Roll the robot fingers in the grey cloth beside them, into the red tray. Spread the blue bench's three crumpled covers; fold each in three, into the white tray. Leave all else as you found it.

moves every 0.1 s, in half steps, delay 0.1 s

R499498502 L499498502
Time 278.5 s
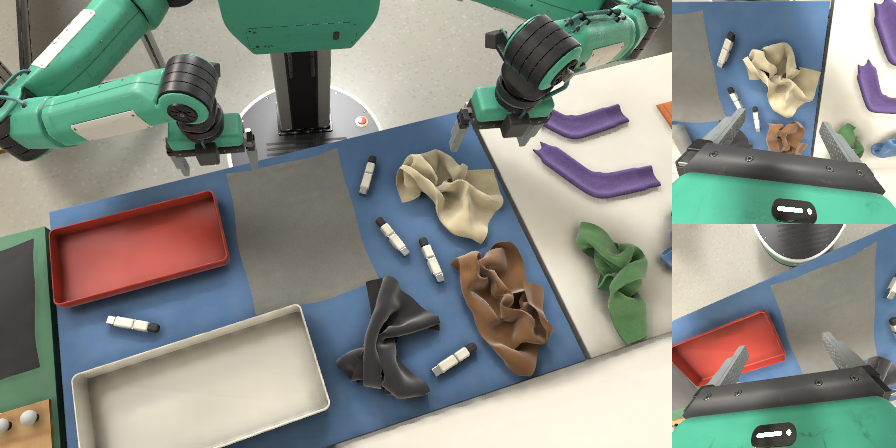C567 R451687355500600500599500510110e368671368 L568673360500600500599500510110e632658414

B500496502
B501485508
B503470516
B504457522
B505448527
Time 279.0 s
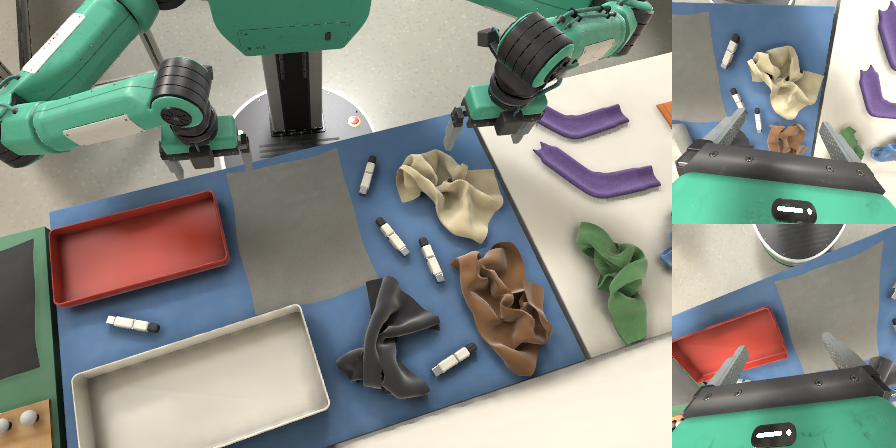C567 R447687353500600500599500514110e364671364 L563673361500600500599500514110e627658416

B505443530
B505443531
B505446529
B505454525
B504465518
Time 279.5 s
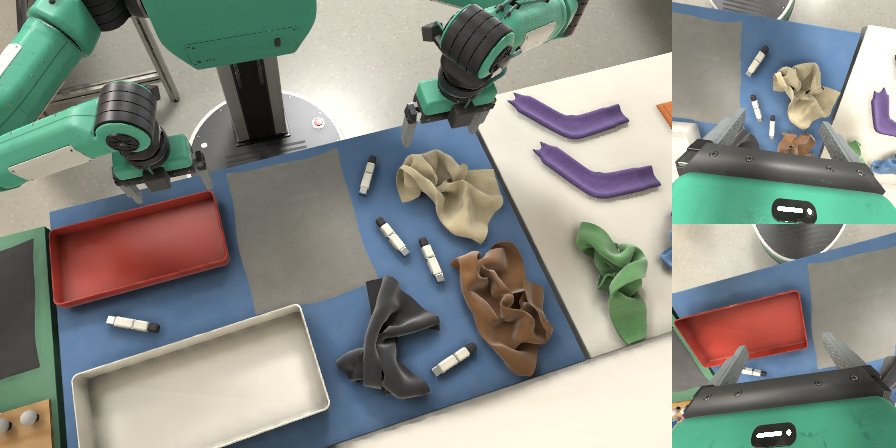C567 R432687344500600500597500524110e348671345 L547673364500600500597500524110e603658426

B502478512
hold
hold
hold
hold
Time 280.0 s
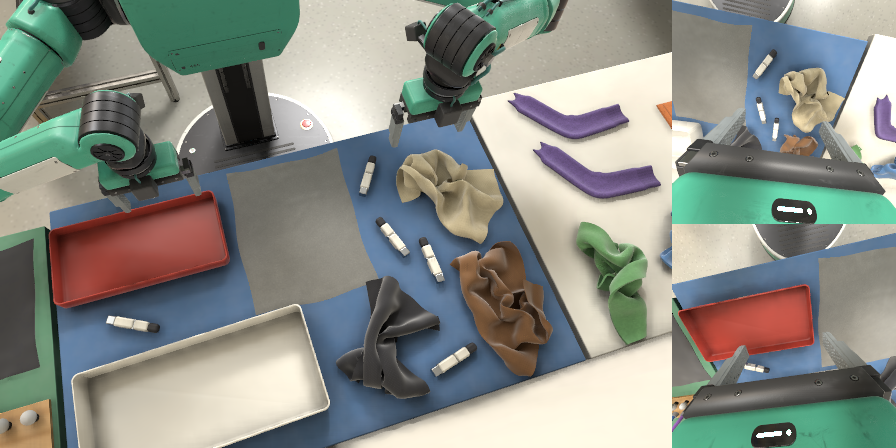C567 R427687340500600500596500527110e343671338 L542673365500600500596500527110e595658429

hold
hold
hold
hold
hold
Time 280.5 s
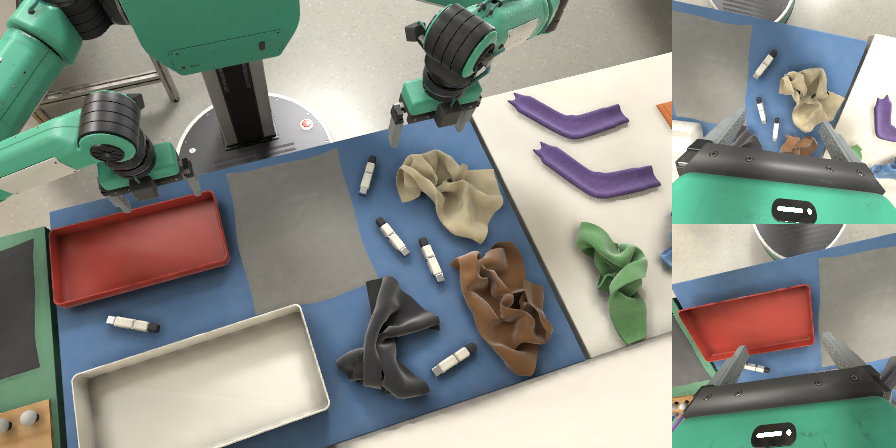C567 R427687340500600500596500527110e343671338 L541673364500600500596500527110e595658429

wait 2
R499500502
Re498496501 L499500502e500494500
Re495492503 Le501490502
Re495490505 Le503486505
Re495490505 Le503484505
Re492486506 Le502480507
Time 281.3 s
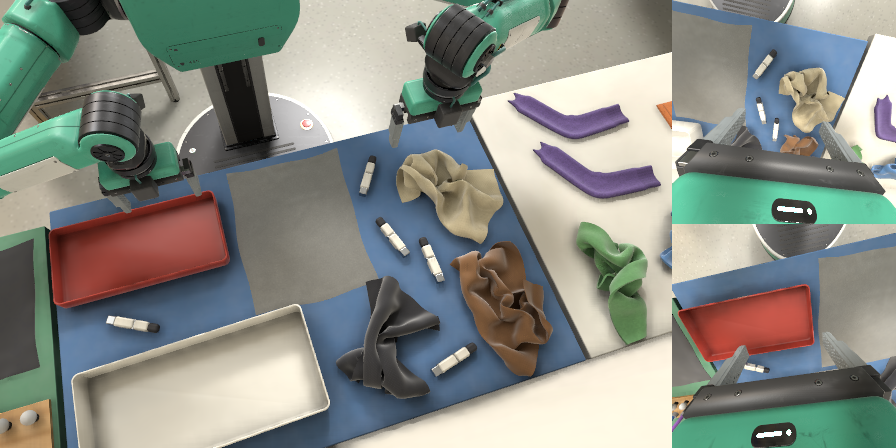C567 R427687340500600500596500527110e342670339 L541673364500600500596500527110e596656430

Re492484506 Le502480507
Re492480506 Le502476507
Re492482506 Le502478507
Re494482507 Le503478505
Re493484509 Le501478504
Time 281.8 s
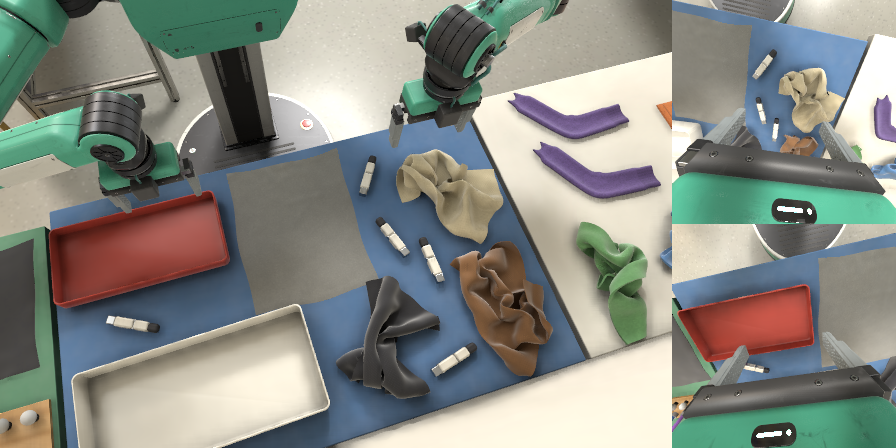C567 R427687340500600500596500527110e340665341 L541673364500600500596500527110e596649432

Re494484507 Le501478504
Re494484507 Le501480504
R498498501
Re497490503 L498496501e500488500
L498496501e499490498
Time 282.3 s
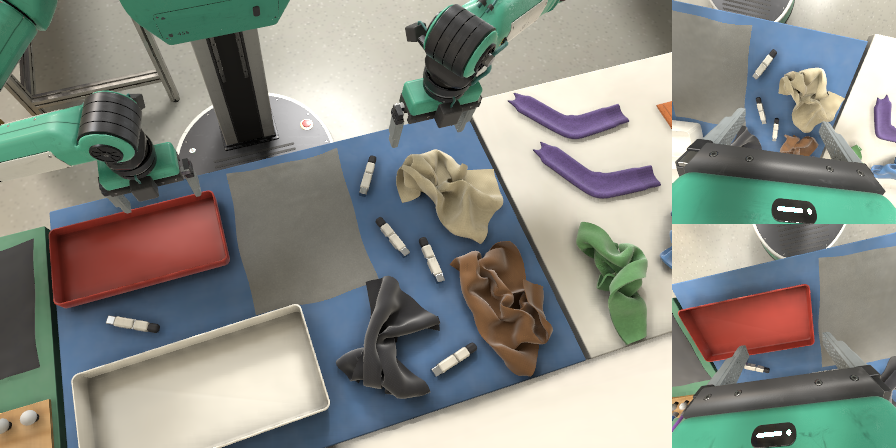C567 R427687340500600500596500527110e339660343 L541673364500600500596500527110e597644434

R499496502
hold
hold
hold
R497500497500504500500e500496500 L497500503500502500500
R494502492500512500495e489486501 L495506505500504500495
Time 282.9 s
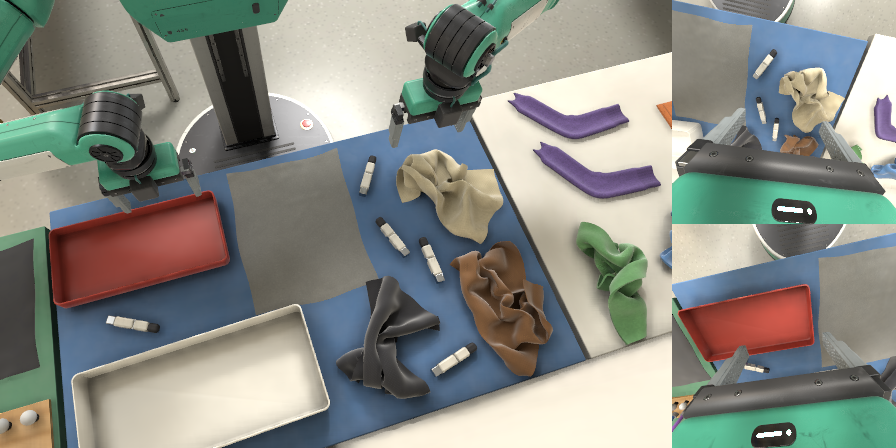C567 R427687340500600500596500527110e338659343 L541673364500600500596500527110e597643435

R492508485500522500500e485476502 L490514506500506500500
R488512478500530500492e484478504 L488520507500508500496
R487512473500534500500e482488505 L486522506500508500500
R487512473498536499497 L486522506500508500497
R487512473498536499500 L486522506500510500500
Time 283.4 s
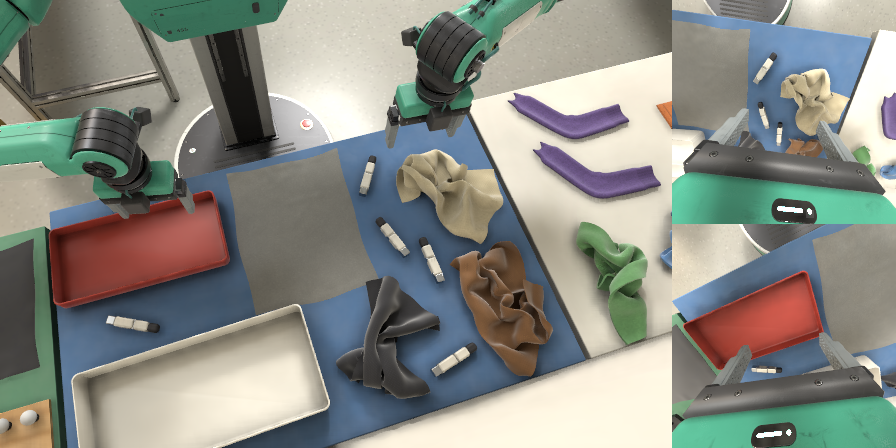C567 R425690335500600501600500505101e335655344 L539678366500600500598500521101e597644435

R486514475500534500496 L485520508500510500496
R486514475500534500500 L485522508500510500500
R487514473500536500496 L485522508498510499496
R487514473500536500500 L487522509498510499500
R487512473498534499496 L487522509500508500496
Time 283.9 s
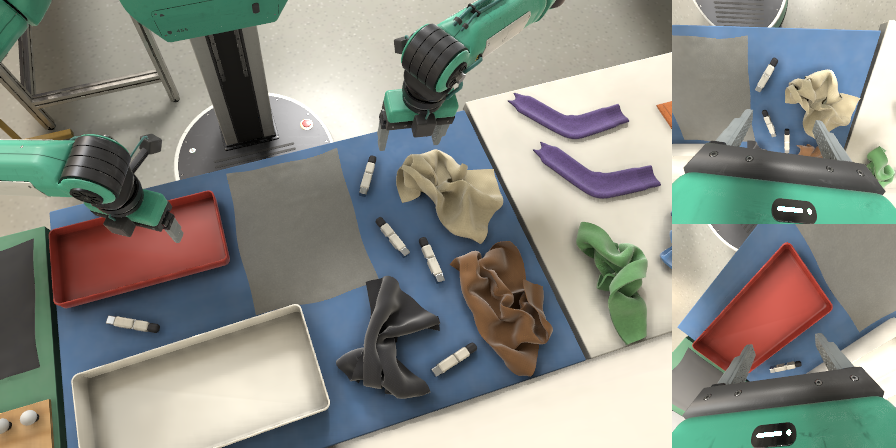C567 R421694327500600500596500471090e332656345 L535684367500600500599500512090e597647434

R488512476498534499500 L488522507500508500500
R487512473500536500497 L488522507500510500497
R487512473500536500500 L488522507500510500500
R487514473498534499496 L486522506500510500496
R487514473498534499500 L485522508500510500500
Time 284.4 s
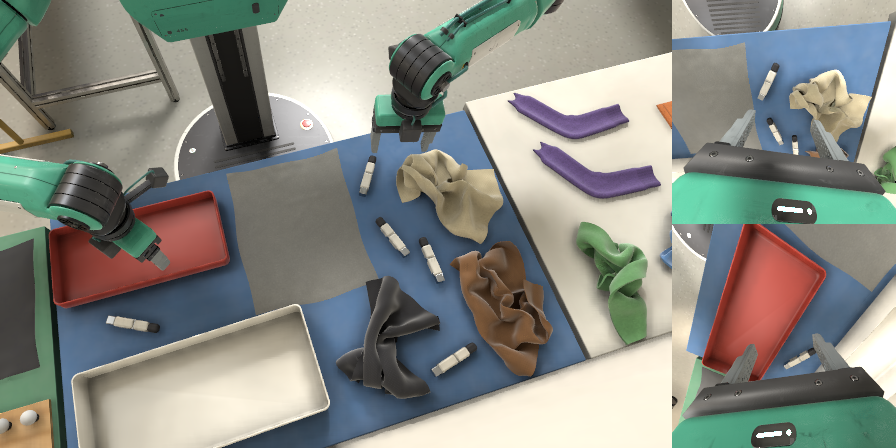C567 R418698319500600500581500441083e331658347 L532691369500600500600500503083e596650434

R487512473500534500496 L487522509500510500496
R489512474500534500500 L487522509500508500500
R488512476498534499497 L488522507500508500496
R486512475498536499500 L486522506500510500500
R487512473500536500496 L485522508500510500497
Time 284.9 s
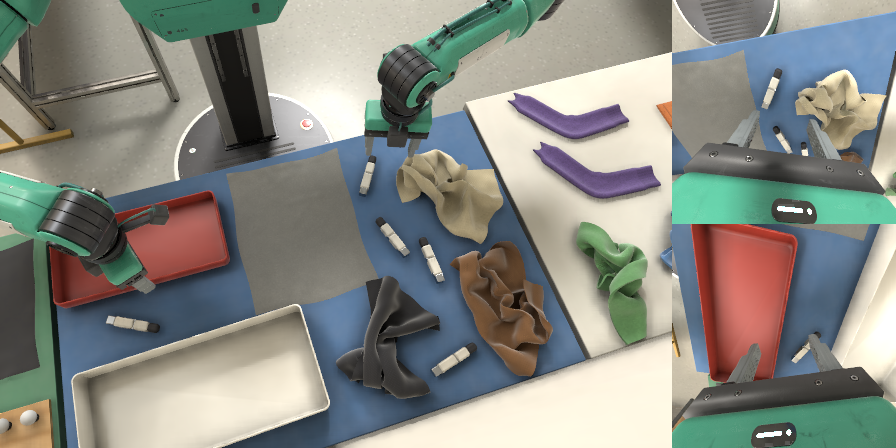C567 R415702311500600500557500418072e330659348 L529697370500600500600500494071e596653434

R487512473500534500500 L485522508500510500500
R489514474500534500496 L488524507500510500496
R489514474500534500500 L488524507500510500500
R488514476498536499496 L487524509499510502496
R488512476498534499500 L487522509498508501500e497504497
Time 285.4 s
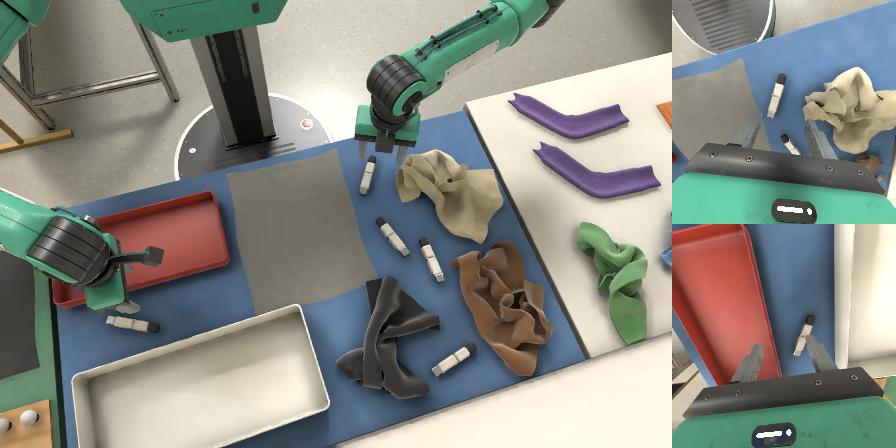C567 R411706303500600500526500404064e330661348 L525704372500600501599500484064e595656432

R487512473500534500496 L487522509498508499497
R487512473500534500500 L488522507500510500500
R488512476498534499500 L488522507500510500500
R490508483498526499500 L490516506500506500500
R494504490500514500500 L495508505500504500500
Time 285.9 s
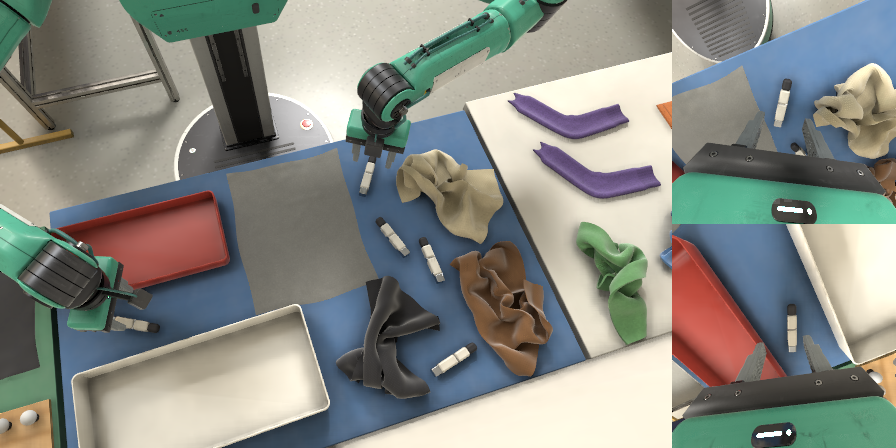C567 R408710296500600500493500400056e331663348 L522711374500600500597500476057e594658432

R497500495500506500500 L498502501
L499500502500500500503
hold
L499498502500500500497
hold
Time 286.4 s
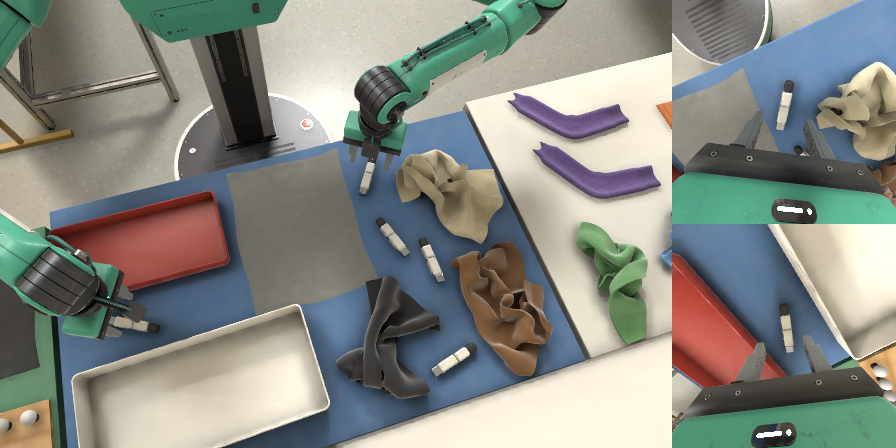C567 R407711294500600500486500401056e331663348 L521713374500600500597500474060e594659432

hold
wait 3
R499496504
L499498504
hold
L499498502
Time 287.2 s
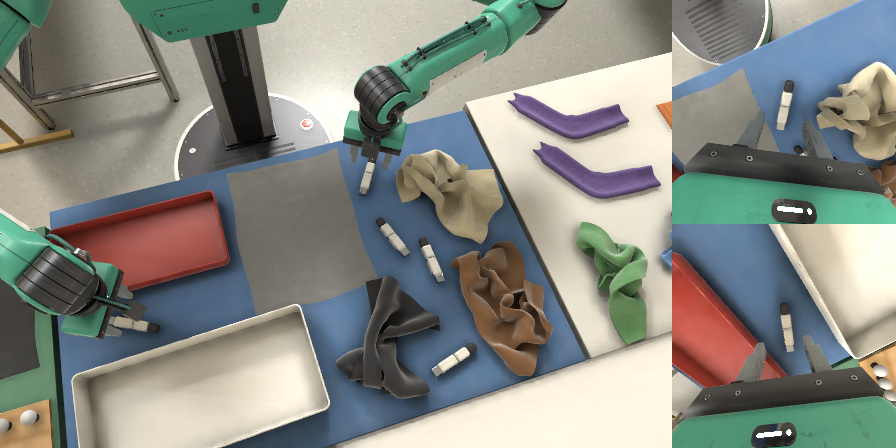C567 R407711295500600500486500401056e331663348 L521712374500600500597500474055e594659431

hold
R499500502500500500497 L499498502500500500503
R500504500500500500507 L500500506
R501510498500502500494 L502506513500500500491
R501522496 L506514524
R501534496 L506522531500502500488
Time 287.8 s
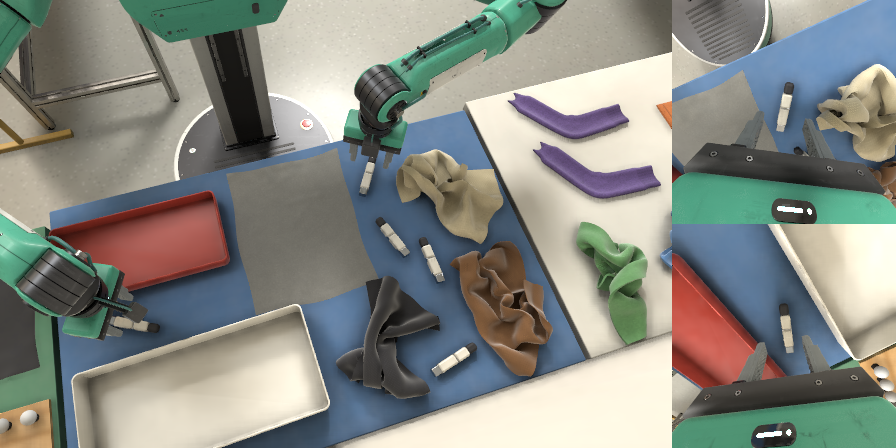C567 R407712294500600500486500401047e331664348 L521713375500600500597500474058e594659433

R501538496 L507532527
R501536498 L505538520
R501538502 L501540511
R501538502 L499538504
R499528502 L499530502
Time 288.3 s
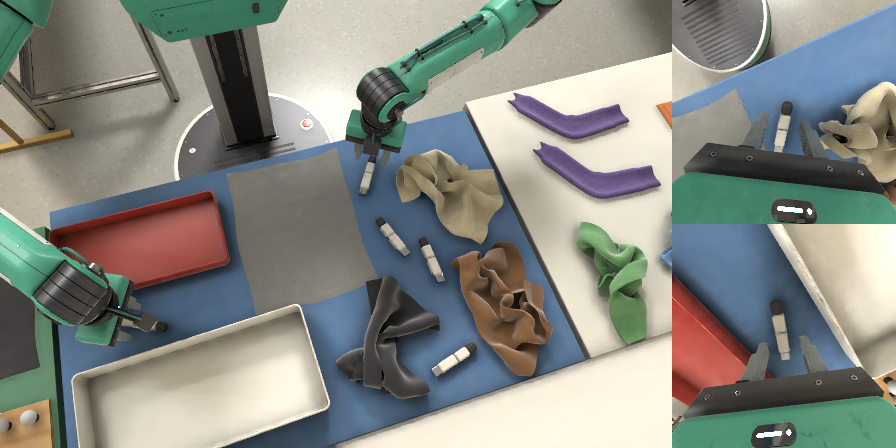C567 R408721293500600500485500401047e333668349 L522721381500600501596500473046e595662438

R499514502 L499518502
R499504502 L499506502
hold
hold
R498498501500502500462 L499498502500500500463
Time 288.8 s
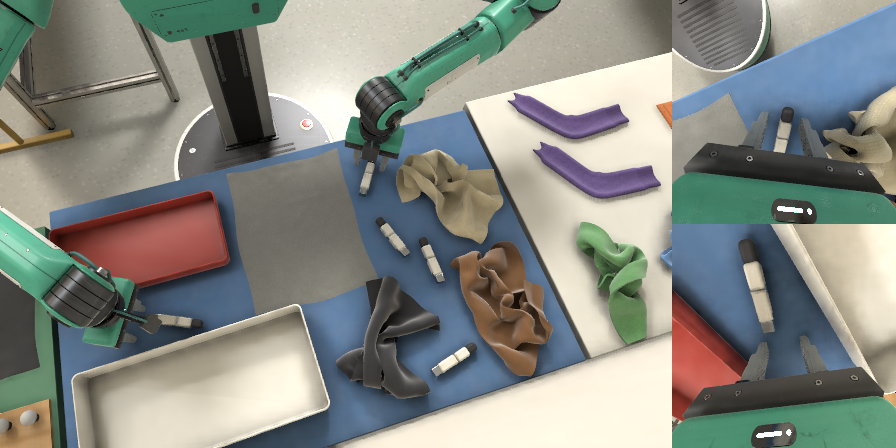C567 R408727293500600500486500401047e333669349 L522727381500600500596500473046e595664438

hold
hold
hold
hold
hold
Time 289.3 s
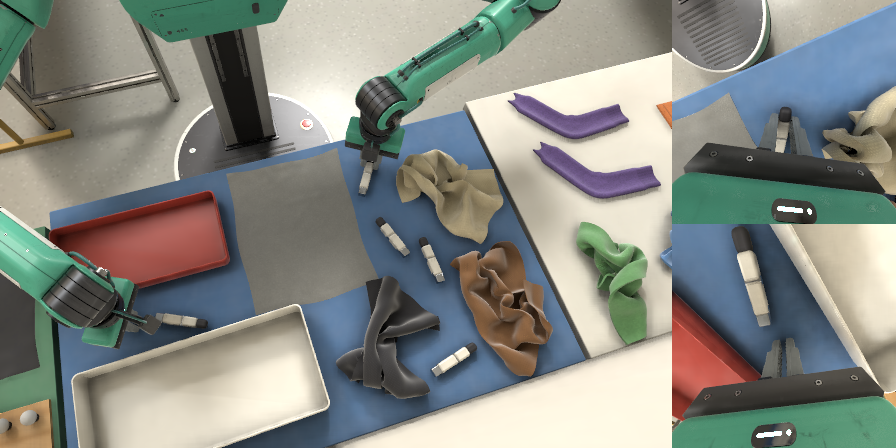C567 R408727293500600500485500401007e333669349 L522727381500600501596500473018e595664438

R499492502500500500504 L496488499498504499500
R499486502500498500515 L493472496498508499500
R499478502 L486452492500516500500
R501472502500500500511 L479440486500524500500
R505472504500498500500 L474458482500530500500
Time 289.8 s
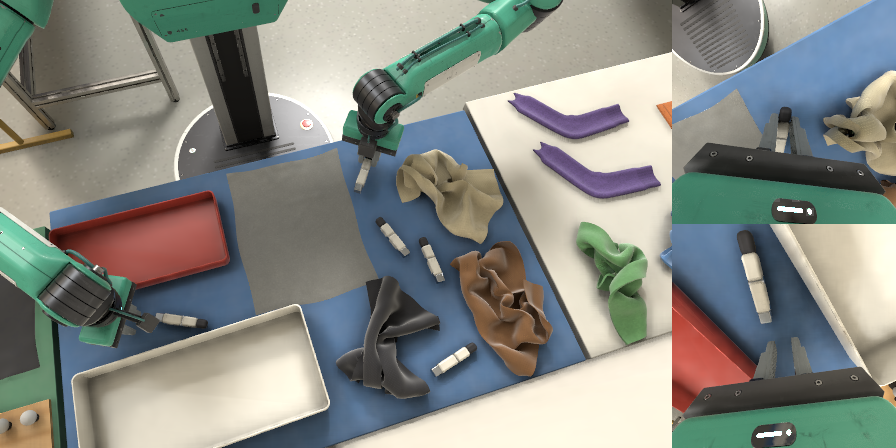C567 R408724293500600500485500401032e333668349 L520719379500600500593500465018e594662436

R510478503500496500504 L473484478500532500500e485494456
R518486503500496500500 L474498476500532500500
R526492505498496499503 L472498473500532500500
R529496506498496499500 L472498473500530500500
R531496507500496500500 L470498473500530500500
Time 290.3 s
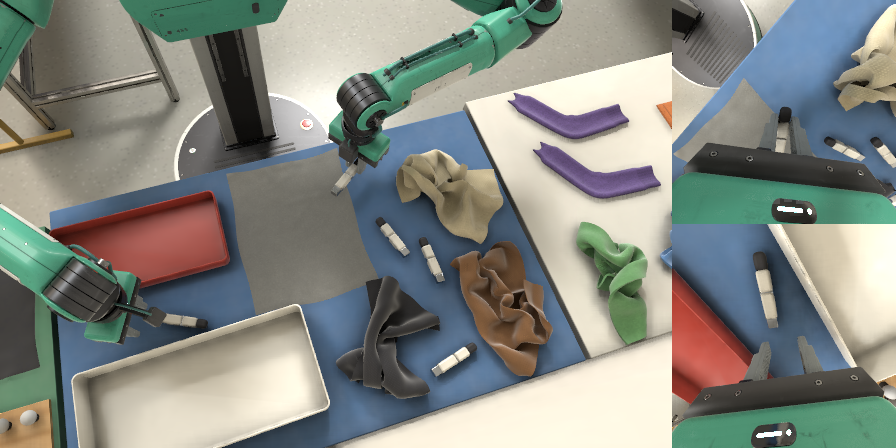C567 R412720294500600500489500401040e335667347 L513716372500600500579500438018e590661425

R531498507500496500500 L470498473499532502500
R529498506500496500503 L469498470498532501500
R529496506500496500500 L468498468498532499500
R527498506 L468498468498532499500
R521508506500498500500 L468498468500532500500
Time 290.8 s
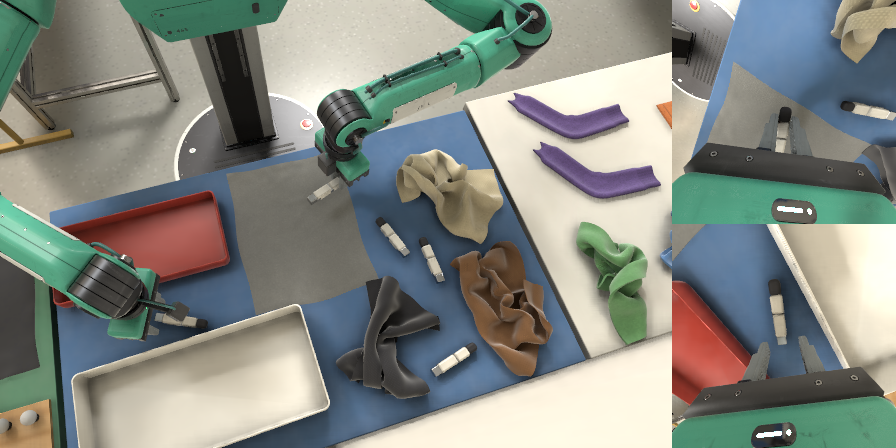C567 R421719295500600500492500400043e341668344 L504716363500600500556500417018e584662414

R511520505 L468500468500530500500
R503526503 L464510467500530500500
R501526502 L463518469498528499500
R501520502 L471522477498522499500
R499512502 L482520489499512502500
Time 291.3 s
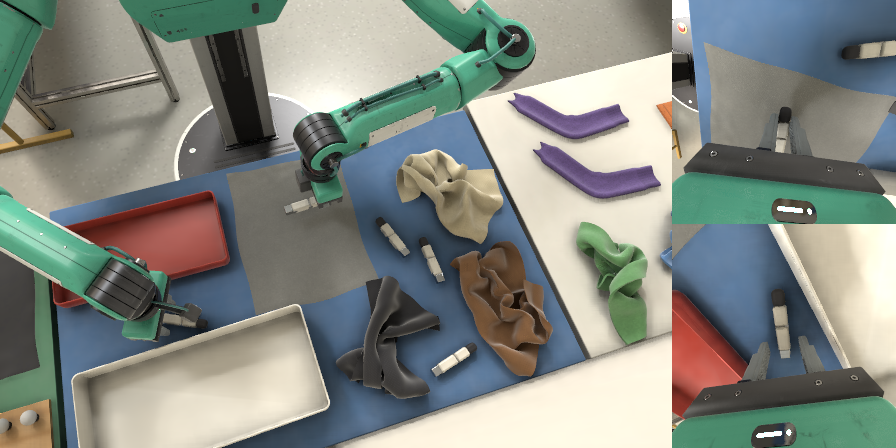C567 R423726295500600500493500400043e343670344 L495719354500600500531500405018e576664402

L493512496499504502500
R501498502
hold
hold
R499498502500500500489 L499502502
R499498502500500500477 L499508502
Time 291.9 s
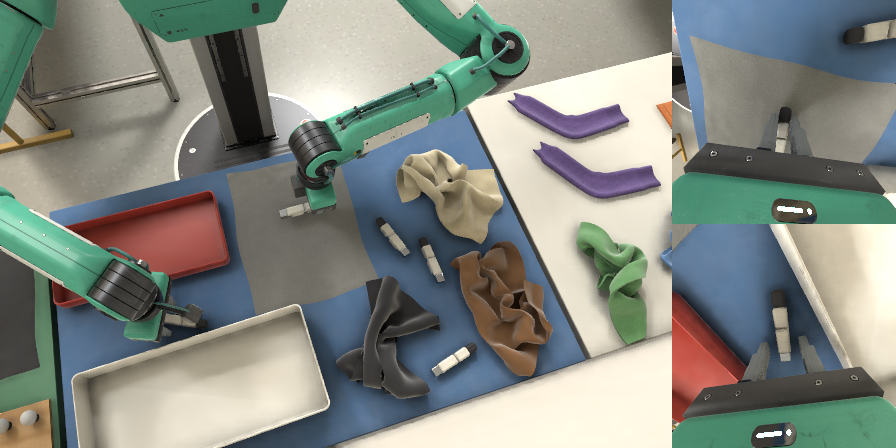C567 R423727295500600500493500400043e343671344 L494721353500600500528500404018e573665401

L499516502
R499498502500500500490 L499520502
R499498502500500500489 L499516502
L499510502e497498497
L499504502
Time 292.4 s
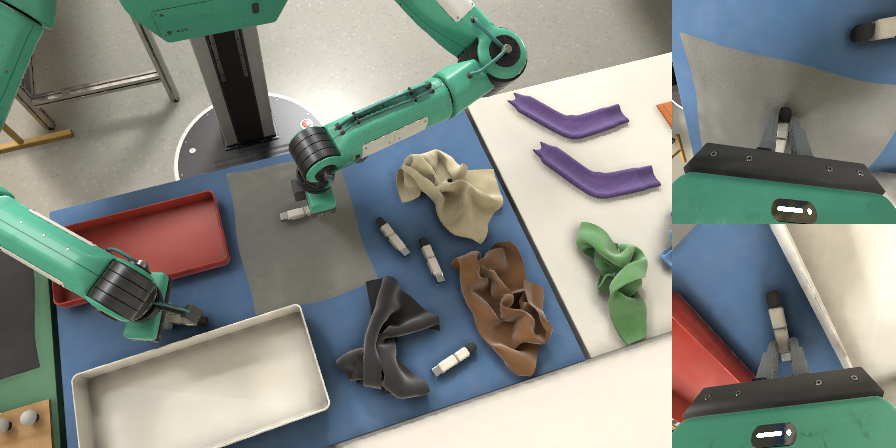C567 R423727295500600500493500400018e343671344 L493726353500600500528500404018e573667401

hold
R501498502
hold
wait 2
L501498502500500500515
hold
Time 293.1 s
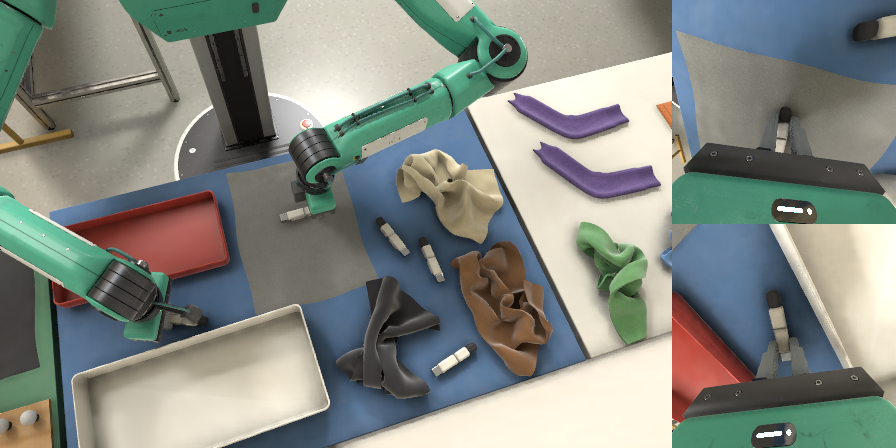C567 R423727295500600500493500400018e344671344 L493726353500600500528500404018e573667401

hold
hold
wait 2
R499490502 L499484502
R499480502 L502468501500500500506
R501464504500498500500 L513452498500494500500
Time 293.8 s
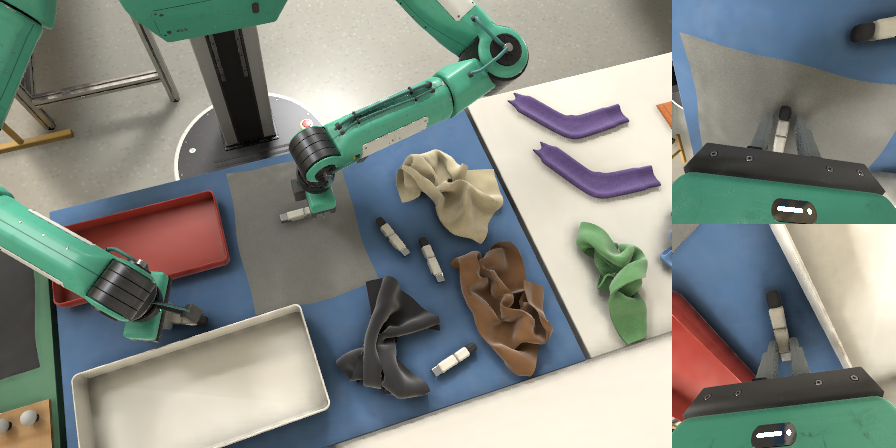C567 R423726295500600500493500400018e343671344 L493724353500600500528500404033e573666401

R502454509500496500500 L524446496500486500500
R506454514500494500500 L533458495500476500500
R512464522500490500500 L538480496500468500504
R520478531500490500500 L541490495500466500500
R526488539500490500500 L539494494500466500500
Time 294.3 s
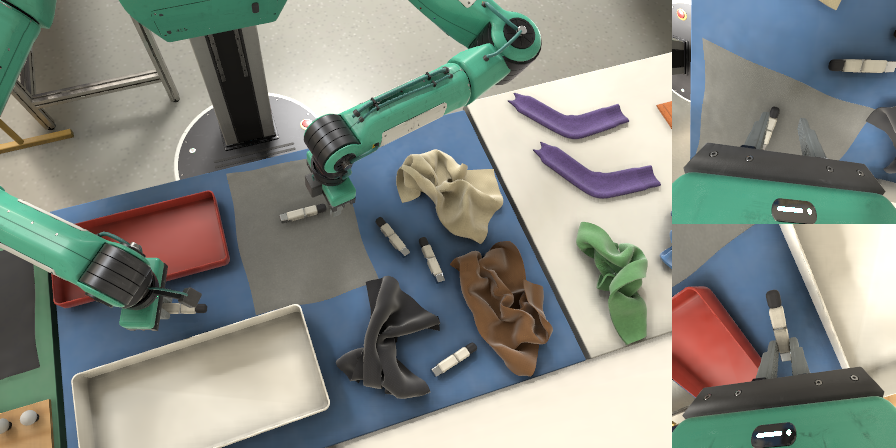C567 R425716298500600500498500400018e343667343 L500715352500600500544500410043e577661404

R530494542500492500500 L535494495500464500500
R532498542500492500500 L532494497501464498500
R532498542500492500500 L532496497501466498500
R532496542500494500500 L530496496500466500505
R534496543500494500500 L531496494500464500500
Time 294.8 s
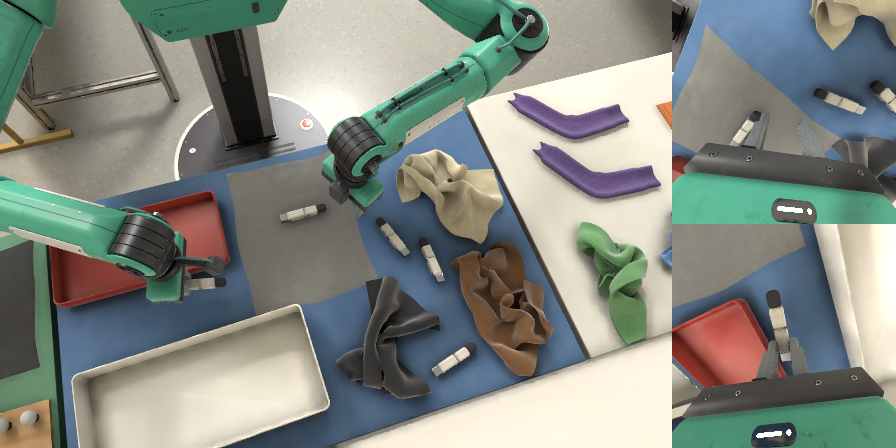C567 R434715310500600500507500400018e346668342 L511714350500600500573500432043e581661409

R534498543500494500500 L531496494500466500500
R532498542500494500500 L528496496500466500500e509494511
R530498542500494500500 L526496497498464499500
R530498540500494500500 L524498496498464499500
R532498540500494500500 L524498496500466500503
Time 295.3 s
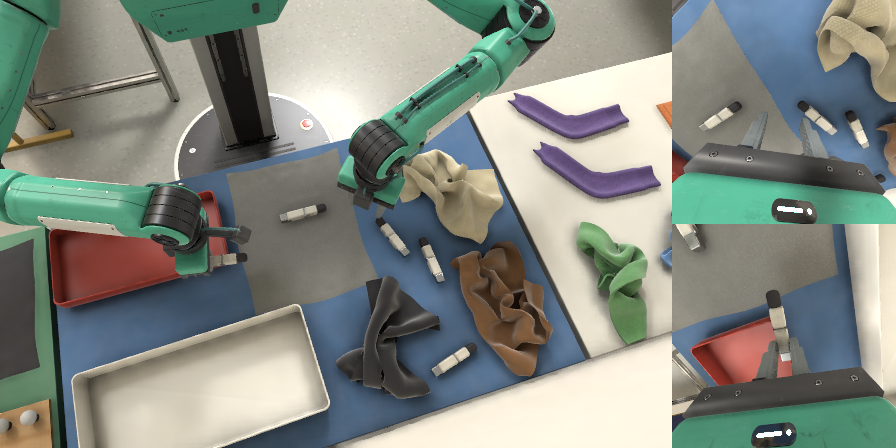C567 R443714321500600499513499401018e352670341 L519713348500600500592500461048e584660413

R534498541500494500500 L520498497500466500500
R532498540500494500500 L518498497500466500497
R532498540501494498500 L514500496500464500500
R532498540501494498500 L512500495500464500500
R532500540500494500500 L511502497501466498500
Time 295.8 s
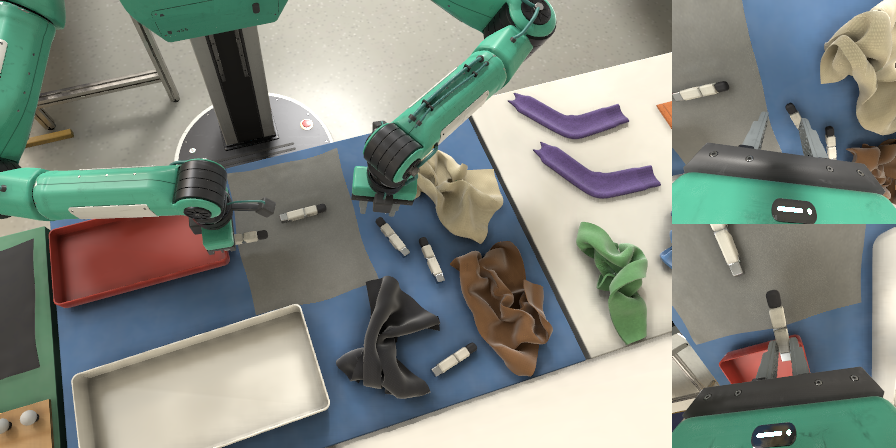C567 R452714332501600500518500402018e359672339 L524713346500600500600500494046e586661416

R532504540500494500500 L511504497501466498500
R532506540500494500500 L509506496500466500500
R532508540500494500500 L509506496500466500500e500500500
R533510538500494500500 L507508498500464500500
R533510538 L505508497498464499500
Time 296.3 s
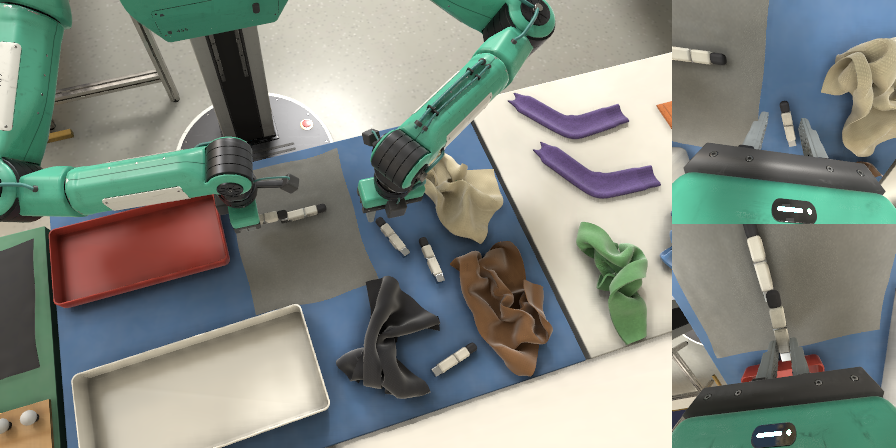C567 R462716343500600500524500403018e369675339 L527715345500600501596500527046e586662417

R533510536501496498500 L505510497498466499500
R531510536 L505510497500468500500
R523508527500496500500 L501506498500474500500
R514506516 L498502499500484500500
R504502507 L498500501500494500500
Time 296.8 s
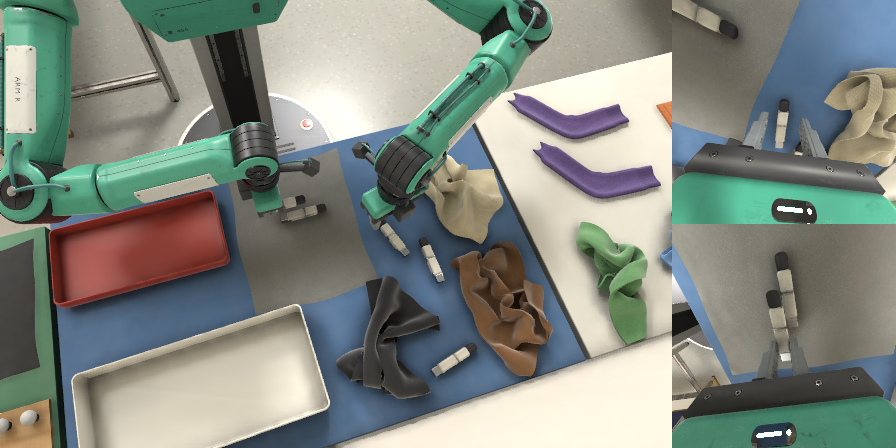C567 R470719351500600500528500404018e378678339 L528718344500600500585500553046e586664417

hold
L498498501
hold
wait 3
L496498501
hold
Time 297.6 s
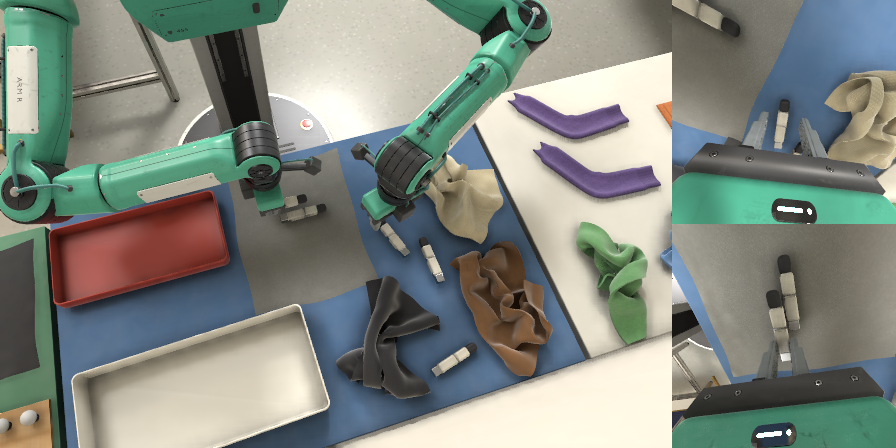C567 R470720351500600500528500404018e379678339 L528718344500600500584500554046e586665417

R498498499
hold
R498498501
R498500501 L498500501
R498502501 L498504501
R498508501 L498512501
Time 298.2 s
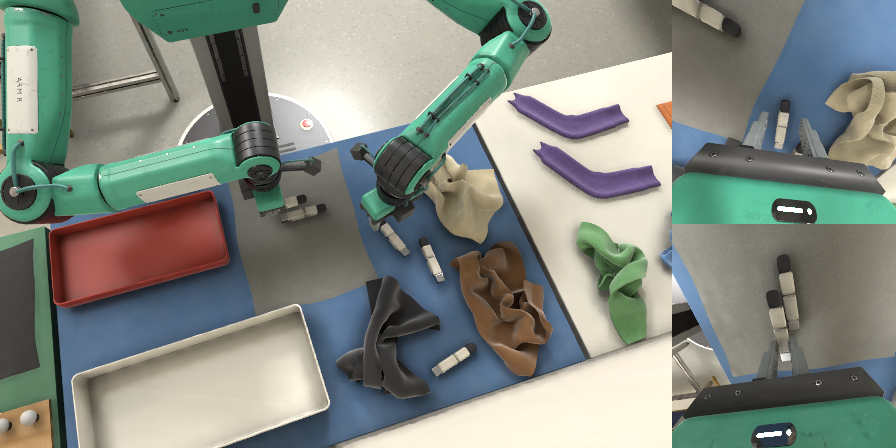C567 R470720351500600500528500404018e379678339 L528718344500600500584500554046e585665417

R498516501 L498522501
R498520501 L499526502
R498520501 L499528502
R498516501 L499524502
R498512499 L498516501
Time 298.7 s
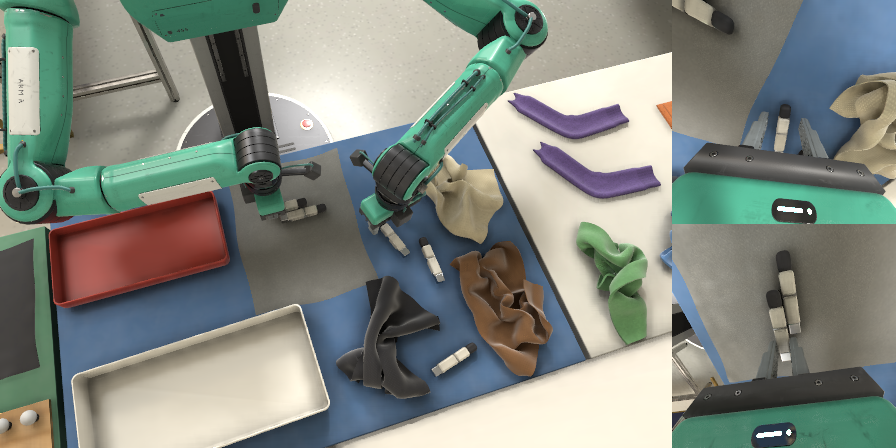C567 R470724351500600500528500404018e378680340 L528725344500600500584500554046e585667418

L498506501
hold
R499498502
hold
hold
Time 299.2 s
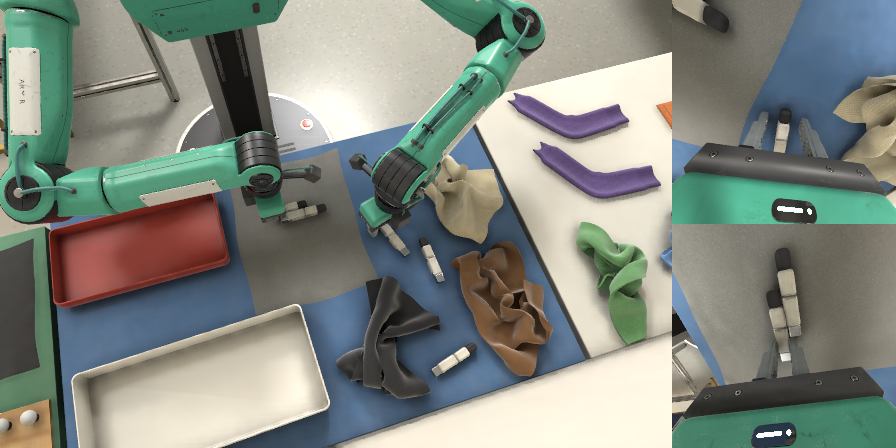C567 R470726351500600500528500404018e378681340 L528727344500600500584500554046e585669418

R498498501
hold
R498498501500500500515 L499498502500500500463
R498498501500500500510
hold
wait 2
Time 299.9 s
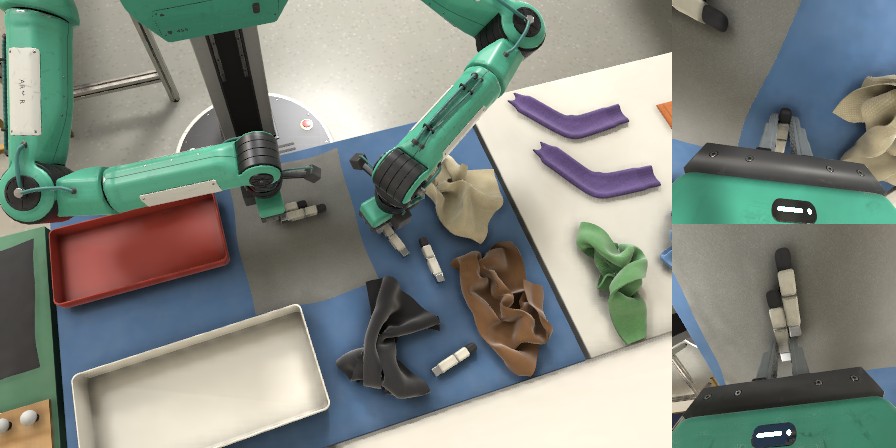C567 R470726351500600500528500404018e378681340 L528727344500600500584500554018e585669418

hold
hold
hold
R498488501 L496484501500502500500
R498474501 L495468503500508500500
R498454501 L491450504498516499500e503476490
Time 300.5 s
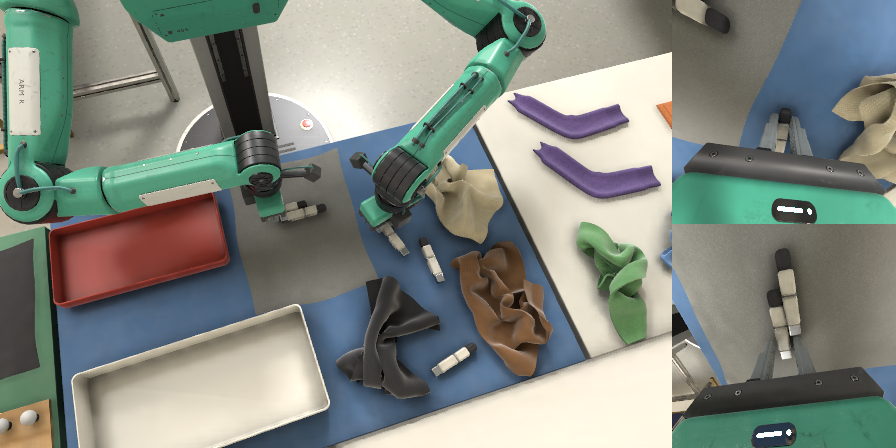C567 R470724351500600500528500404028e378680340 L528725344500600500585500553018e585668418

R491440502500500500505 L486440506500524500500e503470488
R471446508e478452481 L483458510501530498500
R450460515e457452484 L481482509500534500500
R438472520e445474495 L478494510500534500500
R433484525e441490504 L478496512500532500500
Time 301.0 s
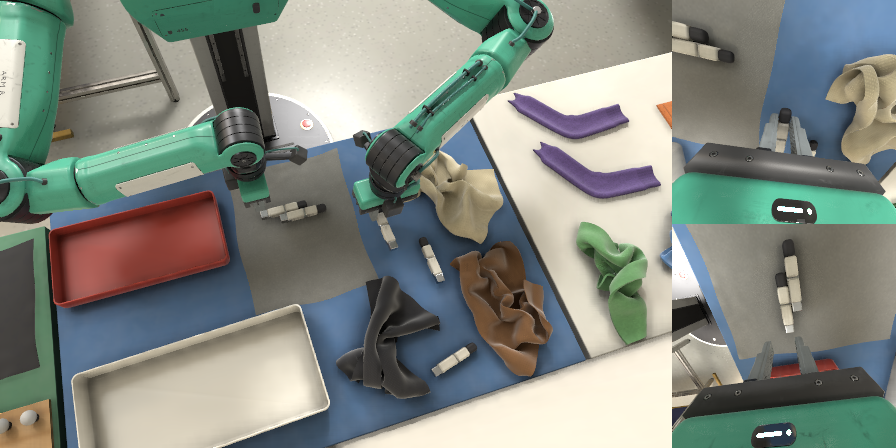C567 R464713352500600499528499404033e373671337 L525716345500600500595500532018e585663416

R430490526 L478496512500534500500
R431492524500500500504 L477496514500534500500
R431494524 L477496514500534500500
R433496525502500501505 L477496514500532500500
R432498526 L477498516500532500500
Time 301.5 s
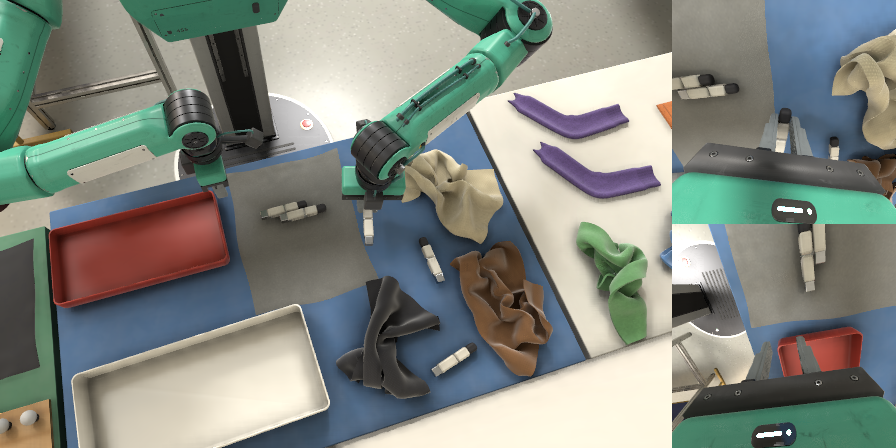C567 R444710359501600499528499404039e356669339 L518715349500600500600500497018e585663415

R435498525 L475498516500534500500
R451498519 L475496516500534500500
R470500512 L475496516500534500500
R486500506 L475498514500534500500
R495498503499500502504 L475500514500534500500
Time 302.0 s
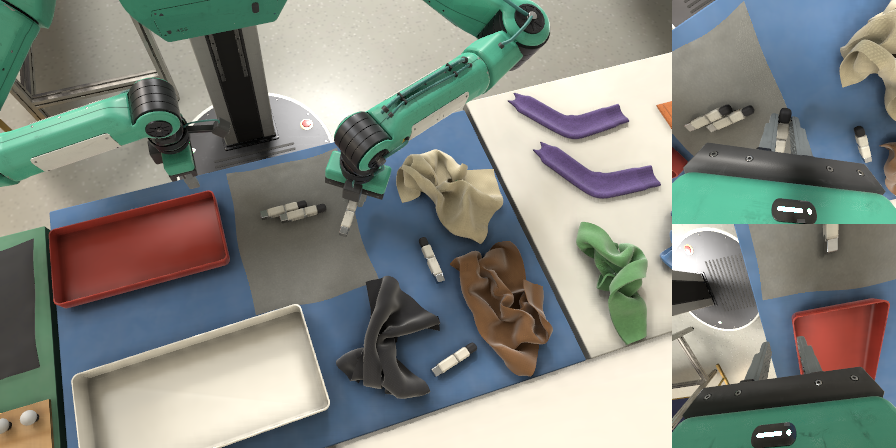C567 R431710364501600500528500404039e341668344 L512715353500600500594500465018e583663413

R499498502 L475498516500532500500
L477498516500532500500e493494488
R499498502500500500497 L475498516500534500500
L475498516500534500500
L475498514500534500500
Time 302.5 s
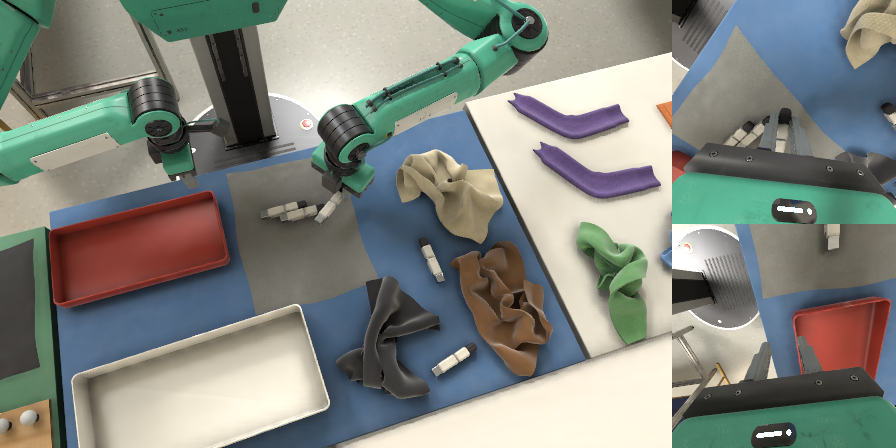C567 R431710364500600500528500404040e341668344 L506715356500600500580500440018e582662410

L475498514500532500500
L475498514500532500500
L476500512500534500500
L474506511500534500500
L473512513499534502500
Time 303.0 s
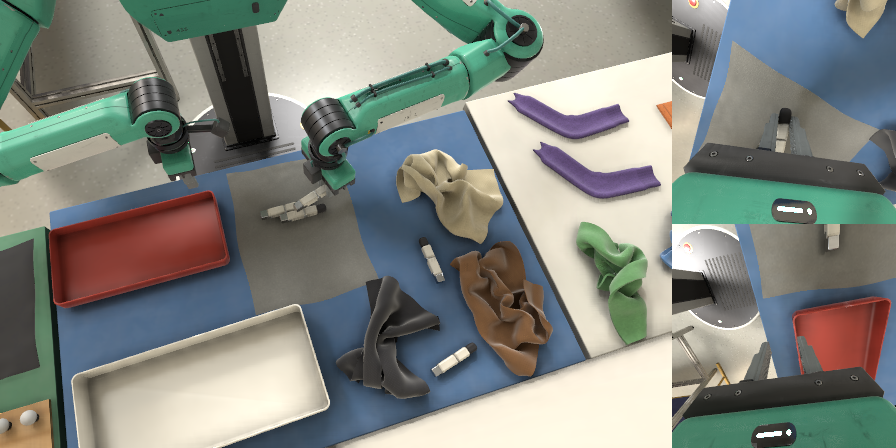C567 R431710364500600500528500404040e341668344 L498715360500600500554500416018e579662406

L474516511499534502500
L474518509500532500500
L481514507500522500500
L488510507498514499500
hold
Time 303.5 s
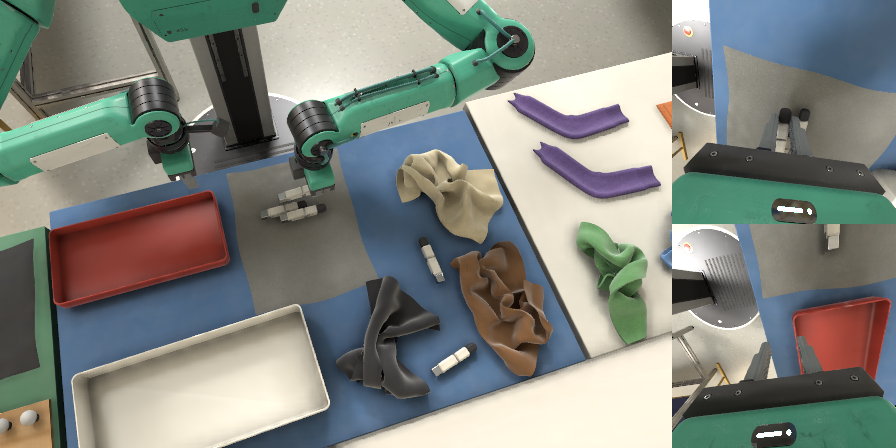C567 R431710364500600500528500404040e341668344 L493719362500600501531501405018e576665403

L499500504500502500500
hold
L500498500
hold
L499500502500502500500
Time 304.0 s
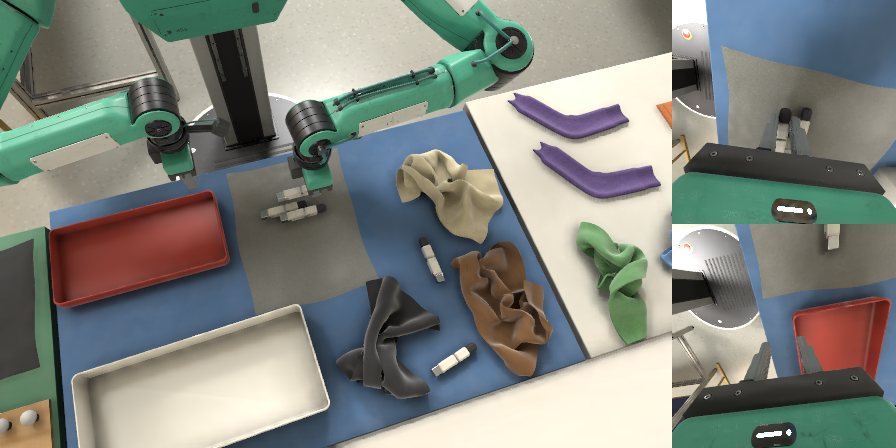C567 R431710364500600500528500404040e341668344 L492720362500600500528500404018e575665403

L501504504500504500500
L501512504500504500500
L501518502500506500500
L501520502
L499520502e498504499
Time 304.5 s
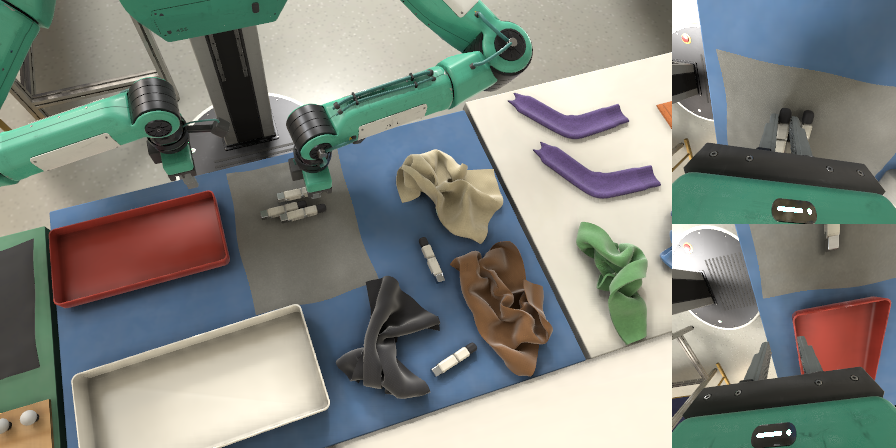C567 R431710364500600500528500404040e341668344 L492724363500600501524500403018e575666403

L499514502
L499506502
hold
L499500502
hold
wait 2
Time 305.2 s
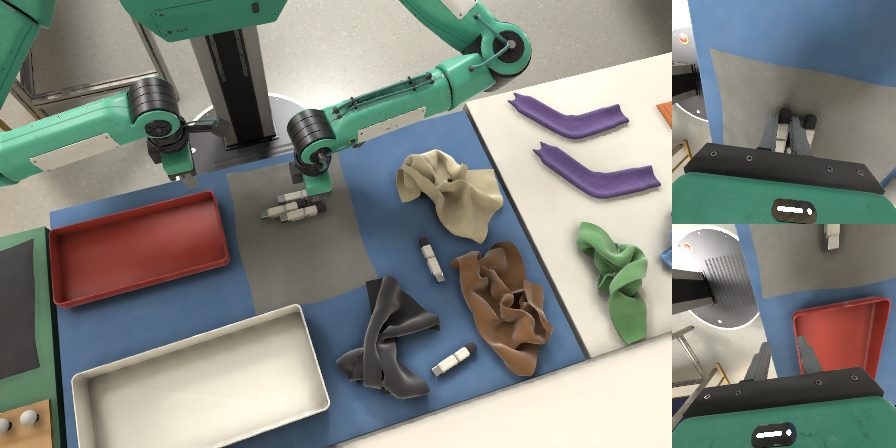C567 R431710364500600500528500404040e341668344 L492727363500600500524500403018e575667403

hold
hold
L501498502
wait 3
L499500502500500500514
L499500502500500500509
hold
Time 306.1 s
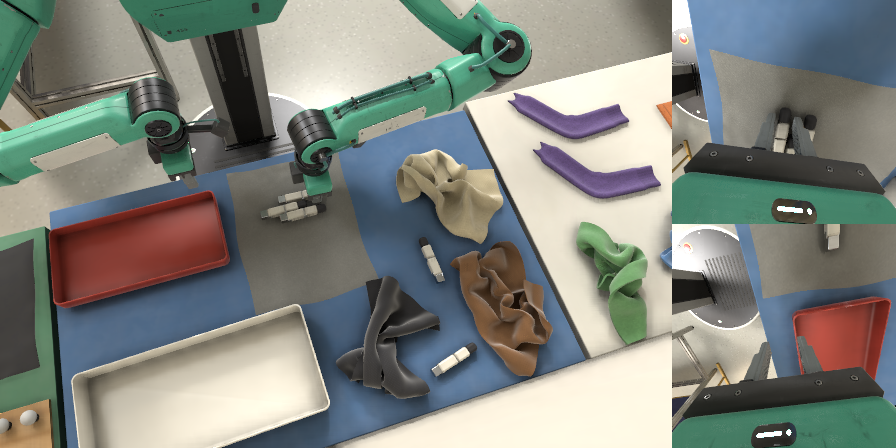C567 R431710364500600500528500404040e341668344 L492727363500600500524500403030e575667404

hold
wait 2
L501486502
L502468501500498500505
L509446496500494500500
L521434493500486500500
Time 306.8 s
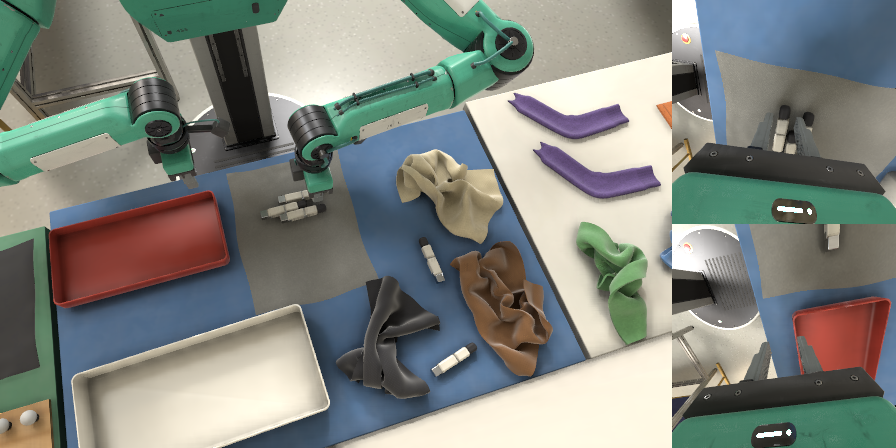C567 R431710364500600500528500404040e341668344 L493724363500600500524500403032e576666403

L533446486500476500500
L543466479500470500504
L548480478500468500500
L550484477498466499503
L548488476500466500500
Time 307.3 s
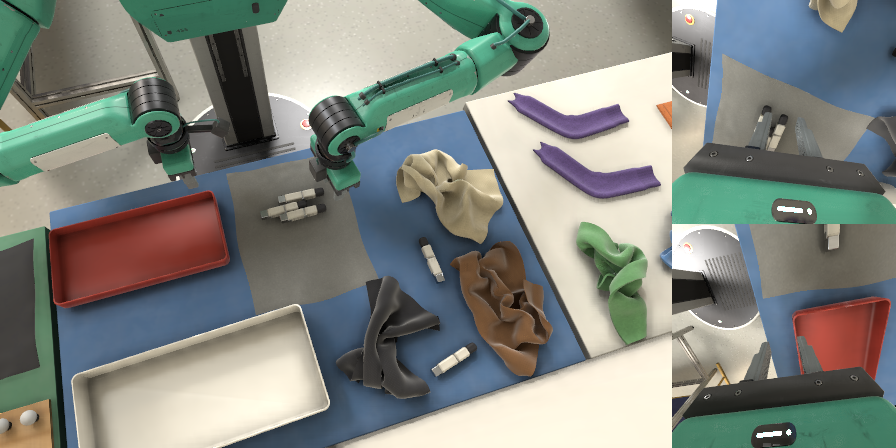C567 R431710364500600500528500404040e341668344 L503711357500600500548500412039e581660407

L546490478500468500500
L544494477500468500500
L544496477500466500500
L542498477499466498500e509492511
L541498479499466498503e508490509
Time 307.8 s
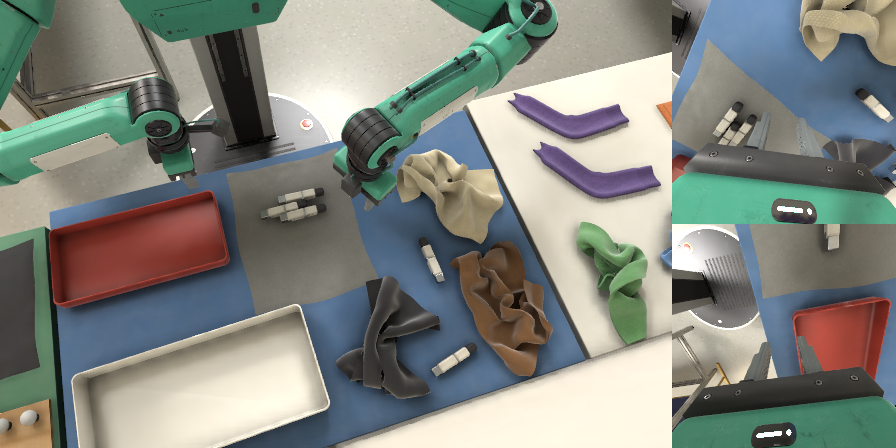C567 R431710364500600500528500404040e341668344 L516710351499600500573501432039e585658413

L541498479500466500500
L541500479500468500500
L541500479500468500500
L539500480500468500500
L539502480498466499500
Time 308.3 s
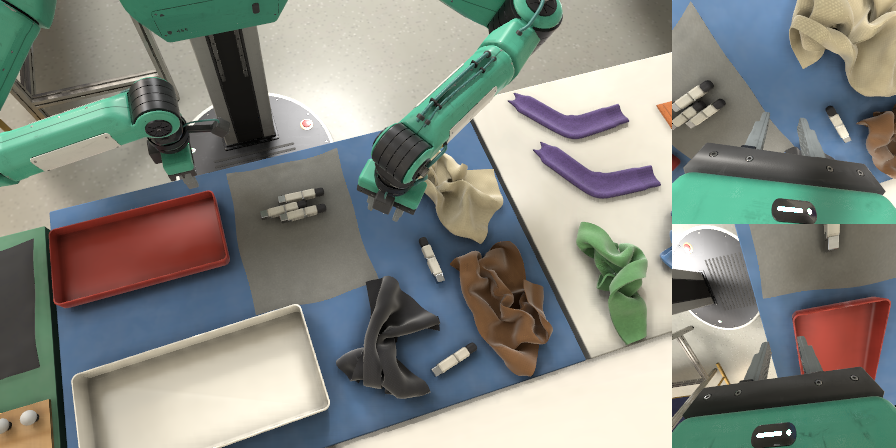C567 R431710364500600500528500404040e341668344 L528710344500600500591500459042e587657415

L538502477498466499505
L538502477500466500500
L537504479500468500500
L535506481501468498497
L535506481501466498500
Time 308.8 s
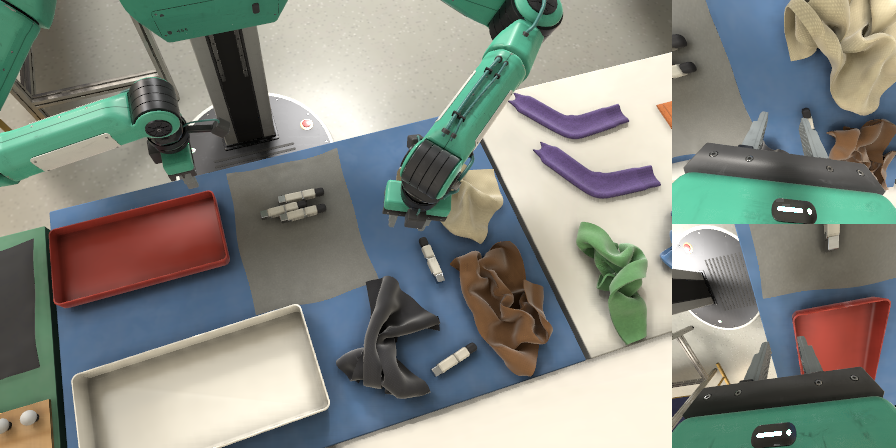C567 R431710364500600500528500404040e341668344 L538712338500600500599500490047e587658417

L532506482498466499500
L532506484498468499500
L531514486500468500500e497500495
L527520487500468500500
L519520491498476499500
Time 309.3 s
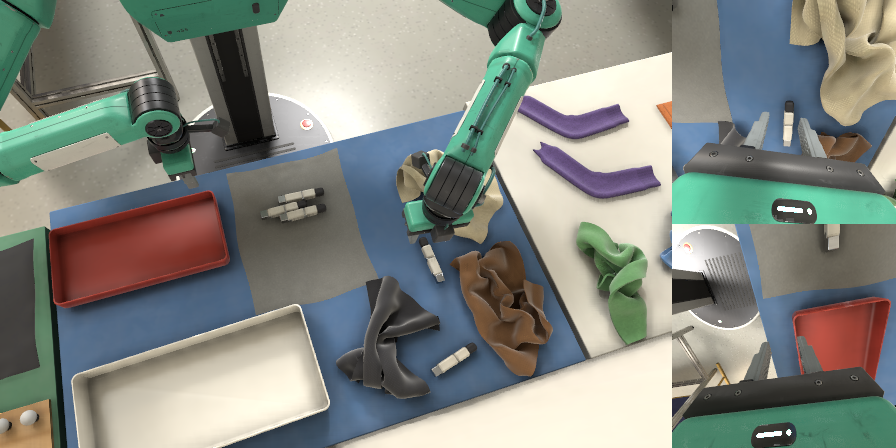C567 R431710364500600500528500404040e341668344 L547715333500600501598500522044e587658417

L509516496498486499500
L504508499
L500500500500498500500
hold
hold
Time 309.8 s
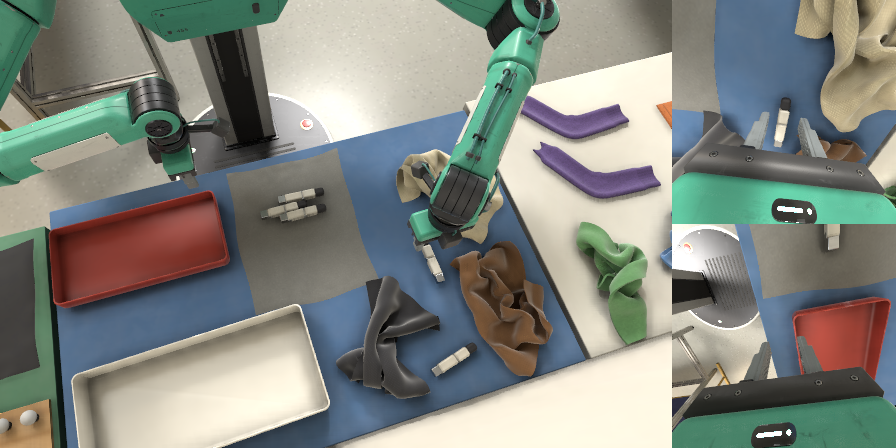C567 R431710364500600500528500404040e341668344 L550718331500600500595500531044e587660417

L499498502
hold
L499502502
L498508501
L498518501
L499526502
L499528502
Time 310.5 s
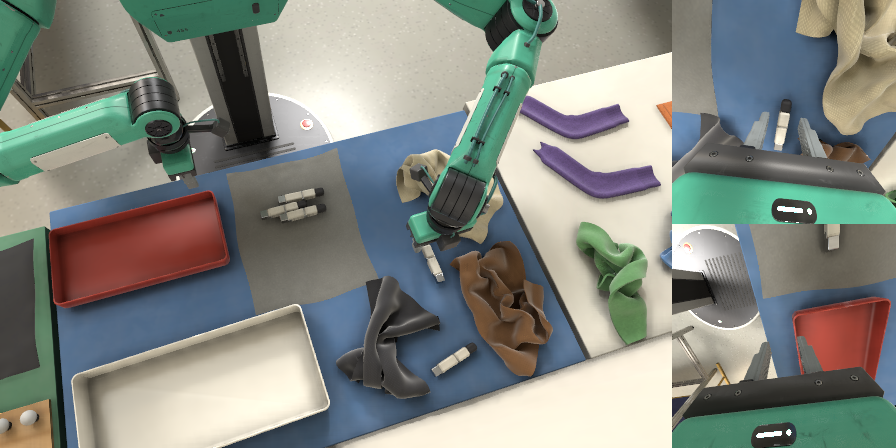C567 R431710364500600500528500404040e341668344 L550721331500600500595500531044e587661417

L500528500
L500520500
L498512501
hold
hold
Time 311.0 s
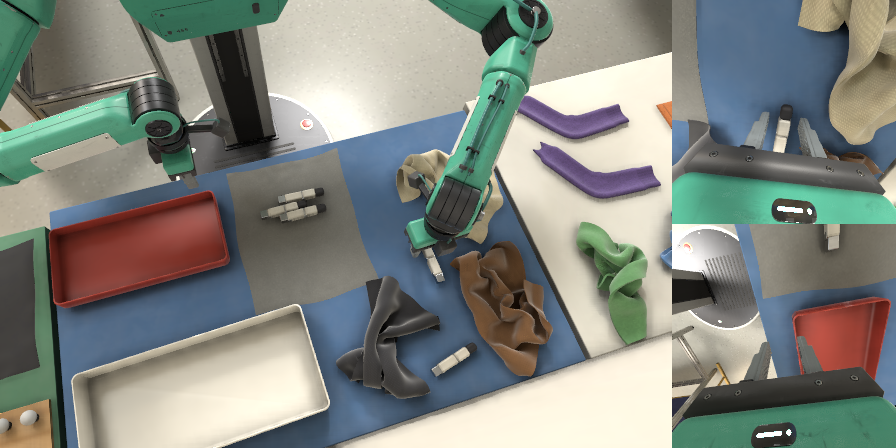C567 R431710364500600500528500404040e341668344 L550727331500600500595500531044e586664417

hold
hold
L499498502500500500465
hold
hold
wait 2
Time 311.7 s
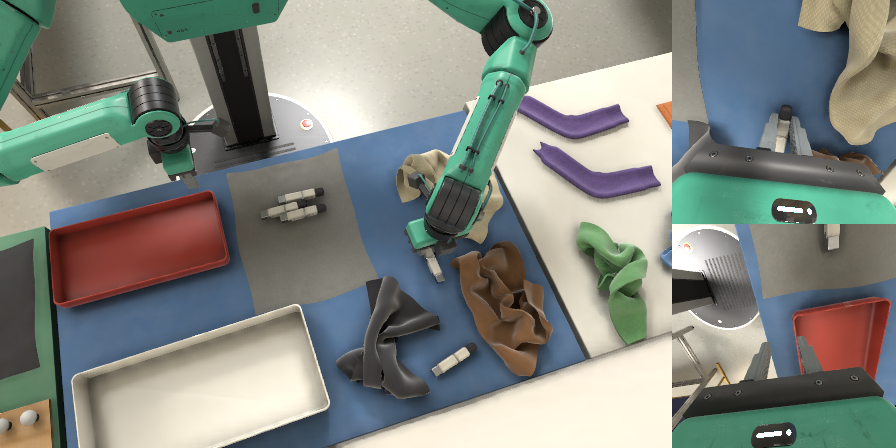C567 R431710364500600500528500404040e341668344 L550727331500600500595500531018e586664417

hold
L499484504500502500500
L497468503500506500500
L490442506500512500500
L485428510501518498500
L475444514501526498500
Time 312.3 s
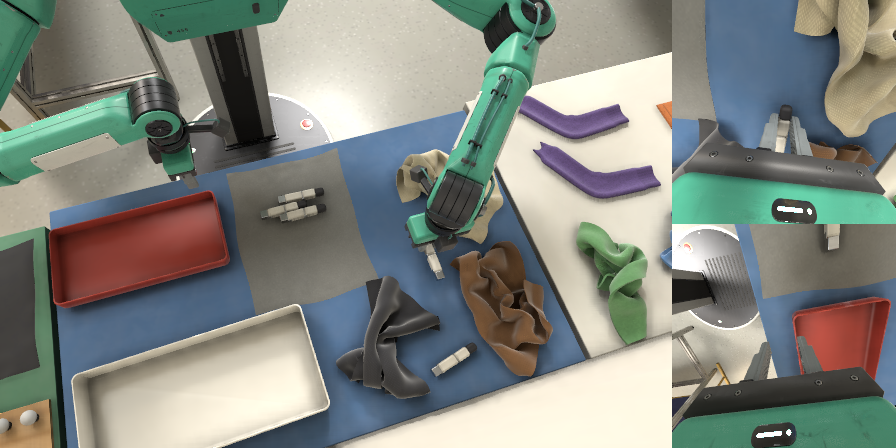C567 R431710364500600500528500404040e341668344 L549721332500600500596500526018e586661417

L463474519500532500500e500486494
L455488518500534500500
L451490517500534500500
L446492520500536500500
L445492520500534500500
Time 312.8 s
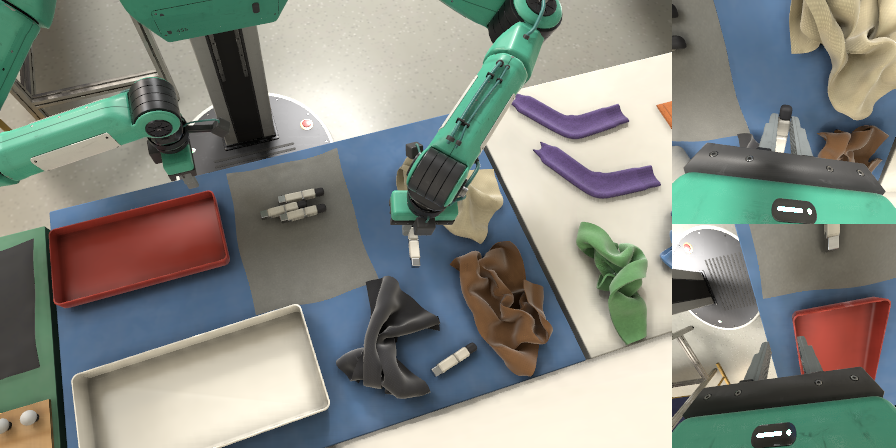C567 R431710364500600500528500404040e341668344 L539713336500600500600500497018e587658416

L443494519499534502500
L441496518501534502500
L441496518502534501500
L441496517500534500500
L441496517500534500500
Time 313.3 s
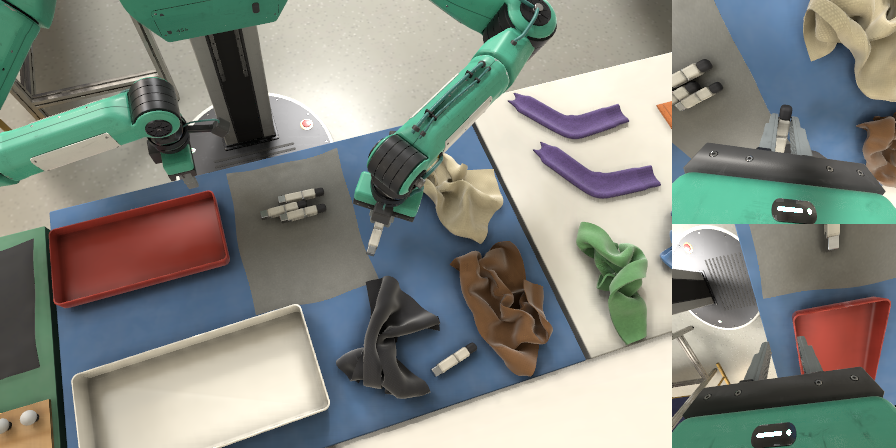C567 R431710364500600500528500404040e341668344 L523712341500600500593500464018e584659411

L441498518500534500500e484496475
L443498519500534500500e482498474
L443496517500534500500e479504473
L443496517500534500500e475504470
L445496518500534500500
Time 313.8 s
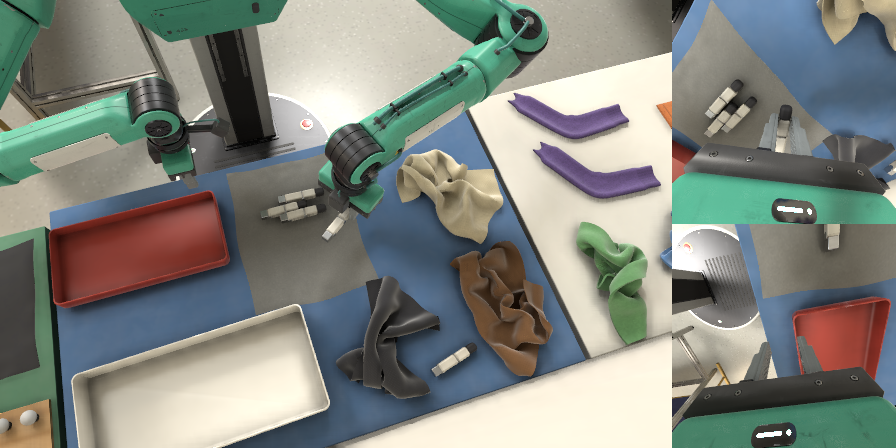C567 R431710364500600500528500404040e341668344 L507711345500600500577500436018e579659404

L447498518499534502500
L449498519499534502500
L453506518500534500500
L454514516500534500500
L454522514500534500500
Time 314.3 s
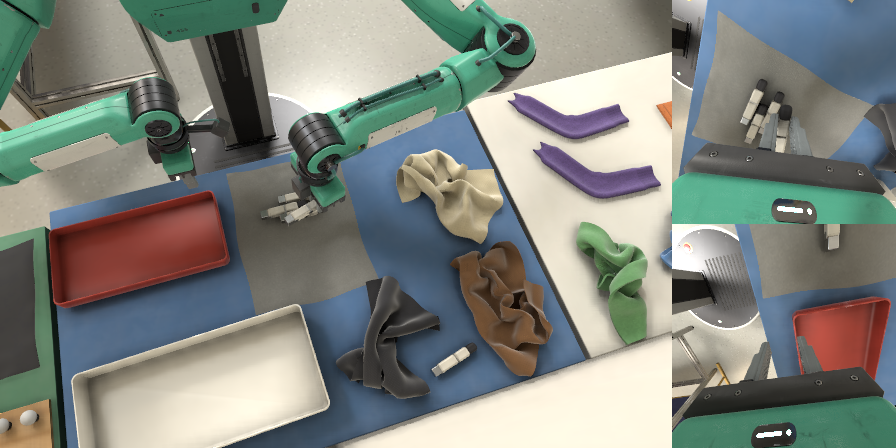C567 R431710364500600500528500404040e341668344 L493712350500600500552500414018e573660398

L457528513500532500500
L470524512500524500500
L483514508499514502500
L493504504499508502500
hold
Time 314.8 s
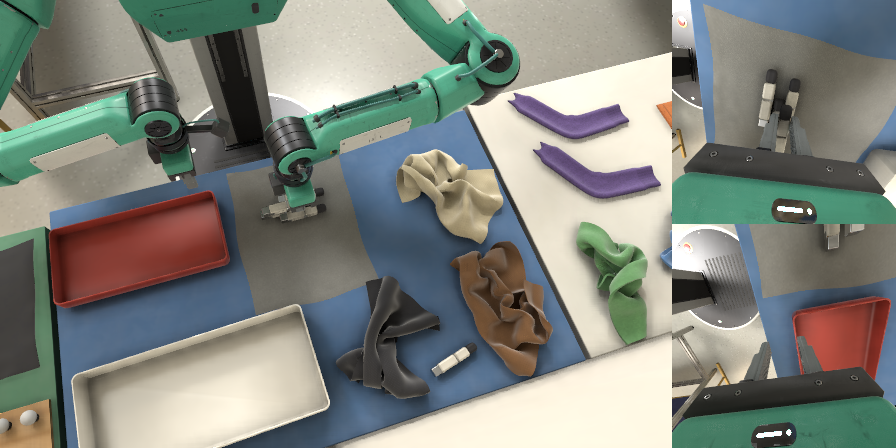C567 R430710364500600500528500404040e341668344 L484718353500600500529500404018e567664393

L499498502
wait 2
L501500502
L501504502
L501512502
L499516502
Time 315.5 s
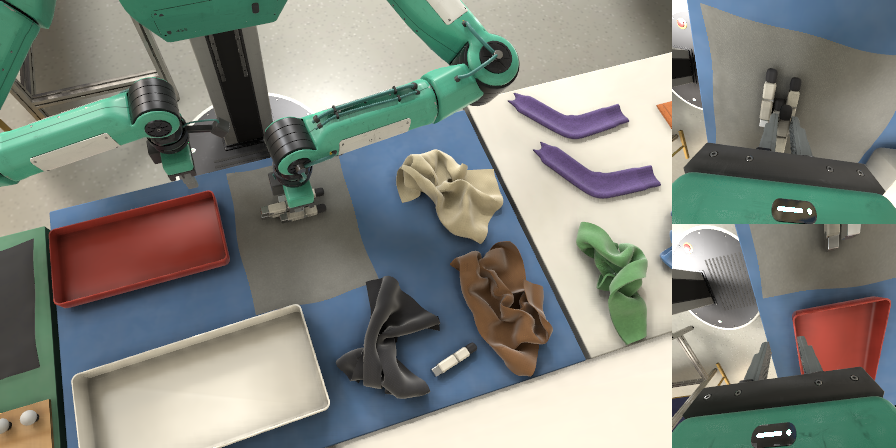C567 R431710364500600500528500404040e341668344 L484719353500600500527500404018e567664393

L499512502
L499508502
hold
hold
hold
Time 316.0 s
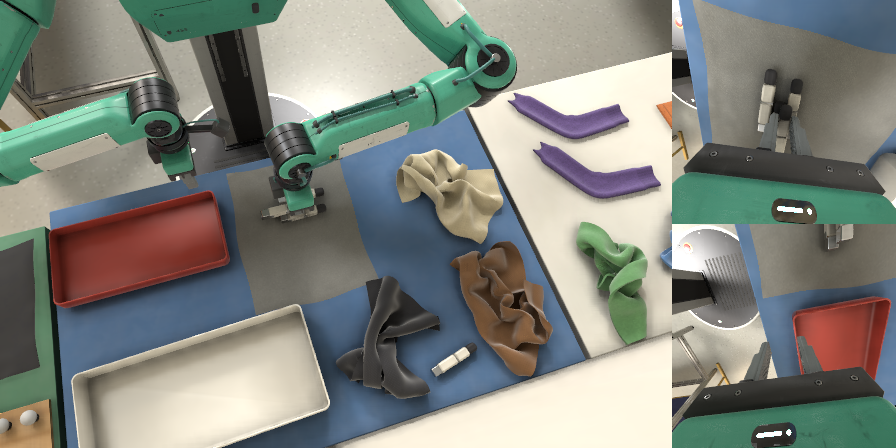C567 R431710364500600500528500404040e341668344 L483722353500600501527501404018e567666394

L499498502498500499515
L499498502498500499510
hold
hold
hold
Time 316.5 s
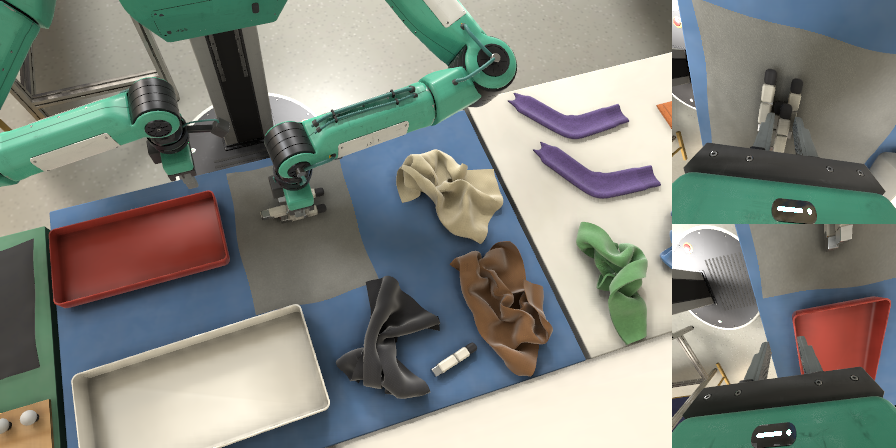C567 R431710364500600500528500404040e341668344 L483722353500600500527500404028e567666394

hold
L501484502
L504468501
L515446492500498500505e509466496
L530436482500498500504
L552446463499496498500
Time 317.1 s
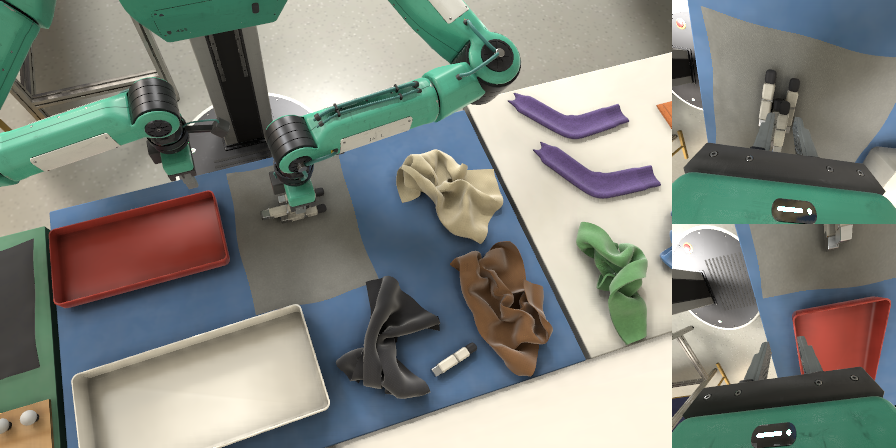C567 R431710364500600500528500404040e341668344 L485715352500600500528500404033e568662393

L571466449497496497503
L575480442496496499500
L576486438494494498500
L576490438495494496500
L578490439495494496503
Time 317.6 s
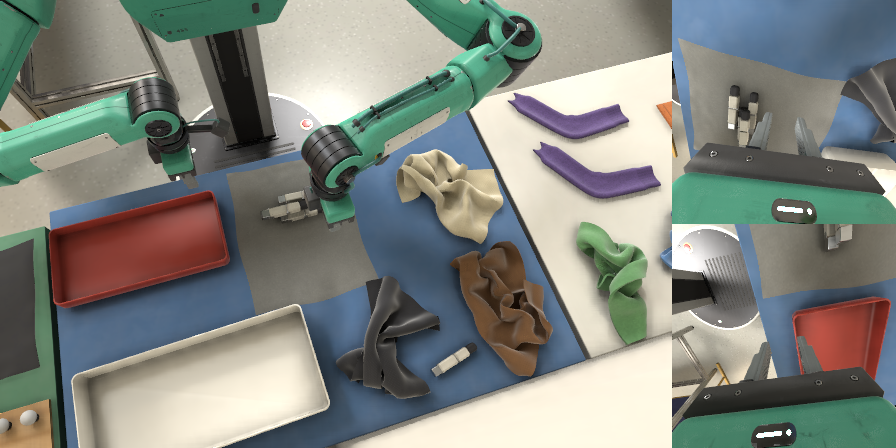C567 R431710364500600500528500404040e341668344 L503706338501600497532497405035e574655398

L576490438494494498500
L574494438494494498500e504486501
L574496438495494496500
L574498436493492496500
R499500502 L571504435492492498500
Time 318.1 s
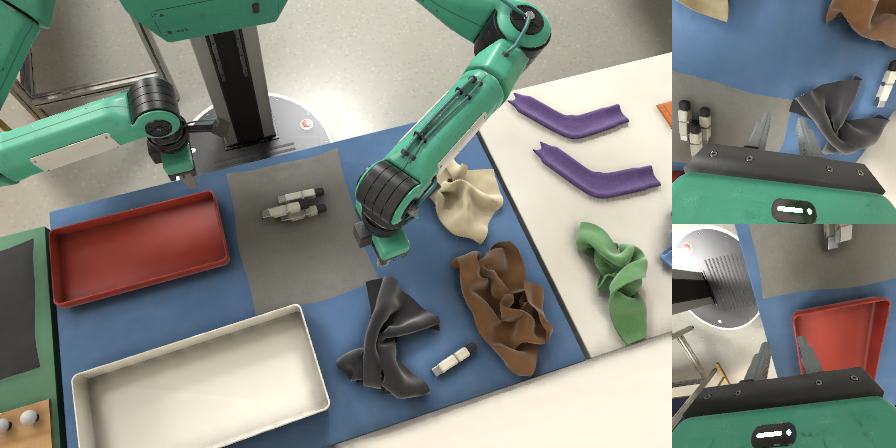C567 R431710364500600500528500404040e341668344 L524705320504600493537492407038e576651399

L571508435492492498500
L569512434493492496500
L564516435493492496500
L564520435493492496500e469502468
L563524433493492496500e462502464
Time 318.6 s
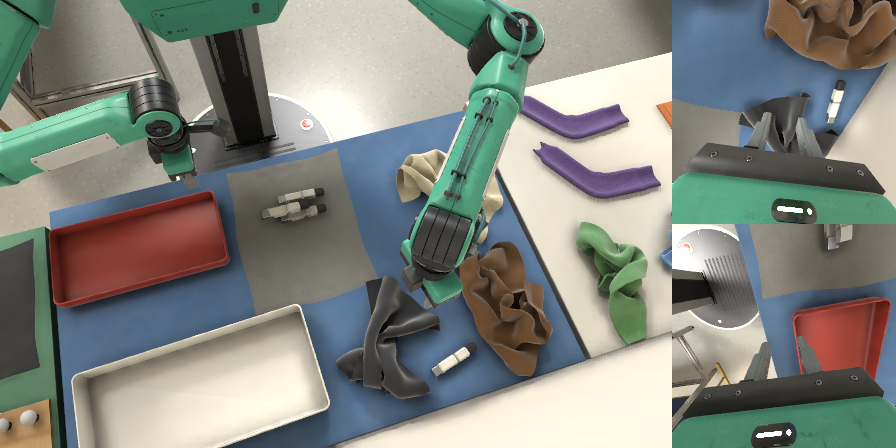C567 R431710364500600500528500404040e341668344 L544708301507599488544486411038e572652395

L563526431493492496500e453504460
L560526436492492498500
L545520452492494498500
L524514474495496496500
L509506490
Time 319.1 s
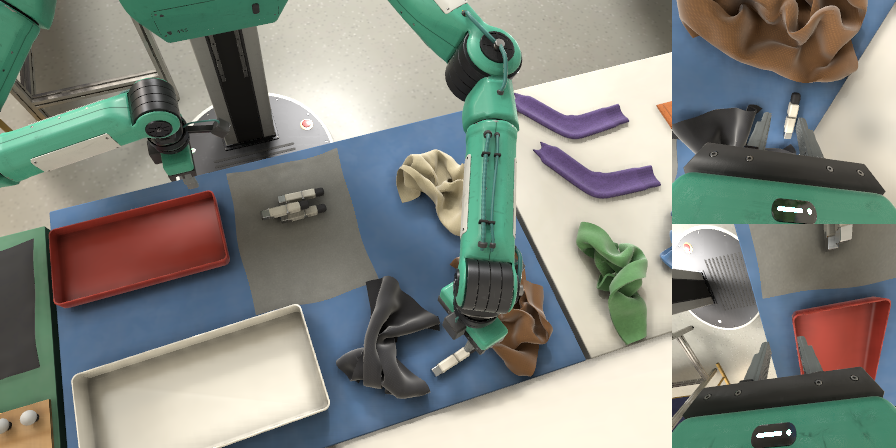C567 R431710364500600500528500404040e341668344 L560715284509598483550481415038e562653386

L501500498
hold
hold
hold
hold
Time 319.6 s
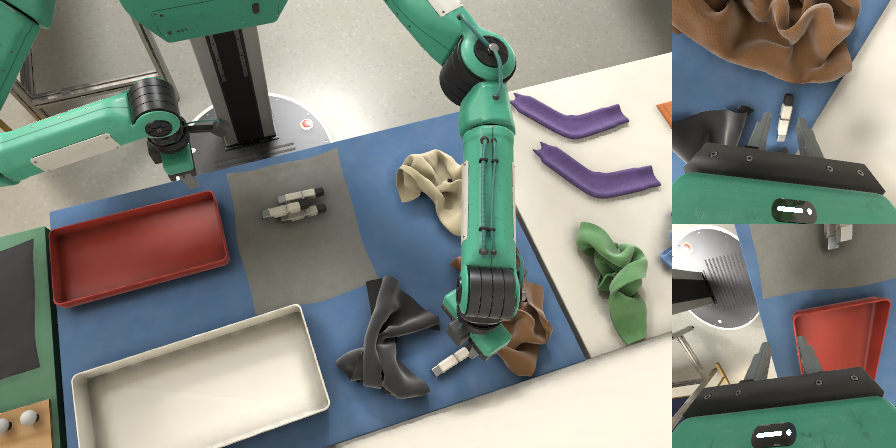C567 R431710364500600500528500404040e341668344 L561716282511598482550479416038e560653385

L501502502500498500500
L504506501
L508514500
L512520501
L510524501
L509526498
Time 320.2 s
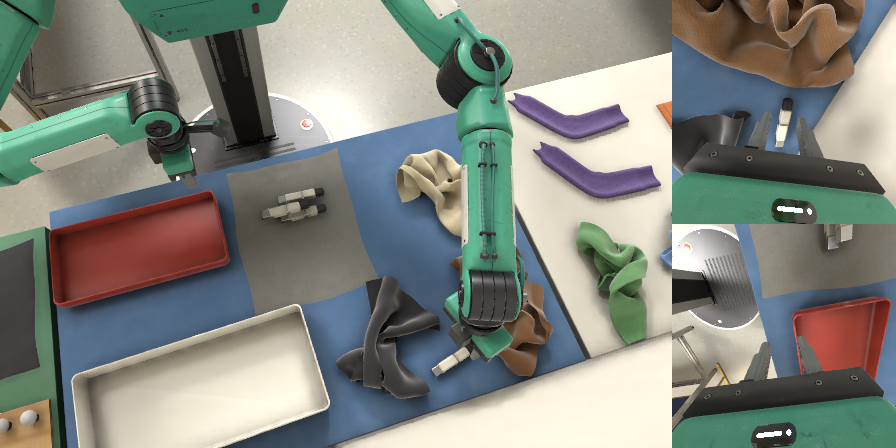C567 R431710364500600500528500404040e341668344 L563719282511598483551480416038e559655384

L504526499
L502524499
L502518501
L499510502
L498502501
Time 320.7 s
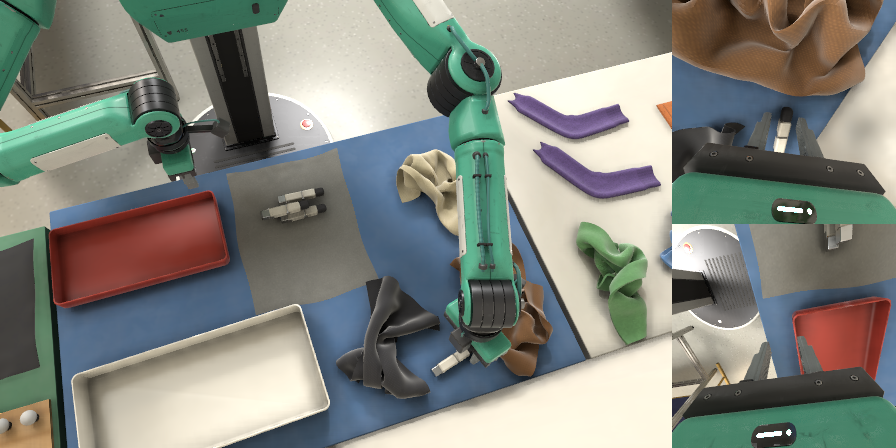C567 R431710364500600500528500404040e341668344 L565726281511598483551480416038e556658383

hold
hold
L499498504
hold
hold
hold
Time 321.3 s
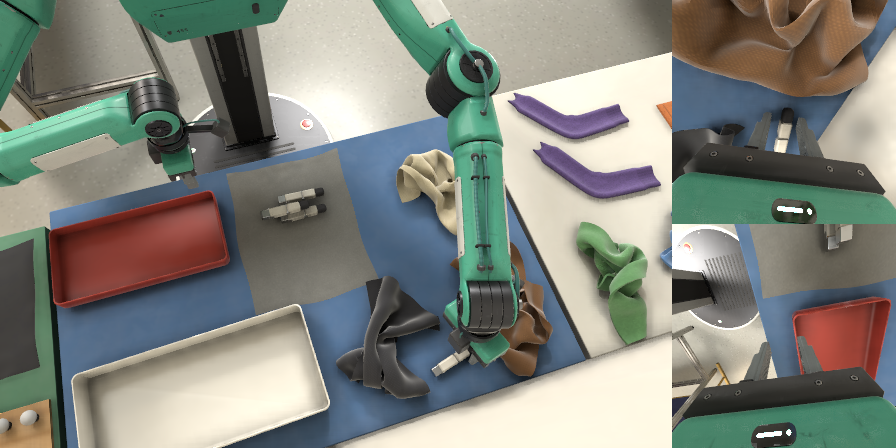C567 R431710364500600500528500404040e341668344 L565727281511598483551479416038e555659383

hold
hold
L499496504
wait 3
L499498504499498502471
hold
L499498502500500500500
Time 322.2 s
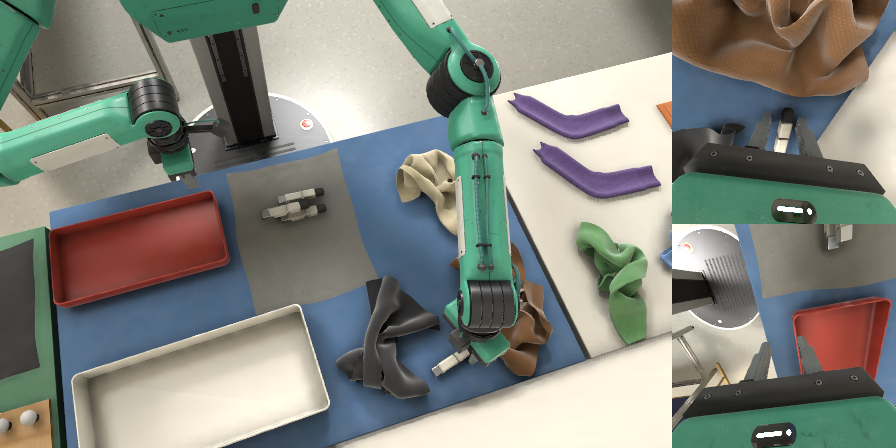C567 R431710364500600500528500404040e341668344 L565727281510598482552480417026e556659383

L499498502
hold
hold
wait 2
L499486504
L498468506
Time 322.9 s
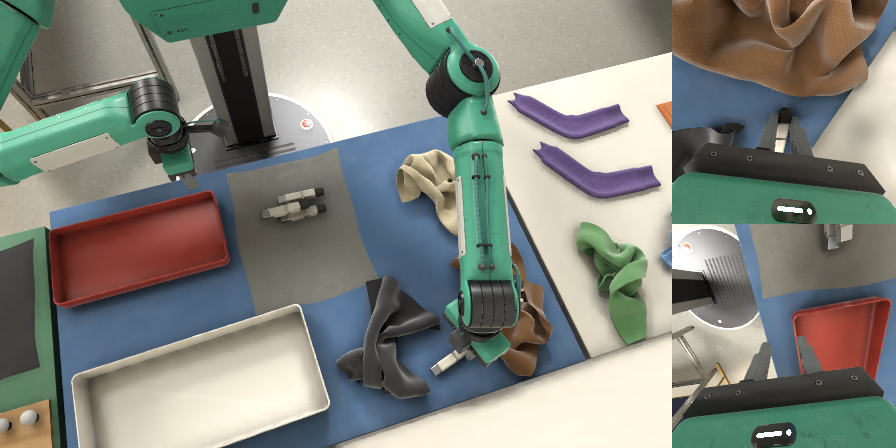C567 R431710364500600500528500404040e341668344 L565727281510598483551480417019e555659383

L494438513
L488416521500502500500e534460518
L470426539502504501500
L453446557504506501500
L442468567506508502500
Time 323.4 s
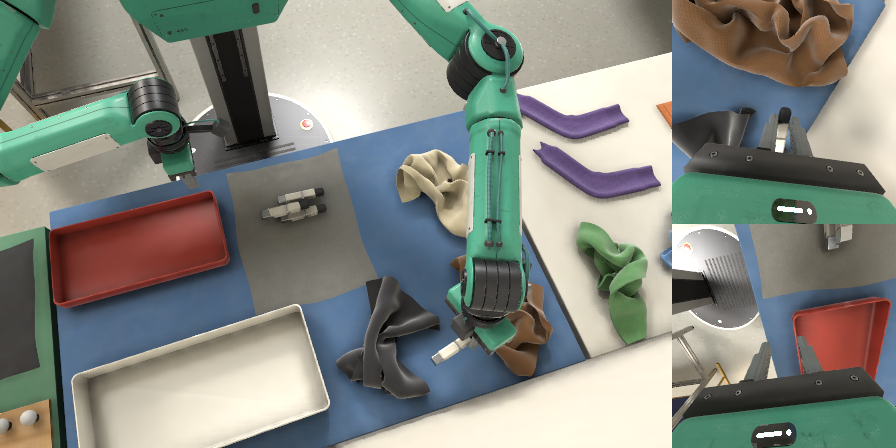C567 R431710364500600500528500404040e341668344 L561711285511598483550480416018e565652388

L434478571505508504500
L432486572507508504500
L432488572507508504500
L430492572507508504500e516500517
L430494572507508504500e513500514
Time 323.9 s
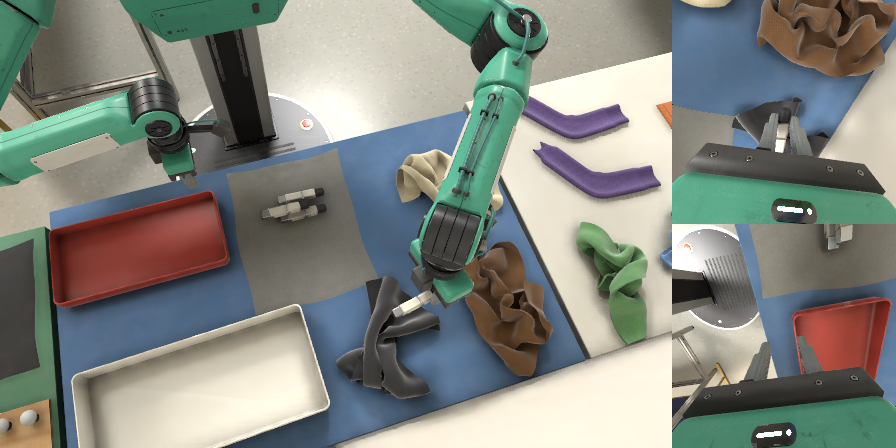C567 R431710364500600500528500404040e341668344 L544706304508599486544484412018e575651398

L430494572507510504500e509502511
L430494572507510504500e506506508
L431498574507508504500e506504508
L433502575508506502500
L432504572508508502500
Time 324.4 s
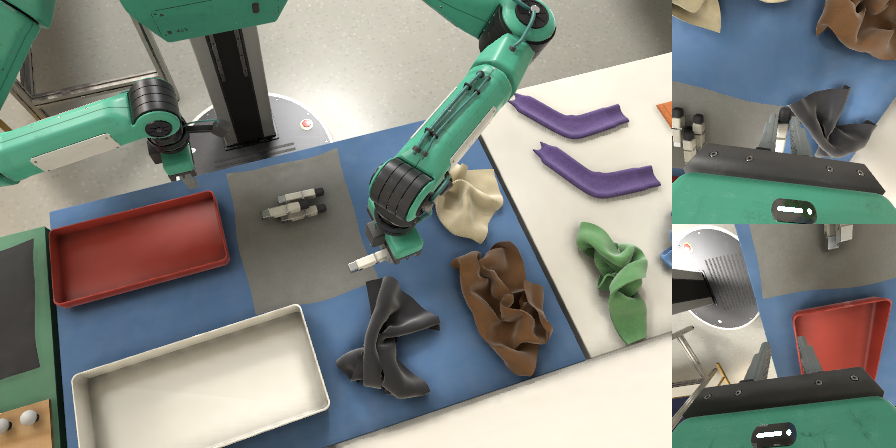C567 R431710364500600500528500404040e341668344 L525704323504600491537491408018e579651402

L430506572507508504500
L434510573507508504500
L436512573507508504500
L436514573507506504500
L438518572506506502500e490514491
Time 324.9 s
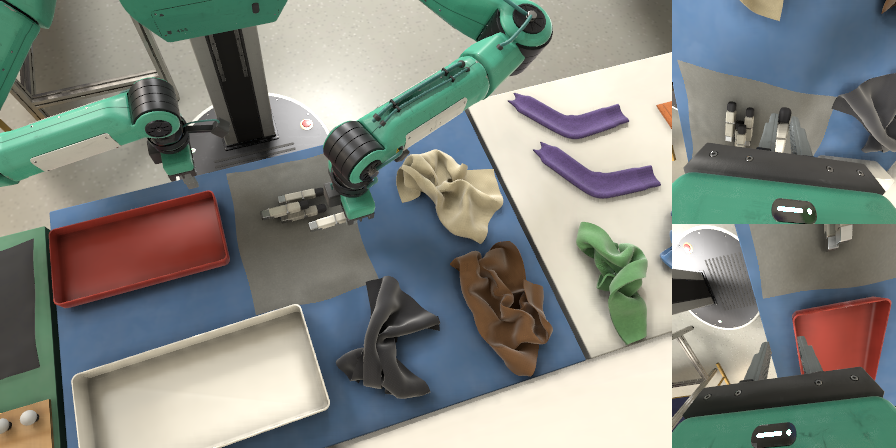C567 R431710364500600500528500404040e341668344 L508707343501600497530497405018e579655403

L441528568504504501500
L449534562
L466534546
L483526524
L493514510
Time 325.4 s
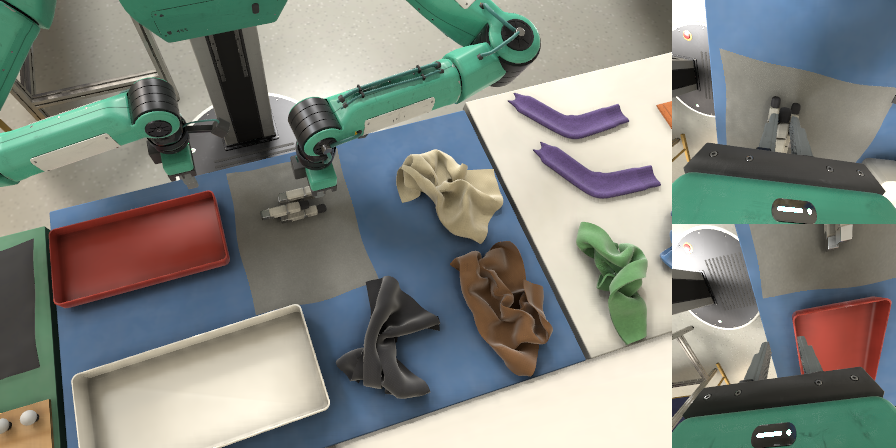C567 R431710364500600500528500404040e341668344 L493715360500600500528500404018e576661402

hold
L499498502
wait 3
L500498500
hold
hold
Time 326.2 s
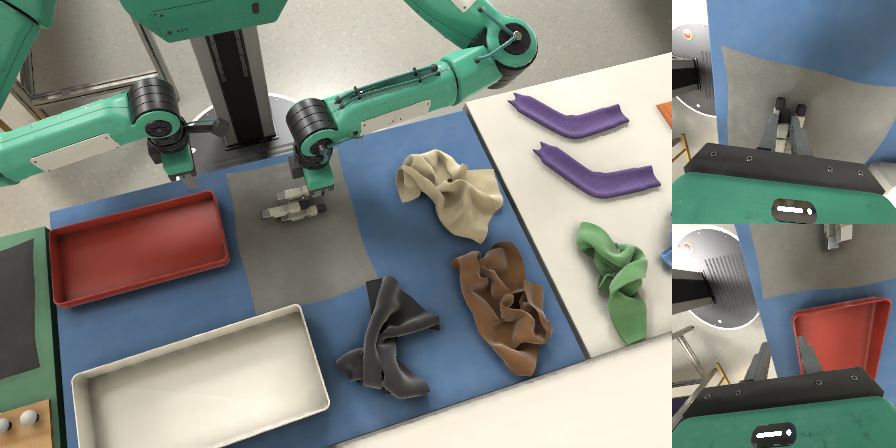C567 R431710364500600500528500404040e341668344 L493717361500600500528500404018e576662402

hold
L502502501
L502506501
L499514502
L499520502
L499516502
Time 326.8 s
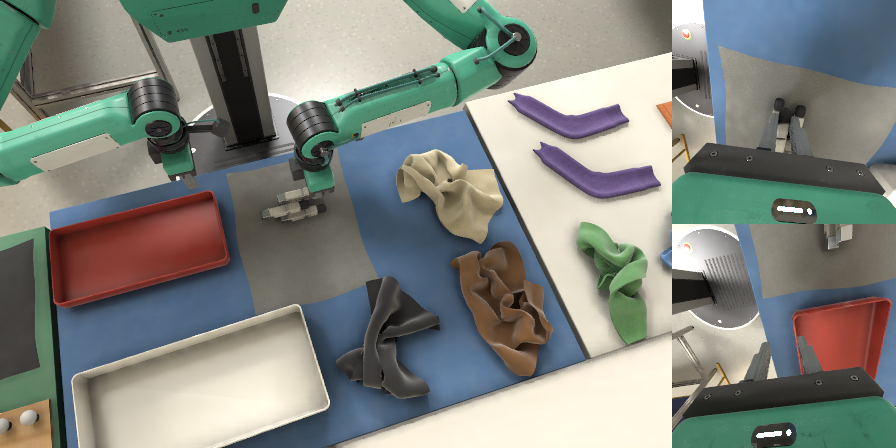C567 R431710364500600500528500404040e341668344 L493718360500600500528500404018e575663402

L499510502
hold
hold
hold
L499498502500500500514
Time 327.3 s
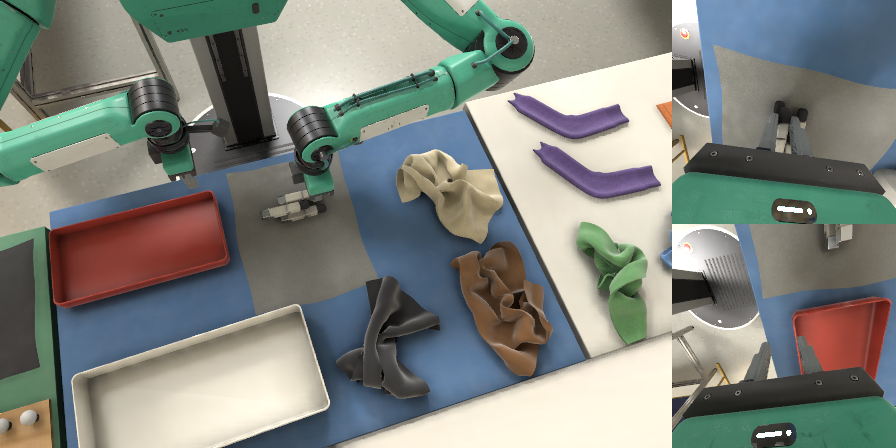C567 R431710364500600500528500404040e341668344 L493721360500600500528500404018e575664402

L501498502500500500510
hold
L500498500
hold
hold
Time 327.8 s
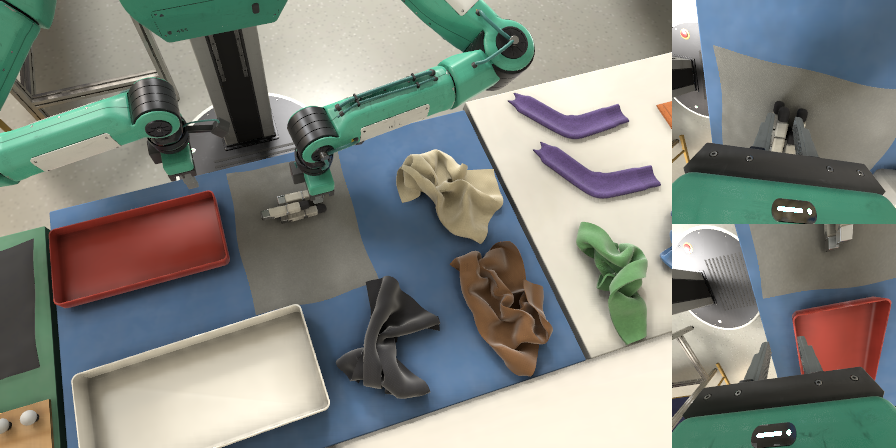C567 R431710364500600500528500404040e341668344 L493721360500600500528500404028e575664402

hold
R507498504500500500503 L499490502
R517498507500500500495 L501480504
R530500511 L504468509
R541502516500500500494 L508462517
R546504519 L511470534
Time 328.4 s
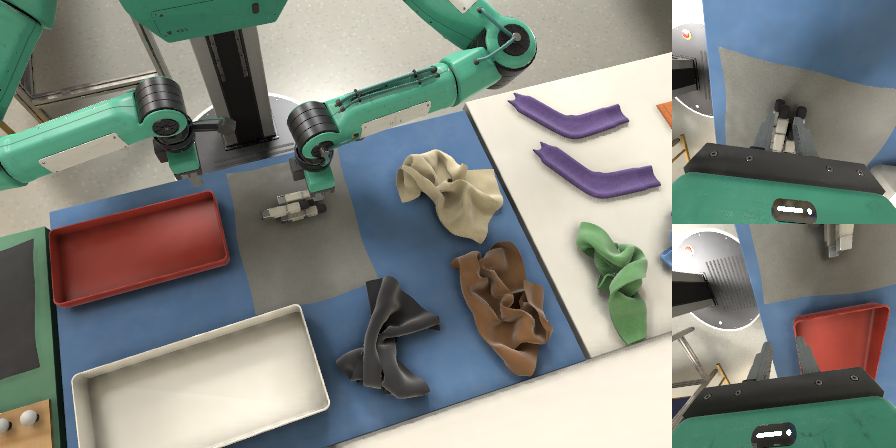C567 R434710365500600500528500404035e346669343 L493717361500600500528500404028e576663402

R548508520 L513484549
R546510519 L515494558
R543514518498500499497e549500489 L513500556
R539522515e544500492 L509510555
R535528514e538510496 L507522550
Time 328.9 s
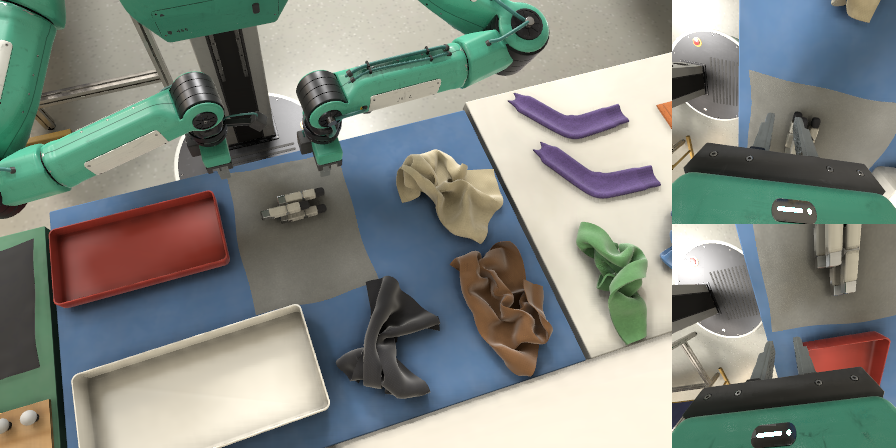C567 R447713370500600500528500404028e361672339 L497714373500600500528500404028e582661409

R525536513e526522503 L503534542
R518540511 L500540535
R509532507 L499532525
R505518504 L500520515
R501508502 L498508508
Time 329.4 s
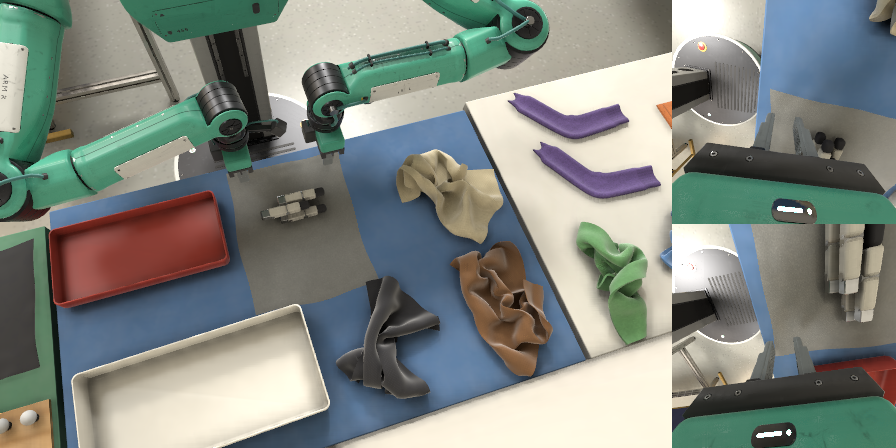C567 R454722373500600500528500404028e368677339 L498722383500600500528500404028e585666416

hold
hold
hold
hold
R498502499 L500500500
R498504499 L500504500
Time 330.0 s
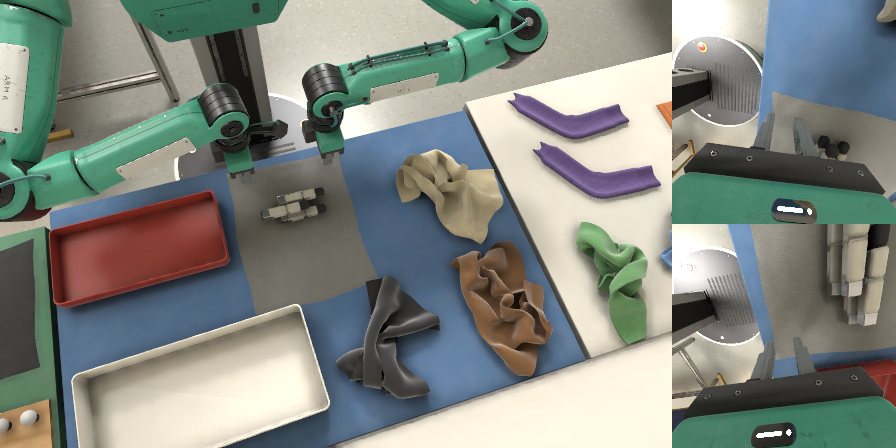C567 R454723373500600500528500404028e368677340 L498723384500600500528500404028e585666416

R500508500 L498510499
R501512498 L498514499
R501516498 L499516502e500500500
R500516500 L499514502
R499510504 L499510502
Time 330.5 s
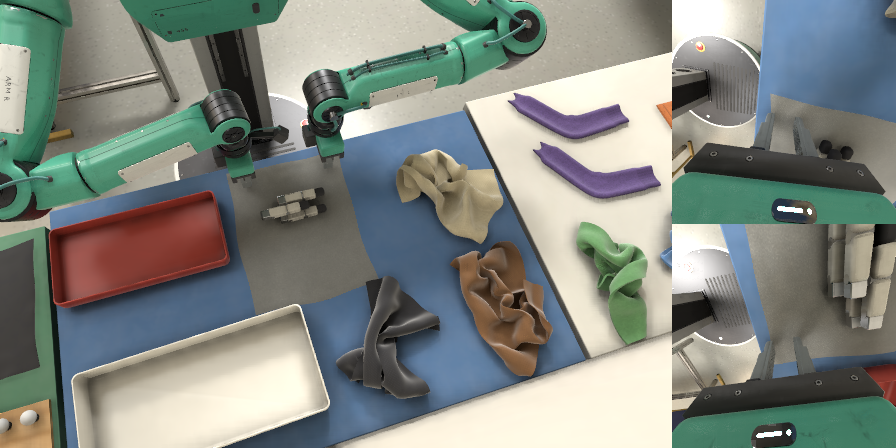C567 R455727372500600500528500404028e368678340 L498727384500600500528500404028e584667416

R497504503 L498506501
R498502501
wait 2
R499502502 L498502501
R499504502 L498504501
hold
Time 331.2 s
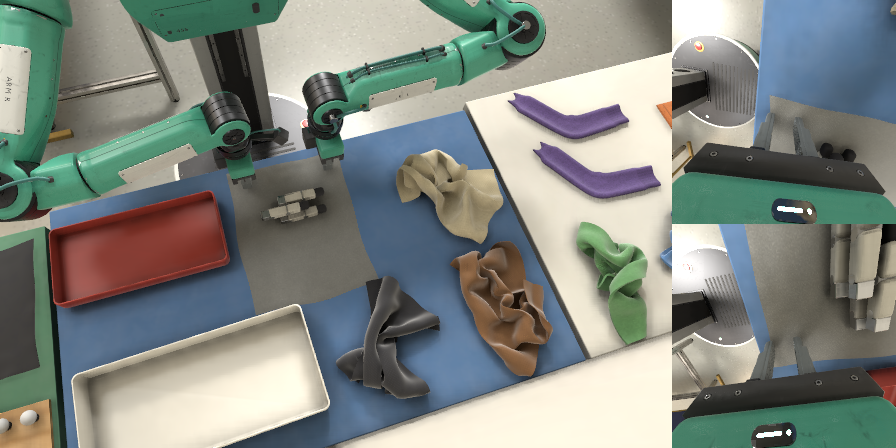C567 R454728372500600500528500404028e368679341 L498728384500600500528500404028e584668416

L498504501
hold
hold
R500504500500500500495 L498504499500500500495
R501504498500500500490 L501504498500500500490
R501504496 L501504496
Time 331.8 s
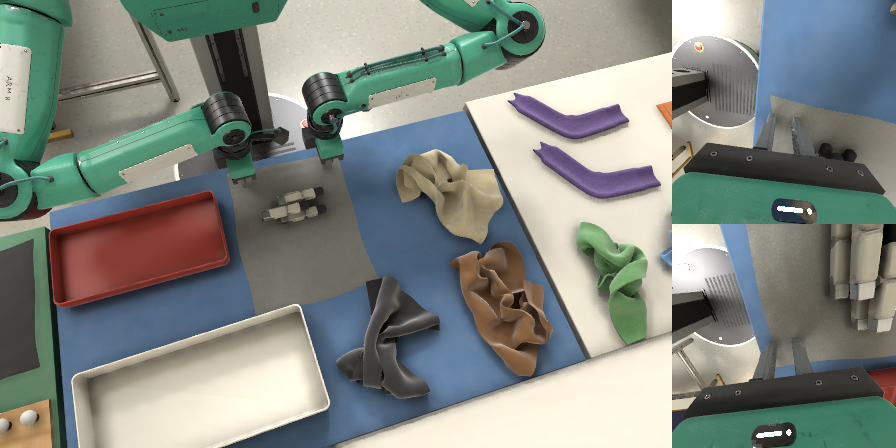C567 R454728372500600500528500404018e368679341 L498728384500600500527500404019e584668416

R502504494500502500495 L501504496500500500495
R502504492 L502504494
R500504494498500499496 L502504494500500500496
R500502494 L502504494
R500502494500500500497 L502504494498498499497
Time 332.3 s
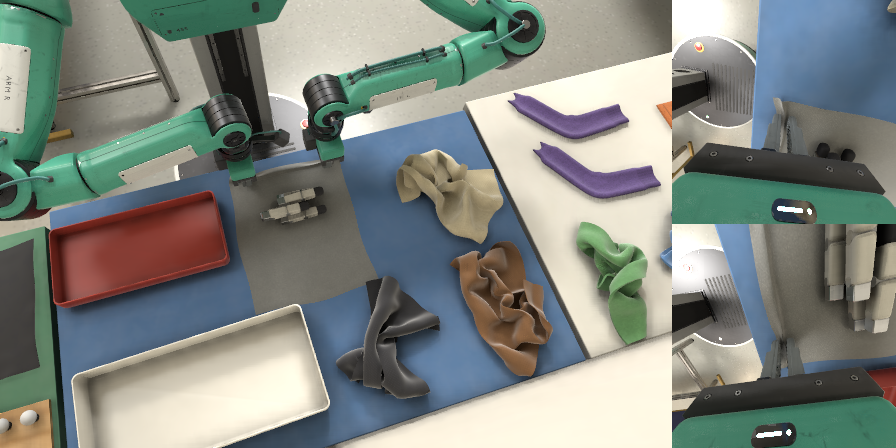C567 R455728371500600500528500404010e368679341 L498728383500600501527501404010e584667416

R502502494 L502504492
R502502494498500499495 L502502494500500500495
L502502494
R499502496 L502502494
R499502496
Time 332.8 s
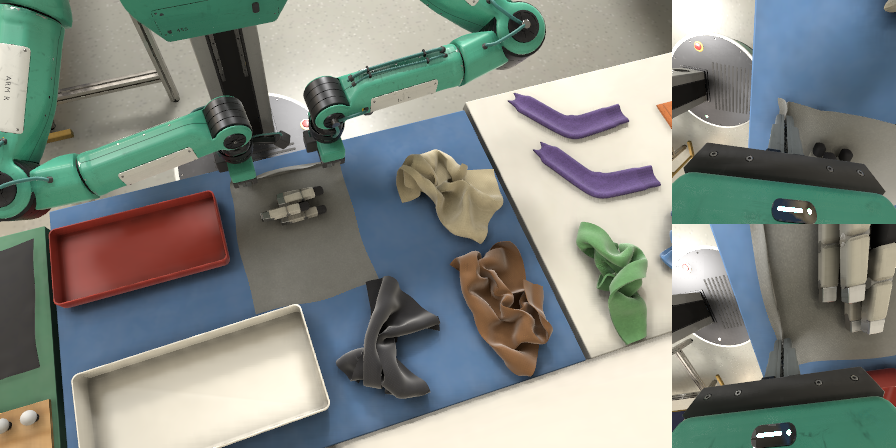C567 R455728370500600500528500404002e368679341 L498728382500600501527501404002e584667416

hold
hold
hold
hold
R501498498 L501500498
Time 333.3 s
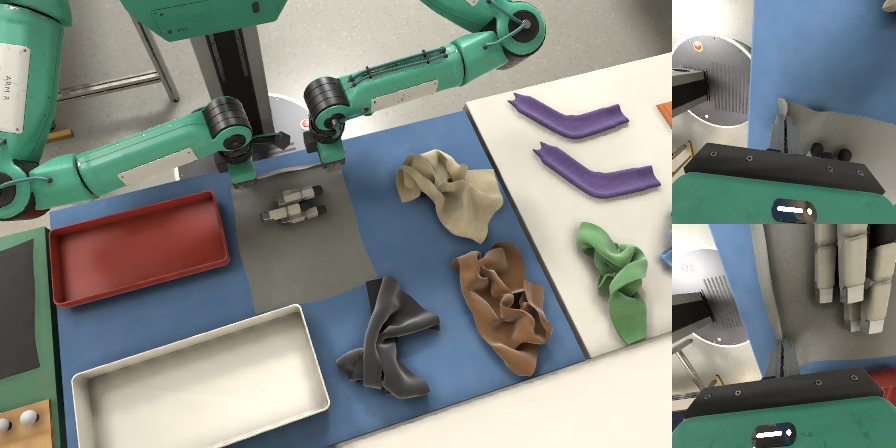C567 R455728370500600500528500404002e367679340 L498728382500600501527501404002e584667416

R501494498 L501496496
R501488498 L501486496
R499480498 L501478498
R499476496 L501478498
R500478494 L501480496
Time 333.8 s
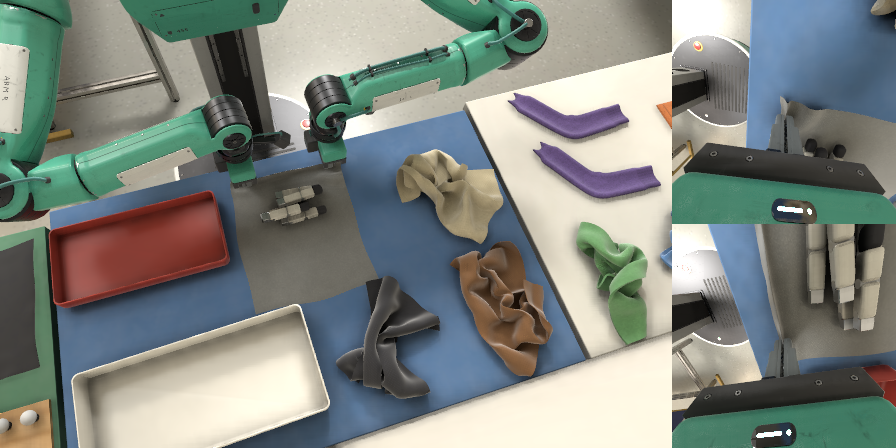C567 R455725369500600499528499404002e368678340 L499725380500600500527500404002e584666416

R501484496 L501484496
R500490500 L499488498
hold
hold
hold
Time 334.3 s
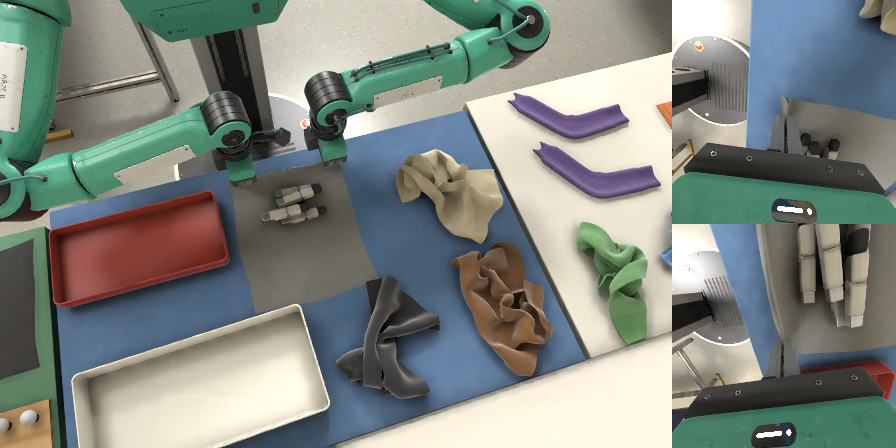C567 R456722368500600500528500404002e368676339 L499723380500600500527500404002e584664415

hold
hold
hold
L498500501
hold
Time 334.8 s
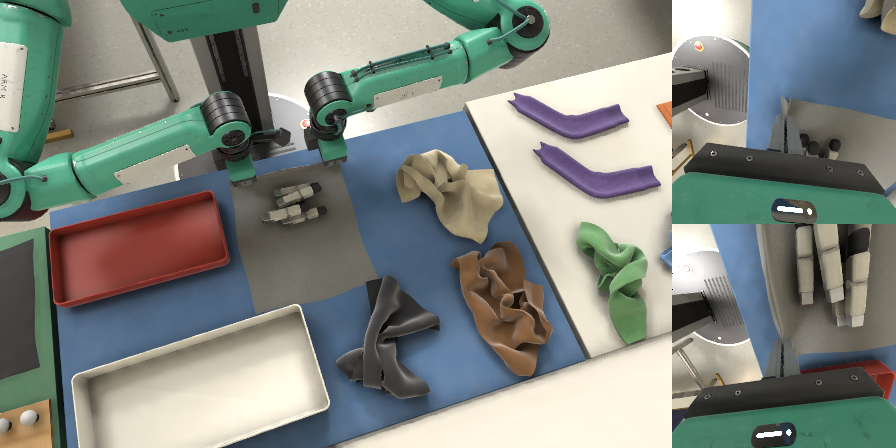C567 R456723368500600499528500404002e368676339 L499723380500600500527500404002e584664415

hold
hold
hold
hold
hold
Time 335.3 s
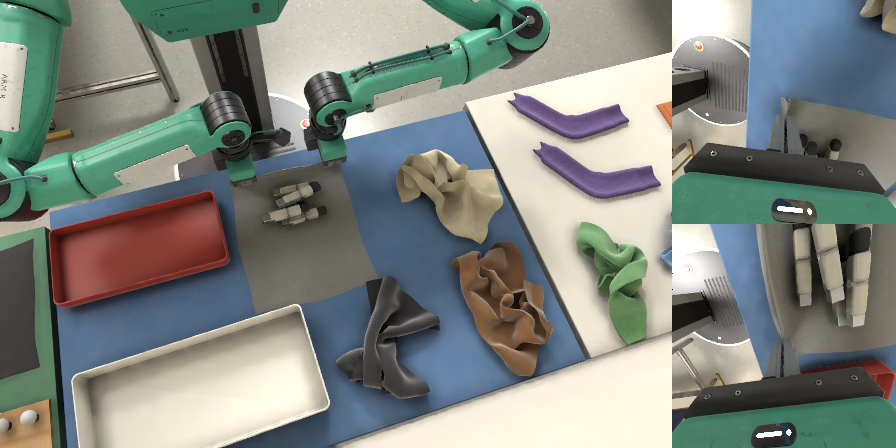C567 R456723368500600499528500404002e368676339 L499723380500600500527501404002e584665415

hold
hold
hold
hold
hold
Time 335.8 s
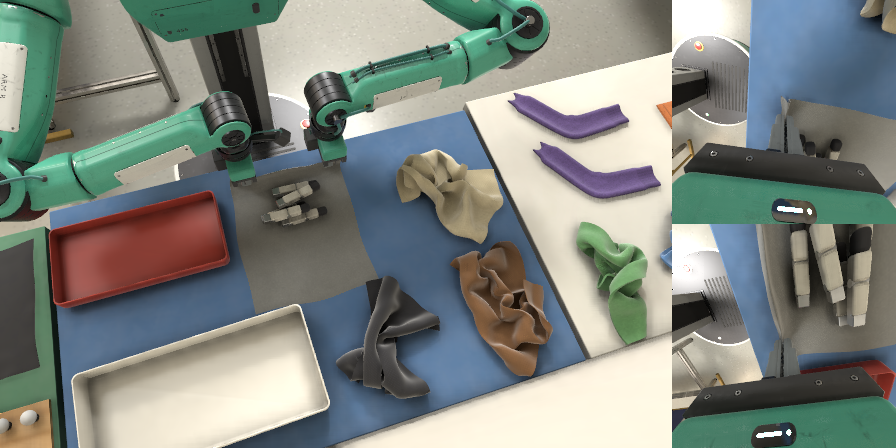C567 R456723368500600499528500404002e368676339 L499723380500600500527501404002e584665415

hold
hold
hold
hold
hold
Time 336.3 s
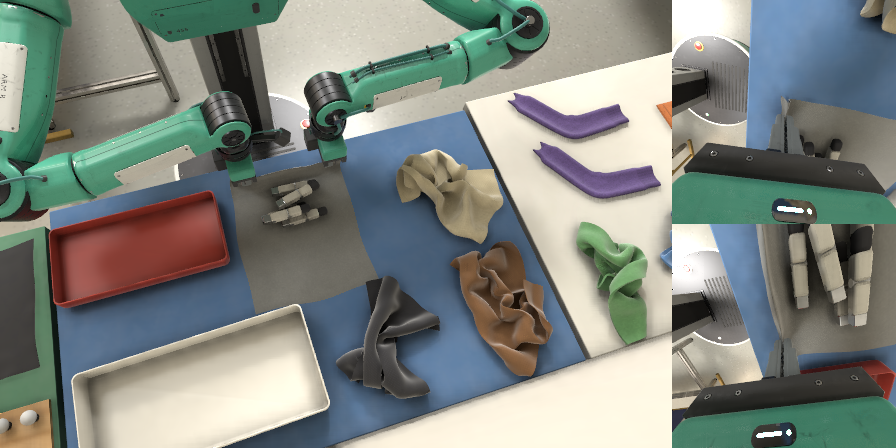C567 R456723368500600499528500404002e368676339 L499723380500600500527500404002e584665415

R498496499 L499496502
R499492498 L500492500
R501488496 L501488498
R502484494 L502484494
R502482492 L502482492
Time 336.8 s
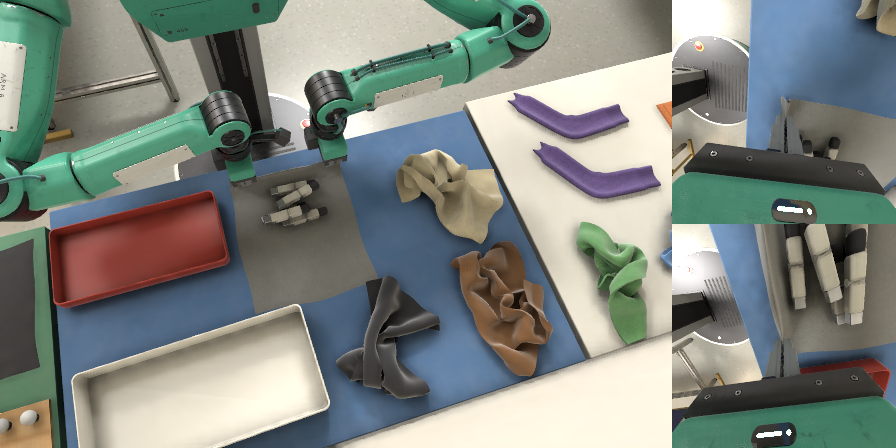C567 R456721367500600499528499404002e368675339 L499721379500600500527500404002e584664415

R501484490 L500482492
R501484488 L501484490
R501486488 L501486490
R503488488 L503488488
R504488487 L504488487
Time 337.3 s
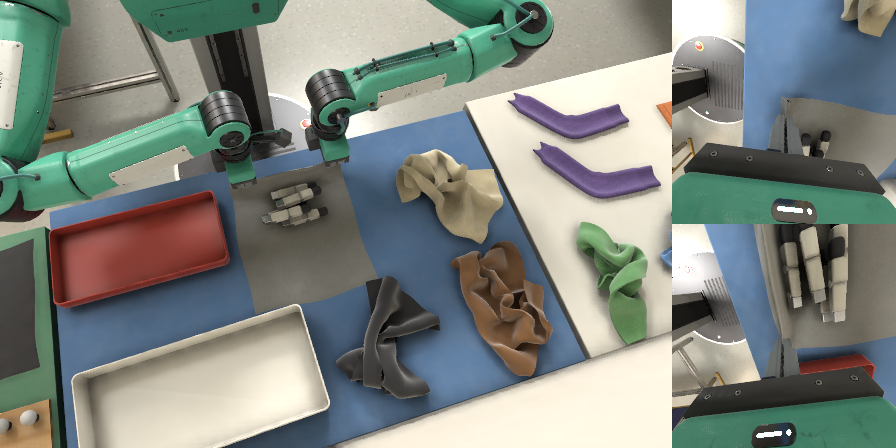C567 R457717363500600500528500404002e368672338 L500717376500600500527501404002e584662414

R504488485 L504490487
R502490484 L502490486
R502492484 L502492484
R504494485 L504494485
R503496490 L503496488
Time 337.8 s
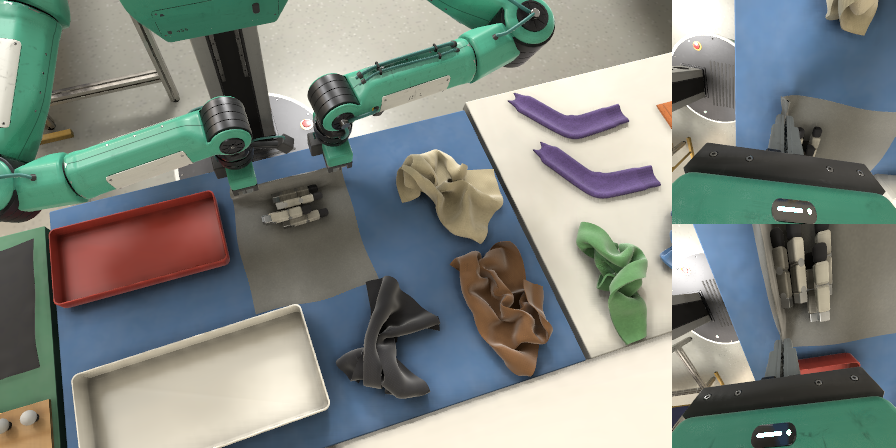C567 R458715359500600500528500404002e369670337 L501715371500600501527501404002e584660413

R501496496 L500496494
R501496498
hold
hold
R499500498 L500498500
R499500496 L501498496
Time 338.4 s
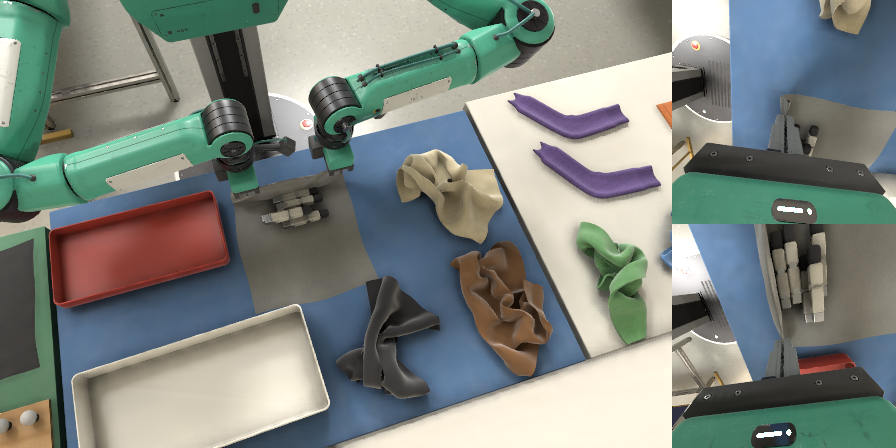C567 R459714358500600500528500404002e369670337 L502715370500600500527500404002e584660412

R500498492 L503498490
R504498487 L504498487
R504498485 L504498487
R502498484 L502498486
R502498484 L502498484
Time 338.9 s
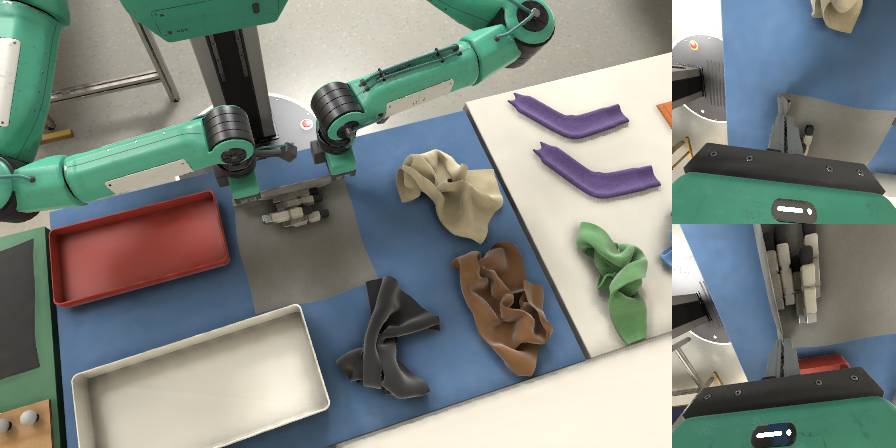C567 R460714354500600500528500404002e369669336 L503715367500600501527501404002e584660412

R502498484 L504500485
R504500485 L504500485498500499500
R504500485 L504500485
R502500486 L504502487
R502502484 L504502487
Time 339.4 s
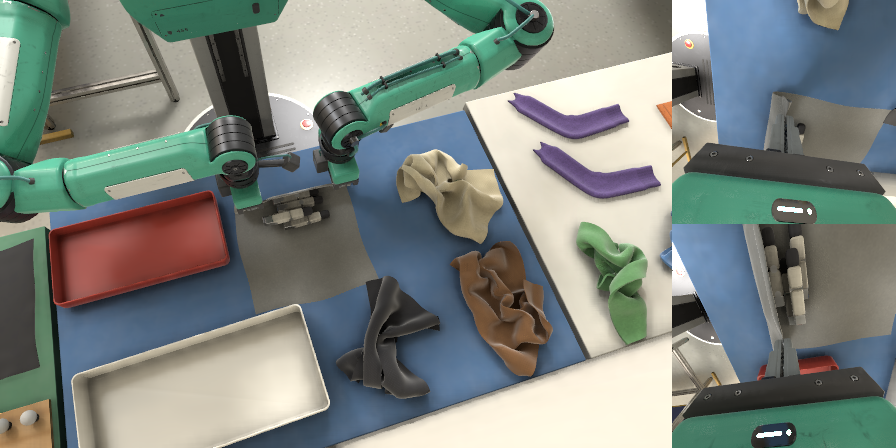C567 R461714349500600500528500404002e370668336 L504715362500600500528500404002e583660411

R502504484 L504504487
R504504487 L502504486
R503504490 L501502490
R501502496 L501500496
R500500500 L500500500
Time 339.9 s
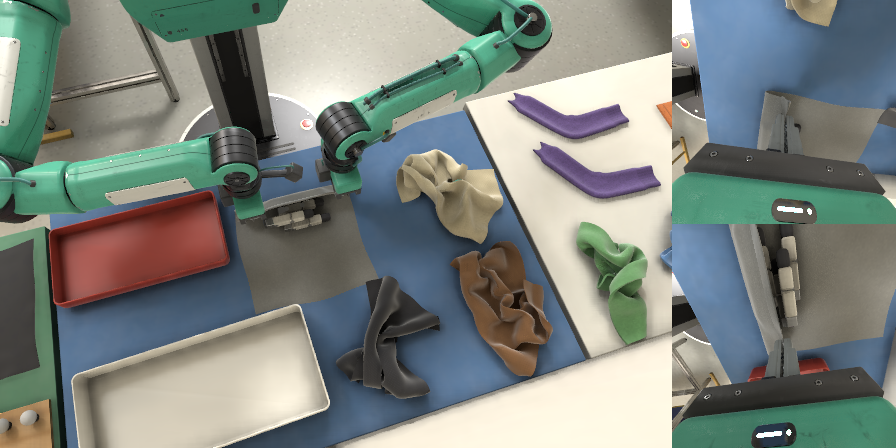C567 R462716345500600500528500404002e370668336 L505716358500600500528500404002e582660410

hold
hold
hold
R496498507 L496498507
R494498515 L494496513
R491498524 L493496525e503494503
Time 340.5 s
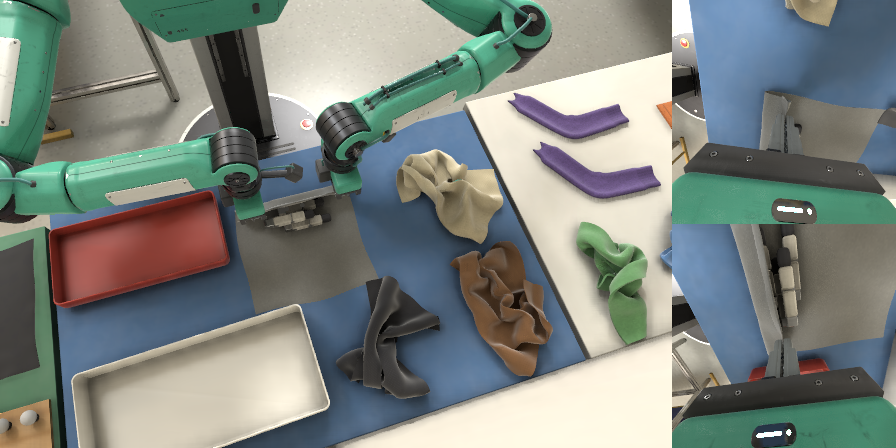C567 R462716346500600499528499404002e370668336 L505716359500600500527500404002e582660410

R488498534 L490496537
R489498540 L489496540
R489498540 L489498540
R487500540 L489500538
R487502538502500501500 L487504538
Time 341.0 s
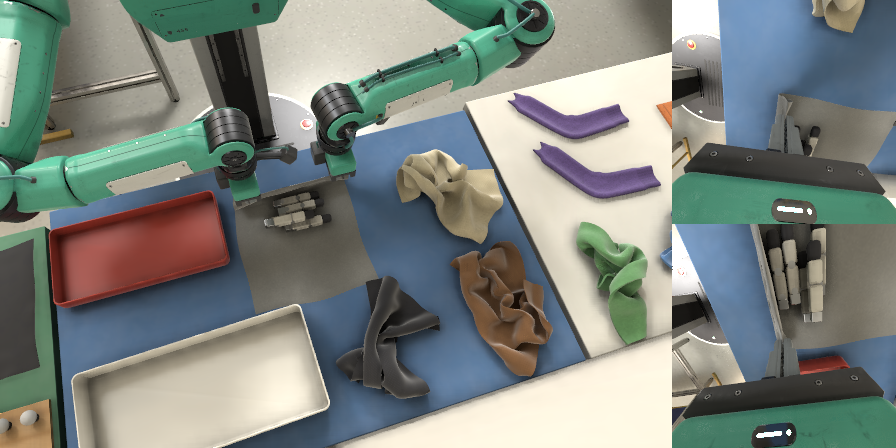C567 R459716355500600499528499404002e369670337 L502716368500600500528500404002e584660412

R487510538 L487512538
R490518535 L490518535
R491524533 L491522531
R492526529 L490526528
R490528526 L490528526
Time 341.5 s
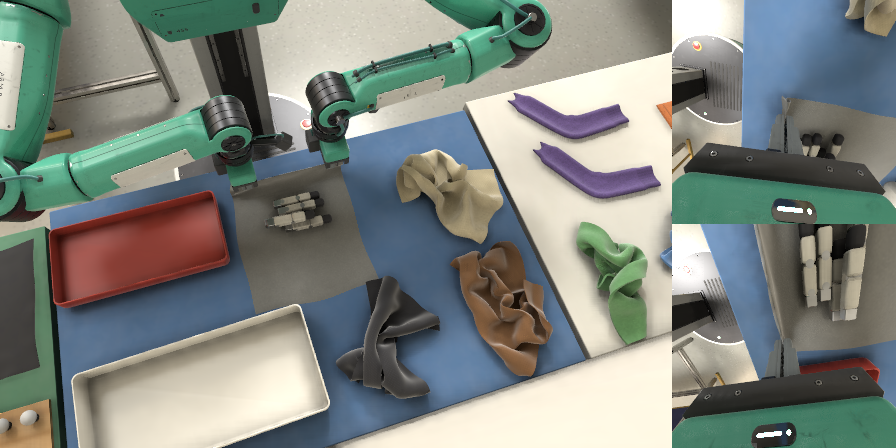C567 R457720364500600500528500404002e368674338 L500720377500600500528500404002e585663414

R492530523 L492528523
R496524515 L496524515
R497514510 L497514510
R498504506 L498506506
hold
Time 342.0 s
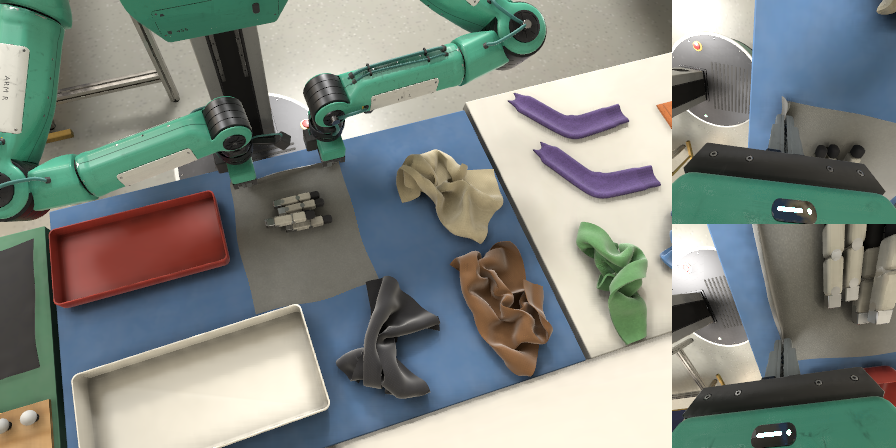C567 R455727369500600500528500404002e368678340 L498727382500600500527500404002e584667416

hold
hold
R497500503500500500515 L497498503500500500515
R496500505500500500528 L498498506500500500528
R496500507 L498500506
R498500508 L496500505
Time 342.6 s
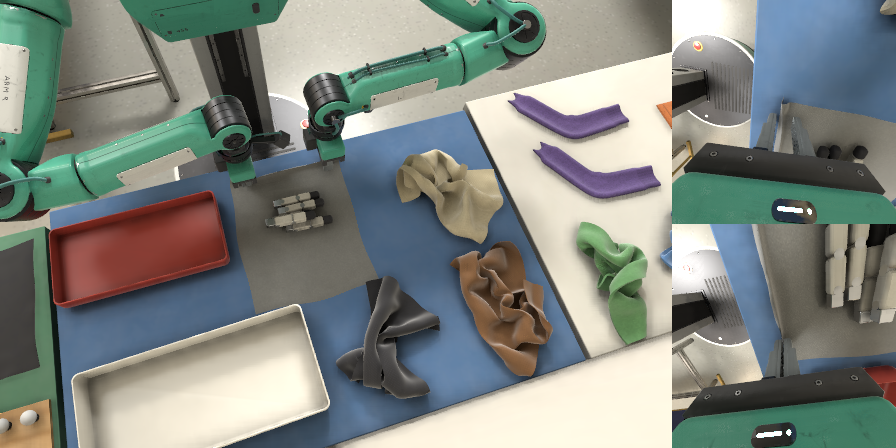C567 R455727370500600500528500404002e368678340 L498727382500600500527500404030e584667416

R497500510 L495498509
R496498513 L496496513
R493490517 L496488515
R493480517 L496480515500500500506
R493470510 L499470512
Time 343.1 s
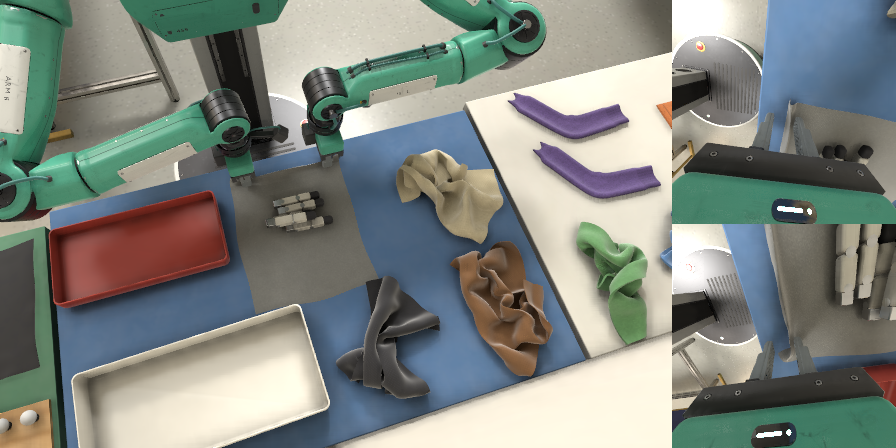C567 R454725373500600500528500404030e368678340 L498726385500600500527500404030e584667417

R493464502 L500464506500500500508
R494462500 L501460502
R496464501 L504462501e504474495
R496470501 L501470502
R496480499 L499482502
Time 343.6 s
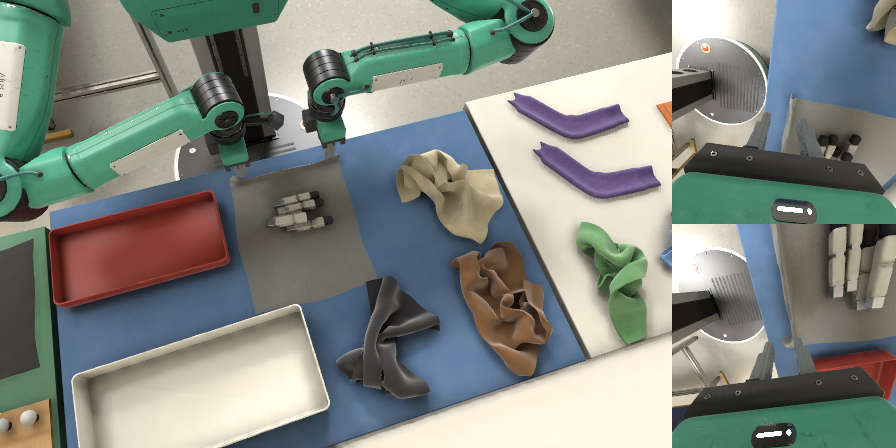C567 R453716373500600500528500404030e368674339 L498716386500600500528500404039e586663416

L499492502
L499496502500500500504
hold
hold
hold
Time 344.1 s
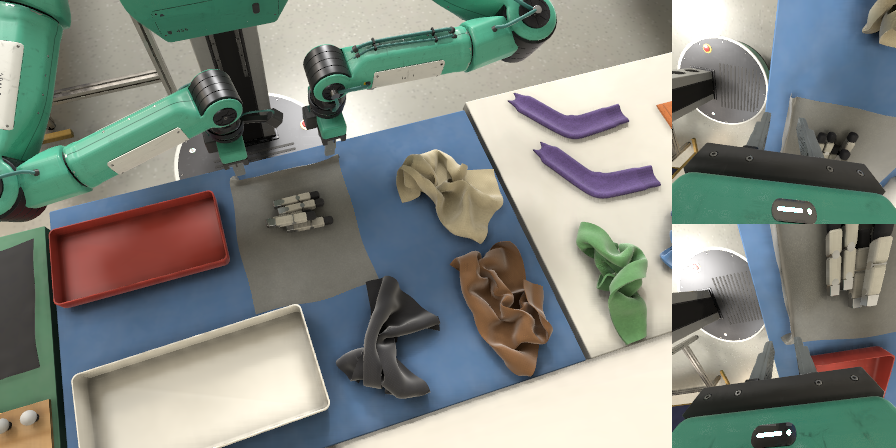C567 R453715373500600500528500404030e368673338 L498715386500600500528500404039e586661416

L498498499500500500497
hold
hold
L499500502
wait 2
R488496499 L498496499500494500503
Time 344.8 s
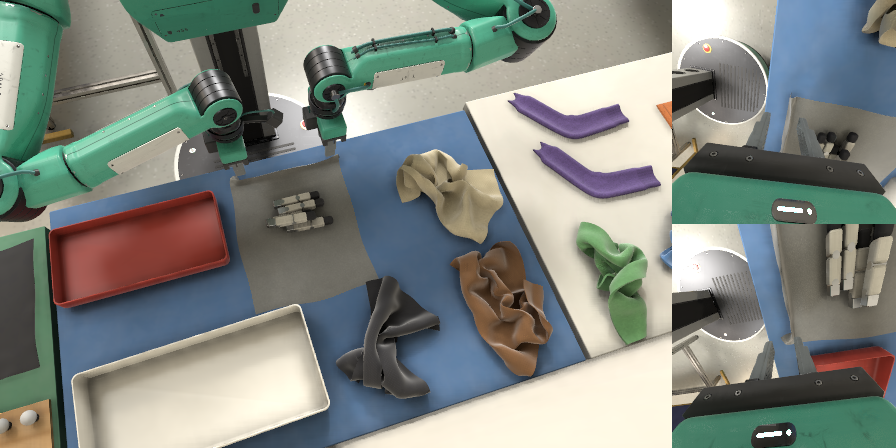C567 R453715373500600500528500404030e368673338 L498715386500600500528500404040e586661416

R474494495 L497494495500488500511
R456490487 L493492490501478498500
R437488482 L492488485501470498507
R427486479 L490488483500466500500
R427486479 L490490483500464500507
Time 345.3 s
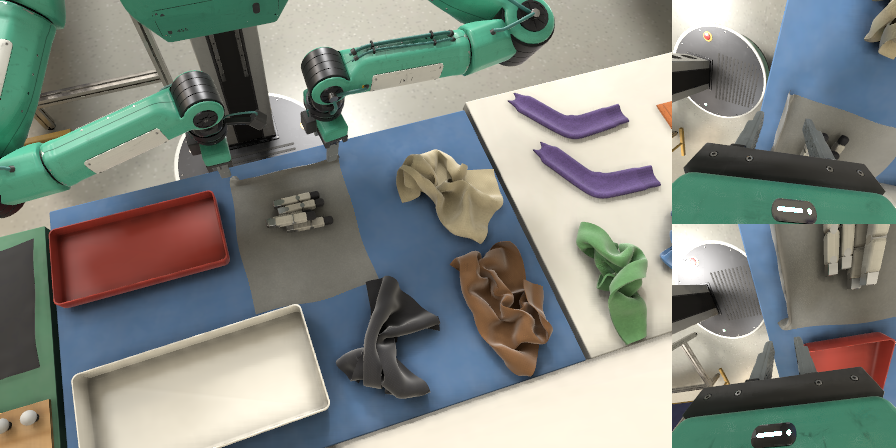C567 R444713370500600500528500404030e357671339 L498713384500600500542500409058e585661414

R429486478 L490494483500466500500
R433488481 L490498483500466500506
R450490486 L488500482500464500500
R469494491 L488500482498464499507
R487496496 L490500483498466499500
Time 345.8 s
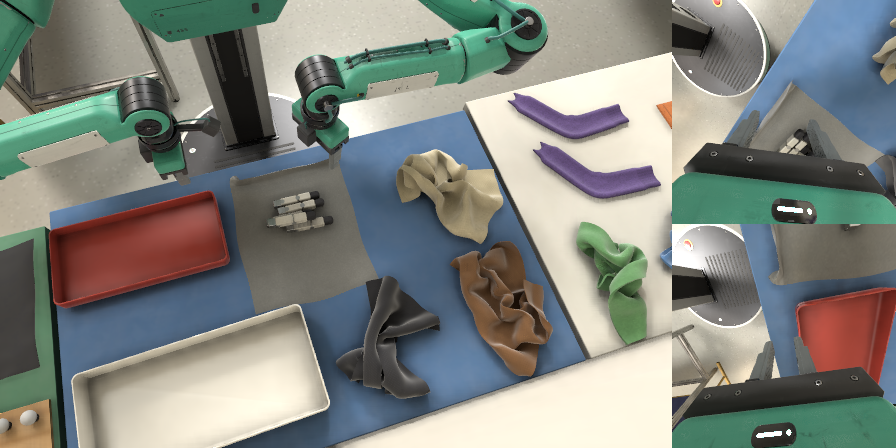C567 R426710365500600500528500404030e336665346 L495712378500600501570501429071e582663410

R496498501 L491500481500466500506
L488498482500466500500
L487498482500466500505
L487500482500466500500
L487500482500466500506e486504484
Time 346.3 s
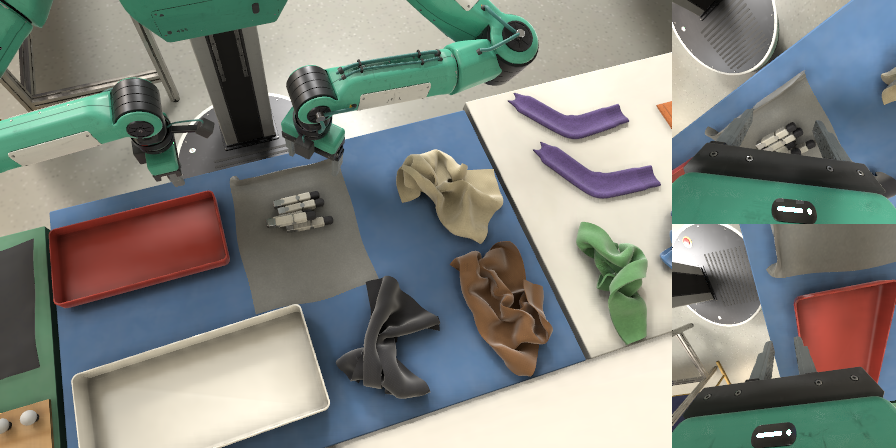C567 R424710364500600500528500404030e333664347 L492712373500600500590500456089e578666406

L487502482498466499500e486502484
L487502482498466499505
L485502481500464500500
L485502481500466500504
L484502483500466500500
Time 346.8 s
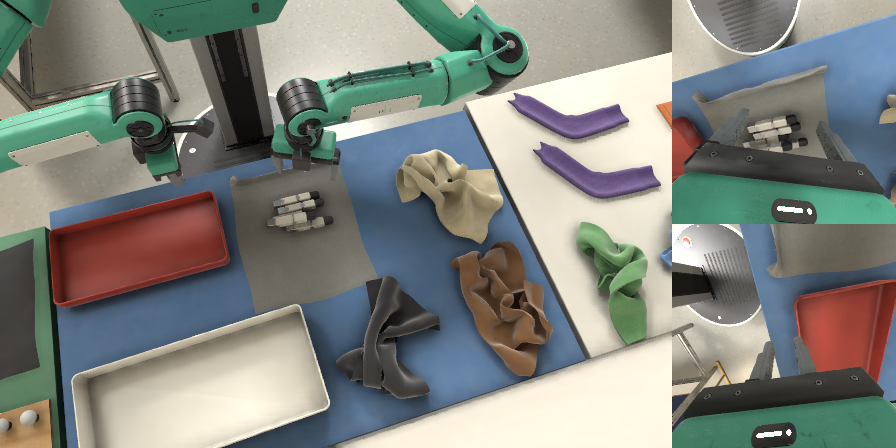C567 R424710364500600500528500404030e334664347 L488713368500600500599500485100e573668401

L484502483500466500505
L483504481498466499500
L483504481498468499500
L487502488499476502500
L491502493499484502500
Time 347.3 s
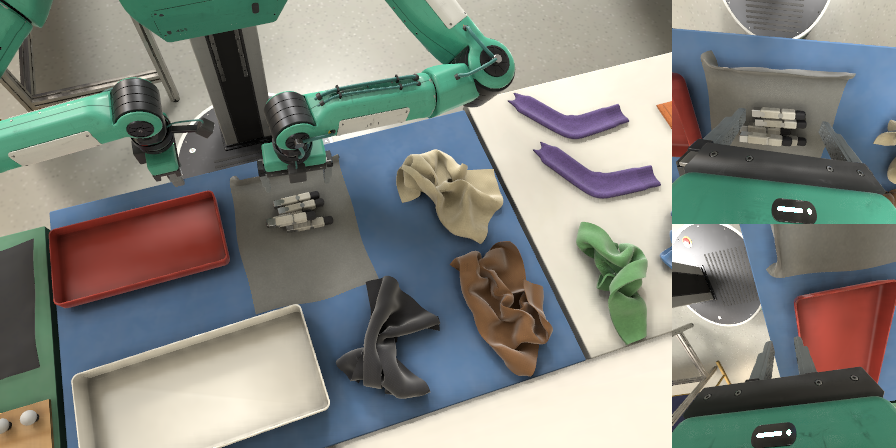C567 R424710364500600500528500404030e334664347 L483714361501600500598499520109e568671397

hold
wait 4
R501498502 L501498502
hold
R501500502
hold
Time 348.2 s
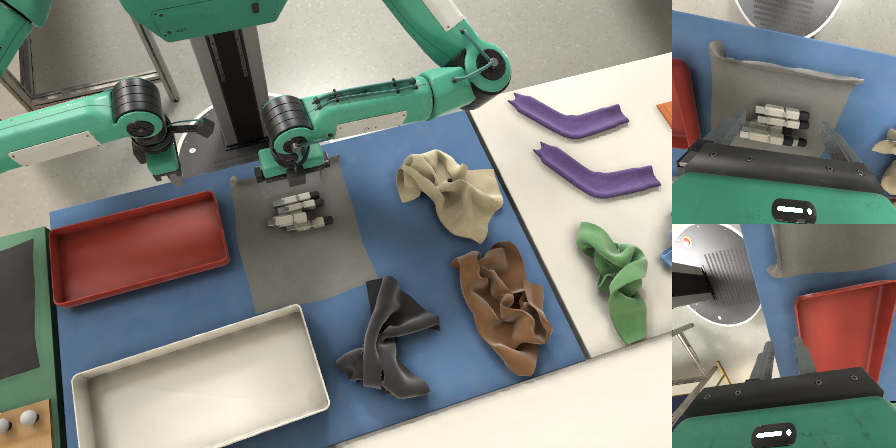C567 R424710364500600500528500404030e334664347 L482715360500600500596500527109e567672397

hold
L500502500
L502506501
L502512501
L502518499
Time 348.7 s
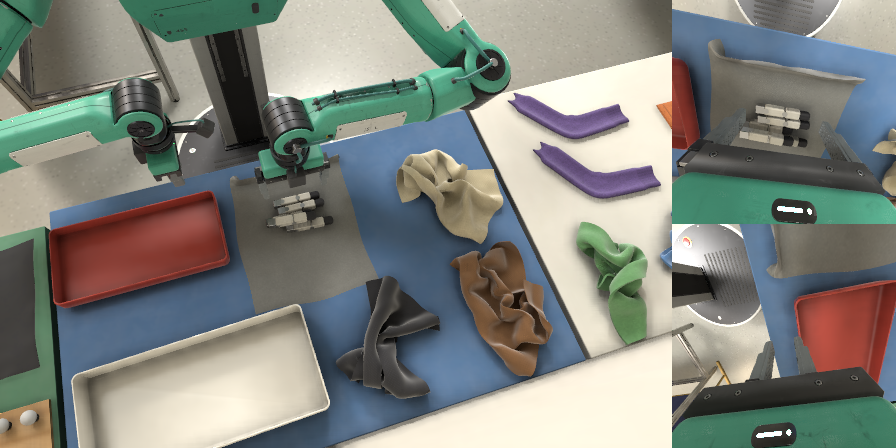C567 R424710364500600500528500404030e334665347 L482716360500600500596500527109e567672397

L500522500
L500522500
L500522500
L501522502
L501522502
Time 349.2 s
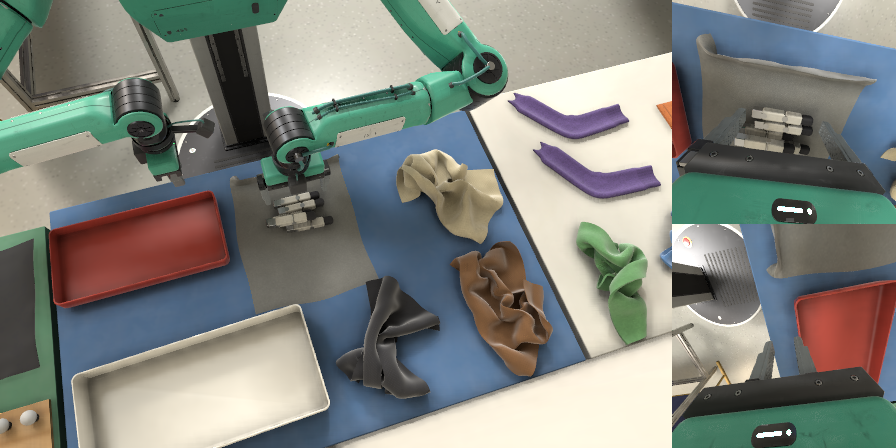C567 R424710364500600500528500404030e334665347 L482721359500600500596500527109e567675398

L501520502
L499516502
L499510502
hold
hold
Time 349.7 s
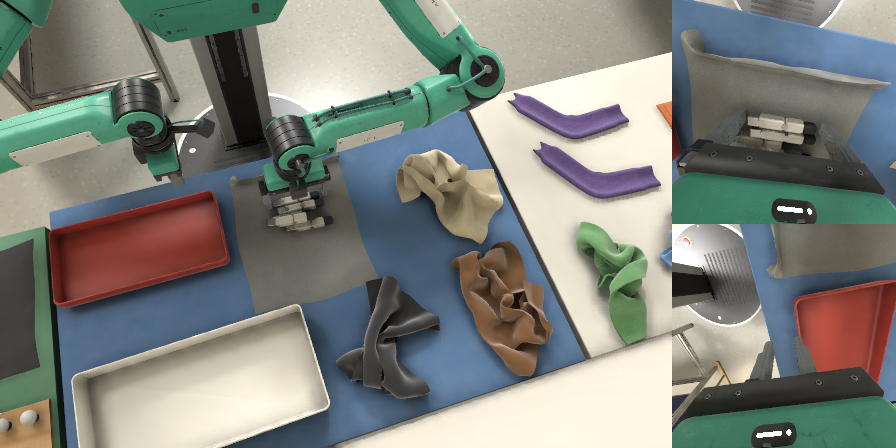C567 R424710364500600500528500404030e334665347 L483727360500600500596500527109e566677399

hold
L499498502500500500486
hold
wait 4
L501496502
L501490502
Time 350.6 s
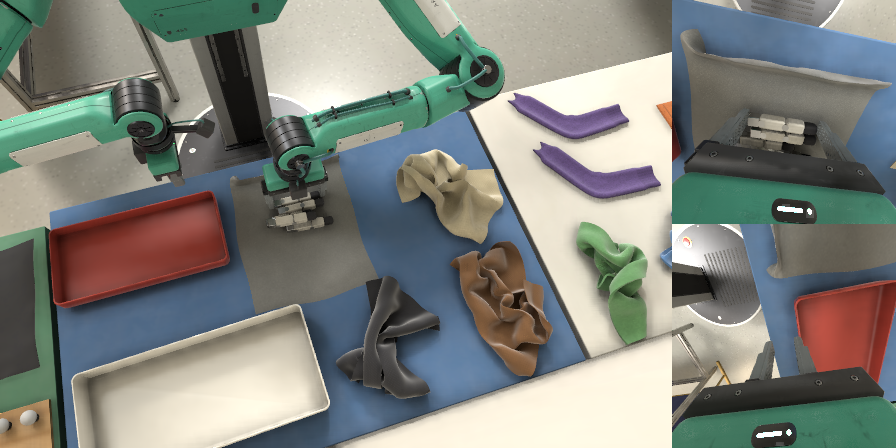C567 R424710364500600500528500404030e334665347 L482727360500600500596500527100e566677399

L499484504
L499478504e500484492
L499476502
L501476498
L498480493
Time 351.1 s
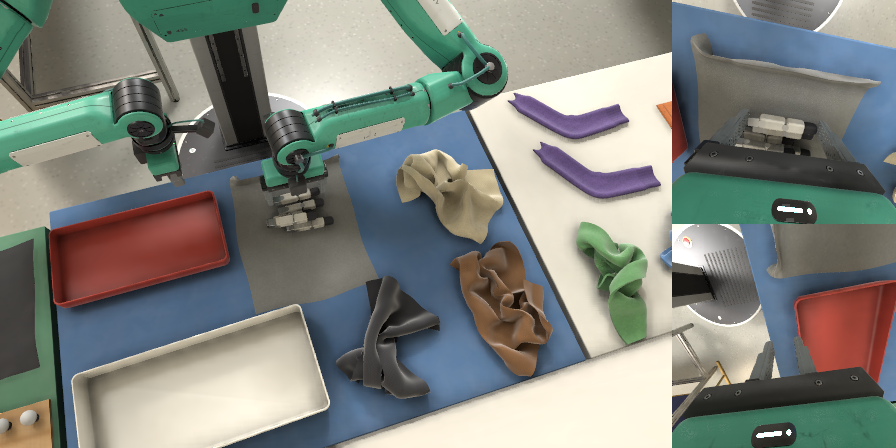C567 R424710364500600500528500404030e334664347 L482723360500600500596500527100e567675398

L498484487
L499488481
L500492479
L500496479
L499500481
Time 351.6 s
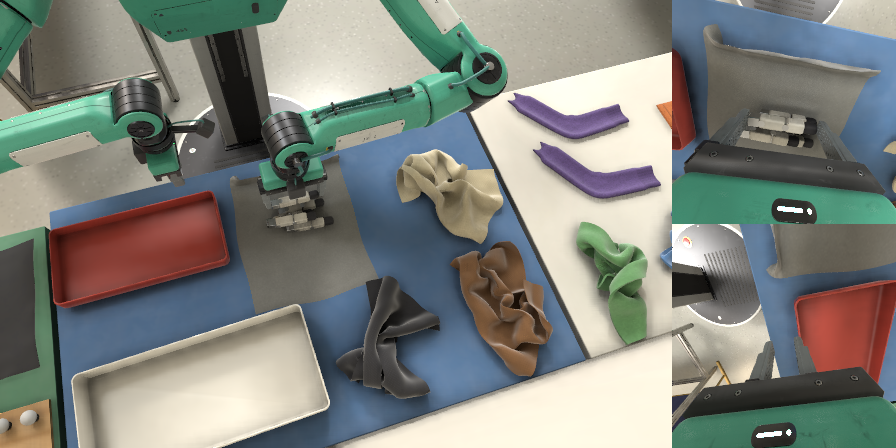C567 R424710364500600500528500404030e334665347 L482719356500600500596500527100e565673396

L499502487
L500502494
L501500498
hold
hold
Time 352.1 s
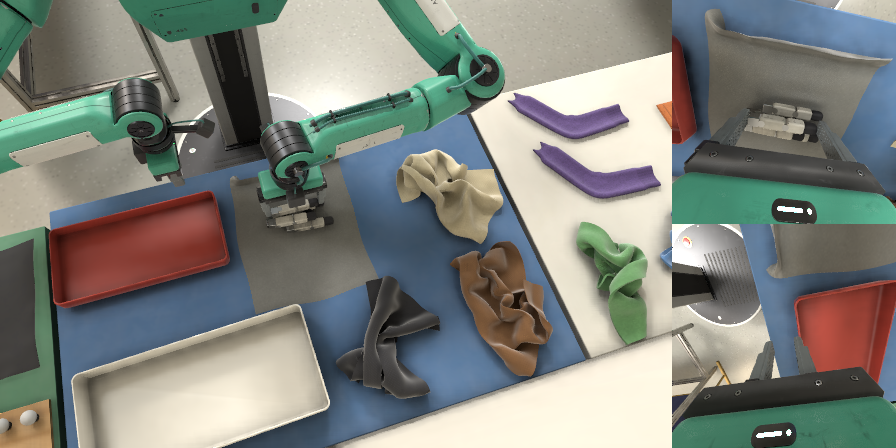C567 R424710364500600500528500404030e334664347 L482720352500600500596500527100e564673395

L499500502
L499504502
L499508504500502500500
L499510504500504500500
L499508504
L499504502
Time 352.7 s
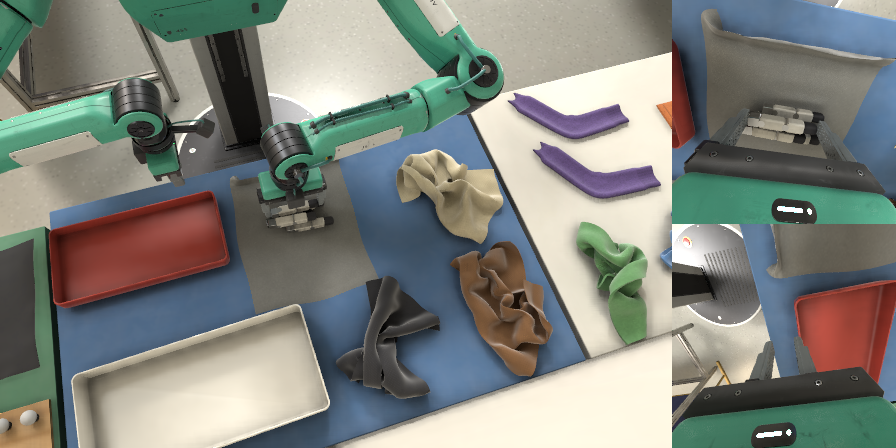C567 R424710364500600500528500404030e334664347 L482721352500600500597500526100e564674395

L499502502
hold
hold
L502500501500502500514
hold
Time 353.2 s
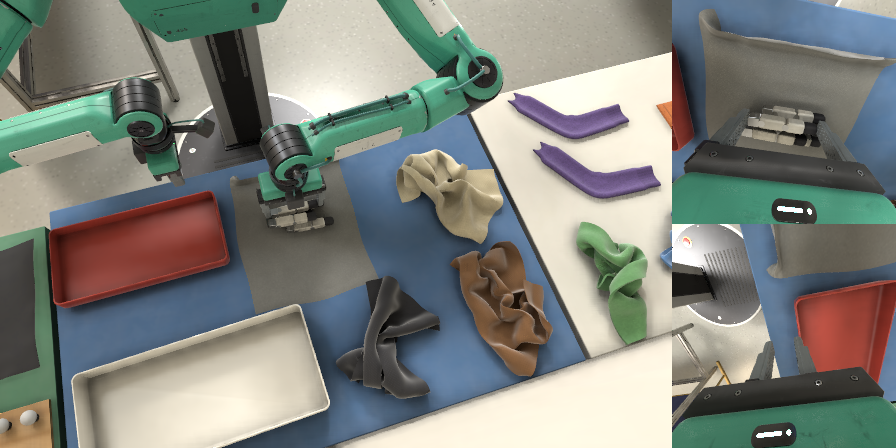C567 R424710364500600500528500404030e334664347 L481722352500600500597500526100e564674395

hold
L499500502
hold
hold
hold
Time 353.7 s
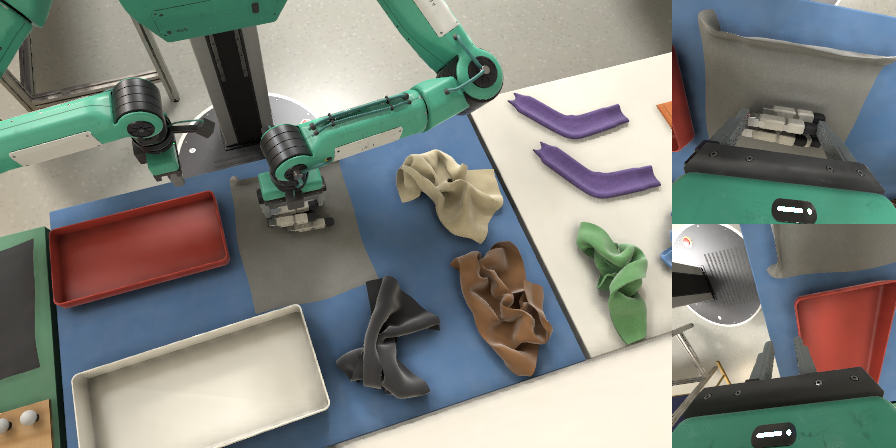C567 R424710364500600500528500404030e334665347 L482722352500600501597500525108e564674395

hold
hold
hold
L501486502
L501472504498502499496
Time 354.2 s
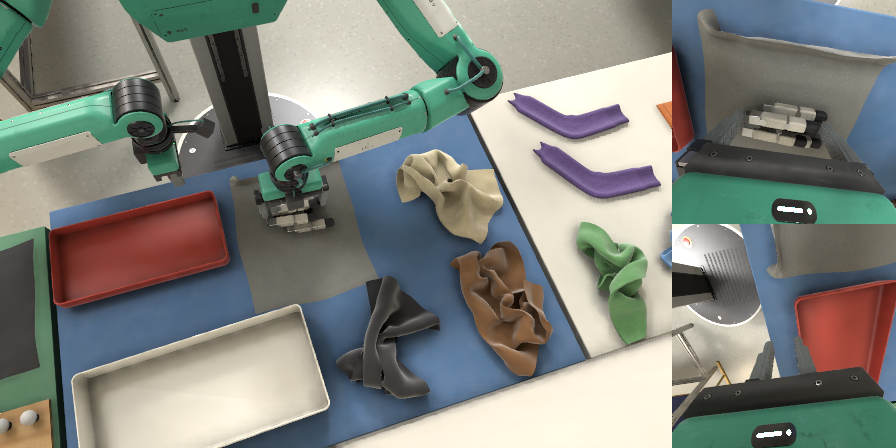C567 R424710364500600500528500404030e334664347 L482723352500600501597500525110e564674395

L503462511498510499500
L507458519500518500489
L512470522502526501500
L516486525500532500493
L518494526500532500500
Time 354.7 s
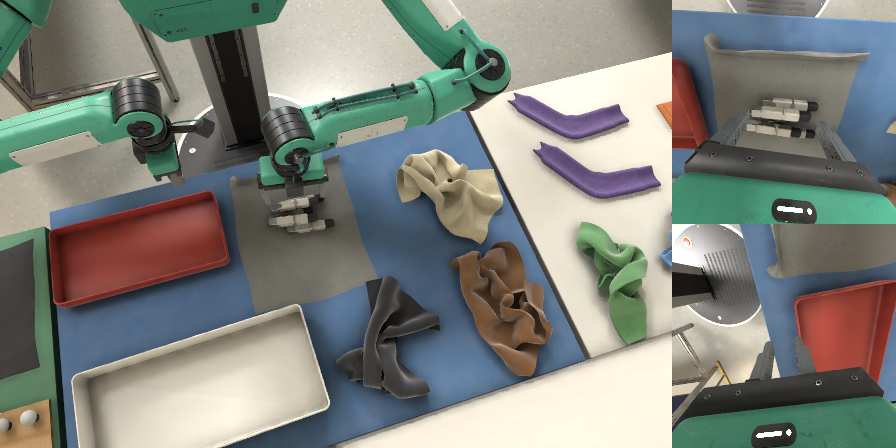C567 R424710364500600500528500404030e334664347 L483714355500600500599500512099e566670395

L518496526500532500493
L518496526500534500500
L516496525500534500493
L516498523500532500500e517484513
R501498502 L516498523500532500493
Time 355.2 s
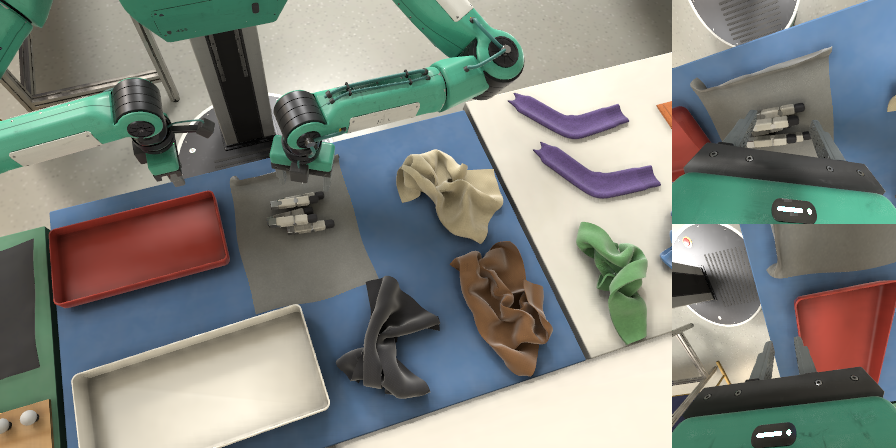C567 R424710364500600500528500404030e334664347 L488713362500600500598500480078e572667400

R507498504 L516496525500534500500
R515498506 L516496525500534500493
R529498508 L514498523500532500500
R542500512 L512498522500532500493
R548502514 L512500522500534500500
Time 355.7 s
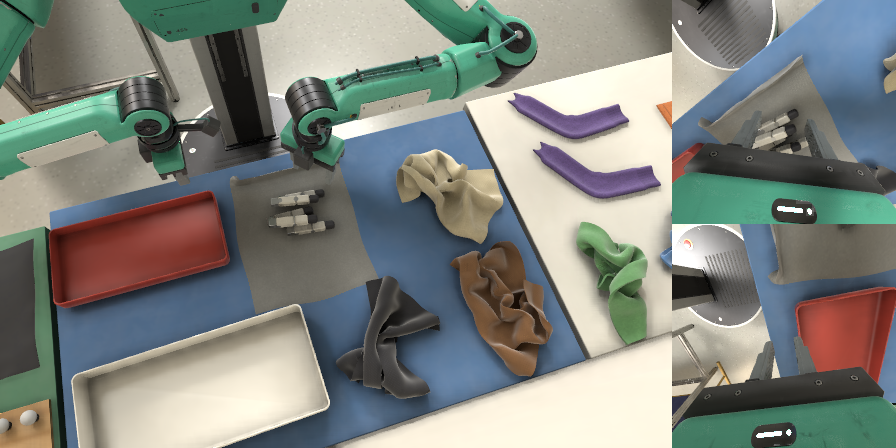C567 R428710365500600500528500404030e338666345 L492713368500600500587500450064e577664405

R548504514 L512500524501534498494
R545504511 L509502526501532498500
R545506511 L508506523500532500493
R546508513 L508510523500534500500
R547512511 L508512523500534500494
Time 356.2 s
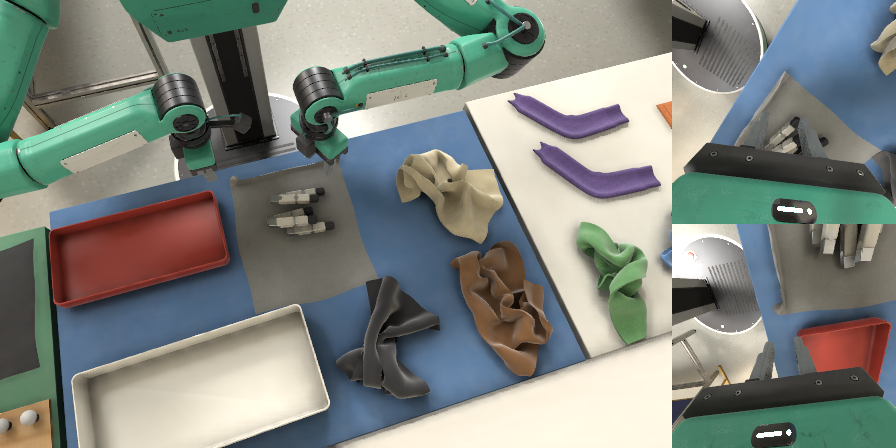C567 R441711368500600500528500404030e354669340 L495714374500600500567500425044e581663409

R545514511 L506514523500532500500
R541518510 L504518522500532500494
R534526505 L504520522500532500500
R528532504 L502518521500532500500
R518526503 L499512516500524500500
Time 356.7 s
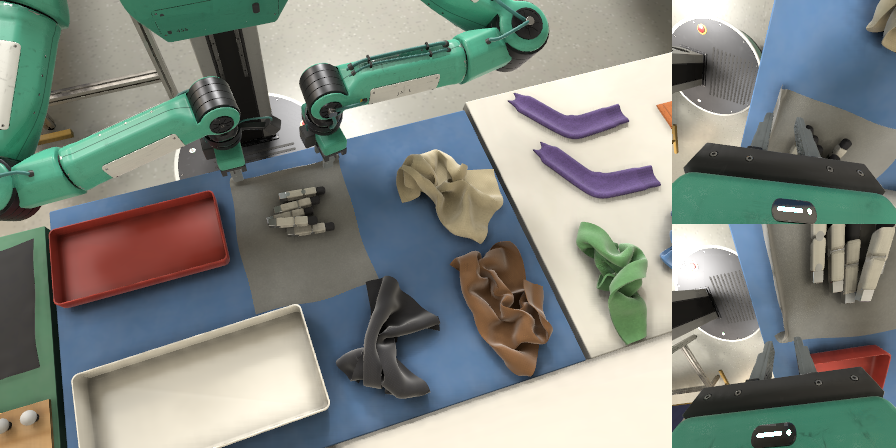C567 R453716370500600500528500404030e366674339 L497719380500600500540500408032e584664413

R508516502 L499508510500514500500
R501508502
L499500502500502500503
hold
L499498502500500500495
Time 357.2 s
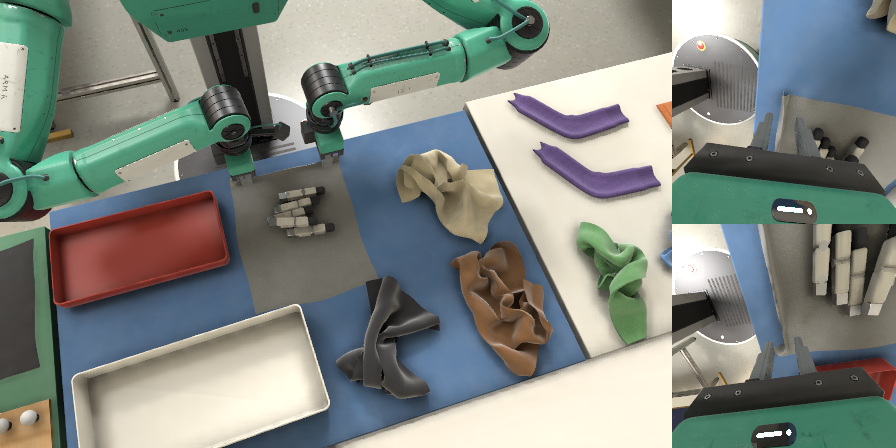C567 R455721370500600500528500404030e369676339 L497721382500600500527500404035e584664415

hold
hold
hold
hold
hold
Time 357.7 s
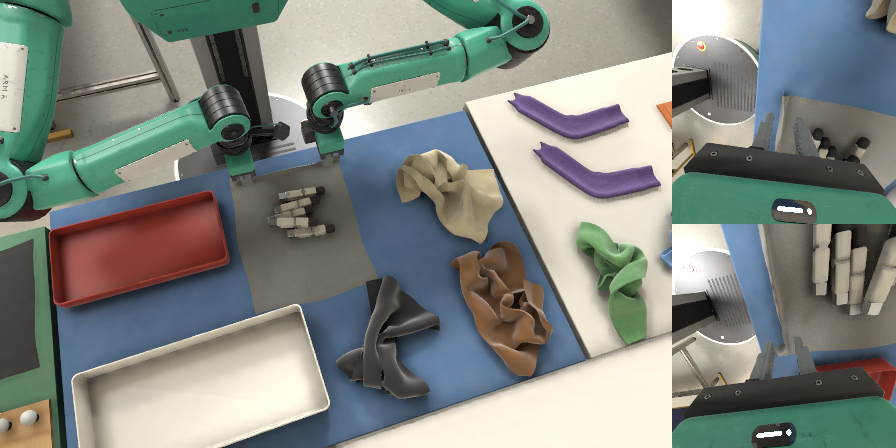C567 R455721370500600500528500404030e369676339 L498721382500600500527500404030e584664415

L498500501
hold
L498498501
hold
hold
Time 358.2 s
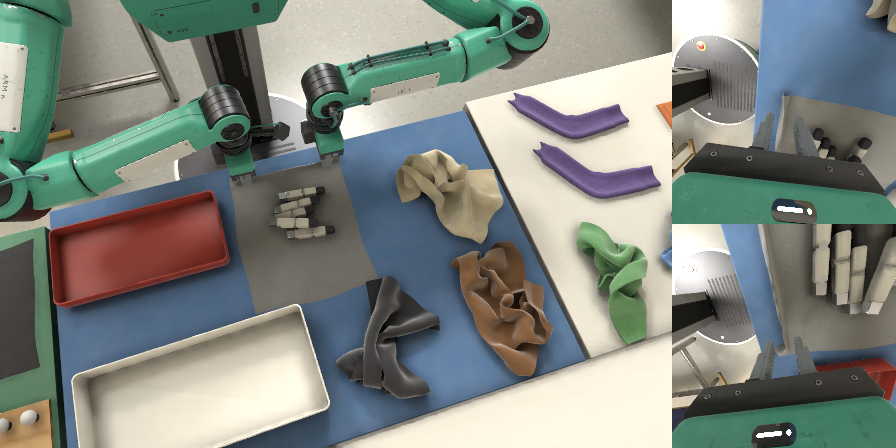C567 R455721370500600500528500404030e369676339 L497721382500600500527500404030e584664415

hold
R501494496498500499503 L507496504
R505490489498500499494 L517494507
R513486477 L532488511
R519484468500500500490 L547484518
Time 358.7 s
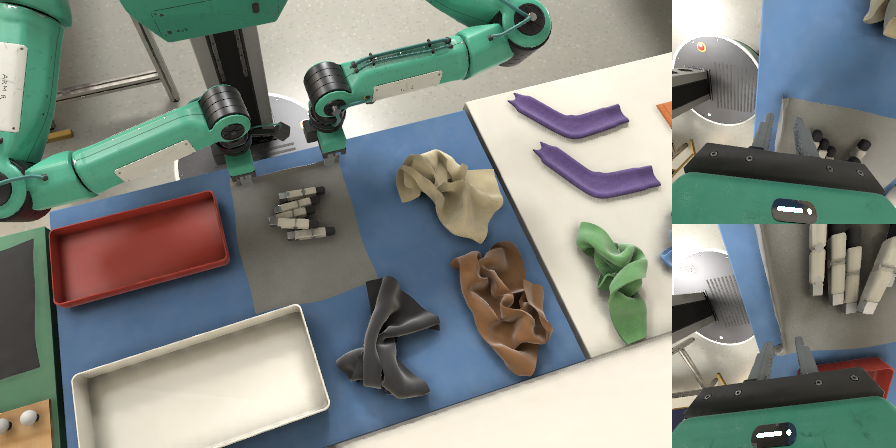C567 R456720369500600499528499404029e369675339 L499720383500600500527500404030e586664417

R523488463 L555482520e536468558
R523496463500500500497 L553482519
R523506463 L539484515
R522510465 L522490510
R516508473 L510496503
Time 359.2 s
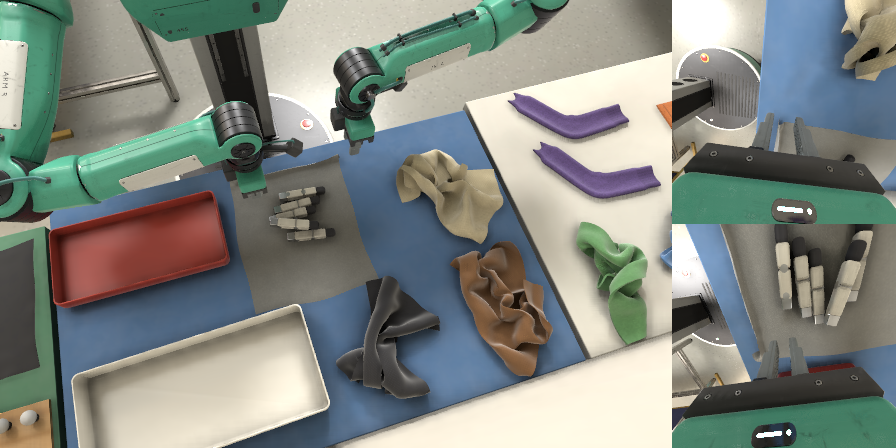C567 R462719359500600500528500404016e373673337 L513716387499600500527500404030e594657431

R506506485
R502502494 L498498501
R500500500501500498503
hold
R498498501500500500496
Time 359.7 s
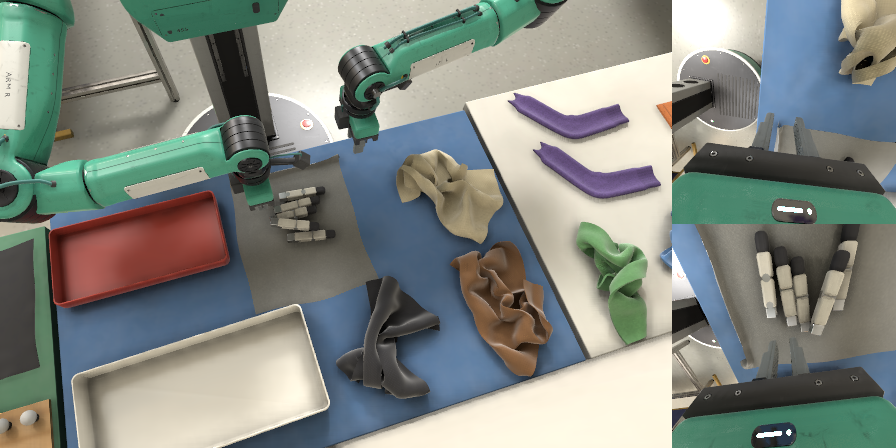C567 R465720355500600500528500404019e374673337 L514716387499600500527500404030e595656433

R498498501
hold
hold
hold
hold
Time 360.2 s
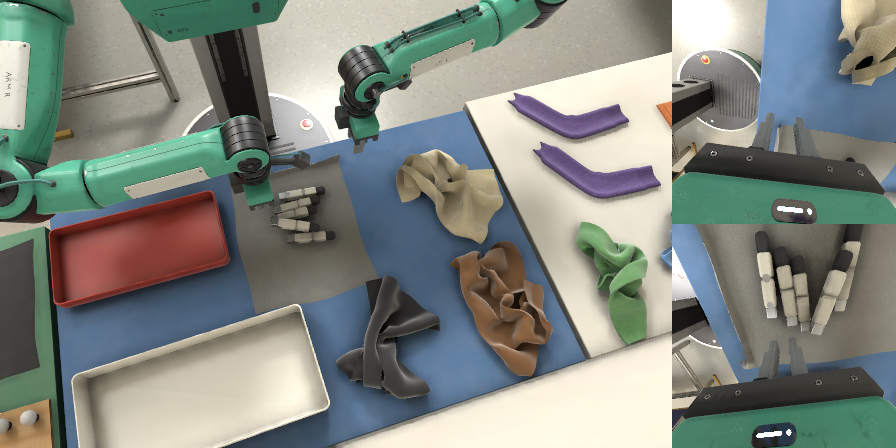C567 R465720355500600500528500404015e374673337 L514716387500600500527500404030e595656433

R496498501
hold
hold
hold
hold
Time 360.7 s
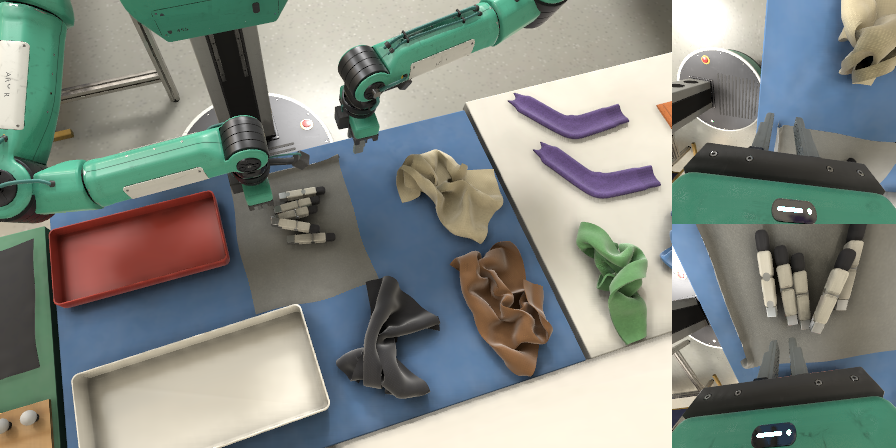C567 R465720355500600500528500404015e374673337 L514716387500600500527500404030e595656433

R500502500
R500506500
R501514498
R503522497
R504524499
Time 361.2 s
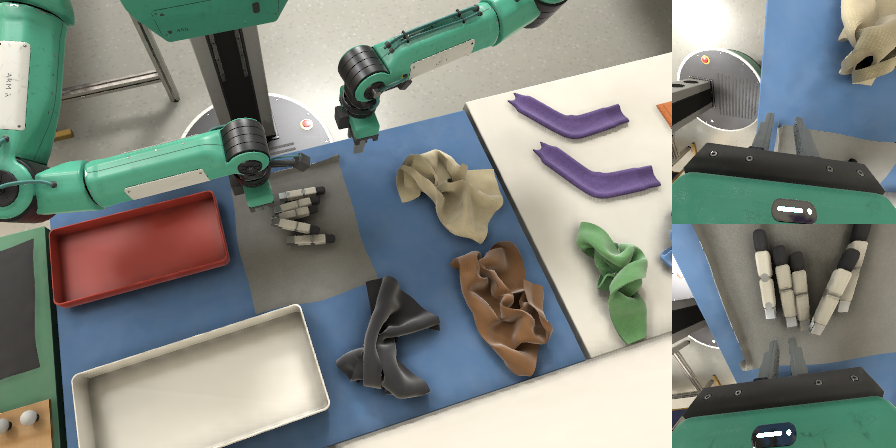C567 R465722354500600500528500404015e374674338 L514716387500600500527500404030e595656433

R507522504
R515512506
R521504508
R523500508
R525500507
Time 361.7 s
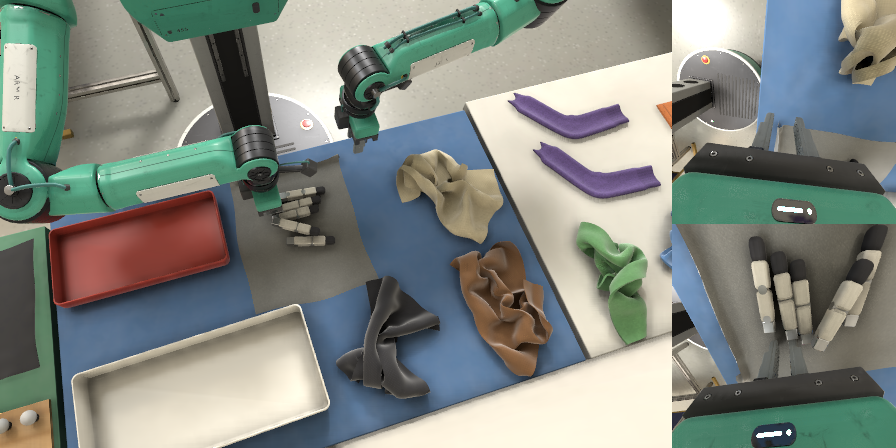C567 R469727355500600500528500404015e377676338 L514716387500600500527500404030e595656433

R525498507
R523498508
R523498508
R522498510
R517498507
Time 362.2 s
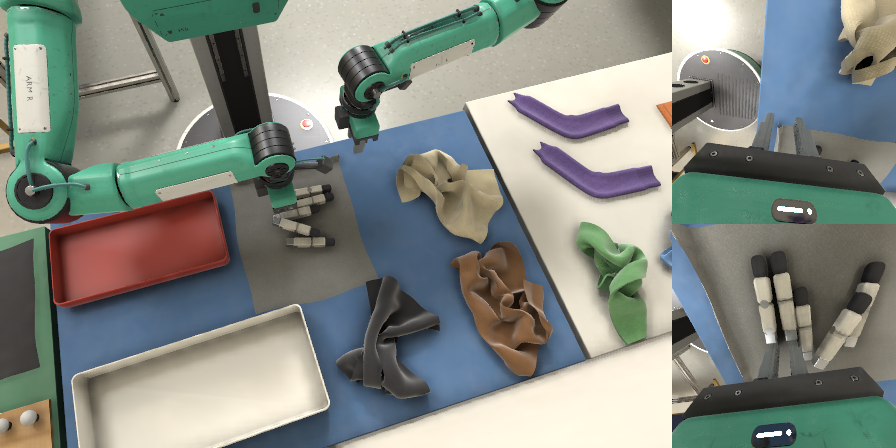C567 R476727357500600500528500404015e385677339 L514716387500600500527500404030e595656433

R509498505
R503498503
hold
hold
R498492501
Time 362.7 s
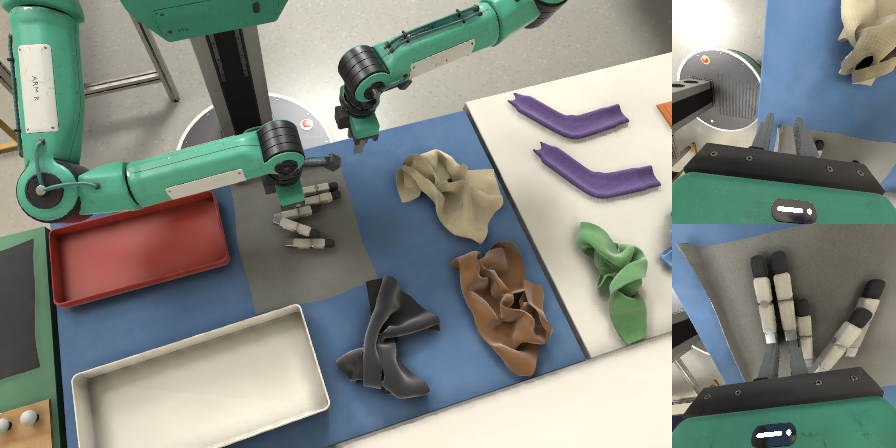C567 R479727358500600500528500404015e388677339 L514716387500600500527500404030e595656433

R498482501498502499503
R494468500
R490460497500506500508
R486458490500512500500
R483462481500518500506
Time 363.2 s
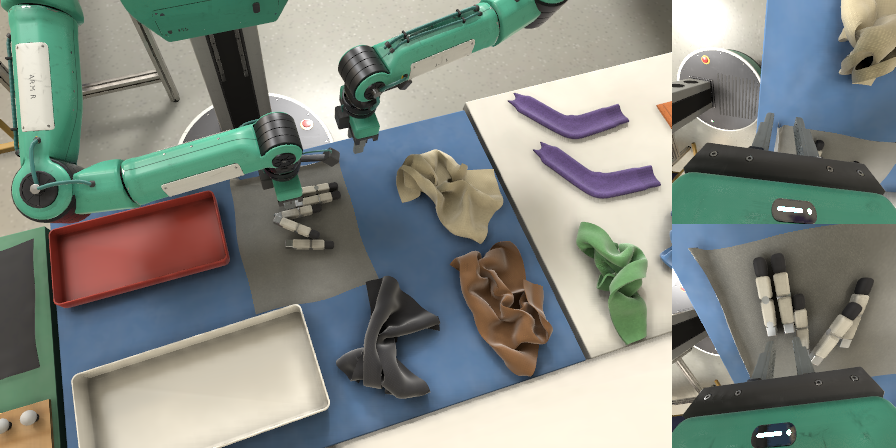C567 R478721357500600499525500403026e387674338 L514716387499600500527500404030e595656433

R482474470500524500500
R482484462500526500506
R480490459500526500500
R482492462500526500500
R485496471500520500500
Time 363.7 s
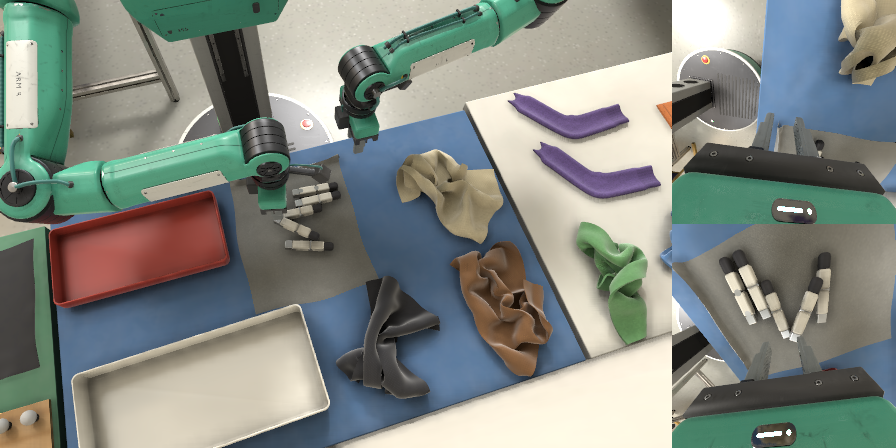C567 R474715350500600500506500400038e382671336 L514716387500600500527500404030e595656433

R491498481500512500500
hold
R496498499500502500505
hold
R498498501500500500496
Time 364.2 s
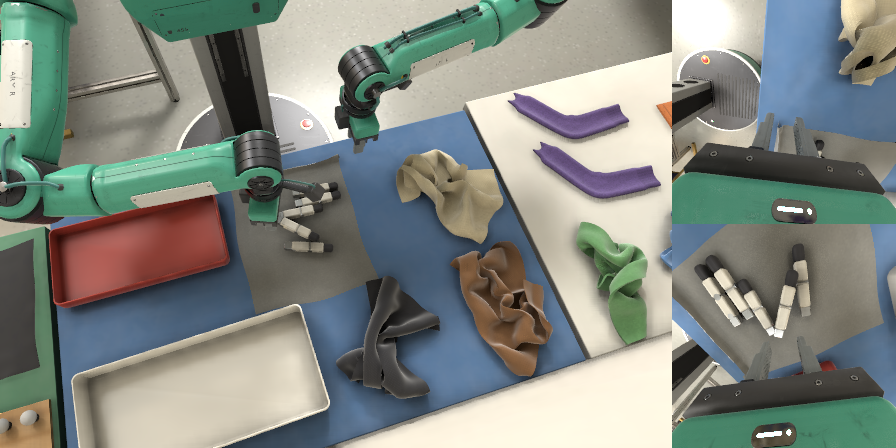C567 R472714344500600500493500400044e380671336 L514716387500600500527500404030e595656433

hold
hold
R498500501498500499507
hold
hold
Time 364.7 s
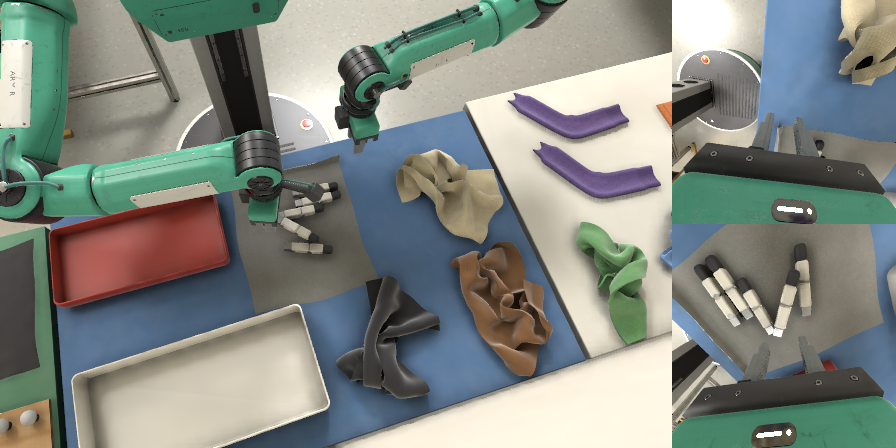C567 R472715344500600500493500400043e380671336 L514716387500600500527500404030e595656433

hold
hold
R500498500500504500500
R502498501500510500500
R506498502501518498504
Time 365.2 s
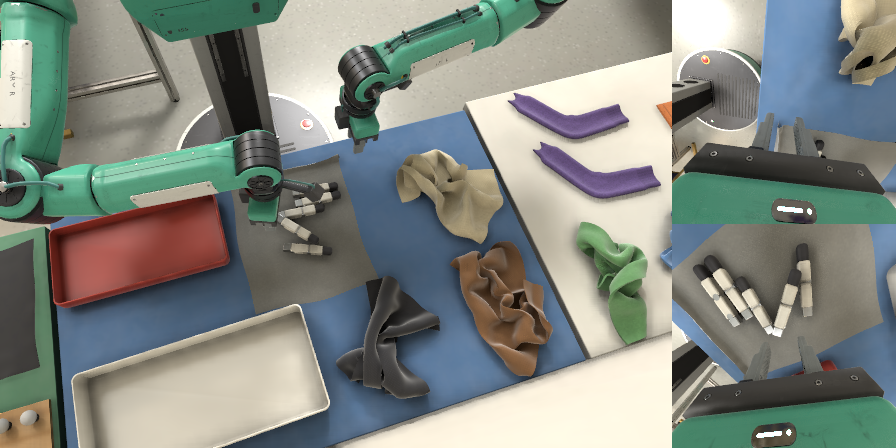C567 R472715343500600499492499400040e380671336 L514716387500600500527500404030e595656433

R510498501501526498500
R513498499500528500500
R513500499500528500500
R510502501500530500500
R512504501500530500500
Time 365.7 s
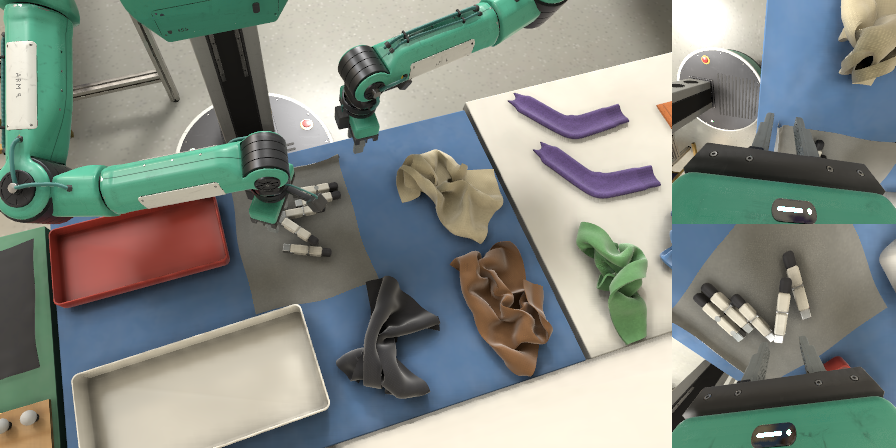C567 R475715343500600500469500405044e383673337 L514716387500600500527500404030e595656433

R515508498500524500500
R517516499500520500500
R511526499
R504530501
R499524502
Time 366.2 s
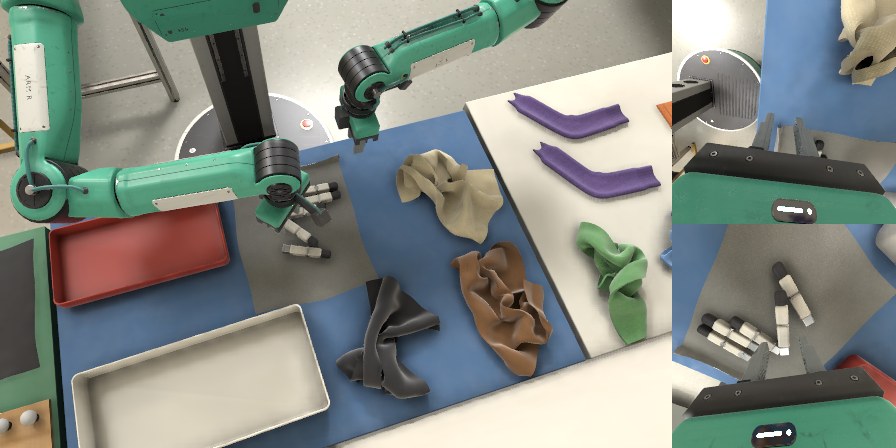C567 R479719343500600500450500413044e387676338 L514716387499600500527500404030e595656433

R500512500
R500504500
hold
hold
R498498501500502500465
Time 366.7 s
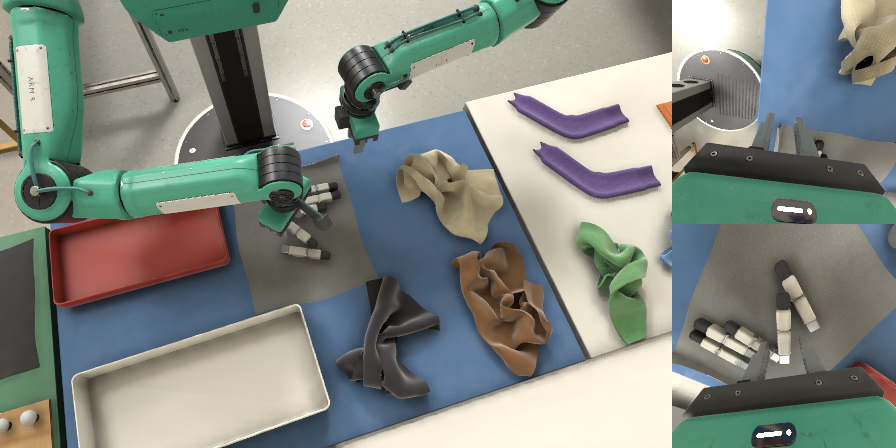C567 R479723342500600500451500413044e387677339 L514716387500600500527500404030e595656433

hold
hold
hold
hold
hold
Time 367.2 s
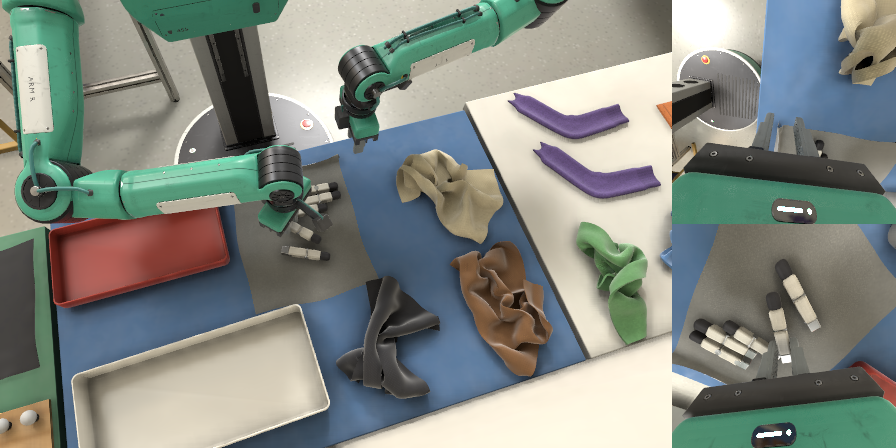C567 R479723342500600500450500414018e387677339 L514716387500600500527500404030e595656433

R495492503498498499500
R493482504498494499500
R488472505500488500500
R483466508500480500500
R478476510501472498500
R473492513502468501500
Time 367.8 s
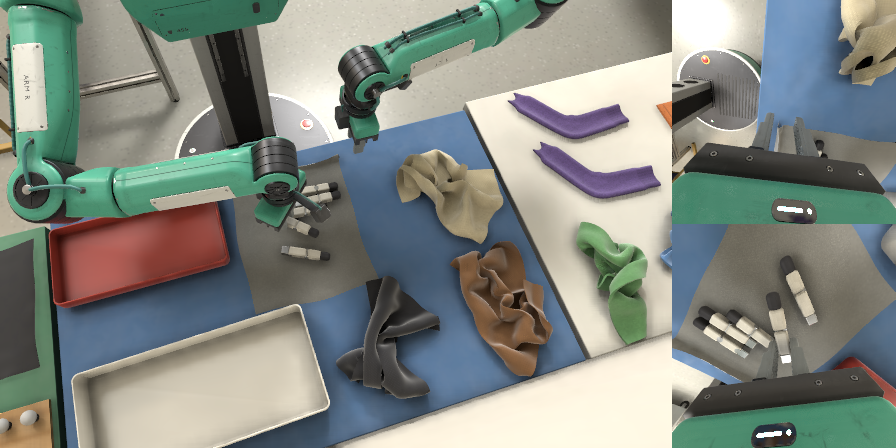C567 R477718344500600499458499409018e385674338 L514716387499600500527500404030e595656433

R473498515500468500500
R473498515500466500500
R473500513500466500500
R475500514500466500500
R475502514500466500500
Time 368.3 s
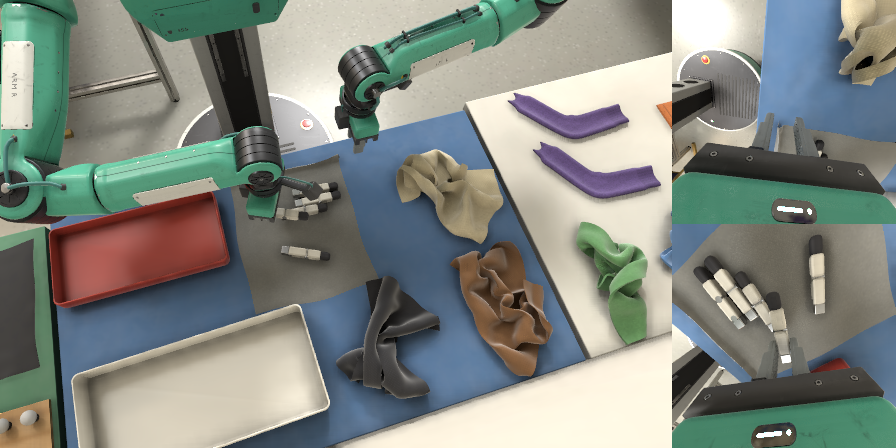C567 R471717347500600500489500401018e379672337 L514716387499600500527500404030e595656433

R477504514500466500500
R477508514502466501500
R480512513502468501500
R485514508500476500500
R490514506500486500500
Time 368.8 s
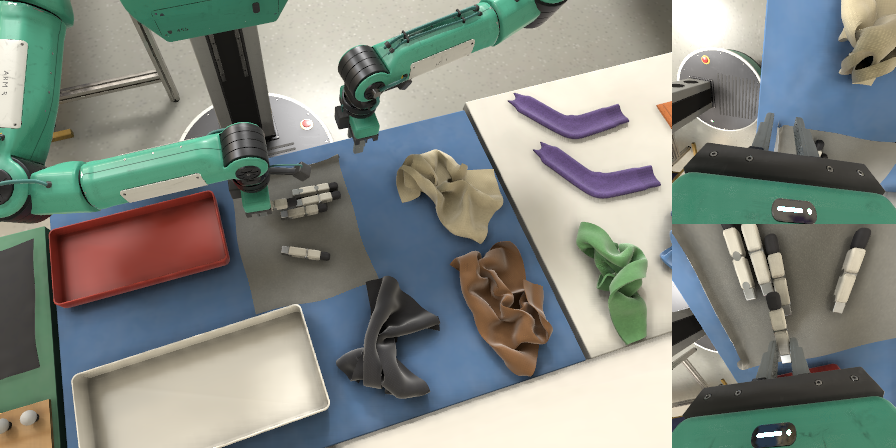C567 R465719351500600500521500402018e373671337 L514716387500600500527500404030e595656433

R493508502500494500500
R498502501
hold
hold
hold
R498502501
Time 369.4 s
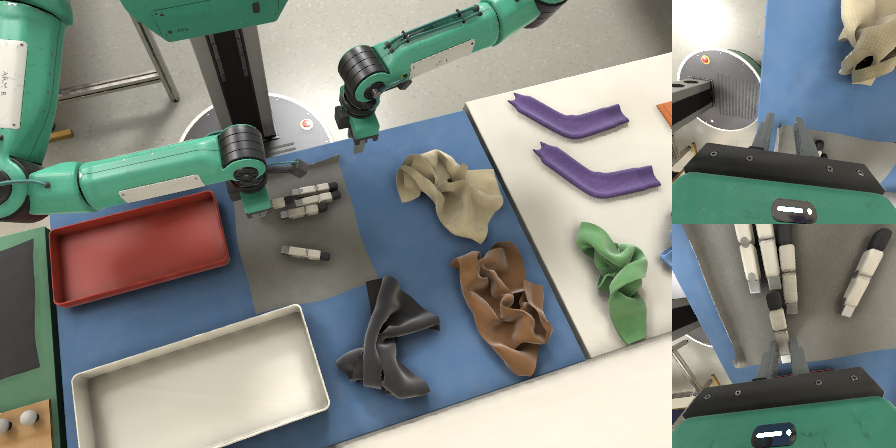C567 R464721351500600500528500404018e372672337 L514716387500600500527500404030e595656433

R498508501
R496516501
R496522501
R498520501
R498512501
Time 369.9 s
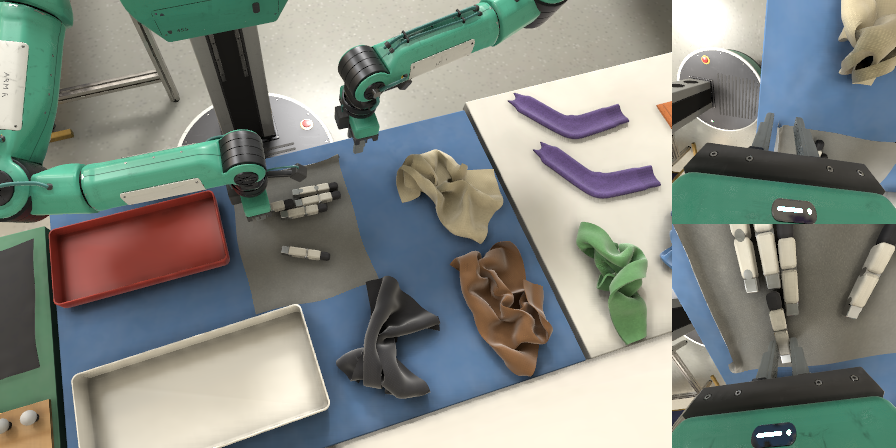C567 R463726351500600500527500404018e372673338 L514716387500600500527500404030e595656433

hold
hold
R499498502
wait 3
R498498501500500500515
R498498501500500500510
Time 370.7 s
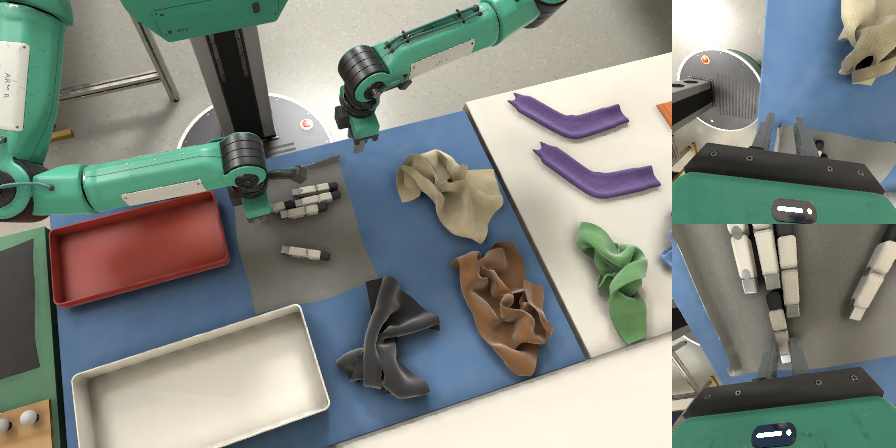C567 R464727351500600500528500404018e372674338 L514716387500600500527500404030e595656433

hold
hold
hold
hold
R498490499
R498480499498500499504
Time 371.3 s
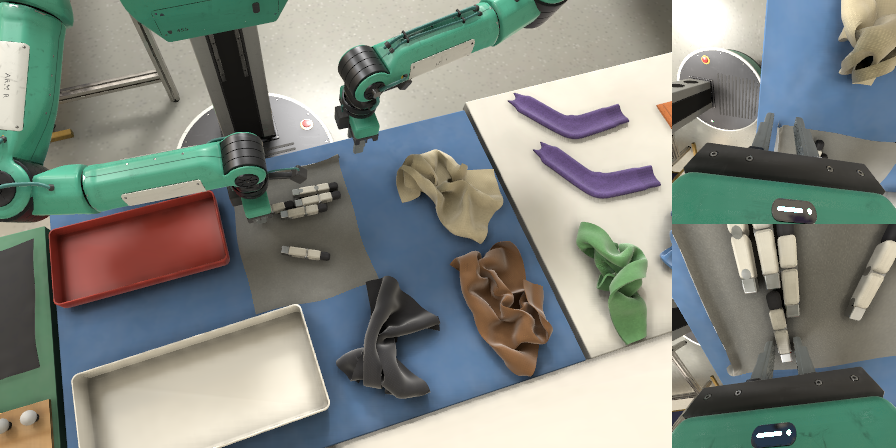C567 R463726351500600500528500404028e372674338 L514716387500600500527500404030e595656433

R501464498
R507454491500504500506
R522466475501512498500
R534486462500520500503
R539496457500522500500
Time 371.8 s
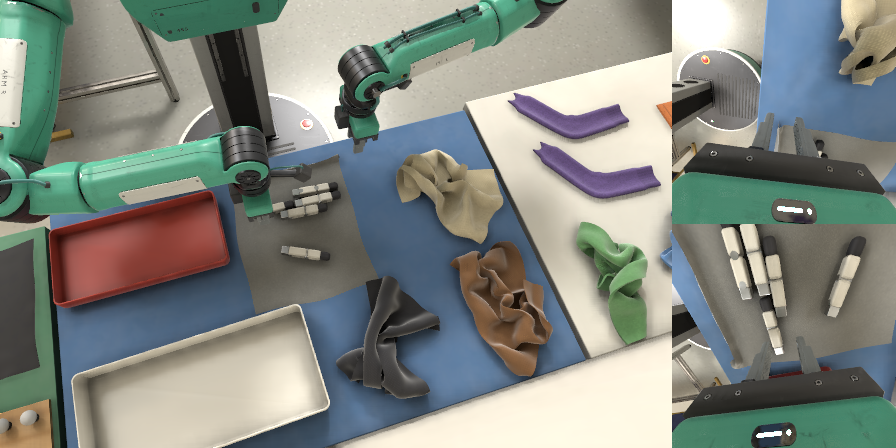C567 R467718347500600500521500402040e374670336 L514716387500600500527500404030e595656433

R541496458500522500503
R541496460500522500500
R539496459498522499500
R538502461499522498500
R535510466499520498500
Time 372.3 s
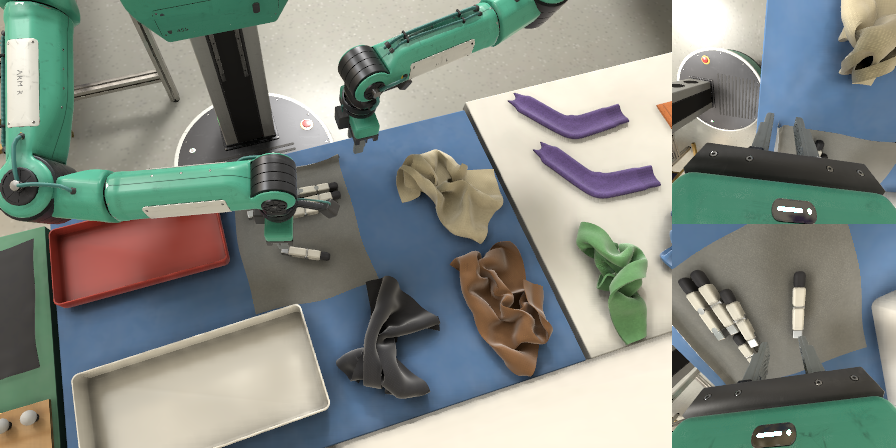C567 R477718336499600500502500400043e385669336 L514716387500600500527500404030e595656433

R523514477498514499500
R512514489500506500504
hold
hold
R498498501498500499497
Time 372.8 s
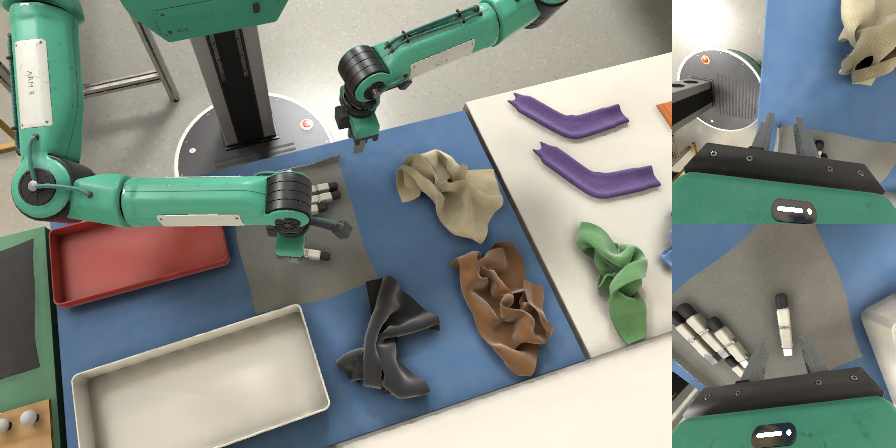C567 R483721330500600500491500400047e391670337 L514716387500600500527500404030e595656433

hold
hold
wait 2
R498502501
R498508501
R498518501500504500500
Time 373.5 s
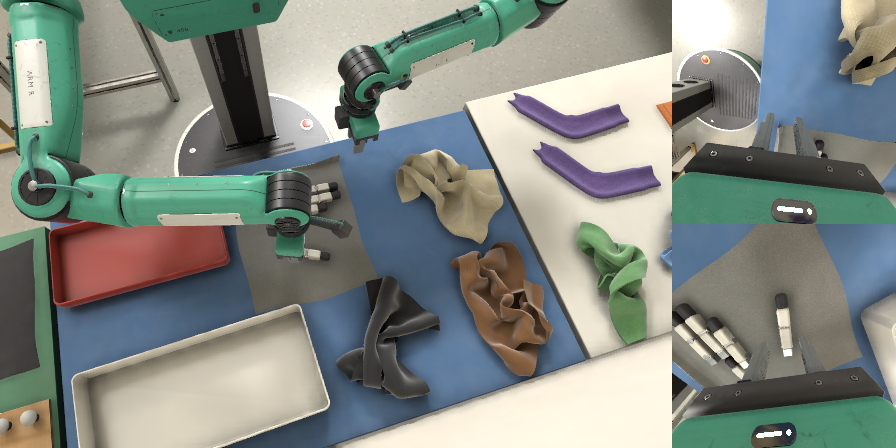C567 R483722330500600500491500400044e390670337 L514716387500600500527500404030e595656433

R498524499500506500500
R498520499
R498512501
R498504501
hold
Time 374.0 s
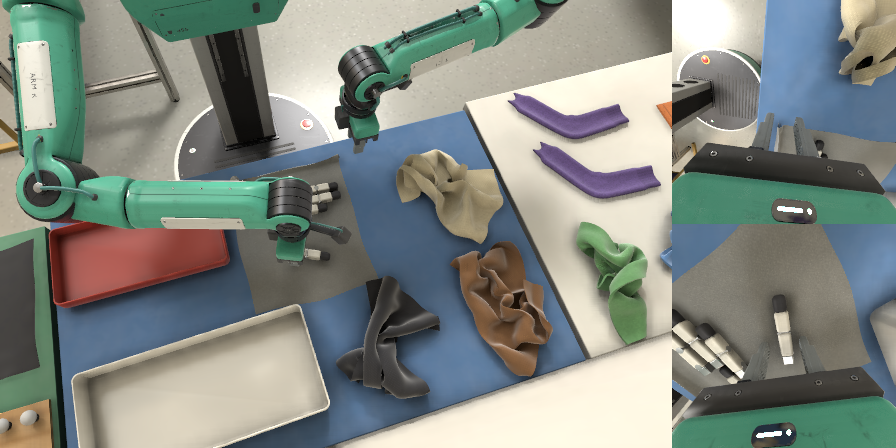C567 R483727330500600500489500401044e391673337 L514716387500600500527500404030e595656433

hold
R498498501501502498465
hold
R498498501500500500500
hold
hold
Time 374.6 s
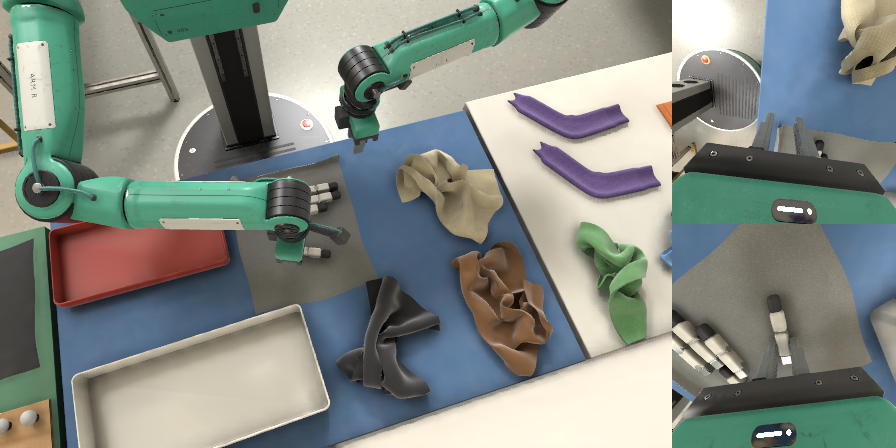C567 R483727330500600500488500401018e390673337 L514716387500600500527500404030e595656433

hold
R498490501
R497478503
R493464509500496500500
R485458517500492500500
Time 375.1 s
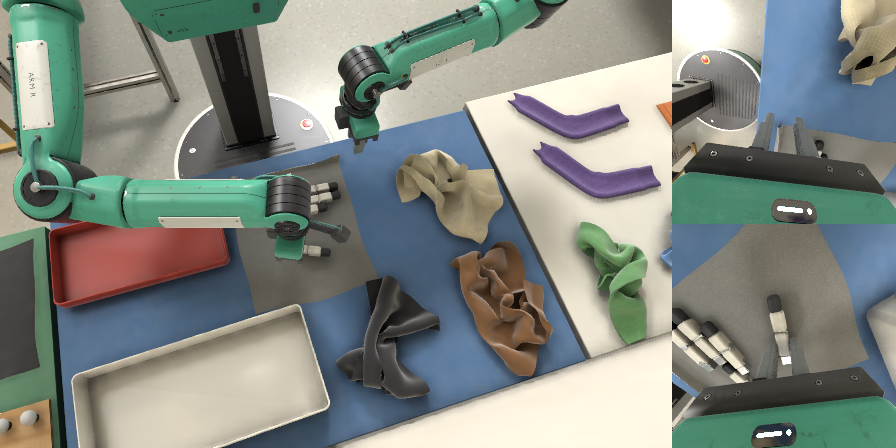C567 R483724330500600500488500401018e390672337 L514716387500600500527500404030e595656433

R473468530500486500500e478498498
R463484542500482500500
R459494549500480500500
R459496549500480500500
R461498549502480501500
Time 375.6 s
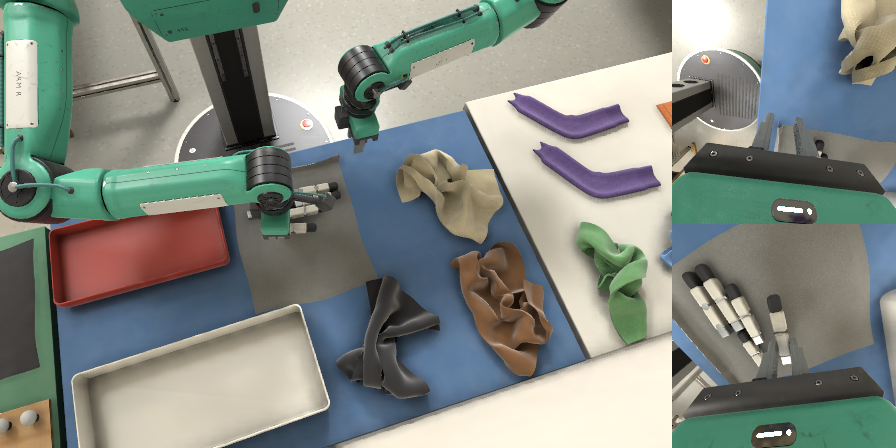C567 R475718340500600499504499400018e383671336 L514716387499600500527500404030e595656433

R461500549502480501500
R461500551500482500500
R463500550500482500500
R466508546502484501500
R470516541502486501500
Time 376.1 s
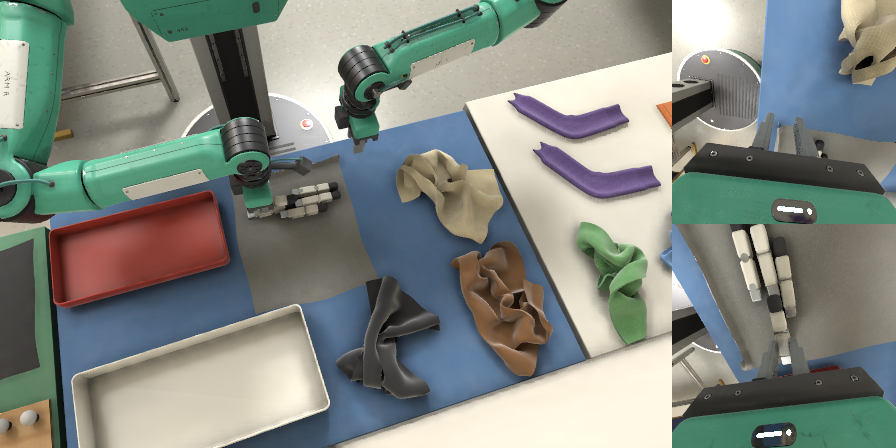C567 R465719353500600500522499402018e374672337 L514716387499600500527500404030e595656433

R479518529500490500500
R487518515
R494516507500498500500
R497516503
R499516502
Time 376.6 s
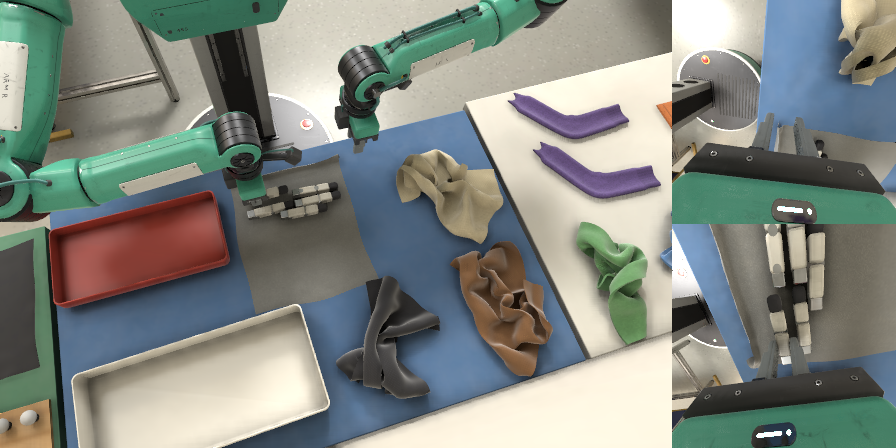C567 R461724359500600500528500404018e371675338 L514716387500600500527500404030e595656433

R499516502
hold
hold
hold
R498500501500500500514
R498500501500500500508
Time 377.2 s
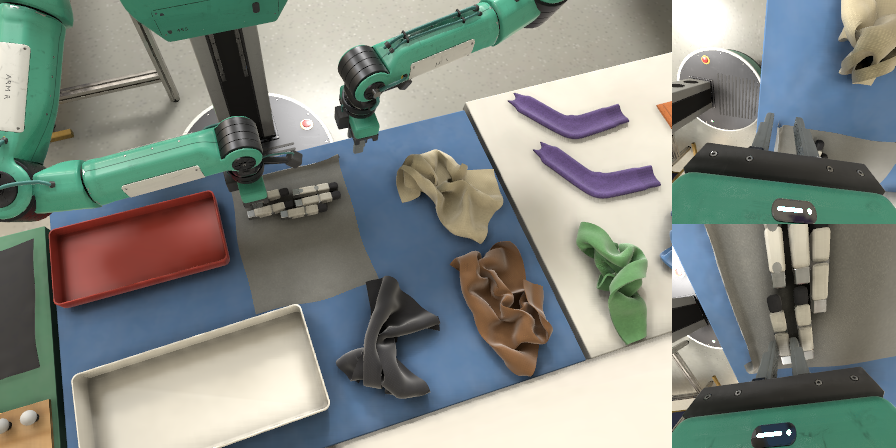C567 R461727359500600500528500404018e371676339 L514716387500600500527500404030e595656433

hold
hold
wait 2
R498492499 L494498500
R498484499 L486500498500500500503
R498470501 L474500495
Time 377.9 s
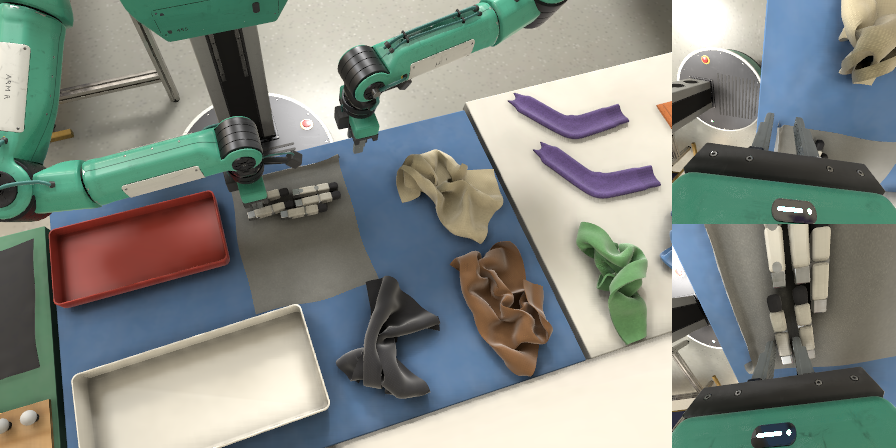C567 R461726359500600500528500404026e370676339 L514716387500600500527500404030e595656432

R496462505 L467500493501500498494
R491470516 L463502492
R485482529 L461504491500500500496
R479490536 L460506493
R477496537 L462510493
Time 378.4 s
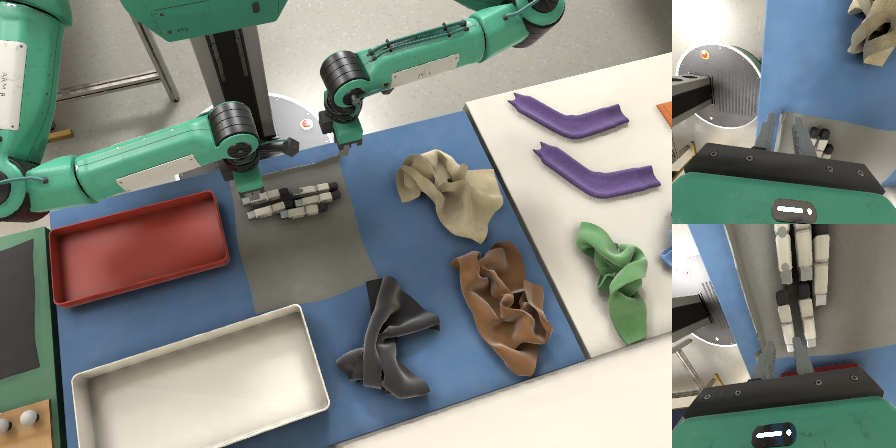C567 R460719362500600500528500404026e370673338 L505717385500600500527500404026e590660422

R478508533 L469520493
R481516530 L477526493
R488516520 L487520496
R495512509 L492512498
R496508505
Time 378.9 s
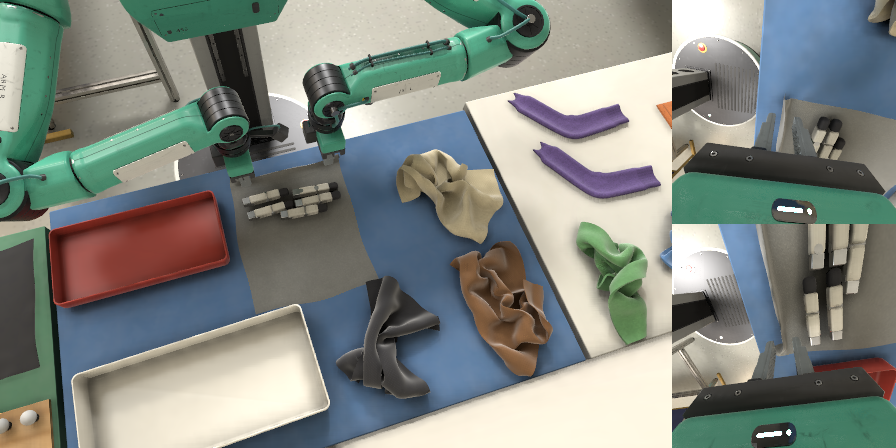C567 R455722370500600500528500404026e368676339 L498722383500600500527500404026e585665416

hold
L499498502
hold
hold
R500502500 L498502501
R502506501 L498508501
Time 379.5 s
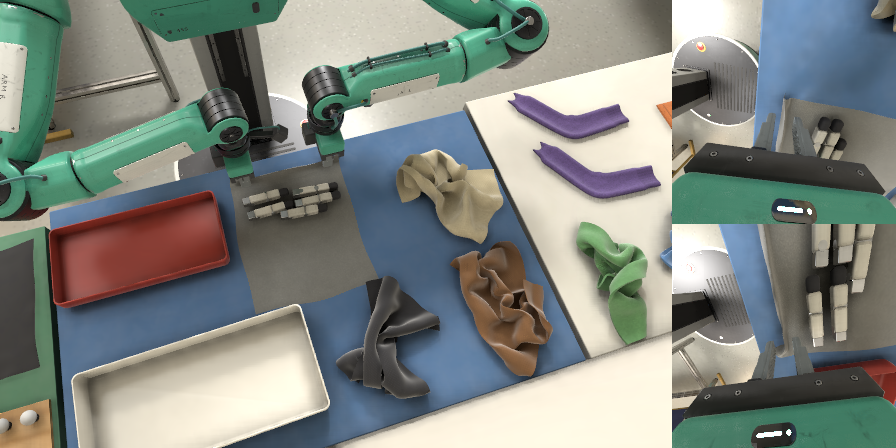C567 R455723370500600500528500404026e367677340 L498723383500600500527500404026e584665415

R504516501 L498516499
R504522499 L500522500
R502518499 L499518502
R502510501 L497510503
L498504501
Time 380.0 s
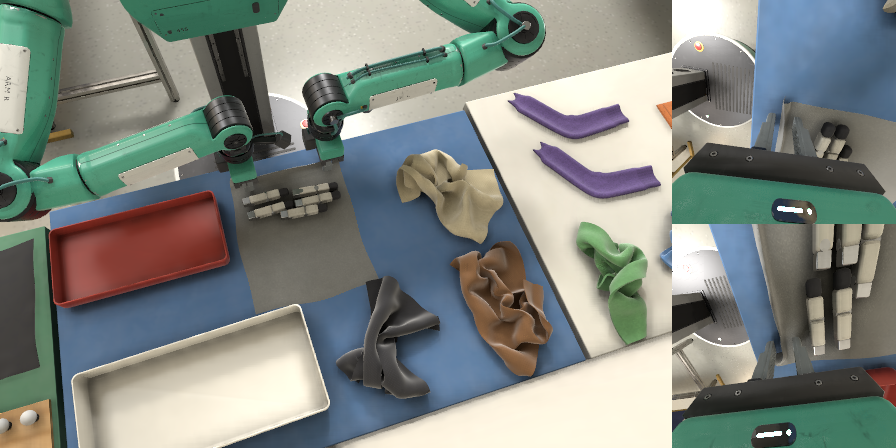C567 R456727370500600500528500404026e368678340 L498728383500600500527500404026e584667416

hold
hold
R498498501500500500494 L498498501500498500494
hold
R500500500 L500498500
L500498500
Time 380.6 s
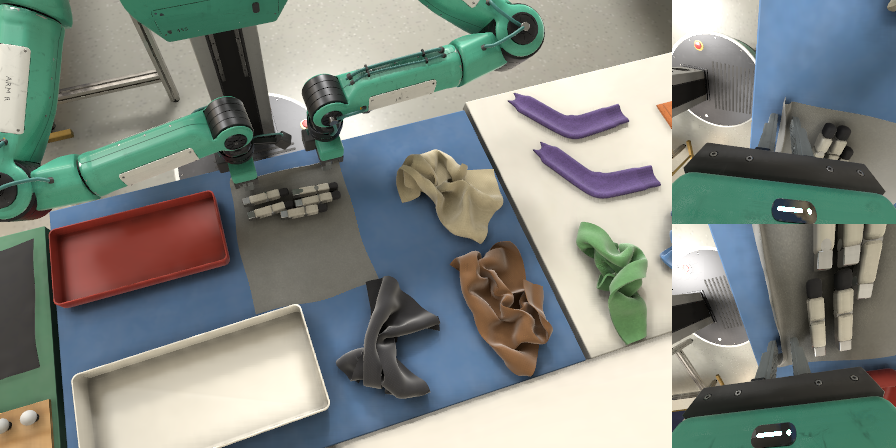C567 R456728370500600500528500404020e368679341 L498728383500600500528500404020e584668416

hold
R498498501500500500493 L498498501500500500493
hold
R498498499500500500496 L500498500498500499496
R500498500
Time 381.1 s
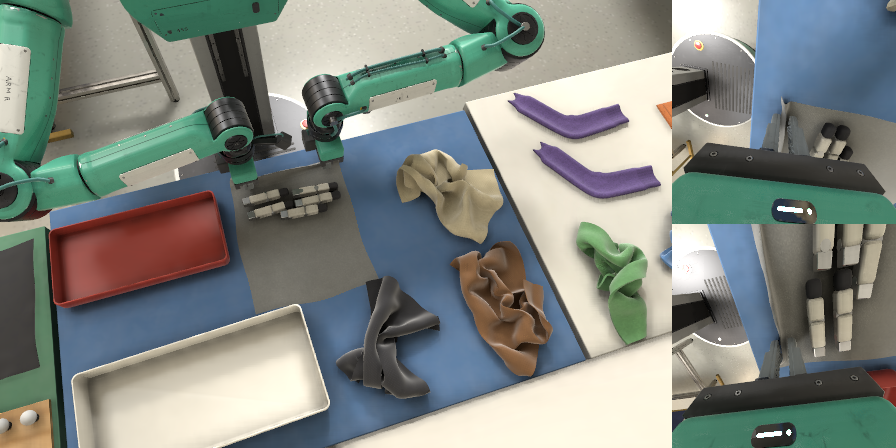C567 R456728369500600500528500404013e368679341 L498728382500600500528501404013e584668416

R500498500498500499497 L499498502500500500497
hold
R498500501500500500506 L498500499500500500506
hold
R499498502
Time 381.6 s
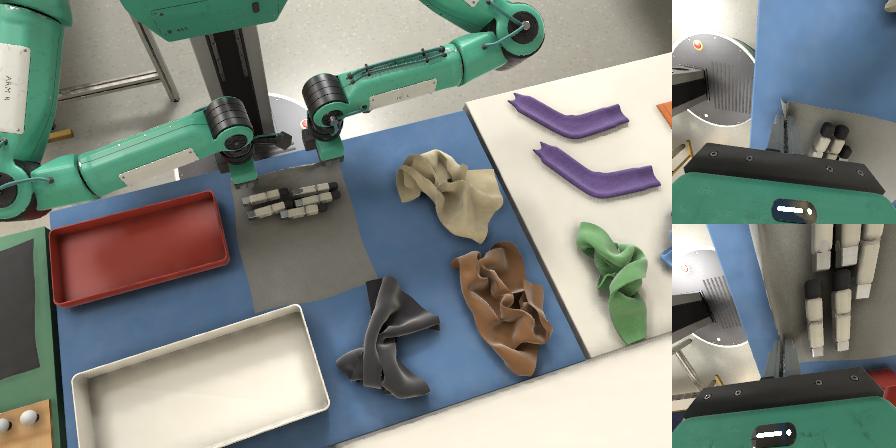C567 R456728369500600500528500404006e368679340 L498728382500600500528500404007e584668416

R499498502500500500494 L499500502500500500494
hold
R500498500
hold
hold
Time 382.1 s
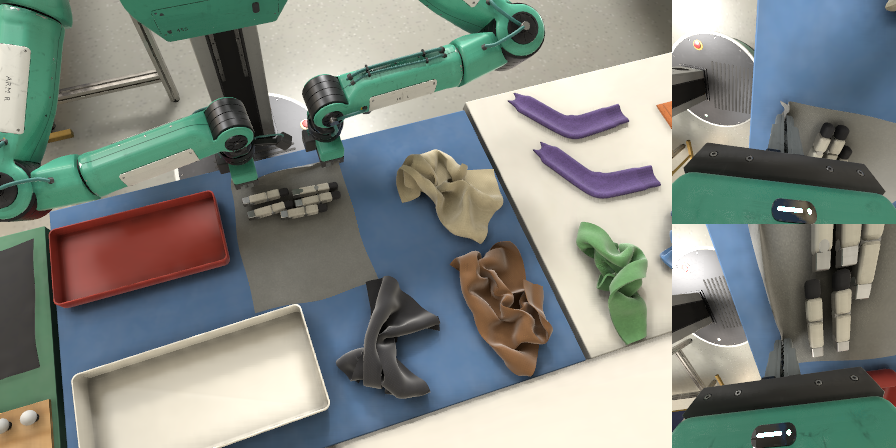C567 R456728369500600500528500404002e368679340 L498728382500600500528500404002e584668416

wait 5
R498494501 L500494500
R498490499 L500490500
R499484498 L499484498
R501478496 L499478496
R502474494 L502474494e501478490
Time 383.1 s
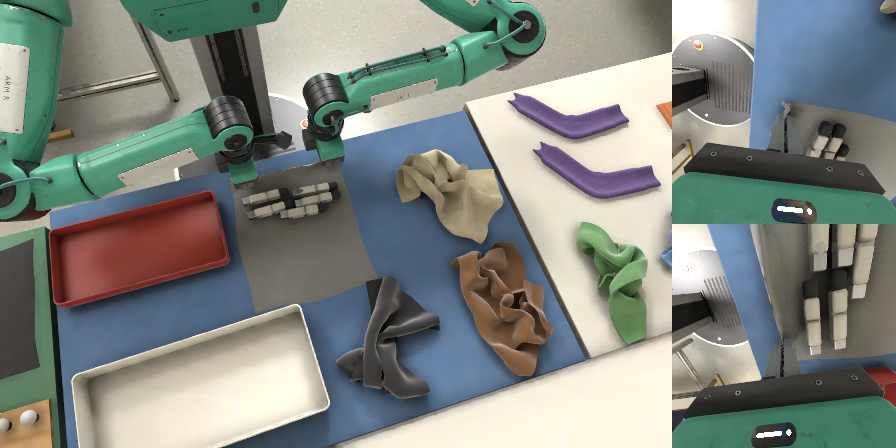C567 R456726369500600500528500404002e368678340 L498726382500600500528500404002e584667416

R502476492 L503474490e501480490
R501478488 L504478487
R502480484 L502480484
R503482482 L503480482
R505484481 L505484481
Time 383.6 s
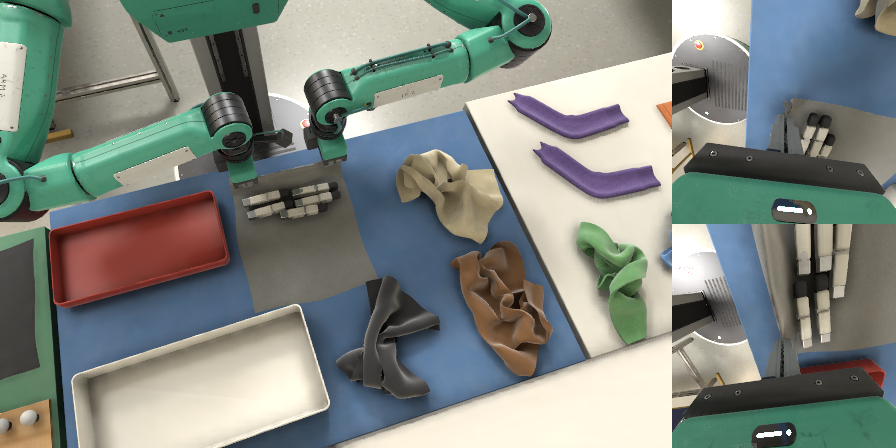C567 R457720365500600500528500404002e369674338 L499720378500600500528500404002e584663414

R505488481 L505488481
R505492481 L506490479
R505496476 L504494478
R505498476 L504498478
R505500476 L507502477
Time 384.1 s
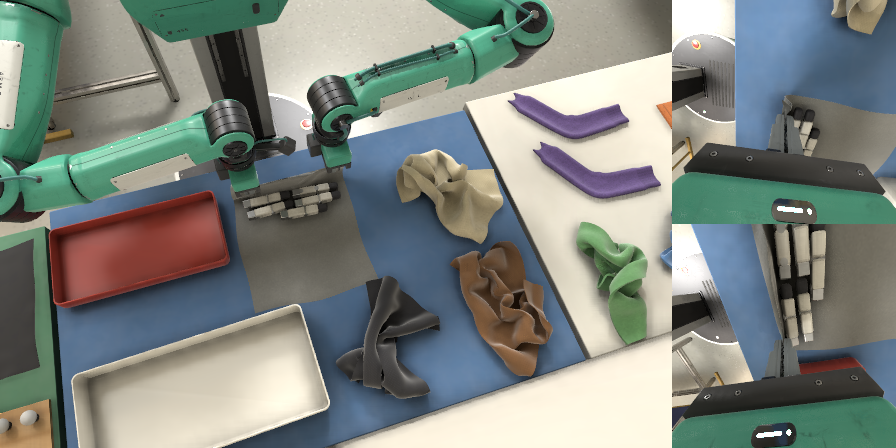C567 R459717359500600500528500404002e369672337 L501717372500600500528500404002e584661413

R507502477 L507502477
R507502477 L507502477
R504504478 L507502477
R504504478 L505506476
R504506478 L504508478
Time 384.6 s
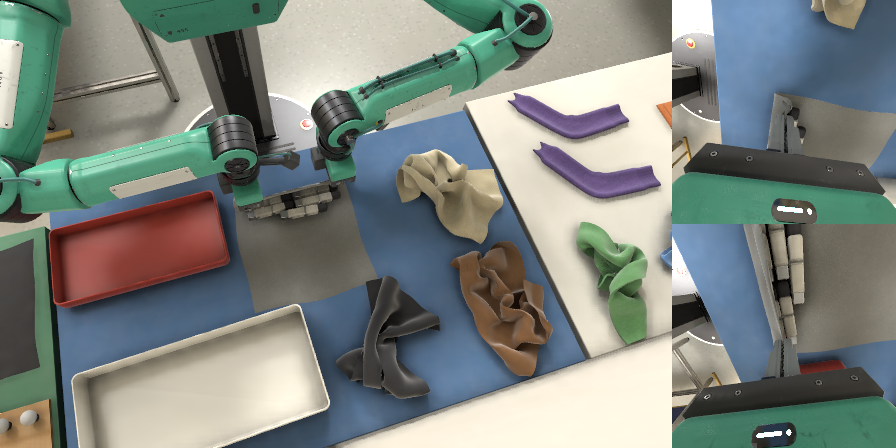C567 R460718353500600500528500404002e369671337 L503718366499600500528500404002e583661411

R506508479 L506508479
R506508479 L505508481
R504504485 L504506487
R500502492 L502502492
R499500498
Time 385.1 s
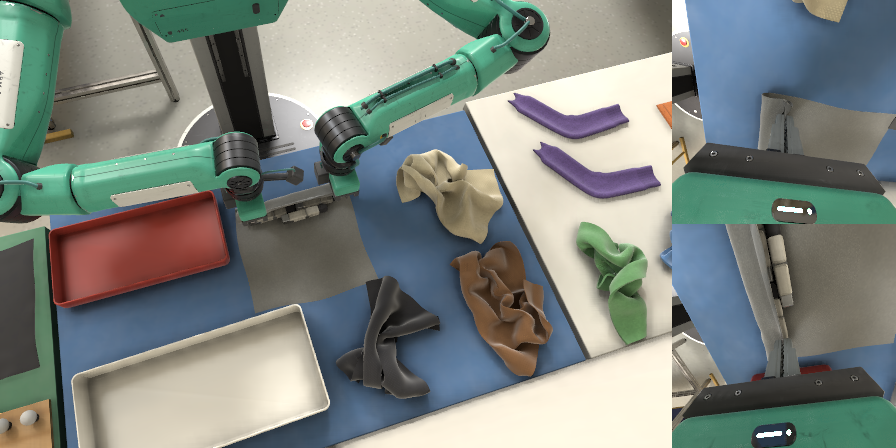C567 R462720347500600500528500404002e370671337 L504721359500600500528500404002e582662410

L498498499
hold
hold
hold
R500502500 L500502500
R501506496 L501506496
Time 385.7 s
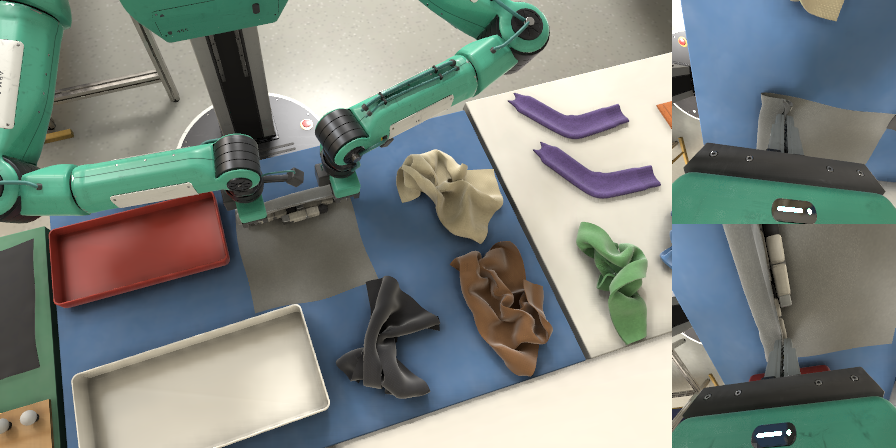C567 R462721346500600500528500404002e370671337 L504721359500600500528500404002e582662410

R501508496 L502508494
R499506496500500500515 L502506494500500500514
R499504496500500500508 L499502496500500500508
R501500496500500500508 L499500498498500499516
R501498498 L501498498
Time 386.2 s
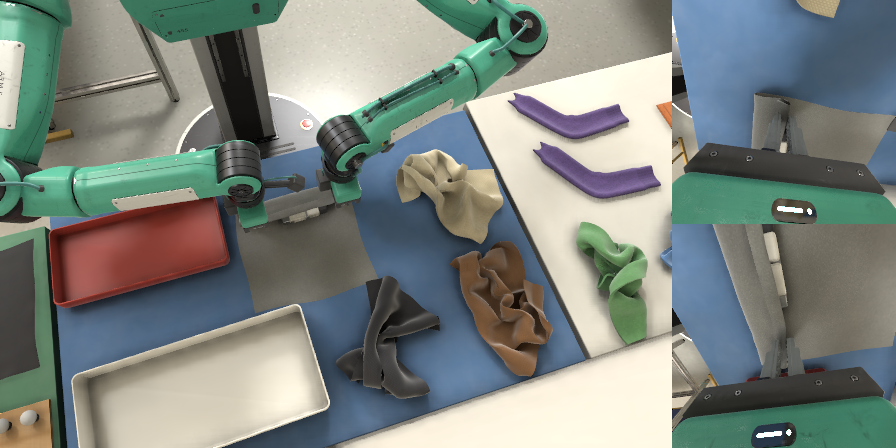C567 R463723345500600500528500404010e370672337 L505723357499600500528501404010e582662409

R501496498498500499517 L501498498501500498512
R501498498 L501498496
R499500498 L499498496
hold
R500498500
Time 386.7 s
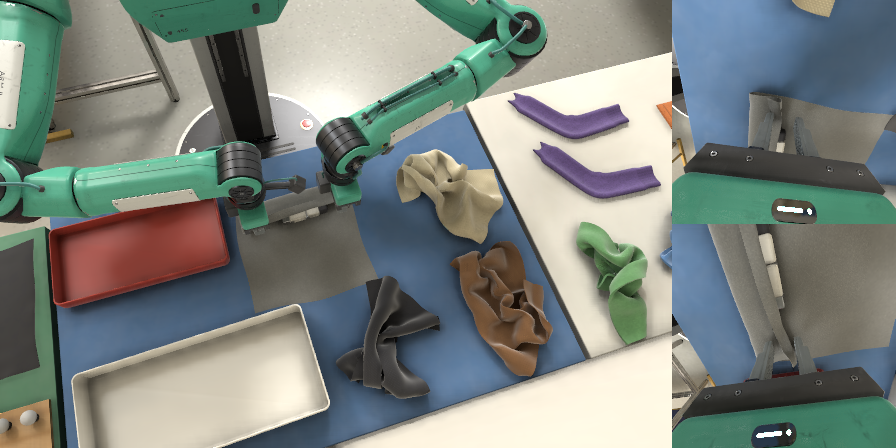C567 R463723343500600499528499404030e371672337 L505723356500600500528500404030e581662409

hold
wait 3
R498498499 L500498500
R499498498 L501500498
R502498492 L502500492
R503498488 L501500488
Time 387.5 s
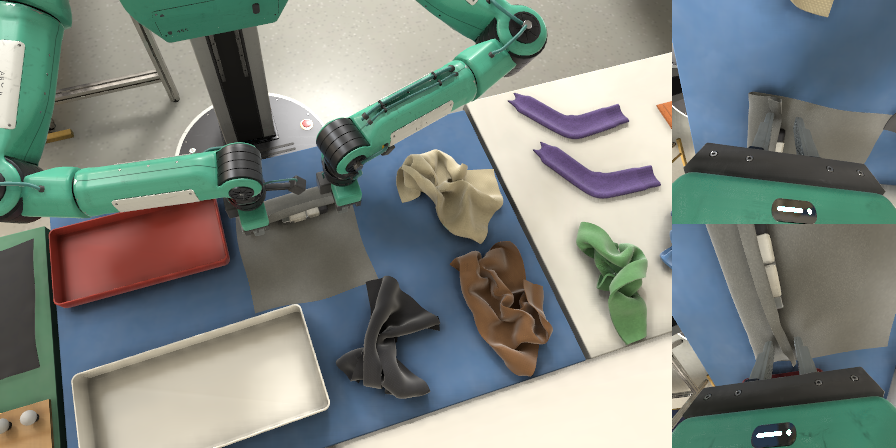C567 R463723343500600499528499404030e371671337 L505723356500600500528500404030e581662409

R501500488 L502498486
R501500488 L502498486
R504498487 L502500486
R504498487 L501500488
R504500487 L504500487
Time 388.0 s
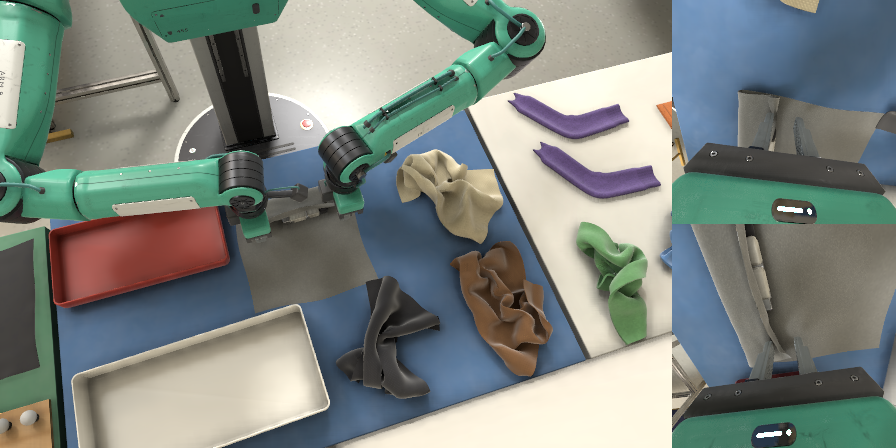C567 R464723339500600500528500404030e372671337 L506723351500600500528500404030e580662407

R501500488 L504498487
R500500492 L502498492e497494495
R502498494 L501498496e497494495
R501496496 L501496496
R500492494 L502492494
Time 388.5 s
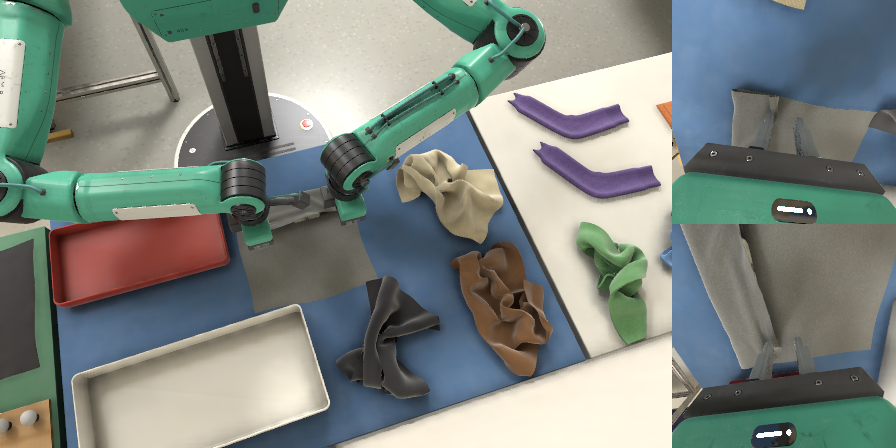C567 R465723336500600499528500404030e372670336 L507723348500600500528500404030e579661406

R501486490 L501486488
R502480484 L501480484
R503476482 L502478484
R502476484 L502478484
R501484490 L501482488
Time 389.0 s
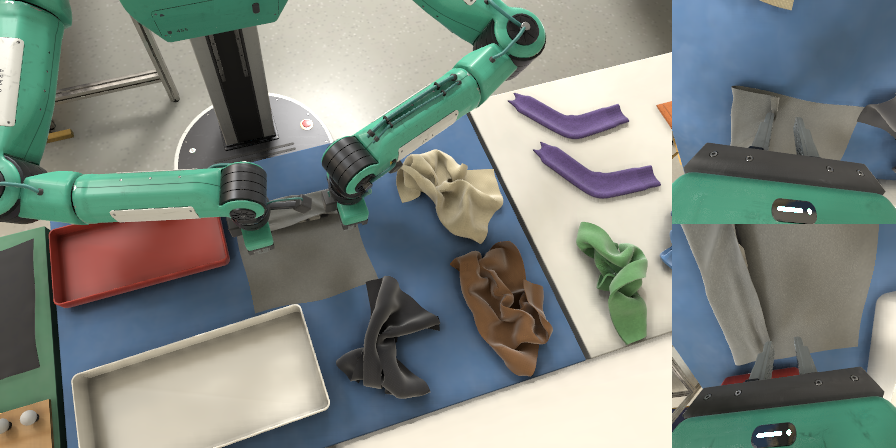C567 R466719332500600499528499404030e373668336 L508720345500600500528500404030e579660405

R500490494 L500488492
hold
R500496500
hold
hold
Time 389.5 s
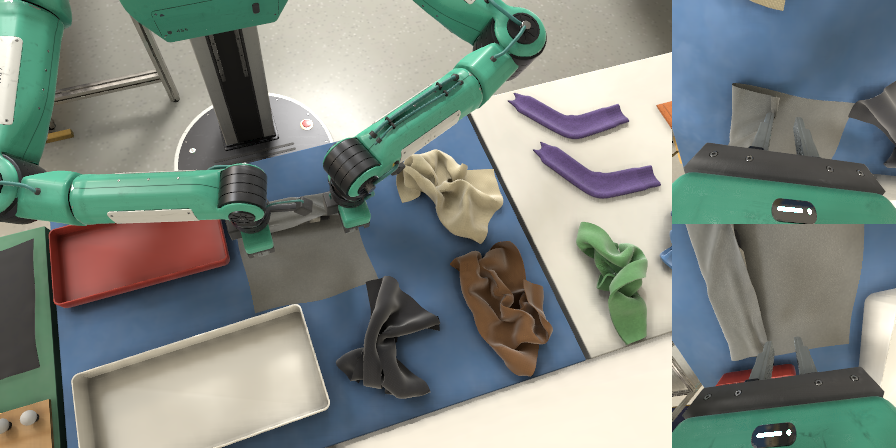C567 R466717330500600499528500404030e374666335 L508717342500600500528500404030e578659403

hold
R500500492 L500498492
R504500480500500500503 L504498478500500500503
R507500460 L509498455
R512500443501500498495 L512500437500500500495
R514502435 L513502431
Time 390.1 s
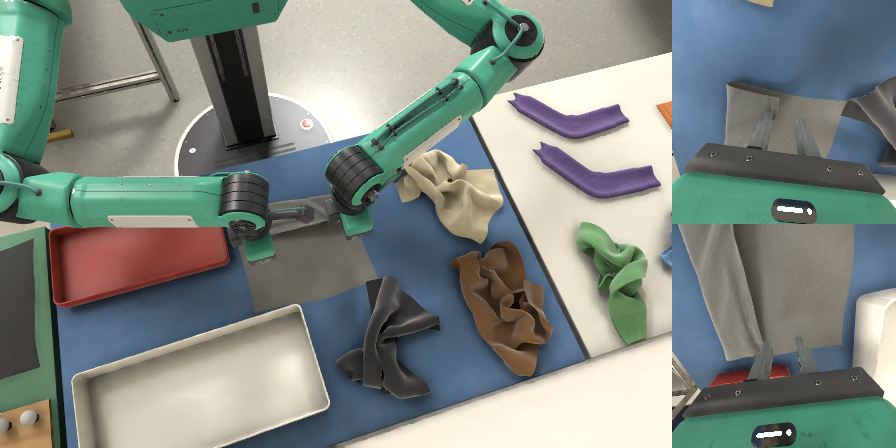C567 R467717325500600500528500404033e375666335 L510717337500600500528500404033e576659401

R516508438 L515508433
R514518444 L516518438e471502471
R514526452 L513528446e472502473
R509526467 L510526463e480508484
R504520485 L505520483
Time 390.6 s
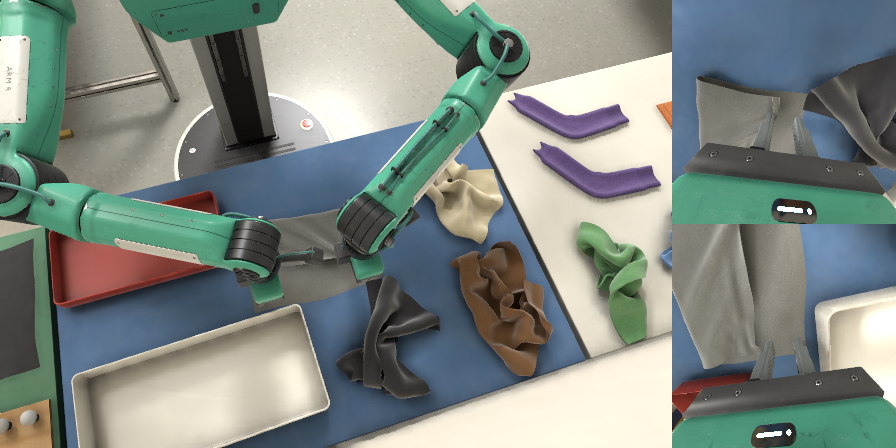C567 R472721309500600500528500404028e382665334 L514722319500600501528501404028e569659393

R499512496 L502512494
R498510501 L498508499
R499514502 L498512501
R499518502 L499518502
R499514502 L499516502
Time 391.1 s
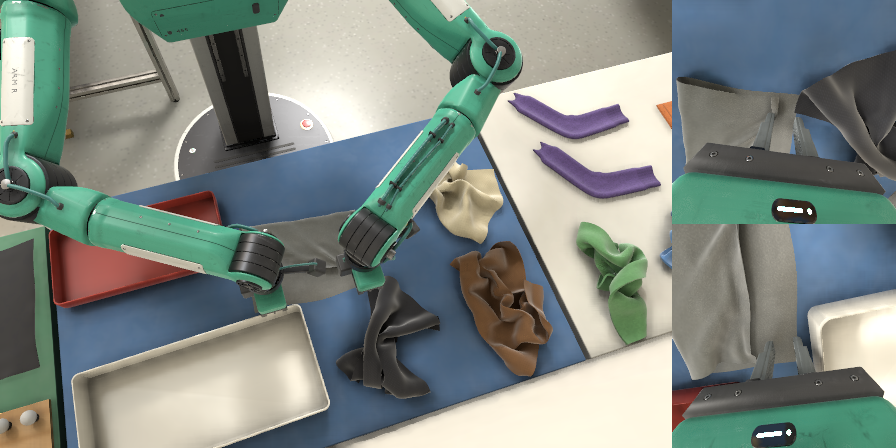C567 R472726306500600500528500404028e383667335 L514726316500600501528501404028e567661392

R499508502 L499510502
hold
hold
hold
R499496502 L499502502
R499486502 L499496502
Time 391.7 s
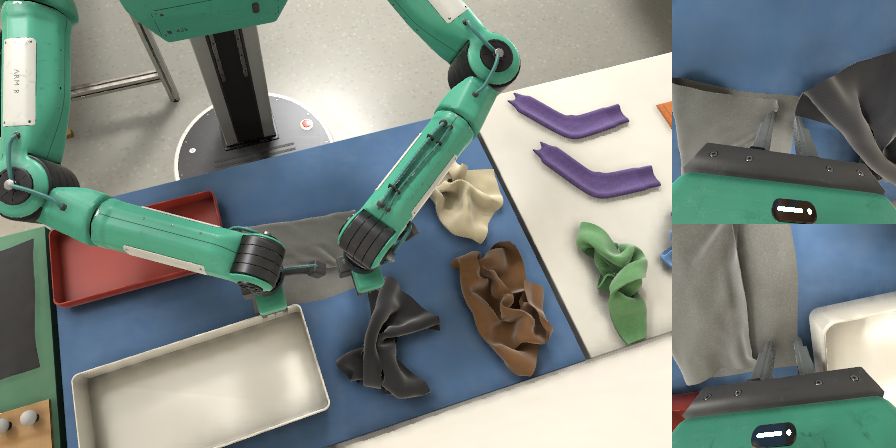C567 R472728306501600500528500404028e384668335 L514728316500600501528501404028e566662392

R498470508 L499484504
R495458517 L498474506
R492464529 L498468508
R490478537 L498468506
R491490533 L497476503
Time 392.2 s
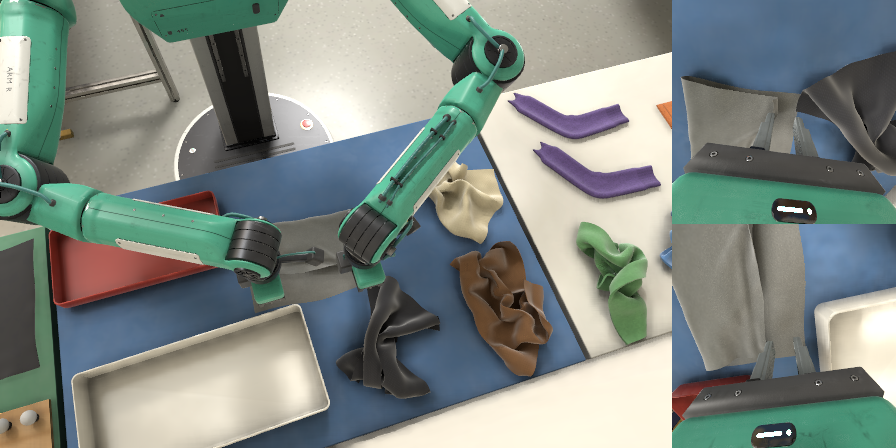C567 R471721311501600500528499404028e381665334 L514723317500600500528500404028e568660393

R494496521 L498486501
R497498512 L499492502
L499496502
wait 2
R499500504
R499502510
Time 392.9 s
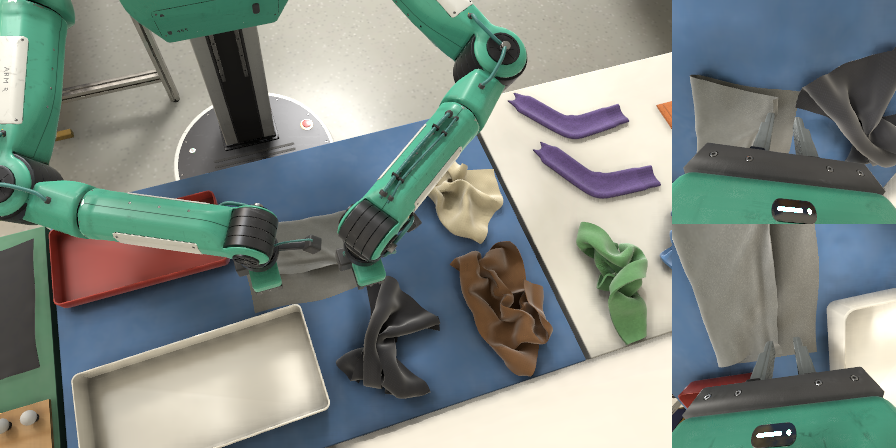C567 R470720314501600500528500404028e379665335 L514721317500600500528500404028e568659393

R498506516
R496510520
R497514518
R498516514
R498518508
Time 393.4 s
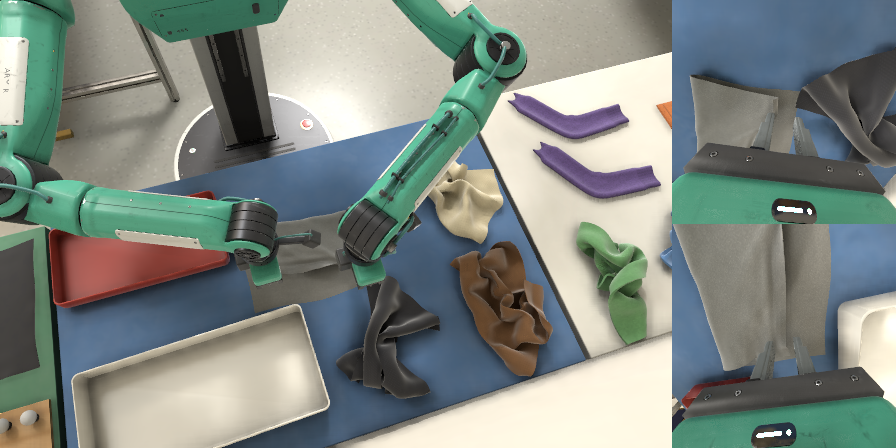C567 R470723318500600500528500404028e378667335 L514721317500600500528500404028e568659393

R499520504
R499516502
R499510502500500500495
R497504503
R496498505500500500494
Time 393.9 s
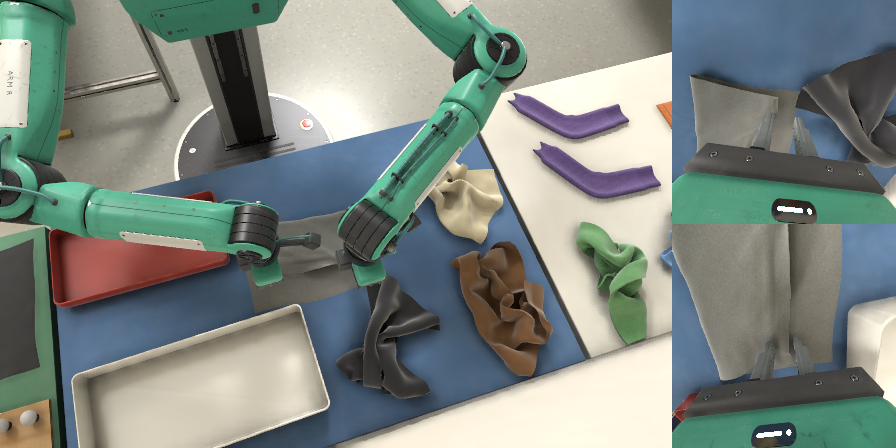C567 R470728319500600500528500404023e378669336 L514721317500600500528500404028e568659393

R498498508
R498498508500500500494
R498498508
R498498506500500500497
R498498506
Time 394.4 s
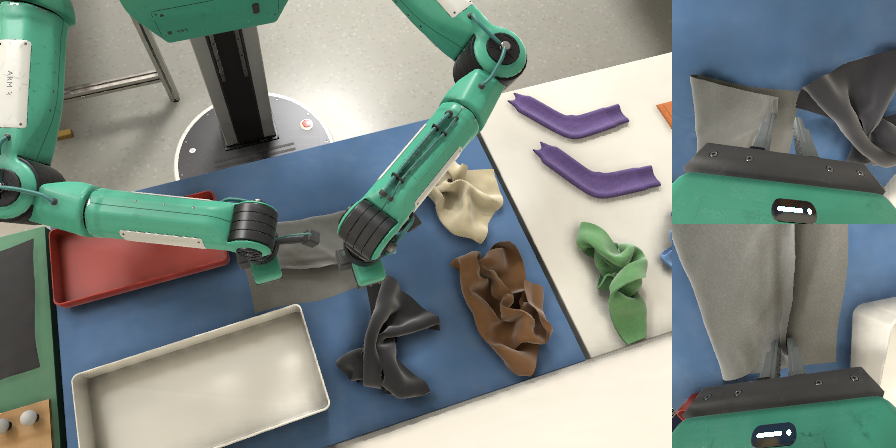C567 R470728320500600500528500404011e378670336 L514721317500600500528500404028e568659393

R496498507500500500495
R496498507
R498500506
R499500504
hold
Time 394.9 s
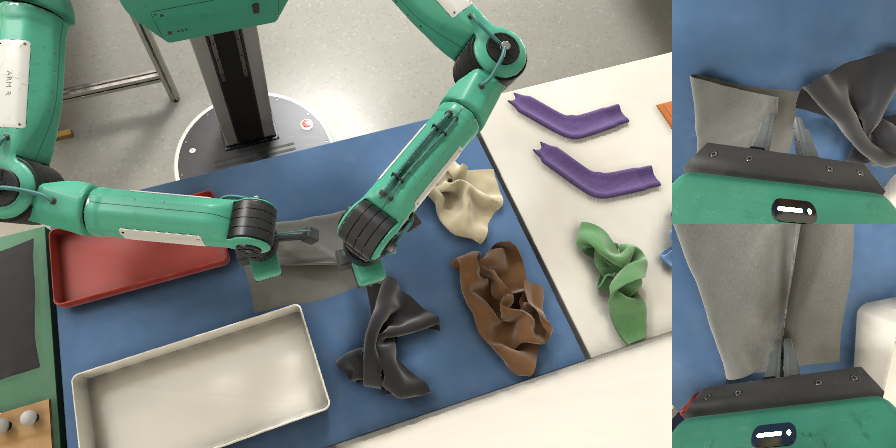C567 R469728322500600500528500404002e377670336 L514721317500600500528500404028e568659393

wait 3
R498494501
R498490501
R498484499
R500478500
R500474500
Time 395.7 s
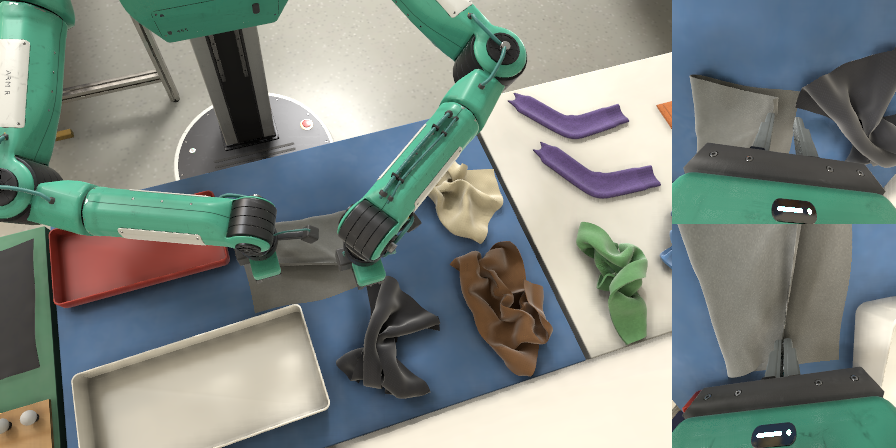C567 R469726322500600500528500404002e377669336 L514721317500600500528500404028e568659393

R500476500
R500482500
R500488500
hold
hold
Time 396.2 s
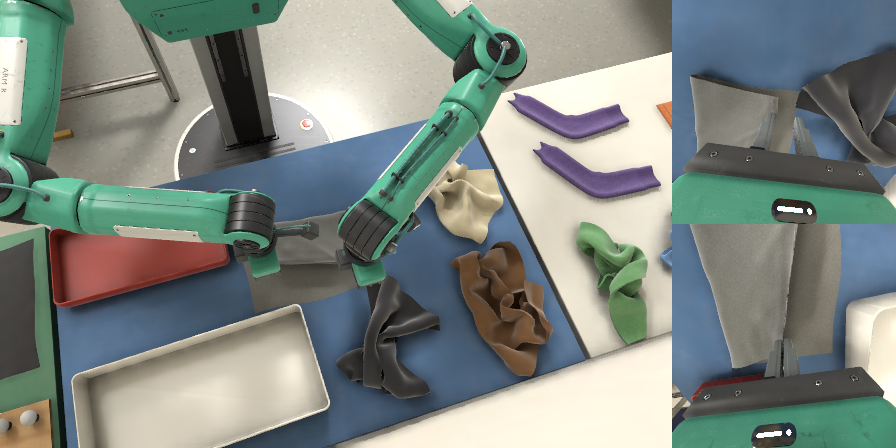C567 R469721321500600500528500404002e377667335 L514721317500600500528500404028e568659393

R498498501
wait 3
R501498498 L500498500
R500498492 L501498498
R503498482 L502498494
R505500476 L501500490
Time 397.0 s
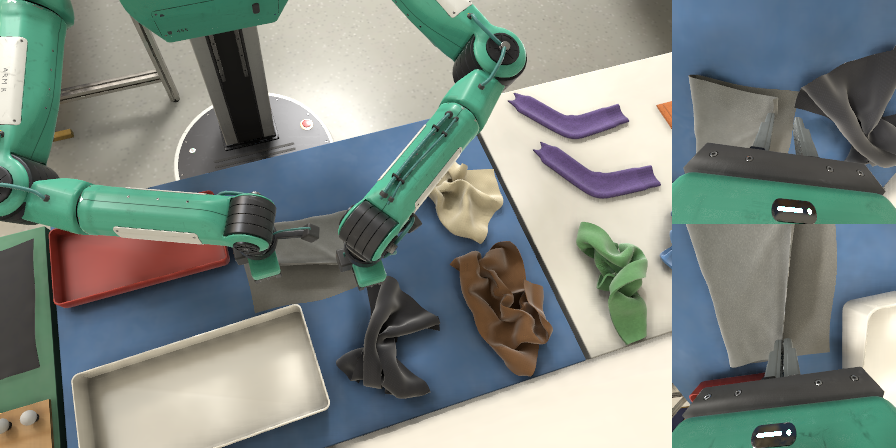C567 R470721319500600500528500404002e377666335 L514721317500600500528500404028e568659393

R504500472 L501500488
R504498472 L503498488
R506498473 L505498489
R506498471 L503498488
R506498471 L503498488
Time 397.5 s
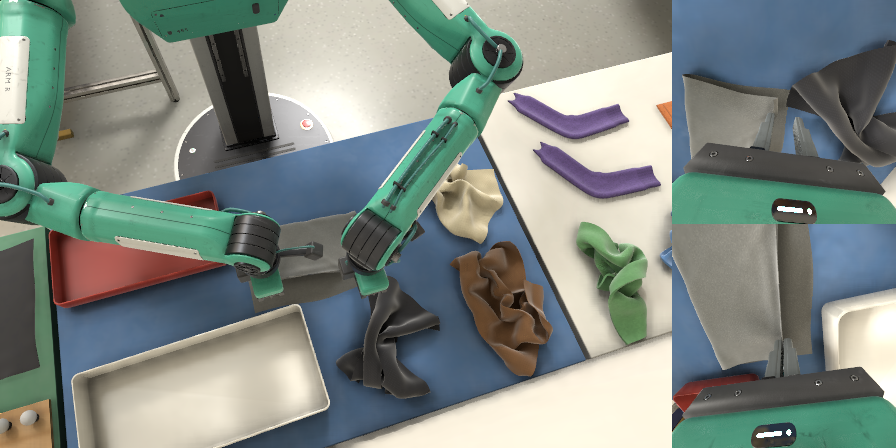C567 R471721311500600500528500404002e380665334 L515721313500600501528501404028e566659391

R506500473 L501498490
R503500482498500499500 L500500492
R501498490 L501498496
hold
R498498499
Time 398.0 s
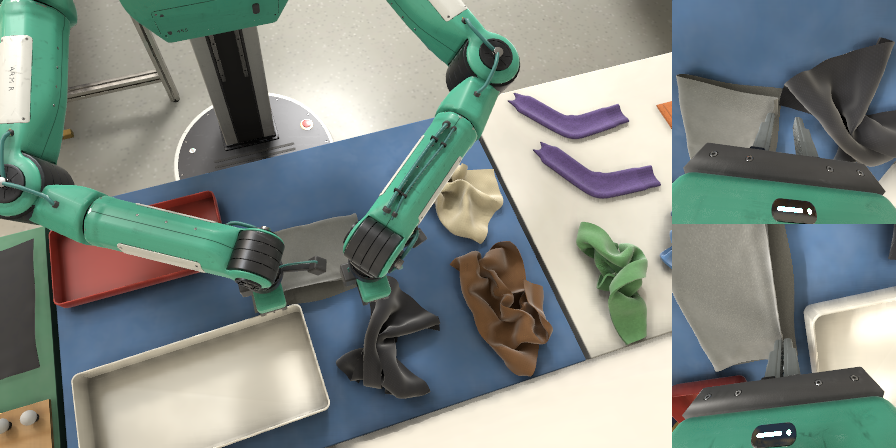C567 R472721306500600500528500404002e383664334 L516721311500600501528501404028e565659390

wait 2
R496488505 L498490506
R495478509 L497478512
R495460519 L493460523e513480506
R493446531 L490448535
R489444538 L488444542
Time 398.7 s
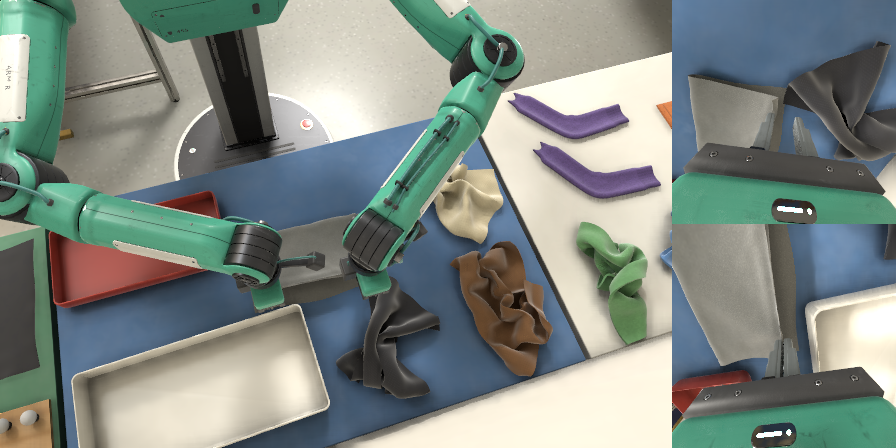C567 R472717307501600500528499404002e382662334 L515717313500600500528500404028e567657391

R488446542 L486448548
R488454549 L485454552
R487460554 L484460556
R484466558 L485466560
R483470560e485504502 L483470562
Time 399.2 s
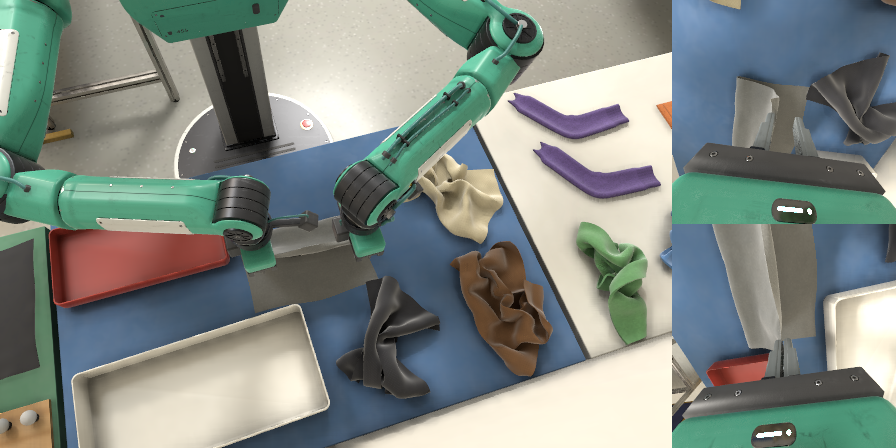C567 R469704320501600499528499404002e377658333 L512704326500600500528500404028e573652396

R483476562 L482474563
R480484563 L482482563e519490520
R480494563 L483494566
R482506563 L481504567
R484514564 L481512565
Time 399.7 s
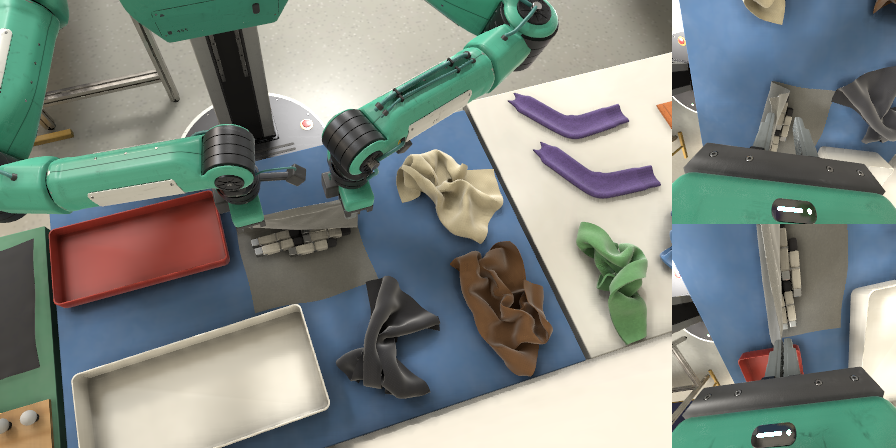C567 R464698336501600499528499404002e372659333 L508698344500600500528500404028e579650402

R482520563 L482518563
R483524562 L482524563
R483528560 L483528562
R484532556 L484532558
R485536552 L484538556
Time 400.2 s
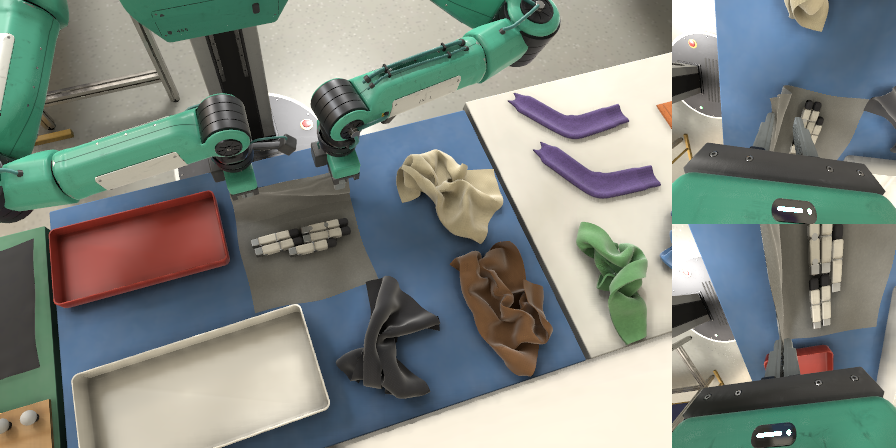C567 R460704352500600499528499404002e370664335 L503703359500600500528500404028e583654408

R488542551 L485542552
R489546545 L486548548
R489552540 L488554542e502524513
R490552535 L488552534
R493540525 L490540526
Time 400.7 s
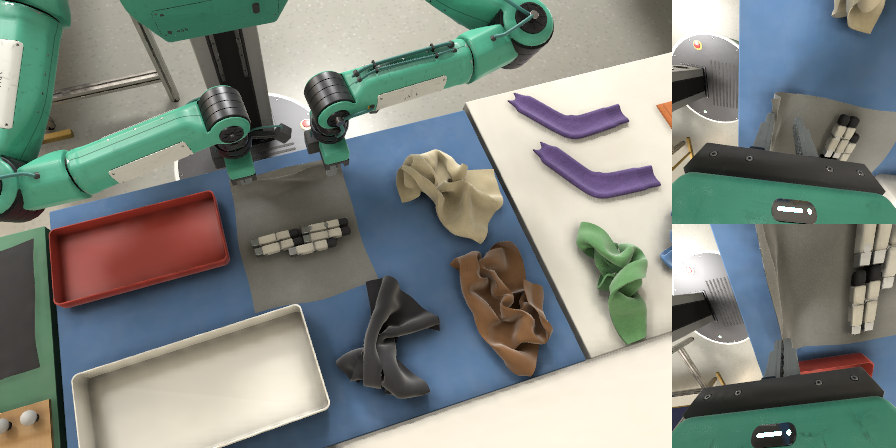C567 R457717366500600500528500404002e369672338 L499717374500600500528500404028e584661412

R496524515 L496524515
R496508507 L498510508
hold
hold
hold
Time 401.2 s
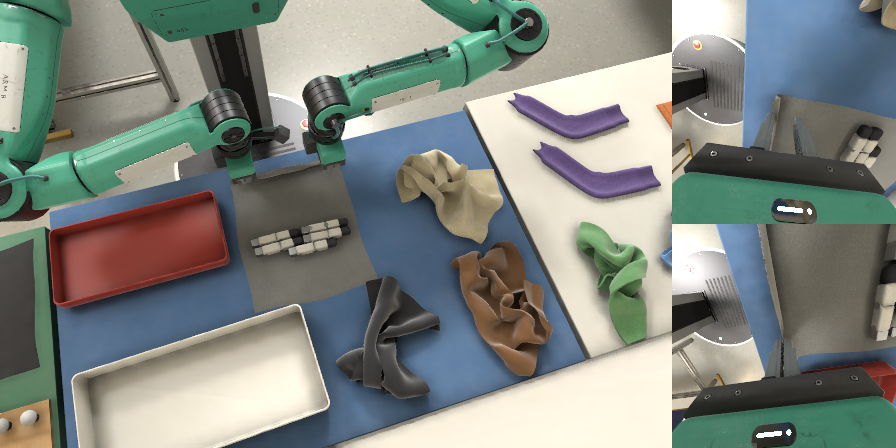C567 R455723370500600500528500404002e368676339 L498724378500600500528500404028e584664413

R499502502 L499498504506500502500
R499504504 L498500508512500503500
R498508508 L495508509513500504500
R497510510 L495514511513500504500
R495512511 L497518510510500503500
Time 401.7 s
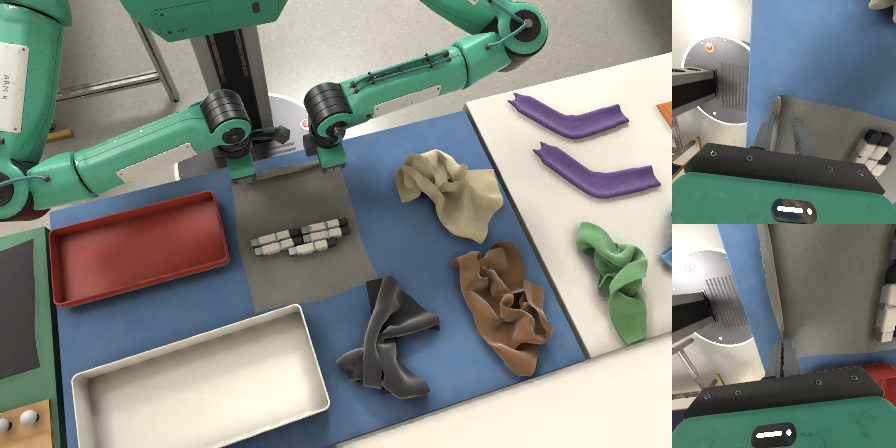C567 R455725370500600500528500404002e368677340 L498725379498600509528509404028e583665413

R495510509 L498518508
R496508507 L499512504
R496506505 L499508502
hold
R500500500500500500514 L499506504502500501508
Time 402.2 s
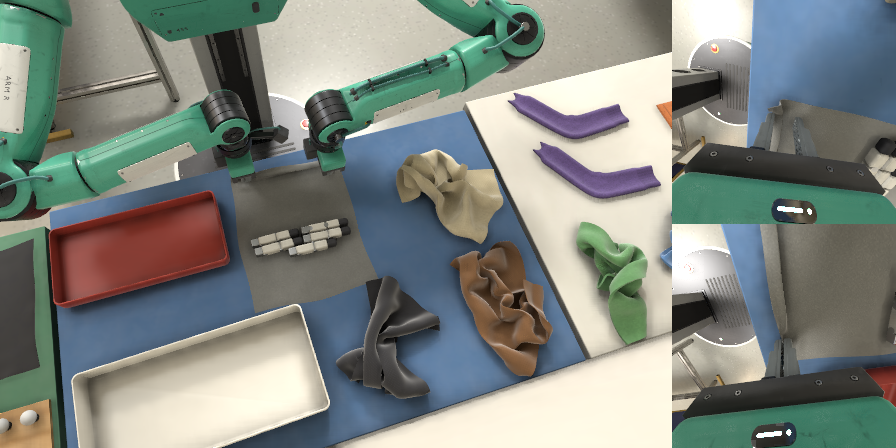C567 R455727372500600500528500404002e368679340 L498728380497599511528512405028e583667414

R500500500500500500507 L498506506
R499498502500500500505 L498506506500500500510
L498506508
R500498500500500500512 L498506508500500500509
L497506510
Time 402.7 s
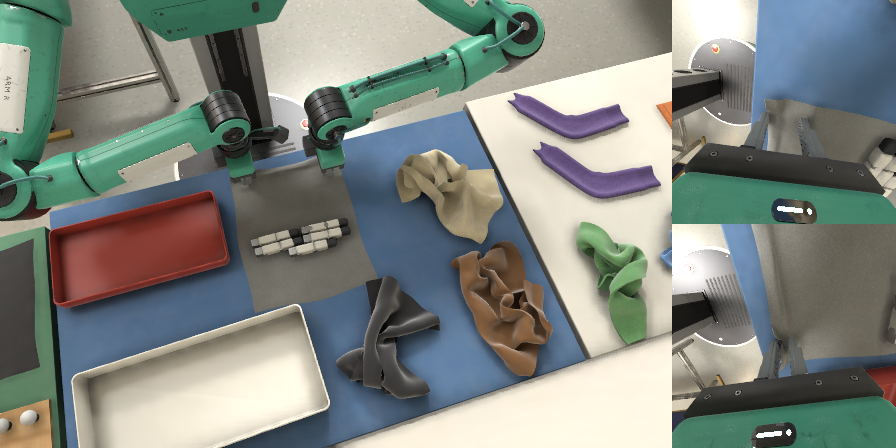C567 R455727372500600500528500404023e368679340 L497727382497599511527512404050e583667414

R499498502500500500507 L497506510502500501509
L496506513
L496506513
hold
hold
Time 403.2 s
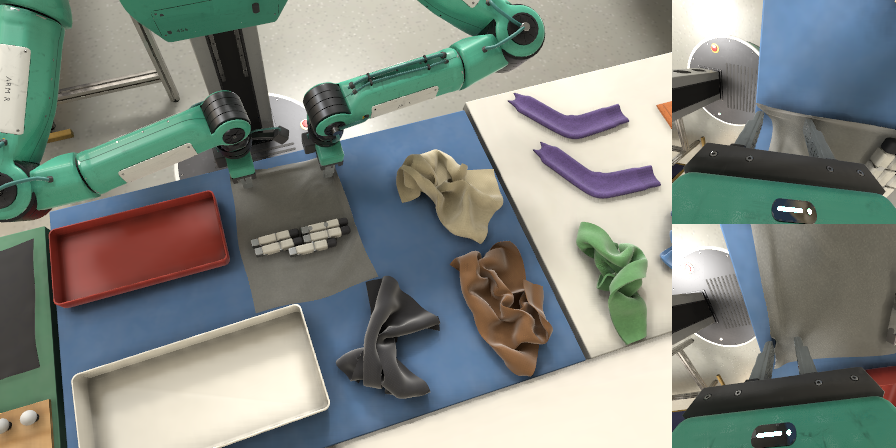C567 R455727372500600500528500404030e368679340 L497727383497599510527510404059e583667415

hold
R498496501 L498500508
R498490501 L498496506500500500500
R500482500 L499484498494500498500
R500474500 L500474492492500498500
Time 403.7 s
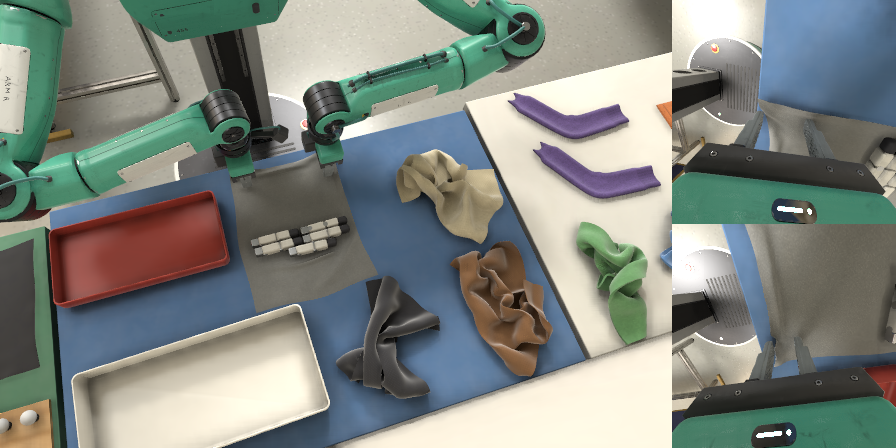C567 R455726372500600500528500404030e368678340 L497727384497600509527509404060e583667415

R499472502 L501470490490500497500
R499474502 L503470490488500497500
R498480501 L502476494492500498500
R498488499 L501486496496500499500
R500494500 L500492500
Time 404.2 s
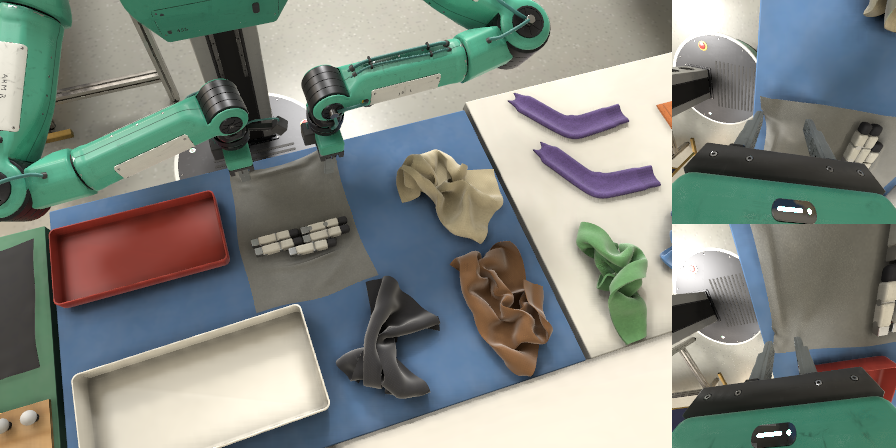C567 R455720372500600500528500404030e369675339 L497720381499600501527501404060e584664414

L499496502499500498500
hold
hold
L496498507500500500485
L494498513500500500470
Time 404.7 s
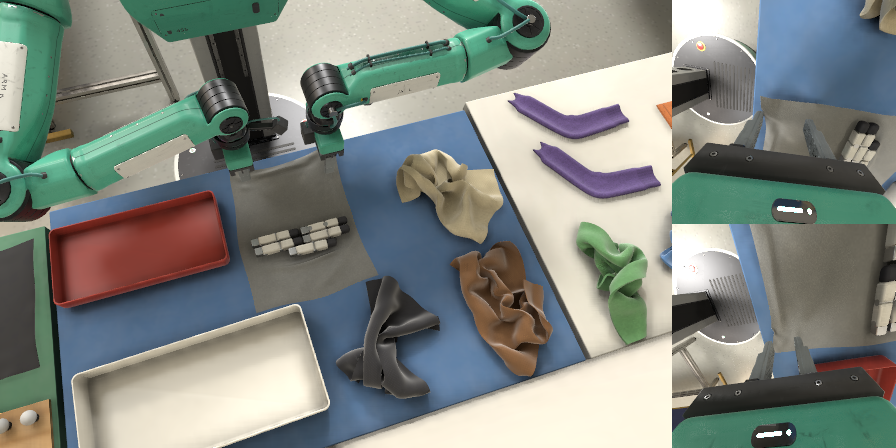C567 R455719372500600500528500404030e369675339 L498720381500600500527500404058e584663414

L494500515
L496500515500500500485
L495498517
L495498517500500500486
L494500515
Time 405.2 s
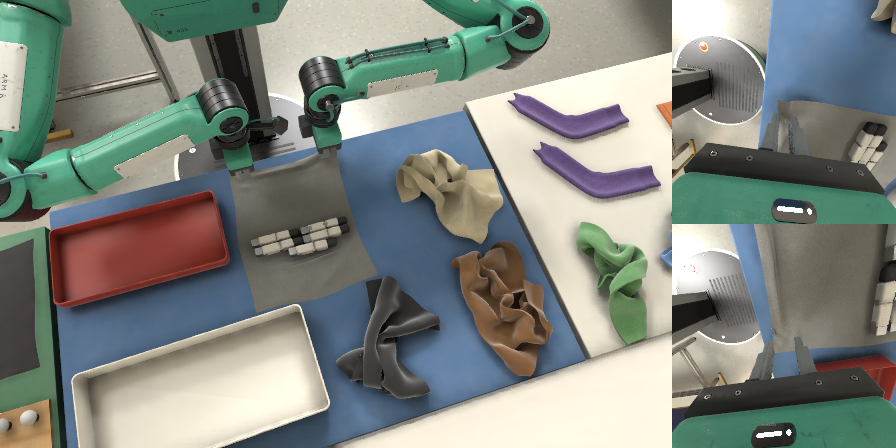C567 R455719372500600500528500404030e369675339 L496720385500600500527500404015e584664414

L494500515
hold
hold
hold
L499498502500500500514
L501498496
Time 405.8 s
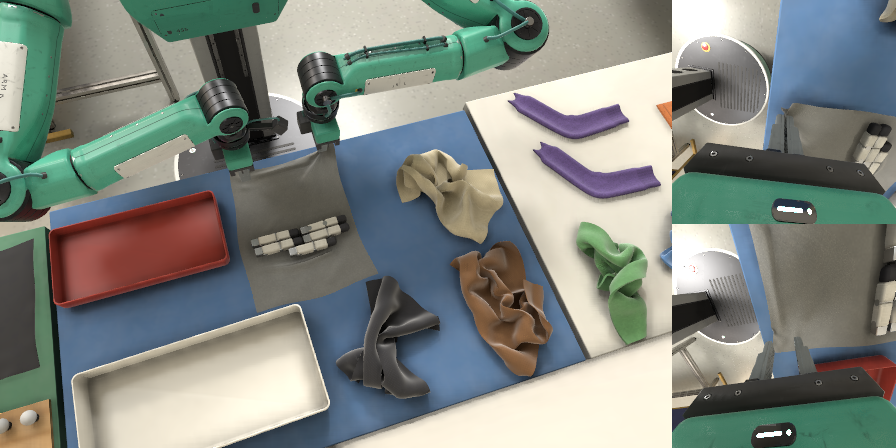C567 R455719372500600500528500404030e369675339 L496720387500600500527500404002e584665414

L503498490500500500522
L502498486
L502498486
hold
hold
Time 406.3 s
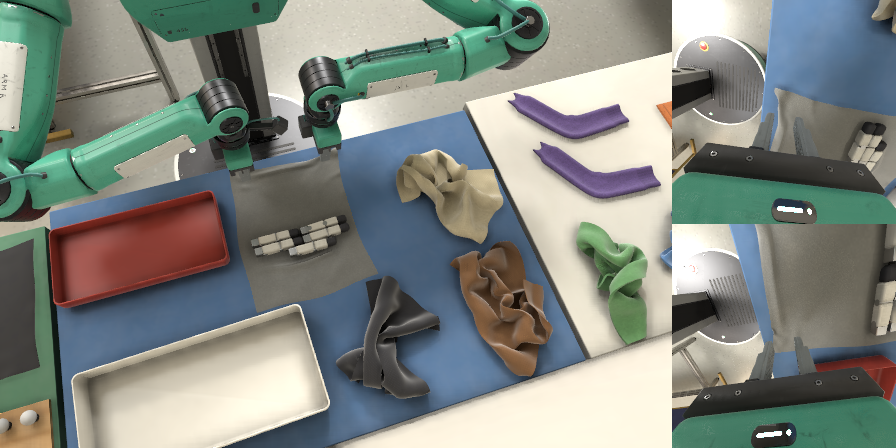C567 R455719372500600500528500404030e369675339 L496720385500600500527500404030e584664414

L499500502
hold
hold
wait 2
R501496490 L501496490e498490493
R505494476500500500503 L505492474
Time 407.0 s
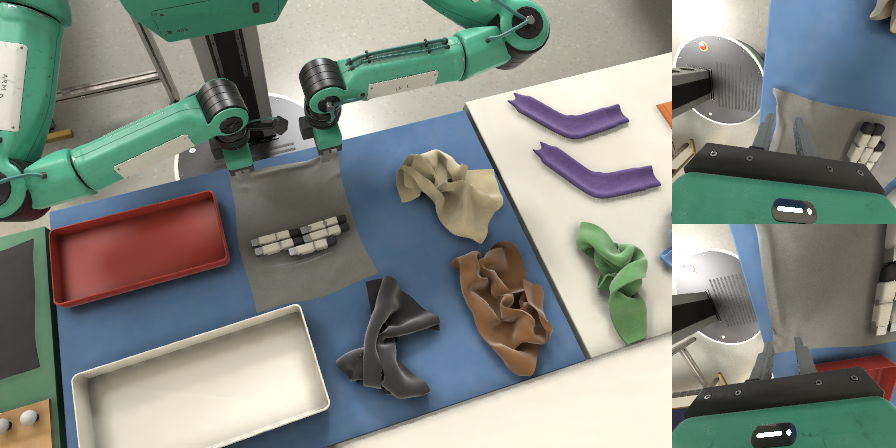C567 R455719372500600500528500404030e369675339 L497720384500600500527500404030e584664414

R512490451 L512488451
R517488432500500500496 L517488432500500500503
R520488423 L520488423
R520490421 L520490423500500500496
R520492423 L520492423
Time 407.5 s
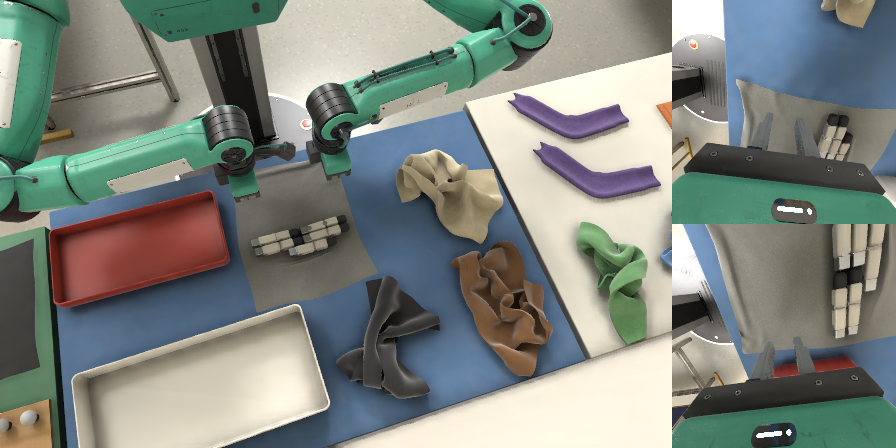C567 R459717357500600500528500404029e368671337 L501717369500600500527500404033e583660411

R520494423 L520494421
R520496423 L520494423
R520498421 L520496423e483488472
R520500423 L520500423
R519502424 L520502423
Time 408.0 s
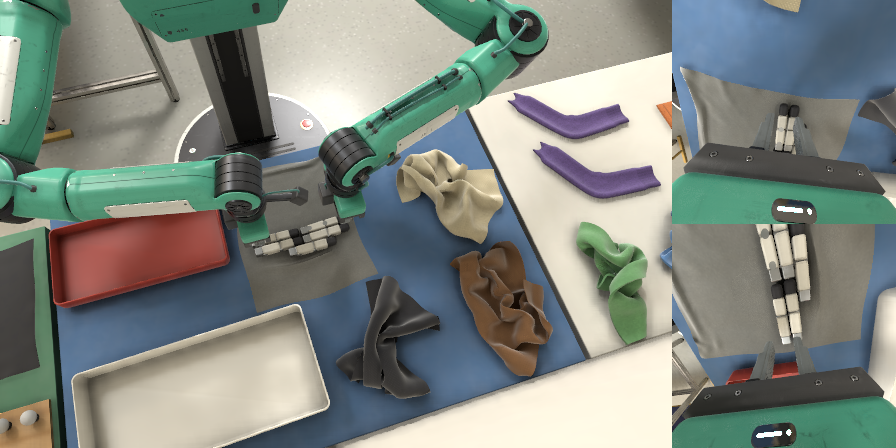C567 R465716333500600501528501404029e372667335 L507716345500600501527501404029e579658404

R520506423 L520506423
R520510423 L520510423
R519518426 L519520426
R519526435 L519528435
R512526458 L512528458
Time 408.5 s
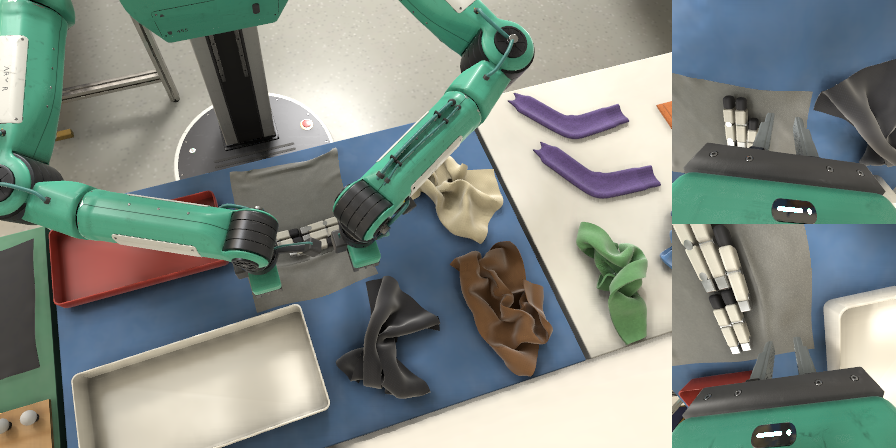C567 R470719313500600501528501404029e379665334 L512719325500600501527501404029e572659396

R505522481 L505522481
R502512494 L501510496
hold
L499498502
hold
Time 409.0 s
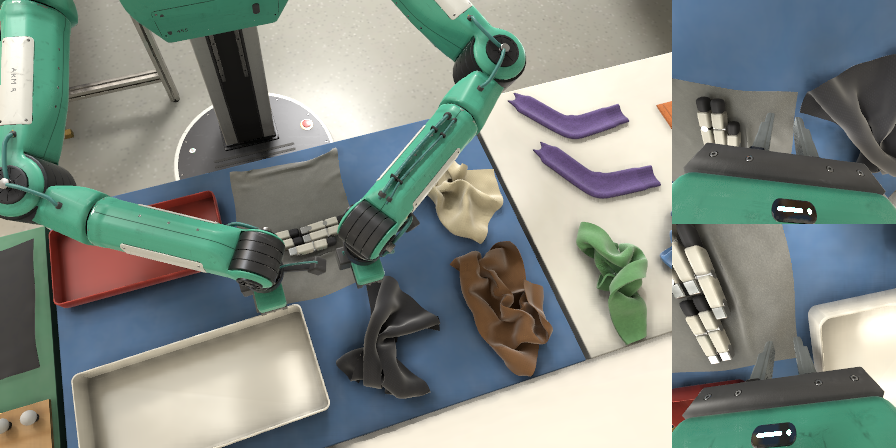C567 R472724307500600500528500404029e383666335 L514724319500600501527501404029e569661394

hold
hold
R499502502 L498502501
R499506502 L498508501
R500514500 L499514504
R500520500 L499518504
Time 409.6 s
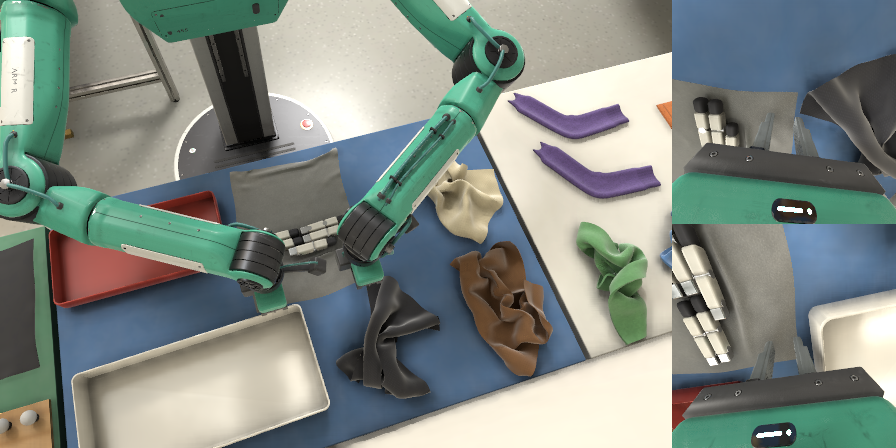C567 R472725307500600500528500404029e383666335 L514726319500600500527500404029e568661394

R499516502 L499516502
R499508502 L498508501e497498497
L499504502
R498502501500500500494 L499504502500500500494
R497502503 L499504504
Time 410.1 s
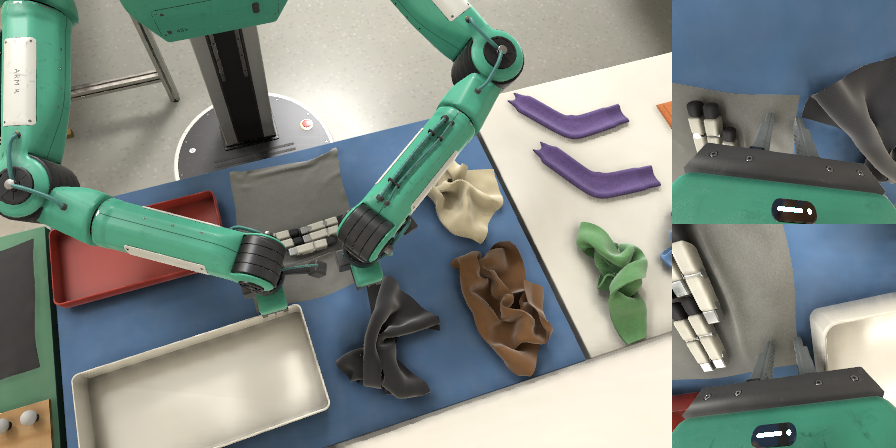C567 R472728307500600500528500404028e384668335 L514728319500600500527500404029e568662394

R496502505500500500496 L496504505500500500495
R496502507 L496504507
R498502508500500500495 L497504510502500501494
R498502508 L497504512
R498502508502500501496 L497504510500500500496
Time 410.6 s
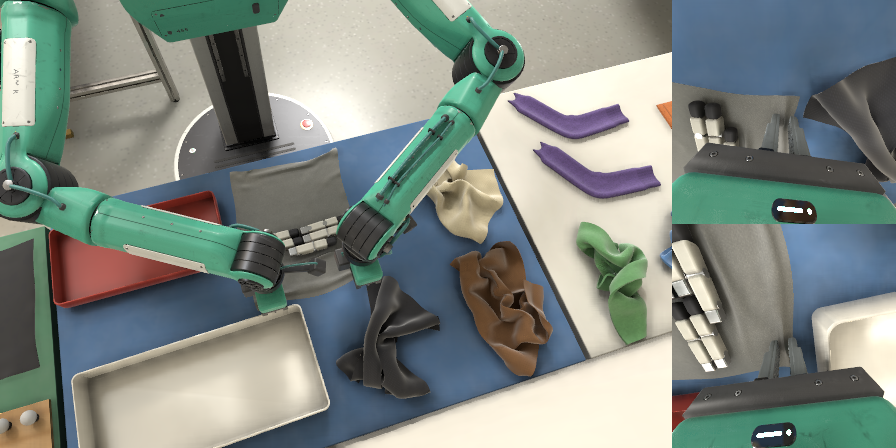C567 R472728307500600499528499404014e383668335 L514728320500600500528500404014e569662394

R495502509 L497504510
R495502509500500500497 L497502510502500501497
R495502509 L497502510
R496502507502500501495 L498502508502500501495
R496502507 L497502510
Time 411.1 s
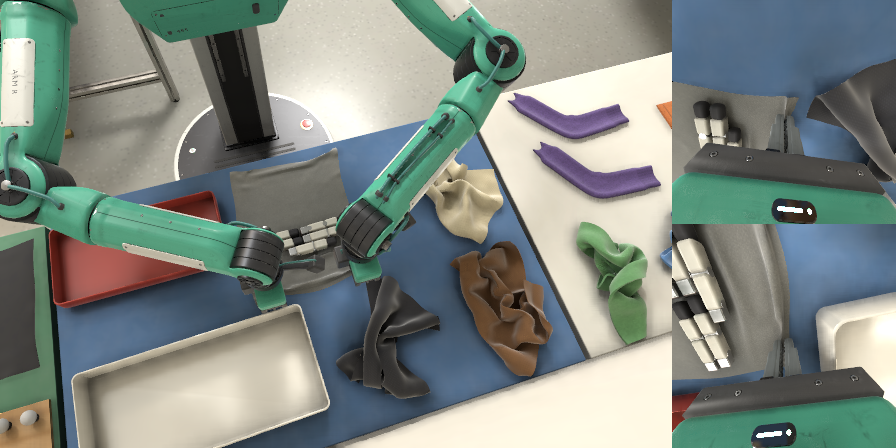C567 R472728309501600499528499404002e382668335 L513728321500600500528500404002e569662395

R496502507 L497502510
R496502507
hold
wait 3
R496498505 L498498506
R496492505 L498494506
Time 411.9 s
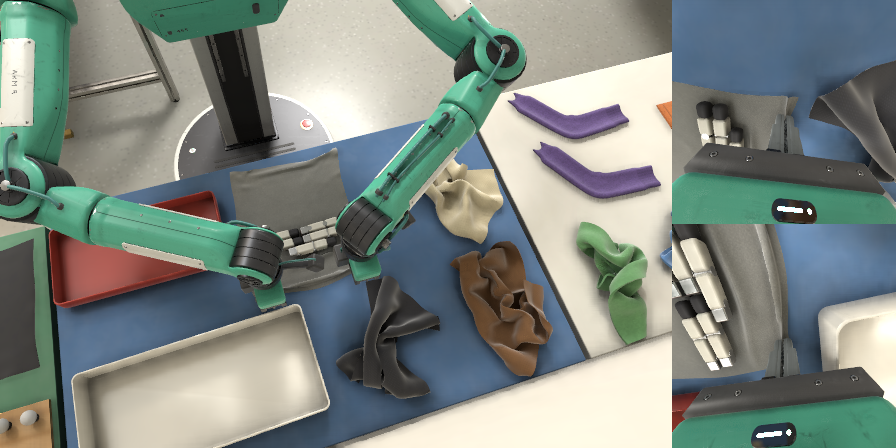C567 R472728309501600500528500404002e382668335 L513728321500600500528500404002e569662395

R496482505 L498482506
R496474507 L496474507
R495472511 L495472511
R494472515 L494472513
R493474517 L493474517
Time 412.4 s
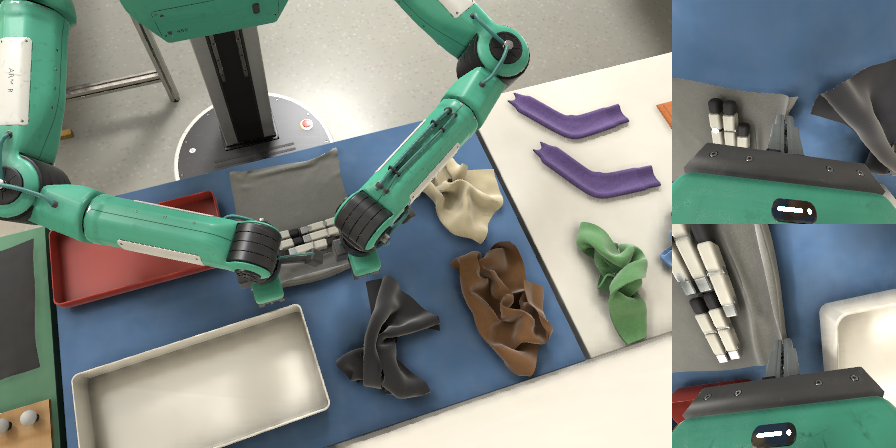C567 R471724311500600500528500404002e381666335 L512724323500600500528500404002e571660396

R493476519 L493476519
R494480521 L494480521
R493482525 L493482525
R492488527 L492488527
R492492529 L492492529
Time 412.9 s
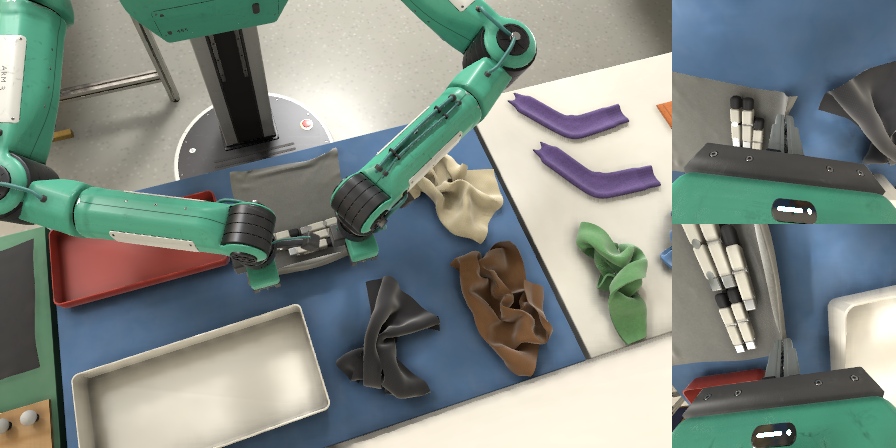C567 R469718316500600500528500404002e378664334 L511718328500600500528500404002e573658398

R490498528 L492496529
R490500526 L492500529
R490502526 L490502528
R490504528 L490504528
R492506529 L492506527
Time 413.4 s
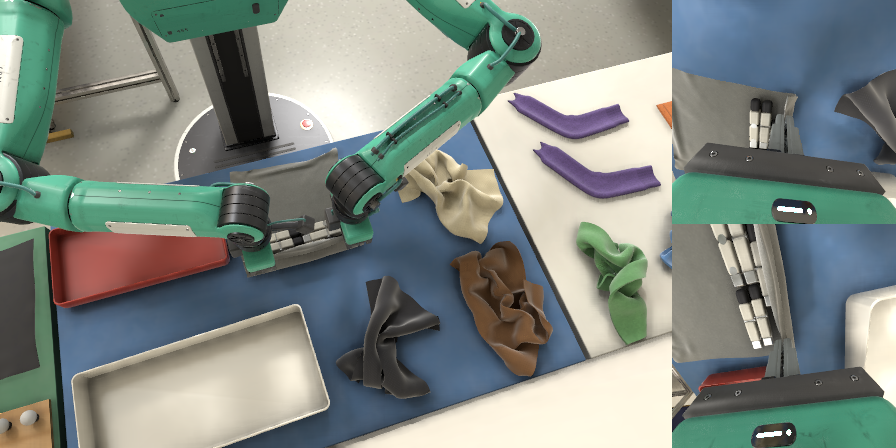C567 R467718323500600500528500404002e375665335 L509718336499600500528500404002e576659400

R492508529 L492508527e505500505
R492512527 L490512526
R492512523 L492512523
R493508517 L495510517
R497504512 L497504512
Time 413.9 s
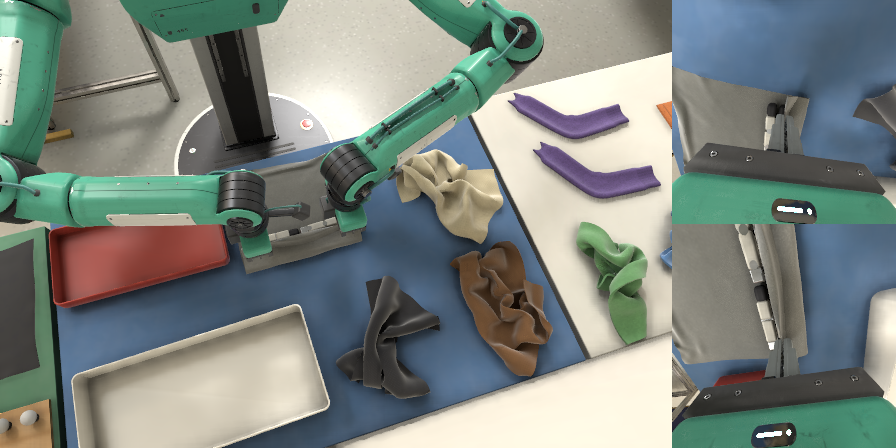C567 R465721330500600500528500404002e372667336 L507721342500600500528500404002e577660403

R498502506 L498502506
hold
L499498502
hold
hold
hold
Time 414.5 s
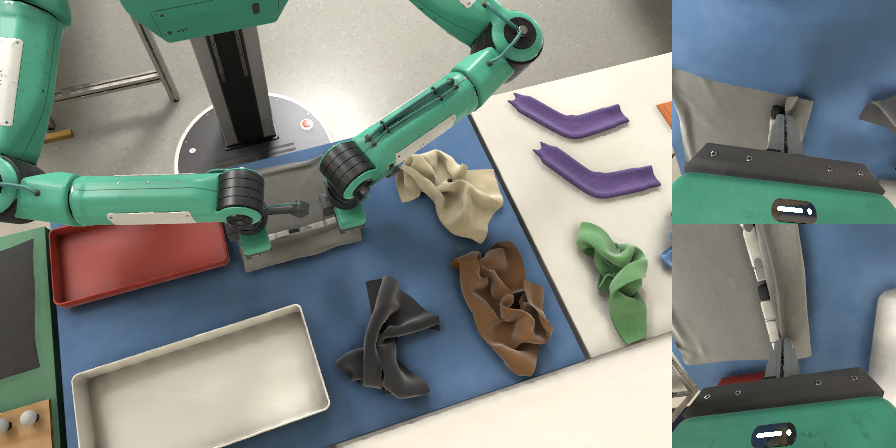C567 R465721331500600500528500404002e372668336 L507722344499600500528500404002e578660403

R497500510 L498500508
R496500515498500499514 L497500512498500499514
R495500511498500499512 L497500510498500499512
R496500505
L498500501
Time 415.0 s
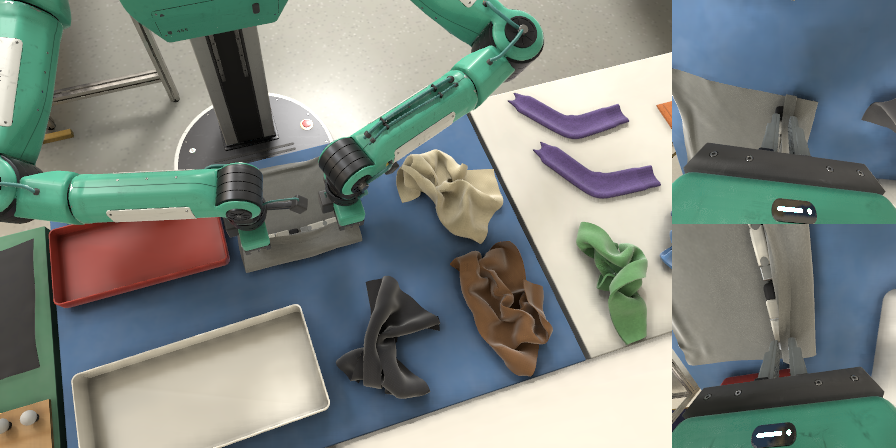C567 R464722333500600499528499404014e371668336 L506722345500600500528500404014e578661404

R499500502500500500513 L498500501500500500513
hold
hold
hold
R498498501500500500513 L499498502500500500513
hold
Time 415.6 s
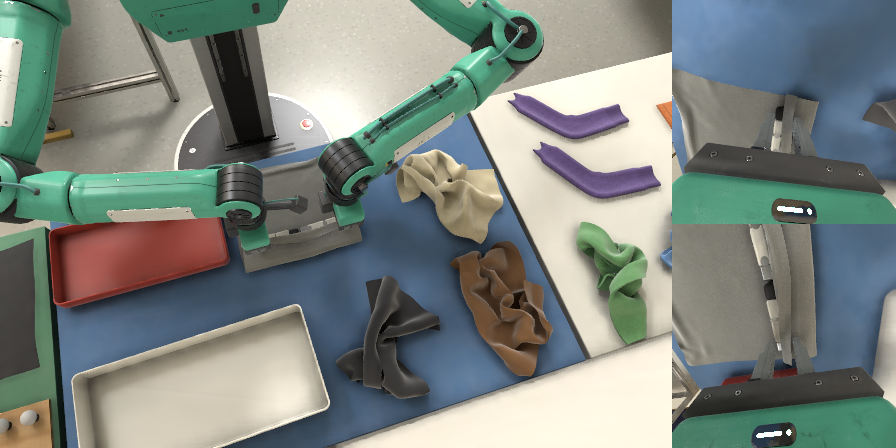C567 R464722333500600500528499404027e371669336 L506722345500600500528500404027e578661404

R499500502
hold
hold
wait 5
R497498503 L497498503
R496498507 L498498508
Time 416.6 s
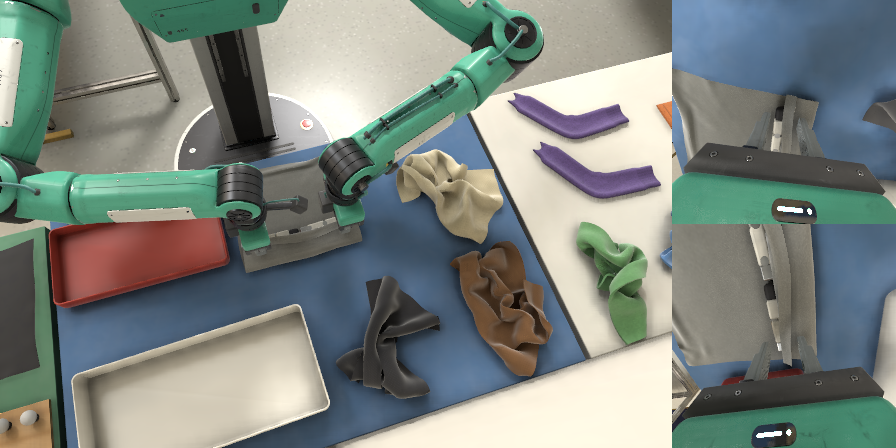C567 R464722333500600500528500404040e371669336 L506722345500600500528500404040e578661404

R495498511 L497498512
R496498513 L496498515
R496498515 L493498517
R493498517 L495498517
R493498517 L495498517
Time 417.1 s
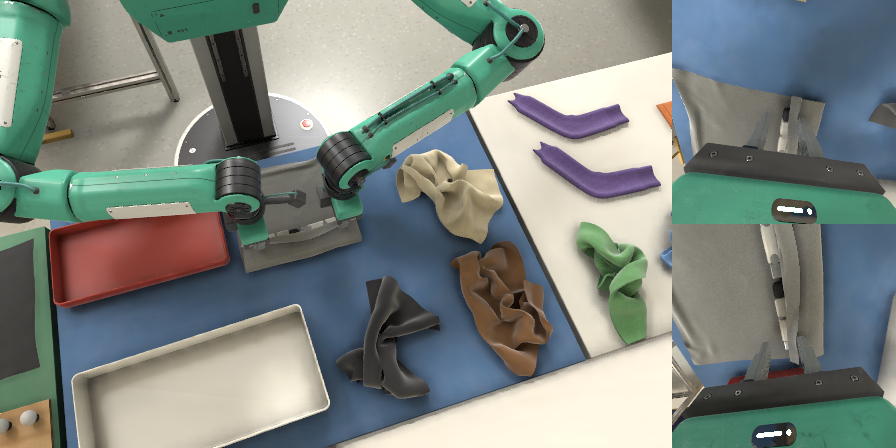C567 R463722337500600500528499404040e370669336 L505722349500600500528500404040e579661405

R495498517 L495498517
R495498517 L496498515
R496498515 L496500515
R496498515 L493500517
R494498515 L493500517
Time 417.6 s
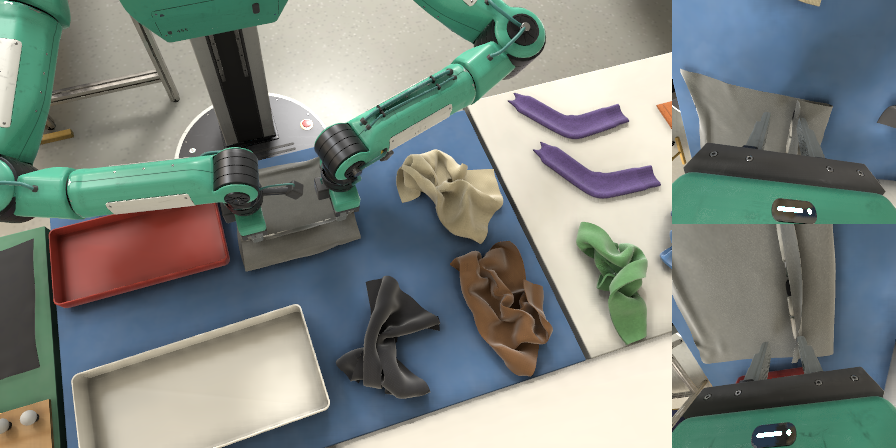C567 R462722341500600500528499404040e369670337 L504722353500600500528500404040e580662407

R494500513 L496498513
R498498508 L497498510
R498496506 L496496505
R498492506500500500503 L497492503501500498503
R498488508 L496486505
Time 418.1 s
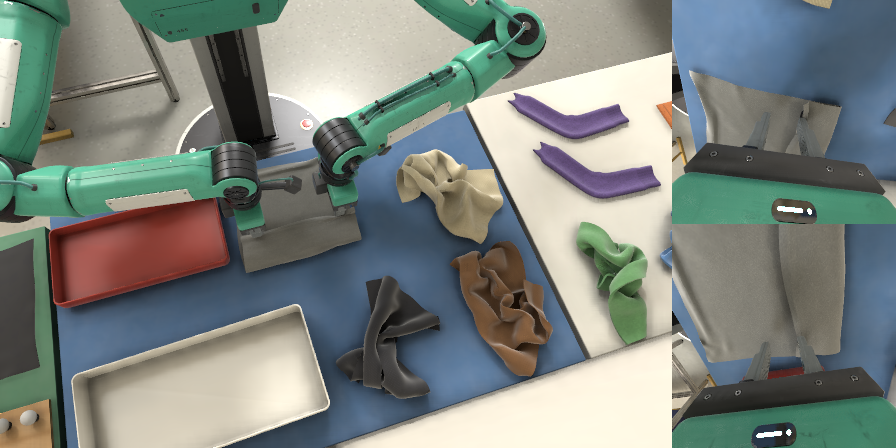C567 R462722343500600500528500404040e369670337 L503722355500600500528500404040e580662407

R497484510500500500494 L495484509500500500496
R497480510 L497482510
R495482509 L497482510
R498486508 L498486508
R498492506 L499490504
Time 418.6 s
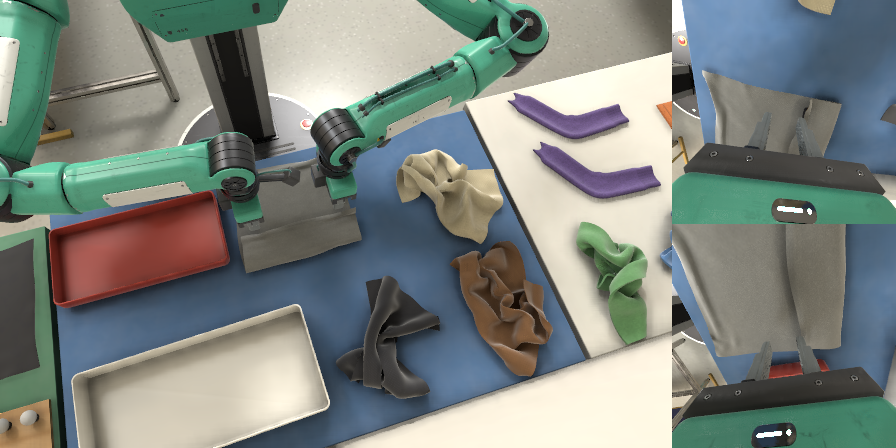C567 R461718345500600500528499404037e369668336 L503718357500600500528500404037e581660407

hold
R498498501 L498498501500500500503
hold
hold
R499498502 L499498502500500500496
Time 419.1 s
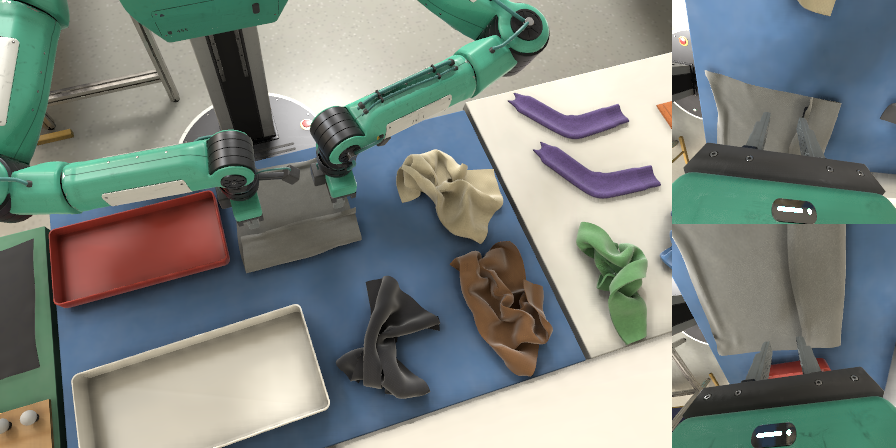C567 R461717345500600500528500404037e369668336 L503717357500600500528500404040e581660407

hold
hold
hold
R497498512500500500503 L497498512
R493500523500500500494 L493498523500500500495
R487502544 L487500544
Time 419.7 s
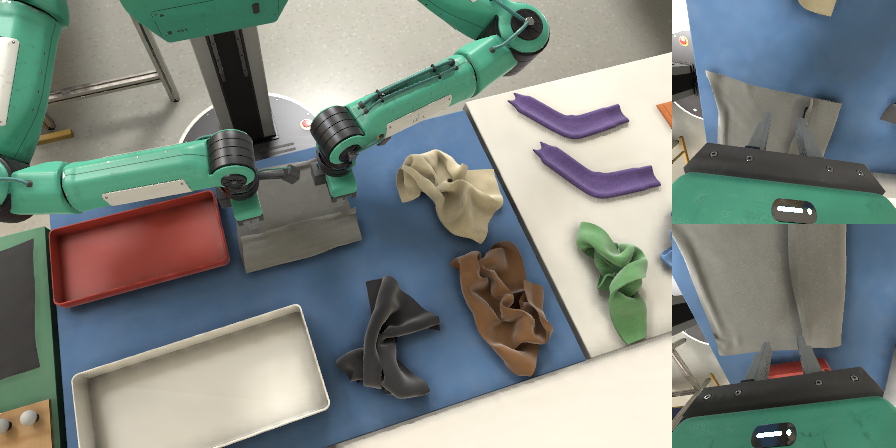C567 R461717346500600500528500404040e369668336 L503717358500600500528500404036e581660408

R483502562500500500490 L485502560500500500497e510502515
R482504570 L484504570e512502518
R482508570 L482508570
R485516568 L483516566
R486522563 L487522559
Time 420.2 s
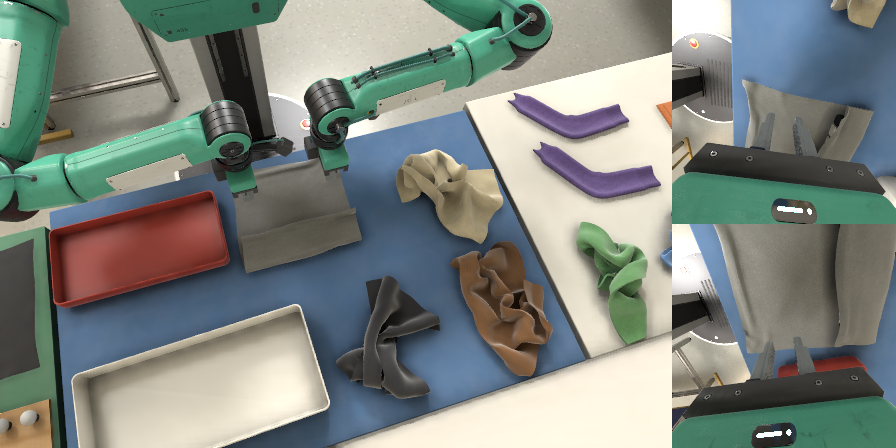C567 R457718362500600499528499404029e368672338 L499719373500600500528500404028e583661412

R490520543 L492522541
R493516525 L495516526
R497508512 L497508512
hold
hold
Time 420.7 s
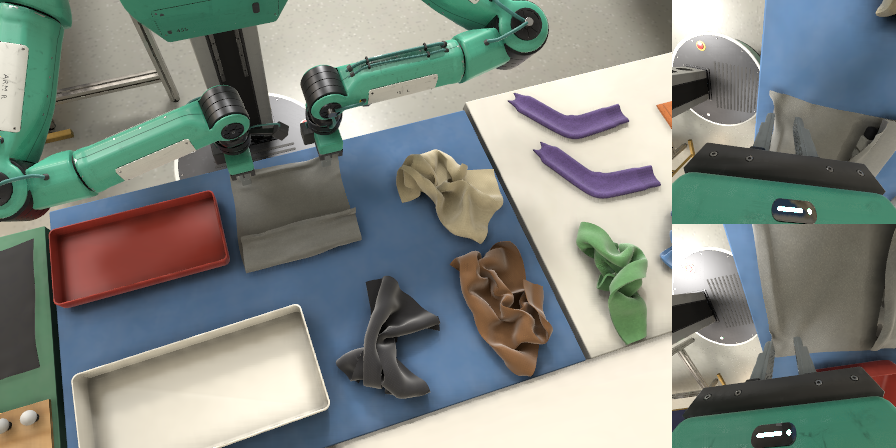C567 R455723372500600500528500404029e368676339 L497723383500600500528500404028e584665415

hold
R497502503500500500503 L499500504500500500503
R497504503500500500495 L498504506500500500496
R496510505 L495510509
R496514507 L495514509
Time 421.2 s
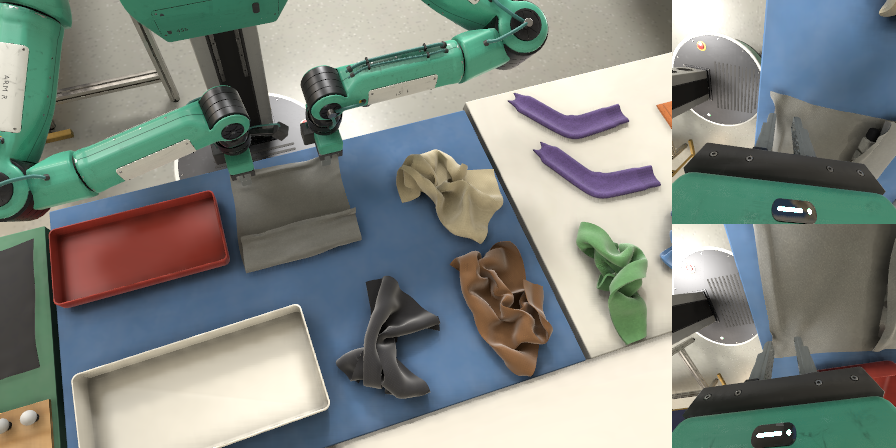C567 R455724372500600500528500404023e368676339 L497724384500600500528500404024e584665415

R496518505 L498516508
R499518504 L498516506
R499512502 L499514502
R499506502 L498508499
hold
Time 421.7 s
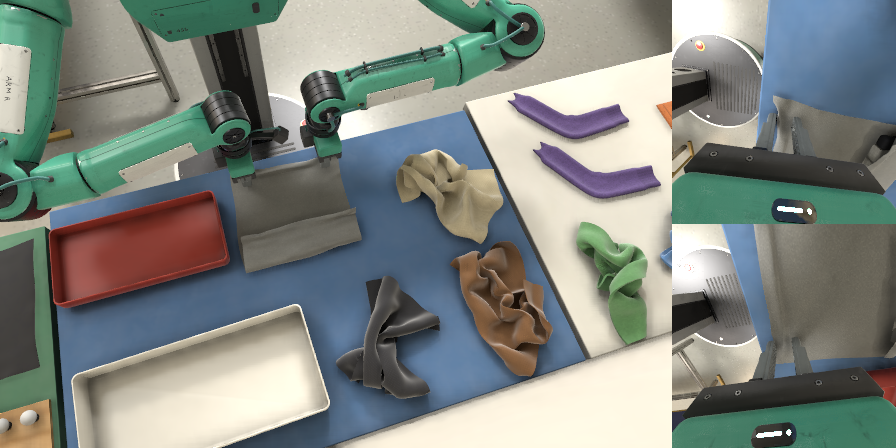C567 R454728373500600500528500404024e368679340 L497729385500600500528500404024e584668416

R498502499500500500495 L498502501500500500496
L498502499
R499504498500500500490 L499502498500500500493
R499502496 L501502498
R500502494500500500497 L501502498500500500496
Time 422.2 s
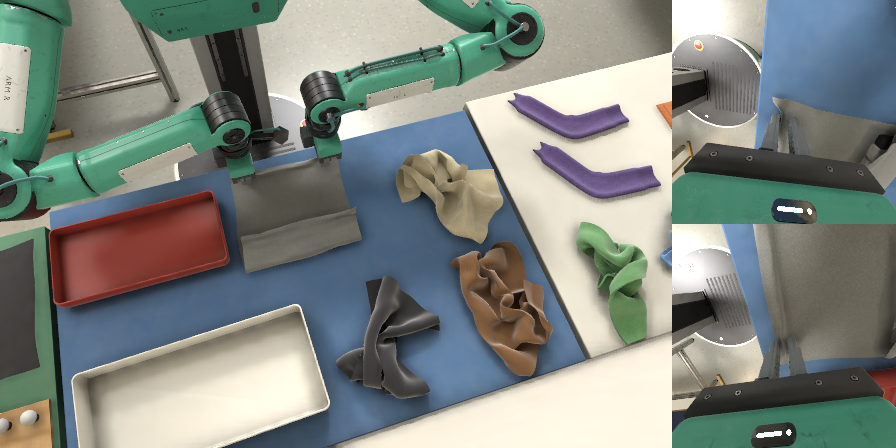C567 R454728373500600500528500404013e368679340 L497729384500600500528500404014e584668416

R502502494
R502502494498502499497 L499502498500500500497
R500502494 L499502496
R500502494500500500495 L499502496502500501495
R502502494 L499500496
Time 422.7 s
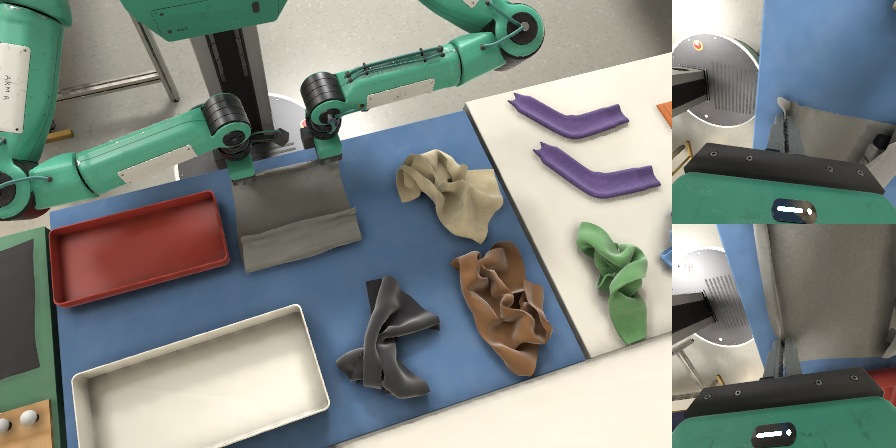C567 R455728371500600500528500404002e367678340 L497728383500600500528500404002e584668416

R502502494 L501500496
hold
hold
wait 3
R499494498 L499492498
R500482494 L500482494
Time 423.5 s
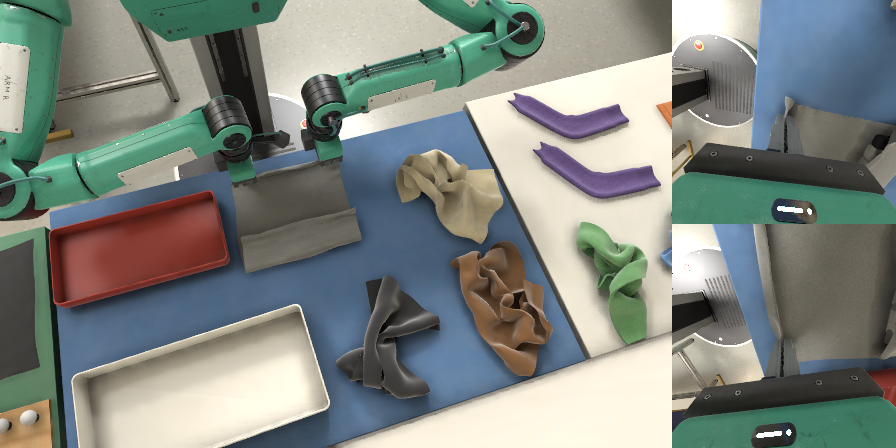C567 R455728371500600500528500404002e367678340 L497728383500600501528501404002e584668416

R503464490 L501464490
R504448485 L504448485
R504442480 L506442479
R505444476 L507444475
R506448473 L506448471e502466486
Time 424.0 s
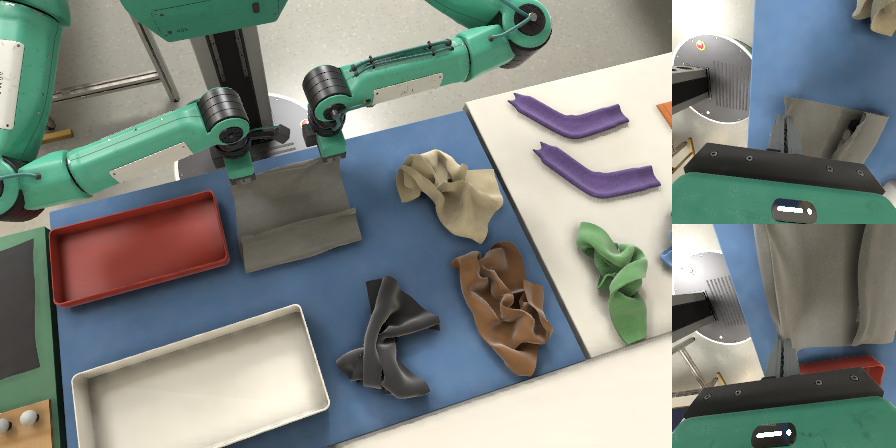C567 R456717366500600500528500404002e368673338 L499717378500600500528500404002e584662414

R509450469 L507450469
R508452463 L508452465
R508456459 L509456461
R508464457 L510462457
R511470453e501454488 L509468453498500499500
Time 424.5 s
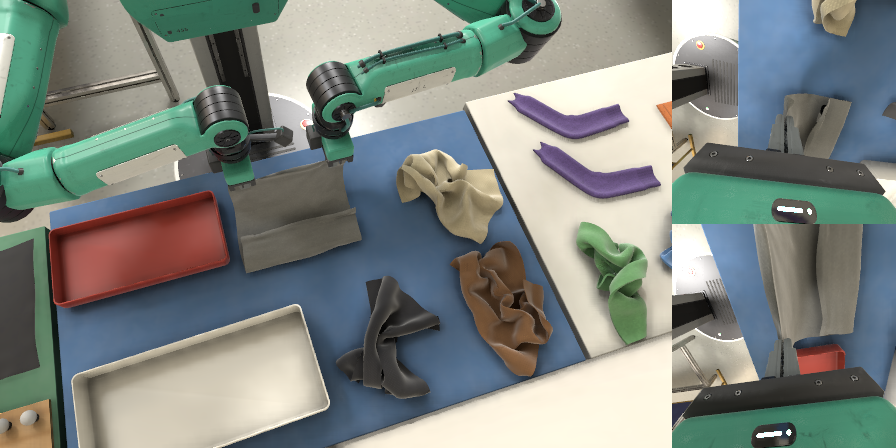C567 R459704356500600500528500404002e369664335 L501704368500600501528501404002e584654410

R513472448498500499500e503450488 L510474449
R513476448 L510478449
R513482448 L511482447
R511488445 L513488446
R512494443 L513496446
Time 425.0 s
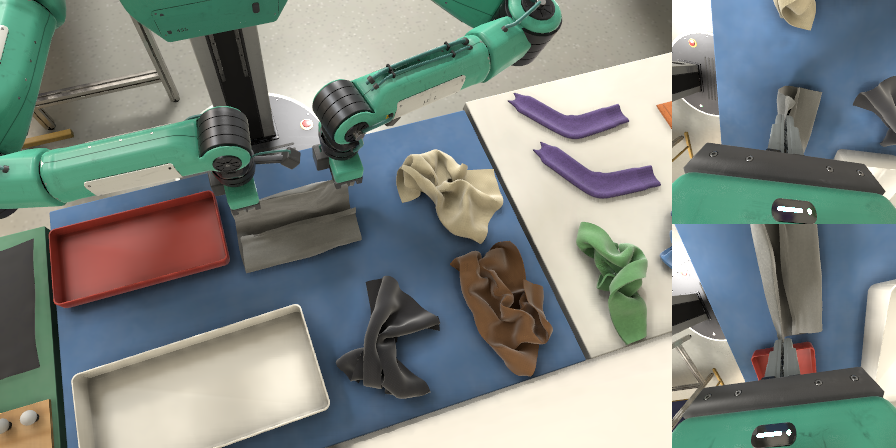C567 R462698341500600500528500404002e370655333 L505698353500600500528500404002e581651405

R513502446 L511504445
R513510446 L514510444
R511516447 L513516446
R510522449 L510522449e483506481
R512528451 L509528453e483504481
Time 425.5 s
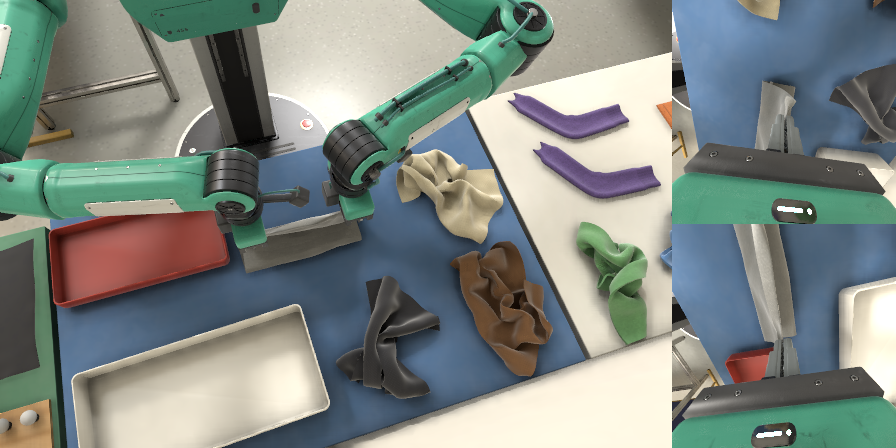C567 R466701325500600500528500404002e373654332 L508701337500600500528500404002e577651400

R510536459 L508536459
R508544465 L507544467
R506548471 L506548473
R505550476 L507550477
R503552482 L504554480
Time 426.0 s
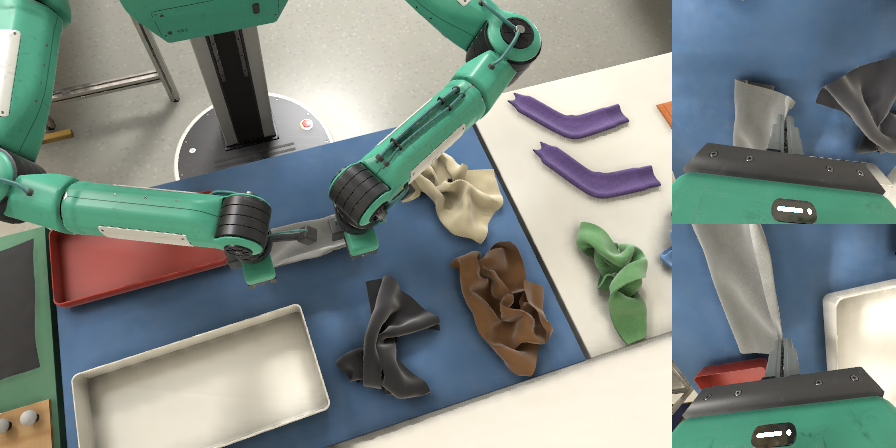C567 R469713314500600500528500404002e377659333 L511713327500600500528500404002e573655397

R502552486 L502552486
R502540494 L502538492
R500522500 L502522499
R499510502 L499508502
hold
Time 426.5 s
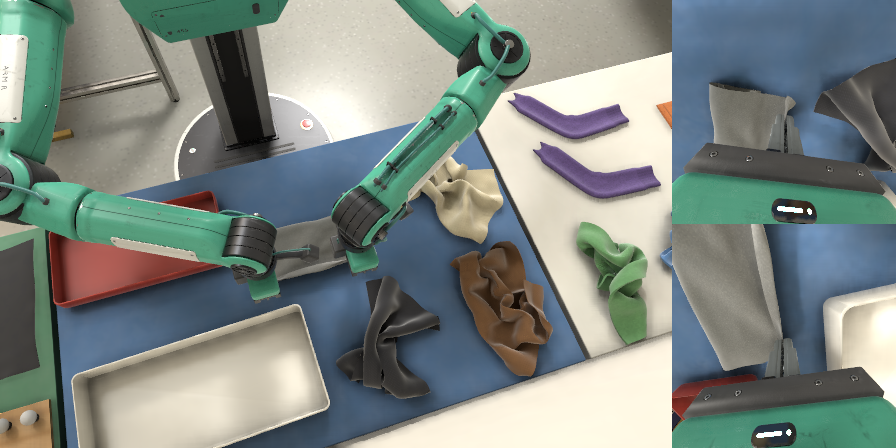C567 R469723312500600500528500404002e379664334 L512724324500600500528500404002e571661396

hold
R501498498 L500500500
R502500494 L501502498
R503504490 L502504494
R502508484 L503506490
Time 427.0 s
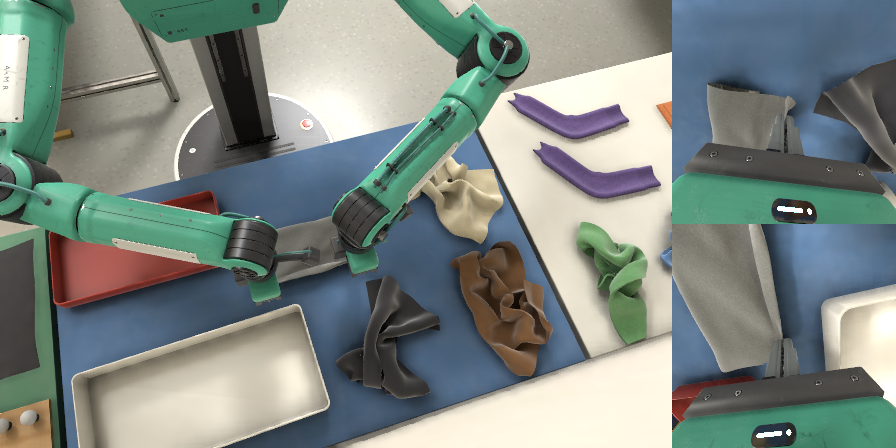C567 R470724311500600500528500404002e379664334 L512725324500600500528500404002e570661396

R503508482 L503508490
R503508482 L501508490
R503504488 L500504492
R502502494 L501500496
hold
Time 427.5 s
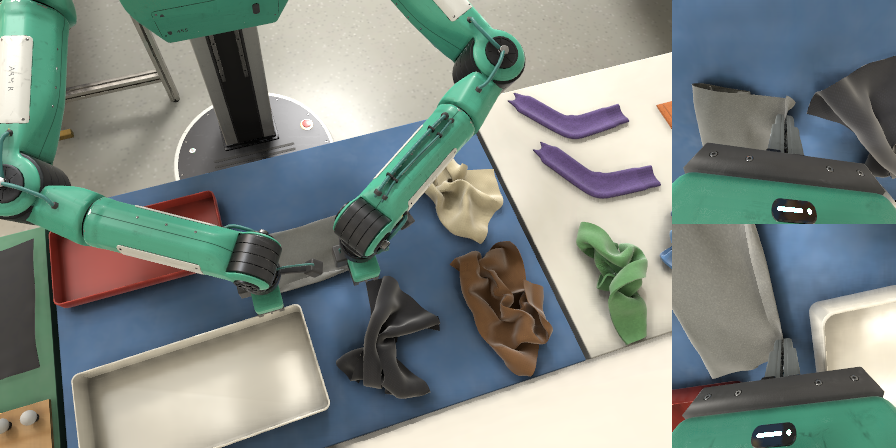C567 R471726306500600500528500404002e382665334 L513727321500600500528500404002e569662394

L499498502
hold
hold
R499498502500500500514 L499498502500500500514
R499498504500500500522 L499498502500500500522
L499498504
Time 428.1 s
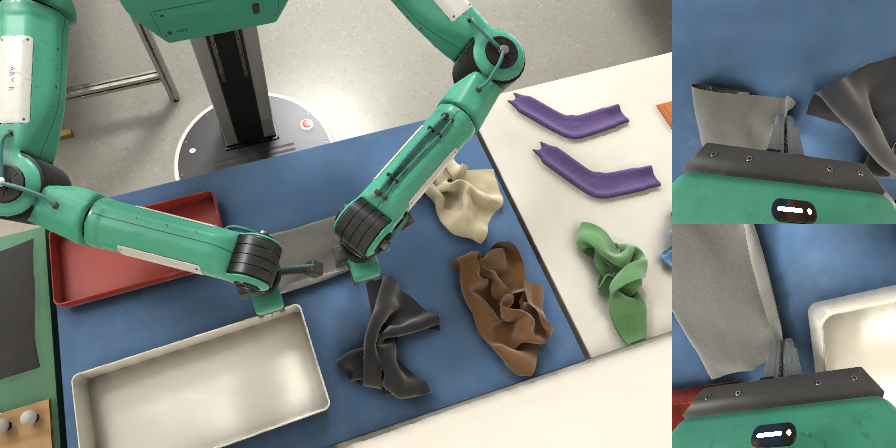C567 R471727306500600500528500404014e382665334 L513727321500600500528500404012e569662394

R497498503500500500512 L497498503500500500513
L497498503
R499498504
hold
hold
hold
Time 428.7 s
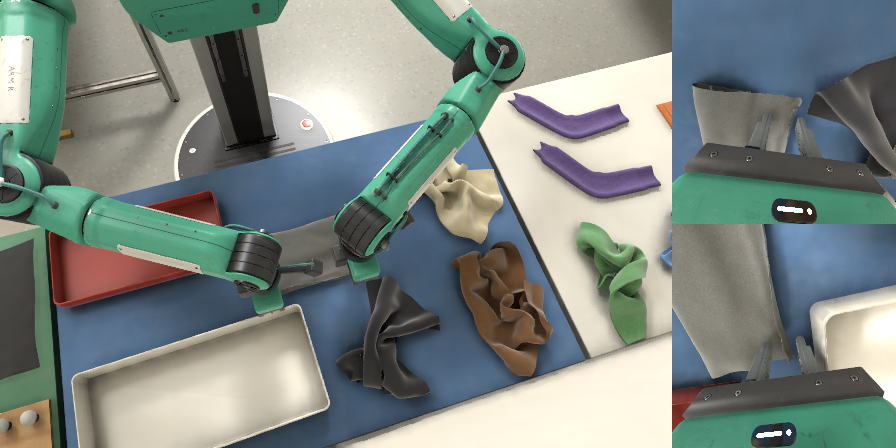C567 R471727307500600500528500404036e382665334 L512727321500600500528500404036e569662395

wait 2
R498490501 L499490502
R497480503 L499480504500500500507
R498466508 L497466503
R498456514501500498514 L494458507500500500521e502478494
R495460526502500494500 L485462517499500502500
R493474540503500488517 L473474528498500506514
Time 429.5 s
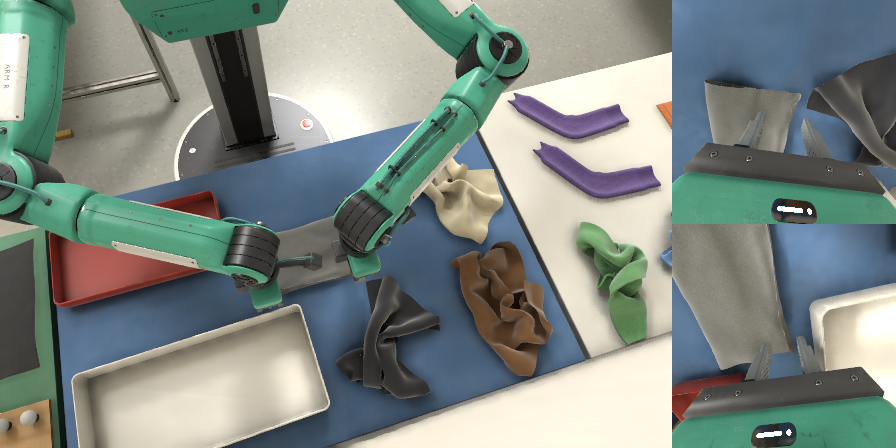C567 R471720308501600500528500404048e380662334 L512721321500600500528500404061e570659394

R495486548504500485500 L467484536498500508500
R496490549505500483515 L466492540498500508511
R496494551505500483500 L468496541498500508500
R496498551506500485509 L468498539498500508507
R496504551506500485500 L470504539497500510500
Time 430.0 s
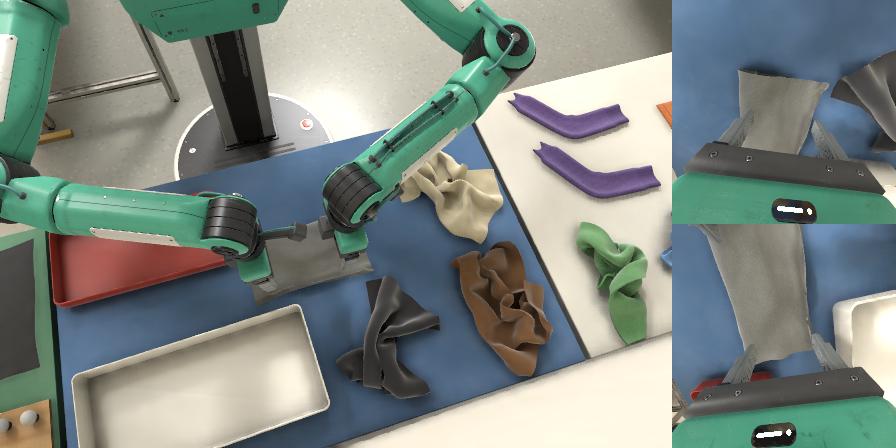C567 R470716320514599503528499404080e370665335 L504717331493600498528500404086e573660398

R496512551504500487500 L472510540497500510500
R498514537503500490500 L479510531
R500510523502500494500 L486508519501502504500
R499504510
R499500504501500498505 L499500504500500500504
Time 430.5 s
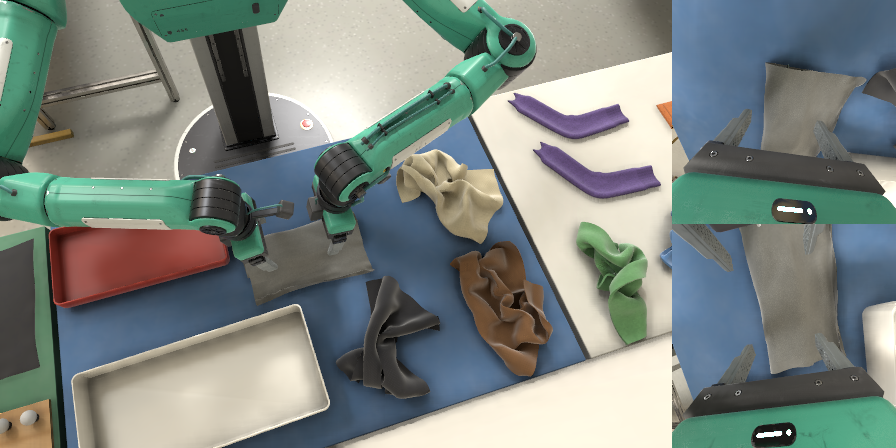C567 R469719331525597506527499404089e363670338 L498719339487599496527500404093e575663402

R499498502
R499498502500500500497
R499498502 L499498502500500500497
hold
hold
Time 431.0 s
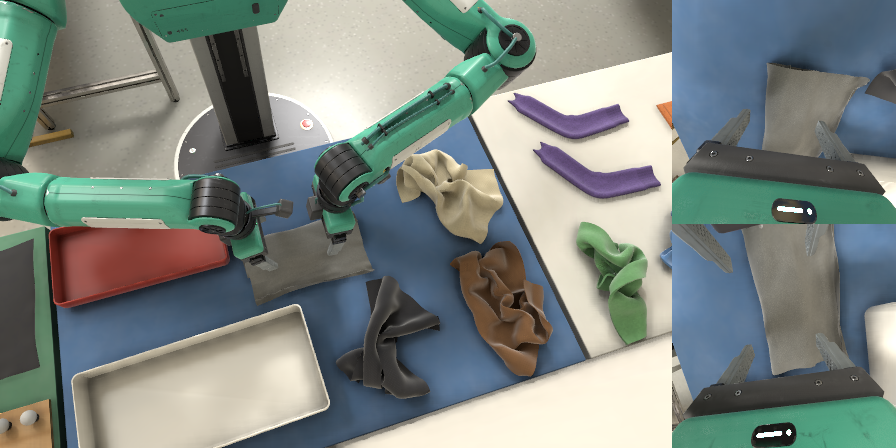C567 R469719331525597507527499404092e363670338 L498719339487599496528500404096e575663402

hold
hold
R499502502 L500500500
R500506500 L500504500
R500510500 L499512502
R500514500 L499516502
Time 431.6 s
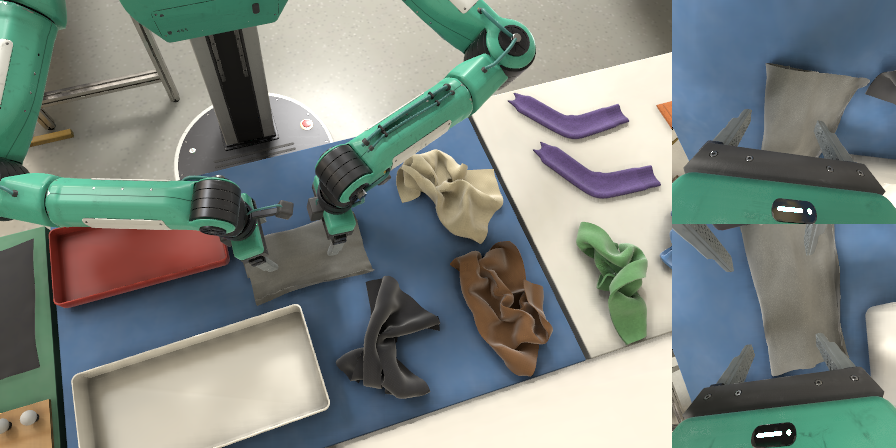C567 R469720331525597507527499404092e363670338 L498720339487599496528500404094e575663402

R500518500 L500518500
R500518500 L500520500
R500518500 L500520500
R500518500 L500518500e498504499
R500512500 L500512500e499498498
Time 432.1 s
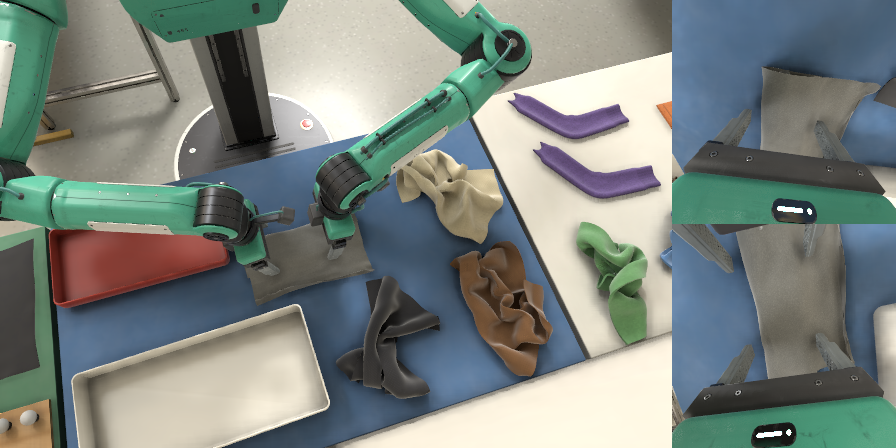C567 R469725330525597507528500404092e363673339 L498725339487599497528500404094e575666402

R500506500 L500506500e498502499
hold
hold
hold
R499498504500500500496 L499498502500500500496
R498498506
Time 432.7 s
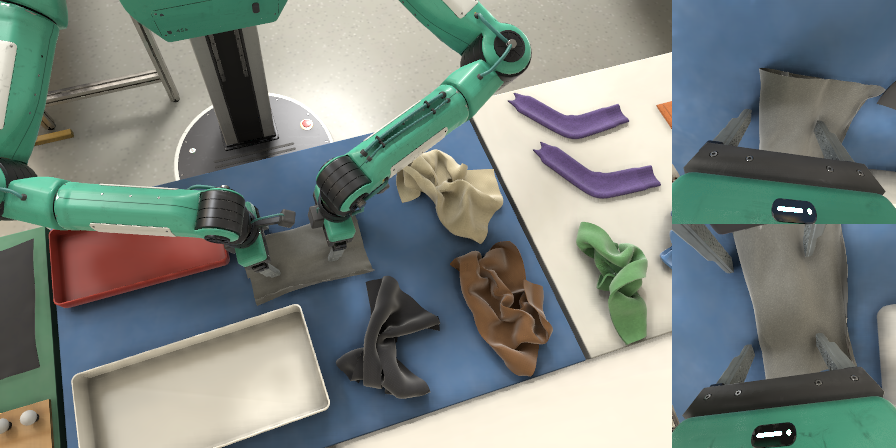C567 R470727330525597507527500404092e364673339 L498728339487599496528500404094e575666402

R498498506500500500496 L499498502500500500496
hold
R497498503500500500496 L498498501500500500496
R496500505
R498500506500500500496 L499498502500500500496
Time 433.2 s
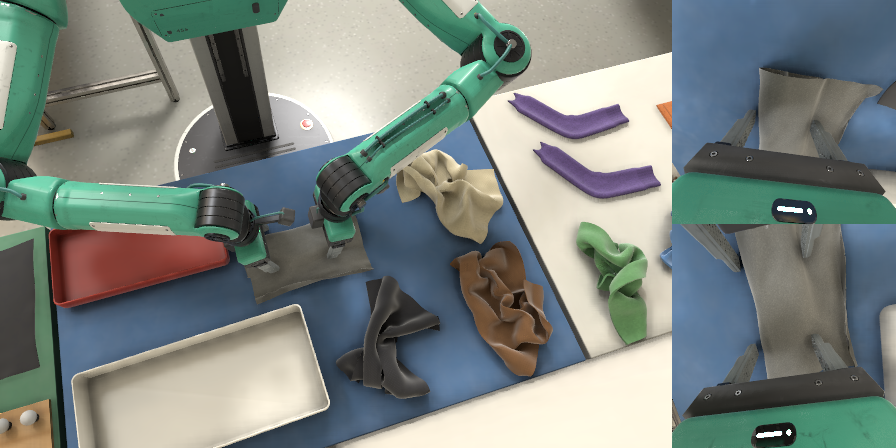C567 R469727331525597507528500404080e363674339 L498727339487599497528500404082e575666402

R498498506
R498498506500500500496 L499498502500500500496
hold
R499498504500500500496 L499498502498500499496
R498498506
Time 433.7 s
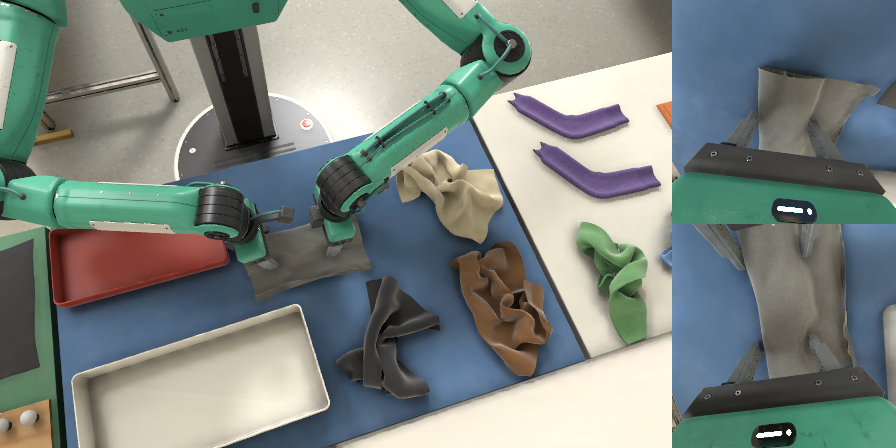C567 R469727332525597507527500404068e363674339 L498727339487599497528500404070e575666402

R498498506500500500496 L499498502500500500496
hold
R497498503500500500496 L498498501500500500496
hold
R499498502500500500496 L499498502500500500496
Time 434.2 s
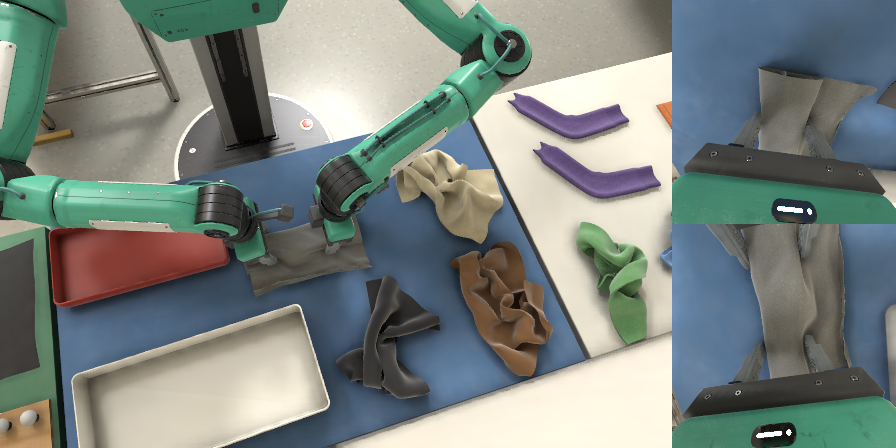C567 R469727333525597507527500404060e363674339 L498727339487599496528500404062e575666402

hold
R499498502500500500496 L499500502500500500496
hold
R499498502500500500496
hold
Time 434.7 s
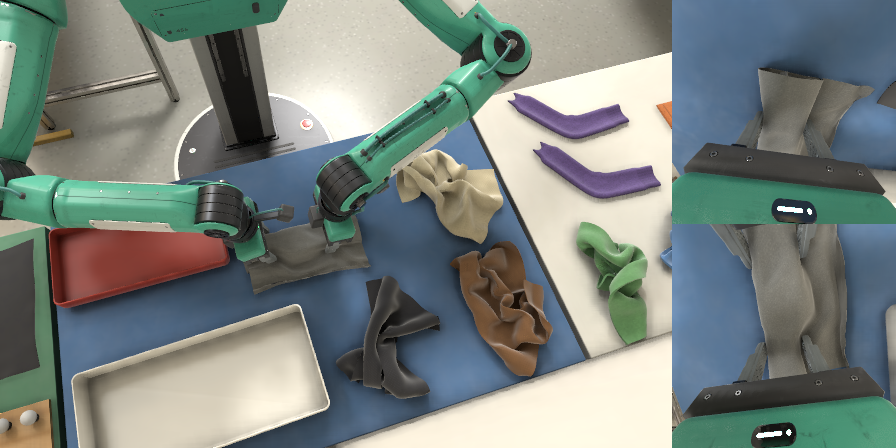C567 R469727333525597507527500404048e363674339 L498727339487599496528500404057e575666402

R499498502500500500496 L499500502500500500496
hold
R499498502500500500496
L499498502
R498492501500500500496 L499492502
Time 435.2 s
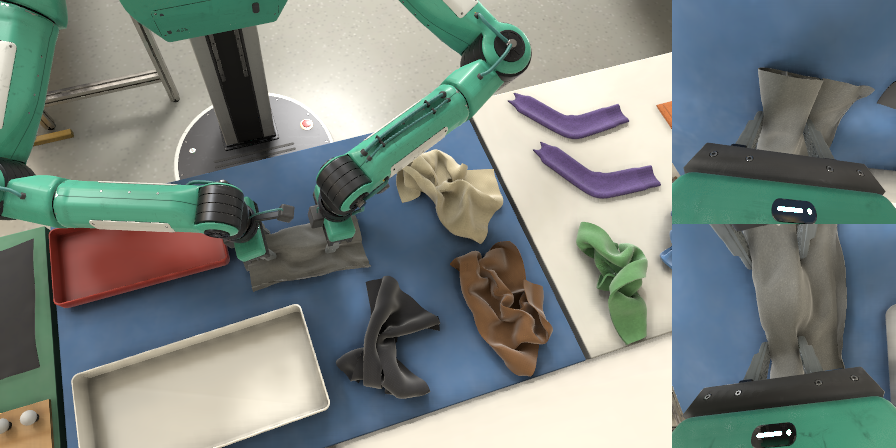C567 R469727333525597507527500404040e363674339 L498727339486599496528500404057e575666403

R498484501 L499484502
R499470502498500499496 L499468502
R499458502 L499458502
R498454499 L498454501
R498456501498500499496 L498454501498500499496
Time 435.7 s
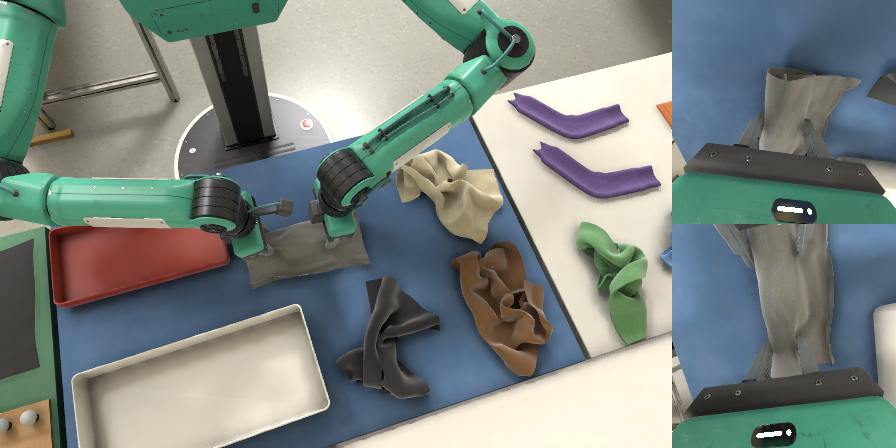C567 R469720333525597507528500404036e363671338 L498721339486599496528500404053e575664402

R496456505 L497454503
R496456507500500500496 L495454505500500500496
R494456507 L492456506
R491458508500500500496 L489458509500500500496
R489460509 L488460511e498478491
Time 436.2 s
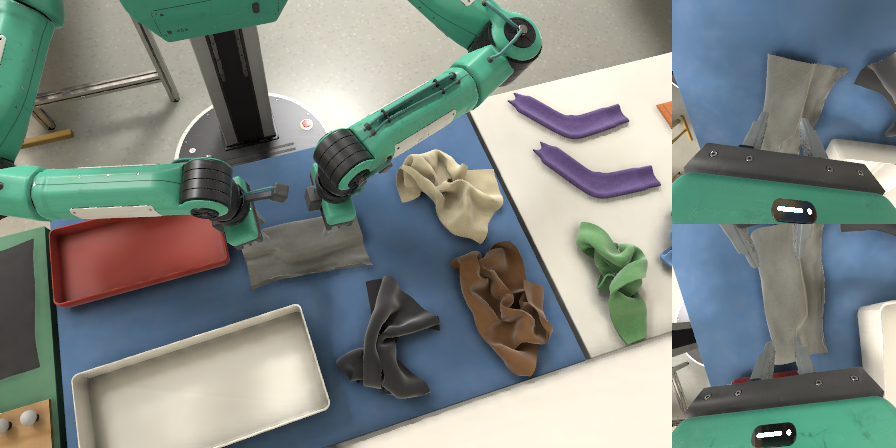C567 R468709334525597507528500404028e362666337 L497709339486599496528500404046e576659401

R487460511 L487460511
R489472509 L491470510
R494484507 L494482507
R499492504
R499496502500500500503 L499498502500500500503
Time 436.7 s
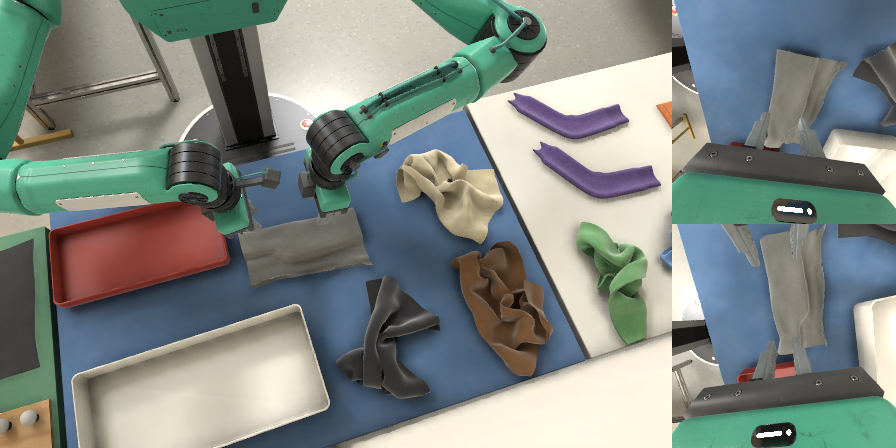C567 R465701336525597507528500404024e360662336 L495701341487599496528500404042e576655400

hold
R499498502500500500497 L499498502500500500497
hold
hold
hold
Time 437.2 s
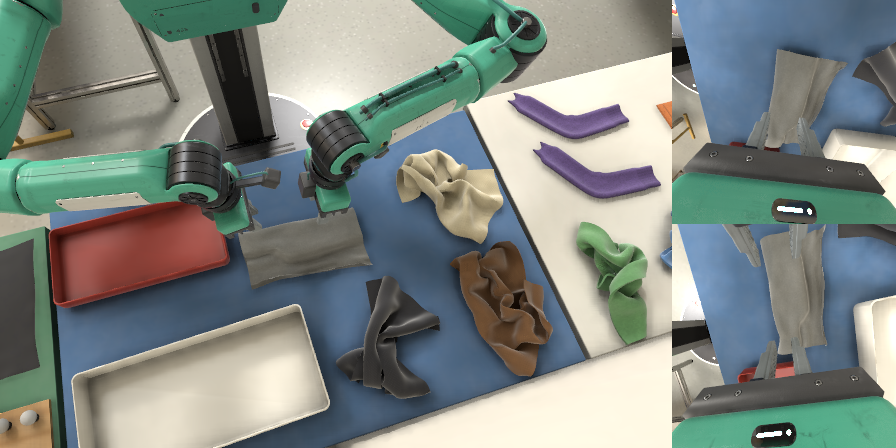C567 R465701335525597507528500404022e360662336 L495701341486599496528500404040e576655400

hold
R500506500500500500507 L503506503501500498507
R502518499500500500527 L510518503501500496526
R505534497 L518534501501500496500
R505548495500500500522 L529546502502500494520
R506554493 L532552503502500492500
R506550493498500499507 L528552504503500490506
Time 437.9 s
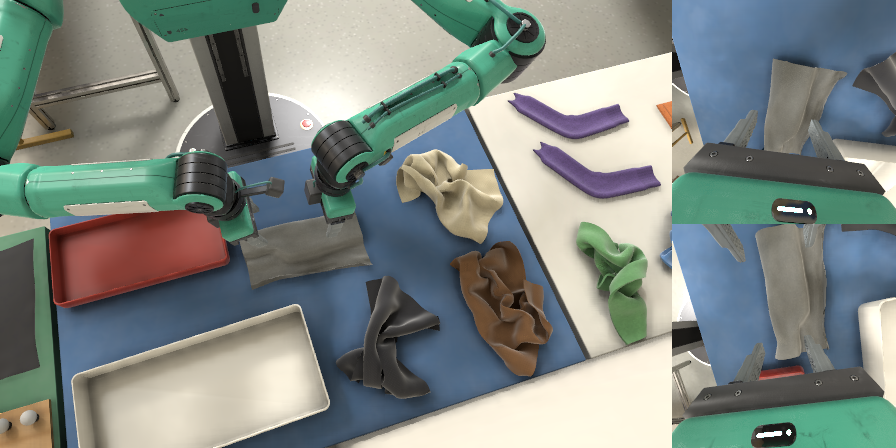C567 R466708334525597507528500404069e361665337 L499708341490599497528500404086e577657401

R504536495 L520536504
R501522498 L512522503501500496500
R499512502 L506512502
R499510502 L501508502501500498500
R499514502 L501512502
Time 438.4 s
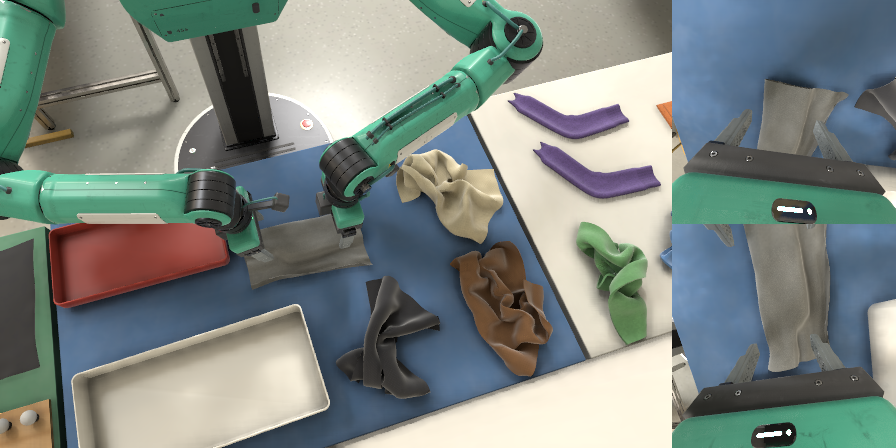C567 R468717333525597507528500404076e361670338 L504718342495600499528500404092e577660403

R499520502 L502520501499500496500
R500522500 L502524501
R500522500 L501524502501500496500
R499524502 L501524502501500496500
R499522502 L501524502501500496500
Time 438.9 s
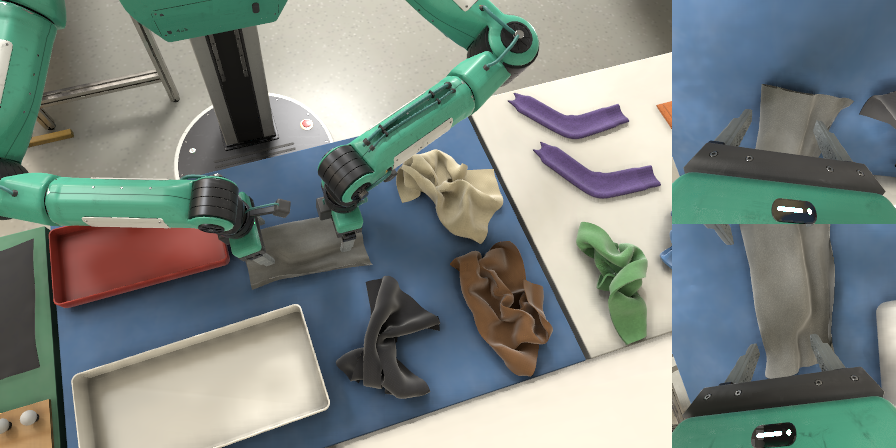C567 R468723333525597507528499404076e362672339 L505723342498600499528500404092e576663403

R499514502 L501516502
R499508502 L501508502501500498500
hold
hold
R500498500
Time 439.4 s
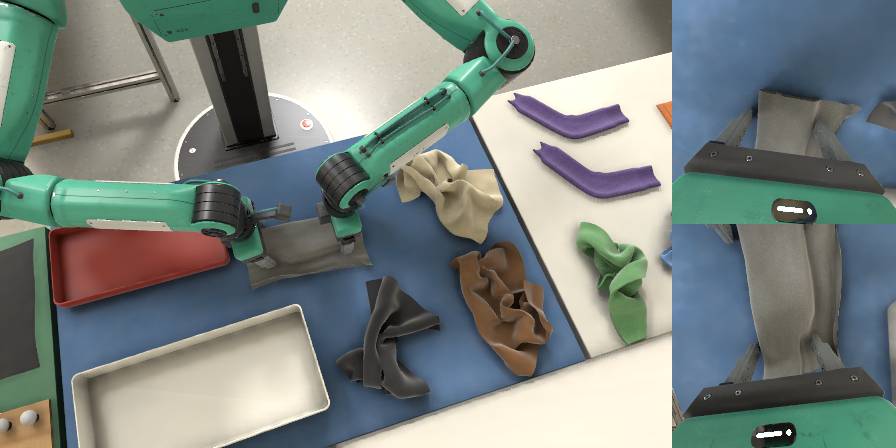C567 R468727333525597507528499404076e362674340 L505728342500600500528500404092e575664402

hold
R499498502500500500492 L499498502500500500489
hold
R499498504500500500492 L498498506500500500489e501494498
R499498504 L498498508
R498498506500500500492 L498498508500500500490
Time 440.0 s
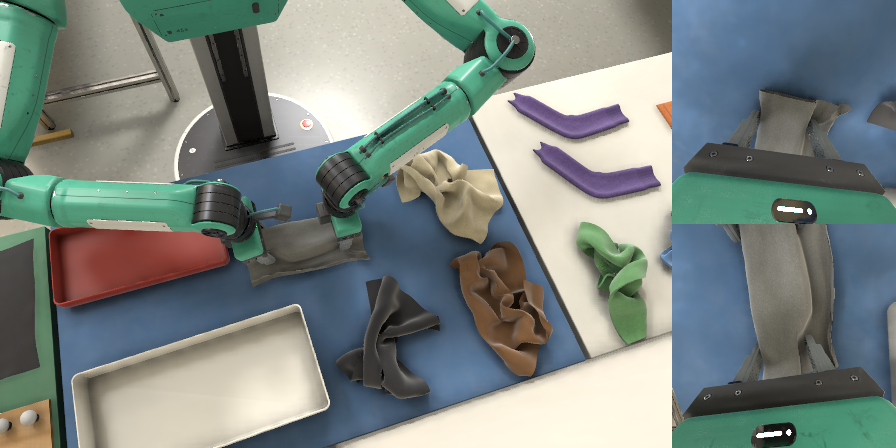C567 R468727333525597507528500404060e362674340 L505728342500600500528500404069e576664402

L498498508
R499498504500500500491 L498498508500500500490
R498498506 L496498505500500500490
R496500505500500500492 L496500505500500500490
L498500508500500500490
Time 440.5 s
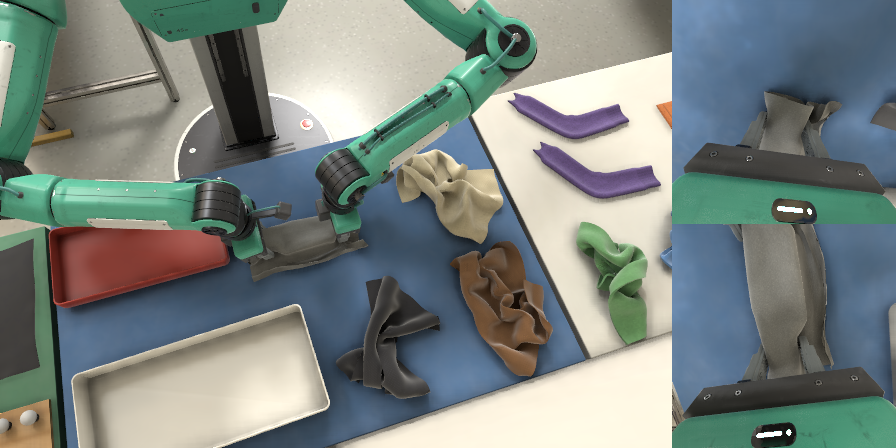C567 R468727334525597507528499404043e362674340 L505728344500600500528500404050e576663403

R497500503 L498500508500500500494
R499500504
hold
R498500501500500500490 L501498502501500498490
R499500502500500500490 L499498504500500500490
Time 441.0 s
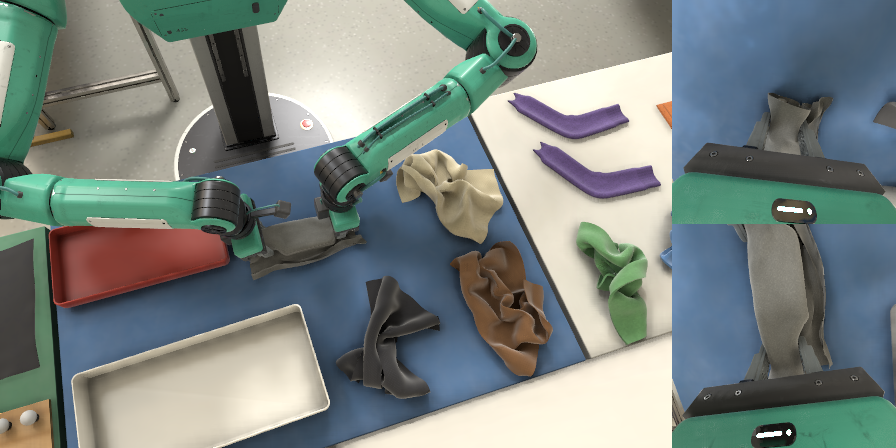C567 R468727334525597507528499404039e361674340 L504728345500600500528500404038e576664403

R499498502500500500494 L499500504500500500495
hold
hold
R499498502
hold
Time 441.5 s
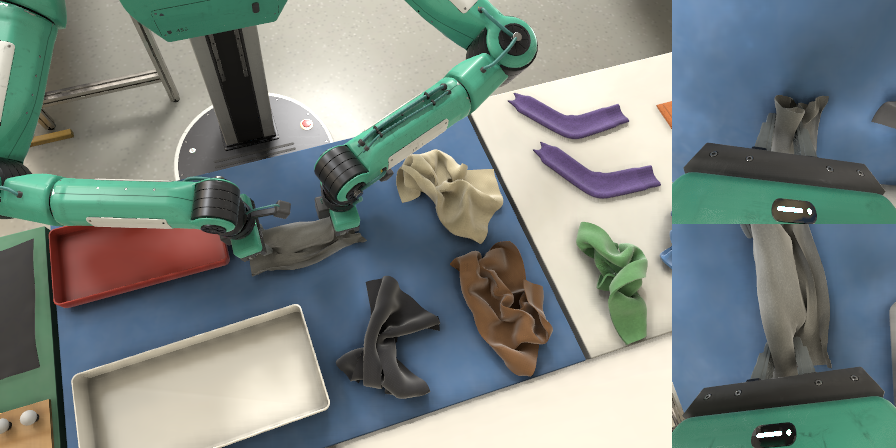C567 R467727334525597506528499404028e361674340 L505727344500600499527499404025e576664403

R499498502500500500490 L500498500500500500490
L500498500500498500500
L499500502500498500490
R499498502502500501500 L499500502500498500490
L499500502500500500490
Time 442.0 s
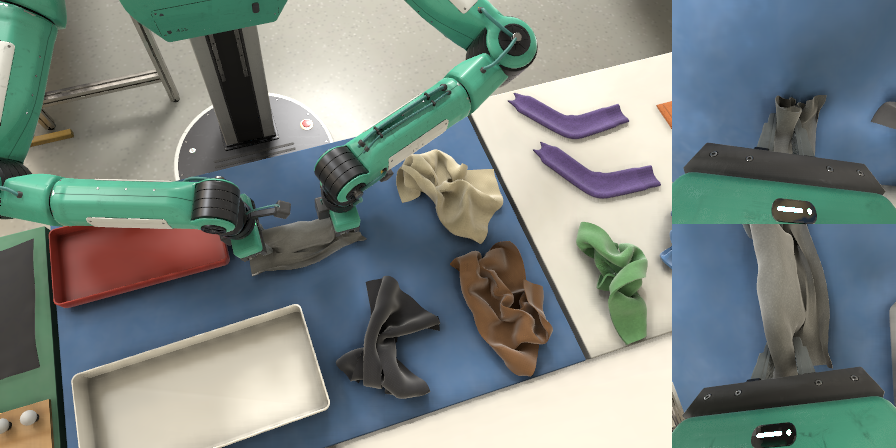C567 R468727334525597506528499404027e361674340 L505727344500600499528499404021e576664403

L499500502502500501500
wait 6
L499498502
R499496502 L499496502
R499490502 L499490502
R499486502 L499486502
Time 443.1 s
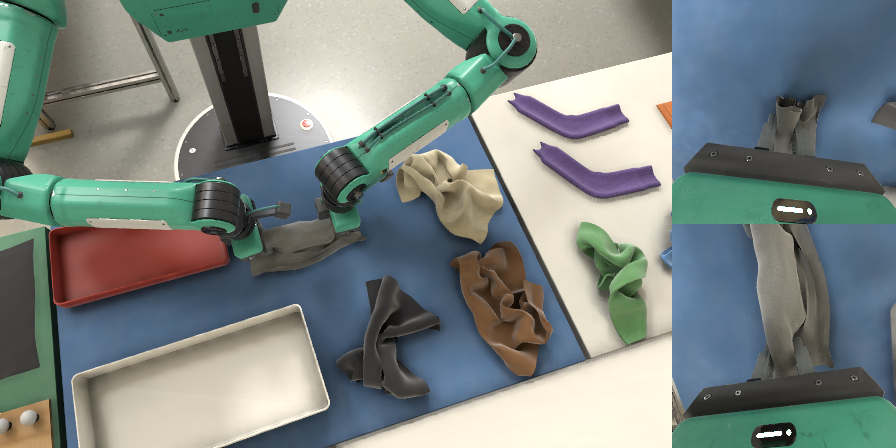C567 R468727334525597507528500404027e361674340 L505727344499600500528500404021e576663403

R499484502 L499484502
R498484501 L499484502
R498484501 L499484502
R498486501 L499486502
R498490501 L499490502
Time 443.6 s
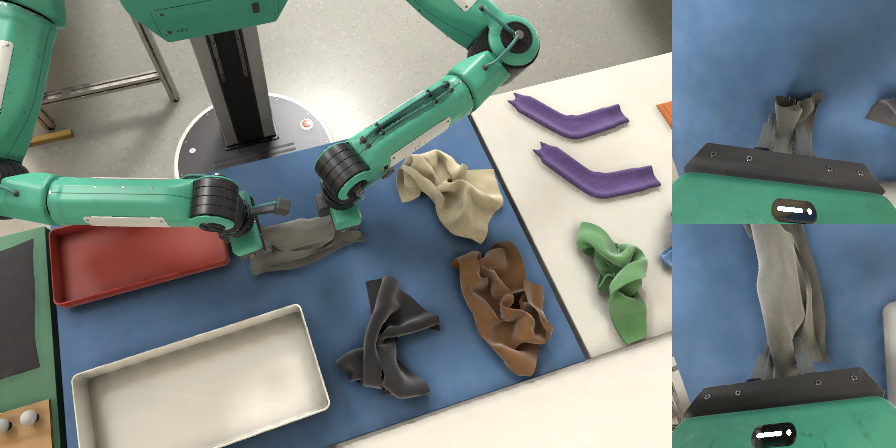C567 R468723334525597507528500404027e361673339 L505724344499600500528500404021e577662403

R499492502 L499492502
hold
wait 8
R498498501
hold
hold
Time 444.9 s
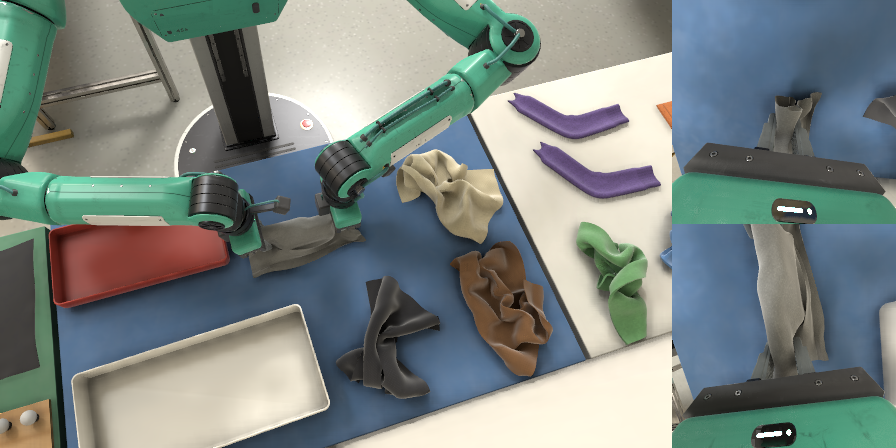C567 R468722334525597507528500404027e361672339 L505722344499600500528500404021e577661403

hold
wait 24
R499488502 L498488501
R498476501 L498476501
R497458503 L496458505
R492442506 L492444506500498500500
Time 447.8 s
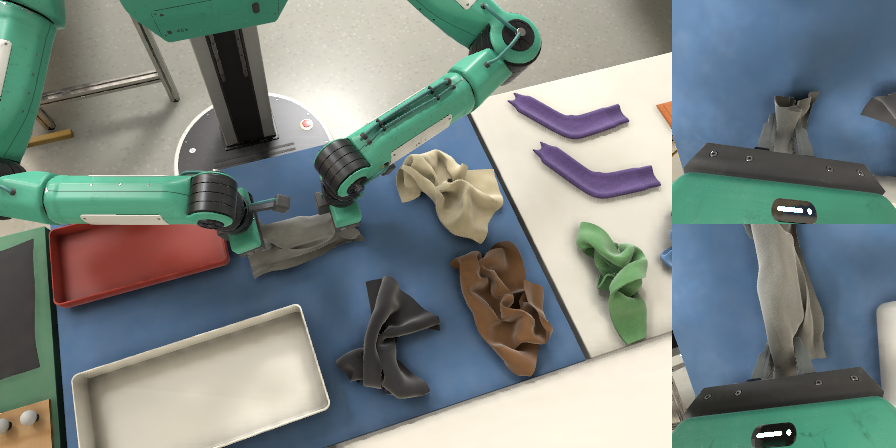C567 R467720334525597507528500404027e361671339 L504720344500600500528500404021e577661403

R483438510 L483440508
R470444510 L472442511
R456454510 L458452509
R447464510 L446464507
R441474510 L441472508e465486461
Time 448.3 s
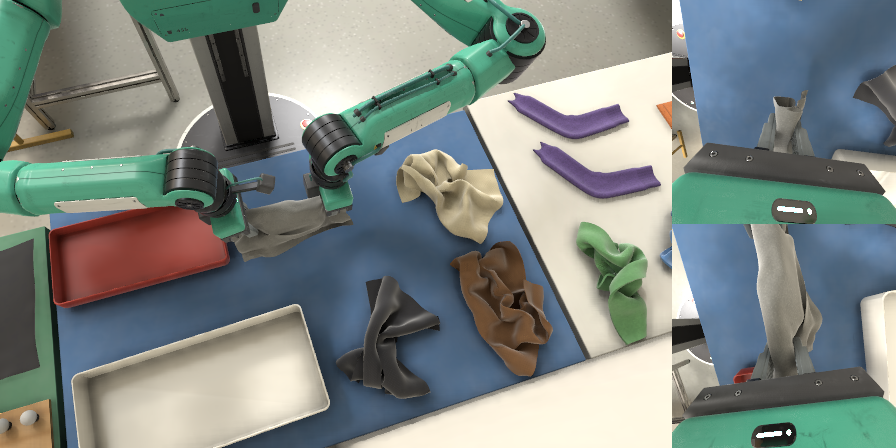C567 R461705336525597507528500404027e355664338 L498706346500600500528500404021e575655399

R439478510 L439476510
R437482511 L437482511
R437488511 L437486509
R437494509 L437492509500500500500
R437498509 L437496509
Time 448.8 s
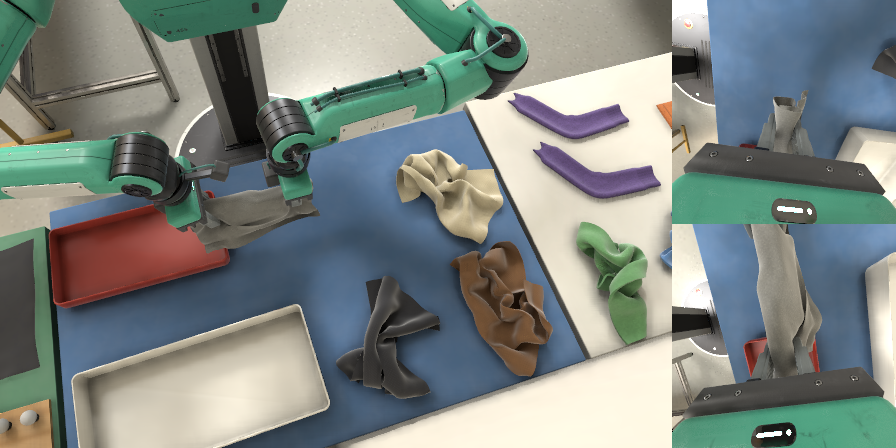C567 R444700338525597507528500404027e339661343 L481700348500600500528500404021e565653388

R437498509 L436498507
R435498509 L436498507
R435498509 L435498509
R437498509 L438498507
R438498507 L438498507
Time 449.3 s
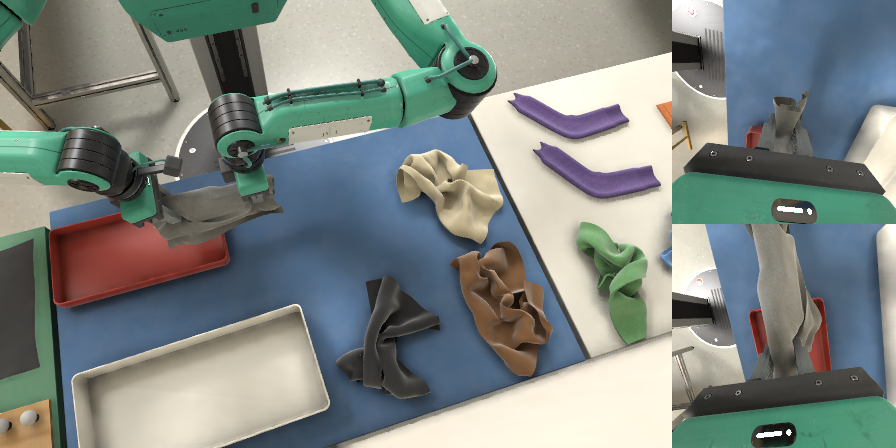C567 R428700340525597507528500404027e322658353 L465700350500600500528500404021e551655379

R438496507 L436498507
R438496507 L436498507
R436498505 L436498507
R438498505 L438498505e446492478
R438498507e454472551 L439498503e443494480
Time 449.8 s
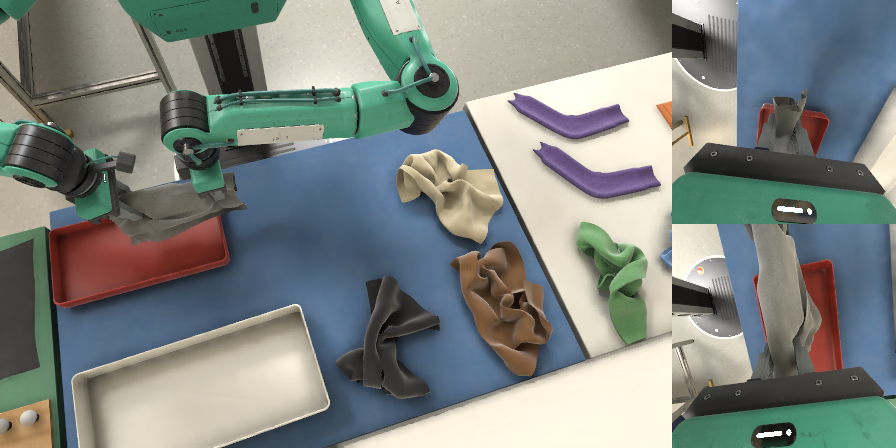C567 R409700341525597507528500404027e307654366 L445700351500600500528500404021e535656372

R436500507 L439498503
R436502505 L438500505
R436504505 L438504505
R438506505 L441506504
R455506504 L456504502
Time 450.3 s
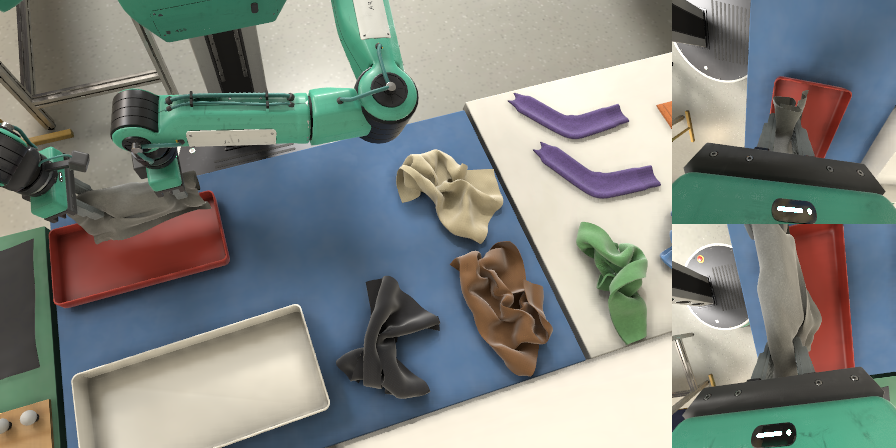C567 R391701342525597507528500404027e295647381 L428701352500600501528501404021e519655367

R472502503 L475502501
L491500502
R499498502
hold
hold
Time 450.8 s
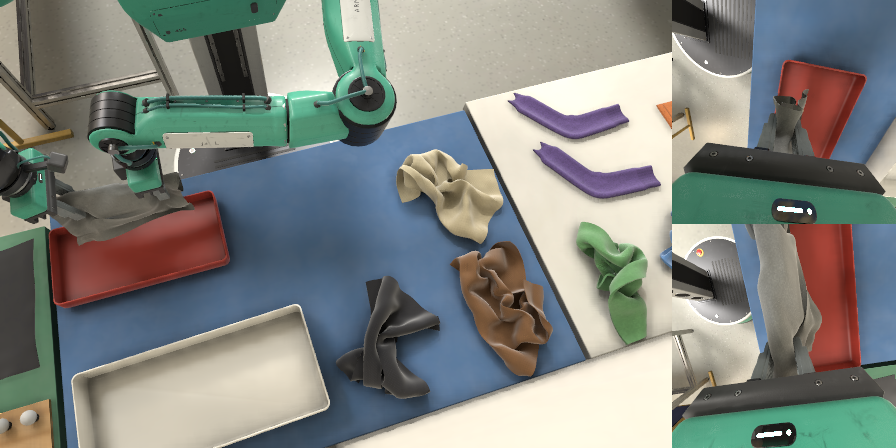C567 R384702342525597507528500404027e291644387 L421702352500600500528500404021e512656367

hold
hold
L503496503
R503496503
L504496501
hold
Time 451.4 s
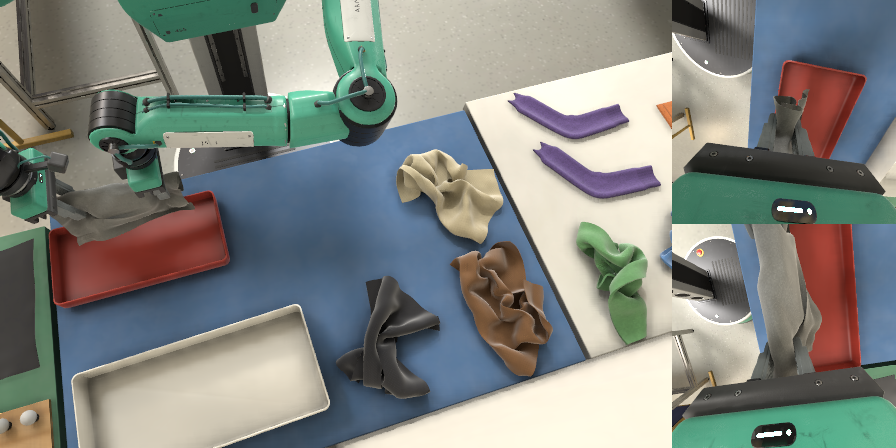C567 R384702343525597507528500404027e291644387 L421702352500600500528500404021e512656367

hold
L501498502
R501498504502500501500
R500498506506500502500 L501498504504500501500
R500498508512498503500 L500498508510500503500
R499498512517498507500 L498498514517498507500
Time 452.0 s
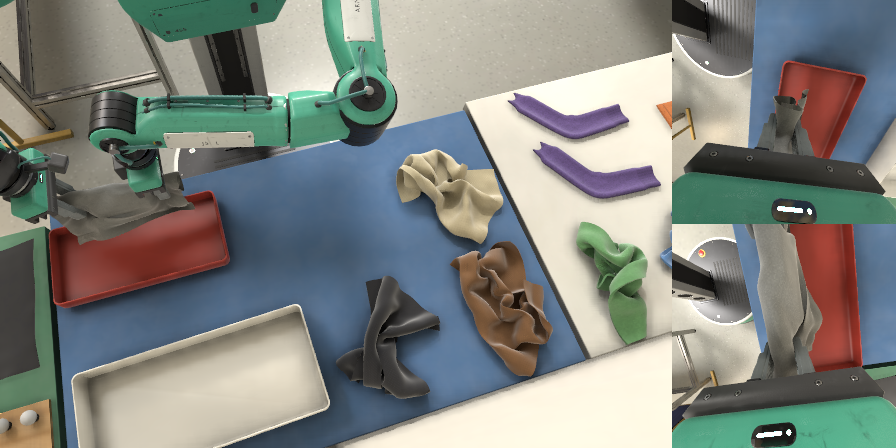C567 R384702343525596509527502404027e292644387 L421702352500600502528502404021e512656367

R496498520523500508500 L496498520523498508500
R495498524527500508500 L498498522525500507500
R495498526527500508490 L495498526525500507500
R494498527525500507490 L492500527527498508500
R492498529525500507490 L494498527525498507500
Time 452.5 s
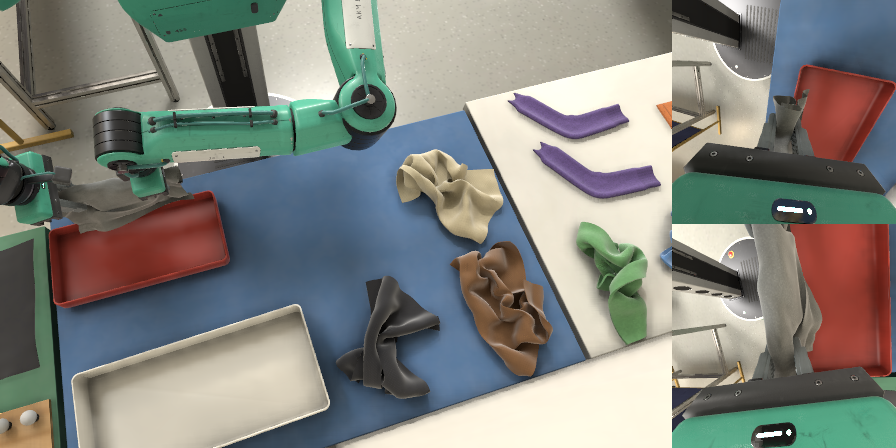C567 R383702347518594530527524407024e295647382 L420702357494597522527523407021e512662368

R493498531527500508500 L494498529524500509500
R493500531524498509500 L493500531524500509500
R493504533524498509500 L493504533525500507500
R493510533523500507500 L493510533523498507500
R494516529519500505500 L493518531519498505500
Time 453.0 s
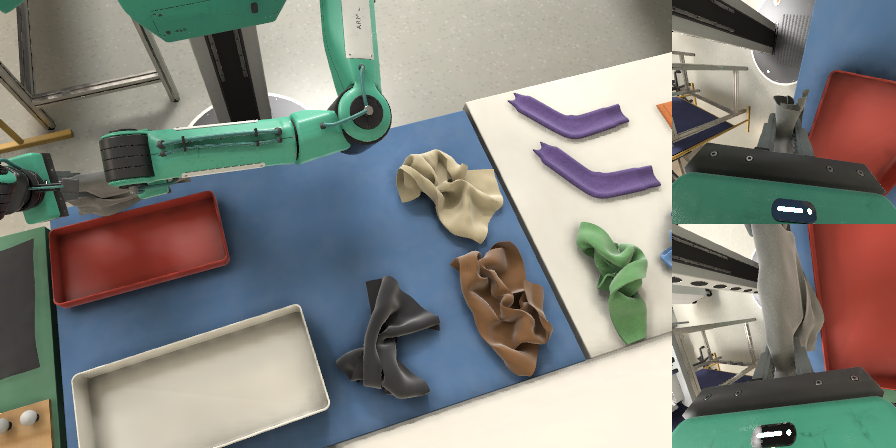C567 R380703355512585551525548416024e297650378 L417703365487588545525547415021e511670370

R493522523513500504500 L495524524513500504500e495522509
R496528513508500502500 L499528512508500502500
R501530502 L501530502
R504528495 L504530495
R506522487 L506524487
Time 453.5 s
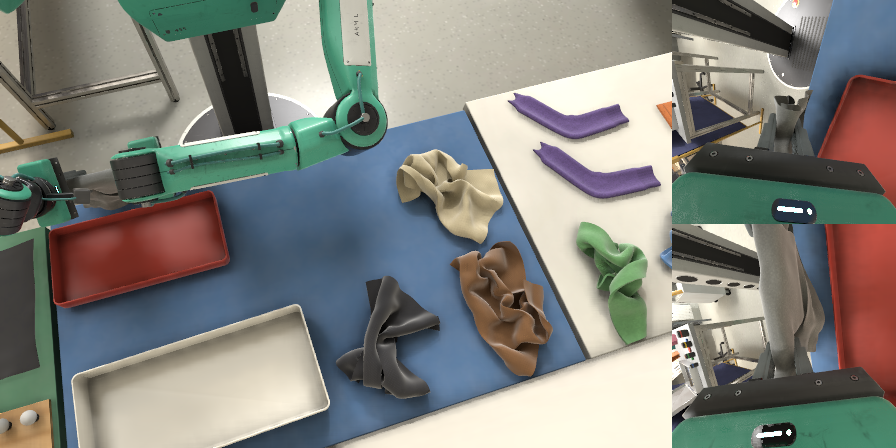C567 R379710360509579561523558422024e298652378 L416710370484582555523557421021e511677373

R508512477500500500500 L508512477
R511502470 L510502472
R511496468 L511498468
R511496470e517502476 L513496468
R511498470 L511496468
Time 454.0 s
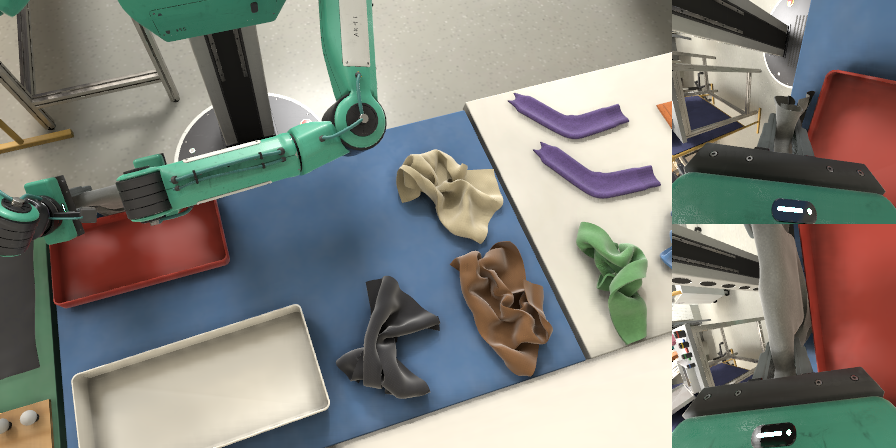C567 R381713354510579561523558422024e302656373 L418714364484582555523557421021e510677373

R511500468 L511498468
R511502468 L511500470
R511504470 L511504470
R511506470496500499500 L511508470496500499500
R512512472490500497500 L512514472492500498500
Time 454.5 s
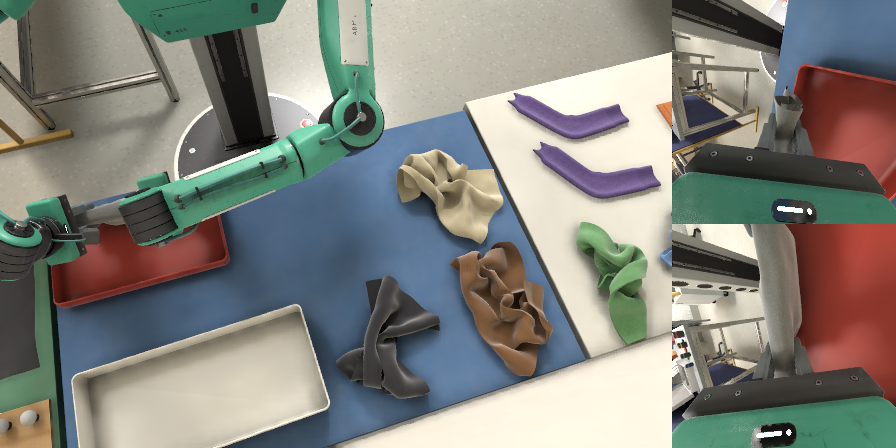C567 R384714343509579561523558422024e307657367 L421714353484582555523557421021e509675372

R510520474485500496500 L512520474485500496500e499486496
R510524474481500495500 L510524474481500495500e503486497
R510526474477500493500 L510524474477500493500e501490496
R510526472475500493500 L510522472475500493500e503490497
R510520472473502492500 L510518472475500493500e505490497
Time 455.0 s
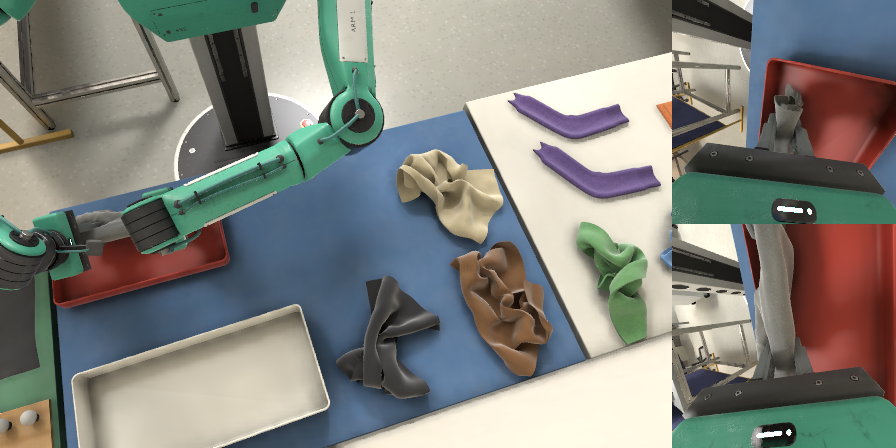C567 R386720335513586550525546415024e308658366 L423721345488590543525544414021e509672371

R510518474471500492500 L510516472475500493500e505490497
R507516475471500492500 L510512474473500492500e505484495
R507508477475500493500 L508508477475500493500
R506504485483500495500 L508504486483500495500
R505504491490500497500 L505502491490500497500
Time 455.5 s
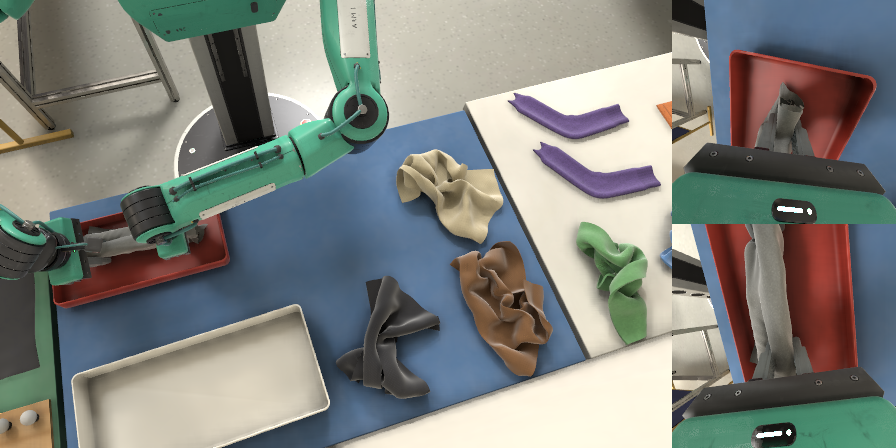C567 R388724327519594528528522407024e306658369 L425725337494598520528521406021e511668370

R501502496494502498500
R500500500
hold
hold
R499500502500500500506 L503502503500500500506
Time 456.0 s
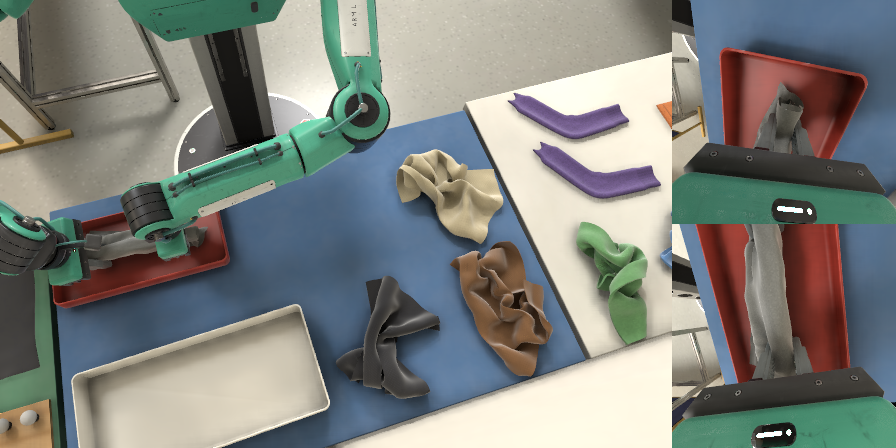C567 R389724326521595523527517405024e305658369 L426725336495599516528517406021e511668370

hold
R501500502499500502514 L501500502501500498514
R501500502499500502506 L501500502501500498506
R502498501 L502496501500500500497
R502496501500500500504 L502496499500500500507
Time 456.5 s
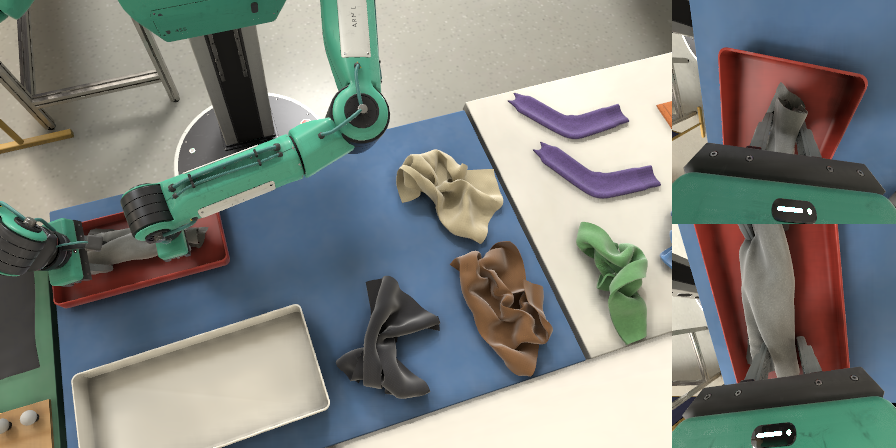C567 R389725326520595524527518405033e305658369 L426725336495598517528517406027e511668370

R502496499500500500513 L502496499500500500508
R502496499
R502498499500500500507 L502498499500500500507
R502498499 L502498499
R502498499 L502496499
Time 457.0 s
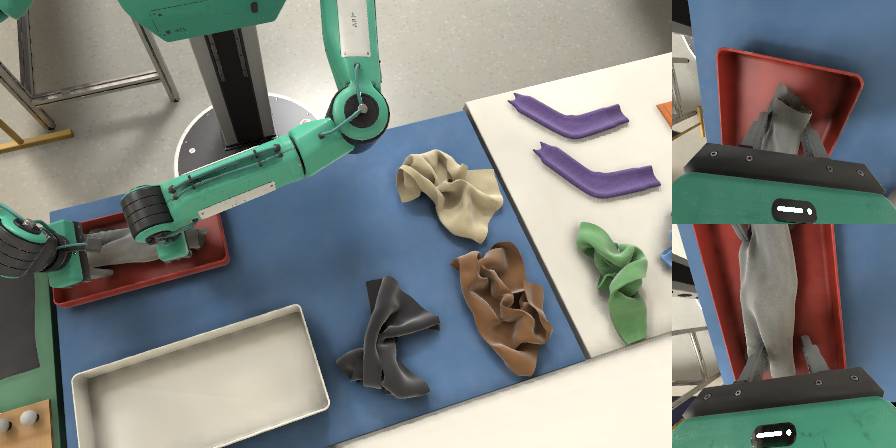C567 R389725325520595524527518405050e306658369 L426725335495598517528517406048e511668370

R502490499 L502490499
R502480499500500500504 L502480499500500500504
R502474499 L502474499
R502472499 L502474499
R502472499 L502474499
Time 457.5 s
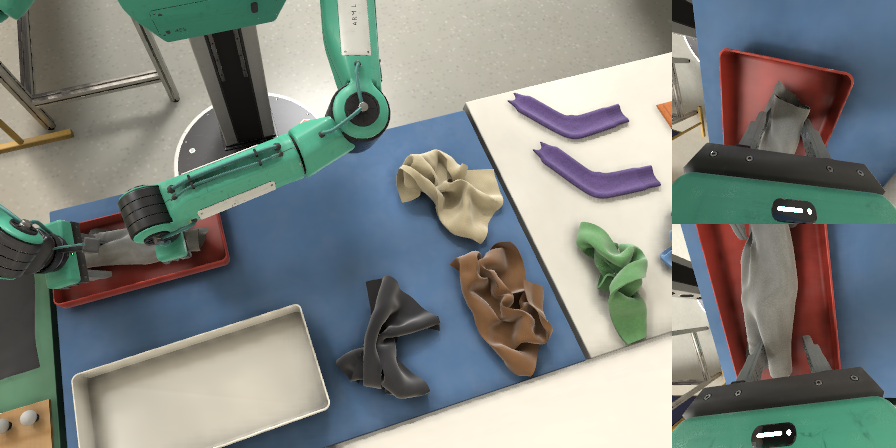C567 R389721324520595524527518406054e306657368 L427722334495598517528518406052e511666369

R502474499500500500504 L502474499500500500504
R502474499 L502474499
R502474499 L502474499
R502480499 L502480501
hold
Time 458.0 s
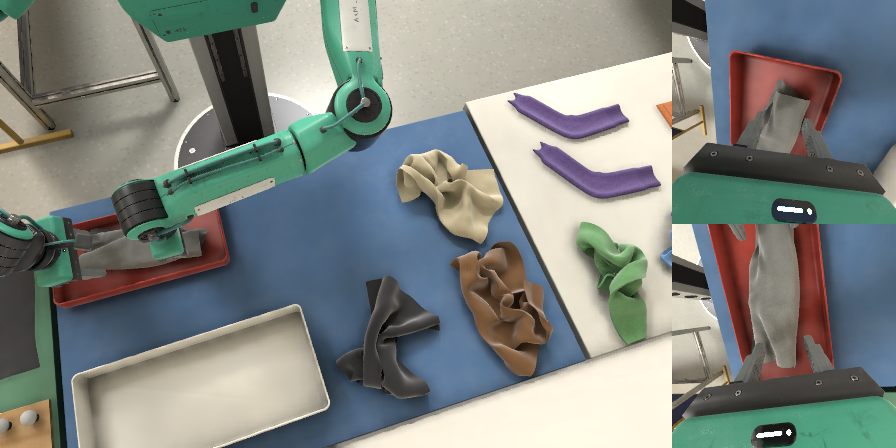C567 R390715323520595524527518406058e306656368 L427715333495598517528518406056e511663368

hold
R499496502498500501503 L502496501498500499503
R501486502 L506486500496498499500
R508474502495498503493 L517474499494494498493
R524456505488492507500 L538456492489486495500e534468497
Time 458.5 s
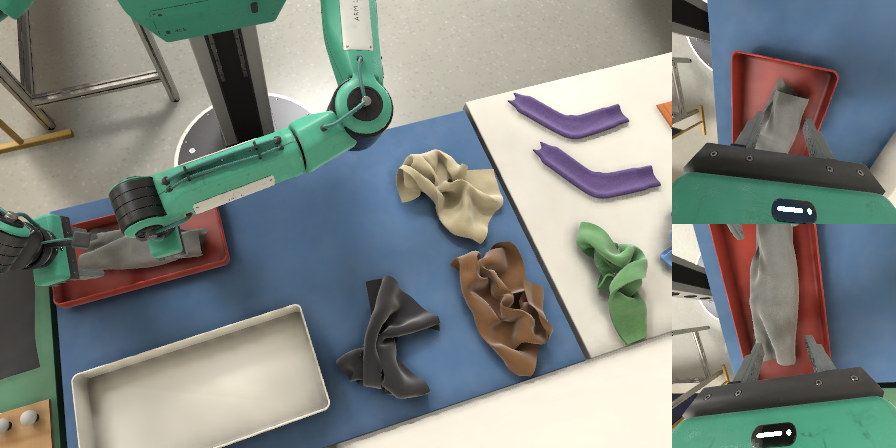C567 R390713323520595523527517405061e306655367 L427713332496599516529516406059e512662368

R542444506483488510497 L558442487483480493497
R557452510481484509500 L574448490483478493500
R569464513482480505500 L586462491487478494497
R575474513484480504500 L590474492490482497500
R575480513486478504496 L591480493492484498500
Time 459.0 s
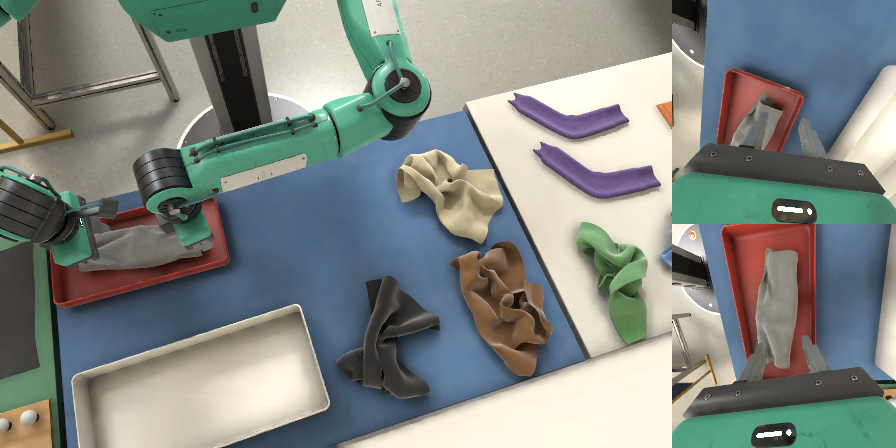C567 R402701324512599510538505408051e313654360 L444701329499600502546502411046e527654369

R579486514487476502500e562502451 L593482495492484498500
R580492512487476502500 L592484497492484498496e573486529
R580494512487474502500 L593488495492484498500
R578494512487472502497 L593492493494484498500
R576494509489472503507 L593494495496486499500
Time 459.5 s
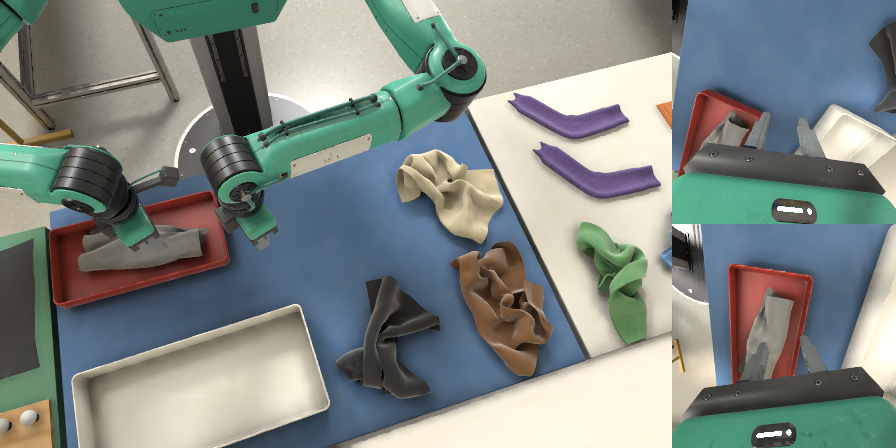C567 R423698327507600500558496419047e330655347 L469697327501600494559495419042e548651377

R574496509491472504500 L595494496496486499497
R571496508491472504500 L593496495494486498500
R569496507491472504500 L593498493494486500500
R569496505491472504500 L593500493496486501500e552498544
R569496505491472504497 L593500493496486499497e548492543
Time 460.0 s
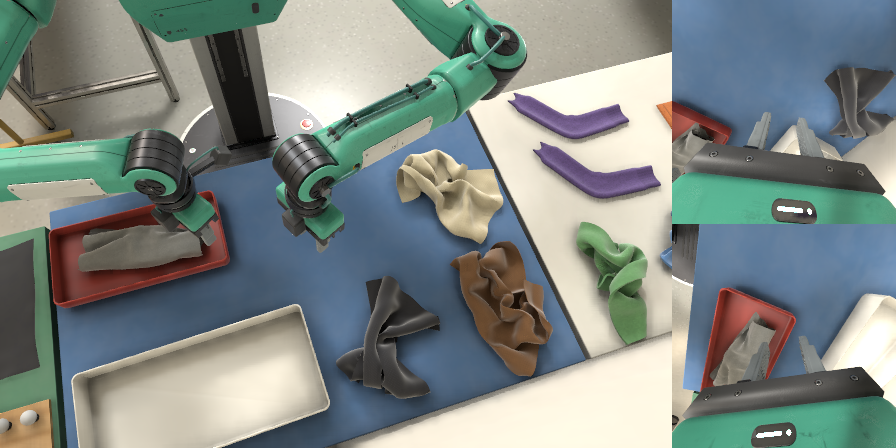C567 R442697328505600493577491436044e349656338 L492696325503599490568491428039e565651389

R572498504491470504507 L594498491496486499500
R572498504491470502500 L592500491496486501500
R570496503491472502500 L590502492496486501500
R572498504491472504500 L592502491496488499497
R572500502491472502500 L592502491496488499507
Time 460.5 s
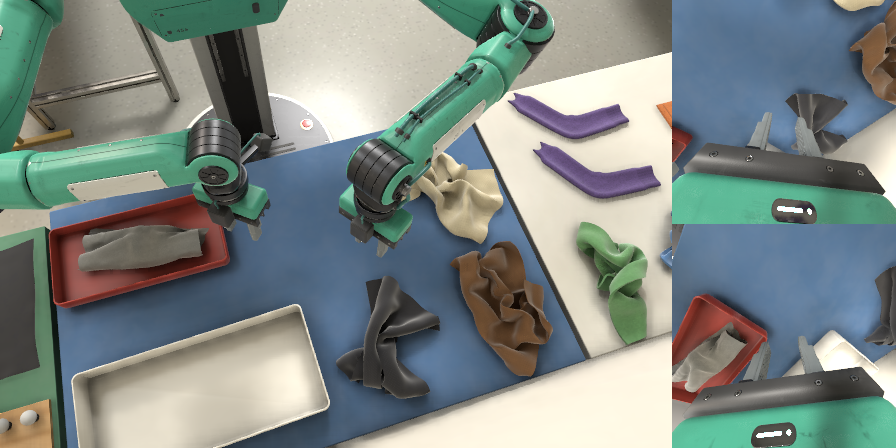C567 R463697329504599485592490463041e369654333 L521697322504599487578489439036e578650401

R572502502491472502496 L590502490496488501500
R570504501491472504500 L589504488496488501500e521498529
R571506499489472503500 L589504488496488501500e518492524
R571510499489472503500 L589506488498490501500
R570510497491472504500 L582506490498492499503
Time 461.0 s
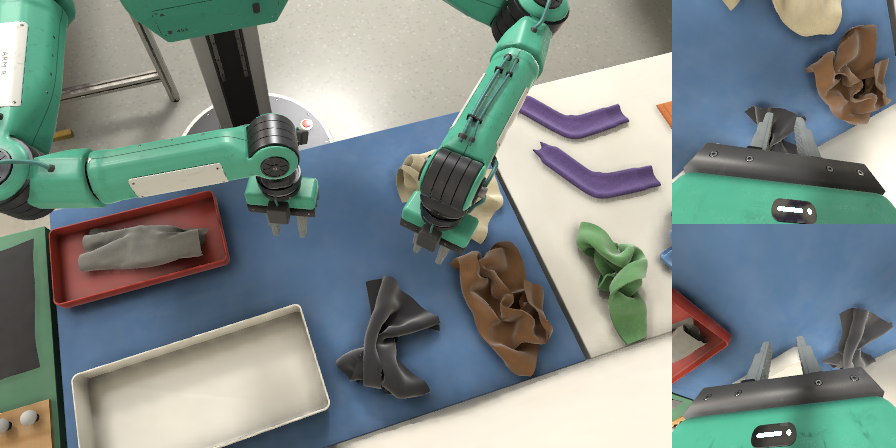C567 R482698329506598479599492488037e388652332 L544698318504599484584488448033e585649411

R572512496491472504500 L562504493498492499500
R572512496489472503497 L537502496500496500495
R570514495489472503507 L515500498500498500500
R566514494488474505500
R551510498491480504500 L498498501
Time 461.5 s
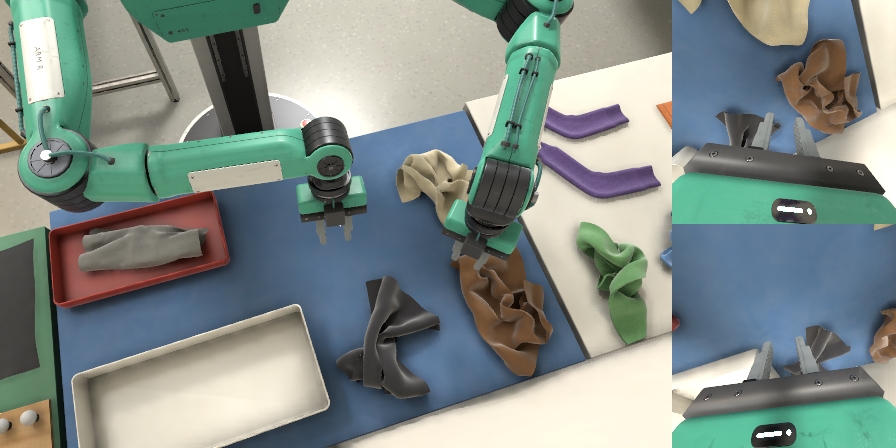C567 R504703327508595471598497518034e407650335 L561700316504599484588488453031e587650414

R531504501496488501500
hold
R500498500
R498498501498500499500
hold
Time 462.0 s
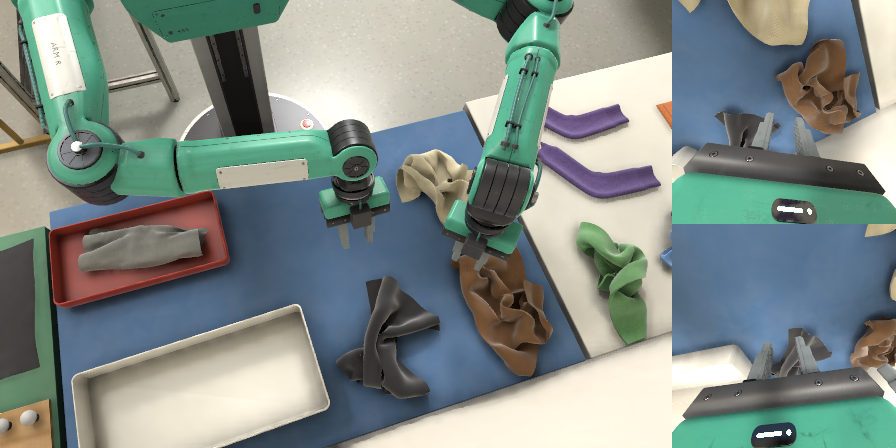C567 R513704326510594468596500528034e414649337 L561700316505598483588488453031e587650414

hold
hold
R494498500 L496498501
L494498500
hold
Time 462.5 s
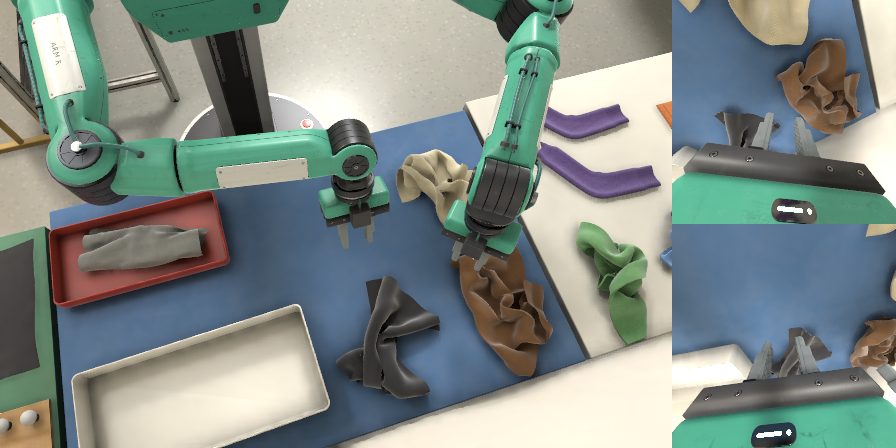C567 R512704326510594467596500528034e414649337 L561700316505598483588488453031e587650414

R498498501
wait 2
R499502496504500501503 L500494506500502500500
R500506492508500502496 L503494511501506502505
R502514484512500503500 L508490517500514508500
R505522476515500504491 L512488522499518510500
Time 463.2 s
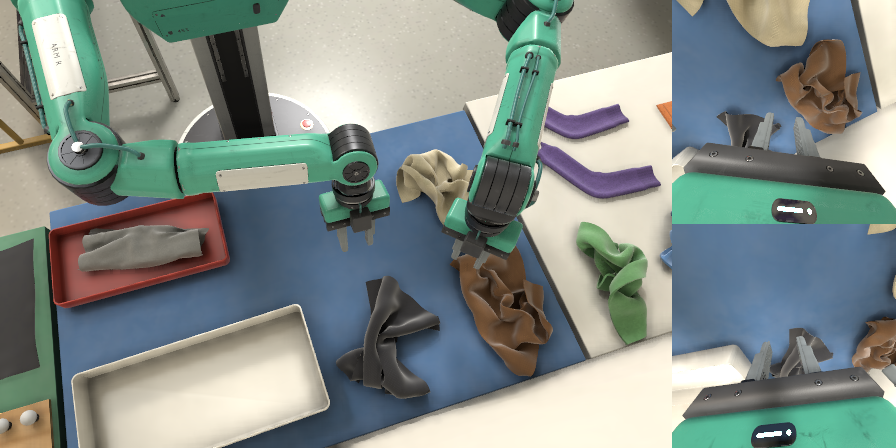C567 R513705325509595470596500528037e415650337 L562700317503599484587489451036e588650415

R507524475517500505500 L513486527501520513500
R507524475516500502500 L511486526501520513500
R507528477516500502500 L509488526499520512500
R506530479515500504497 L507488527497520512504
R507532481515500504500 L507488527497520512500
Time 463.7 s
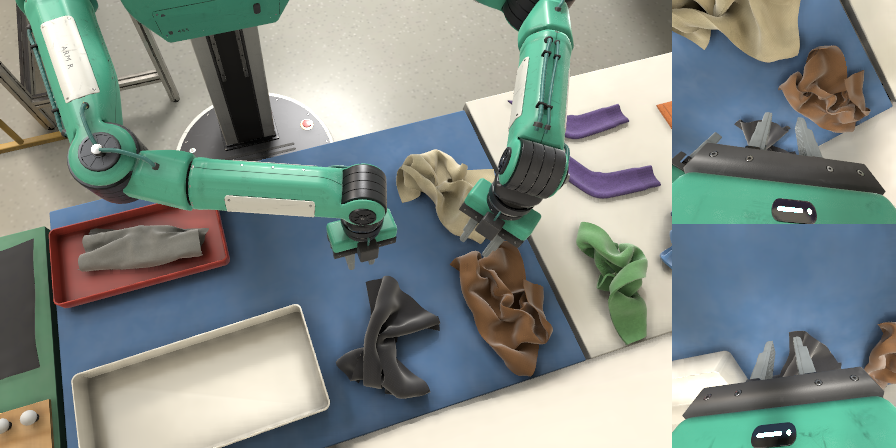C567 R515713318505599485596500527028e420654340 L565697323489598484577498436036e592650423

R507532483513500504500 L505488526499520512500
R506534485512500503500 L501488525497520512500
R510534488510500503500 L499488525494520513504
R514530494508500502500 L499488527494520513500
R519528499504500501503 L498488529494520513500
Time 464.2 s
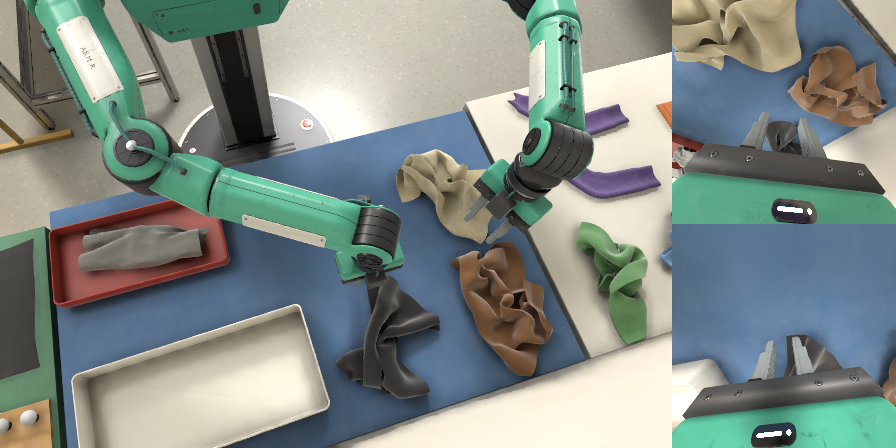C567 R518723313501600498596500528025e429658345 L567694330475595484563503423044e595651431

R518516503 L496488528494518513500e507500521
R513506504500500500495 L494488527494518513503e507496521
R505504504 L494488529492518512500
R499506504 L494488529492518512500
R498506501 L494488529490518512500
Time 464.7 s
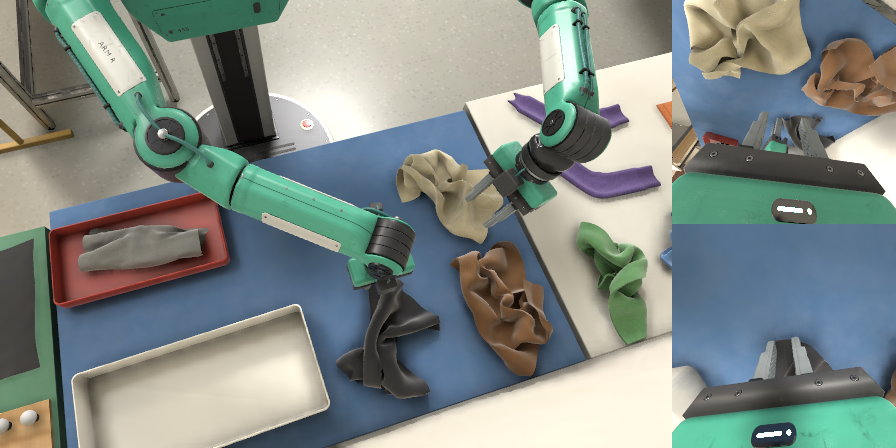C567 R522728313500600501596500528023e438659351 L567692337461591484548505412047e597650438

R498506501 L492488529490518512503
L492490529490518512500
R498504501500500500495 L492492527490516512500
L492494523493512510500
R499504502500500500495 L492494514496508507500
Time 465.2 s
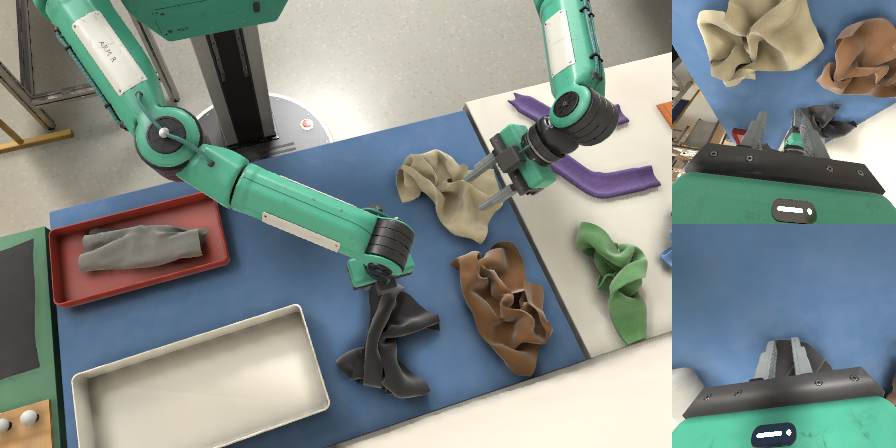C567 R522728313500600501596500528019e438660351 L565689345448584483532501405050e599651447

R501504502
R501504504500500500496
R503504505 L498498501
R503504505500500500497
R505504505
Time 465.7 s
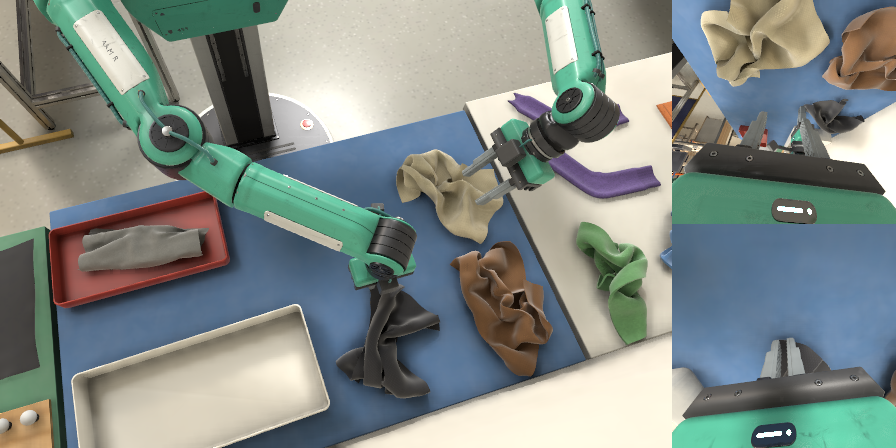C567 R523728313500600500596500528010e439660352 L564689347445582484529500404050e599651448

R503504505501500498495
R505504505
R503504505
R503504505
hold
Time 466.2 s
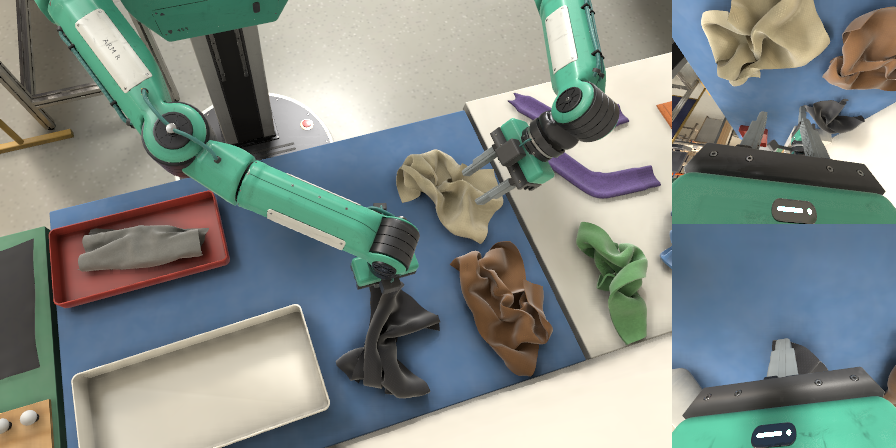C567 R524728314500600500596500527000e441659353 L564689347445582484529500404050e599651448

hold
R501504504
hold
hold
R493504504
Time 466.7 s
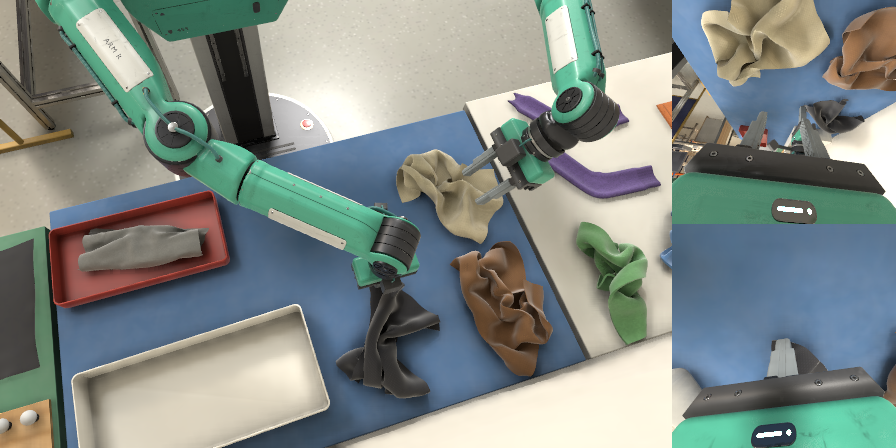C567 R524728314500600500596500527000e441659353 L564689347445582484529500404050e599651448

R485504502
R479504500500500500500
R473504499 L498496501
R471504498
R472504496
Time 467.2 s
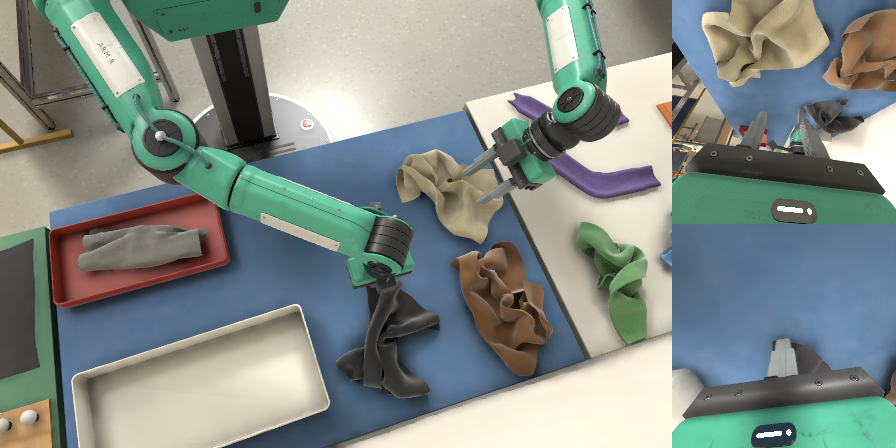C567 R522728314501600500596499528000e436660350 L565689347445582484529500404050e600651448

R474504497
R476502497
R484492499
R494484500499500502516
R501484502
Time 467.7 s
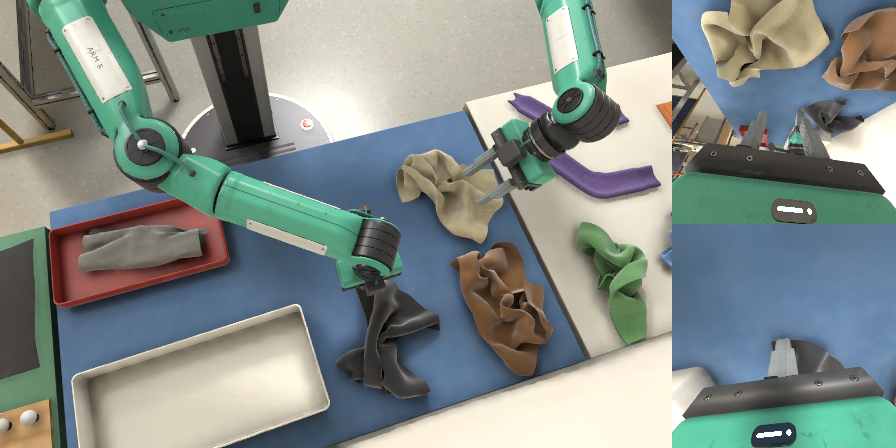C567 R517727313500600500596500528000e431660347 L564689347445582484529500404050e599651448

R505490505500500500521
R505494504
R505494504
hold
hold
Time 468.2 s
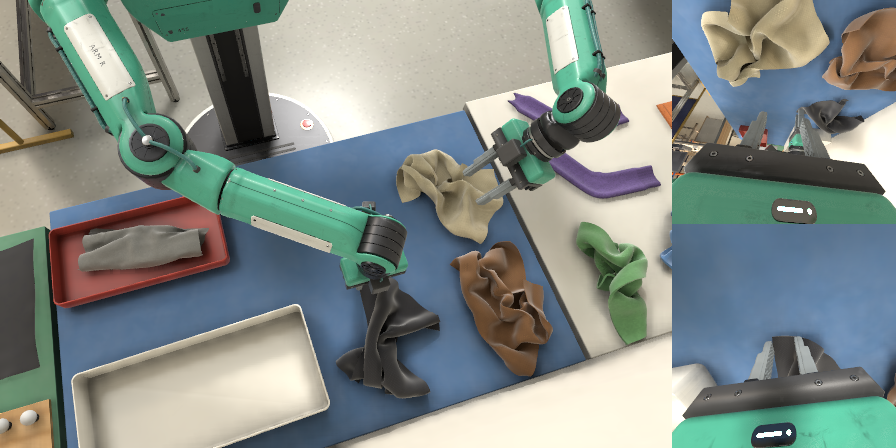C567 R519726313500600500596500528031e433659347 L564689347445582484529500404050e599651448

hold
R504490501500500500505
R510484503
R512490503500500500497
R508504500
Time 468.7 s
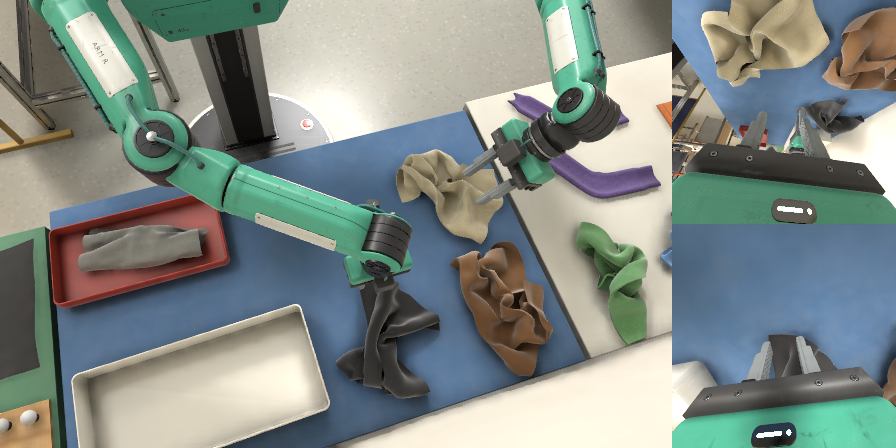C567 R521724313500600500596500528036e435658348 L564689347445582484529500404050e599651448

R504512501
R498516501
R496514501
R498510501
R497506503
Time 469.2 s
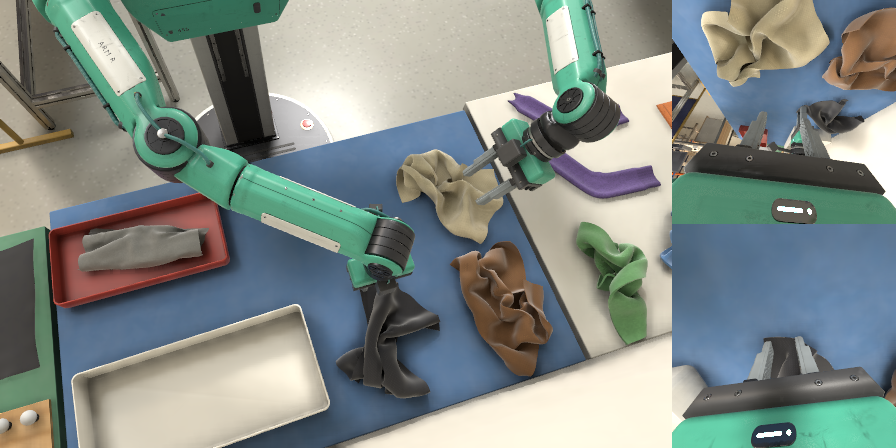C567 R522727313500600500596500528033e437659351 L564689347445582484529500404050e599651448

R497506503
hold
R497504503500500500495
hold
R499504504500500500494
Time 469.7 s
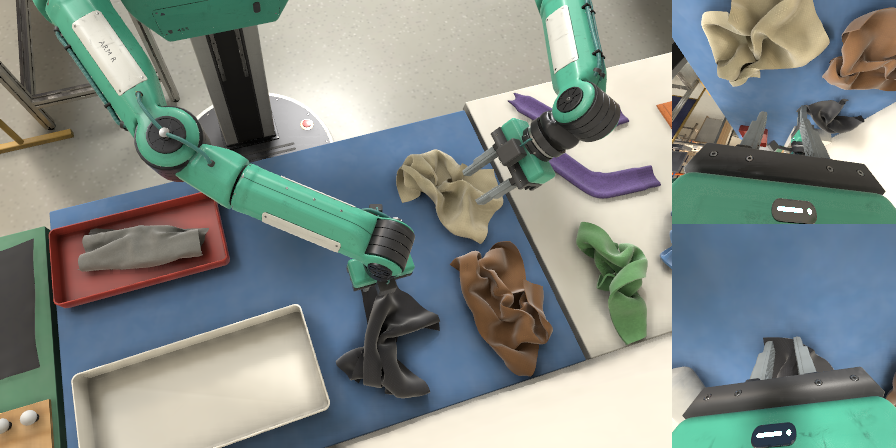C567 R522728313500600500596500527029e438659351 L564689347445582484529500404050e599651448

hold
R499504504500500500495
hold
R499504504502500501495
R501504504
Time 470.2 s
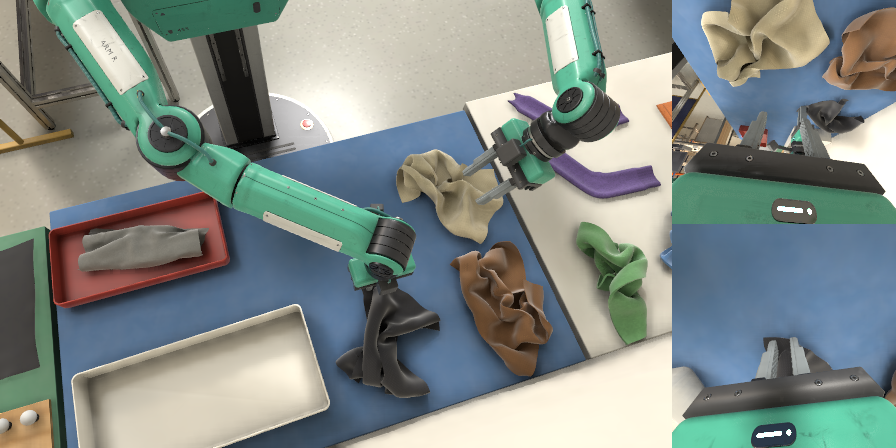C567 R523728313500600500596500528015e438659351 L564689347445582484529500404050e599651448

R499504504500500500495
R501506504 L498498501
R499506504501500498497
hold
R501506502
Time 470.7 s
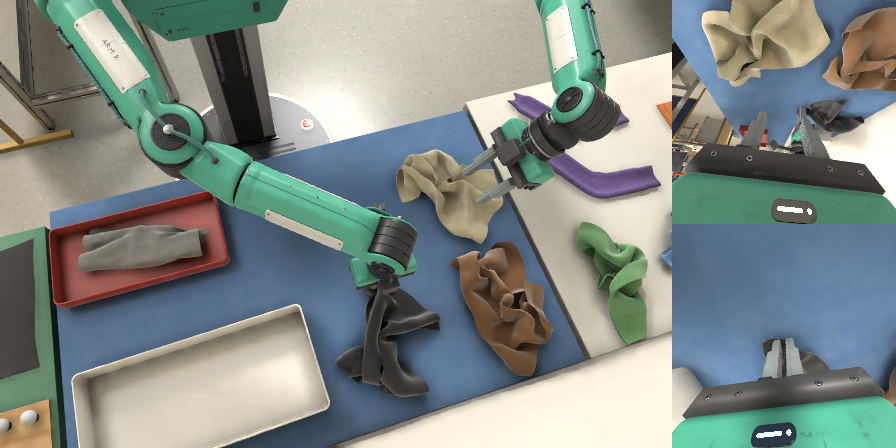C567 R523728313500600500596500527007e439659352 L564689347445582484529500404050e599651448

hold
R501506504
hold
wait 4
R499498504
R498486506
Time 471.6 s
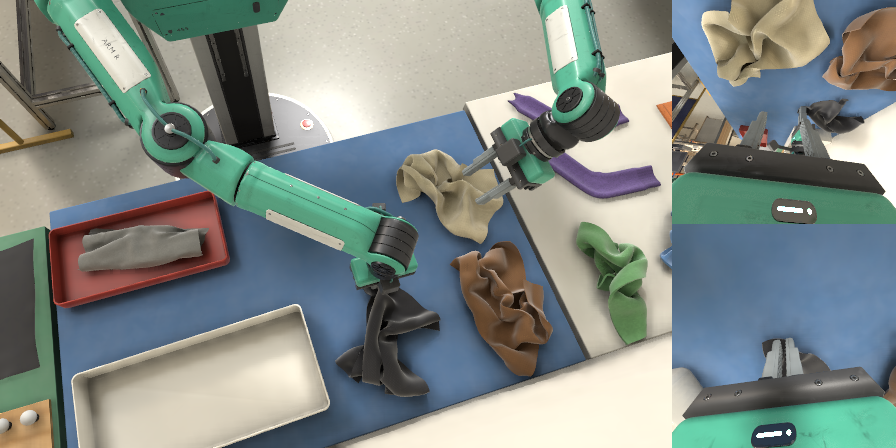C567 R524728313500600500596500527007e440659353 L564689347445582484529500404050e599651448

R494466507
R487446509498500499495
R482438512496500499500
R479442515494500498500e465484476
R477446516492500498500e465488476
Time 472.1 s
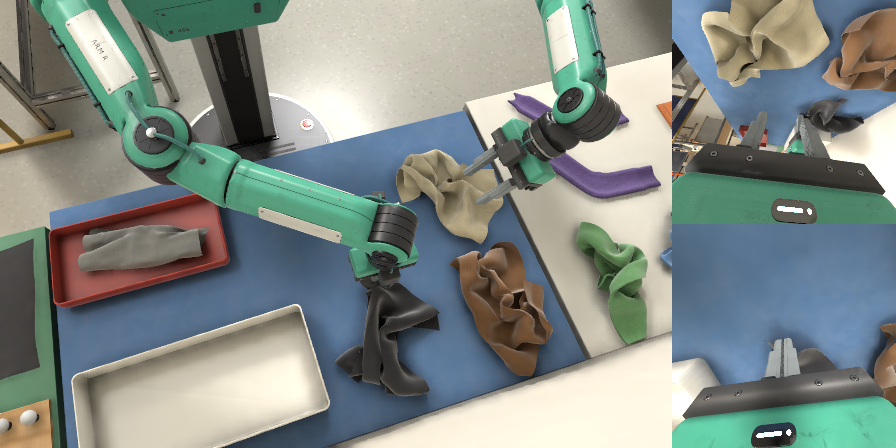C567 R522718315500600499596500527002e434655347 L564689347445582484529500404050e600651449

R474448518490500497500
R472448517490500497500
R470450518490500497500
R470452518490498497500
R472452519490498497500
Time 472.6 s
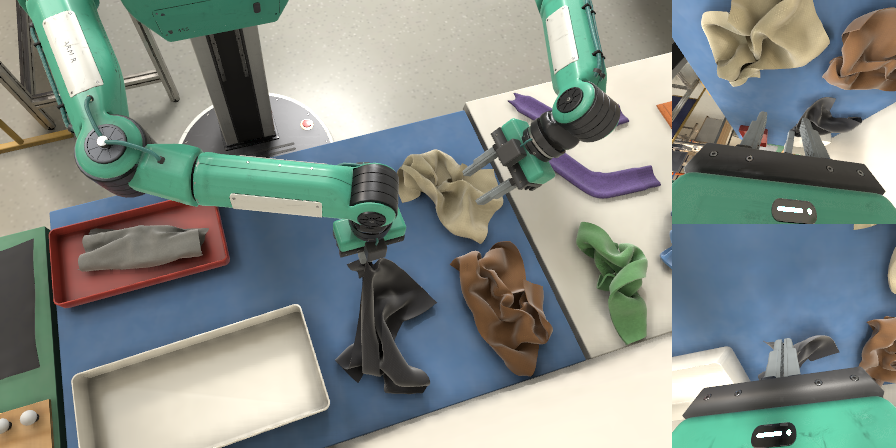C567 R516704319503599489596500527002e421650340 L564689347445582484529500404050e599651449

R469452520490500497500
R467452520490500497500
R465452521490500497500
R463454521490500497500
R461456520490500497500
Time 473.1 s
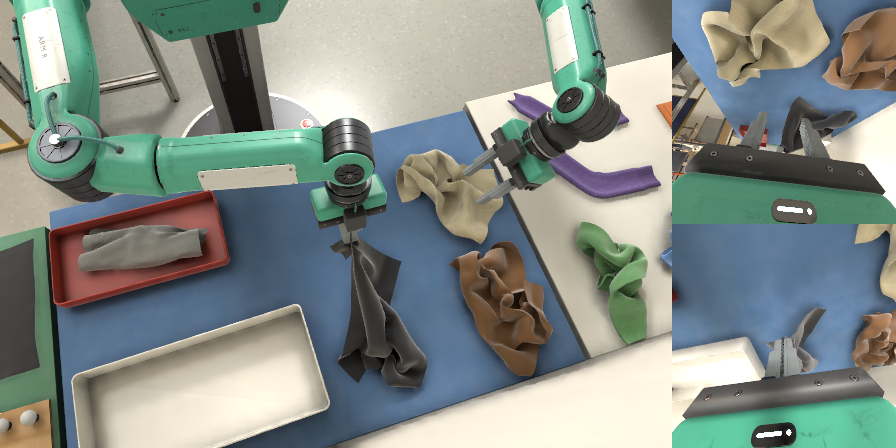C567 R508693324506598480596500528002e411643335 L564689347445582484529500404050e599651449

R460458522488500497500
R460460524488500497500
R462464523490500497500
R470472517494500498500
R480480511496500499500
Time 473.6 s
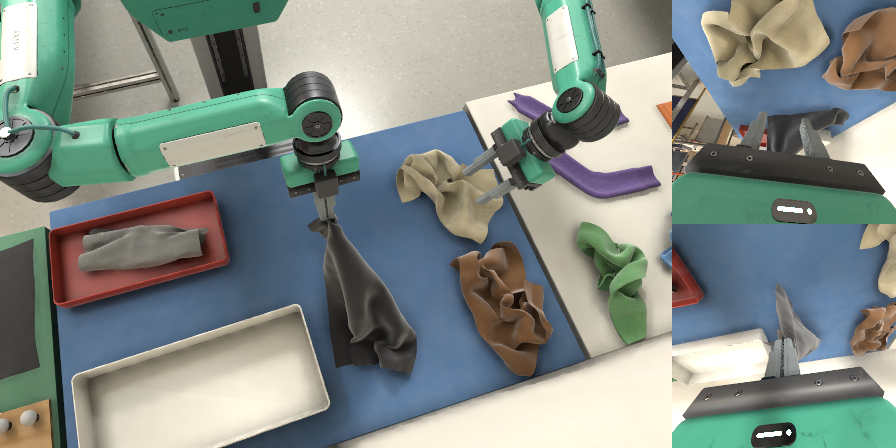C567 R497680330509595469596500528002e401637332 L564689347445582484529500404050e599651449

R490490506
hold
hold
hold
hold
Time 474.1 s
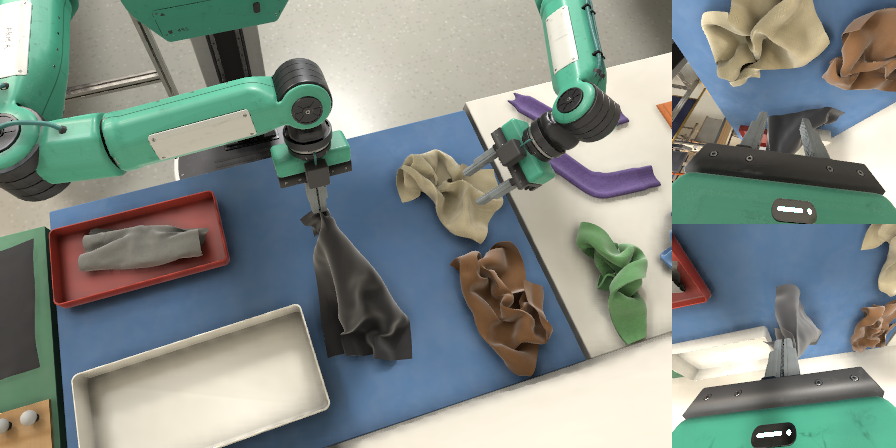C567 R495678332510594468596500528002e399635332 L564689347445582484529500404050e599651448

hold
hold
hold
hold
hold
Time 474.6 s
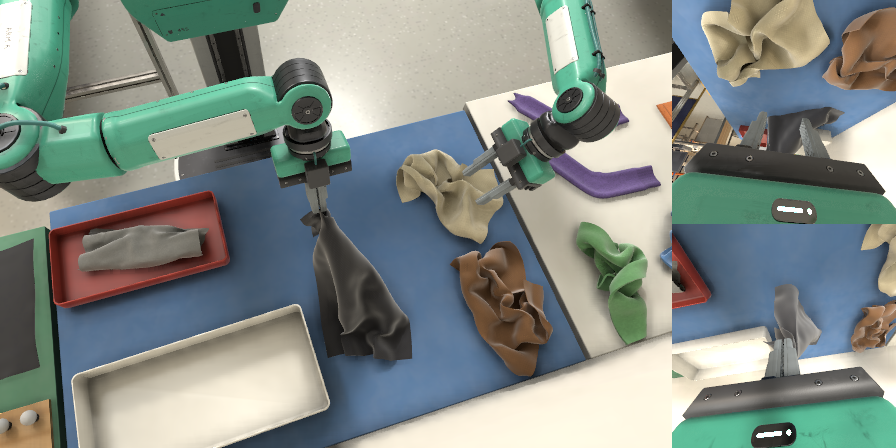C567 R495678332510594468596500528002e399635332 L564689347445582484529500404050e599651448

hold
hold
hold
hold
hold
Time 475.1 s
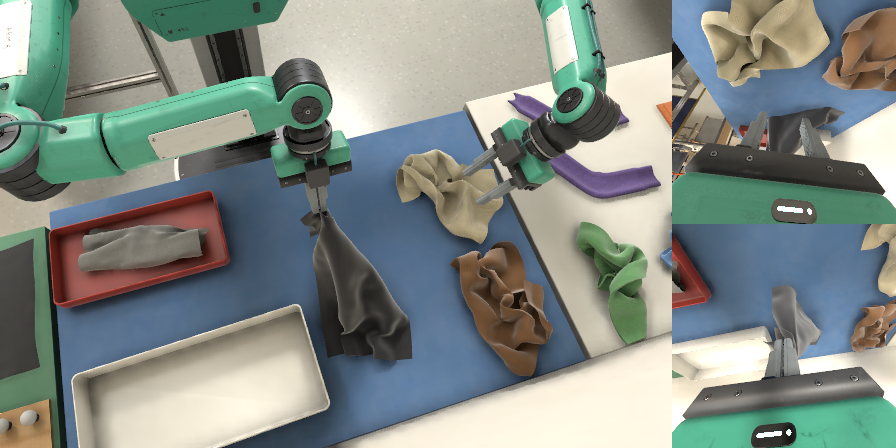C567 R495678332510594468596500528002e399635332 L564689347445582484529500404050e599651448

hold
hold
hold
hold
hold
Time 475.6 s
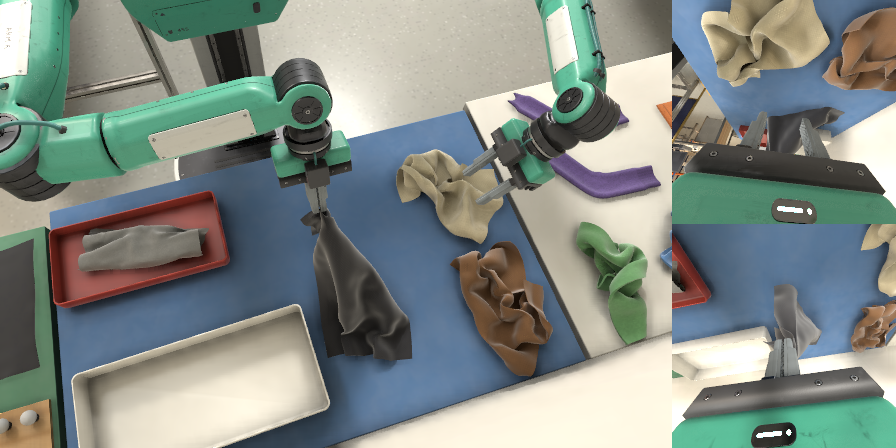C567 R495678332510594468596500528002e399635332 L564689347445582484529500404050e599651448

hold
hold
hold
R498490501501504498500
R499478502505510497500
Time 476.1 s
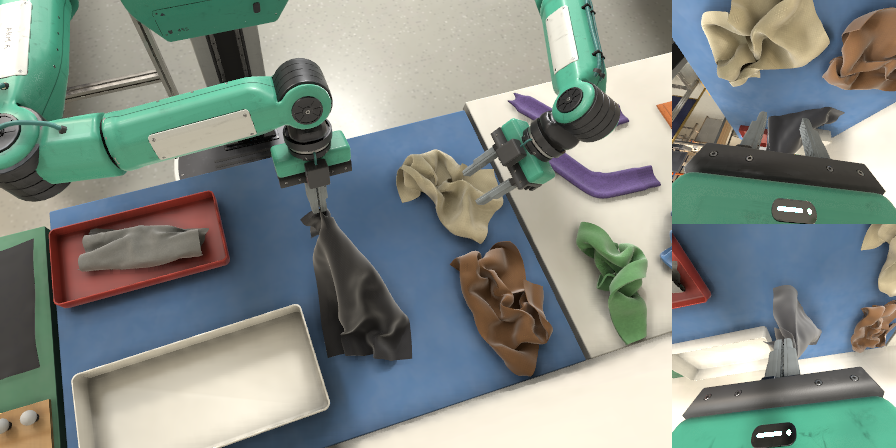C567 R495678332510594468596500528002e399635332 L564689347445582484529500404050e599651448

R504460501509518496500e518496503
R506446500512524495500 Le499500496
R506440500514528496500e519476505
R504442499514530496500e515456506
R504440499512532495500e512444508
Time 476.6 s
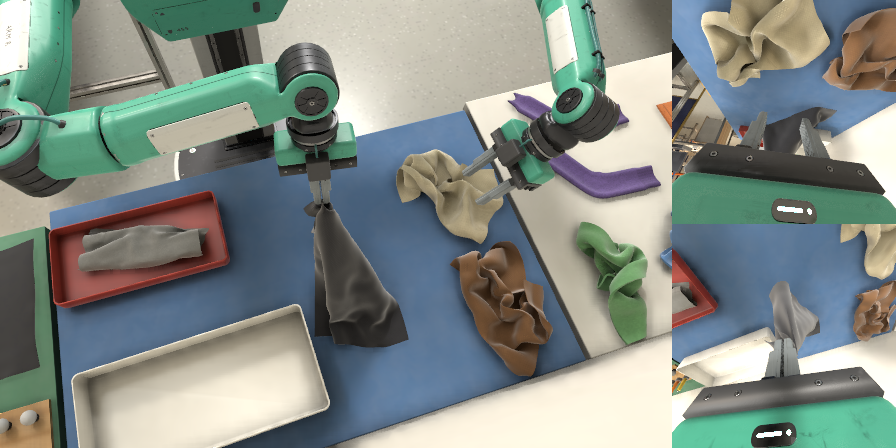C567 R496669331508596474599495513002e402632333 L564689347445582484529500404050e600651449

R502448501512534495500e512456508
R501454502510534494500e514462508
R504458501509534496500e514460510
R504460501509534496500e514464510
R501462502509534496500e514476508
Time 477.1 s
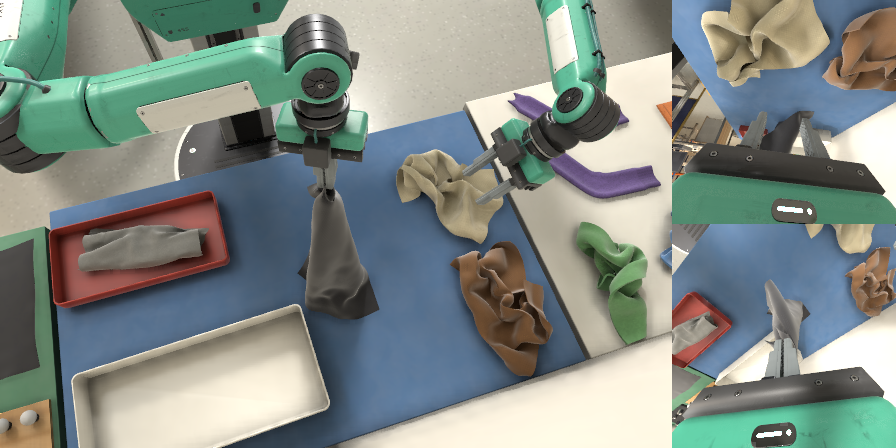C567 R498654331505598483597491477002e405619335 L564689347445582484529500404050e600651448

R499464502507534496500e510470509
R499466502507534498500e507460512
R499466502507534498500e511468512
R499470502507534498500e510480509
R499476502507534498500e510488507 L496496501498500501500
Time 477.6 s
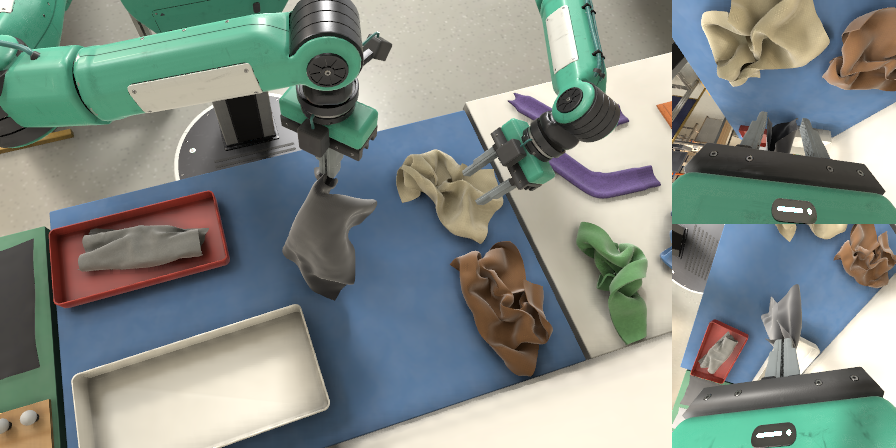C567 R499645331503599489586492449002e407610338 L564689347445582484529500404050e600651448

R499478502504536499500 L494492500497500503500
R499482504504536499500e510480509 L491490502498500506500
R497486503502534499500e501472511 L489486501497500510500
R497488503503534497500e502478509 L487484501497500512500
R497490503503536497500 L487484501497500512500
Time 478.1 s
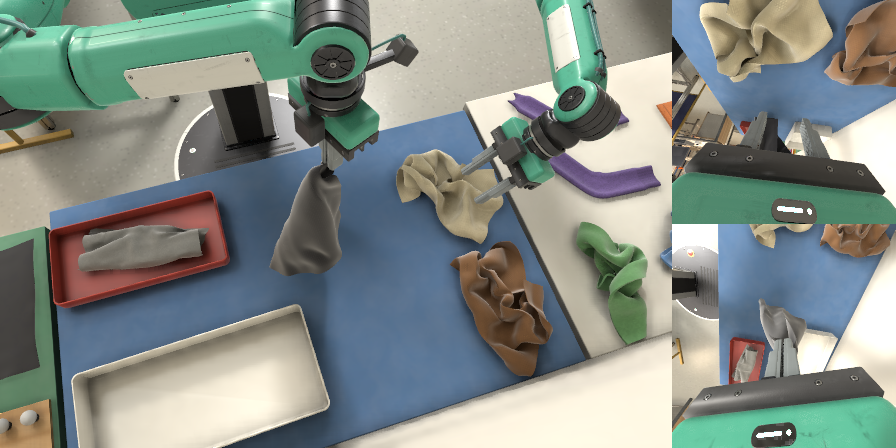C567 R500639331501600494562494421002e408604340 L563687347441579483528500404050e600651449

R498490501502536499500 L487484501497500512500
R498490501502534499500 L487486501497500512500
R497490503502534499500 L487486501497500510500
R497490503502536501500 L487484501495500511500
R497492503502536501500 L487484501495500511500
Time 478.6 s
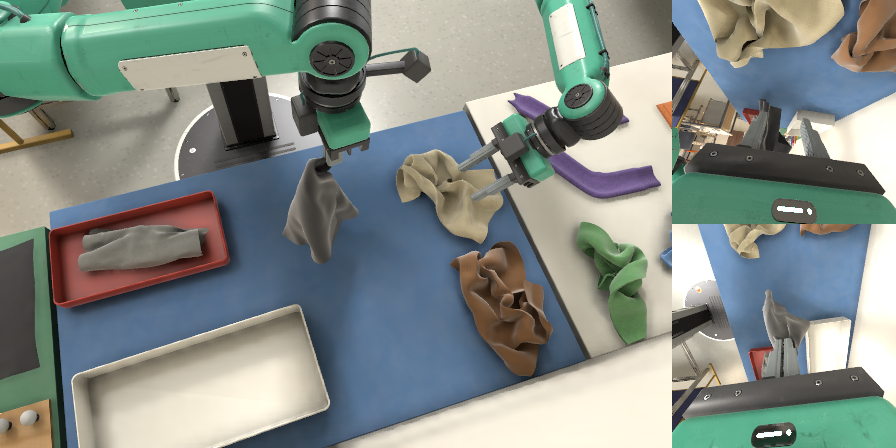C567 R500637332502600496532496405002e408601341 L560684346433571480529501404050e600652450

R497492503502534499500 L487484501497500512500
R498492501502534499500 L487484501497500512500
R498492501502536501500 L487484501497500510500
R497494503502536501500 L487484501497500510500
R497494503502536499500 L487484501497500512500
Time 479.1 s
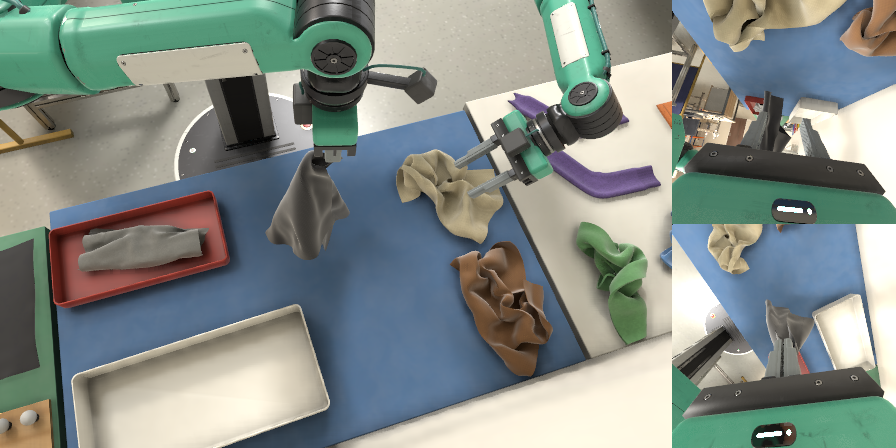C567 R500635332500600498498498400002e409599342 L557680346426563478529500404050e600653451

R498492501502536499500 L487486501497500512500
R498492501502534501500 L487486501497500512500
R497494503500534500500 L487484501497500512500
R497496503500536500500 L489484501495500511500
R496496501500536500500 L489484501495500511500
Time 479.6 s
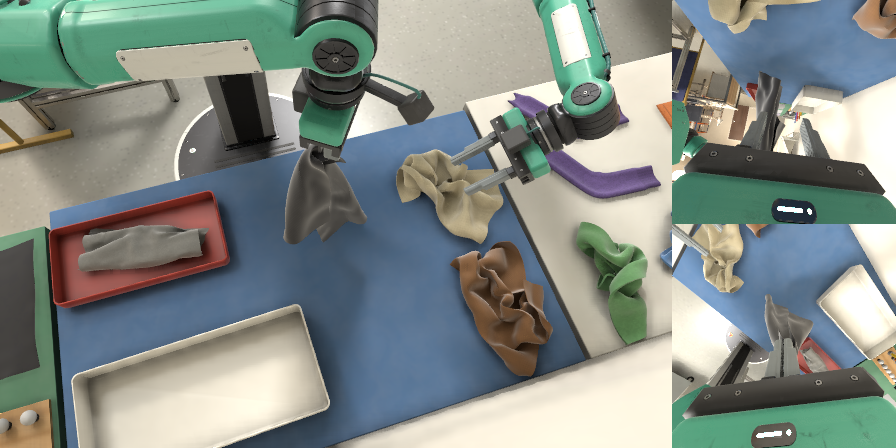C567 R500634332500600500465500406002e409597343 L555676346419554476529500404050e599655452

R498496501500536500500 L489486501497500512500
R498496501500534500500 L487484501497500512500
R497498503500532500500 L487484501497500510500
R495498503500526500500 L491488502498500508500
R496498501500516500500 L493492502498500506500
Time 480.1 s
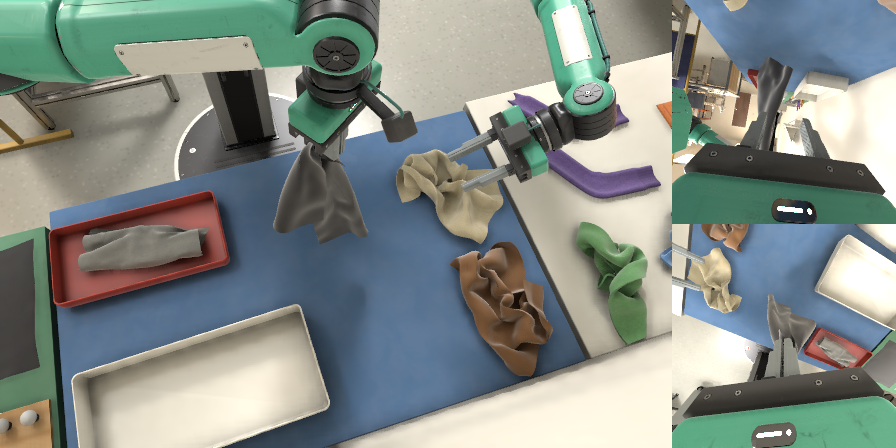C567 R500634332500600500436500423002e409596344 L552673346414545474529500404050e599656453

hold
R498498501500502500500
hold
hold
hold
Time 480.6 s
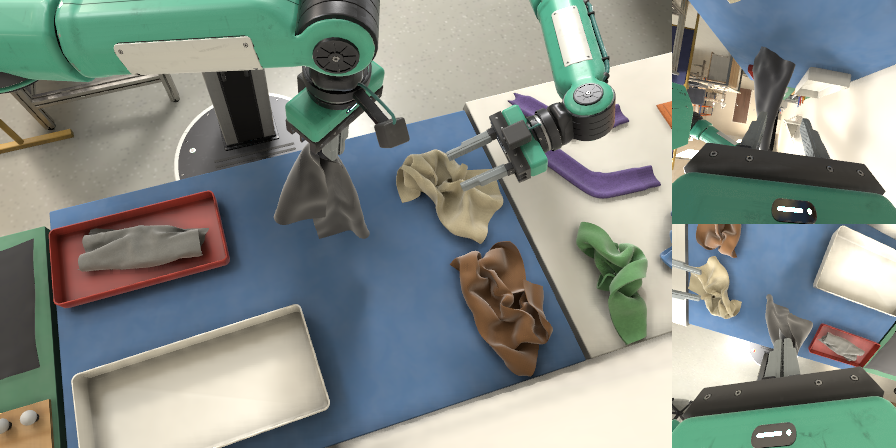C567 R500634332499600500431500428002e409595344 L552672346413542474529500404050e599656453

hold
hold
hold
hold
hold
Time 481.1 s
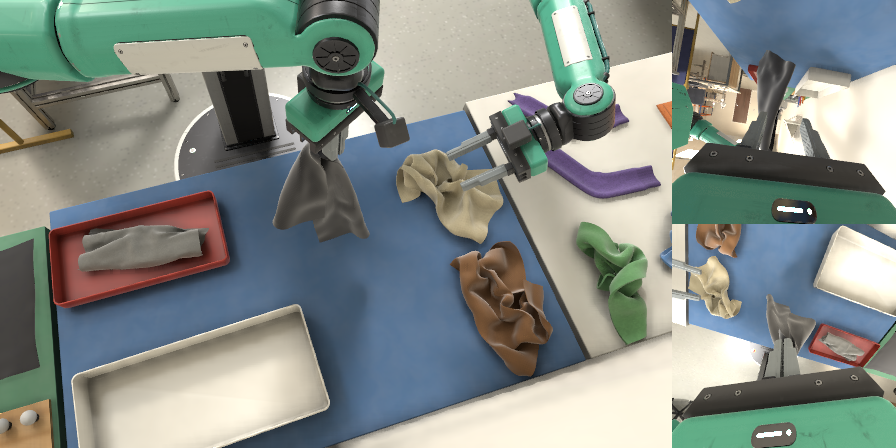C567 R500634332499600500431500428002e409595344 L552672346413542474529500404050e599656453

hold
hold
hold
hold
hold
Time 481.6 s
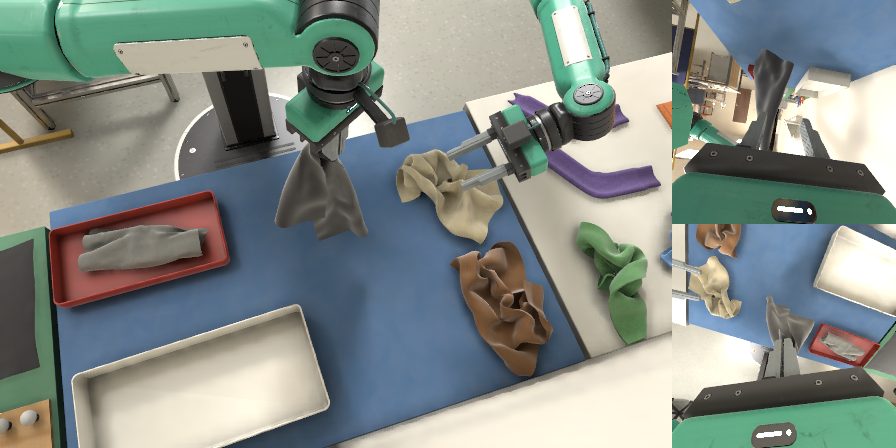C567 R500634332499600500431500428002e409595344 L552672346413542474529500404050e599656453

hold
hold
hold
hold
hold
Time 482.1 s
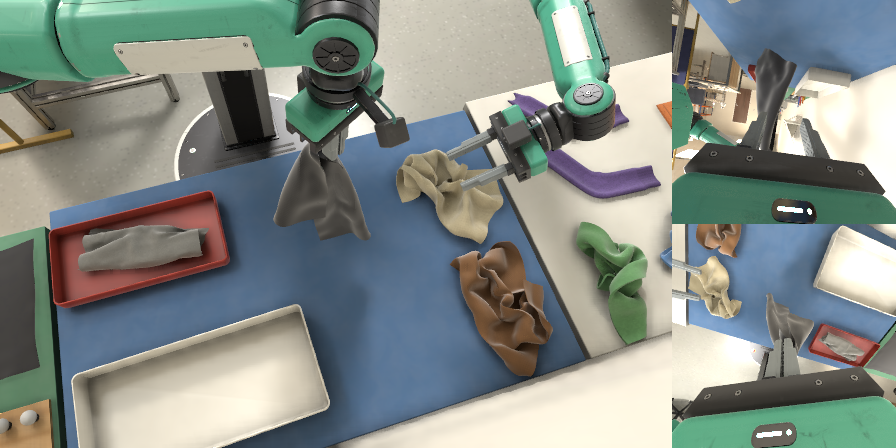C567 R500634332499600500431500428002e409595344 L552672346413542474529500404050e599656453

hold
hold
hold
hold
hold
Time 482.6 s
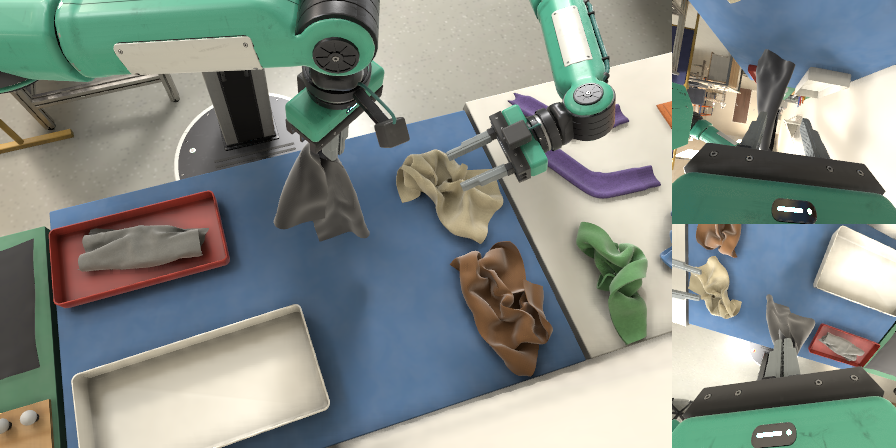C567 R500634332499600500431500428002e409595344 L552672346413542474529500404050e599656453

hold
hold
hold
hold
hold
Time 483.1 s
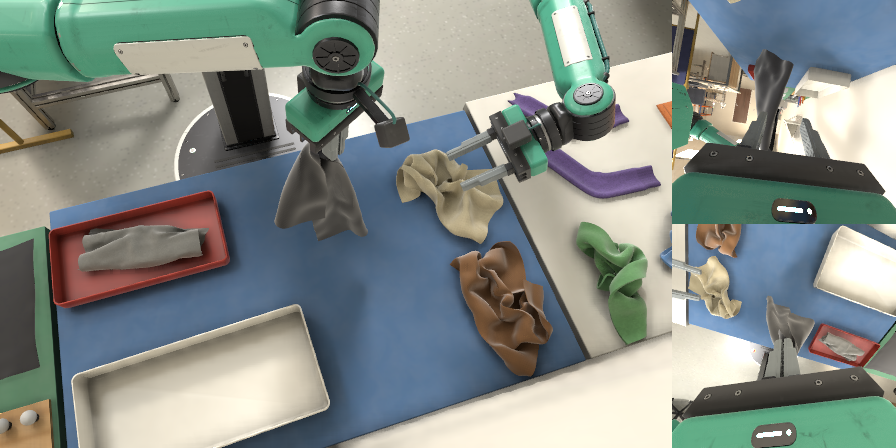C567 R500634332499600500431500428002e409595344 L552672346413542474529500404050e599656453

hold
hold
hold
hold
hold
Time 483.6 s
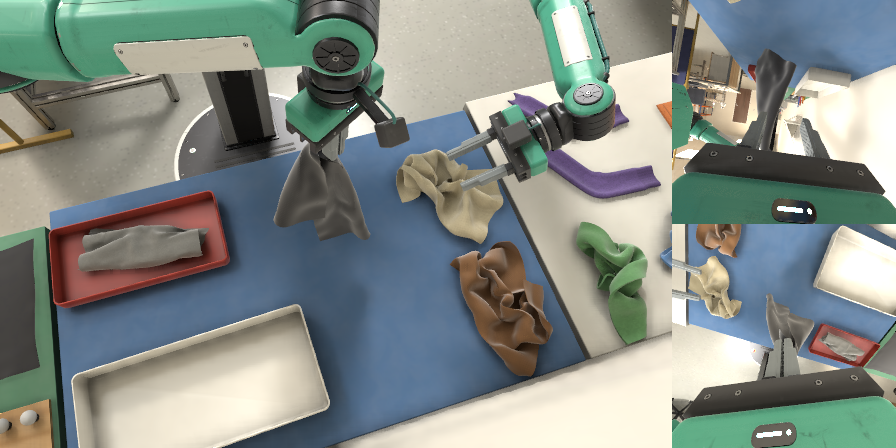C567 R500634332499600500431500428002e409595344 L552672346413542474529500404050e599656453

hold
R497504503 L496498501
R497512503 L496502499501498498500
R498524501 L497508497501494496500
R498536501 L497510495504490495500e501492502
R498542501 L500512494504490493500
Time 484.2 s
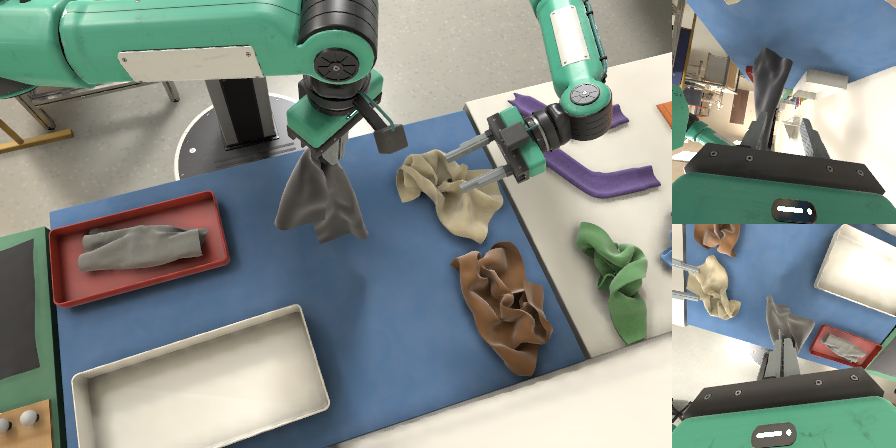C567 R500637332500600500431500428002e409597343 L551673345414543473530500405050e599656453

R498540501 L500512494502490494503
R497540503 L498512493502490494500
R499538502 L498512493504488495500
R505538497 L498512493504488495500
R512536495 L498512493502490494497
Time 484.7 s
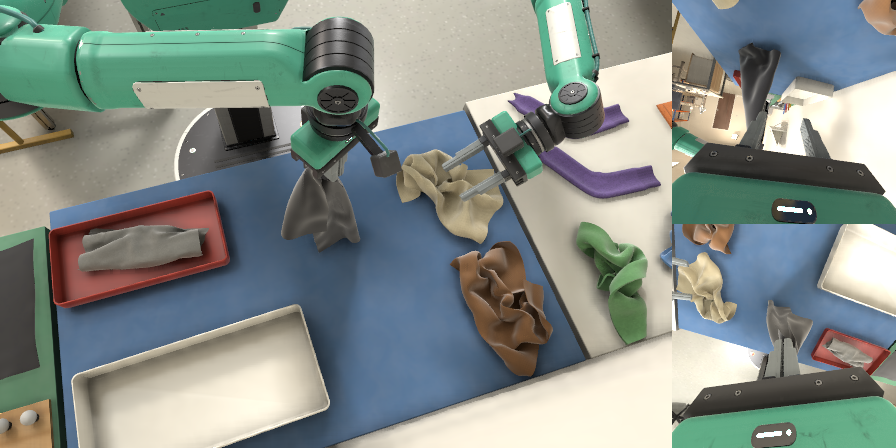C567 R501650332499600500431500428002e408602341 L552677343420549465541502409053e600655455

R517536492 L498510493501490496500
R518530488 L500510494503488497500
R521528485 L500512494503488497500
R523526486 L498512493501490496500
R525522484 L498510493501490496500
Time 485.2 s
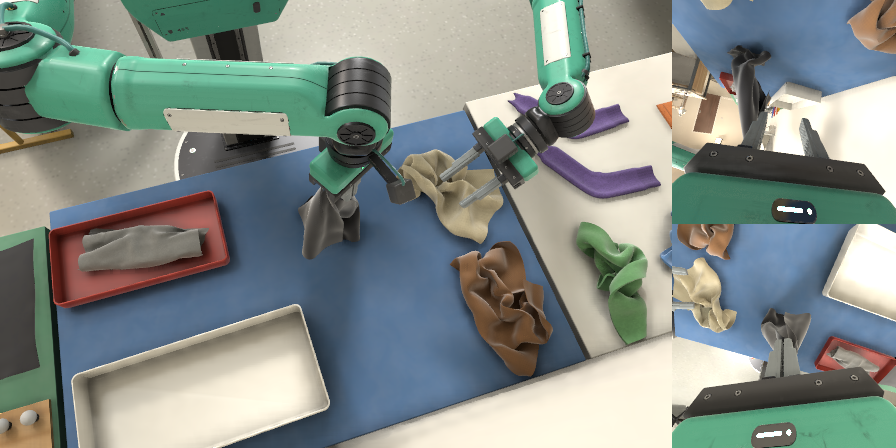C567 R507659328499600500431500428002e413608340 L552681340426553458551502414048e600654456

R526520482 L497510495501488496503
R528520481 L497510495501488496500
R530516482 L498510493501488496494
R530514482 L498510491501488496500
R528514481 L498510493501490496500
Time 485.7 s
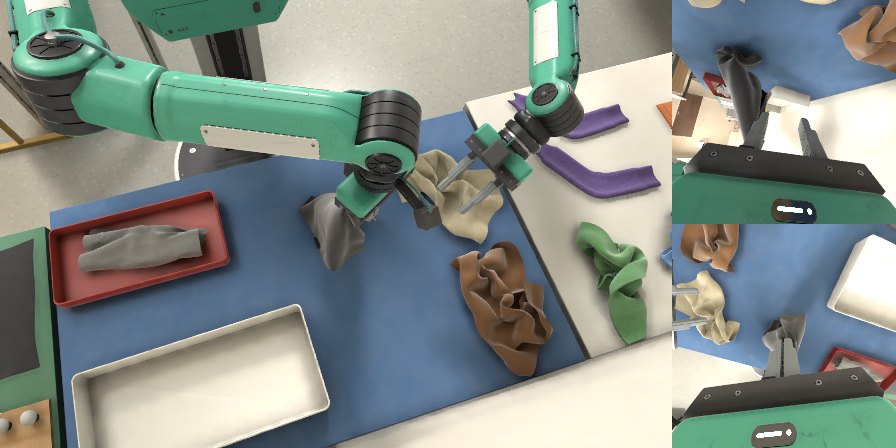C567 R515665323499600500431500428002e423612343 L552685338433556451560501420045e600654458

R531512480 L498510493501490496500
R531508480 L498510493499488498500
R531506478 L498510493499488498500
R531504480 L499510496501490498500
R521500485 L499506498501492498500
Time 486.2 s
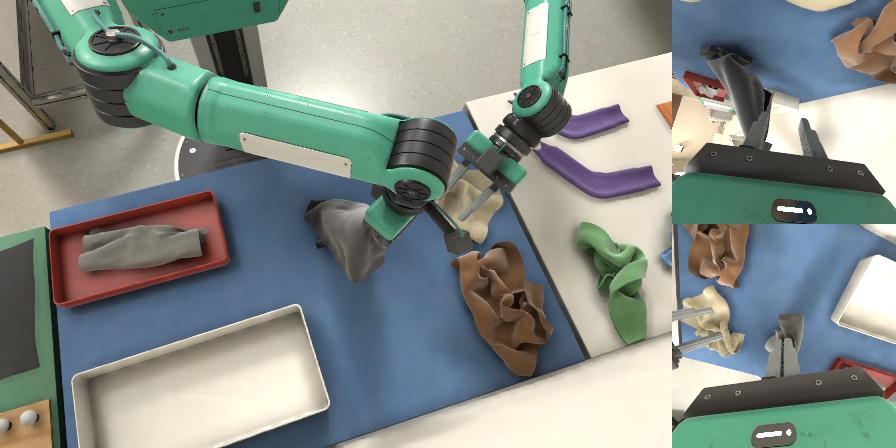C567 R525668316499600501431500428002e436617349 L552688336440557444568500426045e600654458

R510498493 L499502498501494498500
hold
R498498501 L496498501
hold
hold
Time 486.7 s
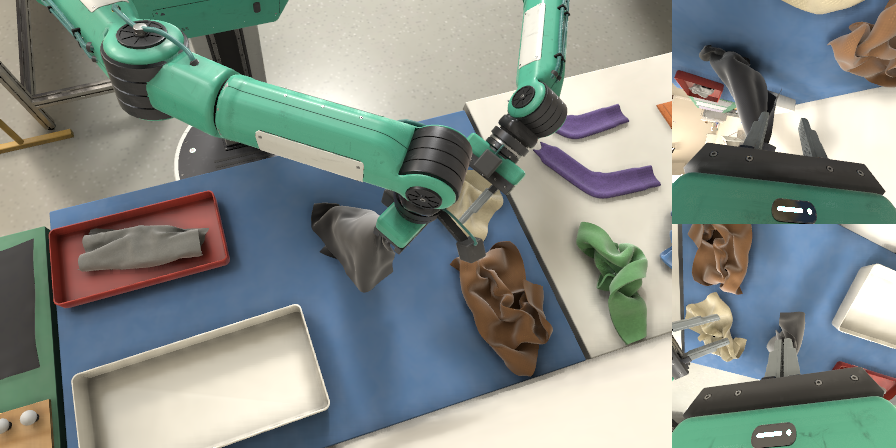C567 R527668314499600500431500428002e442619353 L552689335442558443570500429045e600654458

hold
hold
hold
hold
hold
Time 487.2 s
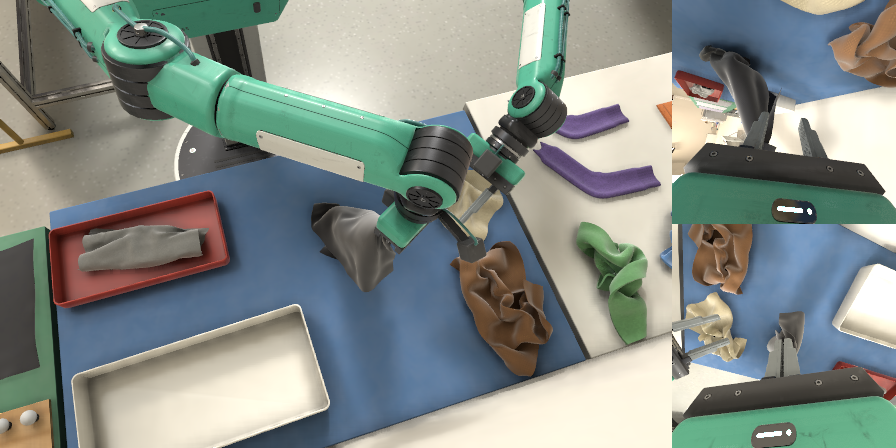C567 R528668315499600500431500428002e442619353 L552689335442558443570500429045e600654458

hold
hold
hold
hold
hold
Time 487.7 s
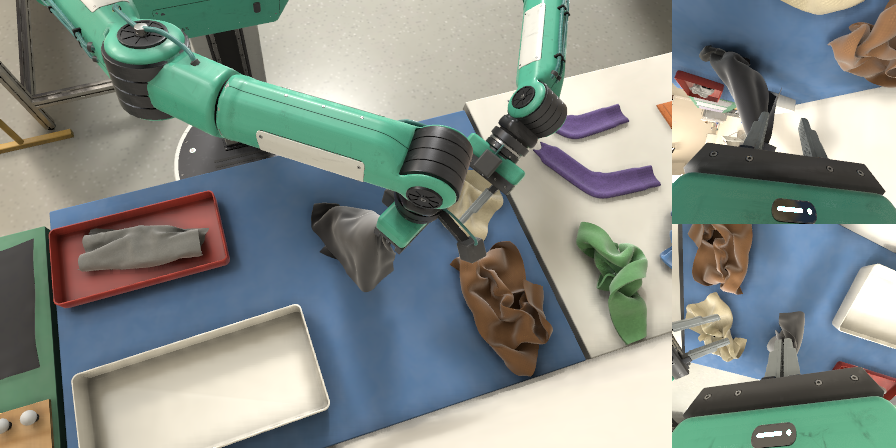C567 R528668314499600500431500428002e442619353 L552689335442558443570500429045e600654458

hold
hold
hold
hold
L498498501500500500503
L494500498
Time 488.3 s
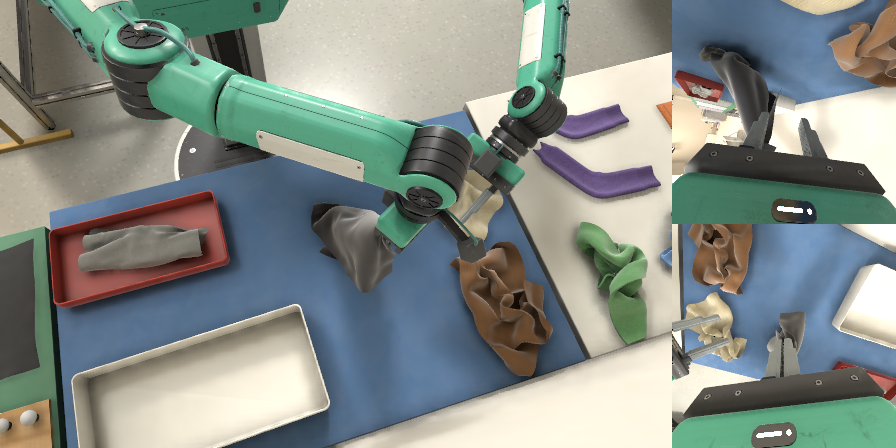C567 R528668314499600500431500428002e442619353 L552689335442558443570500429045e600654458

L489504495500500500494
R495498503 L481510486500502500500
L474516480500504500493
L471518479e495512467
L471518479500502500500
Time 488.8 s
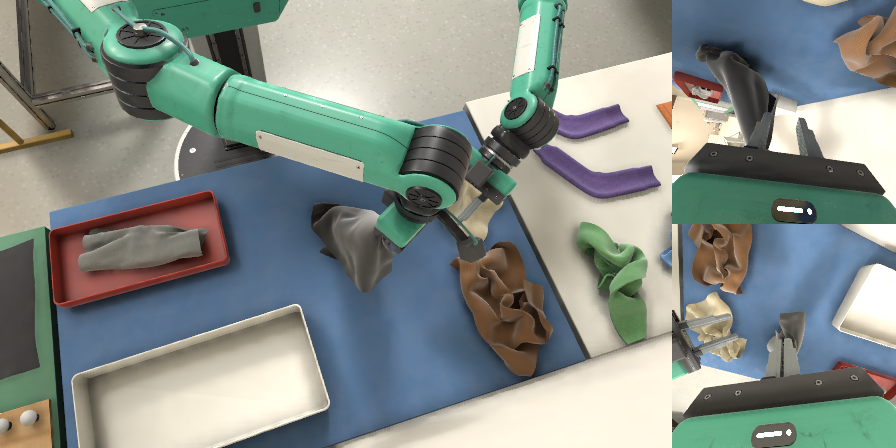C567 R527668314499600500431500428002e442619353 L548693331441558444569500427038e599656454

L472516480500504500500
L472518480499504502496
L472520480
L471520479
L473518478500502500500
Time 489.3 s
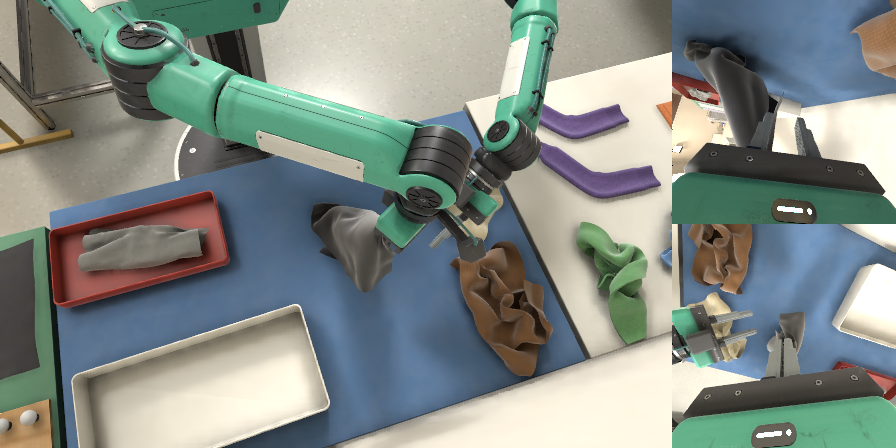C567 R527668315499600500431500428002e442619353 L541698325439557445567501426034e597660446

L473518478
L472518480
L472518480498500499503
L472520480
L472520480501500498496e488510470
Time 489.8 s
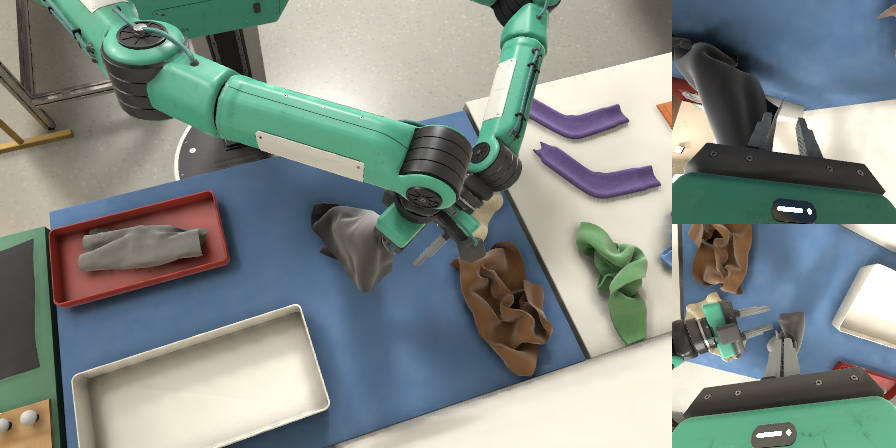C567 R527668315499600500431500428002e442619353 L534704319438557446566500425037e594665439

L474518480e488508470
L474520480e485512471
L474522482
L474520482
L481514486
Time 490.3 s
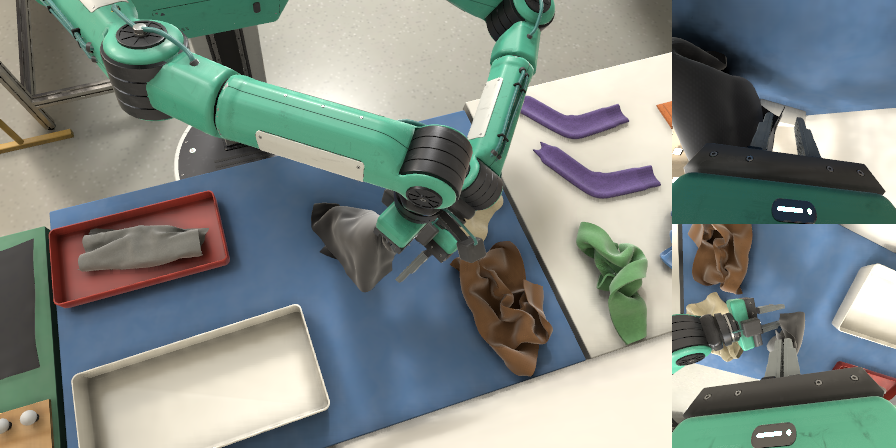C567 R527668315499600500431500428002e442619353 L527711313438558446566500425033e591668431

L486508492
hold
hold
L498496501500500500489
hold
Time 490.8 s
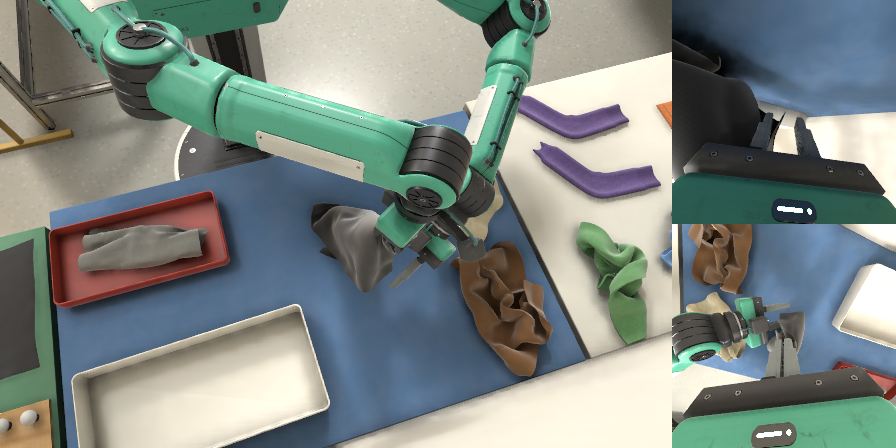C567 R527668315499600500431500428002e442619353 L525713311439558446566500425033e589670429

L498498501
hold
L498498501500500500489
hold
hold
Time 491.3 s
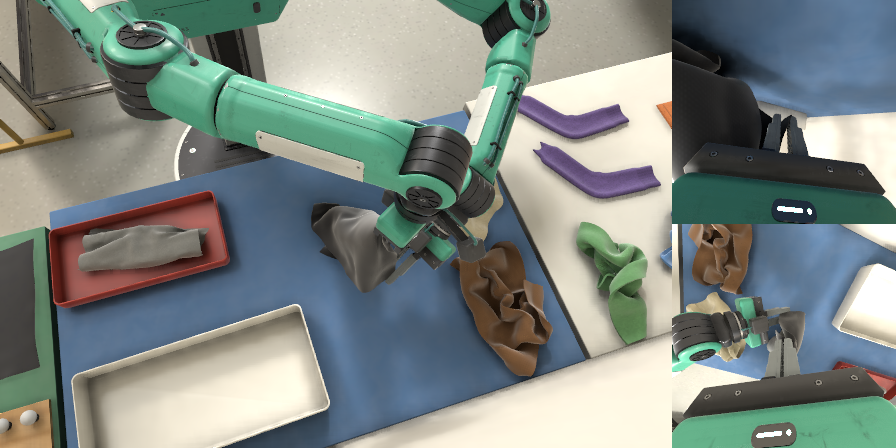C567 R527668315499600500431500428002e442619353 L525713311438558446566501425011e589670429

L498496501498500499495
L498496501498500499495
hold
L498498501
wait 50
R495494503501496498500 L499494502
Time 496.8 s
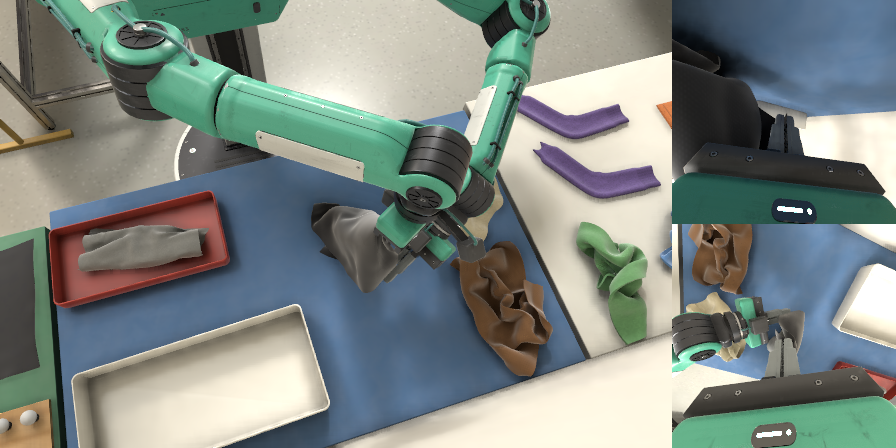C567 R527668315499600500431500428002e442619353 L525713311438557446566500425002e589670429

R495490503501490498500 L499490502
R491484502498480499500 L499482502501500498500
R489478501498472499500 L501476502
R489476501498470499500 L503474505499502496500
R489478501498468499500 L503472503499502496500
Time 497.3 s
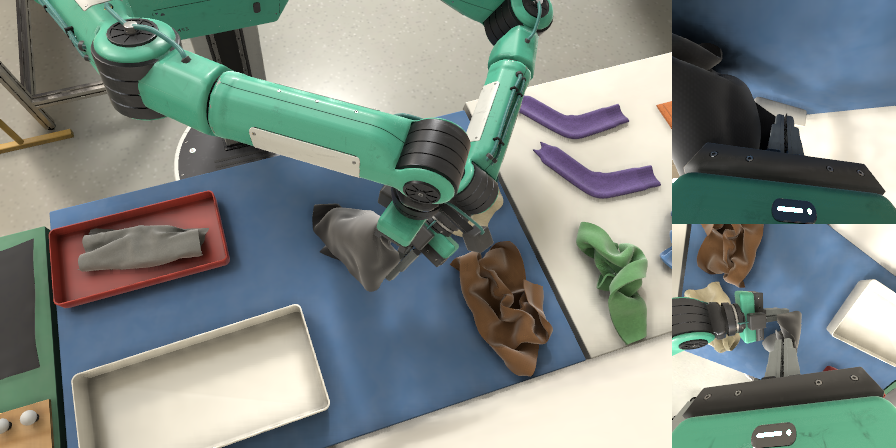C567 R526665314500600499444500417002e440617352 L526709311439558446566499425002e590668429

R489478501496466499500 L503472503499500496500
R490476499496468499500 L501474502499500496500
R490476499496468501500 L501474502499502496500
R490478499496468501500 L501474502500502494500
R490478499496468501500 L503474503498502493500
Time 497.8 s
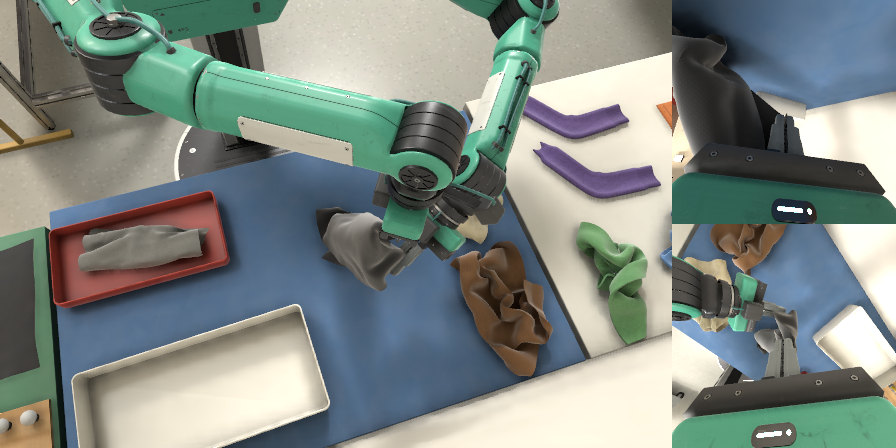C567 R525659314501600496473496404002e438614351 L527702312441560446565496424002e591665429

R488478499496468501500 L503474503498502493500e505480497
R486478498496468501500 L503472503498500493500
R486478498496468501500 L504474501500500494500
R488478499496468501500 L504476501500502494500
R488480499494468500500 L504474501498502493500
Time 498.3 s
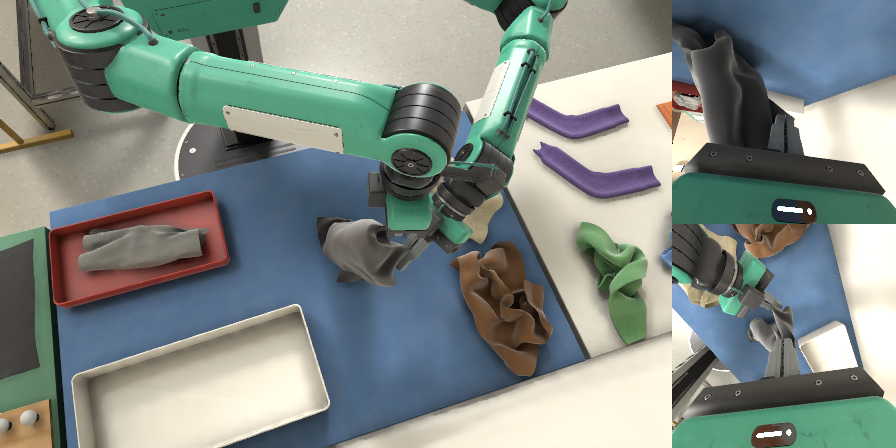C567 R522653313502600492503492400002e434610350 L529696312444563446564491424002e593660429

R486480498494468500500 L503474503498502491500
R486478498494468500500 L503474503498502491500
R487478496493468502500 L504472501498500491500
R487480496493470502500 L506470500498500491500
R488482499493470502500 L506472500498502491500
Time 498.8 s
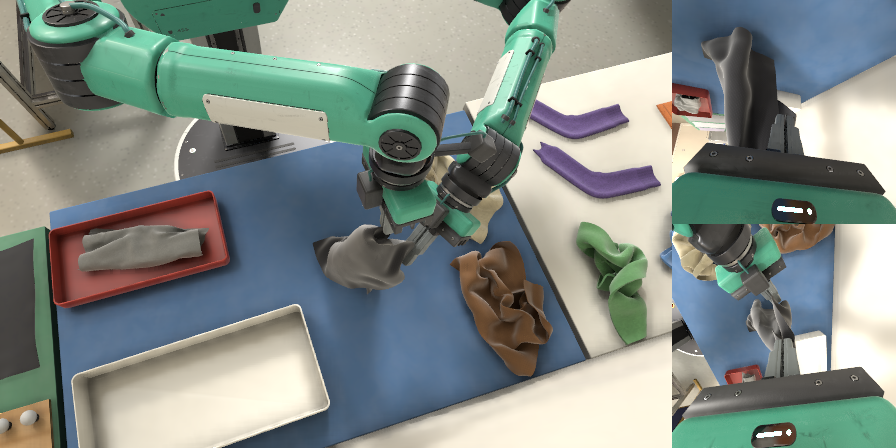C567 R519648311504599487533486407002e429607348 L531689312449566446562485423002e593656429

R487480496491468504500 L506472500498502491500
R485480496489468503500 L506472500497500489500
R485480496489470503500 L506472502498500487500
R485482496491470504500 L504472501499502489500
R485484496491470504500 L504472499499502489500
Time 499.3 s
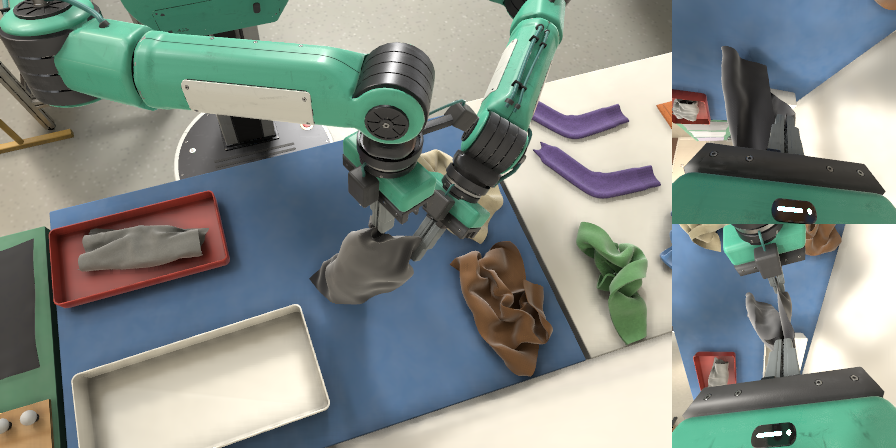C567 R516643310506598479559480422002e424604347 L533682312455570445559477423002e594652428

R485486494490470506500 L505470497498502487500
R485486494490470506500 L504470499498502487500
R485486496489470503500 L506470500499500487500
R485488496489470503500 L506472500499500487500e498478491
R483488493489470503500 L504472499498502487500
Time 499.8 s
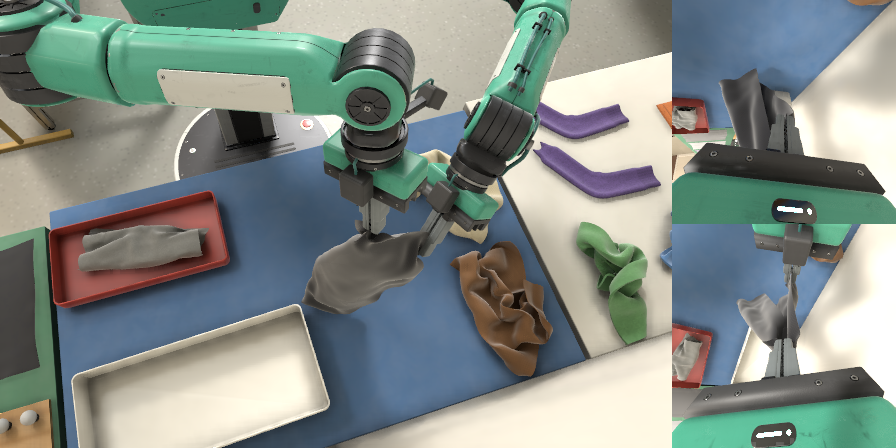C567 R513640308509595472580476445002e419601345 L536674311463574445555470422002e594647426

R483490493489470503500 L504472499498502485500
R483492493488470505500 L507472498499502483500
R485492494488470505500 L505468497498500485500
R485492494489472503500 L505470497498500485500
R485494496486472504500 L502468499499502483500
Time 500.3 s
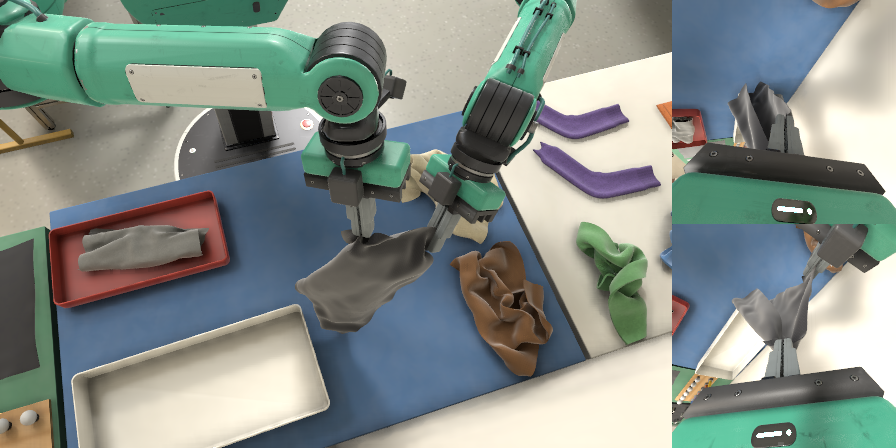C567 R510638305514592465593475473002e411599343 L538667310472578444550461422002e593642424

R483494493486472504500 L501466498499502481500
R483496493486472504500 L501466498499500481500
R483496493484472506500 L503466497499500481500
R485496494484472506500 L503464497500500479500
R485494494484474506500 L503460497500500479500
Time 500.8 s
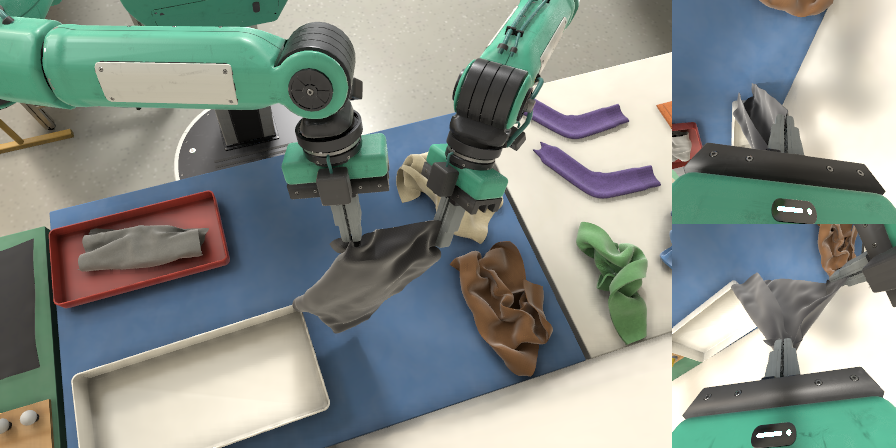C567 R506638303520588457598478502002e403599341 L539658309486581443541453422002e591636420

R483496493484474506500e475496499 L504456495498500477500e490466478
R482498491484474506500 L500450494499500475500e482460474
R482498491484476504500 L496446493499502475500
R486498492489482503500 L496456493499502481500
R491498495493488502500 L495474496499500487500
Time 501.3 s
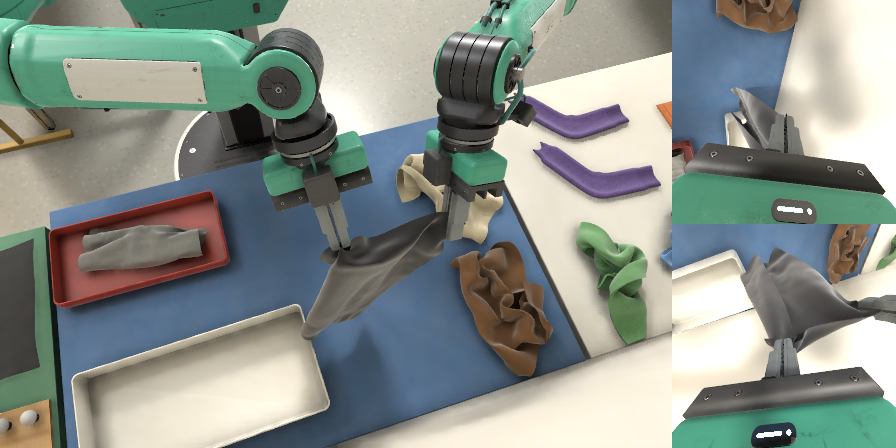C567 R502637300527582449595485528002e395598340 L540646307503582442529444422002e587626414

L500486500
hold
hold
hold
hold
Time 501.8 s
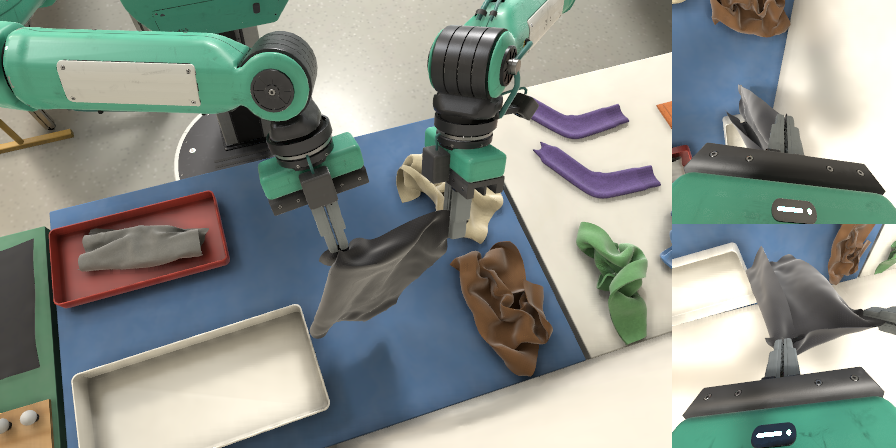C567 R502637300528581449594487531002e393598339 L540643306507581442527443422002e586624412

hold
L496498501
hold
hold
hold
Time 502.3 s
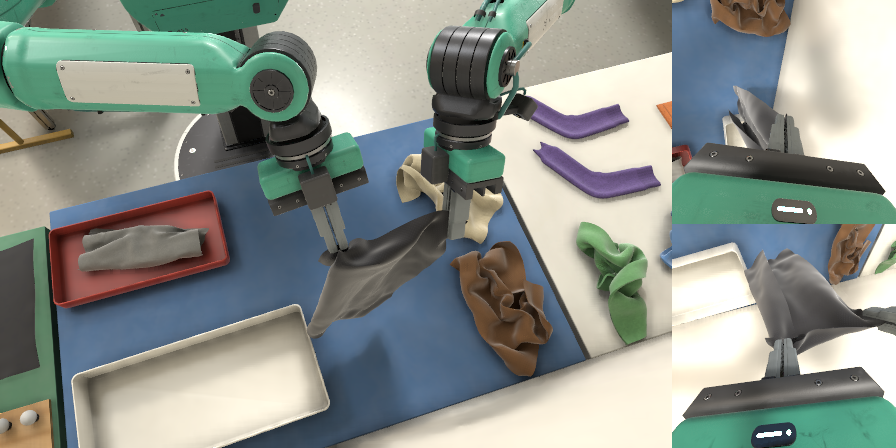C567 R502637300528581449594487531002e393598339 L540643306507581442527443422002e586624412

hold
hold
hold
hold
hold
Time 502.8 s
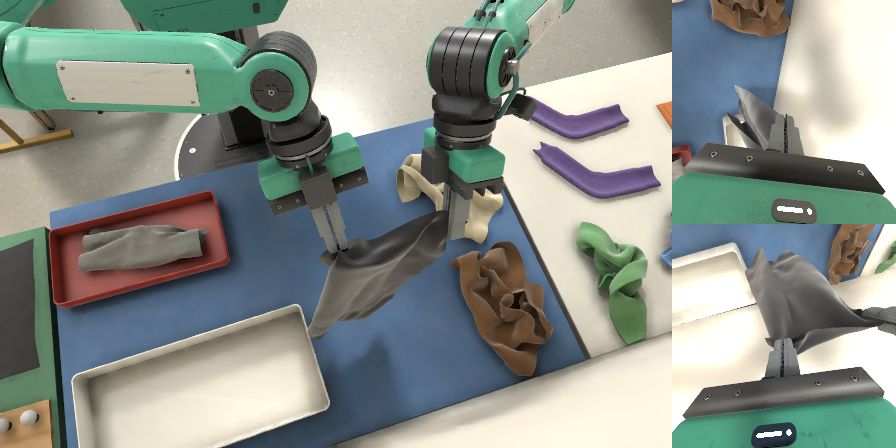C567 R502637300528581449594487531002e393598339 L540643306507581442527443422002e586624412

hold
hold
hold
hold
hold
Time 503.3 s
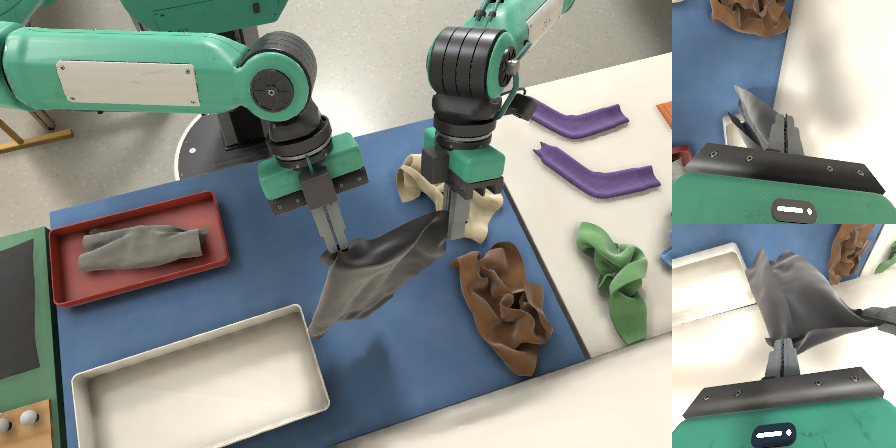C567 R502637300528581449594487531002e393598339 L540643306507581442527443422002e586624412

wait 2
R496498501499494504500
R496498501498490508500
R498498501495482511500 L499498504
R497498503494474515500 L501500504
R495498503495470517500 L501500502
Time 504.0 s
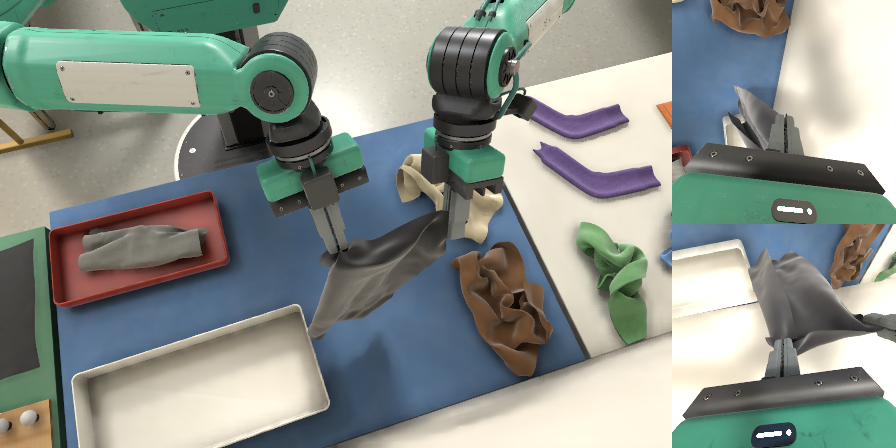C567 R502637300528582450592492539002e394598339 L540644306507581442527443422002e586624412

R496496501495470519500 L499500502
R496498501493470519500 L501500502
R498498501493470519500
R498498501493470517500 L501498502
R498496501493470517500 L501498502
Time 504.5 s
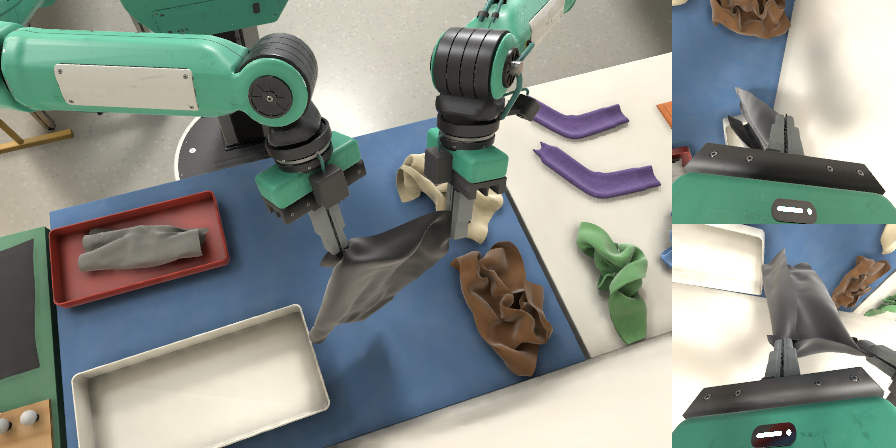C567 R501637300527584453577511563002e394598340 L541644307507581442527443422002e587625413

R496498501495470517500 L501500502
R495498503495470517500
R495498503495478511500 L499498504
R496498501496486507500 L499498504
hold
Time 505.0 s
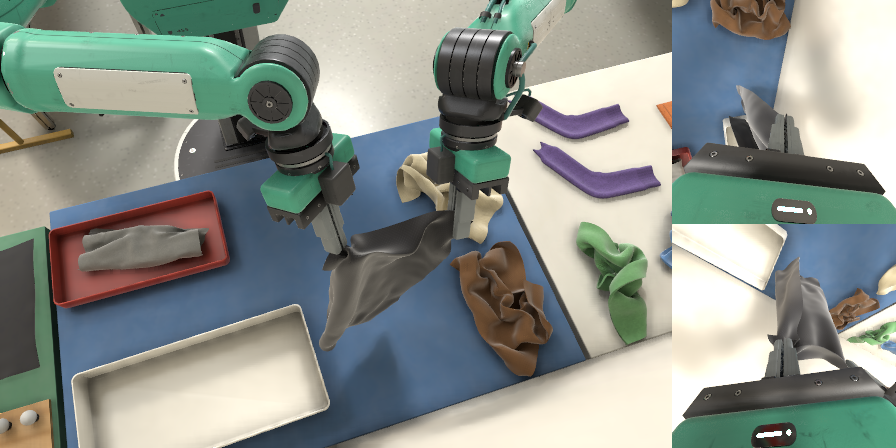C567 R501637300527586456555524580002e394598339 L542645307507581442527443422002e587625414

hold
R497498503
hold
hold
hold
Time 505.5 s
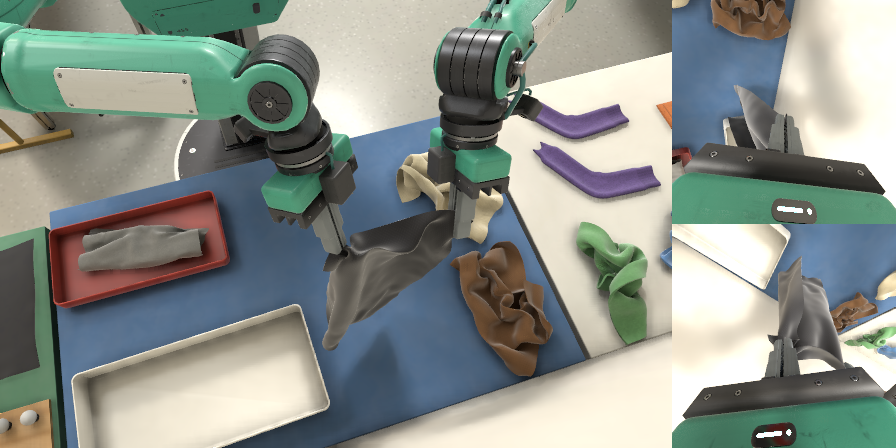C567 R501637300527586456552526581002e395598339 L542645307507581442527443422002e587625414

hold
hold
hold
hold
hold
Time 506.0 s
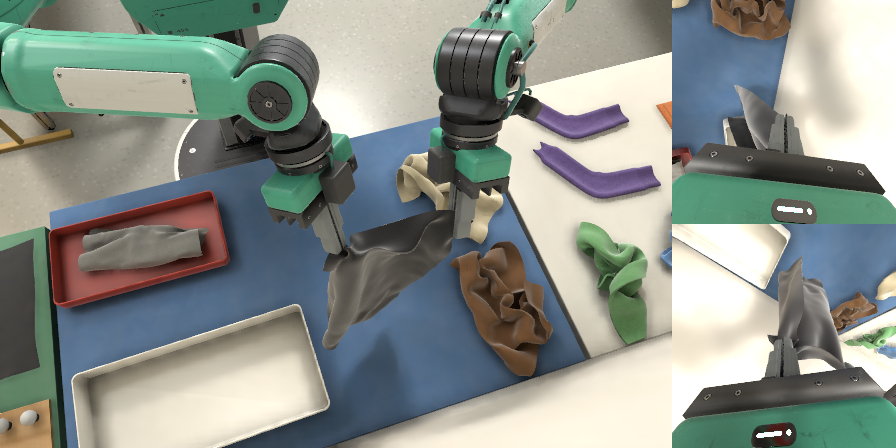C567 R501637300527586456552526581002e395598339 L542645307507581442527443422002e587625414

hold
hold
hold
hold
hold
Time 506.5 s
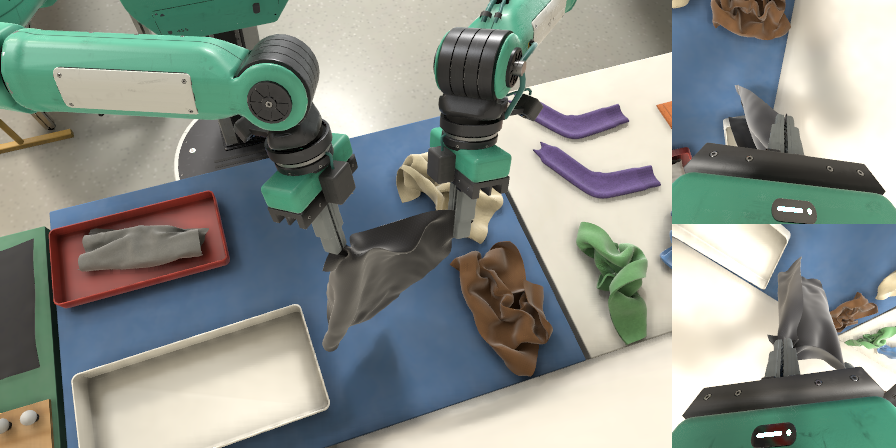C567 R501637300527586456552526581002e395598339 L542645307507581442527443422002e587625414

hold
hold
hold
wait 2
R498502499 L500492500
R499508498 L502486499
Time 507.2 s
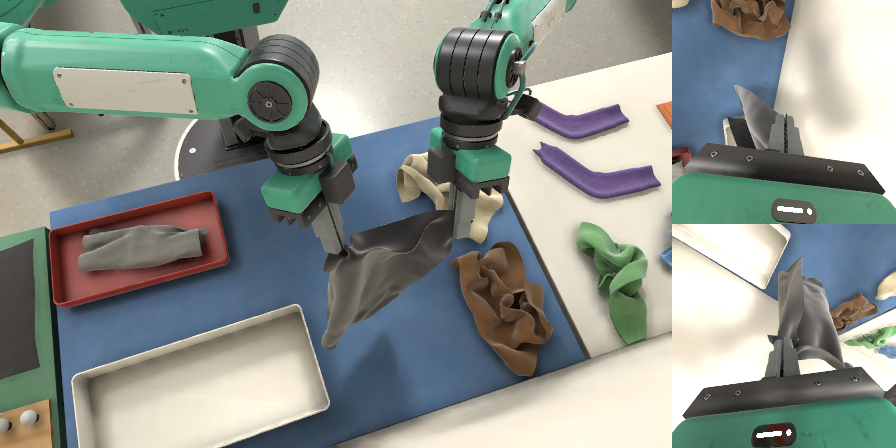C567 R501637300527586456552526581002e395598339 L542645307507581442527443422002e587625414

R499520498 L506482500
R501528498 L508484500
R502530501 L508494502
R501532504 L505506504
R500532508 L504522507
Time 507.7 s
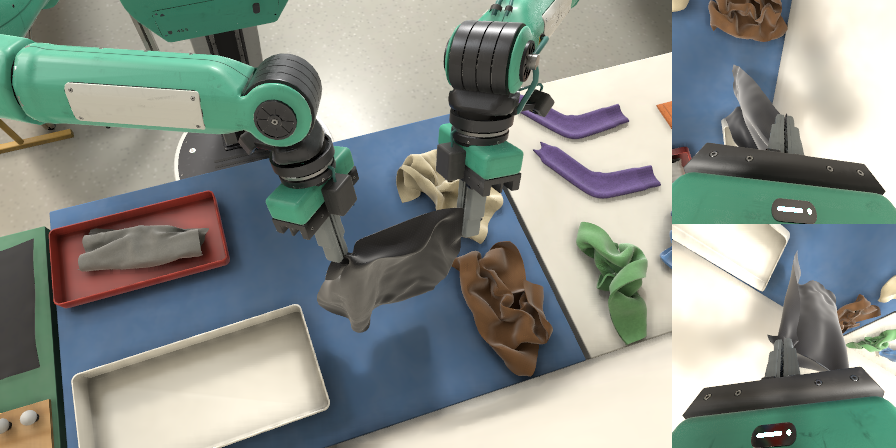C567 R502643299527586456552526581002e395601338 L544642307506581442527443422002e587624414

R501532513 L501532511
R502530515 L498536514
R500528515 L499536516
R498526516 L499532516e507508512
R498526516 L498526516e506506510
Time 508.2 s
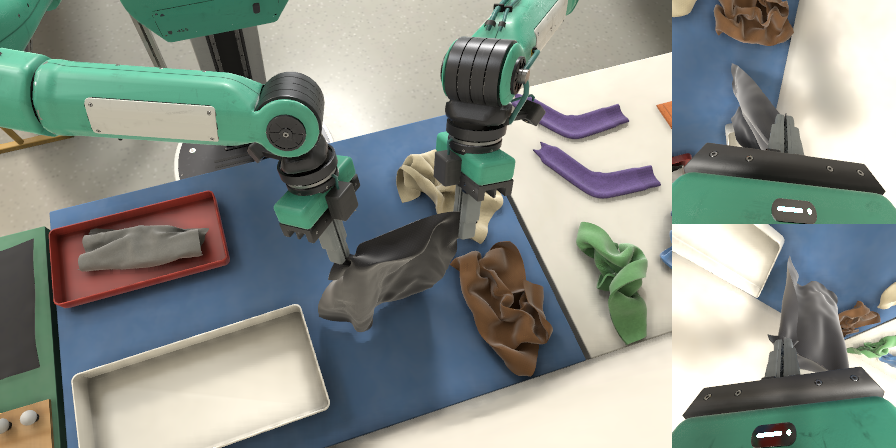C567 R503653302527586456552526581002e395604337 L546651309507581442527443422002e590629418

R497526518 L496522520
R496524520 L496524522
R495524524 L496526522
R495524524 L495524524
R495522526 L495522526
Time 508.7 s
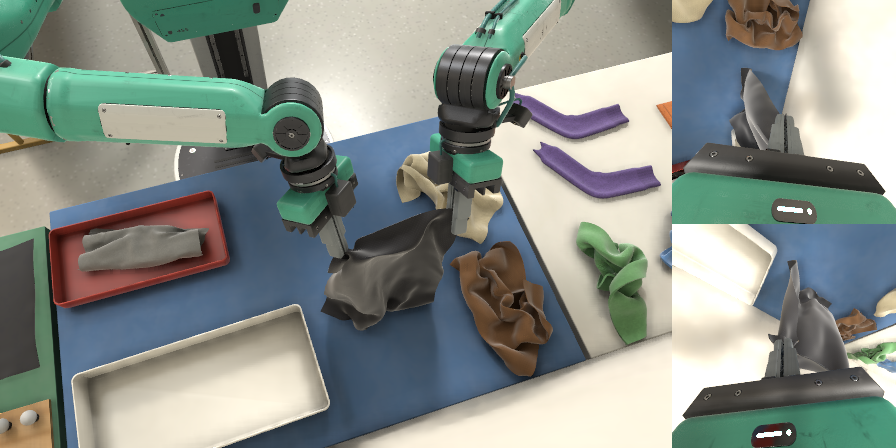C567 R503660306527586456552526581002e395607336 L546659314507581442527443422002e592631422

R494522529 L492522527
R493520531 L494522529
R492518529 L494518529
R494514521 L493512523
R496508515 L494506515
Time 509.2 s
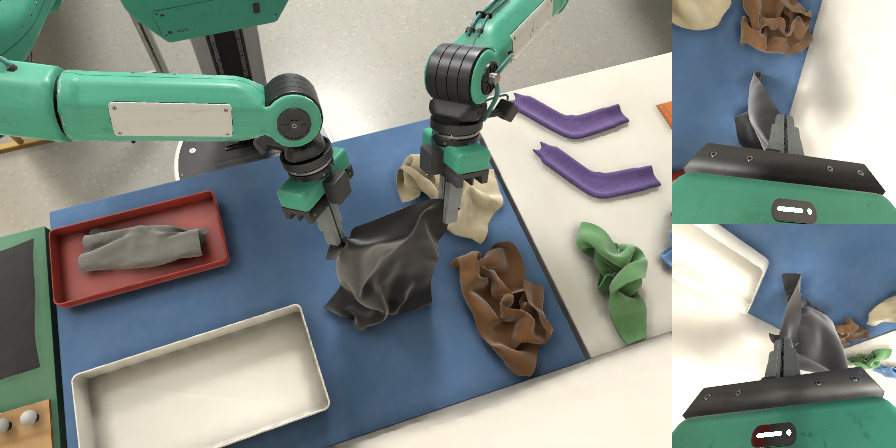C567 R502667314527586456552526581002e394608336 L545665321507581442527443423002e595634428

L494502507
hold
hold
hold
hold
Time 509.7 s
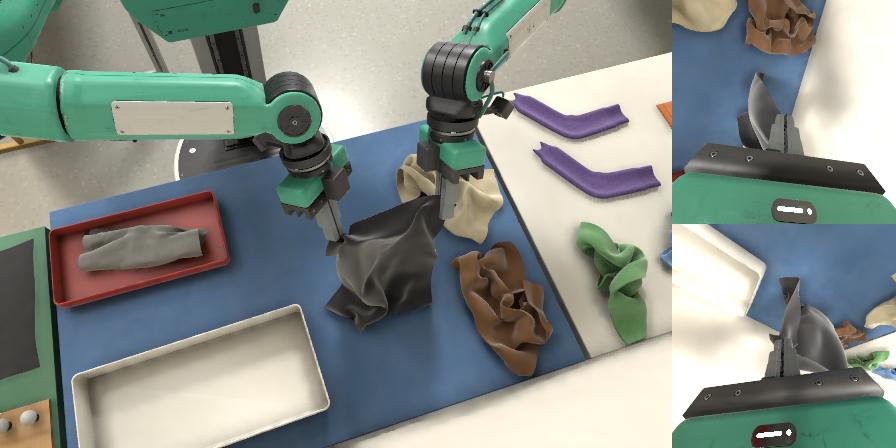C567 R501668315527586456552526581002e394608336 L544666323507581442527443422002e595635429

hold
L499496502
hold
hold
hold
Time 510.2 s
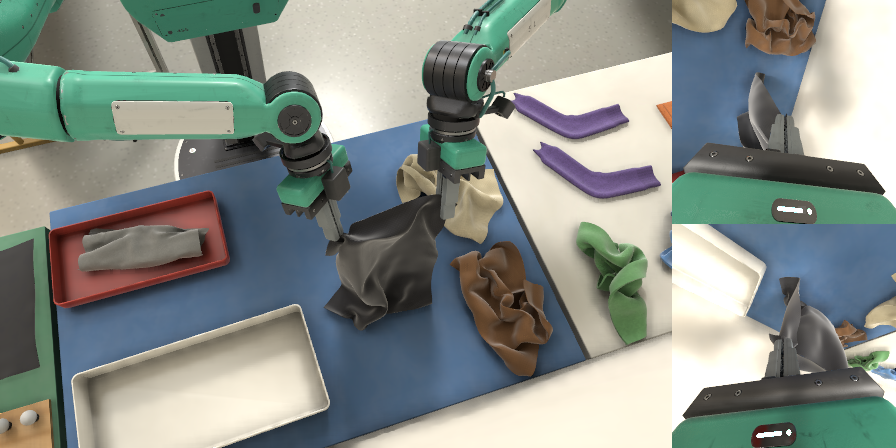C567 R502668315527586456552526581002e394608336 L544666323507581442527443422002e595635429

R497500503 L497498503
R495504509 L495502509
R492508514e500498500 L492510514
R488518528502502501500 L488520528
R485526539504504499500 L487526540502500499500
R483532545504504499500 L487532546
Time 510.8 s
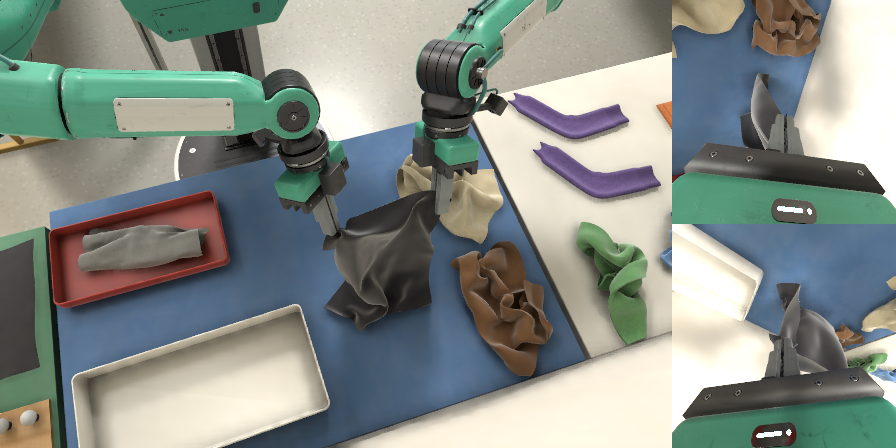C567 R500670319526586456553525581002e394608336 L543669326507581442527443422002e596635431

R484532543504504499500 L486536544504502501500
R484534543504506499500 L486536544
R484536543506506500500 L486536544504500501500
R484536543506504500500 L486534544506500502500
R482534541506506500500 L484534543e503506518
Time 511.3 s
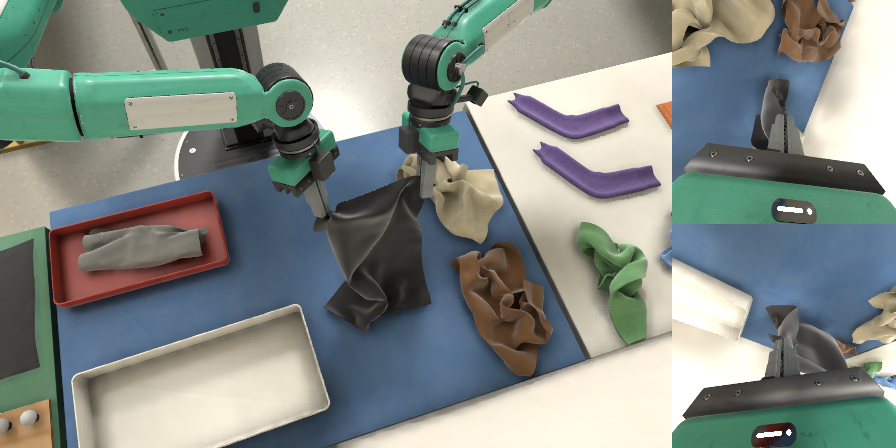C567 R496681332525588459557520579002e394611335 L540680340506583445527446420002e598639438

R482534541506506500500 L486534544504500501500e505502520
R482536541506506500500 L486536544506500502500
R482536541506506500500 L486538544506500502500
R485534539506506500500 L484538541506500502500
R485538539508508500500 L482538541506500502500
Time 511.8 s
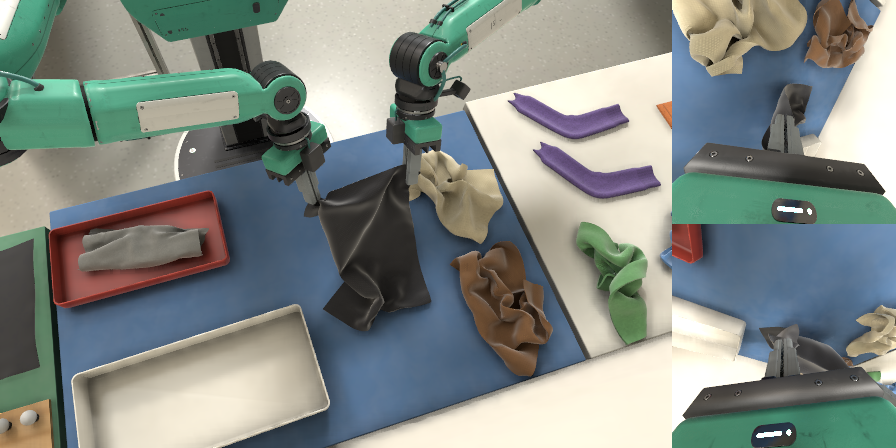C567 R492691342523590463562516577002e395616334 L536691351505586449528450418002e600641444

R483538539508508500500 L482536541506502502500
R483538539508508500500 L482538541508502502500
R483536539508508500500 L483538539508500502500
R483536537510510501500 L482538541508500502500
R481538538510510501500 L482538541508500502500
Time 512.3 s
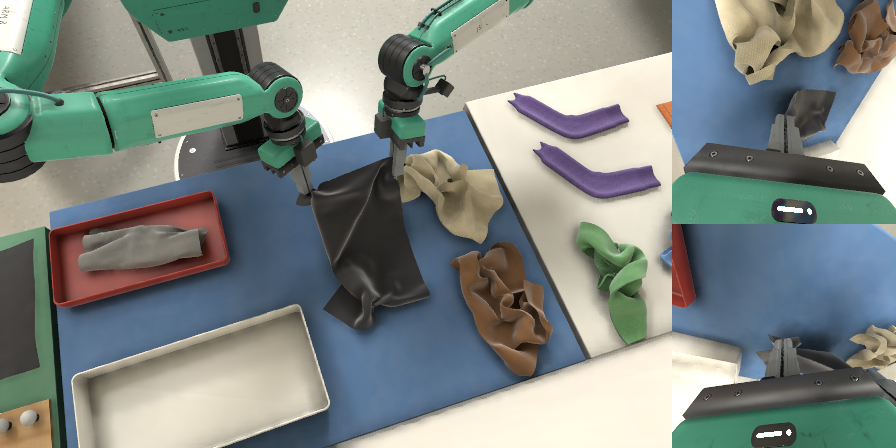C567 R488702353520593468568510573002e397623333 L532702362502589455528456415002e600645448

R480536540510510503500 L482538543510500501500
R480536540510510503500 L482538543510500501500
R482534541510512501500 L482536543510502503500
R482534541512512501500 L481536545512502503500
R482536541513514504500 L481536545514500502500
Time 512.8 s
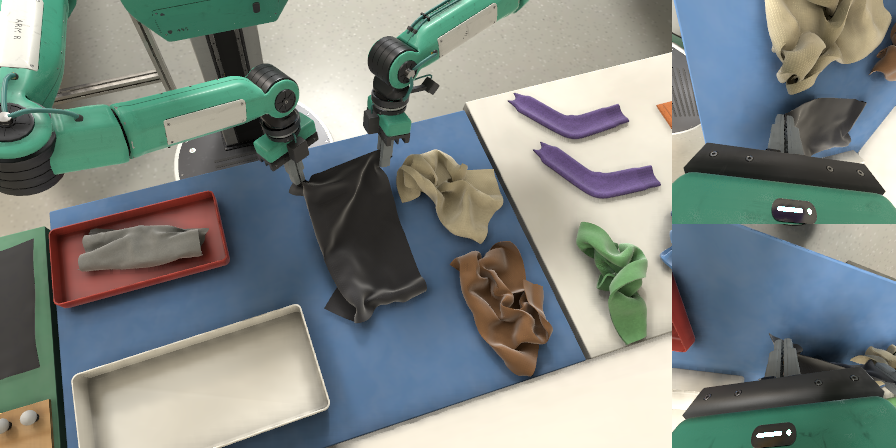C567 R484712364515596476575505566002e399631332 L527713374500593463528464411002e600648450

R480536540513514504500 L481536545514500502500
R481534538512514503500 L481536545514500502500e501504496
R481532538512516503500 L481534545514500502500e498506493
R482530534513518504500 L482530541514500502500
R482528532513518504500 L483528539512500501500
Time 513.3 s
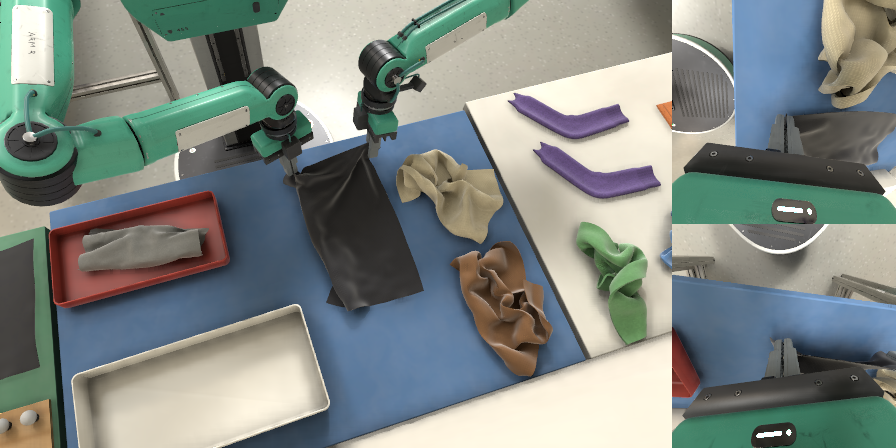C567 R479722374509599486584500555002e400640332 L523723385499597475529477407002e600651449

R487520523510512503500 L488520528508500500500
R492510514506508502500 L493510517506500500500
R496504507
L497500503
hold
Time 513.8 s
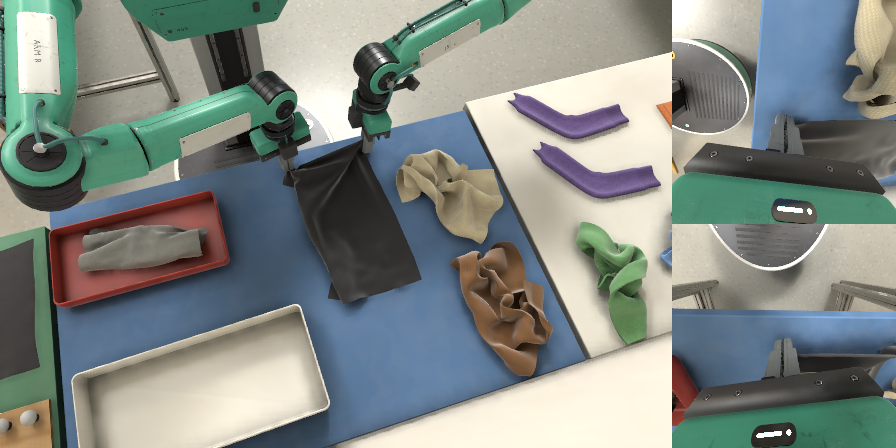C567 R477726378506599492588498547002e400646333 L521727390498598481529482406003e599654448

hold
hold
hold
L499498502
R500500500 L499500502
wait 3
R496498501498500499514 L497498503500500500511
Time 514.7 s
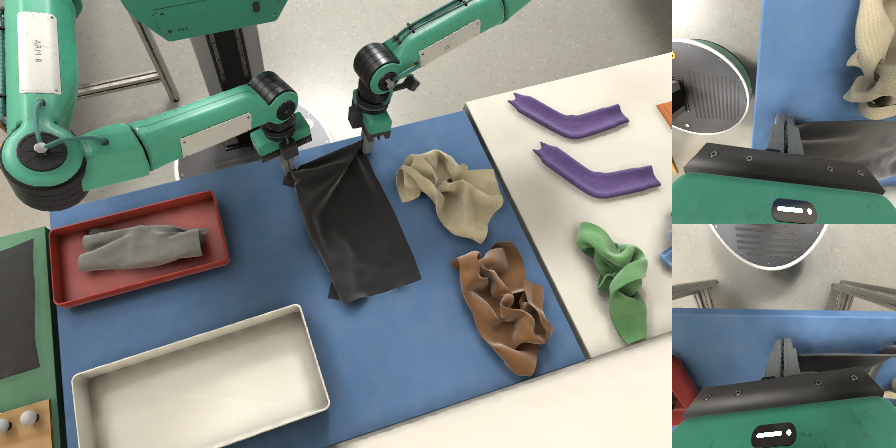C567 R478726378506599492588498547002e401646333 L521727391498598481529482406003e599654448

R494498500498500499525 L498498506500500500524
R494498500 L498496506
R494498500500500500513 L496496505500502500513
R492498500 L496498505
R492498498 L496496505500500500500
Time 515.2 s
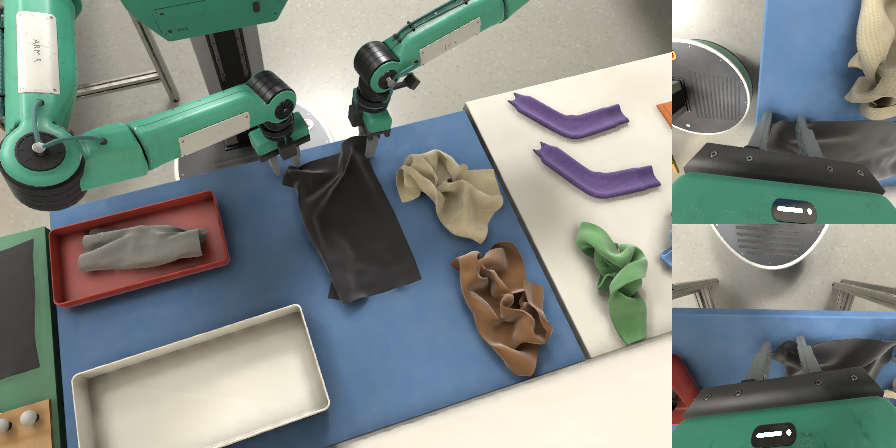C567 R477726378506599491588499547040e400645333 L521727391498598481529483406040e599654449

R496492499502502501500 L497482503502496499500
R498484501502504501500 L500468500506490500500
R496470499502506499500 L503450497510482503500
R495458496502508499500 L505436495512472503500
R493454496502510501500 L507438496512468501500
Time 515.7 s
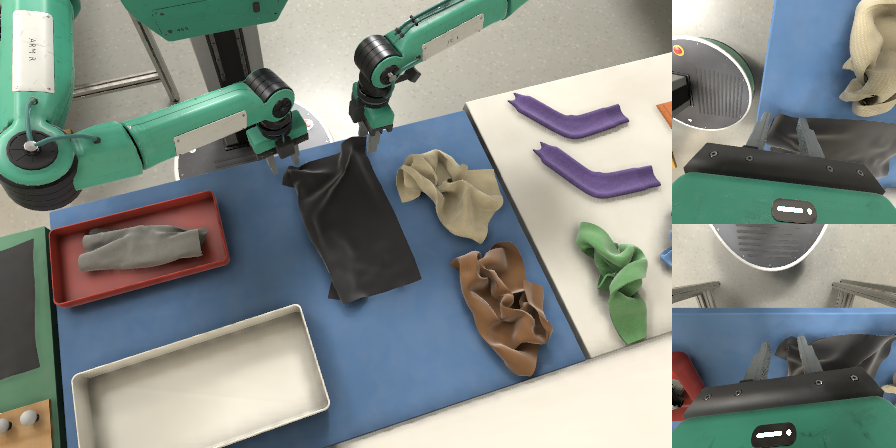C567 R476723377506600492589498545040e398644332 L521720392498599485536487408040e599651448

R493454494502512501503 L508448494510466501500
R493454490500512500500 L509458492508464500500
R491456487499512502496 L507466491504466499500
R492456485499514502500e490466499 L506474493504464501500e498486491
R490460483499512502494 L505482495502466501500
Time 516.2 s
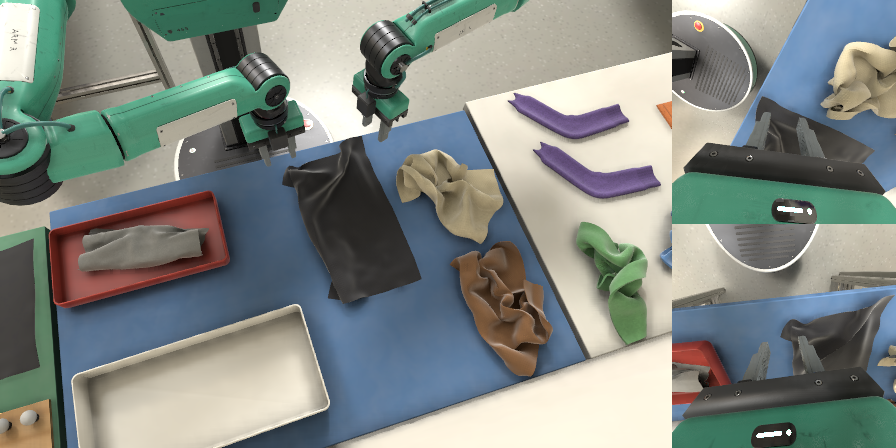C567 R474710375505600493594498535042e394636331 L524707390501600493564494423040e600647446

R491470487499508502500 L505490495500476500500
R494482492499506502500 L501496498500486500500
R497490497 L500498500500492500500
hold
hold
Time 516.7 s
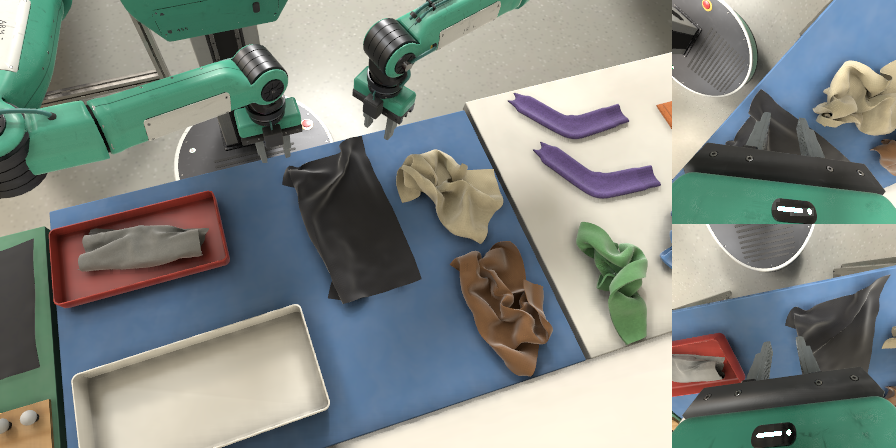C567 R473704372503600492596500528036e392631331 L525705388501600495578496438040e600645445

hold
R498504499500496500503 L495502503502496501503
R498508499502492501490 L492506506501490502490
R497514497503484503500 L487512509501482504500
R497520497505476504489 L485516510502474507484
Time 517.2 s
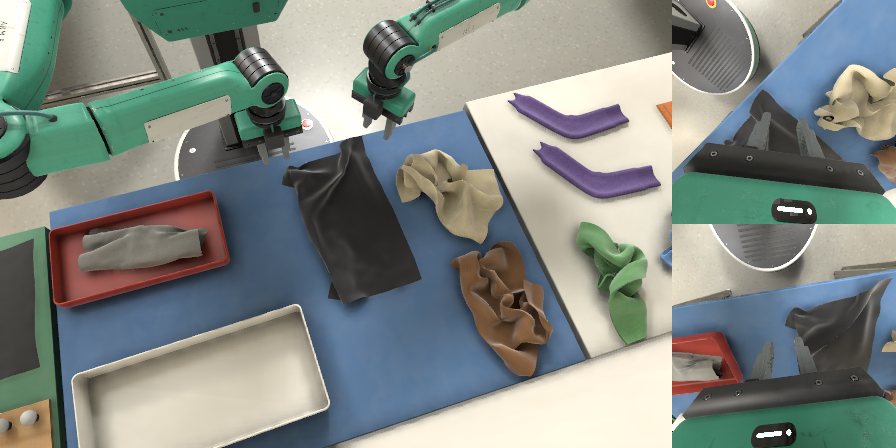C567 R473705371502600493595500532025e392632331 L525706389500600495582497442030e600646445

R497524497508472502500 L483520510504470507500
R497524497506472502494 L483522510503470505493
R499526498504472501500 L485524510503470505500
R498528499504470501496 L487526511503470503494
R499528498504470501500 L488526511504470501500
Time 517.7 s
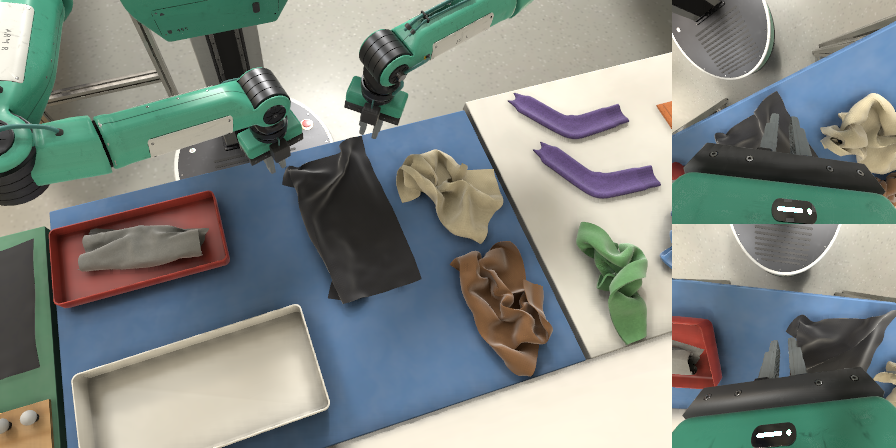C567 R473712370501600499583500556009e391636331 L521713391495600498595504468010e599649445

R499528496502472501500 L487526509502468501500
R499530498500472500500 L487530509502468501500
R500532500500472500491 L489532509501470498490e495512488
R504534499500472500500 L491532508502470494500
R506532500500472500500 L492530506502472494500
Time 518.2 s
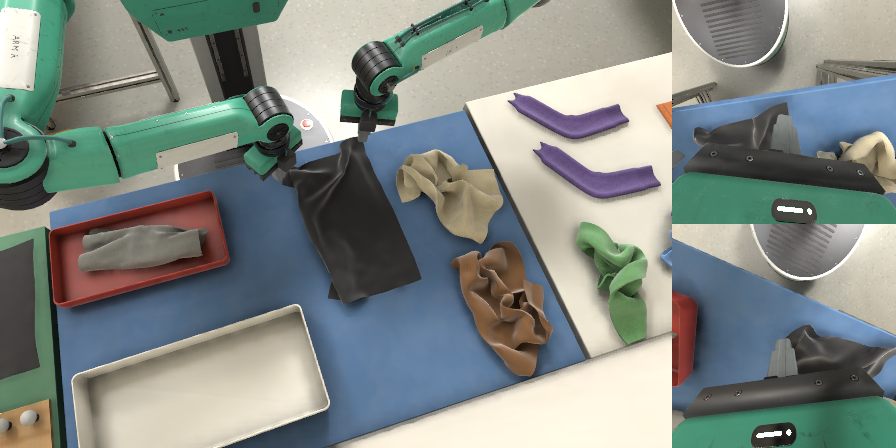C567 R473721369500600501564500577000e392641331 L518721394497600499600503497000e598654443

R504524501500478500500 L494524507502478494500
R504514501498488499500 L496514505501488496500
R501512502 L495512503501494498500
R501512504 L498512501
R503512505 L498510499
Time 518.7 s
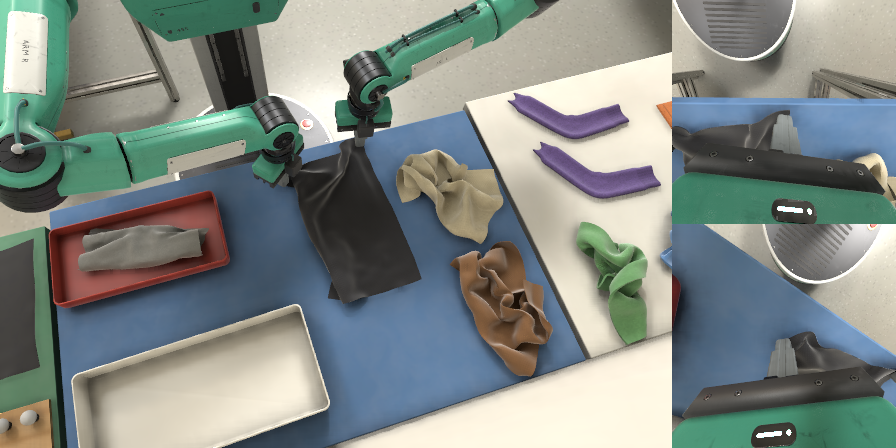C567 R475727369500600500553500585000e395644332 L517727395500600500599500512000e597658440

R503510503 L498510499
hold
hold
R497506503501504498500 L498504501
R493506504501510498500
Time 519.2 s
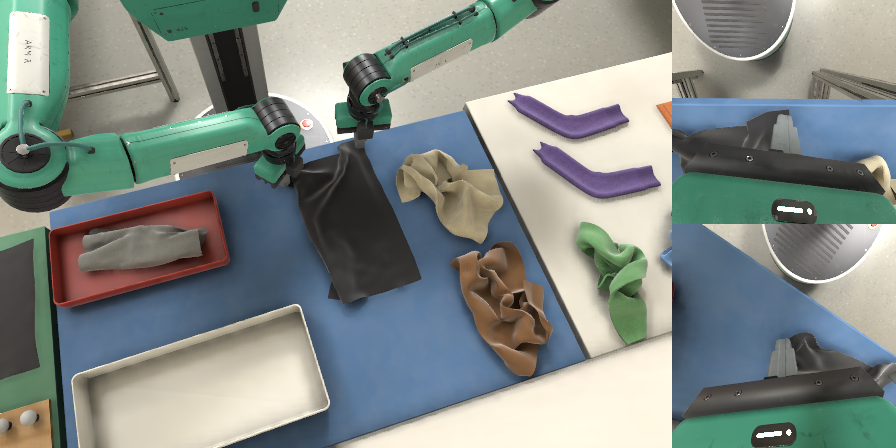C567 R475728370500600500553500585000e396645332 L517728394501600500599500512000e596658440

R486504506502518501500
R478504510502526501500
R474504511500530500500
R472504511499532502500
R473504513501532502500
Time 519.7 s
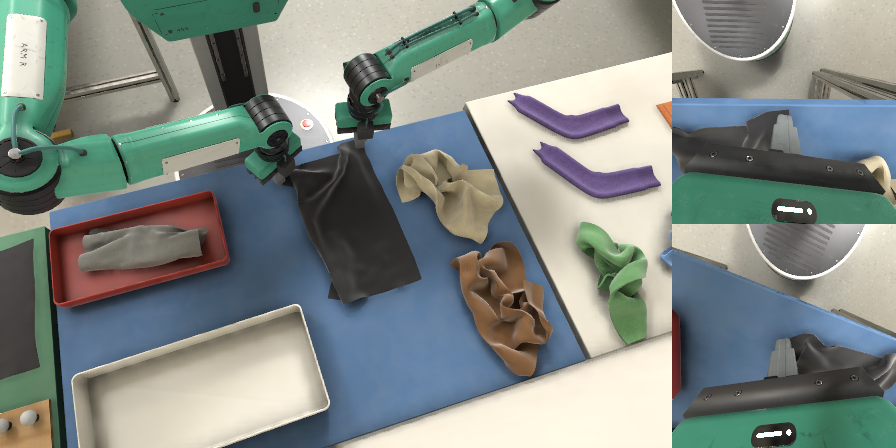C567 R472728371501600500570499571000e392647332 L517728394500600500599500512000e596659440

R475504514501532502500
R475504516501532502500
R473504515500532500500
R473504515500532500500
R474504518501530502500
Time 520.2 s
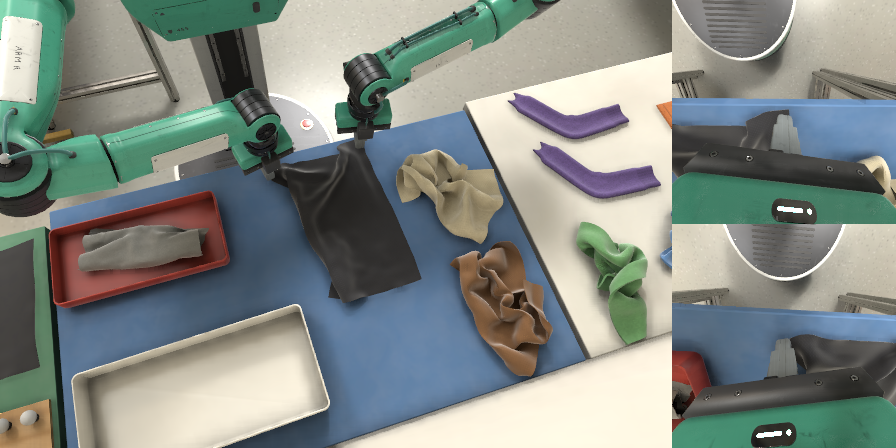C567 R467728374501600500588499547000e388649331 L517728394500600500599500512000e596659440

R476504518501530502500
R476504518501530502500
R481506515501522502500e494506500
R487506511502514501500
hold
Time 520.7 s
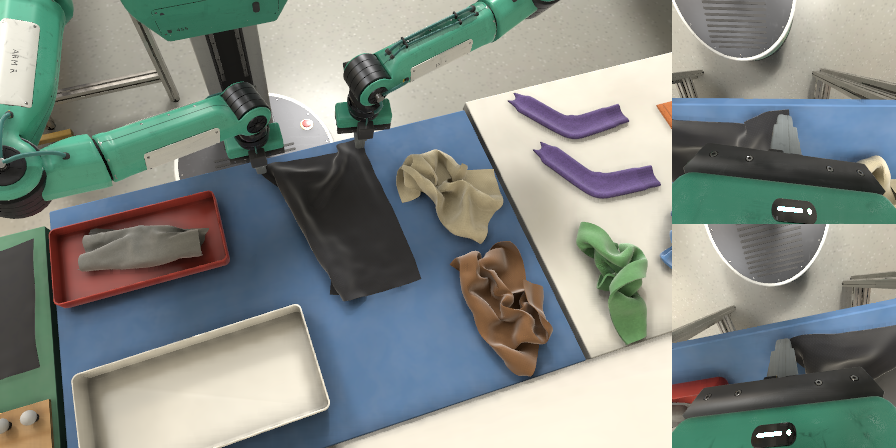C567 R462728378501600500597499525000e385651332 L517728394500600500599500512000e596658440

R492506506501502502500
hold
hold
R498506506 L505504504
R502506507 L513504506
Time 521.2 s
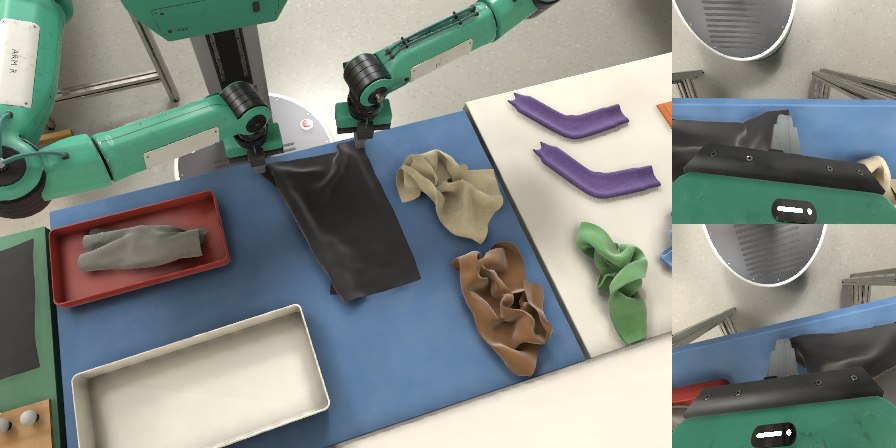C567 R462728378501600500597499523000e385651332 L517728394500600500599500512000e596658440

R509506507 L519504507
R512506508 L523504508
R515506506 L523504508
R513504506 L521502508
R509496505 L513494506
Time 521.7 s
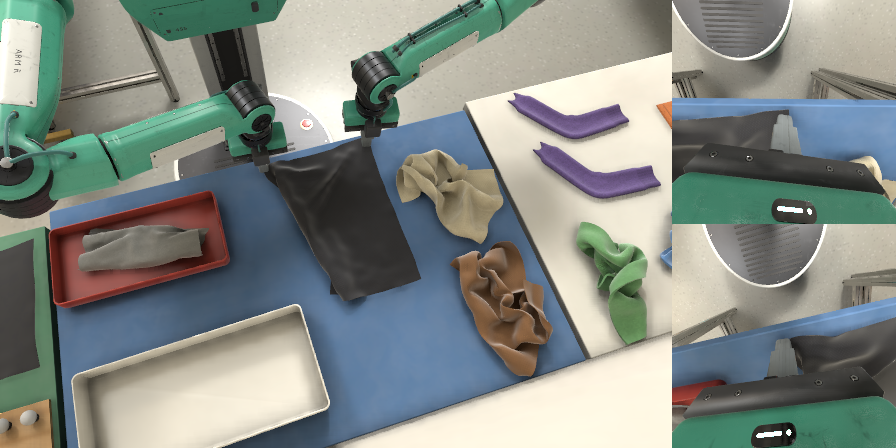C567 R464728379500600500597500523000e388651332 L521728396500600500599500512000e598657445

R506484502 L506482502
R503462497 L500460494
R501446490 L499444487
R505446474499500498500 L504444472
R511456460499498498500 L508456457498500499500
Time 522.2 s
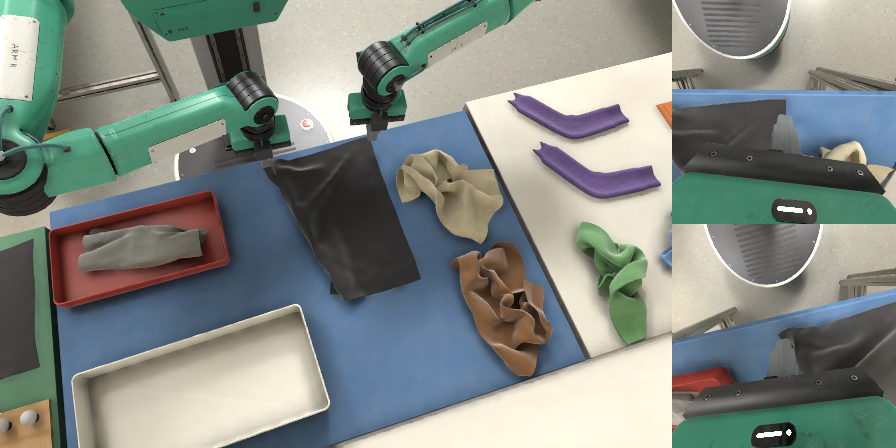C567 R466721378500600500597500523000e388647331 L523721395500600500599500512000e599653447

R519468449499496498500 L511468445498498499500
R522474446499496498500 L514474442498498499500
R524478444497496495500 L517478440498498499500e494486469
R524480444497496495500 L515482440496498499500
R522486444 L515486440496498499500
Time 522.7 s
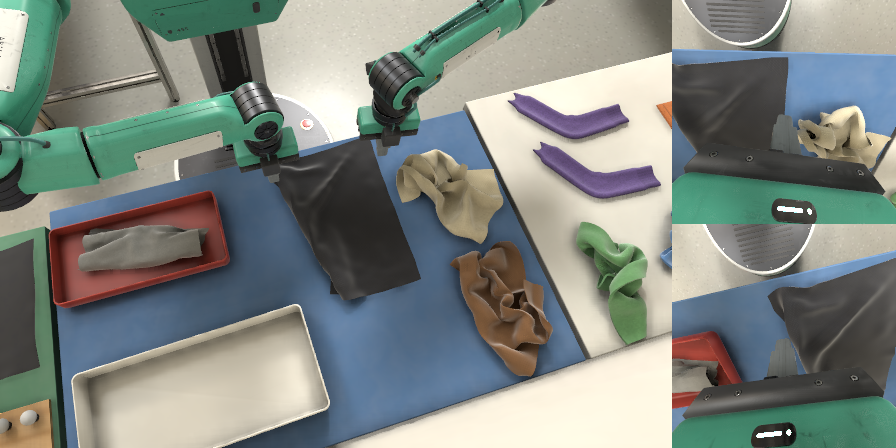C567 R472712362503600499596497526000e385641331 L528712378500600498599500513000e598650440

R523490442499498496500 L516490438498498499500
R525494443 L516492438498496499500
R525498443499500496500 L515496440
R525498443500500494500 L516498438498498499500
R525498443 L516500438498496499500
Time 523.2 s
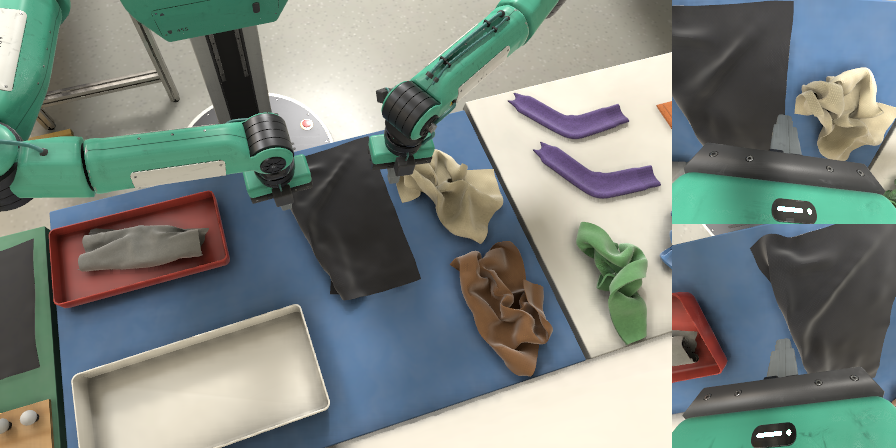C567 R479710346507600499596494527000e385640331 L532710361501600497599500515000e595650432

R524500444502500494500 L513500439
R525502447502500494500 L513502439500496500500e481500457
R524504444500500494500 L513502439e481496457
R524504444500500494500 L515504440498496499500
R525506447500500494500 L516508438499496498500
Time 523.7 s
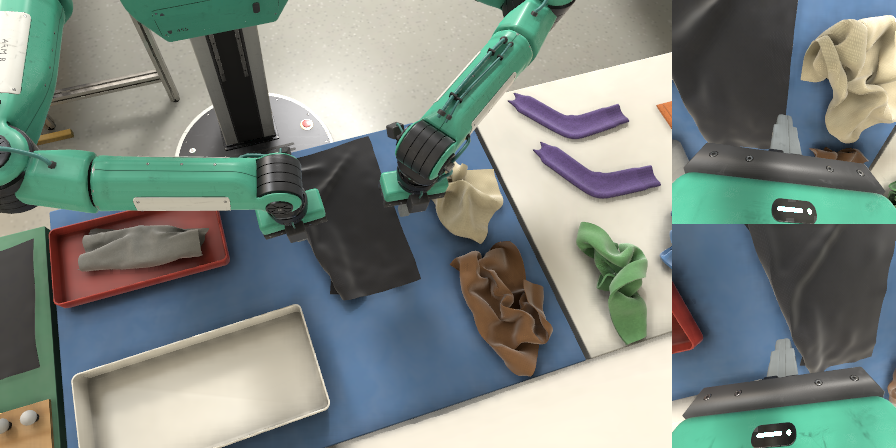C567 R487711330511599500596489527000e388643331 L537711343500600497598500519000e591650421

R525508447500500494500 L516510438499496498500
R526512445502500494500 L513510439498496499500
R525512447502500494500 L512512443500496500500
R519510464500500494500 L508510459500496500500
R508506479 L503504476
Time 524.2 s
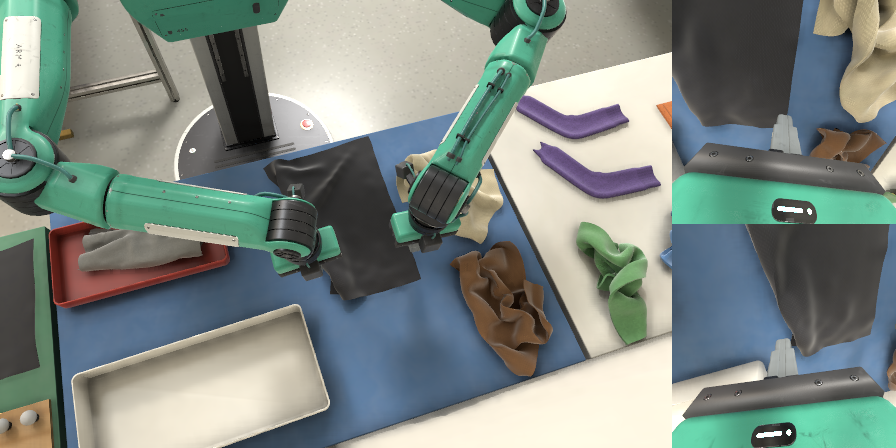C567 R494714315516599502595484527000e394647332 L541715326501600498597500523000e585652411

R502500492 L499498489
hold
L499498502
R498500501
hold
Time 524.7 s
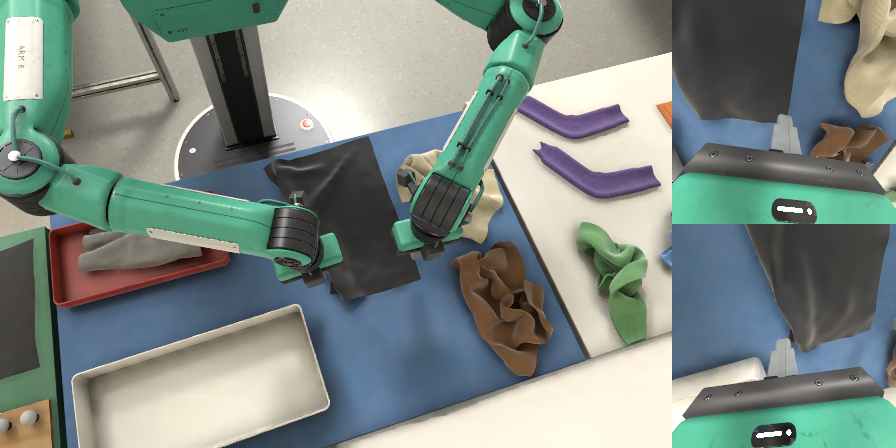C567 R495715313517598502595483527000e395648332 L542715324501600497597500523000e583653409

hold
R500504500500498500500 L498500499500498500500
R501510496501496504500 L500506494
R506522493500492508500 L502514486502496501500
R509532490499490510500 L503520482504494501500
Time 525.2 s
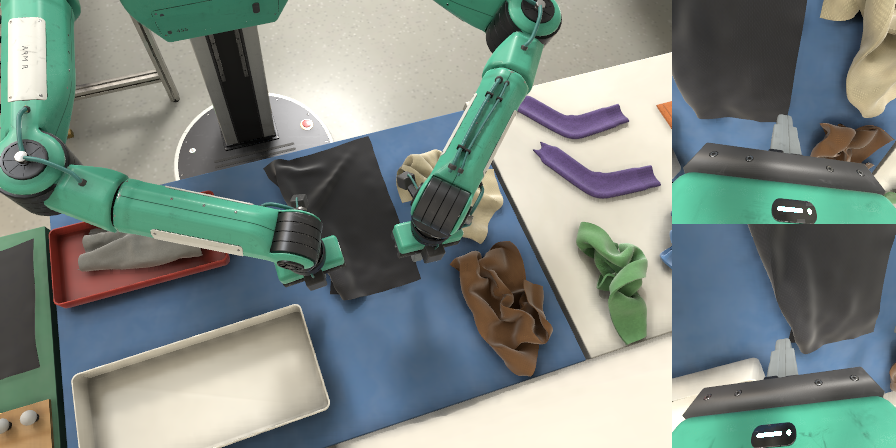C567 R496717312515599502594485530000e397648332 L542716323501600497597500524000e583653408

R509534490499488512500 L501524482504494501500
R509528492497488512500 L502526486502496501500
R507524496497488512500 L499528489e486508484
R507520498497488512500 L500528494
R504512499495490509500 L499520496
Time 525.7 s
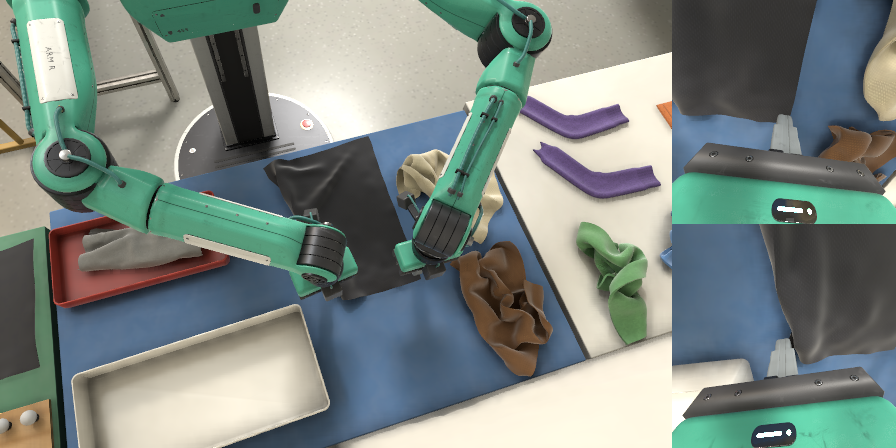C567 R499725310505600502592495539000e408651335 L543723319500600500596500528000e579656404

R504504501496494505500 L499512498
R509500505 L496508501
R515502506 L498508501
R513504506 L499508502
R505506504 L499508502500498500500
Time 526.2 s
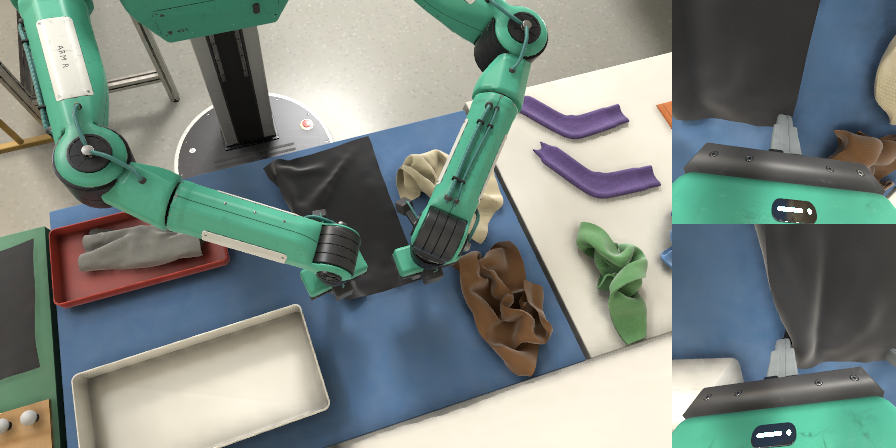C567 R502728311500600500590500544000e414652337 L543728318500600500596500528000e578658403

R499506502 L503504505
R498506501 L509504507
L515504506501498498500
L517504507501496498500
R496506499 L517504507
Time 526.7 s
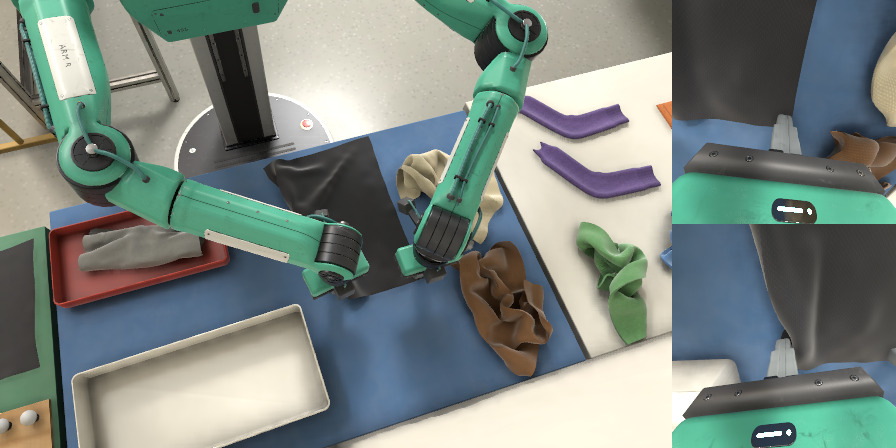C567 R503728311501600500590499544000e415653338 L545728318500600499596500530000e579658404

R493506494500502500500 L516504509502498501500
R487506488499506502500 L516504509
R483506481499510502500 L515504506501498498500
R479506478500512500500
R477506477500510500500 L503504503501498498500
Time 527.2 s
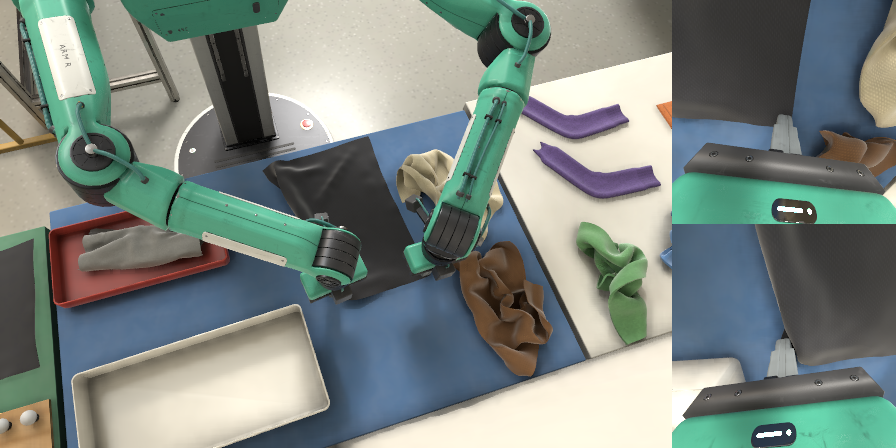C567 R501728308500600501592499540000e415653338 L548728320500600500595501531000e580658406

R477506477499510502500
R479506479499510502500
R479506479498510501500
R479506478498512499500
R479506478500512500500
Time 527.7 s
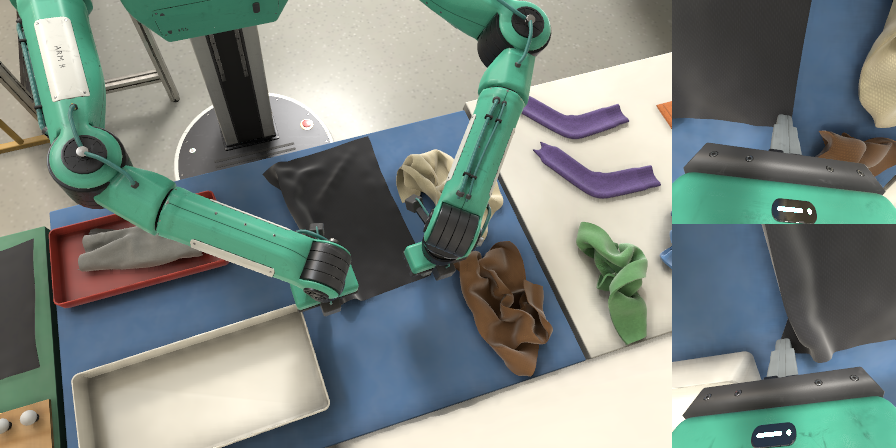C567 R497728303501600500595499531000e412653337 L548728320500600500595501532000e580658406

R479506479499510502500
R482506484499508502500
R487506488
hold
R493506496
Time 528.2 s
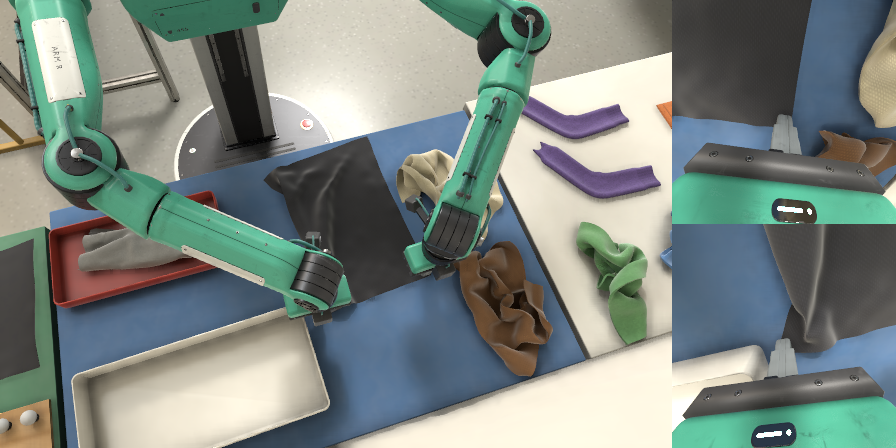C567 R494728300501600501597499525000e411653336 L548728320500600500595500532000e580658406

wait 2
L501492502
L498478506
L484456514
L468444526500502500500
L452452538500504500500e510476507
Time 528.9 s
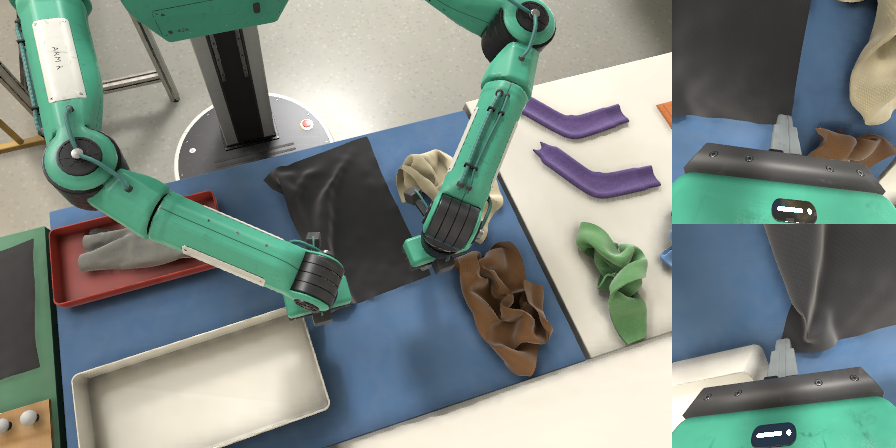C567 R494728300500600501597499525000e411653336 L546722322500600500595500532000e582656407

L439466547500504500500e507486506
L434478548500504500500e505494505
L432486549502506501500
L430488549502506501500
L428490548502506501500
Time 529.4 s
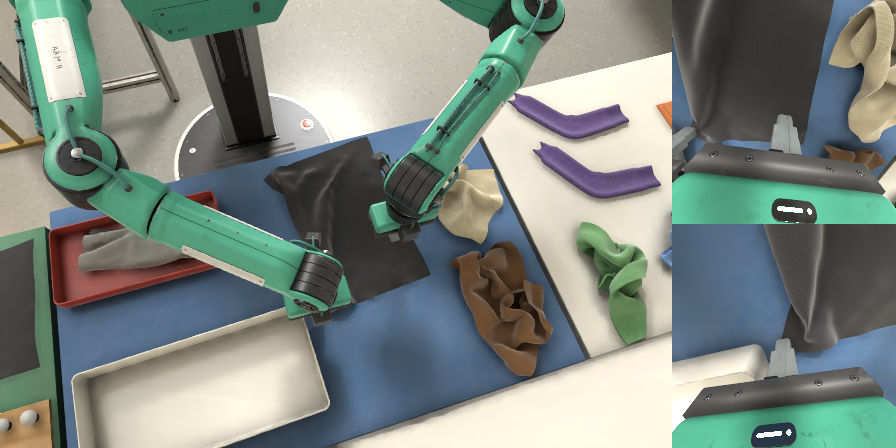C567 R494728299500600501597499525000e411653336 L530715335500600500596500527000e584653410

L428494548500506500500
L426496548500506500500
L426498548502506501500
L425500545502506501500
L424500541500506500500
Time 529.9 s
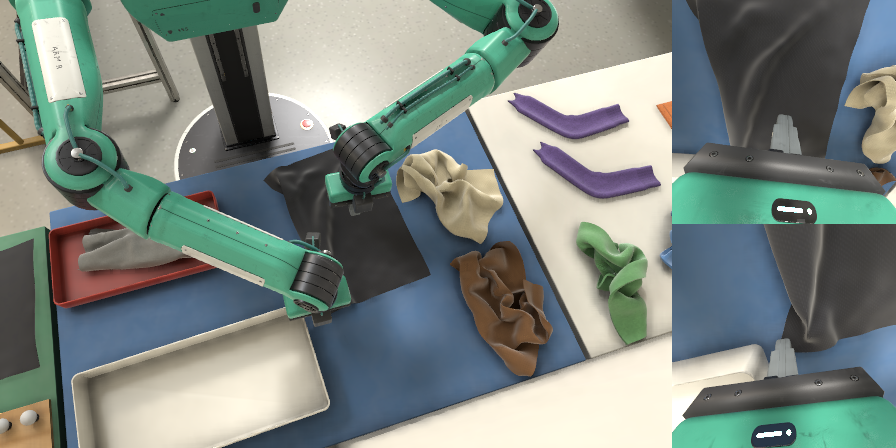C567 R494728299500600501597499525000e411653336 L510714348500600500598500522000e582654408

L425502539500506500500e474504468
L423504538502508501500
L421506538502508501500
L421510538500506500500
L423510536500506500500
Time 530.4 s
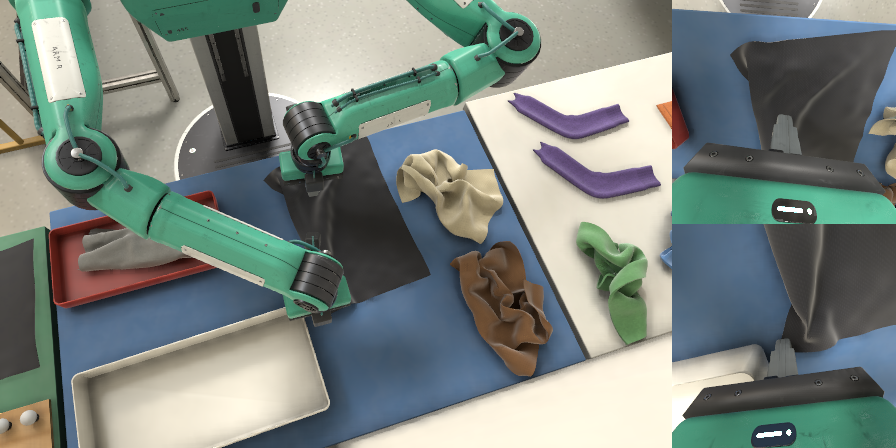C567 R494728299500600501597499525000e411653336 L491715358500600500599500516000e574657399

L423512536500506500500
L426518535500504500500
L434532535
L445542532500502500500
L462536523
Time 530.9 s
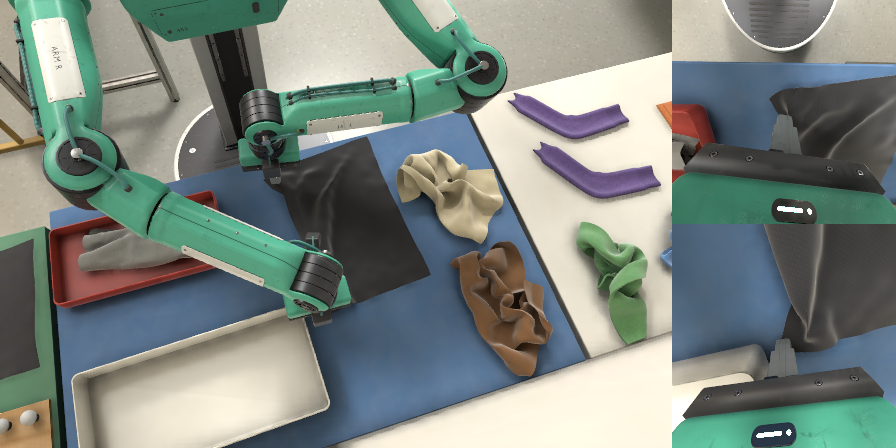C567 R494728299501600501597499525000e411653336 L470722368501600500599499512000e561664389

L480526513
L492518506
L498512501
L500510500e503502503
L501510502e504496501
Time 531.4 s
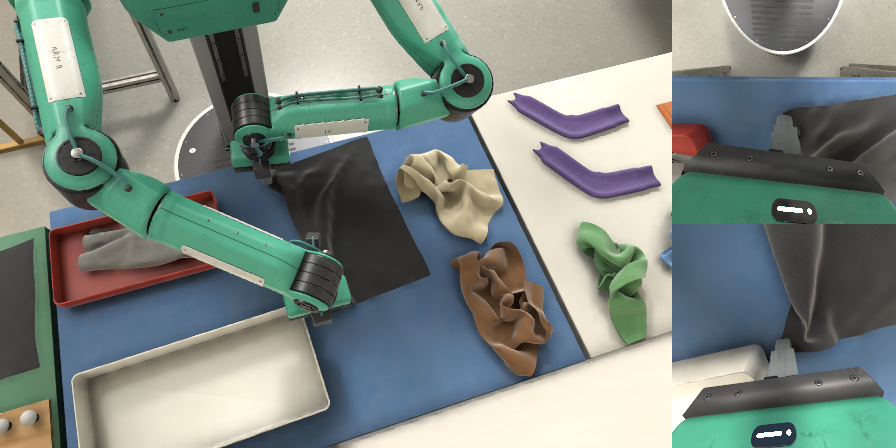C567 R494728299501600501597499525000e411653336 L466728371500600500599500511000e557669388

L499506502e504498501
hold
L501504504502504501500
L500504506502510501500
L499506512500520500500
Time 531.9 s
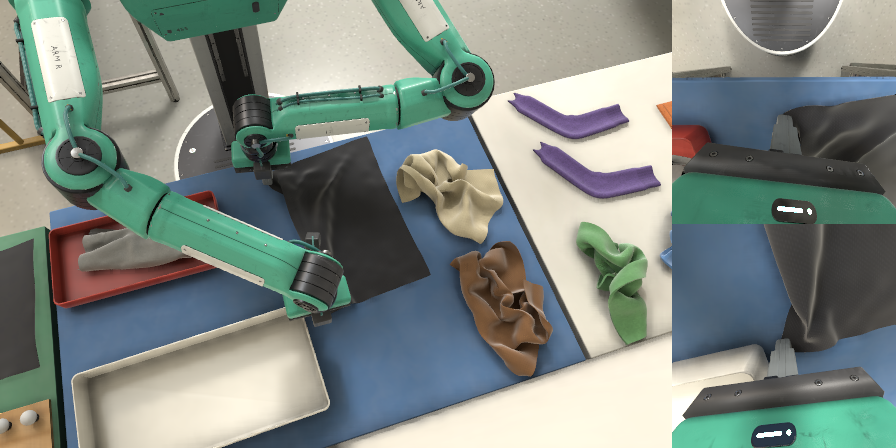C567 R494728299501600501597499525000e411653336 L466728371500600500600500509000e557669388

L495506519500528500500
L493504523502530499500
L493504523502532499500
L494504521502532501500
L494504521502532501500
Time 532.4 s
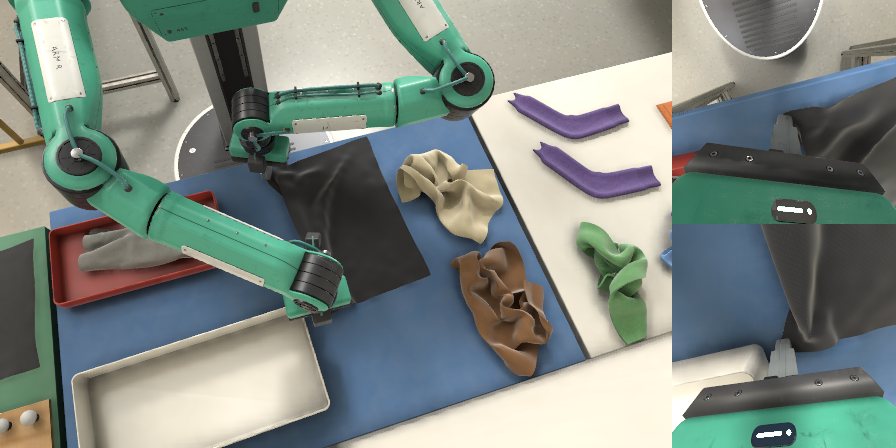C567 R494728299501600501597499525000e411653336 L466728375500600499599500483000e557668387

L494504521502532501500
L492504521502530501500
L493506517502524501500
L495506511500516500500
hold
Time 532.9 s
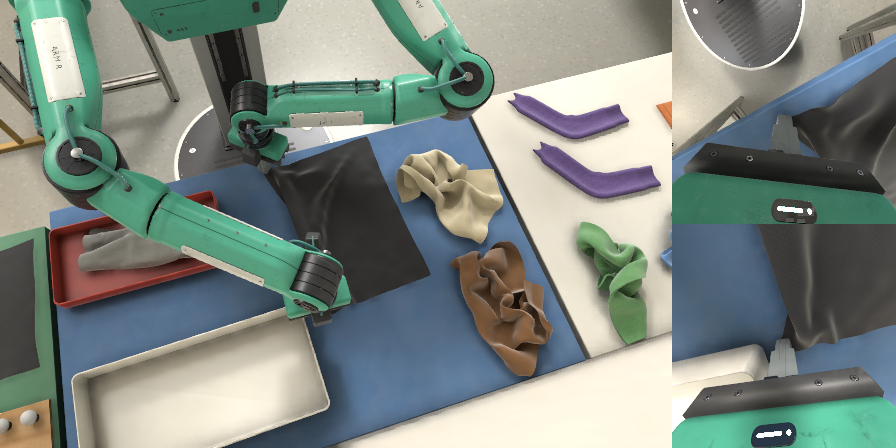C567 R494728299501600501597499525000e411653336 L465728378500600499591500459000e556666386

hold
hold
R495506496 L498504508
R495506495
R496506491 L496504507
R498506487 L493506509
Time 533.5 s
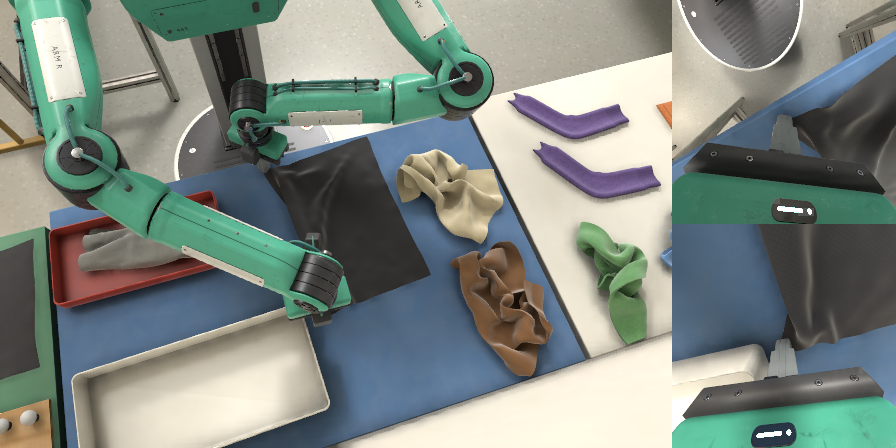C567 R494728299500600501597499525000e411653336 L464728379500600499590499457000e556666386

R499506483 L493504510
R501506484 L493504510
R500506485 L493504509
R502506486 L493504509
R501506488 L495504509
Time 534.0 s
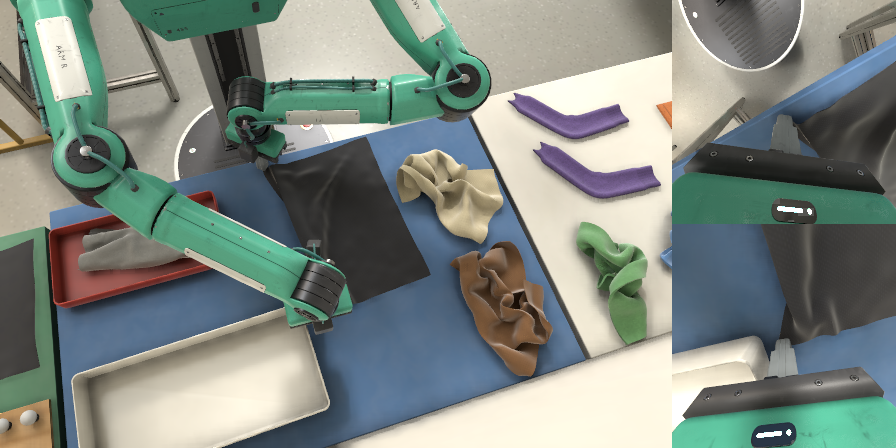C567 R495728296500600501597500525000e414653337 L463728380500600499590499457000e555667385

R498506491
hold
hold
R498500499498508499500
R498494499498518499514
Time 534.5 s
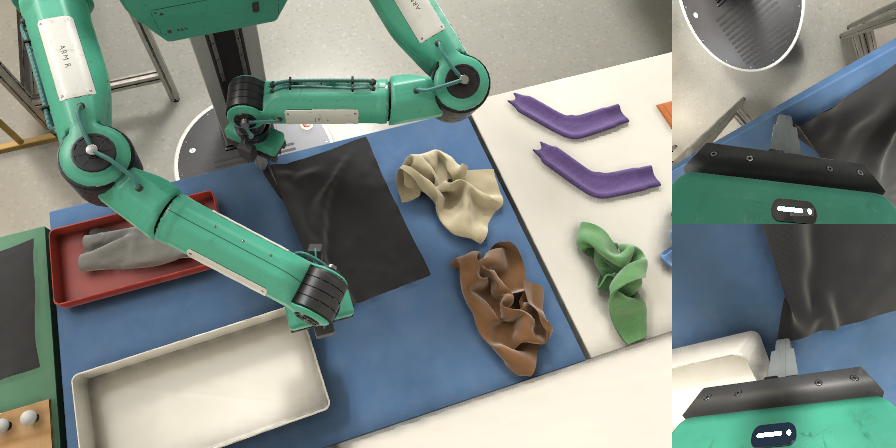C567 R495728294500600501597500525000e415653338 L463728381500600499590499457000e555667385

R499486502498526499507
R498480506498532499509
R498480506500534500500
R498486506500534500505
R500492508500534500500
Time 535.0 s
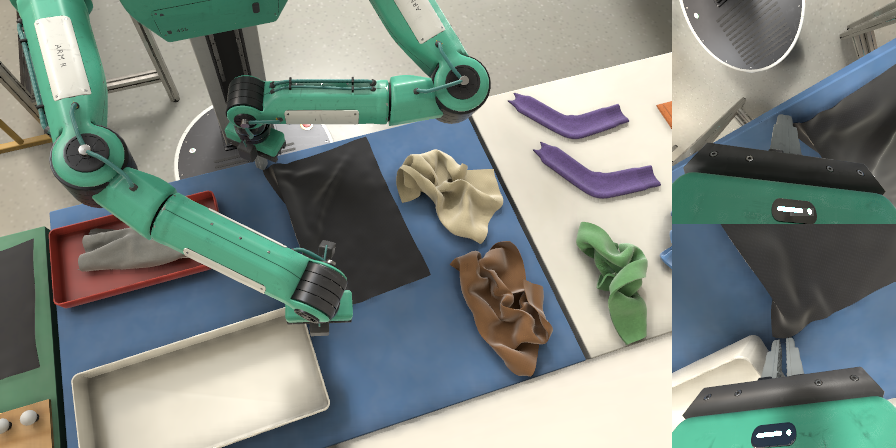C567 R495725295500600500600500500008e414651337 L463728381500600499590500457000e555667385

R498496508500534500504
R498496506500534500500
R500496508500536500505
R500496508500536500500
R498496508500534500504
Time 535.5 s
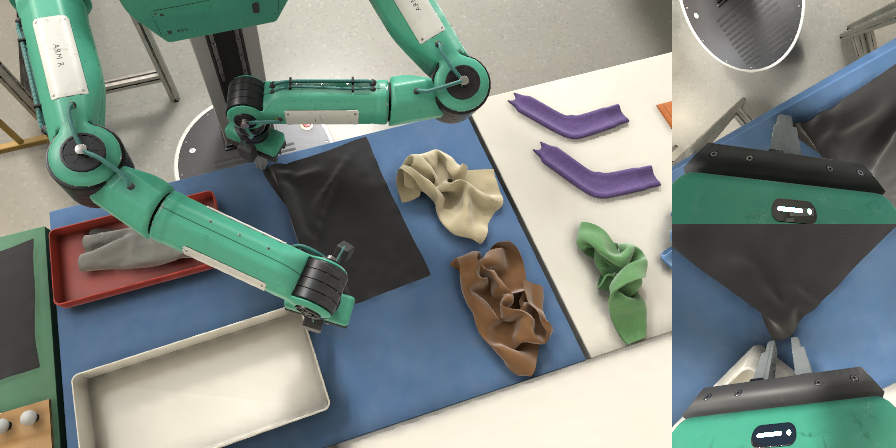C567 R496724296500600500594500467022e413651337 L463728381500600499590500457000e555667385

R498498508500532500500
R500498508500534500505
R499498510500534500500
R499498510500534500504
R498498508500534500500
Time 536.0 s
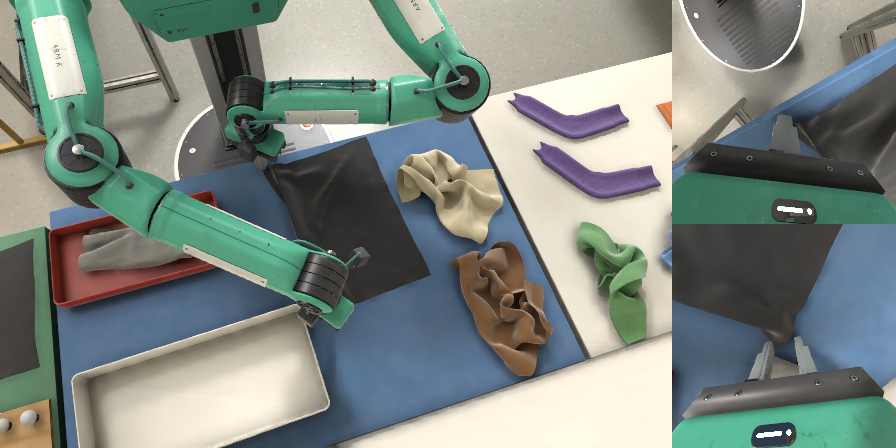C567 R496724298500600500579500438031e412651336 L463728381500600499590500457000e555667385

R498498508500534500503
R498500508500534500500
R498502508500534500500
R498506508500534500500
R500510508500534500504e508502502
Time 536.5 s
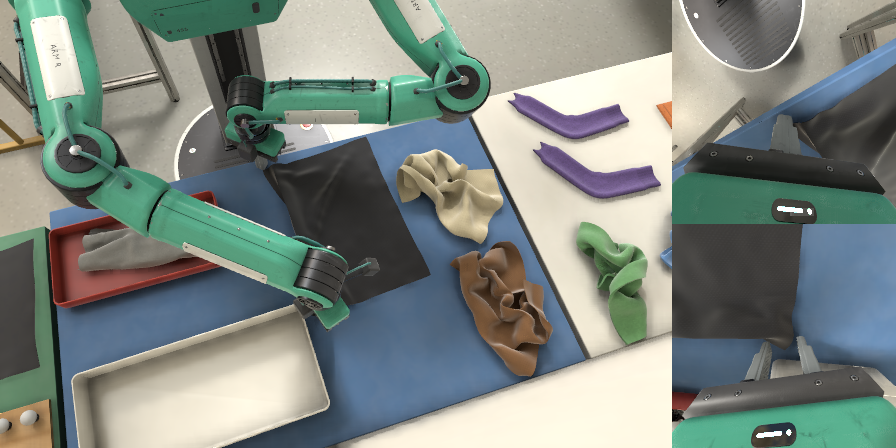C567 R496724300500600500557500418038e412651336 L463728381500600499590499457000e555667385

R500510506500528500500 Le498498499
R499506504498518499500
R497508503500510500500
R498510501
R499510502
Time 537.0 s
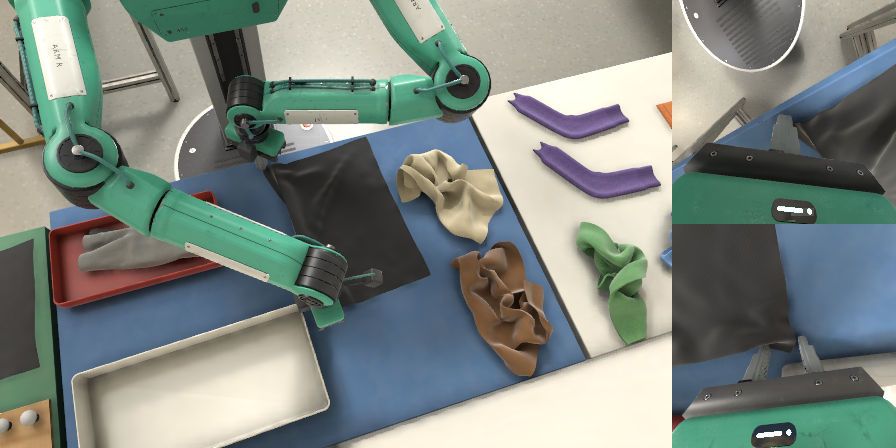C567 R496727301500600500534500406042e412651336 L463728381500600499590499457000e555666385

R499508502
hold
R499508504498500499495
hold
R498508506498500499495
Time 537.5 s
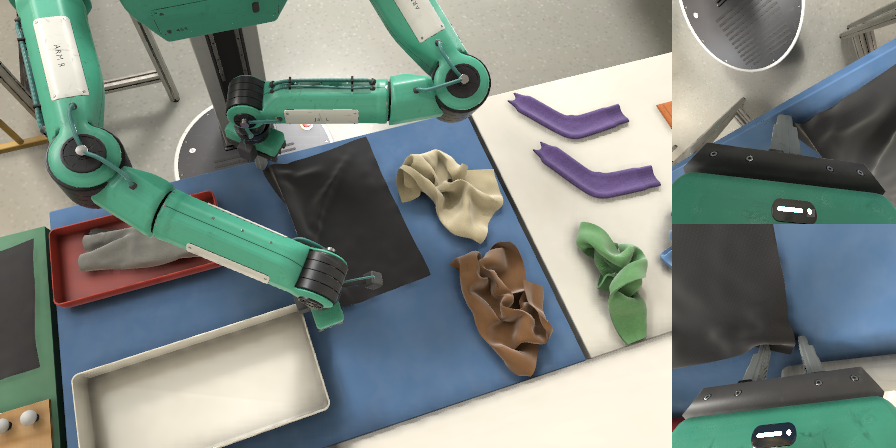C567 R496728301500600501534501406038e412652337 L463728381500600499590499457000e555666385

R498508506
R498508506498500499495
R498508508
R498508506498500499495
R498508508
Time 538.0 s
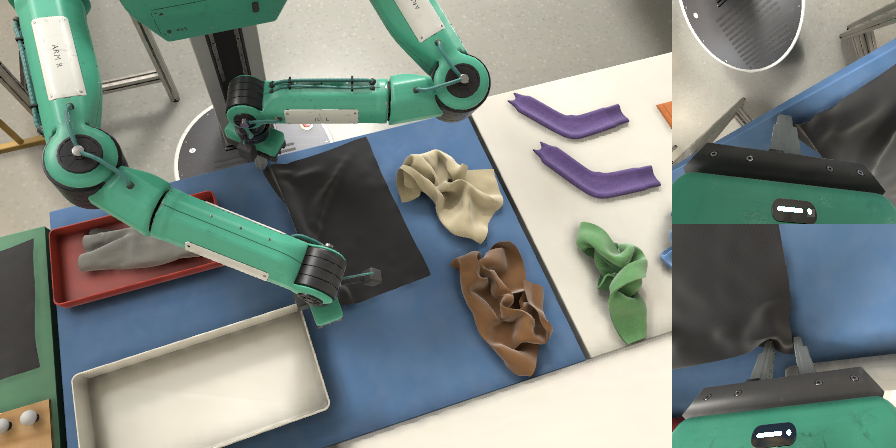C567 R495728302500600500534500406028e411652336 L463729381500600499590499457000e555666385

R500506506
hold
hold
R498508508500500500495
R497508510500500500490
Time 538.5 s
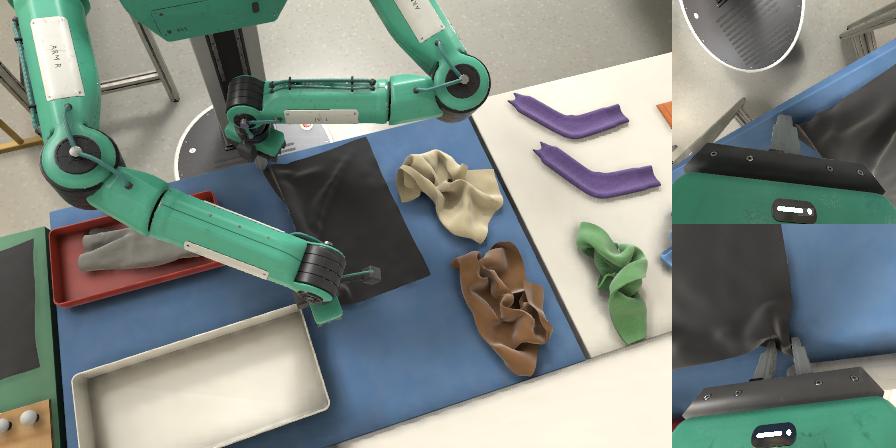C567 R495728302500600500534500406023e411652336 L463728381500600499590499457000e555666385

R497508510
R498506508500498500495
R497506512
R497508510500500500495
R499508510
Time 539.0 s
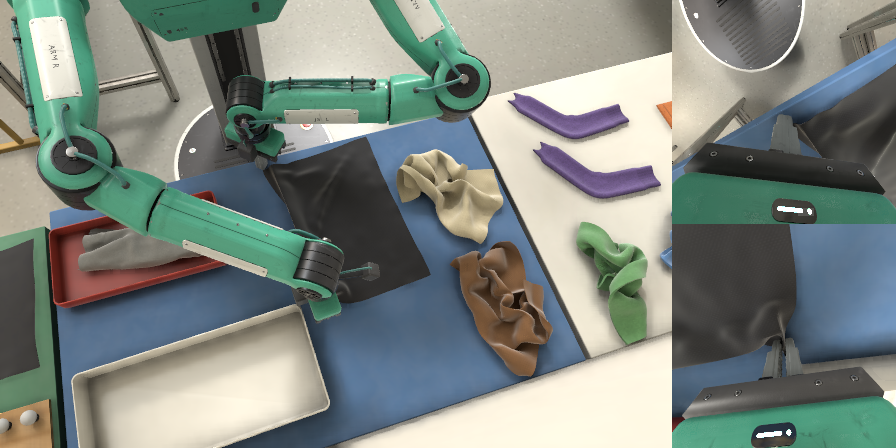C567 R495728304500600500534500406006e410651336 L463729381500600499590499457000e555666385

R497508510
hold
hold
hold
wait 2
R498502508
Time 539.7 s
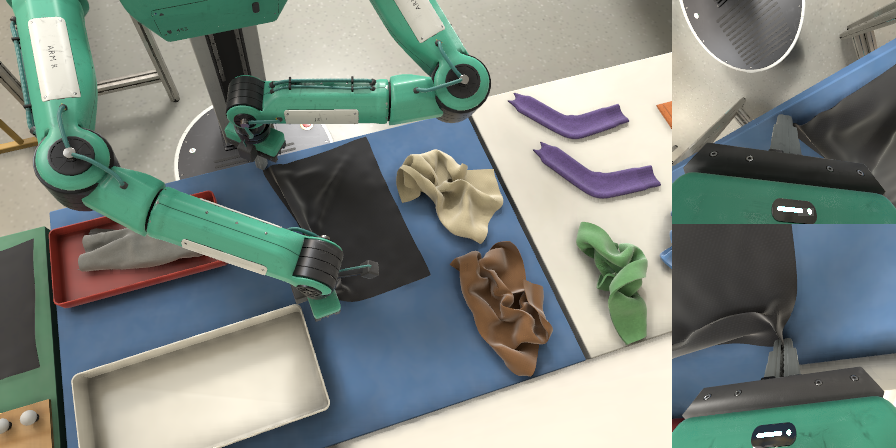C567 R494728305500600500534500406003e409651335 L463728381500600499590500457000e555666385

R496496507
R497484503
R496470499
R494462498
R494462500
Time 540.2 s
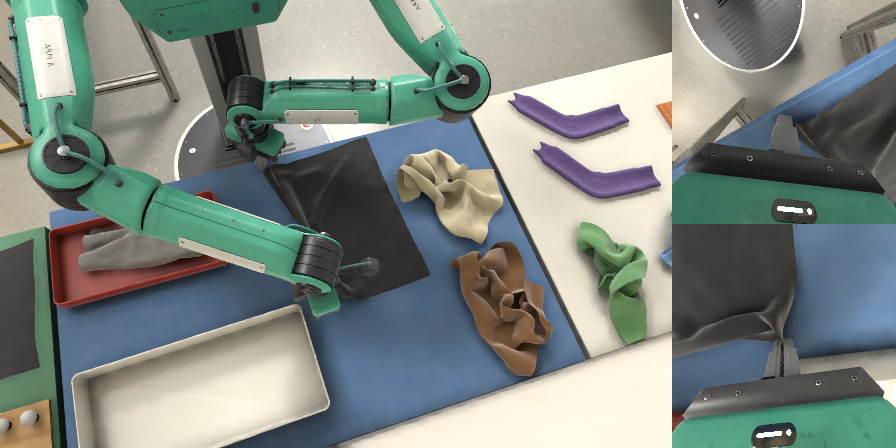C567 R494724305500600500534501406003e408649335 L463728381500600499590500457000e555666385

R494464500
R494466500
R492464500
R492464500
R492464500
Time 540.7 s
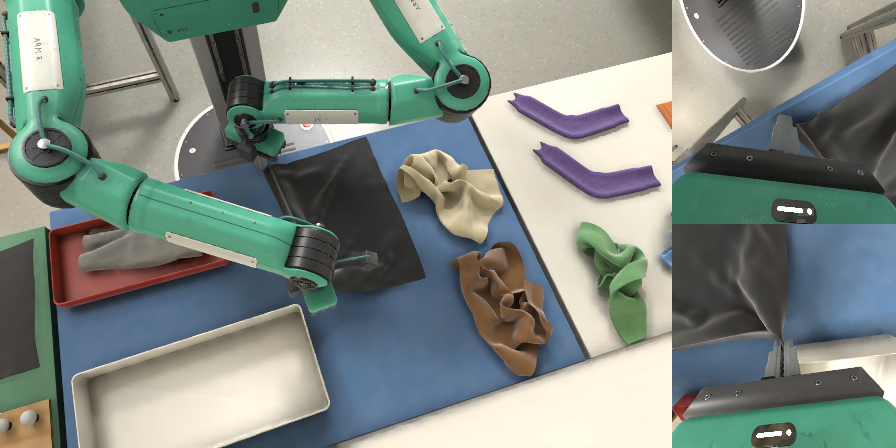C567 R492714305500600500534500406003e405644334 L463728381500600499590500457000e555666385

R493466502
R495474503
R496484501
hold
R498496501
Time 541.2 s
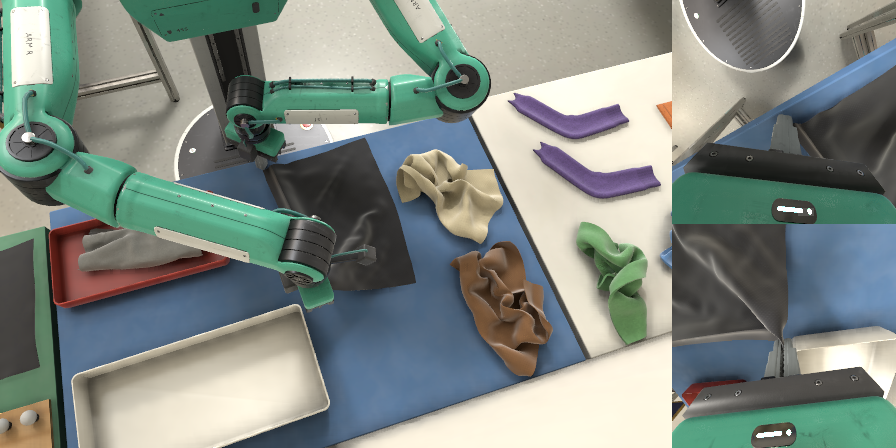C567 R491708305500600500534500406003e403640333 L463728381500600499590500457000e555666385

hold
hold
L499492504
L501478502
L514456494502498501500
L531442486502496501500
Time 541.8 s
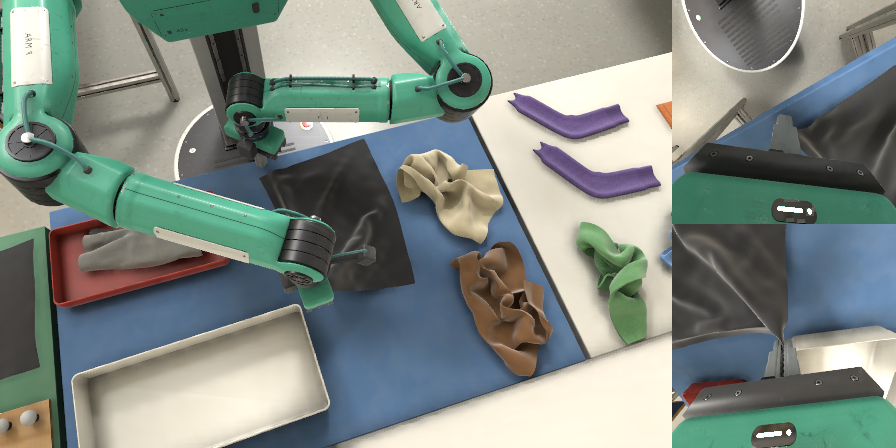C567 R491708305500600501534501406003e403640333 L463725381500600500590500457000e555665385

L552450479500492500500
L568466474500488500500
L577480472501484498500
L580484469501484498500
L576488467500484500500e554478551
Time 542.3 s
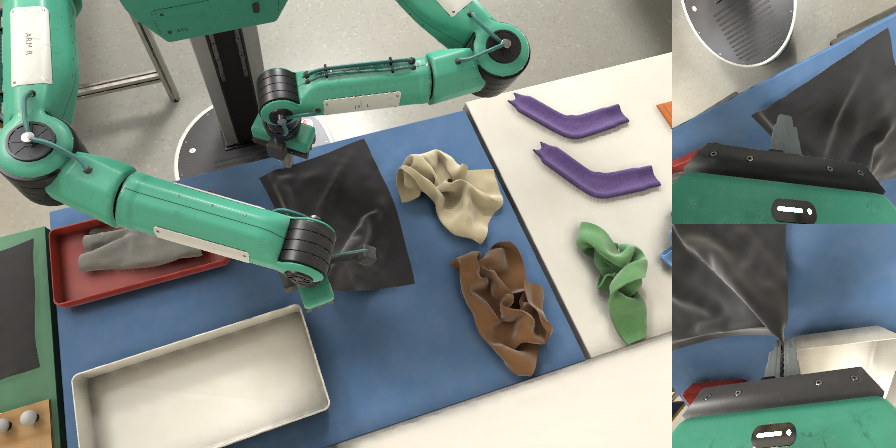C567 R491708305500600500534501406003e403640333 L480715374500600500595500467000e569657393

L573488469500484500500e545476546
L572490464498484499500
L572492460498484499500
L568494457501484498500
L564496452501484498500
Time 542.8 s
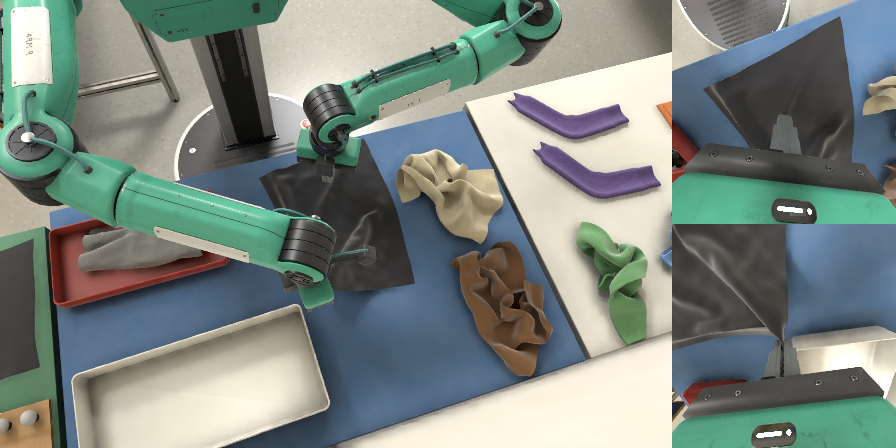C567 R491708305500600500534501406003e403640333 L501713363500600500598500482000e582652406

L559498446500486500500
L560500442500486500500
L556502441498488499500
L557502439499488498500e501492498
L555504439499488498500
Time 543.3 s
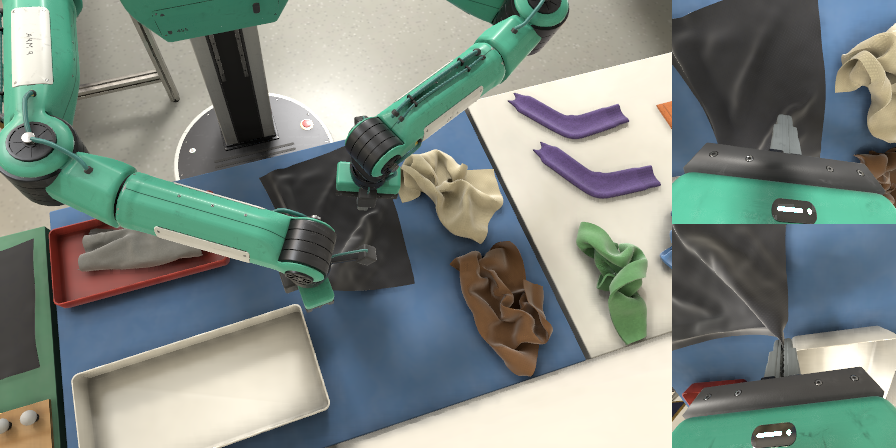C567 R491708305500600500534501406003e403640333 L516713349499600500600501494000e585650411

L553504438500488500500
L551506438500488500500
L550508435498488499500
L544512433498486499500
L540518432499484498500e474504466
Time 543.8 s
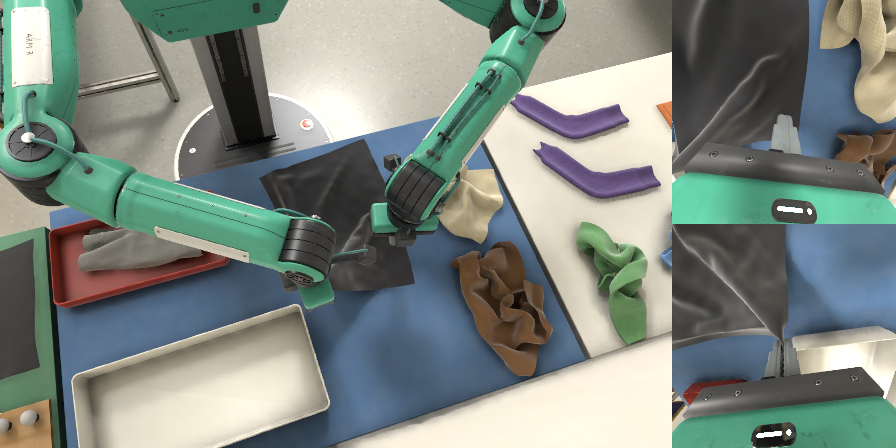C567 R491708305500600500534501406003e403640333 L533716329499600500600501507000e583650408

L527534441499484498500
L518546451498486499500
R498498501 L508544471498490499500
L501532488498494499500
L499518498
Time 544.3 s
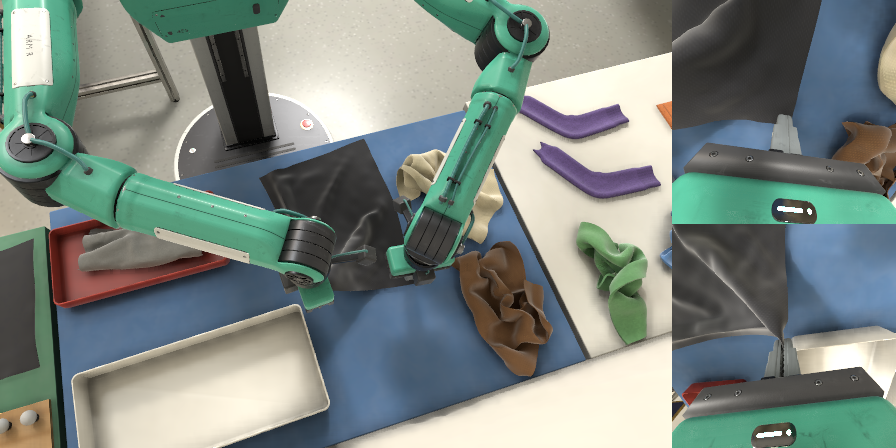C567 R491708305500600500534501406003e403640333 L539726316500600500598500519000e577654401

L498512499
L498508501
L498506501
R499502502 L499506502
R502510501 L501506504501498498500
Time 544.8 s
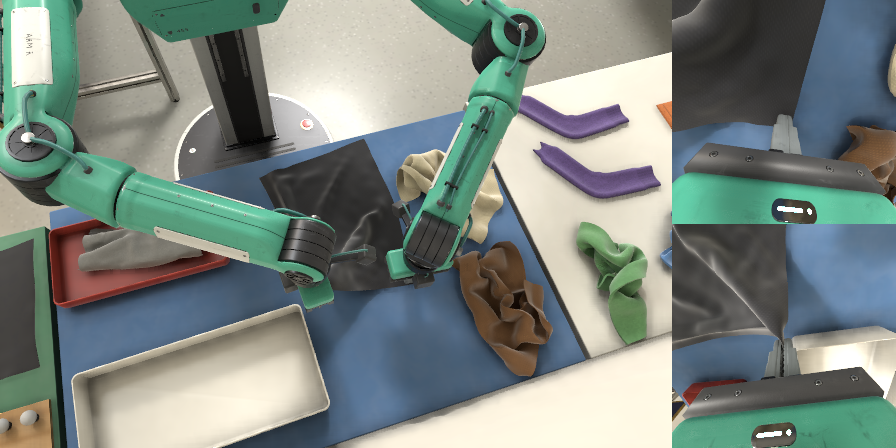C567 R491708305500600500534500406003e403640333 L540728316500600500598500520000e576656400

R502520499 L509506507
R504526499 L514506510500496500500
R508528502 L520506512
R508528502498500499500 L520506512502496499500
R506530502 L520506512502494499500
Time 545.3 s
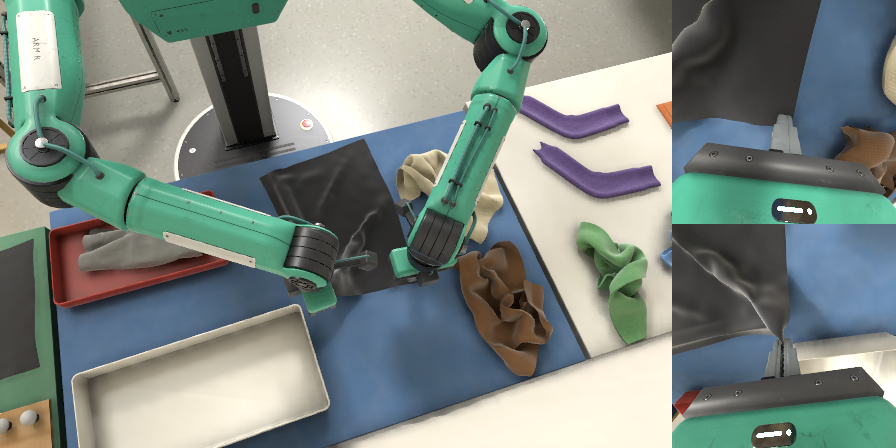C567 R493715305500600501534501406003e405644334 L542728317499600499598501522000e577656402

R504530501 L520506512
R503530503 L520506512501496498500
R503530503 L520504512501494498500
R501530504 L520504512
R499526502 L520506510501496498500
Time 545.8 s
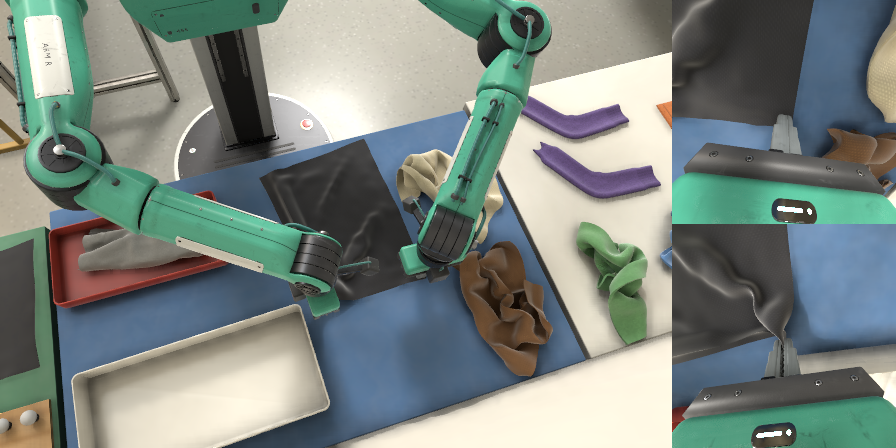C567 R494724305500600500534500406003e408649335 L546728319500600499596501527000e580656404

R499520502 L516504509
R499512502 L510504507502498499500
hold
R498500499 L503504505
hold
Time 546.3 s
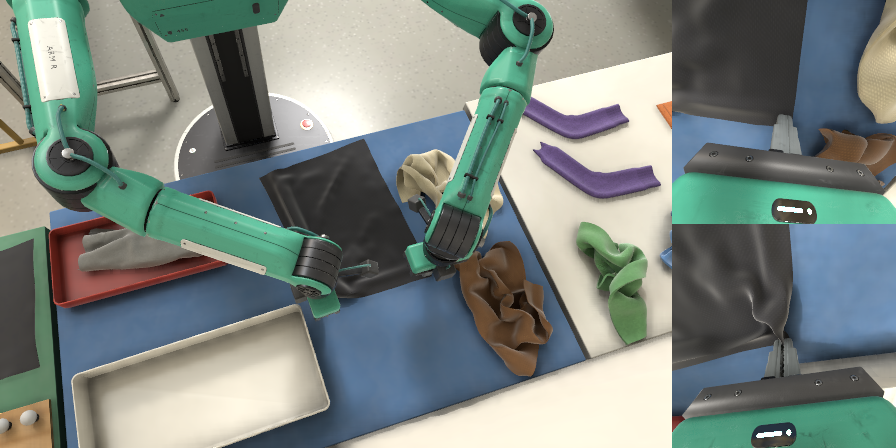C567 R494728305500600500534500406003e408651335 L549728320500600500596500528000e581656406

hold
R501498496500500500515
R502498492500500500522
R503500490
R503498488500500500513
R503498488
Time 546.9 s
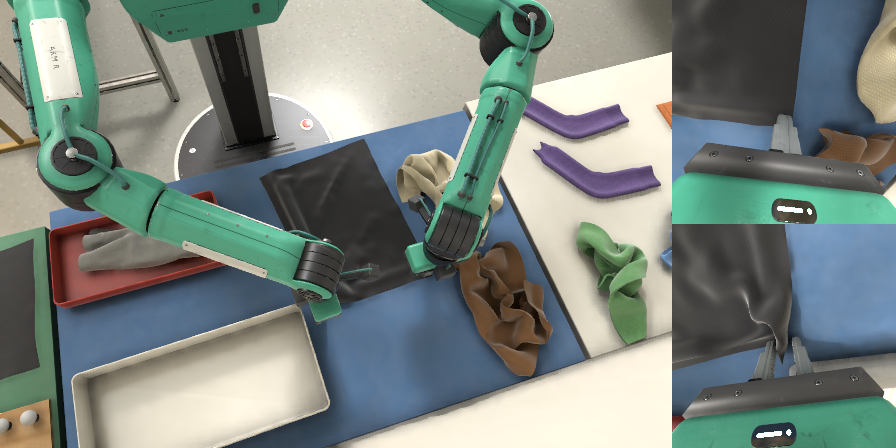C567 R495728303500600500534500406025e410652336 L549728320500600500596500528000e581656406

R503498488500500500513
R503498490
R503498488
R503498488
R503496488 L501504504501500498514
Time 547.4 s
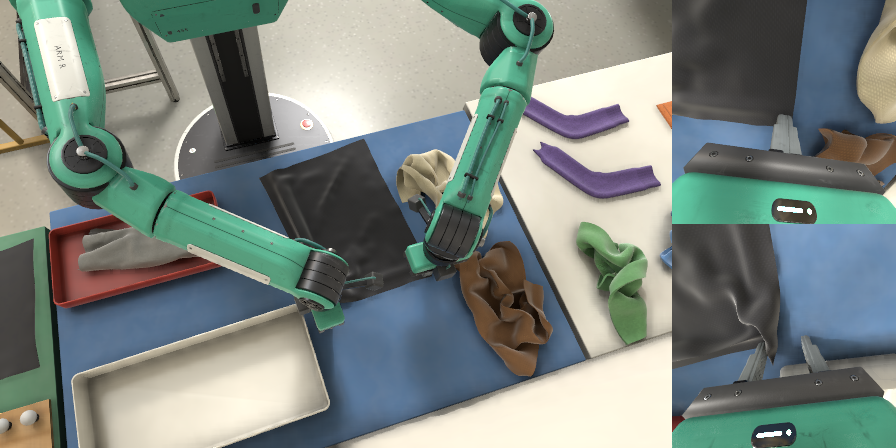C567 R496728300499600501534501406051e413652337 L549728320500600500596500528000e581656406

R504494487 L503494505501500498506e499494498
R504492487 L501480504500502500507e501488498
R502486492 L498454501500510500500e502480499
R499476498 L495434505500518500514e506472502
R496458499 L489438516500522500500
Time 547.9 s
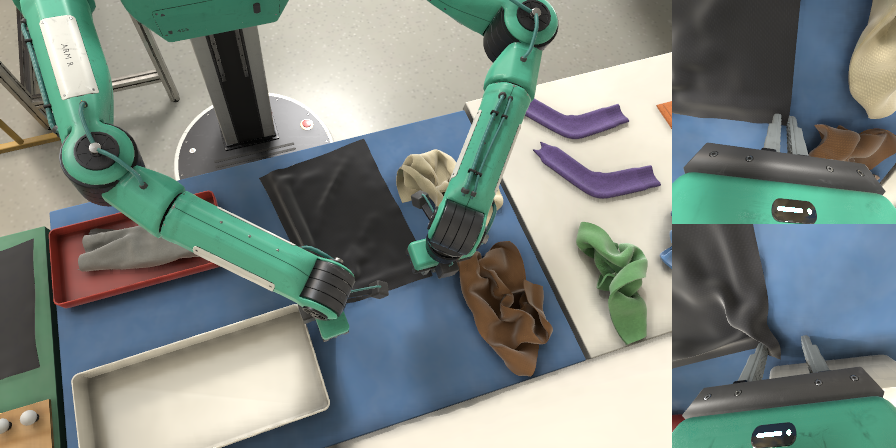C567 R498726296499600501534501406051e417652338 L549724320500600500597500525010e582653407

R493444504498500499503 L486454527500526500503
R487444523 L483468537500530500500
R478454540501500498495 L482474541501528498503
R473468551 L479480544501528498500
R472476554500498500495 L479482546502530501503
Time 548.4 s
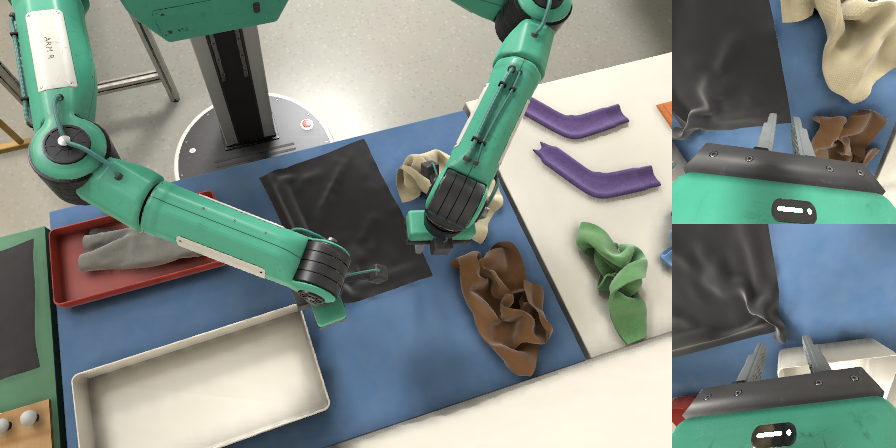C567 R496715299500600500534500406054e409644335 L547713326500600500600500503022e586648411

R473480559 L478484550502530501500
R474482561 L478486550500528500500
R472486563 L476488549500528500500e511492520
R472490563502500501500 L475490551502528501504e511492520
R472492563 L475492551502528501500e512494522
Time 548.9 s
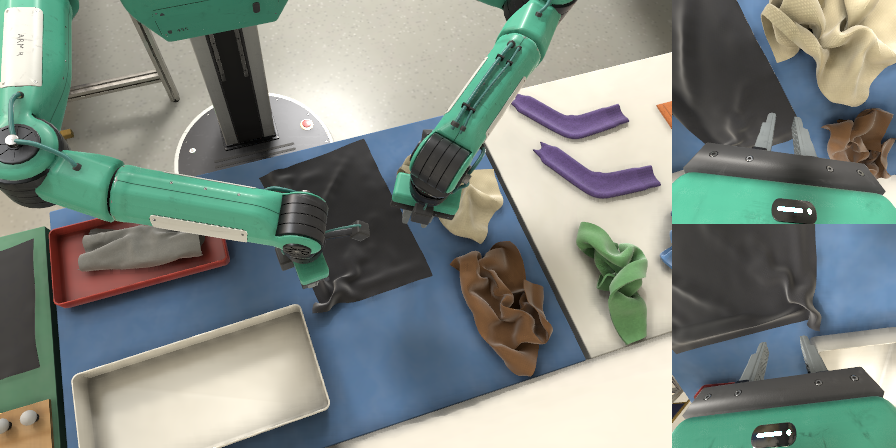C567 R488709316500600499535499406047e397640332 L540709340500600500596499472025e590646419

R474492563502498501497 L477494552500530500500
R474494563502498501507 L477496552500530500500
R472496561 L477500552500528500505
R472500561 L476502554500528500500
R472504561 L474504555502528501500
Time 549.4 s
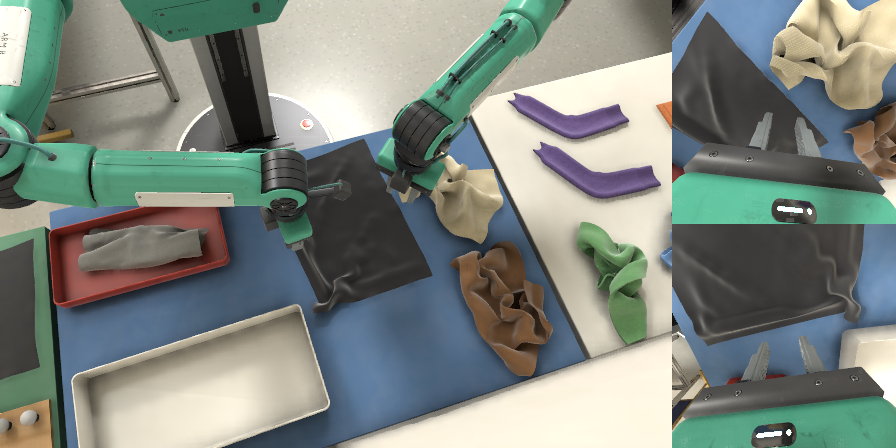C567 R482707333500600500536500407044e389638331 L535708354500600499585499447034e594646426

R474508563500498500500 L473508557502528501500
R474510563500498500503 L475510559500530500503
R474512561e492502500 L474512561500530500500e507500521
R474514561500500500494 L472514563500528500500
R475518559500498500500 L472516563500528500500
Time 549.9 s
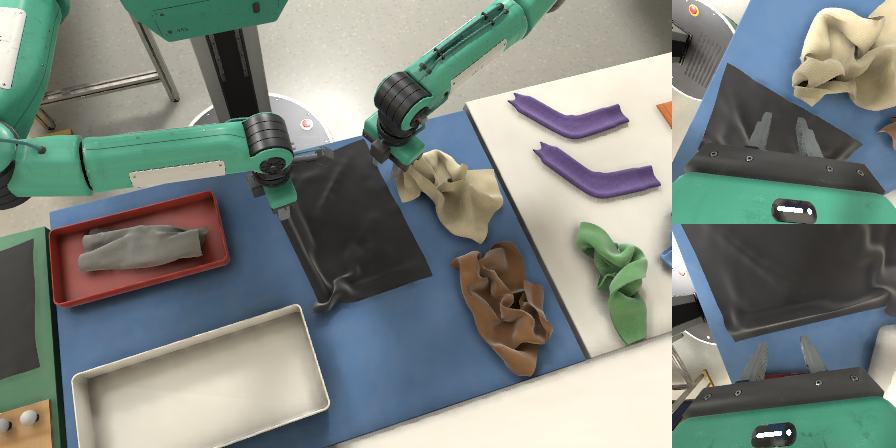C567 R475710350500600500537500407047e385639331 L528711370500600500567500426037e596646433

R477522558 L472520563502528501503
R477524558 L471522565502528501500
R478524554 L471522565500528500500
R482518541502498501500 L478516548500520500500
R488512526502498501503 L485510529500512500500
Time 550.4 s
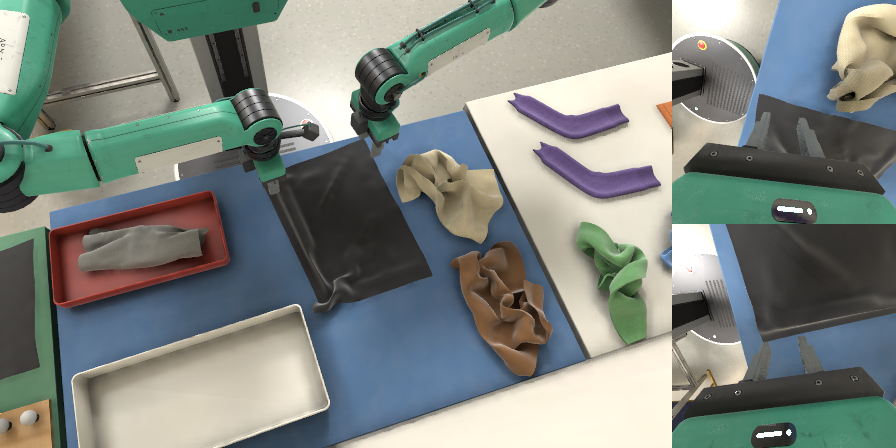C567 R469716365500600499538499407041e385643331 L521716388500600500544500410040e598649438

R492506512 L492506514500506500500
R497502503500500500496
hold
R498498501
hold
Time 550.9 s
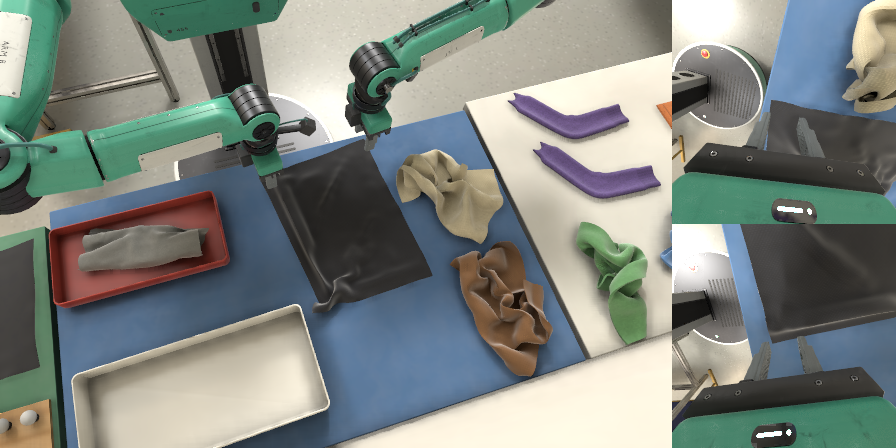C567 R468718369500600500538500408040e385644331 L519718391500600500539500408040e598650439

hold
R497504503 L497502503
R496510507 L496510507
R493516510 L495518509
R493522510 L497522510
R494524507 L498524508e499504498
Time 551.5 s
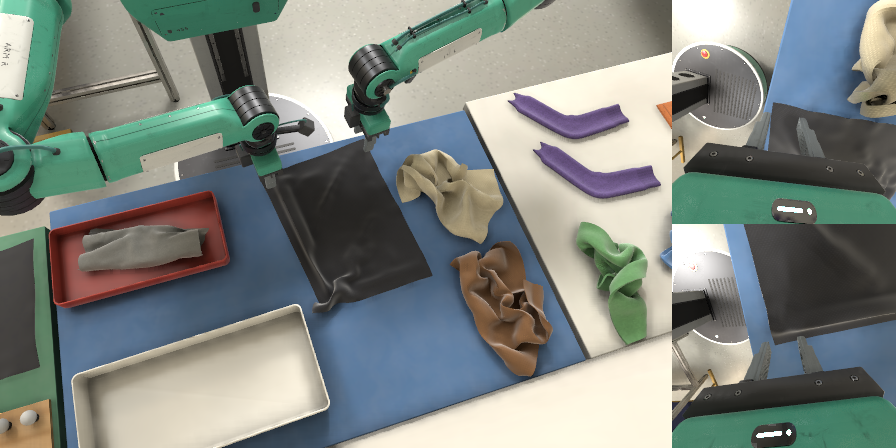C567 R467721370500600500538500408040e385646331 L519721393500600500539500408040e598651440

R496526505 L498524506
R497520503 L498518501
R498514501 L498514501
R498510501 L498510501
R498510501 L498508501
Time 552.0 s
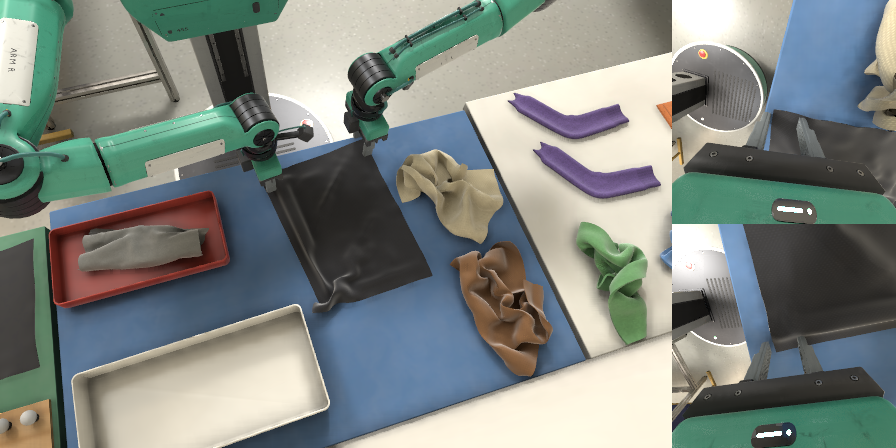C567 R467727371500600500538500408040e385650331 L519727393500600500539500408040e597653439

R498510501 L498508501
R498508501 L498508501
R498506501
R498506499500500500493 L498504499502500501493
R499506498 L499504498
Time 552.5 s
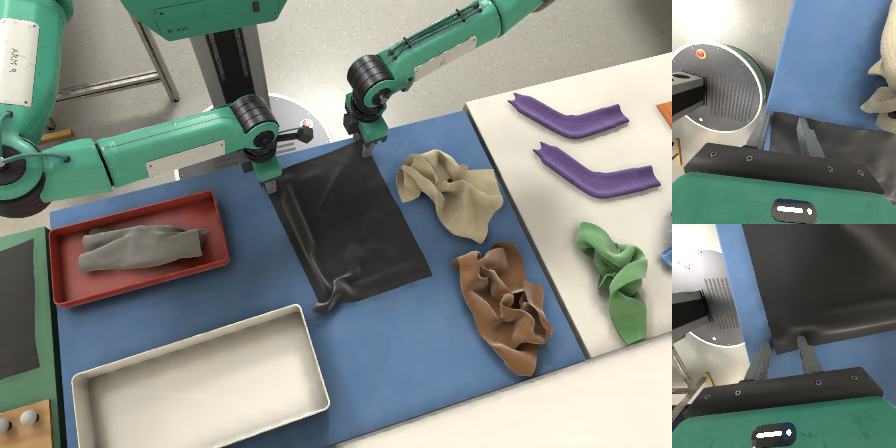C567 R467728371500600500538500408040e385651332 L519728393500600499539499408040e597654439

R501506496502500501488 L501504496500500500488
R501506496 L501504496
R499506496502500501493 L501504496502500501493
R500506494e502498501 L502504492
R500506494502500501493 L502504494502500501494
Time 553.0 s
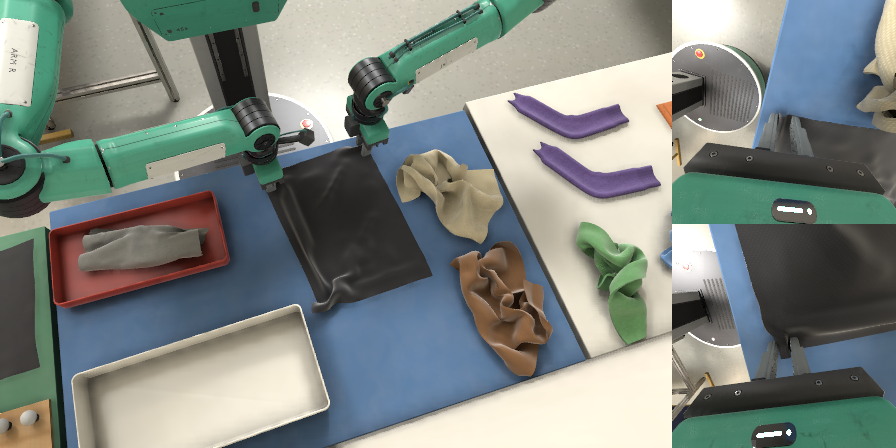C567 R467728369500600500538500408019e385651331 L519728392500600500539500408019e597654439

R502506492 L502506492
R502506494500500500496 L502506494500500500495
R503506490 L503506490
R502506492500500500495 L502506492500500500495
R503506490 L503506488
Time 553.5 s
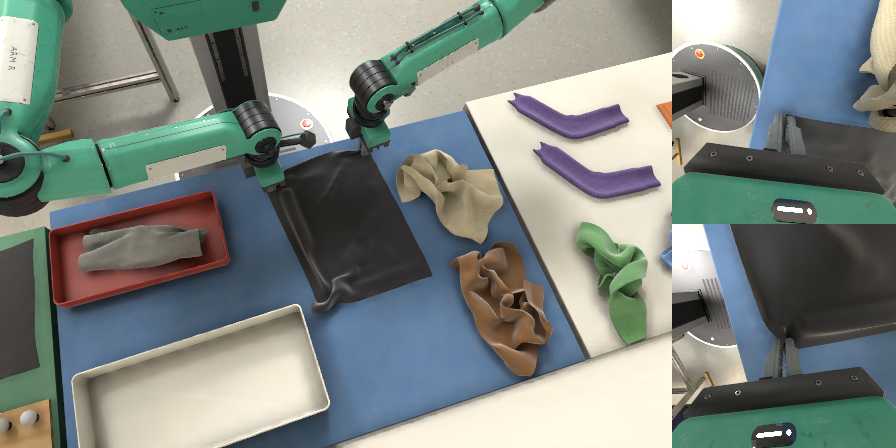C567 R468728368500600500538500408006e386650331 L520728391500600500539500408007e597654438

R503506490 L503506488
hold
hold
R500506494
hold
hold
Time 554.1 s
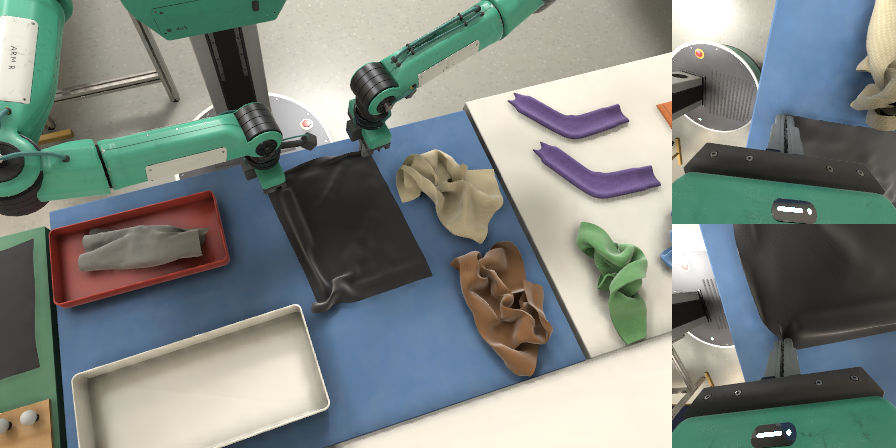C567 R468728367500600500538500408002e386650331 L520728390500600500539500408003e597654438

hold
R499502496 L502500494
R499494496 L502494494
R499482496500500500500 L501482498
R499470498 L501468498
R500464494 L502464492502500501500
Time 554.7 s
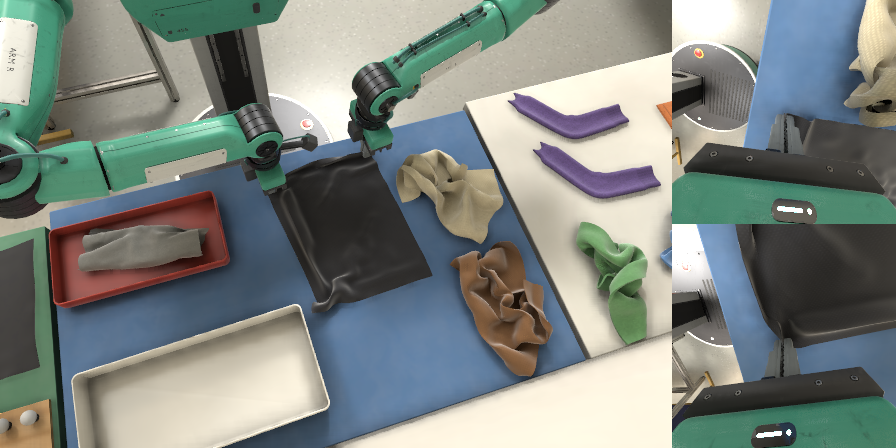C567 R469726365500600500538500408002e385649331 L521726388500600500539500408002e597653438

R502466484502500501500 L506468487
R504472478504500501500 L507470481504500501500
R506474479504500501500 L508472479504500501500
R508472479505500504500 L508474479506500502500
R507474477507500504500 L508474477506500502500
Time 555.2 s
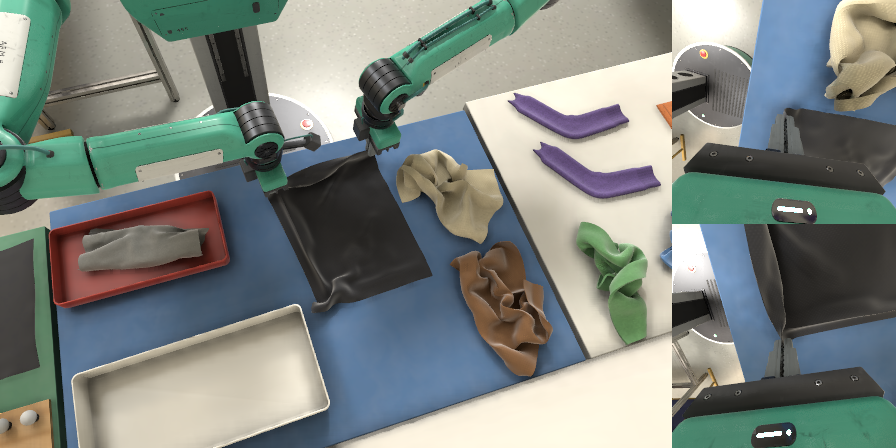C567 R470718361499600503539503408002e384644331 L523718384499600503539503408002e597649437

R507478475508500502500 L508478477508500502500
R507484475508500502500 L508482477508500502500
R510488474507500504500 L510486474507500504500
R512490472507500504500 L512490472507500504500
R512490472508500502500 L512492472510500503500
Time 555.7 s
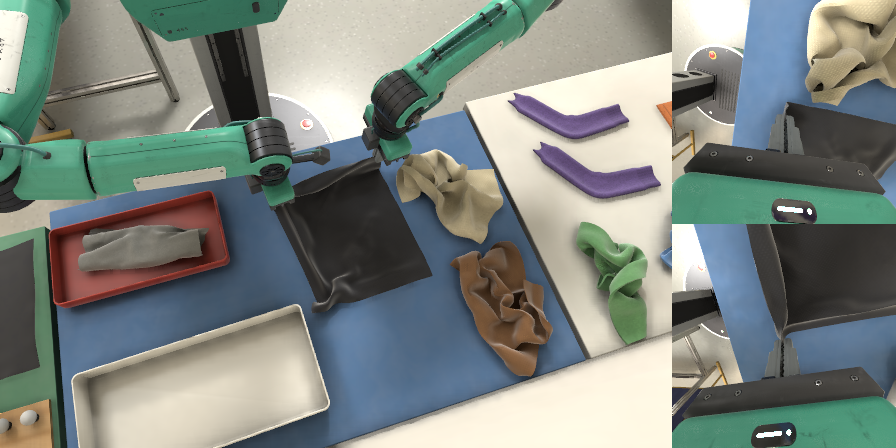C567 R473713353495599510538511408002e385642331 L526713377495599510539511408002e596647434

R510492472510500503500 L512494472510500503500e493492475
R508498471509500505500 L510496472508500502500
R510502472507500504500 L510500472507500504500
R510506472508500502500 L510506472509500505500
R510510474510500503500 L512510474510500503500
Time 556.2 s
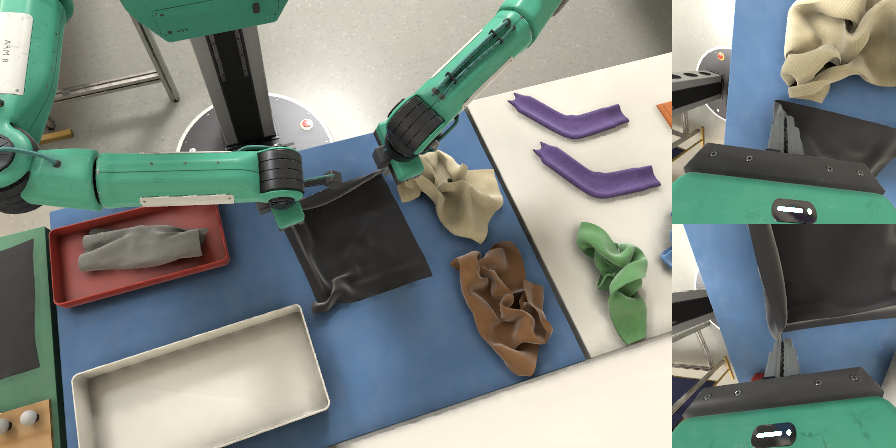C567 R477712345492598518538520410002e389643331 L530713368492598518538520410002e595646429

R510516474510502503500 L510514474510500503500
R509518476509502505500 L507516475507500504500
R508518477509500505500 L508518477507500504500
R507520481508500502500 L508518479510500503500
R505522481508500502500 L507520481510500503500
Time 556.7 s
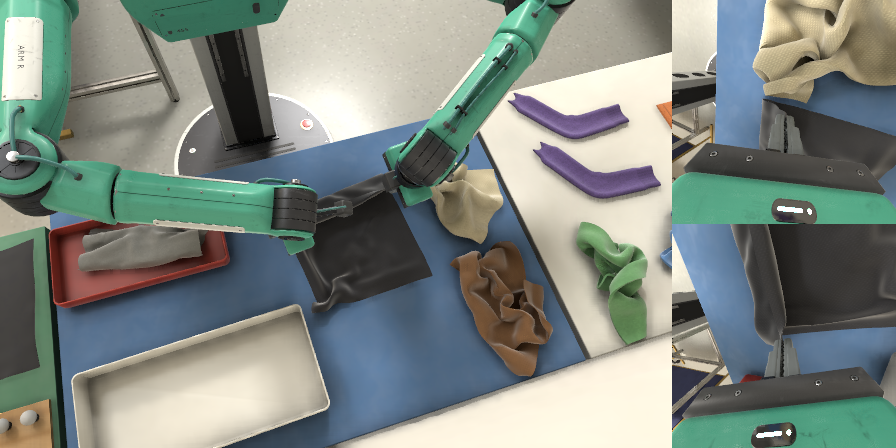C567 R480717338489595528536530412002e394648332 L533717361488596527537529412002e592649423

R505524481507500504500 L507524481506500502500
R505528483 L507528483504500501500
R504528487 L506526487
R502518492 L500518492
R501510496 L499512498
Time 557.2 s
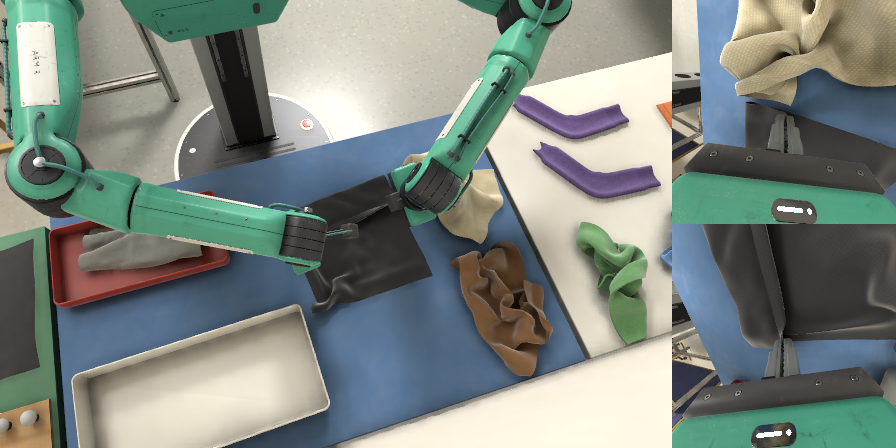C567 R482725333487594532536534413002e399653333 L535725356487594532536534413002e589653418

R499504498
hold
R498500501
hold
hold
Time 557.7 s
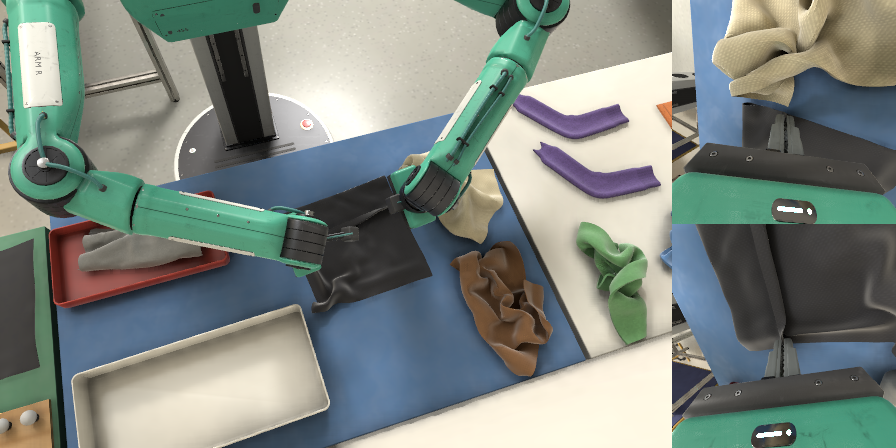C567 R482726332487594531536534413002e400654334 L535726356487594531537534413002e588653417

R496494505500500500514 L497494503500500500514
R494492507500500500521 L496492505500500500521
R494492507 L496492507
R496492507500500500511 L496492507500500500511
R495492509 L494492507
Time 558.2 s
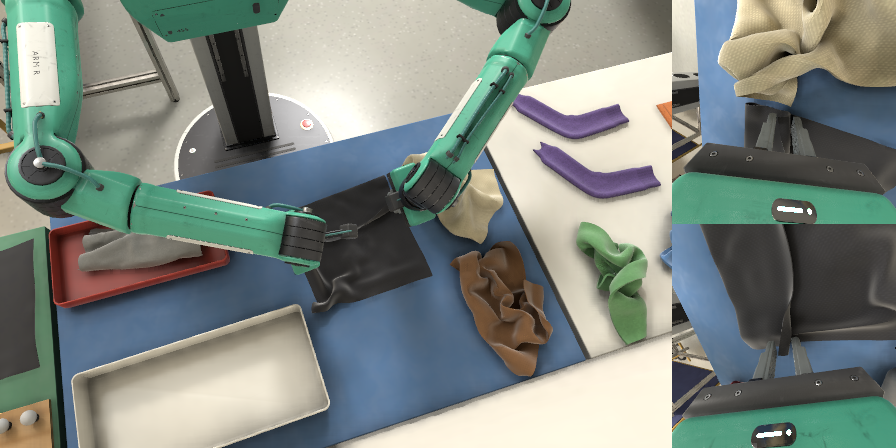C567 R481725334487594531536534413033e399653333 L535725357487594531537534413033e589653418

R495492509500500500512 L494492507500500500511
R496492507 L494490507
R496492507 L496492507
R496494505
hold
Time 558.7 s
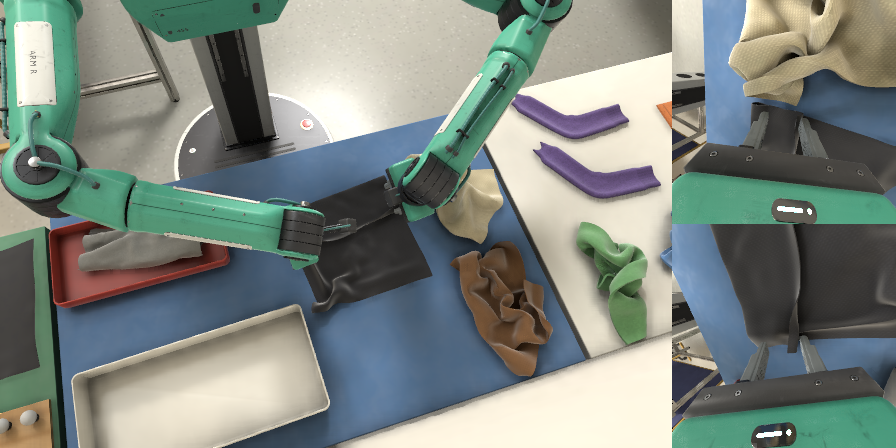C567 R481723335487594531536534413046e398652333 L534723359487594531536534413046e589652419

L498498501
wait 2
R498498499499500498500 L498498499496500499500
R498498499495500496500 L499498498495500496500e501492498
R499500496489500495500 L499500498491500495500
R502502494485500494500 L500502494485500494500
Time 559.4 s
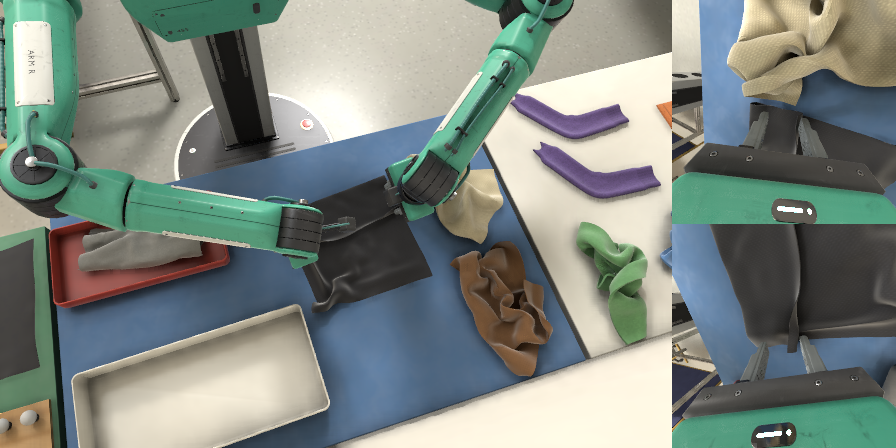C567 R481723335488595529536531412046e397652333 L534723358488595529537531412046e590652419

R502502492483500493500e499488498 L504502493483500493500
R503502490483500493500e499486498 L505502491483500493500
R501502488483500493500 L503502488483500493500
R502504486483500493500 L502502486483500493500
R504504485483500493500 L504502485484500491500
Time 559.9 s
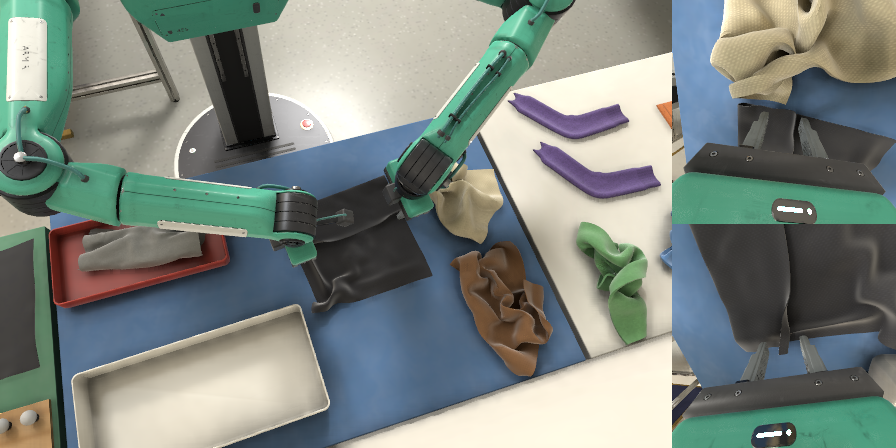C567 R482724332494599515538516409046e395649332 L535725356493599515538516409046e591651422

R507504483483500493500 L507504483483500493500
R508502477487500494500 L508502477487500494500
R510500474491500495500 L510500474491500495500
R511502468495500496500 L511500468494500498500
R513502462497500497500 L515502463496500499500
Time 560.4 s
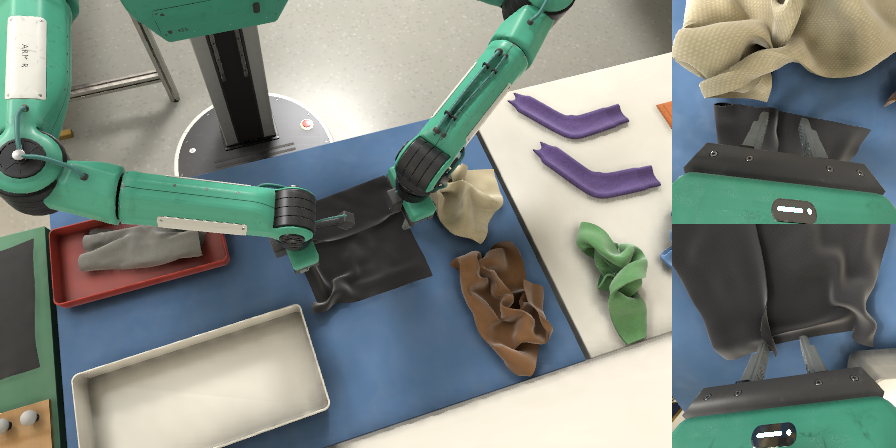C567 R485726325499600501538502408046e395647332 L538726349499600502539502408046e591651422

R514500466 L514500465
R512498472498500499500 L511498470498500499500
R507492481 L508492479
R504484487498500499503 L504484487499500498503
R502476484 L504476485499500498503
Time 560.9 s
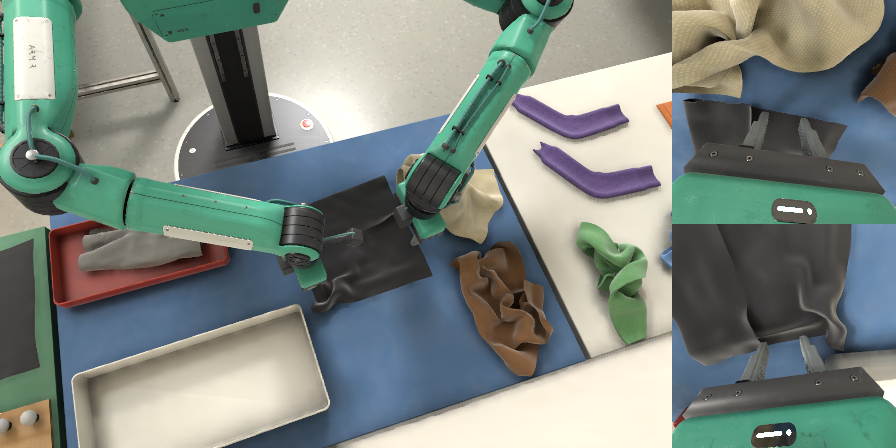C567 R488725317500600500538500408049e399648333 L542725340500600500539500408046e589652419

R506472479500500500494 L507472477500500500494e492488483
R510474474 L509474469e490488478
R513478470 L510480465e487490473
R515482469 L510486463
R517482469500502500497 L508486463498502499500
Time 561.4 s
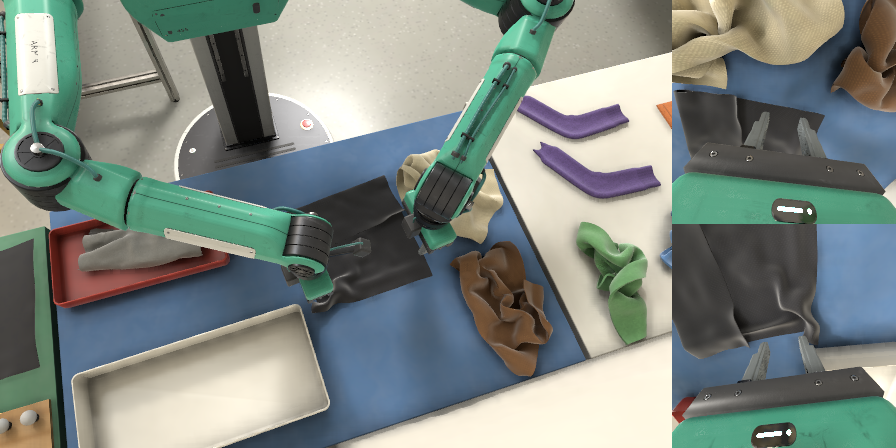C567 R491719310500600500538500408043e402645333 L544720332500600500539501408043e588649414

R519486468500502500507 L508488463
R521492471498502499500 L506492464500502500497
R515496475 L507496469500502500500
R511496482498502499500 L503496476
R507496491 L501496488
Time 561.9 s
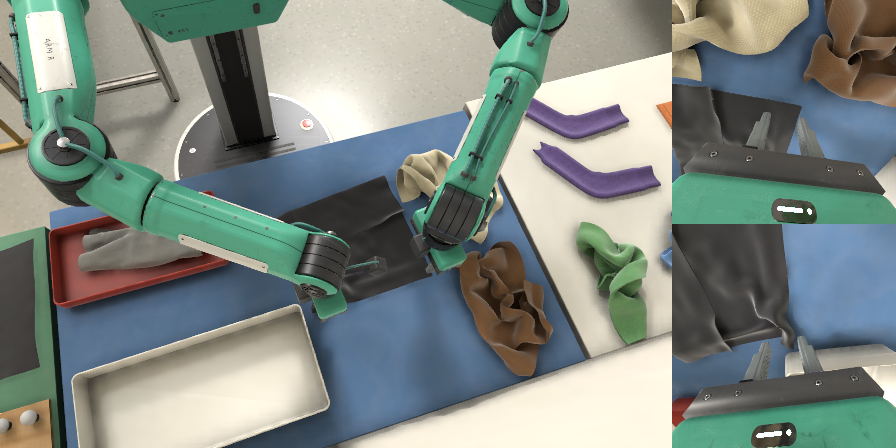C567 R496717302500600500536500407040e410645335 L547718323499600500537500407040e584648408

hold
hold
R498504501 L498504499
R499512502501498498500 L501510496
R503520503 L504518495
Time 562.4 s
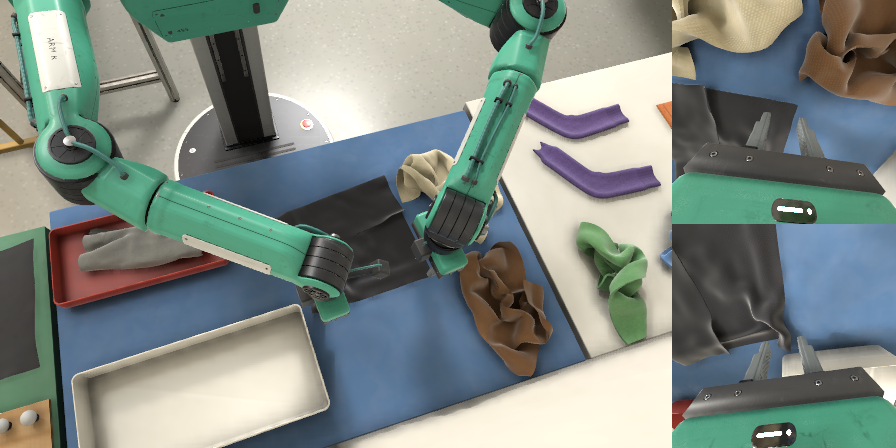C567 R497718301500600500536500407040e412646336 L547719321500600500537500407040e583649407

R503526503500498500500 L505522495
R500530506 L503524497
R498528506 L502524499
R497522503 L499520502
R498514501 L498514501
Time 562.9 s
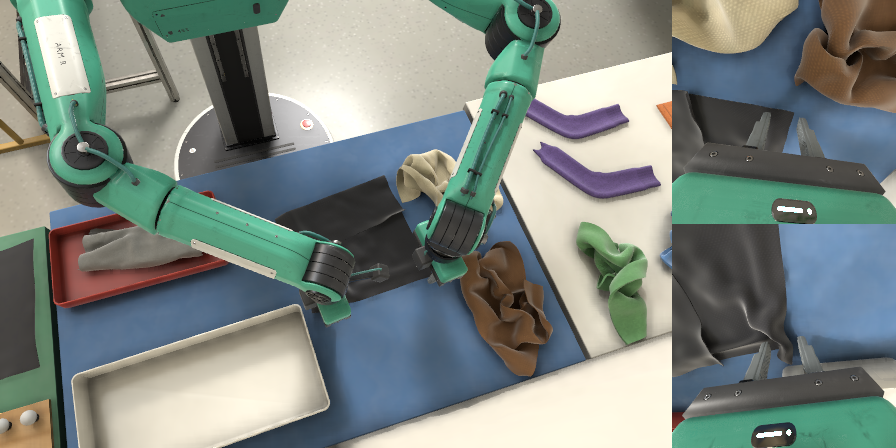C567 R498726302500600500537500407040e414650337 L549726320500600500537500407040e581652406

R499510502 L498510501
R499508502 L498508501
R498508501 L498508501
R496508501 L498506501
L498506501
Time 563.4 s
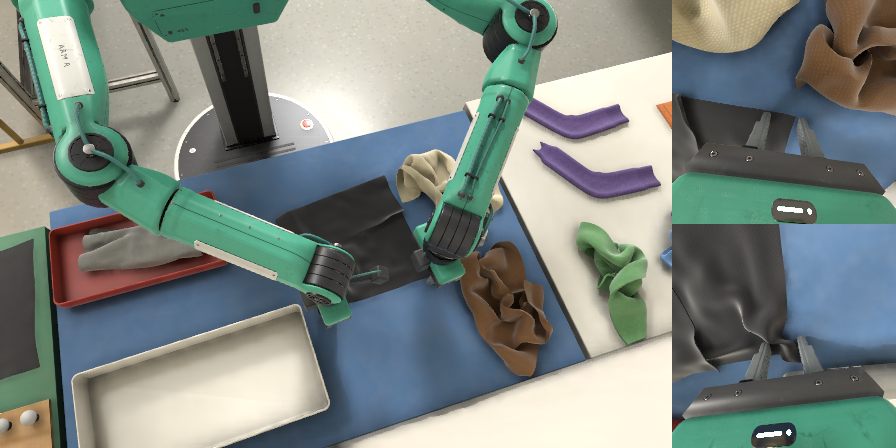C567 R499728302500600500537500407040e414652337 L549728320500600500537500407040e581654406

R496506501500500500493 L498506501501502498494
R495506503 L496506505
R495506505500500500490 L496506505498500499492e500498500
R495506505 L496506507
R495506505498500499495 L496506505500500500493
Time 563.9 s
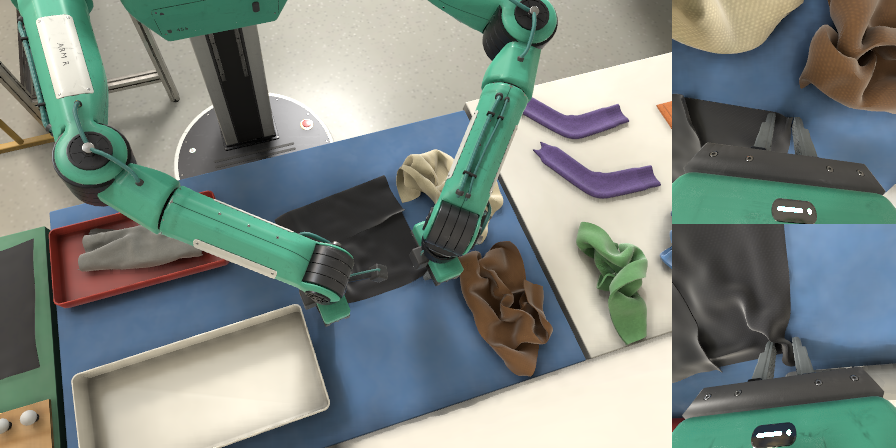C567 R498728303500600501537501407025e414652337 L548728321500600500537500407026e581653406

R493506509 L496506507
R494506507500500500493 L496506507498500499494
R493506509500500500500 L495506509
R494506507498500499496 L496506507500500500495
R493506510 L495506511
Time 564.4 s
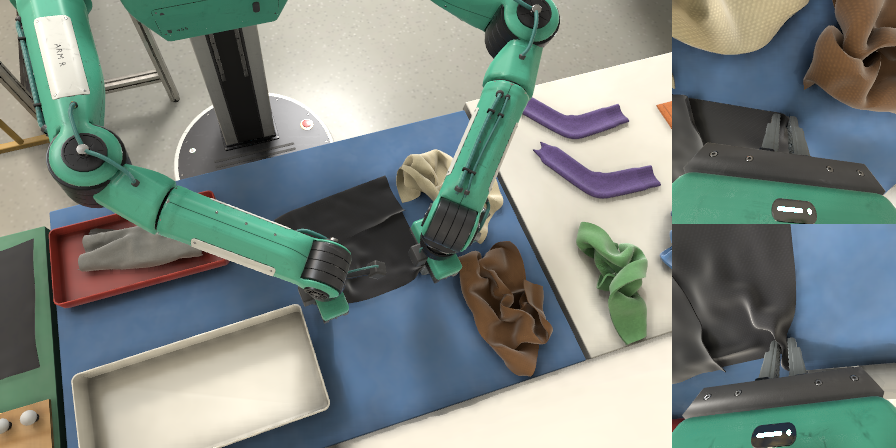C567 R498728305500600500537500407008e413652337 L548728323500600500536500407007e582653407

R493506509500500500495 L495506509500500500495
R493506510 L494506513
R492506512 L494506513
L495506511
hold
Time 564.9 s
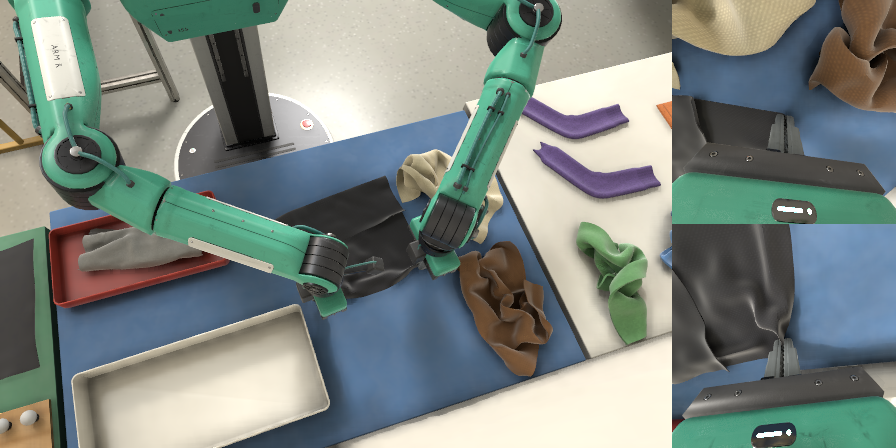C567 R497728306501600499537499407003e411651336 L547728324500600499536499407003e583653408

hold
hold
R496506507
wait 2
R496502507 L496500507502498499500
R496496507 L496494507
R496482505502498501500 L496480505500496500500
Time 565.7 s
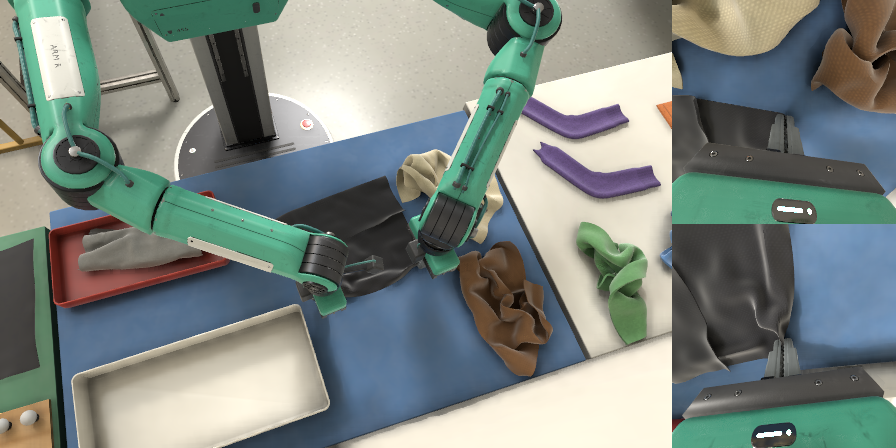C567 R497728306500600500537500407003e410651336 L547728324500600500537500407003e583653408

R496470505500498500500 L496466505
R491464508 L495462511
R484466512498500499500 L491466518498500499500
R482468513 L490468522
R482472518498500499500 L489470524498500499500
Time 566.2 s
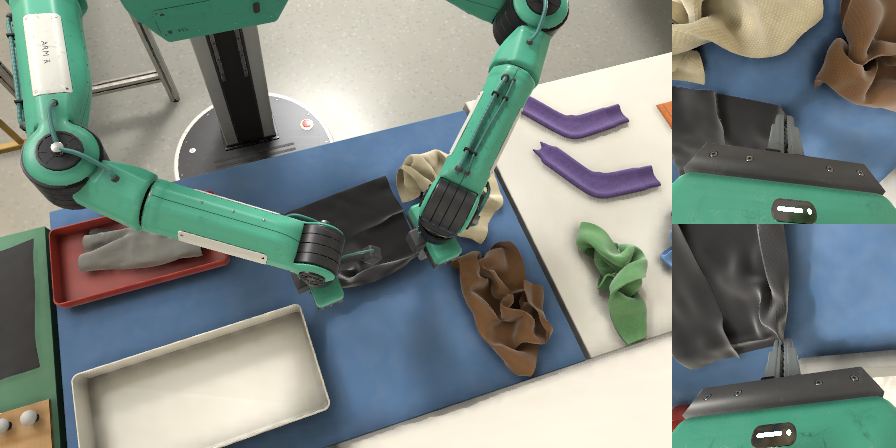C567 R495721308500600499538499408003e407647334 L546720327500600499539499408003e585650411

R484474518496500499500 L489472524497498497500
R484474518495500496500 L489474524495500496500
R482476520495500496500 L488474526494500498500e510486515
R483478524493500496500 L486476527492500498500e512486518
R485482525492500498500 L486482527493500496500
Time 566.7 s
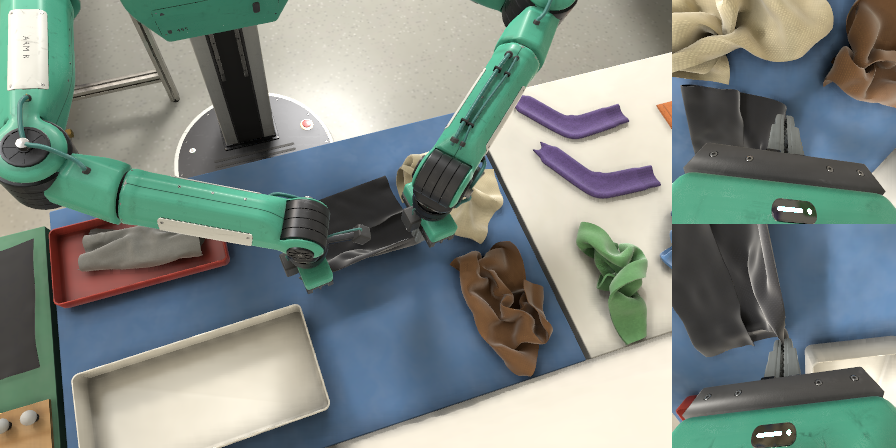C567 R491714313503600495538494408003e400642332 L543713334502600494539494408003e589647416

R484486527492500498500 L487486530493500496500
R486490527492500498500 L487488532492500498500
R486492527492500498500 L487492532492500498500
R485494529493500496500 L484494533493500496500
R485496529493500496500 L484496533493500496500
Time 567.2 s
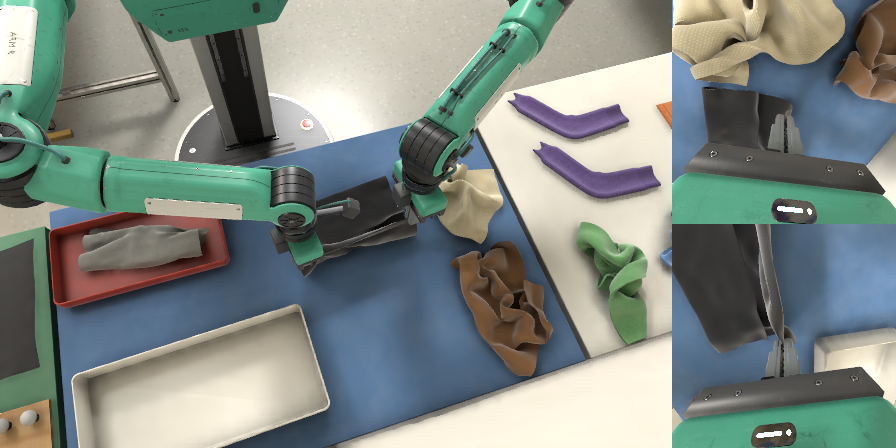C567 R488711320505599487538486409003e394638331 L540710342505599487539486409003e592645422

R486498527492500498500 L484500533493500496500
R488502528492500498500 L487502532493500496500
R488506528491500495500 L485506529491500495500
R486510527491500495500 L485510529491500495500
R487514525493500496500 L485514529491500495500
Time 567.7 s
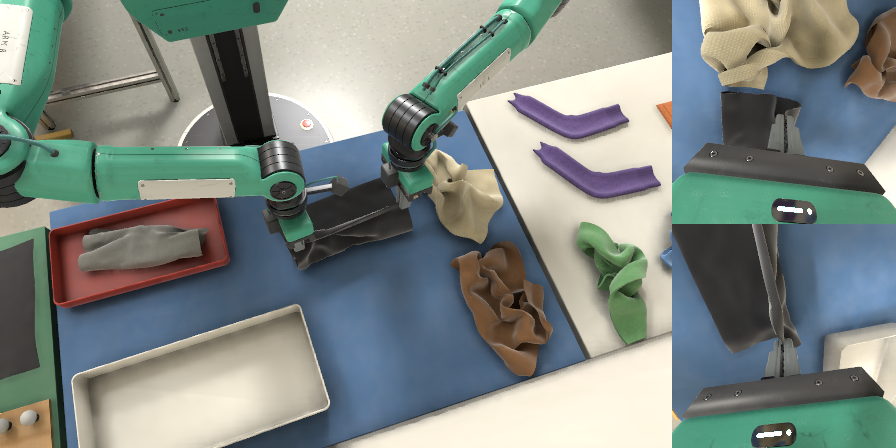C567 R485712327508598480538478410003e390637331 L537711349508598480538478410003e595646428

R488518526492500498500e499500498 L485518529493500496500
R489518524490500497500 L488520526492500498500e503506511
R490518522490500497500 L491518524490500497500
R490522522493500496500 L489520524491500495500
R490526522493500496500 L490526522493500496500
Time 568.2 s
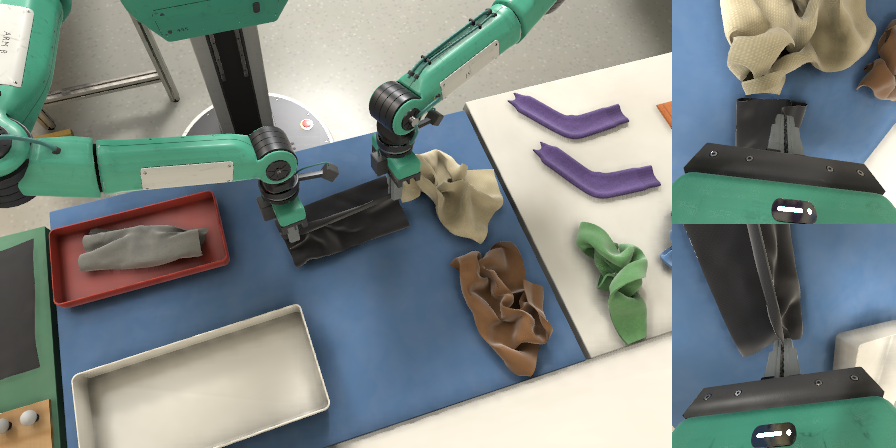C567 R482717334512595472537469412003e389638331 L534717357512595471537469412003e596648432

R491526518 L490526520
R491522516 L490524522498500499500
R491518516498500499500 L491518518
R493510510 L495510511
hold
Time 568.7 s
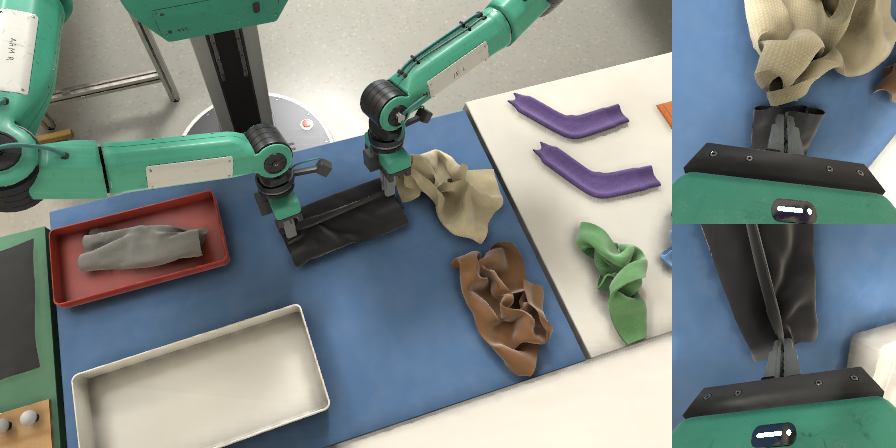C567 R480724339513594468536466413003e388642331 L531724362513594469537466413003e596652434

hold
R498498501
L499498502499500498500
hold
L498498501
hold
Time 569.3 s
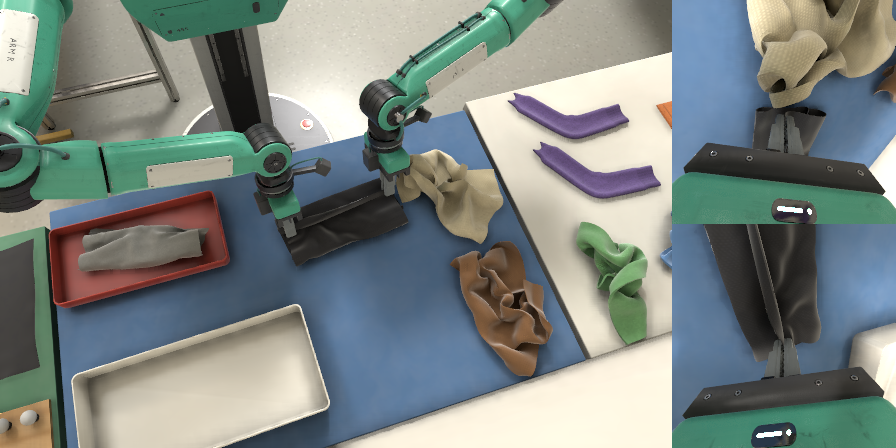C567 R480724339513594468536466413003e388642331 L532724362513594468536466413003e596652435

R499496498500500500514 L499496498500500500515
R499492496500500500513 L501492496500500500513
R502490494500500500516 L502490494500500500516
R502490494 L502490492
R502490494500500500518 L500490492500500500522
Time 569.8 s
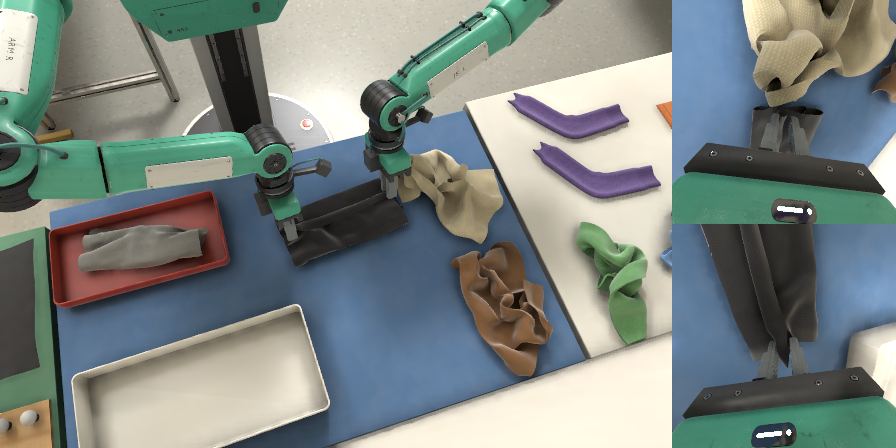C567 R480723338513594469536466413028e388642331 L532723361513594469537466413024e596651434

R502492494 L500490494
R499494496502500501500 L499492496502500501500
R498496499504500501500 L498496499504500501500
R497500503508500502500 L496500505508500502500
R496504507513500506500 L495502509513500506500
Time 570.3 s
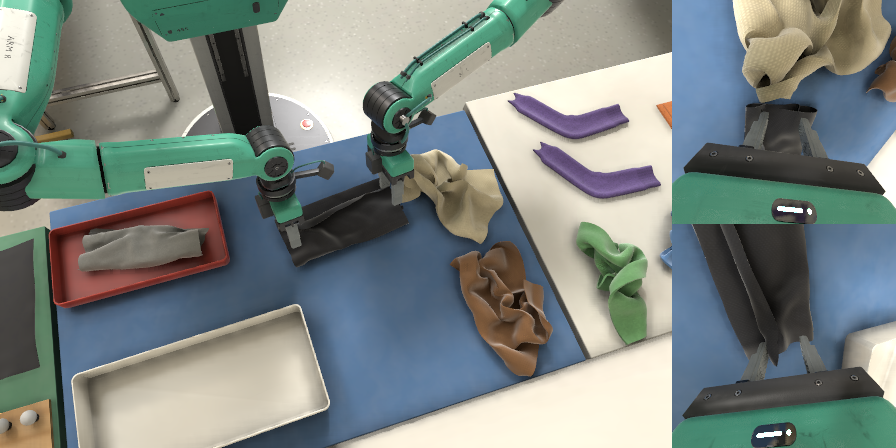C567 R481721336512595470536468413046e388641331 L532721360513595470537467413046e596651434

R493504510517500507500 L495504509515500506500
R492504512517500507500 L495504511517500507500
R492504512515500506500 L492502512517500507500
R493502517517500507500 L492502514517500507500
R493502517517500507500 L491502518517500507500e497494489
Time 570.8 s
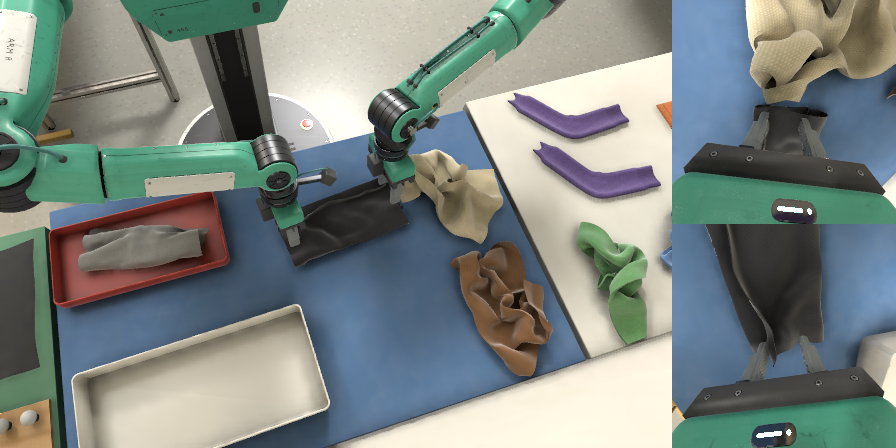C567 R480723339507598484538482409046e388642331 L532723362507598484538482409046e595650432

R491504518517500507500 L490502520517500507500
R487504523515500506500 L490502522513500506500
R487502525510500503500 L487502525509500505500
R485500531506500502500 L484502533508500502500
R483500539504500501500 L482500541506500502500
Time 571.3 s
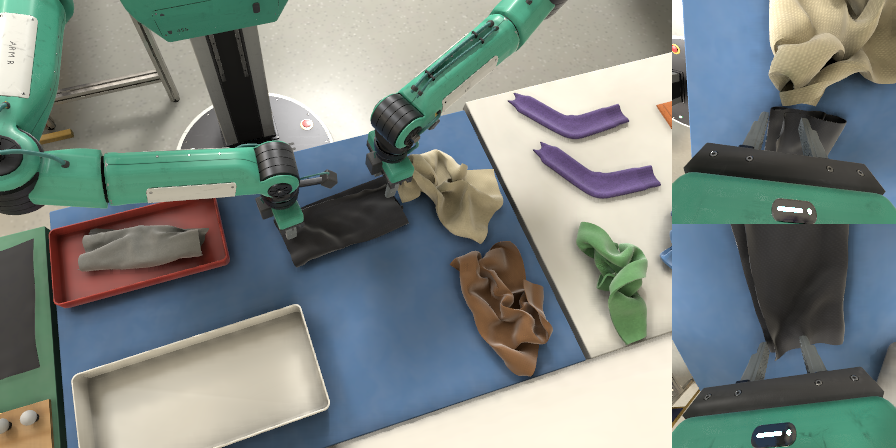C567 R478724344501600498539497408046e388645331 L529724368501600497539497408046e595650431

R482500541 L483500539
R484500533502500501500 L484500533
R488500521 L488500521
hold
L497498503
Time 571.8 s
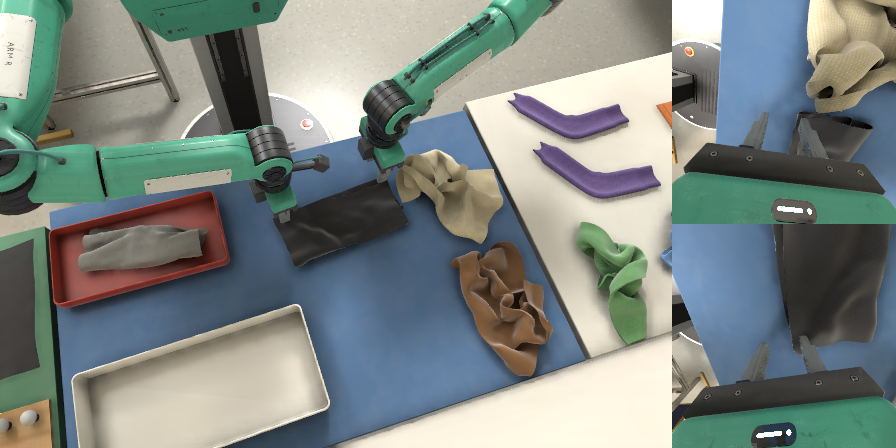C567 R474724353500600500539500408046e387646331 L526724376500600500539500408046e596651434

hold
hold
R496476505 L499476504
R496456507500498500500 L498456506500498500500
R499454502500488500500 L498454499500486500500
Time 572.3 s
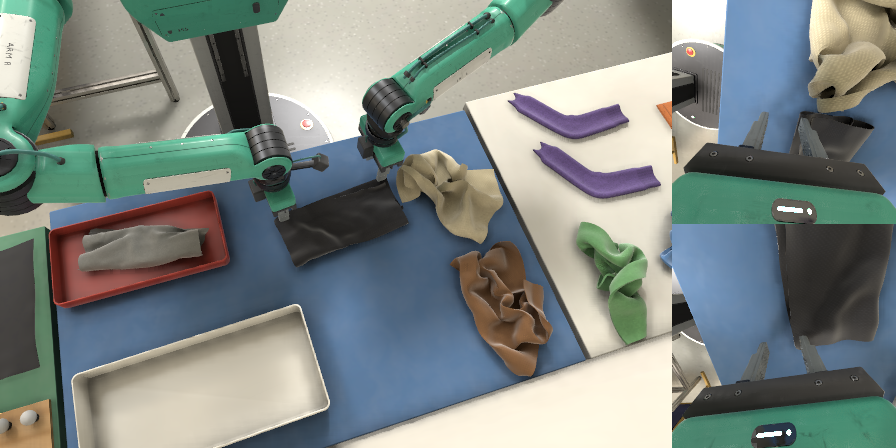C567 R474723353500600500539500408046e386645331 L525723377500600500539500408046e596650434

R501462496500476500500 L498462493500476500500
R503474490500468500500 L499474487500470500500e497488489
R503486490500466500500 L500484485500464500500e496490486
R505490491500464500500 L500490485500462500500
R505492491500464500500 L502492486500464500500
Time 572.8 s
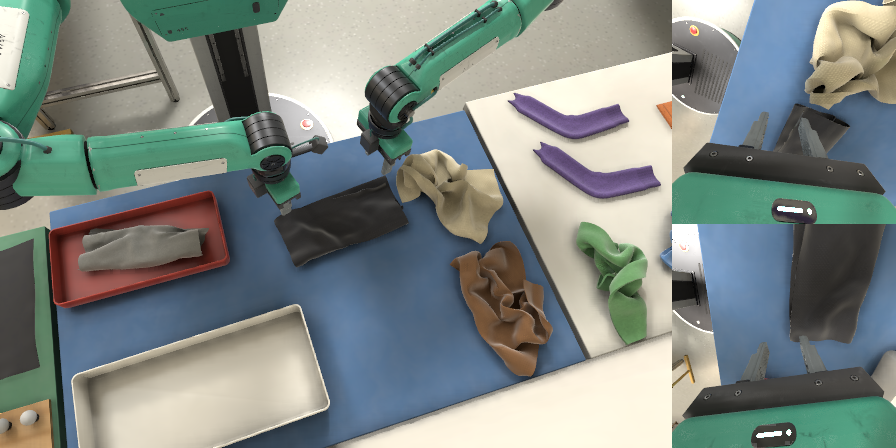C567 R474714352500600500558500419046e386639331 L526714375500600500559500419046e596646433

R505494491500464500500e508490500 L502494486500466500500
R503496488500464500500 L500496485500464500500
R503496488500464500500 L500496485500464500500
R503496488500464500500 L498496485500464500500
R503496488498464499500 L498496485500464500500
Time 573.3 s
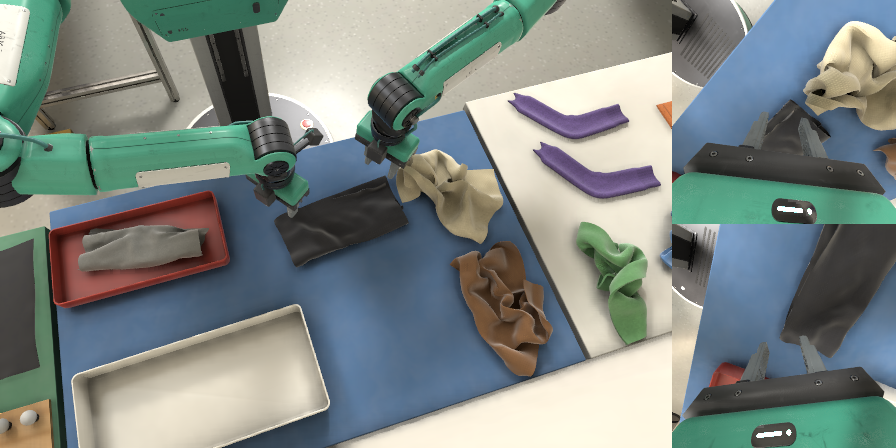C567 R476713349500600500583501444046e387637331 L526713370500600500583500444046e596647431

R503498490499466498500 L499496487500464500500
R503498490501466498500 L499498487500464500500
R503498488500464500500 L498498487501466498500
R505500489500464500500 L498498485501466498500
R505500489500464500500 L498500485500464500500e497498489
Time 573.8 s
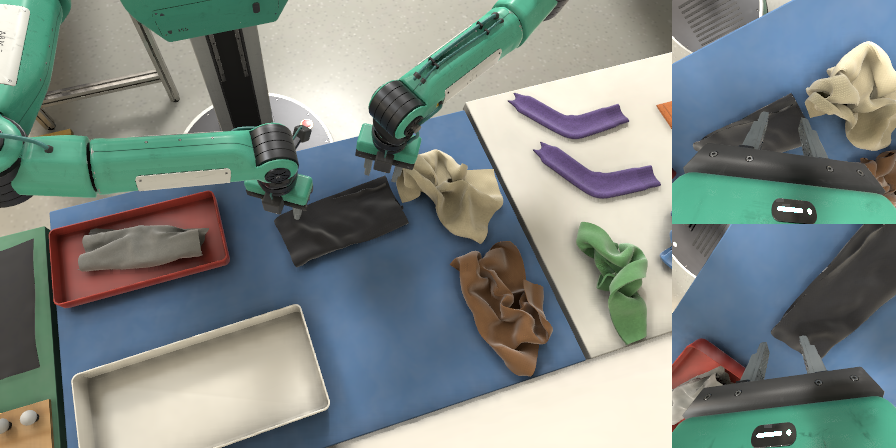C567 R478713345500600500597500475046e388637331 L526713366500600500597500476046e594648429

R505502489500464500500 L498500487500464500500
R506504487500464500500 L496498484498464499500
R506504487500466500500 L494500484498464499500
R506504487500464500500 L494502484500464500500
R506506487498464499500 L496504486500466500500
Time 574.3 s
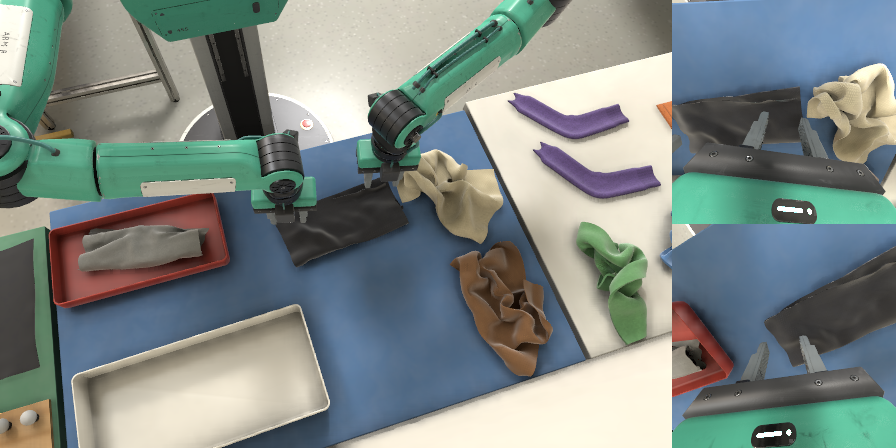C567 R480714342500600501600500509046e390638331 L526713361500600500599500510046e593649425

R507508490498466499500 L496504486500466500500
R505506491500474500500 L495502488500472500500
R502504494500480500500 L496500493500480500500
R501500498 L497500497498490499500
hold
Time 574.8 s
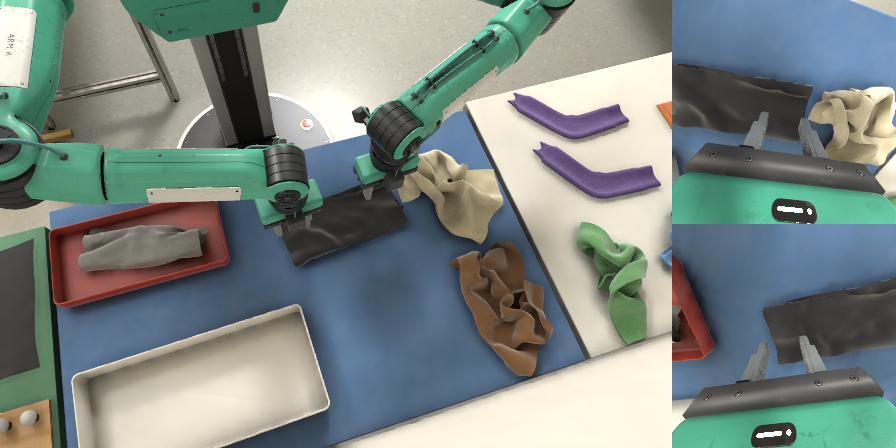C567 R482716338500600500593500537046e392639331 L525714358500600500593500538046e592651422

R498498501 L498498501500500500500
hold
R498500499501498498500
R498504499
R497510497501500496505
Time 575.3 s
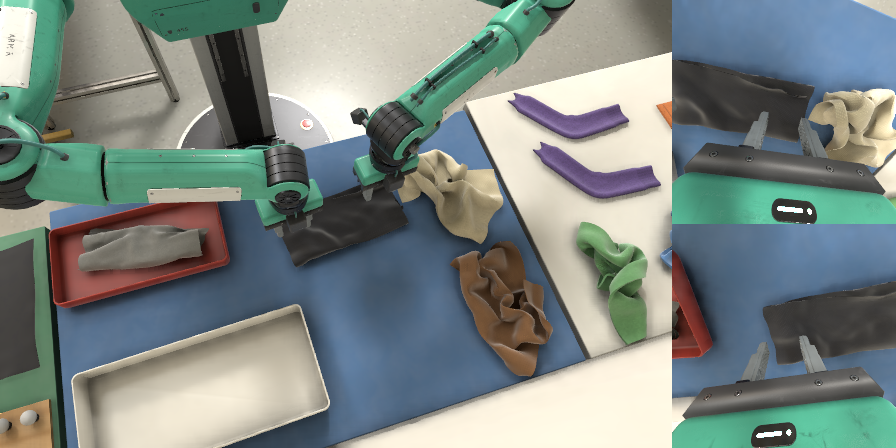C567 R482716338500600500592500538046e391640331 L525714357500600500592500539046e591651422

R497518495502502494500
R498522493502500492497
R497526495
R496526499501500498500
R498520501
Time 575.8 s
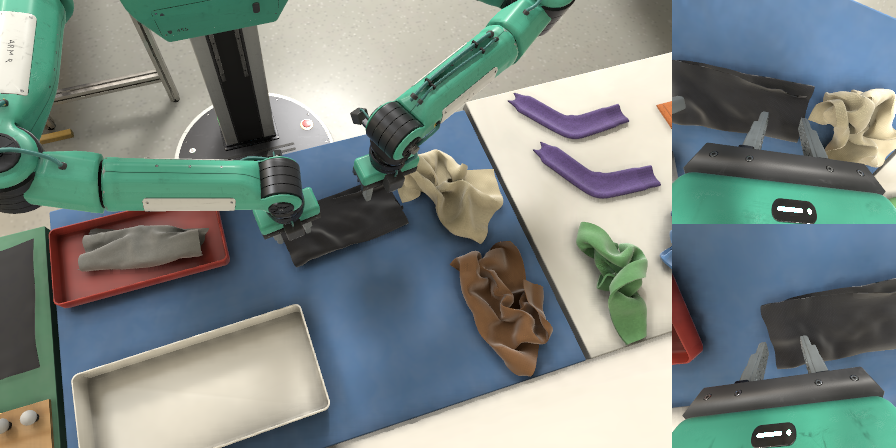C567 R482721337505600502592495538048e389644331 L525714357500600500592500539046e591651422

R499516502
R499514502
R498514501
R498514501
R498514501
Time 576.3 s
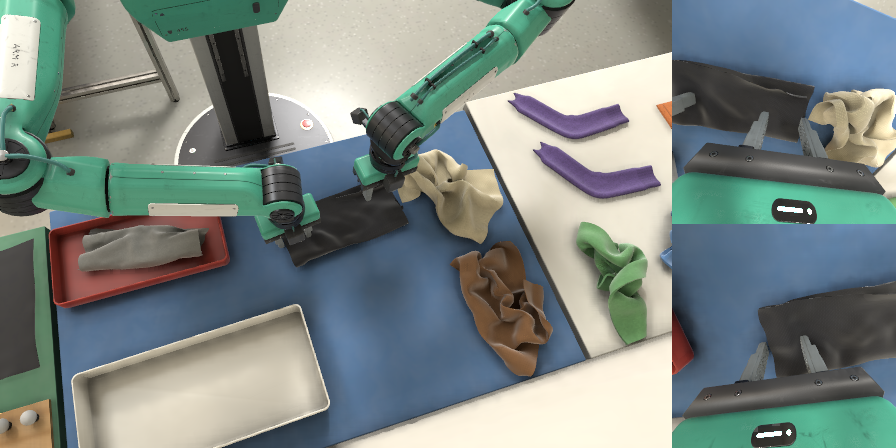C567 R482727337505600502592495538048e390647331 L525714357500600500592500539046e591651422

R498510501
R498504501500500500493
R501504502
R505504504501500498490
R505504505501500498493
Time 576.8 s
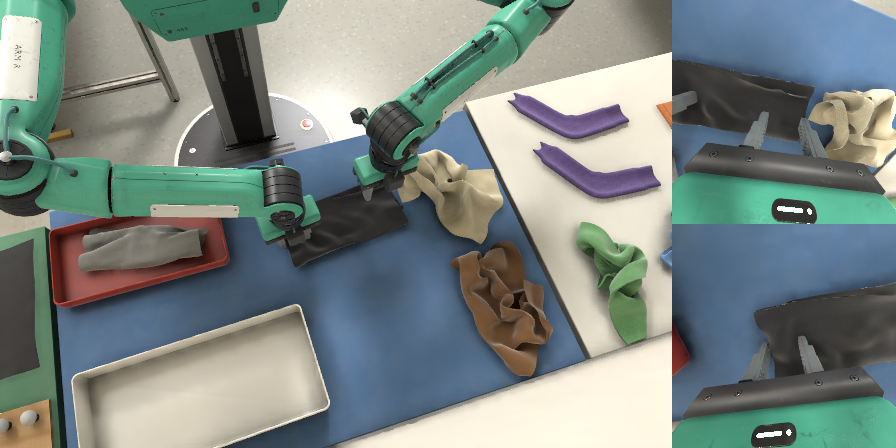C567 R482728337505600502592495538041e390648331 L525714358500600500592500539046e591651422

R505504505500500500490
R505504505
R505504505500500500493
R507504506
R505504505500500500493
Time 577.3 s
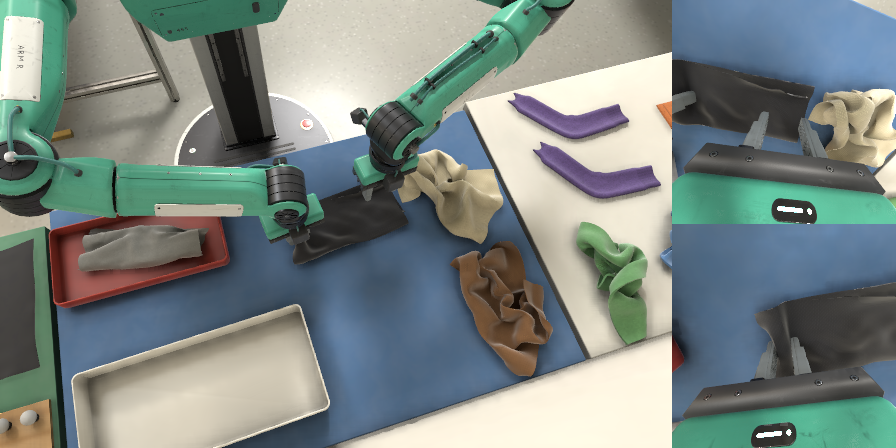C567 R484728338505600502592494538020e392648332 L525714358500600500592500539046e591651422

R507504506
R507504506500500500492
R509504507
R509506507500500500493
R508506509500500500493
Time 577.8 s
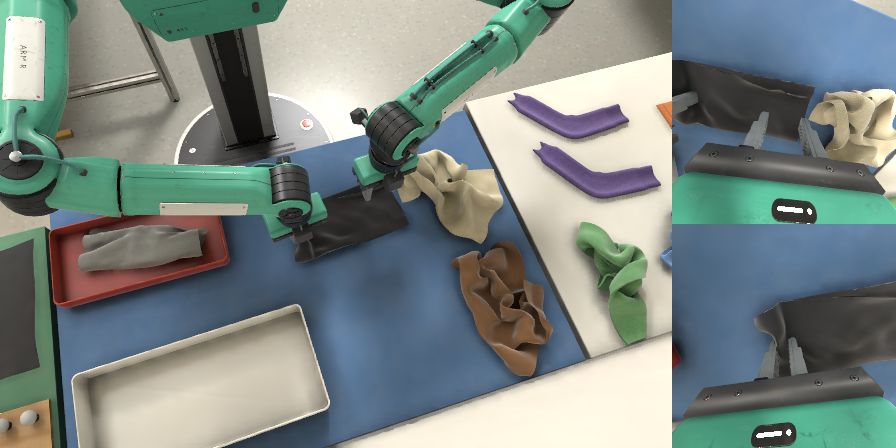C567 R486728338505600502592495538014e394648332 L525714357500600500592500539046e591651422

R508506509501500498493
R508506509
hold
R505508505
hold
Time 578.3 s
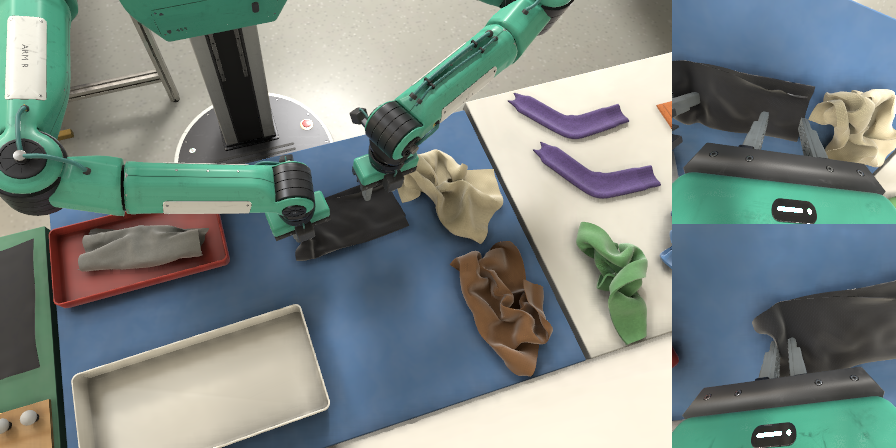C567 R487728338505600501592495538013e395648332 L525714357500600500592500539046e591651422

hold
R501508504
R497508503
R492506500
R482504497502500501500
R475504493
R471504492e484494498
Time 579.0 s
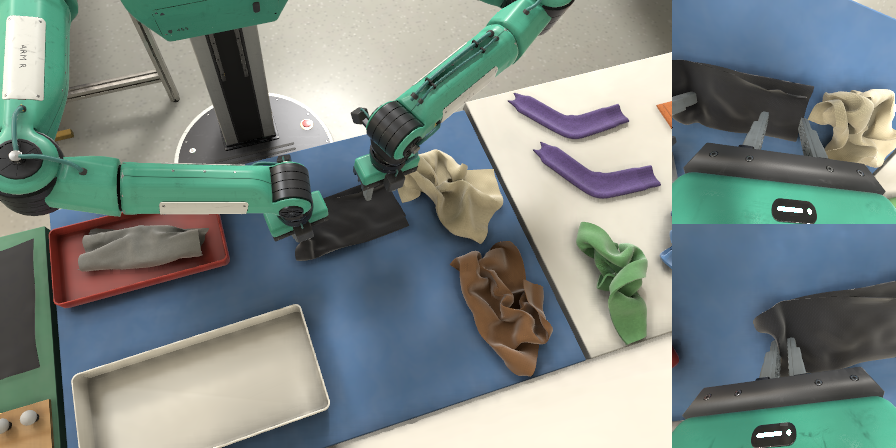C567 R486727338506600502592493538011e393648332 L526715358500600500592500539046e592651423

R475502493
R483504495
hold
R492504500
hold
hold
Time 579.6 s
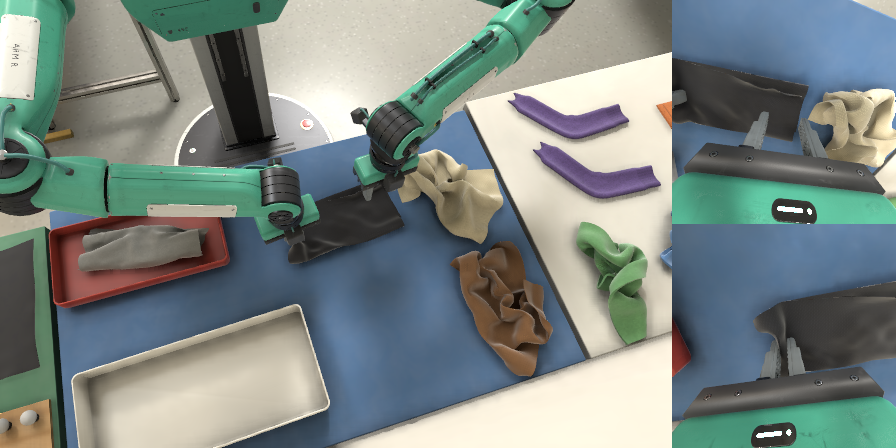C567 R482727337506600503592494538011e389647331 L525714358500600500592500539046e591651422

L502502499500500500504
L509510496499500504500
L516518496496500505500
L516524494496500505500e504506514
L512530495e502506507
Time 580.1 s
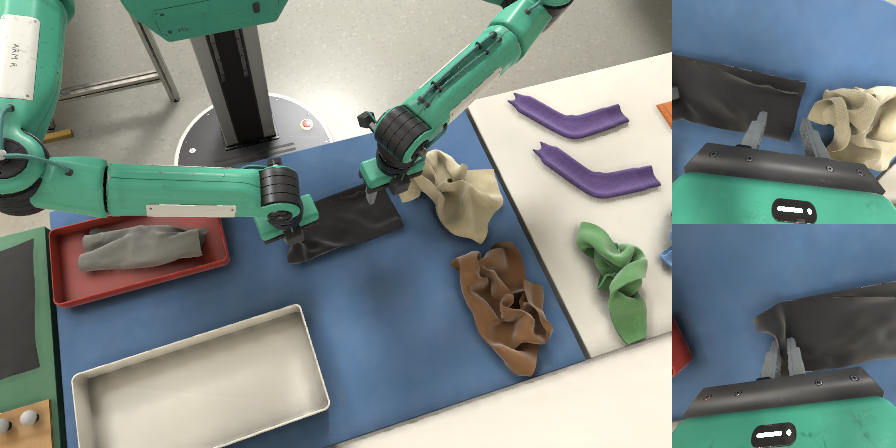C567 R482727337506600503592494538011e389647331 L528717357497600499592503539050e592652425

L505532497499500502500
L500528500499500502503
L500520500
L498516499498500499495
L498516501
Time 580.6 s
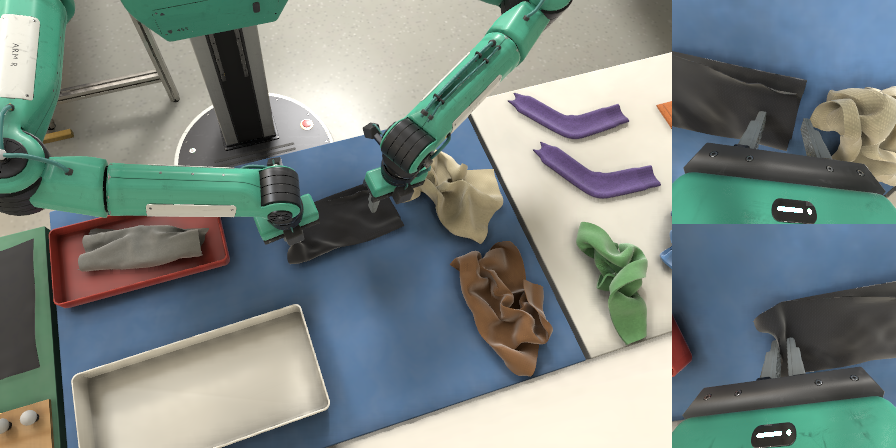C567 R482727337506600503592494538010e389646331 L530725356495600498592505539053e593654426

L498516501
L498514499
L498508499
L498504501500500500494
R494506500499500502495 L494504498
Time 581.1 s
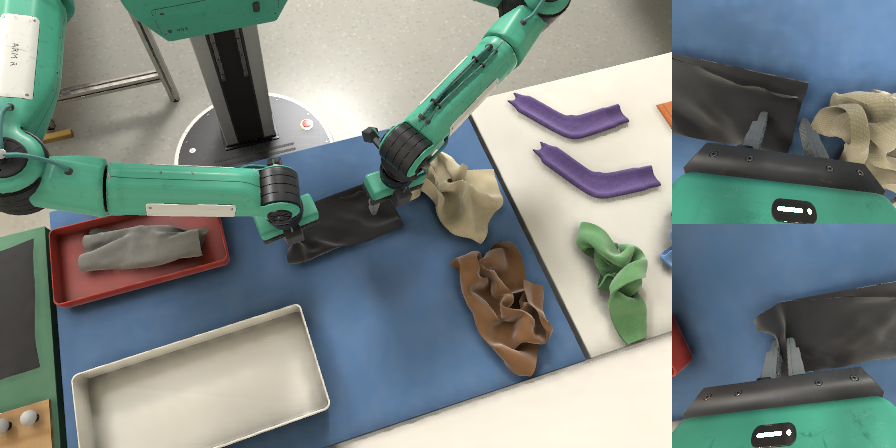C567 R482727337506600502592493538010e389646331 L530728356495600498592505539042e592656426

L490504497500500500493
R494506498 L488504497
L490504497500500500492
L488502497
L490504499502500501494
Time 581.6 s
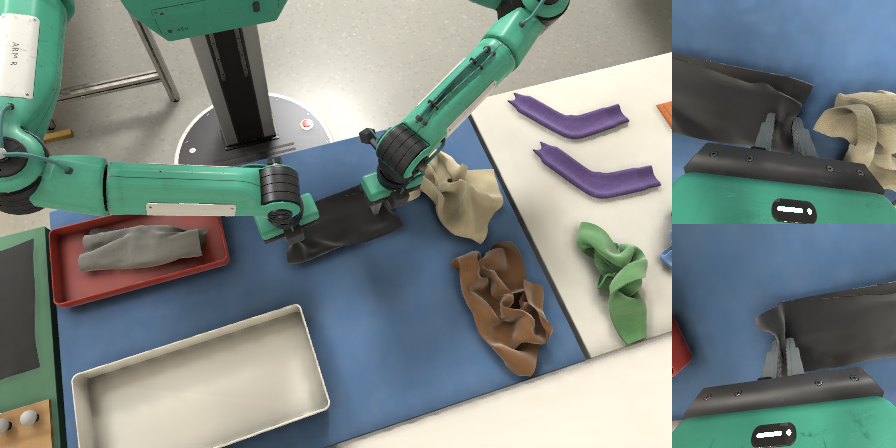C567 R482727337506600502592493539008e389646331 L528728355495600497592505539026e592656425

L488504497
L490504497500500500493
L488504497
L490504499501500498495
L490504499
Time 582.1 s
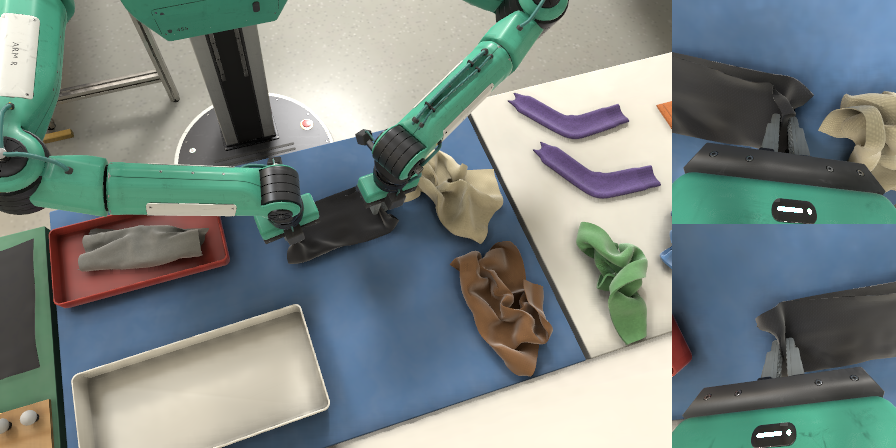C567 R482727337506600502592494539008e389646331 L526728354495600498592506539011e591657423

L488504497500500500495
L488504497500500500495
L488504499500500500495
L490504499502500501495
L494504500502500501495
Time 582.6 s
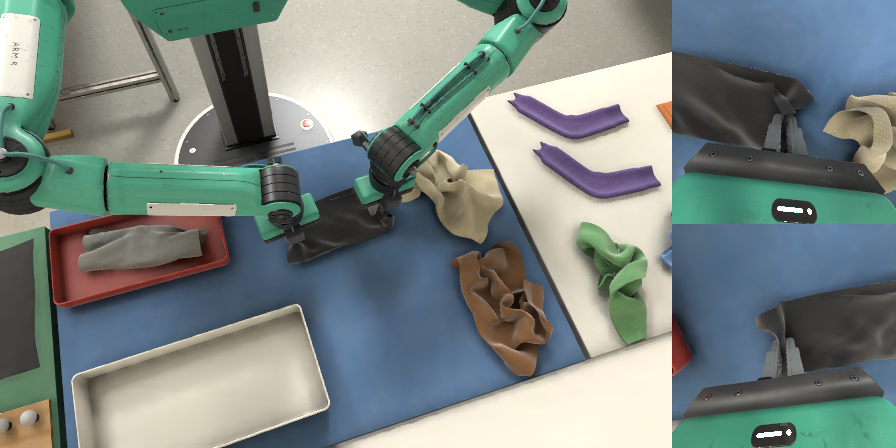C567 R482727337506600502592494539008e389646331 L525728354496600498592505539009e590657421

hold
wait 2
R492502498 L494498498
R493494496 L494490498
R491482493 L495474496
R493466494 L498460493e502480494
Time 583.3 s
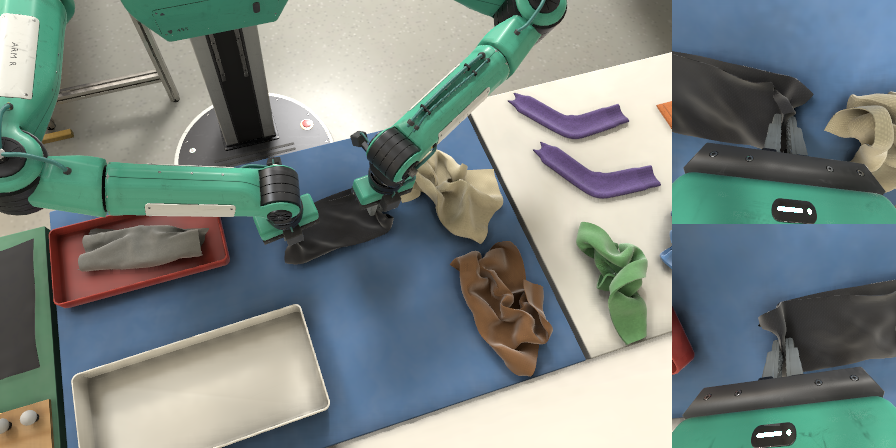C567 R482726336506600502592494538007e389646331 L524728353495600498592505539009e590657421

R494458492 L498456493e502474492
R493462490 L496458493e499480489
R491464487 L495462488
R488466484 L492464483
R486468484 L487466480
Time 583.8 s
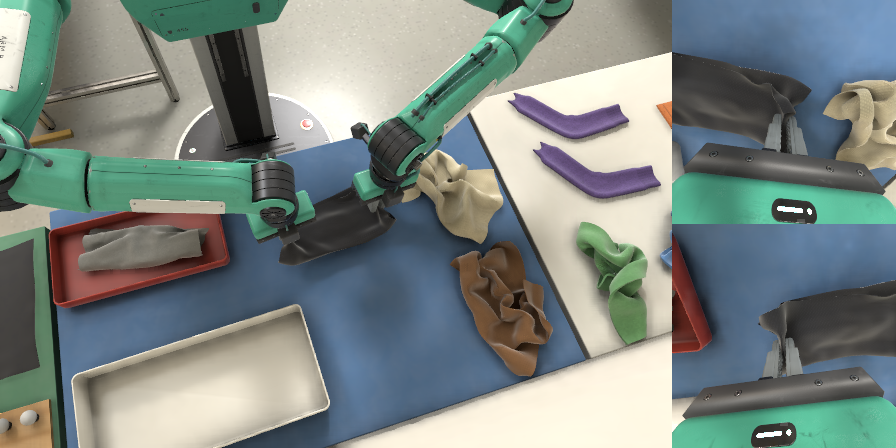C567 R480716333505600502592494538007e386640331 L523716350495600498592505539009e590652419

R483466481 L484464477
R479468478 L482468476
R478470475 L479470473
R477472471 L475470470
R477472471 L476472468
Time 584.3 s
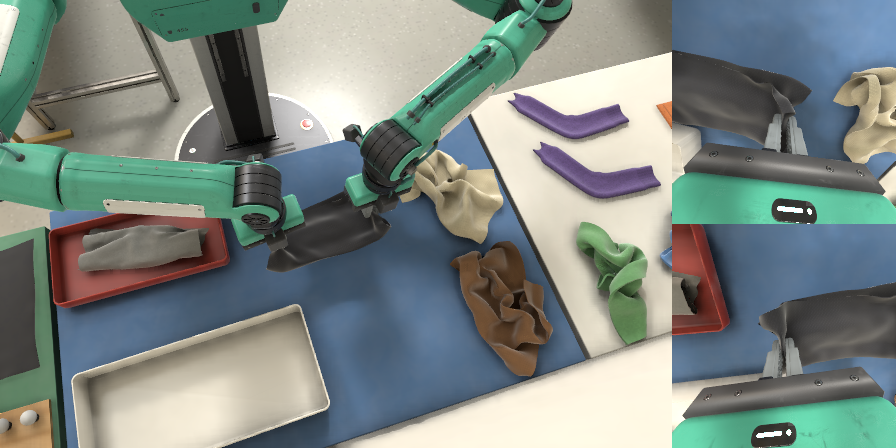C567 R475707326505600502592494538007e381636331 L519707343495600498592505539009e586649412

R481480480 L482482476
R487488488 L487490486
R493494494
hold
L499498502
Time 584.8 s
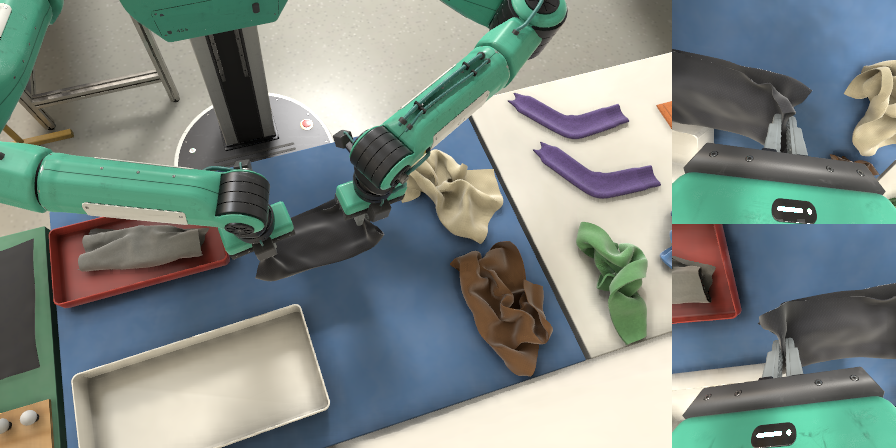C567 R472704322505600502592494538007e377634331 L516704338495600498592505539009e582648406

hold
R498498501 L498498499
R493496494 L493496494
R487494486 L489492487
R477490471500502500500 L480488469498500499500
R468484460498502499500 L471484456498502499500
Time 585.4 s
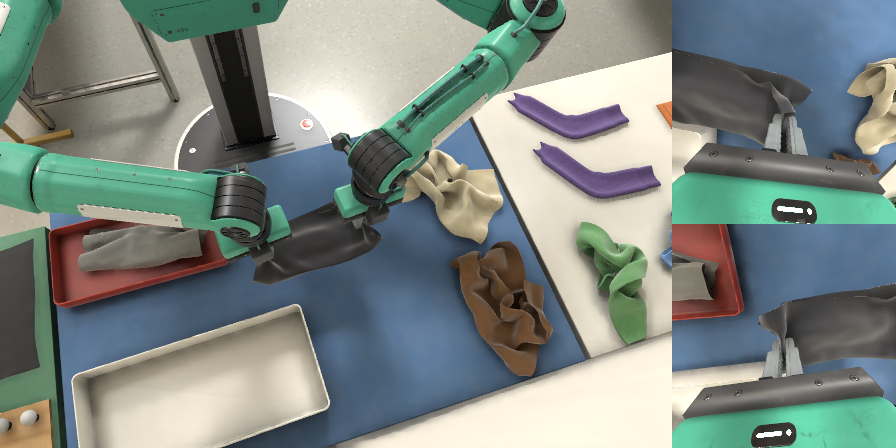C567 R470703319505600502592495538007e376634331 L514703335495600498592505539009e581648405

R463484454 L466484451498502499500
R464486452498502499500 L466486451498502499500
R467488455 L468488453496502499500e460494457
R467488455498502499500 L468488453496502501500e463490462
R465490455498502499500 L468490453
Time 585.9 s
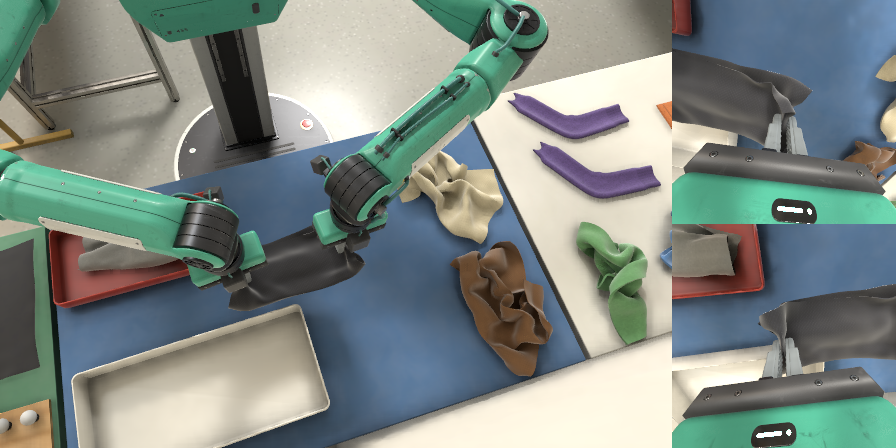C567 R461700306505600501593495537007e369633331 L505700322495600497593505537009e572646393

R466492453498502499500 L468490451496502499500
R466496453498502499500 L466494451496502499500
R465496455496502499500 L468494451496502499500
R465496455 L468496451496502501500
R467496455498502499500 L468496451496502501500
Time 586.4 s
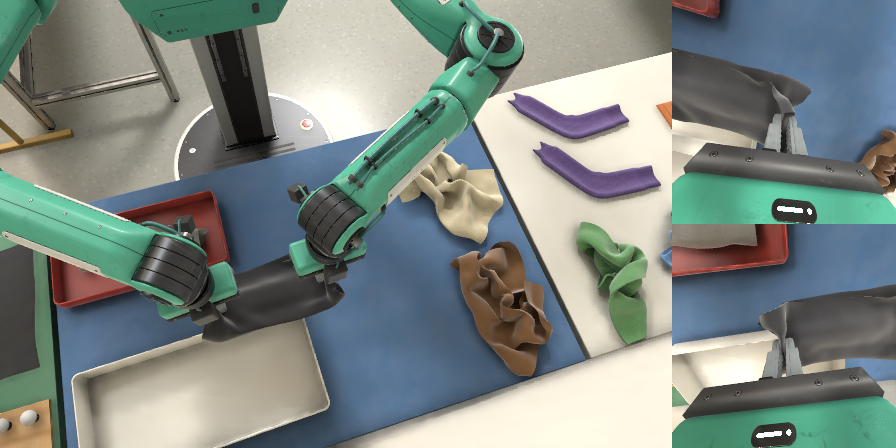C567 R451699293506600499594494535007e364633332 L496698307495600494593506535009e560645383

R466498453498504499500 L466498451496502499500
R464500452496504501500e496502501 L465500448494502498500
R462502450e498500501 L463502446494504500500
R460502449496502499500 L464504444494504500500
R462506450496504499500 L464506444492502500500
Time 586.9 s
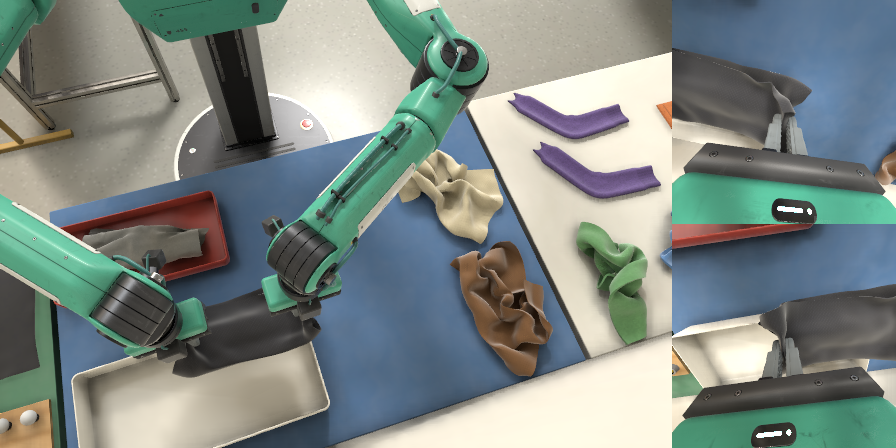C567 R441699279506600497594495533007e361633333 L487699292495599491594508533009e545645375

R462508452496504499500 L463508446492502500500
R465508455496502499500 L467510449492502500500
R468510458496502499500 L469512454492502500500
R473514463 L476512460494502500500
R478516469498502499500 L483516466
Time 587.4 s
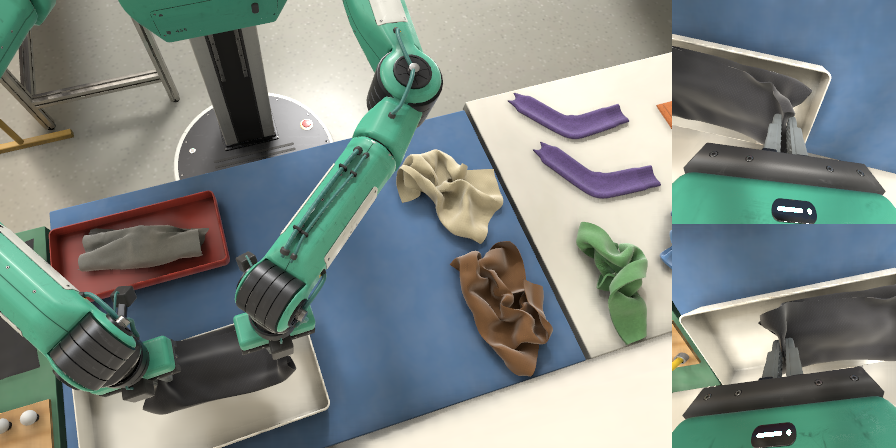C567 R431702266508600494595495531007e360636333 L477702278494599485595510531009e528646368

R484528475 L487528473
R487542480 L491542481
R491552487 L496554486
R495556495 L498560493e458524501
R498558499 L500558500
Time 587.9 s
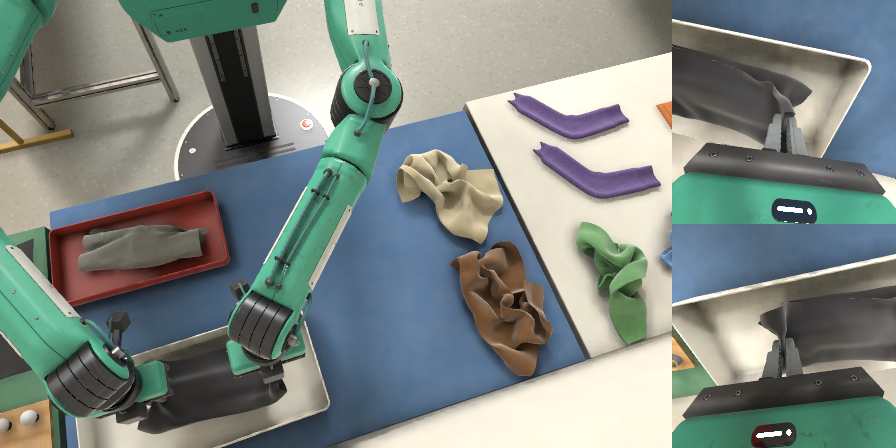C567 R427714259508599494595494530007e362641332 L473714271494599484595510530009e513651366

R499554502 L503554505
R501540502 L502540507
R501524504 L503522505
R501508504 L503508505
hold
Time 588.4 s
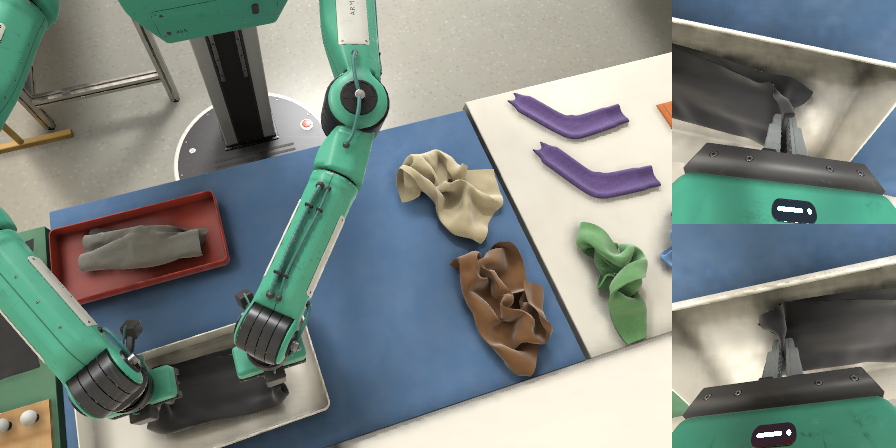C567 R427725259508599494595494530007e364648333 L473725271494599484595510530009e509656367

hold
hold
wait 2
L504496507
L506496508
hold
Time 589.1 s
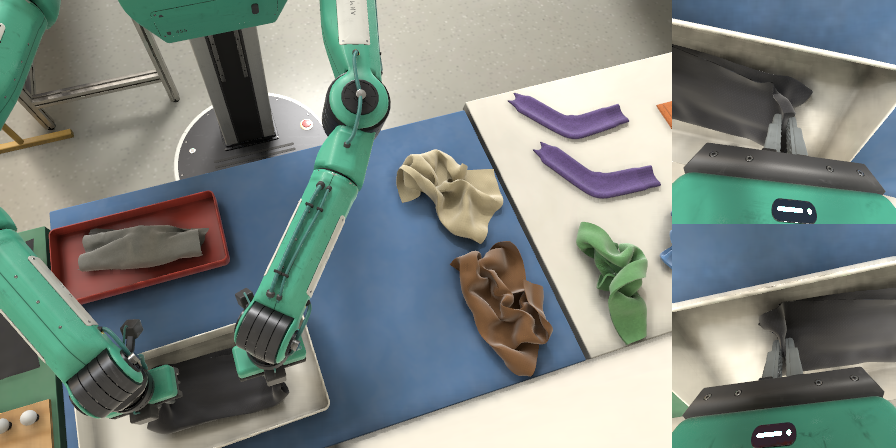C567 R427725259508599493595494530007e364648333 L474725271494599484595510530009e510657367

R499498502
hold
hold
L503496505500500500507
hold
R499498502499500502513 L503498505500500500515
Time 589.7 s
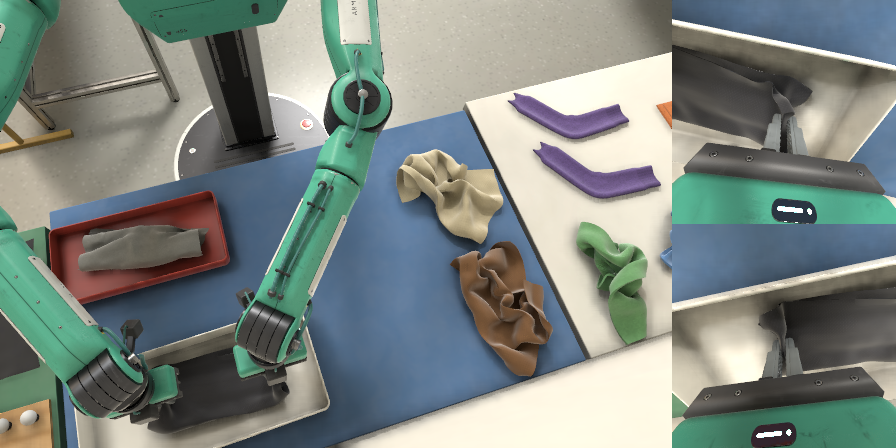C567 R427725259508599493595494530007e364648333 L474725271494599484595511530010e510657367

R498498501 L507498506500500500510
R494496500500500500522 L510498507500500500508
R490494499 L512496508
R490494499500500500513 L512496510498500499526
R490496499 L514496508
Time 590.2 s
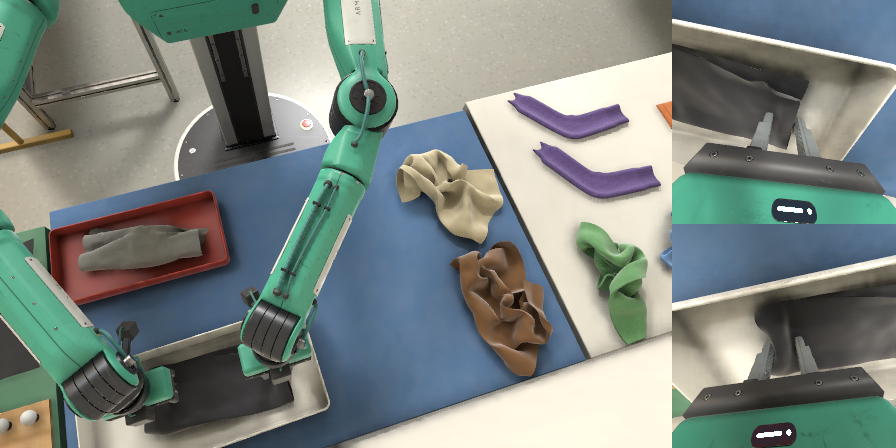C567 R425725259508599494595495530043e364648333 L476725272494599484595510530044e513657367

R490496499 L514498508
R491490502 L508492509
R495480503 L504480507
R496466505 L502466509
R497456510 L501456511
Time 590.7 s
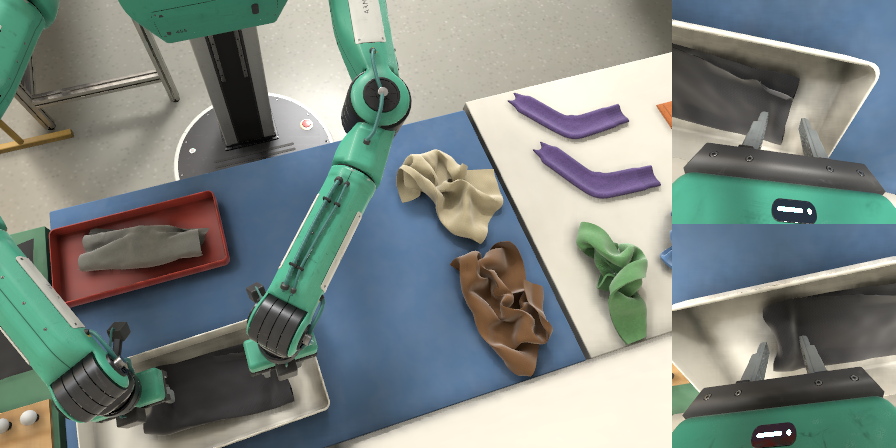C567 R423723258508600494595495530046e362647333 L478722273495598483595510530046e518656368

R497458510e496478499 L504458509
R498466508 L502468509
R499478504 L500480506
hold
hold
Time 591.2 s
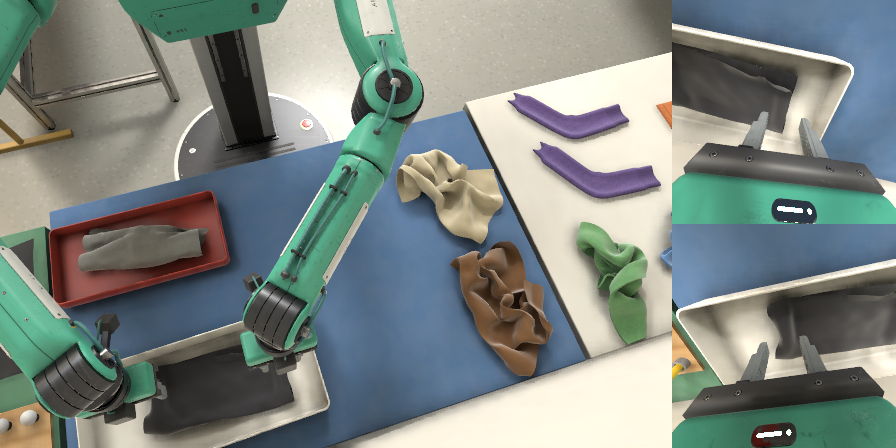C567 R422714259508599493595495530046e359642333 L478714274495598483595510530046e522652368

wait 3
R503496505
hold
hold
R501494502 L503494505
R501484504500502500500 L504484507
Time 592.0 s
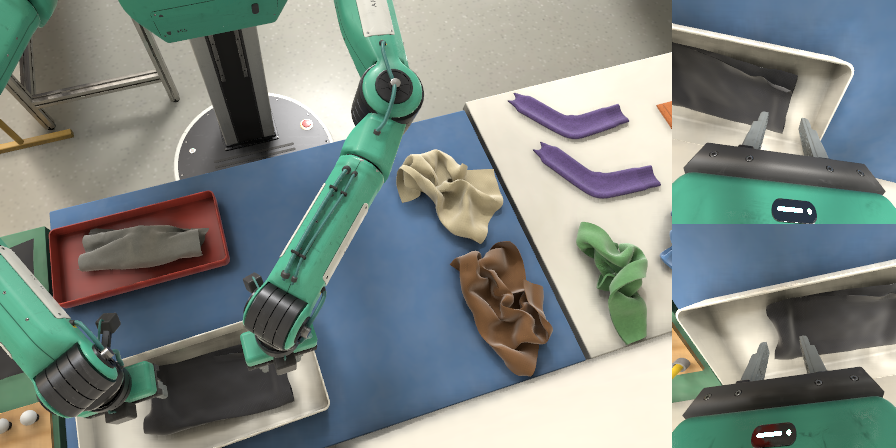C567 R423714260508600494595495530046e359642333 L478714274494598483595510530046e522652368

R504470509500506500503 L509468513502502499503e503480497
R507446519501516502500 L518444526505504495500e520466502
R515432529503524503496 L527428543504506495496e548462507
R525442543504528501500 L545440563505506495500
R533464553504530499497 L557462577505506495500
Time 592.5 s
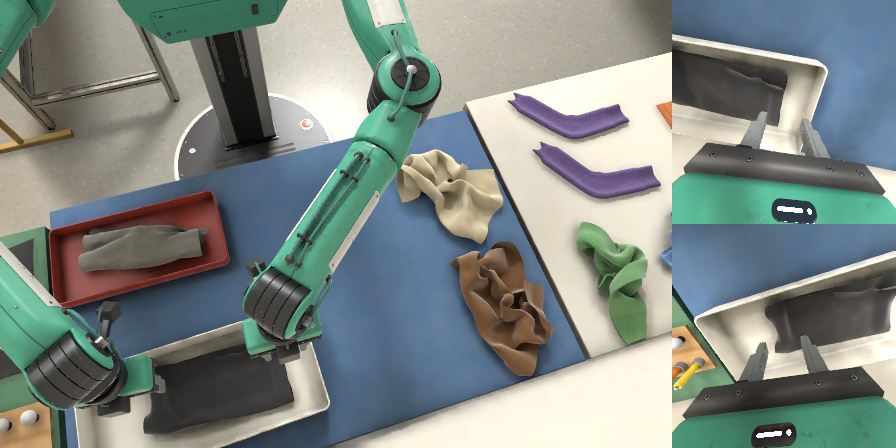C567 R424704263506600494598495519045e357636334 L482704279497599486596507528044e530646369

R541478560504534499500 L562476582505506495500
R547480563504534499500 L559482583505506495500
R554482567504532499500 L559486583505506497500e579492543
R557484570505532497500 L561488584505506497500
R560488573505532497503 L563488585503506497500
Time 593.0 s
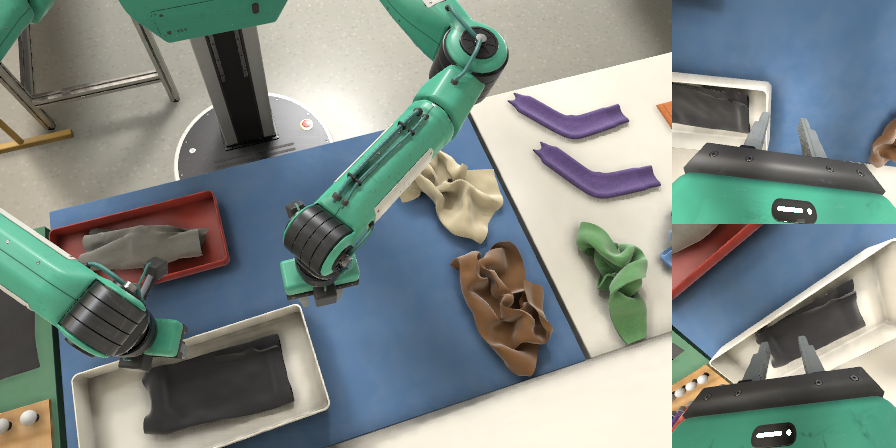C567 R436697279505600496599495488042e357632334 L497697300501599490597502522044e555642380

R561490571502532499500e526488495 L560490582502506499500
R563492572502532499495e538488492 L559492583504506499500
R561492569505532497494e535496493 L559496585504506499503
R564496568505530497500e541498493 L555498584504506499500
R564498566504530499500 L555498586504506499495
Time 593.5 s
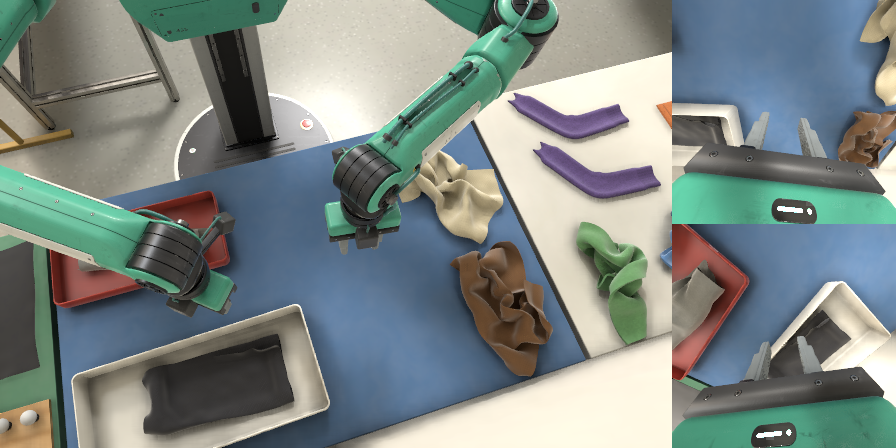C567 R453695298506600498591494458039e363629333 L514695323502600492599499516047e575641397

R566500567504530499500 L554498588504506499500
R568500567503530497500 L553500590504506501500
R565504564503530497500 L550502589504508501500
R564508566505530497503 L549502591504508499500e544494585
R565510562505528497500 L548502588504508499500
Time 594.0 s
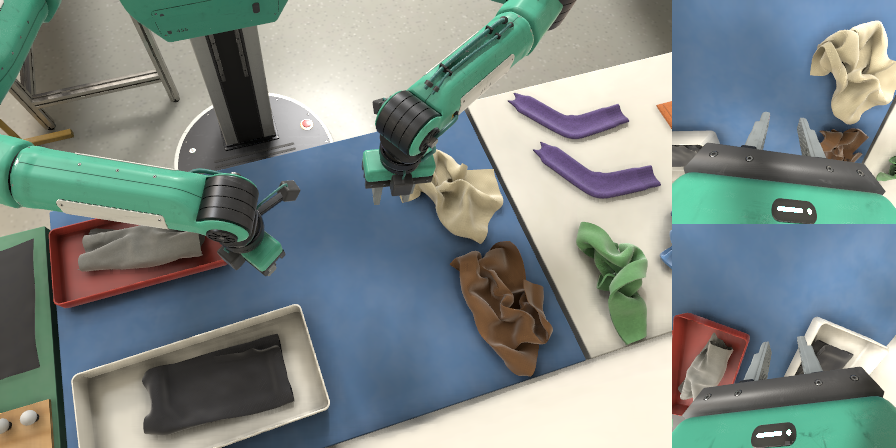C567 R470695314507600499577494436039e376628331 L528695344501600494599499511042e591642419

R565510562505528497497 L550502589504508501503
R568512561505526497500 L550504589504508501500
R568512561503526497500e565504506 L547506590504508501496
R567516558503526497500 L543506589504508499500
R567518556505524497500 L541508591504508499500
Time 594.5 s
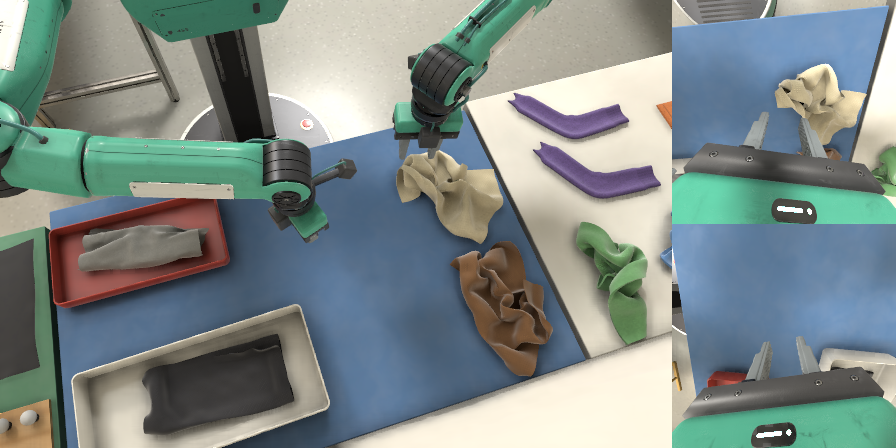C567 R491699332509600501555496416036e393630332 L543696371500600497600500502041e600641446

R568520555505522497500 L541510591504508501500
R568522553503522497503 L540512586504508501500
R568522553504522495500 L529508565502508501500
R567522550504520495495 L518504540
R548518535503514497500 L505500518
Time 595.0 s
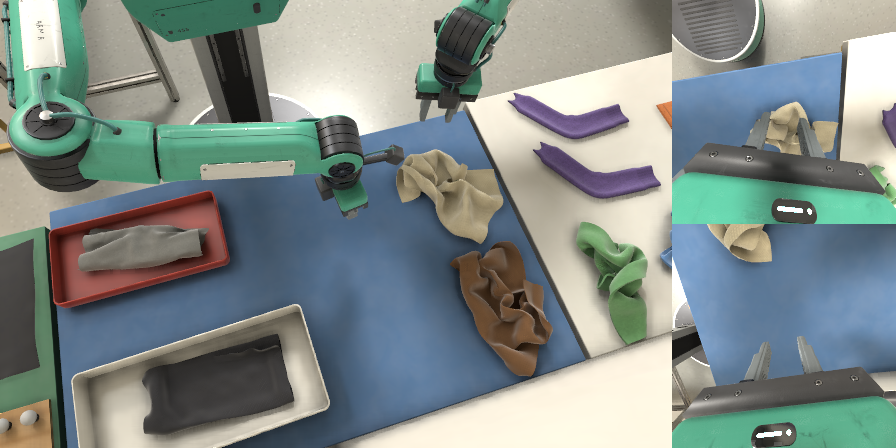C567 R510705347512599503535499406039e412635335 L554699393500600499600500494041e601640474

R529512521502508499500
R510504509501504498500
hold
L498498501
hold
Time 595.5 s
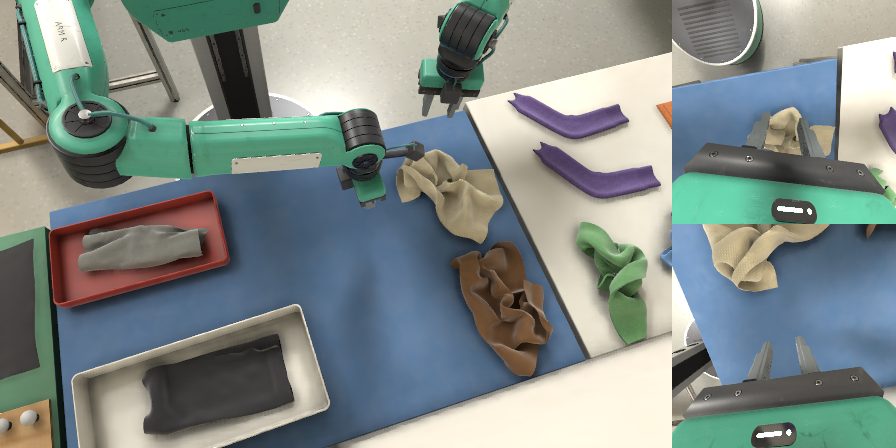C567 R518709352513599504527500404034e420637338 L555700395500600500600500494041e601639476

hold
hold
L496498499
R496498499 L494498498
hold
R496498501
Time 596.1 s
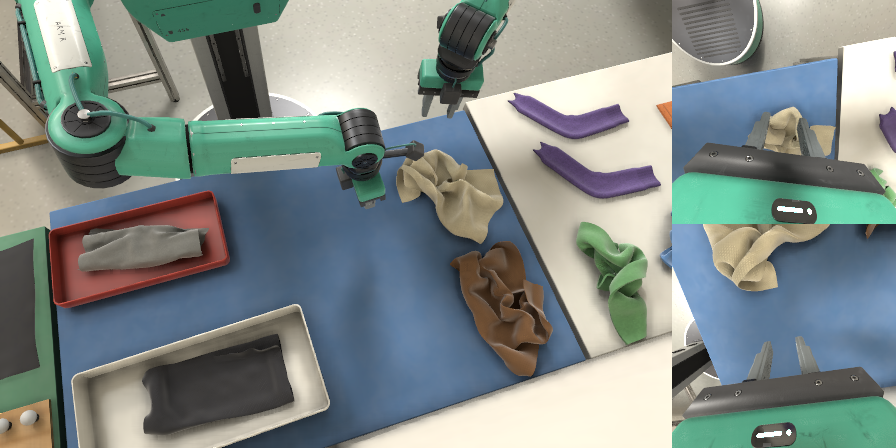C567 R518709352513599504528500404034e419637338 L555700395500600500600500494041e601639476

hold
hold
R505502505 L501496502500502500500
R514506510499500502500 L507492504499506502500
R523512515 L514486508498510506500
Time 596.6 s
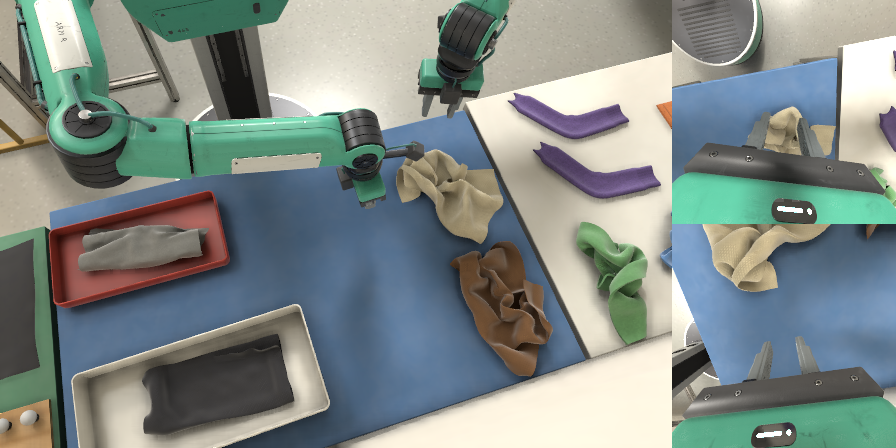C567 R519709353513599504528500404034e420638338 L555700395499600500600500493041e601639476

R529516516499500502500 L521482514498512508500
R530520519499498502500 L523478515495514509500
R529522516499498504500 L523478515495514509500
R527522514 L523478515495514509500
R527522514498500501500 L523478513495514509500
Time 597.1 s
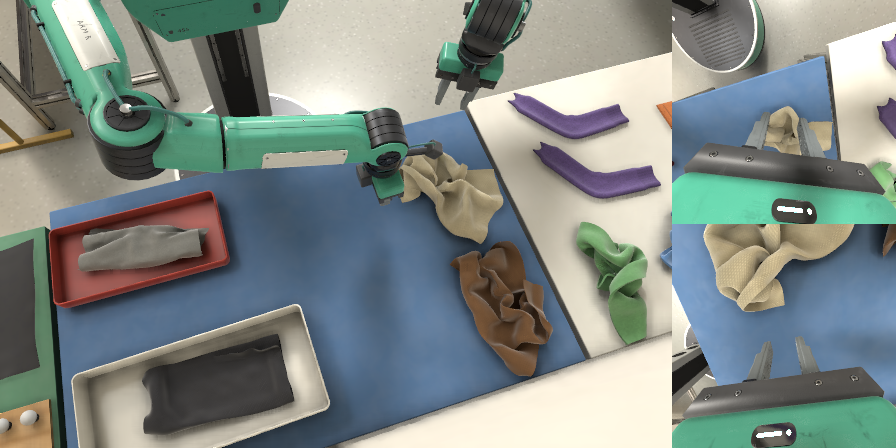C567 R527715357510599504529501404034e430641343 L562695399491600497598508480041e599638486

R525524515497498503500 L523478513496514507500
R525526515 L523480513496514507500
R521528512499498504500 L516484511496510505500
R520530510499498504500 L509490507499506504500
R524528511497498503500 L503494503
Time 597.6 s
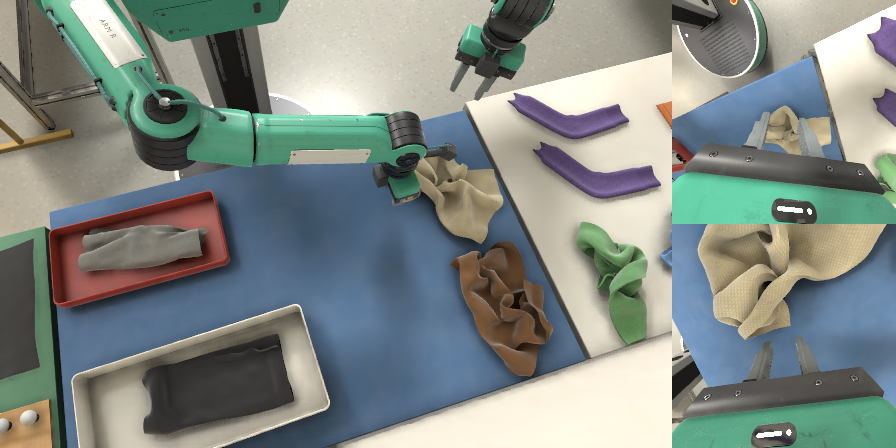C567 R534723360506600502530500405034e439646349 L568690401484599495594514469041e597637495

R526522510
R524512511
R519504507
R509502505
R499504502500500500500e508516509
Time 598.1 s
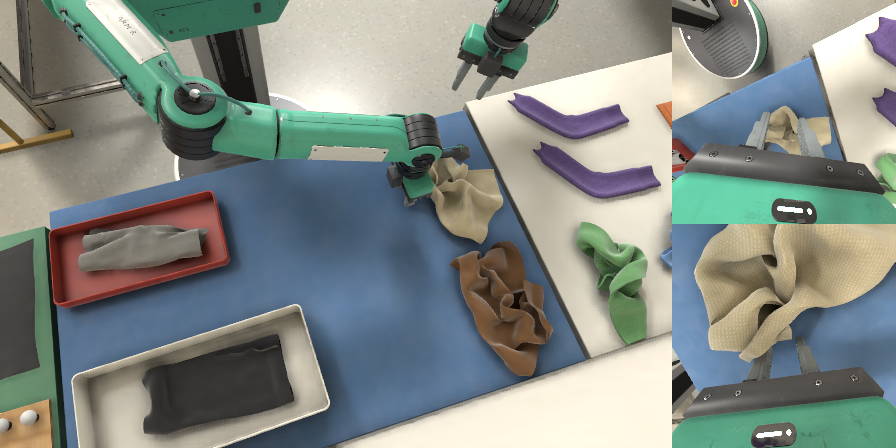C567 R541727362505600501531500405034e447650356 L568690402483598495594514468041e597637495

R498506501
R498506501
R498504501
R498504501500500500494
R496504505
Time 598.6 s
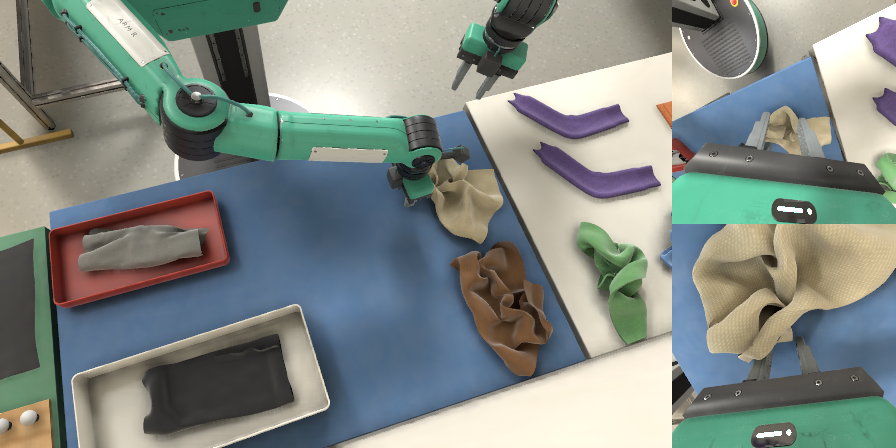C567 R541728362505600502531500405034e448652357 L568690402483598495594514468041e597636495

R496504505498500499494
R496504507
R496504507500500500494
R495504509
R496504507500500500494
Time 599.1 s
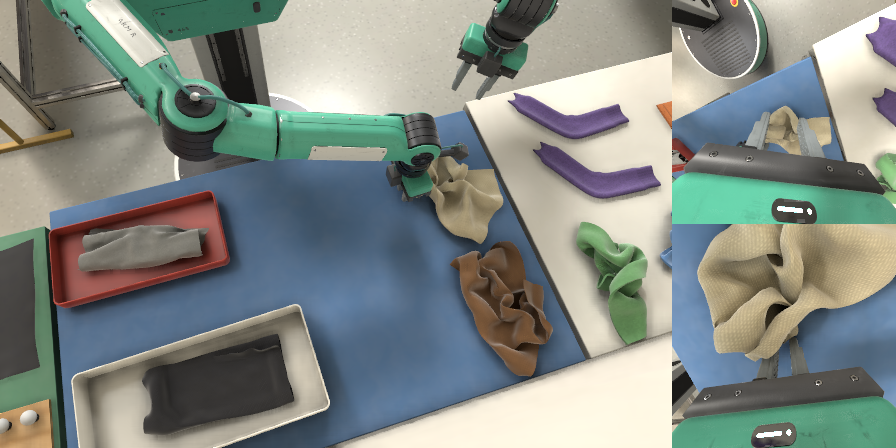C567 R541728364505600502531500405017e447652357 L568690402483598495594514468041e597636495

R493504509
R494504507498500499497
R495504509
R496504507499500502495
R495504509
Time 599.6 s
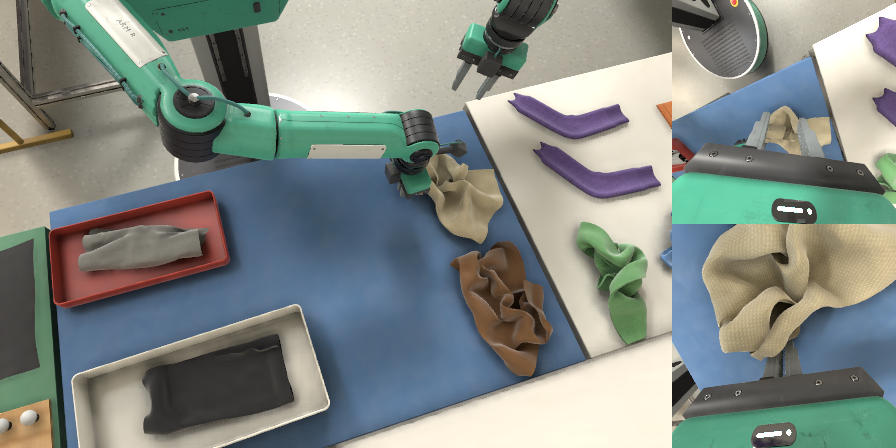C567 R540728365506600501531499405002e447651356 L568690402483598495594514468041e597636495

R495504509
hold
hold
hold
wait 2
R488500505
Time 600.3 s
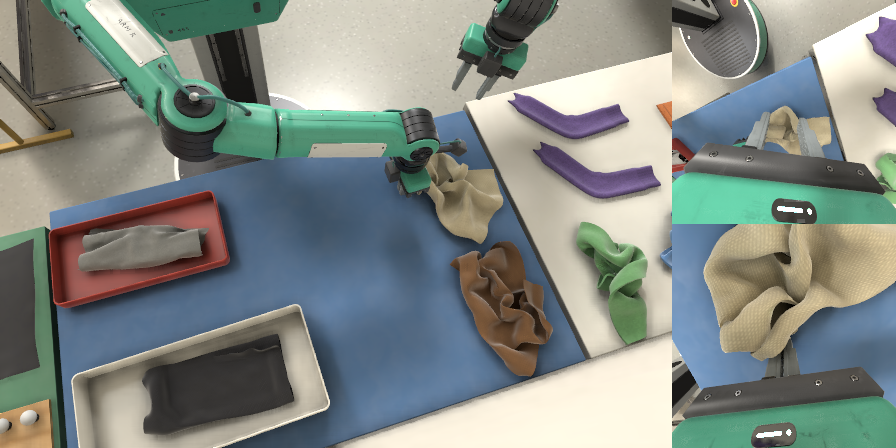C567 R540728366505600501531499405002e447651356 L568690402483598495594514468041e597636495

R477496502
R463484492
R452472484
R451464482
R455458483
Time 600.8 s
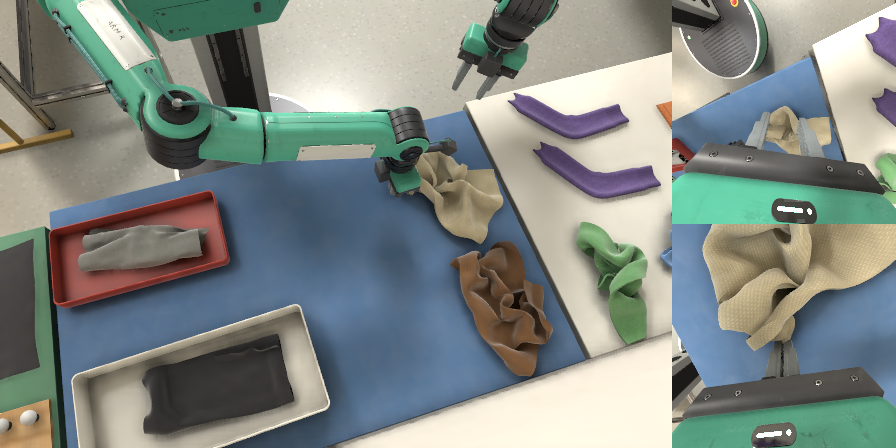C567 R533725364505600501531499405002e441648351 L568690402483598495594514468041e597636495

R461456485
R463454483
R464452481
R464452481
R464456481
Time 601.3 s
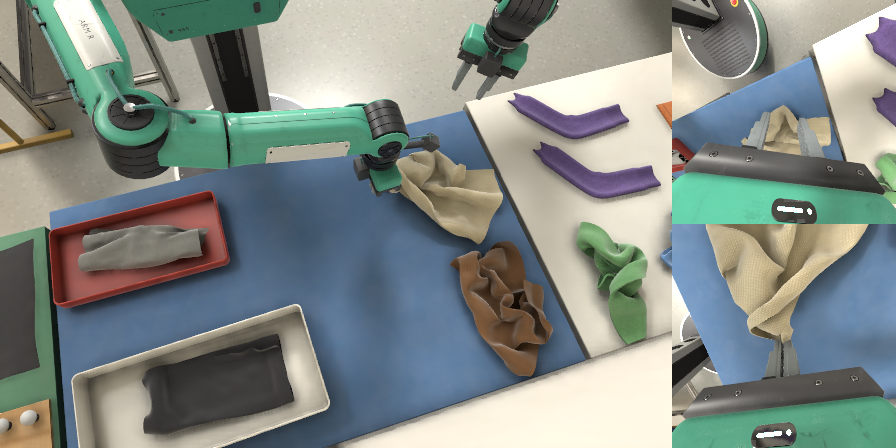C567 R523713359505600501531500405002e430640343 L568690402483598495594514468041e597636495

R464456479
R465454478
R467454476
R468456474
R468456472
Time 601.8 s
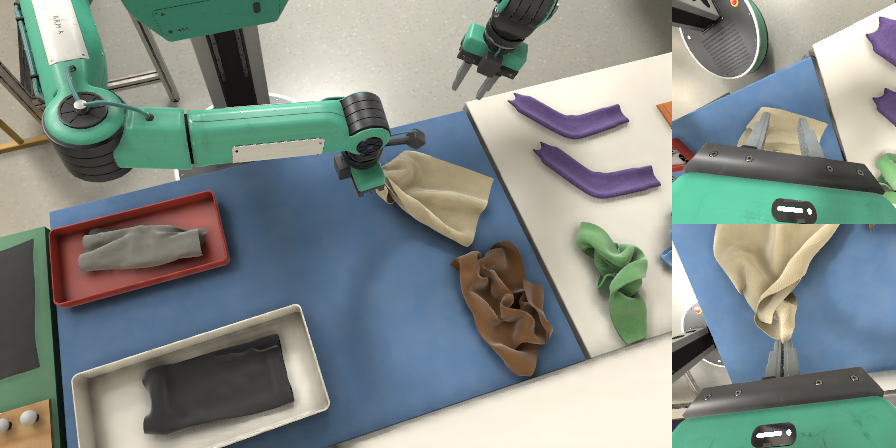C567 R514701353505600501531500405002e420633338 L568690402483598495594514468041e597636495

R468456472
R468456474
R465454476
R465456476
R465458476
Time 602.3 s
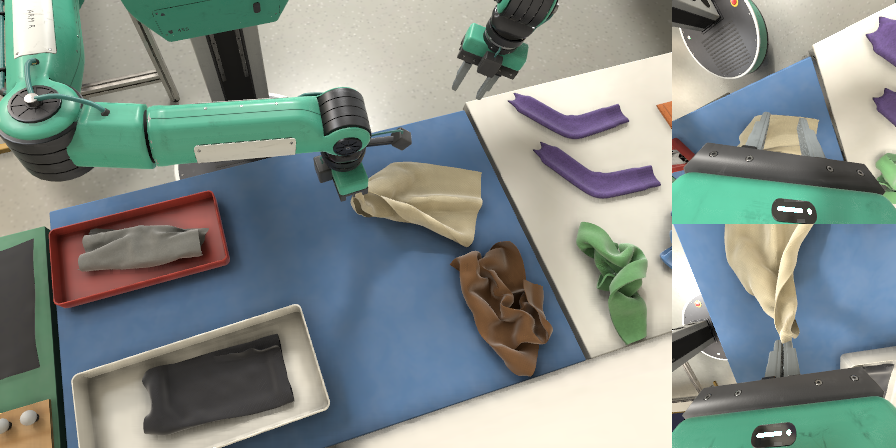C567 R505689345505600501531500405002e410627335 L568690402483598495594514468041e597636495

R463456475
R461456476
R461458476
R461458476
R464460479
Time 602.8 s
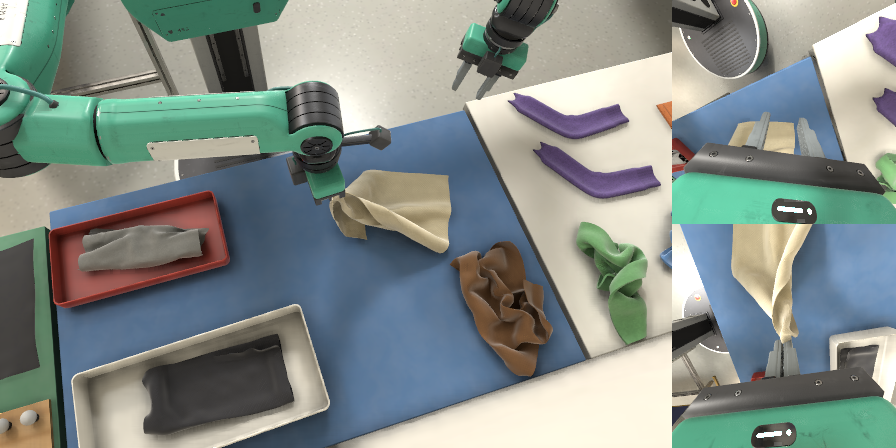C567 R496678338505600501531500405002e400621333 L568690402483598495594514468041e597636495

R473470486
R482480491
hold
R496496499
hold
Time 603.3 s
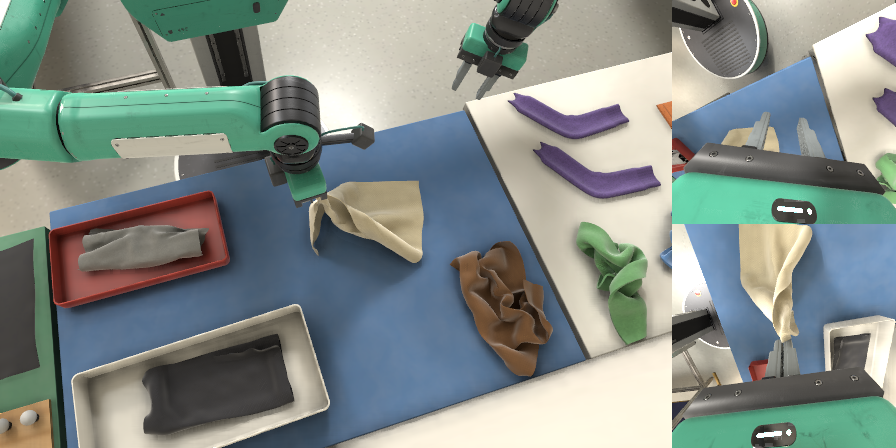C567 R490671334505600501531500405002e394618333 L568690402483598495594514468041e597636495

hold
hold
hold
hold
hold
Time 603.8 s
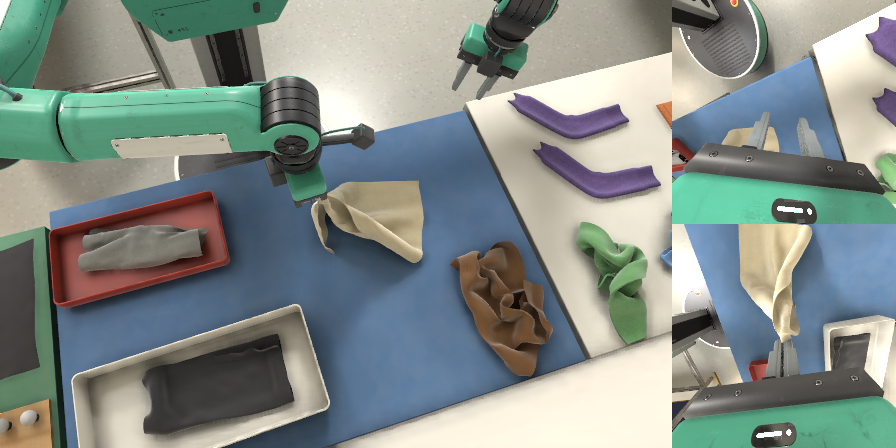C567 R490671334505600501531500405002e394618333 L568690402483598495594514468041e597636495

hold
hold
hold
hold
hold
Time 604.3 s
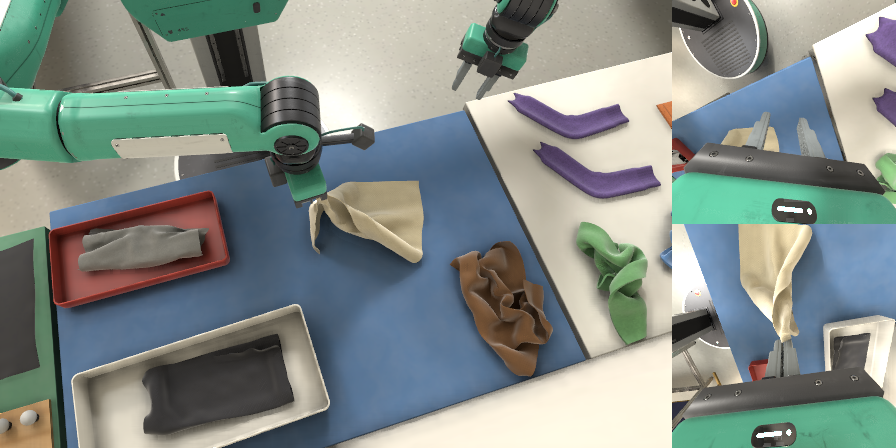C567 R490671334505600501531500405002e394618333 L568690402483598495594514468041e597636495

hold
hold
hold
hold
hold
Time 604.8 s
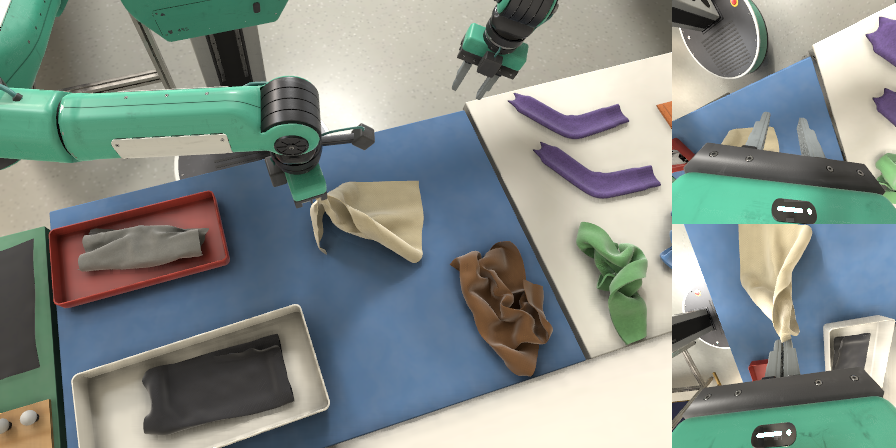C567 R490671334505600501531500405002e394618333 L568690402483598495594514468041e597636495

hold
hold
hold
hold
hold
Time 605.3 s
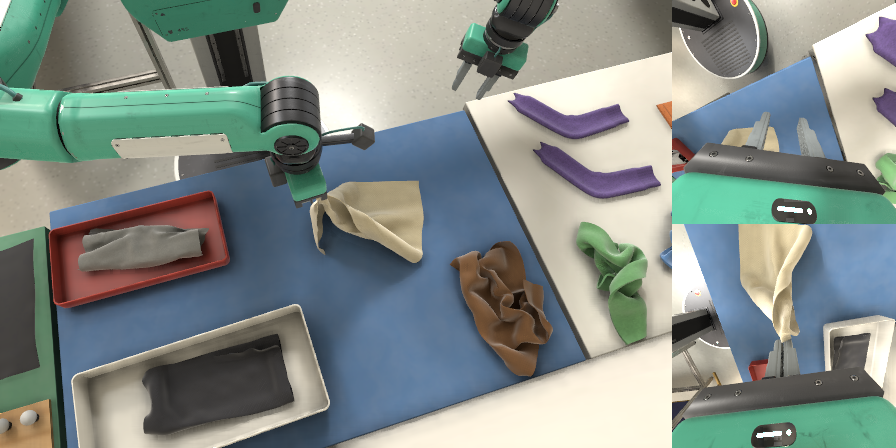C567 R490671334505600501531500405002e394618333 L568690402483598495594514468041e597636495

hold
R499490502 L499496496498504501500
R504480501 L501492488496510505500
R510466501 L507488475493518509500
R516454501 L510486465490524512500
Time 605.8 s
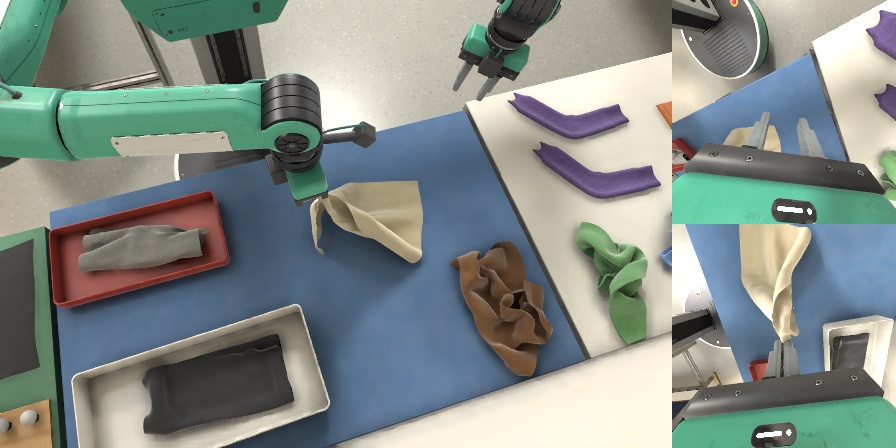C567 R490669334505600501531500405002e394617333 L569689400481598495592516465041e597636494

R519446499 L510484459488526513500
R516446501 L508484459485526515500
R514446502 L507484460485526515500
R512446501 L507484460485524515500
R512446501 L505486460484524514500
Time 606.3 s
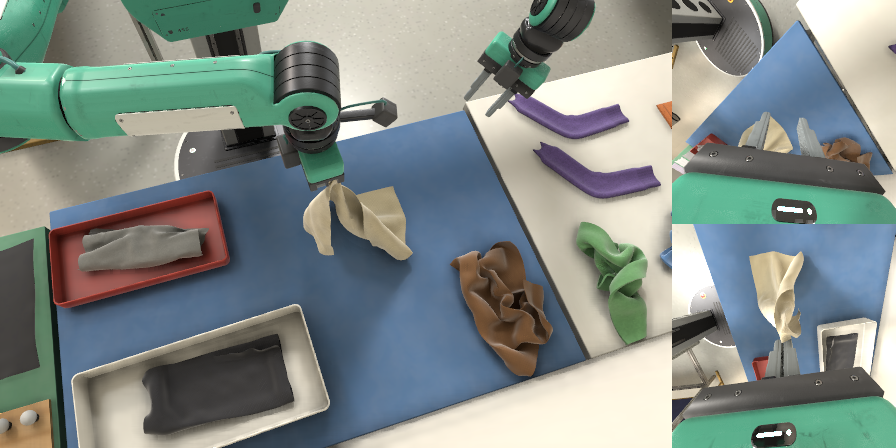C567 R496656334505600501531500405002e400611336 L572686389467594490578522442041e599637487

R512446503 L505488460484524514500
R510444503 L507486460484522514500
R510442501 L505486460482522513500
R508444502 L503488461482522513500e508500465
R506444502 L501490461481522515500e506500464
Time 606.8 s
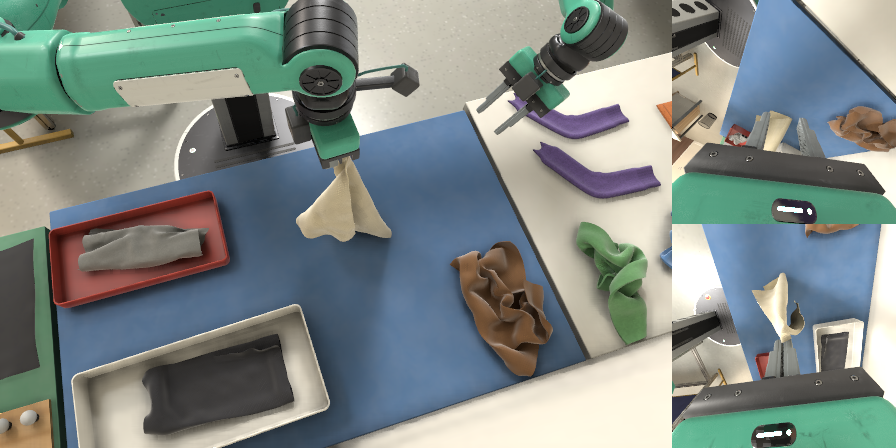C567 R499641334505600501531500405002e405604339 L574683378451586485560521423041e601638479

R506444502 L495490459479520515500e506502464
R506444502 L493488459479518515505
R505442504 L489486457479518517500
R505446504 L487490459479518517500
R501460502 L485490458477516516500
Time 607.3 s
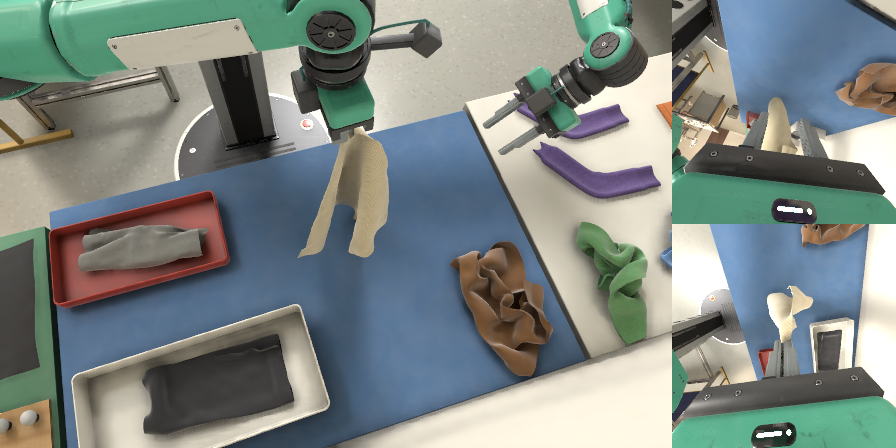C567 R502626334505600501531500405002e410596344 L573680366435574481541512409046e602639469

R499476502 L484490460477514514500
R498488501 L487492471482510512500
L492494483490506507503
L495496495495502503500
hold
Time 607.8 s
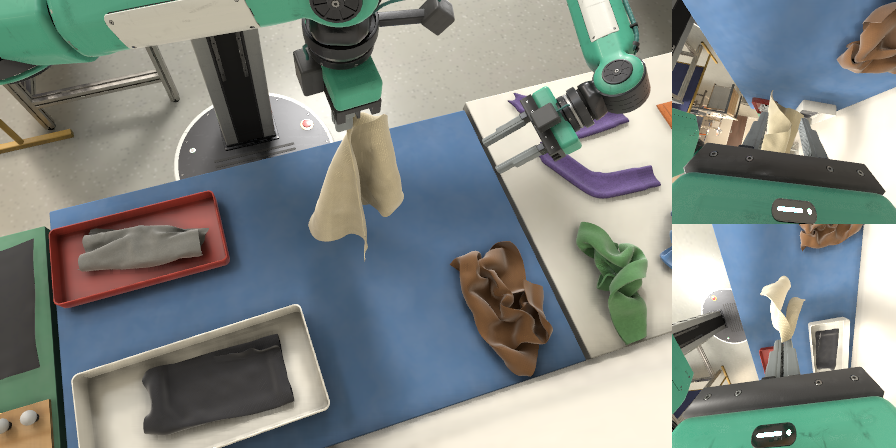C567 R503620334505600501531500405002e412593346 L571679357425562478529501404046e602641462

L498496501500500500495
hold
hold
hold
hold
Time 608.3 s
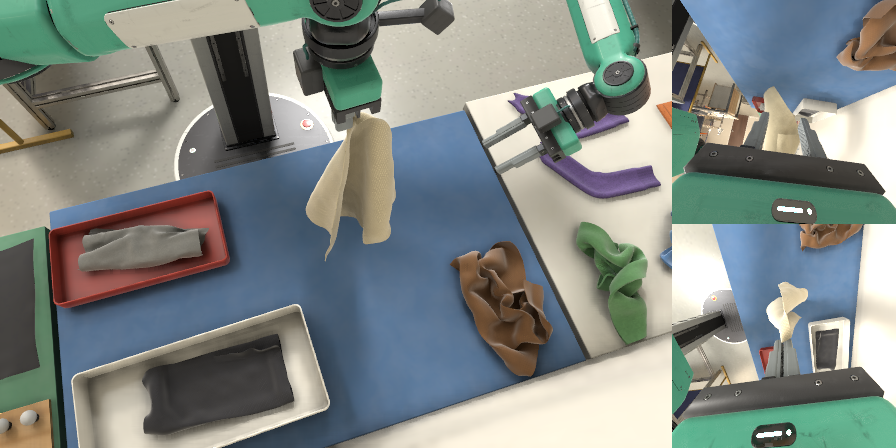C567 R503620334505600501531500405002e412593346 L571678356424561478528500404044e602641461

L497498503
hold
R495498503
hold
hold
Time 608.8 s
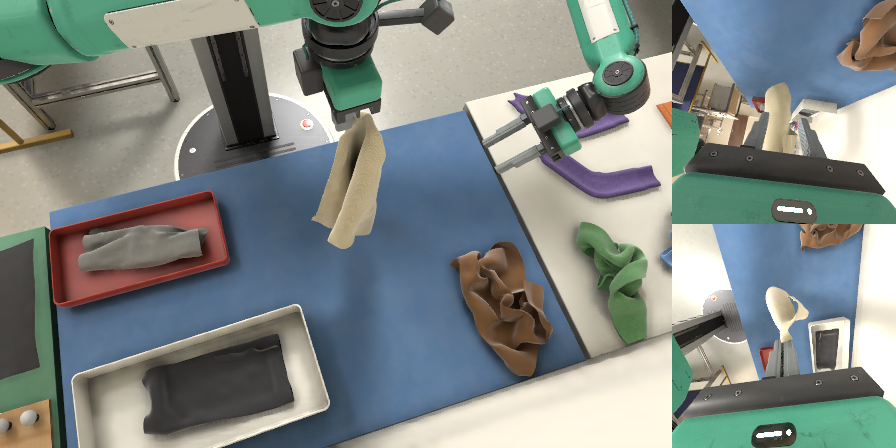C567 R503620334505600501531500405002e412593346 L571678357424561478528500404044e602641462

hold
R497498503
hold
hold
hold
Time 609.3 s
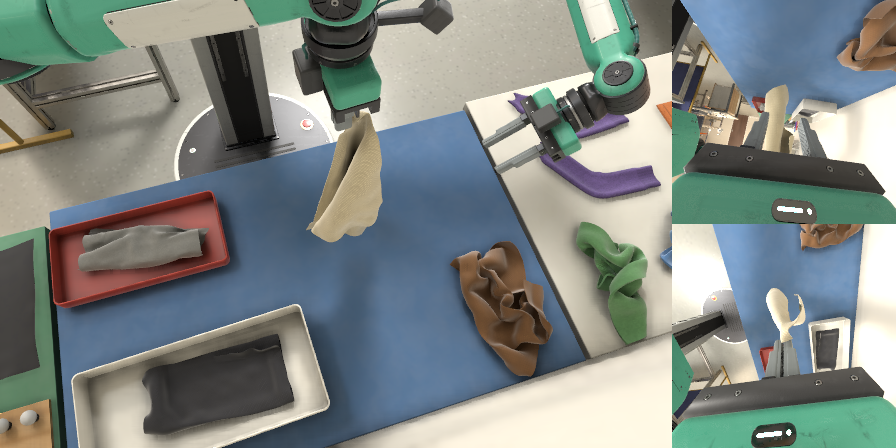C567 R503620334505600501531500405002e412593346 L571679357424561478528500404044e602641462

hold
hold
hold
hold
hold
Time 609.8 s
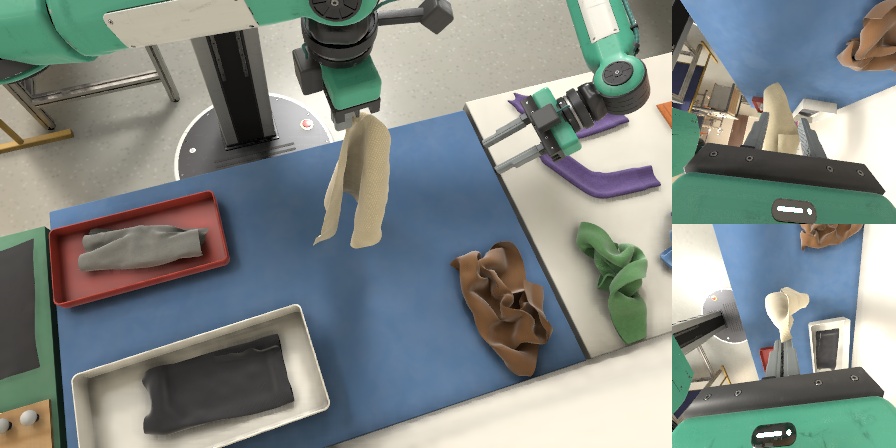C567 R503620334505600501531500405002e412593346 L571679357424561478528500404044e602641462

hold
hold
hold
hold
hold
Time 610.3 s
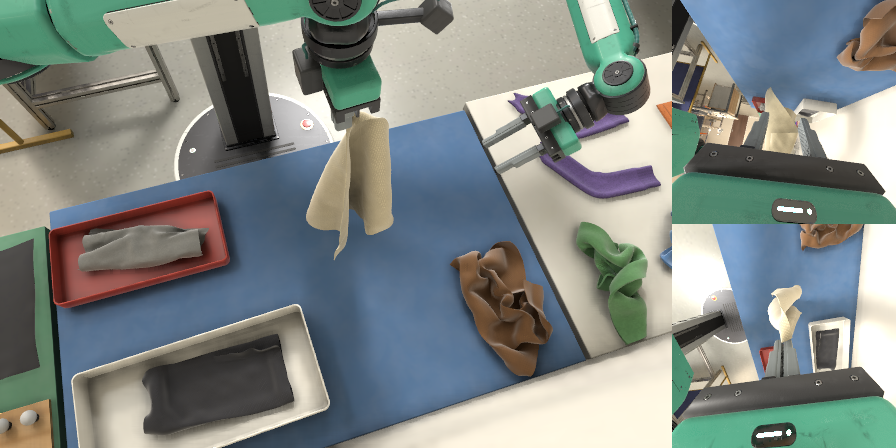C567 R503620334505600501531500405002e412593346 L571678357424561478528500404044e602641462

hold
hold
hold
hold
hold
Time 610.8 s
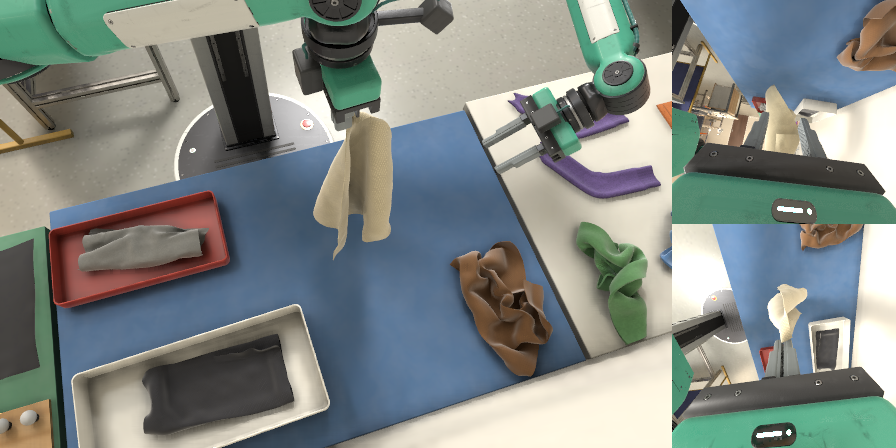C567 R503620334505600501531500405002e412593346 L571679357424561478528500404044e602641462

hold
hold
hold
hold
hold
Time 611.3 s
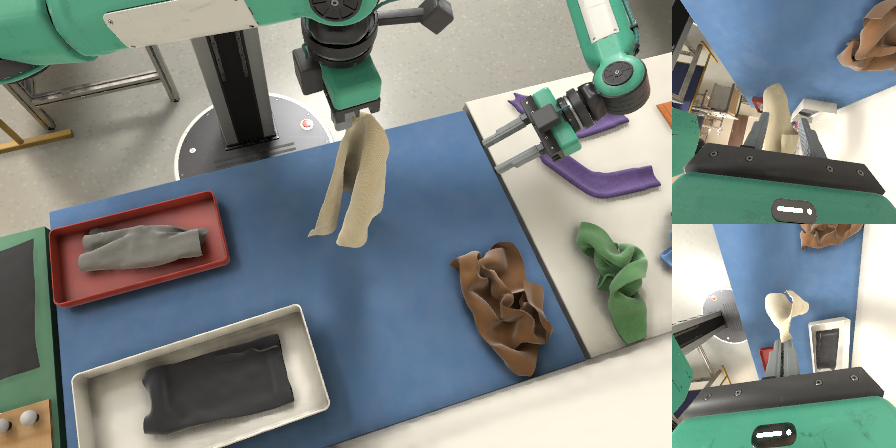C567 R503620334505600501531500405002e412593346 L571679357424561478528500404044e602641462

hold
hold
hold
hold
hold
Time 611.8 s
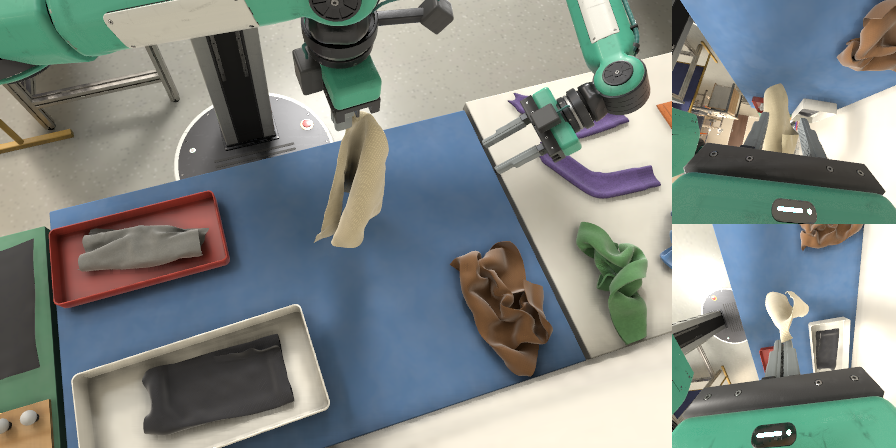C567 R503620334505600501531500405002e412593346 L571679357424561478528500404044e602641462

hold
hold
hold
hold
hold
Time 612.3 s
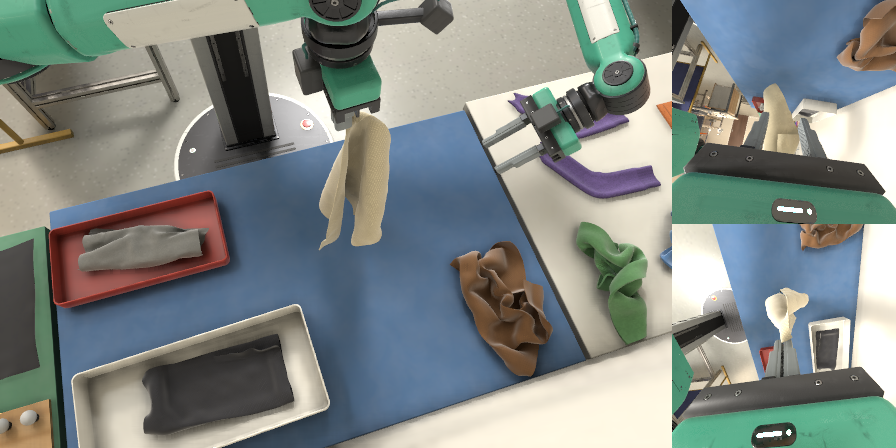C567 R503620334505600501531500405002e412593346 L571679357424561478528500404044e602641462

hold
hold
hold
hold
hold
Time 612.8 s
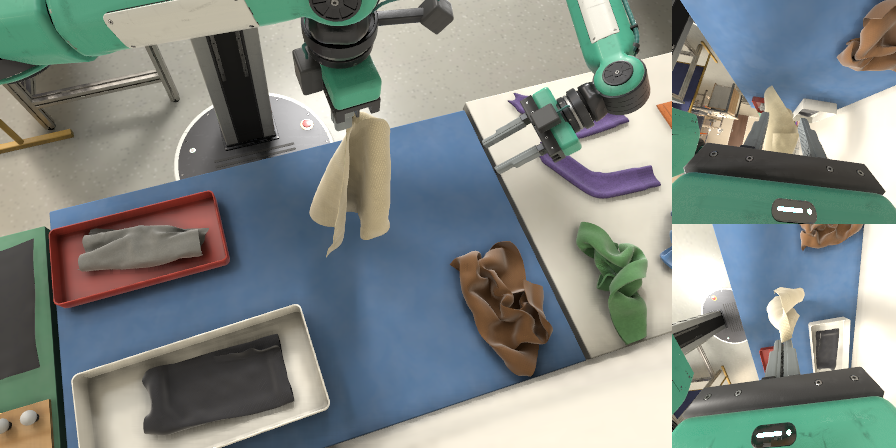C567 R503620334505600501531500405002e412593346 L571679357424561478528500404044e602641462

hold
hold
hold
hold
hold
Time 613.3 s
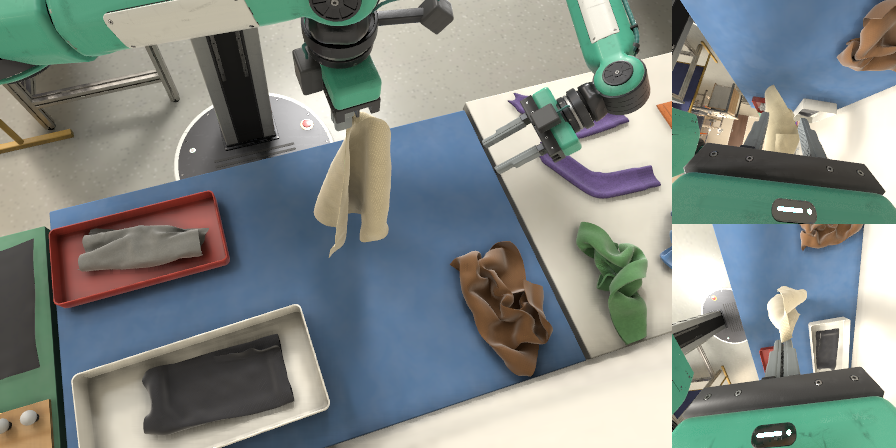C567 R503620334505600501531500405002e412593346 L571679357424561478528500404044e602641462

hold
hold
hold
hold
hold
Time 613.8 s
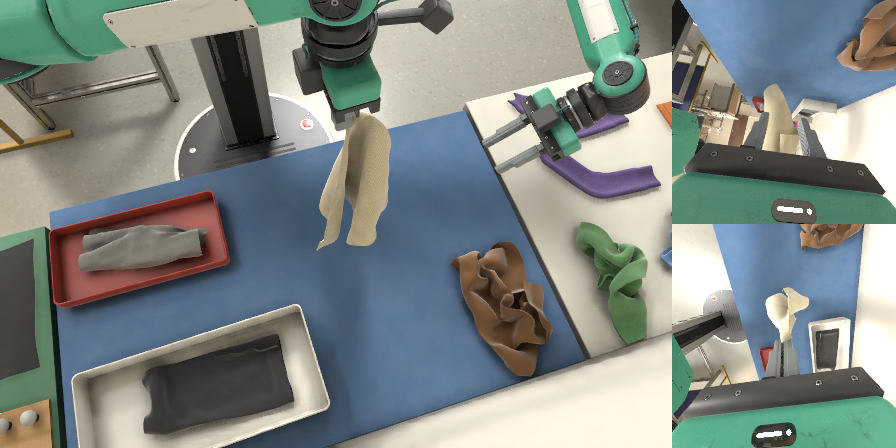C567 R503620334505600501531500405002e412593346 L571678357424561478528500404044e602641462

hold
hold
hold
hold
hold
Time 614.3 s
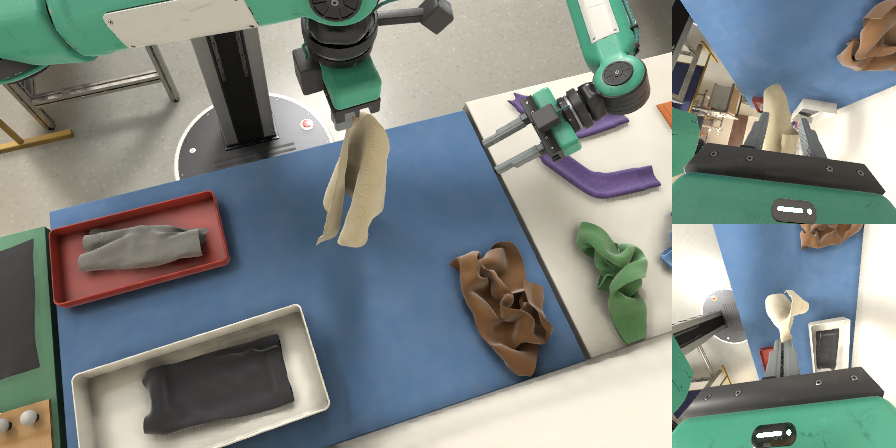C567 R503620334505600501531500405002e412593346 L571679357424561478528500404044e602641462

hold
hold
hold
hold
hold
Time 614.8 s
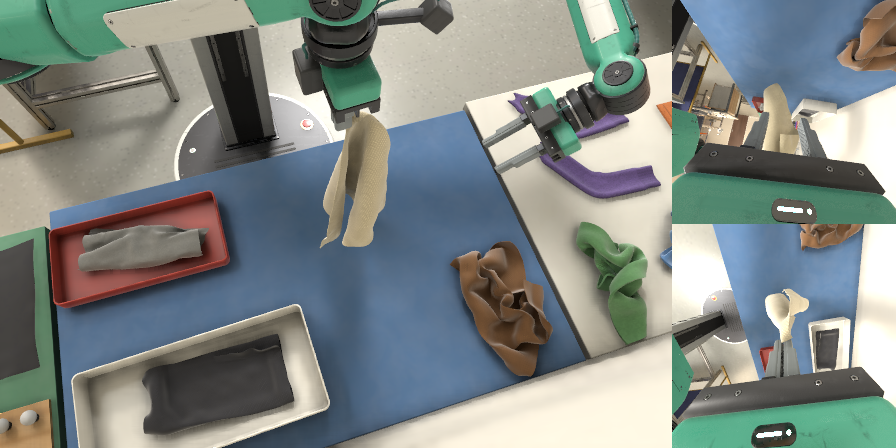C567 R503620334505600501531500405002e412593346 L571679357424561478528500404044e602641462

hold
hold
hold
hold
hold
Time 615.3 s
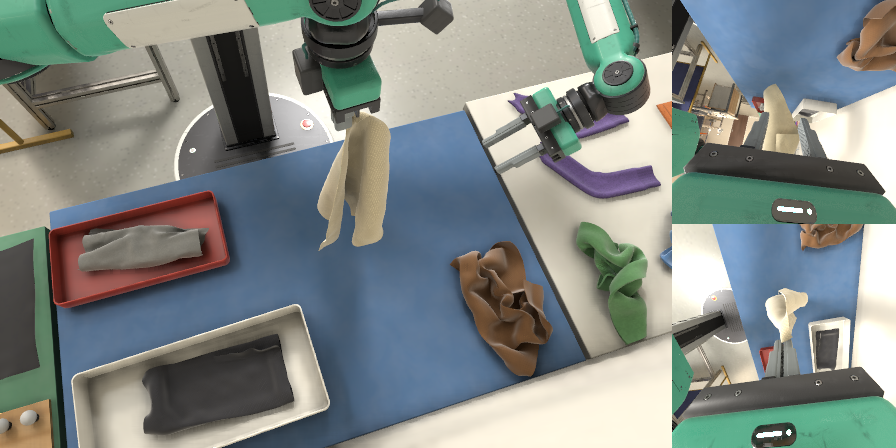C567 R503620334505600501531500405002e412593346 L571678357424561478528500404044e602641462

hold
hold
hold
hold
hold
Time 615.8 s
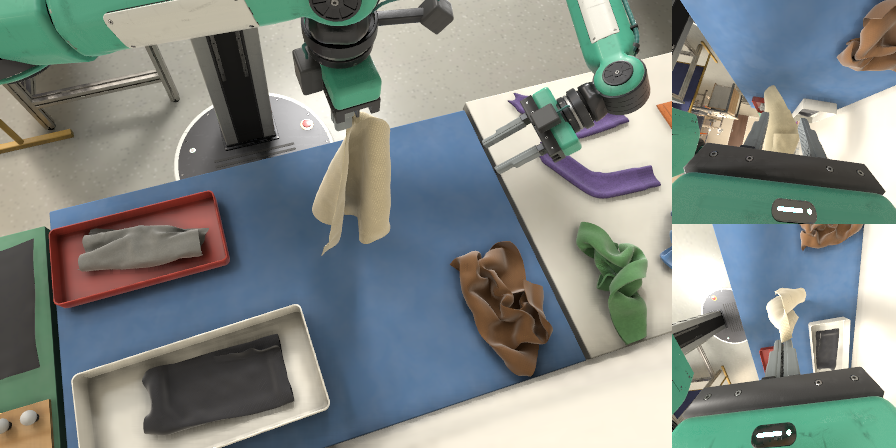C567 R503620334505600501531500405002e412593346 L571679357424561478528500404044e602641462

hold
hold
hold
hold
hold
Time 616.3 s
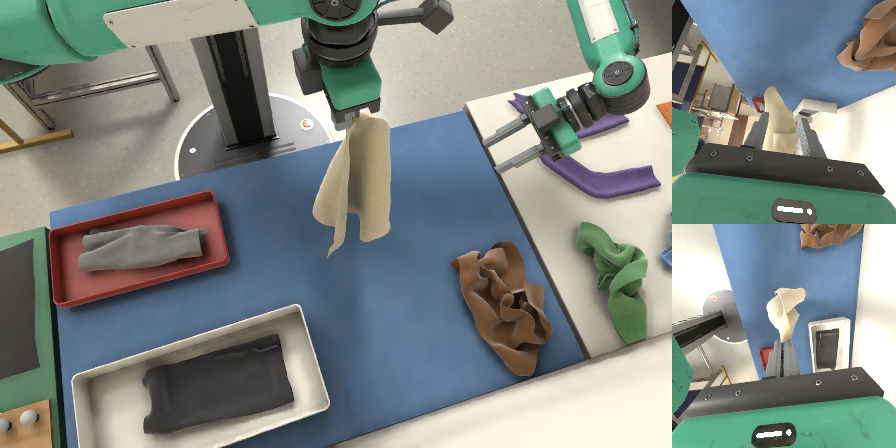C567 R503620334505600501531500405002e412593346 L571679357424561478528500404044e602641462

hold
hold
hold
hold
hold
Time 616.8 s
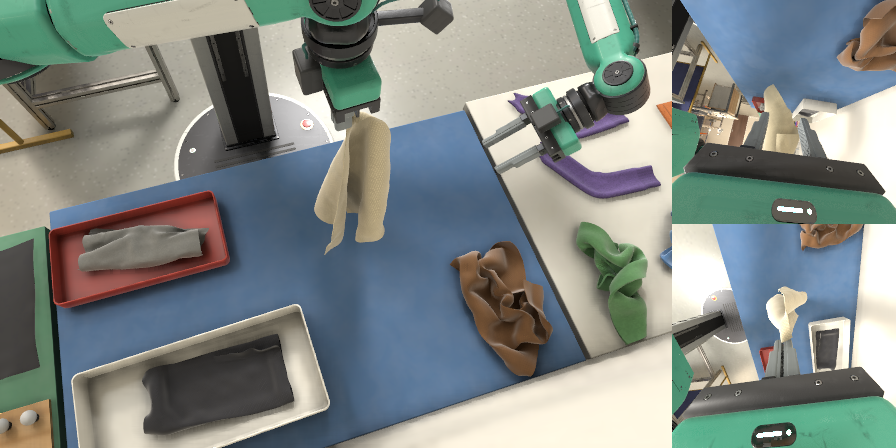C567 R503620334505600501531500405002e412593346 L571678357424561478528500404044e602641462

hold
hold
hold
hold
hold
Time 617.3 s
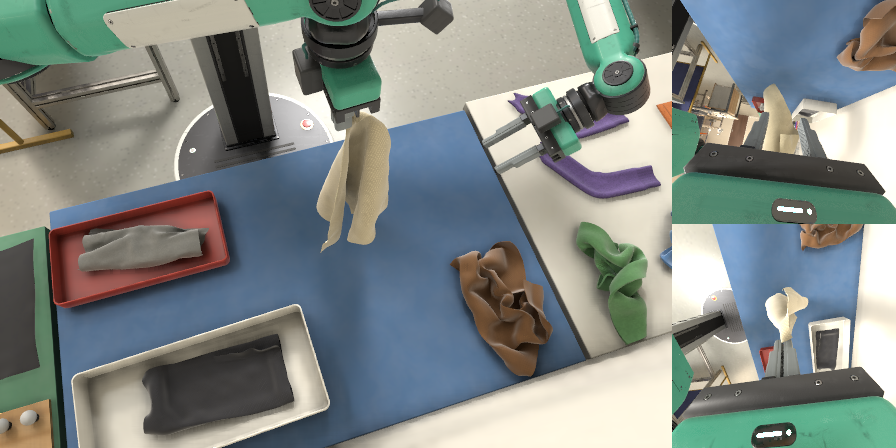C567 R503620334505600501531500405002e412593346 L571679357424561478528500404044e602641462

hold
hold
hold
hold
hold
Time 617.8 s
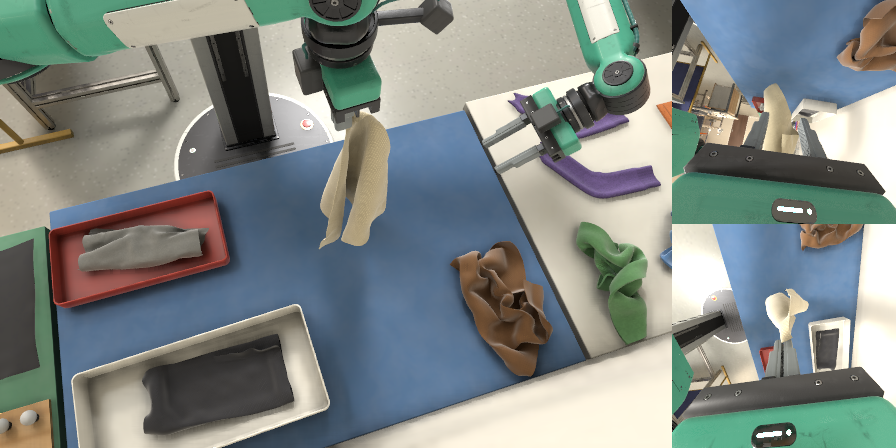C567 R503620334505600501531500405002e412593346 L571679357424561478528500404044e602641462

hold
hold
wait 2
R496498501501502498500 L496498501498498499500
L492498500498496499500
R498498501500504500500 L485496500500494500500
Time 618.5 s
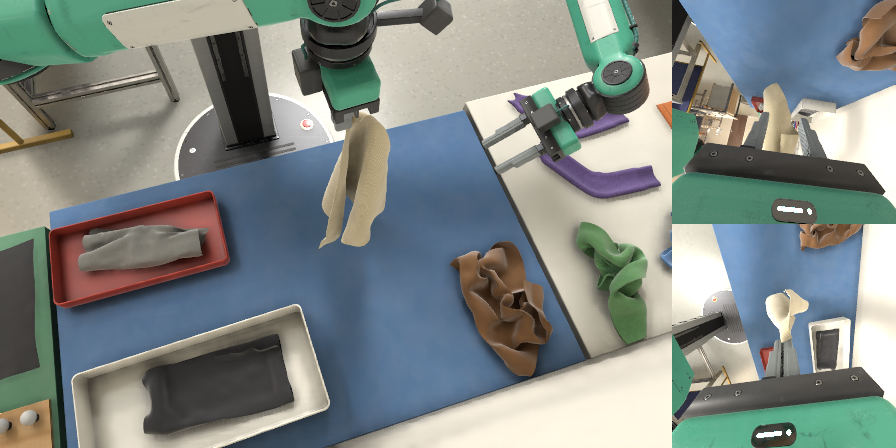C567 R502620334505600502530500405002e411594346 L570679356425561477529500404044e602641462

R498500499499508502500 L480496498500490500500
R498500499499510502500 L476498497498486499500
R496502499500512500500 L472498496496484499503
R495504496500514500500 L468496495496480499500
R495504496500516500500 L464494494498478501495
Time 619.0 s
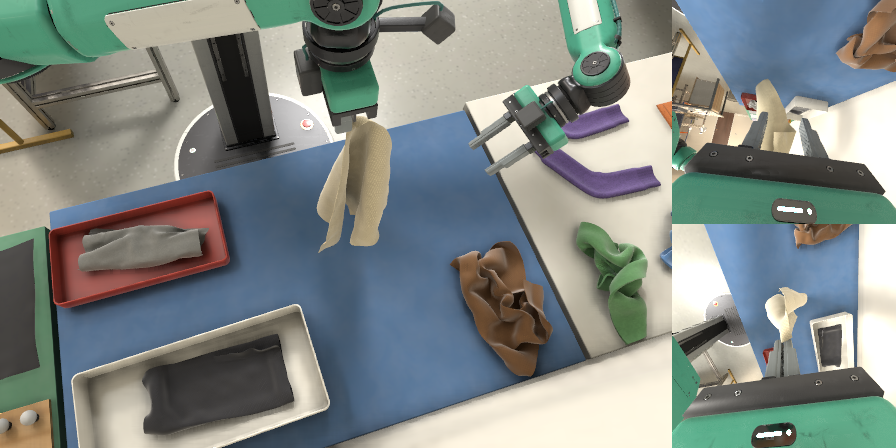C567 R503621333504600501522500402002e412593346 L564678355428561467541498409047e602641466

R497504497500518500500 L466494495497478503500
R497504495501518502500 L467496493495480503495
R497506495501518502500 L467496493495480503500
R497506497500518500500 L469496493497480503500
R495506496500518500500 L466496495497478503500
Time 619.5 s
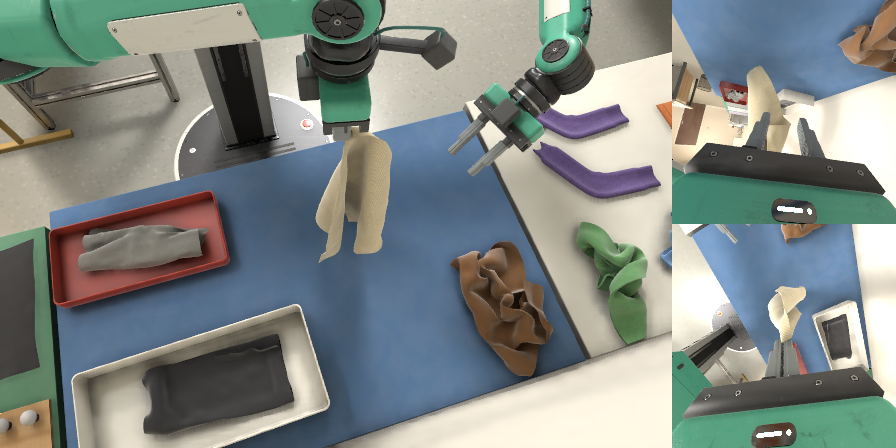C567 R503623332503600501507501400002e412594346 L556678353434558452557496418041e601640472

R495506496500518500500 L467496493495478503500
R497508495500520500500 L467496493495480505500
R497508495500520500500 L467496493496480505503
R497508495500520500500 L469498493496480505500
R495508495501520498500 L469498493495480505494
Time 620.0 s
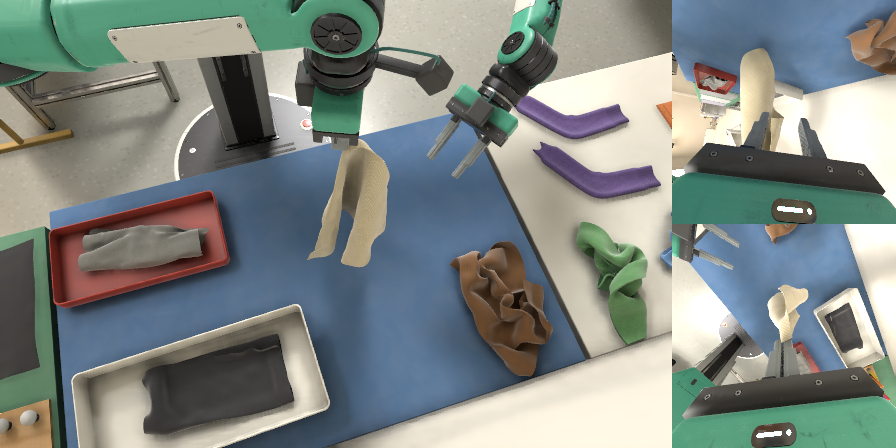C567 R502625330503600501487501401002e412594345 L547677350444554437574497432044e601640475

R497510495501520498500 L468498495495480505500
R497510495500522500500 L469496493495480505500
R497510495500522500500 L469498493494480507500
R497512495500522500500 L469500493494482507500e503496482
R497512495500520500500 L471500494495482505500
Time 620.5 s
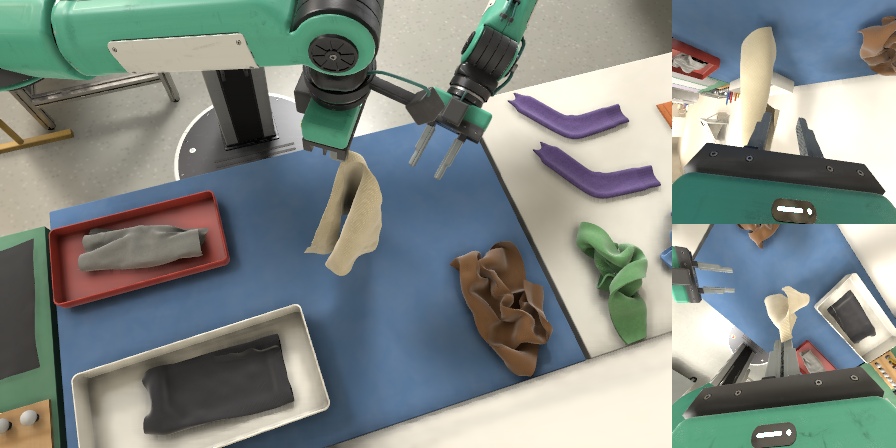C567 R502629328503600501467502406002e411595345 L539678348455547424585498448038e601640475

R497510495500520500500 L473496494495484505503
R495508496500516500500 L478498498496488505500
R497506497500512500500 L482496497497490503500
R498502499500508500500 L488498499498492501500
R498500499500506500500 L492498500498496501496
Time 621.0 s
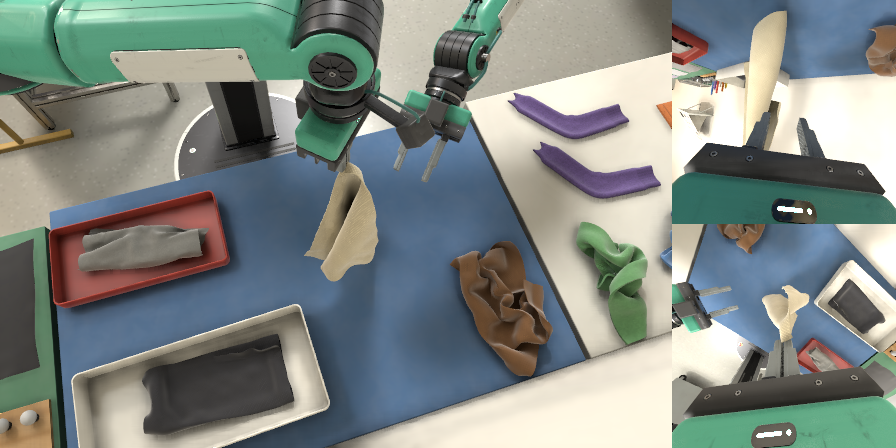C567 R502632326503600501453502412002e411596344 L534677347463543418591500459041e602641471

R498500501
hold
hold
hold
hold
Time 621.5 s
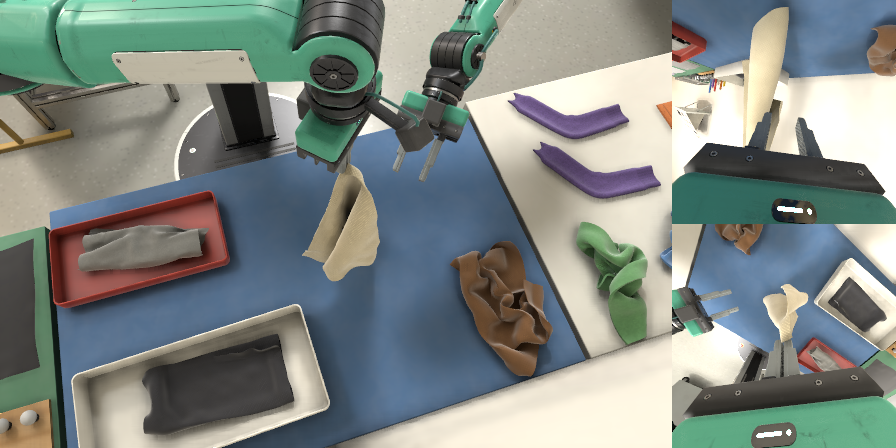C567 R502632326503600501451502413002e411596344 L533677346463542417592500460036e602642471

hold
hold
hold
hold
hold
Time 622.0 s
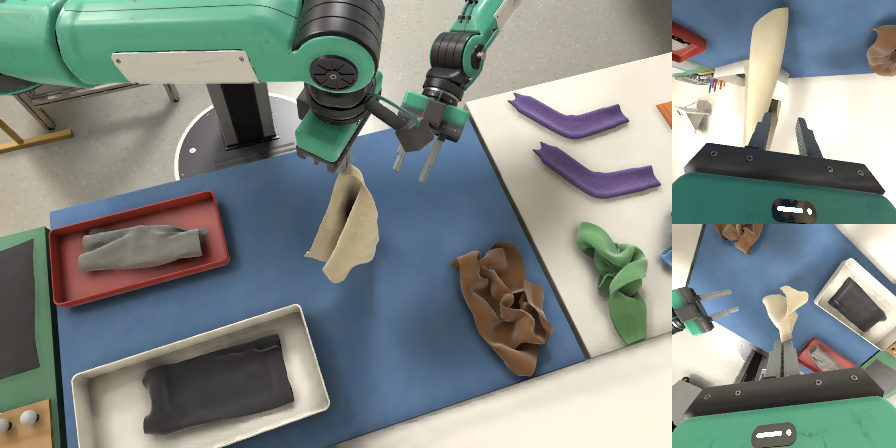C567 R502632326503600501452502413002e411596344 L533678346463542417592500460036e601642471

hold
hold
hold
hold
hold
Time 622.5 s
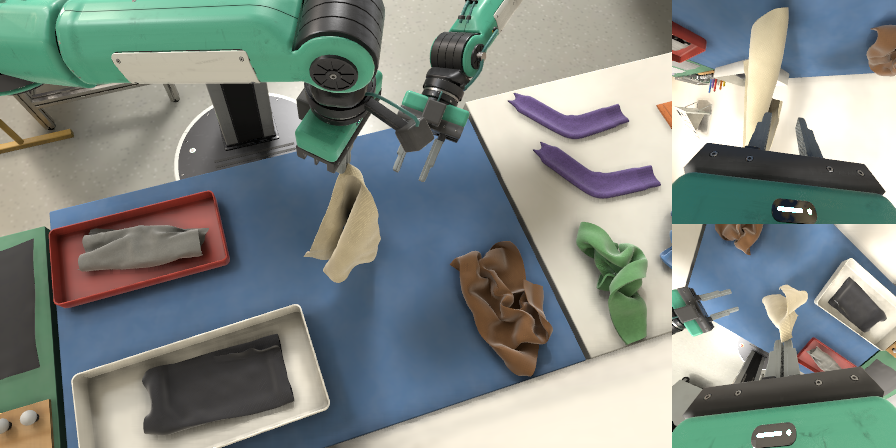C567 R502632326503600501452502413002e411596344 L533678346463542417592500460036e601642471

hold
hold
hold
hold
hold
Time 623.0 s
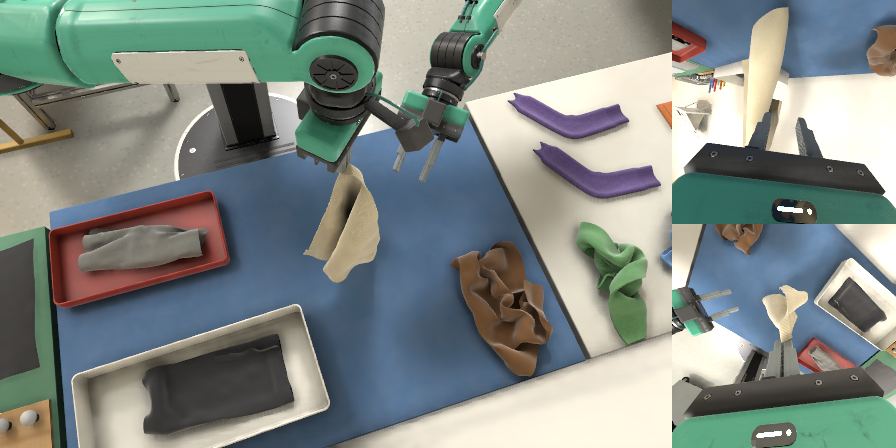C567 R502632326503600501452502413002e411596344 L533678346463542417592500460036e601642471

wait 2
L496498501
L495498495500502500500
L495498488500506500503
L494498477500512500500
L491496466500516500495
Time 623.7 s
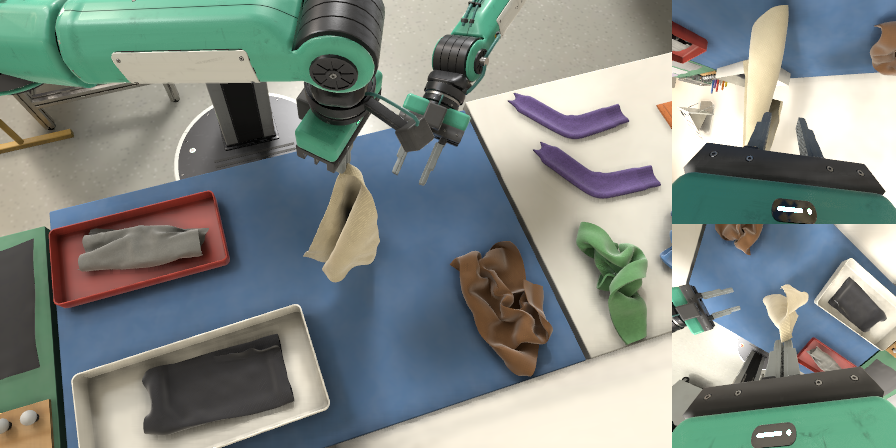C567 R502632326503600501452502413002e411596344 L533678344461542418590500457039e602642469

L489496459500516500500
L486496461498514499500
L484498462498512499500
L482496462498510501500e496494447
Re503498503 L480498461e496498449
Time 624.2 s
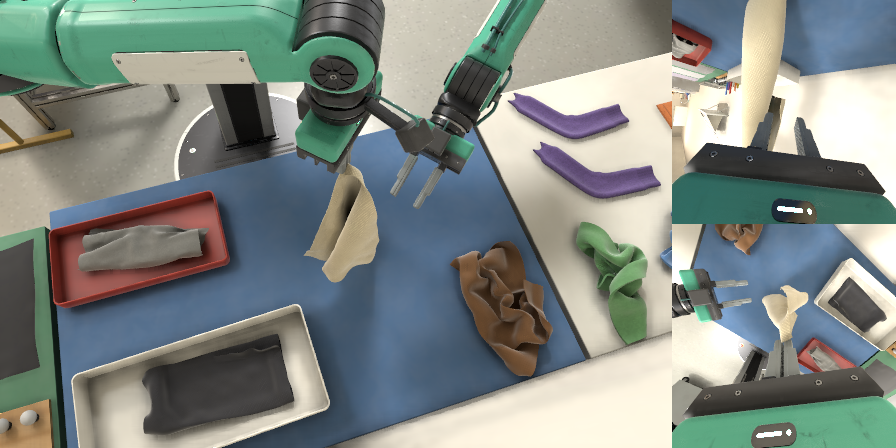C567 R502632326503600501452502413002e411596344 L530677333450541424583500445033e602641458

L479500463500502500500
L476508468
L477512471
L481512480
L486508490
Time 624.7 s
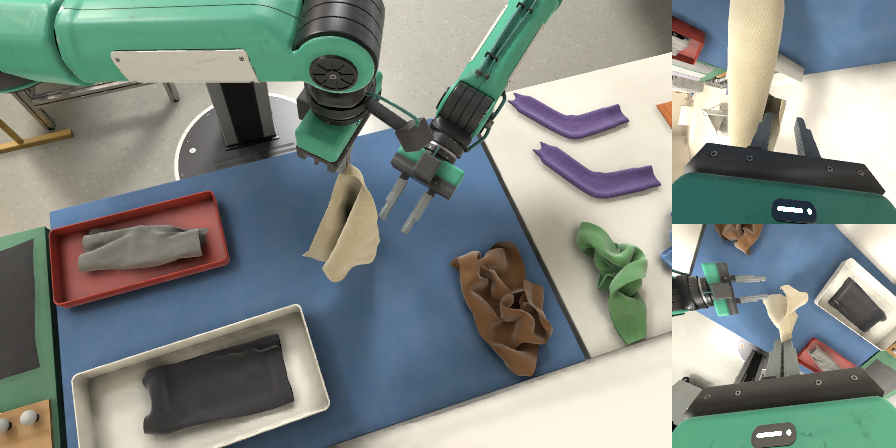C567 R502632326503600501452502413002e411596344 L525680324448541425582501443033e600641445

L492502498
hold
hold
hold
hold
hold
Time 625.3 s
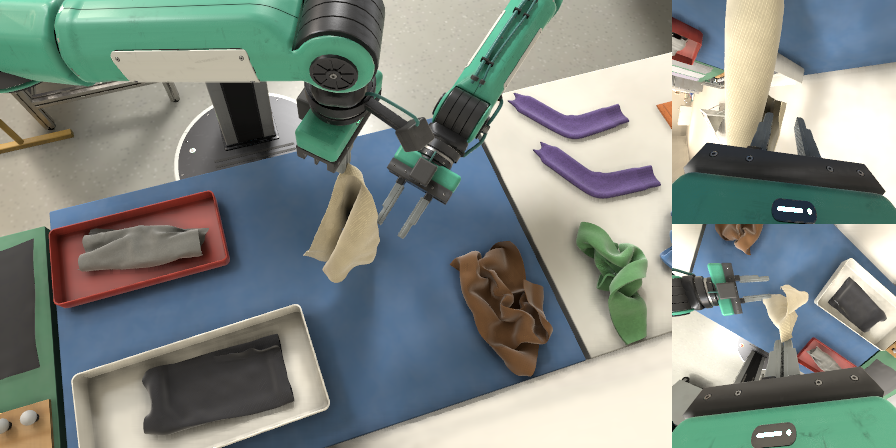C567 R502632326503600501452502413002e411596345 L524681323448541425582500443033e599642443

L495498503
hold
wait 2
L492500498
L490502493
L485506485
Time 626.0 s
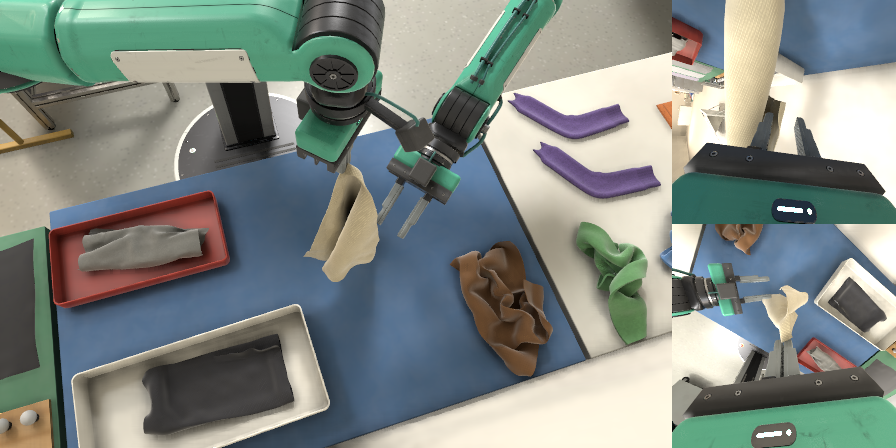C567 R502632326503600501452502413002e411596344 L524681322448541425582500443033e599642443

L483508481
L479510478
L479510478
L479510478
L481510480
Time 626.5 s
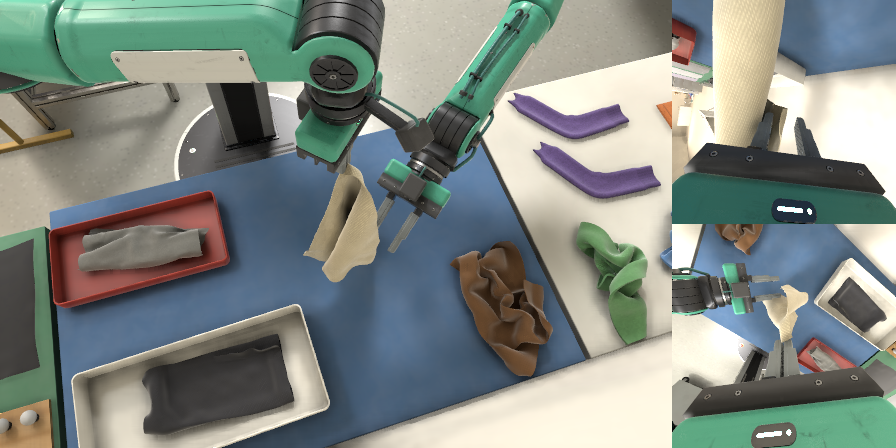C567 R502632326503600501452502413002e411596344 L520684317448541425582500443033e597644435

L483508485
L490504491
hold
L496498501
hold
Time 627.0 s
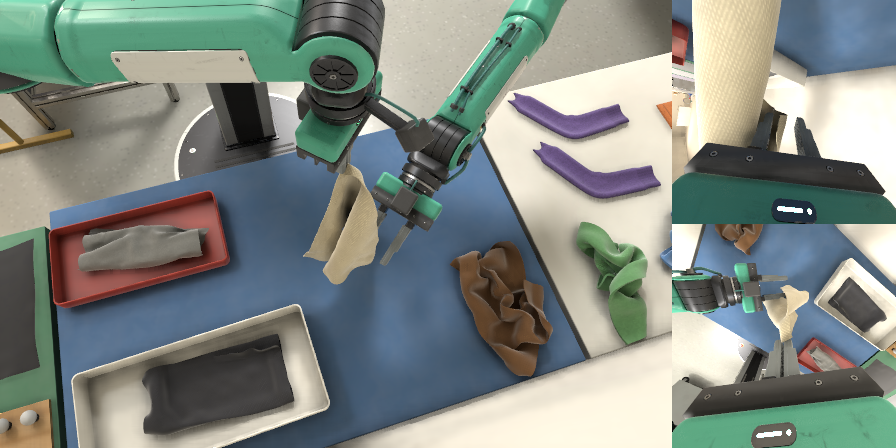C567 R502632326503600501452502413002e411595345 L517686313448541425582500443033e596646431

L496498501498500499489
hold
hold
hold
L497498503501500498489
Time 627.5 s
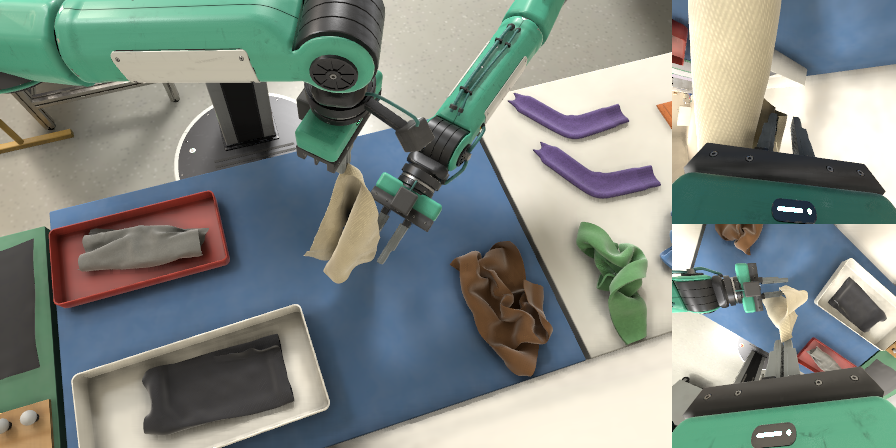C567 R502632326503600501452502413002e411595345 L517686312448540425582500443022e595647431

hold
L495498503500500500500
hold
L498498501500500500495
L498498501500500500495
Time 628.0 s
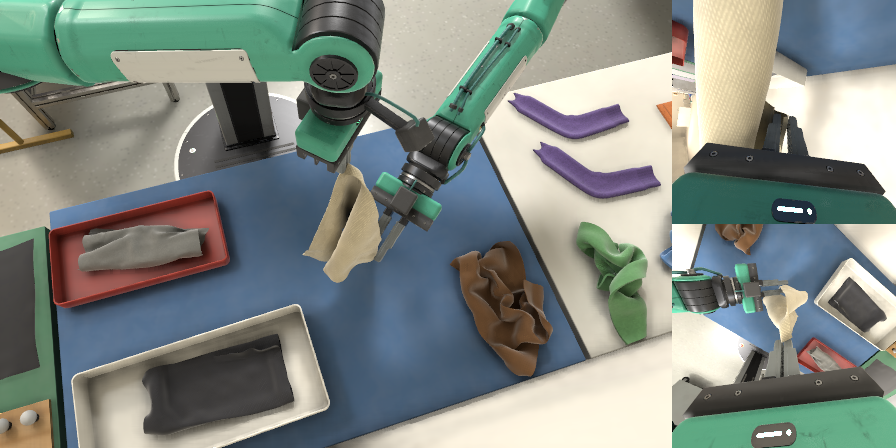C567 R502632326503600501452502413002e411596345 L517686313448541425582500443011e595647431

hold
hold
hold
hold
hold
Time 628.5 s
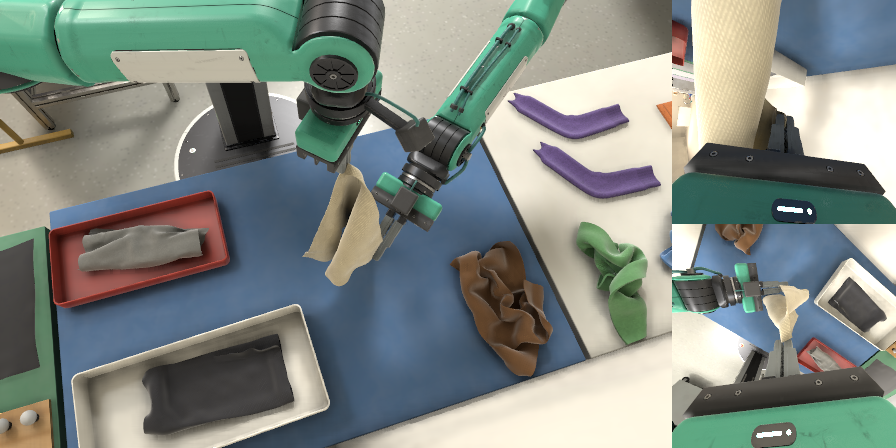C567 R502632326503600501452502413002e411596345 L517686313448541425582500443002e596646431

hold
hold
hold
hold
hold
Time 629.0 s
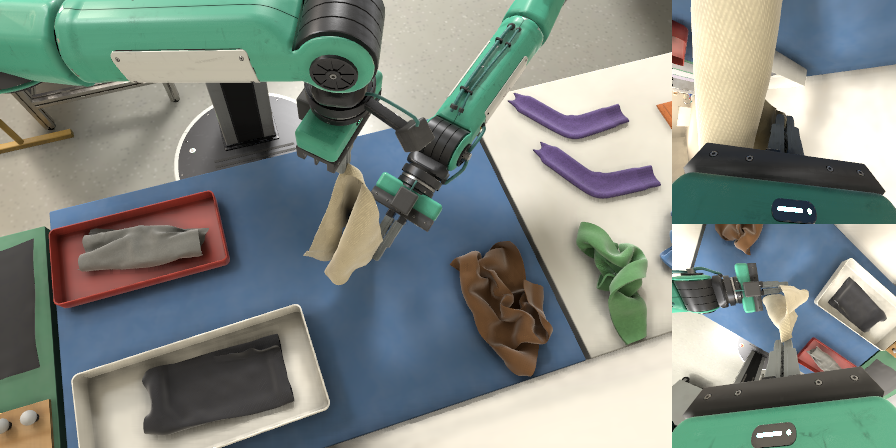C567 R502632326503600501452502413002e411596345 L517686313448541425582500443002e596646431

hold
hold
hold
hold
hold
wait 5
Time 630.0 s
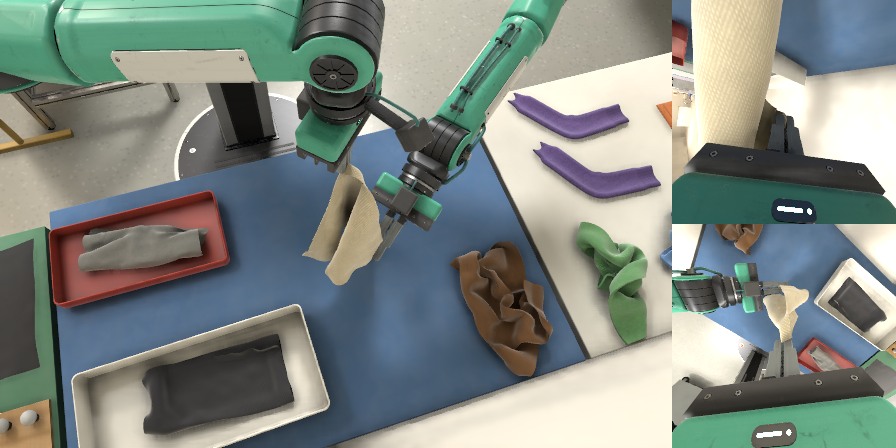C567 R502632326503600501452502413002e411596345 L517686313448541425582500443002e596646431

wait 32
R496498501 L499494502501500498500
R494496498498496499500 L505492504501500496500
R493496494496492499500 L513490504500500492500
R494496490494490498500 L522484504500500485500e503472503
R494496486492488498500 L530480502501502482500
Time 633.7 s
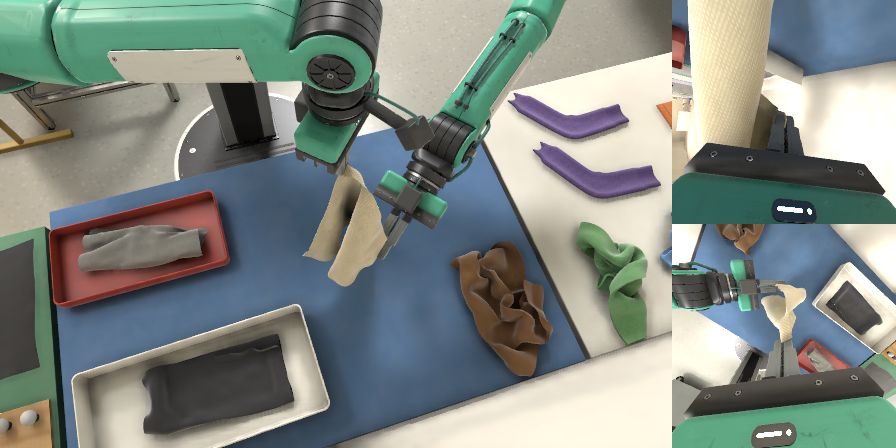C567 R502632325503600499455500411002e410595344 L520684313450543425582496443002e596645432

R492496483490484497500 L534474504502502480500
R493496481488484497500 L534474504504502478500
R493498481488484497500 L530476502505502476500
R493498481486484498500 L529474500503502476500
R492500483486484498500 L527474501503502476500
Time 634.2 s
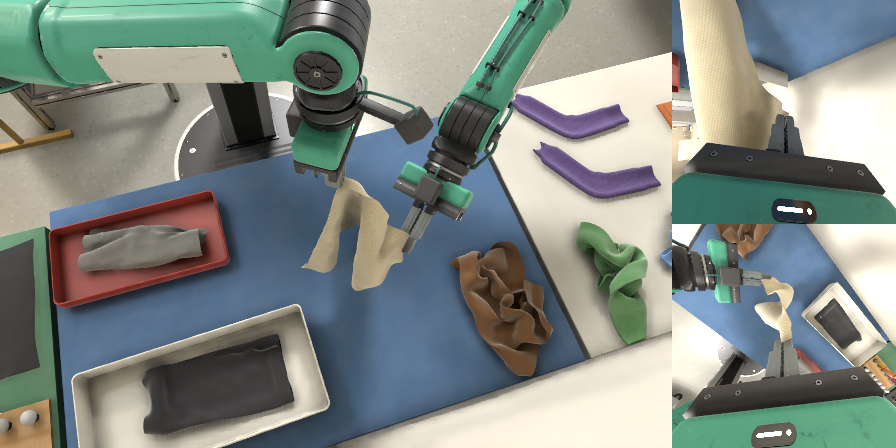C567 R501631320506599491467493406002e408595344 L529679313457553427579483442002e597636434

R492500483486484498500 L525476501503502476500
R490502483488486499500 L523476500502502478500
R493504481488486499500 L521476500502502478500
R495504482487486501500 L520478502505502476500
R494502484485486500500 L520478504505502476500
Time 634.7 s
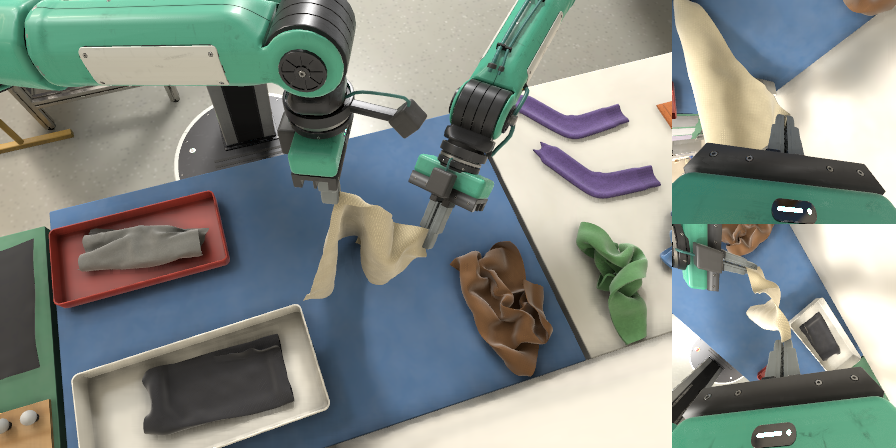C567 R500632314510597479483481403002e404595343 L537672313470564429572466439002e597631434

R494502484485486500500 L518476503505502476500
R494502486487488501500 L515474500505502476500
R494502486487488501500 L515472500504502478500e492472485
R494504486488488499500 L515474500504502478500
R494504486488490499500 L515474500505504476500
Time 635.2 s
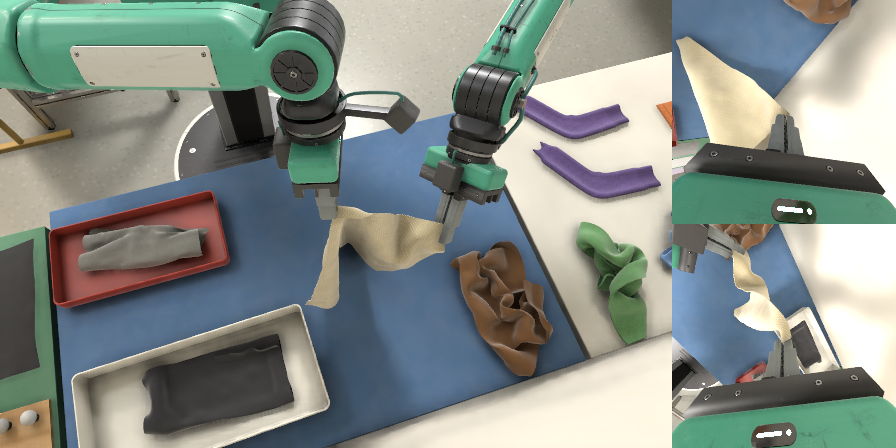C567 R499634309512594468495469405002e401595342 L542666313483572433562454436002e596625432

R494504486487490501500 L515474500507504477500
R496502486489490501500 L513472499506502479500
R497504489489490501500 L511472499507502477500
R497504489487490501500 L513472499507502477500
R495504488489490501500 L510470501507504477500
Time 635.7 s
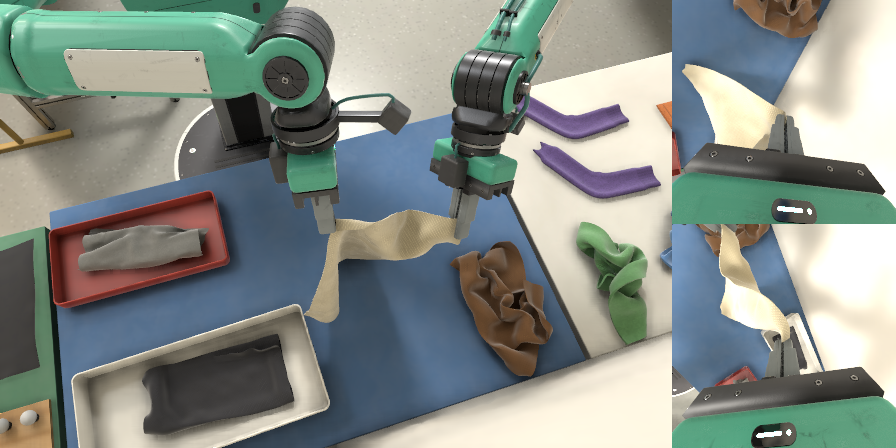C567 R498635305515590460504459409002e398595341 L547659312498578437549446431002e593619429

R495502488489492501500 L510470503507504477500
R497504489489492503500 L509468505506502479500
R497504489489490503500 L507464504506502479500e484468483
R496504491489490501500 L505462504508504477500
R496502493491492502500 L505460505508504477500
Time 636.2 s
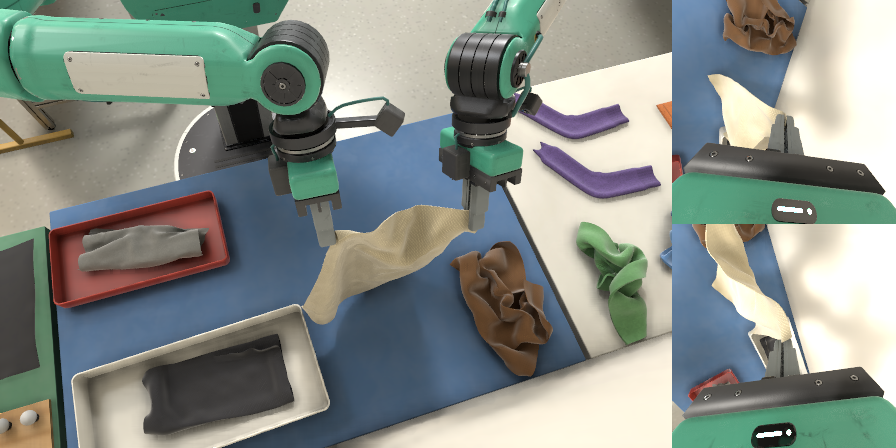C567 R498637301517586452513450414002e397596341 L550651313512581442535442426002e590611425

R496502493491492504500 L504458507508502479500
R498502493491492504500 L506458510508502479500
R497502495493492502500 L502462509507502481500
R497500497493494502500 L500468506504502485500
R497500497496496501500 L499478504503502490500
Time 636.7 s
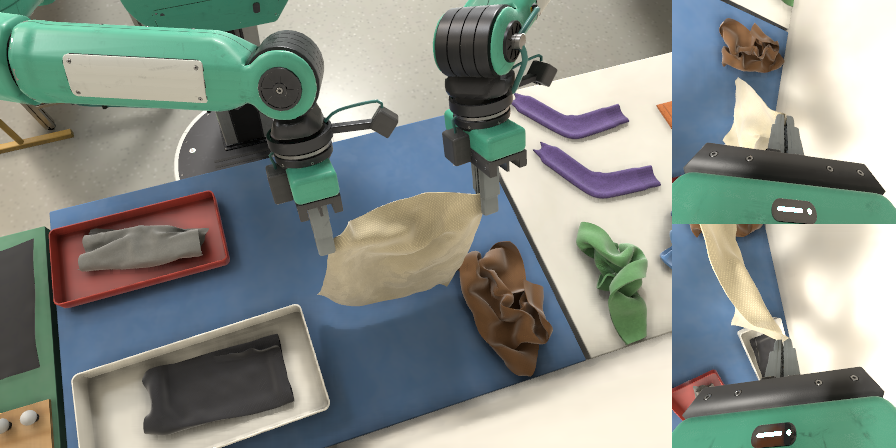C567 R498638299518583447520444420002e395596340 L552641314526581448522443421002e586604422

L499488504502500494500
L498494501
L498496501
hold
hold
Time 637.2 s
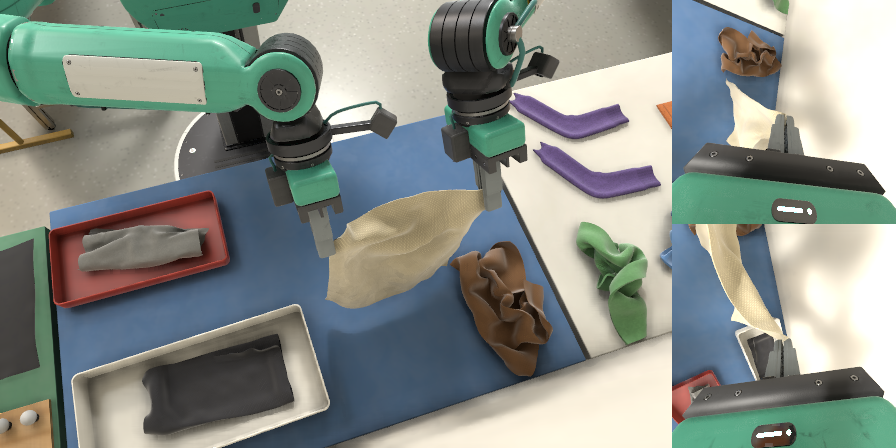C567 R498638299519582446521443421002e395596340 L552638315529581449519443420002e585602422

hold
hold
hold
hold
hold
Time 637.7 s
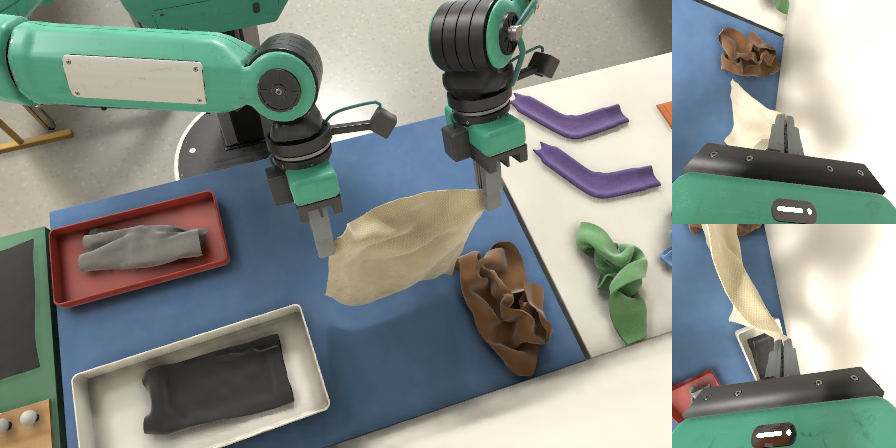C567 R498638299519582446521443421002e395596340 L552638315529581449520443421002e585602422

hold
hold
hold
hold
hold
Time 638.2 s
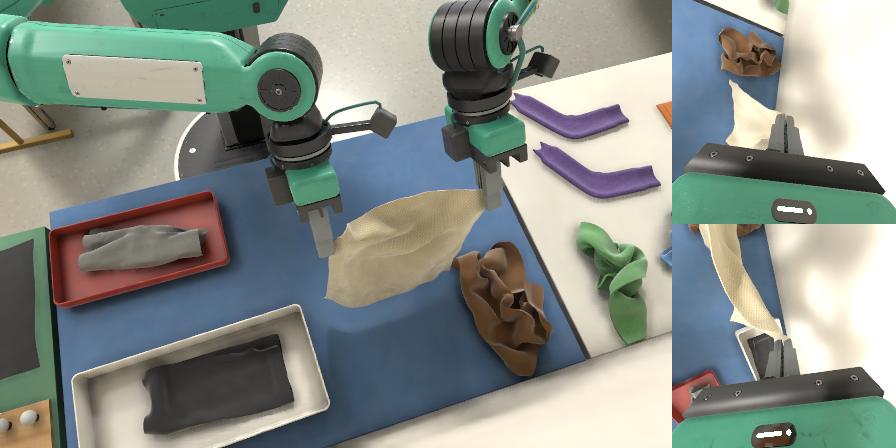C567 R498638299519582446521443421002e395596340 L552638315529581449520443421002e585602422

hold
hold
hold
hold
hold
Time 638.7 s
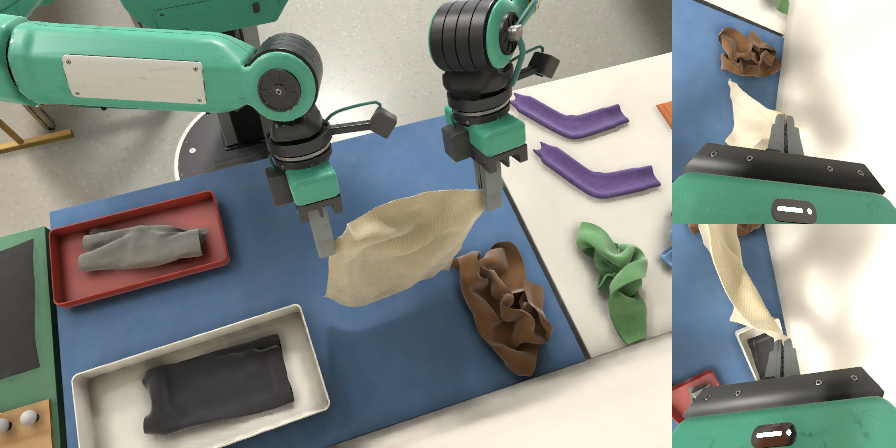C567 R498638299519582446521443421002e395596340 L552638315529581449520443421002e585602422

hold
hold
hold
hold
R497498495 L499498496
R498500487 L503500488
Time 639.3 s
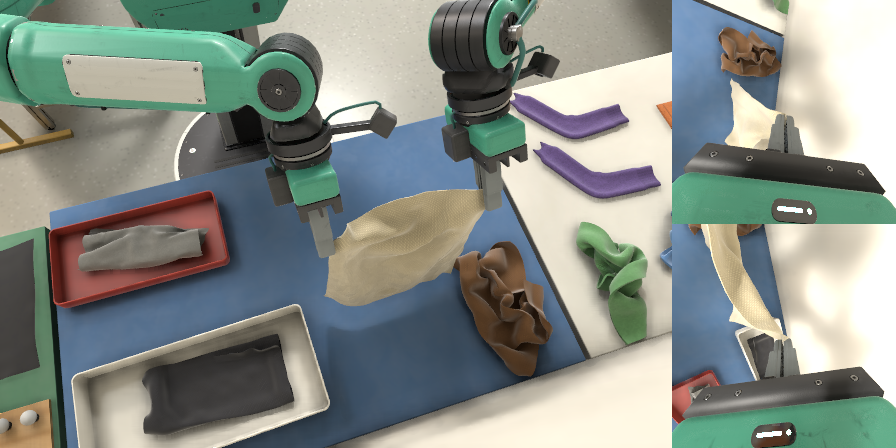C567 R498638298519582446521443421002e395596340 L552638314529581449520442421002e585602422

R497506474 L510506478e492500485
R497512466 L516512471
R497520466 L515518471
R496528470 L513528475
R496536486 L505536489
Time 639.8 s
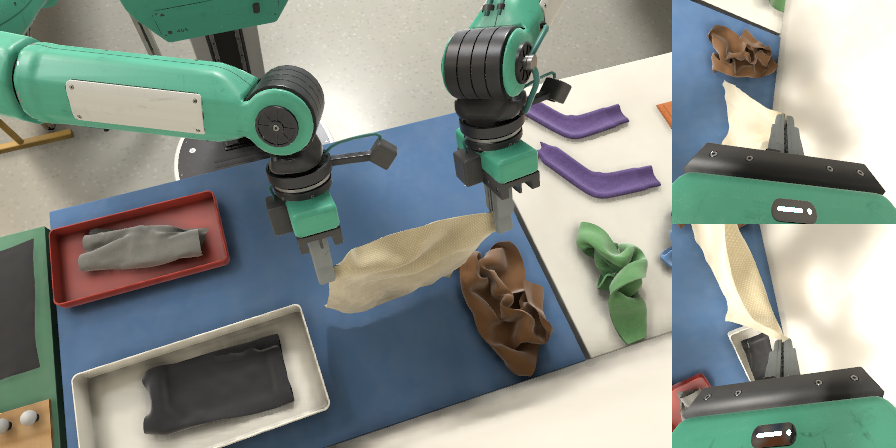C567 R498642290519582446521443421002e396599339 L556642307529581449520443420002e584603418

R495544505498500499500 L496544505
R494550515 L494550515
R492550521 L492550521e508516502
R491546524 L489546524
R490540528502500501500 L485540529502500501500
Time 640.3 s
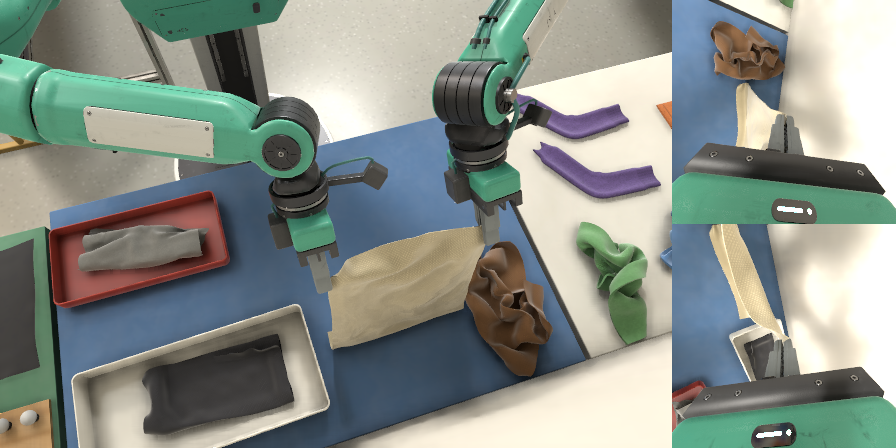C567 R497654291519582445521442421002e395605337 L556655309529581449520443421002e586608418

R486538535 L486538535
R486536542502500501500e492506498 L486536542
R485534546502498501500 L485534546502500501500
R485532546504500501500 L484530548504500501500
R482534547 L484532548
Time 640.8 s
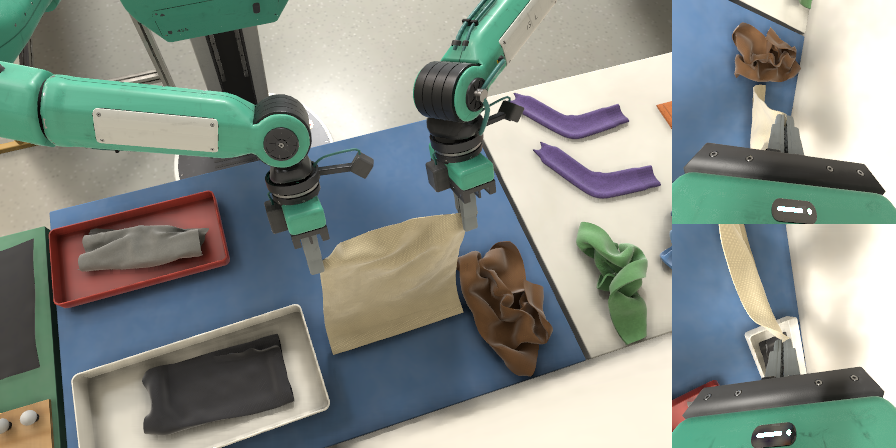C567 R495665301519582447522444420002e392606336 L553666318528582450520444420002e589612423

R482534547502500501500 L484534548504500501500e510506517
R485536546504498501500 L485534546e508508515
R486536544 L486532542502500501500
R486534542504500501500 L488536542504500501500
R486534542 L488536542504500501500
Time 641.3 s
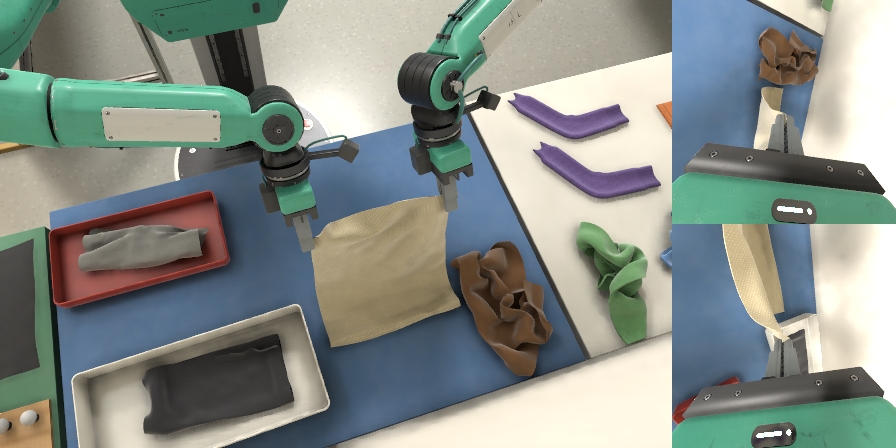C567 R491676315518584449523446419002e390609335 L549676332528583452520446418002e592615429

R484534541504500501500 L486534544503500503500
R484534541504500501500 L486532544505500504500
R484534543504500501500 L484532541505500504500
R486534544506500502500 L484534541503500503500
R486536544506500502500 L486536544503500503500e504510509
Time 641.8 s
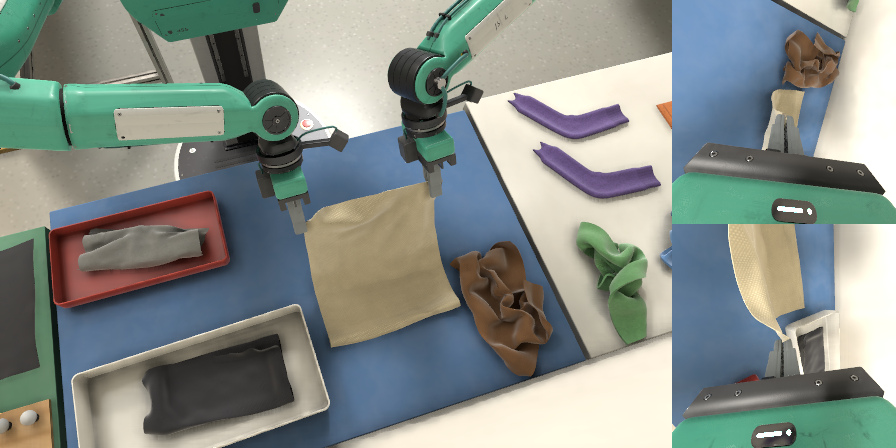C567 R487686326517586452523449417002e390613334 L546686343525586455522450416002e595620433

R487536544506500502500 L486534544505502504500
R486534544506500502500e511512499 L484534543505502504500
R486534542506500502500 L486536544505500504500
R488534542506498502500 L486534542505500504500
R486536542506498502500 L486534542507500504500
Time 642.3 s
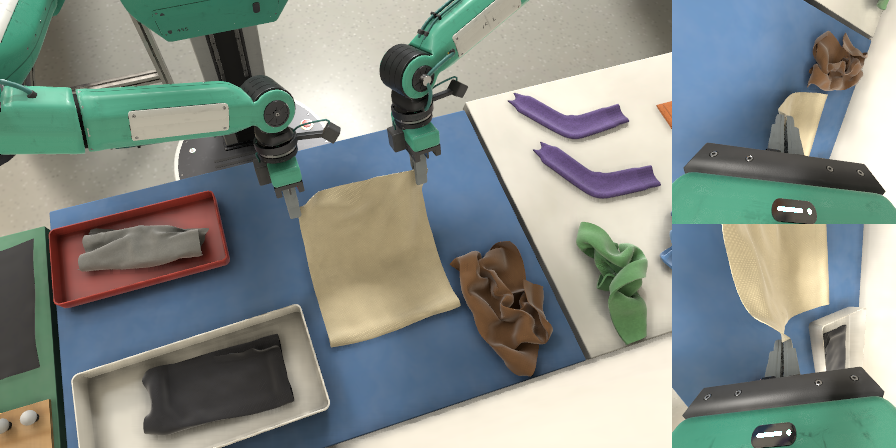C567 R484696338516589457523454414002e391617333 L543697355522588459523454414002e597624437

R486536544508500502500 L486536542507500504500
R486534544508500502500 L486536542507500504500
R486534544508500502500 L484536543507500504500
R486534542508500502500 L486534542507500504500
R486536544510500503500 L486534544507500504500e502510507
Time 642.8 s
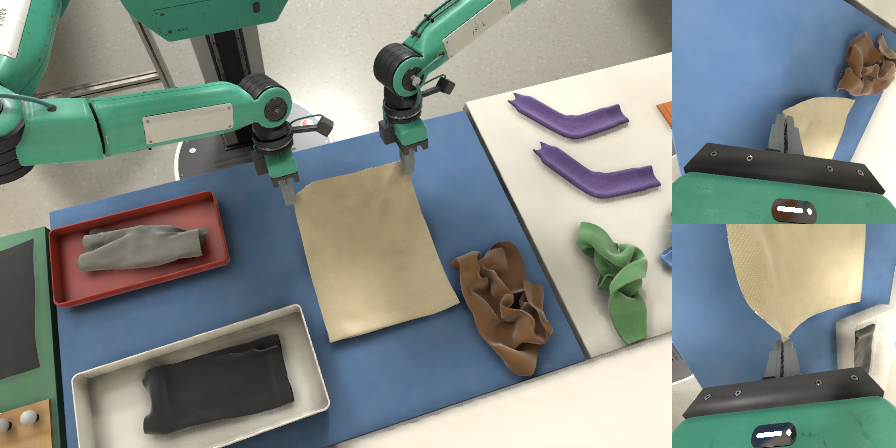C567 R481707349514592463525461411002e393624332 L539707366518592465525461411002e598629440

R486534544510500503500 L485534546509500505500
R485534546510500503500 L483532545509500505500
R484534548510500503500 L483532545509500505500
R485534546510498503500e514522502 L486532544509500505500
R485532546510498503500 L485532546510500507500
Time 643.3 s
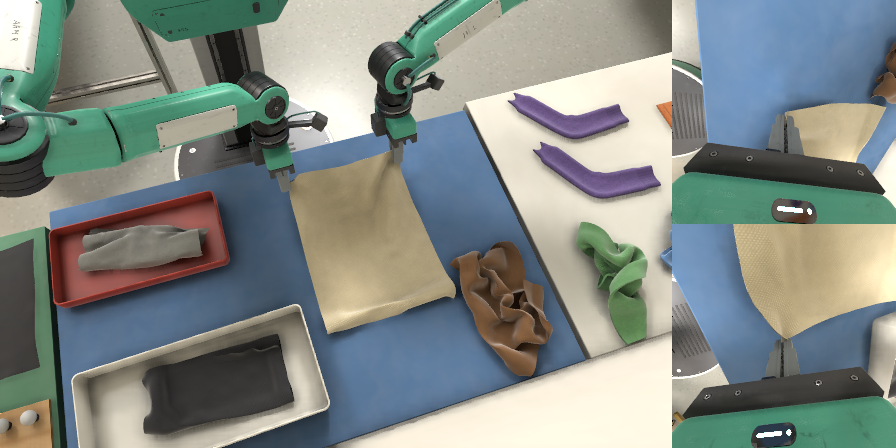C567 R478716360512595471525469408002e396631332 L536716377515595471526468409002e599633443

R485530546508500502500 L484530548510500507500
R485530546506500502500 L485528546510500507500
R487524540 L487522538510500509500
R489518530 L489516530508502509500
R492510521 L492510521507502506500
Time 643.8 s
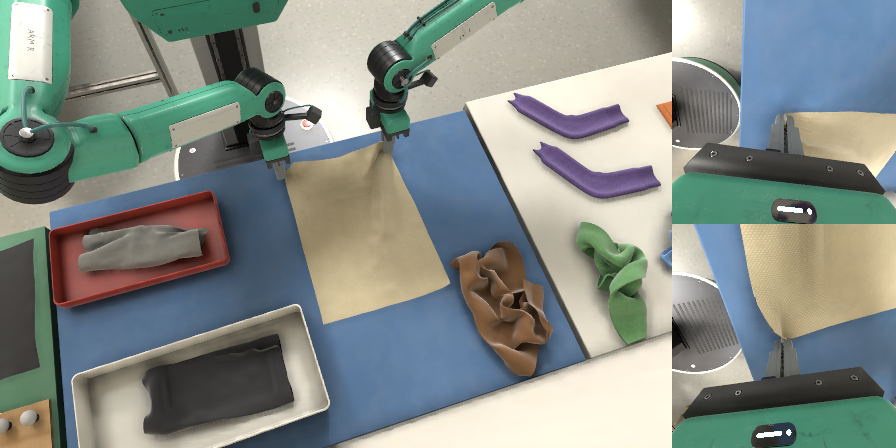C567 R474725373511597476527474407002e400638332 L532725390507598481528480406002e600637447

R494506513 L494506513
L496502507
hold
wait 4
L500498500
hold
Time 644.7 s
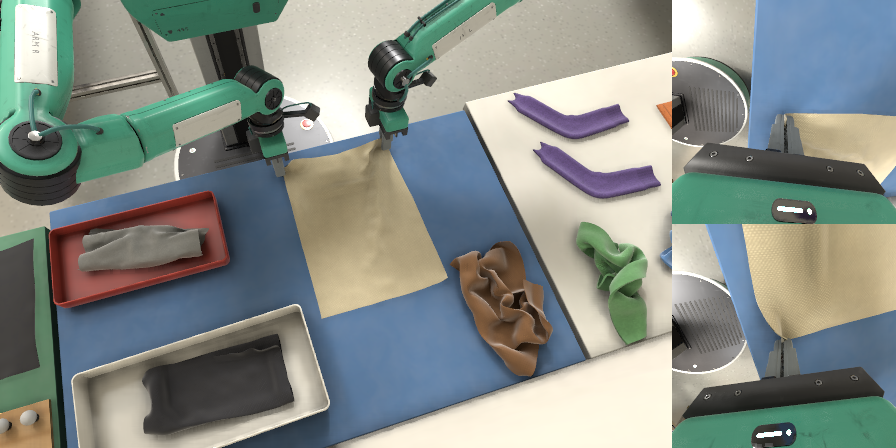C567 R473726375510597477526475407002e401640332 L531726392505598483528482406002e601637448

hold
hold
R500498500502500501515 L496498505502500501511e501494496
R501496496506500502525 L495498511506500502524e501494496
R500494494508500502500 L496498513506500502500e501496498
R499496496508500502513 L497498512506500502514
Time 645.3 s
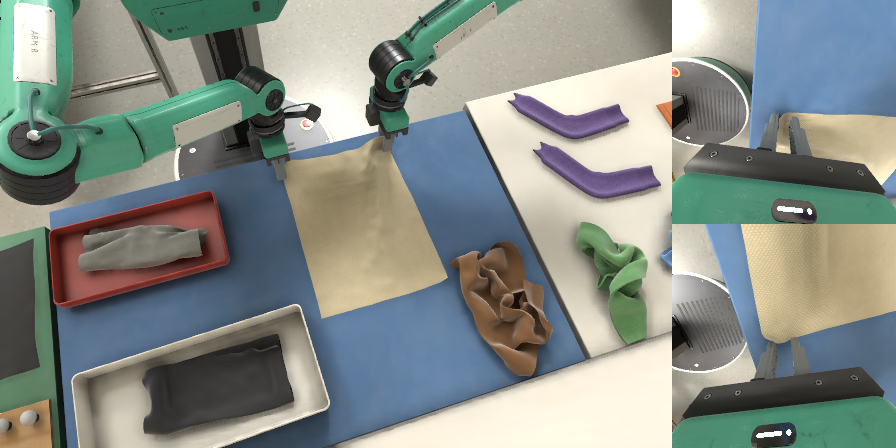C567 R474726374510597478527476407027e400639332 L531726393504599485528484405026e600637448

R499496496506500502500 L495498511506500502500
R499496496508500502500 L495500511506500502500
R498496499508500502500 L497500512506500502500
R496500505508500502500 L497498512506500502500e501508504
R496502513510500503500 L496498515508500502500e500512506
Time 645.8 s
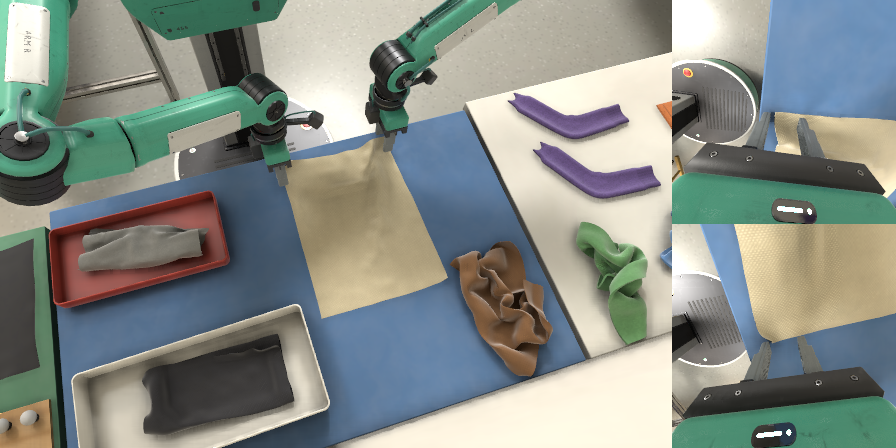C567 R474725373507599485527484405040e398639332 L531726396503600491528490405040e601636449

R495502519513500504500 L495498519510500503500e499510504
R490502526515500506500 L495498519510500503500e498504499
R486504534512500508500 L495500519512500503500
R485504539509500507500 L495500519512500503500
R487502540507500504500 L495500519510500503500
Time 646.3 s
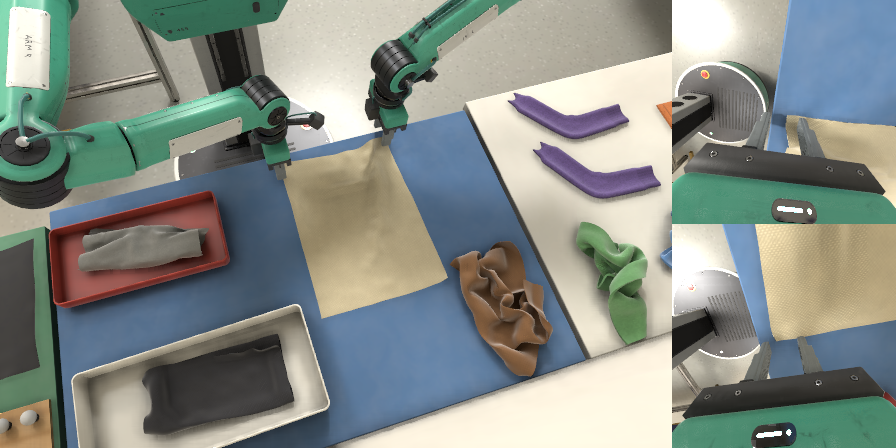C567 R472726379502600497527496404040e397642332 L530726400500600500528500404040e601638450

R488500534 L496500515508500502500
R490500526 L495498511506500502500
R494500515 L496498507504500501500
hold
hold
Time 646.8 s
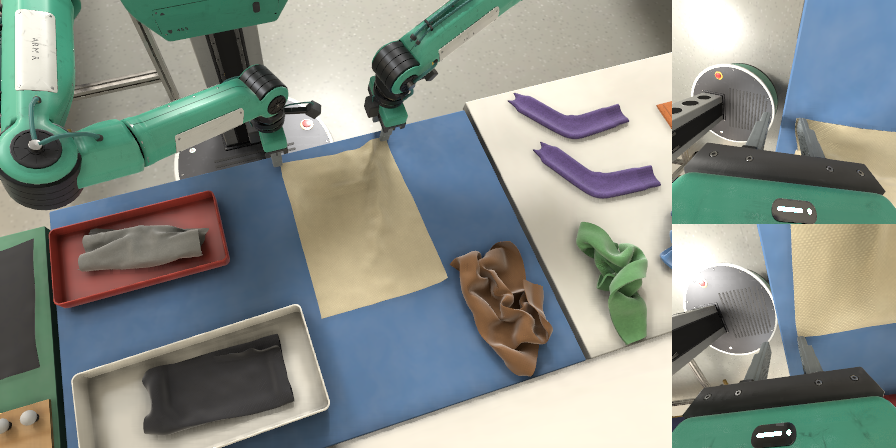C567 R470727386501600500527500404040e400644332 L529727404498600506528507404040e601638450

R498488499 L498488499
R499476496 L499476496
R501456488e494468498 L502458486496500499500
R507444477499500502500e491458495 L505446474
R513448462 L511450462497500497500
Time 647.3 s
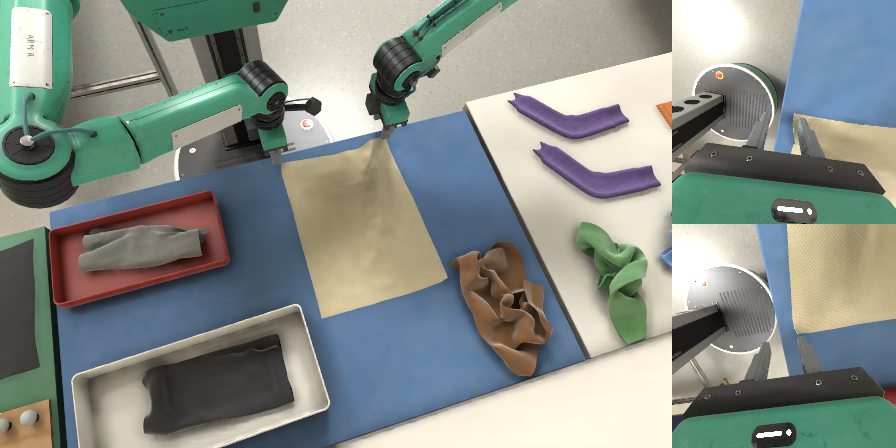C567 R470722385501600500528500404040e399640332 L530722402498600505528506404040e601636452

R517460449 L515460448496500499500
R519470439 L517468440496500499500
R519478439 L517476438
R520480437 L518478437496500499500
R520482437 L518480437e493484467
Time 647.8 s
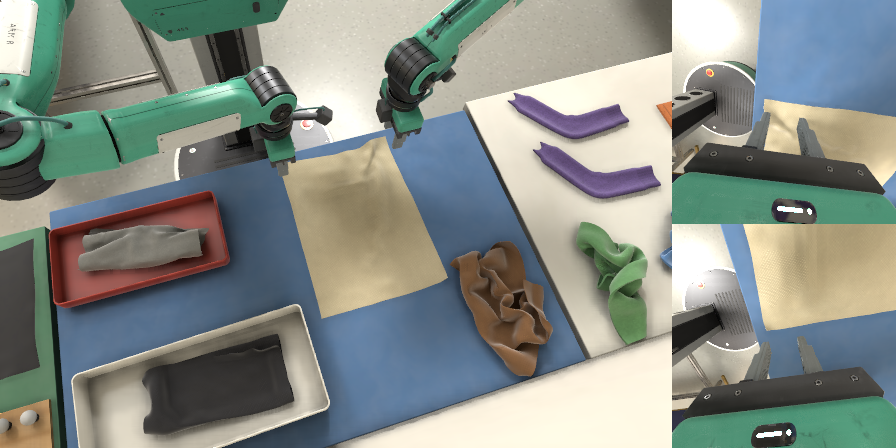C567 R475711371500600500528500404040e394633331 L534711388499600502528503404040e600632447

R520484437 L518484437e492482462
R521488435 L518488437496500499500
R521492433 L518490437
R521494435 L518494437
R519496435 L519496435
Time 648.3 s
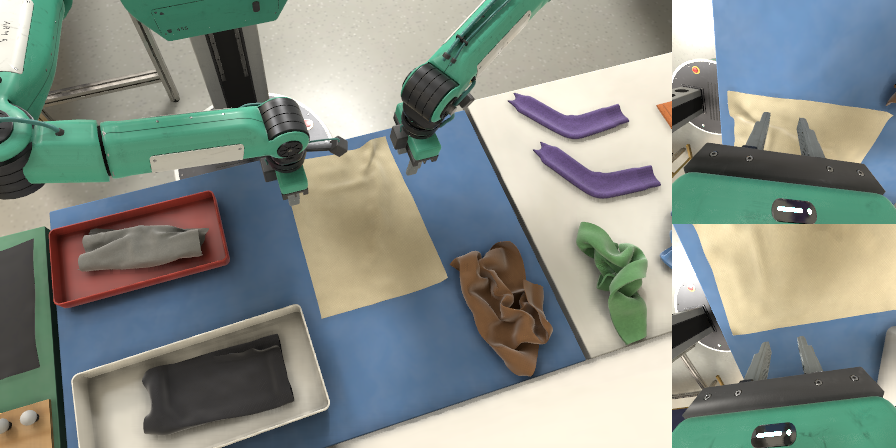C567 R482708352500600500528500404040e394632331 L540708370499600500528500404040e598629438

R519500435 L519498435
R521502435 L519502435e482494453
R521504435e518504503 L521504435
R521506435 L520504437
R521506433 L518506437
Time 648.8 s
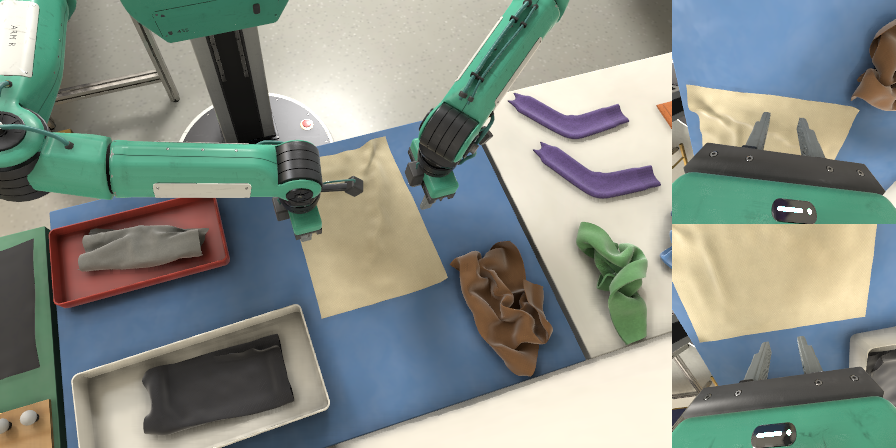C567 R488709334499600500528501404040e397634332 L546709351499600500528500404040e594628427

R520512437 L518512437
R520514437 L518514437
R520518437 L516516436
R518518437 L516518438
R518522437 L517520440e469514448
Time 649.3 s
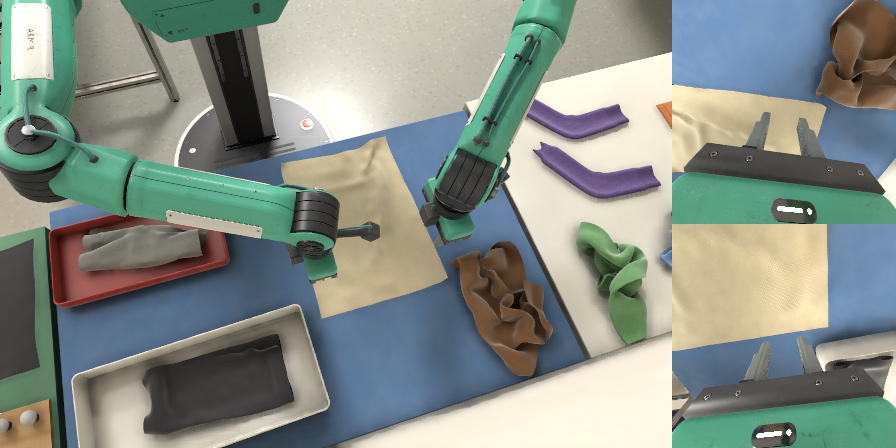C567 R494712316499600500528501404040e404638333 L551713333499600500528501404040e588631415

R517524440 L518522445
R511518460 L511516460
R507510477 L507510477
R503502490 L501502490
R498498499
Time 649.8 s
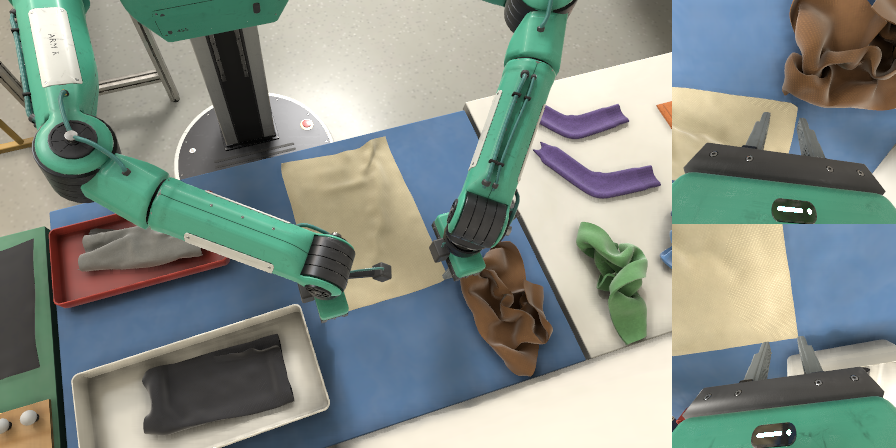C567 R498718302499600500528501404040e413643336 L555718320499600500528500404040e582635405

hold
R498498501
L499498502
R499504502 L500502500
R500510500 L501508496
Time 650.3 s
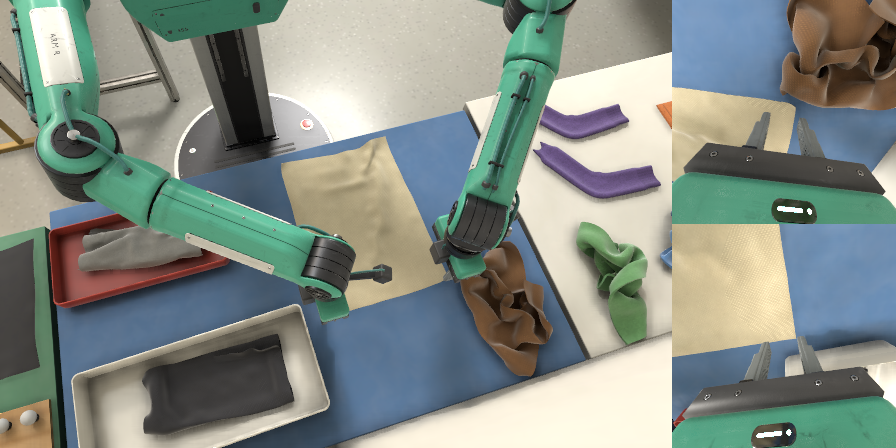C567 R498718301500600500528500404040e413643336 L556718319499600500528500404040e582635405

R501518498 L502516494
R501524498 L502522494
R500526500 L499524496
R498524501 L498524499
R498520501 L499520502
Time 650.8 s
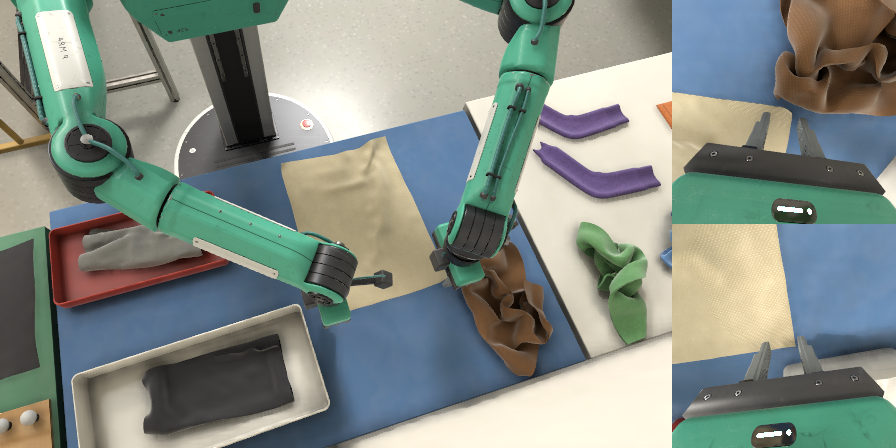C567 R499724301500600500528500404040e415647337 L556724318499600500528500404040e581638403

R498514501 L499514502
R499510504 L498510501
R497508503 L498508501
R498506501 L498508501e491502487
R498506501 L498506501e491500487
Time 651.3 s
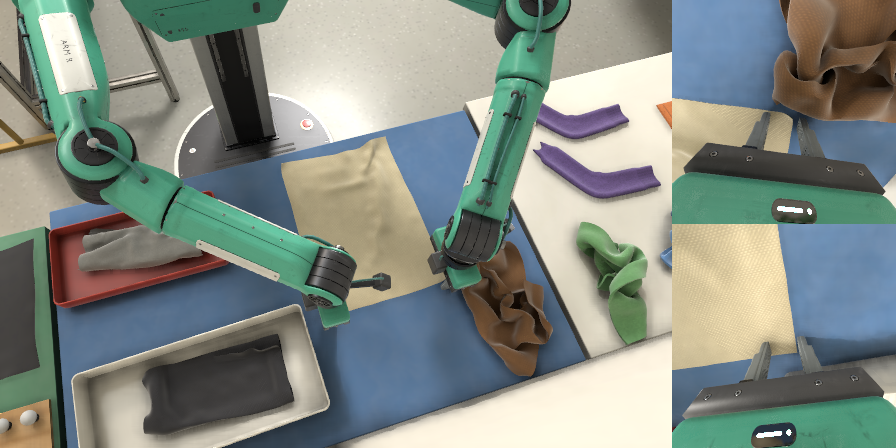C567 R499728301500600500528500404040e416649338 L557728318499600500528500404040e580641403

L498506501e494508492
R498506501500500500494 L498506501500500500493
R497506503 L496506505
R495506505500500500492 L496506507501500498491
R494506507 L496506507
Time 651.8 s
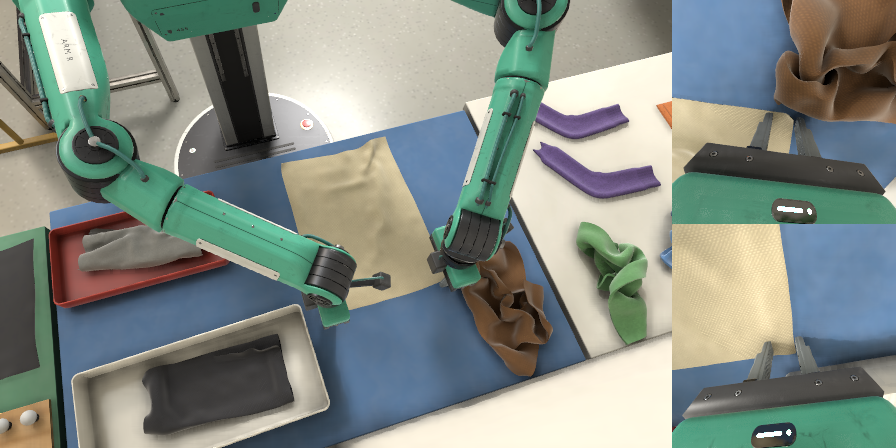C567 R499728302500600501528501404027e416650338 L556728319500600500528501404027e580640402

R495506505498500499494 L496506507498500499493
R493506509 L495506509
R494506507500500500493 L496506507500500500494
R493506509 L495506511500500500500
R494506507500500500496 L495506509500500500496
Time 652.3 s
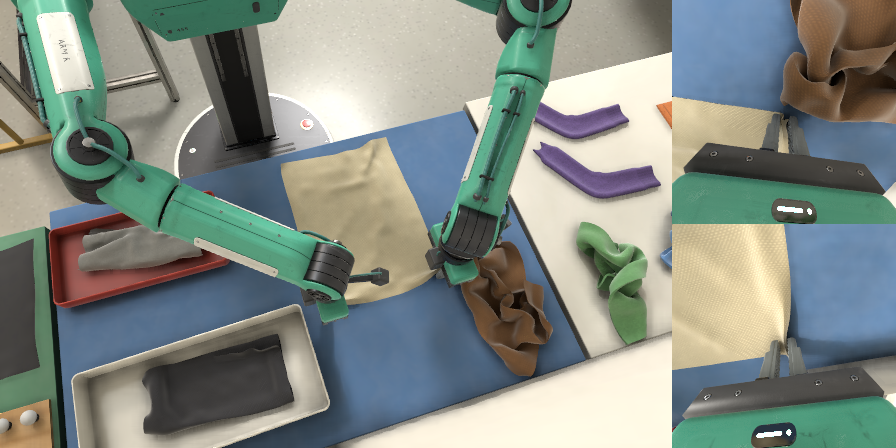C567 R499728303500600500528500404012e415649337 L556728320500600500528500404013e581640403

R493506510 L495506511500500500500
R493506509500500500495 L495506509500500500495
R493506510 L495506511
R493506510 L495506511
R495506511
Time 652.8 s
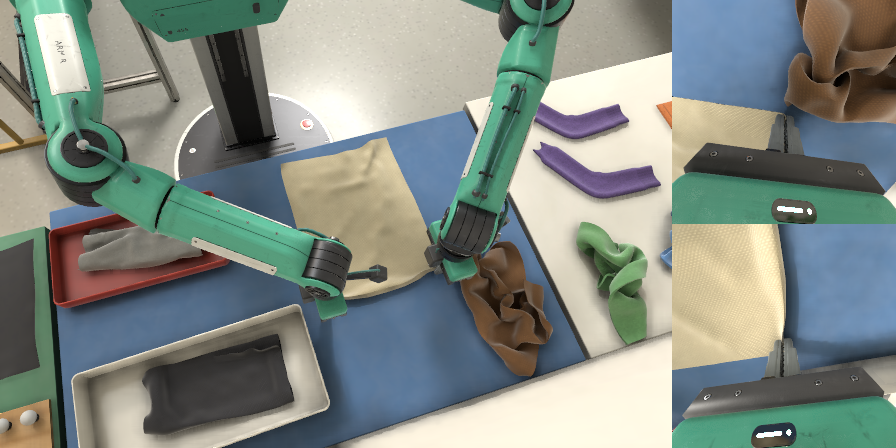C567 R498728305500600500528500404002e413649336 L555728321500600499528500404003e582640405

hold
hold
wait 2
R496500505 L496500507
R496494507 L496494507
R496480507 L498480508
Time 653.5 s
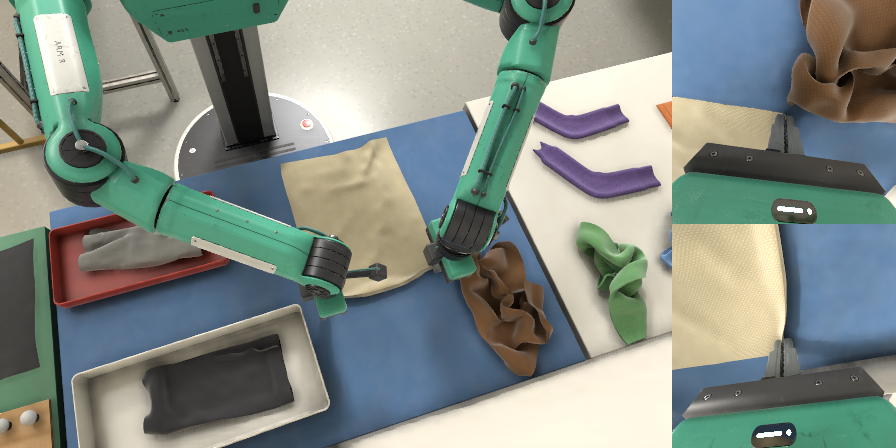C567 R498728305500600500528500404002e413649336 L555728322500600500528500404003e582640405

R496466507498500499500 L498466508
R492462512 L494462515498500499500
R491466518498500499500 L490464520
R490468522496500499500 L491466524496500499500e510480515
R490470526496500499500 L492470527496500499500e510478515
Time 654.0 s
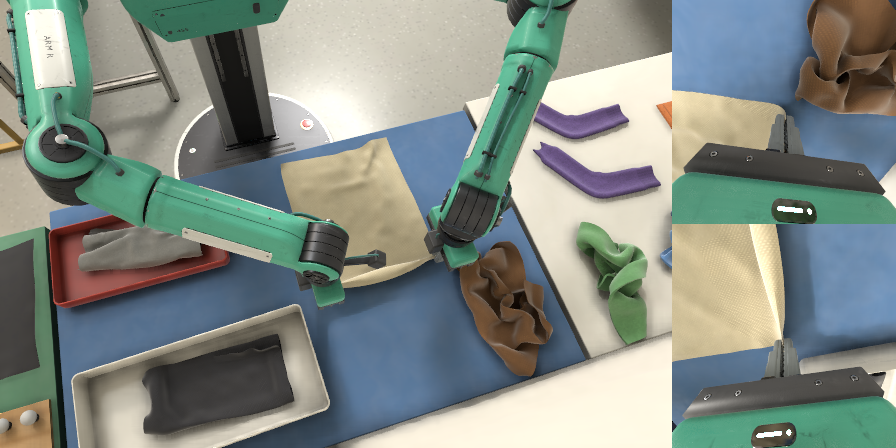C567 R497720309500600499528499404002e409644335 L554720326500600499528499404003e585636409

R488470526494500498500 L492472527494500498500e512482522
R490474528494500498500 L490474526492500498500e514488525
R487478530494502498500 L490476528492500498500e514494525
R487478530492500498500 L487478530492500498500
R488488534492500498500 L486486534493500496500
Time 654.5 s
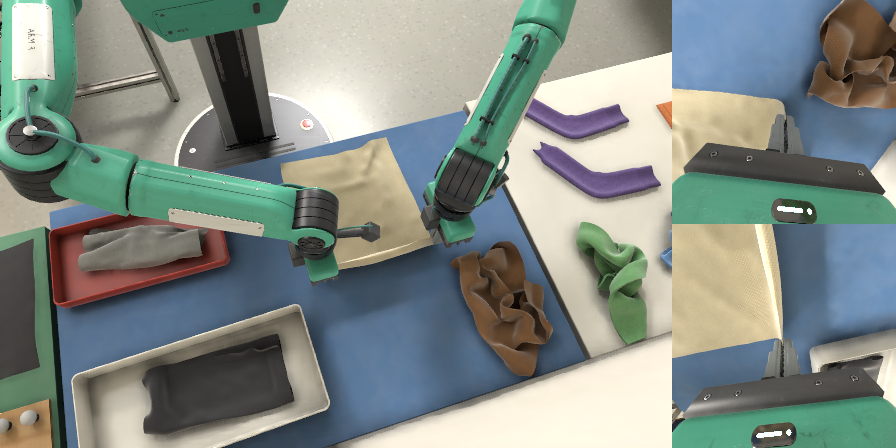C567 R494713316502600493527493404002e403637333 L552713333502600492528492404003e589631417

R488490534490500497500 L488490534493500496500
R488492534490500497500 L488492534492500498500
R488494534492500498500 L488494534490500497500
R488496534492500498500 L488496534490500497500
R488500534490500497500 L488500534490500497500
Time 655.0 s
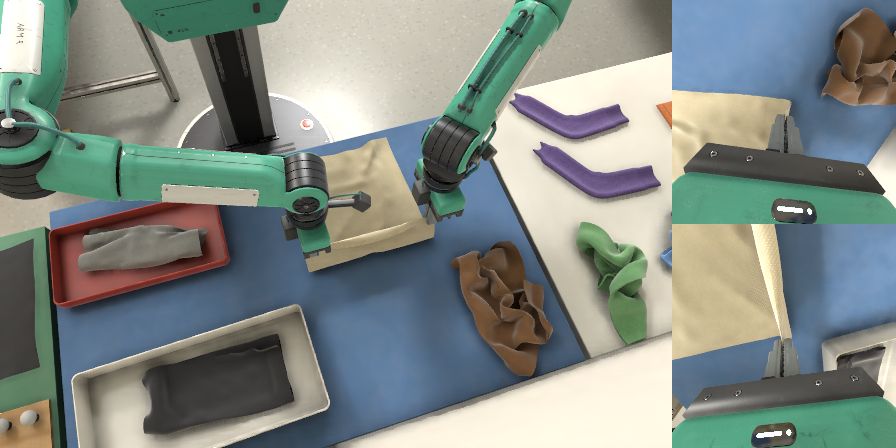C567 R492711324504599485527485405002e399633332 L550712341505599485528484405003e594630425

R488506534490500497500 L488506534490500497500
R489512532490500497500e502496501 L488510534490500497500
R489516532490500497500e502496501 L489514532490500497500
R489516530491500495500 L489518530490500497500
R490518528490500497500 L489520530490500497500
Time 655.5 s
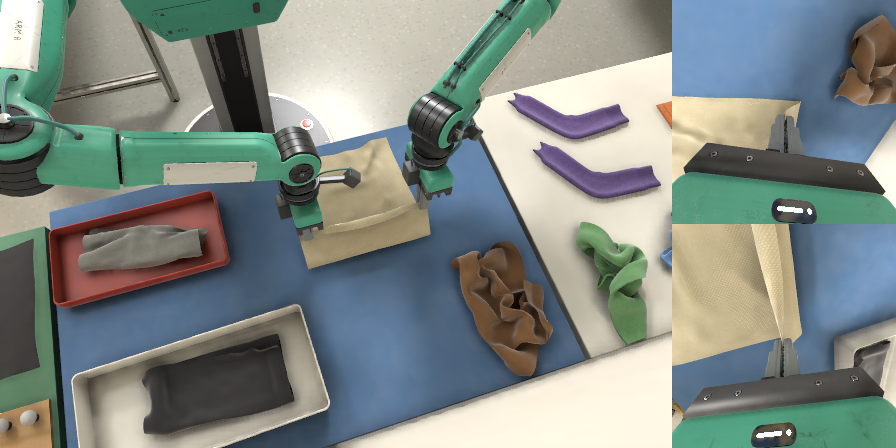C567 R489714334507597475527474407002e398631332 L547714351507597475527474407003e597632434

R490522526490500497500 L488520528490500497500e504506514
R490524526490500497500 L491522524490500497500
R491526524492500498500 L492526523492500498500
R494528521 L492530521
R493528517498500499500 L495530517
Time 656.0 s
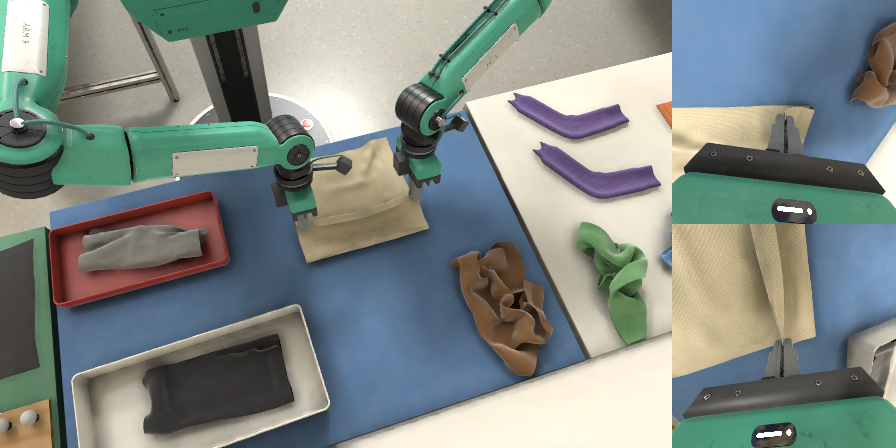C567 R487721341509594468526467409002e400634332 L545721358509594468527466410003e598635439

R495522511 L494522513
R496514507 L496512507498500499500
hold
R497500503
L498498501
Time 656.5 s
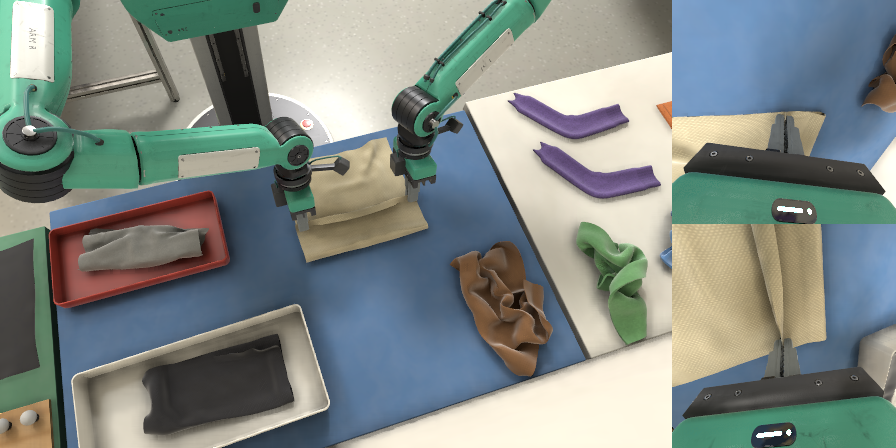C567 R487726343509594467526466410002e401637332 L544726360509594467527466410003e599638439

hold
R498498499500500500514 L498498501501500498514
R499496498500500500509 L499494498501500498509
R499492496498500499517 L499492496500500500516
R500492494 L500492494
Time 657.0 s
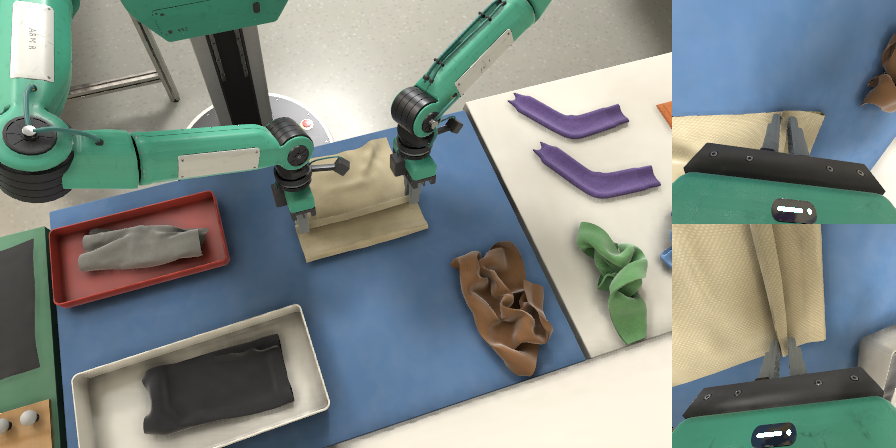C567 R486726343509594468526466410013e401637332 L544726359510594467527466410012e598638439

R501492496501500498522 L500492494500500500512
R499492496 L499492496
R500492494500500500511 L499492496500500500511
R499492496 L499492496
R501492496 L501492496
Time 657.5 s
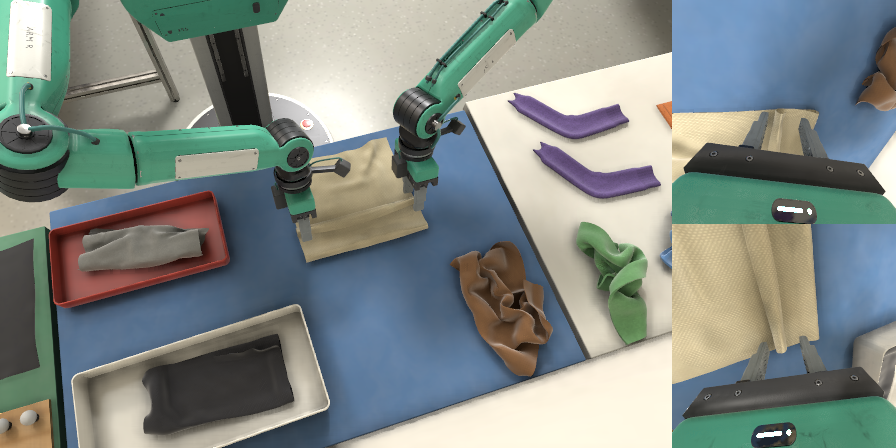C567 R487724340509594467526466410046e400636332 L545724357509594467527466410046e598637438

L501494498
L498496499
hold
hold
R498498501502500501500 L498498501502500501500
R497500503506500502500 L498500501506500502500
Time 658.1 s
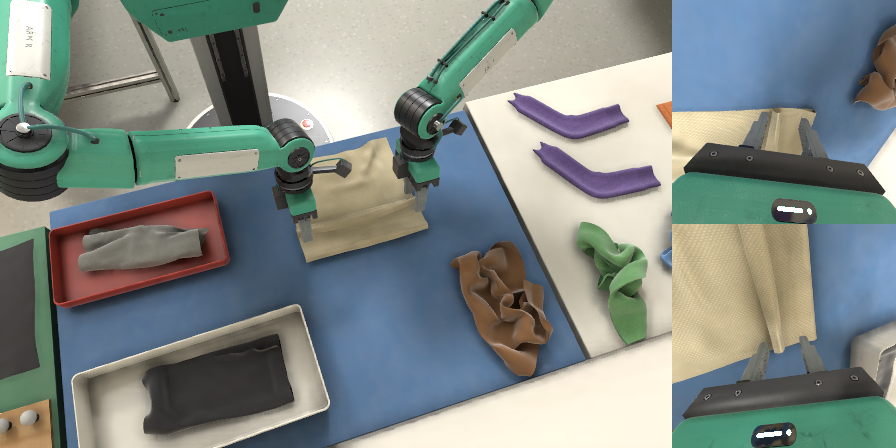C567 R487723340509594467526466410046e400635332 L545723357509594468527466410046e598637438

R497502503510500503500 L497502503510500503500
R497504503512500503500 L496502505512500503500
R497504503513500504500 L496502505512500503500
R497502503513500504500 L499504504513500504500
R497502503514500502500 L498504506513500504500
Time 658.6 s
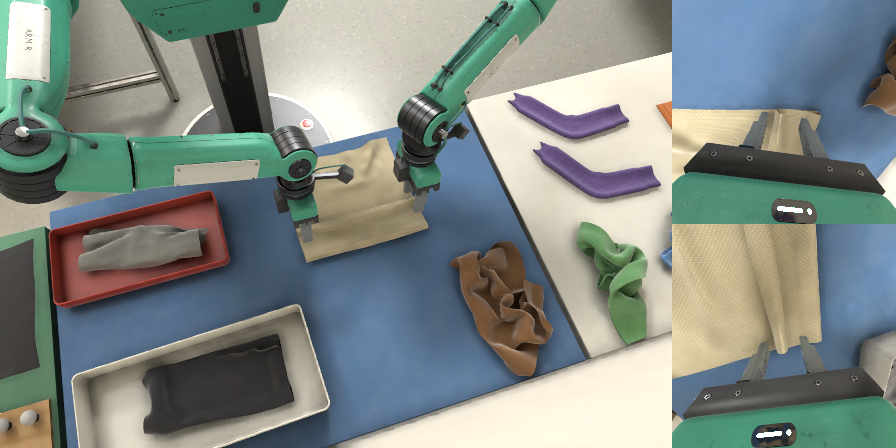C567 R487724341506597477527477407046e399637332 L545725358506597477528476407046e598636436

R496504505514500502500 L496502505513500504500
R496504505513500504500 L496502505513500504500
R496504505513500504500 L496502505513500504500
R496502505513500504500e500508500 L496502505515500504500e492494477
R496502505515500504500 L496502505515500504500
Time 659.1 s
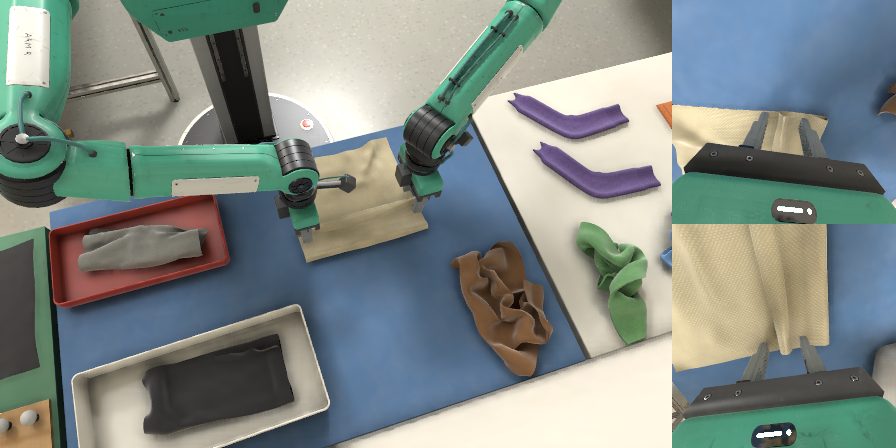C567 R487726342503600491527490404046e398640332 L544726359502599490528490405046e596636432

R496502505513500504500 L496500505513500504500
R496502507510500503500 L495500509512500503500
R494500513506500502500 L494500515
R492500521 L492500521
R489500532 L489500532
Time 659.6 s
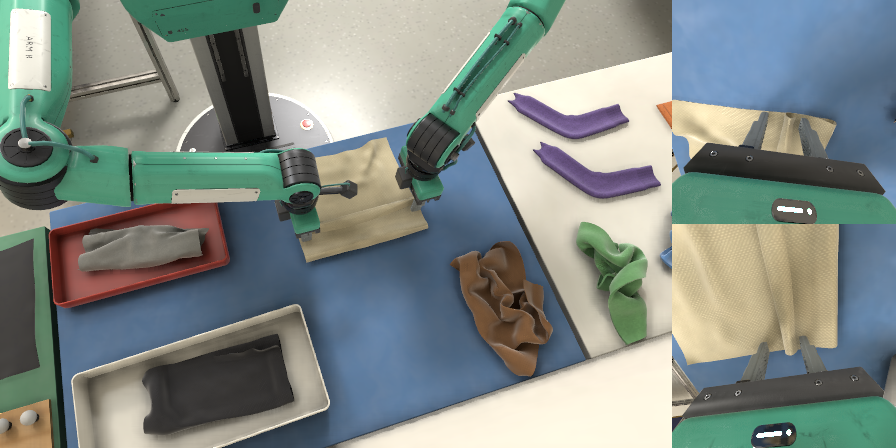C567 R486726344500600500528500404046e398642332 L544727361500600500528500404046e595635429

R487498540 L487500540
R487498540 L489500540
R487500538 L487500538
R488500536 L488500536e501500511
R488500536 L488500534e503496511
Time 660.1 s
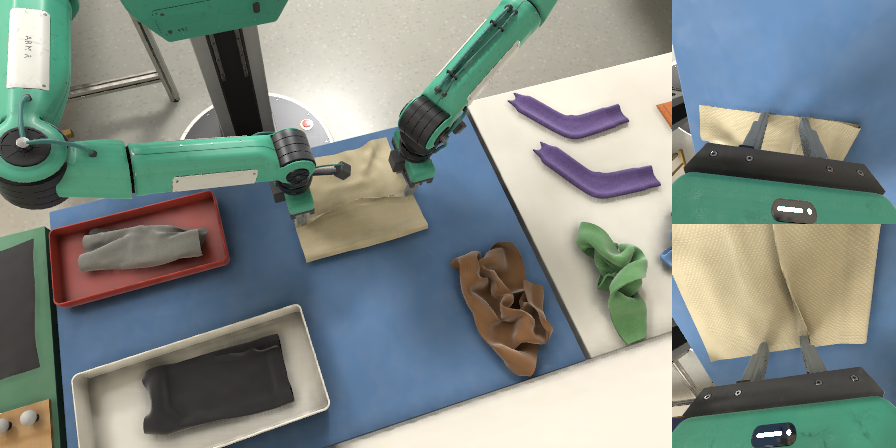C567 R483727354500600500528500404046e398642332 L541727371500600500528500404046e597636435

R489500532 L489498532
R490496528 L489496530
R490486526 L491486524
R492476521 L490474520
R494474515 L494472515
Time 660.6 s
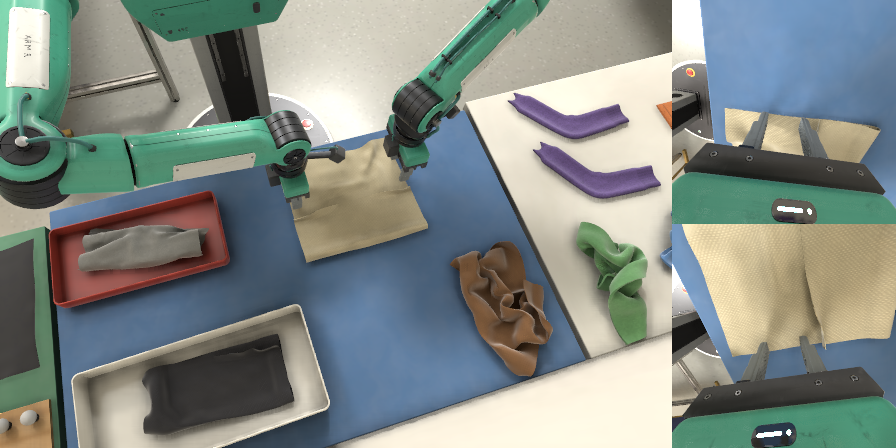C567 R481725362500600500528500404046e398641332 L539725379500600500528500404046e599635440

R495478509 L495478509
R498486506 L496488505
hold
hold
hold
R495500509500500500503 L493498509501500498503
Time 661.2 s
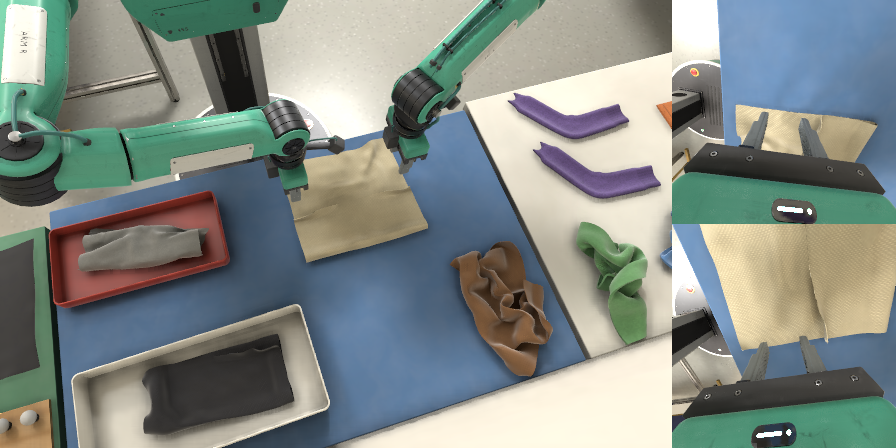C567 R481721363500600500528500404046e397639332 L538722380500600500528500404046e599634442

R493500519500500500497 L487498517501500498497
R491500531e510494501 L482500526500500500500
R491500539e514498502 L480500534e504500509
R490502541e512502501 L481502538
R489506540e510508503 L479504538
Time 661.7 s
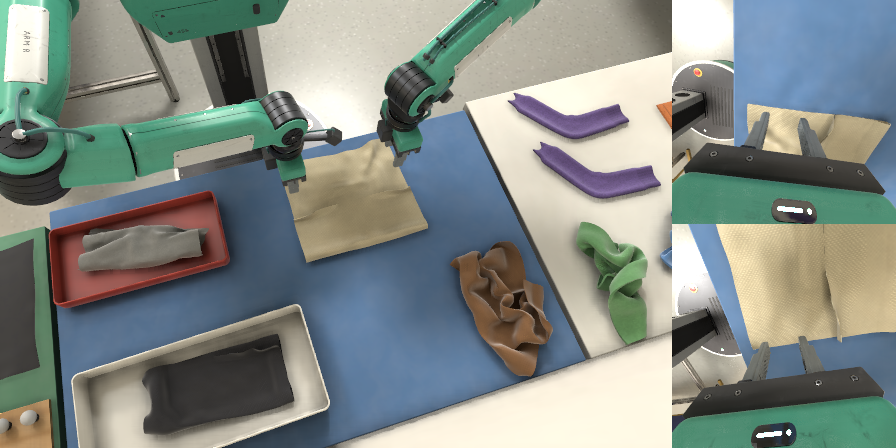C567 R479722369500600500528500404043e399638332 L535722385500600500528500404043e600635444

R489512538 L481512536
R491514533500500500503 L487516530500500500503
R492520523 L492520523
R496518513500500500495 L494516513500500500496
R496514505 L496512505
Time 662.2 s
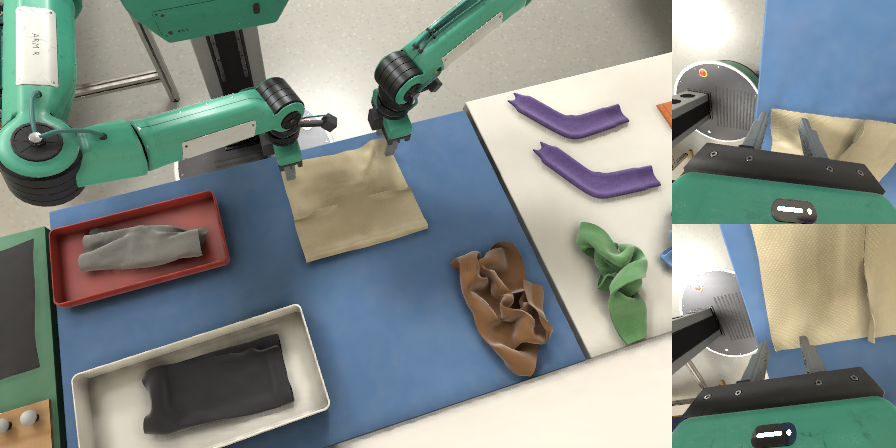C567 R477726378500600500528500404046e402641333 L531726394500600500529500404046e600637446

R498510501 L497510503
R498508501 L498508501
R497508503 L498506501
L498506501
R498506501502500501492 L498506501502500501493
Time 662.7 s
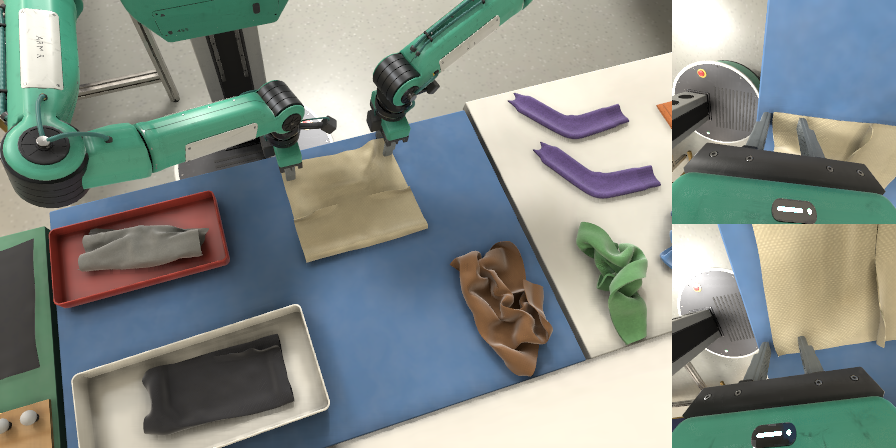C567 R477728379500600499527499404041e402643333 L531728394500600499529499404040e600638446

R498506499 L499506498
R499506496502500501487 L499506498502500501493
R499506496 L499506496
R499506496502500501492 L499506496502502501492
R500506494 L500506492
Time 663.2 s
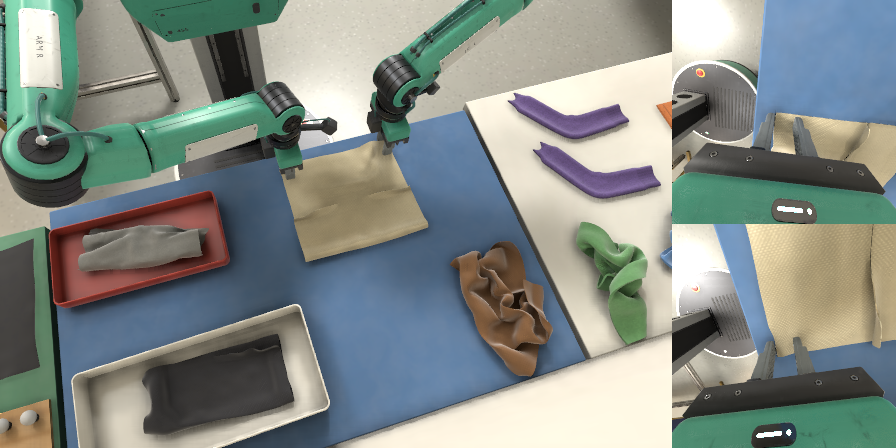C567 R478728378500600499527499404027e402643333 L531728394500600499529499404028e600638445

R499506496502500501494 L500506492502500501494
R500504492 L501506490
R500504494502500501495 L500506492500500500495
R500504492 L501506490e497498489
R500504494500500500495 L500506494500500500495e499494489
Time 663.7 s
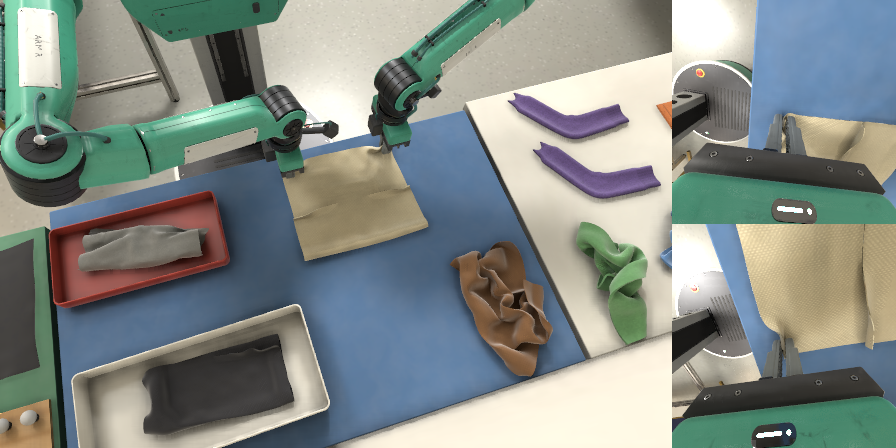C567 R478728376500600500527500404006e402643333 L532728392500600500528500404006e600638444

R501504490 L500506492
R499504489 L500506492
L501506490
R500506494
hold
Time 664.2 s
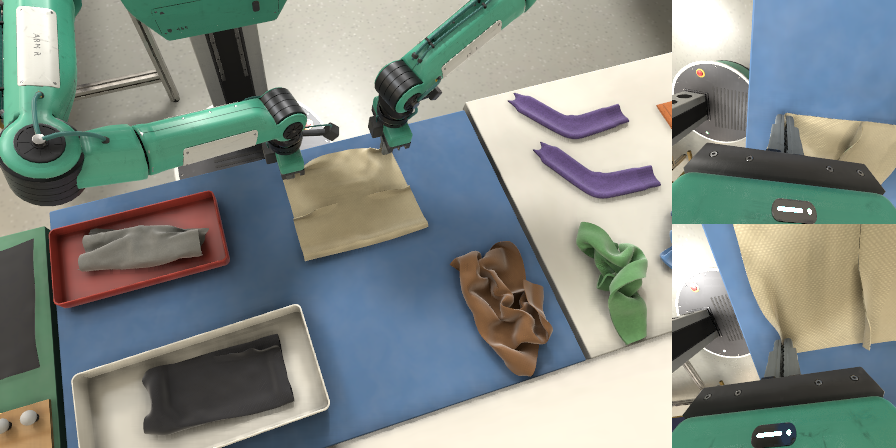C567 R478728375500600500528500404002e401643333 L532728391500600500528500404002e599637442

hold
hold
R500500494 L502500494
R500492494 L502494494
R499480496 L501480496
R498468499 L501466498
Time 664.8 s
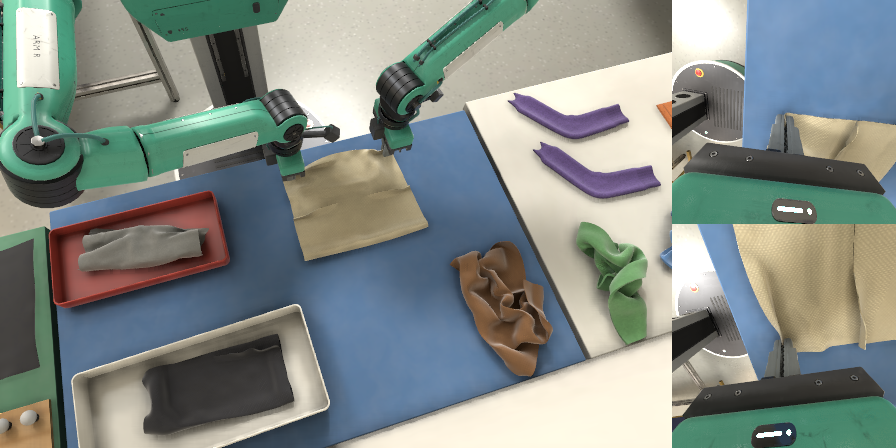C567 R479727374500600500527500404002e401642333 L532728389500600500528500404002e599637442

R499464496502500499500 L504464495500500500500
R502466486 L508466488502500501500
R502470478502500501500 L512468480504500501500
R503472476504500501500 L512472480504500501500
R505472476506500502500 L510472478504500501500
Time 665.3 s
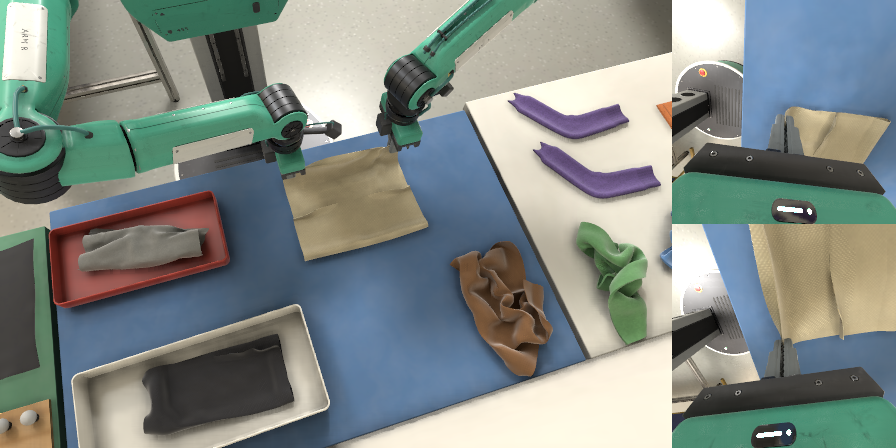C567 R479719370500600502527502404002e399638332 L535719386499600502528502404002e600634445

R503472476506500502500 L510474478506500502500
R503474474506500502500 L510476478506500502500
R504478472506500502500 L510478474506500502500
R504484472507500504500 L510482474508500500500
R504488470507500504500 L508486471508500500500e492484469
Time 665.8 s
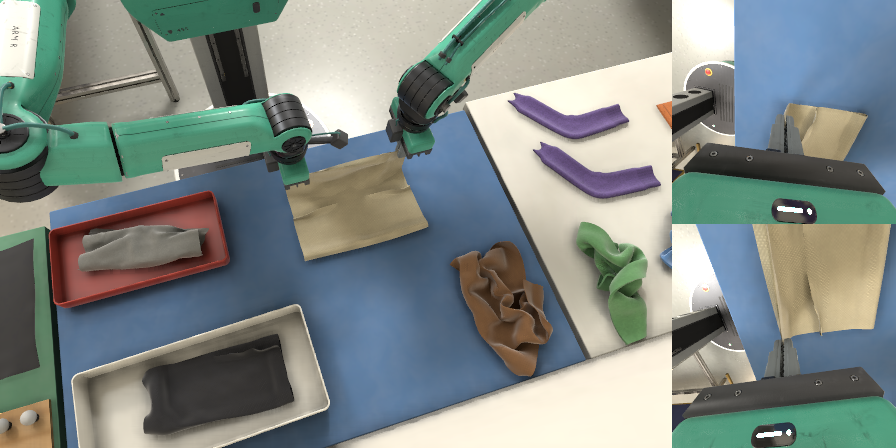C567 R481712363498600508527508404002e396635332 L538712379497600507528507404002e599631442

R507492469508500502500 L509490469508500502500
R505494468508500502500 L509492469508500502500
R505496468508500502500 L508494471510500501500
R507496469508500502500 L509494469510500501500
R507500469508500502500 L509500467508500502500
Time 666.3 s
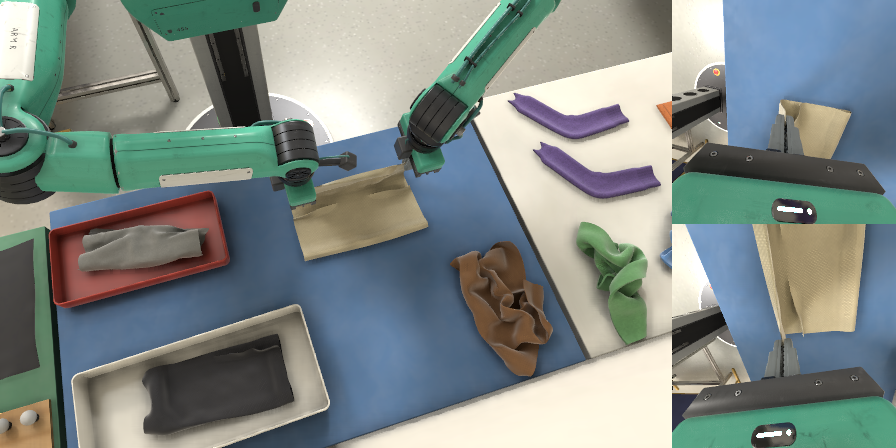C567 R484710355496599515527515405002e396636332 L540710371495599514528515405002e597629434

R506504471509500505500 L509504469508500502500
R504510470509500505500 L510510472510500501500
R504514470508500502500 L510514472510500501500
R504516470508500502500 L508516473508500502500
R504518472508500502500 L508516473508500502500
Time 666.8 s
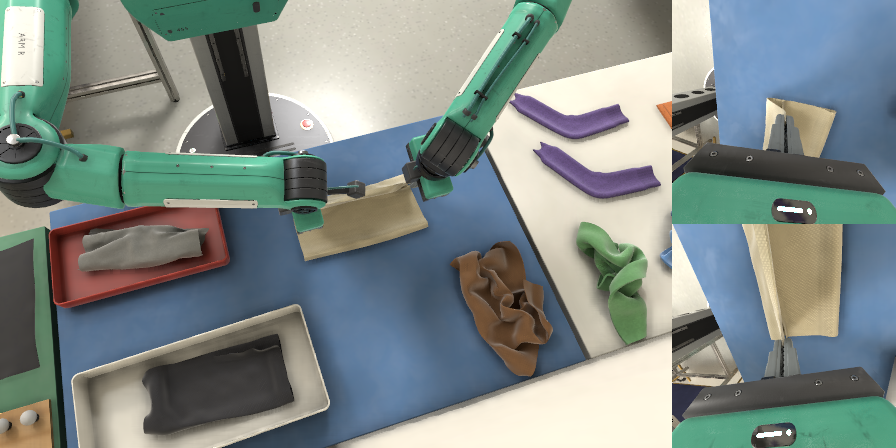C567 R486712346494597523527524407002e398640332 L543712362493597523527524407002e593630425

R505522474508500502500 L509520476508500500500e482508462
R503522476507500504500 L507522477508500500500e480506461
R502526478507500504500e523522507 L506524479508500500500
R504528480508500502500e525520507 L507524481508500502500
R503528482 L507528483
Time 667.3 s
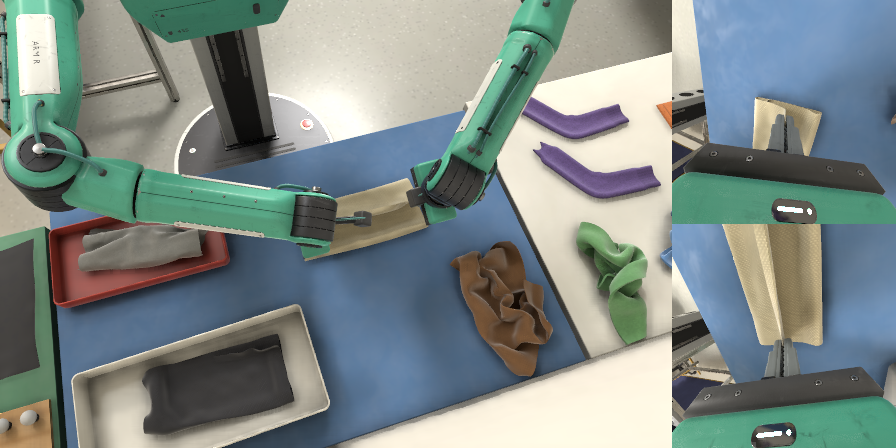C567 R488718338491594532526533409002e402646333 L545719354491594531527533409002e589632416

R501530484501500502500 L506530485
R499524487 L505522489501500498500
R498514493 L502514494
R497506497
hold
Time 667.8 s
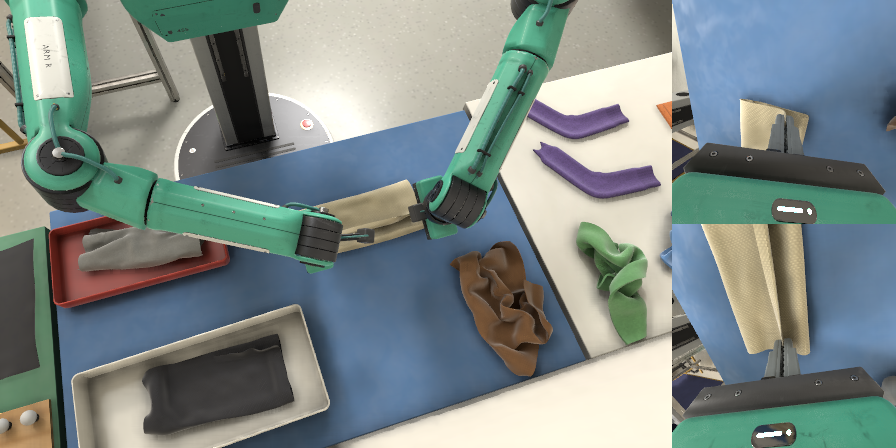C567 R490724334491594533526535410002e406649334 L546725351490594533527534410002e586636411

hold
hold
hold
R495496505500500500514 L498496506501500498514
R493492509500500500528 L497492510500500500529
R493490510 L497490512500500500500
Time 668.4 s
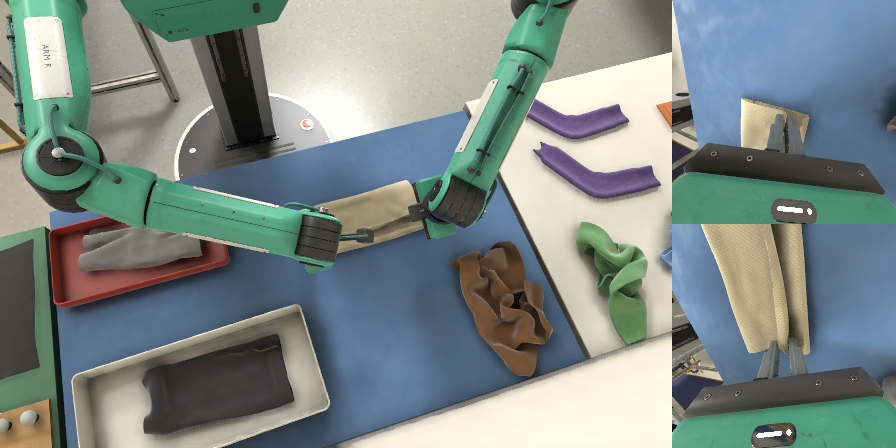C567 R489724334491594533526534410026e406650334 L546724351490594533527534410015e586636411

R495490511500500500515 L497490512500500500521
R495490509 L495490511
R496492507 L495492509
R496496505496500499500 L498494506497500497500
R499500502492500498500 L499498502493500496500
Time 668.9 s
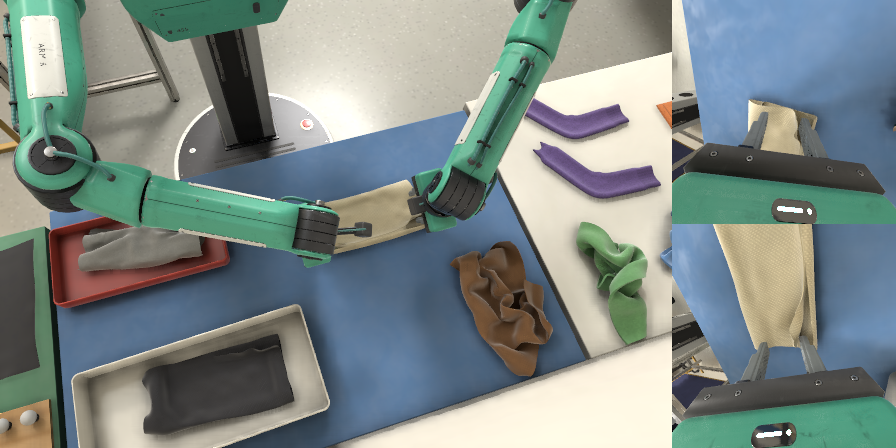C567 R488722336491594533526534410046e404648334 L546722353490594532527534410047e588635413

R498502499490500497500 L498502499490500497500
R498502499487500496500 L498504499488500497500
R499504498485500496500 L500504500487500496500
R499504498487500494500 L501502498485500496500
R497504497487500494500 L499502498485500496500
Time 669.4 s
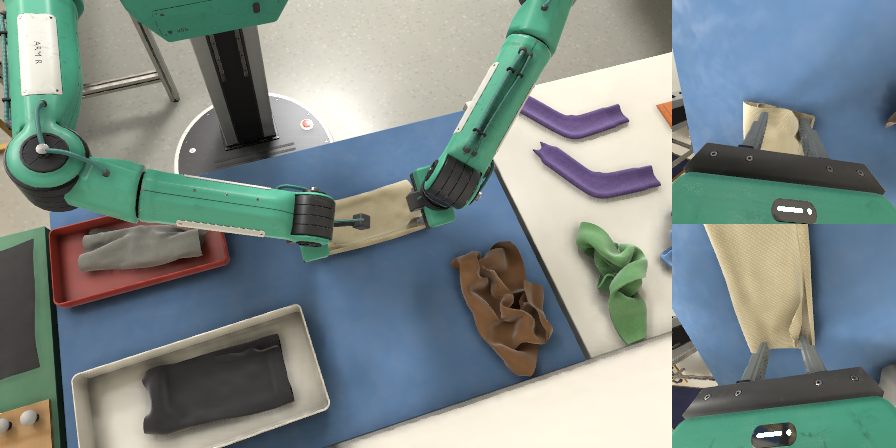C567 R489723336494597522527523406046e402646333 L546724353493597522528523407047e590634417

R499502498485500496500 L499504498485500496500
R499502498485498496500 L499504498485500496500
R499504498485500496500 L501502498485500496500
R499504498483500495500 L501502496485500494500
R499502496483500495500 L499502496485500494500
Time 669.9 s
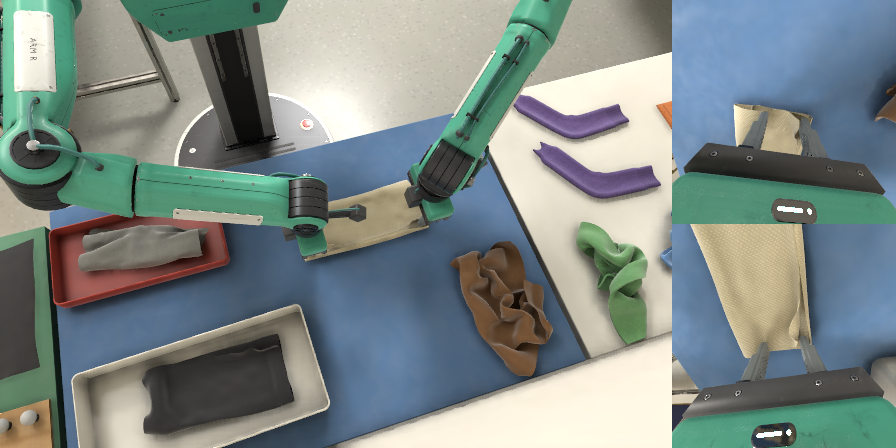C567 R489725335498600508527508404046e400644333 L547725352498600508528508404046e592634421

R500500494488500497500 L500500494487500496500
R501500490494500498500 L500500492
R504500478 L504500480
R507502467 L507498467498500499500e487496473
R508502463 L509498461
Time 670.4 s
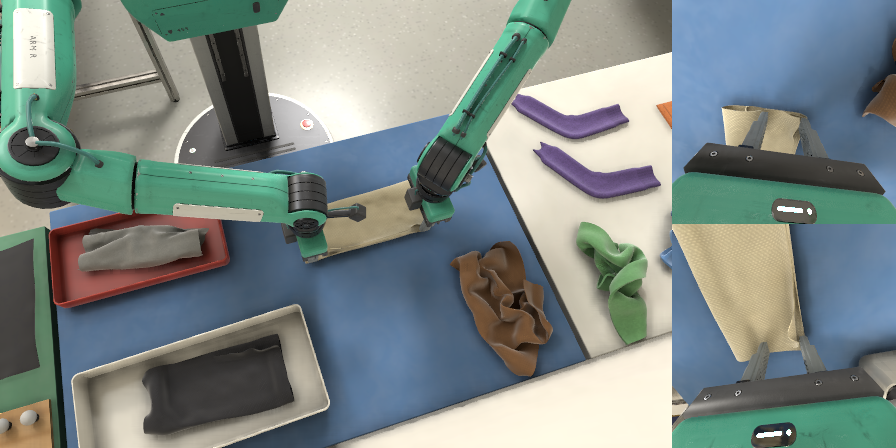C567 R490725331500600500528500404046e400642332 L548726348500600500528500404047e592635422

R509500461 L511496462
R511496462 L511498462500500500500
R511498462e521504506 L511498462
R507498467e517502505 L507498467
R505496474e515502504 L506496473
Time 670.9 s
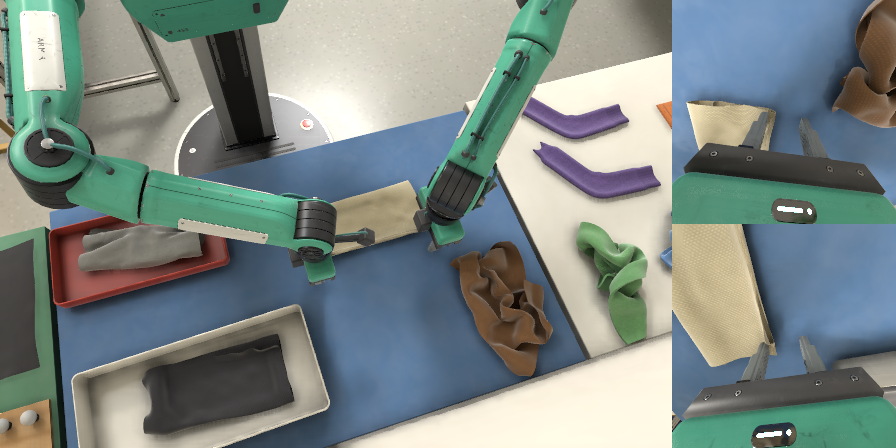C567 R493726319500600501528501404046e404644333 L551726337500600500528500404047e589634415

R503486482498498499500 L503486482500498500500
R501472488498496499500 L501472488500496500500
R499470496500496500500 L499468496498496499500
R499472498500496500500 L499470498498496499500
R498484499 L499482502
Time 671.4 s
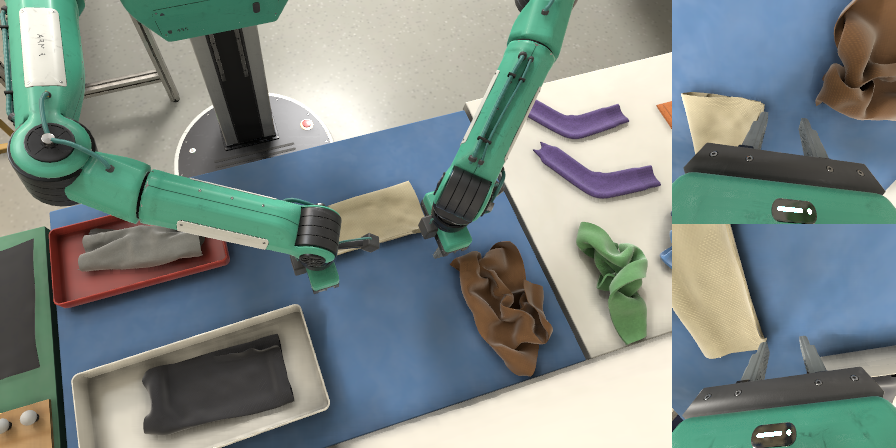C567 R494721316500600500530500405046e406642334 L552721333500600499531500405047e587633413

R498494501
L498498501
hold
R498498501500498500500 L498498501501498498500
R496494505500492500500 L496494505501492498500
R498488508500486500504 L496490507500486500500
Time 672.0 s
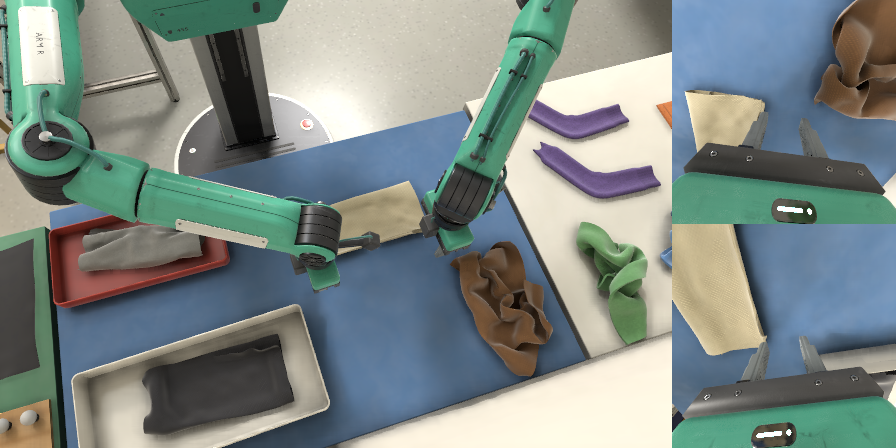C567 R494720315500600500531500405046e406641334 L552720333500600500532500405047e587632413

R497484512501478498500 L495484511500476500500
R496482515501470498500 L492482512500470500504
R494482515500466500500 L492482514500468500500
R496482515500466500500 L491482516500466500497
R497484518500468500500 L491484516500466500500
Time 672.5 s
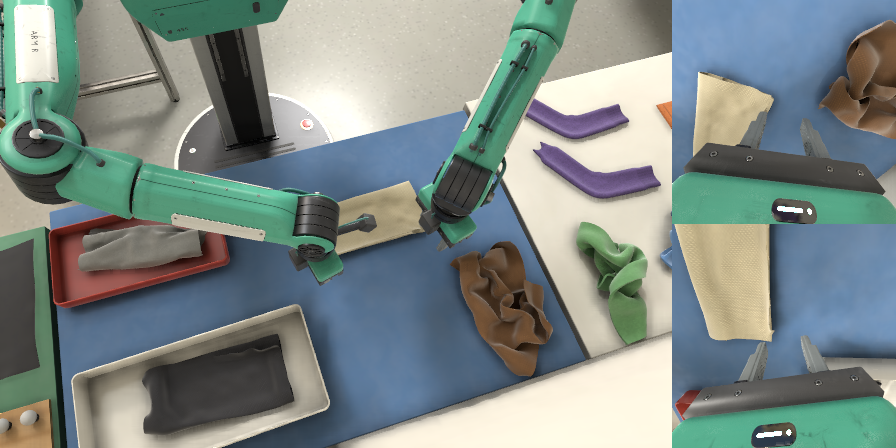C567 R494716318500600500552500415050e404639333 L551716335500600500553500415051e589631415

R495486517500468500500 L491486518500466500500e502488507
R493490519500466500503 L491490518500468500500
R493494519500466500500 L489492518500468500500
R495496519500468500495 L491494516500468500500
R495498519500468500500 L491498518500468500500
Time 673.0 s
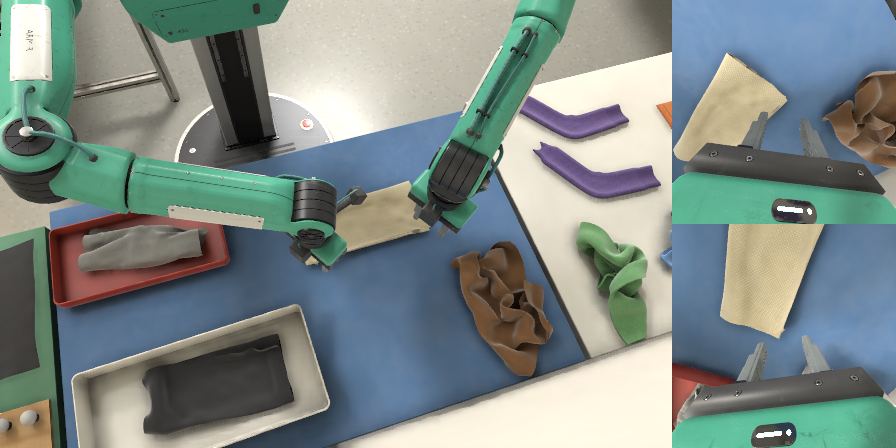C567 R493713323500600500577500436053e402638333 L549713340500600500577500436048e590629418

R495498519500468500500 L490498520500466500500
R495498519500466500500 L490498520500466500500
R494498521500466500500 L490498520500468500500
R494498521500468500500 L490500520500468500500e501498502
R492500521501468498500 L490500520500466500500e501498502
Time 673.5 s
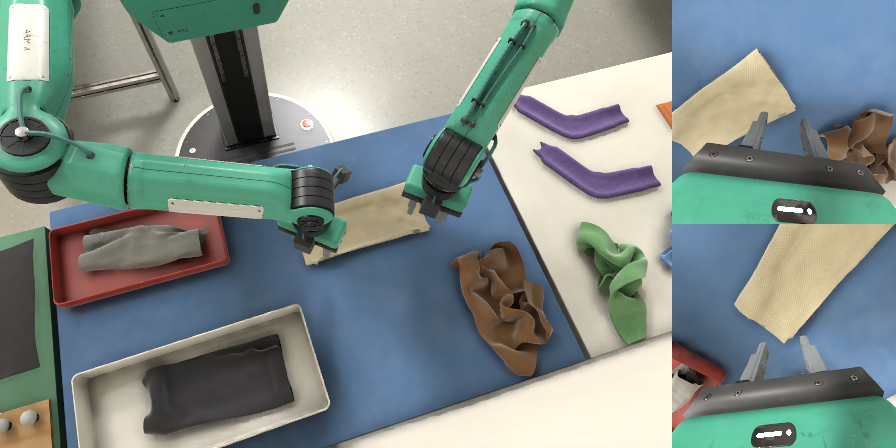C567 R492713328500600500593500463047e401637332 L547713345500600499593500463048e592629421

R492500523501466498500 L490500522500468500500e503500505
R493502523500466500500 L490502522500468500500e502502507
R495502524500468500500e502498499 L490500522500466500500e501500504
R493502525500468500500e502498499 L490500522502466501500
R493498523500468500500 L490498522500468500500
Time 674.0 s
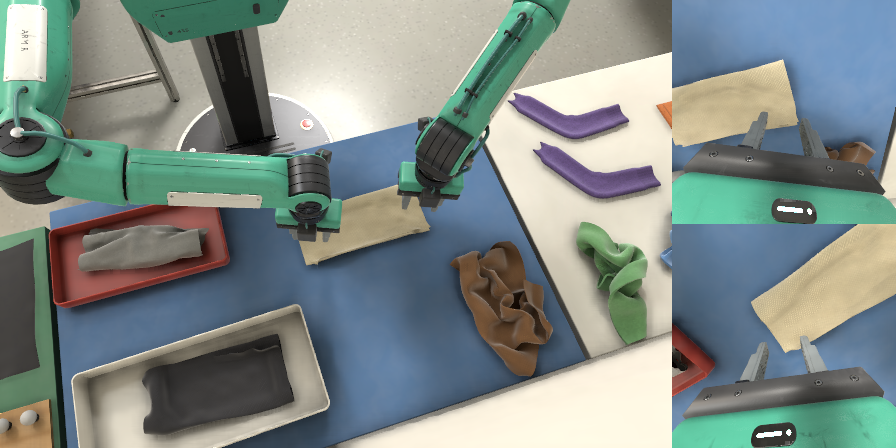C567 R491714334500600500600500494047e400637332 L545714350500600500600500495048e593628424

R491502524500468500500 L489504524500468500500
R492502523500468500500 L489504524500468500500
R495502519500474500500 L493502519500474500500
R496502515500482500500 L494500515500482500500
R495500509500490500500 L495500509500490500500
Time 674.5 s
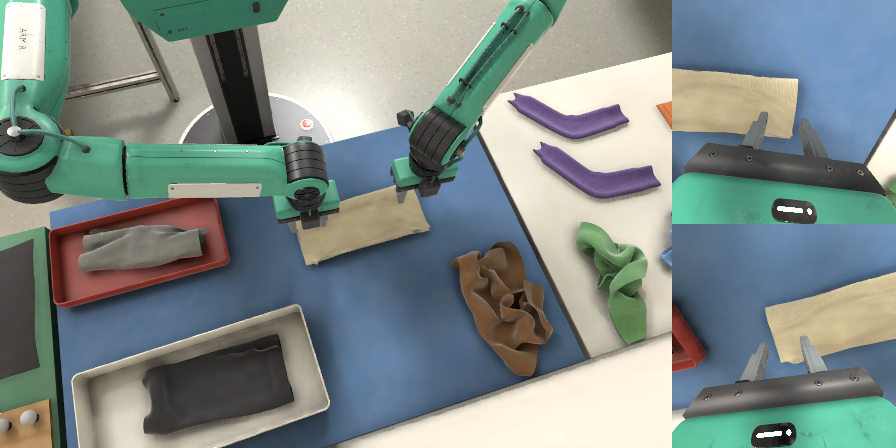C567 R489715340500600500597500523047e399637332 L543715356500600500597500524048e594629427

hold
hold
hold
R498504499501500498500 L499502498499500502500
R497512495501500496500 L501510496499500504500
R498520493502500494500 L504518495498500506500
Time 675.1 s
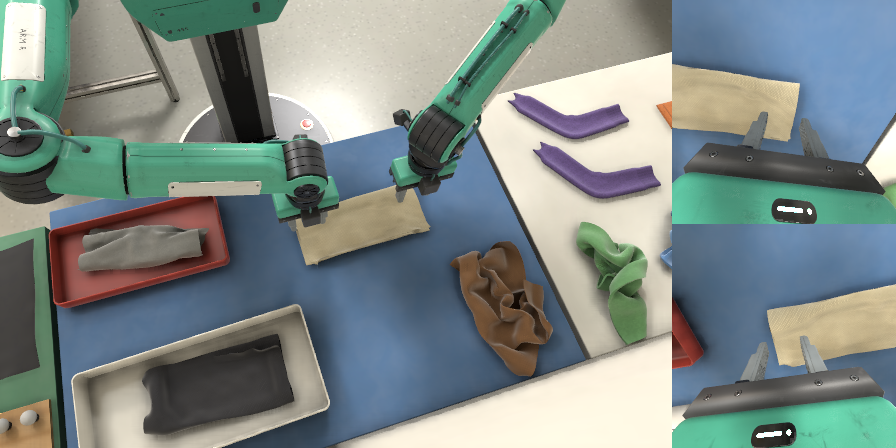C567 R489716340501600500596499528047e399637332 L542716356500600500596501529048e594629427

R498526493502500492500 L504524493498500506500
R497528495 L501528496499500504500
R496526499 L498526499
R498522501501500498500 L498520499498500501500
R499516502 L498516501
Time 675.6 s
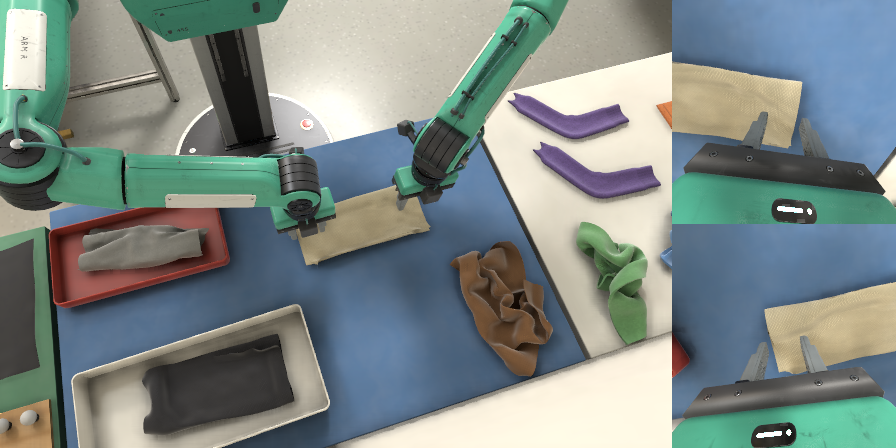C567 R489723339505600502596495528047e397642332 L543723355495600499596505529048e594633427

R499514502 L499514502
R499514502 L498514501
R498516501 L498514501e496502491
R498514501 L498514501
R498508501
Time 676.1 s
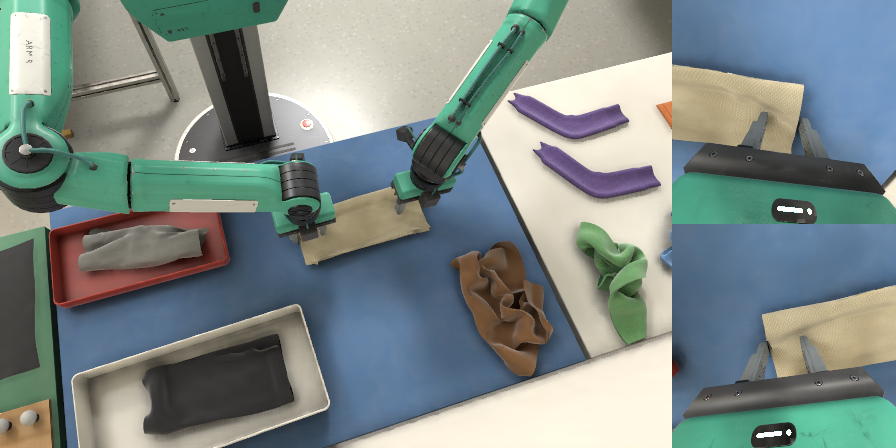C567 R489728339505600502596494528047e397645332 L543728355495600498596506528048e594635426

R499504502500500500494 L498504501500500500494
R501504502 L496504501
R503504503500500500492 L492504500500500500492
R507504504 L488504499
R505502504500500500493 L490504499500500500493
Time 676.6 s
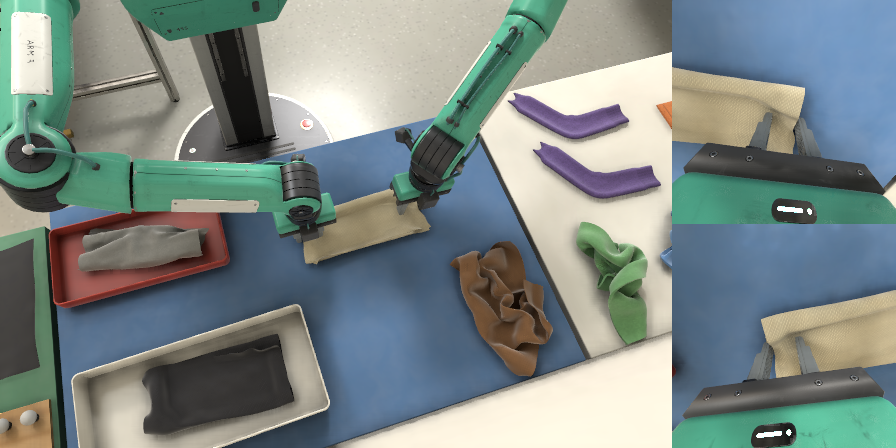C567 R490728339505600502596495527034e398646332 L543728355495600498596505528034e594635426

R507502504 L490504499
R505504504500500500493 L492504500502500499493
R507504504 L490504499
R505504504500500500494 L490504499500500500492
R507504504 L487504501
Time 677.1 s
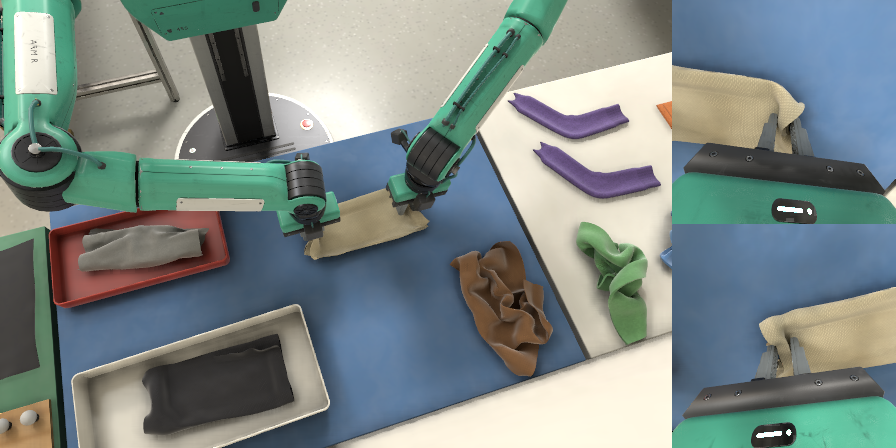C567 R491728339505600502596495528020e400646333 L541728354495600499596505529020e593635424

R507504504500500500494 L489506501500500500495
R507504504 L490506499
R509504505500500500493 L490506499
R509504505501500498493 L486506498
R509504505501500498494 L485506500
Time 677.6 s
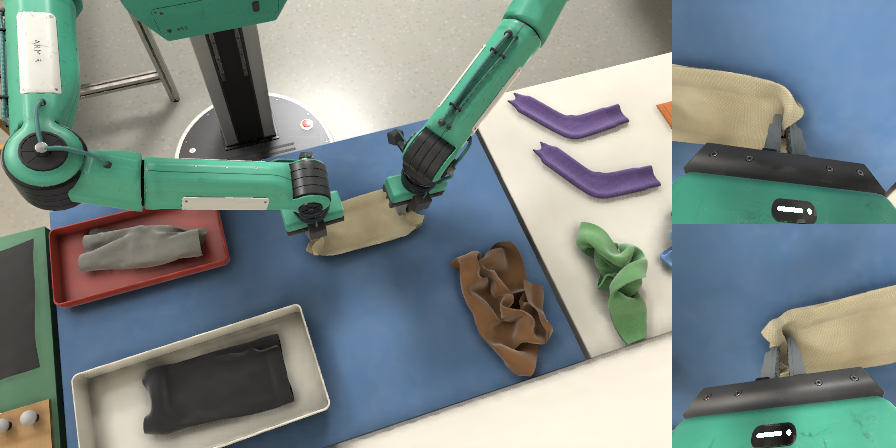C567 R493728340505600501596495528012e402646333 L539728353495600498596505529009e593635423

R505504504501500498494
R503504503501500498494
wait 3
R501498502 L493498502
R501492502 L495490503
R501476502500500500500 L498476501500502500495
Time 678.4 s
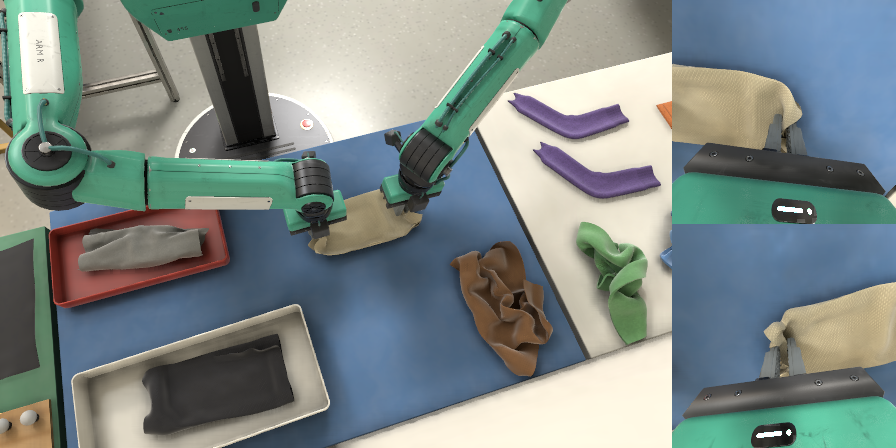C567 R494728340505600502596495528012e403646333 L538728353495600498596505529008e592635422

R498458501 L498460501
R494446498 L496446499e499474502
R491438493 L495438495
R485430479 L485430479
R474428466498500499500 L476428466498500499500
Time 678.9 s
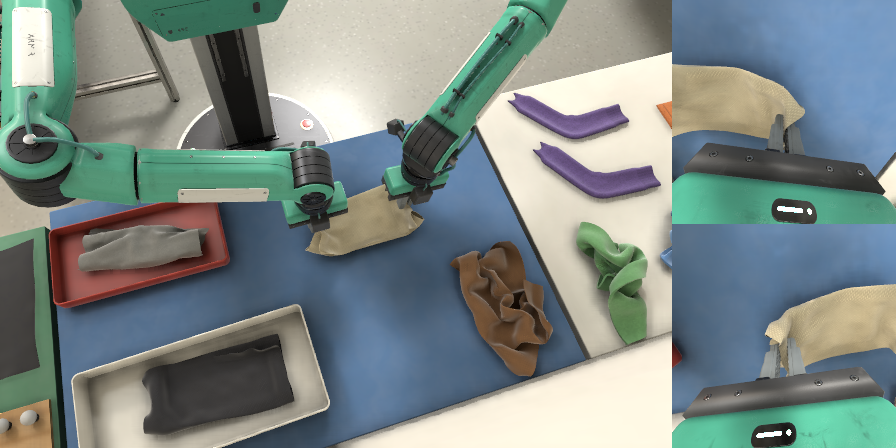C567 R494717340505600501596495528011e401640332 L538717352495600498596505528004e593630424

R467438455 L467436455
R462452452498500499500 L462450452498498499500e471476450
R458468451 L458466451e467478447
R457478454498500499500 L457480454496500499500
R472488475 L472490473
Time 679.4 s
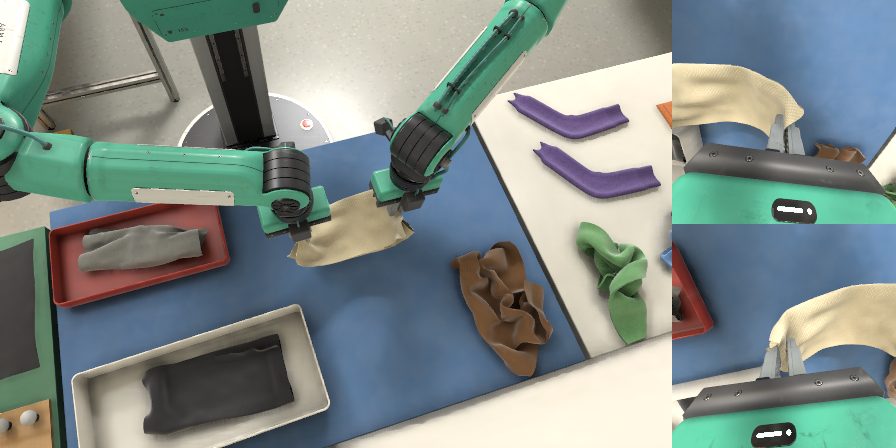C567 R485702327506600500596494528011e390632331 L529702340496600497596505529004e587623413

R489496495 L490496493
hold
hold
hold
hold
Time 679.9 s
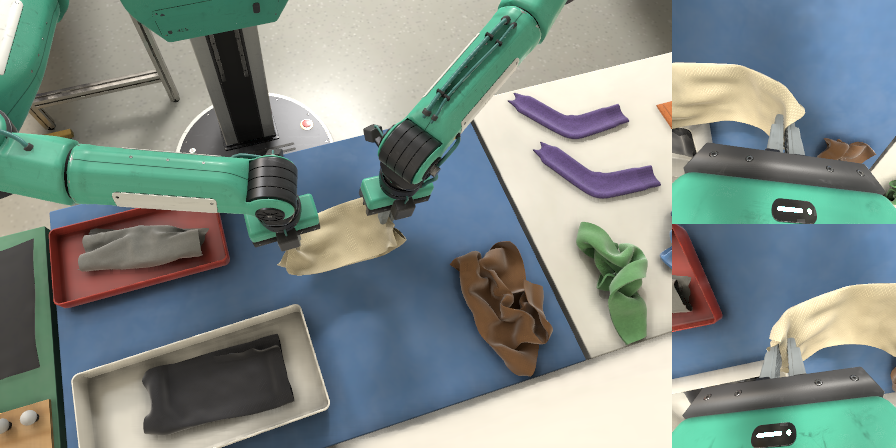C567 R482701324506600500596495528011e387631331 L526701337496600495596505528004e584623410

hold
hold
hold
R494494498 L494494498
R491490493 L491490495
R482484489 L484484489
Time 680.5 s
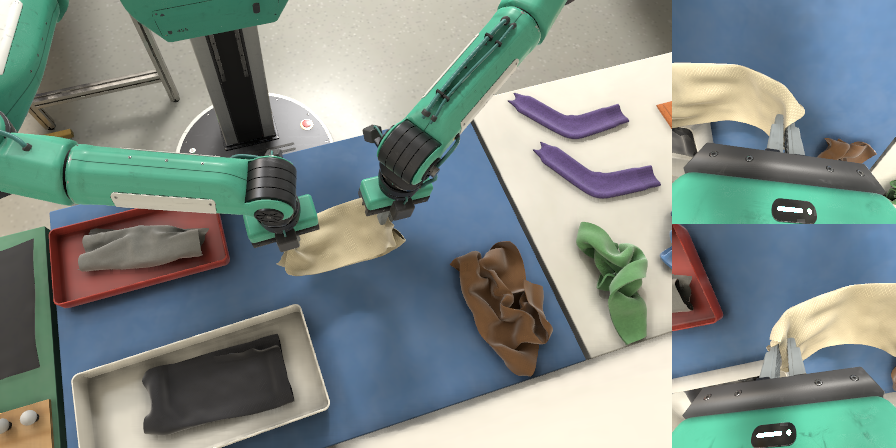C567 R482700324506600500596495528011e387631331 L525701336496600495596505528004e584623410

R476478483 L478478481498500501500
R468472474e475480501 L468470474
R459468468e468480501 L463468469498500501500
R453470462 L457472463496500501500
R450476457498500499500 L452476457
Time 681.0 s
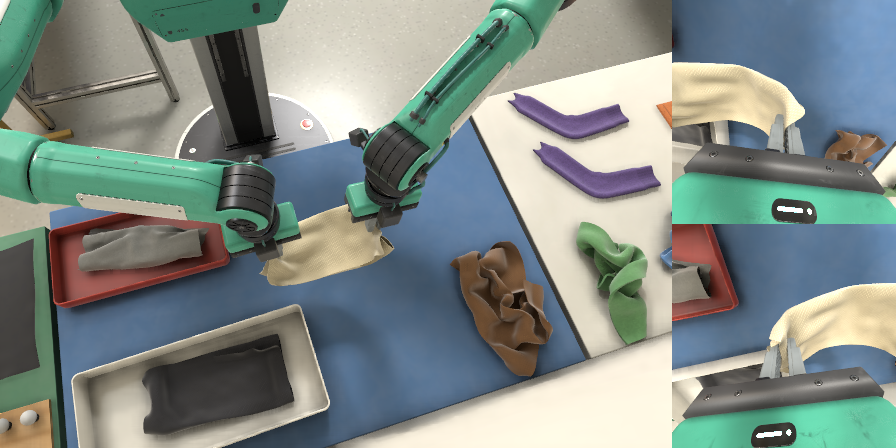C567 R474694316506600500596494528011e380627331 L518694329495600494596507528004e580620404

R449482454 L450482455496500499500
R447484452 L450486450496500501500e454496451
R448486450498500499500 L448488448496500501500e448496450
R448488450 L448488448496500501500e447502452
R448494448498500501500 L450492448e447508454
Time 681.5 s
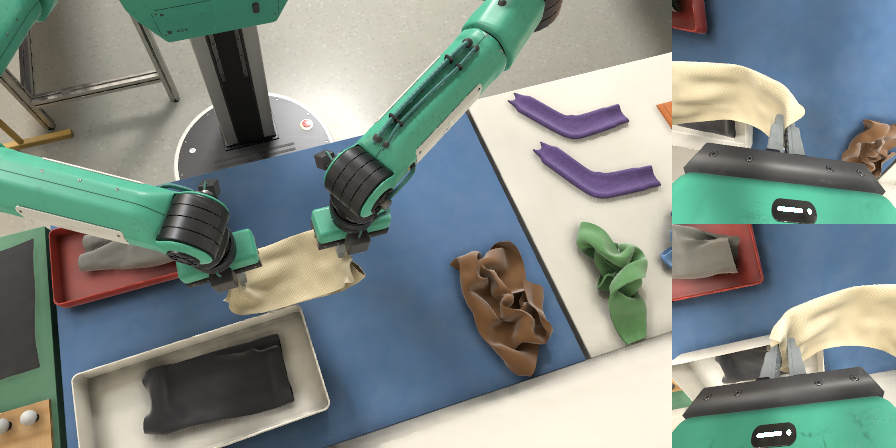C567 R460689303507600498596494528011e368626332 L504690315495599491596508528004e568618392

R450496448 L453494447496500501500e446510456
R453498447498500499500 L453496445e442510456
R453500445 L453496445496500501500e439510458
R454500443498500499500 L452498443
R452500443 L452500443496500501500
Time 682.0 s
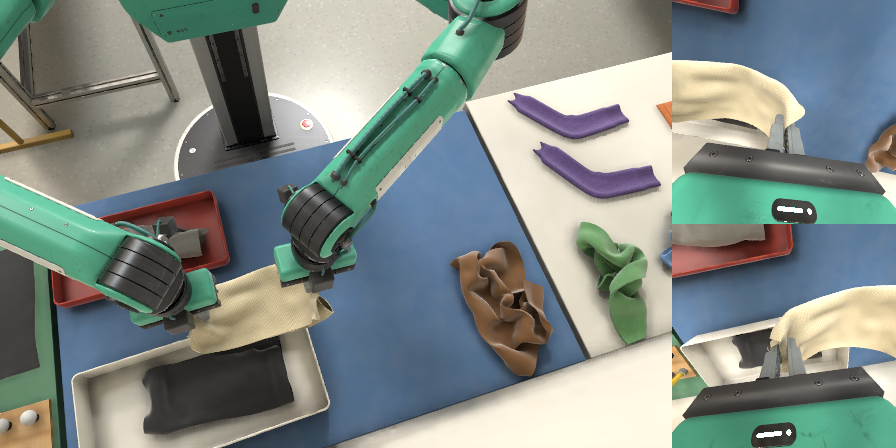C567 R446689287507600498596494528011e361627333 L491689300494599488596509528004e553620380

R454498441498498501500 L456502444
R456498442496498501500 L458500442496500501500
R460500443496500499500 L460500443
R463502446 L464502444496500499500
R470510452498500499500 L471510450496500499500
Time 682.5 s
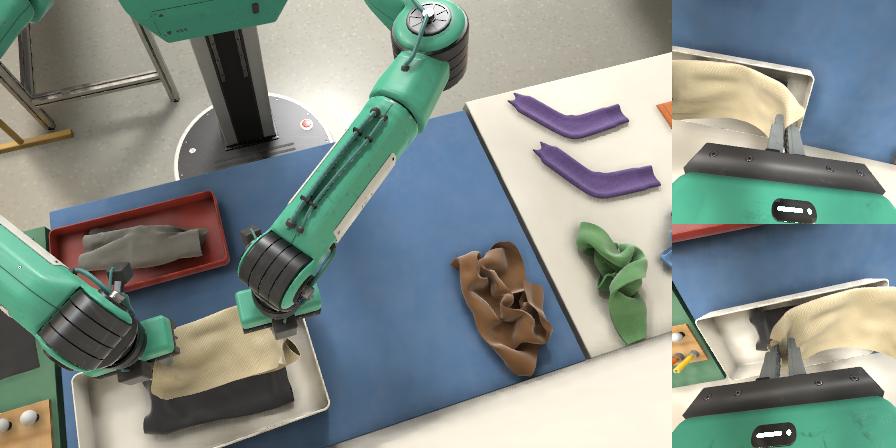C567 R434690271507600496595494529011e358629334 L479690283493599486596510528004e534625370

R475518457496500501500 L475518456496500499500
R483522466 L483522464
R488522476496500499500 L488522476496500499500
R494516486 L494516486
R498508493 L498510493
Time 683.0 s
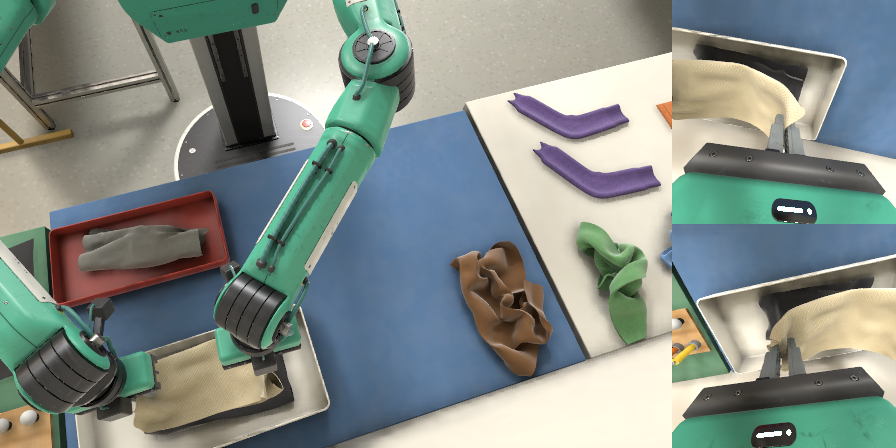C567 R428695261508600494595494530011e360633333 L473695272494599485596510527004e516632366

R501502498 L501502498
hold
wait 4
R503496505 L505498505
R505494505 L504498507
Le496498499
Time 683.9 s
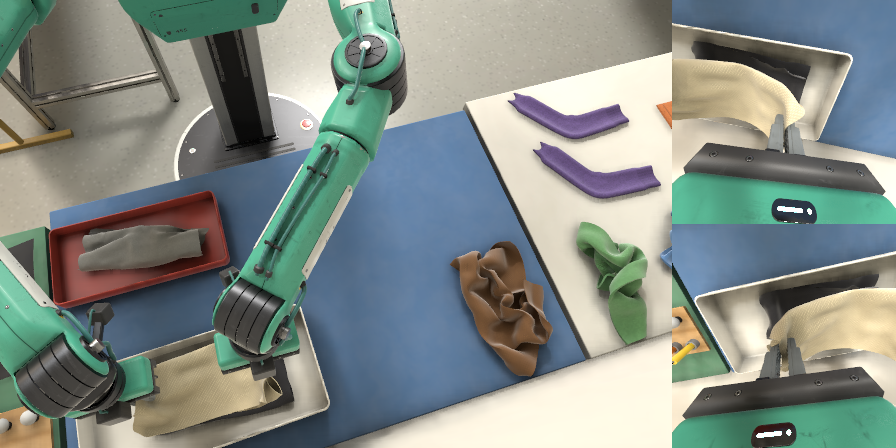C567 R428697259508599493595494530011e361634333 L472697271494599484596510527004e514633365

hold
hold
hold
hold
R501500502 L503500503
R501504502 L503502503
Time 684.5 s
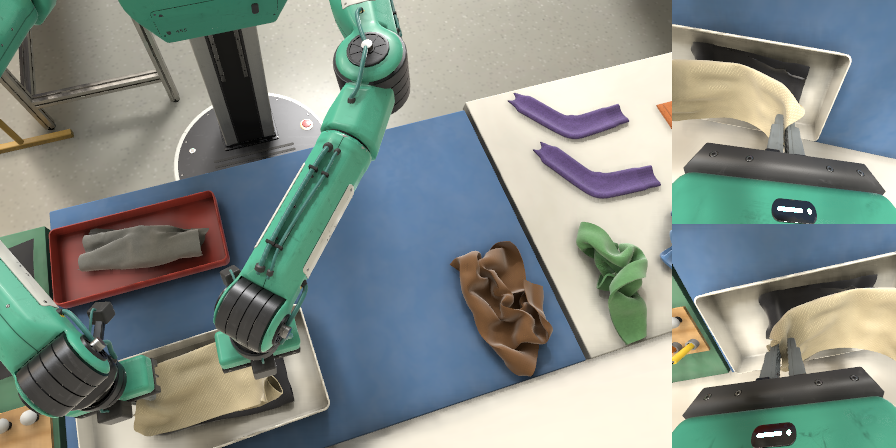C567 R428696259508599493595494530011e361634333 L473697271494599484596510527004e515633365

R502510501 L501508502
R500516500 L501516502
R500522500 L501522502
R501528498 L501528502
R501530498 L501532502
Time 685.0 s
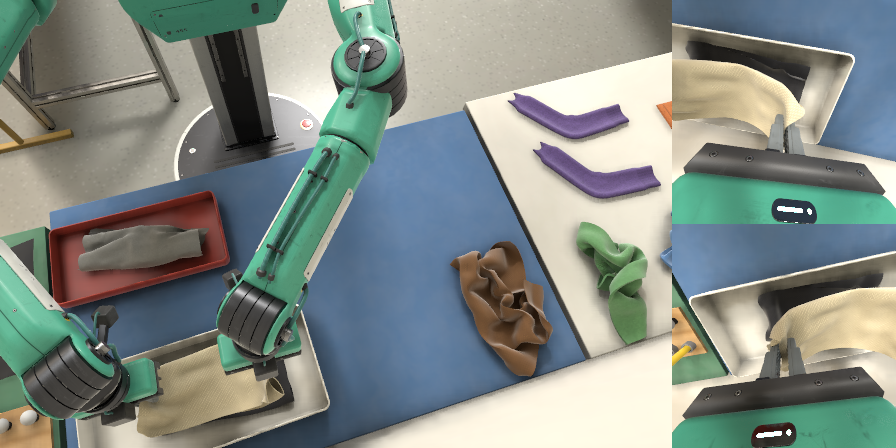C567 R428700259508599494595494530011e362636332 L473700271494599484596510527004e514635365

R499532498 L504534501
R498536499 L503536503e483522501
R500536500 L501534502
R500534500 L503532503
R500534500 L503536505
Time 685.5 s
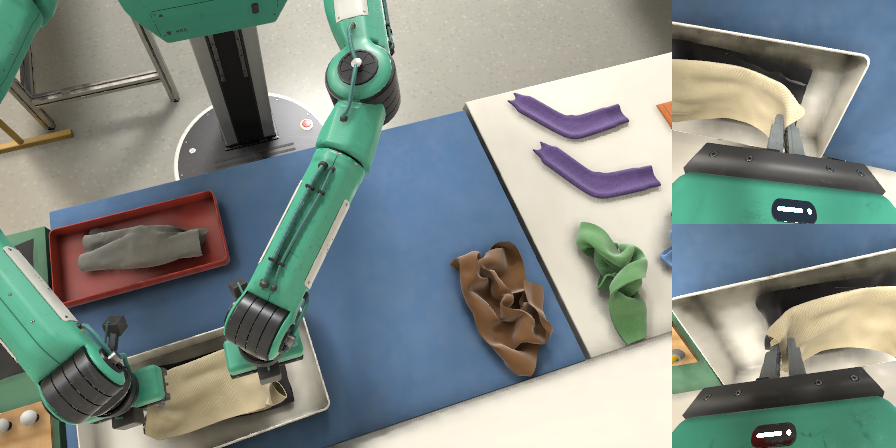C567 R428710258508599494595494530011e364641332 L473710270494599484596510527004e511641365

R502530501 L505534505
R501528504 L503528505
R498524506 L502522507
R498518506 L502516507
R501510504 L502512507
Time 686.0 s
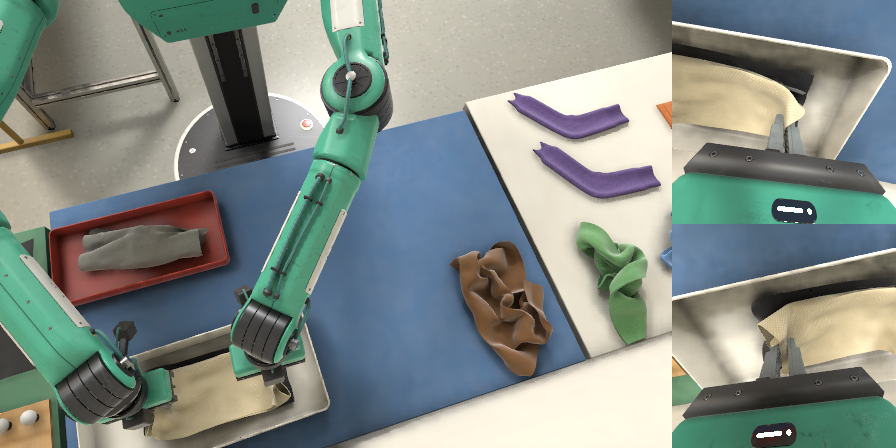C567 R427720257508599493595494530011e365645332 L473720271494599484596510527004e510646365

R501506504 L501506504
L501502504
hold
hold
L503496505
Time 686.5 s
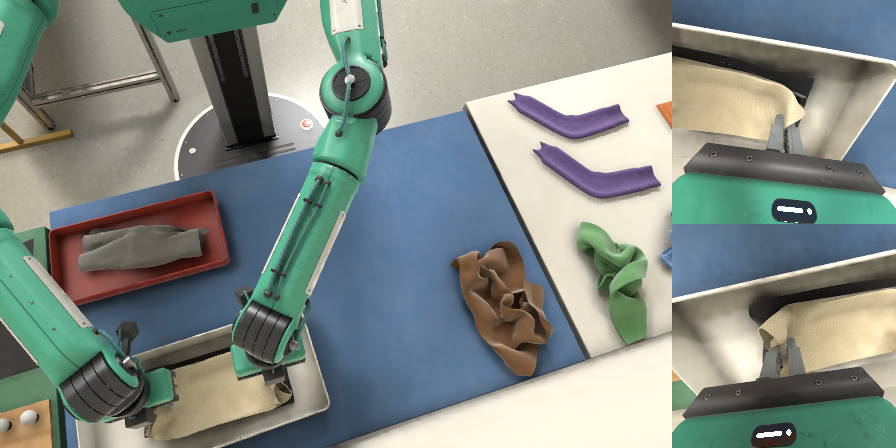C567 R427722258508599493595494530011e365646332 L473722271494599484596510527004e510648365

R501496502500500500514 L503496505499500502514
R498496501 L507496506499500502508
R494498500499500502509 L510498507500500500510
R491498502 L510496507
R491496502500500500511 L510496507498500499523
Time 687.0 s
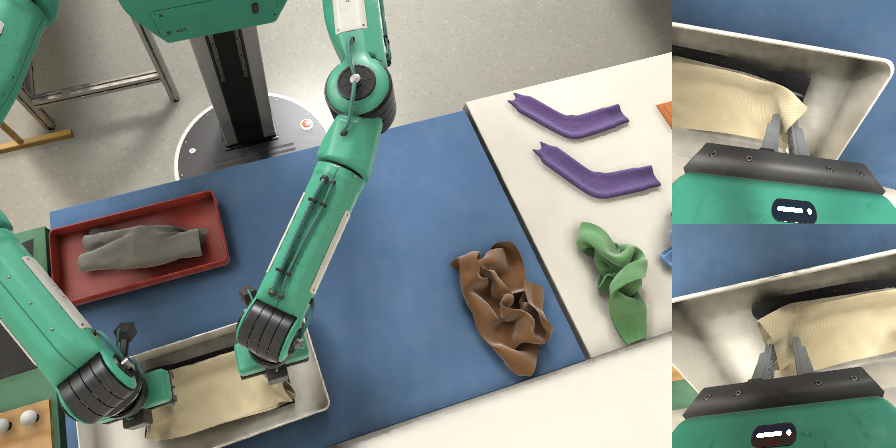C567 R426722257507600493595495530024e365646332 L475722271494599484596510527023e512648365

R492496500 L512496508
R492496500500500500521 L512498508500500500512
R491496502 L510498507
R491496502 L510498509
R490494499 L512494508
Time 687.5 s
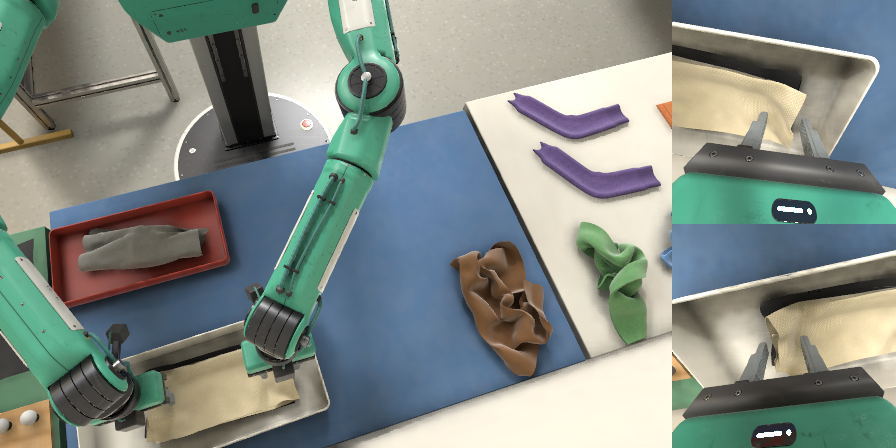C567 R423721257508600494595495530048e363646333 L478722272494598484596510527048e515647366

R488490499 L517488507
R485476500 L516472509e512482501
R485460502 L511456512
R488442505e492470500 L509440513
R493434510 L506434516
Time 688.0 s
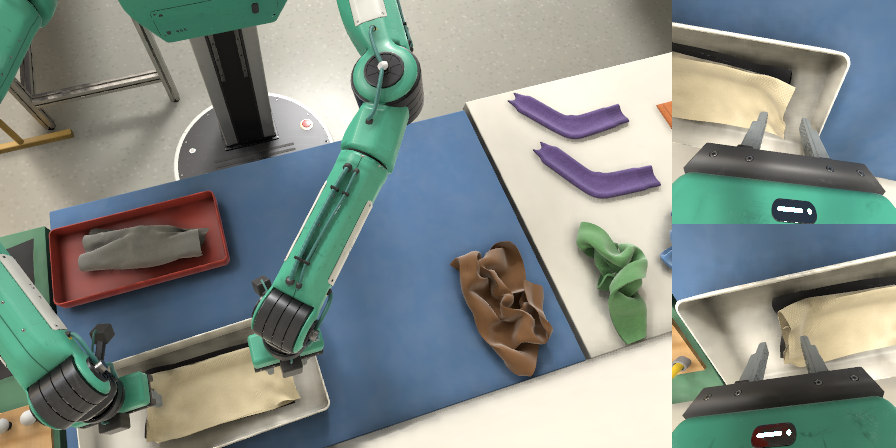C567 R420715256508599494595495530048e360644333 L481715274494598483596510527048e521642366

R497432518 L506434523
R500434523 L507436527
R499442525 L508446529e528466510
R501452525 L509456527e524468511
R502468521 L507468521
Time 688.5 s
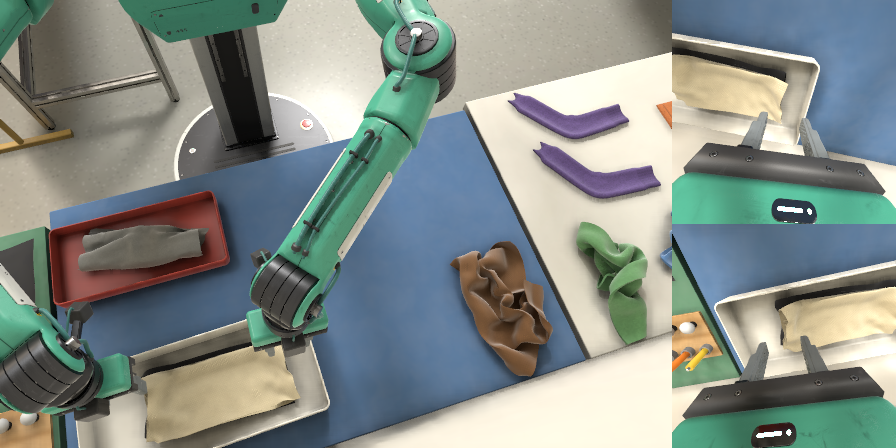C567 R419699261508599493595495530048e353634334 L483699279494598483596510527048e531631369

R500480515 L504480514
R500490508 L502492509
hold
L501496502
hold
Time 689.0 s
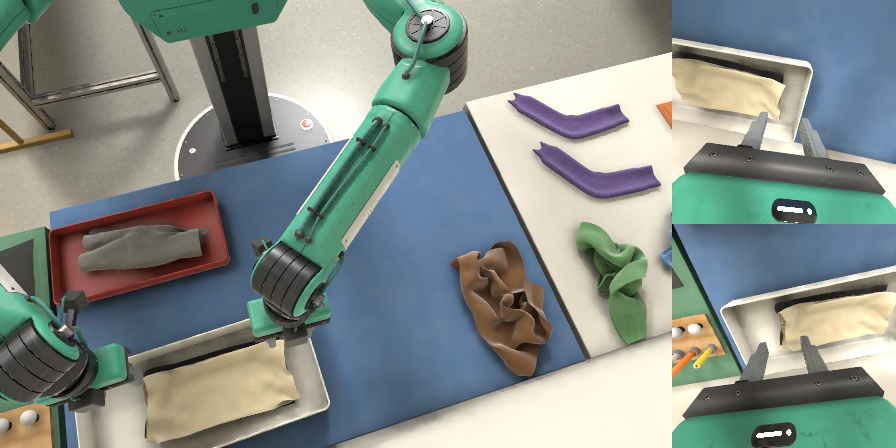C567 R419695263508600494595495530048e351632335 L483695282494598484596510527048e534627370

hold
hold
L510498507
L522496510
L541492518502500499500
L558492523504500499503
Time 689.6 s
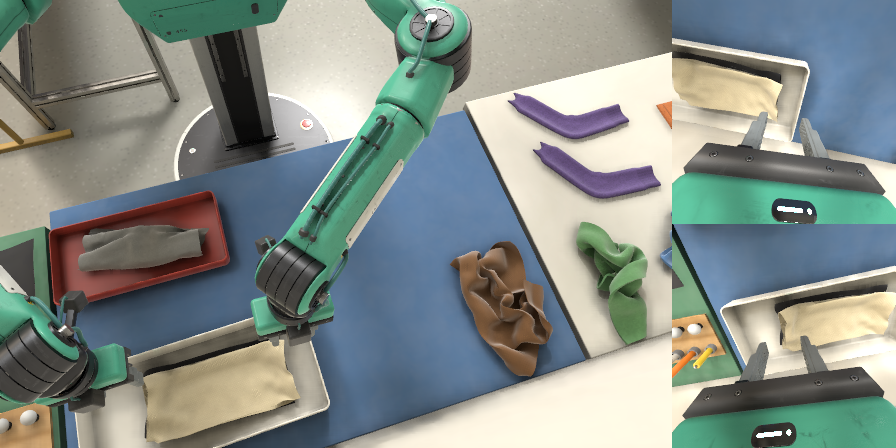C567 R419695263508600494595495530048e351632335 L485695282494598484596510527048e536627371

L573492529504500499500e546496519
L580492533505500497494e549490524
L584492534505500497500e551494527
L584494534505500497500e550498529
R501498502 L584494534e551500531
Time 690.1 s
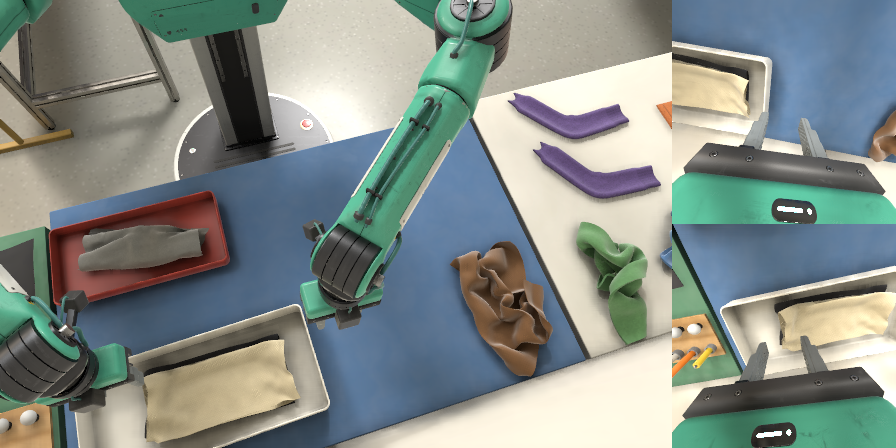C567 R419695263508600494595495530048e351632335 L505693289496599488596507528045e551624378

L579494535502500499500e548502530
L581498536505500497500e543504531
L579500537505500497497e541502532
L579500537502500499507e542500535
L579500537502500499500
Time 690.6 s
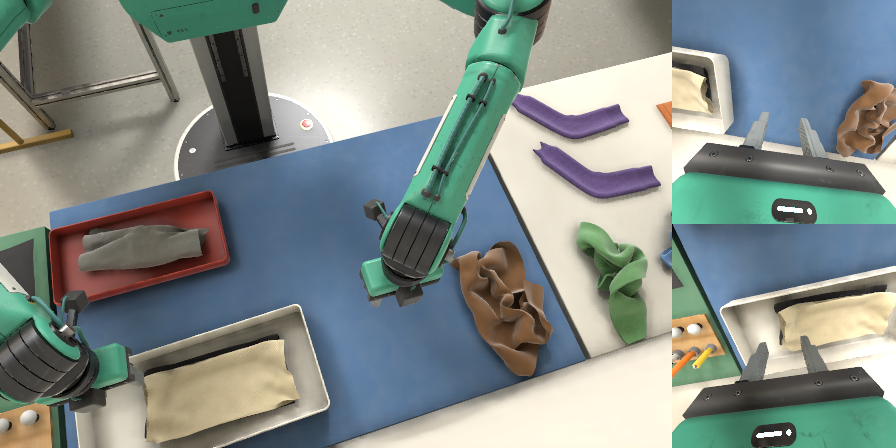C567 R419695263508600494595495530048e351632335 L527693299498600491596504528044e565623388

L580500539
L580502541503500497500
L580502541e533500536
L578500541502498499497
L578500541502498499500
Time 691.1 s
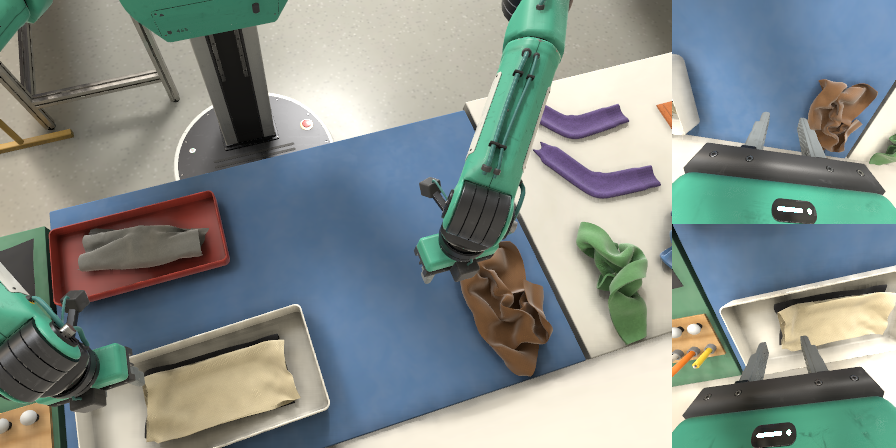C567 R419695263507600494595495530048e351632335 L547694308500600493596502528042e578623401

L576504540502500499500
L568506538
L557504533501500498500e518500526
L539502524e510500515
L523500515e505504505
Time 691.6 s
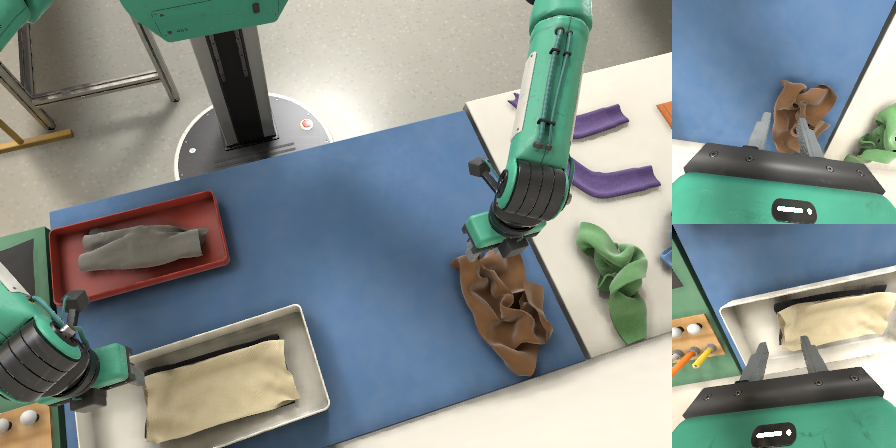C567 R419695263507600494595495530048e351632335 L569695319501600494596501528039e586624412

L508500509
hold
L499498502
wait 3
L496498501
L496498499
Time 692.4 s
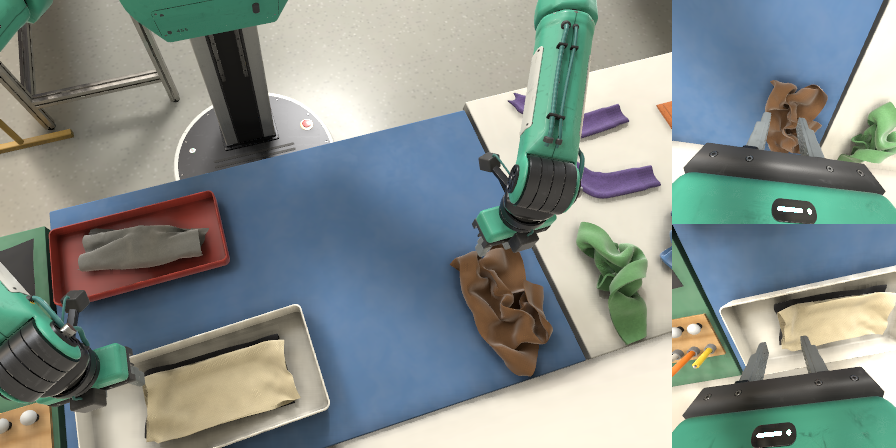C567 R419695263507600494595495530048e351632335 L572695320501600495596500528039e587625415

hold
L498498501
hold
hold
L506498500500502500500
L518500497500504500503
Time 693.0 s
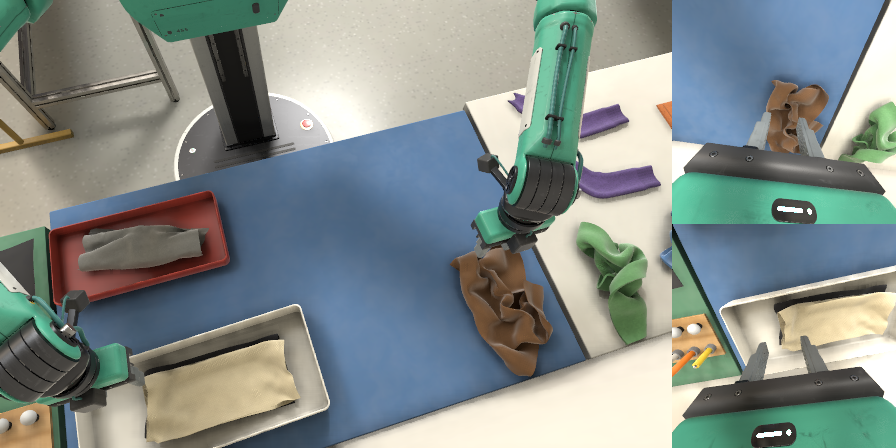C567 R419695263507600494595495530048e351632335 L571695320501600495596500528039e587625414

L531504492501510498500
L545510488501514498497
L556516485502518501500
L563522483502522501496
L563530483501524498500
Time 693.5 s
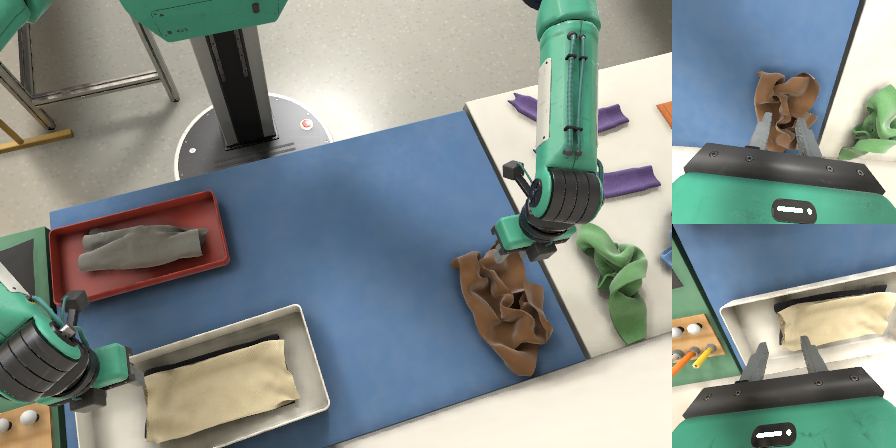C567 R419695263507600494595495530048e351632335 L580697317501600495598500520036e586628412

L561534484501524498500
L555540482501524498500e474532459
L549546483501524498500e469534456
L537548486502522499500e464538457
L527544491502520499503e466538457
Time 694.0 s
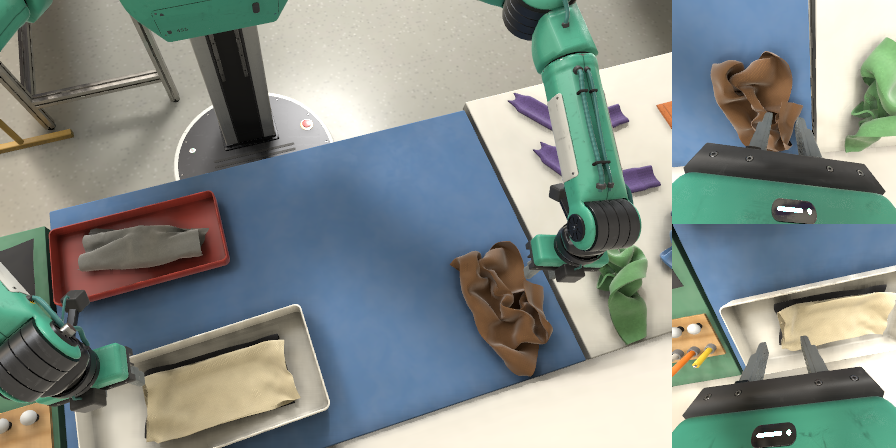C567 R419695263507600493595495530048e351632335 L598709311500600497600500495034e581636404

L518530495501514498500
L509516498499506498495
L502506501500504500500
L499500502500502500500
hold
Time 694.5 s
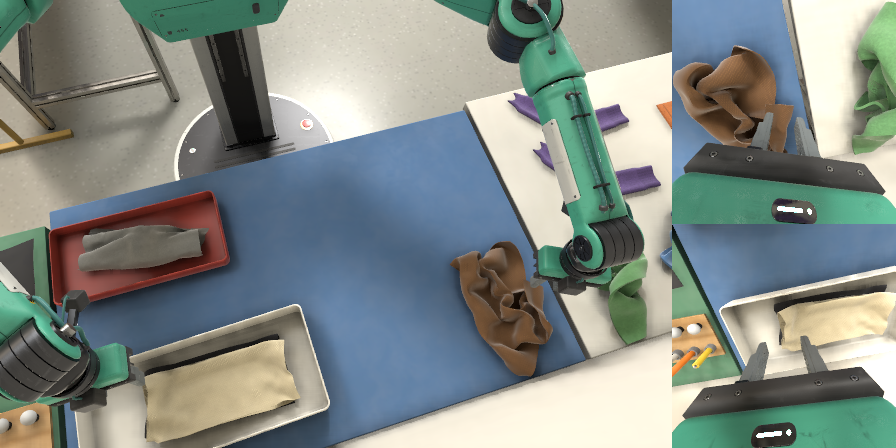C567 R419695263507600494595495530048e351632335 L603717309500600498599499483032e577641398

hold
hold
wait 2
L500504500500496500500
L501510498500494500500
L501520498502494501500
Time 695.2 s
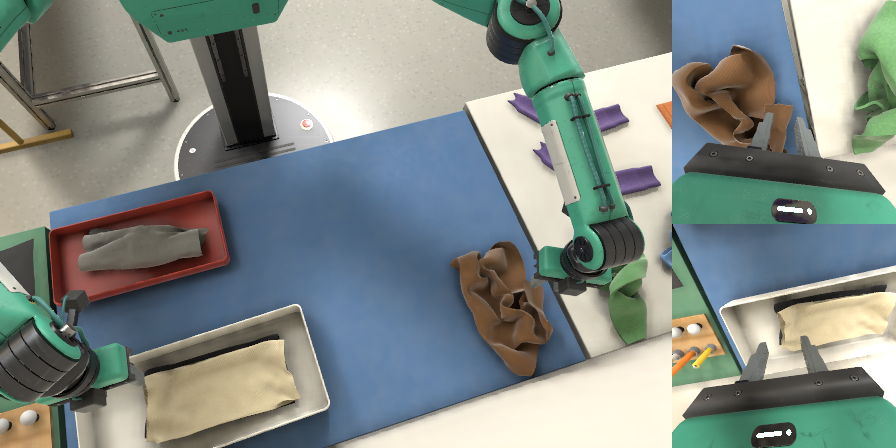C567 R419695263507600494595495530048e351632335 L603717309501600498599499484032e576642398

L502526499502492501500
L502530499502494501500
L502526501500496500500
L497522503
L497516503
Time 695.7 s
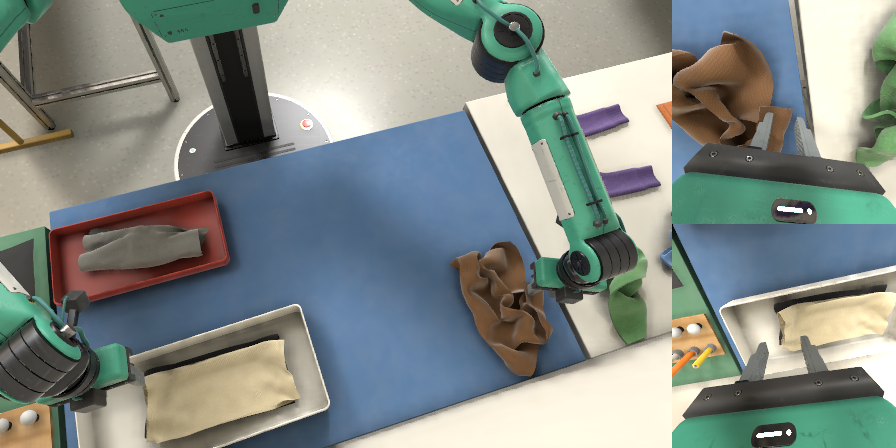C567 R419695263507600494595495530048e351632335 L604725308500600500599500490032e571648393

L497512503
L497508503
L497508503
L497510503
L497510503
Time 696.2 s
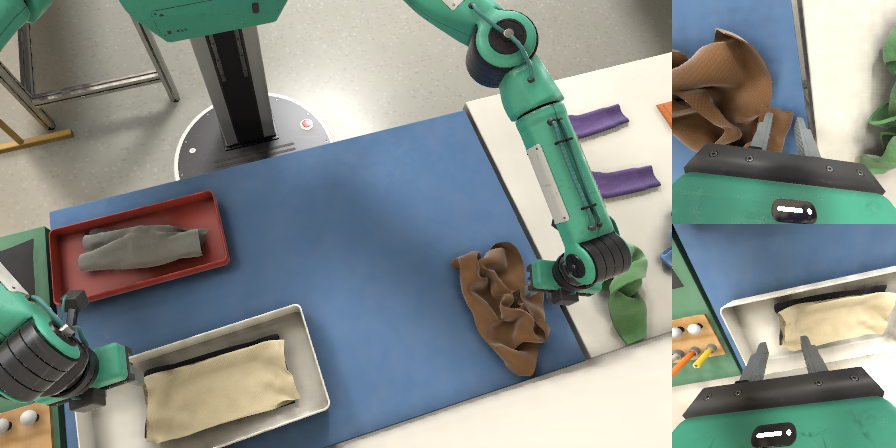C567 R419695263508600493595495530048e351632335 L604728308500600499600500490032e570650392

L497510503501500498494
L495510503
L496510505501500498495
L495510505
L495510505501498498494
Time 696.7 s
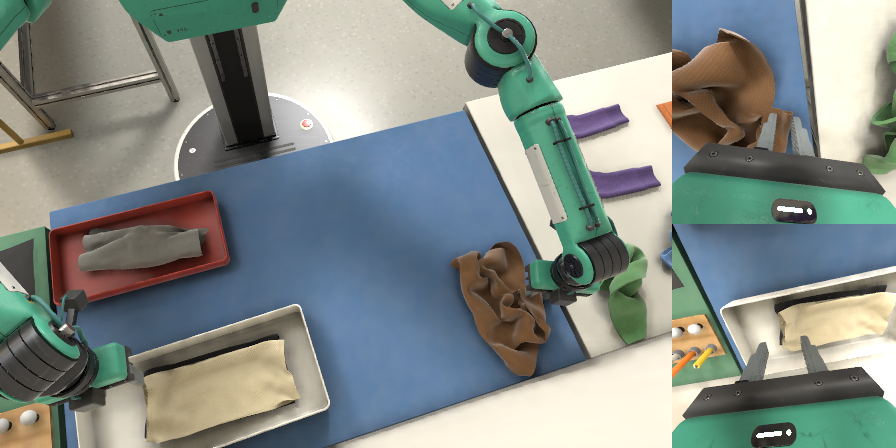C567 R419695263508599494595495530048e351632335 L603728308500600499599500490022e570650393

L493510504
L493510504501500498495
L490510506
L492510506502500501497
L490510506502500501500
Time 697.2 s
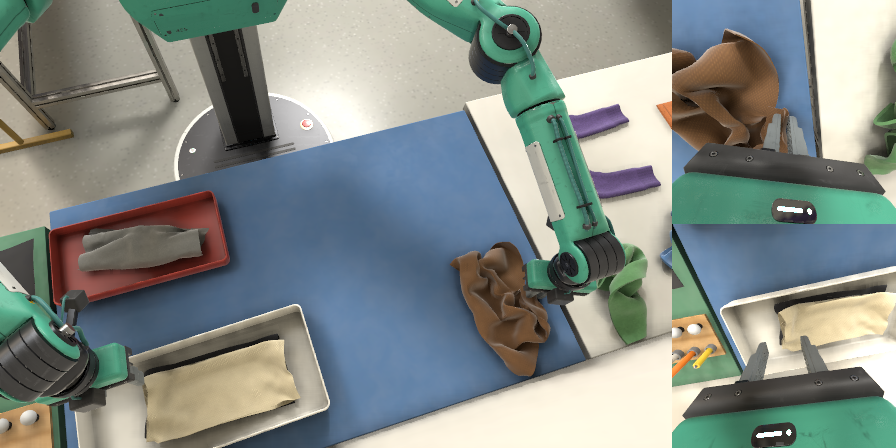C567 R419695263508600494595495530048e351632335 L602728308500600499600500491011e572649394

L490510506501500498495
L488510505
L488510505
hold
hold
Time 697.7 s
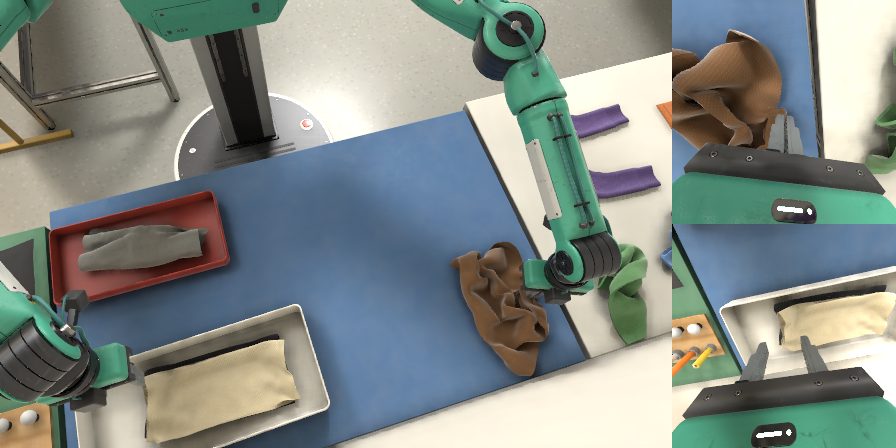C567 R419695263507600494595495530048e351632335 L601728308501600499600499491003e573649395

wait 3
R498498506 L490506506
R499496512501504498500 L490498506
R496492520501510498500 L490484506
R496490530501514496503 L493466504
R494486542504518495500 L493448504e502470499
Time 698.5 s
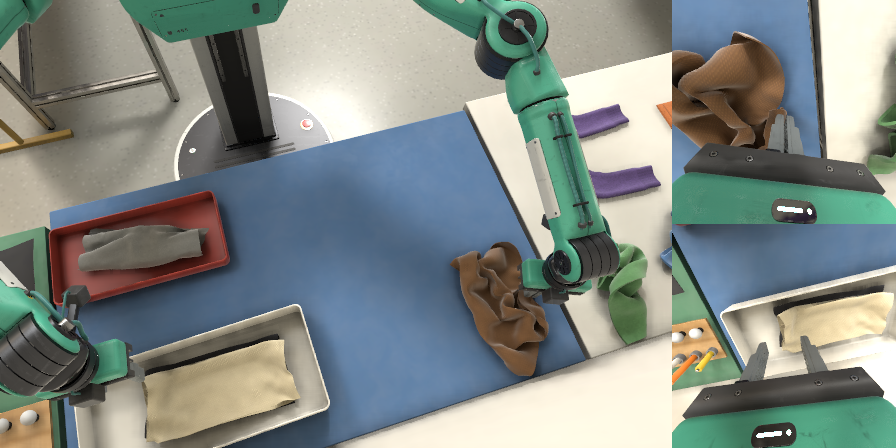C567 R419694265508599494596494526048e349632336 L600727308500600500600500491002e574648396

R494484550505522495494 L490436506
R494484557506524493500 L483430508
R495486561506526493500 L479428509502498501500
R497484562506526493500e469494514 L474428509502496501500
R500484558506526493500e470488517 L470430510500496500500
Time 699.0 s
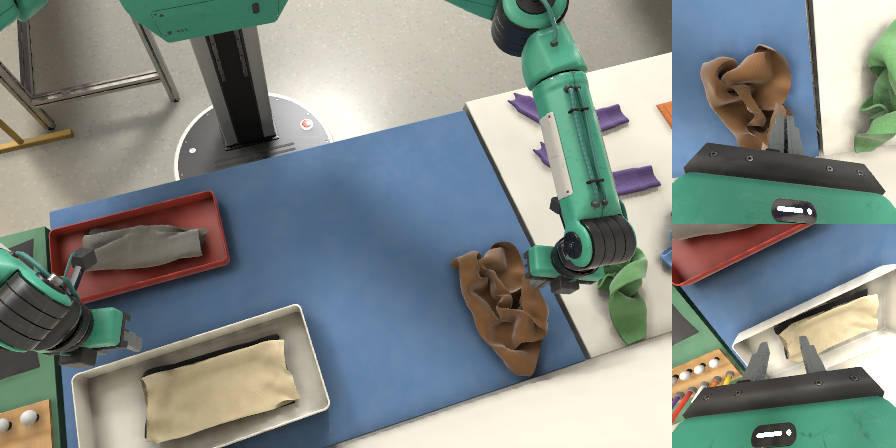C567 R418691277512599495599489508045e338630341 L597712309501600500600499491002e578637400

R502486559509528492500 L468430512500496500500e507464512
R502488559509528492497 L467432514499494502500e506464510
R503488557509528492500 L465428513499494502500e504462509
R503490555509526492500 L465432515500494500500
R504488553509526492500 L463434512500494500500
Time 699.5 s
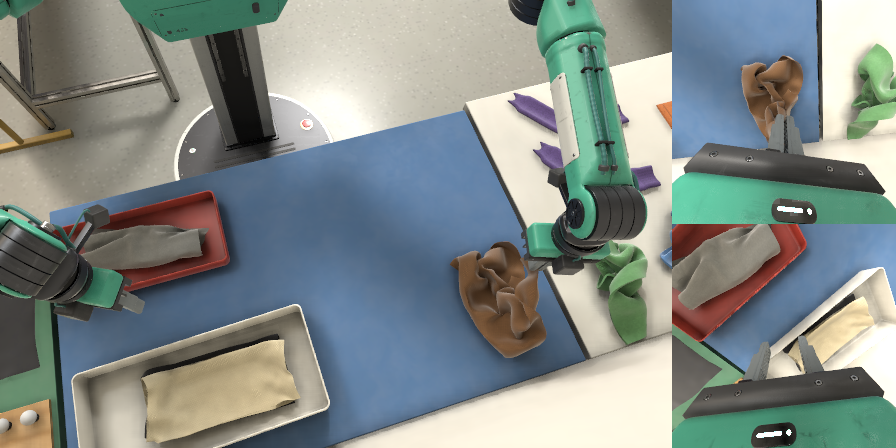C567 R418687295518598498596482478042e329628346 L588691312500600499600500496002e582626405

R507490556509526492500 L463434514502494501500
R507490554509526492500 L460436516502494501500
R507490554509526492497 L456438515500494500500
R508492552509526492507 L454440516500494500500e495466505
R512492553510526493500 L453440518500494500500
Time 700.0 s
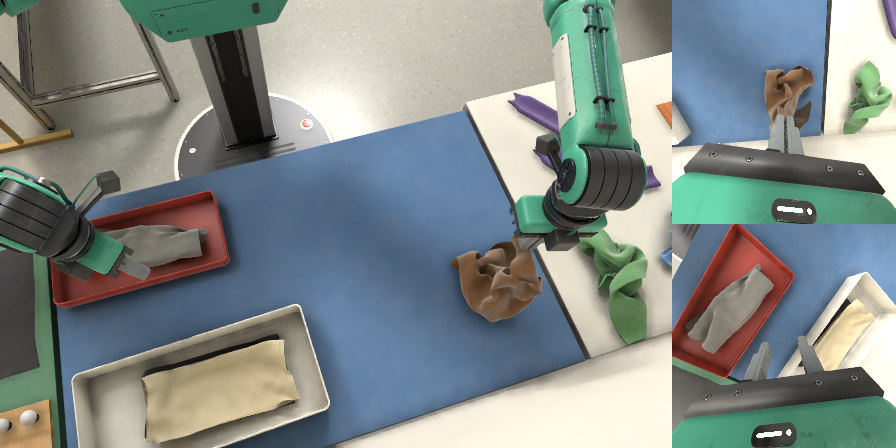C567 R420685309525597500585478453042e322628350 L577674315500600500600500502002e583618409

R512490553510526493500 L453438518500494500500
R514490554511526491500 L452440515499492502500
R514490554511526491500 L454440516499492502500
R514492554512524493497 L454440516502492501500
R519492551513524491500 L456438517500492500500e487468496
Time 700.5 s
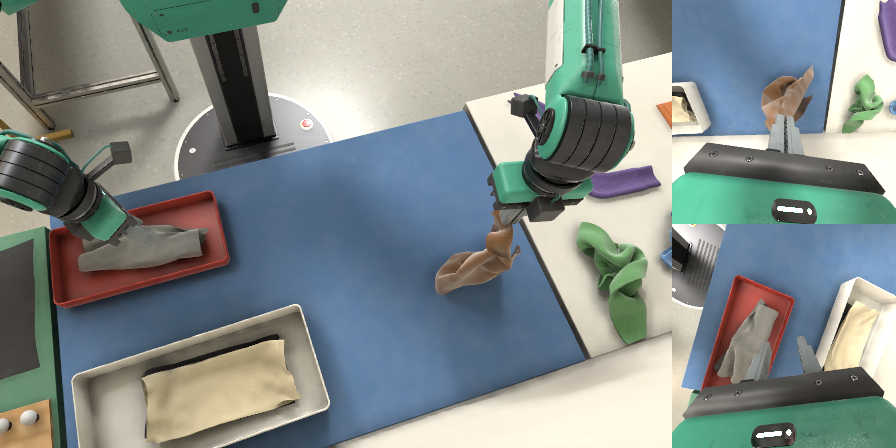C567 R424683324533594502569477431039e318629354 L564658320500600499600500508002e582610412

R519492549513524491500 L458438517500492500500e486466498
R519492551513524491500 L460436518500490500500e485470496
R519492551513524491500 L462436516500490500500e483472493
R521494550513524491500 L462434516500490500500e481470493
R522494548513524491497 L464434517500490500500e481470495
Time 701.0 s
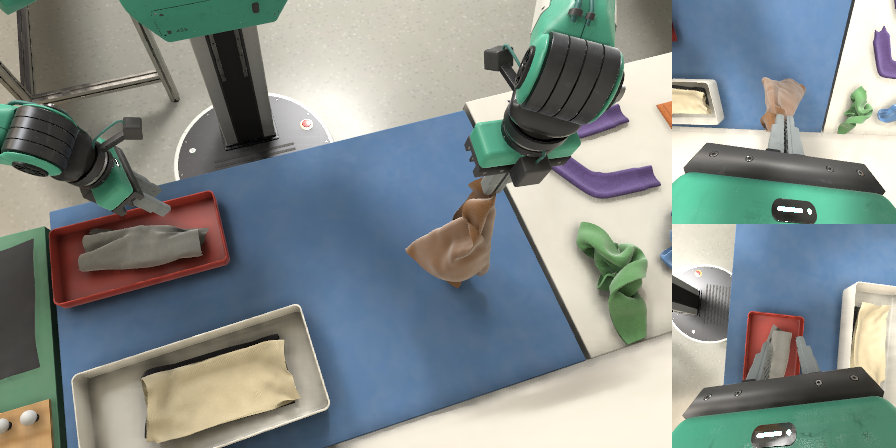C567 R429681337541591504549482415036e316629355 L553640323500600499599500517002e579601412

R523496544513522491500 L467438514500490500500e481470495
R522496540513520491500 L471442513500490500500
R518496532510516494500 L478452512502490501500
R513496527507512496500 L483464510500492500500
R510496517505508495500 L490476507
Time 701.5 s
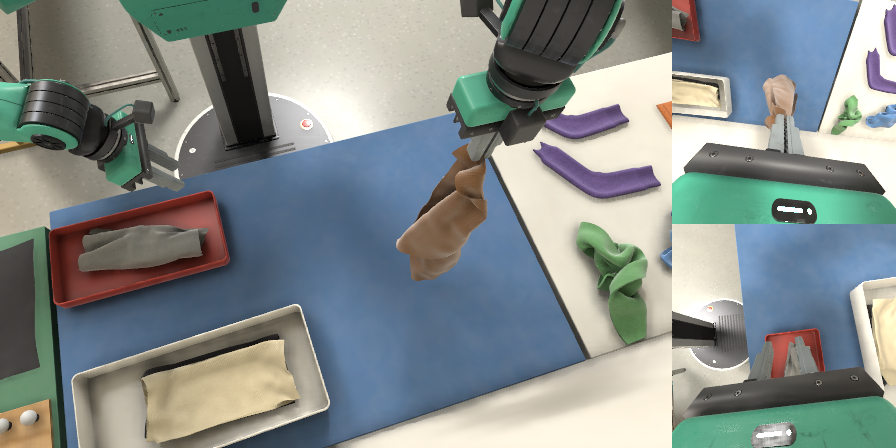C567 R435680348548587505529490405033e316629355 L544624327500600500597500526002e575593412

R505498512503504497500 L494484507500498500500
hold
R501500502
hold
hold
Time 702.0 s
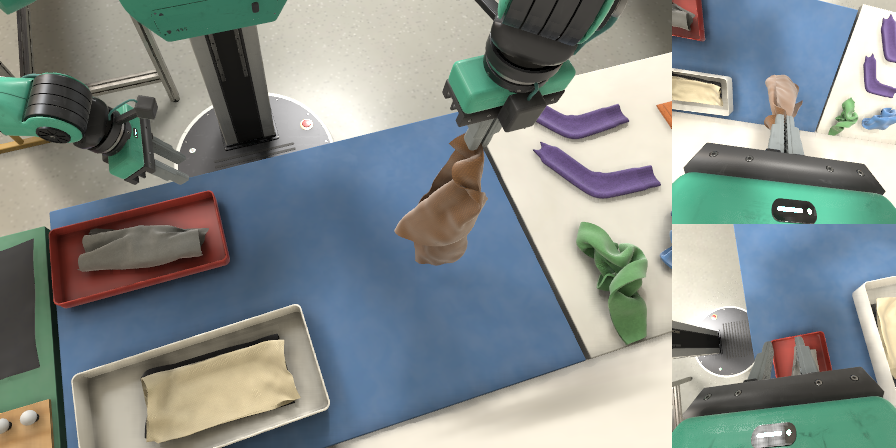C567 R436680350551586506525492404033e316630355 L543621328501600500596499528002e574591412

hold
hold
hold
R498500501 L501498504
hold
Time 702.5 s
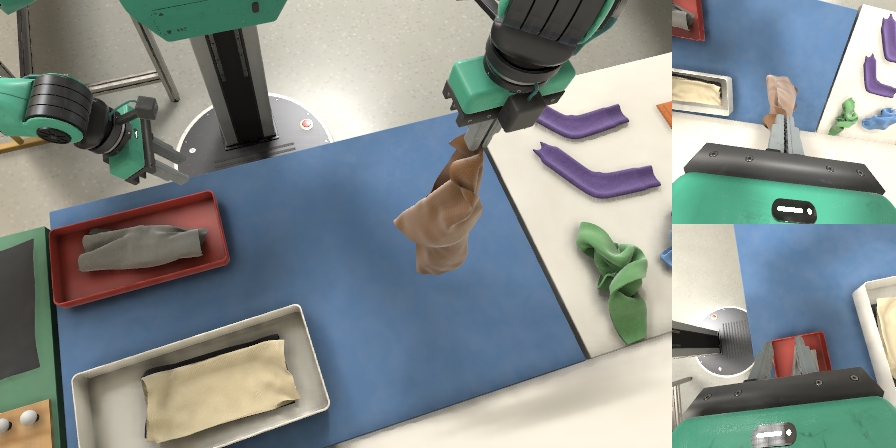C567 R436680350551586506525492404033e316630355 L543621328501600500596499528002e574591412

hold
hold
hold
hold
hold
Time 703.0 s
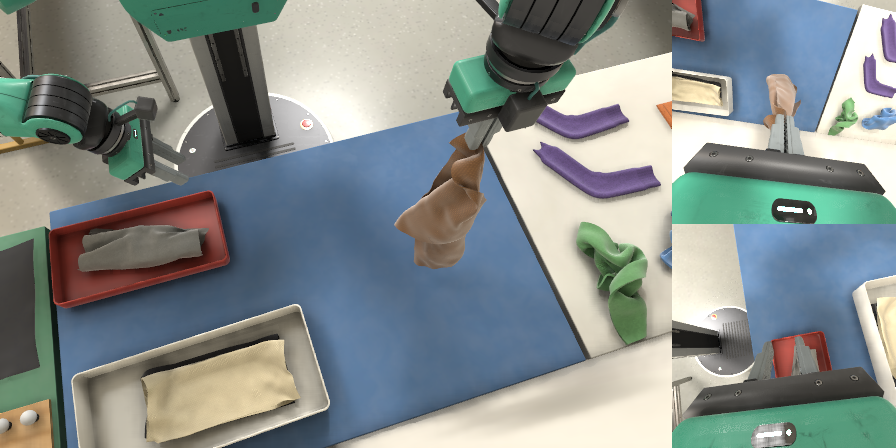C567 R436680350551586506525492404033e316630355 L543621328501600500596499528002e574591412

hold
hold
hold
hold
hold
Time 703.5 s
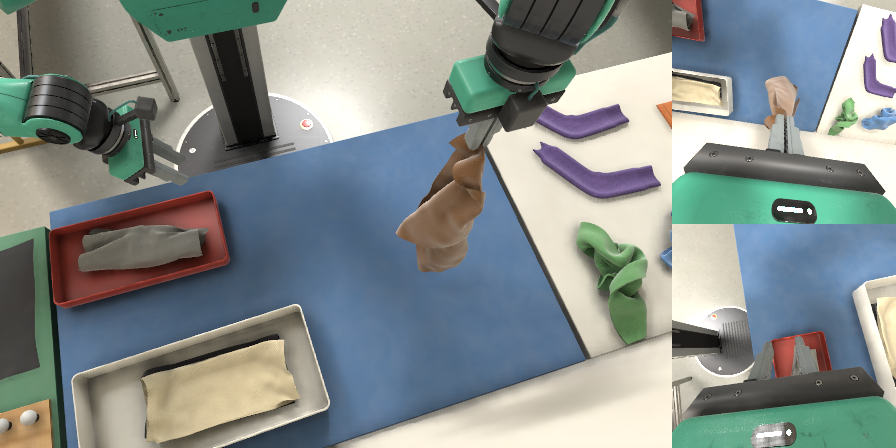C567 R436680350551586506525492404033e316630355 L543621328501600500596499528002e574591412

hold
hold
hold
hold
hold
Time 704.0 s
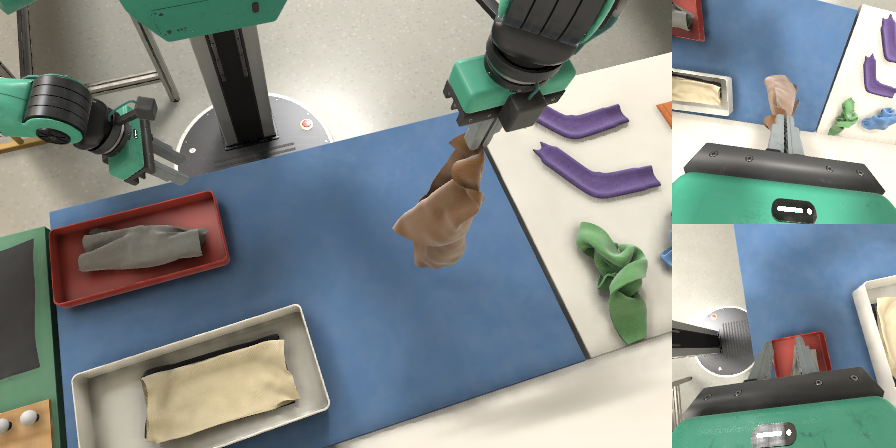C567 R436680350551586506525492404033e316630355 L543621328501600500596499528002e574591412

hold
hold
hold
hold
hold
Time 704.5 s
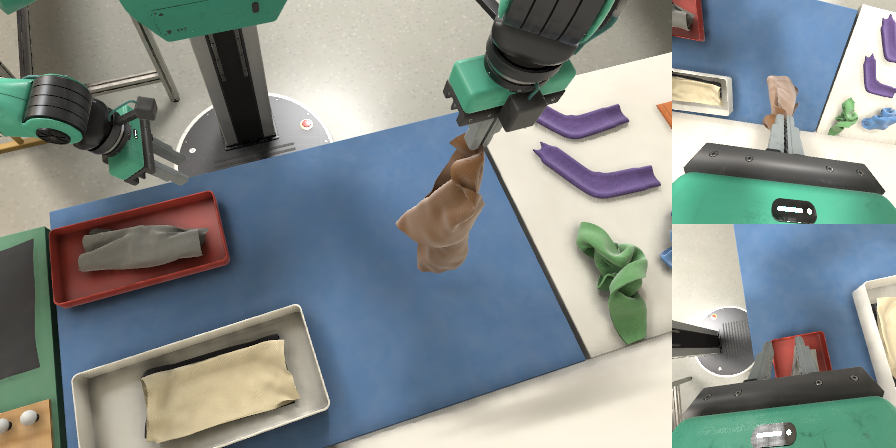C567 R436680350551586506525492404033e316630355 L543621328501600500596499528002e574591412

hold
hold
hold
hold
hold
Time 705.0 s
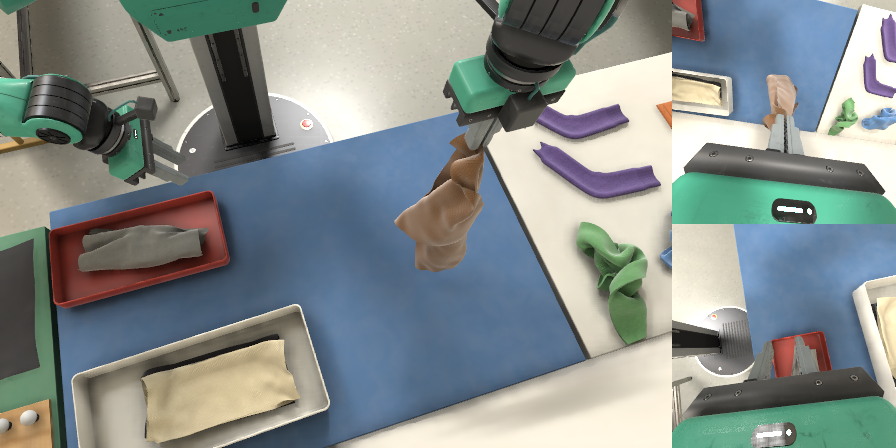C567 R436680350551586506525492404033e316630355 L543621328501600500596499528002e574591412

hold
hold
hold
hold
hold
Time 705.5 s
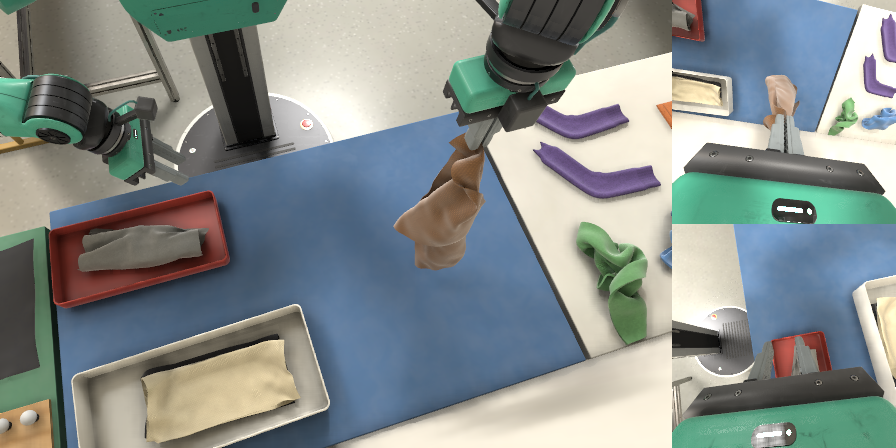C567 R436680350551586506525492404033e316630355 L543621328501600500596499528002e574591412

hold
hold
hold
hold
hold
hold
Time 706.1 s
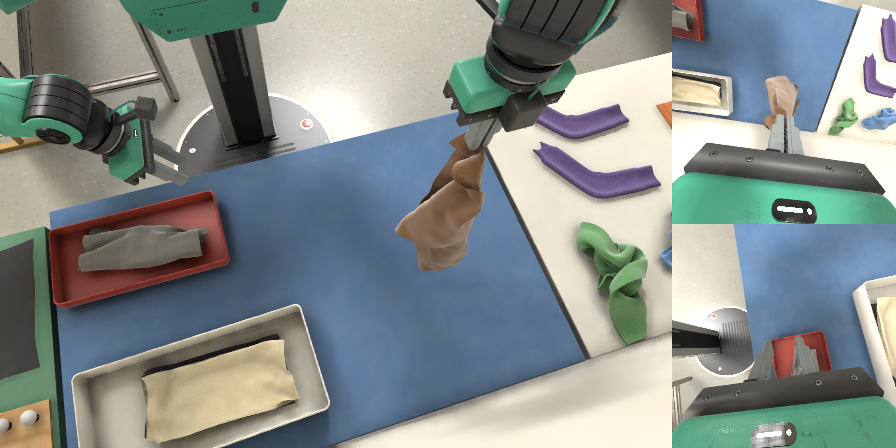C567 R436680350551586506525492404033e316630355 L543621328501600500596499528002e574591412

hold
hold
hold
hold
hold
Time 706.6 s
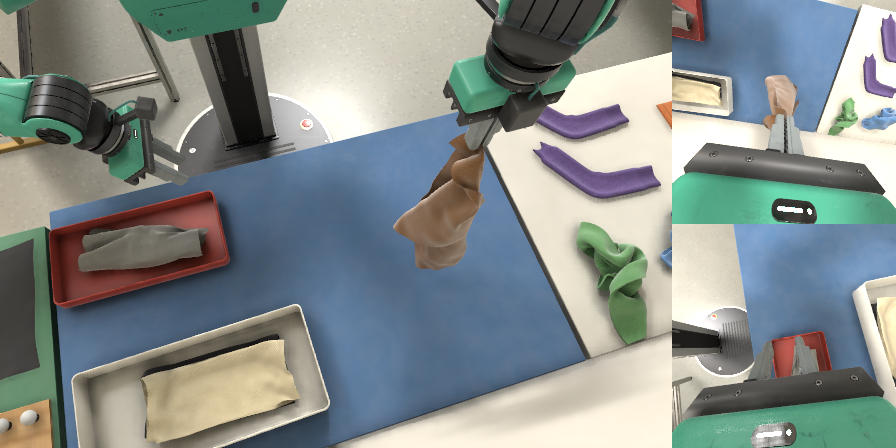C567 R436680350551586506525492404033e316630355 L543621328501600500596499528002e574591412

hold
hold
hold
hold
hold
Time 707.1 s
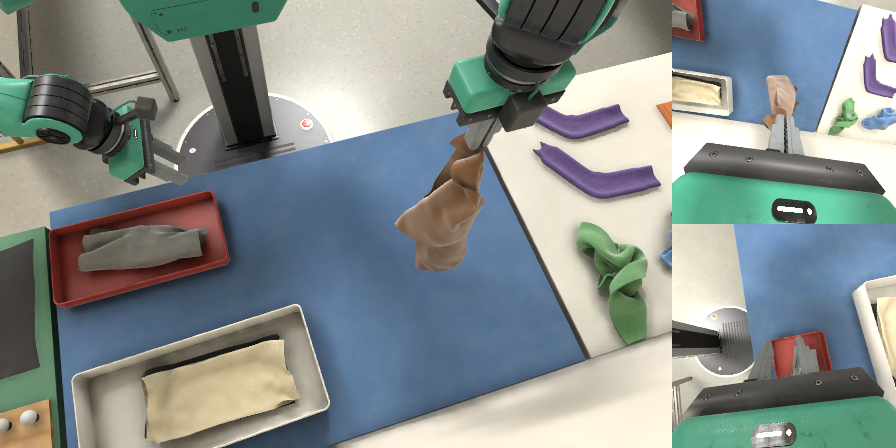C567 R436680350551586506525492404033e316630355 L543621328501600500596499528002e574591412

hold
L499498504499502502500
L499498504499504502500
L499498502500510500500
L499498502500516500500
L499500504500522500500
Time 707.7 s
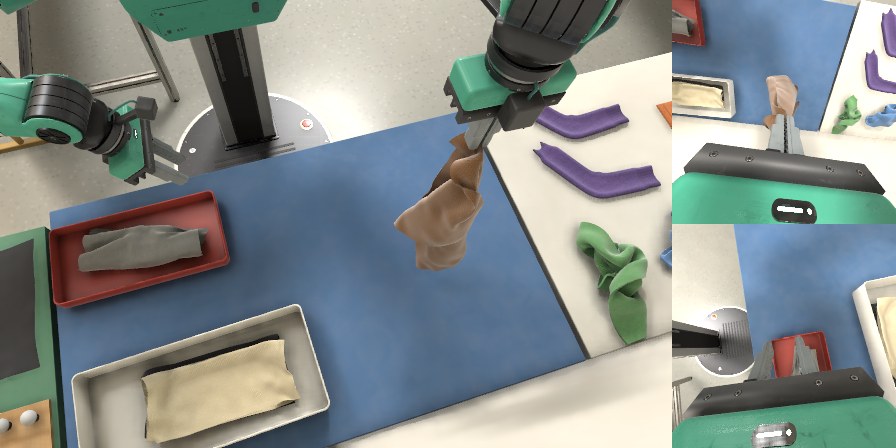C567 R436680350551586506525492404033e316630355 L543621328500600500598500522002e574592412

L501500504500526500500
L501500502500530500500e497502497
Re502494499 L501500502500534500500
L499500504500536500500
L499502504498534499500
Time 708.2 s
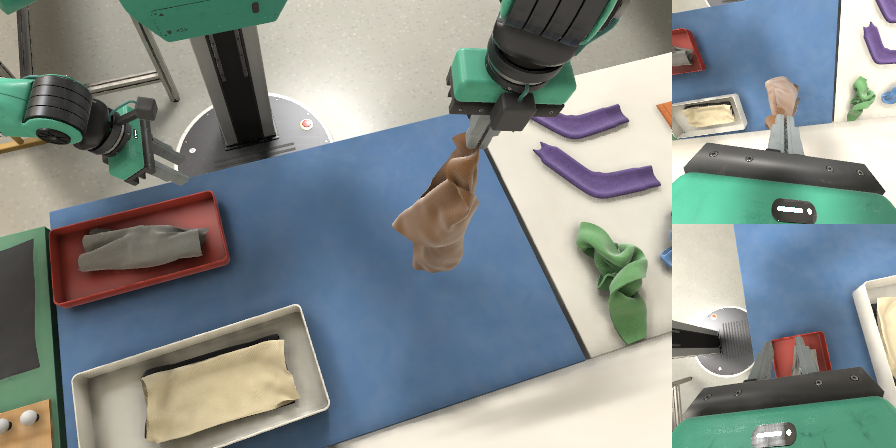C567 R436680350551586506525492404033e316629355 L543621328500600500600500494002e574592412

L501502502498534499500
L501500502500534500500
L501500504500534500500
L499500504500536500500
L499502504500534500500
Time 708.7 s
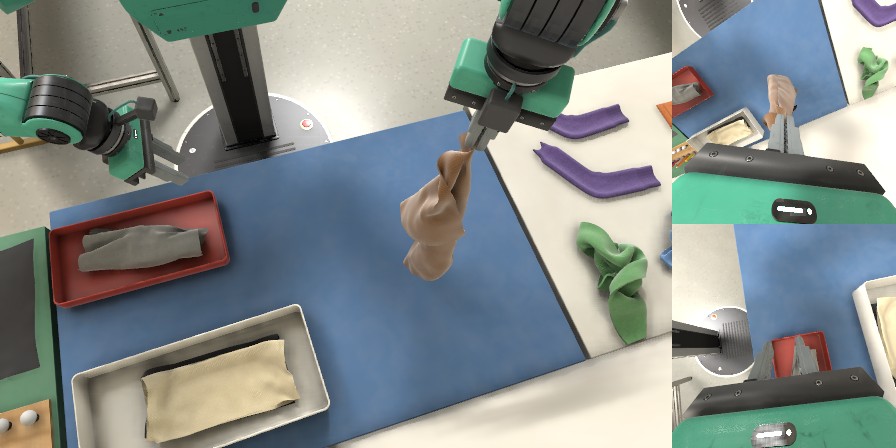C567 R436680350551586506525492404033e316629355 L543622328500600500592500462002e575595412

L499502502501534498500e497502497
L501500502500534500500
L499500504500534500500
L501502504500534500500
L501502504500536500500
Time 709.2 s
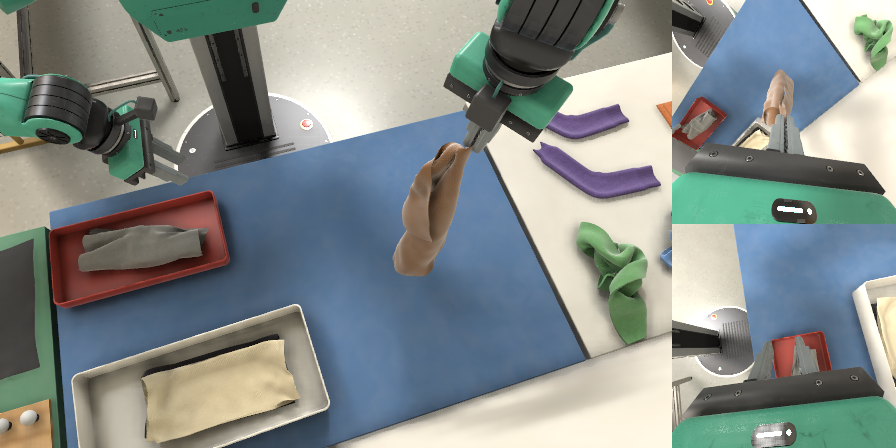C567 R436680350551586506525492404033e316629355 L543623328500600500575500434002e576596411

L501502504500536500500
L499502504500534500500
L499500504500534500500e499500498
L499500504498534499500e497488503
L499500504498534499500e495486503
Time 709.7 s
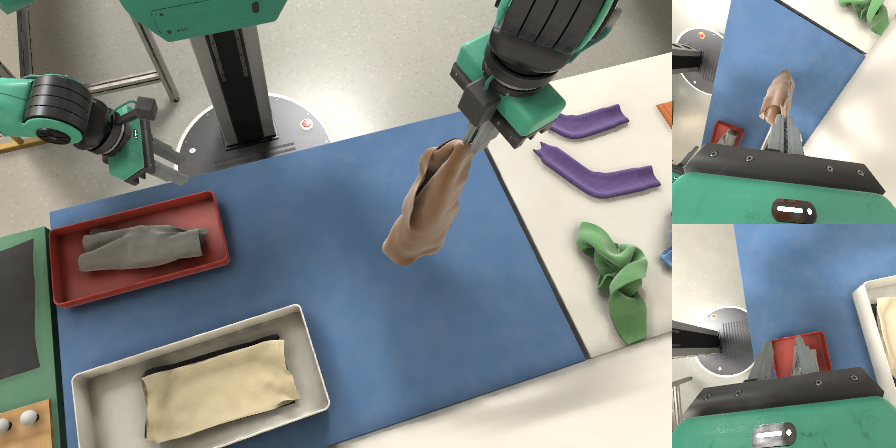C567 R436680350551586506525492404033e316629355 L544624329500600500549500413003e577598411

L501502504500534500500
L501502502500534500500
L501502502500534500500e499504496
L499502504500534500500
L498502506500534500500
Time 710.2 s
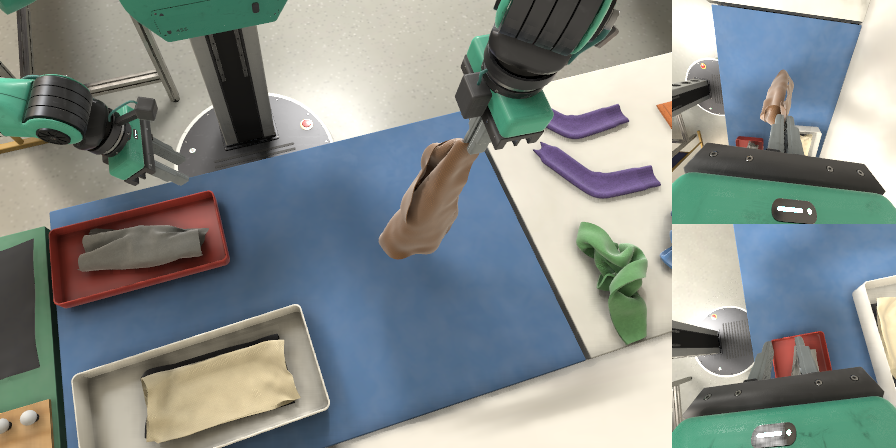C567 R436680350550586506525492404033e316629355 L544625329500600500518500402003e577597412

L501502504500534500500
L501504504500536500500
L501506504500536500500e501504498
L501504504500534500500
L499502504500534500500
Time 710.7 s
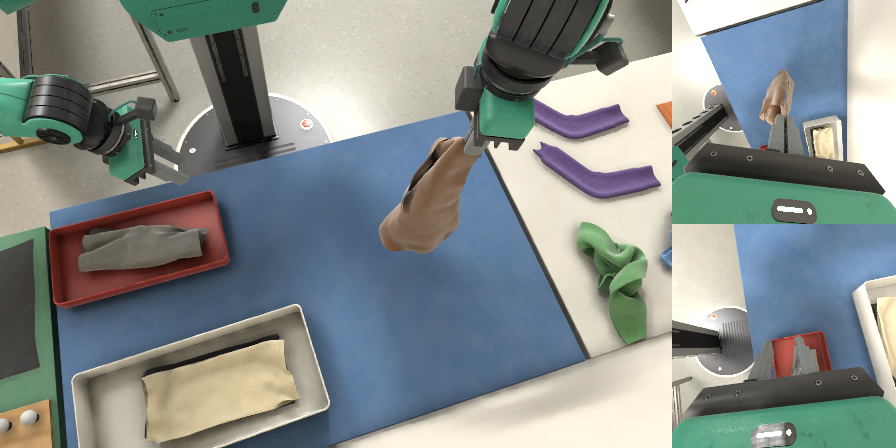C567 R436680350550586506525492404033e316629355 L544626329500600500488500401003e578599412

L499506504500534500500
L501506502500534500500
L501508502500534500500
L501510504500534500500
L499512504500534500500e502508499
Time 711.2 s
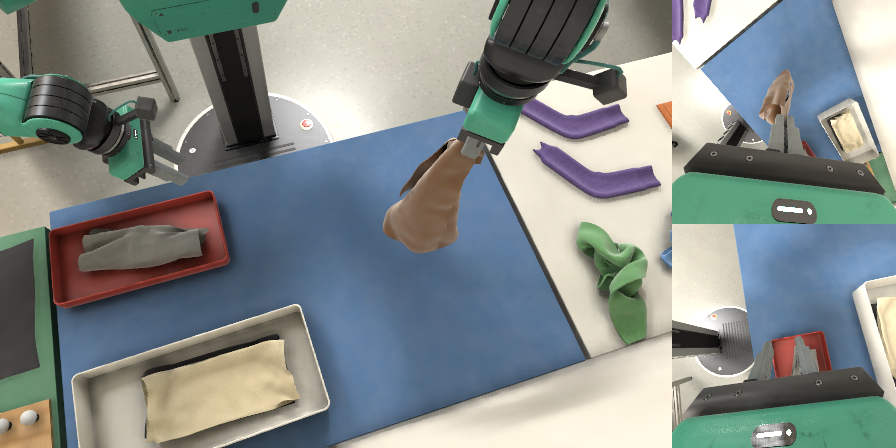C567 R436680350551586506525492404033e316629355 L544629329500600500454500411003e579601411

L499516504500534500500e502508499
L499520504500534500500e504512499
L499522504498532501500
L501522504498530501500
L501518504500524500500
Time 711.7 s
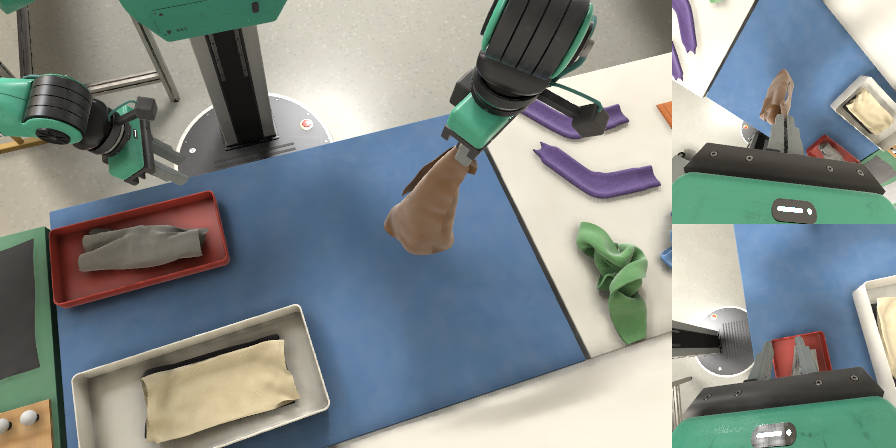C567 R436680350551586506525492404033e316629355 L544634330500600500428500431003e580604412

L499514504500518500500
R499498502 L497510503500512500500
L499504502500508500500
L499500502
hold
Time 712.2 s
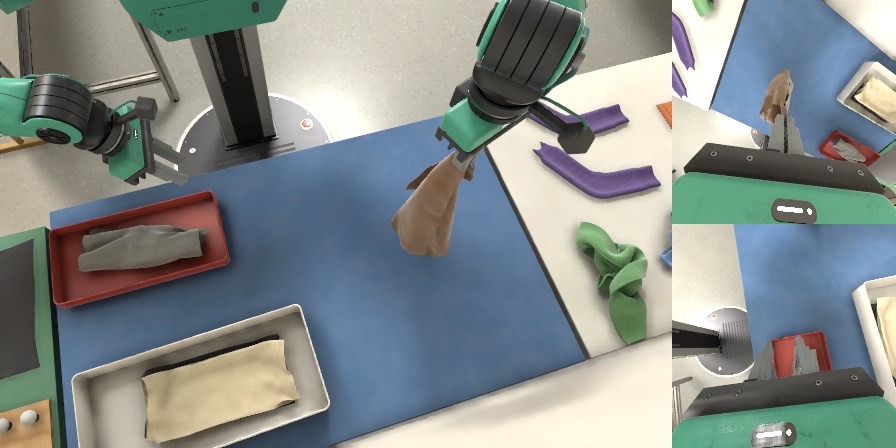C567 R436680350551586506525492404033e316629355 L544638330500600500419500441003e582607412

hold
hold
hold
hold
hold
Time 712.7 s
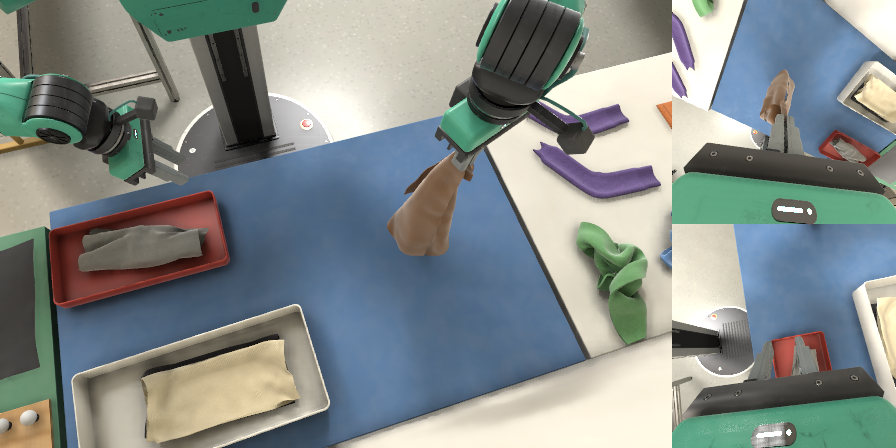C567 R436680350551586506525492404033e316629355 L544638330500600500419500441003e582607412

hold
hold
hold
hold
hold
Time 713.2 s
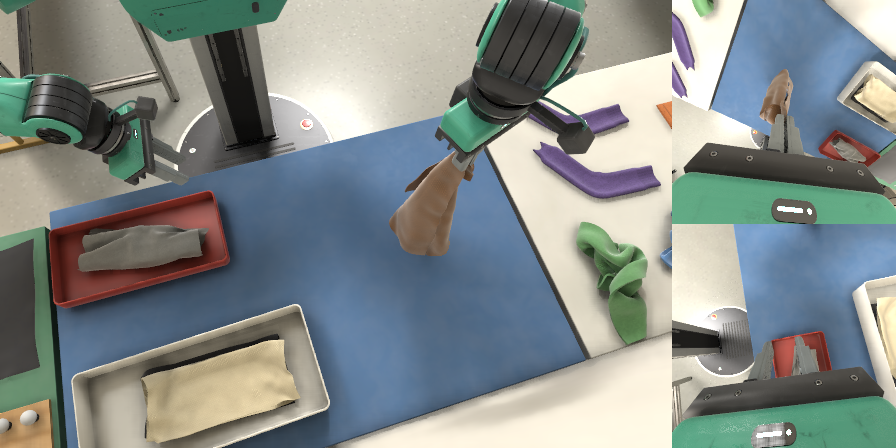C567 R436680350551586506525492404033e316629355 L544638330500600500419500441003e582607412

hold
hold
hold
hold
hold
hold
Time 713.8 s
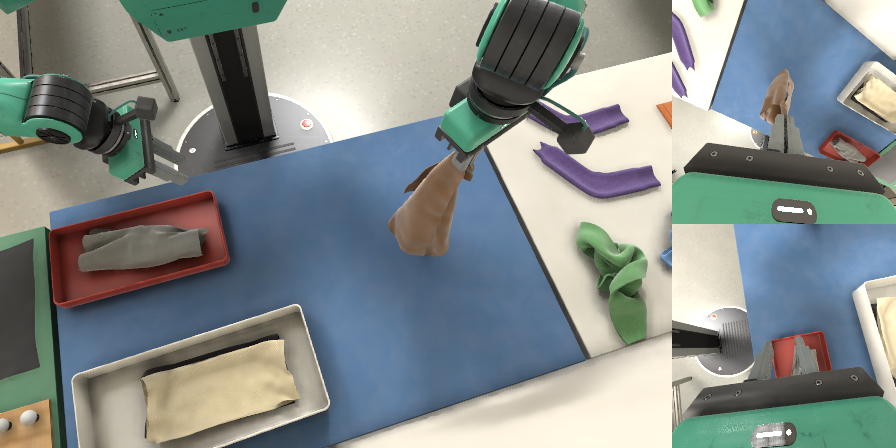C567 R436680350551586506525492404033e316629355 L544638330500600500419500441003e582607412

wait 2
L498500501
L496504499
L492508498500498500500
L489512495500496500500
L483520493500496500500
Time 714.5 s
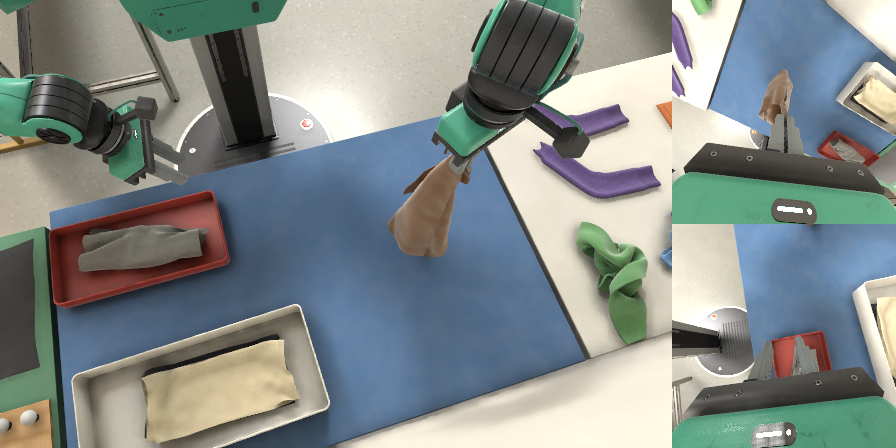C567 R436680350550586506525492404033e316629355 L543639329500600500420500440003e581607411

L479524494500494500500
L474528495500492500500
L473530494500492500500e491504487
L473532499500494500500
L473530501500494500500
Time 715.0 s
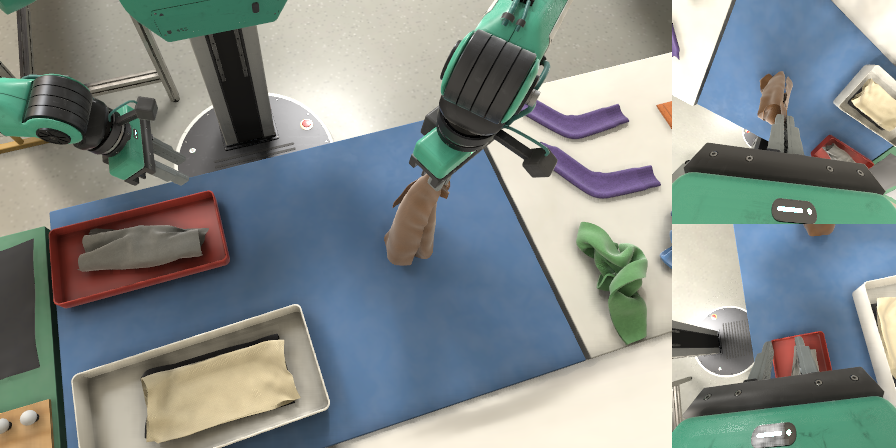C567 R436680350550586506525492404033e316629355 L537646327500600500424500435003e580609408

L474532505500494500500
L472532511500494500500
L472528517500494500500
L471524523499494502500
L471518529499494502500
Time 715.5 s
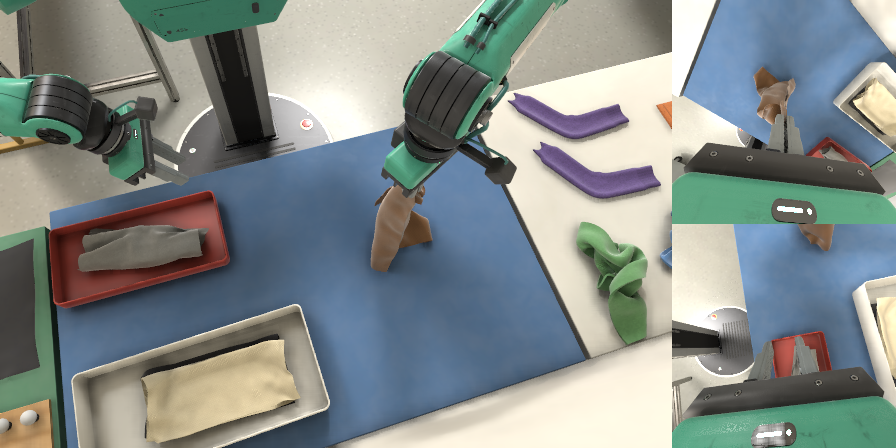C567 R436680350551586506525492404033e316629355 L529656329500600500428500430003e579612406

L474512534500496500500
L475508537e504496507
L477504537500498500500
L479502536
L484502535500498500500
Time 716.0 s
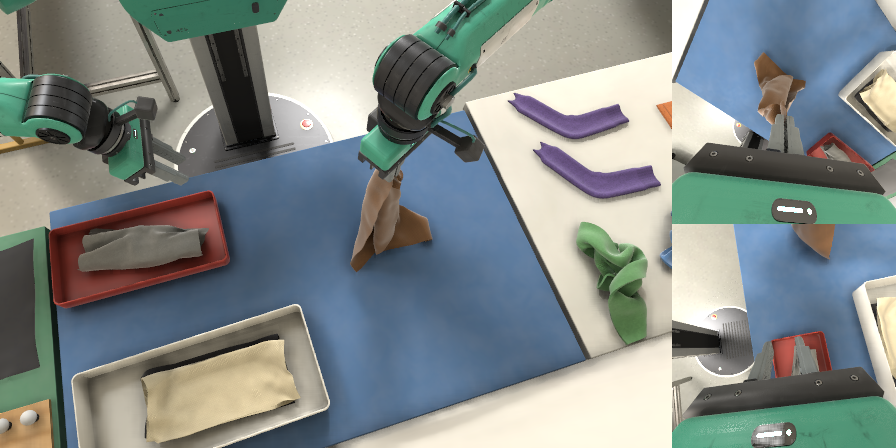C567 R436680350551586506525492404033e316629355 L522659337500600500430500428003e581612409

L487500530
L489498524
L493498517
L497498510
L498498506
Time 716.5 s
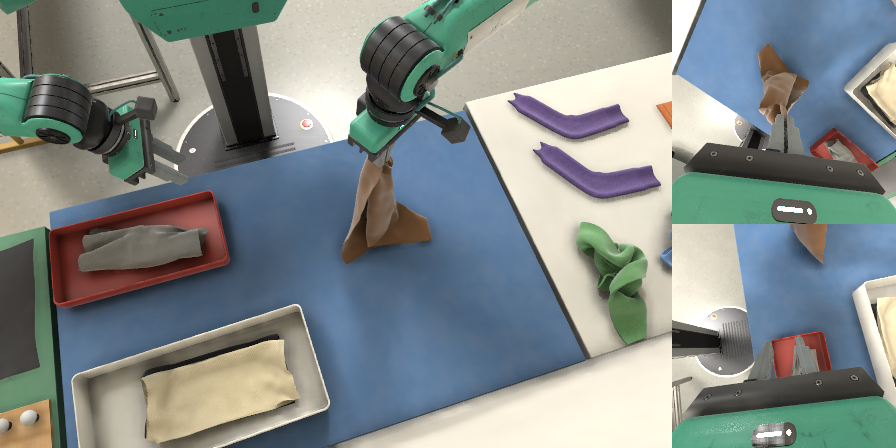C567 R436680350551586506525492404033e316629355 L519659344500600500431500428003e583613411

hold
hold
hold
hold
hold
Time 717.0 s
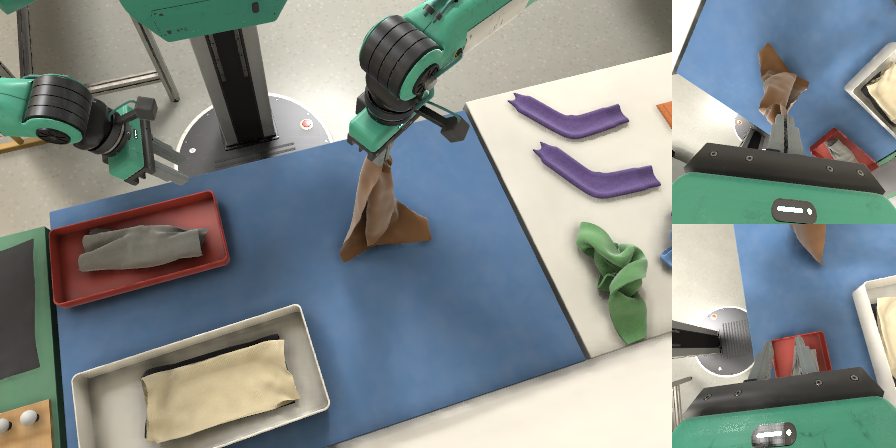C567 R436680350551586506525492404033e316629355 L519659344500600500431500428003e583613411

hold
hold
hold
R507498504500502500500
R515498506501502498500
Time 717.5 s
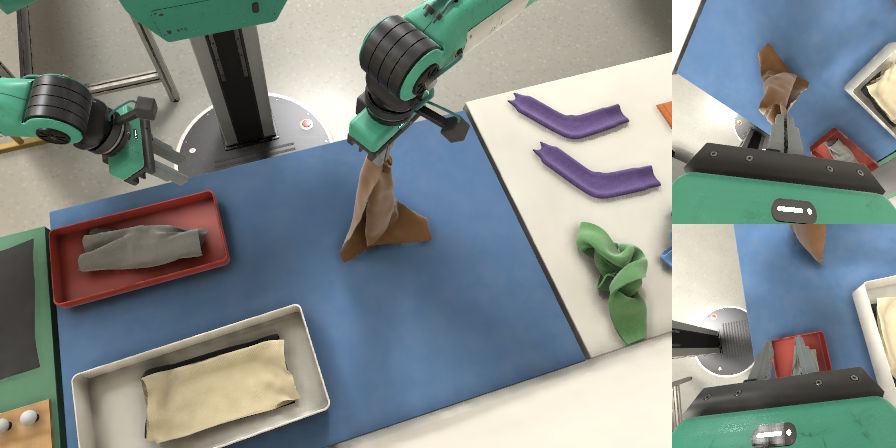C567 R436680350551586506525492404033e316629355 L519659344500600500431500428003e583613411

R529498508500504494500
R540498511500506492503
R558498516501508488500
R569498520502512486496
R573502523502512486500e558502463
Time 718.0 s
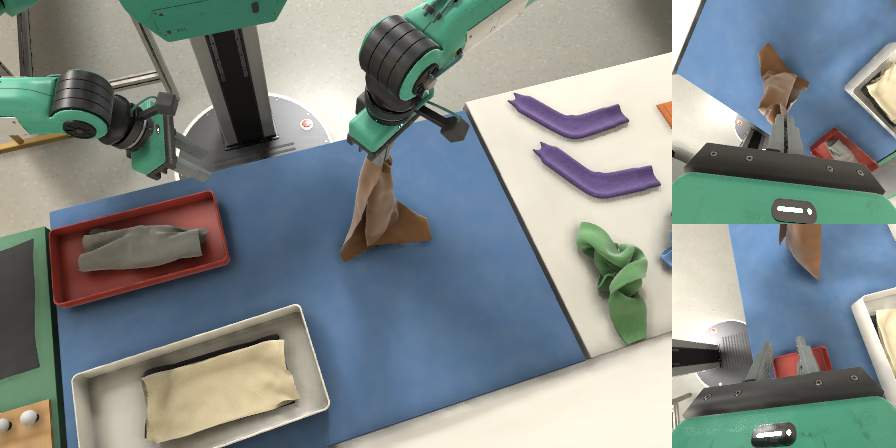C567 R446680352556583504520491402036e322630350 L519659344500600500431500428003e583613411

R573504523501510484500e560508465
R573504523501510484500e562516466
R574506523502512484500e566524465
R575508521502512484500e569534468
R573510521502510484503e566544473 Le497504497
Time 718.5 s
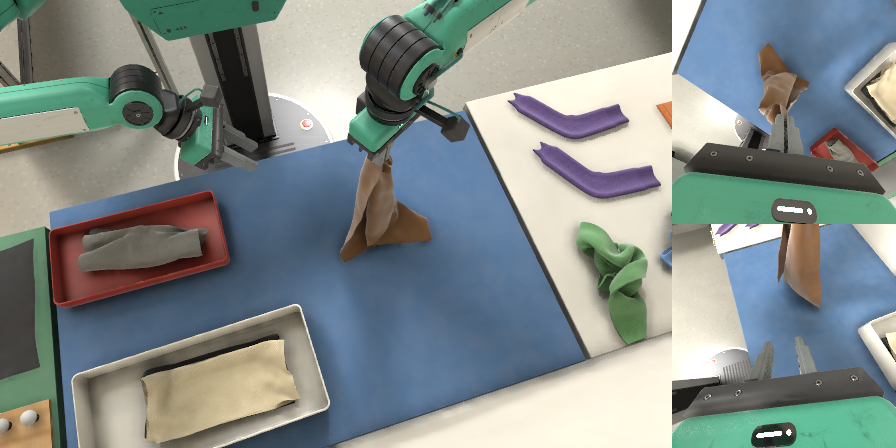C567 R469682359568573498507491401032e339633340 L519659344500600500431500428003e583612411

R572512518502510484500e565550477 L499498502
R570512518504510485495e568554482
R572512518504510485500e566562486
R566512517502510484500e560562492
R538506511501506490500e536540498
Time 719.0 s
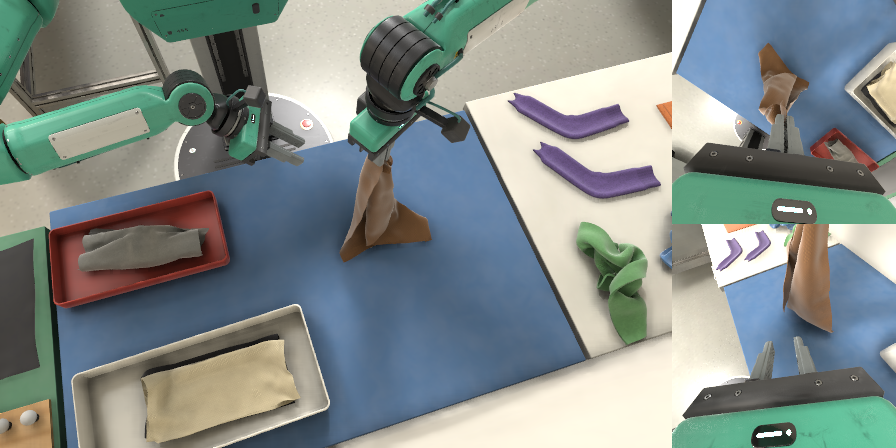C567 R489686363577563494496495400030e358646334 L519659344500600500431500428003e583613412

R511502505e510518501
Re500502500
hold
hold
hold
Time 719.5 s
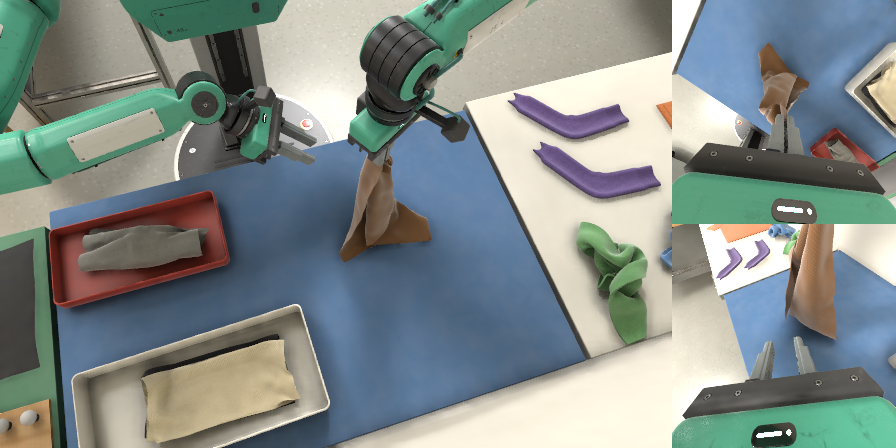C567 R492686364579561493494495400030e363651333 L519660344500600500431500428003e583612412

hold
hold
hold
R496500501
hold
hold
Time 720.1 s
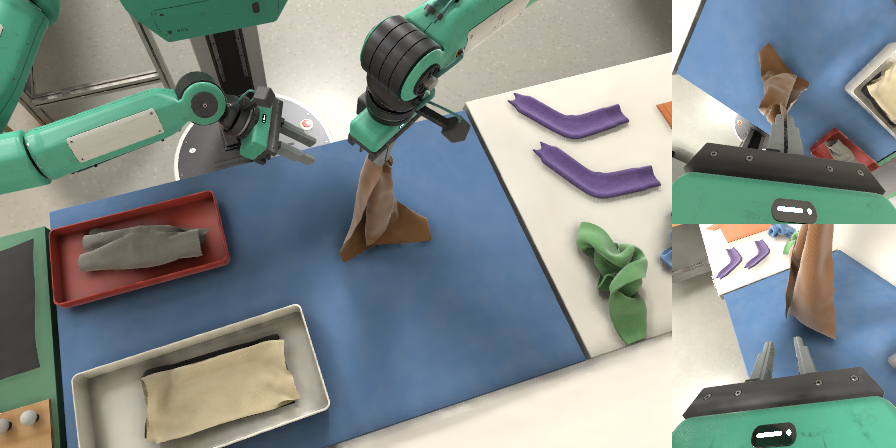C567 R492687364579561493494495400030e362651333 L519660344500600500431500428003e583612412

hold
R528510504502504494500
R559524504503508488500
R568532501504508487500
R560534492504508487500e542562512
R548532491501506488500
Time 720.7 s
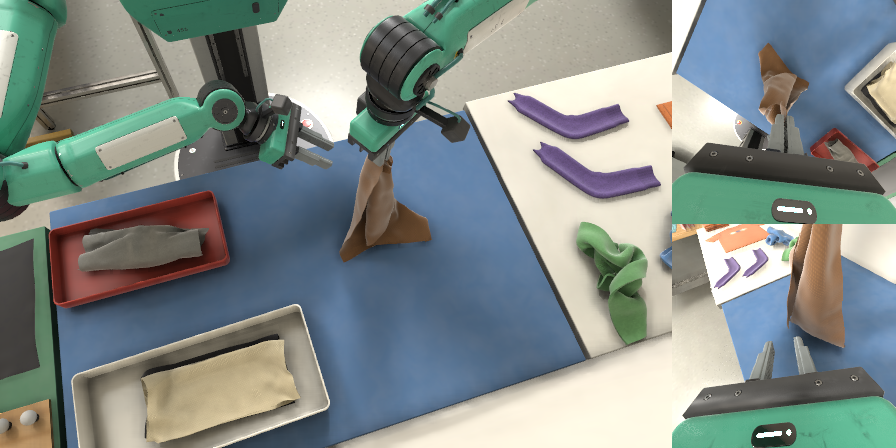C567 R502691364582556490490498401030e371662334 L519660344500600500431500428003e583612412

R538526492500504492500
R524516496502502494500
R513508498501502496500
R504502499
hold
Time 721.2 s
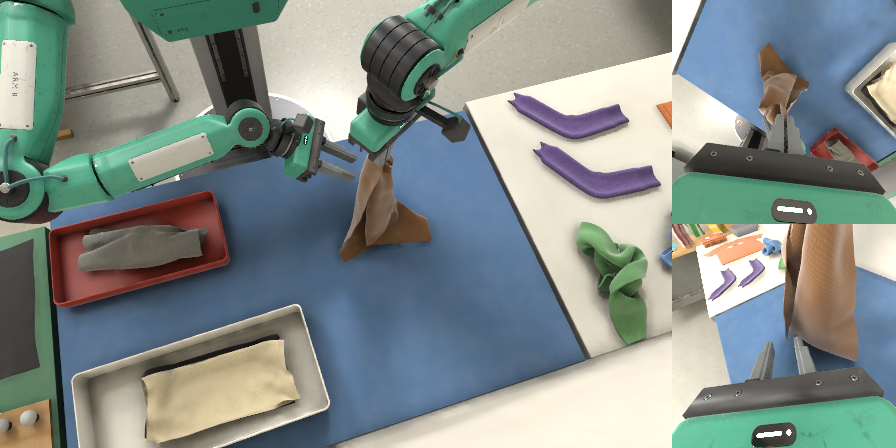C567 R512698361586550488486500401030e377672337 L519660344500600500431500428003e583612412

R498498501
hold
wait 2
R504502501
R513506499
R527514499
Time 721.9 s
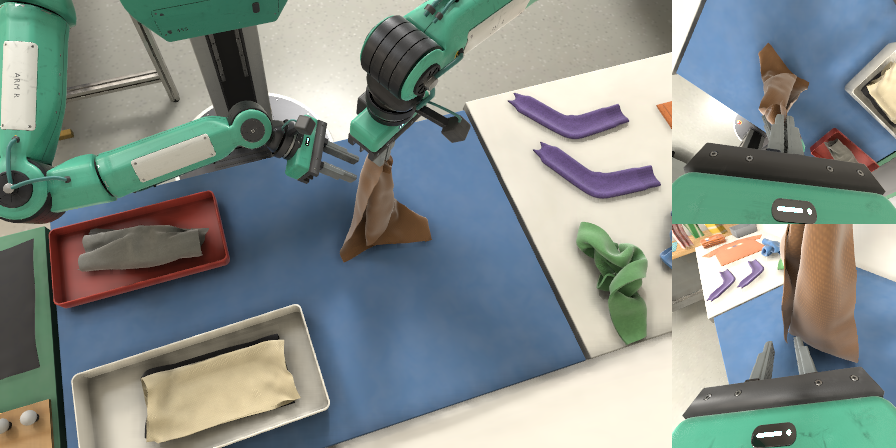C567 R513699361586550488486500401030e378673337 L519660344500600500431500428003e583612412

R538522496e536510504
R543524496e541508503
R541522495e538510505
R530516498e529510506
R515508498500500500490e515506504
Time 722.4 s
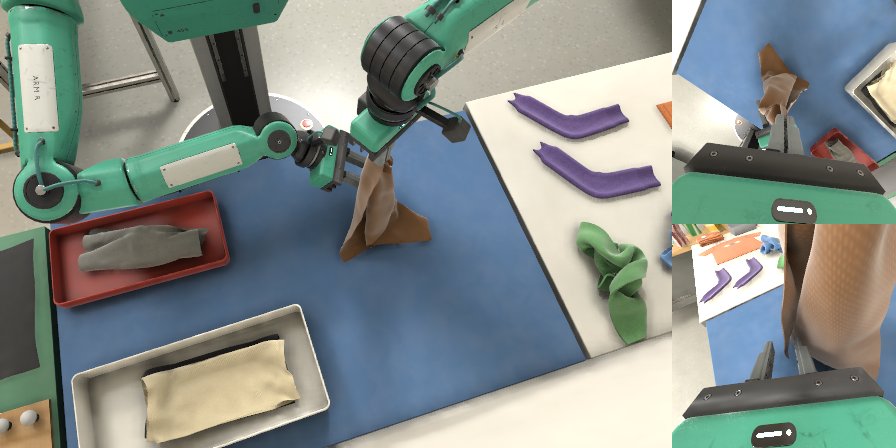C567 R524705360586550488486500401030e387676338 L519660344500600500431500428003e583612412

R504504499e506502502
R498500499500500500484e500500500
R498498499e498498499
R499498498500500500495e499496498
R499498498501500498495e499496498
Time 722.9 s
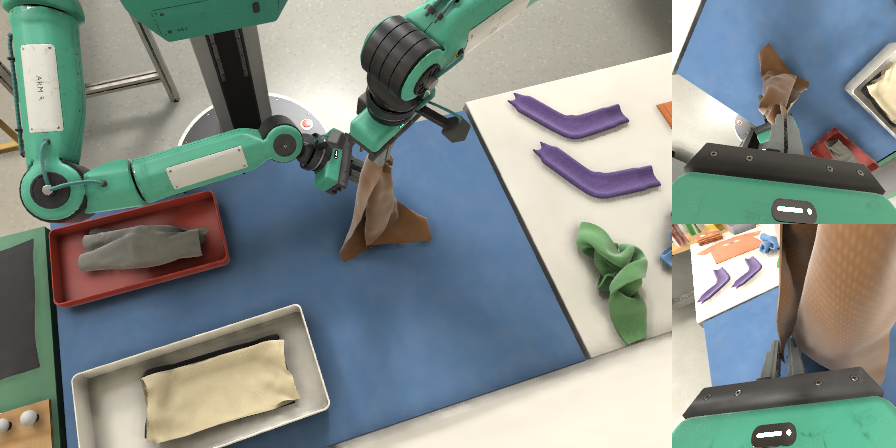C567 R525706359586550488486500401002e389676339 L519660344500600500431500428003e583612412

R496498499
hold
hold
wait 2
R496494499498500501500 L499494502500498500500
R492490498497500503500 L501490502
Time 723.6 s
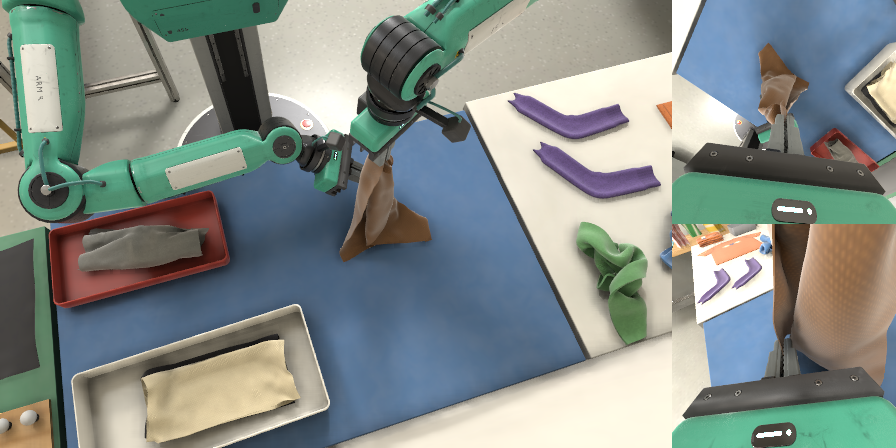C567 R525706359586550488486501401002e389676339 L519659344500600500431500428003e583612412

R487486496495498505500 L505482504500496500500
R481480493492498506500 L510476503500492500500
R476472489489496509500 L513468504500490500500
R474468488488494513500 L515464504500490500500
R471464485487494515500 L518460503500486500500
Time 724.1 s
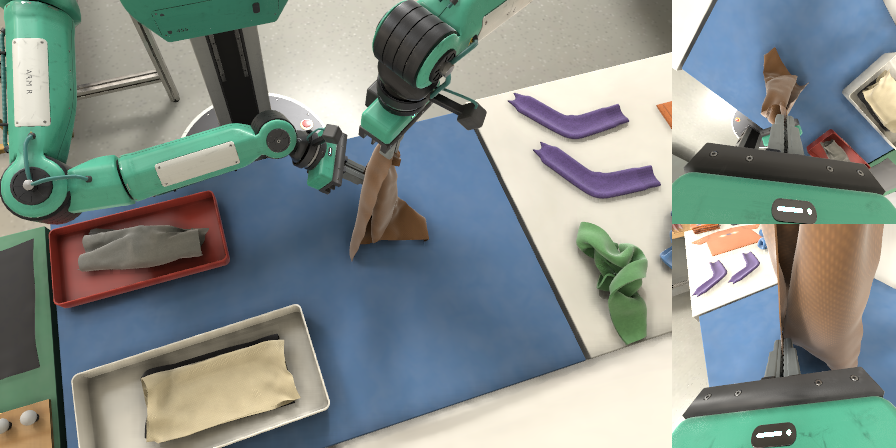C567 R521702357583554487488494401002e387669336 L522655345500600500435500424003e584611413

R469460483487496515500e489420480 L520458502500484500500e499480510
R468456481487496515500e490420485 L518458501501484498500
R470456481487494515500e489424488 L516460501501484498500
R472456482490496514500e490422491 L515464498500484500500
R472458480490496514500e491430495 L515466498500484500500
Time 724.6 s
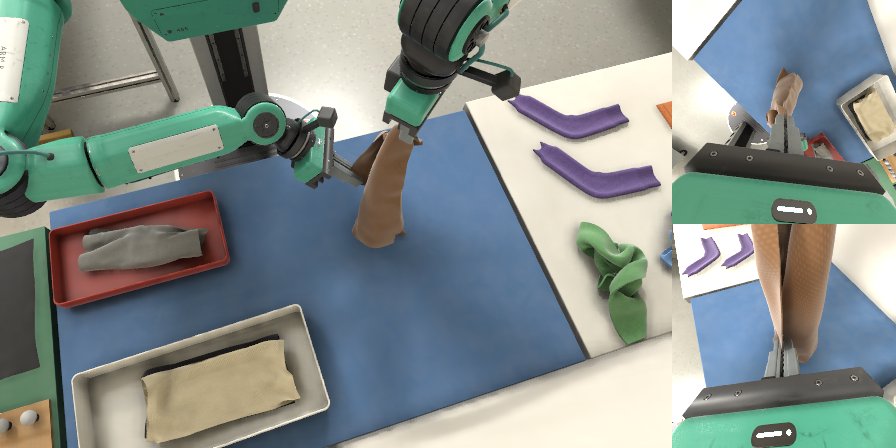C567 R513690351575564483496480402002e384648331 L528643345500600500448500415003e584606417

R475458478489496516500e490434499 L513466499498484499500e498492499
R476454476490498514500e492434500 L513464499498482499500e498488501
R476456476490498514500 L513466498498482499500e495486503
R476456476490498514500 L512466495498482499500
R474456474492498514500 L510470494496480499500
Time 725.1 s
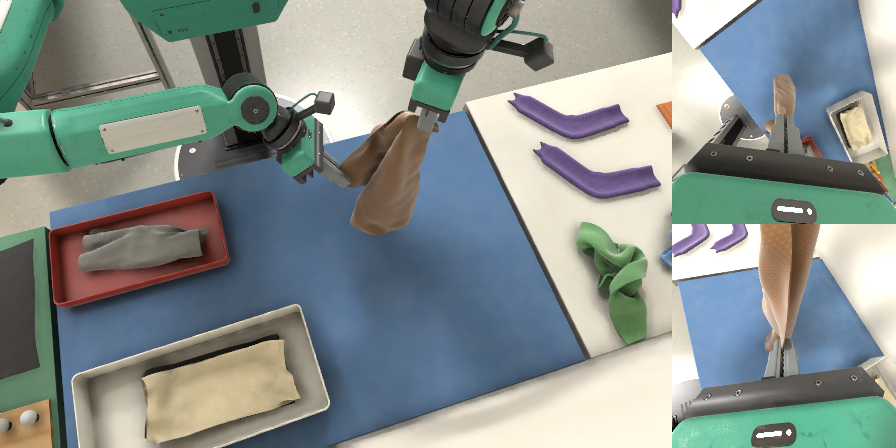C567 R506678344566572479502470405002e381629331 L533634343500600499462499407003e584603418

R477456473492498514500 L508472494496482499500
R479456473492498514500 L510474494496482499500
R480456474492500514500 L510480493496482499500
R480454474490500514500 L510486493496482499500
R481454472489500516500 L511490491498482499500
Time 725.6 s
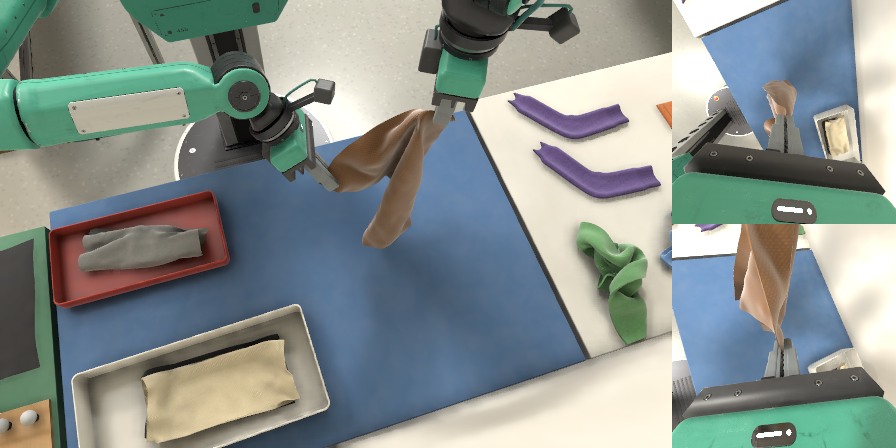C567 R501668337557578474507464407002e379616333 L536628342501600496478496403003e583600419

R483454470491500516500e507454512 L511494491496482499500
R483452470491500518500 L512498489496482499500
R483450470491502518500 L512498487496482501500
R485452471491502518500 L513498485494482500500
R486450467491502518500 L513498483494482498500
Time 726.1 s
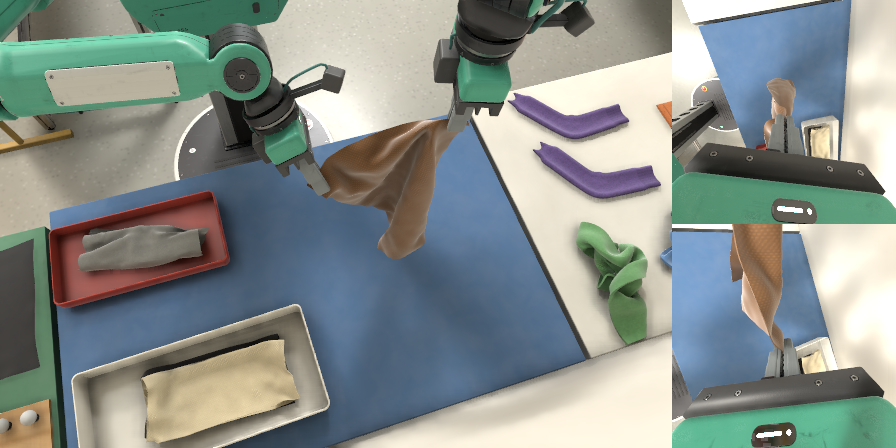C567 R497654328543584466513457411002e380604336 L540627337502600492496492400003e583600419

R486452467489502518500 L513500483496482501500e495494496
R486454463489502518500 L512500480494482500500e495494495
R488458463491502518500 L510498478494484500500
R490464462491502516500 L510498474494484500500
R493472460490504514500 L510500472494484500500
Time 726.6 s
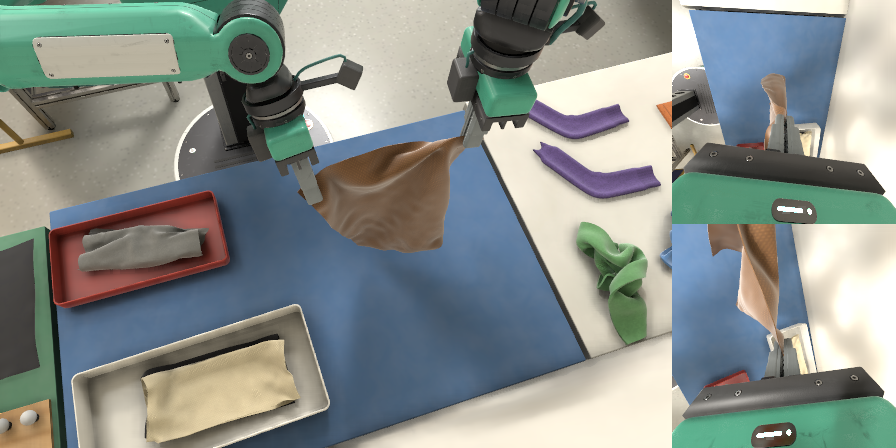C567 R494642318528586458520452415002e385595340 L544628332503599488513488402003e582599419

R495476459491504510500 L509506469496486499500
R499480458491502508500 L509512467496488499500
R500484456491502508500 L508520465496490501500
R501488459491504508500 L507526467496492501500
R502490465 L506524471496492499500
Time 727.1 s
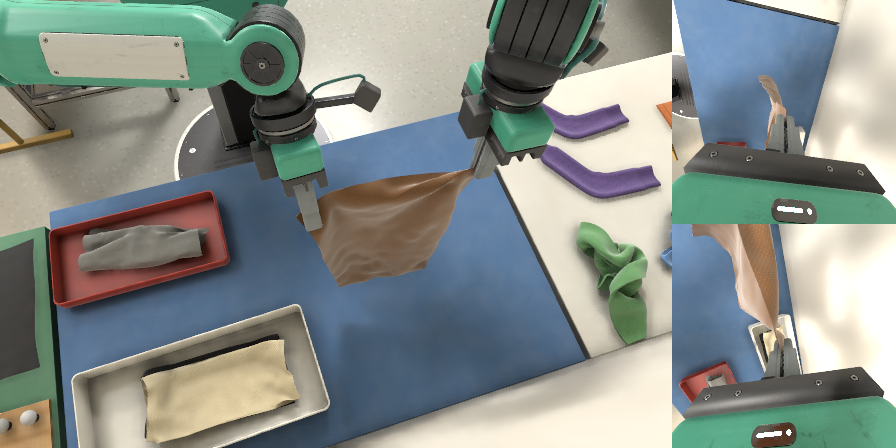C567 R494637306518585451523448418002e390592342 L547632322504599485524484404003e580600414

R501492473495502503500 L505518476e488502482
R499496483495500503500 L502510484498498499500
R496496491 L498504491498498499500
hold
L498498501
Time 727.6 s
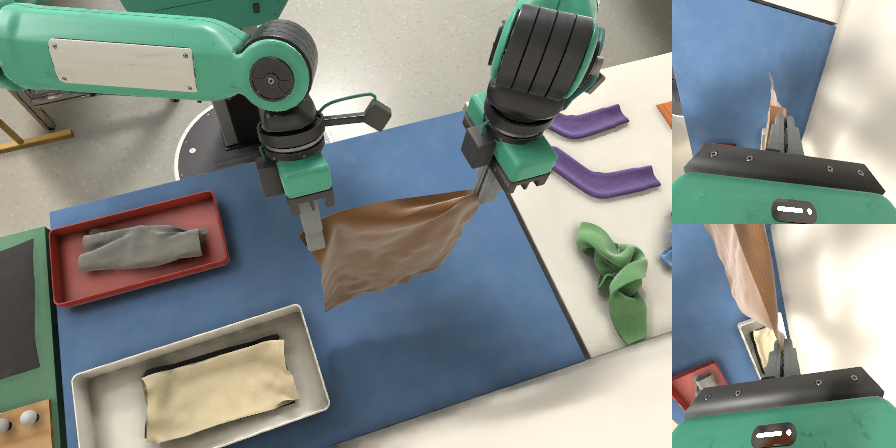C567 R495636300515584448523446419002e394592342 L549636317505598483528483405003e579602411

hold
hold
hold
hold
L496498501
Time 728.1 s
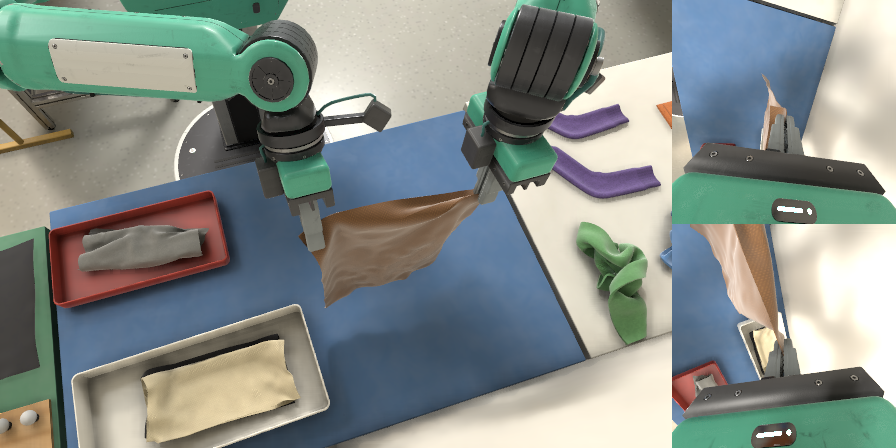C567 R495636300515584448523446419002e394592342 L549636317505598483528482405003e579602411

hold
hold
hold
hold
hold
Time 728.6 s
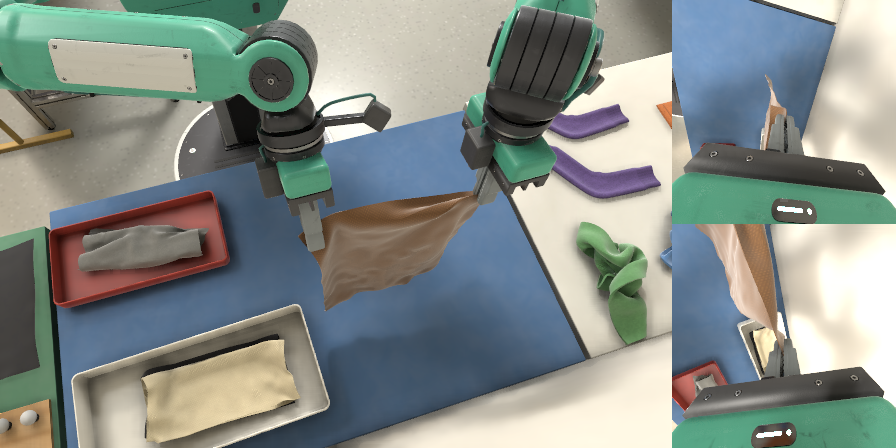C567 R495636300515584448523446419002e394592342 L549636317505598483528482405003e578602411

hold
hold
hold
hold
hold
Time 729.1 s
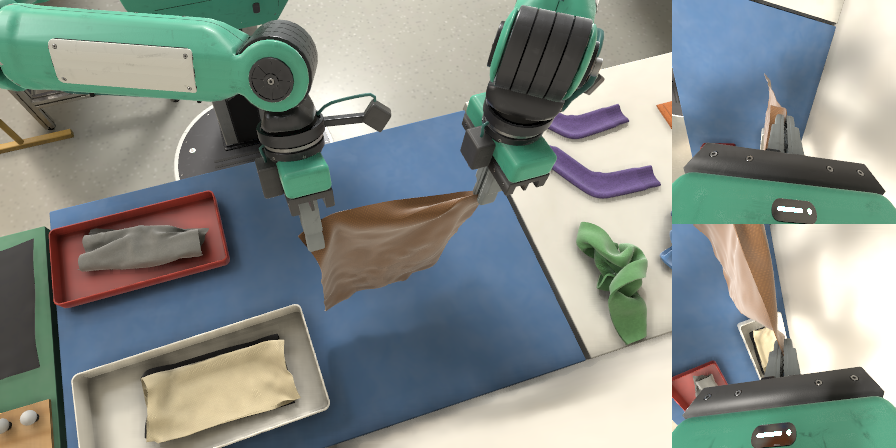C567 R495636300515584448523446419002e394592342 L549636317505598483528482405003e578602411

hold
hold
hold
hold
hold
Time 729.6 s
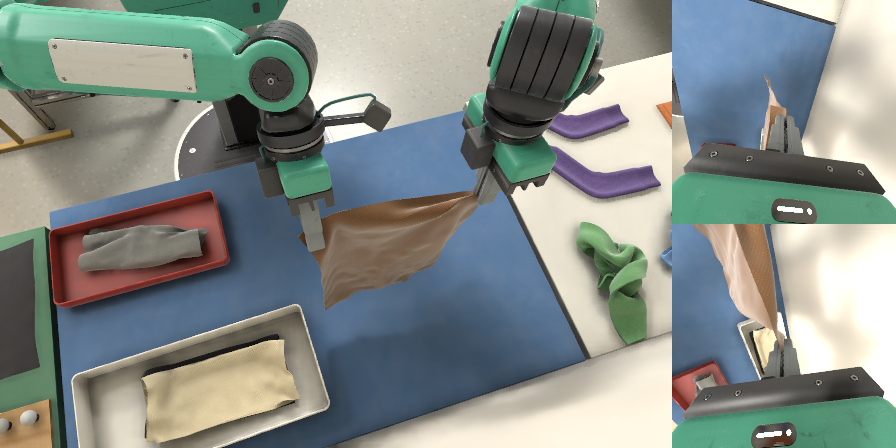C567 R495636300515584448523446419002e394592342 L549636317505598483528482405003e578602411

hold
hold
hold
R499500498 L499500498
R502500492 L500502492
R504504485498500499500 L506510485
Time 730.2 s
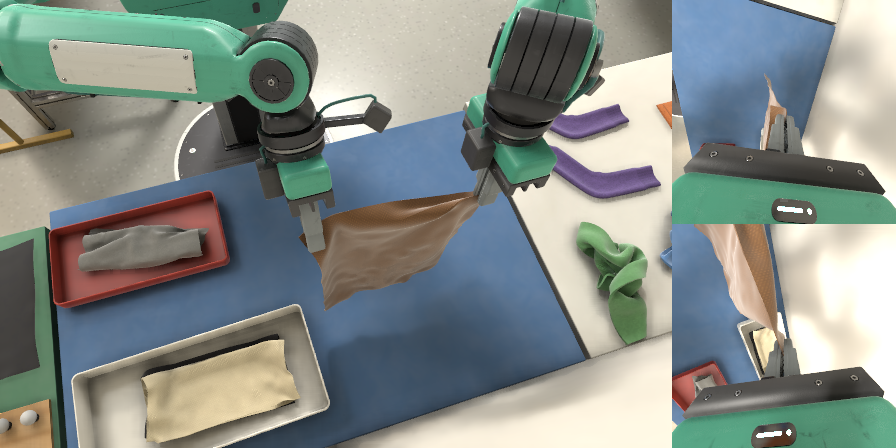C567 R495636299515584448523446419002e394592342 L549636316505598483527482405003e578602411

R507508477496500499500 L510518478498500499500
R510514472496500499500 L512528472496500499500
R513518468496500499500 L513534470
R510526474 L512540474496498499500
R505532481 L507546481494500498500
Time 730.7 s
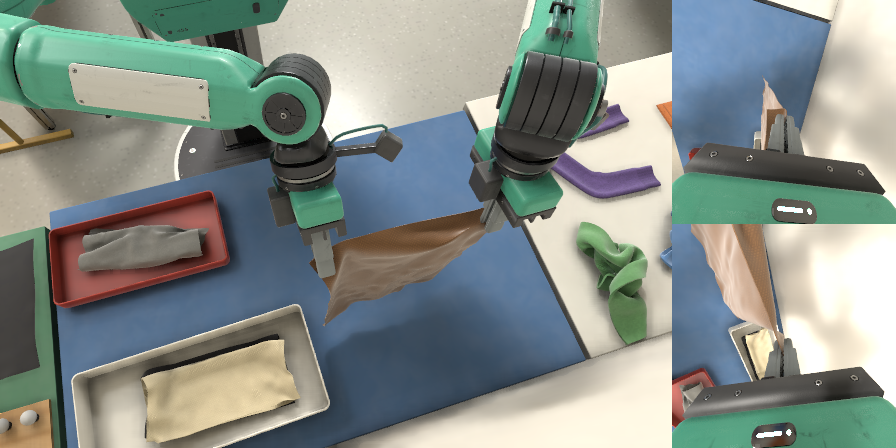C567 R498640292515583446523444421002e398595341 L553644309505598482528481406003e577605407

R502538494498500499500 L502550492494500498500e507522498
R497544503 L498552501494500498500e510520503
R493552509499500498500 L496556507e510522503
R493554510 L495556509496500499500
R491552516500500500500e500518494 L494550513
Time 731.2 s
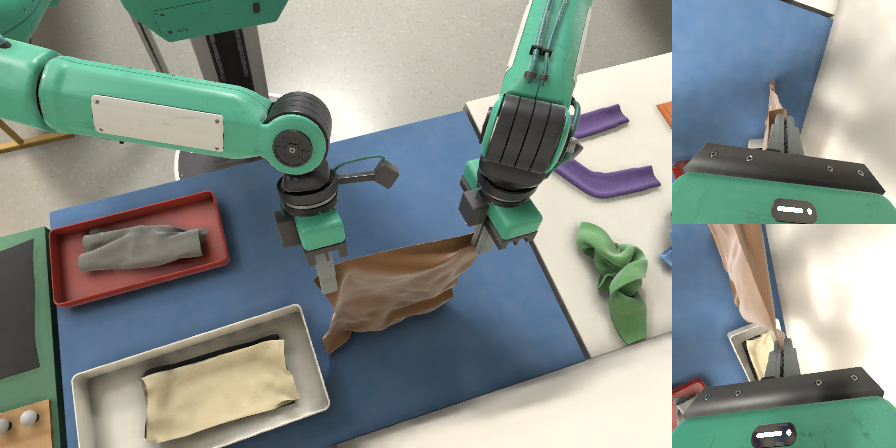C567 R499653291516582445523443421002e398601339 L553659307507597478527477407003e580611407

R491548524 L495542519
R488540534502500501500 L492536529
R484538541 L488532536
R482536547504500501500 L484534541
R483536551504500501500 L484532543
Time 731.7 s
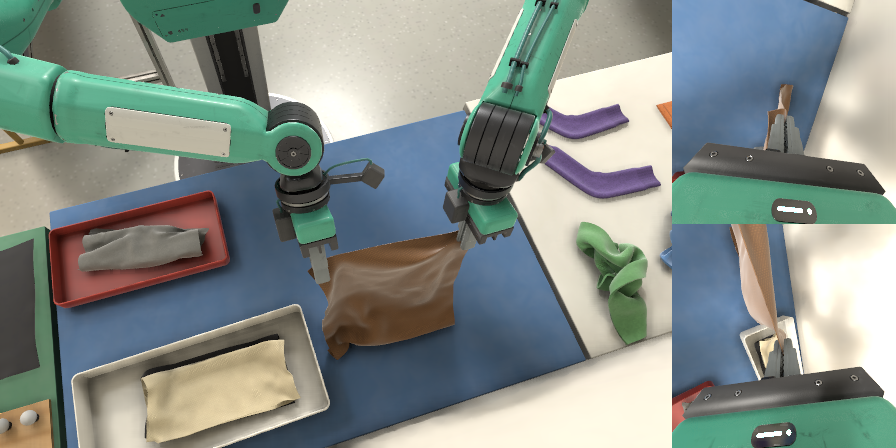C567 R497665298516582446523443421002e396604337 L552670313507597476527475407003e584617412

R483536553504500501500 L485532546
R481536553506500502500 L485532546e515512521
R481536551 L485534546e513508520
R484536548504500501500 L486534544
R484536548506500502500 L486536544502500501500
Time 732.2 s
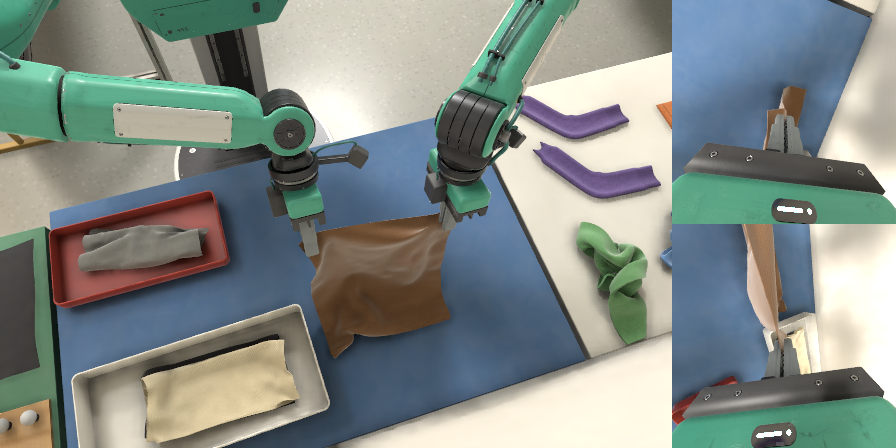C567 R492676313515585449523447419002e394606336 L548681326507597476527475407003e589620419

R484536548 L487536544
R485536546504500501500 L486536544504500501500
R485536546506500502500 L485536546
R485536546506500502500e505512497 L485534546504500501500
R484538548506500502500 L484534548506500502500
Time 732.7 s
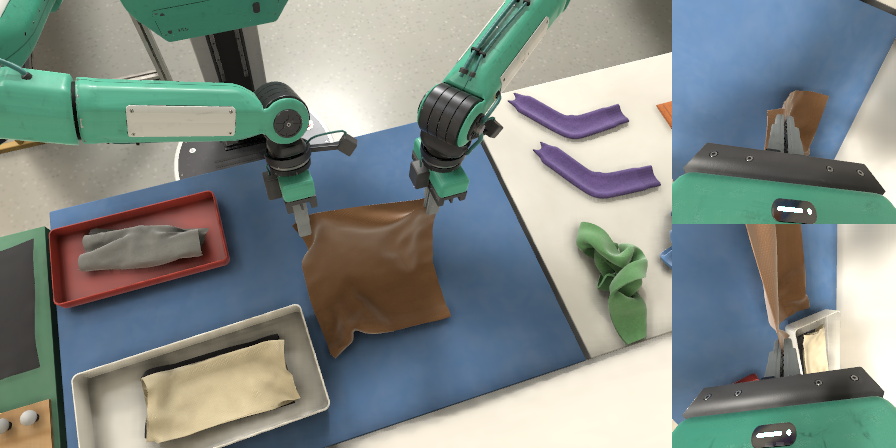C567 R489687325513587453524451416002e394610335 L545691338506598479527478406003e593624425

R484538548506500502500 L484534548506500502500e504508509
R484538548506500502500 L485534546506500502500
R483538545506500502500 L485534546506500502500
R485538546506500502500 L483536545506500502500
R484538548508500502500 L483538545506500502500
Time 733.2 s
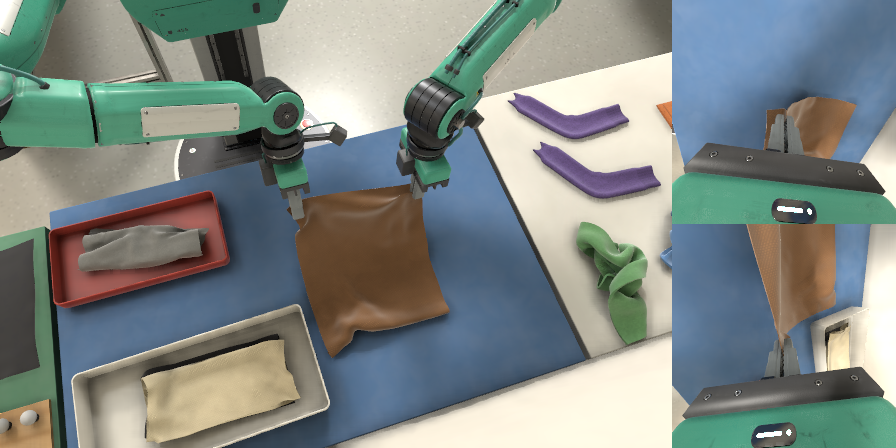C567 R485698338512590458525456414002e396614334 L541701351504599484528484405003e595627430

R484538548508500502500 L485536546508498502500
R484538548508500502500 L484536548510500503500
R484536548510500503500 L485536546510500503500
R484536548510500503500e511518499 L485534546510500503500e503510503
R484538549510500503500e511522499 L484532548510500503500e504508501
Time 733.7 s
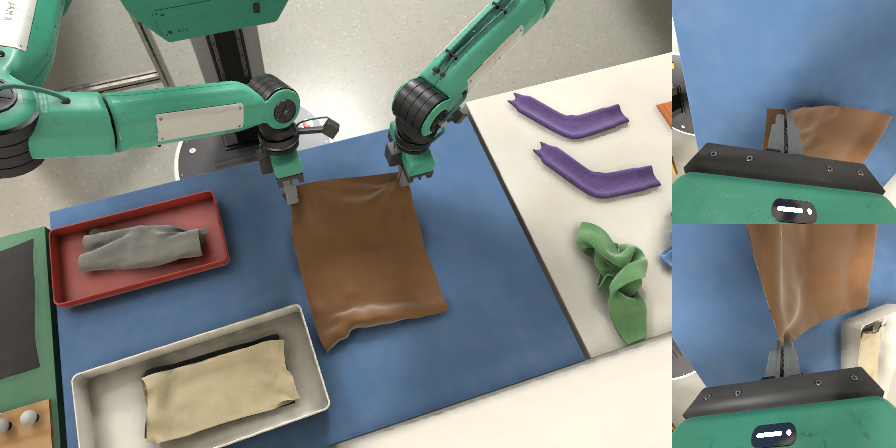C567 R481709351510593465526463410002e398621333 L537712363502600492528492404003e597632433

R484536548510500503500e507528496 L484530548512500503500
R484534549512500503500e511530499 L485528546513500504500
R483532551512500503500 L482526547517500505500
R485534552512500503500 L482526549519500505500
R486530548512500501500 L485520546519500505500
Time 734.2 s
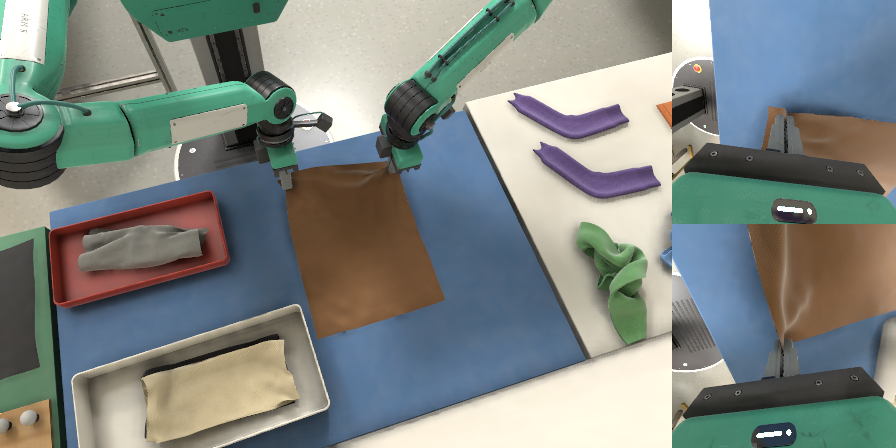C567 R478719364507596474527473407002e401628333 L533721376498600505528505404003e597635434

R485526546512500501500 L486516542517500505500
R488522536510500503500 L488508534513500504500
R490518528508500502500 L490504526512500503500
R492510521 L495502519510500503500
R494504513502500501500 L497502512
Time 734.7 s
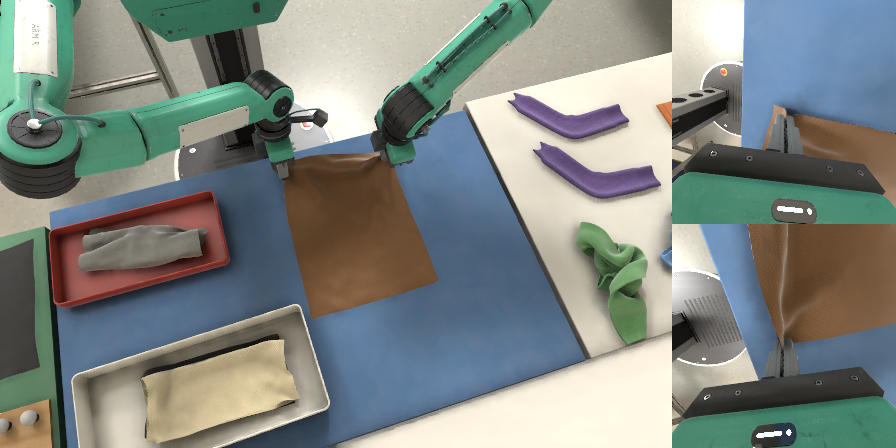C567 R475725374505598483527482405002e403635333 L531724385494598518528519406003e597638435

L496500507502500501500
hold
hold
hold
R495500509500500500511 L496496505500500500515
R494502515500500500524 L494494513500500500524
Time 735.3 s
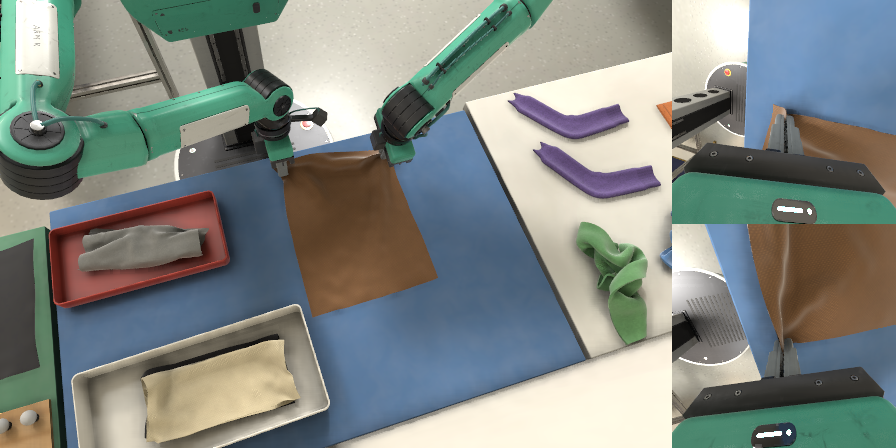C567 R475726375505598483527483405003e403636333 L530725386494598520527521406003e597638435

R493502517 L494494515
R494502515500500500513 L494494515500500500514
R494502513 L494496515
R494500513 L494496515e501494502
R495498511502500501500 L495500511499500498500
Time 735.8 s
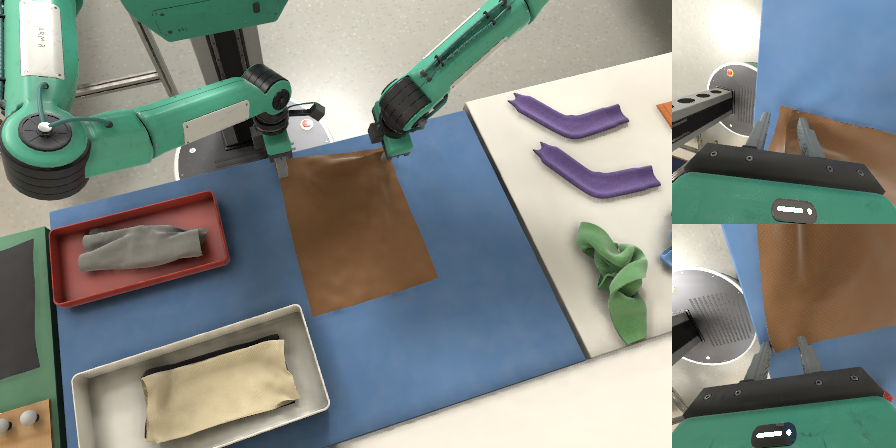C567 R473727379505598483527483405040e405637333 L529724390494598520527521406041e598638437

R496496507506500502500 L496504505497500497500
R497496503512500503500 L497510503494500498500
R496496507517500505500 L498512508492500498500
R494498515517500505500 L493512523492500498500
R492502523515500504500 L489508538494500498500
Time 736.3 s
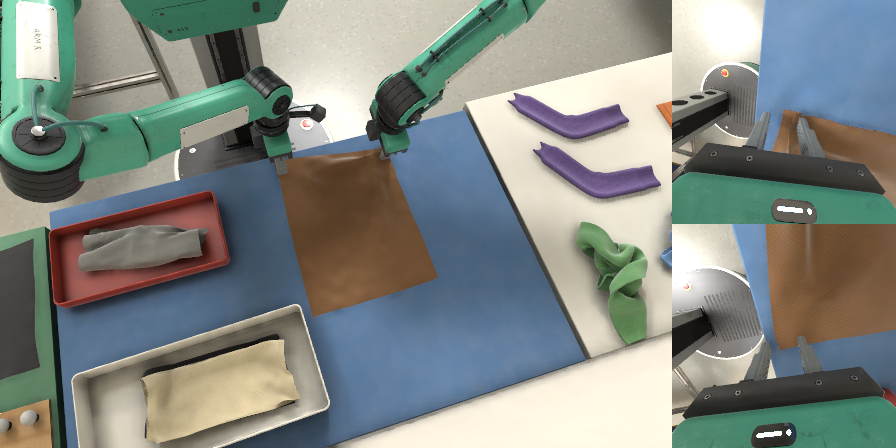C567 R473726381502600492527492404040e403638333 L529726391495599516528517405041e598638438

R490502528512500503500e500506500 L488504549
R491500531 L487500552
R492490527 L487490544
R492478521 L489476530
R495466509 L494466515
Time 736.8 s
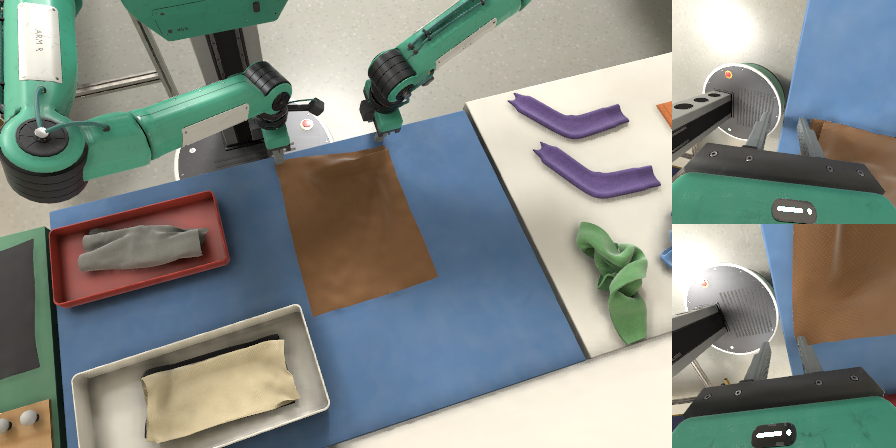C567 R471725388500600500527500404040e403639333 L526726404496599513528514405041e600640445

R498462499 L497460503498500499500
R501462488 L500460492
R505464476 L504462480498500499500
R508466465 L507466467496500499500
R510470457 L510470457494500498500e498478487
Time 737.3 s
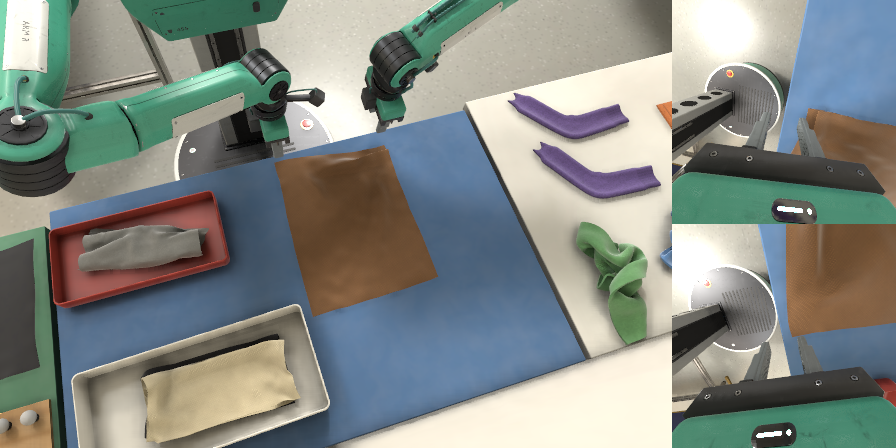C567 R472716385500600500527500404040e401633333 L527716402496599511528512405041e600636448

R508480463 L508480463494500498500
R505488474 L505488476
R501492488 L501494488
hold
hold
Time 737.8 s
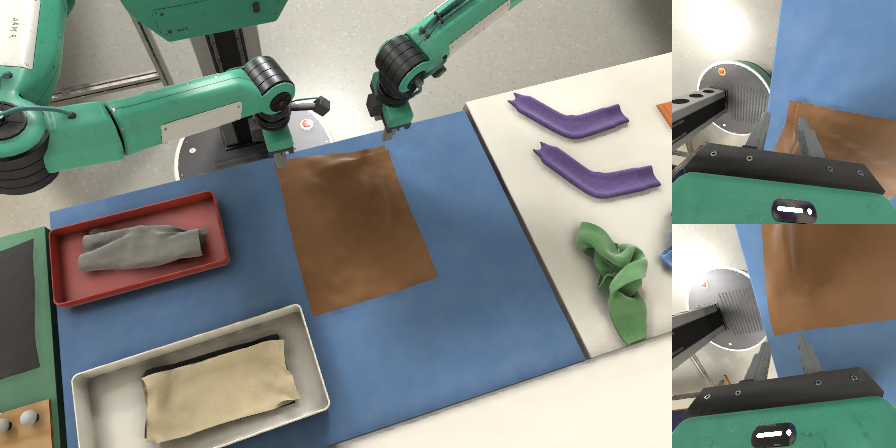C567 R474712377500600500527500404040e397630332 L529712394497600508528509404041e600633446

hold
L498502501501500498493
L498508499501500498480
L497516495502500501500
L495520495504500501488
L497526495
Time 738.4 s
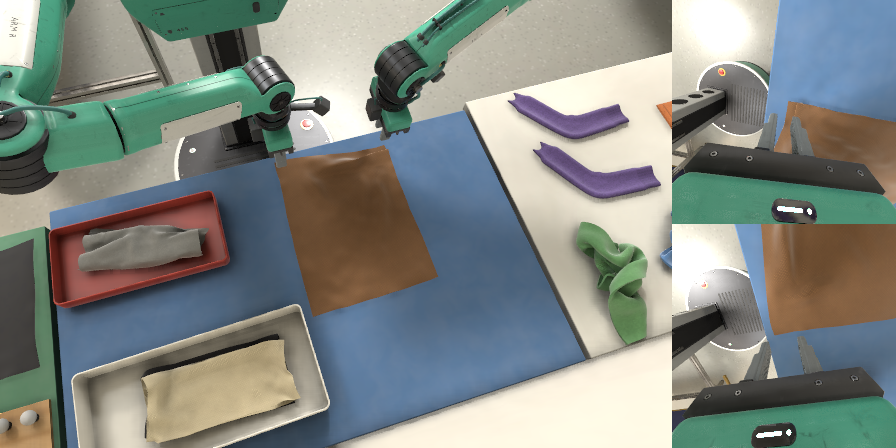C567 R474712377500600500527500404040e397630332 L529715393497599510528510405010e600634444

L497532495502500501494
L497536497
L498540499
L498534499500500500500
L498526499
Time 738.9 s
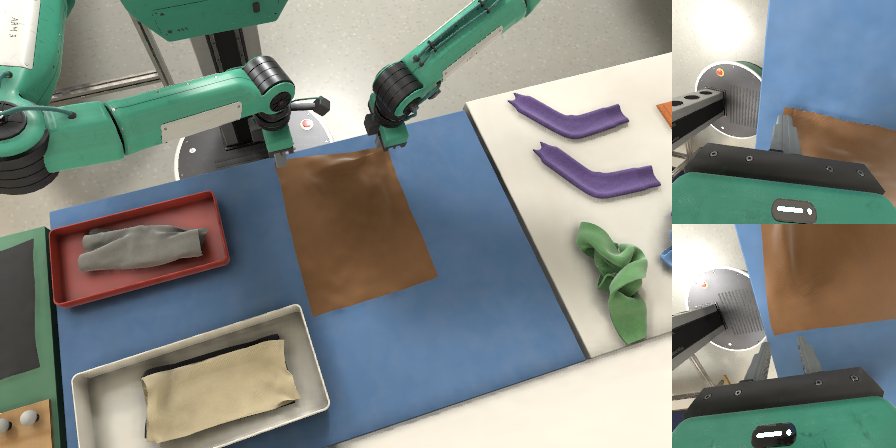C567 R474712377500600500527500404040e397630332 L528725392497599512528512405000e599638440

L498516501
L498508501
L498504501
L499506502
L498506506
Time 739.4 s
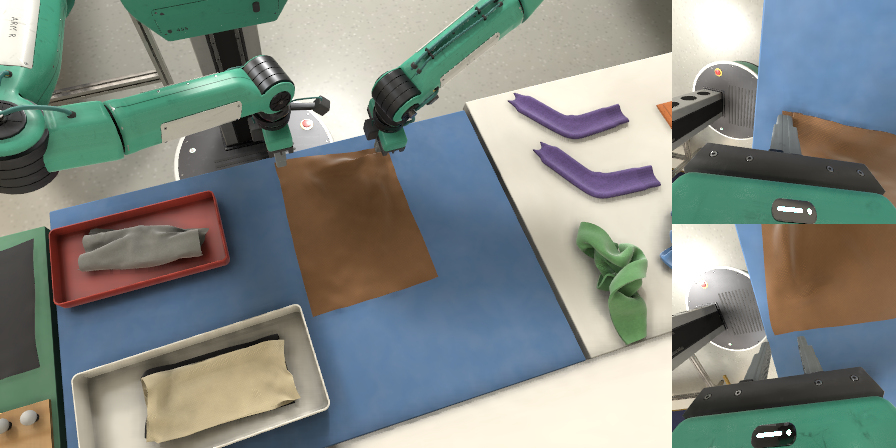C567 R474712378500600500527500404040e397630332 L528728392497599511528512405000e598640439

L497506510
L495506517
L493506525
L492506529
L492506529e500496500
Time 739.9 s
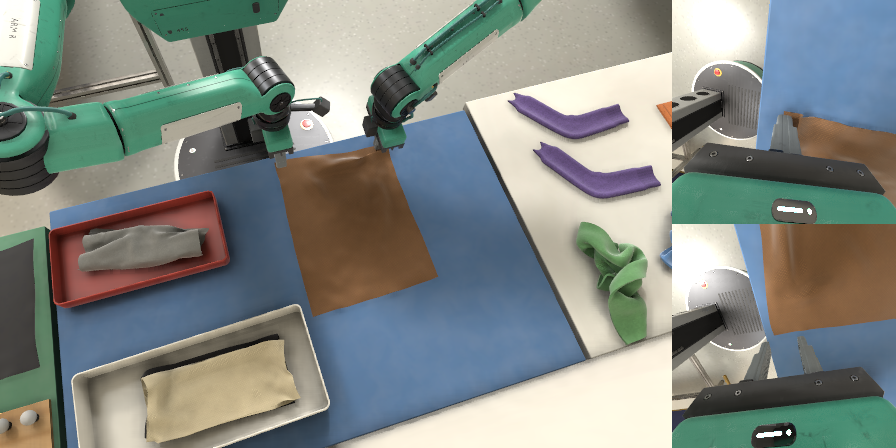C567 R474712377500600500527500404040e397630332 L528728394497599510528511405000e599640441

L493506525e501498502
L495502519
L495486517
L496464507502500501514
L502438486498500499511
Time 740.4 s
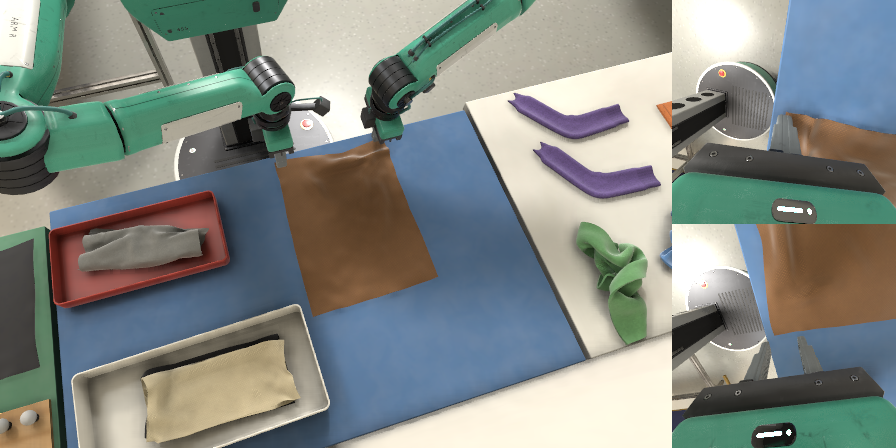C567 R474712377500600500527500404040e398630332 L527726399496599511528512405000e599639443

L509428469497500497510
L510444463494500498500
L510464465494500498500
L505482481
hold
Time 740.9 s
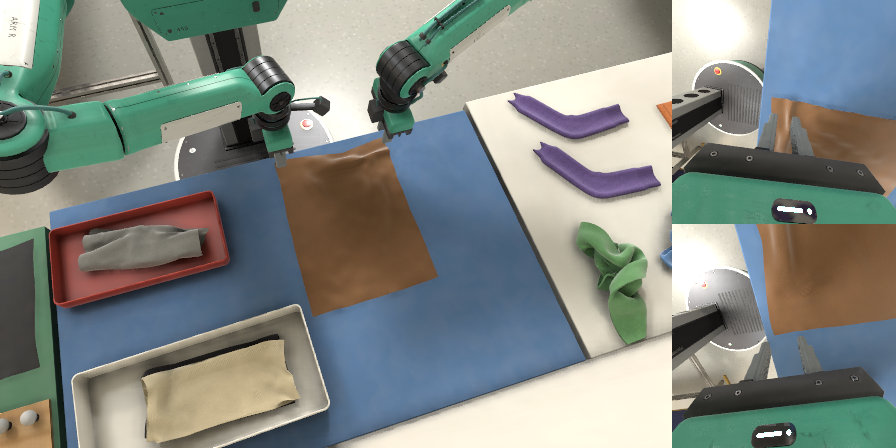C567 R474712377500600500527500404040e397630332 L530712391498600507528507404020e600634444

hold
hold
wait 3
R500498492 L492502500500500500497
R504496480 L484504499500500500490e495496480
R509494461 L471508498502500501500e491496464
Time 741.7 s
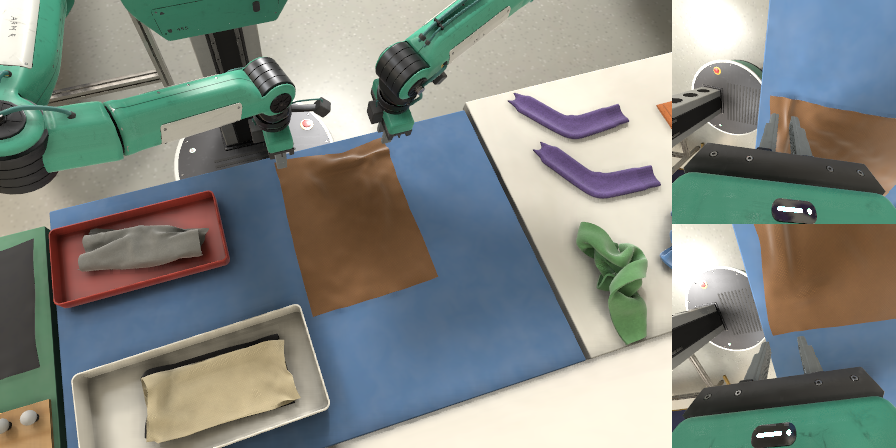C567 R474711376500600500527500404040e397630332 L529713390498600507528507404010e599634443

R514492444 L462512495504500501497
R516490428 L456516494504500501500
R519490420 L456516494504500501500
R522490417e494498500 L457516496
R524492417 L457516496502500501495e479510448
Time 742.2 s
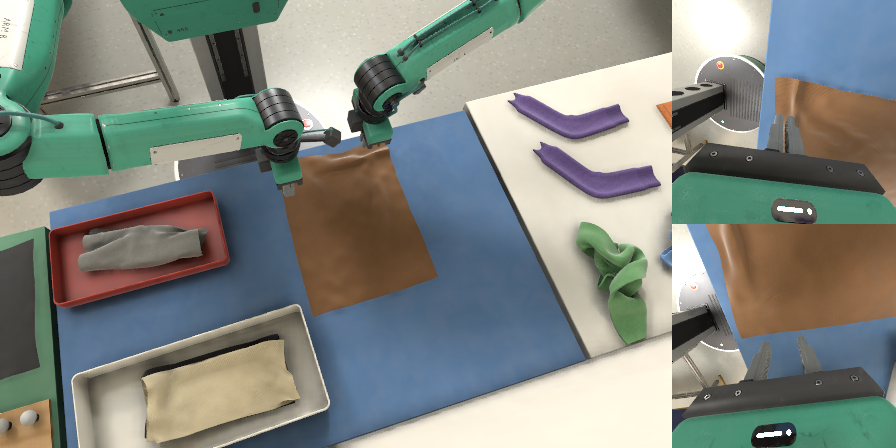C567 R479710358499600500527501404040e394630332 L518717389497599510528511405004e596635431

R523496419 L457516496e479504448
R524498415 L460520495
R522500417 L470530496502500501500
R522498417 L482534497
R522500417 L492528500
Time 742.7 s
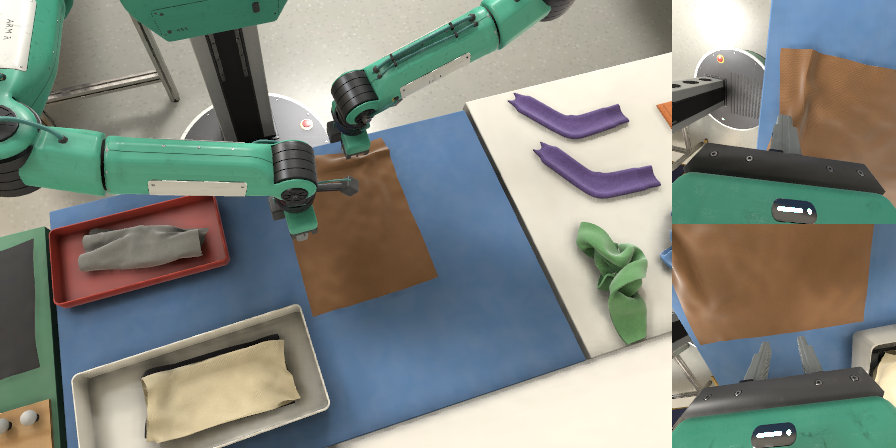C567 R486709334499600501527501404040e395630332 L509724387497599512528512405000e590638418

R521502419 L496516501
R522502417 L496508501
R523502419 L497506503
R521504427 L498506501
R517504438 L499506502
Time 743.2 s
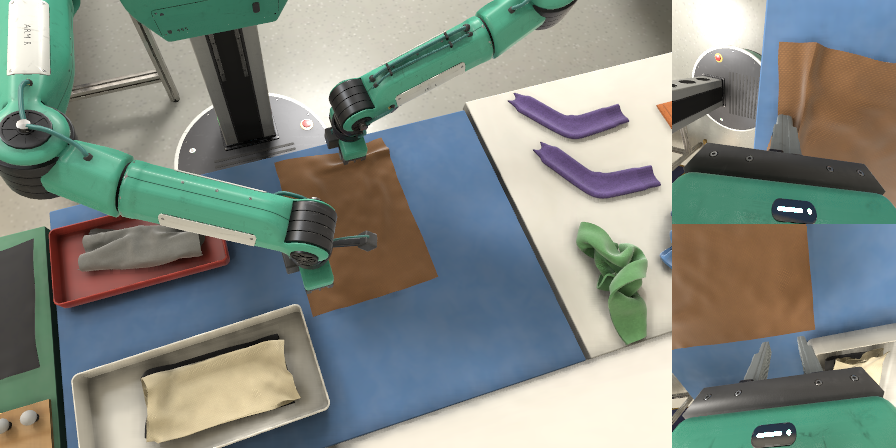C567 R492710311499600501527501404040e403635333 L508728387496599512528512405000e589641416

R510502457 L496506505
R505502474 L495506509
L493506517
R498498499 L491506524
L491506524
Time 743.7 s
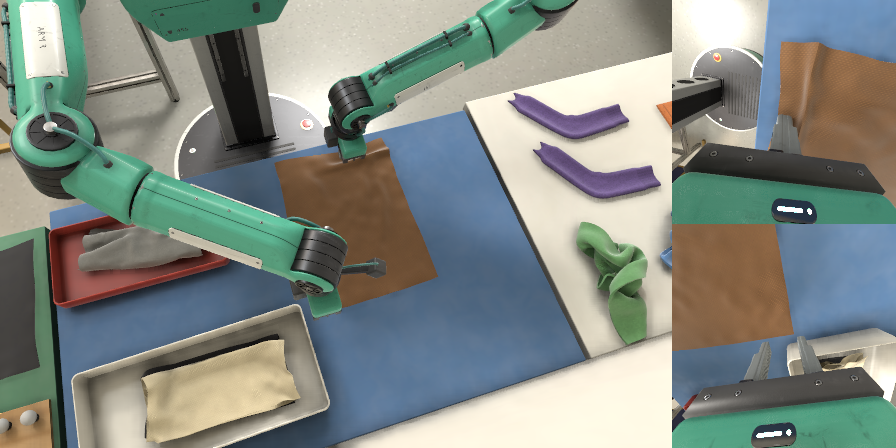C567 R495711302500600500527500404040e409637334 L508728388497599511528511405000e589642417

L495504519
L496494513
L497482510
L499482504
hold
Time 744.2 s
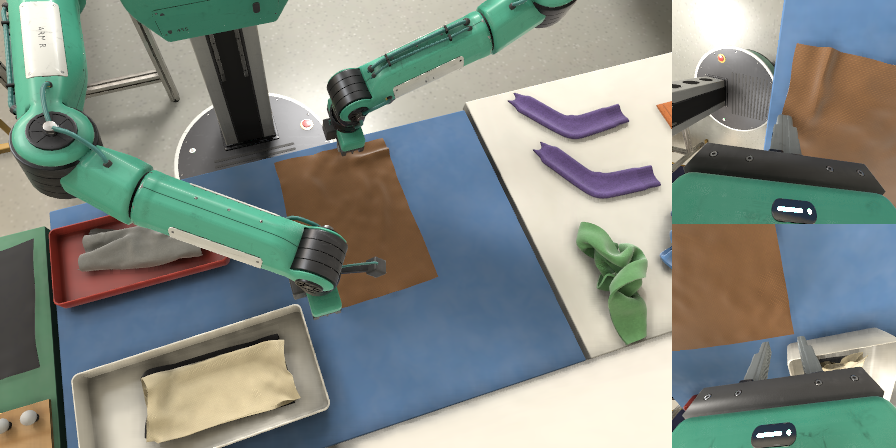C567 R495711302500600500527500404040e409637334 L507726391496599511528512405000e590641418

hold
hold
hold
L511468491498500499514
Re504504501 L525438478496500499500e512460524
L538438463496500499500e511456526
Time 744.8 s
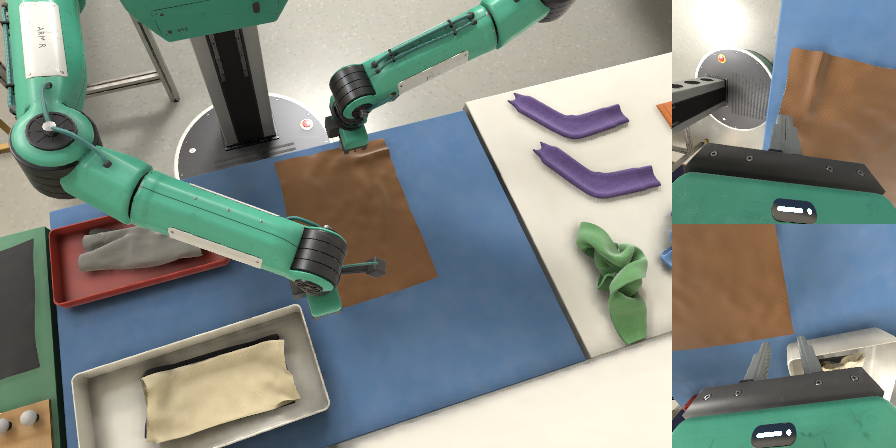C567 R495711302500600500527500404040e409637334 L509721389497599511528511405010e591639419

L544454448494500498508
L549468437492500498500
L550478435495500496506
L551486431495500496500
L547492430494500498505
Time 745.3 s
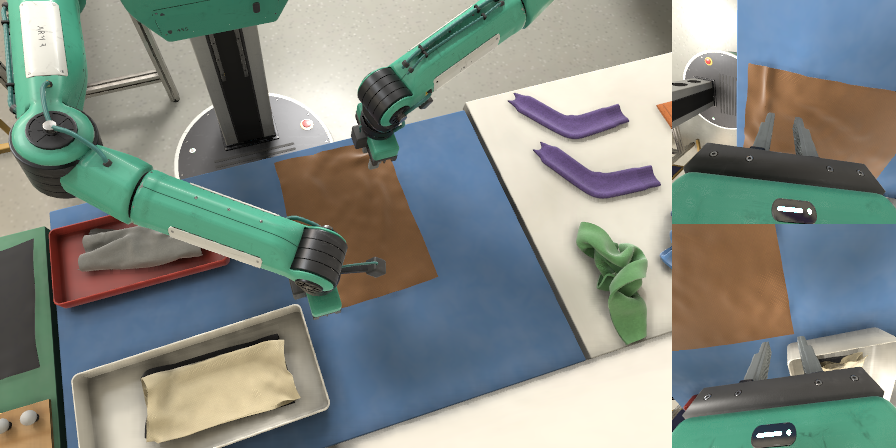C567 R495711302500600500527500404040e409637334 L522711374498600506528506404028e594632426

L547496428494500498500e496496491
L546498428494500498504e492494483
L544498427
L542498425497500497500
L538498424497500497500
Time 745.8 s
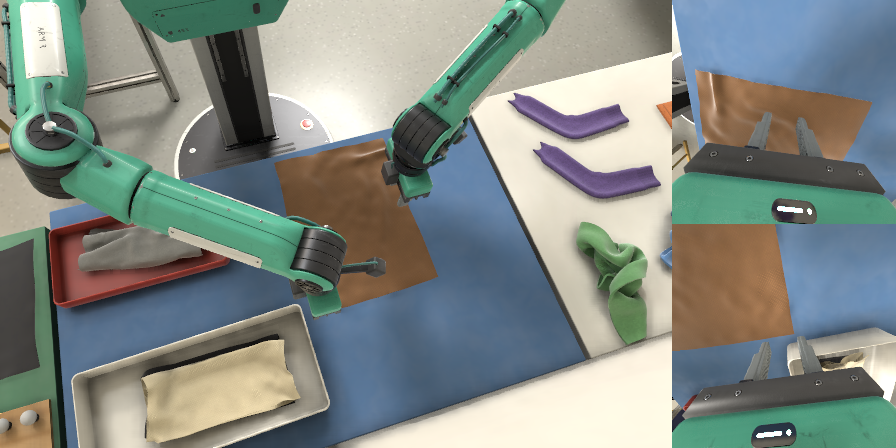C567 R495711302500600500527500404040e409638334 L536711353499600502528502404037e593631423

L536498423496500499503
L536498423496500499500e479504459
L535500422e474504453
L531508421e469506449
L525516426
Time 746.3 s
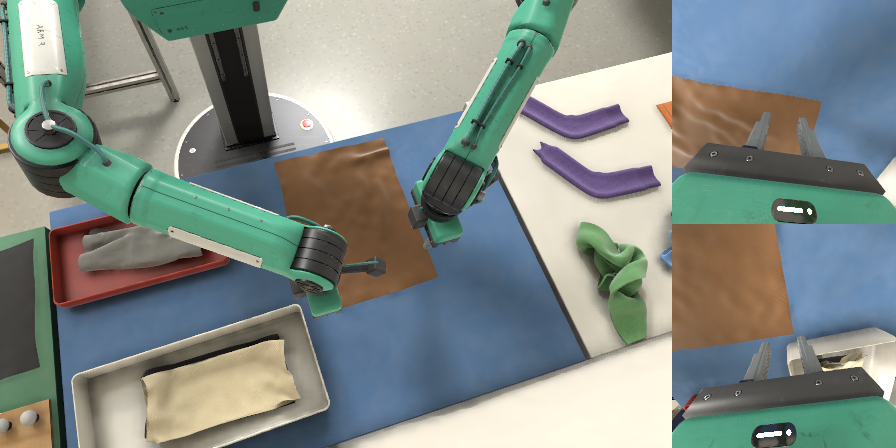C567 R495711302500600500527500404040e409637334 L546711331499600501528501404040e587632413

L518512445
L509506467
L504504487
hold
hold
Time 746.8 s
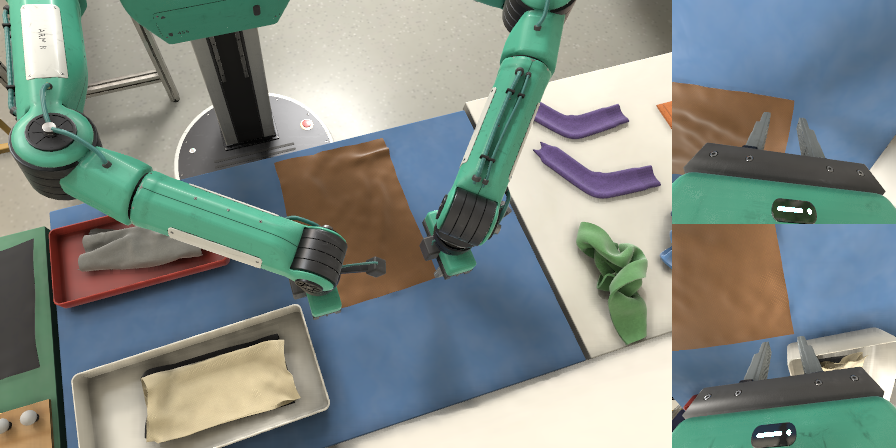C567 R495711302500600500527500404040e409638334 L550715320500600500528500404040e582635405

hold
R498508501 L499506502
R498520501 L502514501
R498534501 L502526501
R498544499 L502532499
R498548501 L502536501
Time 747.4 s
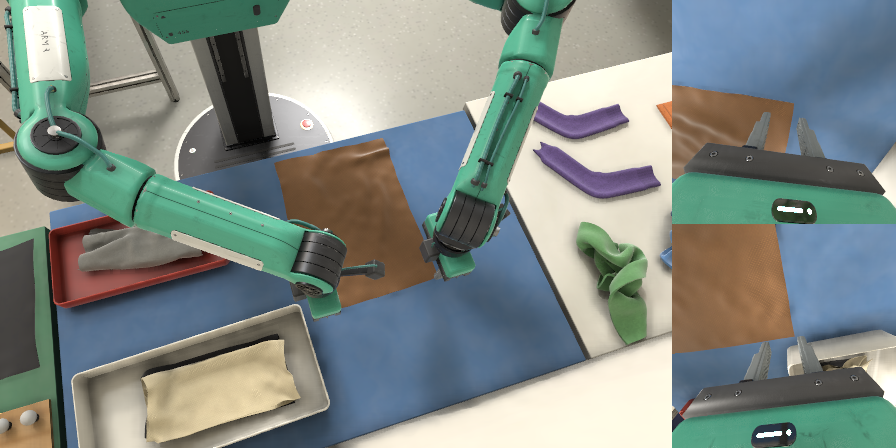C567 R495714302500600500527500404040e409640334 L551717320500600500528500404040e582637404

R497546503 L499534502
R497536503 L498528501
R498524501 L498520501
R498516501 L498512501
R498508501 L498508501
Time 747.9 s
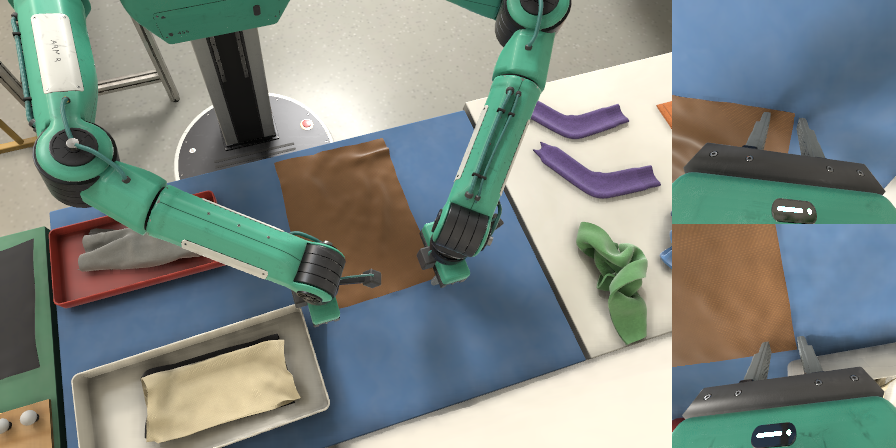C567 R495727302500600500527500404040e411647335 L551727320500600500528500404040e581642403

R498506501 L499508502
R498506501 L499508502
R498506501
R498506501500500500494 L499506502500500500493
R496506505 L498506506
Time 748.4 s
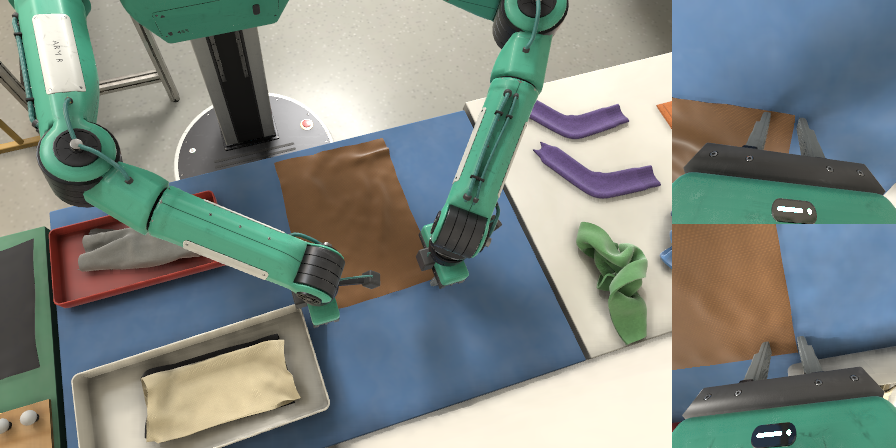C567 R495728302500600500527500404040e411648336 L551728320500600500528500404040e580643403

R496506507501500498491 L498506508498500499488e500498500
R496506507 L498506508
R496506505498500499493 L498506506501500498492
R495506509 L498506508
R496506507500500500494 L498506506498500499494
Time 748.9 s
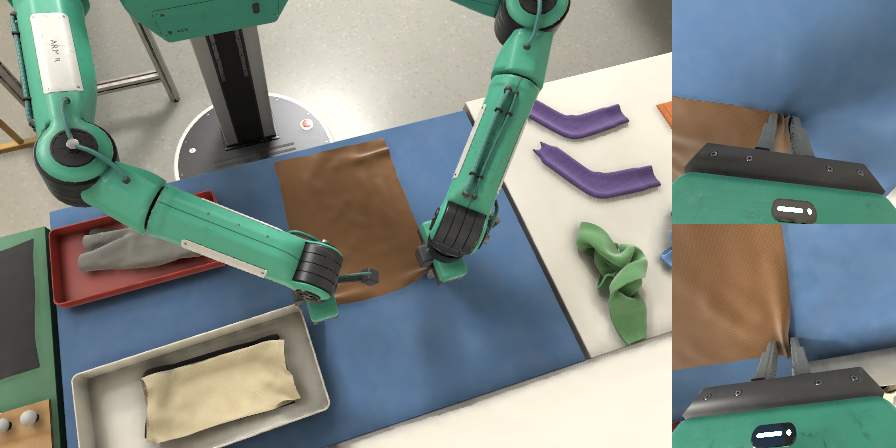C567 R494728304500600500527500404019e410648335 L551728321500600501528501404019e581642403

R495506509 L497506510
R496506507500500500495 L498506508498500499495
R495506511 L497506510
R495506509500500500495 L496506507500500500495
R494506513 L497506512
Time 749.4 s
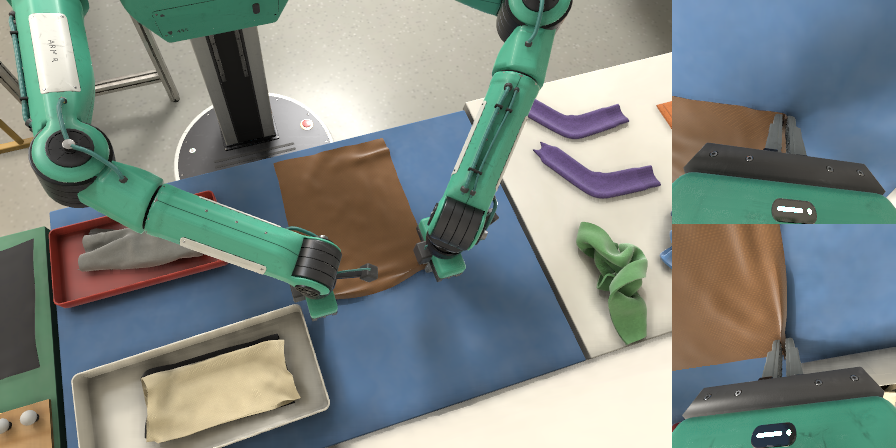C567 R494728305500600500528500404006e409647335 L551728323500600499528499404007e582641405

R494506513 L496506513
R495506511
R495506509
hold
hold
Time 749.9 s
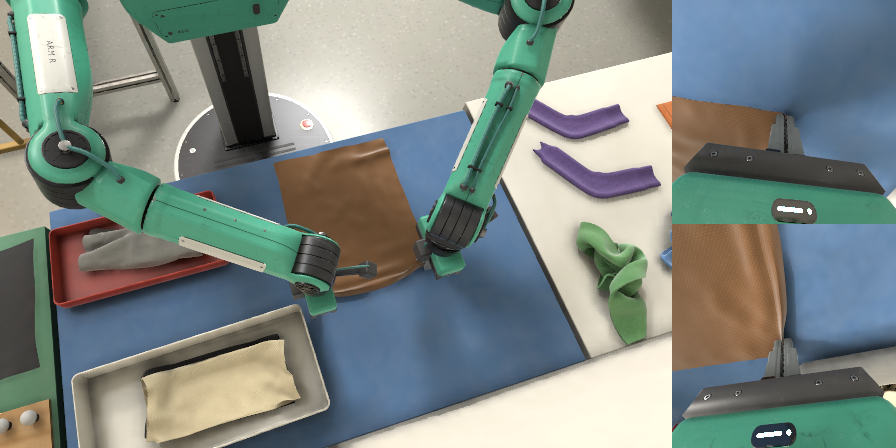C567 R494728306500600500527500404002e408647335 L550728324500600499528499404003e583641406

hold
R496502507 L498502508
R496494507 L496496507
R496482507 L496484505
R496470505 L496470505
R494464513498500499500 L494462513498500499500
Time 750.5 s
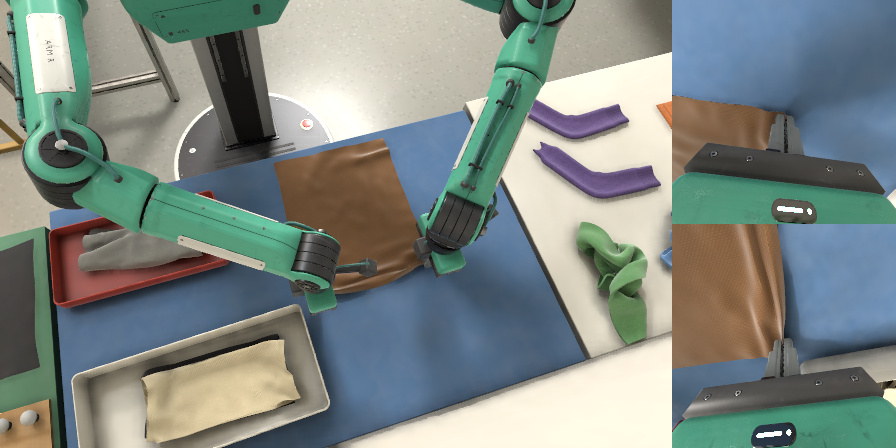C567 R493726307500600500528500404002e408646334 L550727324500600500528500404003e583641406

R492462523496500499500 L492460521
R490462526496500499500 L492462527496500499500
R490466528496500499500 L492466529494500498500
R489470530494500498500 L491468531494500498500e514476525
R489472532492500498500 L489470532494500498500e514482525
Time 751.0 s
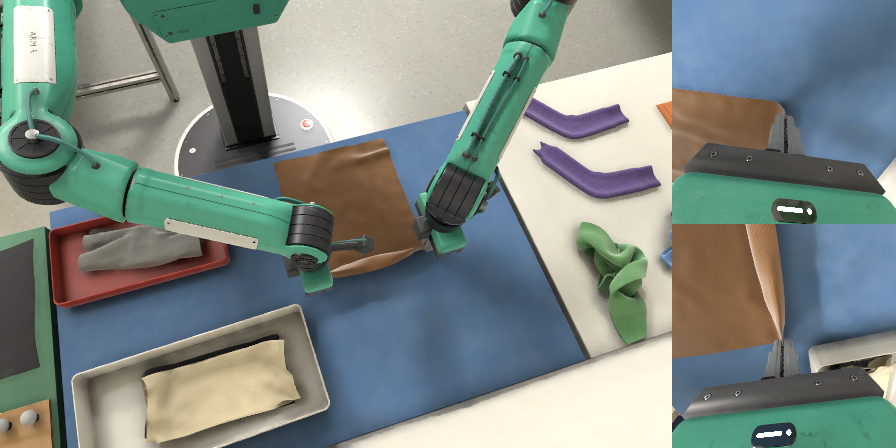C567 R492717313501600497528496404002e403639333 L549717330501600496528496404003e587636412

R488476534492500498500 L488474534493500496500e515492527
R488480536490500497500 L488482536491500495500e515490529
R485488537490500497500 L488488536490500497500
R485490537490500497500 L487488538490500497500
R487492540490500497500e492480500 L487490538490500497500
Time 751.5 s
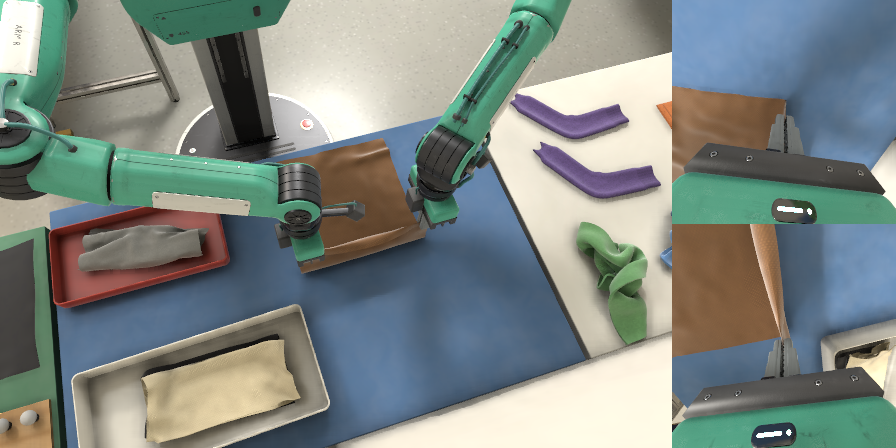C567 R489712323504599488527487405002e397633332 L546712340504599488528487405003e592632421

R487498540490500497500 L487498538490500497500
R487504540488500497500 L487504538488500497500
R487510538488500497500 L487510538488500497500
R490514537490500497500 L487514538488500497500
R490518537490500497500 L488520536488500497500
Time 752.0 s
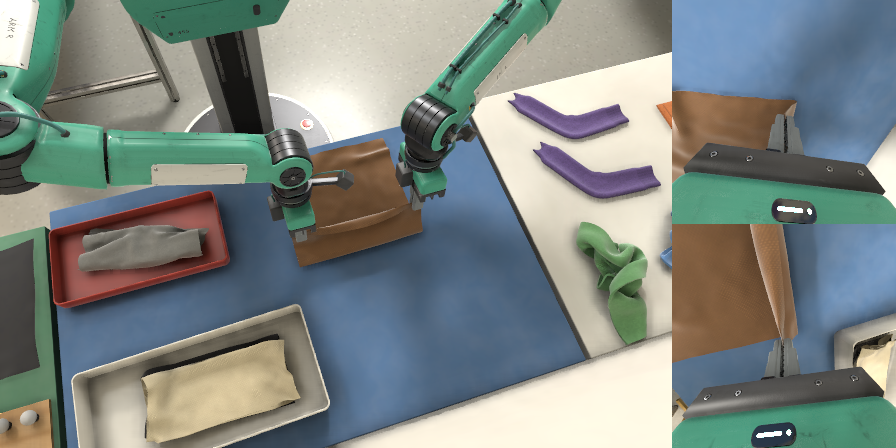C567 R486713333506597478527477407002e395629332 L543713350506597477527477407003e596633431

R490522535488500497500 L489522532490500497500
R489526532488500497500 L489524530490500497500
R489528530491500495500 L490528528490500497500
R488530526493500496500 L491530524490500497500
R492528521 L492530521
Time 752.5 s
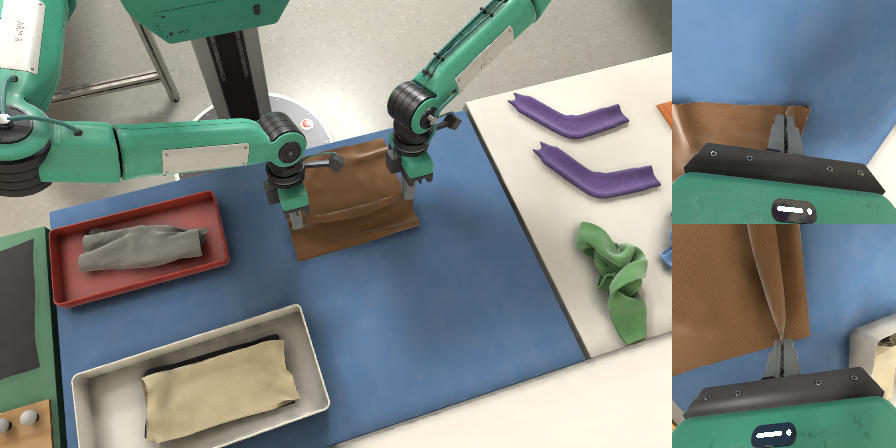C567 R484720342509594469526467409002e397631332 L541720358509594468527467409003e598637437

R495526517498500499500 L493526517
R495520511 L495518509
R496512507 L496512505e498502493
R497504503 Le498498493
hold
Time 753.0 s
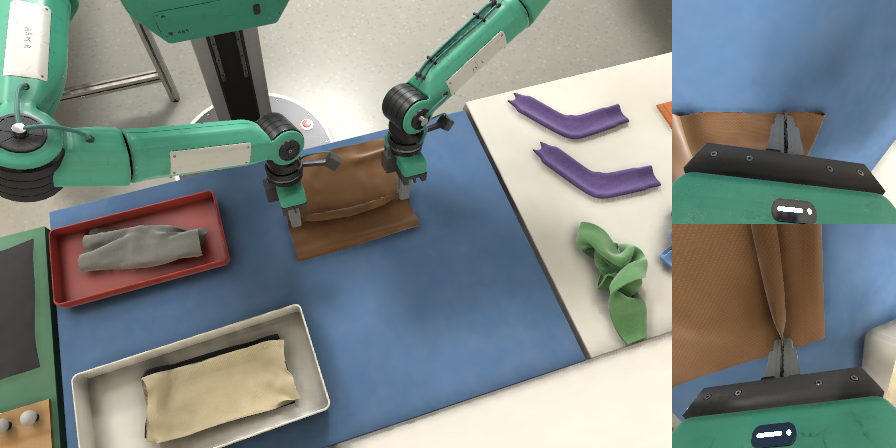C567 R483726345510594468526466410002e398635332 L540726361509594467526466410003e598640438

hold
hold
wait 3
R496500505498500499515 L496500507498500499514
R495504511500500500528 L494504513500500500528
R496504515500500500500 L493504517
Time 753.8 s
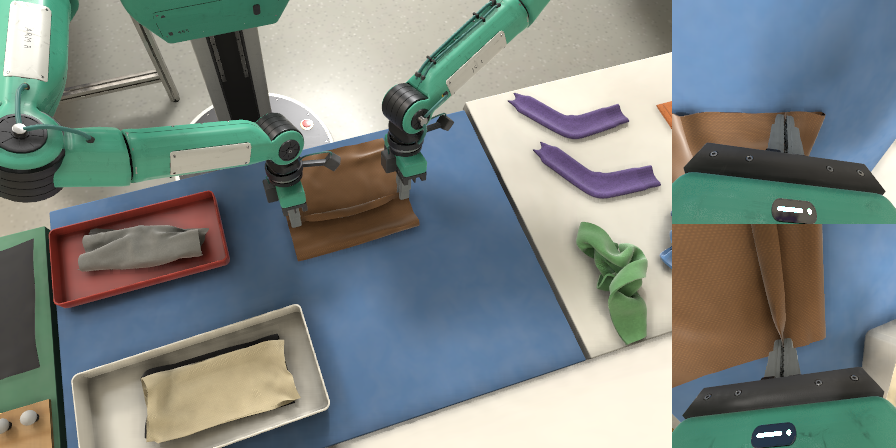C567 R483726345510594467526466410002e398636332 L540726362509594467526466410007e598640438

R495504517500500500522 L493506519501500498519
R493508519e510504503 L493508519
R492516521 L493516523e500506500
R493514519506500502500 L495516519506500502500
R494514515510500503500 L496514515510500503500
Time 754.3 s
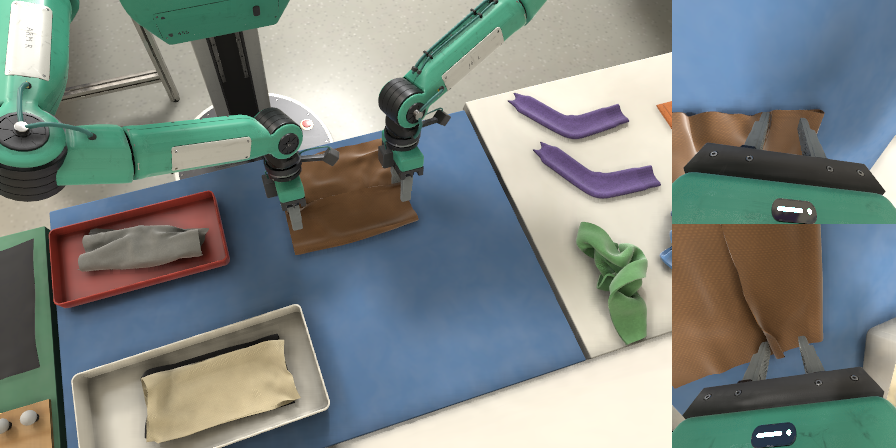C567 R482725347510594466525465410043e399635332 L539726364510593465526464410043e599641439

R495510509513498504500 L497512512515500504500
R496506507517498505500 L495508509519500505500
R495504505519500505500 L495504509521500506500
R496500505519500505500 L496500507519500505500
R496498505519500505500 L496498505519500505500
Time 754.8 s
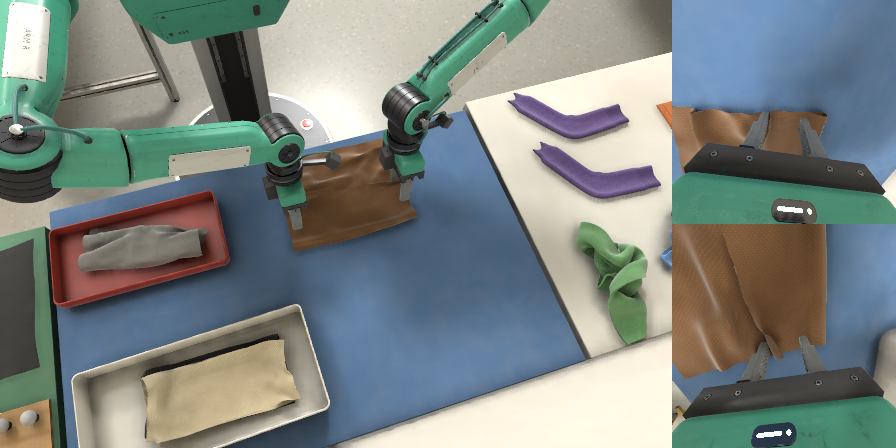C567 R482726349507597478527477407045e397636332 L538726365506597478527477407045e598639437

R496496505519500505500 L496498505519500505500
R496498505519500505500 L496498507519500505500
R496502507519500505500 L495498509519500505500
R494502513515500504500 L494500513515500504500
R493500519508500502500 L493500519508500502500
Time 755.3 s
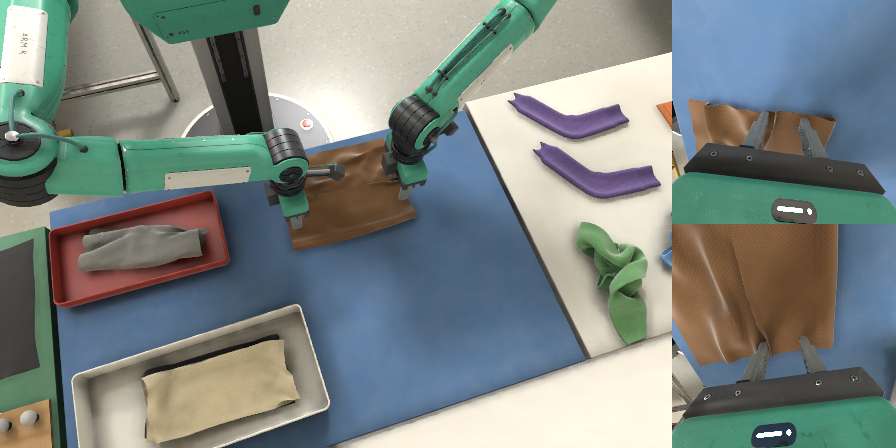C567 R481726350501600496528496404046e396639332 L538727367501600496528496404046e597638433

R488500534504500501500 L488500534504500499500
R484500548 L484500548
R484500548 L484500548e509500521
R486496544 L486496544e509498521
R488480536e502498501 L488480536e507490521
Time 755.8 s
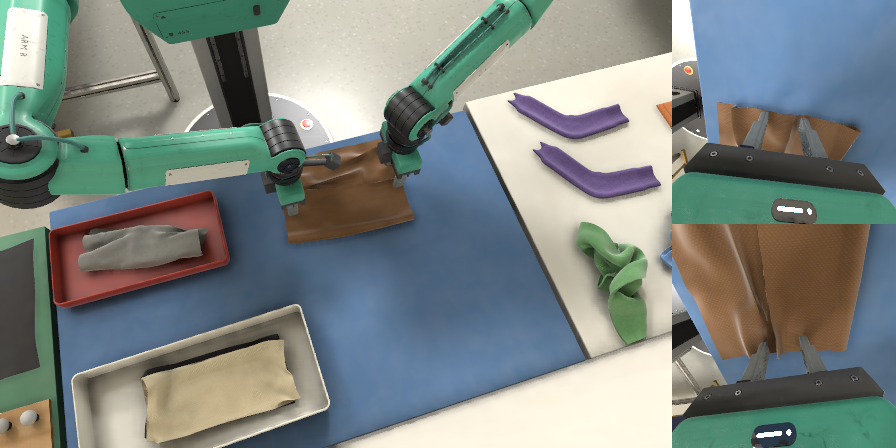C567 R479727359500600500528500404046e395640331 L535727376500600500528500404046e598638436

R490464528 L490464528
R490460528e500468500 L488458528
R491464531502500501496e506470502 L487464530502500501496
R494468536504500501500 L486468534504500501500
R494470536504500501500 L484472533506500502494
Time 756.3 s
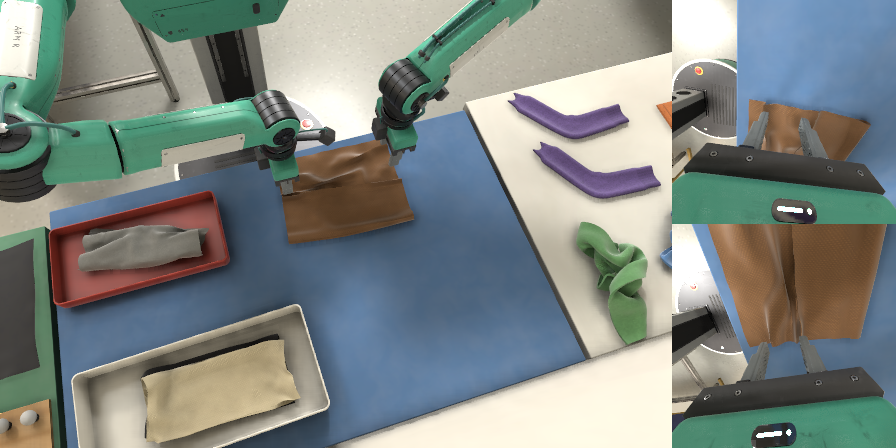C567 R476719368500600501528500404041e396634332 L532719385500600500528500404046e599635442

R494478527504500501500 L487478525
R497488518 L489488518502500501500
R497494510 L493494509
R499498504500500500503
hold
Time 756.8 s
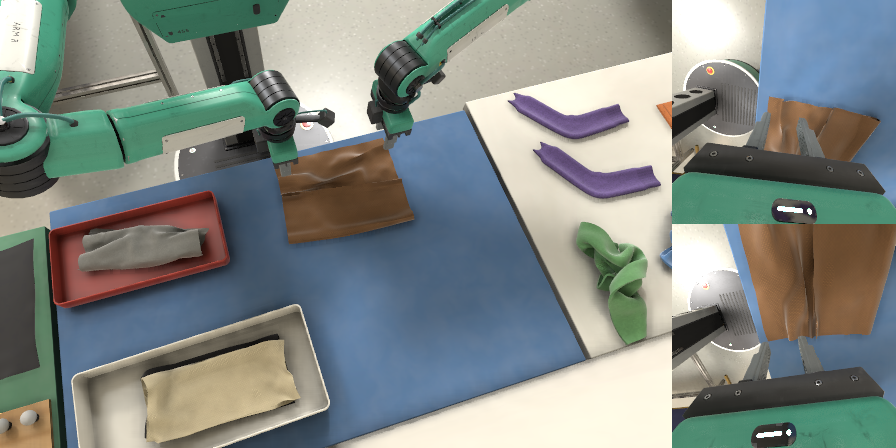C567 R476714374499600503528503404042e397632332 L530714390499600503528503404040e600634445

R498500501500500500496
hold
hold
R496506507500500500496 L496506505500500500497
R494514513498500499491 L497514512498500499490
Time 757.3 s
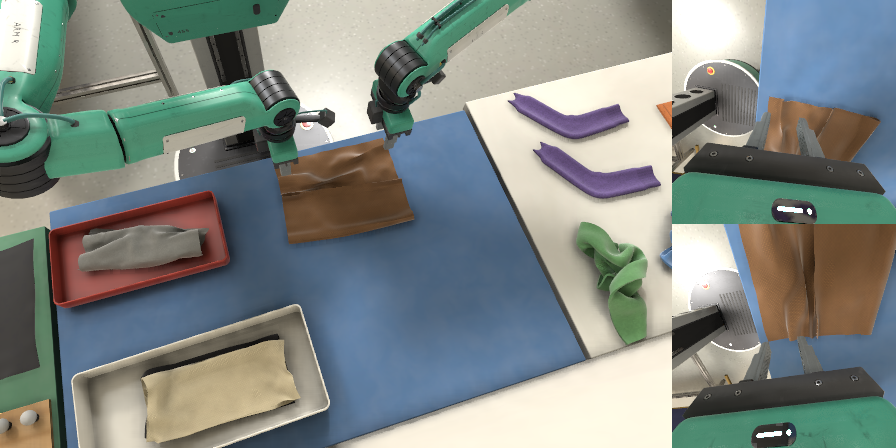C567 R476714374499600503528503404040e397632332 L530715390499600503528503404040e600634445

R493524519496500499500 L496524515496500499495
R492532521496500499500 L496530515494500498500
R492538521496500499500 L496536515
R493536517 L494536513
R492530512 L495530509
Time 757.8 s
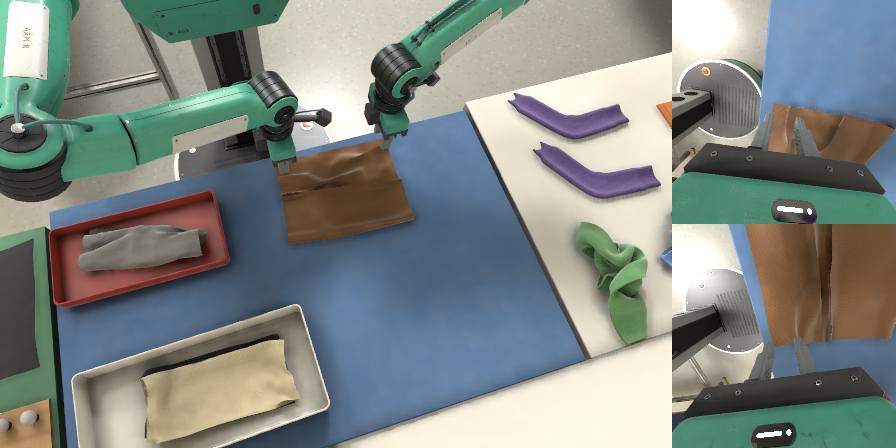C567 R474722378500600500528500404031e400637332 L529722394500600500528500404032e600638446

R494522507500500500503 L496522505
R496514505 L497514503500500500503
R499510502500500500496 L498508501500500500503
R499508502 L498508501498500499495
R498508501 L498508501
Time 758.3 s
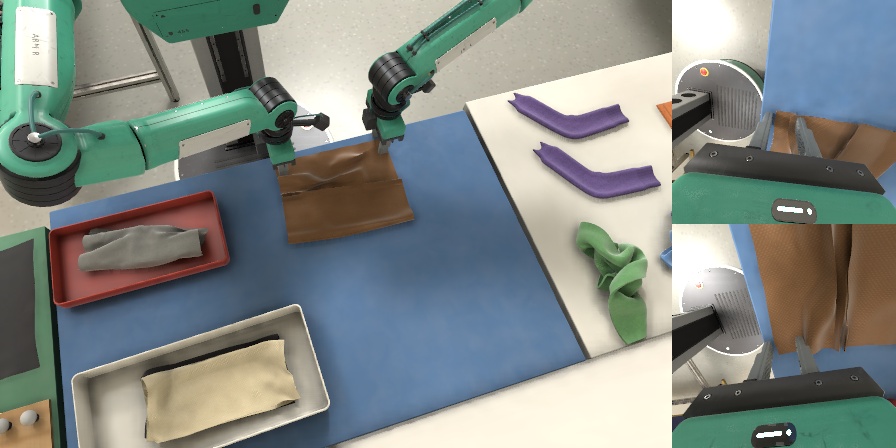C567 R474728380500600500527500404030e401641332 L529728395499600500528500404035e600640445

R498506501
R498506501500500500495 L499506504502500501495
R498506499 L499506502
R499506498502500501494 L500506500502500501494
R499506496 L499506498
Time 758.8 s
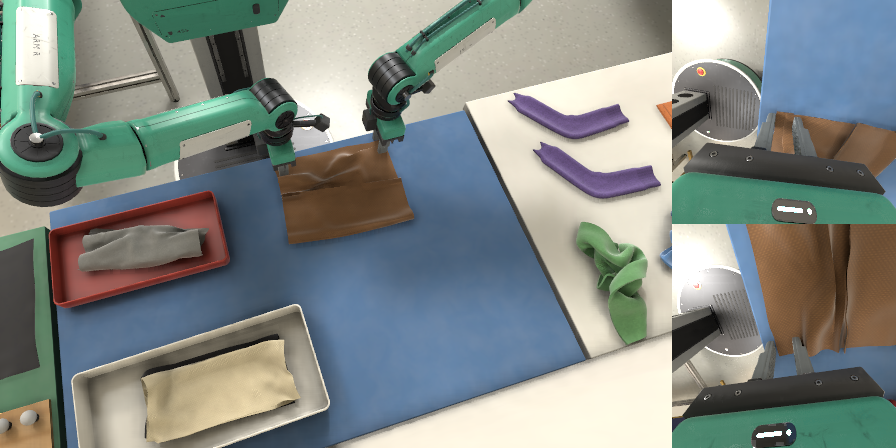C567 R474728380500600499527499404025e401641332 L529728394500600499528499404026e600641445

R499506496500500500494 L498508499502500499495
R500506494 L499508498
R500506494500500500495 L499508498504500501494
R500506492 L499508496
R500506492500500500497 L501508498502500501497
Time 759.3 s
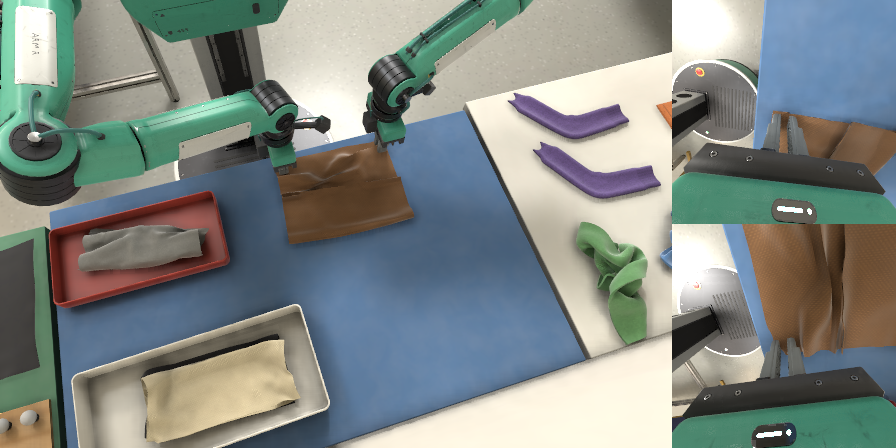C567 R474728379500600500528500404011e401641332 L529728393500600499528499404011e600641444

R500506492 L501508496e498496491
R501506490500500500495 L502508494500500500495
R501506488 L503508490500500500495
R501506490 L505510489
hold
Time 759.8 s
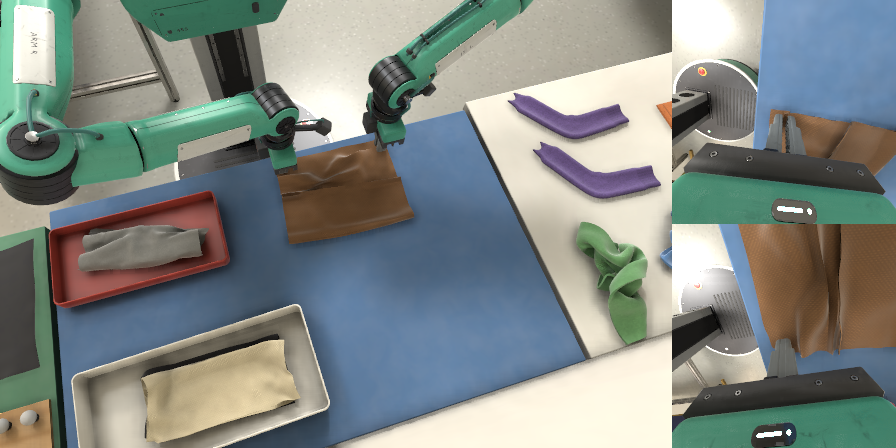C567 R475728378500600501528501404000e400641332 L529728393500600500528500404006e599640443

hold
hold
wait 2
R499500496 L504504493
R499492496498500499510 L504498495498500499505
R498488501497500497500 L501494502
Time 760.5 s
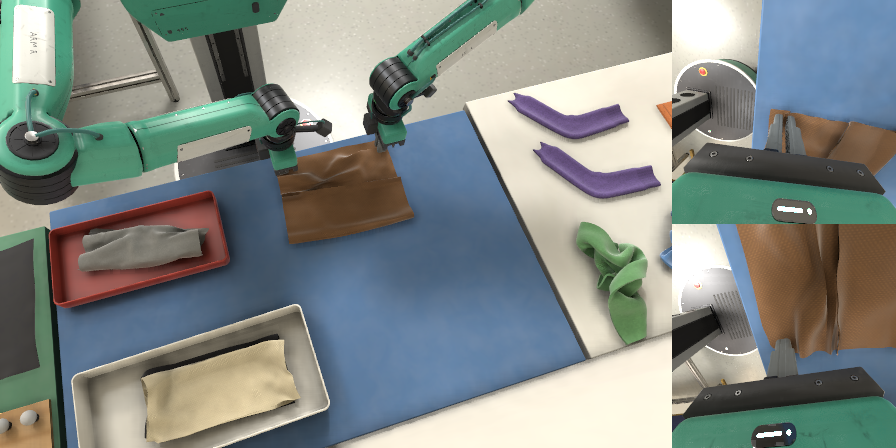C567 R475728377499600501528501404000e400641332 L529728392500600501528501404005e599639442

R495486509497500497517 L497490510496500499509
R494490515496500499500 L492488512492500498500
R494494513496500499509 L492492512490500497507
R495498509496500499500 L494498513491500495500
R495500509496500499505 L495500511491500495503
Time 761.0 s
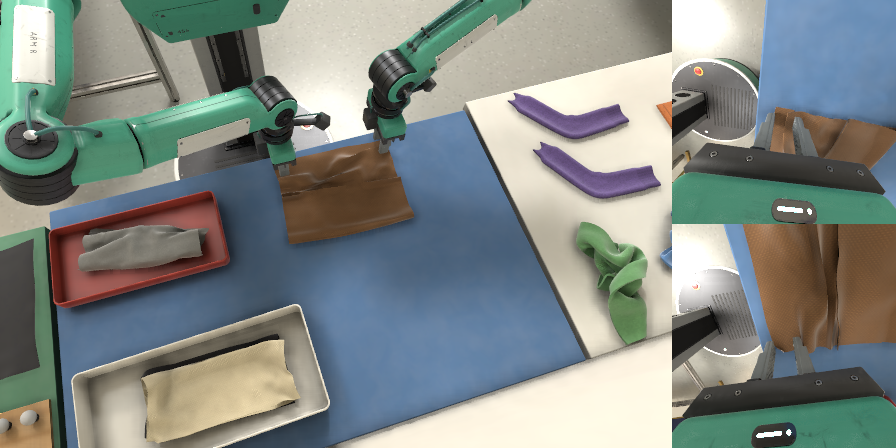C567 R474726379501600498528498404027e401639332 L529726394501600496528496404027e600639446

R496500507496500499500 L495498509492500498500
R496500505496500499500 L496498507494500498500
R496500505
hold
hold
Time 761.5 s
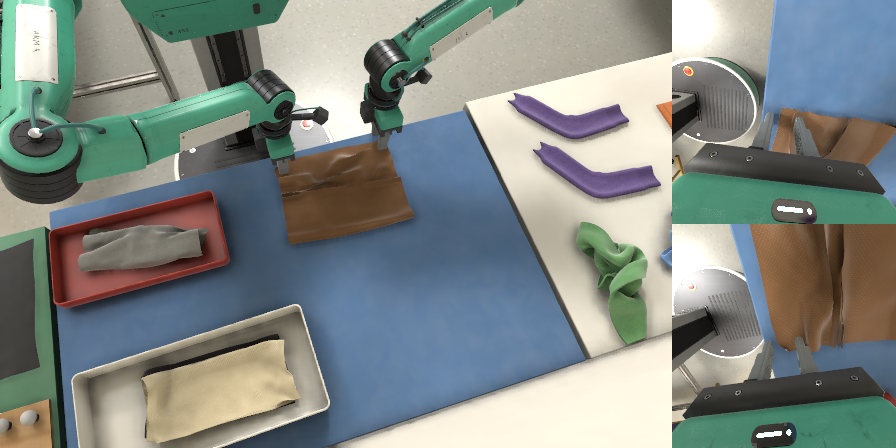C567 R474726380502600495528495404032e402639333 L528726396503599490528490405030e600640448

hold
hold
L499500502
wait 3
R499504502 L499504502
R501510502 L500510500
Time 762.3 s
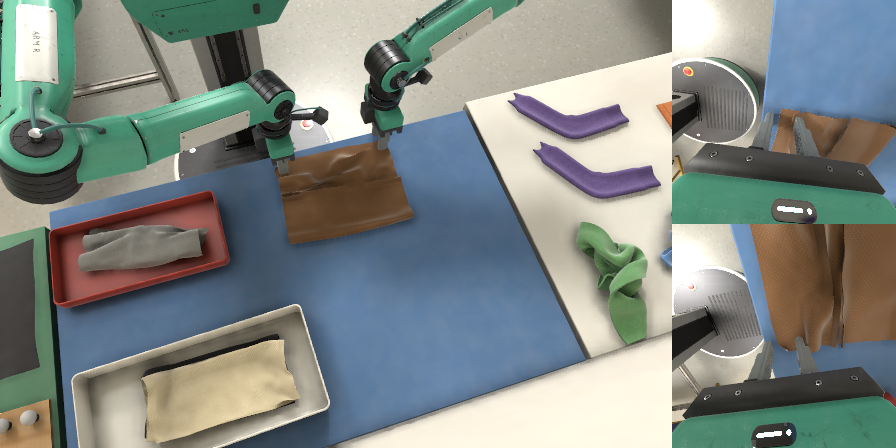C567 R474726380501600495528495404032e402639333 L529726396503599490528490405030e600640448

R499512502 L500512500
R499512502 L498510499
R498508501
R500504500500500500495 L498508501500500500495
R501504498 L498506499
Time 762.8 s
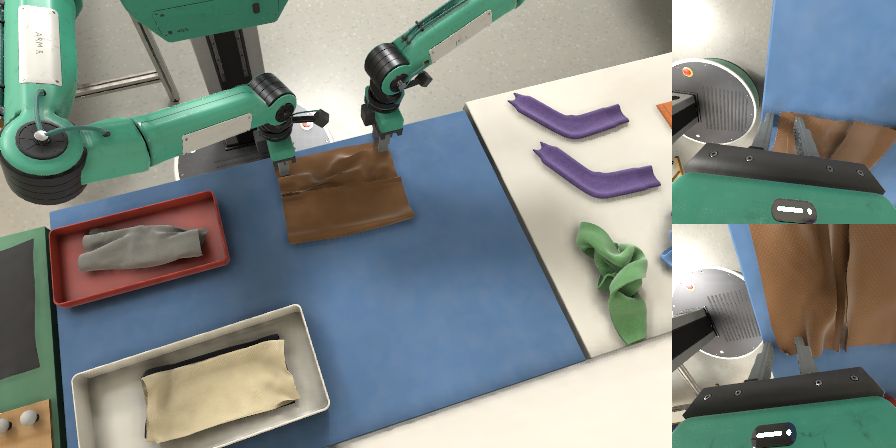C567 R474728380502600495528495404032e403641333 L529728396503599490528490404030e600641447

R500504494500500500494 L500506492498500499494
R500504492e502494501 L501506490
R500504492499500498495e498496499 L501506490498500499494
R503504490 L503506488
R500504492500500500494 L503506490498498499496
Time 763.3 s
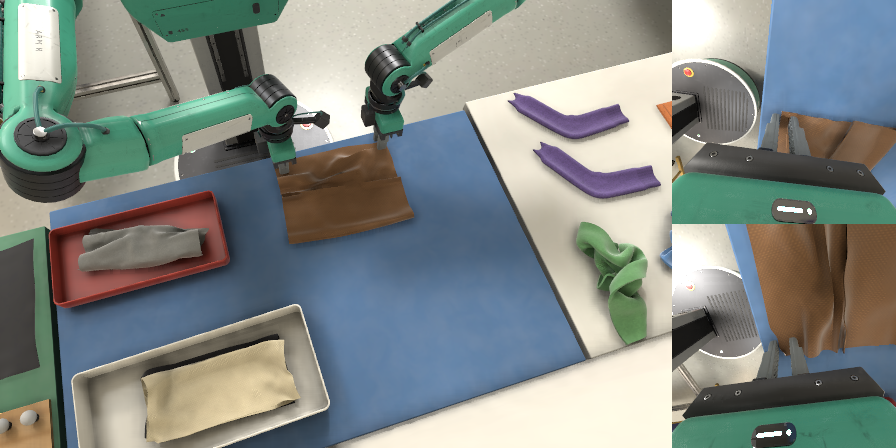C567 R474728380502600495528495404017e402640333 L529728395503600491528491404014e600641447

R501504490 L503506490
R500504492500502500495 L502506492498500499497
R501504490 L503506490
R501504490 L501506490498500499495
R501504490 L501506488e500496492
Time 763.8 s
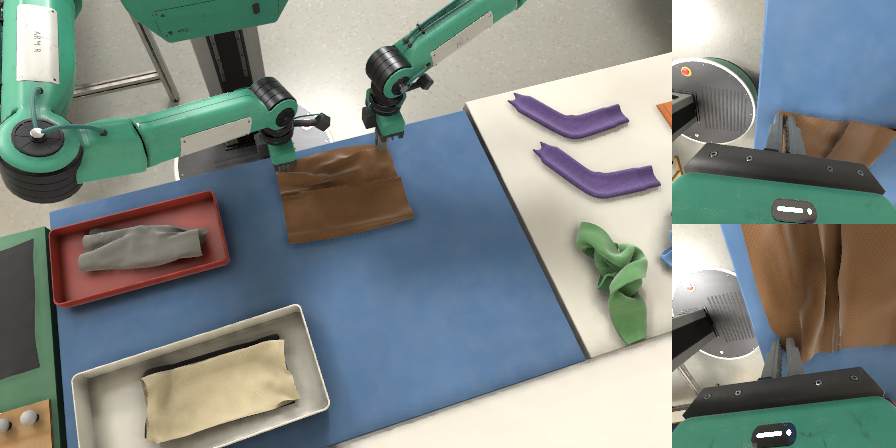C567 R475728378502600496527495404008e402640333 L529728394503599490528490405006e600641447

R501504490 L502508492e498494491
L502508494e499502496
Le497506495
hold
hold
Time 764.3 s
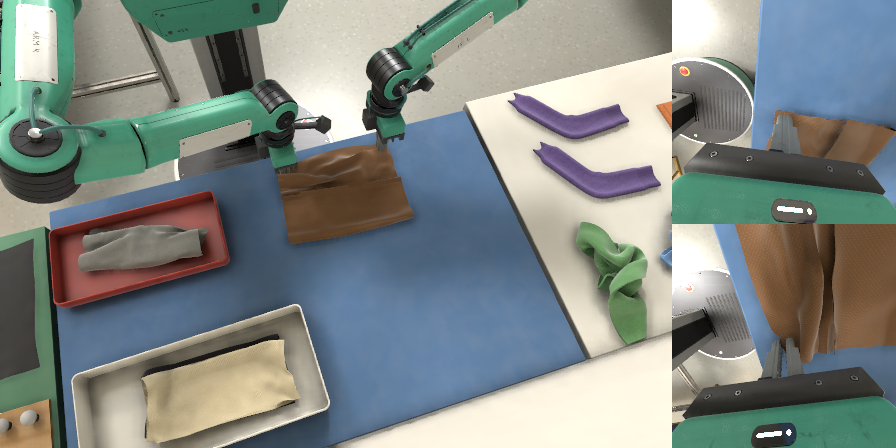C567 R475728377502600496527495404008e402640333 L530728393503599490528490405000e600641446

hold
R500496500504500501500 L498498501506500502500
R500488500508500502497 L496490507512500503500
R499490502513500504500 L495490511517500505500
R499494504517500505500 L492494514521500506500
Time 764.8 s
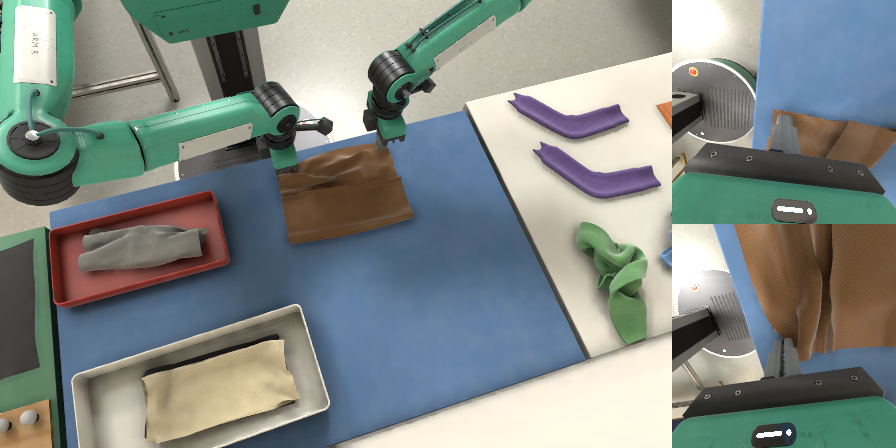C567 R476727377500600500527500404003e401640332 L529727393501600496528496404000e600640445

R499500504515500504500 L492498512519500505500
R498502501510500503500 L496502507515500504500
R498506499506500502500 L499504504510500503500
R499508502 L498506501504500501500
R498510499 L498508501502500501500
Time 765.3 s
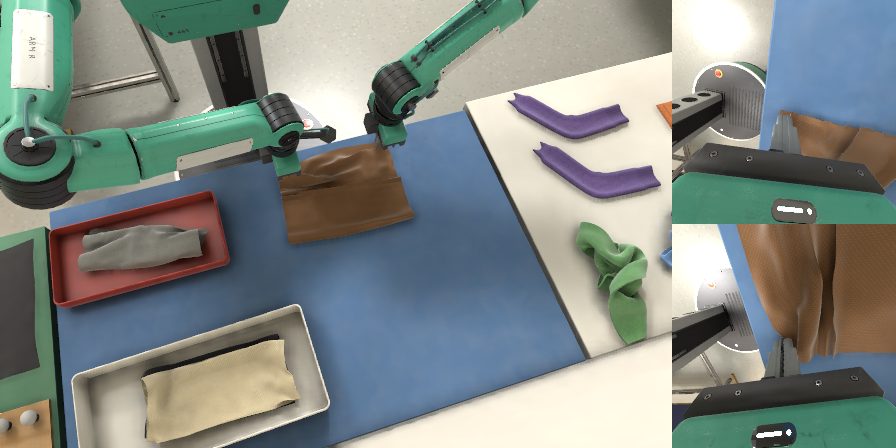C567 R476727377497599510527511404003e399642332 L529728395497599510528511405000e599639442

R498510499 L498510501502500501500
R495506503 L497510503
R494506507 L496510507
R492506514 L494510513
R489506524 L493510519
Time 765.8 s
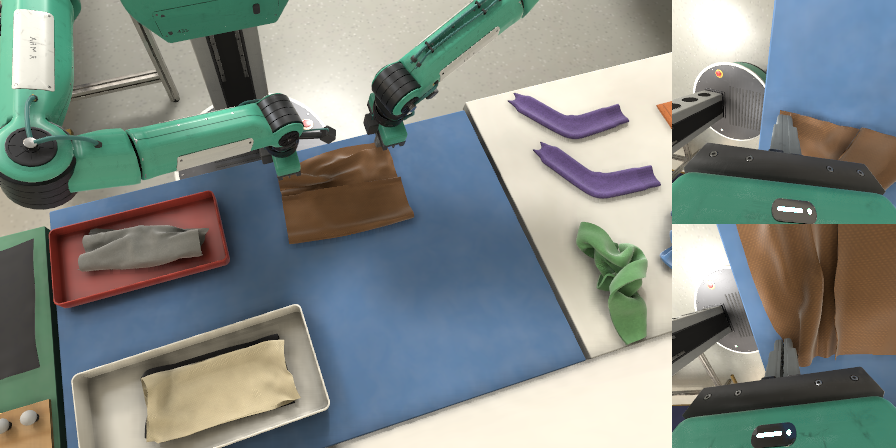C567 R476728377498599510527510404002e399643332 L529728395497599510528511405000e599640441

R487506530 L491510524
R489506530 L490510526
R490506528 L490510526
R490506526 L492508523
R492506523 L494508521
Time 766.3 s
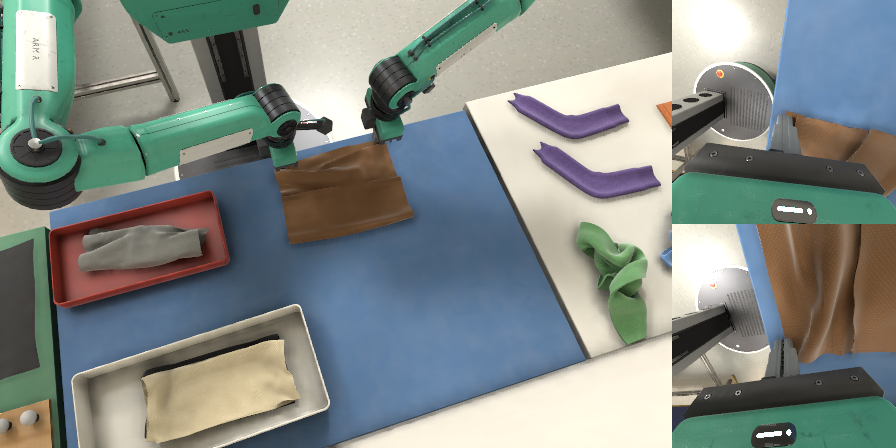C567 R474728383498600509527509404002e400643332 L527728399497599510528510405000e600640443

R492504521 L495506519504500501500
R493494517 L496496515
R495480509502498501513 L497482512504500501515e502486501
R498468499498500499500 L498470499498500499500
R498466493494500498519 L500466492494500498526
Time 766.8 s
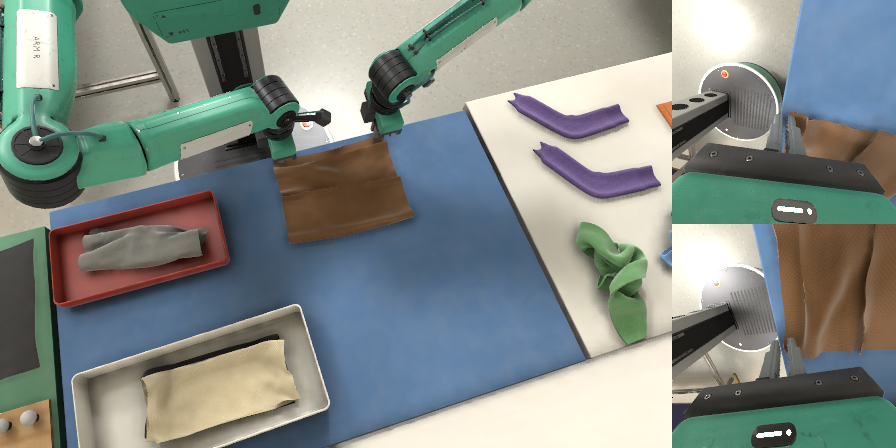C567 R473725385497600510528510404015e401642332 L527726402496599511528512405015e600639445

R501472490494500498500 L501474488494500498500
R501482490494500498509e500480500 L503484490495500496508
R498490491494500498500e502480501 L500490492495500496500
R498494493494500498500e500492500 L500492494496500499500
R499496498e500500500 L499494496
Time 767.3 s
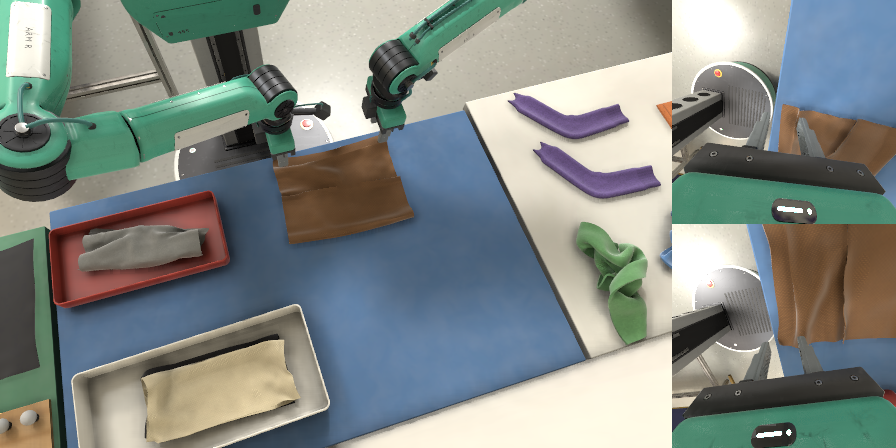C567 R474720383499600504528504404040e400636332 L528721399498600506528506404040e600637447

L498498499498500499500
hold
hold
R500496494500500500503 L500494492498500499503
R502492484498500499494 L504490480496500499494
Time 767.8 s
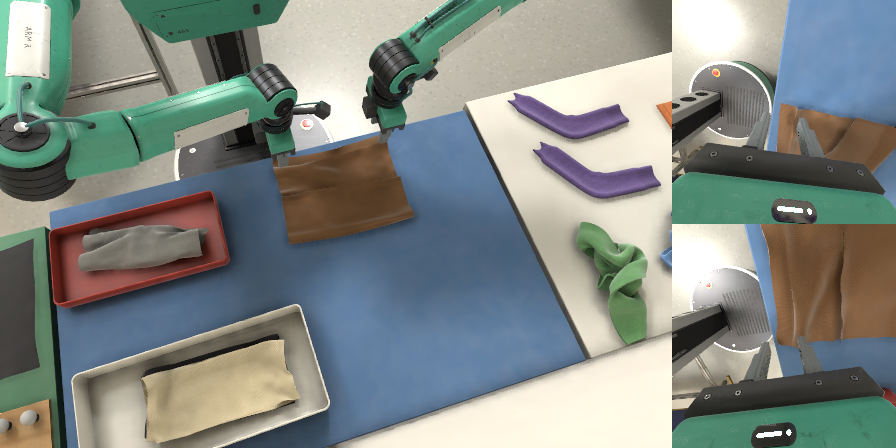C567 R474720382499600503528503404040e400636332 L528720398498600505528505404040e600637447

R505486466496500499500 L510486459494500498500
R507484452497500497489 L514484444494500498489
R510488444497500497500 L518488437496500499500
R510496443 L519494435496500499500
R511502445 L518500437e488494461
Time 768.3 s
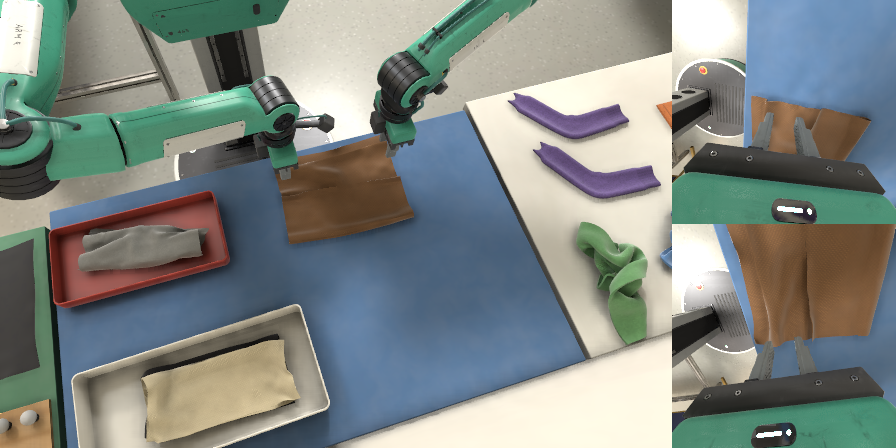C567 R476717370500600501528500404031e397634332 L532717384499600500528501404031e599635443

R512504449e496500499 L516504438e490492462
R509504461 L512504451
R504504478498500499503 L507504475500500500503
R498504491 L503502490
R498500499500500500494 L499498498499500498494
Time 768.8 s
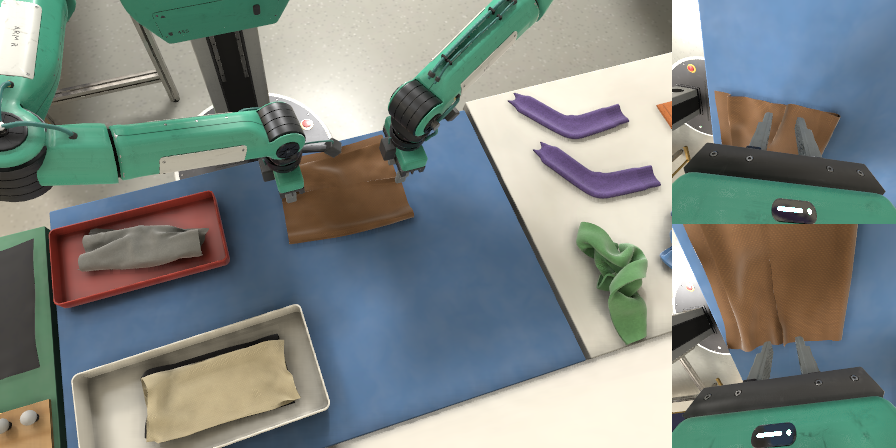C567 R479718360500600500528500404034e395634332 L536719372499600500528500404034e597634435

R498498501500500500500
L498498501500500500500
hold
hold
R500498494 L500498494
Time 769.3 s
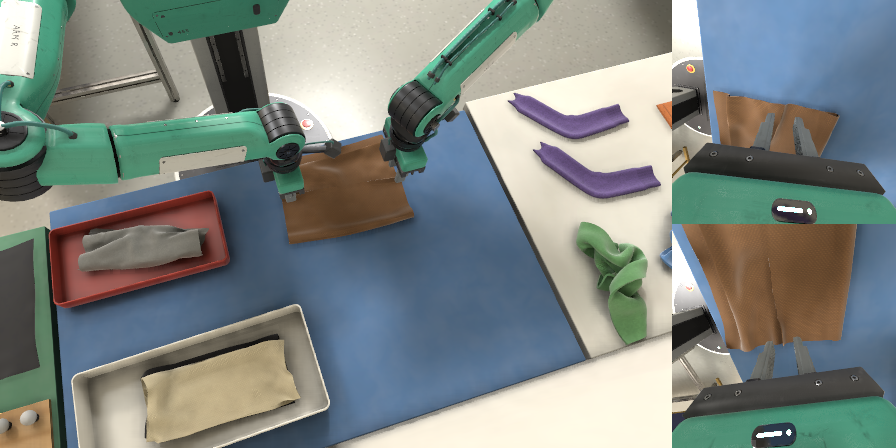C567 R479718360500600500528500404028e395634332 L536719371500600500528500404028e597634435

R502498486 L502498484
R504498470 L506498471
R506500458500500500504 L510498459500500500504
R507500452 L509500453
R507500452500500500497 L510500451500500500497
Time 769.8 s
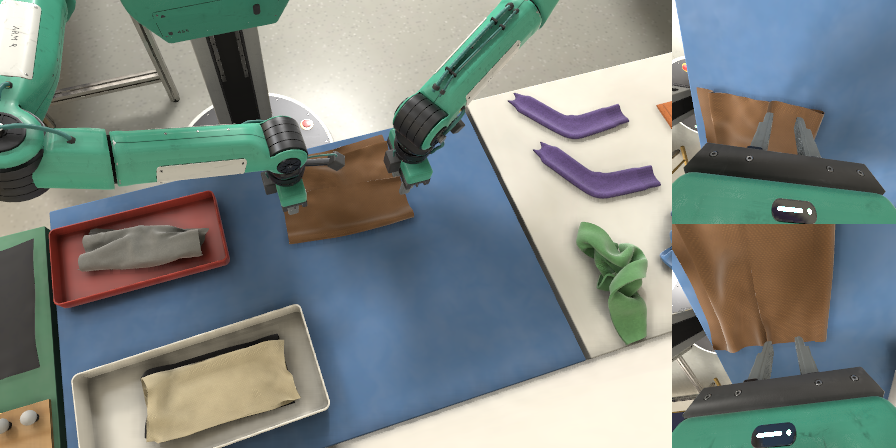C567 R480718352500600500528500404032e394634331 L538719364500600500528500404032e596634431

R508502450 L512500451e485496465
R509506455 L511504455
R508518465 L508516463
R507530475 L507530475
R501528488 L504528487
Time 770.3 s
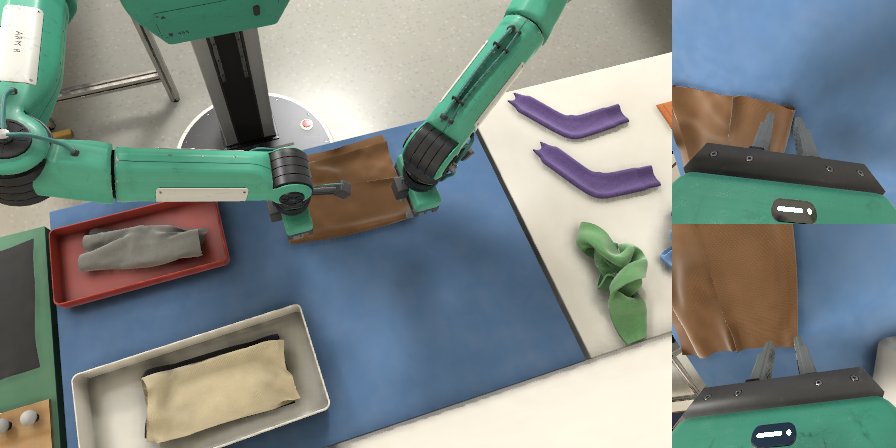C567 R483722340500600501528501404029e395637331 L541722351499600501528501404029e593635423

R499518498 L499518496
R496514501 L498514501
R498514501 L498512501
R498512501 L498510499
R498510501 L498510499
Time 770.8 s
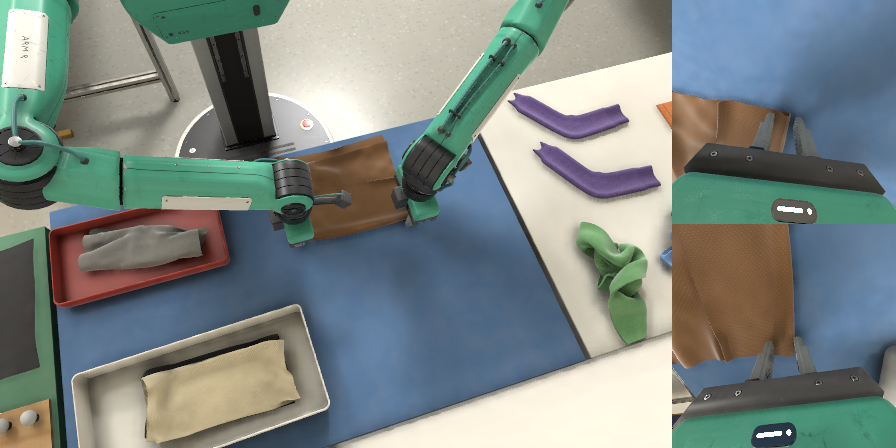C567 R483727339500600501528501404029e396641332 L541727350500600500528500404029e592638421

R498506501 L498506501
R498502501498500499494 L499504502498500499494
R497502503 L499504504
R496502505500500500493 L496504505500500500494
R496502507 L496504507
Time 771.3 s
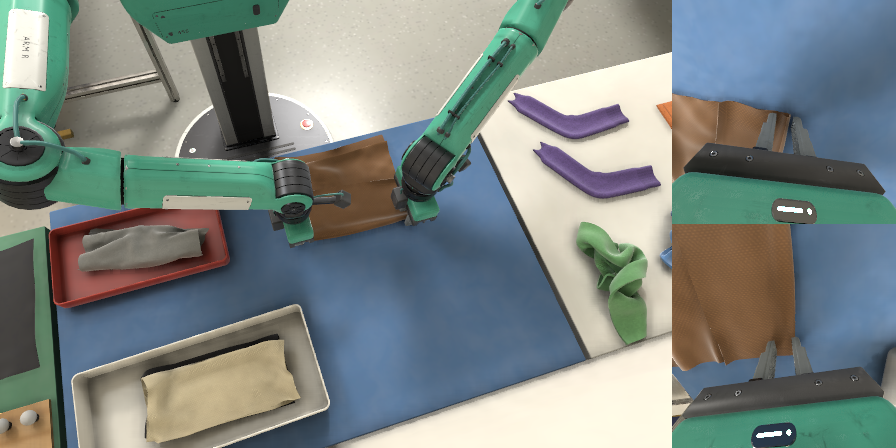C567 R483728339500600500528500404018e396642332 L541728350500600500528500404018e592638421

R496502507500500500494 L496504507500500500494
R495502509 L495504511
R495502509501500498496 L495504511500500500495
R495502511 L494504513
R495502511500500500495 L496504513
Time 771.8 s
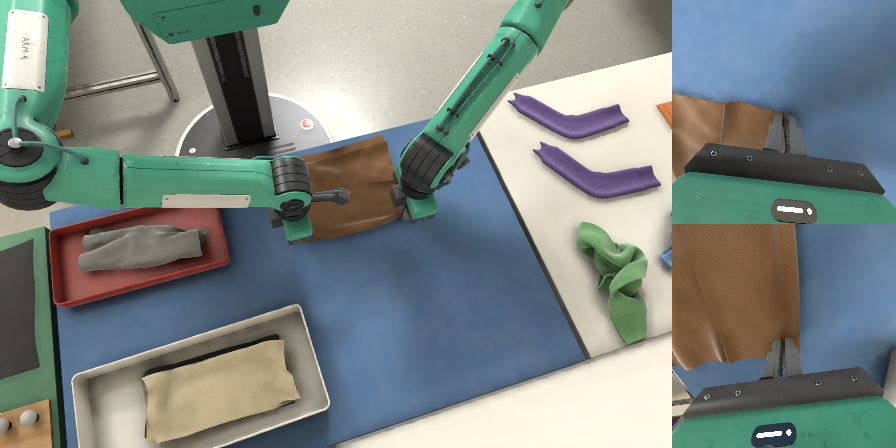C567 R483728340501600500528500404005e395641332 L541728351500600500528500404007e592638421

R495502511 L496504513
R495502509 L497504512
R496502507 L497504510
hold
hold
hold
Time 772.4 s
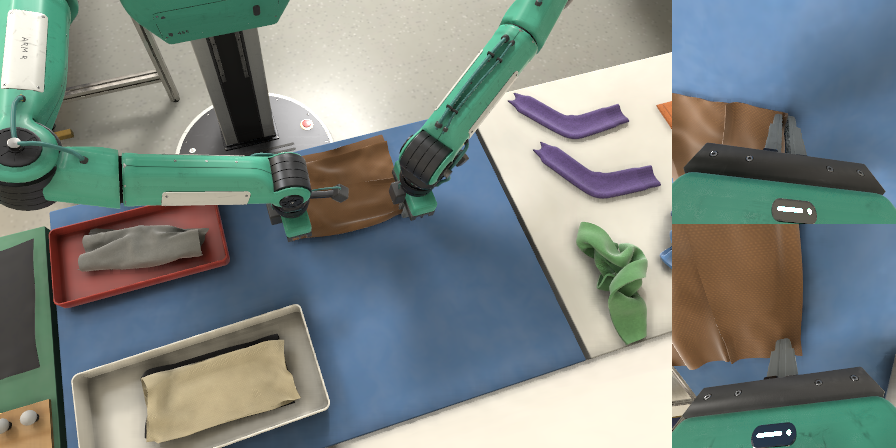C567 R482728342500600500528499404000e395641331 L540728353499600499528500404007e593638422

L496504507501500498500
hold
hold
L498506506502500501500
hold
hold
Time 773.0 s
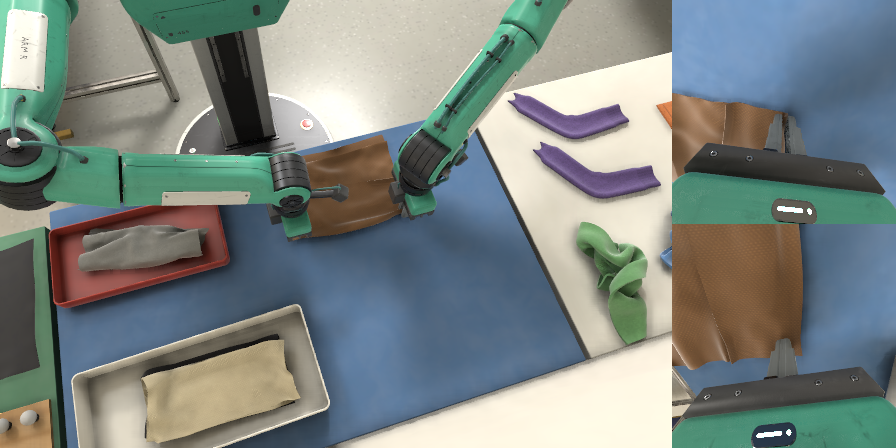C567 R482728342500600500528499404000e395641331 L540728353500600499528499404007e592638422

R499502498 L499504502
R500502492 L501502498
R502502484 L500500494
R504502480 L501498488500500500495
R503504482 L501498488e493496488
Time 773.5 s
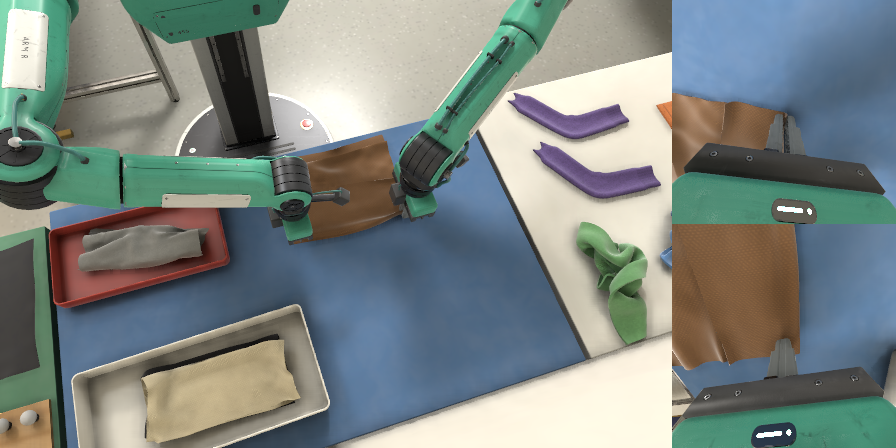C567 R483728340500600500528500404000e395642332 L541728352500600500528500404005e592639422

R502502484 L500498492
hold
L498498499
R499502498
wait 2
R500502494 L501498498
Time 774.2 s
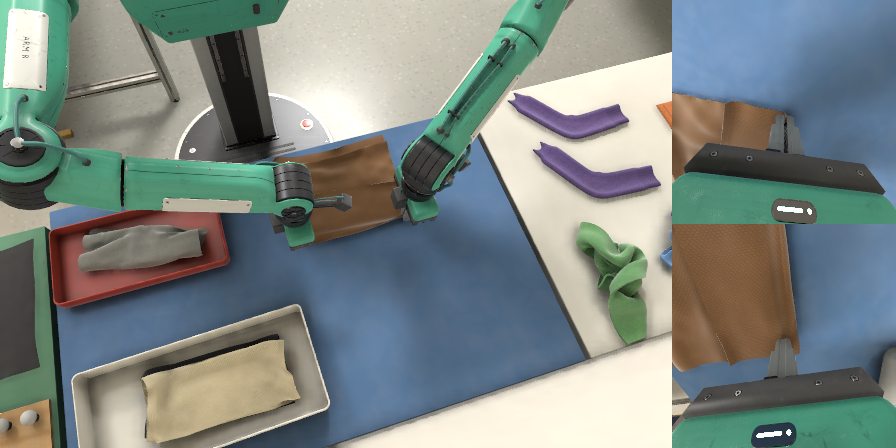C567 R484728338500600500528500404000e396642332 L541728350500600500528500404002e592638420

R501502490 L502498494
R503502482 L504500487
R503502476 L505500481
R504502472 L506498479
R504504472 L506498479
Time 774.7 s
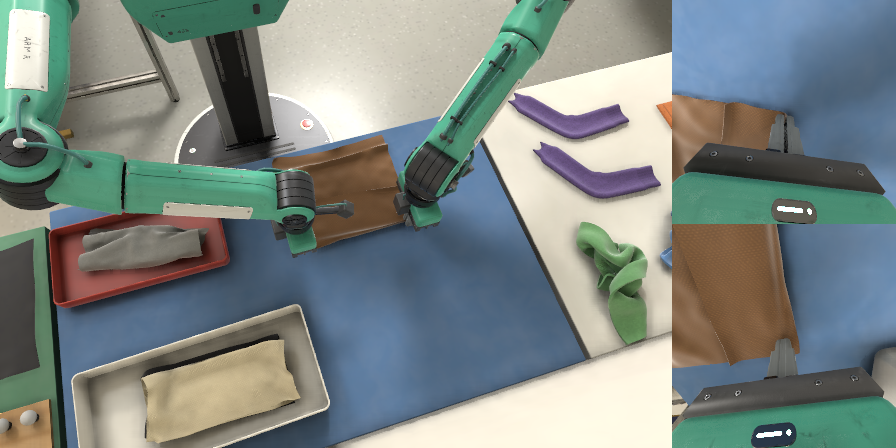C567 R485728333500600500528500404000e397642332 L543728347500600500528500404002e591638419

R503504474 L506498479
R503502474 L505498481
R503504476 L505498483
R503504482 L504498487
R499504487
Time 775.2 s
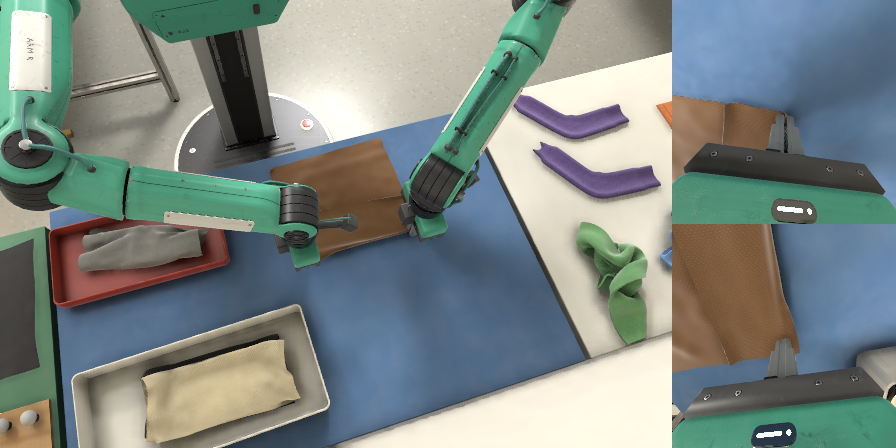C567 R486728328500600500528500404000e398643332 L544728342500600500528500404002e589639416

hold
hold
R497496497 L499498496500500500515
R497490497500500500514 L501498490500500500520
R498484499500500500507 L501498488
R499480502 L501494490501500498504
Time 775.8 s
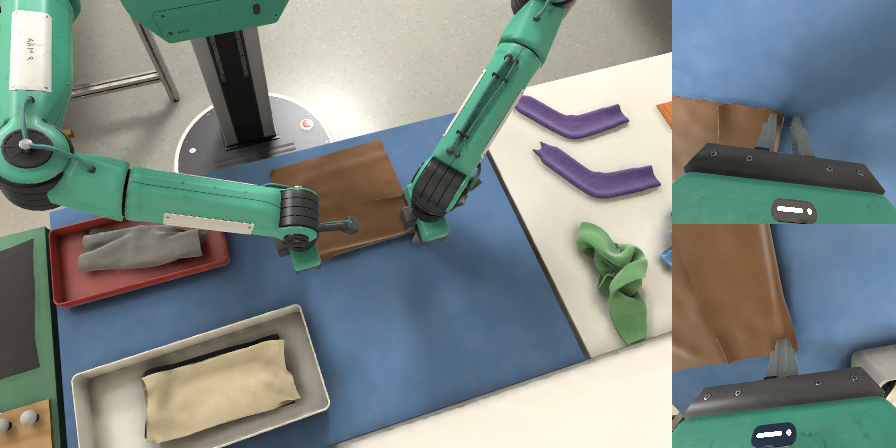C567 R487727326500600501528500404008e398643332 L545728340499600500528500404022e589639415

R499482504 L499488496
R498484506500500500518 L496480501500500500509e499490496
R497478512502500501500e504498499 L491470508e500482500
R497474518504500501516e504486499 L487462517502500501504
R496476528508500502500 L485466531508500502500
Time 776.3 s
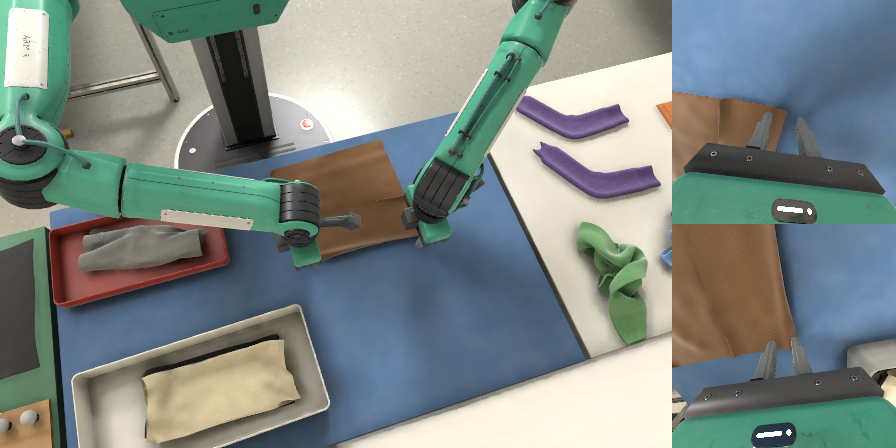C567 R487722327500600501528501404022e398640332 L545724339500600500528500404035e588636414

R495480538510500503504 L482476541512500503500
R493490546510500503500 L482488547512500503500
R493498548510500503500 L480494548510500503500
R493504548510500503500 L479502546510500503500
R491510545508500502500 L479510544508500502500
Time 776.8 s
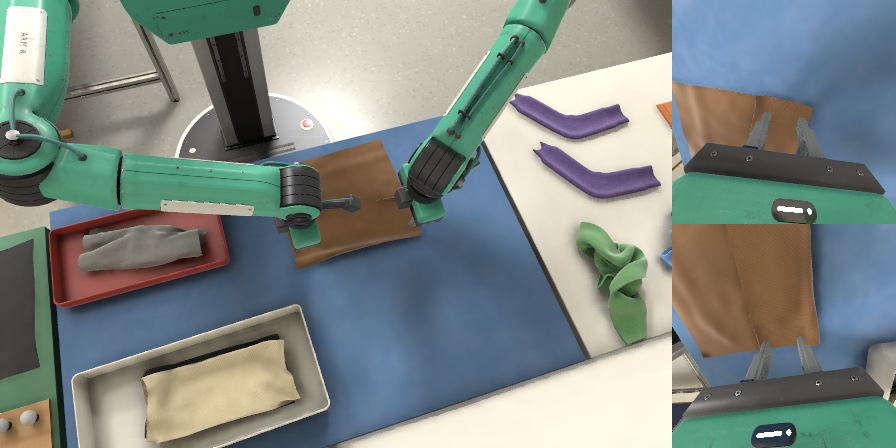C567 R486719337497600509528509404038e397638332 L540719349497600508528509404039e590634419

R493520540506500502500 L483520539506500502500
R493528531504500501504 L487528532e499508498
R495526519 L493528519502500501500
R495520511501500498497 L495520511
R495510511 L494510513
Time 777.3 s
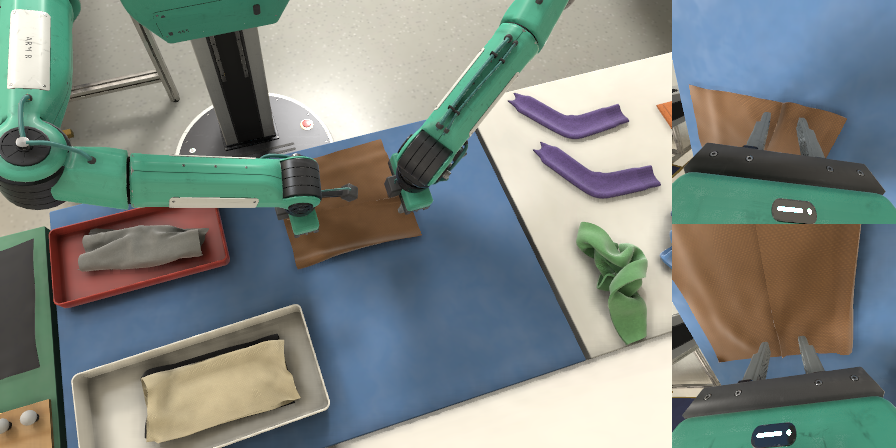C567 R485725346496599514527514405042e398642332 L537725358496599513528514405039e591636420

R493502517 L493502519
R490498526 L490498528
R488500534 L488498536
R491500531 L489498532
R493498523 L491498524
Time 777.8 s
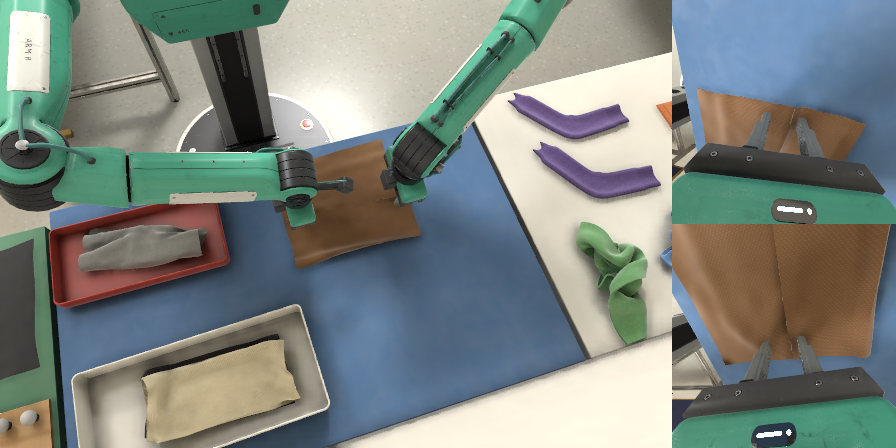C567 R483726352497599514527514405039e397643332 L535726364496599513528514405039e593637423

R494490513 L494492515
R494482507498500499500 L495482511498500499500
R492472514496500499500 L492470521496500499500
R486464527494500498500 L490464537495500496500
R481468536492500498500 L486468548492500498500
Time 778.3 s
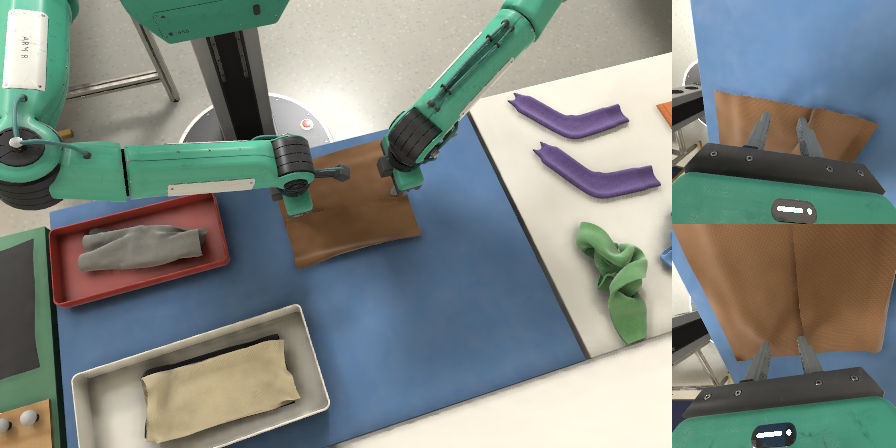C567 R482723356497599512527513405039e396640332 L534723369496599512528512405039e595636427

R477478543492500498500 L483478553492500498500e511492534
R477486545492500498500 L482488555492500498500e511492534
R476494547492500498500e500480500 L482494557492500498500
R476502547492500498500e508490502 L482502557494500498500
R479506546492500498500e510498503 L485508554494500498500
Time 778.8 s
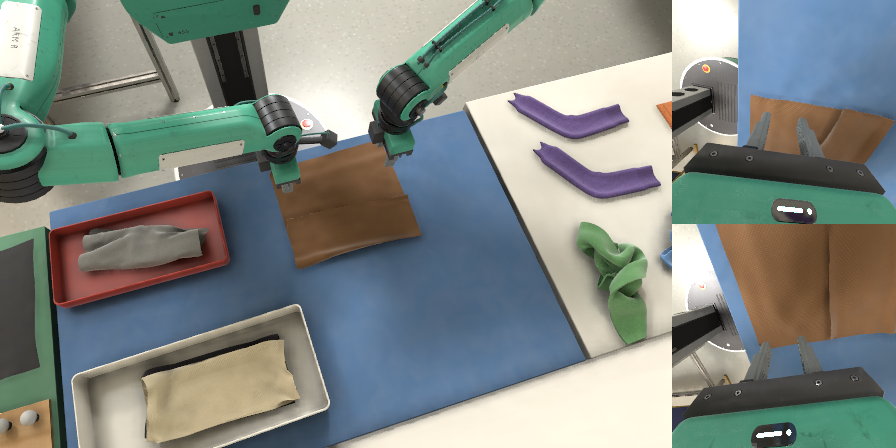C567 R476718368499600505527505404039e395634331 L530718384498600504528504404039e598634438

R482510534494500498500 L489508540494500498500e507510525
R488506520 L493506525
L495504511499500498500
R497504503
hold
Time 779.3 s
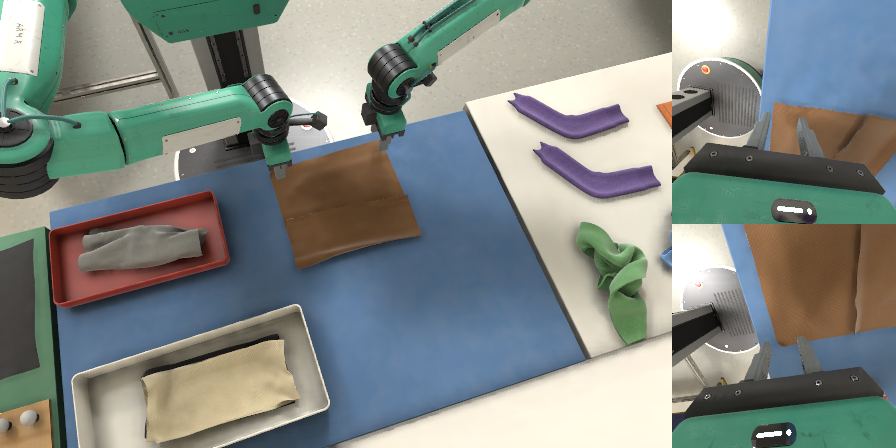C567 R473720375500600500528500404039e396633332 L528720393500600500528500404039e600637443

hold
R498504501 L499504504
R496512499 L498512506
R496522499 L498522506
R499526498 L498526506
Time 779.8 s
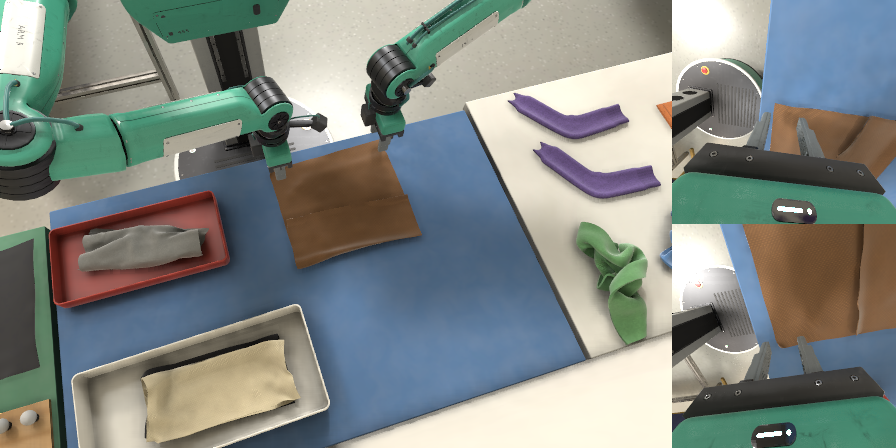C567 R473721375500600501528500404039e397634332 L528722393500600500528500404039e600637443

R498522499 L499522504
R498516501 L499516502
R498512501 L498512501
R498510501 L498508501
R498508501 L499508502
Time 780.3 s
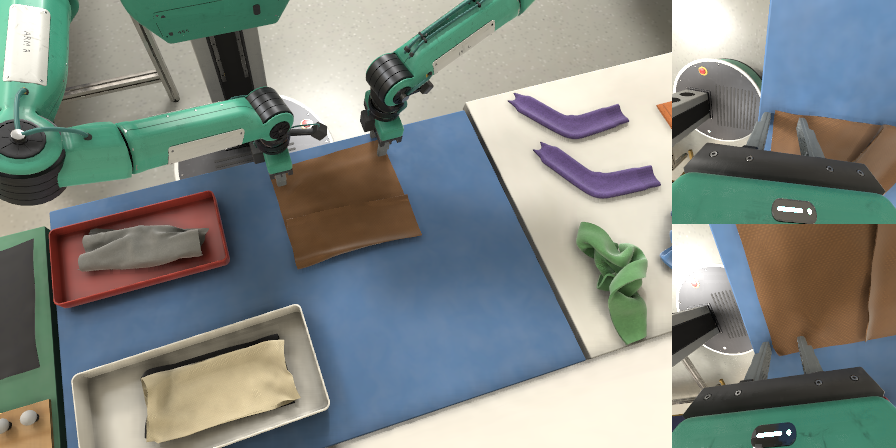C567 R473727374500600500528500404039e397638332 L528728394500600500528500404039e599640442

R499506502 L499508502
hold
R498504499500500500494 L499508502502500501494
R499504498 L501508498
R499504498502500501492 L498508499502500501493
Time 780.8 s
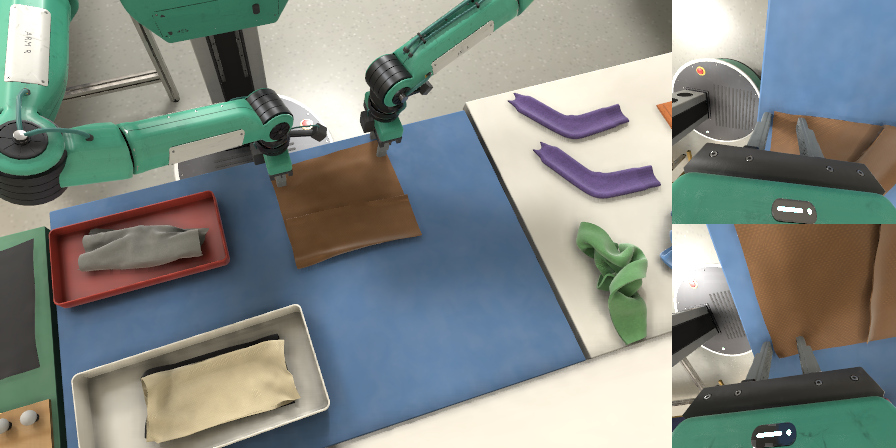C567 R473728374500600500527500404034e397639332 L528728393500600499528499404034e599640442

R500504494 L499508496
R499504496500500500494 L499508498504500501493
R500504494500500500500 L500508494
R500504494502500501493 L501508496502500501493
R500504492 L502508494
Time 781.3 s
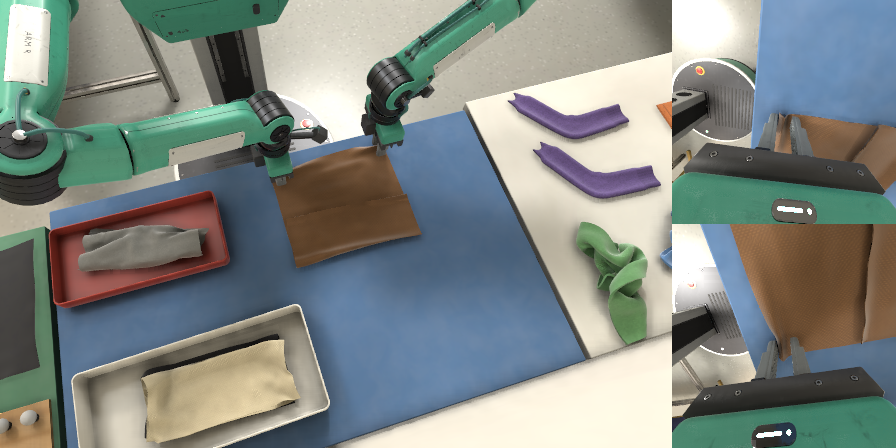C567 R473728373500600500527500404019e397639332 L528728392500600499528499404019e599640441

R500504492500500500496 L499508496502500501496
R501504490 L500508492
R500504492500500500495 L502508492502500501495
R501504490 L503508490500500500500
R501504488 L503508490
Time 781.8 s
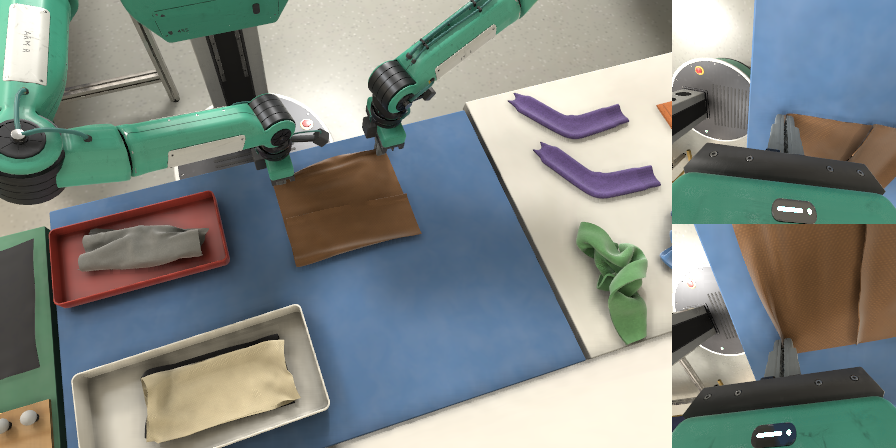C567 R473728371500600500528500404003e397639332 L529728390500600500528500404003e599640441

hold
hold
hold
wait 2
R499500496 L502504494
R499494496 L502496494
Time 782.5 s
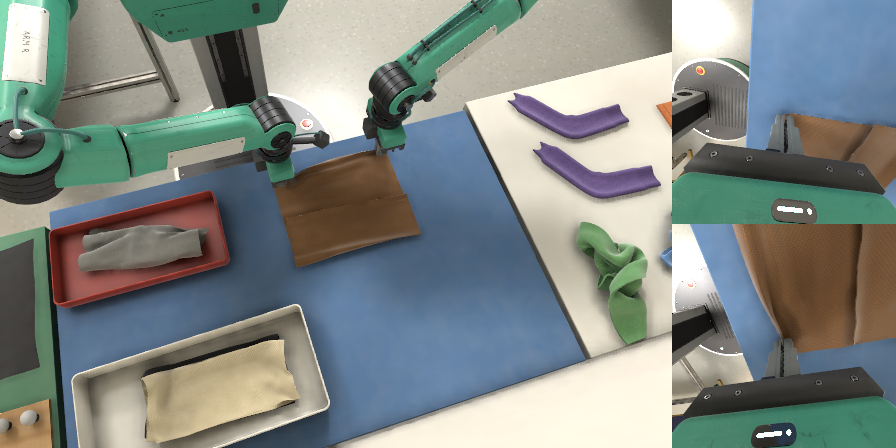C567 R474728371500600500528500404003e397639332 L529728390500600500528500404003e599640440

R501484496 L500484494e501488498
R501472498 L499472498e501484498
R500466494e498490501 L500462494e499482502
R499466487502500501500e488484499 L504460487502500501500
R504466480 L507460477
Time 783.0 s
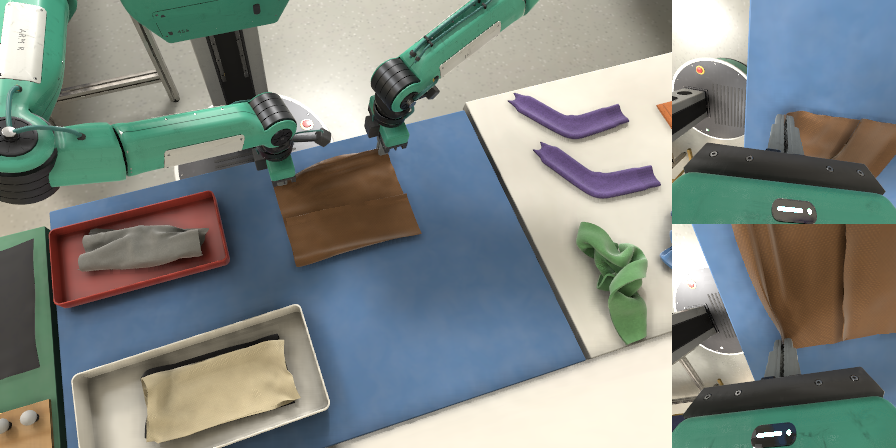C567 R474723369500600500528500404003e396636331 L530723388500600500528500404003e599637441

R507468477504500501500 L508464473504500501500
R507470475504500501500 L510466474504500501500
R505472474504500501500 L508468471504500501500
R506474473506500502500 L509472469506500502500
R506478471506500502500 L510476465506500502500
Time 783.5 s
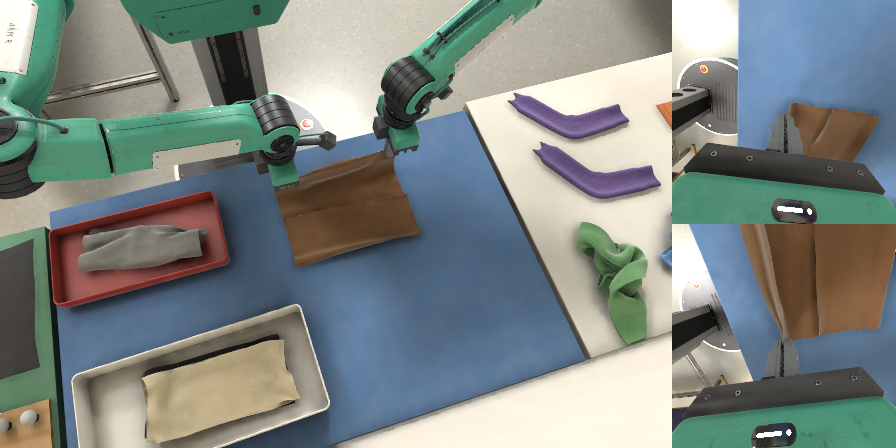C567 R476715362499600503528503404003e393632331 L532714381499600503528503404003e598633440

R507484469506500502500 L510482463506500502500e491486473
R507490467506500502500 L510486463506500500500
R510492465508500502500 L510490463506500500500
R510494465508500502500 L511494462508500502500
R507496467506500502500 L511496462508500502500
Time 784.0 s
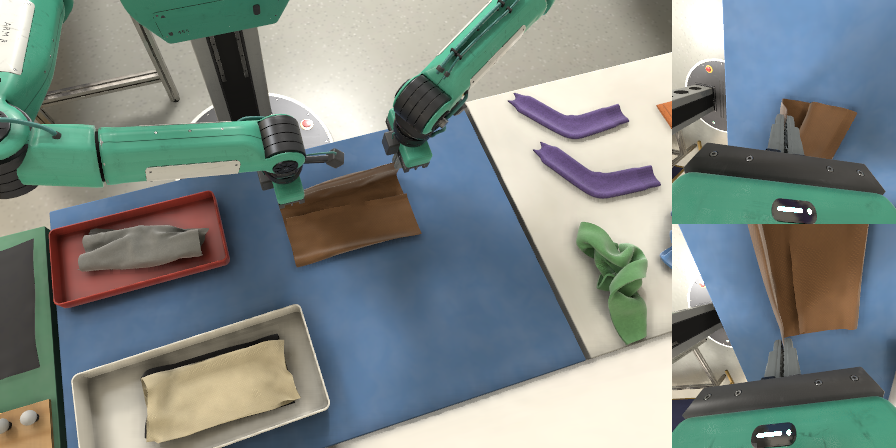C567 R479711353497599510528510404003e392632331 L536709370497600509528510404003e596630433

R507500467506500502500 L511500462506500502500
R507508467508500502500 L508506463506500502500
R505514468508500502500 L508512463508500502500
R507516469508500502500 L508518463508500502500e482504460
R507518469506500502500 L508522465506500502500
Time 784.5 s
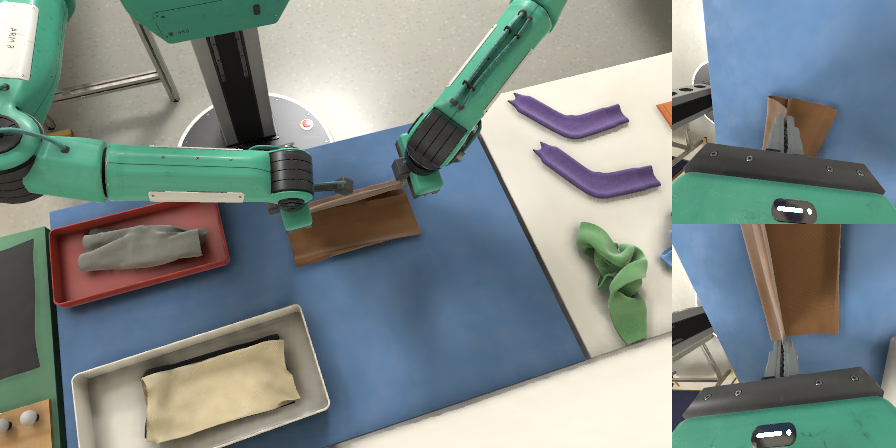C567 R482712343495598517527518405002e394636331 L539711359495598517528517405003e593631424

R506520473506500502500 L509522469506500500500
R505522474506500502500 L508524473508500500500
R505526476506500502500 L505526474506500502500
R504528478506500502500 L505530476504500501500
R503526482 L506528479502500501500
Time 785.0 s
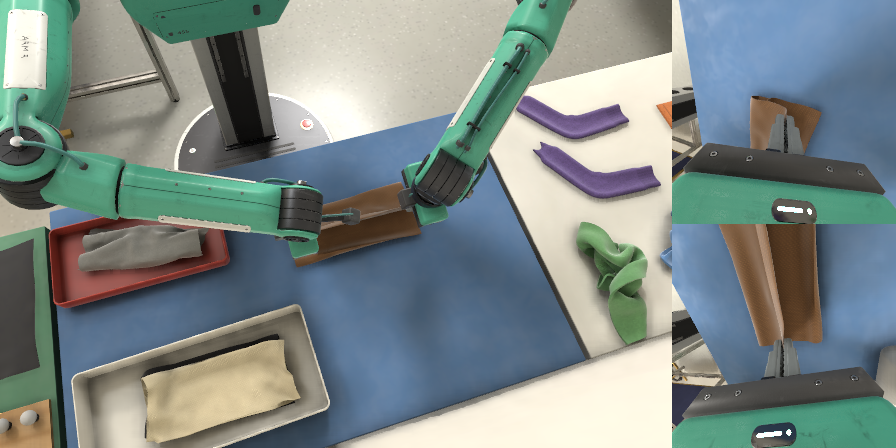C567 R484718336493597523527524407002e398642332 L541717351493597523527524407003e588635415

R502522486 L505524483
R500514492 L501518488
R499508496 L499510496
L500504500
hold
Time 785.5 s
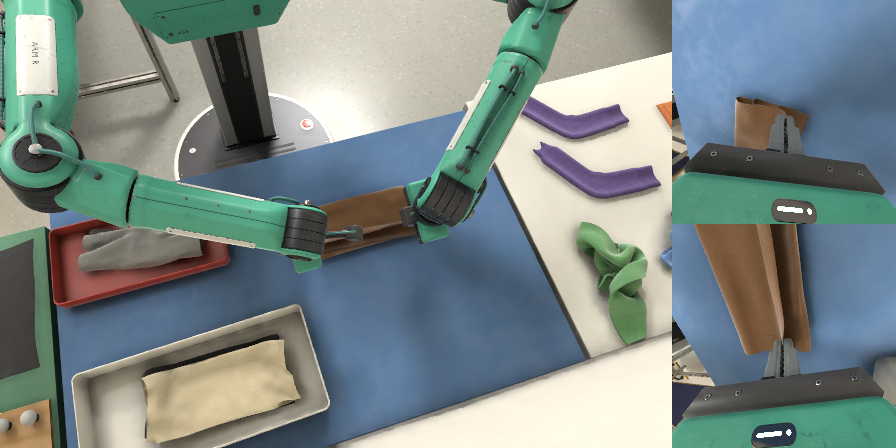C567 R485724331493597525527526407002e400646333 L543724346492597525527526407003e586638411

hold
hold
R498498499491500495515 L499496498488500497514
R499498496479500492519 L499498496479500494520e510490515
R500498494473500492500 L499498496476500491500
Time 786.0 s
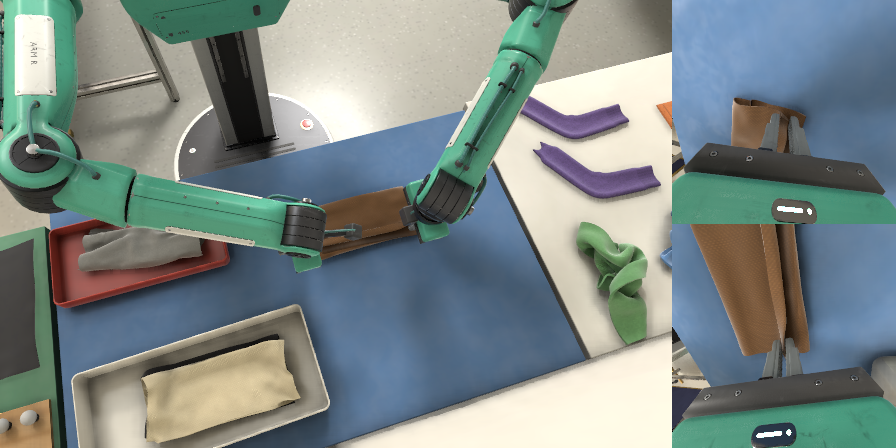C567 R485725331495598520527520406017e400645332 L543725345494598519528520406023e587638412

R500498492473500492514 L500498494474500490513
R501502490475500493500 L501500490475500493500
R503498488479500494508 L501500488479500494509
R503498488485500496500 L501500488483500495500
R501498490488500497500 L501498490488500497500
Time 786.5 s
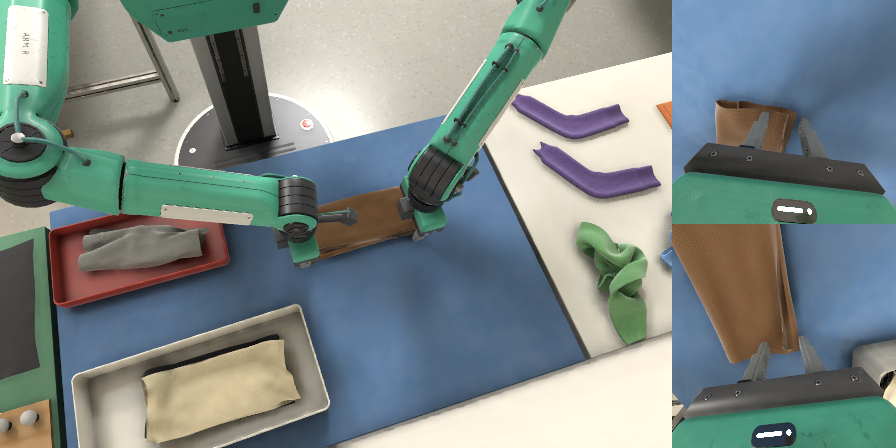C567 R486725328500600498528498404044e398639332 L544725343501600498528498404045e590636417

R501500490 L501498490
R501500488 L502498486
R503500482 L503500482
R505498476 L507500477
R505498476 L507498475
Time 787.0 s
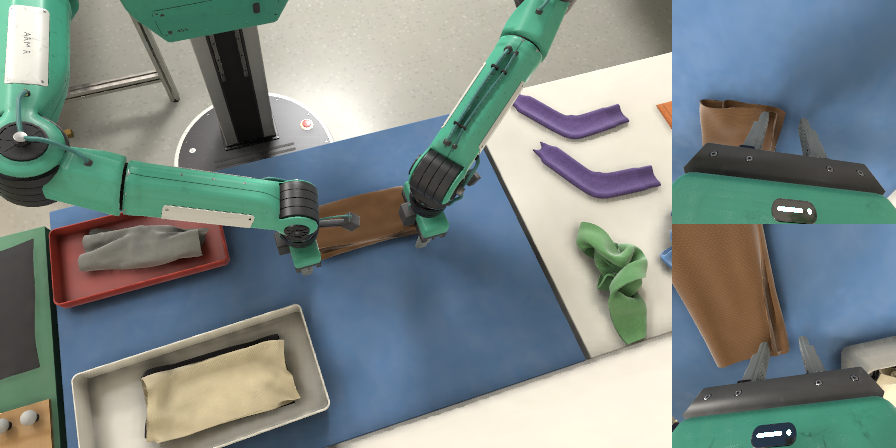C567 R487725324502600493528493404044e398639332 L545725339502600493528493404045e590637417

R505498476e506504502 L507498477e489498480
R504498480e508502502 L503498482
R502496486 L502494486
R502486492 L500482492
R501472498502498501504 L499472498502498501500
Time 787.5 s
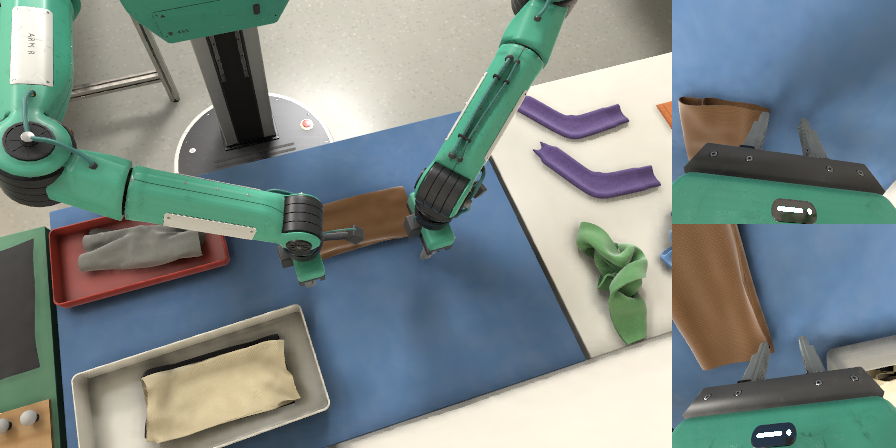C567 R489725318502600494528493404044e400639332 L547725333502600494528493404045e587636413

R497458512506488502500 L492460512504488501500
R492456521506480502497 L487458525506478502500
R493470517504484501500 L490472520506484502500
R496488507
L498498501
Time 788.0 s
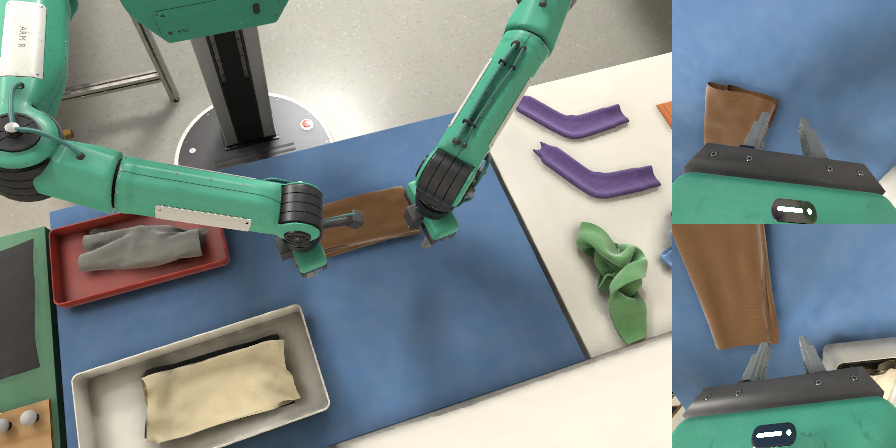C567 R488716321501600497538497408045e399635332 L545717336501600497538497408045e588633415

L498498501500500500500
hold
hold
L498498501
hold
hold
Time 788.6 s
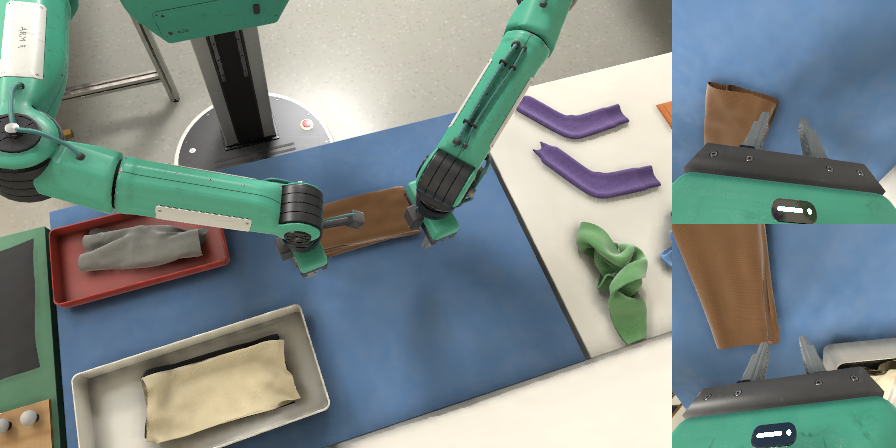C567 R488716321501600497538497408045e399635332 L545717336501600497538497408045e588633415

R495494517502484501505 L491494518500484500505
R493490533502470501500 L482488534502468501503
R492488537502464501497 L480488540501464502500
R491490533502462501500 L483492539501464502500e505492512
R492494529502464501500 L486494534502464501500e502492507
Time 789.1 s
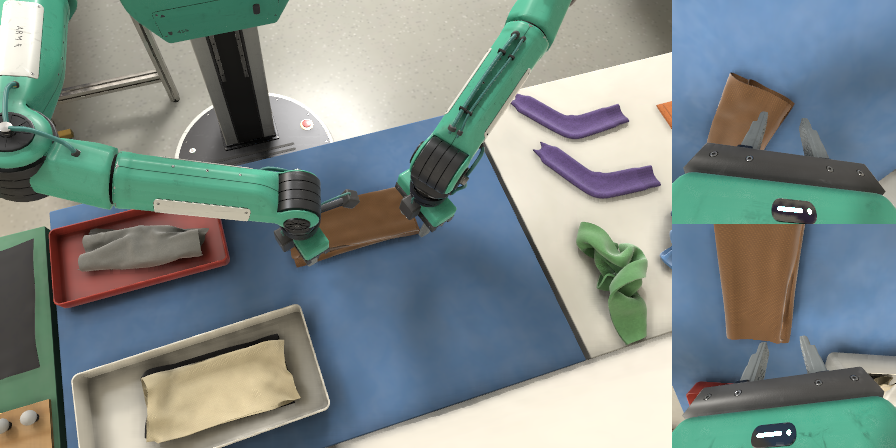C567 R487715327501600499558499418047e397634332 L542715342500600498558499418048e590633418

R492496527502464501500 L487494530502462501500
R493496523502464501500 L488496526502462501500
R495496519500464500500 L490498520502464501500
R493498517500464500504 L491496516500464500500
R494498513500464500500 L494498515500464500500
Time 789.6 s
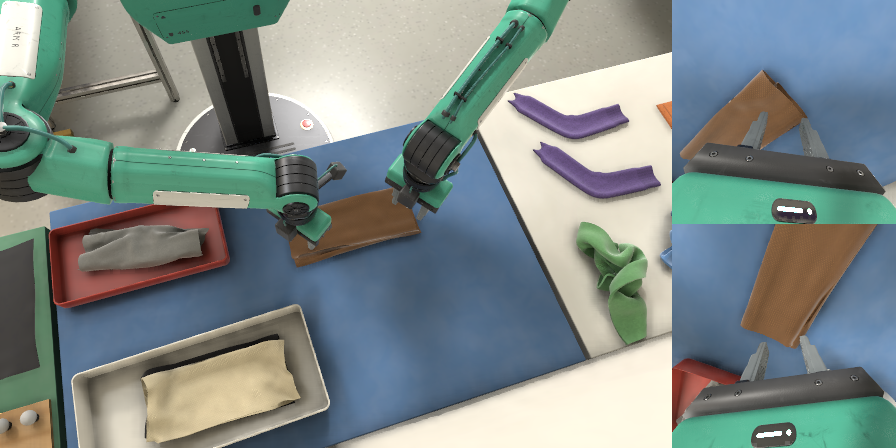C567 R486714333500600500582500443048e396634332 L540715349500600500583500444048e592632421

R494498513500462500497 L494498513500464500500
R494498513500462500500e502496501 L494498513500464500500e500496500
R495498511500464500500 L495498511500464500500
R495498511500464500507 L495498509500464500500
R495500511500464500500 L495498509500464500500
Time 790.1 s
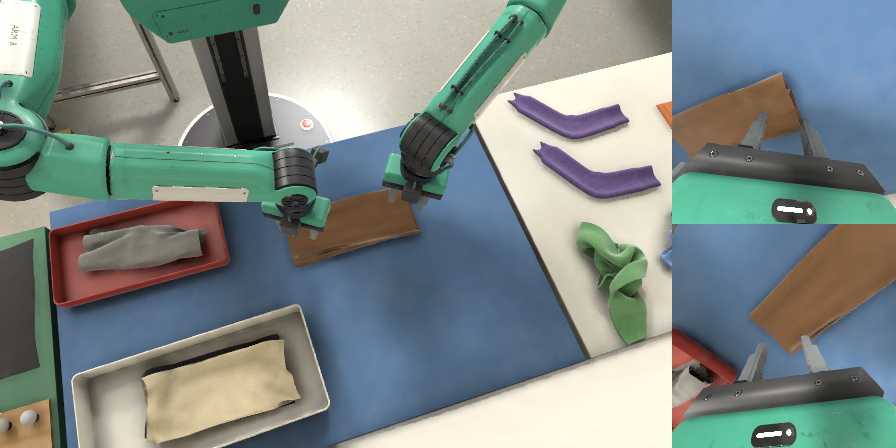C567 R485714336500600500597500476051e395633332 L539715352500600499597500476048e592631423

R495500509500464500500 L495498509500464500500
R496498507500464500500 L495498509500464500500
R496498507500464500500 L496498507500464500500
R496498505500464500500 L496496505500464500500e499496498
R497498503500466500500 L497496503500466500500
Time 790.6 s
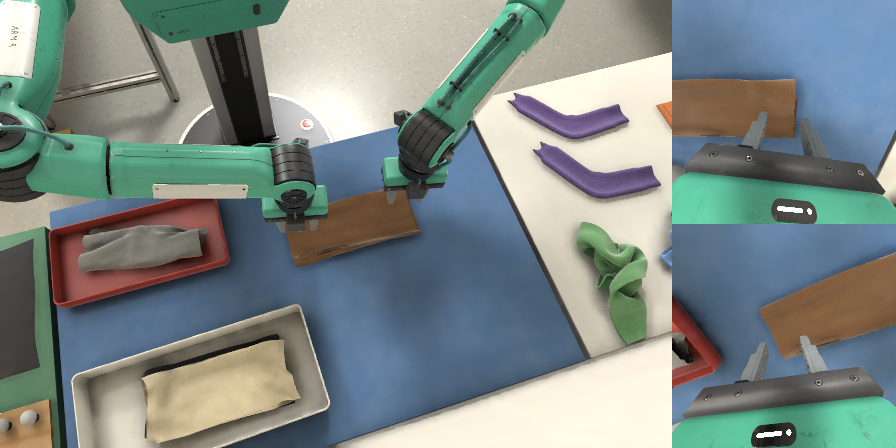C567 R484714338500600500599500511048e395634331 L538715354500600500599500511048e593632424

R497498503501474498500 L498498501500474500500
R499498504501484498500 L498498501500484500500
R499498502
L498498501500498500500
hold
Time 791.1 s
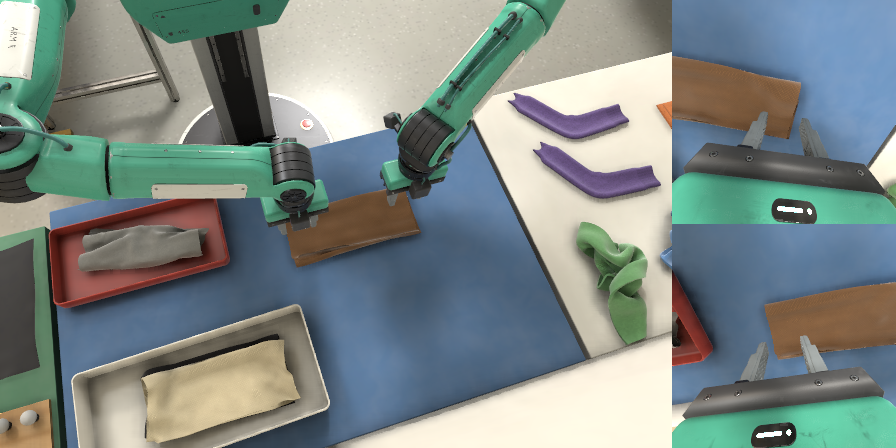C567 R485714338501600500596499528048e395635331 L538715354500600500596500528048e593632424

hold
R496504501501500498500 L501504498499500502500
R496512501501500496500 L503510497499500504500
R496522501502500494500 L505520495498500506500
R496528499502500492500 L506526493498500508500
R496532499 L504530495498500506500
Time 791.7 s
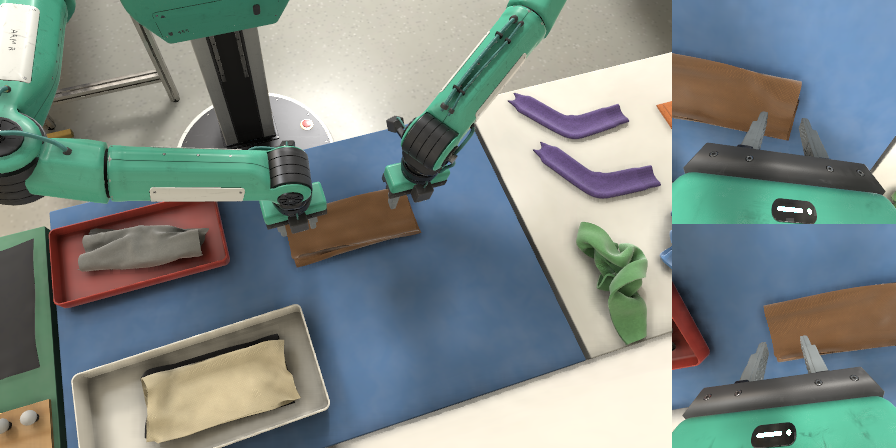C567 R484717338503600501596497527048e393637331 L539717353497600499596503528048e593634425

R496530501499500496500 L499530496
R498524501 L496524499
R498518501500500500500 L498518501
R499514502 L499516502
R499516502 L499516502e498504493
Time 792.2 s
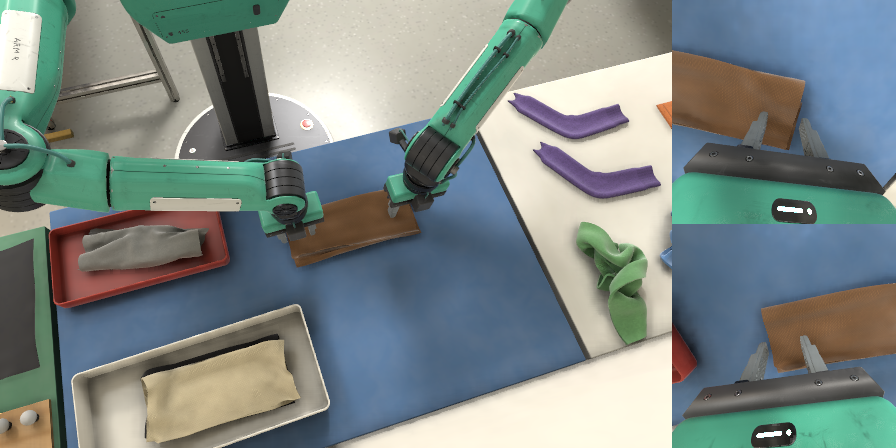C567 R484725338506600502596494527048e392642331 L539725352494600499596506528048e593637424

R498516501 L498514501e498502493
R496516501 L498512501e496504493
L498508501
R498504499500500500493 L498506501500500500494
R502504501 L496506501
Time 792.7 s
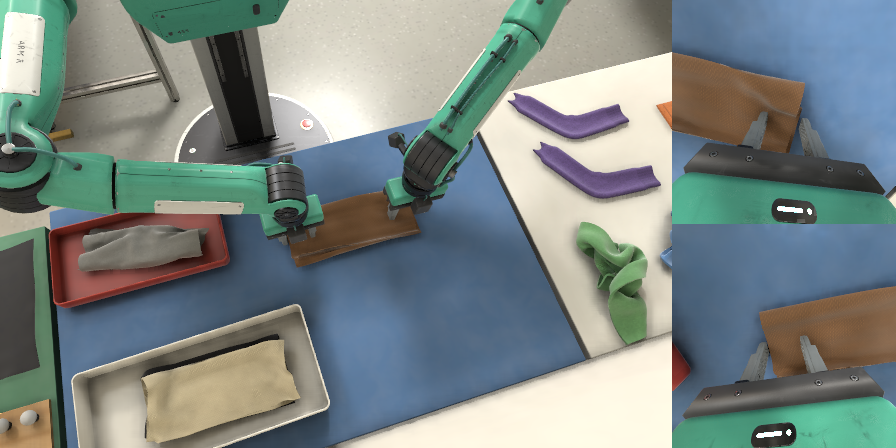C567 R484728338506600502596494527048e393644331 L540728352495600498596505528048e593638423

R506504502501500498493 L490506499499500502492
R508502502 L488506499
R508502502500500500493 L488506499499502502492
R509502505 L486506498
R507504504501500498492 L489506501500500500493
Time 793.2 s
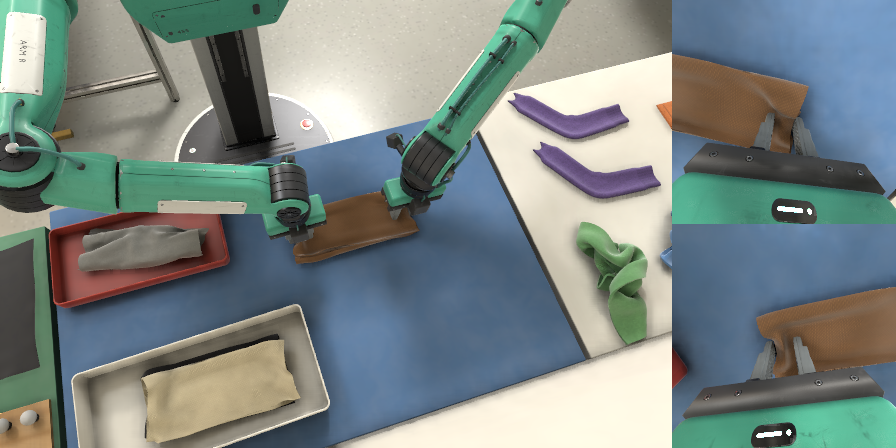C567 R485728338506600502596494527028e394644331 L538728352494600498596506528027e592638422

R507504504 L487506501
R507504504500500500493 L490506499500500500493
R509504505 L488506499
R507504504500500500494 L489506501500500500495
R507504504 L487506501
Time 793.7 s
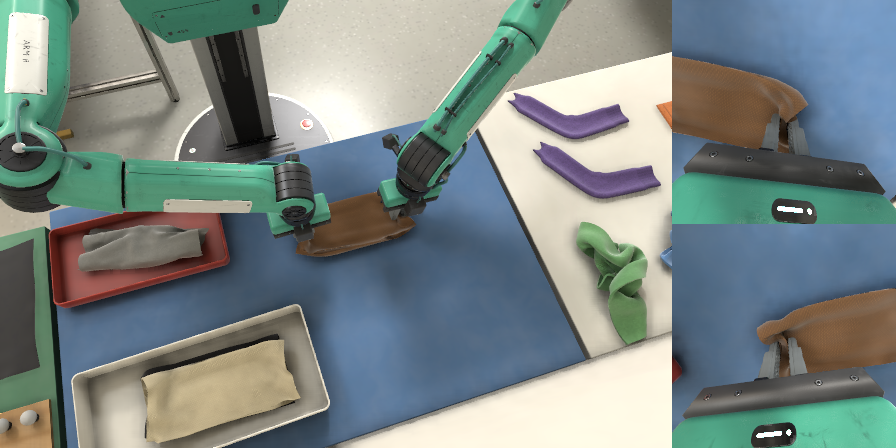C567 R487728339506600502596494527014e396644332 L536728351494600498596506528014e592638421

R505504504 L488506499500500500494
R507504504 L488506499502500501494
R509504505 L488506499502500501495
L490506499500500500495
L492506500500500500495
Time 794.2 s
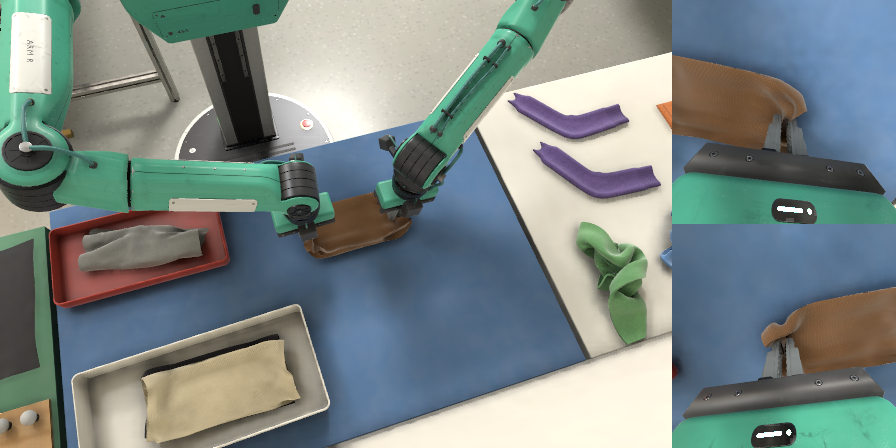C567 R489728339506600502596494527007e398645332 L535728350495600498596506528009e591639419

hold
hold
hold
R501500504 L494502500
R501494504 L496494501
R501480502 L495480503
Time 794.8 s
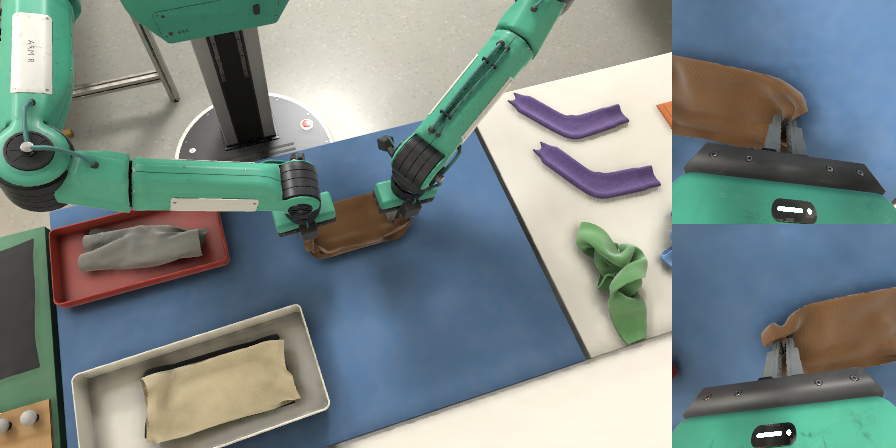C567 R489728339506600502596494527007e398645332 L534728350495600499596505528009e591639419

R499464502500500500495e496478499 L497466503
R496452501 L498452501
R493444496 L496442499
R489438487 L491438493
R485432479499500498500 L486434484498500499500e493470490
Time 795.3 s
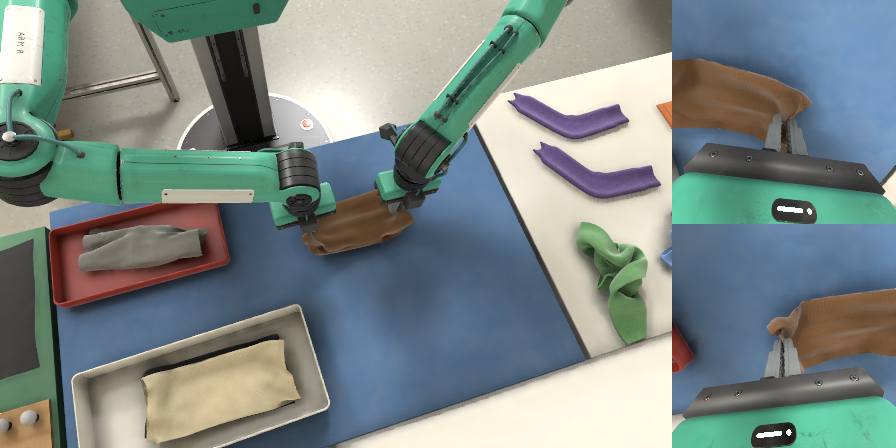C567 R489716339506600502596494527004e396639332 L534717350494600498596506528009e592634421

R480432469e471462498 L479432471
R472438465498500499500 L474436466
R470446460 L472446461498500499500
R471462463 L472462465
R483480479 L483480481
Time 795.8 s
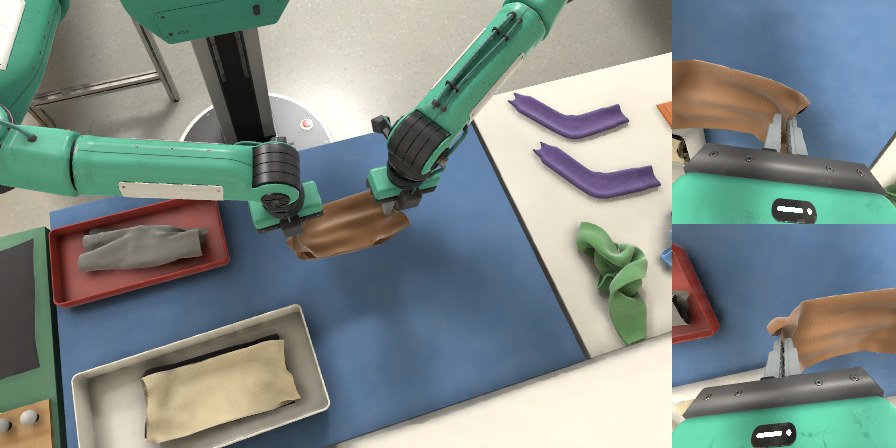C567 R483700329507600500596493528004e388629331 L528701341495600497596506528009e588627415

R493492494 L493492494
hold
hold
hold
hold
R494496498 L494496498
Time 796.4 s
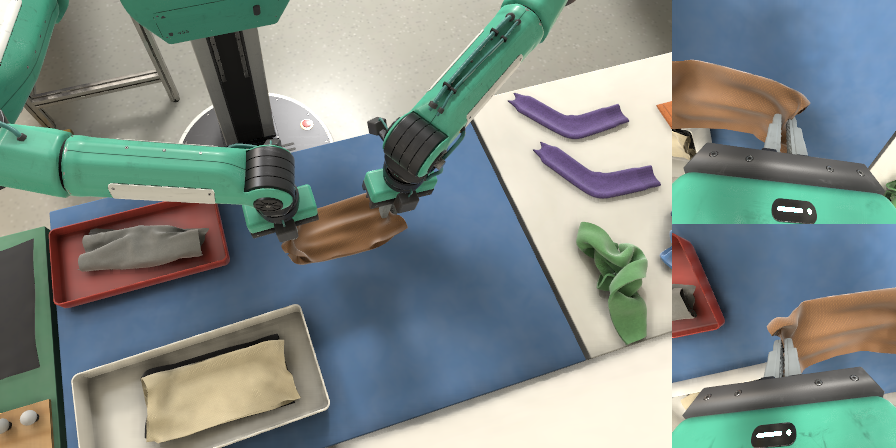C567 R482699327507600500596494528004e386628331 L527699339495600497596506528009e587626413

R491494493 L491494495498500499500
R487490486 L485492487
R481488480498500499500 L479488479498500499500
R473486471 L471484471498500499500
R466484465 L464482467
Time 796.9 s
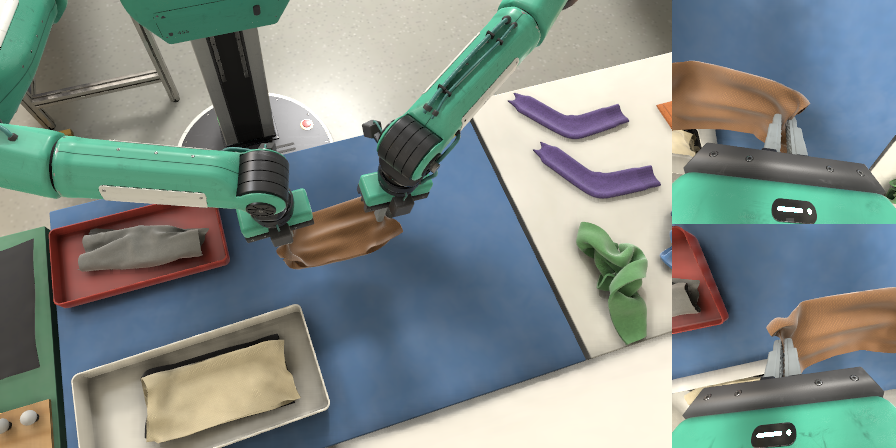C567 R479697324507600500596494528004e384627331 L524698336495600496596506528009e585626410

R461484460 L459482461496500499500e466488457
R457486454 L456484456
R457488454 L457488454496500501500
R456490456498500499500 L455492454496500501500
R456494456 L454494456
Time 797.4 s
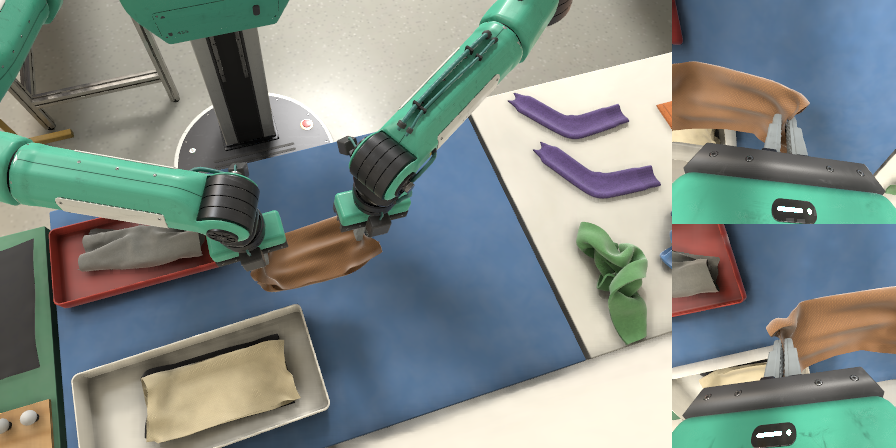C567 R469694312507600500596493528004e375627331 L513694325495600493596507528009e576624399

R454494456498500501500 L454496456496500501500
R452494455 L454496456e454500458
R454496456498498501500 L456494456496500501500
R455498454e480500503 L456494456
R459498455498500499500 L459498455
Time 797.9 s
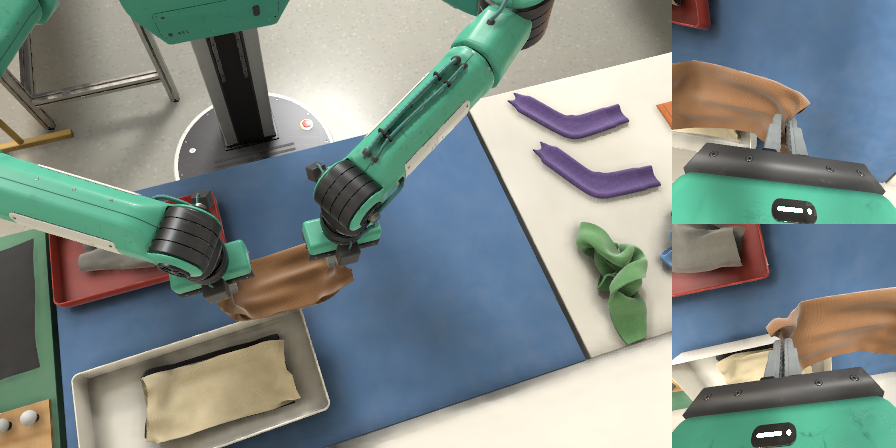C567 R457693300506600498596494528004e366627332 L501693312494599490596508528009e564624388

R459498453 L459498453496500501500
R458500451498500499500 L460498451
R458500449 L460498449
R457502448498500499500 L458500449496500499500
R458502449 L458502449496500501500e436510467
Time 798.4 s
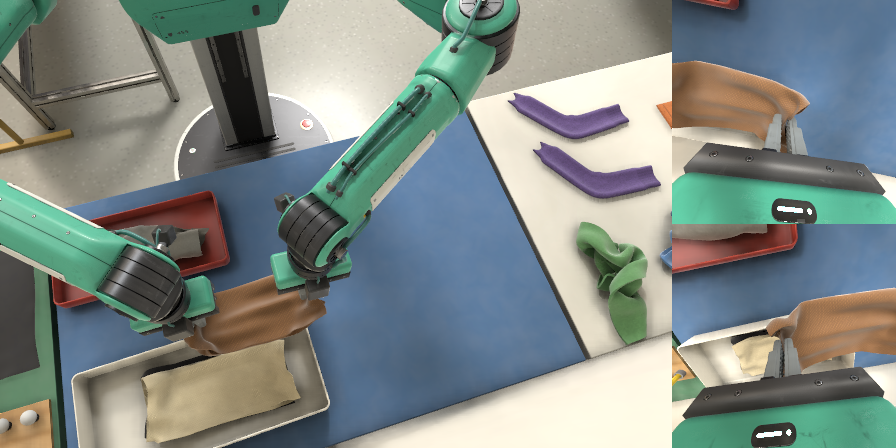C567 R445693286507600497596494529004e360628333 L489693298494599489596509528009e550626378

R463502448496498501500 L462502450
R466502451 L466502451496500501500
R468504451 L468506453
R470506452498500499500 L471506454
R475512456496500499500 L475512457496500499500
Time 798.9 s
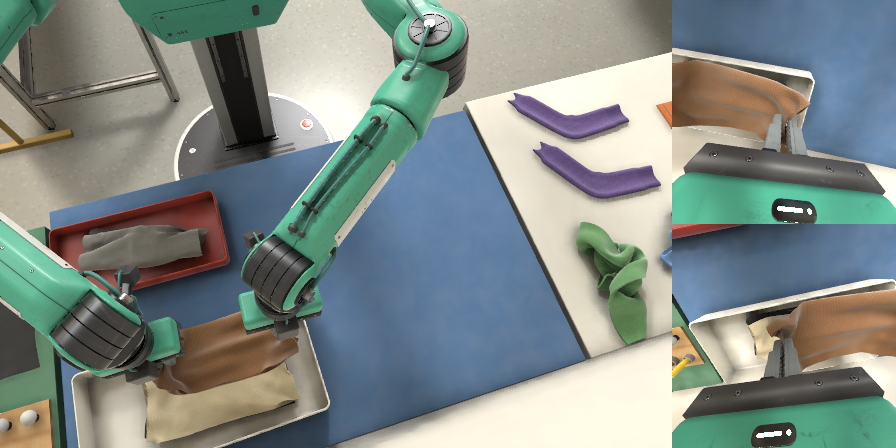C567 R434694271507600496595495530004e359630333 L479695283493599486596510527009e533630370

R480526455 L479524457
R483538456496500499500 L482538460496500499500
R488550468 L488550470
R495552482 L495556482
R499550496 L500554494
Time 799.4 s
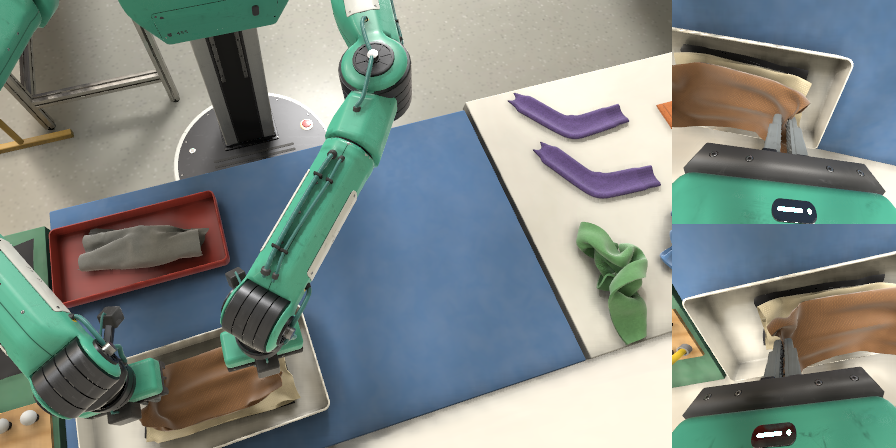C567 R429703259508599494595494530003e363637332 L473703272494599485596510527009e515638365

R502546501 L501548502
R499540502 L501542504498500499500
R499532502 L501534504e481518501
R499522504 L501522504
R501512502 L501510502
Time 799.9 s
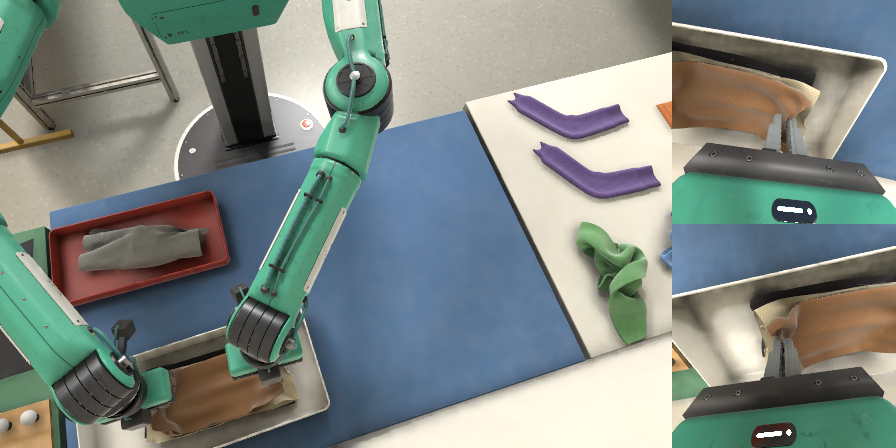C567 R428715257508599493595494530003e365643332 L472716270494599484596510527009e510646365

L503504505
hold
hold
hold
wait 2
R503496505 L502496507
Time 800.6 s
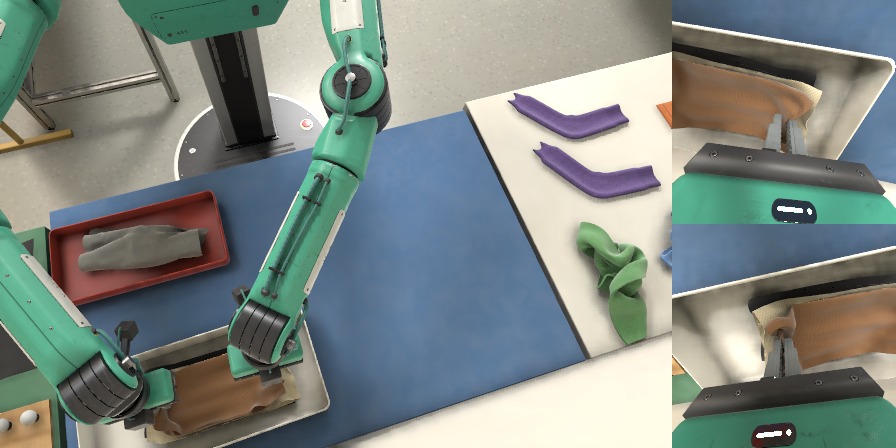C567 R428718257508599493595494530004e366644332 L473719270494598484596510527009e510647365

L504496507
hold
hold
hold
R496498501499498502515 L507498506501500498515
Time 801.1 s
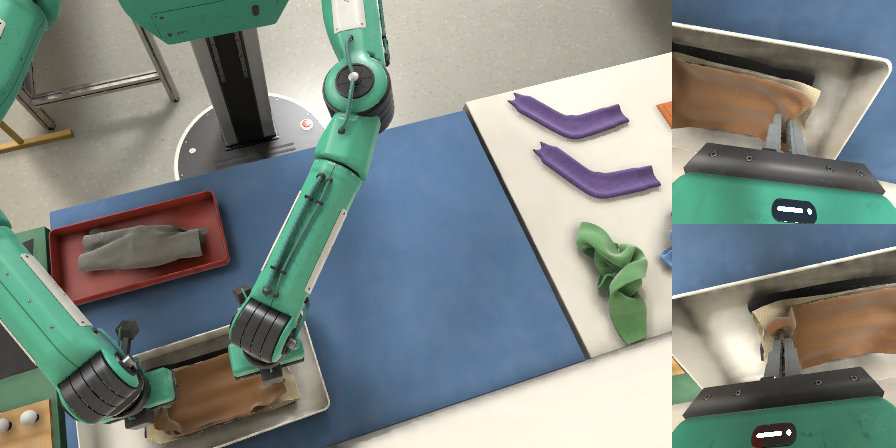C567 R429718257508599493595494530004e366644332 L473719270494598484596510527009e511647365

R490498499499500504521 L512498510501500498516
R487500501499500504500 L516498511501500498500
R487500501499500504513 L516500509501500496513
R486500498 L514500508
R486498498497500503512 L514498508501498496512
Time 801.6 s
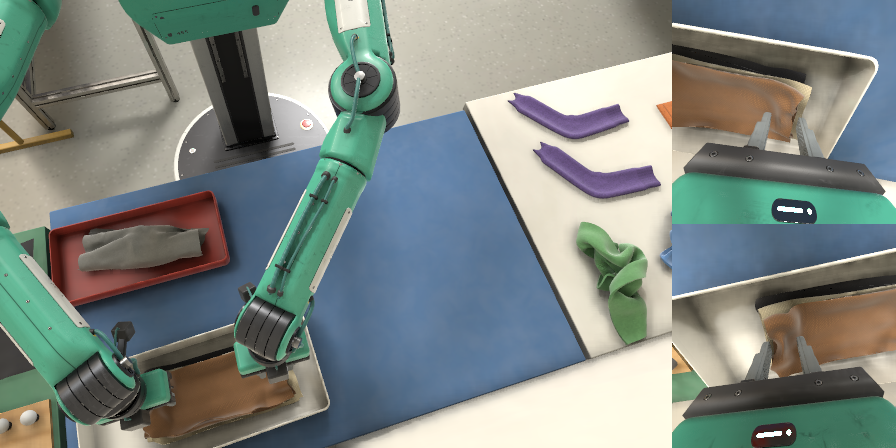C567 R426719257505600493595497530038e365644332 L476719272497599485596508527038e513646365

R488498499e507496498 L516498509
R488498499499500504500 L514498508501500498495
R486498498 L512498508
R482500499 L509500507501500498489
R470498496 L510500507
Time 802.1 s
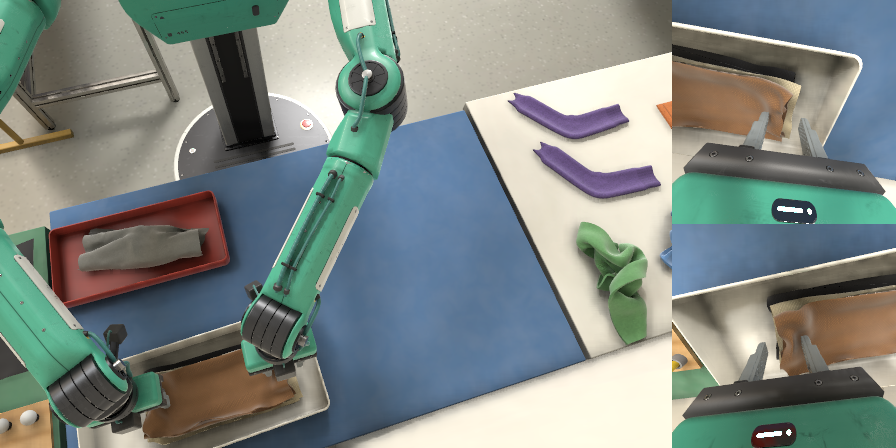C567 R421719255503600492595500530050e364643332 L479719273499599485596505528035e516646366

R465498492 L512498508500500500494
R469498493 L515496506
R480496496 L511496505
R490488499 L505490505
R495478503 L500478506498500499508
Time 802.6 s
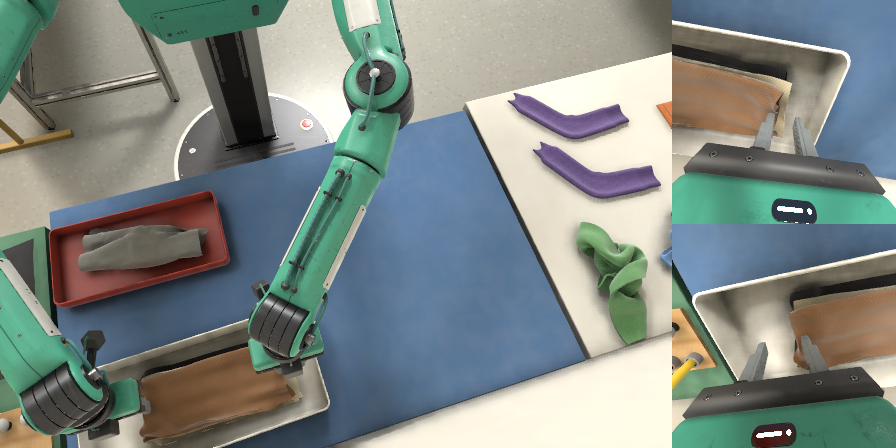C567 R414719253503600492595500530050e360643333 L482719273499599486596505528028e518646366

R496458505 L500458506
R496442507 L504442509502500501510
R495436511 L508436515
R496438515 L510438522501500502504
R496440522 L517440528503500503500e529464506
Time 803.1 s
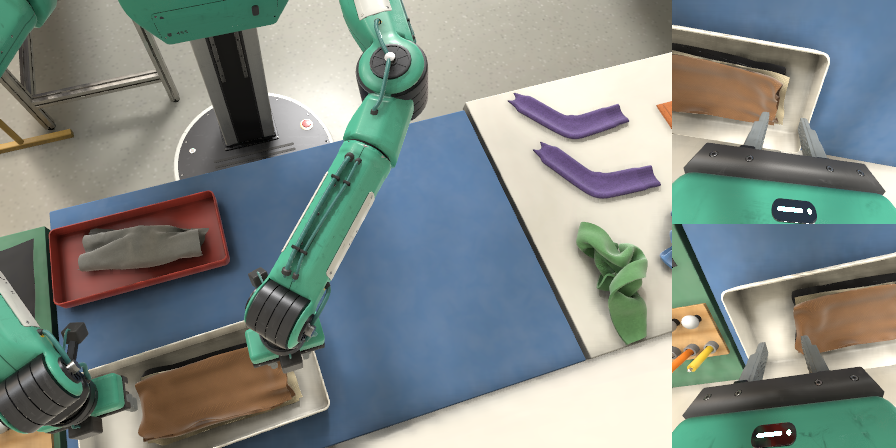C567 R412706255503600492595500530050e356637334 L483706275499599486596505528048e523639367

R496444528 L517446534e531458509
R498446535 L516450540e540466513
R497452539 L514454546502500501500
R499466533 L512468537
R500480523 L510482524502500501505
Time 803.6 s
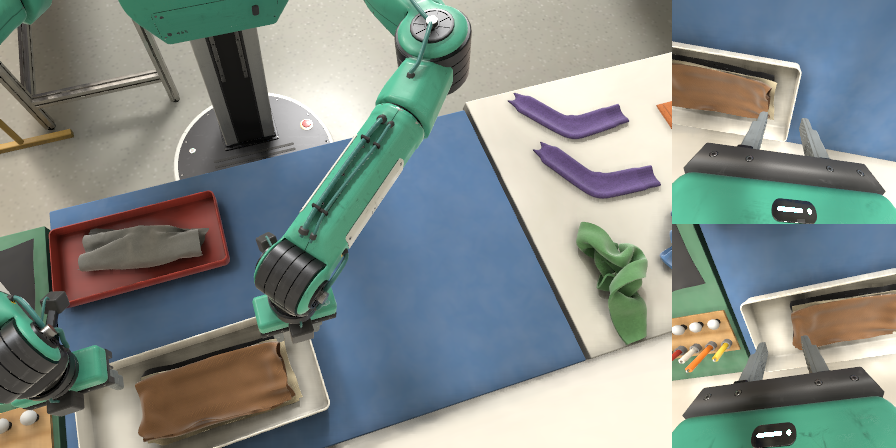C567 R411692263503600491595500530050e348630337 L487693285498599487596505528048e535628371

R501492513 L503492511
L503498505502500501497
hold
hold
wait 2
R501498502
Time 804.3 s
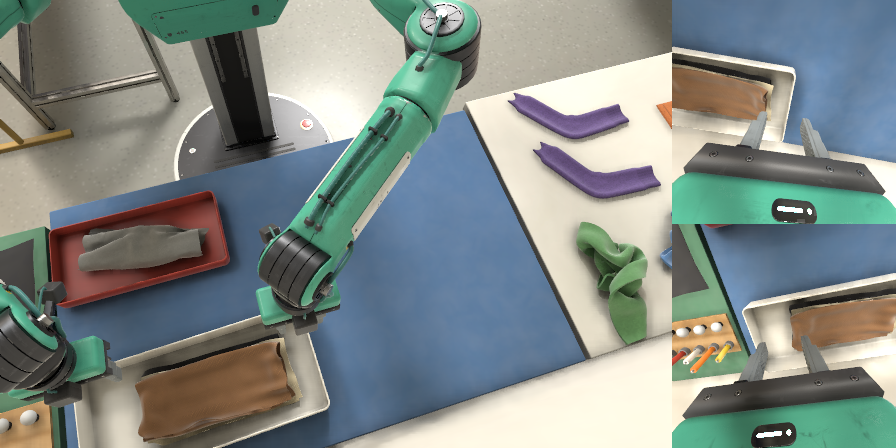C567 R411691265503600492595500530050e346629337 L488692287498599489596505528050e538627372

hold
L500498500
hold
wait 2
R502494509500500500505 L508496509500500500505
R502492515500500500509 L514494516500500500508
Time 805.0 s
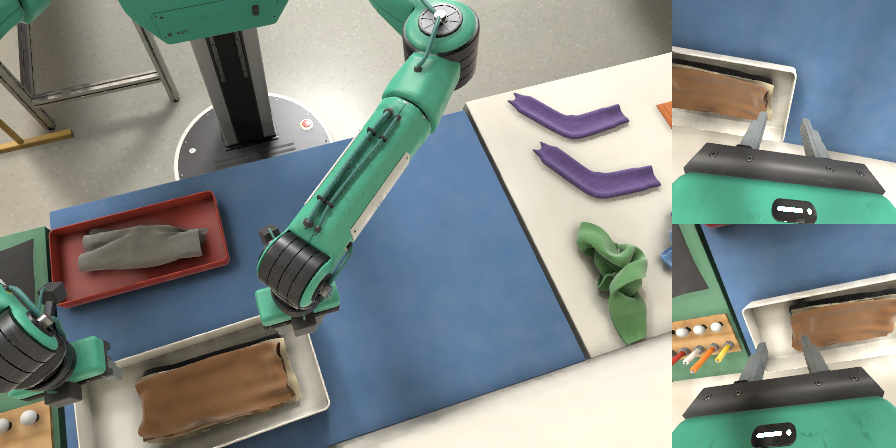C567 R411691264503600492595500530050e346629337 L487692286498599489596505528050e538627372

R501486527 L521488529
R499482539502502501509 L527484543502500499510
R500478552 L540480557504500499500e549482526
R501476563504502501509e476484512 L550478566504500499508e559480535
R499476568e475482514 L554478572504500499500e563482541
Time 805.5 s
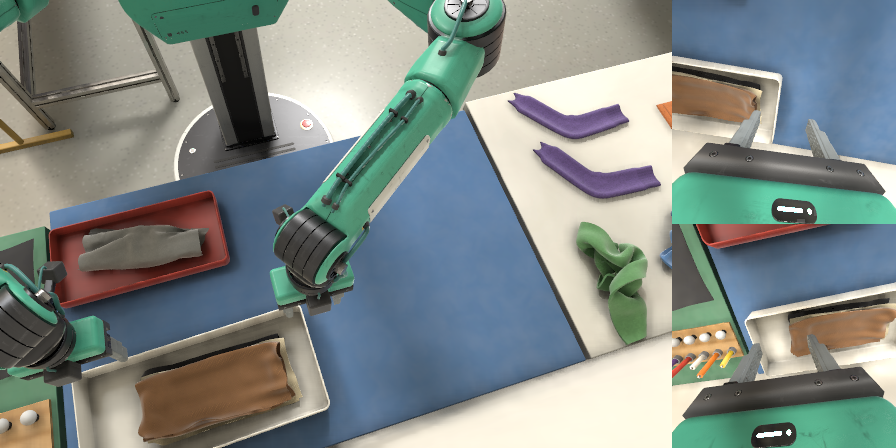C567 R411688273502600493596500529068e341627340 L494689295499600490596504528068e548623377

R499474568504502501508 L554480574506500500508e562486545
R497478568 L552480573506500500500e558486546
R500480566504500501505 L550482572504500499506
R499482568504500501500 L552484573504500499500
R499480570504500501505 L553486575504500499505
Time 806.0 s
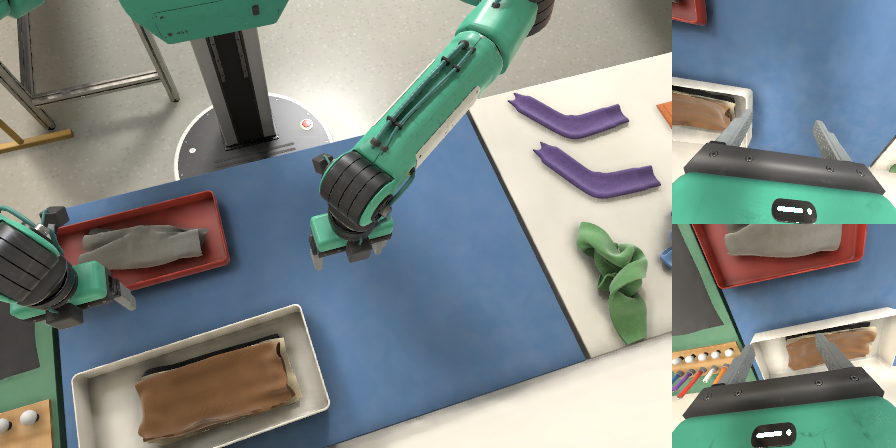C567 R411682291501600495596500528090e332623345 L508684314499600494596502528090e566618391

R499482570 L550484572
R497484570502500501505 L550486574504500499504
R497484568502500501500 L550486574e545494561
R497484568504500501504 L551486575504500501504e542492564
R497486570 L550488574
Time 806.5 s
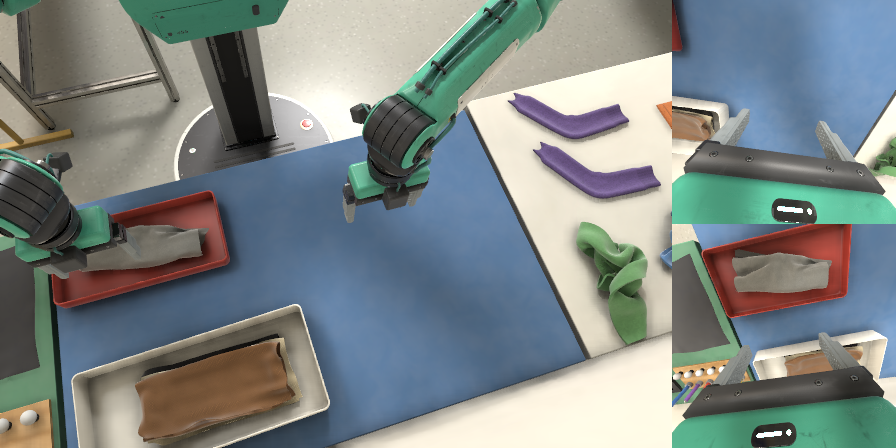C567 R410678309501600497596500528100e325621350 L522680334500600497596501528099e581617408

R497488570502500499503e484494514 L551490577504500499504
R497488570502500499500e485488515 L551492577
R497488570e486492513 L550492574
R497490570504500501500 L548492574
R495492569504500501503 L546494571502500499503
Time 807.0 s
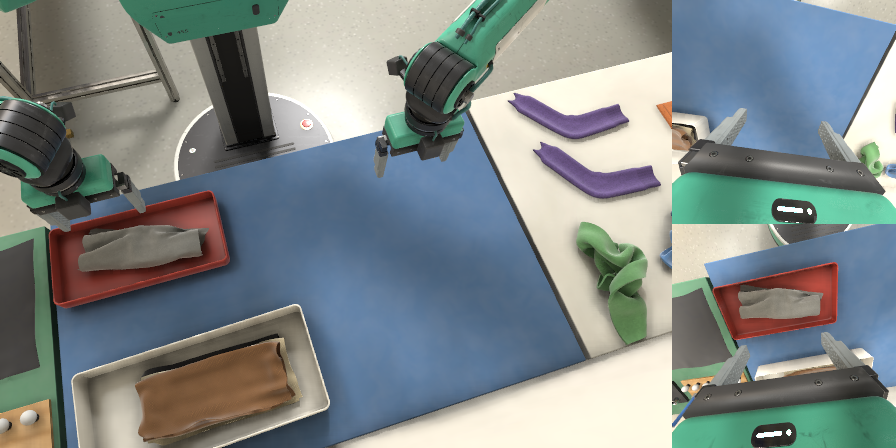C567 R409675328501600499596499528107e319619354 L536678354500600498596501528107e593618429

R496494559 L539496561
R495496546 L530496548
R496498530 L520496533502500501500
R497498518 L511496520
L504498509
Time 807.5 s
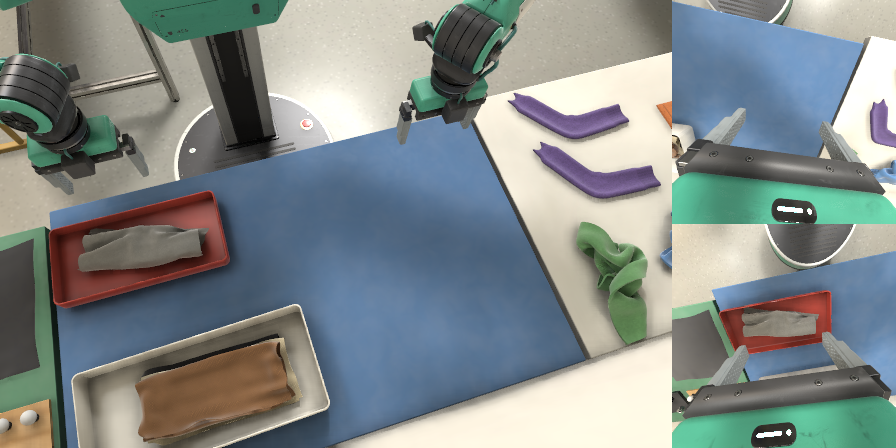C567 R409673342501600500596500528110e316619357 L546677369500600499596500528110e599622446

hold
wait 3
R498500501
hold
L498498501
hold
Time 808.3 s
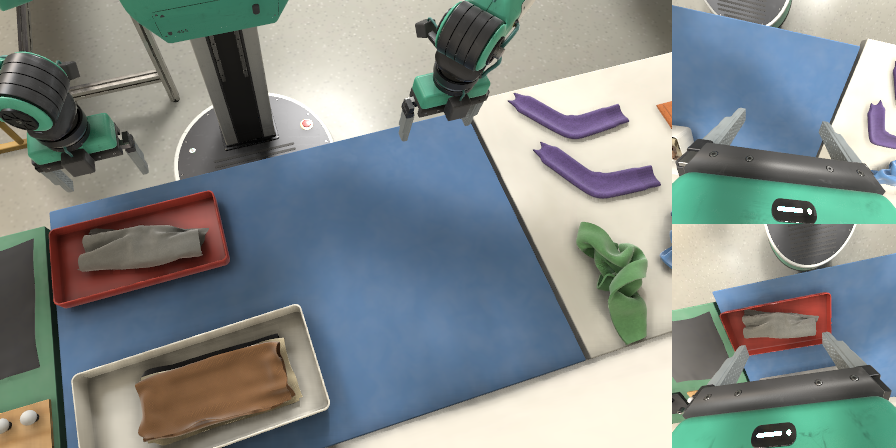C567 R408674343500600500596499528110e316619357 L546677370500600500596500528110e599622447

hold
hold
hold
hold
hold
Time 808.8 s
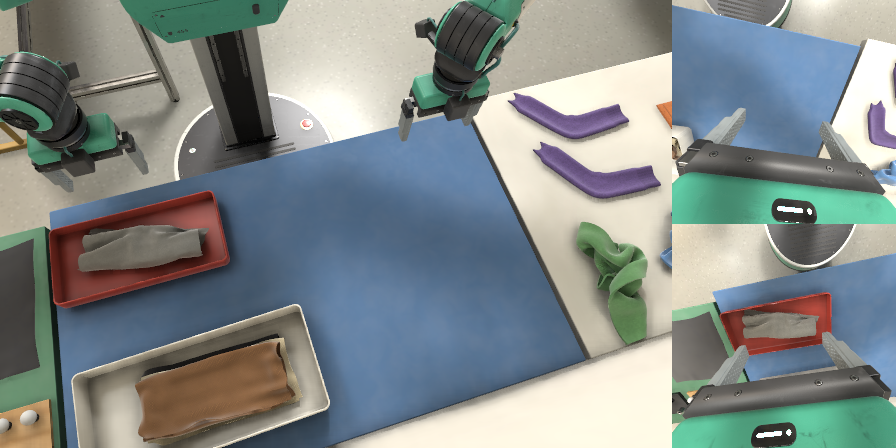C567 R408674343500600500596499528110e316619357 L546677370500600500596500528110e599622447

hold
hold
hold
hold
hold
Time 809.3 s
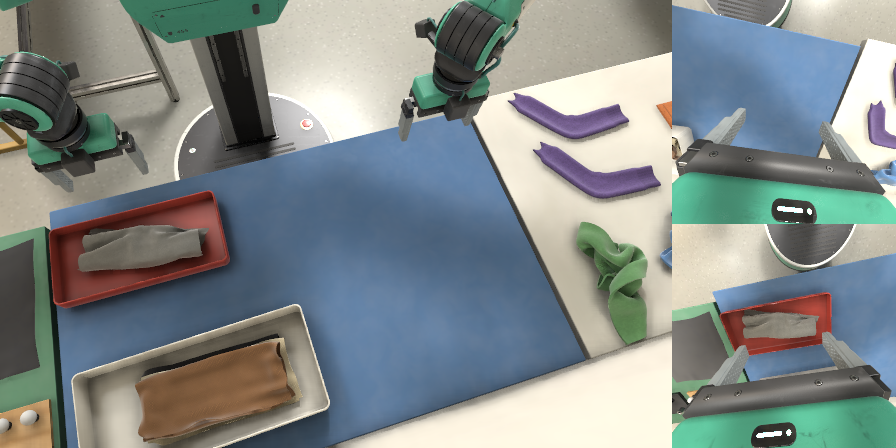C567 R408674343500600500596499528110e316619357 L546677370500600500596500528110e599622447

done
